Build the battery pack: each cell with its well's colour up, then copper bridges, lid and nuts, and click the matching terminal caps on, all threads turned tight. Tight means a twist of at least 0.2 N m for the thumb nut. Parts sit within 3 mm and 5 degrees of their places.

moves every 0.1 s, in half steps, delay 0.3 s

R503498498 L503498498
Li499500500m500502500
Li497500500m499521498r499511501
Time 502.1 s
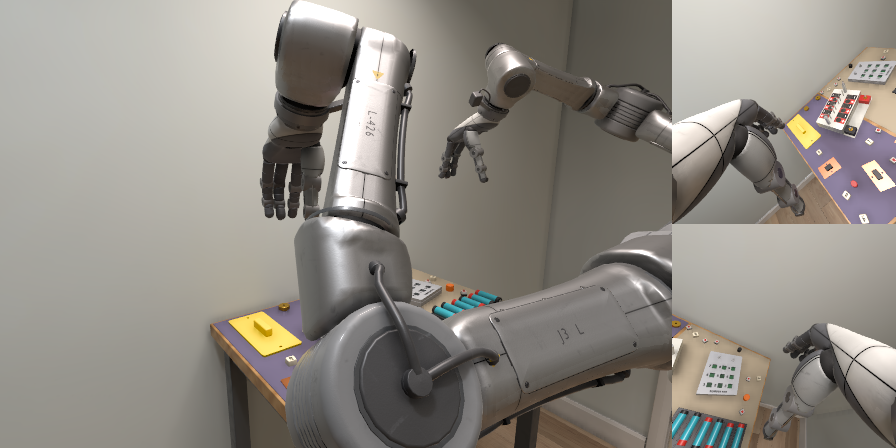C513 R572526487500600500458500591104t509490633i525612635m507613635r489613631e665492487 L485530390500600500542500409104t509510633i525388635m507387635r489387631e505542307

Li494500500m498547484r499545493
Li493500500m500557458r500563468
Lm501540455r501552444
Lm502516469r502523451
Lm501504488
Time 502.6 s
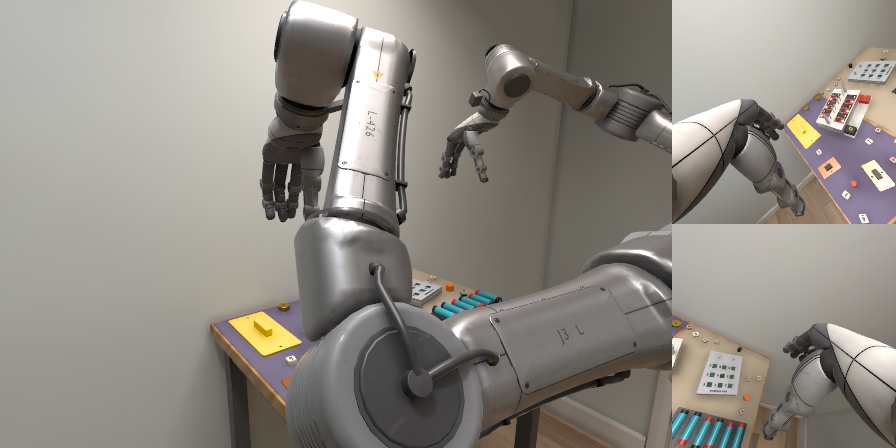C513 R572526487500600500458500591104t509490633i525612635m507613635r489613631e665492487 L485530390500600500542500409094t509510633i521388635m505413631r488406632e505542307

Lm500501493r500499492
Lm500500495
Ri499500500m500498500
Ri497500500m499479498r500489501
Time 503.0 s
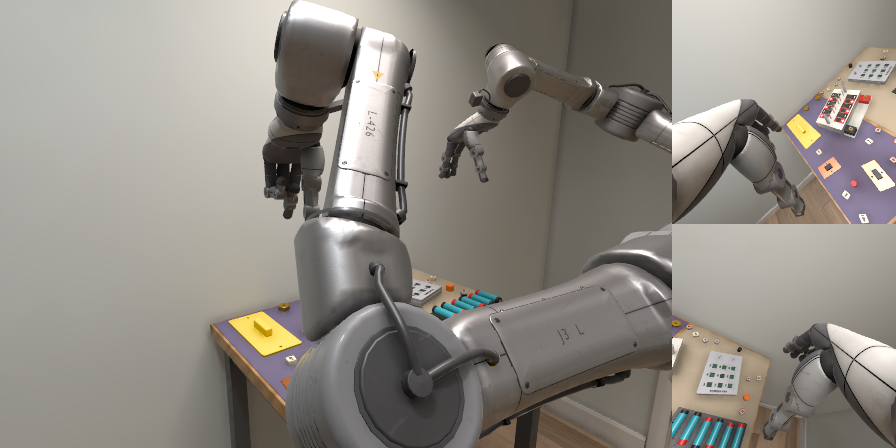C513 R572526487500600500458500591104t509490633i525612635m507613635r489613631e665492487 L485530390500600500542500409073t509510633i517389635m507453586r489457574e505542307

Ri494500500m498453484r499455493
Ri493500499m500443458r499437468
Rm501460455r500448443
Rm502484469r500478451
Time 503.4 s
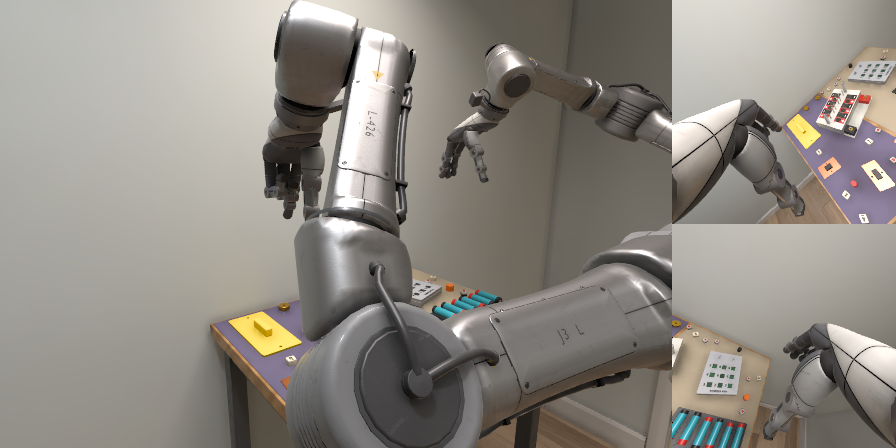C513 R572526487500600500458500591103t509490633i524612635m506606635r489610632e665492487 L485530390500600500542500409073t509510633i517389635m507453581r489456572e505542307

Rm501496488r501496478
Rm500499493r501500493
Rm500500495r501500497
hold
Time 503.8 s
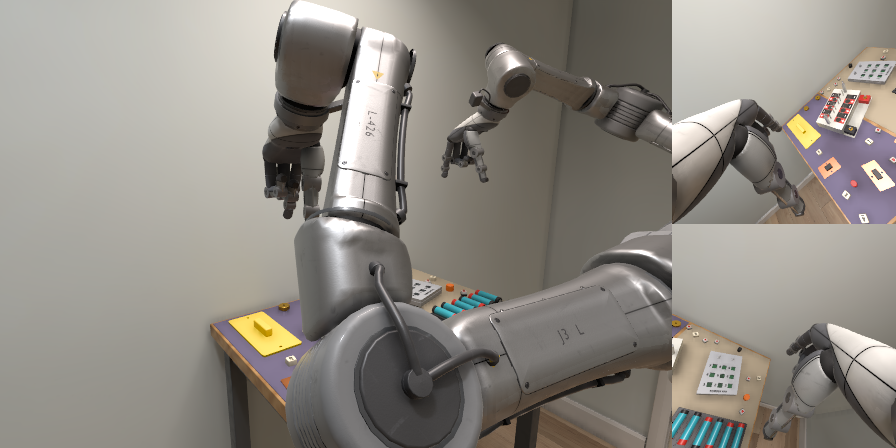C513 R572526487500600500458500591074t509490633i517612634m506548588r488543579e665492487 L485530390500600500542500409073t509510633i517389635m507453581r489456572e505542307

hold
hold
L503496501
R503492501 L503492501
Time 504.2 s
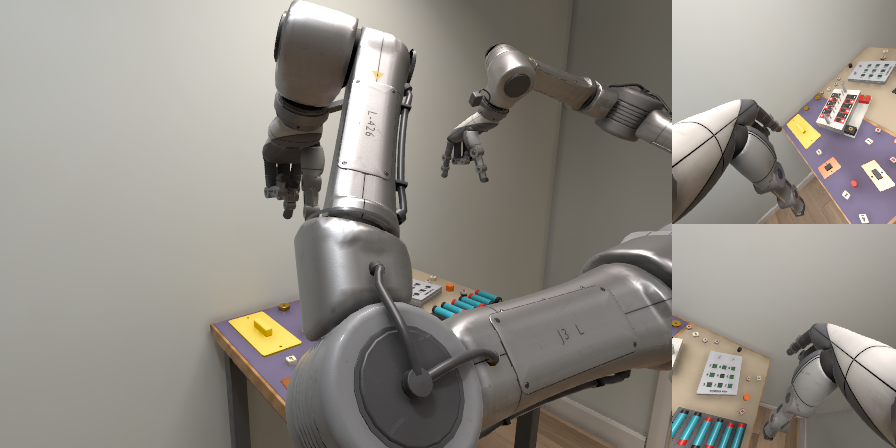C513 R572526487500600500458500591074t509490633i517612634m507547581r489543572e665492487 L485530390500600500542500409073t509510633i517389635m507453581r489456572e505542307

R503482501e497486499 L503482498e500484500
R503472498e497474499 L503472498e500474500
R505462497e496466501 L503462498e500464500
R503456498e496462501 L503454498e498458501
R503446501e496454498 L504446499e498448501
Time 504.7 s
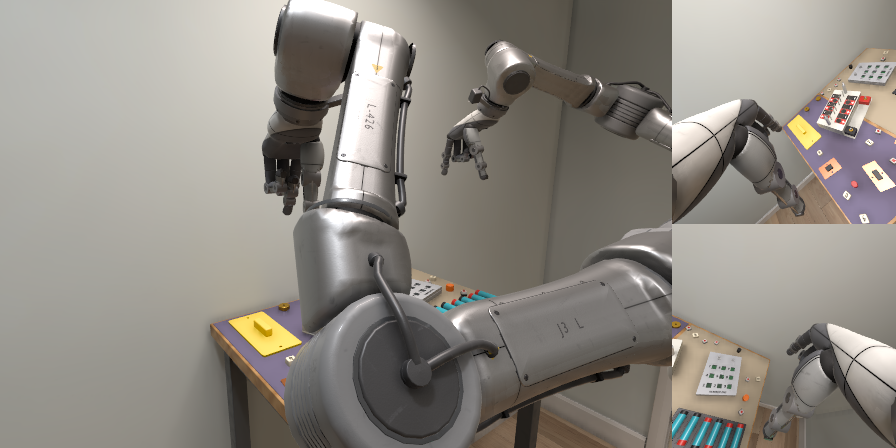C513 R572524487500600500458500591074t509490633i517612634m507547581r489543572e665491487 L485528390500600500542500409073t509510633i517389635m507453581r489456572e504541307

R503448501e496454498 L504448499e498450501
R503452498e496456498 L503450498e498452501
R503454498e497458499 L502454499e500456500
R503456498e497458499 L502456499e500456500
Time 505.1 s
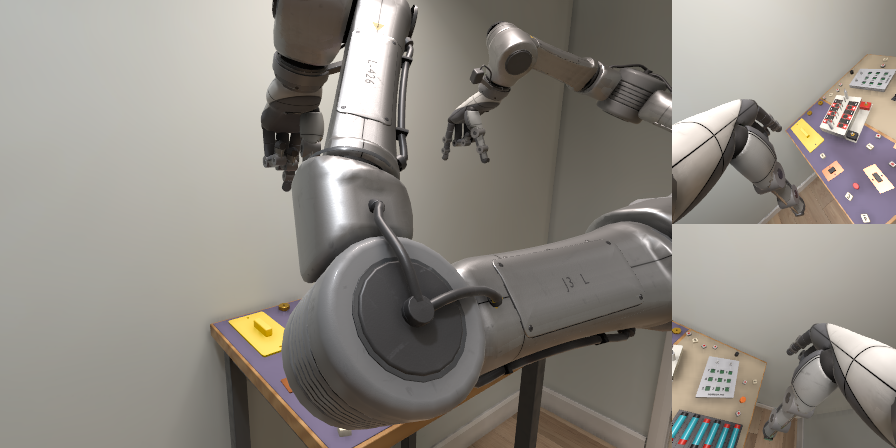C513 R572514487500600500458500591074t509490633i517612634m507547581r489543572e665482487 L485518390500600500542500409073t509510633i517389635m507453581r489456572e504532307

R504454499e497458499 L504454499e500456500
R504458499e496460501 L504456499e500458500
R504456499e496460501 L504454499e500458500
R503454498e494458499 L503454498e500456500
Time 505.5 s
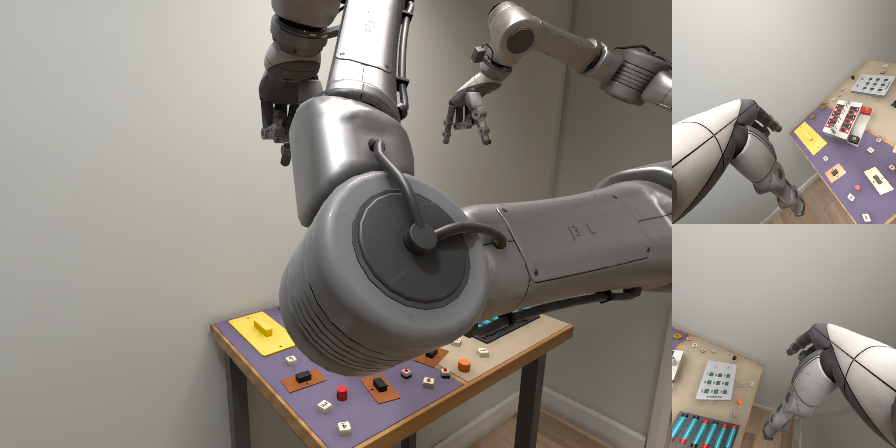C513 R572504487500600500458500591074t509490633i517612634m507547581r489543572e665473487 L485509390500600500542500409073t509510633i517389635m507453581r489456572e504522307

R503456498e494460499 L503456498e500456500
R503456498e494460499 L503456498e500458500
R502454499e494460499 L503454498e498456501
R503456501e496460501 L504456499e500458500
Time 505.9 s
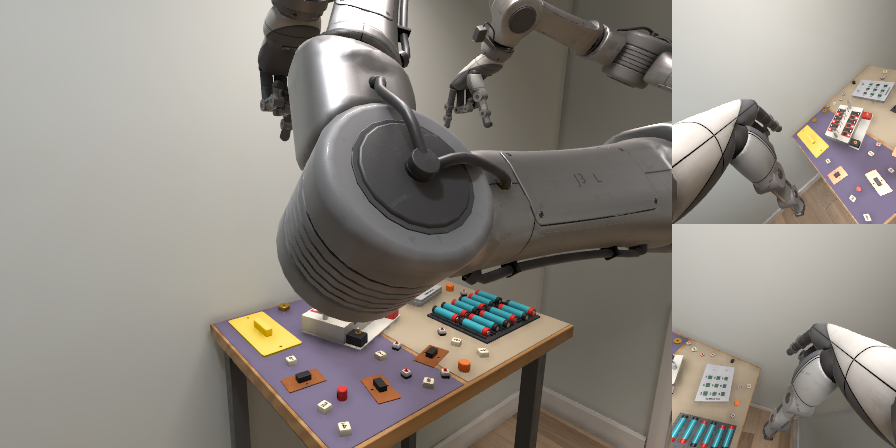C513 R572495487500600500458500591074t509490633i517612634m507547581r489543572e665463487 L485499390500600500542500409073t509510633i517389635m507453581r489456572e504513307

R504456499e497458499 L504454499e500456500
R504456499e497458499 L503454498e500456500
R503454498e496458498 L503454498e500456500
R503460498e496462501 L503458498e500460500
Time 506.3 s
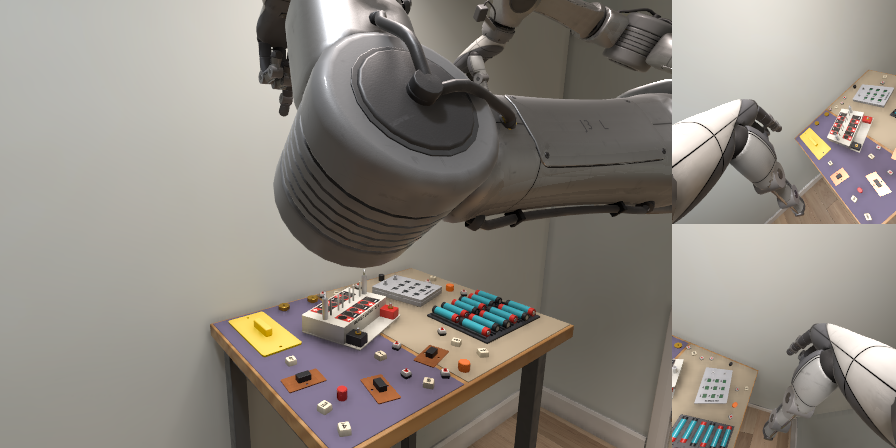C513 R572486487501600500458500591074t509490633i517612634m507547581r489543572e665455487 L485491390500600500542500409073t509510633i517389635m507453581r489456572e504504307

R503456498e496460501 L504456499e500456500
R504454499e496458501 L503454501e500454500
R504456499e497458499 L504456499e500456500
R503464498e496464501 L503464498e502464499
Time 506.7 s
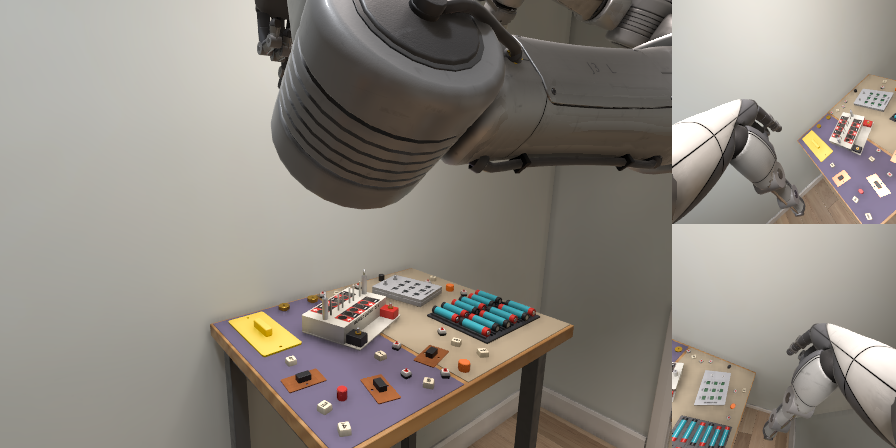C513 R572477487500600500458500591074t509490633i517612634m507547581r489543572e665446487 L485481390500600500542500409073t509510633i517389635m507453581r489456572e504495307

R503474498e497472502 L503474498e501474497
R503486498 L503484498e500486500
Le500494500
hold
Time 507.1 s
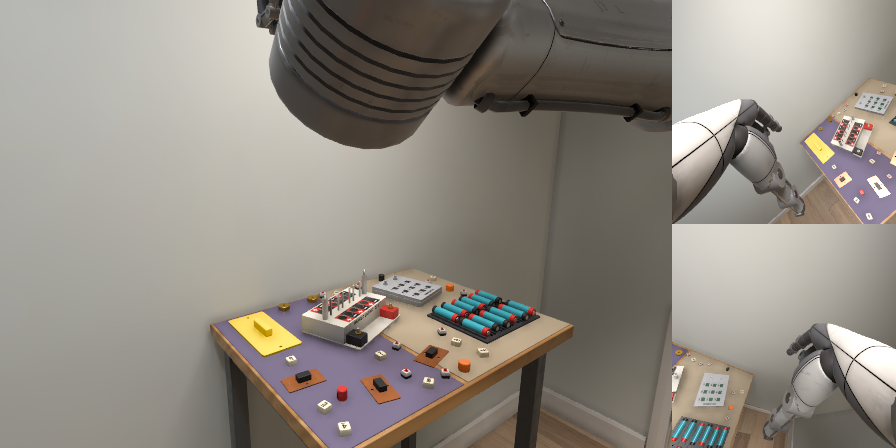C513 R572469487500600500458500591074t509490633i517612634m507547581r489543572e665437487 L485473390500600500542500409073t509510633i517389635m507453581r489456572e504487307

hold
hold
hold
hold
hold
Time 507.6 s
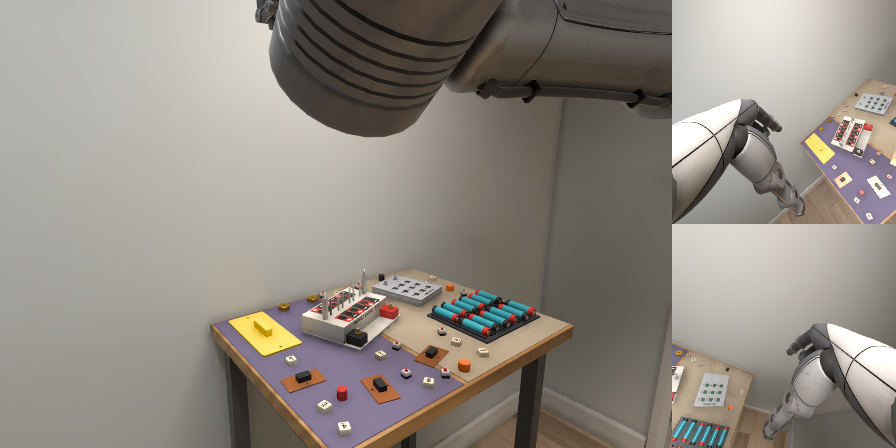C513 R572469487500600500458500591074t509490633i517612634m507547581r489543572e665434487 L485473390500600500542500409073t509510633i517389635m507453581r489456572e505485307

hold
B500501501
B498507511
B495517528
L497500492 B491528546
B489534556
B489535557
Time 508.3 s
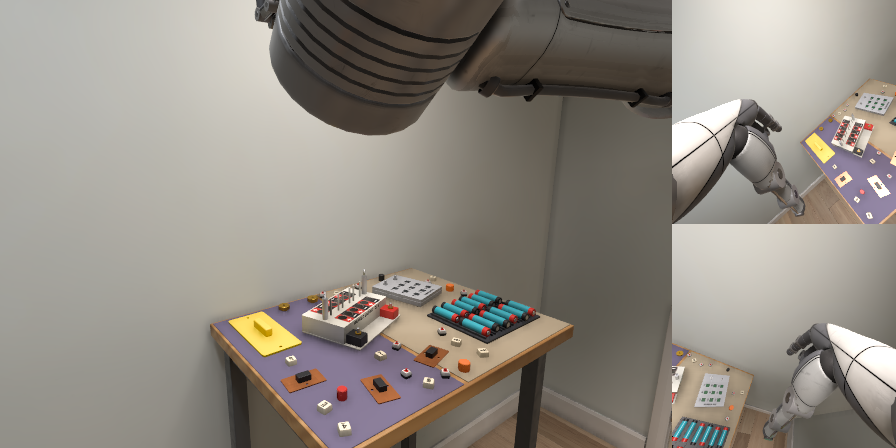C513 R570469487500600500457500590074t509490633i517612634m507547581r489543572e663434487 L485472388500600500543500410073t509510633i517389635m507453581r489456572e504485304

B491531550
B494521534
B497508515
hold
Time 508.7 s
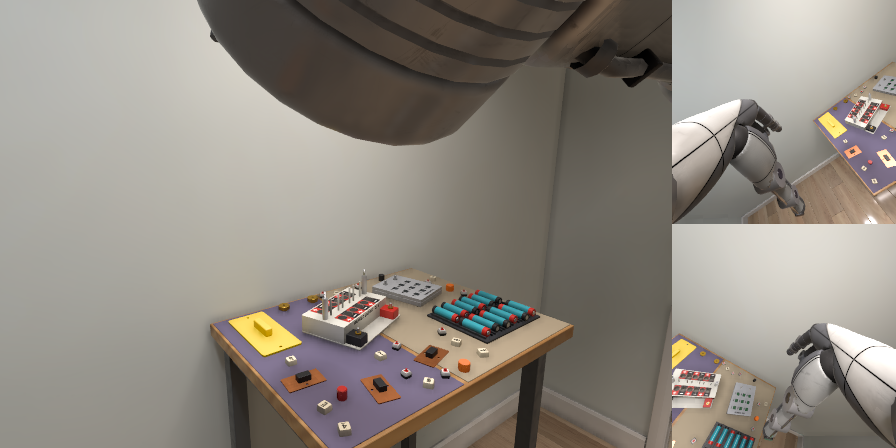C513 R541468462501600500444500583074t509490633i517612634m507547581r489543572e634434478 L471473352501600500556500417073t509510633i517389635m507453581r489456572e505485274

hold
hold
hold
hold
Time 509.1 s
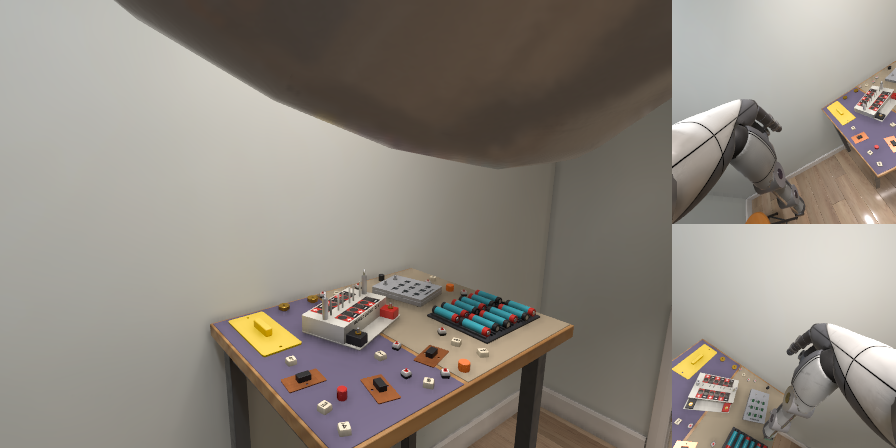C513 R532468452501600500439500580074t509490633i517612634m507547581r489543572e624435474 L469472338500600500561500420073t509510633i517389635m507453581r489456572e506484262

hold
hold
hold
hold
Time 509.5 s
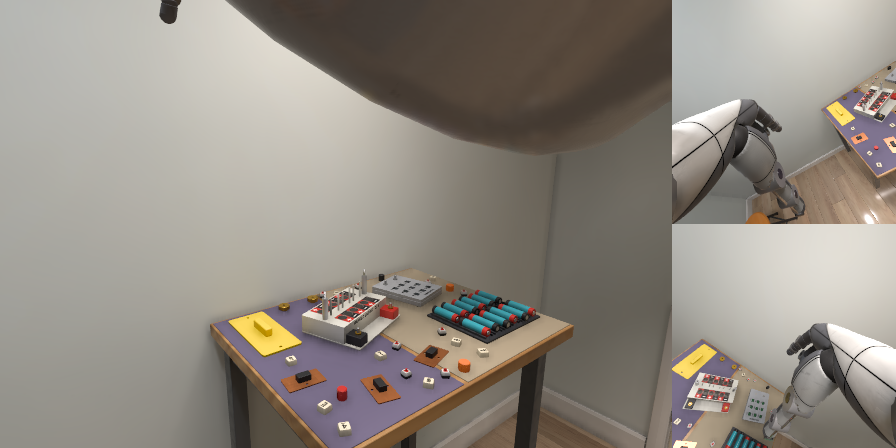C513 R531468452501600500439500580074t509490633i517612634m507547581r489543572e623434473 L468473338501600500561500421073t509510633i517389635m507453581r489456572e506485261

hold
hold
hold
hold
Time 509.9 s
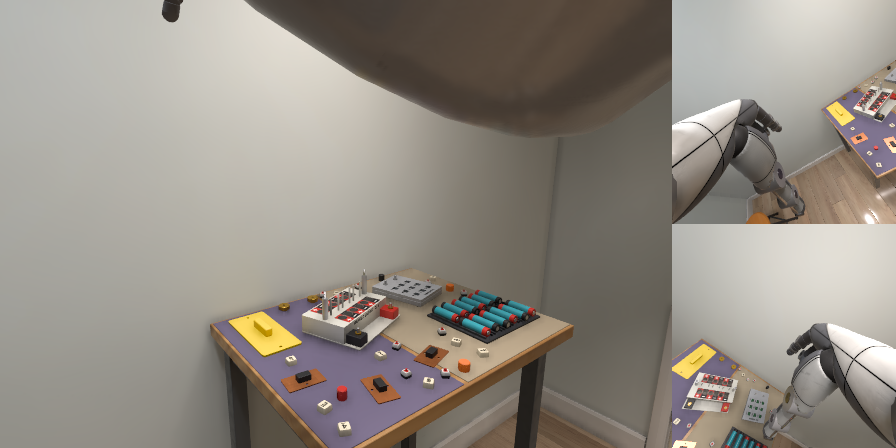C513 R532468453500600500439500580074t509490633i517612634m507547581r489543572e623434473 L469472339500600500561500420073t509510633i517389635m507453581r489456572e506485262

hold
hold
hold
hold
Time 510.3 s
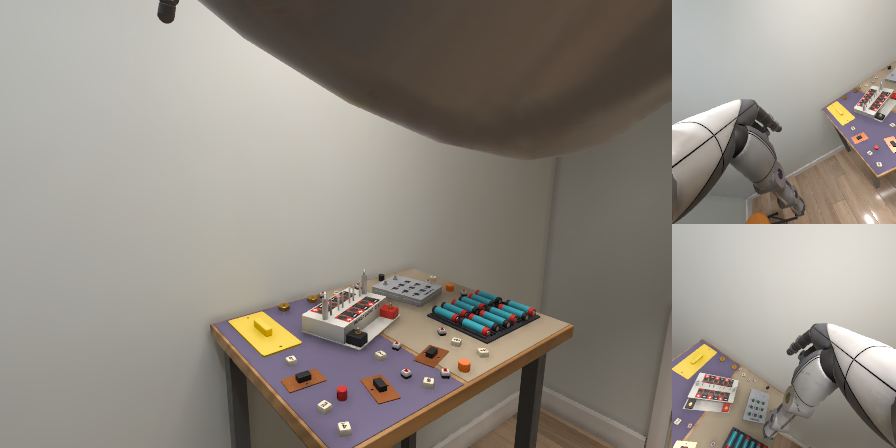C513 R532468452501600500439500580074t509490633i517612634m507547581r489543572e623434473 L468473338500600500561500420073t509510633i517389635m507453581r489456572e506485262

hold
E495502
E474509
E445518
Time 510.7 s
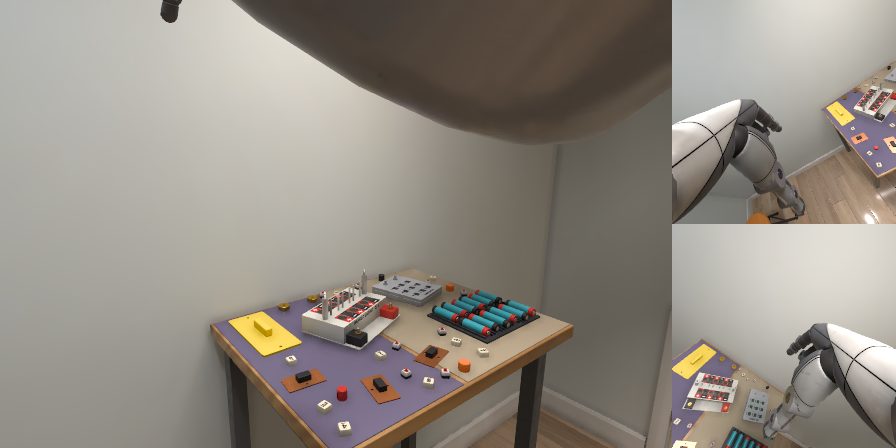C513 R532468453500600500439500580074t509490633i517612634m507547581r489543572e623434473 L469472339500600500561500420073t509510633i517389635m507453581r489456572e506485262

E422526
E417528
E435522
hold
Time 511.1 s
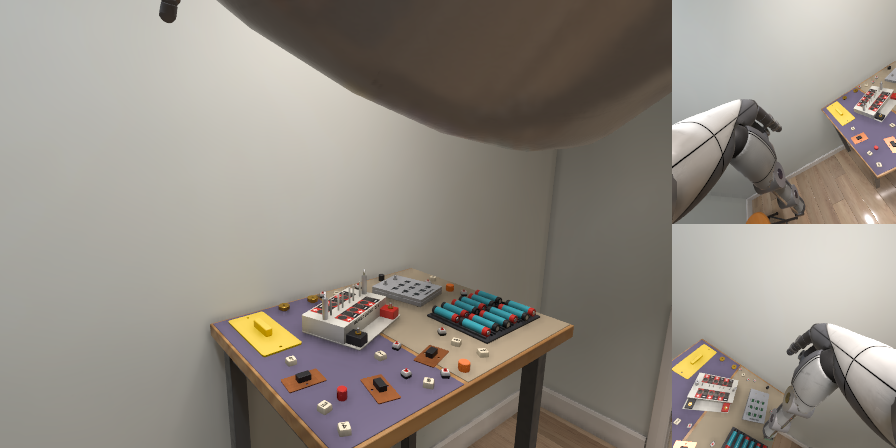C513 R532468452500600500439500580074t509490633i517612634m507547581r489543572e623434473 L469473339500600500561500420073t509510633i517389635m507453581r489456572e506485262

hold
hold
hold
hold
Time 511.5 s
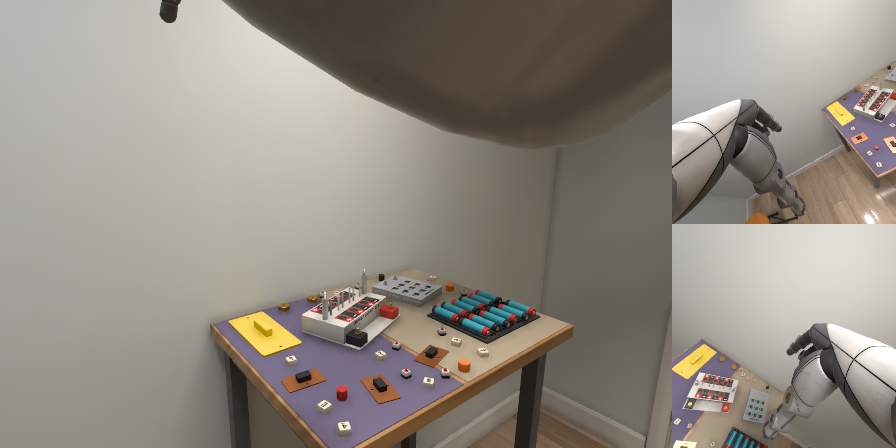C513 R532468452500600500439500580074t509490633i517612634m507547581r489543572e623434473 L469473339500600500561500420073t509510633i517389635m507453581r489456572e506485262

hold
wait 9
R514524497501500499500t500503500i499497501 L510518516500504494500t500497501i499501500
R524554496503502497500t501506501i500490502 L517542534502508487500t501494501i500504501
R531582495504502496500t501508500i500487501 L523564553503512480500t502491500i500507500
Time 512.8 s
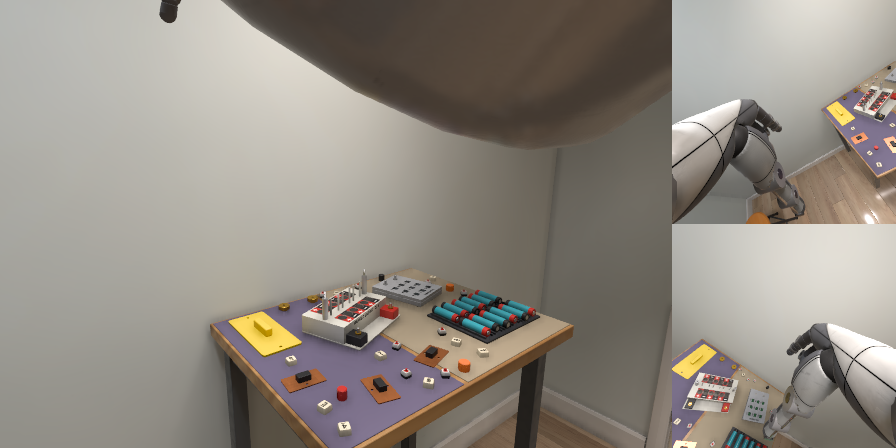C513 R532468452500600500439500580074t509490633i517612634m507547581r489543572e623434473 L469473339500600500561500420073t509510633i517389635m507453581r489456572e506485262

R535596493503502494500t501509500i500488500 L527576563502514476500t502490500i500507499
R538604493503502494500t502510500i500496500 L530584568502514473500t502490500i500507499
R540606492504504493500t501505500i500498500 L530586568505516473500t502490500i500507499
R541606493504504493500i500497500 L530584568505516473500t502490500i500508500
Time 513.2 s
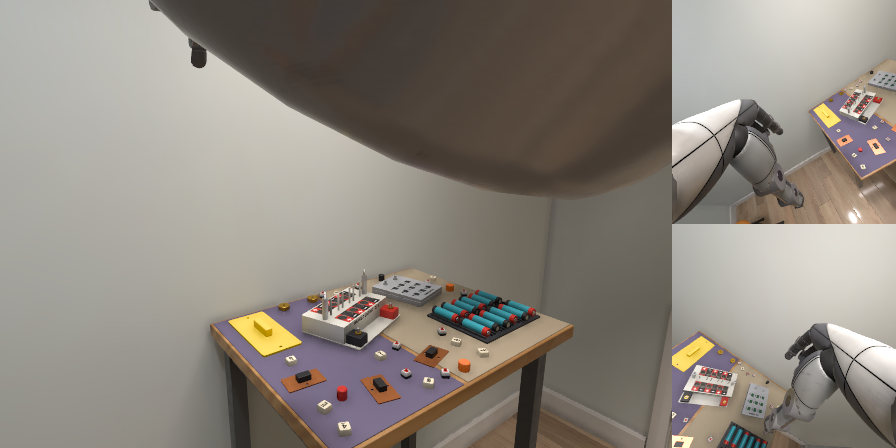C513 R536481452503600502440500580060t510498634i516600636m507547581r489543572e624438476 L472483347511599500555494417060t510502634i517397636m507453581r489456572e506486262

R540606492504502493500t500506500i500491500m500500498r500500498 L530584568505516473500t502490500i500510500
R540606492504502493500t500501500i499500500m500500499r500500499 L532586570503514475500t502490500i500511500
R540606492504502493500i500503500r500500501e491556511 L530588571505514476500t502490500i500511500
R540606492503502494500i500504500m500500501r500500501e490562510 L529586570506514475500t502491500i500511500
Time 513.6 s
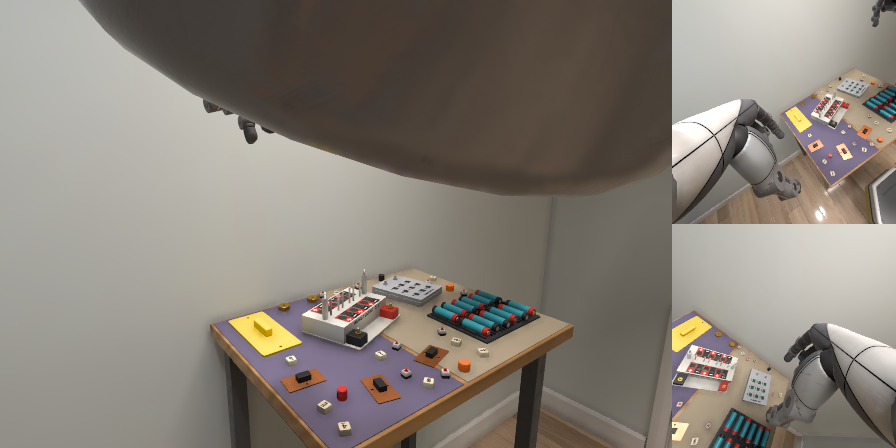C513 R544504450507600505442500582050t511505634i516595635m507547581r489543572e625447480 L478501361530595499543485411043t512489634i516407635m507453581r489456572e504487264

R541606493506504494500e486564505 L529586570505514473500t501493500i500504500
R541606493506504494500 L529586570505514473500t500501500i500504500
R540606492504502493500 L529588570506514475500t500499500
R540606492504502493500 L530588571506514475500t500499500i500504500m500500499
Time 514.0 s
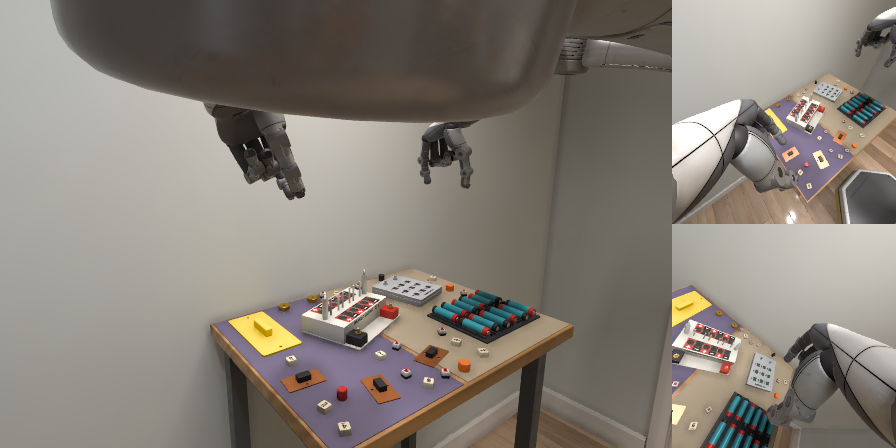C513 R552527449512599508443500582050t511506634i516596635m507547580r489543571e624458482 L485519376548588496529479407024t514477634i517421635m507453581r489456572e499486271

R540606492504502493500 L533588571503516475500t501487498i501513498m500500497r500500497
R540606492504504496500 L534586573503516475500t500499500i499500500m500499500r500501500
R540606492504504496500 L532586573503514475500m500500501
R540604492506502494500 L530586571503514475500t499505501i499494501
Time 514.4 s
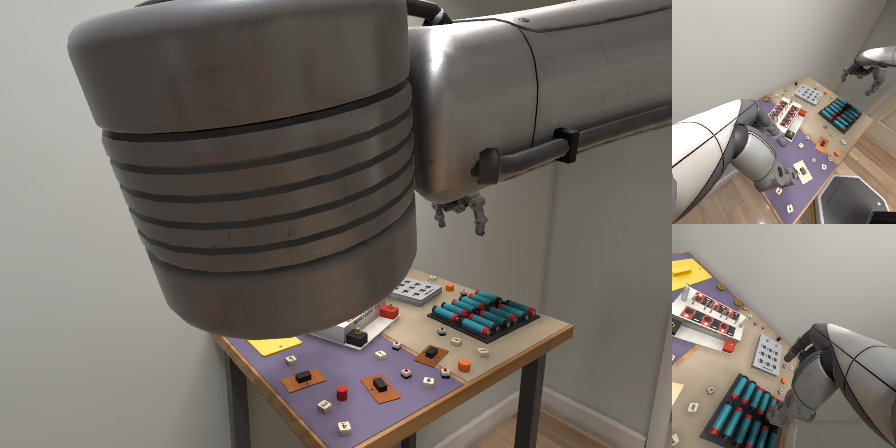C513 R560550448517598512445499584050t511505634i516596635m507547580r489543571e621471483 L491538390564577492514477404020t514475634i517425635m507453580r489456571e493502286

R538602493504502493500e494574489 L530584568503514477500
R533596493503502494500e500574489 L526570556502512482500
R526586495503502497500 L521552541502508487500
R516564496 L514526523502504493500
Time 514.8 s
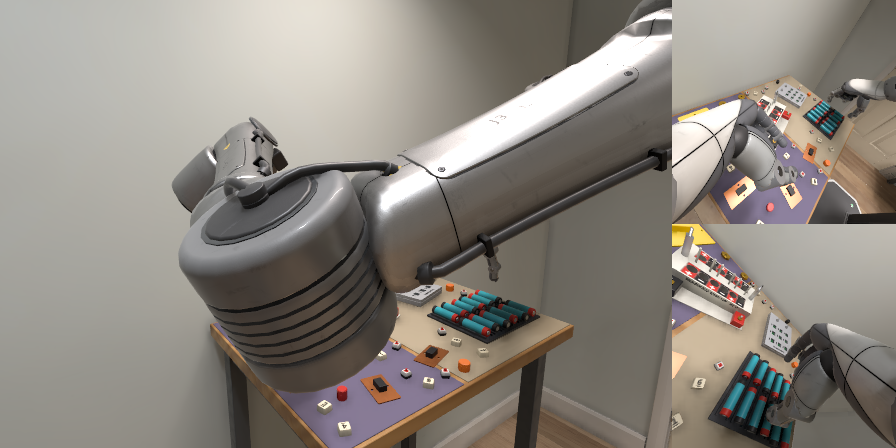C513 R568573446521597515447498585050t511505634i516596635m507547580r489543571e619485481 L498556405576563484498478403020t514475634i516424635m507453580r489457571e493521305

R509542497
R504520499
hold
hold
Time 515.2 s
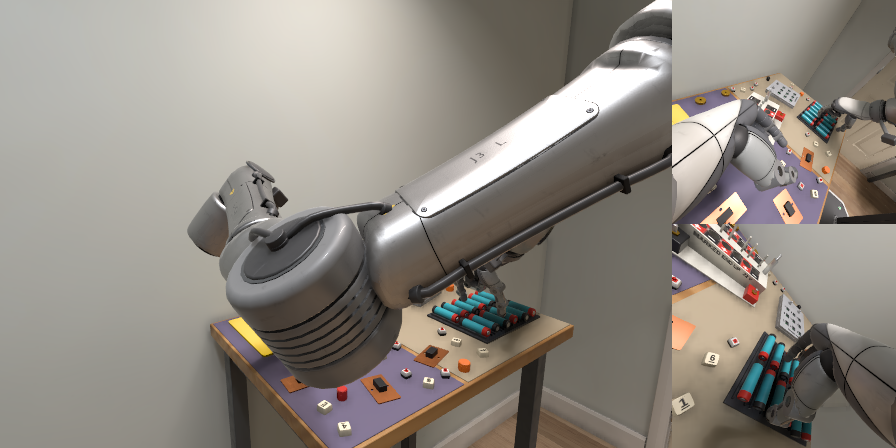C513 R573589446523596516448498585050t511505634i516596635m507547580r489543571e618499478 L501565413581555480491479403020t514475634i516424636m507453580r489457571e495530319

hold
L503498500
hold
R503496497 L504496499
hold
R504496499 L503496497
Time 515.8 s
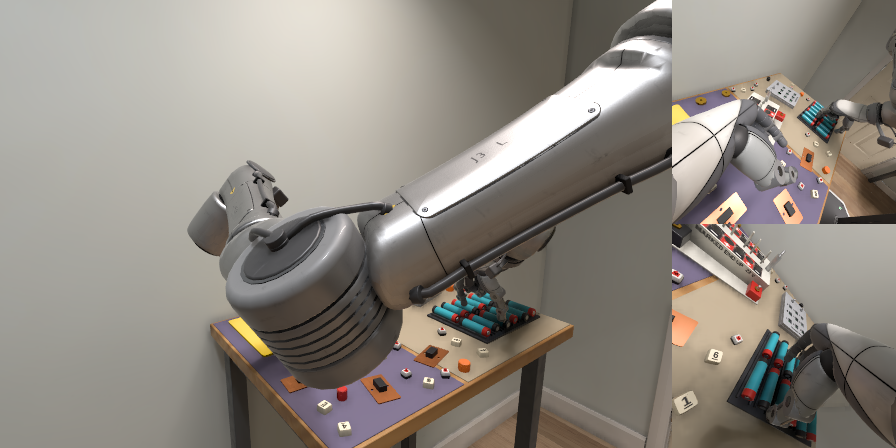C513 R573591446523596516448498585050t511505634i516596635m507547580r489543571e619500478 L501565413581556481491479403020t514475634i516424636m507453580r489457571e495530319

hold
hold
R510508490
R516514485e490504493
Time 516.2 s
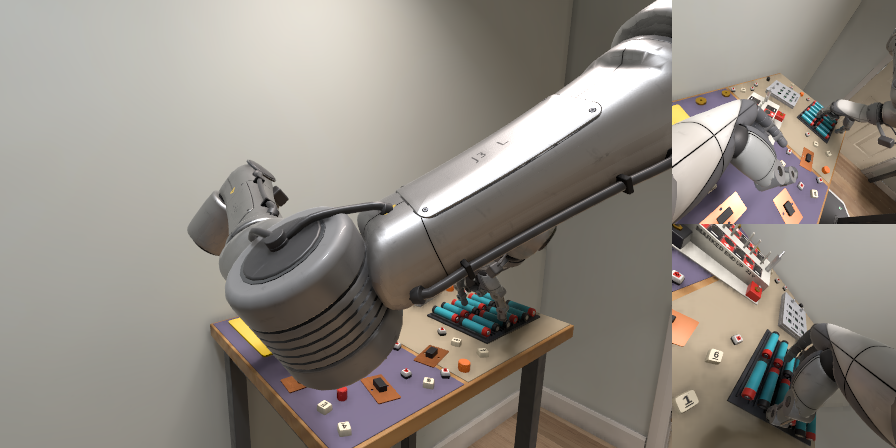C513 R573590446523596516448498585050t511505634i516596635m507547580r489543571e618500478 L501565412581556481491479403020t514475634i516424636m507453580r489457571e495530318

R513516487e483494491
R507514496e485492493
R503508500
R503504500
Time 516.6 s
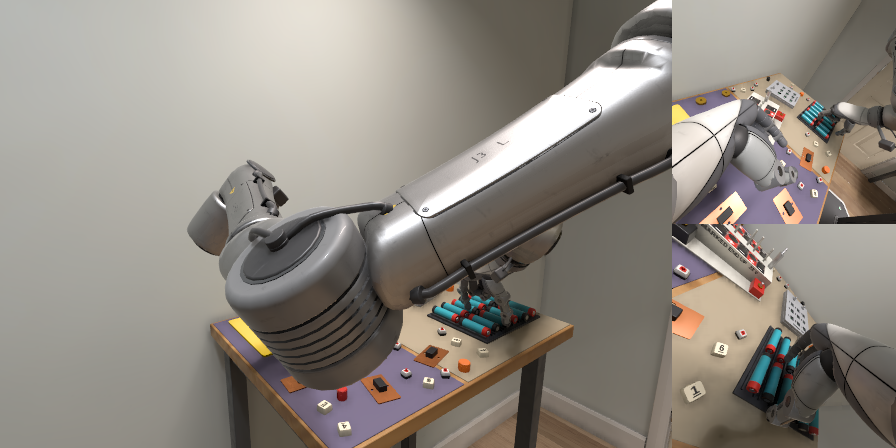C513 R575593444523596516448498585050t511505634i516596635m507547580r489543571e618501477 L501565412581556481491479403020t514475634i516424636m507453580r489457571e495530318

R506500494
R510498490
R509498489
R507498490
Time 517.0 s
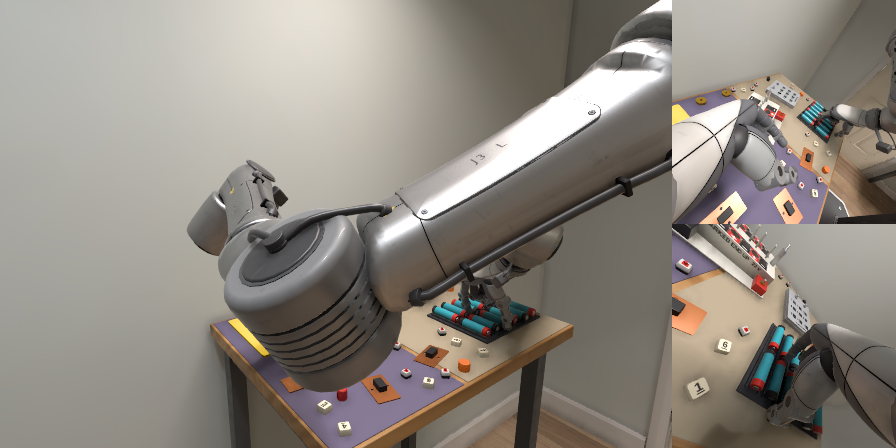C513 R575594444523596516448498585050t511505634i516596635m507547580r489543571e616500476 L501565412581556481491479403020t514475634i516424636m507453580r489457571e495530318

hold
R504498499
R501494504
R498488507
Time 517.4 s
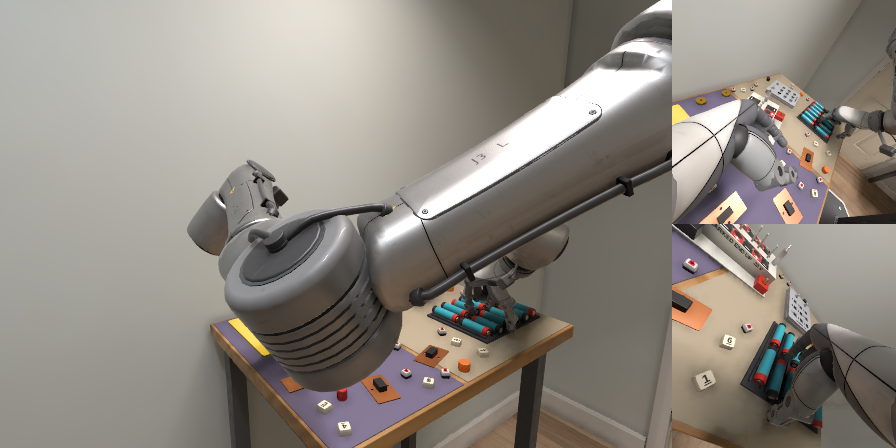C513 R576594442523596516448498585050t511505634i516596635m507547580r489543571e615501475 L501565412581556481491479403020t514475634i516424636m507453580r489457571e495530318

hold
hold
R503498500
hold
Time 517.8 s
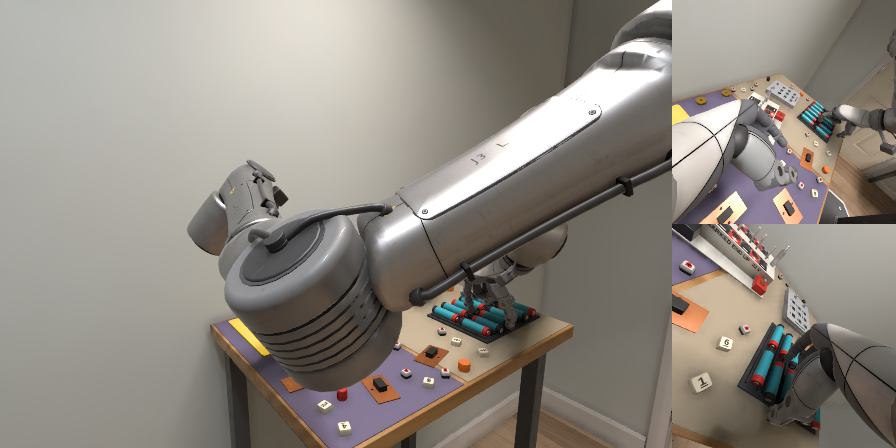C513 R576593443523596516448498585050t511505634i516596635m507547580r489543571e615500476 L501565412581556481491479403020t514475634i516424636m507453580r489457571e495530318

hold
R501502501500498500500
R501506501
R500512500
R500518500
R503516500
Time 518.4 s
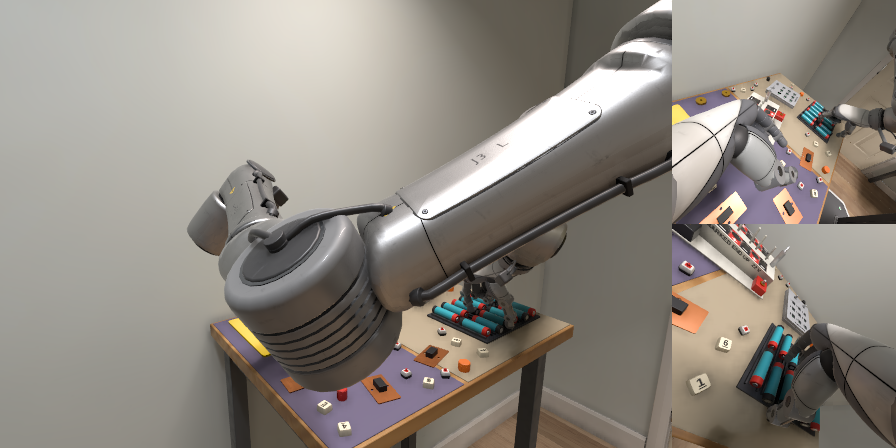C513 R575593443523596516447498585050t511505634i516596635m507547580r489543571e615499476 L501565412581556481491479403020t514475634i516424636m507453580r489457571e495530318

R503512500
R503506500
R503502500
hold
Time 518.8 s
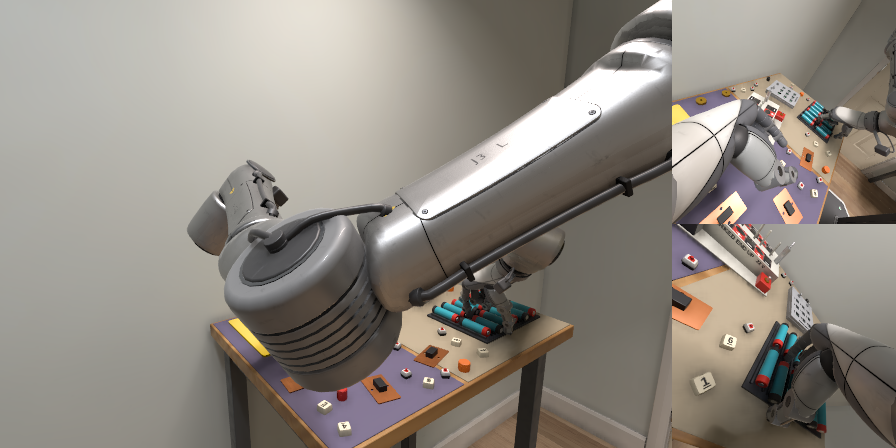C513 R575597443523596516447499585050t511505634i516596635m507547580r489543571e615501475 L501565412581556481491479403020t514475634i516424636m507453580r489457571e495530318

hold
Rt500503500i500497500
Rt501505500i500495500
Ri500495500
Rt501504500i500495500
Rt501504500i500495500
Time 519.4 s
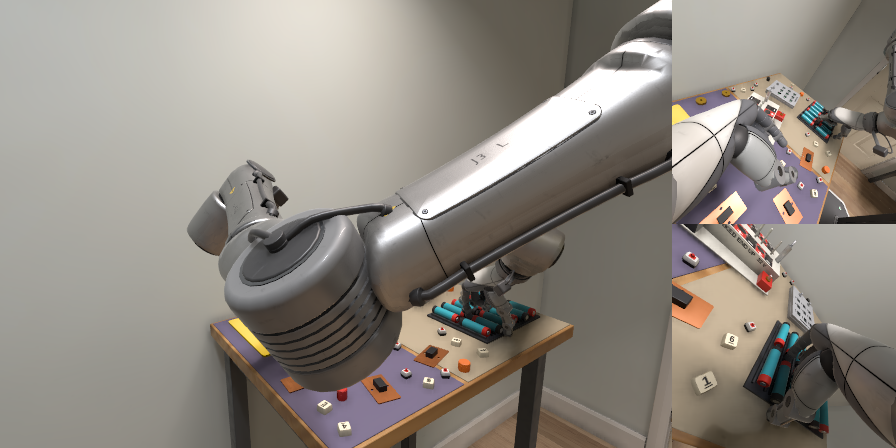C513 R575597443523596516447498585049t511506634i516595635m507547580r489543571e615502475 L501565412581556481491479403020t514475634i516424636m507453580r489457571e495530318

Rt501504500i500495500
hold
Rt500511499i501489499m500500497r500501497
Rt501519499i502481498r500500497
Rt501520498i502480497m500500496r500500497
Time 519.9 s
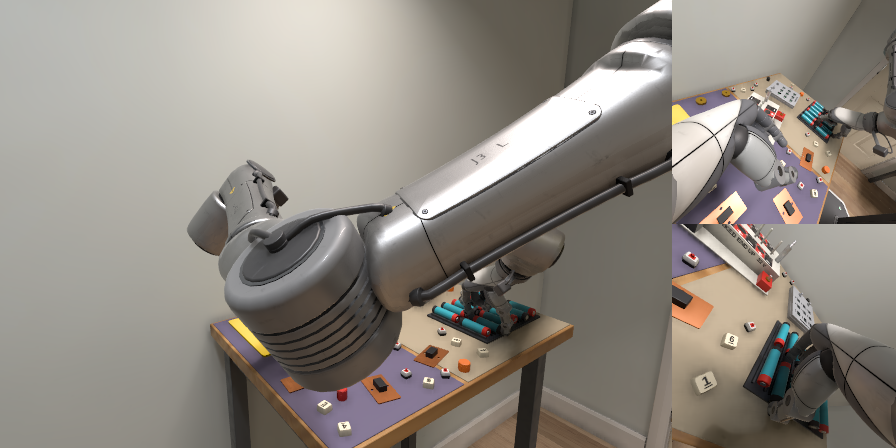C513 R575597443523596516447498585041t512511634i516589636m507547580r489543571e615502475 L501565412581556481491479403020t514475634i516424636m507453580r489457571e495530318

R503490500t501521497i502479497m500500497r500500497 L501496516500502500500
R503474500t501521497m500500497r500500497 L497490542499506496500
R496454501500498500500t501521497m500500497r500500497 L493486573496508493500
R484436501499494501500t501521497m500500497r500501497 L489482597494512491500
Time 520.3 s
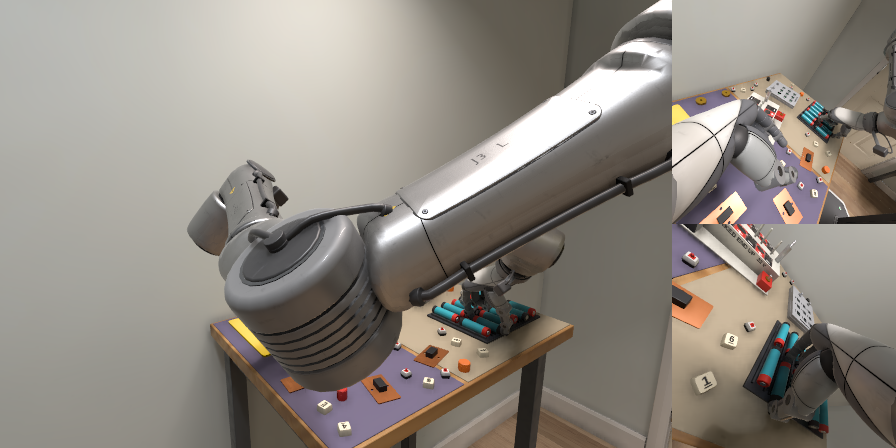C513 R575597443523596516447498585039t512512634i517588635m507547576r489544568e615502475 L501565413581556481491479403020t514475634i516424636m507453580r489457571e495530318

R463428502499490504500t501521497m500500497r500501497 L487478610494514491500
R442432503496484507500t501521497m500500497r500501497 L486478612494514491500
R432444505496480507500t501521497m500500497e498454507 L490480593494512494500
R435456505496482507500t501521497m500501497r500501498e499472501 L496484565497508497500
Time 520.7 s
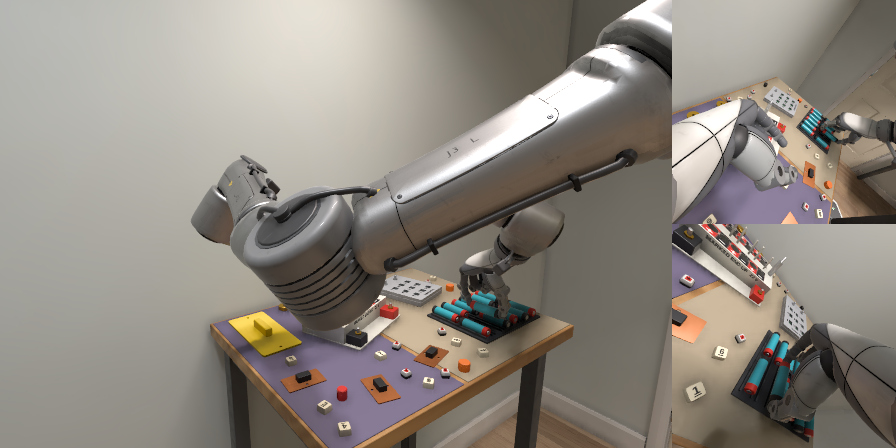C513 R572587443522596516444498583039t512513634i517588635m507547572r489544564e615495477 L498562429582550473483477404020t514475634i516424636m507453580r489457571e494528338

R442464503497484508500t501521497 L494486542
R442466501497484508500t501521497r500502499 L495488530500502500500e552442620
R428460503497478508500t501521497 L508492514499504499500e548458593
R414452509496476510500t501521497 Le528480546
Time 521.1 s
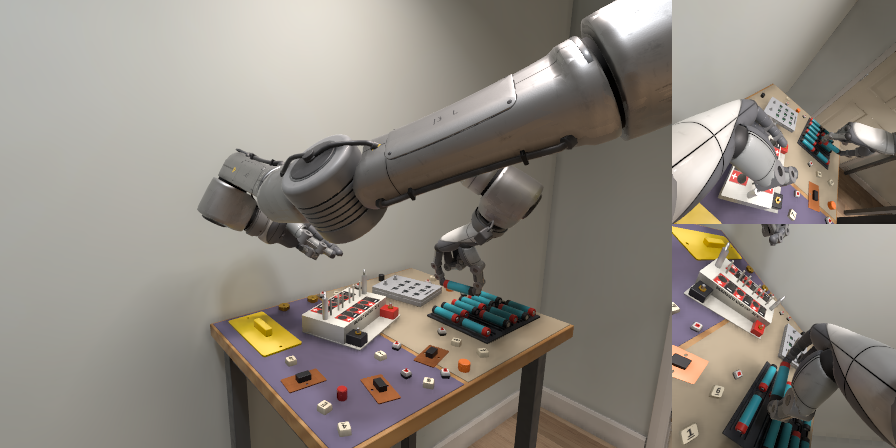C513 R558576444515598516435498576039t512513634i517588635m507548569r489545561e613486477 L496559447583545466475475407020t514475634i516424636m507453580r489457571e499517370

R405446509494474511500t501521497
R405446506493474513500t501521498 L507496493500500503500
R404446507493472513500t501521498
R405446509493472513500t501521497
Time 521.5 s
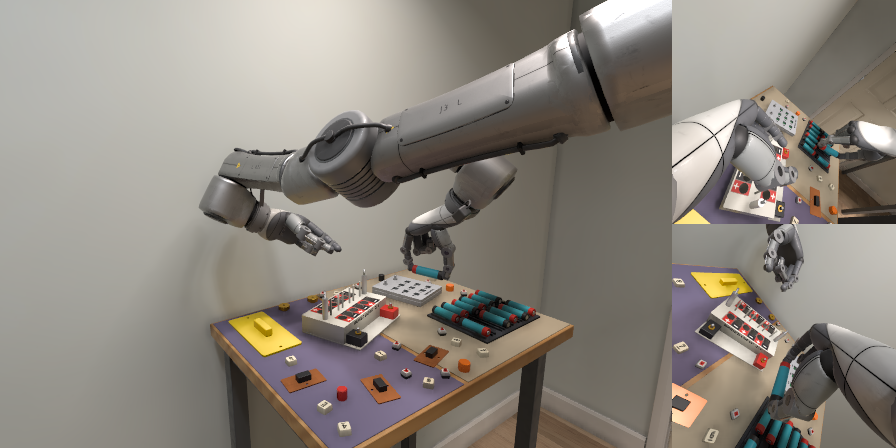C513 R541568446507599515424496565039t512513634i517588635m507548568r489547560e612480477 L495558450583543464473475407020t514475634i516424636m507453580r489457571e506509386

R407446510494474514500t501521497
R409450510496476513500t501521497
R424458507496478510500t501521497
R443466505496484510500t501521497
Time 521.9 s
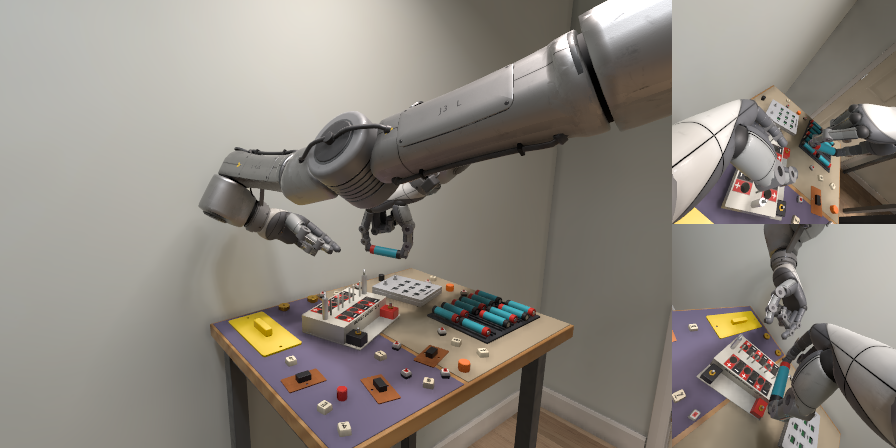C513 R520557447498599511413493549039t512512634i517588635m507548568r489547560e610474475 L495558450582544464473474407020t514475634i516424636m507453580r489457571e506510386

R472480502497492506500t501521497
R493492501t501521497
Rt501521497
R504498499500500503500t501521497
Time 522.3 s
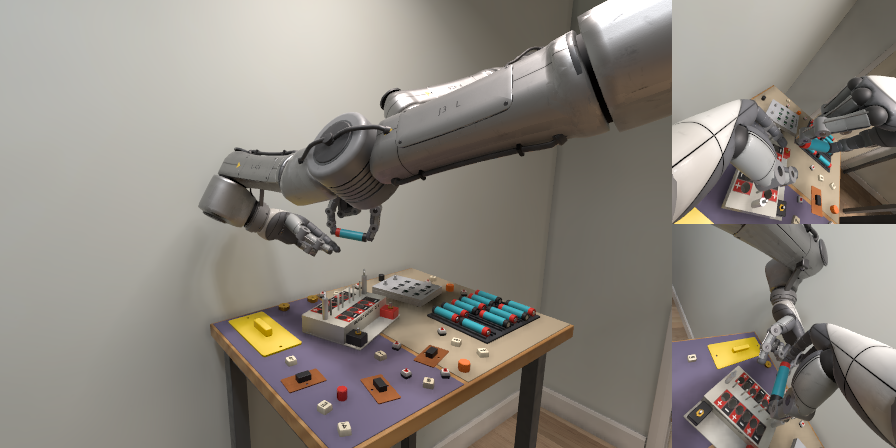C513 R504549448491599507408488537039t512513634i517588635m507548568r489547560e607473473 L495558450582544464473474407020t514475634i516424636m507453580r489457571e506510386

Rt501521497
Rt501521497
Rt501521497
Rt502521497
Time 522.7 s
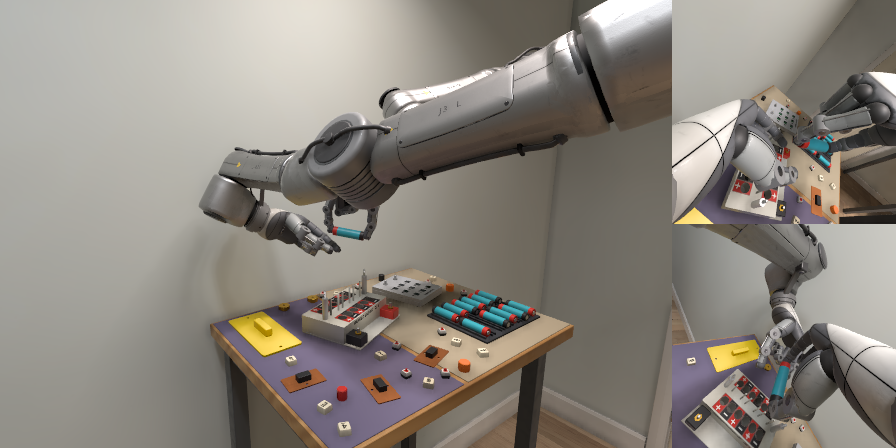C513 R504549448490599507408488536039t512513634i517588635m507548568r489547560e607473473 L495558450582544464473474407020t514475634i516424636m507453580r489457571e506510385

Rt502521497
R504500499t502521497
Rt502521497
R504498499t502521497
Rt502521497
Rt502521497
Rt502521497
Rt502521497 L511490494t500498500i500502500r500499500
Rt502521497 L513482496t501493499i501507499m500500499r500499499
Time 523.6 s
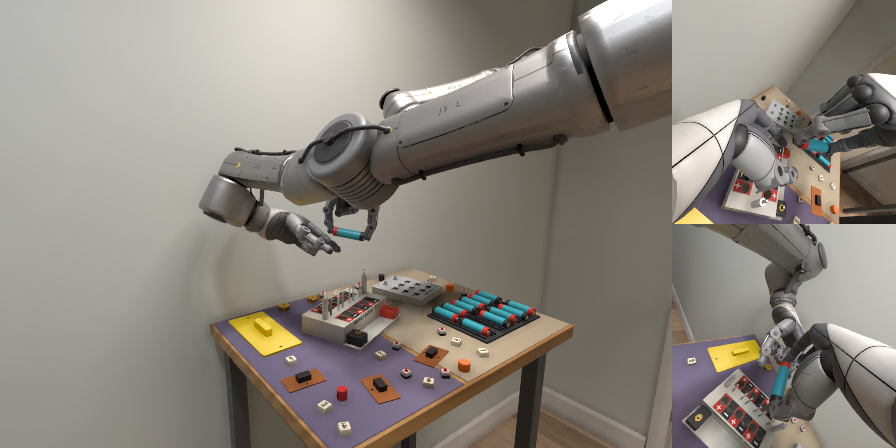C513 R504549448490599507408488536039t512513634i517588635m507548568r489547560e607473473 L495558450582544464473474407020t514475634i516424636m507453580r489457571e506510385

Rt502521497 L514474497t500498500i500502500m500500501r501500500
Rt502521497 L516464496500498500500i500499500m500500501
Rt502521497 L517464497
Rt502521497 L514470497
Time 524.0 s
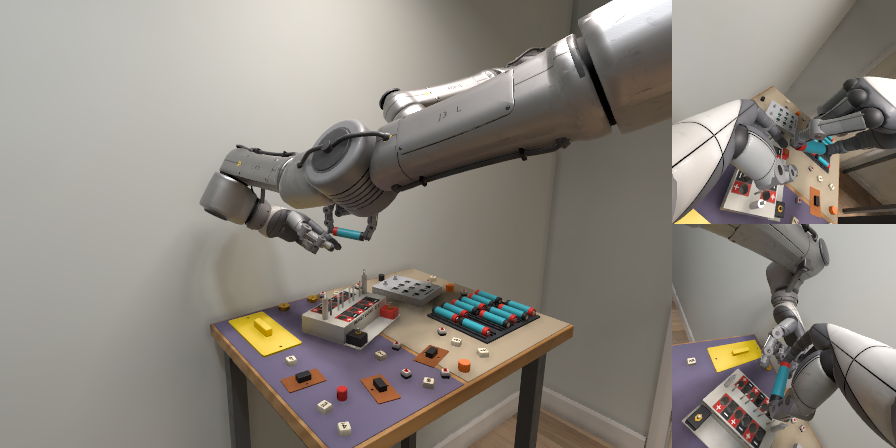C513 R504549448490599507408488536039t512513634i517588635m507548568r489547560e607473473 L495557451582544464473474407014t515471634i517428635m507453580r489456571e505512383

Rt502521497 L511478500r499500500
Rt502521497
Rt502521497 L506494497
Rt502521497
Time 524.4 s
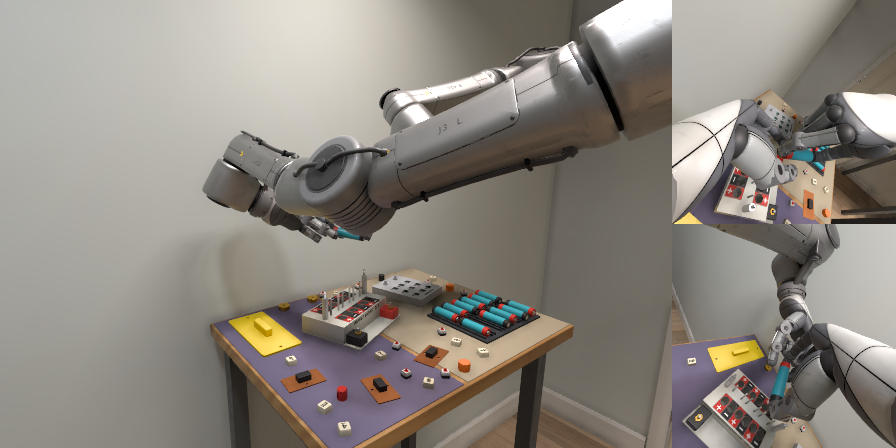C513 R504549448490599507408488536039t512513634i517588635m507548568r489547560e607473473 L497551451582544465474474407017t515472634i517426635m507453581r490457571e504517378

Rt502521497
Rt502521497
Rt502521497
Rt502521497 L509496497
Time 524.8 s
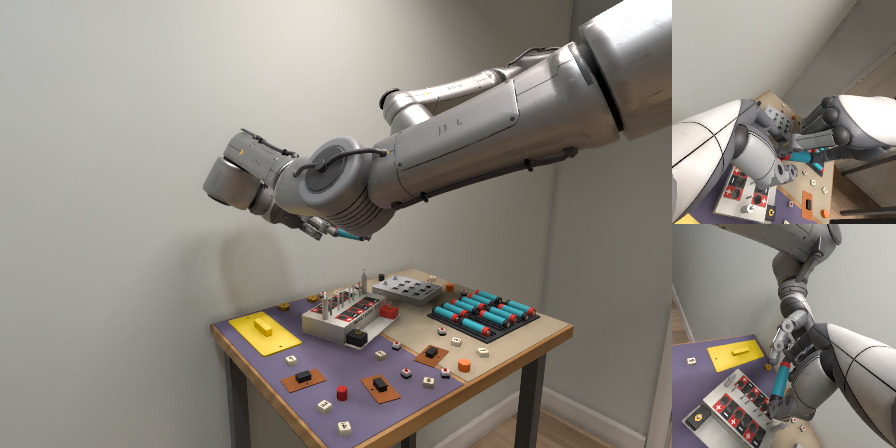C513 R504549448490599507408488536039t512513634i517588635m507548568r489547560e607473473 L497550451582544465474474407017t515472634i517426635m507453581r489457571e503517377

Rt502521497
Rt502521497 L507496496501498501500
Rt502521497
Rt502521497
Rt502521497 Lt500499500i499501500
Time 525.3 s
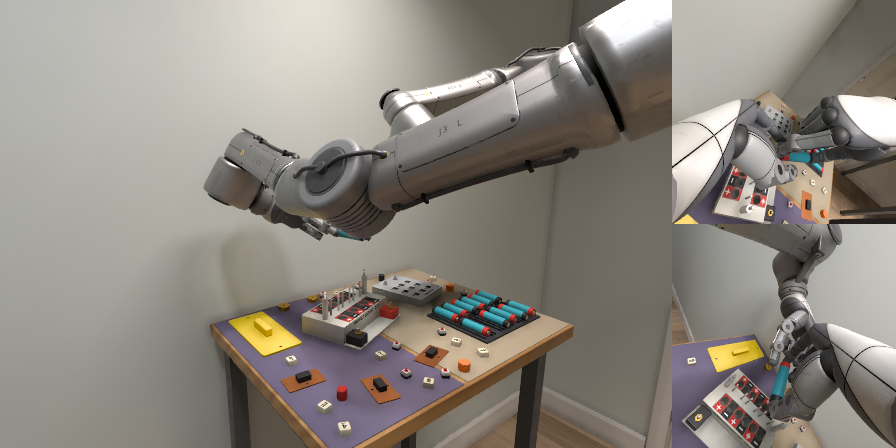C513 R504549448490599507408488536039t512513634i517588635m507548568r489547560e607473473 L498550451582544465474474407017t515472634i517426635m507453581r489457571e503518377

Rt502521497 Lt501495500i500504500
Rt502521497 Li500505500
Rt502521497 Lt501496500i500505500
Rt502521497 Lt501496500i500505500
Li500505500
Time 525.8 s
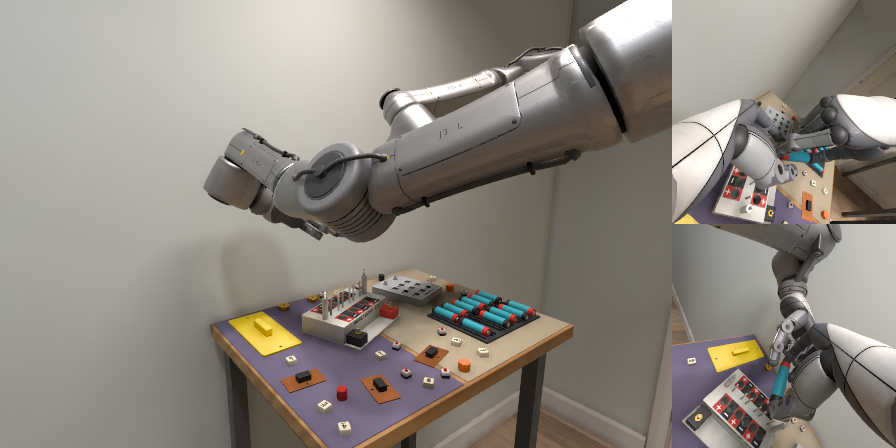C513 R504549448490599507408488536039t512513634i517588635m507548568r489547560e607473473 L498550451583545466475475407015t515471634i516427635m507453581r489457571e503519376

Lt500499499i500503499m500500499
Lt500494498i501508497m500500498r500499498
Lt501488496i502514495m500500496r500500497
Lt501484495i503518494r500500497
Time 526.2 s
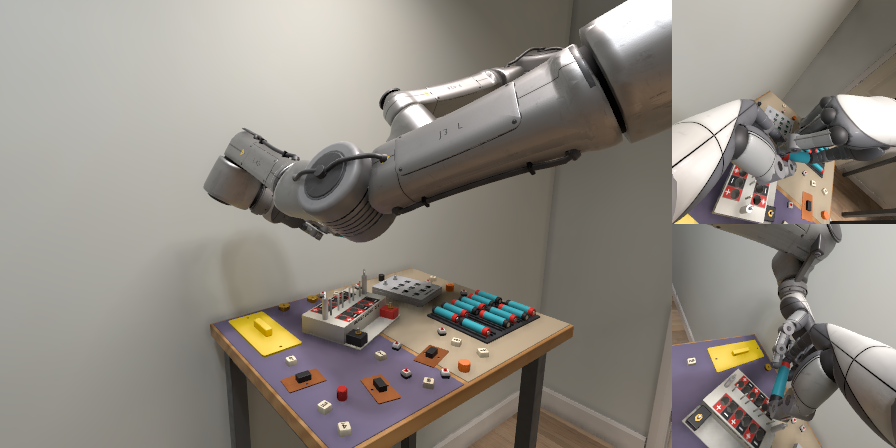C513 R504549448490599507408488536039t512513634i517588635m507548568r489547560e607473473 L498550451583545466475475407007t516465634i516432636m507453581r489457571e503519376

Lt501484495i503517494m500500497r500500497
Lt501484495i503518494m500500497r500500497
Lt501484495m500500497r500500497
Lt501484494m500500497r500499497
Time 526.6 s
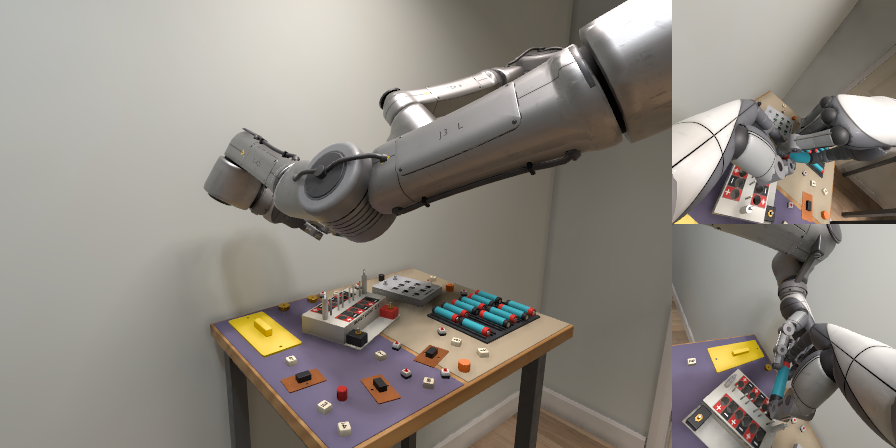C513 R504549448489599507408488536039t512513634i517588635m507548568r489547560e607473473 L498550451583545466475475407004t516463633i517434635m507453577r489457569e503519376

Lt501484494i503518493m500500497r500499497
Lt501484494m500500497r500499497
Lt501485495m500500497r500499497e493476510
Lt501484495m500500497e483466503
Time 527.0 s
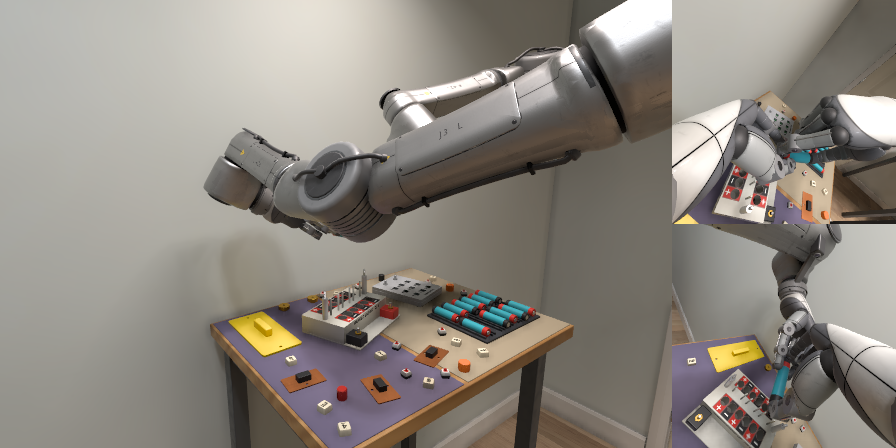C513 R504549448489599507408488536039t512513634i517588635m507548568r489547560e607473473 L498550451583545466475475407003t516463633i517434635m507453573r489456564e503519376

Lt501484495m500499497r500499498e480460500
L503496497500500500500t501484495r500499499e482458504
L504496499t501484494e484456507
Lt501484494e487458510
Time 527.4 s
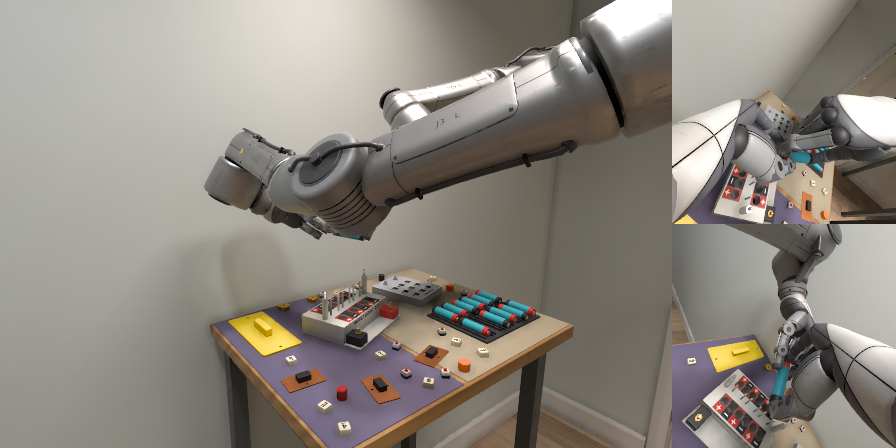C513 R504549448490599507408488536039t512513634i517588635m507548568r489547560e607473473 L498550451583544465474475407003t516463633i517434635m507452569r489455561e502517375

Lt501484494e491458511
Lt501484495e496460515
Lt501484495
L504496496t501484495
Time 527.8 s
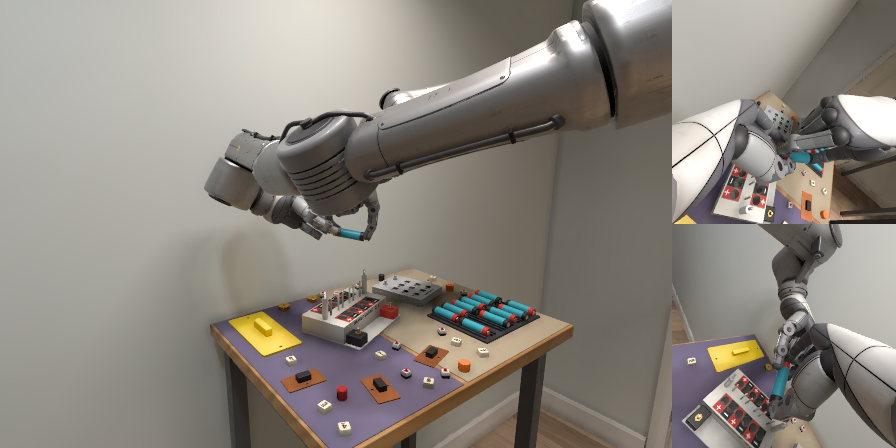C513 R504549448490599507408488536039t512513634i517588635m507548568r489547560e607473473 L498550451583544465474475407004t516463633i517435635m507452568r489454560e497509373

Lt501484494
Lt501484494
Lt501484494
Rt502516499i500485499 Lt501484495
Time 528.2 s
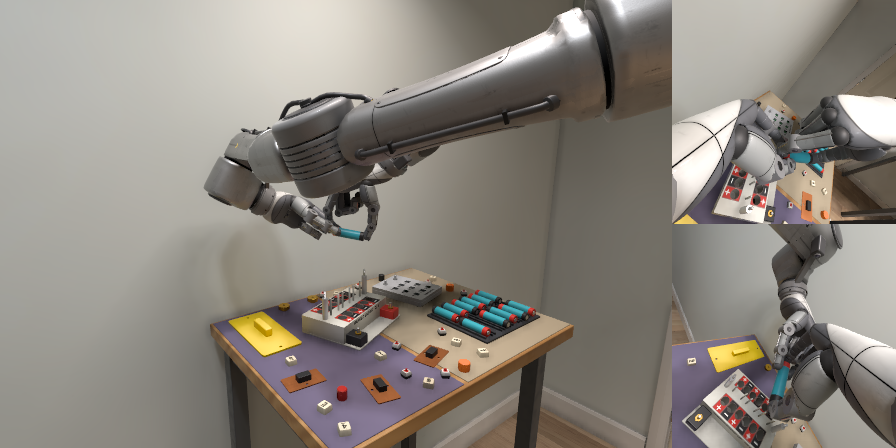C513 R504549448490599507408488536039t512513634i517588635m507548568r489547560e607473473 L498550451583544465474475407004t516463633i517435635m507452568r489454560e496504373

Rt501505500i500495500 Lt501484495
Rt500499500i501500500 Lt501484495
Ri501500500 Lt501484495
Rt500499500i500501500 Lt501484494
Lt501483494
Rt500498500i500503500 Lt501483494i503517494
Rt499495500i499507500m500499503r500498503 Lt501484494
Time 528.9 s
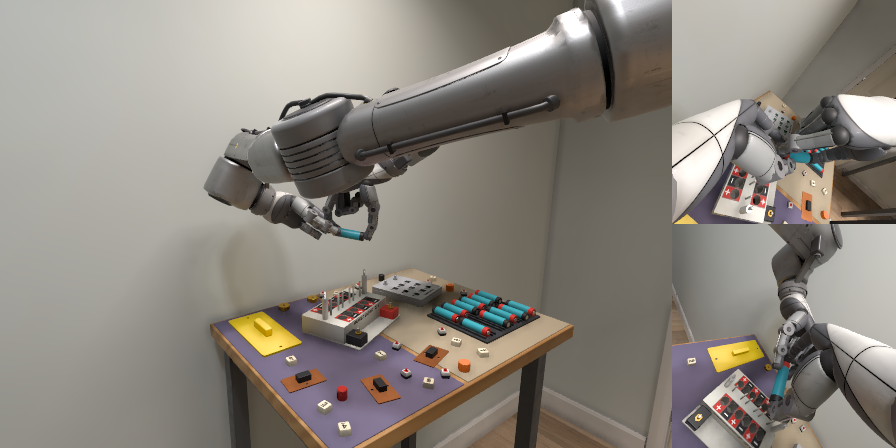C513 R504549448490599507408488536042t512511634i518590636m507548568r489547560e607473473 L498550451583544465474475407004t516463633i517435635m507452568r489454560e495504373

Ri499506500m500499507r500497507 Lt501484494
Ri499503500m500498508r500497507 Lt501484494
R504496499t500499500m500500507r500499506 Lt501484495
R507484502m500500505r500500504 L504504496t501484495
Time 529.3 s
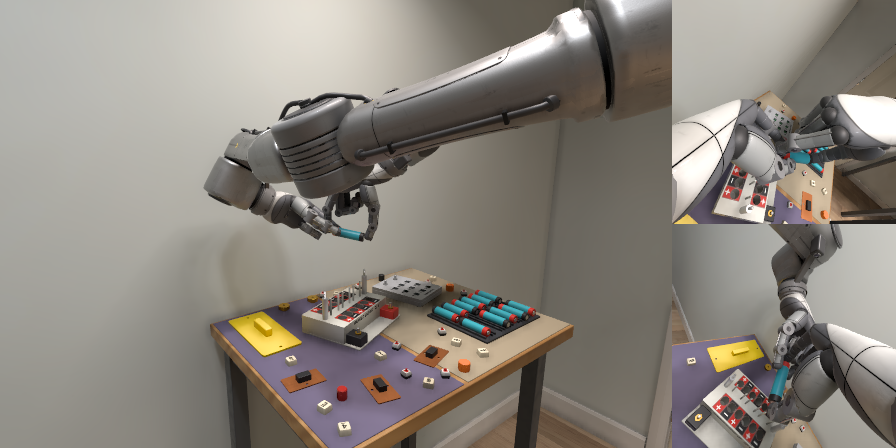C513 R504549448490599507408488536046t512508634i517593636m507548569r489547561e607473473 L498550451583544465474475407004t516463633i517435635m507452568r489454560e495504373

R513472504r500500503 L503512494t501484495
R527472505500504497500 L502516493499496504500t501483494
R542486501501510496500m500500501 L500516492497492511500t501483494
R565516492504518493500 L497512489491484523500t501483494e472492454
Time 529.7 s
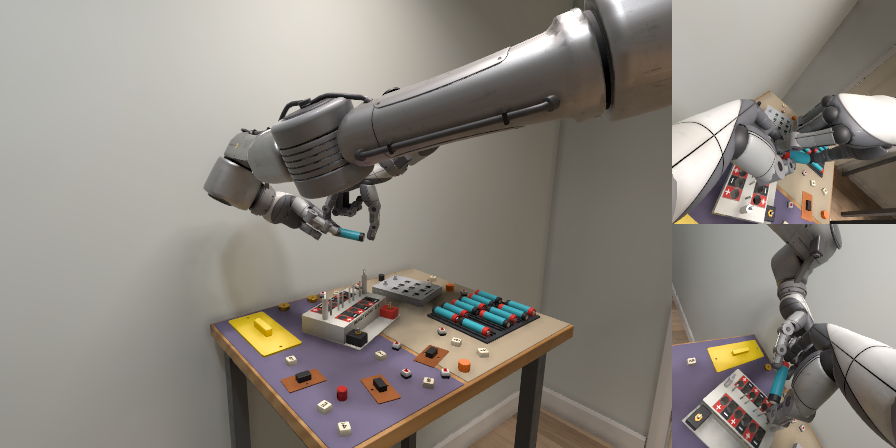C513 R504548449490599507408488536050t511505634i516597636m507547578r489544569e608472473 L498550451583544465474475407004t516463633i517435635m507452568r489454560e496505373

R585544487504524490500 L497506491488476531500t501483494
R596560484506528489500 L497500491485472537500t501483494
R601566483507530487500 L500498492484468541500t501483494
R602568482506530486500 L500498494482466542500t501483494
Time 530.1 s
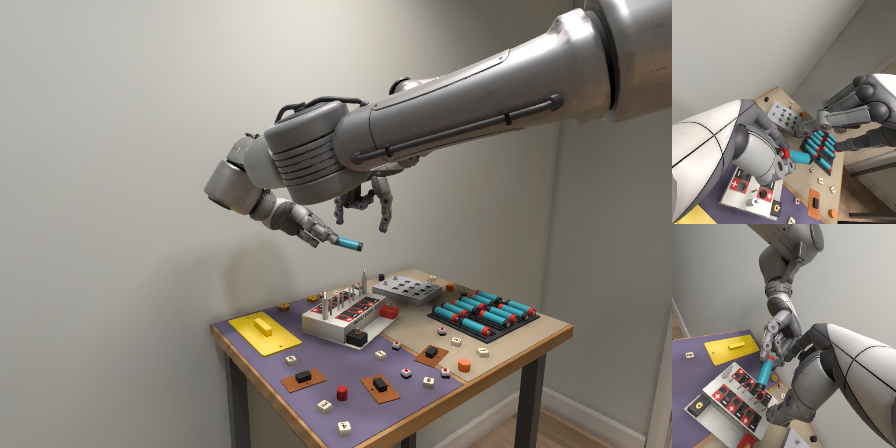C513 R512546449493599509410489543050t511506634i516597636m507547580r489544571e611469475 L497555450581550468482470406004t516463633i517435635m507452568r489454560e493505367

R601568483506530486500 L501500496484468541500t501483494
R601568483507530487500 L501500496484468541500t501483494
R602570484507530487500e493556493 L501500496484468541500t501483494
R601570483506530486500 L501500496484468541500t501483494
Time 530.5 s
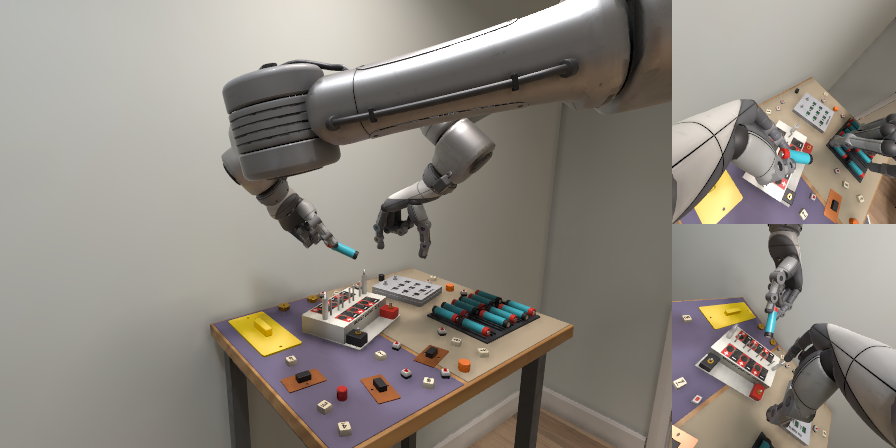C513 R533560446503599513420494560050t511505634i516597636m507547580r489544571e611473476 L495556448570568478513458410004t516463633i517435635m507452568r489454560e485497352

R598568483506530486500 L503500497482468542500t501483494
R584568486506526489500 L503500497482468542500t501483494e504474530
R564564488504518490500 L501502499482468542500t501483494
R538554493504512493500 L501504499482468542500t502483494
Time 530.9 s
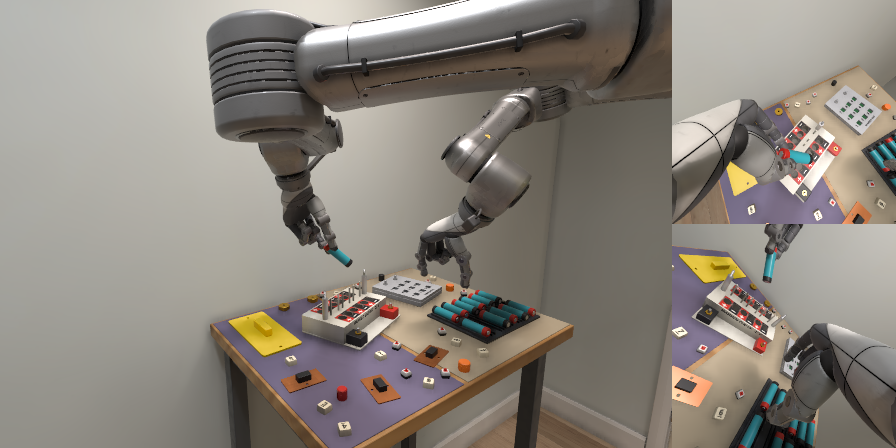C513 R554574443514598516434497575050t511505634i516597636m507547580r489544571e611483475 L494557448552584483545456422004t516463633i517435635m507452568r489454560e483488348

R517538497 L501504499482468542500t502483494
R507520499 L501502499482468542500t502483494
R504506499 L500502500482468542500t502483494
L500504500482468542500t502483494
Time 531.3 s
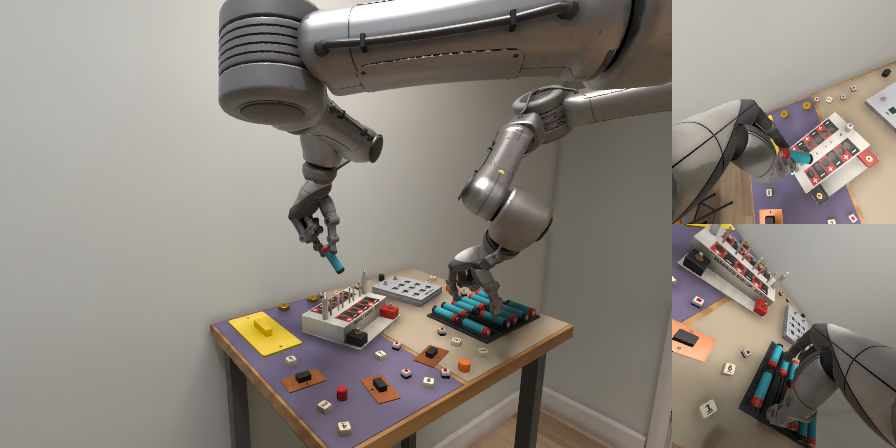C513 R567587441522596516446498584050t511505634i516596636m507547580r489544571e610494473 L493559447529594481573466441004t516463633i517435635m507452568r489454560e484484354

L500506500483468539500t502483494
L503512500484474532500t502483494
L503516500488482522500t502483494e528512551
L501520499493492513500t502483494
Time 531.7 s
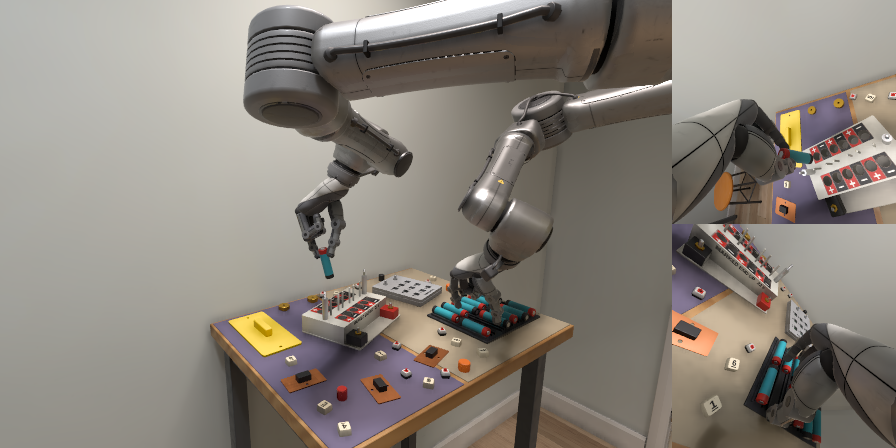C513 R568590440523596517446498584050t511505634i516596636m507547580r489544571e609496472 L491560447505597474592486464004t516463633i517435635m507452568r489454560e488485366

L503522497t502483494
L503528497t502483494
L503530497t502483494
L503532500t502483494
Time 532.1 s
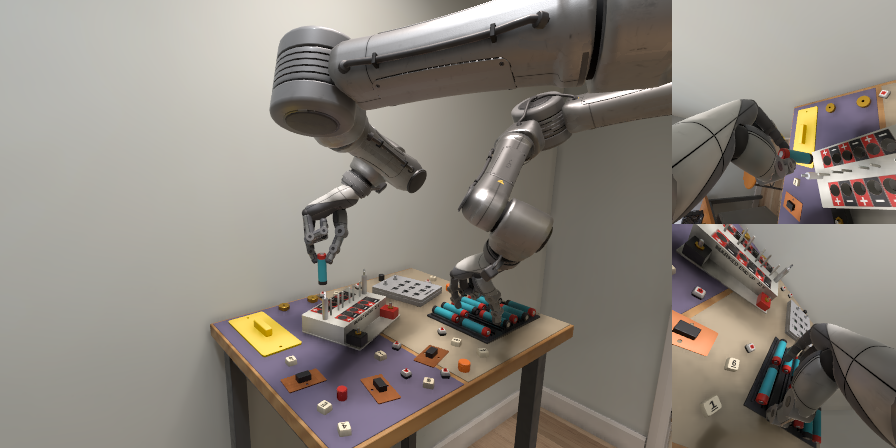C513 R568590441523596517446498584050t511505634i516596636m507547580r489544571e609496472 L490563447493594467597500477004t516463633i517435635m507452568r489454560e493487376

L503534500t502483494
L504532499t502483494
L503524497t502483494
L503512497t502483494
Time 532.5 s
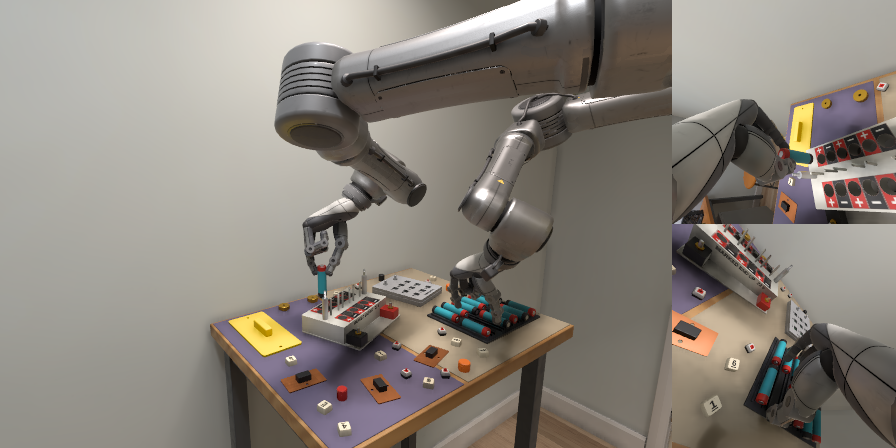C513 R568590440523596517446498584050t511505634i516596636m507547580r489544571e609496473 L490570447492594466597500477004t516463633i517435635m507452568r489454560e494491377

Lt502483494
Lt502483494
Lt502483494
Lt502483494
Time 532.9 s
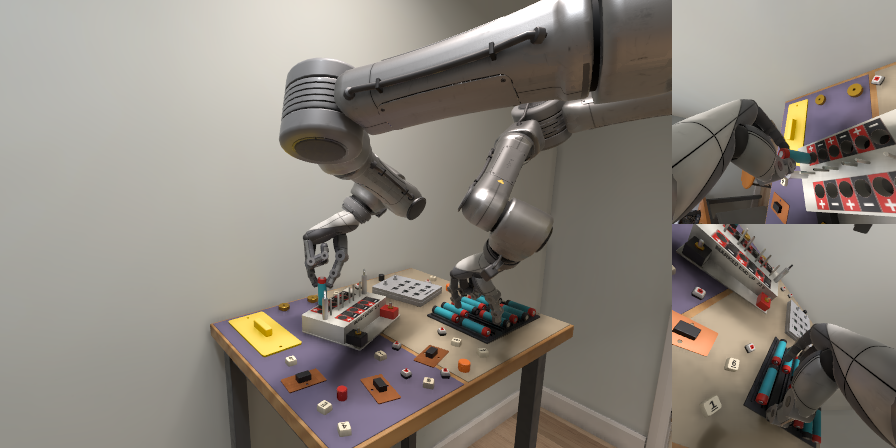C513 R568590441523596517446498584050t511505634i516596636m507547580r489544571e609496473 L490575447492594466597500477004t516463633i517435635m507452568r489454560e495495377

Lt502483494
L501498501t502483494
L499498501t502483494
Lt502483494
Lt502483494
Lt502483494
L504496499t502483494
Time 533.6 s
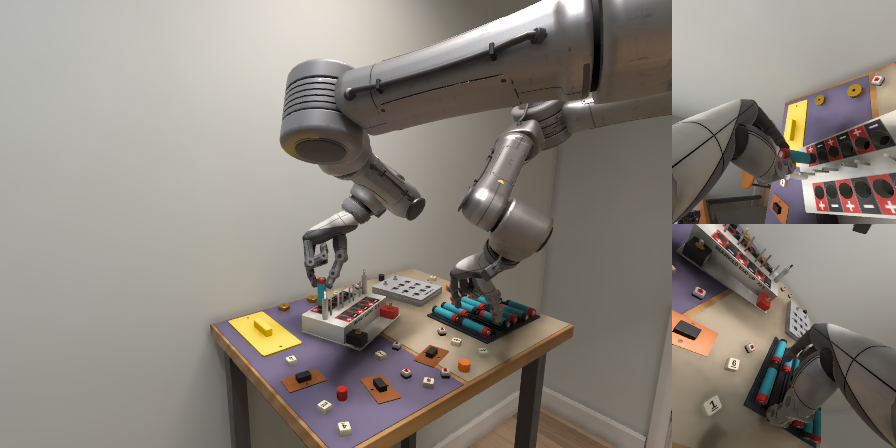C513 R568590441523596517446498584050t511505634i516596636m507547580r489544571e609496473 L490575447492594466597500477004t516463633i517435635m507452568r489454560e495495377

R504504496 Lt502483494
R506514489499500501500 Lt502483494
R506518489 Lt502483494
R504516493 Lt502483494
R503510497 Lt502483494
R503506500 Lt502483494
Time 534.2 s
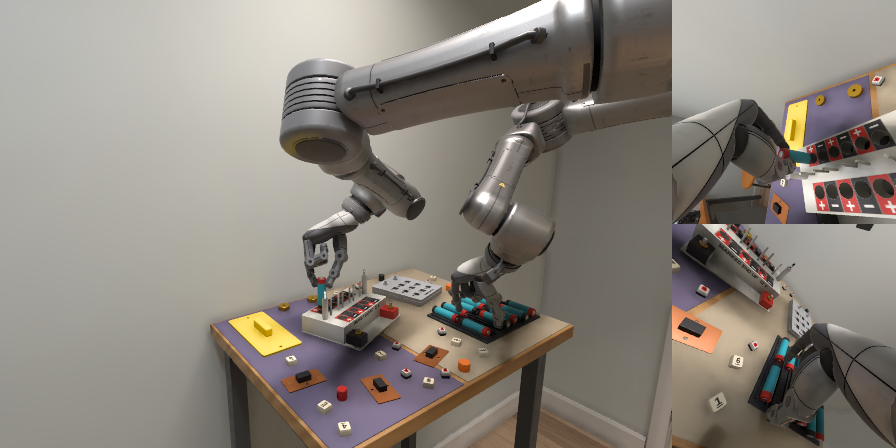C513 R568592439523596516446498584050t511505634i516596636m507547580r489544571e609497472 L490575447492594466597500477004t516463633i517435635m507452568r489454560e495495377

R504502499 Lt502483494
R507498493 Lt502483494
R510498487 Lt502483494
R510498487 Lt502483494
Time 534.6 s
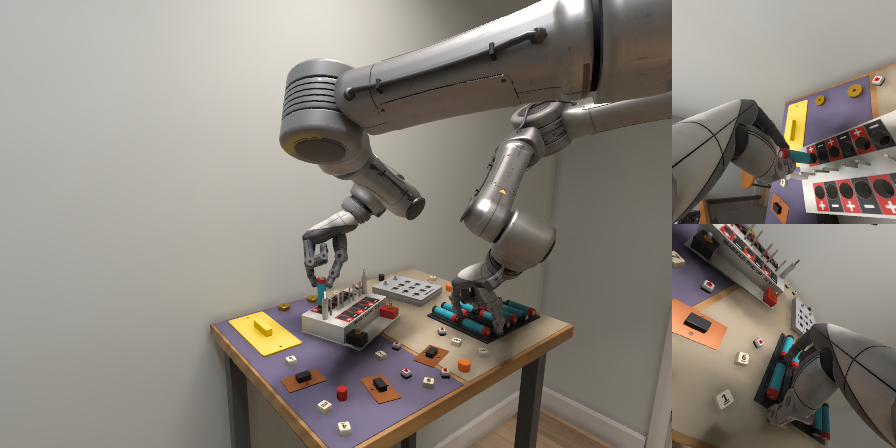C513 R569594439523596516446498584050t511505634i516596636m507547580r489544571e609499471 L490575447492594466597500477004t516463633i517435635m507452568r489454560e495495377

R509498492 Lt502483494
hold
R501496501
R499490504
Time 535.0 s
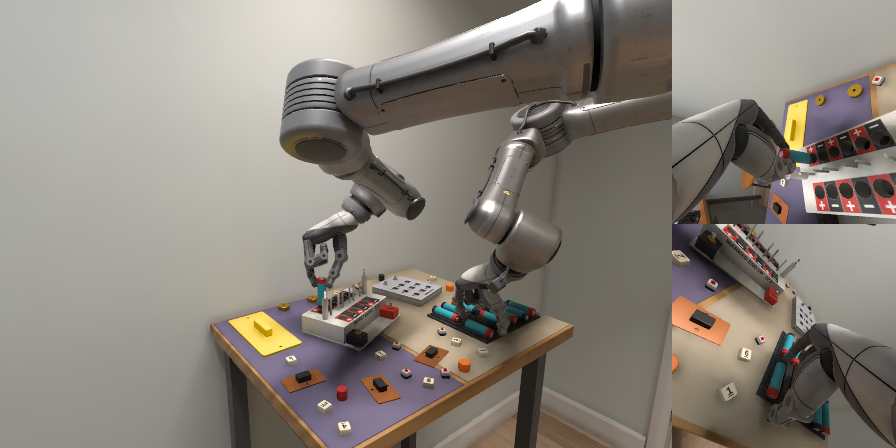C513 R570594437522596516446498584050t511505634i516597636m507547580r489544571e609500471 L490575447492594466597500477004t516463633i517435635m507452568r489454560e495495377

R497490506
hold
R501496501
R503496500500500500500
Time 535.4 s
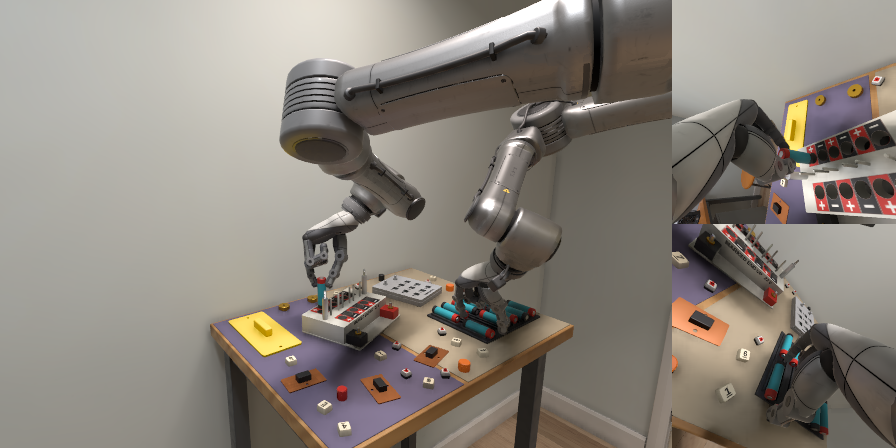C513 R570593437522596516446498584050t511505634i516597636m507547580r489544571e609499471 L490575447492594466597500477004t516463633i517435635m507452568r489454560e495495377

hold
R503500500 L503498500
R500504503 L501500499501498501500
R500508503 L501502499
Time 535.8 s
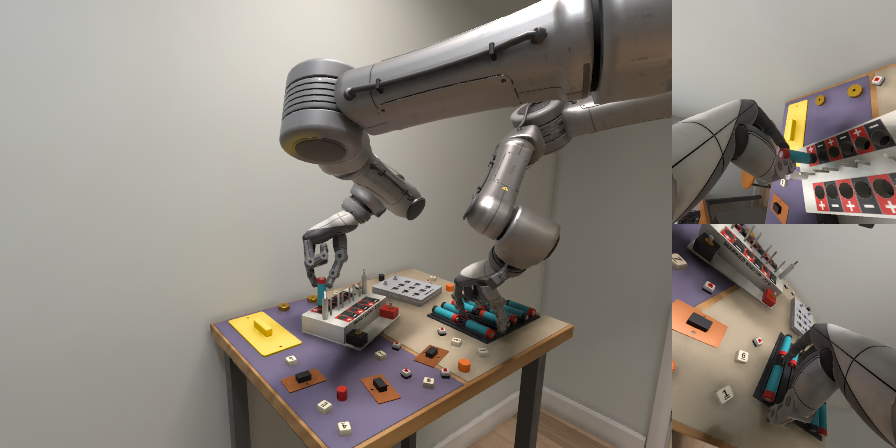C513 R569592438523596516446499584050t511505634i516597636m507547580r489544571e609498471 L490575447492594466597500477004t516463633i517435635m507452568r489454560e495495377

R501510501 L501502499500500503500
R503510500 L501502501
R503510500 L501502501
R503510500 L501502499
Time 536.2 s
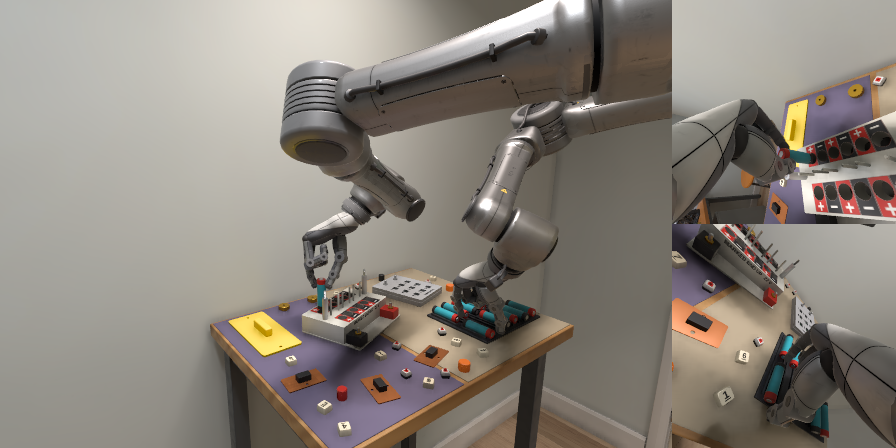C513 R569594438523596516446499584050t511505634i516597636m507547580r489544571e609499471 L490576447492594467598500478004t516463633i517435635m507452568r489454560e495495377

R503510500 L501502499
R503508500 L501504499
R503504500500500500500 L503504500
L504504499
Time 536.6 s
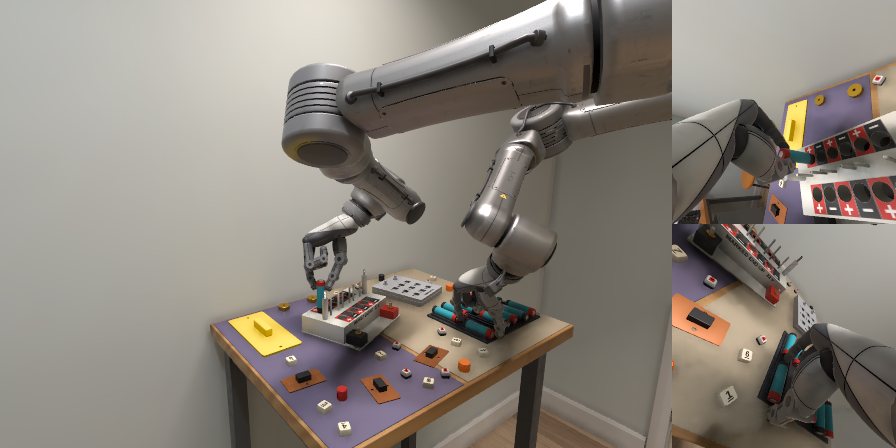C513 R569596438523596516446499584050t511505634i516597636m507547580r489544571e609500471 L490577447491594466597501478004t516463633i517435635m507452568r489454560e496496378

L504506499
L504508499
L503508500e507500510
L501508499e506502506
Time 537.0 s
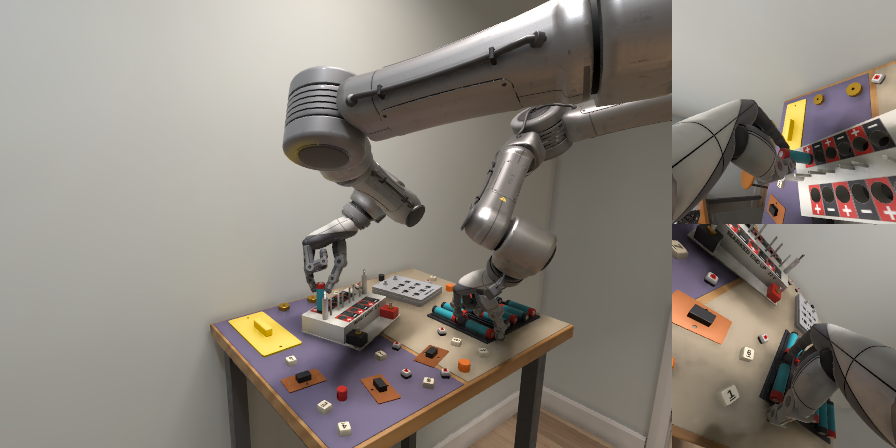C513 R569597438523596516446499584050t511505634i516596636m507547580r489544571e609501470 L490578447491594466597501478004t516463633i517435635m507452568r489454560e496497378

Re504504501 L501508499
L504508499
L503508500
L503508500
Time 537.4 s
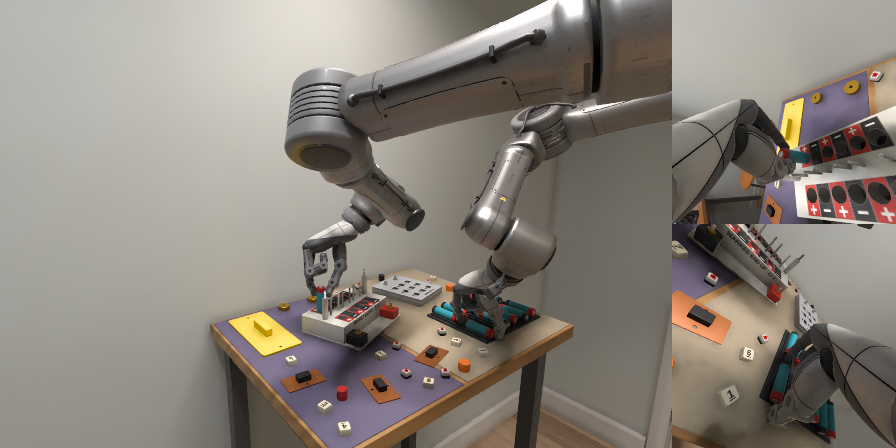C513 R569597438523596516446499584050t511505634i516596636m507547580r489544571e609501470 L490581447491594466597501478004t516463633i517435635m507452568r489454560e497497378

L503508497
L503508497
L501508499
L503506500
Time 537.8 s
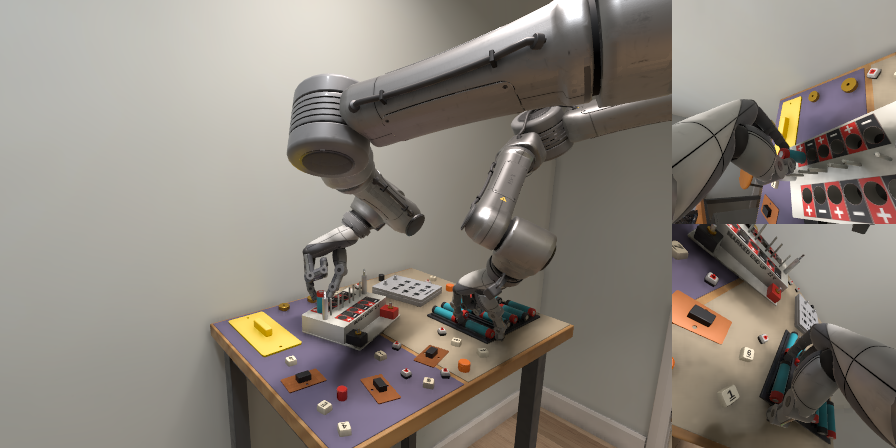C513 R569597438523596516446499584050t511505634i516596636m507547580r489544571e609502471 L490583447491594466597501478004t516463633i517435635m507452568r489454560e497499378

L503504500
hold
hold
L501498499
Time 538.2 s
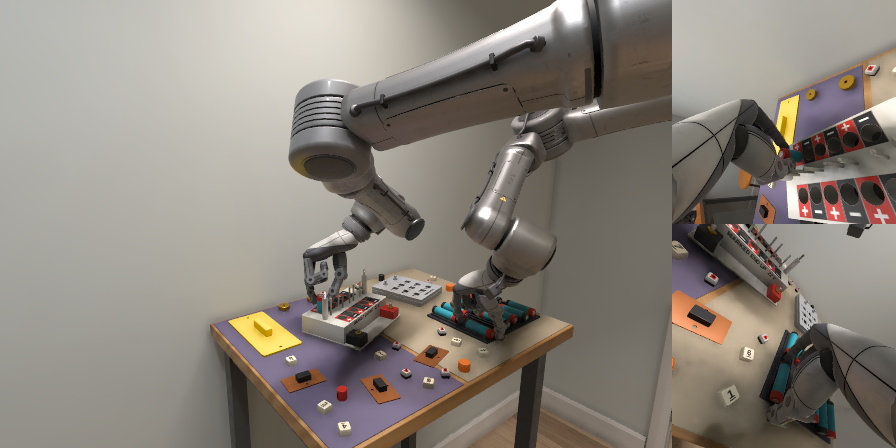C513 R569597438523596516446499584050t511505634i516596636m507547580r489544571e609502471 L490585447491594466597501478004t516463633i517435635m507452568r489454560e498501379

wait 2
Rt501503500i500498500 Lt501491497i501509497
Rt501505500i500496500 Lt500499500i500501500
Lt500501500i500499500
Rt501504500i500496500
Rt501504500i500496500 Lt500501500i500499500
Rt501504500i500496500
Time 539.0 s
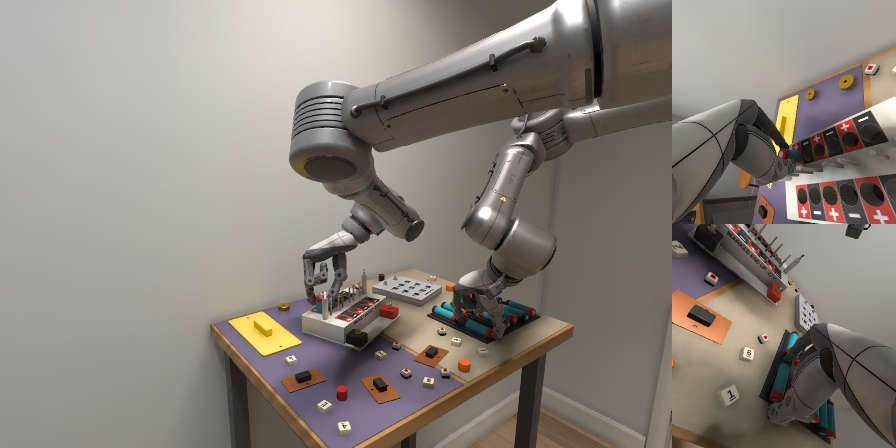C513 R569597438523596516446499584045t512509634i516594636m507547580r489544571e609502471 L490585447491594466597501478006t516464634i517433635m507452568r489454560e498501379

Rt500499500i500501500 Lt500501500
Rt500506500i500493500m500500499
Rt500514499i501485499m500500497r500500497
Rt501520498i502479498m500500496
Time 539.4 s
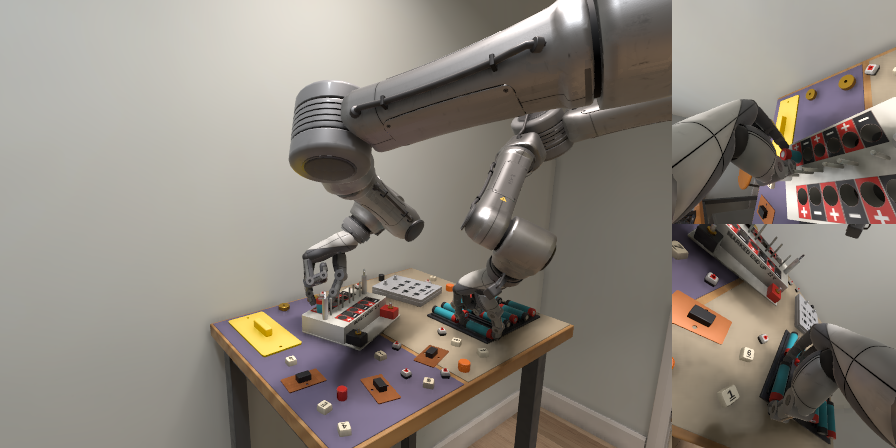C513 R569597438523596516446499584041t512511634i516591636m507547580r489544571e609502471 L490585447491594466597501478007t516465634i517432635m507452568r489454560e498501378

R501488499t501520498i502481498r500500497 L504490499t500501500
R501472499t501521497i501480497m500500497r500500497 L504478499
R497450500500498500500t501521497m500500497r500500497 L503456500
R486430503500492503500t501521497m500500497r500500497 L503436500m500500502r500501502e490460498
R465422507498484510500t501520497m500500497r500501497 L504426499503504494500t500501500i500499500r500501505
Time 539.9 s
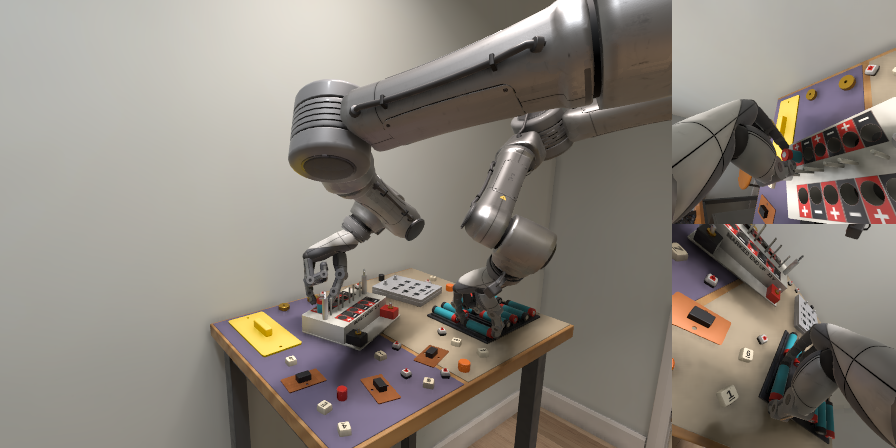C513 R569596438523596516446499584038t512513634i517589636m507547576r489544568e609501471 L490584447491594466597501477008t516466634i517432635m507452568r489454560e498501378

R440426511497474517500t501520497m500500497r500501497 L504430499506510486500t500502501m500501507r500501506
R421432513497466520500t501520497m500500497r500501497 L506444497510518476500m500501504r500501506
R409436516495460521500t501521497m500501497r500501498e522446523 L506464497513526468500m499501507r500501505
R408438517495458521500t501521497 L506478497516530462500i499500500m499500506r500501504
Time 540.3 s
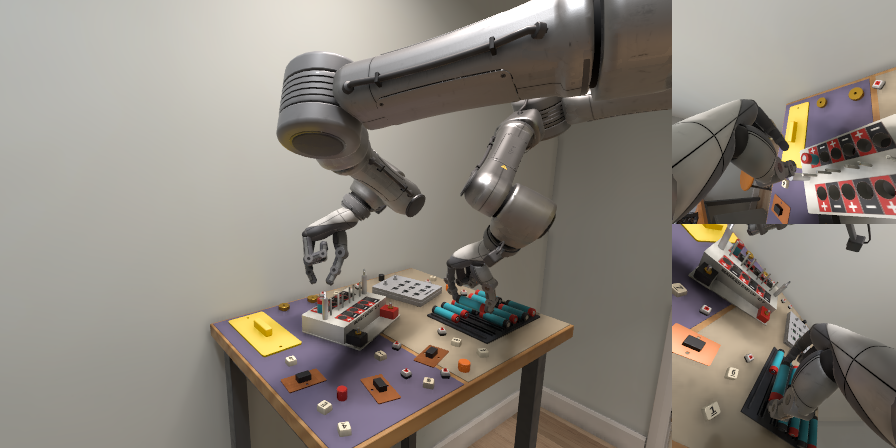C513 R563582439517597517439497579038t512513634i516589635m507547572r489544563e609491473 L490572447493595468597499475009t516467634i517431635m507452570r489455564e495493376

R408438520495460524500t501521497m500501498r500502499 L507482499517532461500r500501503
R408438520495460524500t500521497m500501499 L510482499517532461500
R411440520495458524500t500521497 L510484499517532461500m500500501e482492445
R409438521495458527500t500521497 L507484499519532459500m500500501e486494455
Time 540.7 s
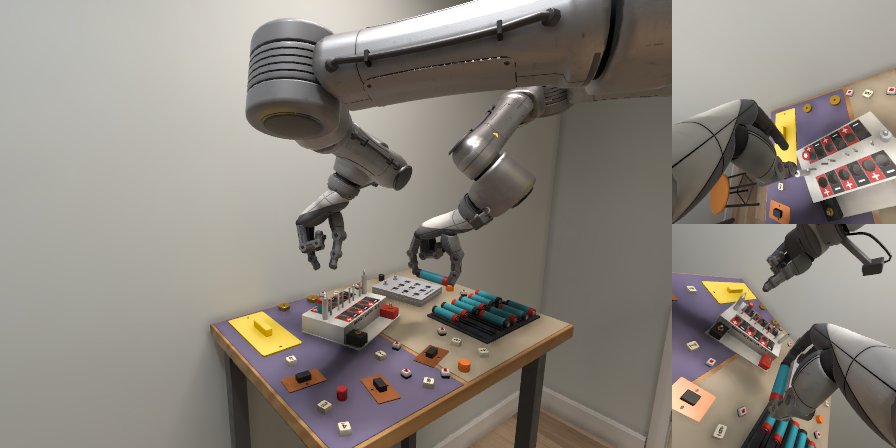C513 R543569443498599516420489560039t512513634i516589635m507548569r489546561e612479477 L492565447511597477588480457010t515468634i516430636m506453578r489456570e488487364

R409440521494460525500t500521497 L507484499518532458500
R418446522494464523500t500521497 L507486499518532458500
R432456516497470520500t500521497 L507488502519532459500
R456470512497480514500t500521497 L507486502519532459500
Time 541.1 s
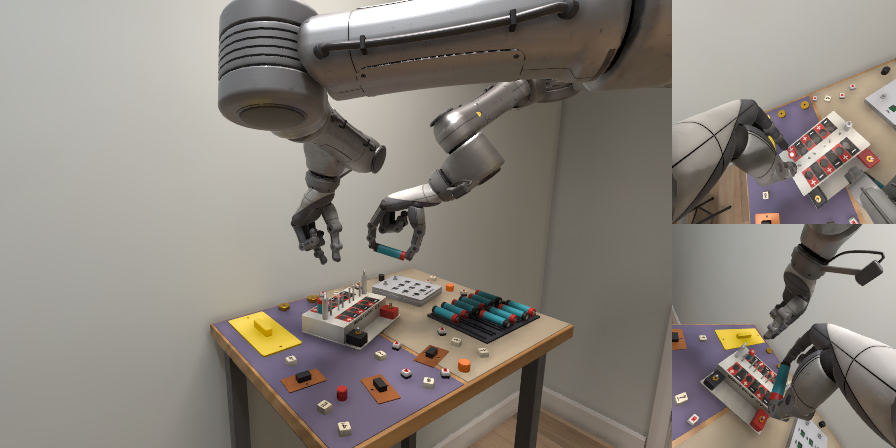C513 R523556447478597510409476535039t512513634i516589635m507549568r489547560e617471480 L494562447533593484567465435010t515468634i516430636m507453580r489457571e484485352

R483486505498490507500t500521497 L508486500519532459500
Rt500521497 L510486502519532459500
Rt500521497 L511488503516532459500
Rt500521497 L511488503516528462500
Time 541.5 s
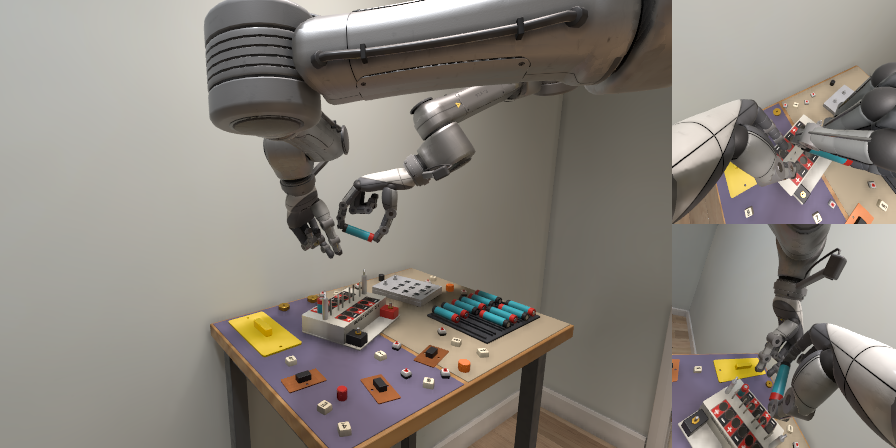C513 R509549449467594503407467518039t512513634i516589635m507549568r489547560e617467480 L496558448555582484538458417010t515468634i516430636m507453580r489457571e483487347

Rt500521497 L508490503515524469500
Rt500521497 L506494500510516479500
Rt500521497 L506496500504508490500
Rt500521497
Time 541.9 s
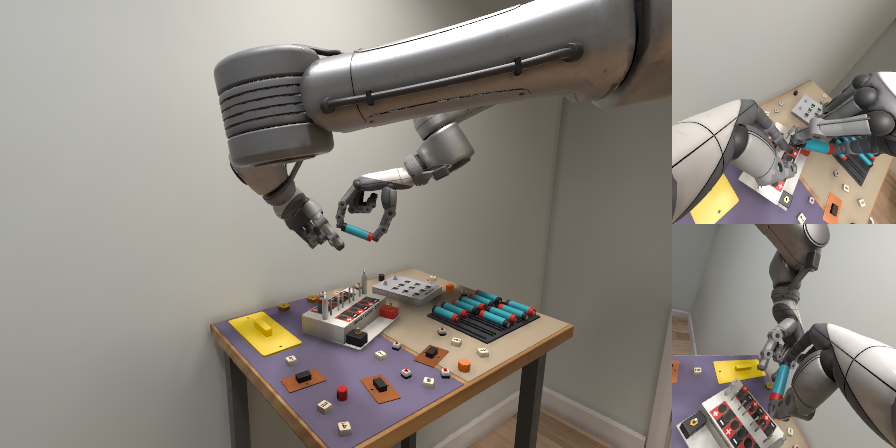C513 R509549449466594502408466518039t512513634i516589635m507549568r489547560e618468480 L498556448572566480508463407010t515468634i516430636m507453580r489457571e485495350

Rt500521497i503480497
Rt500521497 L504498499
Rt500521497 L506494500t500503500i500497500
Rt500521497 L507486504499500501500t499505500i500496500
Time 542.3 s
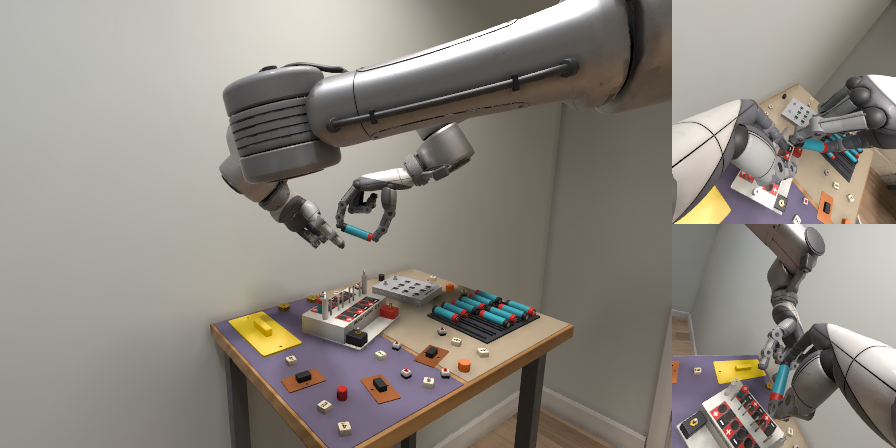C513 R509549449466594502408466518039t512513634i516589635m507549568r489547560e618468480 L499555448575562478500466406010t515468634i516430636m507453580r489457571e486499353

Rt500521497 L510478507i500496500
Rt500521497 L514472509499500501500
Rt500521497 L514470509
Rt500521497 L513474507500500503500
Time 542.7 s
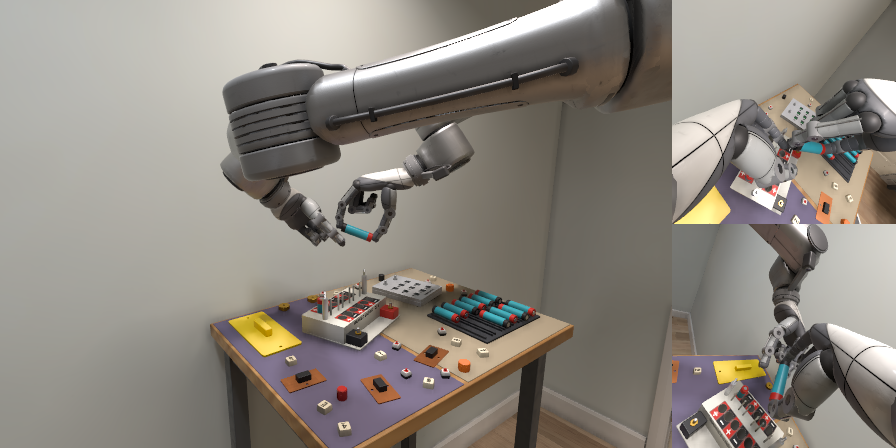C513 R509549449466594502408466518039t512513634i518588635m507549568r489547560e618468480 L499553449575562477500466406015t515472634i516428636m507453580r489457571e486498353

Rt500521497 L510482504
Rt500521497
Rt500521497 L503496500
Rt500521497
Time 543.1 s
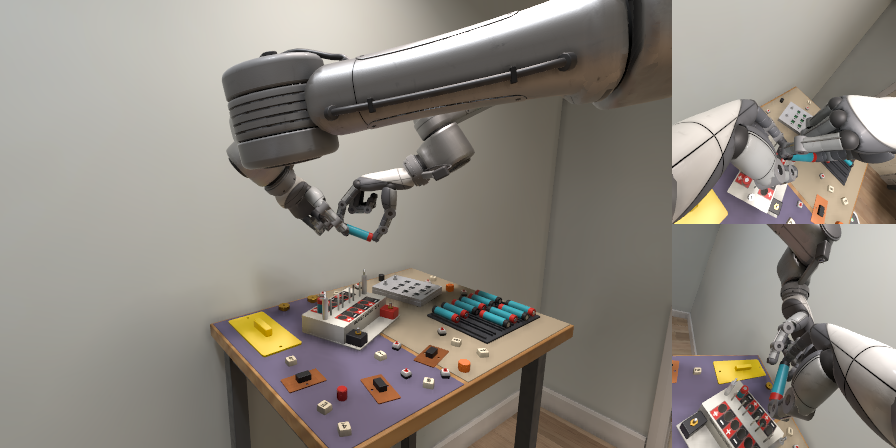C513 R509549449466594502408466518039t512513634i518588635m507549568r489547560e618468480 L501548451574563477500465406018t515473634i516426636m507453580r489457571e486496354

Rt500521497
Rt500521497 Lt501494500i500504500
Rt500521497 Lt501493500i500505500
Rt501521497 Lt501493500i500506500
Rt501521497 Lt501495500i500506500
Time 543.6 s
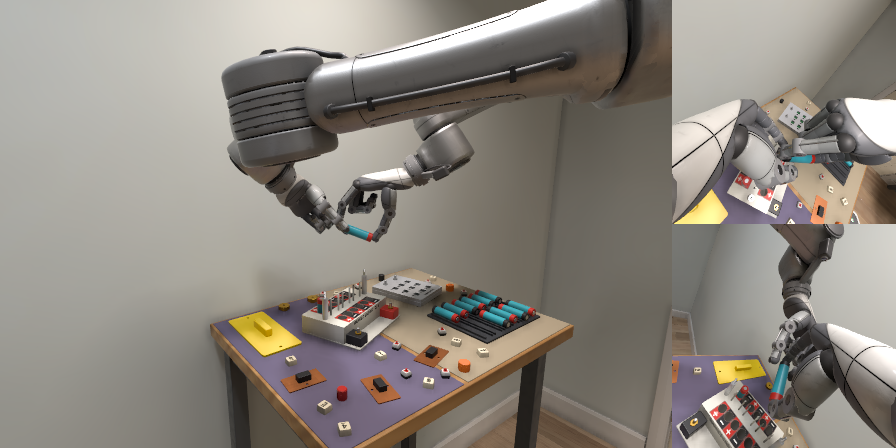C513 R509549449466594502408466518039t512513634i518588635m507549568r489547560e618468480 L501548451574563477500465406017t515473635i516426636m507453580r489457571e486495354

Rt501521497i500481497 Lt500497499i500504499
Rt501521497 Lt501492497i501508497m500500498r500500498
Rt501521498i501480498 Lt501487496i502511496m500500496r500500497
Rt501520497 Lt501485495i502514495r500500497
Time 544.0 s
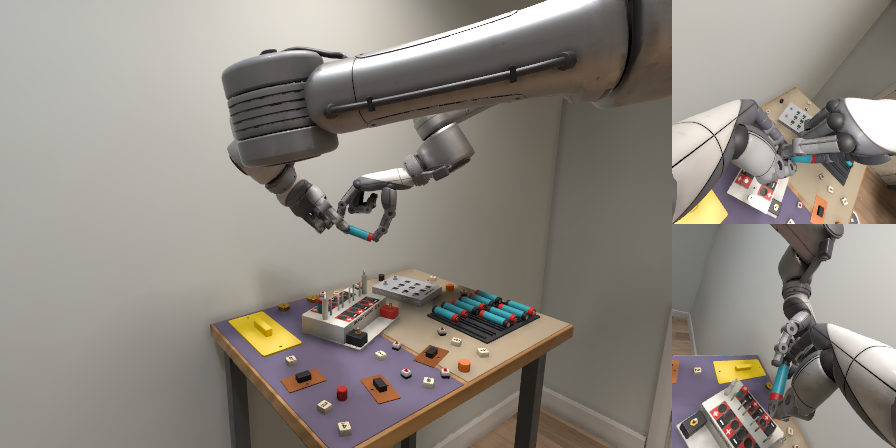C513 R509549449466594502408466518039t512513634i518588635m507549568r489547560e618468480 L501548451574563477500465406007t516466635i517433636m507453580r489457571e486495354

Rt501520497 Lt501483494i502516494m500500497r500500497
Rt501520497 Lt501483494i503517494m500500497r500500497
Rt501520497 Lt501483494m500500497r500500497
Rt500510499i500489499 Lt501483494m500500497r500499497
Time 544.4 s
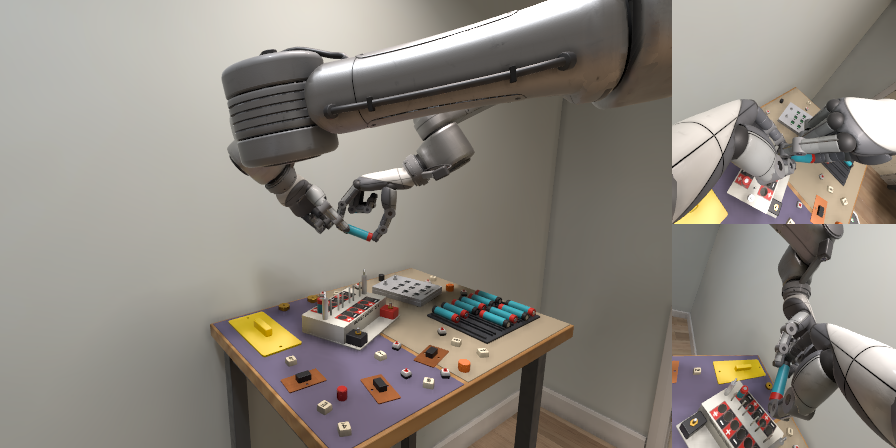C513 R509549449466594502408466518039t513514634i517589635m507549568r489547560e618468480 L501548451574563477500465406004t516464634i517435635m507453576r489457568e486495354

Rt500499500i500499500 Lt501483494m500500497r500499497
Ri500501500 Lt501483494m500500497r500499497
Lt501483494m500500497
Rt500499500i500501500 Lt501483494m500500497r500499498
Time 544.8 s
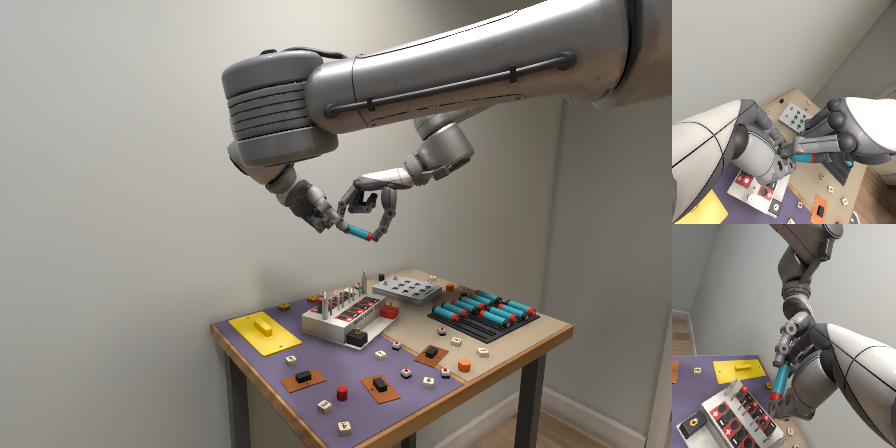C513 R509548449466594502408466518040t512513634i516590635m507549568r489547560e618468480 L501548451574563477500465406004t516463633i517435635m507453573r489456564e486495354

Lt501483494m500499497
Rt499495500i500505500m500500501 Lt501483494r500498499
Rm500499506r500498505 Lt501486496i502515495
Rm500498508 Lt500492498i501509497
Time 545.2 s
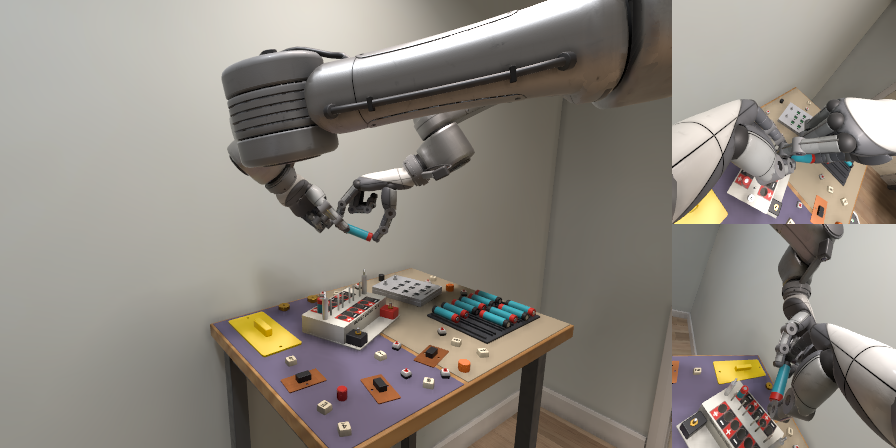C513 R509549449466594502408466518043t512511634i516592635m507549568r489547560e618468480 L501548451574563477500465406004t516463633i517435635m507452569r489455561e486495354

Rt500498500m500499508r500499506 Lt500494498i501507498
R507492502m500500506r500499506 L503500497t500493498
R511480506 L499506496t500493498
R523474509500502500500m500500502r500499503 L497514494500500503500t500493498
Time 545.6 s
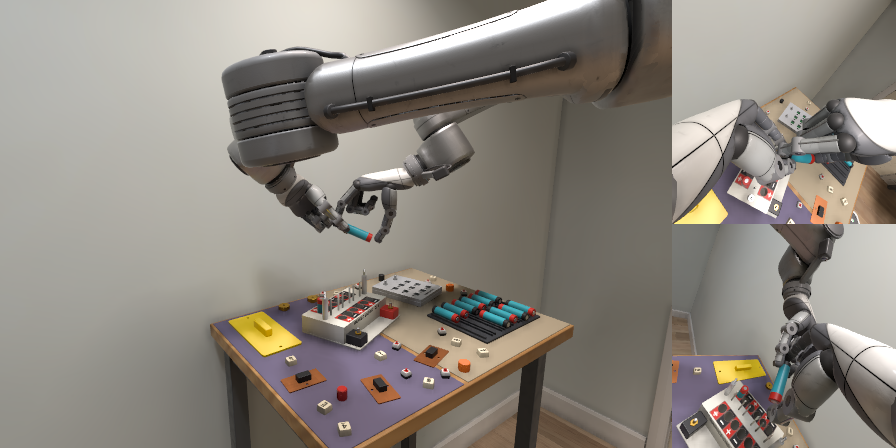C513 R509549449466594502408466518048t511507634i516596635m507547575r489545565e618468480 L501548451574563477500465406005t516464634i517435635m507451567r489453560e486495354

R535478510500506497500m500500501r500499502 L496518493498498507500
R554494506502514493500 L496516493500496517500e496488493
R574520501502524487500 L496510496500494531500
R588542496503530483500 L497506497501492544500
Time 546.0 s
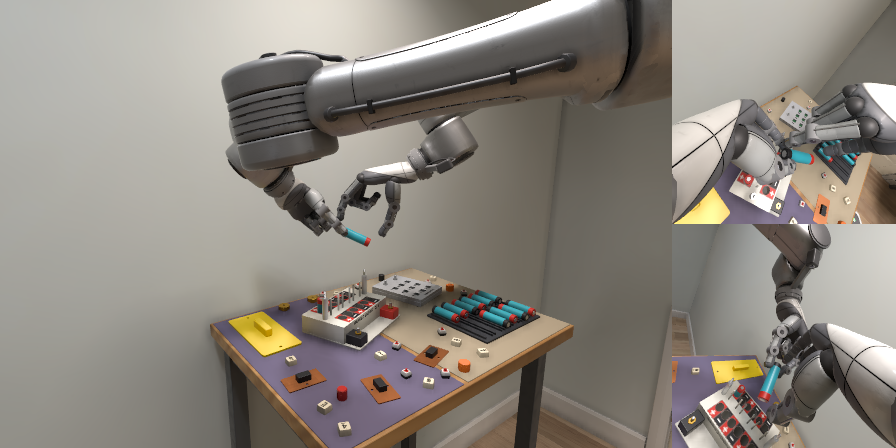C513 R512545451466594503408466519049t511506634i516596635m507547579r489544570e620465481 L500550450574564477501465406005t516464634i517435635m507451567r489453560e486496353

R593552493503534480500 L499504499499490551500t501492498i501508498
R596558493505534479500 L500504500499490554500t501490497i501509497
R596560493505534479500 L499504501499490554500t501490497i501510497
R598560494505536479500 L500506503501490552500t501488496i502512496
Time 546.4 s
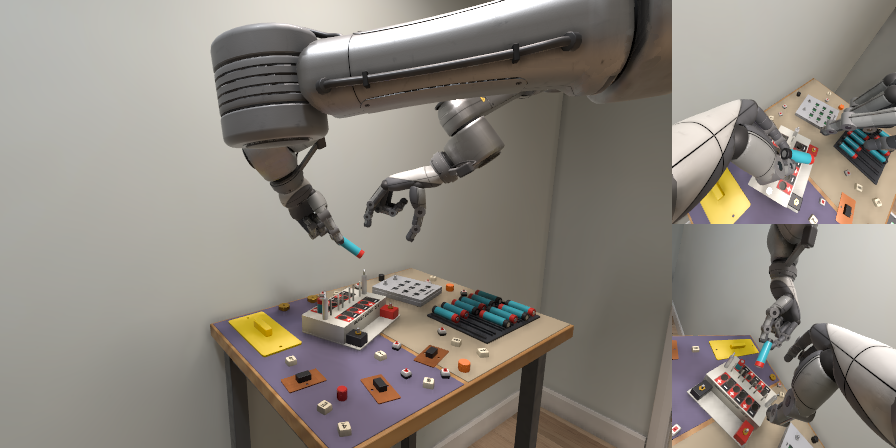C513 R528550451476597509410474535049t511506634i516596635m507547580r489543571e625465484 L498554450557580480514466407005t516464634i517435635m507451567r489453560e484491350

R598560494505536479500 L501506501501490552500t501486496i502513496
R598560494505536479500 L503508503499490554500t501484495i502515495
R598560494505536479500 L501510501499490554500t502482494i503517493
R596560493505536479500 L501510504501490552500t501483494
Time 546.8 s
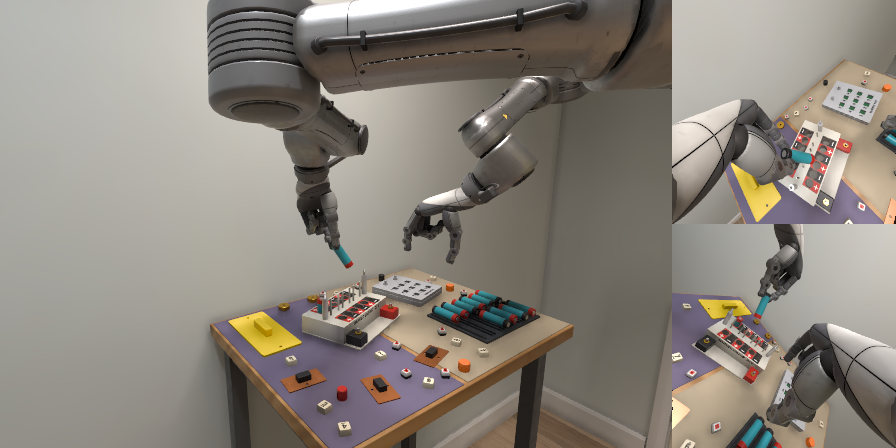C513 R548563451493599515418485556049t511506634i516596635m507547580r489543571e624471484 L496556450525595483532475409005t516464634i517435635m507452567r489453560e483484348

R595562494505534479500 L500510503499490551500t501482494i503518493
R586560494503530480500 L500514503499492542500t501482494
R569560497503526483500 L501518501500496531500t501482494i502517494
R545554498502518490500 L503522500500498520500t502482494
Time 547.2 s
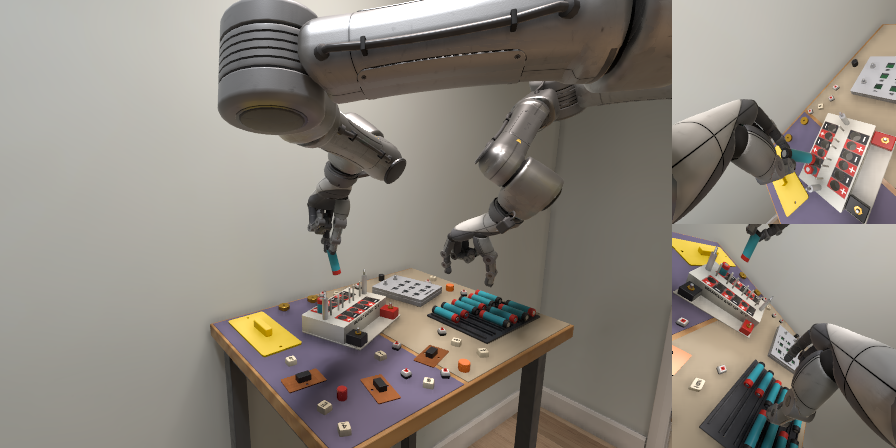C513 R568575450511598517434494575049t511506634i516596635m507547580r489543571e622481483 L494558451489598483546490412004t516463634i518435634m507452567r489453560e484486352

R523542497 L501524499t501485495i502515495
R509526497501502499500 L501526499t500491498i501509498
L501526499t500493498i501507498e506516509
L501530499t500493498e506516509
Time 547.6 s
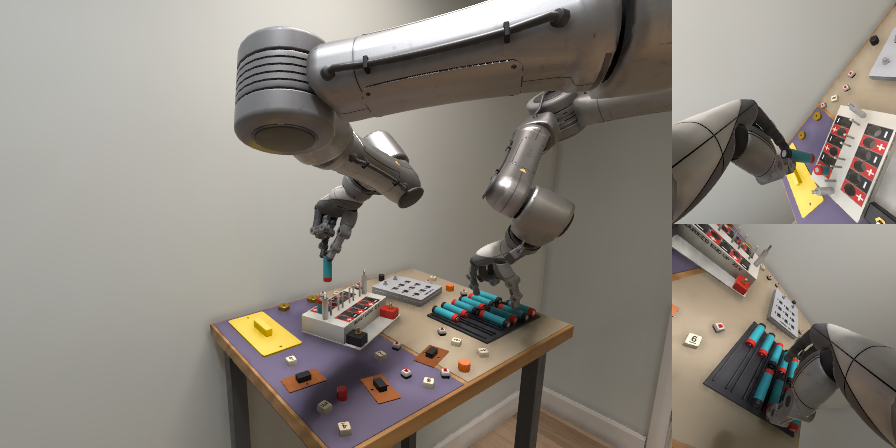C513 R581587449522596516446498584049t511506634i516596635m507547580r489543571e622492482 L493562451470594482550500413004t516463634i517435635m507452567r489453560e486491357

L504534499t500493498e507520510
L504534499t500493498
L503526500
L501516499
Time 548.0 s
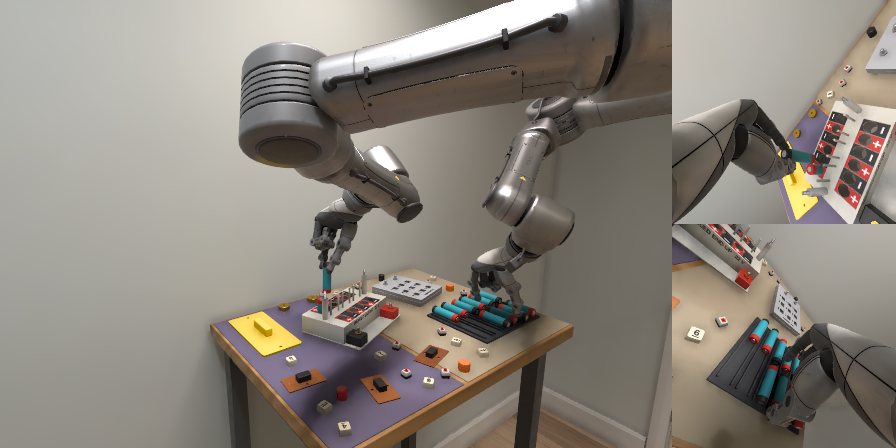C513 R581590449523596516446498584049t511506634i516596635m507547580r489543571e621494481 L493569451470594482550499413005t516464634i517434635m507452567r489453560e487494358

hold
hold
hold
R506510494
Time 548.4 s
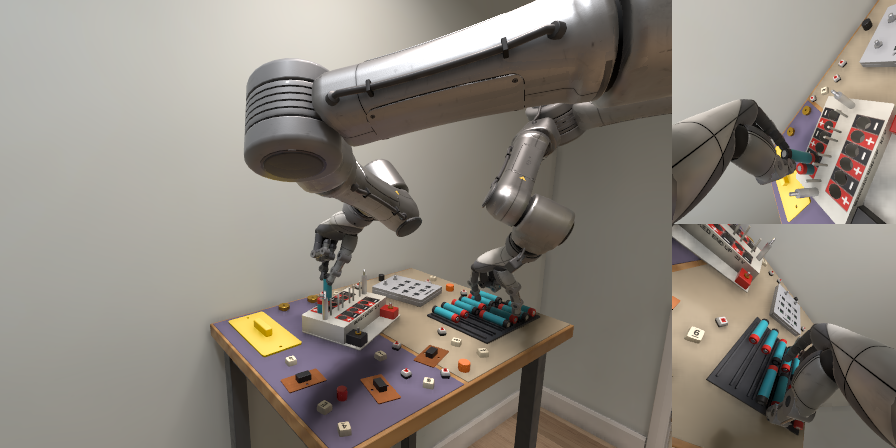C513 R581590449523596516446498584049t511506634i516596635m507547580r489543571e621494481 L493574451470594482550499413005t516464634i517434635m507452567r489453560e488498359

R507522490
R506522492 L503498500
R503514497
R503508500 Lt500492498
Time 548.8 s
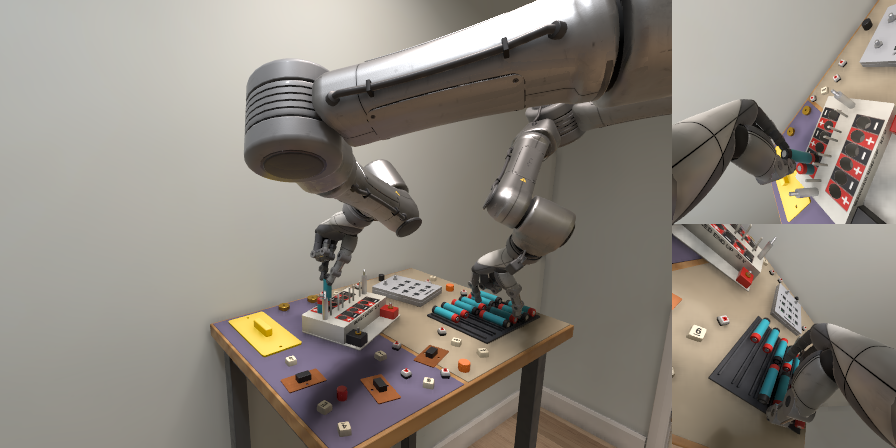C513 R582591448523596516446498584049t511506634i516596635m507547580r489543571e621495481 L493574451470594482550500413005t516464634i517434635m507452567r489453560e488498359

R504504499
R506500494
R507498490
R509498489 Lt500492498
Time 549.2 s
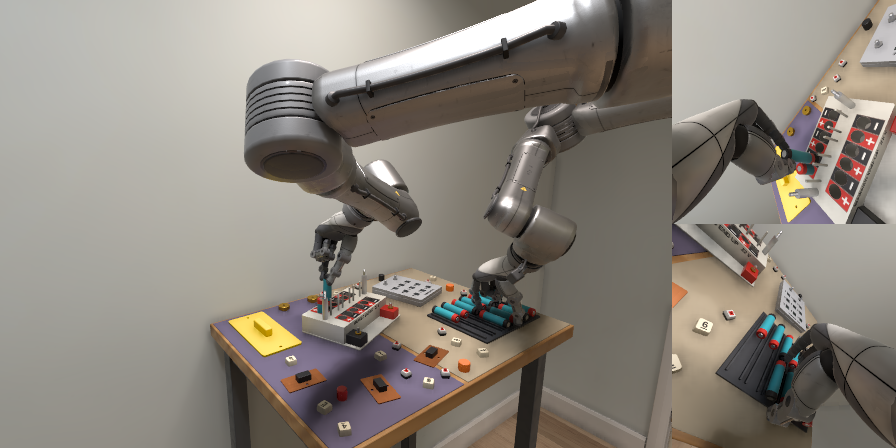C513 R582594448523596516446498584049t511506634i516596635m507547580r489543571e621498480 L493574451470594482550500413005t516464634i517434635m507452567r489453560e488498359

R509500492 Lt500492498
R506500494 Lt500492498
R504498499 Lt500492498
R500492503i500499500 Lt500492498
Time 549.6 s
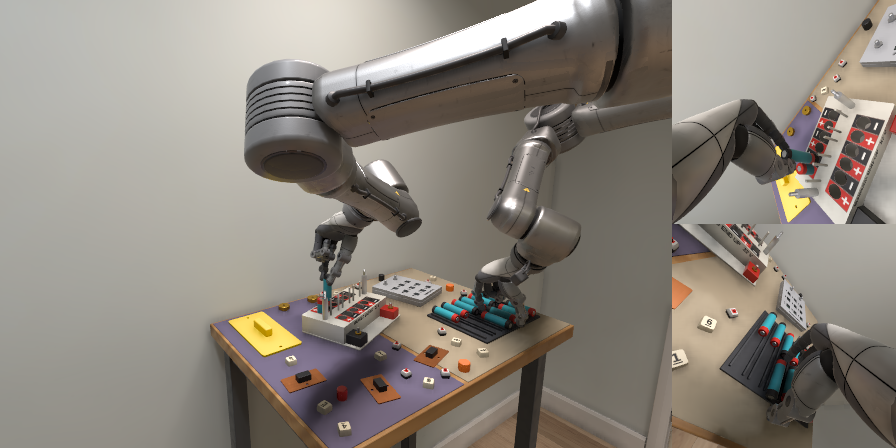C513 R583594446523596516446498584049t511506634i516596635m507547580r489543571e620498480 L493574451470594482550500413005t516464634i517434635m507452567r489453560e488498359

R497488506 Lt500492498
R499490504 Lt500492498
Lt500492498
Lt500492498
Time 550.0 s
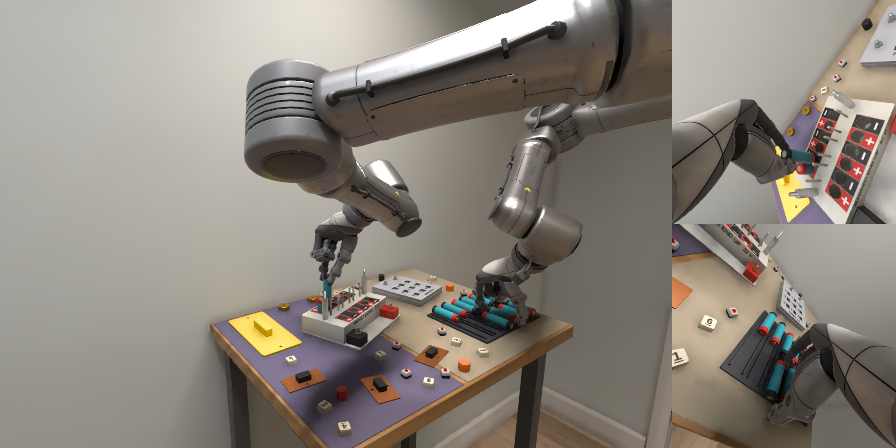C513 R583594446523596516446498584049t511506634i516596635m507547580r489543571e620498480 L493574451470594482550500413005t516464634i517434635m507452567r489453560e488498359

Lt500492498
Lt500492498
R500502500 Lt500492498i501508498
R499506501499502499500 L501500499501500499500t500492498
R501508501 L501502499t500492498
R501510501500500500500 L501502499501498499500t500492497
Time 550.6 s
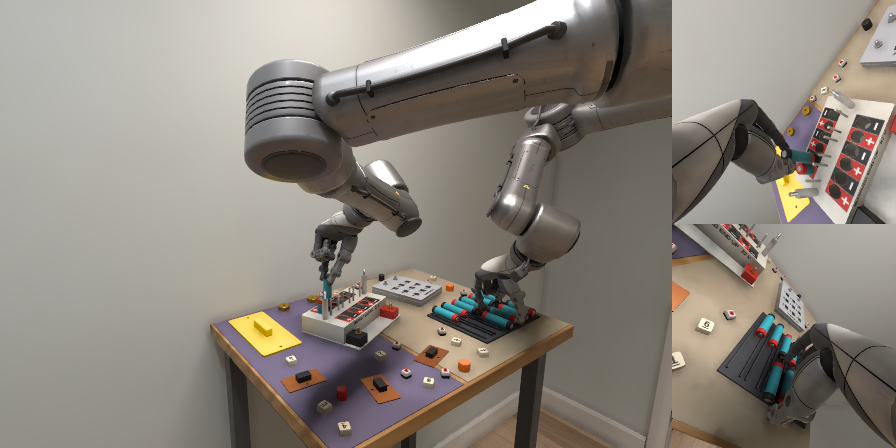C513 R583593447523596516446498584049t511506634i516596635m507547580r489543571e621497480 L493574451470594482550500413005t516464634i517434635m507452567r489453560e488498359

R503510500 L503502500t500492497
R501510499 L503502500501500499500t500492498
R501510499 L503502500t500492498
R503510500 L503502497t500492498
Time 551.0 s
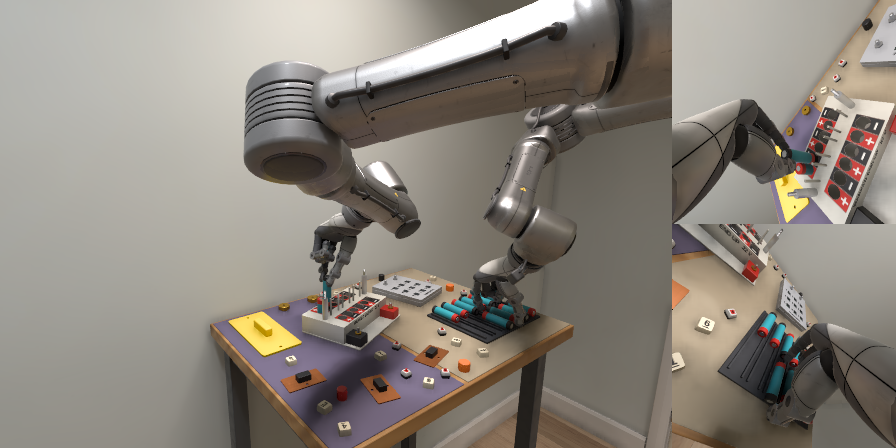C513 R582595447523596516447499585049t511506634i516596635m507547580r489543571e621498480 L493575451471594483550500414005t516464634i517434635m507452567r489453560e488499358

L503504497t500492498
L503504500t500492498
L503504500t500492498
L504504499t500492498
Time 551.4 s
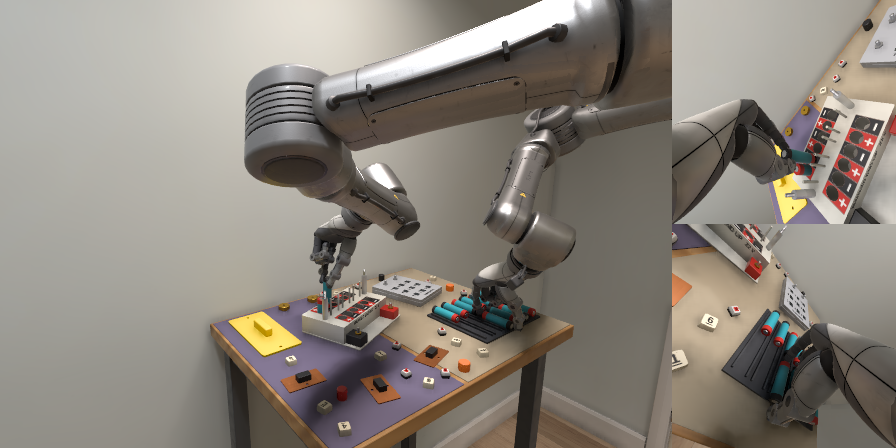C513 R582597447523596516447499585049t511506634i516596635m507547580r489543571e620500479 L493576451472595484550500414005t516464634i517434635m507452567r489453560e488500358

L503504497t500492498
Lt500492498
Lt500492497
Lt499492497
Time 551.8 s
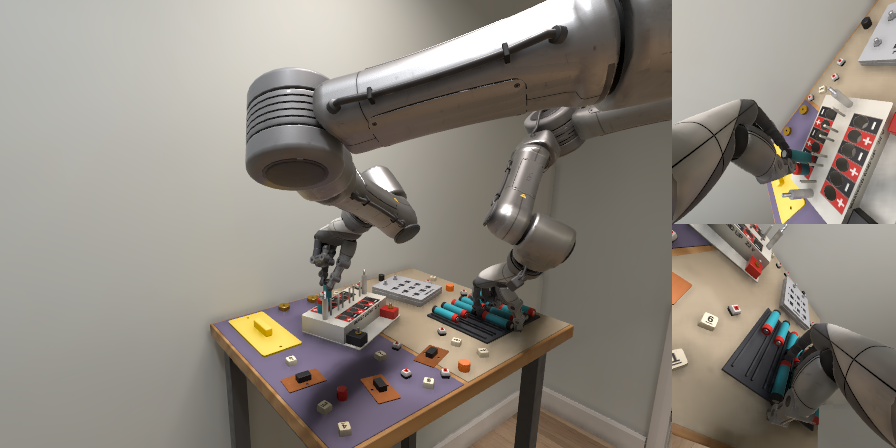C513 R582597447523596516447499585049t511506634i516596635m507547580r489543571e620500479 L493577451472595483550500414005t516464634i517434635m507452567r489453560e488501358

L503498500t499492498
Lt499492498
Lt499492498
L503500500t499492498
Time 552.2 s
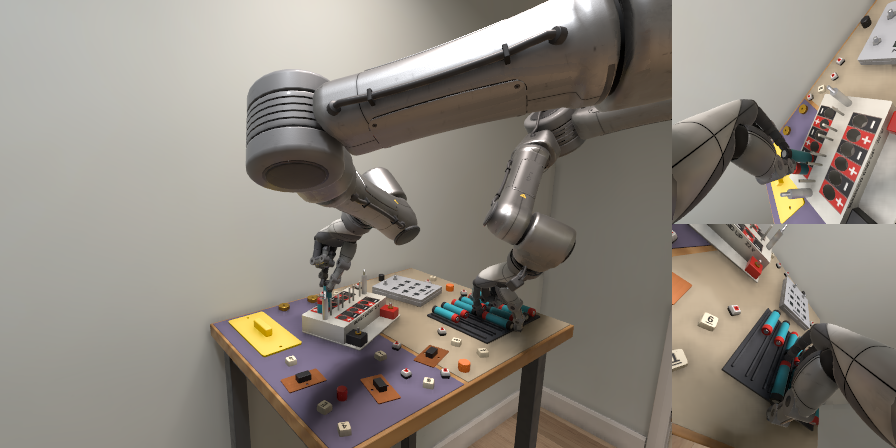C513 R582597447523596516447499585049t511506634i516596635m507547580r489543571e620500479 L493578451472595483550500414005t516464634i517434635m507452567r489453560e488501358

L503502500t499492498
L503506500t499492498
L501506499t499492497
L501506499t499492497
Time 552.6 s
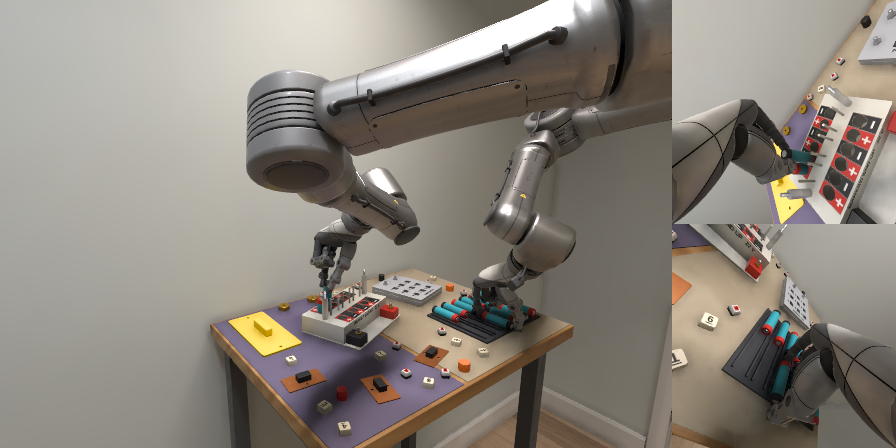C513 R582597447523596516447499585049t511506634i516596635m507547580r489543571e620500479 L493578451472595484550500414005t516464634i517434635m507452567r489453560e488501358

L503506500t499492498
L504508499t499492498
L504508499t499492498
L503508500t499492498
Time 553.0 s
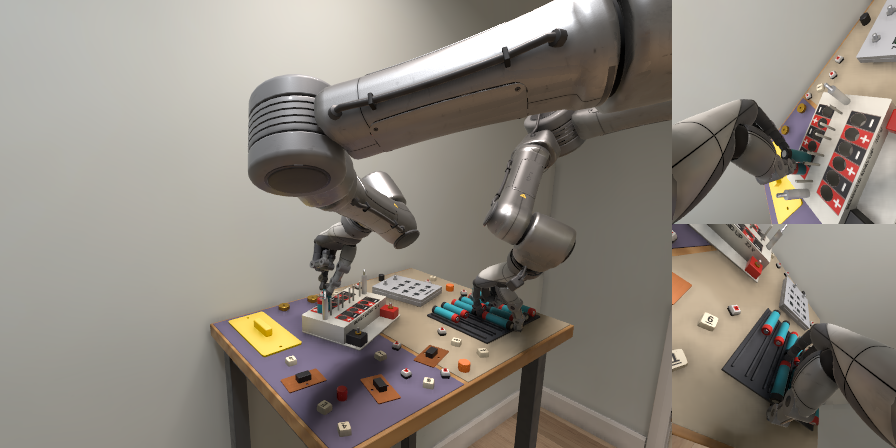C513 R582597447523596516447499585049t511506634i516596635m507547580r489543571e620500479 L492580451472595483550500414005t516464634i517434635m507452567r489453560e488502358

L501508499t499492498
L501508499t499492498
L501506499t499492498
L503504500t499492497
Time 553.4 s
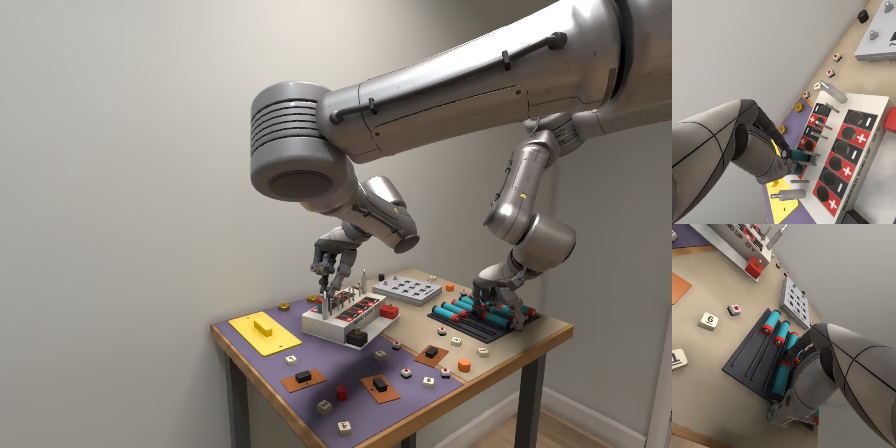C513 R582597447523596516447499585049t511506634i516596635m507547580r489543571e620500479 L493582451472595483550500414005t516464634i517434635m507452567r489453560e489504359

L504502499t499492497
L504500499t499492498
Lt499492498
Lt499493498
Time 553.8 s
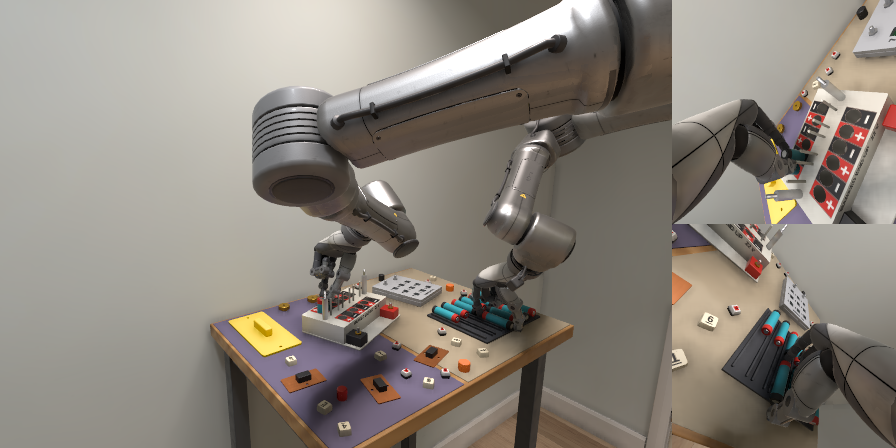C513 R582597447523596516447499585049t511506634i516596635m507547580r489543571e620500479 L493584451472595483550500414005t516464634i517434635m507452567r489453560e489505359

Lt499492498
Rt500502500i500497500 Lt499495499i501506499
Rt501504500i500495500 Lt500499500i500501500
Rt501504500i500495500 Lt500501500i500499500
Rt501504500i500495500
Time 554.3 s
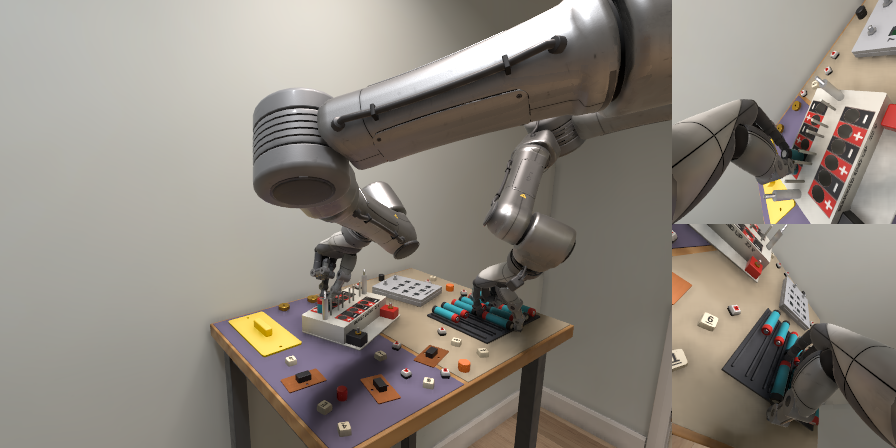C513 R582597447523596516447499585049t511506634i516596635m507547580r489543571e620500479 L493584451472595484550500414005t516464634i517434635m507452567r489453560e489505358

Rt501504500i500495500 Lt500501500i500499500
Ri500495500
Rt500504500i500495500r500500499 Lt500502500i500498500
Rt500512499i501488499m500500497r500500497
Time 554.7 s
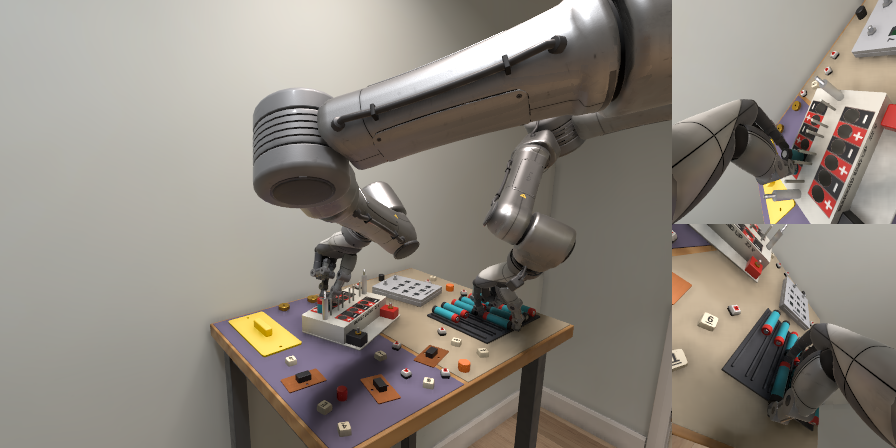C513 R582597447523596516447499585042t512510634i516590635m507547580r489543571e620500479 L493584451472595483550500414007t516465634i517433636m507452567r489453560e489505358

Rt501520498i502481498 Lt500502500m500502503r500502503
Rt501520498i502481498m500500496r500500497 Lm500503505r500501506
R501494499t501521498i502479497m500500497r500500497 L501494499t500501500m500500506r500501506
R501480499t501521498m500500497r500500497 L501482499m500500505r500501506e497484506
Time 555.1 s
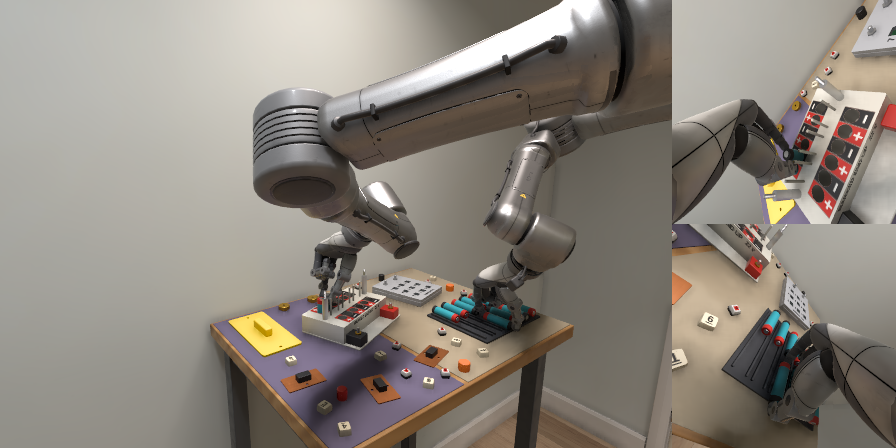C513 R582597447523596516447499585040t512511634i516588635m507547579r489543570e620500479 L493584451472595483550500414010t516467634i517431636m507452567r489453560e489505358

R499460499t501521498m500500497r500500497 L503464500r500502505
R489438500500496503500t501521497m500500497r500501497 L503440500m500499504
R472426500500488506500t501521497m500500497r500501497 L503426497500502494500m500499504
R445428501498480510500t501521497m500500497r500501497 L503426497500504483500m500499504
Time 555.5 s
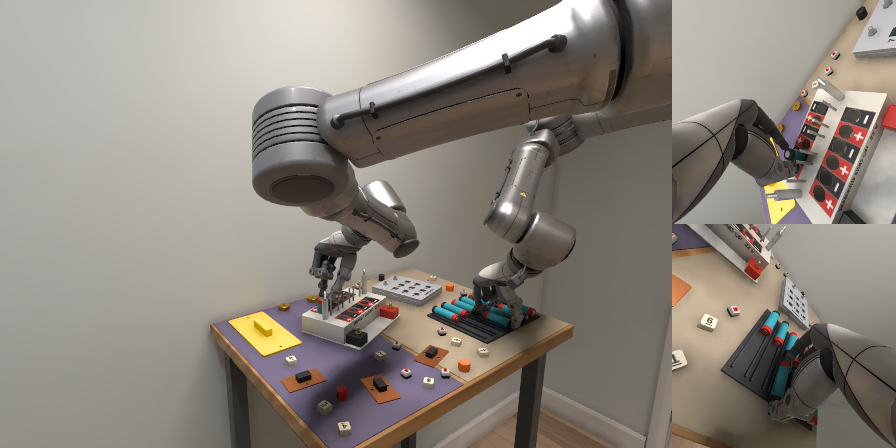C513 R582596447523596516447499585039t512512634i517587635m507547574r489543566e620499479 L493583451472595484550500414010t515468634i517430636m507453574r489455567e489504359

R424438499497472514500t501521498m500500497 L501438496499506470500r500500501
R409444502496468518500t501521498m500501498r500501498 L501456496499508459500m500500502e486456474
R405446503497466520500t501521498m500501498 L503470494499510450500e488462470
R404446504497466520500t501521497m500501499r500502499 L504478496501510446500e490468473
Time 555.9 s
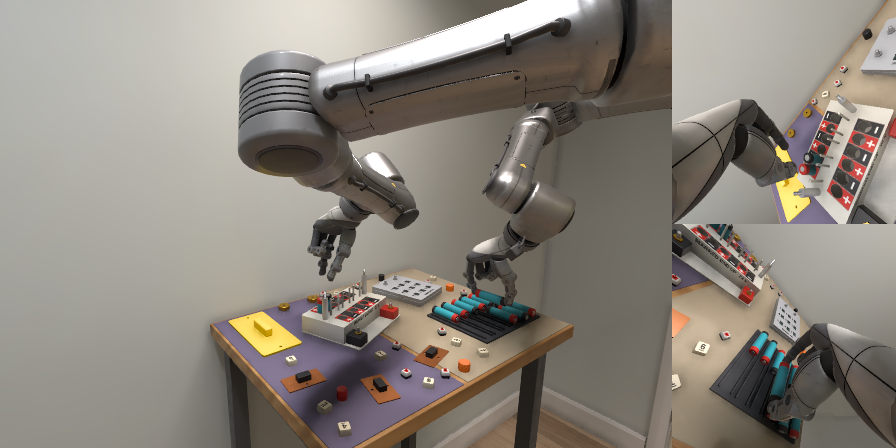C513 R575582448518597517440497580039t512512634i517587635m507547571r489545562e619488481 L493570451477596484549498413011t515468634i517430636m507453578r489457571e486495356

R404446504495464521500t502521497 L504480496501510443500
R404446504495464521500t502521497 L504480496501510443500
R404448504495464521500t502521497 L504480496501510446500
R404448504495464521500t502521498 L504482496501512446500
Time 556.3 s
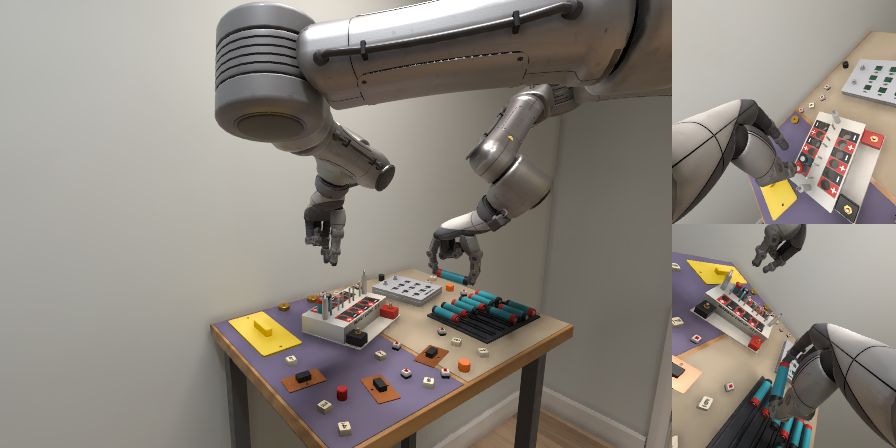C513 R555571448502598517424490564040t512512634i517587635m507548568r489546560e619477481 L495563450508598484539482410011t515468634i517430636m507453580r489457571e483487349

R404446504494464523500t502521498 L506484497501512446500
R405448506495466524500t502521498 L507486496501510446500
R411450506495468521500t502521497 L507486496501510449500
R425458503497472517500t502521497 L509488497501510458500
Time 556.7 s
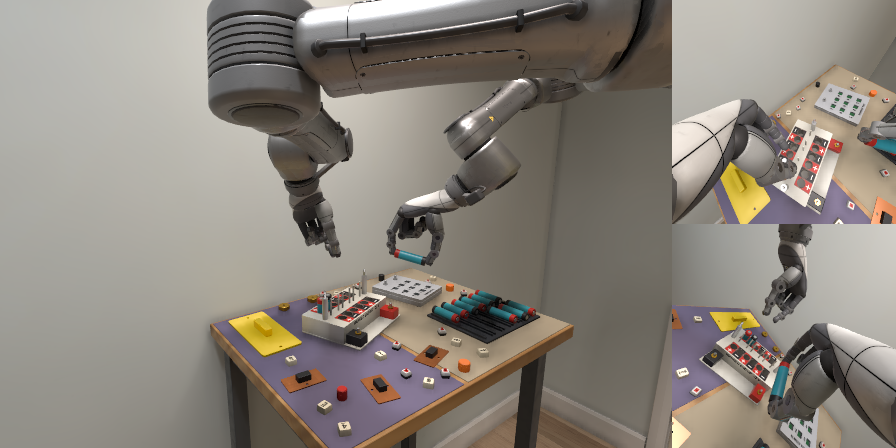C513 R533560448484598513412480543040t512512634i517587635m507548568r489547560e620470482 L496559449544588482522470407011t515468634i517430636m507453580r489457571e483485348

R443468502497478514500t502521497 L509492497500508469500
R473484501t502521498 L506496497499504484500
Rt502521498
Rt502521498
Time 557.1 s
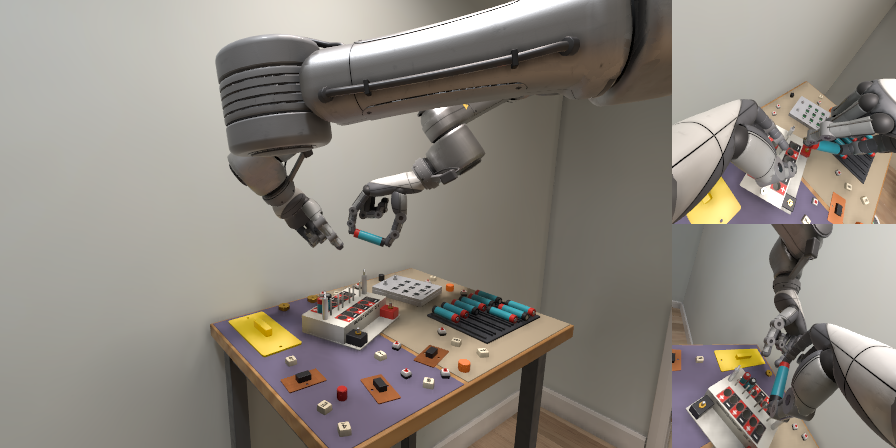C513 R513550449470595505407469522040t512512634i517587635m507548568r489547560e618467480 L498555449571567479504466406011t515468634i517430636m507453580r489457571e485494352

R504498501500500503500t502521497
R503498500t502521497 L504498499
Rt502521497i501480497
Rt502521498 L504496499t500502500i500498500
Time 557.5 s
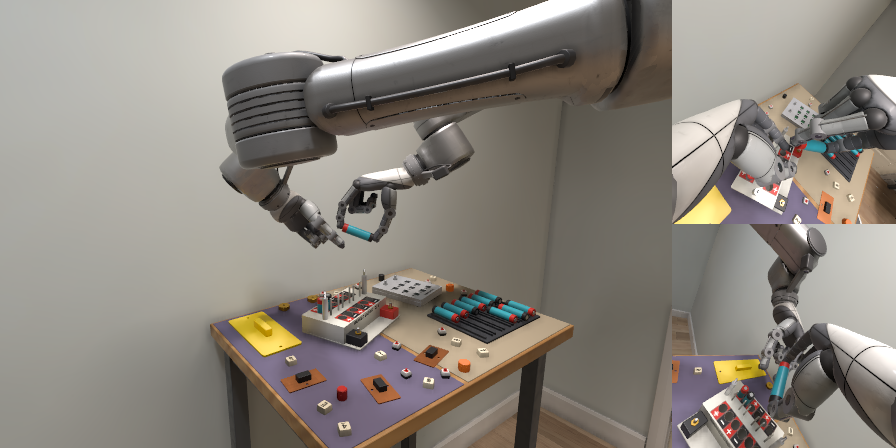C513 R509549449466594502408466518040t512512634i517587635m507548568r489547560e617467480 L499555448575562477500466406011t515468634i517430636m507453580r489457571e486496353

Rt502521498 L507488502500498500500t499505500i499496500
Rt502521498 L510480504
Rt502521497 L514472506
Rt502521497 L515470507501498501500i500499500
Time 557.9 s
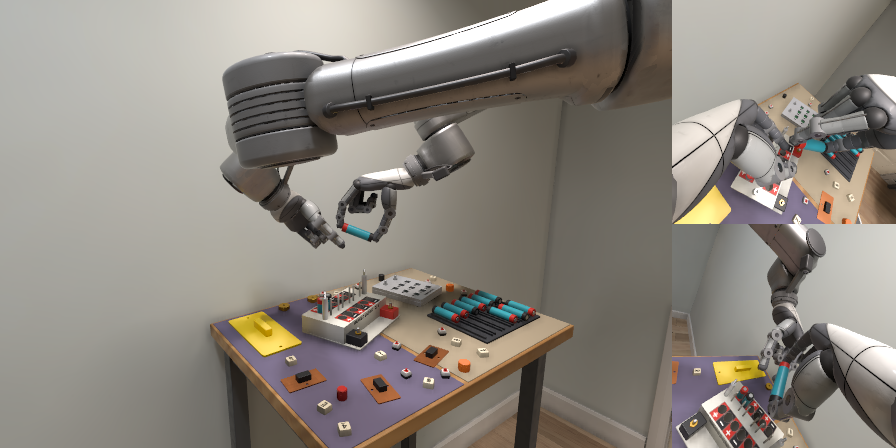C513 R509548449465594502408466518040t512512634i517587635m507548568r489547560e618468480 L499555448575562477500466406011t515469634i517430636m507453580r489457571e486496353

Rt502521497 L513472507
Rt502521498 L510480504500498500500
Rt502521498 L507488502
Rt502521498
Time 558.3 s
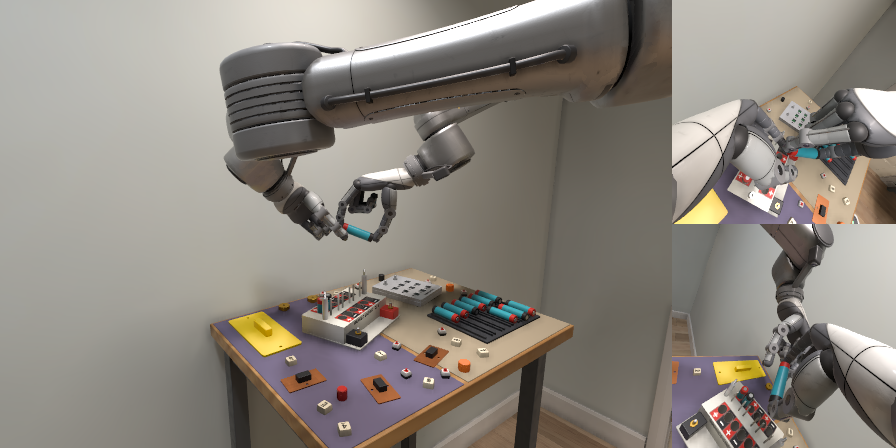C513 R509548449465594502408466518040t512512634i517587635m507548568r489547560e618468480 L501550450575562478501466406017t515473634i516427636m507453580r489457571e485493353

Rt502521497
Rt502521497
Rt502521497 Lt501497500i500503500
Rt502521497 Lt501495500i500506500
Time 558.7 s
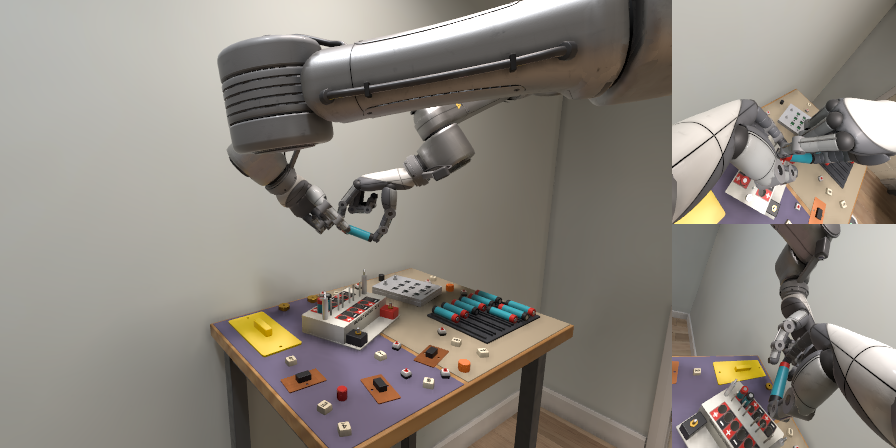C513 R509549449465594502408466518040t512512634i517587635m507548568r489547560e618468480 L502548450575562479502466406017t515473634i516426636m507453580r489457571e485492352

Rt502521498 Lt501495500i500506500
Rt502521498 Lt501496500i501506500
Rt502521498 Lt500496500i500504500
Rt502521497 Lt501496500i500502499
Rt502521497 Lt500497499i501506498m500500499r500500499
Rt502521497 Lt500494498i501510497m500500497r500500497
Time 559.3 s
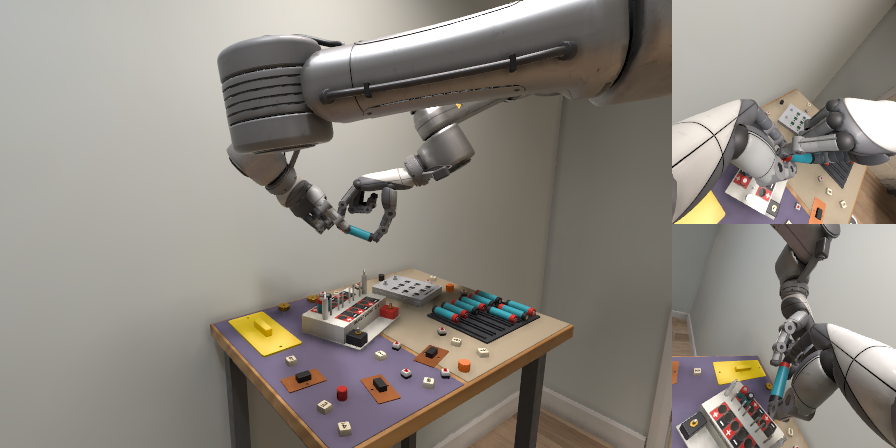C513 R509549449465594502408466518040t512512634i517587635m507548568r489547560e618468480 L502548450575562479502466406009t516468634i517432636m507453580r489457571e485492352

Rt502521498 Lt500490497i502514496m500500496
Rt502521498 Lt501485495i503517494r500500497
Rt502521498 Lt501485495m500500497r500500497
Rt502521497 Lt501485495m500500497r500500497
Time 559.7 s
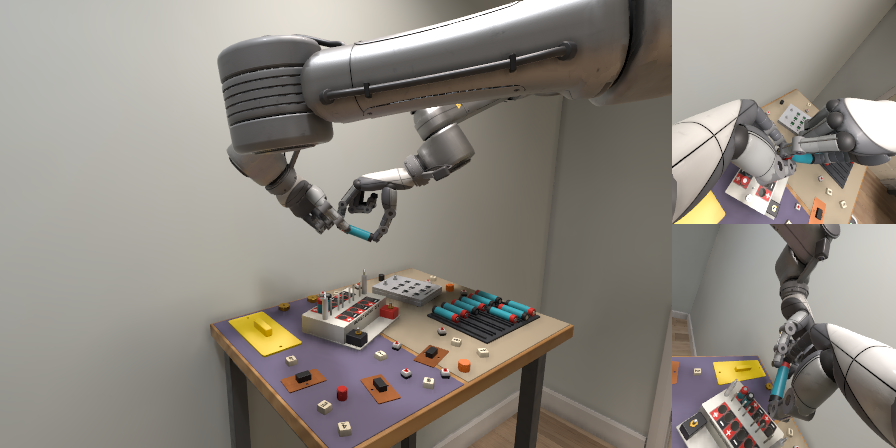C513 R509548449465594502408466518040t512512634i517587635m507548568r489547560e618468480 L502548450575562479502466406005t516465634i517434635m507453579r489457570e485492352

Rt502521497 Lt501486496m500500497r500499497
Rt501514499i500487499 Lt501484494i503519493m500500497r500499497
Rt500503500i500497500 Lt501482494i503520493m500500497r500499497
Rt500499500i500501500 Lt501482494m500500497r500499497
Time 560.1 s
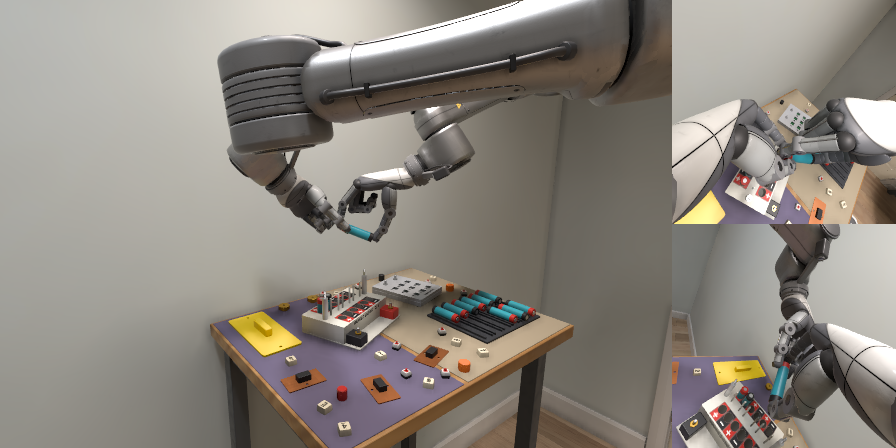C513 R509548449465594502408466518040t512512634i517587635m507548568r489547560e618468480 L502548450575562479502466406004t516464634i517435635m507452575r489457566e485492352

Lt501483494m500500497
Rt500499500 Lt501482494m500500497r500499498
Ri500501500 Lt501482494m500499497r500499499
Rt499497500i500503500 Lt501482494r500499499
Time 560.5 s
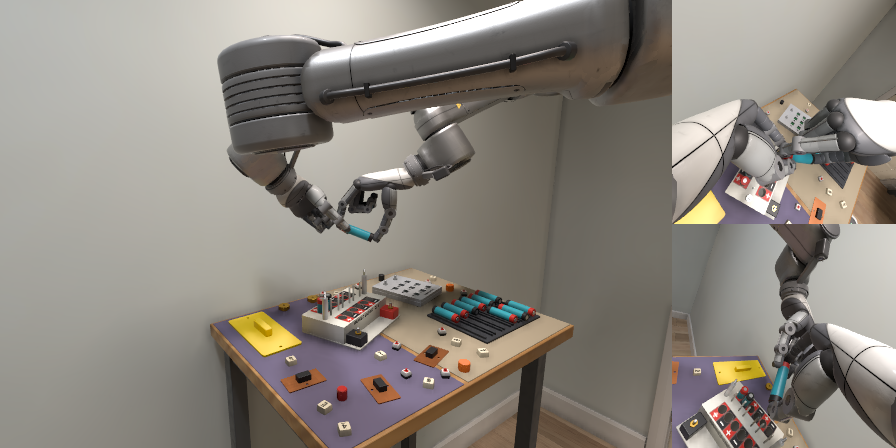C513 R509548449465594502408466518042t512511634i517589636m507548568r489547560e618468480 L502548450575562479502466406004t516464634i517436636m507452571r489455562e485492352

Rt499494500i500508500m500499505r500498504 Lt501482494
Rt499495500i500506500m500499506r500497507 Lt501482494
Rt500498500i500503500m500500506r500497507 Lt501482494
R504494501t500501500m500500506r500499506 L504500499t501482494
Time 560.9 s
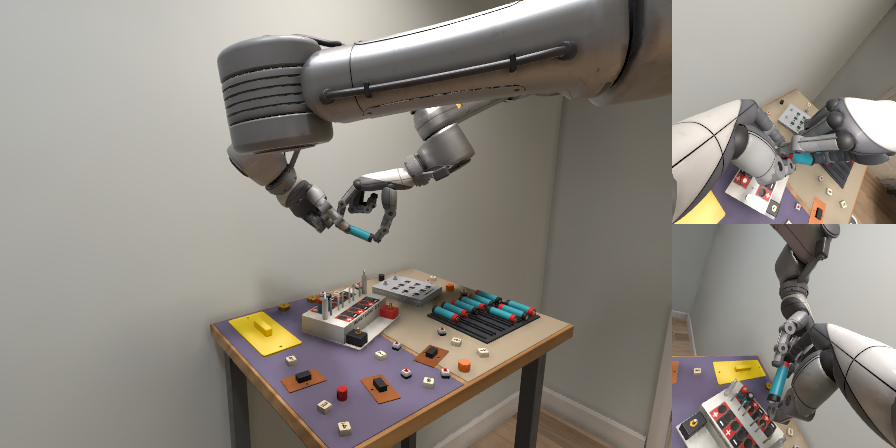C513 R509549449465594502408466518046t512508634i517592636m507548568r489547560e618468480 L502548450575562479502466406005t516464634i517436636m507451568r489454560e485492352

R508484503m500500506r500500504 L501506496t501482494
R517476509r500500503 L497512494499498501500t501482494
R531472512500500497500m500500502 L496516493497496506500t501482494e501498501
R547480511500500494500 L494518494494490514500t501482494e497486500
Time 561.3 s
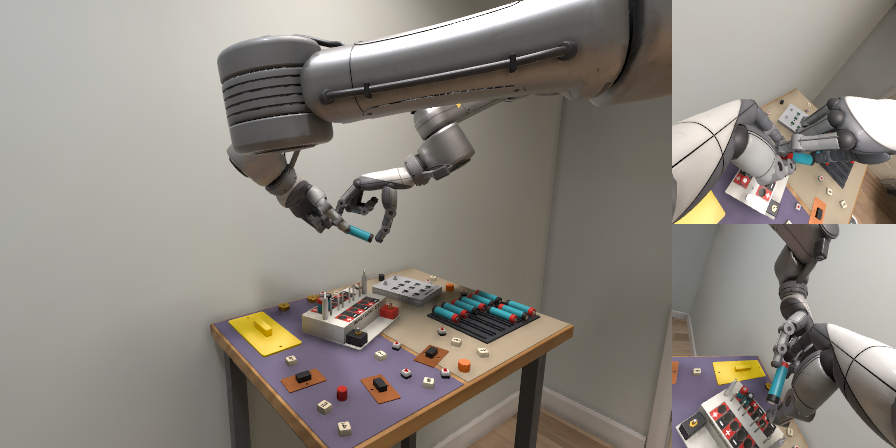C513 R509548450465594502408466518050t511506634i517596636m507547577r489543569e618467480 L502548450575562479502466406005t516464634i517436636m507451567r489454560e485492352

R569498508499500490500 L497512497488480525500t501482494
R588518507499500487500 L499506501485472534500t501482494
R600530506499500484500 L503502506483468539500t501482494
R605536504499500482500 L504502507482468542500t501482494
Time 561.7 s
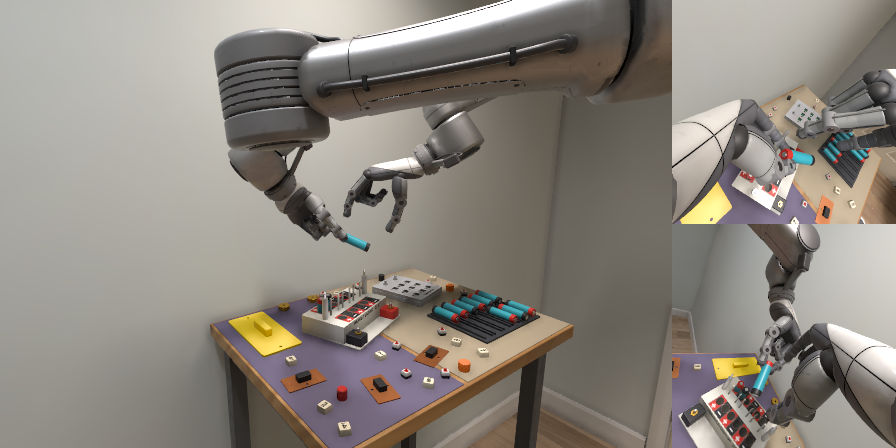C513 R516544452468595502407468518050t511506634i517596636m507547580r489543571e623462482 L500553449572566481509463408005t516464634i517436636m507451567r489454560e484491351

R605536504499500482500 L504502507482468542500t501482494
R602538504499500482500e541484513 L504504507482466542500t501482494
R603538503499500482500 L503504509481466544500t501482494
R603538503497500480500 L503504509481466544500t501482494
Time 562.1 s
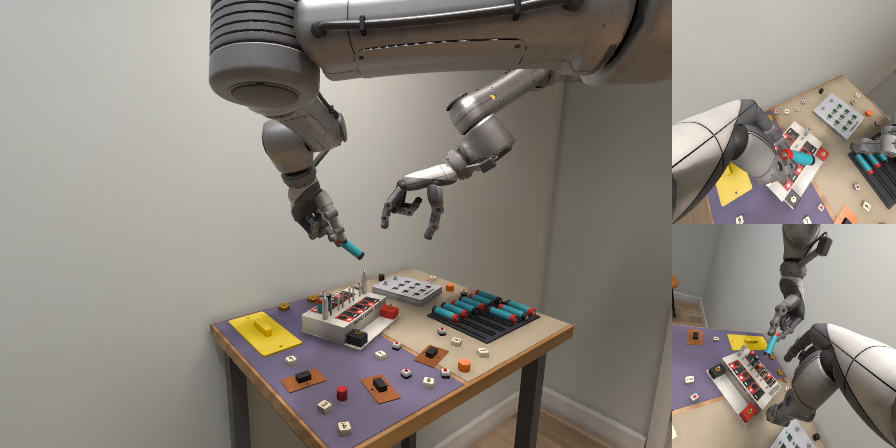C513 R537550453478598502404478518050t511506634i517596636m507547580r489543571e633460487 L499554451555582486540459418005t516464634i517436636m507451567r489454560e483480349

R603538503497500480500 L504506510481466544500t502482494
R596536504499500482500 L504506510480466542500t502482494
R581530502500500486500 L503508511480466542500t502482494
R558520502499500490500 L501508510481466544500t502482494e543498592
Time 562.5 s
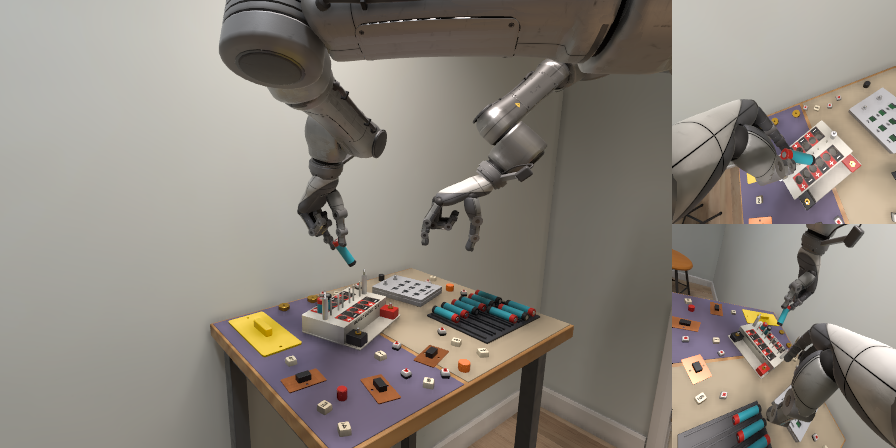C513 R559558454491600500402491519050t511506634i517596636m507547580r489543571e643458490 L498556452532594485570466437005t516464634i517436636m507451567r489454560e485474356

R531510500 L501508510481466544500t502482494e548502593
R510502499500500497500 L500508508483468539500t502482494
L501512507484476532500t502482494
L503518503488484522500t502482494
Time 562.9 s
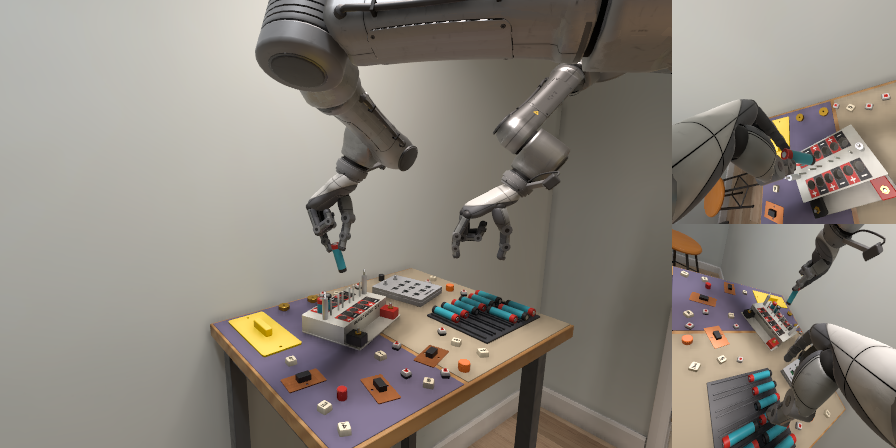C513 R574564455499600500402499519050t511506634i517596636m507547580r489543571e651458492 L497558454507597477591484461005t516464634i517436636m507451567r489454560e491473372

L503522500494490511500t502482494
L500526497t502482494
L500528497t502482494
L501532496t502482494
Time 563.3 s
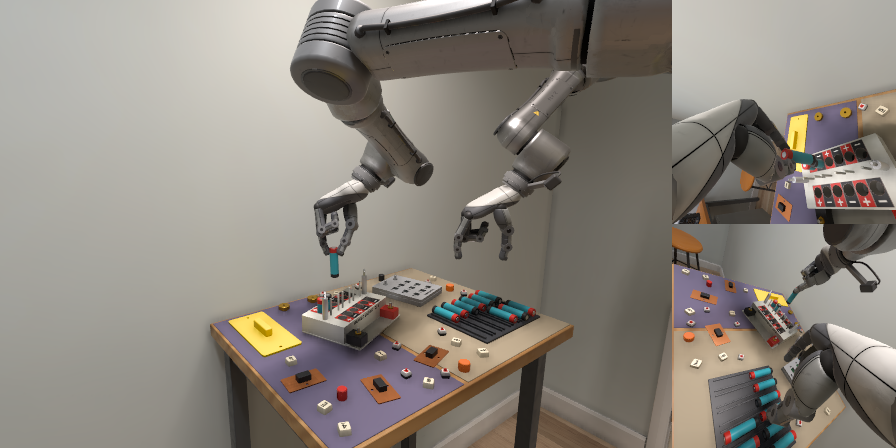C513 R574564455500600500402500519050t511506634i517596636m507547580r489543571e652458492 L496562456493595468597500477005t516464634i517436636m507451567r489454560e500476386

L503536497t502482494
L500536497t502482494
L500528497t502482494
L501520499t502482494
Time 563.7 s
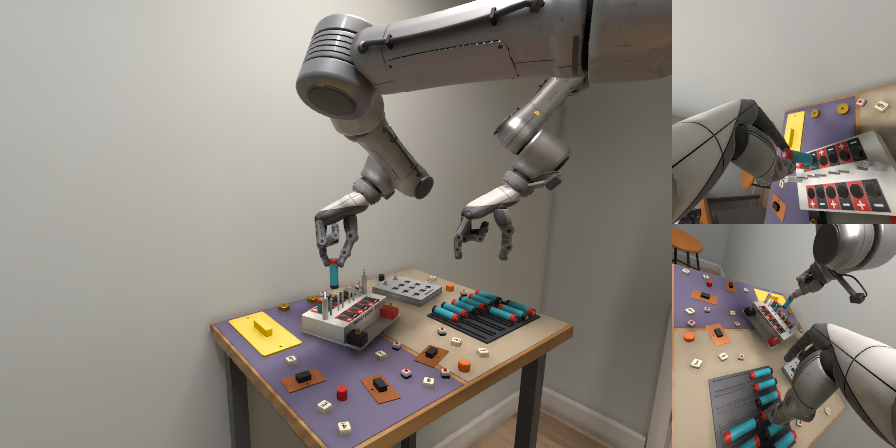C513 R574564455500600500402500519050t511506634i517596636m507547580r489543571e652458492 L496568456492594468598500478005t516464634i517436636m507451567r489454560e501481388

Lt502482494
Lt502482494
Lt502482494
Lt502482494
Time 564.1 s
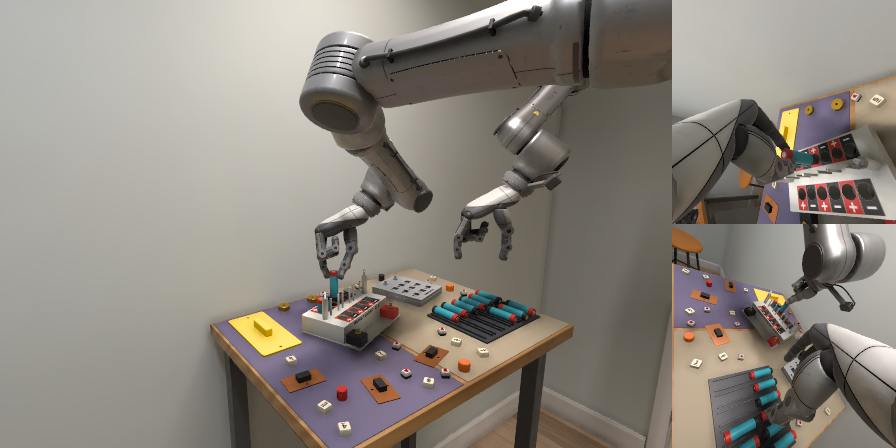C513 R574564455500600500402500519050t511506634i517596636m507547580r489543571e652458492 L496574456492594467598500478005t516464634i517436636m507451567r489454560e502485389

Lt502482494
Lt502482494
R500498497 L500498497t502482494e504500504
R499500496 L499498496t502482494e506498509
Lt502482494
Lt502482494
Lt502482494
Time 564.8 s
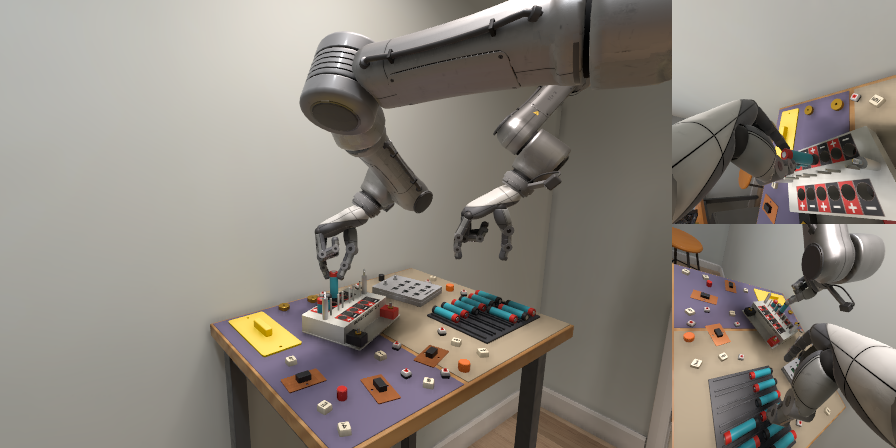C513 R574564455500600500402500519050t511506634i517596636m507547580r489543571e652458492 L496574456492594468598500478005t516464634i517436636m507451567r489454560e502485389

Lt502482494
L501500499t502482494
L501502499499500501500t502482494
L501504499t502482494
R501498499 L501504499499500501500t502482494
L501504499t502482494
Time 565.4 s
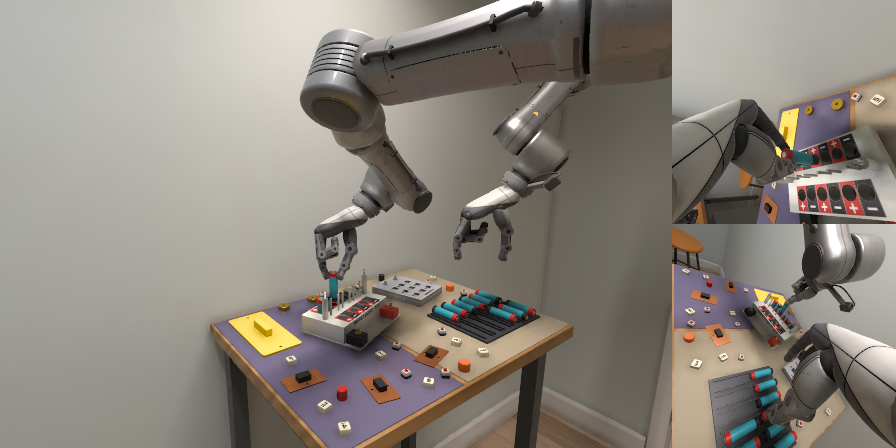C513 R574564455500600500402500519050t511506634i517596636m507547580r489543571e651458492 L496574456492594468598500478005t516464634i517436636m507451567r489454560e502485389

L501504499t502482494
L503506497t502482494
L503506497t502482494
L500506497t502482494
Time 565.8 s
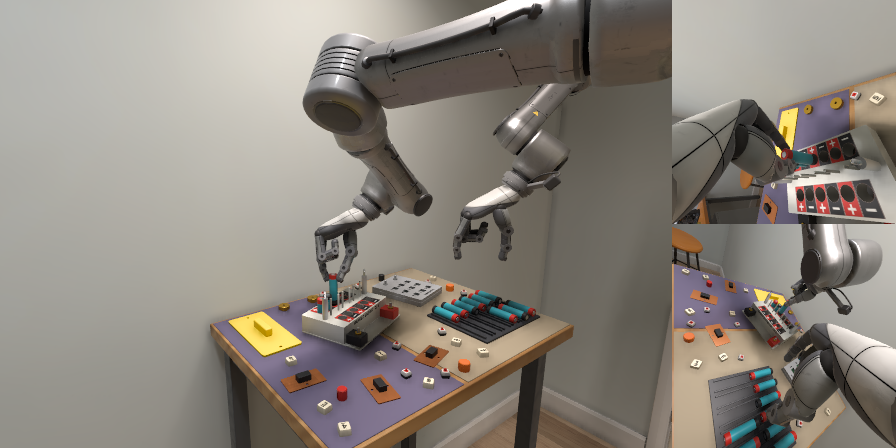C513 R574564455500600500402500519050t511506634i517596636m507547580r489543571e651458492 L496576456492594467598501478005t516464634i517436636m507451567r489454560e503486390

L500506497t502482494
L501510499t502482494
L500498497t502482494
Lt502482494
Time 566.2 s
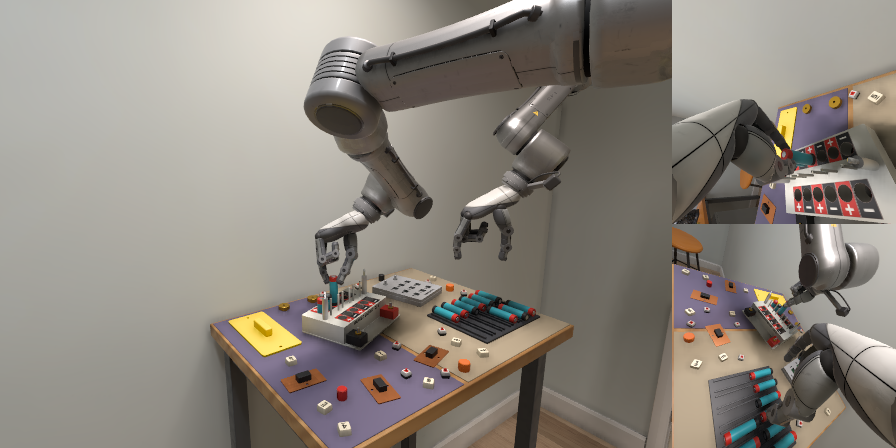C513 R574564455500600500402500519050t511506634i517596636m507547580r489543571e651458492 L496577456491594467598501478005t516464634i517436636m507451567r489454560e503487390

Lt502482494
Lt502482494
L503498497t502482494
Lt502482494
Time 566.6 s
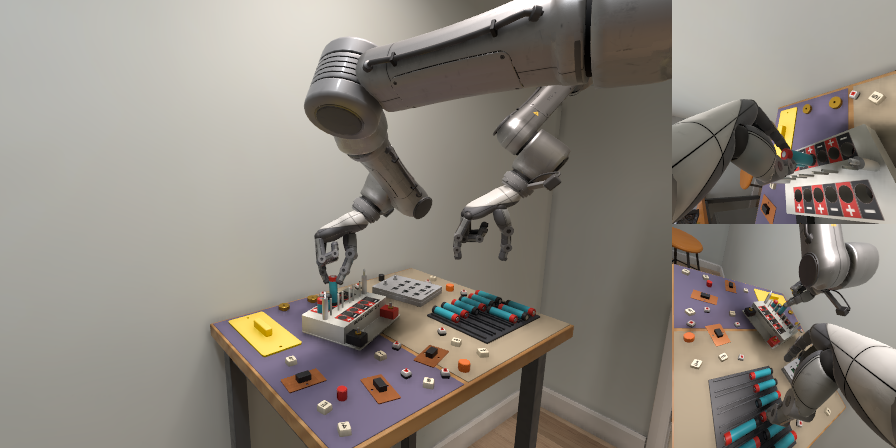C513 R574564455500600500402500519050t511506634i517596636m507547580r489543571e651458492 L495577456492594467598501478005t516464634i517436636m507451567r489454560e503487390

Lt501485495i503517494
L501496496t501491498i502511497
L503494497499500501500t500493498i501509497
L503492497500500503500t500493498
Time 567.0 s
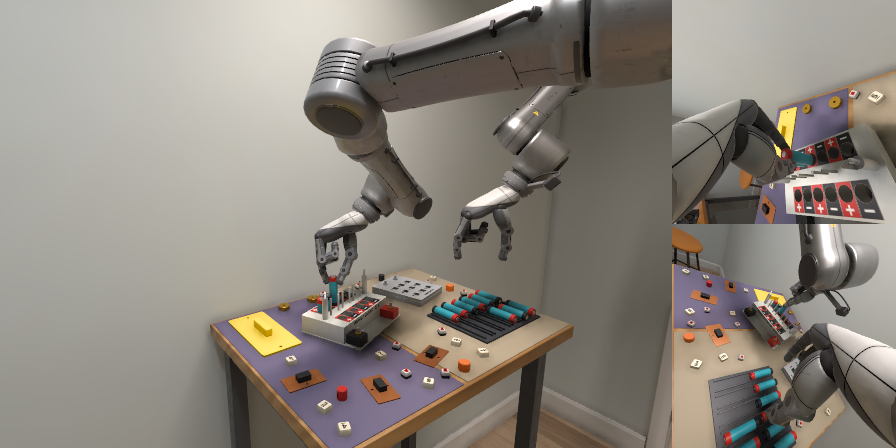C513 R574564455500600500402500519050t511506634i517596636m507547580r489543571e651458492 L496577456492594467598501478005t516464634i517436636m507451567r489454560e503487390

L501494499501502507500t501492498
L501498499t501491498i501508498
L504502499501500504500
L503504497
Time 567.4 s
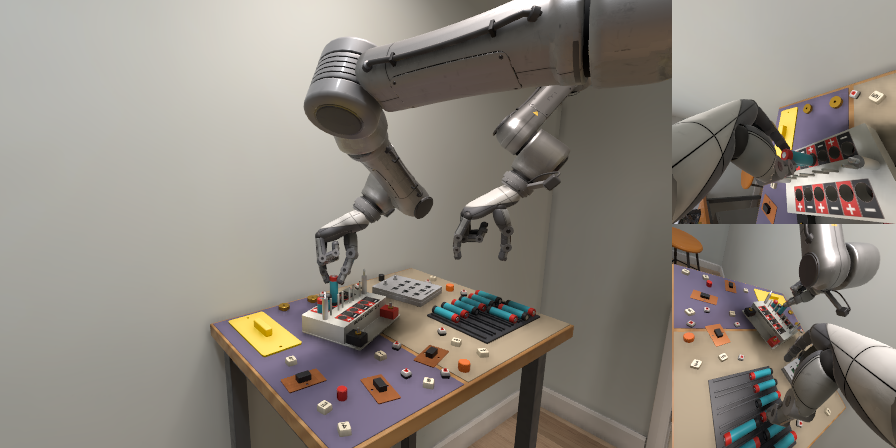C513 R574564455500600500402500519050t511506634i517596636m507547580r489543571e651458492 L496576456491594466597502478006t516466634i517436635m507451567r489454560e503487390

L500506497
L500506497
L501510496t501490497i502511496
L501512496t501488496i502513495
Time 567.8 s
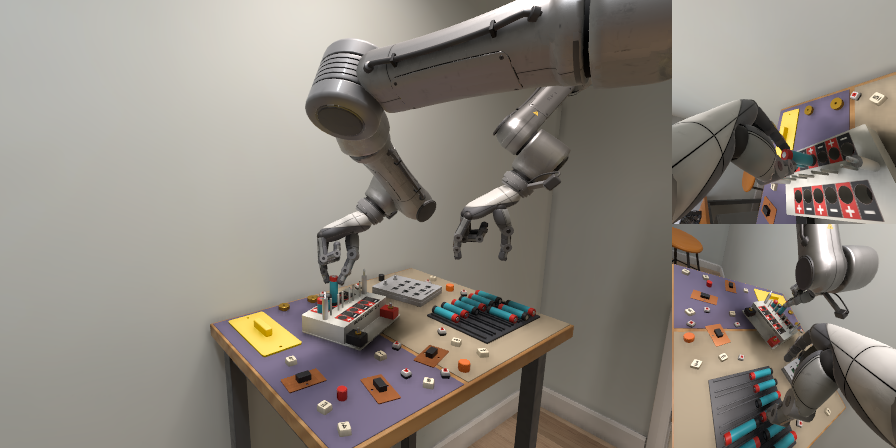C513 R574564455500600500402500519050t511506634i517596636m507547580r489543571e651458492 L496577456487594467597505477006t516465634i517436636m507451567r489454560e504487391

L500514497t501486496i502515495
L500498497t502485495i503517494
Lt501485495
Lt500490497i502510496
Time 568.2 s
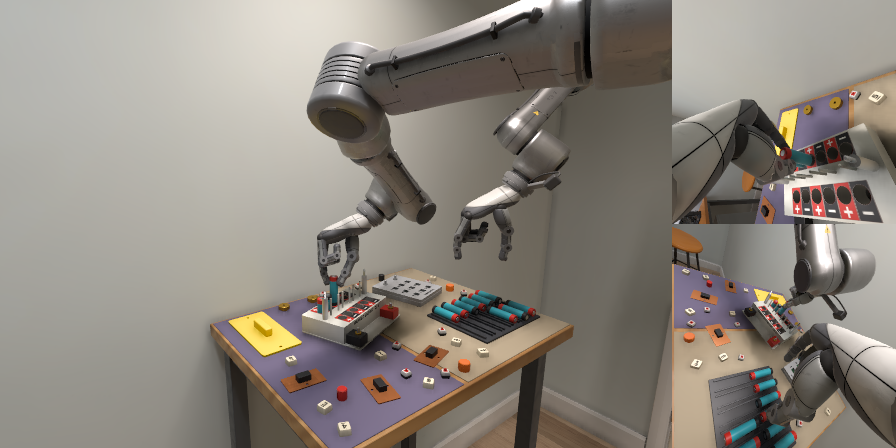C513 R574564455500600500402500519050t511506634i517596636m507547580r489543571e651458492 L496578456487594467597506477005t516464634i517436635m507451567r489454560e504488391

Lt500491497
Lt500490497
Lt500490497i501511496
Lt501489496i502512495
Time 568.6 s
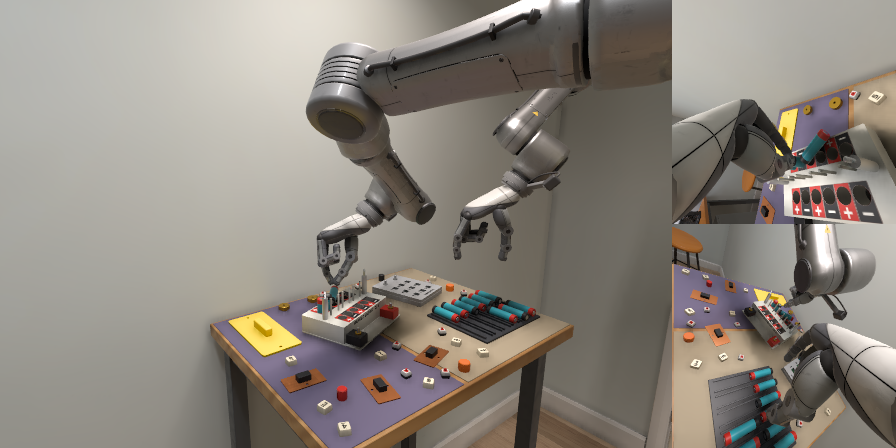C513 R574564455500600500402500519050t511506634i517596636m507547580r489543571e651458492 L496578456487594467597505477000t518457632i519445633m507451567r489454560e504488391

Lt500491497i502509496m500500499r500499499
Lt499503502i499495502m499502513r500503511
Lt500502502i499497503
Lt500501501i499498502
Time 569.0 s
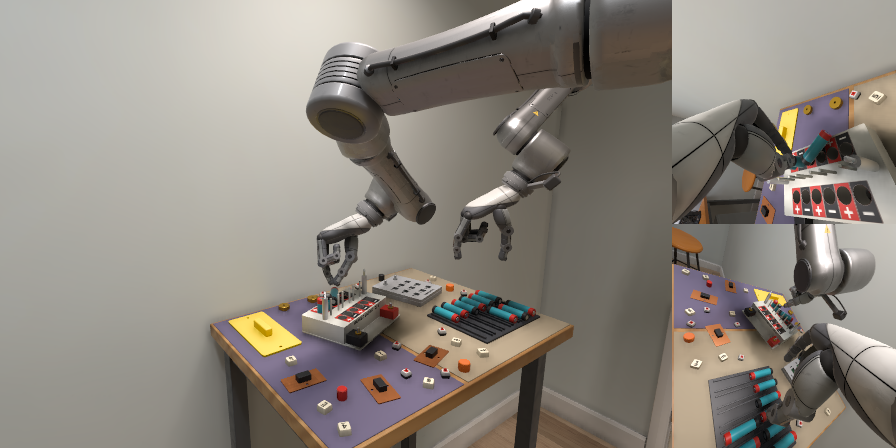C513 R574564455500600500402500519050t511506634i517596636m507547580r489543571e651458492 L496578456487594467597505477000t518457632i518446633m507451567r489454560e504488390

Rt500499500 Li500501500
R497492503504504501500t501503500i500497500 L501490499t499504500i499495499
R490480510513512504500t501506500i500493500 L501480499501498499500t499507500i498488500
R481464518521520507500t502509500i500490500 L501474504510494496500t499510500i498484500
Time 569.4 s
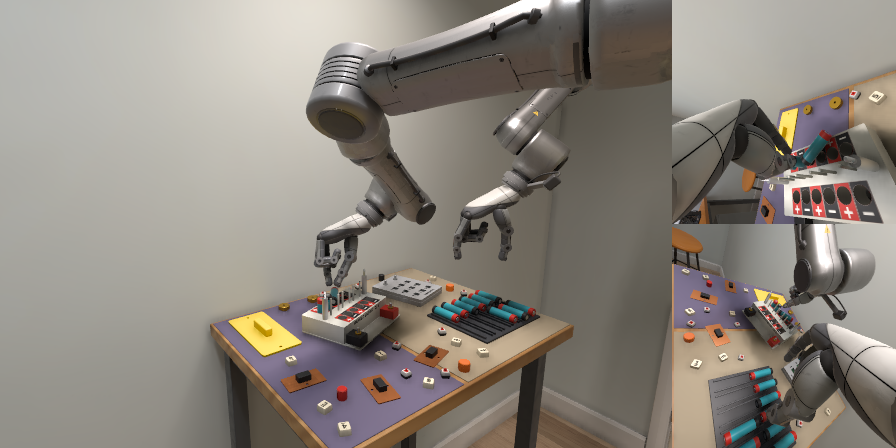C513 R574564455500600500402500519050t511506634i517596636m507547580r489543571e651458492 L496578456487594467597505477000t517459634i518441637m506453580r489457571e504488390

R473454527530526510500t502510500i500489500 L500474511521490490500t499509500i499489500
R468448531534530512500t502510500i500490500 L500482520530484485500
R467446532537532512500t501509500 L498492524537480481500
R467446532537532512500t501507500i499495500 L500510523536482482500
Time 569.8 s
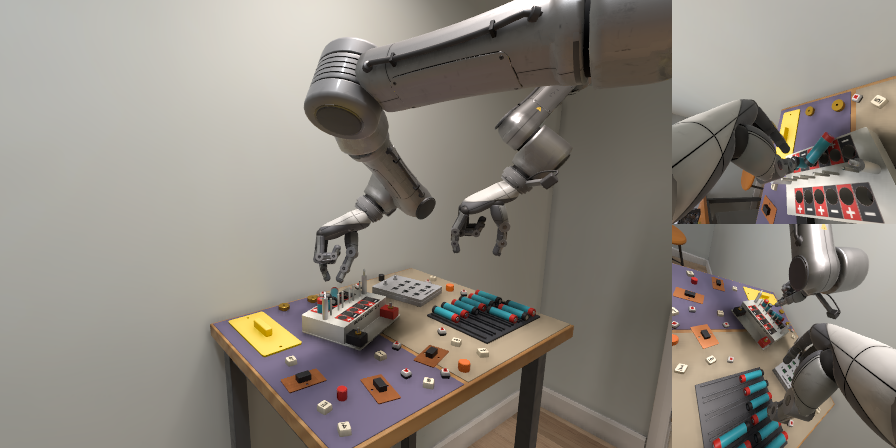C513 R572561458497600508404496526041t512511634i517589636m507547580r489543571e650458492 L496575457489595469598505479006t516465634i517434636m506453580r489457571e503487389

R467446532537534512500t499497500i500497500 L500524517527486488500e493524484
R467446532537532512500t500504499i501489498m500500499r500500499 L500532508517492492500
R468448534537532512500t500501500i500498500m500500501r500500501 L501530504
R473454529532528510500i500499500m500500501r500500501 L501522499
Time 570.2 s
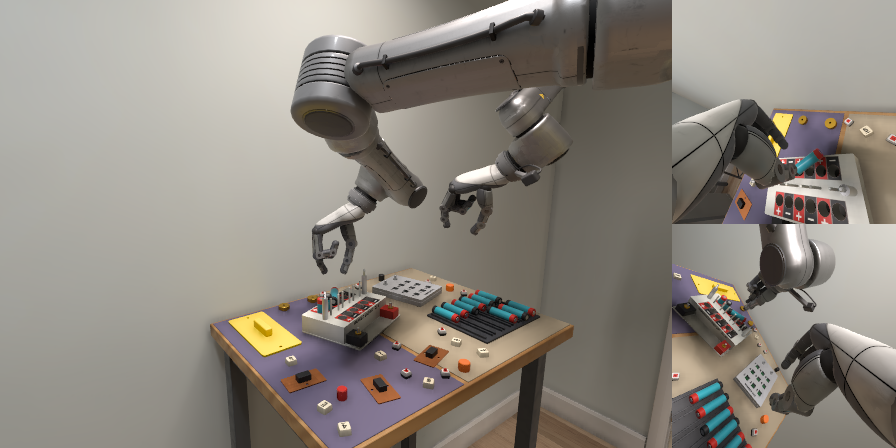C513 R565550466494594532413479544025t514523634i516580636m507547580r489543571e641457489 L496574462503600492600496492014t515471634i516428636m506453580r489457571e498488384

R479464521525522509500t500508499i500494499m500500499r500500499 L501508499
R487478513515514504500t500501500i499501500m500500501r500500499
Rm500500501r499500500
Rm500500501r500500501
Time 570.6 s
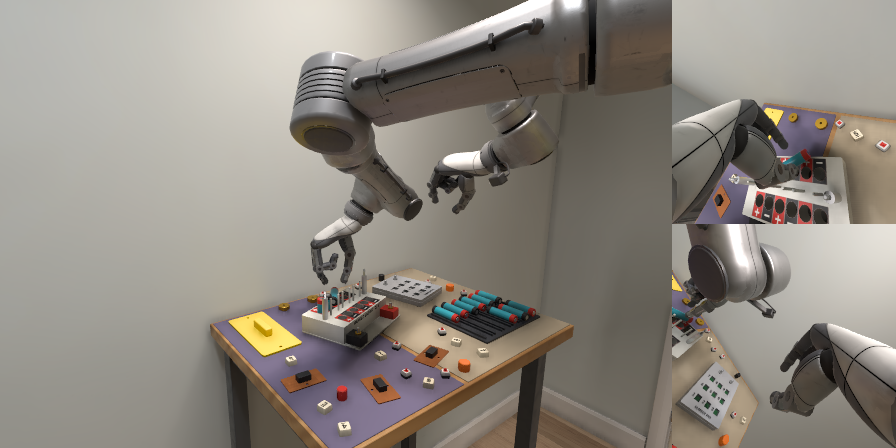C513 R558539474496584555426461555021t514524634i517575635m507547580r489543572e628455484 L496580464507600500600493495014t515471634i516428636m506453580r489457571e498492382

Rt500499500i500502500
hold
hold
hold
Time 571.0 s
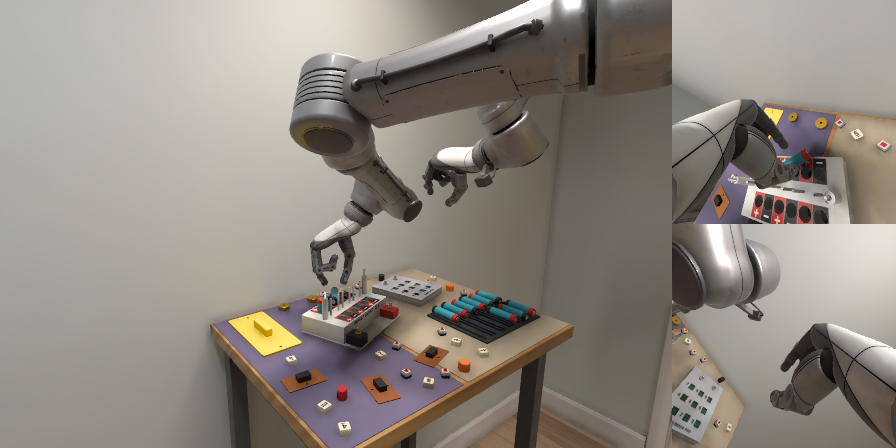C513 R556536476498580560430456556020t514525634i516575635m507547581r489543571e624455482 L496581464507600500600493495014t515471634i516428636m506453580r489457571e498493382

R503498500 L504498499
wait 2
R503498500
hold
L501500499
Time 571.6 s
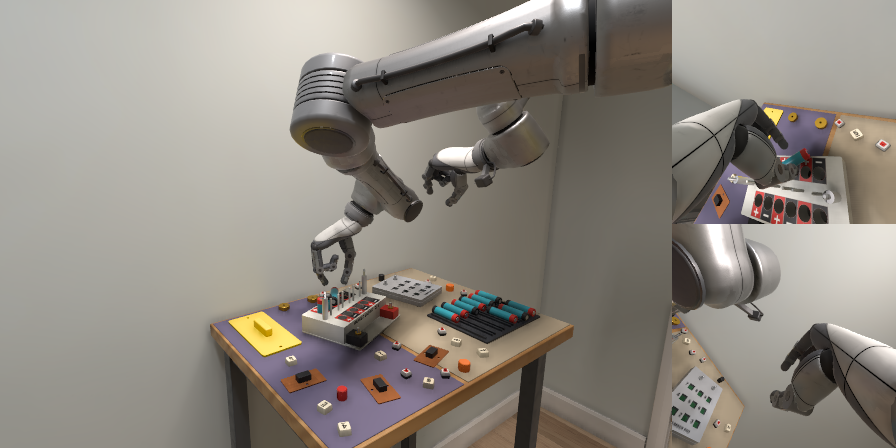C513 R556536476498580560430456556020t514525634i516576635m507547580r489543571e624455482 L496581464507600500600493495014t515471634i516428636m506453580r489457571e498493382

L501504499
L501508499
L501510499
L501510499
L501508499
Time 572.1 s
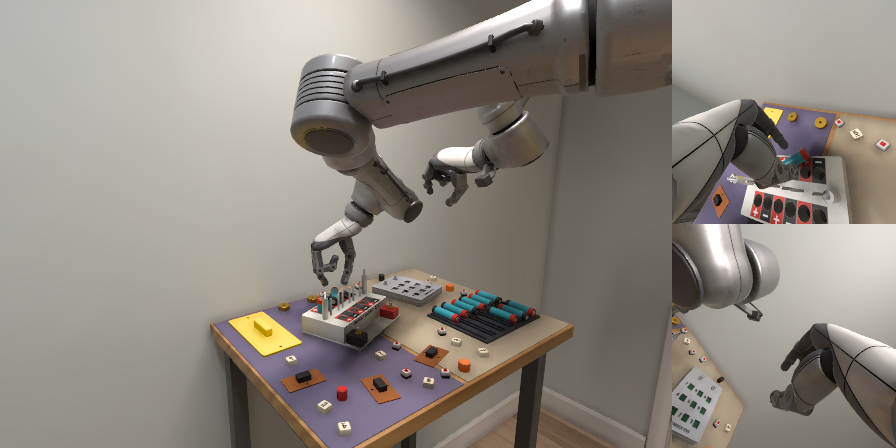C513 R556536476498580560430456556020t514525634i516576635m507547580r489543571e624455482 L496581464507600500600493495014t515471634i516428636m506453580r489457571e499493383

L500508500
L500510500
L501510499
L503508497
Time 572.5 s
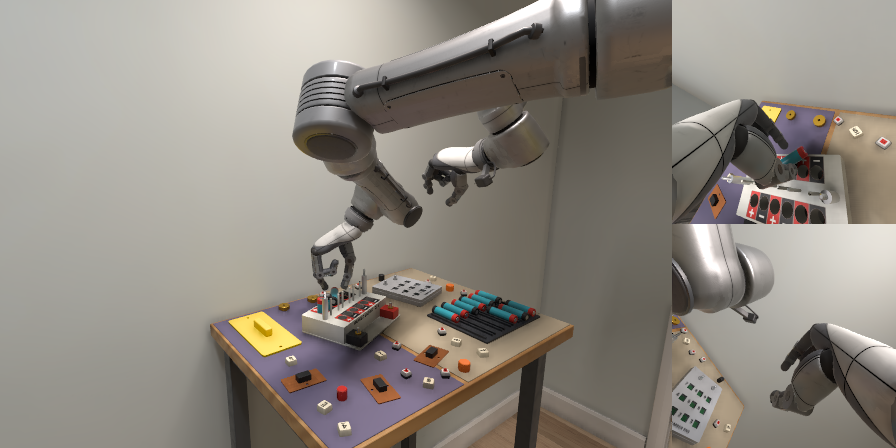C513 R556536476498580560430456556020t514525634i516576635m507547580r489543571e624455482 L496584464507600499600493495014t515471634i516428636m506453580r489457571e499495383

L503508497
L501510499
L501508499
L501506499
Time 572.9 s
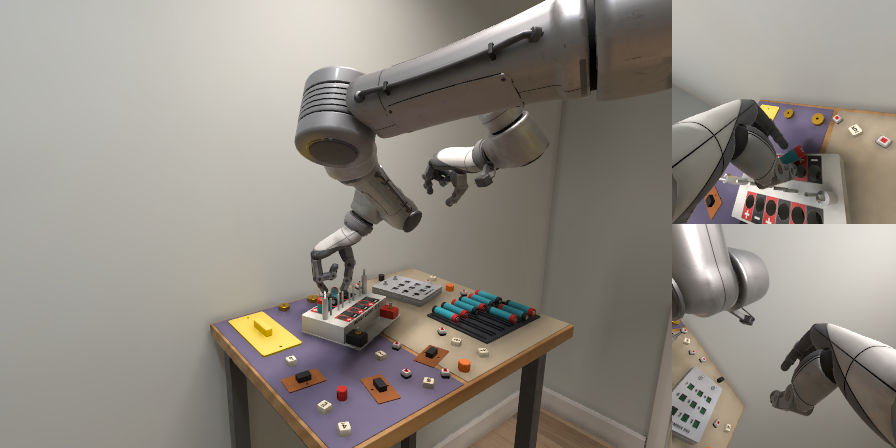C513 R556536476498580560430456556020t514525634i516576635m507547580r489543571e624455482 L496586464507600500600493495014t515471634i516428636m506453580r489457571e500496383

hold
L504500499
hold
hold
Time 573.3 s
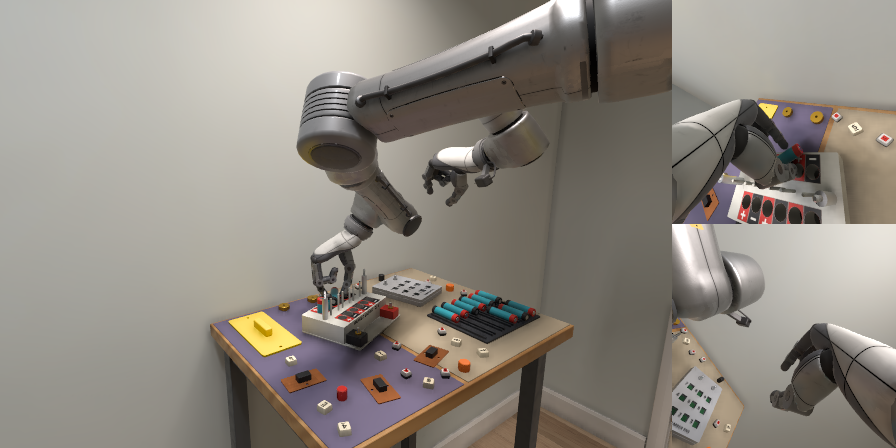C513 R556536476498580560430456556020t514525634i516576635m507547580r489543571e624455482 L496588464507600500600493495014t515471634i516428636m506453580r489457571e500498383

Lt500499500i500501500
Lt501496500i500505500
Lt501495500i500506500
Li500506500
Lt501497501i501506500
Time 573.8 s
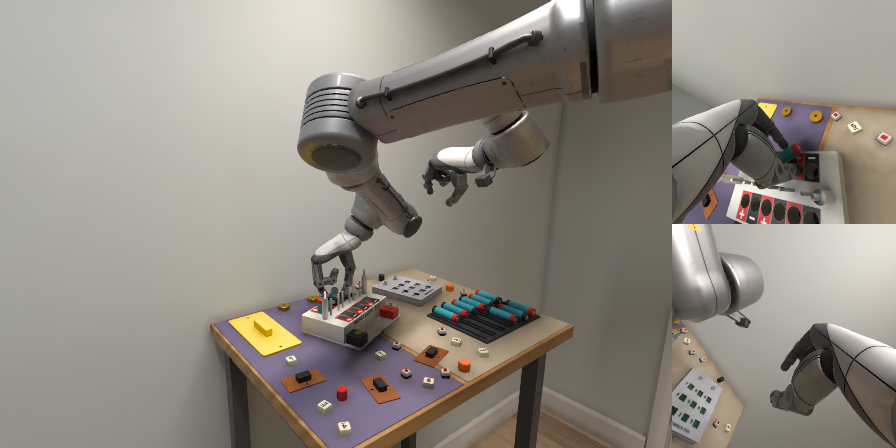C513 R556536476498580560430456556020t514525634i516576635m507547580r489543571e624455482 L496588464507600500600493495013t515470634i517429636m506453580r489457571e500498383

Lt500499500
L501498499t500495499i501506498m500500499
Lt501488496i501511496m500500497r500500497
L501498499t502482494i503516494m500500496
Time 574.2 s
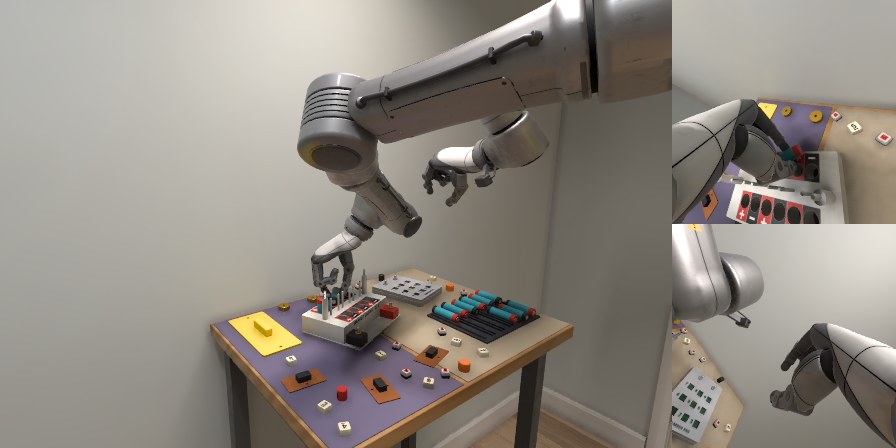C513 R556536476498580560430456556020t514525634i516576635m507547580r489543571e624455482 L496588464507600500600493495007t516467635i517435636m506453580r489457571e500498383

L501486499t502483494i503516494r500500497
L501468499t502483495i503518494m500500497r500500497e497478503
L503446497499498499500t502483495i502518493m500500497r500500497e493464501
R503498497 L506428497497496494500t502483495m500500497r500499497e492456500
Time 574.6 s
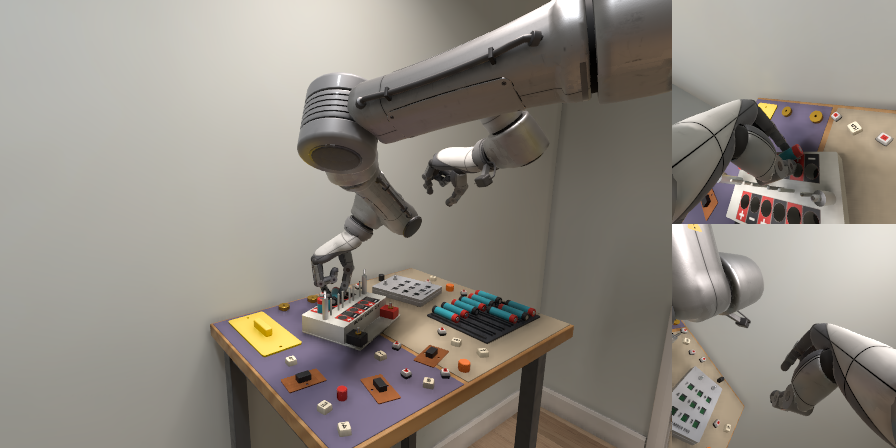C513 R556536476498580560430456556020t514525634i516576635m507547580r489543571e624455482 L496588464507600500600493495004t516465634i518436636m507453577r489457568e500498383

R494502489e482492487 L511428497495490486500t502483494m500500497r500499497
R485508479e459490473 L517440497492480477500t502483495m500500497r500499497
R476514470e454498470 L520460495486474469500
R474516467e452502468 L523470495485470462500t502483495m500500497r500499498
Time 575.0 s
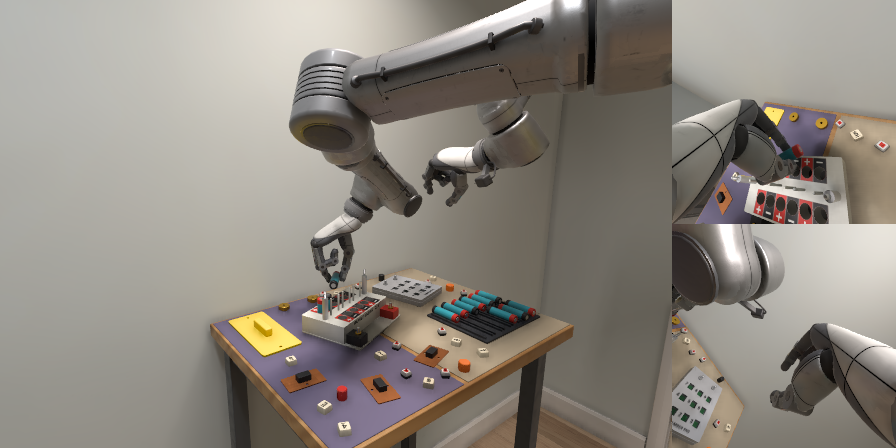C513 R556536476498580560430456556020t514525634i516576635m507547580r489543571e624455482 L497577464510600499599490497004t516465634i518437636m507453573r489456565e498491383

R480512477e465502475 L530480493484468460500t502482495i502517494m500500497r500499498
R492502489e485502490 L530478493484466460500
L533478493484466460500t503482494m500499498r500499499
L533480493486468460500
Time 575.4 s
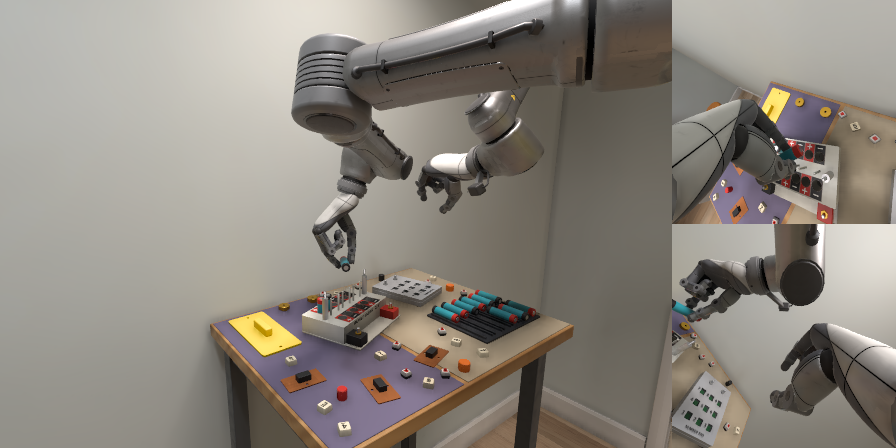C513 R551539470498580561430456556020t514525634i516576635m507547580r489543571e615454476 L502569463534594495593468518005t516465634i518437636m507453570r489455562e499487384

L531482492486468460500
L528482489485468459500
L528482489484466460500
L531482489484466460500
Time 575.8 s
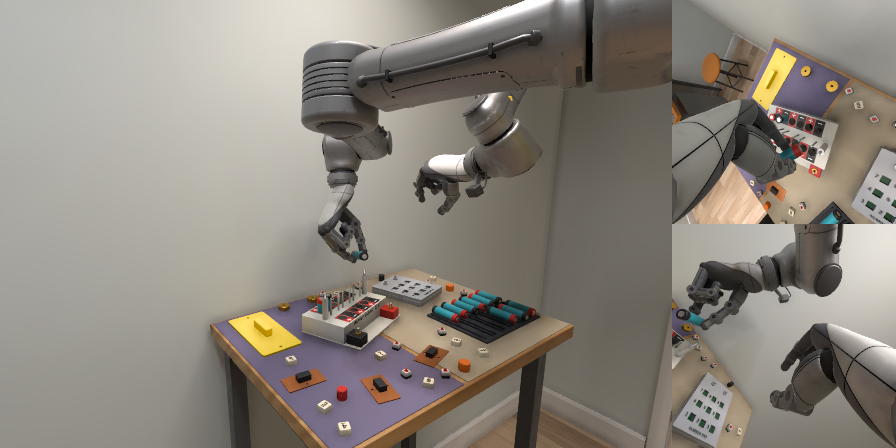C513 R551539470498580560430455556020t514525634i516576635m507547580r489543571e613453474 L509565462560580497573447542004t516464634i518436636m507452568r489454560e501487387

L531482489485468459500
R504498499 L533482488485468459500
L533484488484468460500
L533484488485468462500
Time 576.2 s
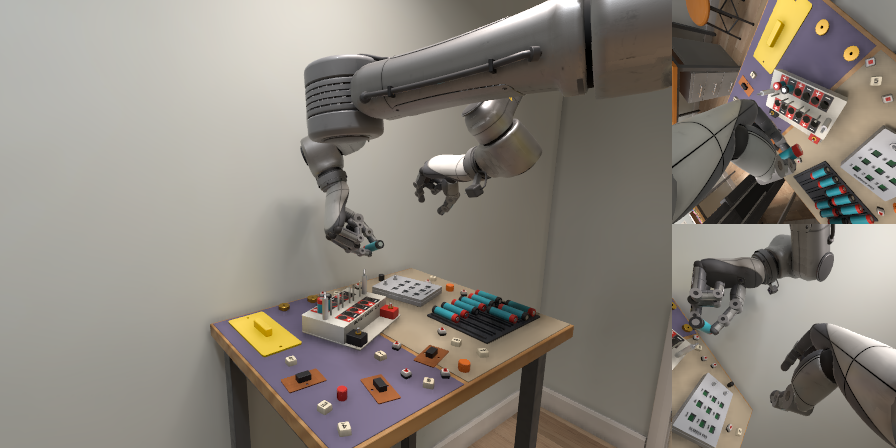C513 R550539470498580560430456556020t514525634i516576635m507547580r489543571e613453474 L516560461580560506543436564004t516464634i518436636m507452568r489454560e502491388

L533482488486468460500
L534482486485466459500
L534484486485466459500
L538484488486468460500e488528467
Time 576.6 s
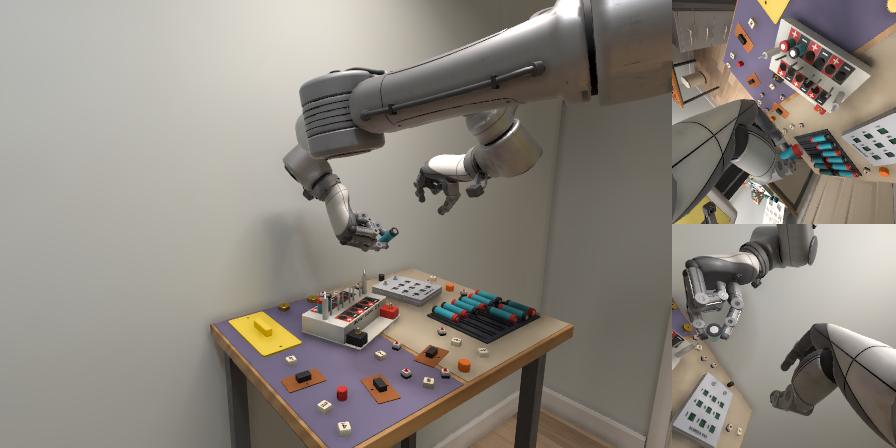C513 R551539470498580560430456556020t514525634i516576635m507547580r489543571e613453474 L523556459591536521508436577004t516464634i518436636m507452568r489454560e501495385

L542484501488472464500e496526482
L551484518490478473500
L553486532495488483500
L550488540499494493500
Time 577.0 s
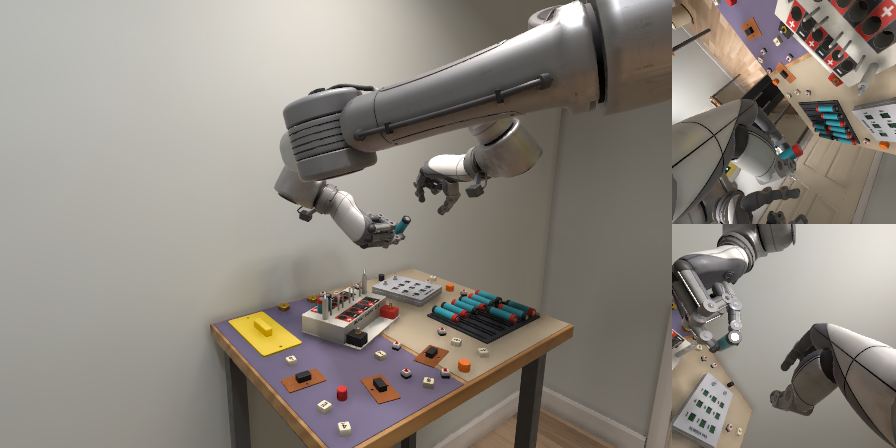C513 R550539469498580560430456556020t514525634i516576635m507547580r489543571e613453474 L530552458591513540472447580004t516464634i518436636m507452568r489454560e497501377

L536492532499498499500
L515496513
hold
hold
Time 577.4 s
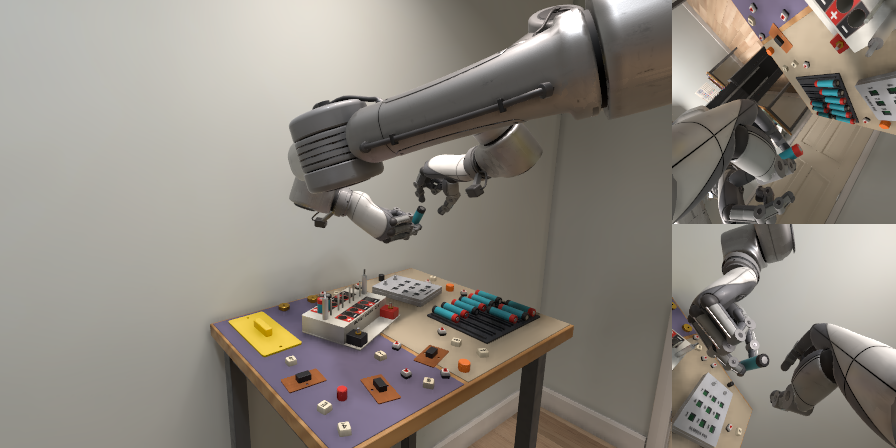C513 R551539470498580560430456556020t514525634i516576635m507547580r489543571e613453474 L540549466588505548460454579004t516464634i518436636m507452568r489454560e499505379

hold
hold
L504498499
R504498501
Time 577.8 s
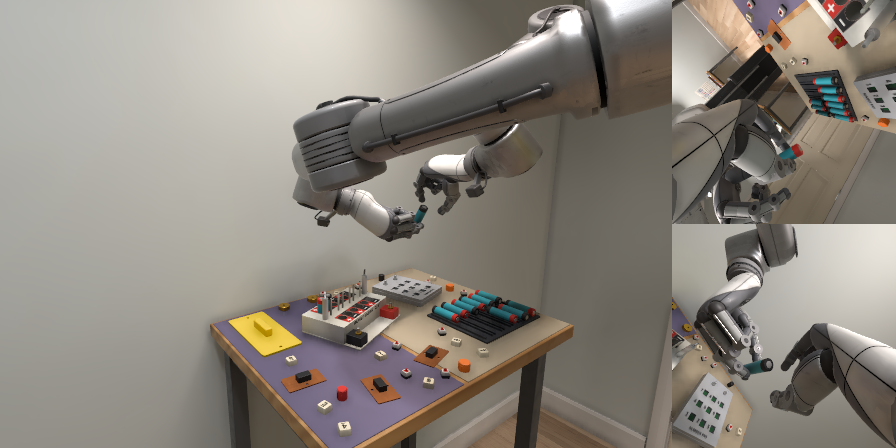C513 R550539469498580561430456556020t514525634i516576635m507547580r489543571e613453474 L541549466588506548460454579004t516464634i518436636m507452568r489454560e500505380

L504498499
hold
hold
R497500491501500501500e487502490
R489502483503500503500e472498477
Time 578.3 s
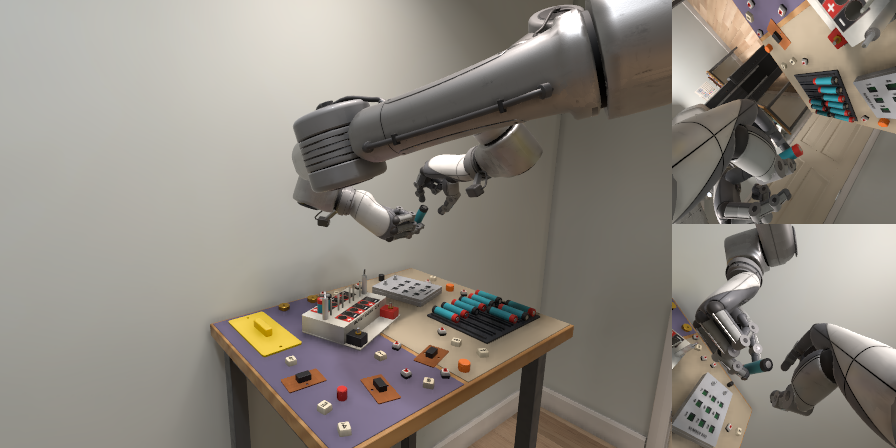C513 R551539470498580560430456556020t514525634i516576635m507547580r489543571e613453474 L541549466588506548460454579004t516464634i518436636m507452568r489454560e500505380

R483504474506500503500t500505499i500495499m500500499r500500499e458492463
R479504470506500503500t500501500i500499500m499500500r499500500e453490454
R482504473t500501500i500499500m499500500r499500500e461494460
R486502480501500501500t500506499i501494499m500500498r500500499e472498471
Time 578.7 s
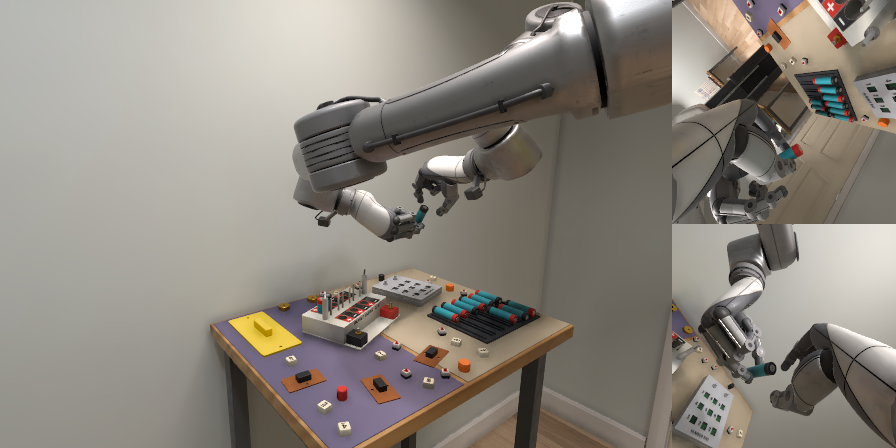C513 R549540468497579562431454556020t514525634i516576635m507547580r489543571e611453472 L541549467588506548460454579004t516464634i518436636m507452568r489454560e500505380

R494500491t500498500i500501500m501500500r501500500e486500486
Rt500504499i500496499m501500500r501500499
Rt499497501i499503501m500500502r500500501
Rt500503500i500497500m499500500r499500500
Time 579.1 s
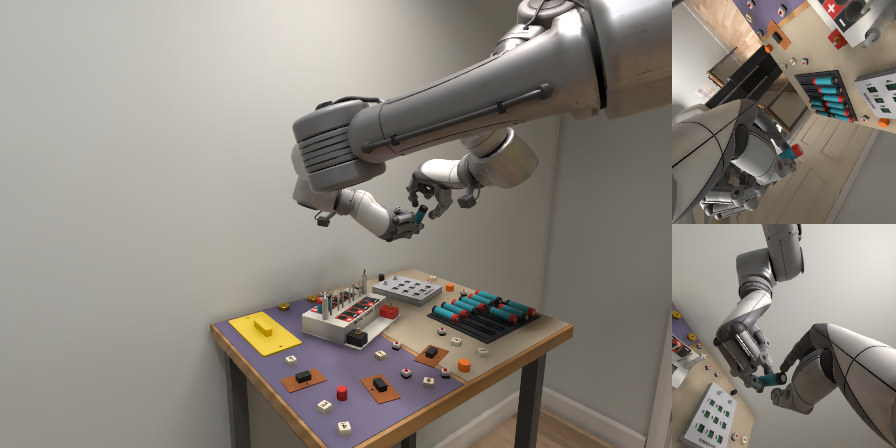C513 R545541463496577564431452554013t515530633i517571634m507547579r489543571e602451464 L541549466588506548460454579004t516464634i518436636m507452568r489454560e500505380

Rt500498501i500502501m499500501r500500501
Rt500502500i499498500
Rt500503501i499497501
Ri500496500
Rt501504500i501494500
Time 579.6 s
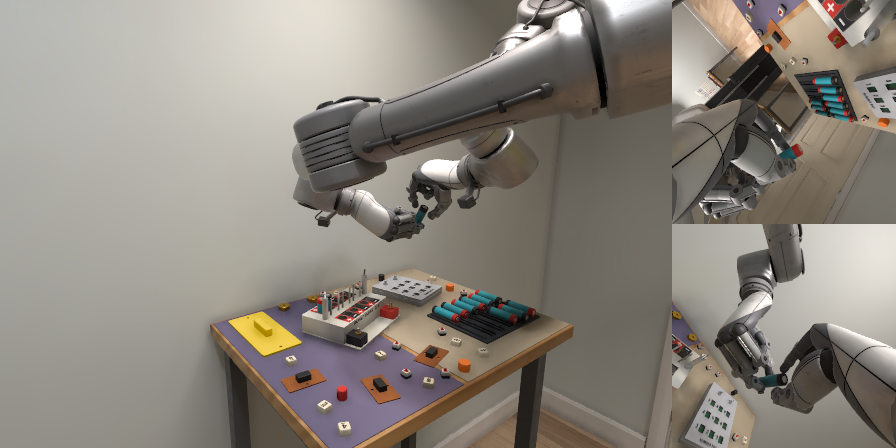C513 R545541463496577564431452554014t515529634i517573635m506547580r489543571e602451463 L541549466588506548460454579004t516464634i518436636m507452568r489454560e500505380

Ri500497500
Rt501507498i501492498m500500499r500500499 Lt504484495
Rt500501500i500498500r499500500
Rt500501500i500497499
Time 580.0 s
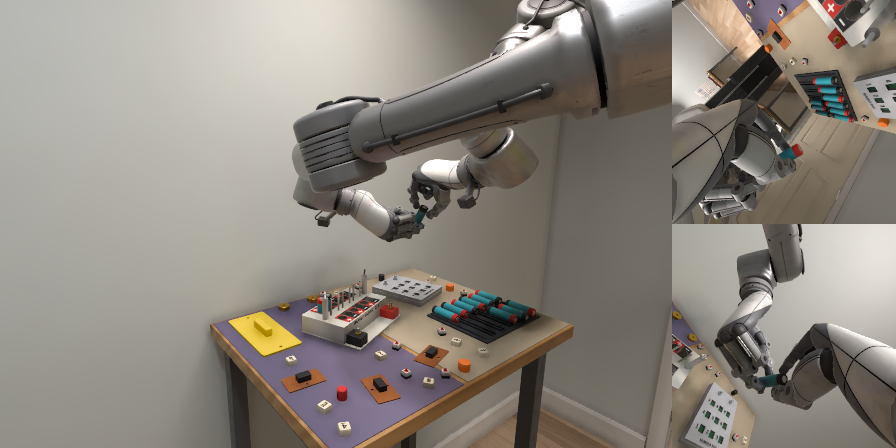C513 R545541463496577564431452554008t516533634i517568636m506547580r489543571e602451463 L541549466588506548460454579004t516464634i518436636m507452568r489454560e500505380

Rt500509498i501490497m500500498r500500498
Rt502517495i503483494m500500496r501500497
Rt502518494i503482494r501500497
Rt502517494m500500497r500500497
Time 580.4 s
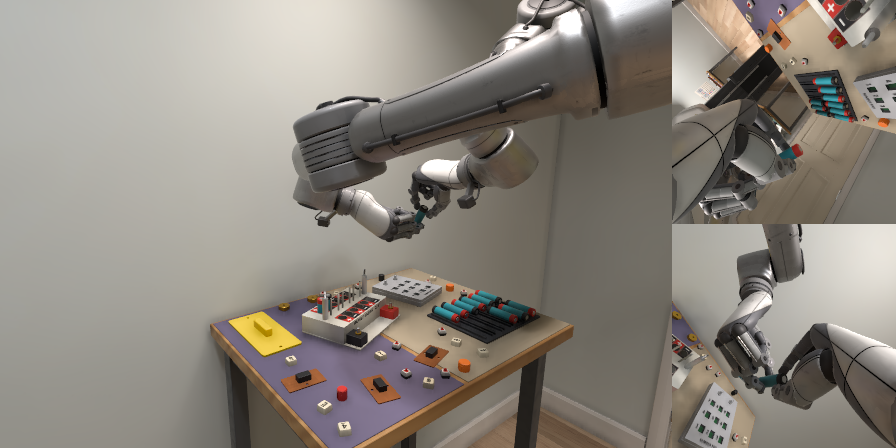C513 R545541463496577564431452555006t516534634i517566635m506547579r489543571e602451463 L541549466588506548460454579004t516464634i518436636m507452568r489454560e500505380

Rt501516495i502484494m500500497r500500497
Rt501514496i502485495m500500497r500500497
Rt501513496i502486495m500500497r500501497 Lt504484495
Rt501511496i502488496m500500497r500501497 Lt504484495
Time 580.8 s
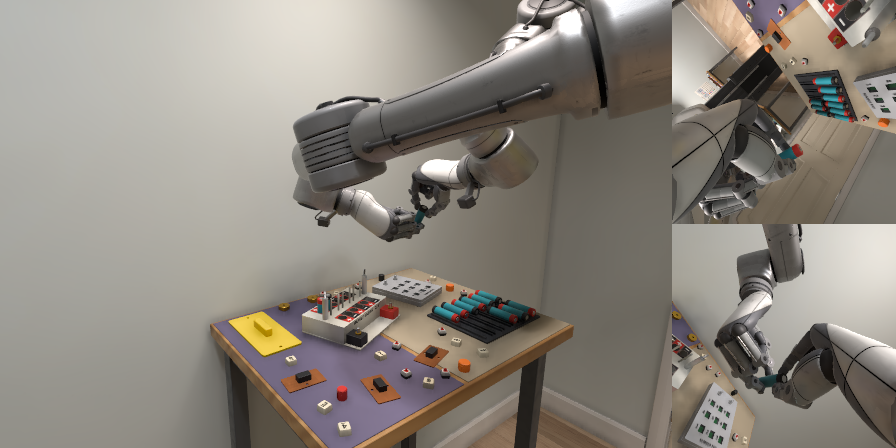C513 R545541463496577564432452554004t516536634i517564635m507547575r489543567e602451463 L541549466588506548460454579004t516464634i518436636m507452568r489454560e500505380

Rt501513496i502487496m500500497r500501497 Lt503488496i501514495
Rt501518494i503482493m500500497 Lt501496499i500505499
Rt501519494i503481493m500501497r500501498 Lt500501500i501500500
Rt502519494 Li501499500
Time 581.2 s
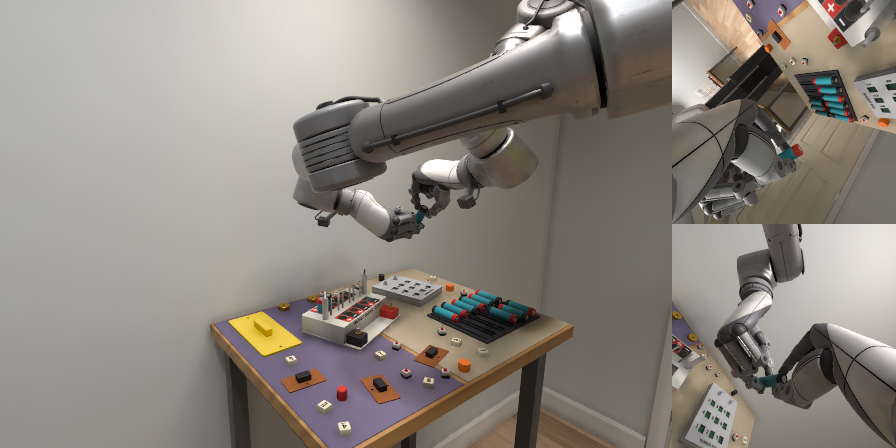C513 R545541463496577564431452554004t516535634i517564635m507547571r489544563e602451463 L541549466588506547460454579004t516464634i517436636m507452568r489454560e500505380

Rt501519494r500501499
Rt501519494r500501499 Lt500501500i500499500
Rt501519494 Lt499503500i499498500
Rt501519494 Lt499507500i499493499m500501503r500501503
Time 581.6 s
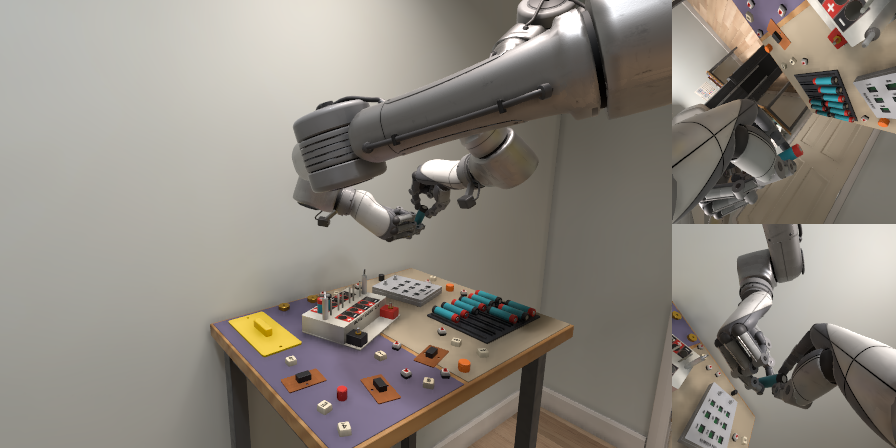C513 R545541463496577564431452554004t516536634i517564635m507548568r489546561e602451463 L541549466588506548460454579007t516466634i518434636m507452567r489454560e500505380

Rt501519494 Lt499509500i499491499m500501505r500501506
Rt501519493 Lt498510500i499490499m500503506r500501506
Rt501519493 Lt498510500i499490500m500500507r500501506
Rt501519493 Lt498511500i500490500m500500507r500501505
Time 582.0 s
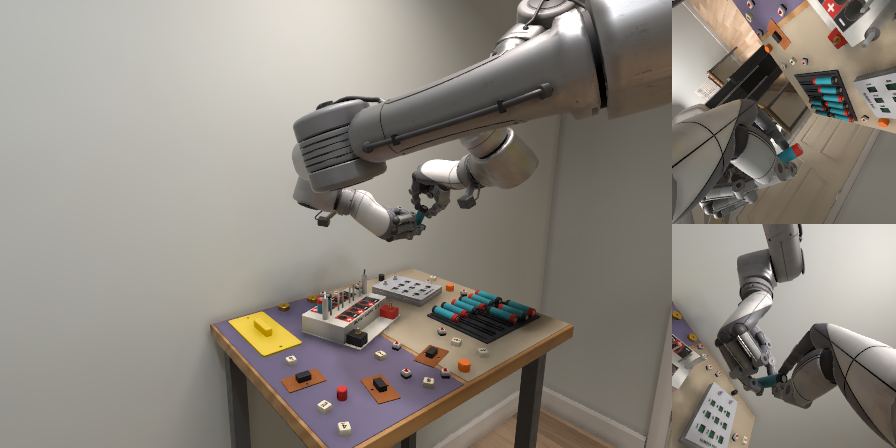C513 R545541463496577563431452554004t516536634i517564635m507548568r489546560e602451463 L541549466588506548460454579014t515471634i517429636m507452569r489454562e500505380

Rt501519494 Lt498511500i500490500m500499505r500501504
Rt501519494 Lt498511500i500490500
Rt501519494 Lt498510500i500490500
Rt501519493 Lt499506500m500500501
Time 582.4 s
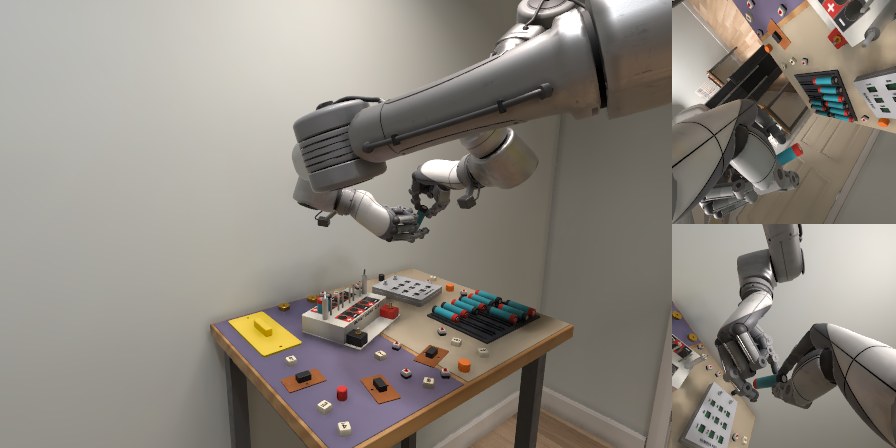C513 R545541463496577563431452555004t516536634i517564635m507548568r489546560e602451463 L541549466588506548460454579033t513484634i516416636m507454578r489456570e500505380

Rt501519493 Lt500502500
Rt501519493
Rt501519493 L503498497
R510498504t501519494 L494500489
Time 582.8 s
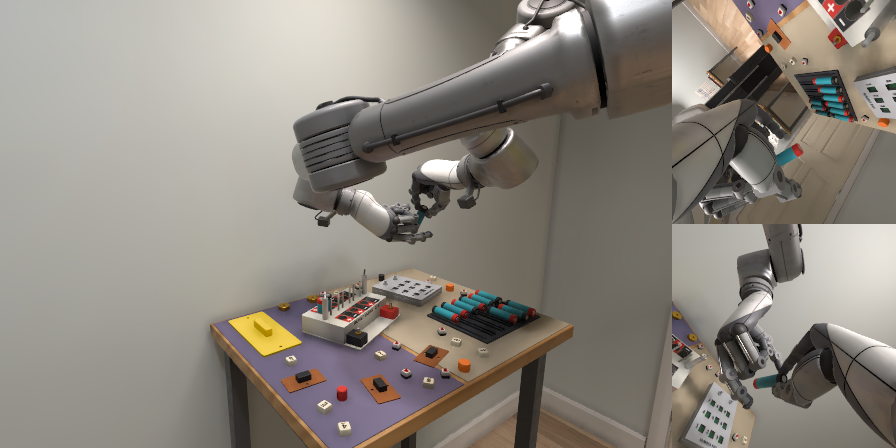C513 R545541463496577563431452555004t516536634i517564635m507548568r489546560e602451463 L541549466588506548460454579050t511495634i516405636m507453580r489456571e500505380

R515496510t501519494 L483500477
R517494514t501519494 L472502469506506503500
R517494514t501519493 L467502466510514507500
R514496511t501519493 L465500470517524514500
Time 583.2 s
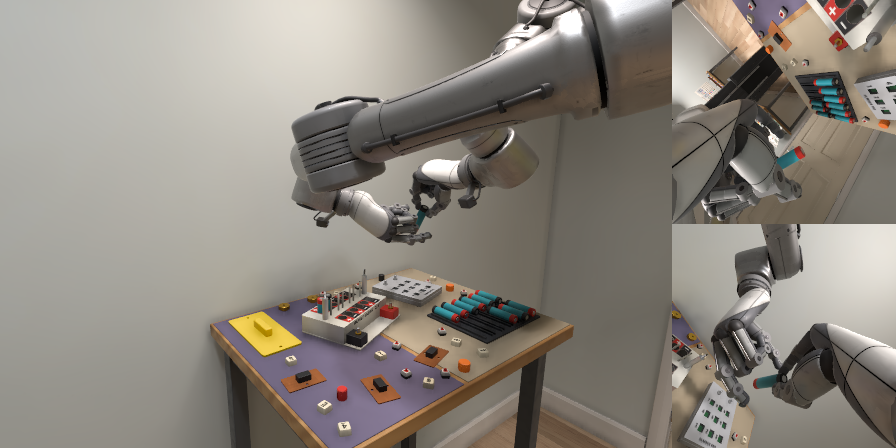C513 R546541464496577563432452555004t516536634i517564635m507548568r489546560e602450463 L539550465588506548460454579050t511495634i516404636m507453580r489456571e500505380

R508498506t501519493 L466498474524532522500
Rt501519493 L468498478527536524500
R504498499t501519493 L468496478528540526500
Rt501519494 L468496478529540527500
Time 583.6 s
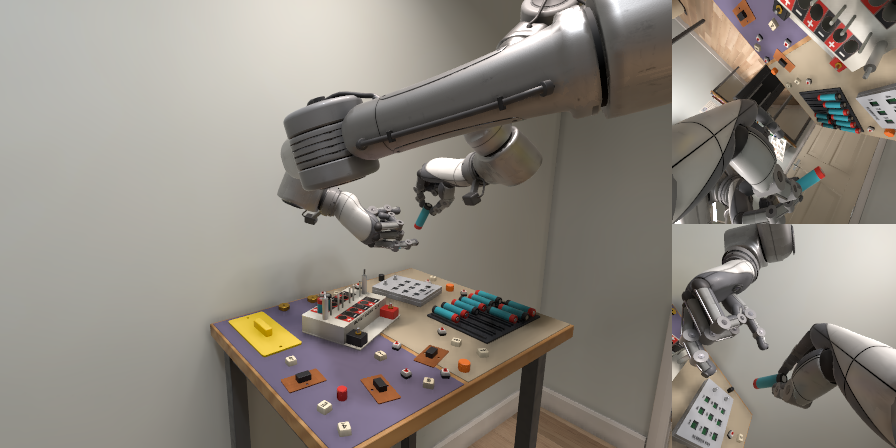C513 R548540467496577563432452555004t516536634i517564635m507548568r489546560e605449465 L532550458592508537473444579050t511494634i516404636m507453580r489456571e498504377

R501498499t501519494 L468496478529540527500
R494502497499498499500t501519494 L468496478529540527500
R483510497494492494500t501519493 L468494478529540527500e490470496
R462522495486482486500t501519493 L469494477529540527500
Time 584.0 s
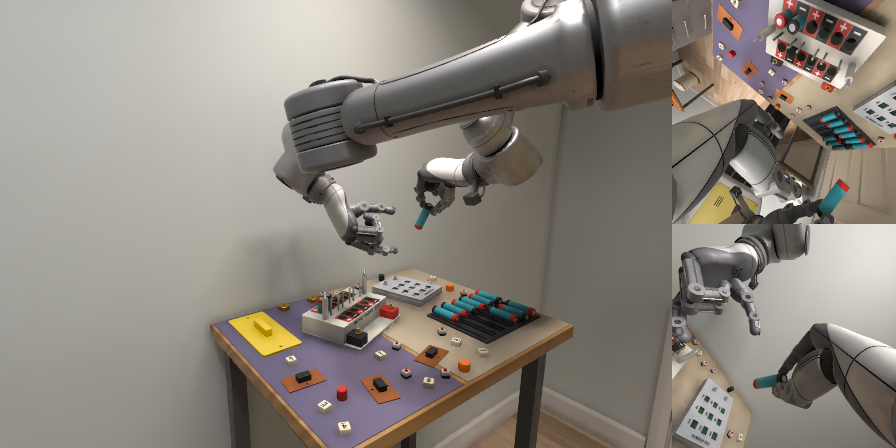C513 R548540467496577563431452555004t516536634i517564635m507548568r489546560e605449466 L524551453597520513506427568050t511494634i516404636m507453580r489456571e498499379

R441534494481472477500t501519493 L468494476528540529500
R425542492475466471500t501519493 L471494476528540526500
R417546492471464470500t501519493 L471496476528538526500
R417546492469462471500t501519493 L471496476528538526500
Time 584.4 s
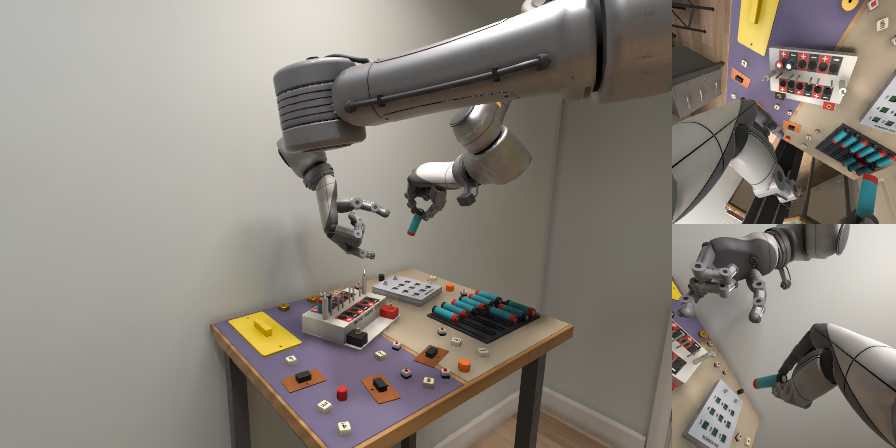C513 R542544466497581558423461551004t516536634i517564635m507548568r489546560e605449466 L516551447592539491538419544050t511494634i516404636m507453580r489456571e494493376

R419544492471462473500t501519494 L471496476528538526500
R435540493478470480500t501519494i504480493 L472494474528540526500
R453534495483478488500t501519494 L472494471528540526500
R479532495489488494500t501519493 L472494471529540524500
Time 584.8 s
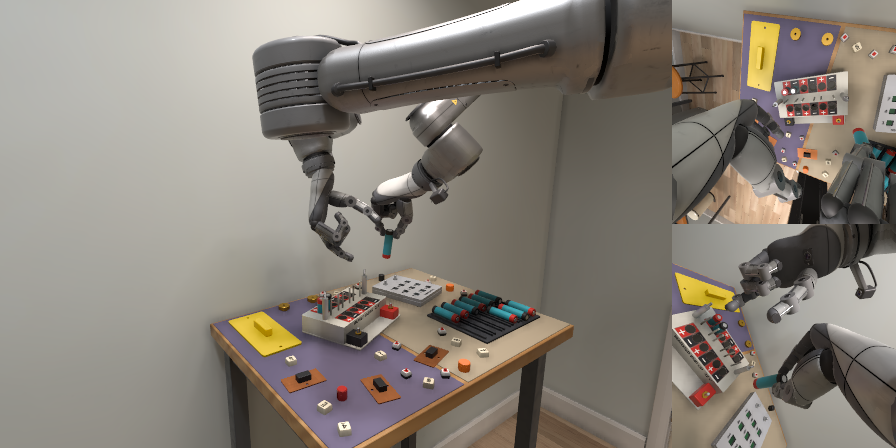C513 R525555463505591541407489534004t516536634i517565635m507548568r489546560e605453467 L509551442578558477562422513050t511494634i516404636m507453580r489456571e490489368

R494528500t501519493 L473496473529538524500
R501528499499498501500t501519493i501481492 L473496473528538526500
R503530500t501519493 L472496471528538526500
R504534499t501519493 L471498470529538524500
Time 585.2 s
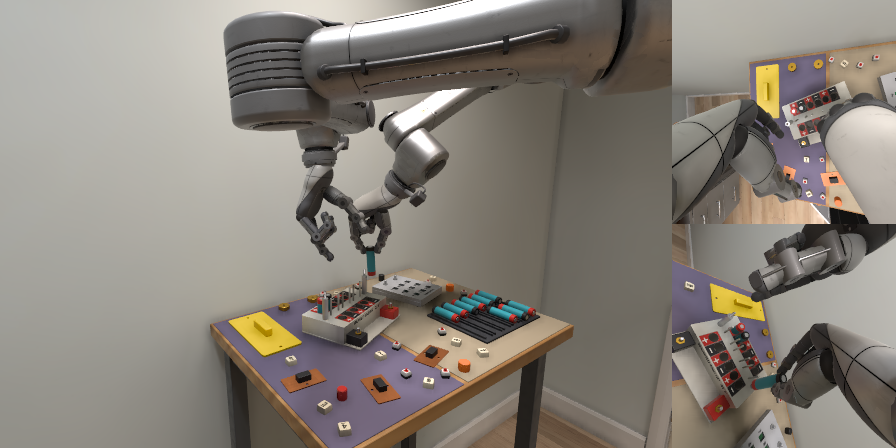C513 R516563462509594533403501523004t516536634i519564636m507548568r489546560e602461466 L501551436557577471574436477050t511494634i516404636m507453580r489456571e485487356

R504536499t501519493 L471498470529538524500e490496421
R503530500t501519493 L472498469529540524500e494498422
R504522499t501519493 L472498469529540524500e497498419
R504510499t501519493 L472498469529538524500
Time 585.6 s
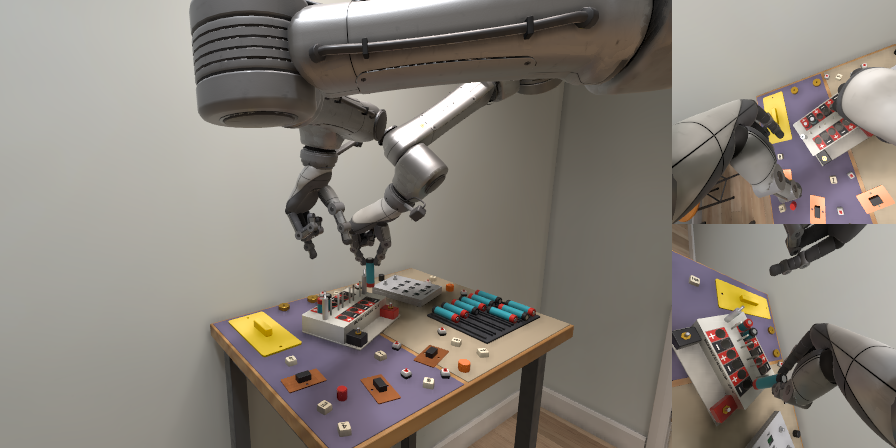C513 R516570462508594532402501522004t516536634i517564635m507548568r489546560e601467466 L493552430534591476573458445050t511494634i516404636m507453580r489456571e482486341

Rt501519493 L474500470529536524500
Rt501520493 L478498474524532522500
Rt501520493 L482500479518526516500
R503498500t501519493 L492500489511514509500
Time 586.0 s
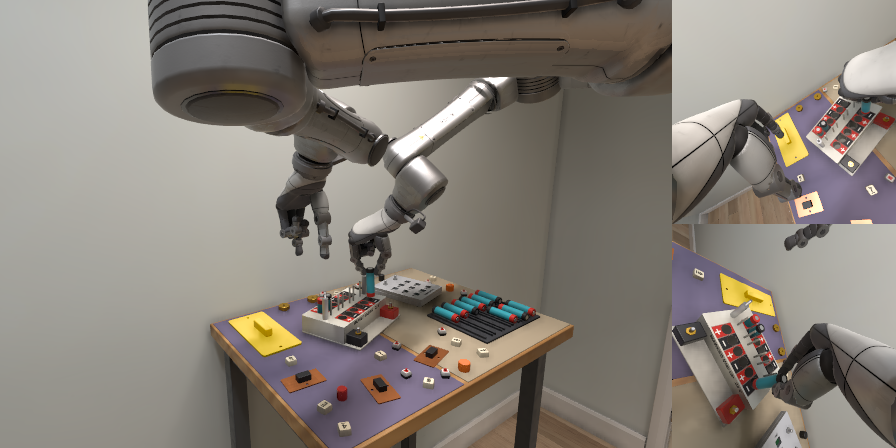C513 R516575462508594532402501522004t516536634i517564635m507548568r489546560e600471466 L486552424511599490558485420050t511494634i516404636m507453580r489456571e481485323

Rt502519493 L499500496
Rt502520493
Rt502520494
Rt502519494
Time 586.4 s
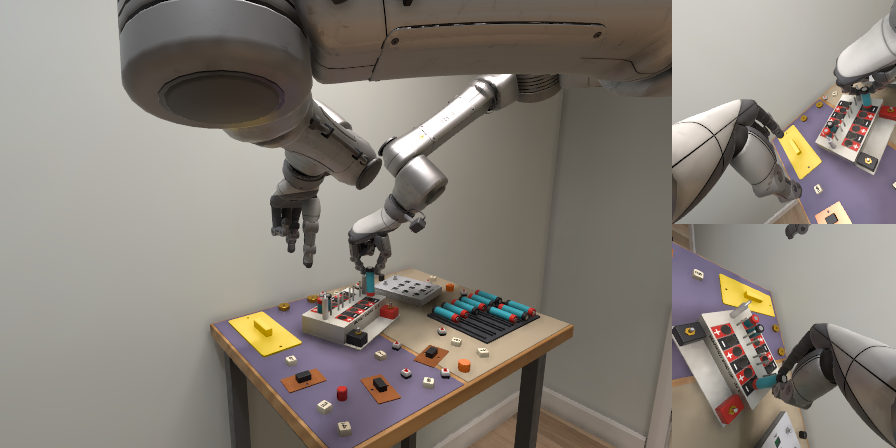C513 R516574462508594533402501522004t516536634i517564635m507548568r489546560e600471466 L482552421500600500545500411050t511494634i516404636m507453580r489456571e482485311

R503500497501500501500t502520493
R503502497t502520493
R501504499501500504500t502520493
R501504499t502520493
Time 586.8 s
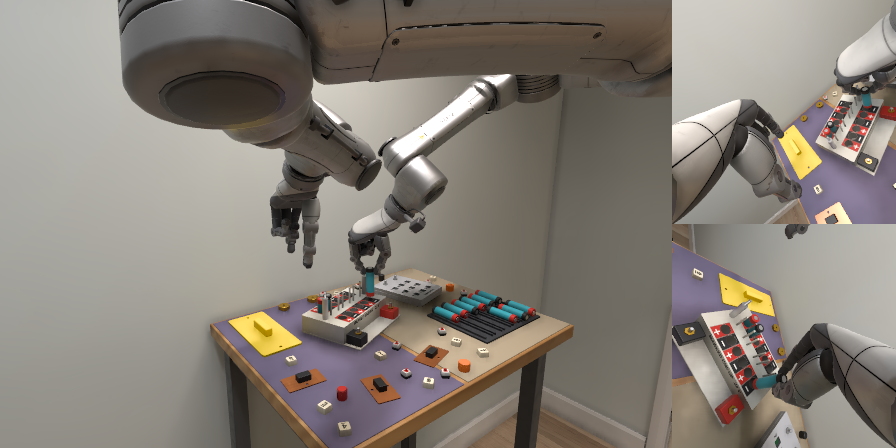C513 R516575462508594533402501522004t516536634i517564635m507548568r489546560e600471466 L482552421500600500546500411050t511494634i516404636m507453580r489456571e482485311

R501504499t502520493
R503504500t502520493
R504504499t502520493
R504502499t502520493
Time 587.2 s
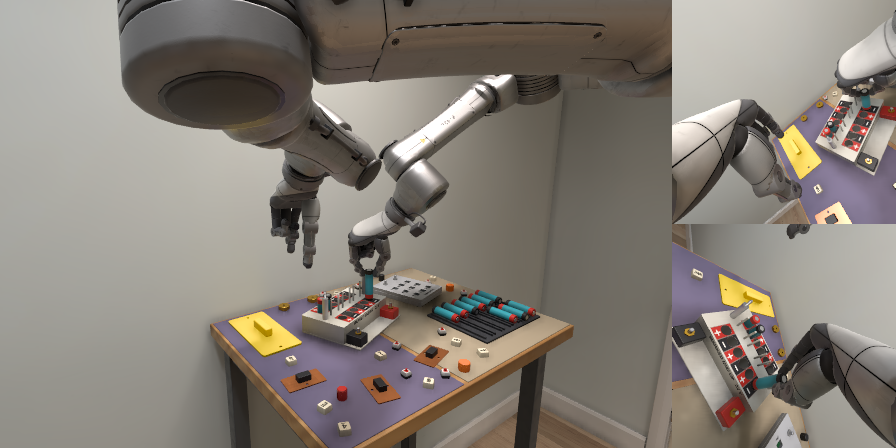C513 R516576462506594533402498522004t516536634i517564635m507548568r489546560e600472465 L482552421500600500546500411050t511494634i516404636m507453580r489456571e482485311

R503502500t502520493
R503502500t502520493
R504504499t502520493
R504504499t502520493
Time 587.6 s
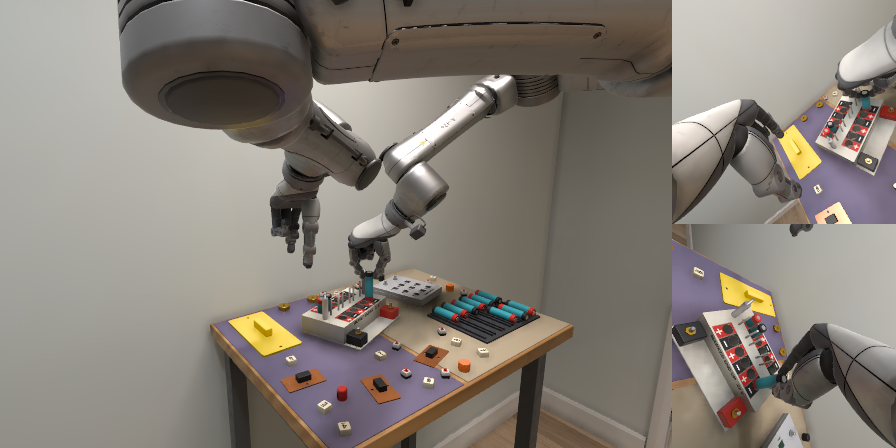C513 R516577462506594533402498522004t516536634i517564635m507548568r489546560e599473465 L482552421500600500546500411050t511494634i516404636m507453580r489456571e482485311

R503506500t502520493
R503506500t502520493
R504508499t502520493
R504508499t502520493
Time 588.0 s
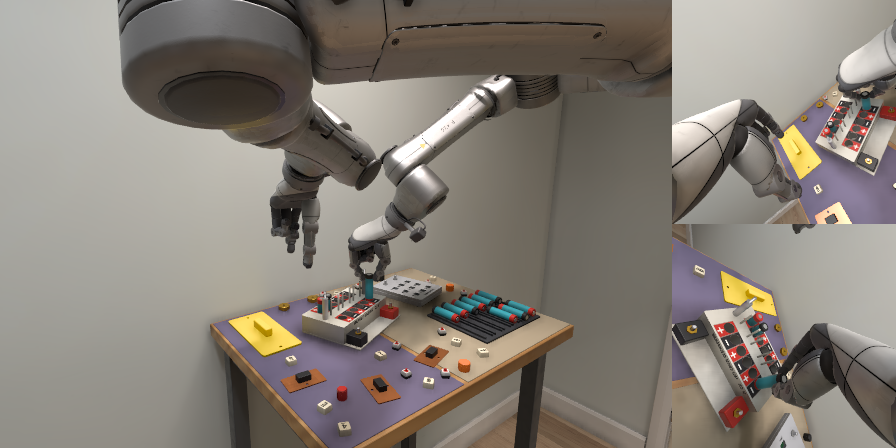C513 R516578462506594533402498522004t516536634i517564635m507548568r489546560e599474465 L482552421500600500546500411050t511494634i516404636m507453580r489456571e482485311

R503510500t502520493
R503510500t502520493
R504508499t502520493
R504508499t502520493
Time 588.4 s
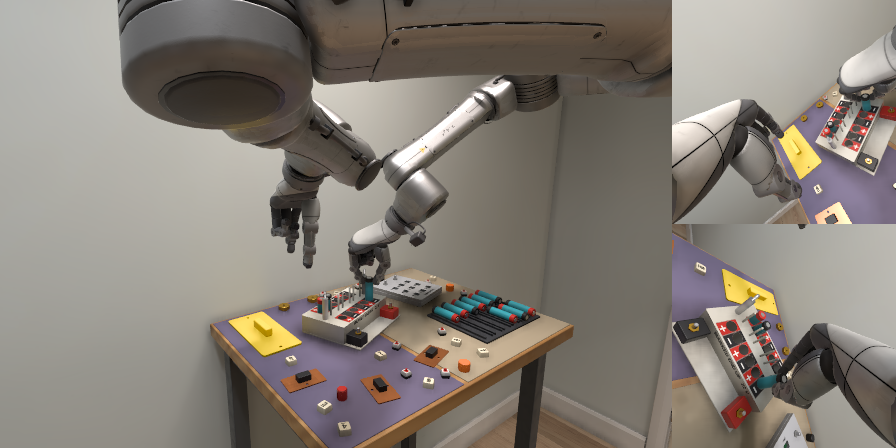C513 R516580462506594533402498522004t516536634i517564635m507548568r489546560e599475465 L482552421500600500546500411050t511494634i516404636m507453580r489456571e482485311

R504508499t502520493
R503508500t502520493
R503506500t502520493
R503504500t502520493
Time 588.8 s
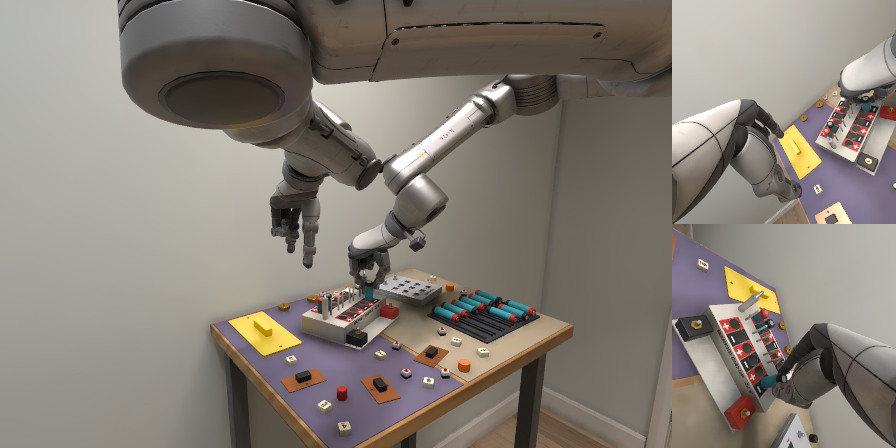C513 R516583462506594533402499522004t516536634i517564635m507548568r489546560e599477465 L482552421500600500546500411050t511494634i516404636m507453580r489456571e482485311

Rt502520493
Rt502520493
R504498499t502520493
Rt502520493
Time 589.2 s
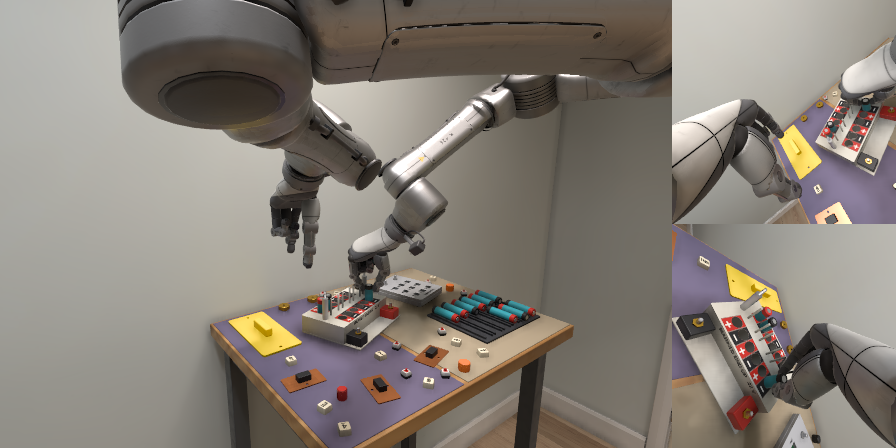C513 R515584462506594533402498522004t516536634i517564635m507548568r489546560e598479464 L482552421500600500546500411050t511494634i516404636m507453580r489456571e482485311

Rt501515495i502486495
Rt501505499i501495499
Rt500499500i500501500
hold
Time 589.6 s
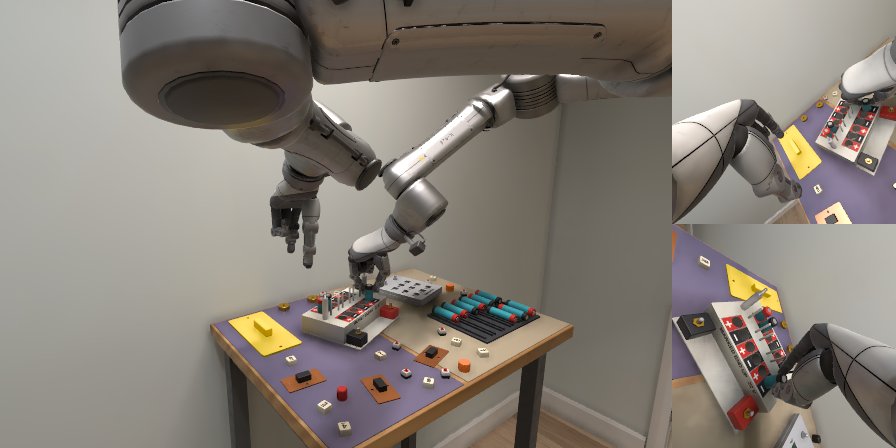C513 R516585462506594533402498522004t516536634i517564635m507548568r489546560e598479464 L482552421500600500546500411050t511494634i516404636m507453580r489456571e482485311

Rt500499500
Ri500500499
Rt500498500i500503500
Rt500497500
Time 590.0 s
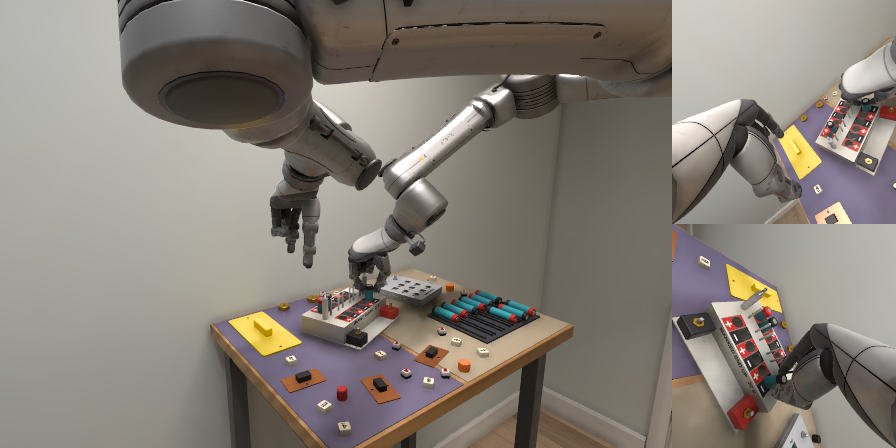C513 R516585462506594533402498522007t516534634i517566636m507548568r489546560e598479464 L482552421500600500546500411050t511494634i516404636m507453580r489456571e482485311

Rm500500501r500500501
Rt500500499i499502500
R503496500t500501500
R503486500t500501500m500500501r500499501
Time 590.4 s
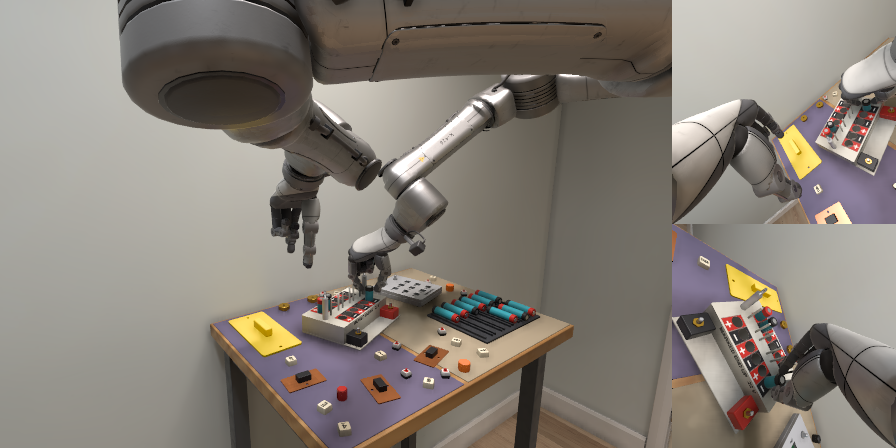C513 R516584462506594533402498522011t515531634i517568636m507548568r489546560e598479464 L482552421500600500546500411050t511494634i516404636m507453580r489456571e482485311

R504470499m500501504r500498505
R504448499m500499507r500497507
R504432499m500500505r500498507
R501430499m500501504r500500505
R501440499m500500502r500500503
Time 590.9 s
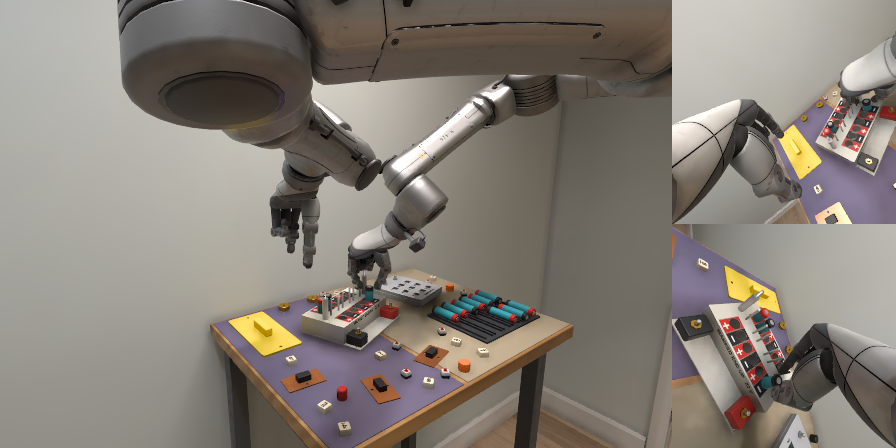C513 R516582462506594533402498522011t515532634i516570636m507548570r489545562e599476465 L482552421500600500546500411050t511494634i516404636m507453580r489456571e482485311

R504464499m500500502r500500502
R506486500m500500502
Rm500500502
Rm500500502
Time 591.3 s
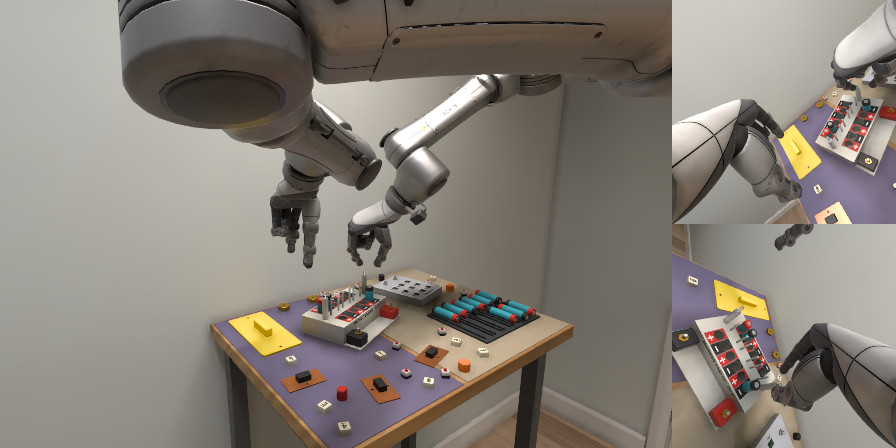C513 R515569462506594533402498522011t515532634i516570636m507548576r489544570e601466466 L482552421500600500546500411050t511494634i516404636m507453580r489456571e482485311

R506500500500502500500t500498500i500501500 L504498501499500499500t500501500i500501500
R525506500499510501500t499494500i500505500m500499501 L507502510497504489500t500498500i500505500
R552514502499520501500t499491500i500508500m500499501 L512506521497508477500t501494500i500508500
R578522505499532501500t498490500i499510500 L517510534495512466500t502491500i500510500
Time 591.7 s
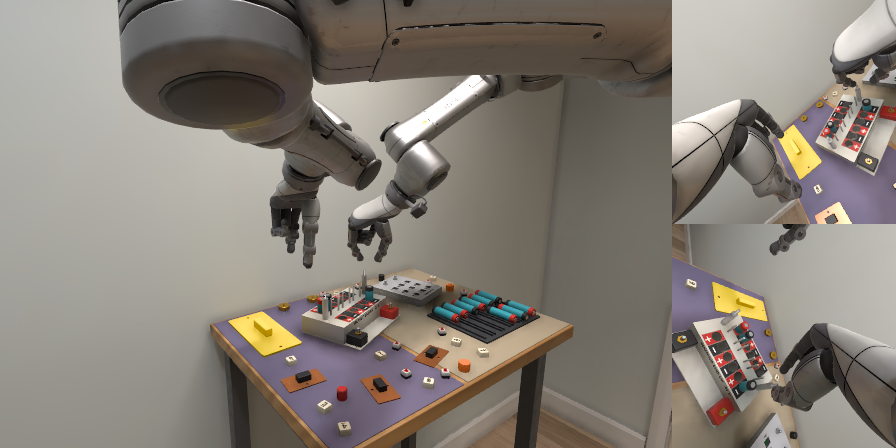C513 R516567462506594533402498522011t515532634i516570636m507548578r489543571e601465466 L482552421500600500546500411050t511494634i516404636m507453580r489456571e482485311

R595526505499538501500t498489500i499511500 L521512541495514458500t501491500i500510500
R603528506499542501500t498489500i500511500 L522514546494514453500t501491500i500511500
R606530506497542500500t498489500i500511500 L522514546494514453500t501492500i500505500
R607532507497544500500t498490500i500511500 L522514546494516450500t501493500i500505500
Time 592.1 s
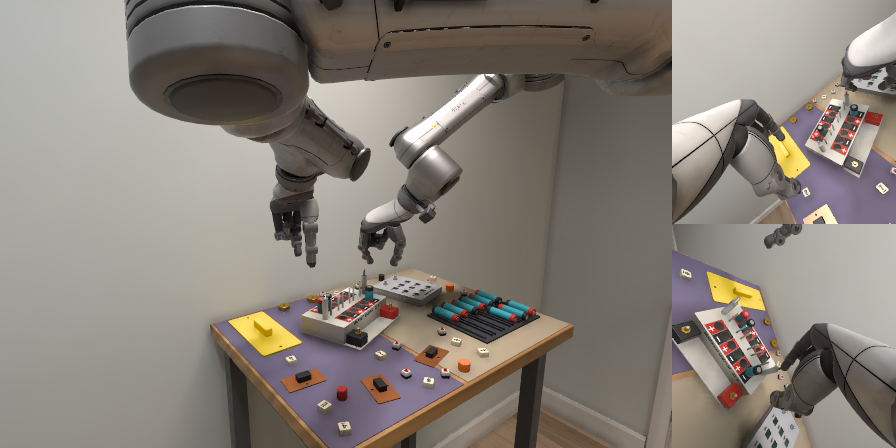C513 R525570462509595531406498535023t514523634i516578636m507547580r489543571e604465469 L484554425515599497540491409040t512489634i516412636m507453580r489456571e482484316

R607532507497544500500i500507500 L523516547494516450500t499503500
R605532507497542500500 L525516546495516452500t500498499i501509499m500500499r500500499
R599532507497540500500 L525516543495514455500t500499500i500501500m500499500r501500500
R581536505499532499500 L522514537495512463500t501495500
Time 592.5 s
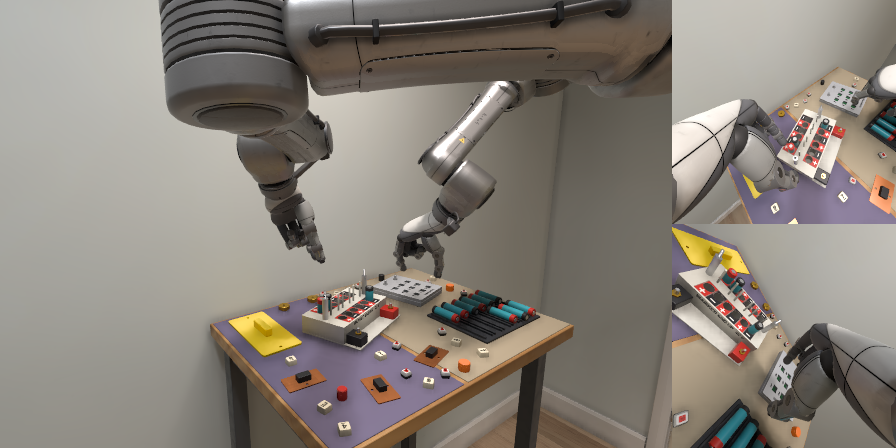C513 R547576464516595525421497561044t512509634i516593636m507547580r489543571e609468474 L489557435547587489524475406026t514479634i516421636m507453580r489456571e481487330

R559538504499524499500 L518510527496508473500t500497500i500501500
R534536500500514500500 L510504513497504486500t501497500i500499500
R516528499
R506516497 L504496499500500500500i499498500
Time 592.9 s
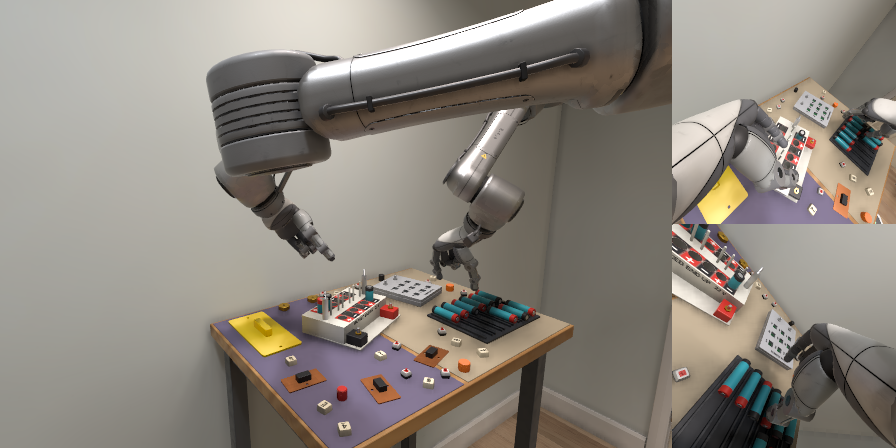C513 R566583465521596518441498581049t511506634i516596636m507547580r489543571e614473478 L494560444571567479504467406023t514478634i517425636m507453580r490456571e485498348

Lm500501500
hold
hold
hold
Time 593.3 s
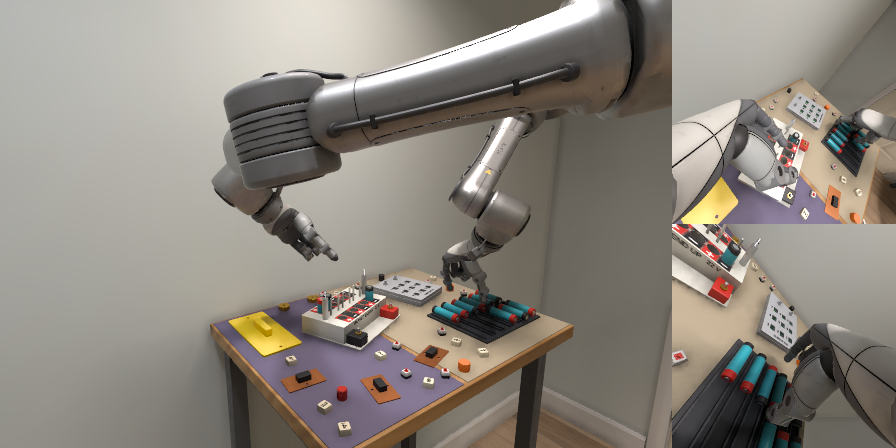C513 R570590465522596517446498584049t511506634i516596636m507547580r489543571e615479479 L495561445575562477500465406021t514475634i517424636m507452580r490456571e486501352

R501502499
R503508497500502500500 L503498497
R503516497
R503520497
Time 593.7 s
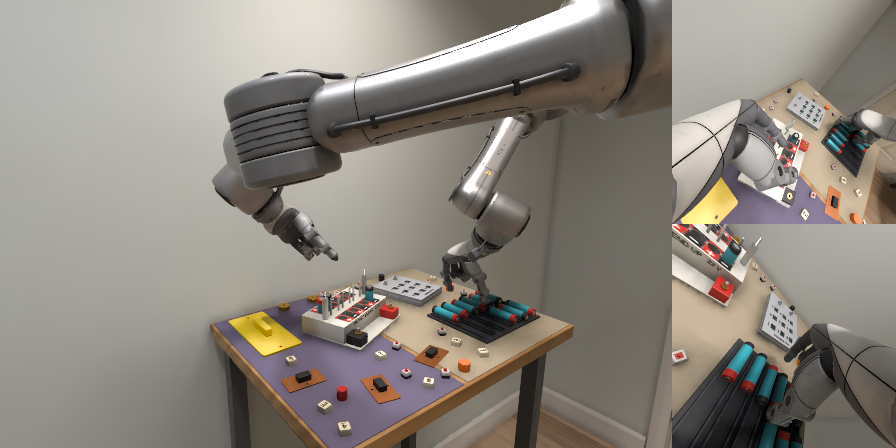C513 R570590465523596517446498584049t511506634i516596636m507547580r489543571e615479479 L496561446575562477500465406020t514475634i516424635m507453580r490456571e486501352

R501520499500500500500
R503520500
R503518500
R503514500
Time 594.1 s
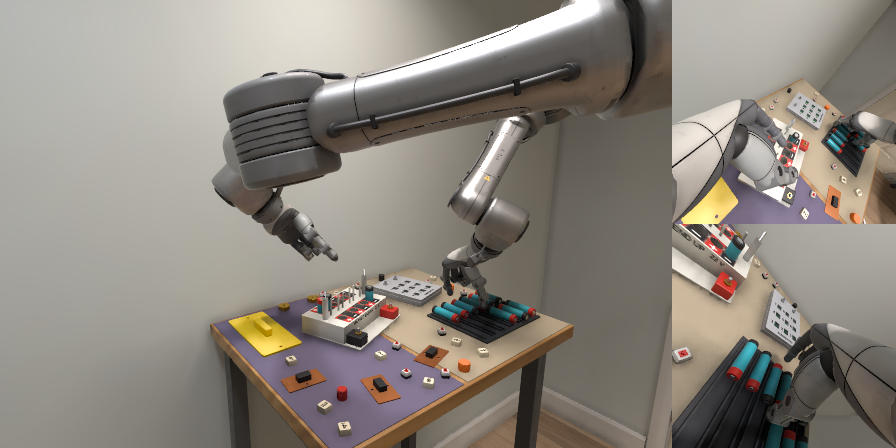C513 R570593465523596516447498585049t511506634i516596636m507547580r489543571e614482478 L495561445575562477500465406020t514475634i516424635m507453580r490456571e486501352

hold
hold
hold
hold
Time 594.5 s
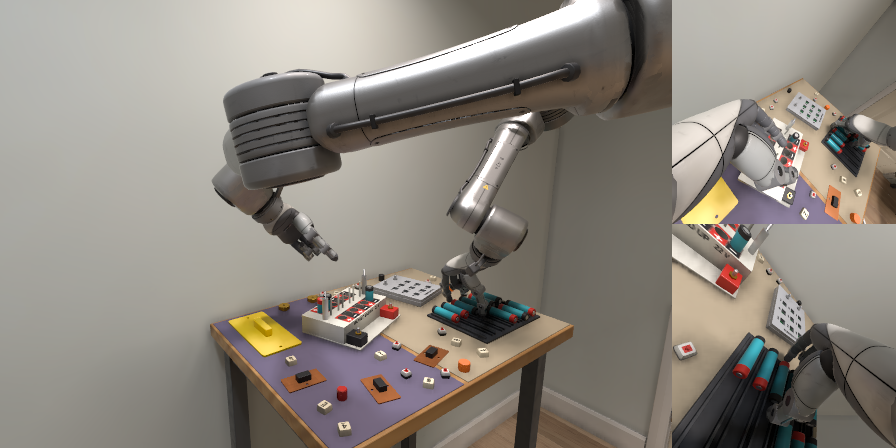C513 R570597465523596516447499585049t511506634i516596636m507547580r489543571e613485477 L495561445575562477500465406020t514475634i516424635m507453580r490456571e486501352

hold
Rt500503500i500496500
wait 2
Rt500503500i500496500
hold
Rt500503500i500496500
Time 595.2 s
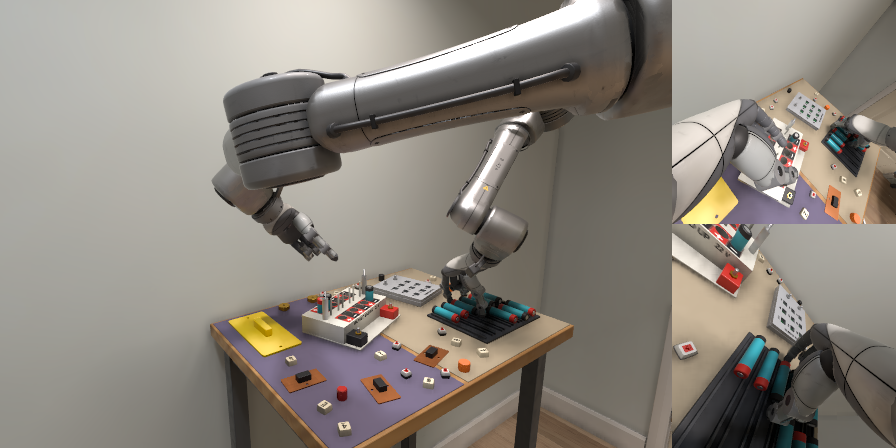C513 R570597465523596516447498585046t512508634i516593636m507547580r489543571e613485477 L495561445575562477500465406020t514475634i516424635m507453580r490456571e486501352

Ri500496500
Rt500501500i501497500
Rt500509499i501490499m500500498r500500498
Rt501517498i502483498m500500496r500500497
Rt501520498i501481498r500500497
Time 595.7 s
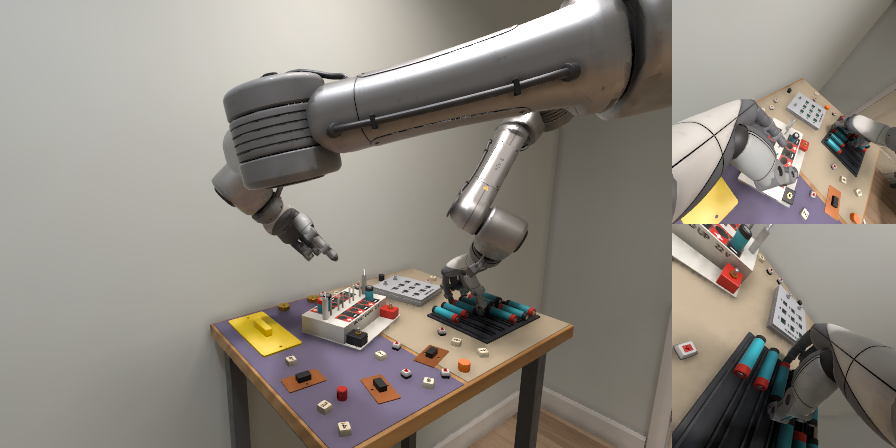C513 R570597465523596516447498585042t512510634i516589636m507547580r489543571e613485477 L495561445575562477500465406020t514475634i516424635m507453580r490456571e486501352

R504496499t501521498i501479497m500500497r500500497 L504496501
R504482499t501521498m500500497r500500497 L510486504
R500462500t501521498m500500497r500500497 L515476510
R489438497500496503500t501521498m500500497r500500497 L520472512
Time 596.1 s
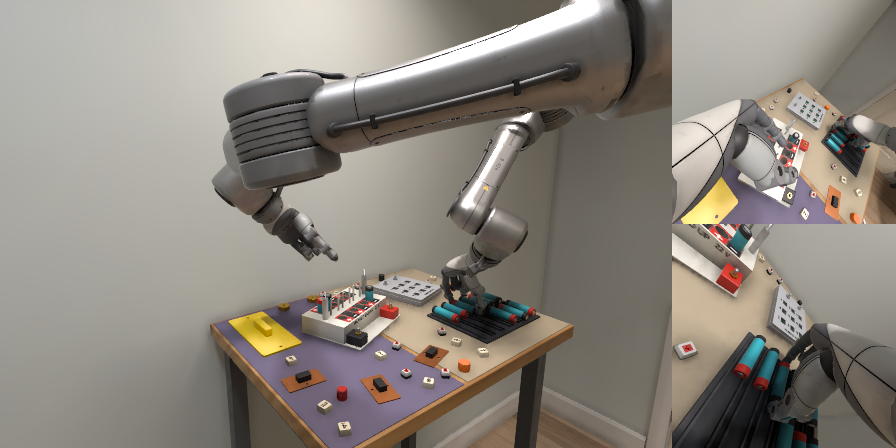C513 R570597465523596516447498585039t512512634i517587635m507547576r489543568e613485477 L495561445575562477500465406020t514475634i516424635m507453580r490456571e486501352

R475422491498488507500t501521497m500500497r500501497 L520476512
R448420484497476511500t501521497m500500497r500501497 L511484506e504492513
R425428478497466517500t501521497m500500497 Le504496513
R413434476495462521500t501521498m500501498r500501498
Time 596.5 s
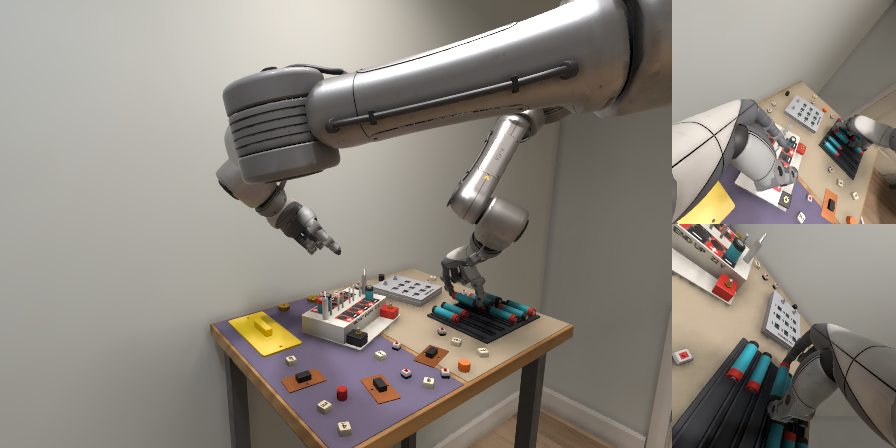C513 R569590464522596516446498584039t512512634i516587635m507547573r489543565e614479478 L498557447575562477500465406020t514475634i516424635m507453580r490456571e486499353

R408438475495460524500t501521498m500501498 L504500499
R407438476495460524500t501521498m500501499r500502499
R407440476495460524500t501521498m500501499
R407438476495458524500t501521497
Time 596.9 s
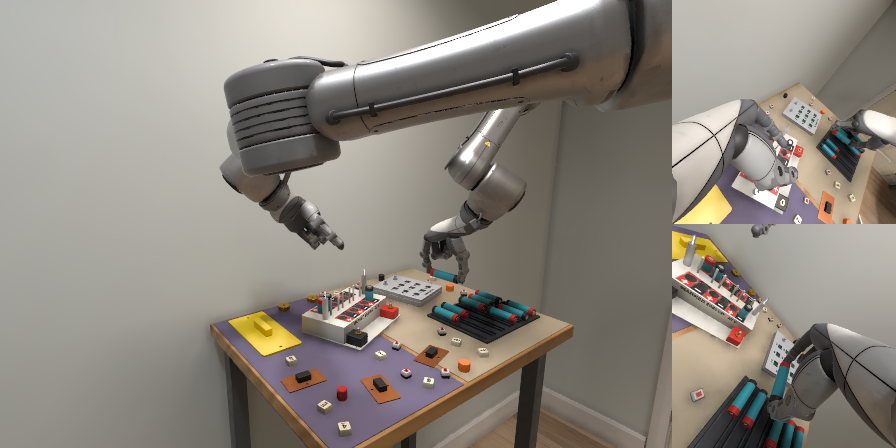C513 R554575460508598518429493570039t512512634i516587635m507547569r489545561e614467478 L499556448575562477500465406020t514475634i516424635m507453580r490456571e486498353

R407438476495458524500t501521497
R407440479495458524500t501521497
R411442480495460524500t501521498
R425450483495468521500t501521498
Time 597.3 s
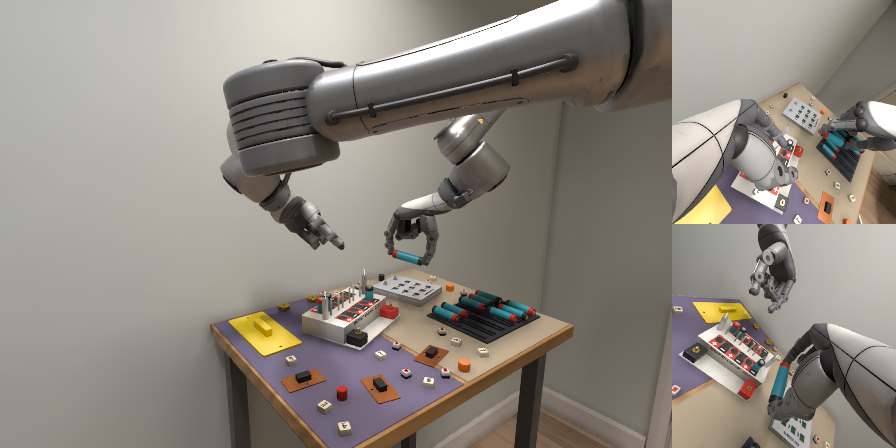C513 R533563455487598514414482547040t512512634i516587635m507549568r489547560e614461477 L499556448575562477500465406020t514475634i516424635m507453580r490456571e486498353

R445462487496476515500t501521498
R472480494498486510500t501521497
Rt501521497
Rt501521497
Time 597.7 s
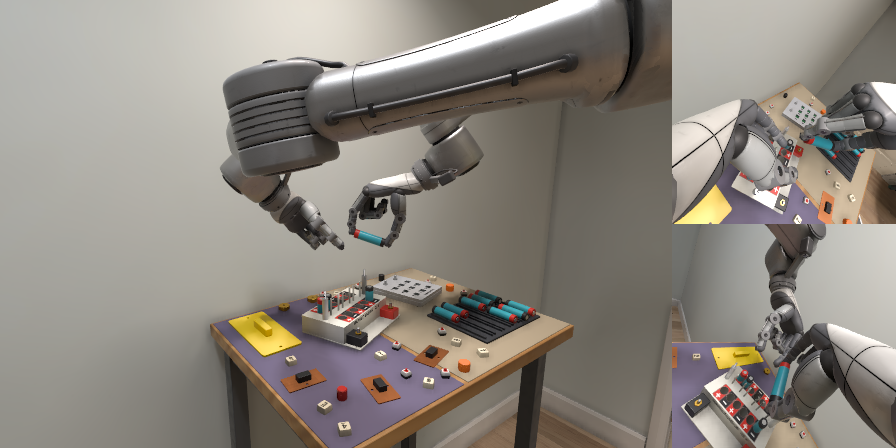C513 R513551450470595505408470523040t512512634i516587635m507549568r489547560e614458476 L499556448575562477500465406020t514475634i516424635m507453580r490456571e486498353

R504498499499500501500t500521498
Rt500521498
Rt500521498 L503496500t500498500i500502500
Rt500521497 L507490502t500496499i500504499
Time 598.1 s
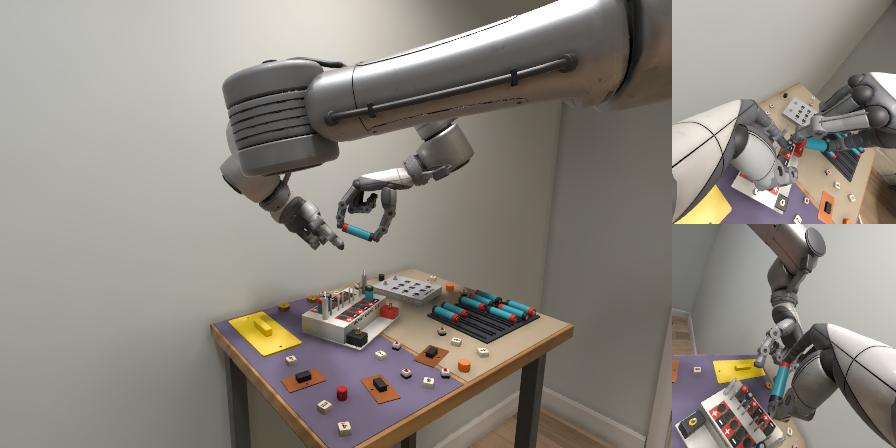C513 R509549450466594503408466517040t512512634i516587635m507549568r489547560e614459476 L499556448575562477500465406020t514475634i516424635m507453580r490456571e486498353

Rt500521497 L511480506t501491498i501509498m500500498r499500498
Rt500521497 L514472509t500499500i500501500m500499500r499500500
Rt500521498 L515468510i500498501
Rt500521498 L515472507501500499500t499504501m500500501
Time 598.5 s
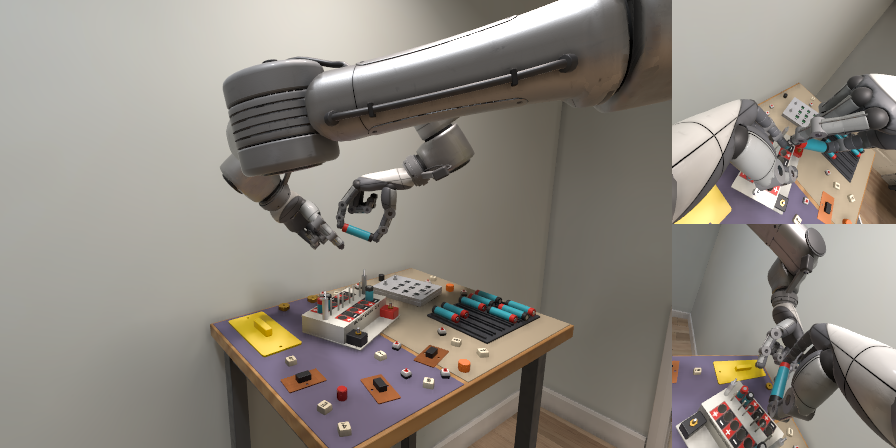C513 R509549449466594502408466518040t512512634i516587635m507549568r489547560e614459476 L499555448575562477500465406018t515473634i516426635m507453580r490456571e486497353

Rt500521498 L511478506
Rt500521497 L508486503
Rt500521497
Rt500521497
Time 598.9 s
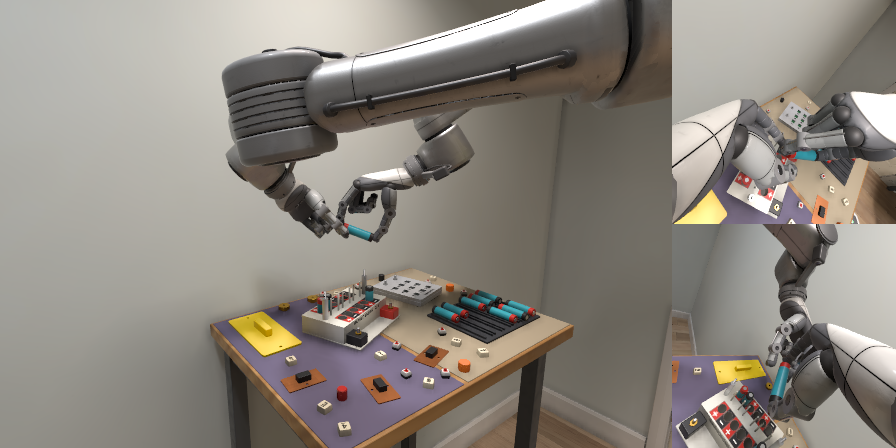C513 R509549449466594502408466518040t512512634i516587635m507549568r489547560e614459476 L501549450575562478500466406016t515472634i517427635m507453580r489456571e485495353

Rt500521497
Rt500521498 Lt500498500i499502500
Rt500521498 Lt501495500i500505500
Rt500521498 Li500505500
Rt500521497 Lt501496500i501506500
Rt500521497 Lt500497500i500505500
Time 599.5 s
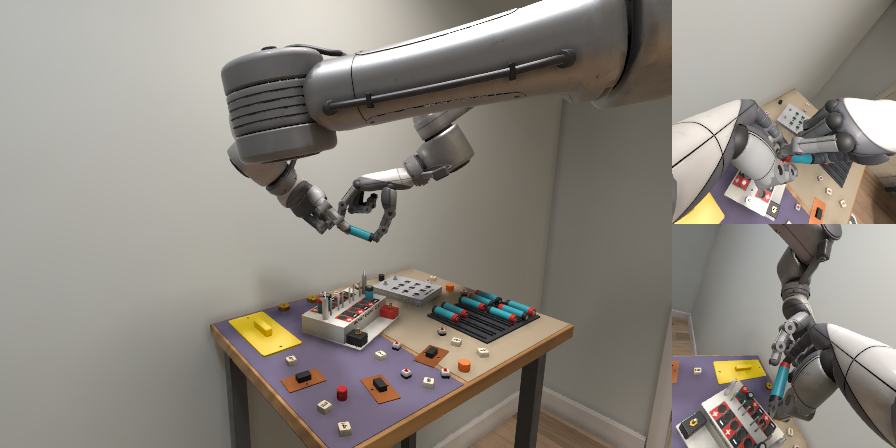C513 R509549449466594502408466518040t512512634i516587635m507549568r489547560e614459476 L502548451575562478500466406015t515472634i516427636m507453580r489456571e485494354

Rt500521497 Lt500497500
Rt500521497i502479497 Lt500501500
Rt500521498 Lt500493498i501509497m500500499r500500499
Rt500521498 Lt501486496i503515495m500500496r500500497
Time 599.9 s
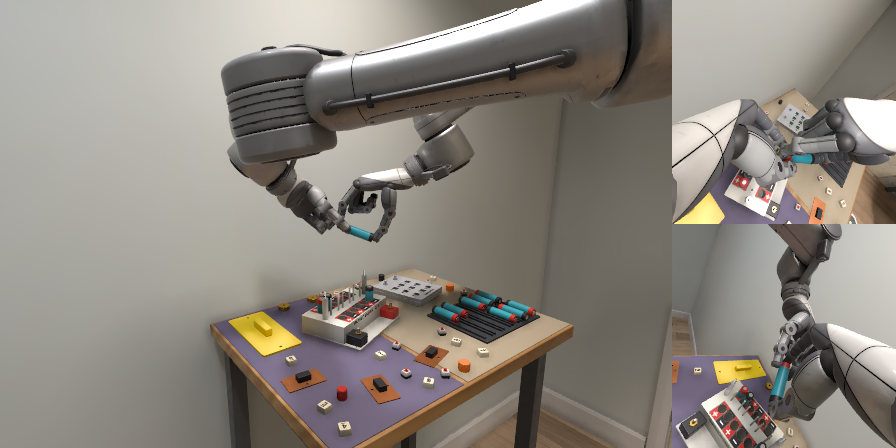C513 R509549449466594502408466518040t512512634i516587635m507549568r489547560e614459476 L502548451575562478500466406007t516467634i517434636m507453580r489456571e485495354

Rt500521498 Lt501484495i503517494
Rt500521497 Lt501483495i503518494m500500497r500500497
Rt500521497 Lt501484495m500500497r500500497
Rt500521497 Lt501484495i502516494m500500497r500500497
Rt500516498i502484498 Lt501484495m500500497r500499497
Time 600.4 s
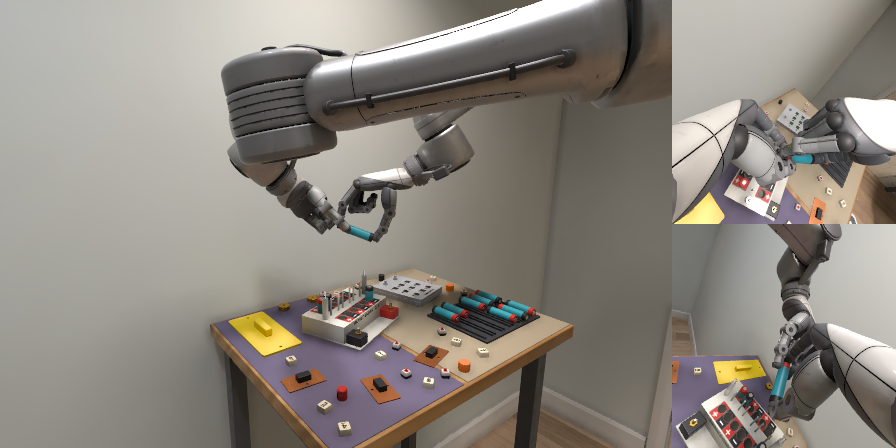C513 R509549449466594502408466518040t512512634i516587635m507549568r489547560e614459476 L502548451575562478500466406004t516465634i517436635m507453576r489456568e485495354

Rt500505500i501495500 Lt501482494i503518493m500500497r500499497
Rt500499500i499500500 Lt501481494m500500497r500499497
Ri499501500 Lt501481494m500500497r500499497
Lt501481494m500500497
Rt500499500i500501500 Lt501481494m500499498r500499498
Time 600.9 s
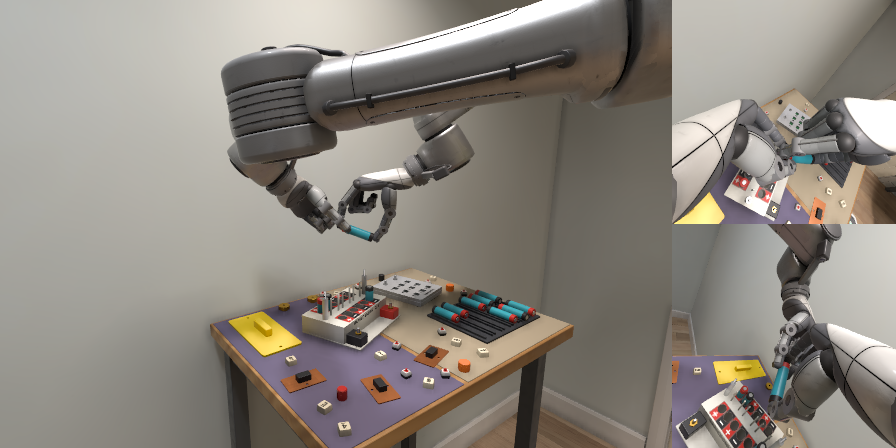C513 R509549449466594502408466518041t512511634i517587636m507549568r489547560e614459476 L502548451575562478500466406004t516465634i517437635m507453572r489455564e485495354

Rt499497500i500503500 Lt501481494m500499498
Rt499494500i500508500m500499504r500499503 Lt501481494
Ri500506500m500498507r500499506 Lt501481494
Rt500498500m500498508r500499506 Lt501481494
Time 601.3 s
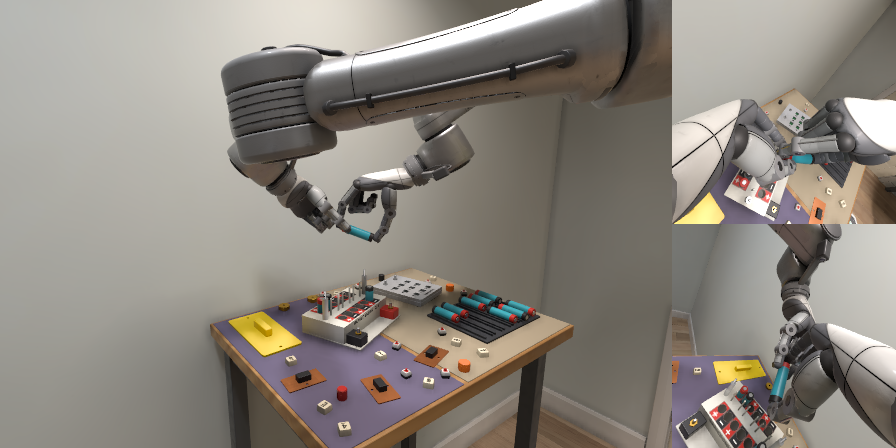C513 R509549449466594502408466518043t512510634i516589636m507549568r489547560e614459476 L502548451575562478500466406004t516465634i517436635m507452569r489454561e485495354

R504496501t500501500m500500507r500499506 L501498499t501481494
R508486503m500500505r500498505 L500504497t501481494
R515476507 L497512494499500501500t501481494
R528478512499506499500m500500502r500499502 L496516493497496506500t501481494
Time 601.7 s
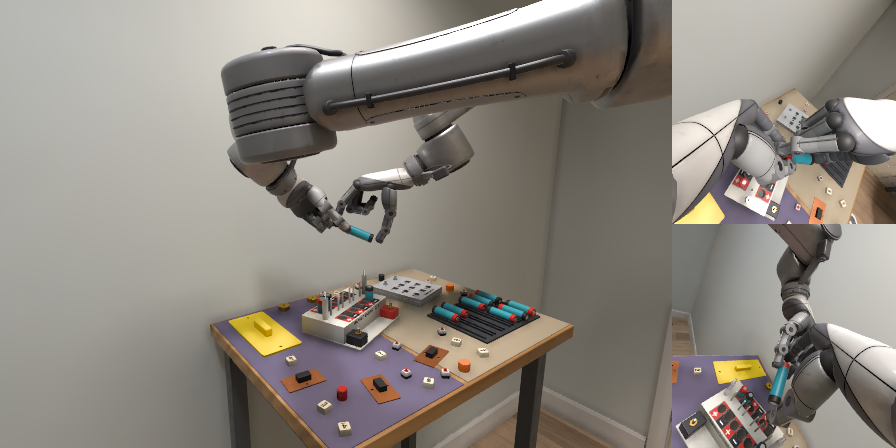C513 R509549449466594502408466518051t511504634i516596636m507547574r489545566e614459476 L502548451575562478500466406005t516465634i517436635m507452568r489454560e485495354

R544492513496514496500 L496516493494490511500t501481494
R562524512492526491500 L497514497490482521500t501481494e493474493
R578554508489536486500e511530514 L499508501487474532500t501481494
R586572508487542484500e508542514 L501504504483470539500t501481494
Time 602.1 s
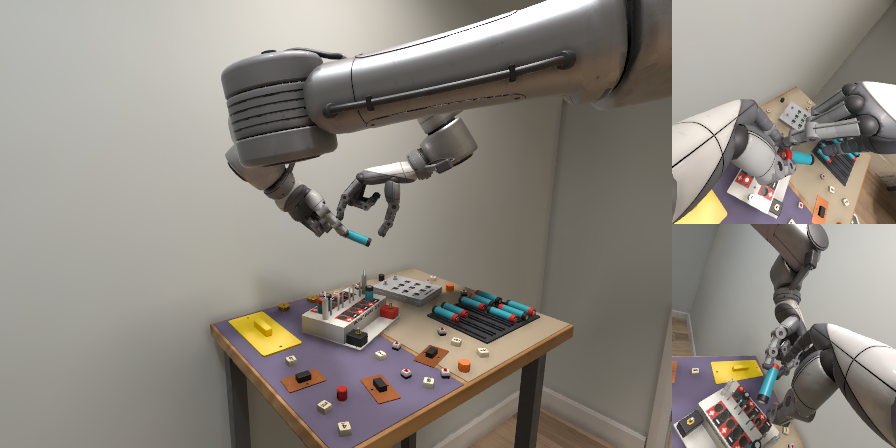C513 R512545451466594502408466519050t511506634i516596636m507547579r489543571e616456477 L501551450575563478502465406005t516465634i517436635m507452568r489454560e485495353

R589578508487544484500e508550514 L503502506482468542500t501481494
R589582508487546484500e506554511 L503504506482466542500t501481494
R588582510489546483500e508558511 L504504507482466542500t501481494
R589582508488544481500e510558510 L501504507480466542500t501481494
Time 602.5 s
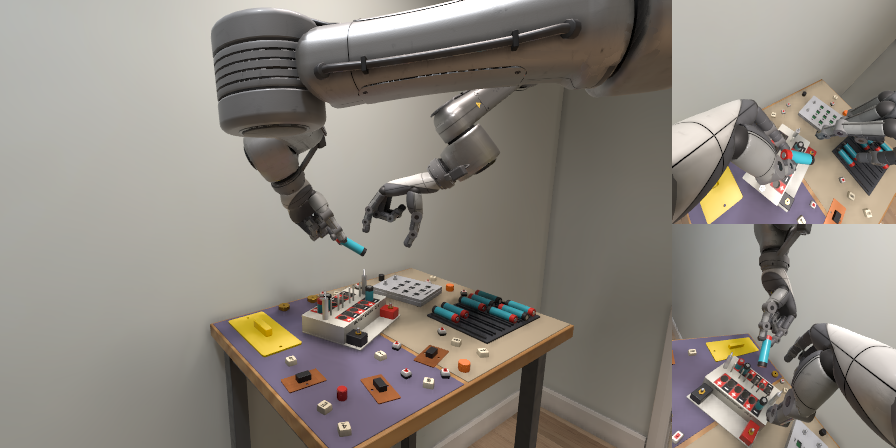C513 R527554454474597502413476543050t511506634i516596636m507547580r489543571e621460481 L499554450564575483525459412005t516465634i517436635m507452568r489454560e483486350

R586582508487544484500 L503506509480466542500t501481494
R573578507490538487500 L503506509481466544500t501481493
R558572505492528489500 L503506509481468544500t501481493
R535558502494516491500 L503506509481468544500t501481494
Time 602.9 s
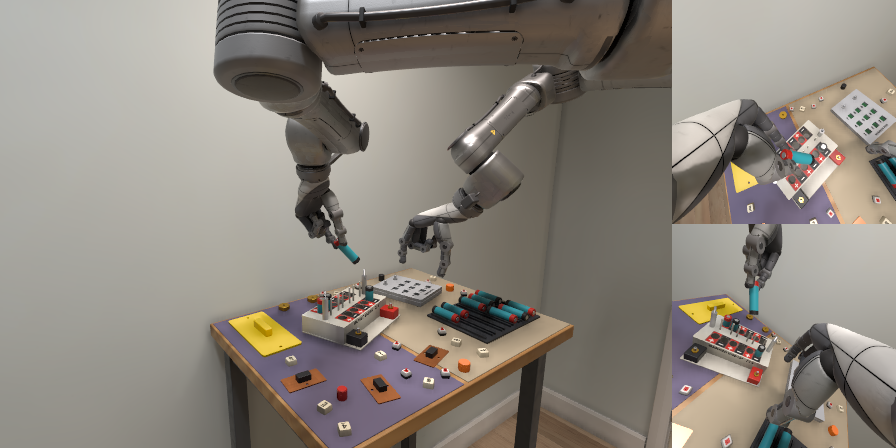C513 R545572455486599499430490570050t511506634i516596636m507547580r489543571e623472484 L498556452543589485557460428005t516465634i517436635m507452568r489454560e484478354

R517540500 L504508510480466542500t501481494
R506520500501502499500 L501510510480466542500t501481494
L501508510480468542500t501481494
L503512506484472535500t501481494
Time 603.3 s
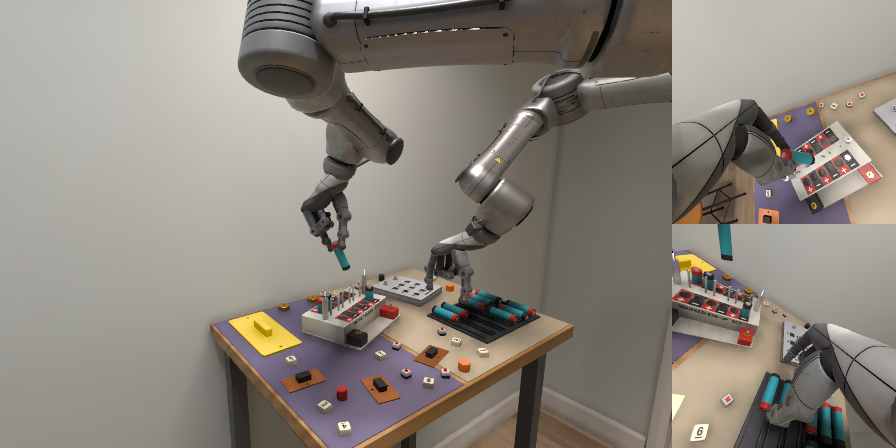C513 R557587457493600495446500584050t511506634i516596636m507547580r489543571e625484485 L497558454519596480582473450005t516465634i517436635m507452568r489454560e488476366

R501498499 L504514504487480527500t501481494
L501520501493490515500t501481493
L503524500496496507500t501481493
L500530497499498501500t501481493
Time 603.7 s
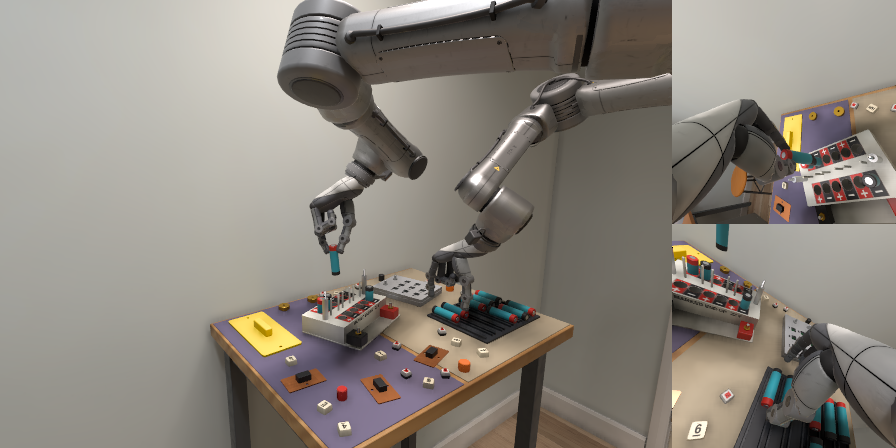C513 R558590457494600496446500584050t511506634i516596636m507547580r489543571e625486484 L496560456498595470596494473005t516465634i517436635m507452568r489454560e497478382

L503532497t501481494
L503534497t501481494e510522510
L503534497t501481494e510524510
L501530499t501481494e510522510
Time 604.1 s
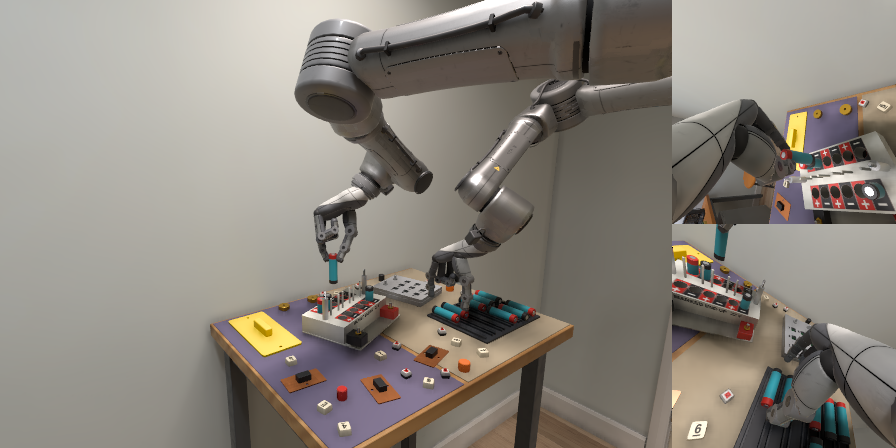C513 R558590457494600496446500584050t511506634i516596636m507547580r489543571e625486484 L496565456493594466598499478005t516465634i517436635m507452568r489454560e500483387

L501526499t501481494
L501512499t501481493
Lt501481493
Lt501481493
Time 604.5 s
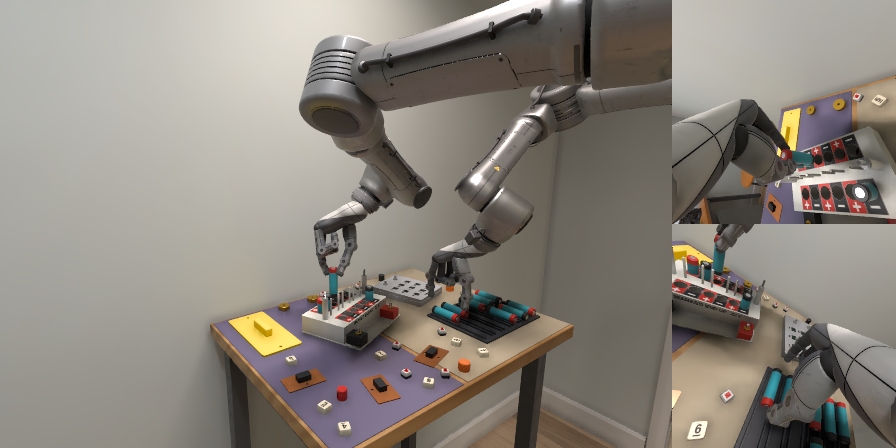C513 R558590457494600496446500584050t511506634i516596636m507547580r489543571e625486484 L496573456493594466598499478005t516465634i517436635m507452568r489454560e502487388

Lt501481494
Lt501481494
Lt501481494
R500498497 Lt501481494
Lt501481494
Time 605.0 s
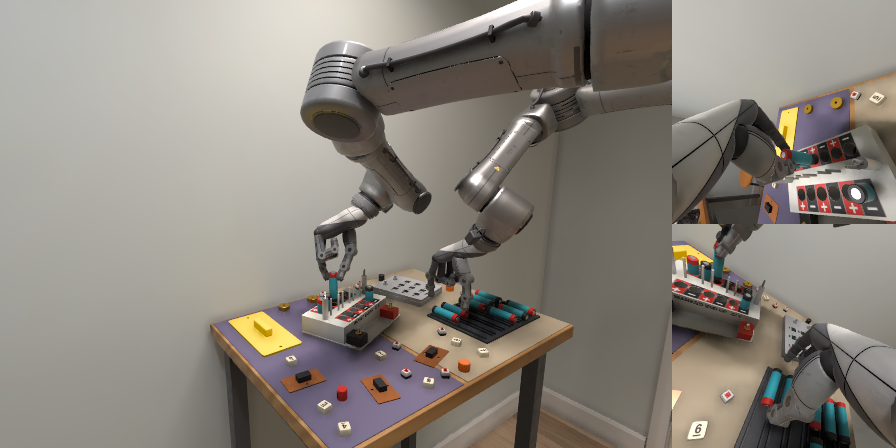C513 R558590457494600496446500584050t511506634i516596636m507547580r489543571e625486484 L496575456493594466598499478005t516465634i517436635m507452568r489454560e502488388

Lt501481493
Lt501481493
Lt501481493
Lt501481494
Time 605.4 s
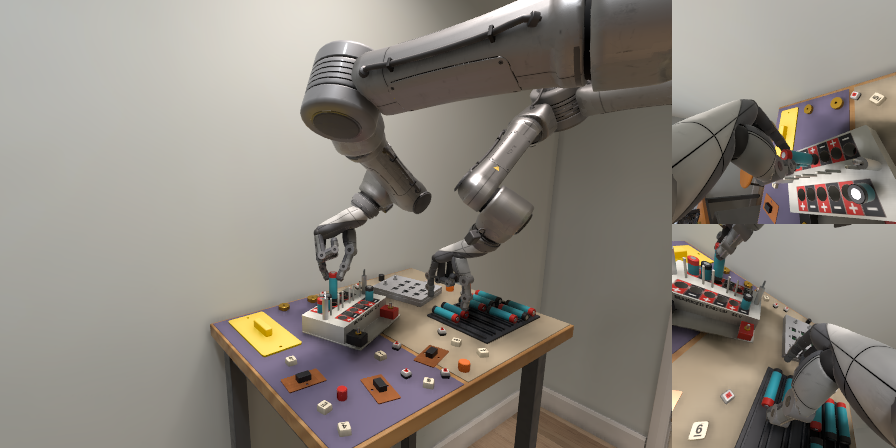C513 R558590457494600496446500584050t511506634i516596636m507547580r489543571e624486484 L496575456493594466598499478005t516465634i517436635m507452568r489454560e502488388

R501502499 L501498499t501481494
R501506499 L500500500t501481494
R501508496 L500502500499500499500t501481494
R501510496 L501502499t501481493
R503510497 L501502499t501481493
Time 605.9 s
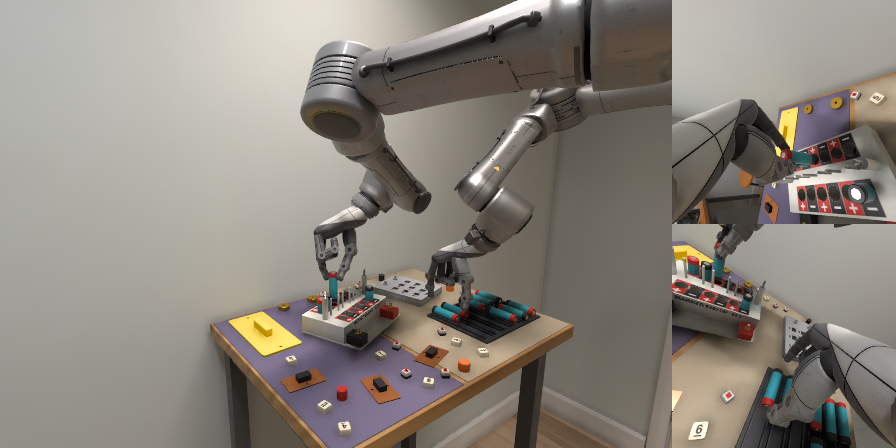C513 R558590457494600496446500584050t511506634i516596636m507547580r489543571e624486484 L495575456493594466598499478005t516465634i517436635m507452568r489454560e502488388

R503510497 L501502499t501481493
R503510497 L504502499499500499500t501481494
R501510499 L504500499t501481494
R501510499 L501500499t501481494
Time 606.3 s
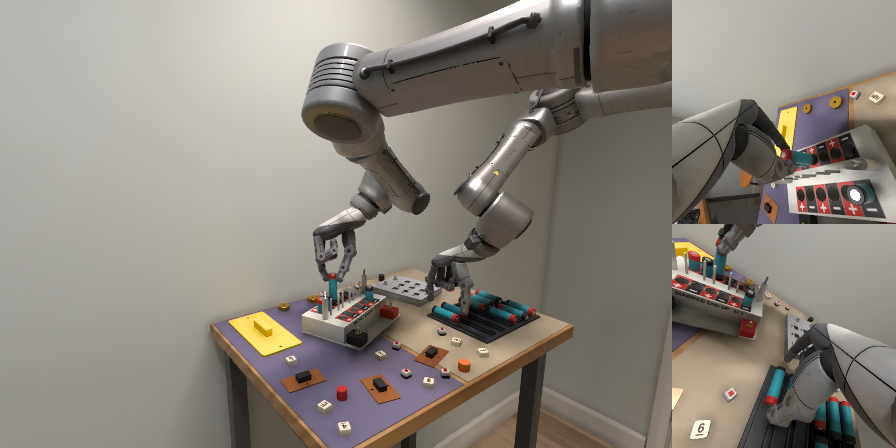C513 R557592456494600496446500584050t511506634i516596636m507547580r489543571e624488484 L495576456494594465598498478005t516465634i517436635m507452568r489454560e502489389

R501510499 Lt501481494
R501510499 L501500499t501481493
R501510499 L501502499t501481493
R501510499 L503502497t501481493
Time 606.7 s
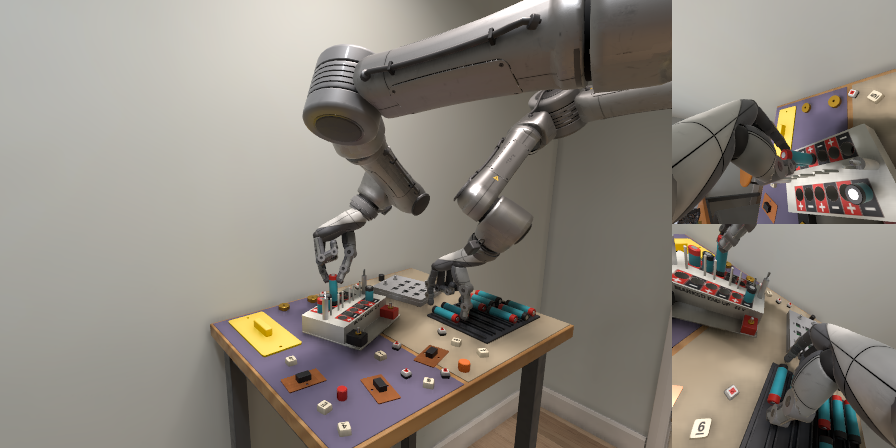C513 R557595456494600496446500584050t511506634i516596636m507547580r489543571e624490483 L495576456494593465598497478005t516465634i517436635m507452568r489454560e503489389

L503502497t501481494
L501502499t501481494
L501504499t501481494
L503508497t501481494
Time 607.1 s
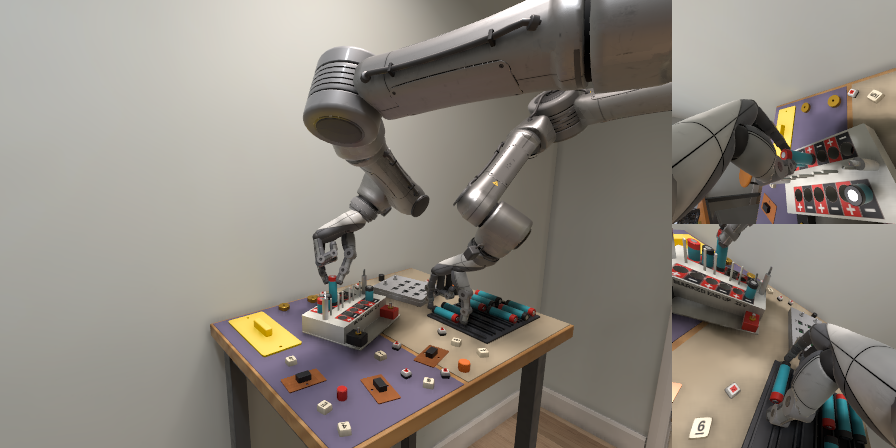C513 R557597456494600496446500584050t511506634i516596636m507547580r489543571e623492483 L495577456494593465597497478005t516465634i517436635m507452568r489454560e503490389

L503510497t501481494
L501498499t501482494
Lt501482494
Lt501482494
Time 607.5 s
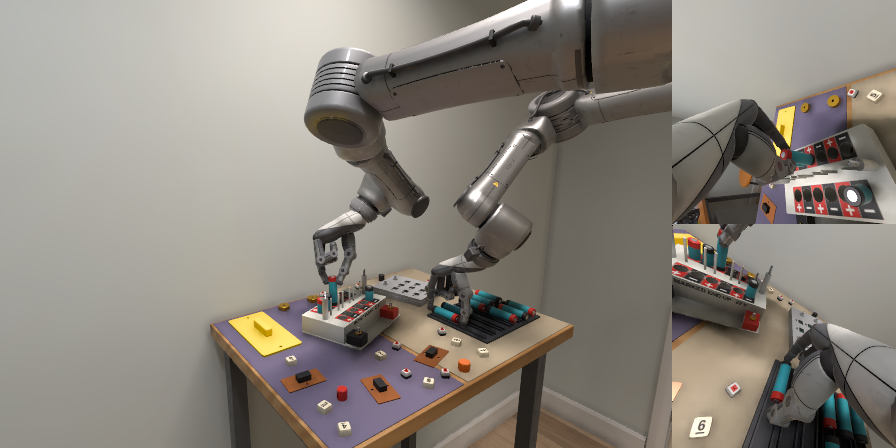C513 R558597456494600496446500584050t511506634i516596636m507547580r489543571e623492483 L495577456494593465598498478005t516465634i517436635m507452568r489454560e503490389

L503498497t501482494
Lt501482494
Lt501482494
L503496497t501482494
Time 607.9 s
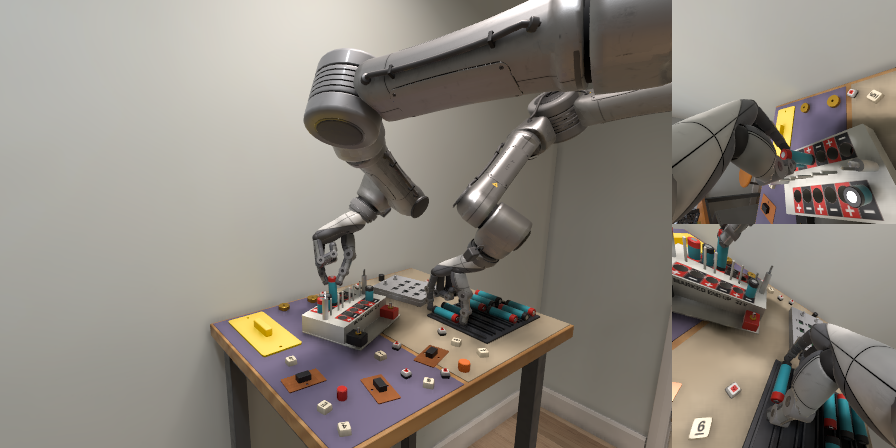C513 R557597456494600496446500584050t511506634i516596636m507547580r489543571e623492483 L495578456494593465597497478005t516465634i517436635m507452568r489454560e503490389

Lt501482494
L506498497t501482494
L506500497t501482494
Lt501482494
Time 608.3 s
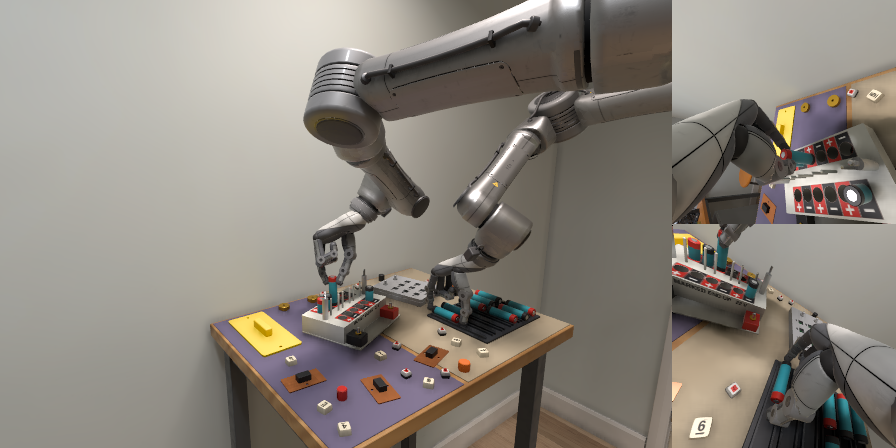C513 R557597456494600496446500584050t511506634i516596636m507547580r489543571e623492483 L495577456494593465597498478005t516465634i517436635m507452568r489454560e503490389

L503504497t501482494
L503506497t501482494
L503508497t501482494
L503512497t501482494
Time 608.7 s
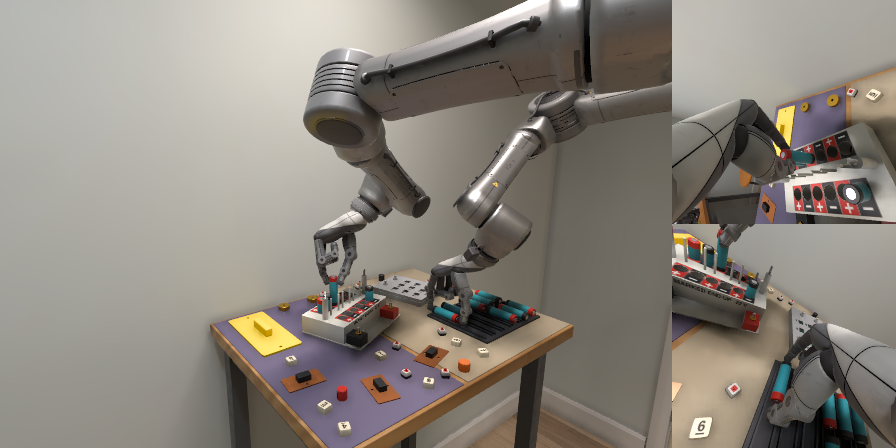C513 R557597456494600496446500584050t511506634i516596636m507547580r489543571e623492483 L496577456494593465598498478005t516465634i517436635m507452568r489454560e503490389

L501496499t501482494
Lt501482494
Lt501482494
Lt501481494
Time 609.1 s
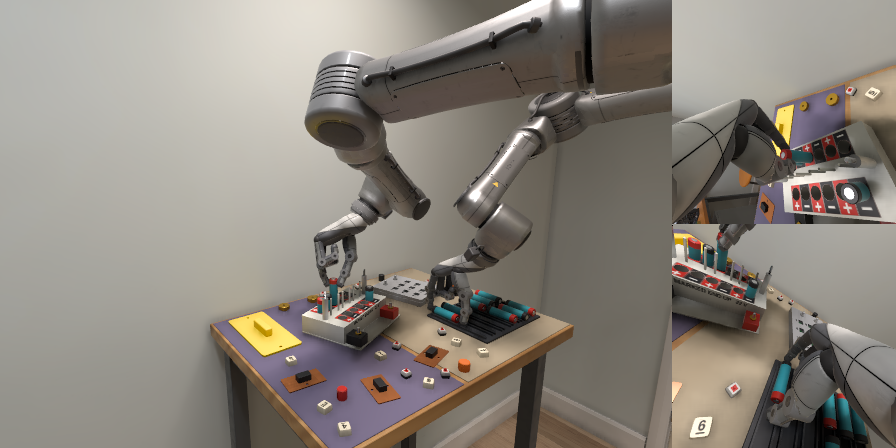C513 R557597456494600496446500584050t511506634i516596636m507547580r489543571e623492483 L496579456494593465598498478005t516465634i517436635m507452568r489454560e503491389

Lt501481494
Lt501481494
Lt501481494
L503496497t501481494
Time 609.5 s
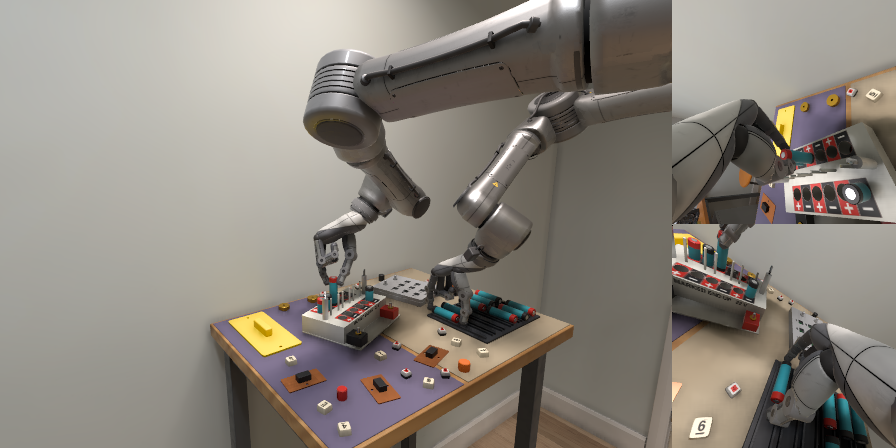C513 R557597456494600496446500584050t511506634i516596636m507547580r489543571e623492483 L496578456494593465598498478005t516465634i517436635m507452568r489454560e503490389

L503496497499500501500t501481494
L503496497t501481493
L504496499499500501500t501481493
L504498499t501481493
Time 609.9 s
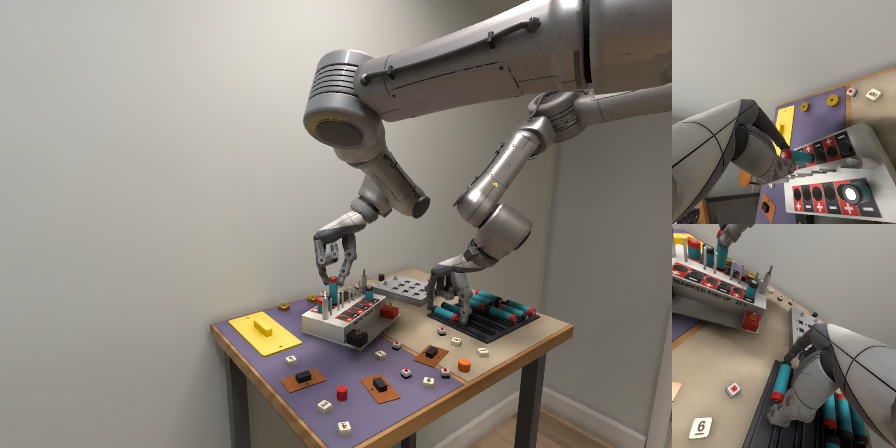C513 R557597456494600496446500584050t511506634i516596636m507547580r489543571e623492483 L496578456494593465598498478005t516465634i517436635m507452568r489454560e503490389

L501500499t501482494
L501502499t501482494
L503504497t501482494
L503506497t501482494
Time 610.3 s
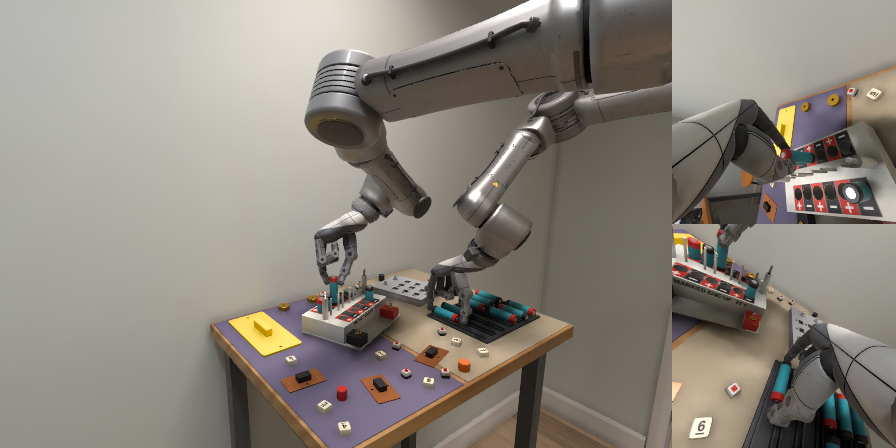C513 R557597456494600496446500584050t511506634i516596636m507547580r489543571e623492483 L496577456493593464598499478004t516464634i517436635m507452568r489454560e503490389

L503508497t501482494
L501506499t501482494
L501504499t501482494
L503506497t501482494
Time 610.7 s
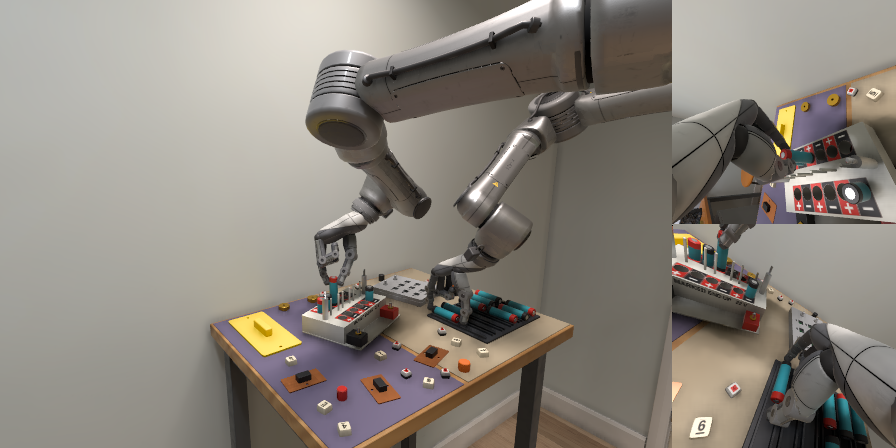C513 R557597456494600496446500584050t511506634i516596636m507547580r489543571e623492483 L496578456493593464598498478005t516464634i517436635m507452568r489454560e503491389

L503508497t501482494
L501508499t501482494
L501508499t501482494
L503510497t501482494
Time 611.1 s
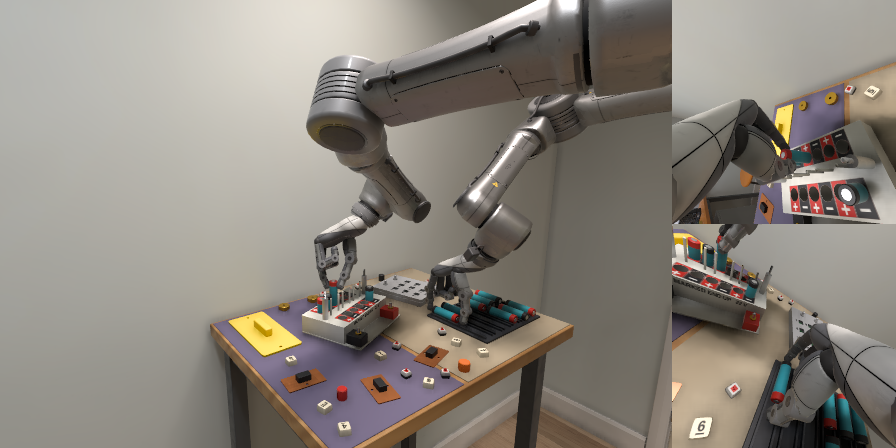C513 R557597456494600496446500584050t511506634i516596636m507547580r489543571e623492483 L496580456493593464598498478005t516464634i517436635m507452568r489454560e504492389

L503510497t501482494
L503508497t501482494
L504508499t501482494
L504506499t501482494
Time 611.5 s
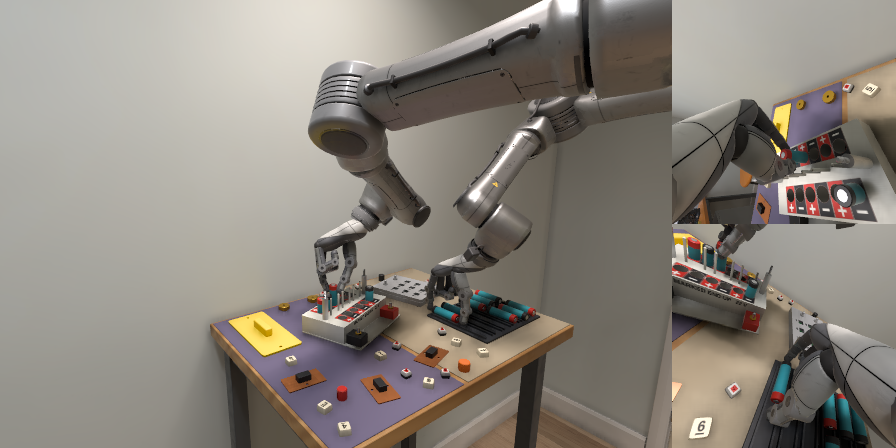C513 R557597456494600496446500584050t511506634i516596636m507547580r489543571e623492483 L496582456493593464598498478005t516465634i517436635m507452568r489454560e504494390

L503504497t501482494
Lt501482494
Lt501482494
L501498499t501482494
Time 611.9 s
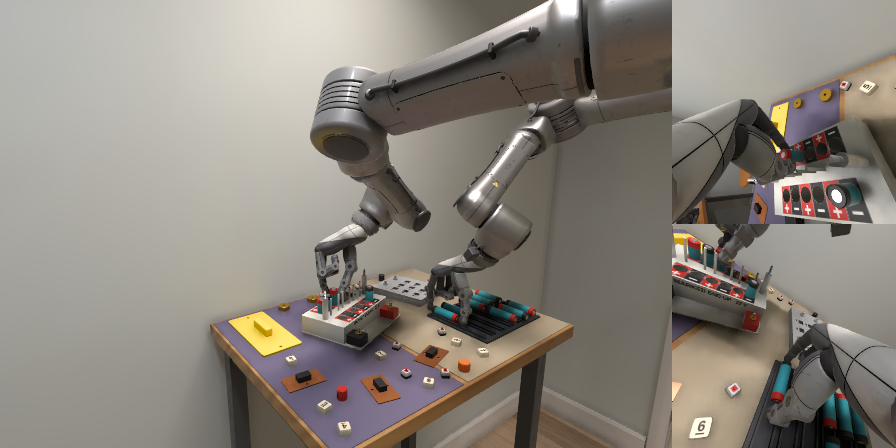C513 R557597456494600496446500584050t511506634i516596636m507547580r489543571e623492483 L496584456493593464598498478004t516464634i517436635m507452568r489454560e505495390

Lt501482494
Lt501482494
Rt500502500i500498500 Lt501489496i502512496
Rt501504500i500496500 Lt500498500i500502500
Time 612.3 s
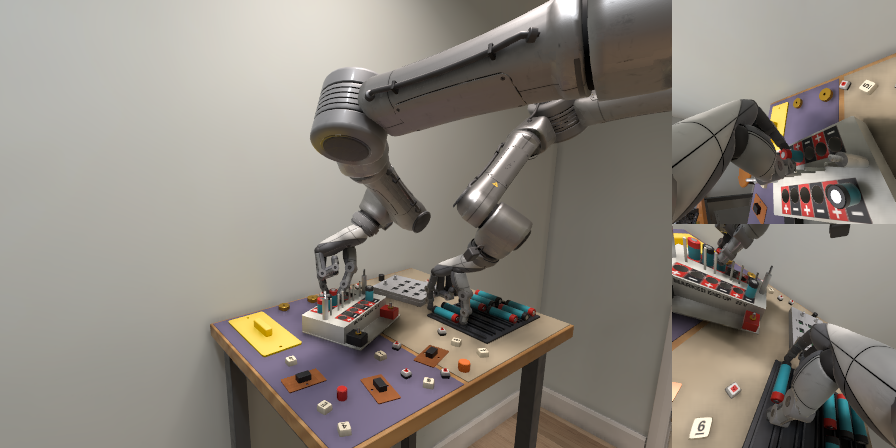C513 R557597456494600496446500584050t511506634i516596636m507547580r489543571e623492483 L496585456493593464598498478005t516464634i517436635m507452568r489454560e505496390

Rt501504500 Lt500501500i500499500
Rt501504500i500496500
Rt500504500i500496500 Li500500499
Ri500496500 Lt500501500i500499500
Rt500503500i500496500 Lt500503500i500497500
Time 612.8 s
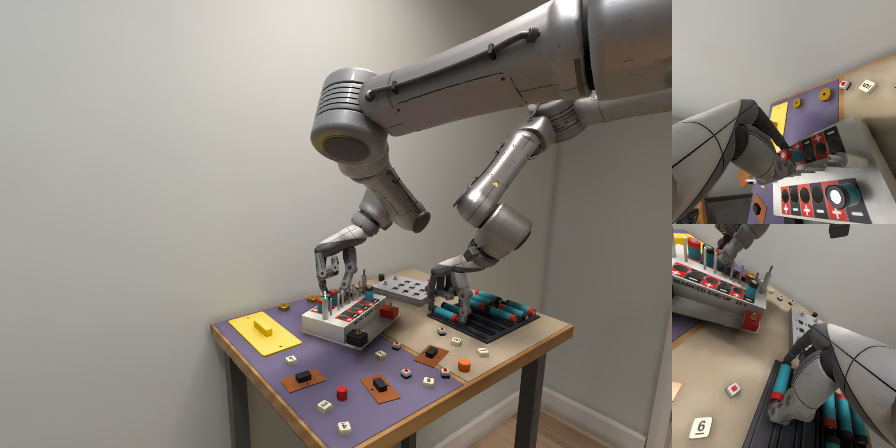C513 R557597456494600496446500584044t512509634i516593636m507547580r489543571e623492483 L496585456493593464598498478007t516466634i517434636m507452568r489454560e505496390

Rt500505500i501495500m500500499
Rt500513499i501487499m500500497r500500497 Lm500500501r500501501
Rt501520498i502480498m500500496
R501492499t501520498r500500497 L503492497r500500501
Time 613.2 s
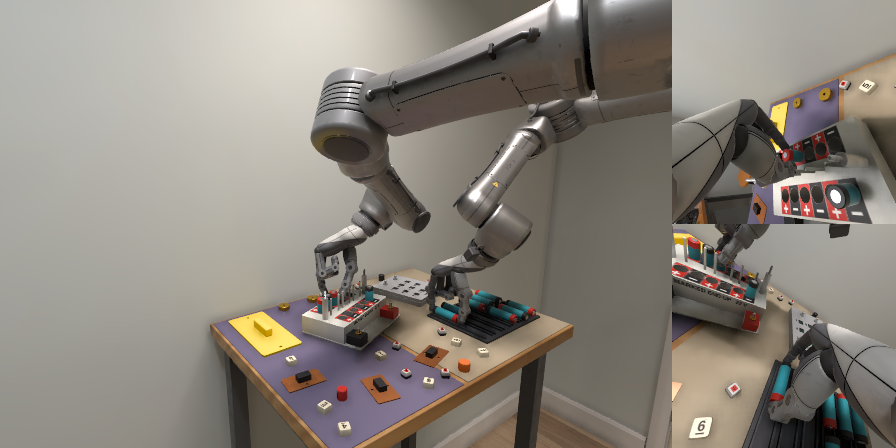C513 R557597456494600496446500584041t512511634i516590636m507547580r489543571e623492483 L496585456493593464598498478010t516468634i517432636m507452567r489454560e505496390

R501474499t501521497i501480497m500500497r500500497 L503480497
R497452497501498501500t501521497i501480497m500500497r500500497 L503460497500502500500
R485430496503492503500t501521497m500500497r500500497 L503438497m500501502r500500501e492460500
R468418493506484506500t501521497m500500497r500501497 L500424494503504497500t500499500m500501505r500501504e482446487
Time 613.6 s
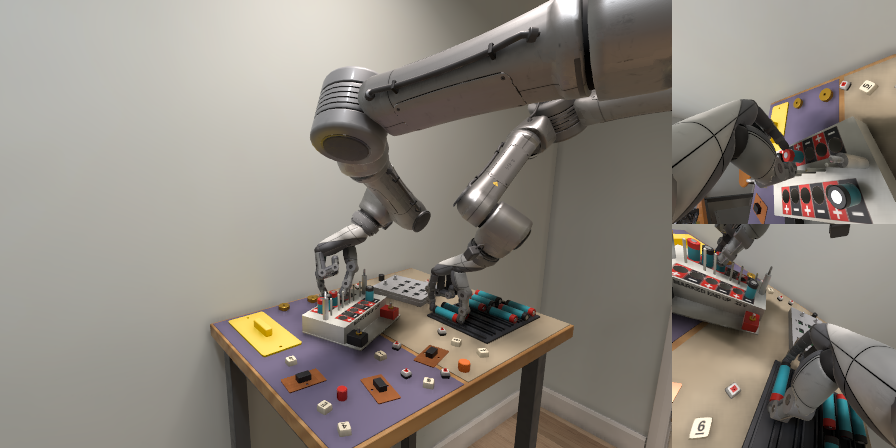C513 R557596456494600496446500584039t512512634i517588636m507547576r489543568e623491483 L496584456493593464598498478011t515469634i517431636m507452568r489454561e505495390

R442418489508472509500t501521497m500500497r500501497 L494426489509512489500i499499500r500502507
R424422485510462513500t501521497m500500497r500501497 L490440481516520482500r500502507
R413426485513456516500t501521497m500500497 L483460474523528475500m499502504r500501505
R410428485513454516500t501521497m500501498r500501498 L481472471527534471500m499502504r500500503
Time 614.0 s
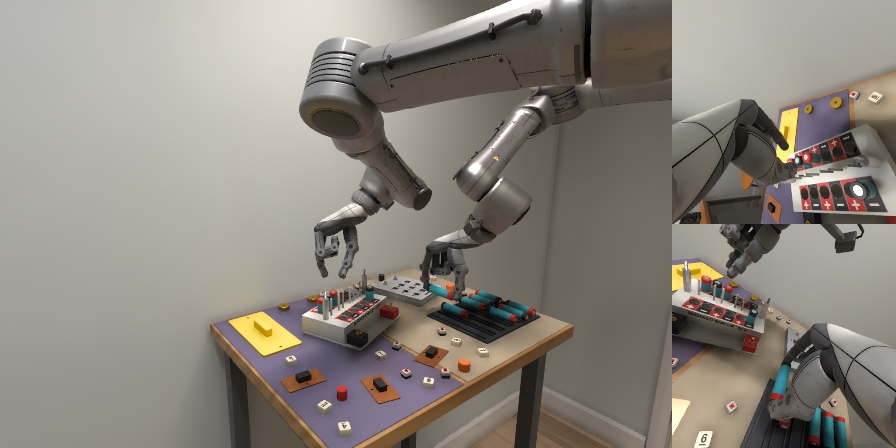C513 R552582455491600498439496579039t512513634i516588636m507547572r489544564e623482484 L496571455494594466597497475011t515469634i517431636m507453572r489455564e501487388

R407428485513454516500t501521497m500501498 L482478470529536469500m500501504
R408426486512456519500t501521497m500501499r499502499 L483478471530536468500i500501500
R412428488512456519500t501521497 L483480471530536468500m500499502
R417432489511458517500t501521497 L486480474529536466500r500500501e476492404
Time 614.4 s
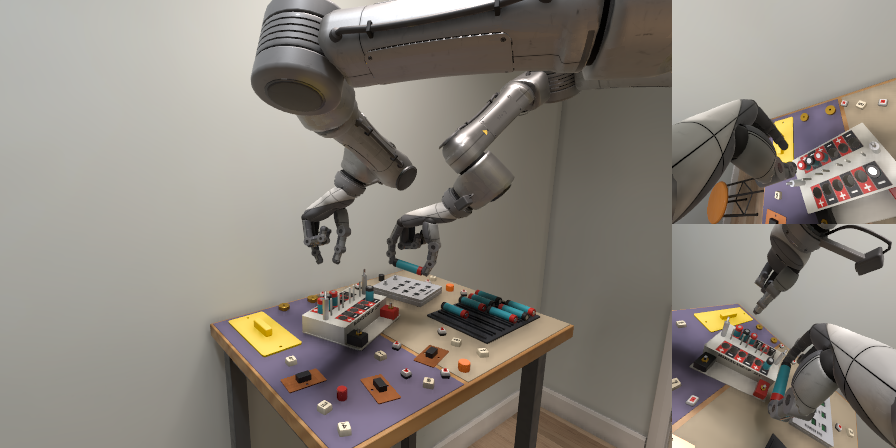C513 R533567453481598502419483556039t512513634i516588636m507548569r489545561e619470481 L493563451506598482588487454010t515468634i516429636m507455576r489456570e490480369

R429444491510464513500t501521497 L493484482523534464500m500499502e485488431
R452460494507474510500t501521497e485488487 L502488490517534461500e493486462
R479478498t501521497e493494493 L508490500512536461500e499490493
R497492503499496504500t501521497e497498497 L513492507508536459500m499499501
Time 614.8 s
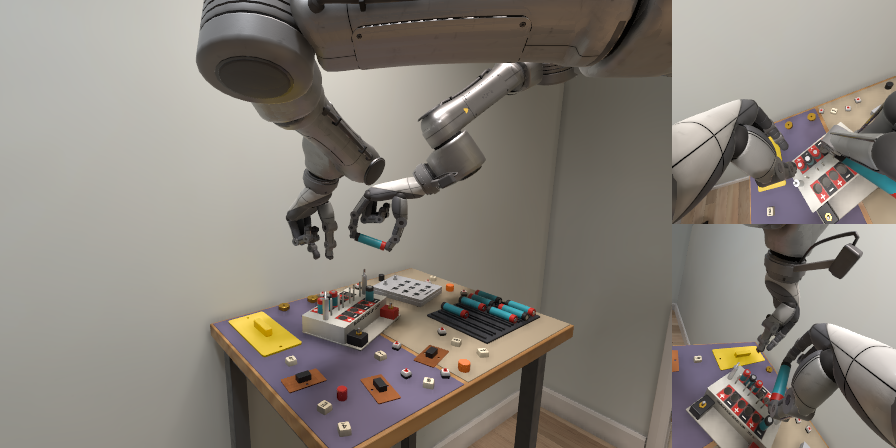C513 R514552450469595503408470527039t512513634i516588636m507548568r489547560e615462477 L490559447526597497568480430010t515468634i516430636m507454578r489456571e482478347

R504498501t501521497 L518492510506534458500
Rt501521497 L521492510506534458500
Rt501521497 L521494507503536458500
Rt501521497 L520494506503534460500
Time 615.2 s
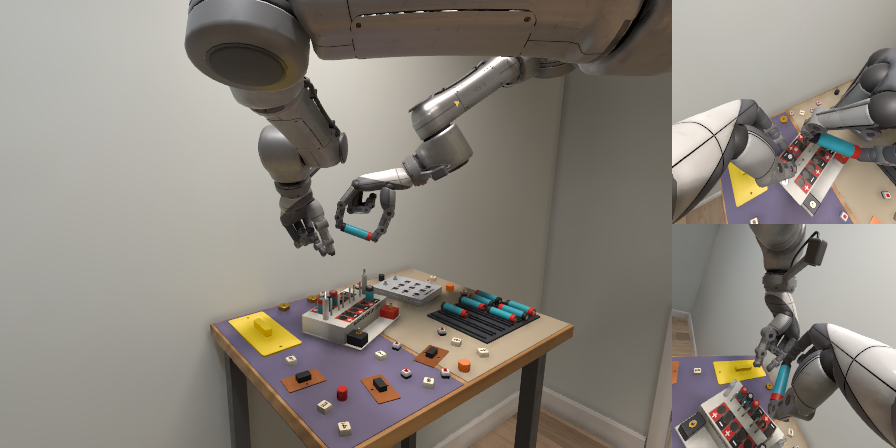C513 R509548449466594502408466518039t512513634i516588636m507548568r488547560e613458475 L493558446552585494540470414010t515468634i516430636m507453580r489456571e482476342

Rt501521497 L518494507503528466500
Rt501521497 L515496504503520477500
Rt501521497 L511498500502510487500
Rt501521497
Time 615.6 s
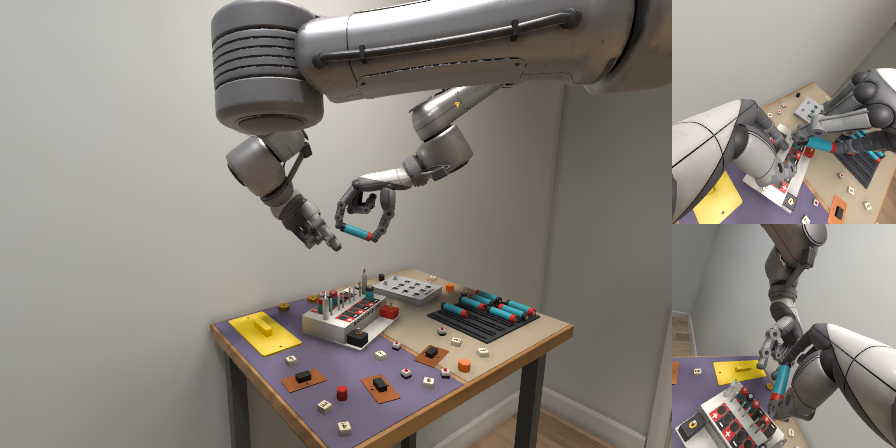C513 R509549449466594502408466518039t512513634i516588636m507548568r488547560e613459475 L497556448571568482509465407010t515468634i516430636m506453580r489456571e483486350

Rt501521497 L503498497
Rt501521497
Rt500521497 L504494501t500503500i500498499
Rt500521497 L507486504499500501500t499505500i500496500
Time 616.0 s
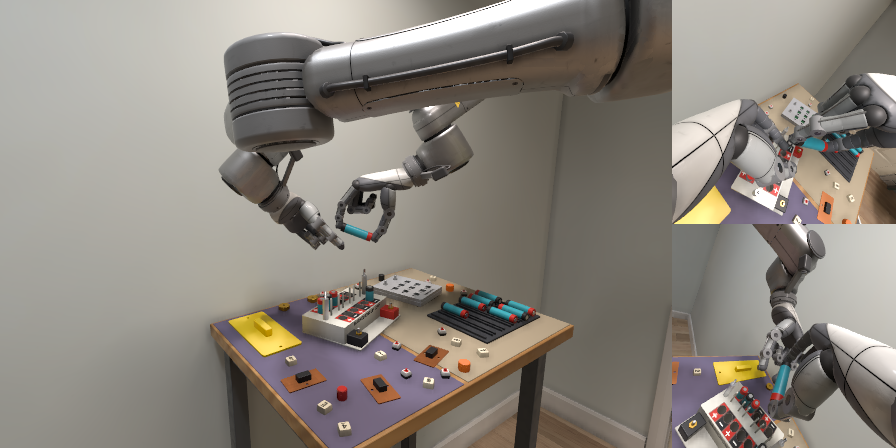C513 R509549449466594502408466518039t512513634i516588636m507548568r488547560e613459475 L499555448576562478500466406010t515468634i516430636m506453580r489456571e485492354

Rt500521497 L510478507i500496500
Rt500521497 L514470509
Rt500521497 L515468510
Rt500521497 L513472510499500501500
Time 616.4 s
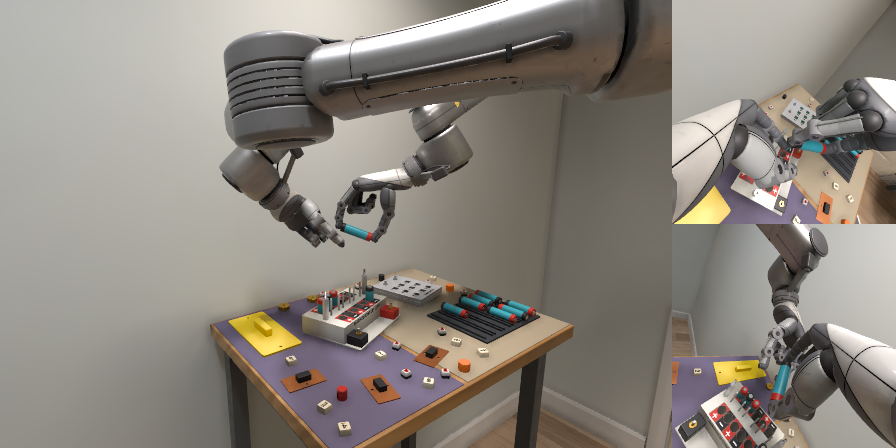C513 R509549449466594502408466518039t512513634i516588636m507548568r488547560e613459475 L499554449575562477500466406015t515472634i517428635m506453580r489456571e485491355

Rt500521497 L508480506
Rt500521497
Rt500521497
Rt500521497 L504498499
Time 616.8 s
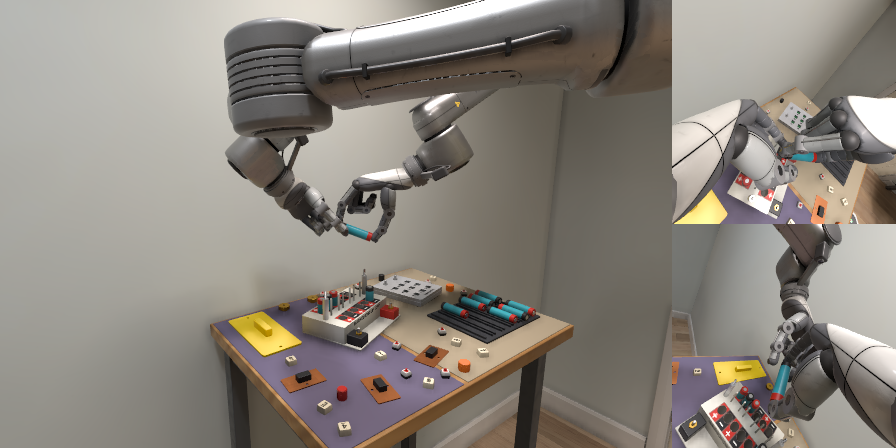C513 R509549449466594502408466518039t512513634i516588636m507548568r488547560e613459475 L501548451575562477500465406017t515473634i517426635m506453580r489456571e485488356

Rt500521497
Rt500521497 Lt501497500i500503500
Rt500521497 Lt501495500i500505500
Rt500521497 Li500505500
Rt500521497 Lt501496500i500505500
Rt500521497 Lt501497500i500505500
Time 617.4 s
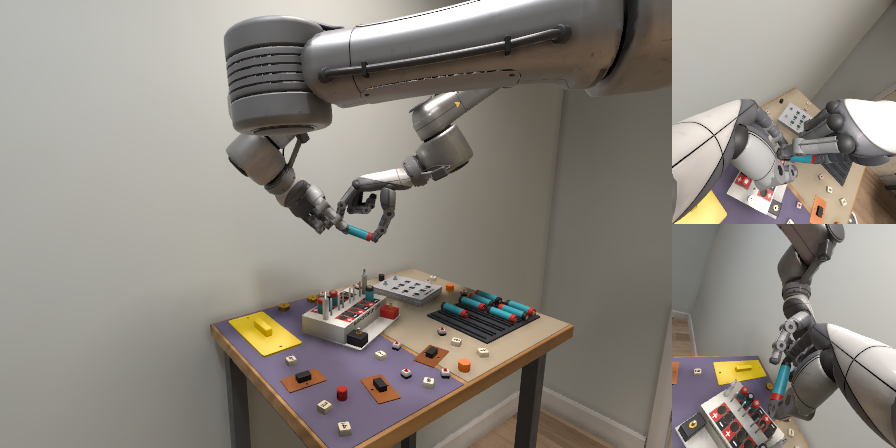C513 R509549449466594502408466518039t512513634i516588636m507548568r488547560e613459475 L501548451575562477500465406016t515472634i517427636m506453580r489456571e485488356

Rt500521497 Lt501497500
Rt500521497 Lt500499500i500502499
Rt500521497 Lt500497499i501506498m500500499r500500499
Rt500521497 Lt501490497i502513496m500500497r500500497
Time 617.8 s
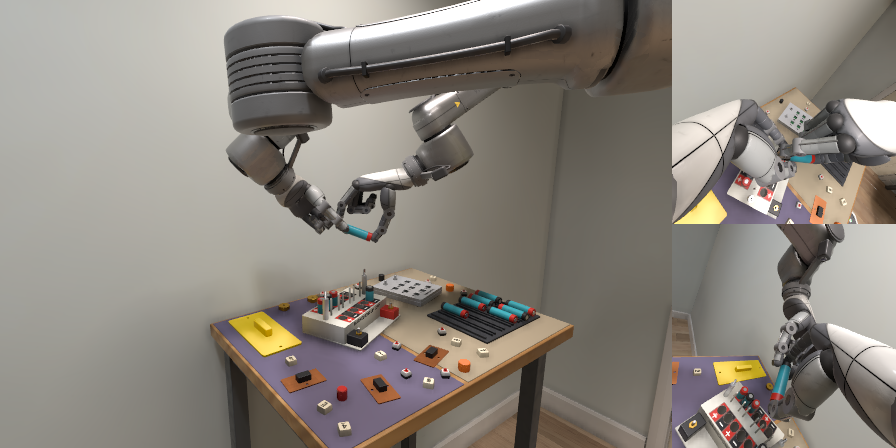C513 R509549449466594502408466518039t512513634i516588636m507548568r488547560e613459475 L501548451575562477500465406008t516467634i517433636m506453580r489456571e485488356

Rt500521497 Lt501483494i503519493m500500496
Rt500521497 Lt501483494i503519493r500500497
Rt500520497 Lt501483494i503519493m500500497r500500497
Rt500520497 Lt501483494m500500497r500500497
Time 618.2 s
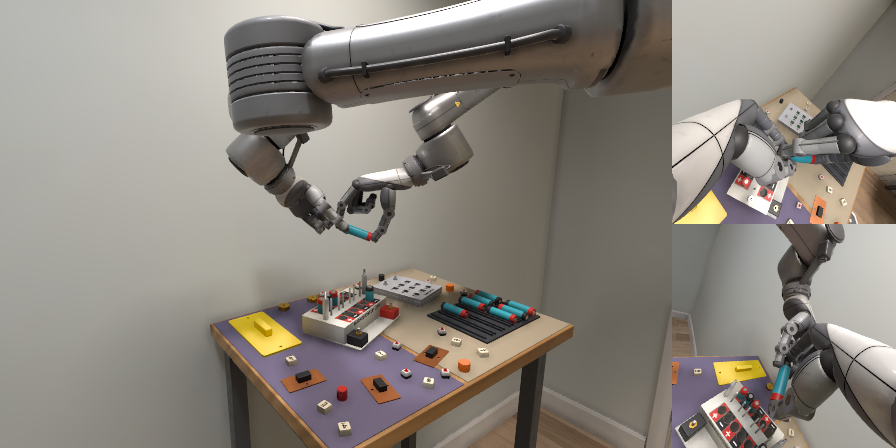C513 R509549449466594502408466518039t512513634i516588636m507548568r488547560e613458475 L501548451575562477500465406005t516465634i517435635m506453579r489456570e485488356

Rt500521497 Lt501483495m500500497r500499497
Rt500521497 Lt501483495m500500497r500499497
Rt500512499i501488499 Lt501483494m500500497r500499497
Rt500502500i500498500 Lt501483494m500500497r500499497
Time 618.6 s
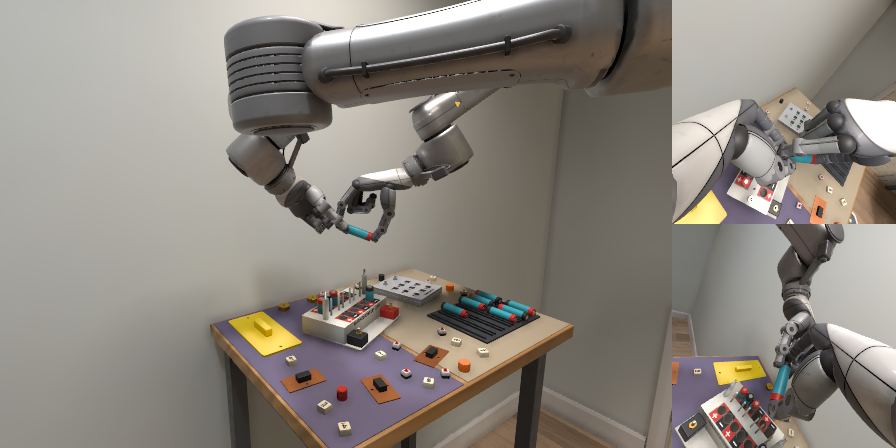C513 R509549449466594502408466518039t512513634i516588636m507548568r488547560e613458475 L501548451575562477500465406004t516464633i517436635m507452575r489456566e485488356

Rt500499500i500501500 Lt501483494m500500497r500499497
Lt501483494m500500497r500499498
Rt500499500 Lt501483494m500499497
Ri500501500 Lt501483494
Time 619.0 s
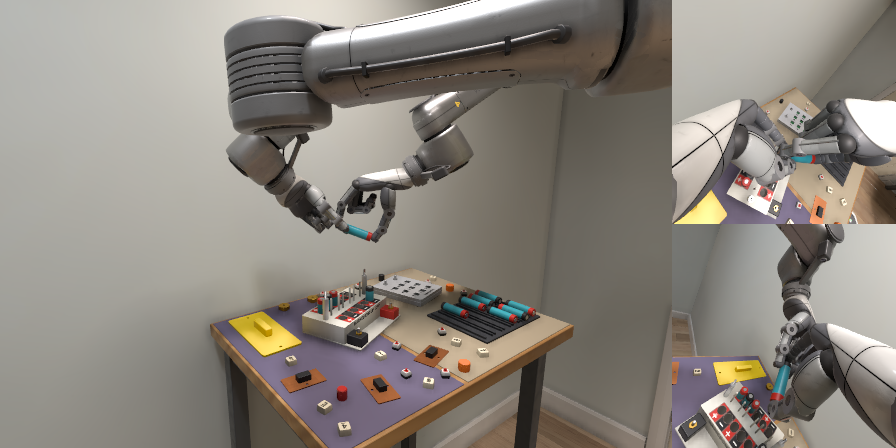C513 R509549449466594502408466518041t512512634i516589636m507548568r488547560e613459475 L501548451575562477500465406004t516464634i517436635m507452571r489454562e485488356

Rt499496500i500504500 Lt501483494
Rt499495500i500507500m500499505r500498504 Lt501483494
Ri500505500m500499506r500499505 Lt501483494
Rt500498500i500502500m500500506r500499506 Lt501483494
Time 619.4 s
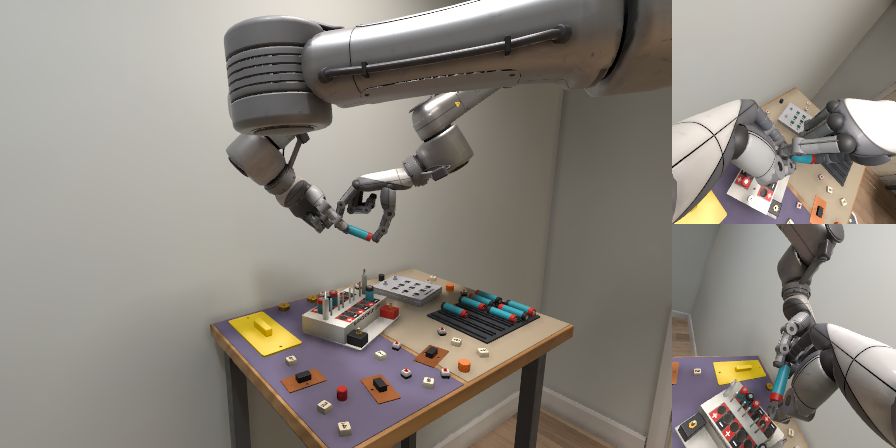C513 R509549449466594502408466518043t512510634i516591636m507548568r488547560e613459475 L501548451575562477500465406005t516464634i517436635m507451568r489454560e485488356

R506494500m500500507r501499506 L503498500t501483494
R510482504r501499505 L500504497t501483494
R518474510501502499500m500500504r500499504 L497512494500500503500t501483494
R532476513501506499500r500499502 L496516493501500507500t501483494
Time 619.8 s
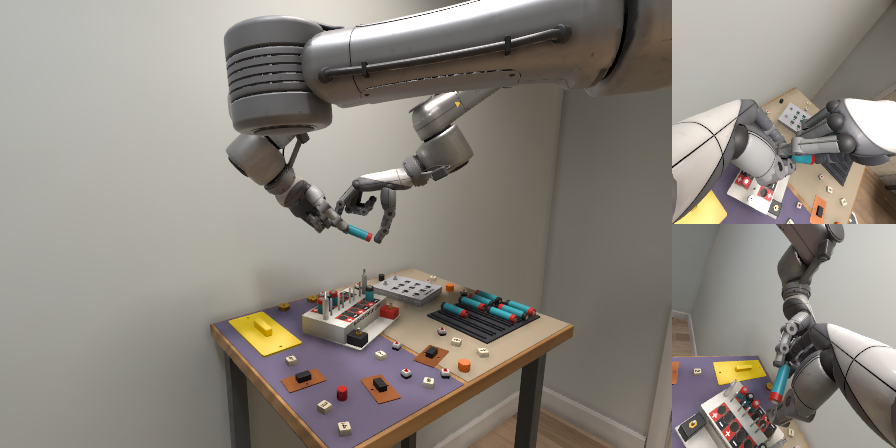C513 R509549449466594502408466518050t511506634i516596636m507548574r489545566e613459475 L501548451575562477500465406005t516464634i517436635m507451568r489454560e485488356

R551488512501510496500 L499516496501498516500t501483494
R573510509502518490500 L501512501500494528500t501483494e496474496
R589530505502526484500 L506508509499492542500t501483494e496450499
R598544506503530483500 L506504511499490551500t501483494
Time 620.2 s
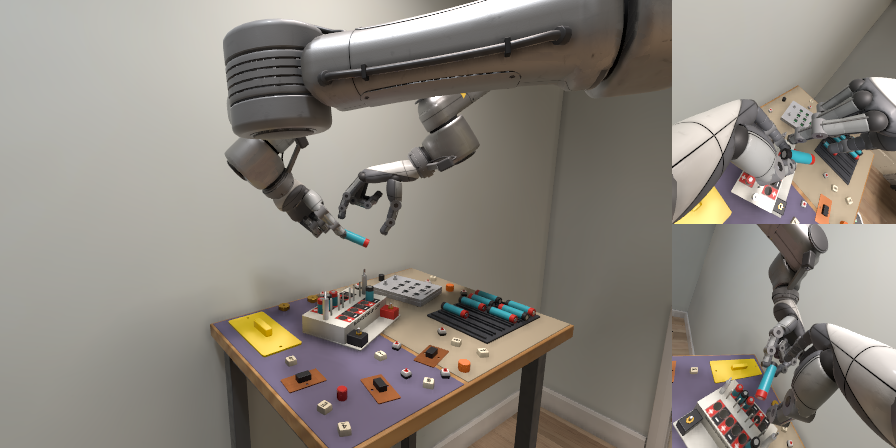C513 R513545452467594503408467520050t511506634i516596636m507547580r489544571e616455477 L500551450573565477501465406005t516464634i517436635m507451568r489454560e485489355

R600550506503530483500 L510504513499488554500t501483494
R602554504504530482500e503518506 L510506513499488554500t501483494
R602552504504530482500e501516504 L511506514502490554500t501483494
R602552504503532480500e499522504 L511508514502490554500t501483494
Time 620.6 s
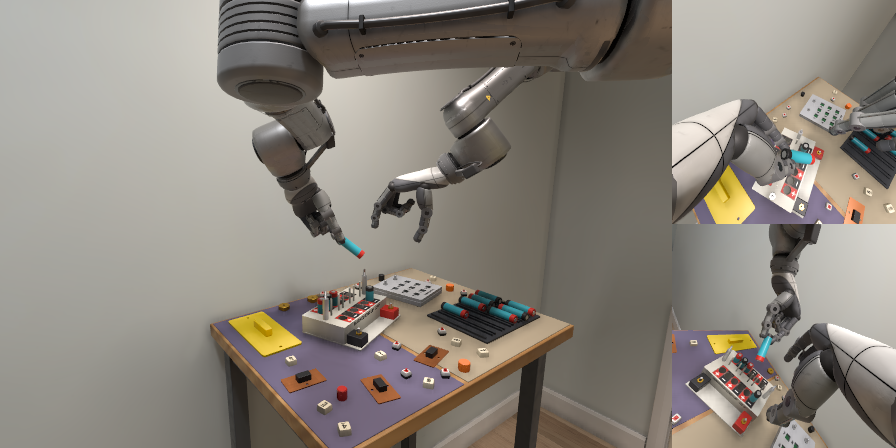C513 R532551453477597510410475537050t511506634i516596636m507547580r489543571e621454480 L499554452551584480518467407005t516464633i517436635m507451568r489454560e484479353

R602552504503532480500e496530504 L511508514502490554500t501483494
R602552504504530482500 L511508517501490555500t501483494
R600552506504530482500 L510512516499490554500t501483494
R602554507503532483500 L510514516501490552500t501483494
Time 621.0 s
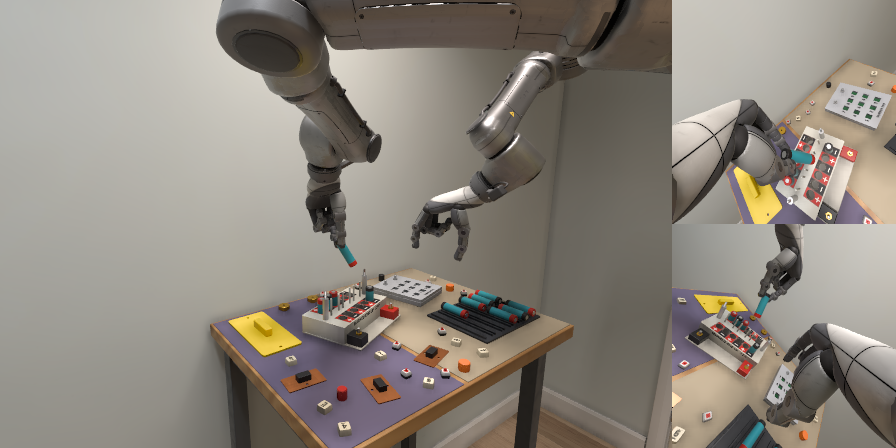C513 R553562455492599515418485555050t511506634i516596636m507547580r489543571e623458482 L499557455518597483536478409005t516464633i517436635m507451568r489454560e485471356

R602554507503532483500 L511514514501490547500t501483494
R600554506504530482500 L510516510500492534500t501483494
R593552504504528482500 L506520506501496521500t501483494
R575554502503524486500 L501524499t500484495i503517494
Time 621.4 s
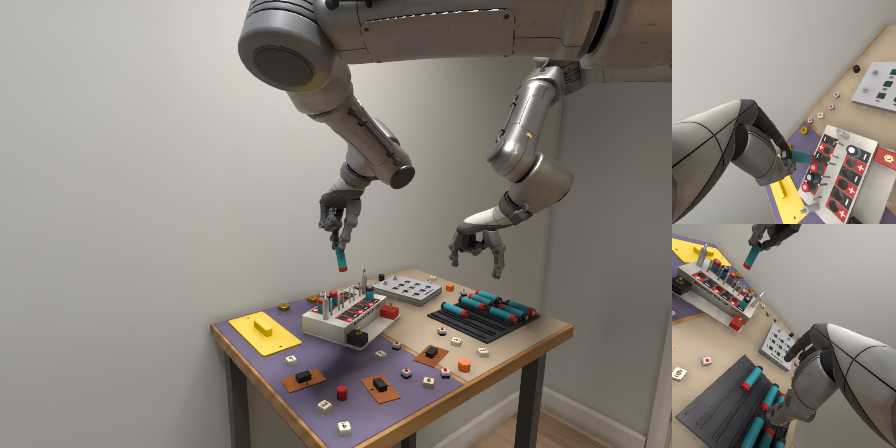C513 R575573456507598517431492572050t511506634i516596636m507547580r489543571e623466483 L499559459482597484547494412005t516464633i517436635m507451568r489454560e488473365

R551552501502516490500 L500526497500500503500t500490497i502511496
R527542499502508493500 L500528497t499494499i501508498
R511528500 L501532499t499494498
R504514499 L501534499t500492498
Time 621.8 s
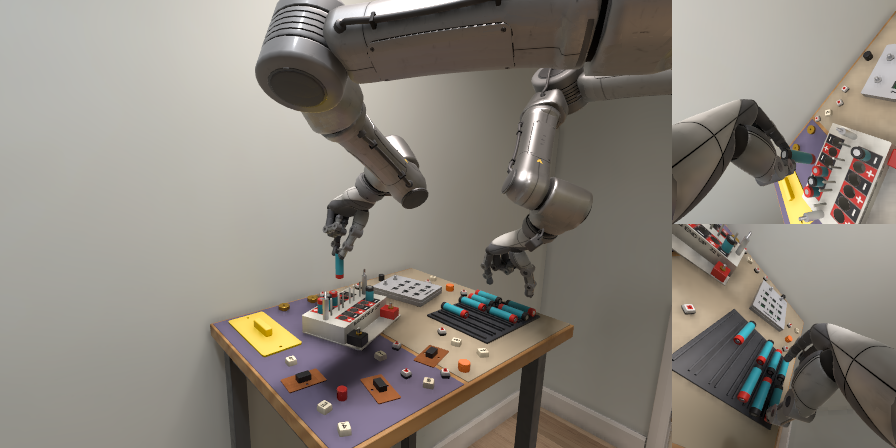C513 R592584458520596517445497583050t511506634i516596636m507547580r489543571e625477485 L499564460470594484550501413005t516465633i517436635m507451568r489454560e491479372

L503532500t500492498e508520514
L503528497t500492498e506516509
L504516499t500492498
L501508499t500492498
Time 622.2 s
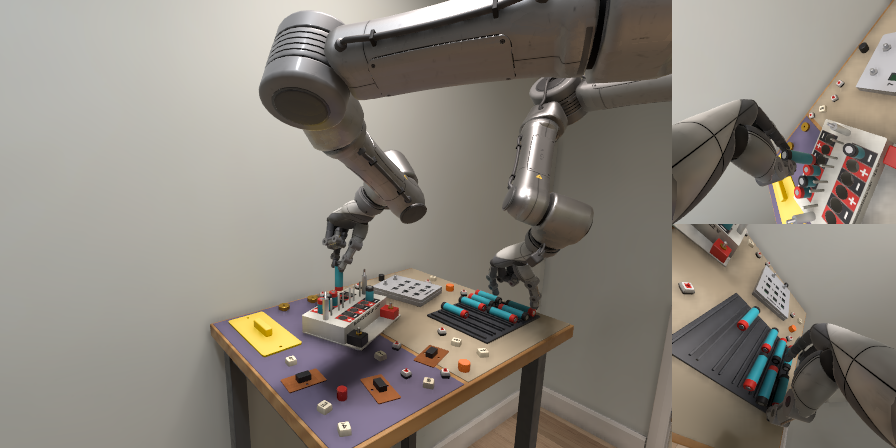C513 R595590458523596517446498584050t511506634i516596636m507547580r489543571e624483484 L499571460470594483550501413006t516466634i517436635m507451567r489454560e492484373

Lt500492498
Lt500492498
Lt500492498
R501500499 Lt500492498
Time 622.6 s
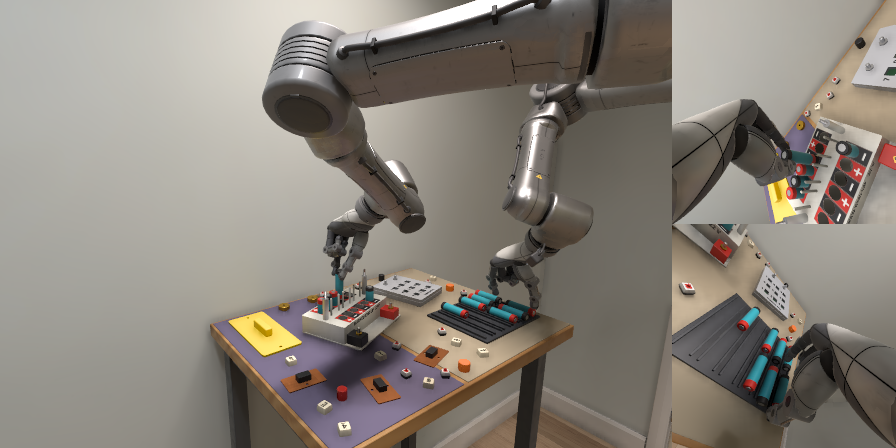C513 R594590458523596517446498584050t511506634i516596636m507547580r489543571e624483484 L499575460470594483550501413006t516466634i517436635m507451567r489454560e492486374

R503504497 L503500497t500492498
R504508496 L503502497501500501500t500492498
R504510496499502501500 L501502499503498500500t500492498
R504510496 L501500499503498500500t500492498
R504510496500500500500 L501500499t500492498
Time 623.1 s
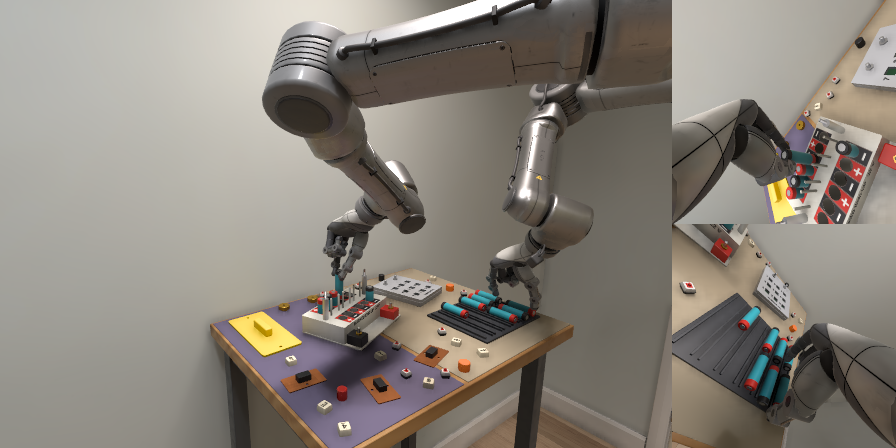C513 R595590457523596517446498584050t511506634i516596636m507547580r489543571e624483484 L499575460470594483550501413006t516466634i517436635m507451567r489454560e492486374

R503510497 L503500497501500501500t500492498
R503510497 L501500499t500492498
R503510497 L501500499t500492498
R504510499 L503502500t500492498
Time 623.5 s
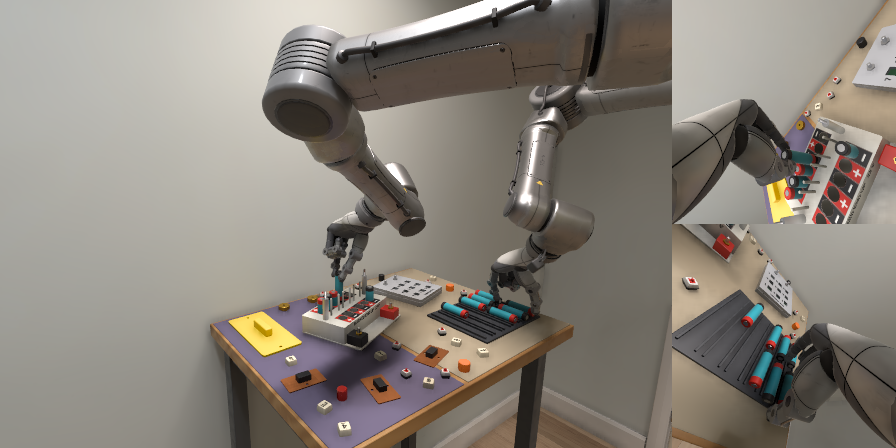C513 R595593457523596516447498585050t511506634i516596636m507547580r489543571e624486484 L499576460470594485551502414006t516466634i517436635m507451567r489454560e492487373

R503510500 Lt500492498
R501512499 L503500497t500492498
R501512499 L503500497t500492498
L501502499t500492498
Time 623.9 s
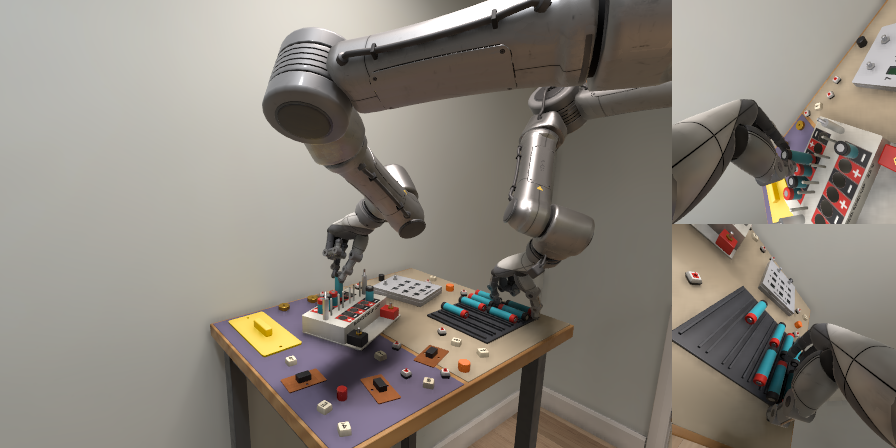C513 R595595457523596516447499585050t511506634i516596636m507547580r489543571e624488484 L499576460469594485551503414006t516466634i517436635m507451567r489454560e492488373

R501502499 L503502500t500492498
L503502500t500492498
L501502499t500492498
Lt500492498
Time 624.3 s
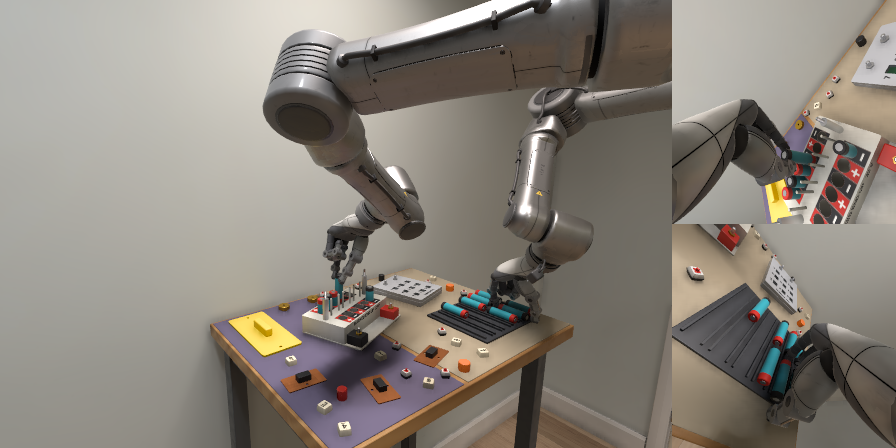C513 R595597457523596516447498585050t511506634i516596636m507547580r489543571e624490483 L499577460469594485551503414006t516466634i517436635m507451567r489454560e492488373

L501500499t500492498
Lt500492498
Lt500492498
Lt500492498
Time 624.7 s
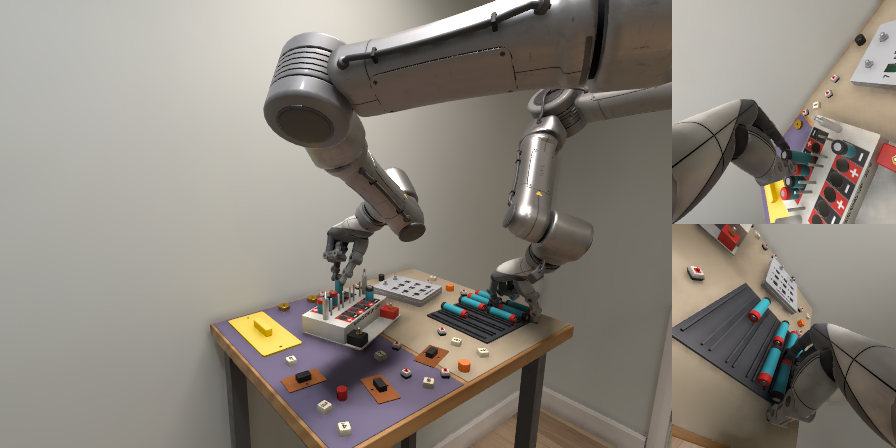C513 R595598457523596516447498585050t511506634i516596636m507547580r489543571e624490483 L499578460469594485551503414006t516466634i517436635m507451567r489454560e492489374

Lt500492498
Lt500492498
L503498497t500492498
L503500497t500492498
L501502499t500492498
L503504500t500492498
L503506500t500492498
L501508499t500492498
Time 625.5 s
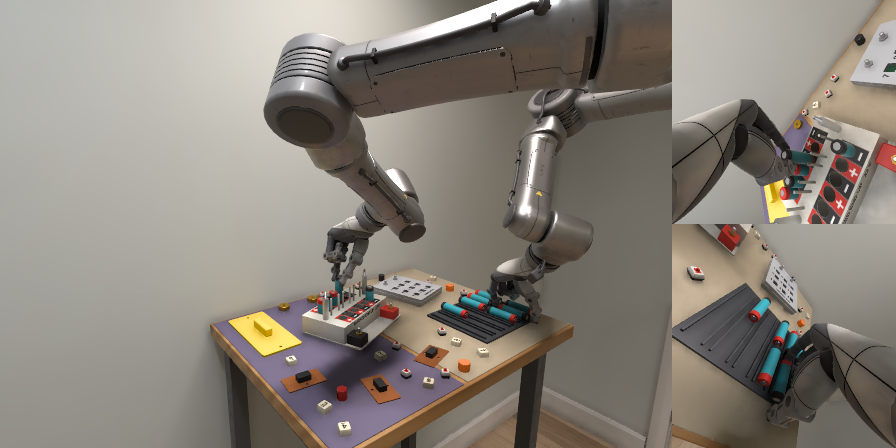C513 R595597457523596516447498585050t511506634i516596636m507547580r489543571e624490483 L499578460469594485551503414006t516466634i517436635m507451567r489454560e492489374

L501510499t500492498
L501510499t500492498
L503508497t500492498
L503508497t500492498
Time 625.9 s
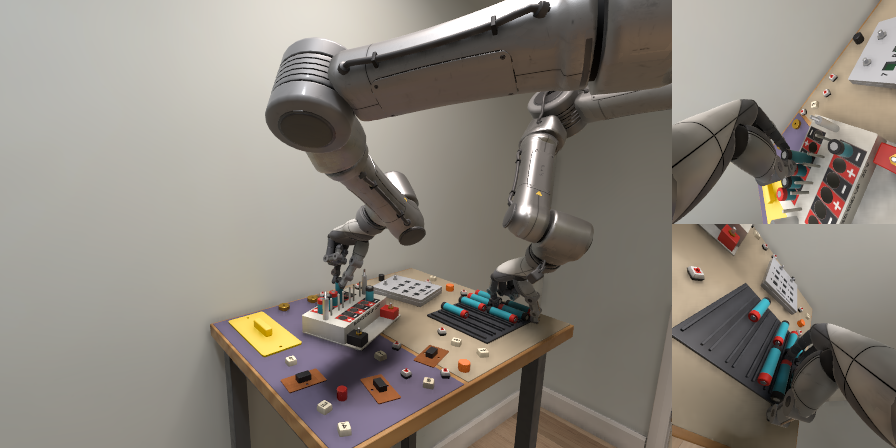C513 R595598457523596516447498585050t511506634i516596636m507547580r489543571e624490483 L499580460469594485551503414006t516466634i517436635m507451567r489454560e493491374

L501508499t500492498
L501508499t500492498
L503506500t500492498
L503506500t500492498
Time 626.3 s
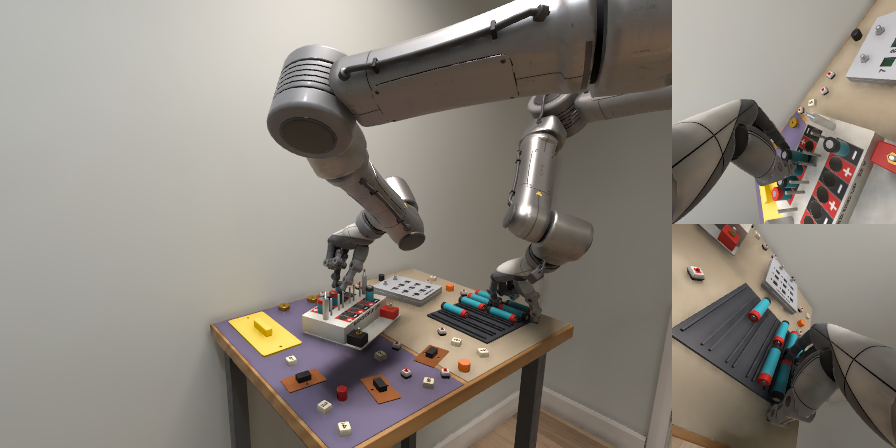C513 R595597457523596516447498585050t511506634i516596636m507547580r489543571e624490483 L499582460469594485551503414006t516466634i517436635m507451567r489454560e493492374

Lt500492498
Lt500492498
Lt500492498
Lt500492498
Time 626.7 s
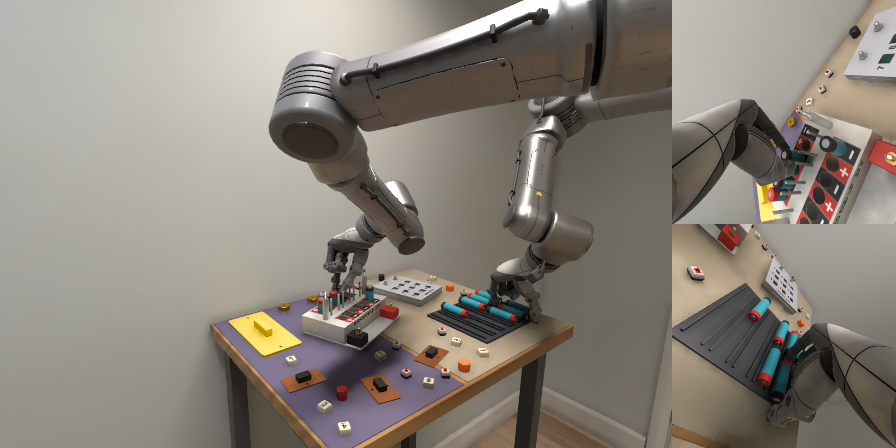C513 R595597457523596516447498585050t511506634i516596636m507547580r489543571e624490483 L499584460469594485551503414006t516466634i517436635m507451567r489454560e494494374

Lt500493498
Rt501504500i500497500 Lt500497499i501503499
Rt501505500i500496500 Lt500501500i500499500
Ri500496500
Rt501504500i500496500
Rt501504500i500496500 Lt500501500i500499500
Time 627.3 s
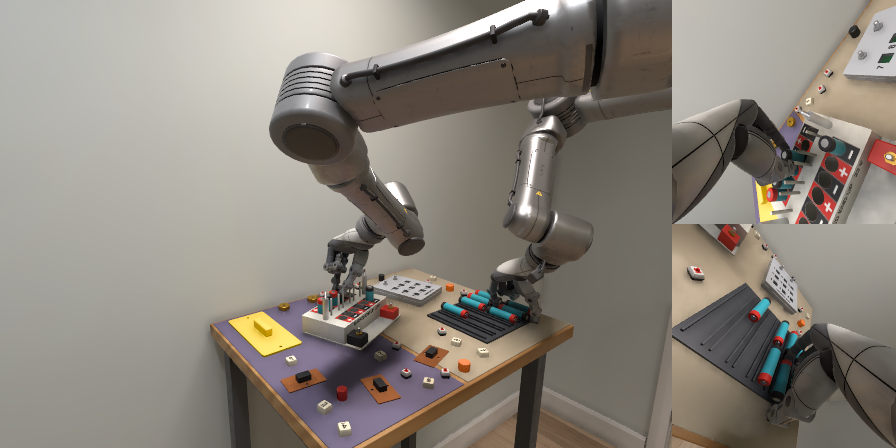C513 R595598457523596516447498585049t511506634i516596636m507547580r489543571e624490483 L499584460469594485551503414006t516466634i517436636m507451567r489454560e494494374

Ri500496500 Lt500502500i500498500
Rt500501500i500499500 Li499498500
Rt500508500i501491500m500500499r500500499 Li499498500m500500501r500501501
Rt500516499i501483499m500500496r500500497 Li499498500m500501505r500502505
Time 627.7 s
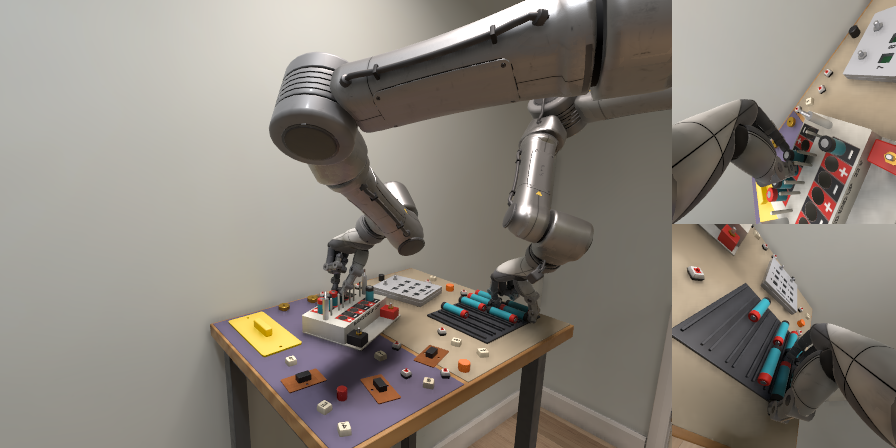C513 R595598457523596516447498585041t512512634i516591636m507547580r489543571e624490483 L499584460469594485551503414009t516467634i517434636m507451567r489454560e494494374

Rt501520498i502480498r500500497 Li500498500m500501504r500503507
R501486499t501520498m500500497r500500497 L501488499m500501508r501502507
R501468499t501521497i501480497m500500497r500500497 L501474499m500500505r500500505e499482501
R493444498500496503500t501521497m500500497r500500497 L503452497m500499504r500500504e496466501
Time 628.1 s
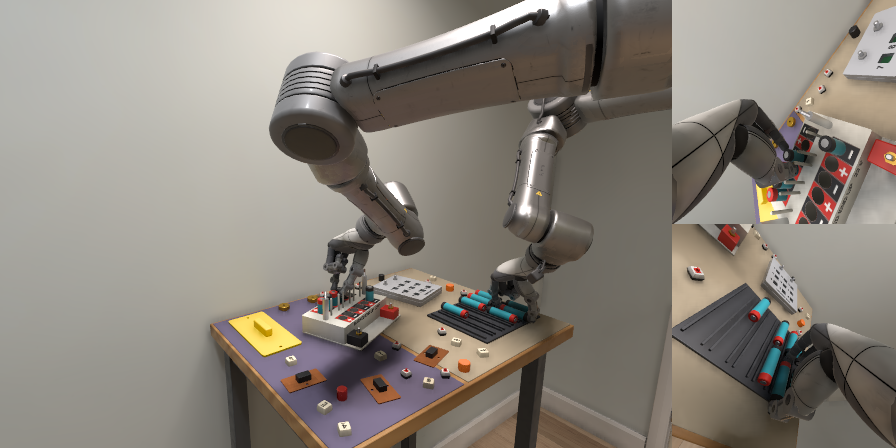C513 R595597457523596516447498585039t512513634i517589636m507548578r489543570e624490483 L499584460469594485551503414011t515469634i516431636m507452569r489455562e494494374

R482422498499492504500t501520497m500500497r500500497 L503430497500500497500m500500502e490454493
R460414494498484510500t501520497m500500497r500501497 L506420494500502489500m500500502e485442481
R438416491498474516500t501520497m500500497r500501497 L511418492499504479500m500500502
R421420488496468518500t501520497m500500497 L516430485498506466500m500500502
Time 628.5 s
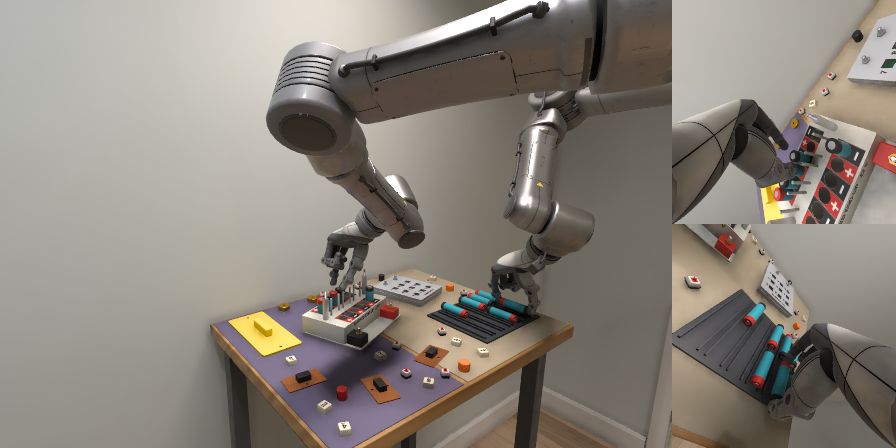C513 R594591457522596516446498584039t512513634i516589636m507548574r489543566e624485484 L499579460469594485551503414012t515469634i516430636m507453576r489457570e493490374

R417422489495466521500t501521497m500501497r500501498 L519442482498508455500m500500502
R415424490495466521500t501521497 L523450481499510448500
R412424490495464521500t501521497r500501499 L526452481499510445500
R412424490495464524500t501521497r500502499 L526452481499510445500
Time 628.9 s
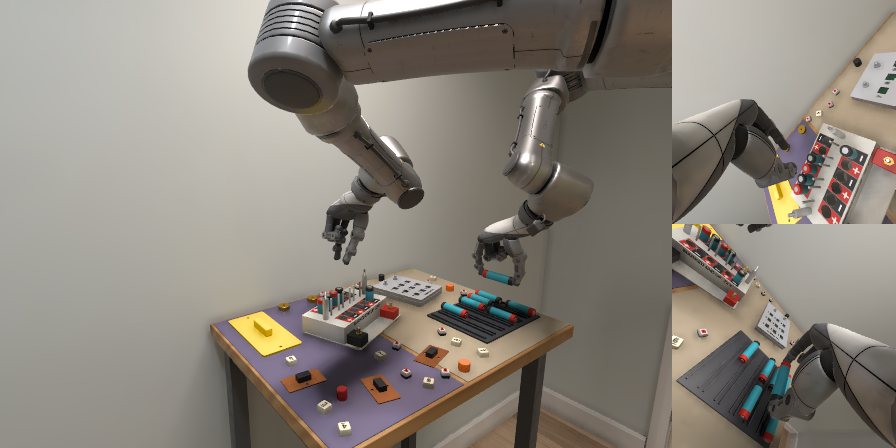C513 R582574455510598517433494574039t512513634i516588636m507548570r489544562e625468484 L501564458483597485548495412012t515469634i516430636m507453578r489457571e489478367

R414424492495464524500t501520497 L524454482499510445500
R415424493495464524500t501520497 L524456482499510445500
R414424492494464523500t501521497e518460496 L526456483499510445500
R412426493495466521500t501521497 L526456483498510446500
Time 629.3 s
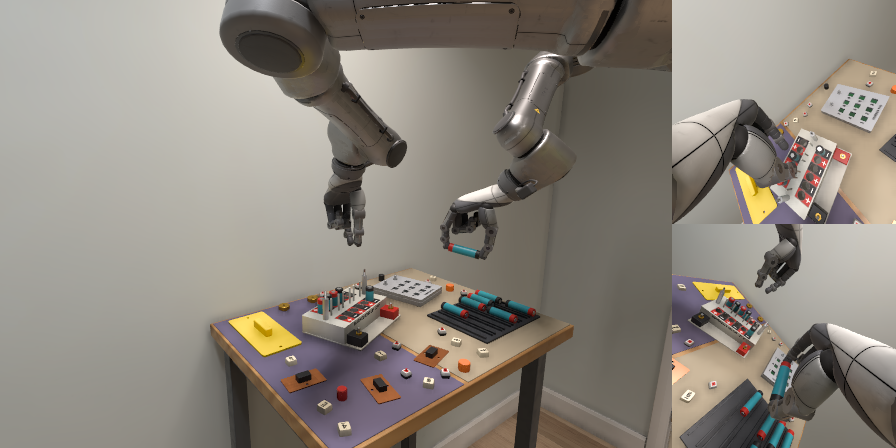C513 R562559453491599514418484555039t512513634i516588636m507549568r489546561e628456484 L508554454519597484536478409012t515469634i516430636m507453580r489457571e485470357

R414426495495466521500t500521497 L526458483498510446500
R425434495495470521500t500521497 L524464485498510452500
R441446496496474518500t500521497 L521474488499508462500
R466468500497484511500t500521497 L514484492499504476500
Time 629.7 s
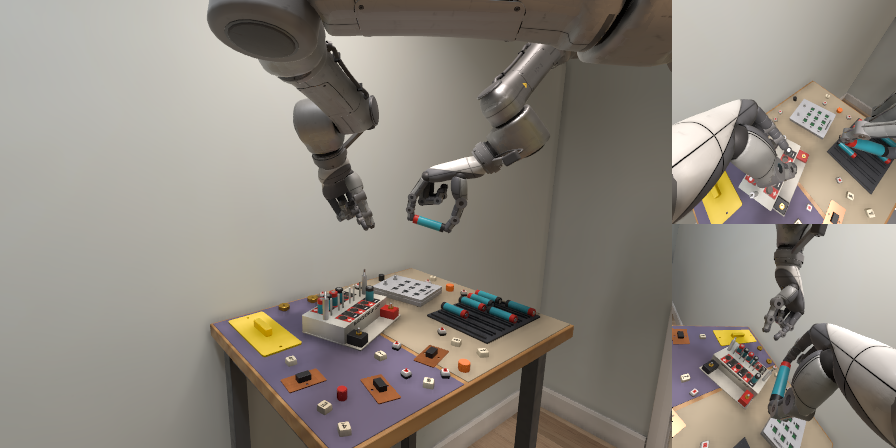C513 R543543451474596507410473533039t512513634i516588636m507549568r489547560e631446483 L514545451553583481519467407012t515469634i516430636m507453580r489457571e484469351

R487486501t500521497
Rt500521497 L504496499
R504498499500500503500t500521497
Rt500521497
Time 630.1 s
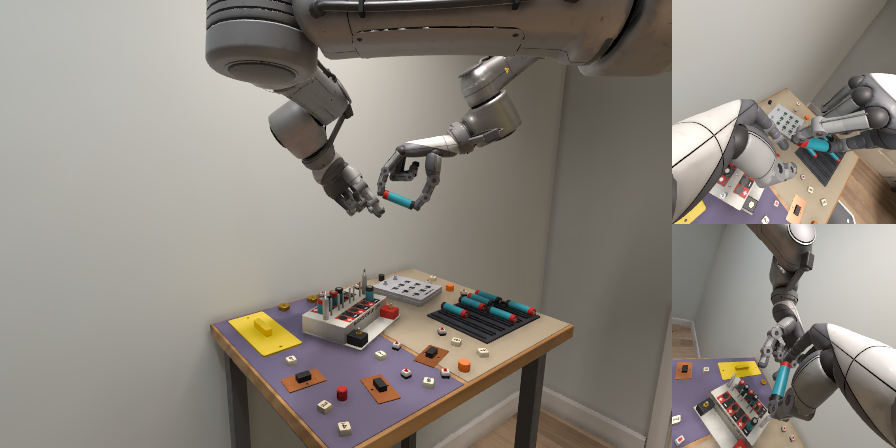C513 R529532450463593499409463517039t512513634i516588636m507549568r489547560e632443482 L518538448572565478504463407012t515469634i516430636m507453580r489457571e483475349

Rt500521497
R503500500t500521497
Rt500521497
Rt500521497
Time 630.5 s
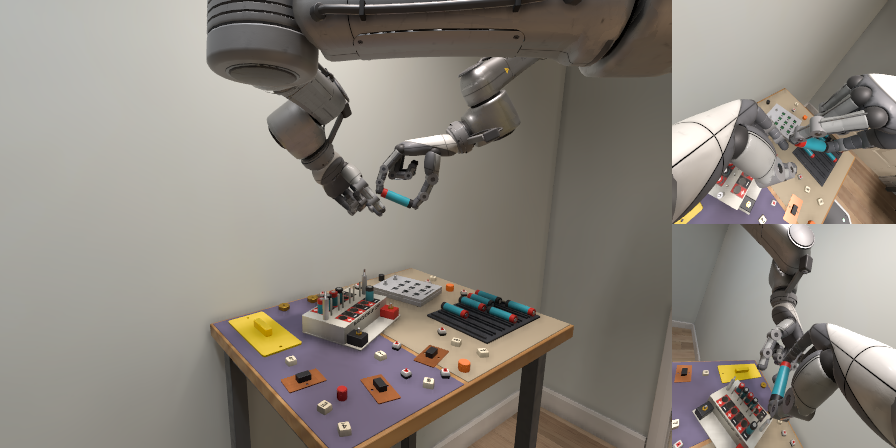C513 R529532450461592499409462517039t512513634i516588636m507549568r489547560e633444483 L518538448573565478504463407012t515469634i516430636m507453580r489457571e483476349

Rt500521497 L506500500
Rt500521497
Rt500521497
Rt499521497i502480497
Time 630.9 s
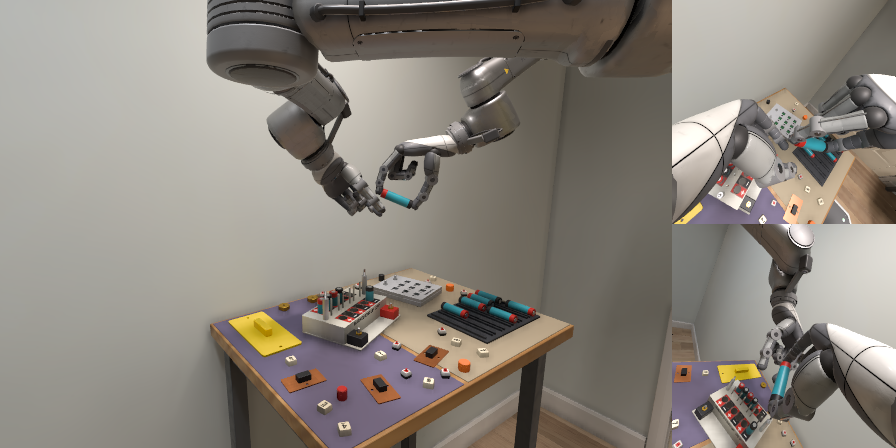C513 R529532450461592499409462517039t512513634i516588636m507549568r489547560e633444483 L518538448573564478504463407012t515469634i516430636m507453580r489457571e483476349

Rt499521497
Rt499521497 L504494499t500502500i500498499
Rt500521497 L507488502t500504500i500496499e503490511
Rt500521497 L511478506i500496500e503488517
Rt500521497 L513470510
Rt500521497 L514468511500500503500
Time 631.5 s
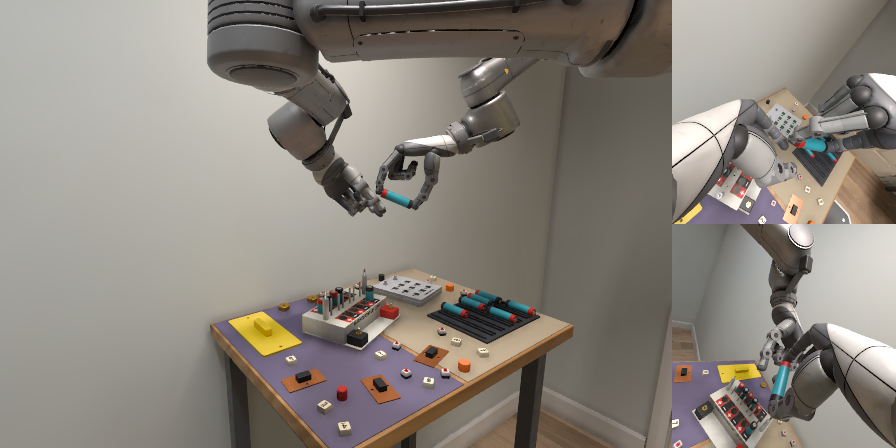C513 R529532450461592499409462517039t512513634i516588635m507549568r489547560e633444483 L519538448573564477504463407012t515469634i517430635m507453580r489457571e483476349

Rt500521497 L513472510
Rt500521497 L511478506
Rt500521497
R503498500t499521497
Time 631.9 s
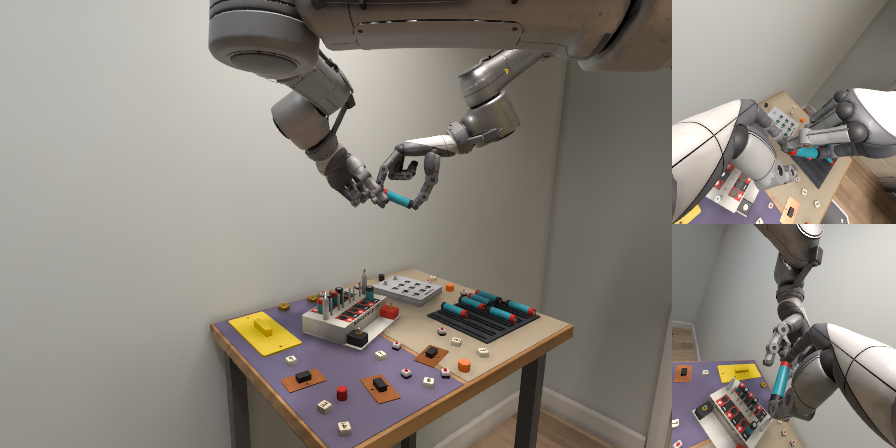C513 R529532450461592499409462517039t512513634i516588635m507549568r489547560e633444483 L520533450573565477504463407017t515473634i517426635m507453580r489457571e483472351

Rt499521497
Rt499521497 L503498500
Rt499521497 Lt500498500i499502500
Rt499521497 Lt501496500i500505500
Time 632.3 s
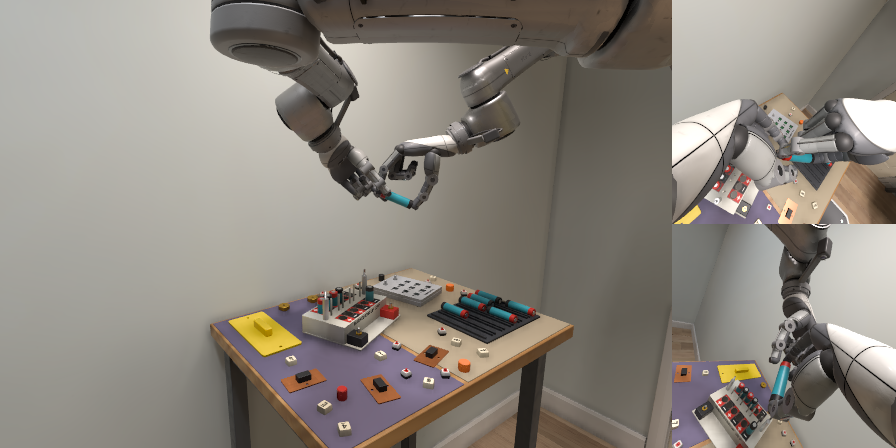C513 R529532450461592499409462517039t512513634i516588635m507549568r489547560e633444483 L521530451572565477504463407017t515473634i517426635m507453580r489457571e484471351

R504498499t499521497 Li500505500
Rt499521497 Lt500496500i500505500
Rt499521497 Li500505500
Rt499521497 Lt500497501i500504500
Rt499521497 Lt500497501i500501500
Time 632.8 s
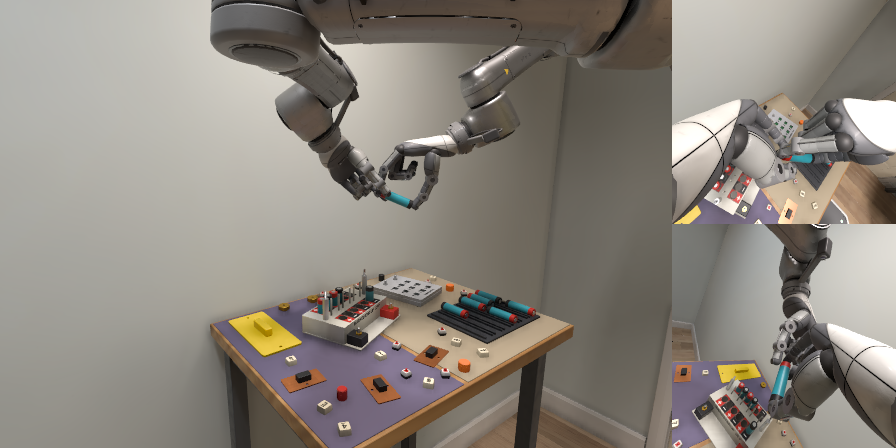C513 R529532450461592499409462517039t512513634i516588635m507549568r489547560e633444483 L521530451572565477504463407011t515469634i517430636m507453580r489457571e484471351

Rt499521497 Lt500500499i501503499
Rt499521497 Lt500500499i500502500
Rt499521497 Lt500499500
Rt499521497 Lt501494499i501506498
Rt499521497 Lt501487497i502513496m500500497r500500497
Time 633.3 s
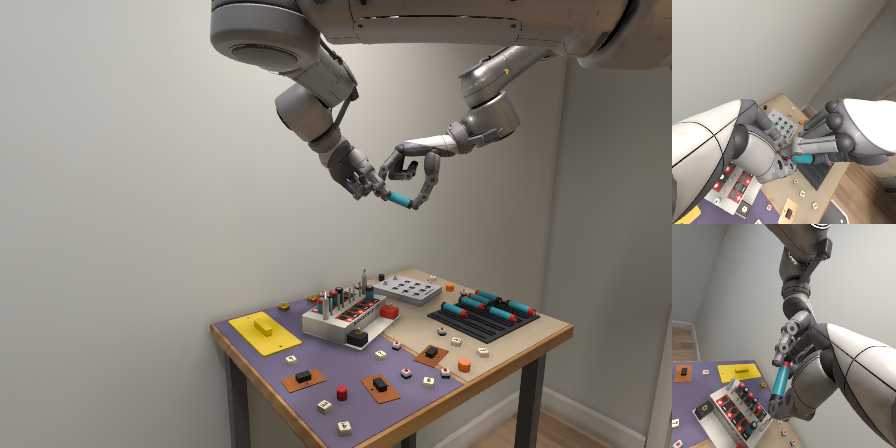C513 R529532450461592499409462517039t512513634i517588635m507549568r489547560e633444483 L521530451572565477504463407007t516466635i517433636m507453580r489457571e484471351

Rt499521497 Lt502484495i503516494
Rt499514499i501487499 Lt502483494i503518493m500500497r500500497
Rt500503500i500497500 Lt501482494i503519493m500500497r500500497
Rt500499500i500501500 Lt501482494m500500497r500500497
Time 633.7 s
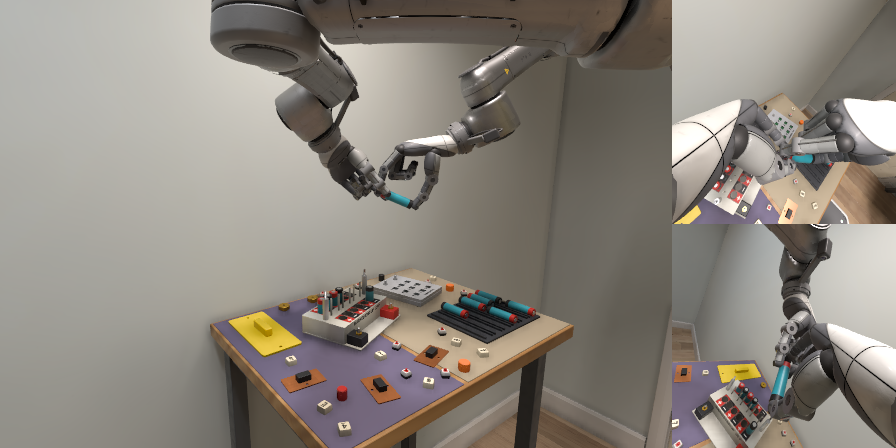C513 R529532450461592499409462517039t512513634i517588635m507549568r489547560e633444483 L521531451572565477504463407004t516464634i517434636m507452578r489457570e484471351

Lt501482494m500500497r500500497
Rt500499500i500501500 Lt501481494m500500497r500499497
Lt501481494m500500497r500499497
Rt499497500i500503500 Lt501481494m500500497r500499497
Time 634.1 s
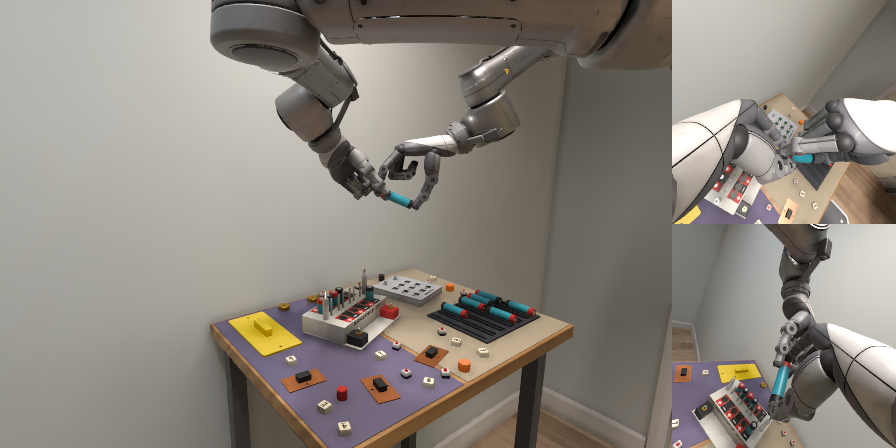C513 R529532450461592499409462517042t512511634i517590635m507549568r489547560e633444483 L521531451572565477504463407004t516463634i517435635m507452575r489457566e484471351

Rt499495500i500506500m500499504r500498504 Lt501482494m500500497r500499498
Ri500505500m500499506r500497507 Lt501482494m500500497
Rt500498500m500500506r500497507 Lt501482494m500499497r500498499
R506496500m500500507r500499506 L503500497t501482494
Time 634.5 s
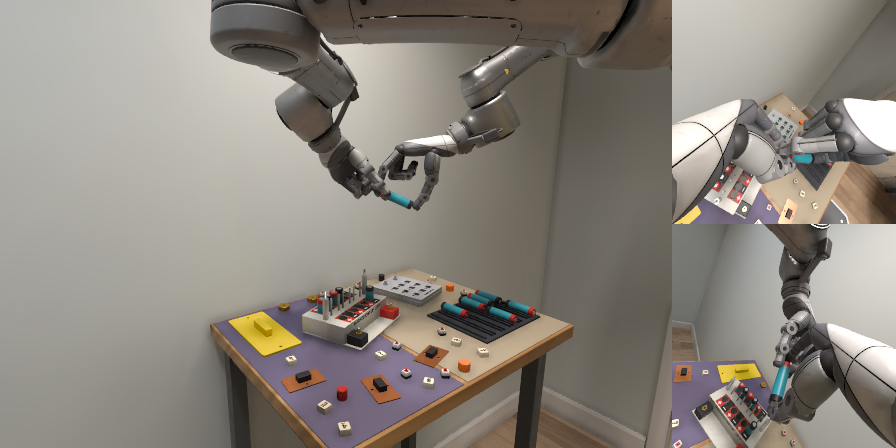C513 R529532450461592499409462517045t512509634i517592635m507549568r489547560e633444483 L521531451572565477504463407004t516463634i517435635m507452571r489456562e484471351

R510486504m500500506r500500504 L499506496t501482494r500499499
R515478510499502499500m500499504r500500503 L496512493500500503500t501482494
R525482514499506496500m500500502 L493518493497496506500t501482493
R534500515497512494500e511484497 L490522496496490513500t501482493
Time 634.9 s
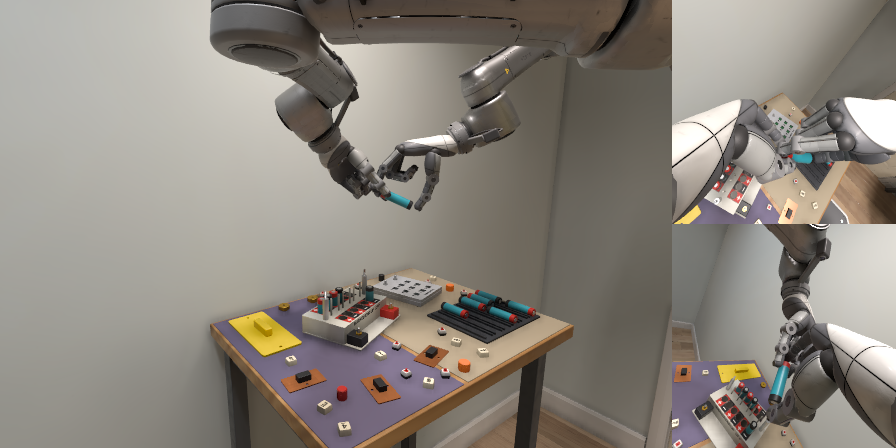C513 R529532450461592499409462517049t511506634i516596635m507548577r489544569e633444483 L521531451572565477504463407004t516463634i517435635m507451568r489454561e484471351

R541534516496522490500 L487524504491482523500t501482494
R546566516495532486500 L487526513487474532500t501482494e510458521
R551586515495538483500 L487526518484470538500t501482494e516444537
R552594513493540482500 L487526518481468541500t501481494e521446544
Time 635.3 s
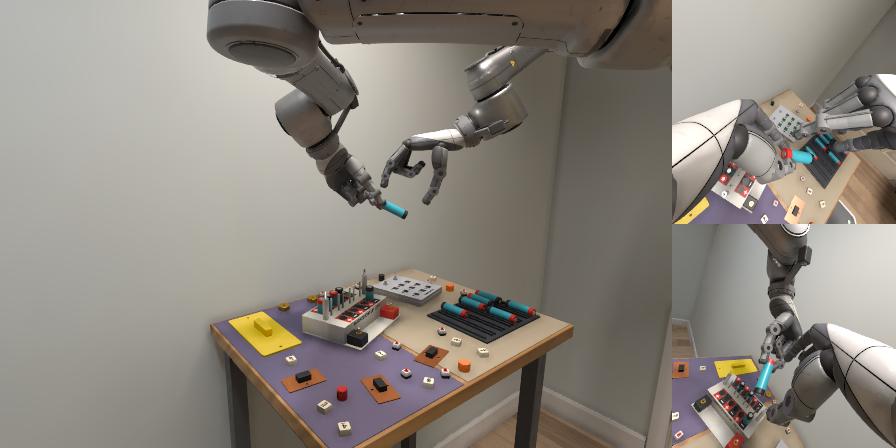C513 R534530453464593499409465523049t511506634i516596635m507547580r489544571e636440483 L518536450569569479511461409004t516463634i517435635m507451567r489454560e483471350

R552596511493540482500 L487524518482466542500t501481494
R552596511493540482500 L487526518482466542500t501482494
R552596513493540482500 L487528518482466542500t501482493
R551596515495538480500 L486528520484466544500t501482493
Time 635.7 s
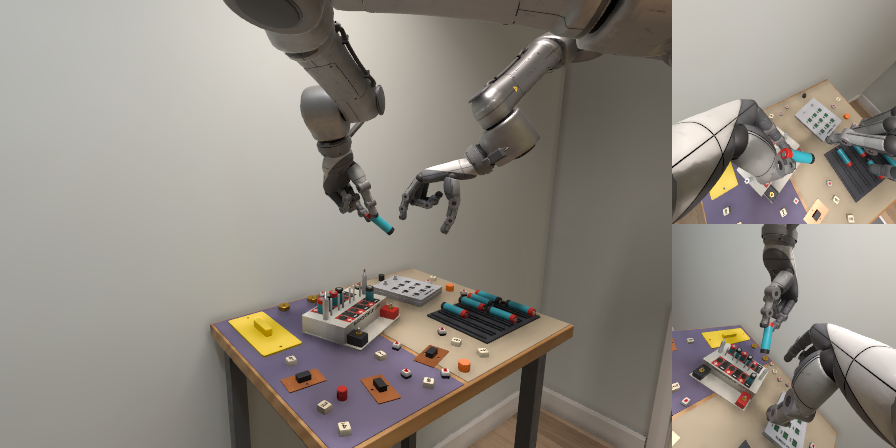C513 R545549456476597502416478549049t511506634i516596635m507547580r489544571e633449484 L514542454553583483541457420004t516463634i517435635m507451567r489454560e486461356

R549596513495538480500 L487528521484466544500t501482494
R547594511495536483500 L487528521481466544500t501482494
R539586509496530487500e480566494 L487530521481466544500t501482494
R528572506497520491500 L487528521482468542500t501481494
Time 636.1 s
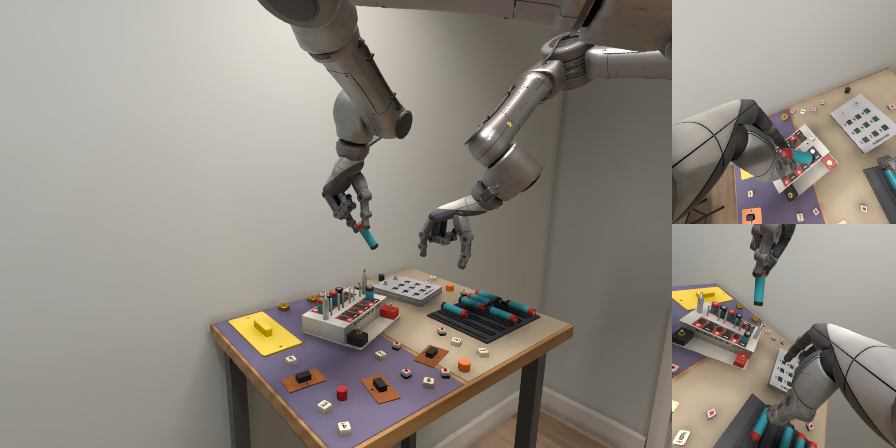C513 R556569459491600502431492572049t511506634i516596635m507547580r489544571e628463485 L509549458531593482571465438004t516463634i517435635m507451567r489454560e491456368

R514552503499510496500 L486528520482468542500t501481494e568524596
R506532500500504497500 L487530518483470539500t501481494
R503514500 L493528515487476532500t501481493
R501502499 L497528508491484523500t501481493
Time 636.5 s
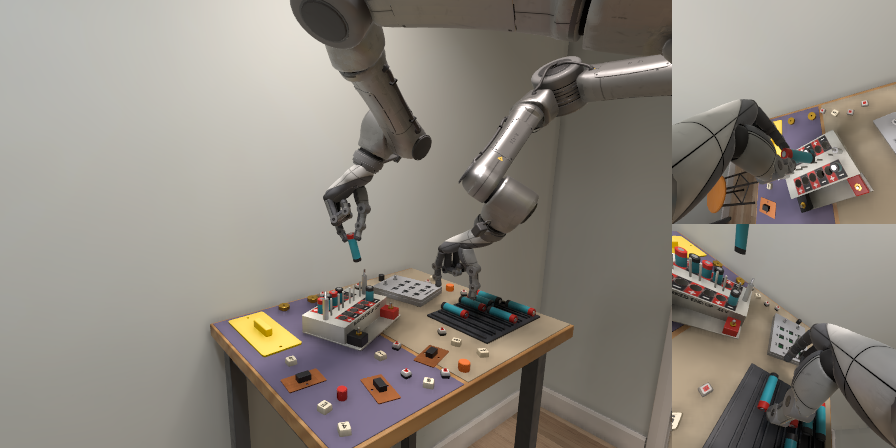C513 R563587461499600500446500584049t511506634i516596635m507547580r489544571e624477485 L505555462508596475591482462004t516463634i517435635m507451567r489454560e501458385

L499528501496492513500t501481493
L500528497t501485495i503516495
L500528497t500492497i502510497
L501530499t500493498i502509497
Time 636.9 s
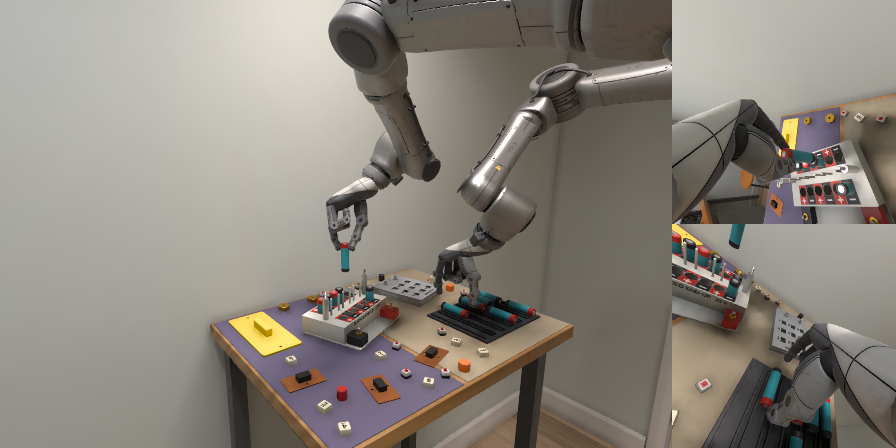C513 R564590462500600500446500584049t511506634i516596635m507547580r489544571e623481484 L502562465494594466597499477004t516463634i517435635m507451567r489454560e513464400

L501534499t500492498i501509497
L501534499t500491498
L503530497t500491498i500508498e511526511
L503520497t501491497i501508498
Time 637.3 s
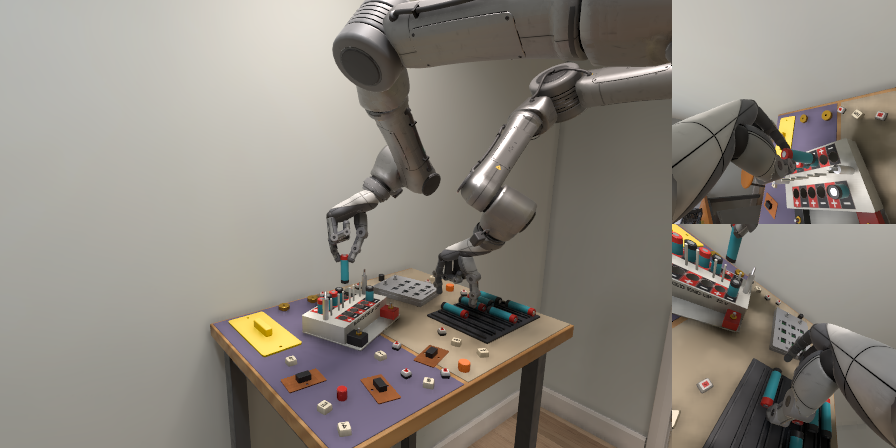C513 R564590461500600500446500584049t511506634i516596635m507547580r489544571e623480484 L502568465493594466597499478005t516464634i518435635m507451567r489454560e514470402

L500508497t500491497
L500502497t500492497
Lt500492498i501509497
Lt500492498
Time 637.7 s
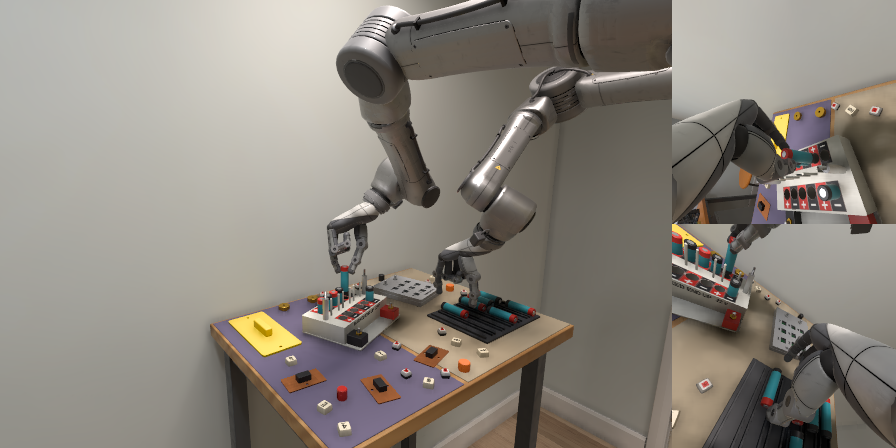C513 R564590462500600500446500584049t511506634i516596635m507547580r489544571e623480484 L502574465493594466597499478005t516464634i517434636m507451567r489454560e515474403

Lt500492498
Lt500491498i501508498
L500496497t500491498
R500496497 Lt500491498
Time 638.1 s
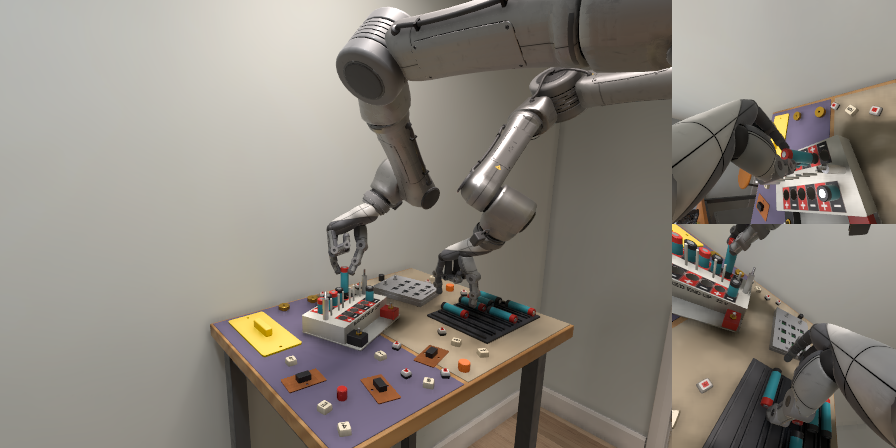C513 R564590461500600500446500584049t511506634i516596635m507547580r489544571e623480484 L502575465493594466597499477005t516464634i517435635m507451567r489454560e515475403

Lt500492497
Lt500492497
Lt500492497
Lt500492498
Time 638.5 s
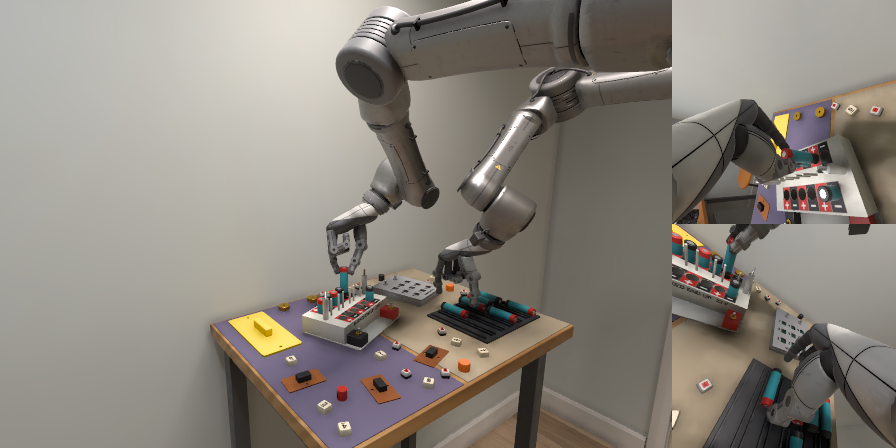C513 R563590461500600500446500584049t511506634i516596635m507547580r489544571e623480484 L502574464493594466597499478005t516464634i517434636m507451567r489454560e515474403

R503502497 L501498499t500492498
R503506497 L501500499499500499500t500492498
R501510496 L501502499500498497500t500491498
R501510496 L501502499t500491498
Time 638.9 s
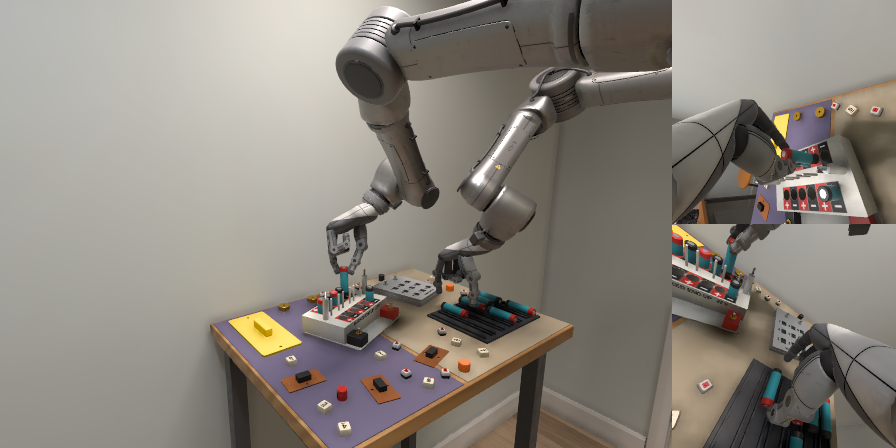C513 R563590461500600500446500584049t511506634i516596635m507547580r489544571e623480484 L502574464493594466597499478005t516464634i517434636m507451567r489454560e515474403

R503510497 L500502497499500499500t500491497
R503510497 L500502497t500492497i502509497
R503510497 Lt500492497
R501510499 L501500499t500492498
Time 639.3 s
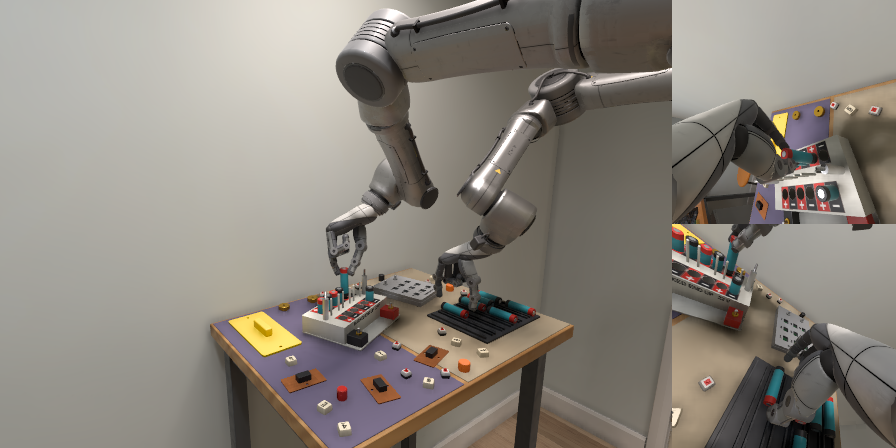C513 R564592461500600500446500584049t511506634i516596635m507547580r489544571e623482484 L502575465494594466598498478005t516464634i517434636m507451567r489454560e515475403

R501510499 L501500499t500491498
R501510499 Lt500491498
R501510499 L503500497t500491498
R501510499 L503502497t500491497
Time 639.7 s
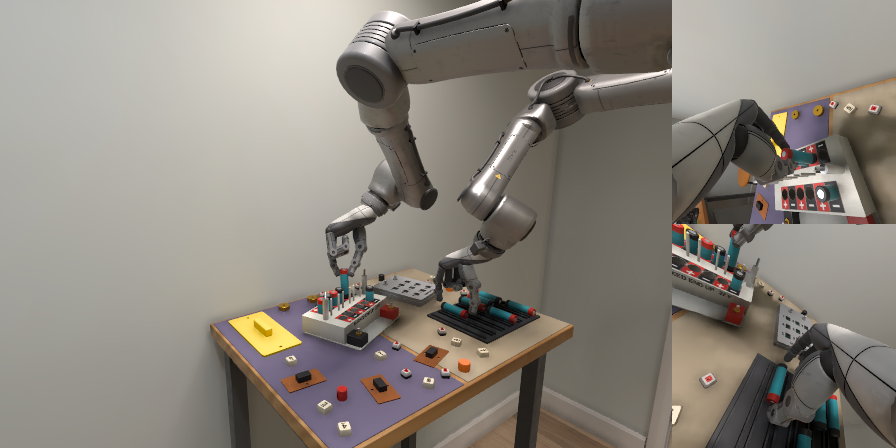C513 R564594461500600500446500584049t511506634i516596635m507547580r489544571e623484483 L502576465495594465598497478005t516464634i517434635m507451567r489454560e515476403

R503508497 L501502499t500491497
R501504499 L501502499t501491497
L501502499
L500502497
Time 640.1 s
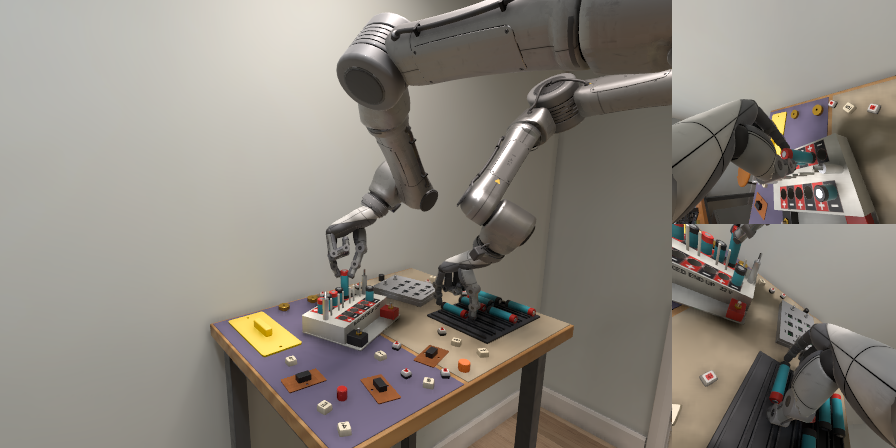C513 R564597461500600500446500584049t511506634i516596635m507547580r489544571e623486483 L502577465495594465598498478005t516464634i517434635m507451567r489454560e515476403

hold
L501500499
L503500497
hold
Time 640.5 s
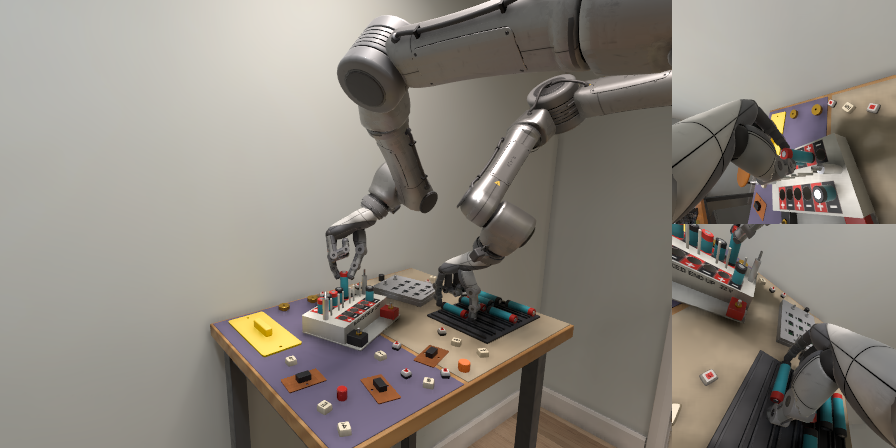C513 R564597461500600500446500584049t511506634i516596635m507547580r489544571e622487483 L502578465495594465598498478005t516464634i517434635m507451567r489454560e516477403

hold
hold
L501498499
L501500499
L501502499
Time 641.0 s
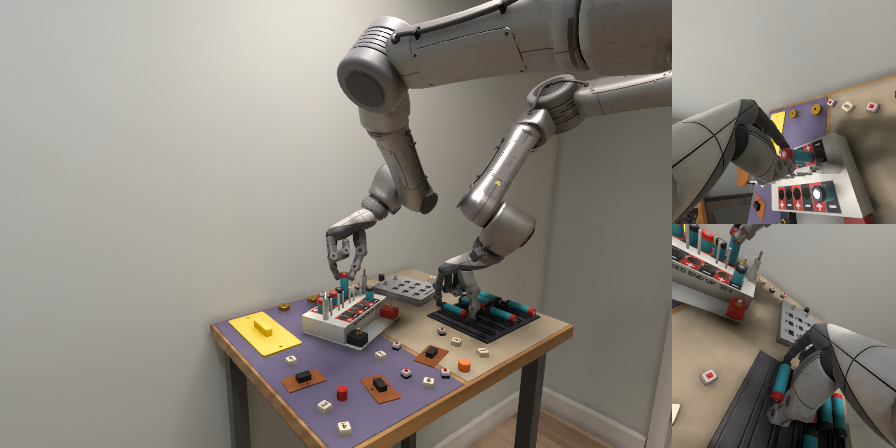C513 R564597461500600500446500584049t511506634i516596635m507547580r489544571e622487483 L502578465494594465598498478005t516464634i517434635m507451567r489454560e516477403

L501504499
L501506499
L503508497
L501508496
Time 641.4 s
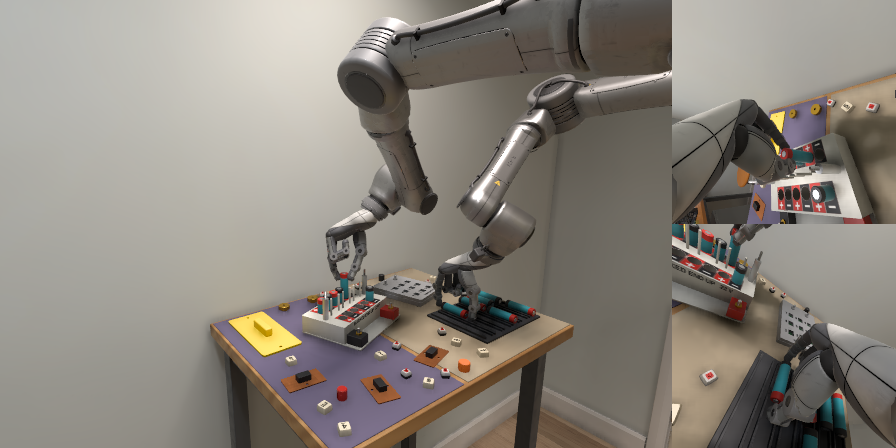C513 R564597461500600500446500584049t511506634i516596635m507547580r489544571e622487483 L502578465495594465598498478005t516464634i517434635m507451567r489454560e516478403

L501508496
L501508499
L501508499
L501508499
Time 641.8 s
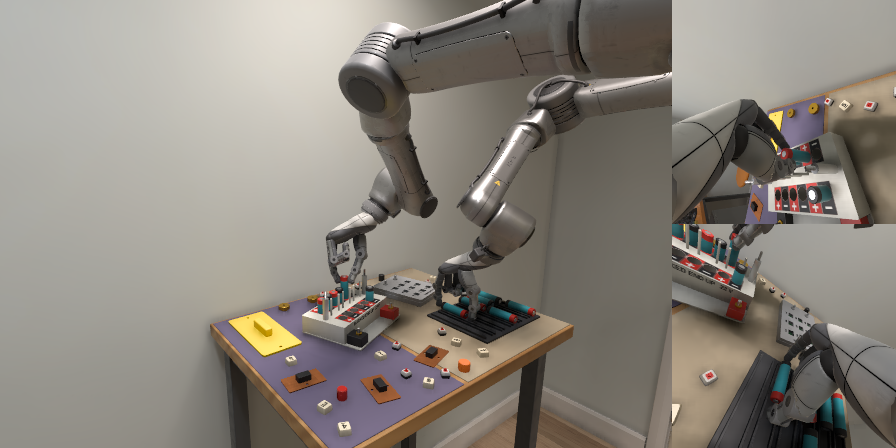C513 R564597461500600500446500584049t511506634i516596635m507547580r489544571e622487483 L502580465494594465598498478005t516464634i517434635m507451567r489454560e516479403

L501508499
L501508499
L503506497
hold
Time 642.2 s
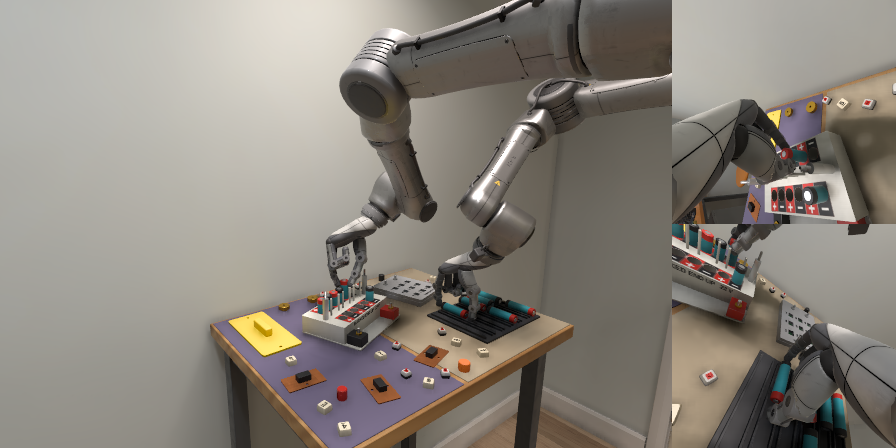C513 R564597461500600500446500584049t511506634i516596635m507547580r489544571e622487483 L502583465495594465598498478005t516464634i517434635m507451567r489454560e516481404

hold
L501498499
hold
hold
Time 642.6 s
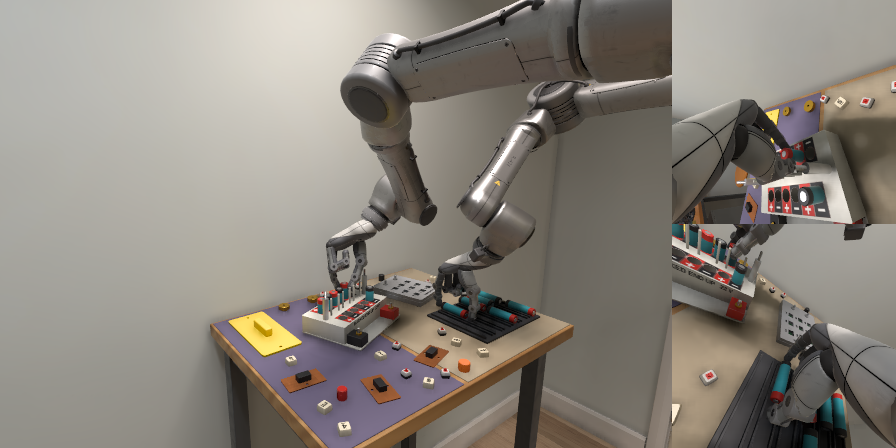C513 R564597461500600500446500584049t511506634i516596635m507547580r489544571e622487483 L502584465495594465598498478005t516464634i517434635m507451567r489454560e517483404

Rt501502500i500497500 Lt501495499i500505499
Rt501504500i500495500 Lt500499500i500501500
Rt501504500i500495500 Lt500501500i500499500
Rt501504500i500495500
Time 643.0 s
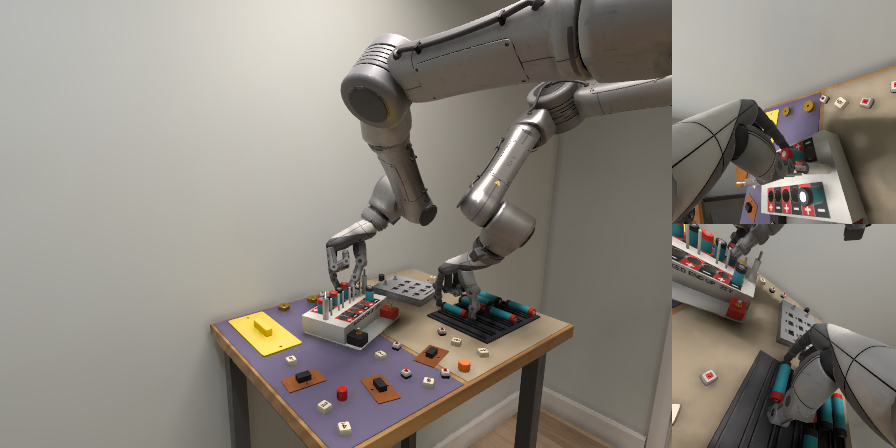C513 R564597461500600500446500584049t511506634i516596635m507547580r489544571e622487483 L502584465495594465598498478005t516464634i517434635m507451567r489454560e517483404

Rt501504500i500495500 Lt500501500i500499500
Ri500495500 Lt500501500
Rt500503500 Lt500502500i500498500
Rt500511499i500489499m500500498r500500498
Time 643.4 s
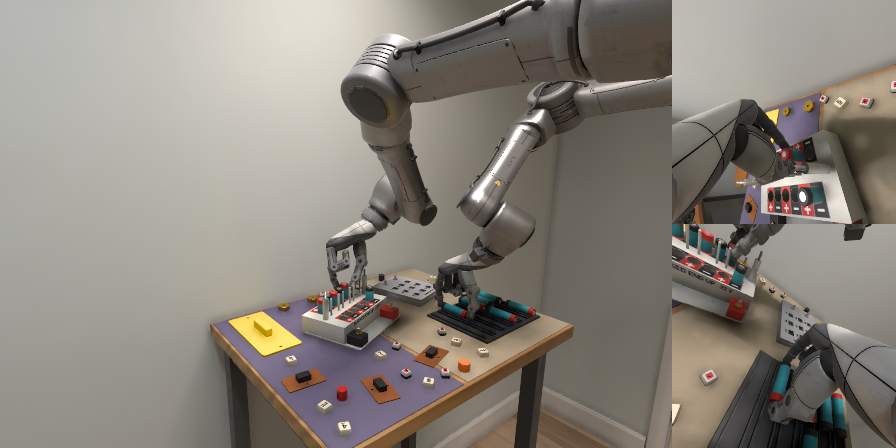C513 R564597461500600500446500584042t512510634i517591635m507547580r489544571e622487483 L502584465495594465598498478007t516465634i517432636m507451567r489454560e517483404

Rt501519498i501482498m500500496r500500497 Lm500500502r500501504
Rt501521498i502481498r500500497 Lt500501500m500501506r500503507
R501490499t501521497i502479497m500500497r500500497 L500492497t500501500r500503507
R503476497t501521497m500500497r500500497 L501478496i499500499m500503506r500501506
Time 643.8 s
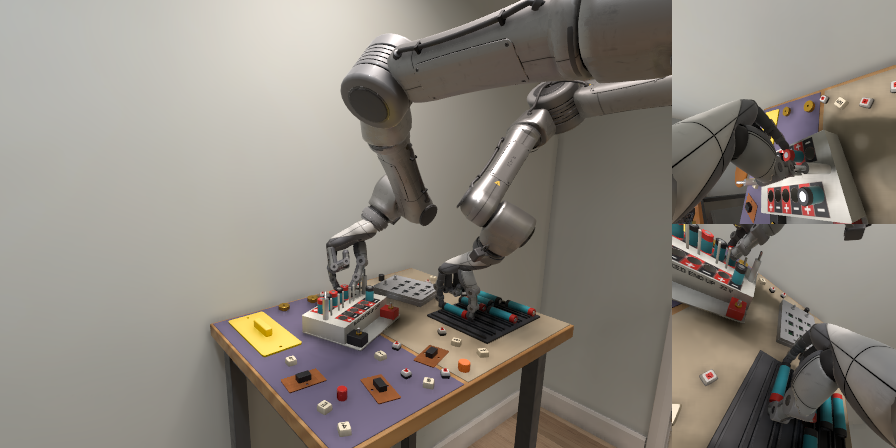C513 R564597461500600500446500584041t512511634i516588635m507548579r489544571e622487483 L502584465495594465598498478010t516467634i517431636m507451567r489454560e517483404

R499456496501500501500t501521498m500500497r500500497 L503458497m499502505r500500504e497472497
R492432491501496504500t501521498m500500497r500501497 L501434496501500499500i499500500
R480416486503488506500t501521497m500500497r500501497 L500420492503504494500m500500502
R465410475504480510500t501521497m500500497r500501497 L502418482506512486500m500499502r500500501e462432461
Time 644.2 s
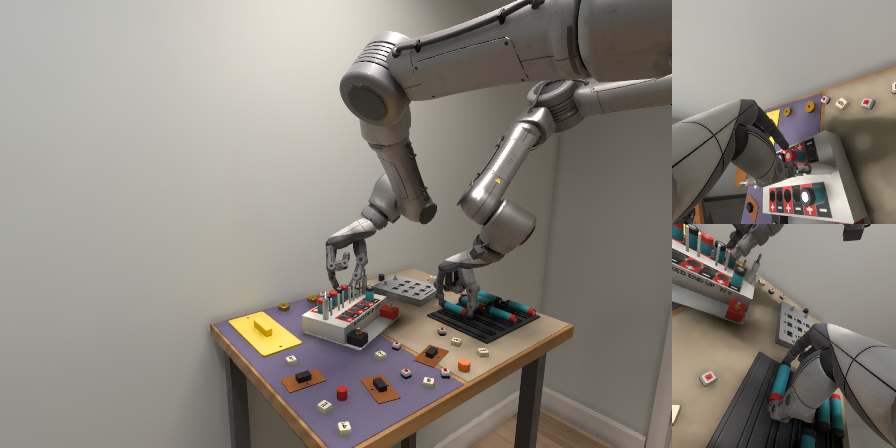C513 R564595461500600500446500584039t512513634i516588635m507548575r489544566e623485483 L502583465495594465598498478010t516468634i517430636m507453574r489457568e516481404

R454412470505474514500t501521497m500500497 L503426472509520475500e447432440
R445412464505468517500t501521497m500501497r500501498 L503438463513528465500m500499502e433442417
R441414462507466518500t501521497 L503448458515532461500m500499502
R440414464505466520500t501521497r500501499 L505450456516534459500
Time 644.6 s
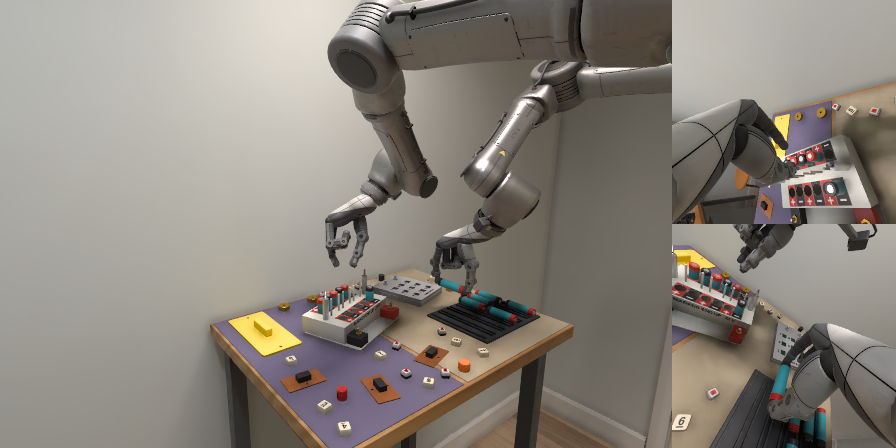C513 R559580459495600502440496580039t512513634i516588635m507548571r489545562e623473484 L502568463497595468596494474010t516468634i516429636m507454578r489457571e511468398

R441416465505466520500t501521497 L506450458518534458500
R445416467505466520500t501521497 L506452458518534458500
R445414467505466520500t501521497 L506452458518534458500
R444414465505466520500t500521497 L506454458518534458500
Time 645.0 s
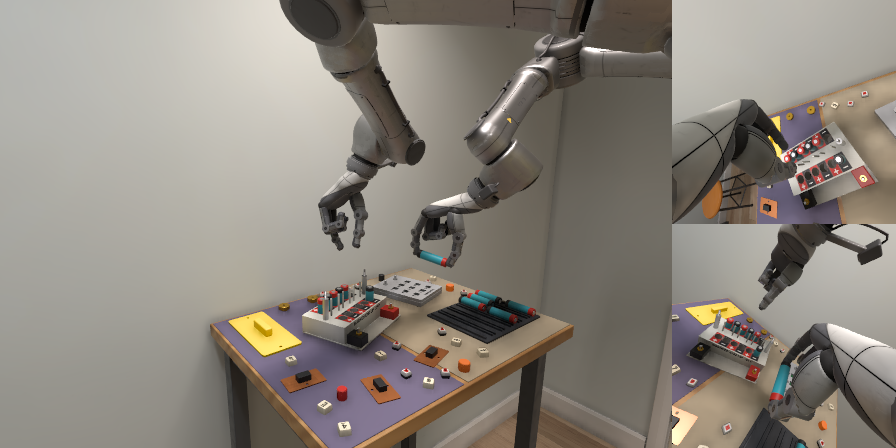C513 R546561451482598504424484563039t512513634i516588635m507549568r489546561e622461482 L504556456516596476584474452011t516468634i516430636m507453580r489457571e497457378

R442416467505466520500t500521497e503458489 L508454459518534458500
R444416468505466520500t500521497 L506454460518534458500
R451424472505468517500t500521497 L506454460518534458500
R462438478504474516500t500521497 L508454462518534458500
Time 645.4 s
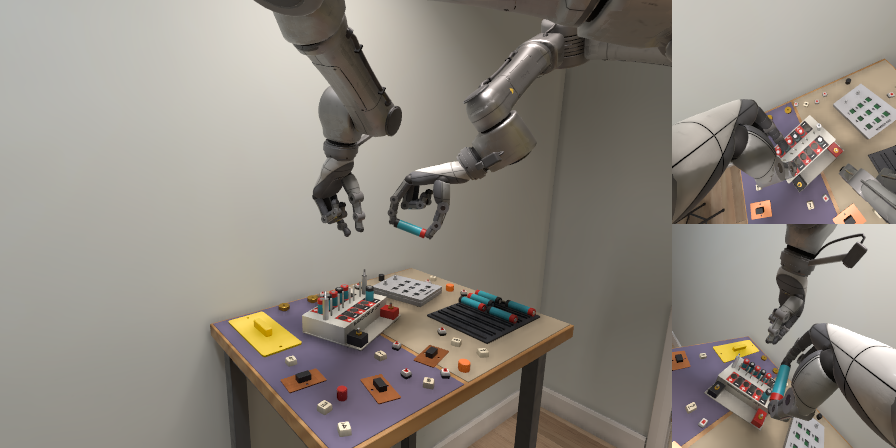C513 R533544444468595502414470541039t512513634i516588635m507549568r489546560e623452480 L506546447538590481559460430011t516468634i516430636m507453580r489457571e488455357

R475458486503484511500t500521497 L509458466515532461500
R489480494500492506500t500521497 L507466473512526466500
R499494499t500521497 L506476480509518477500
Rt500521497 L504488490504510487500
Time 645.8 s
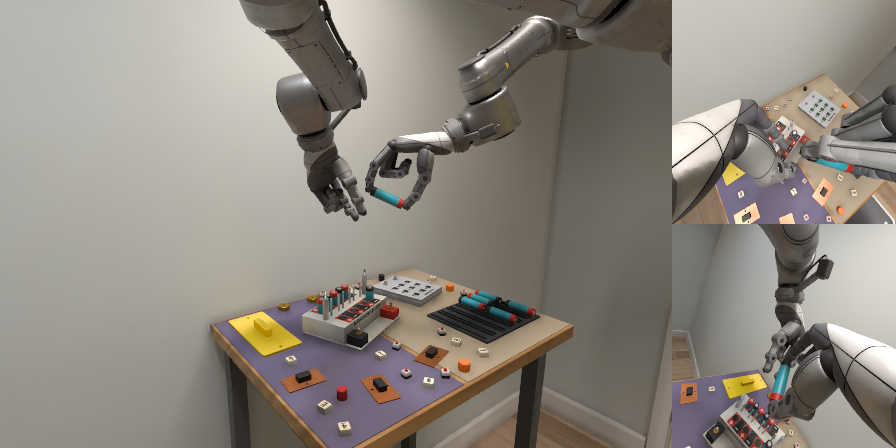C513 R522528438457590497411458520039t512513634i516588635m507549568r489546560e624444478 L508537439558579480528458414011t516468634i516430636m507453580r489457571e484458342

Rt500521497
Rt500521497 L504498499
Rt500521497
Rt500521497
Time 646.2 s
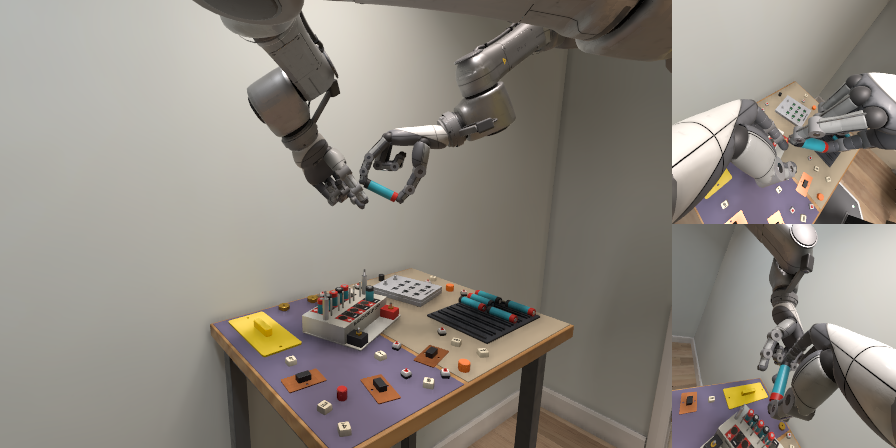C513 R520526437455589496412456517039t512513634i516588635m507549568r489546560e624444478 L509531435568569476508461408011t516468634i516430636m507453580r489457571e482463338

Rt500521497
Rt500521497
R506498500t500521497 L504500501
Rt500521497
Rt500521497
Rt499521497
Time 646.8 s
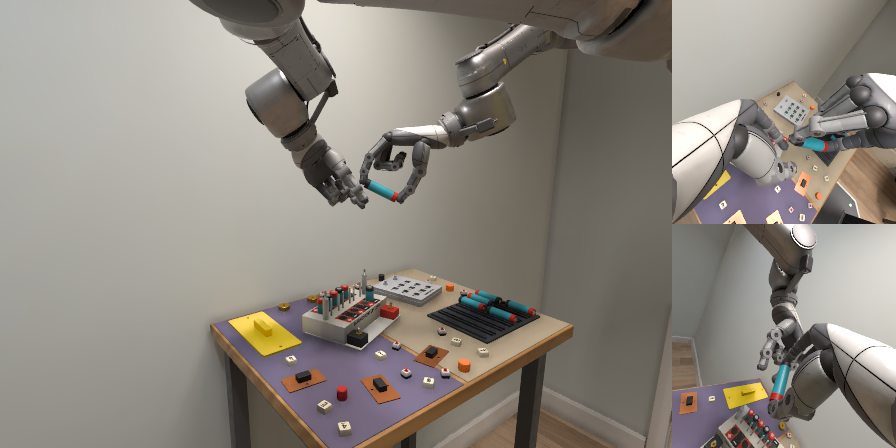C513 R520526437455589496412456517039t512513634i516588635m507549568r489546560e624444478 L509531435568569476508460408011t516468634i516430636m507453580r489457571e482464338

Rt499521497 L504496499t500502500i500499500
Rt499521497 L507490502t499505500i500496500
Rt499521497 L511482506e503490514
Rt499521497 L515474510500500503500
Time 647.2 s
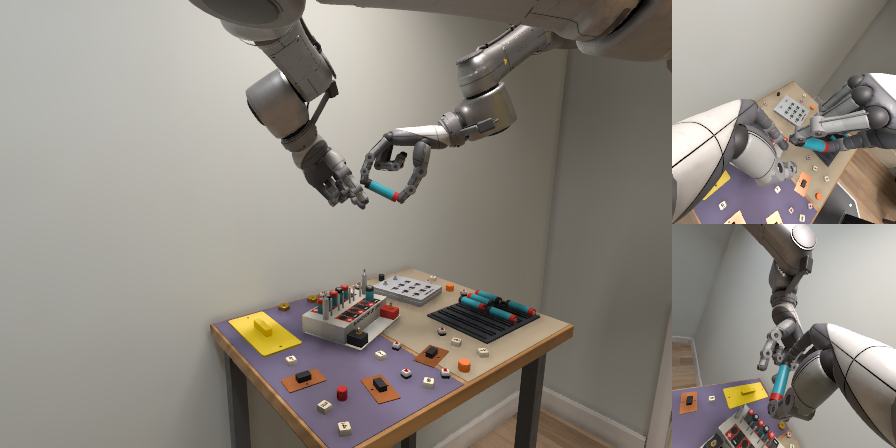C513 R520526437455589495412456517039t512513634i516588635m507549568r489546560e624444478 L509531435568569476508460409011t516468634i516430636m507453580r489457571e482464338

Rt499521497 L518468513
Rt499521497 L518470513
Rt499521497 L514478509
Rt499521497 L510486504
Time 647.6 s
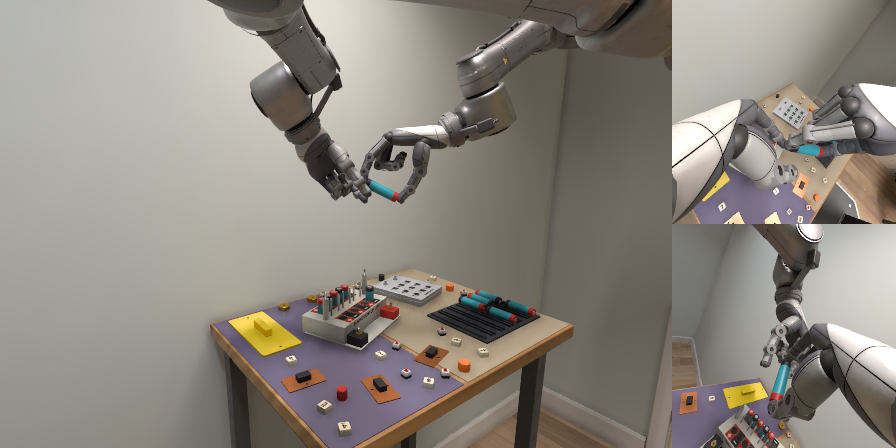C513 R520526437455589496412456517039t512513634i516588635m507549568r489546560e624444478 L511528437568569476508460409017t515473634i516426636m507453580r489457571e483461339

Rt499521497
Rt499521497
Rt499521497
Rt499521497 Lt500499500i500502500
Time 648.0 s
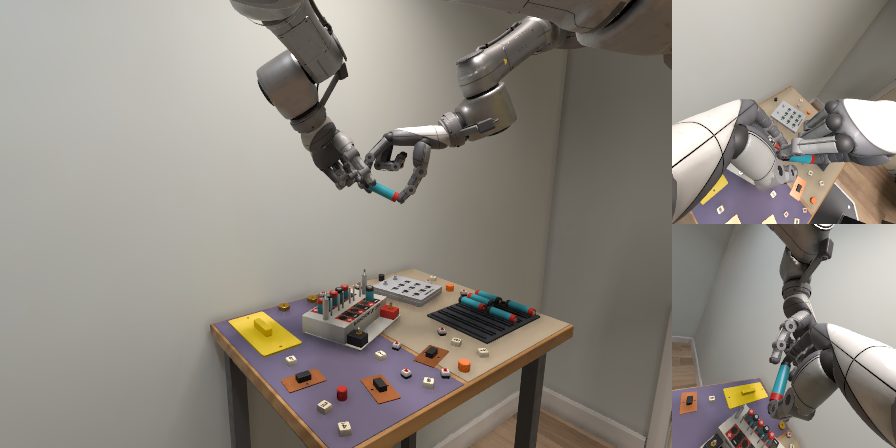C513 R520526437455589495412456517039t512513634i516588635m507549568r489546560e624444478 L513524438568570476508460409017t515473634i516426636m507453580r489457571e483459340

Rt499521497 Lt501495500i500505500
Rt499521497 Li500506500
Rt499521497 Li500506500
Rt499521497 Lt500497501i500505500
Rt499521497 Lt500497501
Rt499521497 Lt500496500i500501499
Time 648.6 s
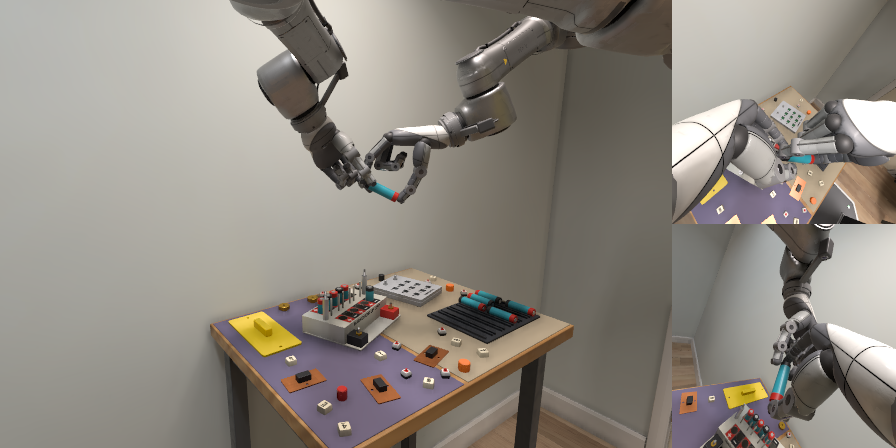C513 R520526437455589496412456517039t512513634i516588635m507549568r489546560e624444478 L513524438568570476508460409011t515469634i516430636m507453580r489457571e483459340

Rt498521497 Li500502499
Rt498521497
Rt498521497
Rt498521497 Lt501494498i501506498m500500499r500500499
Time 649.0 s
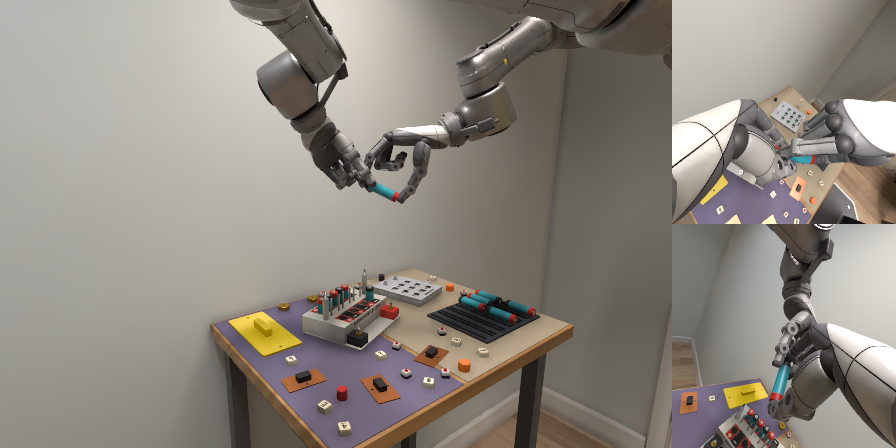C513 R520526437455589495412456517039t512513634i516588635m507549568r489546560e624444478 L513524438568570476508460409007t516466635i516433636m507453580r489457571e483459340

Rt498521497 Lt501490497i502510497m500500496r500500497
Rt498520497 Lt501488496i502512496
Rt499516498i502483498 Lt501485495i502515495m500500497r500500497
Rt499506500i500493500 Lt502481494i503519493m500500497r500500497
Rt500499500i500501500 Lt501481494m500500497r500500497
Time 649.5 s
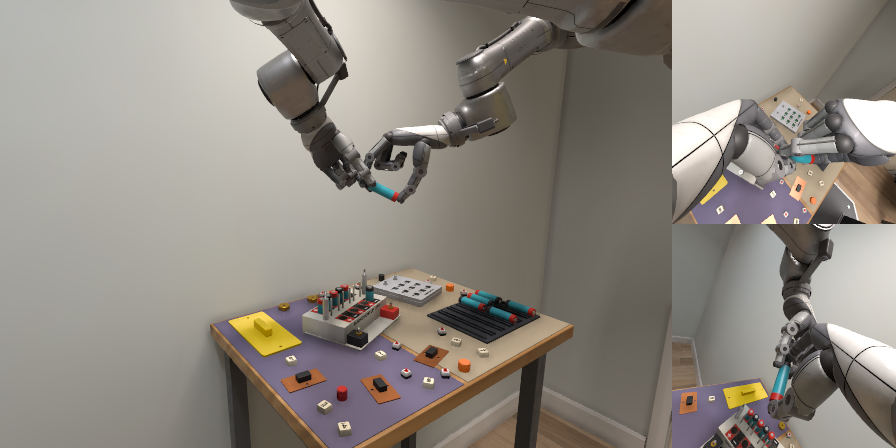C513 R520526437455589496412456517039t512513634i516588635m507549568r489546560e624444478 L513524438568569476508460409005t516464634i517434635m507452578r489456569e483459340

Lt501481493m500500497r500499497
Ri500501500 Lt501481493i503519493m500500497r500499497
Rt500499500 Lt501481494m500500497r500499497
Rt500498500i500502500 Lt501481494m500500497r500499497
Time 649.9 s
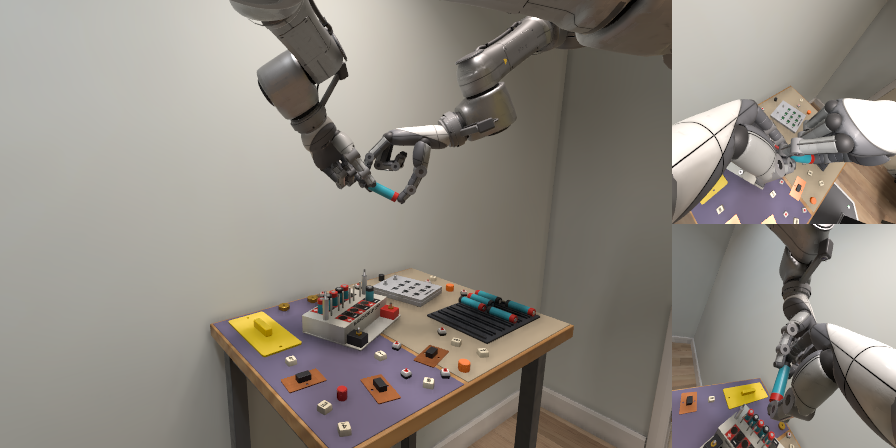C513 R520526437455589496412456517042t512511634i516590635m507549568r489546560e624444478 L513524438568570476508460409004t516463634i517434635m507452574r489456566e483459340

Rt499494500i500506500m500499503r500499503 Lt501481494m500500497
Rt499495500i500506500m500499507r500499506 Lt501481493m500500497r500499498
Rt500497500i500503500m500498508r500499506 Lt501481493m500499498r500499499
Rm500499507r500499506 Lt501481493
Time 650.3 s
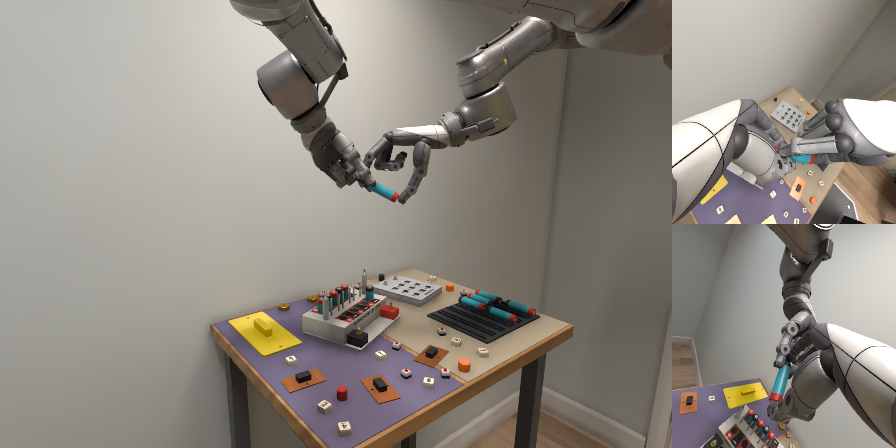C513 R520526437455589496412456517044t512510634i516592635m507549568r489546560e624444478 L513524438568570476508460409004t516463634i517434635m507452570r489455562e483459340

R510488504m500500505r500499505 L500504497t501481493
R515478510r500499504 L496510493500500503500t501482493
R528480517501504499500m500500502 L493518496500500506500t501482493
R539490523500508494500 L494526503501498513500t501481494
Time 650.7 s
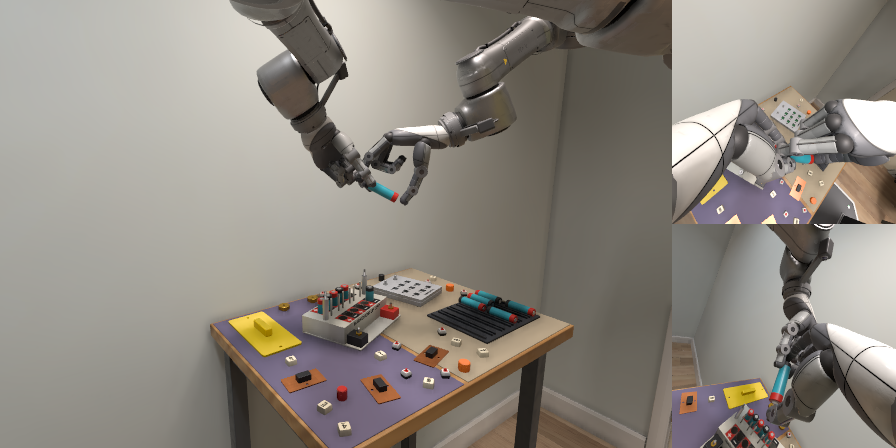C513 R520526437455589495412456517049t511506634i516596635m507546577r489544568e624444478 L513524438568570476508460409004t516463634i517434635m507451568r489454560e483459340

R551516529500516489500e514486500 L496536518501496527500t501481494
R559544535502524484500e507494502 L498542535501494541500t501481494
R567564538504528482500 L499544548502492548500t501481493
R572574539505530479500 L502546554502490554500t501481493e519476568
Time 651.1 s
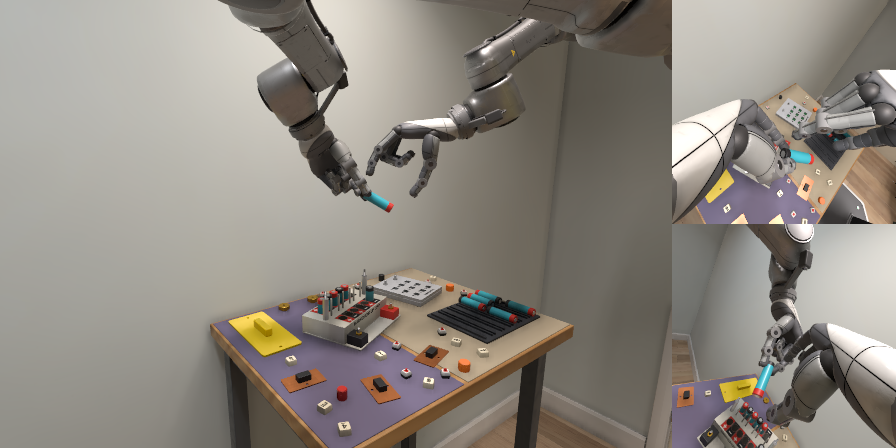C513 R526523441457590498411459521049t511506634i516596635m507547580r489544571e629440479 L510529438563574477512461409004t516463634i517435635m507451568r489454560e483460340

R572578539503532477500 L504548555504490555500t501481493e522484577
R570578538505532476500 L504550555505492557500t501482494
R570578538505532476500 L504552555505492557500t501482494
R570578538505532476500 L504554555505490557500t501482494
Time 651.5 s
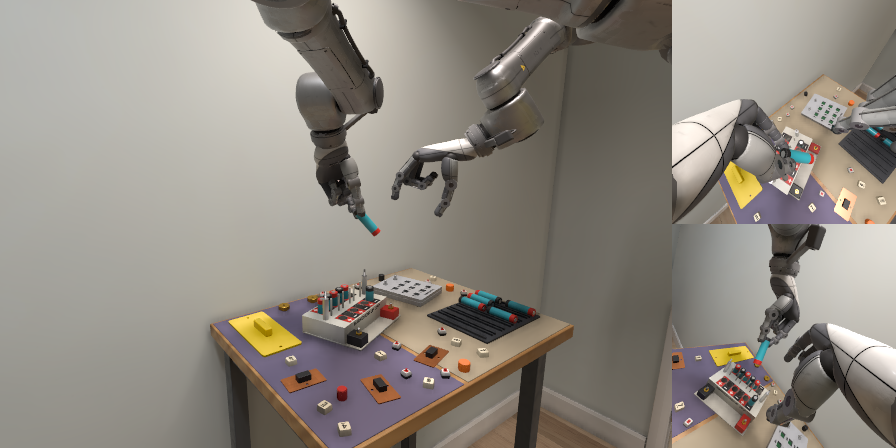C513 R540537450470595507413470538049t511506634i516596635m507547580r489544571e630441480 L508540449535591480529469410004t516463634i517434635m507451568r489454560e486456350

R572578539505532479500 L504554555504490555500t501481493
R570578541505532479500 L502554554502492554500t501481493
R570578541503532477500e483546503 L504548544504494544500t501481493
R569578539505532476500 L504542530504496533500t501482494e536544566
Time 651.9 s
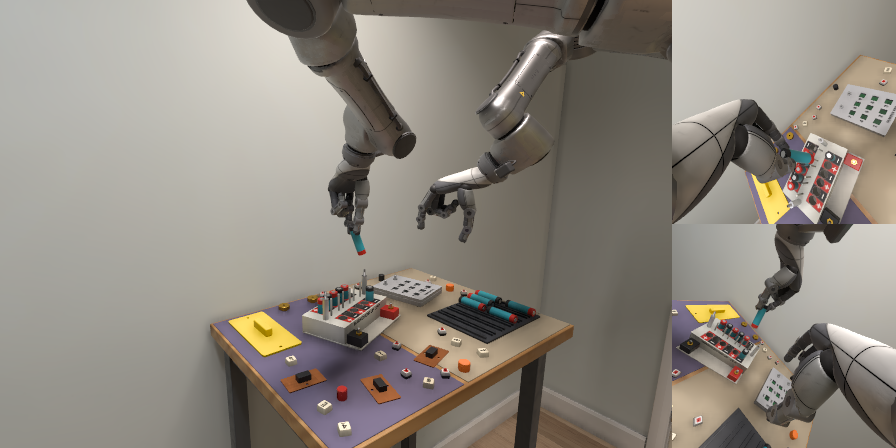C513 R555553458488598514420482557049t511506634i516596635m507547580r489544571e628448482 L507552460498598483544485412004t516463634i517434635m507451568r489454560e490459367

R569578536506530477500 L501534513503498520500t501482494e522532537
R566578536505530479500 L501528504t501482494e512528521
R558576530502526482500 L501528499t501481493e507528513
R544566525503520486500 L500528500t501481493
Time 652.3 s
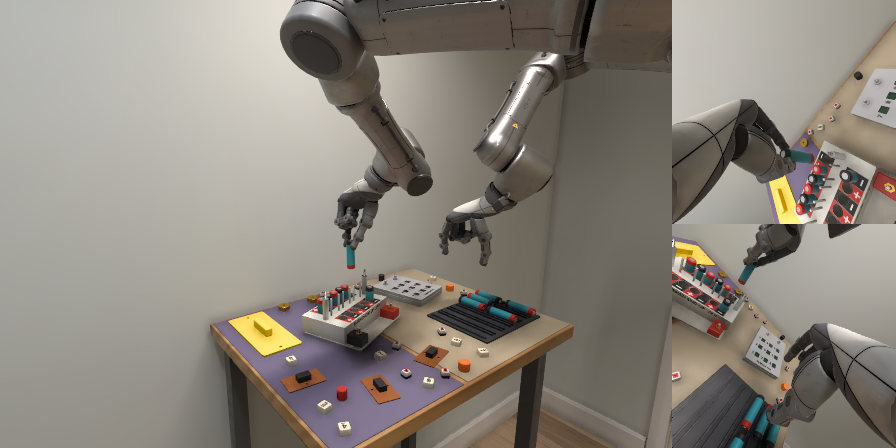C513 R570570467507598517433492574049t511506634i516596635m507547580r489544571e625457483 L506561469472595483550499413004t516463634i517434635m507451568r489454560e498468383

R527558513503512492500 L500536497t501481493
R511540506 L501536499t501482494
R503520500 L503530497t501482494
R503506497500500500500 L501524496t501482494
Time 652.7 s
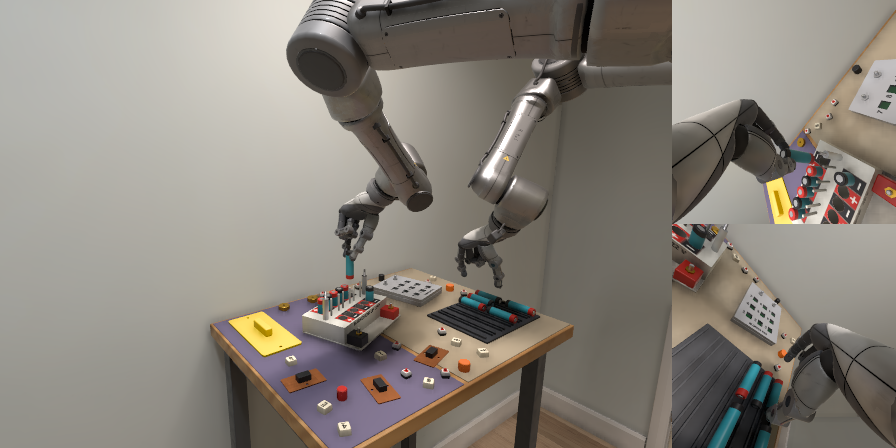C513 R582586474522596516446498584049t511506634i516596635m507547580r489544571e624469484 L505568469470594484550501413004t516463634i517434635m507451568r489454560e499473386

L501512496t501481493
Lt501481493
Lt501481494
Lt501482494
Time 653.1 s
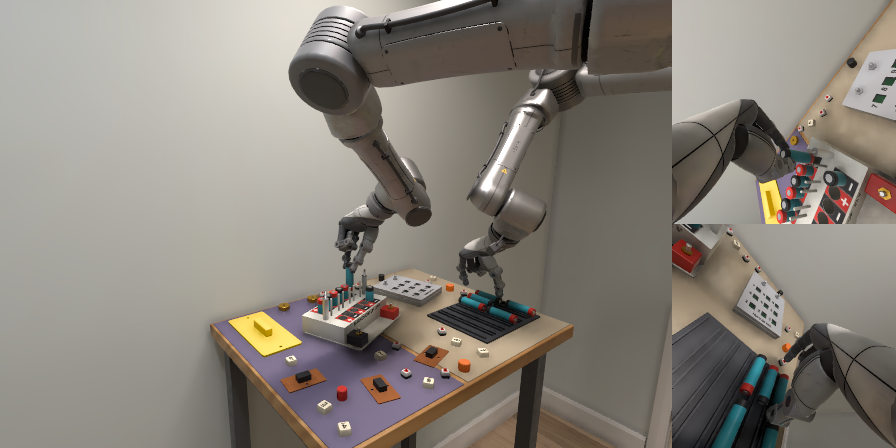C513 R583590474523596516447498585049t511506634i516596635m507547580r489544571e623474484 L505575469470594484550500413004t516463634i517434635m507451568r489454560e500479386

Lt501482494
L501498499t501481493
Lt501481493
R500498500 Lt501481493
Lt501482494
Lt501482494
Lt501482494
Lt501481494
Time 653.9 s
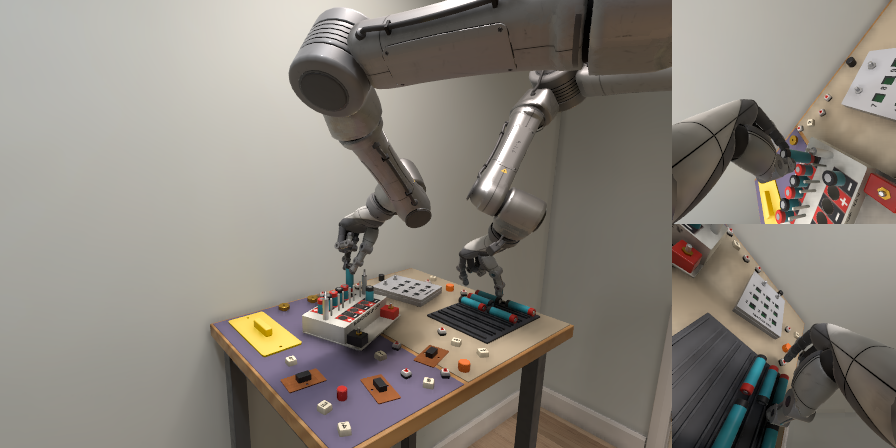C513 R582590474523596516447498585049t511506634i516596635m507547580r489544571e623474484 L505575469470594484550501413004t516463634i517434635m507451568r489454560e500479386

Lt501481493
R503504497 L501500499500498500500t501481493
R501508496 L501502499t501481493
R501510496 L501504499t501482494
R503510497 L501502499500500503500t501482494
R503512497 L503502497t501482494
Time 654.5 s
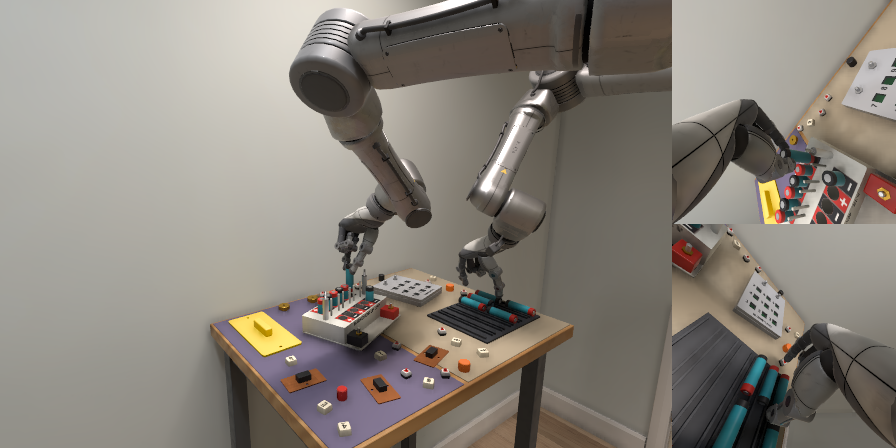C513 R582591474523596516447498585049t511506634i516596635m507547580r489544571e623474484 L505575469471594483550501414004t516463634i517434635m507451568r489454560e500479386

R503512497 Lt501481494
R503510497 L501500499t501481493
R501508499 L501500499t501481493
R501510499 L501500499t501481493
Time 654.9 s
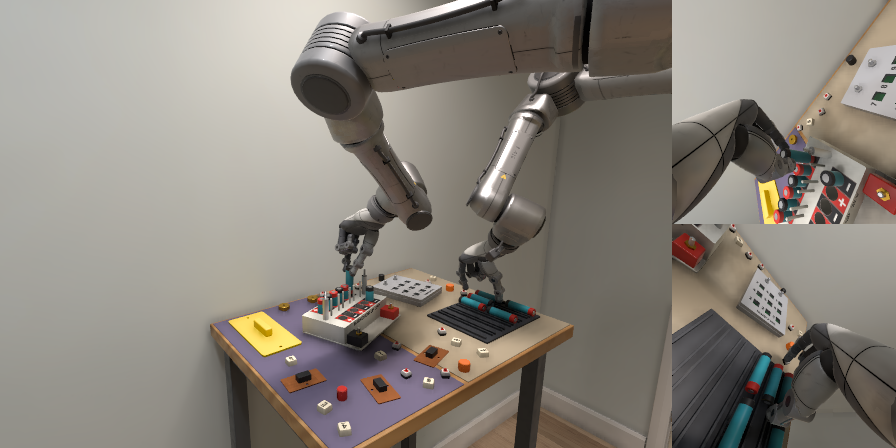C513 R582593474523596516447498585049t511506634i516596635m507547580r489544571e622477483 L506576469470594483550501414004t516463634i517434635m507451568r489454560e500480387

R501510499 L501500499t501482494
R503510497 L501502499t501482494
R501508499 L501502499t501482494
R501504499 L501502499t501482494
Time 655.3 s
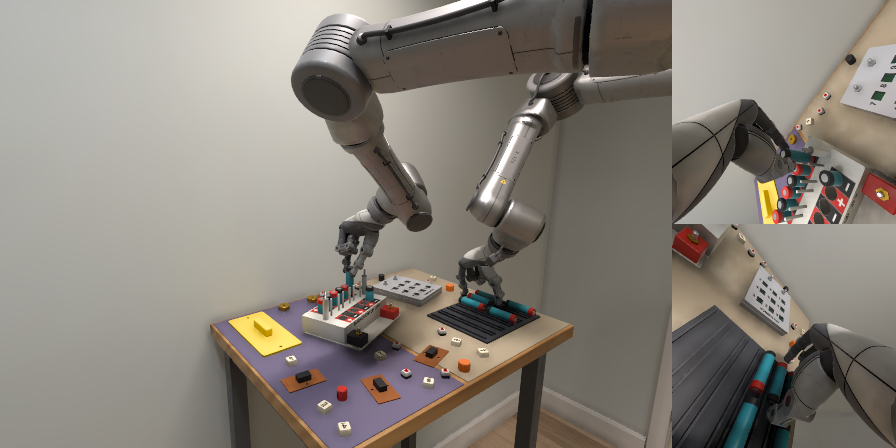C513 R583596474523596516447498585049t511506634i516596635m507547580r489544571e622479483 L505577469470594483550501414004t516463634i517434635m507451568r489454560e500481387

L501504499t501481493e507500510
L503506497t501481493e507502510
L501506499t501482494e503512503
L501508499t501482494e503516503
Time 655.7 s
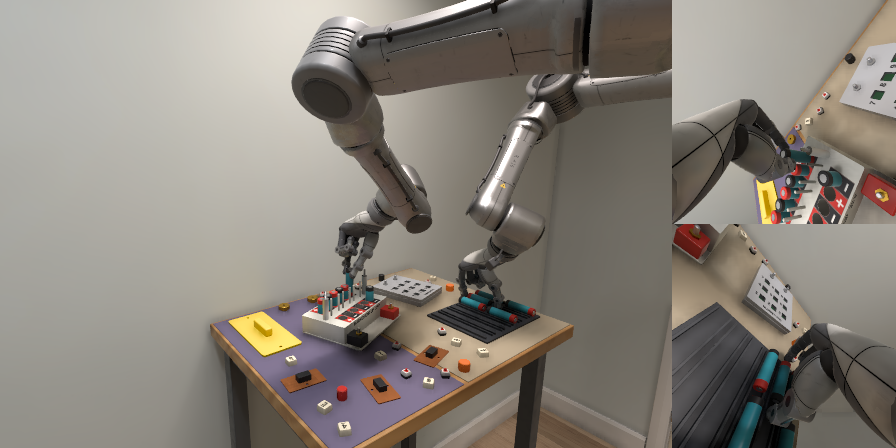C513 R583597474523596516447498585049t511506634i516596635m507547580r489544571e621481483 L505578469470594483550501414004t516463634i517434635m507451568r489454560e500481387

L500510497t501482494e504512504
L501508499t501482494
L503508497t501481494
L503510497t500481493
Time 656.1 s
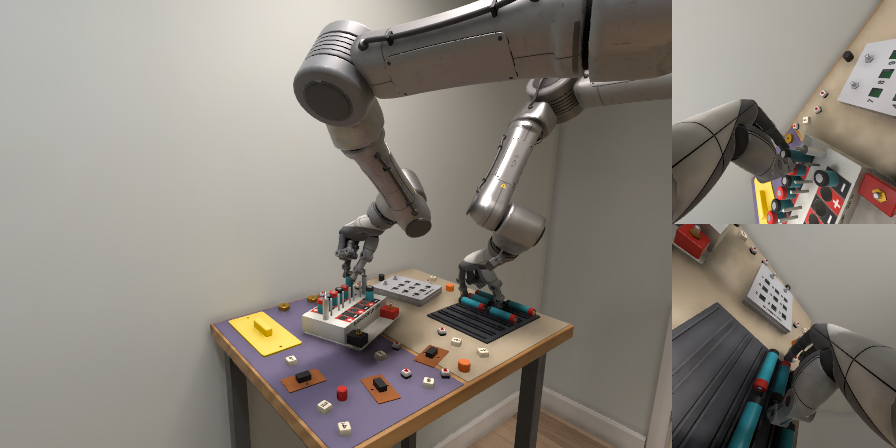C513 R583597474523596516447498585049t511506634i516596635m507547580r489544571e622481483 L505580469470594483550501414004t516463634i517434635m507451568r489454560e501482388

L501510499t500481493
L501510499t500481493
L501508499t500482494
L501506499t500482494
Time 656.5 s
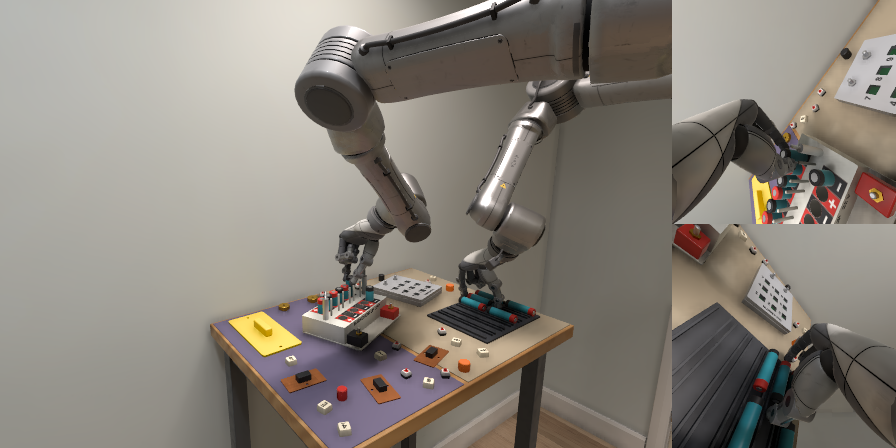C513 R583597474523596516447498585049t511506634i516596635m507547580r489544571e622481483 L505582469469594483550501414004t516463634i517434635m507451568r489454560e501484388

L501504499t500482494
Lt500481493
Lt500481493
Lt500481493
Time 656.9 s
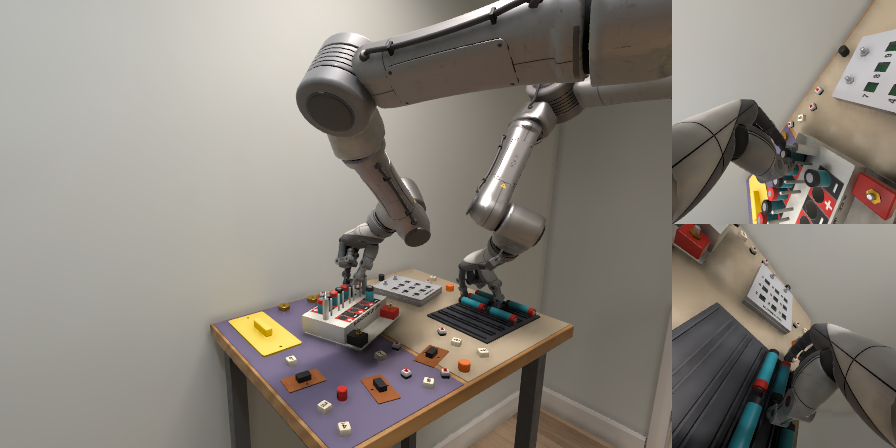C513 R583597474523596516447498585049t511506634i516596635m507547580r489544571e622481483 L505584469470594483550501414004t516463634i517435635m507451568r489454560e502486388

Lt500482494
Lt500482494
Lt500482494
Lt500481493
L500496497t500481493
Lt500481493
Lt500482494i503520493
Lt500482494
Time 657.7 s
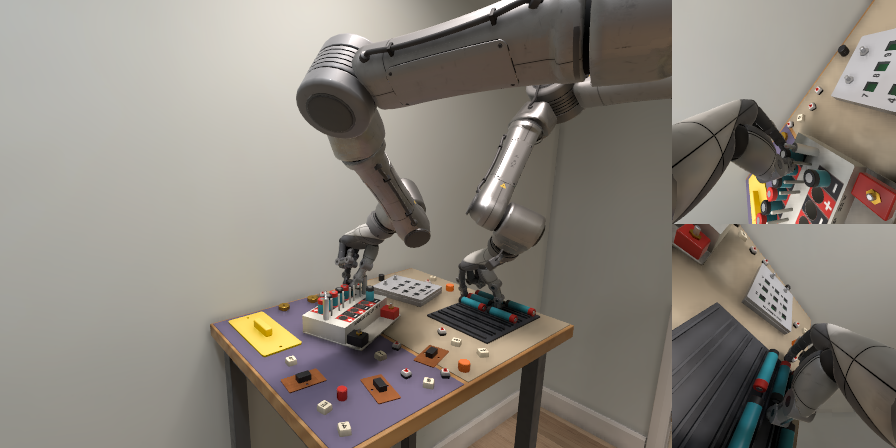C513 R583597474523596516447498585049t511506634i516596635m507547580r489544571e622481483 L505584469470594483550501414004t516463634i517435635m507451568r489454560e502486388

Ri500499500 Lt500484495i503517494
Rt501504500i500496500 Lt500493498i501507498
Ri500495500 Lt500500499i500499500
Rt501504500i500495500 Lt500501500
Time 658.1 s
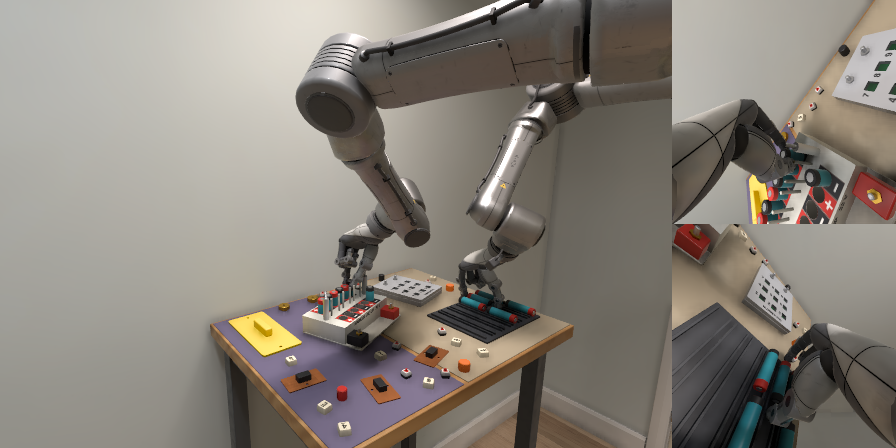C513 R583597474523596516447498585049t511506634i516596635m507547580r489544571e622481483 L505584469470594483550501414004t516463634i517435635m507451568r489454560e501486388

Rt501504500i500495500 Li500499500
Rt501504500i500495500
Rt500499500i500499500 Lt500501500i500498500
Rt500505500i500494500r500500499 Lt500502499i500497499
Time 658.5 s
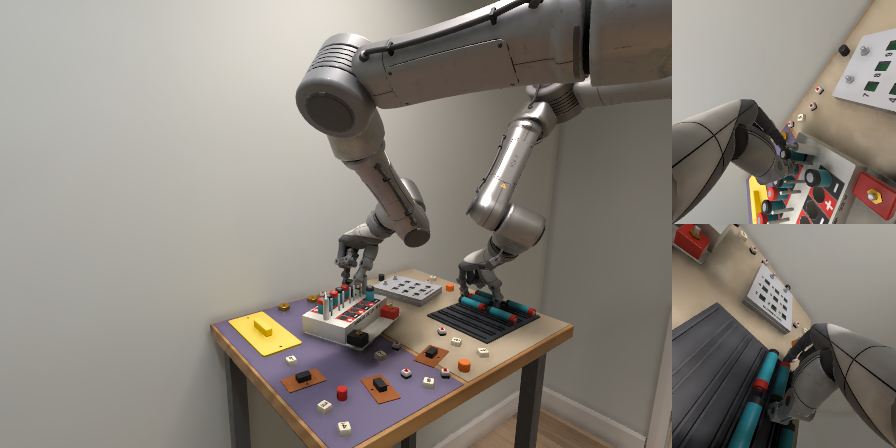C513 R583597474523596516447498585043t512510634i516591635m507547580r489544571e622481483 L505584469470594483550501414007t516465634i517433636m507451568r489454560e501486388

Rt500514499i501486499m500500497r500500497
Rt501521498i502480497 Lt500502500i500499500m500500502r500501504
Rt501520498m500500496r500500497 Li500501501m500502508r500501506
R501484499t501522497i502480497m500500497r500500497 L501488499t500501501i500501501m500503506r500501506
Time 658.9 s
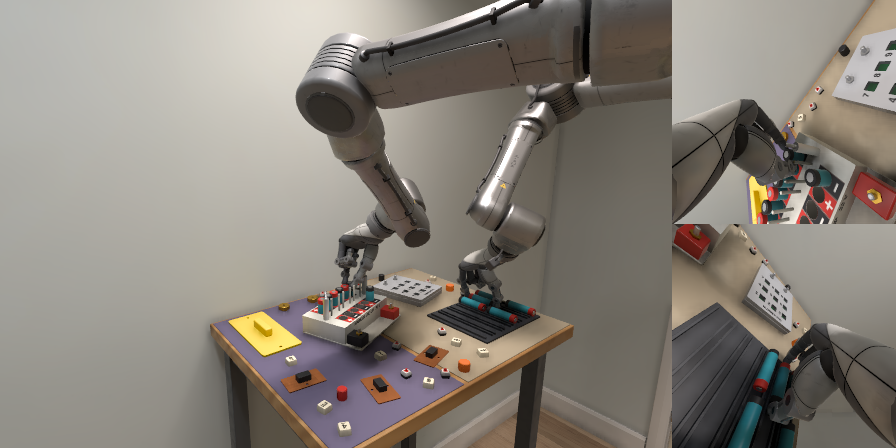C513 R583597474523596516447498585041t512511634i516588636m507547580r489544571e622481483 L505584469470594483550501414010t516466634i517430635m507451568r489454560e501486388

R501466499t501522497m500500497r500500497 L501474499t500501500m500500503r500501506
R494442494500498500500t501522497m500500497r500500497 L503452497m499500502r500502505
R485424487499494504500t501521497m500500497r500501497 L504434496500500497500e493452496
R465416475498486510500t501521498m500500497r500501497e508462500 L502420487499500490500m500500502e485436481
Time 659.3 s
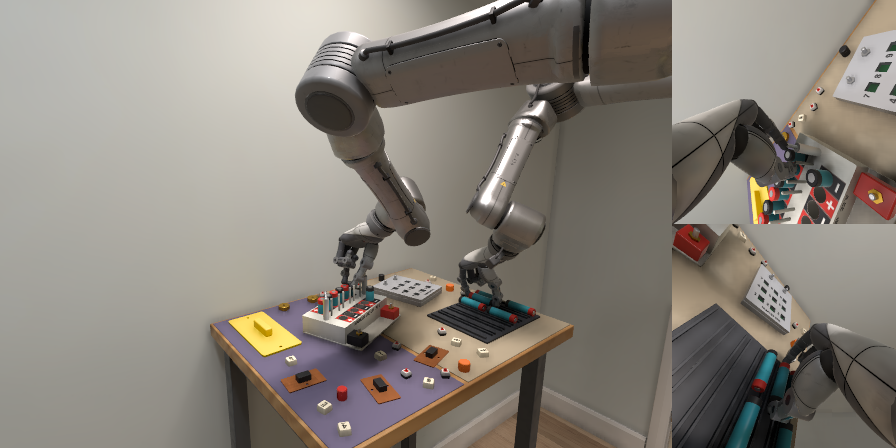C513 R582595474523596516447498585039t512512634i517587635m507547575r489544566e622480483 L505583469469594483551501414010t515468634i517430636m507454574r489455567e501485388

R450418465498478516500t501521498m500500497r500501497e501440496 L500416477499502482500m500500502e476434462
R436422457497470520500t501521497m500500497 L499422465498504469500m500500502e464436437
R430424454495468521500t501522497m500501498r500501498 L498432452498506458500m500500502e460442422
R428424452495468521500t502522497 L498438446498508449500m500500502
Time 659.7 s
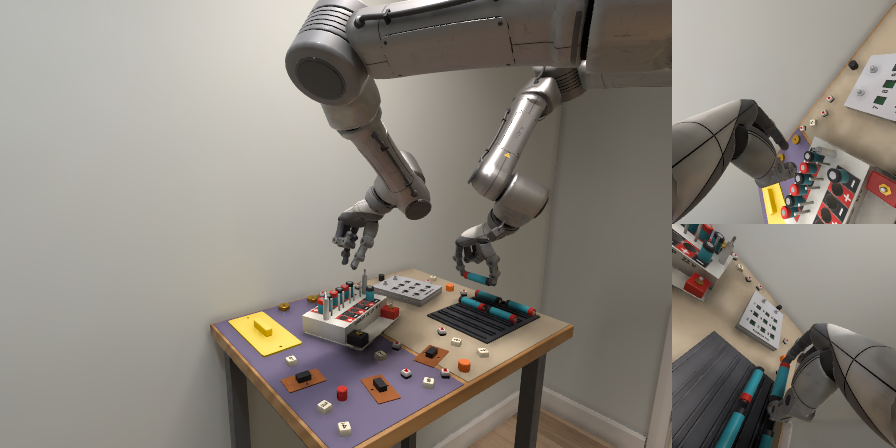C513 R577580470517597517441496581039t512512634i517587635m507547571r489545563e624469484 L506569467474595483550499414011t515469634i517430636m507453576r489457571e499476385

R428424455497468523500t501521497m500502499r499502499 L499440445498508446500m500500502
R428426455497468523500t502521497 L501442446498508446500m500499502
R428428455497470523500t502521497 L501442446498508449500
R430426457497468523500t502521497 L501442446498508449500
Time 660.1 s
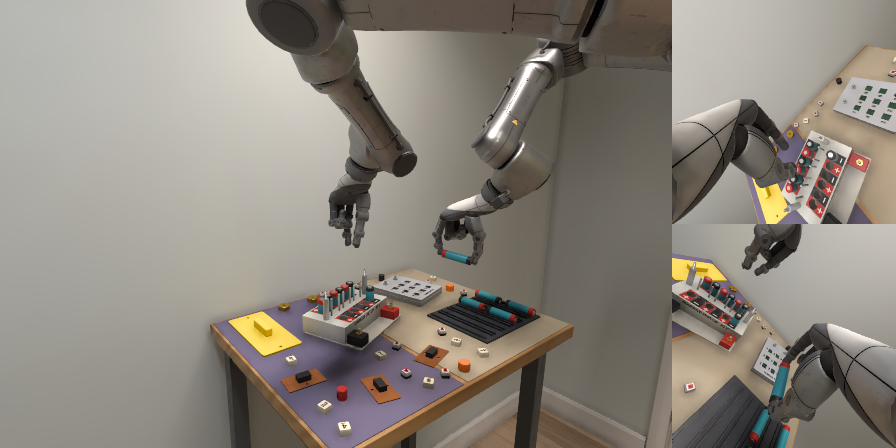C513 R561564461498599516425488565039t512512634i517587635m507548569r489546560e623457481 L506555458503598483543483411011t515469634i517430636m507454579r489457571e491463369

R430426457495468524500t502521498 L501444446498508446500
R430426457494468523500t502521498 L502446448498508446500
R430428457494468523500t502521498e502480493 L503448449498510449500
R428428458497468523500t502522497 L505454456498508455500
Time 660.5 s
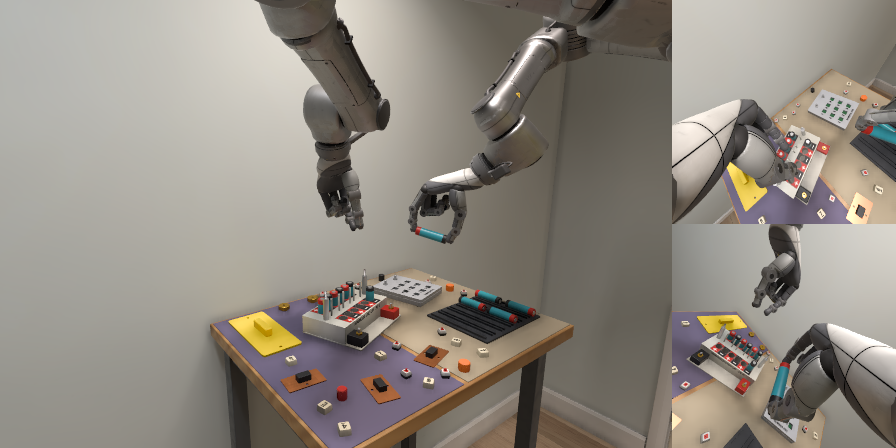C513 R545549451479597512415476547040t512512634i517587635m507549568r488547560e623449480 L507543447537591481529469409011t515469634i517430636m507453580r489457571e486455353

R431430458497470523500t502522497 L505464465499506465500
R442438467497474520500t502522497 L505480479499504479500
R456452475496480515500t502522497 L503490492499502490500
R476472487497488511500t502521498
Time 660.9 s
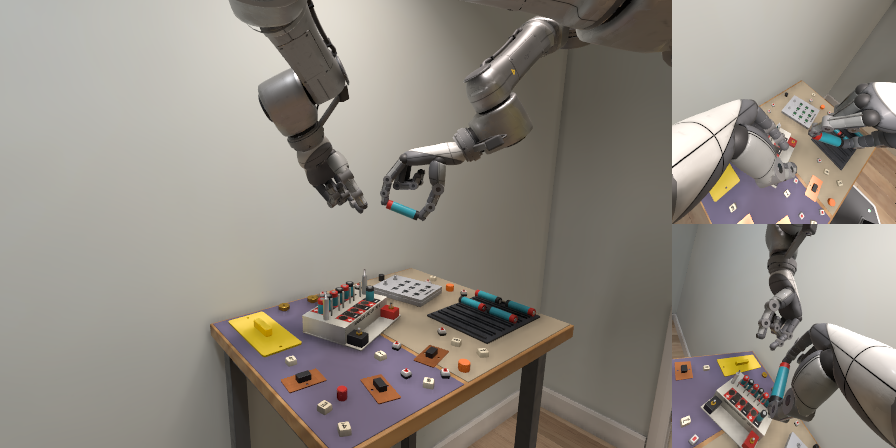C513 R529534442463593503411464528040t512512634i517587635m507549568r488547560e624443478 L509533437564574478512462408011t515469634i517430636m507453580r489457571e483458341

Rt502521498
Rt502522497
Rt502522497
Rt502522497
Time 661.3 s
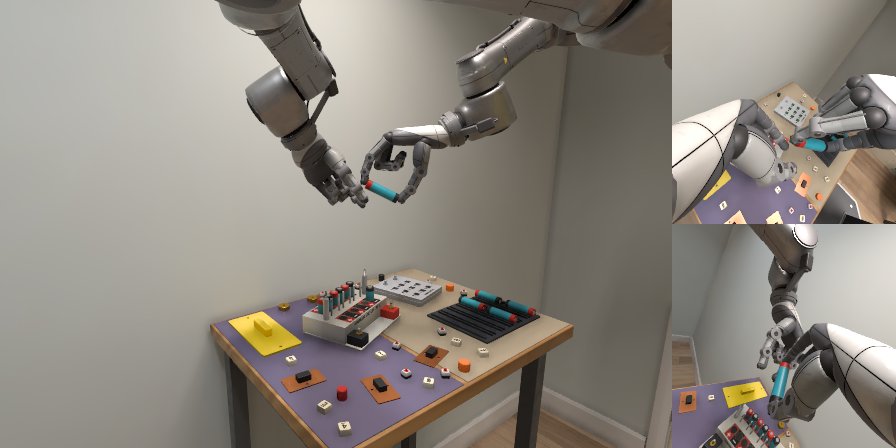C513 R520526437455589496412456517040t512512634i517587635m507549568r488547560e624443477 L509531435568569476508461408011t515469634i517430636m507453580r489457571e483461339

Rt502522497
Rt502521497 L504500499
Rt502521498 L506500500
Rt502521498i501480497
Rt503522498
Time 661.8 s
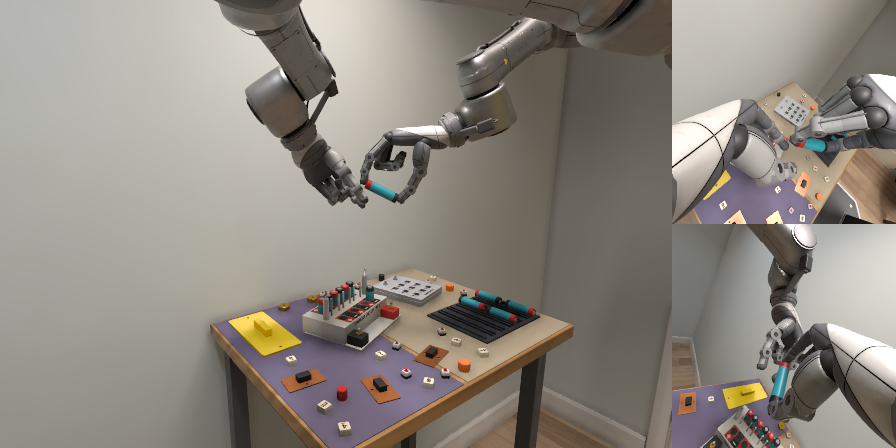C513 R520526437455589496412456517040t512512634i517587635m507549568r488547560e624443478 L509531435568569476508461408011t515469634i517430636m507453580r489457571e483461339

R504498499t503522497
Rt502522497
Rt502522497 L506494500t500502500i500497499
Rt502521497 L508488503t499504500i499496499
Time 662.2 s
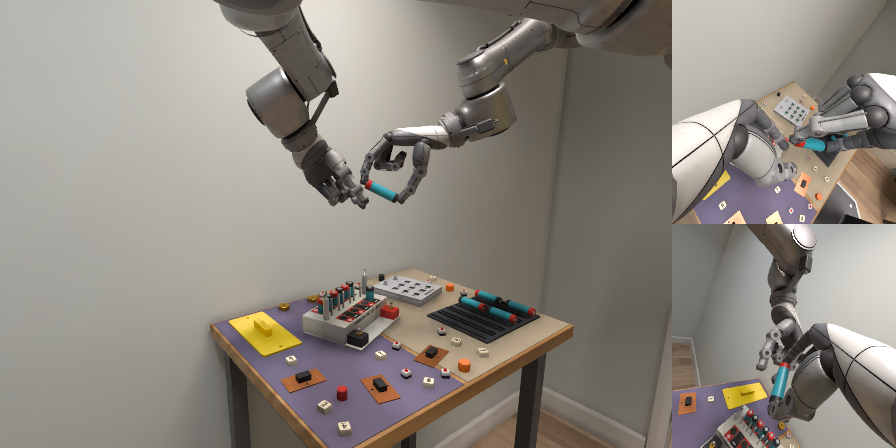C513 R520526437455589496412456517040t512512634i517587635m507549568r488547560e624443478 L509531435568569476508461408011t515469634i517430636m507453580r489457571e483461339

Rt502521497 L513480507i499496500
Rt502521497 L517474512500500503500
Rt502522497 L518470513
Rt502522498 L515474510
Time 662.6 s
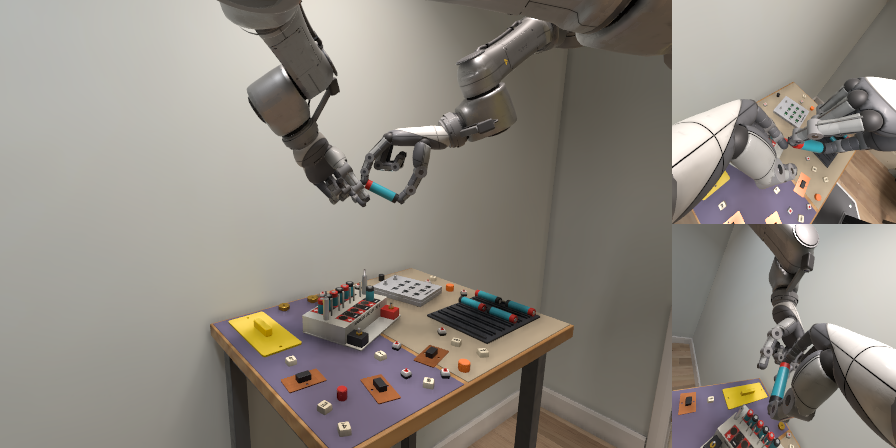C513 R520526437455589496412456517040t512512634i517587635m507549568r488547560e624443478 L510530435569569476508461408015t515472634i516428635m507453580r489457571e483460339

Rt502522498 L513482507
Rt502521498
Rt502522497
Rt502522497
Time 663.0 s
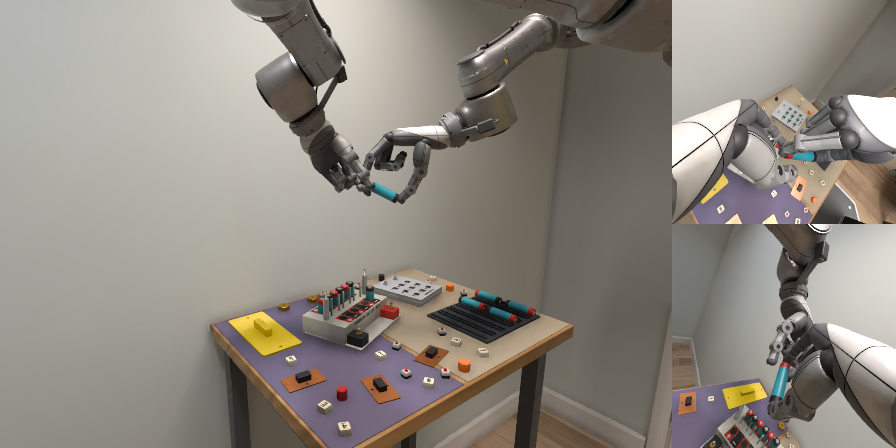C513 R520526437455589496412456517040t512512634i517587635m507549568r488547560e624443478 L512525438568570476509461408017t515473634i516426636m507453580r489457571e483458340

Rt502522497
Rt502521497 Lt500497500i500503500
Rt502521497 Lt501495500i500506500
Rt502521497
Rt502522497 Lt501496500i501506500
Rt502522497 Lt501497500
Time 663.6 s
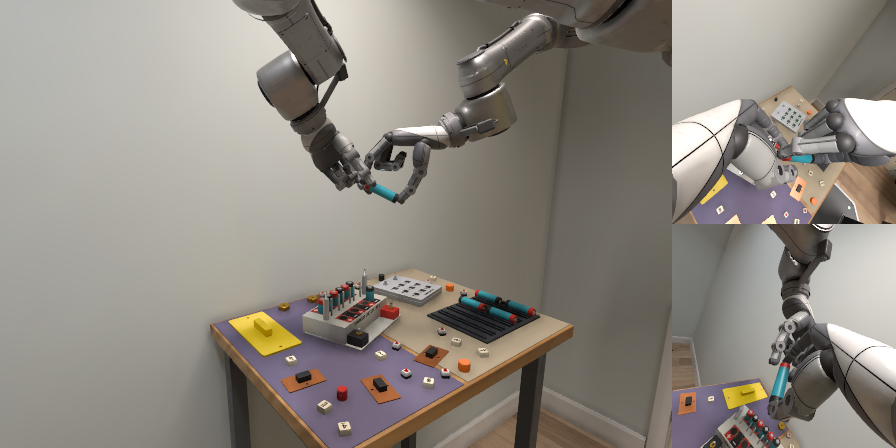C513 R520526437455589496412456517040t512512634i517587635m507549568r488547560e624443478 L513524438568570476508461408017t515472634i516427636m507453580r489457571e484457341

Rt502521498 L503496500t500497501
Lt500501500i500503499
Rt502522497 Lt500495498i501508497m500500499r500500499
Rt502522497i501481497 L504498499t501490496i502513495m500500496r500500497
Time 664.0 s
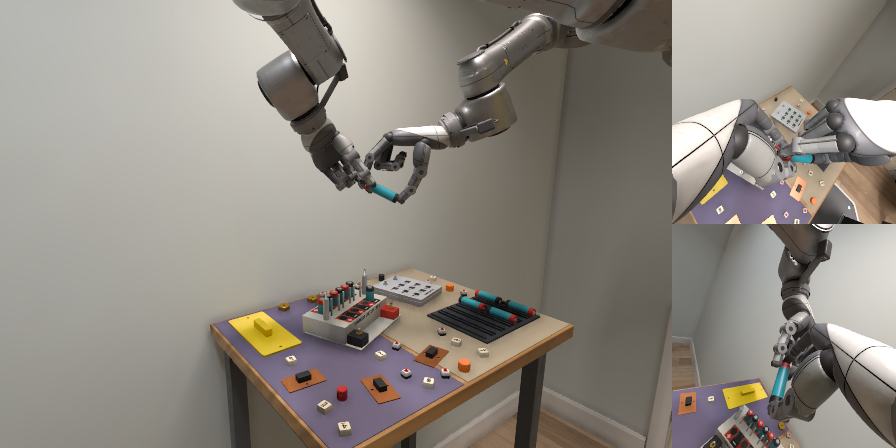C513 R520526437455589496412456517040t512512634i517587635m507549568r488547560e624443478 L513524438568570476508461408008t516467634i517433636m507453580r489457571e484458341

Rt502522497 Lt501486496i502516495
Rt502521498 Lt501484495i503518494m500500497r500500497
Rt502521498 Lt501484494i503519493m500500497r500500497
Rt502521498 Lt501484495m500500497r500500497
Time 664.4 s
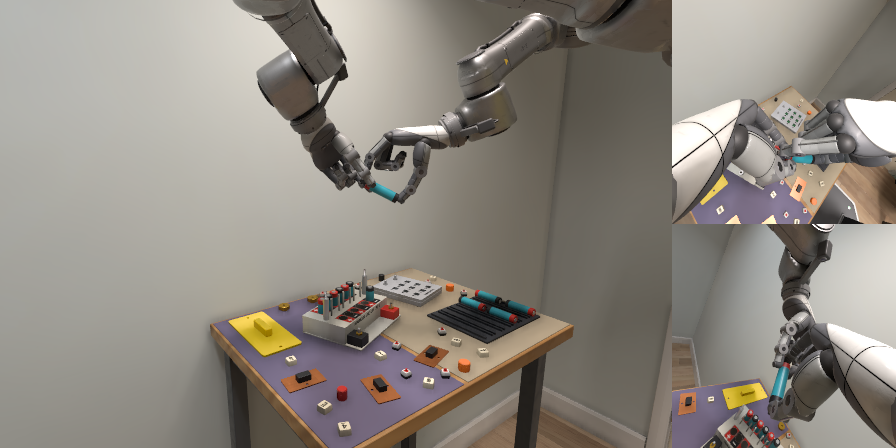C513 R520526437455589496412456517040t512512634i517587635m507549568r488547560e624443478 L513524438568570476508461408005t516465633i517435635m507452579r489457570e484457341

Rt502521497 Lt501484495m500500497r500499497
Rt502521497 Lt501484495m500500497r500499497
Rt502513499i501488499 Lt501484495m500500497r500499497
Rt500502500i500498500 Lt501484495m500500497
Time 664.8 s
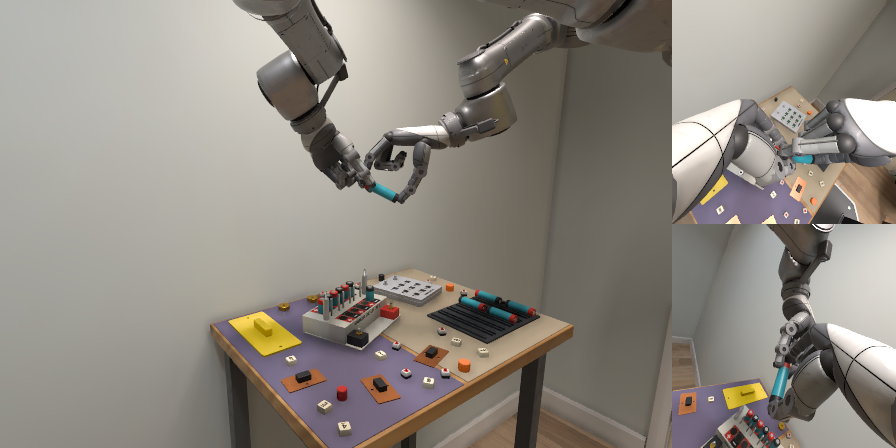C513 R520526437455589496412456517040t512512634i516587635m507549568r488547560e624443478 L513524438568570476508461408004t516464633i517436635m507452574r489457566e484458341

Rt500499500i500501500 Lt501484495m500500497r500499498
Lt501484495m500500497
Rt500499500 Lt501484495m500499498r500498499
Ri500501500 Lt501484494
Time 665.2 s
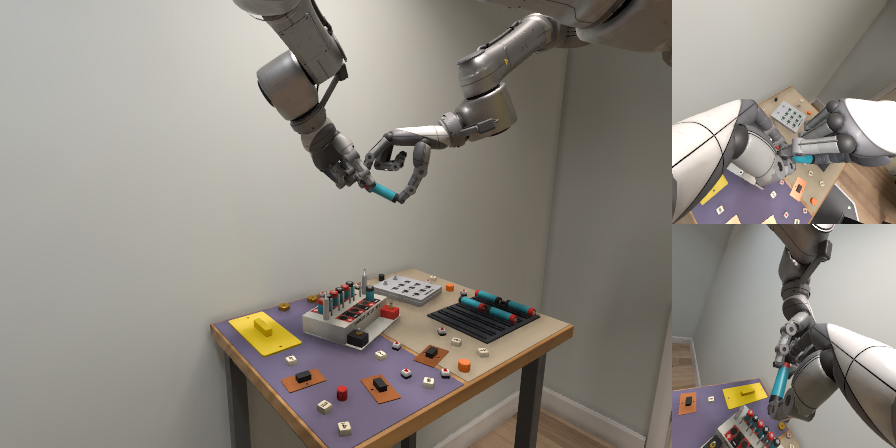C513 R520526437455589496412456517041t512511634i517588635m507549568r488547560e624443478 L513524438568570476509461408004t516464633i517436635m507452571r489456562e484457341

Rt499496500i500504500 Lt501483494
Rt499494500i500508500m500499505r500498504 Lt501483494
Rt499496500i500506500m500499506r501497507 Lt501484495
Rt500499500m500500506r501497507 Lt501484495
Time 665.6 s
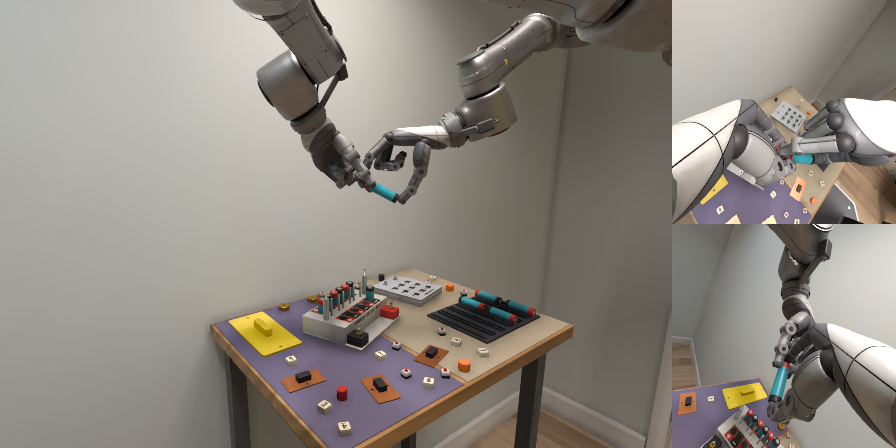C513 R520526437455589496412456517044t512509634i516589635m507549568r488547560e624443478 L513524438568570476508461408005t516465634i517436635m507451568r489454560e484457341

R507494502t500501500m500500506r500499506 L501500499t501484495
R511484506m500499505r500500504 L499506496t501483494e501500507
R520478512499500499500m499499504r500500503 L496514493500498503500t501483494
R532482516500504497500 L493520490500498508500t501483494
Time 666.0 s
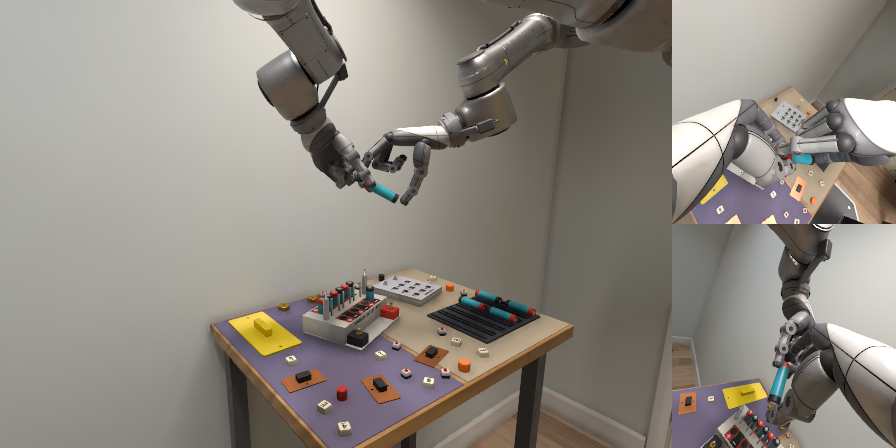C513 R520526437455589496412456517051t511505634i516596635m507548574r489544566e624443478 L513524438568570476508461408005t516465633i517436635m507451568r489453560e484457341

R545498518502510493500 L492528491500496517500t501483495
R559528518503520486500m500500501e506486497 L490536496498492533500t501484495
R569554516502526482500e493500496 L492544500499490545500t501484495
R575570514503530480500 L493546501501488552500t501483494
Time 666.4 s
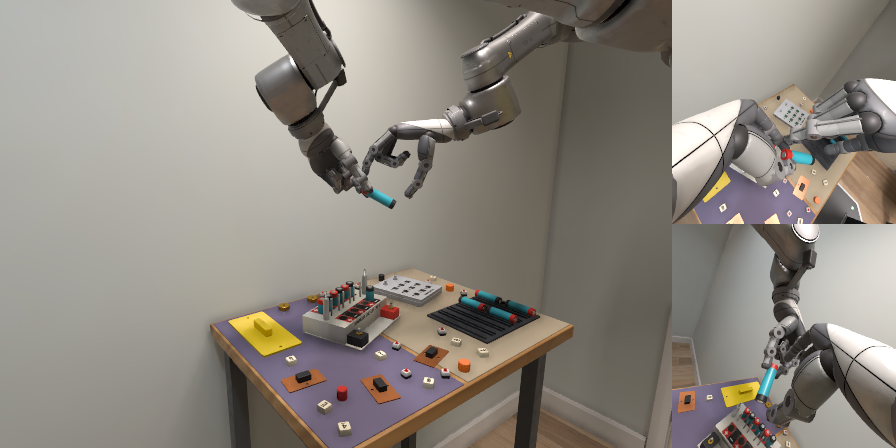C513 R523523439456589496412457518050t511506634i516596635m506547579r489544571e628440478 L511528437566571477510461409005t516464633i517436635m507451568r489453560e484457340

R578578514505530479500 L494546503499488554500t501483494
R579580515505532476500 L496548504501488555500t500483494
R578580517505532476500 L497550506501488555500t500483494
R576580515505532476500e468536495 L497552503501488555500t500484495
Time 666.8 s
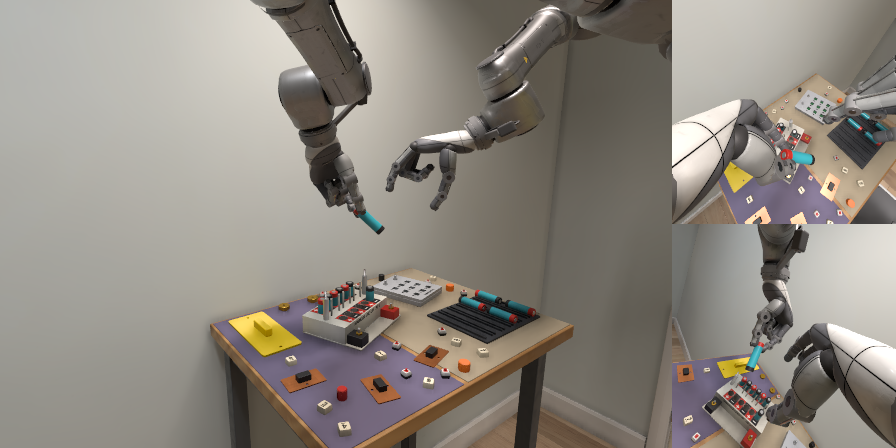C513 R537532443466594504412466533050t511506634i516597635m506547580r489544571e628440479 L507537437545587480527465410005t516465634i517436635m507451568r489453560e485451341

R578580514505532476500 L496552504501488555500t500484495
R578580514503532477500 L497554506501488555500t500483495
R578580517503532477500 L497550506502488551500t500483494
R579580518506532477500 L499546504501492541500t500483494
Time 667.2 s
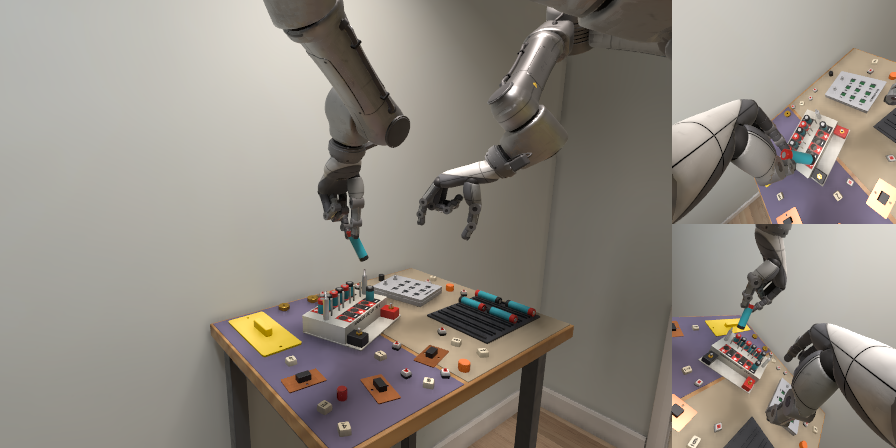C513 R553549447483598513417479552050t511506634i516597635m506547580r489544571e623447479 L504549438510598481546479414005t516465633i517436635m507451568r489453560e486453348

R578580517506532477500 L500540503500494528500t500483494
R576580515503532477500 L501532501t500483494e509528535
R569578514503530480500 L503528500t500483494e504518518
R558572511503522483500 L501528499t500483494
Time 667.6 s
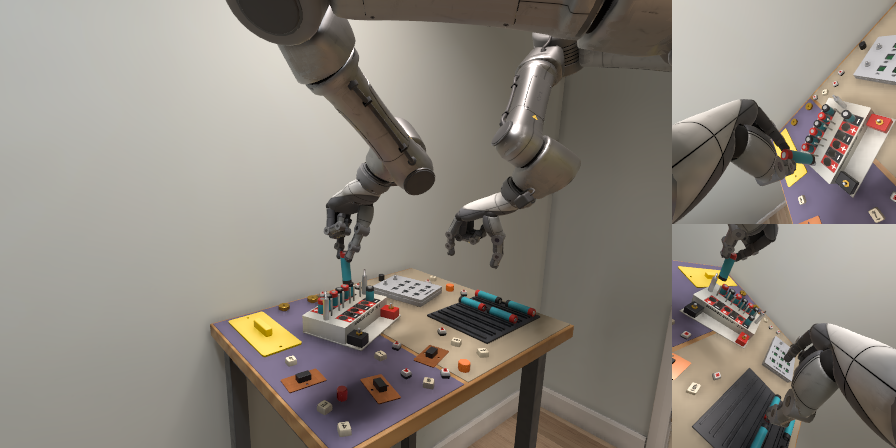C513 R570566451502599517428490569050t511506634i516597635m506547580r489544571e618459479 L501559439478596481556497417005t516465634i517436635m507451568r489453560e487463361

R540564506503516489500 L501532499t500483494
R521548505502508493500 L501534499t500483495
R508530500 L501532499t500483495
R503512500 L504528499t500483495
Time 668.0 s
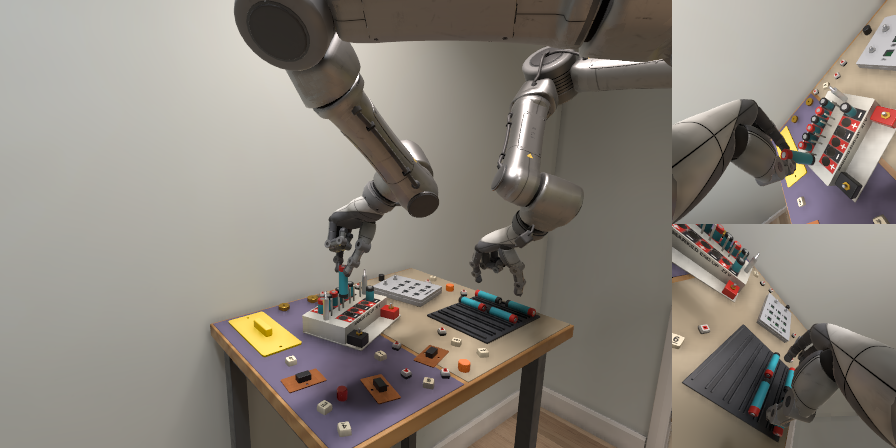C513 R585582454519597517443497582050t511506634i516597635m506547580r489544571e616473480 L501566439472594481558500418005t516465633i517436635m507451568r489453560e488468365

L504520499t500483494
R503498500 Lt500483494
Lt500483494
Lt500483494
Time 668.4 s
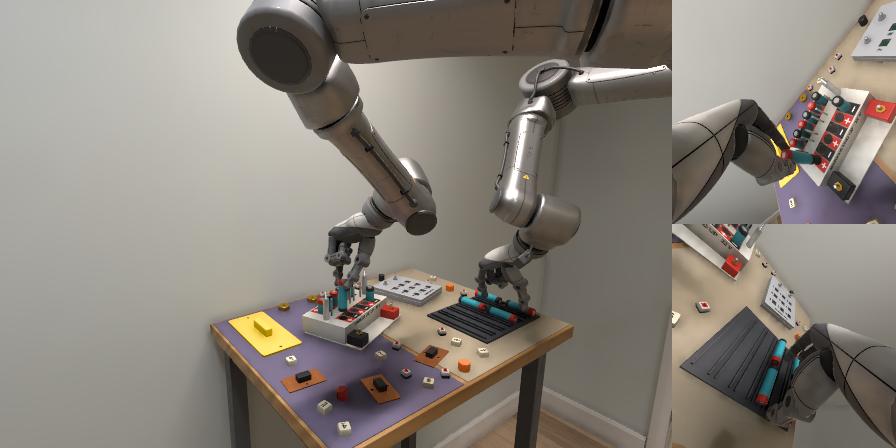C513 R587590455523596516446499584050t511506634i516597635m506547580r489544571e615480479 L501573439472594481558500418005t516465634i517436635m507451568r489453560e489474367

Lt500483494
L503498500t500483494
R501500499 Lt500483494
R504506493 Lt500483494
R509516486500502500500 Lt500483494
R509518489 Lt500483495
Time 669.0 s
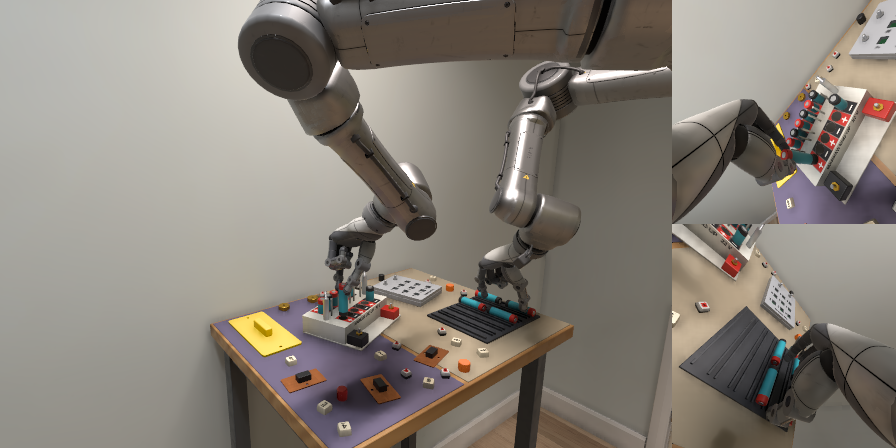C513 R587590455523596516446498584050t511506634i516597635m506547580r489544571e615480479 L501575439472594481558500418005t516465634i517436635m507451568r489453560e489475367

R506516494 Lt500483495
R503510497 Lt500483494
Lt500483494
R504500496 Lt500483494
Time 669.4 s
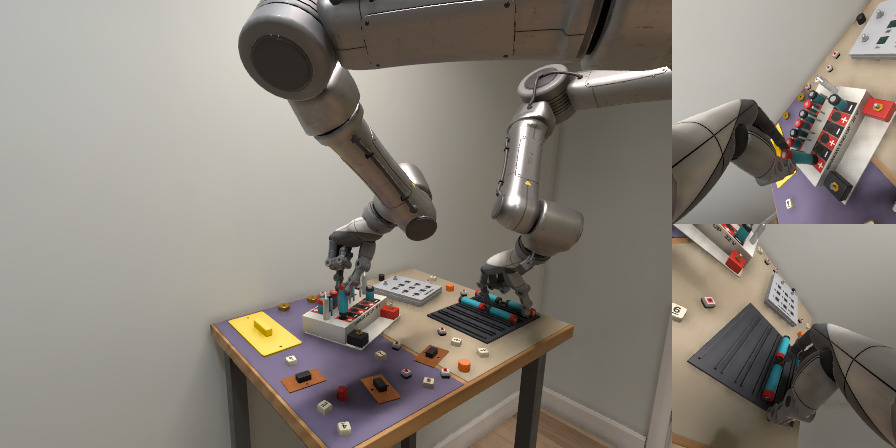C513 R588592453523596516447499584050t511506634i516597635m506547580r489544571e614483478 L501575439472594481558500418005t516465634i517436635m507451568r489453560e489475367

R509500492 Lt500483494
R511500489 Lt500483494
R511498489i500499500 Lt500483494
Lt500483495
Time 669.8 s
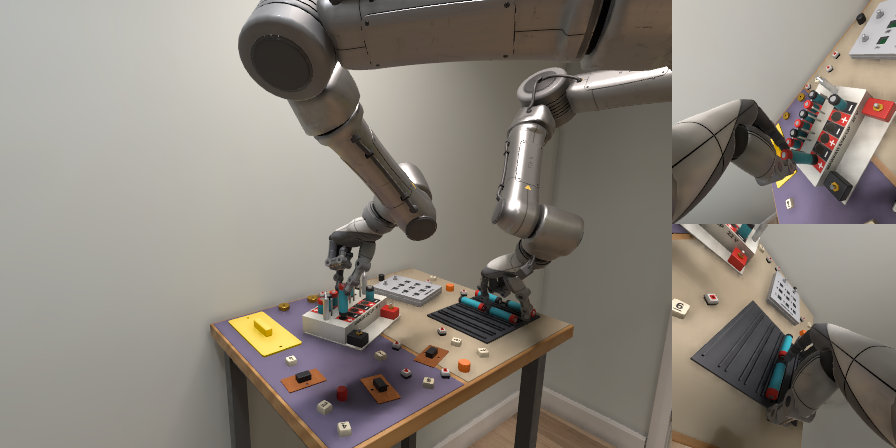C513 R588594453523596516447499584050t511506634i516597635m506547580r489544571e614484478 L501575439472594481558500418005t516465634i517436635m507451568r489453560e489475367

R503498497 Lt500483495
R499494501 Lt500483494
R497490506 Lt500483494
R499490504 Lt500483494
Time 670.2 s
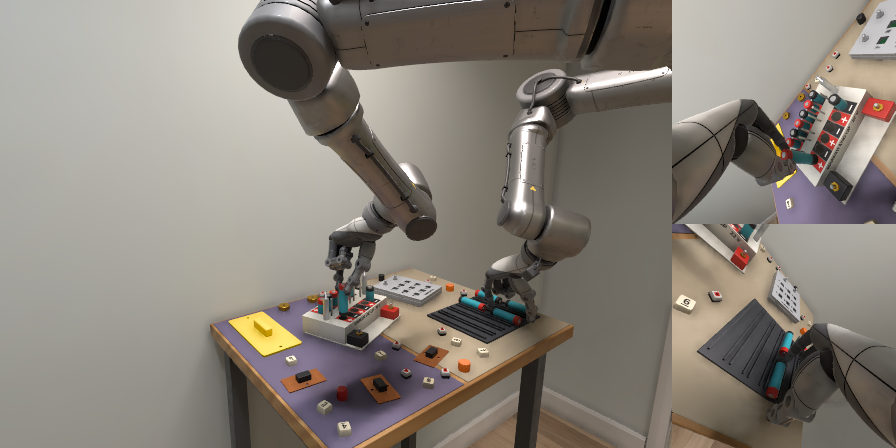C513 R590594451523596516446498584050t511506634i516596635m506547580r489544571e614485478 L501575439472594481558500418005t516465634i517436635m507451568r489453560e489475367

Lt500483494
Lt500483494
Lt500483494
Lt500483495
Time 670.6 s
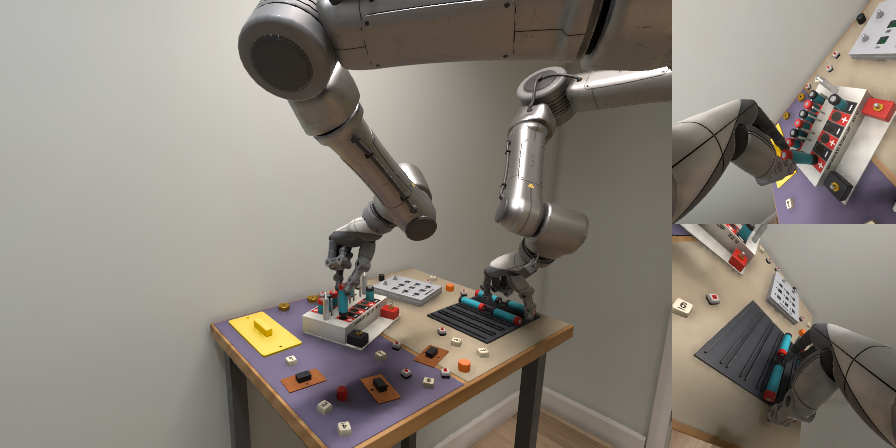C513 R589593452523596516447499584050t511506634i516596635m506547580r489544571e614484478 L501575439472594481558500418005t516465634i517436635m507451568r489453560e489475367

R501502501 L501500499501500501500t500483495
R501504504 L501502499t500483494
R501508504 L501502499t500483494
R501510501501498501500 L503502500t500483494
R503510500 Lt500483494
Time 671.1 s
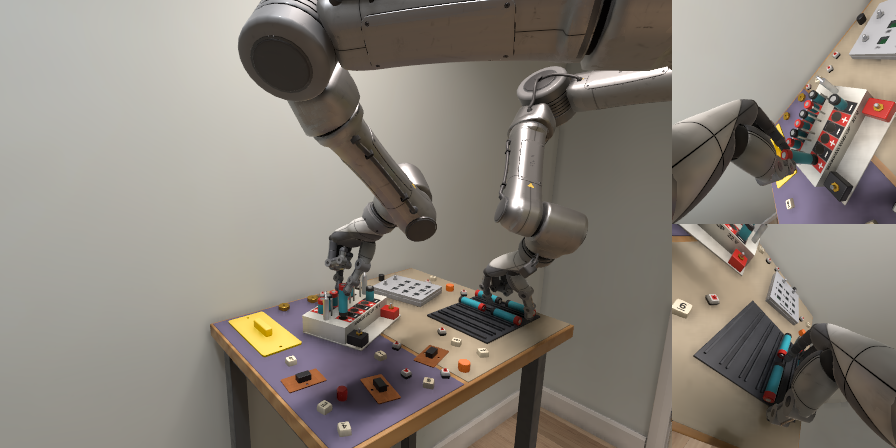C513 R589593452523596516447499584050t511506634i516596635m506547580r489544571e614484478 L501575439472594481558501418005t516465634i517436635m507451568r489453560e489475367

R503510500 L503500500t500483494
R503510500 L501502499501500501500t500483494e504502507
R501512499 Lt500483495
R501508499 L503502500t500483495
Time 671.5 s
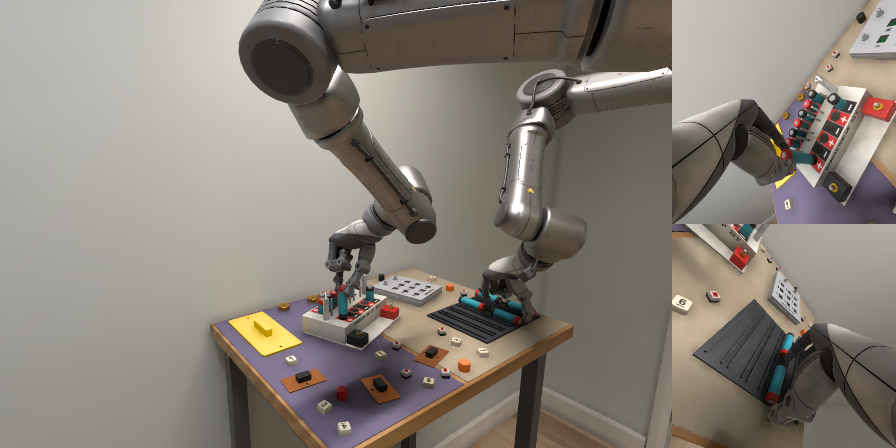C513 R589595452522596517446498584050t511506634i516596635m506547580r489544571e614485478 L501576439472594481558501418005t516465634i517436635m507451568r489453560e489476367

L504504499t500483495
R503498500 L503504497t500483494
L501504499t500483494
L501504499t500483494
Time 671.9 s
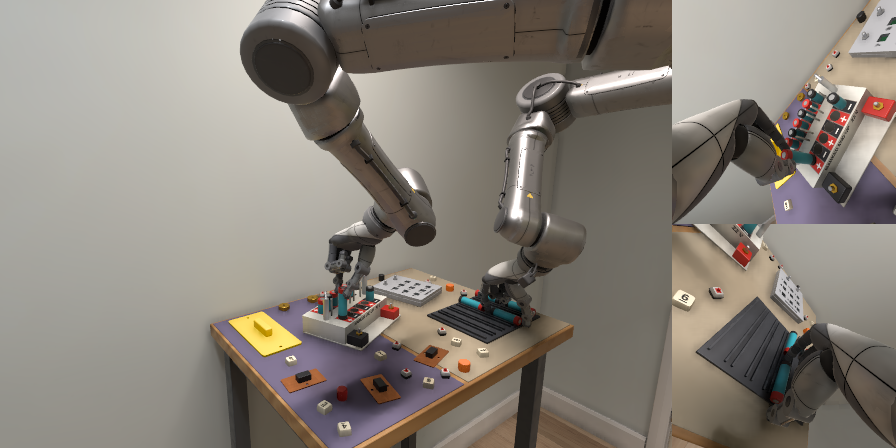C513 R589597452523596517446498584050t511506634i516596635m506547580r489544571e614487477 L501577439471594482558502418005t516465634i517436635m507451568r489453560e489476367

L503506500t500483494
L503508500t500483494
L503508500t500483494
L504508499t500483494
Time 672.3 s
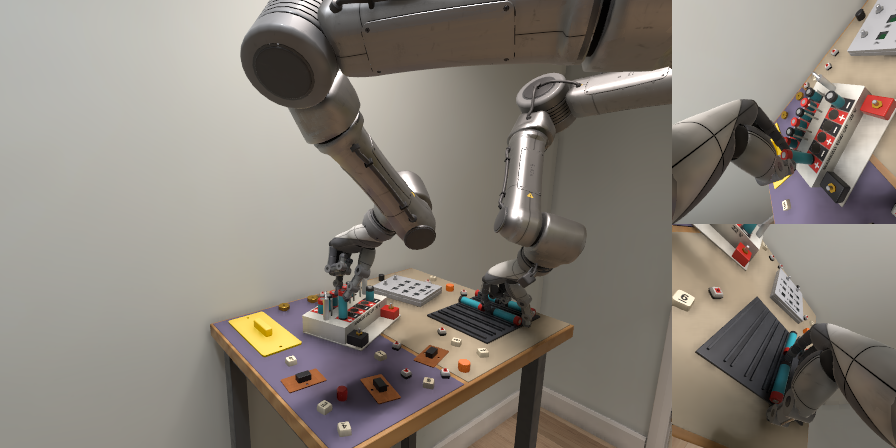C513 R589597452522596517446498584050t511506634i516596635m506547580r489544571e614487477 L501578439471594482558502418005t516465634i517436635m507451568r489453560e489477368

L504508499t500483495
L501510499t500483495
L501510499t500483494
L501508499t500483494
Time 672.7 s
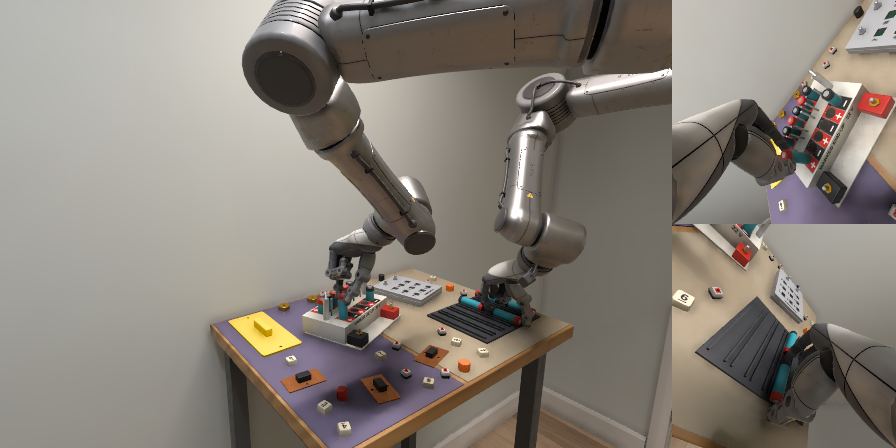C513 R589597453522596517446498584050t511506634i516596635m506547580r489544571e614487477 L501580439472594482558502418005t516465634i517436635m507451568r489453560e489479368

L503508500t500483494
L503508500t500483494
L501506499t500483494
L501502499t500483494
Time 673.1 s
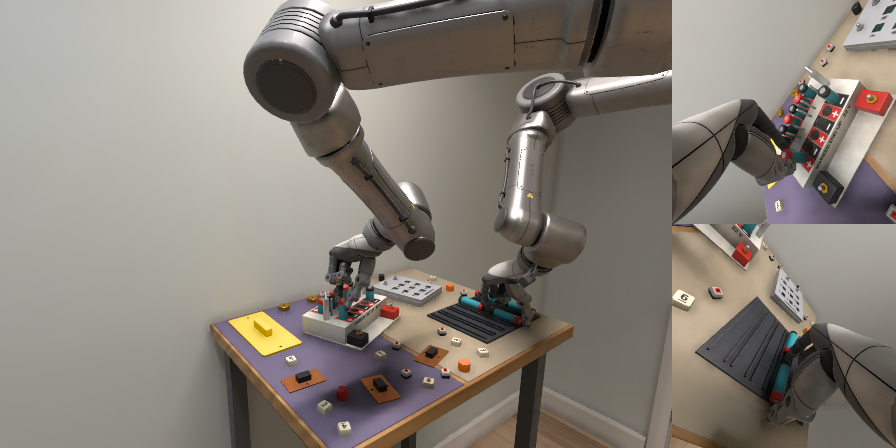C513 R589597453522596517446498584050t511506634i516596635m506547580r489544571e614487477 L501583439471594482558502418005t516465634i517436635m507451568r489453560e489481368

Lt500483495
Lt500484495
Lt500483495
Ri500499500 Lt500484494
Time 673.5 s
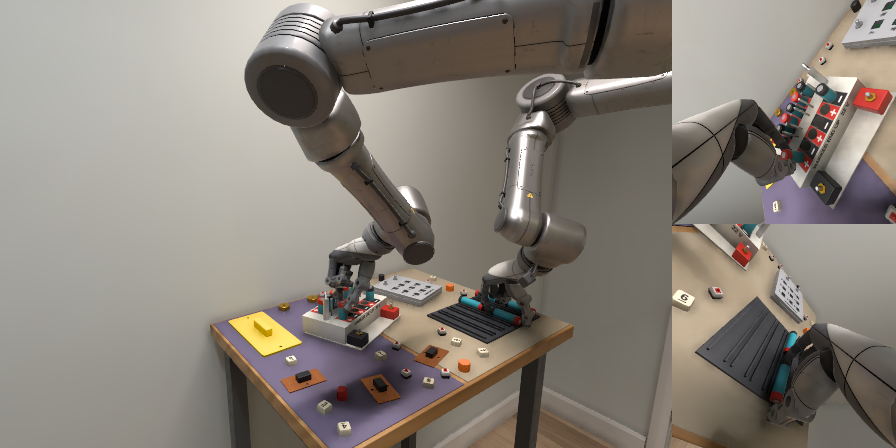C513 R589597453522596517446498584050t511506634i516596635m506547580r489544571e614487477 L501584439471594482558502418005t516465634i517436635m507451568r489453560e489483368

Rt501503500i500495500 Lt500492498i502508498
Rt501505500i500494500 Lt500501500i500499500
Ri500494500
Rt501504500i500494500
Rt501504500i500495500 Lt500501500i500500499
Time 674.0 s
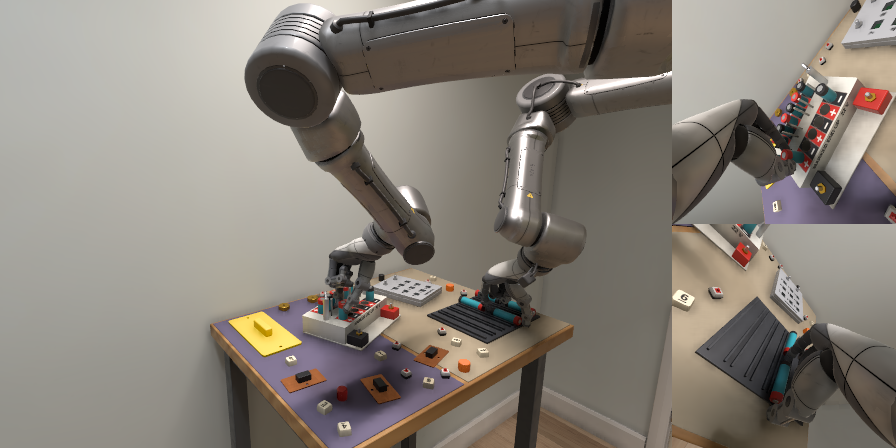C513 R589597453522596517446498584046t512507634i516593635m506547580r489544571e614487477 L501584439471594482558502418006t516465634i517436635m507451568r489453560e489483368

Rt500503500 Lt500501500i500499500
Rt501511500i501489500m500500497r500500498 Lt500502500i500498500
Rt501519499i502482498r500500497 Lt500501500
R501488499t501521498i502480497m500500496r500500497 L504490499i499498500m500501503r500501503
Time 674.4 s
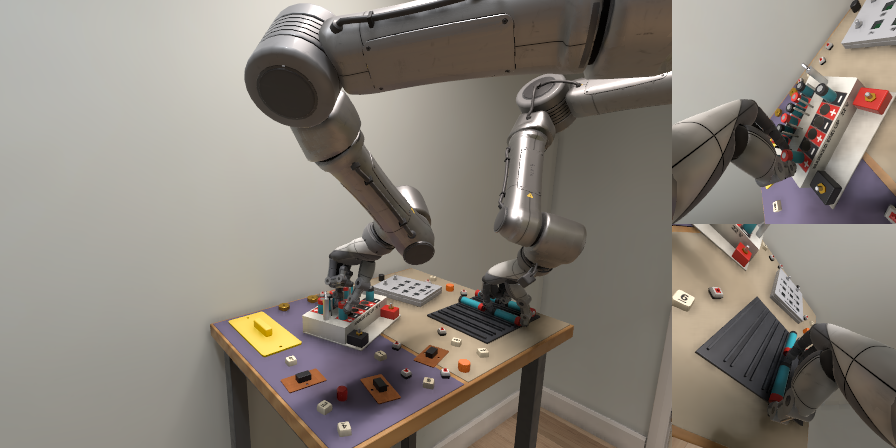C513 R589597453522596517446498584041t512510634i516588635m506547580r489544571e614487477 L501584439471594482558502418009t516467634i517434635m507451568r489453560e489483368

R501468499t501521498i501480497m500500497r500500497 L503478500m500501504r500501506e501484507
R494444494499496501500t501521498m500500497r500500497 L501458499i500498500m499501508r500501506e499464501
R485424484499492504500t501521497m501500497r500500497 L503436497i500499500m499500505r500501506
R465414470498482510500t501521497m501500497r500501497 L504420490502500493500r500502505
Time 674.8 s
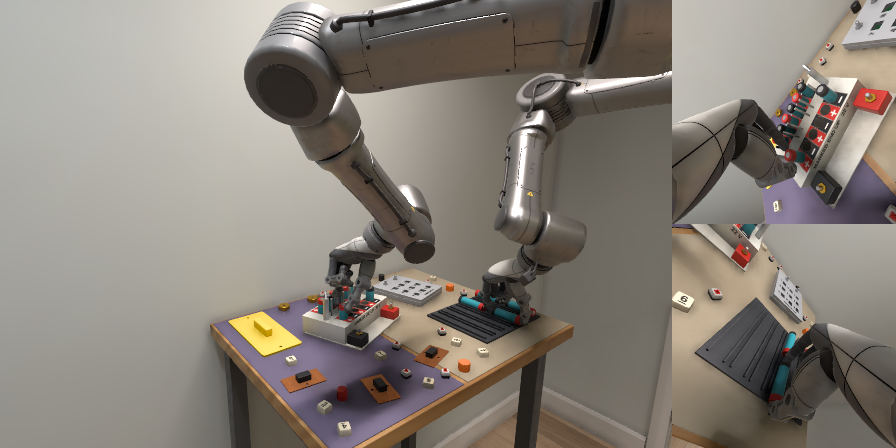C513 R589596452522596517446498584039t512512634i517587636m506547576r489544568e614486477 L501583439471594482558502418011t515468634i517432635m507452569r489454562e489482368

R445418455497472514500t501521497m500500497r500501497 L506418477500500483500m500500502
R431422447494466517500t501521497m500500497r500501497 L505422462502502470500m500500502e481434426
R424426442494464517500t501521498m500500497 L506432449505502459500m500500502r500500501
R424428442494462520500t501521498m500501497r500501498 L508438442506502452500m500500502
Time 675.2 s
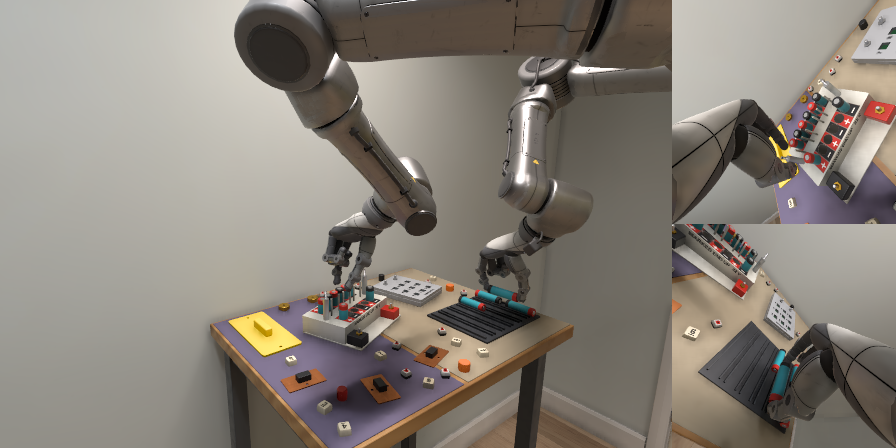C513 R583580448516597518438496578039t512512634i516587635m507547572r489544564e613475478 L501570438475595483558500418011t515468634i517430635m507452575r489456570e488473365

R424430442495462521500t501521498 L509442438506504449500m500500502
R424428445494462520500t501521497m500501499r500501499 L511442436506504446500m500500502
R424428445493460521500t501521497 L512444438506502446500m500500502
R424428445493460521500t501521497 L511444439506502446500
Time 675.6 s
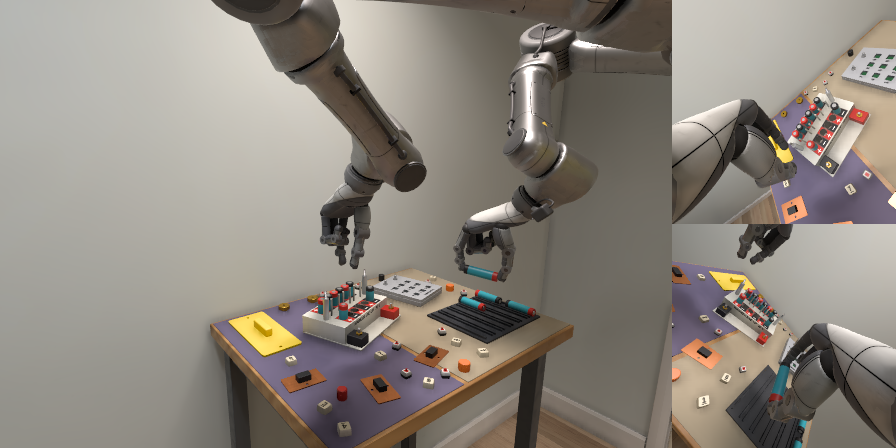C513 R566565436499599516420489560040t512512634i516587635m507548568r489545561e610461474 L503556427503599486554487417011t515469634i517430635m507453578r489456571e484460345

R426428447493462521500t501521498i502480497 L511446439506504446500
R426428447493462521500t501521498 L509446441505504448500
R423428447493462521500t501521498e506468492 L509448441506502449500
R423428447493462521500t501521498e504472490 L513452448506502452500
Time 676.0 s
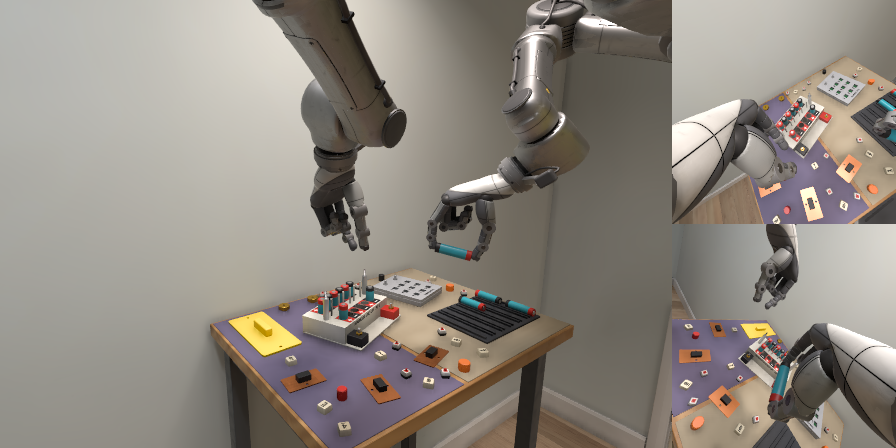C513 R549550424482598509409479536040t512512634i516587635m507548568r489546560e610451471 L507545414540591490544472415011t515469634i517430635m507453580r489456571e485451321

R423428447493462521500t501521497e503478492 L510462456505502462500
R431436452494466520500t501521497 L509474472503504475500
R445448464494472517500t501521497 L506486489
R466466480494482511500t500521498
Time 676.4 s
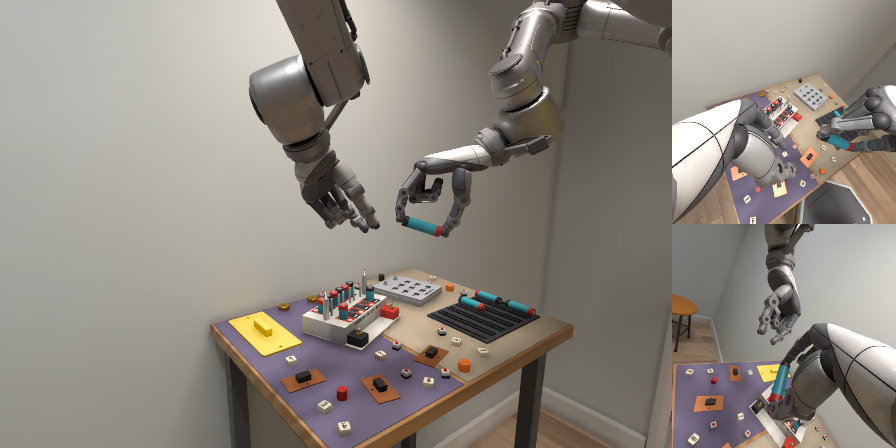C513 R532535412467594498406468511040t512512634i517587635m507548568r489546560e610443468 L510534403568573494531464412011t515469634i517430635m507453580r489456571e489448306

R487484496497492506500t500521498 L504498501499500499500
Rt500521498
Rt500521497
Rt500521497 Lt500502500i500499500
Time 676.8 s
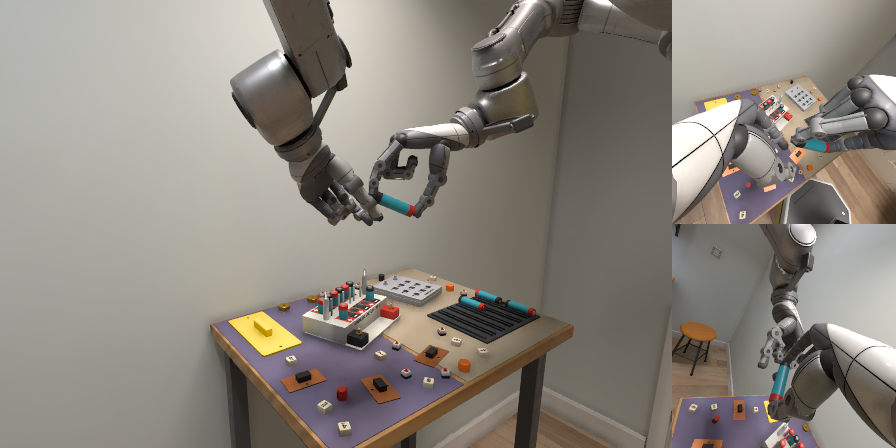C513 R521526405460591489409459496040t512512634i517587635m507548568r489546560e610440466 L510532401573568494527462412011t515469634i517430635m507453580r489456571e489449302

Rt500521497 L504494501t499504500i499496500
Rt500521498 L508486506
R503498500t500521498 L513478510499498501500i500497500
Rt500521498 L514472514
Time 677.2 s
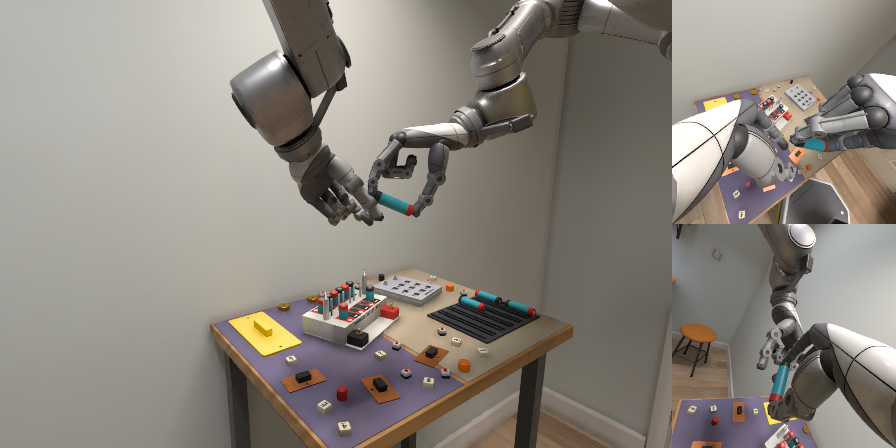C513 R521526405459591488409459496040t512512634i517587635m507548568r489546560e610441467 L511532400574567494527462412012t515470634i517429635m507453580r489456571e489449302

Rt500521497 L514472514
Rt500521497 L513476510e500488511
Rt500521497 L508484506
Rt500521498
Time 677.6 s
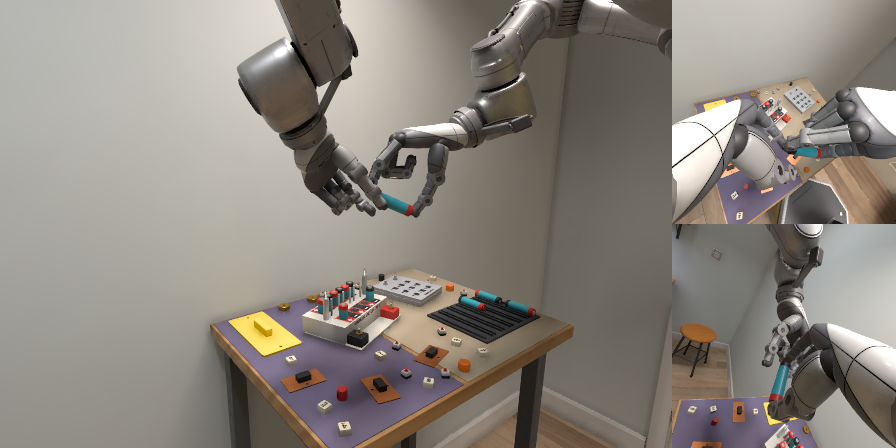C513 R521526405459591488409459496040t512512634i517587635m507548568r489546560e610441467 L512527403574568494528461412017t515472634i517426635m507453580r489456571e489448303

Rt500521498
Rt500521498
Rt500521497
Rt500521497 Lt501497500i500503500
Rt500521497 Lt501495500i500506500
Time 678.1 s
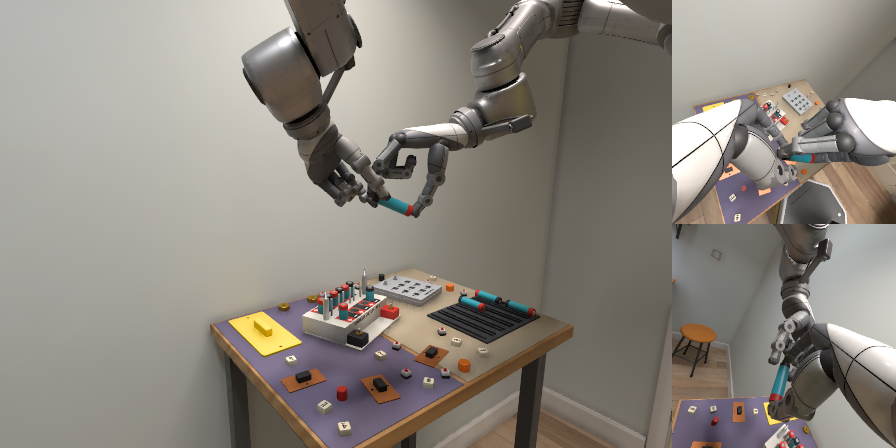C513 R520526405459591488409459496040t512512634i517587635m507548568r489546560e610441467 L513525404574567494528461412017t515472634i517426635m507453580r489456571e490446304

Rt500521498 Li500506500
Rt500521498 Lt501497500
Rt500521498 Lt500497500i500504500
Rt500521497 Li500504500
Rt500521497 Lt501497500i499500500
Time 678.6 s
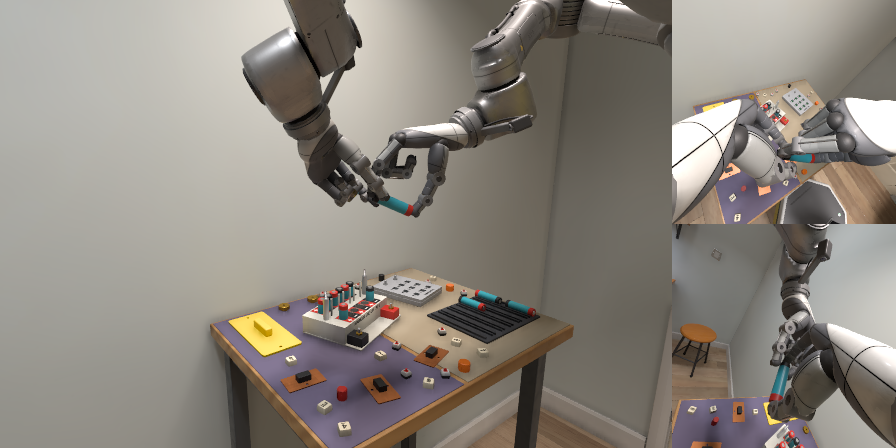C513 R521526405459591488409459496040t512512634i517587635m507548568r489546560e610441467 L513525404574567494528461412010t516468634i517431635m507453580r489456571e490446304

Rt500521497 Li501504499
Rt500521498 Lt500493498i501510497m500500497r500500497
Rt500521498 Lt501492497i502511496
Rt500521498 Lt500494498i501508498m500500496r500500497
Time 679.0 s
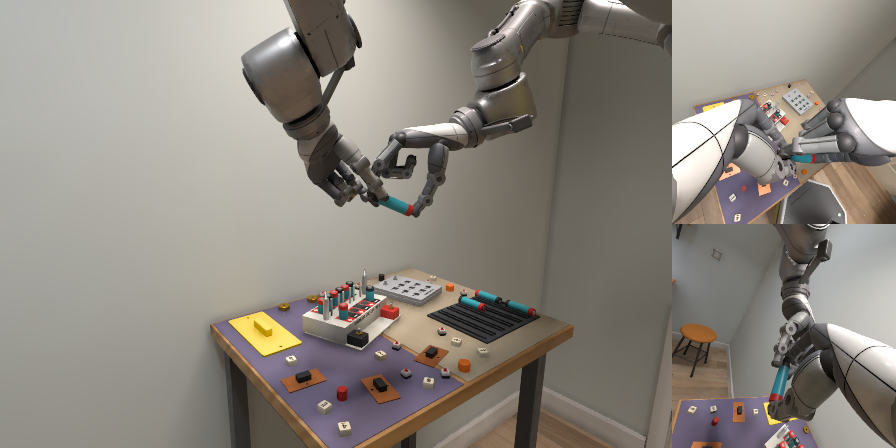C513 R521526405459591488409459496040t512512634i517587635m507548568r489546560e610441467 L513525404574567494528461412006t516465634i516432636m507453580r489456571e490446304

Rt500521497 Lt500492498i501509498m500500497r500500497
Rt500521497 Lt500492498m500500497r500500497
Rt500521497 Lt501492498i502510497m500500497r500500497
Rt500521498 Lt500492498r500499497
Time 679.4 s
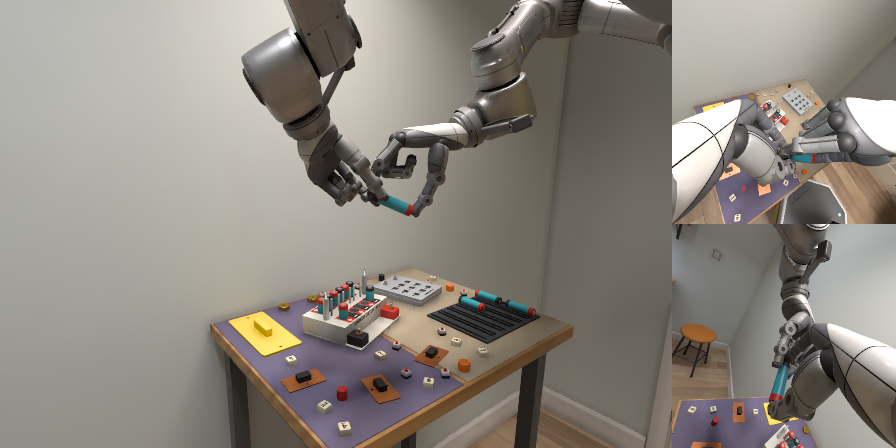C513 R521526405459591488409459496040t512512634i517587635m507548568r489546560e610441467 L513525404574567494528461412005t516464633i517434635m507453576r489456568e490446304

Rt500521498 Lt500496499i501505499m500500499r500500499
Rt500521498 Lt500500499i499500500m500500502r500500502
Rt500521497 Lt500501500i499499500
Rt500521497 Li500499500
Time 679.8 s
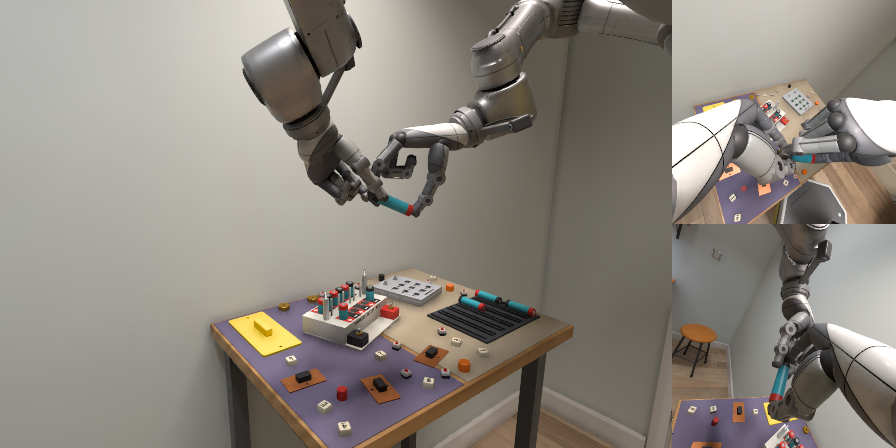C513 R521526405459591488409459496040t512512634i517587635m507548568r489546560e610441467 L513525404574567494528461412005t516464634i517435635m507453573r489456564e490446304

Rt500521497 Lt500501500
Rt500521498 Lt500502500i500499500
Rt500521498 Li500498499
Rt500521498 Li500497499
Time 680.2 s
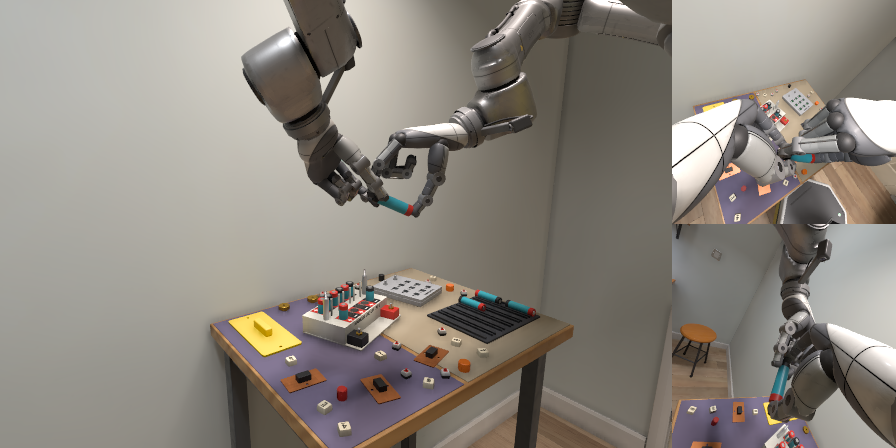C513 R521526405459591488409459496040t512512634i517587635m507548568r489546560e610441467 L513525404574567494528461412007t516465634i517432636m507453575r489456566e490446304

Rt500521497 Li500498500
Rt500521497 Lt500501500m500500502r500500502
Rt500521497 Lr500501503
Rt500521498 L504496501t500502501m500500502r500500504
Rt500521498 Lm500500502r500500503
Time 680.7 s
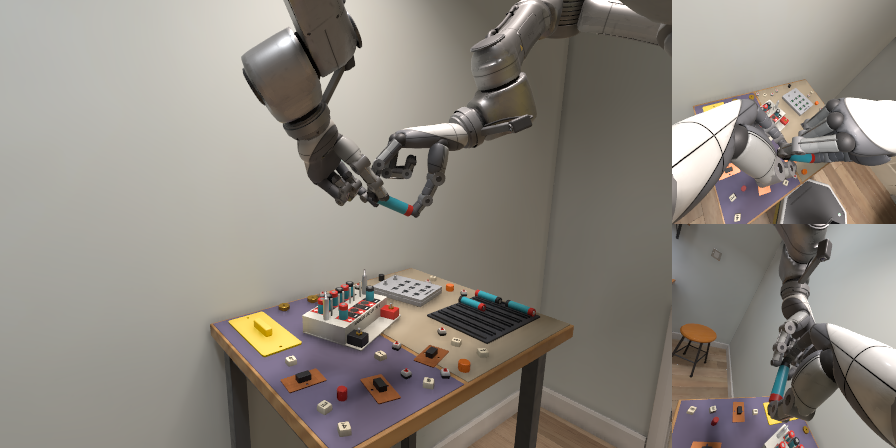C513 R521526405459591488409459496040t512512634i517587635m507548568r489546560e610441467 L513525404574567494528461412010t516467634i517429635m507452575r489456566e490446304

Rt500521498 Lm500500502
Rt500521497 Lm499500502
Rt501521497 Lm499500502
Rt501521497 Lt500499500i499501500
Rt500521498 Lt501496500i500505500m500500501
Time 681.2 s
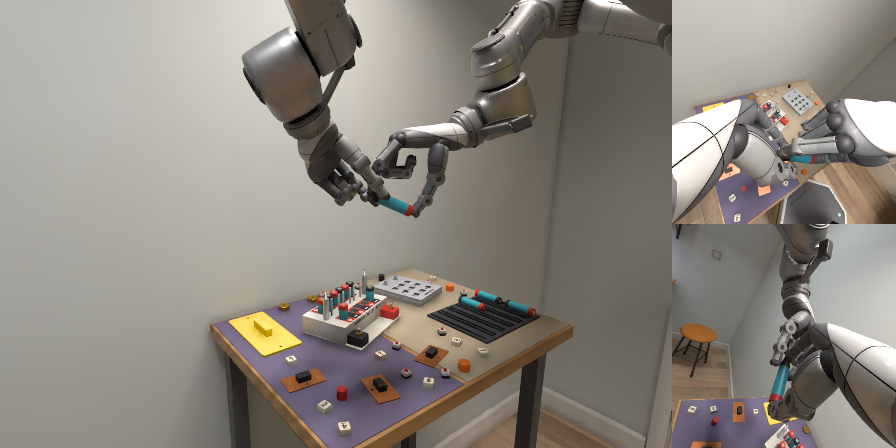C513 R521526405459591488409459496040t512512634i517587635m507548568r489546560e610441467 L513525404574567494528461412012t515469634i517429636m507453579r489456571e490446304

Rt500521498 Lt501497500i500504500
Rt500521498 Lt501493498i501507498m500500499
Rt501521497 Lt501487496i502513496m500500497r500500497
Rt501521497 Lt502481494i503519493m500500496
Rt501521498 Lt502482494r500500497
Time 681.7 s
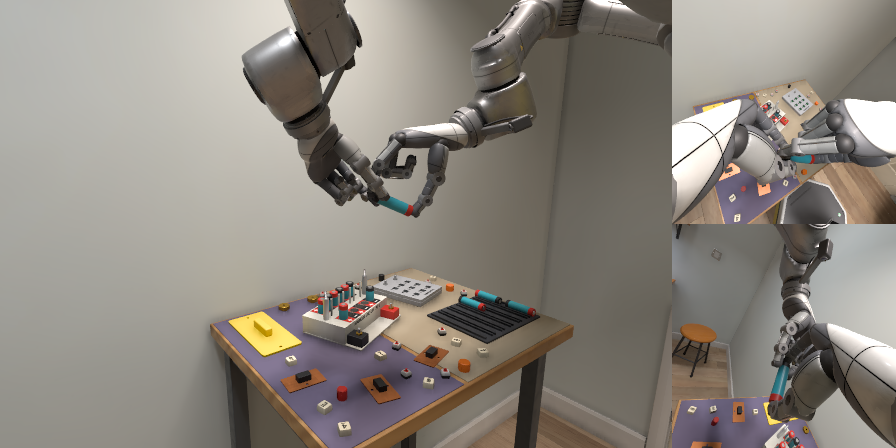C513 R521526405459591488409459496040t512512634i517587635m507548568r489546560e610441467 L513525404574567494528461412006t516465634i517433636m507453580r489456571e490446304

Rt500521498 Lt502482494i503518493m500500497r500500497
Rt501521498 Lt501482494m500500497r500500497
Rt501521498 Lt501482494m500500497r500500497
Rt501521497 Lt502482494m500500497r500499497
Rt501520498i501481498 Lt501483494m500500497r500499497
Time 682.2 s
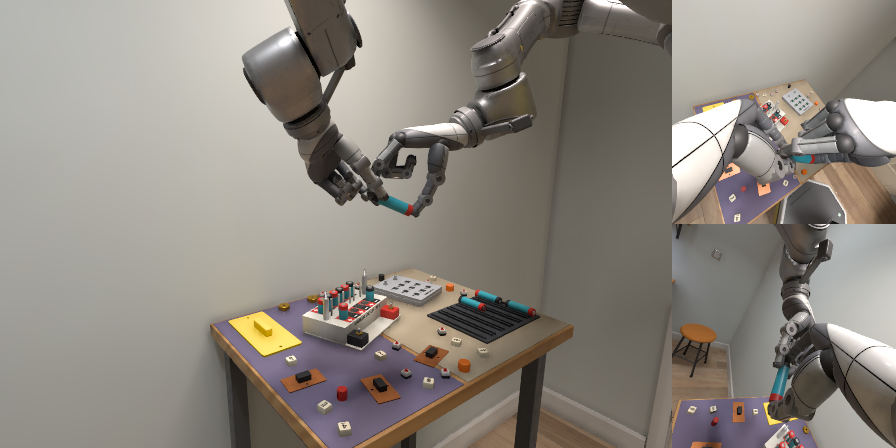C513 R521526405459591488409459496040t512512634i517587635m507548568r489546560e610441467 L513525404574567494528461412004t516463634i517435635m507453576r489456567e490446304

Rt500510499i500491499 Lt502482494m500500497r500499497
Rt500499500i500499500 Lt502482494m500500497
Ri501500500 Lt502482494m500500497r500499498
Rt500499500i501500500 Lt502482494m500499498r500498499
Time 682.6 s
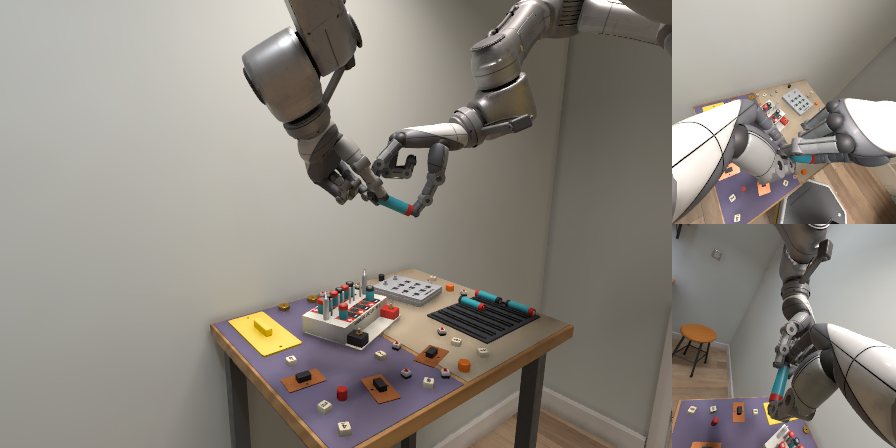C513 R521526405459591488409459496040t512512634i517587636m507548568r489546560e610441467 L513525404574567494528461412004t516463634i517435635m507452572r489455563e490446304

Ri500501500 Lt502482494
Rt500499500i500501500 Lt502482494m500499499
Rt499495500i499506500m500500501r500500501 Lt502482494
Rt499494500i499507500m500499506r500498505 Lt502482494
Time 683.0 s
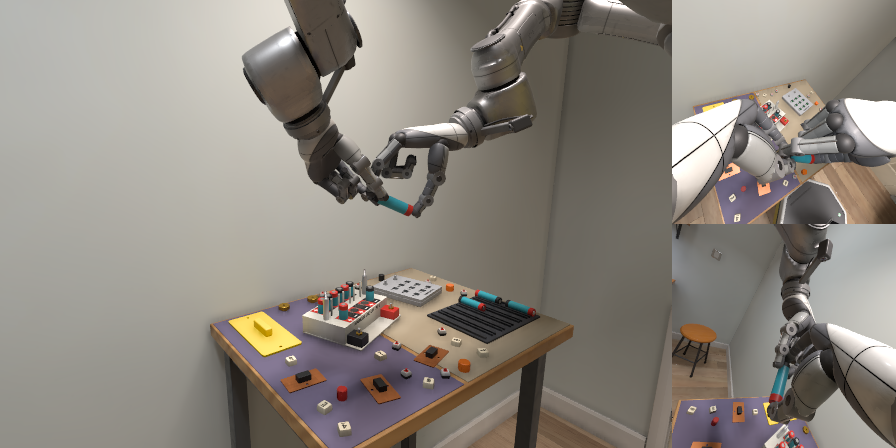C513 R521526405459591488409459496043t512510634i517589636m507548568r489546560e610441467 L513525404574567494528461412004t516463634i517435635m507452568r489454560e490446304

Rt499496500m500498508r500497507 Lt502482494
Rt500499500i500502500m500499508r500498507 Lt502482494
R507490504t500502500m500500506r500499506 L503502497t502482494
R511478511r500500504 L499508493t502482494
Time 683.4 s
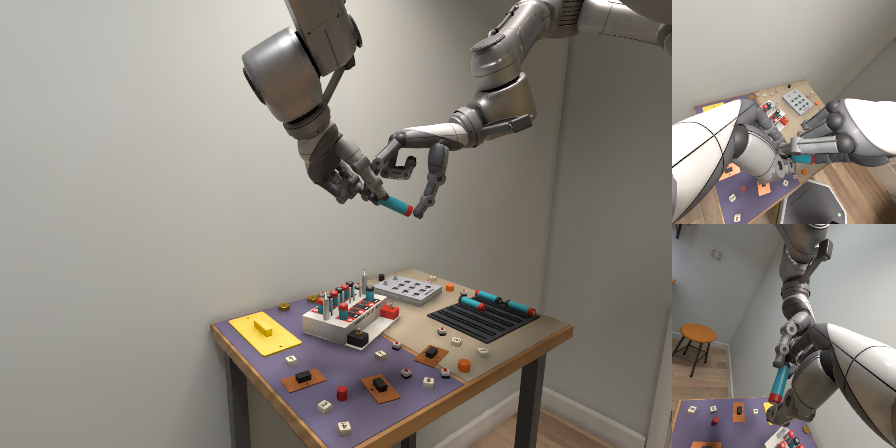C513 R521526405459591488409459496051t511505634i516595636m507547572r489545563e610441467 L513525404574567494528461412004t516463634i517435635m507451567r489453560e490446304

R521478521500504500500t500501500m500500502 L497516494497496503500t502482494
R532488533501510496500 L496522499494492508500t502482494
R545512549502518490500e523484509 L496530515490486518500t502482494
R553542560503528486500e514498509 L495534532483480528500t502482494
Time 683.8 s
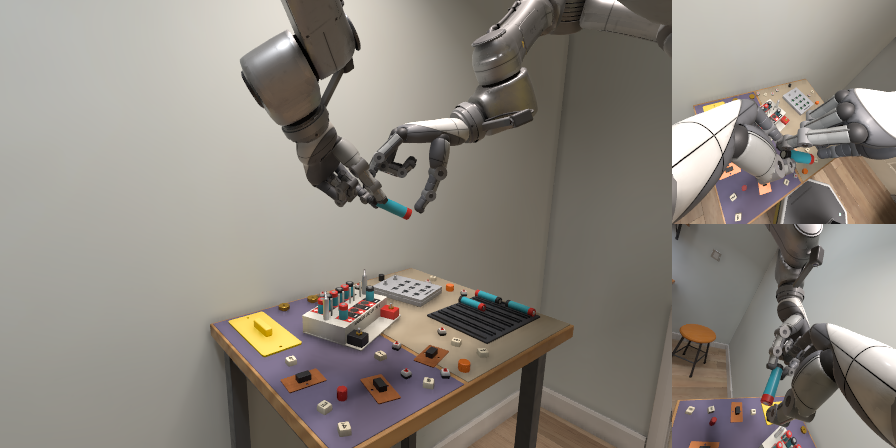C513 R522523407459591488409458496050t511506634i516596636m507547579r489543571e612439467 L512526404574568494528461412004t516463634i517435635m507451567r489453560e490446303

R560564567503534483500e506516511 L497536548477474536500t502482494
R563574570503538480500 L499536557475470541500t502482494
R563574570503538480500 L501538561477468542500t502482494
R563576570506538480500 L498538561478468544500t502482494
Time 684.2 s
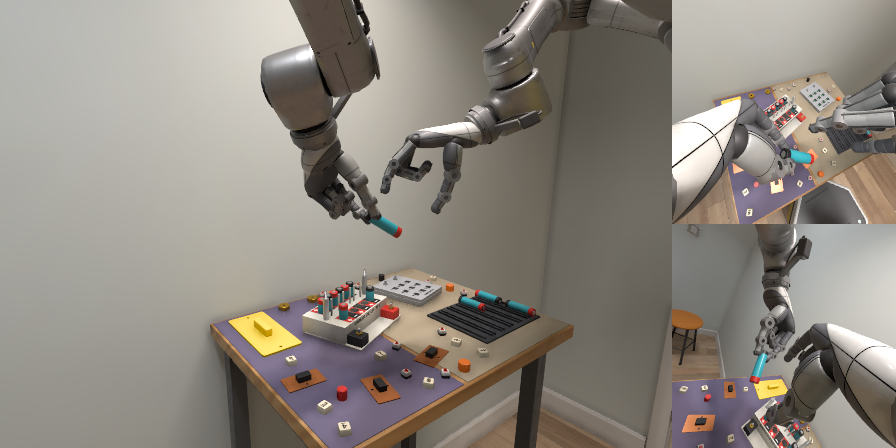C513 R531529418465593496407465510050t511506634i516596636m507547580r489543571e617437470 L510534408564577494544458421004t516463634i517435635m507451567r489453560e489445308

R563576570506538480500 L498540561478468544500t502482494
R564576569506538480500 L498540561477468542500t502482494e519500657
R563576570505540479500 L499540562475468544500t502482494e533502666
R564578572505540479500 L498540564475468544500t502482494e549512670
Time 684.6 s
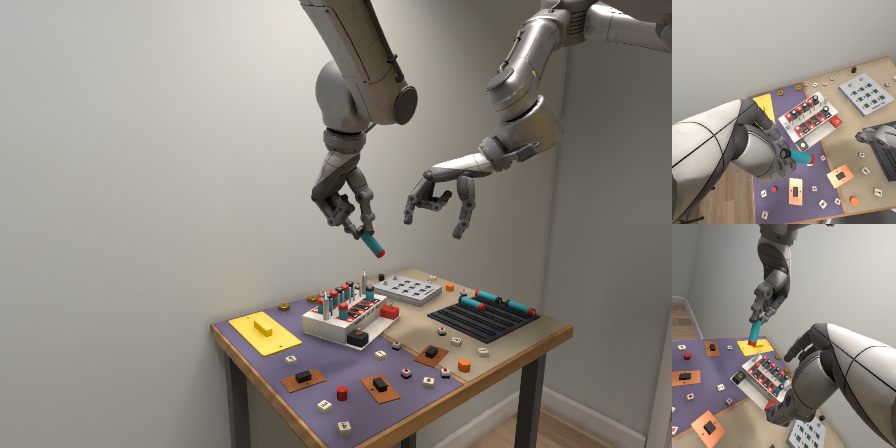C513 R544545433478597505409477535050t511506634i516596636m507547580r489543571e618443474 L508543420540591491572463441004t516463634i517435635m507451567r489453560e487442330

R563576573506538480500 L498542564475468544500t502482494
R563576570506538480500 L496542562475468544500t502482494
R561576572504538482500e500550511 L499540554477472539500t502482494
R561578572504538482500e504554513 L502536542481478532500t502482494
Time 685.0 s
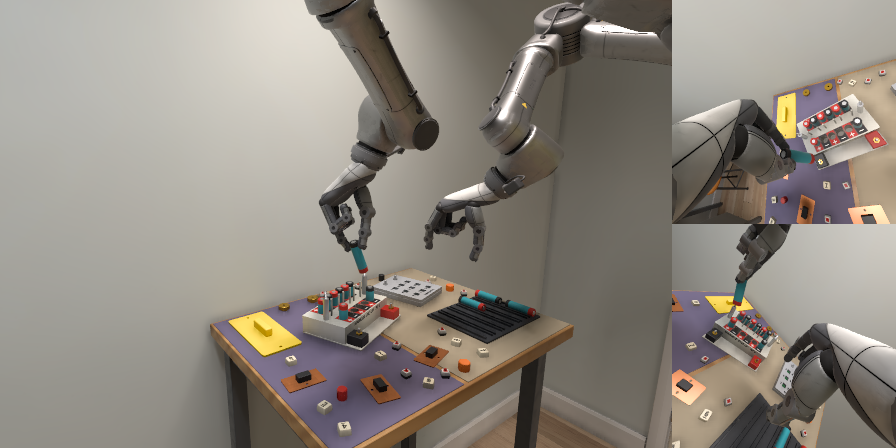C513 R557561448495599512420489558050t511506634i516596636m507547580r489543571e618452477 L506552433515597480591478465004t516463634i517435635m507451567r489453560e493443362

R554574562504534482500 L502532525490486521500t502482494
R545572549504528485500 L501530510496494510500t502482494
R528558529503518492500 L500528500499498504500t502482494
R514544512501508496500 L500530497t502482494
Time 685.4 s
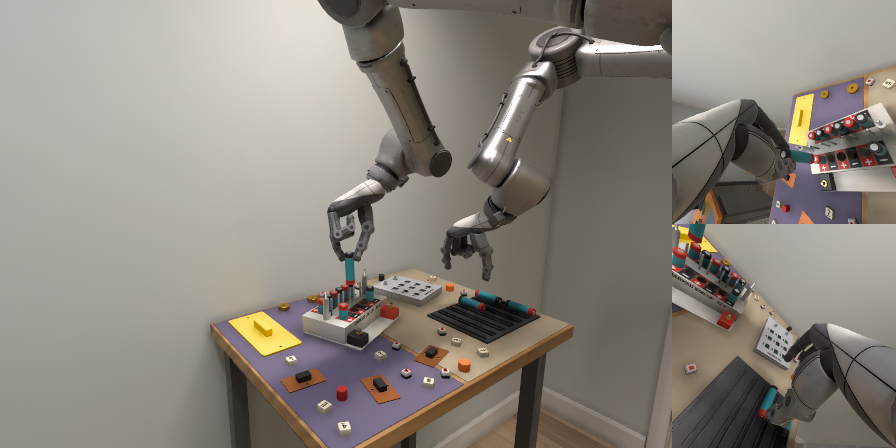C513 R571578464511598514438496578050t511506634i516596636m507547580r489543571e619462480 L504561443496594467599498485004t516463634i517435635m507451567r489453560e507451390

R506526503 L501532499t502482494
L501536499t502482494
L503534497t502482494e505532514
L501528499t502482494e506524511
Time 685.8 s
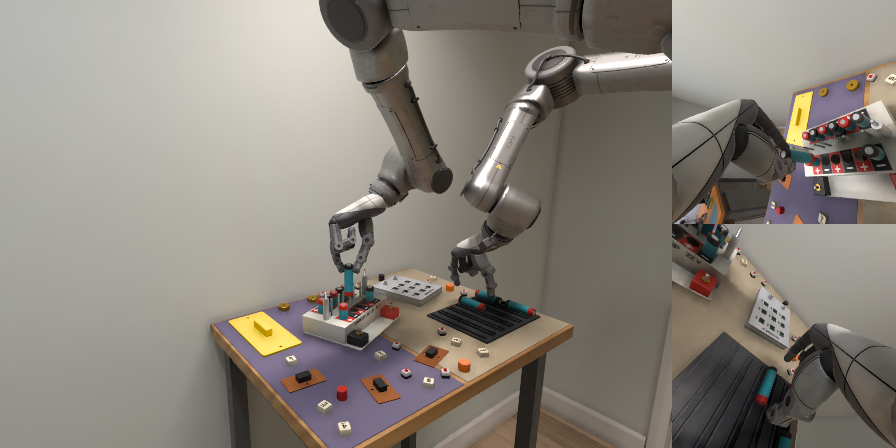C513 R576589470519597513446499584050t511506634i516596636m507547580r489543571e619473481 L504567444494594466599501486004t516463634i517435635m507451567r489453560e510457395

L501518499t502482494
R501500499 Lt502482494
Lt502482494
Lt502482494
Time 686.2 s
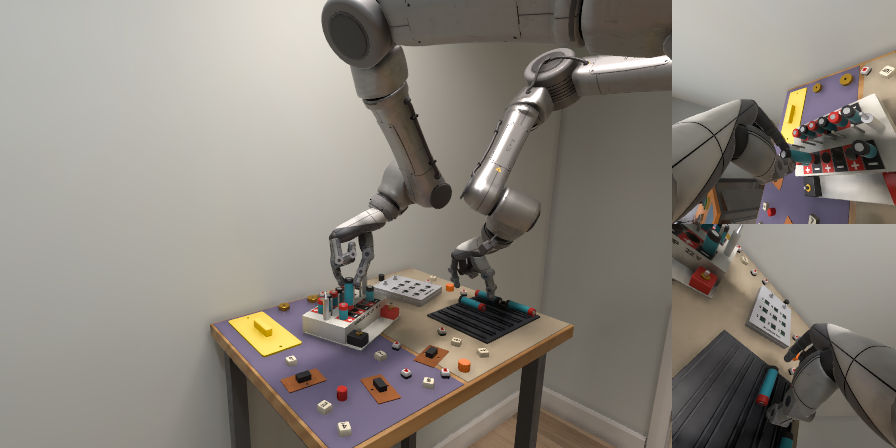C513 R576590470519597513446499584050t511506634i516596636m507547580r489543571e619474481 L504574444494594465599501486004t516463634i517435635m507451567r489453560e511462397

Lt502482494
Lt502482494
Lt502482494
R500498497 Lt502482494
Lt502482494
L500498497t502482494
Lt502482494
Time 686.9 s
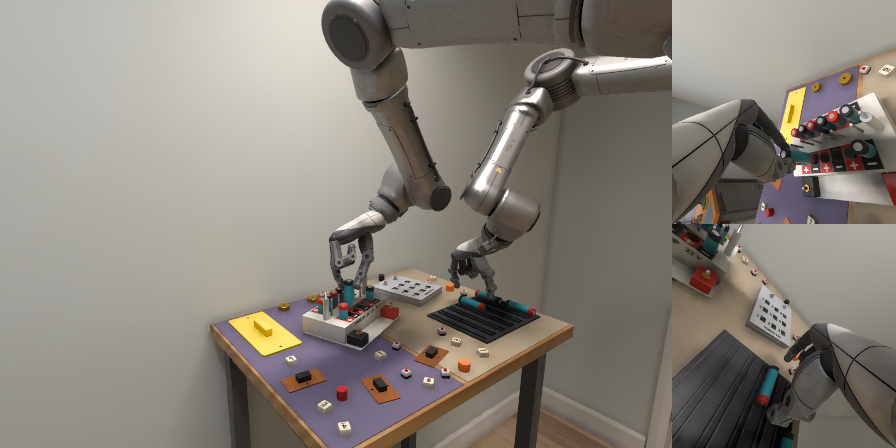C513 R576590470519597514446499584050t511506634i516596636m507547580r489543571e619474481 L504575444494594466599501486004t516463634i517435635m507451567r489453560e511463398

Lt502482494
Lt502482494
R501502499 L501500499t502482494
R501508499500502500500 L501502499t502482494
R503510497 L501502499t502482494
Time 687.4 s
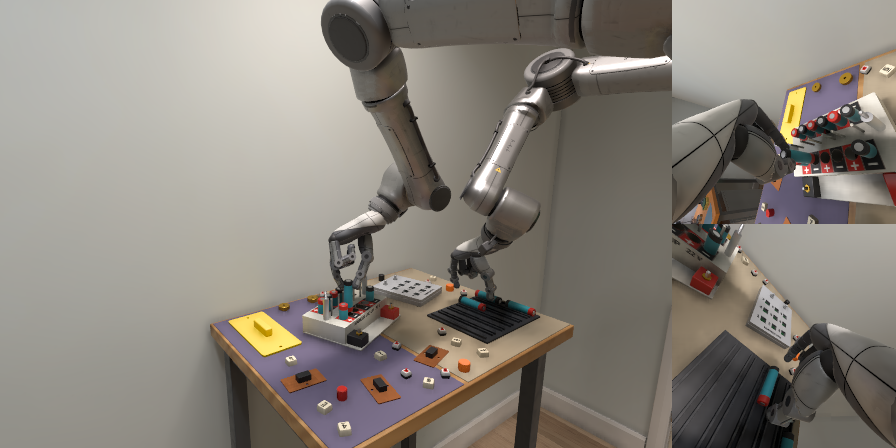C513 R576590470519597514446499584050t511506634i516596636m507547580r489543571e619474481 L504575444494594466599501486004t516463634i517435635m507451567r489453560e511463397

R503510497 L501502499499500499500t502482494
R501510499 Lt502482494
R501510499 L501500499t502482494
R503510497 L501500499t502482494
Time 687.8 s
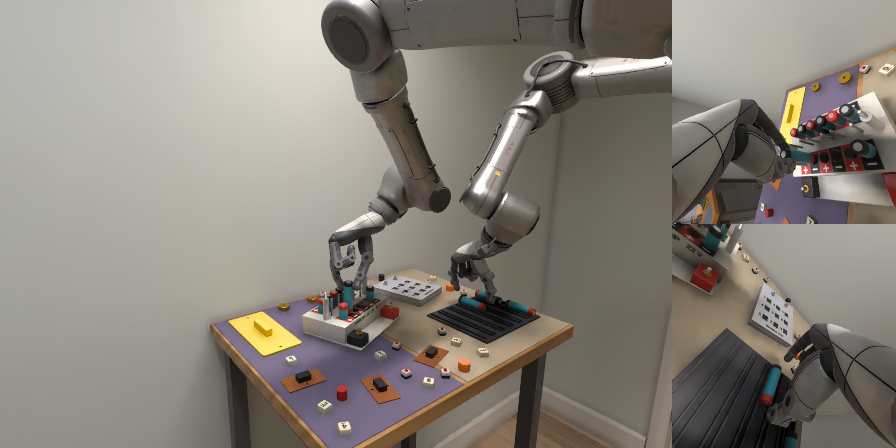C513 R576592469519597513447499585050t511506634i516596636m507547580r489543571e618475481 L504576444494594466599501486004t516463634i517435635m507451567r489453560e511464398

R503510497 L503502497t502482494
R501510499 Lt502482494
R501510499 L501500499t502482494
R500510497 L501502499t502482494
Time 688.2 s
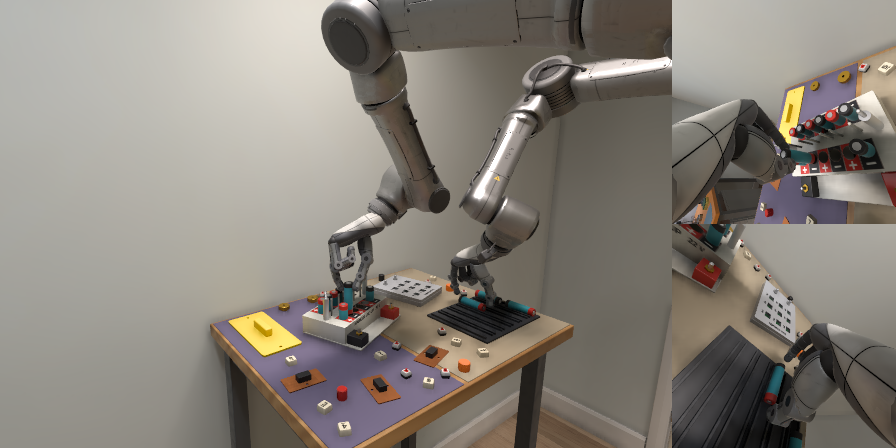C513 R576594469519597513447499585050t511506634i516596636m507547580r489543571e618478481 L504576444495594465599500486004t516463634i517435635m507451567r489453560e511464398

R500510497 Lt502482494
L501502499t502482494
L501504499t502482494
L501506499t502482494
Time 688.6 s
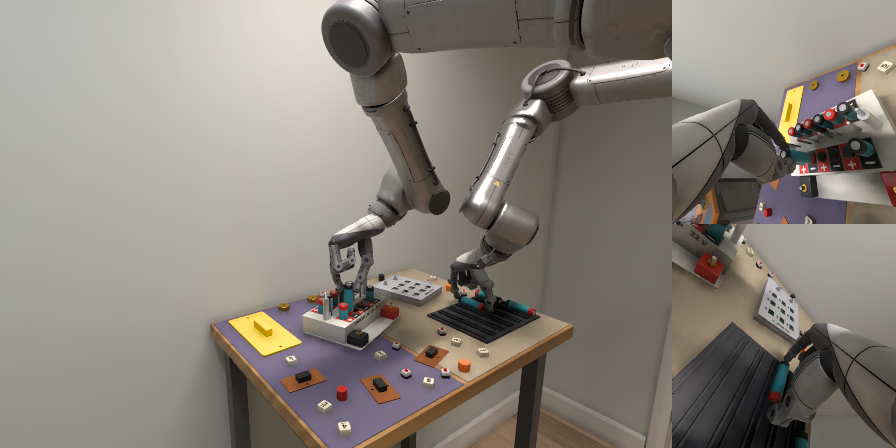C513 R576597469519597513447499585050t511506634i516596636m507547580r489543571e617480480 L504577444495594465599500486004t516463634i517435635m507451567r489453560e511465398

L501506499t502482494
L501508499t502482494
L501510499t502482494
L501510499t502482494
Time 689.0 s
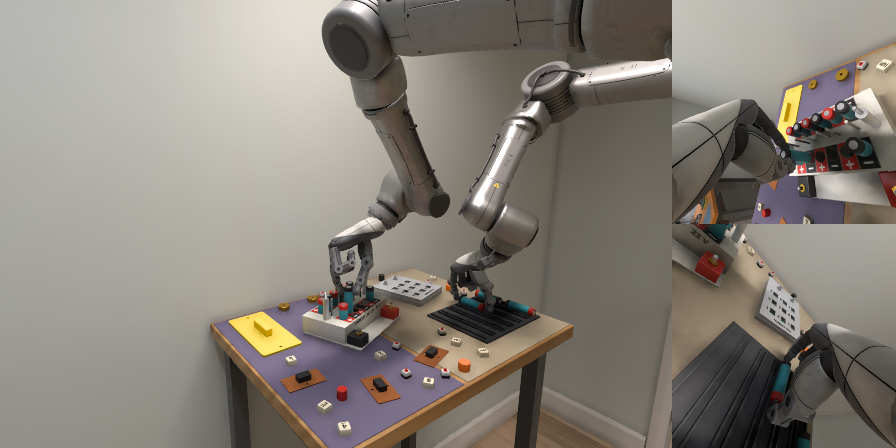C513 R576597469519597513447499585050t511506634i516596636m507547580r489543571e617481480 L504578444495594465599500486004t516463634i517435635m507451567r489453560e511466398

L501508499t502482494
L503508497t502482494
L503510497t502482494
L501510499t502482494
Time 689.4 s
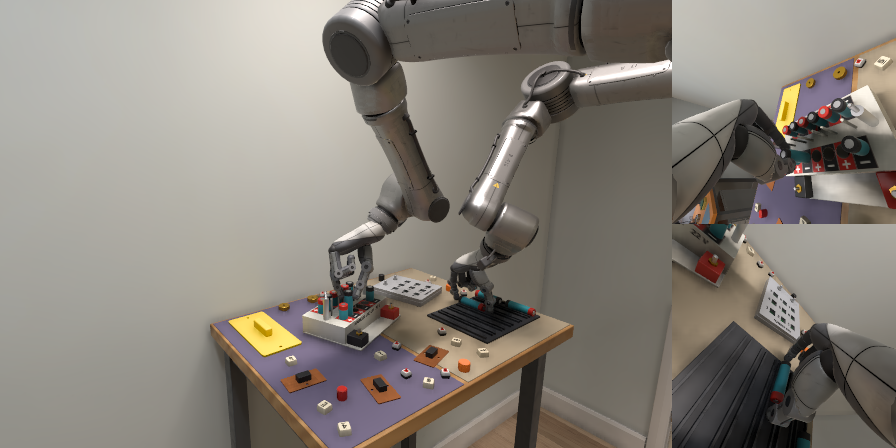C513 R576597469519597513447499585050t511506634i516596636m507547580r489543571e617481480 L504581444495594465599500486004t516463634i517435635m507451567r489453560e511468398

L501508499t502482494
L501506499t502482494
L501506499t502482494
Lt502482494
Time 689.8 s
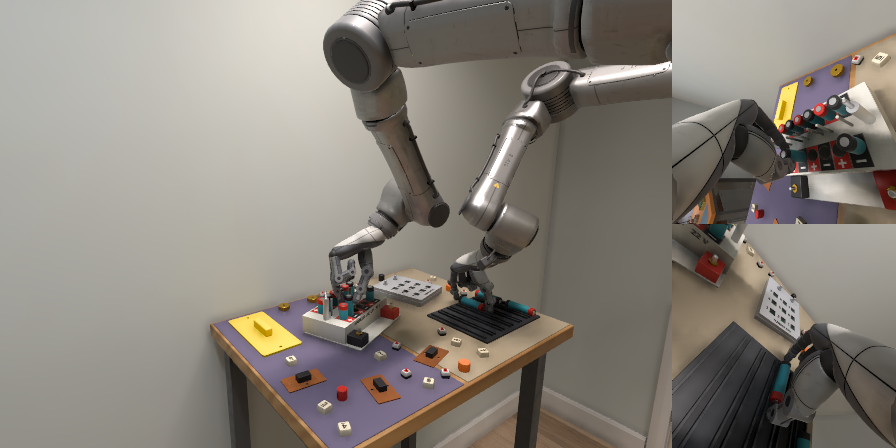C513 R576597469519597513447499585050t511506634i516596636m507547580r489543571e617481480 L504583444495594465599500486004t516463634i517435635m507451567r489453560e511470399

Lt502482494
Lt502482494
Lt502482494
Rt500501500i500499500 Lt501486496i502513496
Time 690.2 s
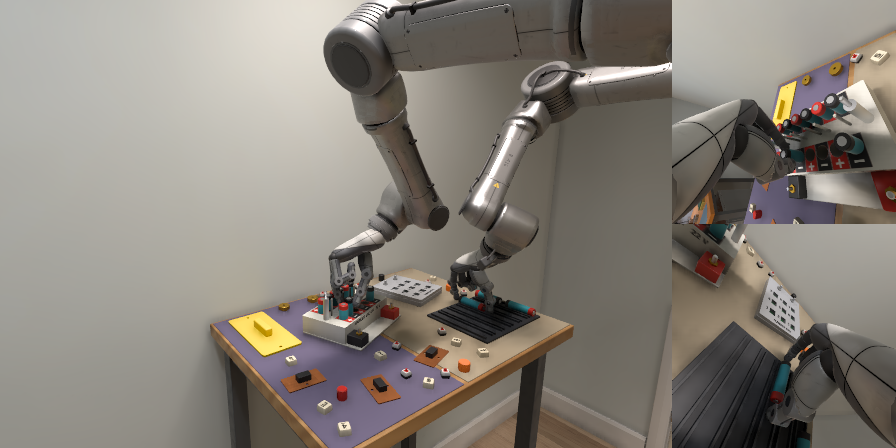C513 R576597469519597513447499585050t511506634i516596636m507547580r489543571e617481480 L504584444495594465599500486004t516463634i517435635m507451567r489453560e511472399

Rt501504500i500496500 Lt500495499i500505499
Lt500501500i500499500
Rt501504500i500496500
Rt501504500i500496500 Lt500501500
Ri500496500 Li500499500
Rt501503500i500496500 Lt500501500
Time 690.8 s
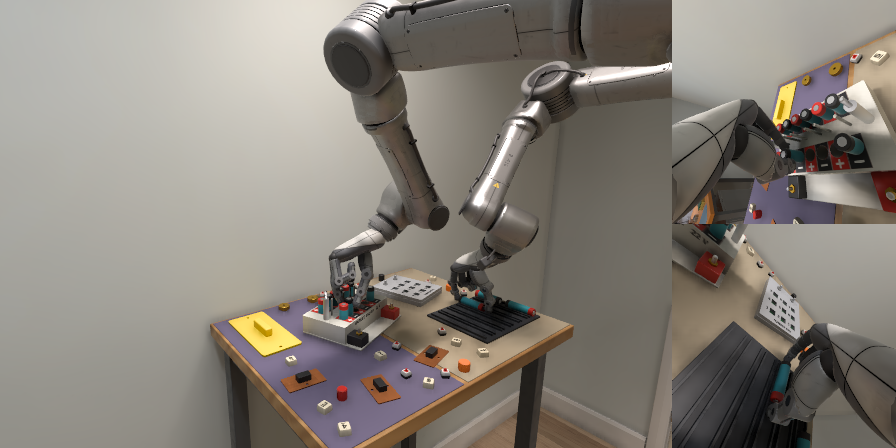C513 R576597469519597513447499585045t512509634i516593636m507547580r489543571e617481480 L504584444495594465599500486006t516464634i517433635m507451567r489453560e511471399

Rt500502500
Rt500510499i500489499m500500498r500500498
Rt501518498i501482498m500500496r500500497 Lt500501500m500500502r500501503
R501496499t501520498i502481498r500500497 L500496497t500502500i500499500r500502505
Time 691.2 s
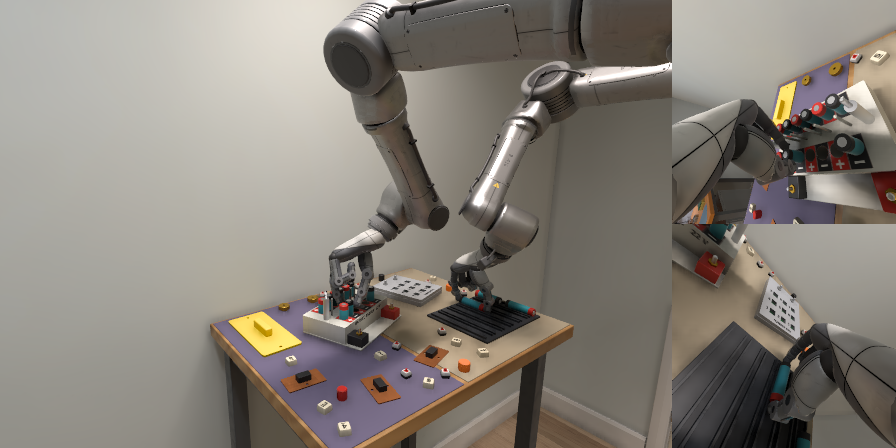C513 R576597469519597513447499585041t512511634i516590636m507547580r489543571e617481480 L504584444495594465599500486008t516466634i517432635m507451567r489453560e511472399

R501480499t501522497i502479497m500500497r500500497 L500484497m500502507r500502507
R500458500t501521497m500500497r500500497 L501468499m500501504e503476500
R493434501497506500500t501521497m500500497r500500497 L503444497i499500500m500503505r500501504
R484420501490516501500t501521497m500500497r500501497 L499424496503502500500i499500500m500502504r500501503
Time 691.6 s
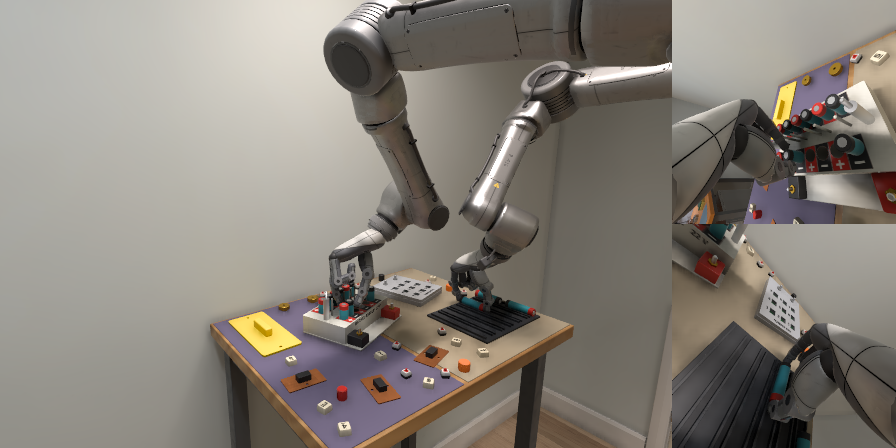C513 R576597469519597513447499585039t512513634i516588635m507547576r489543568e617480480 L504584444495594465599500486010t516467634i517431635m507451569r489454563e511471399

R469418505482528504500t501521497m500500497r500501497 L486408491507510496500m500501504
R456424509474540505500t501521497m500500497r500501497 L471402484514520492500r500500502e457418427
R448430509469544505500t501521497m500500497 L454404478521528488500m500499502r500500501e439424395
R446432508467546507500t501521497m500501498r500501498 L445410475527536485500m500499502e420454357
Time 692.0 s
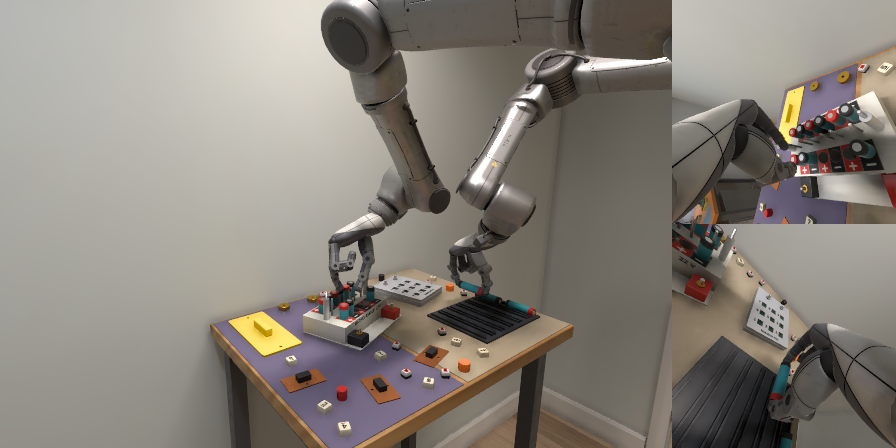C513 R574585469519598509451501587038t512513634i516588635m507547573r489544564e620471482 L504574444495594466599500486009t516468634i516430635m507455575r489456569e510462397

R448434509467546507500t501521497m500501498 L449416480530540482500e426476349
R448434509467548507500t501521497m500502499r500502499 L463420491530540479500m500499502
R449434511469548505500t501521497m500501499 L498430518529542478500
R452436511467546507500t501521497 L532440547526542475500
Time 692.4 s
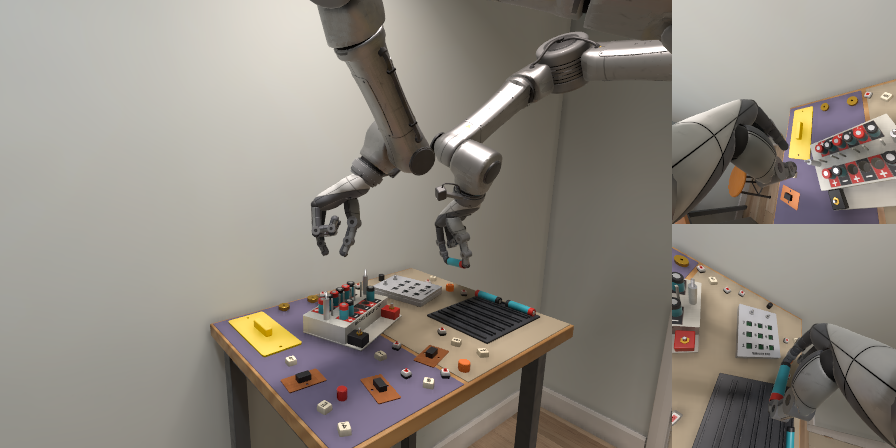C513 R564570471514598484479519596039t512513634i516588635m507547569r489545561e625464484 L495554441497598481594496466010t516468634i516430635m507454578r489456571e498447375

R453438509469546508500t501521497 L553450566524540473500e496496482
R455438511469546508500t501521497 L563454573522538473500
R452438508469546508500t501521497 L556462563517532478500
R452438505467548507500t501521497 L542472546514524483500
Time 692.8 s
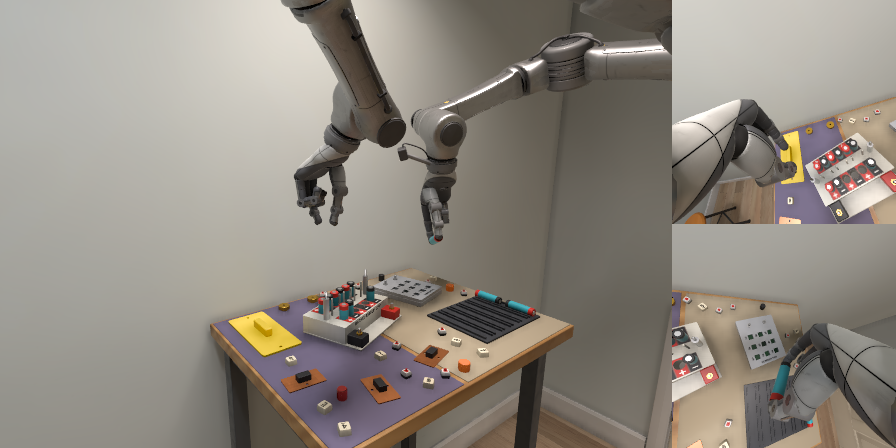C513 R551556471500591459511540591039t512513634i516588635m507549568r489547560e627465485 L494540445510599500579492439010t516468634i516430635m507453580r489456571e490444352

R453438504469548505500t501521497 L524486524510514490500
R453436504470546507500t501521497
R452438502469546508500t501521497
R453444501469546508500t501521497
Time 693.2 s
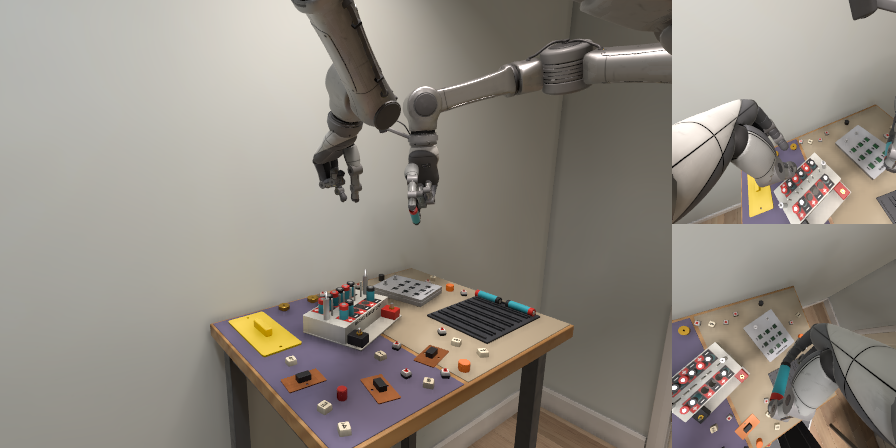C513 R540543473479579443537561570039t512513634i516588635m507549567r489547560e626467485 L505532458526596508561490421010t516468634i516430635m507453580r489456571e490443353

R449464491474538505500t500521497
R447486479482528504500t500521497
R450510468490516504500t500521497
R459522467496508504500t500521497
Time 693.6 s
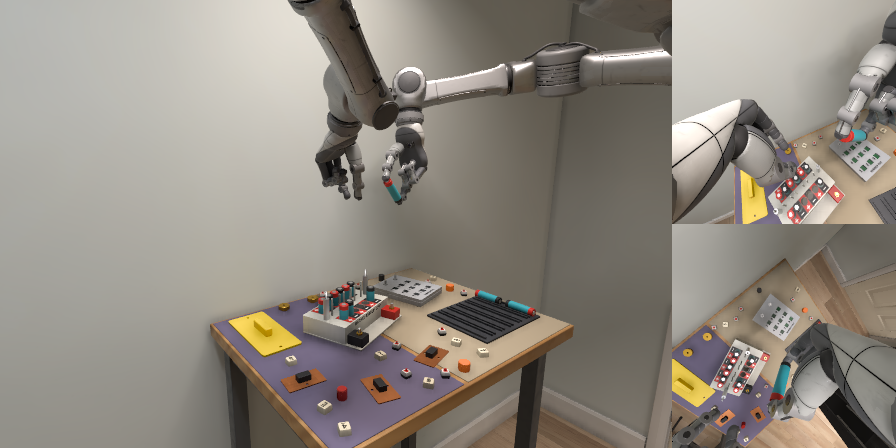C513 R528530473455564438553575539039t512513634i516588635m507549567r489547560e623469484 L506532459528596509558490419010t516468634i516430635m507453580r489456571e490444353

R479518479t500521497 L504496499
Rt500521497
Rt500521497
R506498500t500521497
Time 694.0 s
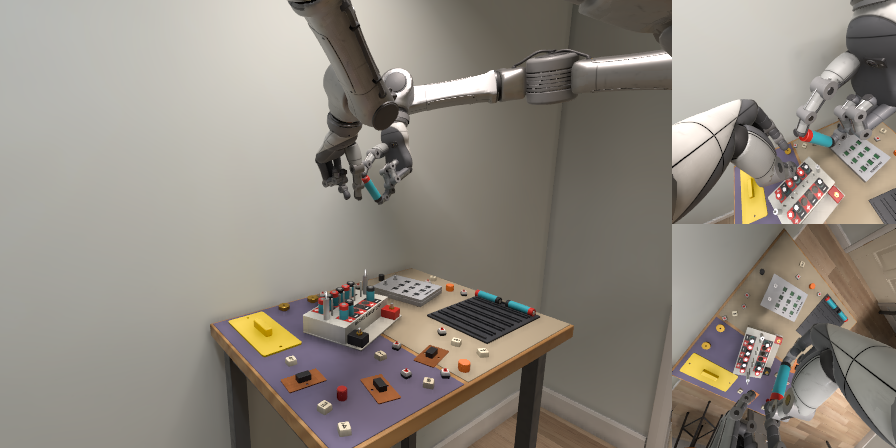C513 R517530468445558440556579524039t512513634i516588635m507549567r489547560e616474479 L506532459528596509559490420010t516468634i516430635m507453580r489456571e490444353

Rt500521497
Rt500521497
Rt500521497 L501500499
Rt500521497 L504500499
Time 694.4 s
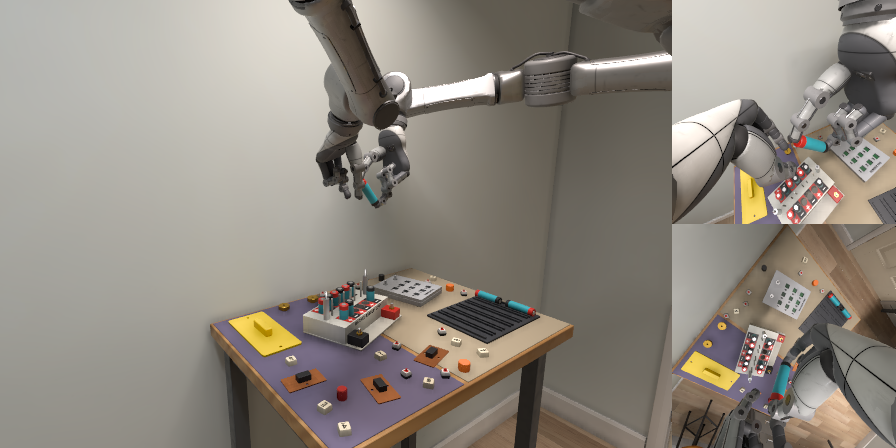C513 R516531467445557440556579524039t512513634i516588635m507549567r489547560e615474479 L506531459528596509559490420010t516468634i516430635m507453580r489456571e490444353

Rt500521497
Rt500521497
Rt500521497
Rt500521497
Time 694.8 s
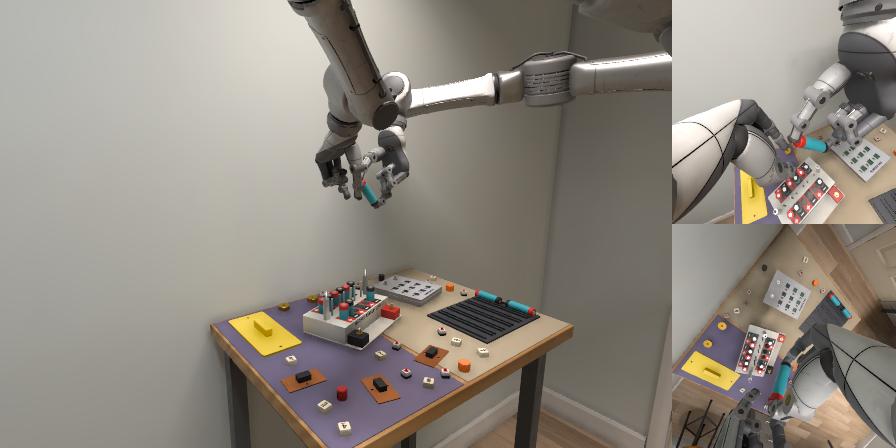C513 R516532467445557440556579524039t512513634i516588635m507549567r489547560e615474479 L506532459528596509559490420010t516468634i516430635m507453580r489456571e490444353

R504498499t500521497 L504496501t499504500i500497500
Rt500521497 L511490506t499505500i500496500
Rt500521497 L517484512499500499500i500496500
Rt500521497 L522478514
Rt500521497 L522478514
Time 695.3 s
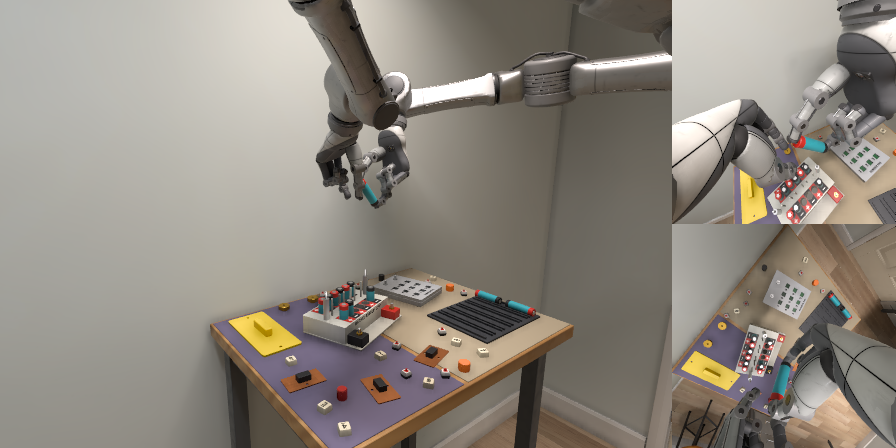C513 R516532467445557440556579524039t512513634i516588635m507549567r489547560e615474479 L506531459528596509559490420013t515470634i516429635m507453580r489456571e490444353

Rt500521497 L520482512500498500500
Rt500521497 L513488507e510490519
Rt500521497
Rt500521497
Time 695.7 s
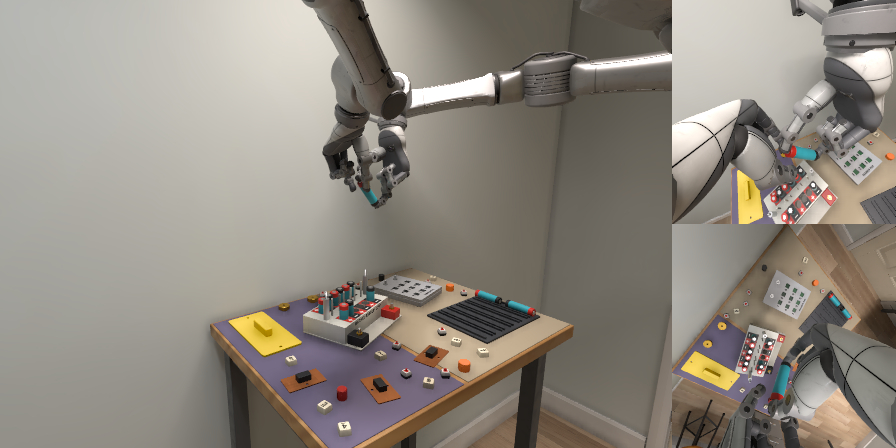C513 R516532467445557440556579524039t512513634i516588635m507549567r489547560e615474479 L510527462529595508559489420017t515473634i516426636m507453580r489456571e492441356

Rt499521497
Rt499521497
Rt499521497 Lt501497500i500504500
Rt499521497 Lt501495500i500505500
Rt499521497 Li500505500
Rt499521497 Lt500496500i500506500
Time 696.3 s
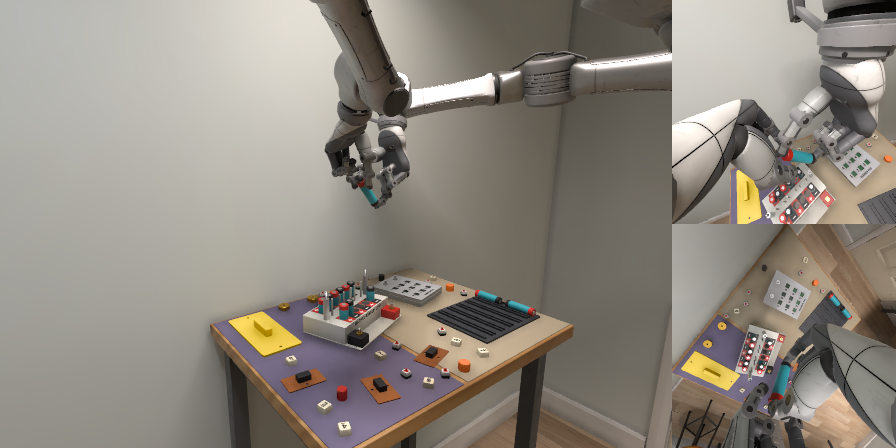C513 R516532467445557440556579524039t512513634i516588635m507549567r489547560e615474479 L511527463529595509559489420017t515473634i516426636m507453580r489456571e493440357

Rt499521497 Lt500497500
Rt499521497 Lt500497500
Rt499521497 Lt500499500i501503499
Rt499521497 Lt500494498i501509497m500500498r500500499
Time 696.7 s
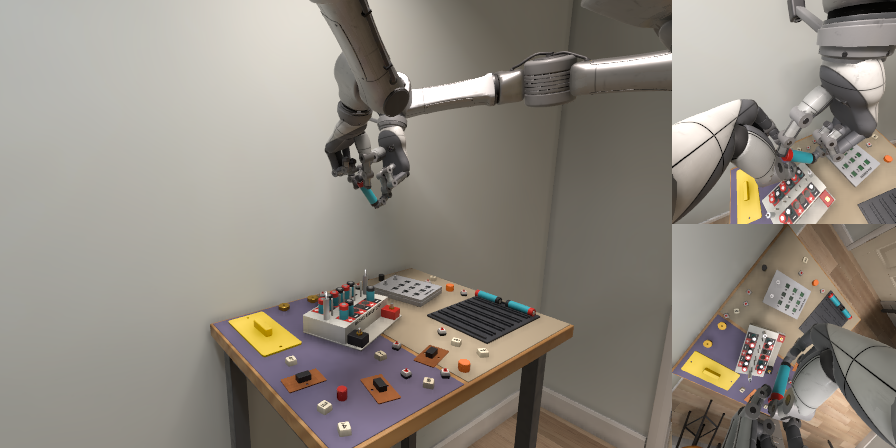C513 R516532467445557440556579524039t512513634i516588635m507549567r489547560e615474479 L511527463529595509559489420009t516468634i516432636m507453580r489456571e493440357

Rt499521497 Lt501491497i502511496m500500496r500500497
Rt499521497 Lt500494498i501508498
Rt499521497 Lt500494498i501508498m500500497r500500497
Rt499521497 Lt500493498m500500497r500500497
Rt499521497i502479497 Lt500492498i501510497m500500497r500500497
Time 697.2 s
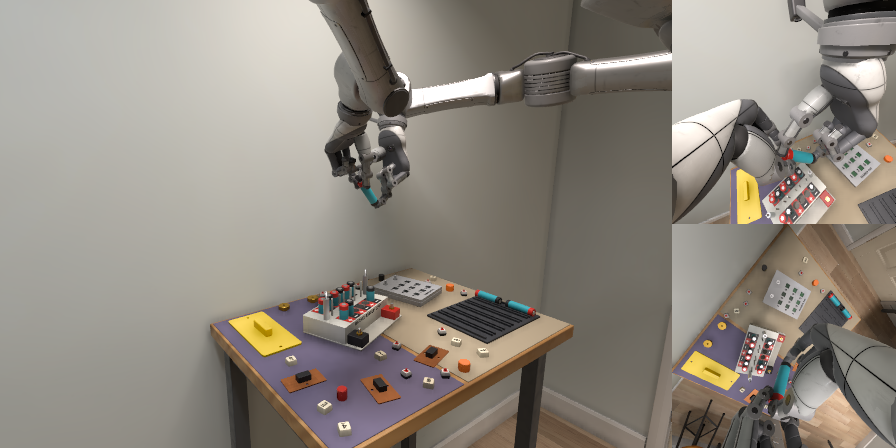C513 R516531467445557440556579524039t512513634i516588635m507549567r489547560e615474479 L511527463529595509559489420005t516465634i517436635m507453577r489456569e493440357

Rt499521497 Lt501491498i502510497m500500497r500500497
Rt499521497 Lt501491498m500500497r500499497
Rt499521497 Lt501491498m500500497r500499497
Rt499521497
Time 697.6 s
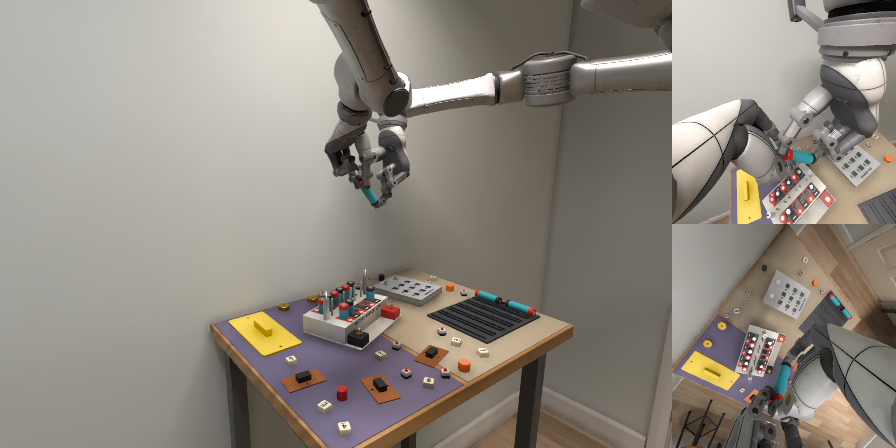C513 R516531467445557440556579524039t512513634i516588635m507549567r489547560e615474479 L511527463529595509559489420005t516465633i517436635m507453574r489456565e493440357

Rt499521497 L506496500t500492498i501510497m500500497r500499498
Rt499521497
Rt499521497
Rt499521497 Lt501492498m500499499r500499499
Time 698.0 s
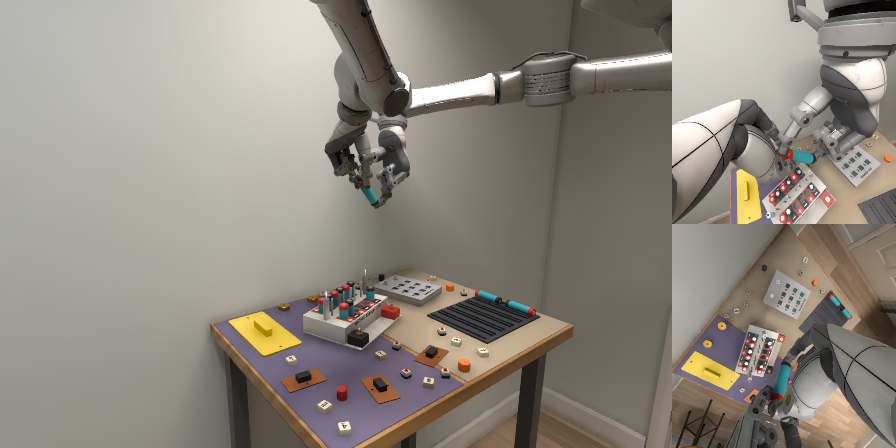C513 R516532467445557440556579524039t512513634i517588635m507549567r489547560e615474479 L511527463529595509559489420005t516465634i517435635m507453570r489455562e493440357

Rt499521497
Rt499516498i501484498 Lt501489497i502513496
Rt499505500i500495500 Lt501483494i503518493
Rt500499500i500501500 Lt501482494i503519493
Lt502481494i504520493
Rt500499500 Lt502482494
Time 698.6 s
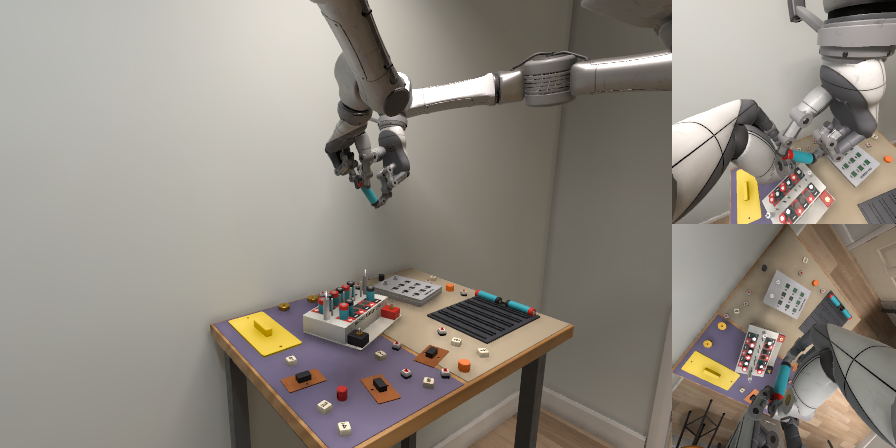C513 R516531467445557440556579524040t512513634i517589635m507549567r489547560e616474479 L511527463529595509559489420005t516465634i517436635m507452568r489454560e493440358

Ri501500500 Lt502482494
Rt499497500i500502500 Lt502481494
Rt499495500i500506500m500499504r500499503 Lt502481494
Rm500498507r500497506 Lt502481494
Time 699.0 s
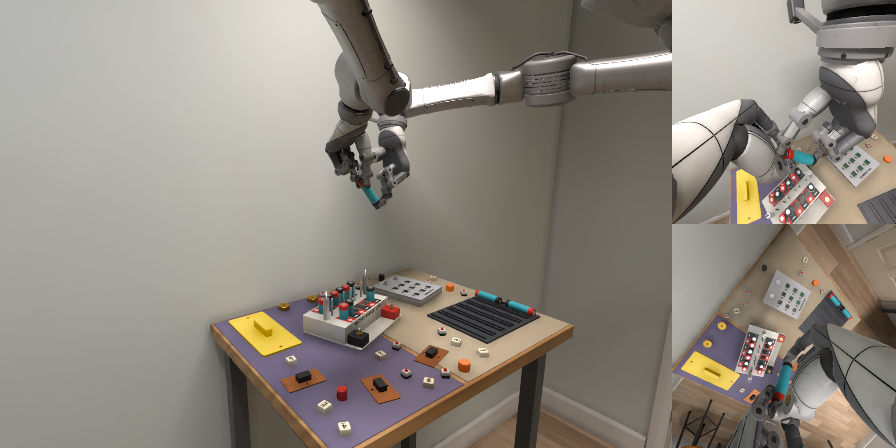C513 R516532467445557440556579524043t512511634i516591635m507549567r489547560e615474479 L511526463529595509559489420004t516464634i519436636m507452568r489454560e493439358

Rm500498508r500497507 Lt503481493
R506496500m500500507r500498507
R513488507m500500505 L499502496
R524482513501498499500m500500503r500500503 L494508491
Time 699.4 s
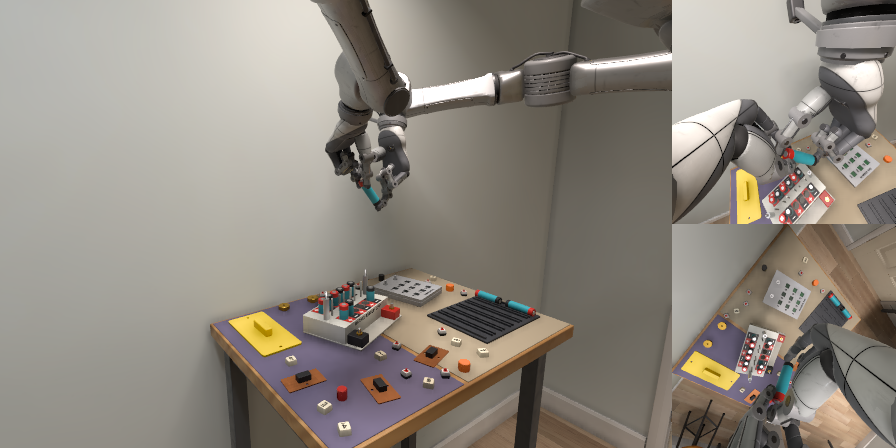C513 R516532467445557440556579524049t511506634i517596635m507547573r489544565e615474479 L511526463529595509559489420004t516464634i520436636m507452568r489454560e493439358

R539486517504492499500i500499500m500500502 L490518484499500504500
R552496516510484499500 L490530479494502511500
R566518508518472496500 L496546476488504522500
R576538498526460492500 L502562473484504532500
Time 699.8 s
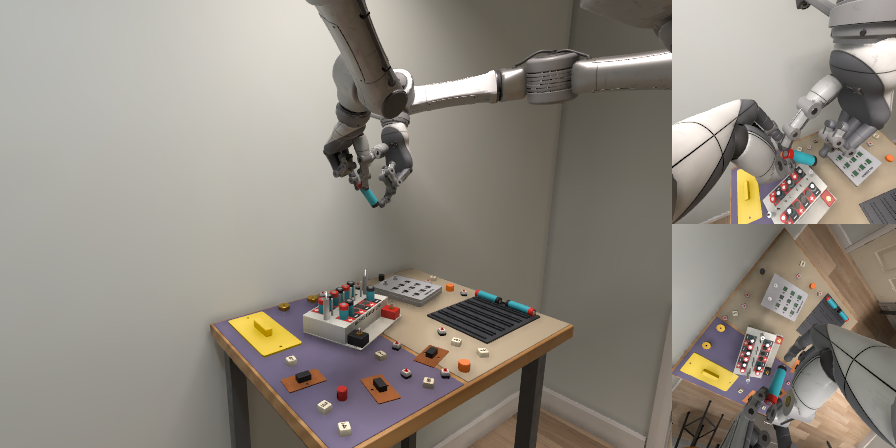C513 R519529469446558440556579525049t511506634i517597635m507547579r489543571e617473480 L510528462529595509559489420004t516464634i520436636m507452568r489454560e492440357

R581550491530454490500 L505578468478504541500e513522557
R581554491531452492500e525482512 L506584466477504545500e520528572
R582554490531452492500e524480510 L507584468477504545500e526534581
R582554487531452492500 L507580470478506544500e527540580
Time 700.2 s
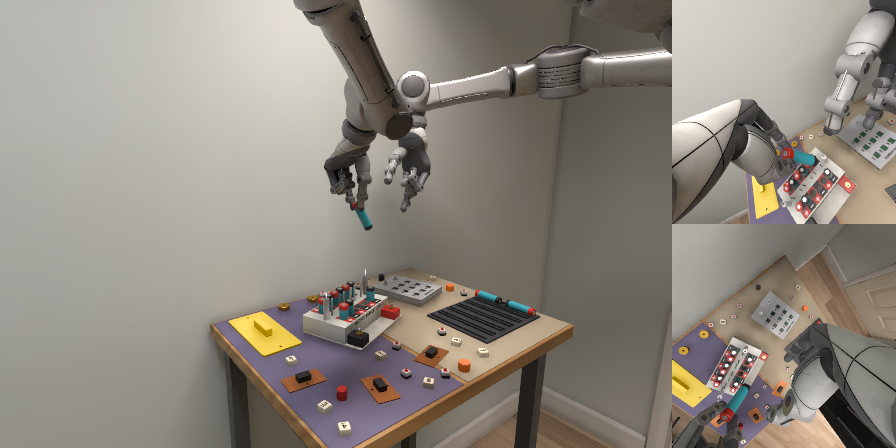C513 R533535470462569438550572549049t511506634i517596635m507547580r489543571e625470485 L508539456511599499559493420004t516464634i520436636m507452568r489454560e492444359

R581556486530454490500 L505568476484504532500e522540563
R582556487530454490500 L503552483490502521500t505482494i501520492e509544538
R581554486531452492500 L503538489494502511500t505482494e498548518
R579556484533452491500 L503530494t505482494e494546508
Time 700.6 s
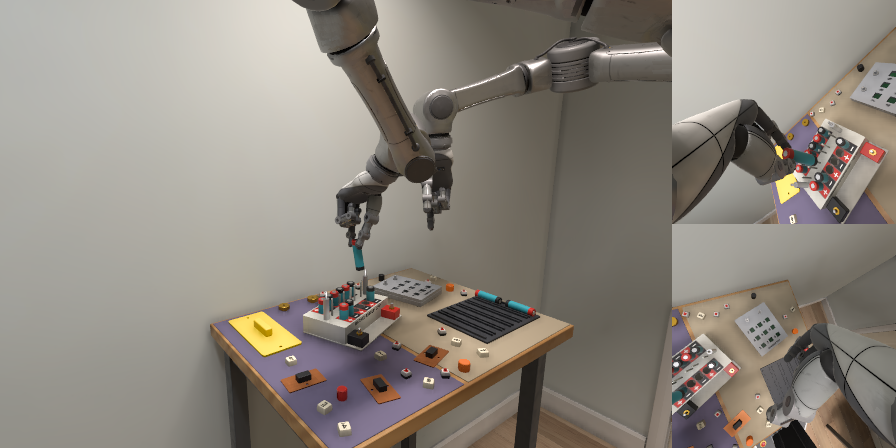C513 R551548469486583447531555578049t511506634i517596635m507547580r489543571e632465487 L507557449480597483557498418004t516464634i520436636m507452568r489454560e496450374

R581556483533452491500 L501526499t505482494
R581556483531454492500 L501528499t505482494
R582558484531454492500 L501532499t506481494
R585558484530454490500 L501534499t506481494
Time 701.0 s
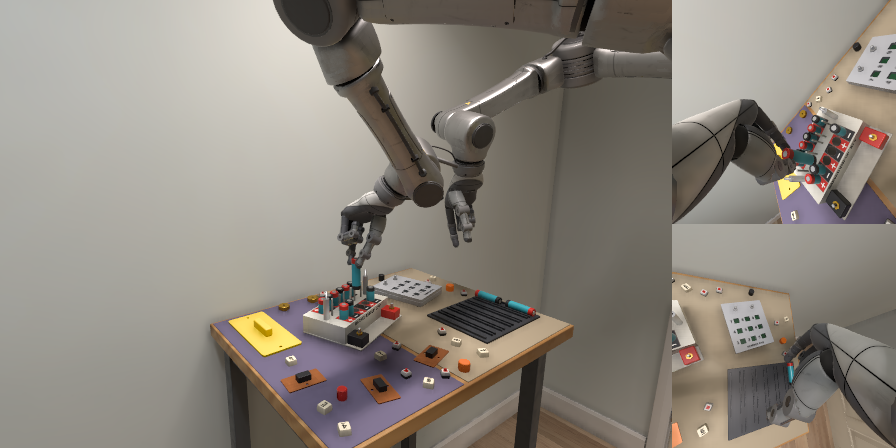C513 R569561467507594466504534594049t511506634i517596635m507547580r489543571e635462488 L507565448473594480557499418004t516464634i518436636m507452568r489454560e497459379

R585558484531454489500 L501530499t506481493
R582560484531454492500 L501524499t506481493
R571560484527460493500 L501512499t506481493
R557558487520470495500 Lt506482494
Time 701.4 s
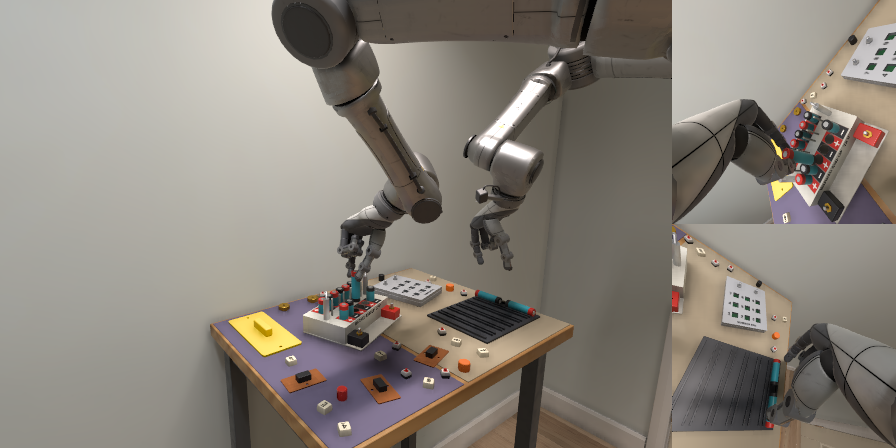C513 R587573465519598492472513595049t511506634i517596635m507547580r489543571e633462488 L507572448473594480557499418004t516464634i518436636m507452568r489454560e496465380

R534550492513482496500 Lt506482494
R516538496507492499500 Lt506482494
R504520499 Lt506481494
Lt506481494
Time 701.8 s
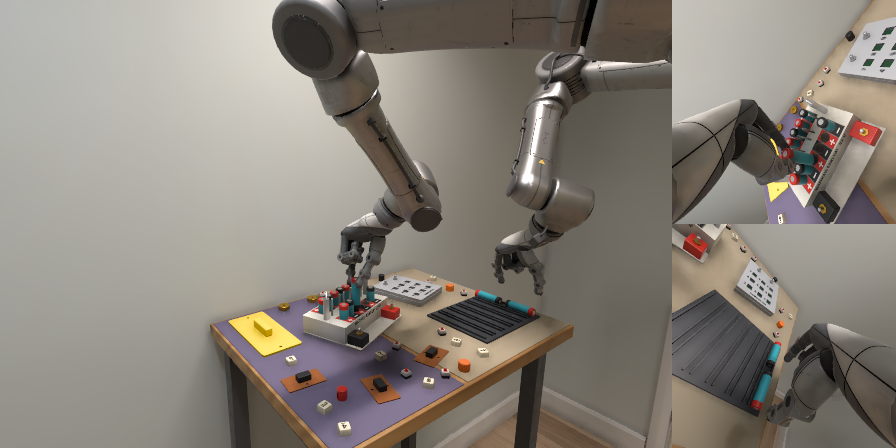C513 R600586463523596514448500586049t511506634i517596635m507547580r489543571e627471486 L507575448473594480557499418004t516464634i518436636m507452568r489454560e496468381

R501500499 Lt506481494
Lt506481493
Lt506481493
Lt506481493
Lt506482494
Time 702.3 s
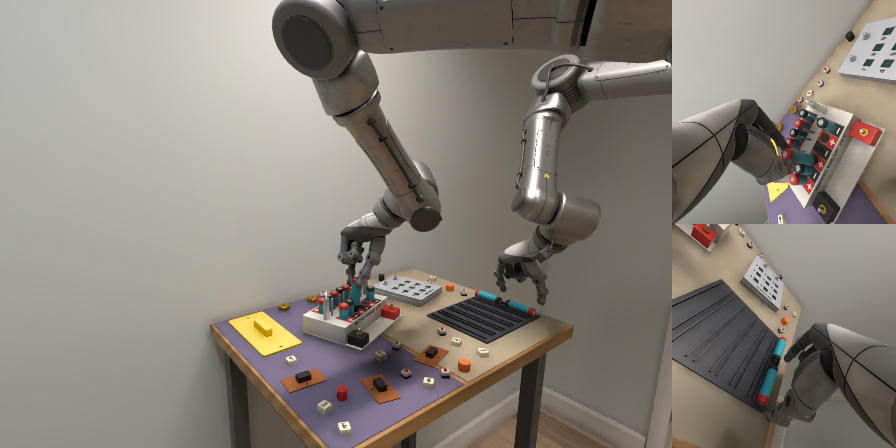C513 R601590463523596516446498584049t511506634i517596635m507547580r489543571e625477485 L507575448473594480557499418004t516464634i518436636m507452568r489454560e496468381

L499498499t506482494
Lt507482494
Lt507481494
Lt507481494
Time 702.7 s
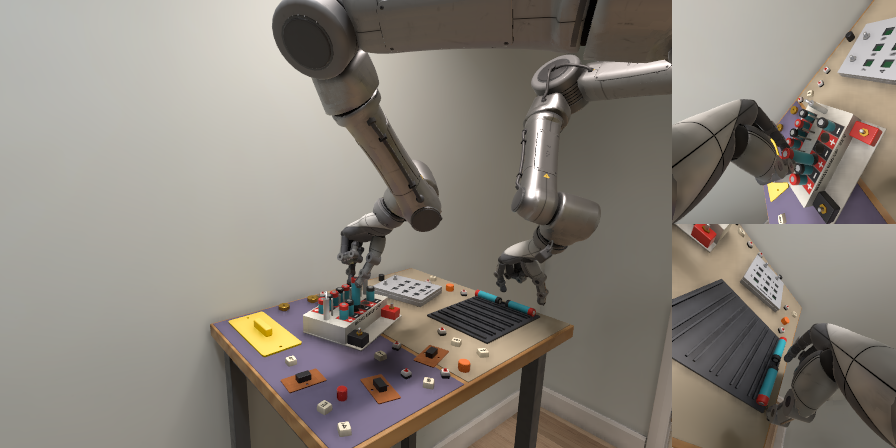C513 R601590463523596516447498584049t511506634i517596635m507547580r489543571e625477485 L507575448473594480557499418004t516464634i518436636m507452568r489454560e496468380

R501498499 Lt507481494
R501500499 L503498497501498501500t507481493
R501504496 L503500497504498501500t507481493i502519492
R503510494 L504502499507500502500t507481493
R504510496 L501502499t507482494i503519493
R503510497 L501502499t507482494
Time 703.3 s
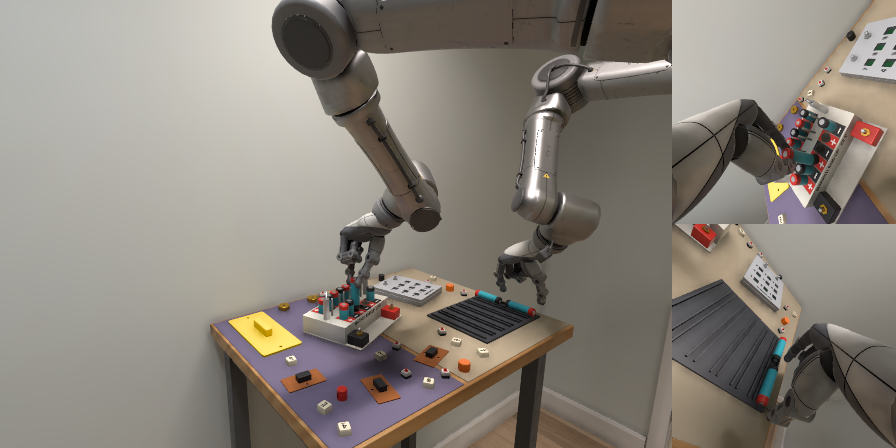C513 R601590463523596516447498585049t511506634i517596635m507547580r489543571e625477485 L507575448473594480557499418004t516464634i518436636m507452568r489454560e496468380

R503510497 L501502499501498501500t507482494
R503510497 L503502497t507482494
R503510497 L503502497501500501500t507482494
R501510499 Lt507482494
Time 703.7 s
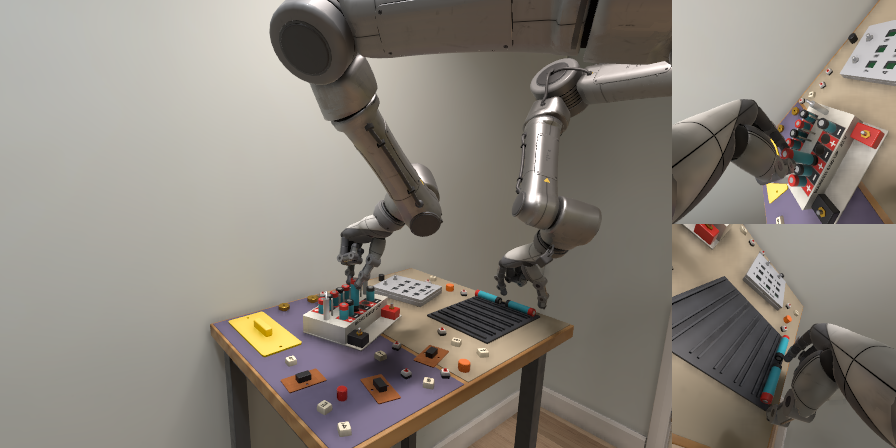C513 R601592463523596517447498584049t511506634i517596635m507547580r489543571e625479485 L507575448472595483557502418004t516464634i517436636m507452568r489454560e496470380

R501510499 L501500499t507482494
R501510499 L501500499t507482494e506496509
R501512499 L501502499t507482494e506498509
R501510499 Lt507482494e501504501
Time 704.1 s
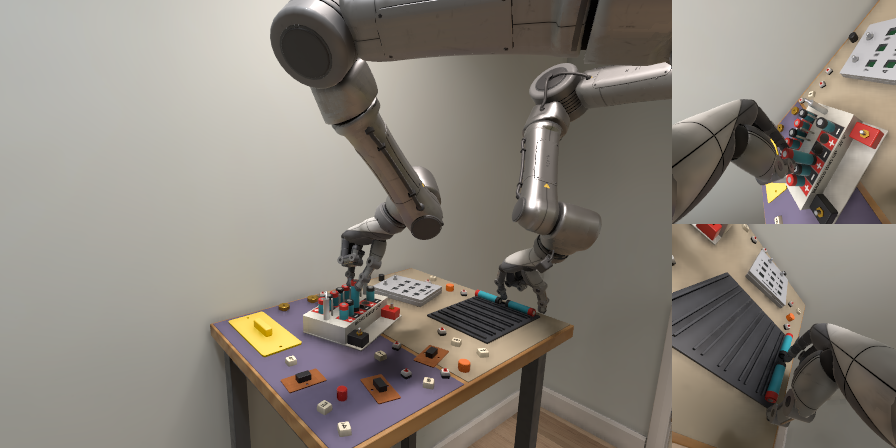C513 R601595462523596516447498585049t511506634i517596635m507547580r489543571e624481484 L507576448472595484558503418004t516464634i517436636m507452568r489454560e496471380

L501504499t507482494
L501504499t507482494
R501498499 L501504499t507482494
L503506497t507482494
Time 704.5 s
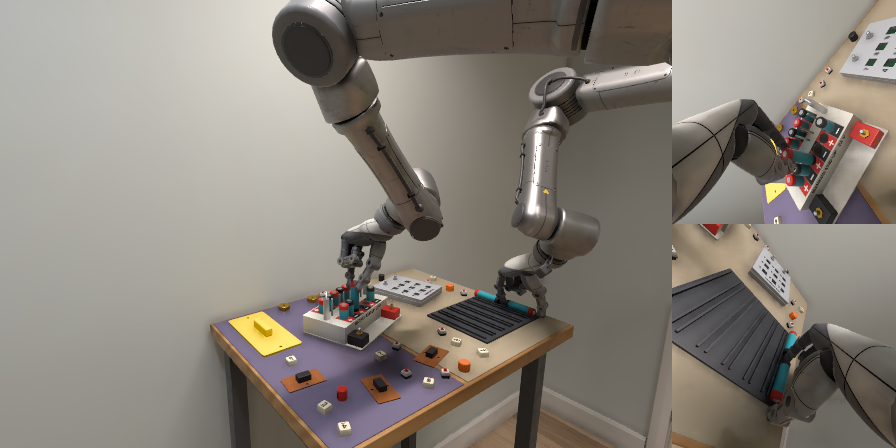C513 R601597462523596516447498585049t511506634i517596635m507547580r489543571e624484484 L507577448472595484558504418004t516464634i517436636m507452568r489454560e496471380

L501508499t507482494
L503510500t507482494
L503510500t507482494
L501510499t507482494
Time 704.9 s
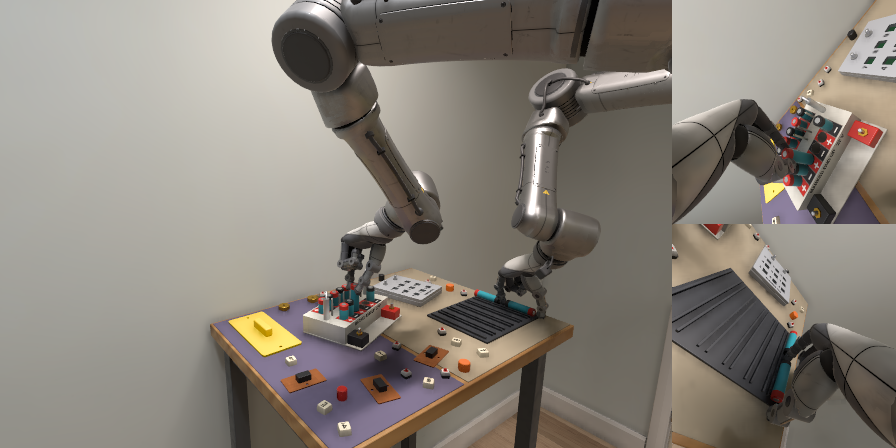C513 R601597462523596516447498585049t511506634i517596635m507547580r489543571e624484484 L507578448472595484558504418004t516464634i517436636m507452568r489454560e496472380

L501508499t507482494
L501508499t507482494
L501510499t507482494
L501510499t507482494
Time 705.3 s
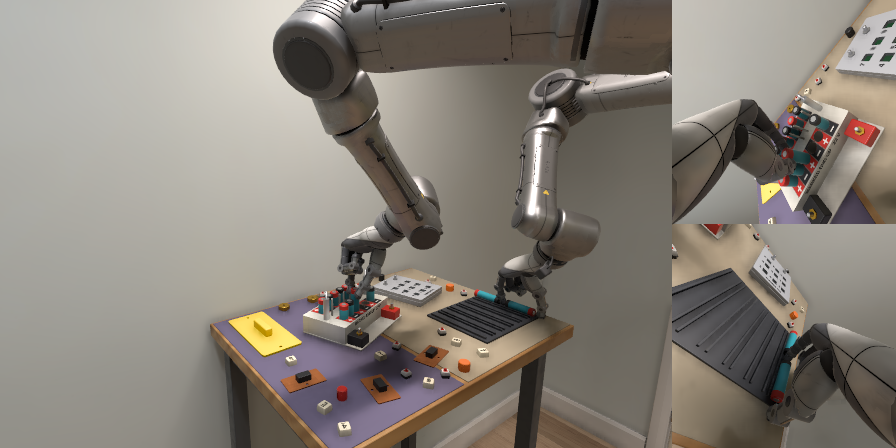C513 R601597462523596516447498585049t511506634i517596635m507547580r489543571e624484484 L507581448472595484558503418004t516464634i517436636m507452568r489454560e496474381

L501506499t507482494
L501504499t507482494
Lt507482494e504500507
Lt507482494
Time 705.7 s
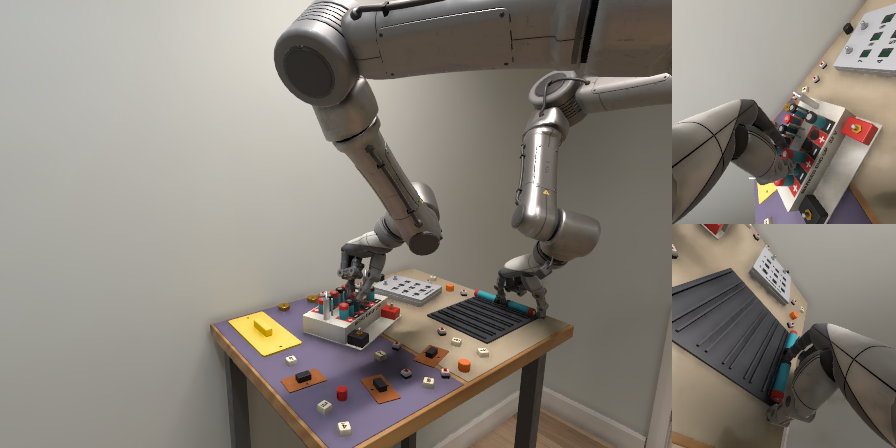C513 R601597462523596516447498584049t511506634i517596635m507547580r489543571e624484484 L507584448472595484558503418004t516464634i517436636m507452568r489454560e496476381

Lt507482494
Lt507482494
Rt500502500i499498500 Lt504487496i502514495
Rt501505500i500495500 Lt501496499i500504499
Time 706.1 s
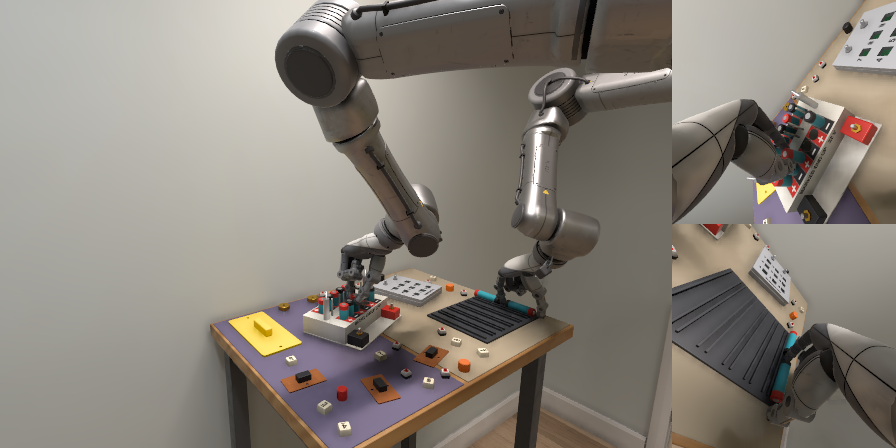C513 R601597462523596516447498585049t511506634i517596635m507547580r489543571e624484484 L507584448472595484557504418004t516464634i517436636m507452568r489454560e497476382

Ri500495500 Lt500501500i500499500
Rt501504500i500495500
Rt501504500i500495500
Ri500495500 Lt500501500i500499500
Rt500504500 Lt499503500i499497500
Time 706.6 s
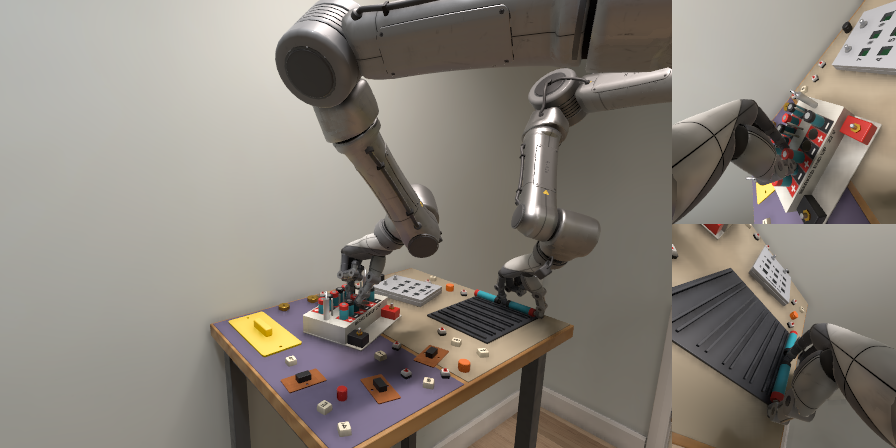C513 R601598462523596516447498585043t512510634i516592635m507547580r489543571e624484484 L507584448472595484558503418006t516465634i517435636m507452568r489454560e497476382

Rt500512499i501488499m500500497r500500497
Rt501520498i502481498 Li500497500m500500502r500501502
Rt501520498i502480498m500500496r500500497 Lm500502503r500501504
R501494499t501521497i501479497m500500497r500500497 L501494499t500499500i500498500m500501503r500501503
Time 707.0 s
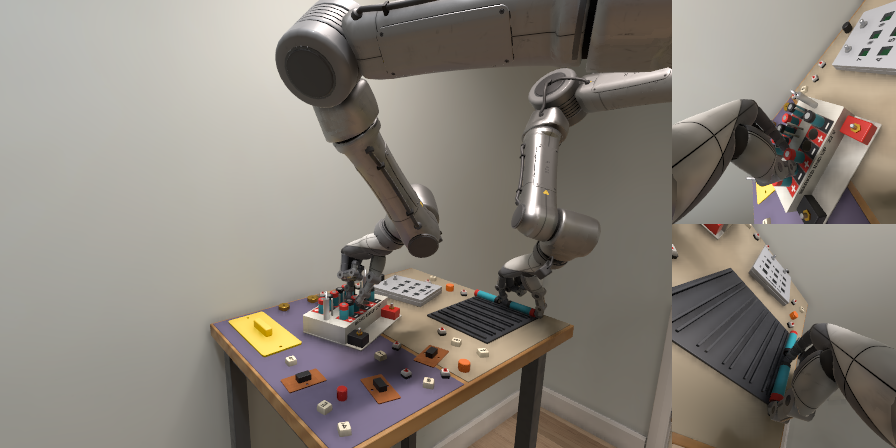C513 R601597462523596516447498585041t512511634i516589635m507547580r489543571e624484484 L507584448472595484558504418008t516467634i517433636m507452568r489454560e497476382

R501480499t501521497m500500497r500500497 L501482499i499498499m500500502
R500460497500498500500t501521497m500500497r500500497 L503464497
R490438490499496501500t501521497m500500497r500501497 L501440496501500499500
R476424481497490503500t501521497m500500497r500501497 L502422493500500494500m500500501e490442476
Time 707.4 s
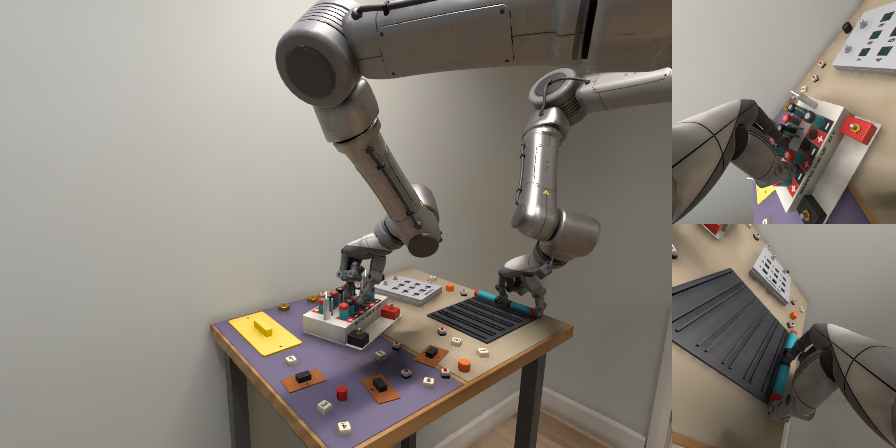C513 R601597462523596516447498585039t512512634i517588635m507547575r489544567e624484484 L507584448472595484558503418011t515468634i517430636m508453571r489455564e497476382

R455422468496482507500t501521498m500500497r500501497 L503416480502502484500t500501500i500501500m499501503r500501504e484430457
R438426457493474513500t501521498m500500497r500501498 L505420468503504472500m499502504r500501505e473434429
R429430450493470515500t501521497m500501498 L503432452505506459500m500502504r500501505e462442395
R423434447493468515500t501521497m500501498r500502499 L505444442505508448500m500501504r500501504e463456379
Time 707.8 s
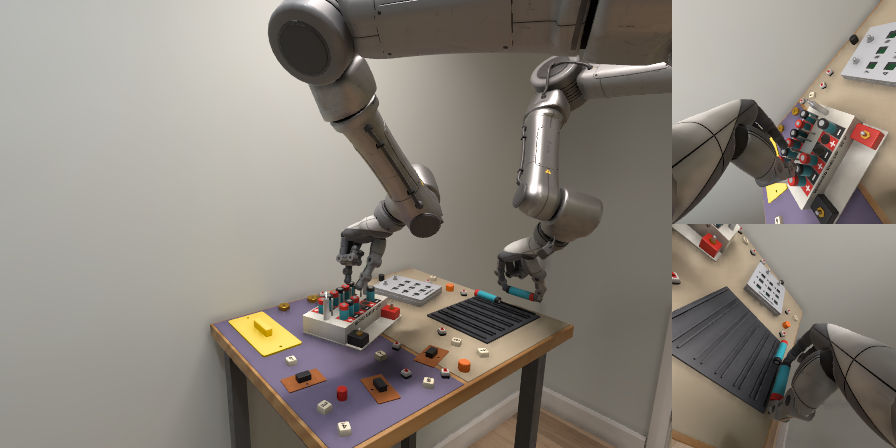C513 R599586461521596516443498582039t512512634i516588635m507547572r489544563e624473484 L507573448473595485558503418011t516468634i516429635m508452572r489455564e495468378

R422436445491466517500t501521497i503480497m500501499 L506448438506508444500e471460375
R423436447491466517500t501521497 L508448439506508444500
R426436450491466517500t500521497 L509450441506508444500m500499501
R426438452490468515500t500521497 L509452444506508444500m500499501e504458418
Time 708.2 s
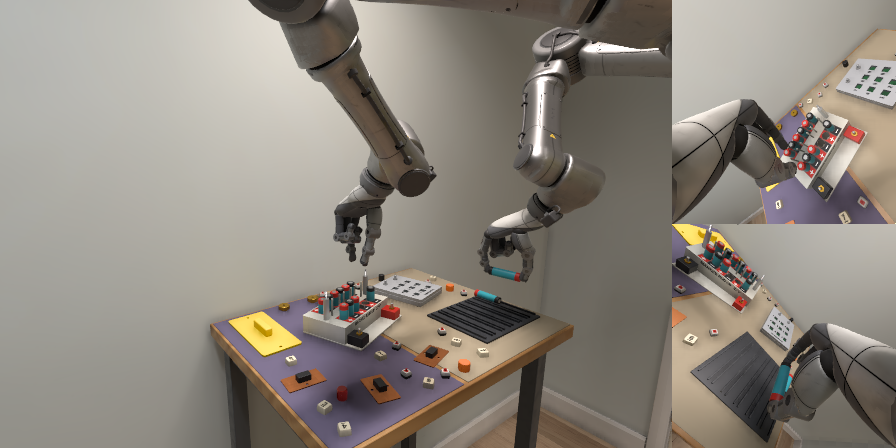C513 R584571451508599515428496569039t512512634i516588635m507548569r489546561e621460481 L509559439499599488553490416010t515468634i516429635m507455577r489456570e488455358

R434444458491472514500t501521497 L508456451505506451500m500499501e508462439
R444452462493476513500t501521497 L506462458505504459500m500499502e508472456
R445454464493476513500t501521497 L506466460506504460500e501498455
R437448461491472514500t501521497 L509466455506506455500e488546431
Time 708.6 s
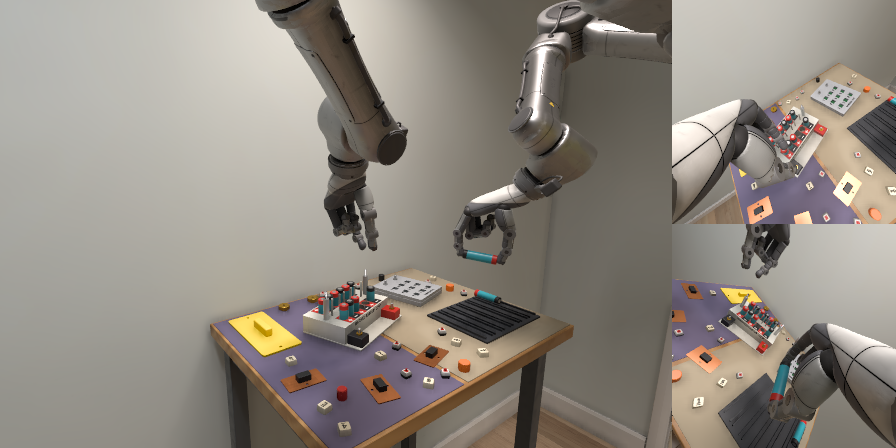C513 R566558440495599509414491550039t512512634i517588635m507548568r489547560e620450478 L512549427538592492541475412011t515469634i516429635m507454578r489457571e486447335

R428442455491470517500t501521497 L512462449506508452500
R424438451491468517500t501521497e497472486 L512464452503508458500
R424436451491466517500t501521497e495472483 L510470465502506467500
R426436452491466517500t501521497e492478483 L509482483502504482500
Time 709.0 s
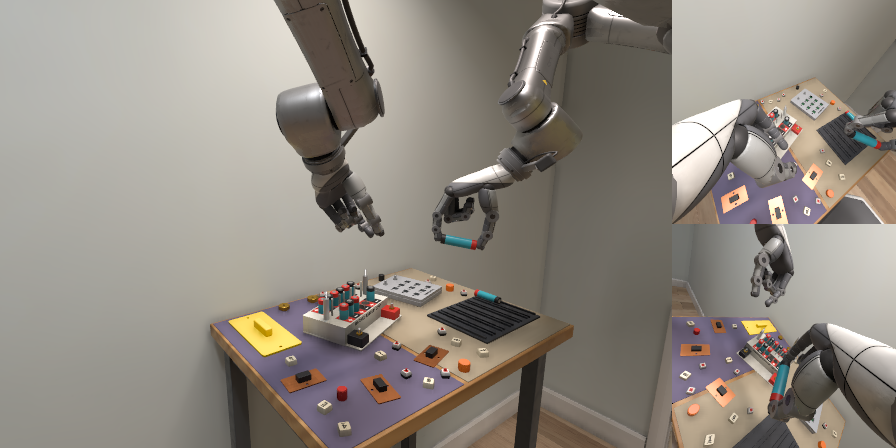C513 R553548431485599502407485534039t512512634i517588635m507548568r489547560e620443475 L514541418563577494530469410011t515469634i516429635m507454580r489457571e486447322

R428440455490470515500t501521497e489486483
R440448464491474514500t501521497i501480497e487490484
R455462474494480511500t501521497
R478478486496490507500t501521497
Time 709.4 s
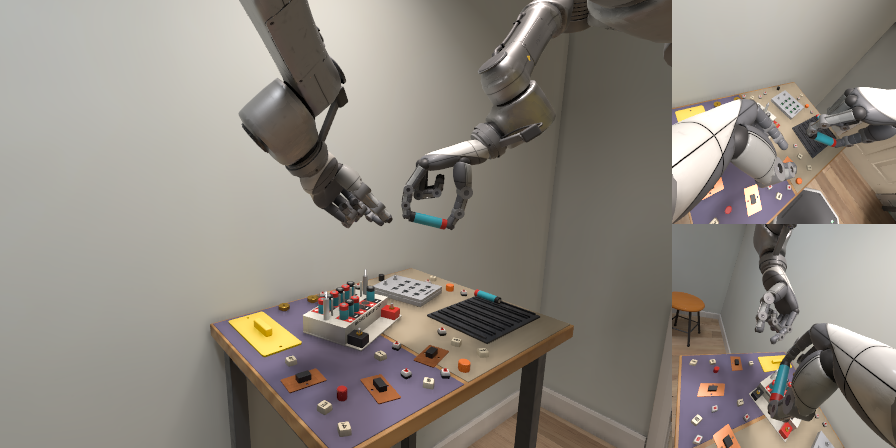C513 R536535420475596492404476512039t512512634i517588635m507548568r489547560e618437471 L516534410579561493518466408011t515469634i516429635m507454580r489457571e485455312

Rt501521497
R503498500t501521497
Rt501521497
Rt502521497
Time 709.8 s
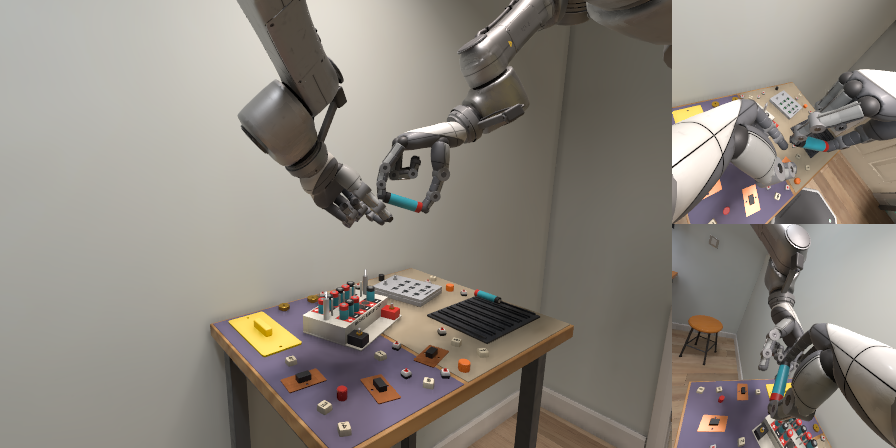C513 R525527414470594484405469499039t512512634i517588635m507548568r489547560e616434468 L516534410580560493518466408011t515469634i516429635m507454580r489457571e485455312

Rt502521497
Rt502521497
R506500500t502521497
Rt502521498
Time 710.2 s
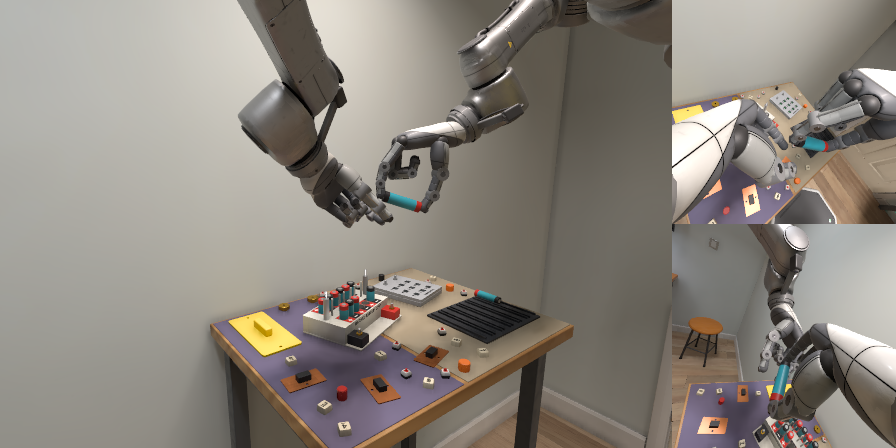C513 R525527414469594483405469500039t512512634i517588635m507548568r489547560e616435469 L516534410580560493518466408011t515469634i516429635m507454580r489457571e485455312

Rt502521498
Rt502521497
Rt502521497i501480497 Lt500502500i500499500
Rt502521497 L504494501t499504500i500496500
Rt502521497 L507486504
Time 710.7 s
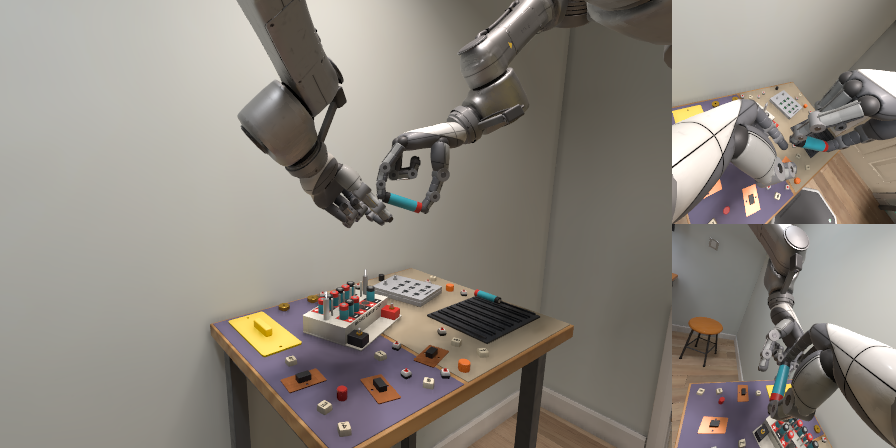C513 R526527414469594483405469500039t512512634i517588635m507548568r489547560e616435469 L516534410580560493518466408011t515469634i516429635m507454580r489457571e485455312

Rt502521497 L511476509500498500500
Rt502521497 L513468510
Rt502521497 L513468510501498501500
Rt502521497 L511474509501498501500
Rt502521497 L508484506
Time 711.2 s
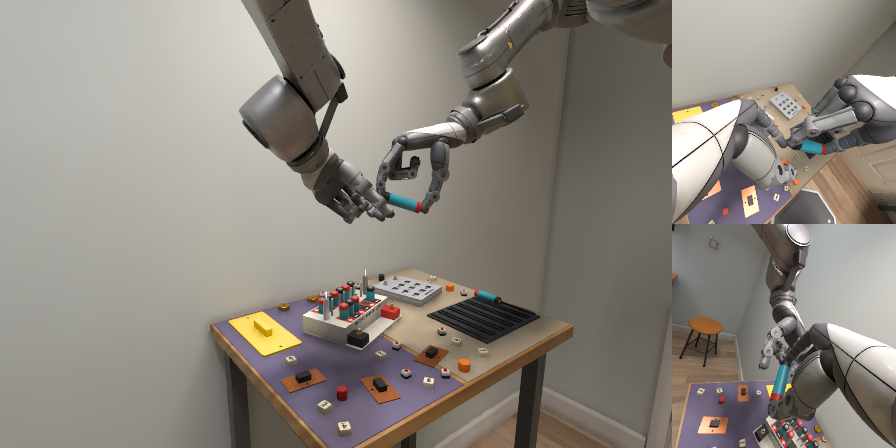C513 R526527414469594483405469500039t512512634i517588635m507548568r489547560e616435469 L516532411580560493518466408017t515472634i516426635m507453580r489457571e485454312

Rt502521497 L506492503
Rt502521497
Rt502521497 L503498500
Rt502521497
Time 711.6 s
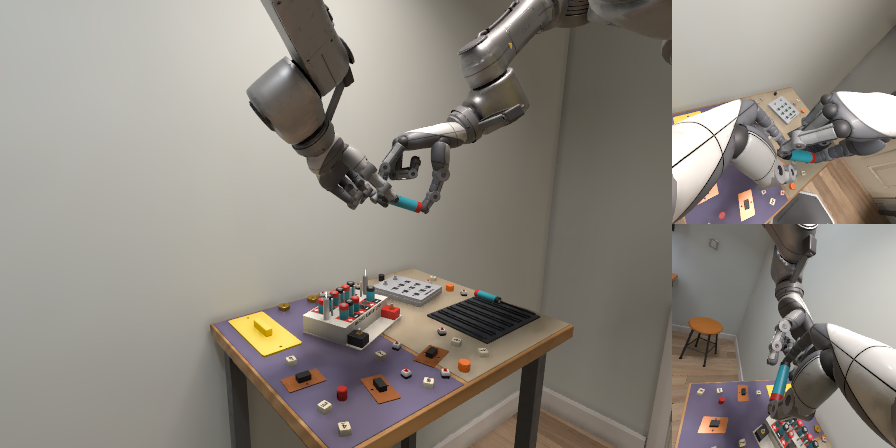C513 R526527414469594483405469500039t512512634i517588635m507548568r489547560e616435469 L518527413579561495520466408017t515473634i516426635m507453580r489457571e486452312

Rt502521497
Rt502521497
Rt502521497 L506498500
Rt502521497
Rt502521497
Rt502521497
Rt502521498
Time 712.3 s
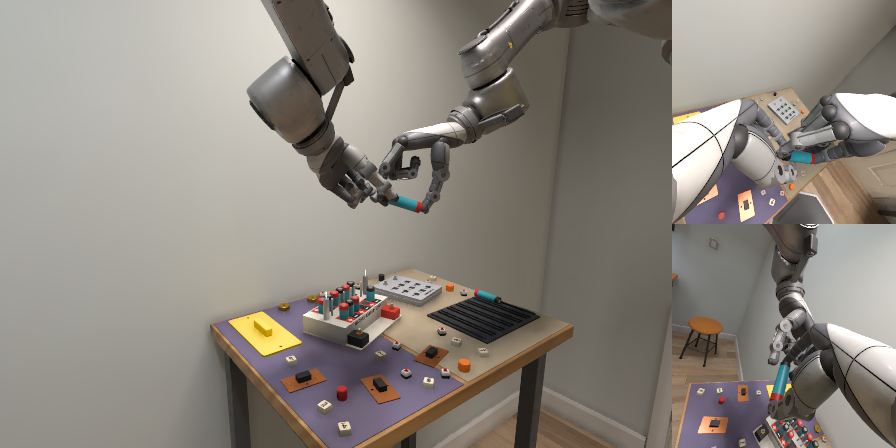C513 R526527414469594483405469500039t512512634i517588635m507548568r489547560e616435469 L518527414579561495520466408017t515473634i516426635m507453580r489457571e486452312

Rt502521498 Lt500498500i500501500
Rt502521497 Lt501495500i500504500
Rt502521497 Li500507500
Rt502521497 Lt501496500i500504500
Rt502521497 Lt500497500i500504500
Rt502521497 Lt500497500i500504500
Rt502521497 Lt500497500
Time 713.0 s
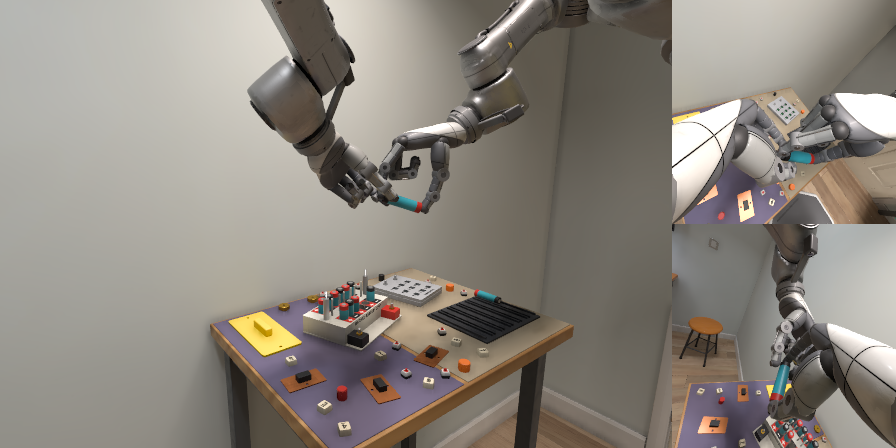C513 R526527414469594483405469500039t512512634i517588635m507548568r489547560e616435469 L518527414579561495520466408010t516468634i516430635m507453580r489457571e486452312

Rt502521497 Lt500496499i501504499m500500499
Rt502521497 Lt501489496i502511496m500500497r500499497
Rt502521497 Lt501482494i503518493m500500496r500500497
Rt502521498 Lt502483494r500500497
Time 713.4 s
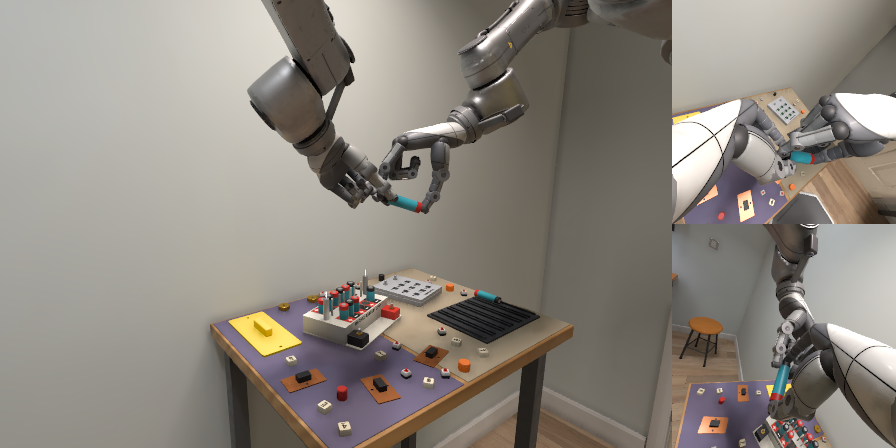C513 R526527414469594483405469500039t512512634i517588635m507548568r489547560e616435469 L518527414579561495520466408006t516465634i517433636m507453580r489457571e486452312

Rt502521498 Lt501483494i503517494m500500497r500500497
Rt502521497 Lt501483494m500500497r500500497
Rt502521497 Lt501483494m500500497r500500497
Rt502521497 Lt501483495m500500497r500499497
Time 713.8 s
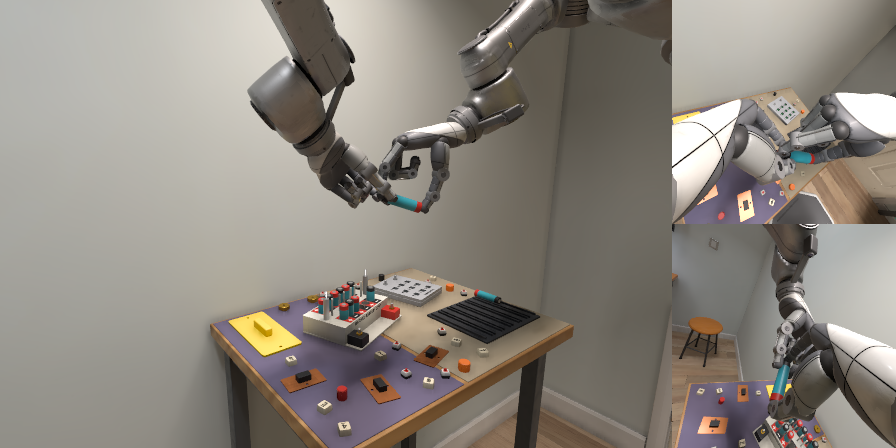C513 R526527414469594483405469500039t512512634i517588635m507548568r489547560e616435469 L518527414579561495520466408003t516464633i517435635m507453576r489457568e486452312

Rt501515499i501486499 Lt501483495m500500497r500499497
Rt500504500i500496500 Lt501483495m500500497r500499497
Rt500499500i500501500 Lt501483494m500500497r500499498
Lt501483494m500499497
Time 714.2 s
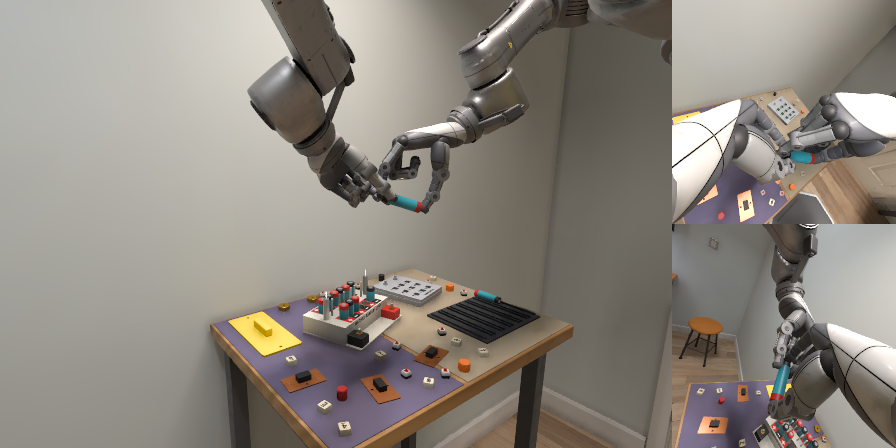C513 R526527414469594483405469500039t512512634i516588635m507548568r489547560e617435469 L518527414579561495520466408003t516463634i517435635m507453572r489456563e486452312

Lt501483494r500498499
Rt500499500i500501500 Lt501483494m500499499
Rt499497500i500503500 Lt501483494
Rt499494500i500507500m500499504r500498503 Lt501483494
Rm500499506r500499505 Lt501483494
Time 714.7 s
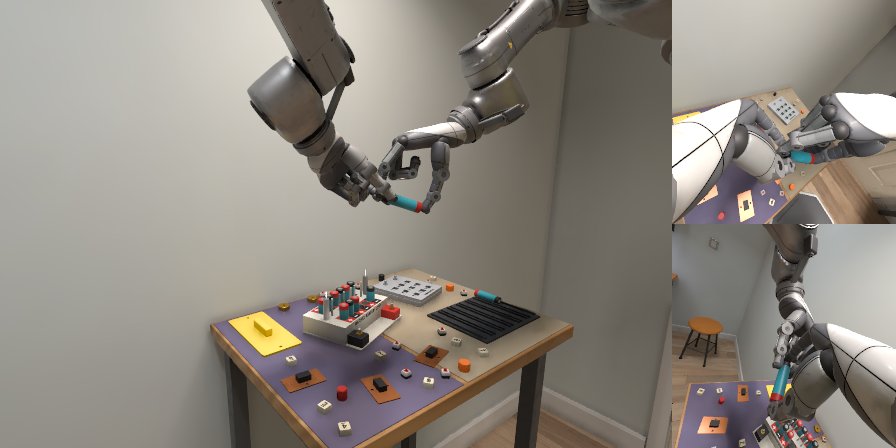C513 R526527414469594483405469500042t512510634i516590635m507548568r489547560e617435469 L518527414579561495520466408004t516463634i517434635m507452568r489454561e486452312

Rt500498500i500503500m500500506r500499506 Lt501483494
R503494500m500500507r500499506 L504500499t501483494
R507484504m500500506r500499505 L501506496t501483494
R514476511r500499504 L500512494499498501500t502483494
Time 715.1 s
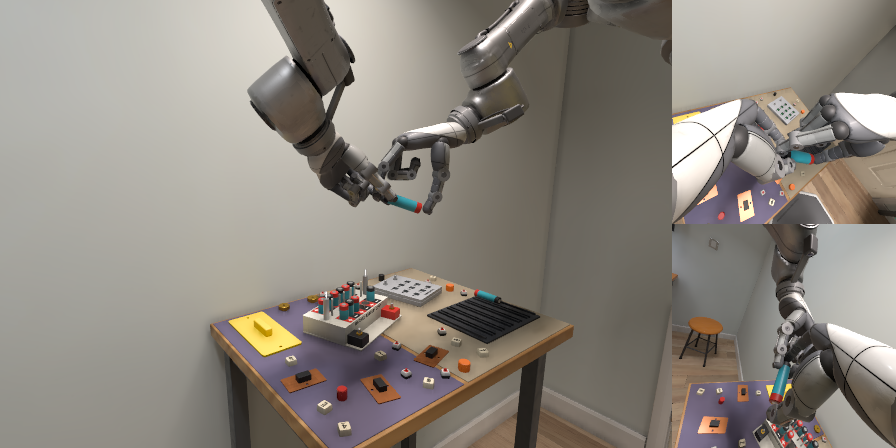C513 R526527414469594483405469500050t511505634i516596635m507547572r489545563e616435469 L518527414579561495520466408004t516463634i517434635m507452568r489453560e486452312

R522476523501504499500r500499502 L497518497497496506500t502483494
R533488534503512494500r500499501 L497524506494492511500t502483494
R547516546504520490500 L497530520487484521500t502483494
R557544556507526487500m500500501e515506513 L497530534480476531500t502483494e509444567
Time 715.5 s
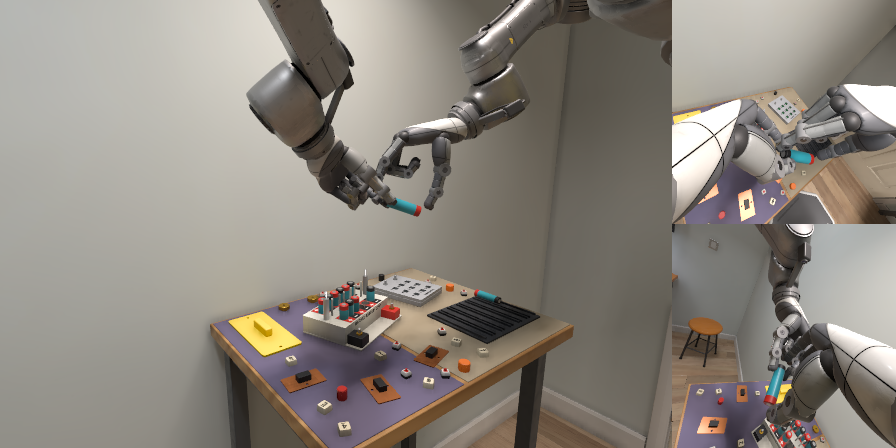C513 R526525415469594483405469499050t511506634i516596635m507547579r489544570e618433469 L518528413579561495520466408004t516463634i517434635m507452568r489453560e486452312

R564560563509530486500e510516516 L501528547477472536500t502483494
R567564566509532486500e504522516 L502528551474470539500t502483494e514446598
R567566563509534483500 L504528550475470541500t502483494e506486589
R566568562509534483500 L499530551477468542500t502483494
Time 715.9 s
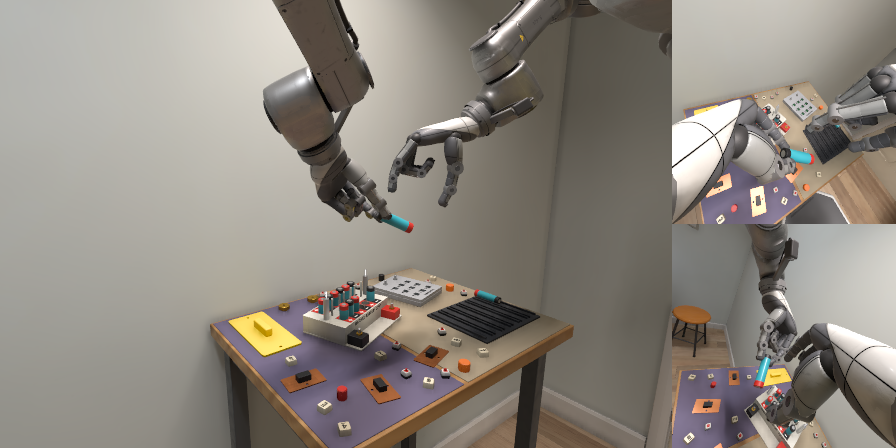C513 R535528424473596490404474511050t511506634i516596635m507547580r489543571e624430471 L516535417571570497534462414004t516463634i517434635m507452568r489453560e486447319

R564568560509534483500 L498532552477468542500t502483494
R566568564510532485500 L499532554477468542500t502483494
R567568566510532485500 L501532555475470541500t502483494
R567568566509534483500e493538513 L502532557475470541500e553502649
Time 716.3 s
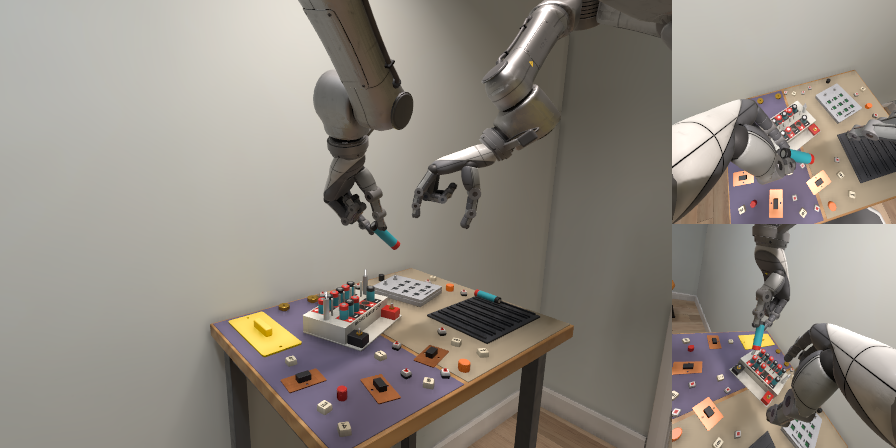C513 R549542439483599500407484533050t511506634i516596635m507547580r489543571e625436475 L514543427549587495562461432004t516463634i517434635m507452568r489453560e489440338

R566566565509534483500e491540511 L501532555475468541500e569508654
R566566565510534485500e493544513 L499534554475468544500e580520651
R564568563510534485500 L499534554474470542500e587536644
R564568563509532483500 L501534550477472539500e589550628
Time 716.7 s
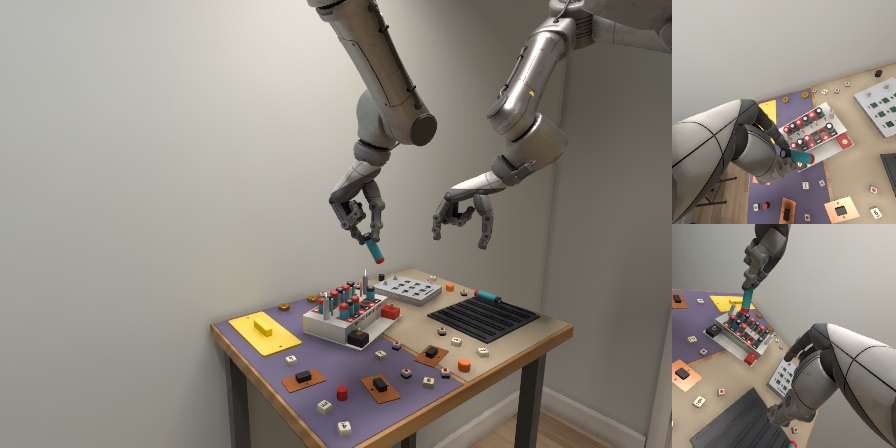C513 R563556453495600509416491553050t511506634i516596635m507547580r489543571e625444479 L513550438525596487584471455004t516463634i517434635m507452568r489453560e495441365

R563568564509532483500 L502532540483478531500e574554599
R560566562510532485500 L502532525487484521500e554554570
R549564550509528486500 L501528510493492513500
R538560536507520490500 L500528500
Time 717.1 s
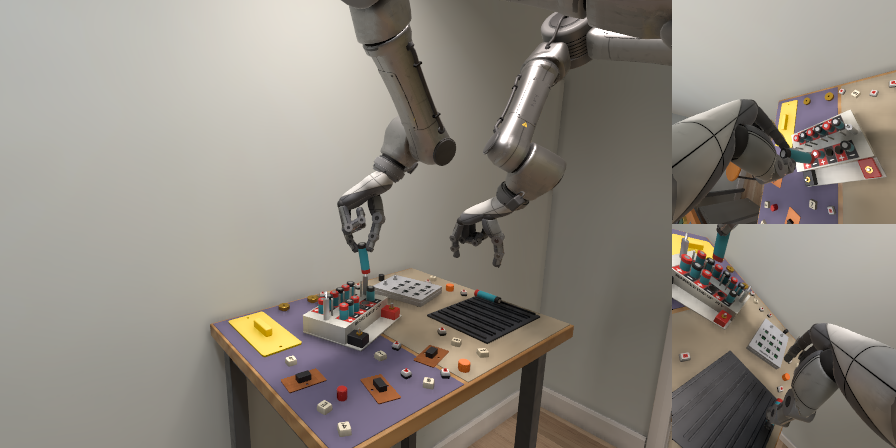C513 R577571467509599514430496571050t511506634i516596635m507547580r489543571e625453482 L511558449502596473597491478004t516463634i517434635m507452568r489453560e512446393

R521550519503510494500 L500528497
R508536506501504499500 L500530497
R503518500 L501532499
L503534497
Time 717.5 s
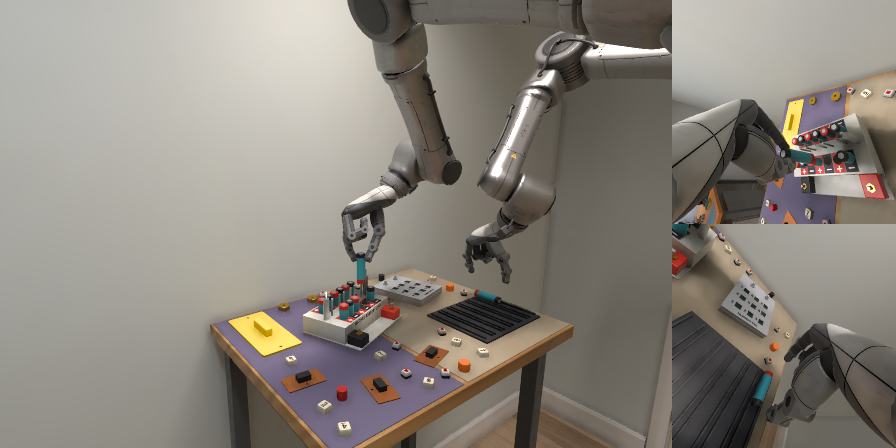C513 R588585479522596516445498584050t511506634i516596635m507547580r489543571e625465484 L511564453495594466599500486004t516463634i517434635m507452568r489453560e519454403

L501532496
R500498497 L500522497
L501512499
L501502499
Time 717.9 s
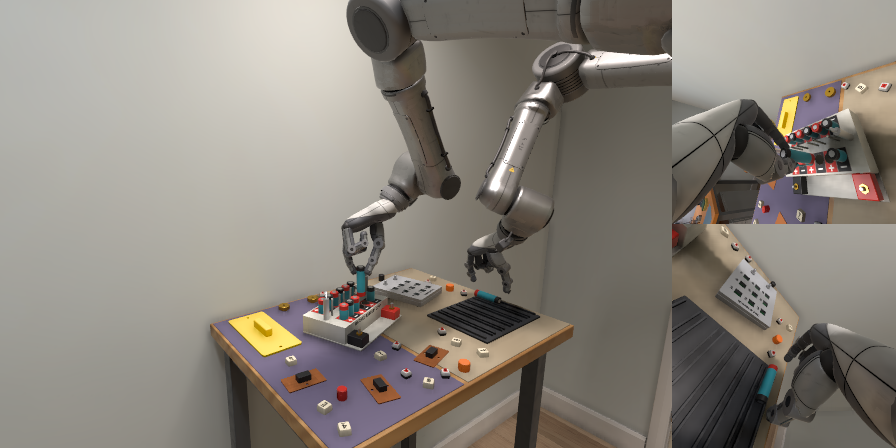C513 R589590480523596516447498585050t511506634i516596635m507547580r489543571e625469484 L511572453495594466599500485004t516463634i517434635m507452568r489453560e519460404

hold
hold
hold
hold
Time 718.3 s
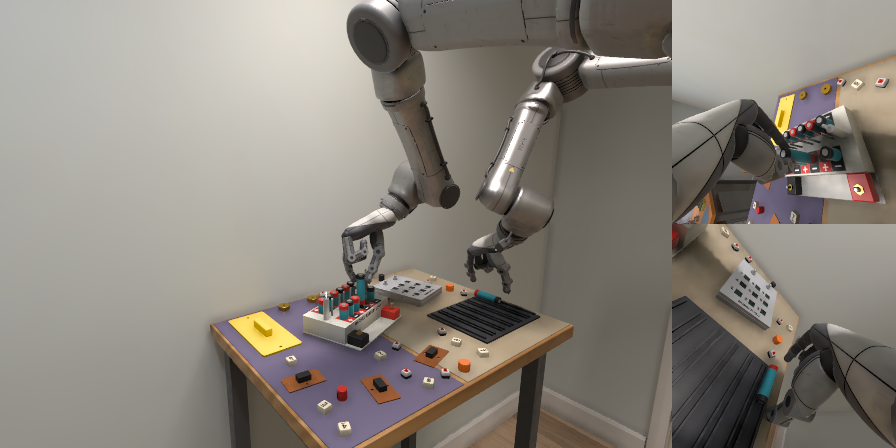C513 R589590480522596516447498585050t511506634i516596635m507547580r489543571e625469484 L511575453495594467599501485004t516463634i517434635m507452568r489453560e519463405

R500498497 L500496497
L497496497
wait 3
R500500497 L503500497
R500506497501500499500 L503502497501500501500
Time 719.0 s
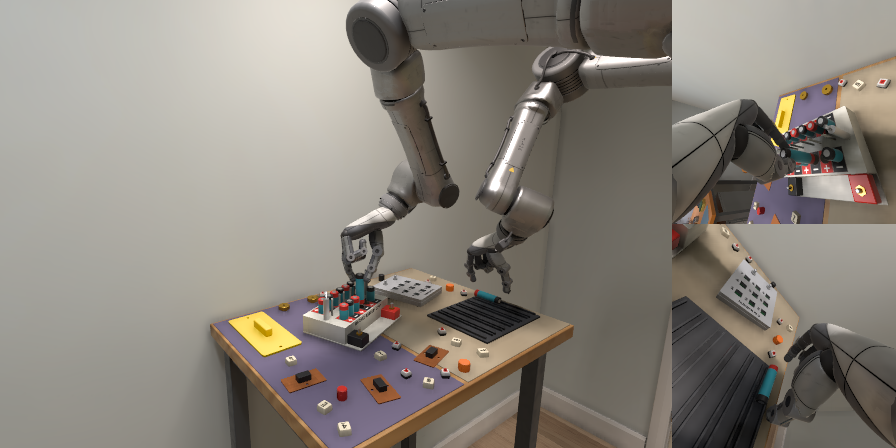C513 R589590479522596516447498585050t511506634i516596635m507547580r489543571e624469484 L510575452495594467599501485004t516463634i517434635m507452568r489453560e519463405

R500510497 L503502497503500503500e496514499
R500510497 L501502496503500503500e492520497
R500510497 L501502496e493520498
R500510497 L501502496501498501500e496516499
R500510497 L501502496e499514501
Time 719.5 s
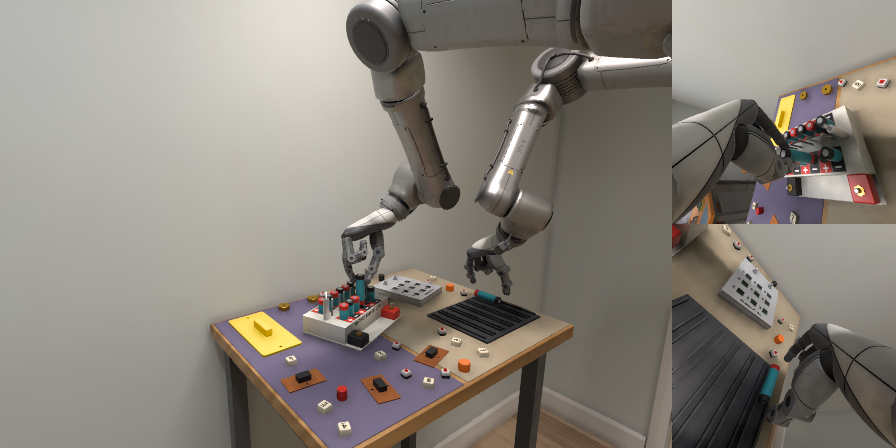C513 R589591479523596517447498585050t511506634i516596635m507547580r489543571e624471484 L510575452494594468599502485004t516463634i517434635m507452568r489453560e519464405

R501510499 L503500497501500501500e500512503
R501510499 L501500499
R503510497
R500510497 L501502499
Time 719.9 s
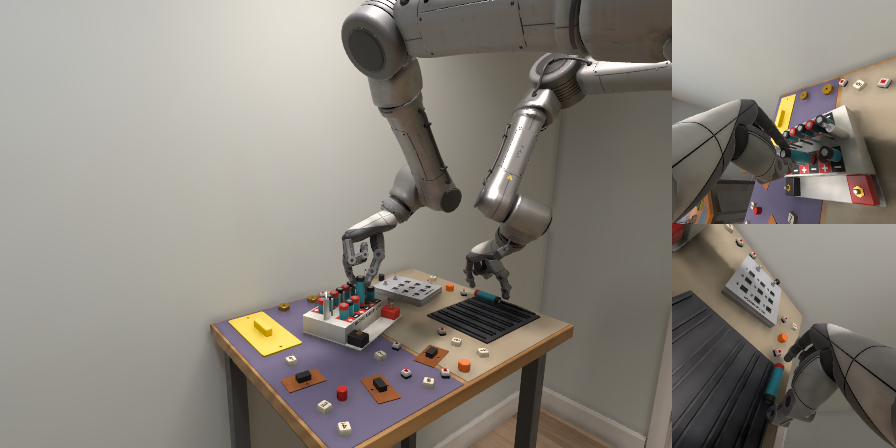C513 R588594479523596517447498585050t511506634i516596635m507547580r489543571e623473484 L510576452493595468599503486004t516463634i517434635m507452568r489453560e517466404

R500510497
R501508499 L501502499
L500502497
L501504496
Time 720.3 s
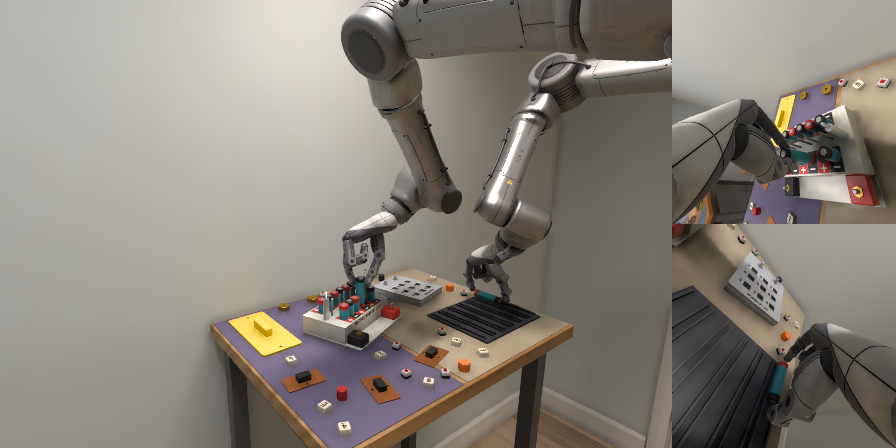C513 R589596479523596517447498585050t511506634i516596635m507547580r489543571e622475483 L510577452492595469599503486004t516463634i517434635m507452568r489453560e517466404

L500504497
L501504499
L501506499
L501508499
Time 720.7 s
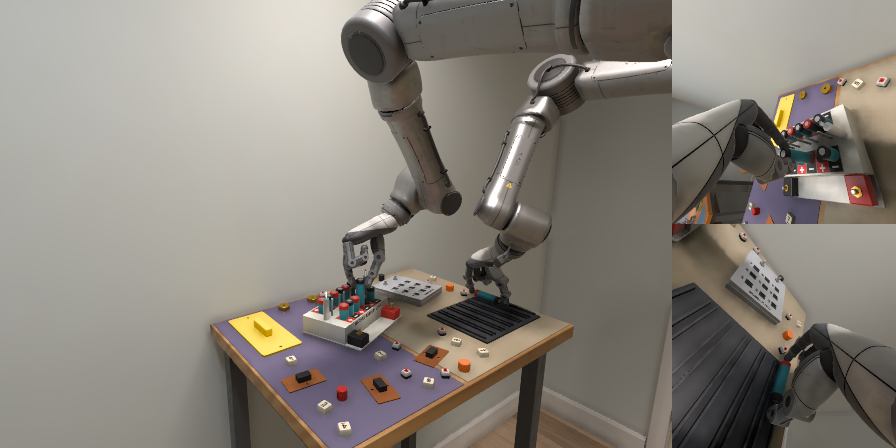C513 R589597479523596517447498585050t511506634i516596635m507547580r489543571e622476483 L511578452492595469599503486004t516463634i517434635m507452568r489453560e517467404

L500508497
L500508497
L501508499
L501510499
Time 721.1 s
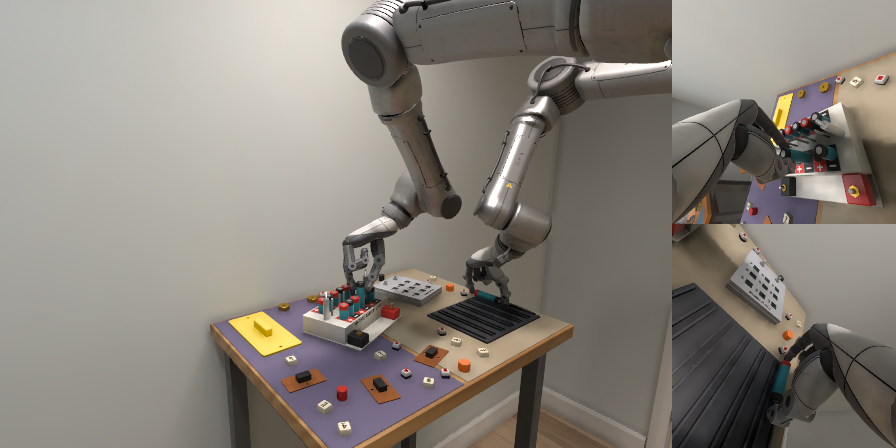C513 R589597479523596517447498585050t511506634i516596635m507547580r489543571e622476483 L511580452492595469599503486004t516463634i517434635m507452568r489453560e517469404

L501510496
L501508496
L500508497
L500508497
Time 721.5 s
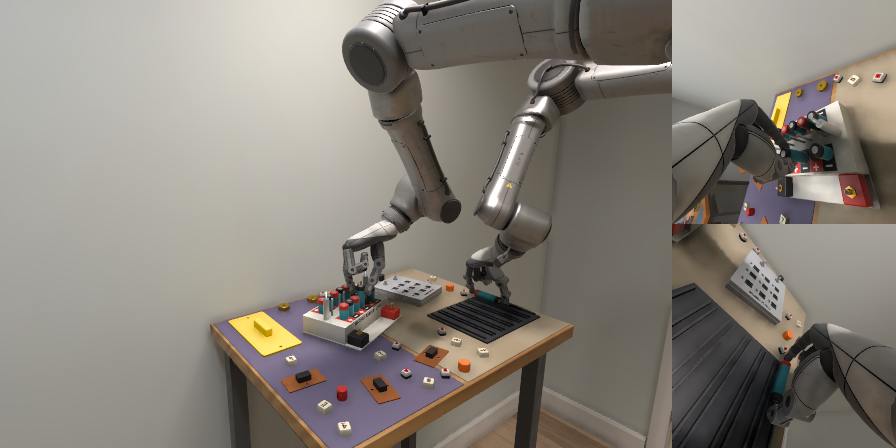C513 R589597479523596517447498585050t511506634i516596635m507547580r489543571e622476483 L511582452492595469599503486004t516463634i517434635m507452568r489453560e518471405

L501506499
L501502499
hold
hold
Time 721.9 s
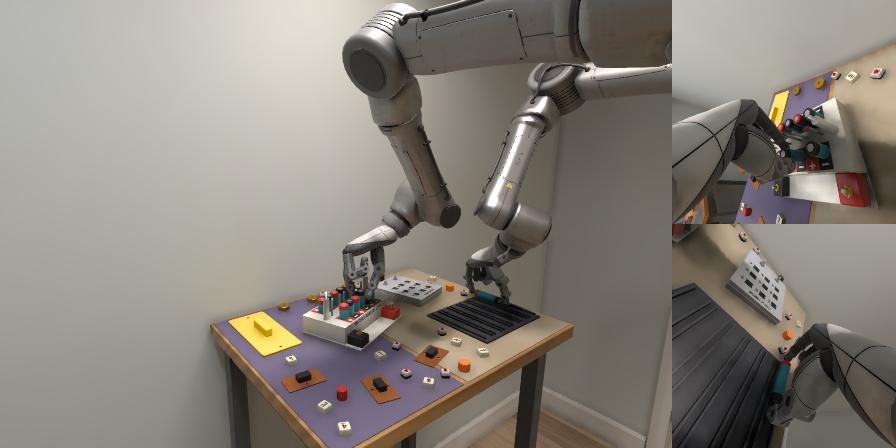C513 R589597479523596517447498585050t511506634i516596635m507547580r489543571e622476483 L511584452492595469599503486004t516463634i517434635m507452568r489453560e518473405

Rt500502500i500497500 Lt502489497i501510497
Rt501504500i500495500 Lt500498500i500502500
Rt501504500i500495500 Lt500501500i500499500
Rt501504500i500495500 L500498497
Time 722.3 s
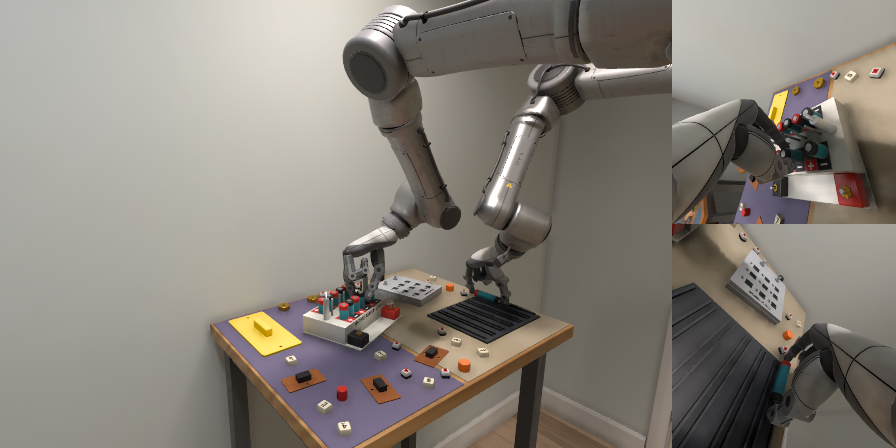C513 R589597479523596517447498585050t511506634i516596635m507547580r489543571e622476483 L511585452492595469599503486004t516463634i517434635m507452568r489453560e518473405

Rt501504500i500495500 Lt500501499i500500499
Rt501504500i500495500 Li500499500
Rt500501500i500498500 Lt500501500i500499500
Rt500509500i501491500m500500498r500500498
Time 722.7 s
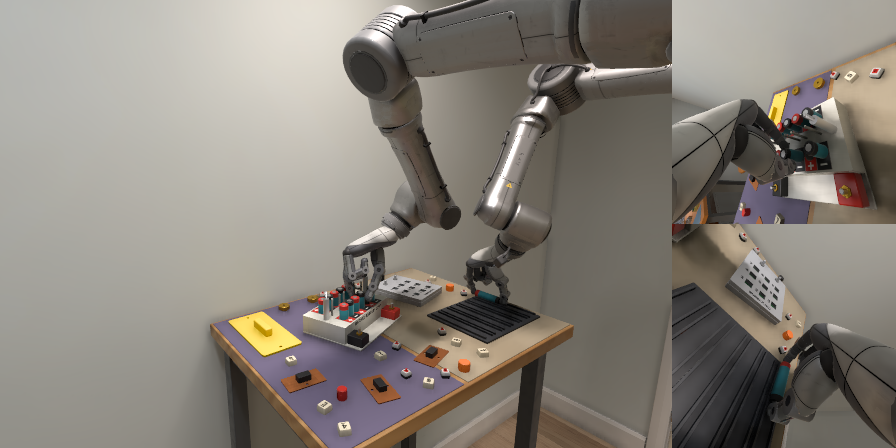C513 R589597479523596517447498585043t512510634i516591635m507547580r489543571e622476483 L511585452492595469599503486007t516465634i517432635m507452568r489453560e518473405

Rt501517499i502483498m500500496r500500497
Rt501520498i502480497r500500497 Lt500502500m500501505r500502504
R500492497t501521498i501479497m500500497r500500497 L501494499m500502507r500503507
R500474497t501521497i501480497m500500497r500500497 L501480499i499499500m500503506r500503507
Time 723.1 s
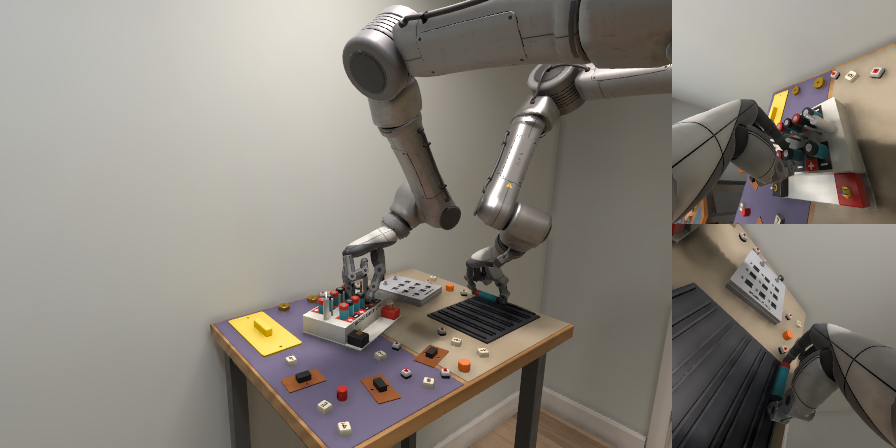C513 R589597479523596517447498585041t512511634i516589636m507547580r489543571e622476483 L510585452492595469599503486008t516466634i517431635m507452568r489453560e518473405

R496452496t501521497m500500497r500500497 L500460497m499500506r500501506
R486426491500498503500t501521497m500500497r500501497 L500436497r500500504e499450493
R472412483500494508500t501521497m500500497r500501497 L503422497501506496500m499499504
R451408470501488516500t501521497m500500497r500501497 L506420497502514487500
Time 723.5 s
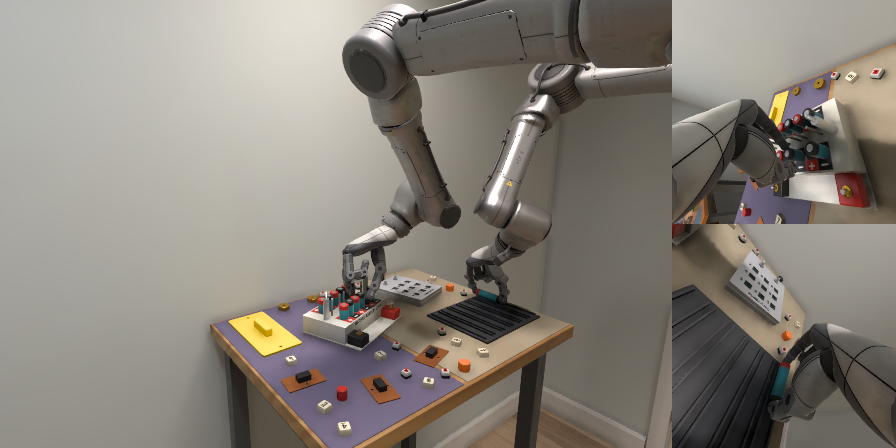C513 R589595479523596517447498585039t512512634i516587635m507547575r489543566e623475484 L511583452492595469599503486009t516468634i517431635m508454574r489456567e518472405

R437412461503484520500t501521497m500500497 L506430497502524479500m500499502r500500501
R427416457503482523500t501521497m500500497r500501498 L504446496505534470500
R424418457503482523500t501521497m500501498 L504458499506540466500
R424418457501482524500t501521498m500501498r500502499 L506462497506542463500e453472434
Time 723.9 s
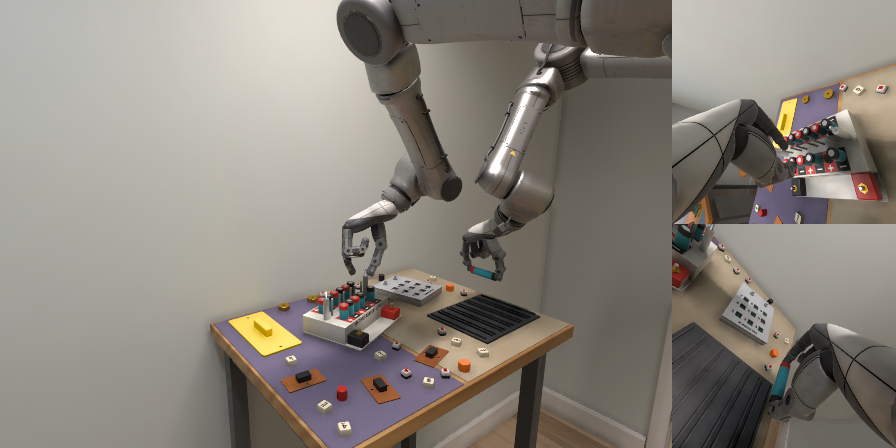C513 R582579476516597518443494582039t512512634i516587635m507547571r489544562e624461483 L511569452494595470598500481010t516468634i516430635m506454579r489456571e515459400

R426418458501482524500t501521498 L507462499506542463500t500501500
R427418459501482524500t501521497 L507462499506542463500
R426418458501482524500t501521497 L509462497506540463500
R426418458502482525500t501521497e492464480 L508462500508540462500
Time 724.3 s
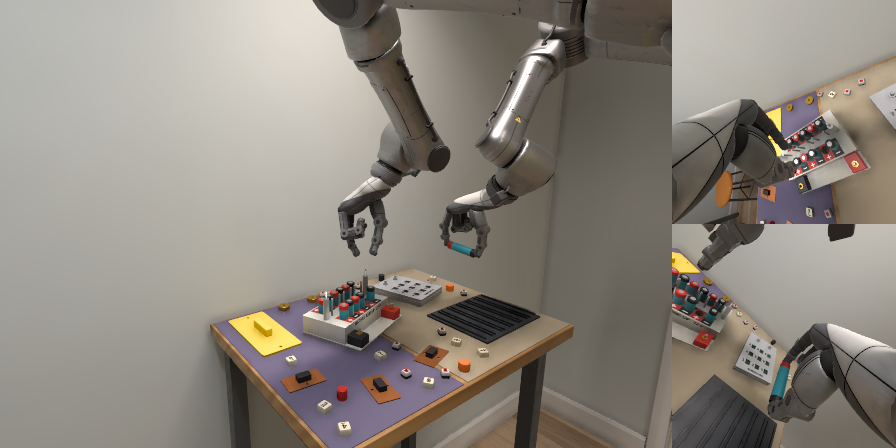C513 R565561467498598520435483574040t512512634i516587635m507548568r489546560e622450479 L513559452509596473587480455010t516468634i516430635m507453580r489456571e505450387

R426418458502482525500t501521497e492466480 L508464500506542460500
R427418459501482524500t501521497e495472483 L507464502506542463500
R434424464501482521500t501521497e496480487 L507464502506542463500
R447440471501486518500t501521498e496486490 L510464502506542463500
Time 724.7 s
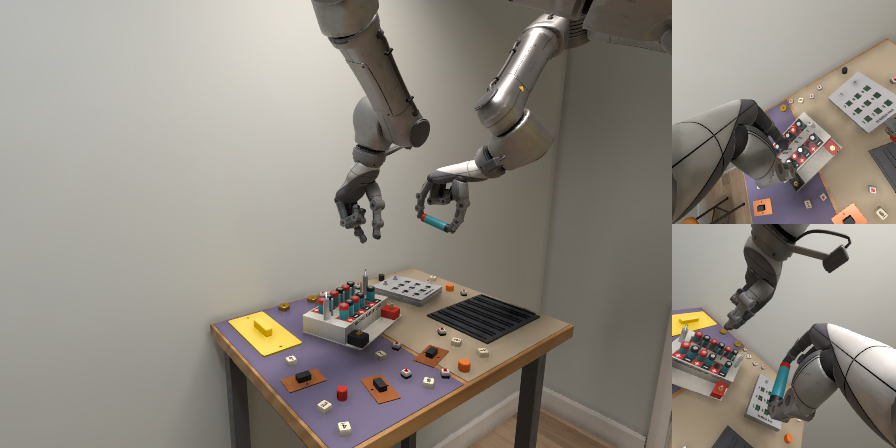C513 R549544459478596520430470565040t512512634i516587635m507548567r489547560e621442475 L515551452525593472562462431011t515469634i516430635m507453580r489456571e497448374

R463458480500490514500t501521498 L511466503506542463500
R485478490t501521497 L511466503505542462500
R497492497500498503500t501521497 L511464503505542462500
Rt501521497 L513464502506542463500
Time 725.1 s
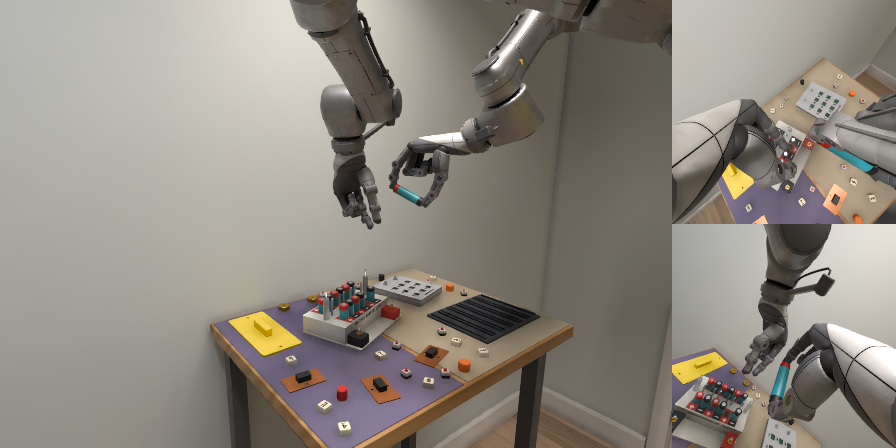C513 R533529451462591518428459556040t512512634i516587635m507548567r489547560e619436471 L517544452539585466526454415011t515469634i516430635m507453580r489456571e492451367

Rt501521497 L513468502505538465500
Rt501521497 L511474500503532472500
Rt501521498 L510482499503522480500
Rt501521498 L507490499502510490500
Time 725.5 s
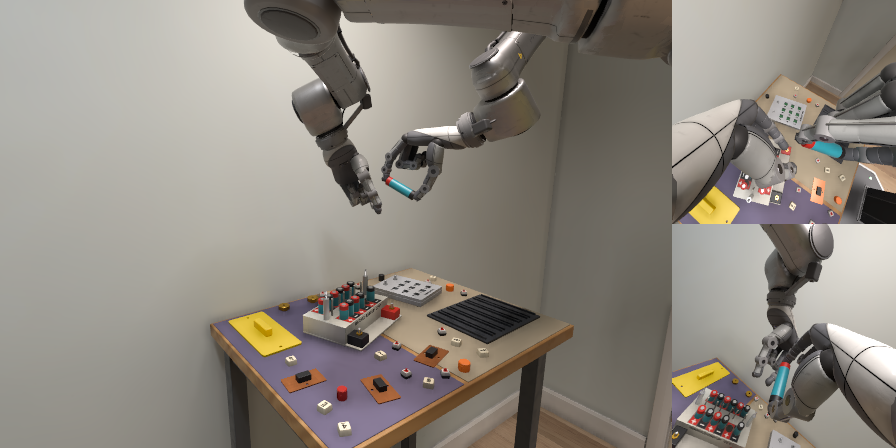C513 R530526450459590517428457554040t512512634i516587635m507548567r489547560e619435471 L519536453548576456488456411011t515469634i516430635m507453580r489456571e490462367

Rt501521497
Rt501521497
R504498499t501521497 L504498499
Rt501521497
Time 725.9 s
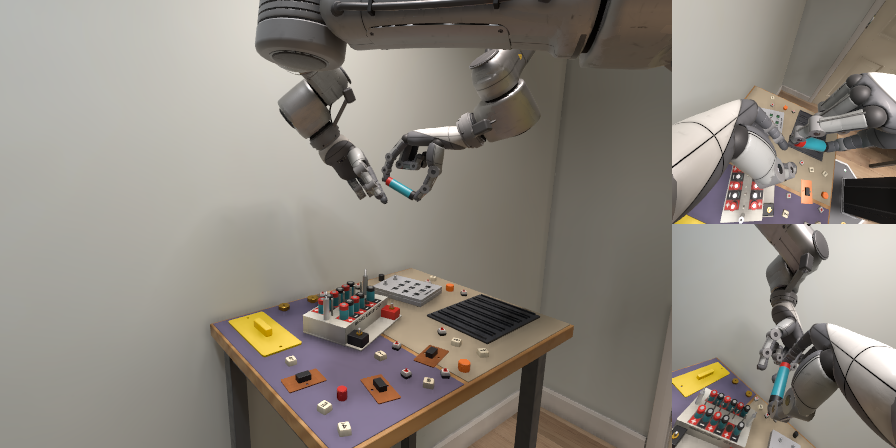C513 R531526450459590517428457554040t512512634i516587635m507548567r489547560e619435471 L520532453551569450467462414011t515469634i516430635m507453580r489456571e491469371

Rt501521497
R506498500t501521497 L507498502
Rt501521498
Rt501521498
Rt501521497
R503498500t501521497
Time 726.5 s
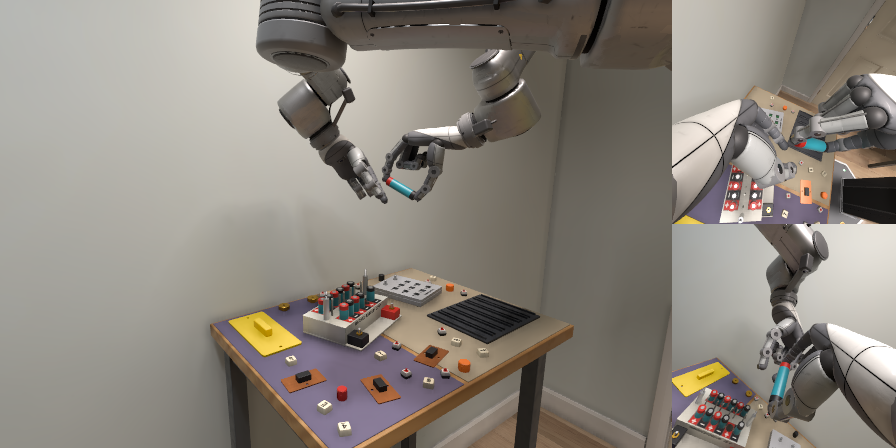C513 R531526450459590517428457554040t512512634i516587635m507548567r489547560e619435471 L520532453552569449467462414011t515469634i516430635m507453580r489456571e491469371

Rt501521497 Lt500502500i500498500
Rt501521497 L508492500t499504500i500496500
Rt501521497 L514486500
Rt501521497 L518476502e507484516
Rt501521498 L521472502499502501500e508486514
Rt501521498 L520472503e508488514
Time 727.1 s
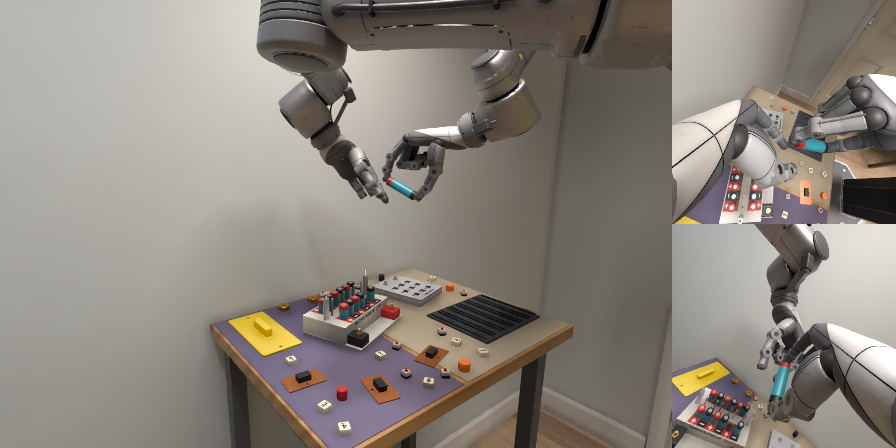C513 R531526450459590517428457554040t512512634i516587635m507548567r489547560e620435471 L521531453552569449467462414014t515471634i517428635m507453580r489456571e491469371

Rt501521497 L517478503
Rt501521497 L513486502
Rt501521497
Rt501521497
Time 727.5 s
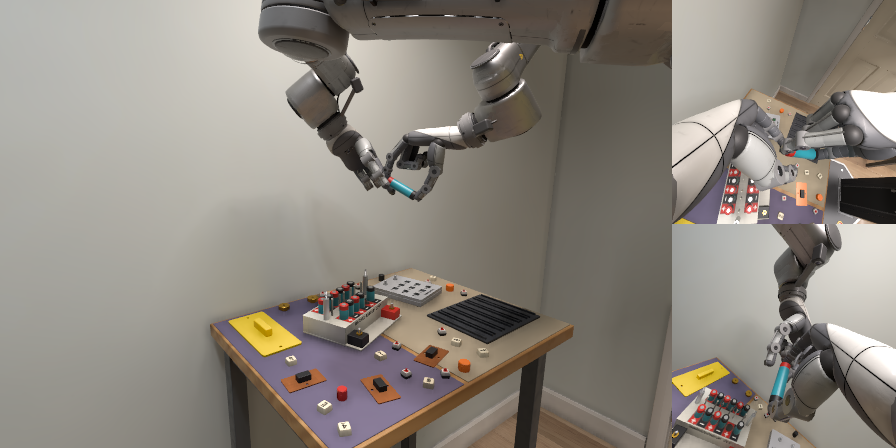C513 R531526450459590517428457554040t512512634i516587635m507548567r489547560e620435471 L524527453551569448466461414017t515473634i517426635m507453580r489456571e492465372

Rt501521497
Rt501521497
Rt501521498 Lt501497500i500504500
Rt501521498 Lt501493500i500507500
Rt501521497 Lt501496500i500504500
Rt501521497 Lt500497501i500504500
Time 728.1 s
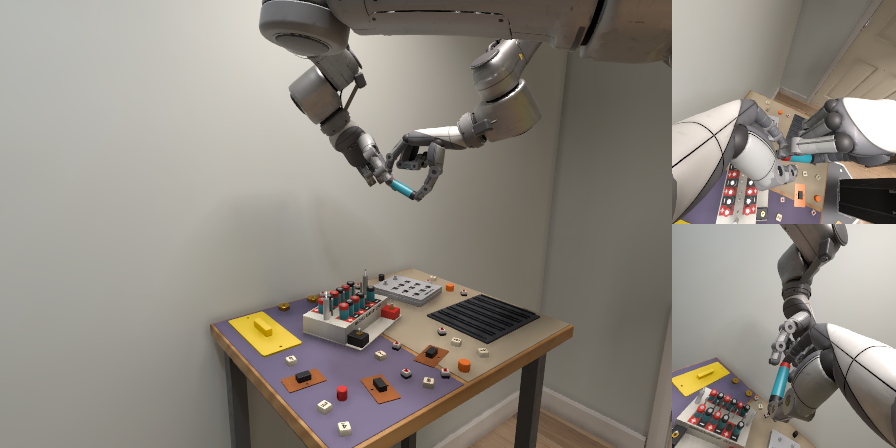C513 R531526450459590517428457554040t512512634i516587635m507548567r489547560e619435471 L525525454551569448466461414017t515473634i517426635m507453580r489456571e492464372

Rt501521497 Lt500498501i500504500
Rt501521497 Lt500497500
Rt500521497 Lt500498499i500502499
Rt500521497 Lt500494498i501507498m500500498r500500498
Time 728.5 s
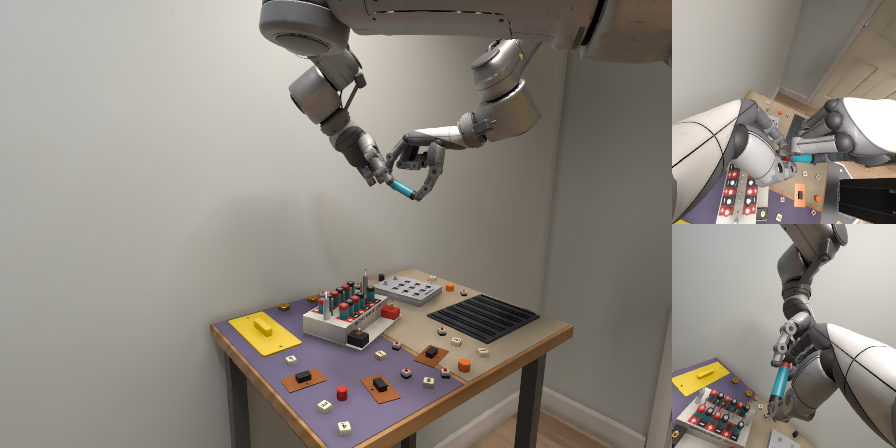C513 R531526450459590517428457554040t512512634i516587635m507548567r489547560e619435471 L525525454551569448466461414009t516468634i517432635m507453580r489456571e492464372

Rt500521498 Lt501489497i502512496m500500496r500500497
Rt500521498 Lt501483495i503517494r500500497
Rt500521497 Lt501483494i503517493m500500497r500500497
Rt500521497 Lt501482494i503519493m500500497r500500497
Rt500518498i501483498 Lt502482494m500500497r500500497
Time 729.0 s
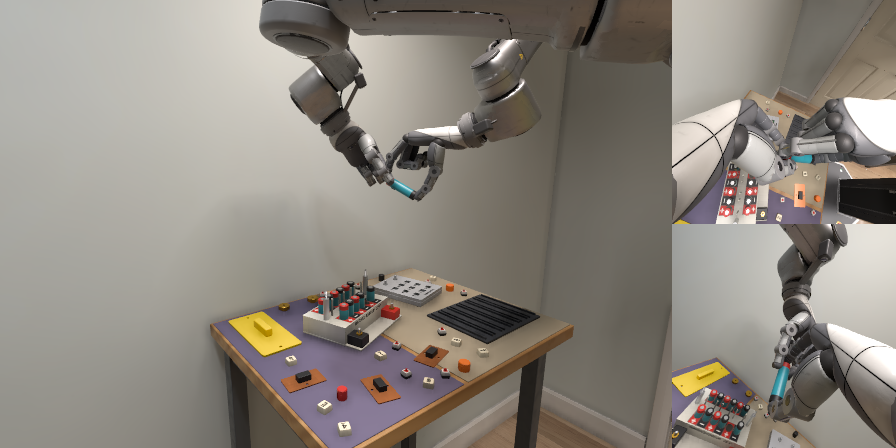C513 R531526450459590517428457554040t512512634i517587635m507548567r489547560e620435471 L525525454551569448466461414005t516464634i517435635m507452577r489456569e492464372

Rt500507500i500493500 Lt501482494m500500497r500500497
Rt500499500i500501500 Lt501482494m500500497r500499497
Lt501482494m500500497r500499497
Rt500499500 Lt501482494m500500497r500499497
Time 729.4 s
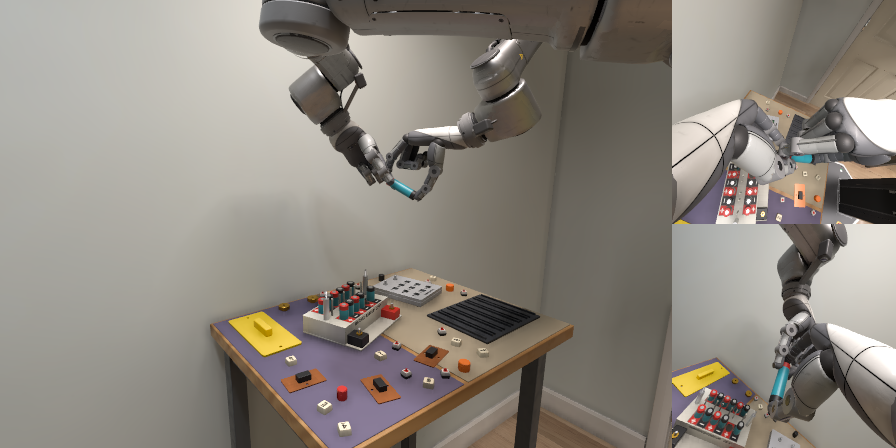C513 R531526450459590517428457554040t512512634i517587635m507548567r489547560e620435471 L525525454551569448466461414004t516464634i517435635m507452574r489456565e492464372

Ri500501500 Lt501482494m500500497r500499498
Rt500498500i500502500 Lt501482494m500499497
Rt499495500i500507500m500499503r500499502 Lt501482494r500499499
Rm500499506r500498505 Lt501482494
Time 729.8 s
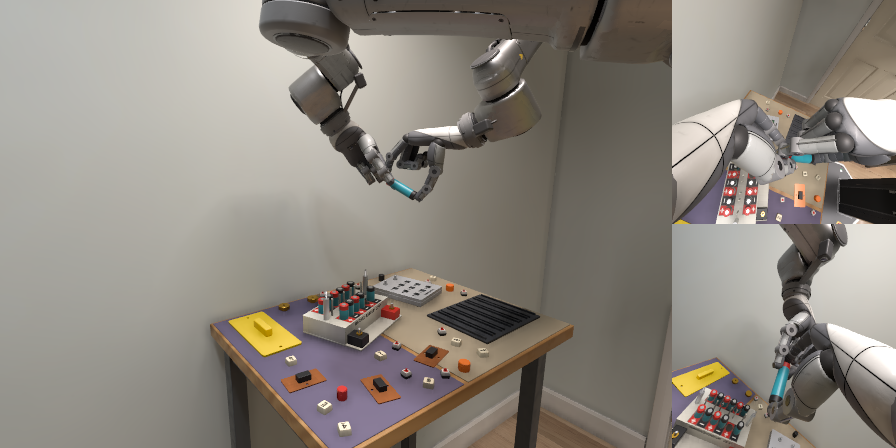C513 R531526450459590517428457554043t512510634i517589635m507548567r489547560e620435471 L525525454551569448466461414004t516464634i517435635m507452570r489455561e492464372

Rt500497500m500499506r500499506 Lt501482494
Rt500501500m500500507r500499506 Lt501482494
R510490502t500501500m500500506r500499505 L499502499t501482494
R518478504m500500505r500498504 L494510497t501482494
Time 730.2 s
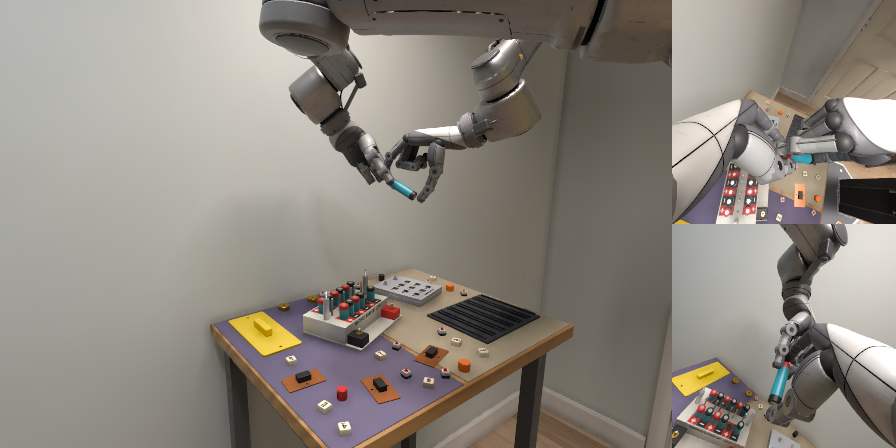C513 R531526450459590517428457554050t511505634i517596635m507547572r489545564e620435471 L525525454551569448466461414005t516464634i517435635m507451568r489454560e492464372

R532476510499500499500 L493518496500496503500t501482494
R544480519499502496500 L490524496501494510500t501482494
R555500536494502489500r500500501 L489528497504488521500t501482494
R566524550492504483500 L490534498507482533500t501482494
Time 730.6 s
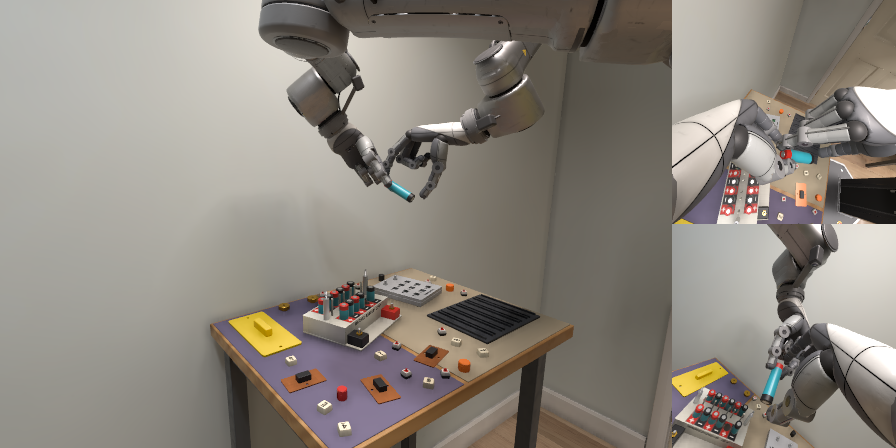C513 R533524450459590516428457554049t511506634i517596635m507547579r489543570e621434472 L524527454551569449466461414005t516464634i517435635m507451568r489454560e492465372

R574540559490504479500e556496526 L493538501508476543500t501482494
R577548565490504476500e553496521 L494538503509472547500t501482494
R577550565489504474500e551502520 L494538503512472550500t501482494
R577550565489504474500e548502518 L496540501512474550500t501482494
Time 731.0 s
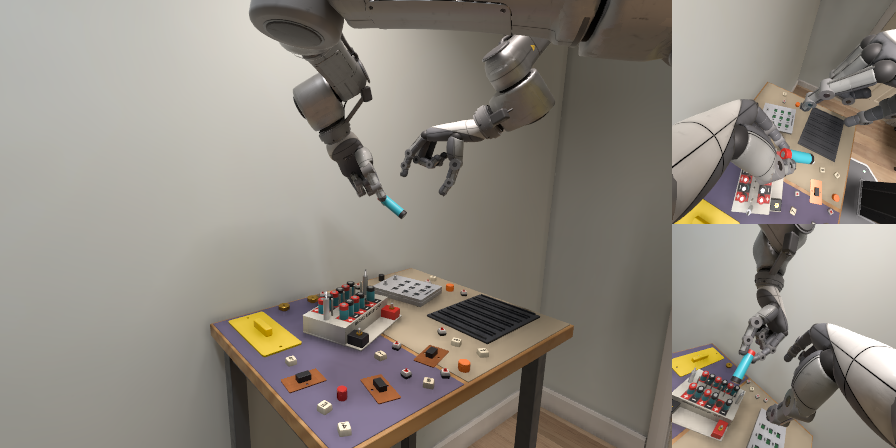C513 R545526459468594513425466557050t511506634i517596635m507547580r489543571e632431476 L521534454543579456483459410005t516464634i517435635m507451568r489454560e491463369

R576548566489506474500e541500513 L496540501511474548500t501482494
R574548565489506477500e531500509 L497542500511472548500t501482494
R563542553492504480500e520500506 L497544503512472547500t501482494
R550532540492502483500 L497544503512472547500t501482494
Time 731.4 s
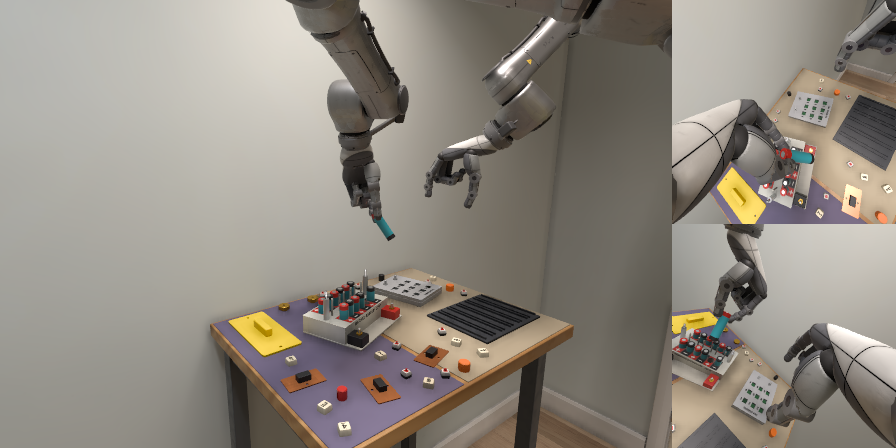C513 R562537472485599506422484561050t511506634i517596635m507547580r489543571e643430480 L518544455520593468514465407005t516464634i517435635m507451568r489454560e493451367

R529518524494502489500 L494546503511474548500t501482494
R511506509 L494544503511474548500t501482494
R503500497501500499500 L497540503509478538500t501482494
L499536501508484528500t501482494
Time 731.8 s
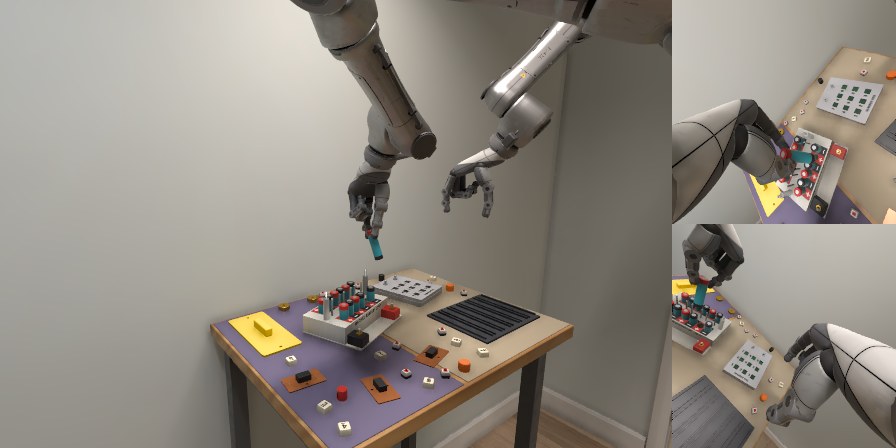C513 R574546483499600500423499564050t511506634i517596635m507547580r489543571e649430482 L516553456494597476542481411005t516464634i517435635m507451568r489454560e496451374

L499532501505492517500t501482494
L499530499t501482494e511528523
L500528497500500503500t501482494
L500530497t501482494
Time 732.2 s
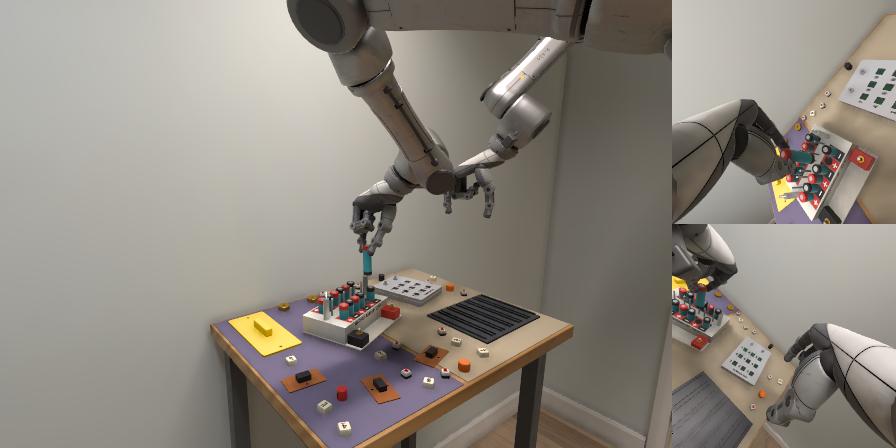C513 R575546483500600500423500564050t511506634i517596635m507547580r489543571e650430482 L514562457473594480557498418005t516464634i517435635m507451568r489454560e500460384

R501500499 L501534499t501482494
L501534499t501482494
L501532496t501482494
L500524497t501482494
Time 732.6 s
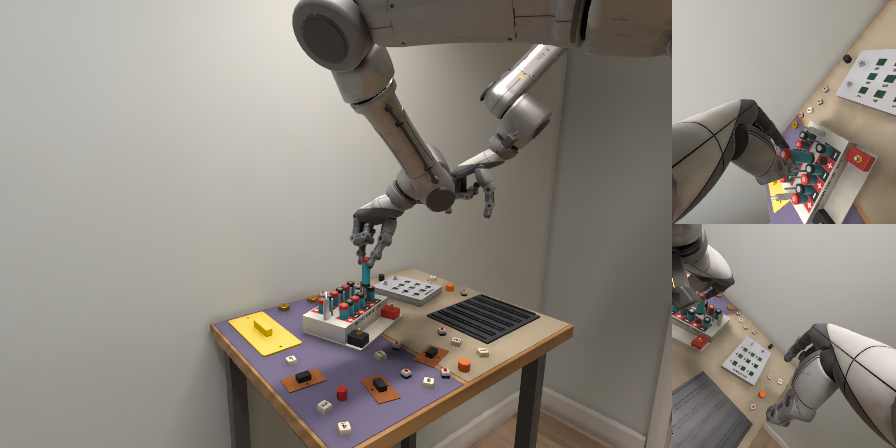C513 R575546483500600500423500564050t511506634i517596635m507547580r489543571e649430482 L514568457471594480557500418005t516464634i517435635m507451568r489454560e502465388

L501514499t501482494
Lt501482494
Lt501482494
Lt501482494
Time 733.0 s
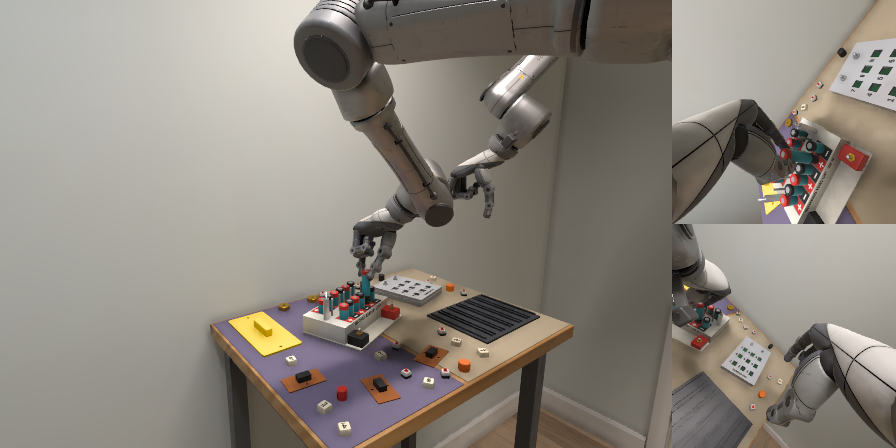C513 R575546483500600500423500564050t511506634i517596635m507547580r489543571e649430482 L514575457471594480557499418005t516464634i517435635m507451568r489454560e502470389

Lt501482494
Lt501482494
L500498497t501482494
R500498494 L499498496t501482494
Lt501482494
Lt501482494
Lt501482494
Lt501482494
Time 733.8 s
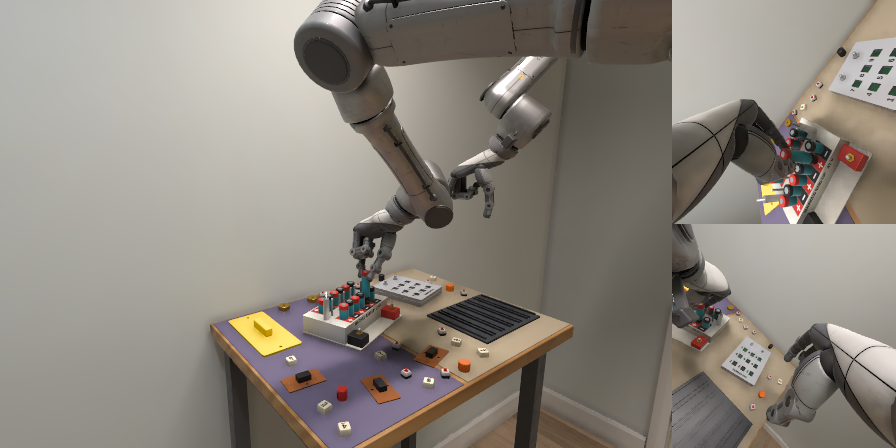C513 R575546483500600500423500564050t511506634i517596635m507547580r489543571e649430482 L513575457471594480557500418005t516464634i517435635m507451568r489454560e502471388

Lt501482494
L501500499t501482494
L501502499499498499500t501482494
L501504499t501482494
L501504499t501482494
L500504497t501482494e504504504
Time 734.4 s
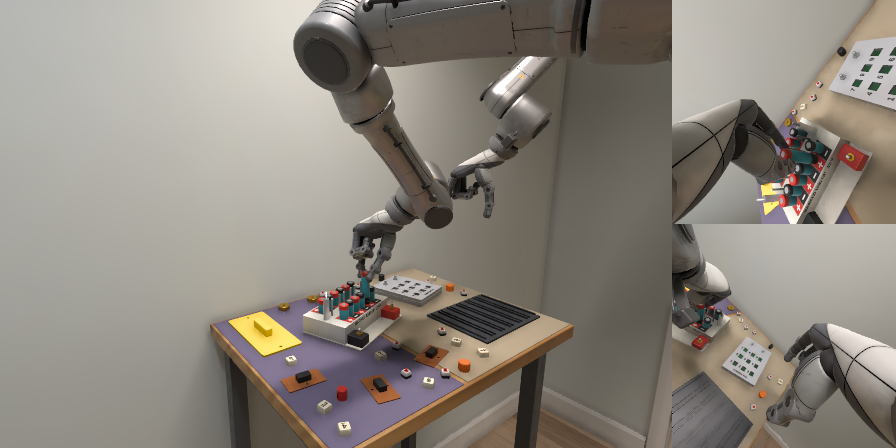C513 R575546483500600500423500564050t511506634i517596635m507547580r489543571e649430482 L513575457472594480557499418005t516464634i517435635m507451568r489454560e502471388

L500504497t501482494e504504504
L501504499t501482494e503504506
L500500500t501482494
L501504499t501482494
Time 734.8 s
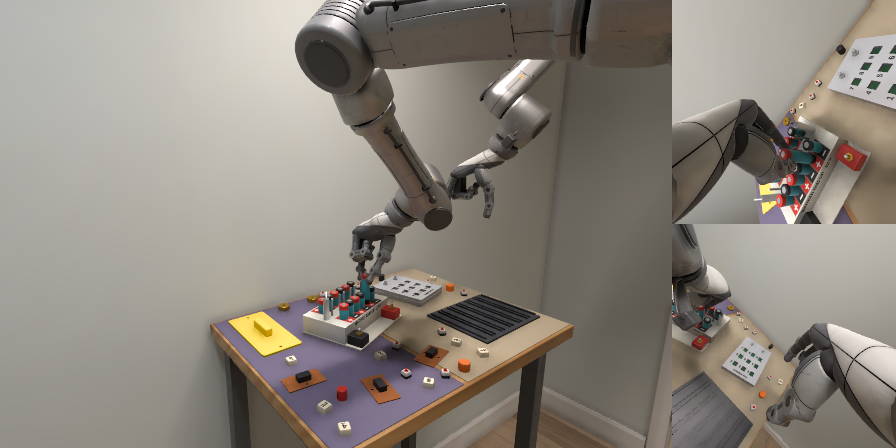C513 R575546483500600500423500564050t511506634i517596635m507547580r489543571e649430482 L513577457472594479558499418005t516464634i517435635m507451568r489454560e502472389

L501508496t501482494
L500504497t501482494
R500498497 L500506497t501482494
L501508499t501482494
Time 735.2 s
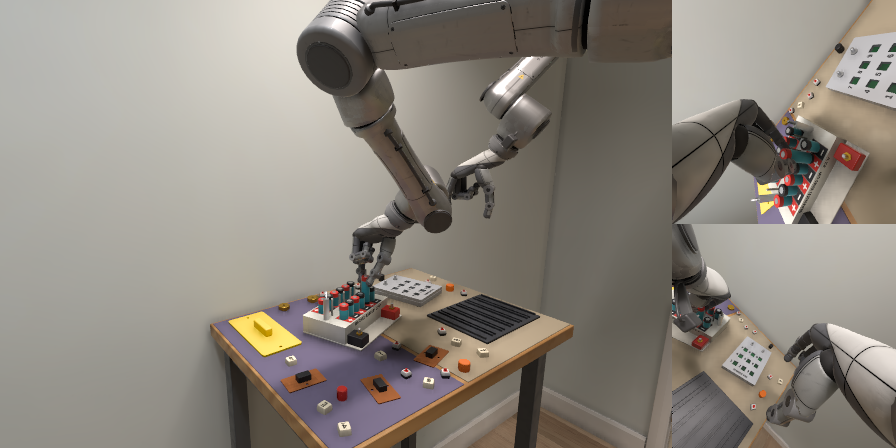C513 R575546483500600500423500564050t511506634i517596635m507547580r489543571e649430482 L513578457472594479558499418005t516464634i517435635m507451568r489454560e502473390

L501510499t501482494
L501510499t501482494
L500510497t501482494
L500510497t501482494
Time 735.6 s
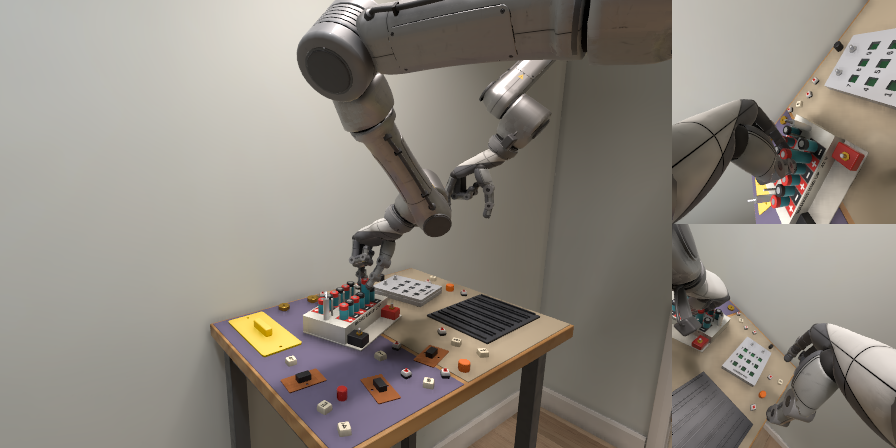C513 R574546483500600500423500564050t511506634i517596635m507547580r489543571e649430482 L513580457472594479558499418005t516464634i517435635m507451568r489454560e502474390

L501510496t501482494
L501508499t501482494
L501508499t501482494
L501506499t501482494
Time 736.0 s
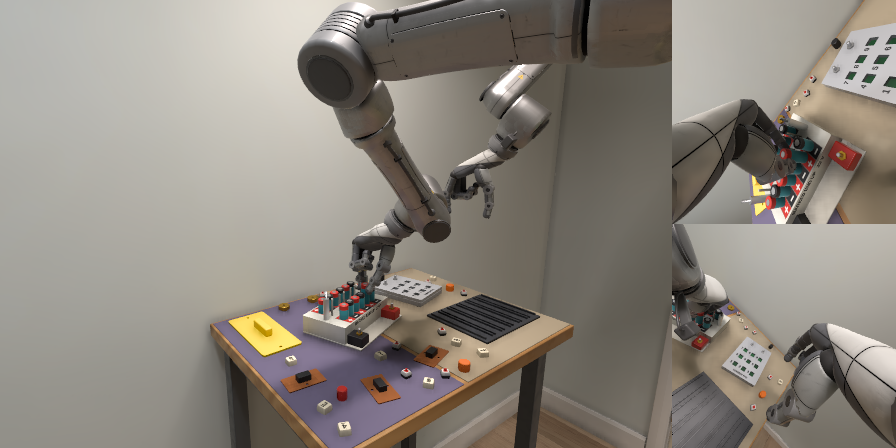C513 R574546483500600500423500564050t511506634i517596635m507547580r489543571e649430482 L513582457472594479557499418005t516464634i517435635m507451568r489454560e503476390

L500504497t501482494
Lt501482494
Lt501482494
Lt501482494
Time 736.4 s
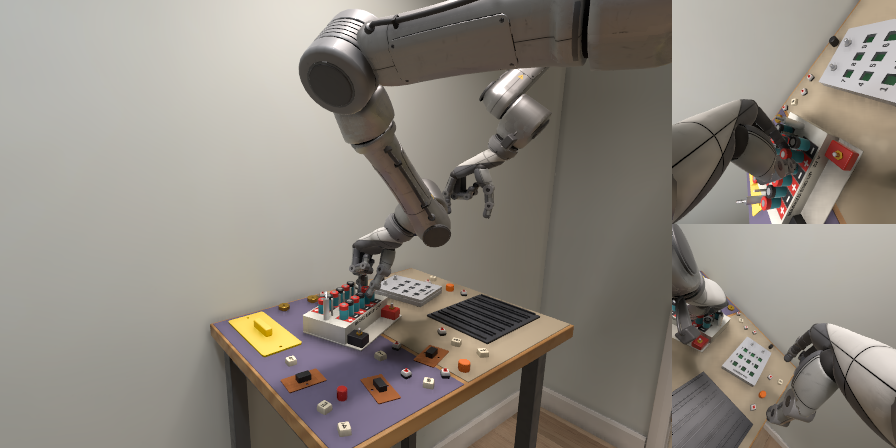C513 R574546483500600500423500564050t511506634i517596635m507547580r489543571e649430482 L513584457472594479558499418005t516464634i517435635m507451568r489454560e503478390

Lt501482494
Lt501489497i502511497
Lt500498500i500502500
Lt500501500i500499500
hold
Lt500501499i500500499
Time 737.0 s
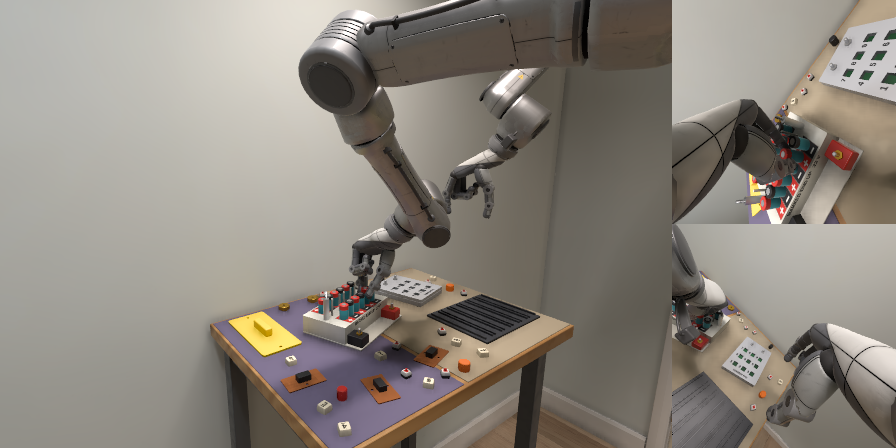C513 R574546483500600500423500564050t511506634i517596635m507547580r489543571e649430482 L513585457472594479558499418005t516464634i517435635m507451568r489454560e503478390

Li500500499
Lt500501500i500499500
Lt500501500
L501492499
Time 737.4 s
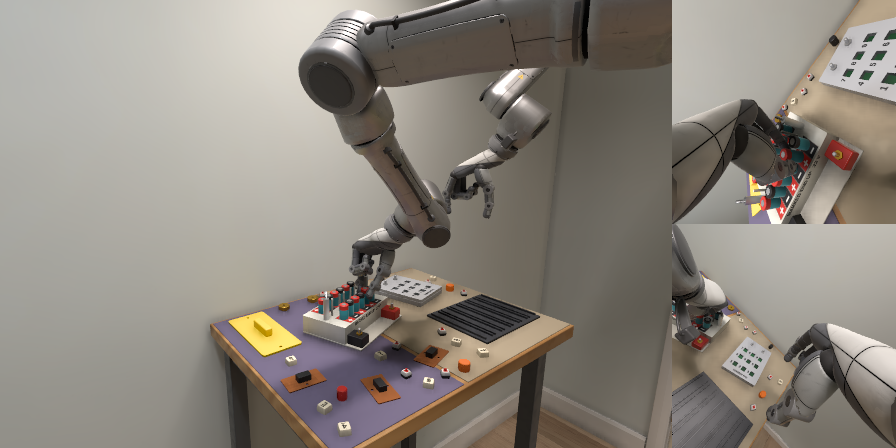C513 R574546483500600500423500564050t511506634i517596635m507547580r489543571e649430482 L513585457472594479558499418008t516466634i517433635m507451568r489454560e503478390

L501478499t500501500i500499500m500501505r500501504
L500458497m500501504r500503507
L500434494500502500500m500501508r500503507
L496428487501510499500i499499500m500500505r500501506e485442476
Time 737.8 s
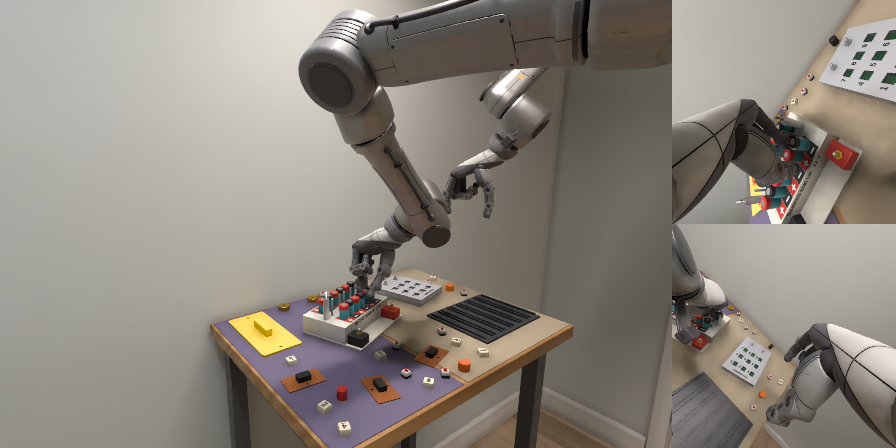C513 R574546483500600500423500564050t511506634i517596635m507547580r489543571e649430482 L513584457472594479558499418009t516467634i517432635m507451568r489454560e503478390

L488444473500522497500m500499504r500500504
L479470456500534497500t500501500m500500502
L472496443500544494500m500500502r500500502
L467516435502550493500t500501501m499500502r500500501
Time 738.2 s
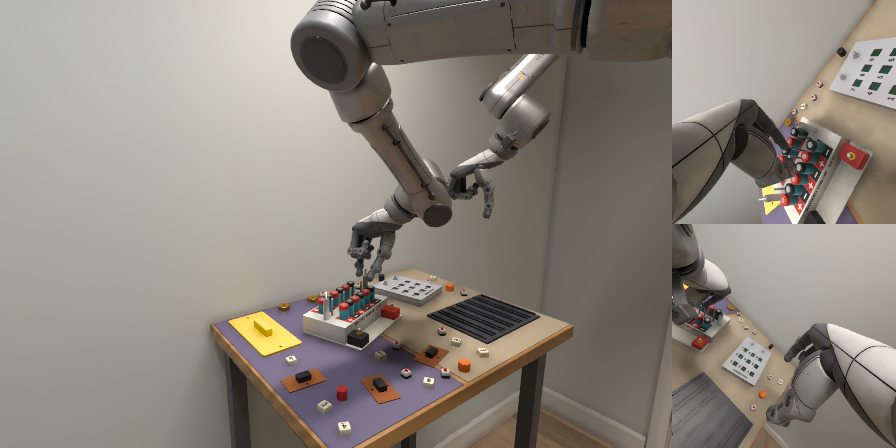C513 R574546483500600500423500564050t511506634i517596635m507547580r489543571e649430482 L513573456472594481555499416010t516468634i517431635m507453575r489457568e500469387

L466522430502552493500m499500502e450510395
L466522430502554493500m500500502e459510395
L467522432502554493500e465514392
L467524432502554493500e472520394
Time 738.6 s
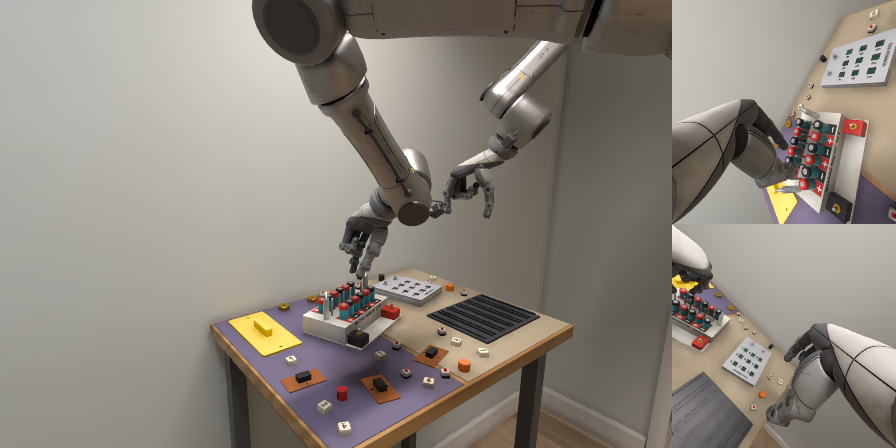C513 R574546483500600500423500564050t511506634i517596635m507547580r489543571e649430482 L507570446470595490528498404011t515469634i516430635m507453578r489457571e490466369

L467522432500554492500m500500501
L464522432499556493500
L464524432497556494500
L464524432496554493500
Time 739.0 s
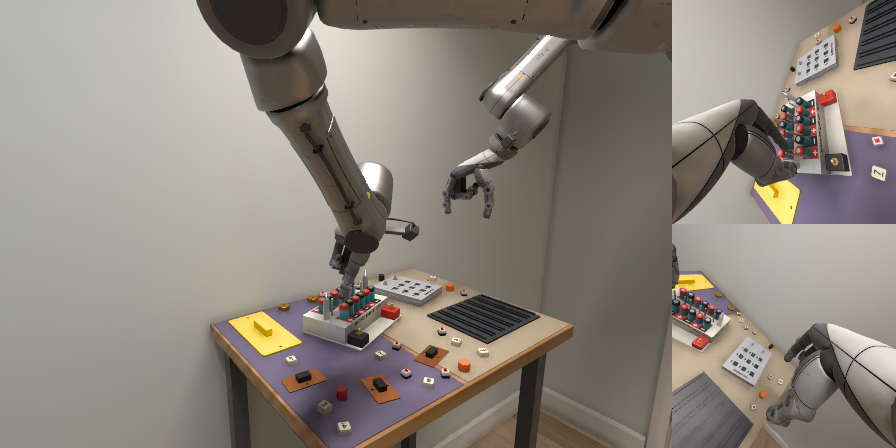C513 R574546483500600500423500564050t511506634i517596635m507547580r489543571e649430482 L501575433472596502489499401011t515469635i516430635m507453580r489457571e483468347

L464522434496554493500
L464520434496554493500
L464522434496554493500
L468522439497550494500
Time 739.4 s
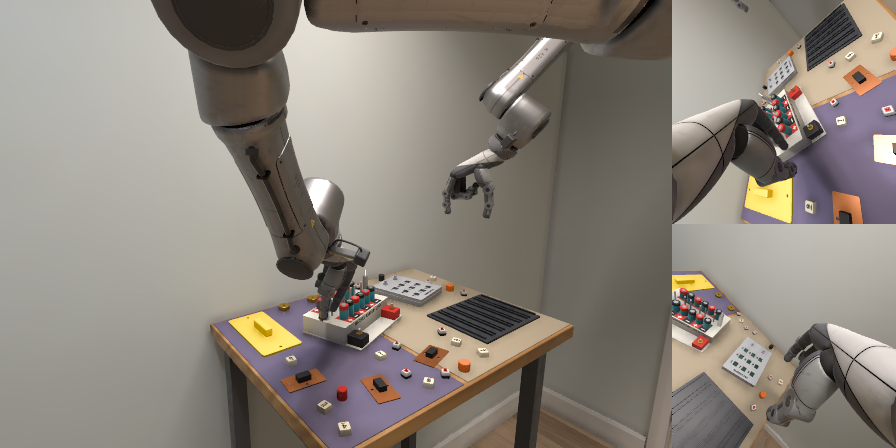C513 R574546483500600500423500564050t511506634i517596635m507547580r489543571e649430482 L493580419479597510451499413011t515469635i516430635m507453580r489457571e481473329

L472528449496542496500
L479530462497532497500
L490532479497520497500
L497524491
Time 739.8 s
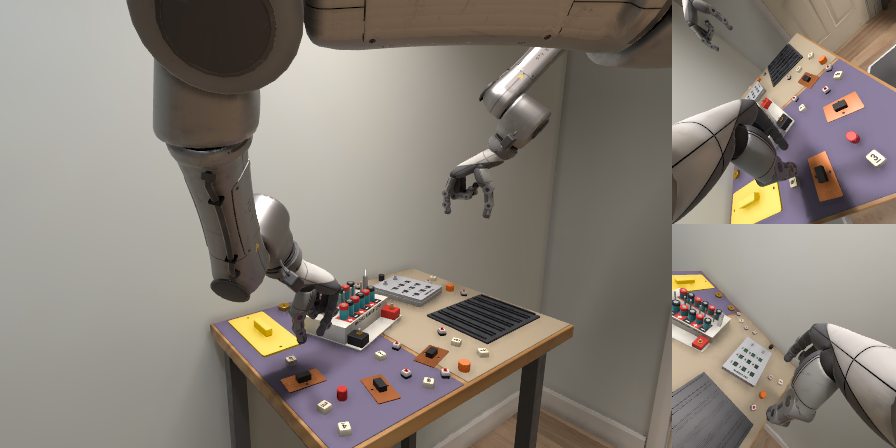C513 R574546483500600500423500564050t511506634i517596635m507547580r489543571e649430482 L486584406488598515422500438011t515469635i516430635m507453580r489457571e481478321

L501512499
L503502500
hold
hold
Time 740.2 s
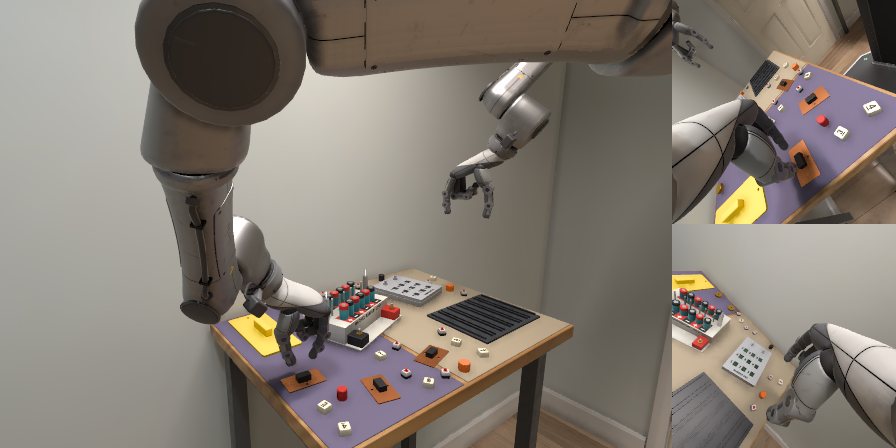C513 R574546483500600500423500564050t511506634i517596635m507547580r489543571e649430482 L483591401493599515413501451011t515469635i516430635m507453580r489457571e481483323

hold
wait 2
L504496501
hold
hold
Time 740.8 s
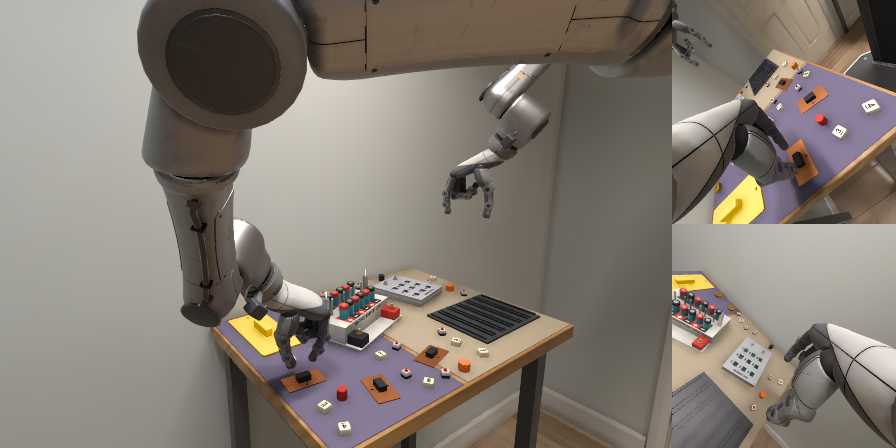C513 R574546483500600500423500564050t511506634i517596635m507547580r489543571e649430482 L483591401492599515413501451011t515469635i516430635m507453580r489457571e481484323

hold
L503504500500500503500t500503500i500497500
L503510500t499506499i500494500
L504514499i500494500
L503518500
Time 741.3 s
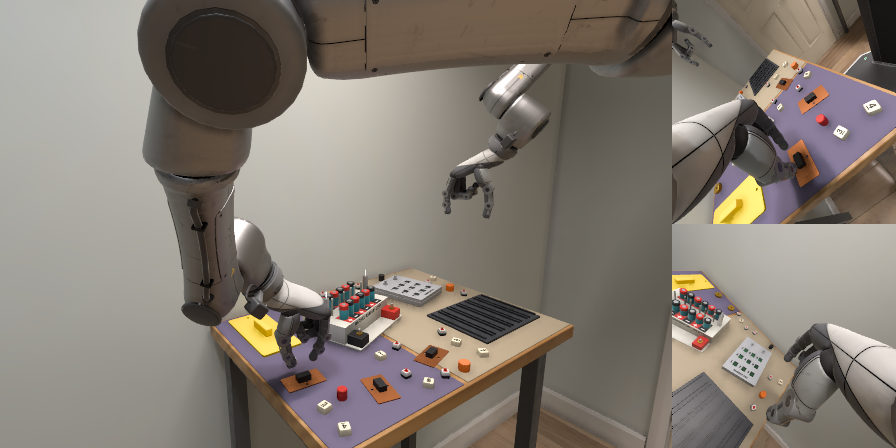C513 R574546483500600500423500564050t511506634i517596635m507547580r489543571e649430482 L483591401492599515413501451011t515469635i516430635m507453580r489457571e481483323

L503520500t500502500
L503520500
L503516500
L504512499
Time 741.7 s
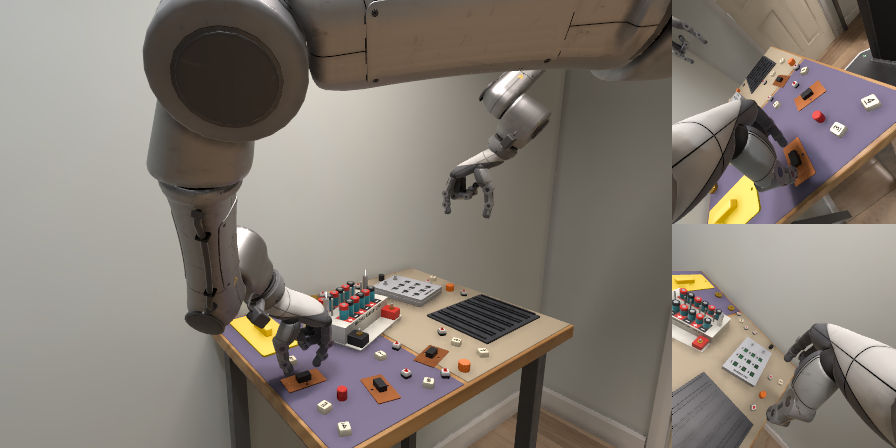C513 R574546483500600500423500564050t511506634i517596635m507547580r489543571e649430482 L483595401491599515413500451020t514475634i516424635m507453580r489457571e481486324

L503506497
hold
L501502499
hold
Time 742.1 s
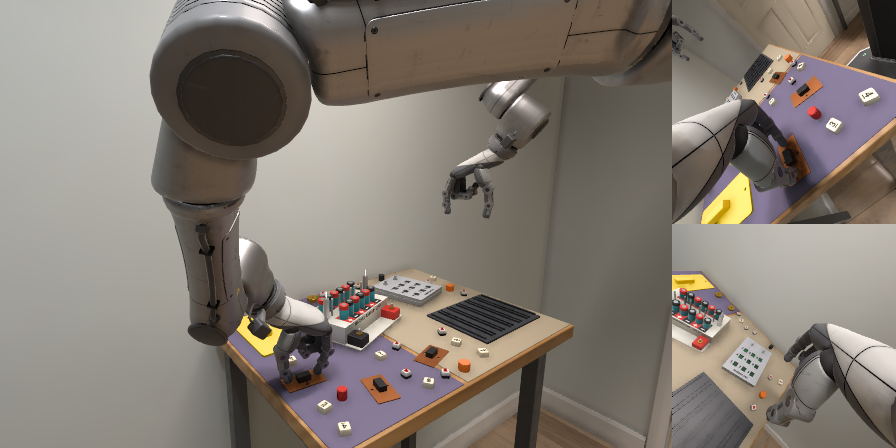C513 R574546483500600500423500564050t511506634i517596635m507547580r489543571e649430482 L484598401491598515413500451021t514475634i516424635m507453580r489457571e481489325

Lt500499500i500500501
Lt501496500i500504500
hold
Lt500496500i500505500
Lt500497500i500505500
Lt500497500i500505500
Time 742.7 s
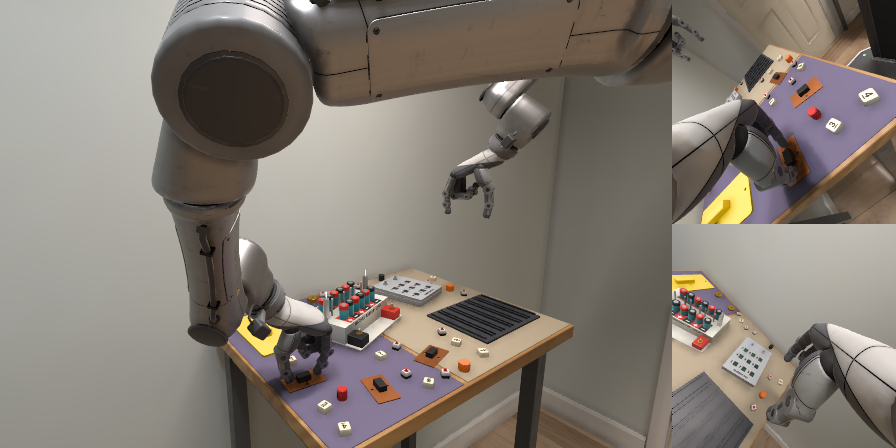C513 R574546483500600500423500564050t511506634i517596635m507547580r489543571e649430482 L484598401492598515413500451018t515473634i516424635m507453580r489457571e482489325

Li501506500
Lt500502500i501506500
Li501507499
Li501508499
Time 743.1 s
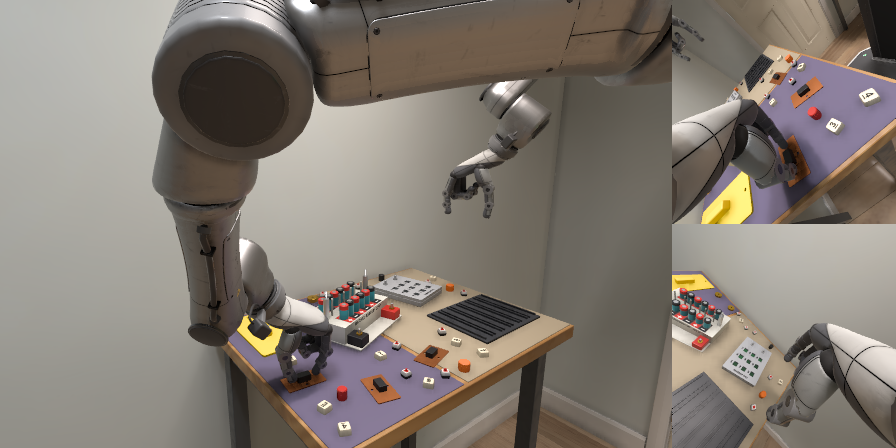C513 R574546483500600500423500564050t511506634i517596635m507547580r489543571e649430482 L484598402492598515413500451014t515470634i516427636m507453580r489457571e482489325

hold
Li501506500
Lt500499500i500503499
Lt501494499i501505498m500500499r500500499
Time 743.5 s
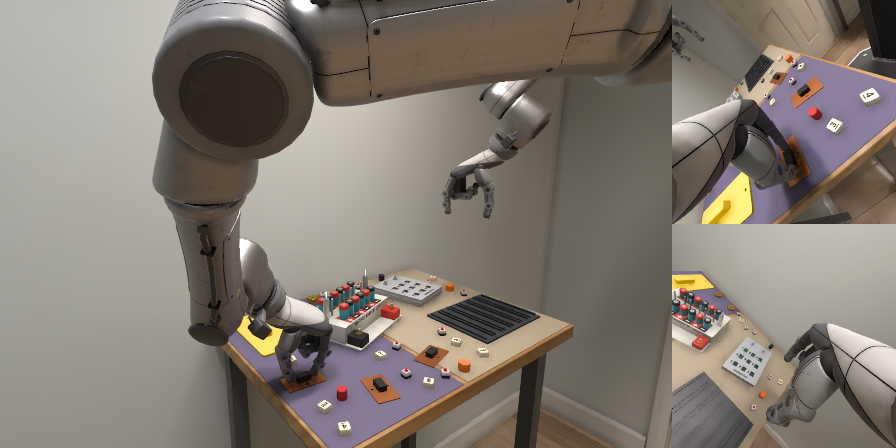C513 R574546483500600500423500564050t511506634i517596635m507547580r489543571e649430482 L484598402492598515413500451014t515472634i516432636m507453580r489457571e482489325

Lt501489498i502509497m500500496r500500497
Lt501488497i502510497
L503500497t501488497m500500497r500500497
L503484497t501488498m500500497r500500497
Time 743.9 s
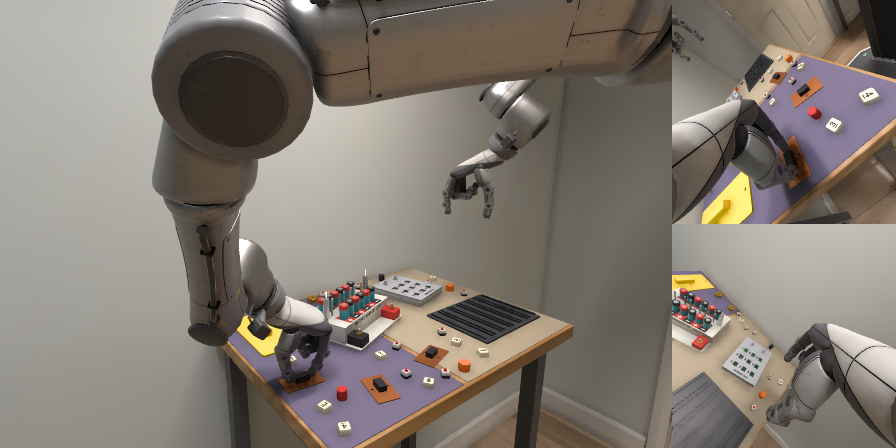C513 R574546483500600500423500564050t511506634i517596635m507547580r489543571e649430482 L484598402492598515413500451012t515472634i517435635m507453580r489457571e482489325

L503464497t501489498m500500497r500500497
L503430500t501491498i501509497m500500497r500500497
L504406501500502500500t500495499i500506499m500500497r500499497
L506400511500510500500t500494498i500507498m500500497r500499497
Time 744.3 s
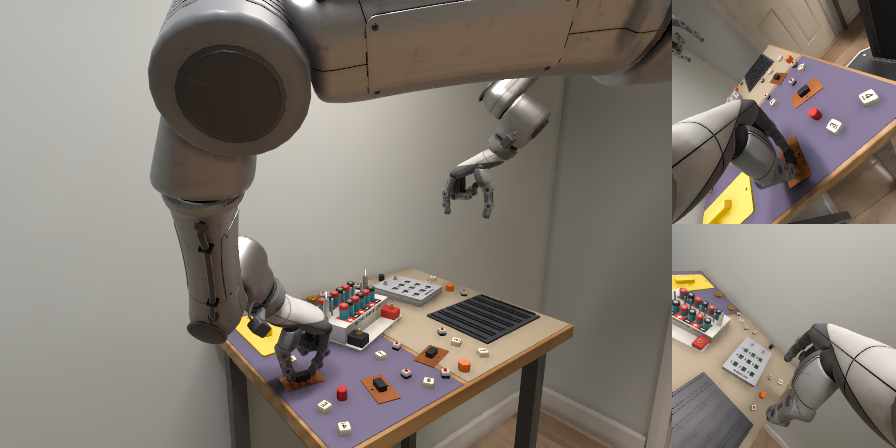C513 R574546483500600500423500564050t511506634i517596635m507547580r489543571e649430482 L483596401491598515413500451011t515470634i517435635m507452575r489457566e481488324

L511414526500520500500t501492498i501508497m500500497
L516442548500536500500t501490498i502510497m500500497r500499498
L522466565499548499500t501489498m500499497
L523480575497554500500t501488497i501510497r500499499
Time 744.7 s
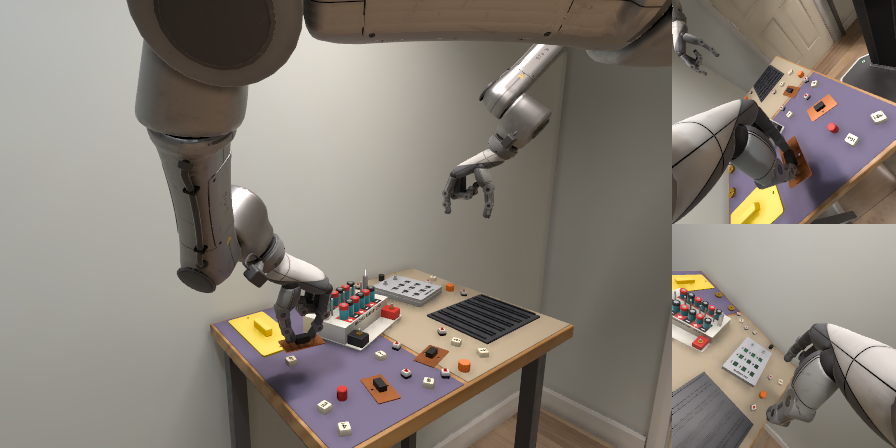C513 R574546483500600500423500564050t511506634i517596635m507547580r489543571e649430482 L484578403492598516411500455011t515471634i517435635m507452571r489456563e481476321

L526484578497556500500t501489497r500498499e513512625
L527484577500558500500t501489497
L527482577500558500500
L526484575500556500500
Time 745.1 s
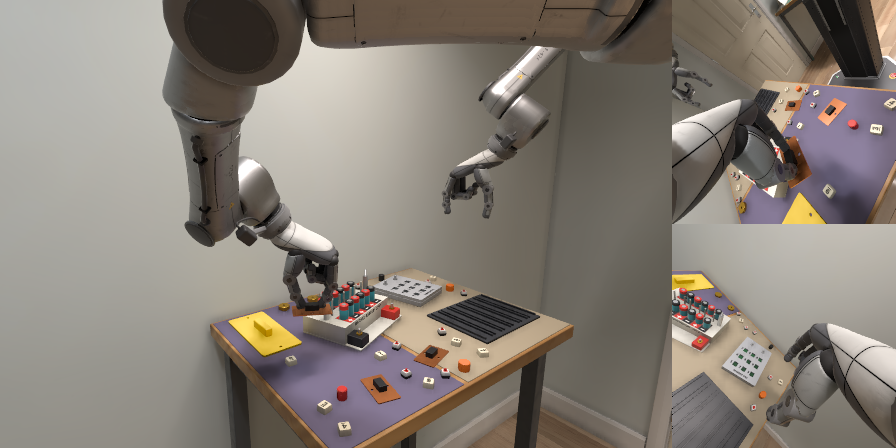C513 R574546483500600500423500564050t511506634i517596635m507547580r489543571e649430482 L488572417498598517401500488011t515470634i517435635m507451568r489455561e481474336

L526486575499556501500
L525492571499552501500
L523500561499544501500
L516518540501530501500
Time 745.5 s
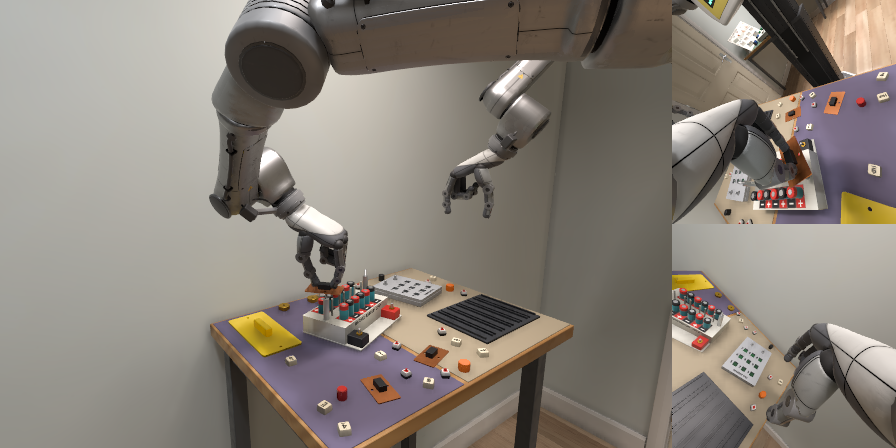C513 R574546483500600500423500564050t511506634i517596635m507547580r489543571e649430482 L493569433506598517404501530011t515470634i517435635m507451568r489453560e486478361

R503498497 L511532520501516501500
L504538504t501489498
L501532499t500493499i501508498
L501520496t500496499i501505498m500500501r500501501
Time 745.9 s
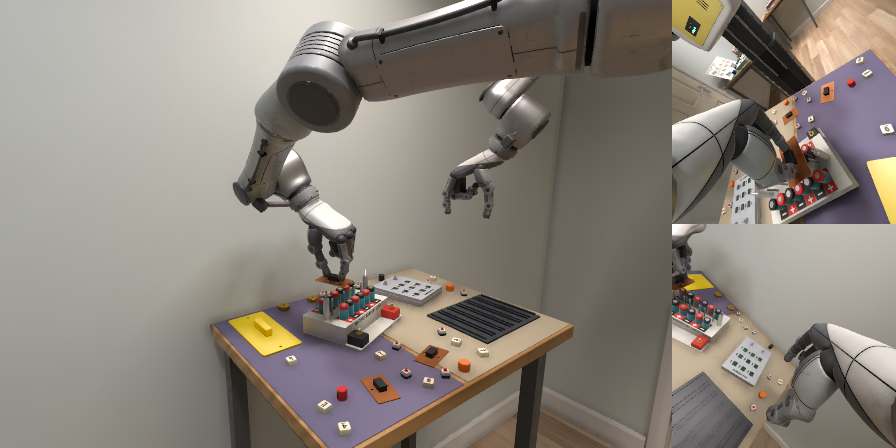C513 R574546483500600500423500564050t511506634i517596635m507547580r489543571e649430482 L497571444510598514417501555011t515470634i517435635m507451568r489453560e496484380

Li501505499m500501502r500501502
Lm500501503r500501503
Li500504499r500501502
hold
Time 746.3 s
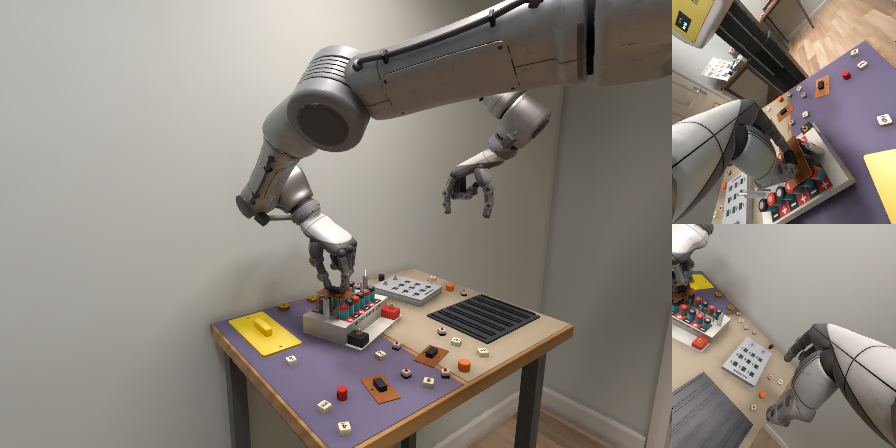C513 R574546483500600500423500564050t511506634i517596635m507547580r489543571e649430482 L497577445510598514417501556012t515471634i517435635m507451568r489454561e499490383

hold
L501496496
hold
L503498494
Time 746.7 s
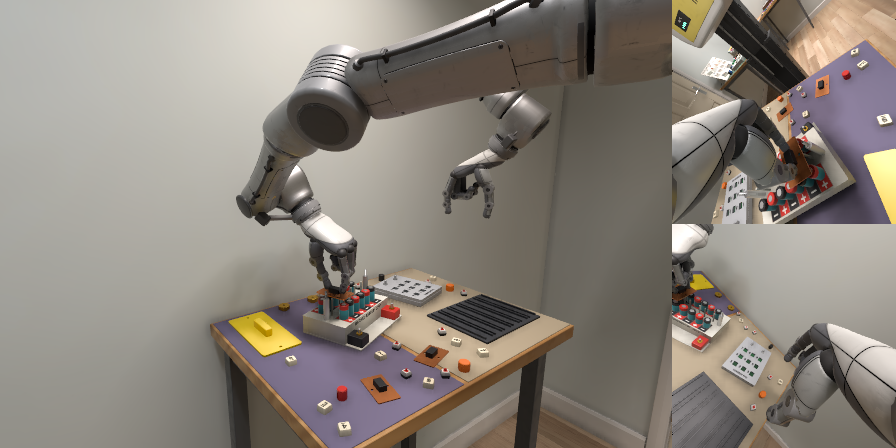C513 R574546483500600500423500564050t511506634i517596635m507547580r489543571e649430482 L497577445510598514417500556012t515471634i517435636m507452571r489455563e499490383

hold
hold
hold
hold
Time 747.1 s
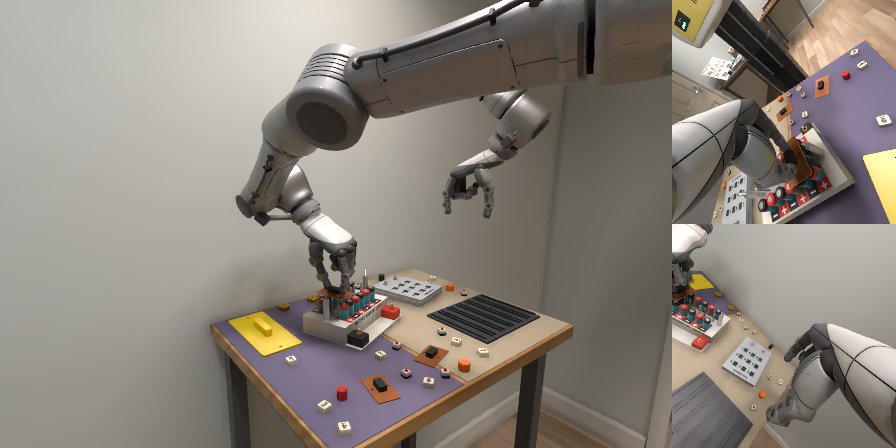C513 R574546483500600500423500564050t511506634i517596635m507547580r489543571e649430482 L497577444510598514417500556012t515471634i517434636m507452571r489455563e498490383

L504498499499500499500
L504500499497502497500
L504504499
L504504496499500499500
L503506494
L501506496
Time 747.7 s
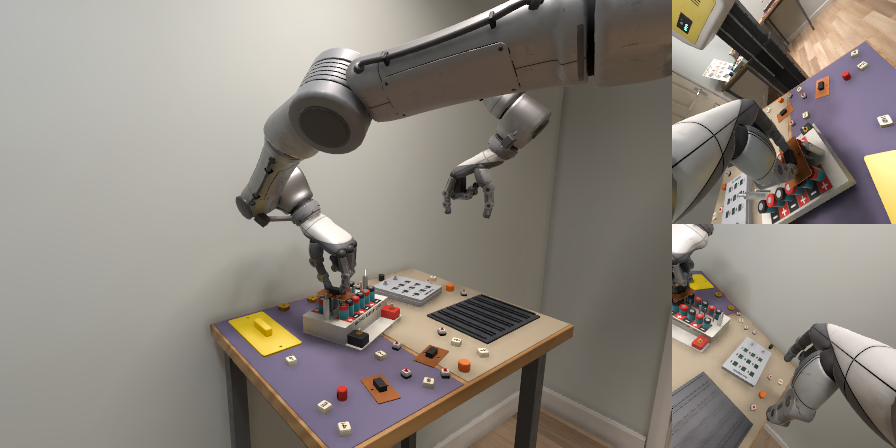C513 R574546483500600500423500564050t511506634i517596635m507547580r489543571e649430482 L498577444511598513418502557012t515471634i517434636m507452571r489455563e499491384

L503506497
L504504499
L503502497
L503500497
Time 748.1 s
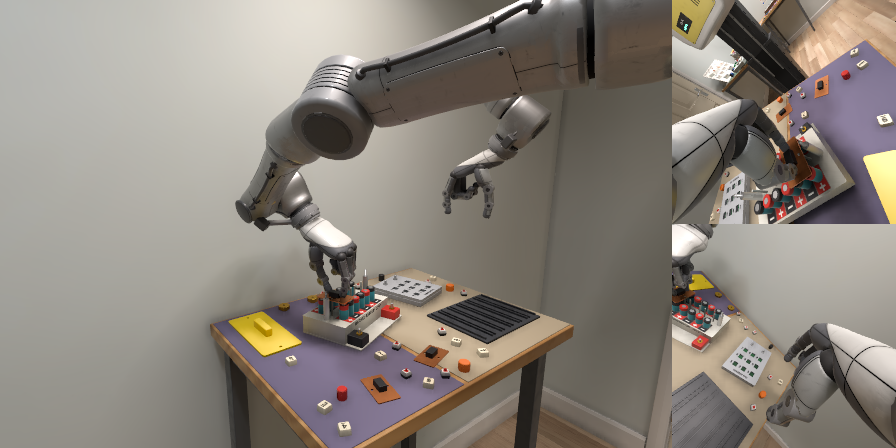C513 R574546483500600500423500564050t511506634i517596635m507547580r489543571e649430482 L498579444512598513417503556012t515471634i517434636m507452571r489455563e500493384

hold
hold
hold
Lt500497499i500503499
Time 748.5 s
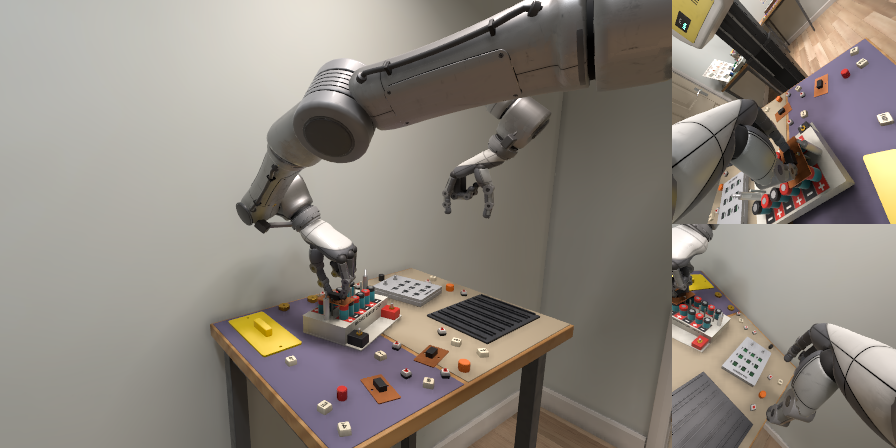C513 R574546483500600500423500564050t511506634i517596635m507547580r489543571e649430482 L498580444512598513417503556012t515471634i517435636m507452571r489455563e500494384

Lt500501500i500501500
Li500499500
hold
Lt500501500i500499500
Li500498500
Lt499505500i499495500
Lt499506500i499490500m500501503r500501504
Lt500504500i500492500m500502504r500501505
Lt500501500m500502505r500501506
Lt500498500m499501504
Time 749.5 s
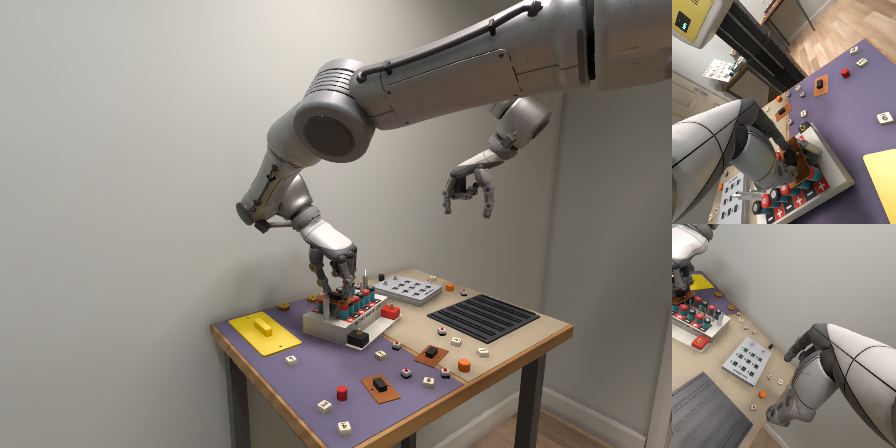C513 R574546483500600500423500564050t511506634i517596635m507547580r489543571e649430482 L498580444512598513417503556018t514475634i516430636m507452571r489455563e500494384

Lm499499505r500501503
L503490497t500498500
L503474497m500499502r500500501
L503456494500496500500
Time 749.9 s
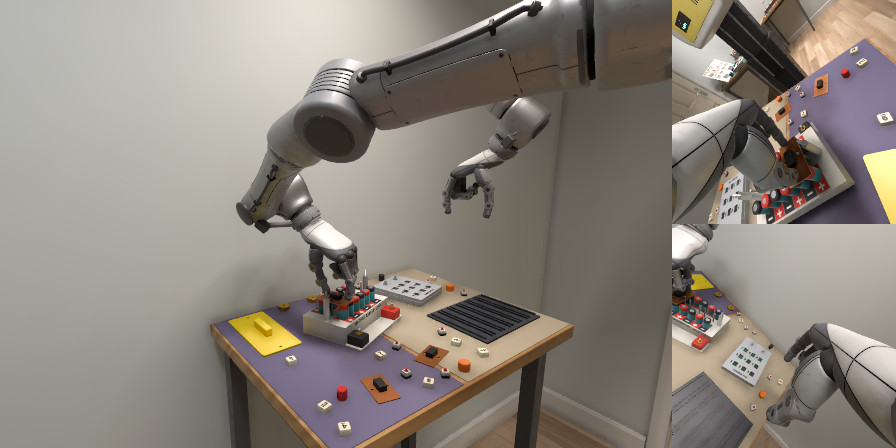C513 R574546483500600500423500564050t511506634i517596635m507547580r489543571e649430482 L498580444512598513417503556022t514477634i517423636m507455577r489456570e500494384

L504442490500492500500
L506448483497480500500
L510470473494466500500e472468460
L515492466493456498500e470480452
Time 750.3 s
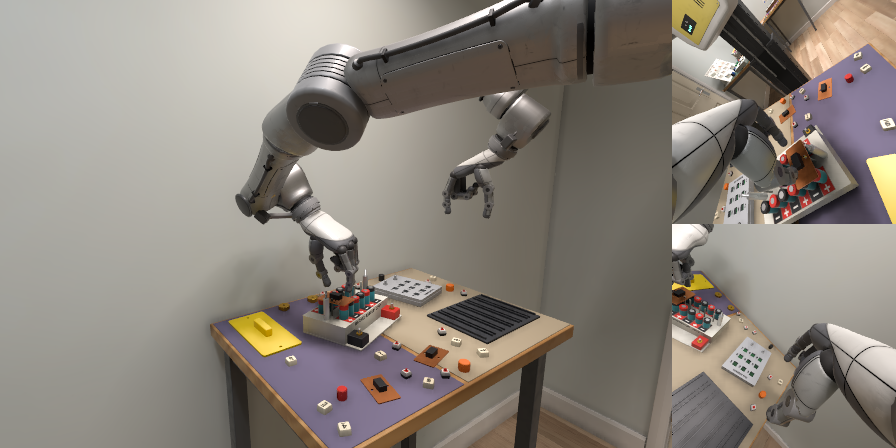C513 R574546483500600500423500564050t511506634i517596635m507547580r489543571e649430482 L498574444511599513416502555021t514475634i517423636m507454580r489457571e499490383

L515504463493450498500e470486440
L516512462493446498500e470494437
L515512461493446498500e473494437
L516512462493446498500
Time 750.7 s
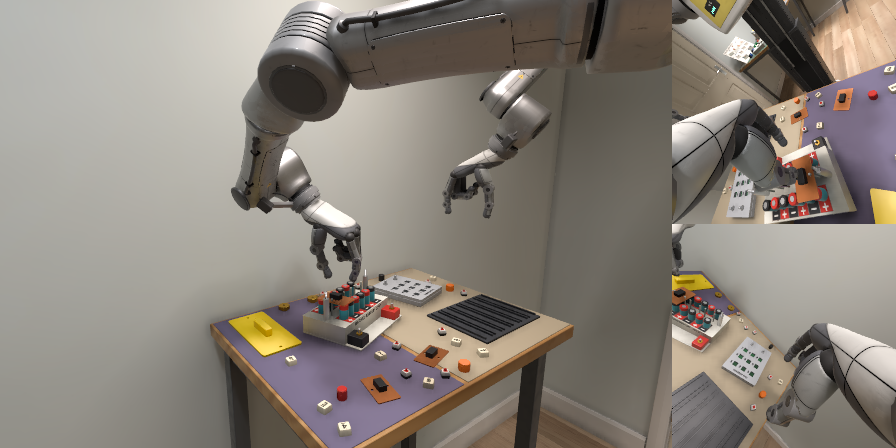C513 R574546483500600500423500564050t511506634i517596635m507547580r489543571e649430482 L500569439508599511405504532021t514475634i517423636m507454580r489457571e492481373

L516514462493446498500
L516514462492446500500
L515512463492446500500
L515512463494446500500
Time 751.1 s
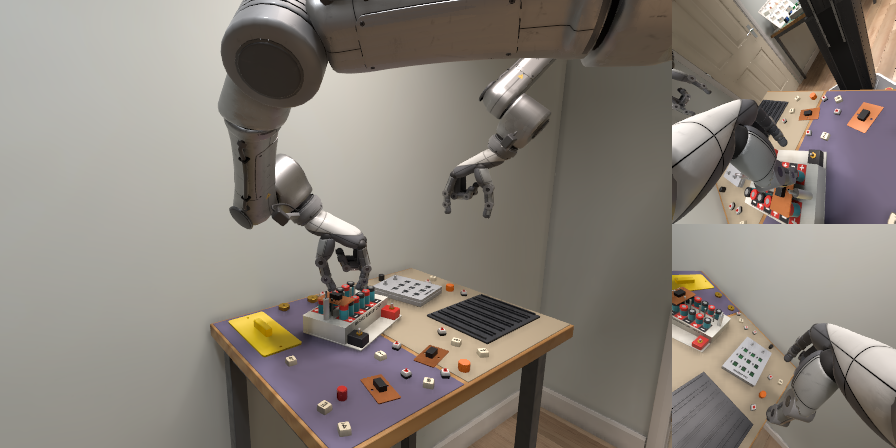C513 R574546483500600500423500564050t511506634i517596635m507547580r489543571e649429482 L502572431504600508400505492021t514475634i517423636m507454580r489457571e486477359

L515512463494446500500
L516512462493446498500
L516512462494446497500
L513512462497446494500
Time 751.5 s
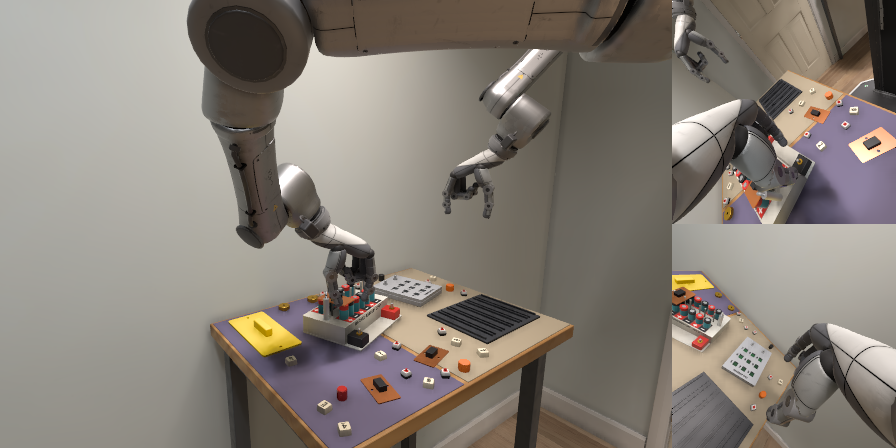C513 R574546483500600500423500564050t511506634i517596635m507547580r489543571e649430482 L505575423501600503411503454021t514475634i517423636m507454580r489457571e482475346

L512512463499448493500
L513512462499448493500
L515512463499446493500
L515512463497446491500
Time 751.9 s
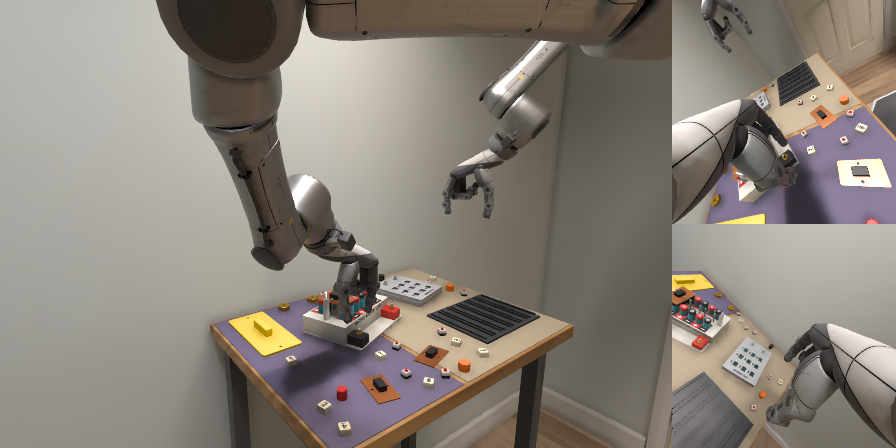C513 R574546483500600500423500564050t511506634i517596635m507547580r489543571e649430482 L507578415504600500436503423021t514475634i517423636m507454580r489457571e481473333

L513512462497446491500
L515512461499446493500
L516514462497448494500
L516514462497448494500
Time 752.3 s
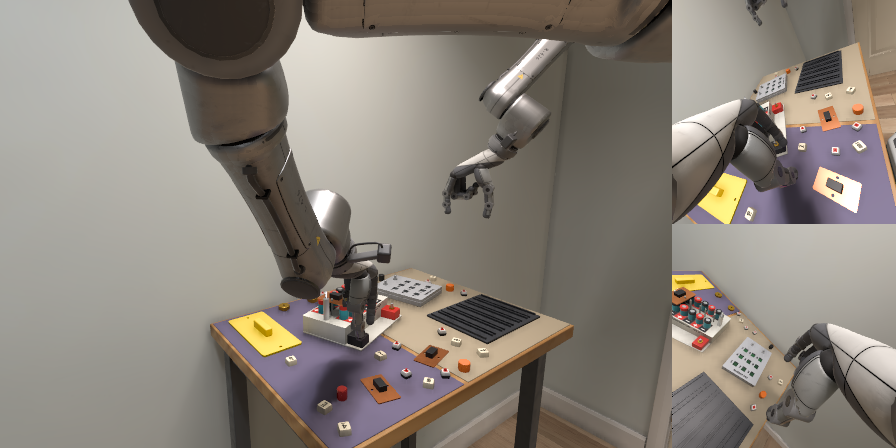C513 R574546483500600500423500564050t511506634i517596635m507547580r489543571e649430482 L510581408510600501471504404021t514475634i517423636m507454580r489457571e481475322

L515512463499446493500
L512516466499452493500
L512522472499462496500
L509526480499474499500
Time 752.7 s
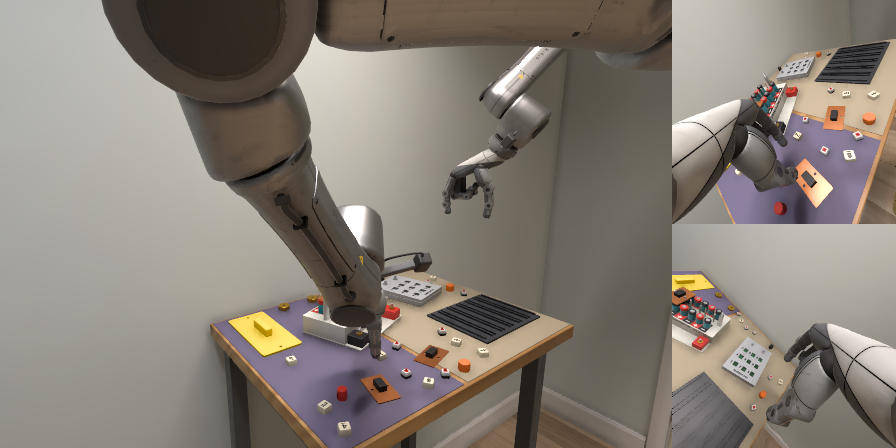C513 R574546483500600500423500564050t511506634i517596635m507547580r489543571e649430482 L513584400514599503510502401021t514475634i517423636m507454580r489457571e483480310

L506526492500486500500
L503520497
L504510499
L504500499500500500500
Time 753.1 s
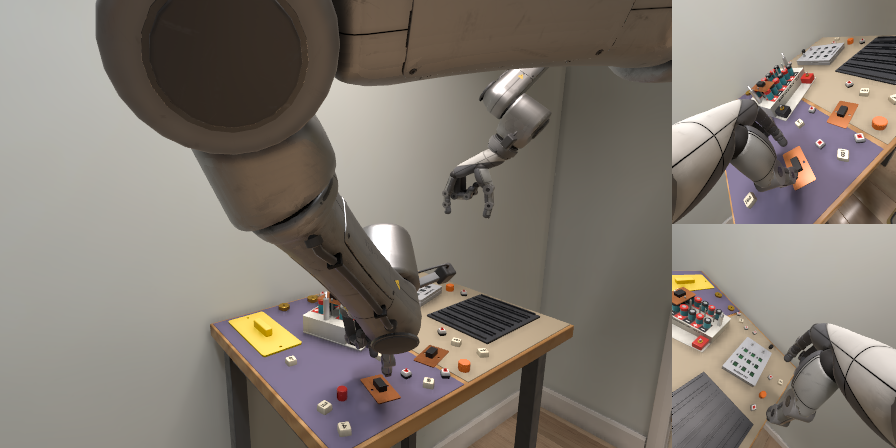C513 R574546483500600500423500564050t511506634i517596635m507547580r489543571e648430482 L514589395516598506535500406021t514475634i517423636m507454580r489457571e484487304

hold
hold
hold
hold
L503500503
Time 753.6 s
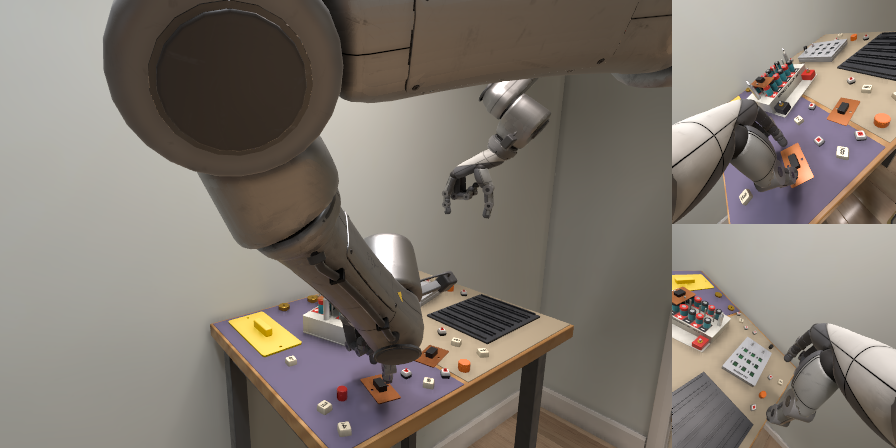C513 R574546483500600500423500564050t511506634i517596635m507547580r489543571e648430482 L515591395516598507536500407021t514475634i517423636m507454580r489457571e485490304

hold
hold
hold
L501502499
L503508500
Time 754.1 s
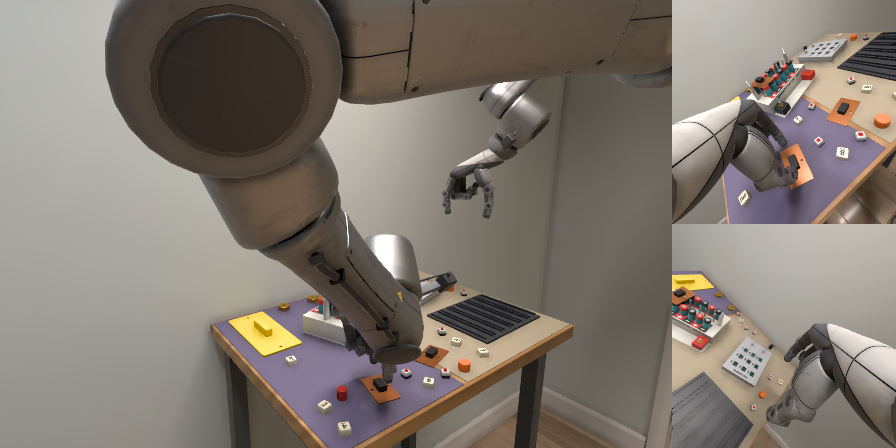C513 R574546483500600500423500564050t511506634i517596635m507547580r489543571e648430482 L515591395516598507536500407021t514475634i517423636m507454580r489457571e485490304

L503516500
L501518501499500501500
L501520501
L503518500
L501516499e498510510
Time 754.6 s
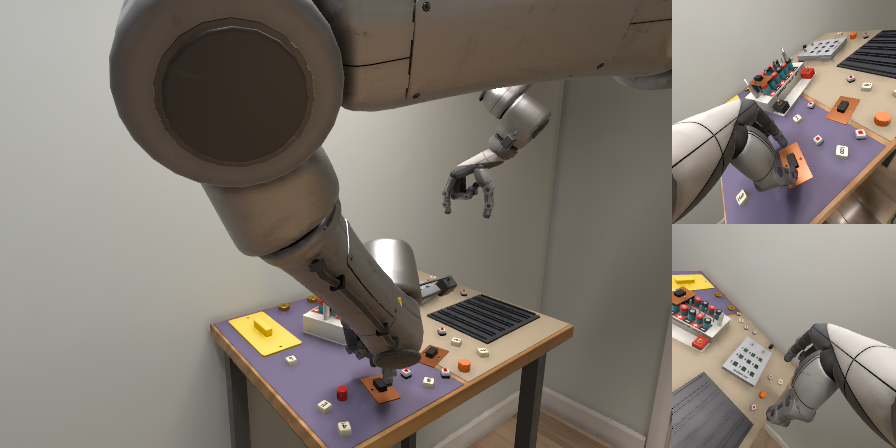C513 R574546483500600500423500564050t511506634i517596635m507547580r489543571e648430482 L515593395516598507536500407021t514475634i517423636m507454580r489457571e485492304

L503512500
hold
hold
hold
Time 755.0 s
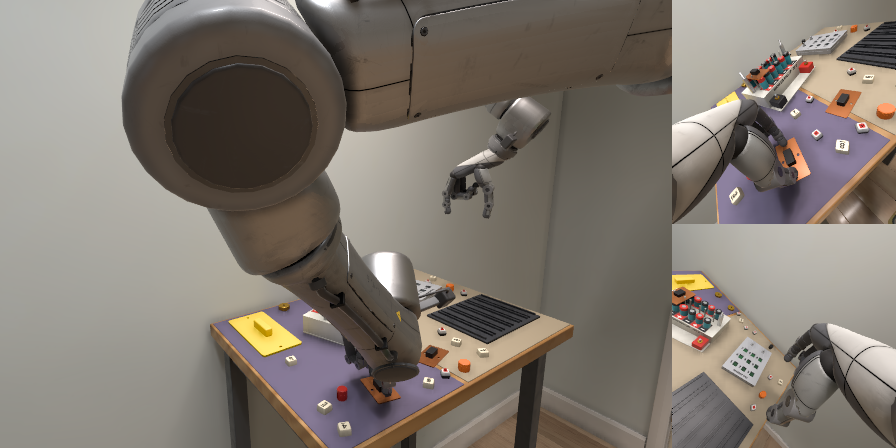C513 R574546483500600500423500564050t511506634i517596635m507547580r489543571e648430482 L514598395516599506536500407021t514475634i517423636m507454580r489457571e485495306

Lt500497500i499504499
Lt501496501i500506500
Lt501496500i500505500
Lt501495500i500505500
Lt501494500i500506500
hold
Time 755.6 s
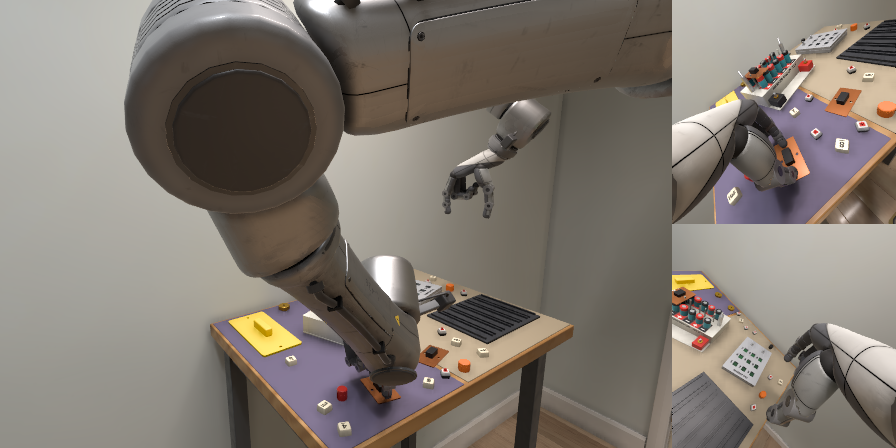C513 R574546483500600500423500564050t511506634i517596635m507547580r489543571e649430482 L515598395516599506536500407018t514474634i516426635m507454580r489457571e485495306

Lt501495500i500500499
Lt501495500
Lt501496499i501506499
Lt500493498i501512498m500500498r500500498
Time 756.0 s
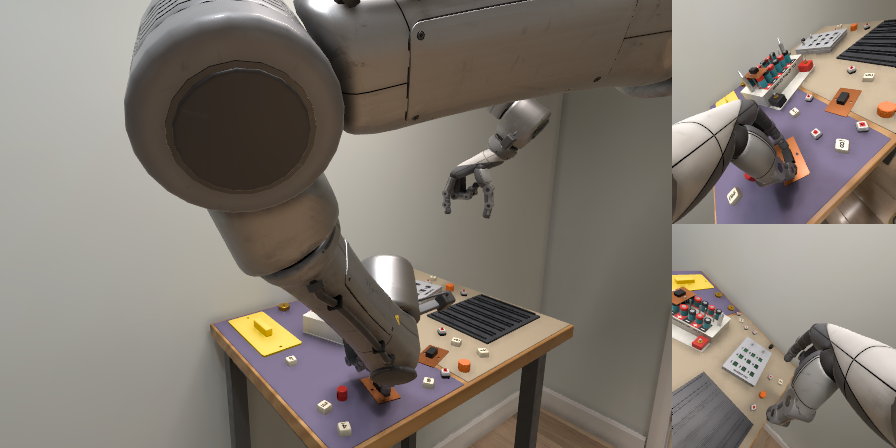C513 R574546483500600500423500564050t511506634i517596635m507547580r489543571e649430482 L515598395516599506536500407011t515469635i516430636m507454580r489457571e485495306

Lt501489496i502516496m500500496r500500497
Lt501488496i502514496r500500497
L503492497t501488497m500500497r500500497
L503476497t501488497i502512497m500500497r500500497
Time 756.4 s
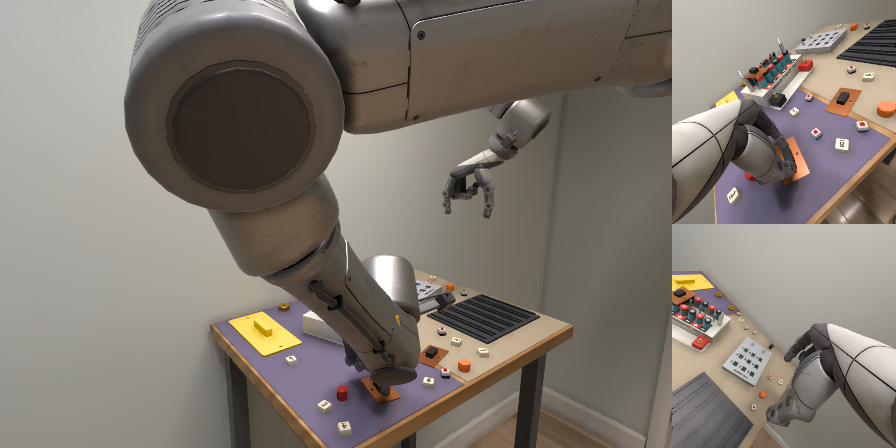C513 R574546483500600500423500564050t511506634i517596635m507547580r489543571e649430482 L515598395516599506536500407009t516467635i517431636m507453579r489457571e485495306

L503450500t501488497m500500497r500500497
L501422501t501488497m500500497r500500497
L500408508500498500500t501488497m500500497r500499497
L498410521500494500500e494438508
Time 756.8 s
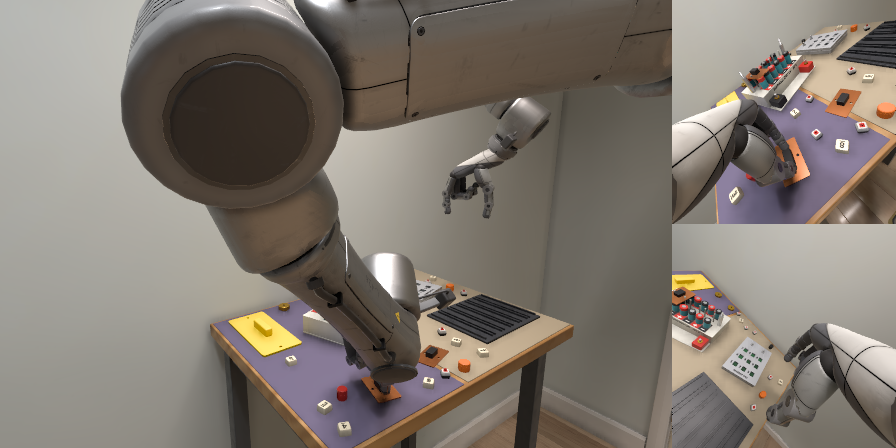C513 R574546483500600500423500564050t511506634i517596635m507547580r489543571e649430482 L515597395516599506536500407009t515468634i517433635m507453575r489456567e485494306

L495430547500486500500t501488497m500500497r500499497e488458539
L488456576500476500500
L483480597500470500500
L482490610500468500500t501487497m500499498r500498499
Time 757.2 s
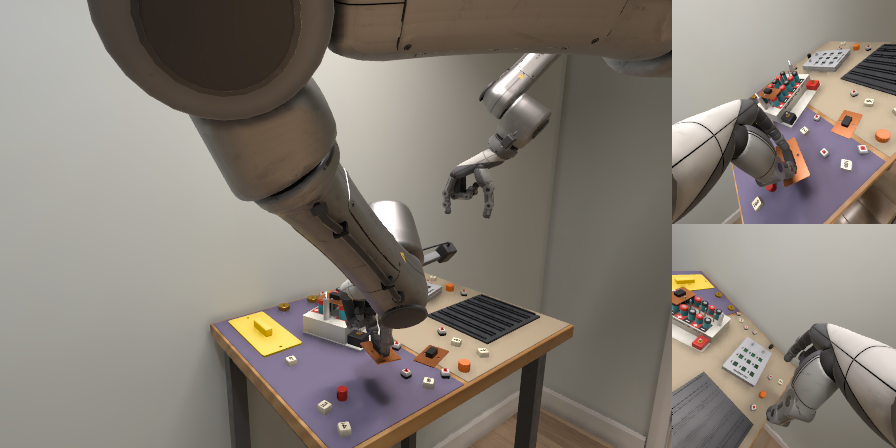C513 R574546483500600500423500564050t511506634i517596635m507547580r489543571e649430482 L514580397516598507538500407009t515468634i517433636m507453571r489456563e484481304

L482492613501466501500e494520617
L483492614500466503500
L483492614500466503500
L483492614501466501500
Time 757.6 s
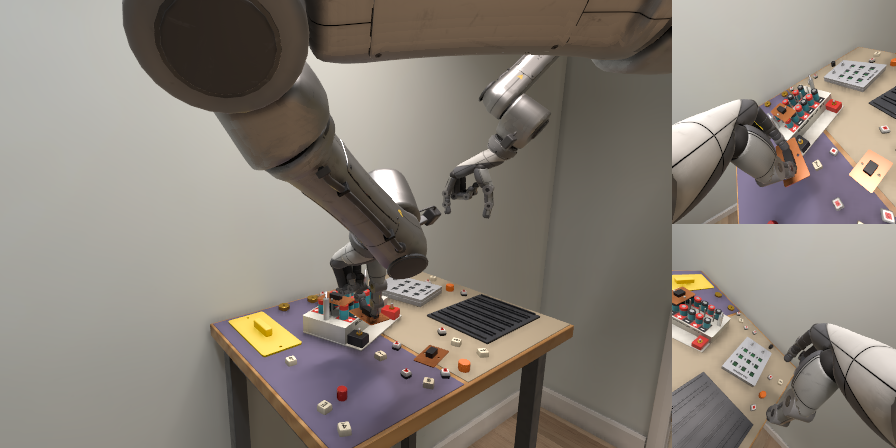C513 R574546483500600500423500564050t511506634i517596635m507547580r489543571e648430482 L510574416515598509555499417009t515468634i517433636m507453569r489455561e481482321

L483498603501468501500e520518606
L486506583501474501500
L491516556500482503500
L497520528
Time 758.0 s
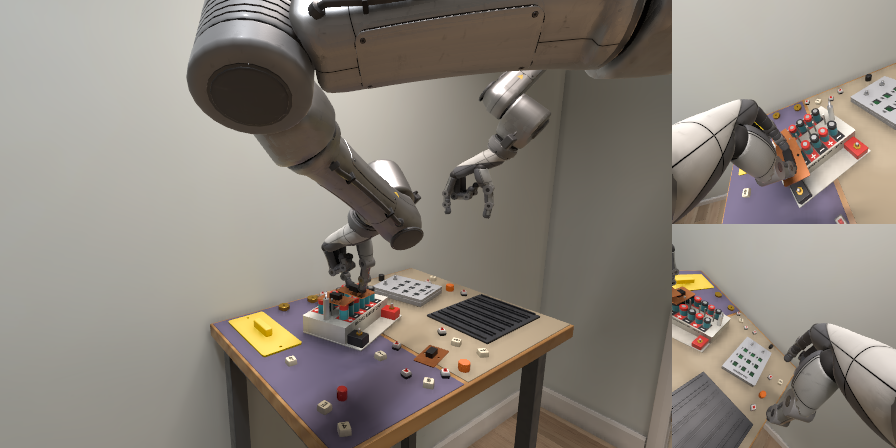C513 R574546483500600500423500564050t511506634i517596635m507547580r489543571e649430482 L506573440512598512574499432009t515468634i517433636m507452568r489453560e482485344

L500518508501496501500
Lt502489497i501510497m500499500
Lt501493498i500506498
L501498499501500501500t501494498i500505498m500500502r500501502
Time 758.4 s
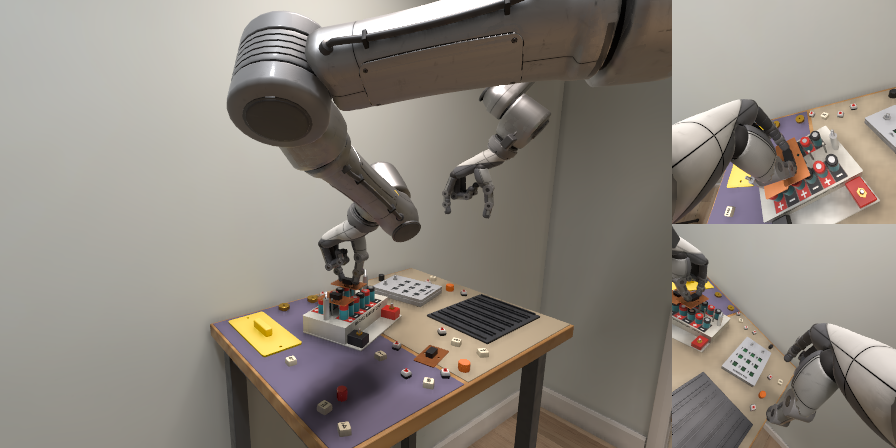C513 R574546483500600500423500564050t511506634i517596635m507547580r489543571e649430482 L503576453510599513582499443009t515468634i517433636m507452568r489453560e486489357

Lm500501503
Lm500501503r500501503
L503500500t501494499i501506499m500500502
L501500501499500504500
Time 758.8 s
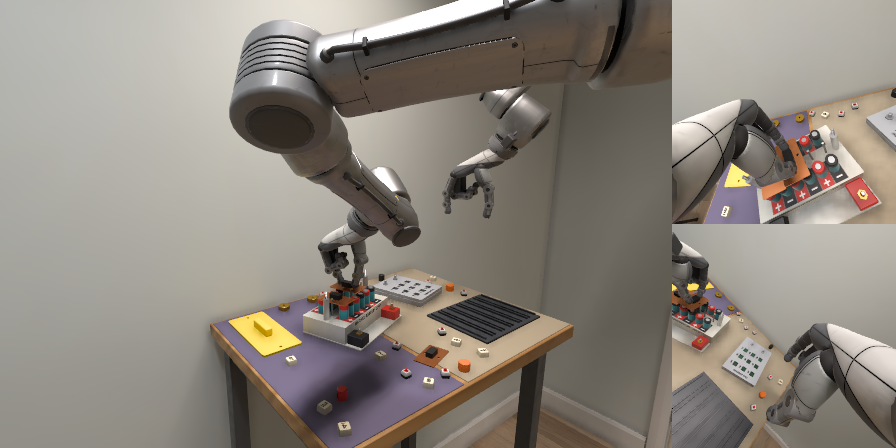C513 R574546483500600500423500564050t511506634i517596635m507547580r489543571e649430482 L503577453510598514583500444010t515468634i516432636m507451568r489454561e486490357

L501500501
L501502501499498504500
L503506500
L503506500
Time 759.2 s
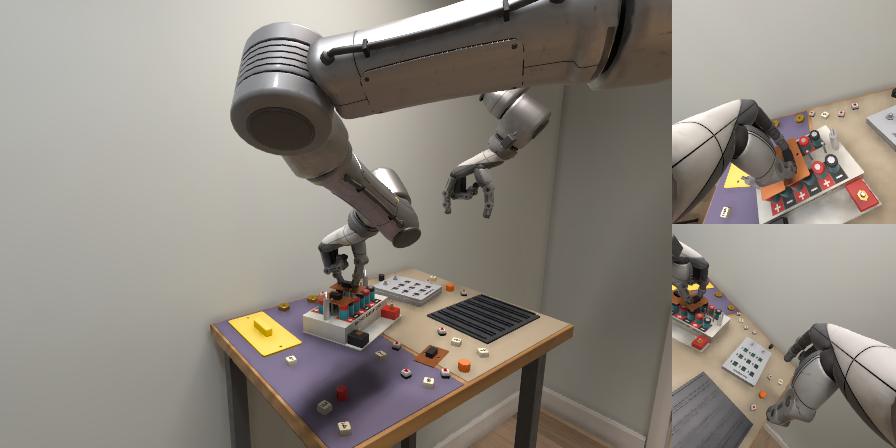C513 R574546483500600500423500564050t511506634i517596635m507547580r489543571e649430482 L503577454509599514583501444010t516468634i517432636m507452571r489455564e486490358

L501506499
L501506499m500500501
L501508499t502492498i501508498
L501506499m500500499r500500499
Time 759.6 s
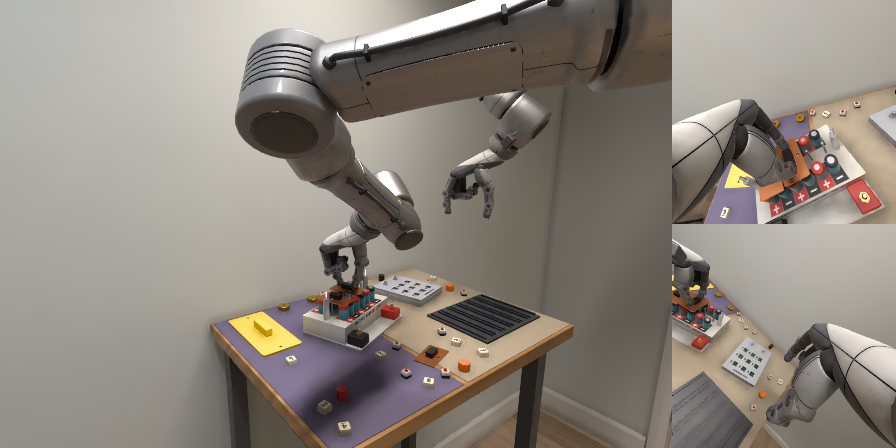C513 R574546483500600500423500564050t511506634i517596635m507547580r489543571e649430482 L503579454507599513583502444010t515468634i517432636m507452571r489455564e487491359

hold
Lt501491498i501509498m500500498r500500498
Li501510497m500500498r500499498
hold
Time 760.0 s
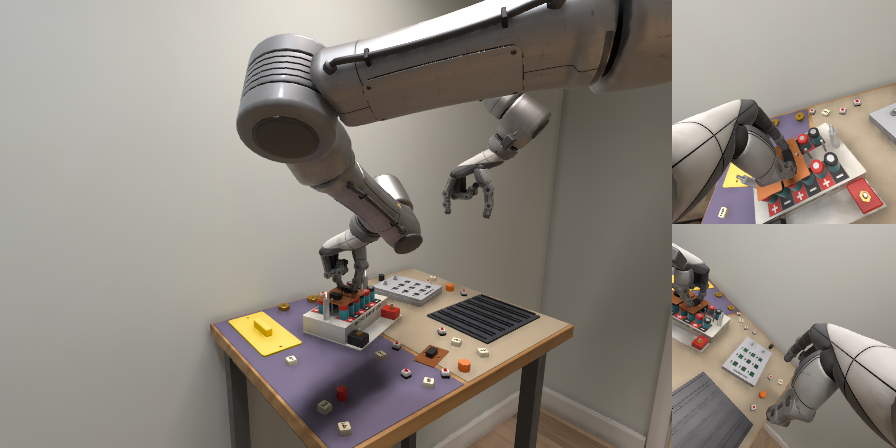C513 R574546483500600500423500564050t511506634i517596635m507547580r489543571e649430482 L503580454507599513583502444010t515468634i517432636m507452571r489455563e487493359

hold
Lt501495499i501504499
Lt500499500i500499500m500500501r500501501
Lt500501500
hold
Lt500501500i500499500
Lt500502500
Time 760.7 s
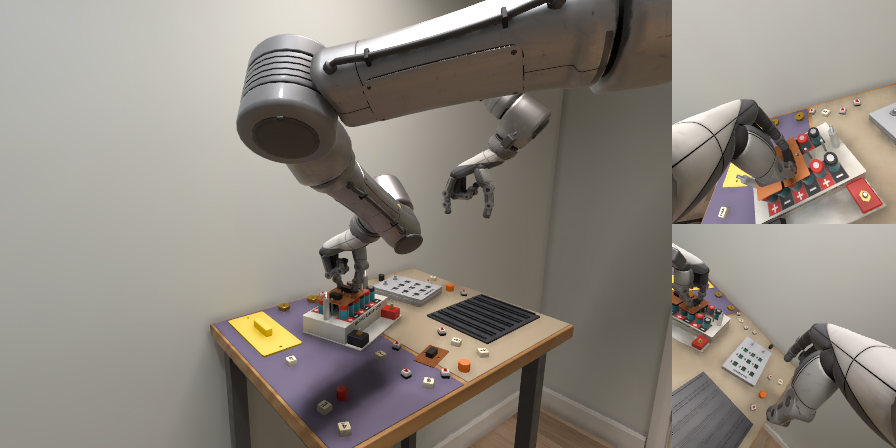C513 R574546483500600500423500564050t511506634i517596635m507547580r489543571e649430482 L503580454507599513583502444011t515468634i516431636m507452569r489454562e487493359

Lt499505500i499495500
Lt499509500i500493500m500499503r500501504
Lt499509500m500499505r500501506
Lt499508500m499500505r500501506
Lm499501506r500501505
Lm500500502
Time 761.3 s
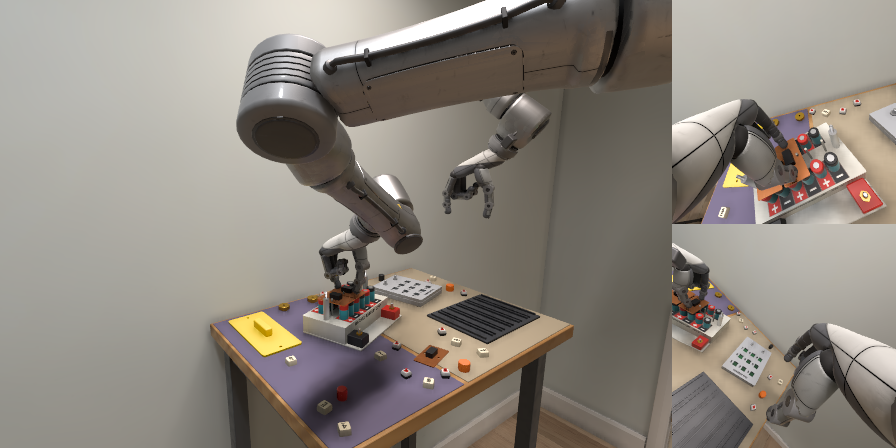C513 R574546483500600500423500564050t511506634i517596635m507547580r489543571e649430482 L503580454507599513583502444021t514475634i516425636m507452571r489455564e487493359

L503492500500502500500m500500502
L504482499499504501500t500501500m500500502r500500501
L511472492499510504500t501497500e496476499
L521470482497522506500t501495500m500500502e494472494
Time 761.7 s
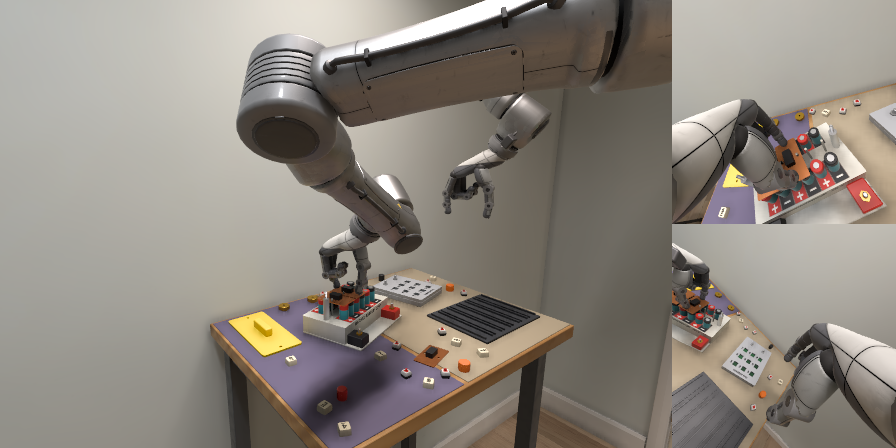C513 R574546483500600500423500564050t511506634i517596635m507547580r489543571e649430482 L503580454507599513583502444026t514480634i517423636m507452577r489457570e487493359

L531478472494534508500e492468486
L540488467491546511500m500501501
L544496462490552513500
L546498461490552513500
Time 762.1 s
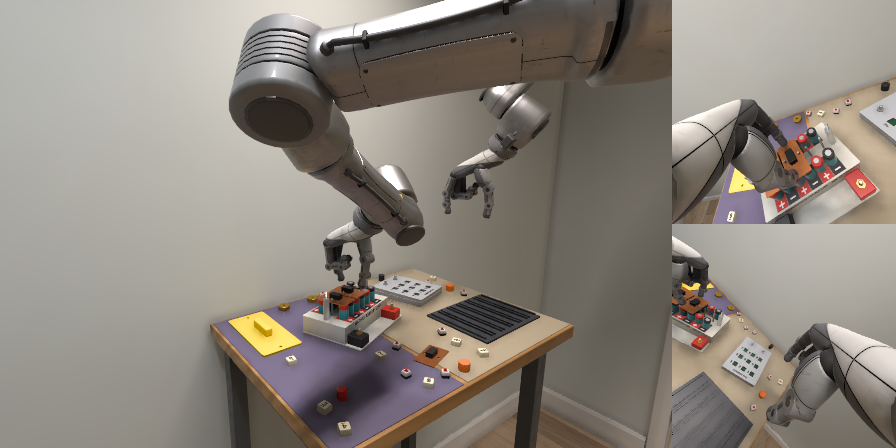C513 R574546483500600500423500564050t511506634i517596635m507547580r489543571e649430482 L506575452505599511576503435024t514477634i517423636m507452579r489457571e486488358

L546500461490552513500
L547500460490554513500e496476490
L549498461493554513500e497474494
L546498461496552513500
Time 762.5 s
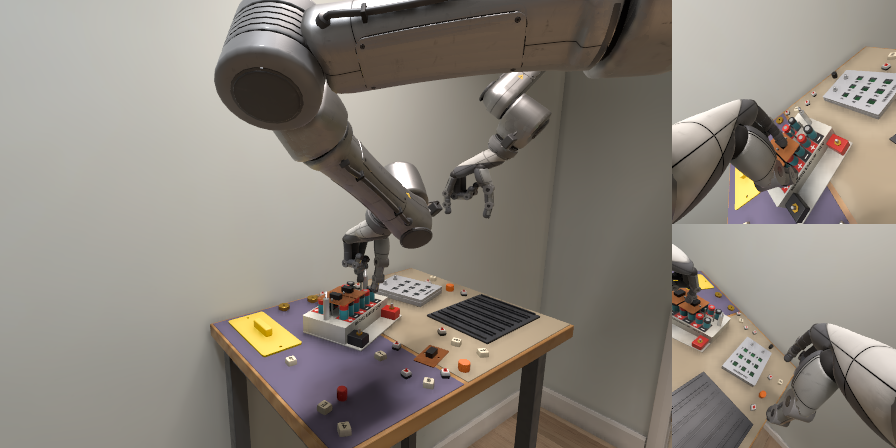C513 R574546483500600500423500564050t511506634i517596635m507547580r489543571e649430482 L515575444498600503547504412022t514476634i517423636m507453580r489457571e484484354

L547500460497552514500
L547498460500552514500
L546498458501552516500e497492489
L547500457503552514500e497492489
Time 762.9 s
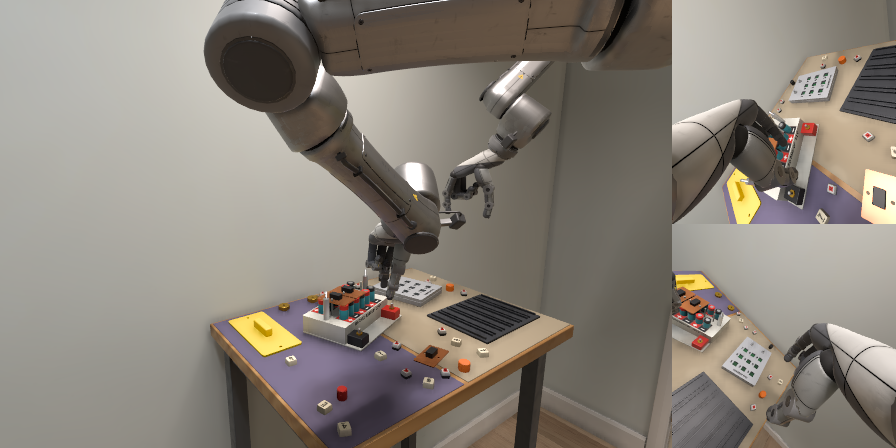C513 R574546483500600500423500564050t511506634i517596635m507547580r489543571e649430482 L524575436488599502509503400022t514476634i517423636m507453580r489457571e483479351

L547500457503552514500e497494489
L546500458503552514500e497494491
L543504461503550514500e499494499
L536512465503542511500
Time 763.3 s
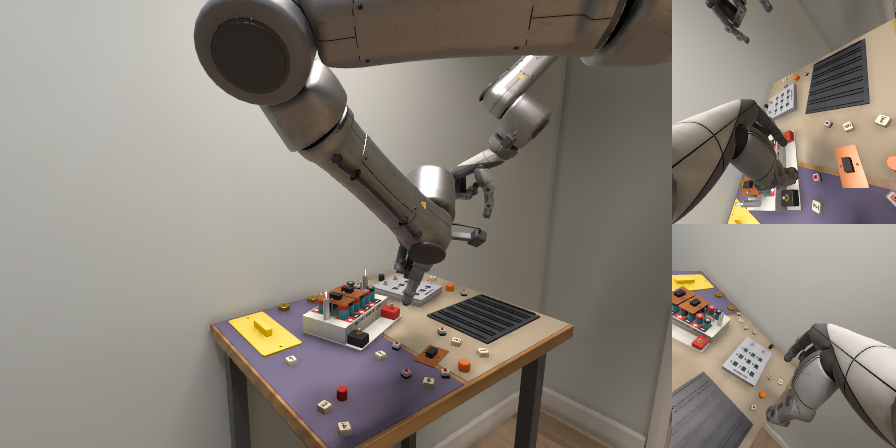C513 R574546483500600500423500564050t511506634i517596635m507547580r489543571e649430482 L533575427478597510471503404022t514476634i517423636m507453580r489457571e483478348

L526524475501530507500
L513538487500516503500
L507548496
L504552499500500500500
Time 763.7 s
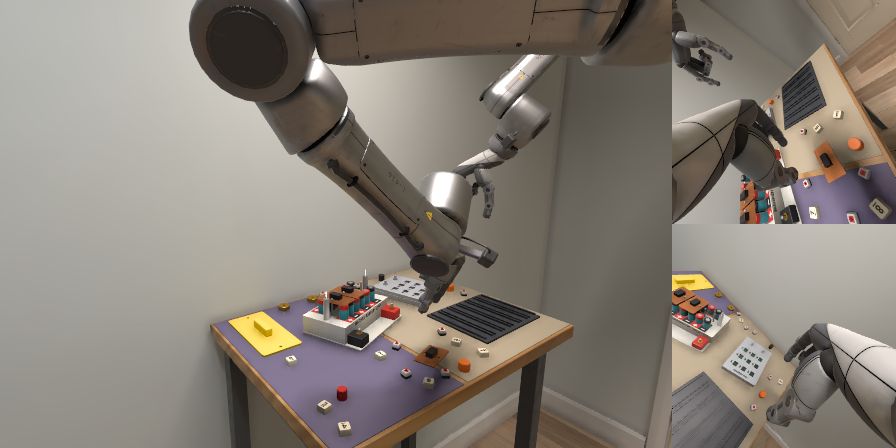C513 R574546483500600500423500564050t511506634i517596635m507547580r489543571e649430482 L541576420474594520441501419022t514476634i517423636m507453580r489457571e482477346

L501548499
L501540499e504534504
L501526499
hold
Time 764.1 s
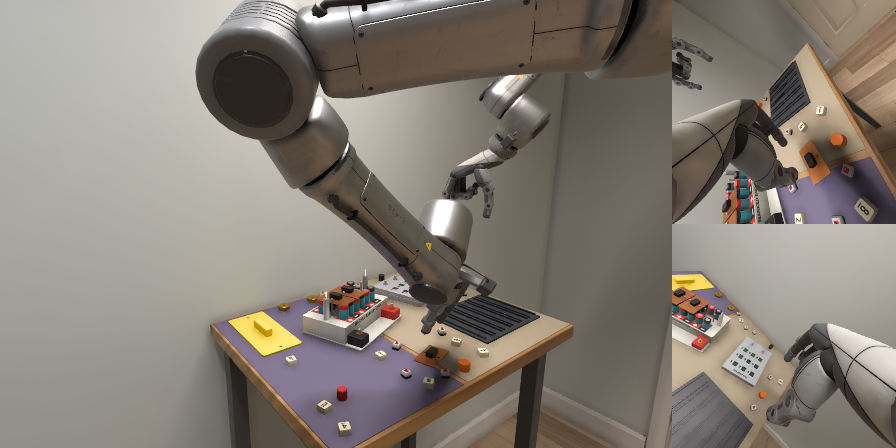C513 R574546483500600500423500564050t511506634i517596635m507547580r489543571e649430482 L542587419474594521437500422022t514476634i517423636m507453580r489457571e483486347

hold
hold
L501504499
L503510500
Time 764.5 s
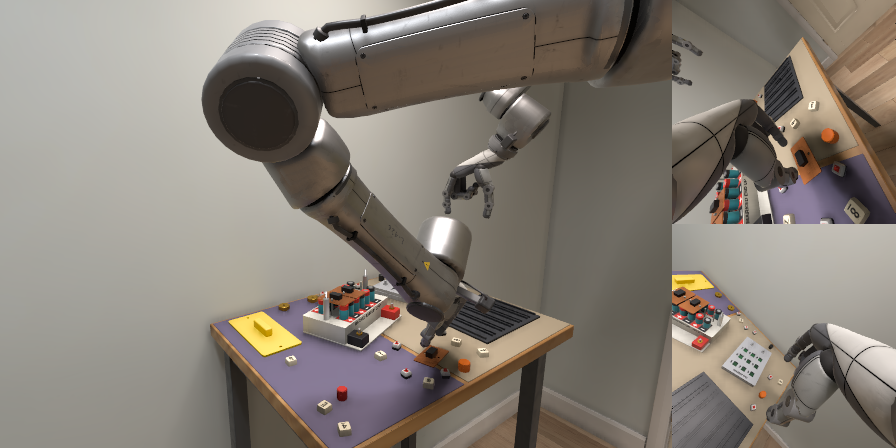C513 R574546483500600500423500564050t511506634i517596635m507547580r489543571e649430482 L542591419474594521438500422022t514476634i517423636m507453580r489457571e484491347

L503516500
L501518501499500501500
L500520500
L501520499
L503516497
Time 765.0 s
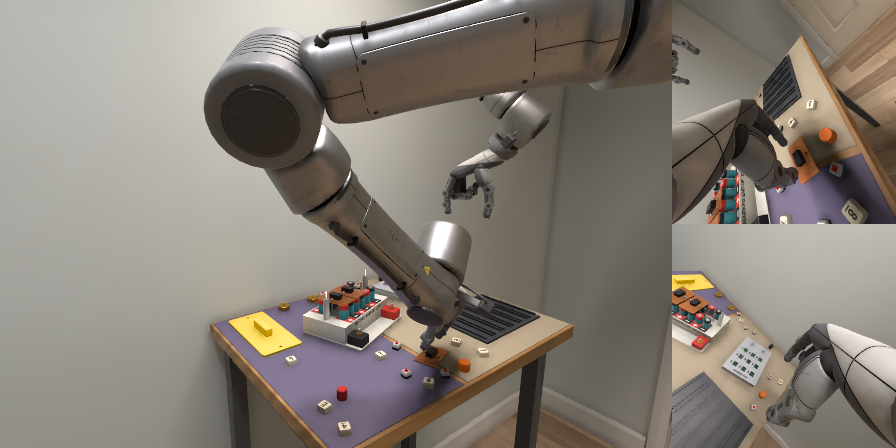C513 R574546483500600500423500564050t511506634i517596635m507547580r489543571e649430482 L542593419474594521438500422022t514476634i517423636m507453580r489457571e484493347

L501510499
L501504499
L501502499
Li500501499
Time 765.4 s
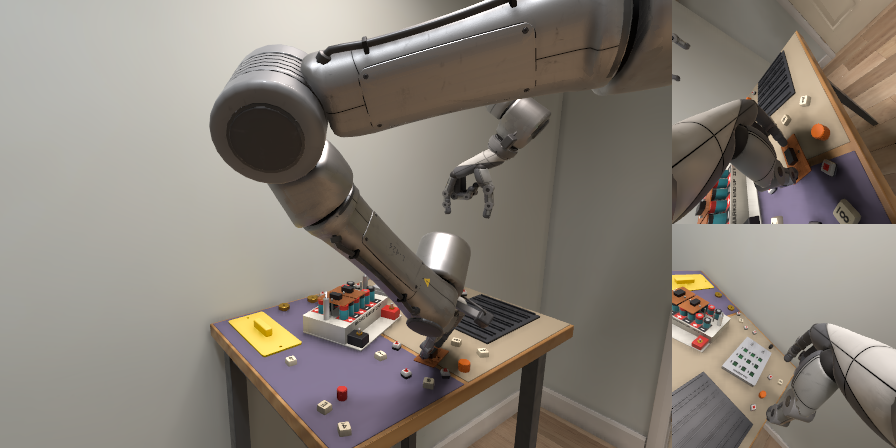C513 R574546483500600500423500564050t511506634i517596635m507547580r489543571e649430482 L542598419473594521438499422022t514476634i517423636m507453580r489457571e485496347

hold
Lt500499500i500503500
Lt501495500i500504500
hold
Lt501496500i500505500
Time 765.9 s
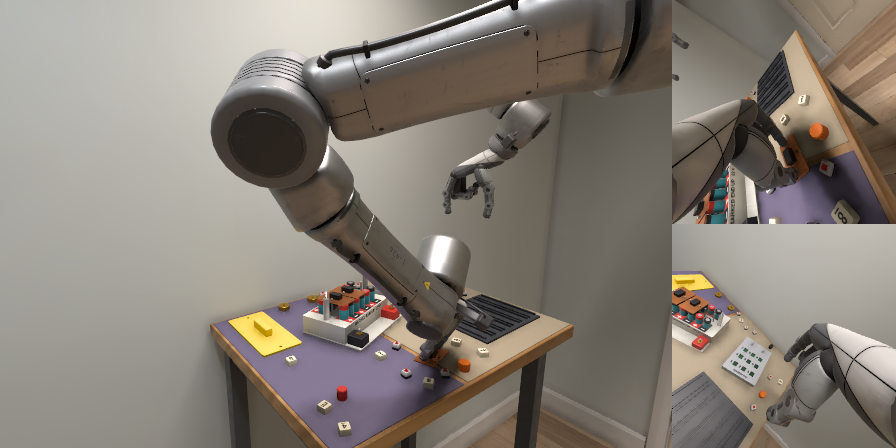C513 R574546483500600500423500564050t511506634i517596635m507547580r489543571e649430482 L542598419473594521438500422021t514476634i516423635m507453580r489457571e485497347

Lt501496500i500505500
Li500505500
Lt501496500i501507500
Lt500501500
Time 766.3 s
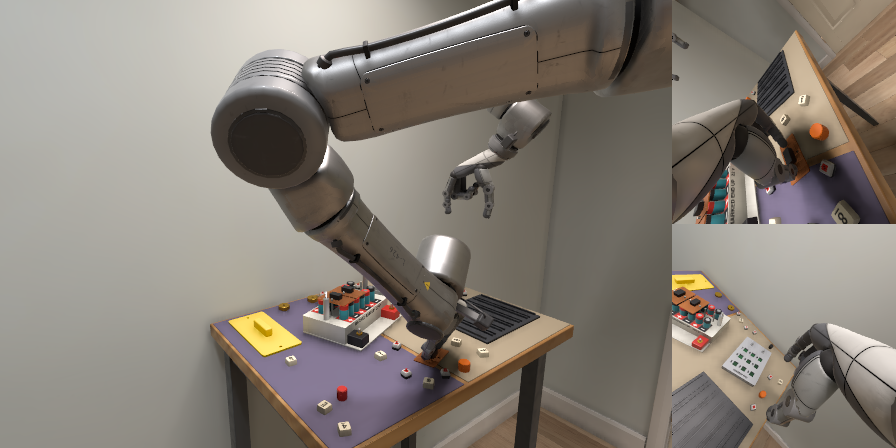C513 R574546483500600500423500564050t511506634i517596635m507547580r489543571e649430482 L542598419473594521438500422016t515471634i516425635m507453580r489457571e485497347

Li501508500
Li501508499
Li501509499
Lt500496499i501506498
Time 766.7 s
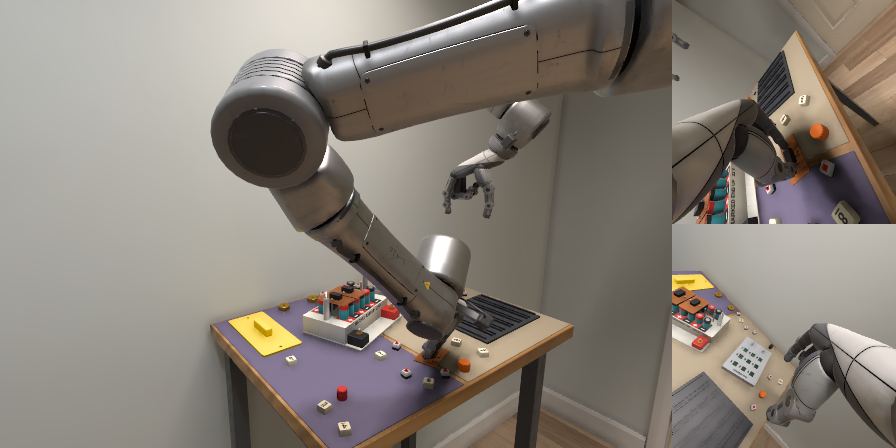C513 R574546483500600500423500564050t511506634i517596635m507547580r489543571e649430482 L542598419473594521438500422011t515469634i516429636m507453580r489457571e485497347

Lt501490498i501508497m500500498r500500498
Lt502485496i502511496m500500496r500500497
L501498499t502486497r500500497
L501484499t501487497m500500497r500500497
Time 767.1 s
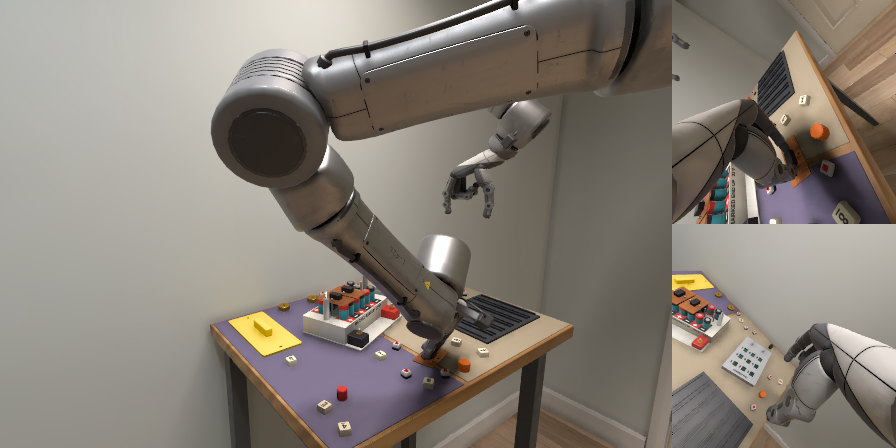C513 R574546483500600500423500564050t511506634i517596635m507547580r489543571e649430482 L542598419473594521438500422011t515471634i517435636m507453580r489457571e485497347

L501464499t501489497i501510497m500500497r500500497
L501432499t501493499i501506499m500500497r500500497e491440506
L503408500500498500500t501494499i501505499m500500497r500500497e491418508
L497406508500490500500i501506498m500500497r500499498e494418508
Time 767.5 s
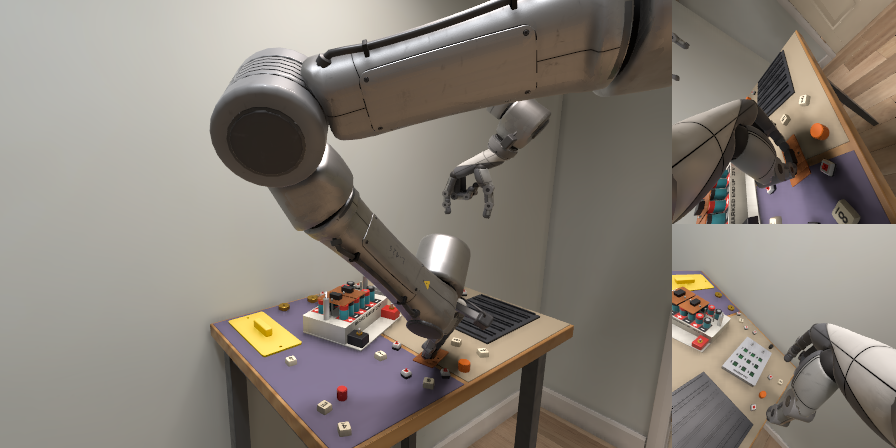C513 R574546483500600500423500564050t511506634i517596635m507547580r489543571e649430482 L542597419473594521438500422010t515469634i517434636m507453576r489456567e484496347

L490420518500482500500t501492498i501508497m500499498e498434516
L481450532500466500500t501491498i501509498m500499498r500499499e504462530
L473476543500454500500t501490497i501510497m500499498r500499498e508490540
L467488552500448500500t501489497i501511497m500499498
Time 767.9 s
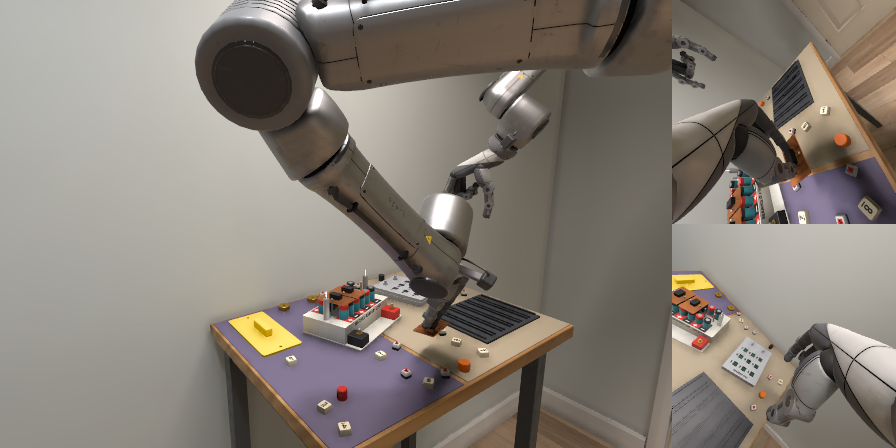C513 R574546483500600500423500564050t511506634i517596635m507547580r489543571e649430482 L541581420473594520440500420010t515470634i517434636m507453572r489456564e483482347

L465494553500444503500t502488497i502512496m500500498r500499498
L467496555500444503500t502487497
L467496555501444501500t502487497m500500499e522508563
L467496555501442501500t502488497r499499499
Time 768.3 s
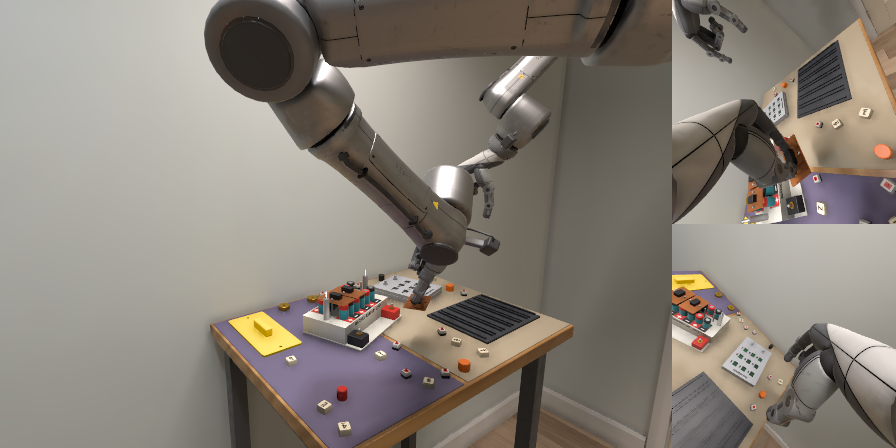C513 R574546483500600500423500564050t511506634i517596635m507547580r489543571e649430482 L535574428469594511466500406011t515470634i517434636m507451569r489455562e484477354

L464494555501442501500
L462494556500444503500
L462496556500444503500e530508560
L464496555501444501500e533510560
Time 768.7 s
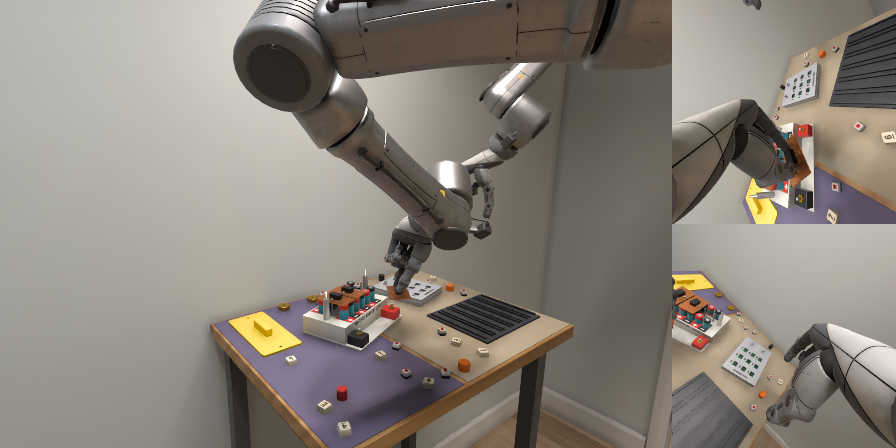C513 R574546483500600500423500564050t511506634i517596635m507547580r489543571e649430482 L527574439467594497507499400010t515469634i517434636m507451568r489454560e488479366

L464494555501442501500e537516561
L462494556501442501500e540516561
L463498553501446501500
L468504545501454501500
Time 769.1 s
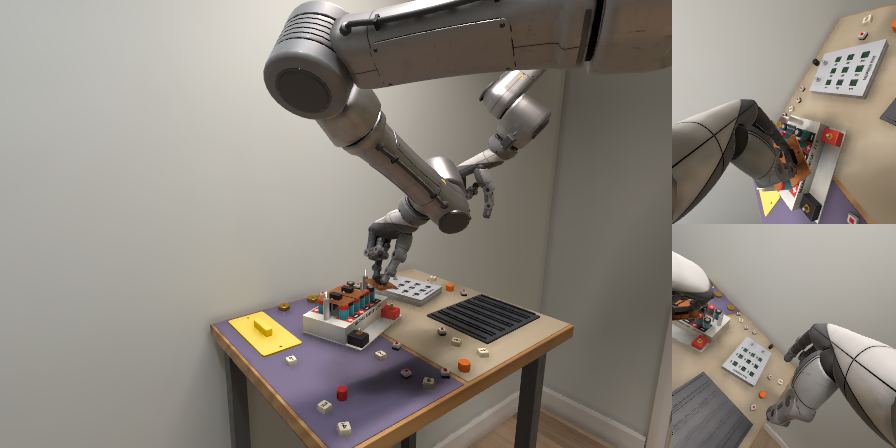C513 R574546483500600500423500564050t511506634i517596635m507547580r489543571e649430482 L519573450470594484546499411010t515469634i517434636m507451568r488453560e494480377

L477512534501462501500
L486520520501478501500
L493520507501490501500
L499514499t502489497i501509497
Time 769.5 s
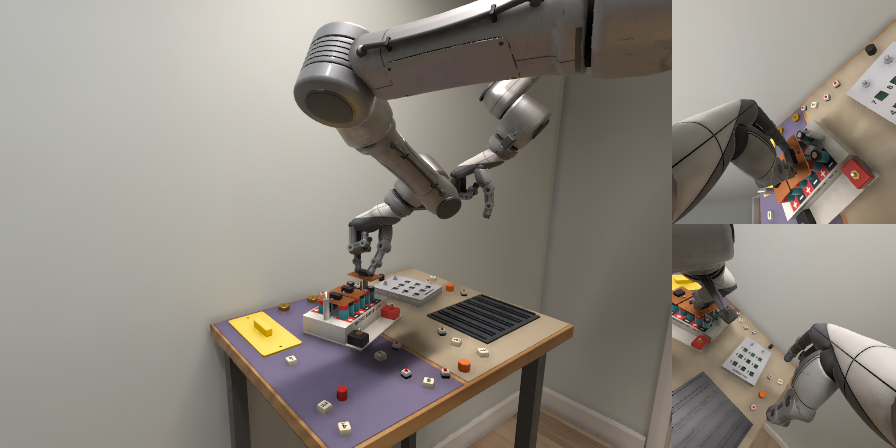C513 R574546483500600500423500564050t511506634i517596635m507547580r489543571e649430482 L512573461479594474576499435010t515469634i517434636m507451568r488453560e501484388

Lt502493498i500506498r500500501
Lt502494499i500505499m500501502r501501502
Lt502494499m500501503r501501503
Lt502494499
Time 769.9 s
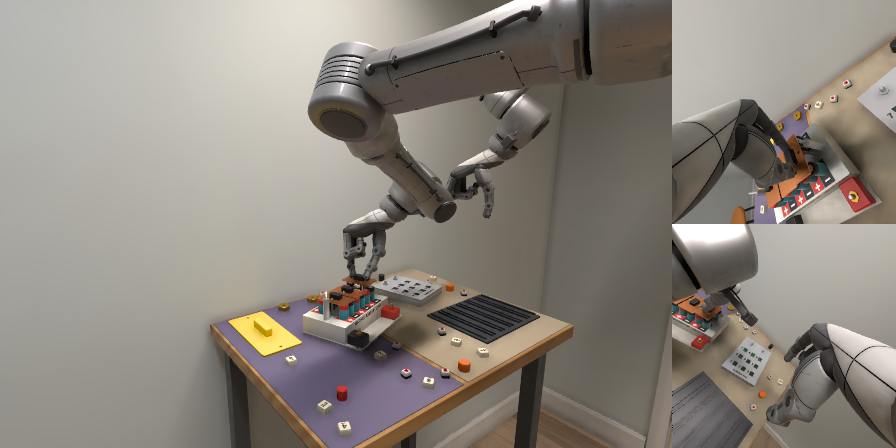C513 R574546483500600500423500564050t511506634i517596635m507547580r489543571e649430482 L510577463481594472583499444010t515469634i517434636m507451568r488453560e504488391

Lt502495499m500500502r500501502
L500498497
L499498496
hold
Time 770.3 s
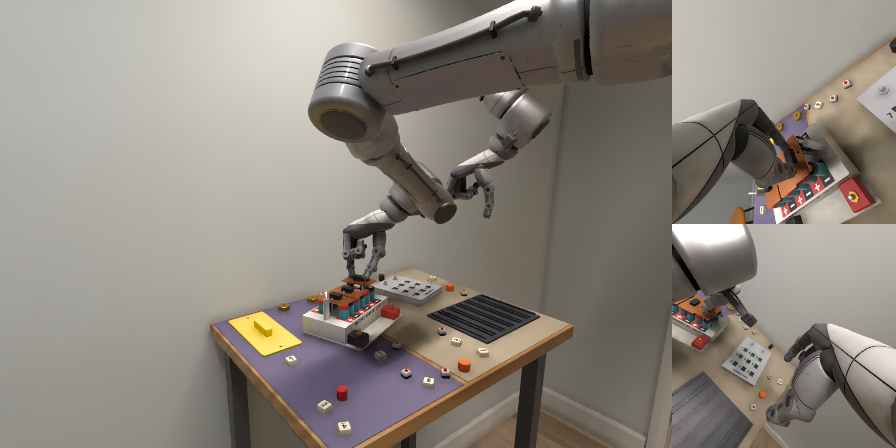C513 R575546483500600500423500564050t511506634i517596635m507547580r489543571e649430482 L510577463481594472582500443010t515469634i516433636m507453571r489454563e504488391

hold
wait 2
L500500500503500500500
L500502500504502501500
L499502499
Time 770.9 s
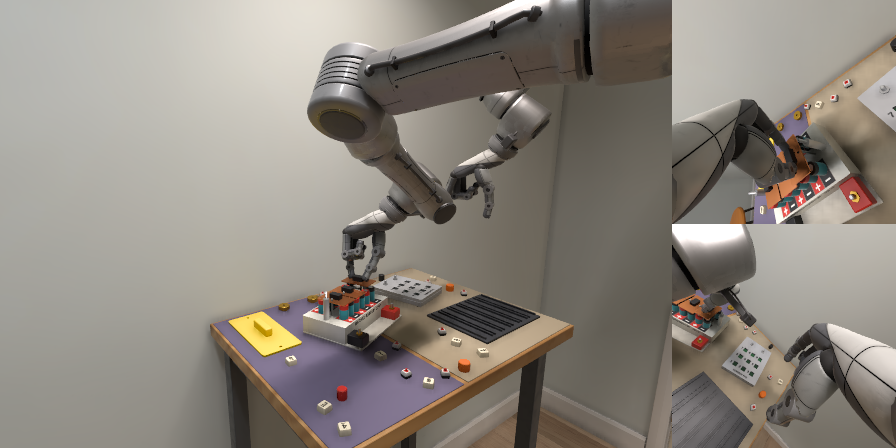C513 R574546483500600500423500564050t511506634i517596635m507547580r489543571e649430482 L510577463481594472582500443010t515469634i516433636m507452571r489455564e504488391

L499504499501500501500
L499506499
L501506499
L503506497
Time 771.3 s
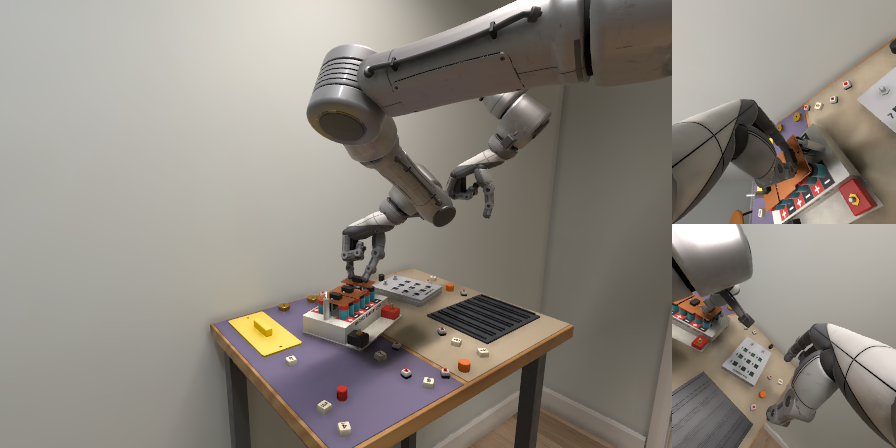C513 R574546483500600500423500564050t511506634i517596635m507547580r489543571e649430482 L509578464480594474582501443010t515469634i516433636m507452571r489455564e504489390

L503506497
L500504497
hold
hold
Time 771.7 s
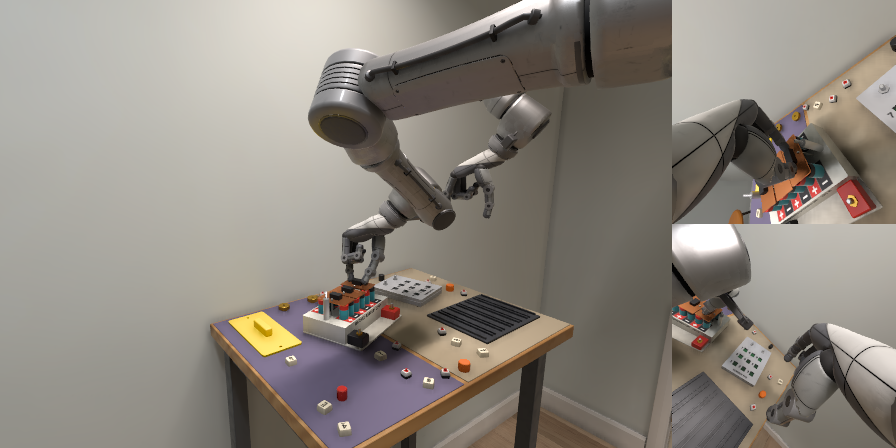C513 R575546483500600500423500564050t511506634i517596635m507547580r489543571e649430482 L510580464480594474582502443010t515469634i516433636m507452571r489455564e504490390

hold
L501500499t501497499i501504499
Lt500499500i500501500
Lt500501500i500499500
hold
Lt500501500i500499500
Lt500501500i500498500
Lt499505500i499494500
Lt499507500i500488499m500500502r500501504
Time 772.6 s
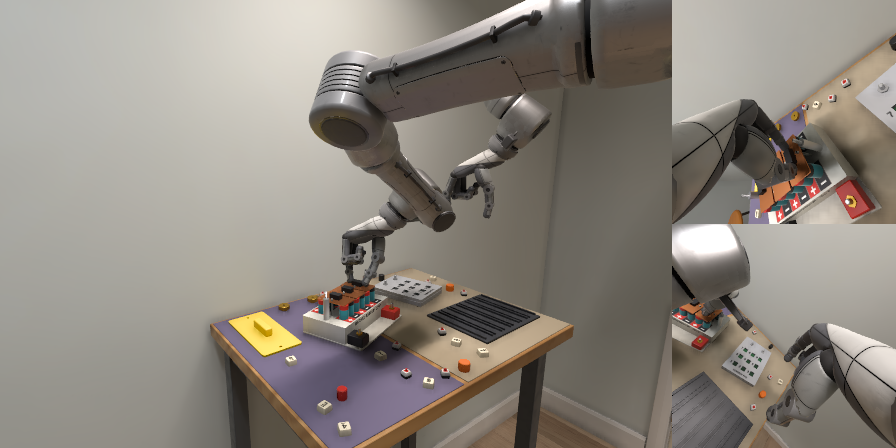C513 R575546483500600500423500564050t511506634i517596635m507547580r489543571e649430482 L509580464480594474582502443013t515471634i516432636m507452572r489455564e504491390

Lt499505500i500488499r500501505
Lt500502500i500491499m500500502r500501505
Li500499500m499500506r500500504
Li500504500
Lt500499500m500500505r500500501
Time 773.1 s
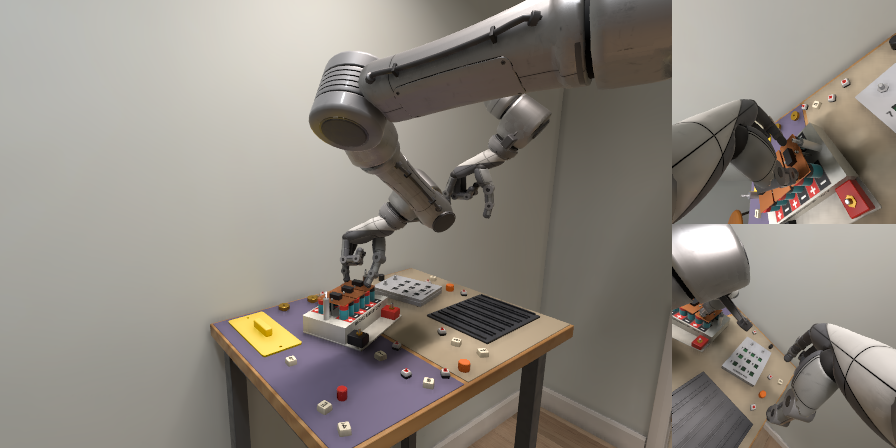C513 R574546483500600500423500564050t511506634i517596635m507547580r489543571e649430482 L509580464480594474582502443024t514477634i516420635m507452573r489456568e505491391

Lm500500502
hold
hold
L500490497e503492506
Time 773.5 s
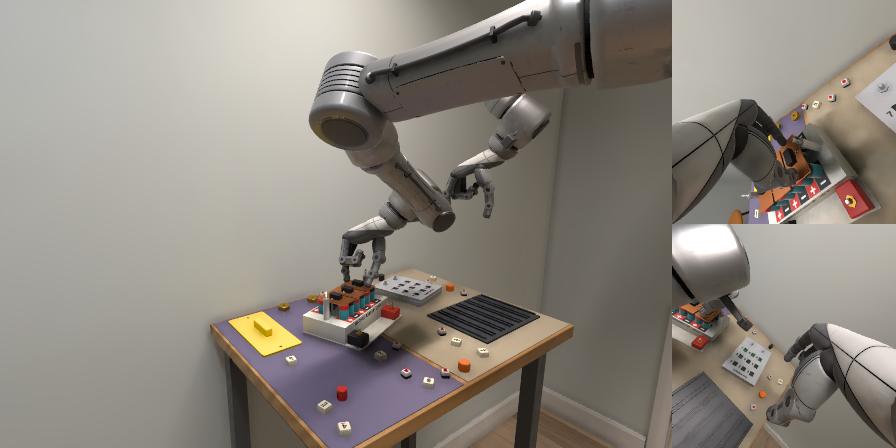C513 R575546483500600500423500564050t511506634i517596635m507547580r489543571e649430482 L509580464480594474582501443023t514476634i516422635m507453580r489456571e504491390

L500476497
L499460496503498500500
L493446493503494500500t500499500
L475450488504484499500
L456474481507470496500e486488483
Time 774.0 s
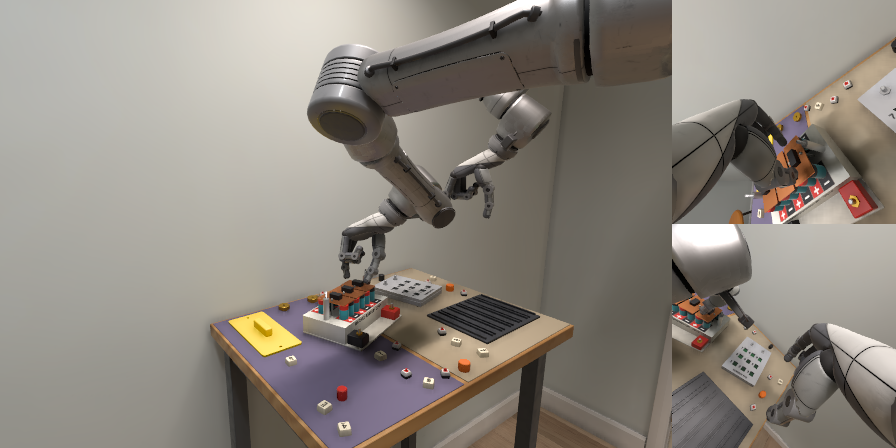C513 R574546483500600500423500564050t511506634i517596635m507547580r489543571e649430482 L509577464480595474582502443022t514476634i516422635m507453580r489456571e504489391

L440498475510460496500e486506480
L431514472510454496500e488520479
L427522468513450496500e489526480
L427522468513450496500
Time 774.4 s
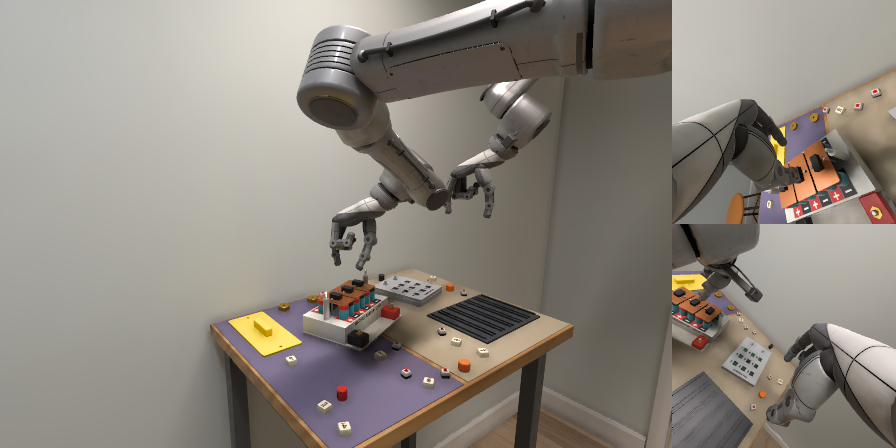C513 R575546483500600500423500564050t511506634i517596635m507547580r489543571e649430482 L503570461486596476590503457022t514475634i516422635m507453580r489456571e501484387

L427522468513450499500
L428524467514450500500
L430524468513450502500
L430524468514450503500e501526496
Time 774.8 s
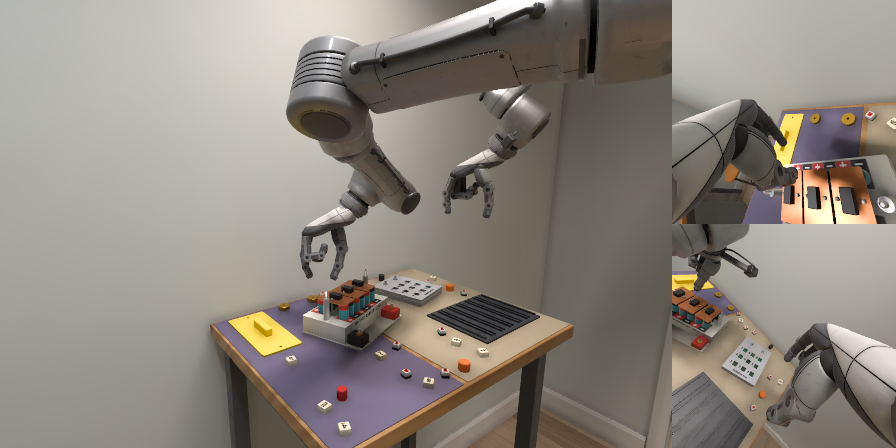C513 R574546483500600500423500564050t511506634i517596635m507547580r489543571e649429482 L488575455497598481600501491022t514475634i516422635m507453580r489456571e498488382

L430522468513452504500
L430522468513452504500
L438524471513456504500
L451530475510464504500
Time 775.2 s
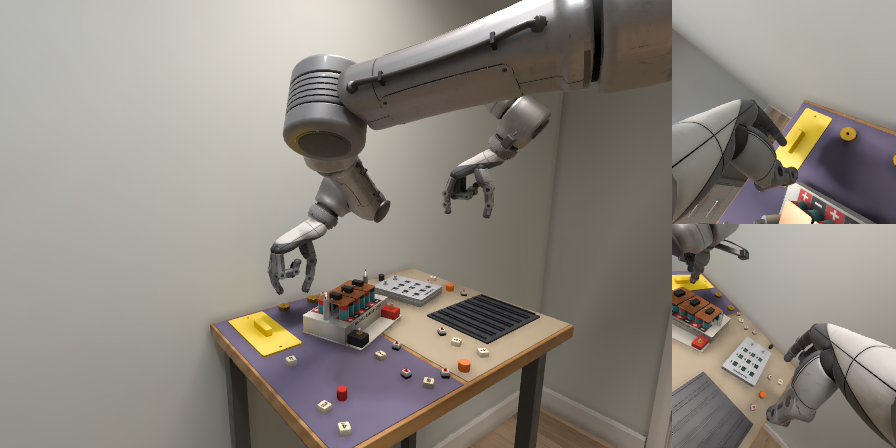C513 R574546483500600500423500564050t511506634i517596635m507547580r489543571e649430482 L473580449501600491596501528022t514475634i516422635m507453580r489456571e496494378

L468530484507476504500
L486528491503488503500
L496518496
hold
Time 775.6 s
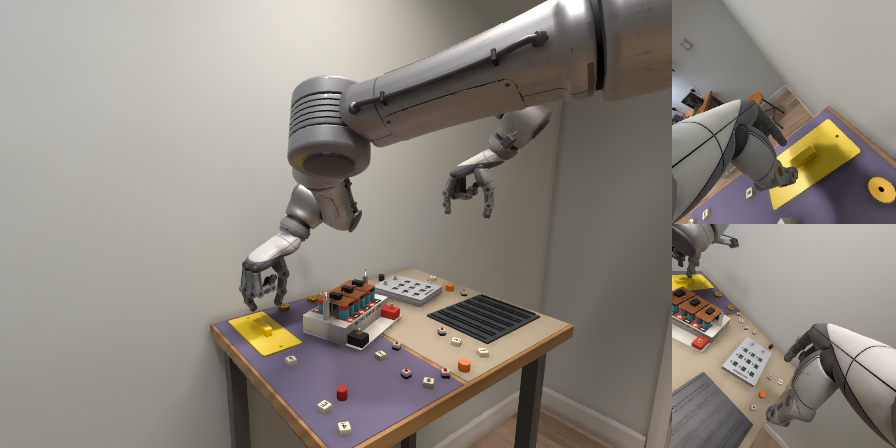C513 R574546483500600500423500564050t511506634i517596635m507547580r489543571e649430482 L460587444501600499584500555022t514475634i516422635m507453580r489456571e497500377

hold
hold
hold
L503502500t500499500
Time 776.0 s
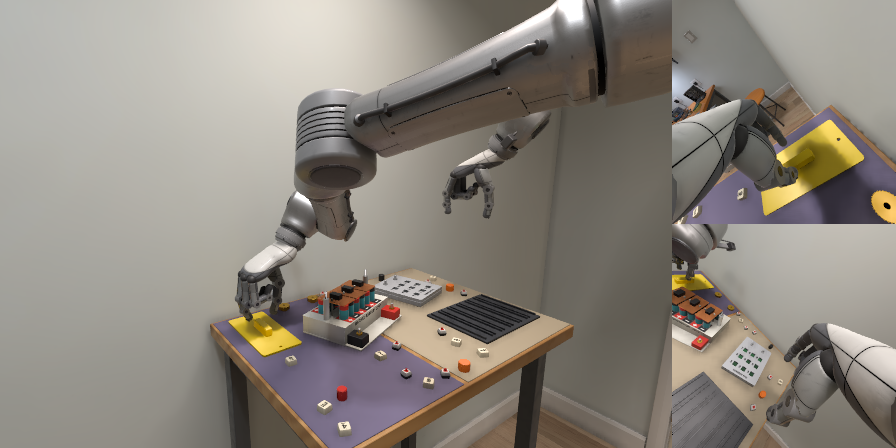C513 R574546483500600500423500564050t511506634i517596635m507547580r489543571e649430482 L459590444500600500582500558022t514475634i516422635m507453580r489456571e499503378

L503508500500498500500t501496500i500504500
L503516500
L501518499t501496500i500504500
L503520497t500499500i500501500
L503518497t500495499i500505499m500500499r500500499
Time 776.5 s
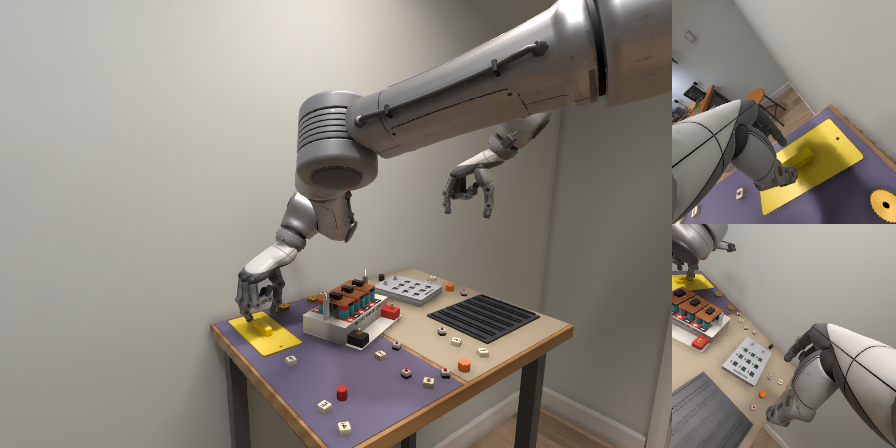C513 R574546483500600500423500564050t511506634i517596635m507547580r489543571e649430482 L459591444500600500582500558020t515474634i516423635m507453580r489456571e500504379

L503514497t500499500i500502500m500500501r500500501
L503510497t500498500i500502500m500500501r500500501
L503506497503500500500t500494499i500505499m500500498r500500498
Lt500501500i500499500m500500501r500501500
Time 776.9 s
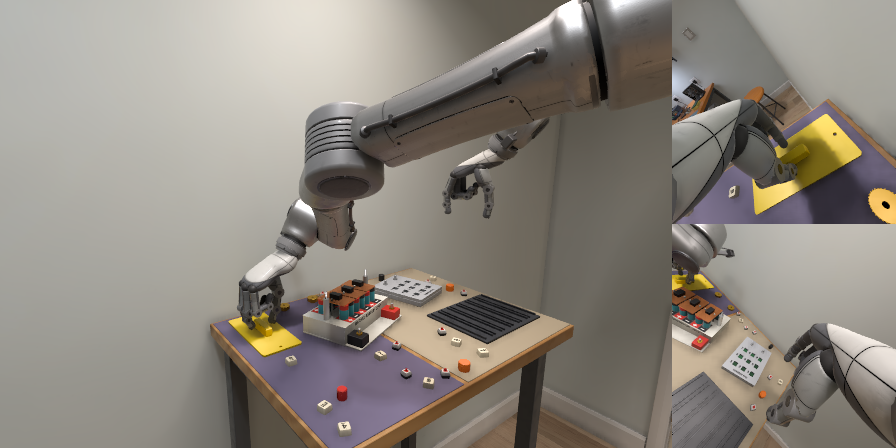C513 R574546483500600500423500564050t511506634i517596635m507547580r489543571e649430482 L459596444500600500581500558014t515470634i517427635m507453580r489456571e502507380

Li499499501m500500501r500500501
L501496499
Lt500500501
Lt500496501i500504500
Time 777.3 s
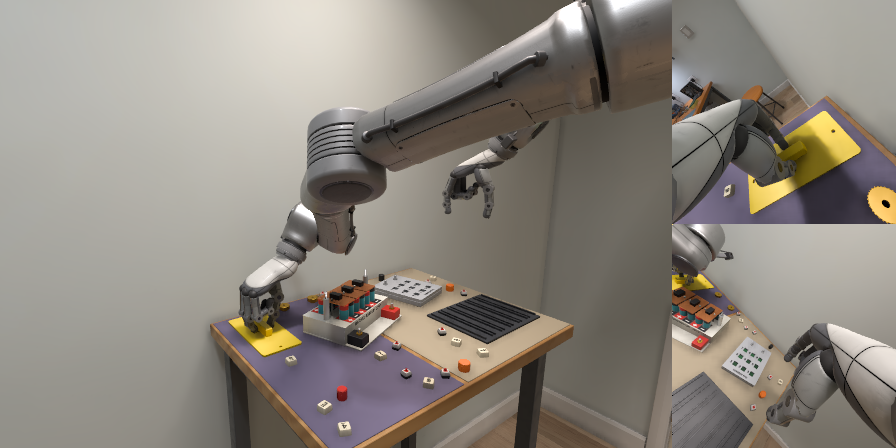C513 R574546483500600500423500564050t511506634i517596635m507547580r489543571e649430482 L459598444500600501581500558008t516466633i517431635m507453579r489457570e502509380

Li501507499
Lt501494500i501507500
Lt501494500i501506500
Lt501494500i500505500
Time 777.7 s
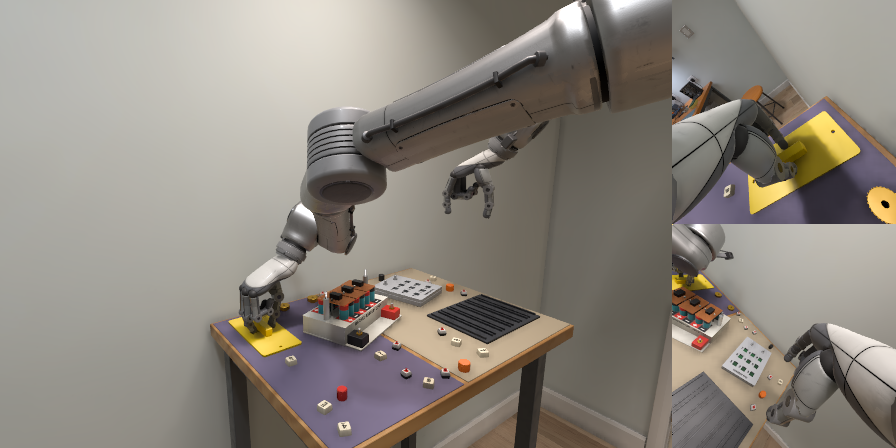C513 R574546483500600500423500564050t511506634i517596635m507547580r489543571e649430482 L459598444500600501581500558011t515468635i516429636m507453580r489456572e502509380

Lt501493498i501506498m500500499r500500499
Lt502483494i503516494m500500497r500500497
Lt503474488i505526488m500500496
Lt503472487i505527487r500500497
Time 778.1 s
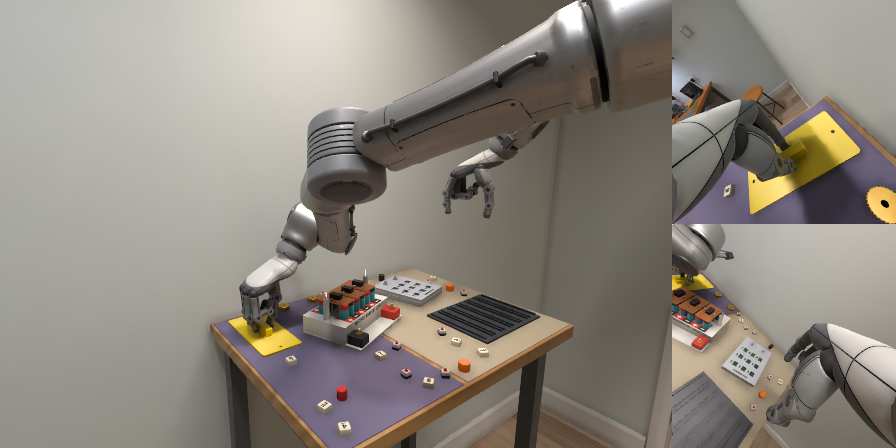C513 R574546483500600500423500564050t511506634i517596635m507547580r489543571e649430482 L459597444500600501581500558004t516464636i517435636m507453580r489456572e502508380

L503494497t503471488i505528487m500500497r500500497
L503480497t503471488m500500497r500500497e498488507
L501462499t503471488i505527488m500500497r500500497e493474504
L500434497t503471488m500500497r500499497e482460496
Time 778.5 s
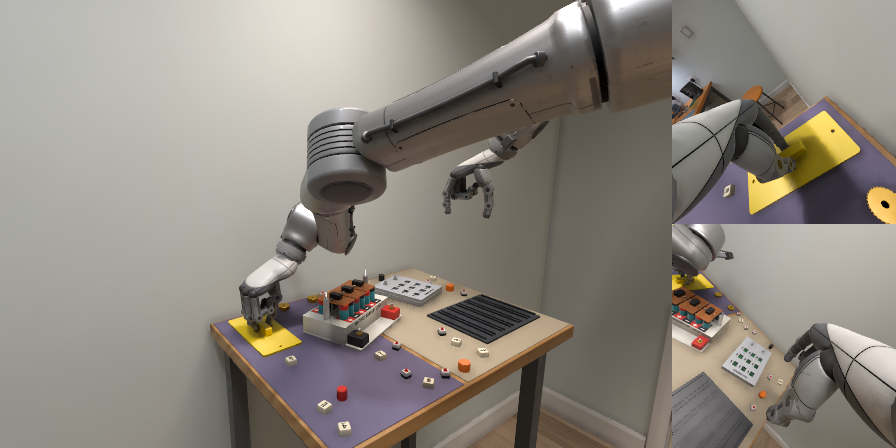C513 R574546483500600500423500564050t511506634i517596635m507547580r489543571e649430482 L459598444500600501581500558002t516463634i517437635m507453577r489456568e502509380

L503410497500502500500t503471488m500500497r500499497e475450488
L513406499500508500500t503471488m500500497r500499497e473446484
L527418502499518499500t503471488m500500497r500499497e478450483
L545444506499534499500t503471488m500500497e480462480
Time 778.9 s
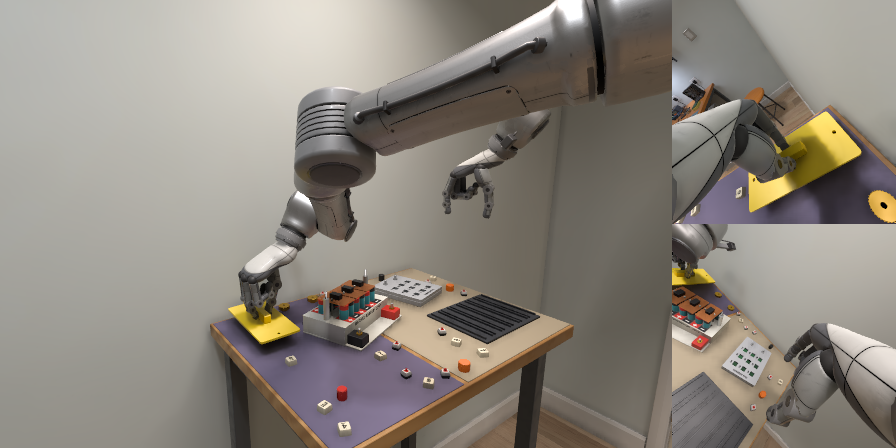C513 R574546483500600500423500564050t511506634i517596635m507547580r489543571e649430482 L459588444500600501581500558002t516462634i518437635m507453573r489456564e499503378

L561464511500546500500t503472488m500499498r500499499e483472480
L571478512500552500500t503472488m500499498e486480480
L572482514500554500500t503472488e489484483
L572486514500554500500t503472488e492486486
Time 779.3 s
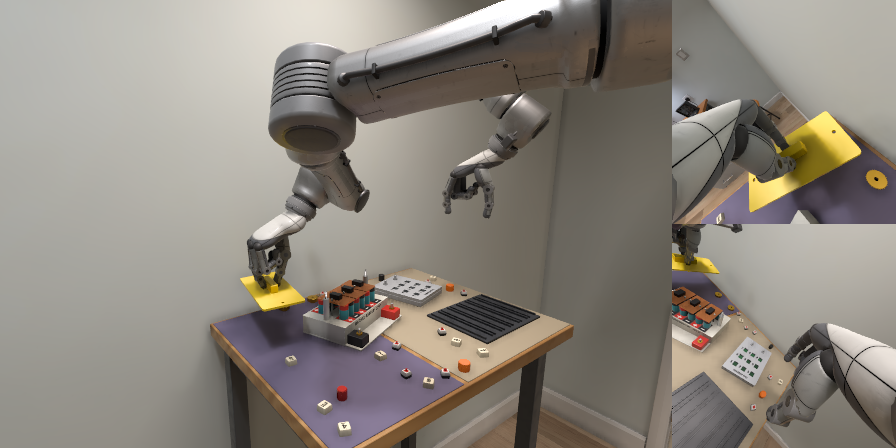C513 R574546483500600500423500564050t511506634i517596635m507547580r489543571e649429482 L465574445500600501591500542002t516462634i518436635m507452569r489454561e493492373

L571484512500554500500t503472488e493484490
L571484512499556499500t503472488
L572484514500556497500t503472489
L571484512501554499500t503472489
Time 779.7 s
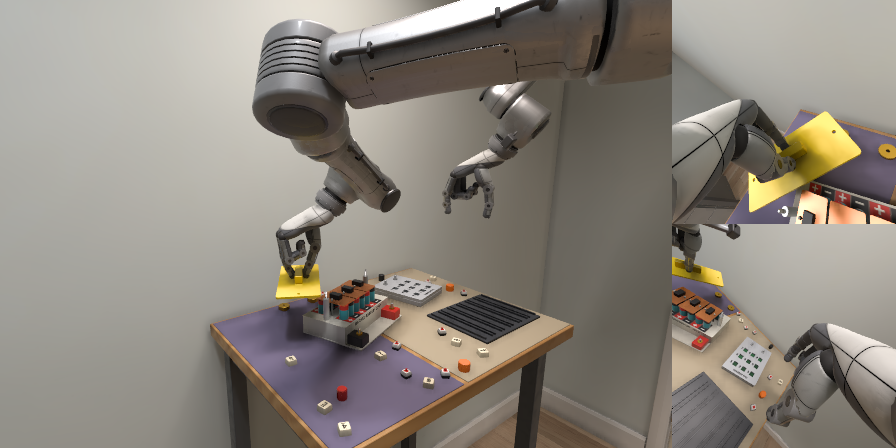C513 R574546483500600500423500564050t511506634i517596635m507547580r489543571e649429482 L480570449499600501600501505002t516462634i518436635m507451567r489454561e490487368

L571486512501552499500t503472488e497492494
L561494511501546499500t503472488e499492499
L549506508500538500500t503472488
L530516505500524500500t503472488
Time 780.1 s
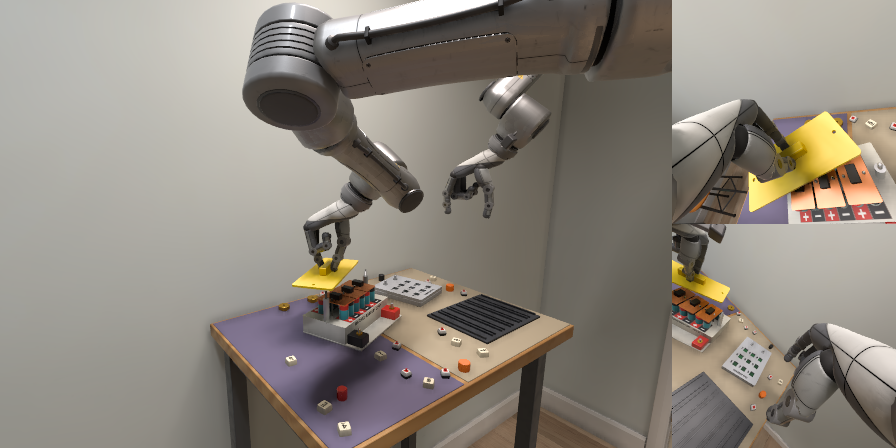C513 R574546483500600500423500564050t511506634i517596635m507547580r489543571e649430482 L495567452499600501594501465002t516462634i518436635m507451567r489454561e488484365

L514520503t503472489
L504514499501502499500t503472489
Lt503472489
Lt503472488
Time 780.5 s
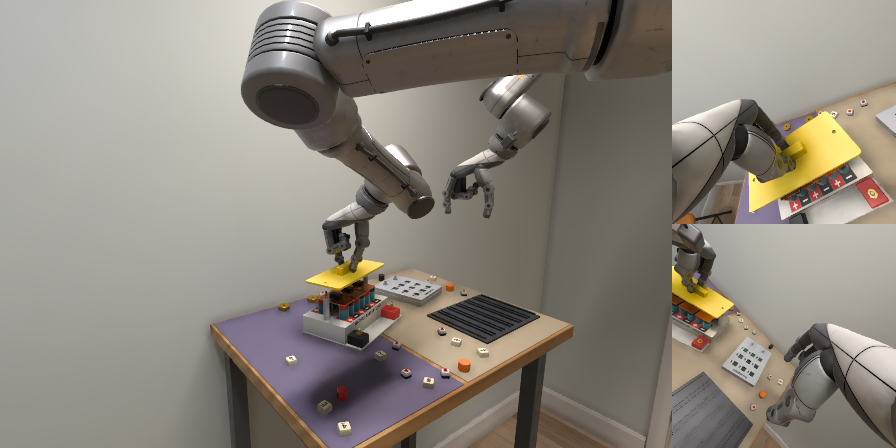C513 R574546483500600500423500564050t511506634i517596635m507547580r489543571e649430482 L503569453499600501583501444002t516462634i518436636m507451567r489454561e488484364

Lt503472488
L501498499t504472488i505528487
L501500499501498501500t504472488
L501502499501496504500t503472488
L501504499501496504500t503472488
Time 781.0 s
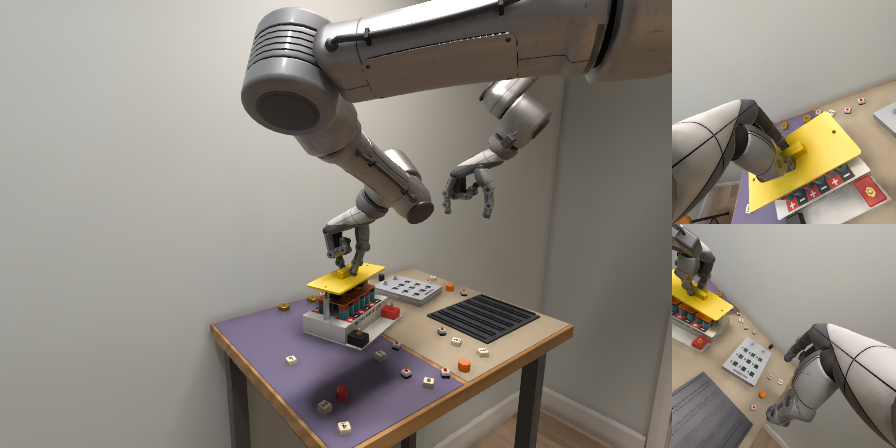C513 R574546483500600500423500564050t511506634i517596635m507547580r489543571e649430482 L504571453500600501583501444002t516462634i518436636m507451567r489454561e488485364

L501506501500496503500t503472488
L503506500t503472488
L501506499t503472488
L501508499t503472488
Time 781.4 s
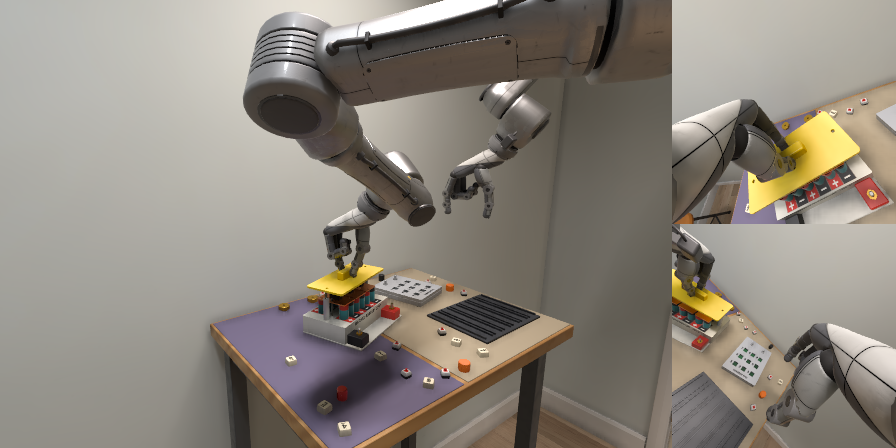C513 R574546483500600500423500564050t511506634i517596635m507547580r489543571e649430482 L503572453498600502584503446002t516462634i517436635m507451567r489454561e488486365

L501498499t503472488
Lt503472488
Lt503472489
Lt503472489
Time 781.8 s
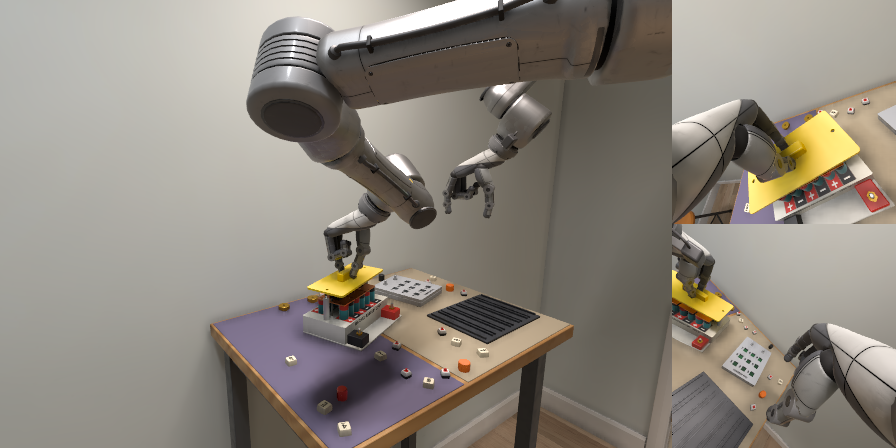C513 R575546483500600500423500564050t511506634i517596635m507547580r489543571e649430482 L504572454497600502585503447002t516462634i517436635m507451567r489454561e489487366

Lt503472488
Lt503472488
Lt503472488
L500496497t503472488
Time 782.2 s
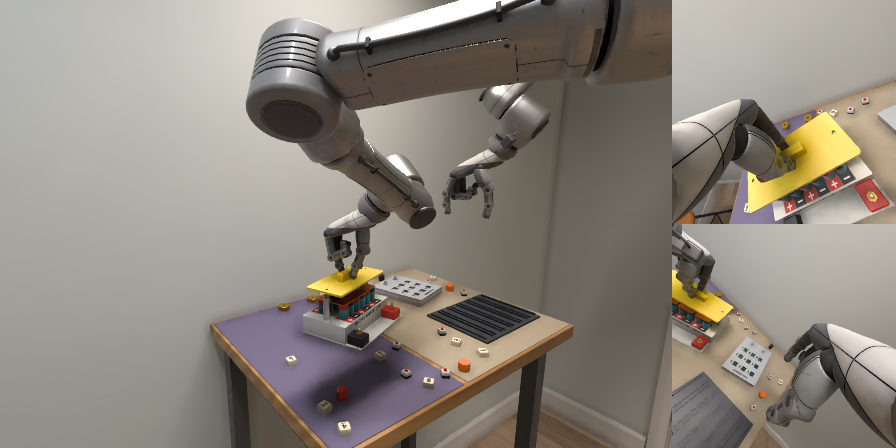C513 R574546483500600500423500564050t511506634i517596635m507547580r489543571e649430482 L503573454497600502584503447002t516462634i517437635m507451567r489454561e489487366

L501492499t503472488
L501490499t503472489
L501490499501502499500t503472489
Lt503472489
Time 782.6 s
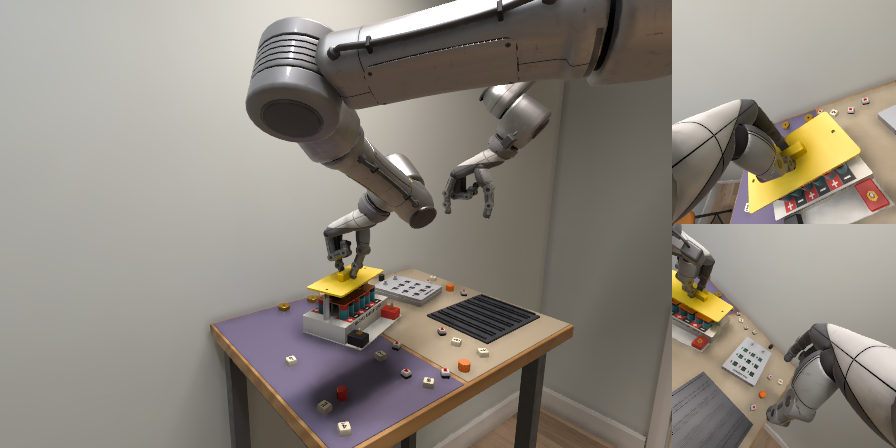C513 R574546483500600500423500564050t511506634i517596635m507547580r489543571e649430482 L503572454497600502584503447002t516462634i517436635m507451567r489454561e489487365

L501498496503502500500t503472488
L501502496503502500500t503472488
L501506499t503472488
L501506499t503472489
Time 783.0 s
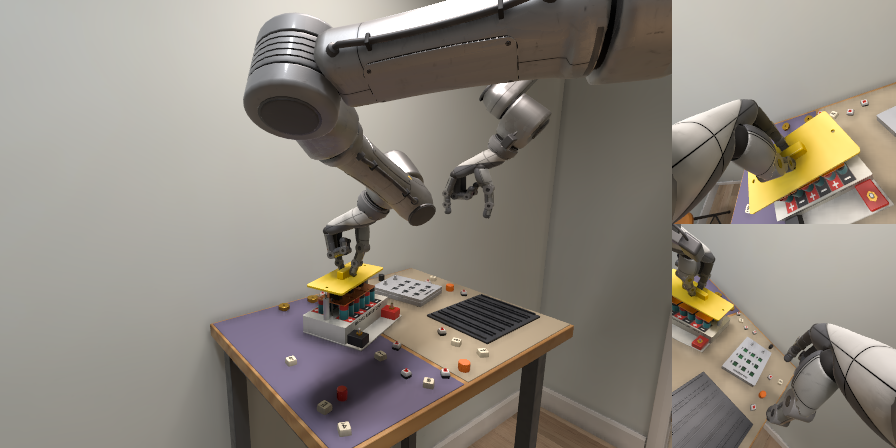C513 R574546483500600500423500564050t511506634i517596635m507547580r489543571e649430482 L503571454498600502584503446002t516462634i517436635m507451567r489454561e488486365

L503506497t503472489
L503506497t503472489
L501508499t503472489
L501506499t502472488
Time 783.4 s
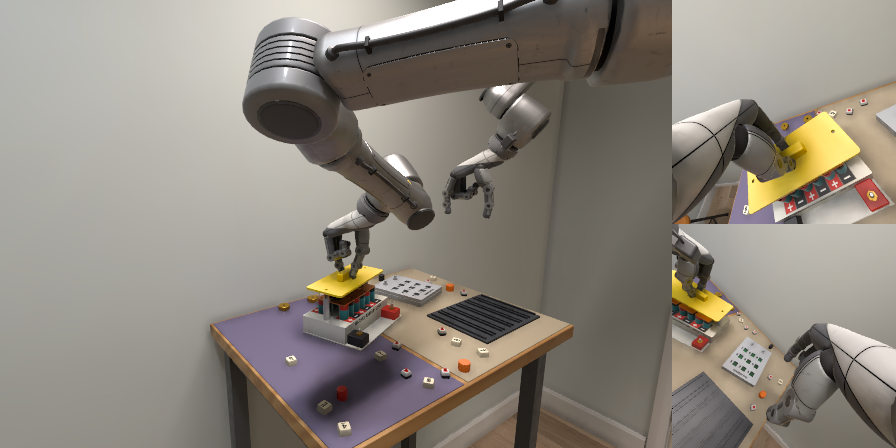C513 R574546483500600500423500564050t511506634i517596635m507547580r489543571e649430482 L503572454498600503584503445002t516462634i517436635m507451567r489454561e488488364

L501506499t502472488
L501506499t502472488
L501504499t502472489
L503504497t502472489
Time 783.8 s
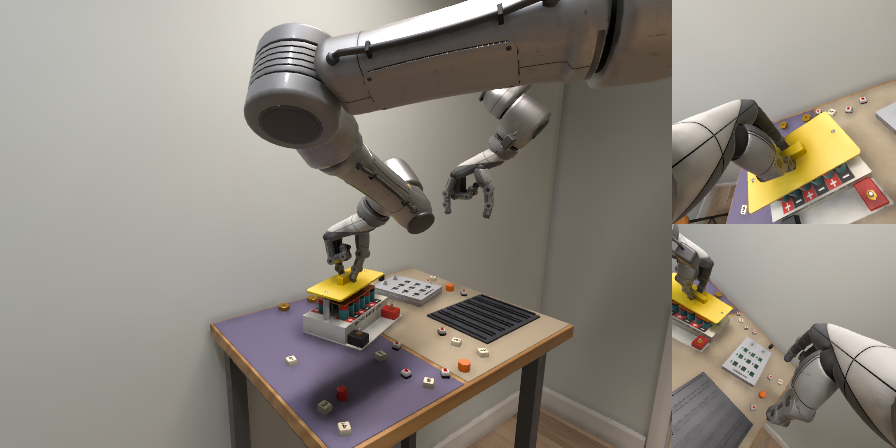C513 R574546483500600500423500564050t511506634i517596635m507547580r489543571e649430482 L503574454498600503584503445002t516462634i517436635m507451567r489454561e488489364

Lt502472489
L501500499t502472488
Lt502472488
Lt502472488
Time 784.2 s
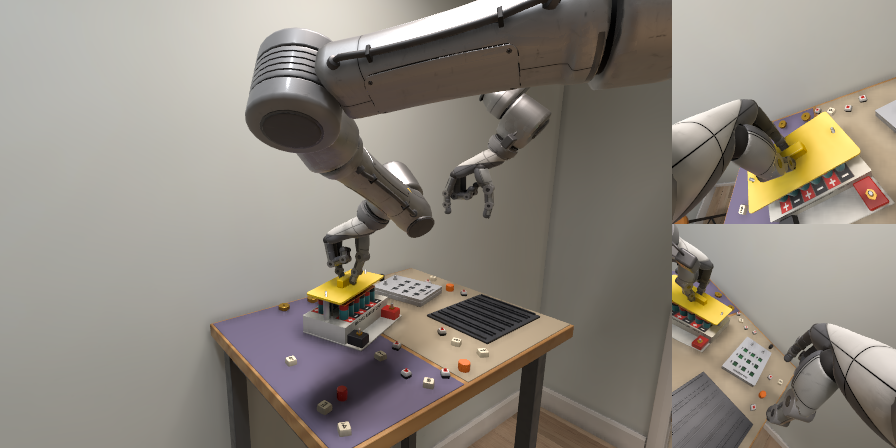C513 R574546483500600500423500564050t511506634i517596635m507547580r489543571e649430482 L503576454498600503584503445002t516462634i517436635m507451567r489454561e488490364

L503498497t502472489
Lt502472489i506529487
Lt502472489
L501498499t501483494i503518493
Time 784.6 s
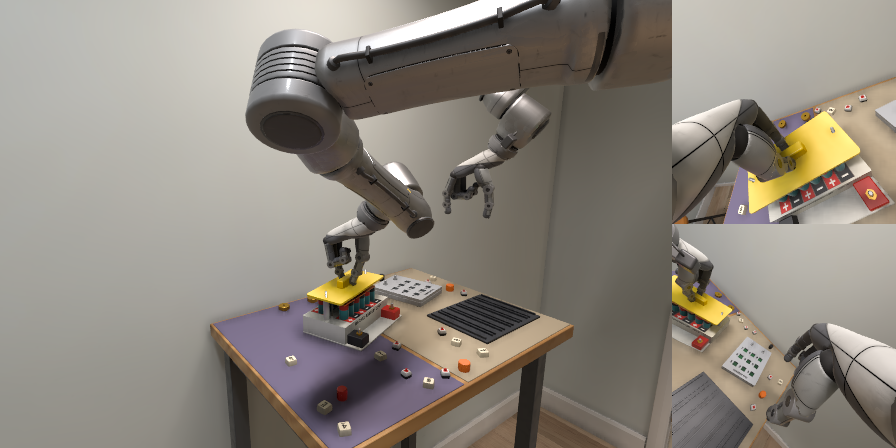C513 R574546483500600500423500564050t511506634i517596635m507547580r489543571e649430482 L503576454498600503584503445002t516462634i517436635m507451567r489454561e489490364

Lt500497499i500503499
Lt500500499i500499500
Lt500501500
Li500500499
Li500500499
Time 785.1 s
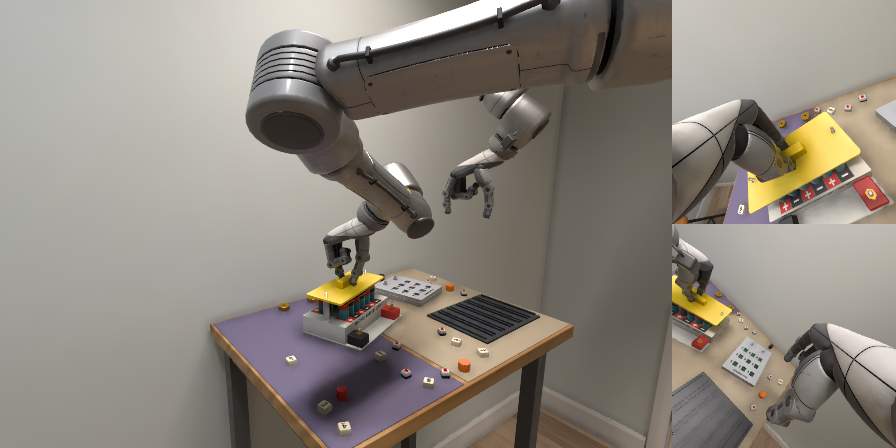C513 R574546483500600500423500564050t511506634i517596635m507547580r489543571e649430482 L503576454498600503584503445003t516463635i517436636m507452567r489454561e489490364

Lt499503500i499496500
Lt499507499i499492500m500500502r500502504
Li499494500m500501508r500503507
Lt500503500i500498500m500501506r500502507
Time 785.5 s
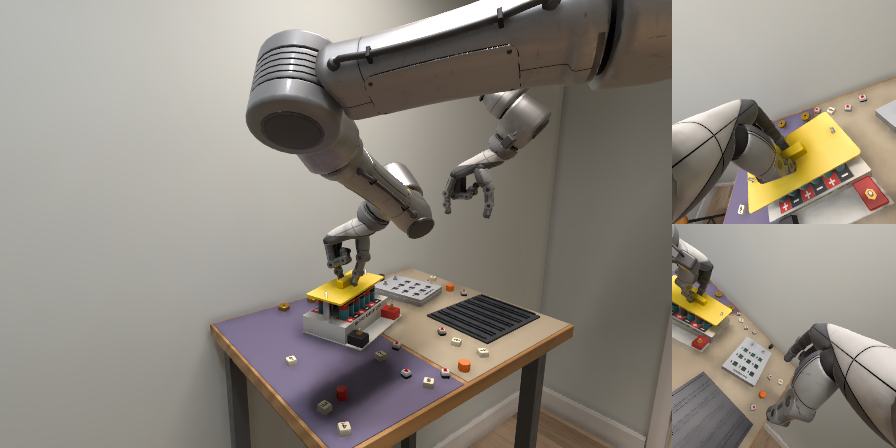C513 R574546483500600500423500564050t511506634i517596635m507547580r489543571e649430482 L503576454498600503584503445006t516465635i517434635m507452567r489454561e489490364

L501492499m500501508r500500506
L501478499m500500506r500500504
L497464506500496500500e500474508
L487456518499486499500
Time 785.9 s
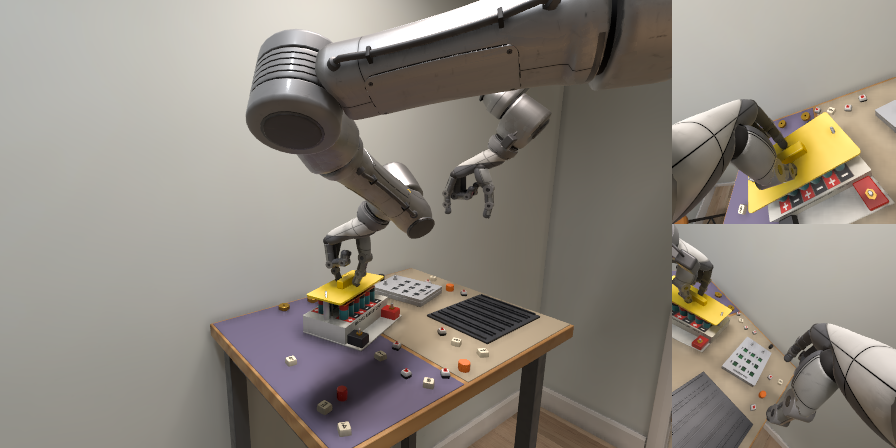C513 R574546483500600500423500564050t511506634i517596635m507547580r489543571e649430482 L503576454498600503584503445015t515471634i516427635m507453573r489457567e489490364

L475460538499474499500m499500501
L462474559499460499500
L451488573497450500500
L447494580497446500500m500500501e560514598
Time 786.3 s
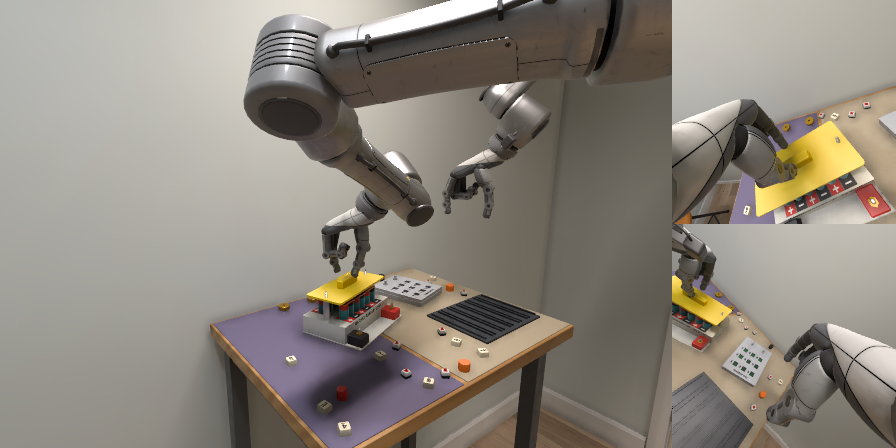C513 R574546483500600500423500564050t511506634i517596635m507547580r489543571e649430482 L502570455499600503586503449014t515471634i516428635m507453579r489457571e489486366

L448498579499446501500
L451502570499450501500
L461510557500458500500
L474522536501472501500
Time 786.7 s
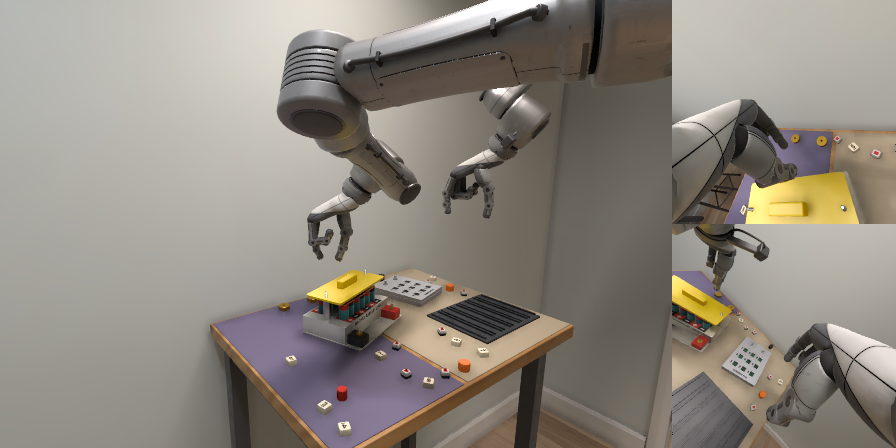C513 R574546483500600500423500564050t511506634i517596635m507547580r489543571e649430482 L492567470500600501598500480014t515471634i516428635m506453580r489457571e497487381

L486538517501484501500
L493548504
L499552499
L501554496
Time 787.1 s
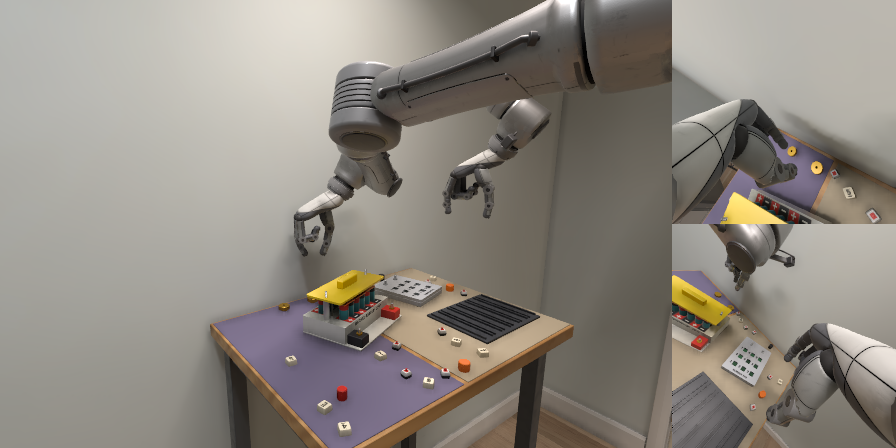C513 R575546483500600500423500564050t511506634i517596635m507547580r489543571e649430482 L484570482501600499600499510014t515471634i516428635m507453580r489457571e511493397

L501550496e535534516
L501540496
L500524497
L503512494
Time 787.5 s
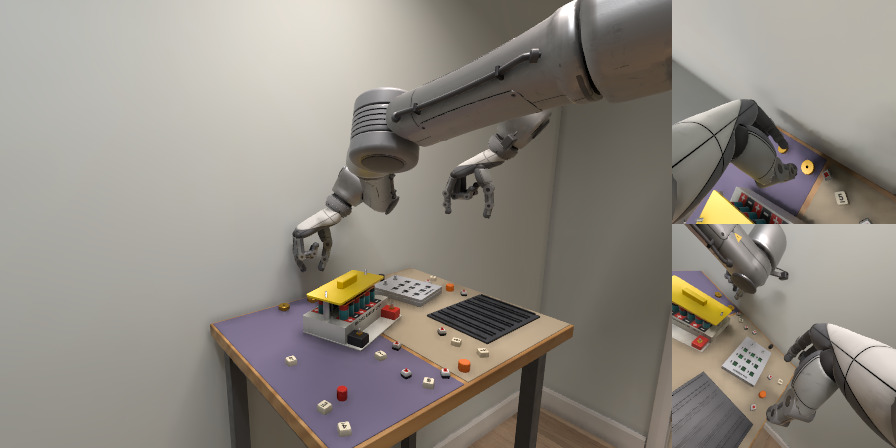C513 R574546483500600500423500564050t511506634i517596635m507547580r489543571e649430482 L483581483501600500599499513014t515471634i516428635m507453580r489457571e518502400

hold
L501498496
hold
hold
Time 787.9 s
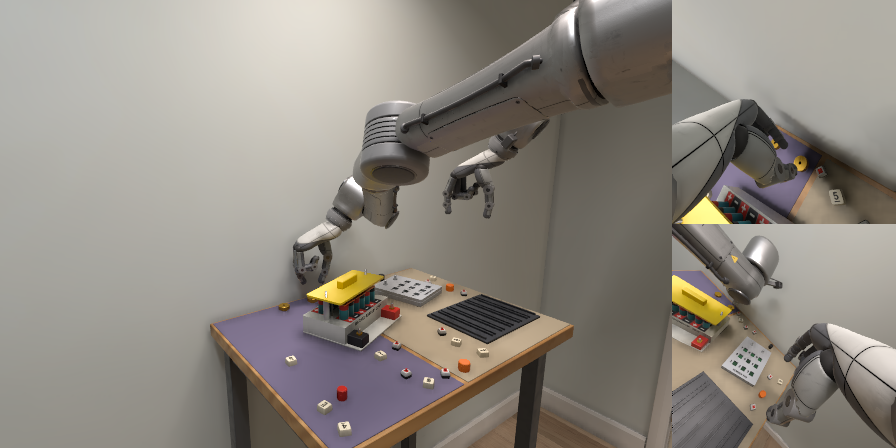C513 R575546483500600500423500564050t511506634i517596635m507547580r489543571e649430482 L483587483500600500599500512014t515471634i516428635m507453580r489457571e521505402

hold
hold
L503496494
hold
hold
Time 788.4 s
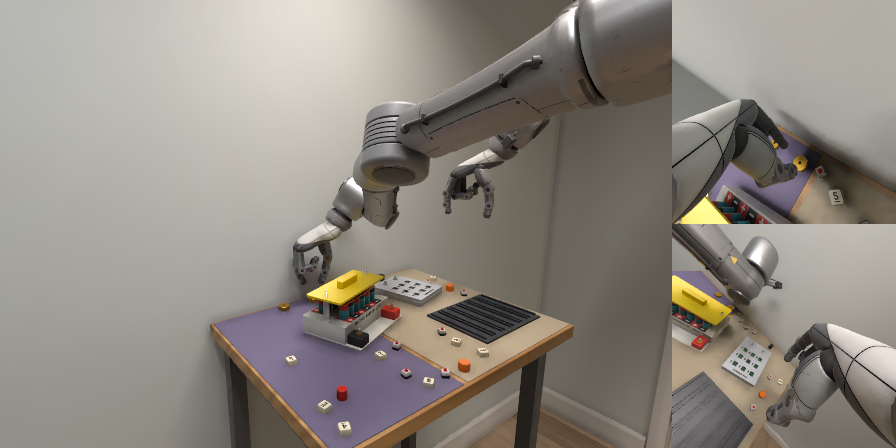C513 R575546483500600500423500564050t511506634i517596635m507547580r489543571e649430482 L483587483500600500599500512014t515471634i516428635m507453580r489457571e521505402

hold
L506496489
L510496485
L510496482
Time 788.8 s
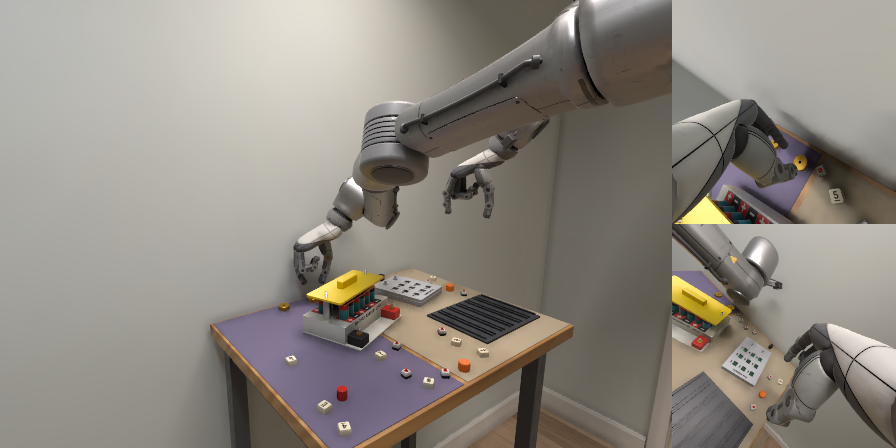C513 R575546483500600500423500564050t511506634i517596635m507547580r489543571e649430482 L483587483500600500599500512014t515471634i516428635m507453580r489457571e521505401

L510498485
L506498489
hold
hold
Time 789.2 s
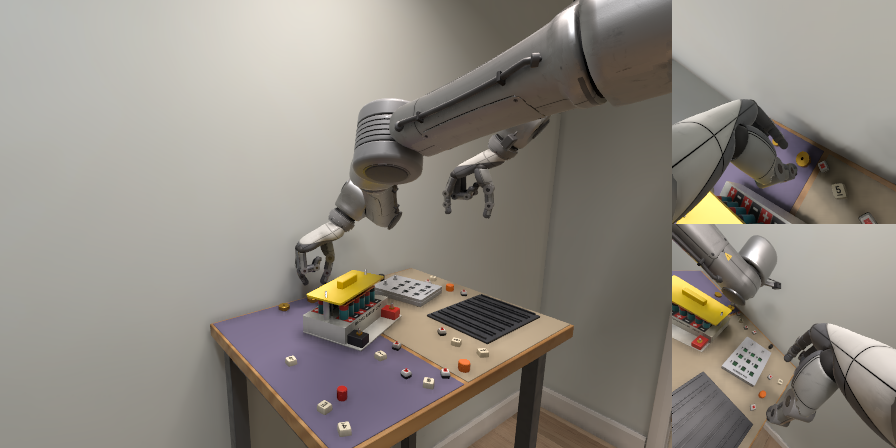C513 R575546483500600500423500564050t511506634i517596635m507547580r489543571e649430482 L484587481500600500599500512014t515471634i516428635m507453580r489457571e518504399

hold
Lt499504501i500494502m500500505
Lt497516502i501483503m499496522
Lt495529501i504471501m498474545
Lt495532498i507469498m499449547
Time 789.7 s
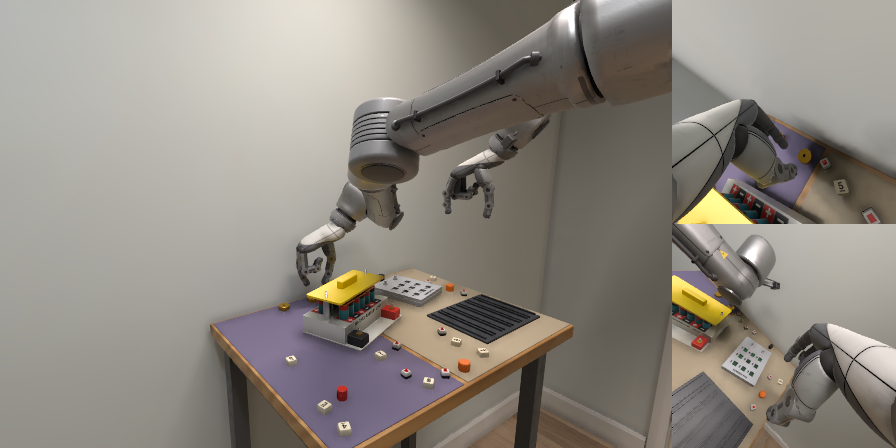C513 R575546483500600500423500564050t511506634i517596635m507547580r489543571e649430482 L485587480500600500599500512014t515471634i516428636m507453580r489457571e517504398

Lt497523496i507478496m501442528
Li505489498m502465508
Lm502481500
hold
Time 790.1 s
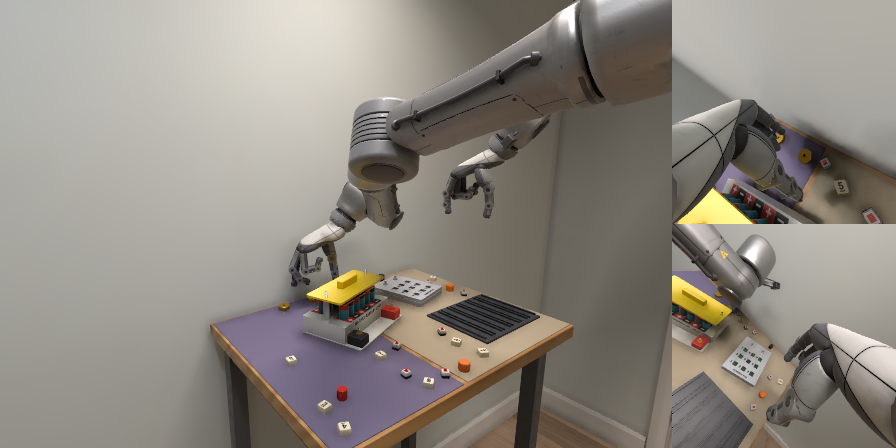C513 R575546483500600500423500564050t511506634i517596635m507547580r489543571e649430482 L485587480500600500599500512082t510503635i522394636m505416633r489457571e517504398

Lt500501500
Lt501495501i500501500m500502500
Lt501491501i500504500m500507500
L500500497t502489501i501506500m500510500
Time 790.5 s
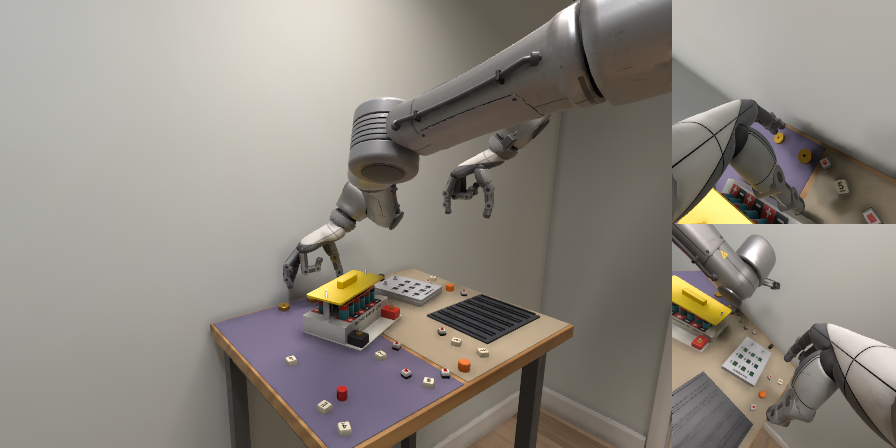C513 R575546483500600500423500564050t511506634i517596635m507547580r489543571e649430482 L485587480500600500599500512104t509510633i525389635m507388635r489457571e517504398

L500502500t502490500i501506499m500511500
L500502500t502490500m500510500
L501502499t502490500i500505499m500510500
L500502497t502489500i500507500m500510500
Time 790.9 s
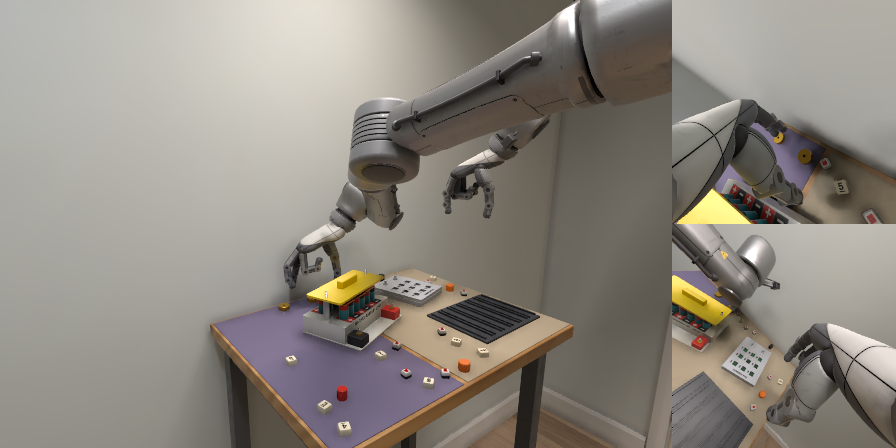C513 R575546483500600500423500564050t511506634i517596635m507547580r489543571e649430482 L485587480500600500599500512087t510499634i525396637m507396635r489457571e517504399

L499502499t502489500i500510500m500511500
L499502499t502490500i500511500m500511500
L500502497t501491500i500511500m500511500
L500502497t500498500i500510500m500505500
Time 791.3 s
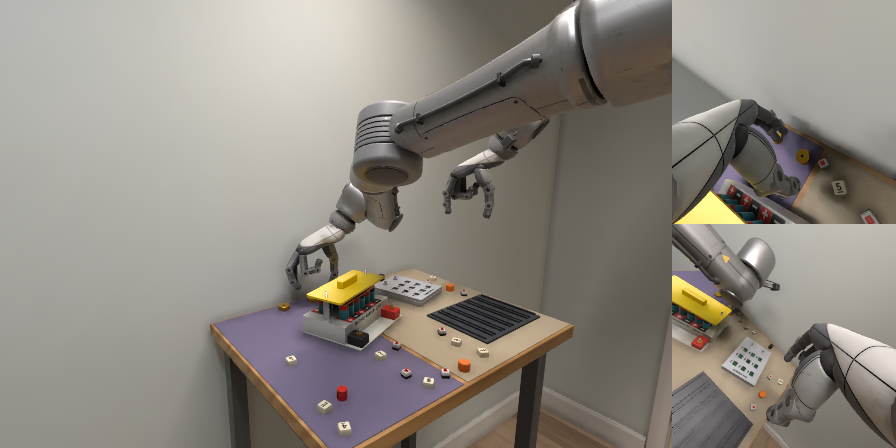C513 R575546483500600500423500564050t511506634i517596635m507547580r489543571e649430482 L485588481500600500599500512063t513486634i526405636m507409635r489457571e518505399

L500502500t500499500i500505500m500505500
L500502500t500498500i500506500
hold
L500502497t500495499i500505499m500503499
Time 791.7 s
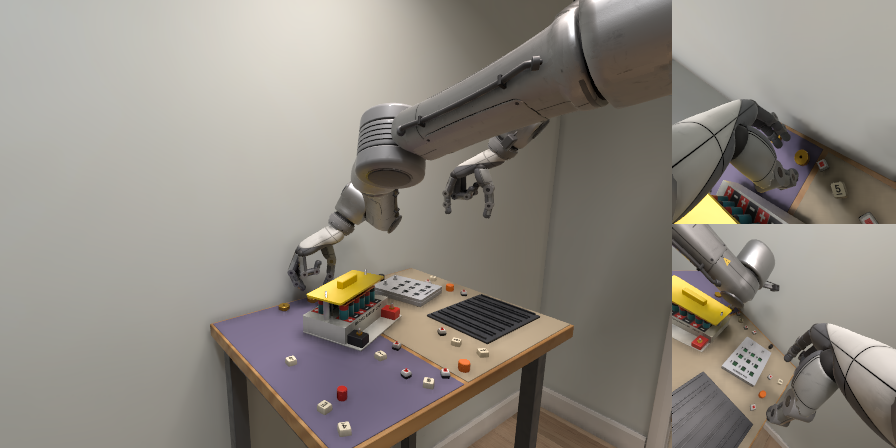C513 R575546483500600500423500564050t511506634i517596635m507547580r489543571e649430482 L484589481500600500599500512043t514478634i526418636m507420635r489457571e519506400

L500502497t500501500i500501500m499500500
L500502497t500500501m500499500
L499502499500500503500
Lt500499500
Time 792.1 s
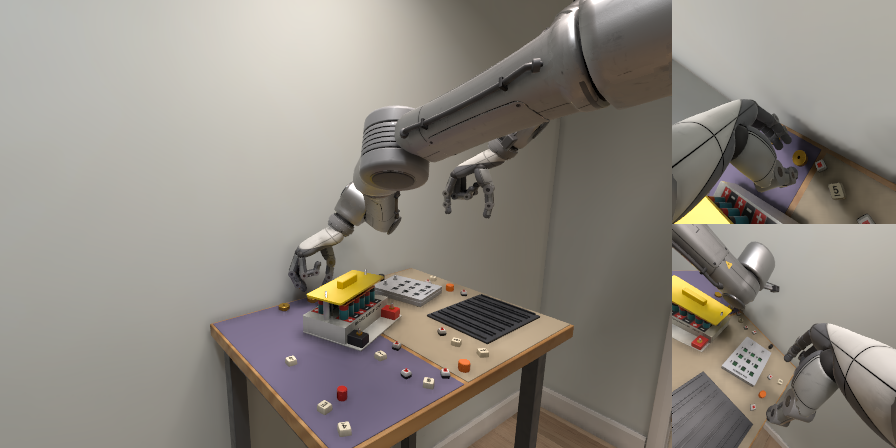C513 R575546483500600500423500564050t511506634i517596635m507547580r489543571e649430482 L484590482500600500599500512034t514475634i526424635m507424635r489457571e521507401

L501502499500500500500
L500502497
L500502497
L500500497
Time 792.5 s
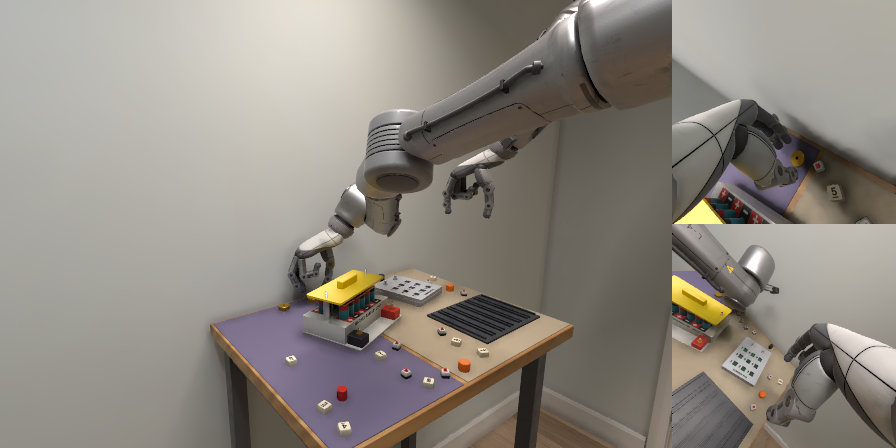C513 R575546483500600500423500564050t511506634i517596635m507547580r489543571e649430482 L484591482499600500599501512036t514475634i526423636m507423635r489457571e522508401

L500500497
L500502497
L500506497
L500510497
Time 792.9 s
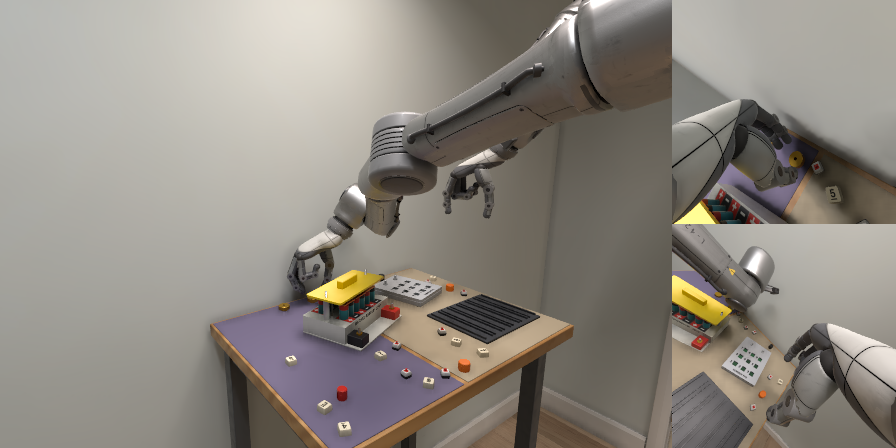C513 R575546483500600500423500564050t511506634i517596635m507547580r489543571e649430482 L483592483500600500599500512036t514475634i526423636m507423635r489457571e524509402

L501516496
L503518494
L502516493
L502512493
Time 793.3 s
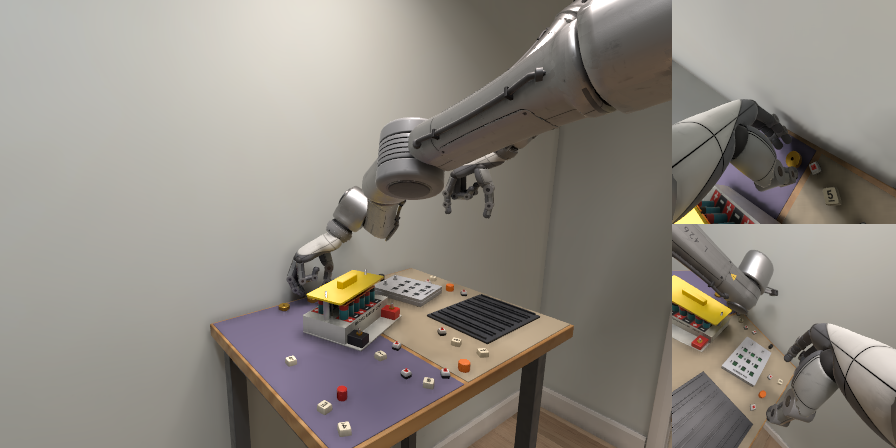C513 R575546483500600500423500564050t511506634i517596635m507547580r489543571e649430482 L483594483500600500599500512036t514475634i526423636m507423635r489457571e527511403

hold
L504498493
hold
hold
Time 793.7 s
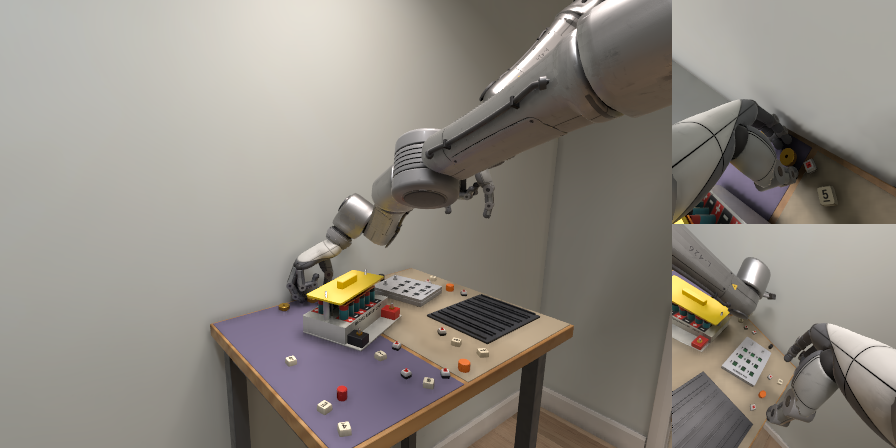C513 R575546483500600500423500564050t511506634i517596635m507547580r489543571e649430482 L483599484500600500599500512036t514475634i526423636m507423635r489457571e533515405

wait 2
Lt501497500i500505500m500503500
Lt501495500i500506500m500505500
Li500506500m500505500
Lt501496500i500506500m500505500
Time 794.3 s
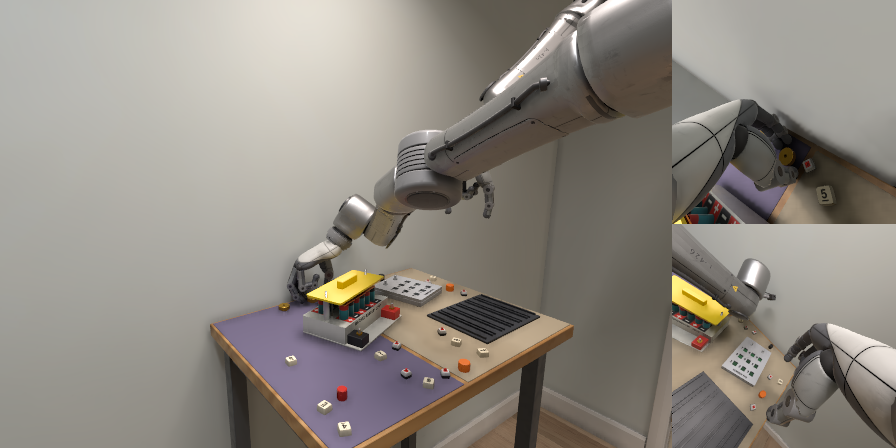C513 R575546483500600500423500564050t511506634i517596635m507547580r489543571e649430482 L483599484500600500599500512036t514475634i526423636m507423635r489457571e535516406

Lt501497500i500506500m500505500
Lt501497500i500507499m500505500
Lt501496500i500507499m500505500
Lt500501500i500504500m500499500
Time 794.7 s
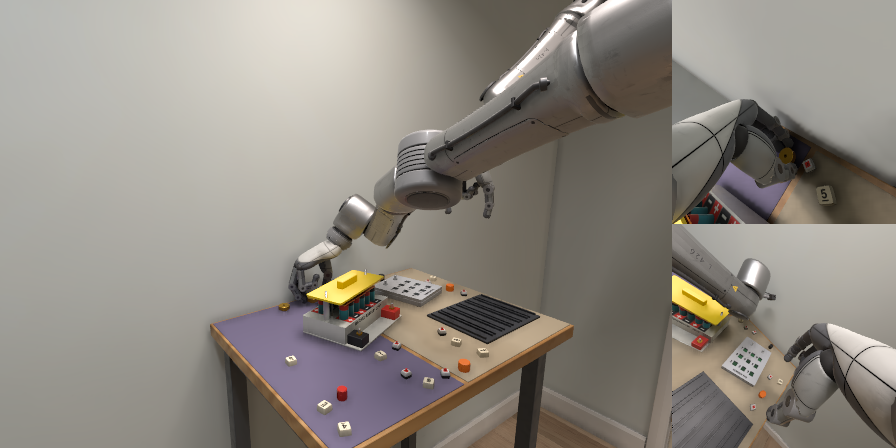C513 R575546483500600500423500564050t511506634i517596635m507547580r489543571e649430482 L483599484500600500599500512023t515469634i526432636m507429635r489457571e534516406

Lt500495499i499502500m500502499
Lt501488497i499503499m499504498r500500497
Lt501486496i499504498m499506498
Lt501490497m500504498r500500497
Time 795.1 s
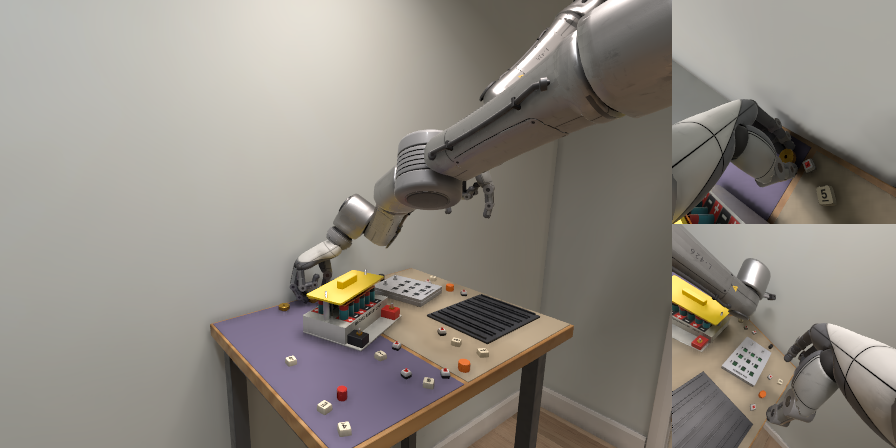C513 R575546483500600500423500564050t511506634i517596635m507547580r489543571e649430482 L483599484500600500599500512020t515470635i526437636m507432636r489457571e534515406

L503488492t501490498i499506498m500506498r500500497
L503474492t501490498r500500497
L502448490t501489497r500500497
L502420490t501488497i499506498m500506498r500499497e434442484
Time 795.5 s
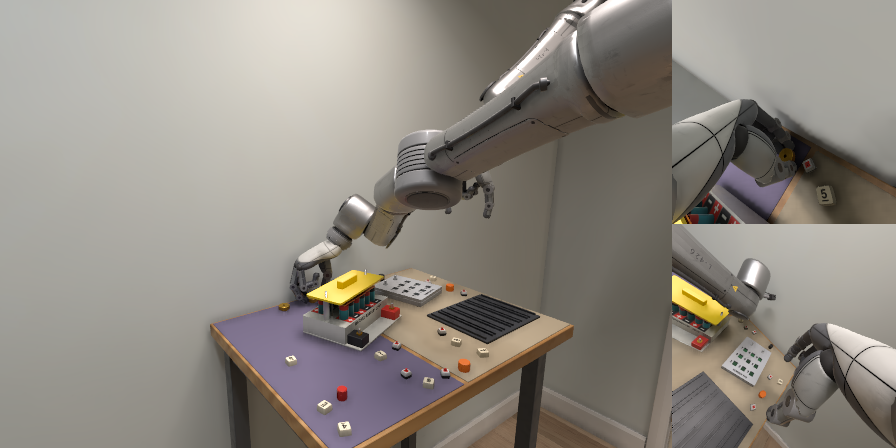C513 R575546483500600500423500564050t511506634i517596635m507547580r489543571e649430482 L483599484500600500599500512017t516467634i526436636m507432635r489457568e534516406

L507404490t501486496i499507498m500507497r500499497e439432484
L521404488t501485496m500508497r500499497e451434487
L544418479t501485496i498507498r500499498
L570438468t501485496
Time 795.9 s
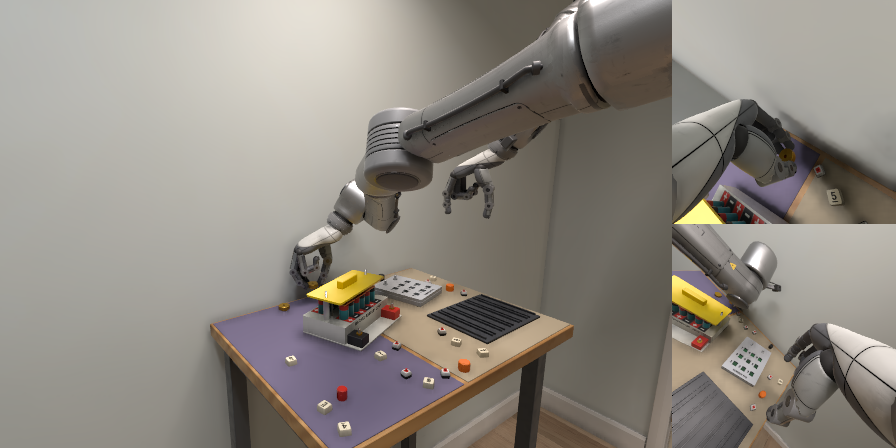C513 R574546483500600500423500564050t511506634i517596635m507547580r489543571e649430482 L483587483499600500599501512017t516467634i526437635m507433635r489456563e522507402

L590458460t501486496r500498499
L602468456t501486496e485482490
L597478459t501486496e493486496
L581492466t501486496
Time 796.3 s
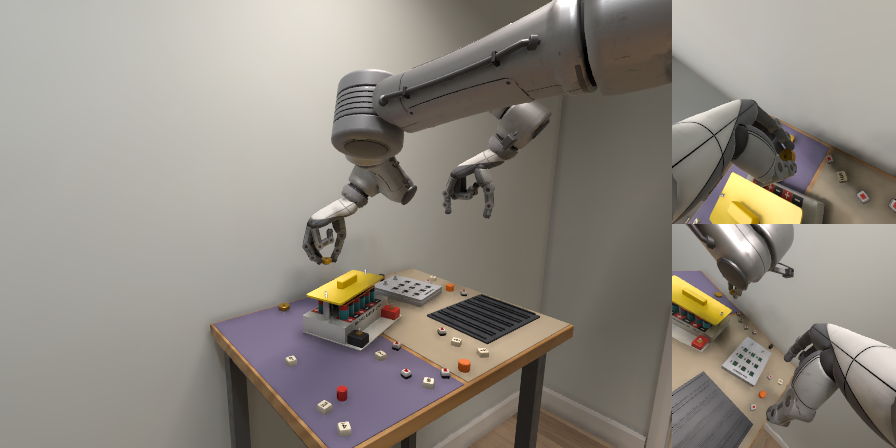C513 R575546483500600500423500564050t511506634i517596635m507547580r489543571e649430482 L494571479499600501599501512017t516467634i526437636m507433635r489455561e511495396

L554506475t501486496
L528518486t501486496
L513518493t501486496
L504510496t501486496
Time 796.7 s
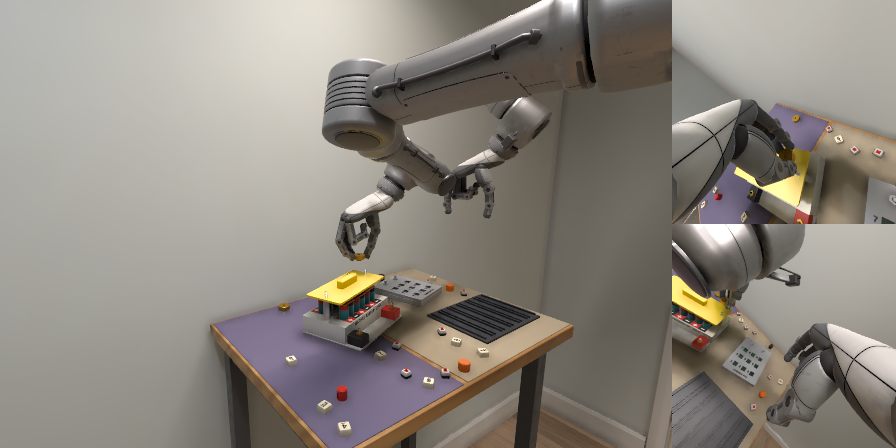C513 R575546483500600500423500564050t511506634i517596635m507547580r489543571e649430482 L512568471499600501599501512017t516467634i526437636m507433635r489453560e507492394

Lt501486496
Lt501486496
Lt500486496
Lt500486496
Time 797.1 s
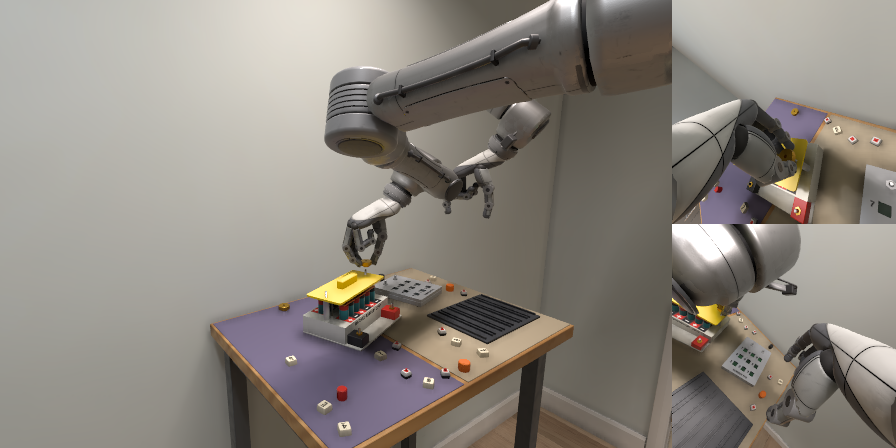C513 R574546483500600500423500564050t511506634i517596635m507547580r489543571e649430482 L514571470500600500599500512017t516467634i526437636m507433635r489453560e508494394

Lt500486496
L500498500t500486496
Lt500486496
Lt500486496
Lt500486496
L500498497t500486496
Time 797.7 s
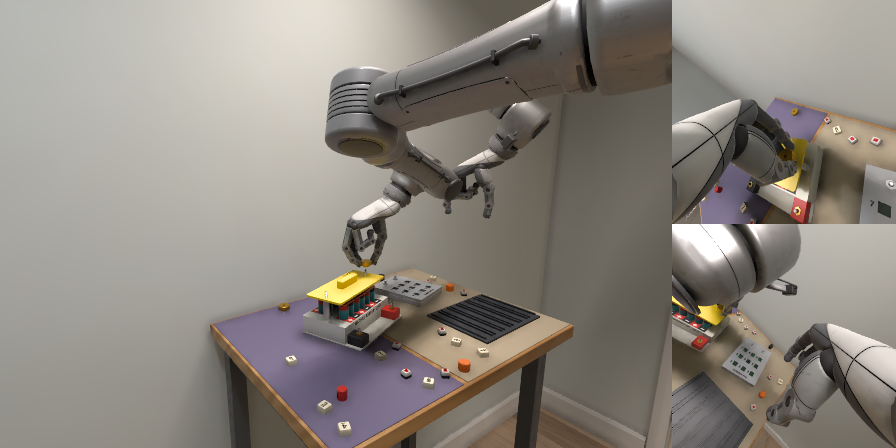C513 R574546483500600500423500564050t511506634i517596635m507547580r489543571e649430482 L514571470500600500599500512017t516467634i526437636m507433635r489453560e508495394

Lt500485495
L500500500494500503500t500485495i499508497
L500502500490500504500t500485495
L503504500491500506500t500485496
L501506499493500504500t500485496
L501506499t500485496i498507498
L500506497499500501500t500485496
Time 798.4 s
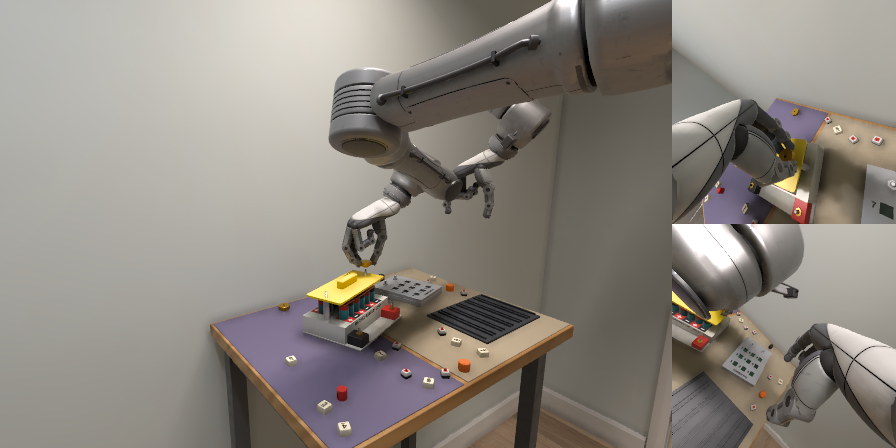C513 R574546483500600500423500564050t511506634i517596635m507547580r489543571e649430482 L514572471498600496599502512016t516467634i526437635m507433635r489453560e510495396

L499506496t500485496
L500506497t500485495
L500506497t500484495
L500506497t500484495
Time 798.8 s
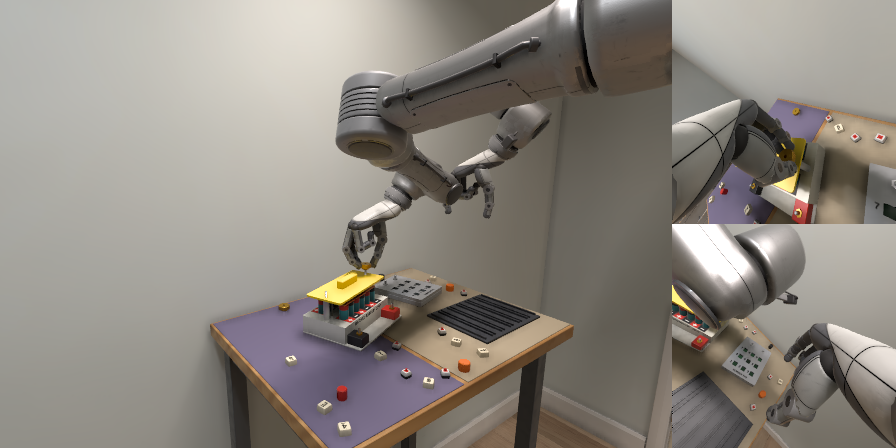C513 R575546483500600500423500564050t511506634i517596635m507547580r489543571e649430482 L514573471496600493599505512016t516467634i526437636m507433635r489453560e512496397

L500504497t500485496
Lt500485496
L500500497t500485496
Lt500485496
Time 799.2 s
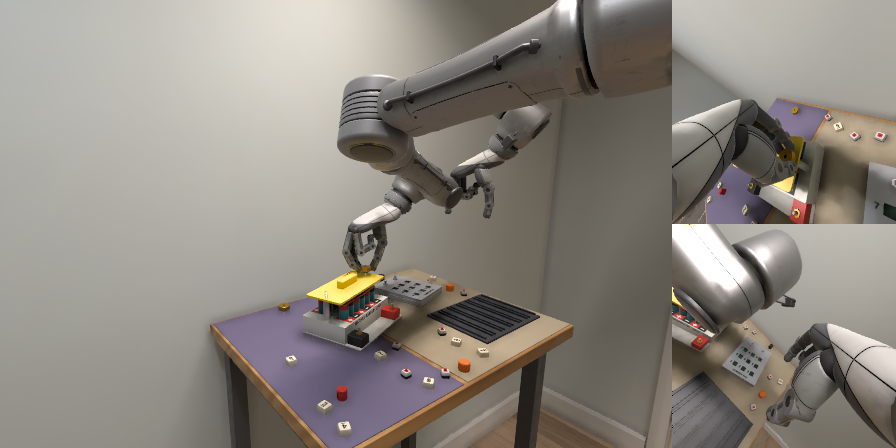C513 R575546483500600500423500564050t511506634i517596635m507547580r489543571e649430482 L514575471496600493599505512016t516467634i526437636m507433635r489453560e513497398

Lt500485496
Lt500485496
Lt500488497i499505498m500506498
Lt500496499i500502499m500502499
Lt500501500i500499500m500499500
hold
Li500499500m500499500
Lt500501500i500499500m500499500
Lt500503500i500497500m500497500
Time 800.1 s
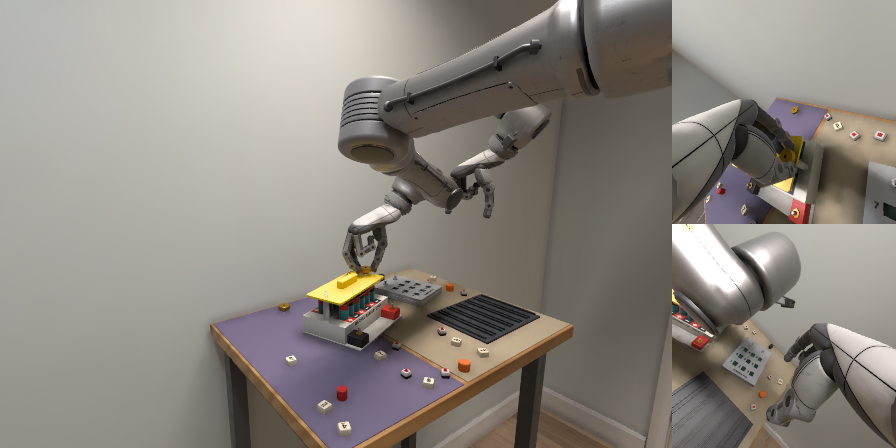C513 R575546483500600500423500564050t511506634i517596635m507547580r489543571e649430482 L514575471496600493599505512020t515469634i526436636m507432636r489453560e513497398

Lt499507500i500492500m500494500r500501503
Lt499507500i500489500m500493500r500501506
Lt499504500r500501506
Lt500500499r500501506
Lt500499500r500502505
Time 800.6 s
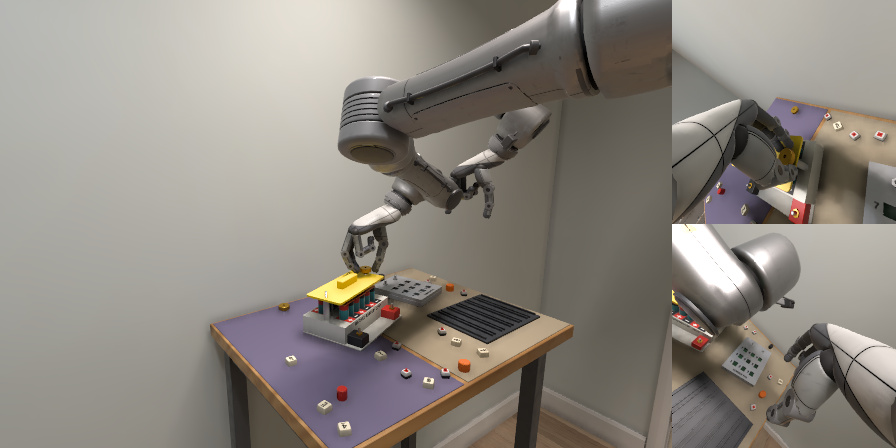C513 R575546483500600500423500564050t511506634i517596635m507547580r489543571e649430482 L514576471496600493599505512030t514474634i526430636m507427636r489454562e513497398

L500494497t500499500
L500482497r500501502
L500470497500502500500
L494462497500512500500e487472496
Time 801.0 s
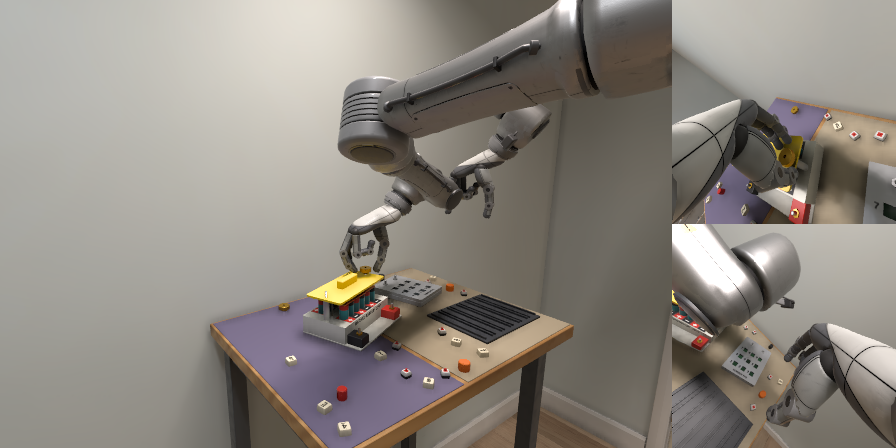C513 R575546483500600500423500564050t511506634i517596635m507547580r489543571e649430482 L514576471496600493599505512036t514476634i526424636m507423636r489456570e513497398

L486464497499522501500e480466488
L475480497496536501500e475474480
L467496498494546500500e471482473
L465508498494552500500e468488467
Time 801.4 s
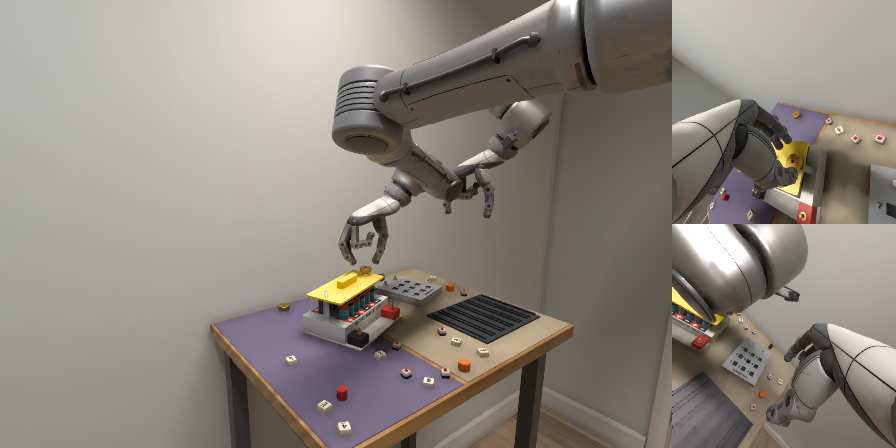C513 R575546483500600500423500564050t511506634i517596635m507547580r489543571e649430482 L513570471495600493600505506036t514475634i526424636m507423636r489457571e511494397

L466510497496554501500e467490463
L466510497496554501500e468490461
L465510498496556501500e471490464
L465510498496556501500
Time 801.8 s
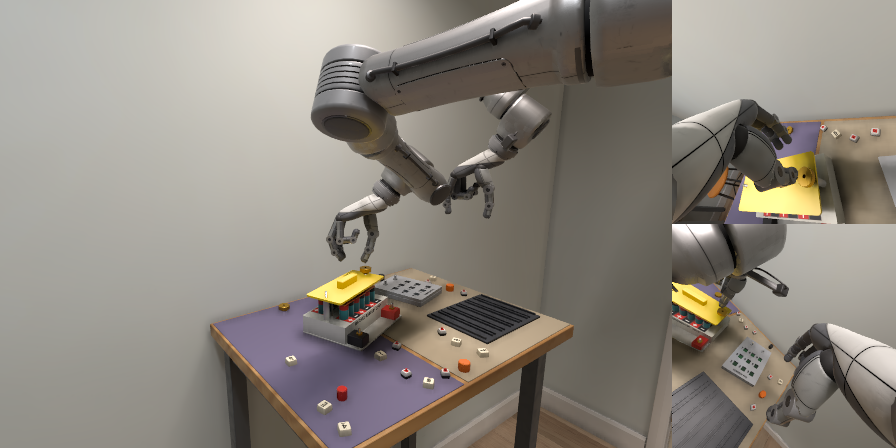C513 R574546483500600500423500564050t511506634i517596635m507547580r489543571e649430482 L506569471492599491596505473036t514475634i526424636m507423636r489457571e505488391

L465512498496554501500
L465512495496554501500
L465512498496554501500
L465510498496554501500e482490470
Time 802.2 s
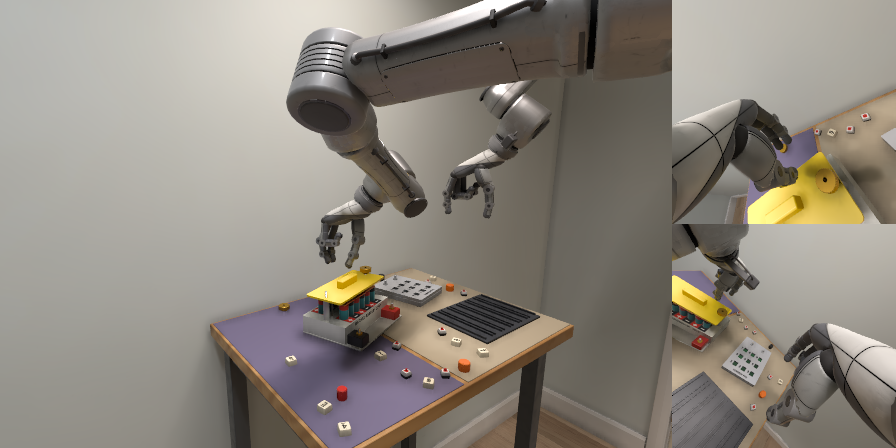C513 R575546483500600500423500564050t511506634i517596635m507547580r489543571e649429482 L499572471487599491578505437036t514475634i526424636m507423636r489457571e498486383

L465510498497554503500e485488473
L465508495500556503500
L466510497501556504500
L465510495501554504500
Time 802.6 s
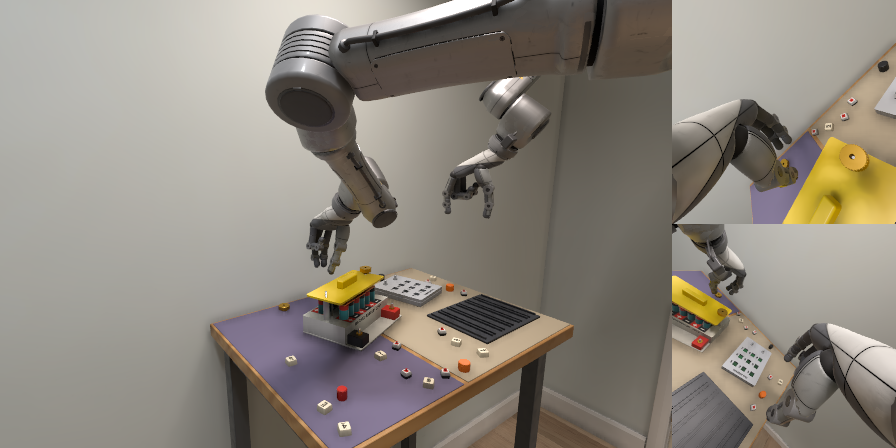C513 R574546483500600500423500564050t511506634i517596635m507547580r489543571e649430482 L491574471482598493547502412036t514475634i526424636m507423636r489457571e493484375

L463510497500554506500
L465510498500554506500
L466512497501554504500
L466512497501554504500
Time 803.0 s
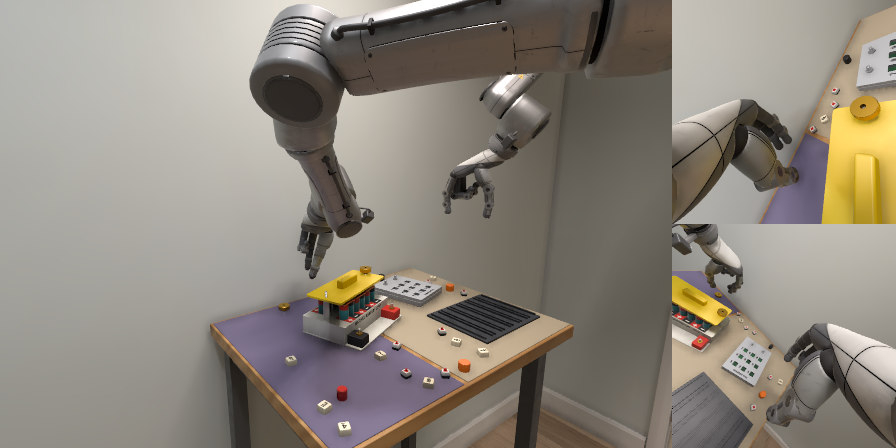C513 R574546483500600500423500564050t511506634i517596635m507547580r489543571e649430482 L483577471477597501509503400036t514475634i526424636m507423636r489457571e490483369

L465510498500554506500
L465508498500554506500e528506551
L467508498500552506500e526532541
L472516494499546504500e525558534
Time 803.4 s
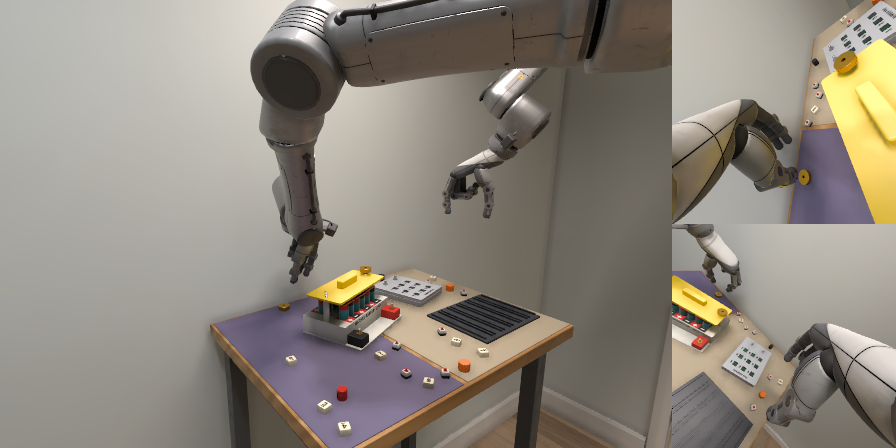C513 R574546483500600500423500564050t511506634i517596635m507547580r489543571e649430482 L475580471475596511469503405036t514475634i526423636m507423636r489457571e491480371

L479522495500536503500e525574529
L489526497500522503500e522574520
L497524497500510500500e521562513
L501514496e515538510
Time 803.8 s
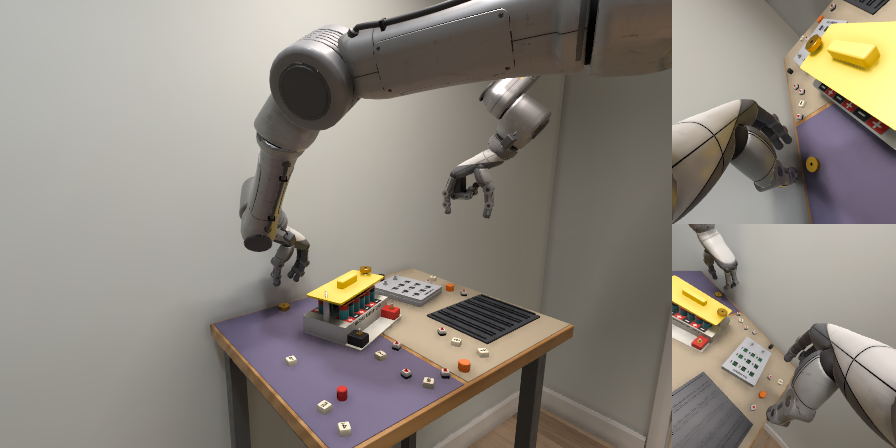C513 R574546483500600500423500564050t511506634i517596635m507547580r489543571e649430482 L468583471477595519437500422036t514475634i526423636m507423636r489457571e495484379

L504504496500500500500e510522504
hold
hold
hold
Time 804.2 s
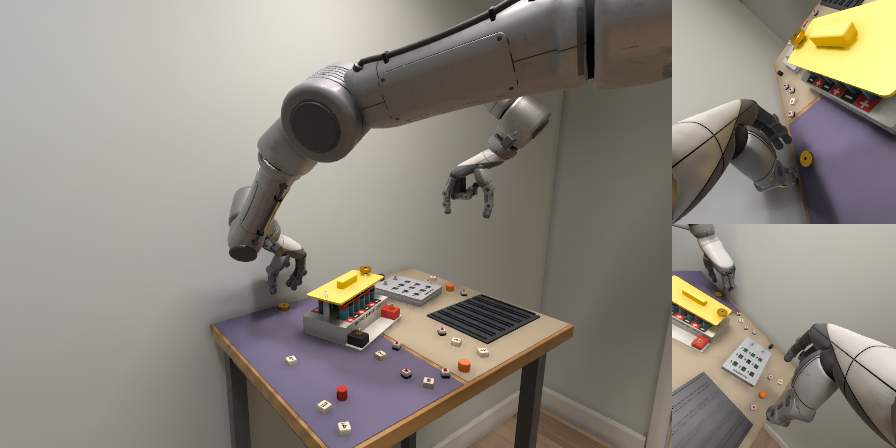C513 R574546483500600500423500564050t511506634i517596635m507547580r489543571e649430482 L467587472478595521432500427036t514475634i526423636m507423636r489457571e498494381

Lt499503501i499495501m499504497
Lt498514502i497483502m498519485
Lt496525501i496472501m499526467
Lt496528498i495472497m501522454
Lt497521497i494483496m501511467
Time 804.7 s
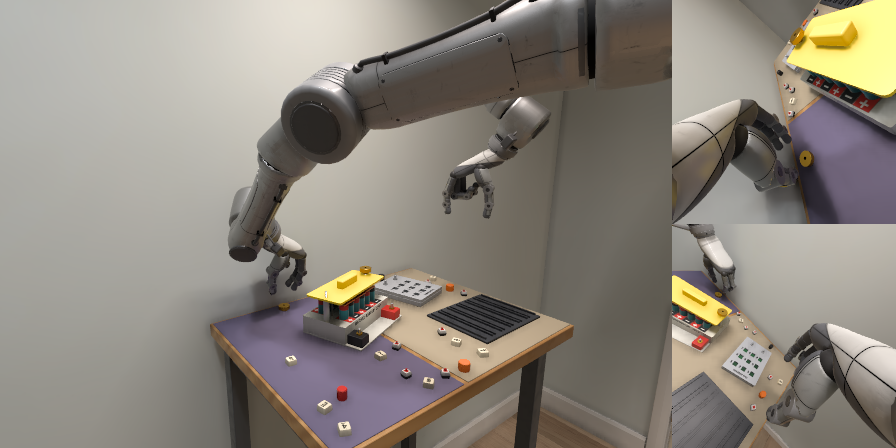C513 R574546483500600500423500564050t511506634i517596635m507547580r489543571e649430482 L467587471478595521432500427038t514478635i525420636m507427633r489457571e498494381

Li495493498m501503484
Li497495498m500501494
Lm500499495
hold
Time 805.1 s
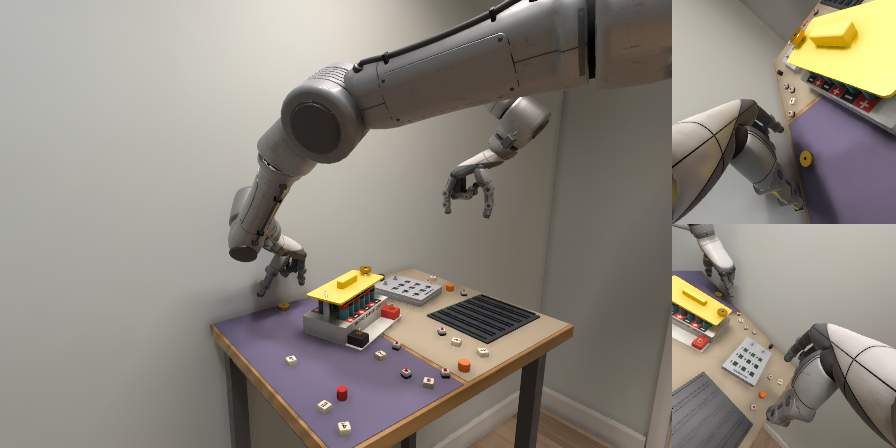C513 R574546483500600500423500564050t511506634i517596635m507547580r489543571e649430482 L467587472478595521432500427069t509508633i519392636m506454586r489457571e498494381

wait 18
Lt501496501i500507501
L503500497t501492501i499510501
L504502496t502490501i500511501e507524502
L504502496t502490500i500510500e506526500
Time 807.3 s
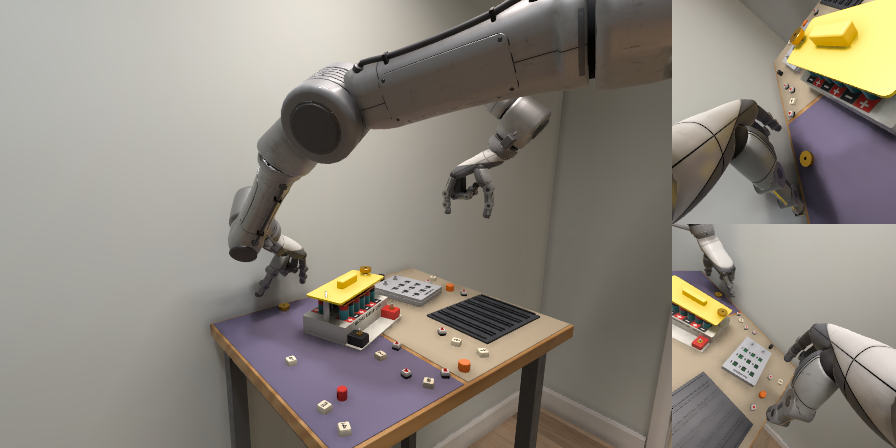C513 R574546483500600500423500564050t511506634i517596635m507547580r489543571e649430482 L467587472478595521432500427074t509510633i517388634m507453580r489457571e498494381

L503502494t502491500i500510500e507524502
L504502496t502491500i500511500e508524503
L503502497t502490500i500511500e511522503
L503502497t502490500i500511500e510526504
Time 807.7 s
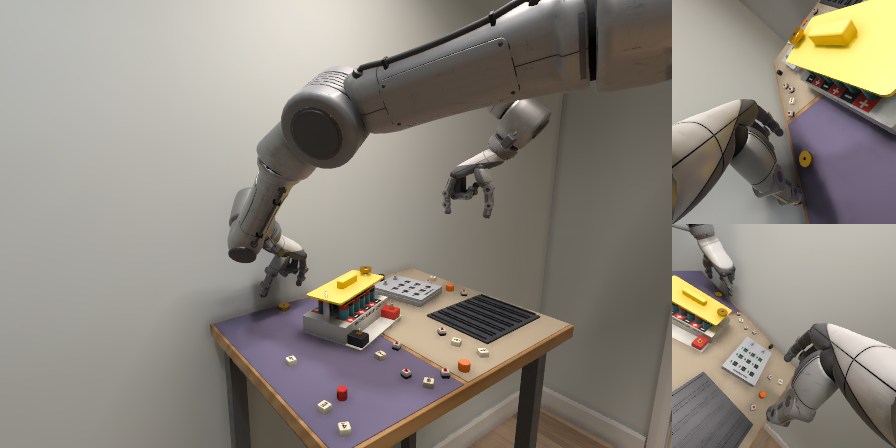C513 R574546483500600500423500564050t511506634i517596635m507547580r489543571e649430482 L467588472478595521432500427056t510499634i516402635m507453580r489457571e498496380

L504502496t502490500i500510500e508522503
L504504496t502491500i500505500e511522503
L504502496t501492500i500505500e510522504
L504502496t499502500i500503500e510522504
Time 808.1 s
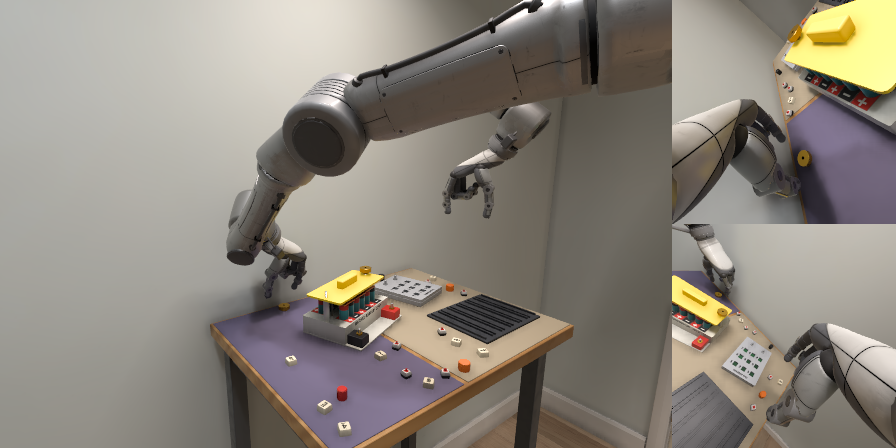C513 R574546483500600500423500564050t511506634i517596635m507547580r489543571e649430482 L467589472478595521432500427037t512487634i516416635m507453580r489457571e498498379

L504502496t500498499i501509499m500500499r500500499e510520504
Lt500499500i500501500m500500501r500500501e511518506
L504502496t500499500i499500500m500500501
L503502497t500494499i500503499m500500499r500500499
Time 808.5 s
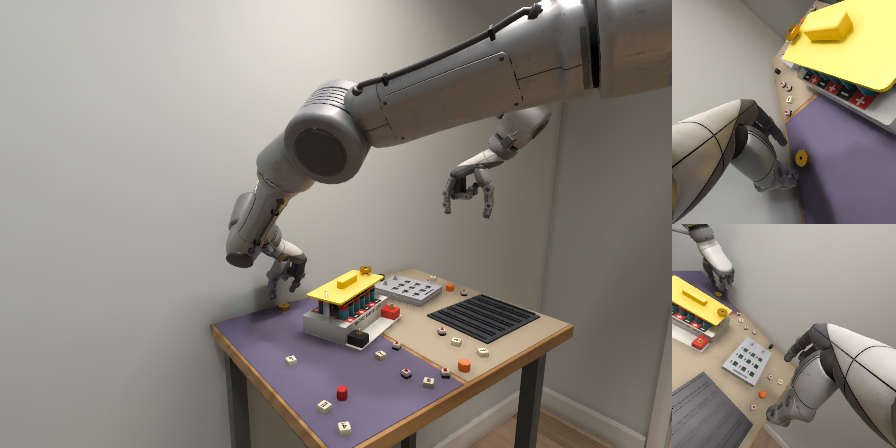C513 R574546483500600500423500564050t511506634i517596635m507547580r489543571e649430482 L467590471478595521432500427025t514478634i517423635m507453580r489457571e498500379

L504502496t500499500i499499500m500499500r500500499
L506500497t500499500i500499500m500499500
L504502496t500500501i500497501m500500501r500500501
L504502496
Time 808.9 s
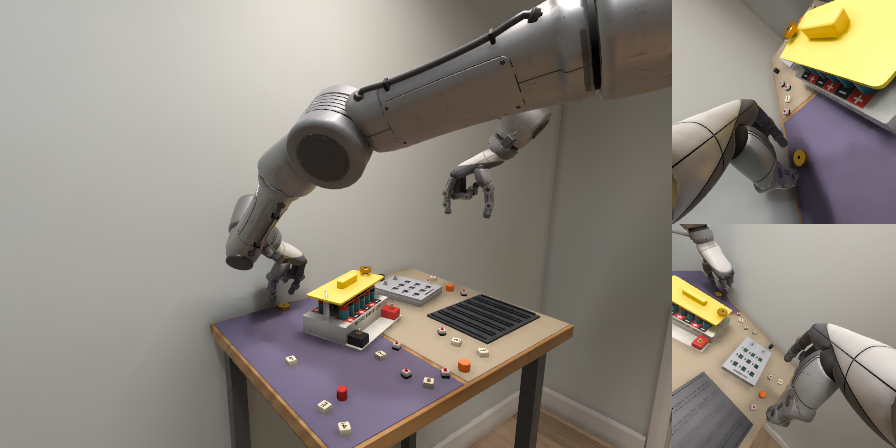C513 R574546483500600500423500564050t511506634i517596635m507547580r489543571e649430482 L467591471478595521432500427022t514477634i517426635m507453580r489457571e499502379

L504502496
L506502497i499500500
L504506496
L504510496
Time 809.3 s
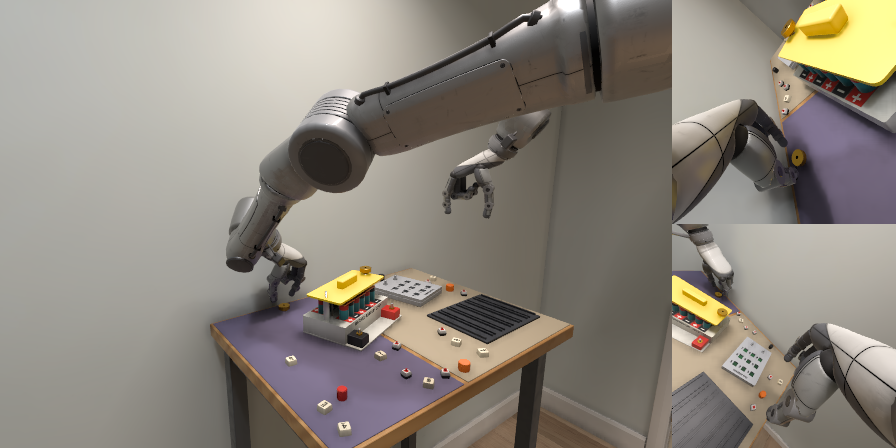C513 R574546483500600500423500564050t511506634i517596635m507547580r489543571e649430482 L467592471478595521432500427021t514476634i517424636m507453580r489457571e499503379

L503516494
L504520496
L504518496
L507512496
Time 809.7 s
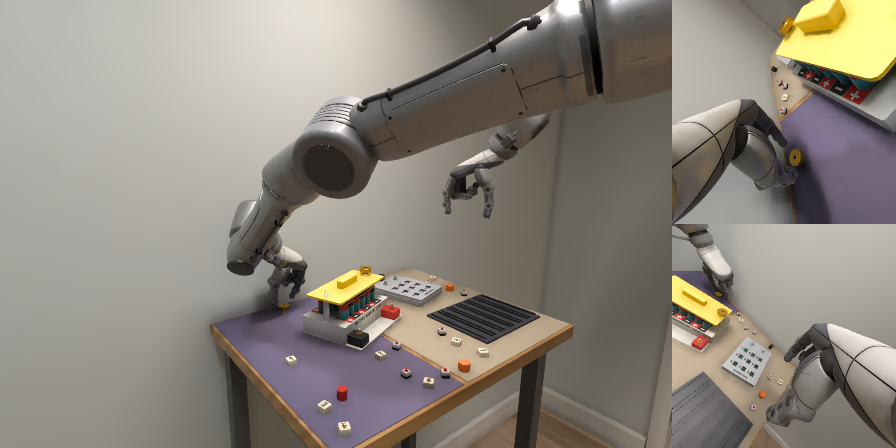C513 R574546483500600500423500564050t511506634i517596635m507547580r489543571e649430482 L467594471478595521432500427021t514475634i516424636m507453580r489457571e501506380

hold
hold
Li500499500
hold
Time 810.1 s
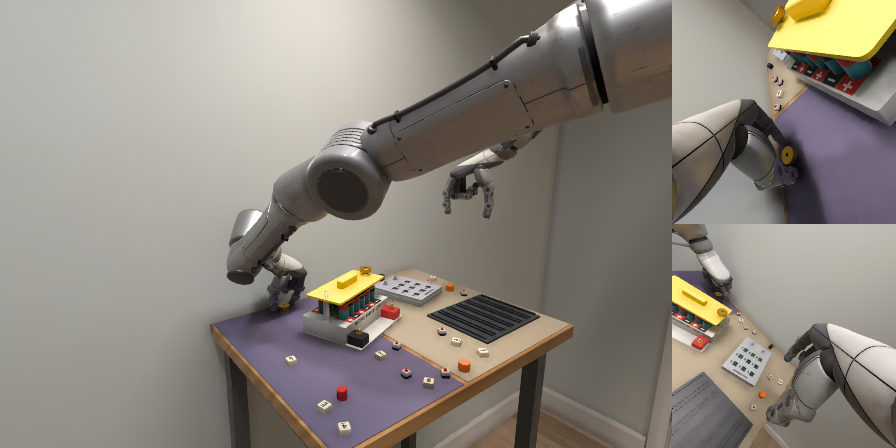C513 R574546483500600500423500564050t511506634i517596635m507547580r489543571e649430482 L467599472478595521432500427021t514475634i516424636m507453580r489457571e505513382

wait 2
Lt501495500i500504500
Lt501494500i500505500
Lt501494500i500506500
L504498493t501495500i501507500
Lt501495500i501507500
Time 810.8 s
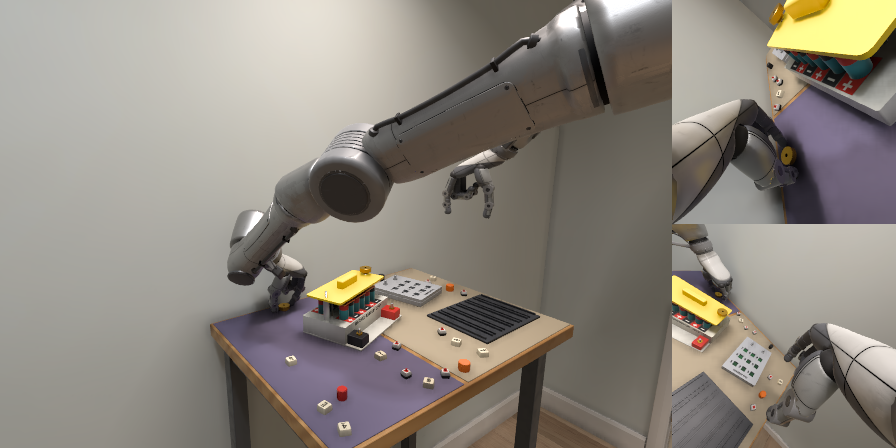C513 R574546483500600500423500564050t511506634i517596635m507547580r489543571e649430482 L467599472478595521432500427020t514474634i516424636m507453580r489457571e505513382

Lt501495500i501508500
Lt500499500i500505499
L504498493500500503500t500494498i501510497m500500499r500500499
Lt501488496i502515495m500500496r500500497
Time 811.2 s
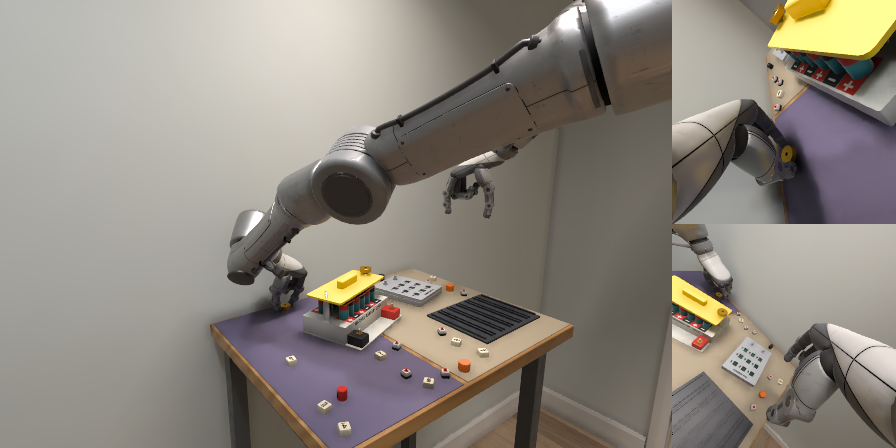C513 R575546483500600500423500564050t511506634i517596635m507547580r489543571e649430482 L467599472478595521432501427011t516468635i516428636m507453580r489457571e506514382

Lt502484495i503516495
L506490492t501484495m500500497r500500497
L506474492t501484495m500500497r500500497
L506448492t501485495i502516495m500500497r500500497
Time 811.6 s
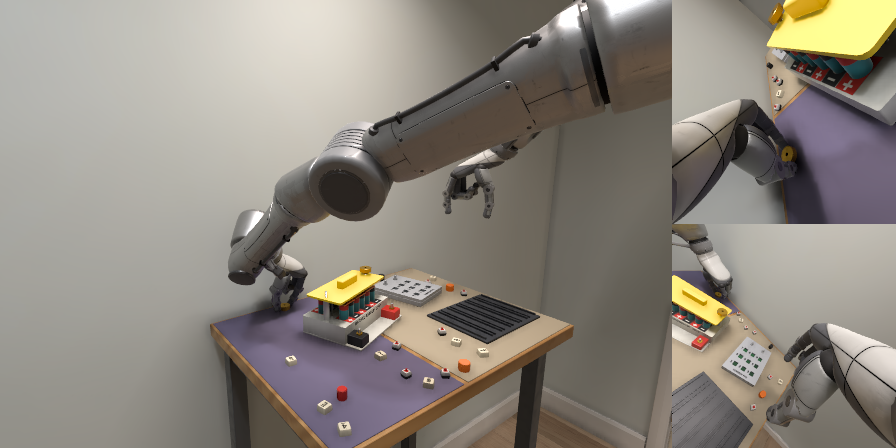C513 R574546483500600500423500564050t511506634i517596635m507547580r489543571e649430482 L467599472477595521432500427009t516467635i516431636m507453579r489457570e505513382

L510420490t501485496m500500497r500500497
L522412473499502499500t501485496m500500497r500499497
L536420451499504499500t501485496m500500497r500499497
L552436430500506497500t501485495m500500497r500499497
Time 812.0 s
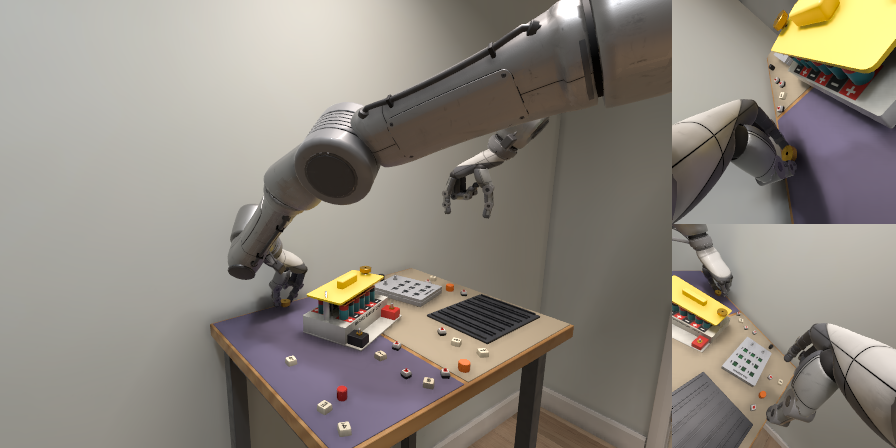C513 R574546483500600500423500564050t511506634i517596635m507547580r489543571e649430482 L467594471477595521432500427008t516466634i517431636m507453575r489457566e500505379

L563446416500508497500t501485495m500500497
L568454409500510497500t501485495m500499497r500499498
L569458408500510497500t501485496
L563466416499508499500t501485496r499498499
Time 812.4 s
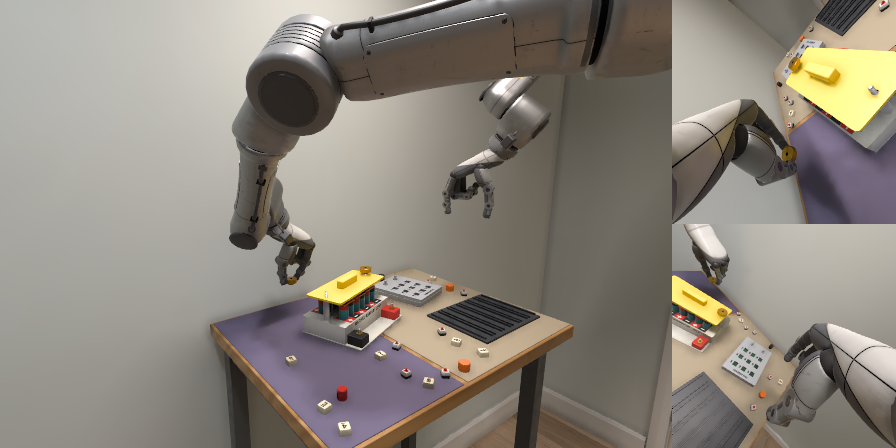C513 R574546483500600500423500564050t511506634i517596635m507547580r489543571e649429482 L473578463477595522430500428009t516467634i516431636m507453571r489455562e488483366

L553480429497506497500t501485496
L537498450497506497500t501485496r500499500
L520514472t501485496
L509518489t501484495
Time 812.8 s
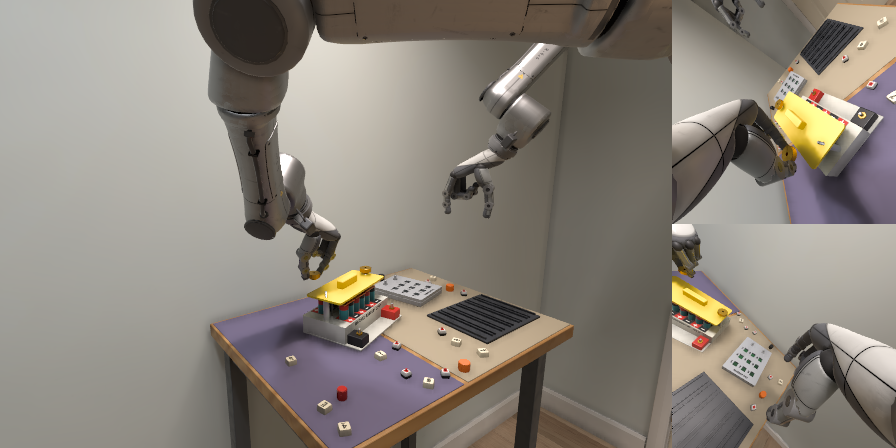C513 R574546483500600500423500564050t511506634i517596635m507547580r489543571e649430482 L487569444479595524426500432009t516467634i516431636m507452568r489454560e483470348

Lt501484495
Lt501485495
Lt501485496
Lt501485496
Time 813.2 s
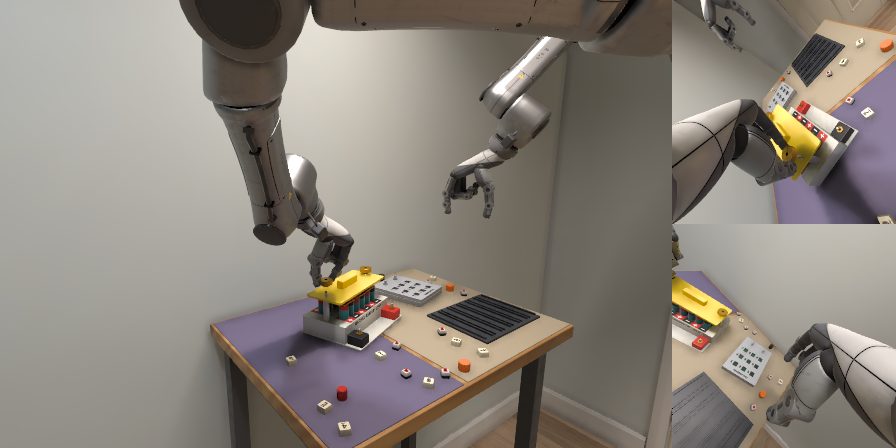C513 R574546483500600500423500564050t511506634i517596635m507547580r489543571e649430482 L492571437480595523425500434009t516467634i516431636m507452568r489453560e482470342

Lt501485496
L503498500t501484495
L504498501t501484495
Lt501485496
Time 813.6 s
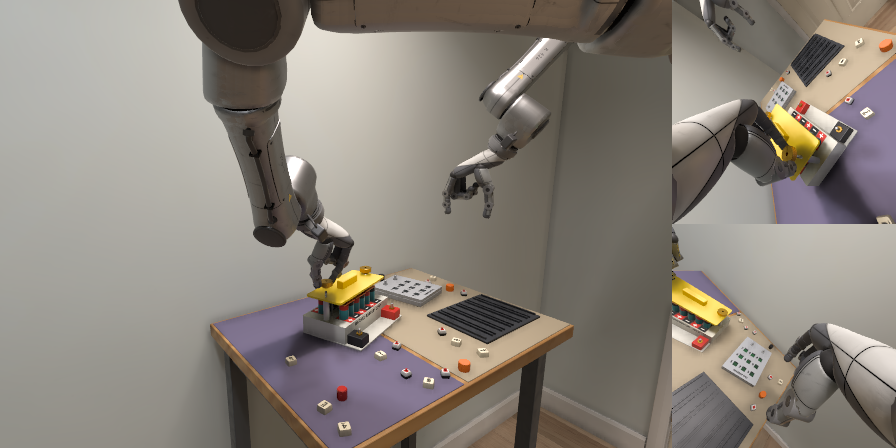C513 R574546483500600500423500564050t511506634i517596635m507547580r489543571e649430482 L492571437480595523425500434009t516467634i516431636m507452568r489453560e482470342

Lt501485496
Lt501485496
Lt501484495
Lt501484495
L501500499503500500500t501485495
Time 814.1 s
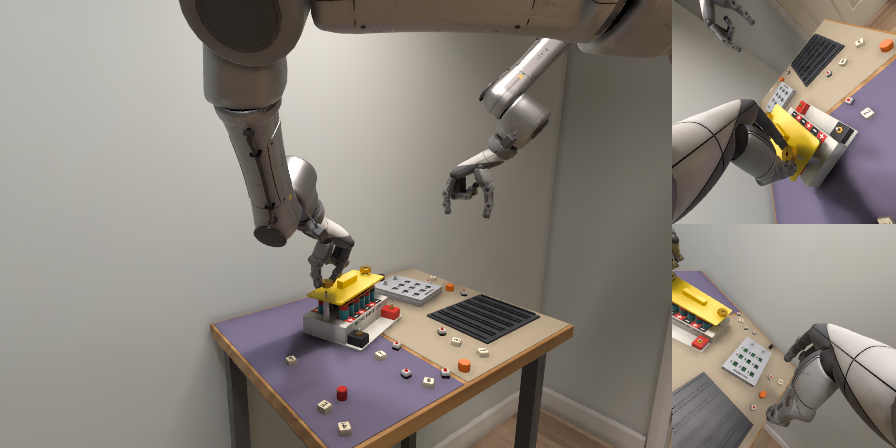C513 R574546483500600500423500564050t511506634i517596635m507547580r489543571e649430482 L492571438480595523425500434009t516467634i516431636m507452568r489453560e482470343

L501502499506498500500t501485496
L501506496506498500500t501485496
L501504499t501485496
L501506499503500500500t501484495
L503504500t501484495
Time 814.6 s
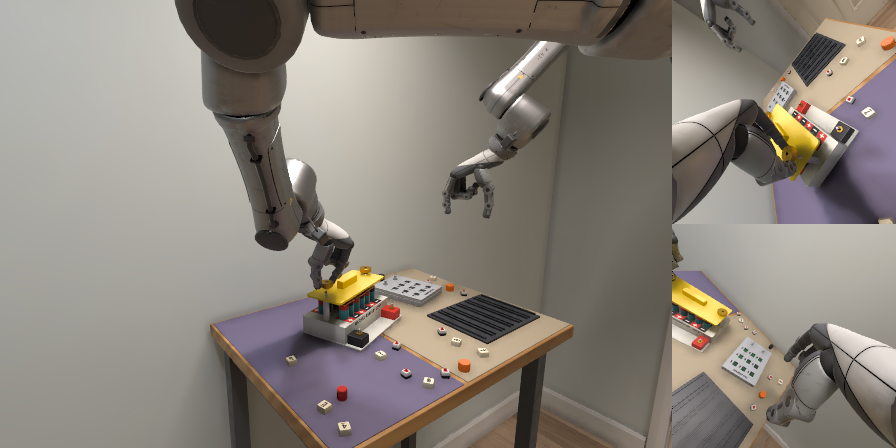C513 R574546483500600500423500564050t511506634i517596635m507547580r489543571e649430482 L492572438480595525425502434009t516467634i516431636m507452568r489453560e482471341

L503506497t501485495
L503506500t501485496
L503506500t501485496
L503504500t501485496
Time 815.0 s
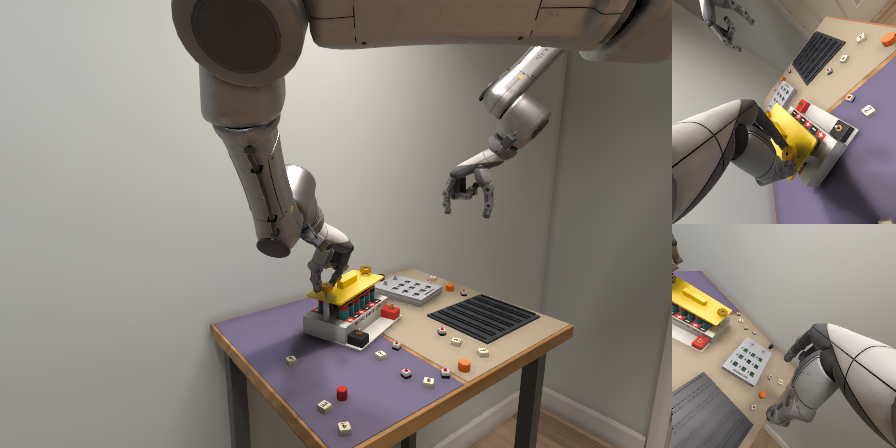C513 R574546483500600500423500564050t511506634i517596635m507547580r489543571e649430482 L492573438480594527425503434009t516467634i516431636m507452568r489453560e481474340

L503502500t501484495
L503502500t501484495
Lt501485495
Lt501485496
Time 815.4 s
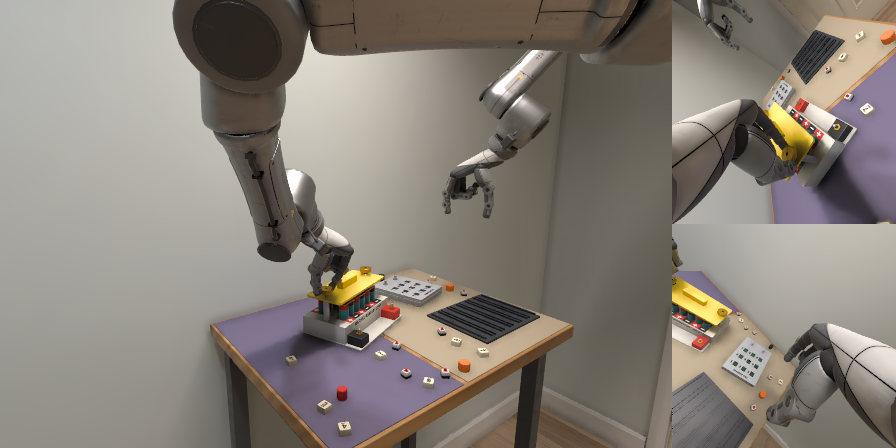C513 R574546483500600500423500564050t511506634i517596635m507547580r489543571e649430482 L492575438481594527425503434009t516467634i516431636m507452568r489453560e481476340

Lt501485496
Lt501485496
Lt501485495
Rt500498500i501502500m499500505 Lt501485495
Rt499493501i504508501m498505524 Lt501485496
Rt498488500i506509501m498528546 Lt501485496
Rt498487499i506509500m501554547 Lt501485496
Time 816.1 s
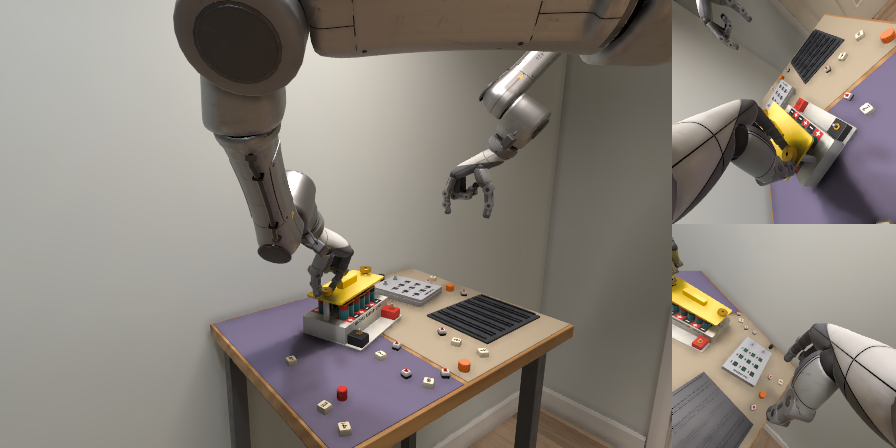C513 R574546483500600500423500564050t511506634i517596635m507547580r489543571e649430482 L492575438480594527425503434009t516467634i516431636m507452568r489453560e481476340

Ri504507499m501557528 Lt501484496
Ri503506499m501537507 Lt501484496
Rm501516500 Lt501485496
Lt501485495
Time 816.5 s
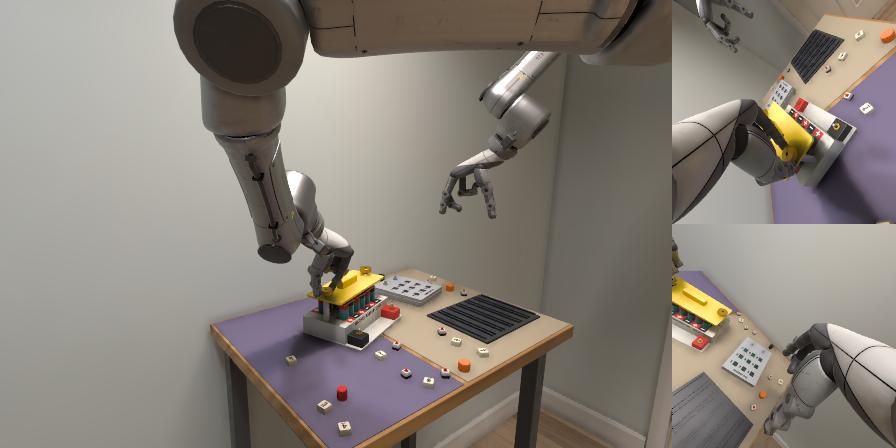C513 R574546483500600500423500564089t509492634i523608636m506587633r489543571e649430482 L492575438480594527425503434009t516467634i516431636m507452568r489453560e481476340

Rt500503501i501500500m500497500 Lt501489497i502511497
Rt501506501i500497500m500492500 Lt500496499i500504499
Rt501509501i500493500m500490500 Lt500501500i500499500
Rt502510500i500492499m500490500
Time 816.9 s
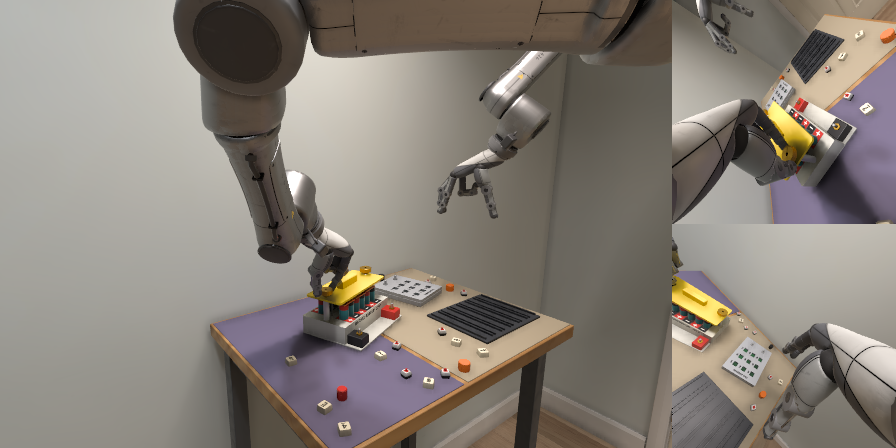C513 R574546483500600500423500564104t509490633i525611635m507612636r489543571e649430482 L492575438480594527425503434009t516467634i516431636m507452568r489453560e481476340

Rt501509500m500490500 Li500499500
Rt501508499i500495499m500489500 Lt500501500
Rt501508500i500493500m500489500 Lt500503500i500497500
Rt502509500i500490500m500489500 Lt499507500i500494500m500501503r500501503
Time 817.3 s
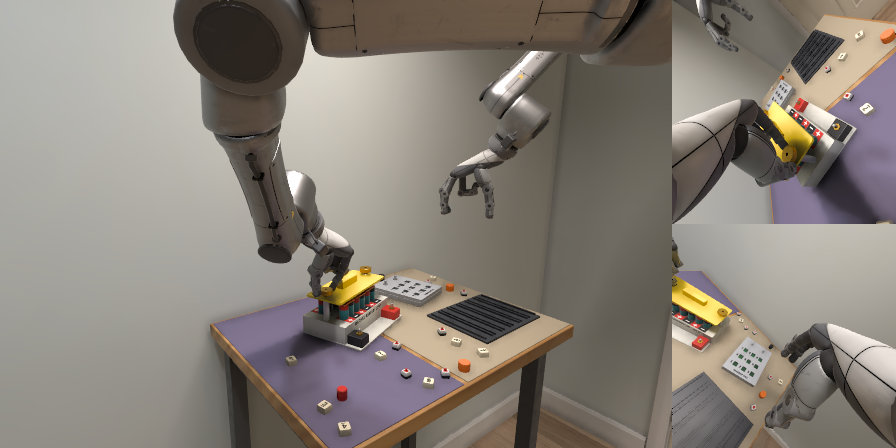C513 R574546483500600500423500564082t511502634i525601636m507599635r489543571e649430482 L492575438480594527425503434012t515469634i516429636m507452568r489453560e481476340

Rt502510500i500489500m500489500 Lm500500505r500503506
Rt502509500i500489500m500489500 L503498497m500500506r500503507
Rt502509500i500490500m500495500 Lt500501500m500500507r500502507
Rt502509500i500490500m500495500 Lm500500504
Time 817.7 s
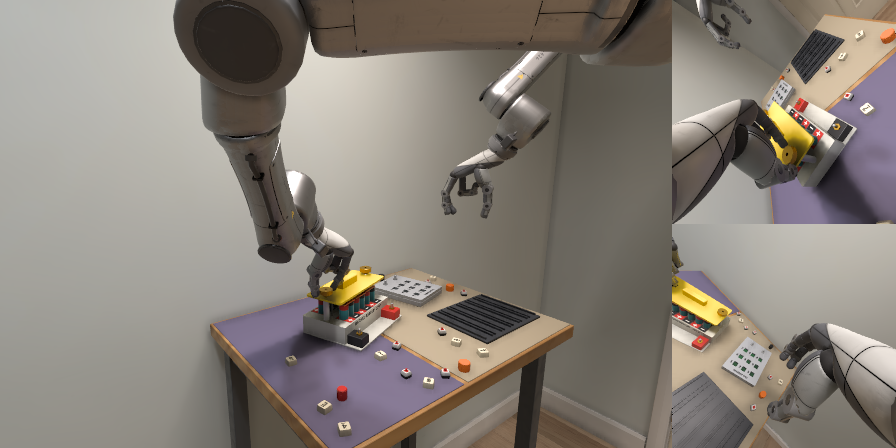C513 R574546483500600500423500564060t512512634i525591635m507585636r489543571e649430482 L492575438480594527425503434019t515473634i516425636m507452570r489454562e481476340

Rt500501500i500499500 Lr500500503
Rt500506499i500497500m500493499r500500498 Lm500500502
Rt500501500i500498500m500499500r500501500 L503498500
Rt500501500i500499500r500500501 Lm500500502
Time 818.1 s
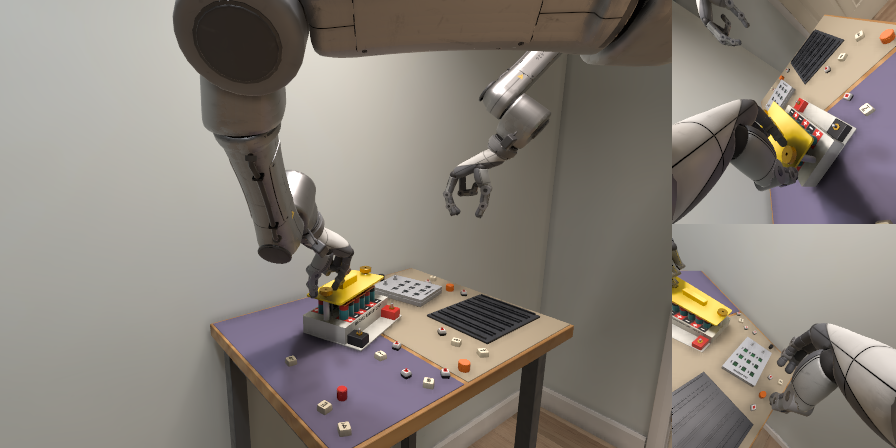C513 R574546483500600500423500564037t514524634i525578635m507576636r489543571e649430482 L492575437480594527425503434022t514476634i516423636m507452577r489457570e481476340

Rt500507499i500496499m500498499r500500499 Lm499500502
Rt500501500i500499500m500501500r500499500
R501496499t500502500i500499500m500499500r499500500 L501496499
R499488499t500498501i500499501m500502501r500500501 L501486499499500499500
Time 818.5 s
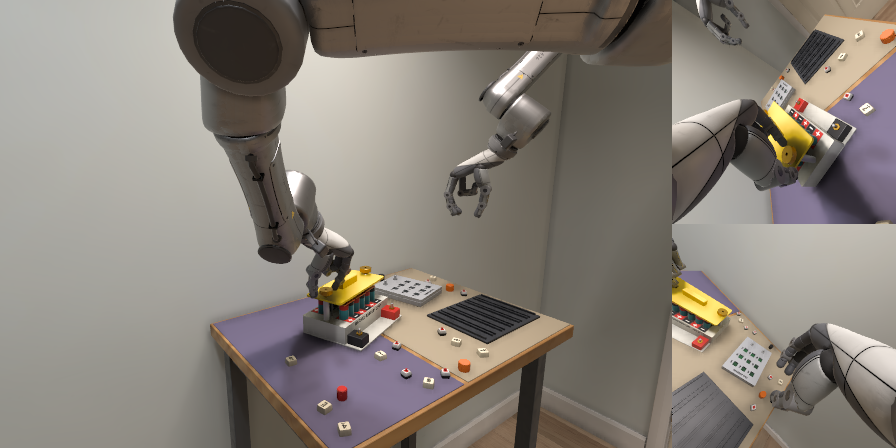C513 R574546483500600500423500564034t514525634i525577635m507574635r489544571e649430482 L492575438480594527425503434022t514476634i516423636m507452579r489457571e481476340

R492482497500498500500i500499500 L503476500496500499500
R469488491500494500500 L504460501490500493500
R444500485500490500500m500501500 L501452501482502487500e512434547
R420516481500484500500 L499448504473502481500
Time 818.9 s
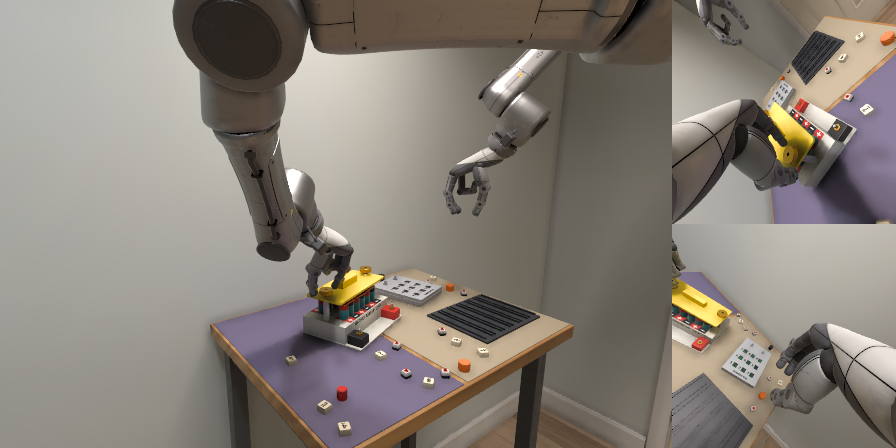C513 R574545483500600500423500564031t515527634i525575636m507574635r489543571e649429482 L492574437481595526425503434022t514476634i516423636m506453580r489457571e481475340

R404530479500482500500 L499450504471500478500
R397536477500482503500e404542476 L499466504473500481500e515478553
R396536473500482503500e404544470 L500484503479500487500e508508537
R394536472501480501500e418558479 L501504499487500493500e504524524
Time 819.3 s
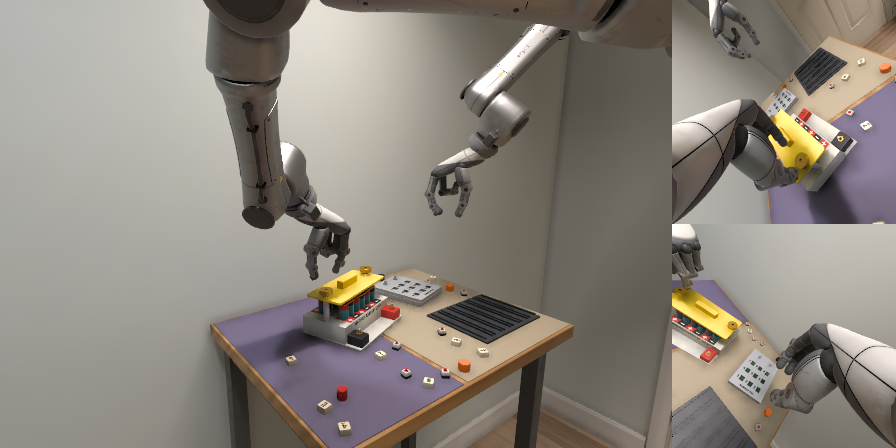C513 R560546480501600500418501557032t515527634i525575635m507575636r489543571e639429479 L492565437491599513425502434022t514476634i516423636m506453580r489457571e484463348

R396536473501480501500e431576489 L504512499494500497500
R398536476500482503500 L504510499499500499500
R403536477499482504500
R418540482500484503500
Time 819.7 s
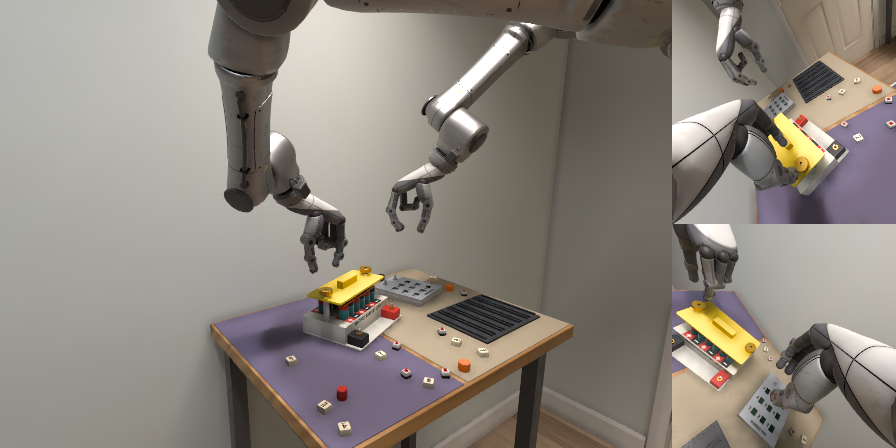C513 R537555475501600500411501545032t515527634i525575635m507575636r489543571e620438473 L492563437500600500425500434022t514476634i516423636m506453580r489457571e485461354

R437540486500488503500
R465534492
R489528497
R500514497
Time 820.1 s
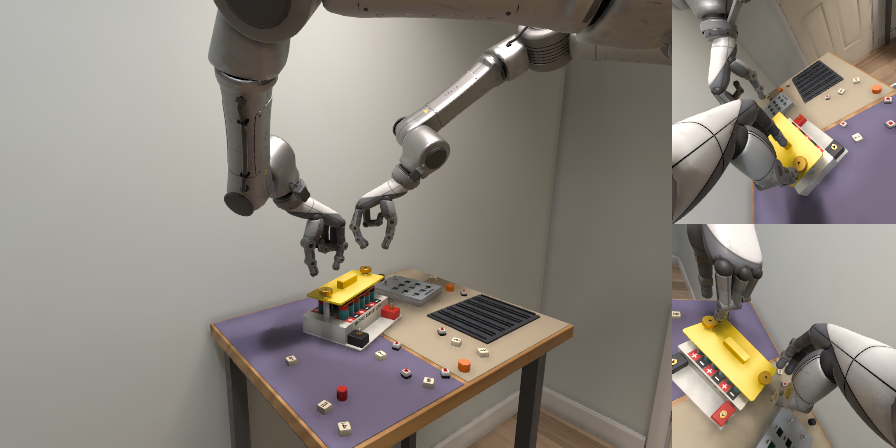C513 R518563470501600500406501534032t515527634i525575635m507575636r489543571e609454471 L492564438500600500425500434022t514476634i516423636m506453580r489457571e485463355

hold
R504498499
hold
hold
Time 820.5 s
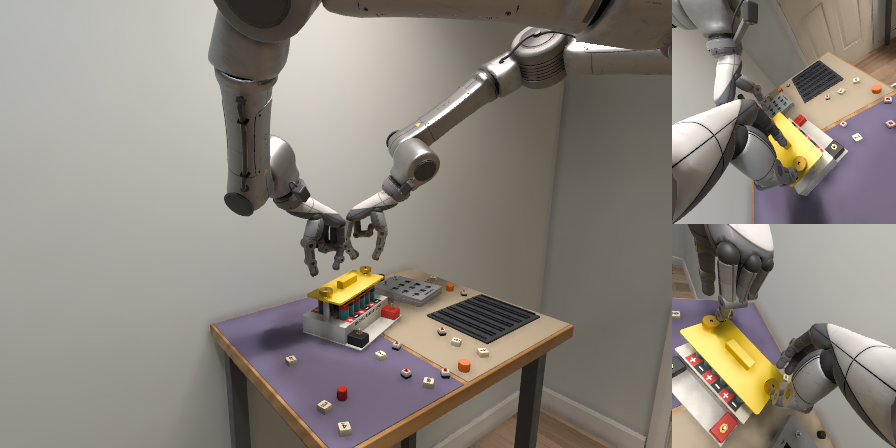C513 R514568470500600500405500532032t515527634i525575635m507575636r489543571e606463470 L492564437500600500425500434022t514476634i516423636m506453580r489457571e485462355

hold
R507498499
hold
R507496499
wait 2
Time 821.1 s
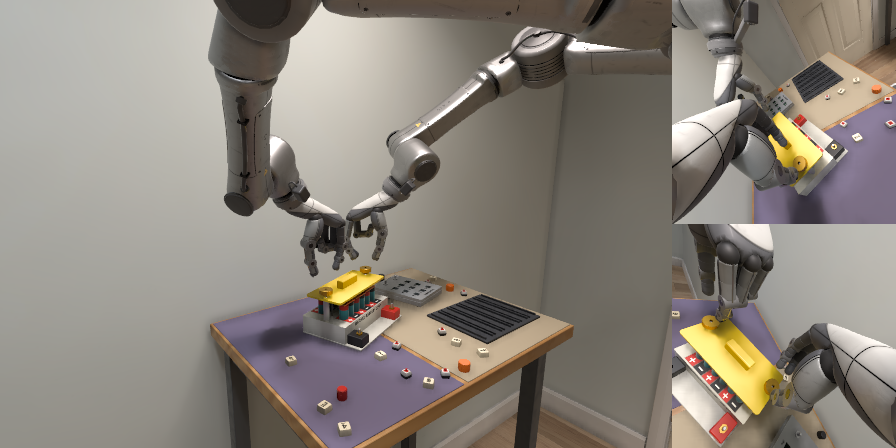C513 R514568470500600500405500533032t515527634i525575635m507575636r489543571e606463470 L492564437500600500425500434022t514476634i516423636m506453580r489457571e485463355

hold
Lt500501500i500499500m500500501
Lt499508501i501490501m500499510
Lt497520501i502478501m499487535
R504498499 Lt495528499i505474500m498457550
Lt496526497i504479498m500444541
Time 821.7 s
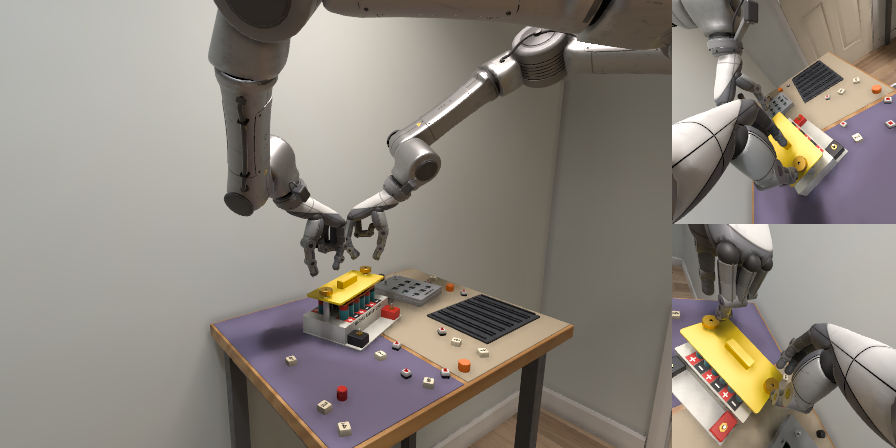C513 R514568470500600500405500533032t515527634i525575635m507575636r489543571e606462470 L492564437500600500425500434022t514476634i516422636m506453580r489457571e485463355

Li507487498m502452518
Lt499507499m502473503
hold
hold
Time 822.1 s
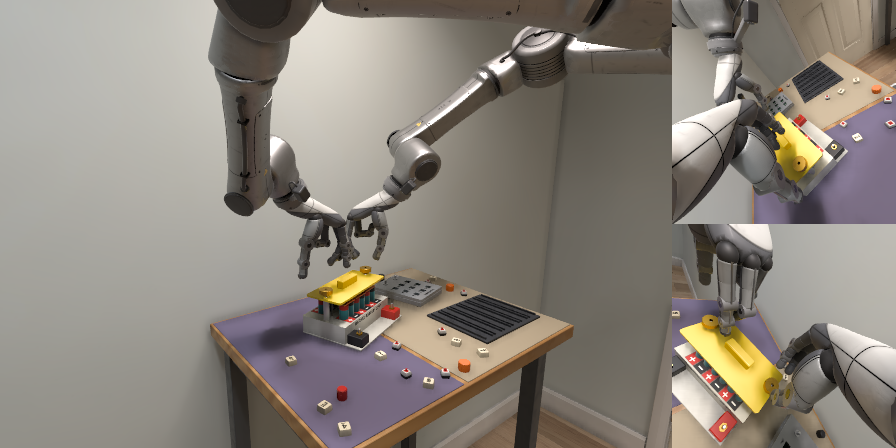C513 R514568470500600500405500533032t515527634i525575635m507575636r489543571e606462471 L492564437500600500425500434083t510503634i521394636m505414633r489457571e485463355

R503504497 Lt501493501i500504501m500505500
R503510497 L503500500t502490501i500508501m500509500
R506516497 Lt502489500i500510500m500511499
R504520499501498501500 L504502499t502490500i500510500m500510500
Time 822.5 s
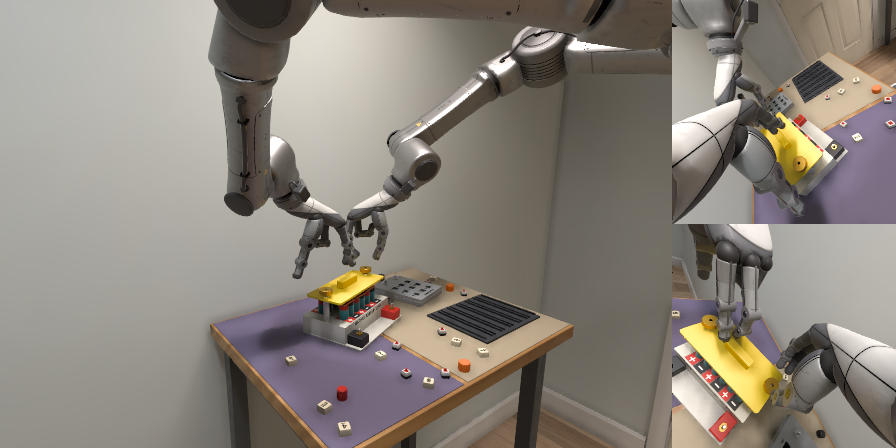C513 R514568470500600500405500533032t515527634i525575635m507575636r489543571e606462471 L492564437500600500425500434104t509510633i526388635m507388636r489457571e485463355

R504522499 L504502499t502490500i500509499m500510500
R504520496 L504502499t502490500i500509499m500511500
R504516496 L503502500t502489500i500510500m500511500
R504512499 L503502500t502489500i500510500m500511500
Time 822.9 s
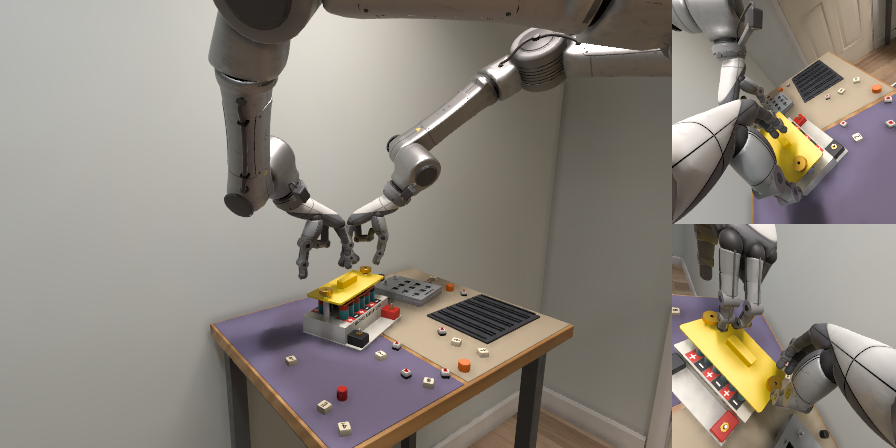C513 R514571470500600500405500532032t515527634i525575635m507575636r489543571e605465470 L492565437500600500425500434081t511497634i526400636m507400635r489457571e485463355

R504506499 L503502500t502490500i500511500m500511500
L504502499t501491500i500511500m500511500
L504502499t501493500i500505500m500505500
L504502499t500498500i500505500m500504500
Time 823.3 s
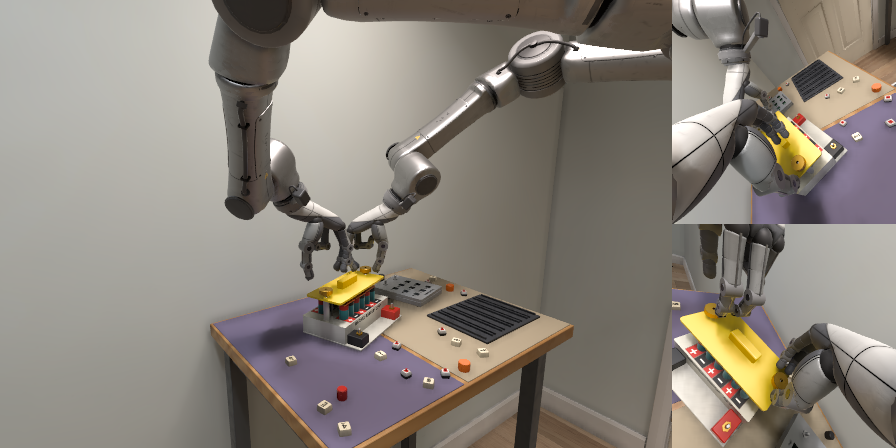C513 R514575470500600500405500532032t515527634i525575635m507575636r489543571e604468470 L492566437500600500425500434055t513484634i526413635m507414635r489457571e485464355

L503502500t500498500i500504500
L503502500i500502500
L503502500t500493499i500503499m500504499r500500498
L504502499t500499500i500501500m500501500r500500501
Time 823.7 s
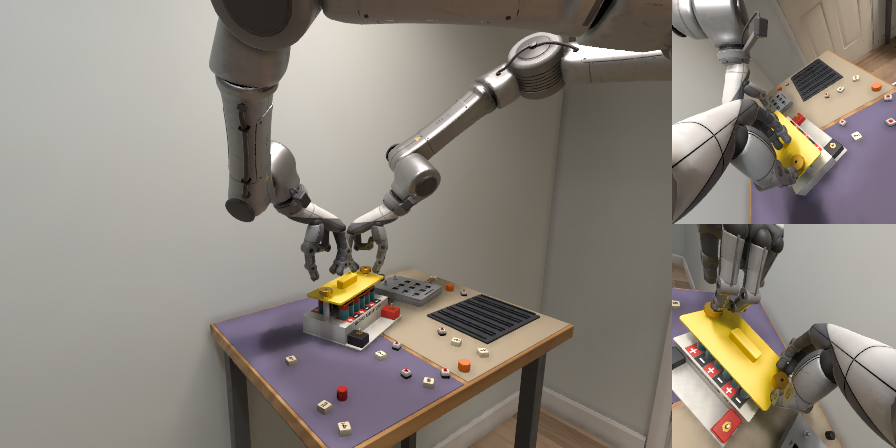C513 R514576470500600500405500532032t515527634i525575635m507575636r489543571e604468470 L493567437500600500425500434036t514475634i526422635m507423635r489457571e485464355

L504502499t500498500i500502500m500502500r500500501
L503502497t500502501i500499501m500498501
L501502499i500499500m500499500
L503502500
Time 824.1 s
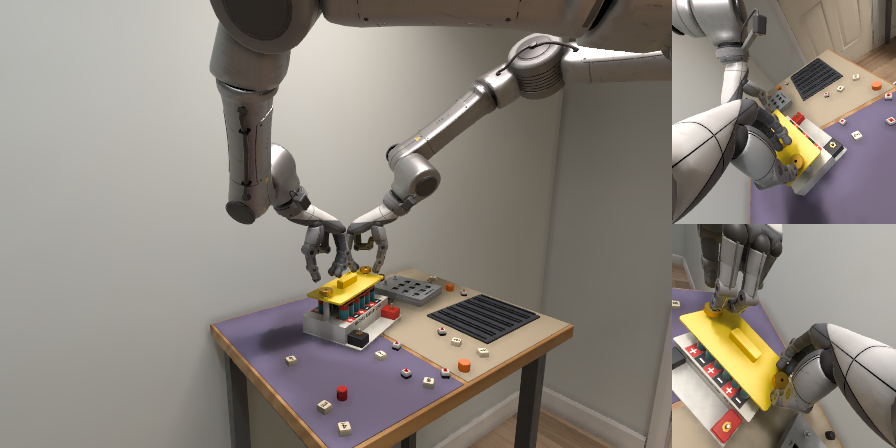C513 R514576470500600500405500532032t515527634i525575635m507575636r489543571e604468470 L493568438500600500425500434029t515471634i526426635m507427635r489457570e485465356

hold
L504502499
L504502499
L503504500
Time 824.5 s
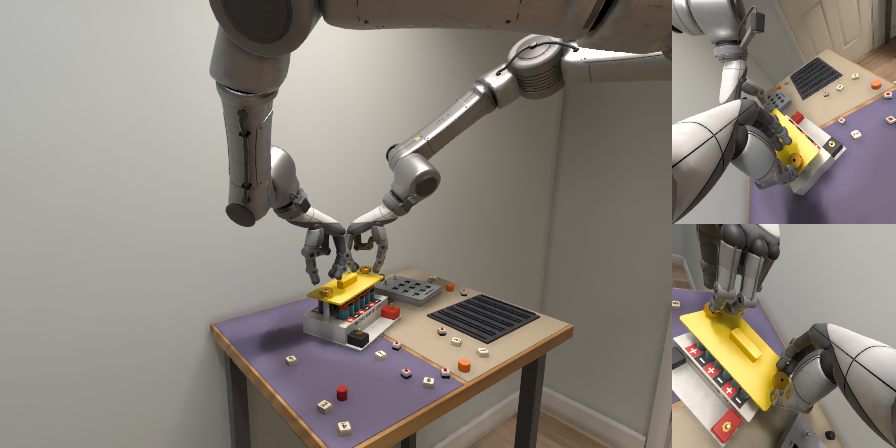C513 R514576470500600500405500532032t515527634i525575635m507575636r489543571e604468470 L492569437500600500425500434031t515473634i526426635m507426635r489457571e485466356

L503506500
L504510499
L504516499
L503520497
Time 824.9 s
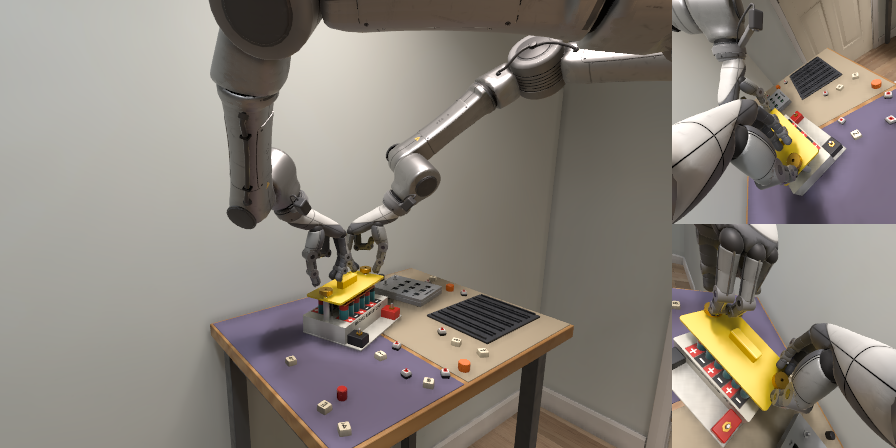C513 R514575470500600500405500532032t515527634i525575635m507575636r489543571e604468470 L493570437500600500425500434032t515473634i526425635m507426635r489457571e485467356

L501518499
L503514500
hold
hold
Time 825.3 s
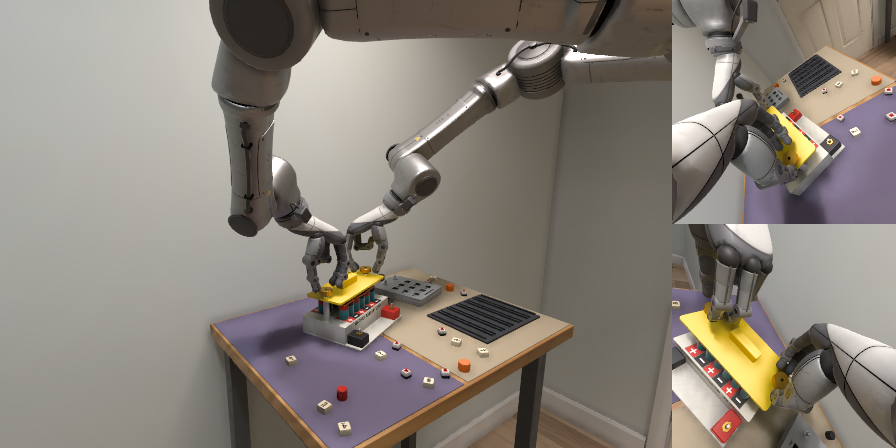C513 R514576470500600500405500532032t515527634i525575635m507575636r489543571e604468470 L493573437500600500425500434032t515473634i526425635m507426635r489457571e485469357

hold
hold
hold
Re508526511
Re521538521
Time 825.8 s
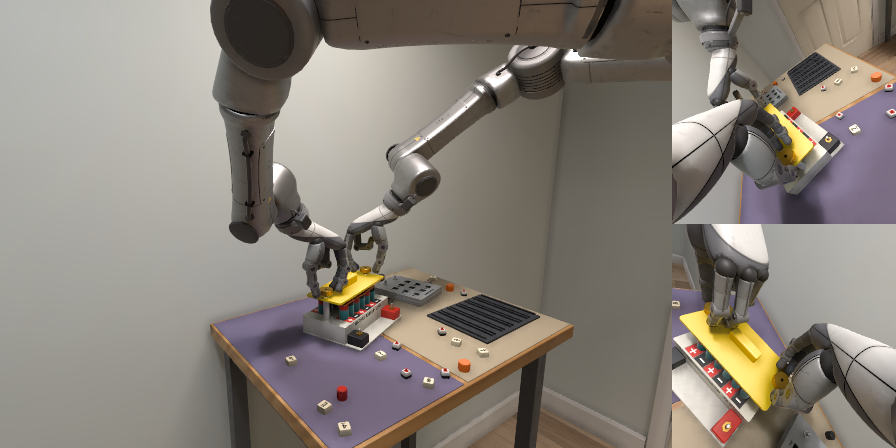C513 R514576470500600500405500532032t515527634i525575635m507575636r489543571e604468470 L493575437500600500425500434032t515473634i526425635m507426635r489457571e485471357

Re529550530
Re531556526 Le503506509
Re525552520
hold
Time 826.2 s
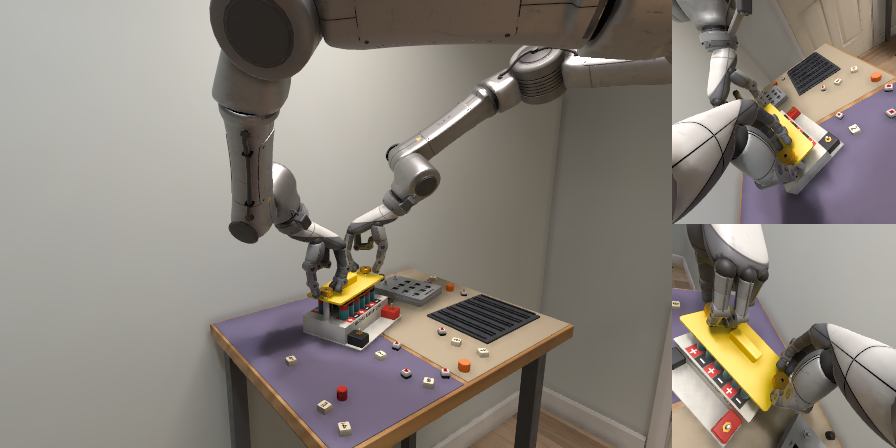C513 R514575470500600500405500532032t515527634i525575635m507575636r489543571e606471472 L493575437500600500425500434032t515473634i526425635m507426635r489457571e485471357

hold
R503498497500500500500
hold
hold
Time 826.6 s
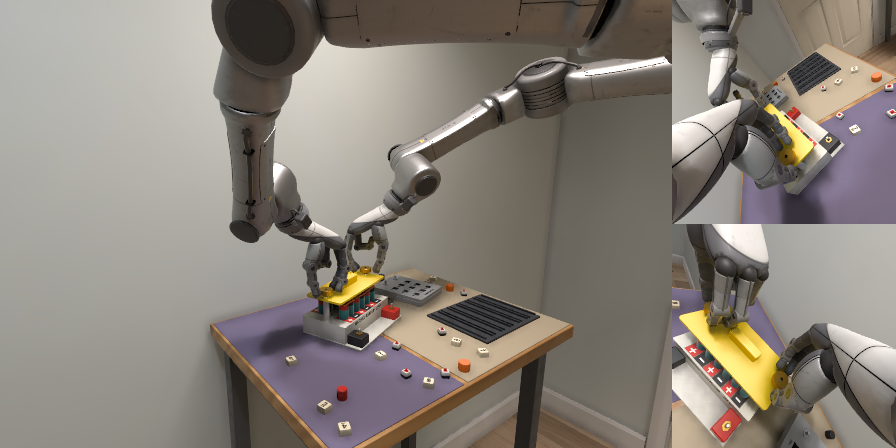C513 R514576470500600500405500532032t515527634i525575635m507575636r489543571e611478476 L493575438500600500425500434032t515473634i526425635m507426635r489457571e485471357

R504498499500502500500t501503500i500498500m500497500 L503498500500502500500t501496500i500502500m500502500
R504496499500504500500t501506500i500496500m500494500 L503498500500504500500t501494500i500504500m500505500
R504496499500504500500i500496500 L503498500500506500500t501494500i500504500
R504498499500506500500t501505500i500496500m500494500 L503498500500506500500t500498500i500504500m500505500
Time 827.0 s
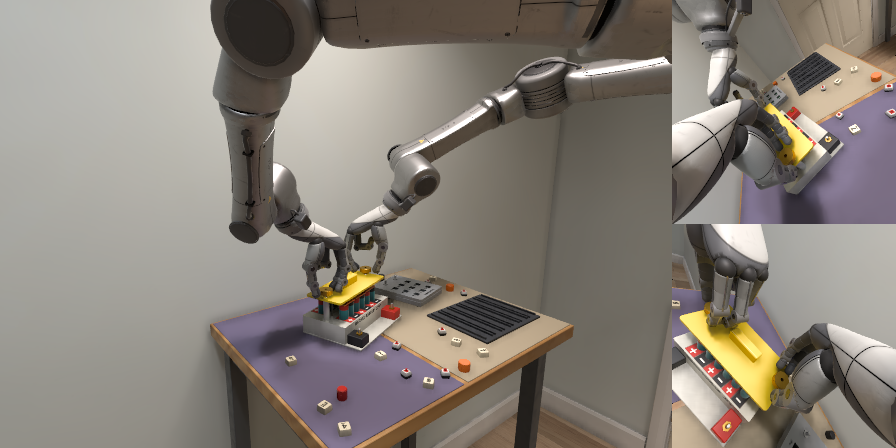C513 R514576470500600500405500532032t515527634i525575635m507575636r489543571e611478476 L493575437500600500425500434031t515473634i526425635m507426635r489457571e485471357

Rt500499500i500496500m500494500 L503498500500504500500t500500499i500504500m500505500
R504498499500508500500i500496500m500499499 L504498499500508500500i500504500m500505500
R504500499500526500500i500496500m500500499 L504498499499526501500i500504500m500500499
R503500497500548500500i500495500e485498484 L503498500499548501500i500504500m500499499e512534538
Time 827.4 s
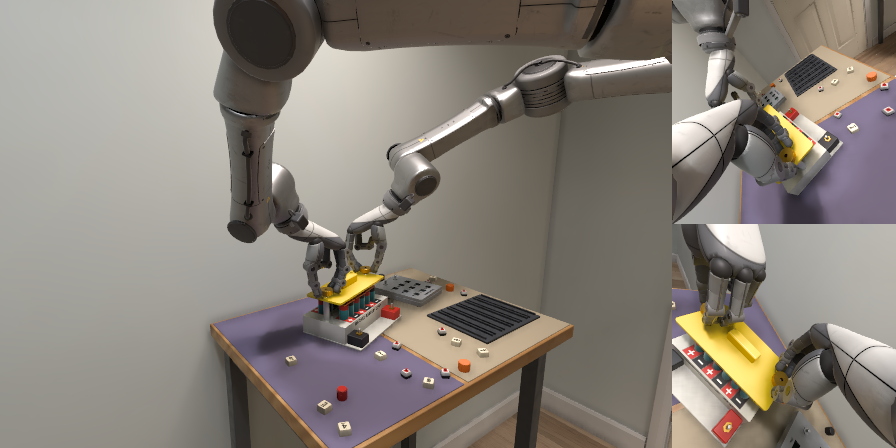C513 R514575470500600500406500535021t515532635i525570635m507568636r489543571e611478476 L493575438501600500422501437022t515469635i526430635m507432635r489457571e485471358

R503498497500568500500t500505499i500499499m500497499e458496463 L501498499500568500500t500500501i500505500m500499500
R504498499500582500500t501510498i499498499m500494498r500500498 L501498499500580500500t500496500i499501500m500502500
R504498499503588500500t501514496i499496498m499492497r500500497 L503498500500588500500t501492498i499503498m500505499r500500498e539554577
R504496499503584500500t501512496i499494498r500500497 L504498499499584501500t501487496i499505497m500507497r500500497
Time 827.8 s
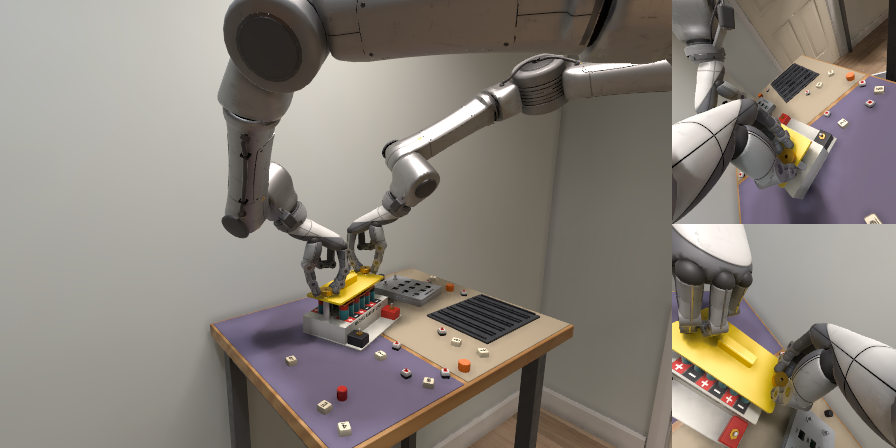C513 R514576470500600499418500557021t515530635i526566636m507569636r489543571e608477473 L493575438500600500409500458021t515470634i526434636m507432635r489457571e487474362

R504496499501554499500t501511497r500500497 L503498497499552501500t501488497i499506498r500500497
R504496499501522499500t500511497r500500497 L504496499499520501500t501488497i499507498m500507498r500500497
Rt500509498i499496499m500494498r500500497 Lt500491498i499506499m500506499r500500497
Rt500511497i499495499r500500497 Lt500492498i499505499m500505498r500500497
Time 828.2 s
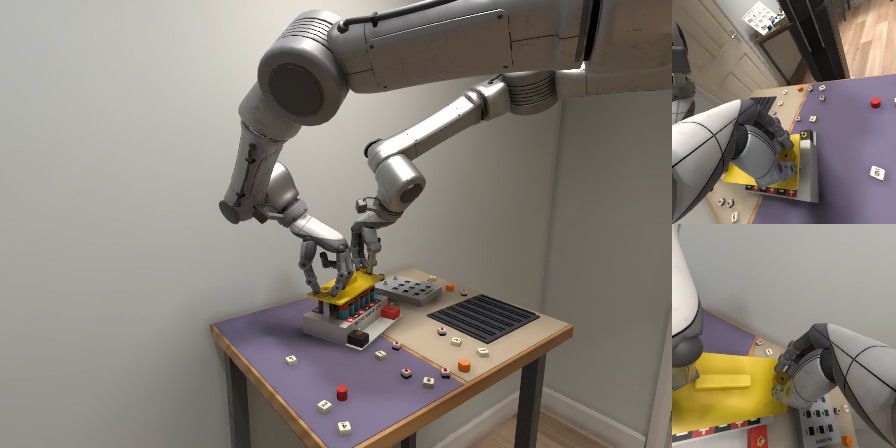C513 R514576470499600500463500593017t516534634i526566635m506568635r489543568e598477463 L492576438501600501401501516018t516468634i526435635m507434635r489456569e493482375

Rt500511497m500493497r500501497 Lt500492498i499504499m500505498r500499497
Rt500511497r500501497 Lt500492498r500499497
Rt500511497 Lt500492498r500499497
Rt500511497r500501498 Lt500492498r500499497
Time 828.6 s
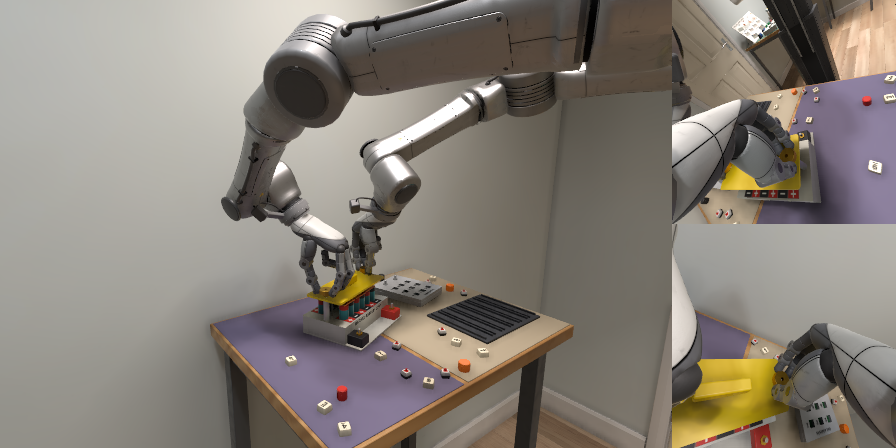C513 R514575470500600500467500594017t516534634i526566635m506568635r489543564e596478461 L493575438500600500402500519018t515468634i526435635m507434635r489456565e494482377

Rt500511497 Lt500492498
Rt500511497i498494498r500502499 Lt500492498r500499498
Rt500511497 Lt500492498r500499499
Rt500511497 Lt500492498
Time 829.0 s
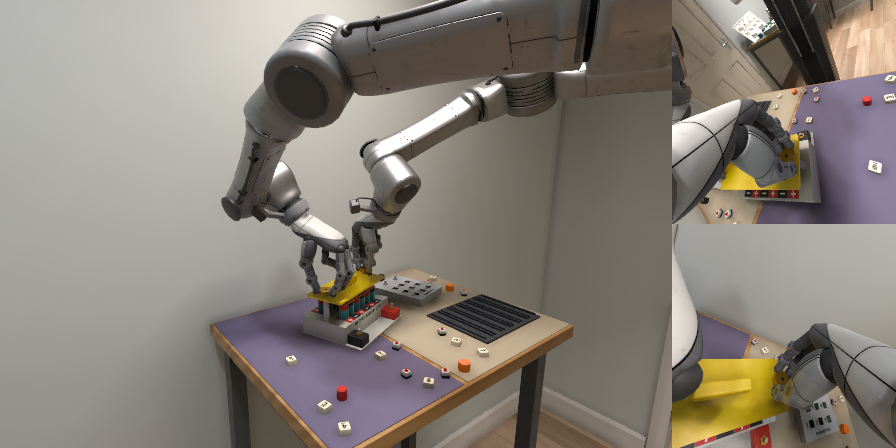C513 R514575470500600500467500594017t516534634i526566635m506567635r489545561e596478461 L493575438500600500402500519018t515468634i526435635m507434635r489455561e494482377

R506496500500498500500t500505499i500497499m500496499 L504496496500498500500t500496499i500502499m500502499
R506492500500494500500t500501500i501500500m500499500r500499500 L504492496500494500500t500501500i500501500m500501500r500501500
R504492499500480500500t500499500i500501500m500501500 L503492497499482501500i500499500m500499500
R504492499500462500500 L504492499499462501500
R504494499500436500500t500499500i500501500m500501500 L504494499500436500500t500501500i500498500m500499500
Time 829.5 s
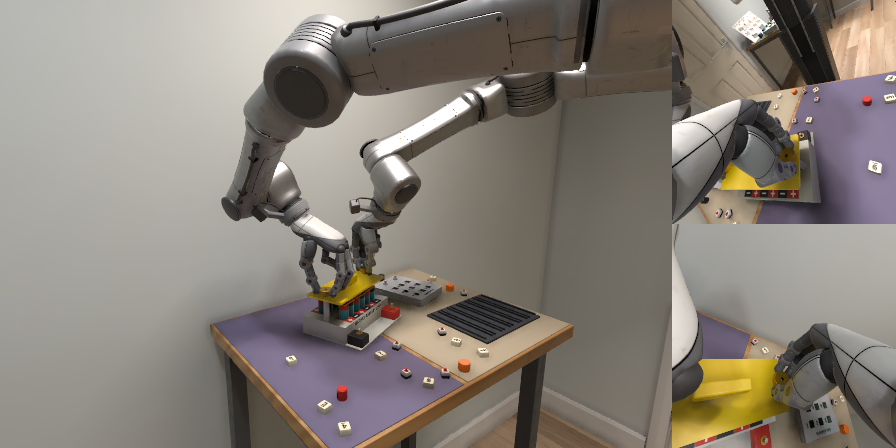C513 R514576470500600500466500594018t516533634i526566635m506568635r489547561e596478461 L493575438500600500402500518018t515469634i526435635m507434635r489454560e494482377

R504498499499410501500i500501500m500501500 L503496497501410499500m500499500
R504500499499404501500t500497500i500503500m500503500 L503498497503404500500t499503500i500496500m500496500
R506498500499416501500e546518542 L504496499503416500500
R504498501499430501500i500503500r500500501 L504496499501428499500t500501500r500500502
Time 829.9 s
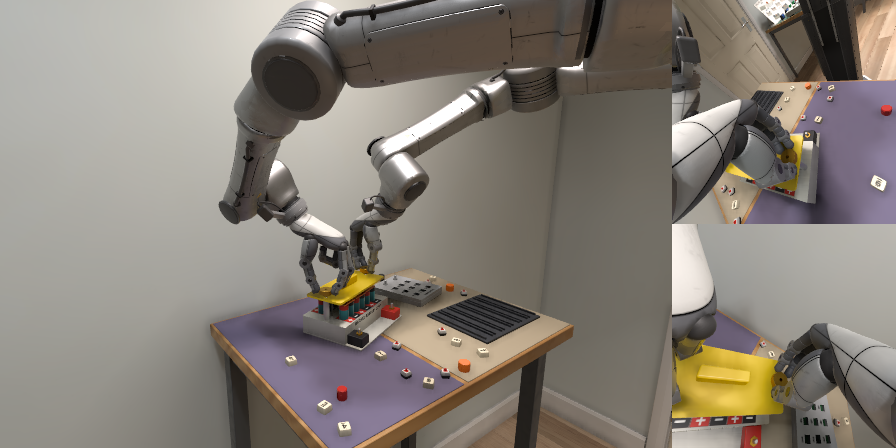C513 R514575470500600501442500582021t515532634i526568635m506569636r489546561e600475466 L493575438500600499400500492022t515470634i526433636m507432636r489455560e490480370

R503498503499440501500r500499505 L503498500501438499500t500499500i500497500m500498500r500501506
R503496503497462503500r500499506 L501498499501462501500r500502508
Rr500499506 L504498499501486501500r500501506
R504498499499498501500r500499506 Lr500500505
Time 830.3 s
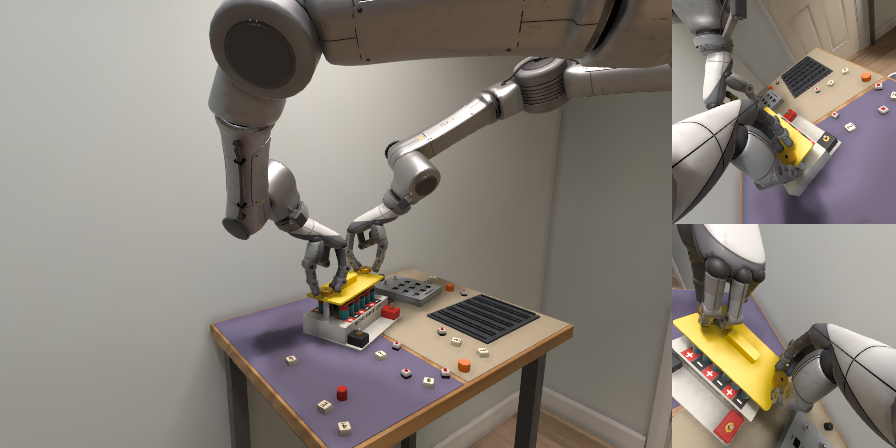C513 R515575469501600501406501533027t515529634i526571635m506572636r489546561e610477475 L493575437500600500424500435028t515473634i526429636m507428636r489455561e484475354

L503498497r500500503
Rm501500500
hold
R504500499t501503500i500496500m500496500 L504498501t501496500i499504500m500504500r500500501
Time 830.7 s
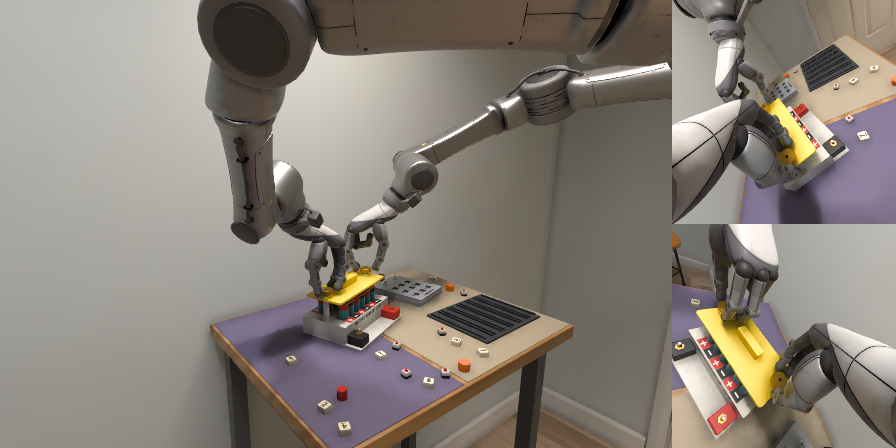C513 R514575470500600500401500517027t515529634i526572635m506572636r489544569e614482478 L493575438500600500436500423029t515472634i526427636m507427636r489456569e483474351

R503502497500502500500t501505500i500495500m500494500 L504502501500504500500t501495500i499506500m500506500
R503504497501504501500i500495500m500494500 L503504500t501495500i500506500m500506500
R503500497501506501500t500499500i499495500m500494499 L501502499500504500500t500501500i500506500m500506500
R503498497500506500500i499495500m500499499 L501498499500506500500t500501500i500503500m500501500
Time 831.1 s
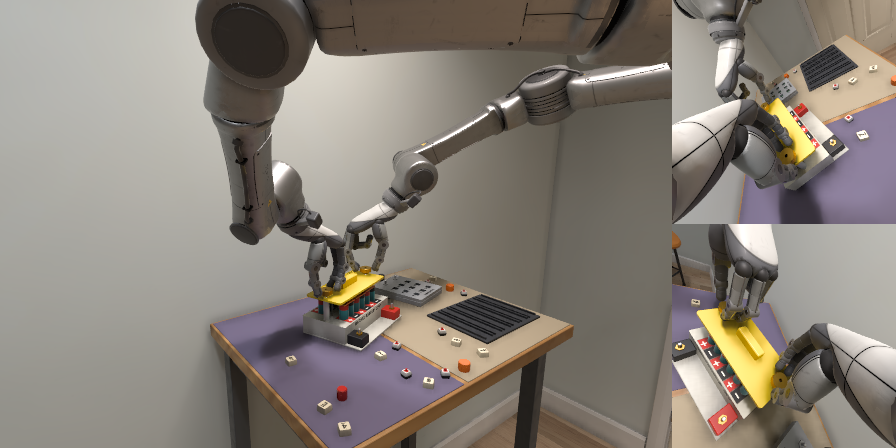C513 R514575470500600500401500517026t515529634i526571635m507571636r489544571e614482478 L493575437500600500436500423027t515471634i526428636m507428636r489457571e483474350

Ri500494500m500500499 L503498500500506500500t501494499i499502499m500503498r500500499
R506500497500516500500t501505499i500499499m500497499 L501498499500516500500t501489497i499504498m500505497r500500497
R506500497500538500500t501510498i499498498m500494498r500500498 L503498497500536500500t501486496i499506497m500507497
R504498496500564500500t501511498i499496498m499493498r500500497 L503498497500562500500t501491497i499505498m500505498r500500497
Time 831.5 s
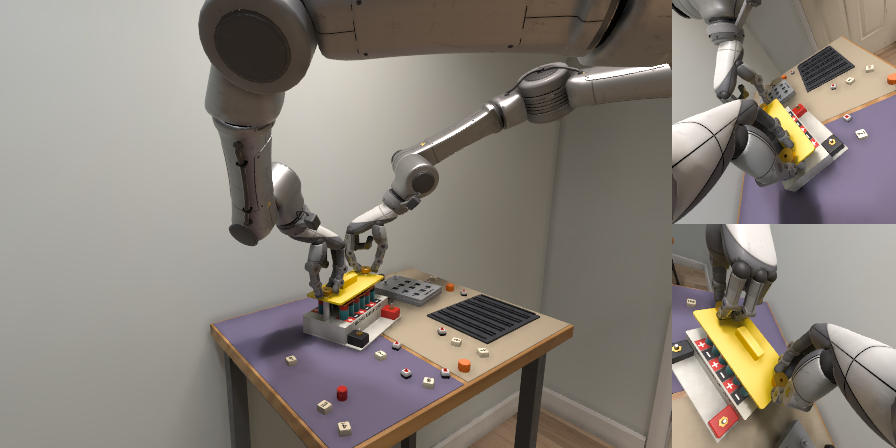C513 R514575470500600500402500520020t515530634i526565636m507567636r489544571e613481477 L493575438500600500433500426021t515470634i526434636m507432636r489456572e483475351

R504498496500588500500t501510497i499494498m499492497r500500497e452494460 L504498499499588501500t500492498r500500497
R504496499501604499500t501511497m499491497r500500497 L503498500499604501500t500492498r500500497
R504498499501612499500t500511497i499494498r500500497 L504498501499610501500t500490498i499505499m500506498r500500497e555536614
R504496496501588499500t500511497r500500497 L504496499499586501500t500489497i499506499r500499497
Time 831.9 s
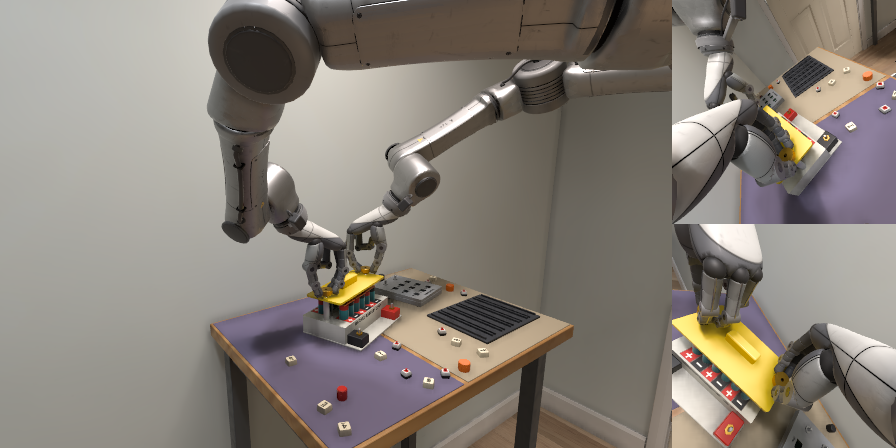C513 R514576470500600499410500545018t516532634i526565635m507568636r489544569e607475473 L492576437501600501416501445018t516467634i526434635m507433635r489456568e485478356

R504496496501544499500t500511497r500501497 L504496499499544501500t500488497m500506498r500499497
R504498496501514499500t500511497r500501497 Lt500488497i499506498r500499497
Rt500511497m500491496r500501497 Lt500490497i499505498
Rt500511497 Lt500492498i500504499m500504498r500499498
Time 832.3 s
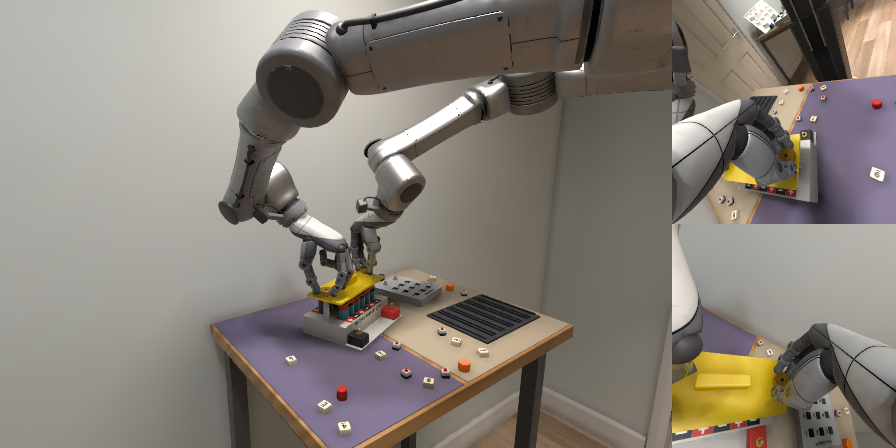C513 R514576470499600500461500592017t516533634i526564635m506567636r489544565e597477462 L492575437501600501401501514018t516467634i525434635m507433635r489456564e493483375

R504496496500496500500t500506499i499497499m500495498 L504496499500498500500t500496499i500502499m500502499r500499500
R504492496500494500500t500500501i499500500m500500501r500500502 L504492499500494500500t500499500i500500501m500500501r500500501
R506492497500480500500t500499500i500501500m500501500 L504492499500480500500t500501500i499499500m500499500
R506494497500462500500 L504492499500462500500r500501501
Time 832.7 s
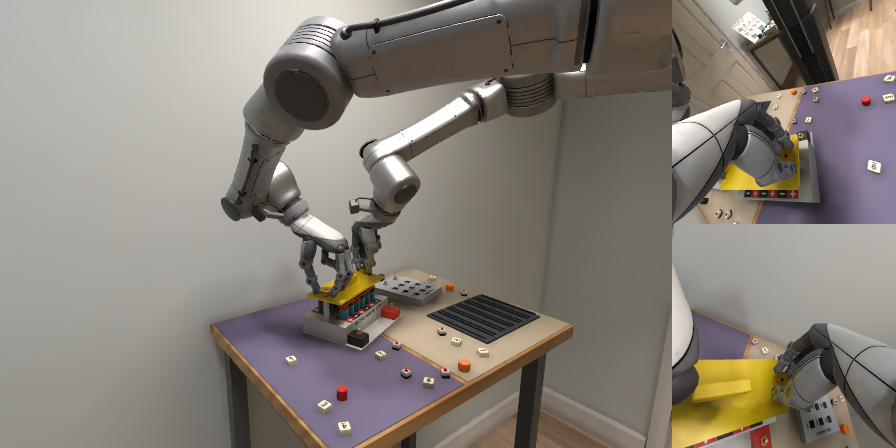C513 R514576470500600500467500594017t516533634i526564635m506567636r489545562e596478461 L492576437500600500402500519018t516468634i526434635m507433635r489455561e494483377

R506496497500436500500t500499499i500500499m500500499 L503496497499436501500i500500499m500499499
R504496499500410500500i500501500m500501500 L504498499501410501500t500501500i500499500m500498500
R504498499497404500500t499496500i500503500m500503500 L503498497501404501500t500503500i500496500m500496500
R504498499497416500500m500504500 L503496497501416499500
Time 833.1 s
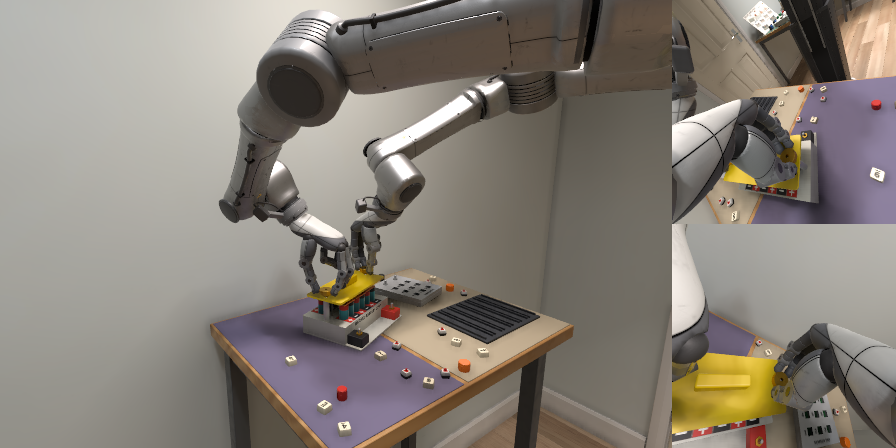C513 R514575470500600501454499589020t515531634i526567636m506569636r489545563e598476464 L492575438501600500400501505021t515470634i525433636m507432635r489455562e492482373

R504496501499428501500t500498500m500502499 L504496499501428499500t500501500i500496500m500497500r500500502
R503498503500438503500t500501500i500502500m500502499r500499502 L504498499503438500500t500499500r500501505
R503498503499462504500i500503500m500500499r500499505 L501498499503462500500r500501506
Rr500499506 Lr500501505
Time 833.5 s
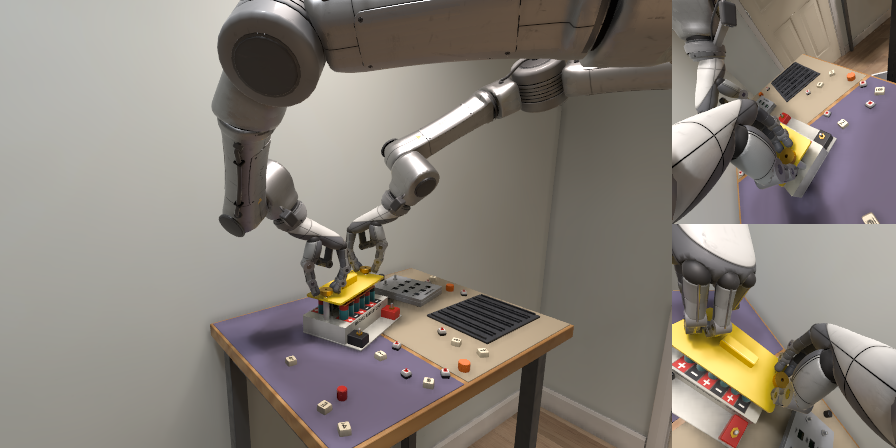C513 R514575469501600500410501545026t515528634i526569635m506572636r489545563e608476474 L493575437500600499416500446027t515472634i525430635m507429635r489455562e485477357

Ri499501500 L503498497500498500500r500500504
Rr500500503
hold
Rt500501500i500498500m501499500 Lt500498500i500502500m500502500
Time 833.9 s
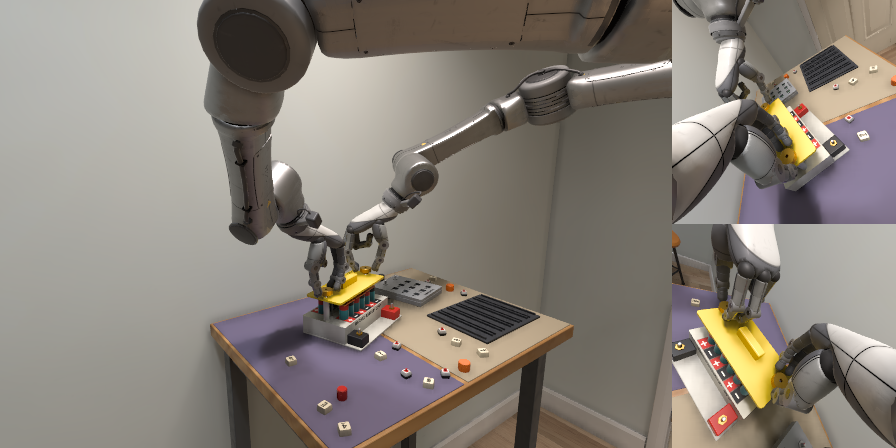C513 R514575470500600501401500517028t515529634i526572635m506573635r489544568e614482478 L493575438500600500436500424028t515471634i525427636m507427635r489457569e483475350

R504498499500502500500t501504500i500495500m501496500 L504500501500502500500t501495500i500505500m500505500
R504500499500504500500m500496500 L503502503500504500500t501495500i500505500m500505500
R504502499500504500500t500499500i500495500m500495500e492502494 L503502500500504500500t500500499i500506500m500505500
R503500500500504500500i500495500m500495500 L503500500500504500500t500500499i500506500m500505500e503502514
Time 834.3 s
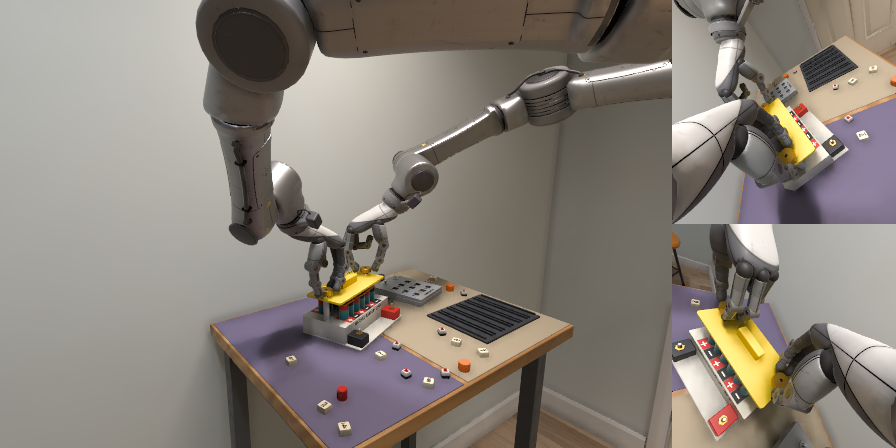C513 R514575470500600500401500517026t515529634i525571635m507572635r489544571e615483478 L493575437500600500436500424026t515470634i525428636m507428635r489456571e483474350

R503498500500504500500i500499500m500495500 L503498500500506500500i500503500m500501500
R504498499500508500500t500505499i500499499m500499499 L503498500501508501500t501494499i499502499m500502499
R506498497500526500500t501510498i499497498m499498498r500500497 L503498497501526501500t501488498i499503498m500503498r500500497
R506498494500548500500t501514497i499494498m499496497 L503498497499550501500t502485497i499505498m500505498
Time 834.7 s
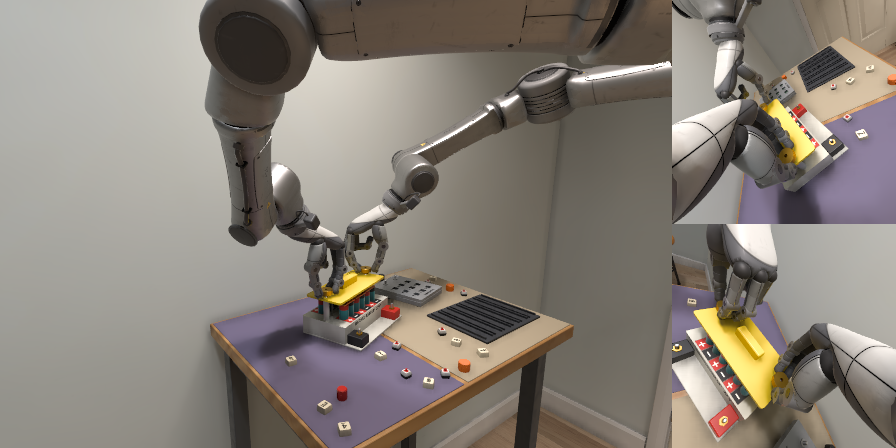C513 R514575470500600500402500520021t515529634i526566636m507567635r489544571e613481478 L493575438501600500433501426020t515470634i526434636m507433636r489456571e483475351

R504498496501576499500t501511497m500494497r500500497e458486465 L503498500499576501500t501487497i499507498r500500497
R503496500501600499500t500510498m500493498r500500497 L503498500500598500500t501488497m500506498r500500497
R503496500501610501500t500509498i499494498m500492497r500500497 L504498501500608500500t501488497r500500497
R504496499503604500500t500509497r500500497 L504496499499602501500t501488497r500500497
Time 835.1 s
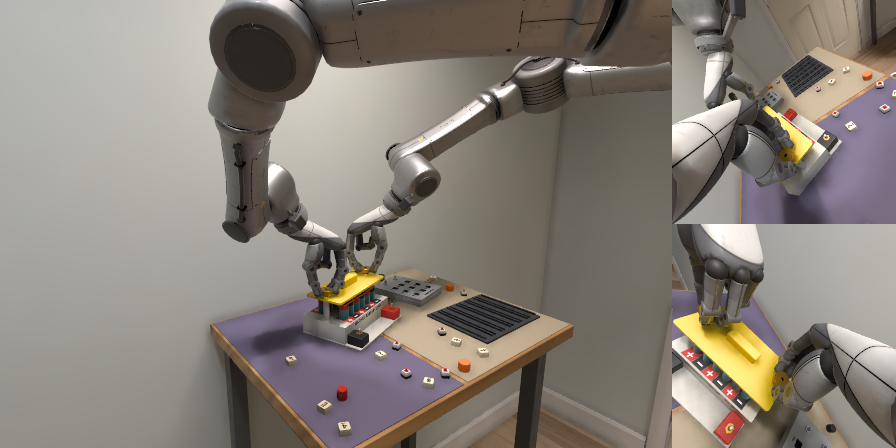C513 R514576470500600499410500543018t516533633i526566635m506568635r489544568e609476474 L492575438500600500416500445018t516467634i526433636m507433635r489456568e484476355

R506496497501566499500t500510497r500501497 L504496499499566501500t501488497r500499497
R506496497501526499500t500510498m500494498r500501497 Lt501488497r500499497
R506496497501506499500t500510498r500501497 Lt501488497r500499497
Rt500510498 L504496499499500501500t501488497r500499498
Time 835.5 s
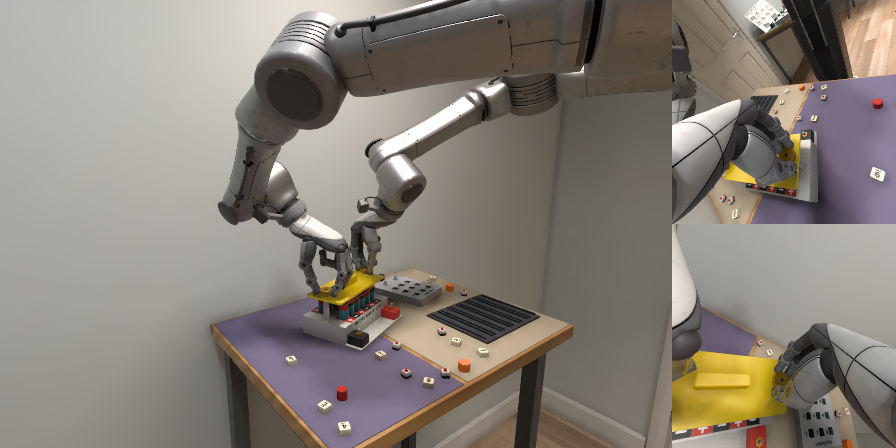C513 R514576470499600500462500592017t516533634i526565635m507568635r489544565e598477464 L492575438501600501401501514018t516468634i526433636m507433635r489456565e492483373

Rt500510497m499493497r500501498 Lt501488497r500499498
Rt500509497 Lt501488496m499506497r500499499
Rt500507498i499496499m499494498 Lt500491498i499506498m499504498
R504494499500496500500t500502500i500499500m500498500r500500501 L504494499500496500500t500497499i500502499m500501499
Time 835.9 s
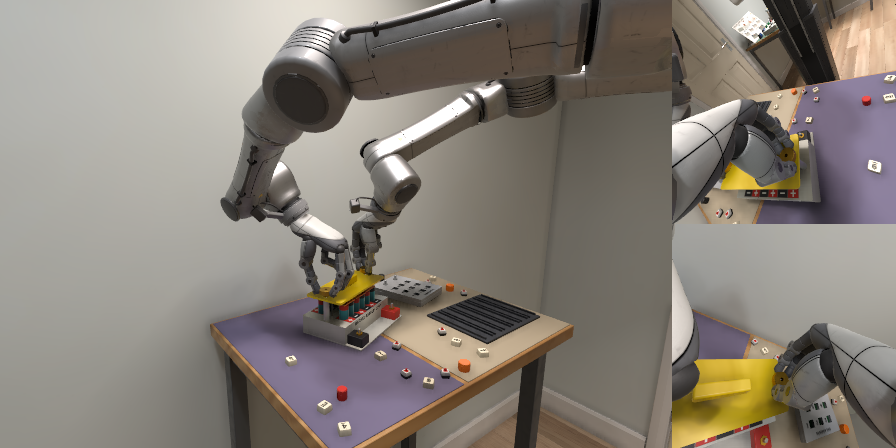C513 R514575470500600500467500594017t516533634i526566635m507568635r489545561e596478462 L492575438501600500402501519018t516467634i526433636m507433635r489455561e494484376

R504492499500488500500t500500501i500501500m501500500r500499501 L504492499500490500500t500501500i500499500m501500500r500501501
R504492499500470500500t500499500m501501500 L504492499500472500500m501499500
R504494499500450500500i500501500 L504494499499450501500i500499500m500499500
R504496499500422500500t500499500i500501500m500501500 L503498497500422500500t500501500i500499500m500499500e471480439
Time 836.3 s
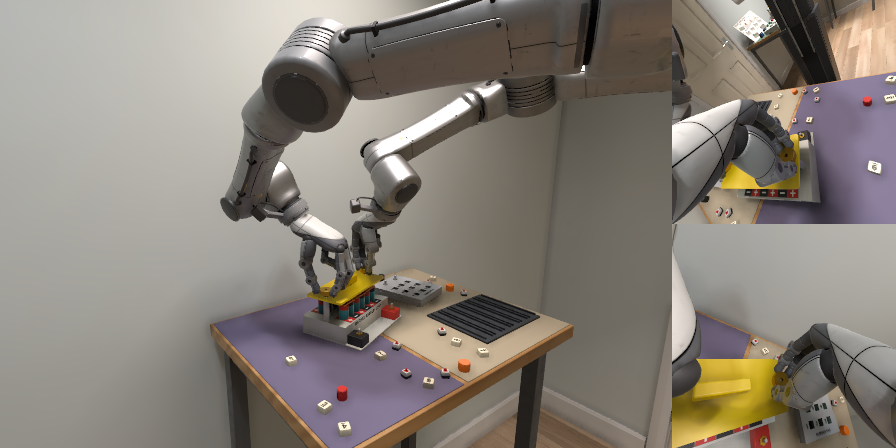C513 R514575470500600500465500594019t516532634i526566635m507569636r489546561e596478462 L492575438501600500401501517019t515468634i526433636m507433635r489454560e493484376

R504498499500404500500t500498500i500503500m500503500 L503498497501402501500t500502500i500497500m500497500
R506498500499408501500t500497500e552510547 L503496497500408500500t499503500i500496500m500496500
R506498500499424501500t500499500 L503496497501424499500t500502500
R503498500499432501500i500502500r500499504 L503498497503432500500t500499500i500497500m500498500r500501505
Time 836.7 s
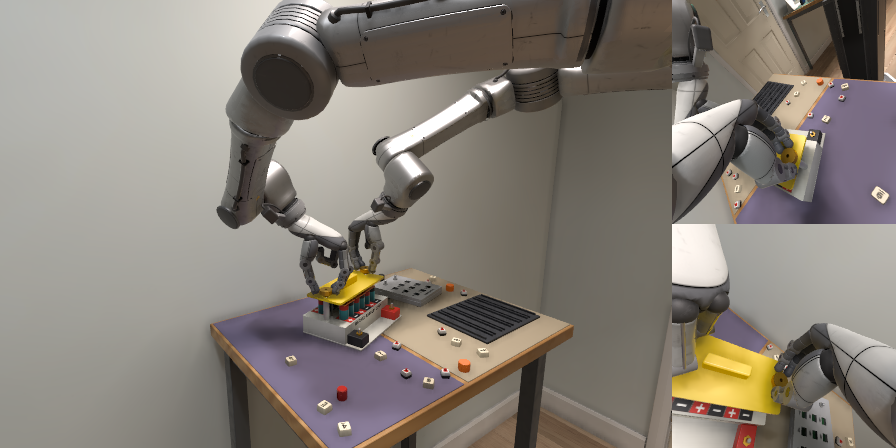C513 R514575470501600501429500570022t515531634i526568635m507570636r489545561e602475468 L492575438500600499403500475023t515470634i526431636m507431635r489455561e489480368

R503498500497448503500r500499506 L503500497503448500500t500499500i500499500r500501506
R503496503i500502500m499500500r500499506 L503498497501474499500r500501506
R504498501499494501500r500500506 L503498497500492500500r500501505
Rt500499500r500500504
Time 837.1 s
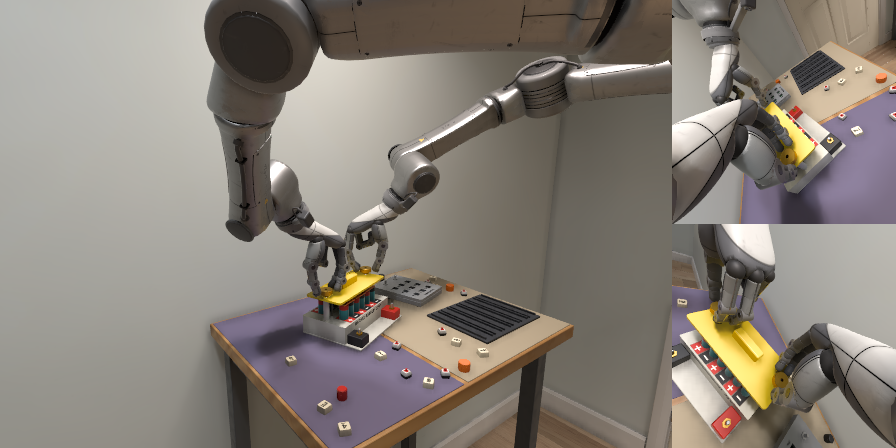C513 R514575469501600501403501523026t515529634i526571635m508572636r489544564e611478476 L492575438500600500431500428028t515472634i526427636m507428635r489456564e484474354

Lr500500502
R503502497t501504500i500497500m500496499r500500501 L504500499500502500500t501496500i500505500m500504500r500500501
R504504499499502501500t501506500i500496500m500494499 L504504499500504500500t501495500i500506500m500505500
R506506497499504501500t500502500i500496500 L503504500500504500500t501495500i500506500m500505500r500500501
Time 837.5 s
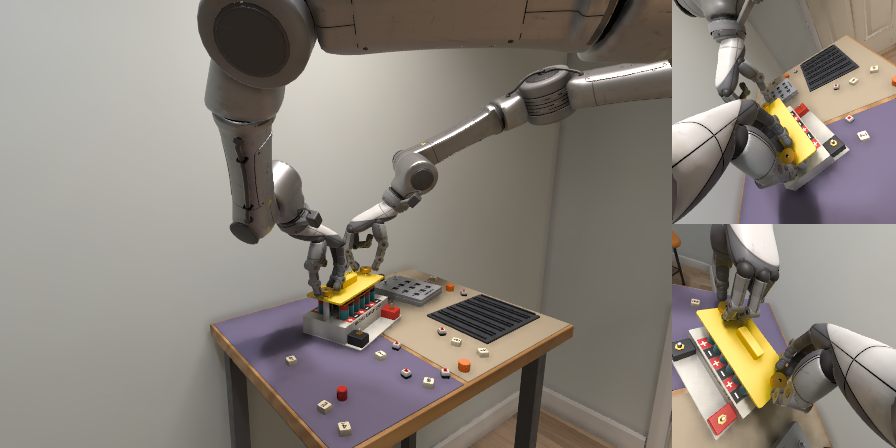C513 R514575470500600500401500517027t515529634i526573635m507572636r489544571e614482478 L492575438500600500436500423028t515471634i526427636m507427635r489457570e483473351

R504502499500506500500t500499499i500495500m500496500 L503502500500504500500t500501500i500506500m500506500
R503500497501506501500i500495500m500501500 L503500500500506500500i500506500m499500500
Ri499495500 Lt500496499i499502499m499502499
R504498496500516500500t500504499i499499499m500498499 L501498499501516501500t501490498i499503498m500503498r500500498
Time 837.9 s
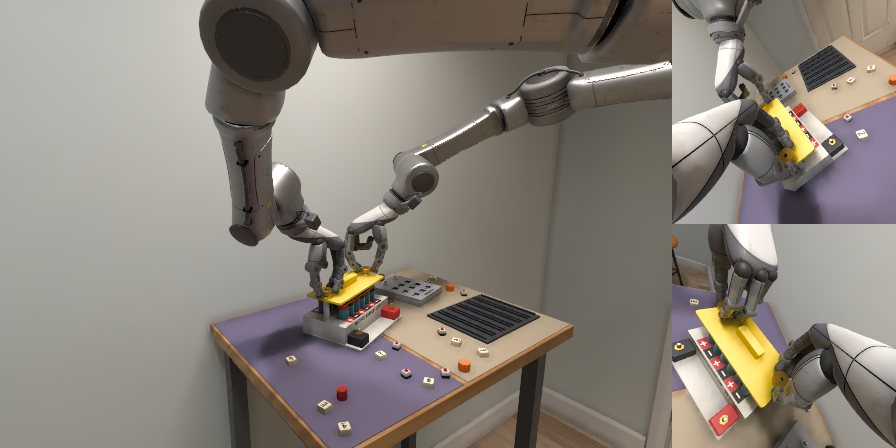C513 R514576470500600499402500519021t515531635i526568635m507568635r489544571e614483478 L493575438501600500434500425020t515468635i526433636m507432636r489457571e483474351

R504498496500536497500t501509499i499498499m500495499r500500498 L501498499501536501500t502485497i499505498m500506498r500500497
R504498496500562497500t501511498i499496498r500500497 L501498499500564500500t501485496i499507497m500507497r500500497
R504498499501590499500t500509498m500493498r500500497 L503498500499590501500t501487496r500500497
R503498500503606500500t500509498i499495499m500492497r500500497 L504498501499604501500t501488496r500500497
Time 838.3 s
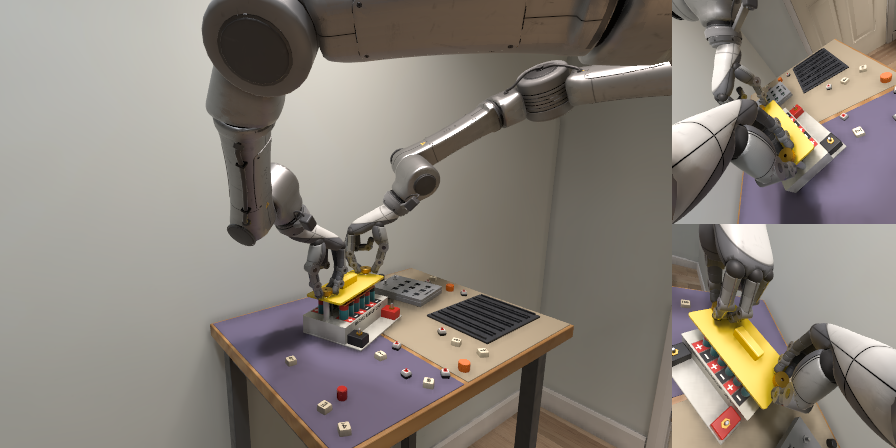C513 R514576470500600499404500528020t515531634i526566635m507568635r489544571e612480477 L493576437500600500427500431019t516468634i526434636m507432636r489457570e484475352

R503498500503610500500t500509497i499495498m499491496r500500497 L504496501499610501500t501488496i498507498r500500497
R504496499501588499500t500510497r500500497e458542451 L504496501497586500500t501488497r500500497
R506496497501546499500t500510497r500500497 L504496501497544500500t501487497r500499497
Rt500510498i499496499m500492497r500501497 L506496500t501487497r500499497
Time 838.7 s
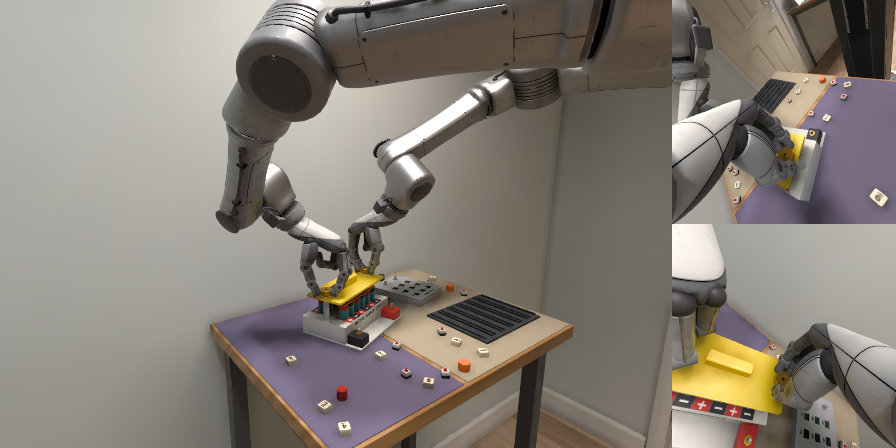C513 R514576470499600499440500580017t516533634i525565635m507568635r489544567e601474467 L492576437500600501401500489017t516467634i526435635m507432635r489457566e488481366

Rt500510497r500501497 Lt501488497
Rt500510497 Lt501487497r500499498
R507496499500498500500t500505499i500497499m500496498 L506494500t500494498i500504499m500503499r500499500
R507494499500494500500t500499500i500499500m500499500r500499502 L506492500500496500500t500499500i500499500m500500501r500500501
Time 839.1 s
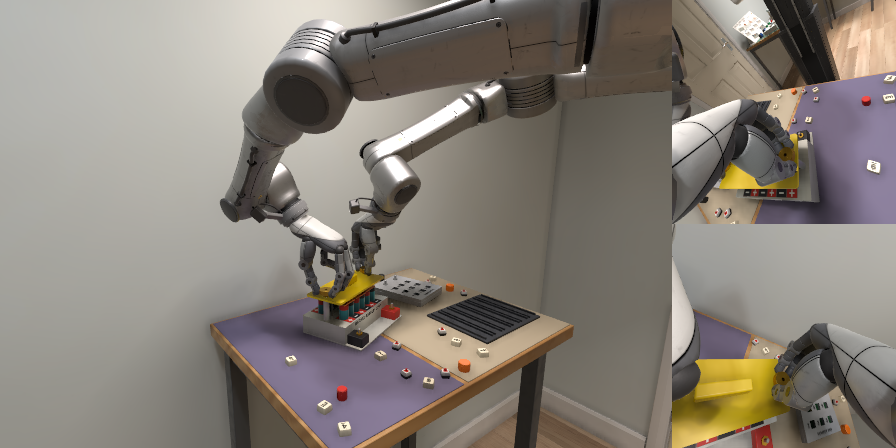C513 R514576470499600500467500594017t516534634i525566635m506568635r489544563e596478461 L492576437501600500402501519018t516467634i525434635m507432635r489456562e494484376

R506492500500480500500i500500499m499500500 L506492500500482500500t500501500m500499500
R504492499500460500500t500499500i500501500r500500501 L504492499501460501500i500499500
R504494499500436500500t500499500m500501500 L503494497501436501500t500500499i500499500m500499499
R506496497499410499500i500501500m500502500 L503496497500410500500i500499500m500498500e466478430
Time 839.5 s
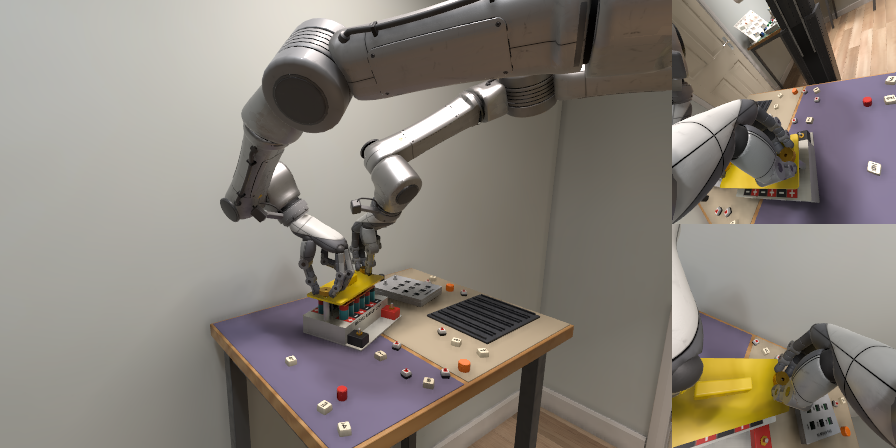C513 R514576470499600500464499593019t516533634i526567635m507569636r489544563e596478462 L492575438501600500401501516020t515469634i526433636m507432636r489455562e494484376

R506498500499402499500t500498499i499502499m500503499 L503498497500404500500t500503500i500496500m500496500
R506498500499414501500t500499499e546518542 L503498497501416499500t499504500
R503498500499428501500i500501500 L503498497503428500500t500503500
R503496500499438501500t500499501i500502501m501501500r500499504 L501498499503438500500t500501500i500498500r500501503
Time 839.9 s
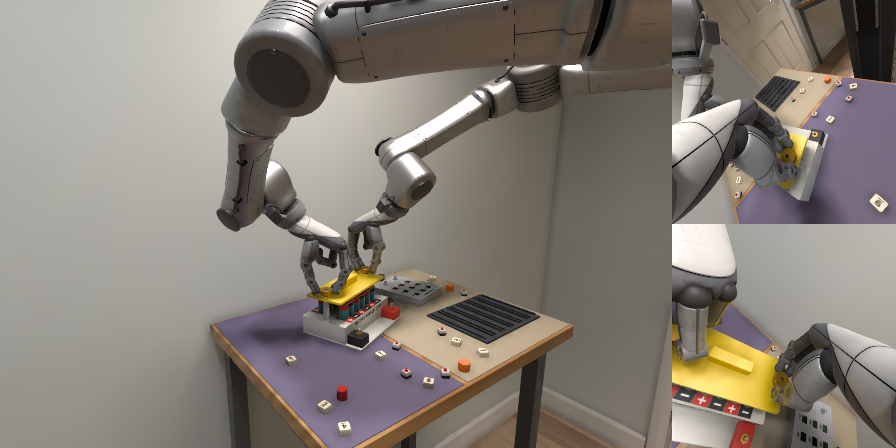C513 R514575469501600500423500563022t515531634i526568635m506571636r489544563e603475469 L492575438500600499406500465023t515470634i526432636m507430635r489455563e488479365

R503496503499462504500i500502501r500499506 L501498499501462499500t500499500r500501505
R504496504499486504500r500499506 L504498499500486500500r500501506
R503498500i500501500r500500504 Lt500499500r500500505
Lt500499500
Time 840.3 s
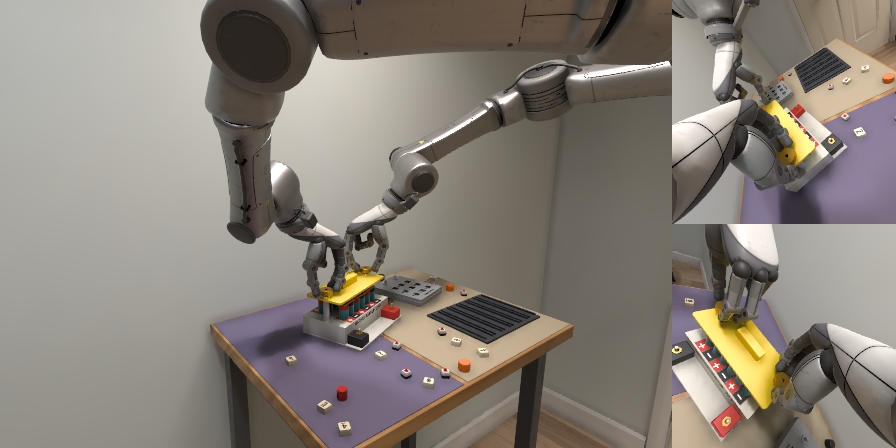C513 R514575469501600500402501520026t515530633i525571635m507573635r489544566e612480477 L492575438500600500433500425029t515473634i526428636m507427635r489456564e484475352

Lr500500502
Ri500501500
Rt500503500i500497500m500497500r500500501 Lt500497500i500504500m500504500
R504500499500502500500t501505500i500496500m500496500 L501500499500502500500t501496500i500506500m500505500
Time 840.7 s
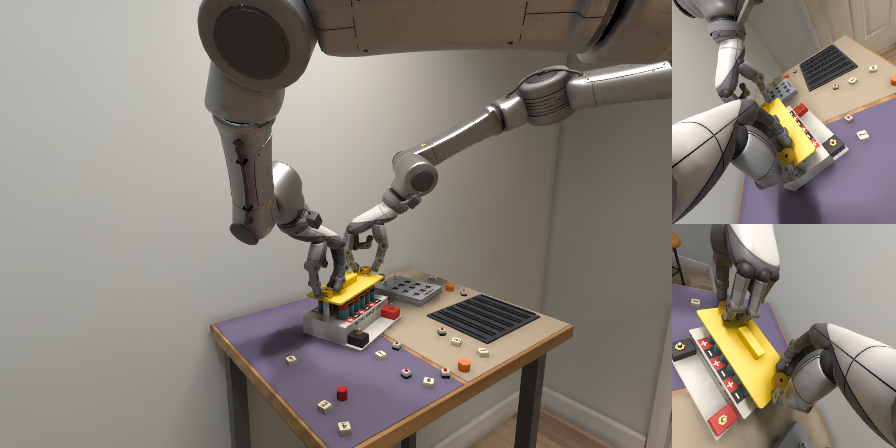C513 R514575470500600500401500517027t515529634i525572635m507573635r489543571e614482478 L493575437500600500436500424028t515472634i526427636m507427635r489456570e483474351

R504502499500504500500i500496500m500496500 L501502499500504500500t501496500i500506500m500505500
R503500497500506500500t500499500i500496500m500496500 L501500499500506500500t501496500i500506500m500501500
R503498497i500496500m500496500 Lt500501500i500506499
R503498497501504501500i500501500m500495500 L503500500500504500500t500497499i499503499m500503499
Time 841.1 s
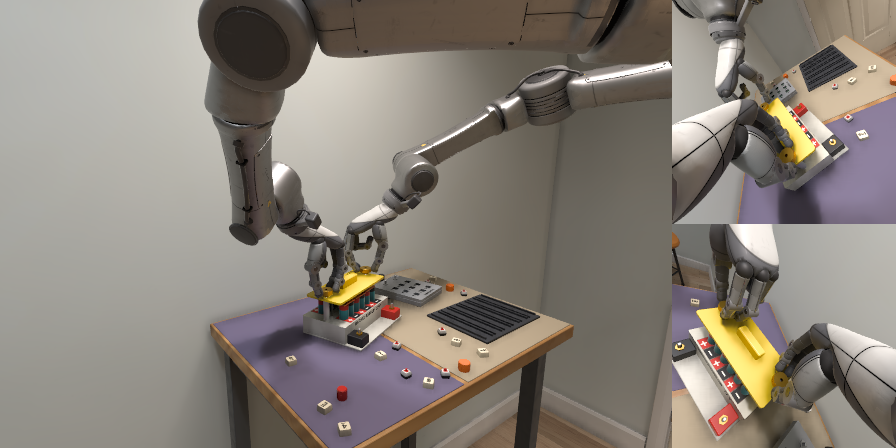C513 R514575470500600500402500518022t515531634i525569635m507570635r489543572e614482478 L492575437500600500435500424021t515468634i526432636m507430636r489457571e483474351

R504498496500516500500t501506499i500499499m500499499r500500499 L504500499500516500500t501492498i498504498m499506498r500500497
R504498496500536500500t501511498i500497499m500497498r500500497 L503498497501538501500t501488497i498505498m499507497
R504500496499564499500t501513497i499495499m499496498 L501498499501564501500t501490497m500505498r500500497
R503498497501590499500t501512497i499494499m499493498r500500497e454494458 L501498499500588500500t500493498i500504499r500500497
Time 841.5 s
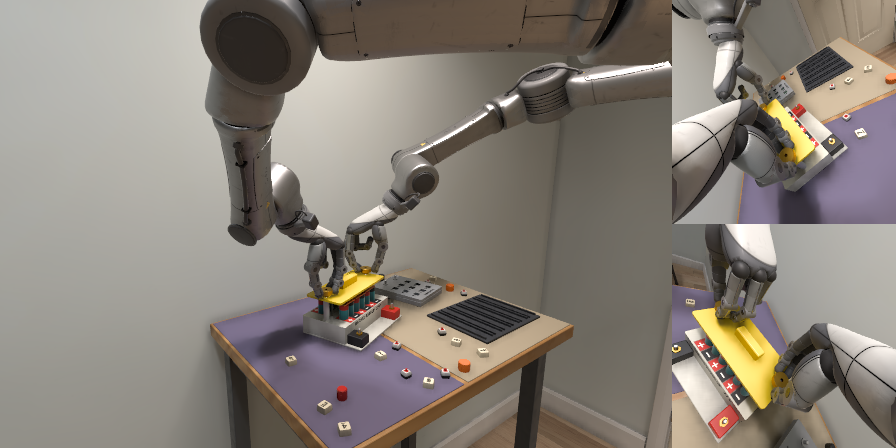C513 R514576470500600500402500522021t515530634i525567635m507567636r489543572e613481477 L493576438501600500432500427019t516468634i526435636m507431635r489457571e484475352

R503498500501606499500t500510497m499492497r500500497 L503498500499604501500t500492498i500505499r500500497
R504498501503610500500t500510497r500500497 L503498500499610501500t500491498i499506498m500506498r500500497
R506498500503588500500t500510497r500500497 L504496501497586500500t500489497m500507498r500499497
R506498497501546499500t500510497i499496498m500493497r500500497 L504496499497544500500t500489497r500499497
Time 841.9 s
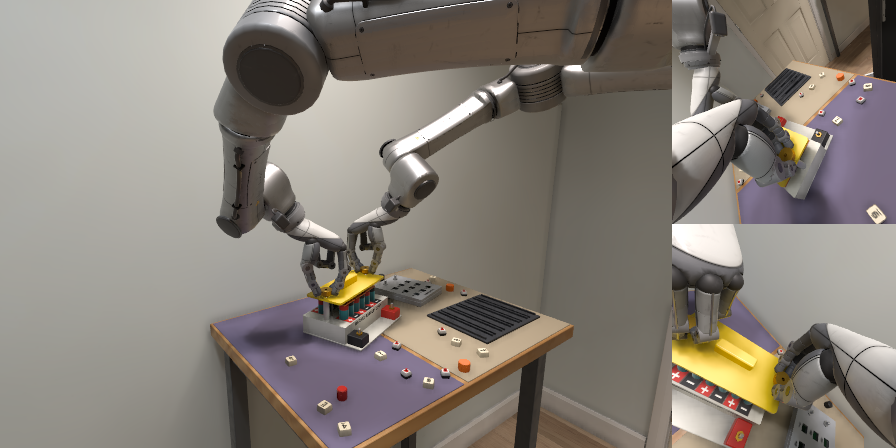C513 R514576469500600499426501567017t516534634i525566635m506569636r489543568e605475471 L492576437501600501405501470018t516467634i526434636m507432635r489457567e486479361

Rt500510497r500501497 Lt500489497r500499497
Rt500510497r500501497 Lt500489497r500499498
Rt500509498 Lt500493498i499504499m499504498
R506496497501498499500t500505499i500497500m500496499r500500499 L504496499500498503500t500496499i500502499m500502499
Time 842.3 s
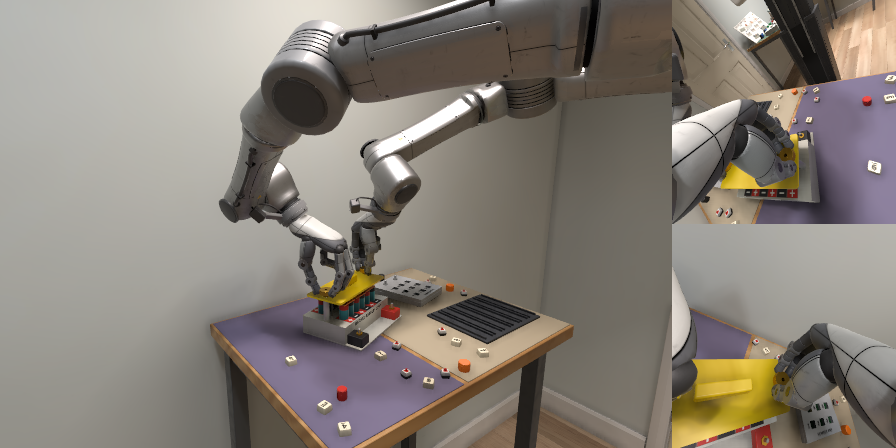C513 R514576470499600499467500594017t516534634i525566635m506568635r490544564e596479462 L492576437501600500402501519017t516467634i526435635m507432636r489456563e493484376

R507492499501494499500t500499500i500499500m500499500r500499502 L504492499500494503500t500499500i501500500m501500500r500501501
R507492499500480500500i500501500m500501500 L504492499500482500500t500501500i500499500m501500500
R506494500500460500500t500499500r500500501 L504494499500462500500m500499500
R503494500500434500500t500499500i499500499m500500499 L504496499500436500500t500501500i499499500e477488453
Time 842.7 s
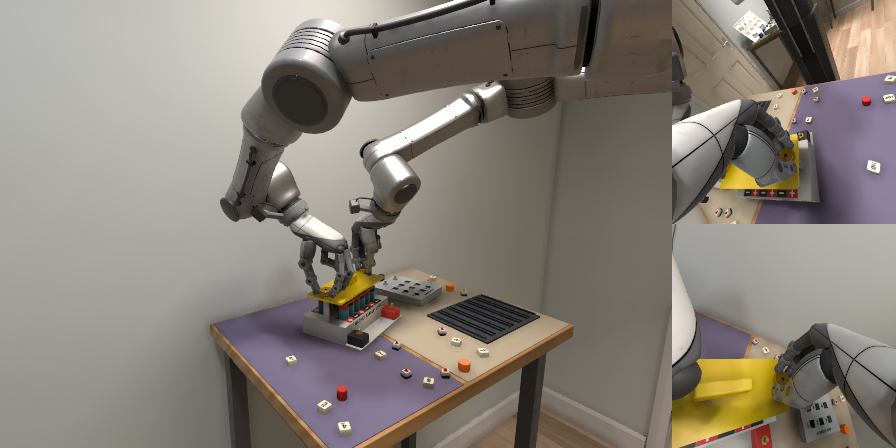C513 R514575470500600500466500594018t516534634i526567635m507569636r489544562e596479462 L492575437500600500402500518018t516467634i526434635m507432635r489455561e493484376

R504496499500410500500t500499500i500500499m500501500 L504496499500410500500i500499500m500499500
R504498499499402501500t500498500i500501500m500502500 L503496497500404500500t500503500i500497500m500497500
R504498499499414501500t500499500i500502500m500502500e545516540 L503496497503416500500
R504498499499428501500 L503496500503428500500i500497500r500500501
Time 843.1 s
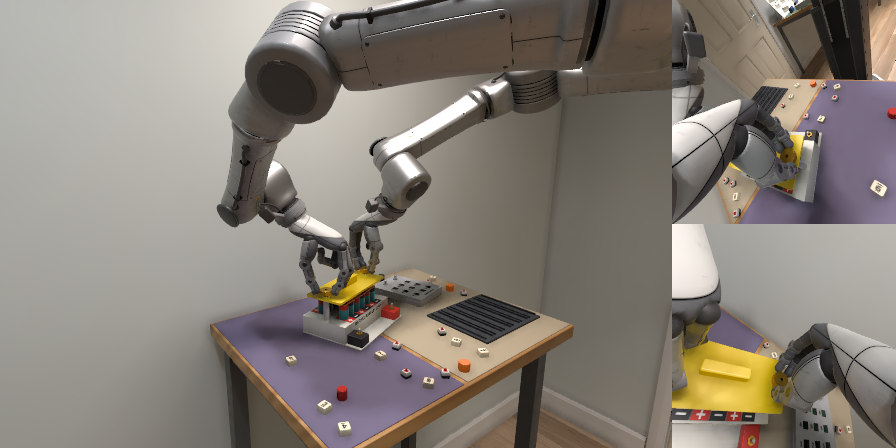C513 R514575470501600500436500577022t515531634i525569635m507570635r489544563e600476466 L492575438500600499401500483022t515469634i526432636m507430636r489456562e490481369

R503496500499438504500t500499500i500502500m500501500r500499504 L501498499503438500500t500499500i500497500r500501505
R503496503499462504500r500499506 L501498499501462499500t500499500r500501506
Ri500502500r500500506 L504498499r500500506
R503496500499496501500r500500504 Lr500500504
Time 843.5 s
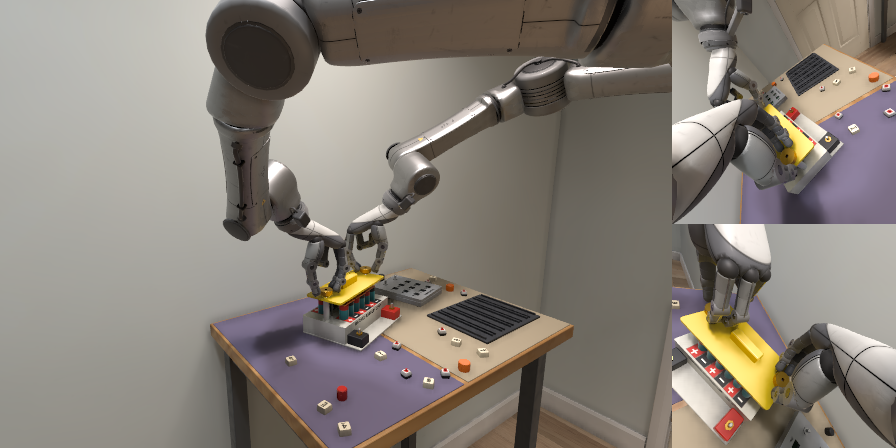C513 R514575469501600501404501528025t515530634i525570635m507572635r489544563e610477475 L492575438500600499428500431027t515472634i526429636m507427636r489456563e484476354

L503498497501500501500
hold
Lr500500501
hold
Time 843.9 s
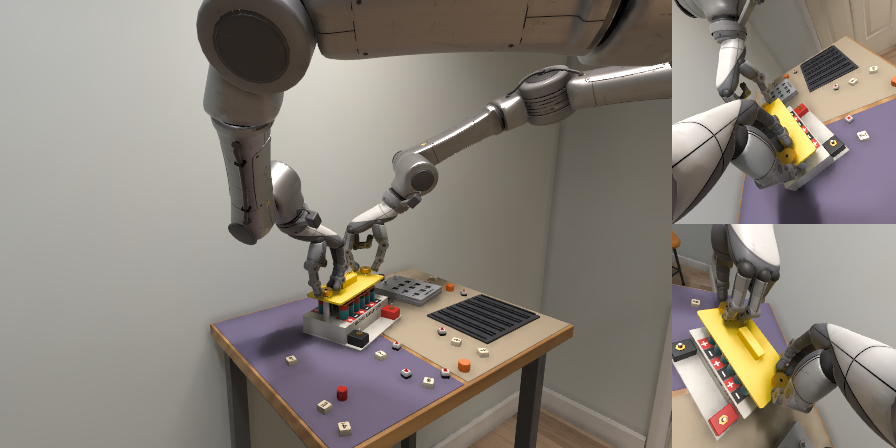C513 R514575470500600500401500517027t515530634i525572635m507573635r490543570e614482478 L492575437501600500436501423027t515471634i526427636m507427636r489457570e483475350

L503498500
Ri500500501
Rr500500501 L501500501
Rt500499500
R504498499
hold
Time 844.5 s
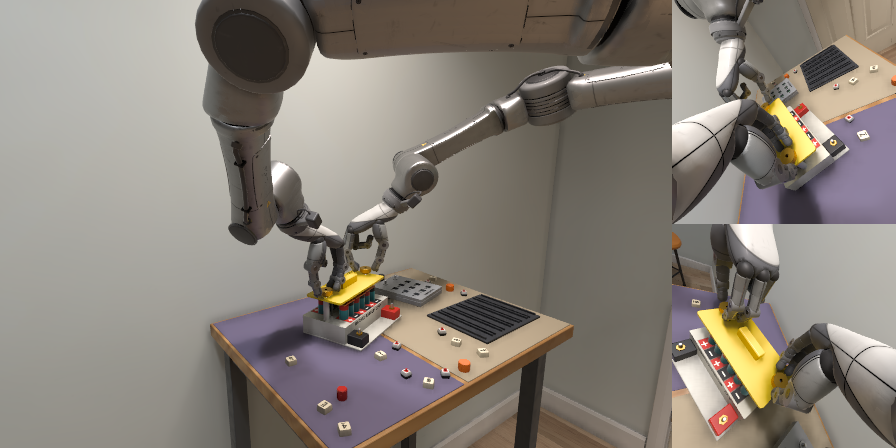C513 R514575470500600500401500517027t515529634i525573635m507573635r490543571e615482478 L492575437500600500436500423028t515471634i526427636m507427636r489457571e483475350

hold
R504500499500502500500t500502501i500495500m500496500 L506500497500502500500t500497500i500504500m499504500
R504504499500504500500t501504501i500494500m500495500 L507502499500504500500t501496500i500505500m499506500
R504502499500504500500t501505500i500493500m500495500 L507500499500504500500t501496500i500506500m500506500
R503500500501504501500t501506500i500493500m500495500 L504498499500504500500t500501500i500506500m500506499
R503498500501506501500t500501499i500498499m500497499 L504498499499506501500i500506500m500501499
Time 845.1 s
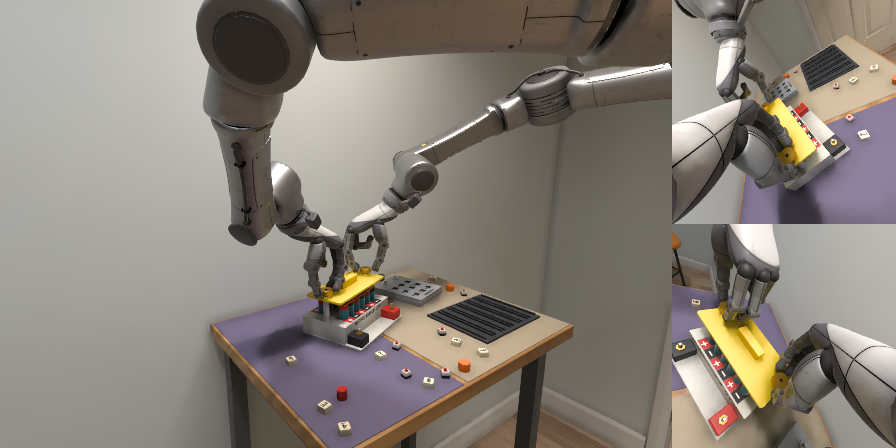C513 R514575470500600500401500517027t515529634i525572636m507572636r490543572e614482478 L492575438500600500435501424026t515470634i526428636m507428636r489457571e483475350

R503498497500510500500t501507498i499496498r500500499 L504500499499510501500t500499500i500501500m500502499
R504498496500526500500t501512497i499495498m500497498r500500497 L501498499500526500500t501492499i499501499m500504499r500500499
R506498497500548500500t502516496i499493498m500495498 L501498499500548500500t501488497i499502498m500506498r500500497
R503498497501576499500t501514496i499492498r500500497e457486464 L501498499500576500500t501490498i499504499
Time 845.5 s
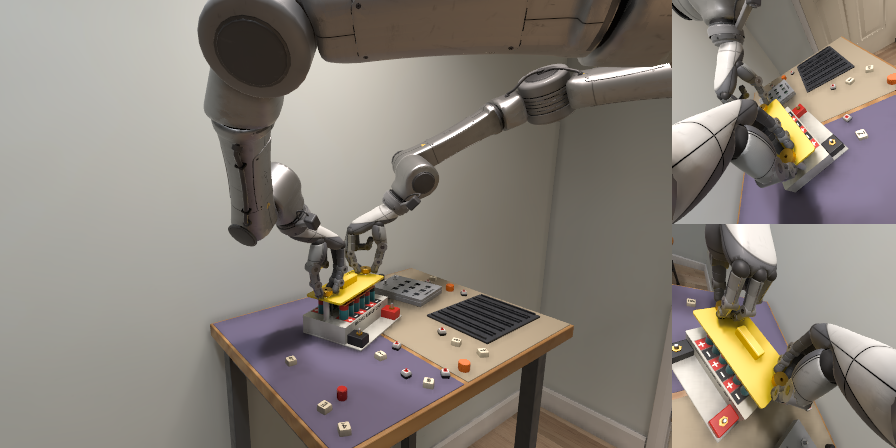C513 R514576470500600500402500521020t515531635i526566636m507567636r490543572e613481478 L493575438500600500433500426020t515470634i526435636m507433636r489457571e483476351

R501498499501598499500t501514496m500494497r500500497 L503498500500598500500t501490498i499504499r500500497e537530598
R501496499500610500500t501513496r500500497 L503498500499608501500t501490497i499505498m500508497r500500497
R503496497500604500500t501514496r500500497 L504498501499602501500t501488497i499505498r500500497
R503496497503566500500t501514496m499494498r500501497 L504496501497566500500t501487496r500500497
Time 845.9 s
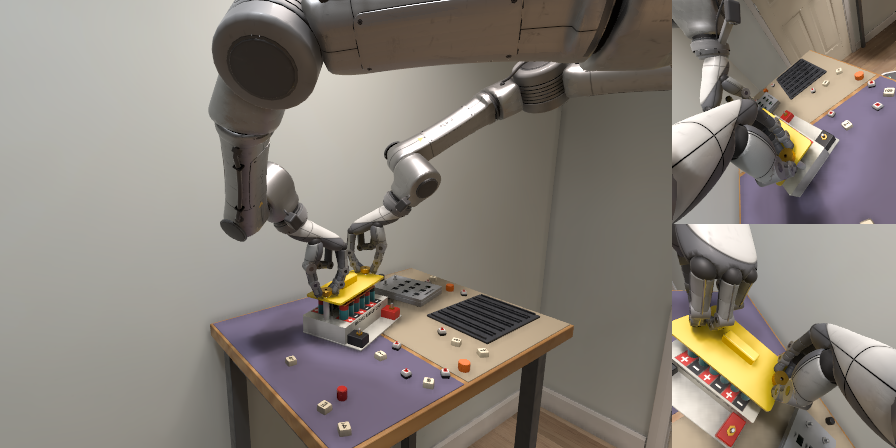C513 R514576470500600500414500551018t516533634i526566636m507567635r490543568e607476473 L493576437500600501412500453018t516467634i526435635m507432636r489457569e485479358

R504496496504526499500 Lt501487496r500499497
R504496496501506499500t501514496r500501497 L506496500t501487496r500499497
L506496500500500503500t501488497r500499497
Lt500492498i500503499m500506498r500499498
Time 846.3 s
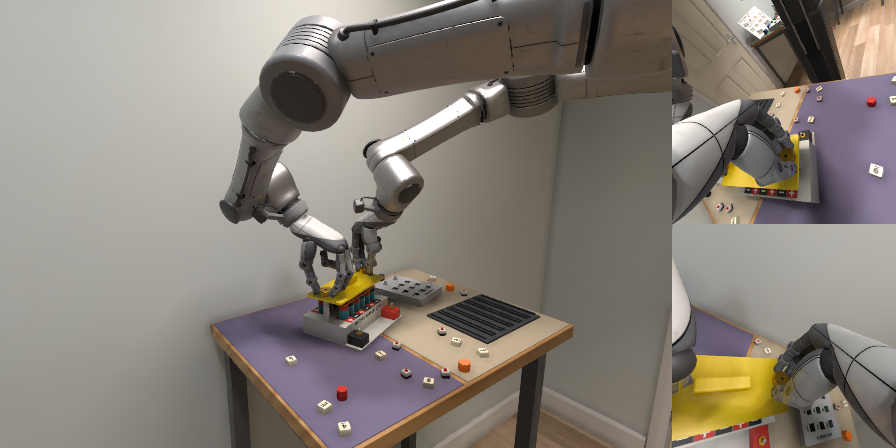C513 R514576470499600499465500593018t516532634i526566636m507567635r490543564e597478462 L492576437501600500401501517017t516468634i525436635m507433636r489457565e493484376

Rt501513496r499501499 Lt500490497
R504496499500498500500t501510498i498494498m500495498r500501499 Lt500492498m500505498
R504494499500496500500t500503499i499498499m500498499r501500500 L504494499500496500500t500497500i499501500m500502500
R504492499500490500500t500499500i501500500m500501500r501499501 L504492499500488500500t500501500i499500500m499500500
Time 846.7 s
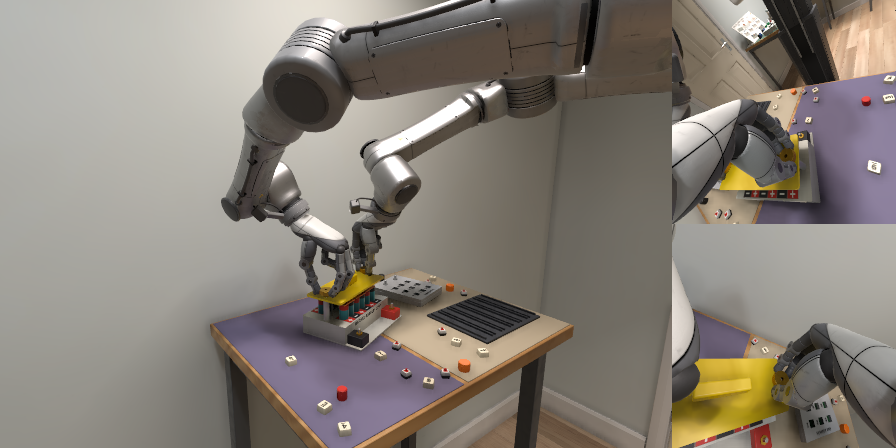C513 R514576470500600500467500594018t516533634i527566636m506567635r490544561e596478462 L493576437500600500402500519018t516468634i526436635m507433636r489455561e494484376

R504492499500472500500i501500500r500499501 L504492499500470500500i500499500m500499500
R504494499500450500500t500499500i500501500m500501500 L504494499500450500500i500499500
R504496499500422500500t500499500 L504496499501422501500t500500499i500499500m500498500
R504498499499404501500t500497500i499503500m500503500 L503498497501404501500t500502500i500497500m500497500
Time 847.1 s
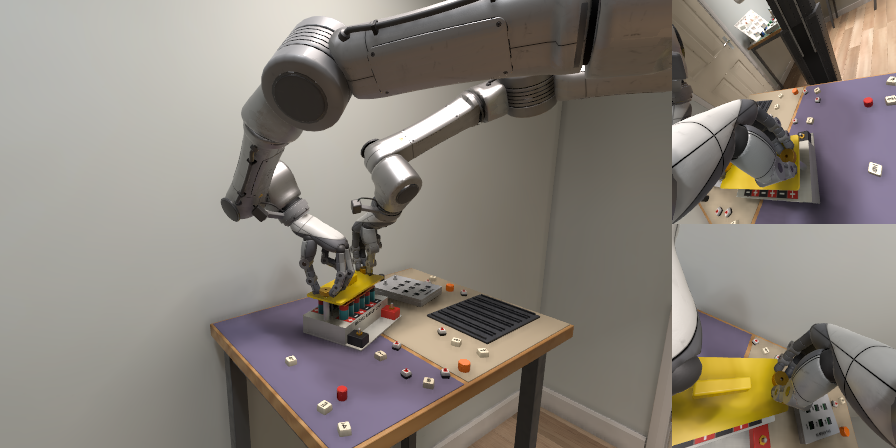C513 R514575470500600500464500593020t515532634i527568636m506568636r490545561e597478462 L493575437500600500401501516020t515469635i526435635m507432636r489455561e493483375

R504498499499408501500i500504500m500504500e550508546 L503496497501408499500t500503500i500496500m500496500
R506498500499424501500i500503500 L503496497501424499500i500497500
R504498501499434501500i500503500m500501500r500499504 L501498499503434500500t500501500i500497500m500498500r500501504
R503498503499450501500r500499506 L503498500501450501500t500498500m500499499r500501506
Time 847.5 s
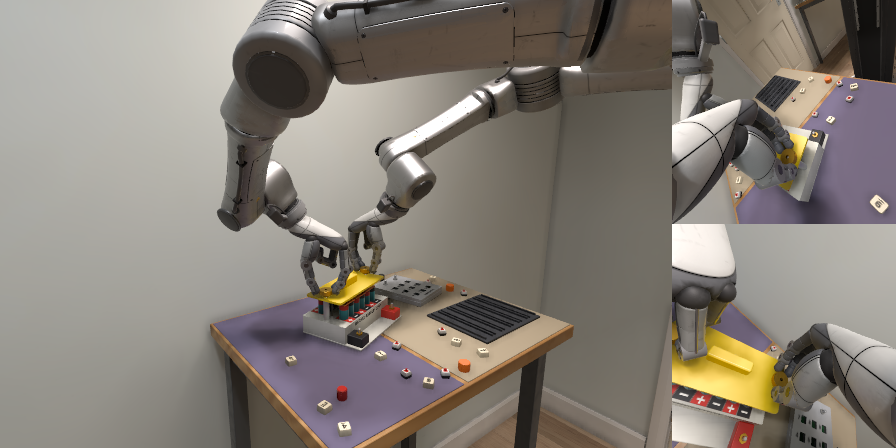C513 R514575470501600500422500563023t515530634i526569636m506571636r490544562e605475471 L493575438500600499406499465024t515471634i526433635m507430636r489455561e487479362

R501498504497474503500i499501499r500499506 L503498500500474500500i500498500r500502507
Rr500500505 Lr500501506
Ri500499500 Lr500500504
Rr500501502 L503498497
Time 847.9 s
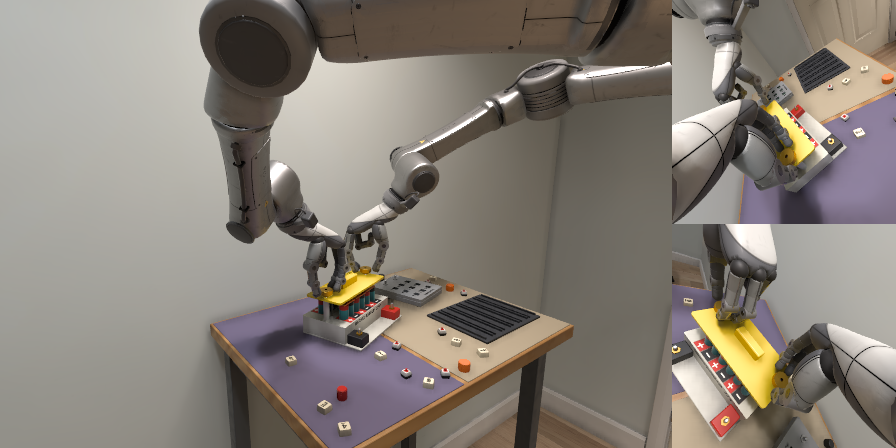C513 R514575470501600501402501520028t515529634i526573636m506573636r490543565e613481477 L493575438500600500433500426029t515473634i526429635m507427636r489456565e483475351

hold
hold
Rr500500501 L504498499
hold
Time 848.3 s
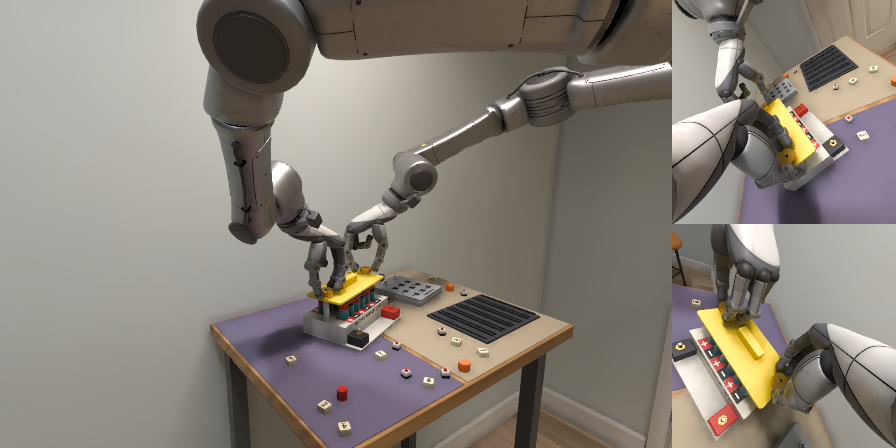C513 R514575470500600500401500516028t515529634i526573636m506573636r490543570e615483478 L493575438500600500436500424028t515471634i526428635m507427635r489457571e483475350

hold
hold
R506500497501502501500t501503500i500494500m500496500 L503500500t501497500i500503500m500503500
R506502497501504501500t501505500i500493499m500494499 L501502499500504500500t501495500i500505500m500505500
R504502499500506500500i499493499 L501502499i500505500
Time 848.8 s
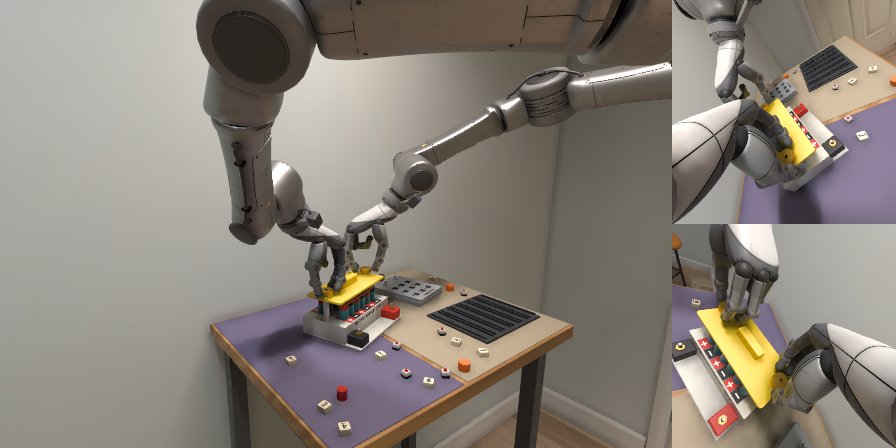C513 R514575470500600499401500516028t515529634i526572636m506573636r490544572e615483478 L493575437500600500435500424028t515471634i526428635m507427635r489456571e483475350

Rt501504500m500495500 L503500500500504500500t500501500i500505500m500505500
R504498499500504500500t500502500i499499500m500499500 L503498500501506501500i500503500m500499500
R504498499500508500500t501507498i499497499m500498499r500500498 L503498500501510501500t500494499i499502499m500502499
R504498496500526500500t501512497i499494498m500496498r500500497 L501498499500526500500t501489497i499504498m500504498r500500497
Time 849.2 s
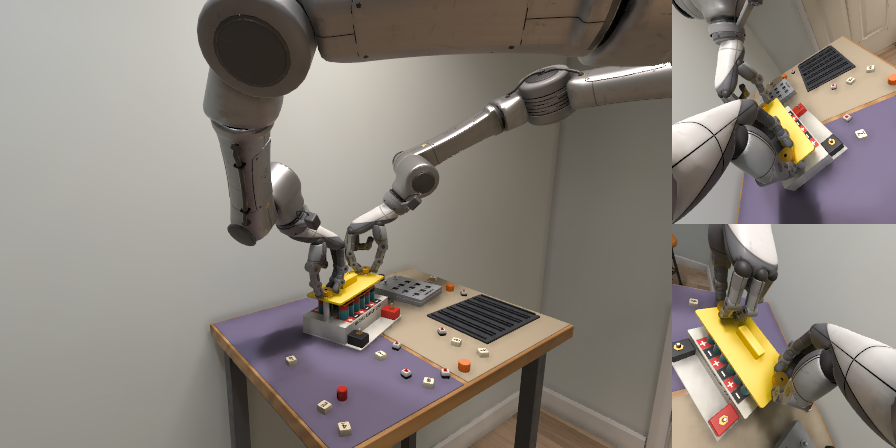C513 R514576470500600500402500519020t515532634i526567636m506568635r490544572e614482478 L493575437501600500434500425021t515468634i526432636m507431635r489456571e483476350

R504500496501550499500t501513496i499493498m500495498r500500497 L501498499500548500500t501490498e512514550
R503500497501578499500t501511497r500500497e457486464 L503498500500576500500t500491498r500500497
R503498497500598500500t500511497i499493498m500495498r500500497 L503498500499598501500t500491498i499505499m500505498r500500497
R503498500500608500500t500510497r500500497 L504498501499608501500t500489497r500500497
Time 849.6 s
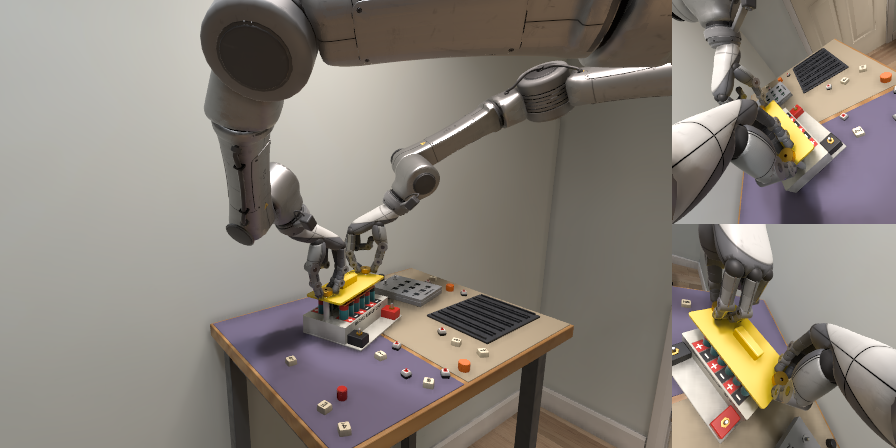C513 R514576470500600499404500528018t516533634i526567636m506568635r490544570e612479476 L493575437500600500427500432019t516468634i526433635m507432635r489456570e484477352

R504498499501604499500t500511497r500500497 L506498500499602501500t500489497m499506498r500500497
R504498496504568499500t500511497r500500497 L506496500499566501500t500488497r500499497
Rt500511497r500501497 Lt500488496r500499497
R506496497501504499500t500511497r500501497 Lt500488496i499505498r500499497
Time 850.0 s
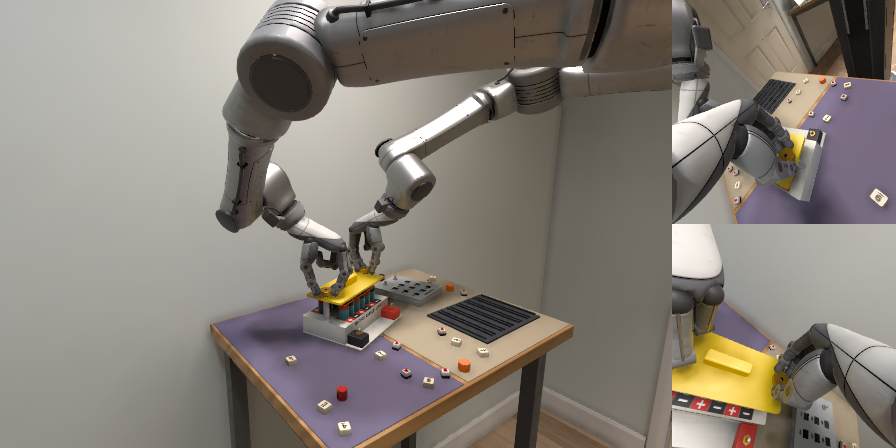C513 R514576470499600499440501580017t516533634i526566635m507567635r490544566e602477468 L492576437500600501401500490018t516467634i526434635m507432635r489456566e489482368

Rt500509497i499495498m500496498 L506496500499500501500t500488496r500499498
Rt500509497i498494498r499501498 Lt500488497
R504498499t500511497i498493498m500495498r499502499 Lt500488497m501504498r500498499
Rt500508498i499494499m500496499r500501500 Lt500491498i499504499m500503499r500499499
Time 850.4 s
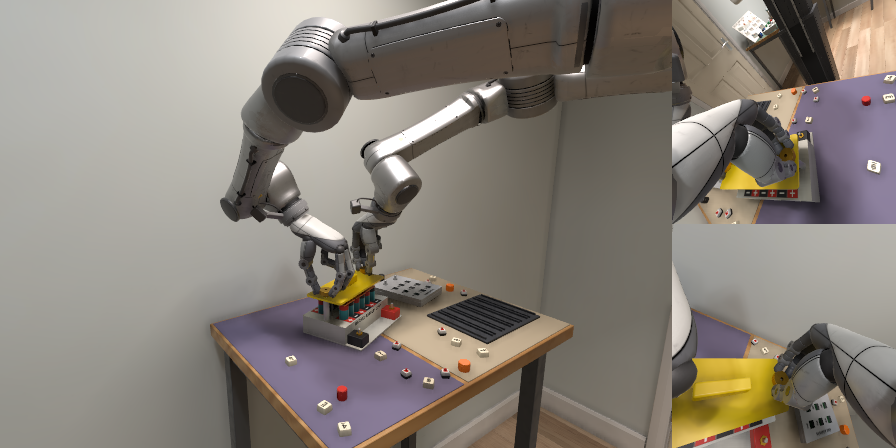C513 R514576470500600501467499594017t516534634i526567636m507567635r490545562e596479462 L492576437500600500402500519017t516467634i526434635m506433635r489455562e493484376

R504494499500496500500t500503500i500498500m500499500r501499501 L506494500500496500500t500497500i500501500m500501500r500501500
R504492499500490500500t500499500i501500500m500501500 L506492500500490500500t500500499i500499500m499500500
R504492499499472501500i500501500 L504492499500472500500m500499500
R504494499499450501500t500499499i500501499m500501499 L504494499500450500500t500500499i500499500
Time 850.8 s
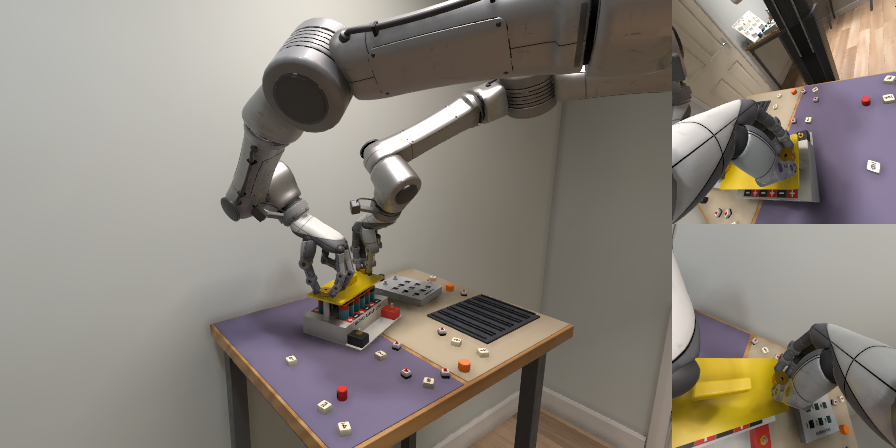C513 R514576470500600501466499594018t516534634i526567636m507568635r489546560e596479462 L492576437500600500402500519018t516467634i526434635m507432635r489453560e494484376

R504496499500422500500t500499500 L504498496500422500500i500499500m500498500
R504498499500404500500t500497500i500503500m500503500 L503498497501402501500t500501500i500498500m500497500
R504498499499410501500e549508544 L501498496501408499500
R506498500499424501500i500503500m500502500r500500501 L503496497501424499500e481482440
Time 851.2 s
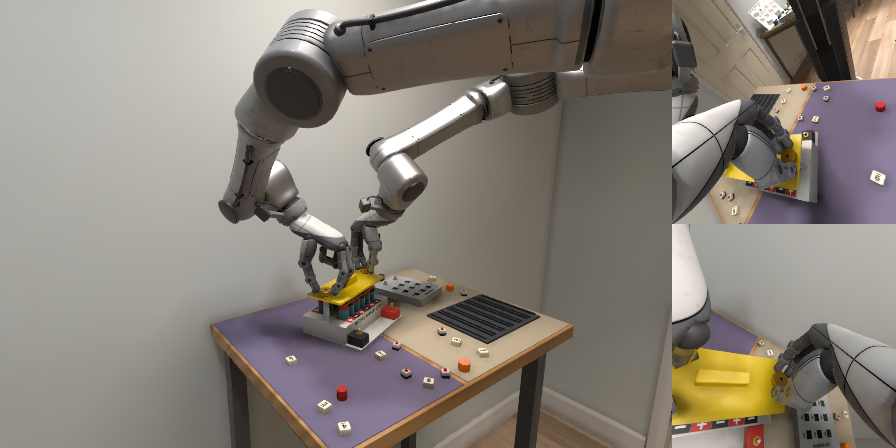C513 R514575470500600500448500586021t516532634i527568636m507570635r490545561e600476466 L493575438500600500400500499021t515470634i526432635m506432635r489455561e491482371

R503498500499434501500i499502500r500499505 L503498497503432500500i500498500m500499500r500501504
R503498503497450503500r500499506 L503498500501448501500i500497500r500501506
R503496503497474503500r500499506 L503498497500474500500m501499500r500501506
R504498501r499500504 Lr500500506
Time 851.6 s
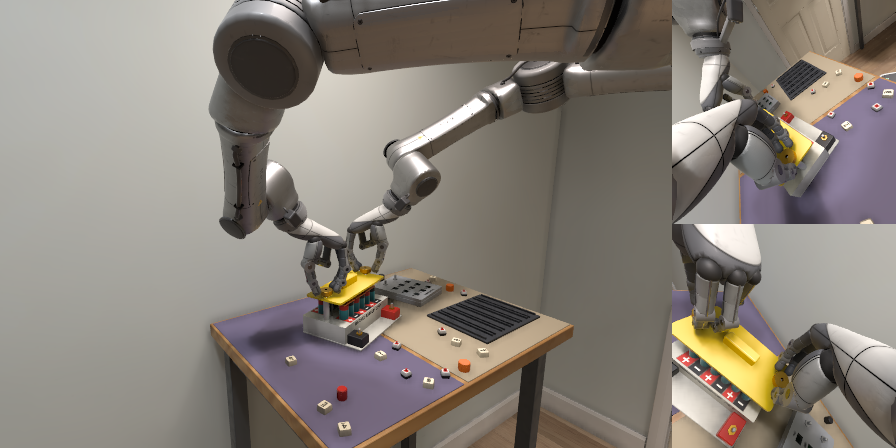C513 R515575469501600501408501539026t515529634i527571636m507572635r490545561e609476475 L493575437500600499420500441025t515470634i526431635m506429635r489455561e484477355

Rr499500503 Lt500501500r500500504
Rr500500502 L501498499r500500503
hold
Rr500500501
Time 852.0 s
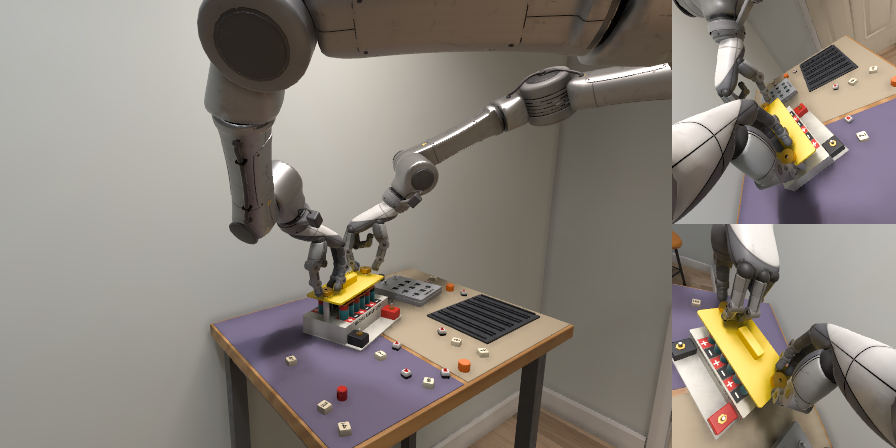C513 R514575470500600500401500516027t515529634i526572636m507572635r490544569e615483478 L493575437500600499436500423027t515470634i526428635m507428635r489456568e483474350

L504498501
hold
hold
hold
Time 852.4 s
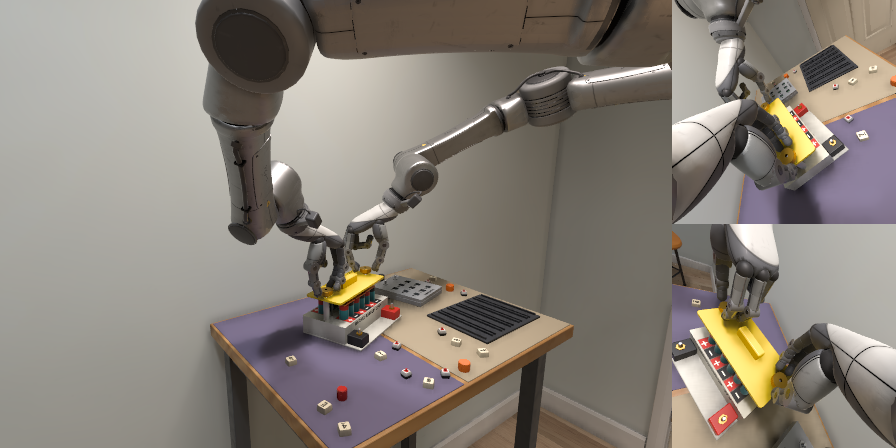C513 R514575470500600500401500516027t515529634i526572636m507572635r489544571e615483479 L492575437500600500436500423027t515471634i526428635m507428635r489456571e483475350

R503500497501502501500t500502501i500496500m500498501 L501500499500502500500t500499500i500503500m500503500
R503504497501504501500t500503501i500495500m500496501 L501502499500504500500t500497501i500504500m500504500
R503502497500506500500t501504500i500494500m500495500 L503502500501504501500i500504500m500504500
Rt501505500i500494500m500494500 L503500500501504501500t501497500i500504500m500505500
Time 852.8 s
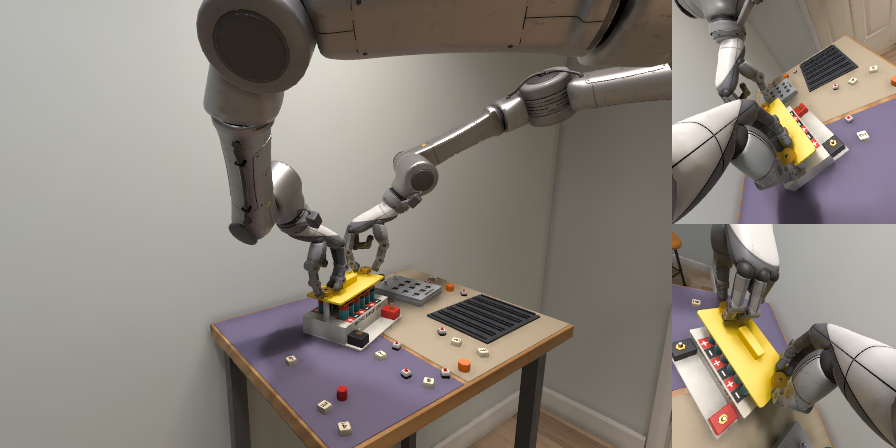C513 R514575470500600500401500517027t515529634i526572636m507572635r489544571e615483479 L493575438500600500435500424027t515471634i526428635m507428635r489456571e483475350

R503496497500504500500t500501500i500494500m500497500 L504498499500504500500t500498500i500504500m500505500
R503498497500508500500t500502499i500499499m500499499 L503498497500508500500i499500500m499500500
R504498499500526500500t501507498i499498499m500497498r500500499 L503498497500526500500t501493498i499501499m500501498
R506498497500550500500t501513496i499496498m500494497r500500497 L503500497500550500500t501488497i499504499m500503498r500500497
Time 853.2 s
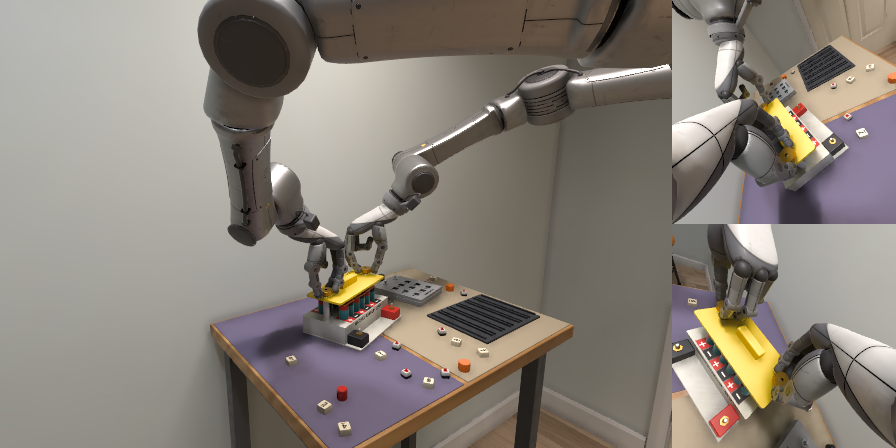C513 R514576470500600500402500520019t515532635i526566636m507568636r489544571e614482478 L492575438500600500433500426020t515469634i526432635m507432636r489456571e483476351

R503498497501578499500t501514496i499493498m500492497 L503500500500578500500t501487496i499507498m500506498
R503498497501598499500t501513497r500500497 L503498500499598501500t501488497r500500497
R501496499501608499500t501512497r500500497 L504498499499608501500t500489497r500500497
R504496499501604499500t501512497r500500497 L504498499499602501500t500489497r500500497
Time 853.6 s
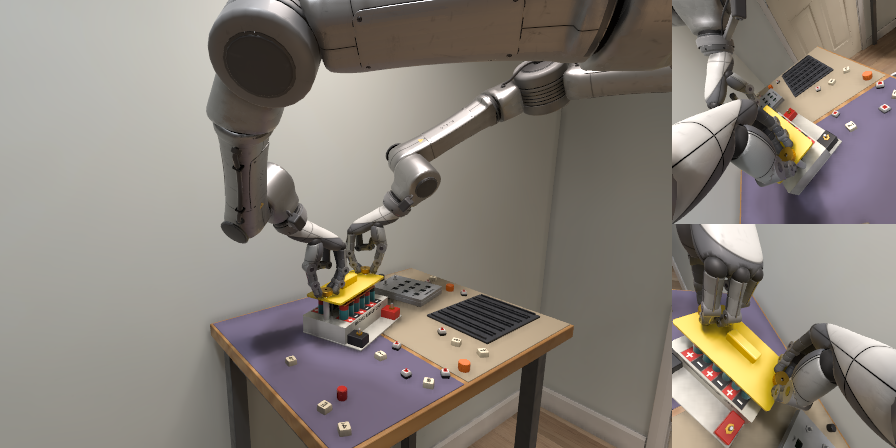C513 R514576470500600499410500544017t516533634i526565635m507568636r489544569e609477475 L492576437500600501416501445018t516467634i525432635m507432635r489456569e484478354

R504496496503568500500t501513496r500501497e471542464 L504496499497566500500t500489497r500500497
Rt501513496r500501497 L504496499t500489497r500499497
Rt501513496r500501497 Lt500489497r500499497
Rt501513497r500501497 L504498499500500503500t500489497r500499497
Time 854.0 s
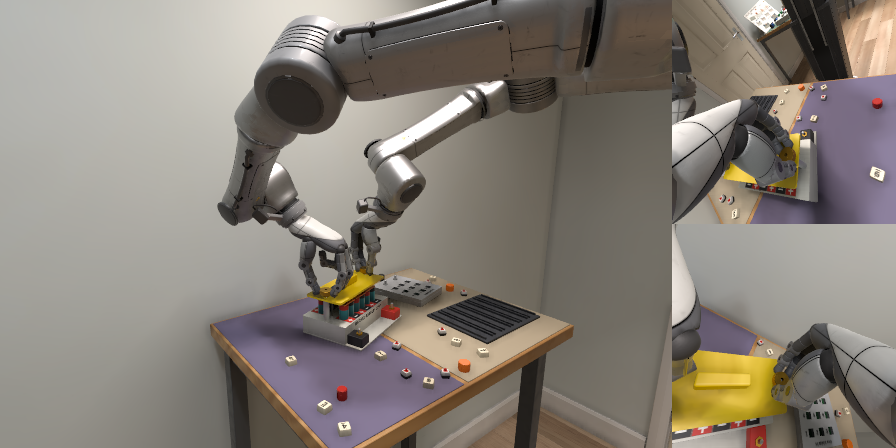C513 R514576470500600500462500593017t516533634i526564635m507568636r489544565e597476463 L492576438501600501401501515018t516467634i525433635m507433635r489456565e491484372

Rt501512497i498494498 Lt500488497
Rt501512497r500501498 Lt500488497r500499498
Rt501512497r500501499 Lt500489497
Rt501512497 Lt500489497r499498499
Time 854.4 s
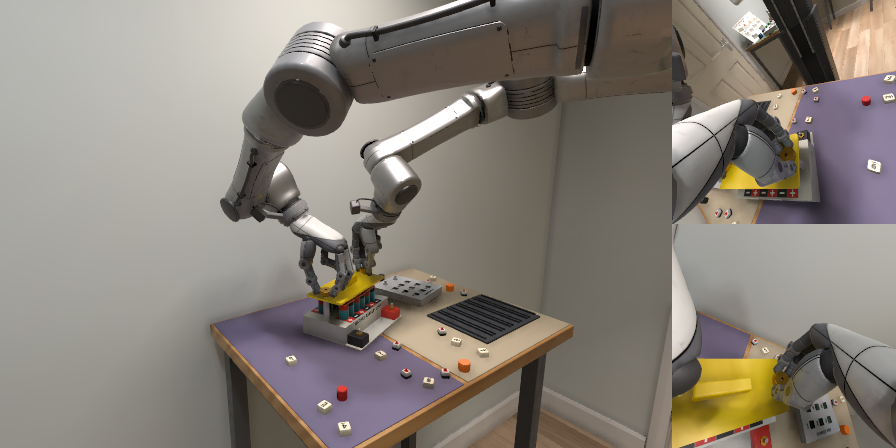C513 R514576470500600501467499594017t516534634i526565636m507568636r489545561e596479462 L492576438500600500402500519018t516467634i525433635m507433635r489455562e494485376

Rt501512497 L504498496t499489497
Rt501512497 Lt499489497
Rt501512497 Lt499489497
Rt501512497 Lt499489497
Rt501512497 Lt499488497
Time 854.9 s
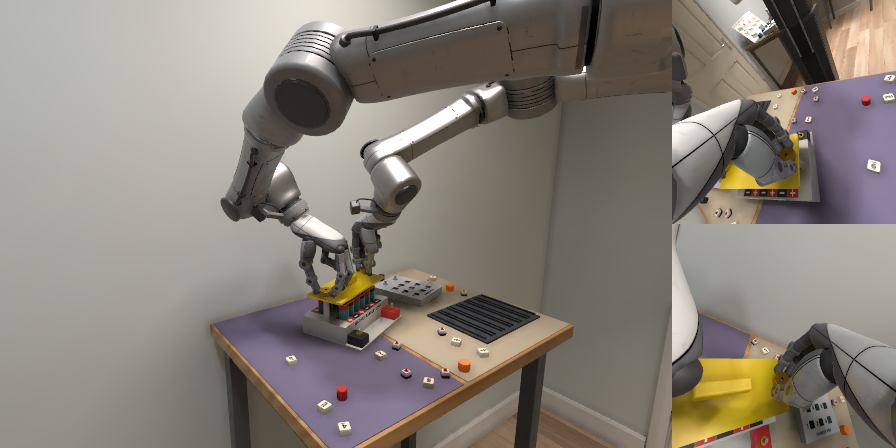C513 R514576470500600501466499594017t516534634i526565636m507568636r489546560e596479462 L492576438500600500402500519018t516467634i525433635m507433635r489453560e494485376

Rt501512497 Lt499488497
R504496499t500506498i499497499m500496498 L506496497500498500500t499494498i500503499m500503499
R504492499500496500500t500500499i500499500m500499500 L506494497500494500500t500499500i500499500m500501500
R504492499500480500500t500499500i500501500m500501500 L504492496500482500500t500501500m500499500
R504492499500460500500 L503492497500462500500i500499500
R504494499500436500500t500499500i500501499m500501499 L503496497500436500500i500499500m500499500e477486453
R504498499499410501500i500501500m500501500 L503498497500410500500t500500499i500498500m500499500
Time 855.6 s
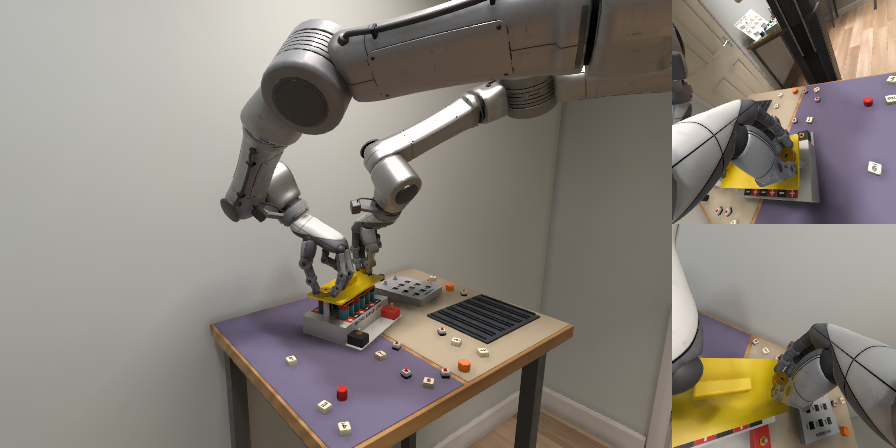C513 R514575470500600501464499593019t516532634i526566636m507569636r489546560e596479462 L492575438500600500401500516020t515469634i526432635m507433635r488453560e493484375

R506498500497404500500t499496500i500505500m500505500 L503496497500402500500t500502499i500497500m500497499
R507498502499418501500i500506500r500498505e543514539 L503494500503414500500t500502500m500497499
R504498501499430501500t500498500i500504500m500502500r500499506 L501496499503428500500
R501498501499438501500m500499500r500499506 L501498499503438500500i500499500r500501502
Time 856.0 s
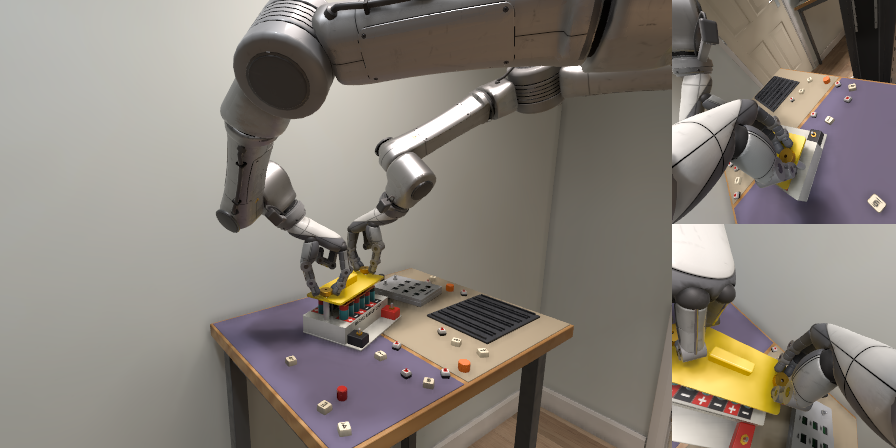C513 R514575469500600500422500563022t515531634i526568636m507571636r489546560e604476470 L493575437500600499406500466023t515469634i525430635m507430636r488453560e488480365

R503498503497462503500r500499506 L501498499500462500500m500499501r500501505
R506498503499486504500 L503496500500486500500i500499500r500501505
Rr500499503 Lr500501506
Lr501501505
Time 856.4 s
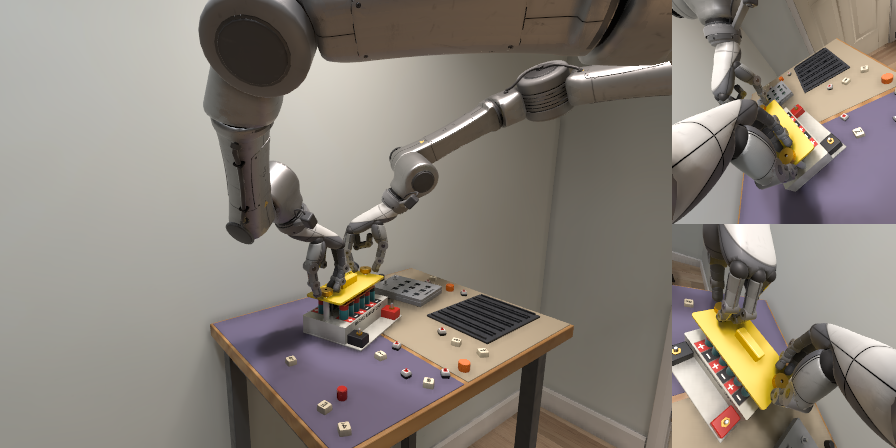C513 R514575469501600501402501519029t515528634i526573636m507574636r489545567e612480477 L492575437500600500434500425027t515471634i525428635m507428635r488454561e483475351

Rr500500501 Lr501502505
hold
R504500499t501504500i500496500m500495500 L504500501t501497500i500503500m500504500r500501502
R504504499500502500500t501505500i500494500m500494500 L504504501500502500500t501495500i500504500m500505500
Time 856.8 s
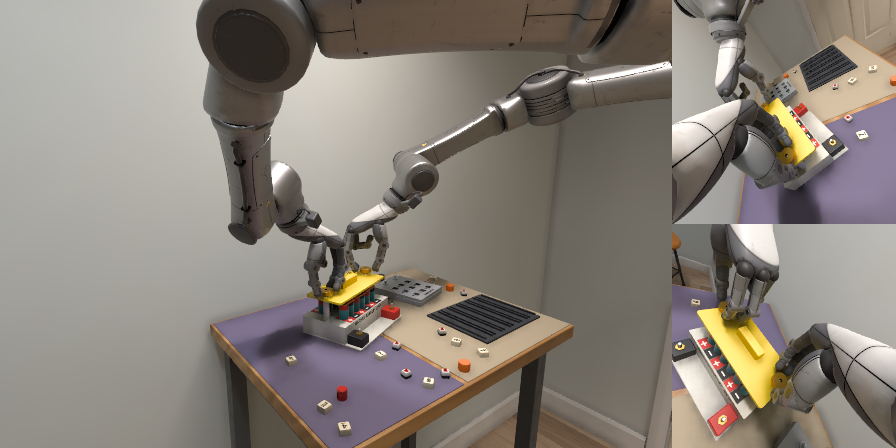C513 R514575470499600500401499517028t515528634i526573636m507573636r489543571e615482478 L492575437500600500435500424028t515471634i526428635m507427635r489455569e483475350

R503504497500504500500t501505500i500494500m500494500 L504504501500504500500i500504500m500505500
R503500497500506500500t500499500i500494500m500494500 L504502499500506500500t500501500i500504500m500505500
R503498497500506500500i500494500m500499500 Li500504500m500500499
R504498499500504500500t500502500i499498500m500497499 L503498500501504501500i500504500m500499499
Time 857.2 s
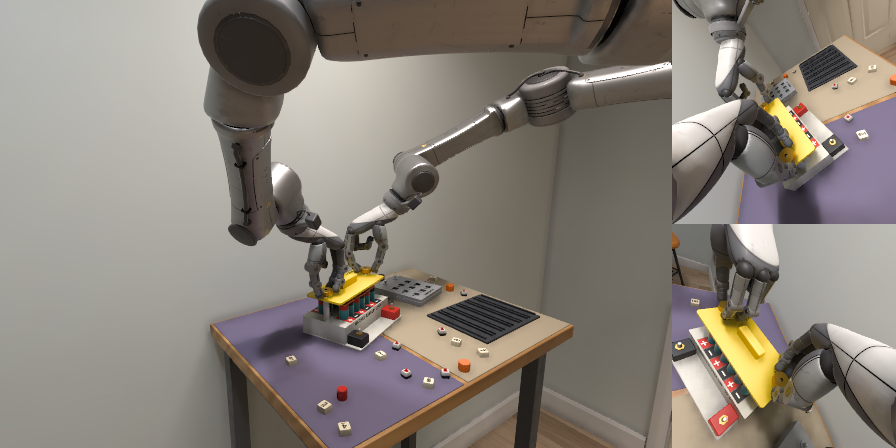C513 R514576470500600500402500518021t515531634i526568636m507568636r489544571e615483478 L492576437500600500435500424022t515469634i526431635m507431636r489457571e483475350

R506500497500516500500t501508499i499498499m499496498r500500499 L501498499501516501500t500499500i500500501m500501500
R506498497500536500500t501513497i499496498m499493497r500500497 L501498499500536500500t500494499i499502499m500504499r500500499
R504500496500564497500t501515496i499493497m499491496e461478468 L501498499500564500500t501490497i499504498m500506498r500500497
R503498497500590497500t501513496r500500497 L503498500499590501500t501492498m500505498
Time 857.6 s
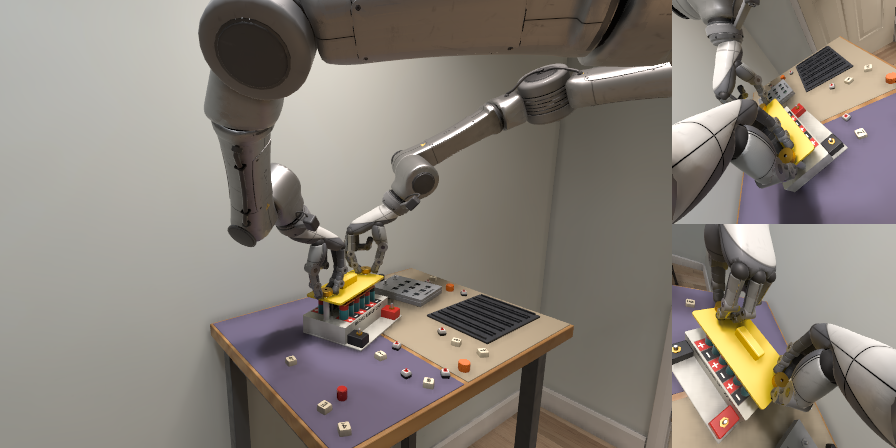C513 R514576470500600500402500522020t515530635i526565636m507567636r489544571e613482478 L493576438500600500432500427021t515470634i526434636m507432635r489457571e483476351

R503498500501606499500t501512496r500500497 L503498500499604501500t500492498r500500497
R504498499503610500500t501512497r500500497 L504496499499608501500t500491498i499506498m500505498r500500497
R506496497503586500500t501513497r500500497 L504496499499586501500t500490497m500506498r500500497
R504496496501544499500t501513497r500501497 L506496500497544500500t500489497i499507498r500500497
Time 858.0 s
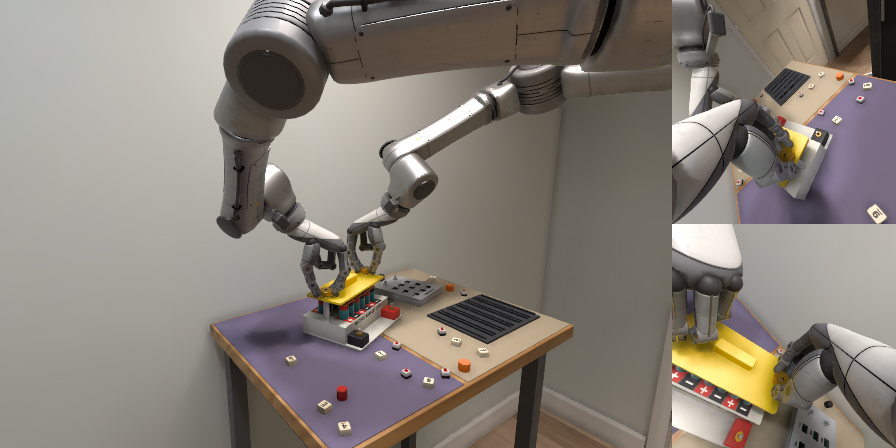C513 R514576470500600499426501567017t516533634i526565635m507567636r489544568e606476472 L492576438500600501404500471019t516468634i526433635m507433635r489456568e486480361

R504496496501514499500t500513496r500501497 Lt500489497r500499497
Rt500512496r500501497 Lt500489497r500499497
Rt500512496r500501498 Lt500492498i499504499m500503499r500499497
Rt500512497 Lt500492498r500499498
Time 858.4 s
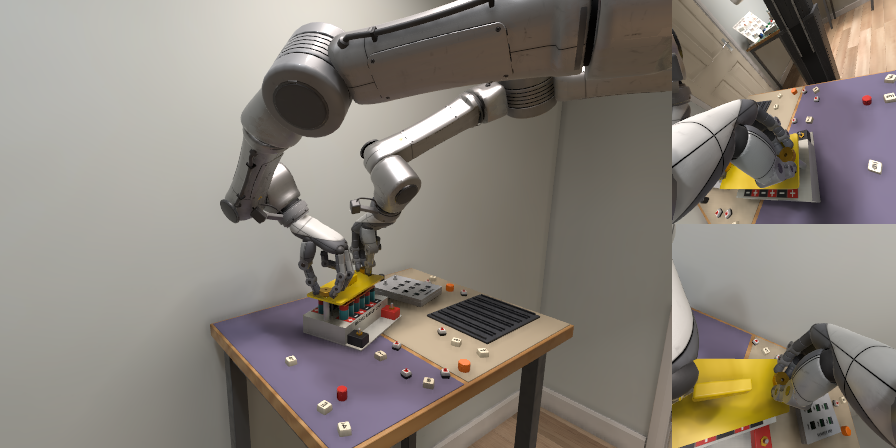C513 R514576470500600500466500594017t516533634i526564635m507567636r489544563e596478462 L492576438501600500402501519018t516468634i526434635m507434635r489456564e493485376

Rt500512497r500502499 Lt500492498
Rt500512497r500501499 Lt500492499r500498499
Rt500512497 Lt500492498
Rt500512497 Lt500492498
Rt500512496 Lt500492498
Rt500512496 Lt500492498
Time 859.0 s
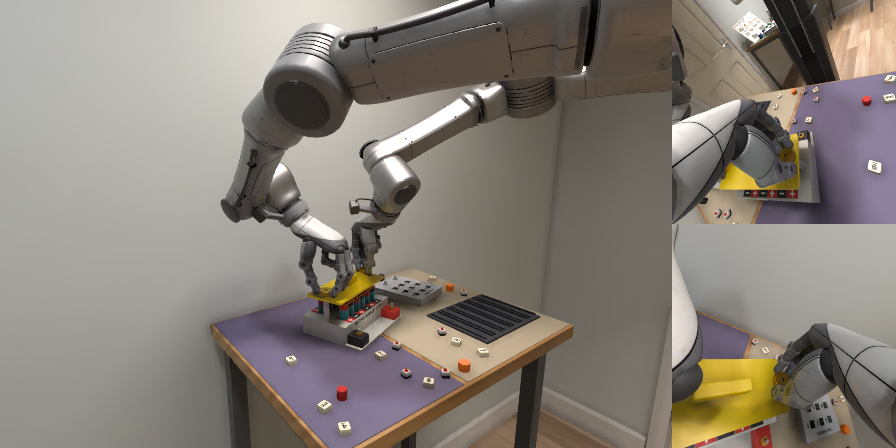C513 R514576470500600500467499594017t516533634i526565635m507567636r489547560e596479461 L492576438501600500402501519019t515468634i525433635m507434635r489454561e494485376

Rt500509498i499495499m500493498 L506494497t500494498i500503499
R506494497500496500500t500503499i500498499m500498499 L506492497501496501500t500498500i500501500m500501500
R506492497500488500500t500499500i500501500m500501500 L504490499501490501500t500501500i500499500m500499500
R506492497500470500500 L504490499500472500500
R504492499500450500500t500499500 L503494497500450500500i500499500m500499500
R504496499499422499500t500499500i500500499m500500499 L504498496500422500500t500501500i500498500m500498500e470482440
R504498499497402500500t500497500i500502499m500503499 L503498497500402500500t500502500i500497500m500497500
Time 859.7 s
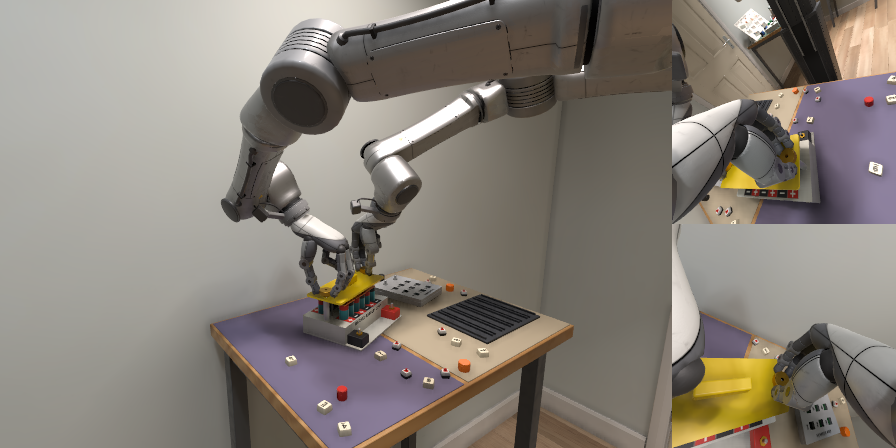C513 R514576470500600501464499593019t515532634i527566635m507569636r489547560e596478462 L493575438500600500401500516021t515470634i526433635m507434635r489453560e493484375

R504498499499408501500t499496500i500504500m500505500 L503498497500408500500i500497500m500497500
R504496499499424501500t500498500 L503496497501424499500t500501500i500497500m500497500r500501502
R504498499499434501500i499503500m500502500r500498504 L501498499503432500500t500499500m500497500r500502506
R503498503499450504500m500500499r500499506 L501498499503448500500r500503507
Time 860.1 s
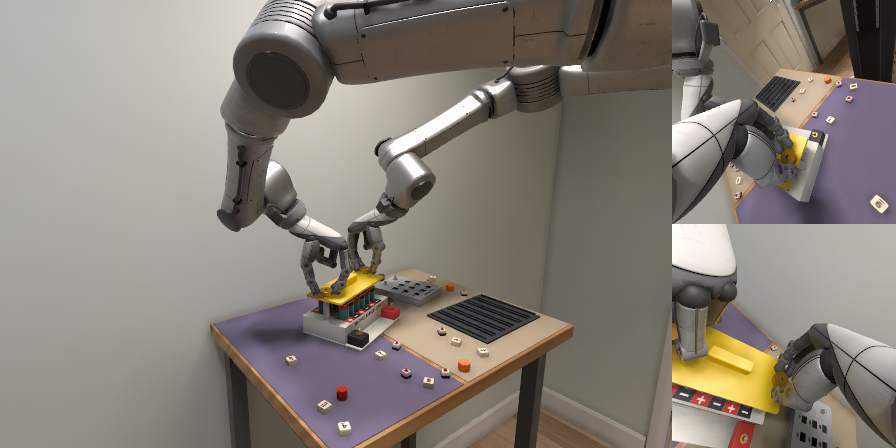C513 R514575470501600500422501563023t515530634i527568635m507571636r489547560e605476471 L493575438500600499406500465024t515471634i526431635m507431635r489453560e487479362

R503498503499474504500r500499506 L503498497501474501500r500502507
Rm500499500r500499506 Lr500501505
Rr500499505
Rr500499504
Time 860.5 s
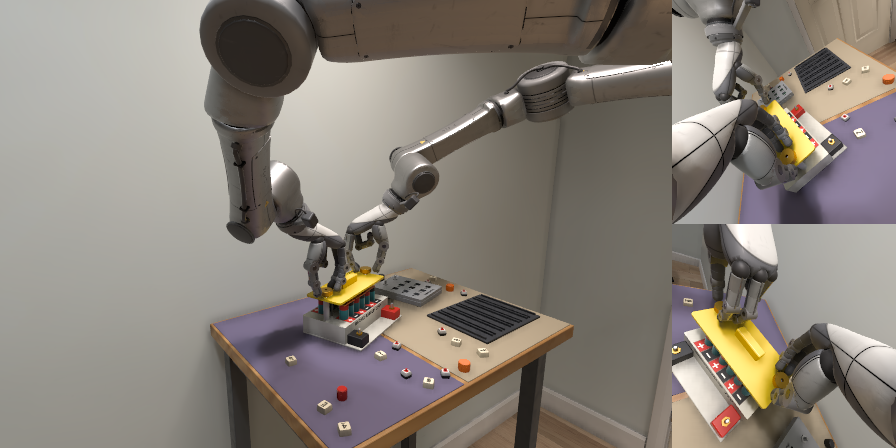C513 R514575469501600501402500520028t515528634i526572635m507574635r489545564e614481478 L493575438500600500433500425028t515472634i526428635m507428635r489455566e483475351

Lr500500501
L503498500
L501500501
hold
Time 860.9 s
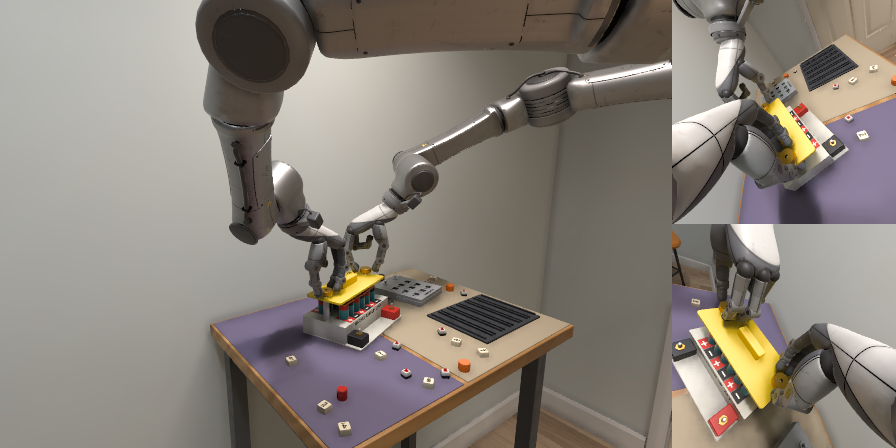C513 R514575470500600500401500517028t515528634i526572635m507573635r489544571e615483478 L493575437500600500436500423028t515471634i526428635m507427635r489456571e483475350

L503498500
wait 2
R504500501500502500500t500501500m500498500 L504500499500502500500t500498500i500502500m500501500
R504502501500504500500t501504500i500496500m500495500e492502494 L504502499500504500500t501495500i500505500m500505500
R504502499500504500500m500495500 L504500499500504500500i500505500
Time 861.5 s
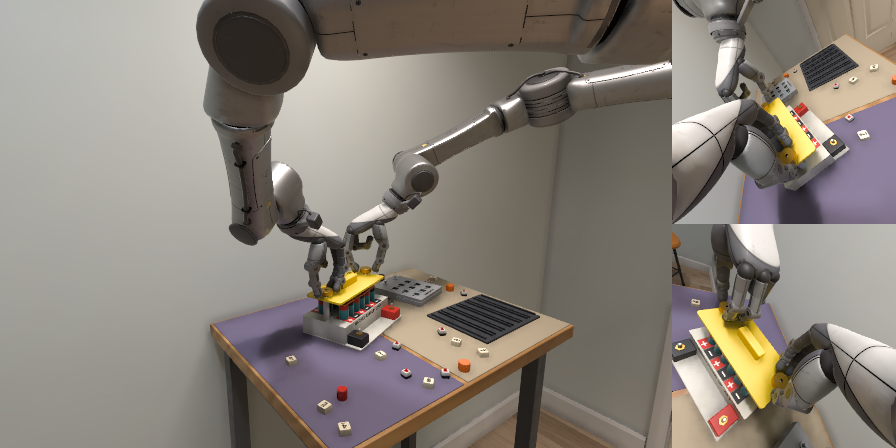C513 R514575470500600500401500517028t515528634i526572635m507573635r489544571e615483478 L492575438500600500436500423028t515471634i526428635m507427635r489456571e483475350

R503498497500504500500t501504500i500496500m500495500 L503498500500504500500t500501500i500505500m500505500
R504498499500504500500t500499500i500496500m500495500 L503498500500506500500t500501500i500505500m500502500
R504498499500508500500i500496500m500495500 L503498500500510500500i500506500m500500499
R504498496500526500500t500501500i500501500m500499499 L501498499500526500500t500496499i500501499m500501499
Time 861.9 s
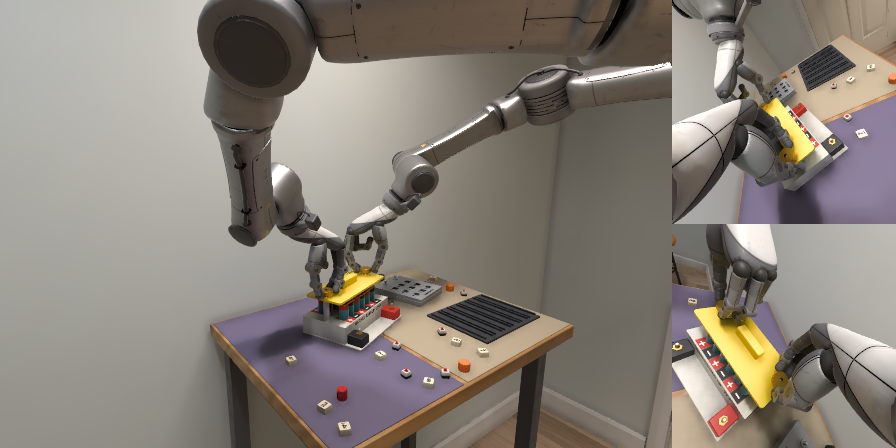C513 R514576470500600500402500519022t515531634i526569635m507568635r489544571e614482478 L493576437500600500434500425021t515469634i526433635m507431635r489456571e483476350

R504500496500550500500t501506499i499499499m500497498r500500499e464470471 L501498499500548500500t501491498i499502499m500504499r500500498
R504498496501578499500t501511498i499497499m500494497r500500497 L501498499500576500500t501486497i499505498m500506499r500500497
R504498499501598499500t501513497i499495499m500492497 L503498500499598501500t501486497i499507498m500506498r500500497
R503498500503608500500t501511497i499495499m499491497r500500497 L504498499499608501500t501487496i499508497m499507497r500500497
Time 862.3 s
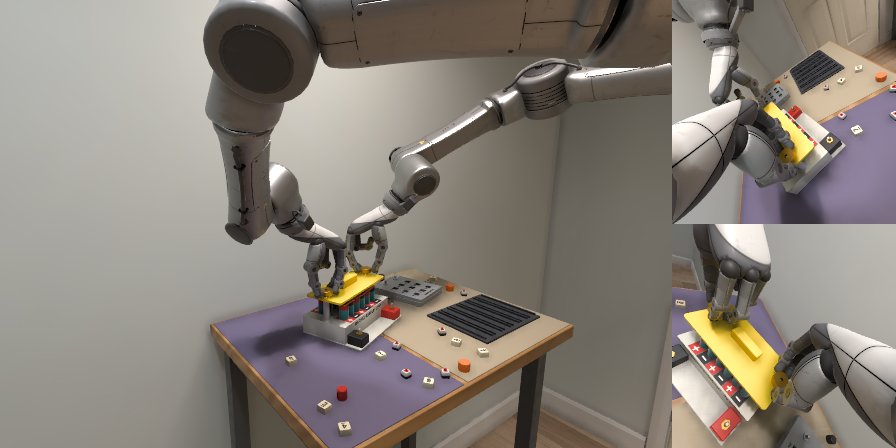C513 R514576470500600499405500532021t515530634i526567635m507567636r489544571e611479476 L493576438500600500424500435020t515470634i526434636m507432635r489456571e484477352

R504496499503604500500t501511497i499495498m499490496r500500497e446538441 L506498500499604501500t501487496r500500497
R504496499501568499500t501512497r500500497 L506496500499566501500t501487497r500500497
R506496497501528499500t500512497i500496499r500500497 L506496500497526500500t501487497i498507498m500506498r500500497
R506496497t500512497r500501497 Lt501487496r500499497
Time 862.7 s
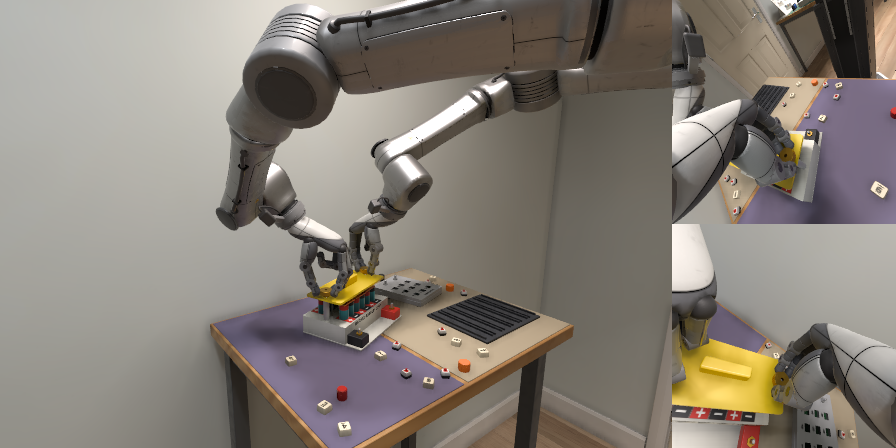C513 R514576470499600500448500585018t516532634i525566635m507567636r489544568e601475467 L492576437500600501400500499018t516468634i526435635m507433635r489456567e489483368

Rt500510497m500492497r500501497 L504496499499500501500t501487496r500499497
Rt500511497m500491497r500501497 Lt501489497i499507498m500504498
Rt500511497 Lt500491498i499506498m500504499r500499498
Rt500511497m499490496r500501498 Lt500491498
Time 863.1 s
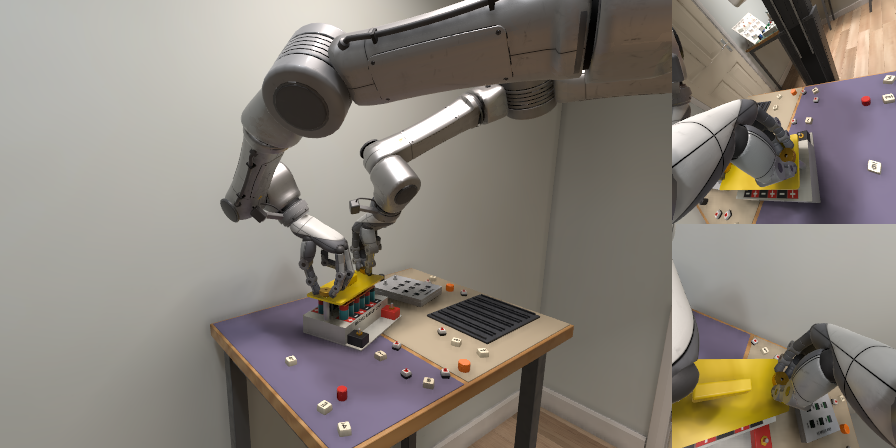C513 R514576470500600500467500594018t516533634i526566635m507567636r489544564e596479462 L492576437501600500402501520018t515468634i526434635m506434635r489456563e493485376

Rt500511497 L507496499t500491498r500499499
Rt500511497r500502499 Lt500490498r500499499
Rt500511497 Lt500490498i499505499
Rt500511497 L504496499t501488497
Rt500511497 Lt501487496i499506498m500504498
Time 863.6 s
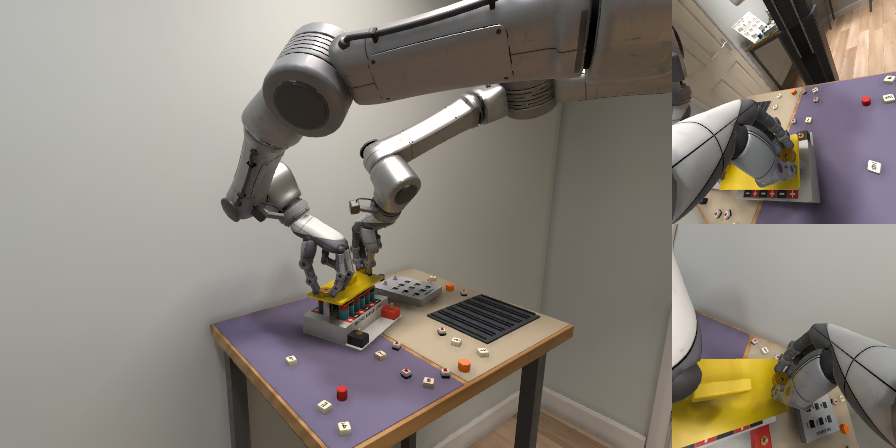C513 R514576470500600501467499594018t516533634i526566635m506567636r489546560e596479462 L493576438500600500402500519018t515469634i526435635m506434635r489454561e493485376

R504496499500498500500t500506498i499498499m500495498 L504494499500498500500t500493499i500503499m500502499
R504492499500494500500t500501500i500499500m500499500 L506492500500494500500t500501500i500500499m500501500
R504492499500480500500t500499500i500501500m500501500 L506490500500480500500m500499500
R506492500500460500500 L504492499501462501500t500501500i500499500e486490474
R506494500500436500500t500499500i500501500m500501500 L504496496501436501500i500499500m500498500
R504498499499410501500i500501500m500501500 L503498497500410500500t500501500i500498500m500498500
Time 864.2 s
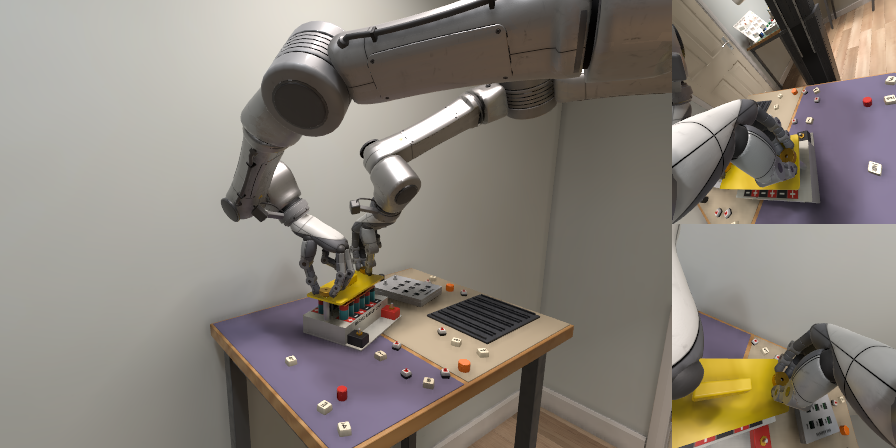C513 R514576470500600501465499594019t516532634i525567635m506568636r489547560e597479462 L493575438501600500402501517020t515470635i526434635m507434635r489454560e493485375

R504500499497404500500t499497500i500504500m500504500 L501498496500404500500t499503499i500496500m500496500
R506498500499416501500e543514539 L501498496501416499500
R504498499499430501500t500499500i500502500 L503498497503430500500t500501500i500496500m500496500r500502504
R501496501499438501500i500501500m500502499r500498505 L501498499503438500500t500498500r500501506
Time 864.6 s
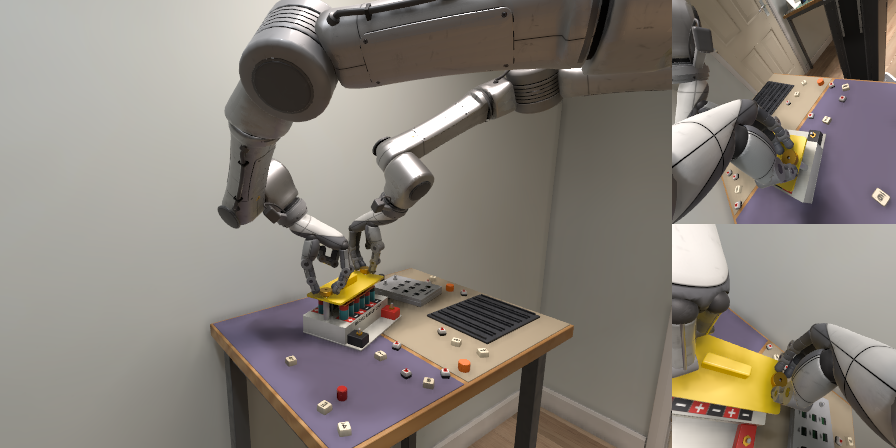C513 R514575470500600501429500570022t515531634i526569635m506569637r489547560e604476470 L493575438500600499403500474023t515472635i526433635m507432635r489454560e488480364

R503498503497462503500m500501499 L501498499501460499500r500501507
R504498504499486504500r500499506 Lr500501506
Rr500499506 Lt500499500r500501505
Rm500499500r500499505 Lr500501503
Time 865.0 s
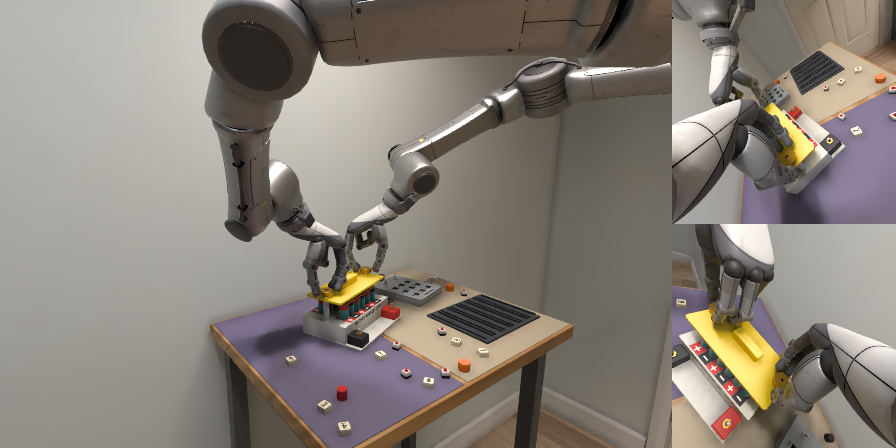C513 R514575469501600501403501523027t515529634i526572635m506573636r489546561e612480477 L493575438500600500431500428029t515473634i526428635m507428635r489455564e483476351

Rr500499504
Rr500499502 Lr500500501
hold
L503498500
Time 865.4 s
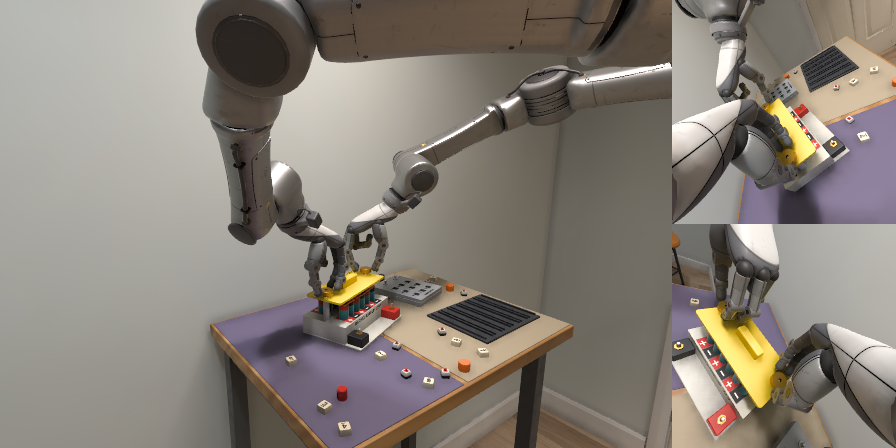C513 R514575470500600500401500517027t515529634i526572635m506573635r489544569e614482478 L493575438501600500436501423028t515472634i526428635m507427635r489456570e483476350

hold
hold
R504502496t500502500i500498500m500498500 L503502497500502503500t500499500i500501500m500501500
R504504496500504500500t501505500i500495500m500495500 L503506497500504503500t501495500i500504500m500505500
Rm500495500 L503504500500504500500
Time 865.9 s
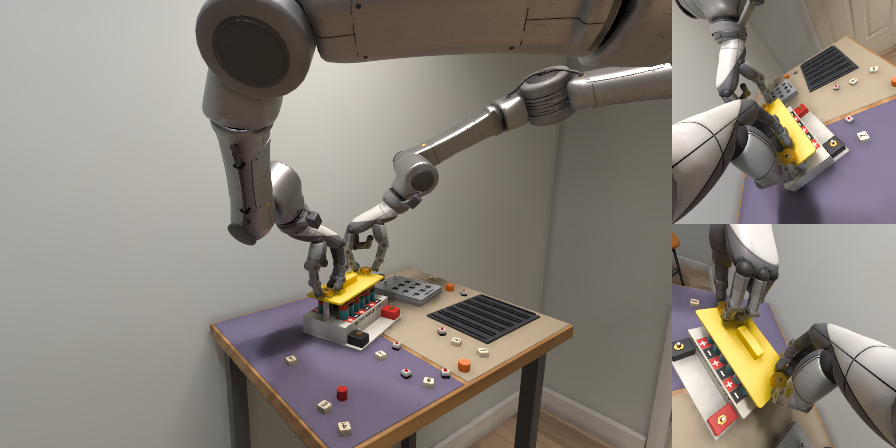C513 R514575470500600500401500517027t515529634i526572635m506572635r489543571e615482478 L493575438501600500436501423028t515472634i526428635m507427635r489456571e483476350

R503498497500504500500t500499500i500495500m500495500 L503500500500504500500t501496500i500504500m500505500
R503498497500506500500t500499500i500495500m500495500 L503498500500504500500t500501500i500504500m500499500
R503498497500510500500t501505499i499499499m500498499 L503496500500508500500i500504500m500499500
R504498496500526500500t501511498i499498499m500497498r500500498 L501498499500526500500i500504500
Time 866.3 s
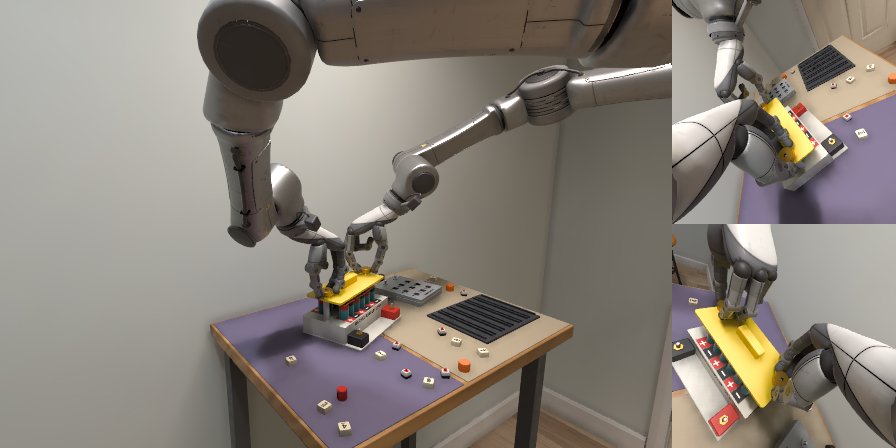C513 R514576470500600500402500519020t515531635i526568636m506568636r489543571e614482478 L493576437500600500434500425021t515468634i526431635m507431635r489456571e483477350

R504500496500548500500t502516496i499496498m500495497r500500497 L501498499500550500500t500498500i499500500m500501500
R503498497500576500500t501514496i499494498r500500497 L501498499500578500500t501493499i499502499m500503499r500500498
R503498497501598499500t501513496i499493498m500493497r500500497e450510454 L503498500499598501500t501490498i499504499m500504499r500500497e535532602
R501498499501610499500t501513496r500500497 L503498500499608501500t501490497i499506498m500504498r500500497
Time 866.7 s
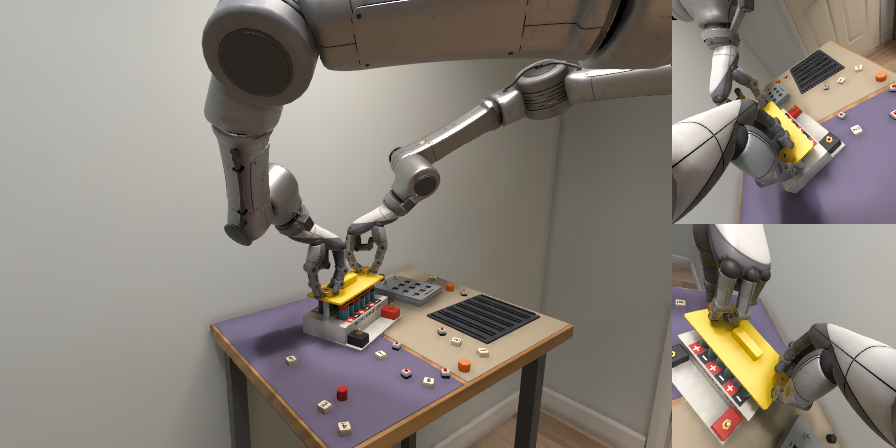C513 R514576470500600500405500533019t516532634i525567635m506567636r489543570e611479476 L493576437500600500424500435021t515469634i526434636m507430635r489456571e484478352

R501496499501604499500t501513496r500500497 L504496501499604501500t500491497i499506498m500505498r500500497
R503496497503566500500t501513497r500501497 L506496500499566501500t500490497i499506498m500505498r500500497
R504496496503526500500t501514497r500501497 L506496500499526501500t500489497i499506498m500505498r500500497
Rt501514497r500501497 Lt500488497r500500497
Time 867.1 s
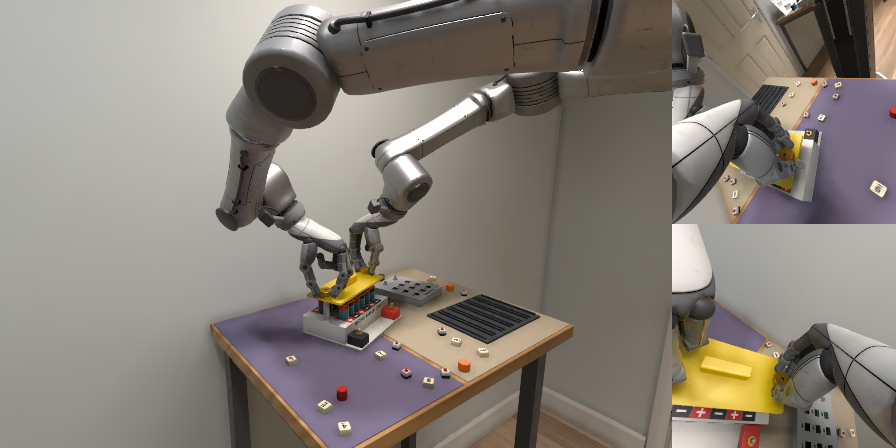C513 R514576470500600499448501586018t516533634i526567635m507567635r489543566e602477468 L492576437500600501400500499018t516467634i526434635m506432635r489456568e489483368

Rt501511497i499495499m500494498r500501497 Lt500491498i499505499m500504499r500499497
Rt500509498i499496499m500495499r500501499 Lt500494498i499503499m500502499r500500498
R503494497500498500500t500503499i500498499m500498499r500500501 L504494499500496500500t500498500i500501500m500501500r500500501
R503492497500490500500t500499500i500500499m500500499r500499502 L504492499500488500500t500500499i500500499m500499500
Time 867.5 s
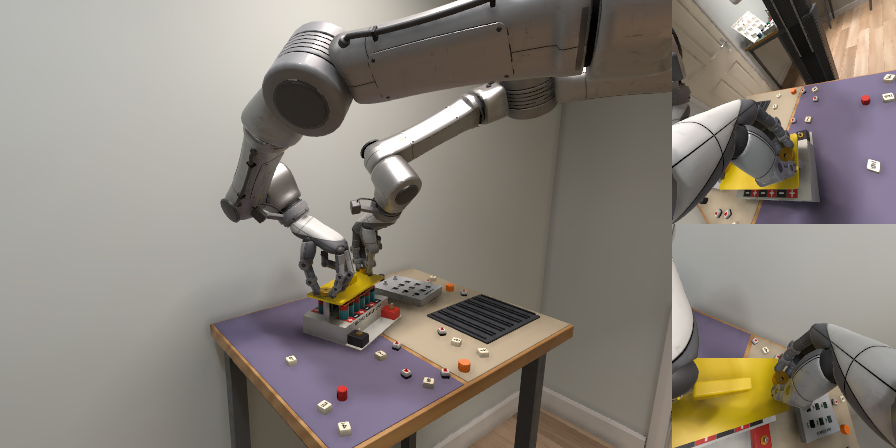C513 R514576470500600500466500594018t516533634i526567635m507568635r489545562e597479462 L492576437500600500402500519018t516467634i526434635m507433635r489456564e493485376

R504494499500472500500m500500499 L504492499500470500500t500500499i500499500r500500502
R504494499500450500500t500499500i499500500m500500499 L504494499500450500500t500500499m500499500
R504496499500422500500t500499500i500501500m500501500 L503496497500422500500i500499500m500498500
R504496499499402501500t500497500i500503500m500503500 L503498497500404500500t500502501i500498500m500497500e466480419
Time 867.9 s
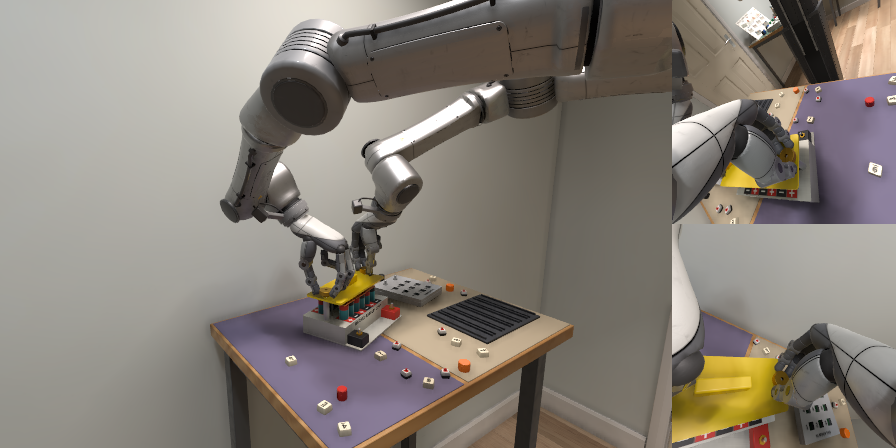C513 R514575469500600500461500592021t516532635i526569635m507569636r489545563e597479462 L492575438500600500401500513020t515469634i526433635m507432635r489456565e493484375

R504498499499408501500t499496500m500503500e549508544 L504496496500408500500
R504498501499426501500 L503496497503424500500t500501500i500497500r500500501
R504498501499434501500t500499500i500501500r500499504 L501496499503432500500i500497500m500499500r500501503
R503498503499450501500r500499506 L503500497501450499500r500501504
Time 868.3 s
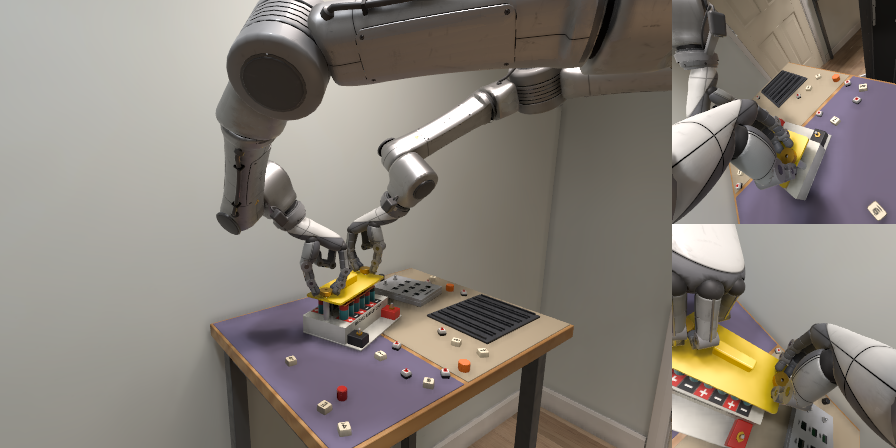C513 R514575469501600500417500556025t515530635i526571635m507572635r489544563e605476471 L493575438500600499410500457024t515471634i526431635m507429635r489456565e487480362

R504498504497476503500m500499500r500500506 L501498499500474500500m500499500r500500504
R504498501497494503500r500500504
Lr500500502
L504498499
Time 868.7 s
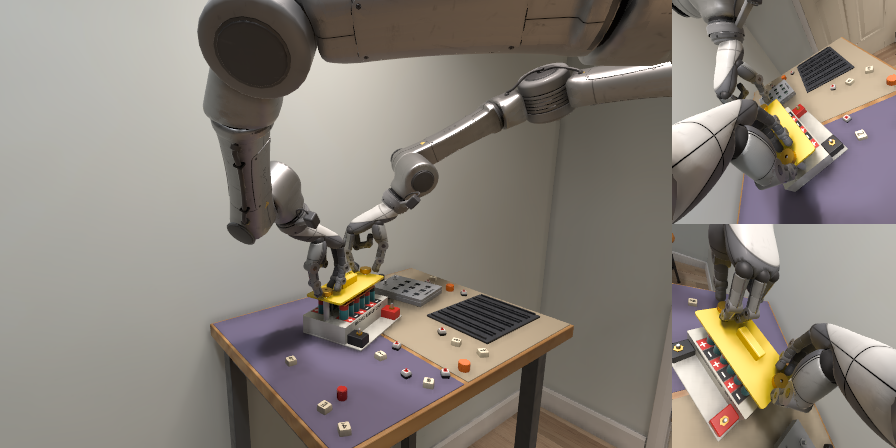C513 R514575470501600501402500517028t515528634i526572635m507573636r489543568e613481477 L493575437501600500435500424027t515471634i526428635m507428635r489457569e483476351

R503500497t501504500i500497500m500496500r500500501 L504500499501502501500t500498501i500504500m500503501
R504502499500502500500t501506500i500496500m500495500 L506502500501504501500t500497501i500505500m500504501
R504502499500504500500i500496500m500494500 L506502500500504500500t501496500i500505500m500505500
R504500499500506500500t500500499i500495500m500494500 L503500500500504500500t501495500i499506500m500506500
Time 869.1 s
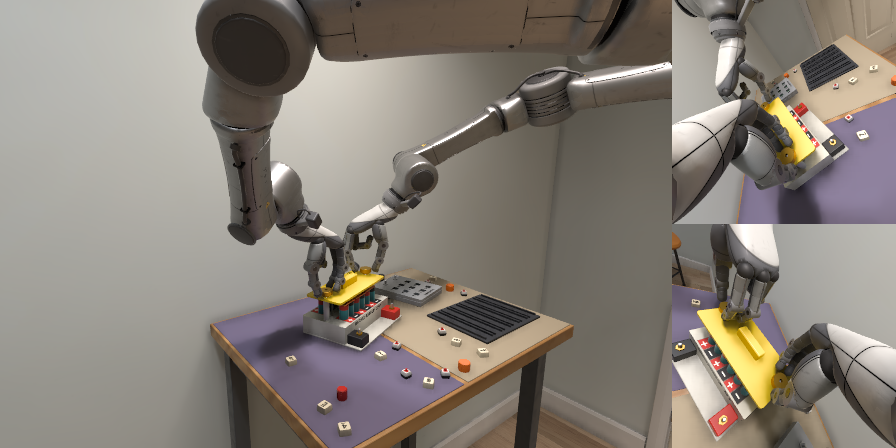C513 R514575470500600500401500517028t515528634i526572635m507572636r489543571e615483478 L492575437500600500436500423027t515471634i526428635m507428635r489457571e483475350

R504500499500506500500t500500499i500495500m500500499 L503500500500506500500t500499500i499505500m500506500
R504500499500506500500i500495500 L503498500500506500500t500498499i500501499m500501499
R504500496500516500500t500505500i499500500m500496499 L501500499500516500500t501492498i499502499m500502498r500500499
R504498496500536500500t501509499i499498499m500493499r500500498 L501500499500536500500t501486496i499504498m500504497r500500497
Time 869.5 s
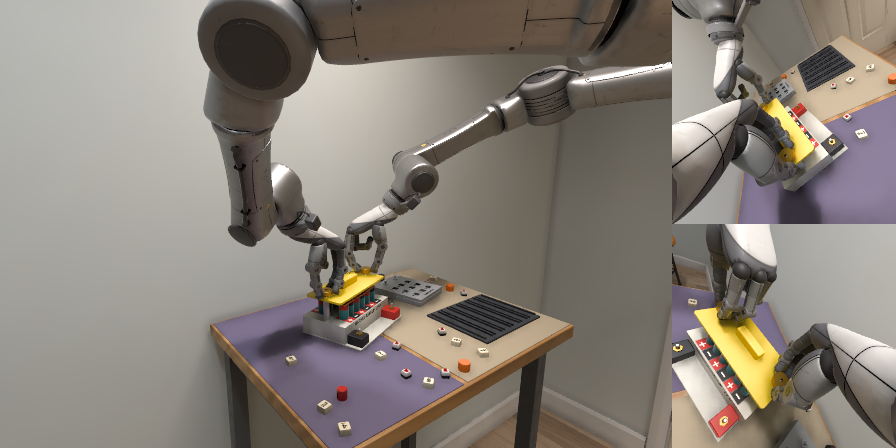C513 R514576470500600500402500520020t515531634i526567635m507567636r489543571e614482478 L493576437500600500433500425020t515469635i526434636m507433636r489457571e483476350

R504498496501562499500t501509498r500500497 L501498499500562500500t501485496i499507498m500506497
R503498497501588499500t501509497i499496498m500493497r500500497 L503498500500588500500t501487497r500500497
R501498499501606499500t501509497i499495498m499492497r500500497e448518450 L504498499499606501500t501487497r500500497
R503498500501612499500t501510497m499491497r500500497 L506498500499610501500t501487497r500500497
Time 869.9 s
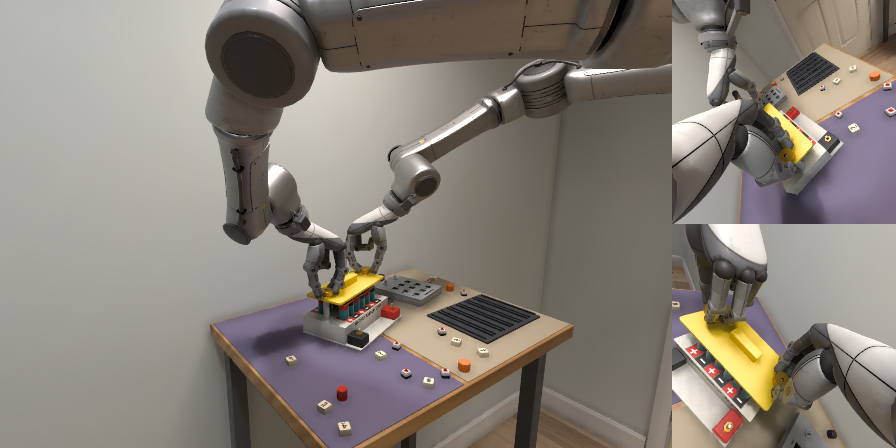C513 R514576470500600499407500538018t516532635i526566636m507567636r489543570e611478476 L493576437500600500420500439018t516468634i525434635m507433635r489457569e484478353

R506498497503588500500t501513497i499495499r500500497 L506496500499586501500t501487496r500500497
R506496494503544500500t501513497r500500497 L506496500499544501500t501487496r500499497
Rt501513497r500501497 L506496500499514501500t501487496r500499497
R504498496t500510497m500493497r500501497 Lt501487497r500499497
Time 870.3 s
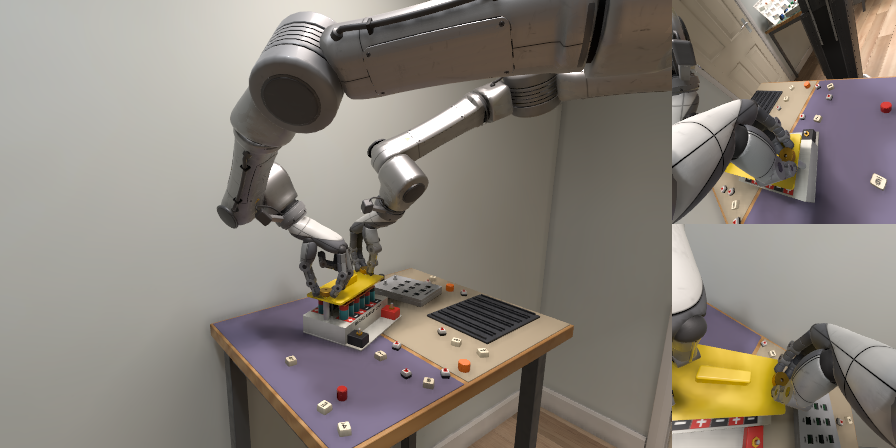C513 R514576470500600499457501590017t516532634i526566635m506566636r489543566e600478466 L492576438501600501400501508018t516468634i526434635m507434635r489457566e490484370

Rt500510497i499494498m500492496 Lt501487497r500499498
R504496499t500505499i499497499m500496498 L504496499500498500500t500493498i499503499m500503499r500499500
R504494499500494500500t500501500i500501500m500500501r500499502 L504494499500494500500t500500499i500499500m500499500r500501502
R504492499500480500500t500499500 L504492499500480500500
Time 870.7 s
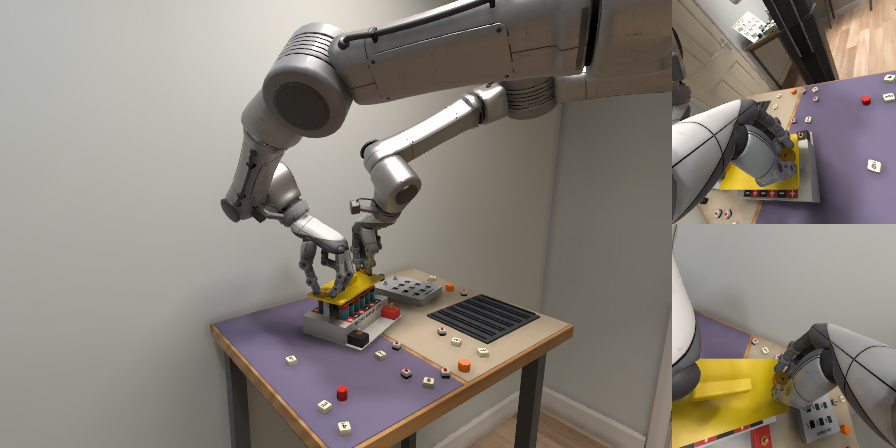C513 R514576470500600501467499594017t516533634i526566636m506567636r489544562e596479462 L492576438500600500402500519018t516468634i526434635m507434635r489456562e493485376

R504494499500462500500i500501500m500501500r500500501 L504492499500462500500t500501500m500499500
R504496499500436500500t500499500 L504496499500436500500i500499500m500499500e475488452
R503496497499410499500t500499500i500501500m500501499 L504498496500410500500t500501500m500498500
R504496499497404500500t499496500i500505500m500504499r500500501 L503496497500402500500t500502500i500496500m500497500
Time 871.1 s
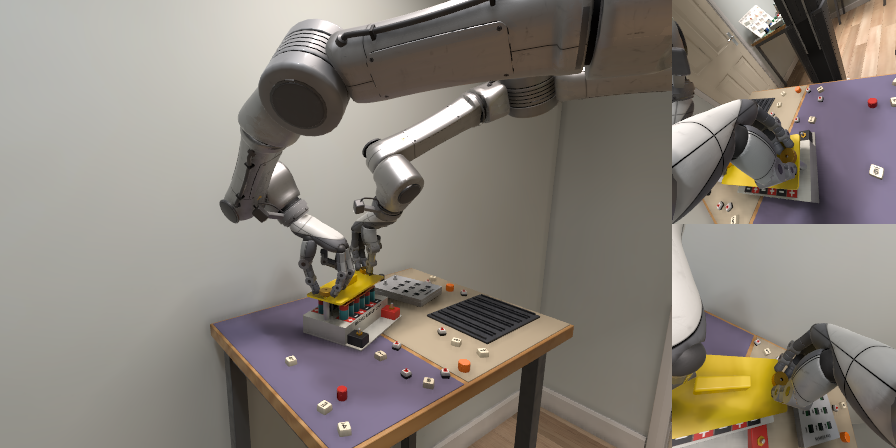C513 R514575470500600501458499591020t515532634i526568636m506568637r489543564e597478463 L492575438500600500400500509021t515470634i526433636m507432635r489456563e493485374

R506496500499416501500m500506499r500499504e548510540 L503496497501416501500i500497500m500497500
R506498500499430501500m500503499r500499505 L503498497501430501500t500501500i500496500r500500503
R501498501497440503500t500501500r500500505 L501498499503438500500t500499500m500498500r500500505
R503500503499462504500t500501500r500500504 L501498499501460499500r500500506
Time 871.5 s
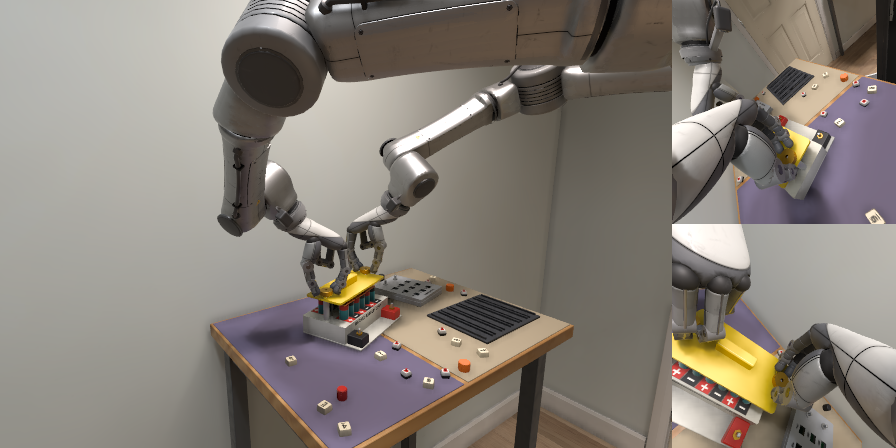C513 R514575469501600500414501550026t515529634i526571636m506572636r489544564e607477472 L493575438500600499413500451026t515472634i526430636m507430635r489456563e486480360

R504498504
R504498499499498501500m501499500 Lr500500503
R503498497
hold
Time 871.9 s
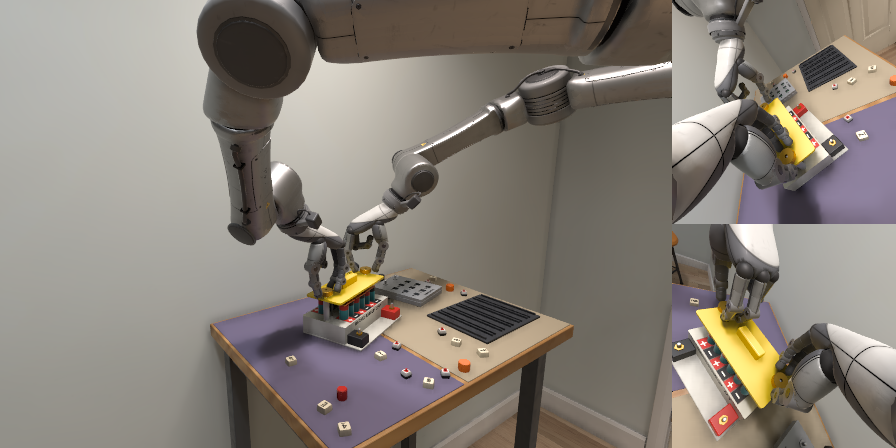C513 R514575470500600501401500517028t515529634i526573636m506574635r489543570e614482478 L493575438500600499436500423028t515471634i526427636m507428635r489457569e483476350

Rt500502500i500497500m500499500 Lt500498500i499503500m500501500
R506500500500502500500t501505500i500494500m500495500 L503500500501502501500t501495500i499506500m500504500
R506502500500504500500i500494500 L503502500501504501500
R504502499500504500500t500502500i500494500m500495500 L504502499500504500500t500499500i500506500m500504500
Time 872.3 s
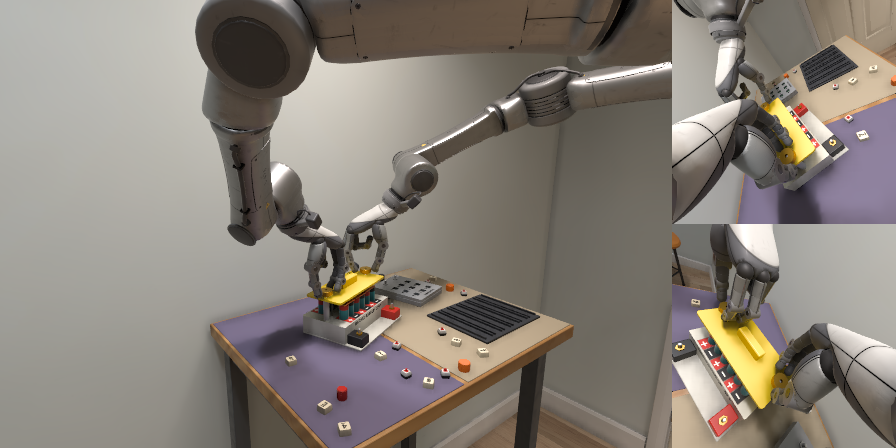C513 R514575470500600500401500517028t515529634i526573636m507573635r489543571e615483478 L493575437501600500436500423028t515471634i526427636m507428635r489457571e483476350

R501500499500504500500t500499500i500494500m499500500 L504500499500504500500t500501500i500506500m500504500
R501500499500504500500t500501500i499498500m500499500 L503498500500506500500t500498499i500501499m500501500
R504500499500508500500t501507498i499498499m500497499 L501498499500508500500t501491498i500502499m500501499r500500499
R506498497500526500500t501513497i499497498m500495498r500500497 L501498499500526500500t501486497i499504498m500503498r500500497
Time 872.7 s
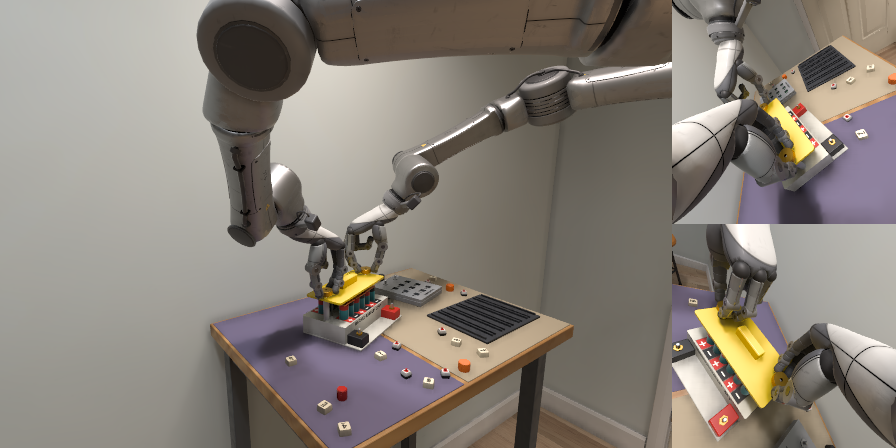C513 R514576470500600500402500519020t515531635i526566636m507568636r489543571e614483478 L493576437500600500434500425020t515469634i526434636m507432635r489457571e483477350

R504498496500550500500t501508498i499498499m500497499 L503498500500548500500t501486497i499506498m500505498
R503498497500576500500i499496499r500500497 L503498500499576501500t501487497i499507498m500506498r500500497
R503498497501598499500t501508498m500495498r500500497 L503498500499598501500t501487497r500500497
R503498500501610499500t501509498i499494498r500500497 L504498501499610501500t501488496r500500497
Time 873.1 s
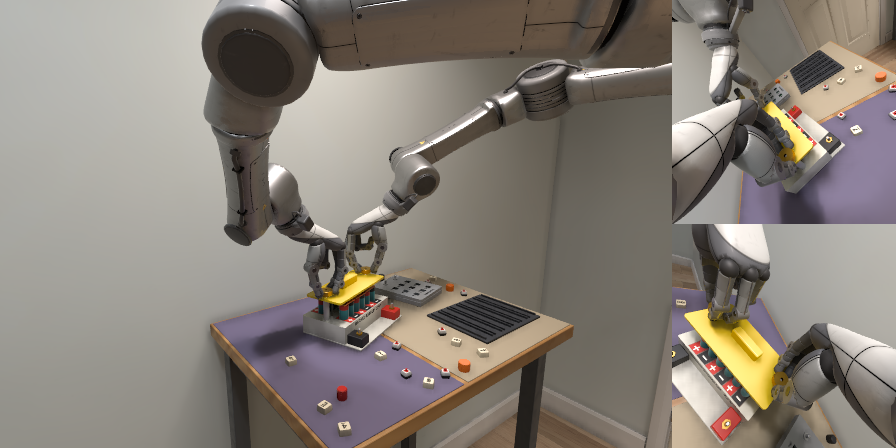C513 R514576470500600499405500532018t516533634i526566636m507568635r489543569e612480476 L493576437501600500424501435018t516467634i526434636m507432635r489456569e483478351

R504496499503604500500t501510497m499494497r500500497 L504498501499604501500t501488496r500500497
R504496496503568500500t501512497i499494498m499494498r500501497e469540463 L506496503499568501500t501487496r500499497
Rt501513496r500501497 L507496502t501487497r500499497
Rt501512497m500493498 Lt501487497r500499497
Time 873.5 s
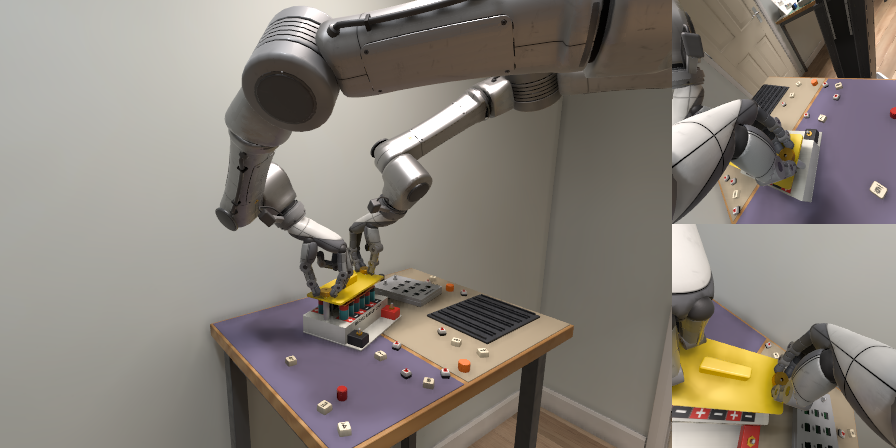C513 R514576470499600499448501586018t516533634i526565636m507568635r489543566e600475466 L492576437500600501400500499017t516467634i526435635m507432635r489456565e489483367

Rt501512497r500501498 Lt501487497r500499498
Rt500509498i499495499m500494498 Lt501490498i499504499m500504499
R504494499500496500500t500503499i500498499m500498499r500500501 L506494500500496500500t500497499i500501499m500501499r500500501
R504492499500490500500t500499500i500500499m500500499 L506492500500490500500t500500499i500499500m500499500
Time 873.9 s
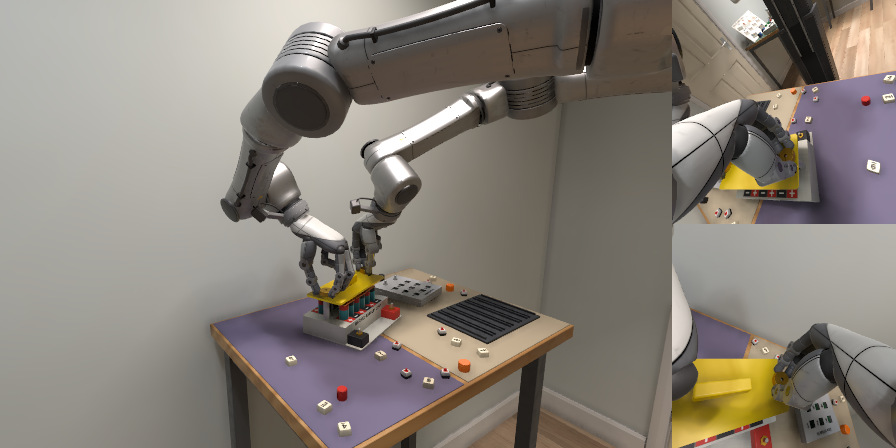C513 R514576470499600500467500594017t516534634i526566636m507568636r489544562e597479462 L492576437500600500402500519018t516467634i526435635m507433635r489455561e493485375

R504492499500472500500i500500499m500501500 L506492500500472500500t500501500
R503494500500450500500t500499500i500501500 L504494499500450500500i500499500m500499500e481492469
R503496500500422500500t500499500m500501500 L504496499500422500500t500500499i500499500m500499500
R506498500500402500500t500497500i500503501m500503500 L503498497500402500500t500502500i500497500m500497500
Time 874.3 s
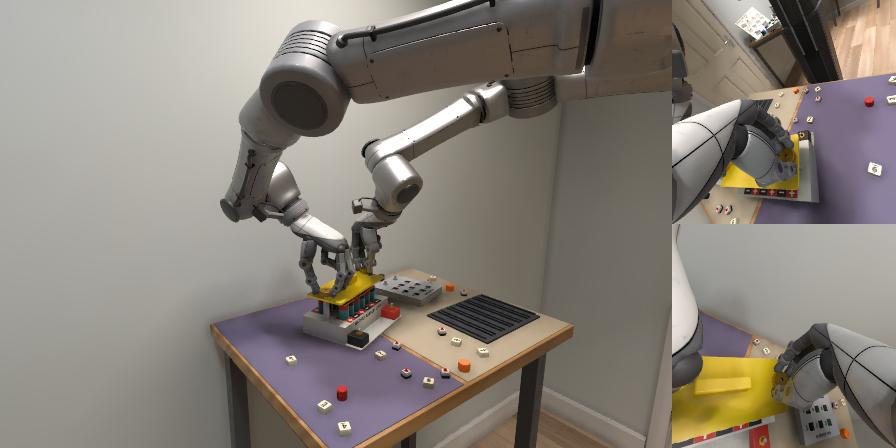C513 R514575470500600500461500592020t516533634i526567635m507570636r489544563e597479463 L493575438500600500401500514021t515469634i526434635m507432635r489455562e493485374

R507498502499408501500t499496500i500503500e550508546 L503496497501408499500t500503500i500497500m500497500
R506498500499422501500t500497500i499503500 L503496497503422500500m500498500
R503496500499432501500t500499500i499503500r500499504 L503496500503432500500t500501500i500496500r500501503
R503496503497450503500t500501500r500499506 L503498500503450500500t500499500r500501506
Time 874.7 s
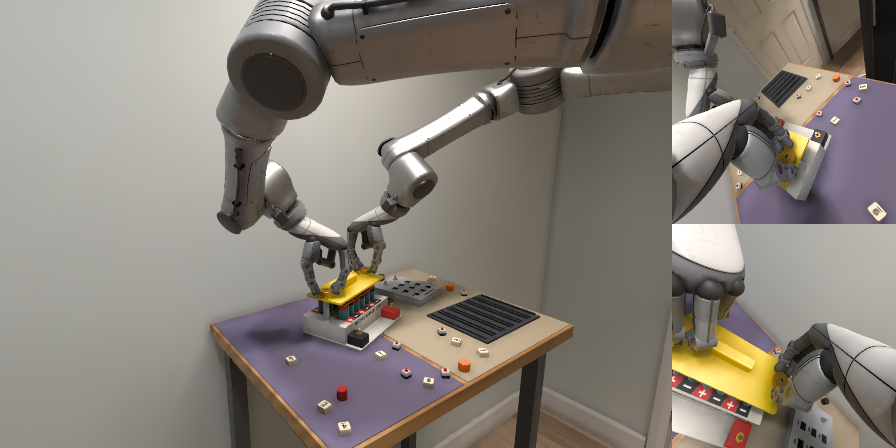C513 R514575470501600501417500556024t515530634i526569636m507572636r489544563e605476471 L493575437500600499410500457024t515471634i526432635m507429635r489455562e487480362

Rr500499506 L503498497500476500500m500499500r500501506
Rr500500504 L501498499500494500500r500501505
Li499500500r500500503
R503498497500500500500r500500502 Lr500500502
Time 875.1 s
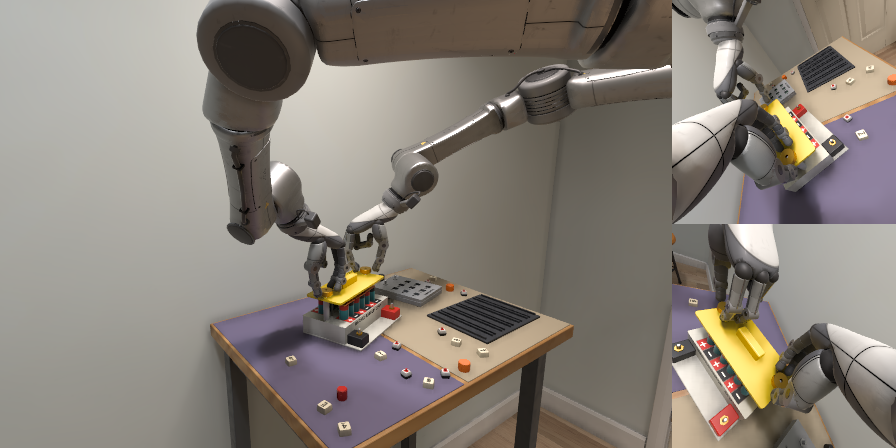C513 R514575470500600500402500517028t515528634i525572636m507573636r489543568e614482478 L493575438500600500435500424028t515472634i526428635m507428635r490456566e483476350

Rr500500501
R504498499t500502500i500497500m500497500 Lt500498500i500502500m500501500r500500501
R504502499501502501500t501505500i500494500m500494500 L506500500500502500500t501495500i500505500m500504500
R504504499501504501500i500493500 L506502500500504500500t501495500i500505500
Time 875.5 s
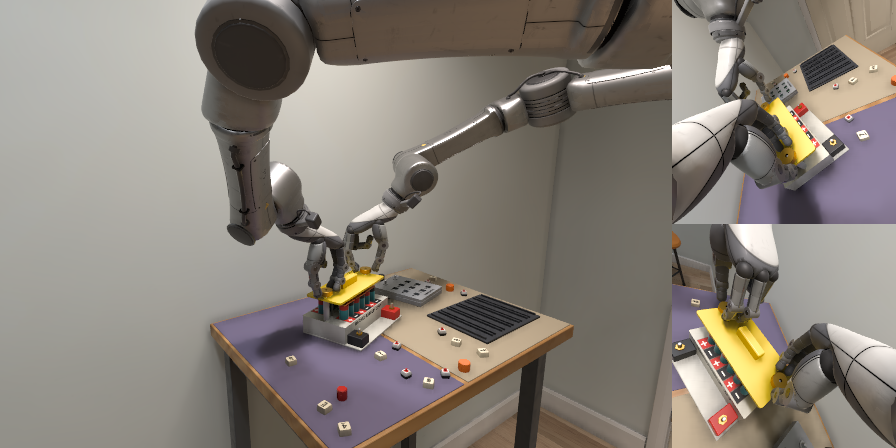C513 R514575470500600500401500517028t515529634i525572636m507573636r489543571e615483478 L492575437501600500436500423028t515471634i525427635m507427635r489456571e483476349

R503502497500504500500t500499500i500493500m500494500 L503502500500504500500t501495500i500505500m500504500
R503500497500504500500t500499500i500498500m500494500 L503500500501504501500t500501500i500505500m500504500
R504500499500506500500t501506499i500497499m500498499 L503498500501506501500i500505500m499500500
R504500499500510500500t501513497i499496498m500497498r500501497 L501498499500510500500t500496499i500501500m499500500
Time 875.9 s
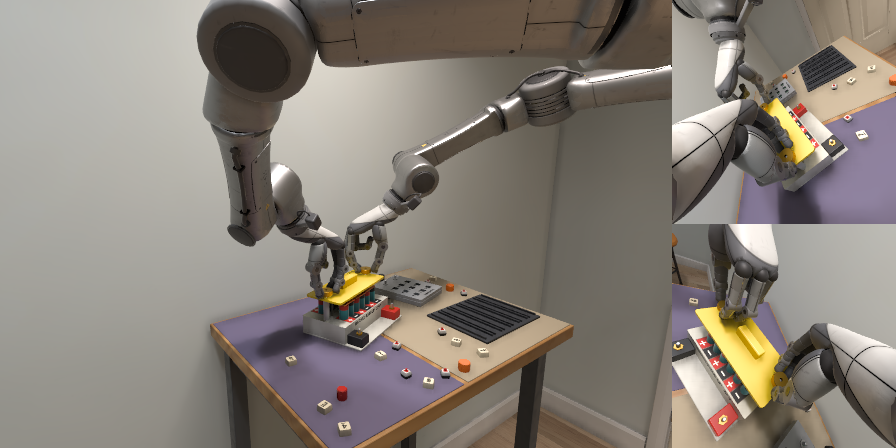C513 R514576470500600500402500519020t515531635i526567636m507568636r489543571e614483478 L493576437501600500434500425021t515468635i525432635m507431635r489456571e483477350

R504500496500528500500t502517496i499494498m500495497r500500497 L501498499500528500500t501490498i500502499m500502499r500500499
R504500496500550500500t501515496i499494498m500494497r500500497 L501498499499552501500t501488497i499503498m500504498r500500497
R503500497500580500500t501513497m499493497r500500497 L503498500499580501500t501490498m500504499
R501498499500600500500t501512497r500500497e448510453 L504498501500600500500t501490498i499504499m500504499r500500497e537532601
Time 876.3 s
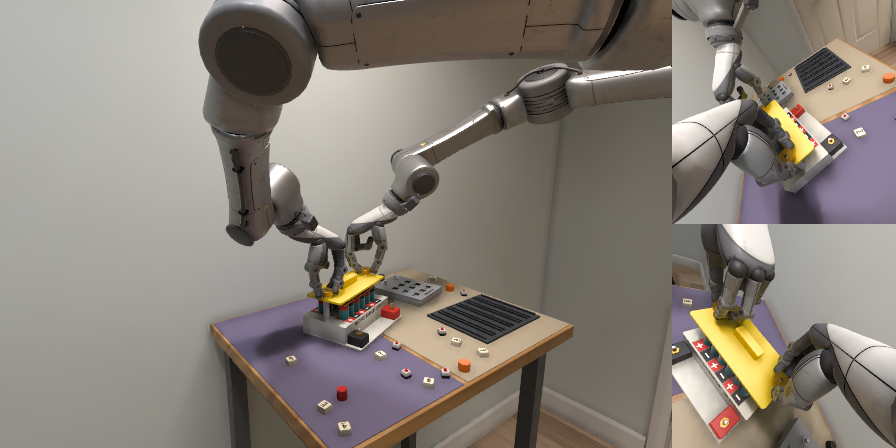C513 R514576470500600500403500525018t515532634i526565636m507567636r489544569e613481477 L493576437501600500429501429020t515468634i526434636m506431635r489456571e483478350

R503498500501610499500t501512497r500500497 L504498501500608500500t501489497m500505498r500500497
R504498499501602499500t501512496r500501497 L506498503499600501500t501488497i499506499r500500497
R506498497501564499500t501513496m500493497r500501497 L507496502497562500500t501487496i499506498m500506498r500500497
Rt501513496r500501497 L506496500497524500500t501487496r500499497
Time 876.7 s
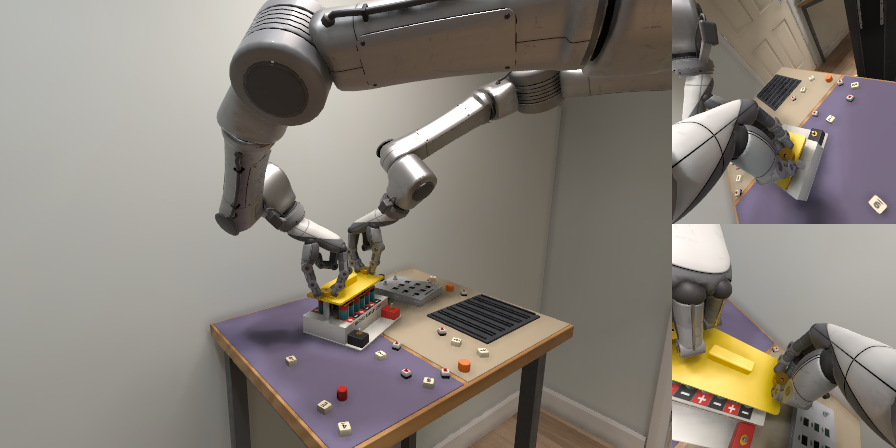C513 R514576470499600499434500575017t516533634i526565636m506567636r489544566e604476470 L492576437501600501402501482018t516466634i525434635m507431635r489456568e487482363

Rt501512497 Lt501487496r500499497
Rt501512497r500501498 Lt501487496r500499497
Rt500508498i499495499m500495498r500501499 Lt500491498i499504499m500504499r500500499
R504494499500496500500t500502499i500499499m500498499r500500501 L506494500501496501500t500497500i500501500m500501500r500500501
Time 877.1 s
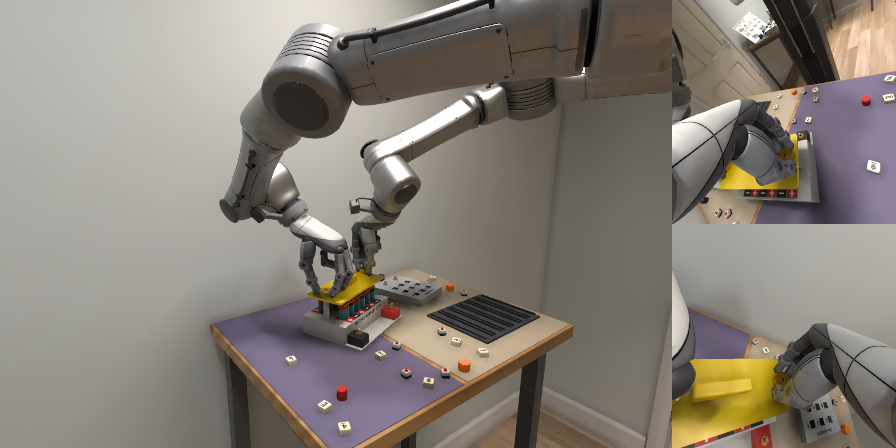C513 R514576470500600500467500594017t516533634i526565636m506568635r489545562e597480462 L492576437501600500402501519017t516466634i525435635m507432635r489456563e493485375

R504492499500488500500t500499500i500500499m499500500 L507492502501488501500t500501500i500499500m500499500
R504494499500470500500i500501500m500501500 L506492500500468500500
R504494499500446500500t500499500 L506494500500446500500i500499500m500499500
R504496499500418500500i500501500m500501500 L504498499500420500500t500500499i500499500m500498500
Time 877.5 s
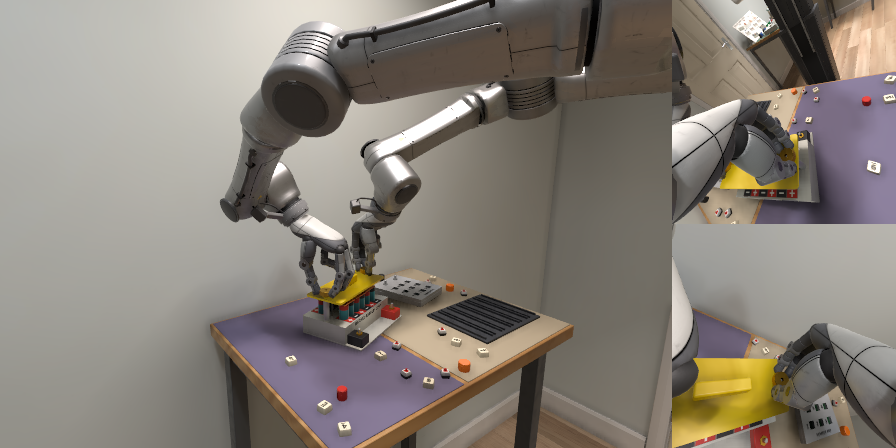C513 R514576470500600500465500594019t516532634i526566636m507568636r489545561e597479462 L492576437500600500401500517019t515468635i526434636m507431636r489455562e493485375

R504496499500402500500t500497500i500503500m500503500 L503498497500402500500t500502500i500497500m500496500
R504498499499410501500t499497500i499504500m500504500e549510544 L503496497500408500500t500502500i500496500e473478426
R504498499499424501500t500498500i500503500 L503496497503424500500t500502500i500497500m500499500
R504496501499432501500i500503500r500499503 L503496497503434500500t500501500i500497500r500501503
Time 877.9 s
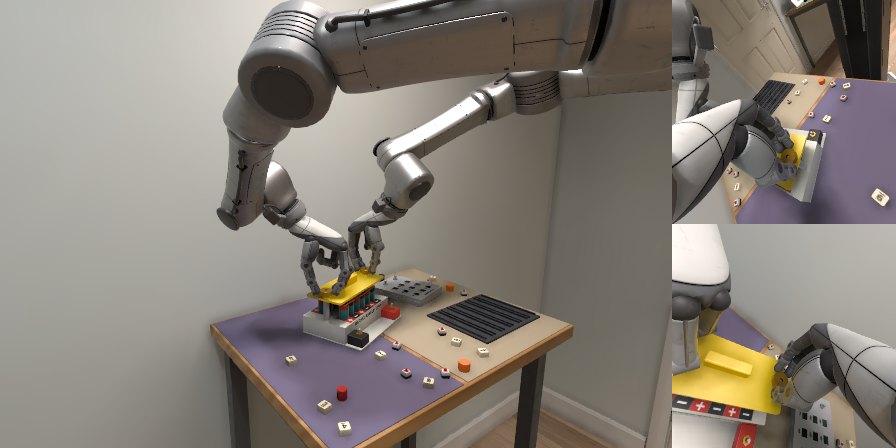C513 R514575470501600500427500569022t515531634i526568636m506570636r489545562e603477469 L493575438500600499404500473023t515470634i526432636m507430635r489455563e488482366

R503496503499452504500r500499506 L503498497501452499500r500501505
Rm500499500r500499506 L503498500t500499500r500501506
R503498500r500499505 L503498500r500500505
Rr500499503 L503498500501500501500
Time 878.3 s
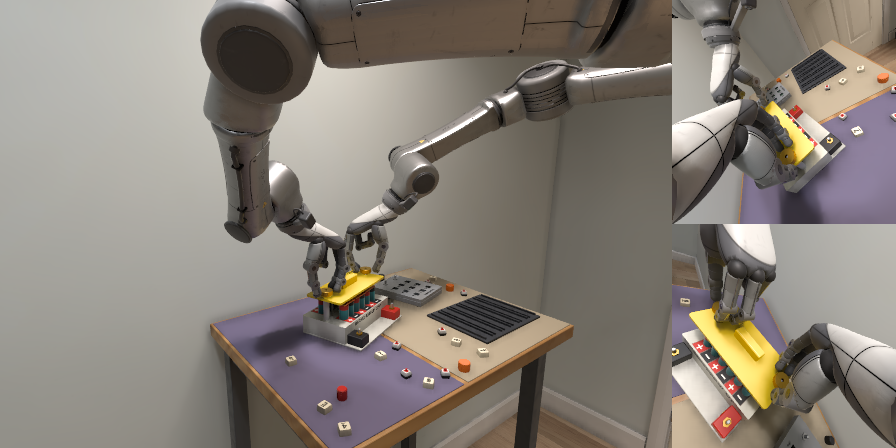C513 R514575469501600501402501521028t515528634i526572636m506573636r489544564e612480477 L493575437500600500432500427028t515472634i526428636m507428635r490456565e483477351

Rr500500502 Lm500499500
L504496499r500500501
Ri499498499m500498499r500500501 Lt500499500i500502500m500501500
R504500499t501504500i499494499m500495499 L504498499t501495500i500505500m500505500
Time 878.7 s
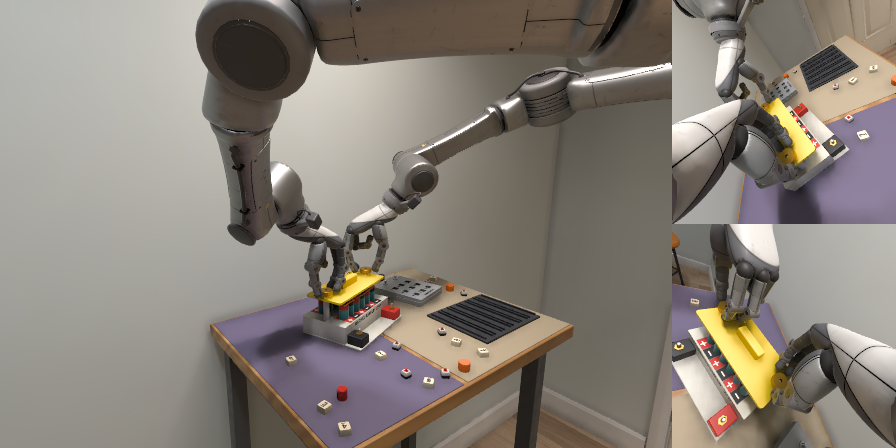C513 R514575470500600500401500517028t515528634i526573636m506572636r489543570e615483478 L493575438500600500436500423028t515471634i526427636m507428635r489456571e483476349

R504502499500502500500t501505500i500494500m500495500 L503502497500502500500t501495500i500506500
R504502499500504500500m500496500 L501502499500504500500t501495500i500506500m500505500
R504500499500504500500t500499500i500496500m500495500 L503502500500506500500t500500499i500506500m499500500
R504500499500504500500i500499500m500498500 L503500500500506500500t500498499i500502499m500501499
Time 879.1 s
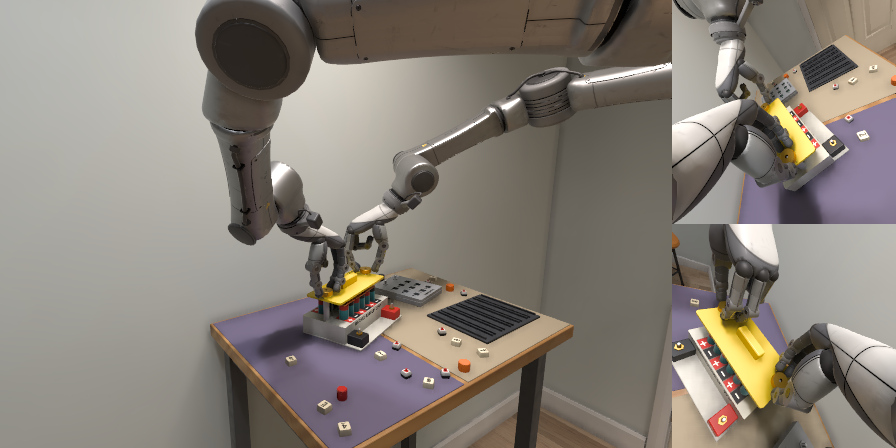C513 R514575470500600500402500517023t515530634i525569635m506569635r490543571e615483478 L493575437500600500435500424022t515469634i526431636m507430635r489456571e483476349

R504500499500506500500t501506499i499498499m500498499 L503500500500506500500t501492498i499502499m500503499r500500499
R504500496500520500500t501512497i499496498m500497498r500500497 L501498499500520500500t501488497i499503498m500505498r500500497
R506500494500542500500t501515496i499494498m500495497 L503498497500540500500t501489498i499504499
R504498496500568497500t501513496r500500497 L504498499499568501500t501489497i499505498m500505498r500500497
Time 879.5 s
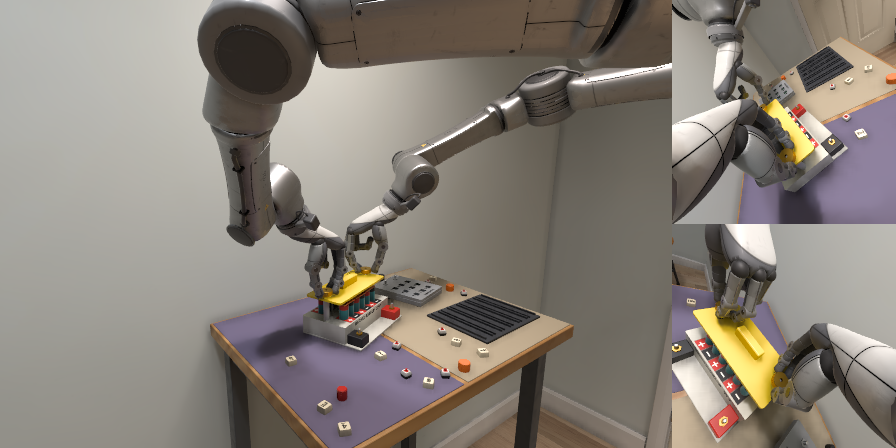C513 R514576470500600500402500520021t515530634i526567636m506566636r490543571e614483478 L493576437501600500432501426020t515468634i526435636m507431635r489456571e483477350

R503498497501594499500t501512497i499493498m500493497r500500497 L503498500499594501500t501488497i499506498m500506498r500500497
R501498499503608500500t501511497r500500497 L504498501500608500500t501487496r500500497
R503496497503610500500t501511497r500500497 L506498500500608500500t501487497m500507498r500500497
R503496497501580499500t501512497m500494498r500501497e462544456 L506498500499578501500t501487497r500499497
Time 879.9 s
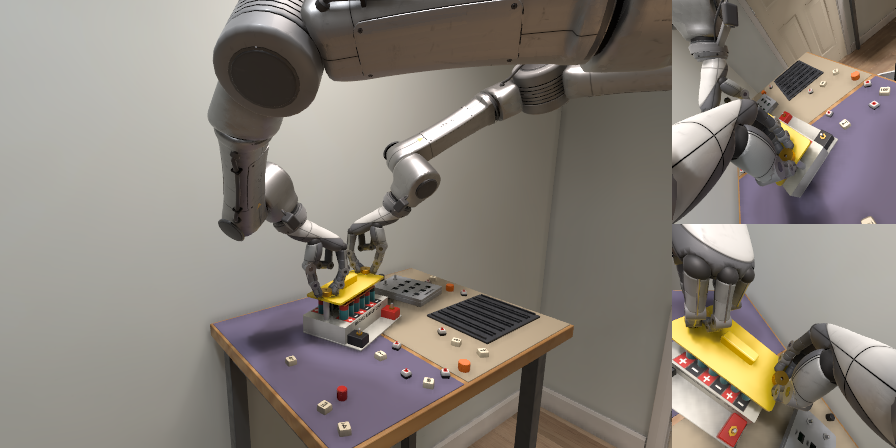C513 R515576470500600499416501554018t516533634i526567635m507567635r490543568e608476474 L493576437500600500410500456017t516467634i526435635m507431635r490456568e485480356

R504498496501536499500t501512497r500501497 L506496500496536501500t501487497r500499497
Rt501512497r500501497 Lt501487496r500499497
Rt500509498i499495499m499495498 Lt501487496
Rt500507498i499496499m499496498r500501499 Lt501488497i499504499m499505498r500499499
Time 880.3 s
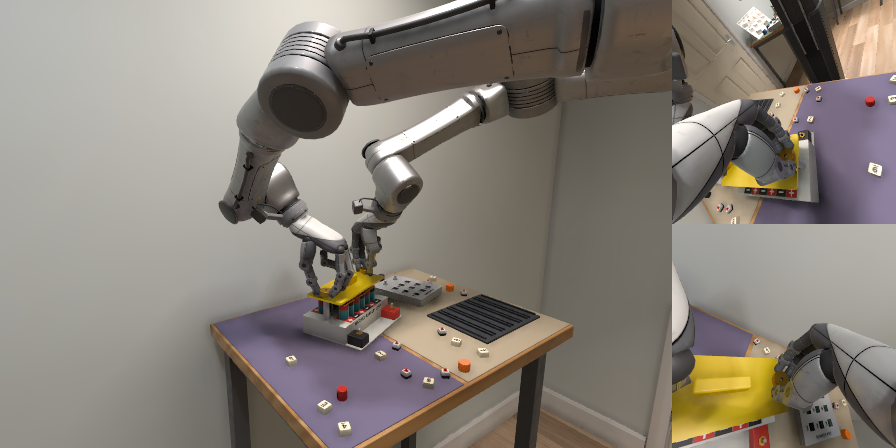C513 R514576470500600500466500594018t516532634i526566635m507567635r490544564e597479463 L492576437501600501402501518017t516467634i526435635m507432635r489456564e492486373

R503496497500498500500t500503499i500498499m500498499 L506496500500498500500t500494499i500502500m500502499
R504492499500494500500t500499500i500499500m501500500r500500501 L506492500501494501500t500500501i500499500m501500500r500500501
R504492499499478501500i500500499r500499501 L506492500501478501500t500501500m501499500r500501501e493494490
R504494499499456501500t500499500i499500500m500501500 L506494500500456500500m500499500
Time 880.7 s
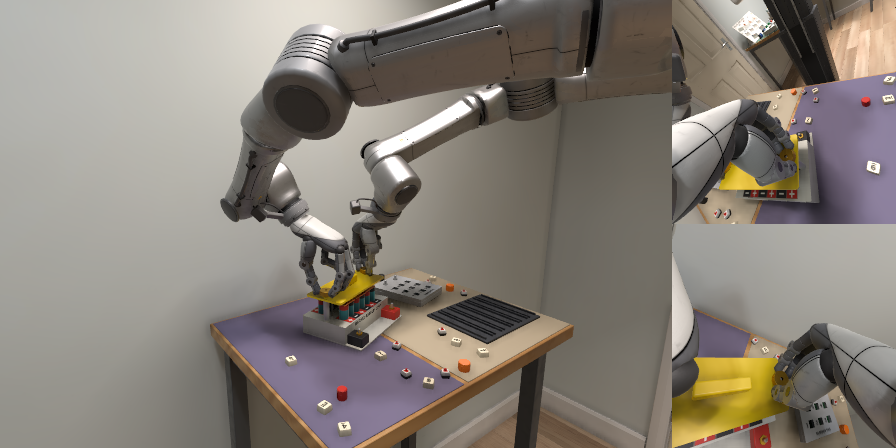C513 R514576470500600500466500594019t516533634i526567636m506568635r489545561e597480462 L492576437500600499402501519017t516467634i526435635m507432635r489455561e493486375

R504496499500430500500t500499500i500501500 L504496499500430500500t500500499i500499500
R504498499500406500500t500498500i500501500m500502500 L503496497500406500500t500501500i500498500m500498500
R504498499499406501500i500502500m500503500e550504546 L501498496501404499500t500502500i500496500m500496500
R504496499499418501500m500502499 L503496497503418500500t500503499m500497500
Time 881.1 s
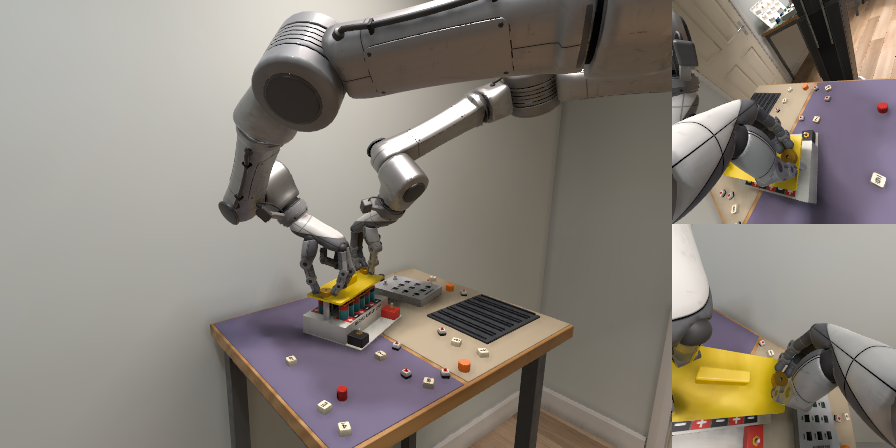C513 R514575470500600500446500584022t515531634i526569636m507569636r490544562e600478466 L493575438500600499400500496022t515470635i526434635m507431635r489455562e491484372

R503496500499430501500i500501500 L503496497503428500500t500501499i500497500r500501503
R503498503497444503500i500501500m500501500r500500503 L503496500503442500500i500498500r500501506
R503498506499468504500r500499504 L503498500500468500500t500499500i500498500r500501506
Rt500499500i500501500r500499505 L503498500500490500500r500500505
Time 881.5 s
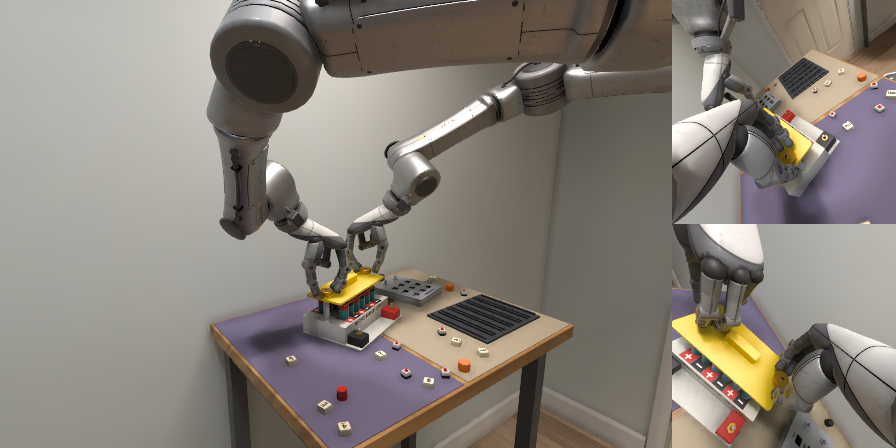C513 R515575469501600501407501536026t515530634i526571636m507572635r489544562e609477475 L493575437500600499421500438028t515473634i526430635m507427635r489455562e484479355

Rr500500505 Lr500500503
Rr500500504 Lr500500502
Rr500500503 L503498497
Ri500498500m500499500 Li500501500m500501500r500500501
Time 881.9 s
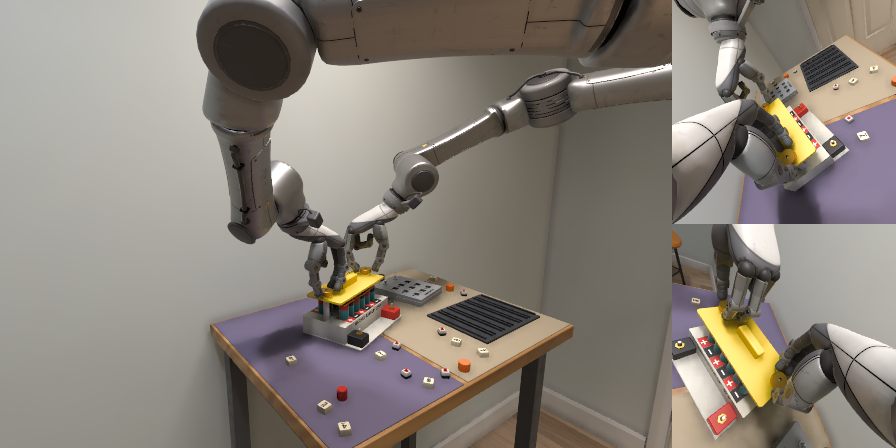C513 R514575470500600500401500516027t515529634i526572636m507573635r490543567e615483478 L493575438500600500436500423028t515472634i526428635m507427635r490457569e483476349

R506500497500502500500t501504500i500495500m500496500 L504500499500502500500t501496500i500504500m500505500
R504502496500504500500i500494500m500495500 L503504500500504500500i500505500
R503502497500506500500i500494500m500495500 L501504499500504500500t501496500i500505500m500506500
Rt500500501i500494500m499500500 L501502499500504500500t500501500i500505500m500501500
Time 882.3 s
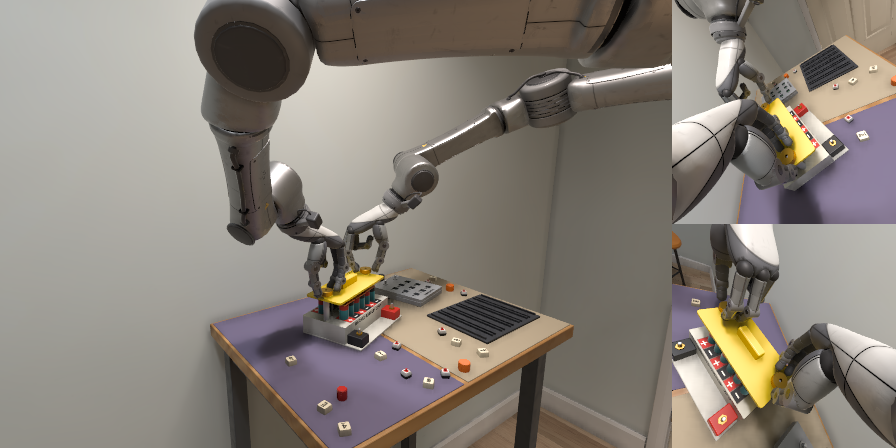C513 R514575470500600500401500517026t515529634i526571636m507572635r490543571e615484479 L493575437500600500436500423028t515472634i526428635m507428635r490457571e483477349

R504498499500504500500t500502499i499498499m500499499 L504498499500504500500i500502500
R506500497500506500500t501507498i499497498m500497498r500500499 L504498499500506500500t500496499i499501499m499504498r500500499
R506500497500522500500t501508498r500500497 L501498499501522501500t501490498i499503499m499506498r500500497
R506498497500544500500t500507498 L501498499501544501500t501492498m500505498
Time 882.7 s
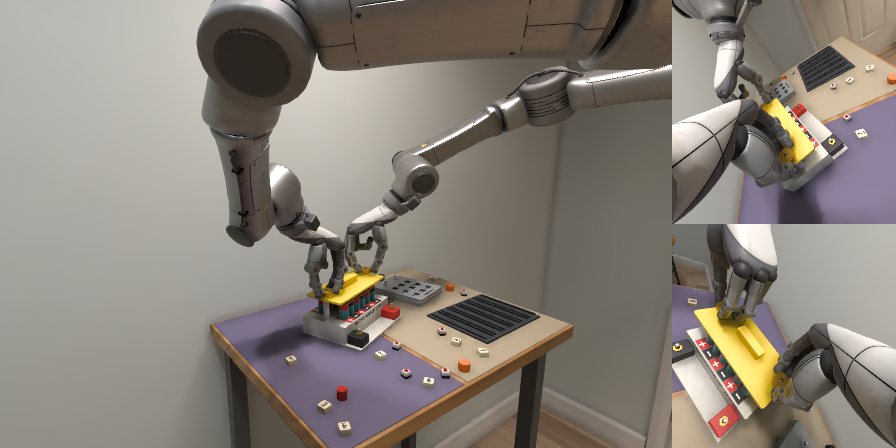C513 R514576470500600500402500520020t515531635i527565636m506569635r490543571e614483478 L493576437501600500433501425021t515470634i526433636m507432636r490457571e483478350

R503498497501572499500t500507498i499495499m500496499r500500497e455482465 L501498499499572501500t500493499i499504499r500500497e522524568
R503498497501596499500t500508498i498494499m500495499r500500497 L504498499499596501500t500493498m500506498r500500497
R503498500500608500500t500509498i498493498m500494498r500500497 L504498501499608501500t500492498i499505498r500500497
R504498499501608499500t500510498r500500497 L504498499499606501500t500490497m500507497r500500497
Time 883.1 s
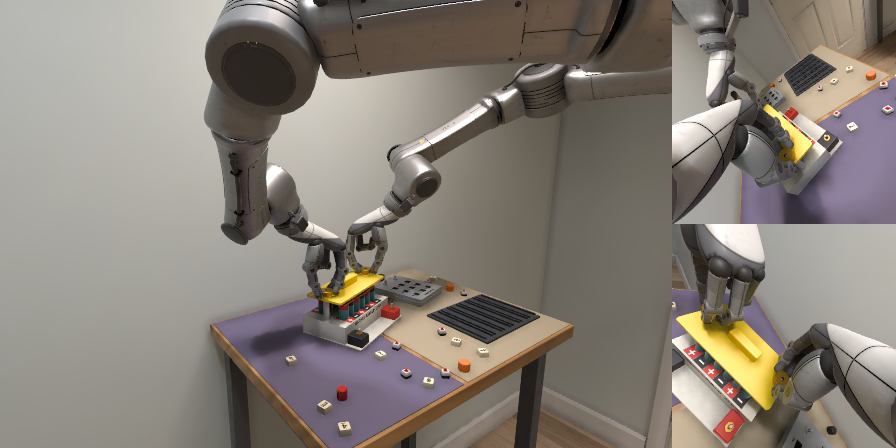C513 R515576470500600500409500541018t516533633i526567635m507569635r490543568e611478476 L492576437500600501418501443018t516467634i526434635m507432635r490457569e484480352

R506498497501576499500t501511497r500501497 L504496499497572500500t500489497r500499497
Rt501511497r500501497 L504496499497532500500t500489497r500499497
R504498496501506499500t500510497 Lt500489497m500506498r500499497
Rt500510497r500501498 Lt499493498i499503499m500504498
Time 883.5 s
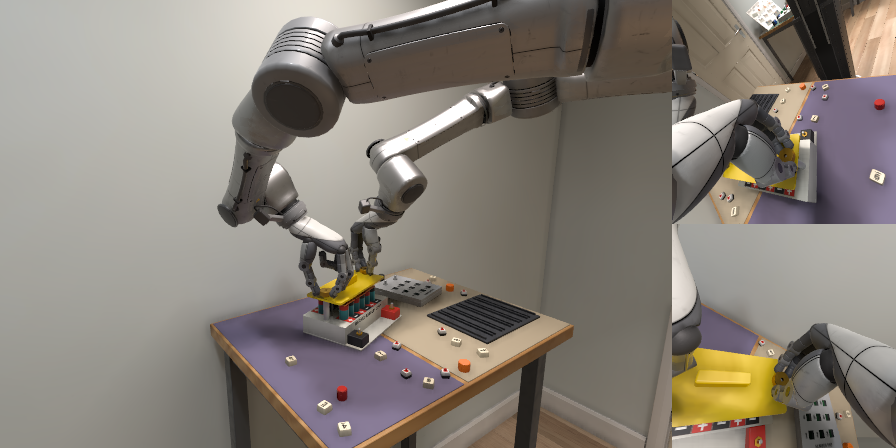C513 R514576470499600499460500592017t516533634i526566635m507568635r490543564e599479465 L492576437501600501401501513018t516468634i526435635m507433635r490456565e491485371

R506498497t500510497 Lt499493498r499499498
Rt500508498i499494499 Lt500493499i499502500m500504499
R506494497500498500500t500503499i500497499m500498499 L504494499499496501500t500497500i500501500m500502500r500499500
R506492497500492500500t500499500i500500499m500501500r500499501 L504492499500492500500t500499500i501500500m500500501r501501501
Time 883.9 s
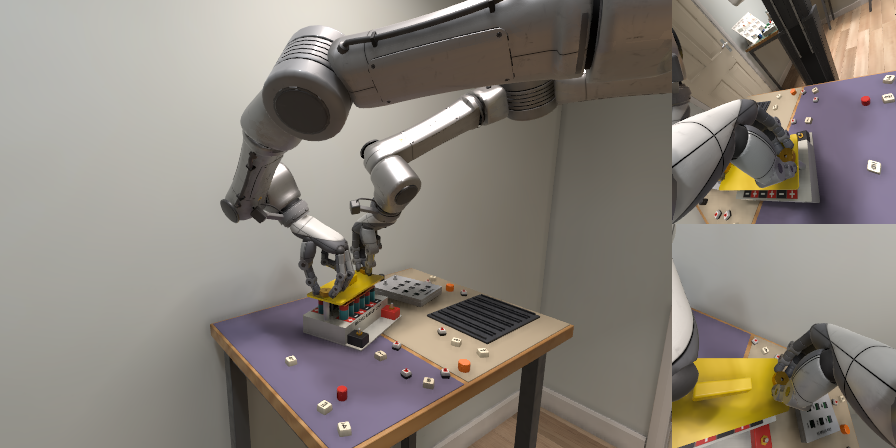C513 R514576470500600500467500594017t516534634i526566635m507568635r490545561e597480462 L492576437501600500402501520018t516468634i525435635m507433635r489455561e493486375

R504492499500474500500i499500500 L504492499501474501500t500500499m500499500
R504494499500454500500t500499500i499500500 L504494499501454501500t500501499i500499499m500499499e482490470
R504496499500428500500t500499500i500501500m500501500 L504496499500428500500m500499499
R504498499497406500500t500498500i500502500m500502500 L504498499500406500500t500502500i499497500m500498500
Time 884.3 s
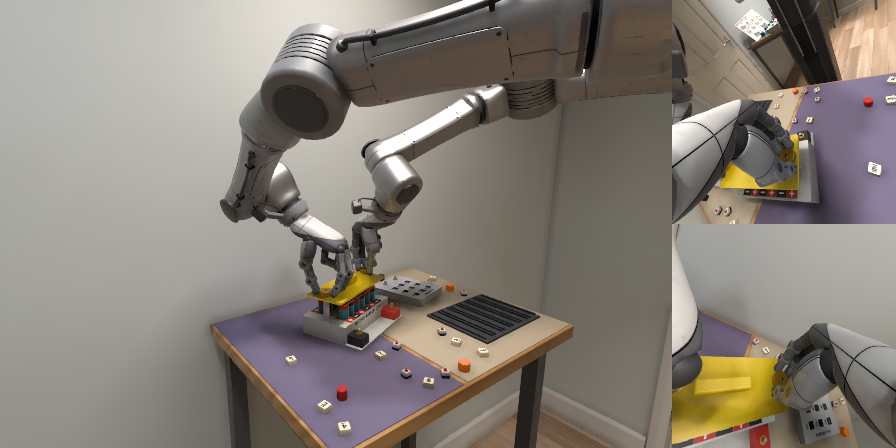C513 R514576470500600500462500593020t516533634i527568636m507570635r490545561e597479463 L492576438501600500401501515020t515469634i526434635m507432636r489455561e493486375

R504498499499406501500i500502500m500502500 L503498497500406500500m500498500
R504498499499420501500e543518536 L503496497503420500500m500498500r500500501
R504498499499430501500 L503496497503430500500t500499500i500498500m500498500r500500503
R501496501497446503500m500499500 L501498499503444500500t500499500i500498500m500498500r500501506
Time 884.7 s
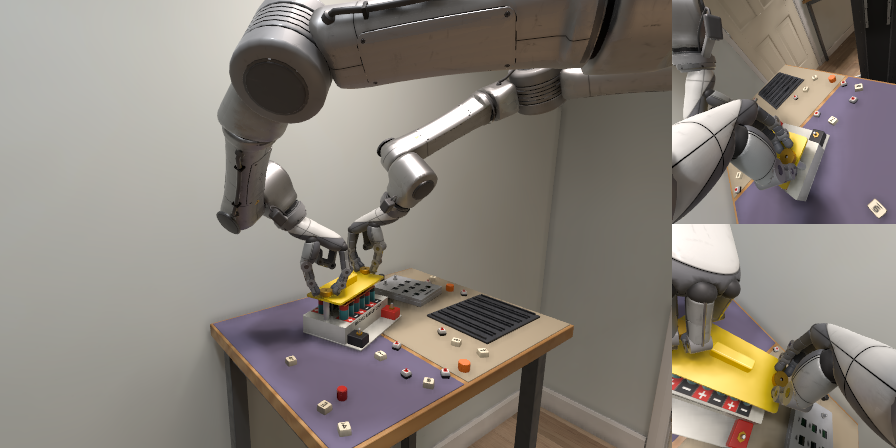C513 R515575470501600500419501559023t515531634i526570636m507571635r490544562e605477471 L493575437500600499408499460024t515471634i526431635m507430635r490455561e487481362

R501496504499472504500 L501498499501470499500i500498500r500501506
R504498501i500502500m500500499r500499504 L504498499r500501505
R504498499499498501500t500499501m500501500r500499506 Lr500500504
Rr500499506 L501498499501500501500t500501500
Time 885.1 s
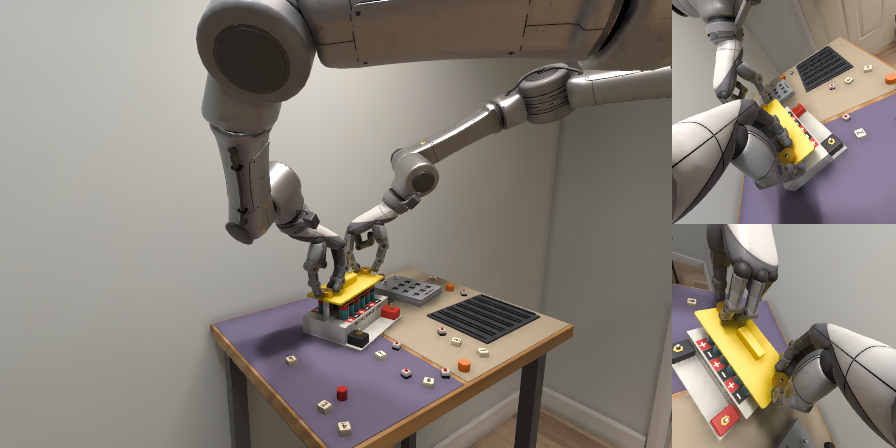C513 R514575469501600500402500518025t515530634i526570636m507572635r490544562e614481478 L493575437500600500435500424026t515471634i525429635m507428635r490456566e483477350

Rt500499500r500500505 Li500499500
hold
R504500499500502500500t501504500i500495500m500497500r500501503 L506498500500502500500t500498500i500502500m500503500
R503502497500504500500i500493499m500495500 L504502501500504500500t501497500i500503500m500505500
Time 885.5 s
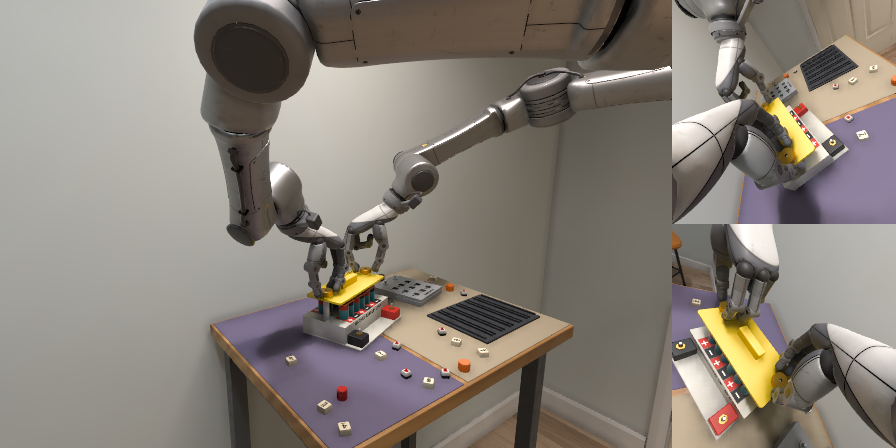C513 R514575470500600500401500516027t515529634i526572636m507573635r490543568e615483479 L492575437500600500436500423027t515471634i525428635m507428635r490457571e483477349

R503504497500504500500t501504500i500493499m500495500 L501502501500504500500i500503500m500505500
R503502497500504500500t500499500i500494500m500495500 L503500500500504500500t500500501i500503501m500505500
R504500499500504500500i500498500m500501500 L503500500500504500500t500502501i500503501m500501500
R504498499500506500500t501506498i499500499m500498499r500500499 L503500500499504501500i500505500
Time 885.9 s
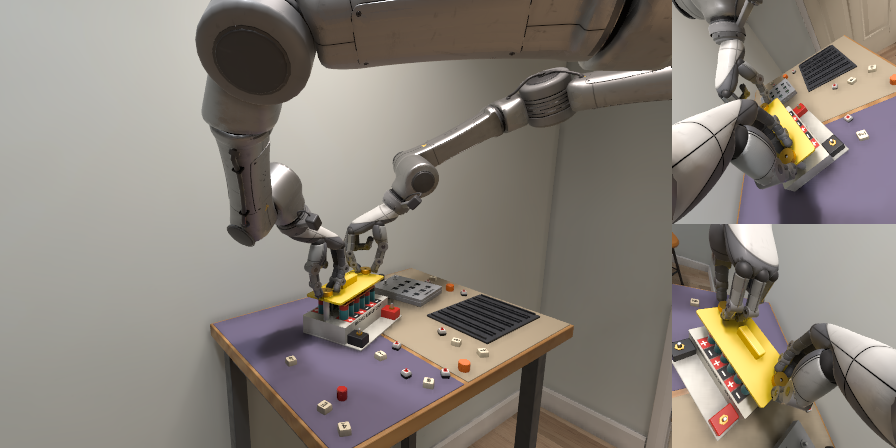C513 R514576470500600500402500518020t515532635i526567635m507569635r490544572e615483478 L493576438500600500435500424023t515470634i525430635m507431635r490456571e483477349

R504500499500516500500t501512497i499498498m500496498r500500497 L501498499499514501500i500507500
R506498497500534500500t501510498i499497499 L503496497500536500500t500497499i500502499m500501499
R504498496501558499500t500508498i499496499r500500497 L503498497500560500500t501491498i499504498m500504498r500500499
R503498497501586499500t500507498i499495499m499494498r500500497 L501500499500586500500t501487497i499506497m500506498r500500497
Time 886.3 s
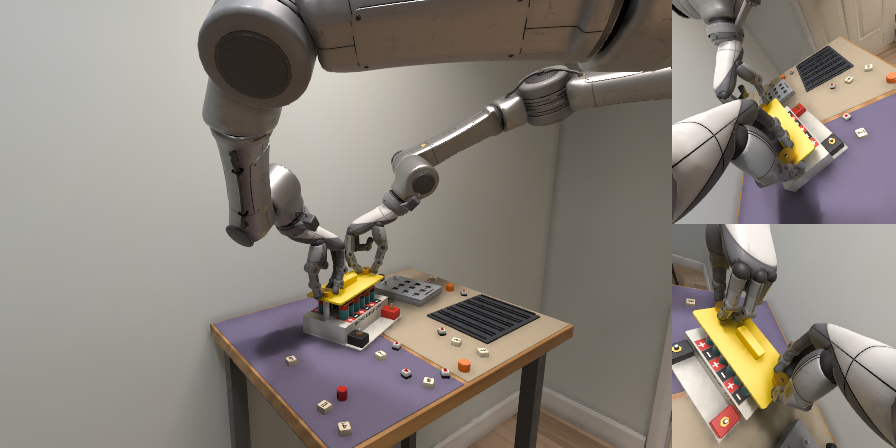C513 R514576470500600499403500522019t516532634i526565635m507569635r490544571e614482478 L493576438500600500432500427022t515471635i526434636m507432636r490456571e483478350

R501498499500604500500t500508498i499494498r500500497e447518451 L503498500500602500500t501487497i499507498m500507498e541530605
R503498500500612500500t500510497i499494498m499493497r500500497 L503498500499610501500t501488497r500500497
R506498500501592499500t500512497r500500497 L504496501499590501500t501489497r500500497
R506498497503550497500t500512497r500501497 L504496501499548501500t501489497r500500497
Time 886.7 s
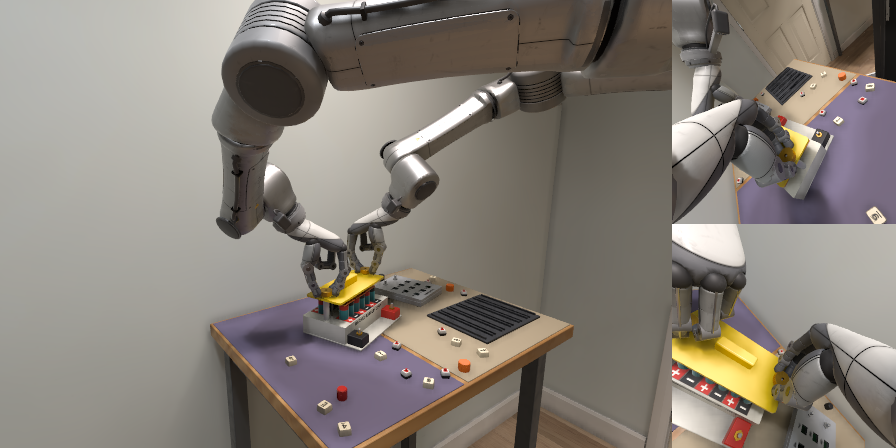C513 R514576470500600499424500565018t516533634i526565635m507569635r490544567e606475471 L492576438501600501405501468018t516467634i526434635m507433635r490456569e486482359

R504496496t500512497m500494498r500501497 L504496499t501489497r500500497
Rt500511497 Lt500489497r499499497
Rt500511497r499501498 L504498499499500501500t500493498i499505498m499505498r499499497
Rt500510497 Lt500493498r500499497
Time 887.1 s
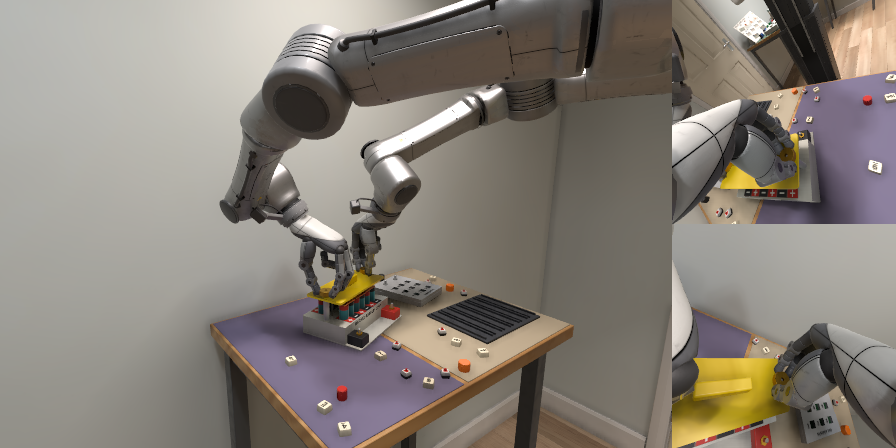C513 R514576470500600500467500594017t516534634i526565635m506568635r490545563e597480462 L492576438501600501402501519017t516467634i526434636m507434635r490456565e493486375

Rt499510497r500501499 Lt500492498r500499498
R506496497500498500500t500506499i499497499m500496499 L503496500499498501500t500495499i499502499m500502499
R504494499500494500500t500501500i500499500m500499500r500500501 L503492500500494500500t500499500i500500501m501500500r500500501
R504492499500482500500t500499500i500501500m500501500r500499501 L504492499501482501500t500501500m501500500r500501502
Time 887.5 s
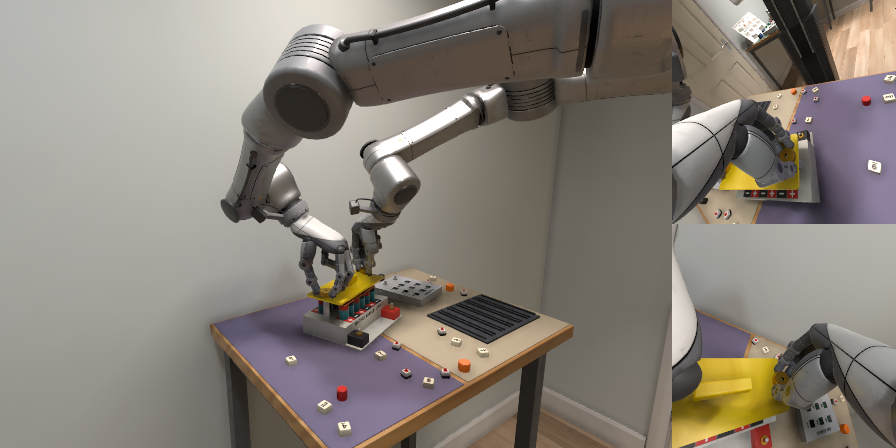C513 R514576470500600500467500594017t516534634i526566635m507569635r489546561e597480462 L492576438501600500402501519018t516468634i526435635m506434635r489455561e493486376

R504494499499464501500 L504492499501464501500i500500499m500499500
R504494499499440501500t500499500i500501500 L504494499500440500500t500501500i500500499
R504498499500412500500i500501500m500501500 L503498497500412500500t500501500i500499499m500499500
R504498499500402500500t500497500i500503500m500503500 L503498497500402500500t499503500i500496500m500497500
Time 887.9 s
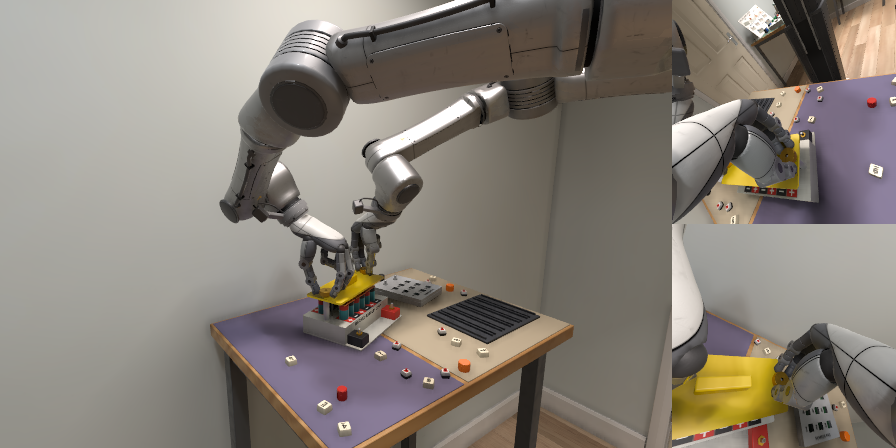C513 R514575470500600500458500591020t516532634i526567635m507570636r489545561e597479463 L492575438500600500401500510020t515469634i527433636m507432635r489455562e493485374

R506498500499412501500e550516543 L503496497501414499500i500497500m500497500
R506496500497426503500m500501500 L504496499503426500500t500501500
R503496503497436503500i500502500r500499504 L504498499503436500500t500499500i499497500m500498500r500501504
R503496503499460504500r500499506 L503498497501460499500r500501506
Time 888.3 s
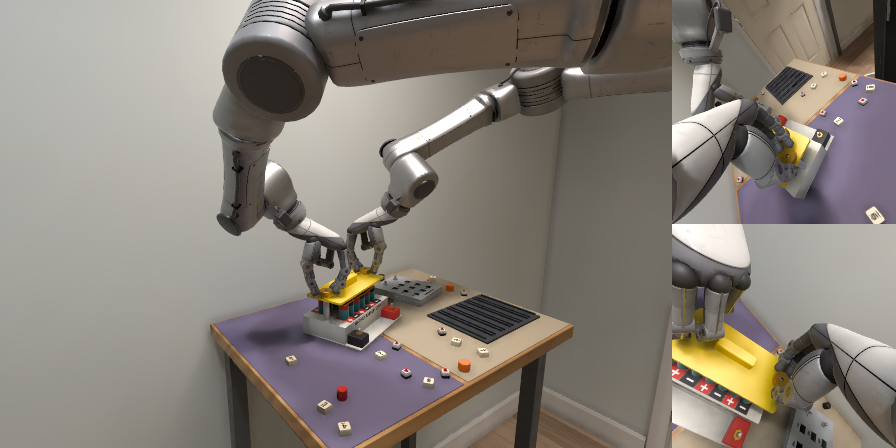C513 R514575469501600501414501551024t515530634i526570635m507572636r489545561e607477472 L492575438500600499412499452025t515472634i527431635m507430635r489456563e486481360

R501498501r500499506 Lr500501506
Rr500499505 Lr500500504
Rr500499504
R504498499500500500500 Lr500500502
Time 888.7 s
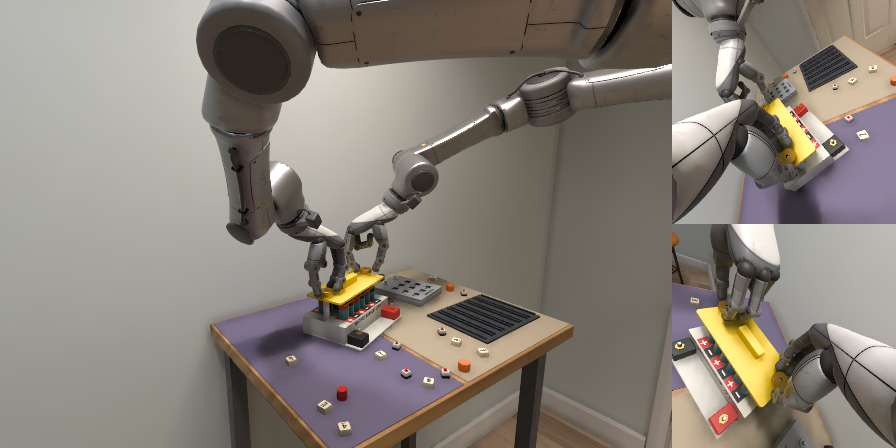C513 R515575470500600500401500517027t515529634i526572635m507573636r489544566e615483478 L493575438501600500436500423028t515472634i526427635m507428635r489457568e483477349

Rr500500501 Lr500500501
Rt501503500i499496500m500496500 L504498501t501496500i500503500m500504500
R504500499500504500500t501505500i499495500m500494500 L504502501501502501500t501495500i500504500m500505500
R504502499i500495500m500494500 L503502500501504501500t501495500i500504500m500505500
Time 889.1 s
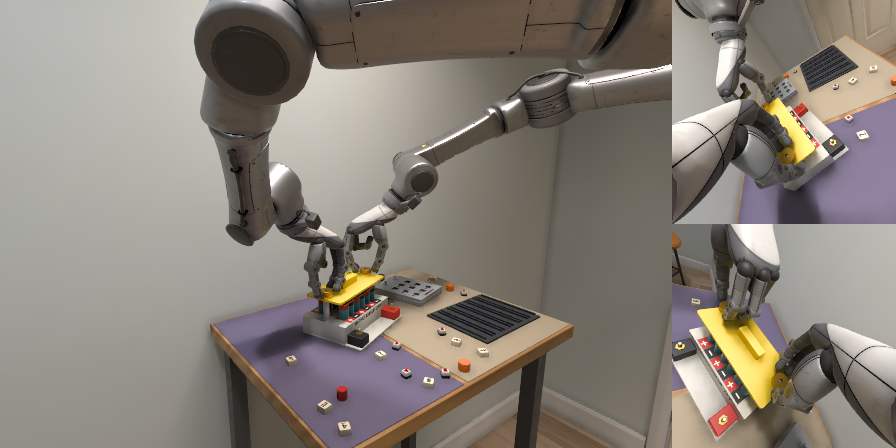C513 R514575470500600500401500517027t515529634i526572635m507573636r489543571e615484478 L492575437501600500436501423028t515471634i526427635m507428635r489457571e483477349

R503500497500504500500t500499500i500495500m500494500 L503500500500506500500t500501500i500505500m500505500
R504500499500506500500i500495500m500499500 L503500500499506501500t500501500i500505500m500501500
Rt501505499i500499499m500498498 L503500500499504501500i500505500
R506500497500516500500t501511498i499498499m500496498r500501498 L503498497500516500500t501496499i500501500m500502499
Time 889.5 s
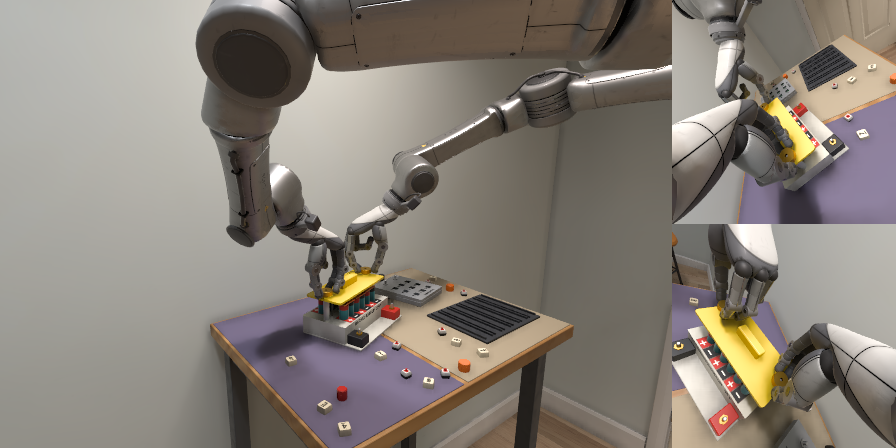C513 R514576470500600500402500519020t515531634i526567636m507567636r489543571e615483478 L492576438500600501434501425021t515469635i526431635m507432636r489457571e483478349

R506500497500536500500t502515496i499496498m500493497r500500497 L503496497500536500500t501491498i499502499m500505498r500500499
R504498496500564500500t501509498m500494498r500500497e459478470 L501498499500562500500t501488497i499504498m500506498r500500497e516524562
R503498497500590500500t501509498r500500497 L503498500500588500500t501490498i499505498r500500497
R501498499501606499500t501509497i499494498m500492497r500500497 L503498500499604501500t500491498i499506498m500506498r500500497
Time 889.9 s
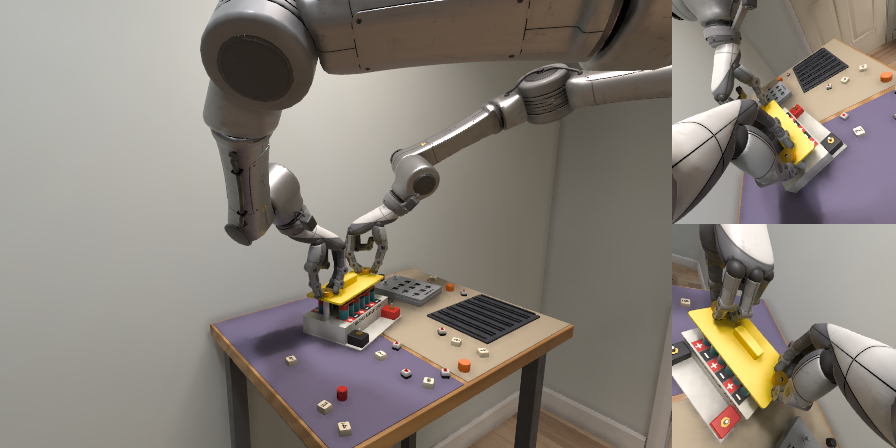C513 R515576470500600500404500528019t516532634i526567636m507568636r489544570e613481477 L493576438500600500427500432020t515470634i526434636m507433636r489457571e483479350

R503498497501610499500t501511497r500500497 L504498499499610501500t500490497r500500497
R504498496503586500500t501513497m499492497r500501497 L504496499499586501500t501489497i499507498m500507497r500500497
R504498496503544500500t501513497r500501497 L504496499497544500500t501488497r500499497
R504496496501514499500t501513497r500501497 Lt500488497r500499497
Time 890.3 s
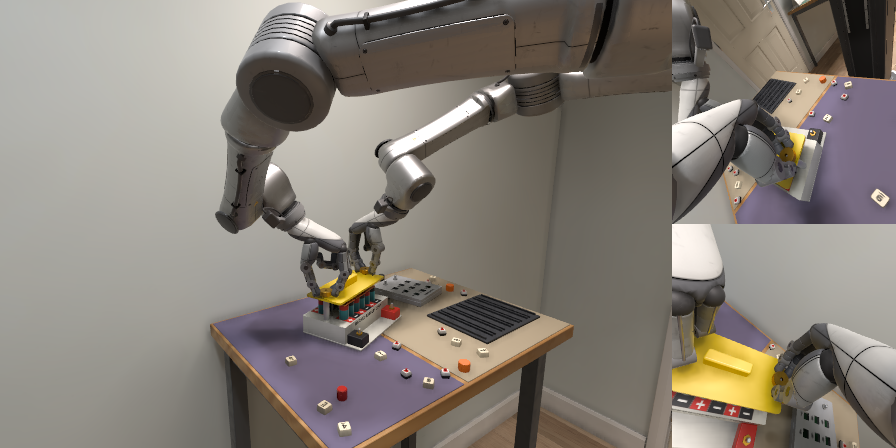C513 R514576470500600499441501581018t516532634i526566635m507567636r489543566e604477470 L492576438500600501401500490018t516468634i526433635m507434635r489457567e488483365

Rt501512497 L504496499t500488497r500499497
Rt501508498i499496499m500494498r500501498 Lt500488497r500499497
R504496499500498500500t500504499i499498500m500497499r500501500 L504496499500498503500t500494499i499503499m500503499r500500499
R504494499500494500500t500499500i500499500m500499500r500500501 L504492499501494501500t500501500i500501500m500501500r500501502
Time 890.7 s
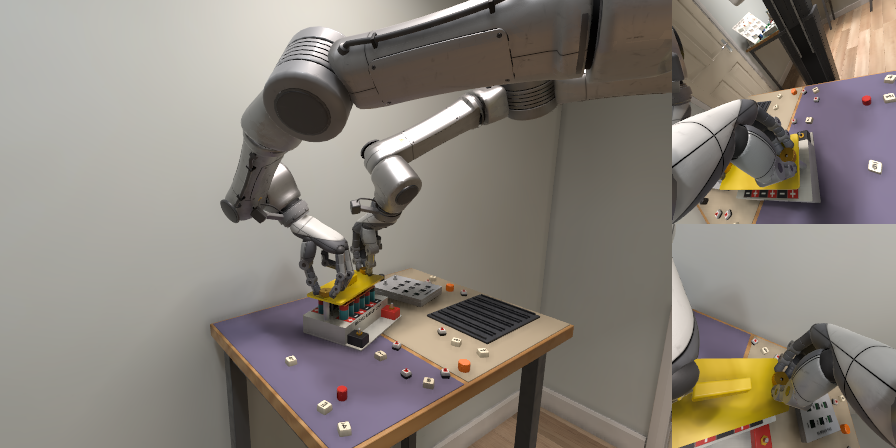C513 R514576470499600500467500594018t516533634i526566635m506567636r489545562e597479462 L492576438501600500402501519018t516468634i526434635m507434635r489456563e493487375

R504492499500480500500i500500499m500500499 L504492499500480500500i500499500m500499500
R504494499500460500500m500500499r500499501 L503492497500462500500
R504496499500436500500t500499500i500501500m500501500 L503496497500436500500t500500499i500499500m500499500e475488452
R504496499500410500500t500499500i500501500m500501500 L503498497500410500500t500501500i500498500m500499500
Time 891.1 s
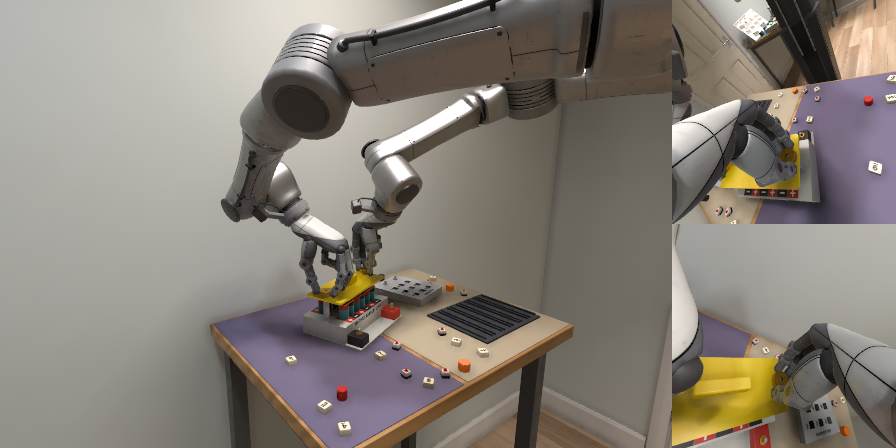C513 R514576470500600500464500593020t515532634i526568636m507568636r489545562e597479462 L493576438500600500401500516020t515469634i526433636m507434636r489456563e493486375

R504496499499404501500t499496500i500503500m500504500 L503498497500402500500t500503500i500496500m500496500
R506498500499416501500t500497500 L503496497503416500500m500496499
R504498501499428501500m500503500 L503498497503428500500t500501500
R503498503499440501500r500499504 L501498499501438499500t500499500i500498500m500498500r500500504
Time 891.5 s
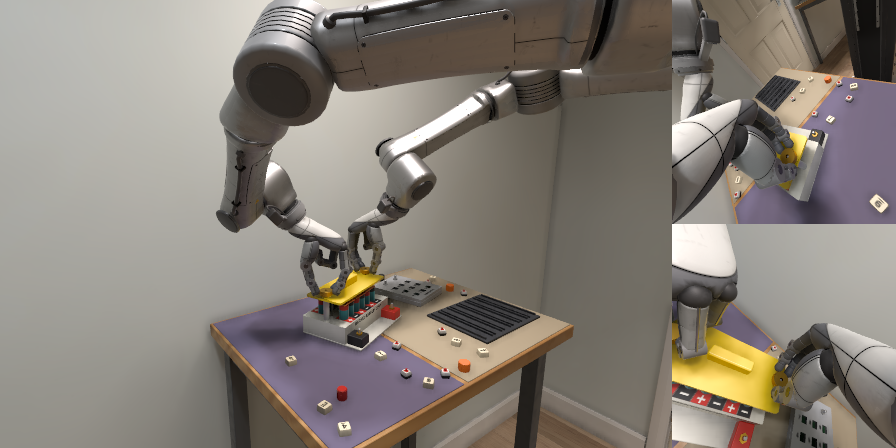C513 R514575470501600501422500563023t515531634i526569635m506570636r489544562e604476470 L493575438500600499406500465023t515471634i526431635m507432636r489456564e488482364

R501498504499464504500i500501500m500500499r500499506 L501498499501462499500r500500505
Rr500499506 Lr500500505
R504498499499498501500m500499500r500500504 Lr500500504
Rr500500503
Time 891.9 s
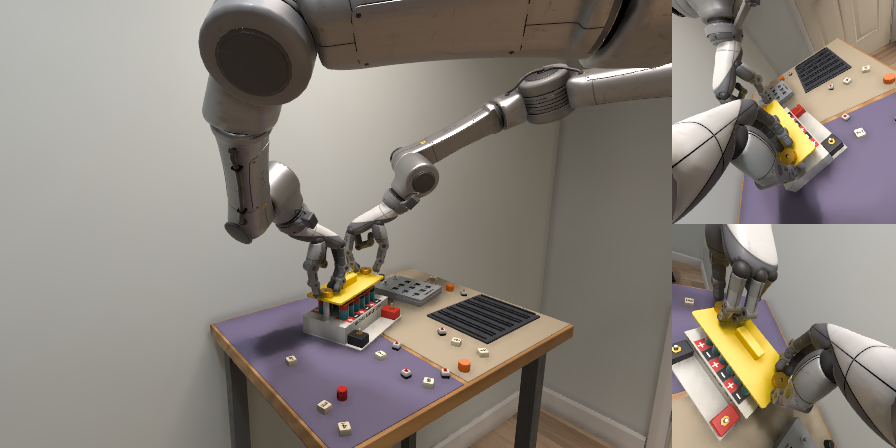C513 R514575470501600501402501519028t515528634i526572635m507574636r489544565e613482478 L492575438501600500434500425028t515472634i526428635m507428635r489456566e483477350

L504498499
Rt500502500i499499500m500498500 Lt500498500i499502500m500502500
R504500499500502500500t501505500i499496500m500495500 L504502499499502501500t501495500i499505500m500505500
R503502497500504500500m500495500 L504504499499504501500
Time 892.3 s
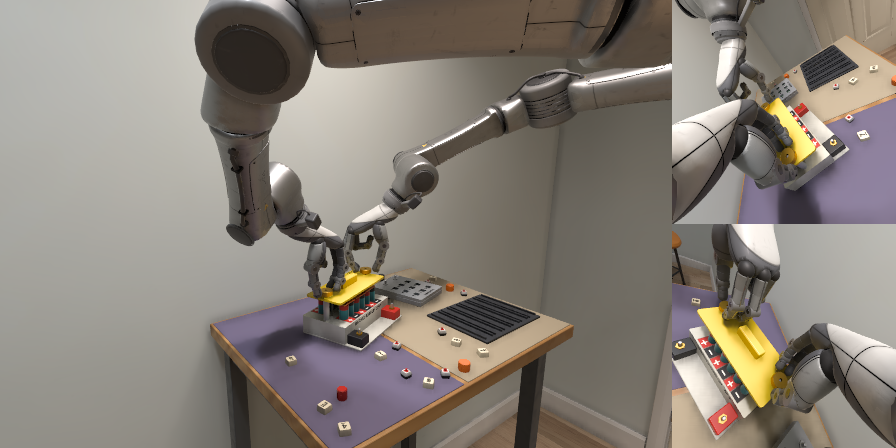C513 R514575470500600500401500516028t515528634i526572635m507573636r489543570e615484479 L492575438501600500436501423028t515472634i526427635m507428635r489456571e483477349

R503502497500506500500t501504500i500496500m500495500 L503502500500504500500t501496500i500505500m500505500
R503500497500506500500t500499500i500496500m500494500 L503500500500504500500t500501500i500505500m499500500
R503498497500504500500i500498501m500500499 L503498500500506500500i500505500
R503498497500508500500t501506498i500499499m500497498 L503498500500510500500t500496499i500501499m500503499
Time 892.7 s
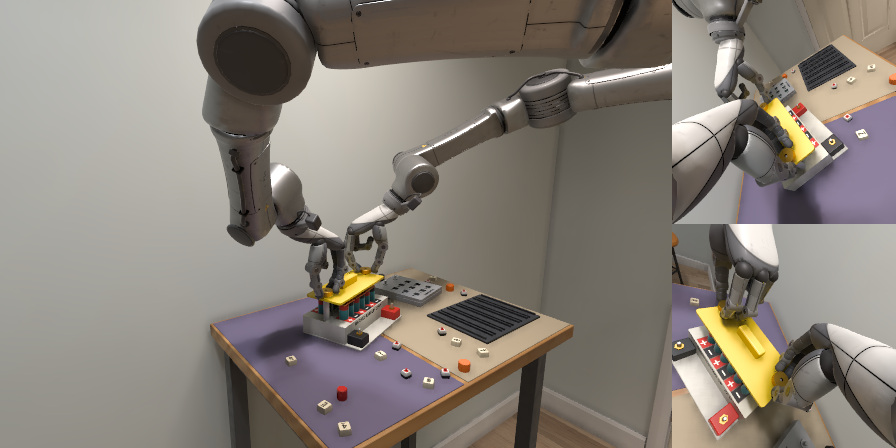C513 R514576470500600500402500518021t515531634i525569635m507568636r489543571e615484478 L493576437500600500434500425021t515469634i525432635m507432635r489456571e483477349

R506500497500528500500t501512497i500498498m500496497r500501497 L501498499501528501500t501490498i500502499m500505499r500500498
R506498497500552500500t501515496i499496498m500493498r500500497 L503498497501552501500t501490498r500500497
R503498497500580500500t501513497i499495499r500500497 L504498499500580500500t501490498i499504499r500500497
R500496497500600500500t501511497r500500497 L503498500499600501500t501489497i499505498m500505498r500500497
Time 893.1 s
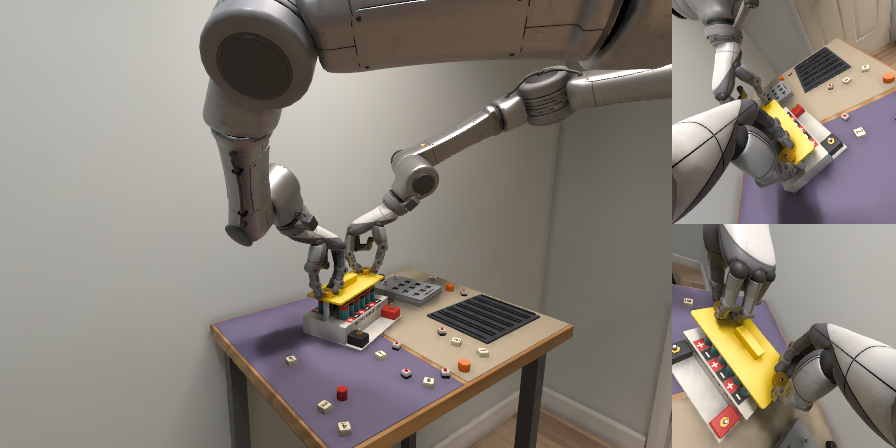C513 R514576470500600500403500525020t515532634i526567635m507567635r489543571e614482478 L493576438501600500429500429020t515469634i526434635m507433635r489456571e483478350

R501496499501610499500t501511497i499494498m500493497r500500497 L504498501499608501500t501488497m500506497r500500497
R503498497501602499500t501512497r500500497e446542441 L504498501497600500500t501487496i499506498r500500497
R503496497503564500500t501512497r500501497 L506496500497562500500t501486496r500499497
Rt501512497r500501497 L506496500499524501500t501487496r500499497
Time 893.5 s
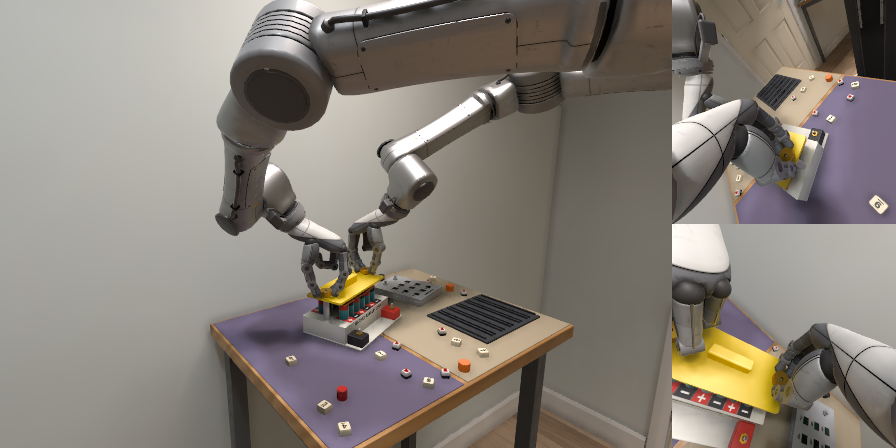C513 R514576470500600499434501575018t516533634i525568635m507567636r489544566e604476470 L492576437500600501402500482018t516468634i526434635m507433636r489456567e487483362

Rt501512497r500501497 Lt501487496m500506498r500499497
Rt501512497r500501498 Lt501487496r500499497
R503496497t501508498i499496499m500495498 Lt501490498i499504499m500504499r500499499
R503494497500496500500t500502500i500499500m500498500r500500501 L506494500500496500500t500497500i500501500m500501500r500500501
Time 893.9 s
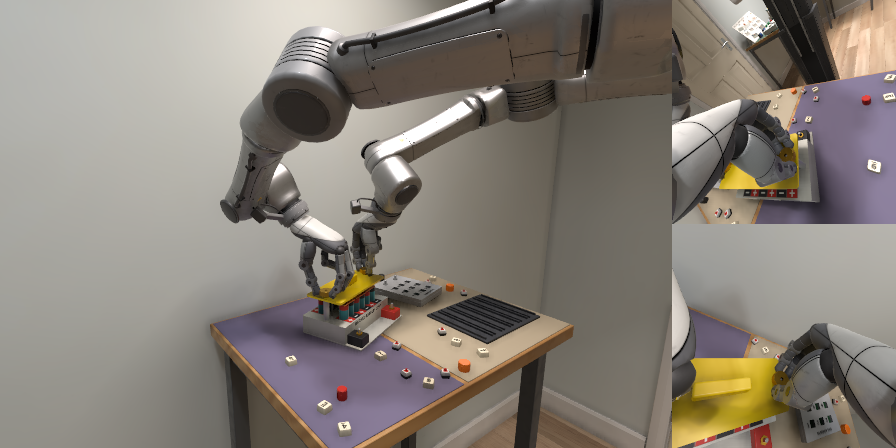C513 R514576470499600500467500594018t516533634i525567635m507567635r489545562e597480463 L492576437500600500402500519018t516468634i526434635m507433635r489455563e493487375

R503492497500488500500t500499500i500501500m500500499 L506492500500488500500t500501500i500499500m500499500r500501502
R504492499500470500500m500500499r500499501 L504492499500468500500
R504494499500446500500t500499500m500500499 L504494499500446500500i500499500m500499500e479490462
R504496499500418500500t500499500i500501500m500501500 L504496496500420500500t500500499i500499500m500498500
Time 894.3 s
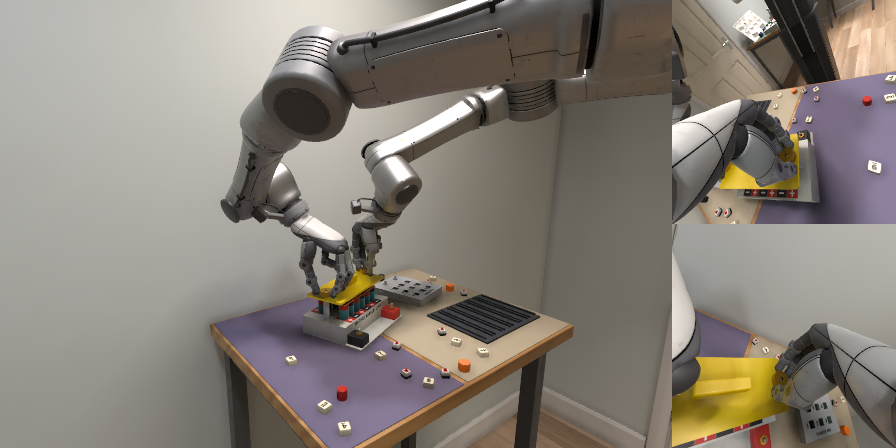C513 R514576470500600500465500594020t516532634i525569635m507568636r489545562e597480463 L492576438500600500401500517020t515469635i526434635m507433636r489455562e493486375

R504498499500402500500t500497500i500502500m500502500 L503498497500402500500t500502500i500497500m500497500
R506498497499410501500m500502500e550508543 L503496497500408500500t500503500i500497500
R504498499499426501500i500501500m500501500 L503496497501424499500t500501500i500496500m500497500r500500502
R503498503499434501500i500499500 L503498497503432500500r500501505
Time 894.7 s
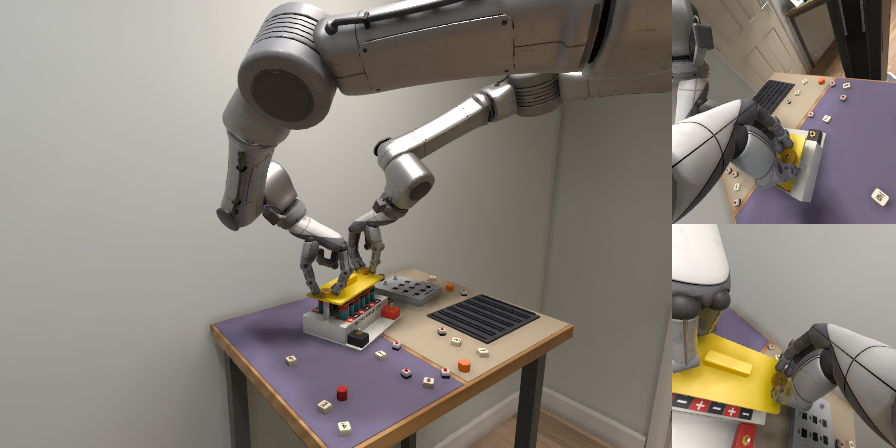C513 R514575470501600501427500568022t515531634i525570635m507570635r489544562e603478469 L493575438500600499404500472023t515470634i526432635m507431635r489456563e488483366

R503500503497454503500i500499500 L501498499503452500500r500501506
R504498504497480503500r500500501 L503498500503478500500r500501505
Ri500501500m500501500r500499504 Lr500500503
Ri500502500r500499506 L503498497500500500500r500500502
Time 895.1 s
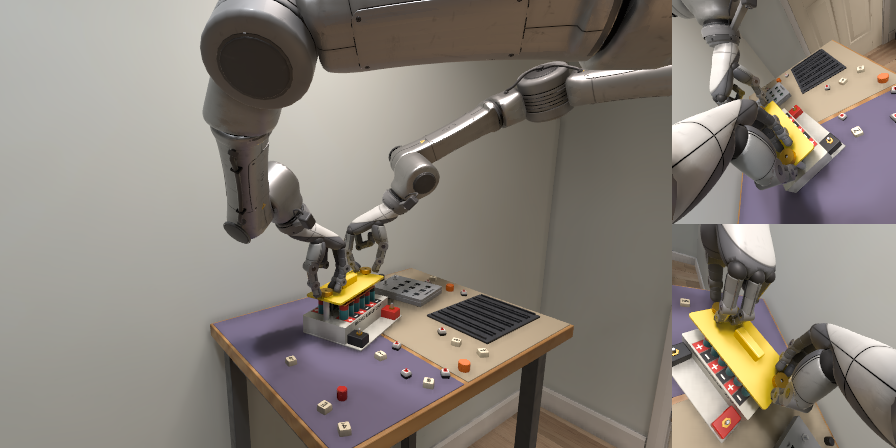C513 R514575469501600501402501521026t515529634i525571635m507571635r489544562e612480477 L493575437500600499432500427028t515472634i526428635m507428635r489456567e483478351

Rr500499506
Rt500501500m500499500r500500505 Lm500501500
R503500497t501504500i500496500m500495500 L503500500t501497500i500504500m500504500
R503504497500502500500t501505500i500496500m500495500 L503502500500504500500t501496500i500505500m500505500
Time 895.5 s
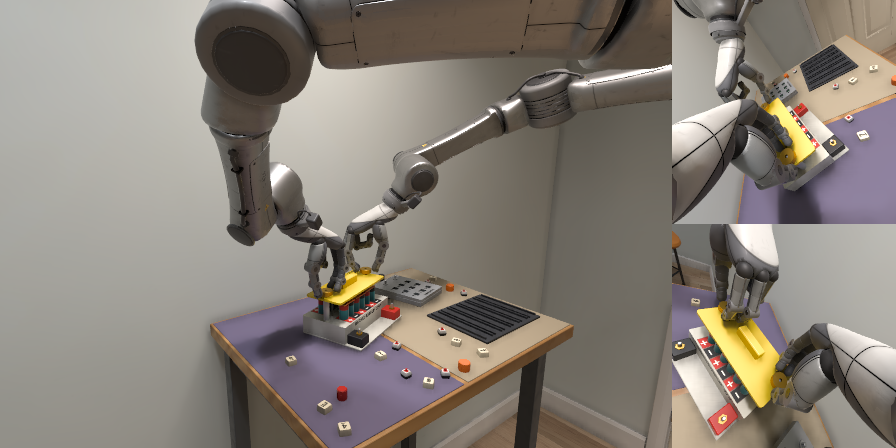C513 R514575470500600500401500517027t515529634i525572635m507572635r489543567e615484479 L493575437500600500436500423028t515472634i526428635m507428635r489457571e483478349

R503504497500504500500i500496500m500495500 Li500505500m500505500
R503500497500506500500t500499500i500496500m500499500 L501500499500504500500t500497501i500505500m500501500
R503498497501506501500 L503500497500506500500t500502500i500505500
R503498497501506501500i500496500 L503500497500506500500t500499500i500501500m500502499
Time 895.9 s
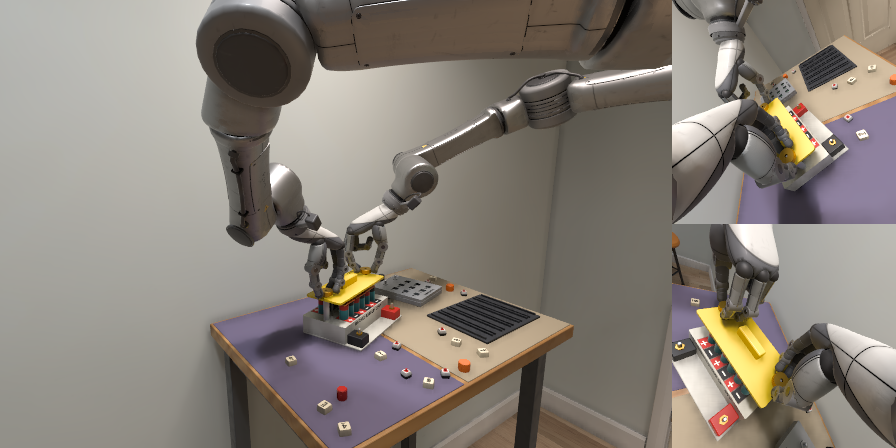C513 R514576470500600500402500518021t515531634i525569635m507569636r489543571e615484478 L493576438501600500434500425021t515469634i526432635m507431636r489457571e483478349

R504500496500520500500t500504499i499500500m500498499 L503498500501520501500t500495498i499502499m500505498
R506500497499540499500t501509498i500499499m500496498r500500499 L503498500500540503500t501489497i499504498m499507498r500500497
R506498497500568497500t501513497i499496498m499493497r500500497 L501498499499568501500t501487497i499506498m499507498
R504498499501594499500t501513497i499494498m499492497 L501498499499594501500t501488497i499506498r500500497
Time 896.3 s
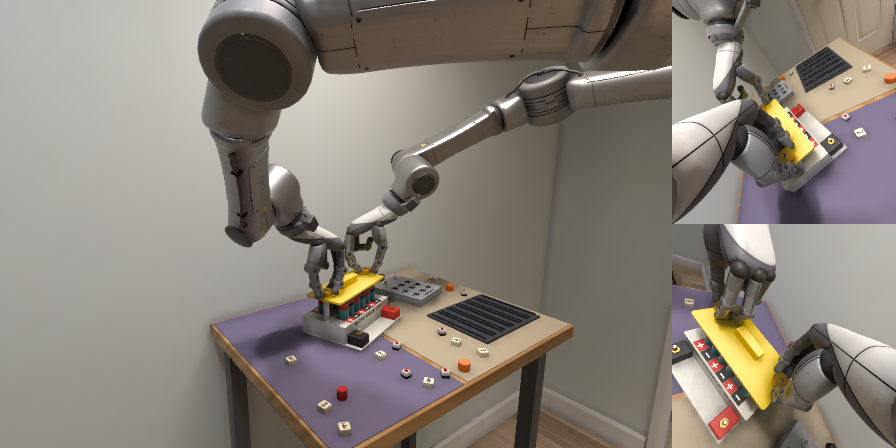C513 R514576470499600500403500523021t515530634i526565635m507568636r489543571e614482478 L493576437501600500431501428020t515469634i526434636m507431636r489457571e483479349

R501498499503608500500t500511497r500500497 L503498500500608500500t501488497r500500497
R504496499503610500500t500510497r500500497e443540441 L503496500499608501500t500489497m500507497r500500497e552532617
R506496497501580499500t500511497r500500497 L504496501497578500500t500489497r500500497
R506498497501536499500t500511497r500500497 L504496501497536500500t500489497r500499497
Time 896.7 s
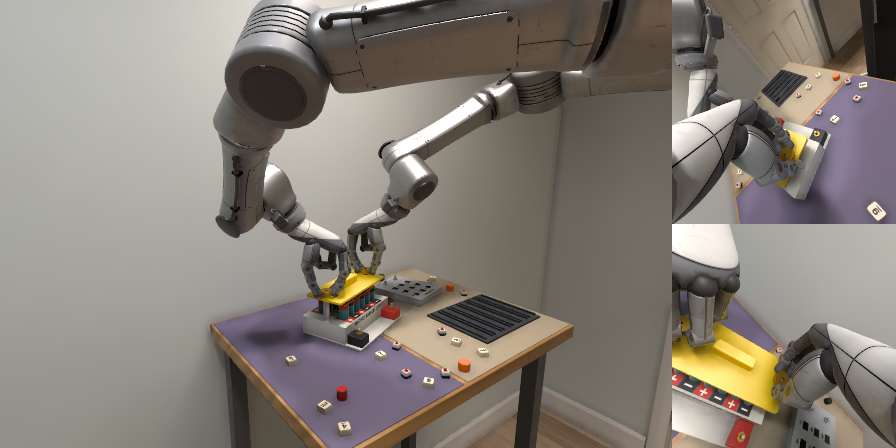C513 R514576470500600499428500570017t516533634i525566635m506568635r489543568e605476471 L492576437500600501403500474017t516467634i526435635m506432636r489457568e486483360

Rt500510497r500501497 Lt500489497r500499497
Rt500510497r500501497 Lt500489497r500499497
R506496497500500500500t500509497 Lt500490498i499505499m500506498r500499498
R506494497500498500500t500504499i500497499m500497499r500499500 L506494500499498501500t500495499i499502499m500503499r500499500
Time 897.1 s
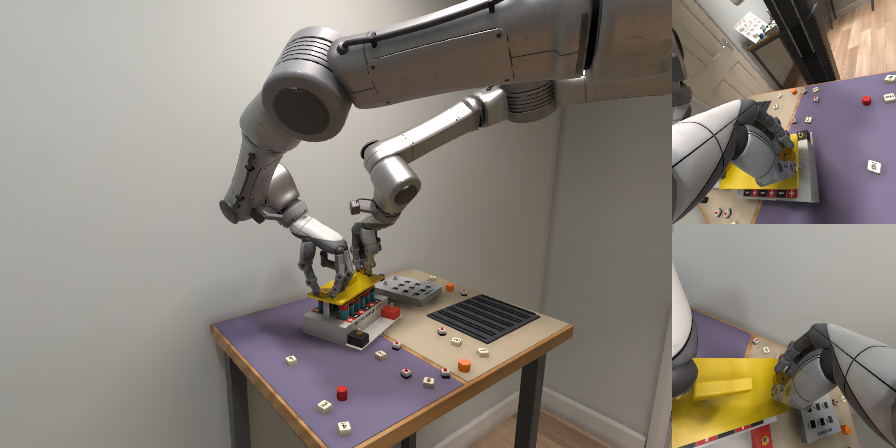C513 R514576470500600500466500594017t516534634i526566635m506568635r489544564e597481463 L492576437501600500402501519017t516467634i526435635m507433635r489456564e493486375

R504492499500494500500t500499500i500500499m500500499r500499502 L506492500500494503500t500500499i500500499m499500500r500501502
R504492499500478500500i500501500m500501500 L504492499501478501500t500500499i500499500m500499500r500501502
R504492499500456500500t500499500 L504492499500456500500t500501500i500499500
R504496499499430501500t500499500i500501500m500501500 L504496499500430500500i500499500m500499499
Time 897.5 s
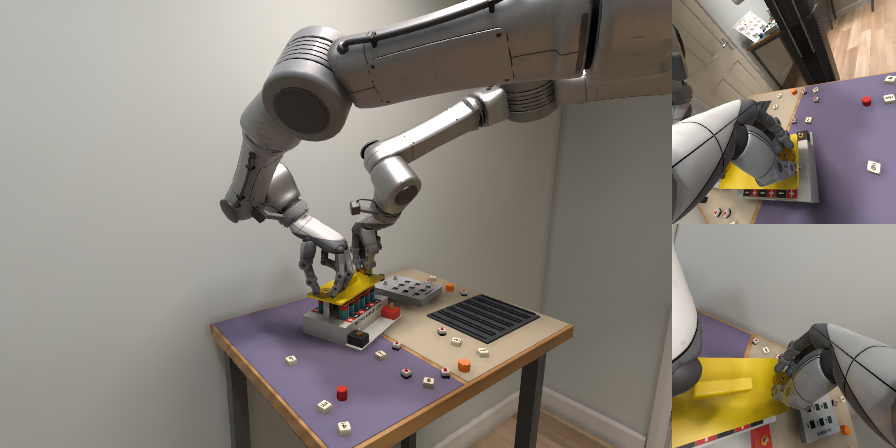C513 R514576470500600501466499594018t516533634i526567635m506569636r489544563e597481463 L492576437500600499402501518018t516468634i526434635m507432636r489455562e493486375

R504498499497406500500t500498500i500502500m500501500 L503498497500406500500t500501500i500498500m500498500
R506500500499404499500t500497500i500503500m500503500 L503498497501404499500t500503500i500497500m500497500e469478416
R506498500499418501500t500498500m500502500e543516536 L503498497503418500500t500502500
R504498499497430503500i500502500r500500503 L503498497503430500500i500497500m500498500r500500502
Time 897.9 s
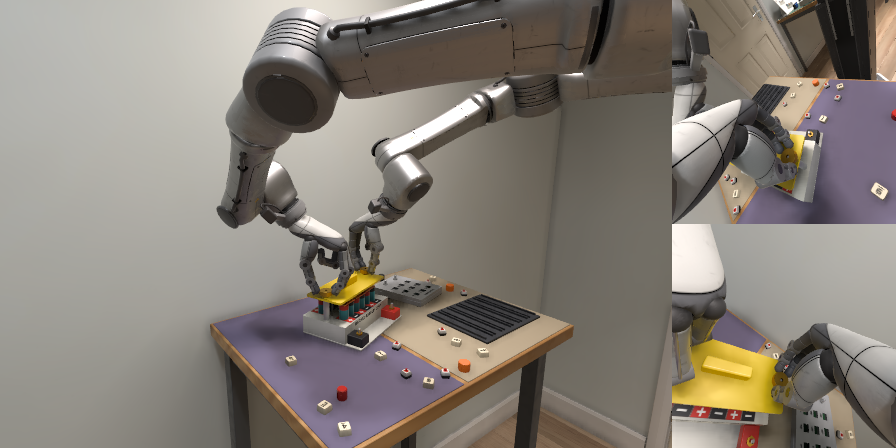C513 R514575469500600500433500574021t515532634i526568635m506570636r489544564e602478468 L493575438500600499402500480022t515470634i526432635m506431635r489456563e489484367

R501496501499444504500r500500504 L503496497501442499500t500499500r500501504
R503498503500470503500r500500504 L503498497500468500500i500498500r500501506
R504498501499490501500t500499500i500501500r500500504
Lr500500503
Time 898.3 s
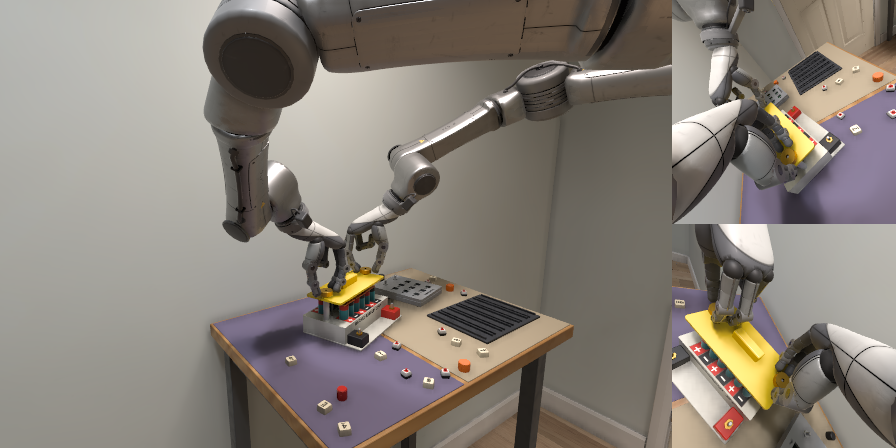C513 R514575469501600500403501525026t515530634i526571635m506573636r489543566e612480476 L492575438500600500429500429027t515472634i526429635m506428635r489456565e484478352

Rr500500502 Lr500500502
Lt500501500
R504498499t500502500i500498500m501496499 L504500499t500498500i500502500m500503500
R503502500500502500500t501504500i500496500m501494499 L504502499500502500500t501496500i500504500m500505500
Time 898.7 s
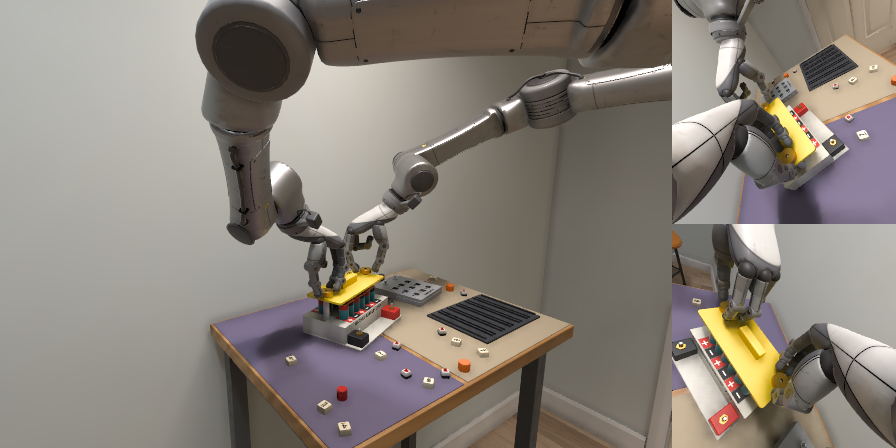C513 R514575470500600500401500516027t515529634i526572635m506573636r489543570e615484478 L492575437500600500436500423027t515471634i526428635m506428635r489457570e483477349

R504504501500504500500 L503504500500504500500i500504500m500505500
R503502500501506501500t500500501i500496500m500495500 L503502500500504500500t501496500i500504500m501500500
R503498500501506501500t500498500i500496500m500501500 L504500499500504500500t500501500i500504500
R504498499500506500500i500496500 L504500499500506500500i500504500
R506498497500512500500i500496500 L503498500500514500500i500505500
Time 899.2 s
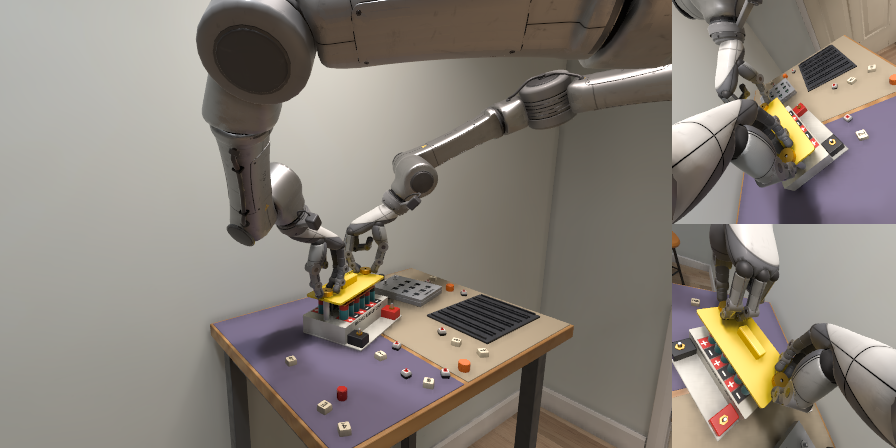C513 R514576470500600500402500518021t515531634i526569635m507568635r489543571e615484478 L493576437500600500434500424021t515468634i526431635m506431636r489457571e483477349

R504498496500532500500t500502500i499500500m500499500 L503498500501532501500t500498500i499500500m499502500
R504500496499556499500t500506499i499498499m499497499r500500499e461478471 L501498499501556501500t501493499i499502499m499504499r500499498
R503498497501584499500t501511498i499496498m499494498r500500497 L501498499500584500500r500500497
R503498500501602499500t501512497i499494498m499493498 L503498500499602501500t500493498i499504498m500503498r500500497
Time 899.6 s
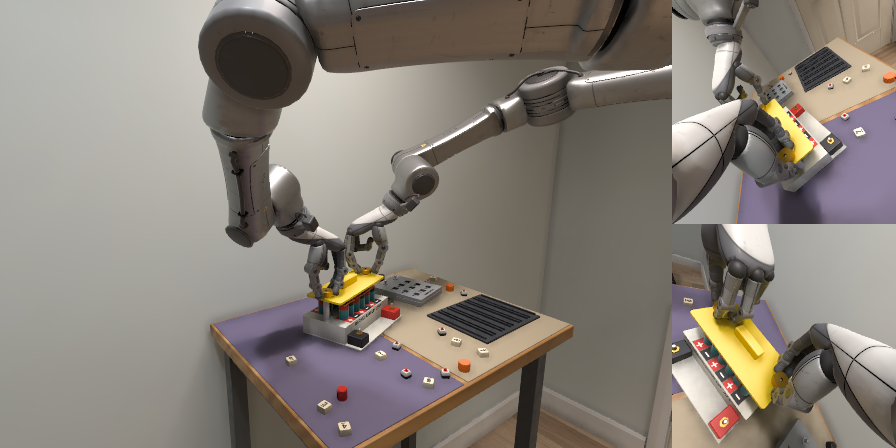C513 R514576470500600500403500524022t515529634i526565636m507569635r489543571e613482477 L493576437501600500430500428021t515469634i526435636m507430636r489457571e483478351

R504498501503610500500t500510497r500500497 L504496501499610501500t500493498i499505498m500504498r500500497
R506496500503596500500t500511497m500493498r500500497e447536443 L504496501499594501500t500491497m500504498r500500497
R506496497501554499500t500511497r500500497 L506496503497554500500t500490497m500505498r500500497
R506496497501518499500t500511497r500501497 Lt500489497i499506498r500499497
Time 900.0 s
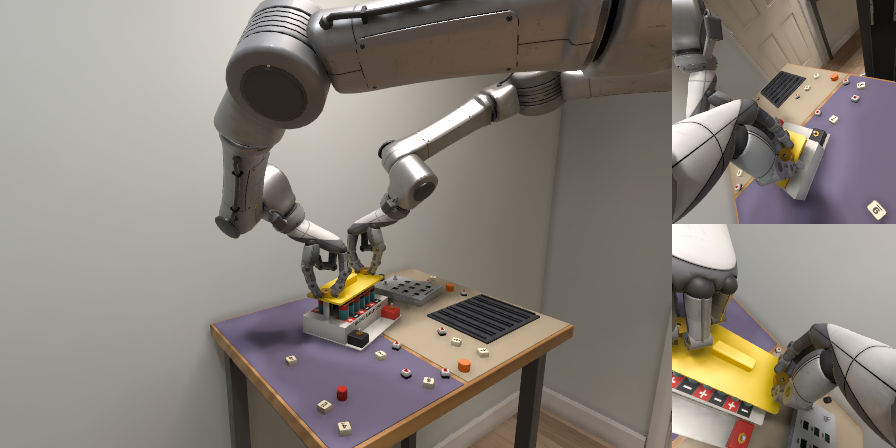C513 R514576470500600499430501571018t516533634i526565635m506568635r489543568e604477470 L492576437500600501403501476018t516467634i526435635m506432635r489457568e487484363

Rt500511497r500501497 Lt500489497r500499497
Rt500511497i499494498r500501497 L506494500t500489497r500499497
R504496499500498500500t500506498i499496499m500496498r500500499 Lt500493498i499503499m500503499r500500499
R504494499500494500500t500501500i500499500m500499500r500499501 L506492500500494500500t500499500i500501500m500501500r500500501
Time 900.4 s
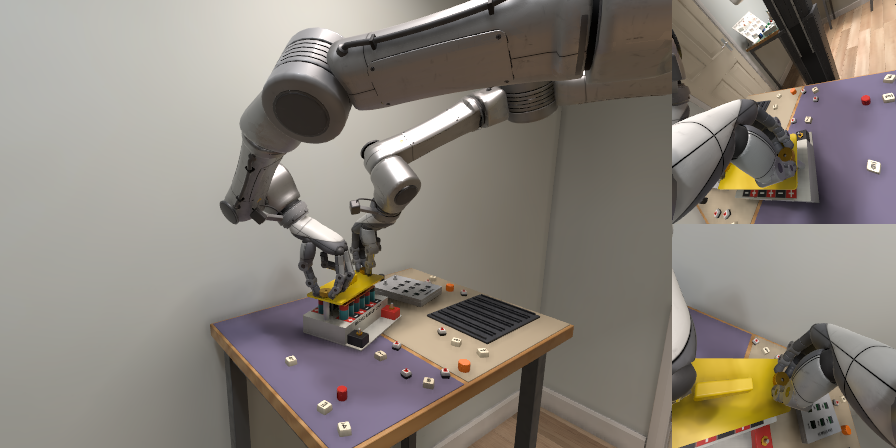C513 R514576470500600500467500594017t516533634i526565635m506568635r489544565e597481463 L492576437501600500402501519017t516467634i526435635m507432635r489456564e493487375

R506492500500484500500t500499500i500501500m500501500r500499502 L507490502501484501500t500501500i500499500m500499500r500501502
R504492499500466500500 L506490500501466501500
R504494499500442500500t500499500i500501500m500501500 L504492499500442500500t500500499i500499500m500499500r500500501
R504496499499414499500t500499500m500501500 L503498497500414500500i500499500m500498500
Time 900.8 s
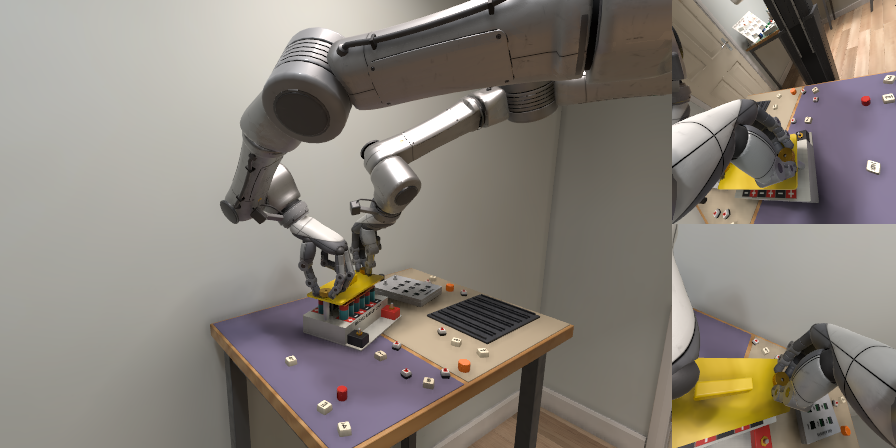C513 R514576470500600501465499594018t516532634i526565635m506568636r489544563e597481463 L492576437501600500402501518019t516468634i525435635m507432635r489456563e493487375

R504498499497402500500t500497500i500503500m500503500 L503498497500402500500t500501500i500497500m500497500e467476418
R506498500499414501500e549514542 L503498497500412500500m500498500
R506498500499426501500t500499500m500501500 L503496500503426500500i500499500
R503498500499436501500i500503500m500501500r500500503 L504498499503434500500i500498500r500500502
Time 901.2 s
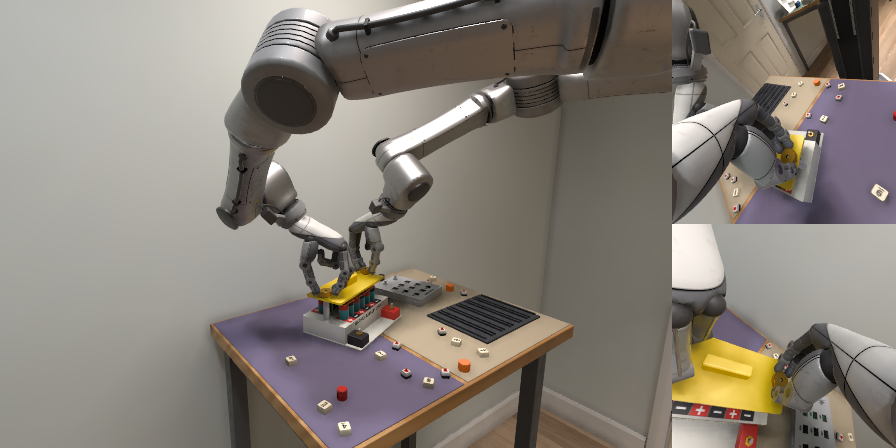C513 R514575470501600501431500572021t515531634i526567636m506570636r489544564e604478470 L493575438500600500402500478022t515470634i526433635m507431635r489456564e488484364

R503498503499458504500r500500505 L503498497501456499500i500497500m500499500r500501504
Ri499502500r500500505 Lr500501505
Rr500500504 Lr500500504
Rm500500499 Lr500500503
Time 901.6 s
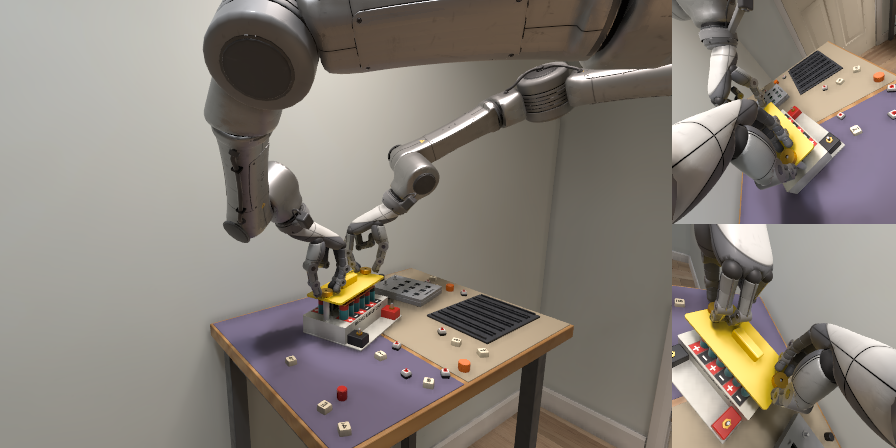C513 R514575469501600501403501524026t515529634i526570635m506572636r489544565e613482477 L493575438500600500430500428025t515471634i526431635m507429635r489456565e483478351

R503498497 Lt500501500
hold
hold
R503498497
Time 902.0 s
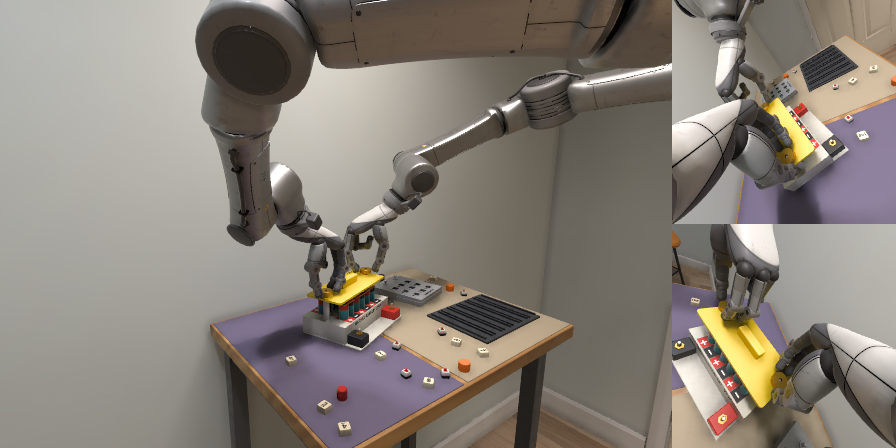C513 R514575470500600500401500517027t515529634i525572635m506573636r489543571e615484479 L493575437501600500436500423027t515471634i526428635m507428635r489457570e483477349

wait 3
R504500499500502500500t500502500i500497500m500498500 L503500500501502501500t500498500i500502500m500502500
R506502500500504500500t501504500i500495500m500496500 L501502501501504501500t501496500i500504500m500504500
R504500499500504500500i500495500 L501502501500504500500
R504498499500504500500t500498500i500495500m500496500 L503498500500504500500t501497500i500504500m500504500
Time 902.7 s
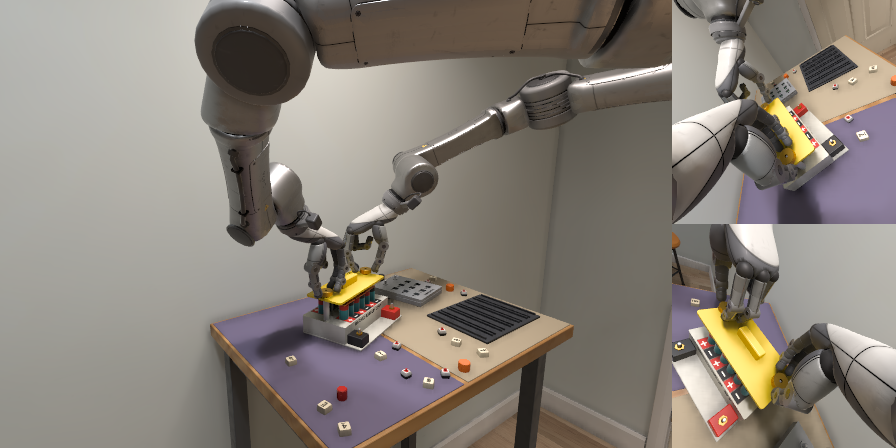C513 R514575470500600500401500517027t515529634i525572635m506573635r489543571e615485479 L493575437501600500436500424028t515472634i526428635m507428635r489457571e483477349

R504498499500504500500i500495500m500496500 L504498499499504501500t500502500i500504500m500504500
R504498499500508500500i500499500m500496500 L504498499499508501500i500504500m500499500
R506498497500526500500t500504499i500498499m500499499 L503498500500526500500t500499500i499500500m500501500
R506500497500548500500t501509498i499496498m500498498r500500498 L501498499500550500500t501493499i499501499m500503499r500500499
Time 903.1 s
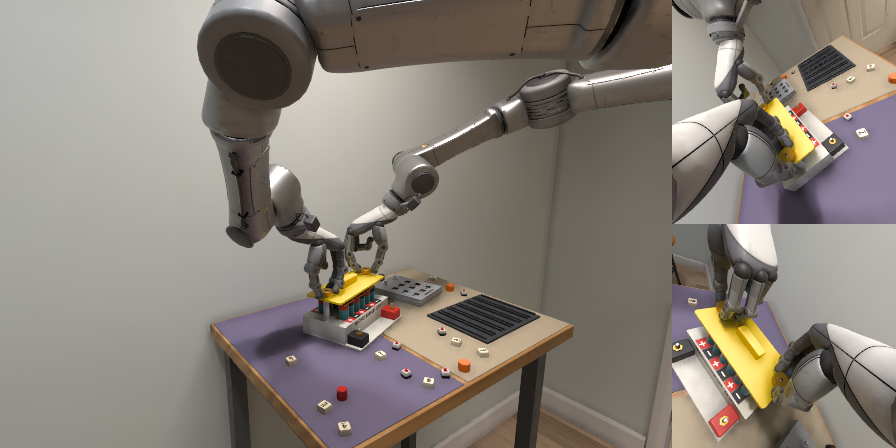C513 R514576470500600500402500520021t515531634i525567636m506569635r489543571e615484478 L492576438500600500433501425021t515469634i526432635m507431635r489457571e483478349

R504500496501576499500t501513497i499493497m500495497r500500497 L501498499500578500500t501488497i499503498m500506498r500500497
R504498499501600499500t501511498i499494498r500500497 L503498500500598500500t501488497i499506498
R503498500501610499500t500509498m500494498r500500497 L503498500499608501500t500489497m500506497r500500497
R504496499503604500500t500509498r500500497e440538438 L506496500499602501500t500490498r500500497
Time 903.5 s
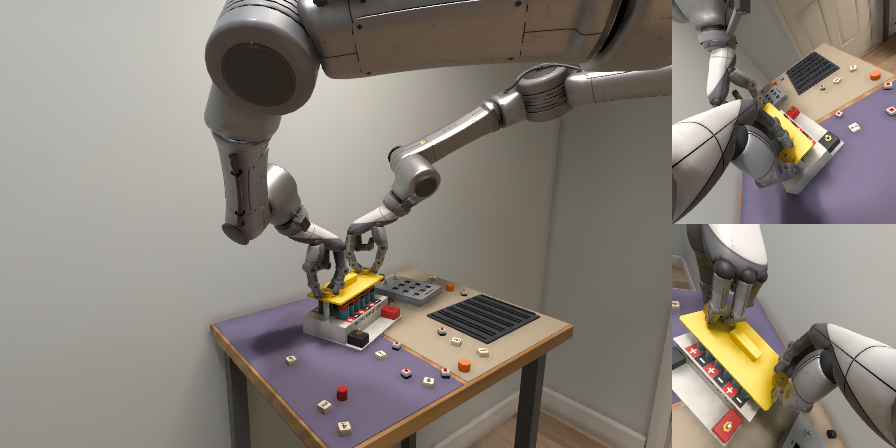C513 R514576470500600499407500537019t516532633i526565635m506568635r489543571e611479476 L492576438500600500420500440020t515469634i525433635m507432635r489457571e484480353

R506496497503568500500t500510497r500500497 L506496500497566500500t500490498r500500497
Rt500510497r500501497 L506496500497526500500t500489497r500499497
Rt500509497r500501497 Lt500489497m499506498r500499497
Rt500509498r500501497 Lt500489497r500499497
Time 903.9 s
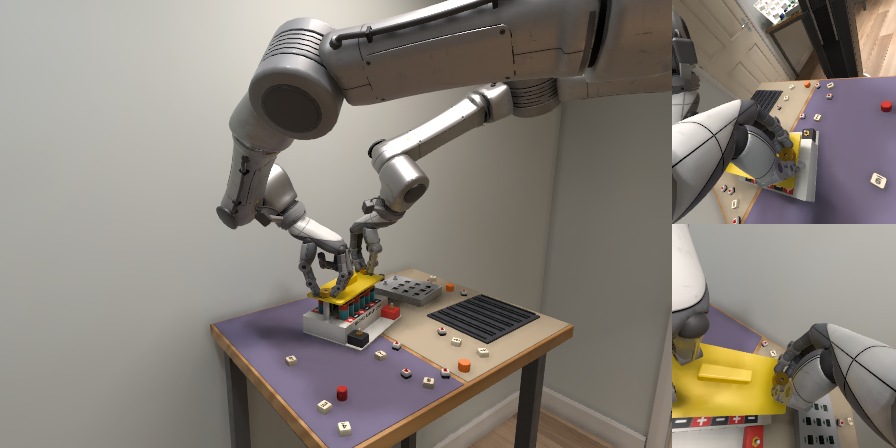C513 R514576470499600500456500590017t516533633i526565635m506568635r489544566e599479465 L492576438501600501400500508018t516467634i525434635m507432635r489457567e491486372

Rt500507499i499495499m500496499 Lt500492498i500504499m500504499
R504494499500496500500t500502500i500498500m500498500r500500501 L504494499500496503500t500497499i500501499m500501499r500500501
R504492499500490500500t500500499i500500499m500500499 L504492499500490503500t500501500i500499500m501500500
R504494499500472500500t500499499i500500499m500500499 L504492499500472500500m500499500
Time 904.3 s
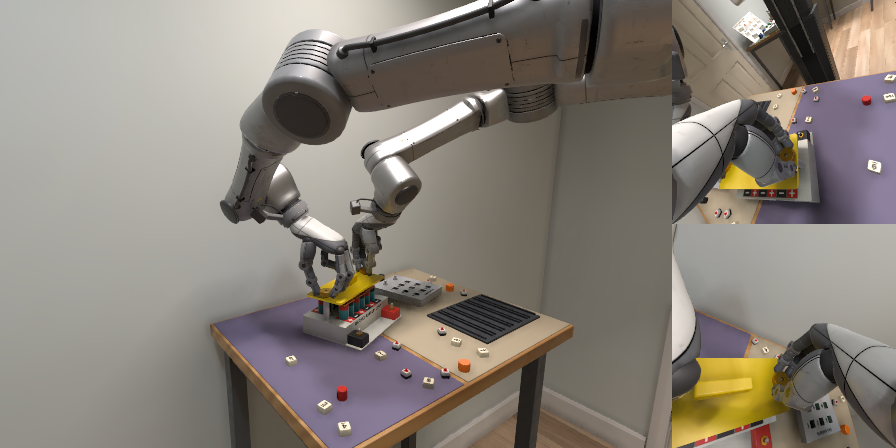C513 R514576470500600500467499594017t516534633i526566635m506568635r489545562e597481463 L492576438501600500402501519018t516467634i525434635m506433635r489456563e493487375

R504494499500450500500i499501500m500501500 L504492499500450500500i500499500e482492464
R504496499500422500500t500499500m500501500 L503496497500422500500t500501500i500499500m500499500e471484436
R504498499499402499500t500498500i500502500m500502500 L503498497501404499500t500502500i500497500m500497500
R506500500497408500500 L503498497501408499500
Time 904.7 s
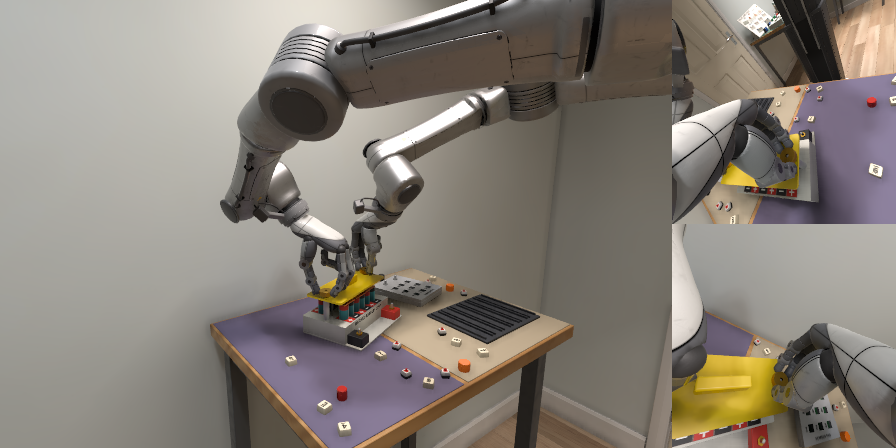C513 R514576470500600501458499591020t516532633i527567635m507569635r489545563e599480465 L492576438500600500400500510021t515469634i525433635m507432635r489456564e492486372

R504498501497422503500e546522536 L501498499503422500500
R504498501497432503500t500501500 L503498500503430500500i500499500r500501503
R501496501500450503500 L504498499503450500500i500499500m500499500r500501505
Rt500500501i500503500r500499504 L504496499500476500500i500498500r500501505
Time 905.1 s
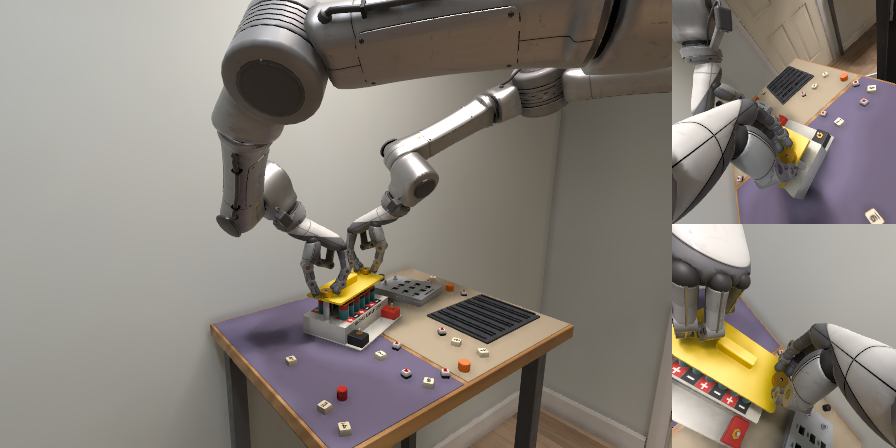C513 R515575469501600500413501550024t515530633i526569635m507571635r489545563e609479474 L493575438500600499413500451025t515471634i526430635m507429635r489456564e485481357

Rt500499501i499503500m500501500r500499505 L503496497500494500500r500500504
R504498499499500501500 L501498499
Rr500500502 Lr500500502
Rr500500504 Li500498500r500500501
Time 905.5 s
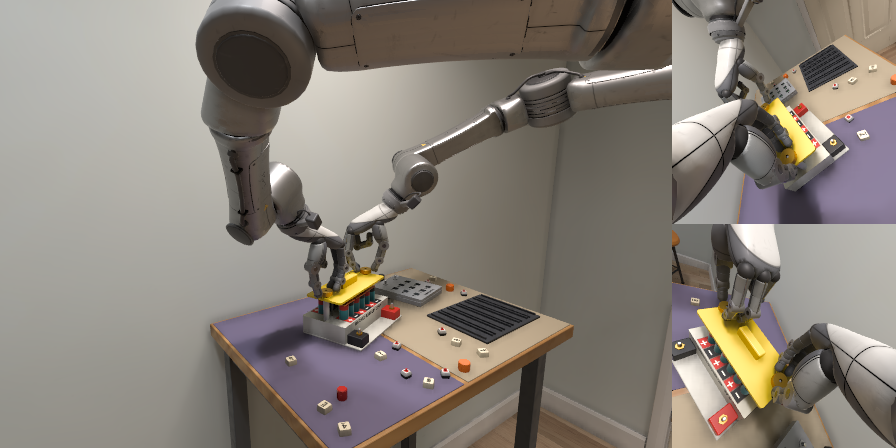C513 R514575470500600501401500517024t515531633i526570635m507572635r489544564e615484478 L493575438500600500436500424027t515471634i526428635m507428635r489457568e483478349

R504500499t500503500i500497500m500496500r500500503 L504500499t501496500i500502500m500504500
R504502499500502500500t501504500i500496500m500495500 L504504499500504500500t501495500i500503500m500505500
R503504497500504500500t501504500i500496500m500495500 Lm500505500
R501502499500506500500t500499500i500495500m500495500 L503500500500504500500t500501500i500503501m499500500
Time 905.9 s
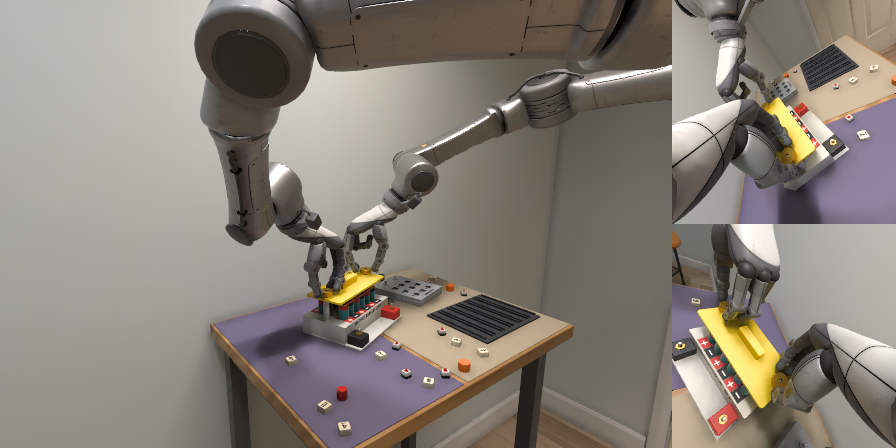C513 R514575470500600500401500517026t515530634i525572635m507573635r489544569e615484479 L492575438501600500436500423028t515471634i526427635m507428635r489457571e483478349

R503498500500506500500i500495500m500501500 L503500500500506500500i500503501m500499500
R504498499500506500500t500499500i500495500m500501500 L503500500500506500500i500504500
R506498497500518500500t500502500i500499500m500498500 L503498500500518500500i500506500
R506498497500538500500t501507499i499498499m500495499r500500499 L504496499501538501500i500506500
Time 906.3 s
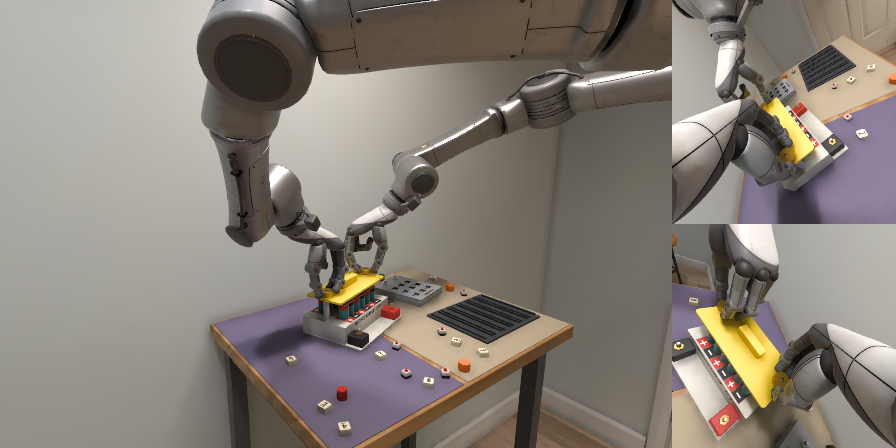C513 R514576470500600500402500519020t515531634i525567635m507568636r489544571e614484478 L493576438501600500434500425022t515468634i526430635m507431636r489457571e483479349

R506500497500566500500r500500497 L504498499501566501500t500496499i499502499m500502499
R504498499501592499500t500507499i499497499m500495498 L501498499499592501500t501491498i499503498m500504498r500499498
R501498499501606499500t500507498i499495498m500494497r500500497 L500498500499606501500t501487497i499505498m500506498r500500497
R503498500503610500500t500508498m500493497r500500497e444544443 L504498501499608501500t501488497i499507498r500500497e554528618
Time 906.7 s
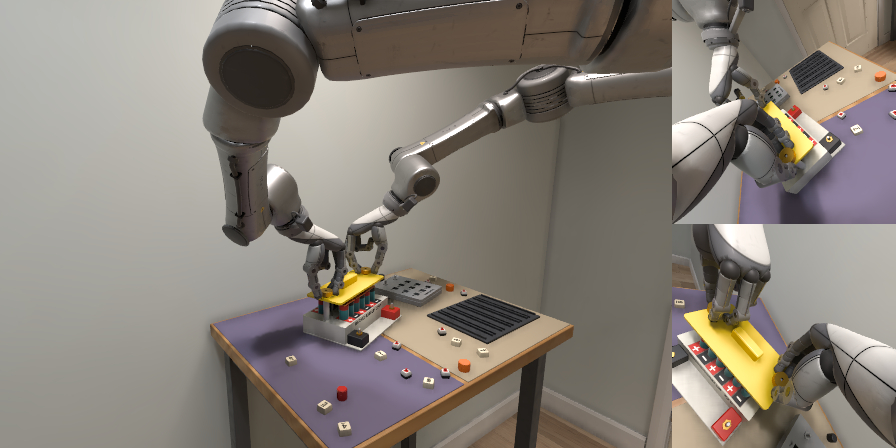C513 R514576470500600499406500533019t515532634i526566636m507568636r489544571e611479476 L493576438501600500423501436021t515470634i526435636m507430636r489457571e484481352

R506498497503584500500t500510497i499495498r500500497 L506496503499582501500t500489497m499506498r500500497
R506498497501540499500t501512497m500493498r500500497 L506496503497540500500t500489497r500500497
R504496496501510499500t501512496r500501497 L506496500499512501500t500489497r500500497
Rt500507498i500497499m499494498r500501497 Lt500489497r500499497
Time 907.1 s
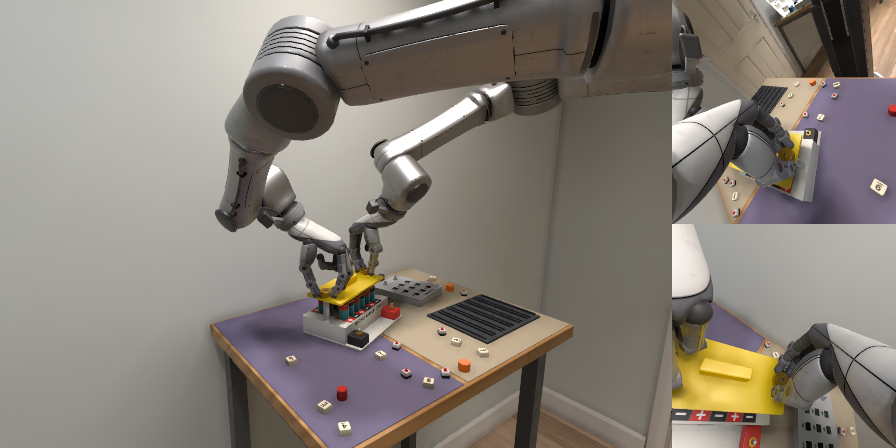C513 R514576470499600500450500587018t516532634i525565635m507568635r489544567e600479466 L492576437501600501400501501018t516467634i526434636m507432635r489456568e490486370

Rt500507498r500501497 Lt500489497r500499497
R504498499t500507498i499495499r500501498 Lt500489497r500499497
R504496499500498500500t500504499i499498500m500497499r500501500 L504494501500496500500t500495499i500503499m500502499r500501500
R504492499500494500500t500501500i499500500m501500500r500499502 L504492501500492500500t500501500i500499500m500499500r500501502
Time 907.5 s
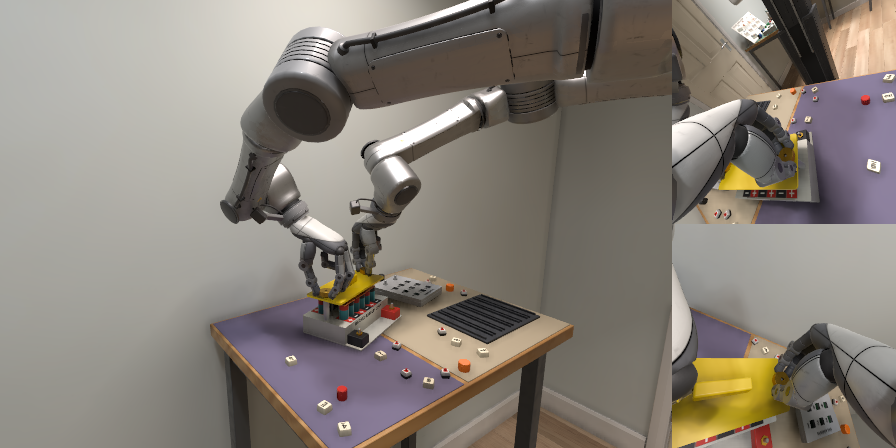C513 R514576470500600500467500594018t516533634i526566635m507568636r489545563e598482463 L492576437501600500402501520018t516467634i526435635m506433635r489456565e493487375

R504492499500480500500t500499500i500501500m501501500 L504490501500478500500
R506494500500460500500 L506492500501460501500
R506496500500432500500t500499500i500501500m500501500 L504496499500434503500t500501500i499500500m500499500
R504496499500406500500t500499500i500502500m500502500 L503498497500408500500i500499500m500498500
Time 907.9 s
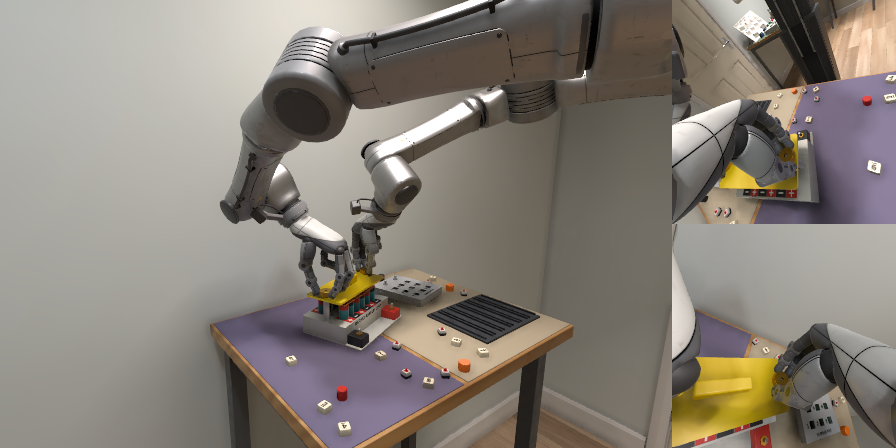C513 R514576470500600500465500594019t516533634i526567636m507569636r489545562e598481463 L492576438501600500401501517019t515468634i526434636m506432635r489456563e493487375

R504498499499404501500t499497500i500503499m500503500 L503498497501402499500t500503500i500497500m500497500
R504498499499418501500i500503499m500503500e543516536 L503496497501416499500m500498500
R504498501499428501500t500499500r500500501 L501496499501428499500t500501500
R503496503499440501500m500501499r500500503 L501498499503440500500i500497500r500500503
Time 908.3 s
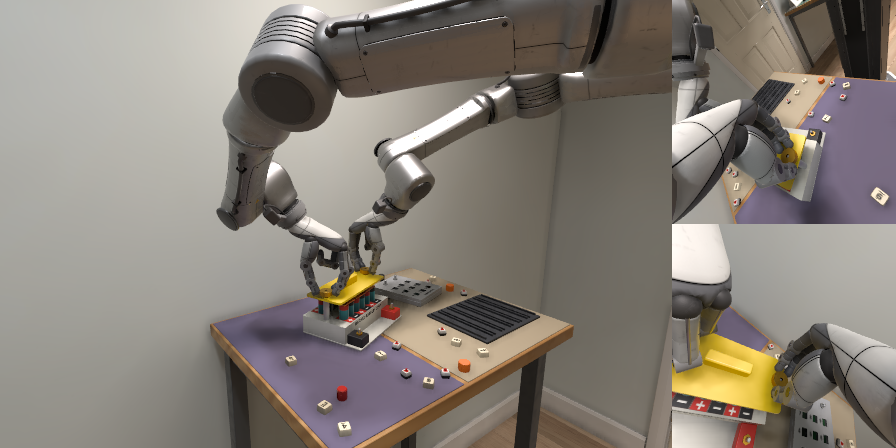C513 R514575470501600501427500568023t515531634i526569636m507571636r489544563e605479471 L493575438500600499404499472023t515470634i526432636m506431635r489456565e487483363

R503498506497466503500r500499505 L503498497501466501500t500499500m500499500r500500505
Rm500500499r500499505 Lr500500505
Rt500499500m500499500r500500504
R503498497r500500503 Lr500500502
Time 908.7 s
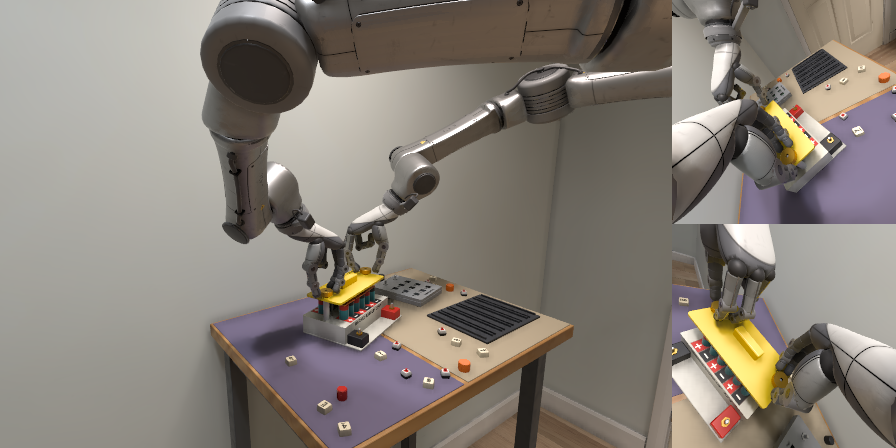C513 R515575470501600501402501521027t515529634i526572635m507574636r489544564e614483478 L492575438500600500432500427027t515472634i526429636m506429635r489456565e483479350

hold
Ri500501501m500499500 L503498500t500499500i500502499
R506500497500502500500t501504500i500498501m500496500 L503500500t501496500i500506499m500503500
R506502497500504500500i500496500m500495500 L504502499500502500500t501495500i500505500m500504500
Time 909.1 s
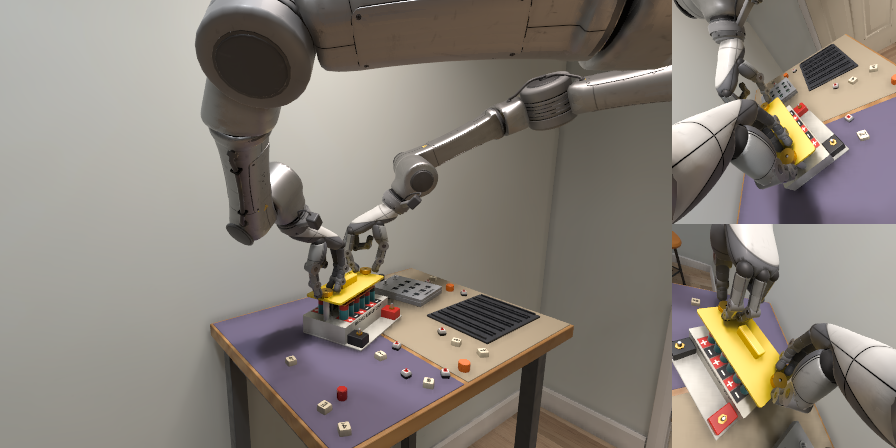C513 R514575470500600500401500517028t515529634i526572635m507573635r489543570e616485479 L492575438500600500436500424028t515471634i526427636m506428635r489456570e483478348

R503502497501504501500t501504500i500494500m500495500 L504502499500504500500i500504500
R503498497501504501500t500499500i500494500m500494500 L503500500500506500500t500501500i500504500m501504500
R503498497500504500500i500495500m500499500 L503500500500506500500t500499500i500501500m501500500
R503498497500506500500i500494500 L503500500500506500500t501493498i499502499m500501499r500500499
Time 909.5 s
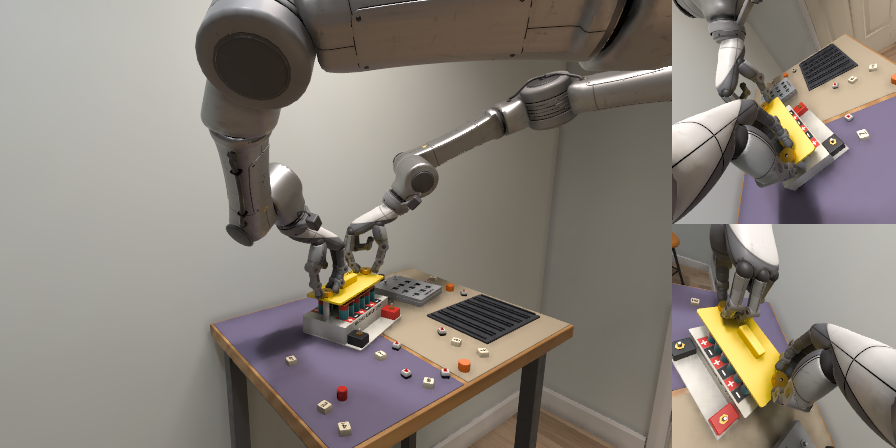C513 R515576470500600500402500518023t515531634i526570636m507569636r489543571e615485479 L492576438500600500435500424021t515468634i526432635m506430635r489456571e483479349

R506500497500520500500t501506499i499498499m499496498 L503498497500520500500t501488497i499504499m499503499r500500497
R506498497500540500500t501511498i499497498m499494498r500501497 L504498499500540500500t501487496i499505498m499505498
R506500497499568499500t501511498i499495498m500493498r500500497 L504498499500568500500t501489497r500500497
R504498499501594499500t501510497i499494498m500492497r500500497 L503498500500592500500t501489497r500500497
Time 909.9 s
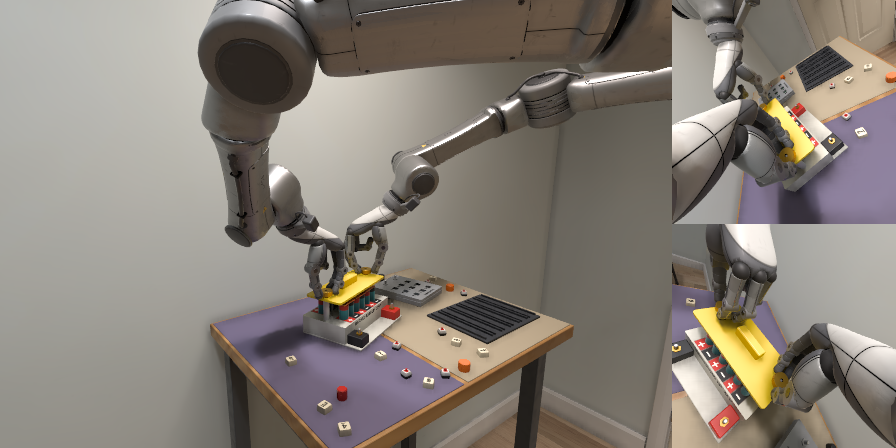C513 R514576470500600500402500521021t515529634i526565636m507568636r489543571e614483478 L492576438500600500432500427020t515468634i526433635m507431635r489456571e483479349

R504498499501608499500t500510497i498493498m500491496r500500497 L504498501499606501500t501489497r500500497
R504498499501610499500t500510497r500500497e441540440 L506498500499610501500t501489497i499505499r500499497e555532620
R506498497501580499500t500510497r500500497 L506496500499580501500t501489497r500499497
R507498496501538499500t500511497i499494498r500501497 L506496500499536501500t501489497r500499497
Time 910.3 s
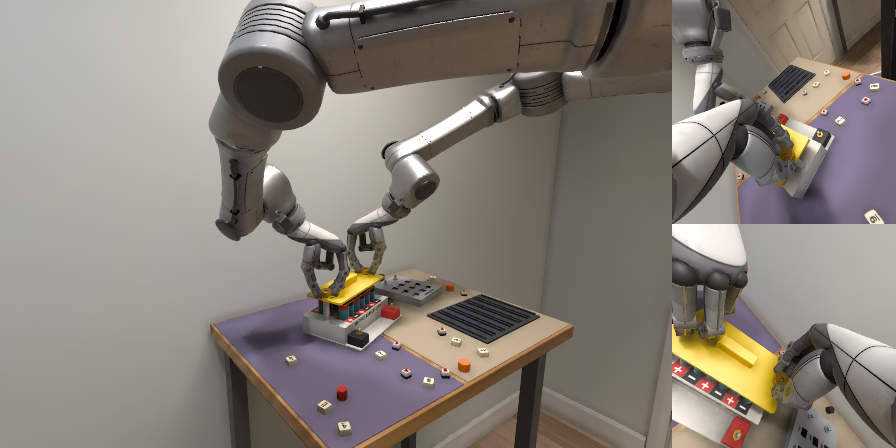C513 R514576470500600499422500562017t516533634i526565635m507568636r489543568e606477472 L492576437501600501407501465017t516466634i526434635m506432635r489456567e486484359

Rt500511497r500501497 L507496499t500489497r500499497
Rt500511497r500501497 Lt500489497
Rt500509498i499494498m499492497r500501498 L506496500499500501500t500490498r500499499
R506494497500496500500t500504499i500497499m500496499r500501500 L506494500499498501500t500495499i500502500m500502500
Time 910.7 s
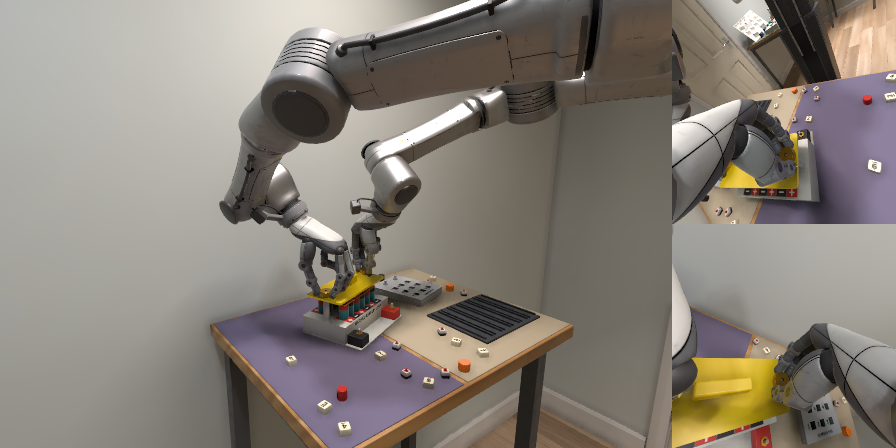C513 R514576470499600500467500594017t516533634i525565635m507567635r489544564e598482463 L492576438501600501402501519017t516466634i526434635m506432634r489455563e493487374

R506492497500492500500t500499500i499500500m501500500r500499502 L506492500499492501500t500500499i500499500m500499500r500501501
R506492497500476500500i499500500m500501500r500499502 L506492500500476500500t500500499r500501501
R506494497500456500500t500499500i499500500 L504494499500456500500t500500499i500499500
R504496499500430500500t500499500i500500499 L504496496501430501500t500500501i500499500m500498500
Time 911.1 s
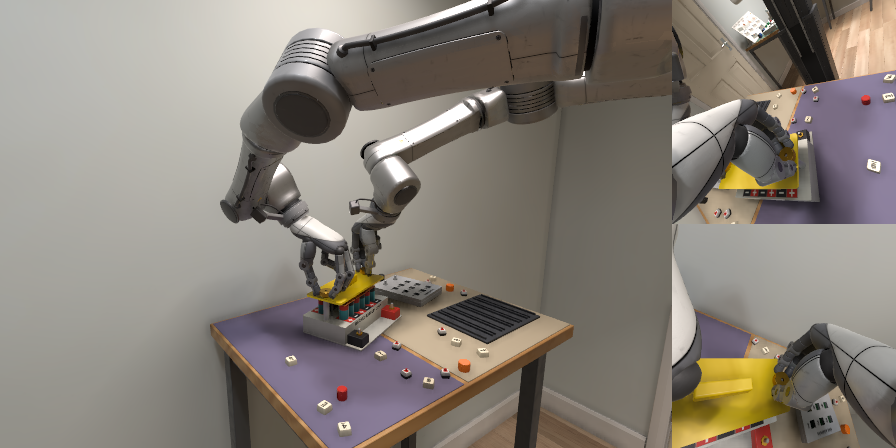C513 R514576470500600500466500594018t516533634i526565636m507568636r489545561e598482463 L492576438500600500402500519018t516467634i526434635m506432635r489454561e493487375

R504496499500406500500t500498500i500501499m500501499 L503496497501406501500t500501500i500498500m500497500
R506496497500404500500t499497500i500502499m500504499 L503496497501404499500t500501500i500498500m500498500
R506498497499418501500e543516536 L504496499501418499500e480480436
R503498500497430500500t500500499 L503498497503430500500
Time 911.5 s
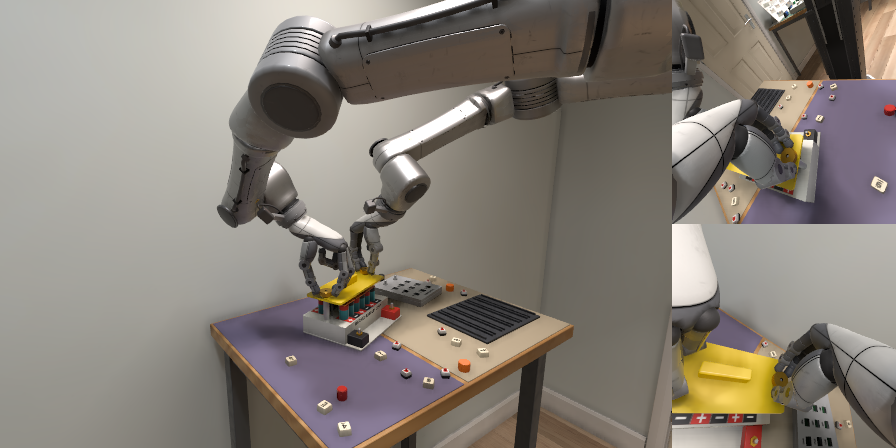C513 R514576470500600500440500580022t515531634i525568636m507570636r489544563e603479469 L493576438500600499401500488022t515469634i526432636m506431635r489455562e489485367

R501496504497442503500t500501500i500502500r500500502 L501498499503444500500i500498500r500501503
R503498506499468504500i500503500r500499505 L501498499501468499500m500499501r500501506
Rm500499500r500499506 Lt500501500i500498500m501499501r500501506
R503498497499498501500t500499500r500499505 Lr500501505
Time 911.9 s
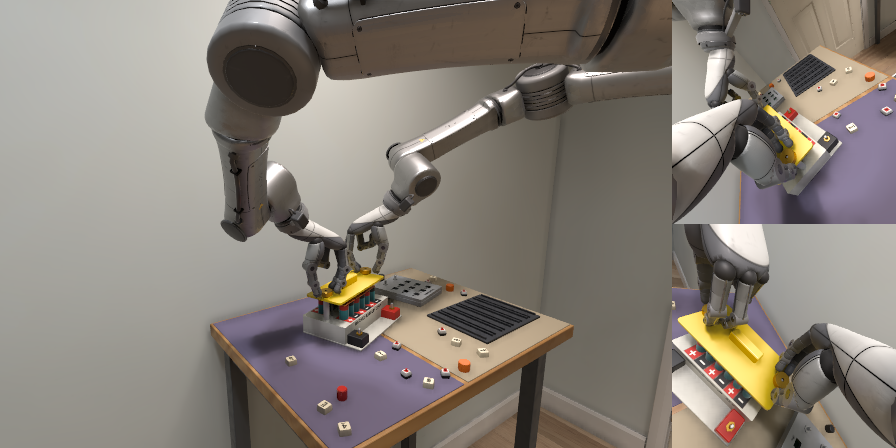C513 R515575469501600501405501531027t515529634i525570635m507573635r489544563e612480476 L493575438500600499426500433025t515470634i526430636m506429635r489455562e484479352

Rr500500503 Lr500500504
hold
Rt500502500i500498500m500498500r500500501 Lt500498501i500504500m500503500
R506500500500502500500t501504500i500496500m500495500 L503500500500502503500t501496501i500506500m500505500
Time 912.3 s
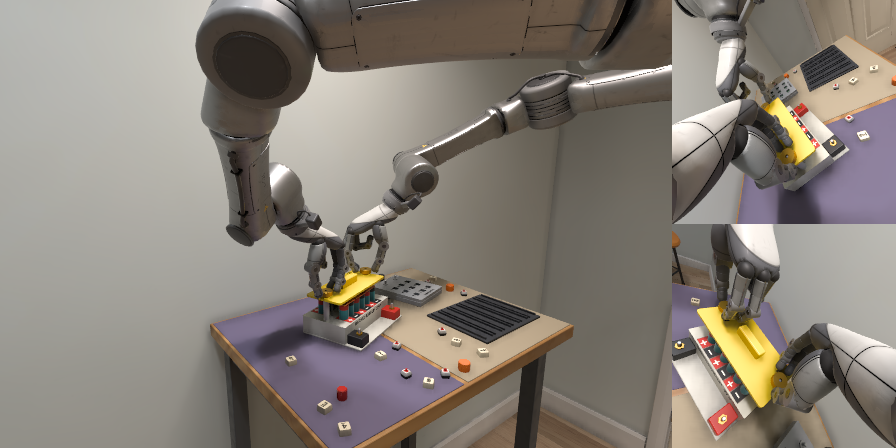C513 R514575470500600500401500517027t515529634i525573635m507573635r489543569e615485479 L493575438501600500436501423027t515471634i526428636m507428635r489457569e483478348

R506502500500504500500 L503502500500504503500t501495500i500506500m500506500
R504500499500506500500t500503500i500496500m500495500 L503502500500506500500t501494500i500506500m500506500
R503498497500506500500t500498500i500496500m500498500 Lt500497499i499502499m500501499
R503498497500504500500i500496500m499500500 L503500497500504500500t501492497i499503498m500502498r500500499
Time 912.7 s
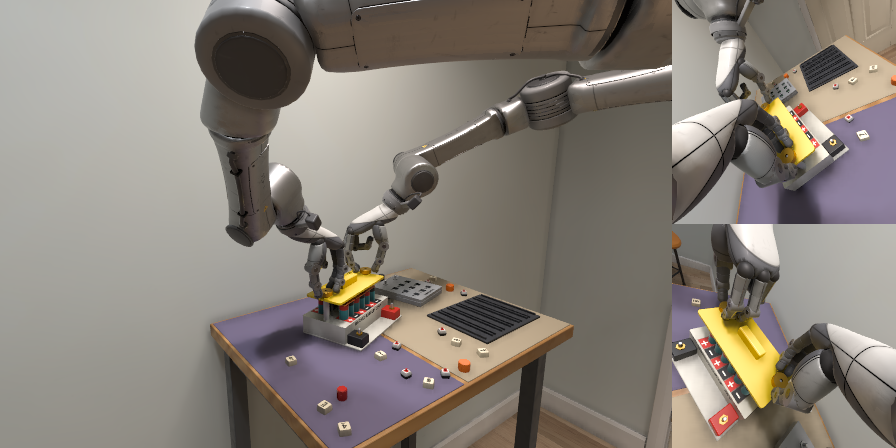C513 R514576470500600500401500517024t515530634i525571635m507570635r489543571e616485479 L492576438500600500435500424023t515469635i526431636m507430636r489456571e483478349

R503498497500512500500t500502500i500501500m500498499 L503500497500512500500t501487496i498505498m499504497r500500497
R504498496500532500500t501508499i499498499m500496499r500500499 L504498499500534500500t501486496i499507498m499506498
R506500497500558500500t501510498i499497499m500495498r500500497e464478474 L504498499500558500500t501487497r500500497
R503498497501584499500t501509498i499496499m500494498e458496466 L503498500499584501500t501487497r500500497
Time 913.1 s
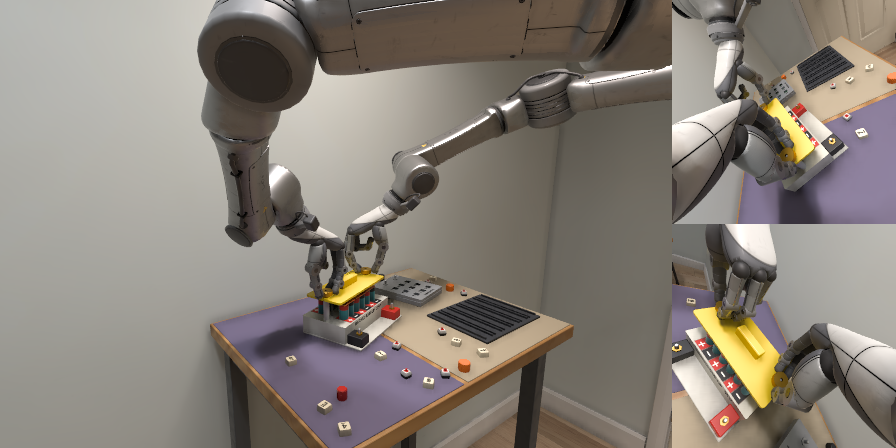C513 R514576470500600500402500521022t515530634i526567635m507568636r489543571e615484478 L492576438500600500433500426019t516467634i526433635m507432635r489456571e483479349

R503498500501604499500t500509498i500496499m499492497r500500497 L503498500499602501500t501488497r500500497
R503498500503610500500t500510497i500495498r500500497 L506498500499610501500t500488496r500500497
R504496499503594500500t500510497m499492497r500500497 L506498500499594501500t500488496r500499497
R506496497501554499500t500511497i499496499m500491497r500500497 L506496500497554500500t500488496r500499497
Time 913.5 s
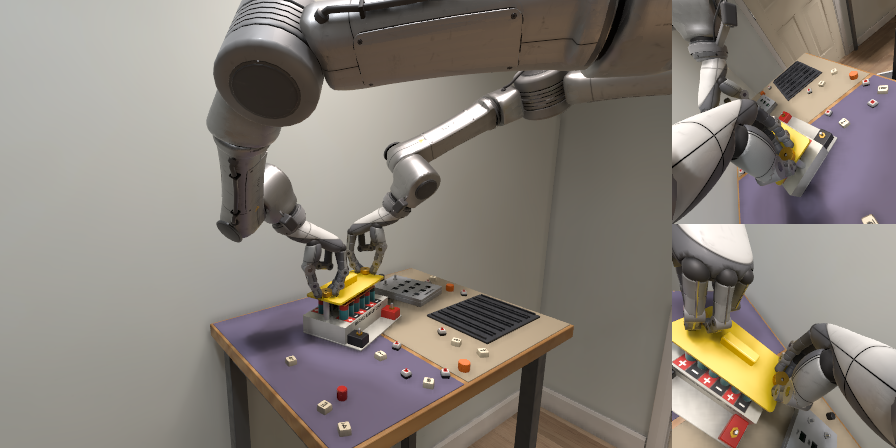C513 R514576470500600499417501556018t516533634i525567635m507568636r489543569e609480474 L492576437500600500409501458017t516466634i526434635m506433635r489456567e485483358

R506496497501518499500t500511497r500501497 Lt500488497r500499497
Rt500511497r500501497 L507496499499502501500t500488497r500499498
Rt500511497r500501497 Lt500487497
Rt500511497r500501498 Lt500487496r500499499
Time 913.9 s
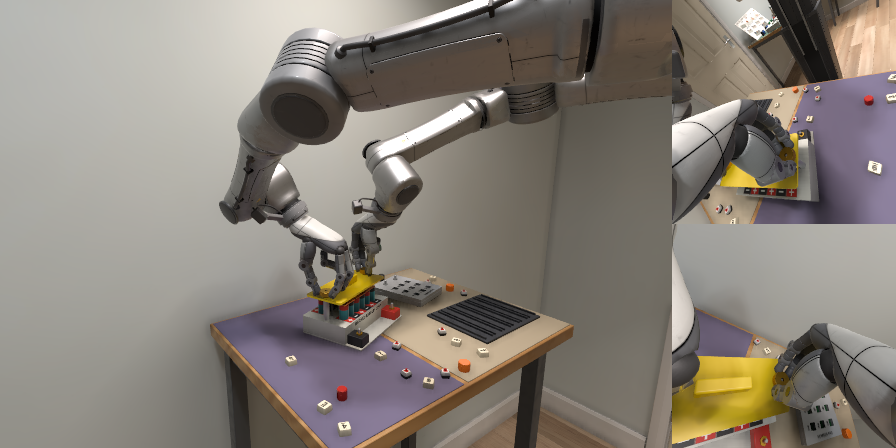C513 R514576470499600500466500594017t516533634i526566635m506568636r489543565e598482464 L492576438501600500402501518017t516466634i526434635m506433635r489455563e493488374

Rt500506499i500497500m500494498 L504496499500498500500t500492498i499503499m500503499
R506494497500496500500t500501500i500499500m500499500r500500501 L504494499500494500500t500499500i500501500m500501500r500501500
R506492497500484500500t500499500i500501500m500501500 L504492499500484500500t500501500i500499500m500499500r500501501
R504494499500464500500 L504492499501466501500
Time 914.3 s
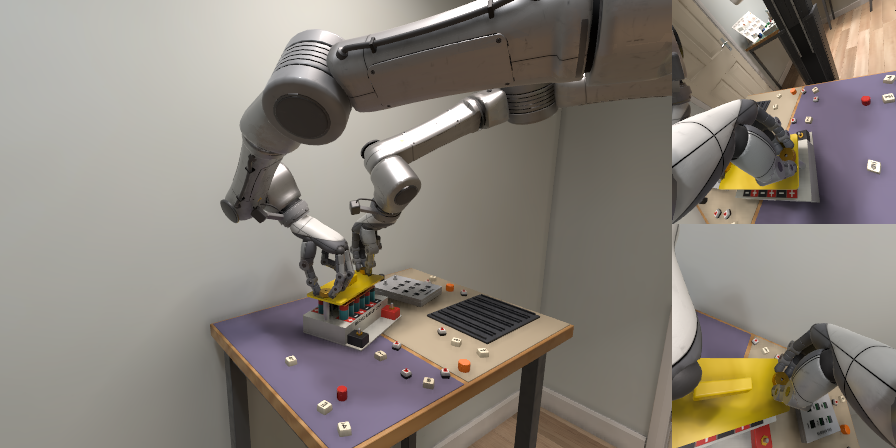C513 R514576470500600500467500594017t516533634i525566635m507568636r489545561e598482463 L492576438500600500402500519017t516467634i526435635m506433635r489454561e493487375

R506494500500440500500i500500499m500500499 L504494499501442501500t500500499i500499500m500499500e477488456
R506496500500414500500t500499500i500501500m500501500 L503498497500414500500t500501500i500499500m500498500
R504498499497402500500t500497500i500502500m500503500 L503498497500402500500t500503500i500497500m500496500
R504500499497412500500t500498500i499503500e546514539 L503498497501412499500
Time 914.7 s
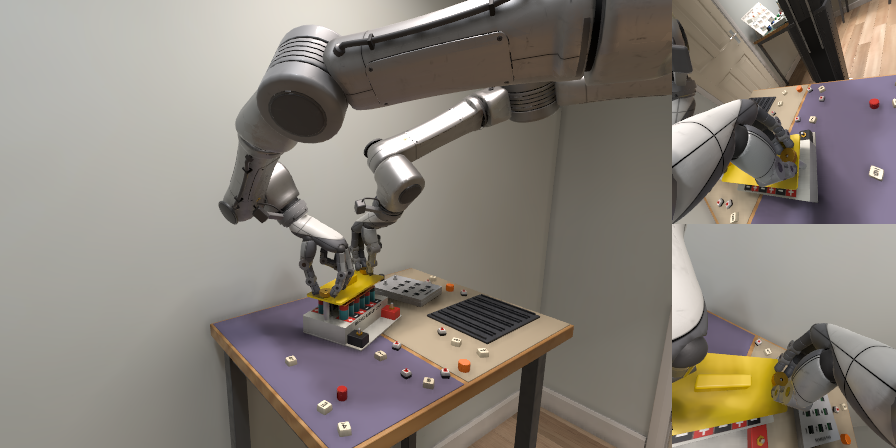C513 R514575470500600501455499589021t515532634i526568636m507570636r489545562e600480466 L492575438500600500400500507020t515469635i526433635m506432635r489455561e491486371

R503498500499424501500i499502500 L503496500503424500500t500501500i500496500r500501503
R501496501500434503500i500501500m500502500r500499503 L503498497503434500500r500501506
R504496504499460504500i500501500m500501499r500499506 L503496497503458500500i499498500m501499500r500501506
R504498501499484504500t500499500r500499506 Lr500501506
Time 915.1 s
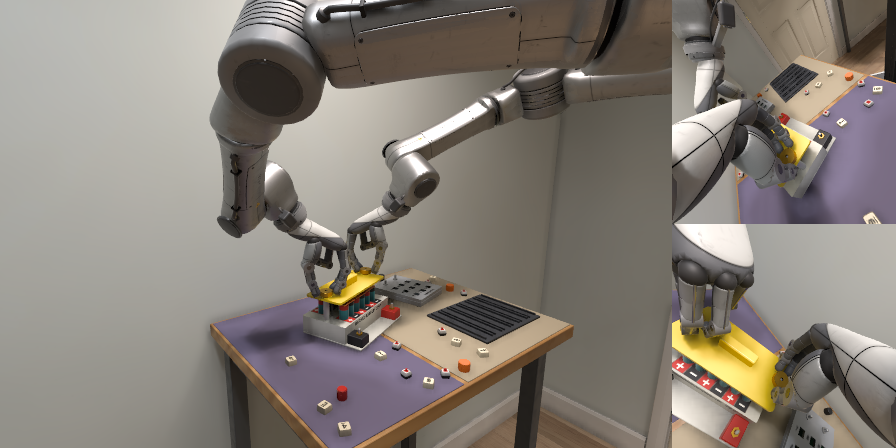C513 R515576469501600500411501546026t515530634i526570635m507572636r489545562e610479475 L493575438500600499415500447026t515472634i526430635m506429635r489455561e485481355

Ri500501500r500500505 L503498500500498500500
R503498497m500499500r500500503 Lr500500503
Rr500500502
R504498499t500501500i500499500m500499500 Lt500498500i500502500m500502500
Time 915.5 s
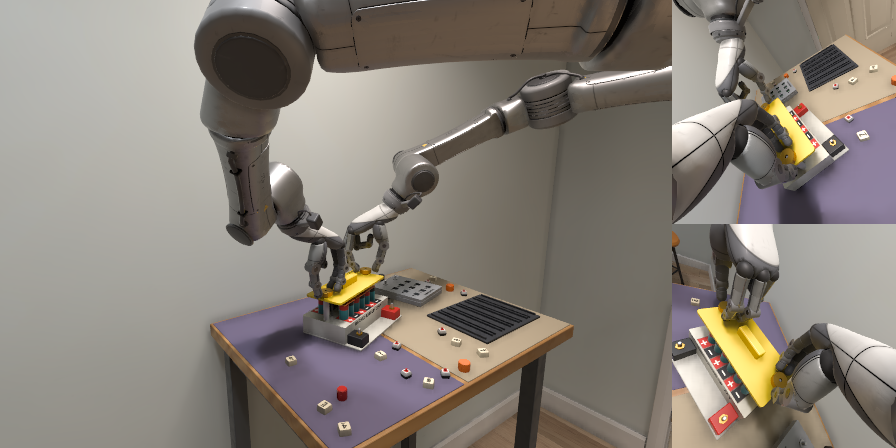C513 R515575470500600501401500517027t515530634i525572635m507573635r489543568e616484479 L493575437500600500436500423028t515472634i526427635m507428635r489456568e483478348

R504500499500502500500t501504500i500495500m500496500r500500501 L503500500500502500500t501494500i500505500m500505500
R504504499500504500500m500495500 L503502500500504500500i500505500
R503502497500506500500t501503500i500495500m500495500 L503502500500506500500t501495500i500505500m500505500
Rt500498500i500495500m500495500 Lt500501500i500505500m500501500
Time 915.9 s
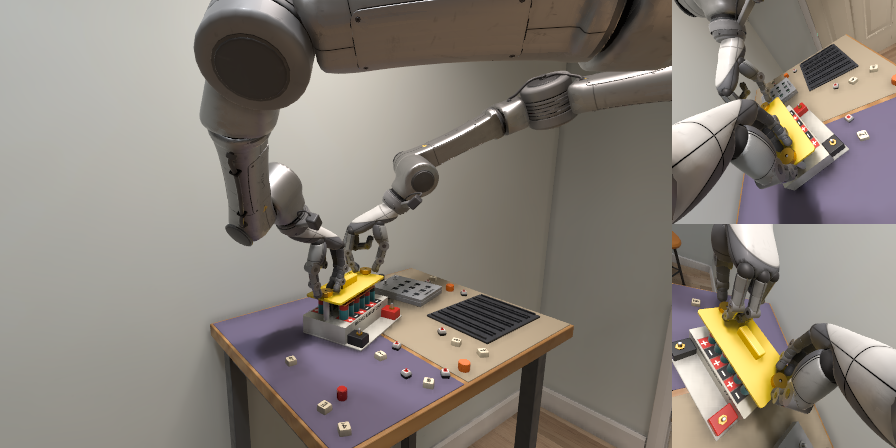C513 R514575470500600500401500516027t515529634i525572635m507572635r489543571e616485479 L492575437500600500436500423027t515471634i525428635m507428635r489456571e483479348

R503498497500504500500t500502500i500499500m500499500 L504500499500504500500t500495498i500502499m500502499
R504498499500508500500t501508498i500498499m500498499r500500498 L503500497500508500500t501489497i499503498m500503498r500500497
R506500497500526500500t501514496i499496498m499496497r500500497 L503498497500526500500t502484496i499505498m500505498
R506500497499550499500t501513496i499495498r500500497 L503498500500550500500t501486496r500500497
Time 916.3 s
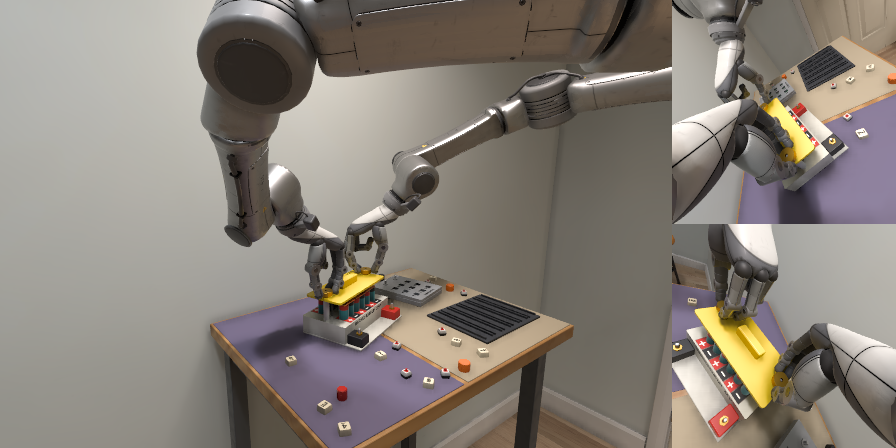C513 R514576470500600500402500520021t515530634i526567636m507568636r489543571e615484478 L492576438501600500434500425020t515469635i526433636m507432636r489456571e483479349

R503498497500578500500t501512497i499494498m500494498r500500497 L503498500499578501500t501487496r500500497
R501498499501598499500t501511497i499493498r500500497 L504498499500598503500t501488497i499507498r500500497
R501496499503608500500t501511497r500500497e444528446 L504498499499608501500t501488497r500500497
R503496497503604500500t501512497r500500497 L504498499499604501500t501488497r500499497
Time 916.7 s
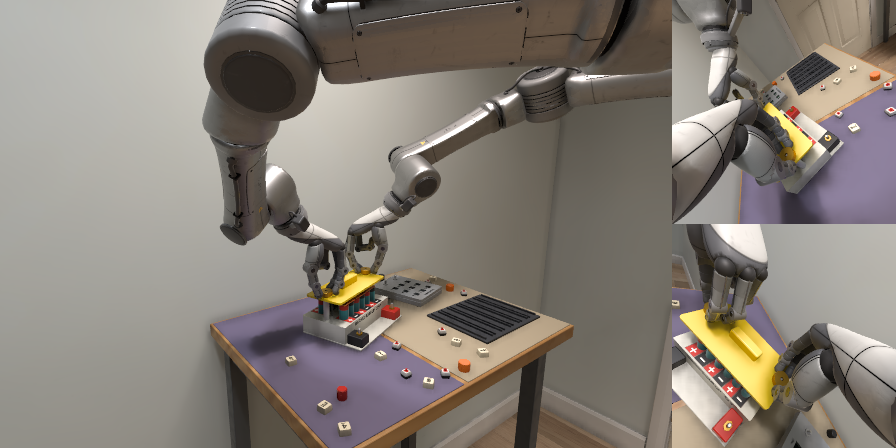C513 R515576470500600499407500538018t516533633i526567635m506568635r489543569e611480476 L492576438501600500420501439018t516466634i526432635m507433635r489456568e484482352

R504498499501568499500t501512497r500501497 L506498500497566500500t501488496r500499497
R503496497501528499500t501512497r500501497 L504496499497526500500t501488496r500499497
Rt501512497r500501497 L504496499499506501500t501487496i499506498
Rt501512497r500501498 Lt501487497r500499498
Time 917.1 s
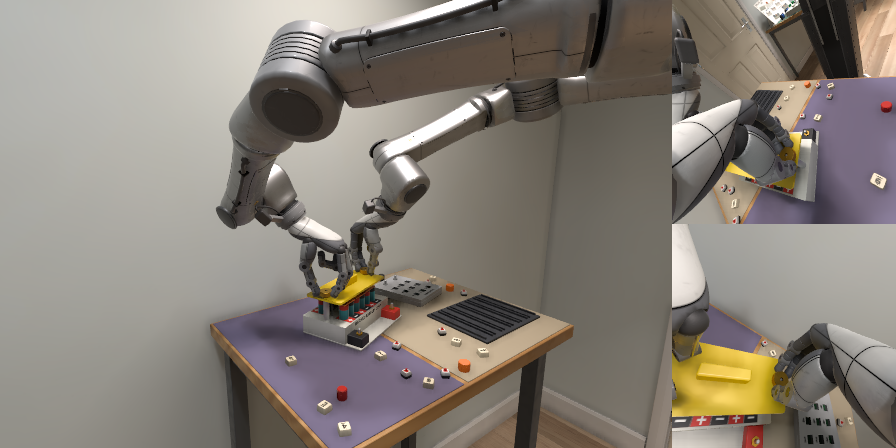C513 R514576470499600499456500590018t516532634i526567635m507567635r489544565e600481466 L492576438500600501400500508018t516467634i526433635m507433635r489456564e491487371

R504496499500498500500t501509498i499496499m499495498 Lt501490498i499505499m500504499r500499499
R504494499500496500500t500503499i500498499m500498499r500500501 L504494499500496500500t500497500i500502500m500501500r500500501
R504492499500490500500t500499500i500500499m500501500 L504492499500488500500t500500499i500499500m500499500
R503492497500472500500i500501500 L504494496500470500500t500500499
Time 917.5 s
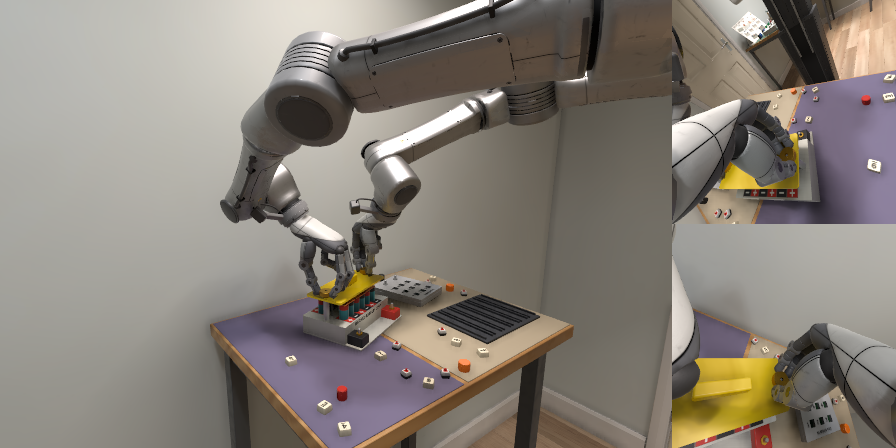C513 R514576470500600500467500594018t516533634i526567635m507567635r489545561e598482463 L492576438501600500402501519018t516467634i526433635m507433635r489455561e493488375

R503494497500450500500t500499500m500501500 L504494496501450501500t500500499m500499499
R504498499500422500500t500499500i500501500m500501500 L503496497501422501500t500501500i500499500m500499500e467484437
R504498499499402501500t500497500i500502500m500502500 L503496497500402500500t500502500i500497500m500497500
R504498499499406501500t500498500m500502499e550508543 L503496497500406500500i500497500
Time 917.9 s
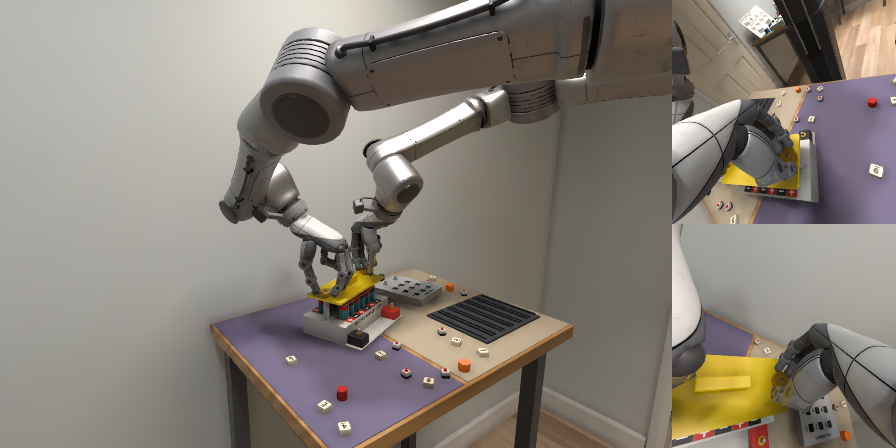C513 R514575470500600500458500591021t515531634i526568635m507569636r489545562e600481465 L492576438501600500400501509021t515469634i526432635m507432635r489455562e492487372

R506496500499422501500 L503496500501420499500t500501500
R504498501499432501500i500502500m500502500r500499504 L503498500503430500500i500499500m500499500r500501502
R503498503497452503500r500499506 L501498499503452500500i500499500m500499500r500501505
R503498503499478504500 L501496499503478500500r500501506
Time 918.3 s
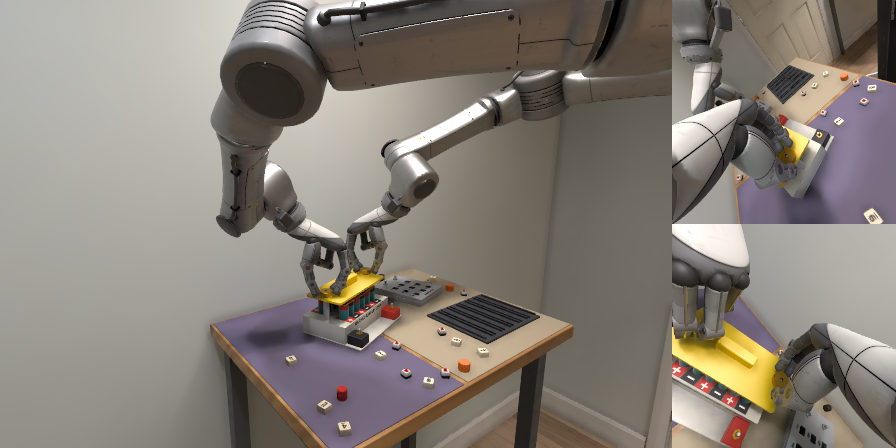C513 R514575469501600500413501549025t515529634i526570635m507571635r489545562e610480475 L492575437500600499413499450026t515471634i526429635m507429635r489455562e485481356

Rr500499504 Lr500501506
Rr500500503
Rm500499500r500500503 L503498500500500500500r500500503
R503500497500502500500t500503500i500496500m500496500 L504500499500502500500t500497500i500504500m500504500
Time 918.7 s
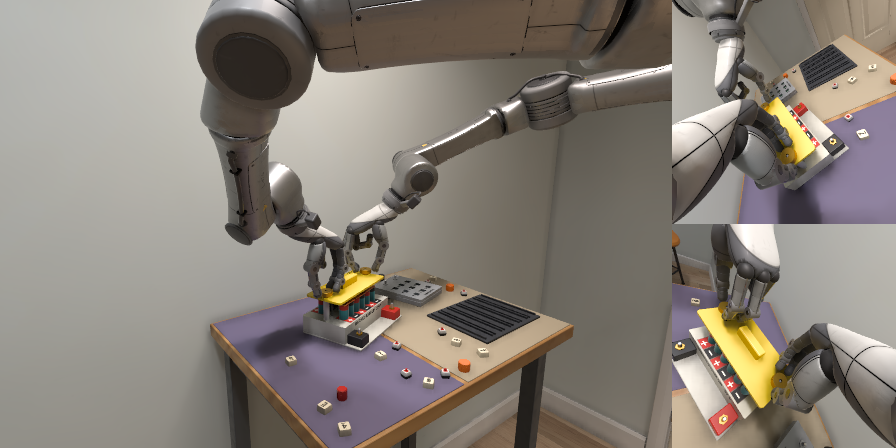C513 R514575470500600500401500517027t515529634i526572635m507573635r489544567e616485479 L492575438500600500436500424027t515471634i526428635m507428635r489456567e483478348

R504504499500504500500t501504500i500495500m500495500 L506502500500504500500t501496500i500505500m500505500
R504502499500504500500i500495500m500495500 L504502499500504500500i500505500m500505500
R504500499500504500500t500498500i500495500m500495500 L504500499500504500500t500501500i500505500m500505500
R503498497500506500500i500495500m500499500 L504500499500504500500i500505500m499500500
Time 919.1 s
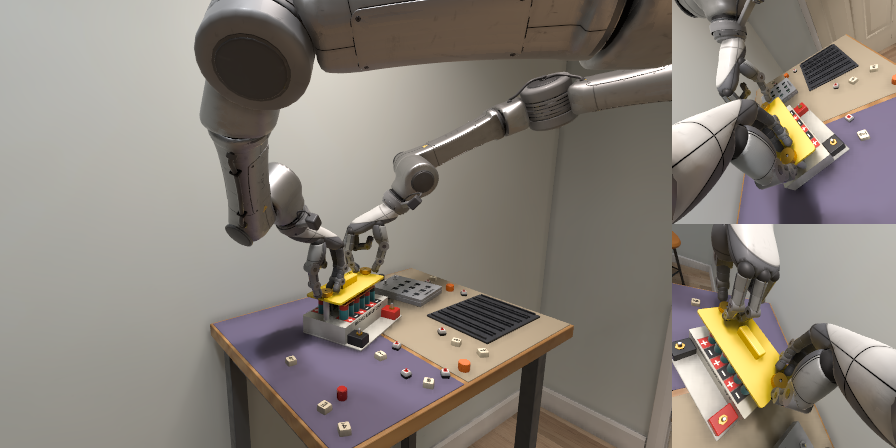C513 R514576470500600500401500517026t515530634i526571635m507572635r489544571e616485479 L492575438500600500435500424026t515470634i526429635m507429635r489456571e483479348

R503498497500506500500t500502500i499499500m500498499 L503500500499506501500t500499500i500501500m500501500
R506500497500520500500t501508499i499498499m500496498r500500499 L501498499499520501500t501493499i499501499m500503499r500500499
R506500497500540500500t501510498i499497498m500495498r500500497 L501498499500542500500t501489498i499503499m500505498r500500497
R504498496500568500500t500508498i499495498e461484471 L503498497500570500500t501491498
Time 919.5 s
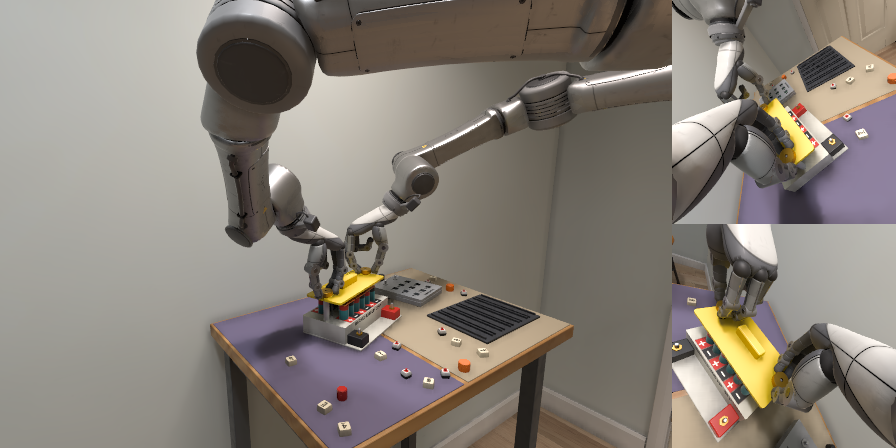C513 R514576470500600500402500520021t515530634i526566636m507568636r489544571e615485478 L493576438501600500433501426021t515470634i526434636m507433636r489456571e483479349

R503498497500594500500t500508498m499494497r500500497 L503498500500592500500t501490498i499506499m500506498r500500497
R501498499500608500500t500509498i499494498m499492497r500500497 L504498501499606501500t501490498i499507498m500507498r500500497
R504498499501610499500t500510497r500500497 L504498499499608501500t501488497r500500497
R504496496501580499500t500510497r500500497 L504498499499578501500t501487496r500500497
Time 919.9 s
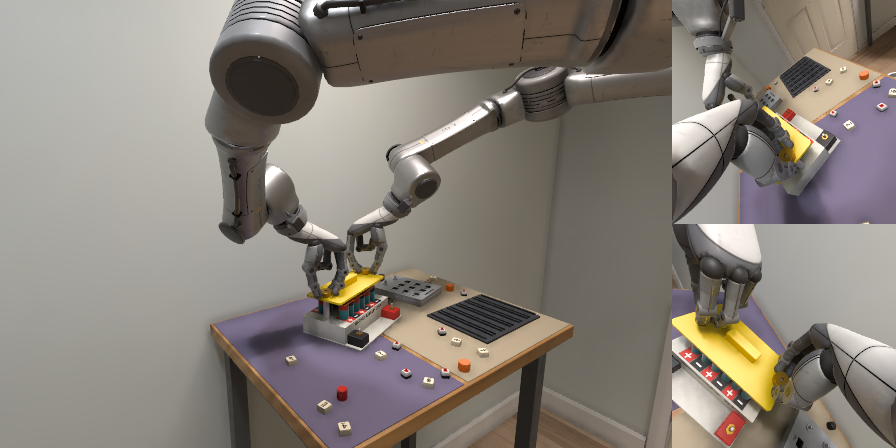C513 R514576470500600500412500547018t516533634i526566635m507568636r489544569e610480475 L492576437500600500414500449019t516468634i526434636m507432636r489456569e485482355

R504496496501536499500t500511497m500494498r500501497 L504496501499534501500t501487496r500499497
Rt500510497r500501497 L506496500499508501500t501487496r500499497
Rt500510497r500501497 Lt501487497m499506497r500499497
Rt500509498 Lt501488497
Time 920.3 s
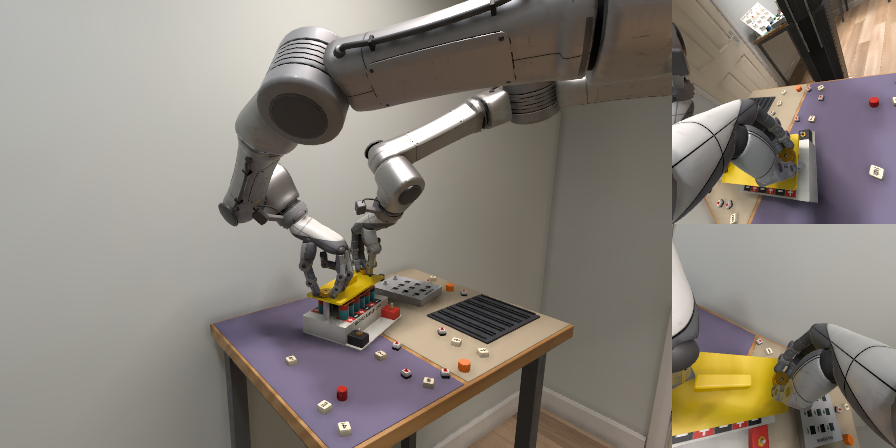C513 R514576470499600499463500593017t516533634i526566635m506567635r489544565e599482464 L492576437501600501401501515018t515468634i526435636m507433636r489456565e492488373

R503496497500498500500t500504499i499497499m500497499r499500500 L504496499499496501500t500495499i499502499m500502499r499500500
R503492497500492500500t500499500i499500500m499500500r500500502 L504492499499492501500t500500499i500499500m501500500r500500502
R506492497500476500500i500501500m500501500 L504492499500478500500t500501500m501499500
R504494499500458500500t500499500 L504494499501458501500i500499500m500499500
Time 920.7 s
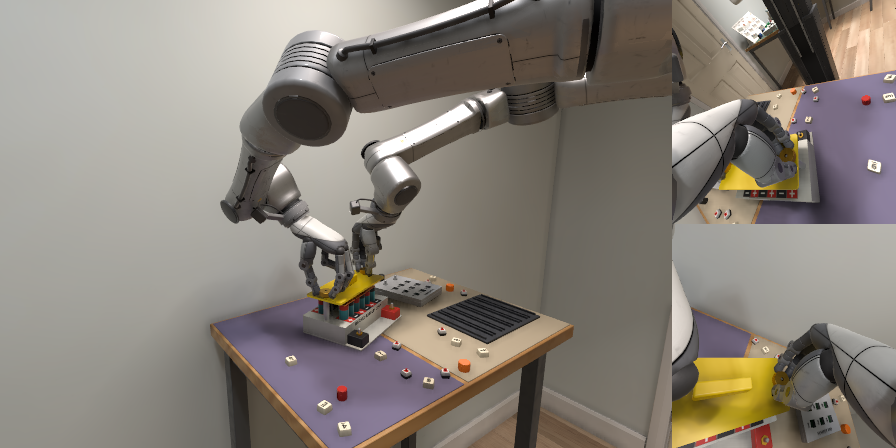C513 R514576470500600500467500594017t516533634i526566635m507567635r489545561e598482463 L492576438501600500402501519018t515468634i526435636m506434635r489455562e493488374

R504496499500430500500t500499500i500501500m501501500 L504496499501430501500t500501500i500499500m500499500e471488442
R503496497500406500500t500498500i500502500m500502500 L503496497500404500500t500501500i500498500m500498500
R504498499499404501500t500497500m500502499 L503496497501404499500t500503500i500496500m500496500
R506498500499418501500t500498500 L501496499503418500500t500502500
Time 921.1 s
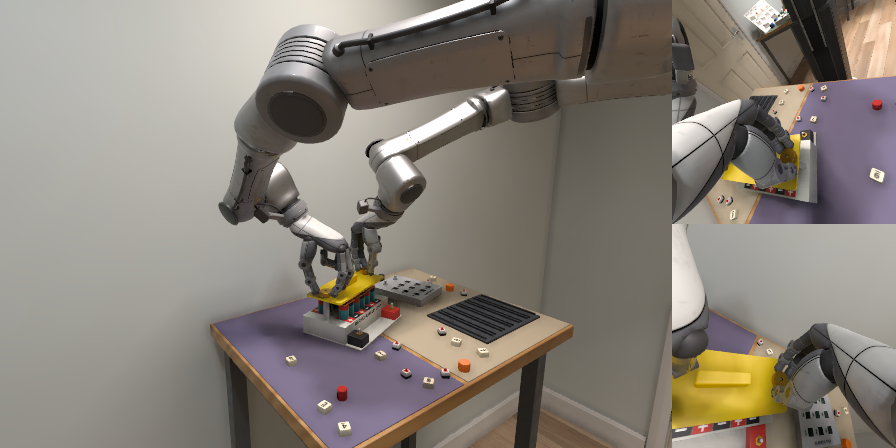C513 R514576470500600500452500588021t516532634i526568635m506569636r489545563e601481466 L493576438500600500400500503022t515470634i526433636m507432636r489455563e491487370

R504498501499430501500t500500499e535524525 L501498499503428500500t500501500i500496500m500497500r500501502
R503498503497444503500t500501500 L503498500501442499500t500499500r500501505
R501496504499470504500 L503498497501468499500r500501506
Rt500500501i500502500m500501500r500499504
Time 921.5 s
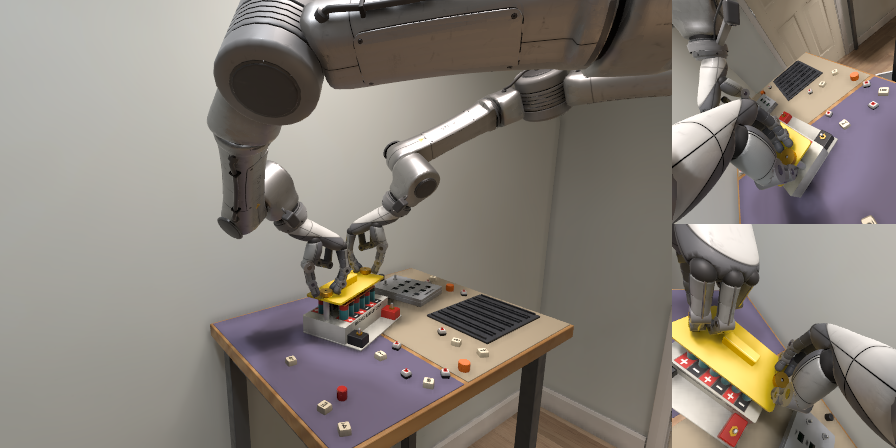C513 R514576469501600501409501541025t515529634i526570635m506572635r489545563e611481476 L493575437500600499418499443027t515473634i526430636m507428636r489455563e484481354

Rt500499500r500499505 Lr500500503
Rt500499500r500499505
Rt500502500i499497500m500497500r500499505 L503498500t500497500i500504500m500504500
R506502497500502500500t501504500i499495500m500495500 L503502500500502500500t501495500i500506500m500506500
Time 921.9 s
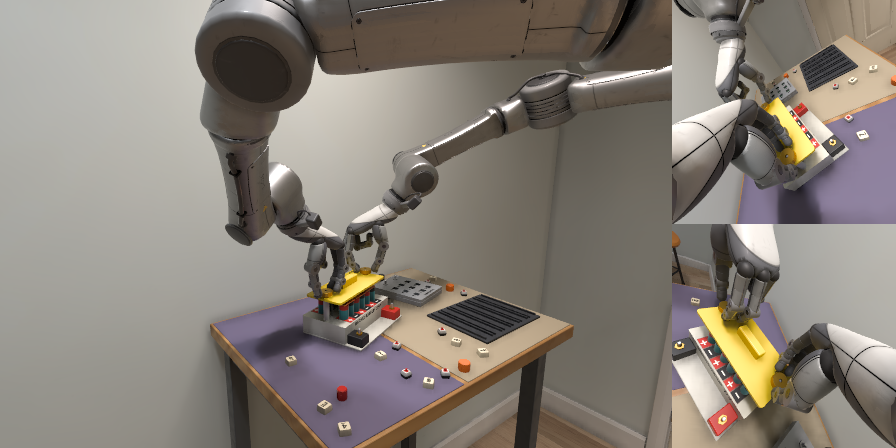C513 R514575470500600500401500517025t515530634i526570635m507572635r489545564e615484478 L493575437501600500436500423029t515472634i526427636m507427636r489456569e483479348

R504504496500504500500r500500502 L503504500500504500500i500506500m500506500
R503502497500504500500t501504500i500495500m500495500 L503502500500506500500t501496500i500506499m500501499
R503498497500504500500t500498500i500495500m500501500 Lt500501500i500506500
R504498499500504500500i500495500m500501500 L503498500500504503500t500498500i499501500m499503499
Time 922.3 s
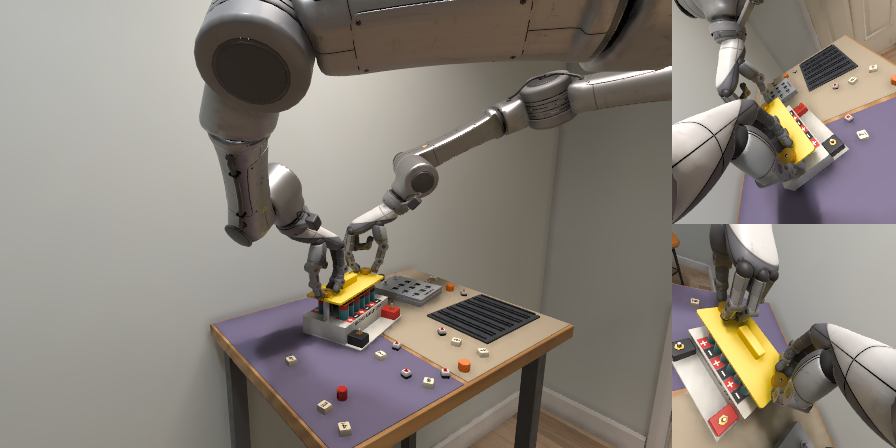C513 R514576470500600500402500518022t515531634i526569635m507570635r489543571e615484479 L492576437501600500435501424023t515469634i526431636m507430636r489456571e483480348

R504500499500514500500t500505499i500499499m500497499r500500499 L503498500500512503500t501493498i499503499m499506499r500500499
R504500499500532500500t501510498i499497498m500494498r500500497 L503498500500532500500t501488497i499504498m499507498r500500497
R506498497501556499500t501508498r500500497e464478474 L501498499500558500500t501486496i499506498m500507498
R503498497501584499500t500508498i499496499r500500497 L501498499500584500500t501487497i499506498r500500497
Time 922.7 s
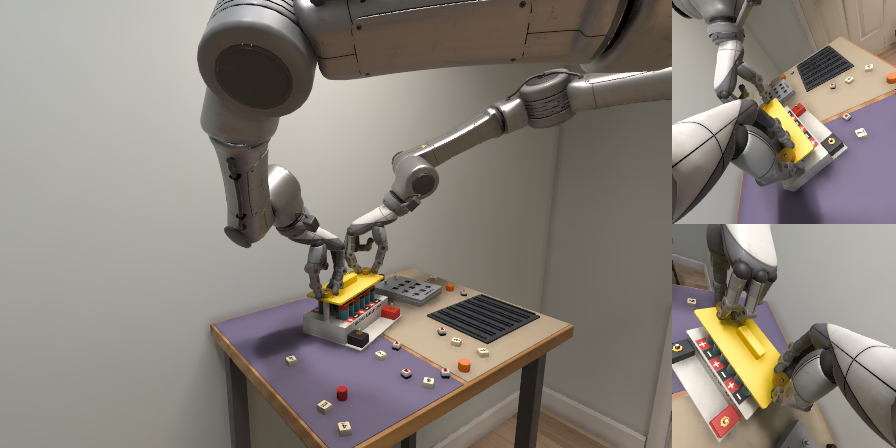C513 R514576470500600500402500521021t515530634i526565636m507569636r489543572e614484478 L493576438500600500433500426020t515469634i526435636m507431635r489456571e483480349

R503498500500604500500t500508498i499495498m500493497r500500497 L503498500500602500500t501487497i499507498m500507498r500500497
R504496499500610500500t500509498i499494499r500500497 L504498501499610501500t501488497m500508497r500500497e552528619
R504496499501594499500t500511497i499494498m500492497r500500497 L504496501499594501500t501487496r500500497
R506496497503554497500t500511497r500501497 L504496501499554501500t501487496r500499497
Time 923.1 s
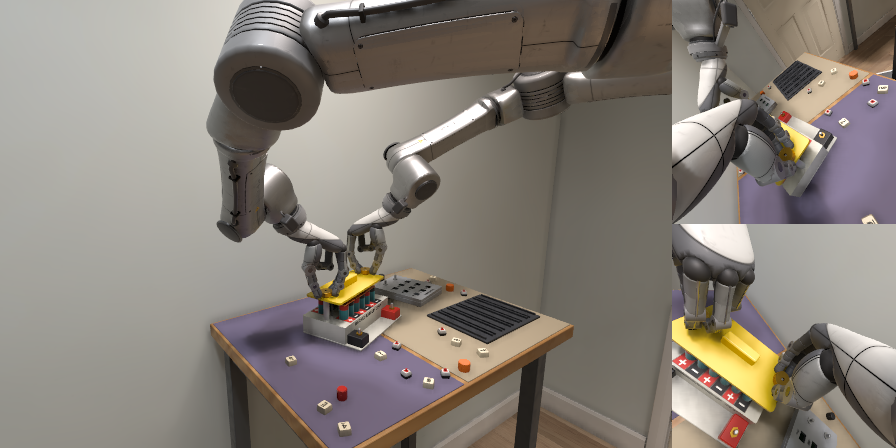C513 R514576469500600499417500556018t516533634i526565635m507569635r489543568e608479473 L492576437500600501410501457017t516467634i526435636m507432636r489456568e485484357

Rt500511497r500501497 Lt501487496r500499497
Rt500511497r500501497 Lt500487496r500499497
R506498497500500500500t500510497 L506496500499500501500t500487496r500499498
Rt500510497r500501498 Lt500487496
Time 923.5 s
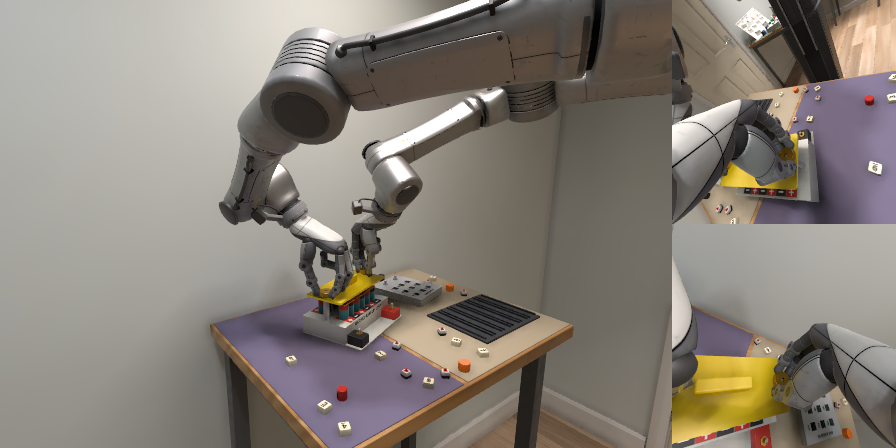C513 R514576470500600500466500594017t516533634i526565635m507569635r489544564e597481463 L492576438501600501402501518017t516467634i526435636m507432636r489456564e493487374

Rt500510497 Lt500487496r500499499
R506496497t500506498i499496499m499495498 Lt500492498i499504499m500504499
R506494497500496500500t500501500i500499500m500499500r500499501 L504494499500496500500t500499500i500501500m500501500r500501500
R506492497500484500500t500499500i500501500m500501500 L504492499500484500500t500501500i500499500m500499500r500501501
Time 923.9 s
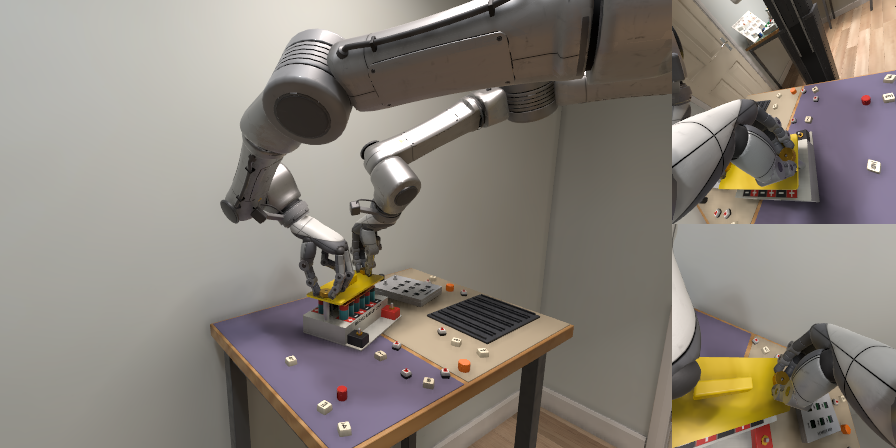C513 R514576470500600500467500594017t516534634i526565635m507569635r489545561e597481463 L492576438500600500402500519017t516467634i526435636m507433636r489454561e493487375

R504492499500464500500e519502523 L504492499500464500500
R504494499500442500500t500499500i500500499 L504494499500442500500t500501500i500499500m500499500
R504496499500414500500t500499500i500501500m500501500 L504498499500414500500i500499500m500499500
R504498499500402500500t500497500i500503500m500503500 L504498499501402501500t499503500i500496500m500496500
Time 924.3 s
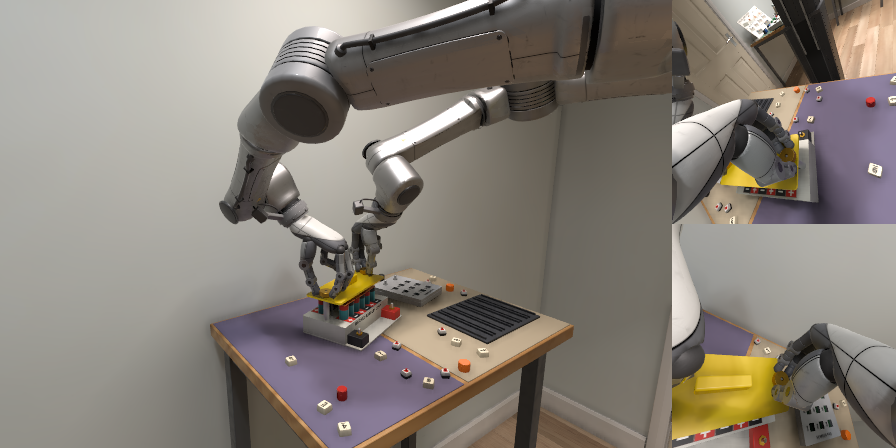C513 R514576470500600500459500591020t516533634i527567636m507571636r489544561e598480463 L492576438500600500401500511020t515469634i526434636m507431636r489455561e492487374

R504498499499410501500e549512542 L503496497503412500500t499504499i500495499
R504498499499424501500 L503496497503426500500i500497499
R504496501499434501500i499503500r500499505 L501498499501436499500t500501500i500497500r500501504
R503496503497458503500r500499506 L503498500501458499500t500498500i499498500m500500499r500501506
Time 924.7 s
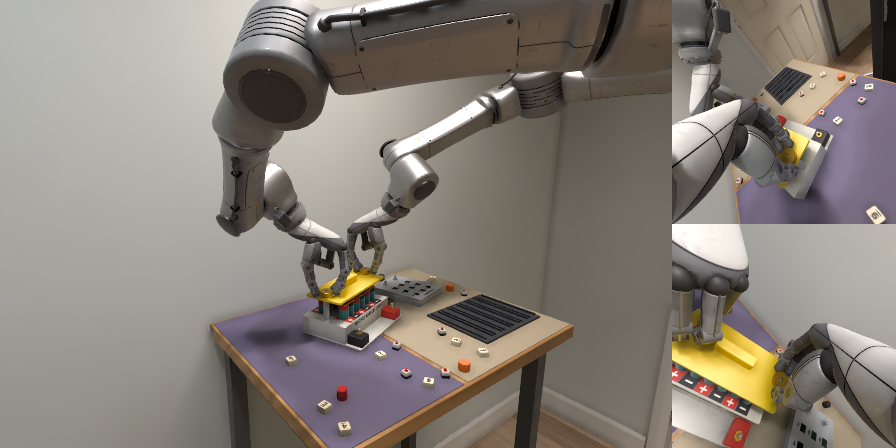C513 R514576469501600501415500553024t515530634i527569635m507572636r489544561e607479473 L493576438500600499412499453026t515471634i526431636m507428636r489455561e486483359

R503498503m500499500r500499506 Li499499500r500501506
R503498500499496501500r500500505 Lr500501505
L503498497500500500500r500501504
Lr500500503
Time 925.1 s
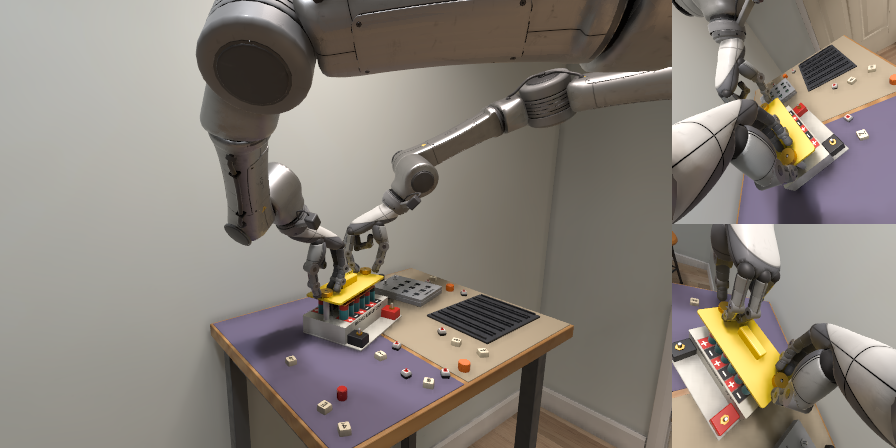C513 R514575469500600500402500517027t515529634i526572635m507573636r489543567e615484478 L493575438501600500435500424029t515472634i526427635m507427635r489456566e483480348

R504498499r500500501
hold
hold
hold
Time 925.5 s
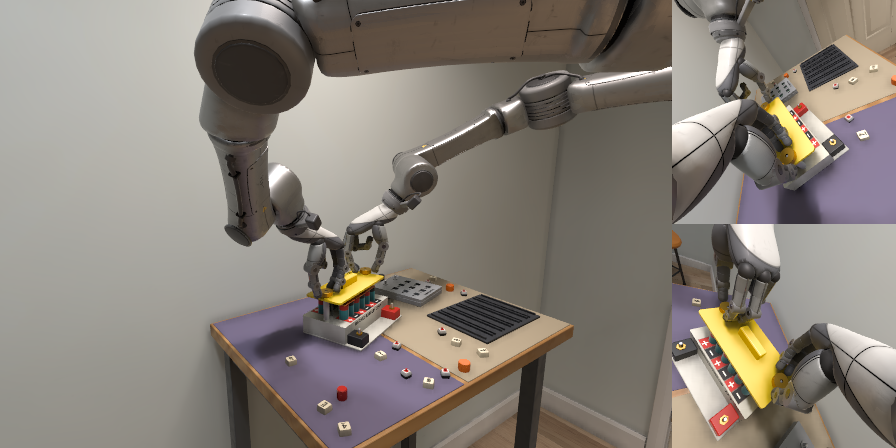C513 R514576469500600500401500517027t515529634i526573635m507572636r489543571e615485478 L492576437501600500436500423028t515471634i525427635m507427635r489457571e483480348

R504498499
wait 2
R504500501501502501500t500502501i500497500m500496500 L504500499501502501500t500498500i500502500m500503500
R504502501501504501500t501503501i500495500m500494500 L504502499501504501500t501496500i500504500m500505500
R504500499500504500500t501504500i500495500m500494500 L503502497500504500500
R503498497500504500500t500501500i500495500m500494500 L503498500500504500500t500497500i500504500m500505500
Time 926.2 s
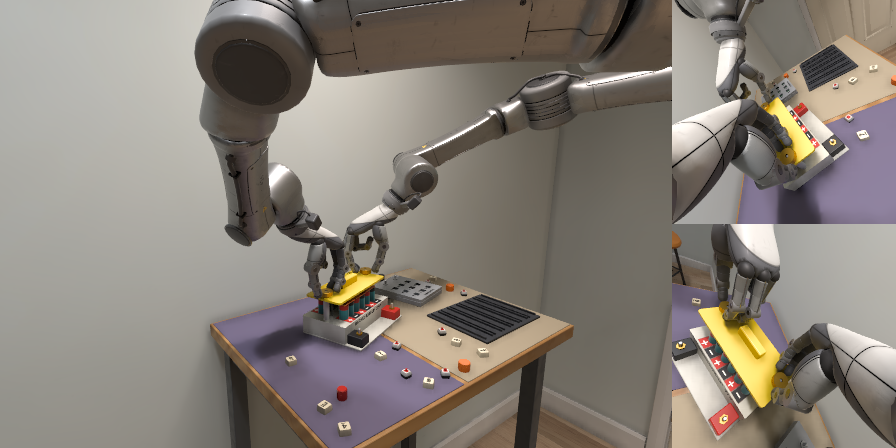C513 R514576470500600500401500517027t515529634i526573635m507572636r489543571e615485479 L492576438501600500436500424028t515471634i525427635m507427635r489456571e483480348

R504498499500506500500i500495500m500499499 L503498500500504500500t500502500i500504500m499500500
R504498499500508500500t500503499i500499500m500498499 L503498500500508500500i500504500
R504500496500526500500t501509498i499498499m499496498r500500499 L501498499500526500500i500504500
R504500496500548500500t501513496i499496498m499493497r500500497 L501498499499550501500t500495499i500501499m500504499
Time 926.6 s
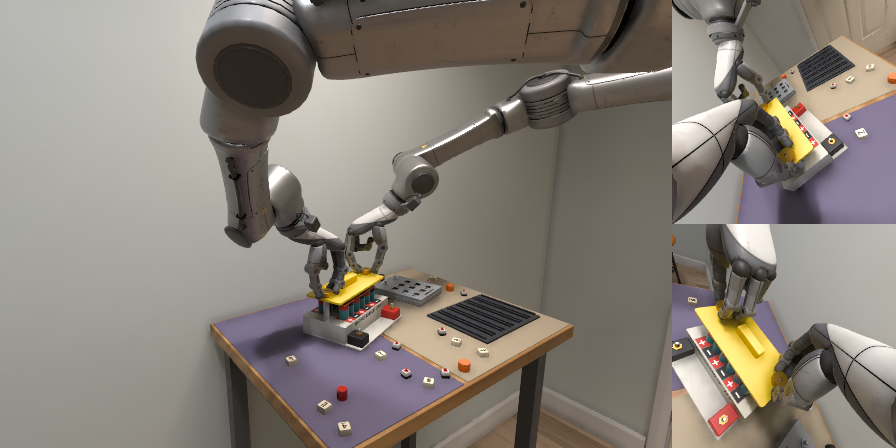C513 R514576470500600500402500519021t515531635i526567636m507567636r489543571e615484478 L493576437500600500433501425021t515468634i525431635m507431636r489456571e483480348

R506498497500576500500t501511497 L501498499499578501500t501490498i499503498m500506498r500500497
R504498499501600499500t501511497i499495498m500492497r500500497e452508457 L503498500499598501500t501487497i499505498m500507498
R503496500501610499500t500510497i499494498m500491497r500500497 L503498500500608500500t501489498r500500497
R503496500501606499500t501511497r500500497 L506496500499602501500t500490498r500500497
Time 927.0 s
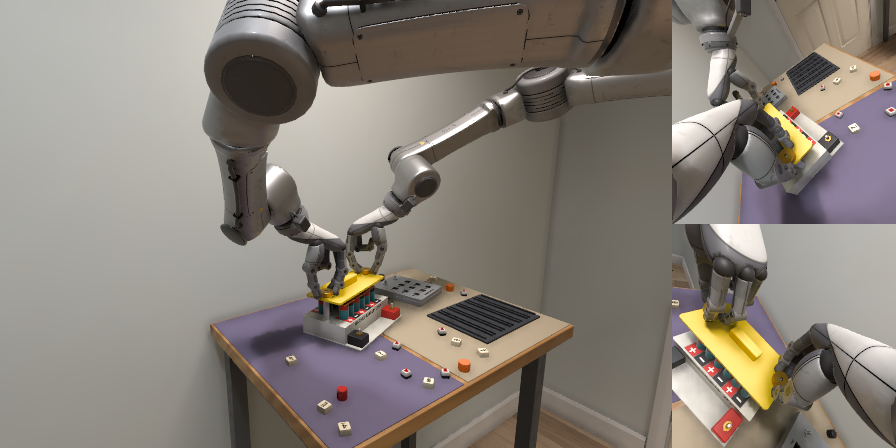C513 R514576470500600500407500537018t516533634i526566635m507568636r489543570e611479476 L493576437500600500420500440021t515469634i526434635m506431635r489456571e484482352

R504496499503568500500t501512497r500500497 L506496500499566501500t500490497m500507497r500500497
Rt501513497m500493498r500501497 Lt500489497r500500497
R504498496501506499500t501513497r500501497 Lt500489497m500506498r500499497
Rt501513496 L506496500499500501500t500489497r500499497
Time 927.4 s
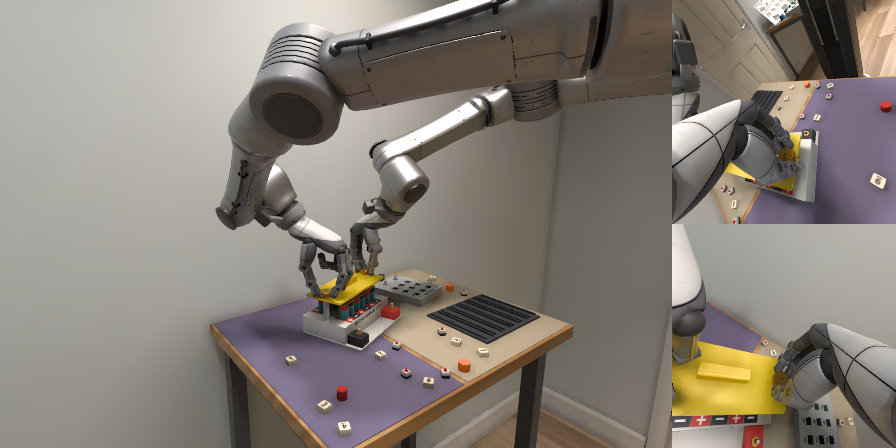C513 R514576470500600499456501590017t516532634i526566635m507566635r489543566e600481466 L492576437501600501400501508018t516467634i526434635m506432635r489456567e491488371

R503498497t501513497m499493497r500501498 Lt500489497r500499497
Rt500509498i499495499m499495498 Lt500491498i499503499m500504498
R504494499500496500500t500503499i499498499m500498499r500500501 L506494500500496500500t500497499i500501499m500501499r500500501
R504492499500490500500t500499500i500501500m501500500 L504492499500490500500t500501500i500499500m500499500
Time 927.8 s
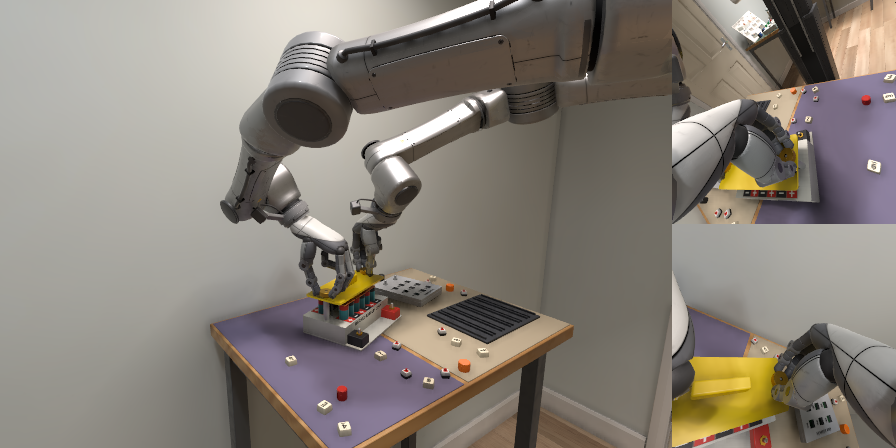C513 R515576470500600500467500594017t516533634i526567635m507566636r489544562e598482463 L492576437500600500402500519018t516467634i526435635m506433635r489455563e493488374

R503494500500472500500m501501500 L504492499500470500500e490492484
R503494497499450501500t500499500m500501500 L504494499500448500500i500499500m500499500e481488463
R504496499499422501500i500501500m500501500 L504496499500422500500t500501500i500499500m500499500
R504496499500404500500t500497500i500503500m500503500 L503498497500404500500t500503500i500497500m500497500
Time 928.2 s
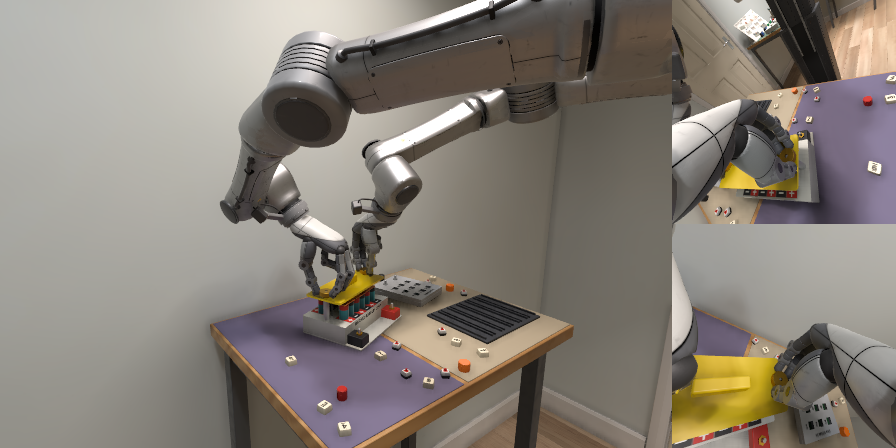C513 R515576470500600500464500593020t515532634i526568635m507567636r489545562e598481464 L492576437501600500401501516020t515469634i526434635m506432635r489455563e493488373

R504498499500408500500i500504500m500504499e549508542 L503496497501408501500i500497500
R504498499499422501500 L503498497501422501500i500498500
R504498501497432503500m500503500r500499503 L504498499501430499500t500499500i500498500m500499500r500501504
R503498503497452503500m500501500r500499506 L503498500501448499500t500499500m500499500r500501506
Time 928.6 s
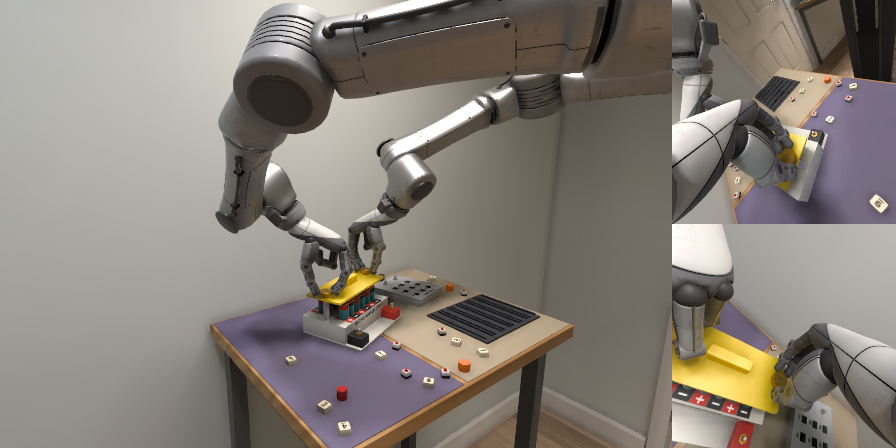C513 R514576470501600501422500563023t515530634i526569635m507570637r489545563e607479472 L493576438500600499406500466024t515471634i526432635m506430635r489455563e486483360

R503498503497478503500i499500500r500499506 Li500498501r500501506
R503498500499494501500r500500505 L503498497503494500500
Lr500500502
hold
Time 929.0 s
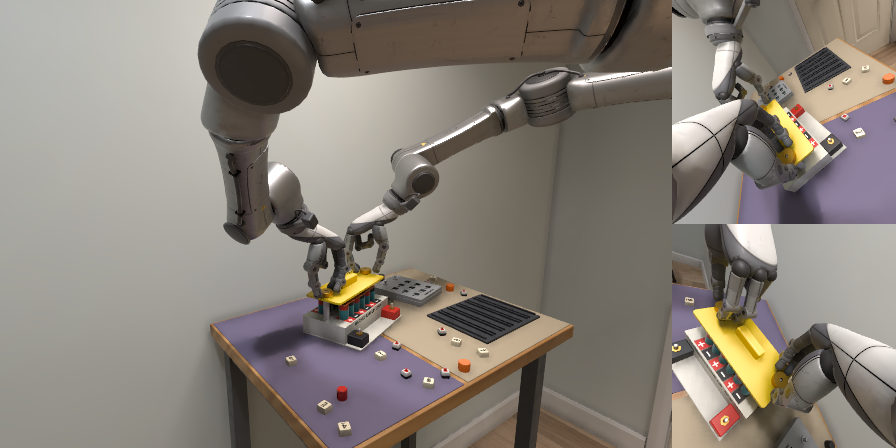C513 R514576470501600501402500519028t515528634i526572635m507573636r490544566e615484478 L493575438500600499434500425027t515471634i526429635m507428635r489456567e483479349

Rt500501500m499499500r500500501 Li500502500m500501500r500500501
R506500500500502500500t501504500i500497500m499495500 L503500500499502501500t501496500i500505500m500504500
R504502499500504500500t501505500i500495500m500494500 L501502501499504501500t501495500i500507500m500505500
R503502497500504500500t501505500m500494499 L501502501500504500500i500507500m500505500
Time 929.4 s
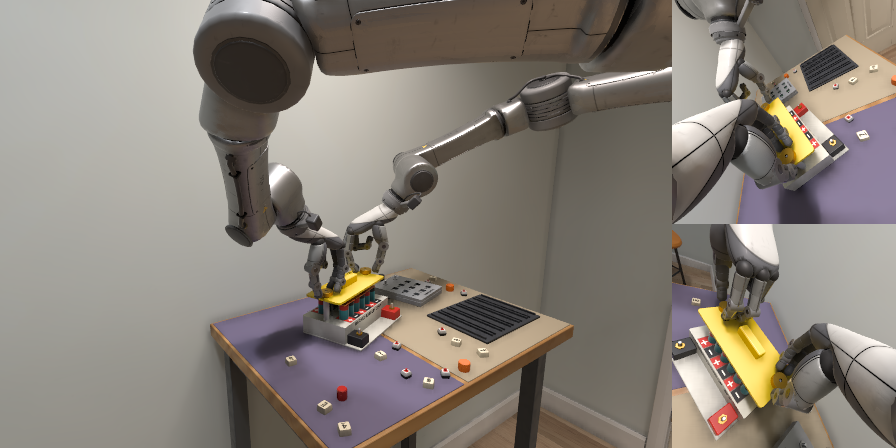C513 R514576470500600500401500516028t515528634i526572635m507573636r490544571e616485479 L493575437501600500436501423027t515471634i526428636m507428635r489457571e483479347

R503500497500506500500t501505500i500495500m500494499 L501500499500504500500t500501500m500501499
Rt500501500i500499500m500499500 L503500497500504500500t500496499i499503499m500502499
R503498497501504501500t500506498i499498499m500497499r500500499 L503500497500506500500t501490498i498505498m500504498r500500497
R504500496500518500500t501511497i499496499m500495498r500500497 L503498500500518500500t501487497i498507497m500506498
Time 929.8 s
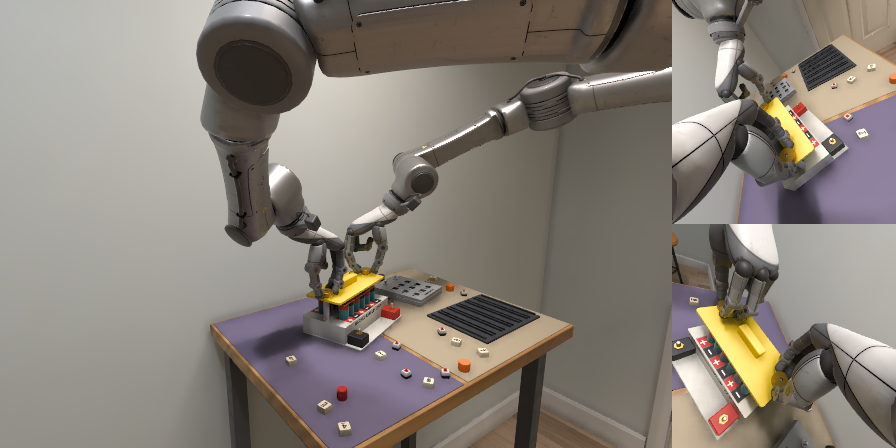C513 R514576470500600500402500518020t515532635i526568635m507568636r490543571e615485478 L492576438500600500434500425020t515468634i526433636m507432636r489457571e483480348

R504498496500540500500t501514496i499494498m500493497 L503498500500538500500t501489497m500506498r500500497
R504498496500566500500t501513496r500500497e461480471 L503498500500566500500t500489497r500500497
R503498497500590500500t501512496r500500497 L503498500501592501500t500489497r500500497
R501498499500606500500t501512496r500500497 L503498500499606501500t500489497r500500497
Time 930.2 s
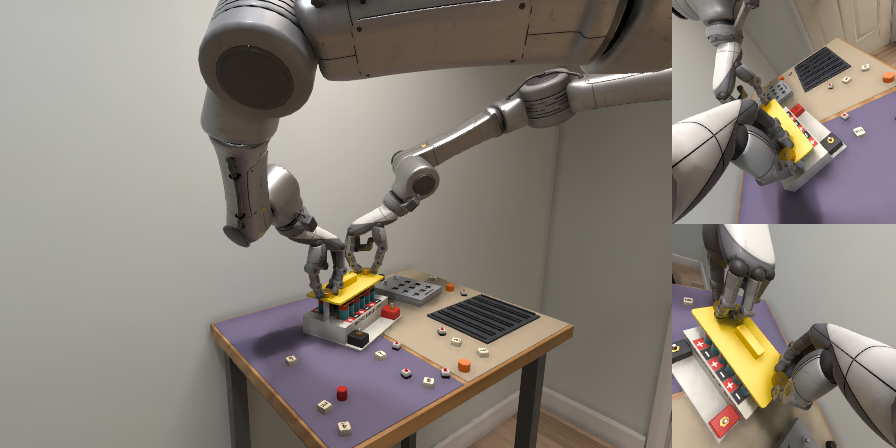C513 R514576470500600500403500525018t516533634i525568635m507567636r490543570e614483478 L492576438501600500429500429018t516467634i526434636m506432635r489457569e483481349

R503498500501612499500t501512497r500500497 L503498500499610501500t500489497r500499497
R506498500501586499500t501511497i499497499m499491496r500501497 L504498499499582501500t500490497r500499497
R506496497504542499500t501512497r500501497 L504496501499540501500t500490497r500499497
Rt501512497r500501497 Lt500490497m500506497
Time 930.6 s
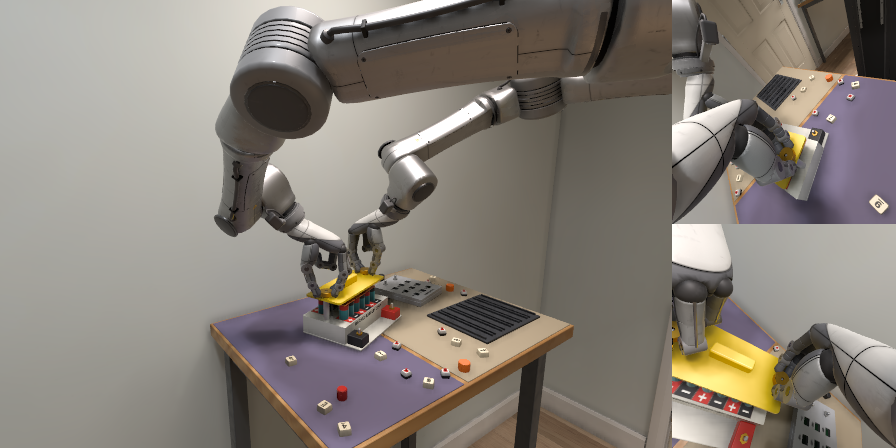C513 R514576470499600499434501575017t516534634i525565635m507569636r490544566e604480470 L492576437501600501402501482017t516466634i525434636m506432635r489457565e488486364

R506498500501502499500t501512497 Lt500490497r500499498
R506498500t501511497m499490496r499501498 Lt500490497
Rt500511497 Lt499490497i499505498m500506498r500499499
R506496500t500505499i499498500m500496499r500501500 Lt500495499i500503499m500503499
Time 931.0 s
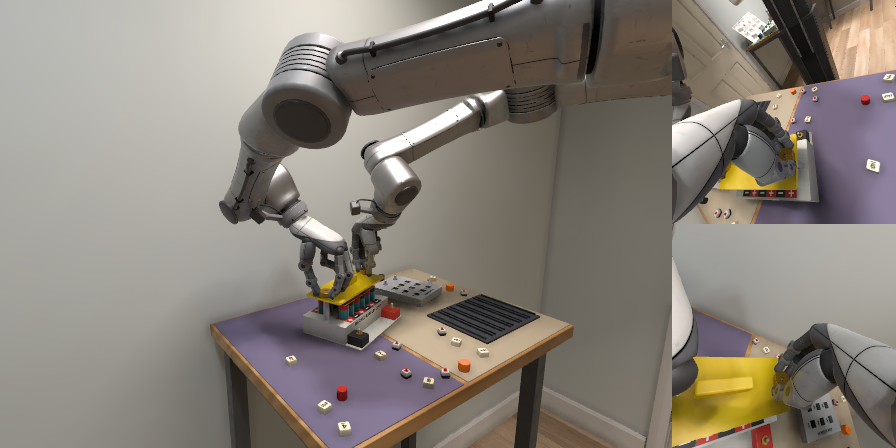C513 R514576469500600500466499594017t516534634i526566635m507569636r490545562e597481463 L492576437501600500402501519017t516466634i525434635m506432635r489455562e493489374

R506494500t500499500i500499500m501500500r501499501 L506494500t500500501i500500501m500500501r500501501
Ri500501500m501501500 Lt500501500i500499500m500499500r500501501
R506494500 L506492500
R506494500t500499500i499501500m500501500 Lt500500499i500499499m500499499
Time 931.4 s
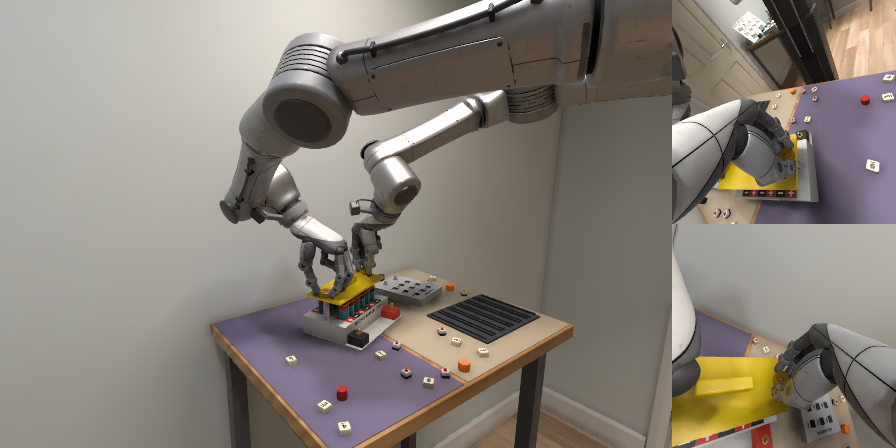C513 R514576469500600500466500594018t516533634i526567635m507569636r489546561e597481463 L492576437500600500402500519018t516467634i526434635m506432635r489454560e493489374

Rt500499500i500501500m500502500 Lt500500499i500498500m500498500
R503496500500474500500t499495500i500505500m500505500r500500501 L503498497500474500500t499504499i500494500m500495500r500500501
R503498500500434500500t499495500i500506499r500499505 L503498497500434500500t499505500i500493500m500495500r500501505e474490450
R504498499499408501500i499505500m499503499r500499506 L503498497500406500500r500501506
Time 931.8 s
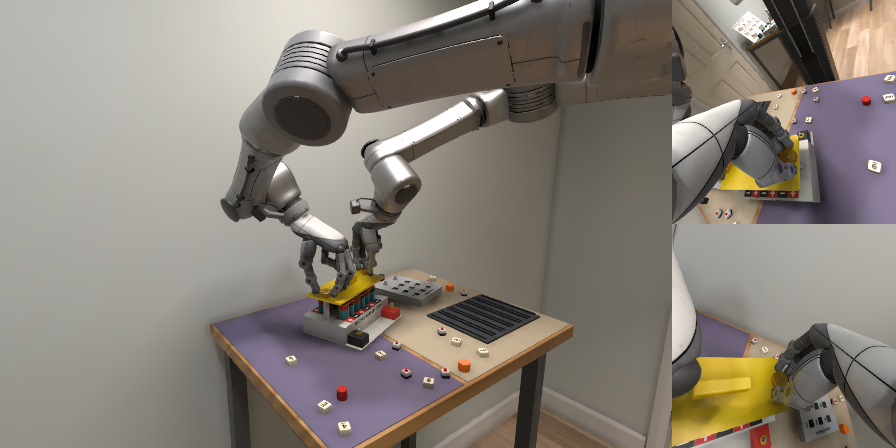C513 R515576470500600500467500594022t515532634i526569636m507571636r490545561e597481463 L492575438500600500402500519022t515470634i526433635m506431635r489455561e493488374

R506496497499398501500r500499506 L503496497500398500500t500501500r500501506
R504496499499404501500r500500505 L503496497500406500500i500499500r500500505
R504498501499420501500 L503496497503420500500
R501498501499430501500 L503498500503430500500r500500502
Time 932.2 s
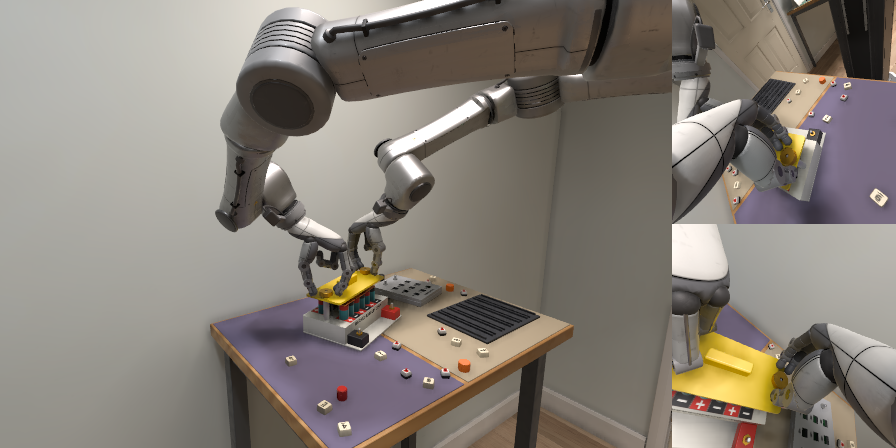C513 R515576470501600500427500568032t515527634i526575635m507575635r490543567e604479470 L492576438500600499404500471033t515474634i526426635m506425635r489456566e488485364

R503498503499448504500 L503498500503446500500
R503498503499474504500
Rr500500501
hold
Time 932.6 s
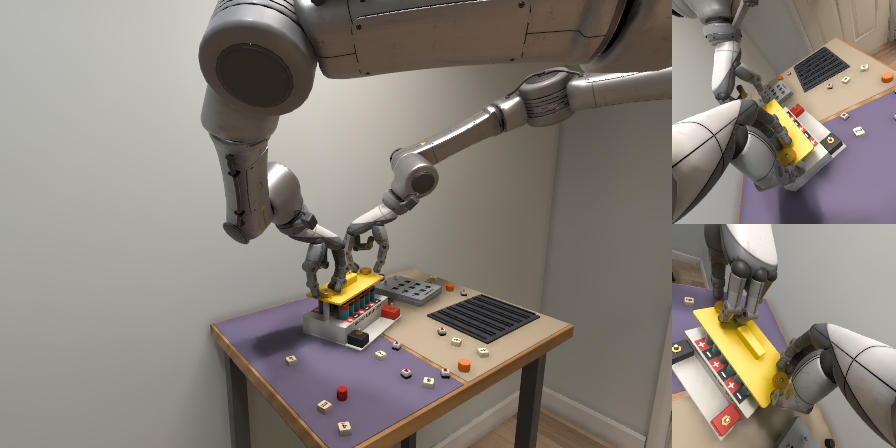C513 R514576469502600501402501518033t515527634i525576635m506575635r490544571e614483478 L492575438500600499435500424032t515474634i526425635m506425635r489456571e483480349

L503498497500500500500
hold
hold
R504500499t501503500i500496500m500497500 L503502500t500498500i500503500m500503500
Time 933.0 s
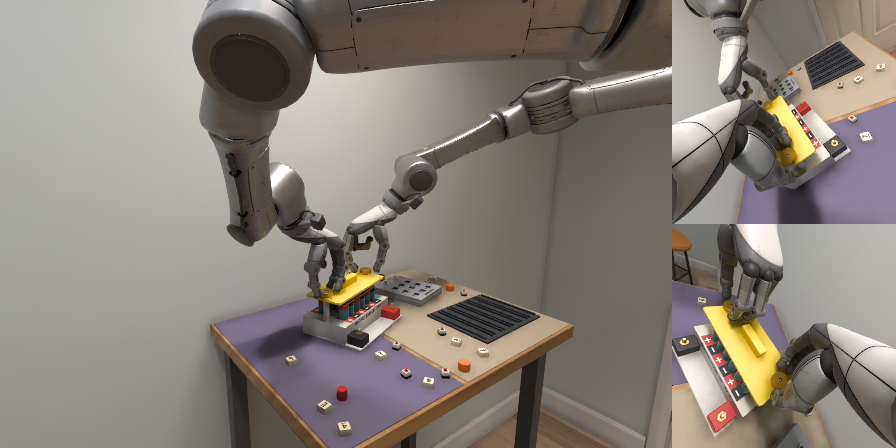C513 R514576470500600500401500512033t515527634i525576635m506575635r490543571e617487479 L492575438500600500439500420032t515473634i526425635m506425635r489456571e483479347

R504502499t501507500i500493500m500493500 L503504500t501495501i500507500m500506500
Rt502510500i500490500m500491500 Lt501492501i500505500
Rt501509500i500495500m500490500 Lt500497500i500505500m500504500
Rt500498500i500494500m500495500 L504498499t501496500i500504500m500504500
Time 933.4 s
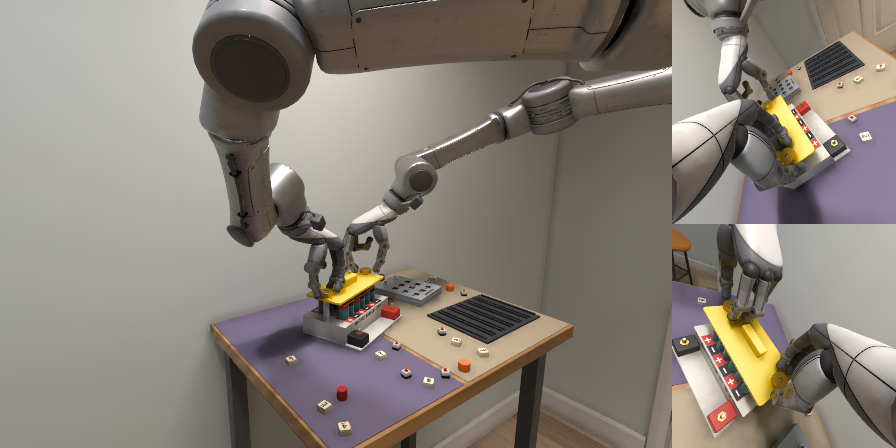C513 R514576470500600500401500512029t515528634i525573636m506574635r490544571e617487479 L492576438500600500439500420030t515472634i526427635m506427635r489456571e483479347

R503498497t501508497i500496498m500497498r500500499 Lt501493498i499503499m500502499
Rt502524492i498489496m500490495r500500497 Lt502478493i498508497m500508496r500500498
Rt505537484i497484493m499484491 Lt504468487i498513495m500513494r500500497
Rt505540482i497482493m499482491r500500497 Lt502476492i499510497m500510496r500500497
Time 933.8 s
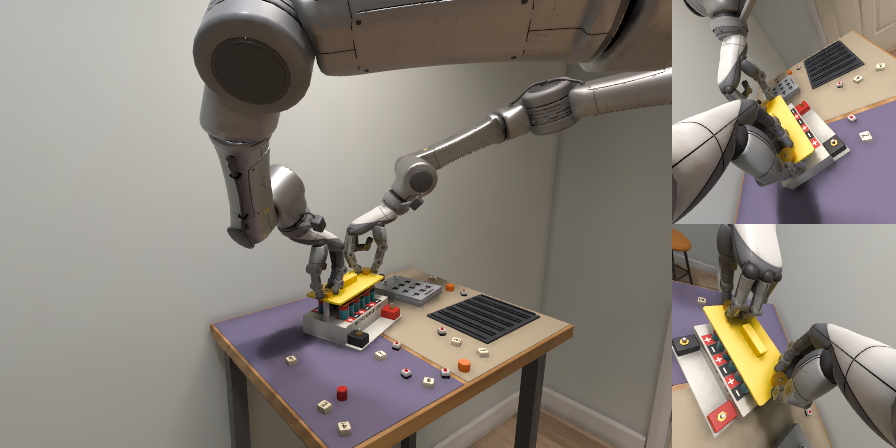C513 R514576470500600500401500512020t515531635i526566636m506567636r490544571e617488479 L493576438500600500439500420020t515468634i526433636m506432635r489456571e483479347

Rt505539482r500500497 Lt502476491i498510496r500500497
Rt505539482i497481493r500500497 Lt502474490i498511496m499512495r500500497
Rt505538482r500500497 Lt503472489i498512496r500500497
Rt504538482r500500497 Lt503472489m499513495r500499497
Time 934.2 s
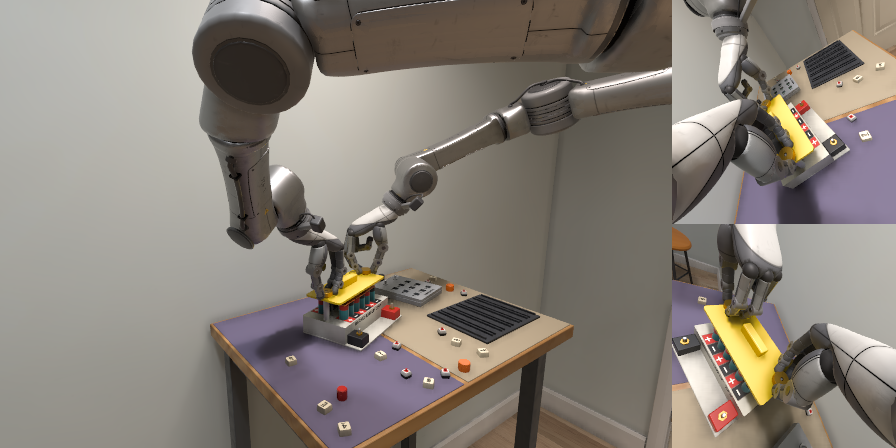C513 R515576470500600500401500512015t516534634i526565635m505566635r490544568e617488479 L492576437500600500439500420016t516465634i526433635m507432634r489456568e483480347

R503496497500504500500t504536483i496483493m501484492r500501497 Lt502473489m500512495r500499497
R501498496500524500500t504535484m501485493r499501497 Lt502474489i498511496m500511495r500499497
R503498494500548500500t503533486i496484494m500486494 Lt502475490i498510496
R503498494500562500500t503532486i496485494r500501498 Lt502476491i498510497m500510496r500499498
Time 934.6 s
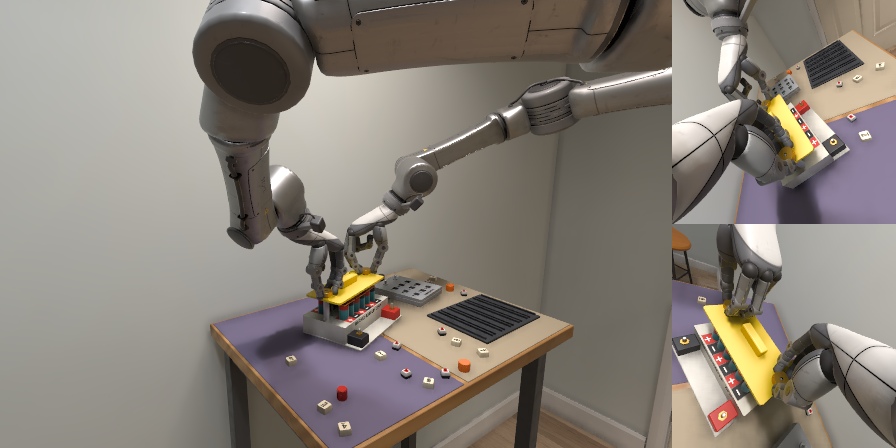C513 R515576470500600500401500512014t516535634i527565635m505565634r490544564e617488479 L492576437500600500439500420016t516465634i526434635m506433634r489456564e483480347

R501498496500570500500t503531487m499485493 Lt502476491
R503496497501572501500t503531487i496486495r500502499 Lt501477492i498509497r500498499
R503496497503570500500t503530487i496487495 Lt501478492m500510496
R503496500501550499500t503530488 Lt501477492i498510497
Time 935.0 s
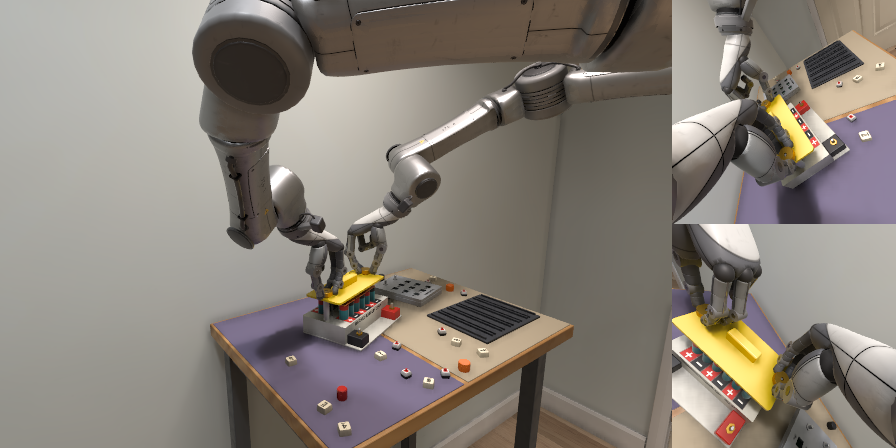C513 R515576470500600499411500545015t516535634i527564635m506567635r489545561e611479476 L492576437500600500439500420016t516465634i526433635m506433634r489455561e483480347

Rt503530488 Lt501477492
Rt503531487i497486494m499483492 Lt500482494i499507498m500507497
Rt503532487 Lt500485495i499506498m500506497
Rt503527489i497488495m499485493 Lt500485495
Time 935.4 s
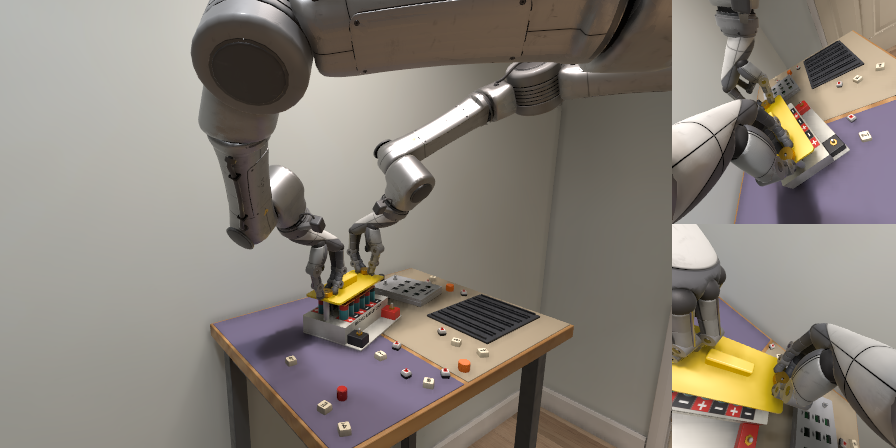C513 R514576469500600499435500576016t516534634i526564635m507568635r489547560e603477469 L492576437500600500439500420016t516465634i525433635m507432635r489453560e483479347

Rt501512497i498495499m500494498 Lt500482494i499507497m500508497
R504494501t500499500i500501500m501500500 Lt501478492i498509497m500510496
Ri500501500m500501500 Lt500481494i498508498m500508497
R506492500i500501500 Lt501477492i498510497m499510496
R506494500t500500499i499501500m500501500 Lt501474490i498511496m499512495
Rt500499500i499501500m500502500 Lt502472489i498512496m500513495
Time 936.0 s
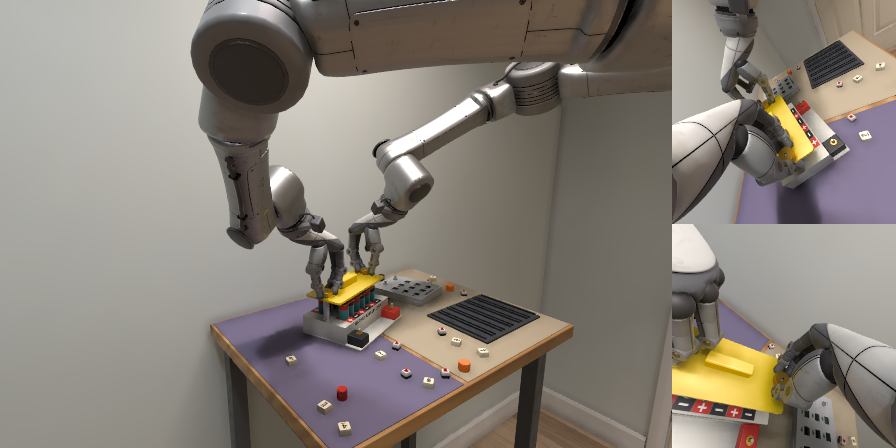C513 R514576469500600500436500577019t516532634i527565635m507569636r489547560e602477468 L492576437500600500439500420017t516465634i526433635m507432634r489453560e483479347

R504496501500482500500t499494500i499506500m500505500r500499502 Lt502472489m500512495
R504496499501460501500t499493500i499509499m500506499r500498506 Lt501473489
R506498500501446501500t499495500m500503500r500497507 Lt501473490
R504500499500444500500t500499500i500503500r500498507 Lt501474490i498511496m500511495
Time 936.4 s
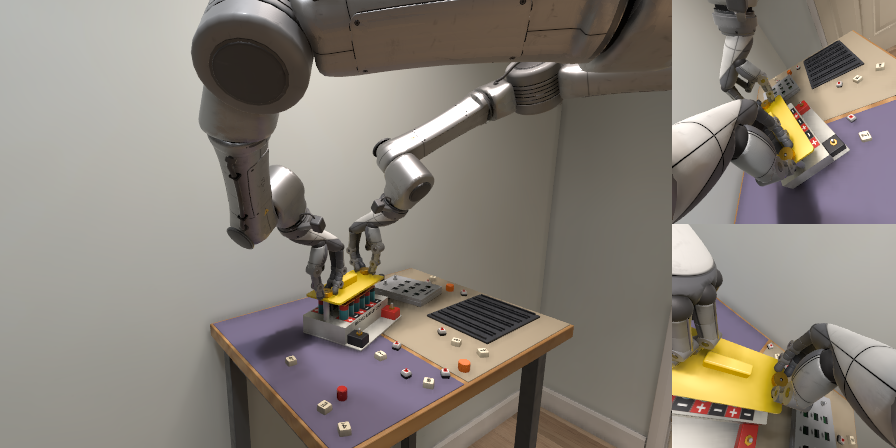C513 R514575470500600500435500576023t515531634i526568636m507571636r489547560e602477469 L492576437500600500439500420016t516465634i525434635m507433634r489453560e483479347

R503498500499462501500r500499505 Lt501475490i499510496m500510495
R503496500499484501500 Lt501476491i499509497m500510496
Ri500499500r500500502 Lt500477491m500509496
Lt500477491
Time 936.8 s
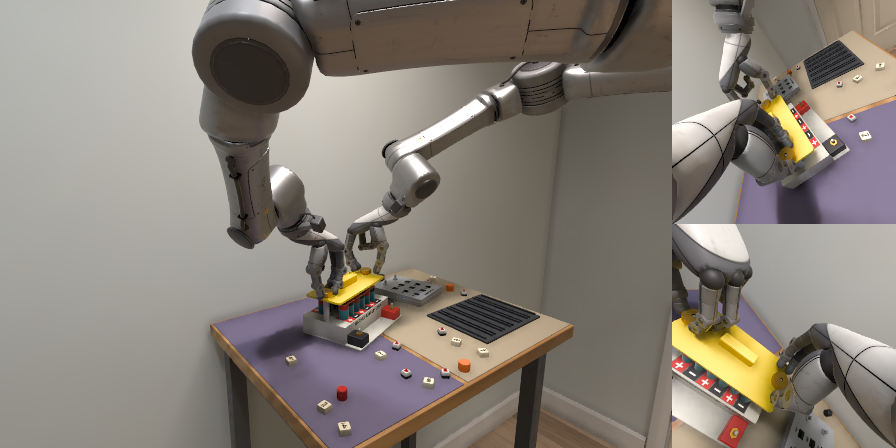C513 R514576470500600501412500548034t514526634i526576635m507575636r489543569e608477473 L492576437500600500439500420016t516466634i525434635m506433634r489453560e483479347

Rm500498499 Lt500477492
R506500497t501504500i500496500m500495499 Lt500477492
R506504497t501507500i500493500m500492500 Lt500477492
Rt502510500i500490500m500490500 Lt500477492
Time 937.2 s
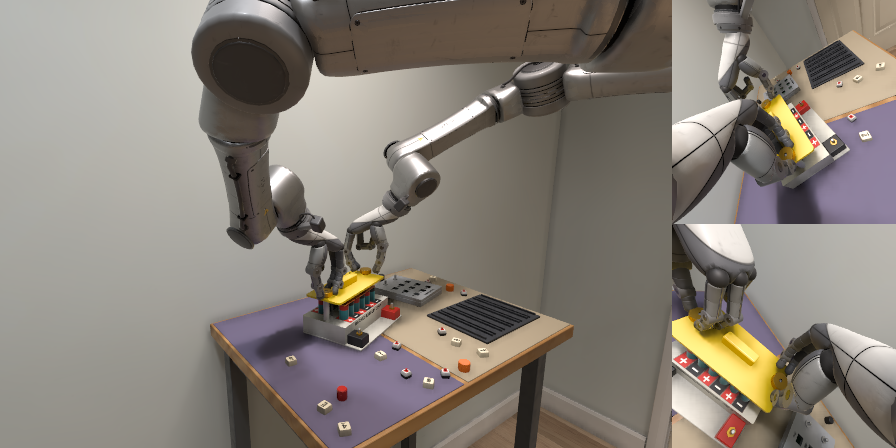C513 R514575470500600500411500545033t515526634i526575635m507575636r489543571e609477475 L492576437500600500439500420016t516465634i526434635m507433634r489453560e483479347

Rt501509500m500496500 Lt500477492
Rt500498500i500495500m500501499 Lt500477492
R504500499t500504498i499498499m500496498 Lt500477492
R504500499t502520493i498491496m499488495r500500498 Lt500477492
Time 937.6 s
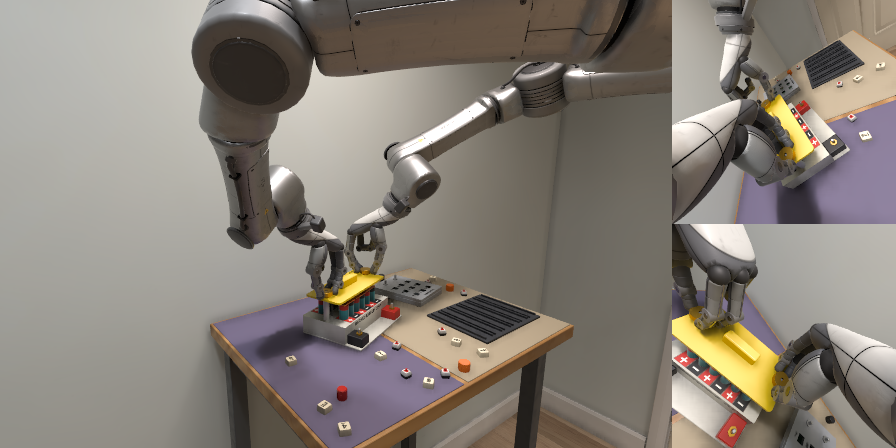C513 R514576470500600500411500545019t516532634i526567635m507568636r489543571e609478474 L492576437500600500440500420016t516466634i526434635m507433634r489453560e483479347

Rt503530489i498487495m499483494r500500497 Lt500477492
Rt503528489r500500497 Lt500477492
Rt503528490i498488496m500485494r500500497 Lt500477492
Rt503527490r500500497 Lt500477492
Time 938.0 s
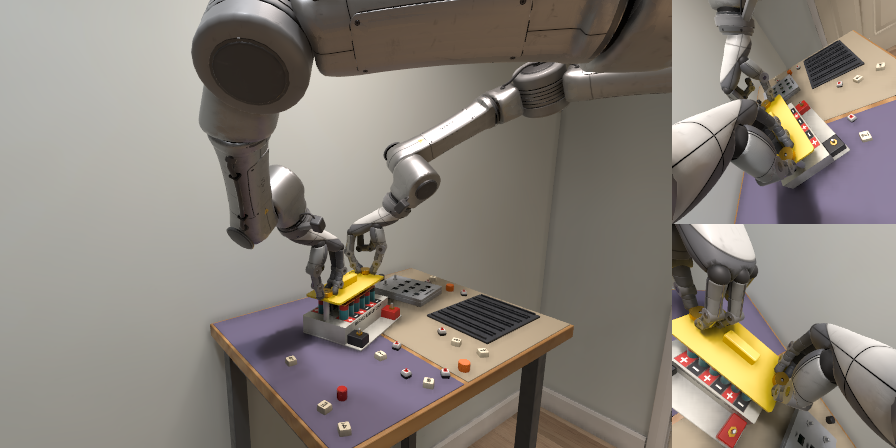C513 R514576470500600500411500545016t516534634i525565635m506568635r489543570e609478474 L492576437500600500440500420016t516466634i526434635m507433634r489453560e483479347

Rt503527490r500500497 Lt500478492
Rt503527489r500501497 Lt500478492
Rt503527490r500501497 Lt500478492
R504498499500522500500t502527490r500501497 Lt500477492
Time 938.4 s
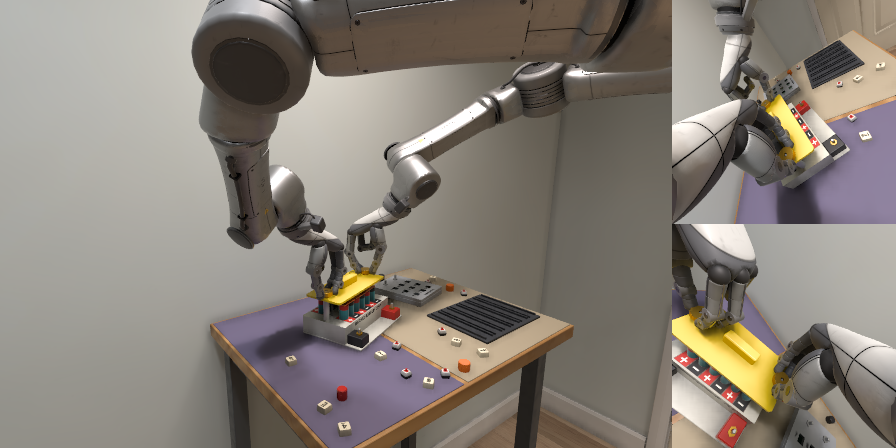C513 R514576470500600500411500545016t516534634i526564635m507568636r489543566e609478474 L492576437500600500440500420016t516466634i526434635m507433634r489453560e483479347

R504498499500550500500t502527490r500501497 Lt500477492
R504498499500566500500t503529488i497488495m499484493 Lt500477491
R503498497500570500500t503532486i497486494m499482492r500501499 Lt500477492
R504498499500572500500t504535484i496485494m499481491r500501499 Lt500477492
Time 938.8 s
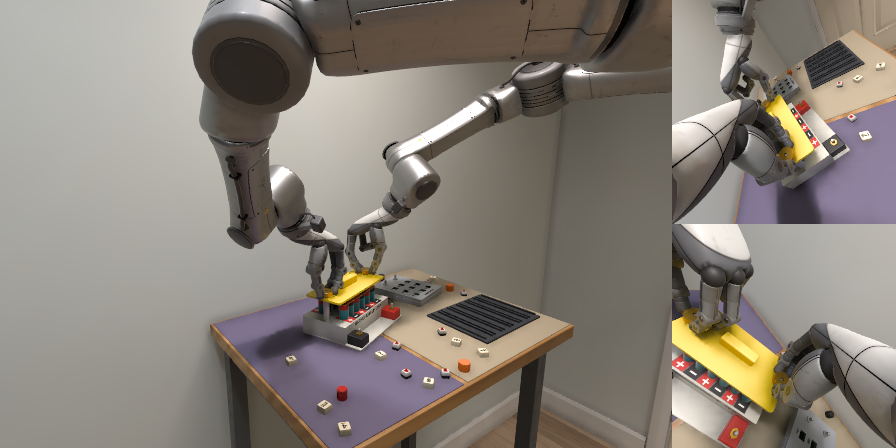C513 R514576470500600500416500554016t516534634i526564635m507568636r489545562e608478474 L492576437500600500440500420016t516466634i526434635m507433634r489453560e483479347

R506498500501570499500t504537483i496485494m499479490 Lt500476491m500510495
R508498503501550499500t504535484m499477489 Lt500479492m500510496
Rt503534484i498489495m498476488 Lt499484495i498508498m500509497
Rt503534484i498491496 Lt499482494i498509497m499510496
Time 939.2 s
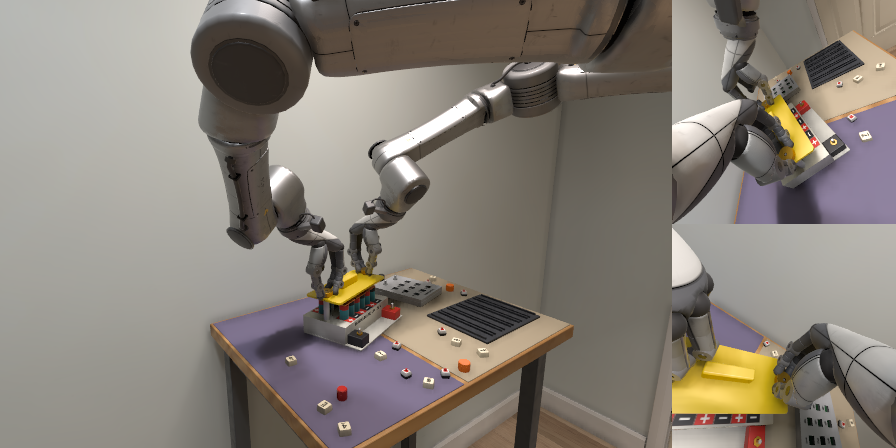C513 R514576469499600499452500588012t516537633i525561634m507569636r489546560e600478466 L492576437500600500439500420016t516465634i526433635m507432634r489453560e483479347

Rt503533485i498492497m500477489 Lt499479492i497511496m499512495
Rt503533484m507478489 Lt500478492
Rt502533485 Lt500478492
Rt502532485m500477489 Lt500477491i498512495m500513494
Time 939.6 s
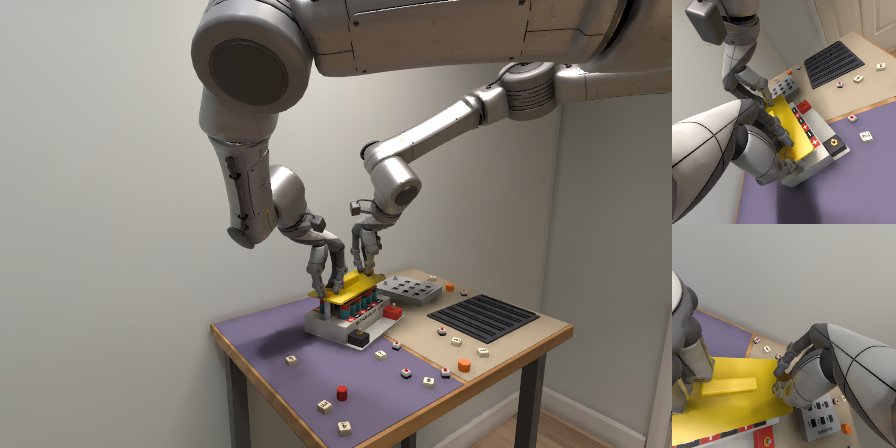C513 R514576469500600500466500594010t516537633i525558633m499567635r489546560e597480462 L493576438500600500439500420016t516464634i526433635m507431635r489453560e483479347

Rt501527489i499495498m497482493 Lt500477491
R504496501t500512496i499498499m498492497 L500496497500498500500t500477491i498513495
R504494501t500500499i500501500m501500500 Lt500475490i498514496m499514494
R504494501t500499500m501500500 Lt500474489i497515495m499515493
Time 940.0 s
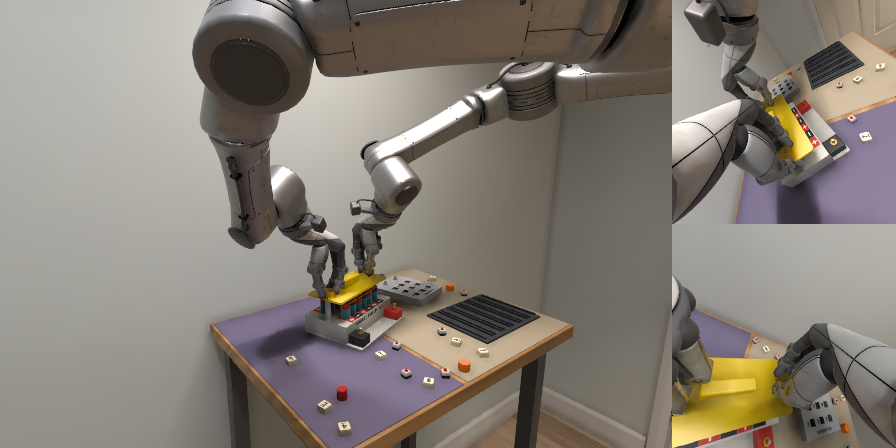C513 R514576469500600500467500594011t516536633i525558633m509569636r489546560e597480462 L493576438500600500439500421016t516464633i526432635m507431635r489453560e483480347

R504492501i500501500m501500500 Lt500474489
Rt500501500i500501500m500500499 Lt500475490i497514495m500515494
Rt500500499i500503500m500502499 Lt500476490m500514494
R504496501500476500500t499496499i500508500m499506499r500499502 Lt499476490
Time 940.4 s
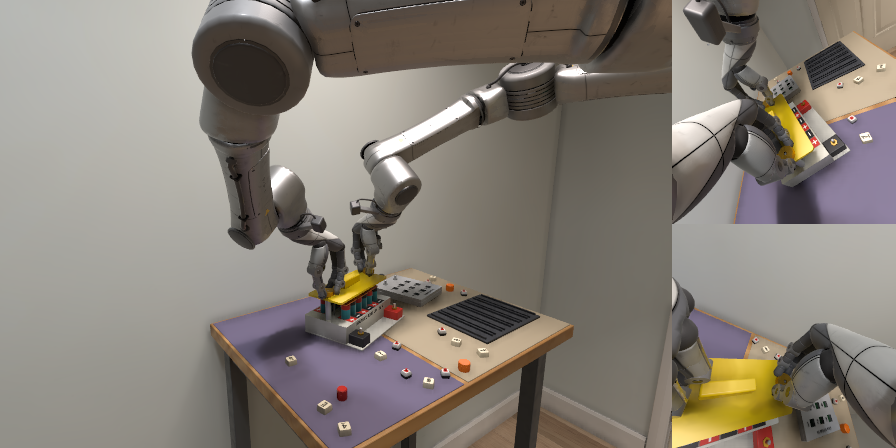C513 R514576469500600500467500594016t516533634i525560633m509571637r489546560e597480462 L493576438501600500440501420015t516463633i526432635m506431634r489453560e483480347

R504496501500444500500t499492500i500514501m498507499r500499506 Lt499477491i497513495
R506496500500426500500t499492501i500513502m498503500r500498508 Lt499478491m499513494
R506496500499422501500t499496501i500507501m499499500r500498507 Lt499478492i498513496
R503498500499422501500t500500501r500499505 Lt499477492i498513496
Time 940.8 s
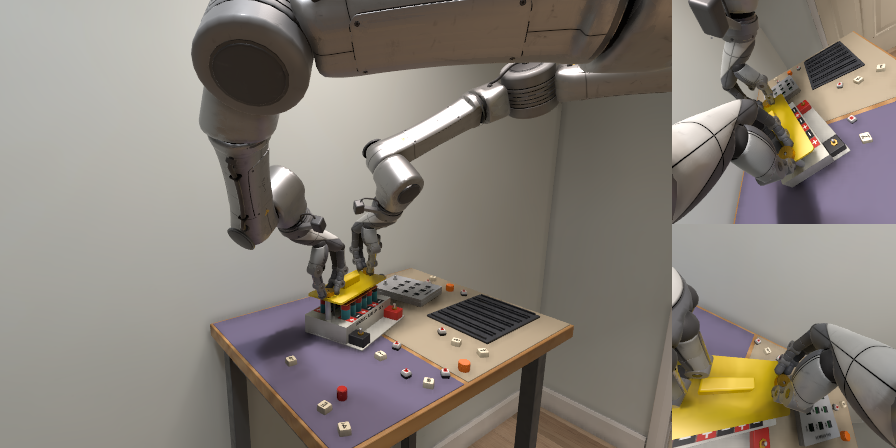C513 R514576470500600500456500590024t515531633i525566633m509575635r489546561e598479463 L493576438501600500440501420016t516464633i526432635m507431635r489453560e483480347

R503498500499424501500 Lt499476491m500513495
R503496500500448503500t500501500 Lt499477491
R503496500500478503500i500500501r500500501 Lt499477491
Lt499478492i497512496m500512495
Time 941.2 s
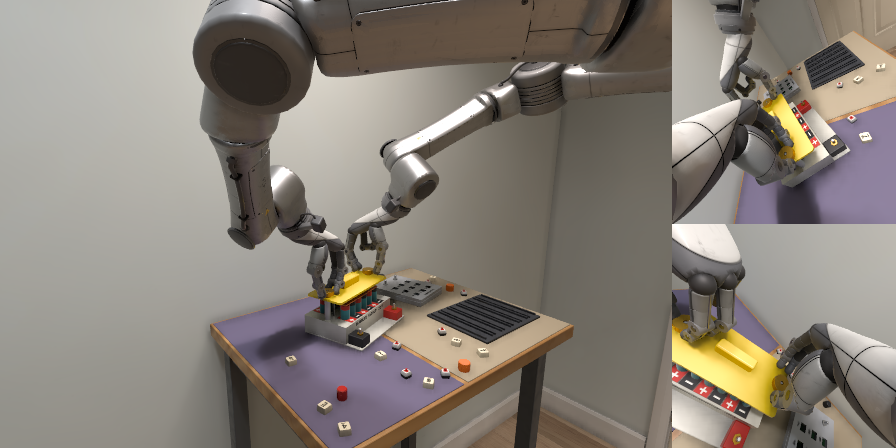C513 R515576470501600500415501553034t514525634i525575635m507575635r489543570e607477472 L493576437500600500440500420016t516464634i526433635m506432634r489453560e483480347

Lt498479492
Rt500501500i500498500m499499500 Lt498480492m500511495
R508498500t501505500i500495500m499495500 Lt498480492i498512496
R511500500t501508500i500492500m500492500 Lt498479492
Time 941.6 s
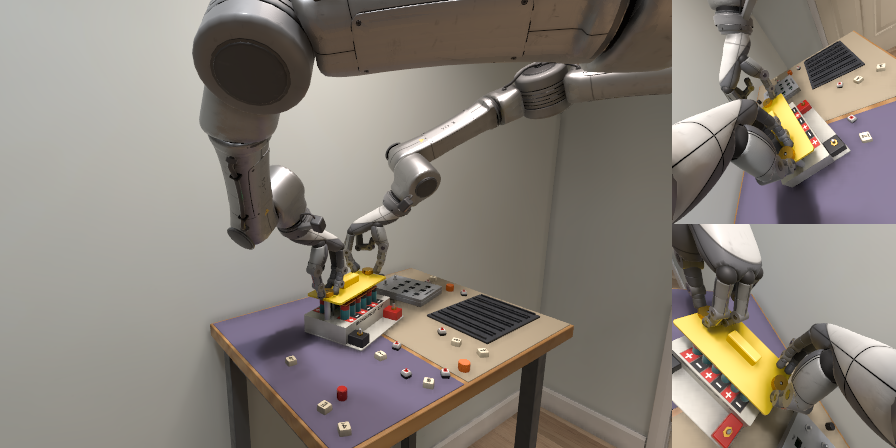C513 R514576469500600500408500539033t514526634i525576636m507575635r489544571e610479475 L493576437500600500440500420016t516464634i526433635m506432634r489453560e483480347

R510502499t502510500i500490500m500490500 Lt498477492m500512495
Rt500499500i500494500m500495500 Lt498477491i498512496
Rt500504499i500497499m500498499 Lt498477491
Rt502520493i499491496m500491495r500500498 Lt498477491
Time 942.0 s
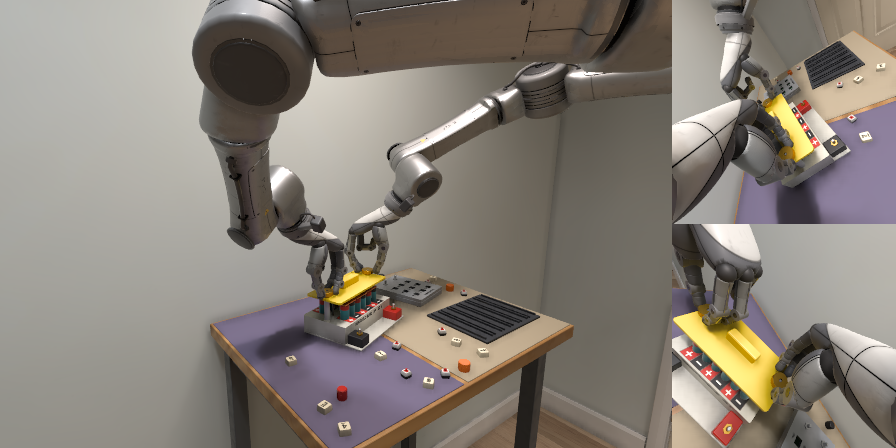C513 R515576470500600500408500539022t515531635i525569636m507569635r489544571e611479476 L493576437500600500440500420016t516465634i526433635m506432634r489453560e483480347

Rt504535486i498485494m499485493r500500497 Lt498477491
Rt505539483i497482493m499483492r500500497 Lt498477492
R504496499t503530489i497486495m499486494r500500497 Lt498477492
Rt503532486i497484494m499484493r500500497 Lt497479492i497511496m500511495
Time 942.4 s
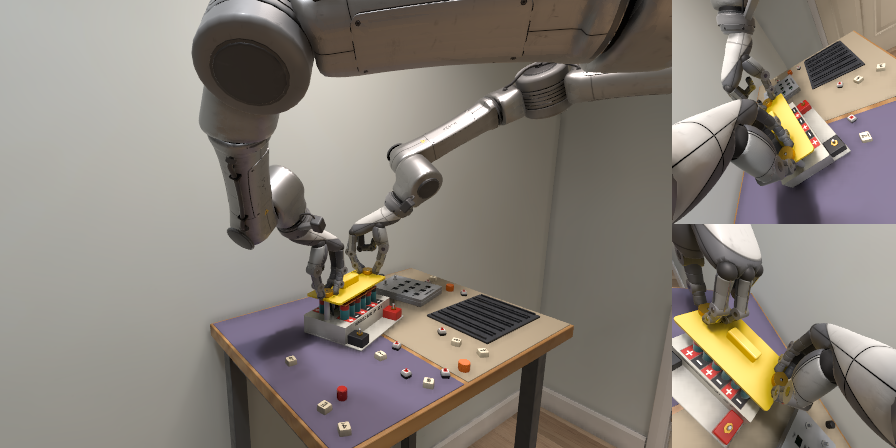C513 R515576470500600500408500539017t516533634i526565635m507567635r489544570e611479476 L492576437500600500440500420016t516464633i526433635m506432634r489453560e483480347

Rt504536484i497482493m499482492r500500497 Lt496486495i498508497m501507497
Rt503531487i497485494m499485493r500501497 Lt496485495m501508497
Rt502526490i497487495m500486494r500501497 Lt496485495
Rt502526490r500501497e497502497 Lt496484495
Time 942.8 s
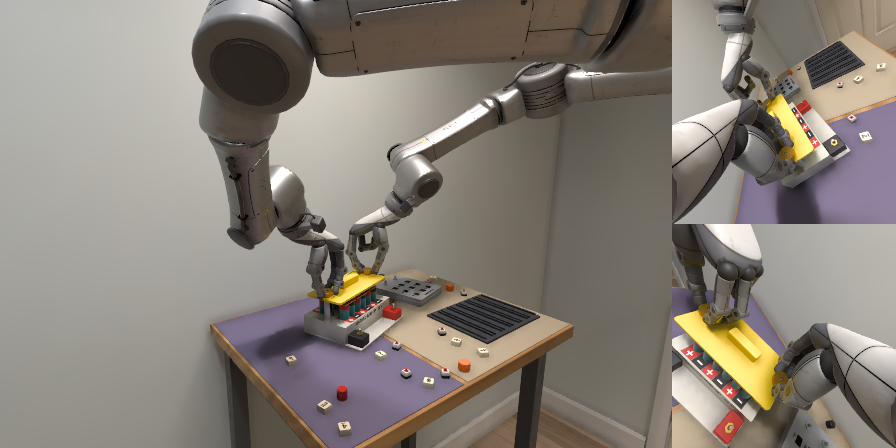C513 R515576470500600500408500539016t516534634i526565635m506567635r489544566e611479476 L493576437500600500440500420016t516465634i526433635m506432634r489453560e483480347

R504498499500522500500t502526490r500501497 Lt496483494i498509497
R504498499500550500500t502526490m499487494 Lt496483494
R504498499500566500500t502528489i498486495m498486493r500501499 Lt497483494
R504498499500570500500t503532487i498485495m498483492r500501499 Lt497481494i498510497m499510496
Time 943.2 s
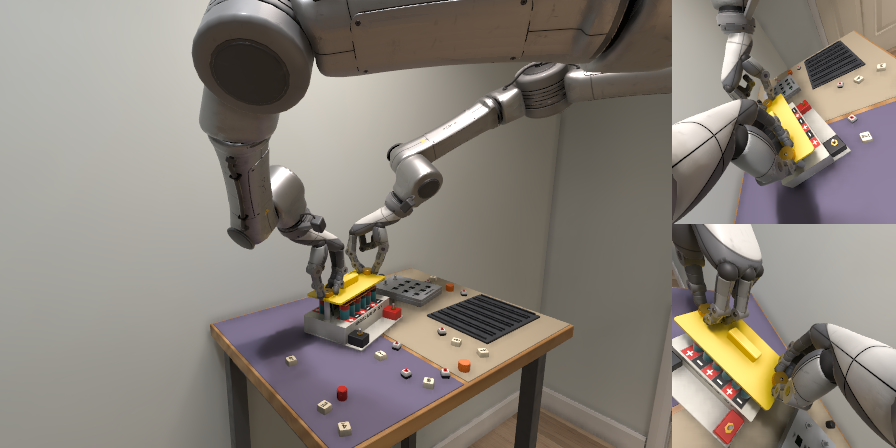C513 R515576470500600500408500540016t516534634i525566635m507567635r489545562e611478476 L493576438500600500440500420017t516465634i526433635m507432635r489453560e483480347

R506498500501572499500t504535484i497484494m499480491 Lt497478492i498512496m499512495
R504496501501570499500t504537482i497484493m499480490 Lt498475490i497514495m499514494
R504496501503548500500t504537482m499480490 Lt498474490
R507498502503522500500t504536483i497487494 Lt498475490
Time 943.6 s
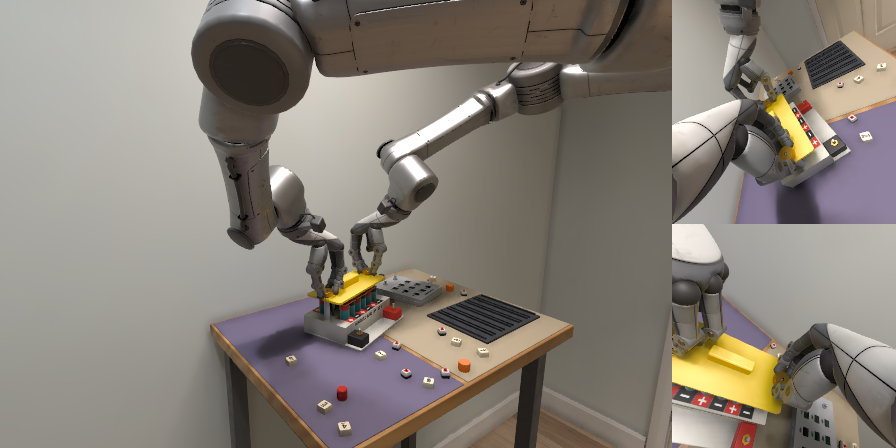C513 R515576469500600499436500577015t516534634i526564635m506567635r489546560e604477470 L492576438500600500440500420016t516465634i526433635m506432635r489453560e483480347

R508496503t503534484m500478489 Lt497476491
Rt503534484i497489496 Lt497477491
Rt503534484 Lt497477491
Rt503533485i497490496 Lt497478491i498513495m500513494
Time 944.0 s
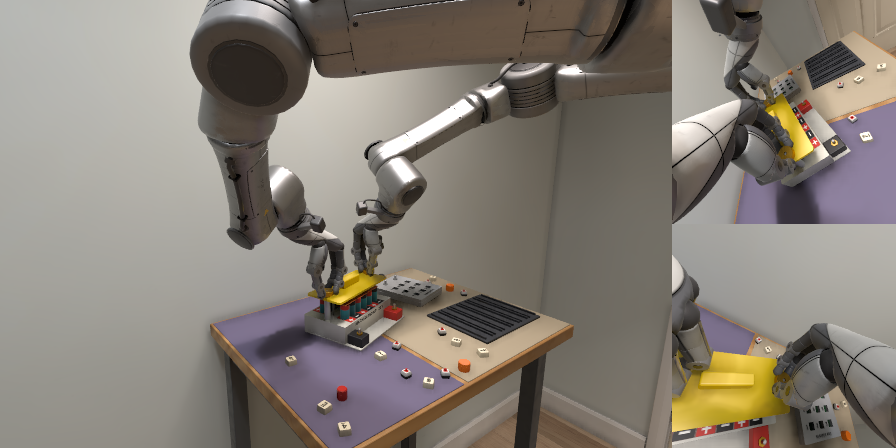C513 R515576469500600500461499592012t516536633i526560634m508569635r489546560e598478464 L493576438501600500440501420016t516464633i526433635m506432635r489453560e483480347

Rt502528488i497492496m499481491 Lt497479491
R506496503t501512496i499496499m500492497 Lt496479492
R506494503t500500499i501500500m500500501 Lt496479492
R506492503t500500499m500501500 Lt497477491i497514495m500514493
Rt500501500i500501500 Lt497477491
Rt500501500m500501499 Lt497477491m500514494
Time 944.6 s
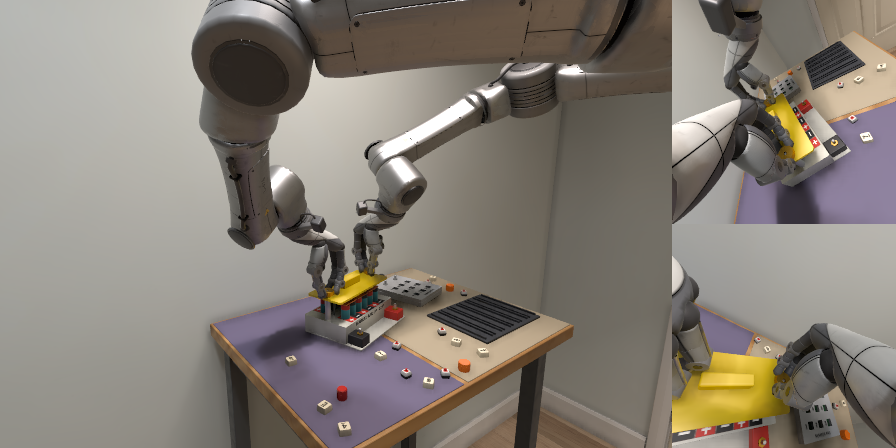C513 R516576469500600501461499592014t516535633i526561634m507569635r489546560e598478464 L493576438501600500440501420015t516464633i527433635m506432635r489453560e483480347

R503494500500496500500t500500499i499502500m500502500 Lt497477491
R503496500500468500500t499496500i500508500m500506500r500499502 Lt497476491
R503496500500430500500t499494500i499513500m500506500r500499506 Lt497477491
R506498500499408501500t499494501m500504500r500499507 Lt496477491
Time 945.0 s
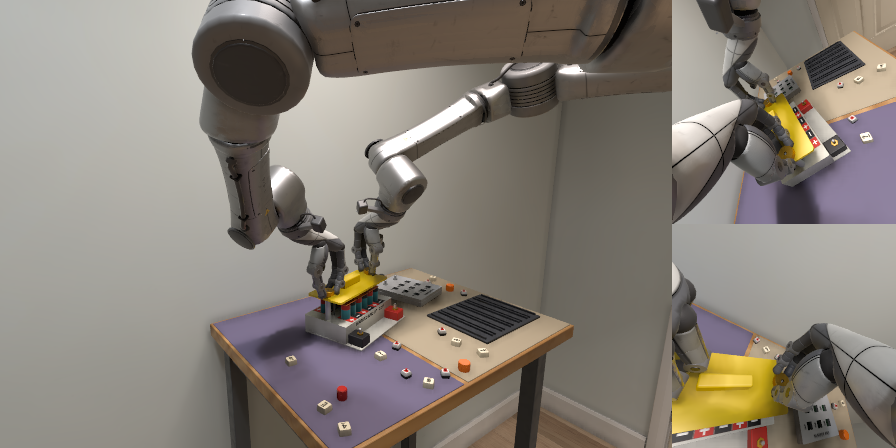C513 R516576469500600501461499592019t516532634i527563635m507570635r489546560e598478464 L493576438501600500440501420015t516464633i527433635m506432634r489453560e483480347

R506498500497402500500i499505501m499500500r500499506 Lt496477491
R504498499497412500500t500500501r500499505 Lt496477491
R503496497499426501500t500501500m500499500r500499504e541526530 Lt496477491
R500496497499434504500 Lt496477491
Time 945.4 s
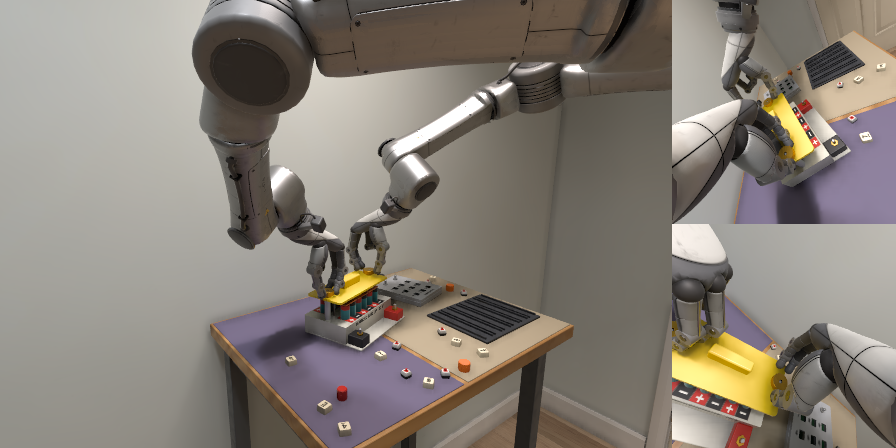C513 R516576470501600500422500563034t514526634i526576635m507576635r489545566e605476471 L493576438500600500440500420015t516464633i527433635m506432634r489453560e483480347

R500496500500454506500 Lt496477491
Lt496477491
R504496499500494503500 Lt496477491
R503496494499498501500 Lt496477491m500513494
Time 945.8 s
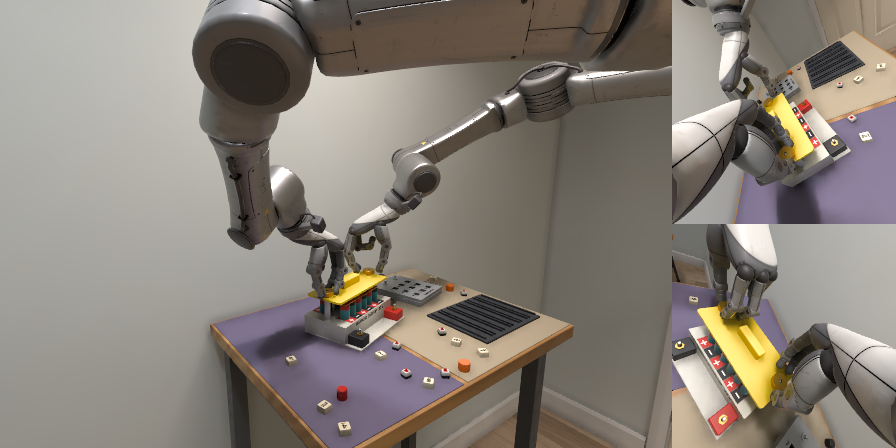C513 R516576469501600500401501516033t515526634i526575636m507575635r489544571e614480478 L493576437500600500440501420015t516464633i527433635m506432634r489453560e483480347

Lt496477491
Lt496478491
Ri500498500m500499500 Lt495485495i497509497m500509496
Rt501504500i500495500m500496500 Lt495485495
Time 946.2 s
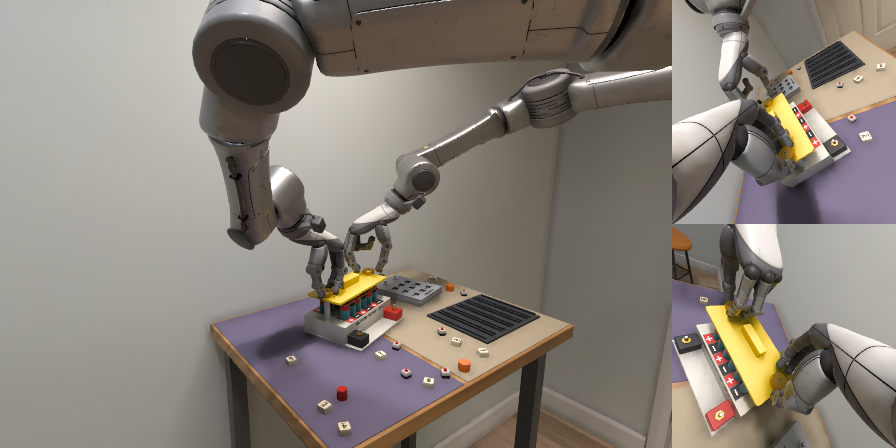C513 R516576470500600500401500512033t515526634i526575636m507575635r489544571e616484479 L492576437500600500440500420016t516464633i526433635m507432634r489453560e483480347

R506502497t501507500i500492500m500492500 Lt495483494
Rt502510500i500490500m500490500 Lt495482494
R504500496t501509501i500494500m500495500 Lt495481494i498510497m500510496
Rt500498500i500499499m500495500 Lt495481494
Rt501510496i498492497m499495497r500500499 Lt495480493
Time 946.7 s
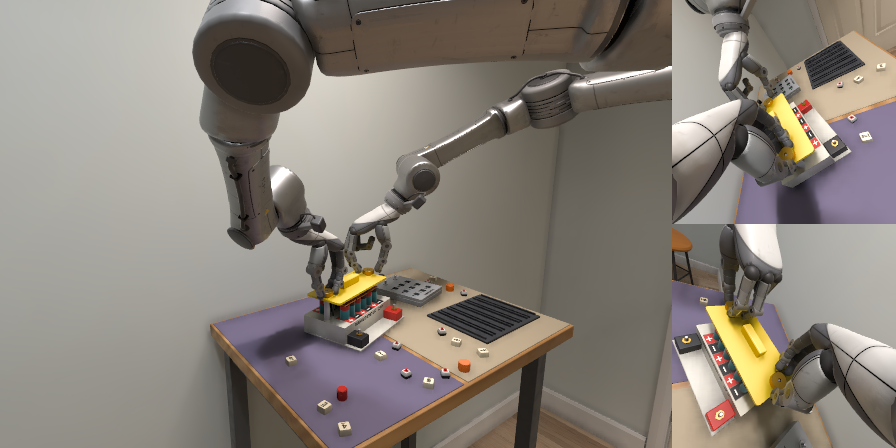C513 R516576470500600500401500512025t515530634i526571636m507571636r489544571e616484479 L493576437500600500440500420017t516465634i525433635m507432634r489453560e483480347

Rt503525490i497485495m499489494r500500497 Lt495481493
Rt503530488i497484494m499488493 Lt495481493m499509496
Rt503528489i498485495m500489495r500500497 Lt495482494
Rt503528490r500500497 Lt495481494
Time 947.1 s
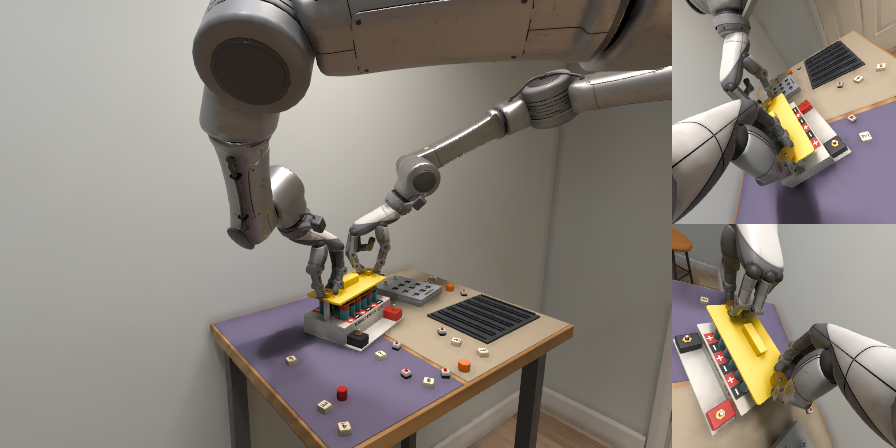C513 R516576469500600500401500512018t515532634i526567636m507565636r489544571e616484479 L492576437500600500440500420017t516466634i525433635m507432634r489453560e483480347

Rt503528490i497484495r500500497 Lt496477492i498511496m500511495
Rt503528489r500500497 Lt496474490i498513495m500513494
Rt502527490i497485495r500501497 Lt497472489i498514495
Rt502526491m499490496r500501497 Lt497473489i498513495
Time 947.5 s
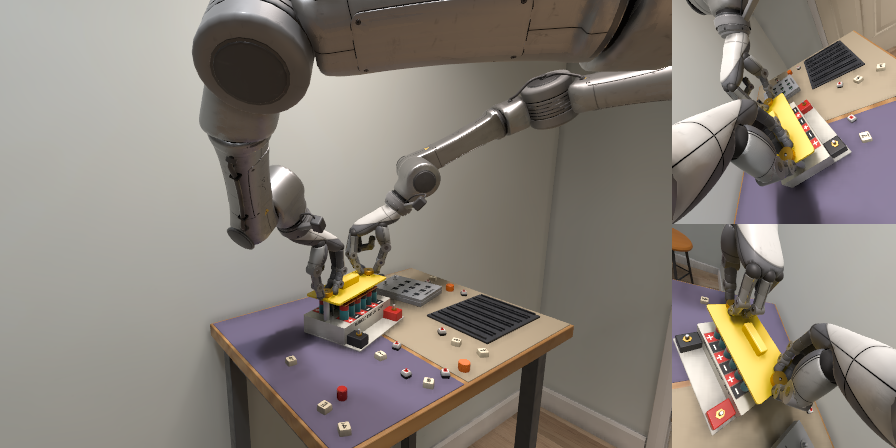C513 R516576469500600500401500511016t516533634i527566636m507564634r489544566e616484479 L492576437500600500440500420017t516466634i525433635m507433634r489453560e483480347

R504498496500518500500t502525491i497486495r500501497 Lt495481493i498509497m499509496
R504498496500542500500t502525491i497486495m499491496r500501498e465464478 Lt495483494i498508497m499508497
R504498496501558499500t502526491m499490496e458468471 Lt495481493m499509496
R503498497501566499500t503529489i497485494m499488495r500501499 Lt495482494
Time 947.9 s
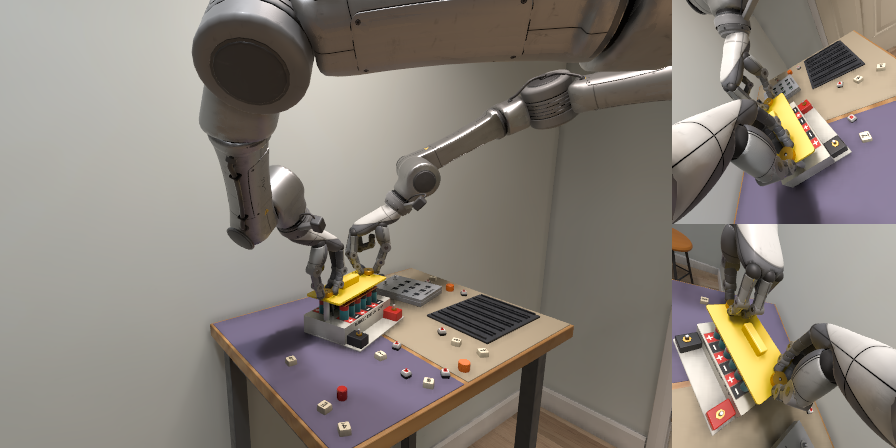C513 R516576469500600500401500513016t516533634i526566636m507564635r489545562e616484479 L492576437500600500440500420016t516465634i526434634m507433634r489453560e483480347

R501496496500570500500t503532487i497483494m499487494 Lt495482494m500508497
R501496496501572501500t503533486i496482493m500491495 Lt496477492i498510497m500510496
R499496496503560500500t503532487m500494497 Lt497473490i497511496m500511495
R500496497503534500500t503531487m500492496 Lt497471488i497512495m500512494
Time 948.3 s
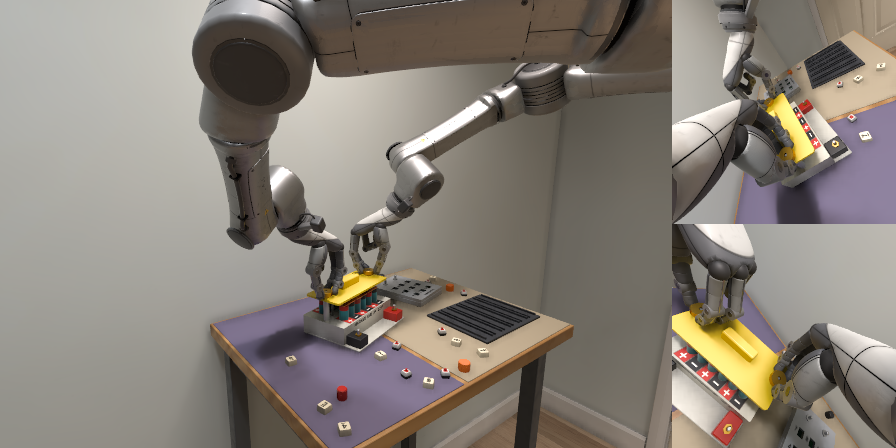C513 R516576470500600499414500552014t516533634i527566636m506560634r489546561e610477475 L492576437500600500440500420016t516466634i526434634m506433634r489453560e482480347

Rt503530487m500490495 Lt496474490i497511496m500511495
Rt503530488m500488495 Lt495480493i498508497m500508496
Rt503530488 Lt496477492i498510497m499510496
Rt501518494i498490496m500493497 Lt497487496i499506498m500505498
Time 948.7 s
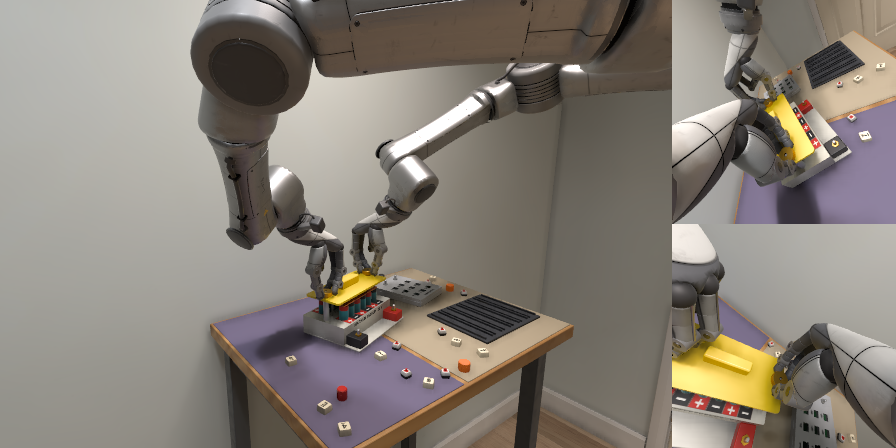C513 R516576469499600500436500577015t516534634i527566636m506564634r489546560e603476469 L492576437500600500440500420016t516466634i526434634m507433634r489453560e483480347

R503494500500502500500t500502500i500499500m500499500 L504494499t500499500i500501500m500501500
Rt500499500i500501500m500501500 L504492499t500501500i500499500m501500500
R503492500 Lm500499500
Rt500500499i499501499m500501499 L503494500t500500499i500499499
Ri499501500m500501500 Lm500499499
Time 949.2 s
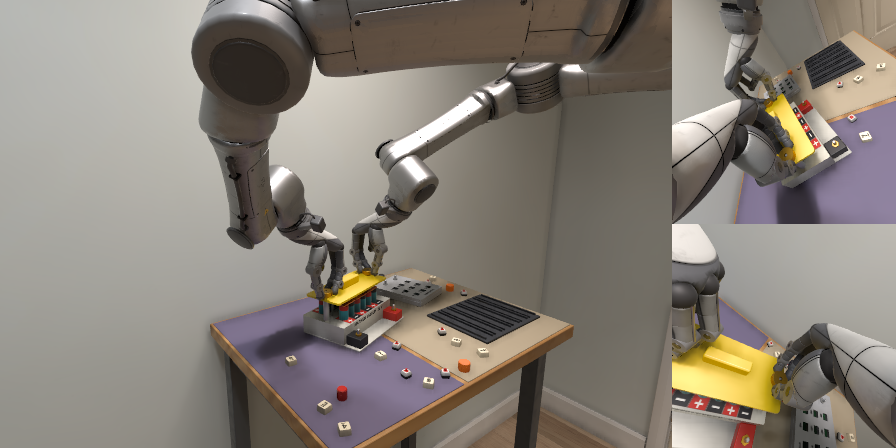C513 R516576469500600500436500577016t516533634i528566636m506564635r489546560e603476469 L492576437500600500440500420018t516467634i526434635m507433634r489453560e483479347

R503498500500512500500t500497500i500504500m500505500 L503496500500518500500t500503499i500495500m500496499
R503498500500532500500t499493500i499509500m500509501r500498505 L504498499500554500500t499505500i500493501m500494500r500502505
R503498500500550500500i499506499m501508500r500497507 L501498499500584500500m500495501r500503507
R503500497500556500500t500497500m501504500r500497507 L503498500499594501500r500503507
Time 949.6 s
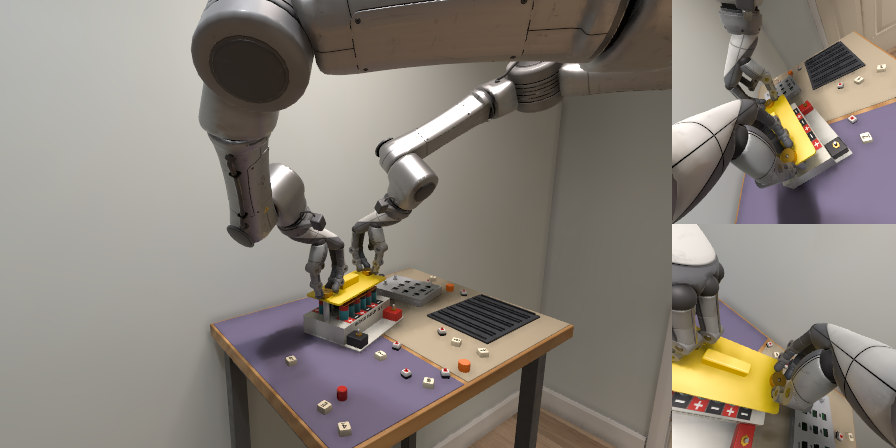C513 R516575469500600500436500577020t515531634i527569636m506566634r489546560e603475469 L492576438500600500440500420021t515469634i526432634m507431634r489453560e482479347

R504500499500548500500r500499506 L503498500499578501500r500501506
L504496501499542501500
R504496499501508499500 Lr500500503
Rm500501500 L506496497
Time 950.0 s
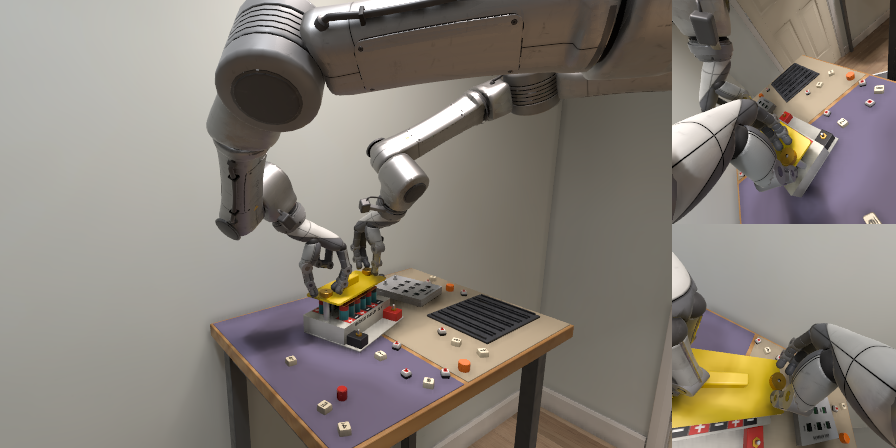C513 R516575469499600500463500593034t514525634i526576635m506575635r489543567e598478464 L492576437500600501408500460032t515474634i526426635m507425635r489456567e485484357

Rr500500501 L504498496499500499500
hold
L503498500500500500500
hold
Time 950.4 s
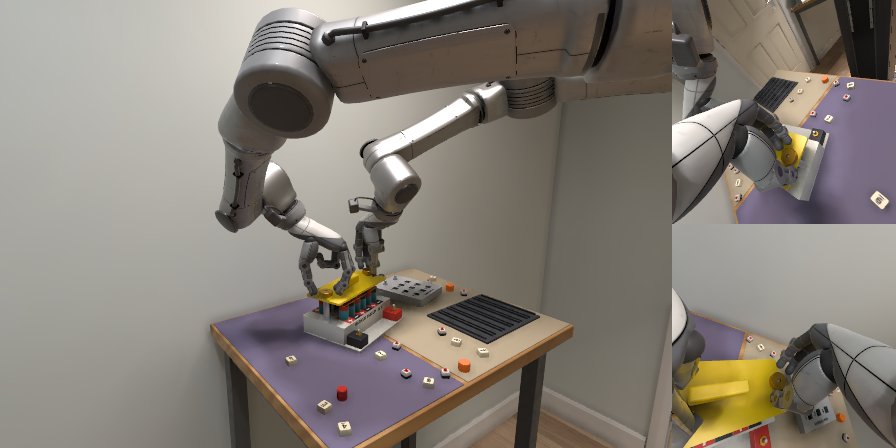C513 R516575469500600500474500597034t514525634i526576635m507575635r489543571e596479461 L493575438500600500403500477033t515474634i526425635m507425635r489456571e487485362

Rm500499500 L503498500
R504500496t501504500i500497500m500496500 L503500500t501496501i500504501m500504501
R504504496t501507500i500493500m500493500 L501502499t501493501i500507501m500507501
R503504497t501510500i500490500m500496500 L501502499t502490500i500510500m500510500
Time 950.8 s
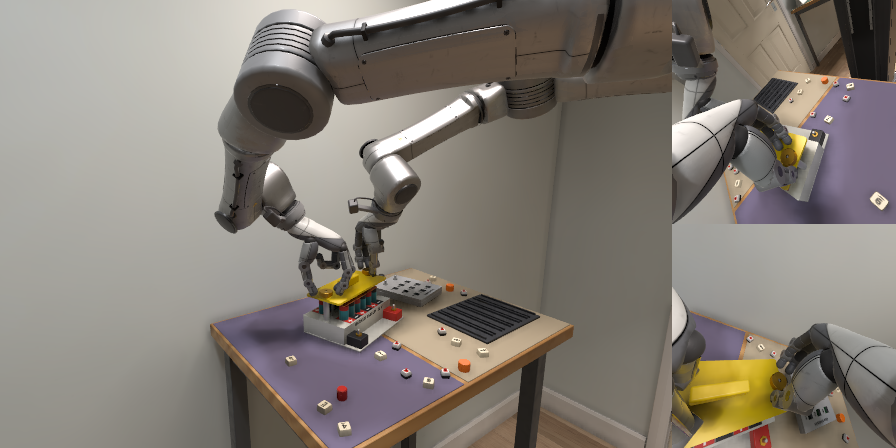C513 R516575469500600500474500597034t514525634i526576635m507576635r489543571e596479461 L493575438501600500403501478033t515474634i526425635m507425635r489456571e487486363

Rt500503500i500496500m500496500 Lt501495500i500506500m500506500
Rt500497500i500496500m500496500 Lt500499499i499502499m500501499
Ri500501500m500496500 Lt501485495i498508497m499506497r500500499
Rt501513497i499494498m500495498r500501499 Lt503470489i497515495m499513494r500500497
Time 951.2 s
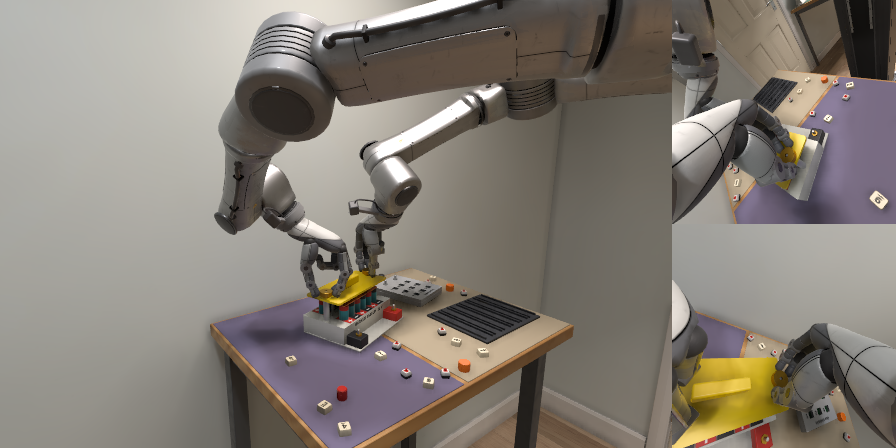C513 R516576469500600500474500597021t515532634i526569635m507570635r489543571e596480461 L492576438501600500403501477020t515468635i526432636m507432636r489456571e488486363

Rt503529490i498487495m500489494r500500497 Lt505460482i497521492m499518491
R503500497t504534486i497484494m499486492r500500497 Lt505461482r500500497
R504502499t502526491i498487496m499488495r500500497 Lt505461481i496521491m498518491r500500497
R503502500t502525491r500500497 Lt504462482i495520492r500500497
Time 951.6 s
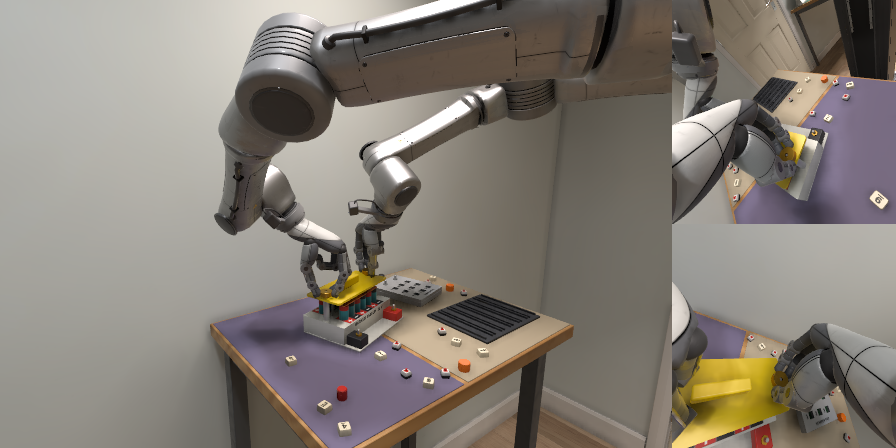C513 R516576469500600500474500597018t516533634i526567635m507567635r489544571e596480461 L492576438501600500403501477016t516466634i526433636m507434635r489456569e488486363

R503504500t502528489i497485495m500487494r500500497 Lt504464483i495519492r500500497
R503506500t503530488m500486494r500500497 Lt504465484i495517493m501516492r500499497
R503508500t503531487i497485494r500501497 L506496500500504500500t503467486i495516494r500499497
Rt502530488i498485495r500501497 L506496500500526500500t503468486m501515493r500499497
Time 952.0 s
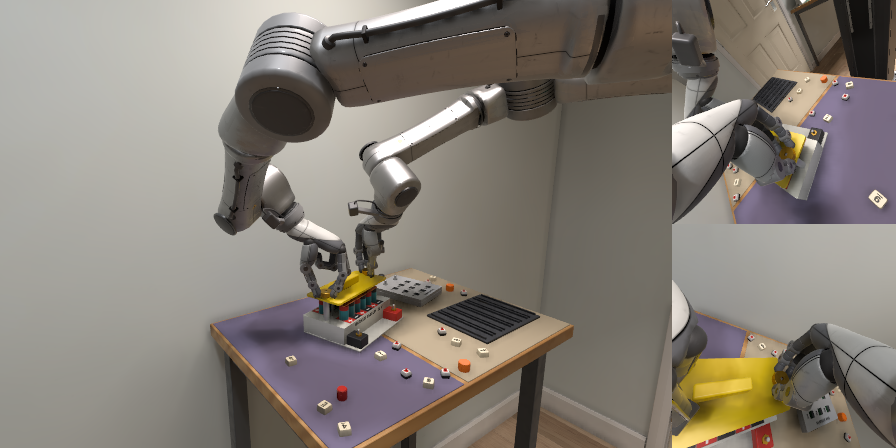C513 R516577469500600501474499597016t516534633i526566635m506567634r489543567e595480461 L492576437500600500403500478013t516465634i528436635m504435635r489456566e488486363

Rt502529488i498486495m500487494r500501497 L506496500500552500500t503469487i496515494m500514494
Rt502528489r500501498 L506496500499566501500t503470488r500499498
Rt502527490i498487496m500488495 L506498500499572501500t502471488i496515494m500513494
Rt501526490i498488496r500502499 L506496500500572500500t502472489r499498499
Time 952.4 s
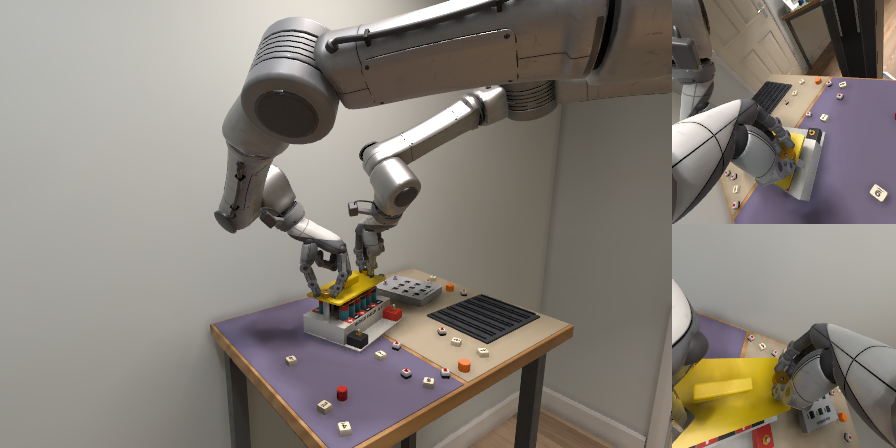C513 R516577469500600501474499597016t516534633i526566635m506567634r489544563e595480461 L492576437501600500401501490014t516465634i527435635m506435635r489455562e488487365

Rt501526491m500489496 L504496499500570500500t502472489m501512494e543510567
R504508499t501522492i498490496m500490496 L504496499499546501500t502472489
Rt501523492 L504496499499520501500t502471488
Rt501522492 L504496496499506501500t502470488i497517493
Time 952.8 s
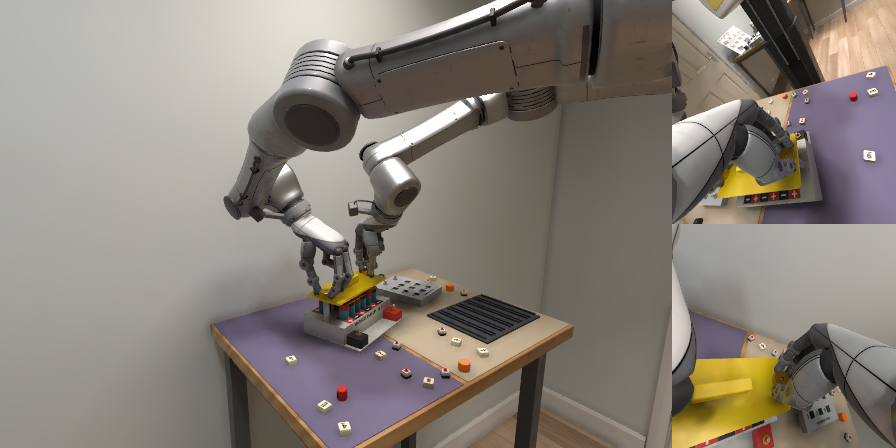C513 R516577469500600500474500597016t516534633i526565635m507567634r489546561e595480461 L492576438501600501408500538015t516465634i525434636m505435635r489453560e495490378

Rt501525491i498488496 Lt502470488i497518493
Rt501527490i498487496m499488495 Lt501475491i498515495m500510496
Rt501528489 Lt500490497i499505498m500504498
Rt501528490 L503494497t500500499i500499500m500499500
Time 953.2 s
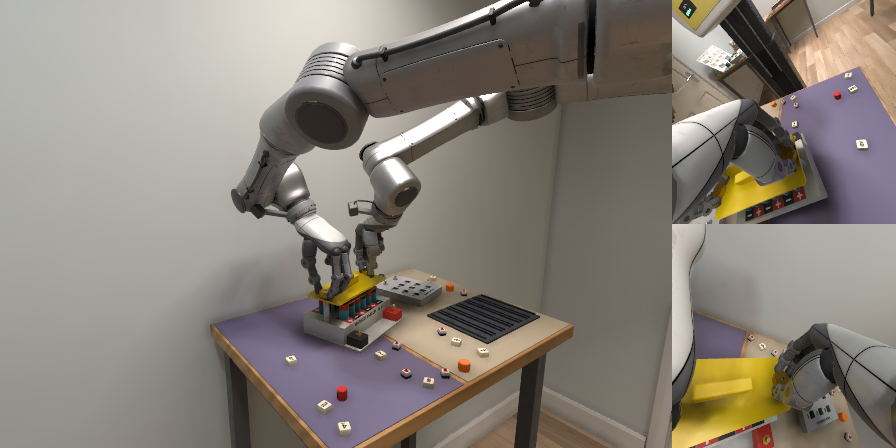C513 R516577469500600500474500597016t516534633i526566634m507567634r489547560e595480460 L492576438500600500414500551015t516466634i526434635m506435635r488453560e498489383

Rt501526490i497488496 L503492497t500501500
Rt501526490m500489495 Li500499500m501499500
Rt501525491 Lm500499500
Rt501525491m500489496 L504496499500498500500t500501499i499497500m500498499
Rt500525491 L504498499500466500500t499505499i499494500m500494499r500501503
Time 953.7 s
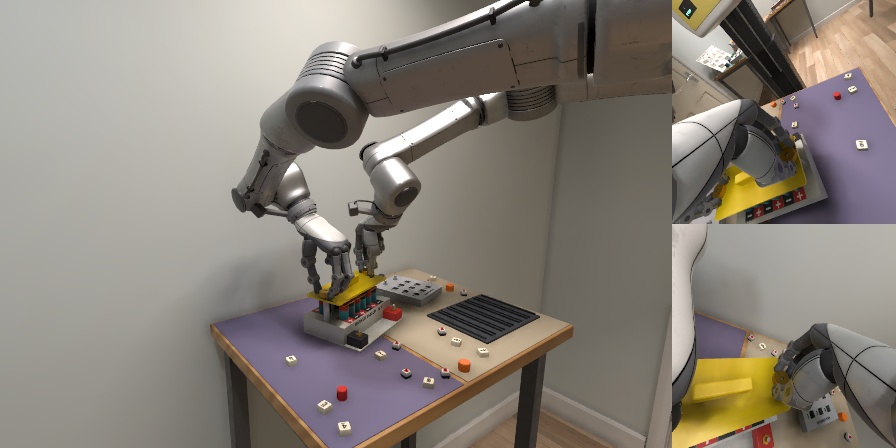C513 R516577469500600500474500597016t516534633i526566635m506567634r489547560e595480460 L492576438500600500414500551019t516468634i526432636m505434635r488453560e498489383

Rt500525491 L504498499500428500500t499507500i500493500m501492500r501503506
Rt500525491 L500498497500408500500i500496500m501494501r501503507
Rt500525491 L500498497501404499500t500501501r500502507
Rt500525491 L501498499501404499500t500499500r500501505e460482413
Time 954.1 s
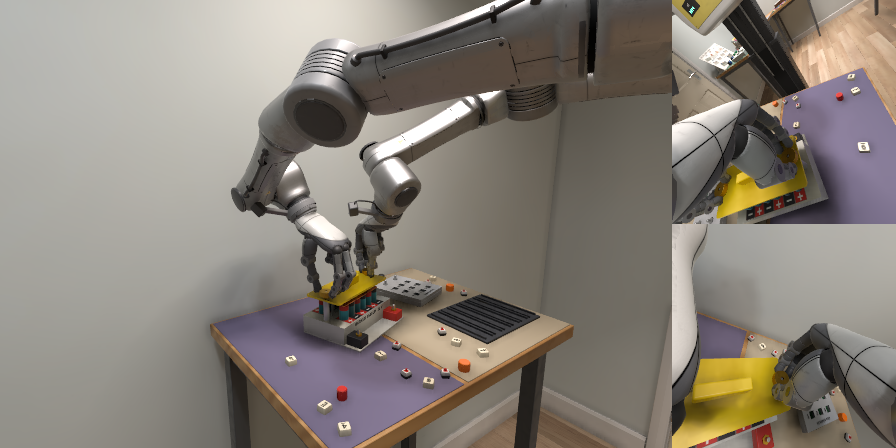C513 R516577469500600500474500597016t516534633i525566635m506567634r489547560e595480460 L493575438500600500410500543025t515470634i525429636m506430635r488453561e497489381

Rt500524491i498488496 L503496500501408499500
Rt500524491m500489496 L503496500501438499500
Rt500524491 L504498499501474499500r500500501
Rt500525491 L503500500
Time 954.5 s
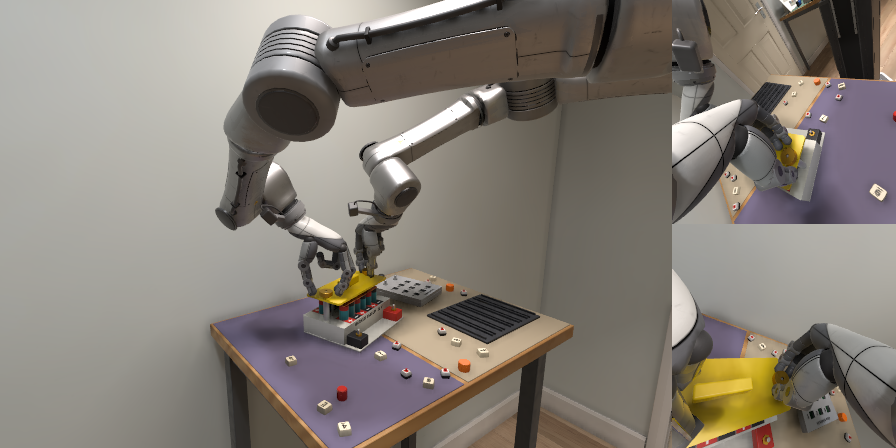C513 R516577469500600501474499597016t516534633i525566635m506567635r489547560e595480461 L492576437500600499403500478034t514475634i525425636m506424636r489457570e488486364

Rt500525491
Rt500525491 Lt500499500i500502500m500502500
Rt499525491 L501502499t501496500i500506500m500505500
Rt499525491 L501504499t501492500i500509500m500508500
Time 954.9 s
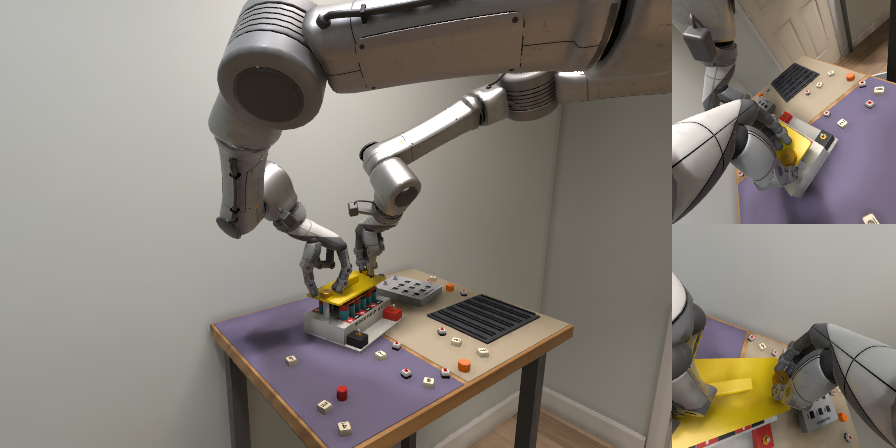C513 R516577469500600501474499597016t516534633i525566635m507568635r489547560e595480461 L492575437500600499412500452033t515474634i525425636m506424636r489457571e485483356

Rt499524491 L503504500t502490501m500510500
Rt499524491 Lt501491501i500506500m500506500
Rt499524491 Lt500496499i500504499m500503499
Rt499525491 Lt502481492i498511496m500509495r500499498
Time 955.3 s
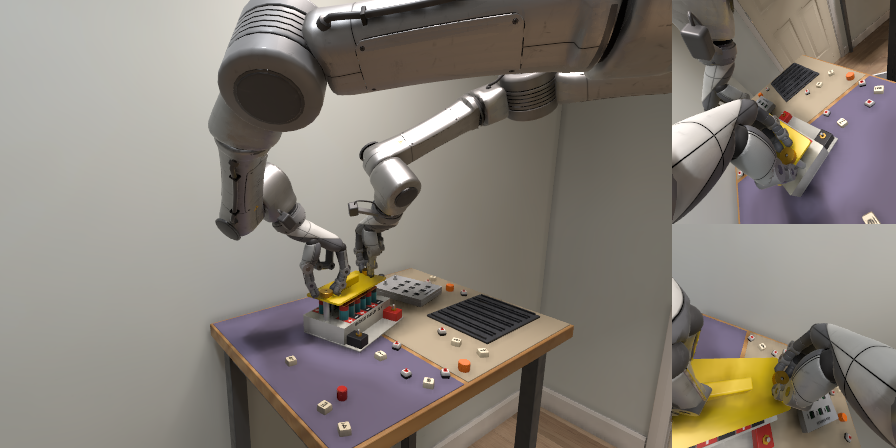C513 R516577469500600501474499597016t516534633i525566635m507568635r489547560e595480461 L492576437501600500412500452024t515470634i525431636m506429636r489457571e485484356

Rt499525491 Lt504469485i497517493m499515492r500500497
Rt499525491 Lt503469487r500500497
Rt499525491 Lt504464484i497518493m499516492r500500497
Rt499525491 Lt504464483i497519492m500516492r500500497
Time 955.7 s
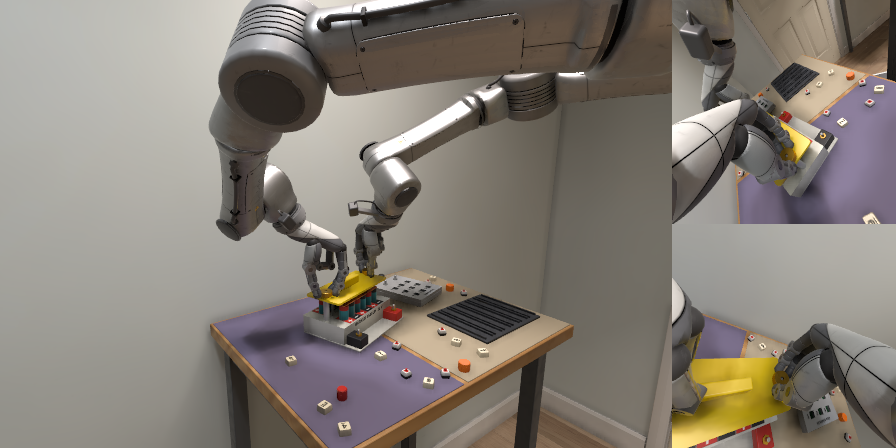C513 R516577469500600501474499597016t516534633i525566635m507568635r489547560e595480461 L492576437501600500412500452017t516467635i526434636m507433636r489456571e485484356

Rt499524491 Lt505462482i496520492m500518492r500500497
Rt499524491 Lt504462482r500499497
Rt499525491 Lt504463483r500499497
Rt499525491 L503496500501502501500t504464484i496519493m501516492r500499497
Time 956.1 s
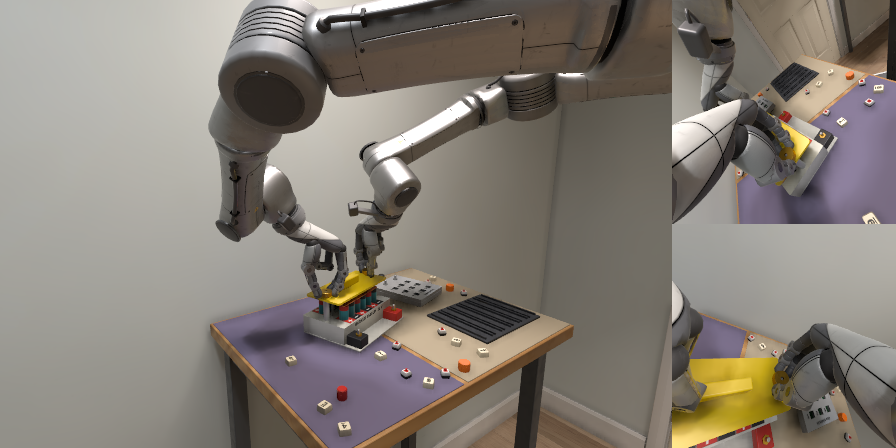C513 R516577469500600501474499597016t516534633i525566635m507568635r489547560e595480461 L492576437501600500412500452014t516465634i527435635m505435635r489456567e485484356

Rt499525491 L503498500501524501500t504465485i497518493r500499497
Rt498525491 L503498500500550500500t503467486i497517493m501515493
Rt498524491 L503498500499566501500t503469487m500514494r500499499
Rt498525491 L504498499499570501500t503470488i496516494r500499499
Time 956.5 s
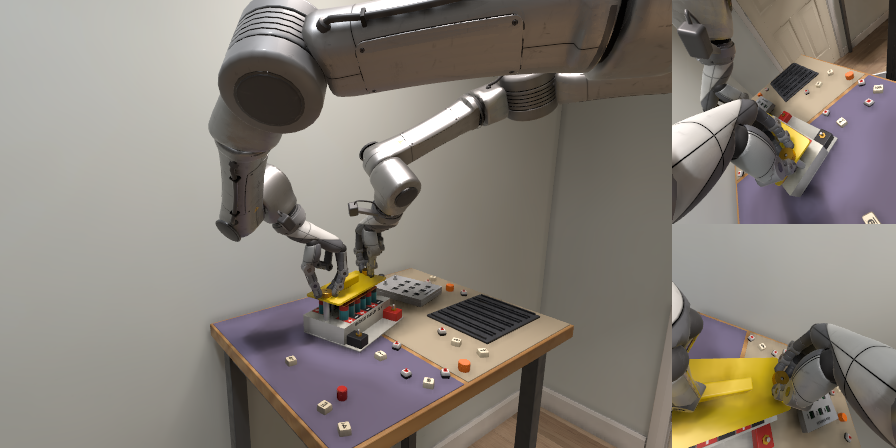C513 R516577469500600501474499597016t516534633i525566635m507568635r489547560e595480461 L492576437500600500412500453015t516466634i526435635m505435635r489455563e485484356

Rt498525491m499490496 L504498499499572501500t503471488i496516494m499513494
Rt498525491 L504498499499570501500t502472489m500512494
Rt498525491 L504498496497548500500t502472489m500511495
Rt498525491 Lt502473489m500508496
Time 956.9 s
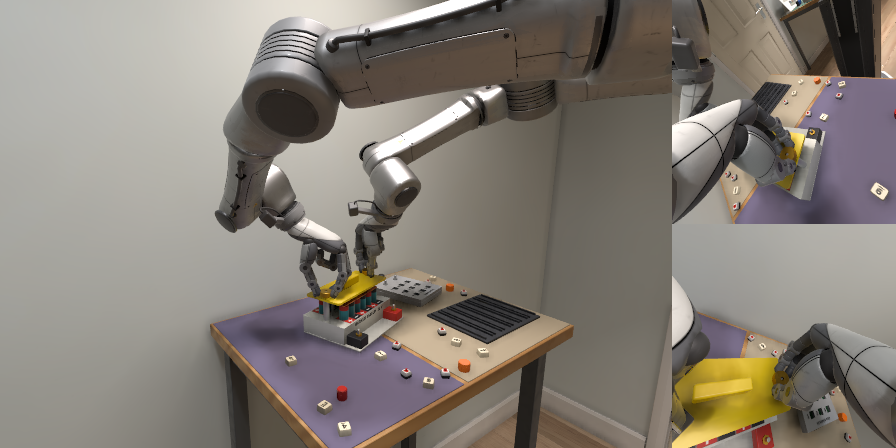C513 R516577469500600500474500597016t516534633i525566635m507567635r489547560e595480461 L492576438500600501400500492015t516466634i527435636m507435635r489454560e489487367

Rt498525490 Lt502473489m500506497
Rt498525490 Lt502473489m501505497
Rt498525490 Lt502478492i497515495m500504498
Rt498526490m500489496 L502496490t500491498i499506498m500502499
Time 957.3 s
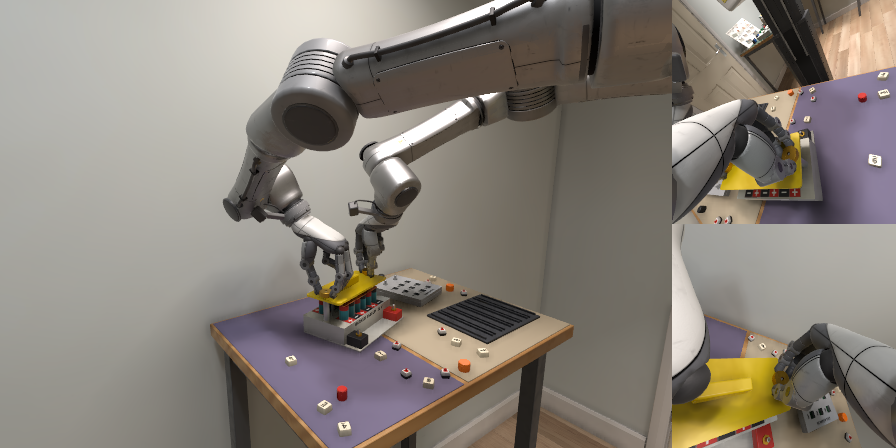C513 R516577469500600500474500597016t516534633i525566635m506567634r489547560e595480460 L493576439501600500403501525013t516466634i526433636m506439634r489454560e495490377

Rt498527490 L502494490t500501500i500499500m500501500
Rt498527490 Lm500500499
Rt498527490 L500494494i500499500m500500499
Rt498526490 Lt500499499i500499500m500500499
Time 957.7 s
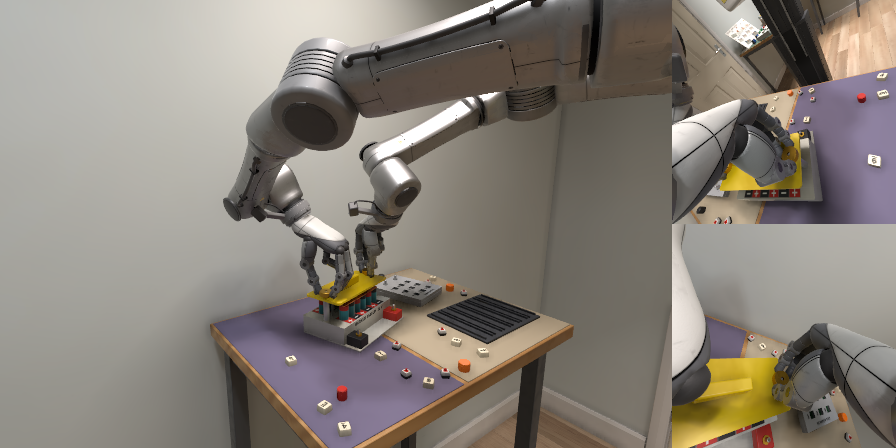C513 R516577469500600501474499597016t516534633i525566635m506567635r489547560e595480460 L493576438501600500403501526016t516467634i526433636m506438635r489454560e495490377

Rt497526490 L500498497500496500500t500500499i500497500m500500499
Rt497526490 L501498496501468501500t499504499i500494499m500494499r500501503
Rt497526490 L503498497501434501500t499507500i500493500m501490500r500502506
Rt497526490m500490496 L503498497500414500500i499495500m501490501r500503507e464484426
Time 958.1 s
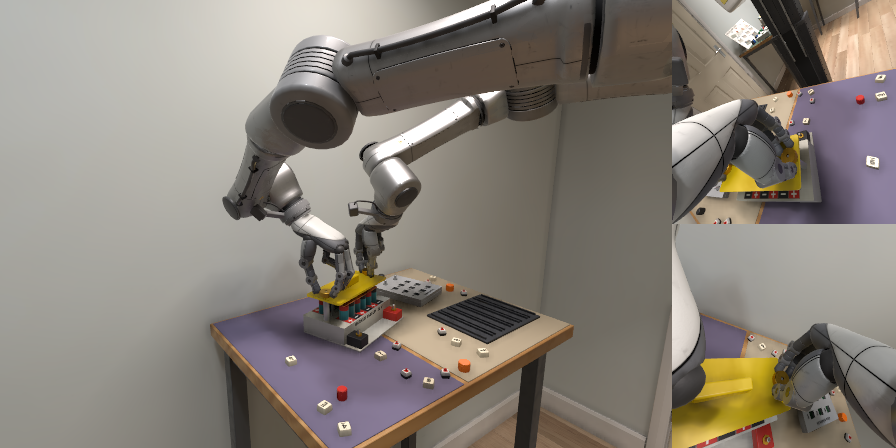C513 R516577469500600501474499597016t516534633i525566635m506567635r489547560e595480460 L492576438501600500403501526020t515469634i526432636m506434635r489454560e494489376

Rt497526490 L501498499501408499500t500502501m501495501r500502507
Rt497526490 L501498499501408499500t500499501m500500501
Rt497526490 L501498499501414499500m500501500r500500503
Rt497526490 L503496500501442499500i500501500
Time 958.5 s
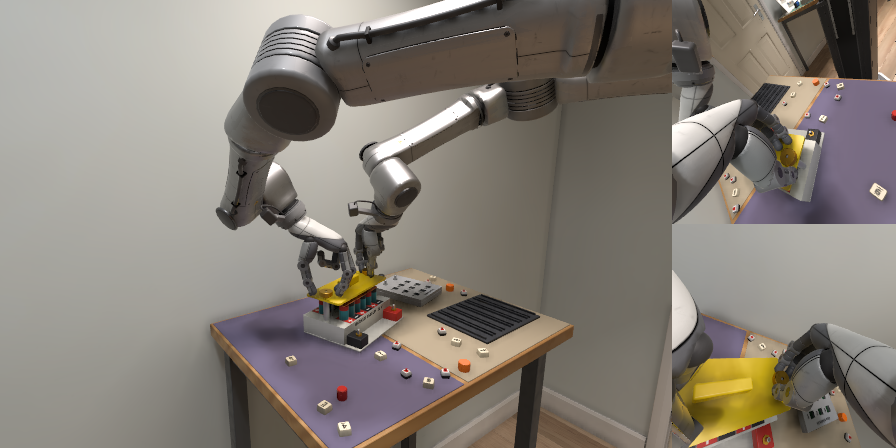C513 R516577469500600501474499597016t516534633i525566635m506567635r489547560e595480460 L492576437500600499402500479035t514476634i526425636m506424635r489457567e489486366

Rt496526490
Rt496526490 L501498501501494501500r500500501
Rt496526490
Rt496526490 L503498500
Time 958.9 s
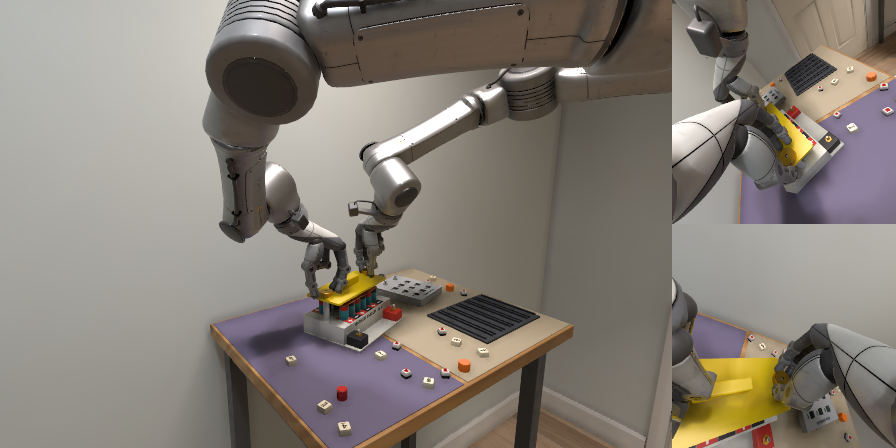C513 R516577469500600501474499597016t516534633i525566635m506567635r489547560e595480460 L492575437501600500424500435033t514474635i525425636m506425635r489457571e484482352

Rt496526490 Lt501497500i500502500m500501500
Rt496526490 L503502500t501494500i500506500m500505500
Rt496526490 L504504499t501491500i500509500m500508500
Rt496526490 L504504499t501493500i500506500m500510500
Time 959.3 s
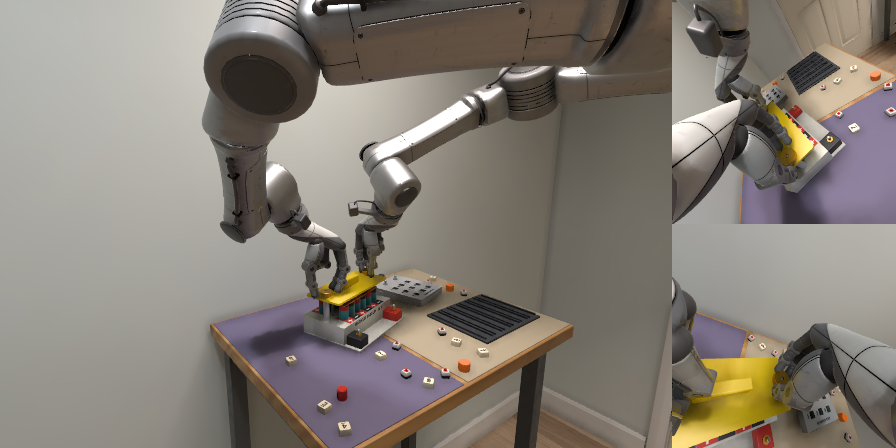C513 R516577469500600501474499597016t516534633i525566635m506567635r489547560e595480460 L492575437500600500424500434033t514474635i525425636m506425635r489457571e483482351

Rt496526490 Lt500499500i500506500m500505500
Rt496526490 Lt501493498i500504499m500502499
Rt496526490 Lt502477492i498510496m500508495r500499498
Rt495526490 Lt504463484i497516493m499515492r500500497
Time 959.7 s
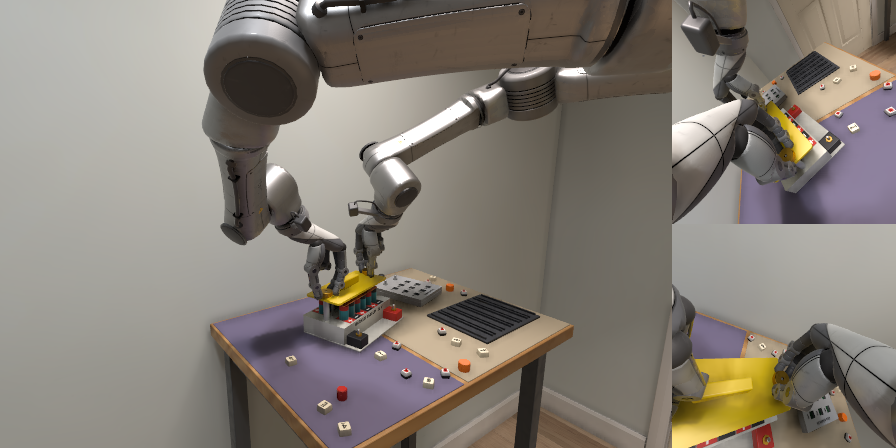C513 R516577469500600501474499597016t516534633i525566635m506567635r489547560e595480460 L493576437500600500424500434020t515469635i526434636m507432636r489457571e483482350

Rt495526490 Lt505460481i497518492m499518491r500500497
Rt495526490 Lt505461481i497519492r500500497
Rt495526490 Lt504462482m500518491r500500497
Rt495526490 Lt504462482r500500497
Rt495526490 Lt504462482r500499497
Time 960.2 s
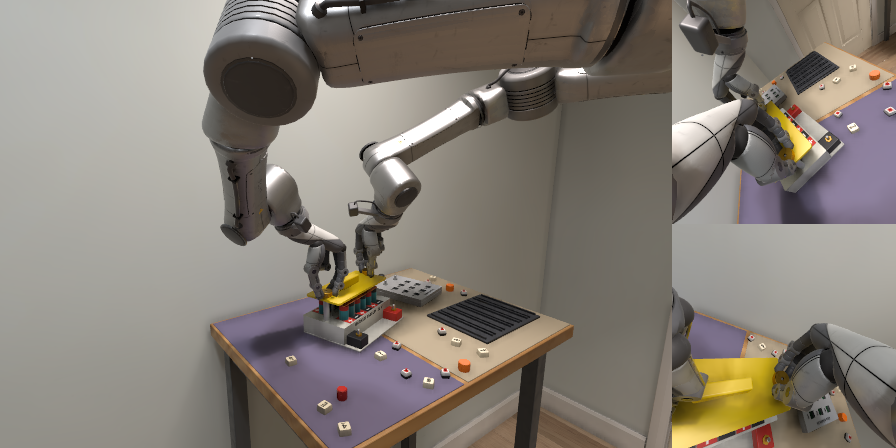C513 R516577469500600501474499597016t516534633i525566635m506567635r489547560e595480460 L493576437500600500425500434015t516465634i525435635m506433635r489457569e483482350

Rt495526490 Lt504463483i497517493m499518492r500499497
Rt495526490 L503498503500504500500t504464483m498517492r500499497
Rt495526490 L503498503500526500500t504465484r500499497
Rt495526490 L503498503500552500500t504466485i497516494m499516493
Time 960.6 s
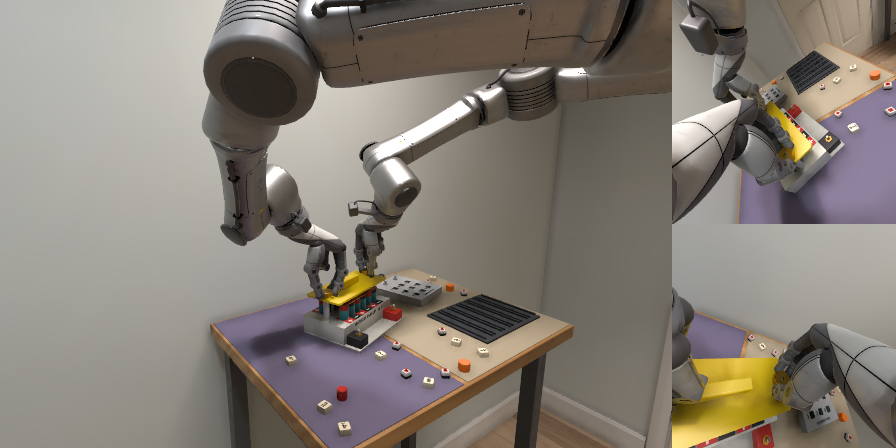C513 R516577469500600501474499597016t516534633i525566635m506567635r489547560e595480460 L493576437500600500425500434015t516465634i526436635m507433635r489456565e483482350

Rt494526490 L503498503500568500500t504466485r500499499
Rt494526490 L503498506500572500500t503467485r500499499
Rt494526490 L504498504500572500500t503467486i497513495
Rt494526490 L507498502497570500500t503468486i496515494m500515493
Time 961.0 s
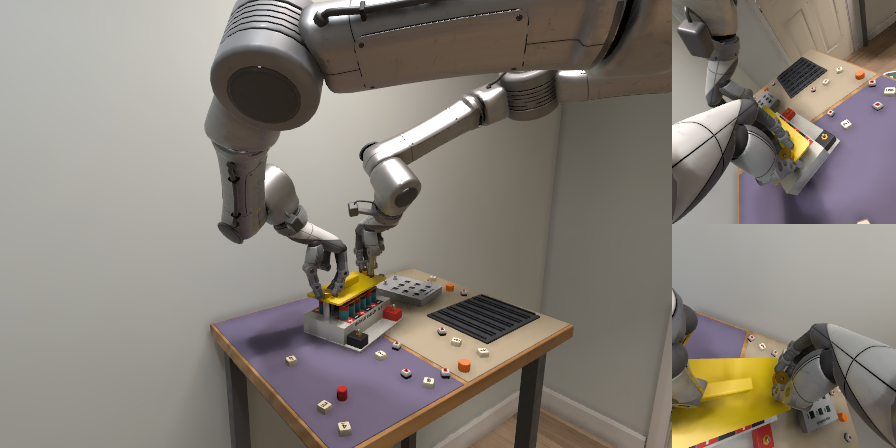C513 R516577469500600501474499597016t516534633i525566635m506567635r489547560e595480460 L492576437500600500414500449014t516465634i526436635m505433635r489455561e485484354

Rt494526490 L506498500497548500500t503469487m500513494
Rt494526490 Lt503469487m501511494
Rt494526490 Lt502469487
Rt494526490 Lt502469487
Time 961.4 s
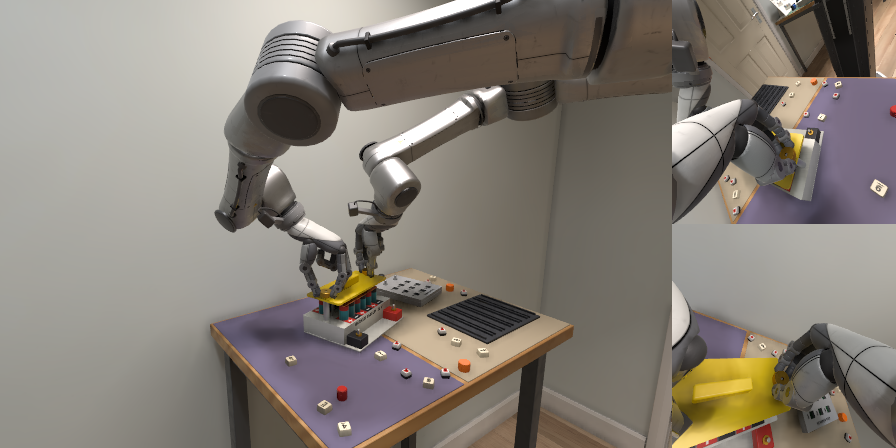C513 R516577469500600501474499597016t516534633i525566635m506567635r489547560e595480461 L492576438500600501400500496014t516465634i526435635m505435634r489454560e490488368

Rt494526490 Lt502475491i498514495m500509496
Rt494526490 L507496496t500490497i499506498m500503498
Rt494526490 L507494496t500501500i499500500m500499500
Rt493526490 L506494497500504500500i500499500
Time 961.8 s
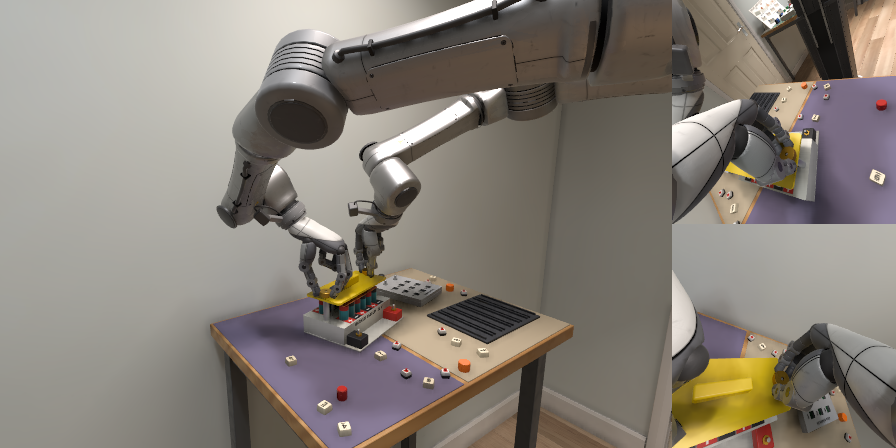C513 R516577469500600501474499597016t516534633i525566635m506567635r489547560e595480461 L492576438501600500400501503015t516466634i525434636m505435634r489454560e491489370

Rt493526490 L504494499i500499500
Rt493526490 Lt500499500i500498500m500500499
Rt493526490 L503496500500496500500t500500499i500497500m500498500
Rt493526490 L503498500500462500500t499504499i500494500m500493500r500501503e488490470
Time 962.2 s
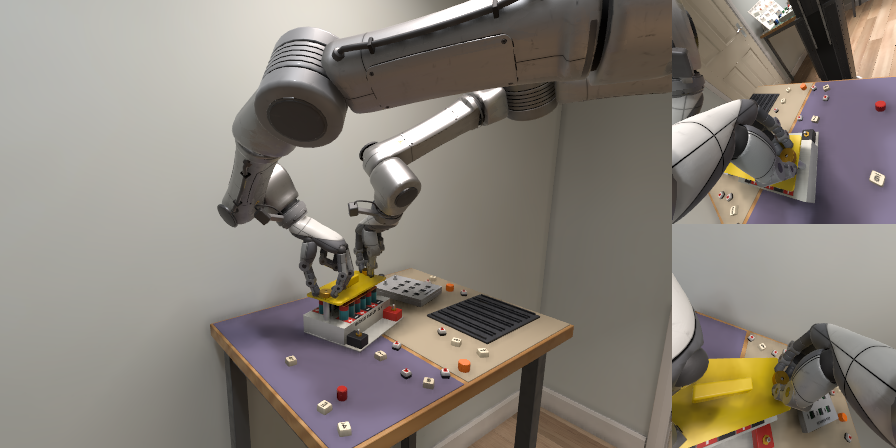C513 R516577469500600501474499597016t516534633i525566635m506567635r489547560e595480460 L492576437500600500400500505020t515469634i525433636m505433635r489454560e491488370

Rt493526490 L504498499499420501500t499506499i500493500m501491501r500501506
Rt493526490 L501498496500396500500i500495500m501495501r500501506
Rt493526490 L500498497503390500500t500501500r500501506
Rt493526490 L501498499503390500500m501500500r500501505
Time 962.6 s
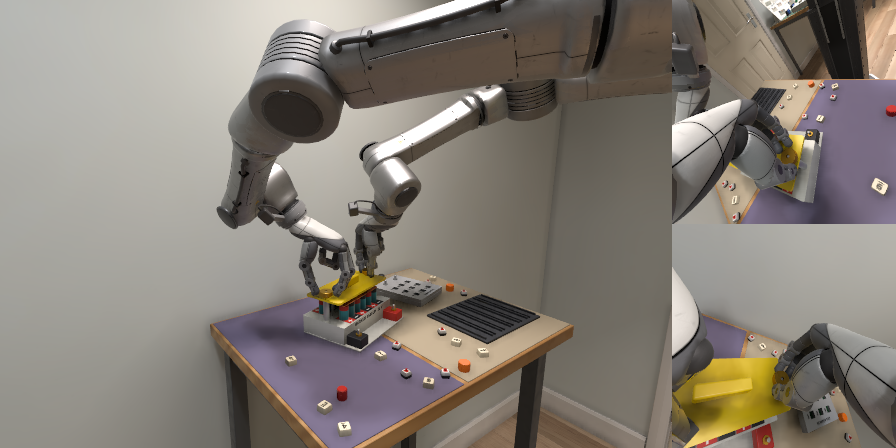C513 R516577469500600501474499597016t516534633i525566635m506567635r489547560e595480460 L493576438500600500401500487028t515472634i525428636m505428635r489454562e490487368

Rt493526490 L503496500501394499500r500501504
Rt492526490 L503496500501430499500
Rt492526490 L503496500503472500500
Rt492526490 L503498500501494501500
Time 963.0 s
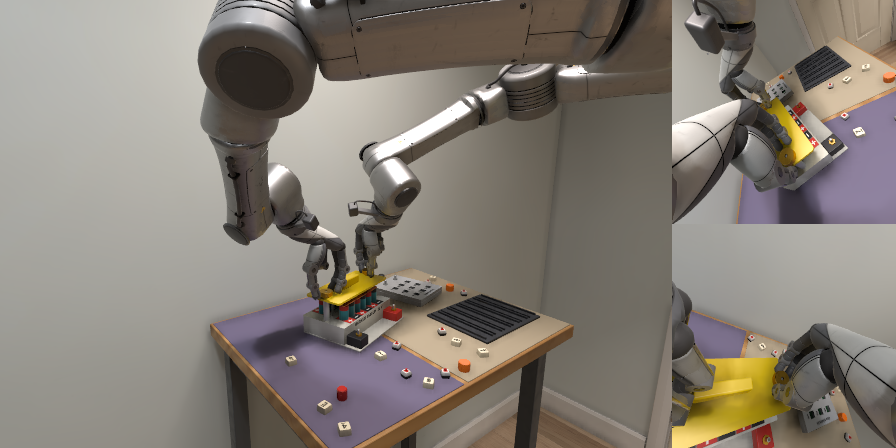C513 R516577469500600501474499597016t516534633i525566635m506567635r489547560e595480460 L493576437500600499439499421034t514474634i525425636m506425635r489456570e483481349

Rt492526490
Rt492526490i499488496
Rt492526490
Rt492526490
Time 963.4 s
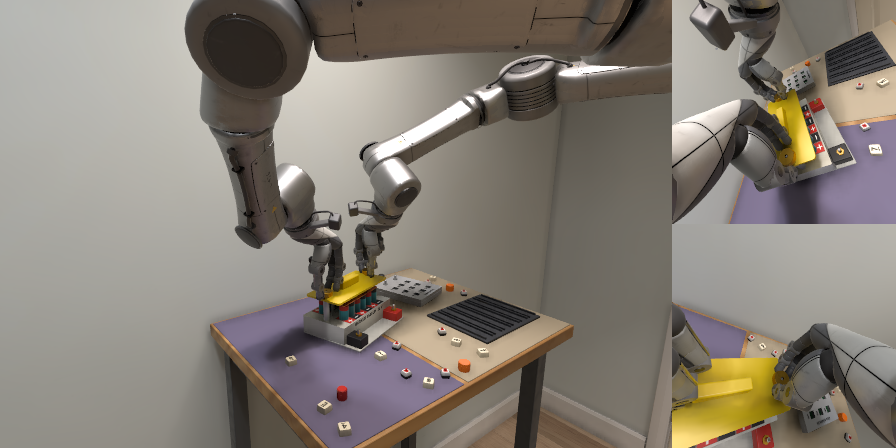C513 R516577469500600501474499597016t516534633i525566635m506567635r489547560e595480460 L493576437500600500458500409033t515474634i525425636m507425635r489456571e482476345

Rt492526490i498489496m500491497 L501498501
Rt492525490 L501500501
Rt492525490 L501500501
Rt492525490
Rt491525490i497490496
Rt491525491
Rt491525490 Lt500498501i500504500m500503500
Rt492526489i498488496m500490496 L503502500t501495501i500507500m500507500
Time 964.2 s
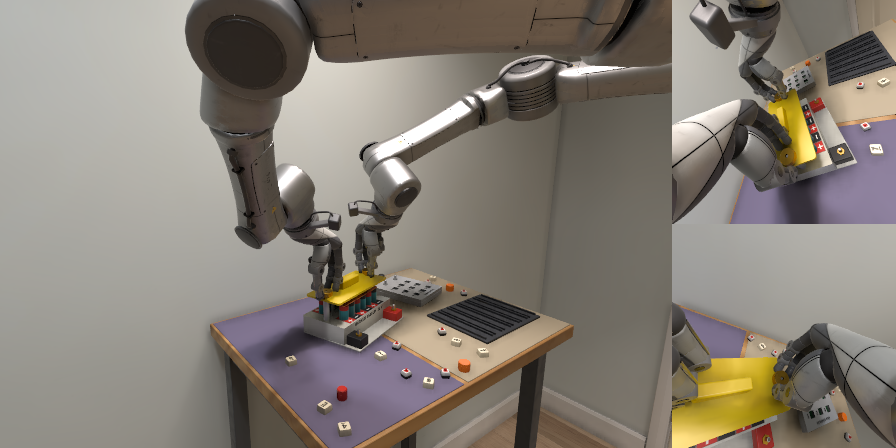C513 R516577469500600501474499597016t516534633i527566634m507568635r489547560e595480460 L493576437500600500458500409033t515474634i525425636m507425635r489456571e482477345

Rt492527489 Lt501492500i500510500m500509500
Rt492527489m500489496 Lt502490500i500506500m500505500
Rt492528489i497488496 Lt501495500i500506500
Rt492528489 Lt501488496i499507497m500507497r500500499
Rt492528489 Lt503474490i498514495m499514494r500500497
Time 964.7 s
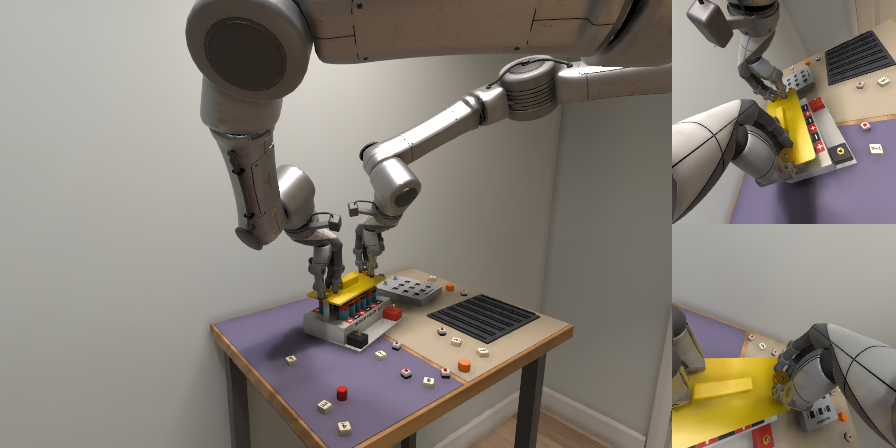C513 R516577469500600501474499597016t516534633i527566634m507568635r489547560e595480460 L493576437500600500458500409021t515469634i525432636m507432636r489456571e482477345

Rt492527489 Lt503470488i497515494m499515493
Rt492527489 Lt502474490i498513495m499513494r500500497
Rt492527489 L501498501t503469487i497516494m500516493r500500497
Rt492527489 Lt504465485i497518493m500518492r500500497
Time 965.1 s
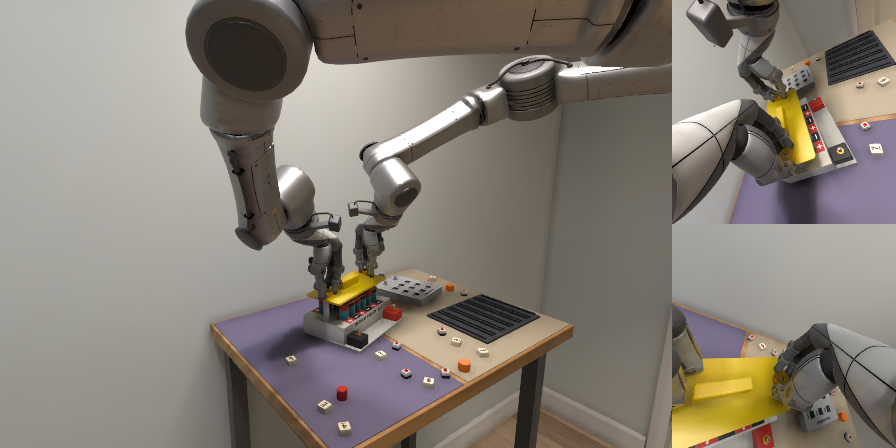C513 R516577469500600501474499597016t516534633i526566634m507568635r489547560e595480460 L493576437500600500458500409016t516466634i526435635m506433635r489456569e482477345

Rt492527489 Lt504462482i496520492m499520491r500500497
Rt492527489 Lt504462482r500499497
Rt492527489 Lt504463483i496518493m498518491r500499497
Rt492527489 L503498500500512500500t504465484i496517493r500499497
Rt492527489 L503498500500540500500t503467485m500516492r500499498
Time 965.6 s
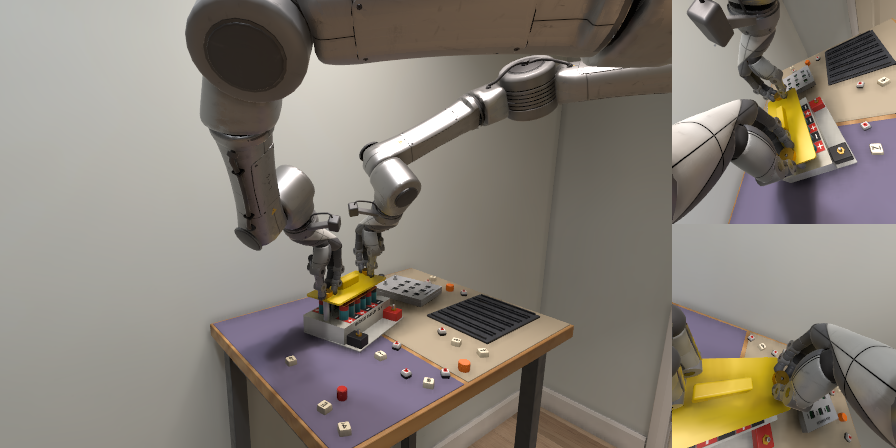C513 R516577469500600501474499597016t516534633i526566634m507568635r489547560e595480460 L492576437500600500458500409015t516466634i526435635m508434635r489456565e482477345

Rt492527489 L501498501500560500500t503468487i497516494
Rt492527489 L501498501500568500500t503469487m500515493r500498499
Rt492527489 L503498500500572500500t503469487
Rt492527489m499490496 L506498500499572501500t503470487
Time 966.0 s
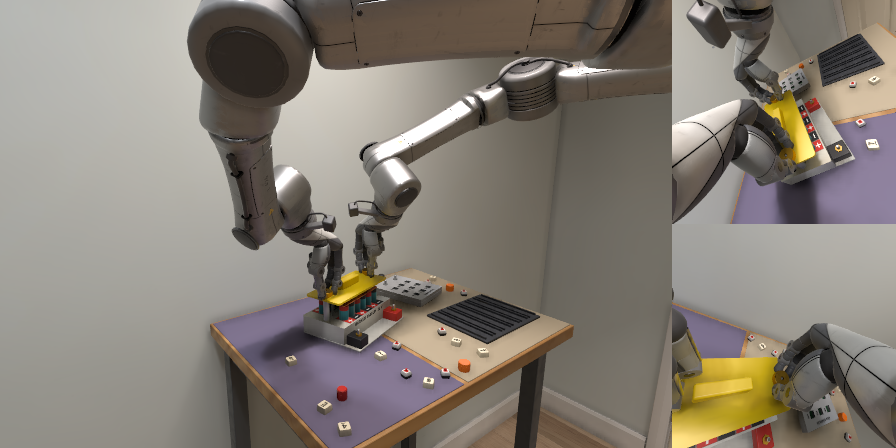C513 R516577469500600501474499597016t516534633i526566635m507568635r489547560e595480460 L493576437500600500447500415015t516466634i525435635m506434635r489455561e482479346

Rt492527489 L509498497497560500500t502471488i497519493m500513494
Rt492527489 L507498496497532500500t502472489i496520492m500508496
Rt492527489m500490496 Lt502472489m500506497
Rt492528489 Lt502473489
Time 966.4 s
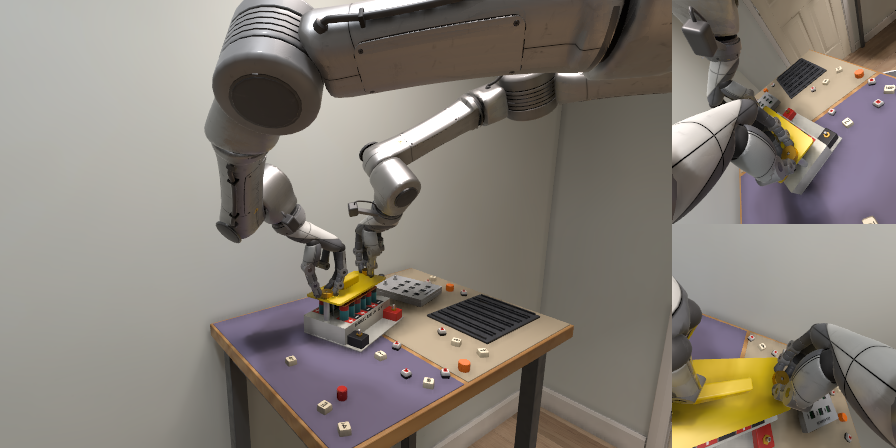C513 R516577469500600501474499597016t516534633i526565634m507567635r489547560e595480460 L492576438500600501413501451013t516465634i526432636m506438634r489453560e485485355

Rt492527489m500489496 Lt502473489
Rt492527489 Lt501473489
R506504500t495515495i498493498m500494498 L503498497t501485495i499512496m500503498
R506496500t499502500i500499500m500499500 L503496497t500499500i500501500m500501500
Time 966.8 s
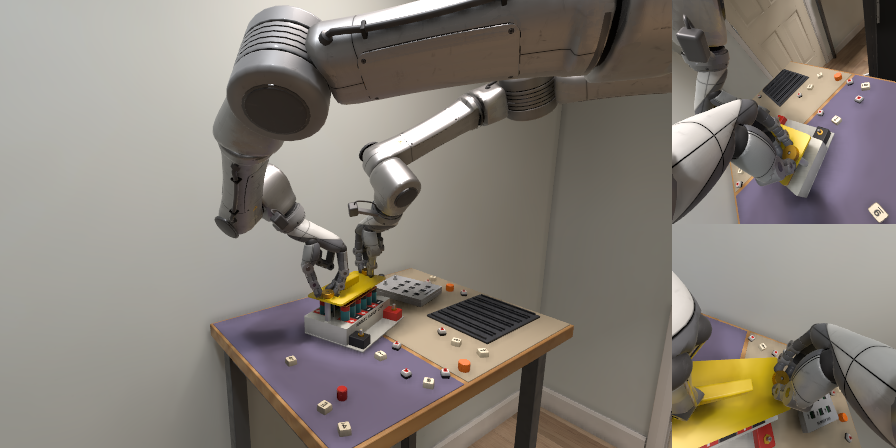C513 R516577469500600501474499597016t516534633i527565634m507567635r489547560e595480460 L492576438501600500407501464013t516465634i525432636m506439634r489453560e486486359

R504492501t500499500i500501500m500501500 L503494497t500501500i500499500m500499500
R504490501 L503492497
R506490500t500501499i500501499m500501499 Lt500501500i499500500m500499500
Rt500501500i500501500m500501500 L504492499i499500500
R504492499t500498499i500505500m500505500 L504492499t499504499i499497499m500496499
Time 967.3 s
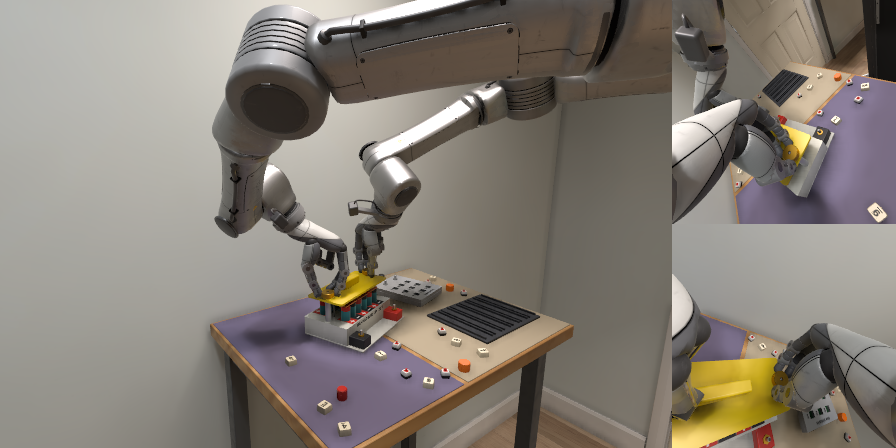C513 R516576469500600500474500596019t516532634i527566635m507568635r489547560e595480461 L492576438501600500407500464016t516466634i526430637m505438635r489453560e486486359

R503492500t499495500i499508501m500505501r500498505 L501492499t499507500i500494499m500488500r500502505
R503490500i499506501m500504501 L501490499i501495499m501489500r500503507
R501486499t499497501m500502500r500499506 L503486500i501499500m501493501r500503507
R503480497r500499506 L504480499r500501505
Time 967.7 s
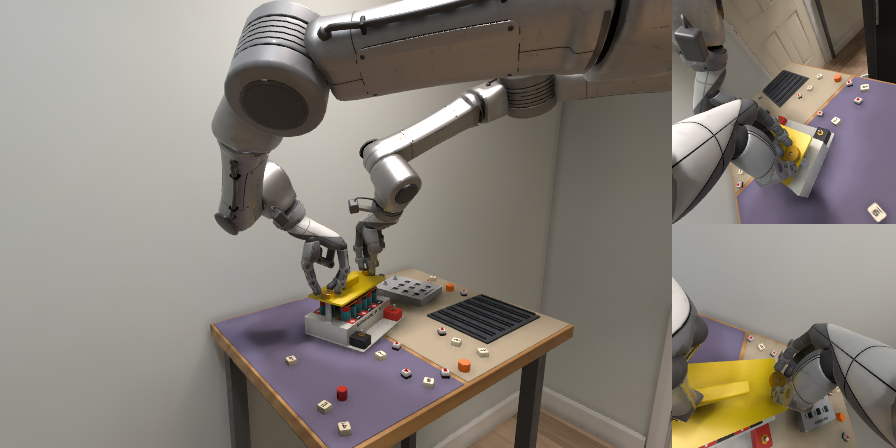C513 R516575469500600501474500597023t515531633i527569635m507570635r489547560e596479461 L492575438500600500407500464020t516468634i525428636m505436634r489453560e486485359

R504476499m500501500 L504476499r500501504
R504478499r500499503 L504478499r500500503
L503486500
hold
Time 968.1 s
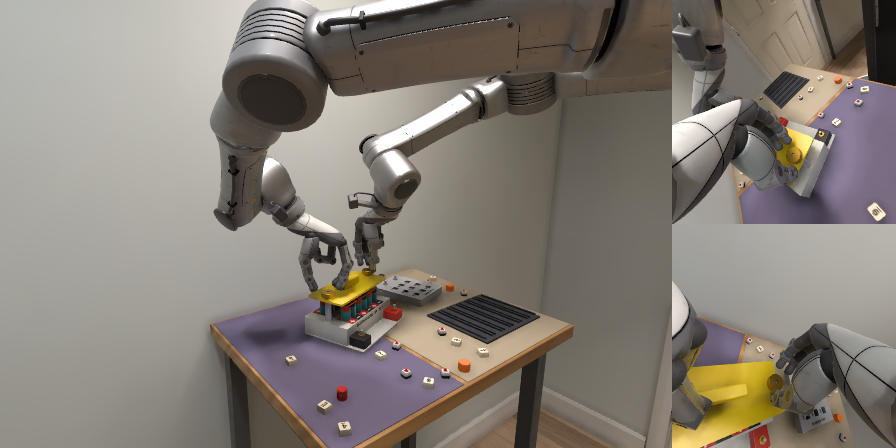C513 R516572469500600501474500597033t515526634i526575636m507574635r489545568e596477461 L492572437500600500407500464033t515474634i525424636m506425635r489456568e486483358

R503498500r500500501
hold
R506492500 L504494496500502500500t500498500i500503499m500503500e503498509
R510480504 L506486492m500501500
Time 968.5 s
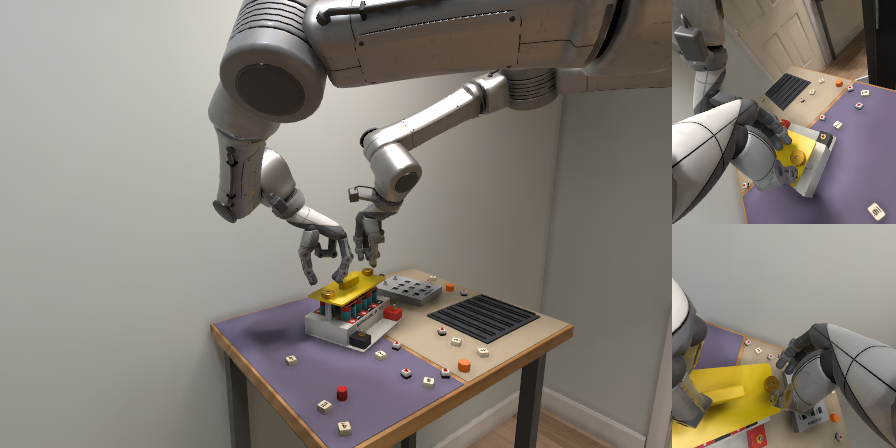C513 R516570469500600500474500597033t515526634i526575636m507575635r489544571e596475462 L492570438500600500407500464033t515474634i525425636m506425635r489456571e485481358

R524472516 L507482479504506501500t501489498i499507499m500505499r500500498
R548472532 L509492455507516502500t500499500i500501500m500501500r500500501
R564480543 L512508429510524502500t500496499i500501500m500503499r500501500
R563486545 L515526410511530503500t499504501i501498501m500499501r500500501
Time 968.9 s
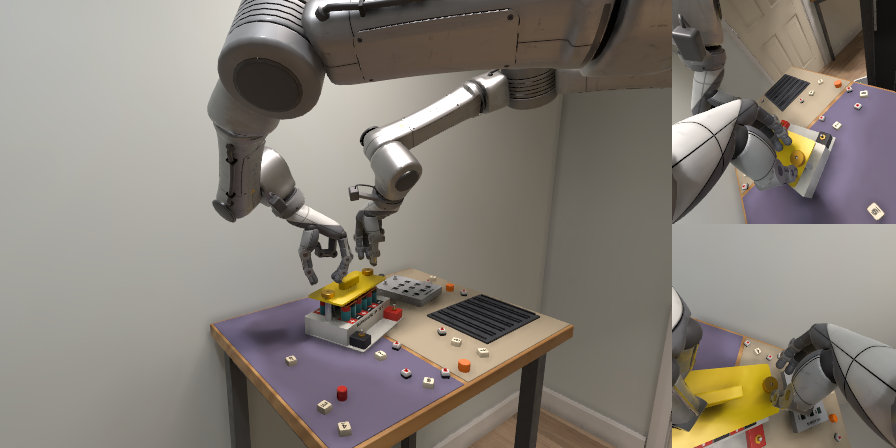C513 R516568469500600501474500597033t515526634i526575636m507575635r489544572e597474463 L492569437501600500406500465030t515473634i525427635m506427635r489456571e485480357

R548494535 L517538397514534503500
R524498516 L517544391514538500500
R508500503 L516544393514538500500
L516544393514536500500
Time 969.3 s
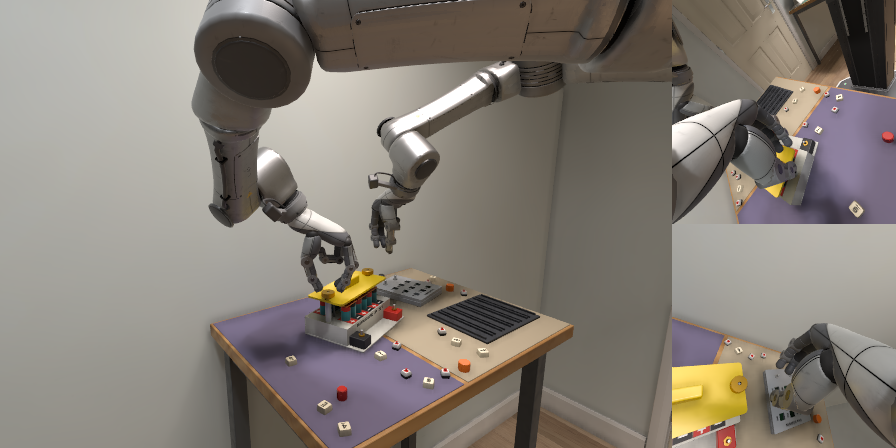C513 R527564477500600501474499596033t515526634i526575636m507575635r489544572e606467471 L494570424499600507402500480023t516468633i525429635m506429635r489457571e482478346

L515544401513534499500
L514544420510528499500e502518462
L509542444507520499500e502518484
L507536470e501520499
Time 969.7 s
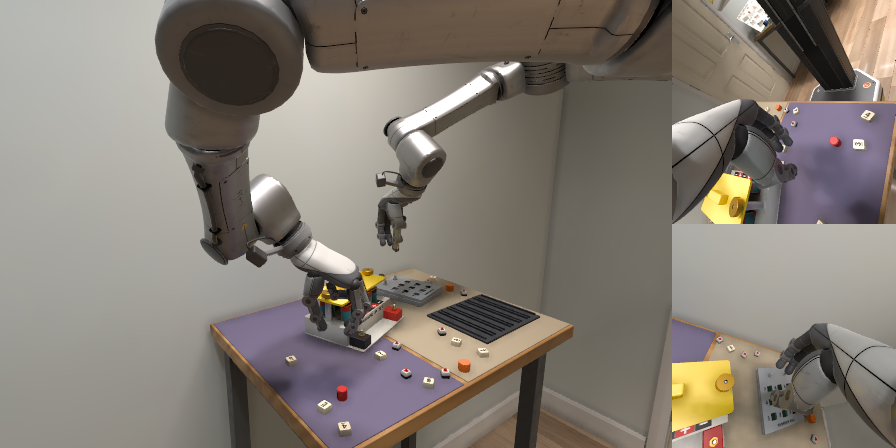C513 R530564479500600500474500597033t515526634i526575636m507575635r489544572e608467473 L497580402501598518400500507027t515471634i526428636m506428635r489456571e481481329

L504524487500504500500
L503510497
hold
hold
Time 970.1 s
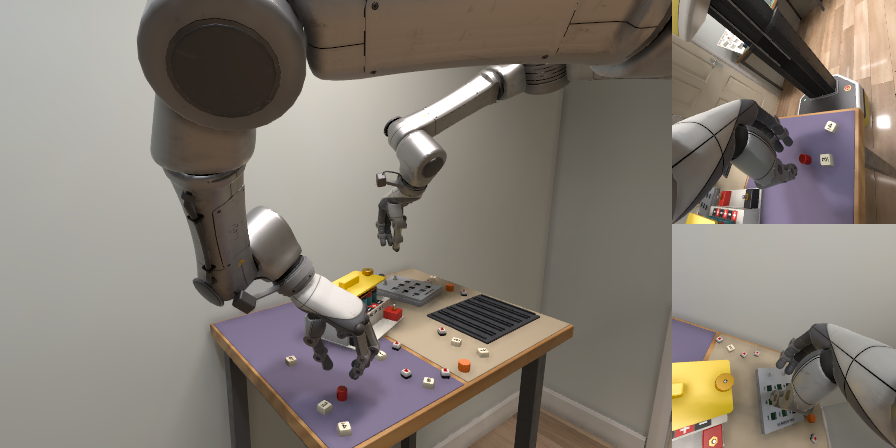C513 R530564479500600500474500597033t515526634i526575636m507575635r489544572e608467473 L499589390505597524402500521027t515471634i526428636m506428635r489456571e481484323

hold
hold
L503502500
L501510501
L501516501
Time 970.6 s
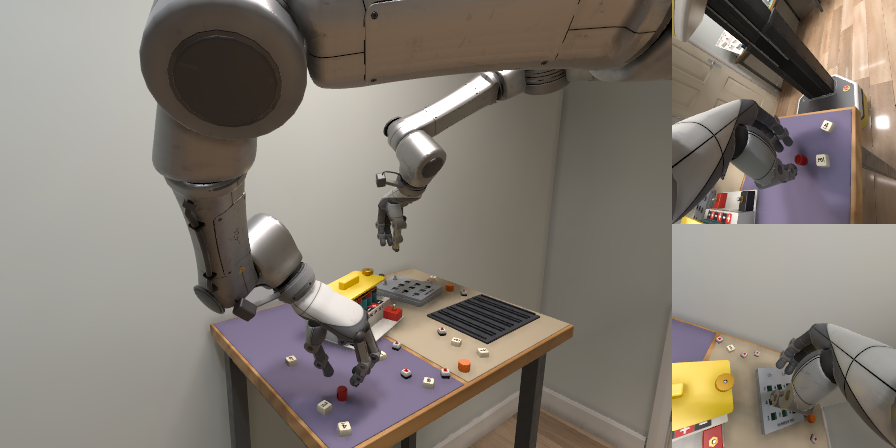C513 R530564479500600500474500597033t515526634i526575636m507575635r489544572e608467473 L499590389505597524402500522027t515471634i526428636m506428635r489456571e481485323

L501518499
L503520497
L504520499
L503518500
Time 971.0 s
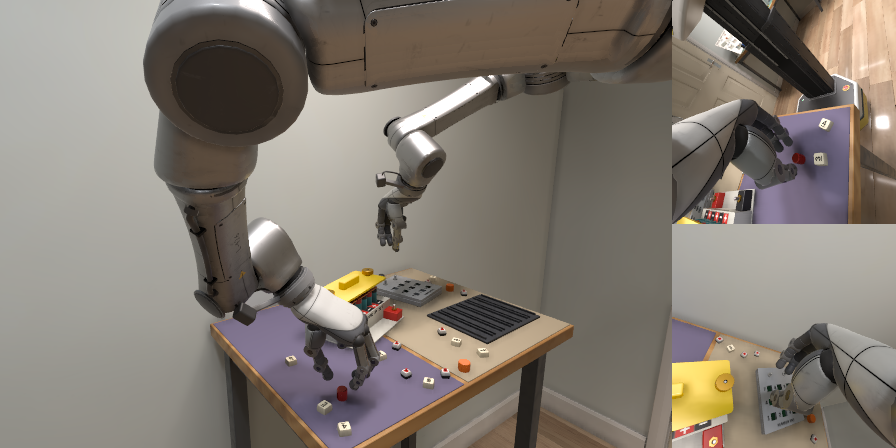C513 R530564479500600500474500597033t515526634i526575636m507575635r489544572e608467473 L499592389505597523402500522027t515471634i526428636m506428635r489456571e481487324

L503512500
L503506500
hold
hold
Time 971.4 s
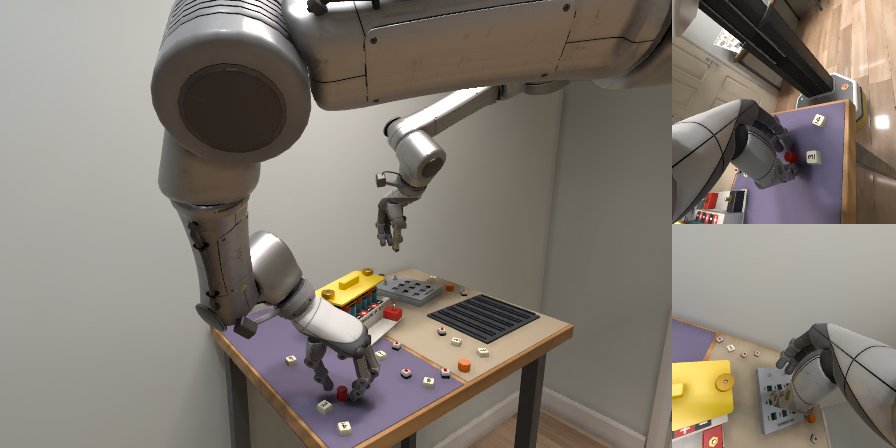C513 R530564479500600500474500597033t515526634i526575636m507575635r489544572e608467473 L499597389506597524402500522027t515471634i526428636m506428635r489456571e482490325

Lt500498500i500503500m500502500
Lt501495501i500506500m500505500
Li500507500m500505500
Lt501495500i500507500m500505500
Lt501494500i500507500m500505500
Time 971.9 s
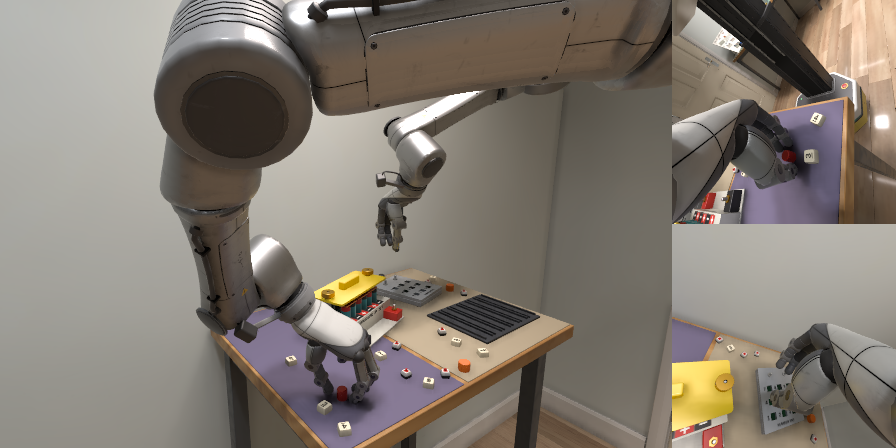C513 R530564479500600500474500597033t515526634i526575636m507575635r489544572e608467473 L499598389505597523402500522025t515470634i526429636m506429636r489456571e482491325

Lt501494500i499508500m500505500
Lt501495500i499508499m500506500
Lt500498499i499505498m500501499
Lt501491497i499506498m500503498r500500499
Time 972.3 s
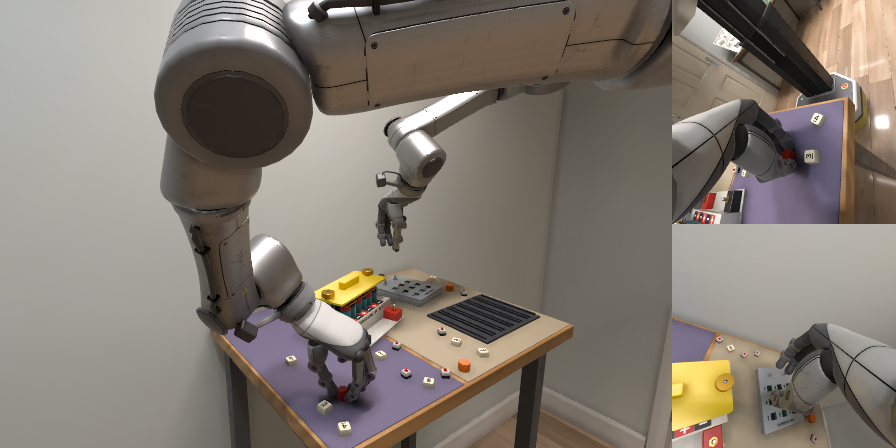C513 R530564479500600500474500597033t515526634i526575636m507575635r489544572e608467473 L499598389506597523402500522011t516463635i526437637m506436636r489456571e482491325

Lt502484494i498507497m500505497r500500497
R503496500 L503494500t502485495r500500497
R504488501 L503480500t501486496r500500497
R508478503 L503462500t501488496r500500497
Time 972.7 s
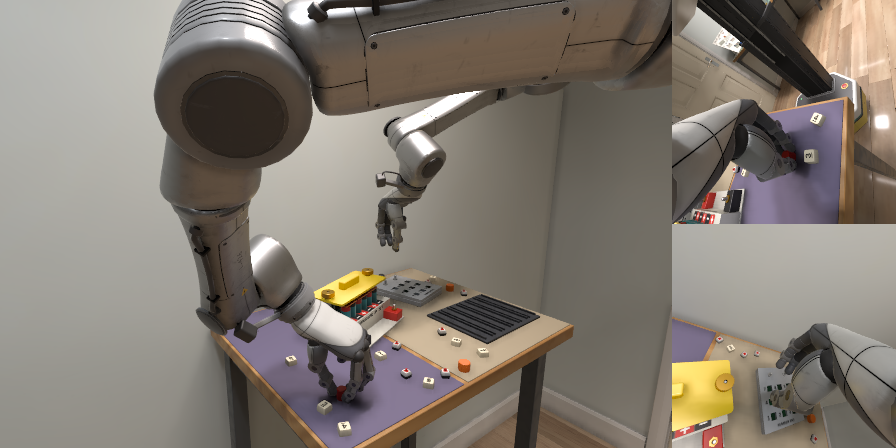C513 R530564479500600500474500597033t515526634i526575636m507575635r489544572e608467473 L499598389505597523402500522008t516463635i526440636m506438635r489456571e482491325

R521466510 L507438507500498500500t501487496r500500497
R534460520 L512424519500494500500t501487496r500500497
R548460535 L525436546500486500500t501487496r500499497
R556464540 L537460575500478500500t501486495i499508497r500499497
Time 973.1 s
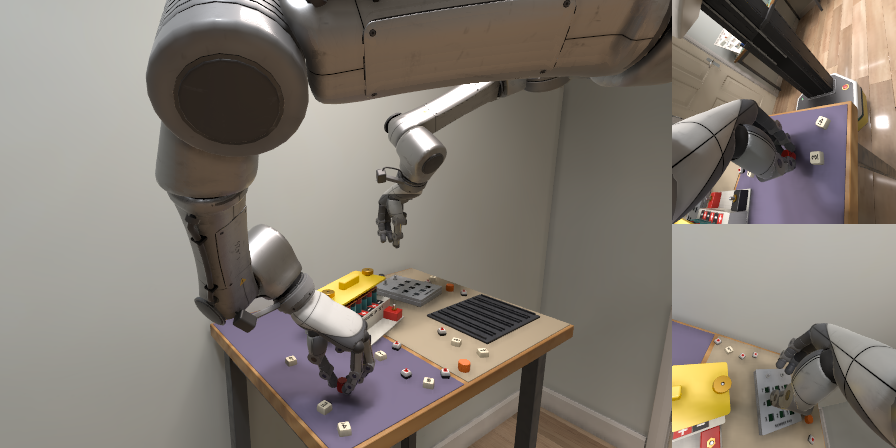C513 R530561480500600500474500597033t515526634i526575636m507575635r489544572e609465474 L499593389505597523402500522007t517462634i526439636m507438635r489456566e481488324

R552470539 L548480598500472500500t501486495m500506497r500499497
R541478530 L552492608500468500500t501485495i498509497m500507497r500499498e502512568
R522488514 L554496612501466499500t501483495i497509497r500499498e505516576
R508494503 L554496612501466499500t501483494i497510496m499508496r500498499
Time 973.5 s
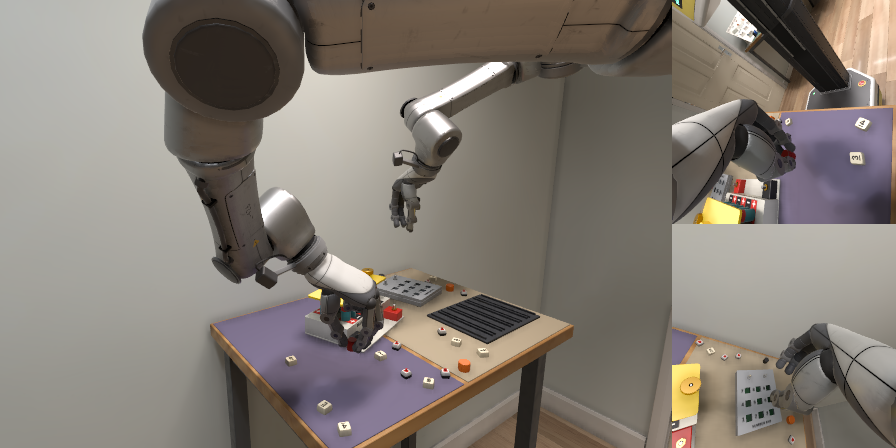C513 R540554487500600501474499597033t515526634i526575636m507575635r489544572e618458479 L504582401502597524400500510007t517461634i526440636m507438635r489455563e481482326

L554498610503466500500t501483494
L555496611503466500500t501483494
L555498611501466501500t501483494
L554498610501466501500t501483494
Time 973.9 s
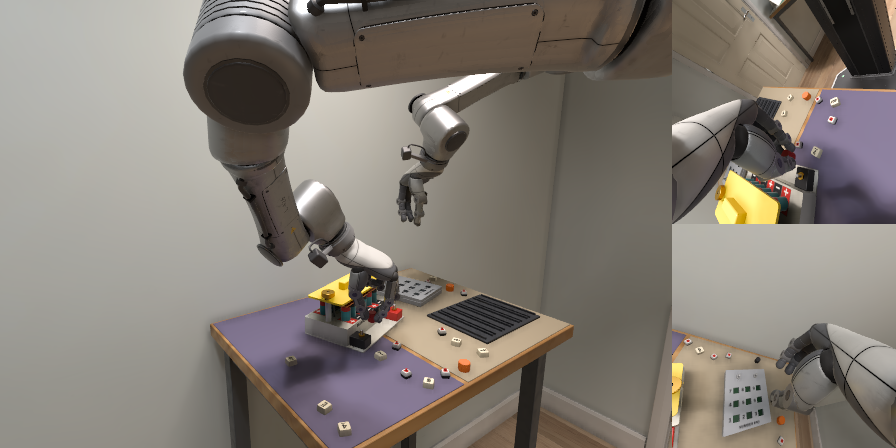C513 R544552490500600500474500596033t515526634i526575636m507575635r489544572e623455482 L515581425497597523401500486006t517461634i526440636m506438635r489454560e482484340

L548504595503472500500t501483494m500507497
L537514575503478500500t501483494
L523520544503486500500t501483494
L512522519501492501500t501483494
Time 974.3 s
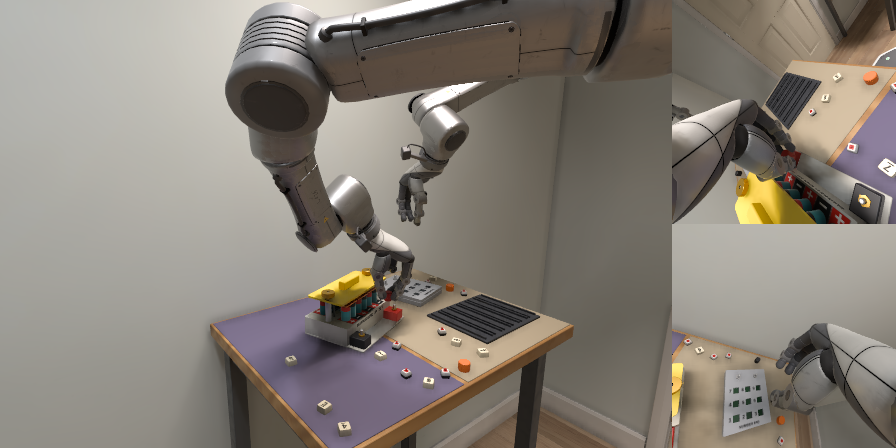C513 R544552490500600500474500597033t515526634i526575636m507575635r489544572e623455482 L525581448492597522407500462006t517461634i526440636m506438635r489453560e486485358

L503516503t501483494
L501504499t500488496i499507498m500505498
Lt500488496
Lt500488496
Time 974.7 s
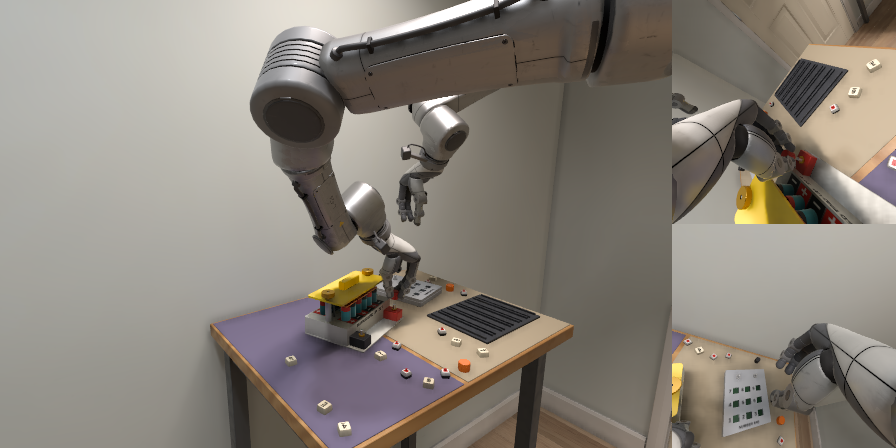C513 R544552490500600500474500597033t515526634i526575636m507575635r489544572e623455482 L529586456490597521411500454006t517461634i526440636m506438635r489453560e490489368

Lt500488496
L501500499499500496500t500487496
L499502499497500491500t500487496
L499506499496500493500t500487496
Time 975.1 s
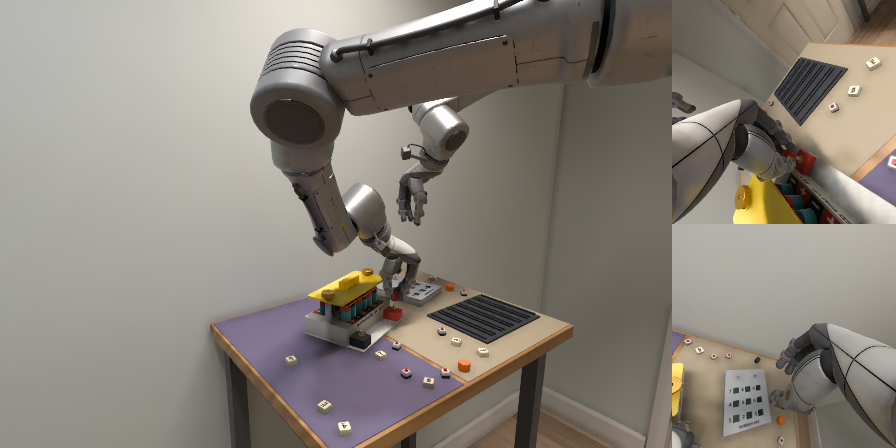C513 R544552490500600500474500597033t515526634i526575636m507575635r489544572e623455482 L529586456489597521411500454006t517461634i527440636m506437635r489453560e490489368

L501506499497502494500t500487496
L503506500t500487496
L503506500500500500500t500487496
L503506500t500487496
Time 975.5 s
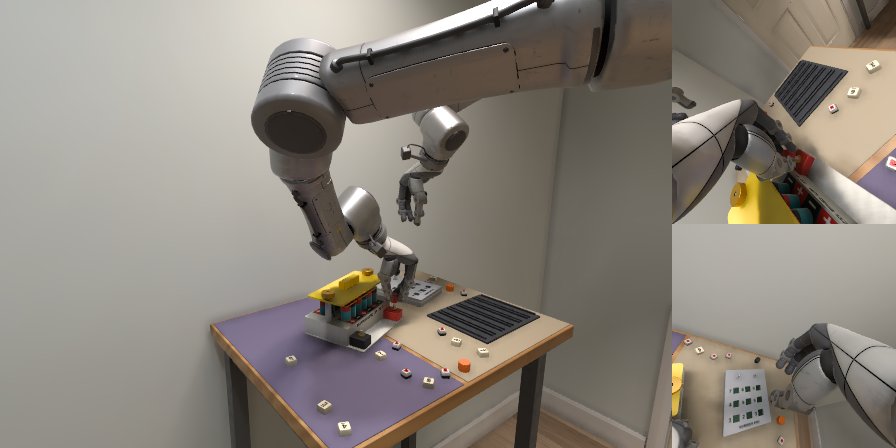C513 R544552490500600500474500597033t515526634i526575636m507575635r489544572e623455482 L529587456494598519411503454006t517461634i527440636m506437635r489453560e490492367

L503506497t500487496i497507497
L503508497t500487496
L501508499t500487496
L503504500t500487496
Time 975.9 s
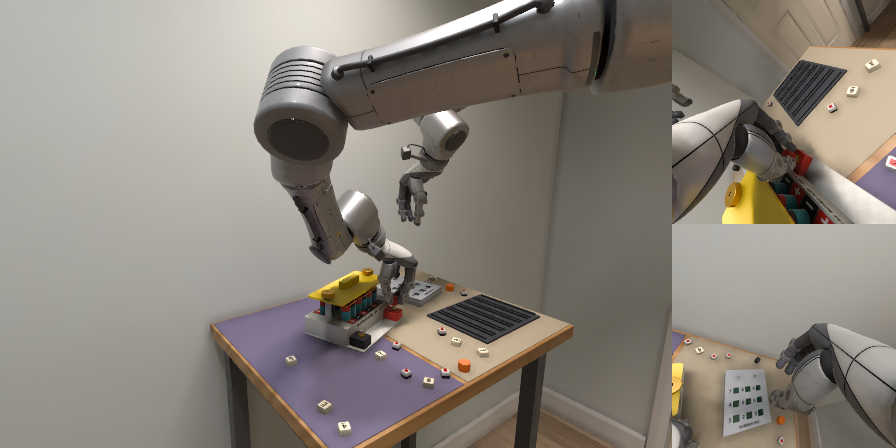C513 R544552490500600500474500597033t515526634i526575636m507575635r489544572e623455482 L529589456495598519411504455006t517461634i527440636m506437635r489453560e490494367

L503502500t500487496
Lt500487496
Lt500487496
Lt500487496
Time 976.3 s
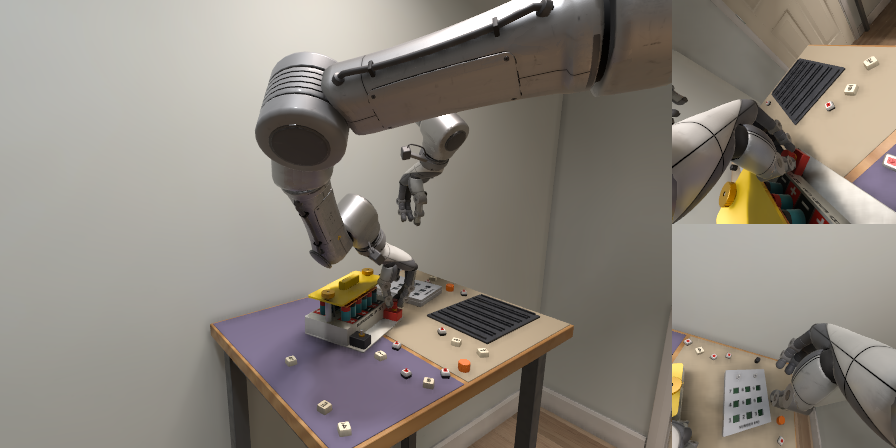C513 R544552490500600500474500597033t515526634i526575636m507575635r489544572e623455482 L529590456495598519411504455007t517461634i526439636m506437635r489453560e491495367

Lt500487496
Lt500490497i499506498m500504498
Lt500497499i500502499m500502499
Lt500501500i500499500m500499500
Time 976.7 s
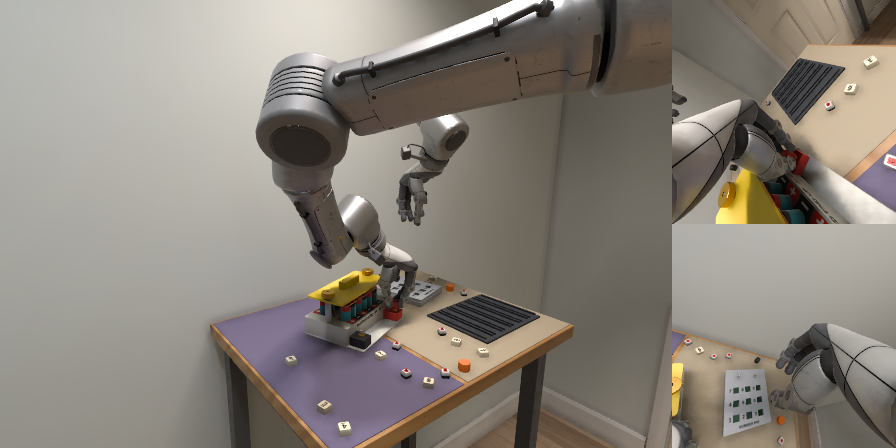C513 R544552490500600500474500597033t515526634i526575636m507575635r489544572e623455482 L529590456495598519411504455007t517461634i526440636m506437635r489453560e491495368

hold
Li499499500m500499500
Lt500501500m500499500
Lt500503500i500497500m500497500
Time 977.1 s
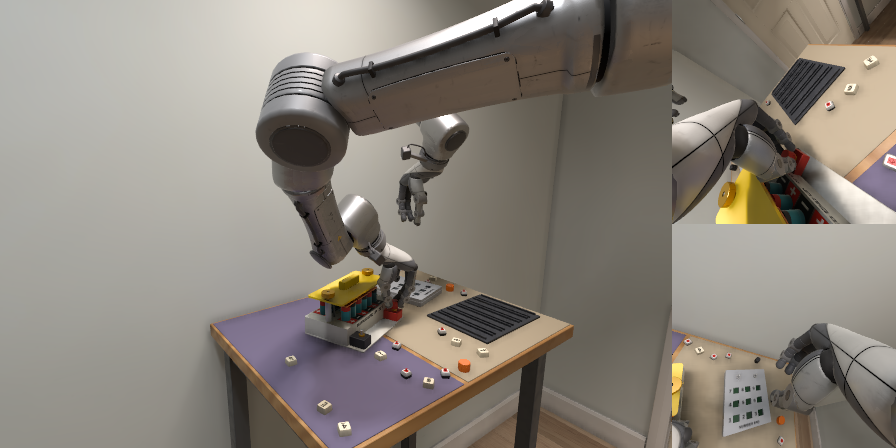C513 R544552490500600500474500597033t515526634i526575636m507575635r489544572e623455482 L529590456495598519411504455009t516463635i526438636m506436635r489453560e491495368

Lt499507500i500491500m500493500r500501503
Lt499508500i500489500m500491500r500503506
Lt499505500i500493500m500495500r500503507
Lr500502507
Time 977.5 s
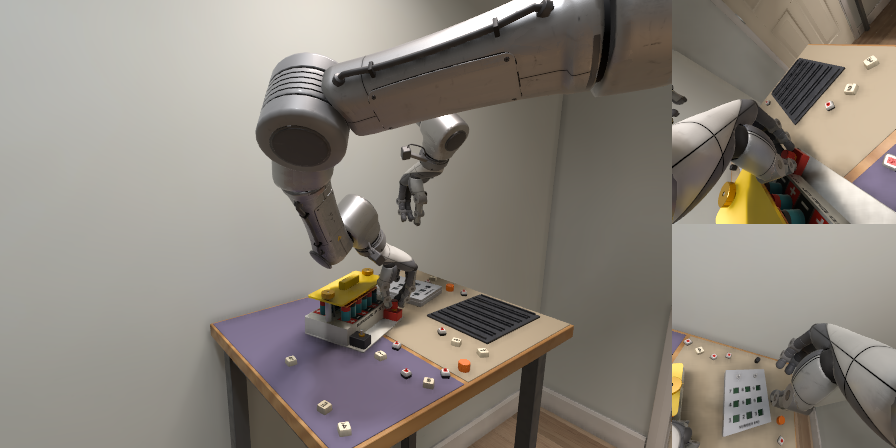C513 R544552490500600500474500597033t515526634i526575636m507575635r489544572e623455482 L529591456495598519411504455014t516465635i526436636m506434635r489453560e491495368

Li500501500
L501496499t500501500r500500503
L501490499500500503500
L504482499501500504500t500501500
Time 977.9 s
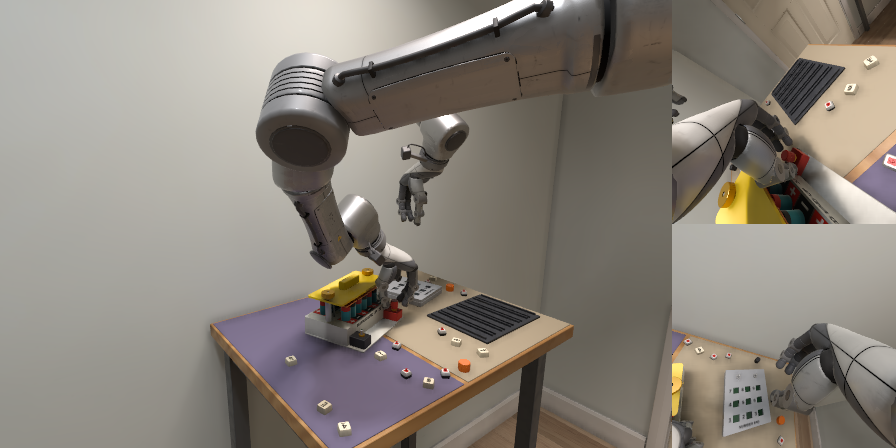C513 R544552490500600500474500597033t515526634i526575636m507575635r489544572e623455482 L529591456495598519411504455027t515470634i526427636m506427635r489457569e491495368

L506472500503500506500
R504498499 L506470497503500506500i500500499
L504472499503500506500
L504480499501500504500
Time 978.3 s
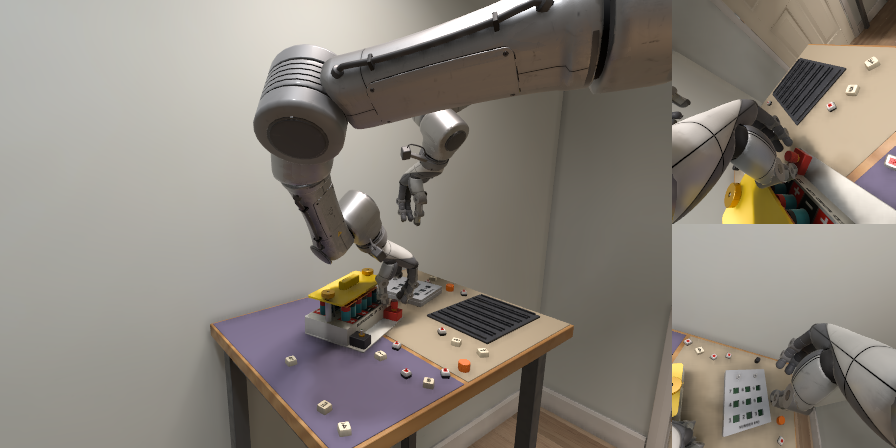C513 R544552490500600500474500597033t515526634i526575636m507575635r489544572e623455482 L529588456493598520411503455027t515471634i526428636m506427635r489456571e491493368

hold
hold
L501498499
hold
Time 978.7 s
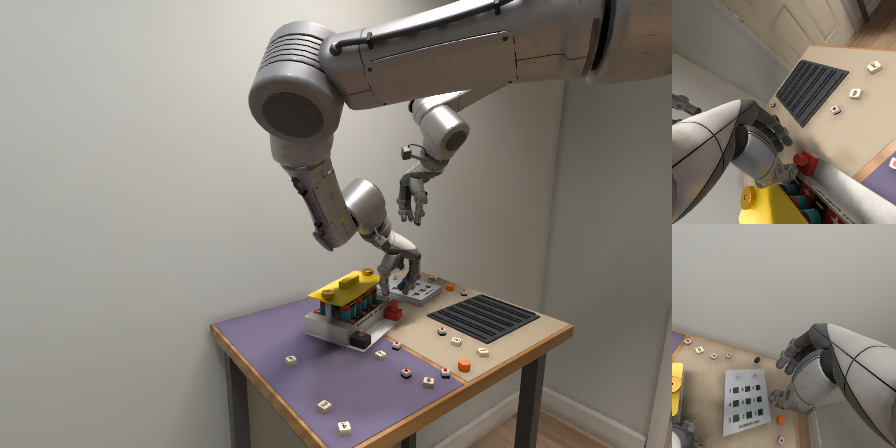C513 R544552490500600500474500597033t515526634i526575636m507575635r489544572e623455482 L529583456489597521411500455027t515471634i526428635m506427635r489456571e490487368

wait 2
Lt500497500i500495501
Lt503483499i502474501m501486504r500501507
Lt508456490i503448492m500457504r498491536
Lt513437474i502433476m499427488r495447557
Lt512443468i501450473m498433477r492399533
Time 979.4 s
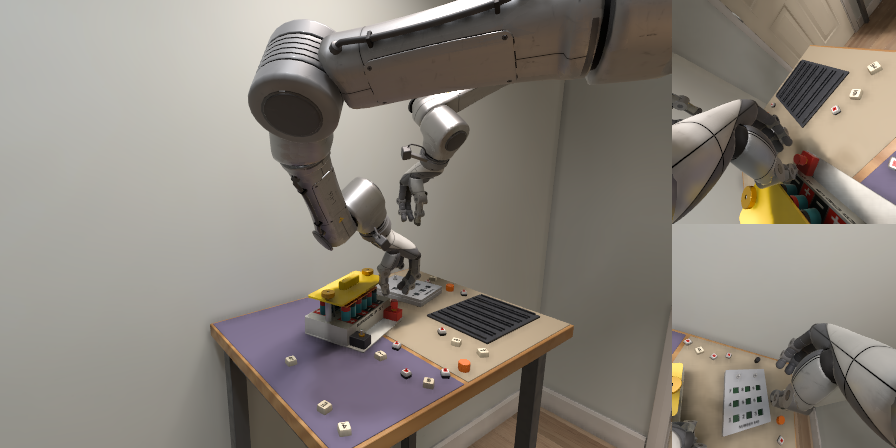C513 R544552490500600500474500597033t515526634i526575636m507575635r489544572e623455482 L529583456489597521411500455027t515471634i526427635m506427635r489456571e490487368

Lt507469478i500473479r494400494
Lt502490491i500490490r498441474
Lt500500499i499500501m499499499
Lt499506502i493522519m499520512r500505504
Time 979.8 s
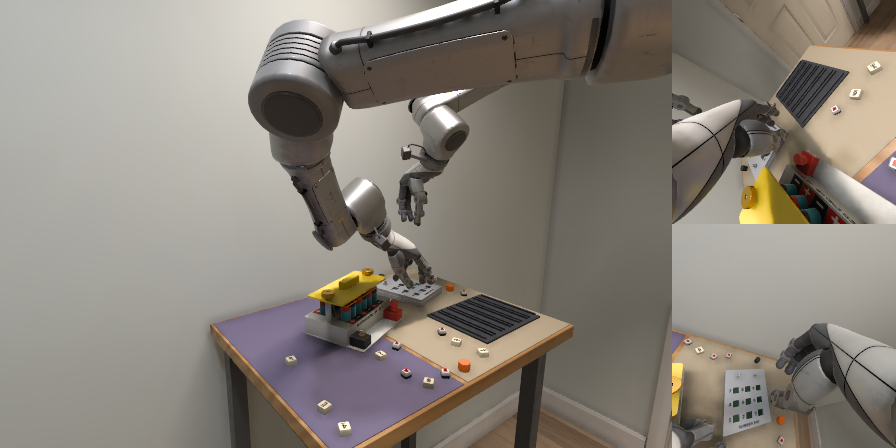C513 R544552490500600500474500597033t515526634i526575636m507575635r489544572e623455482 L529583456489597521411500455037t527409614i529357616m506355628r483403631e490487368

Lt497520499i489557531m499576514r502554524
Lt495539489i492585523m501602477r506599502
Lt494544483i497570508m502577452r508595459
Li501545497m502532452r505552447
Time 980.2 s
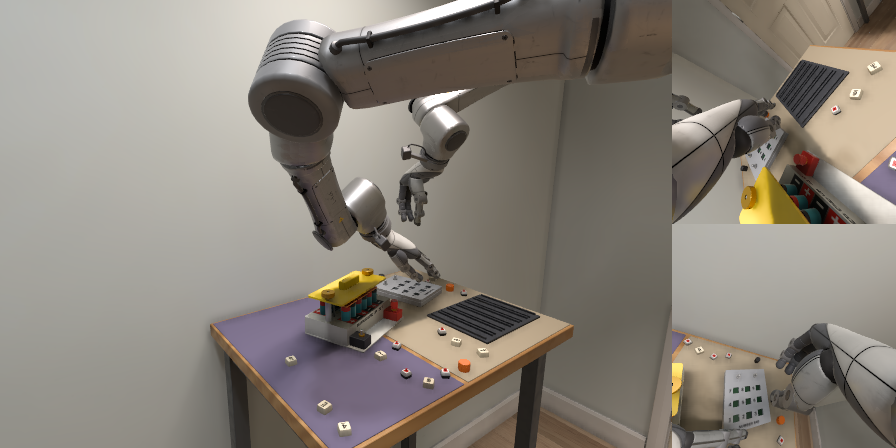C513 R544552490500600500474500597033t515526634i526575636m507575635r489544572e623455482 L529583456489597521411500455033t529400605i526354614m505348622r481346608e490487368

Lt499512489m501506478
Lt500504496i501508498
Lt500504498r500500494
L503500500m500500499
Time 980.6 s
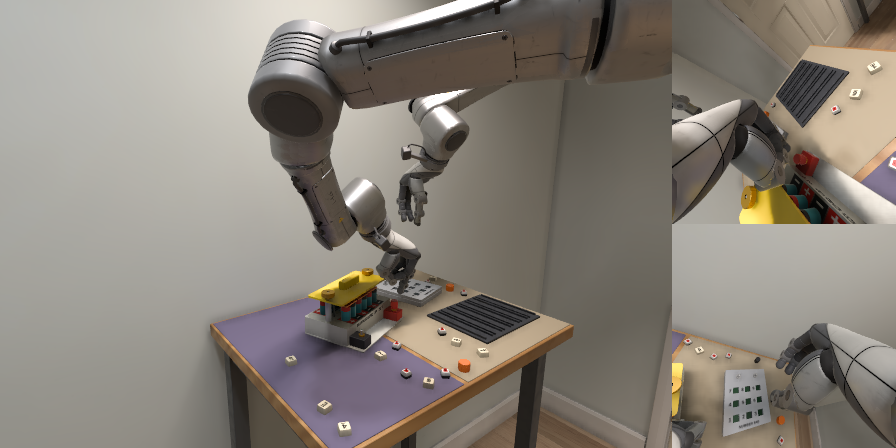C513 R544552490500600500474500597033t515526634i526575636m507575635r489544572e623455482 L529583456489597521411500455000t523446591i518440637m506451588r489456585e490487368

L500504500
L499510501501500501500i500501500
L497514500r500500499
L497516500
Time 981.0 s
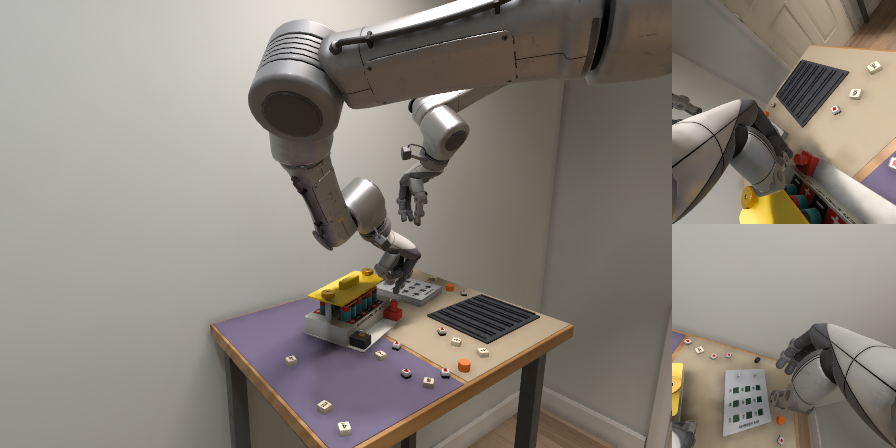C513 R544552490500600500474500597033t515526634i526575636m507575635r489544572e623455482 L529583456489597521411500455000t523452587i519447635m506453581r489457573e490487368

L499516499
L501516499
L501518499
L500524500
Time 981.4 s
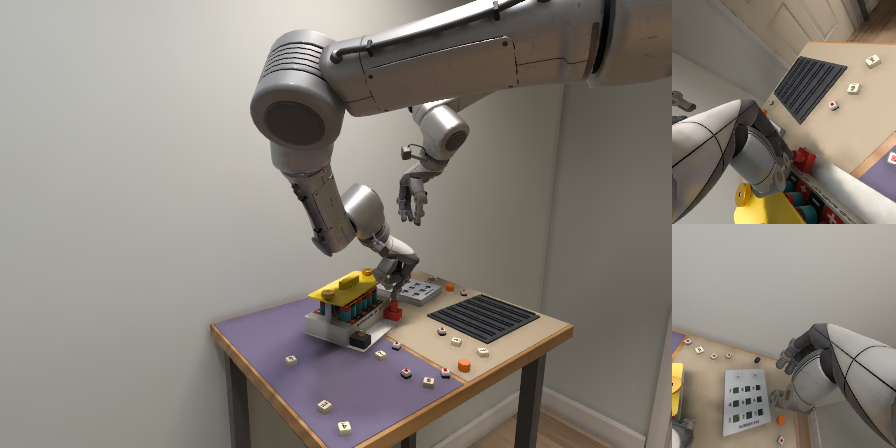C513 R544552490500600500474500597033t515526634i526575636m507575635r489544572e623455482 L528586457489597522411500455000t522452587i519449634m506453580r489457571e490490368

L499526499i499497501
L497528497i499497501
hold
Li499495502
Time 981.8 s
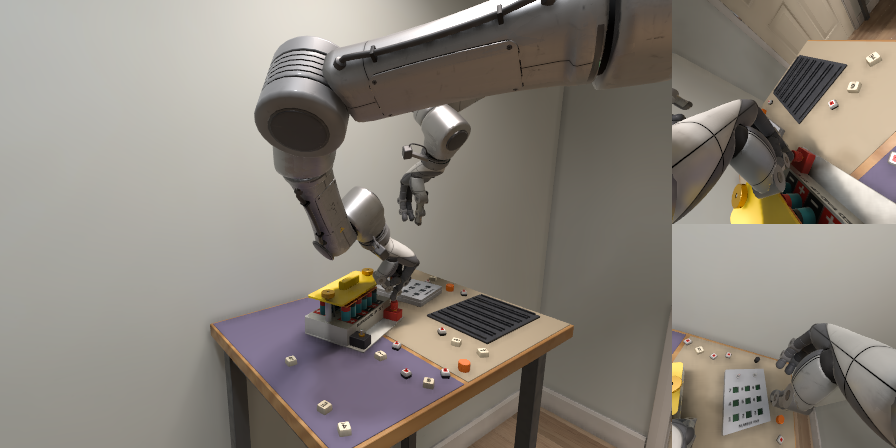C513 R544551490500600501474499597033t515526634i526575636m507575635r489544572e623455482 L529587457489597522411501455000t522453587i519452633m506453580r489457571e490492368

Li498492503
Li498491503
Li498492503
hold
L496522496i498490503
L494510497i498489504
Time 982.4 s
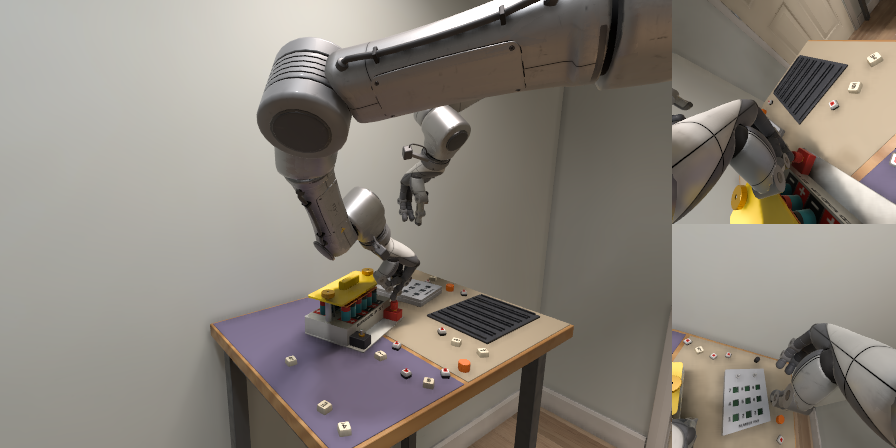C513 R544551490500600500474500597033t515526634i526575636m507575635r489544572e623456482 L529588457489597522411501455000t522453587i519453633m506453580r489457571e491492368

L494488497494498500500i498489504
L497458500490498496500i498490503
L501426501483500491500i499498501
L503406500478500488500i501505499
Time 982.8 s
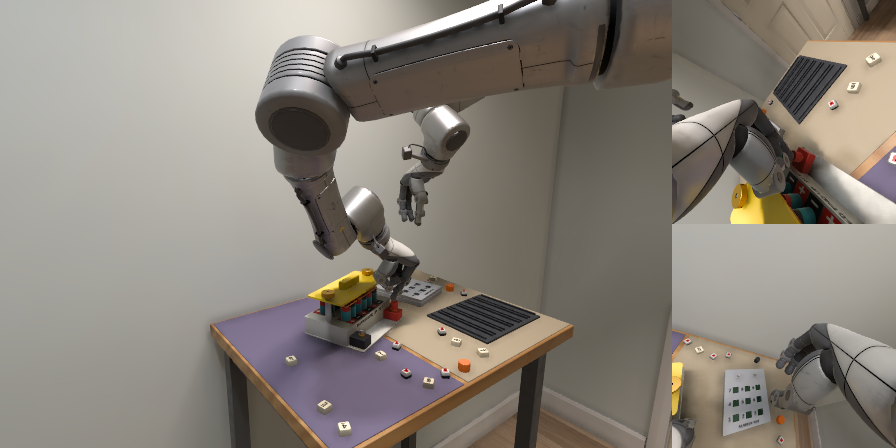C513 R544552490500600500474500597033t515526634i526575636m507575635r489544572e623456482 L528587457489597521411500455000t522453587i519449634m506453580r489457571e490491368

L503408503476500487500i501506498
L501424501479500490500i501504499
L501450501485500493500
L500476503i500501500
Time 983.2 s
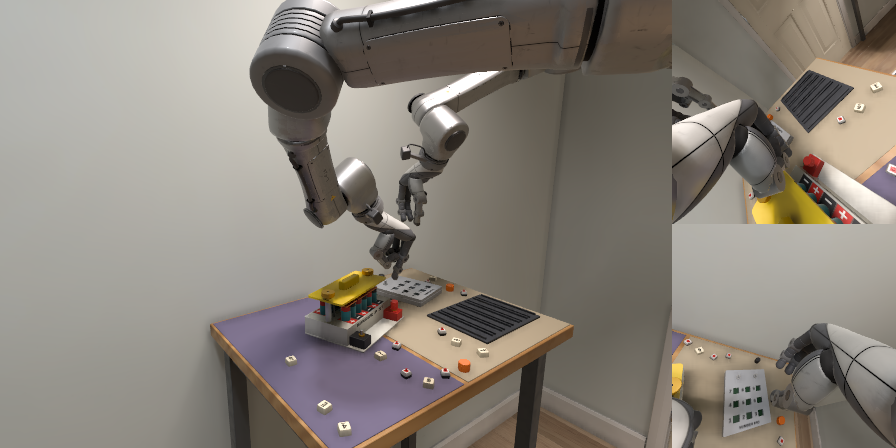C513 R544552490500600500474500597033t515526634i526575636m507575635r489544572e623455482 L528572457496600509411500454000t522453587i518445635m506453580r489457571e490480371

hold
hold
hold
L503498497
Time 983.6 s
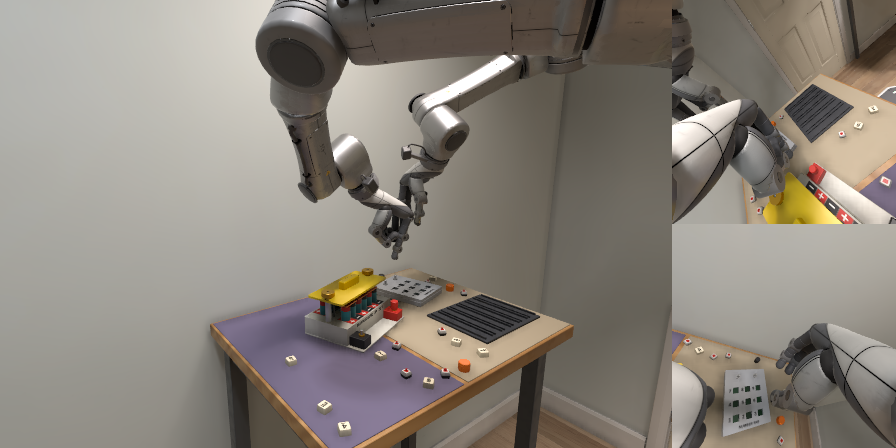C513 R544552490500600500474500597033t515526634i526575636m507575635r489544572e623455482 L528564457500600500411500454000t522453587i519448635m506453580r489457571e492473374

hold
L501500496
hold
hold
hold
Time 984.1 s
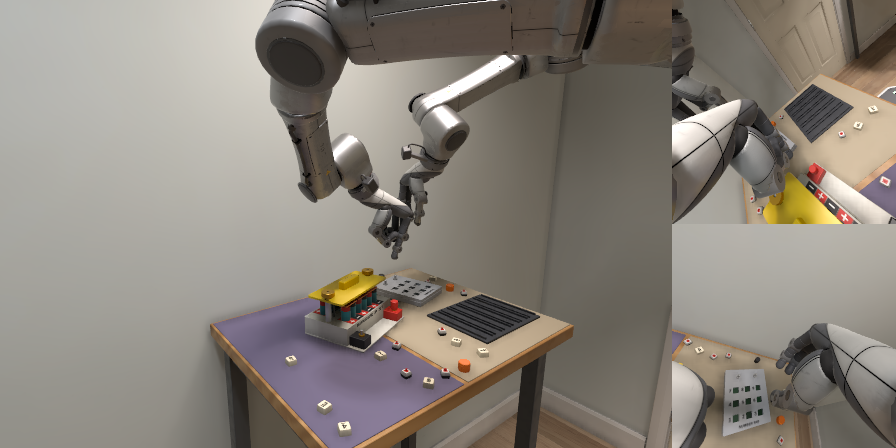C513 R544552490500600500474500597033t515526634i526575636m507575635r489544572e623455482 L528564457500600500411500454000t522453587i519448635m506453580r489457571e492473374

B499503500
B498513500
B496528500
B493541500
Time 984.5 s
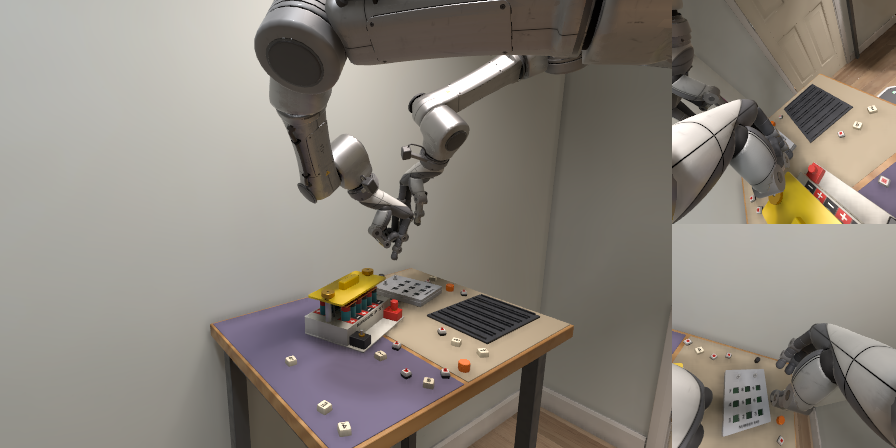C513 R544552490500600500474500597033t515526634i526575636m507575635r489544572e623455482 L528564456500600500411500454000t522453587i519448635m506453580r489457571e492473373

B491551500
B491557500
B491559500
B491555500
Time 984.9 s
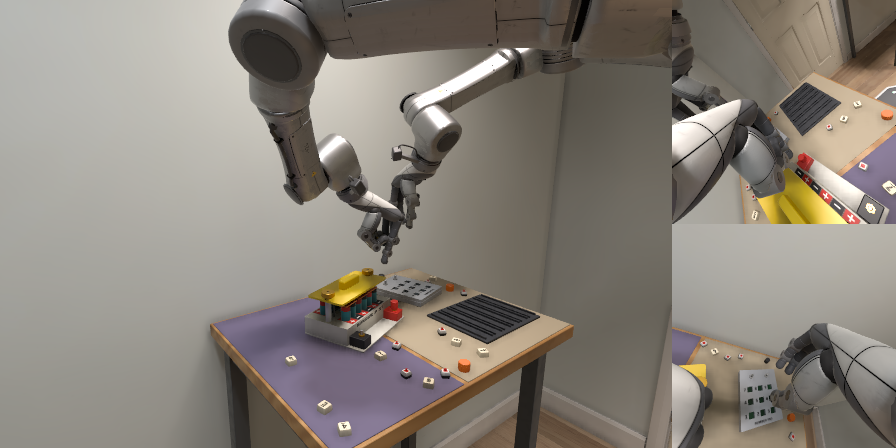C513 R536552481500600500474500597033t515526634i526575636m507575635r489544572e616455474 L520564448500600500411500454000t522452587i519448635m506453580r489457571e485473366

B492548500
B494537500
B496524501
hold
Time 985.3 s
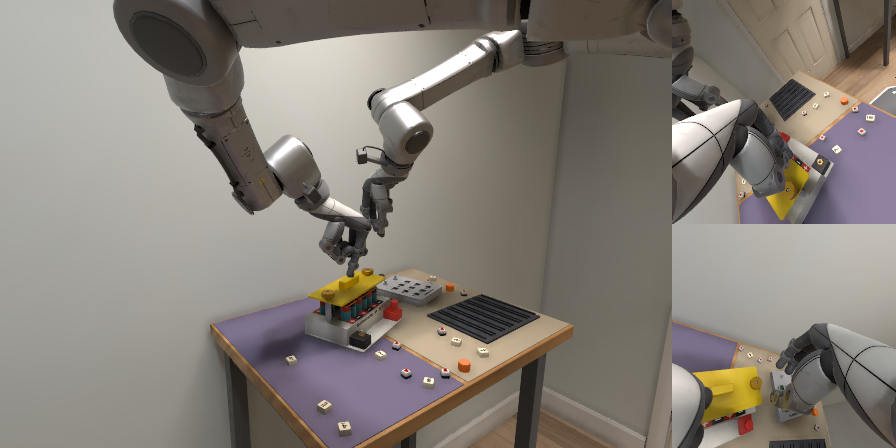C513 R518552462500600501474500597033t515526634i526575636m507575635r489544572e600455456 L502564429501600500411501454000t522452587i519448635m506453580r489457571e468473348

hold
hold
hold
hold
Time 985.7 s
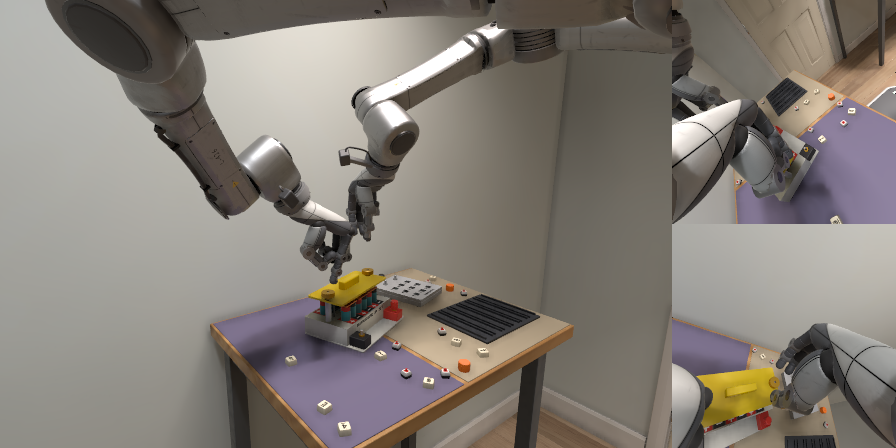C513 R512552456500600501474499596033t515526634i526575636m507575635r489544572e592455448 L496564423501600500411501454000t522452587i519448635m506453580r489457571e460473340

hold
hold
hold
hold
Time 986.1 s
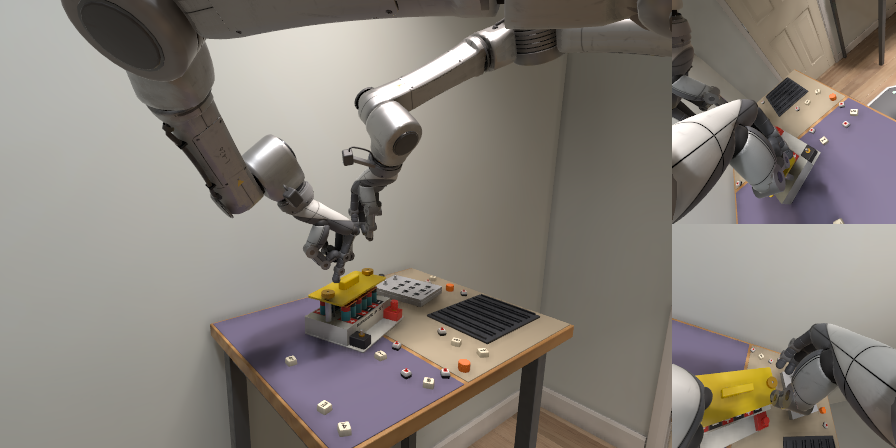C513 R513552457500600500474500596033t515526634i526575636m507575635r489544572e592455449 L497564423500600500411500454000t522452587i519448635m506453580r489457571e461473340

R506490503t500501500i500497500m500498500
R506482509500504503500i500498500m500499500
R511490528500510503500t500507499i499496499m500497499r500500499
R518510550500516506500t500502500i500499500m500498500r500499500
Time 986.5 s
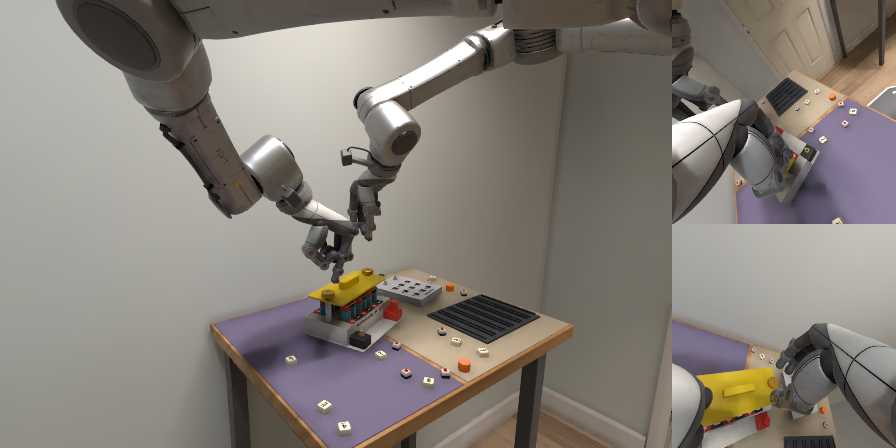C513 R512552457500600500474500596033t515526634i526575636m507575635r489544572e592455448 L497564423500600500411500454000t522452587i519448635m506453580r489457571e460473340

R526534573500522508500t500503500i500497500m500498500r500500499
R530548585498526510500t500508498i500495499m500495499r500500497
R531556592497528511500t499500500i500500499m500499500r500501500
R531556592500528511500i500503501m500502501r500500501
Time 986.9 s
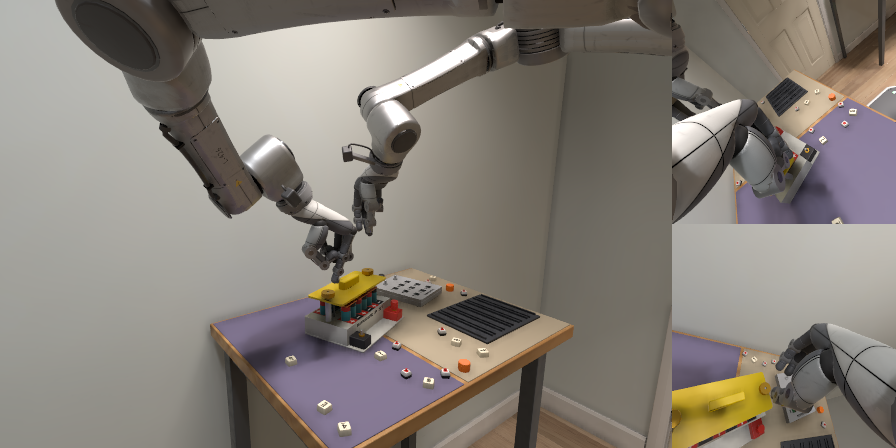C513 R514552464497600500482499598026t515530634i525572635m507572635r489543571e595455450 L496564423500600500411500454000t522452587i519448635m506453580r489457571e460473340

R531556592501528513500i500504501m500503501r500500502
R531556590503528511500
R530558591503530511500
R530558591503530511500
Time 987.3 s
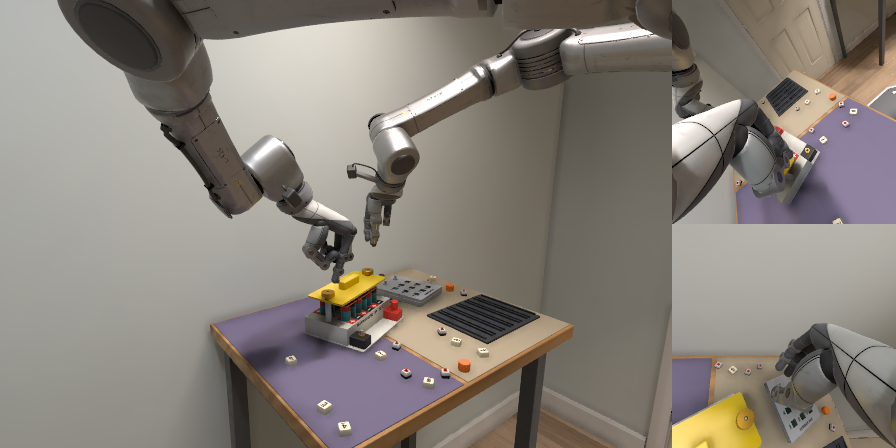C513 R520564484490599500502500600025t515531634i526572635m507571635r489544571e599466454 L497564423500600500411500454000t522452587i519448635m506453580r489457571e460473340

R530558591504528513500
R528556587505526511500
R524554571506524509500
R519550554504518507500
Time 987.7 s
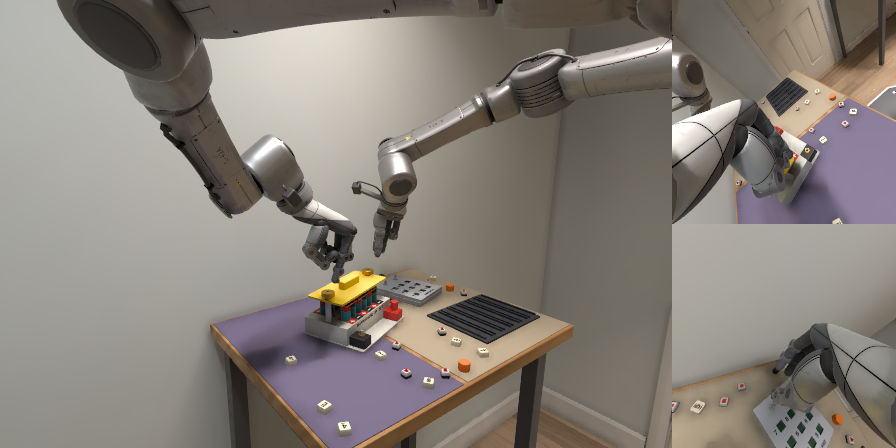C513 R526576504483598504523500597026t515530634i525572635m507572635r489544571e600478455 L497564423500600500411500454000t522452587i519448635m506453580r489457571e460473340

R511540528503510506500
R506530509
R501514499501502501500
hold
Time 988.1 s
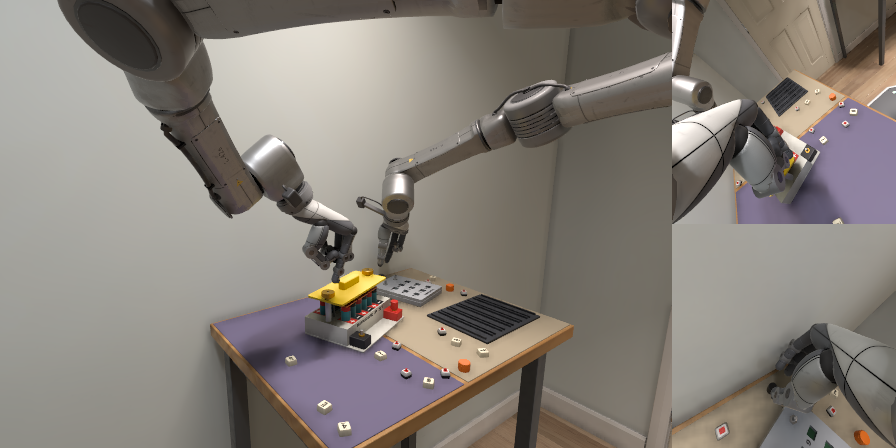C513 R530588519478597508538501593026t515530634i525572635m507572636r489544571e598493452 L497564423500600500411500454000t522452587i519448635m506453580r489457571e460473340

hold
hold
hold
hold
R499496496
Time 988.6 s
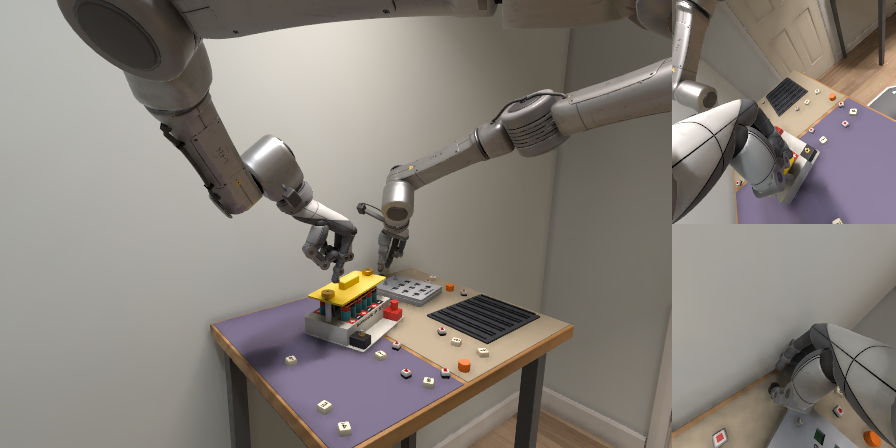C513 R530591519477597509539500592026t515530634i525572635m507572636r489544571e596497450 L497564423500600500411500454000t522452587i519448635m506453580r489457571e460473340

hold
R500496494
hold
hold
R503502497
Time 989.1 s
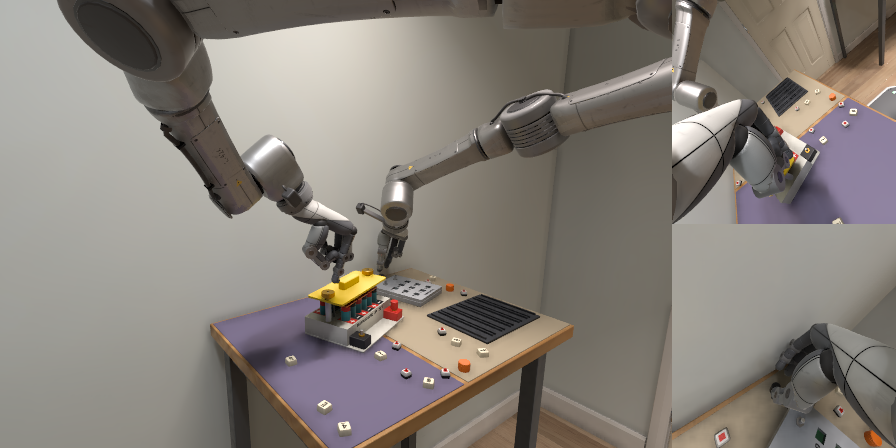C513 R530591519477597509539500592026t515530634i525572635m507572636r489544571e595497450 L497564423500600500411500454000t522452587i519448635m506453580r489457571e460473340

R503508494
R503514494
R503518494501500499500
R503520494
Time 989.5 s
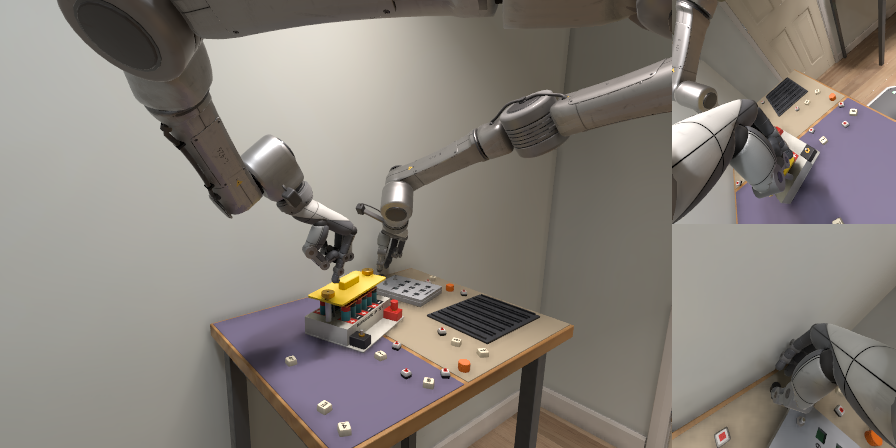C513 R529591519477597509539500592026t515530634i525572635m507572636r489544571e595498450 L497564423500600500411500454000t522452587i519448635m506453580r489457571e460473340

R503518497
R503514497
R504510496
R504504496
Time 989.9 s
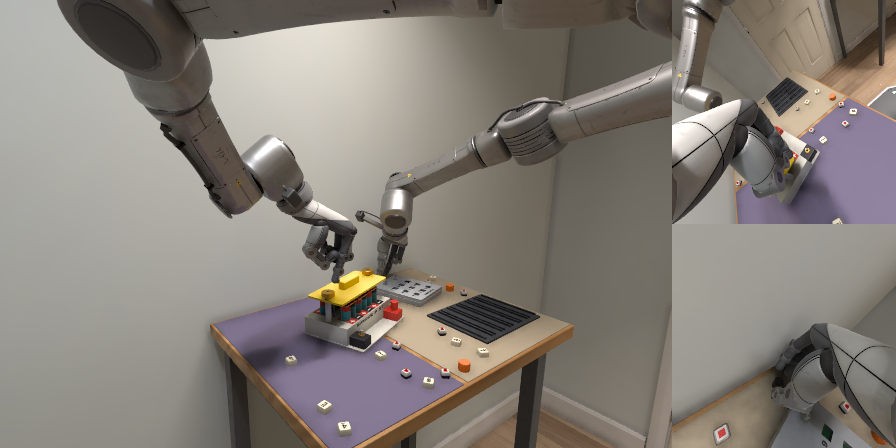C513 R530596519478597510539500592026t515530634i525572635m507572636r489544571e594501448 L497564423500600500411500454000t522452587i519448635m506453580r489457571e460473340

hold
R501496496
hold
Rt500501501i500498500m500498500
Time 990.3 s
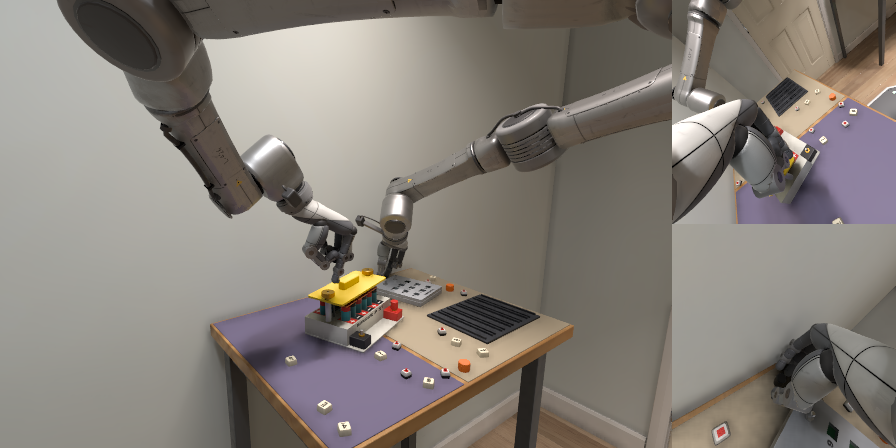C513 R530598519478597510539500592026t515530634i525572635m507572635r489544571e592504447 L497564423500600500411500454000t522452587i519448635m506453580r489457571e460473340

Rt501504501i500495500m500495500
Rt501505500i500495500m500495500
Rt501506500i500495500m500494500
Rt501505500i500495500m500494500
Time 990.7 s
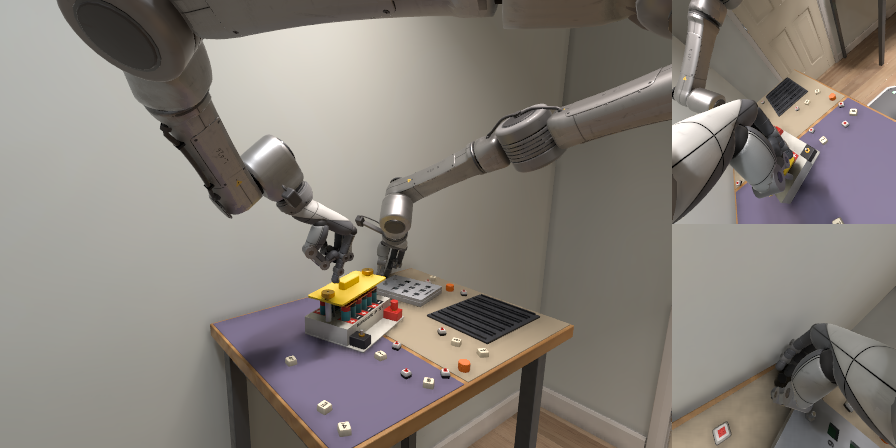C513 R529598519478597510539500592025t515530634i525571635m507571636r489544571e592504446 L497564423500600500411500454000t522452587i519448635m506453580r489457571e460473340

Rt501504500i500495500m500494500
Rt501505500i500494500m500494500
Rt500500499i500494500m500500499
Rt501504498i500498499m500497498
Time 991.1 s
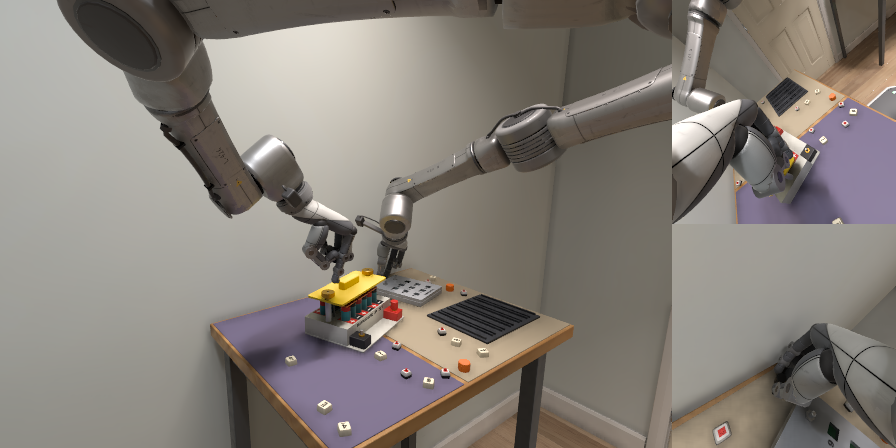C513 R529598519478597510539500592011t516536635i526564636m507564636r489544571e592504446 L497564423500600500411500454000t522452587i519448635m506453580r489457571e460473340

Rt501511496i499497498m499494497r500500498
Rt502518495i498495497m499492497r500500497
Rt501514496m500494497r500500497
R504492496t501512496m500493497r500500497 L500496497
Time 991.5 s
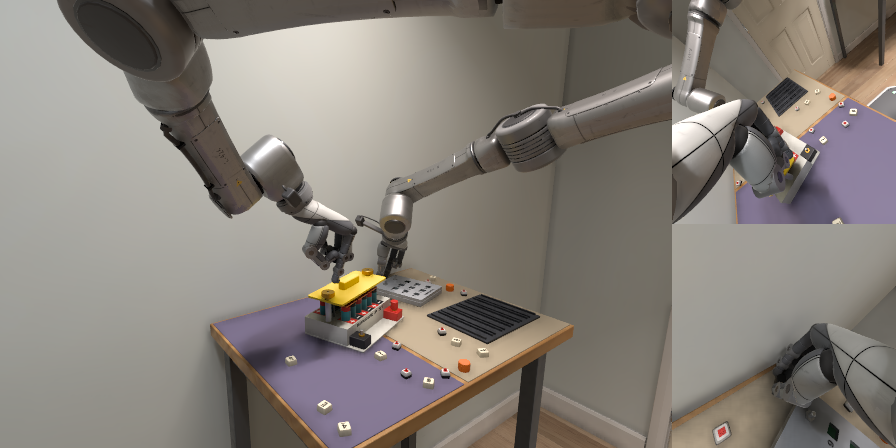C513 R529598519478597510539500592009t516536634i526561636m507562635r489544571e592504446 L497564423500600500411500454000t522452587i519448635m506453580r489457571e460473340

R504478496t501512496r500500497 L497486494
R503458497t501513496r500500497 L490478490
R503428497t501513496r500501497 L471478473
R503404494t501513496i499493498r500501497 L447486454
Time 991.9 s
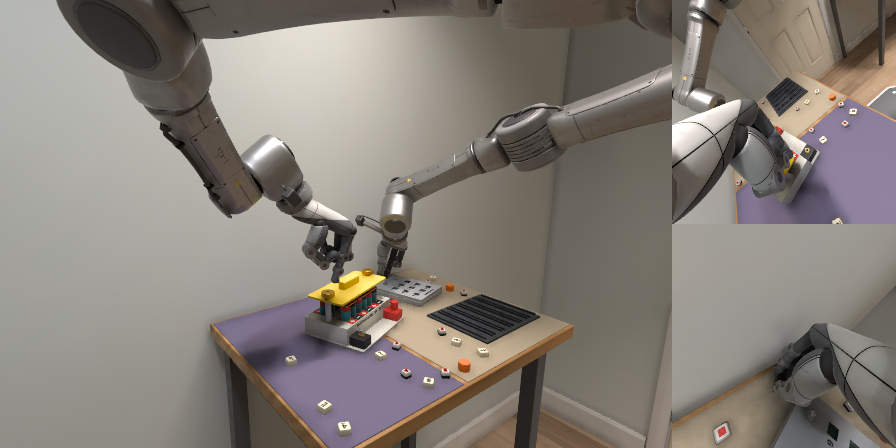C513 R529598519478597510539500592007t517539634i525562635m507562636r489544567e592504447 L496564423500600500411500454000t522452587i519448635m506453580r489457571e460473340

R502388490t501514496m499491497r500501497 L422496437
R497390480t501516495i499492497m499491496r500501497 L411506428
R492416455t501517494m500490495 L405510425
R486448425t501517494i498492497r500501499 L405510425
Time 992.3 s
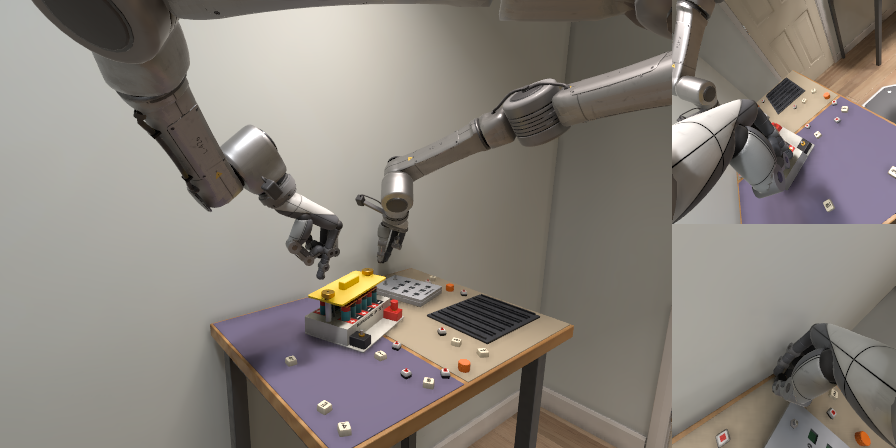C513 R530582519478597510539499592007t517539634i526561635m507562636r489545563e597492452 L488560417500600500411500454000t522452587i519448635m506453580r489457571e458470334

R480476399t501517494r500501499 L405510428
R476492384t501517494 L410510431
R478500377t501517494 L426508441
R476500375t501517494 L445504455
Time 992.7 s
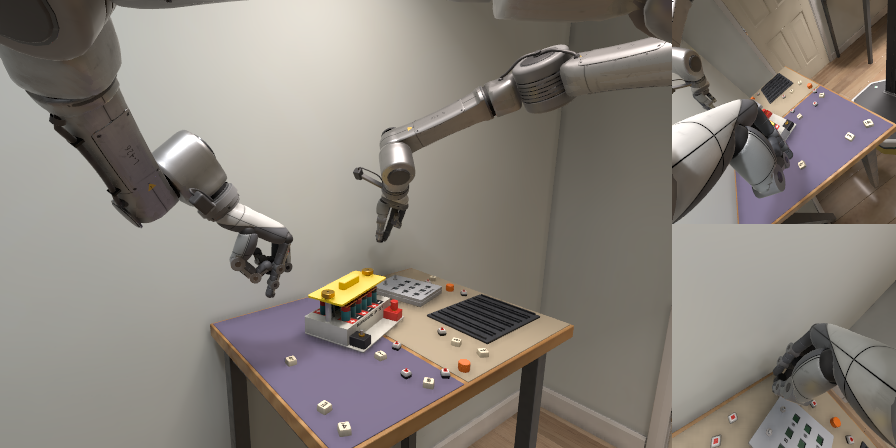C513 R527567507478597510539499592007t517539634i526561635m507562636r489546561e601477456 L468562401501600500411501454000t522452587i519448635m506453580r489457571e452472319

R476500378t501517494 L472502477
R475502377t501517494
R476500378t501517494
R478500377t501517494
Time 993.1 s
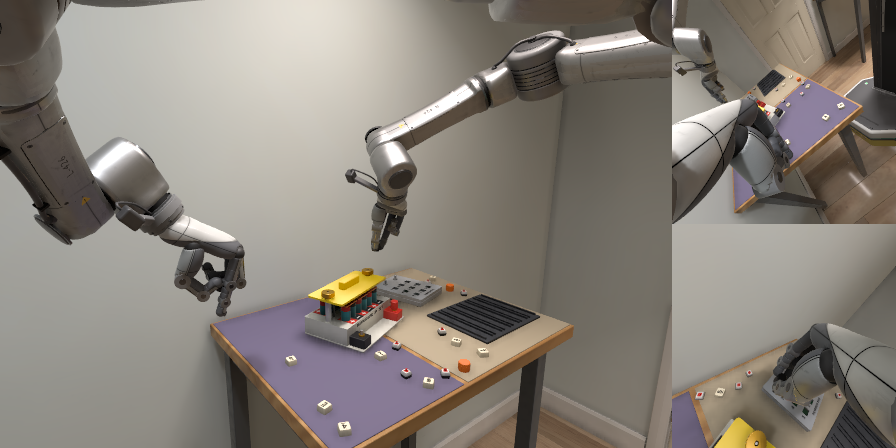C513 R522567482478597511539499592007t517539634i526561635m507562636r489546560e597471453 L453564390501600500411501454000t522452587i519448635m506453580r489457571e451474309

R476500375t501517494
R475500377t501517494
R476500378t501517494
R480504388t501517494
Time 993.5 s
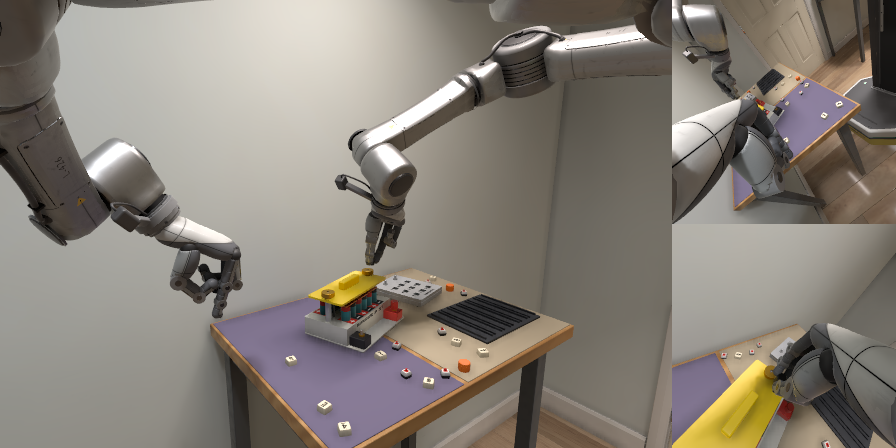C513 R516567457478597510539499592007t517539634i526561635m507562636r489546560e587470448 L453565390500600500411500454000t522452587i519448635m506453580r489457571e451474309

R486516414t501517494
R490530443t501517494
R498542472t500517494m499490495
R502552490t500517494
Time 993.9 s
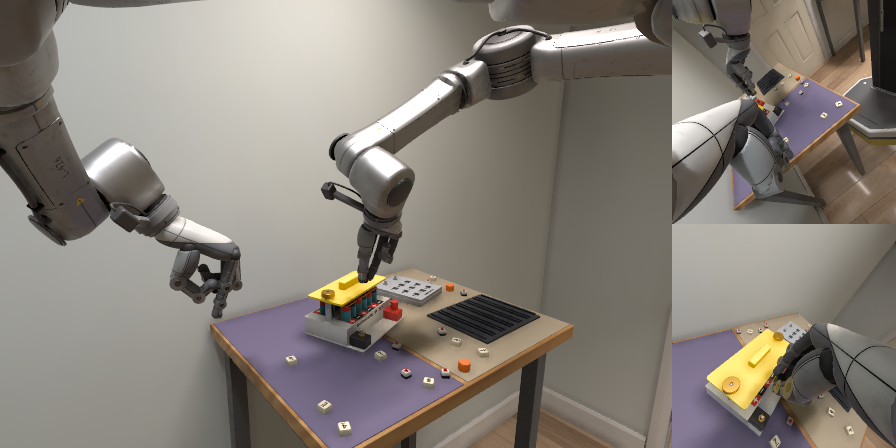C513 R511568433478597510539499592007t517539634i526561635m507562636r489546560e575471439 L452565390500600500411500454000t522452587i519448635m506453580r489457571e451474309

R503554500t500517494
R504552499t500517494
R503542500t500517494
R503532500t500517494
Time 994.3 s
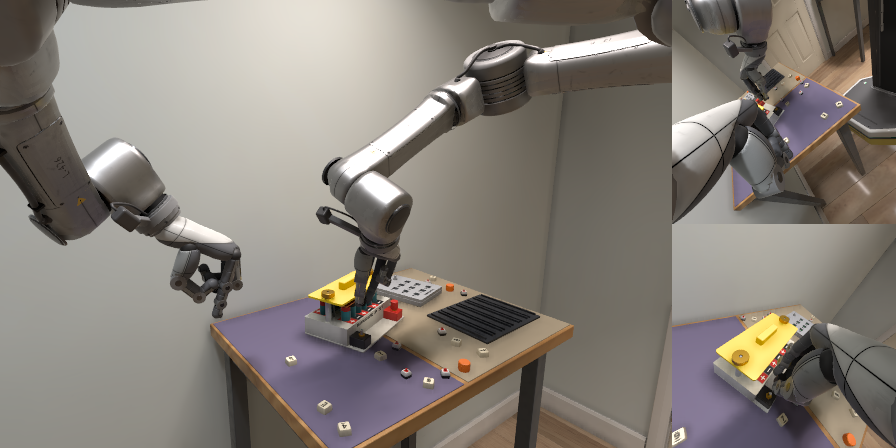C513 R510577427478597510539499592007t517539634i526561635m507562636r489546560e570478435 L453565390500600500411500454000t522452587i519448635m506453580r489457571e451474309

R503516500t500516494
Rt500516494
Rt500516494
Rt500516494
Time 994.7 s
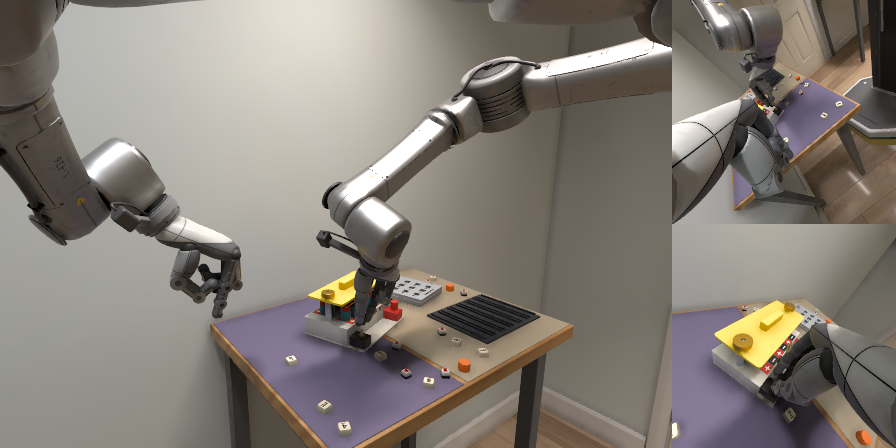C513 R510586428478597510539499592007t517539634i526561635m507562636r489546560e569485433 L453565390500600500411500454000t522452587i519448635m506453580r489457571e451474309

Rt500516494
Rt500516494
R504498501t500516494
Rt500516494
Rt500516495
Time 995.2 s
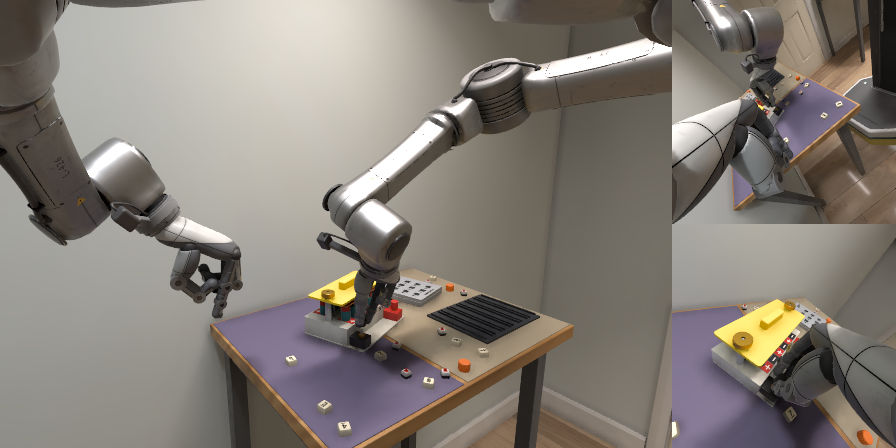C513 R510586427478597510539499592007t517539634i526561635m507562636r489546560e569486433 L453565390500600500411500454000t522452587i519448635m506453580r489457571e451474309

Rt500516495
Rt500516495
Rt500517494i499493497
R503500500497500500500t500517494
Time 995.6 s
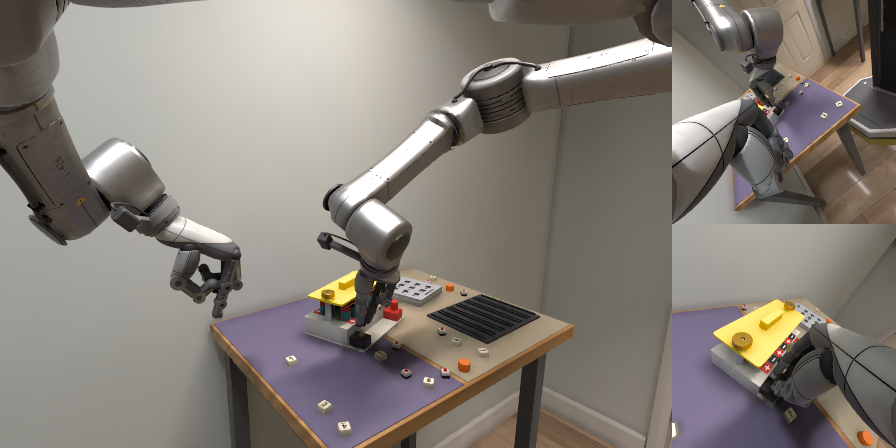C513 R510586428478597510539499592007t517539634i526561635m507562636r489546560e569486433 L453565390500600500411500454000t522452587i519448635m506453580r489457571e451474309

R500500500493500496500t500517494
R500502500493500493500t500517494i498493498
R500504500494500494500t500517494m499490495
R501506499497500497500t500517495
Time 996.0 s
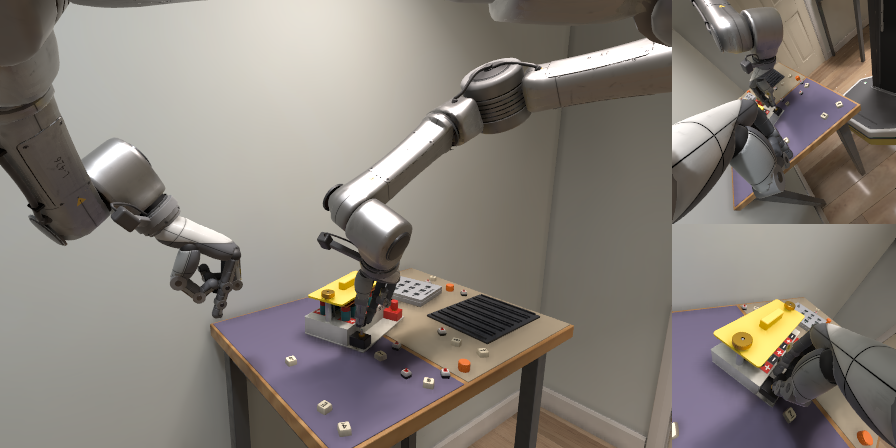C513 R510586428478597509539500592006t517539634i526561635m507562636r489546560e569486433 L453565390500600500411500454000t522452587i519448635m506453580r489457571e451474309

R503506500499500499500t500517494
R503506500t500517494i498492497
R503506500t500517494
R504506499t499516494
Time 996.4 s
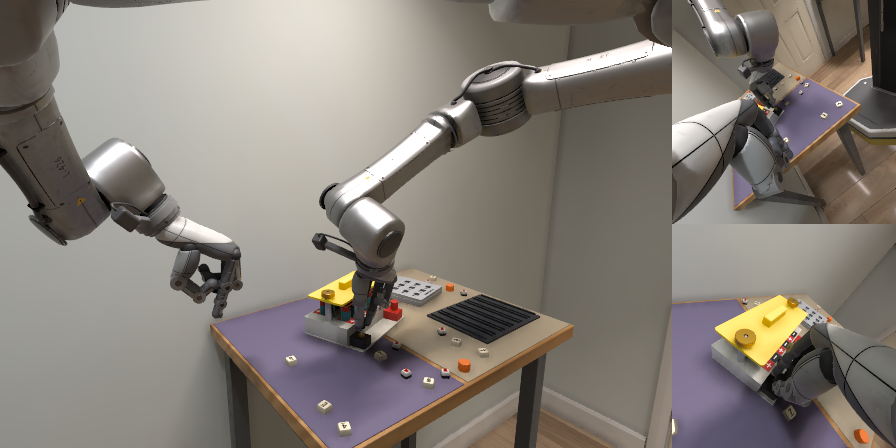C513 R510588428482598505539502592006t517539634i526561635m507562636r489546560e570487433 L453565390500600500411500454000t522452587i519448635m506453580r489457571e451474309

R504508499t499516494
R501508499t499517494
R501504499t499517494
R503502500t499517494
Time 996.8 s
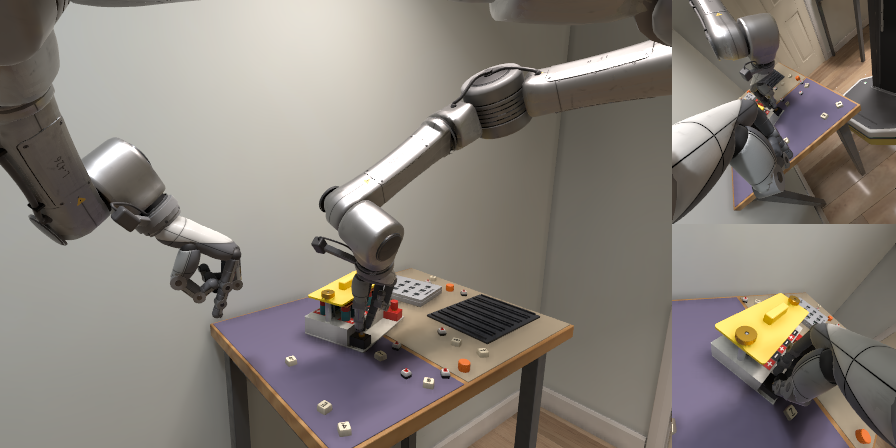C513 R510589428483598505539502592006t517539634i526561635m506562636r489546560e569488433 L453565390500600500411500454000t522452587i519448635m506453580r489457571e451474309

Rt499517494
Rt499517494
Rt499517494
Rt499517494
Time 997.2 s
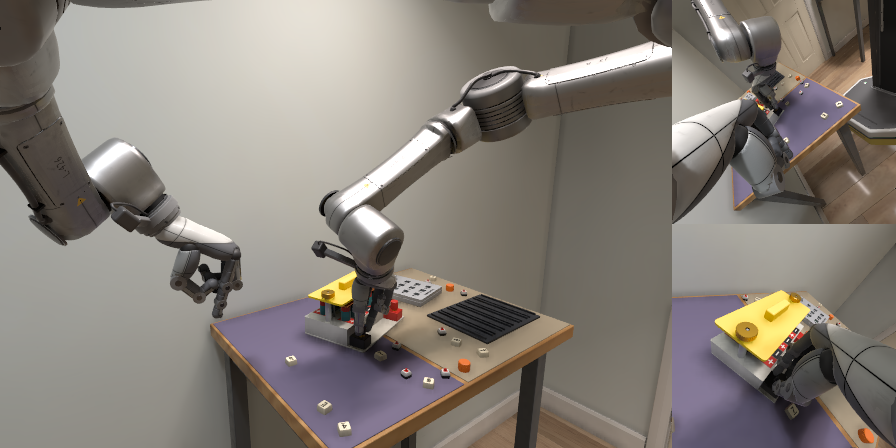C513 R510591428483598505539502592006t517539634i526561635m506561635r489546560e569489432 L453565390500600500411500454000t522452587i519448635m506453580r489457571e451474309

Rt499508498i499496499m500495498
Rt500501500i500499500m500499500
Rt500499500i500501500m500501500
hold
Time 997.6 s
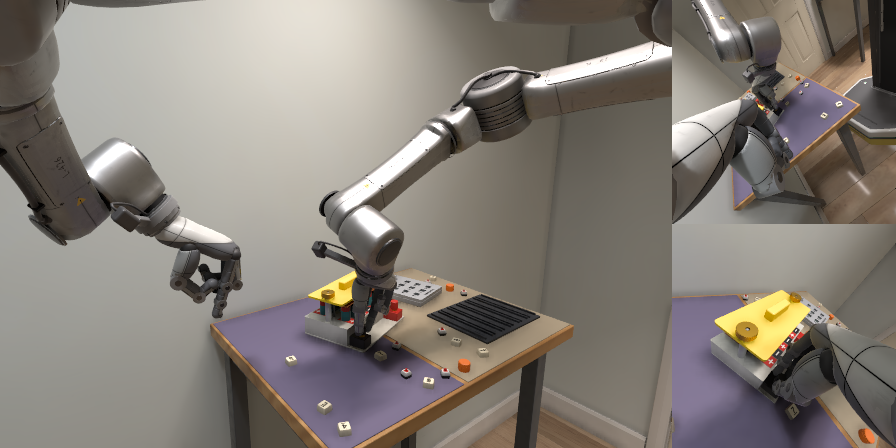C513 R510591428483598505539502592006t517539634i526561635m506561635r489546560e569489432 L453565390500600500411500454000t522452587i519448635m506453580r489457571e451474309

Ri500501500m500501500
Rt500500499i500502500m500501500
Rt499496500i500506500m500506500r500500501
Rt499491499i500510499m500511499r500498505
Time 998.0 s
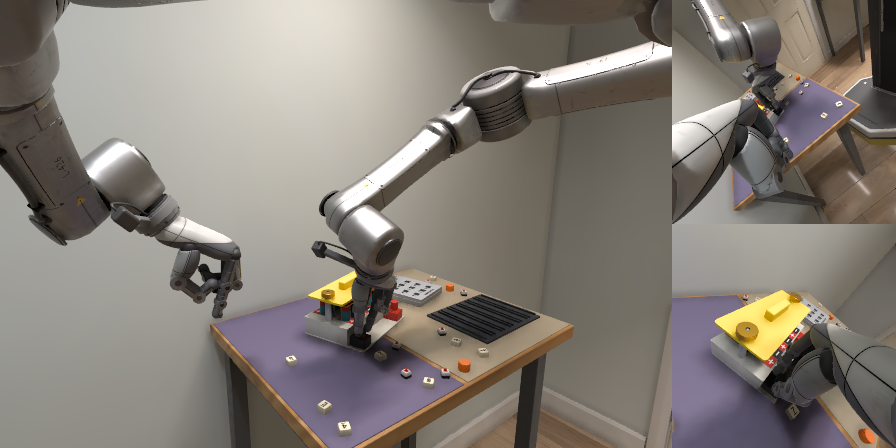C513 R510591428483598505539502592010t516537634i526562635m506563636r489546560e569489432 L453565390500600500411500454000t522452587i519448635m506453580r489457571e451474309

Rt499492500i500508500m500509499r500497507
Rt499496500i500506500m500504500r500497507
Ri500504501r500499506
Rt500501500m500499500
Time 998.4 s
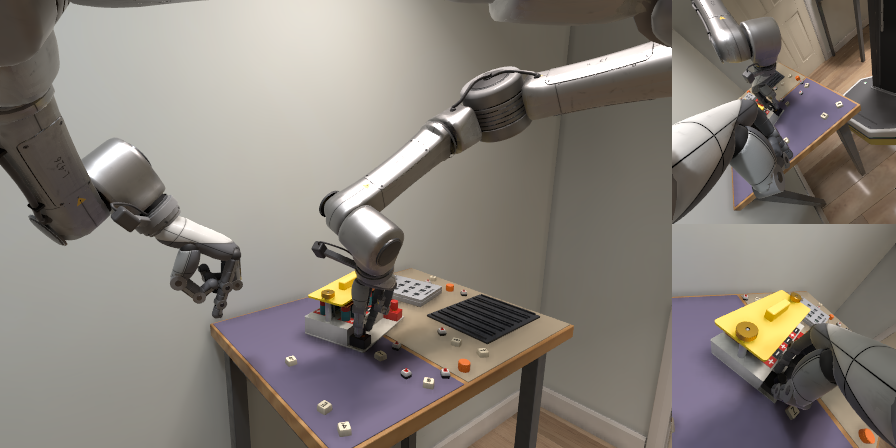C513 R510591428483598505539502592019t516533634i526567635m506569635r489546562e569489432 L453565390500600500411500454000t522452587i519448635m506453580r489457571e451474309

R503490500501500501500i500503501
R503478500504500504500r500500501
R504468499507500507500
R506464497507500507500i500499500
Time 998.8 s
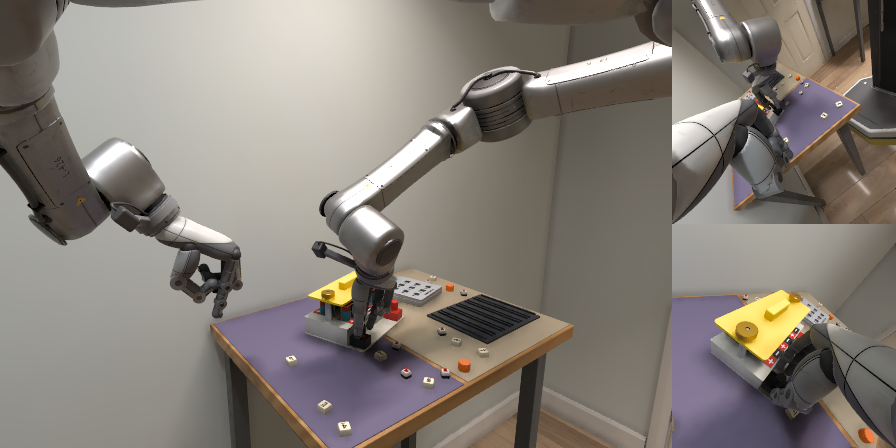C513 R510591428483598505539502592028t515529634i525572635m506573635r489543570e569489432 L453565390500600500411500454000t522452587i519448635m506453580r489457571e451474309

R504470499506500506500
hold
Ri500499499
hold
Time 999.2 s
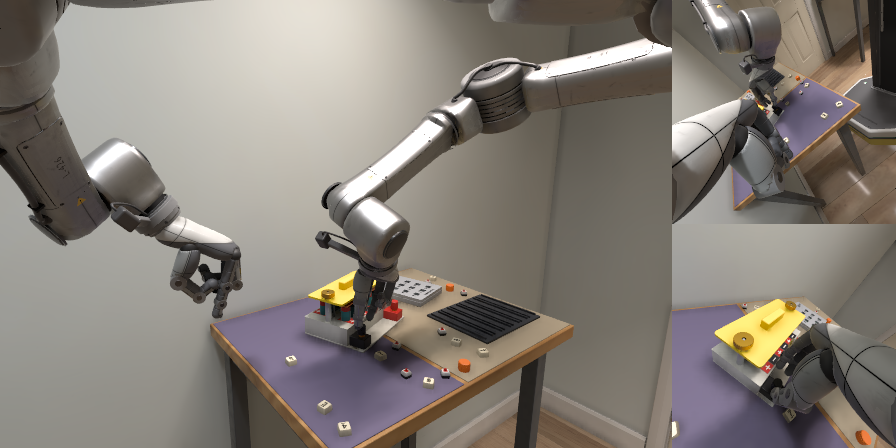C513 R510585428479597509539500592028t515529634i525574636m506573635r489543571e569485433 L453565390500600500411500454000t522452587i519448635m506453580r489457571e451474309

Ri500499500
Rt500502500i501505501m500501501
Rt503515500i502521501m501515504r500499507
Rt508543491i503550493m500543504r498509536
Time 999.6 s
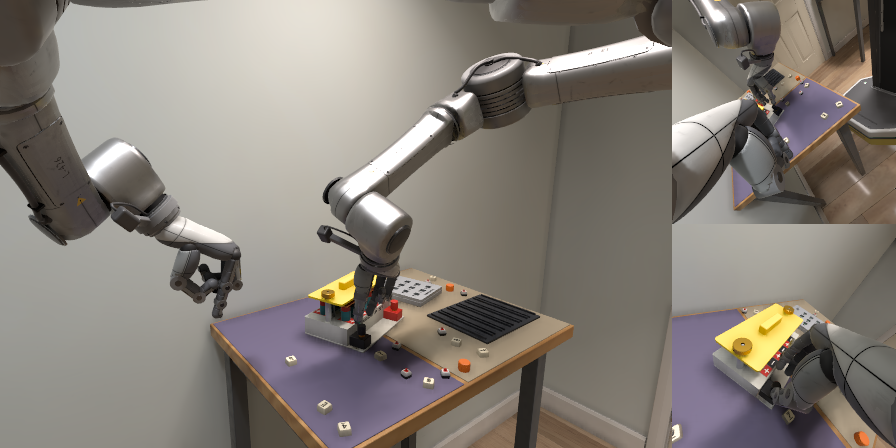C513 R510584428478597510539500592027t515529634i525572635m506573635r489543571e569484433 L453565390500600500411500454000t522452587i519448635m506453580r489457571e451474309

Rt513563475i502568476m499573488r495553557
Rt512558468i501552475m498566478r492601533
Rt507531479i500524483m498539479r494596498
Ri502510490m499515488r499554480
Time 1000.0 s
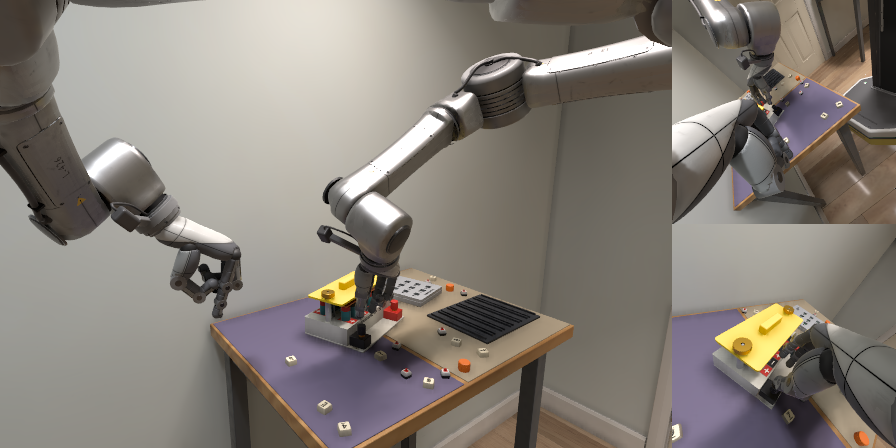C513 R510584428478597510539499592034t520558631i528611633m507604641r489545597e569484433 L453565390500600500411500454000t522452587i519448635m506453580r489457571e451474309

Rt500500499i499499501m499503497
Rt499494502i494479516m499479513r501493505
Rt497479498i490444528m499428517r502453518
Rt495461488i493417521m501398482r505407498
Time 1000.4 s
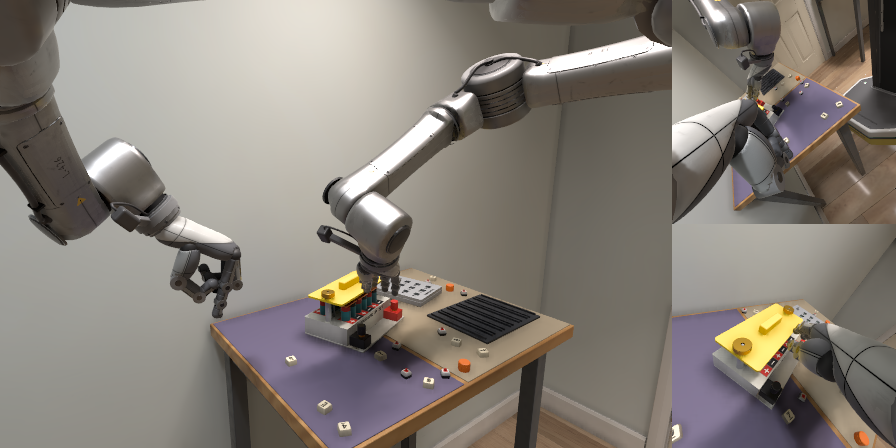C513 R510584428478597510539500592037t529601605i528649610m505659617r481650612e569484433 L453565390500600500411500454000t522452587i519448635m506453580r489457571e451474309

Rt495457483i498426505m503419452r507410457
Ri500459497m502464453r506448447
Rt499489489i500484497
Rt500496497i500497499m500498493
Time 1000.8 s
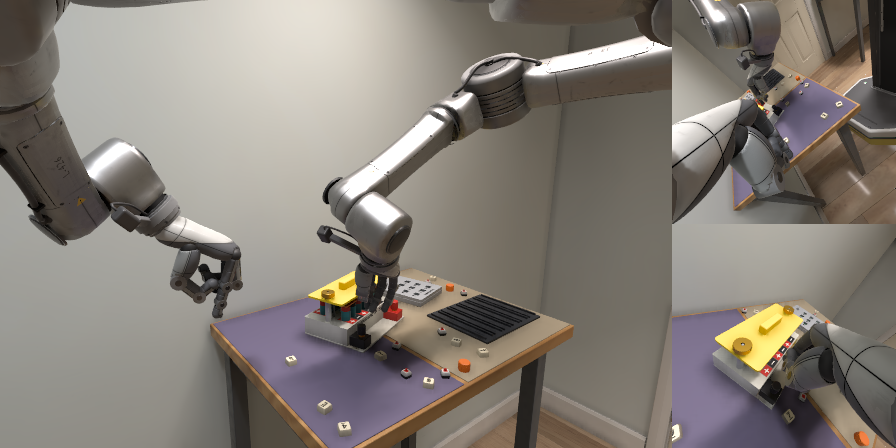C513 R510584428478597510539499592000t525570603i518584639m505564619r485572622e569484433 L453565390500600500411500454000t522452587i519448635m506453580r489457571e451474309

Rt500496498i500495499m500500495r500500494
R504500499
R504504496499500501500
R503510494
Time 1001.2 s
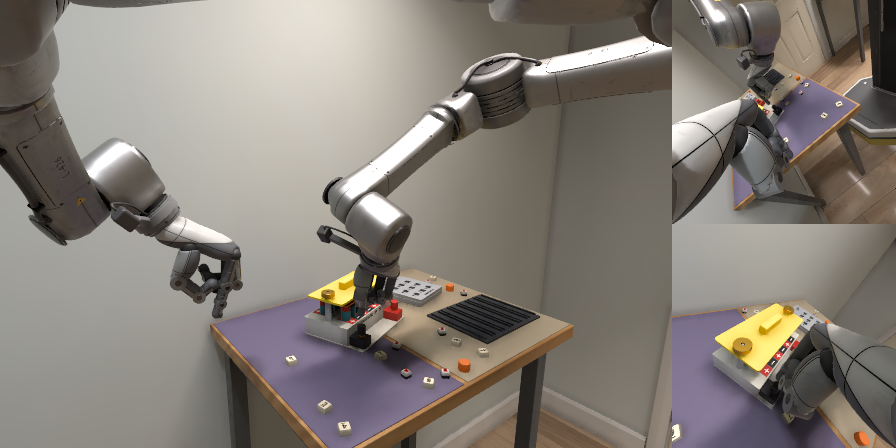C513 R510584428478597510539499592000t523551588i518555635m506546583r490543576e569484433 L453565390500600500411500454000t522452587i519448635m506453580r489457571e451474309

R503514494
R503516494
R503516494
R503516497
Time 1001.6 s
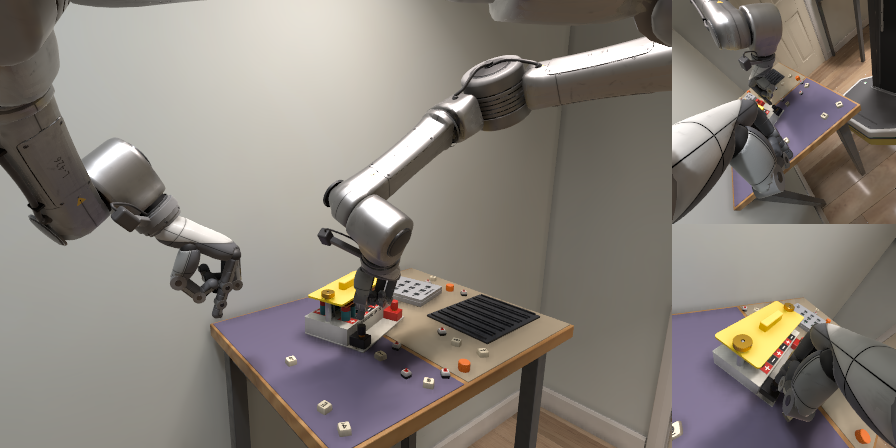C513 R510585427477597509539500592000t523548587i519551634m506547580r490543572e569485433 L453565390500600500411500454000t522452587i519448635m506453580r489457571e451474309

R503516497i500501500
R501520499
R500524497i500501501
R500526494
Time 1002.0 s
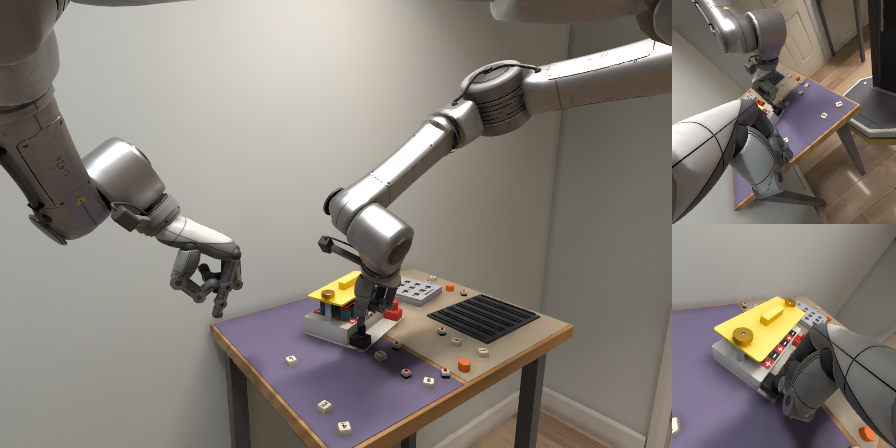C513 R510588427477597510539500592000t523548587i519549634m506547580r490543572e569487432 L453564390500600500411500454000t522452587i519448635m506453580r489457571e451474309

hold
Ri498509504
R508500503500500500500i498510504
Ri498510504
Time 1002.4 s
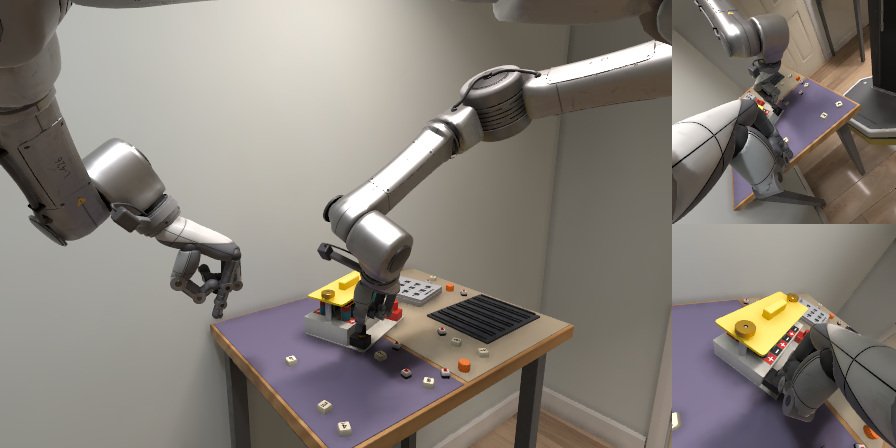C513 R509591426477597509539500592000t522548587i520543631m506547580r490543572e568489431 L452565390500600500411500454000t522452587i519448635m506453580r489457571e451474310

Ri498511504
Ri498512504
R506502506i498513504
R507498507i497514504
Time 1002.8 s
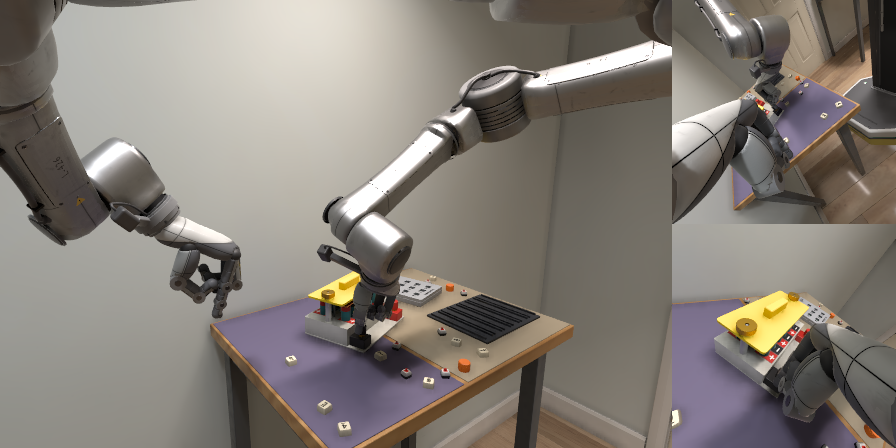C513 R509591425477597509538501592000t522548587i520545632m506547580r490543572e568490431 L453564390500600500411500454000t522452587i519448635m506453580r489457571e451474309

R507492507i497516504
R507484507t500501500i497516504
R507478507i497513504
R507476507i497514504
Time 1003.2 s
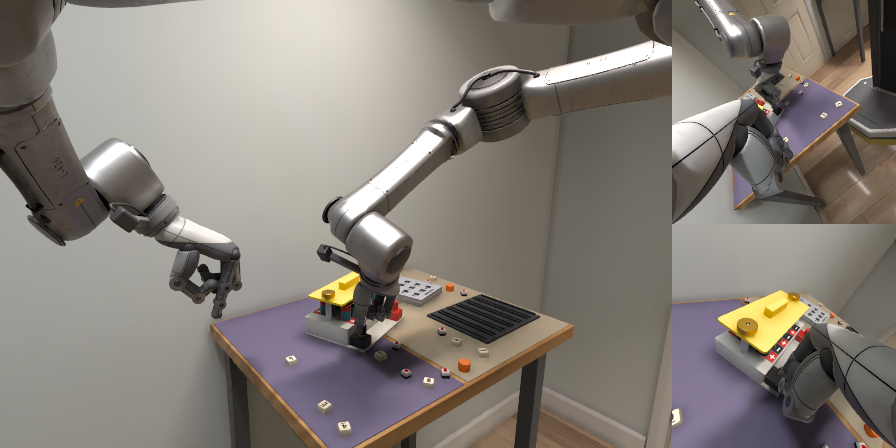C513 R509591425477597509538501592000t522547587i519547633m506547580r490543572e568490431 L452565390500600500411500454000t522452587i519448635m506453580r489457571e451474309

R506478509i497515504
R504488507
R504498504i500502500
R503506503i501492498
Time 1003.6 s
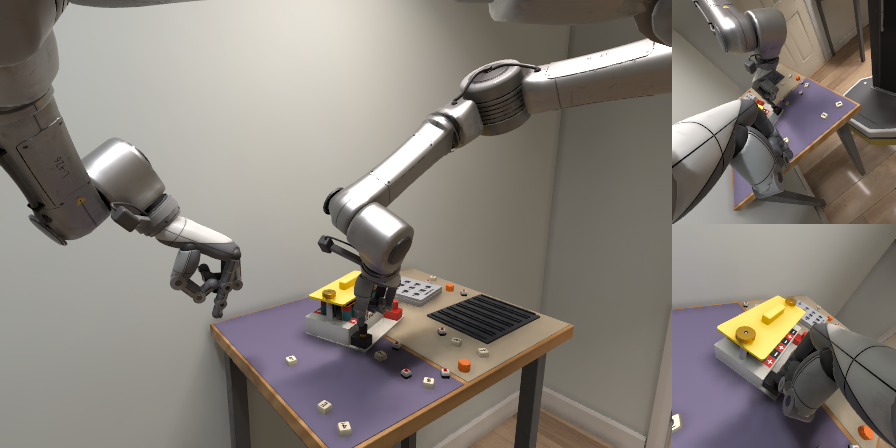C513 R510587426477597509539501592000t523548587i518553635m506547580r490543572e569487432 L453565390500600500411500454000t522452587i519448635m506453580r489457571e451474310

R504512501i501491498
R504514499i501493498
R503520497i501494498
R501520496i501494498
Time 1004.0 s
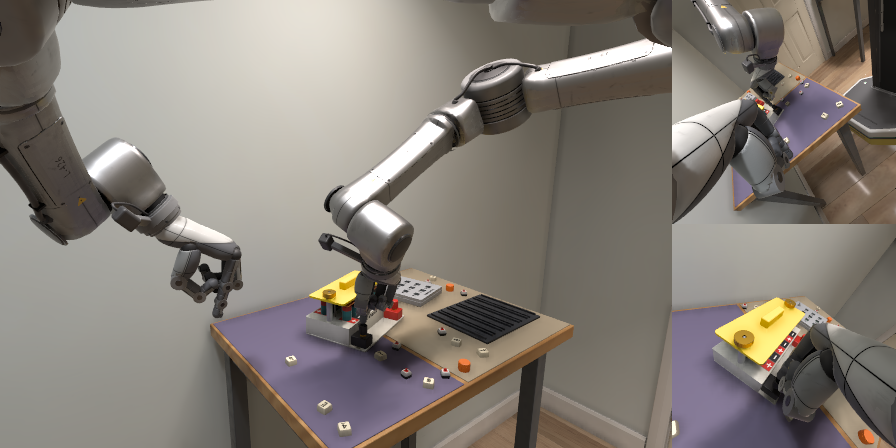C513 R510587428477597509539500592000t523548587i517559636m506547580r490543572e569486433 L453565390500600500411500454000t522452587i519448635m506453580r489457571e451474309

R499522493
R497522491
hold
Ri500497499
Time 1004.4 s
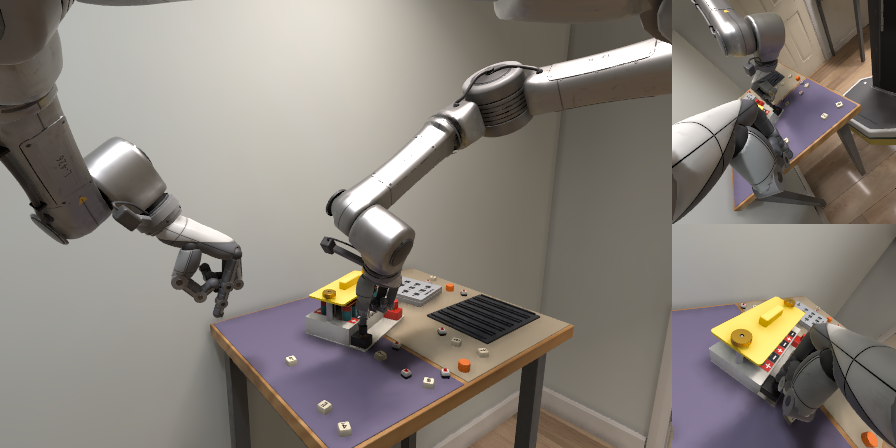C513 R511588428477597510539499592000t523548587i518554635m506547580r490543572e569487433 L453564390500600500411500454000t522452587i519448635m506453580r489457571e451474310

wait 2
R497508489i501496499
R500494489
R510470490496500496500i501494498
R524444490496500493500i501491497
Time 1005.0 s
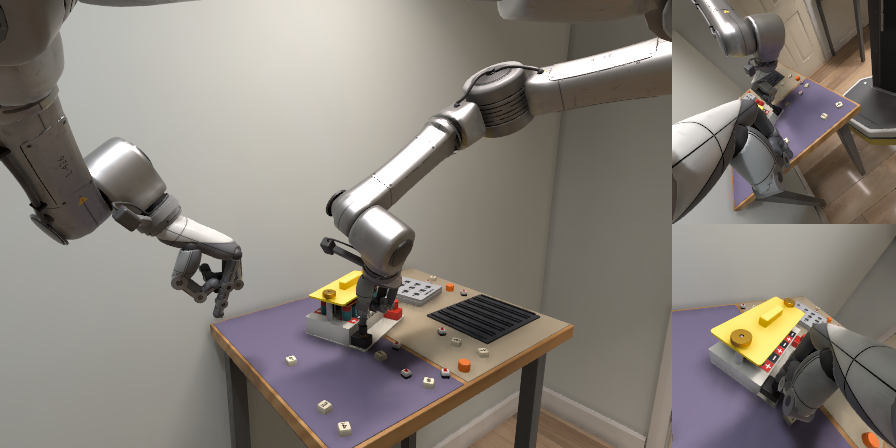C513 R511589429477597511539499592000t523548587i518553635m506547580r490543572e569488432 L453564390500600500411500454000t522452587i519448635m506453580r489457571e451474310

R550428491495500489500i500496499
R569428491492500483500i500502501
R579434490490500479500
R578442491490500479500
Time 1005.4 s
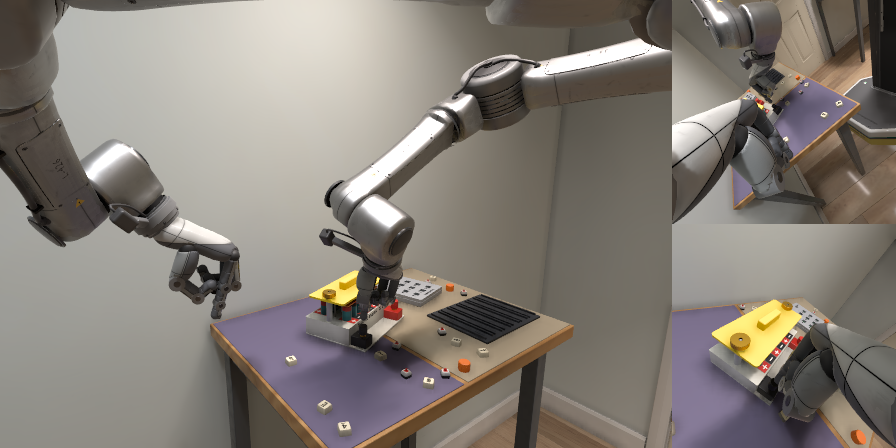C513 R512583427480598509539500592000t523548587i519549634m506547580r490543572e570483434 L452565390501600500411500454000t522452587i519448635m506453580r489457571e451474309

R565452492492500480500i500501500
R550464494493500484500
R530478493
hold
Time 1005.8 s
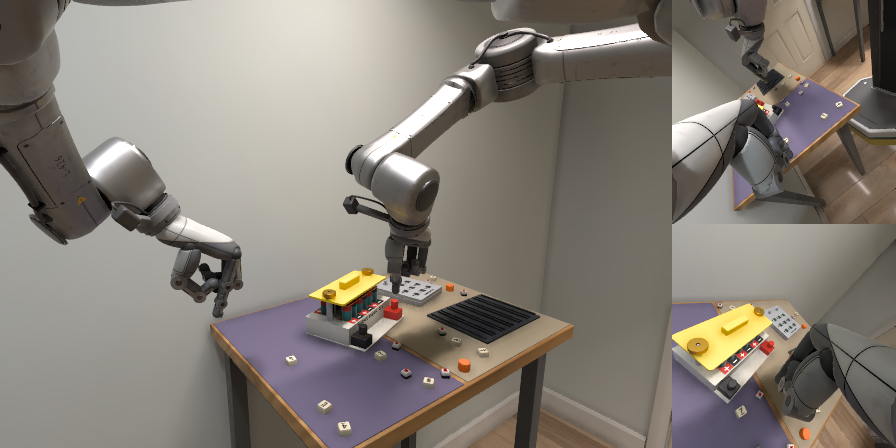C513 R528569425492600503539500592000t522548587i519551634m506547580r490543572e577471441 L453564390500600500411500454000t522452587i519448635m506453580r489457571e451474309

R506498500500500497500
Ri499502501
hold
hold
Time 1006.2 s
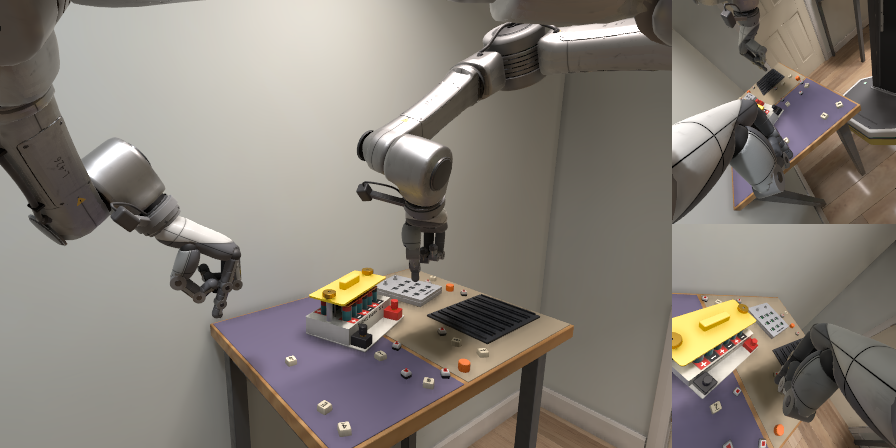C513 R534564424499600500538500592000t522547587i519549634m506547580r490543572e581467443 L453565390500600500411500454000t522452587i519448635m506453580r489457571e451474309

hold
hold
R504500499
hold
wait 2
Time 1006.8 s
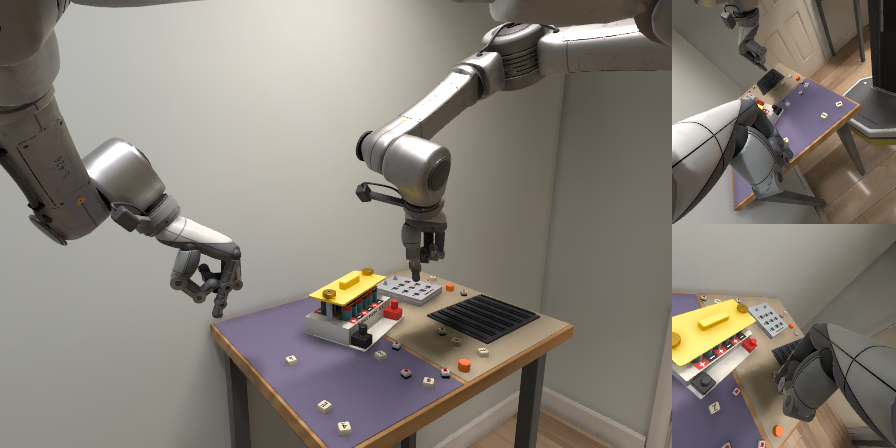C513 R535564424500600500539500592000t522548587i519550634m506547580r490543572e581467443 L453565390500600500411500454000t522452587i519448635m506453580r489457571e451474309

Lt500499502i500497501
Lt498501519i498482504
Lt493519541i497461504
Lt489543543i498450499
Lt489553525i500459496
hold
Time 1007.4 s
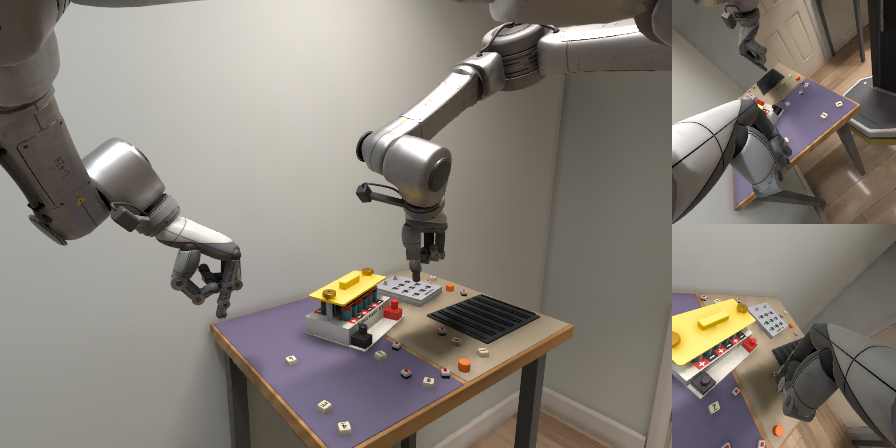C513 R535565424500600500538500592000t522548587i519550634m506547580r490543572e581467443 L453565390500600500411500454000t521452599i517437638m506453580r489457571e451474309

Lt497517498
Lt499506498
hold
Rt500500502i499505501
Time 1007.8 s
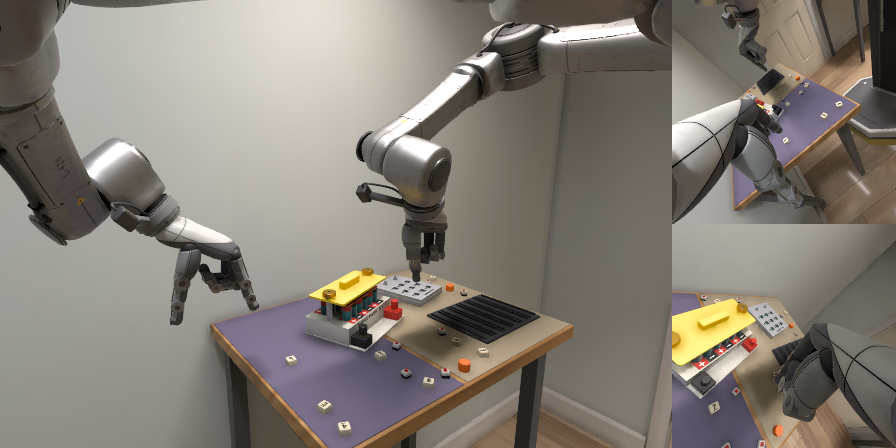C513 R535565424500600500538500592000t522548587i519550634m506547580r490543572e581467443 L453565390500600500411500454068t509506634i517391635m506453580r489457571e451474309

Rt498499518i498519505 Lt500501500
Rt493482540i497535505
Rt488453543i497546502
Rt489449526i499544496
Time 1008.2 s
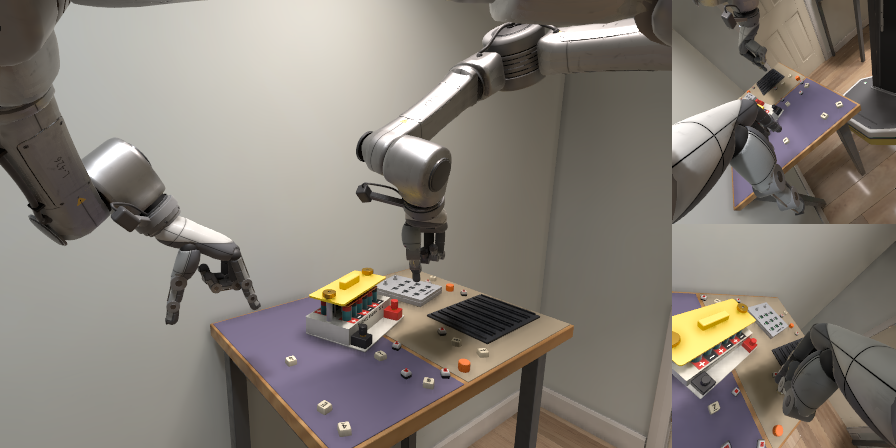C513 R535565424500600500538500592000t522548588i519552635m506547580r490543572e581467443 L453565390500600500411500454072t509510633i517390635m506453580r489457571e451474309

Rt493462506
Rt498483498
Ri501504499
hold
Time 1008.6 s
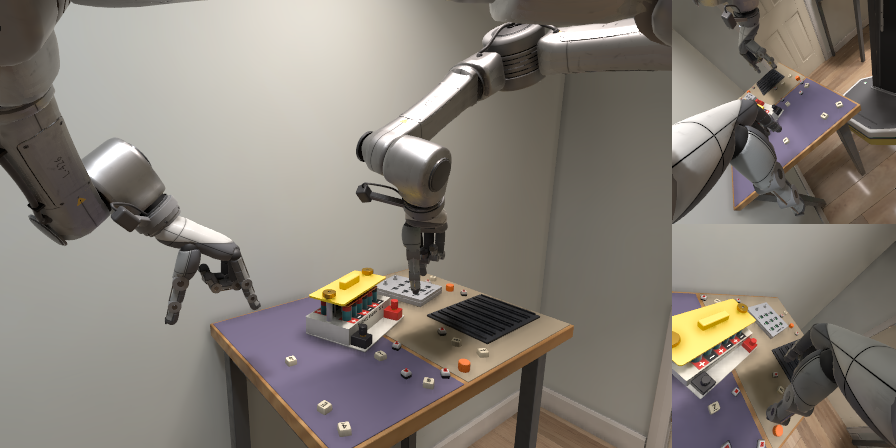C513 R535565424500600500538500592059t510500635i516604636m507547580r490543572e581467443 L453565390500600500411500454073t509510633i517390635m506453580r489457571e451474309

hold
hold
hold
hold
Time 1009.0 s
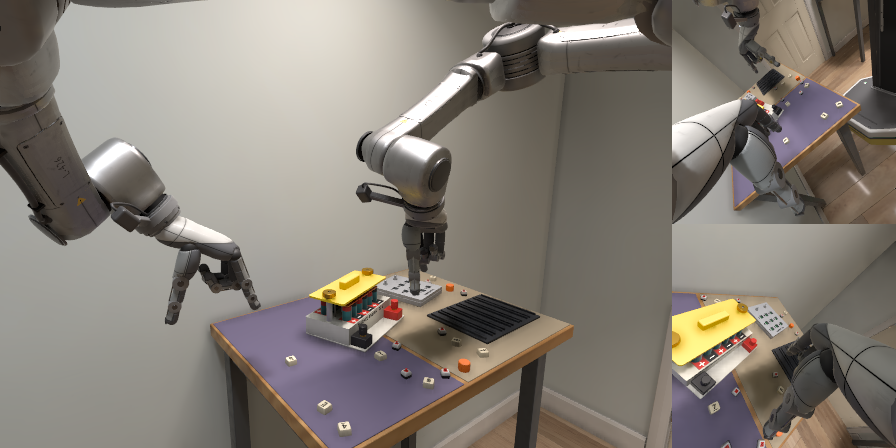C513 R535565424500600500538500592073t509490633i517612634m507547580r490543572e581467443 L453565390500600500411500454073t509510633i517390635m506453580r489457571e451474309

hold
hold
hold
hold
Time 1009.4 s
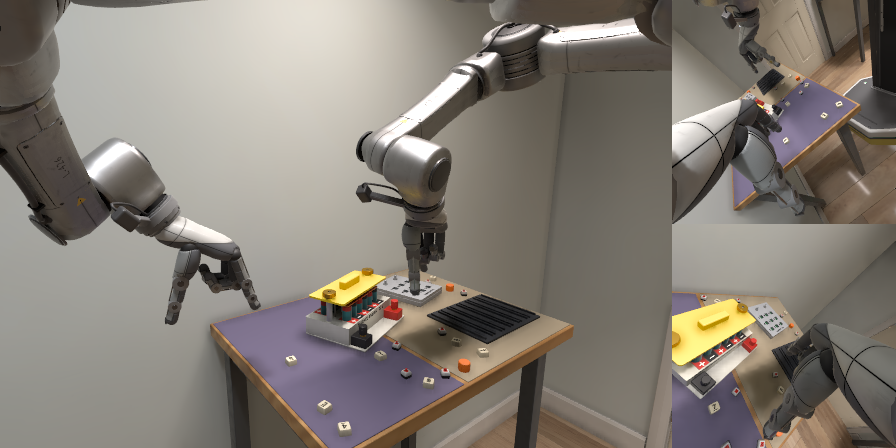C513 R535565424500600500538500592073t509490633i517612634m507547580r490543572e581467443 L453565390500600500411500454073t509510633i517390635m506453580r489457571e451474309

done
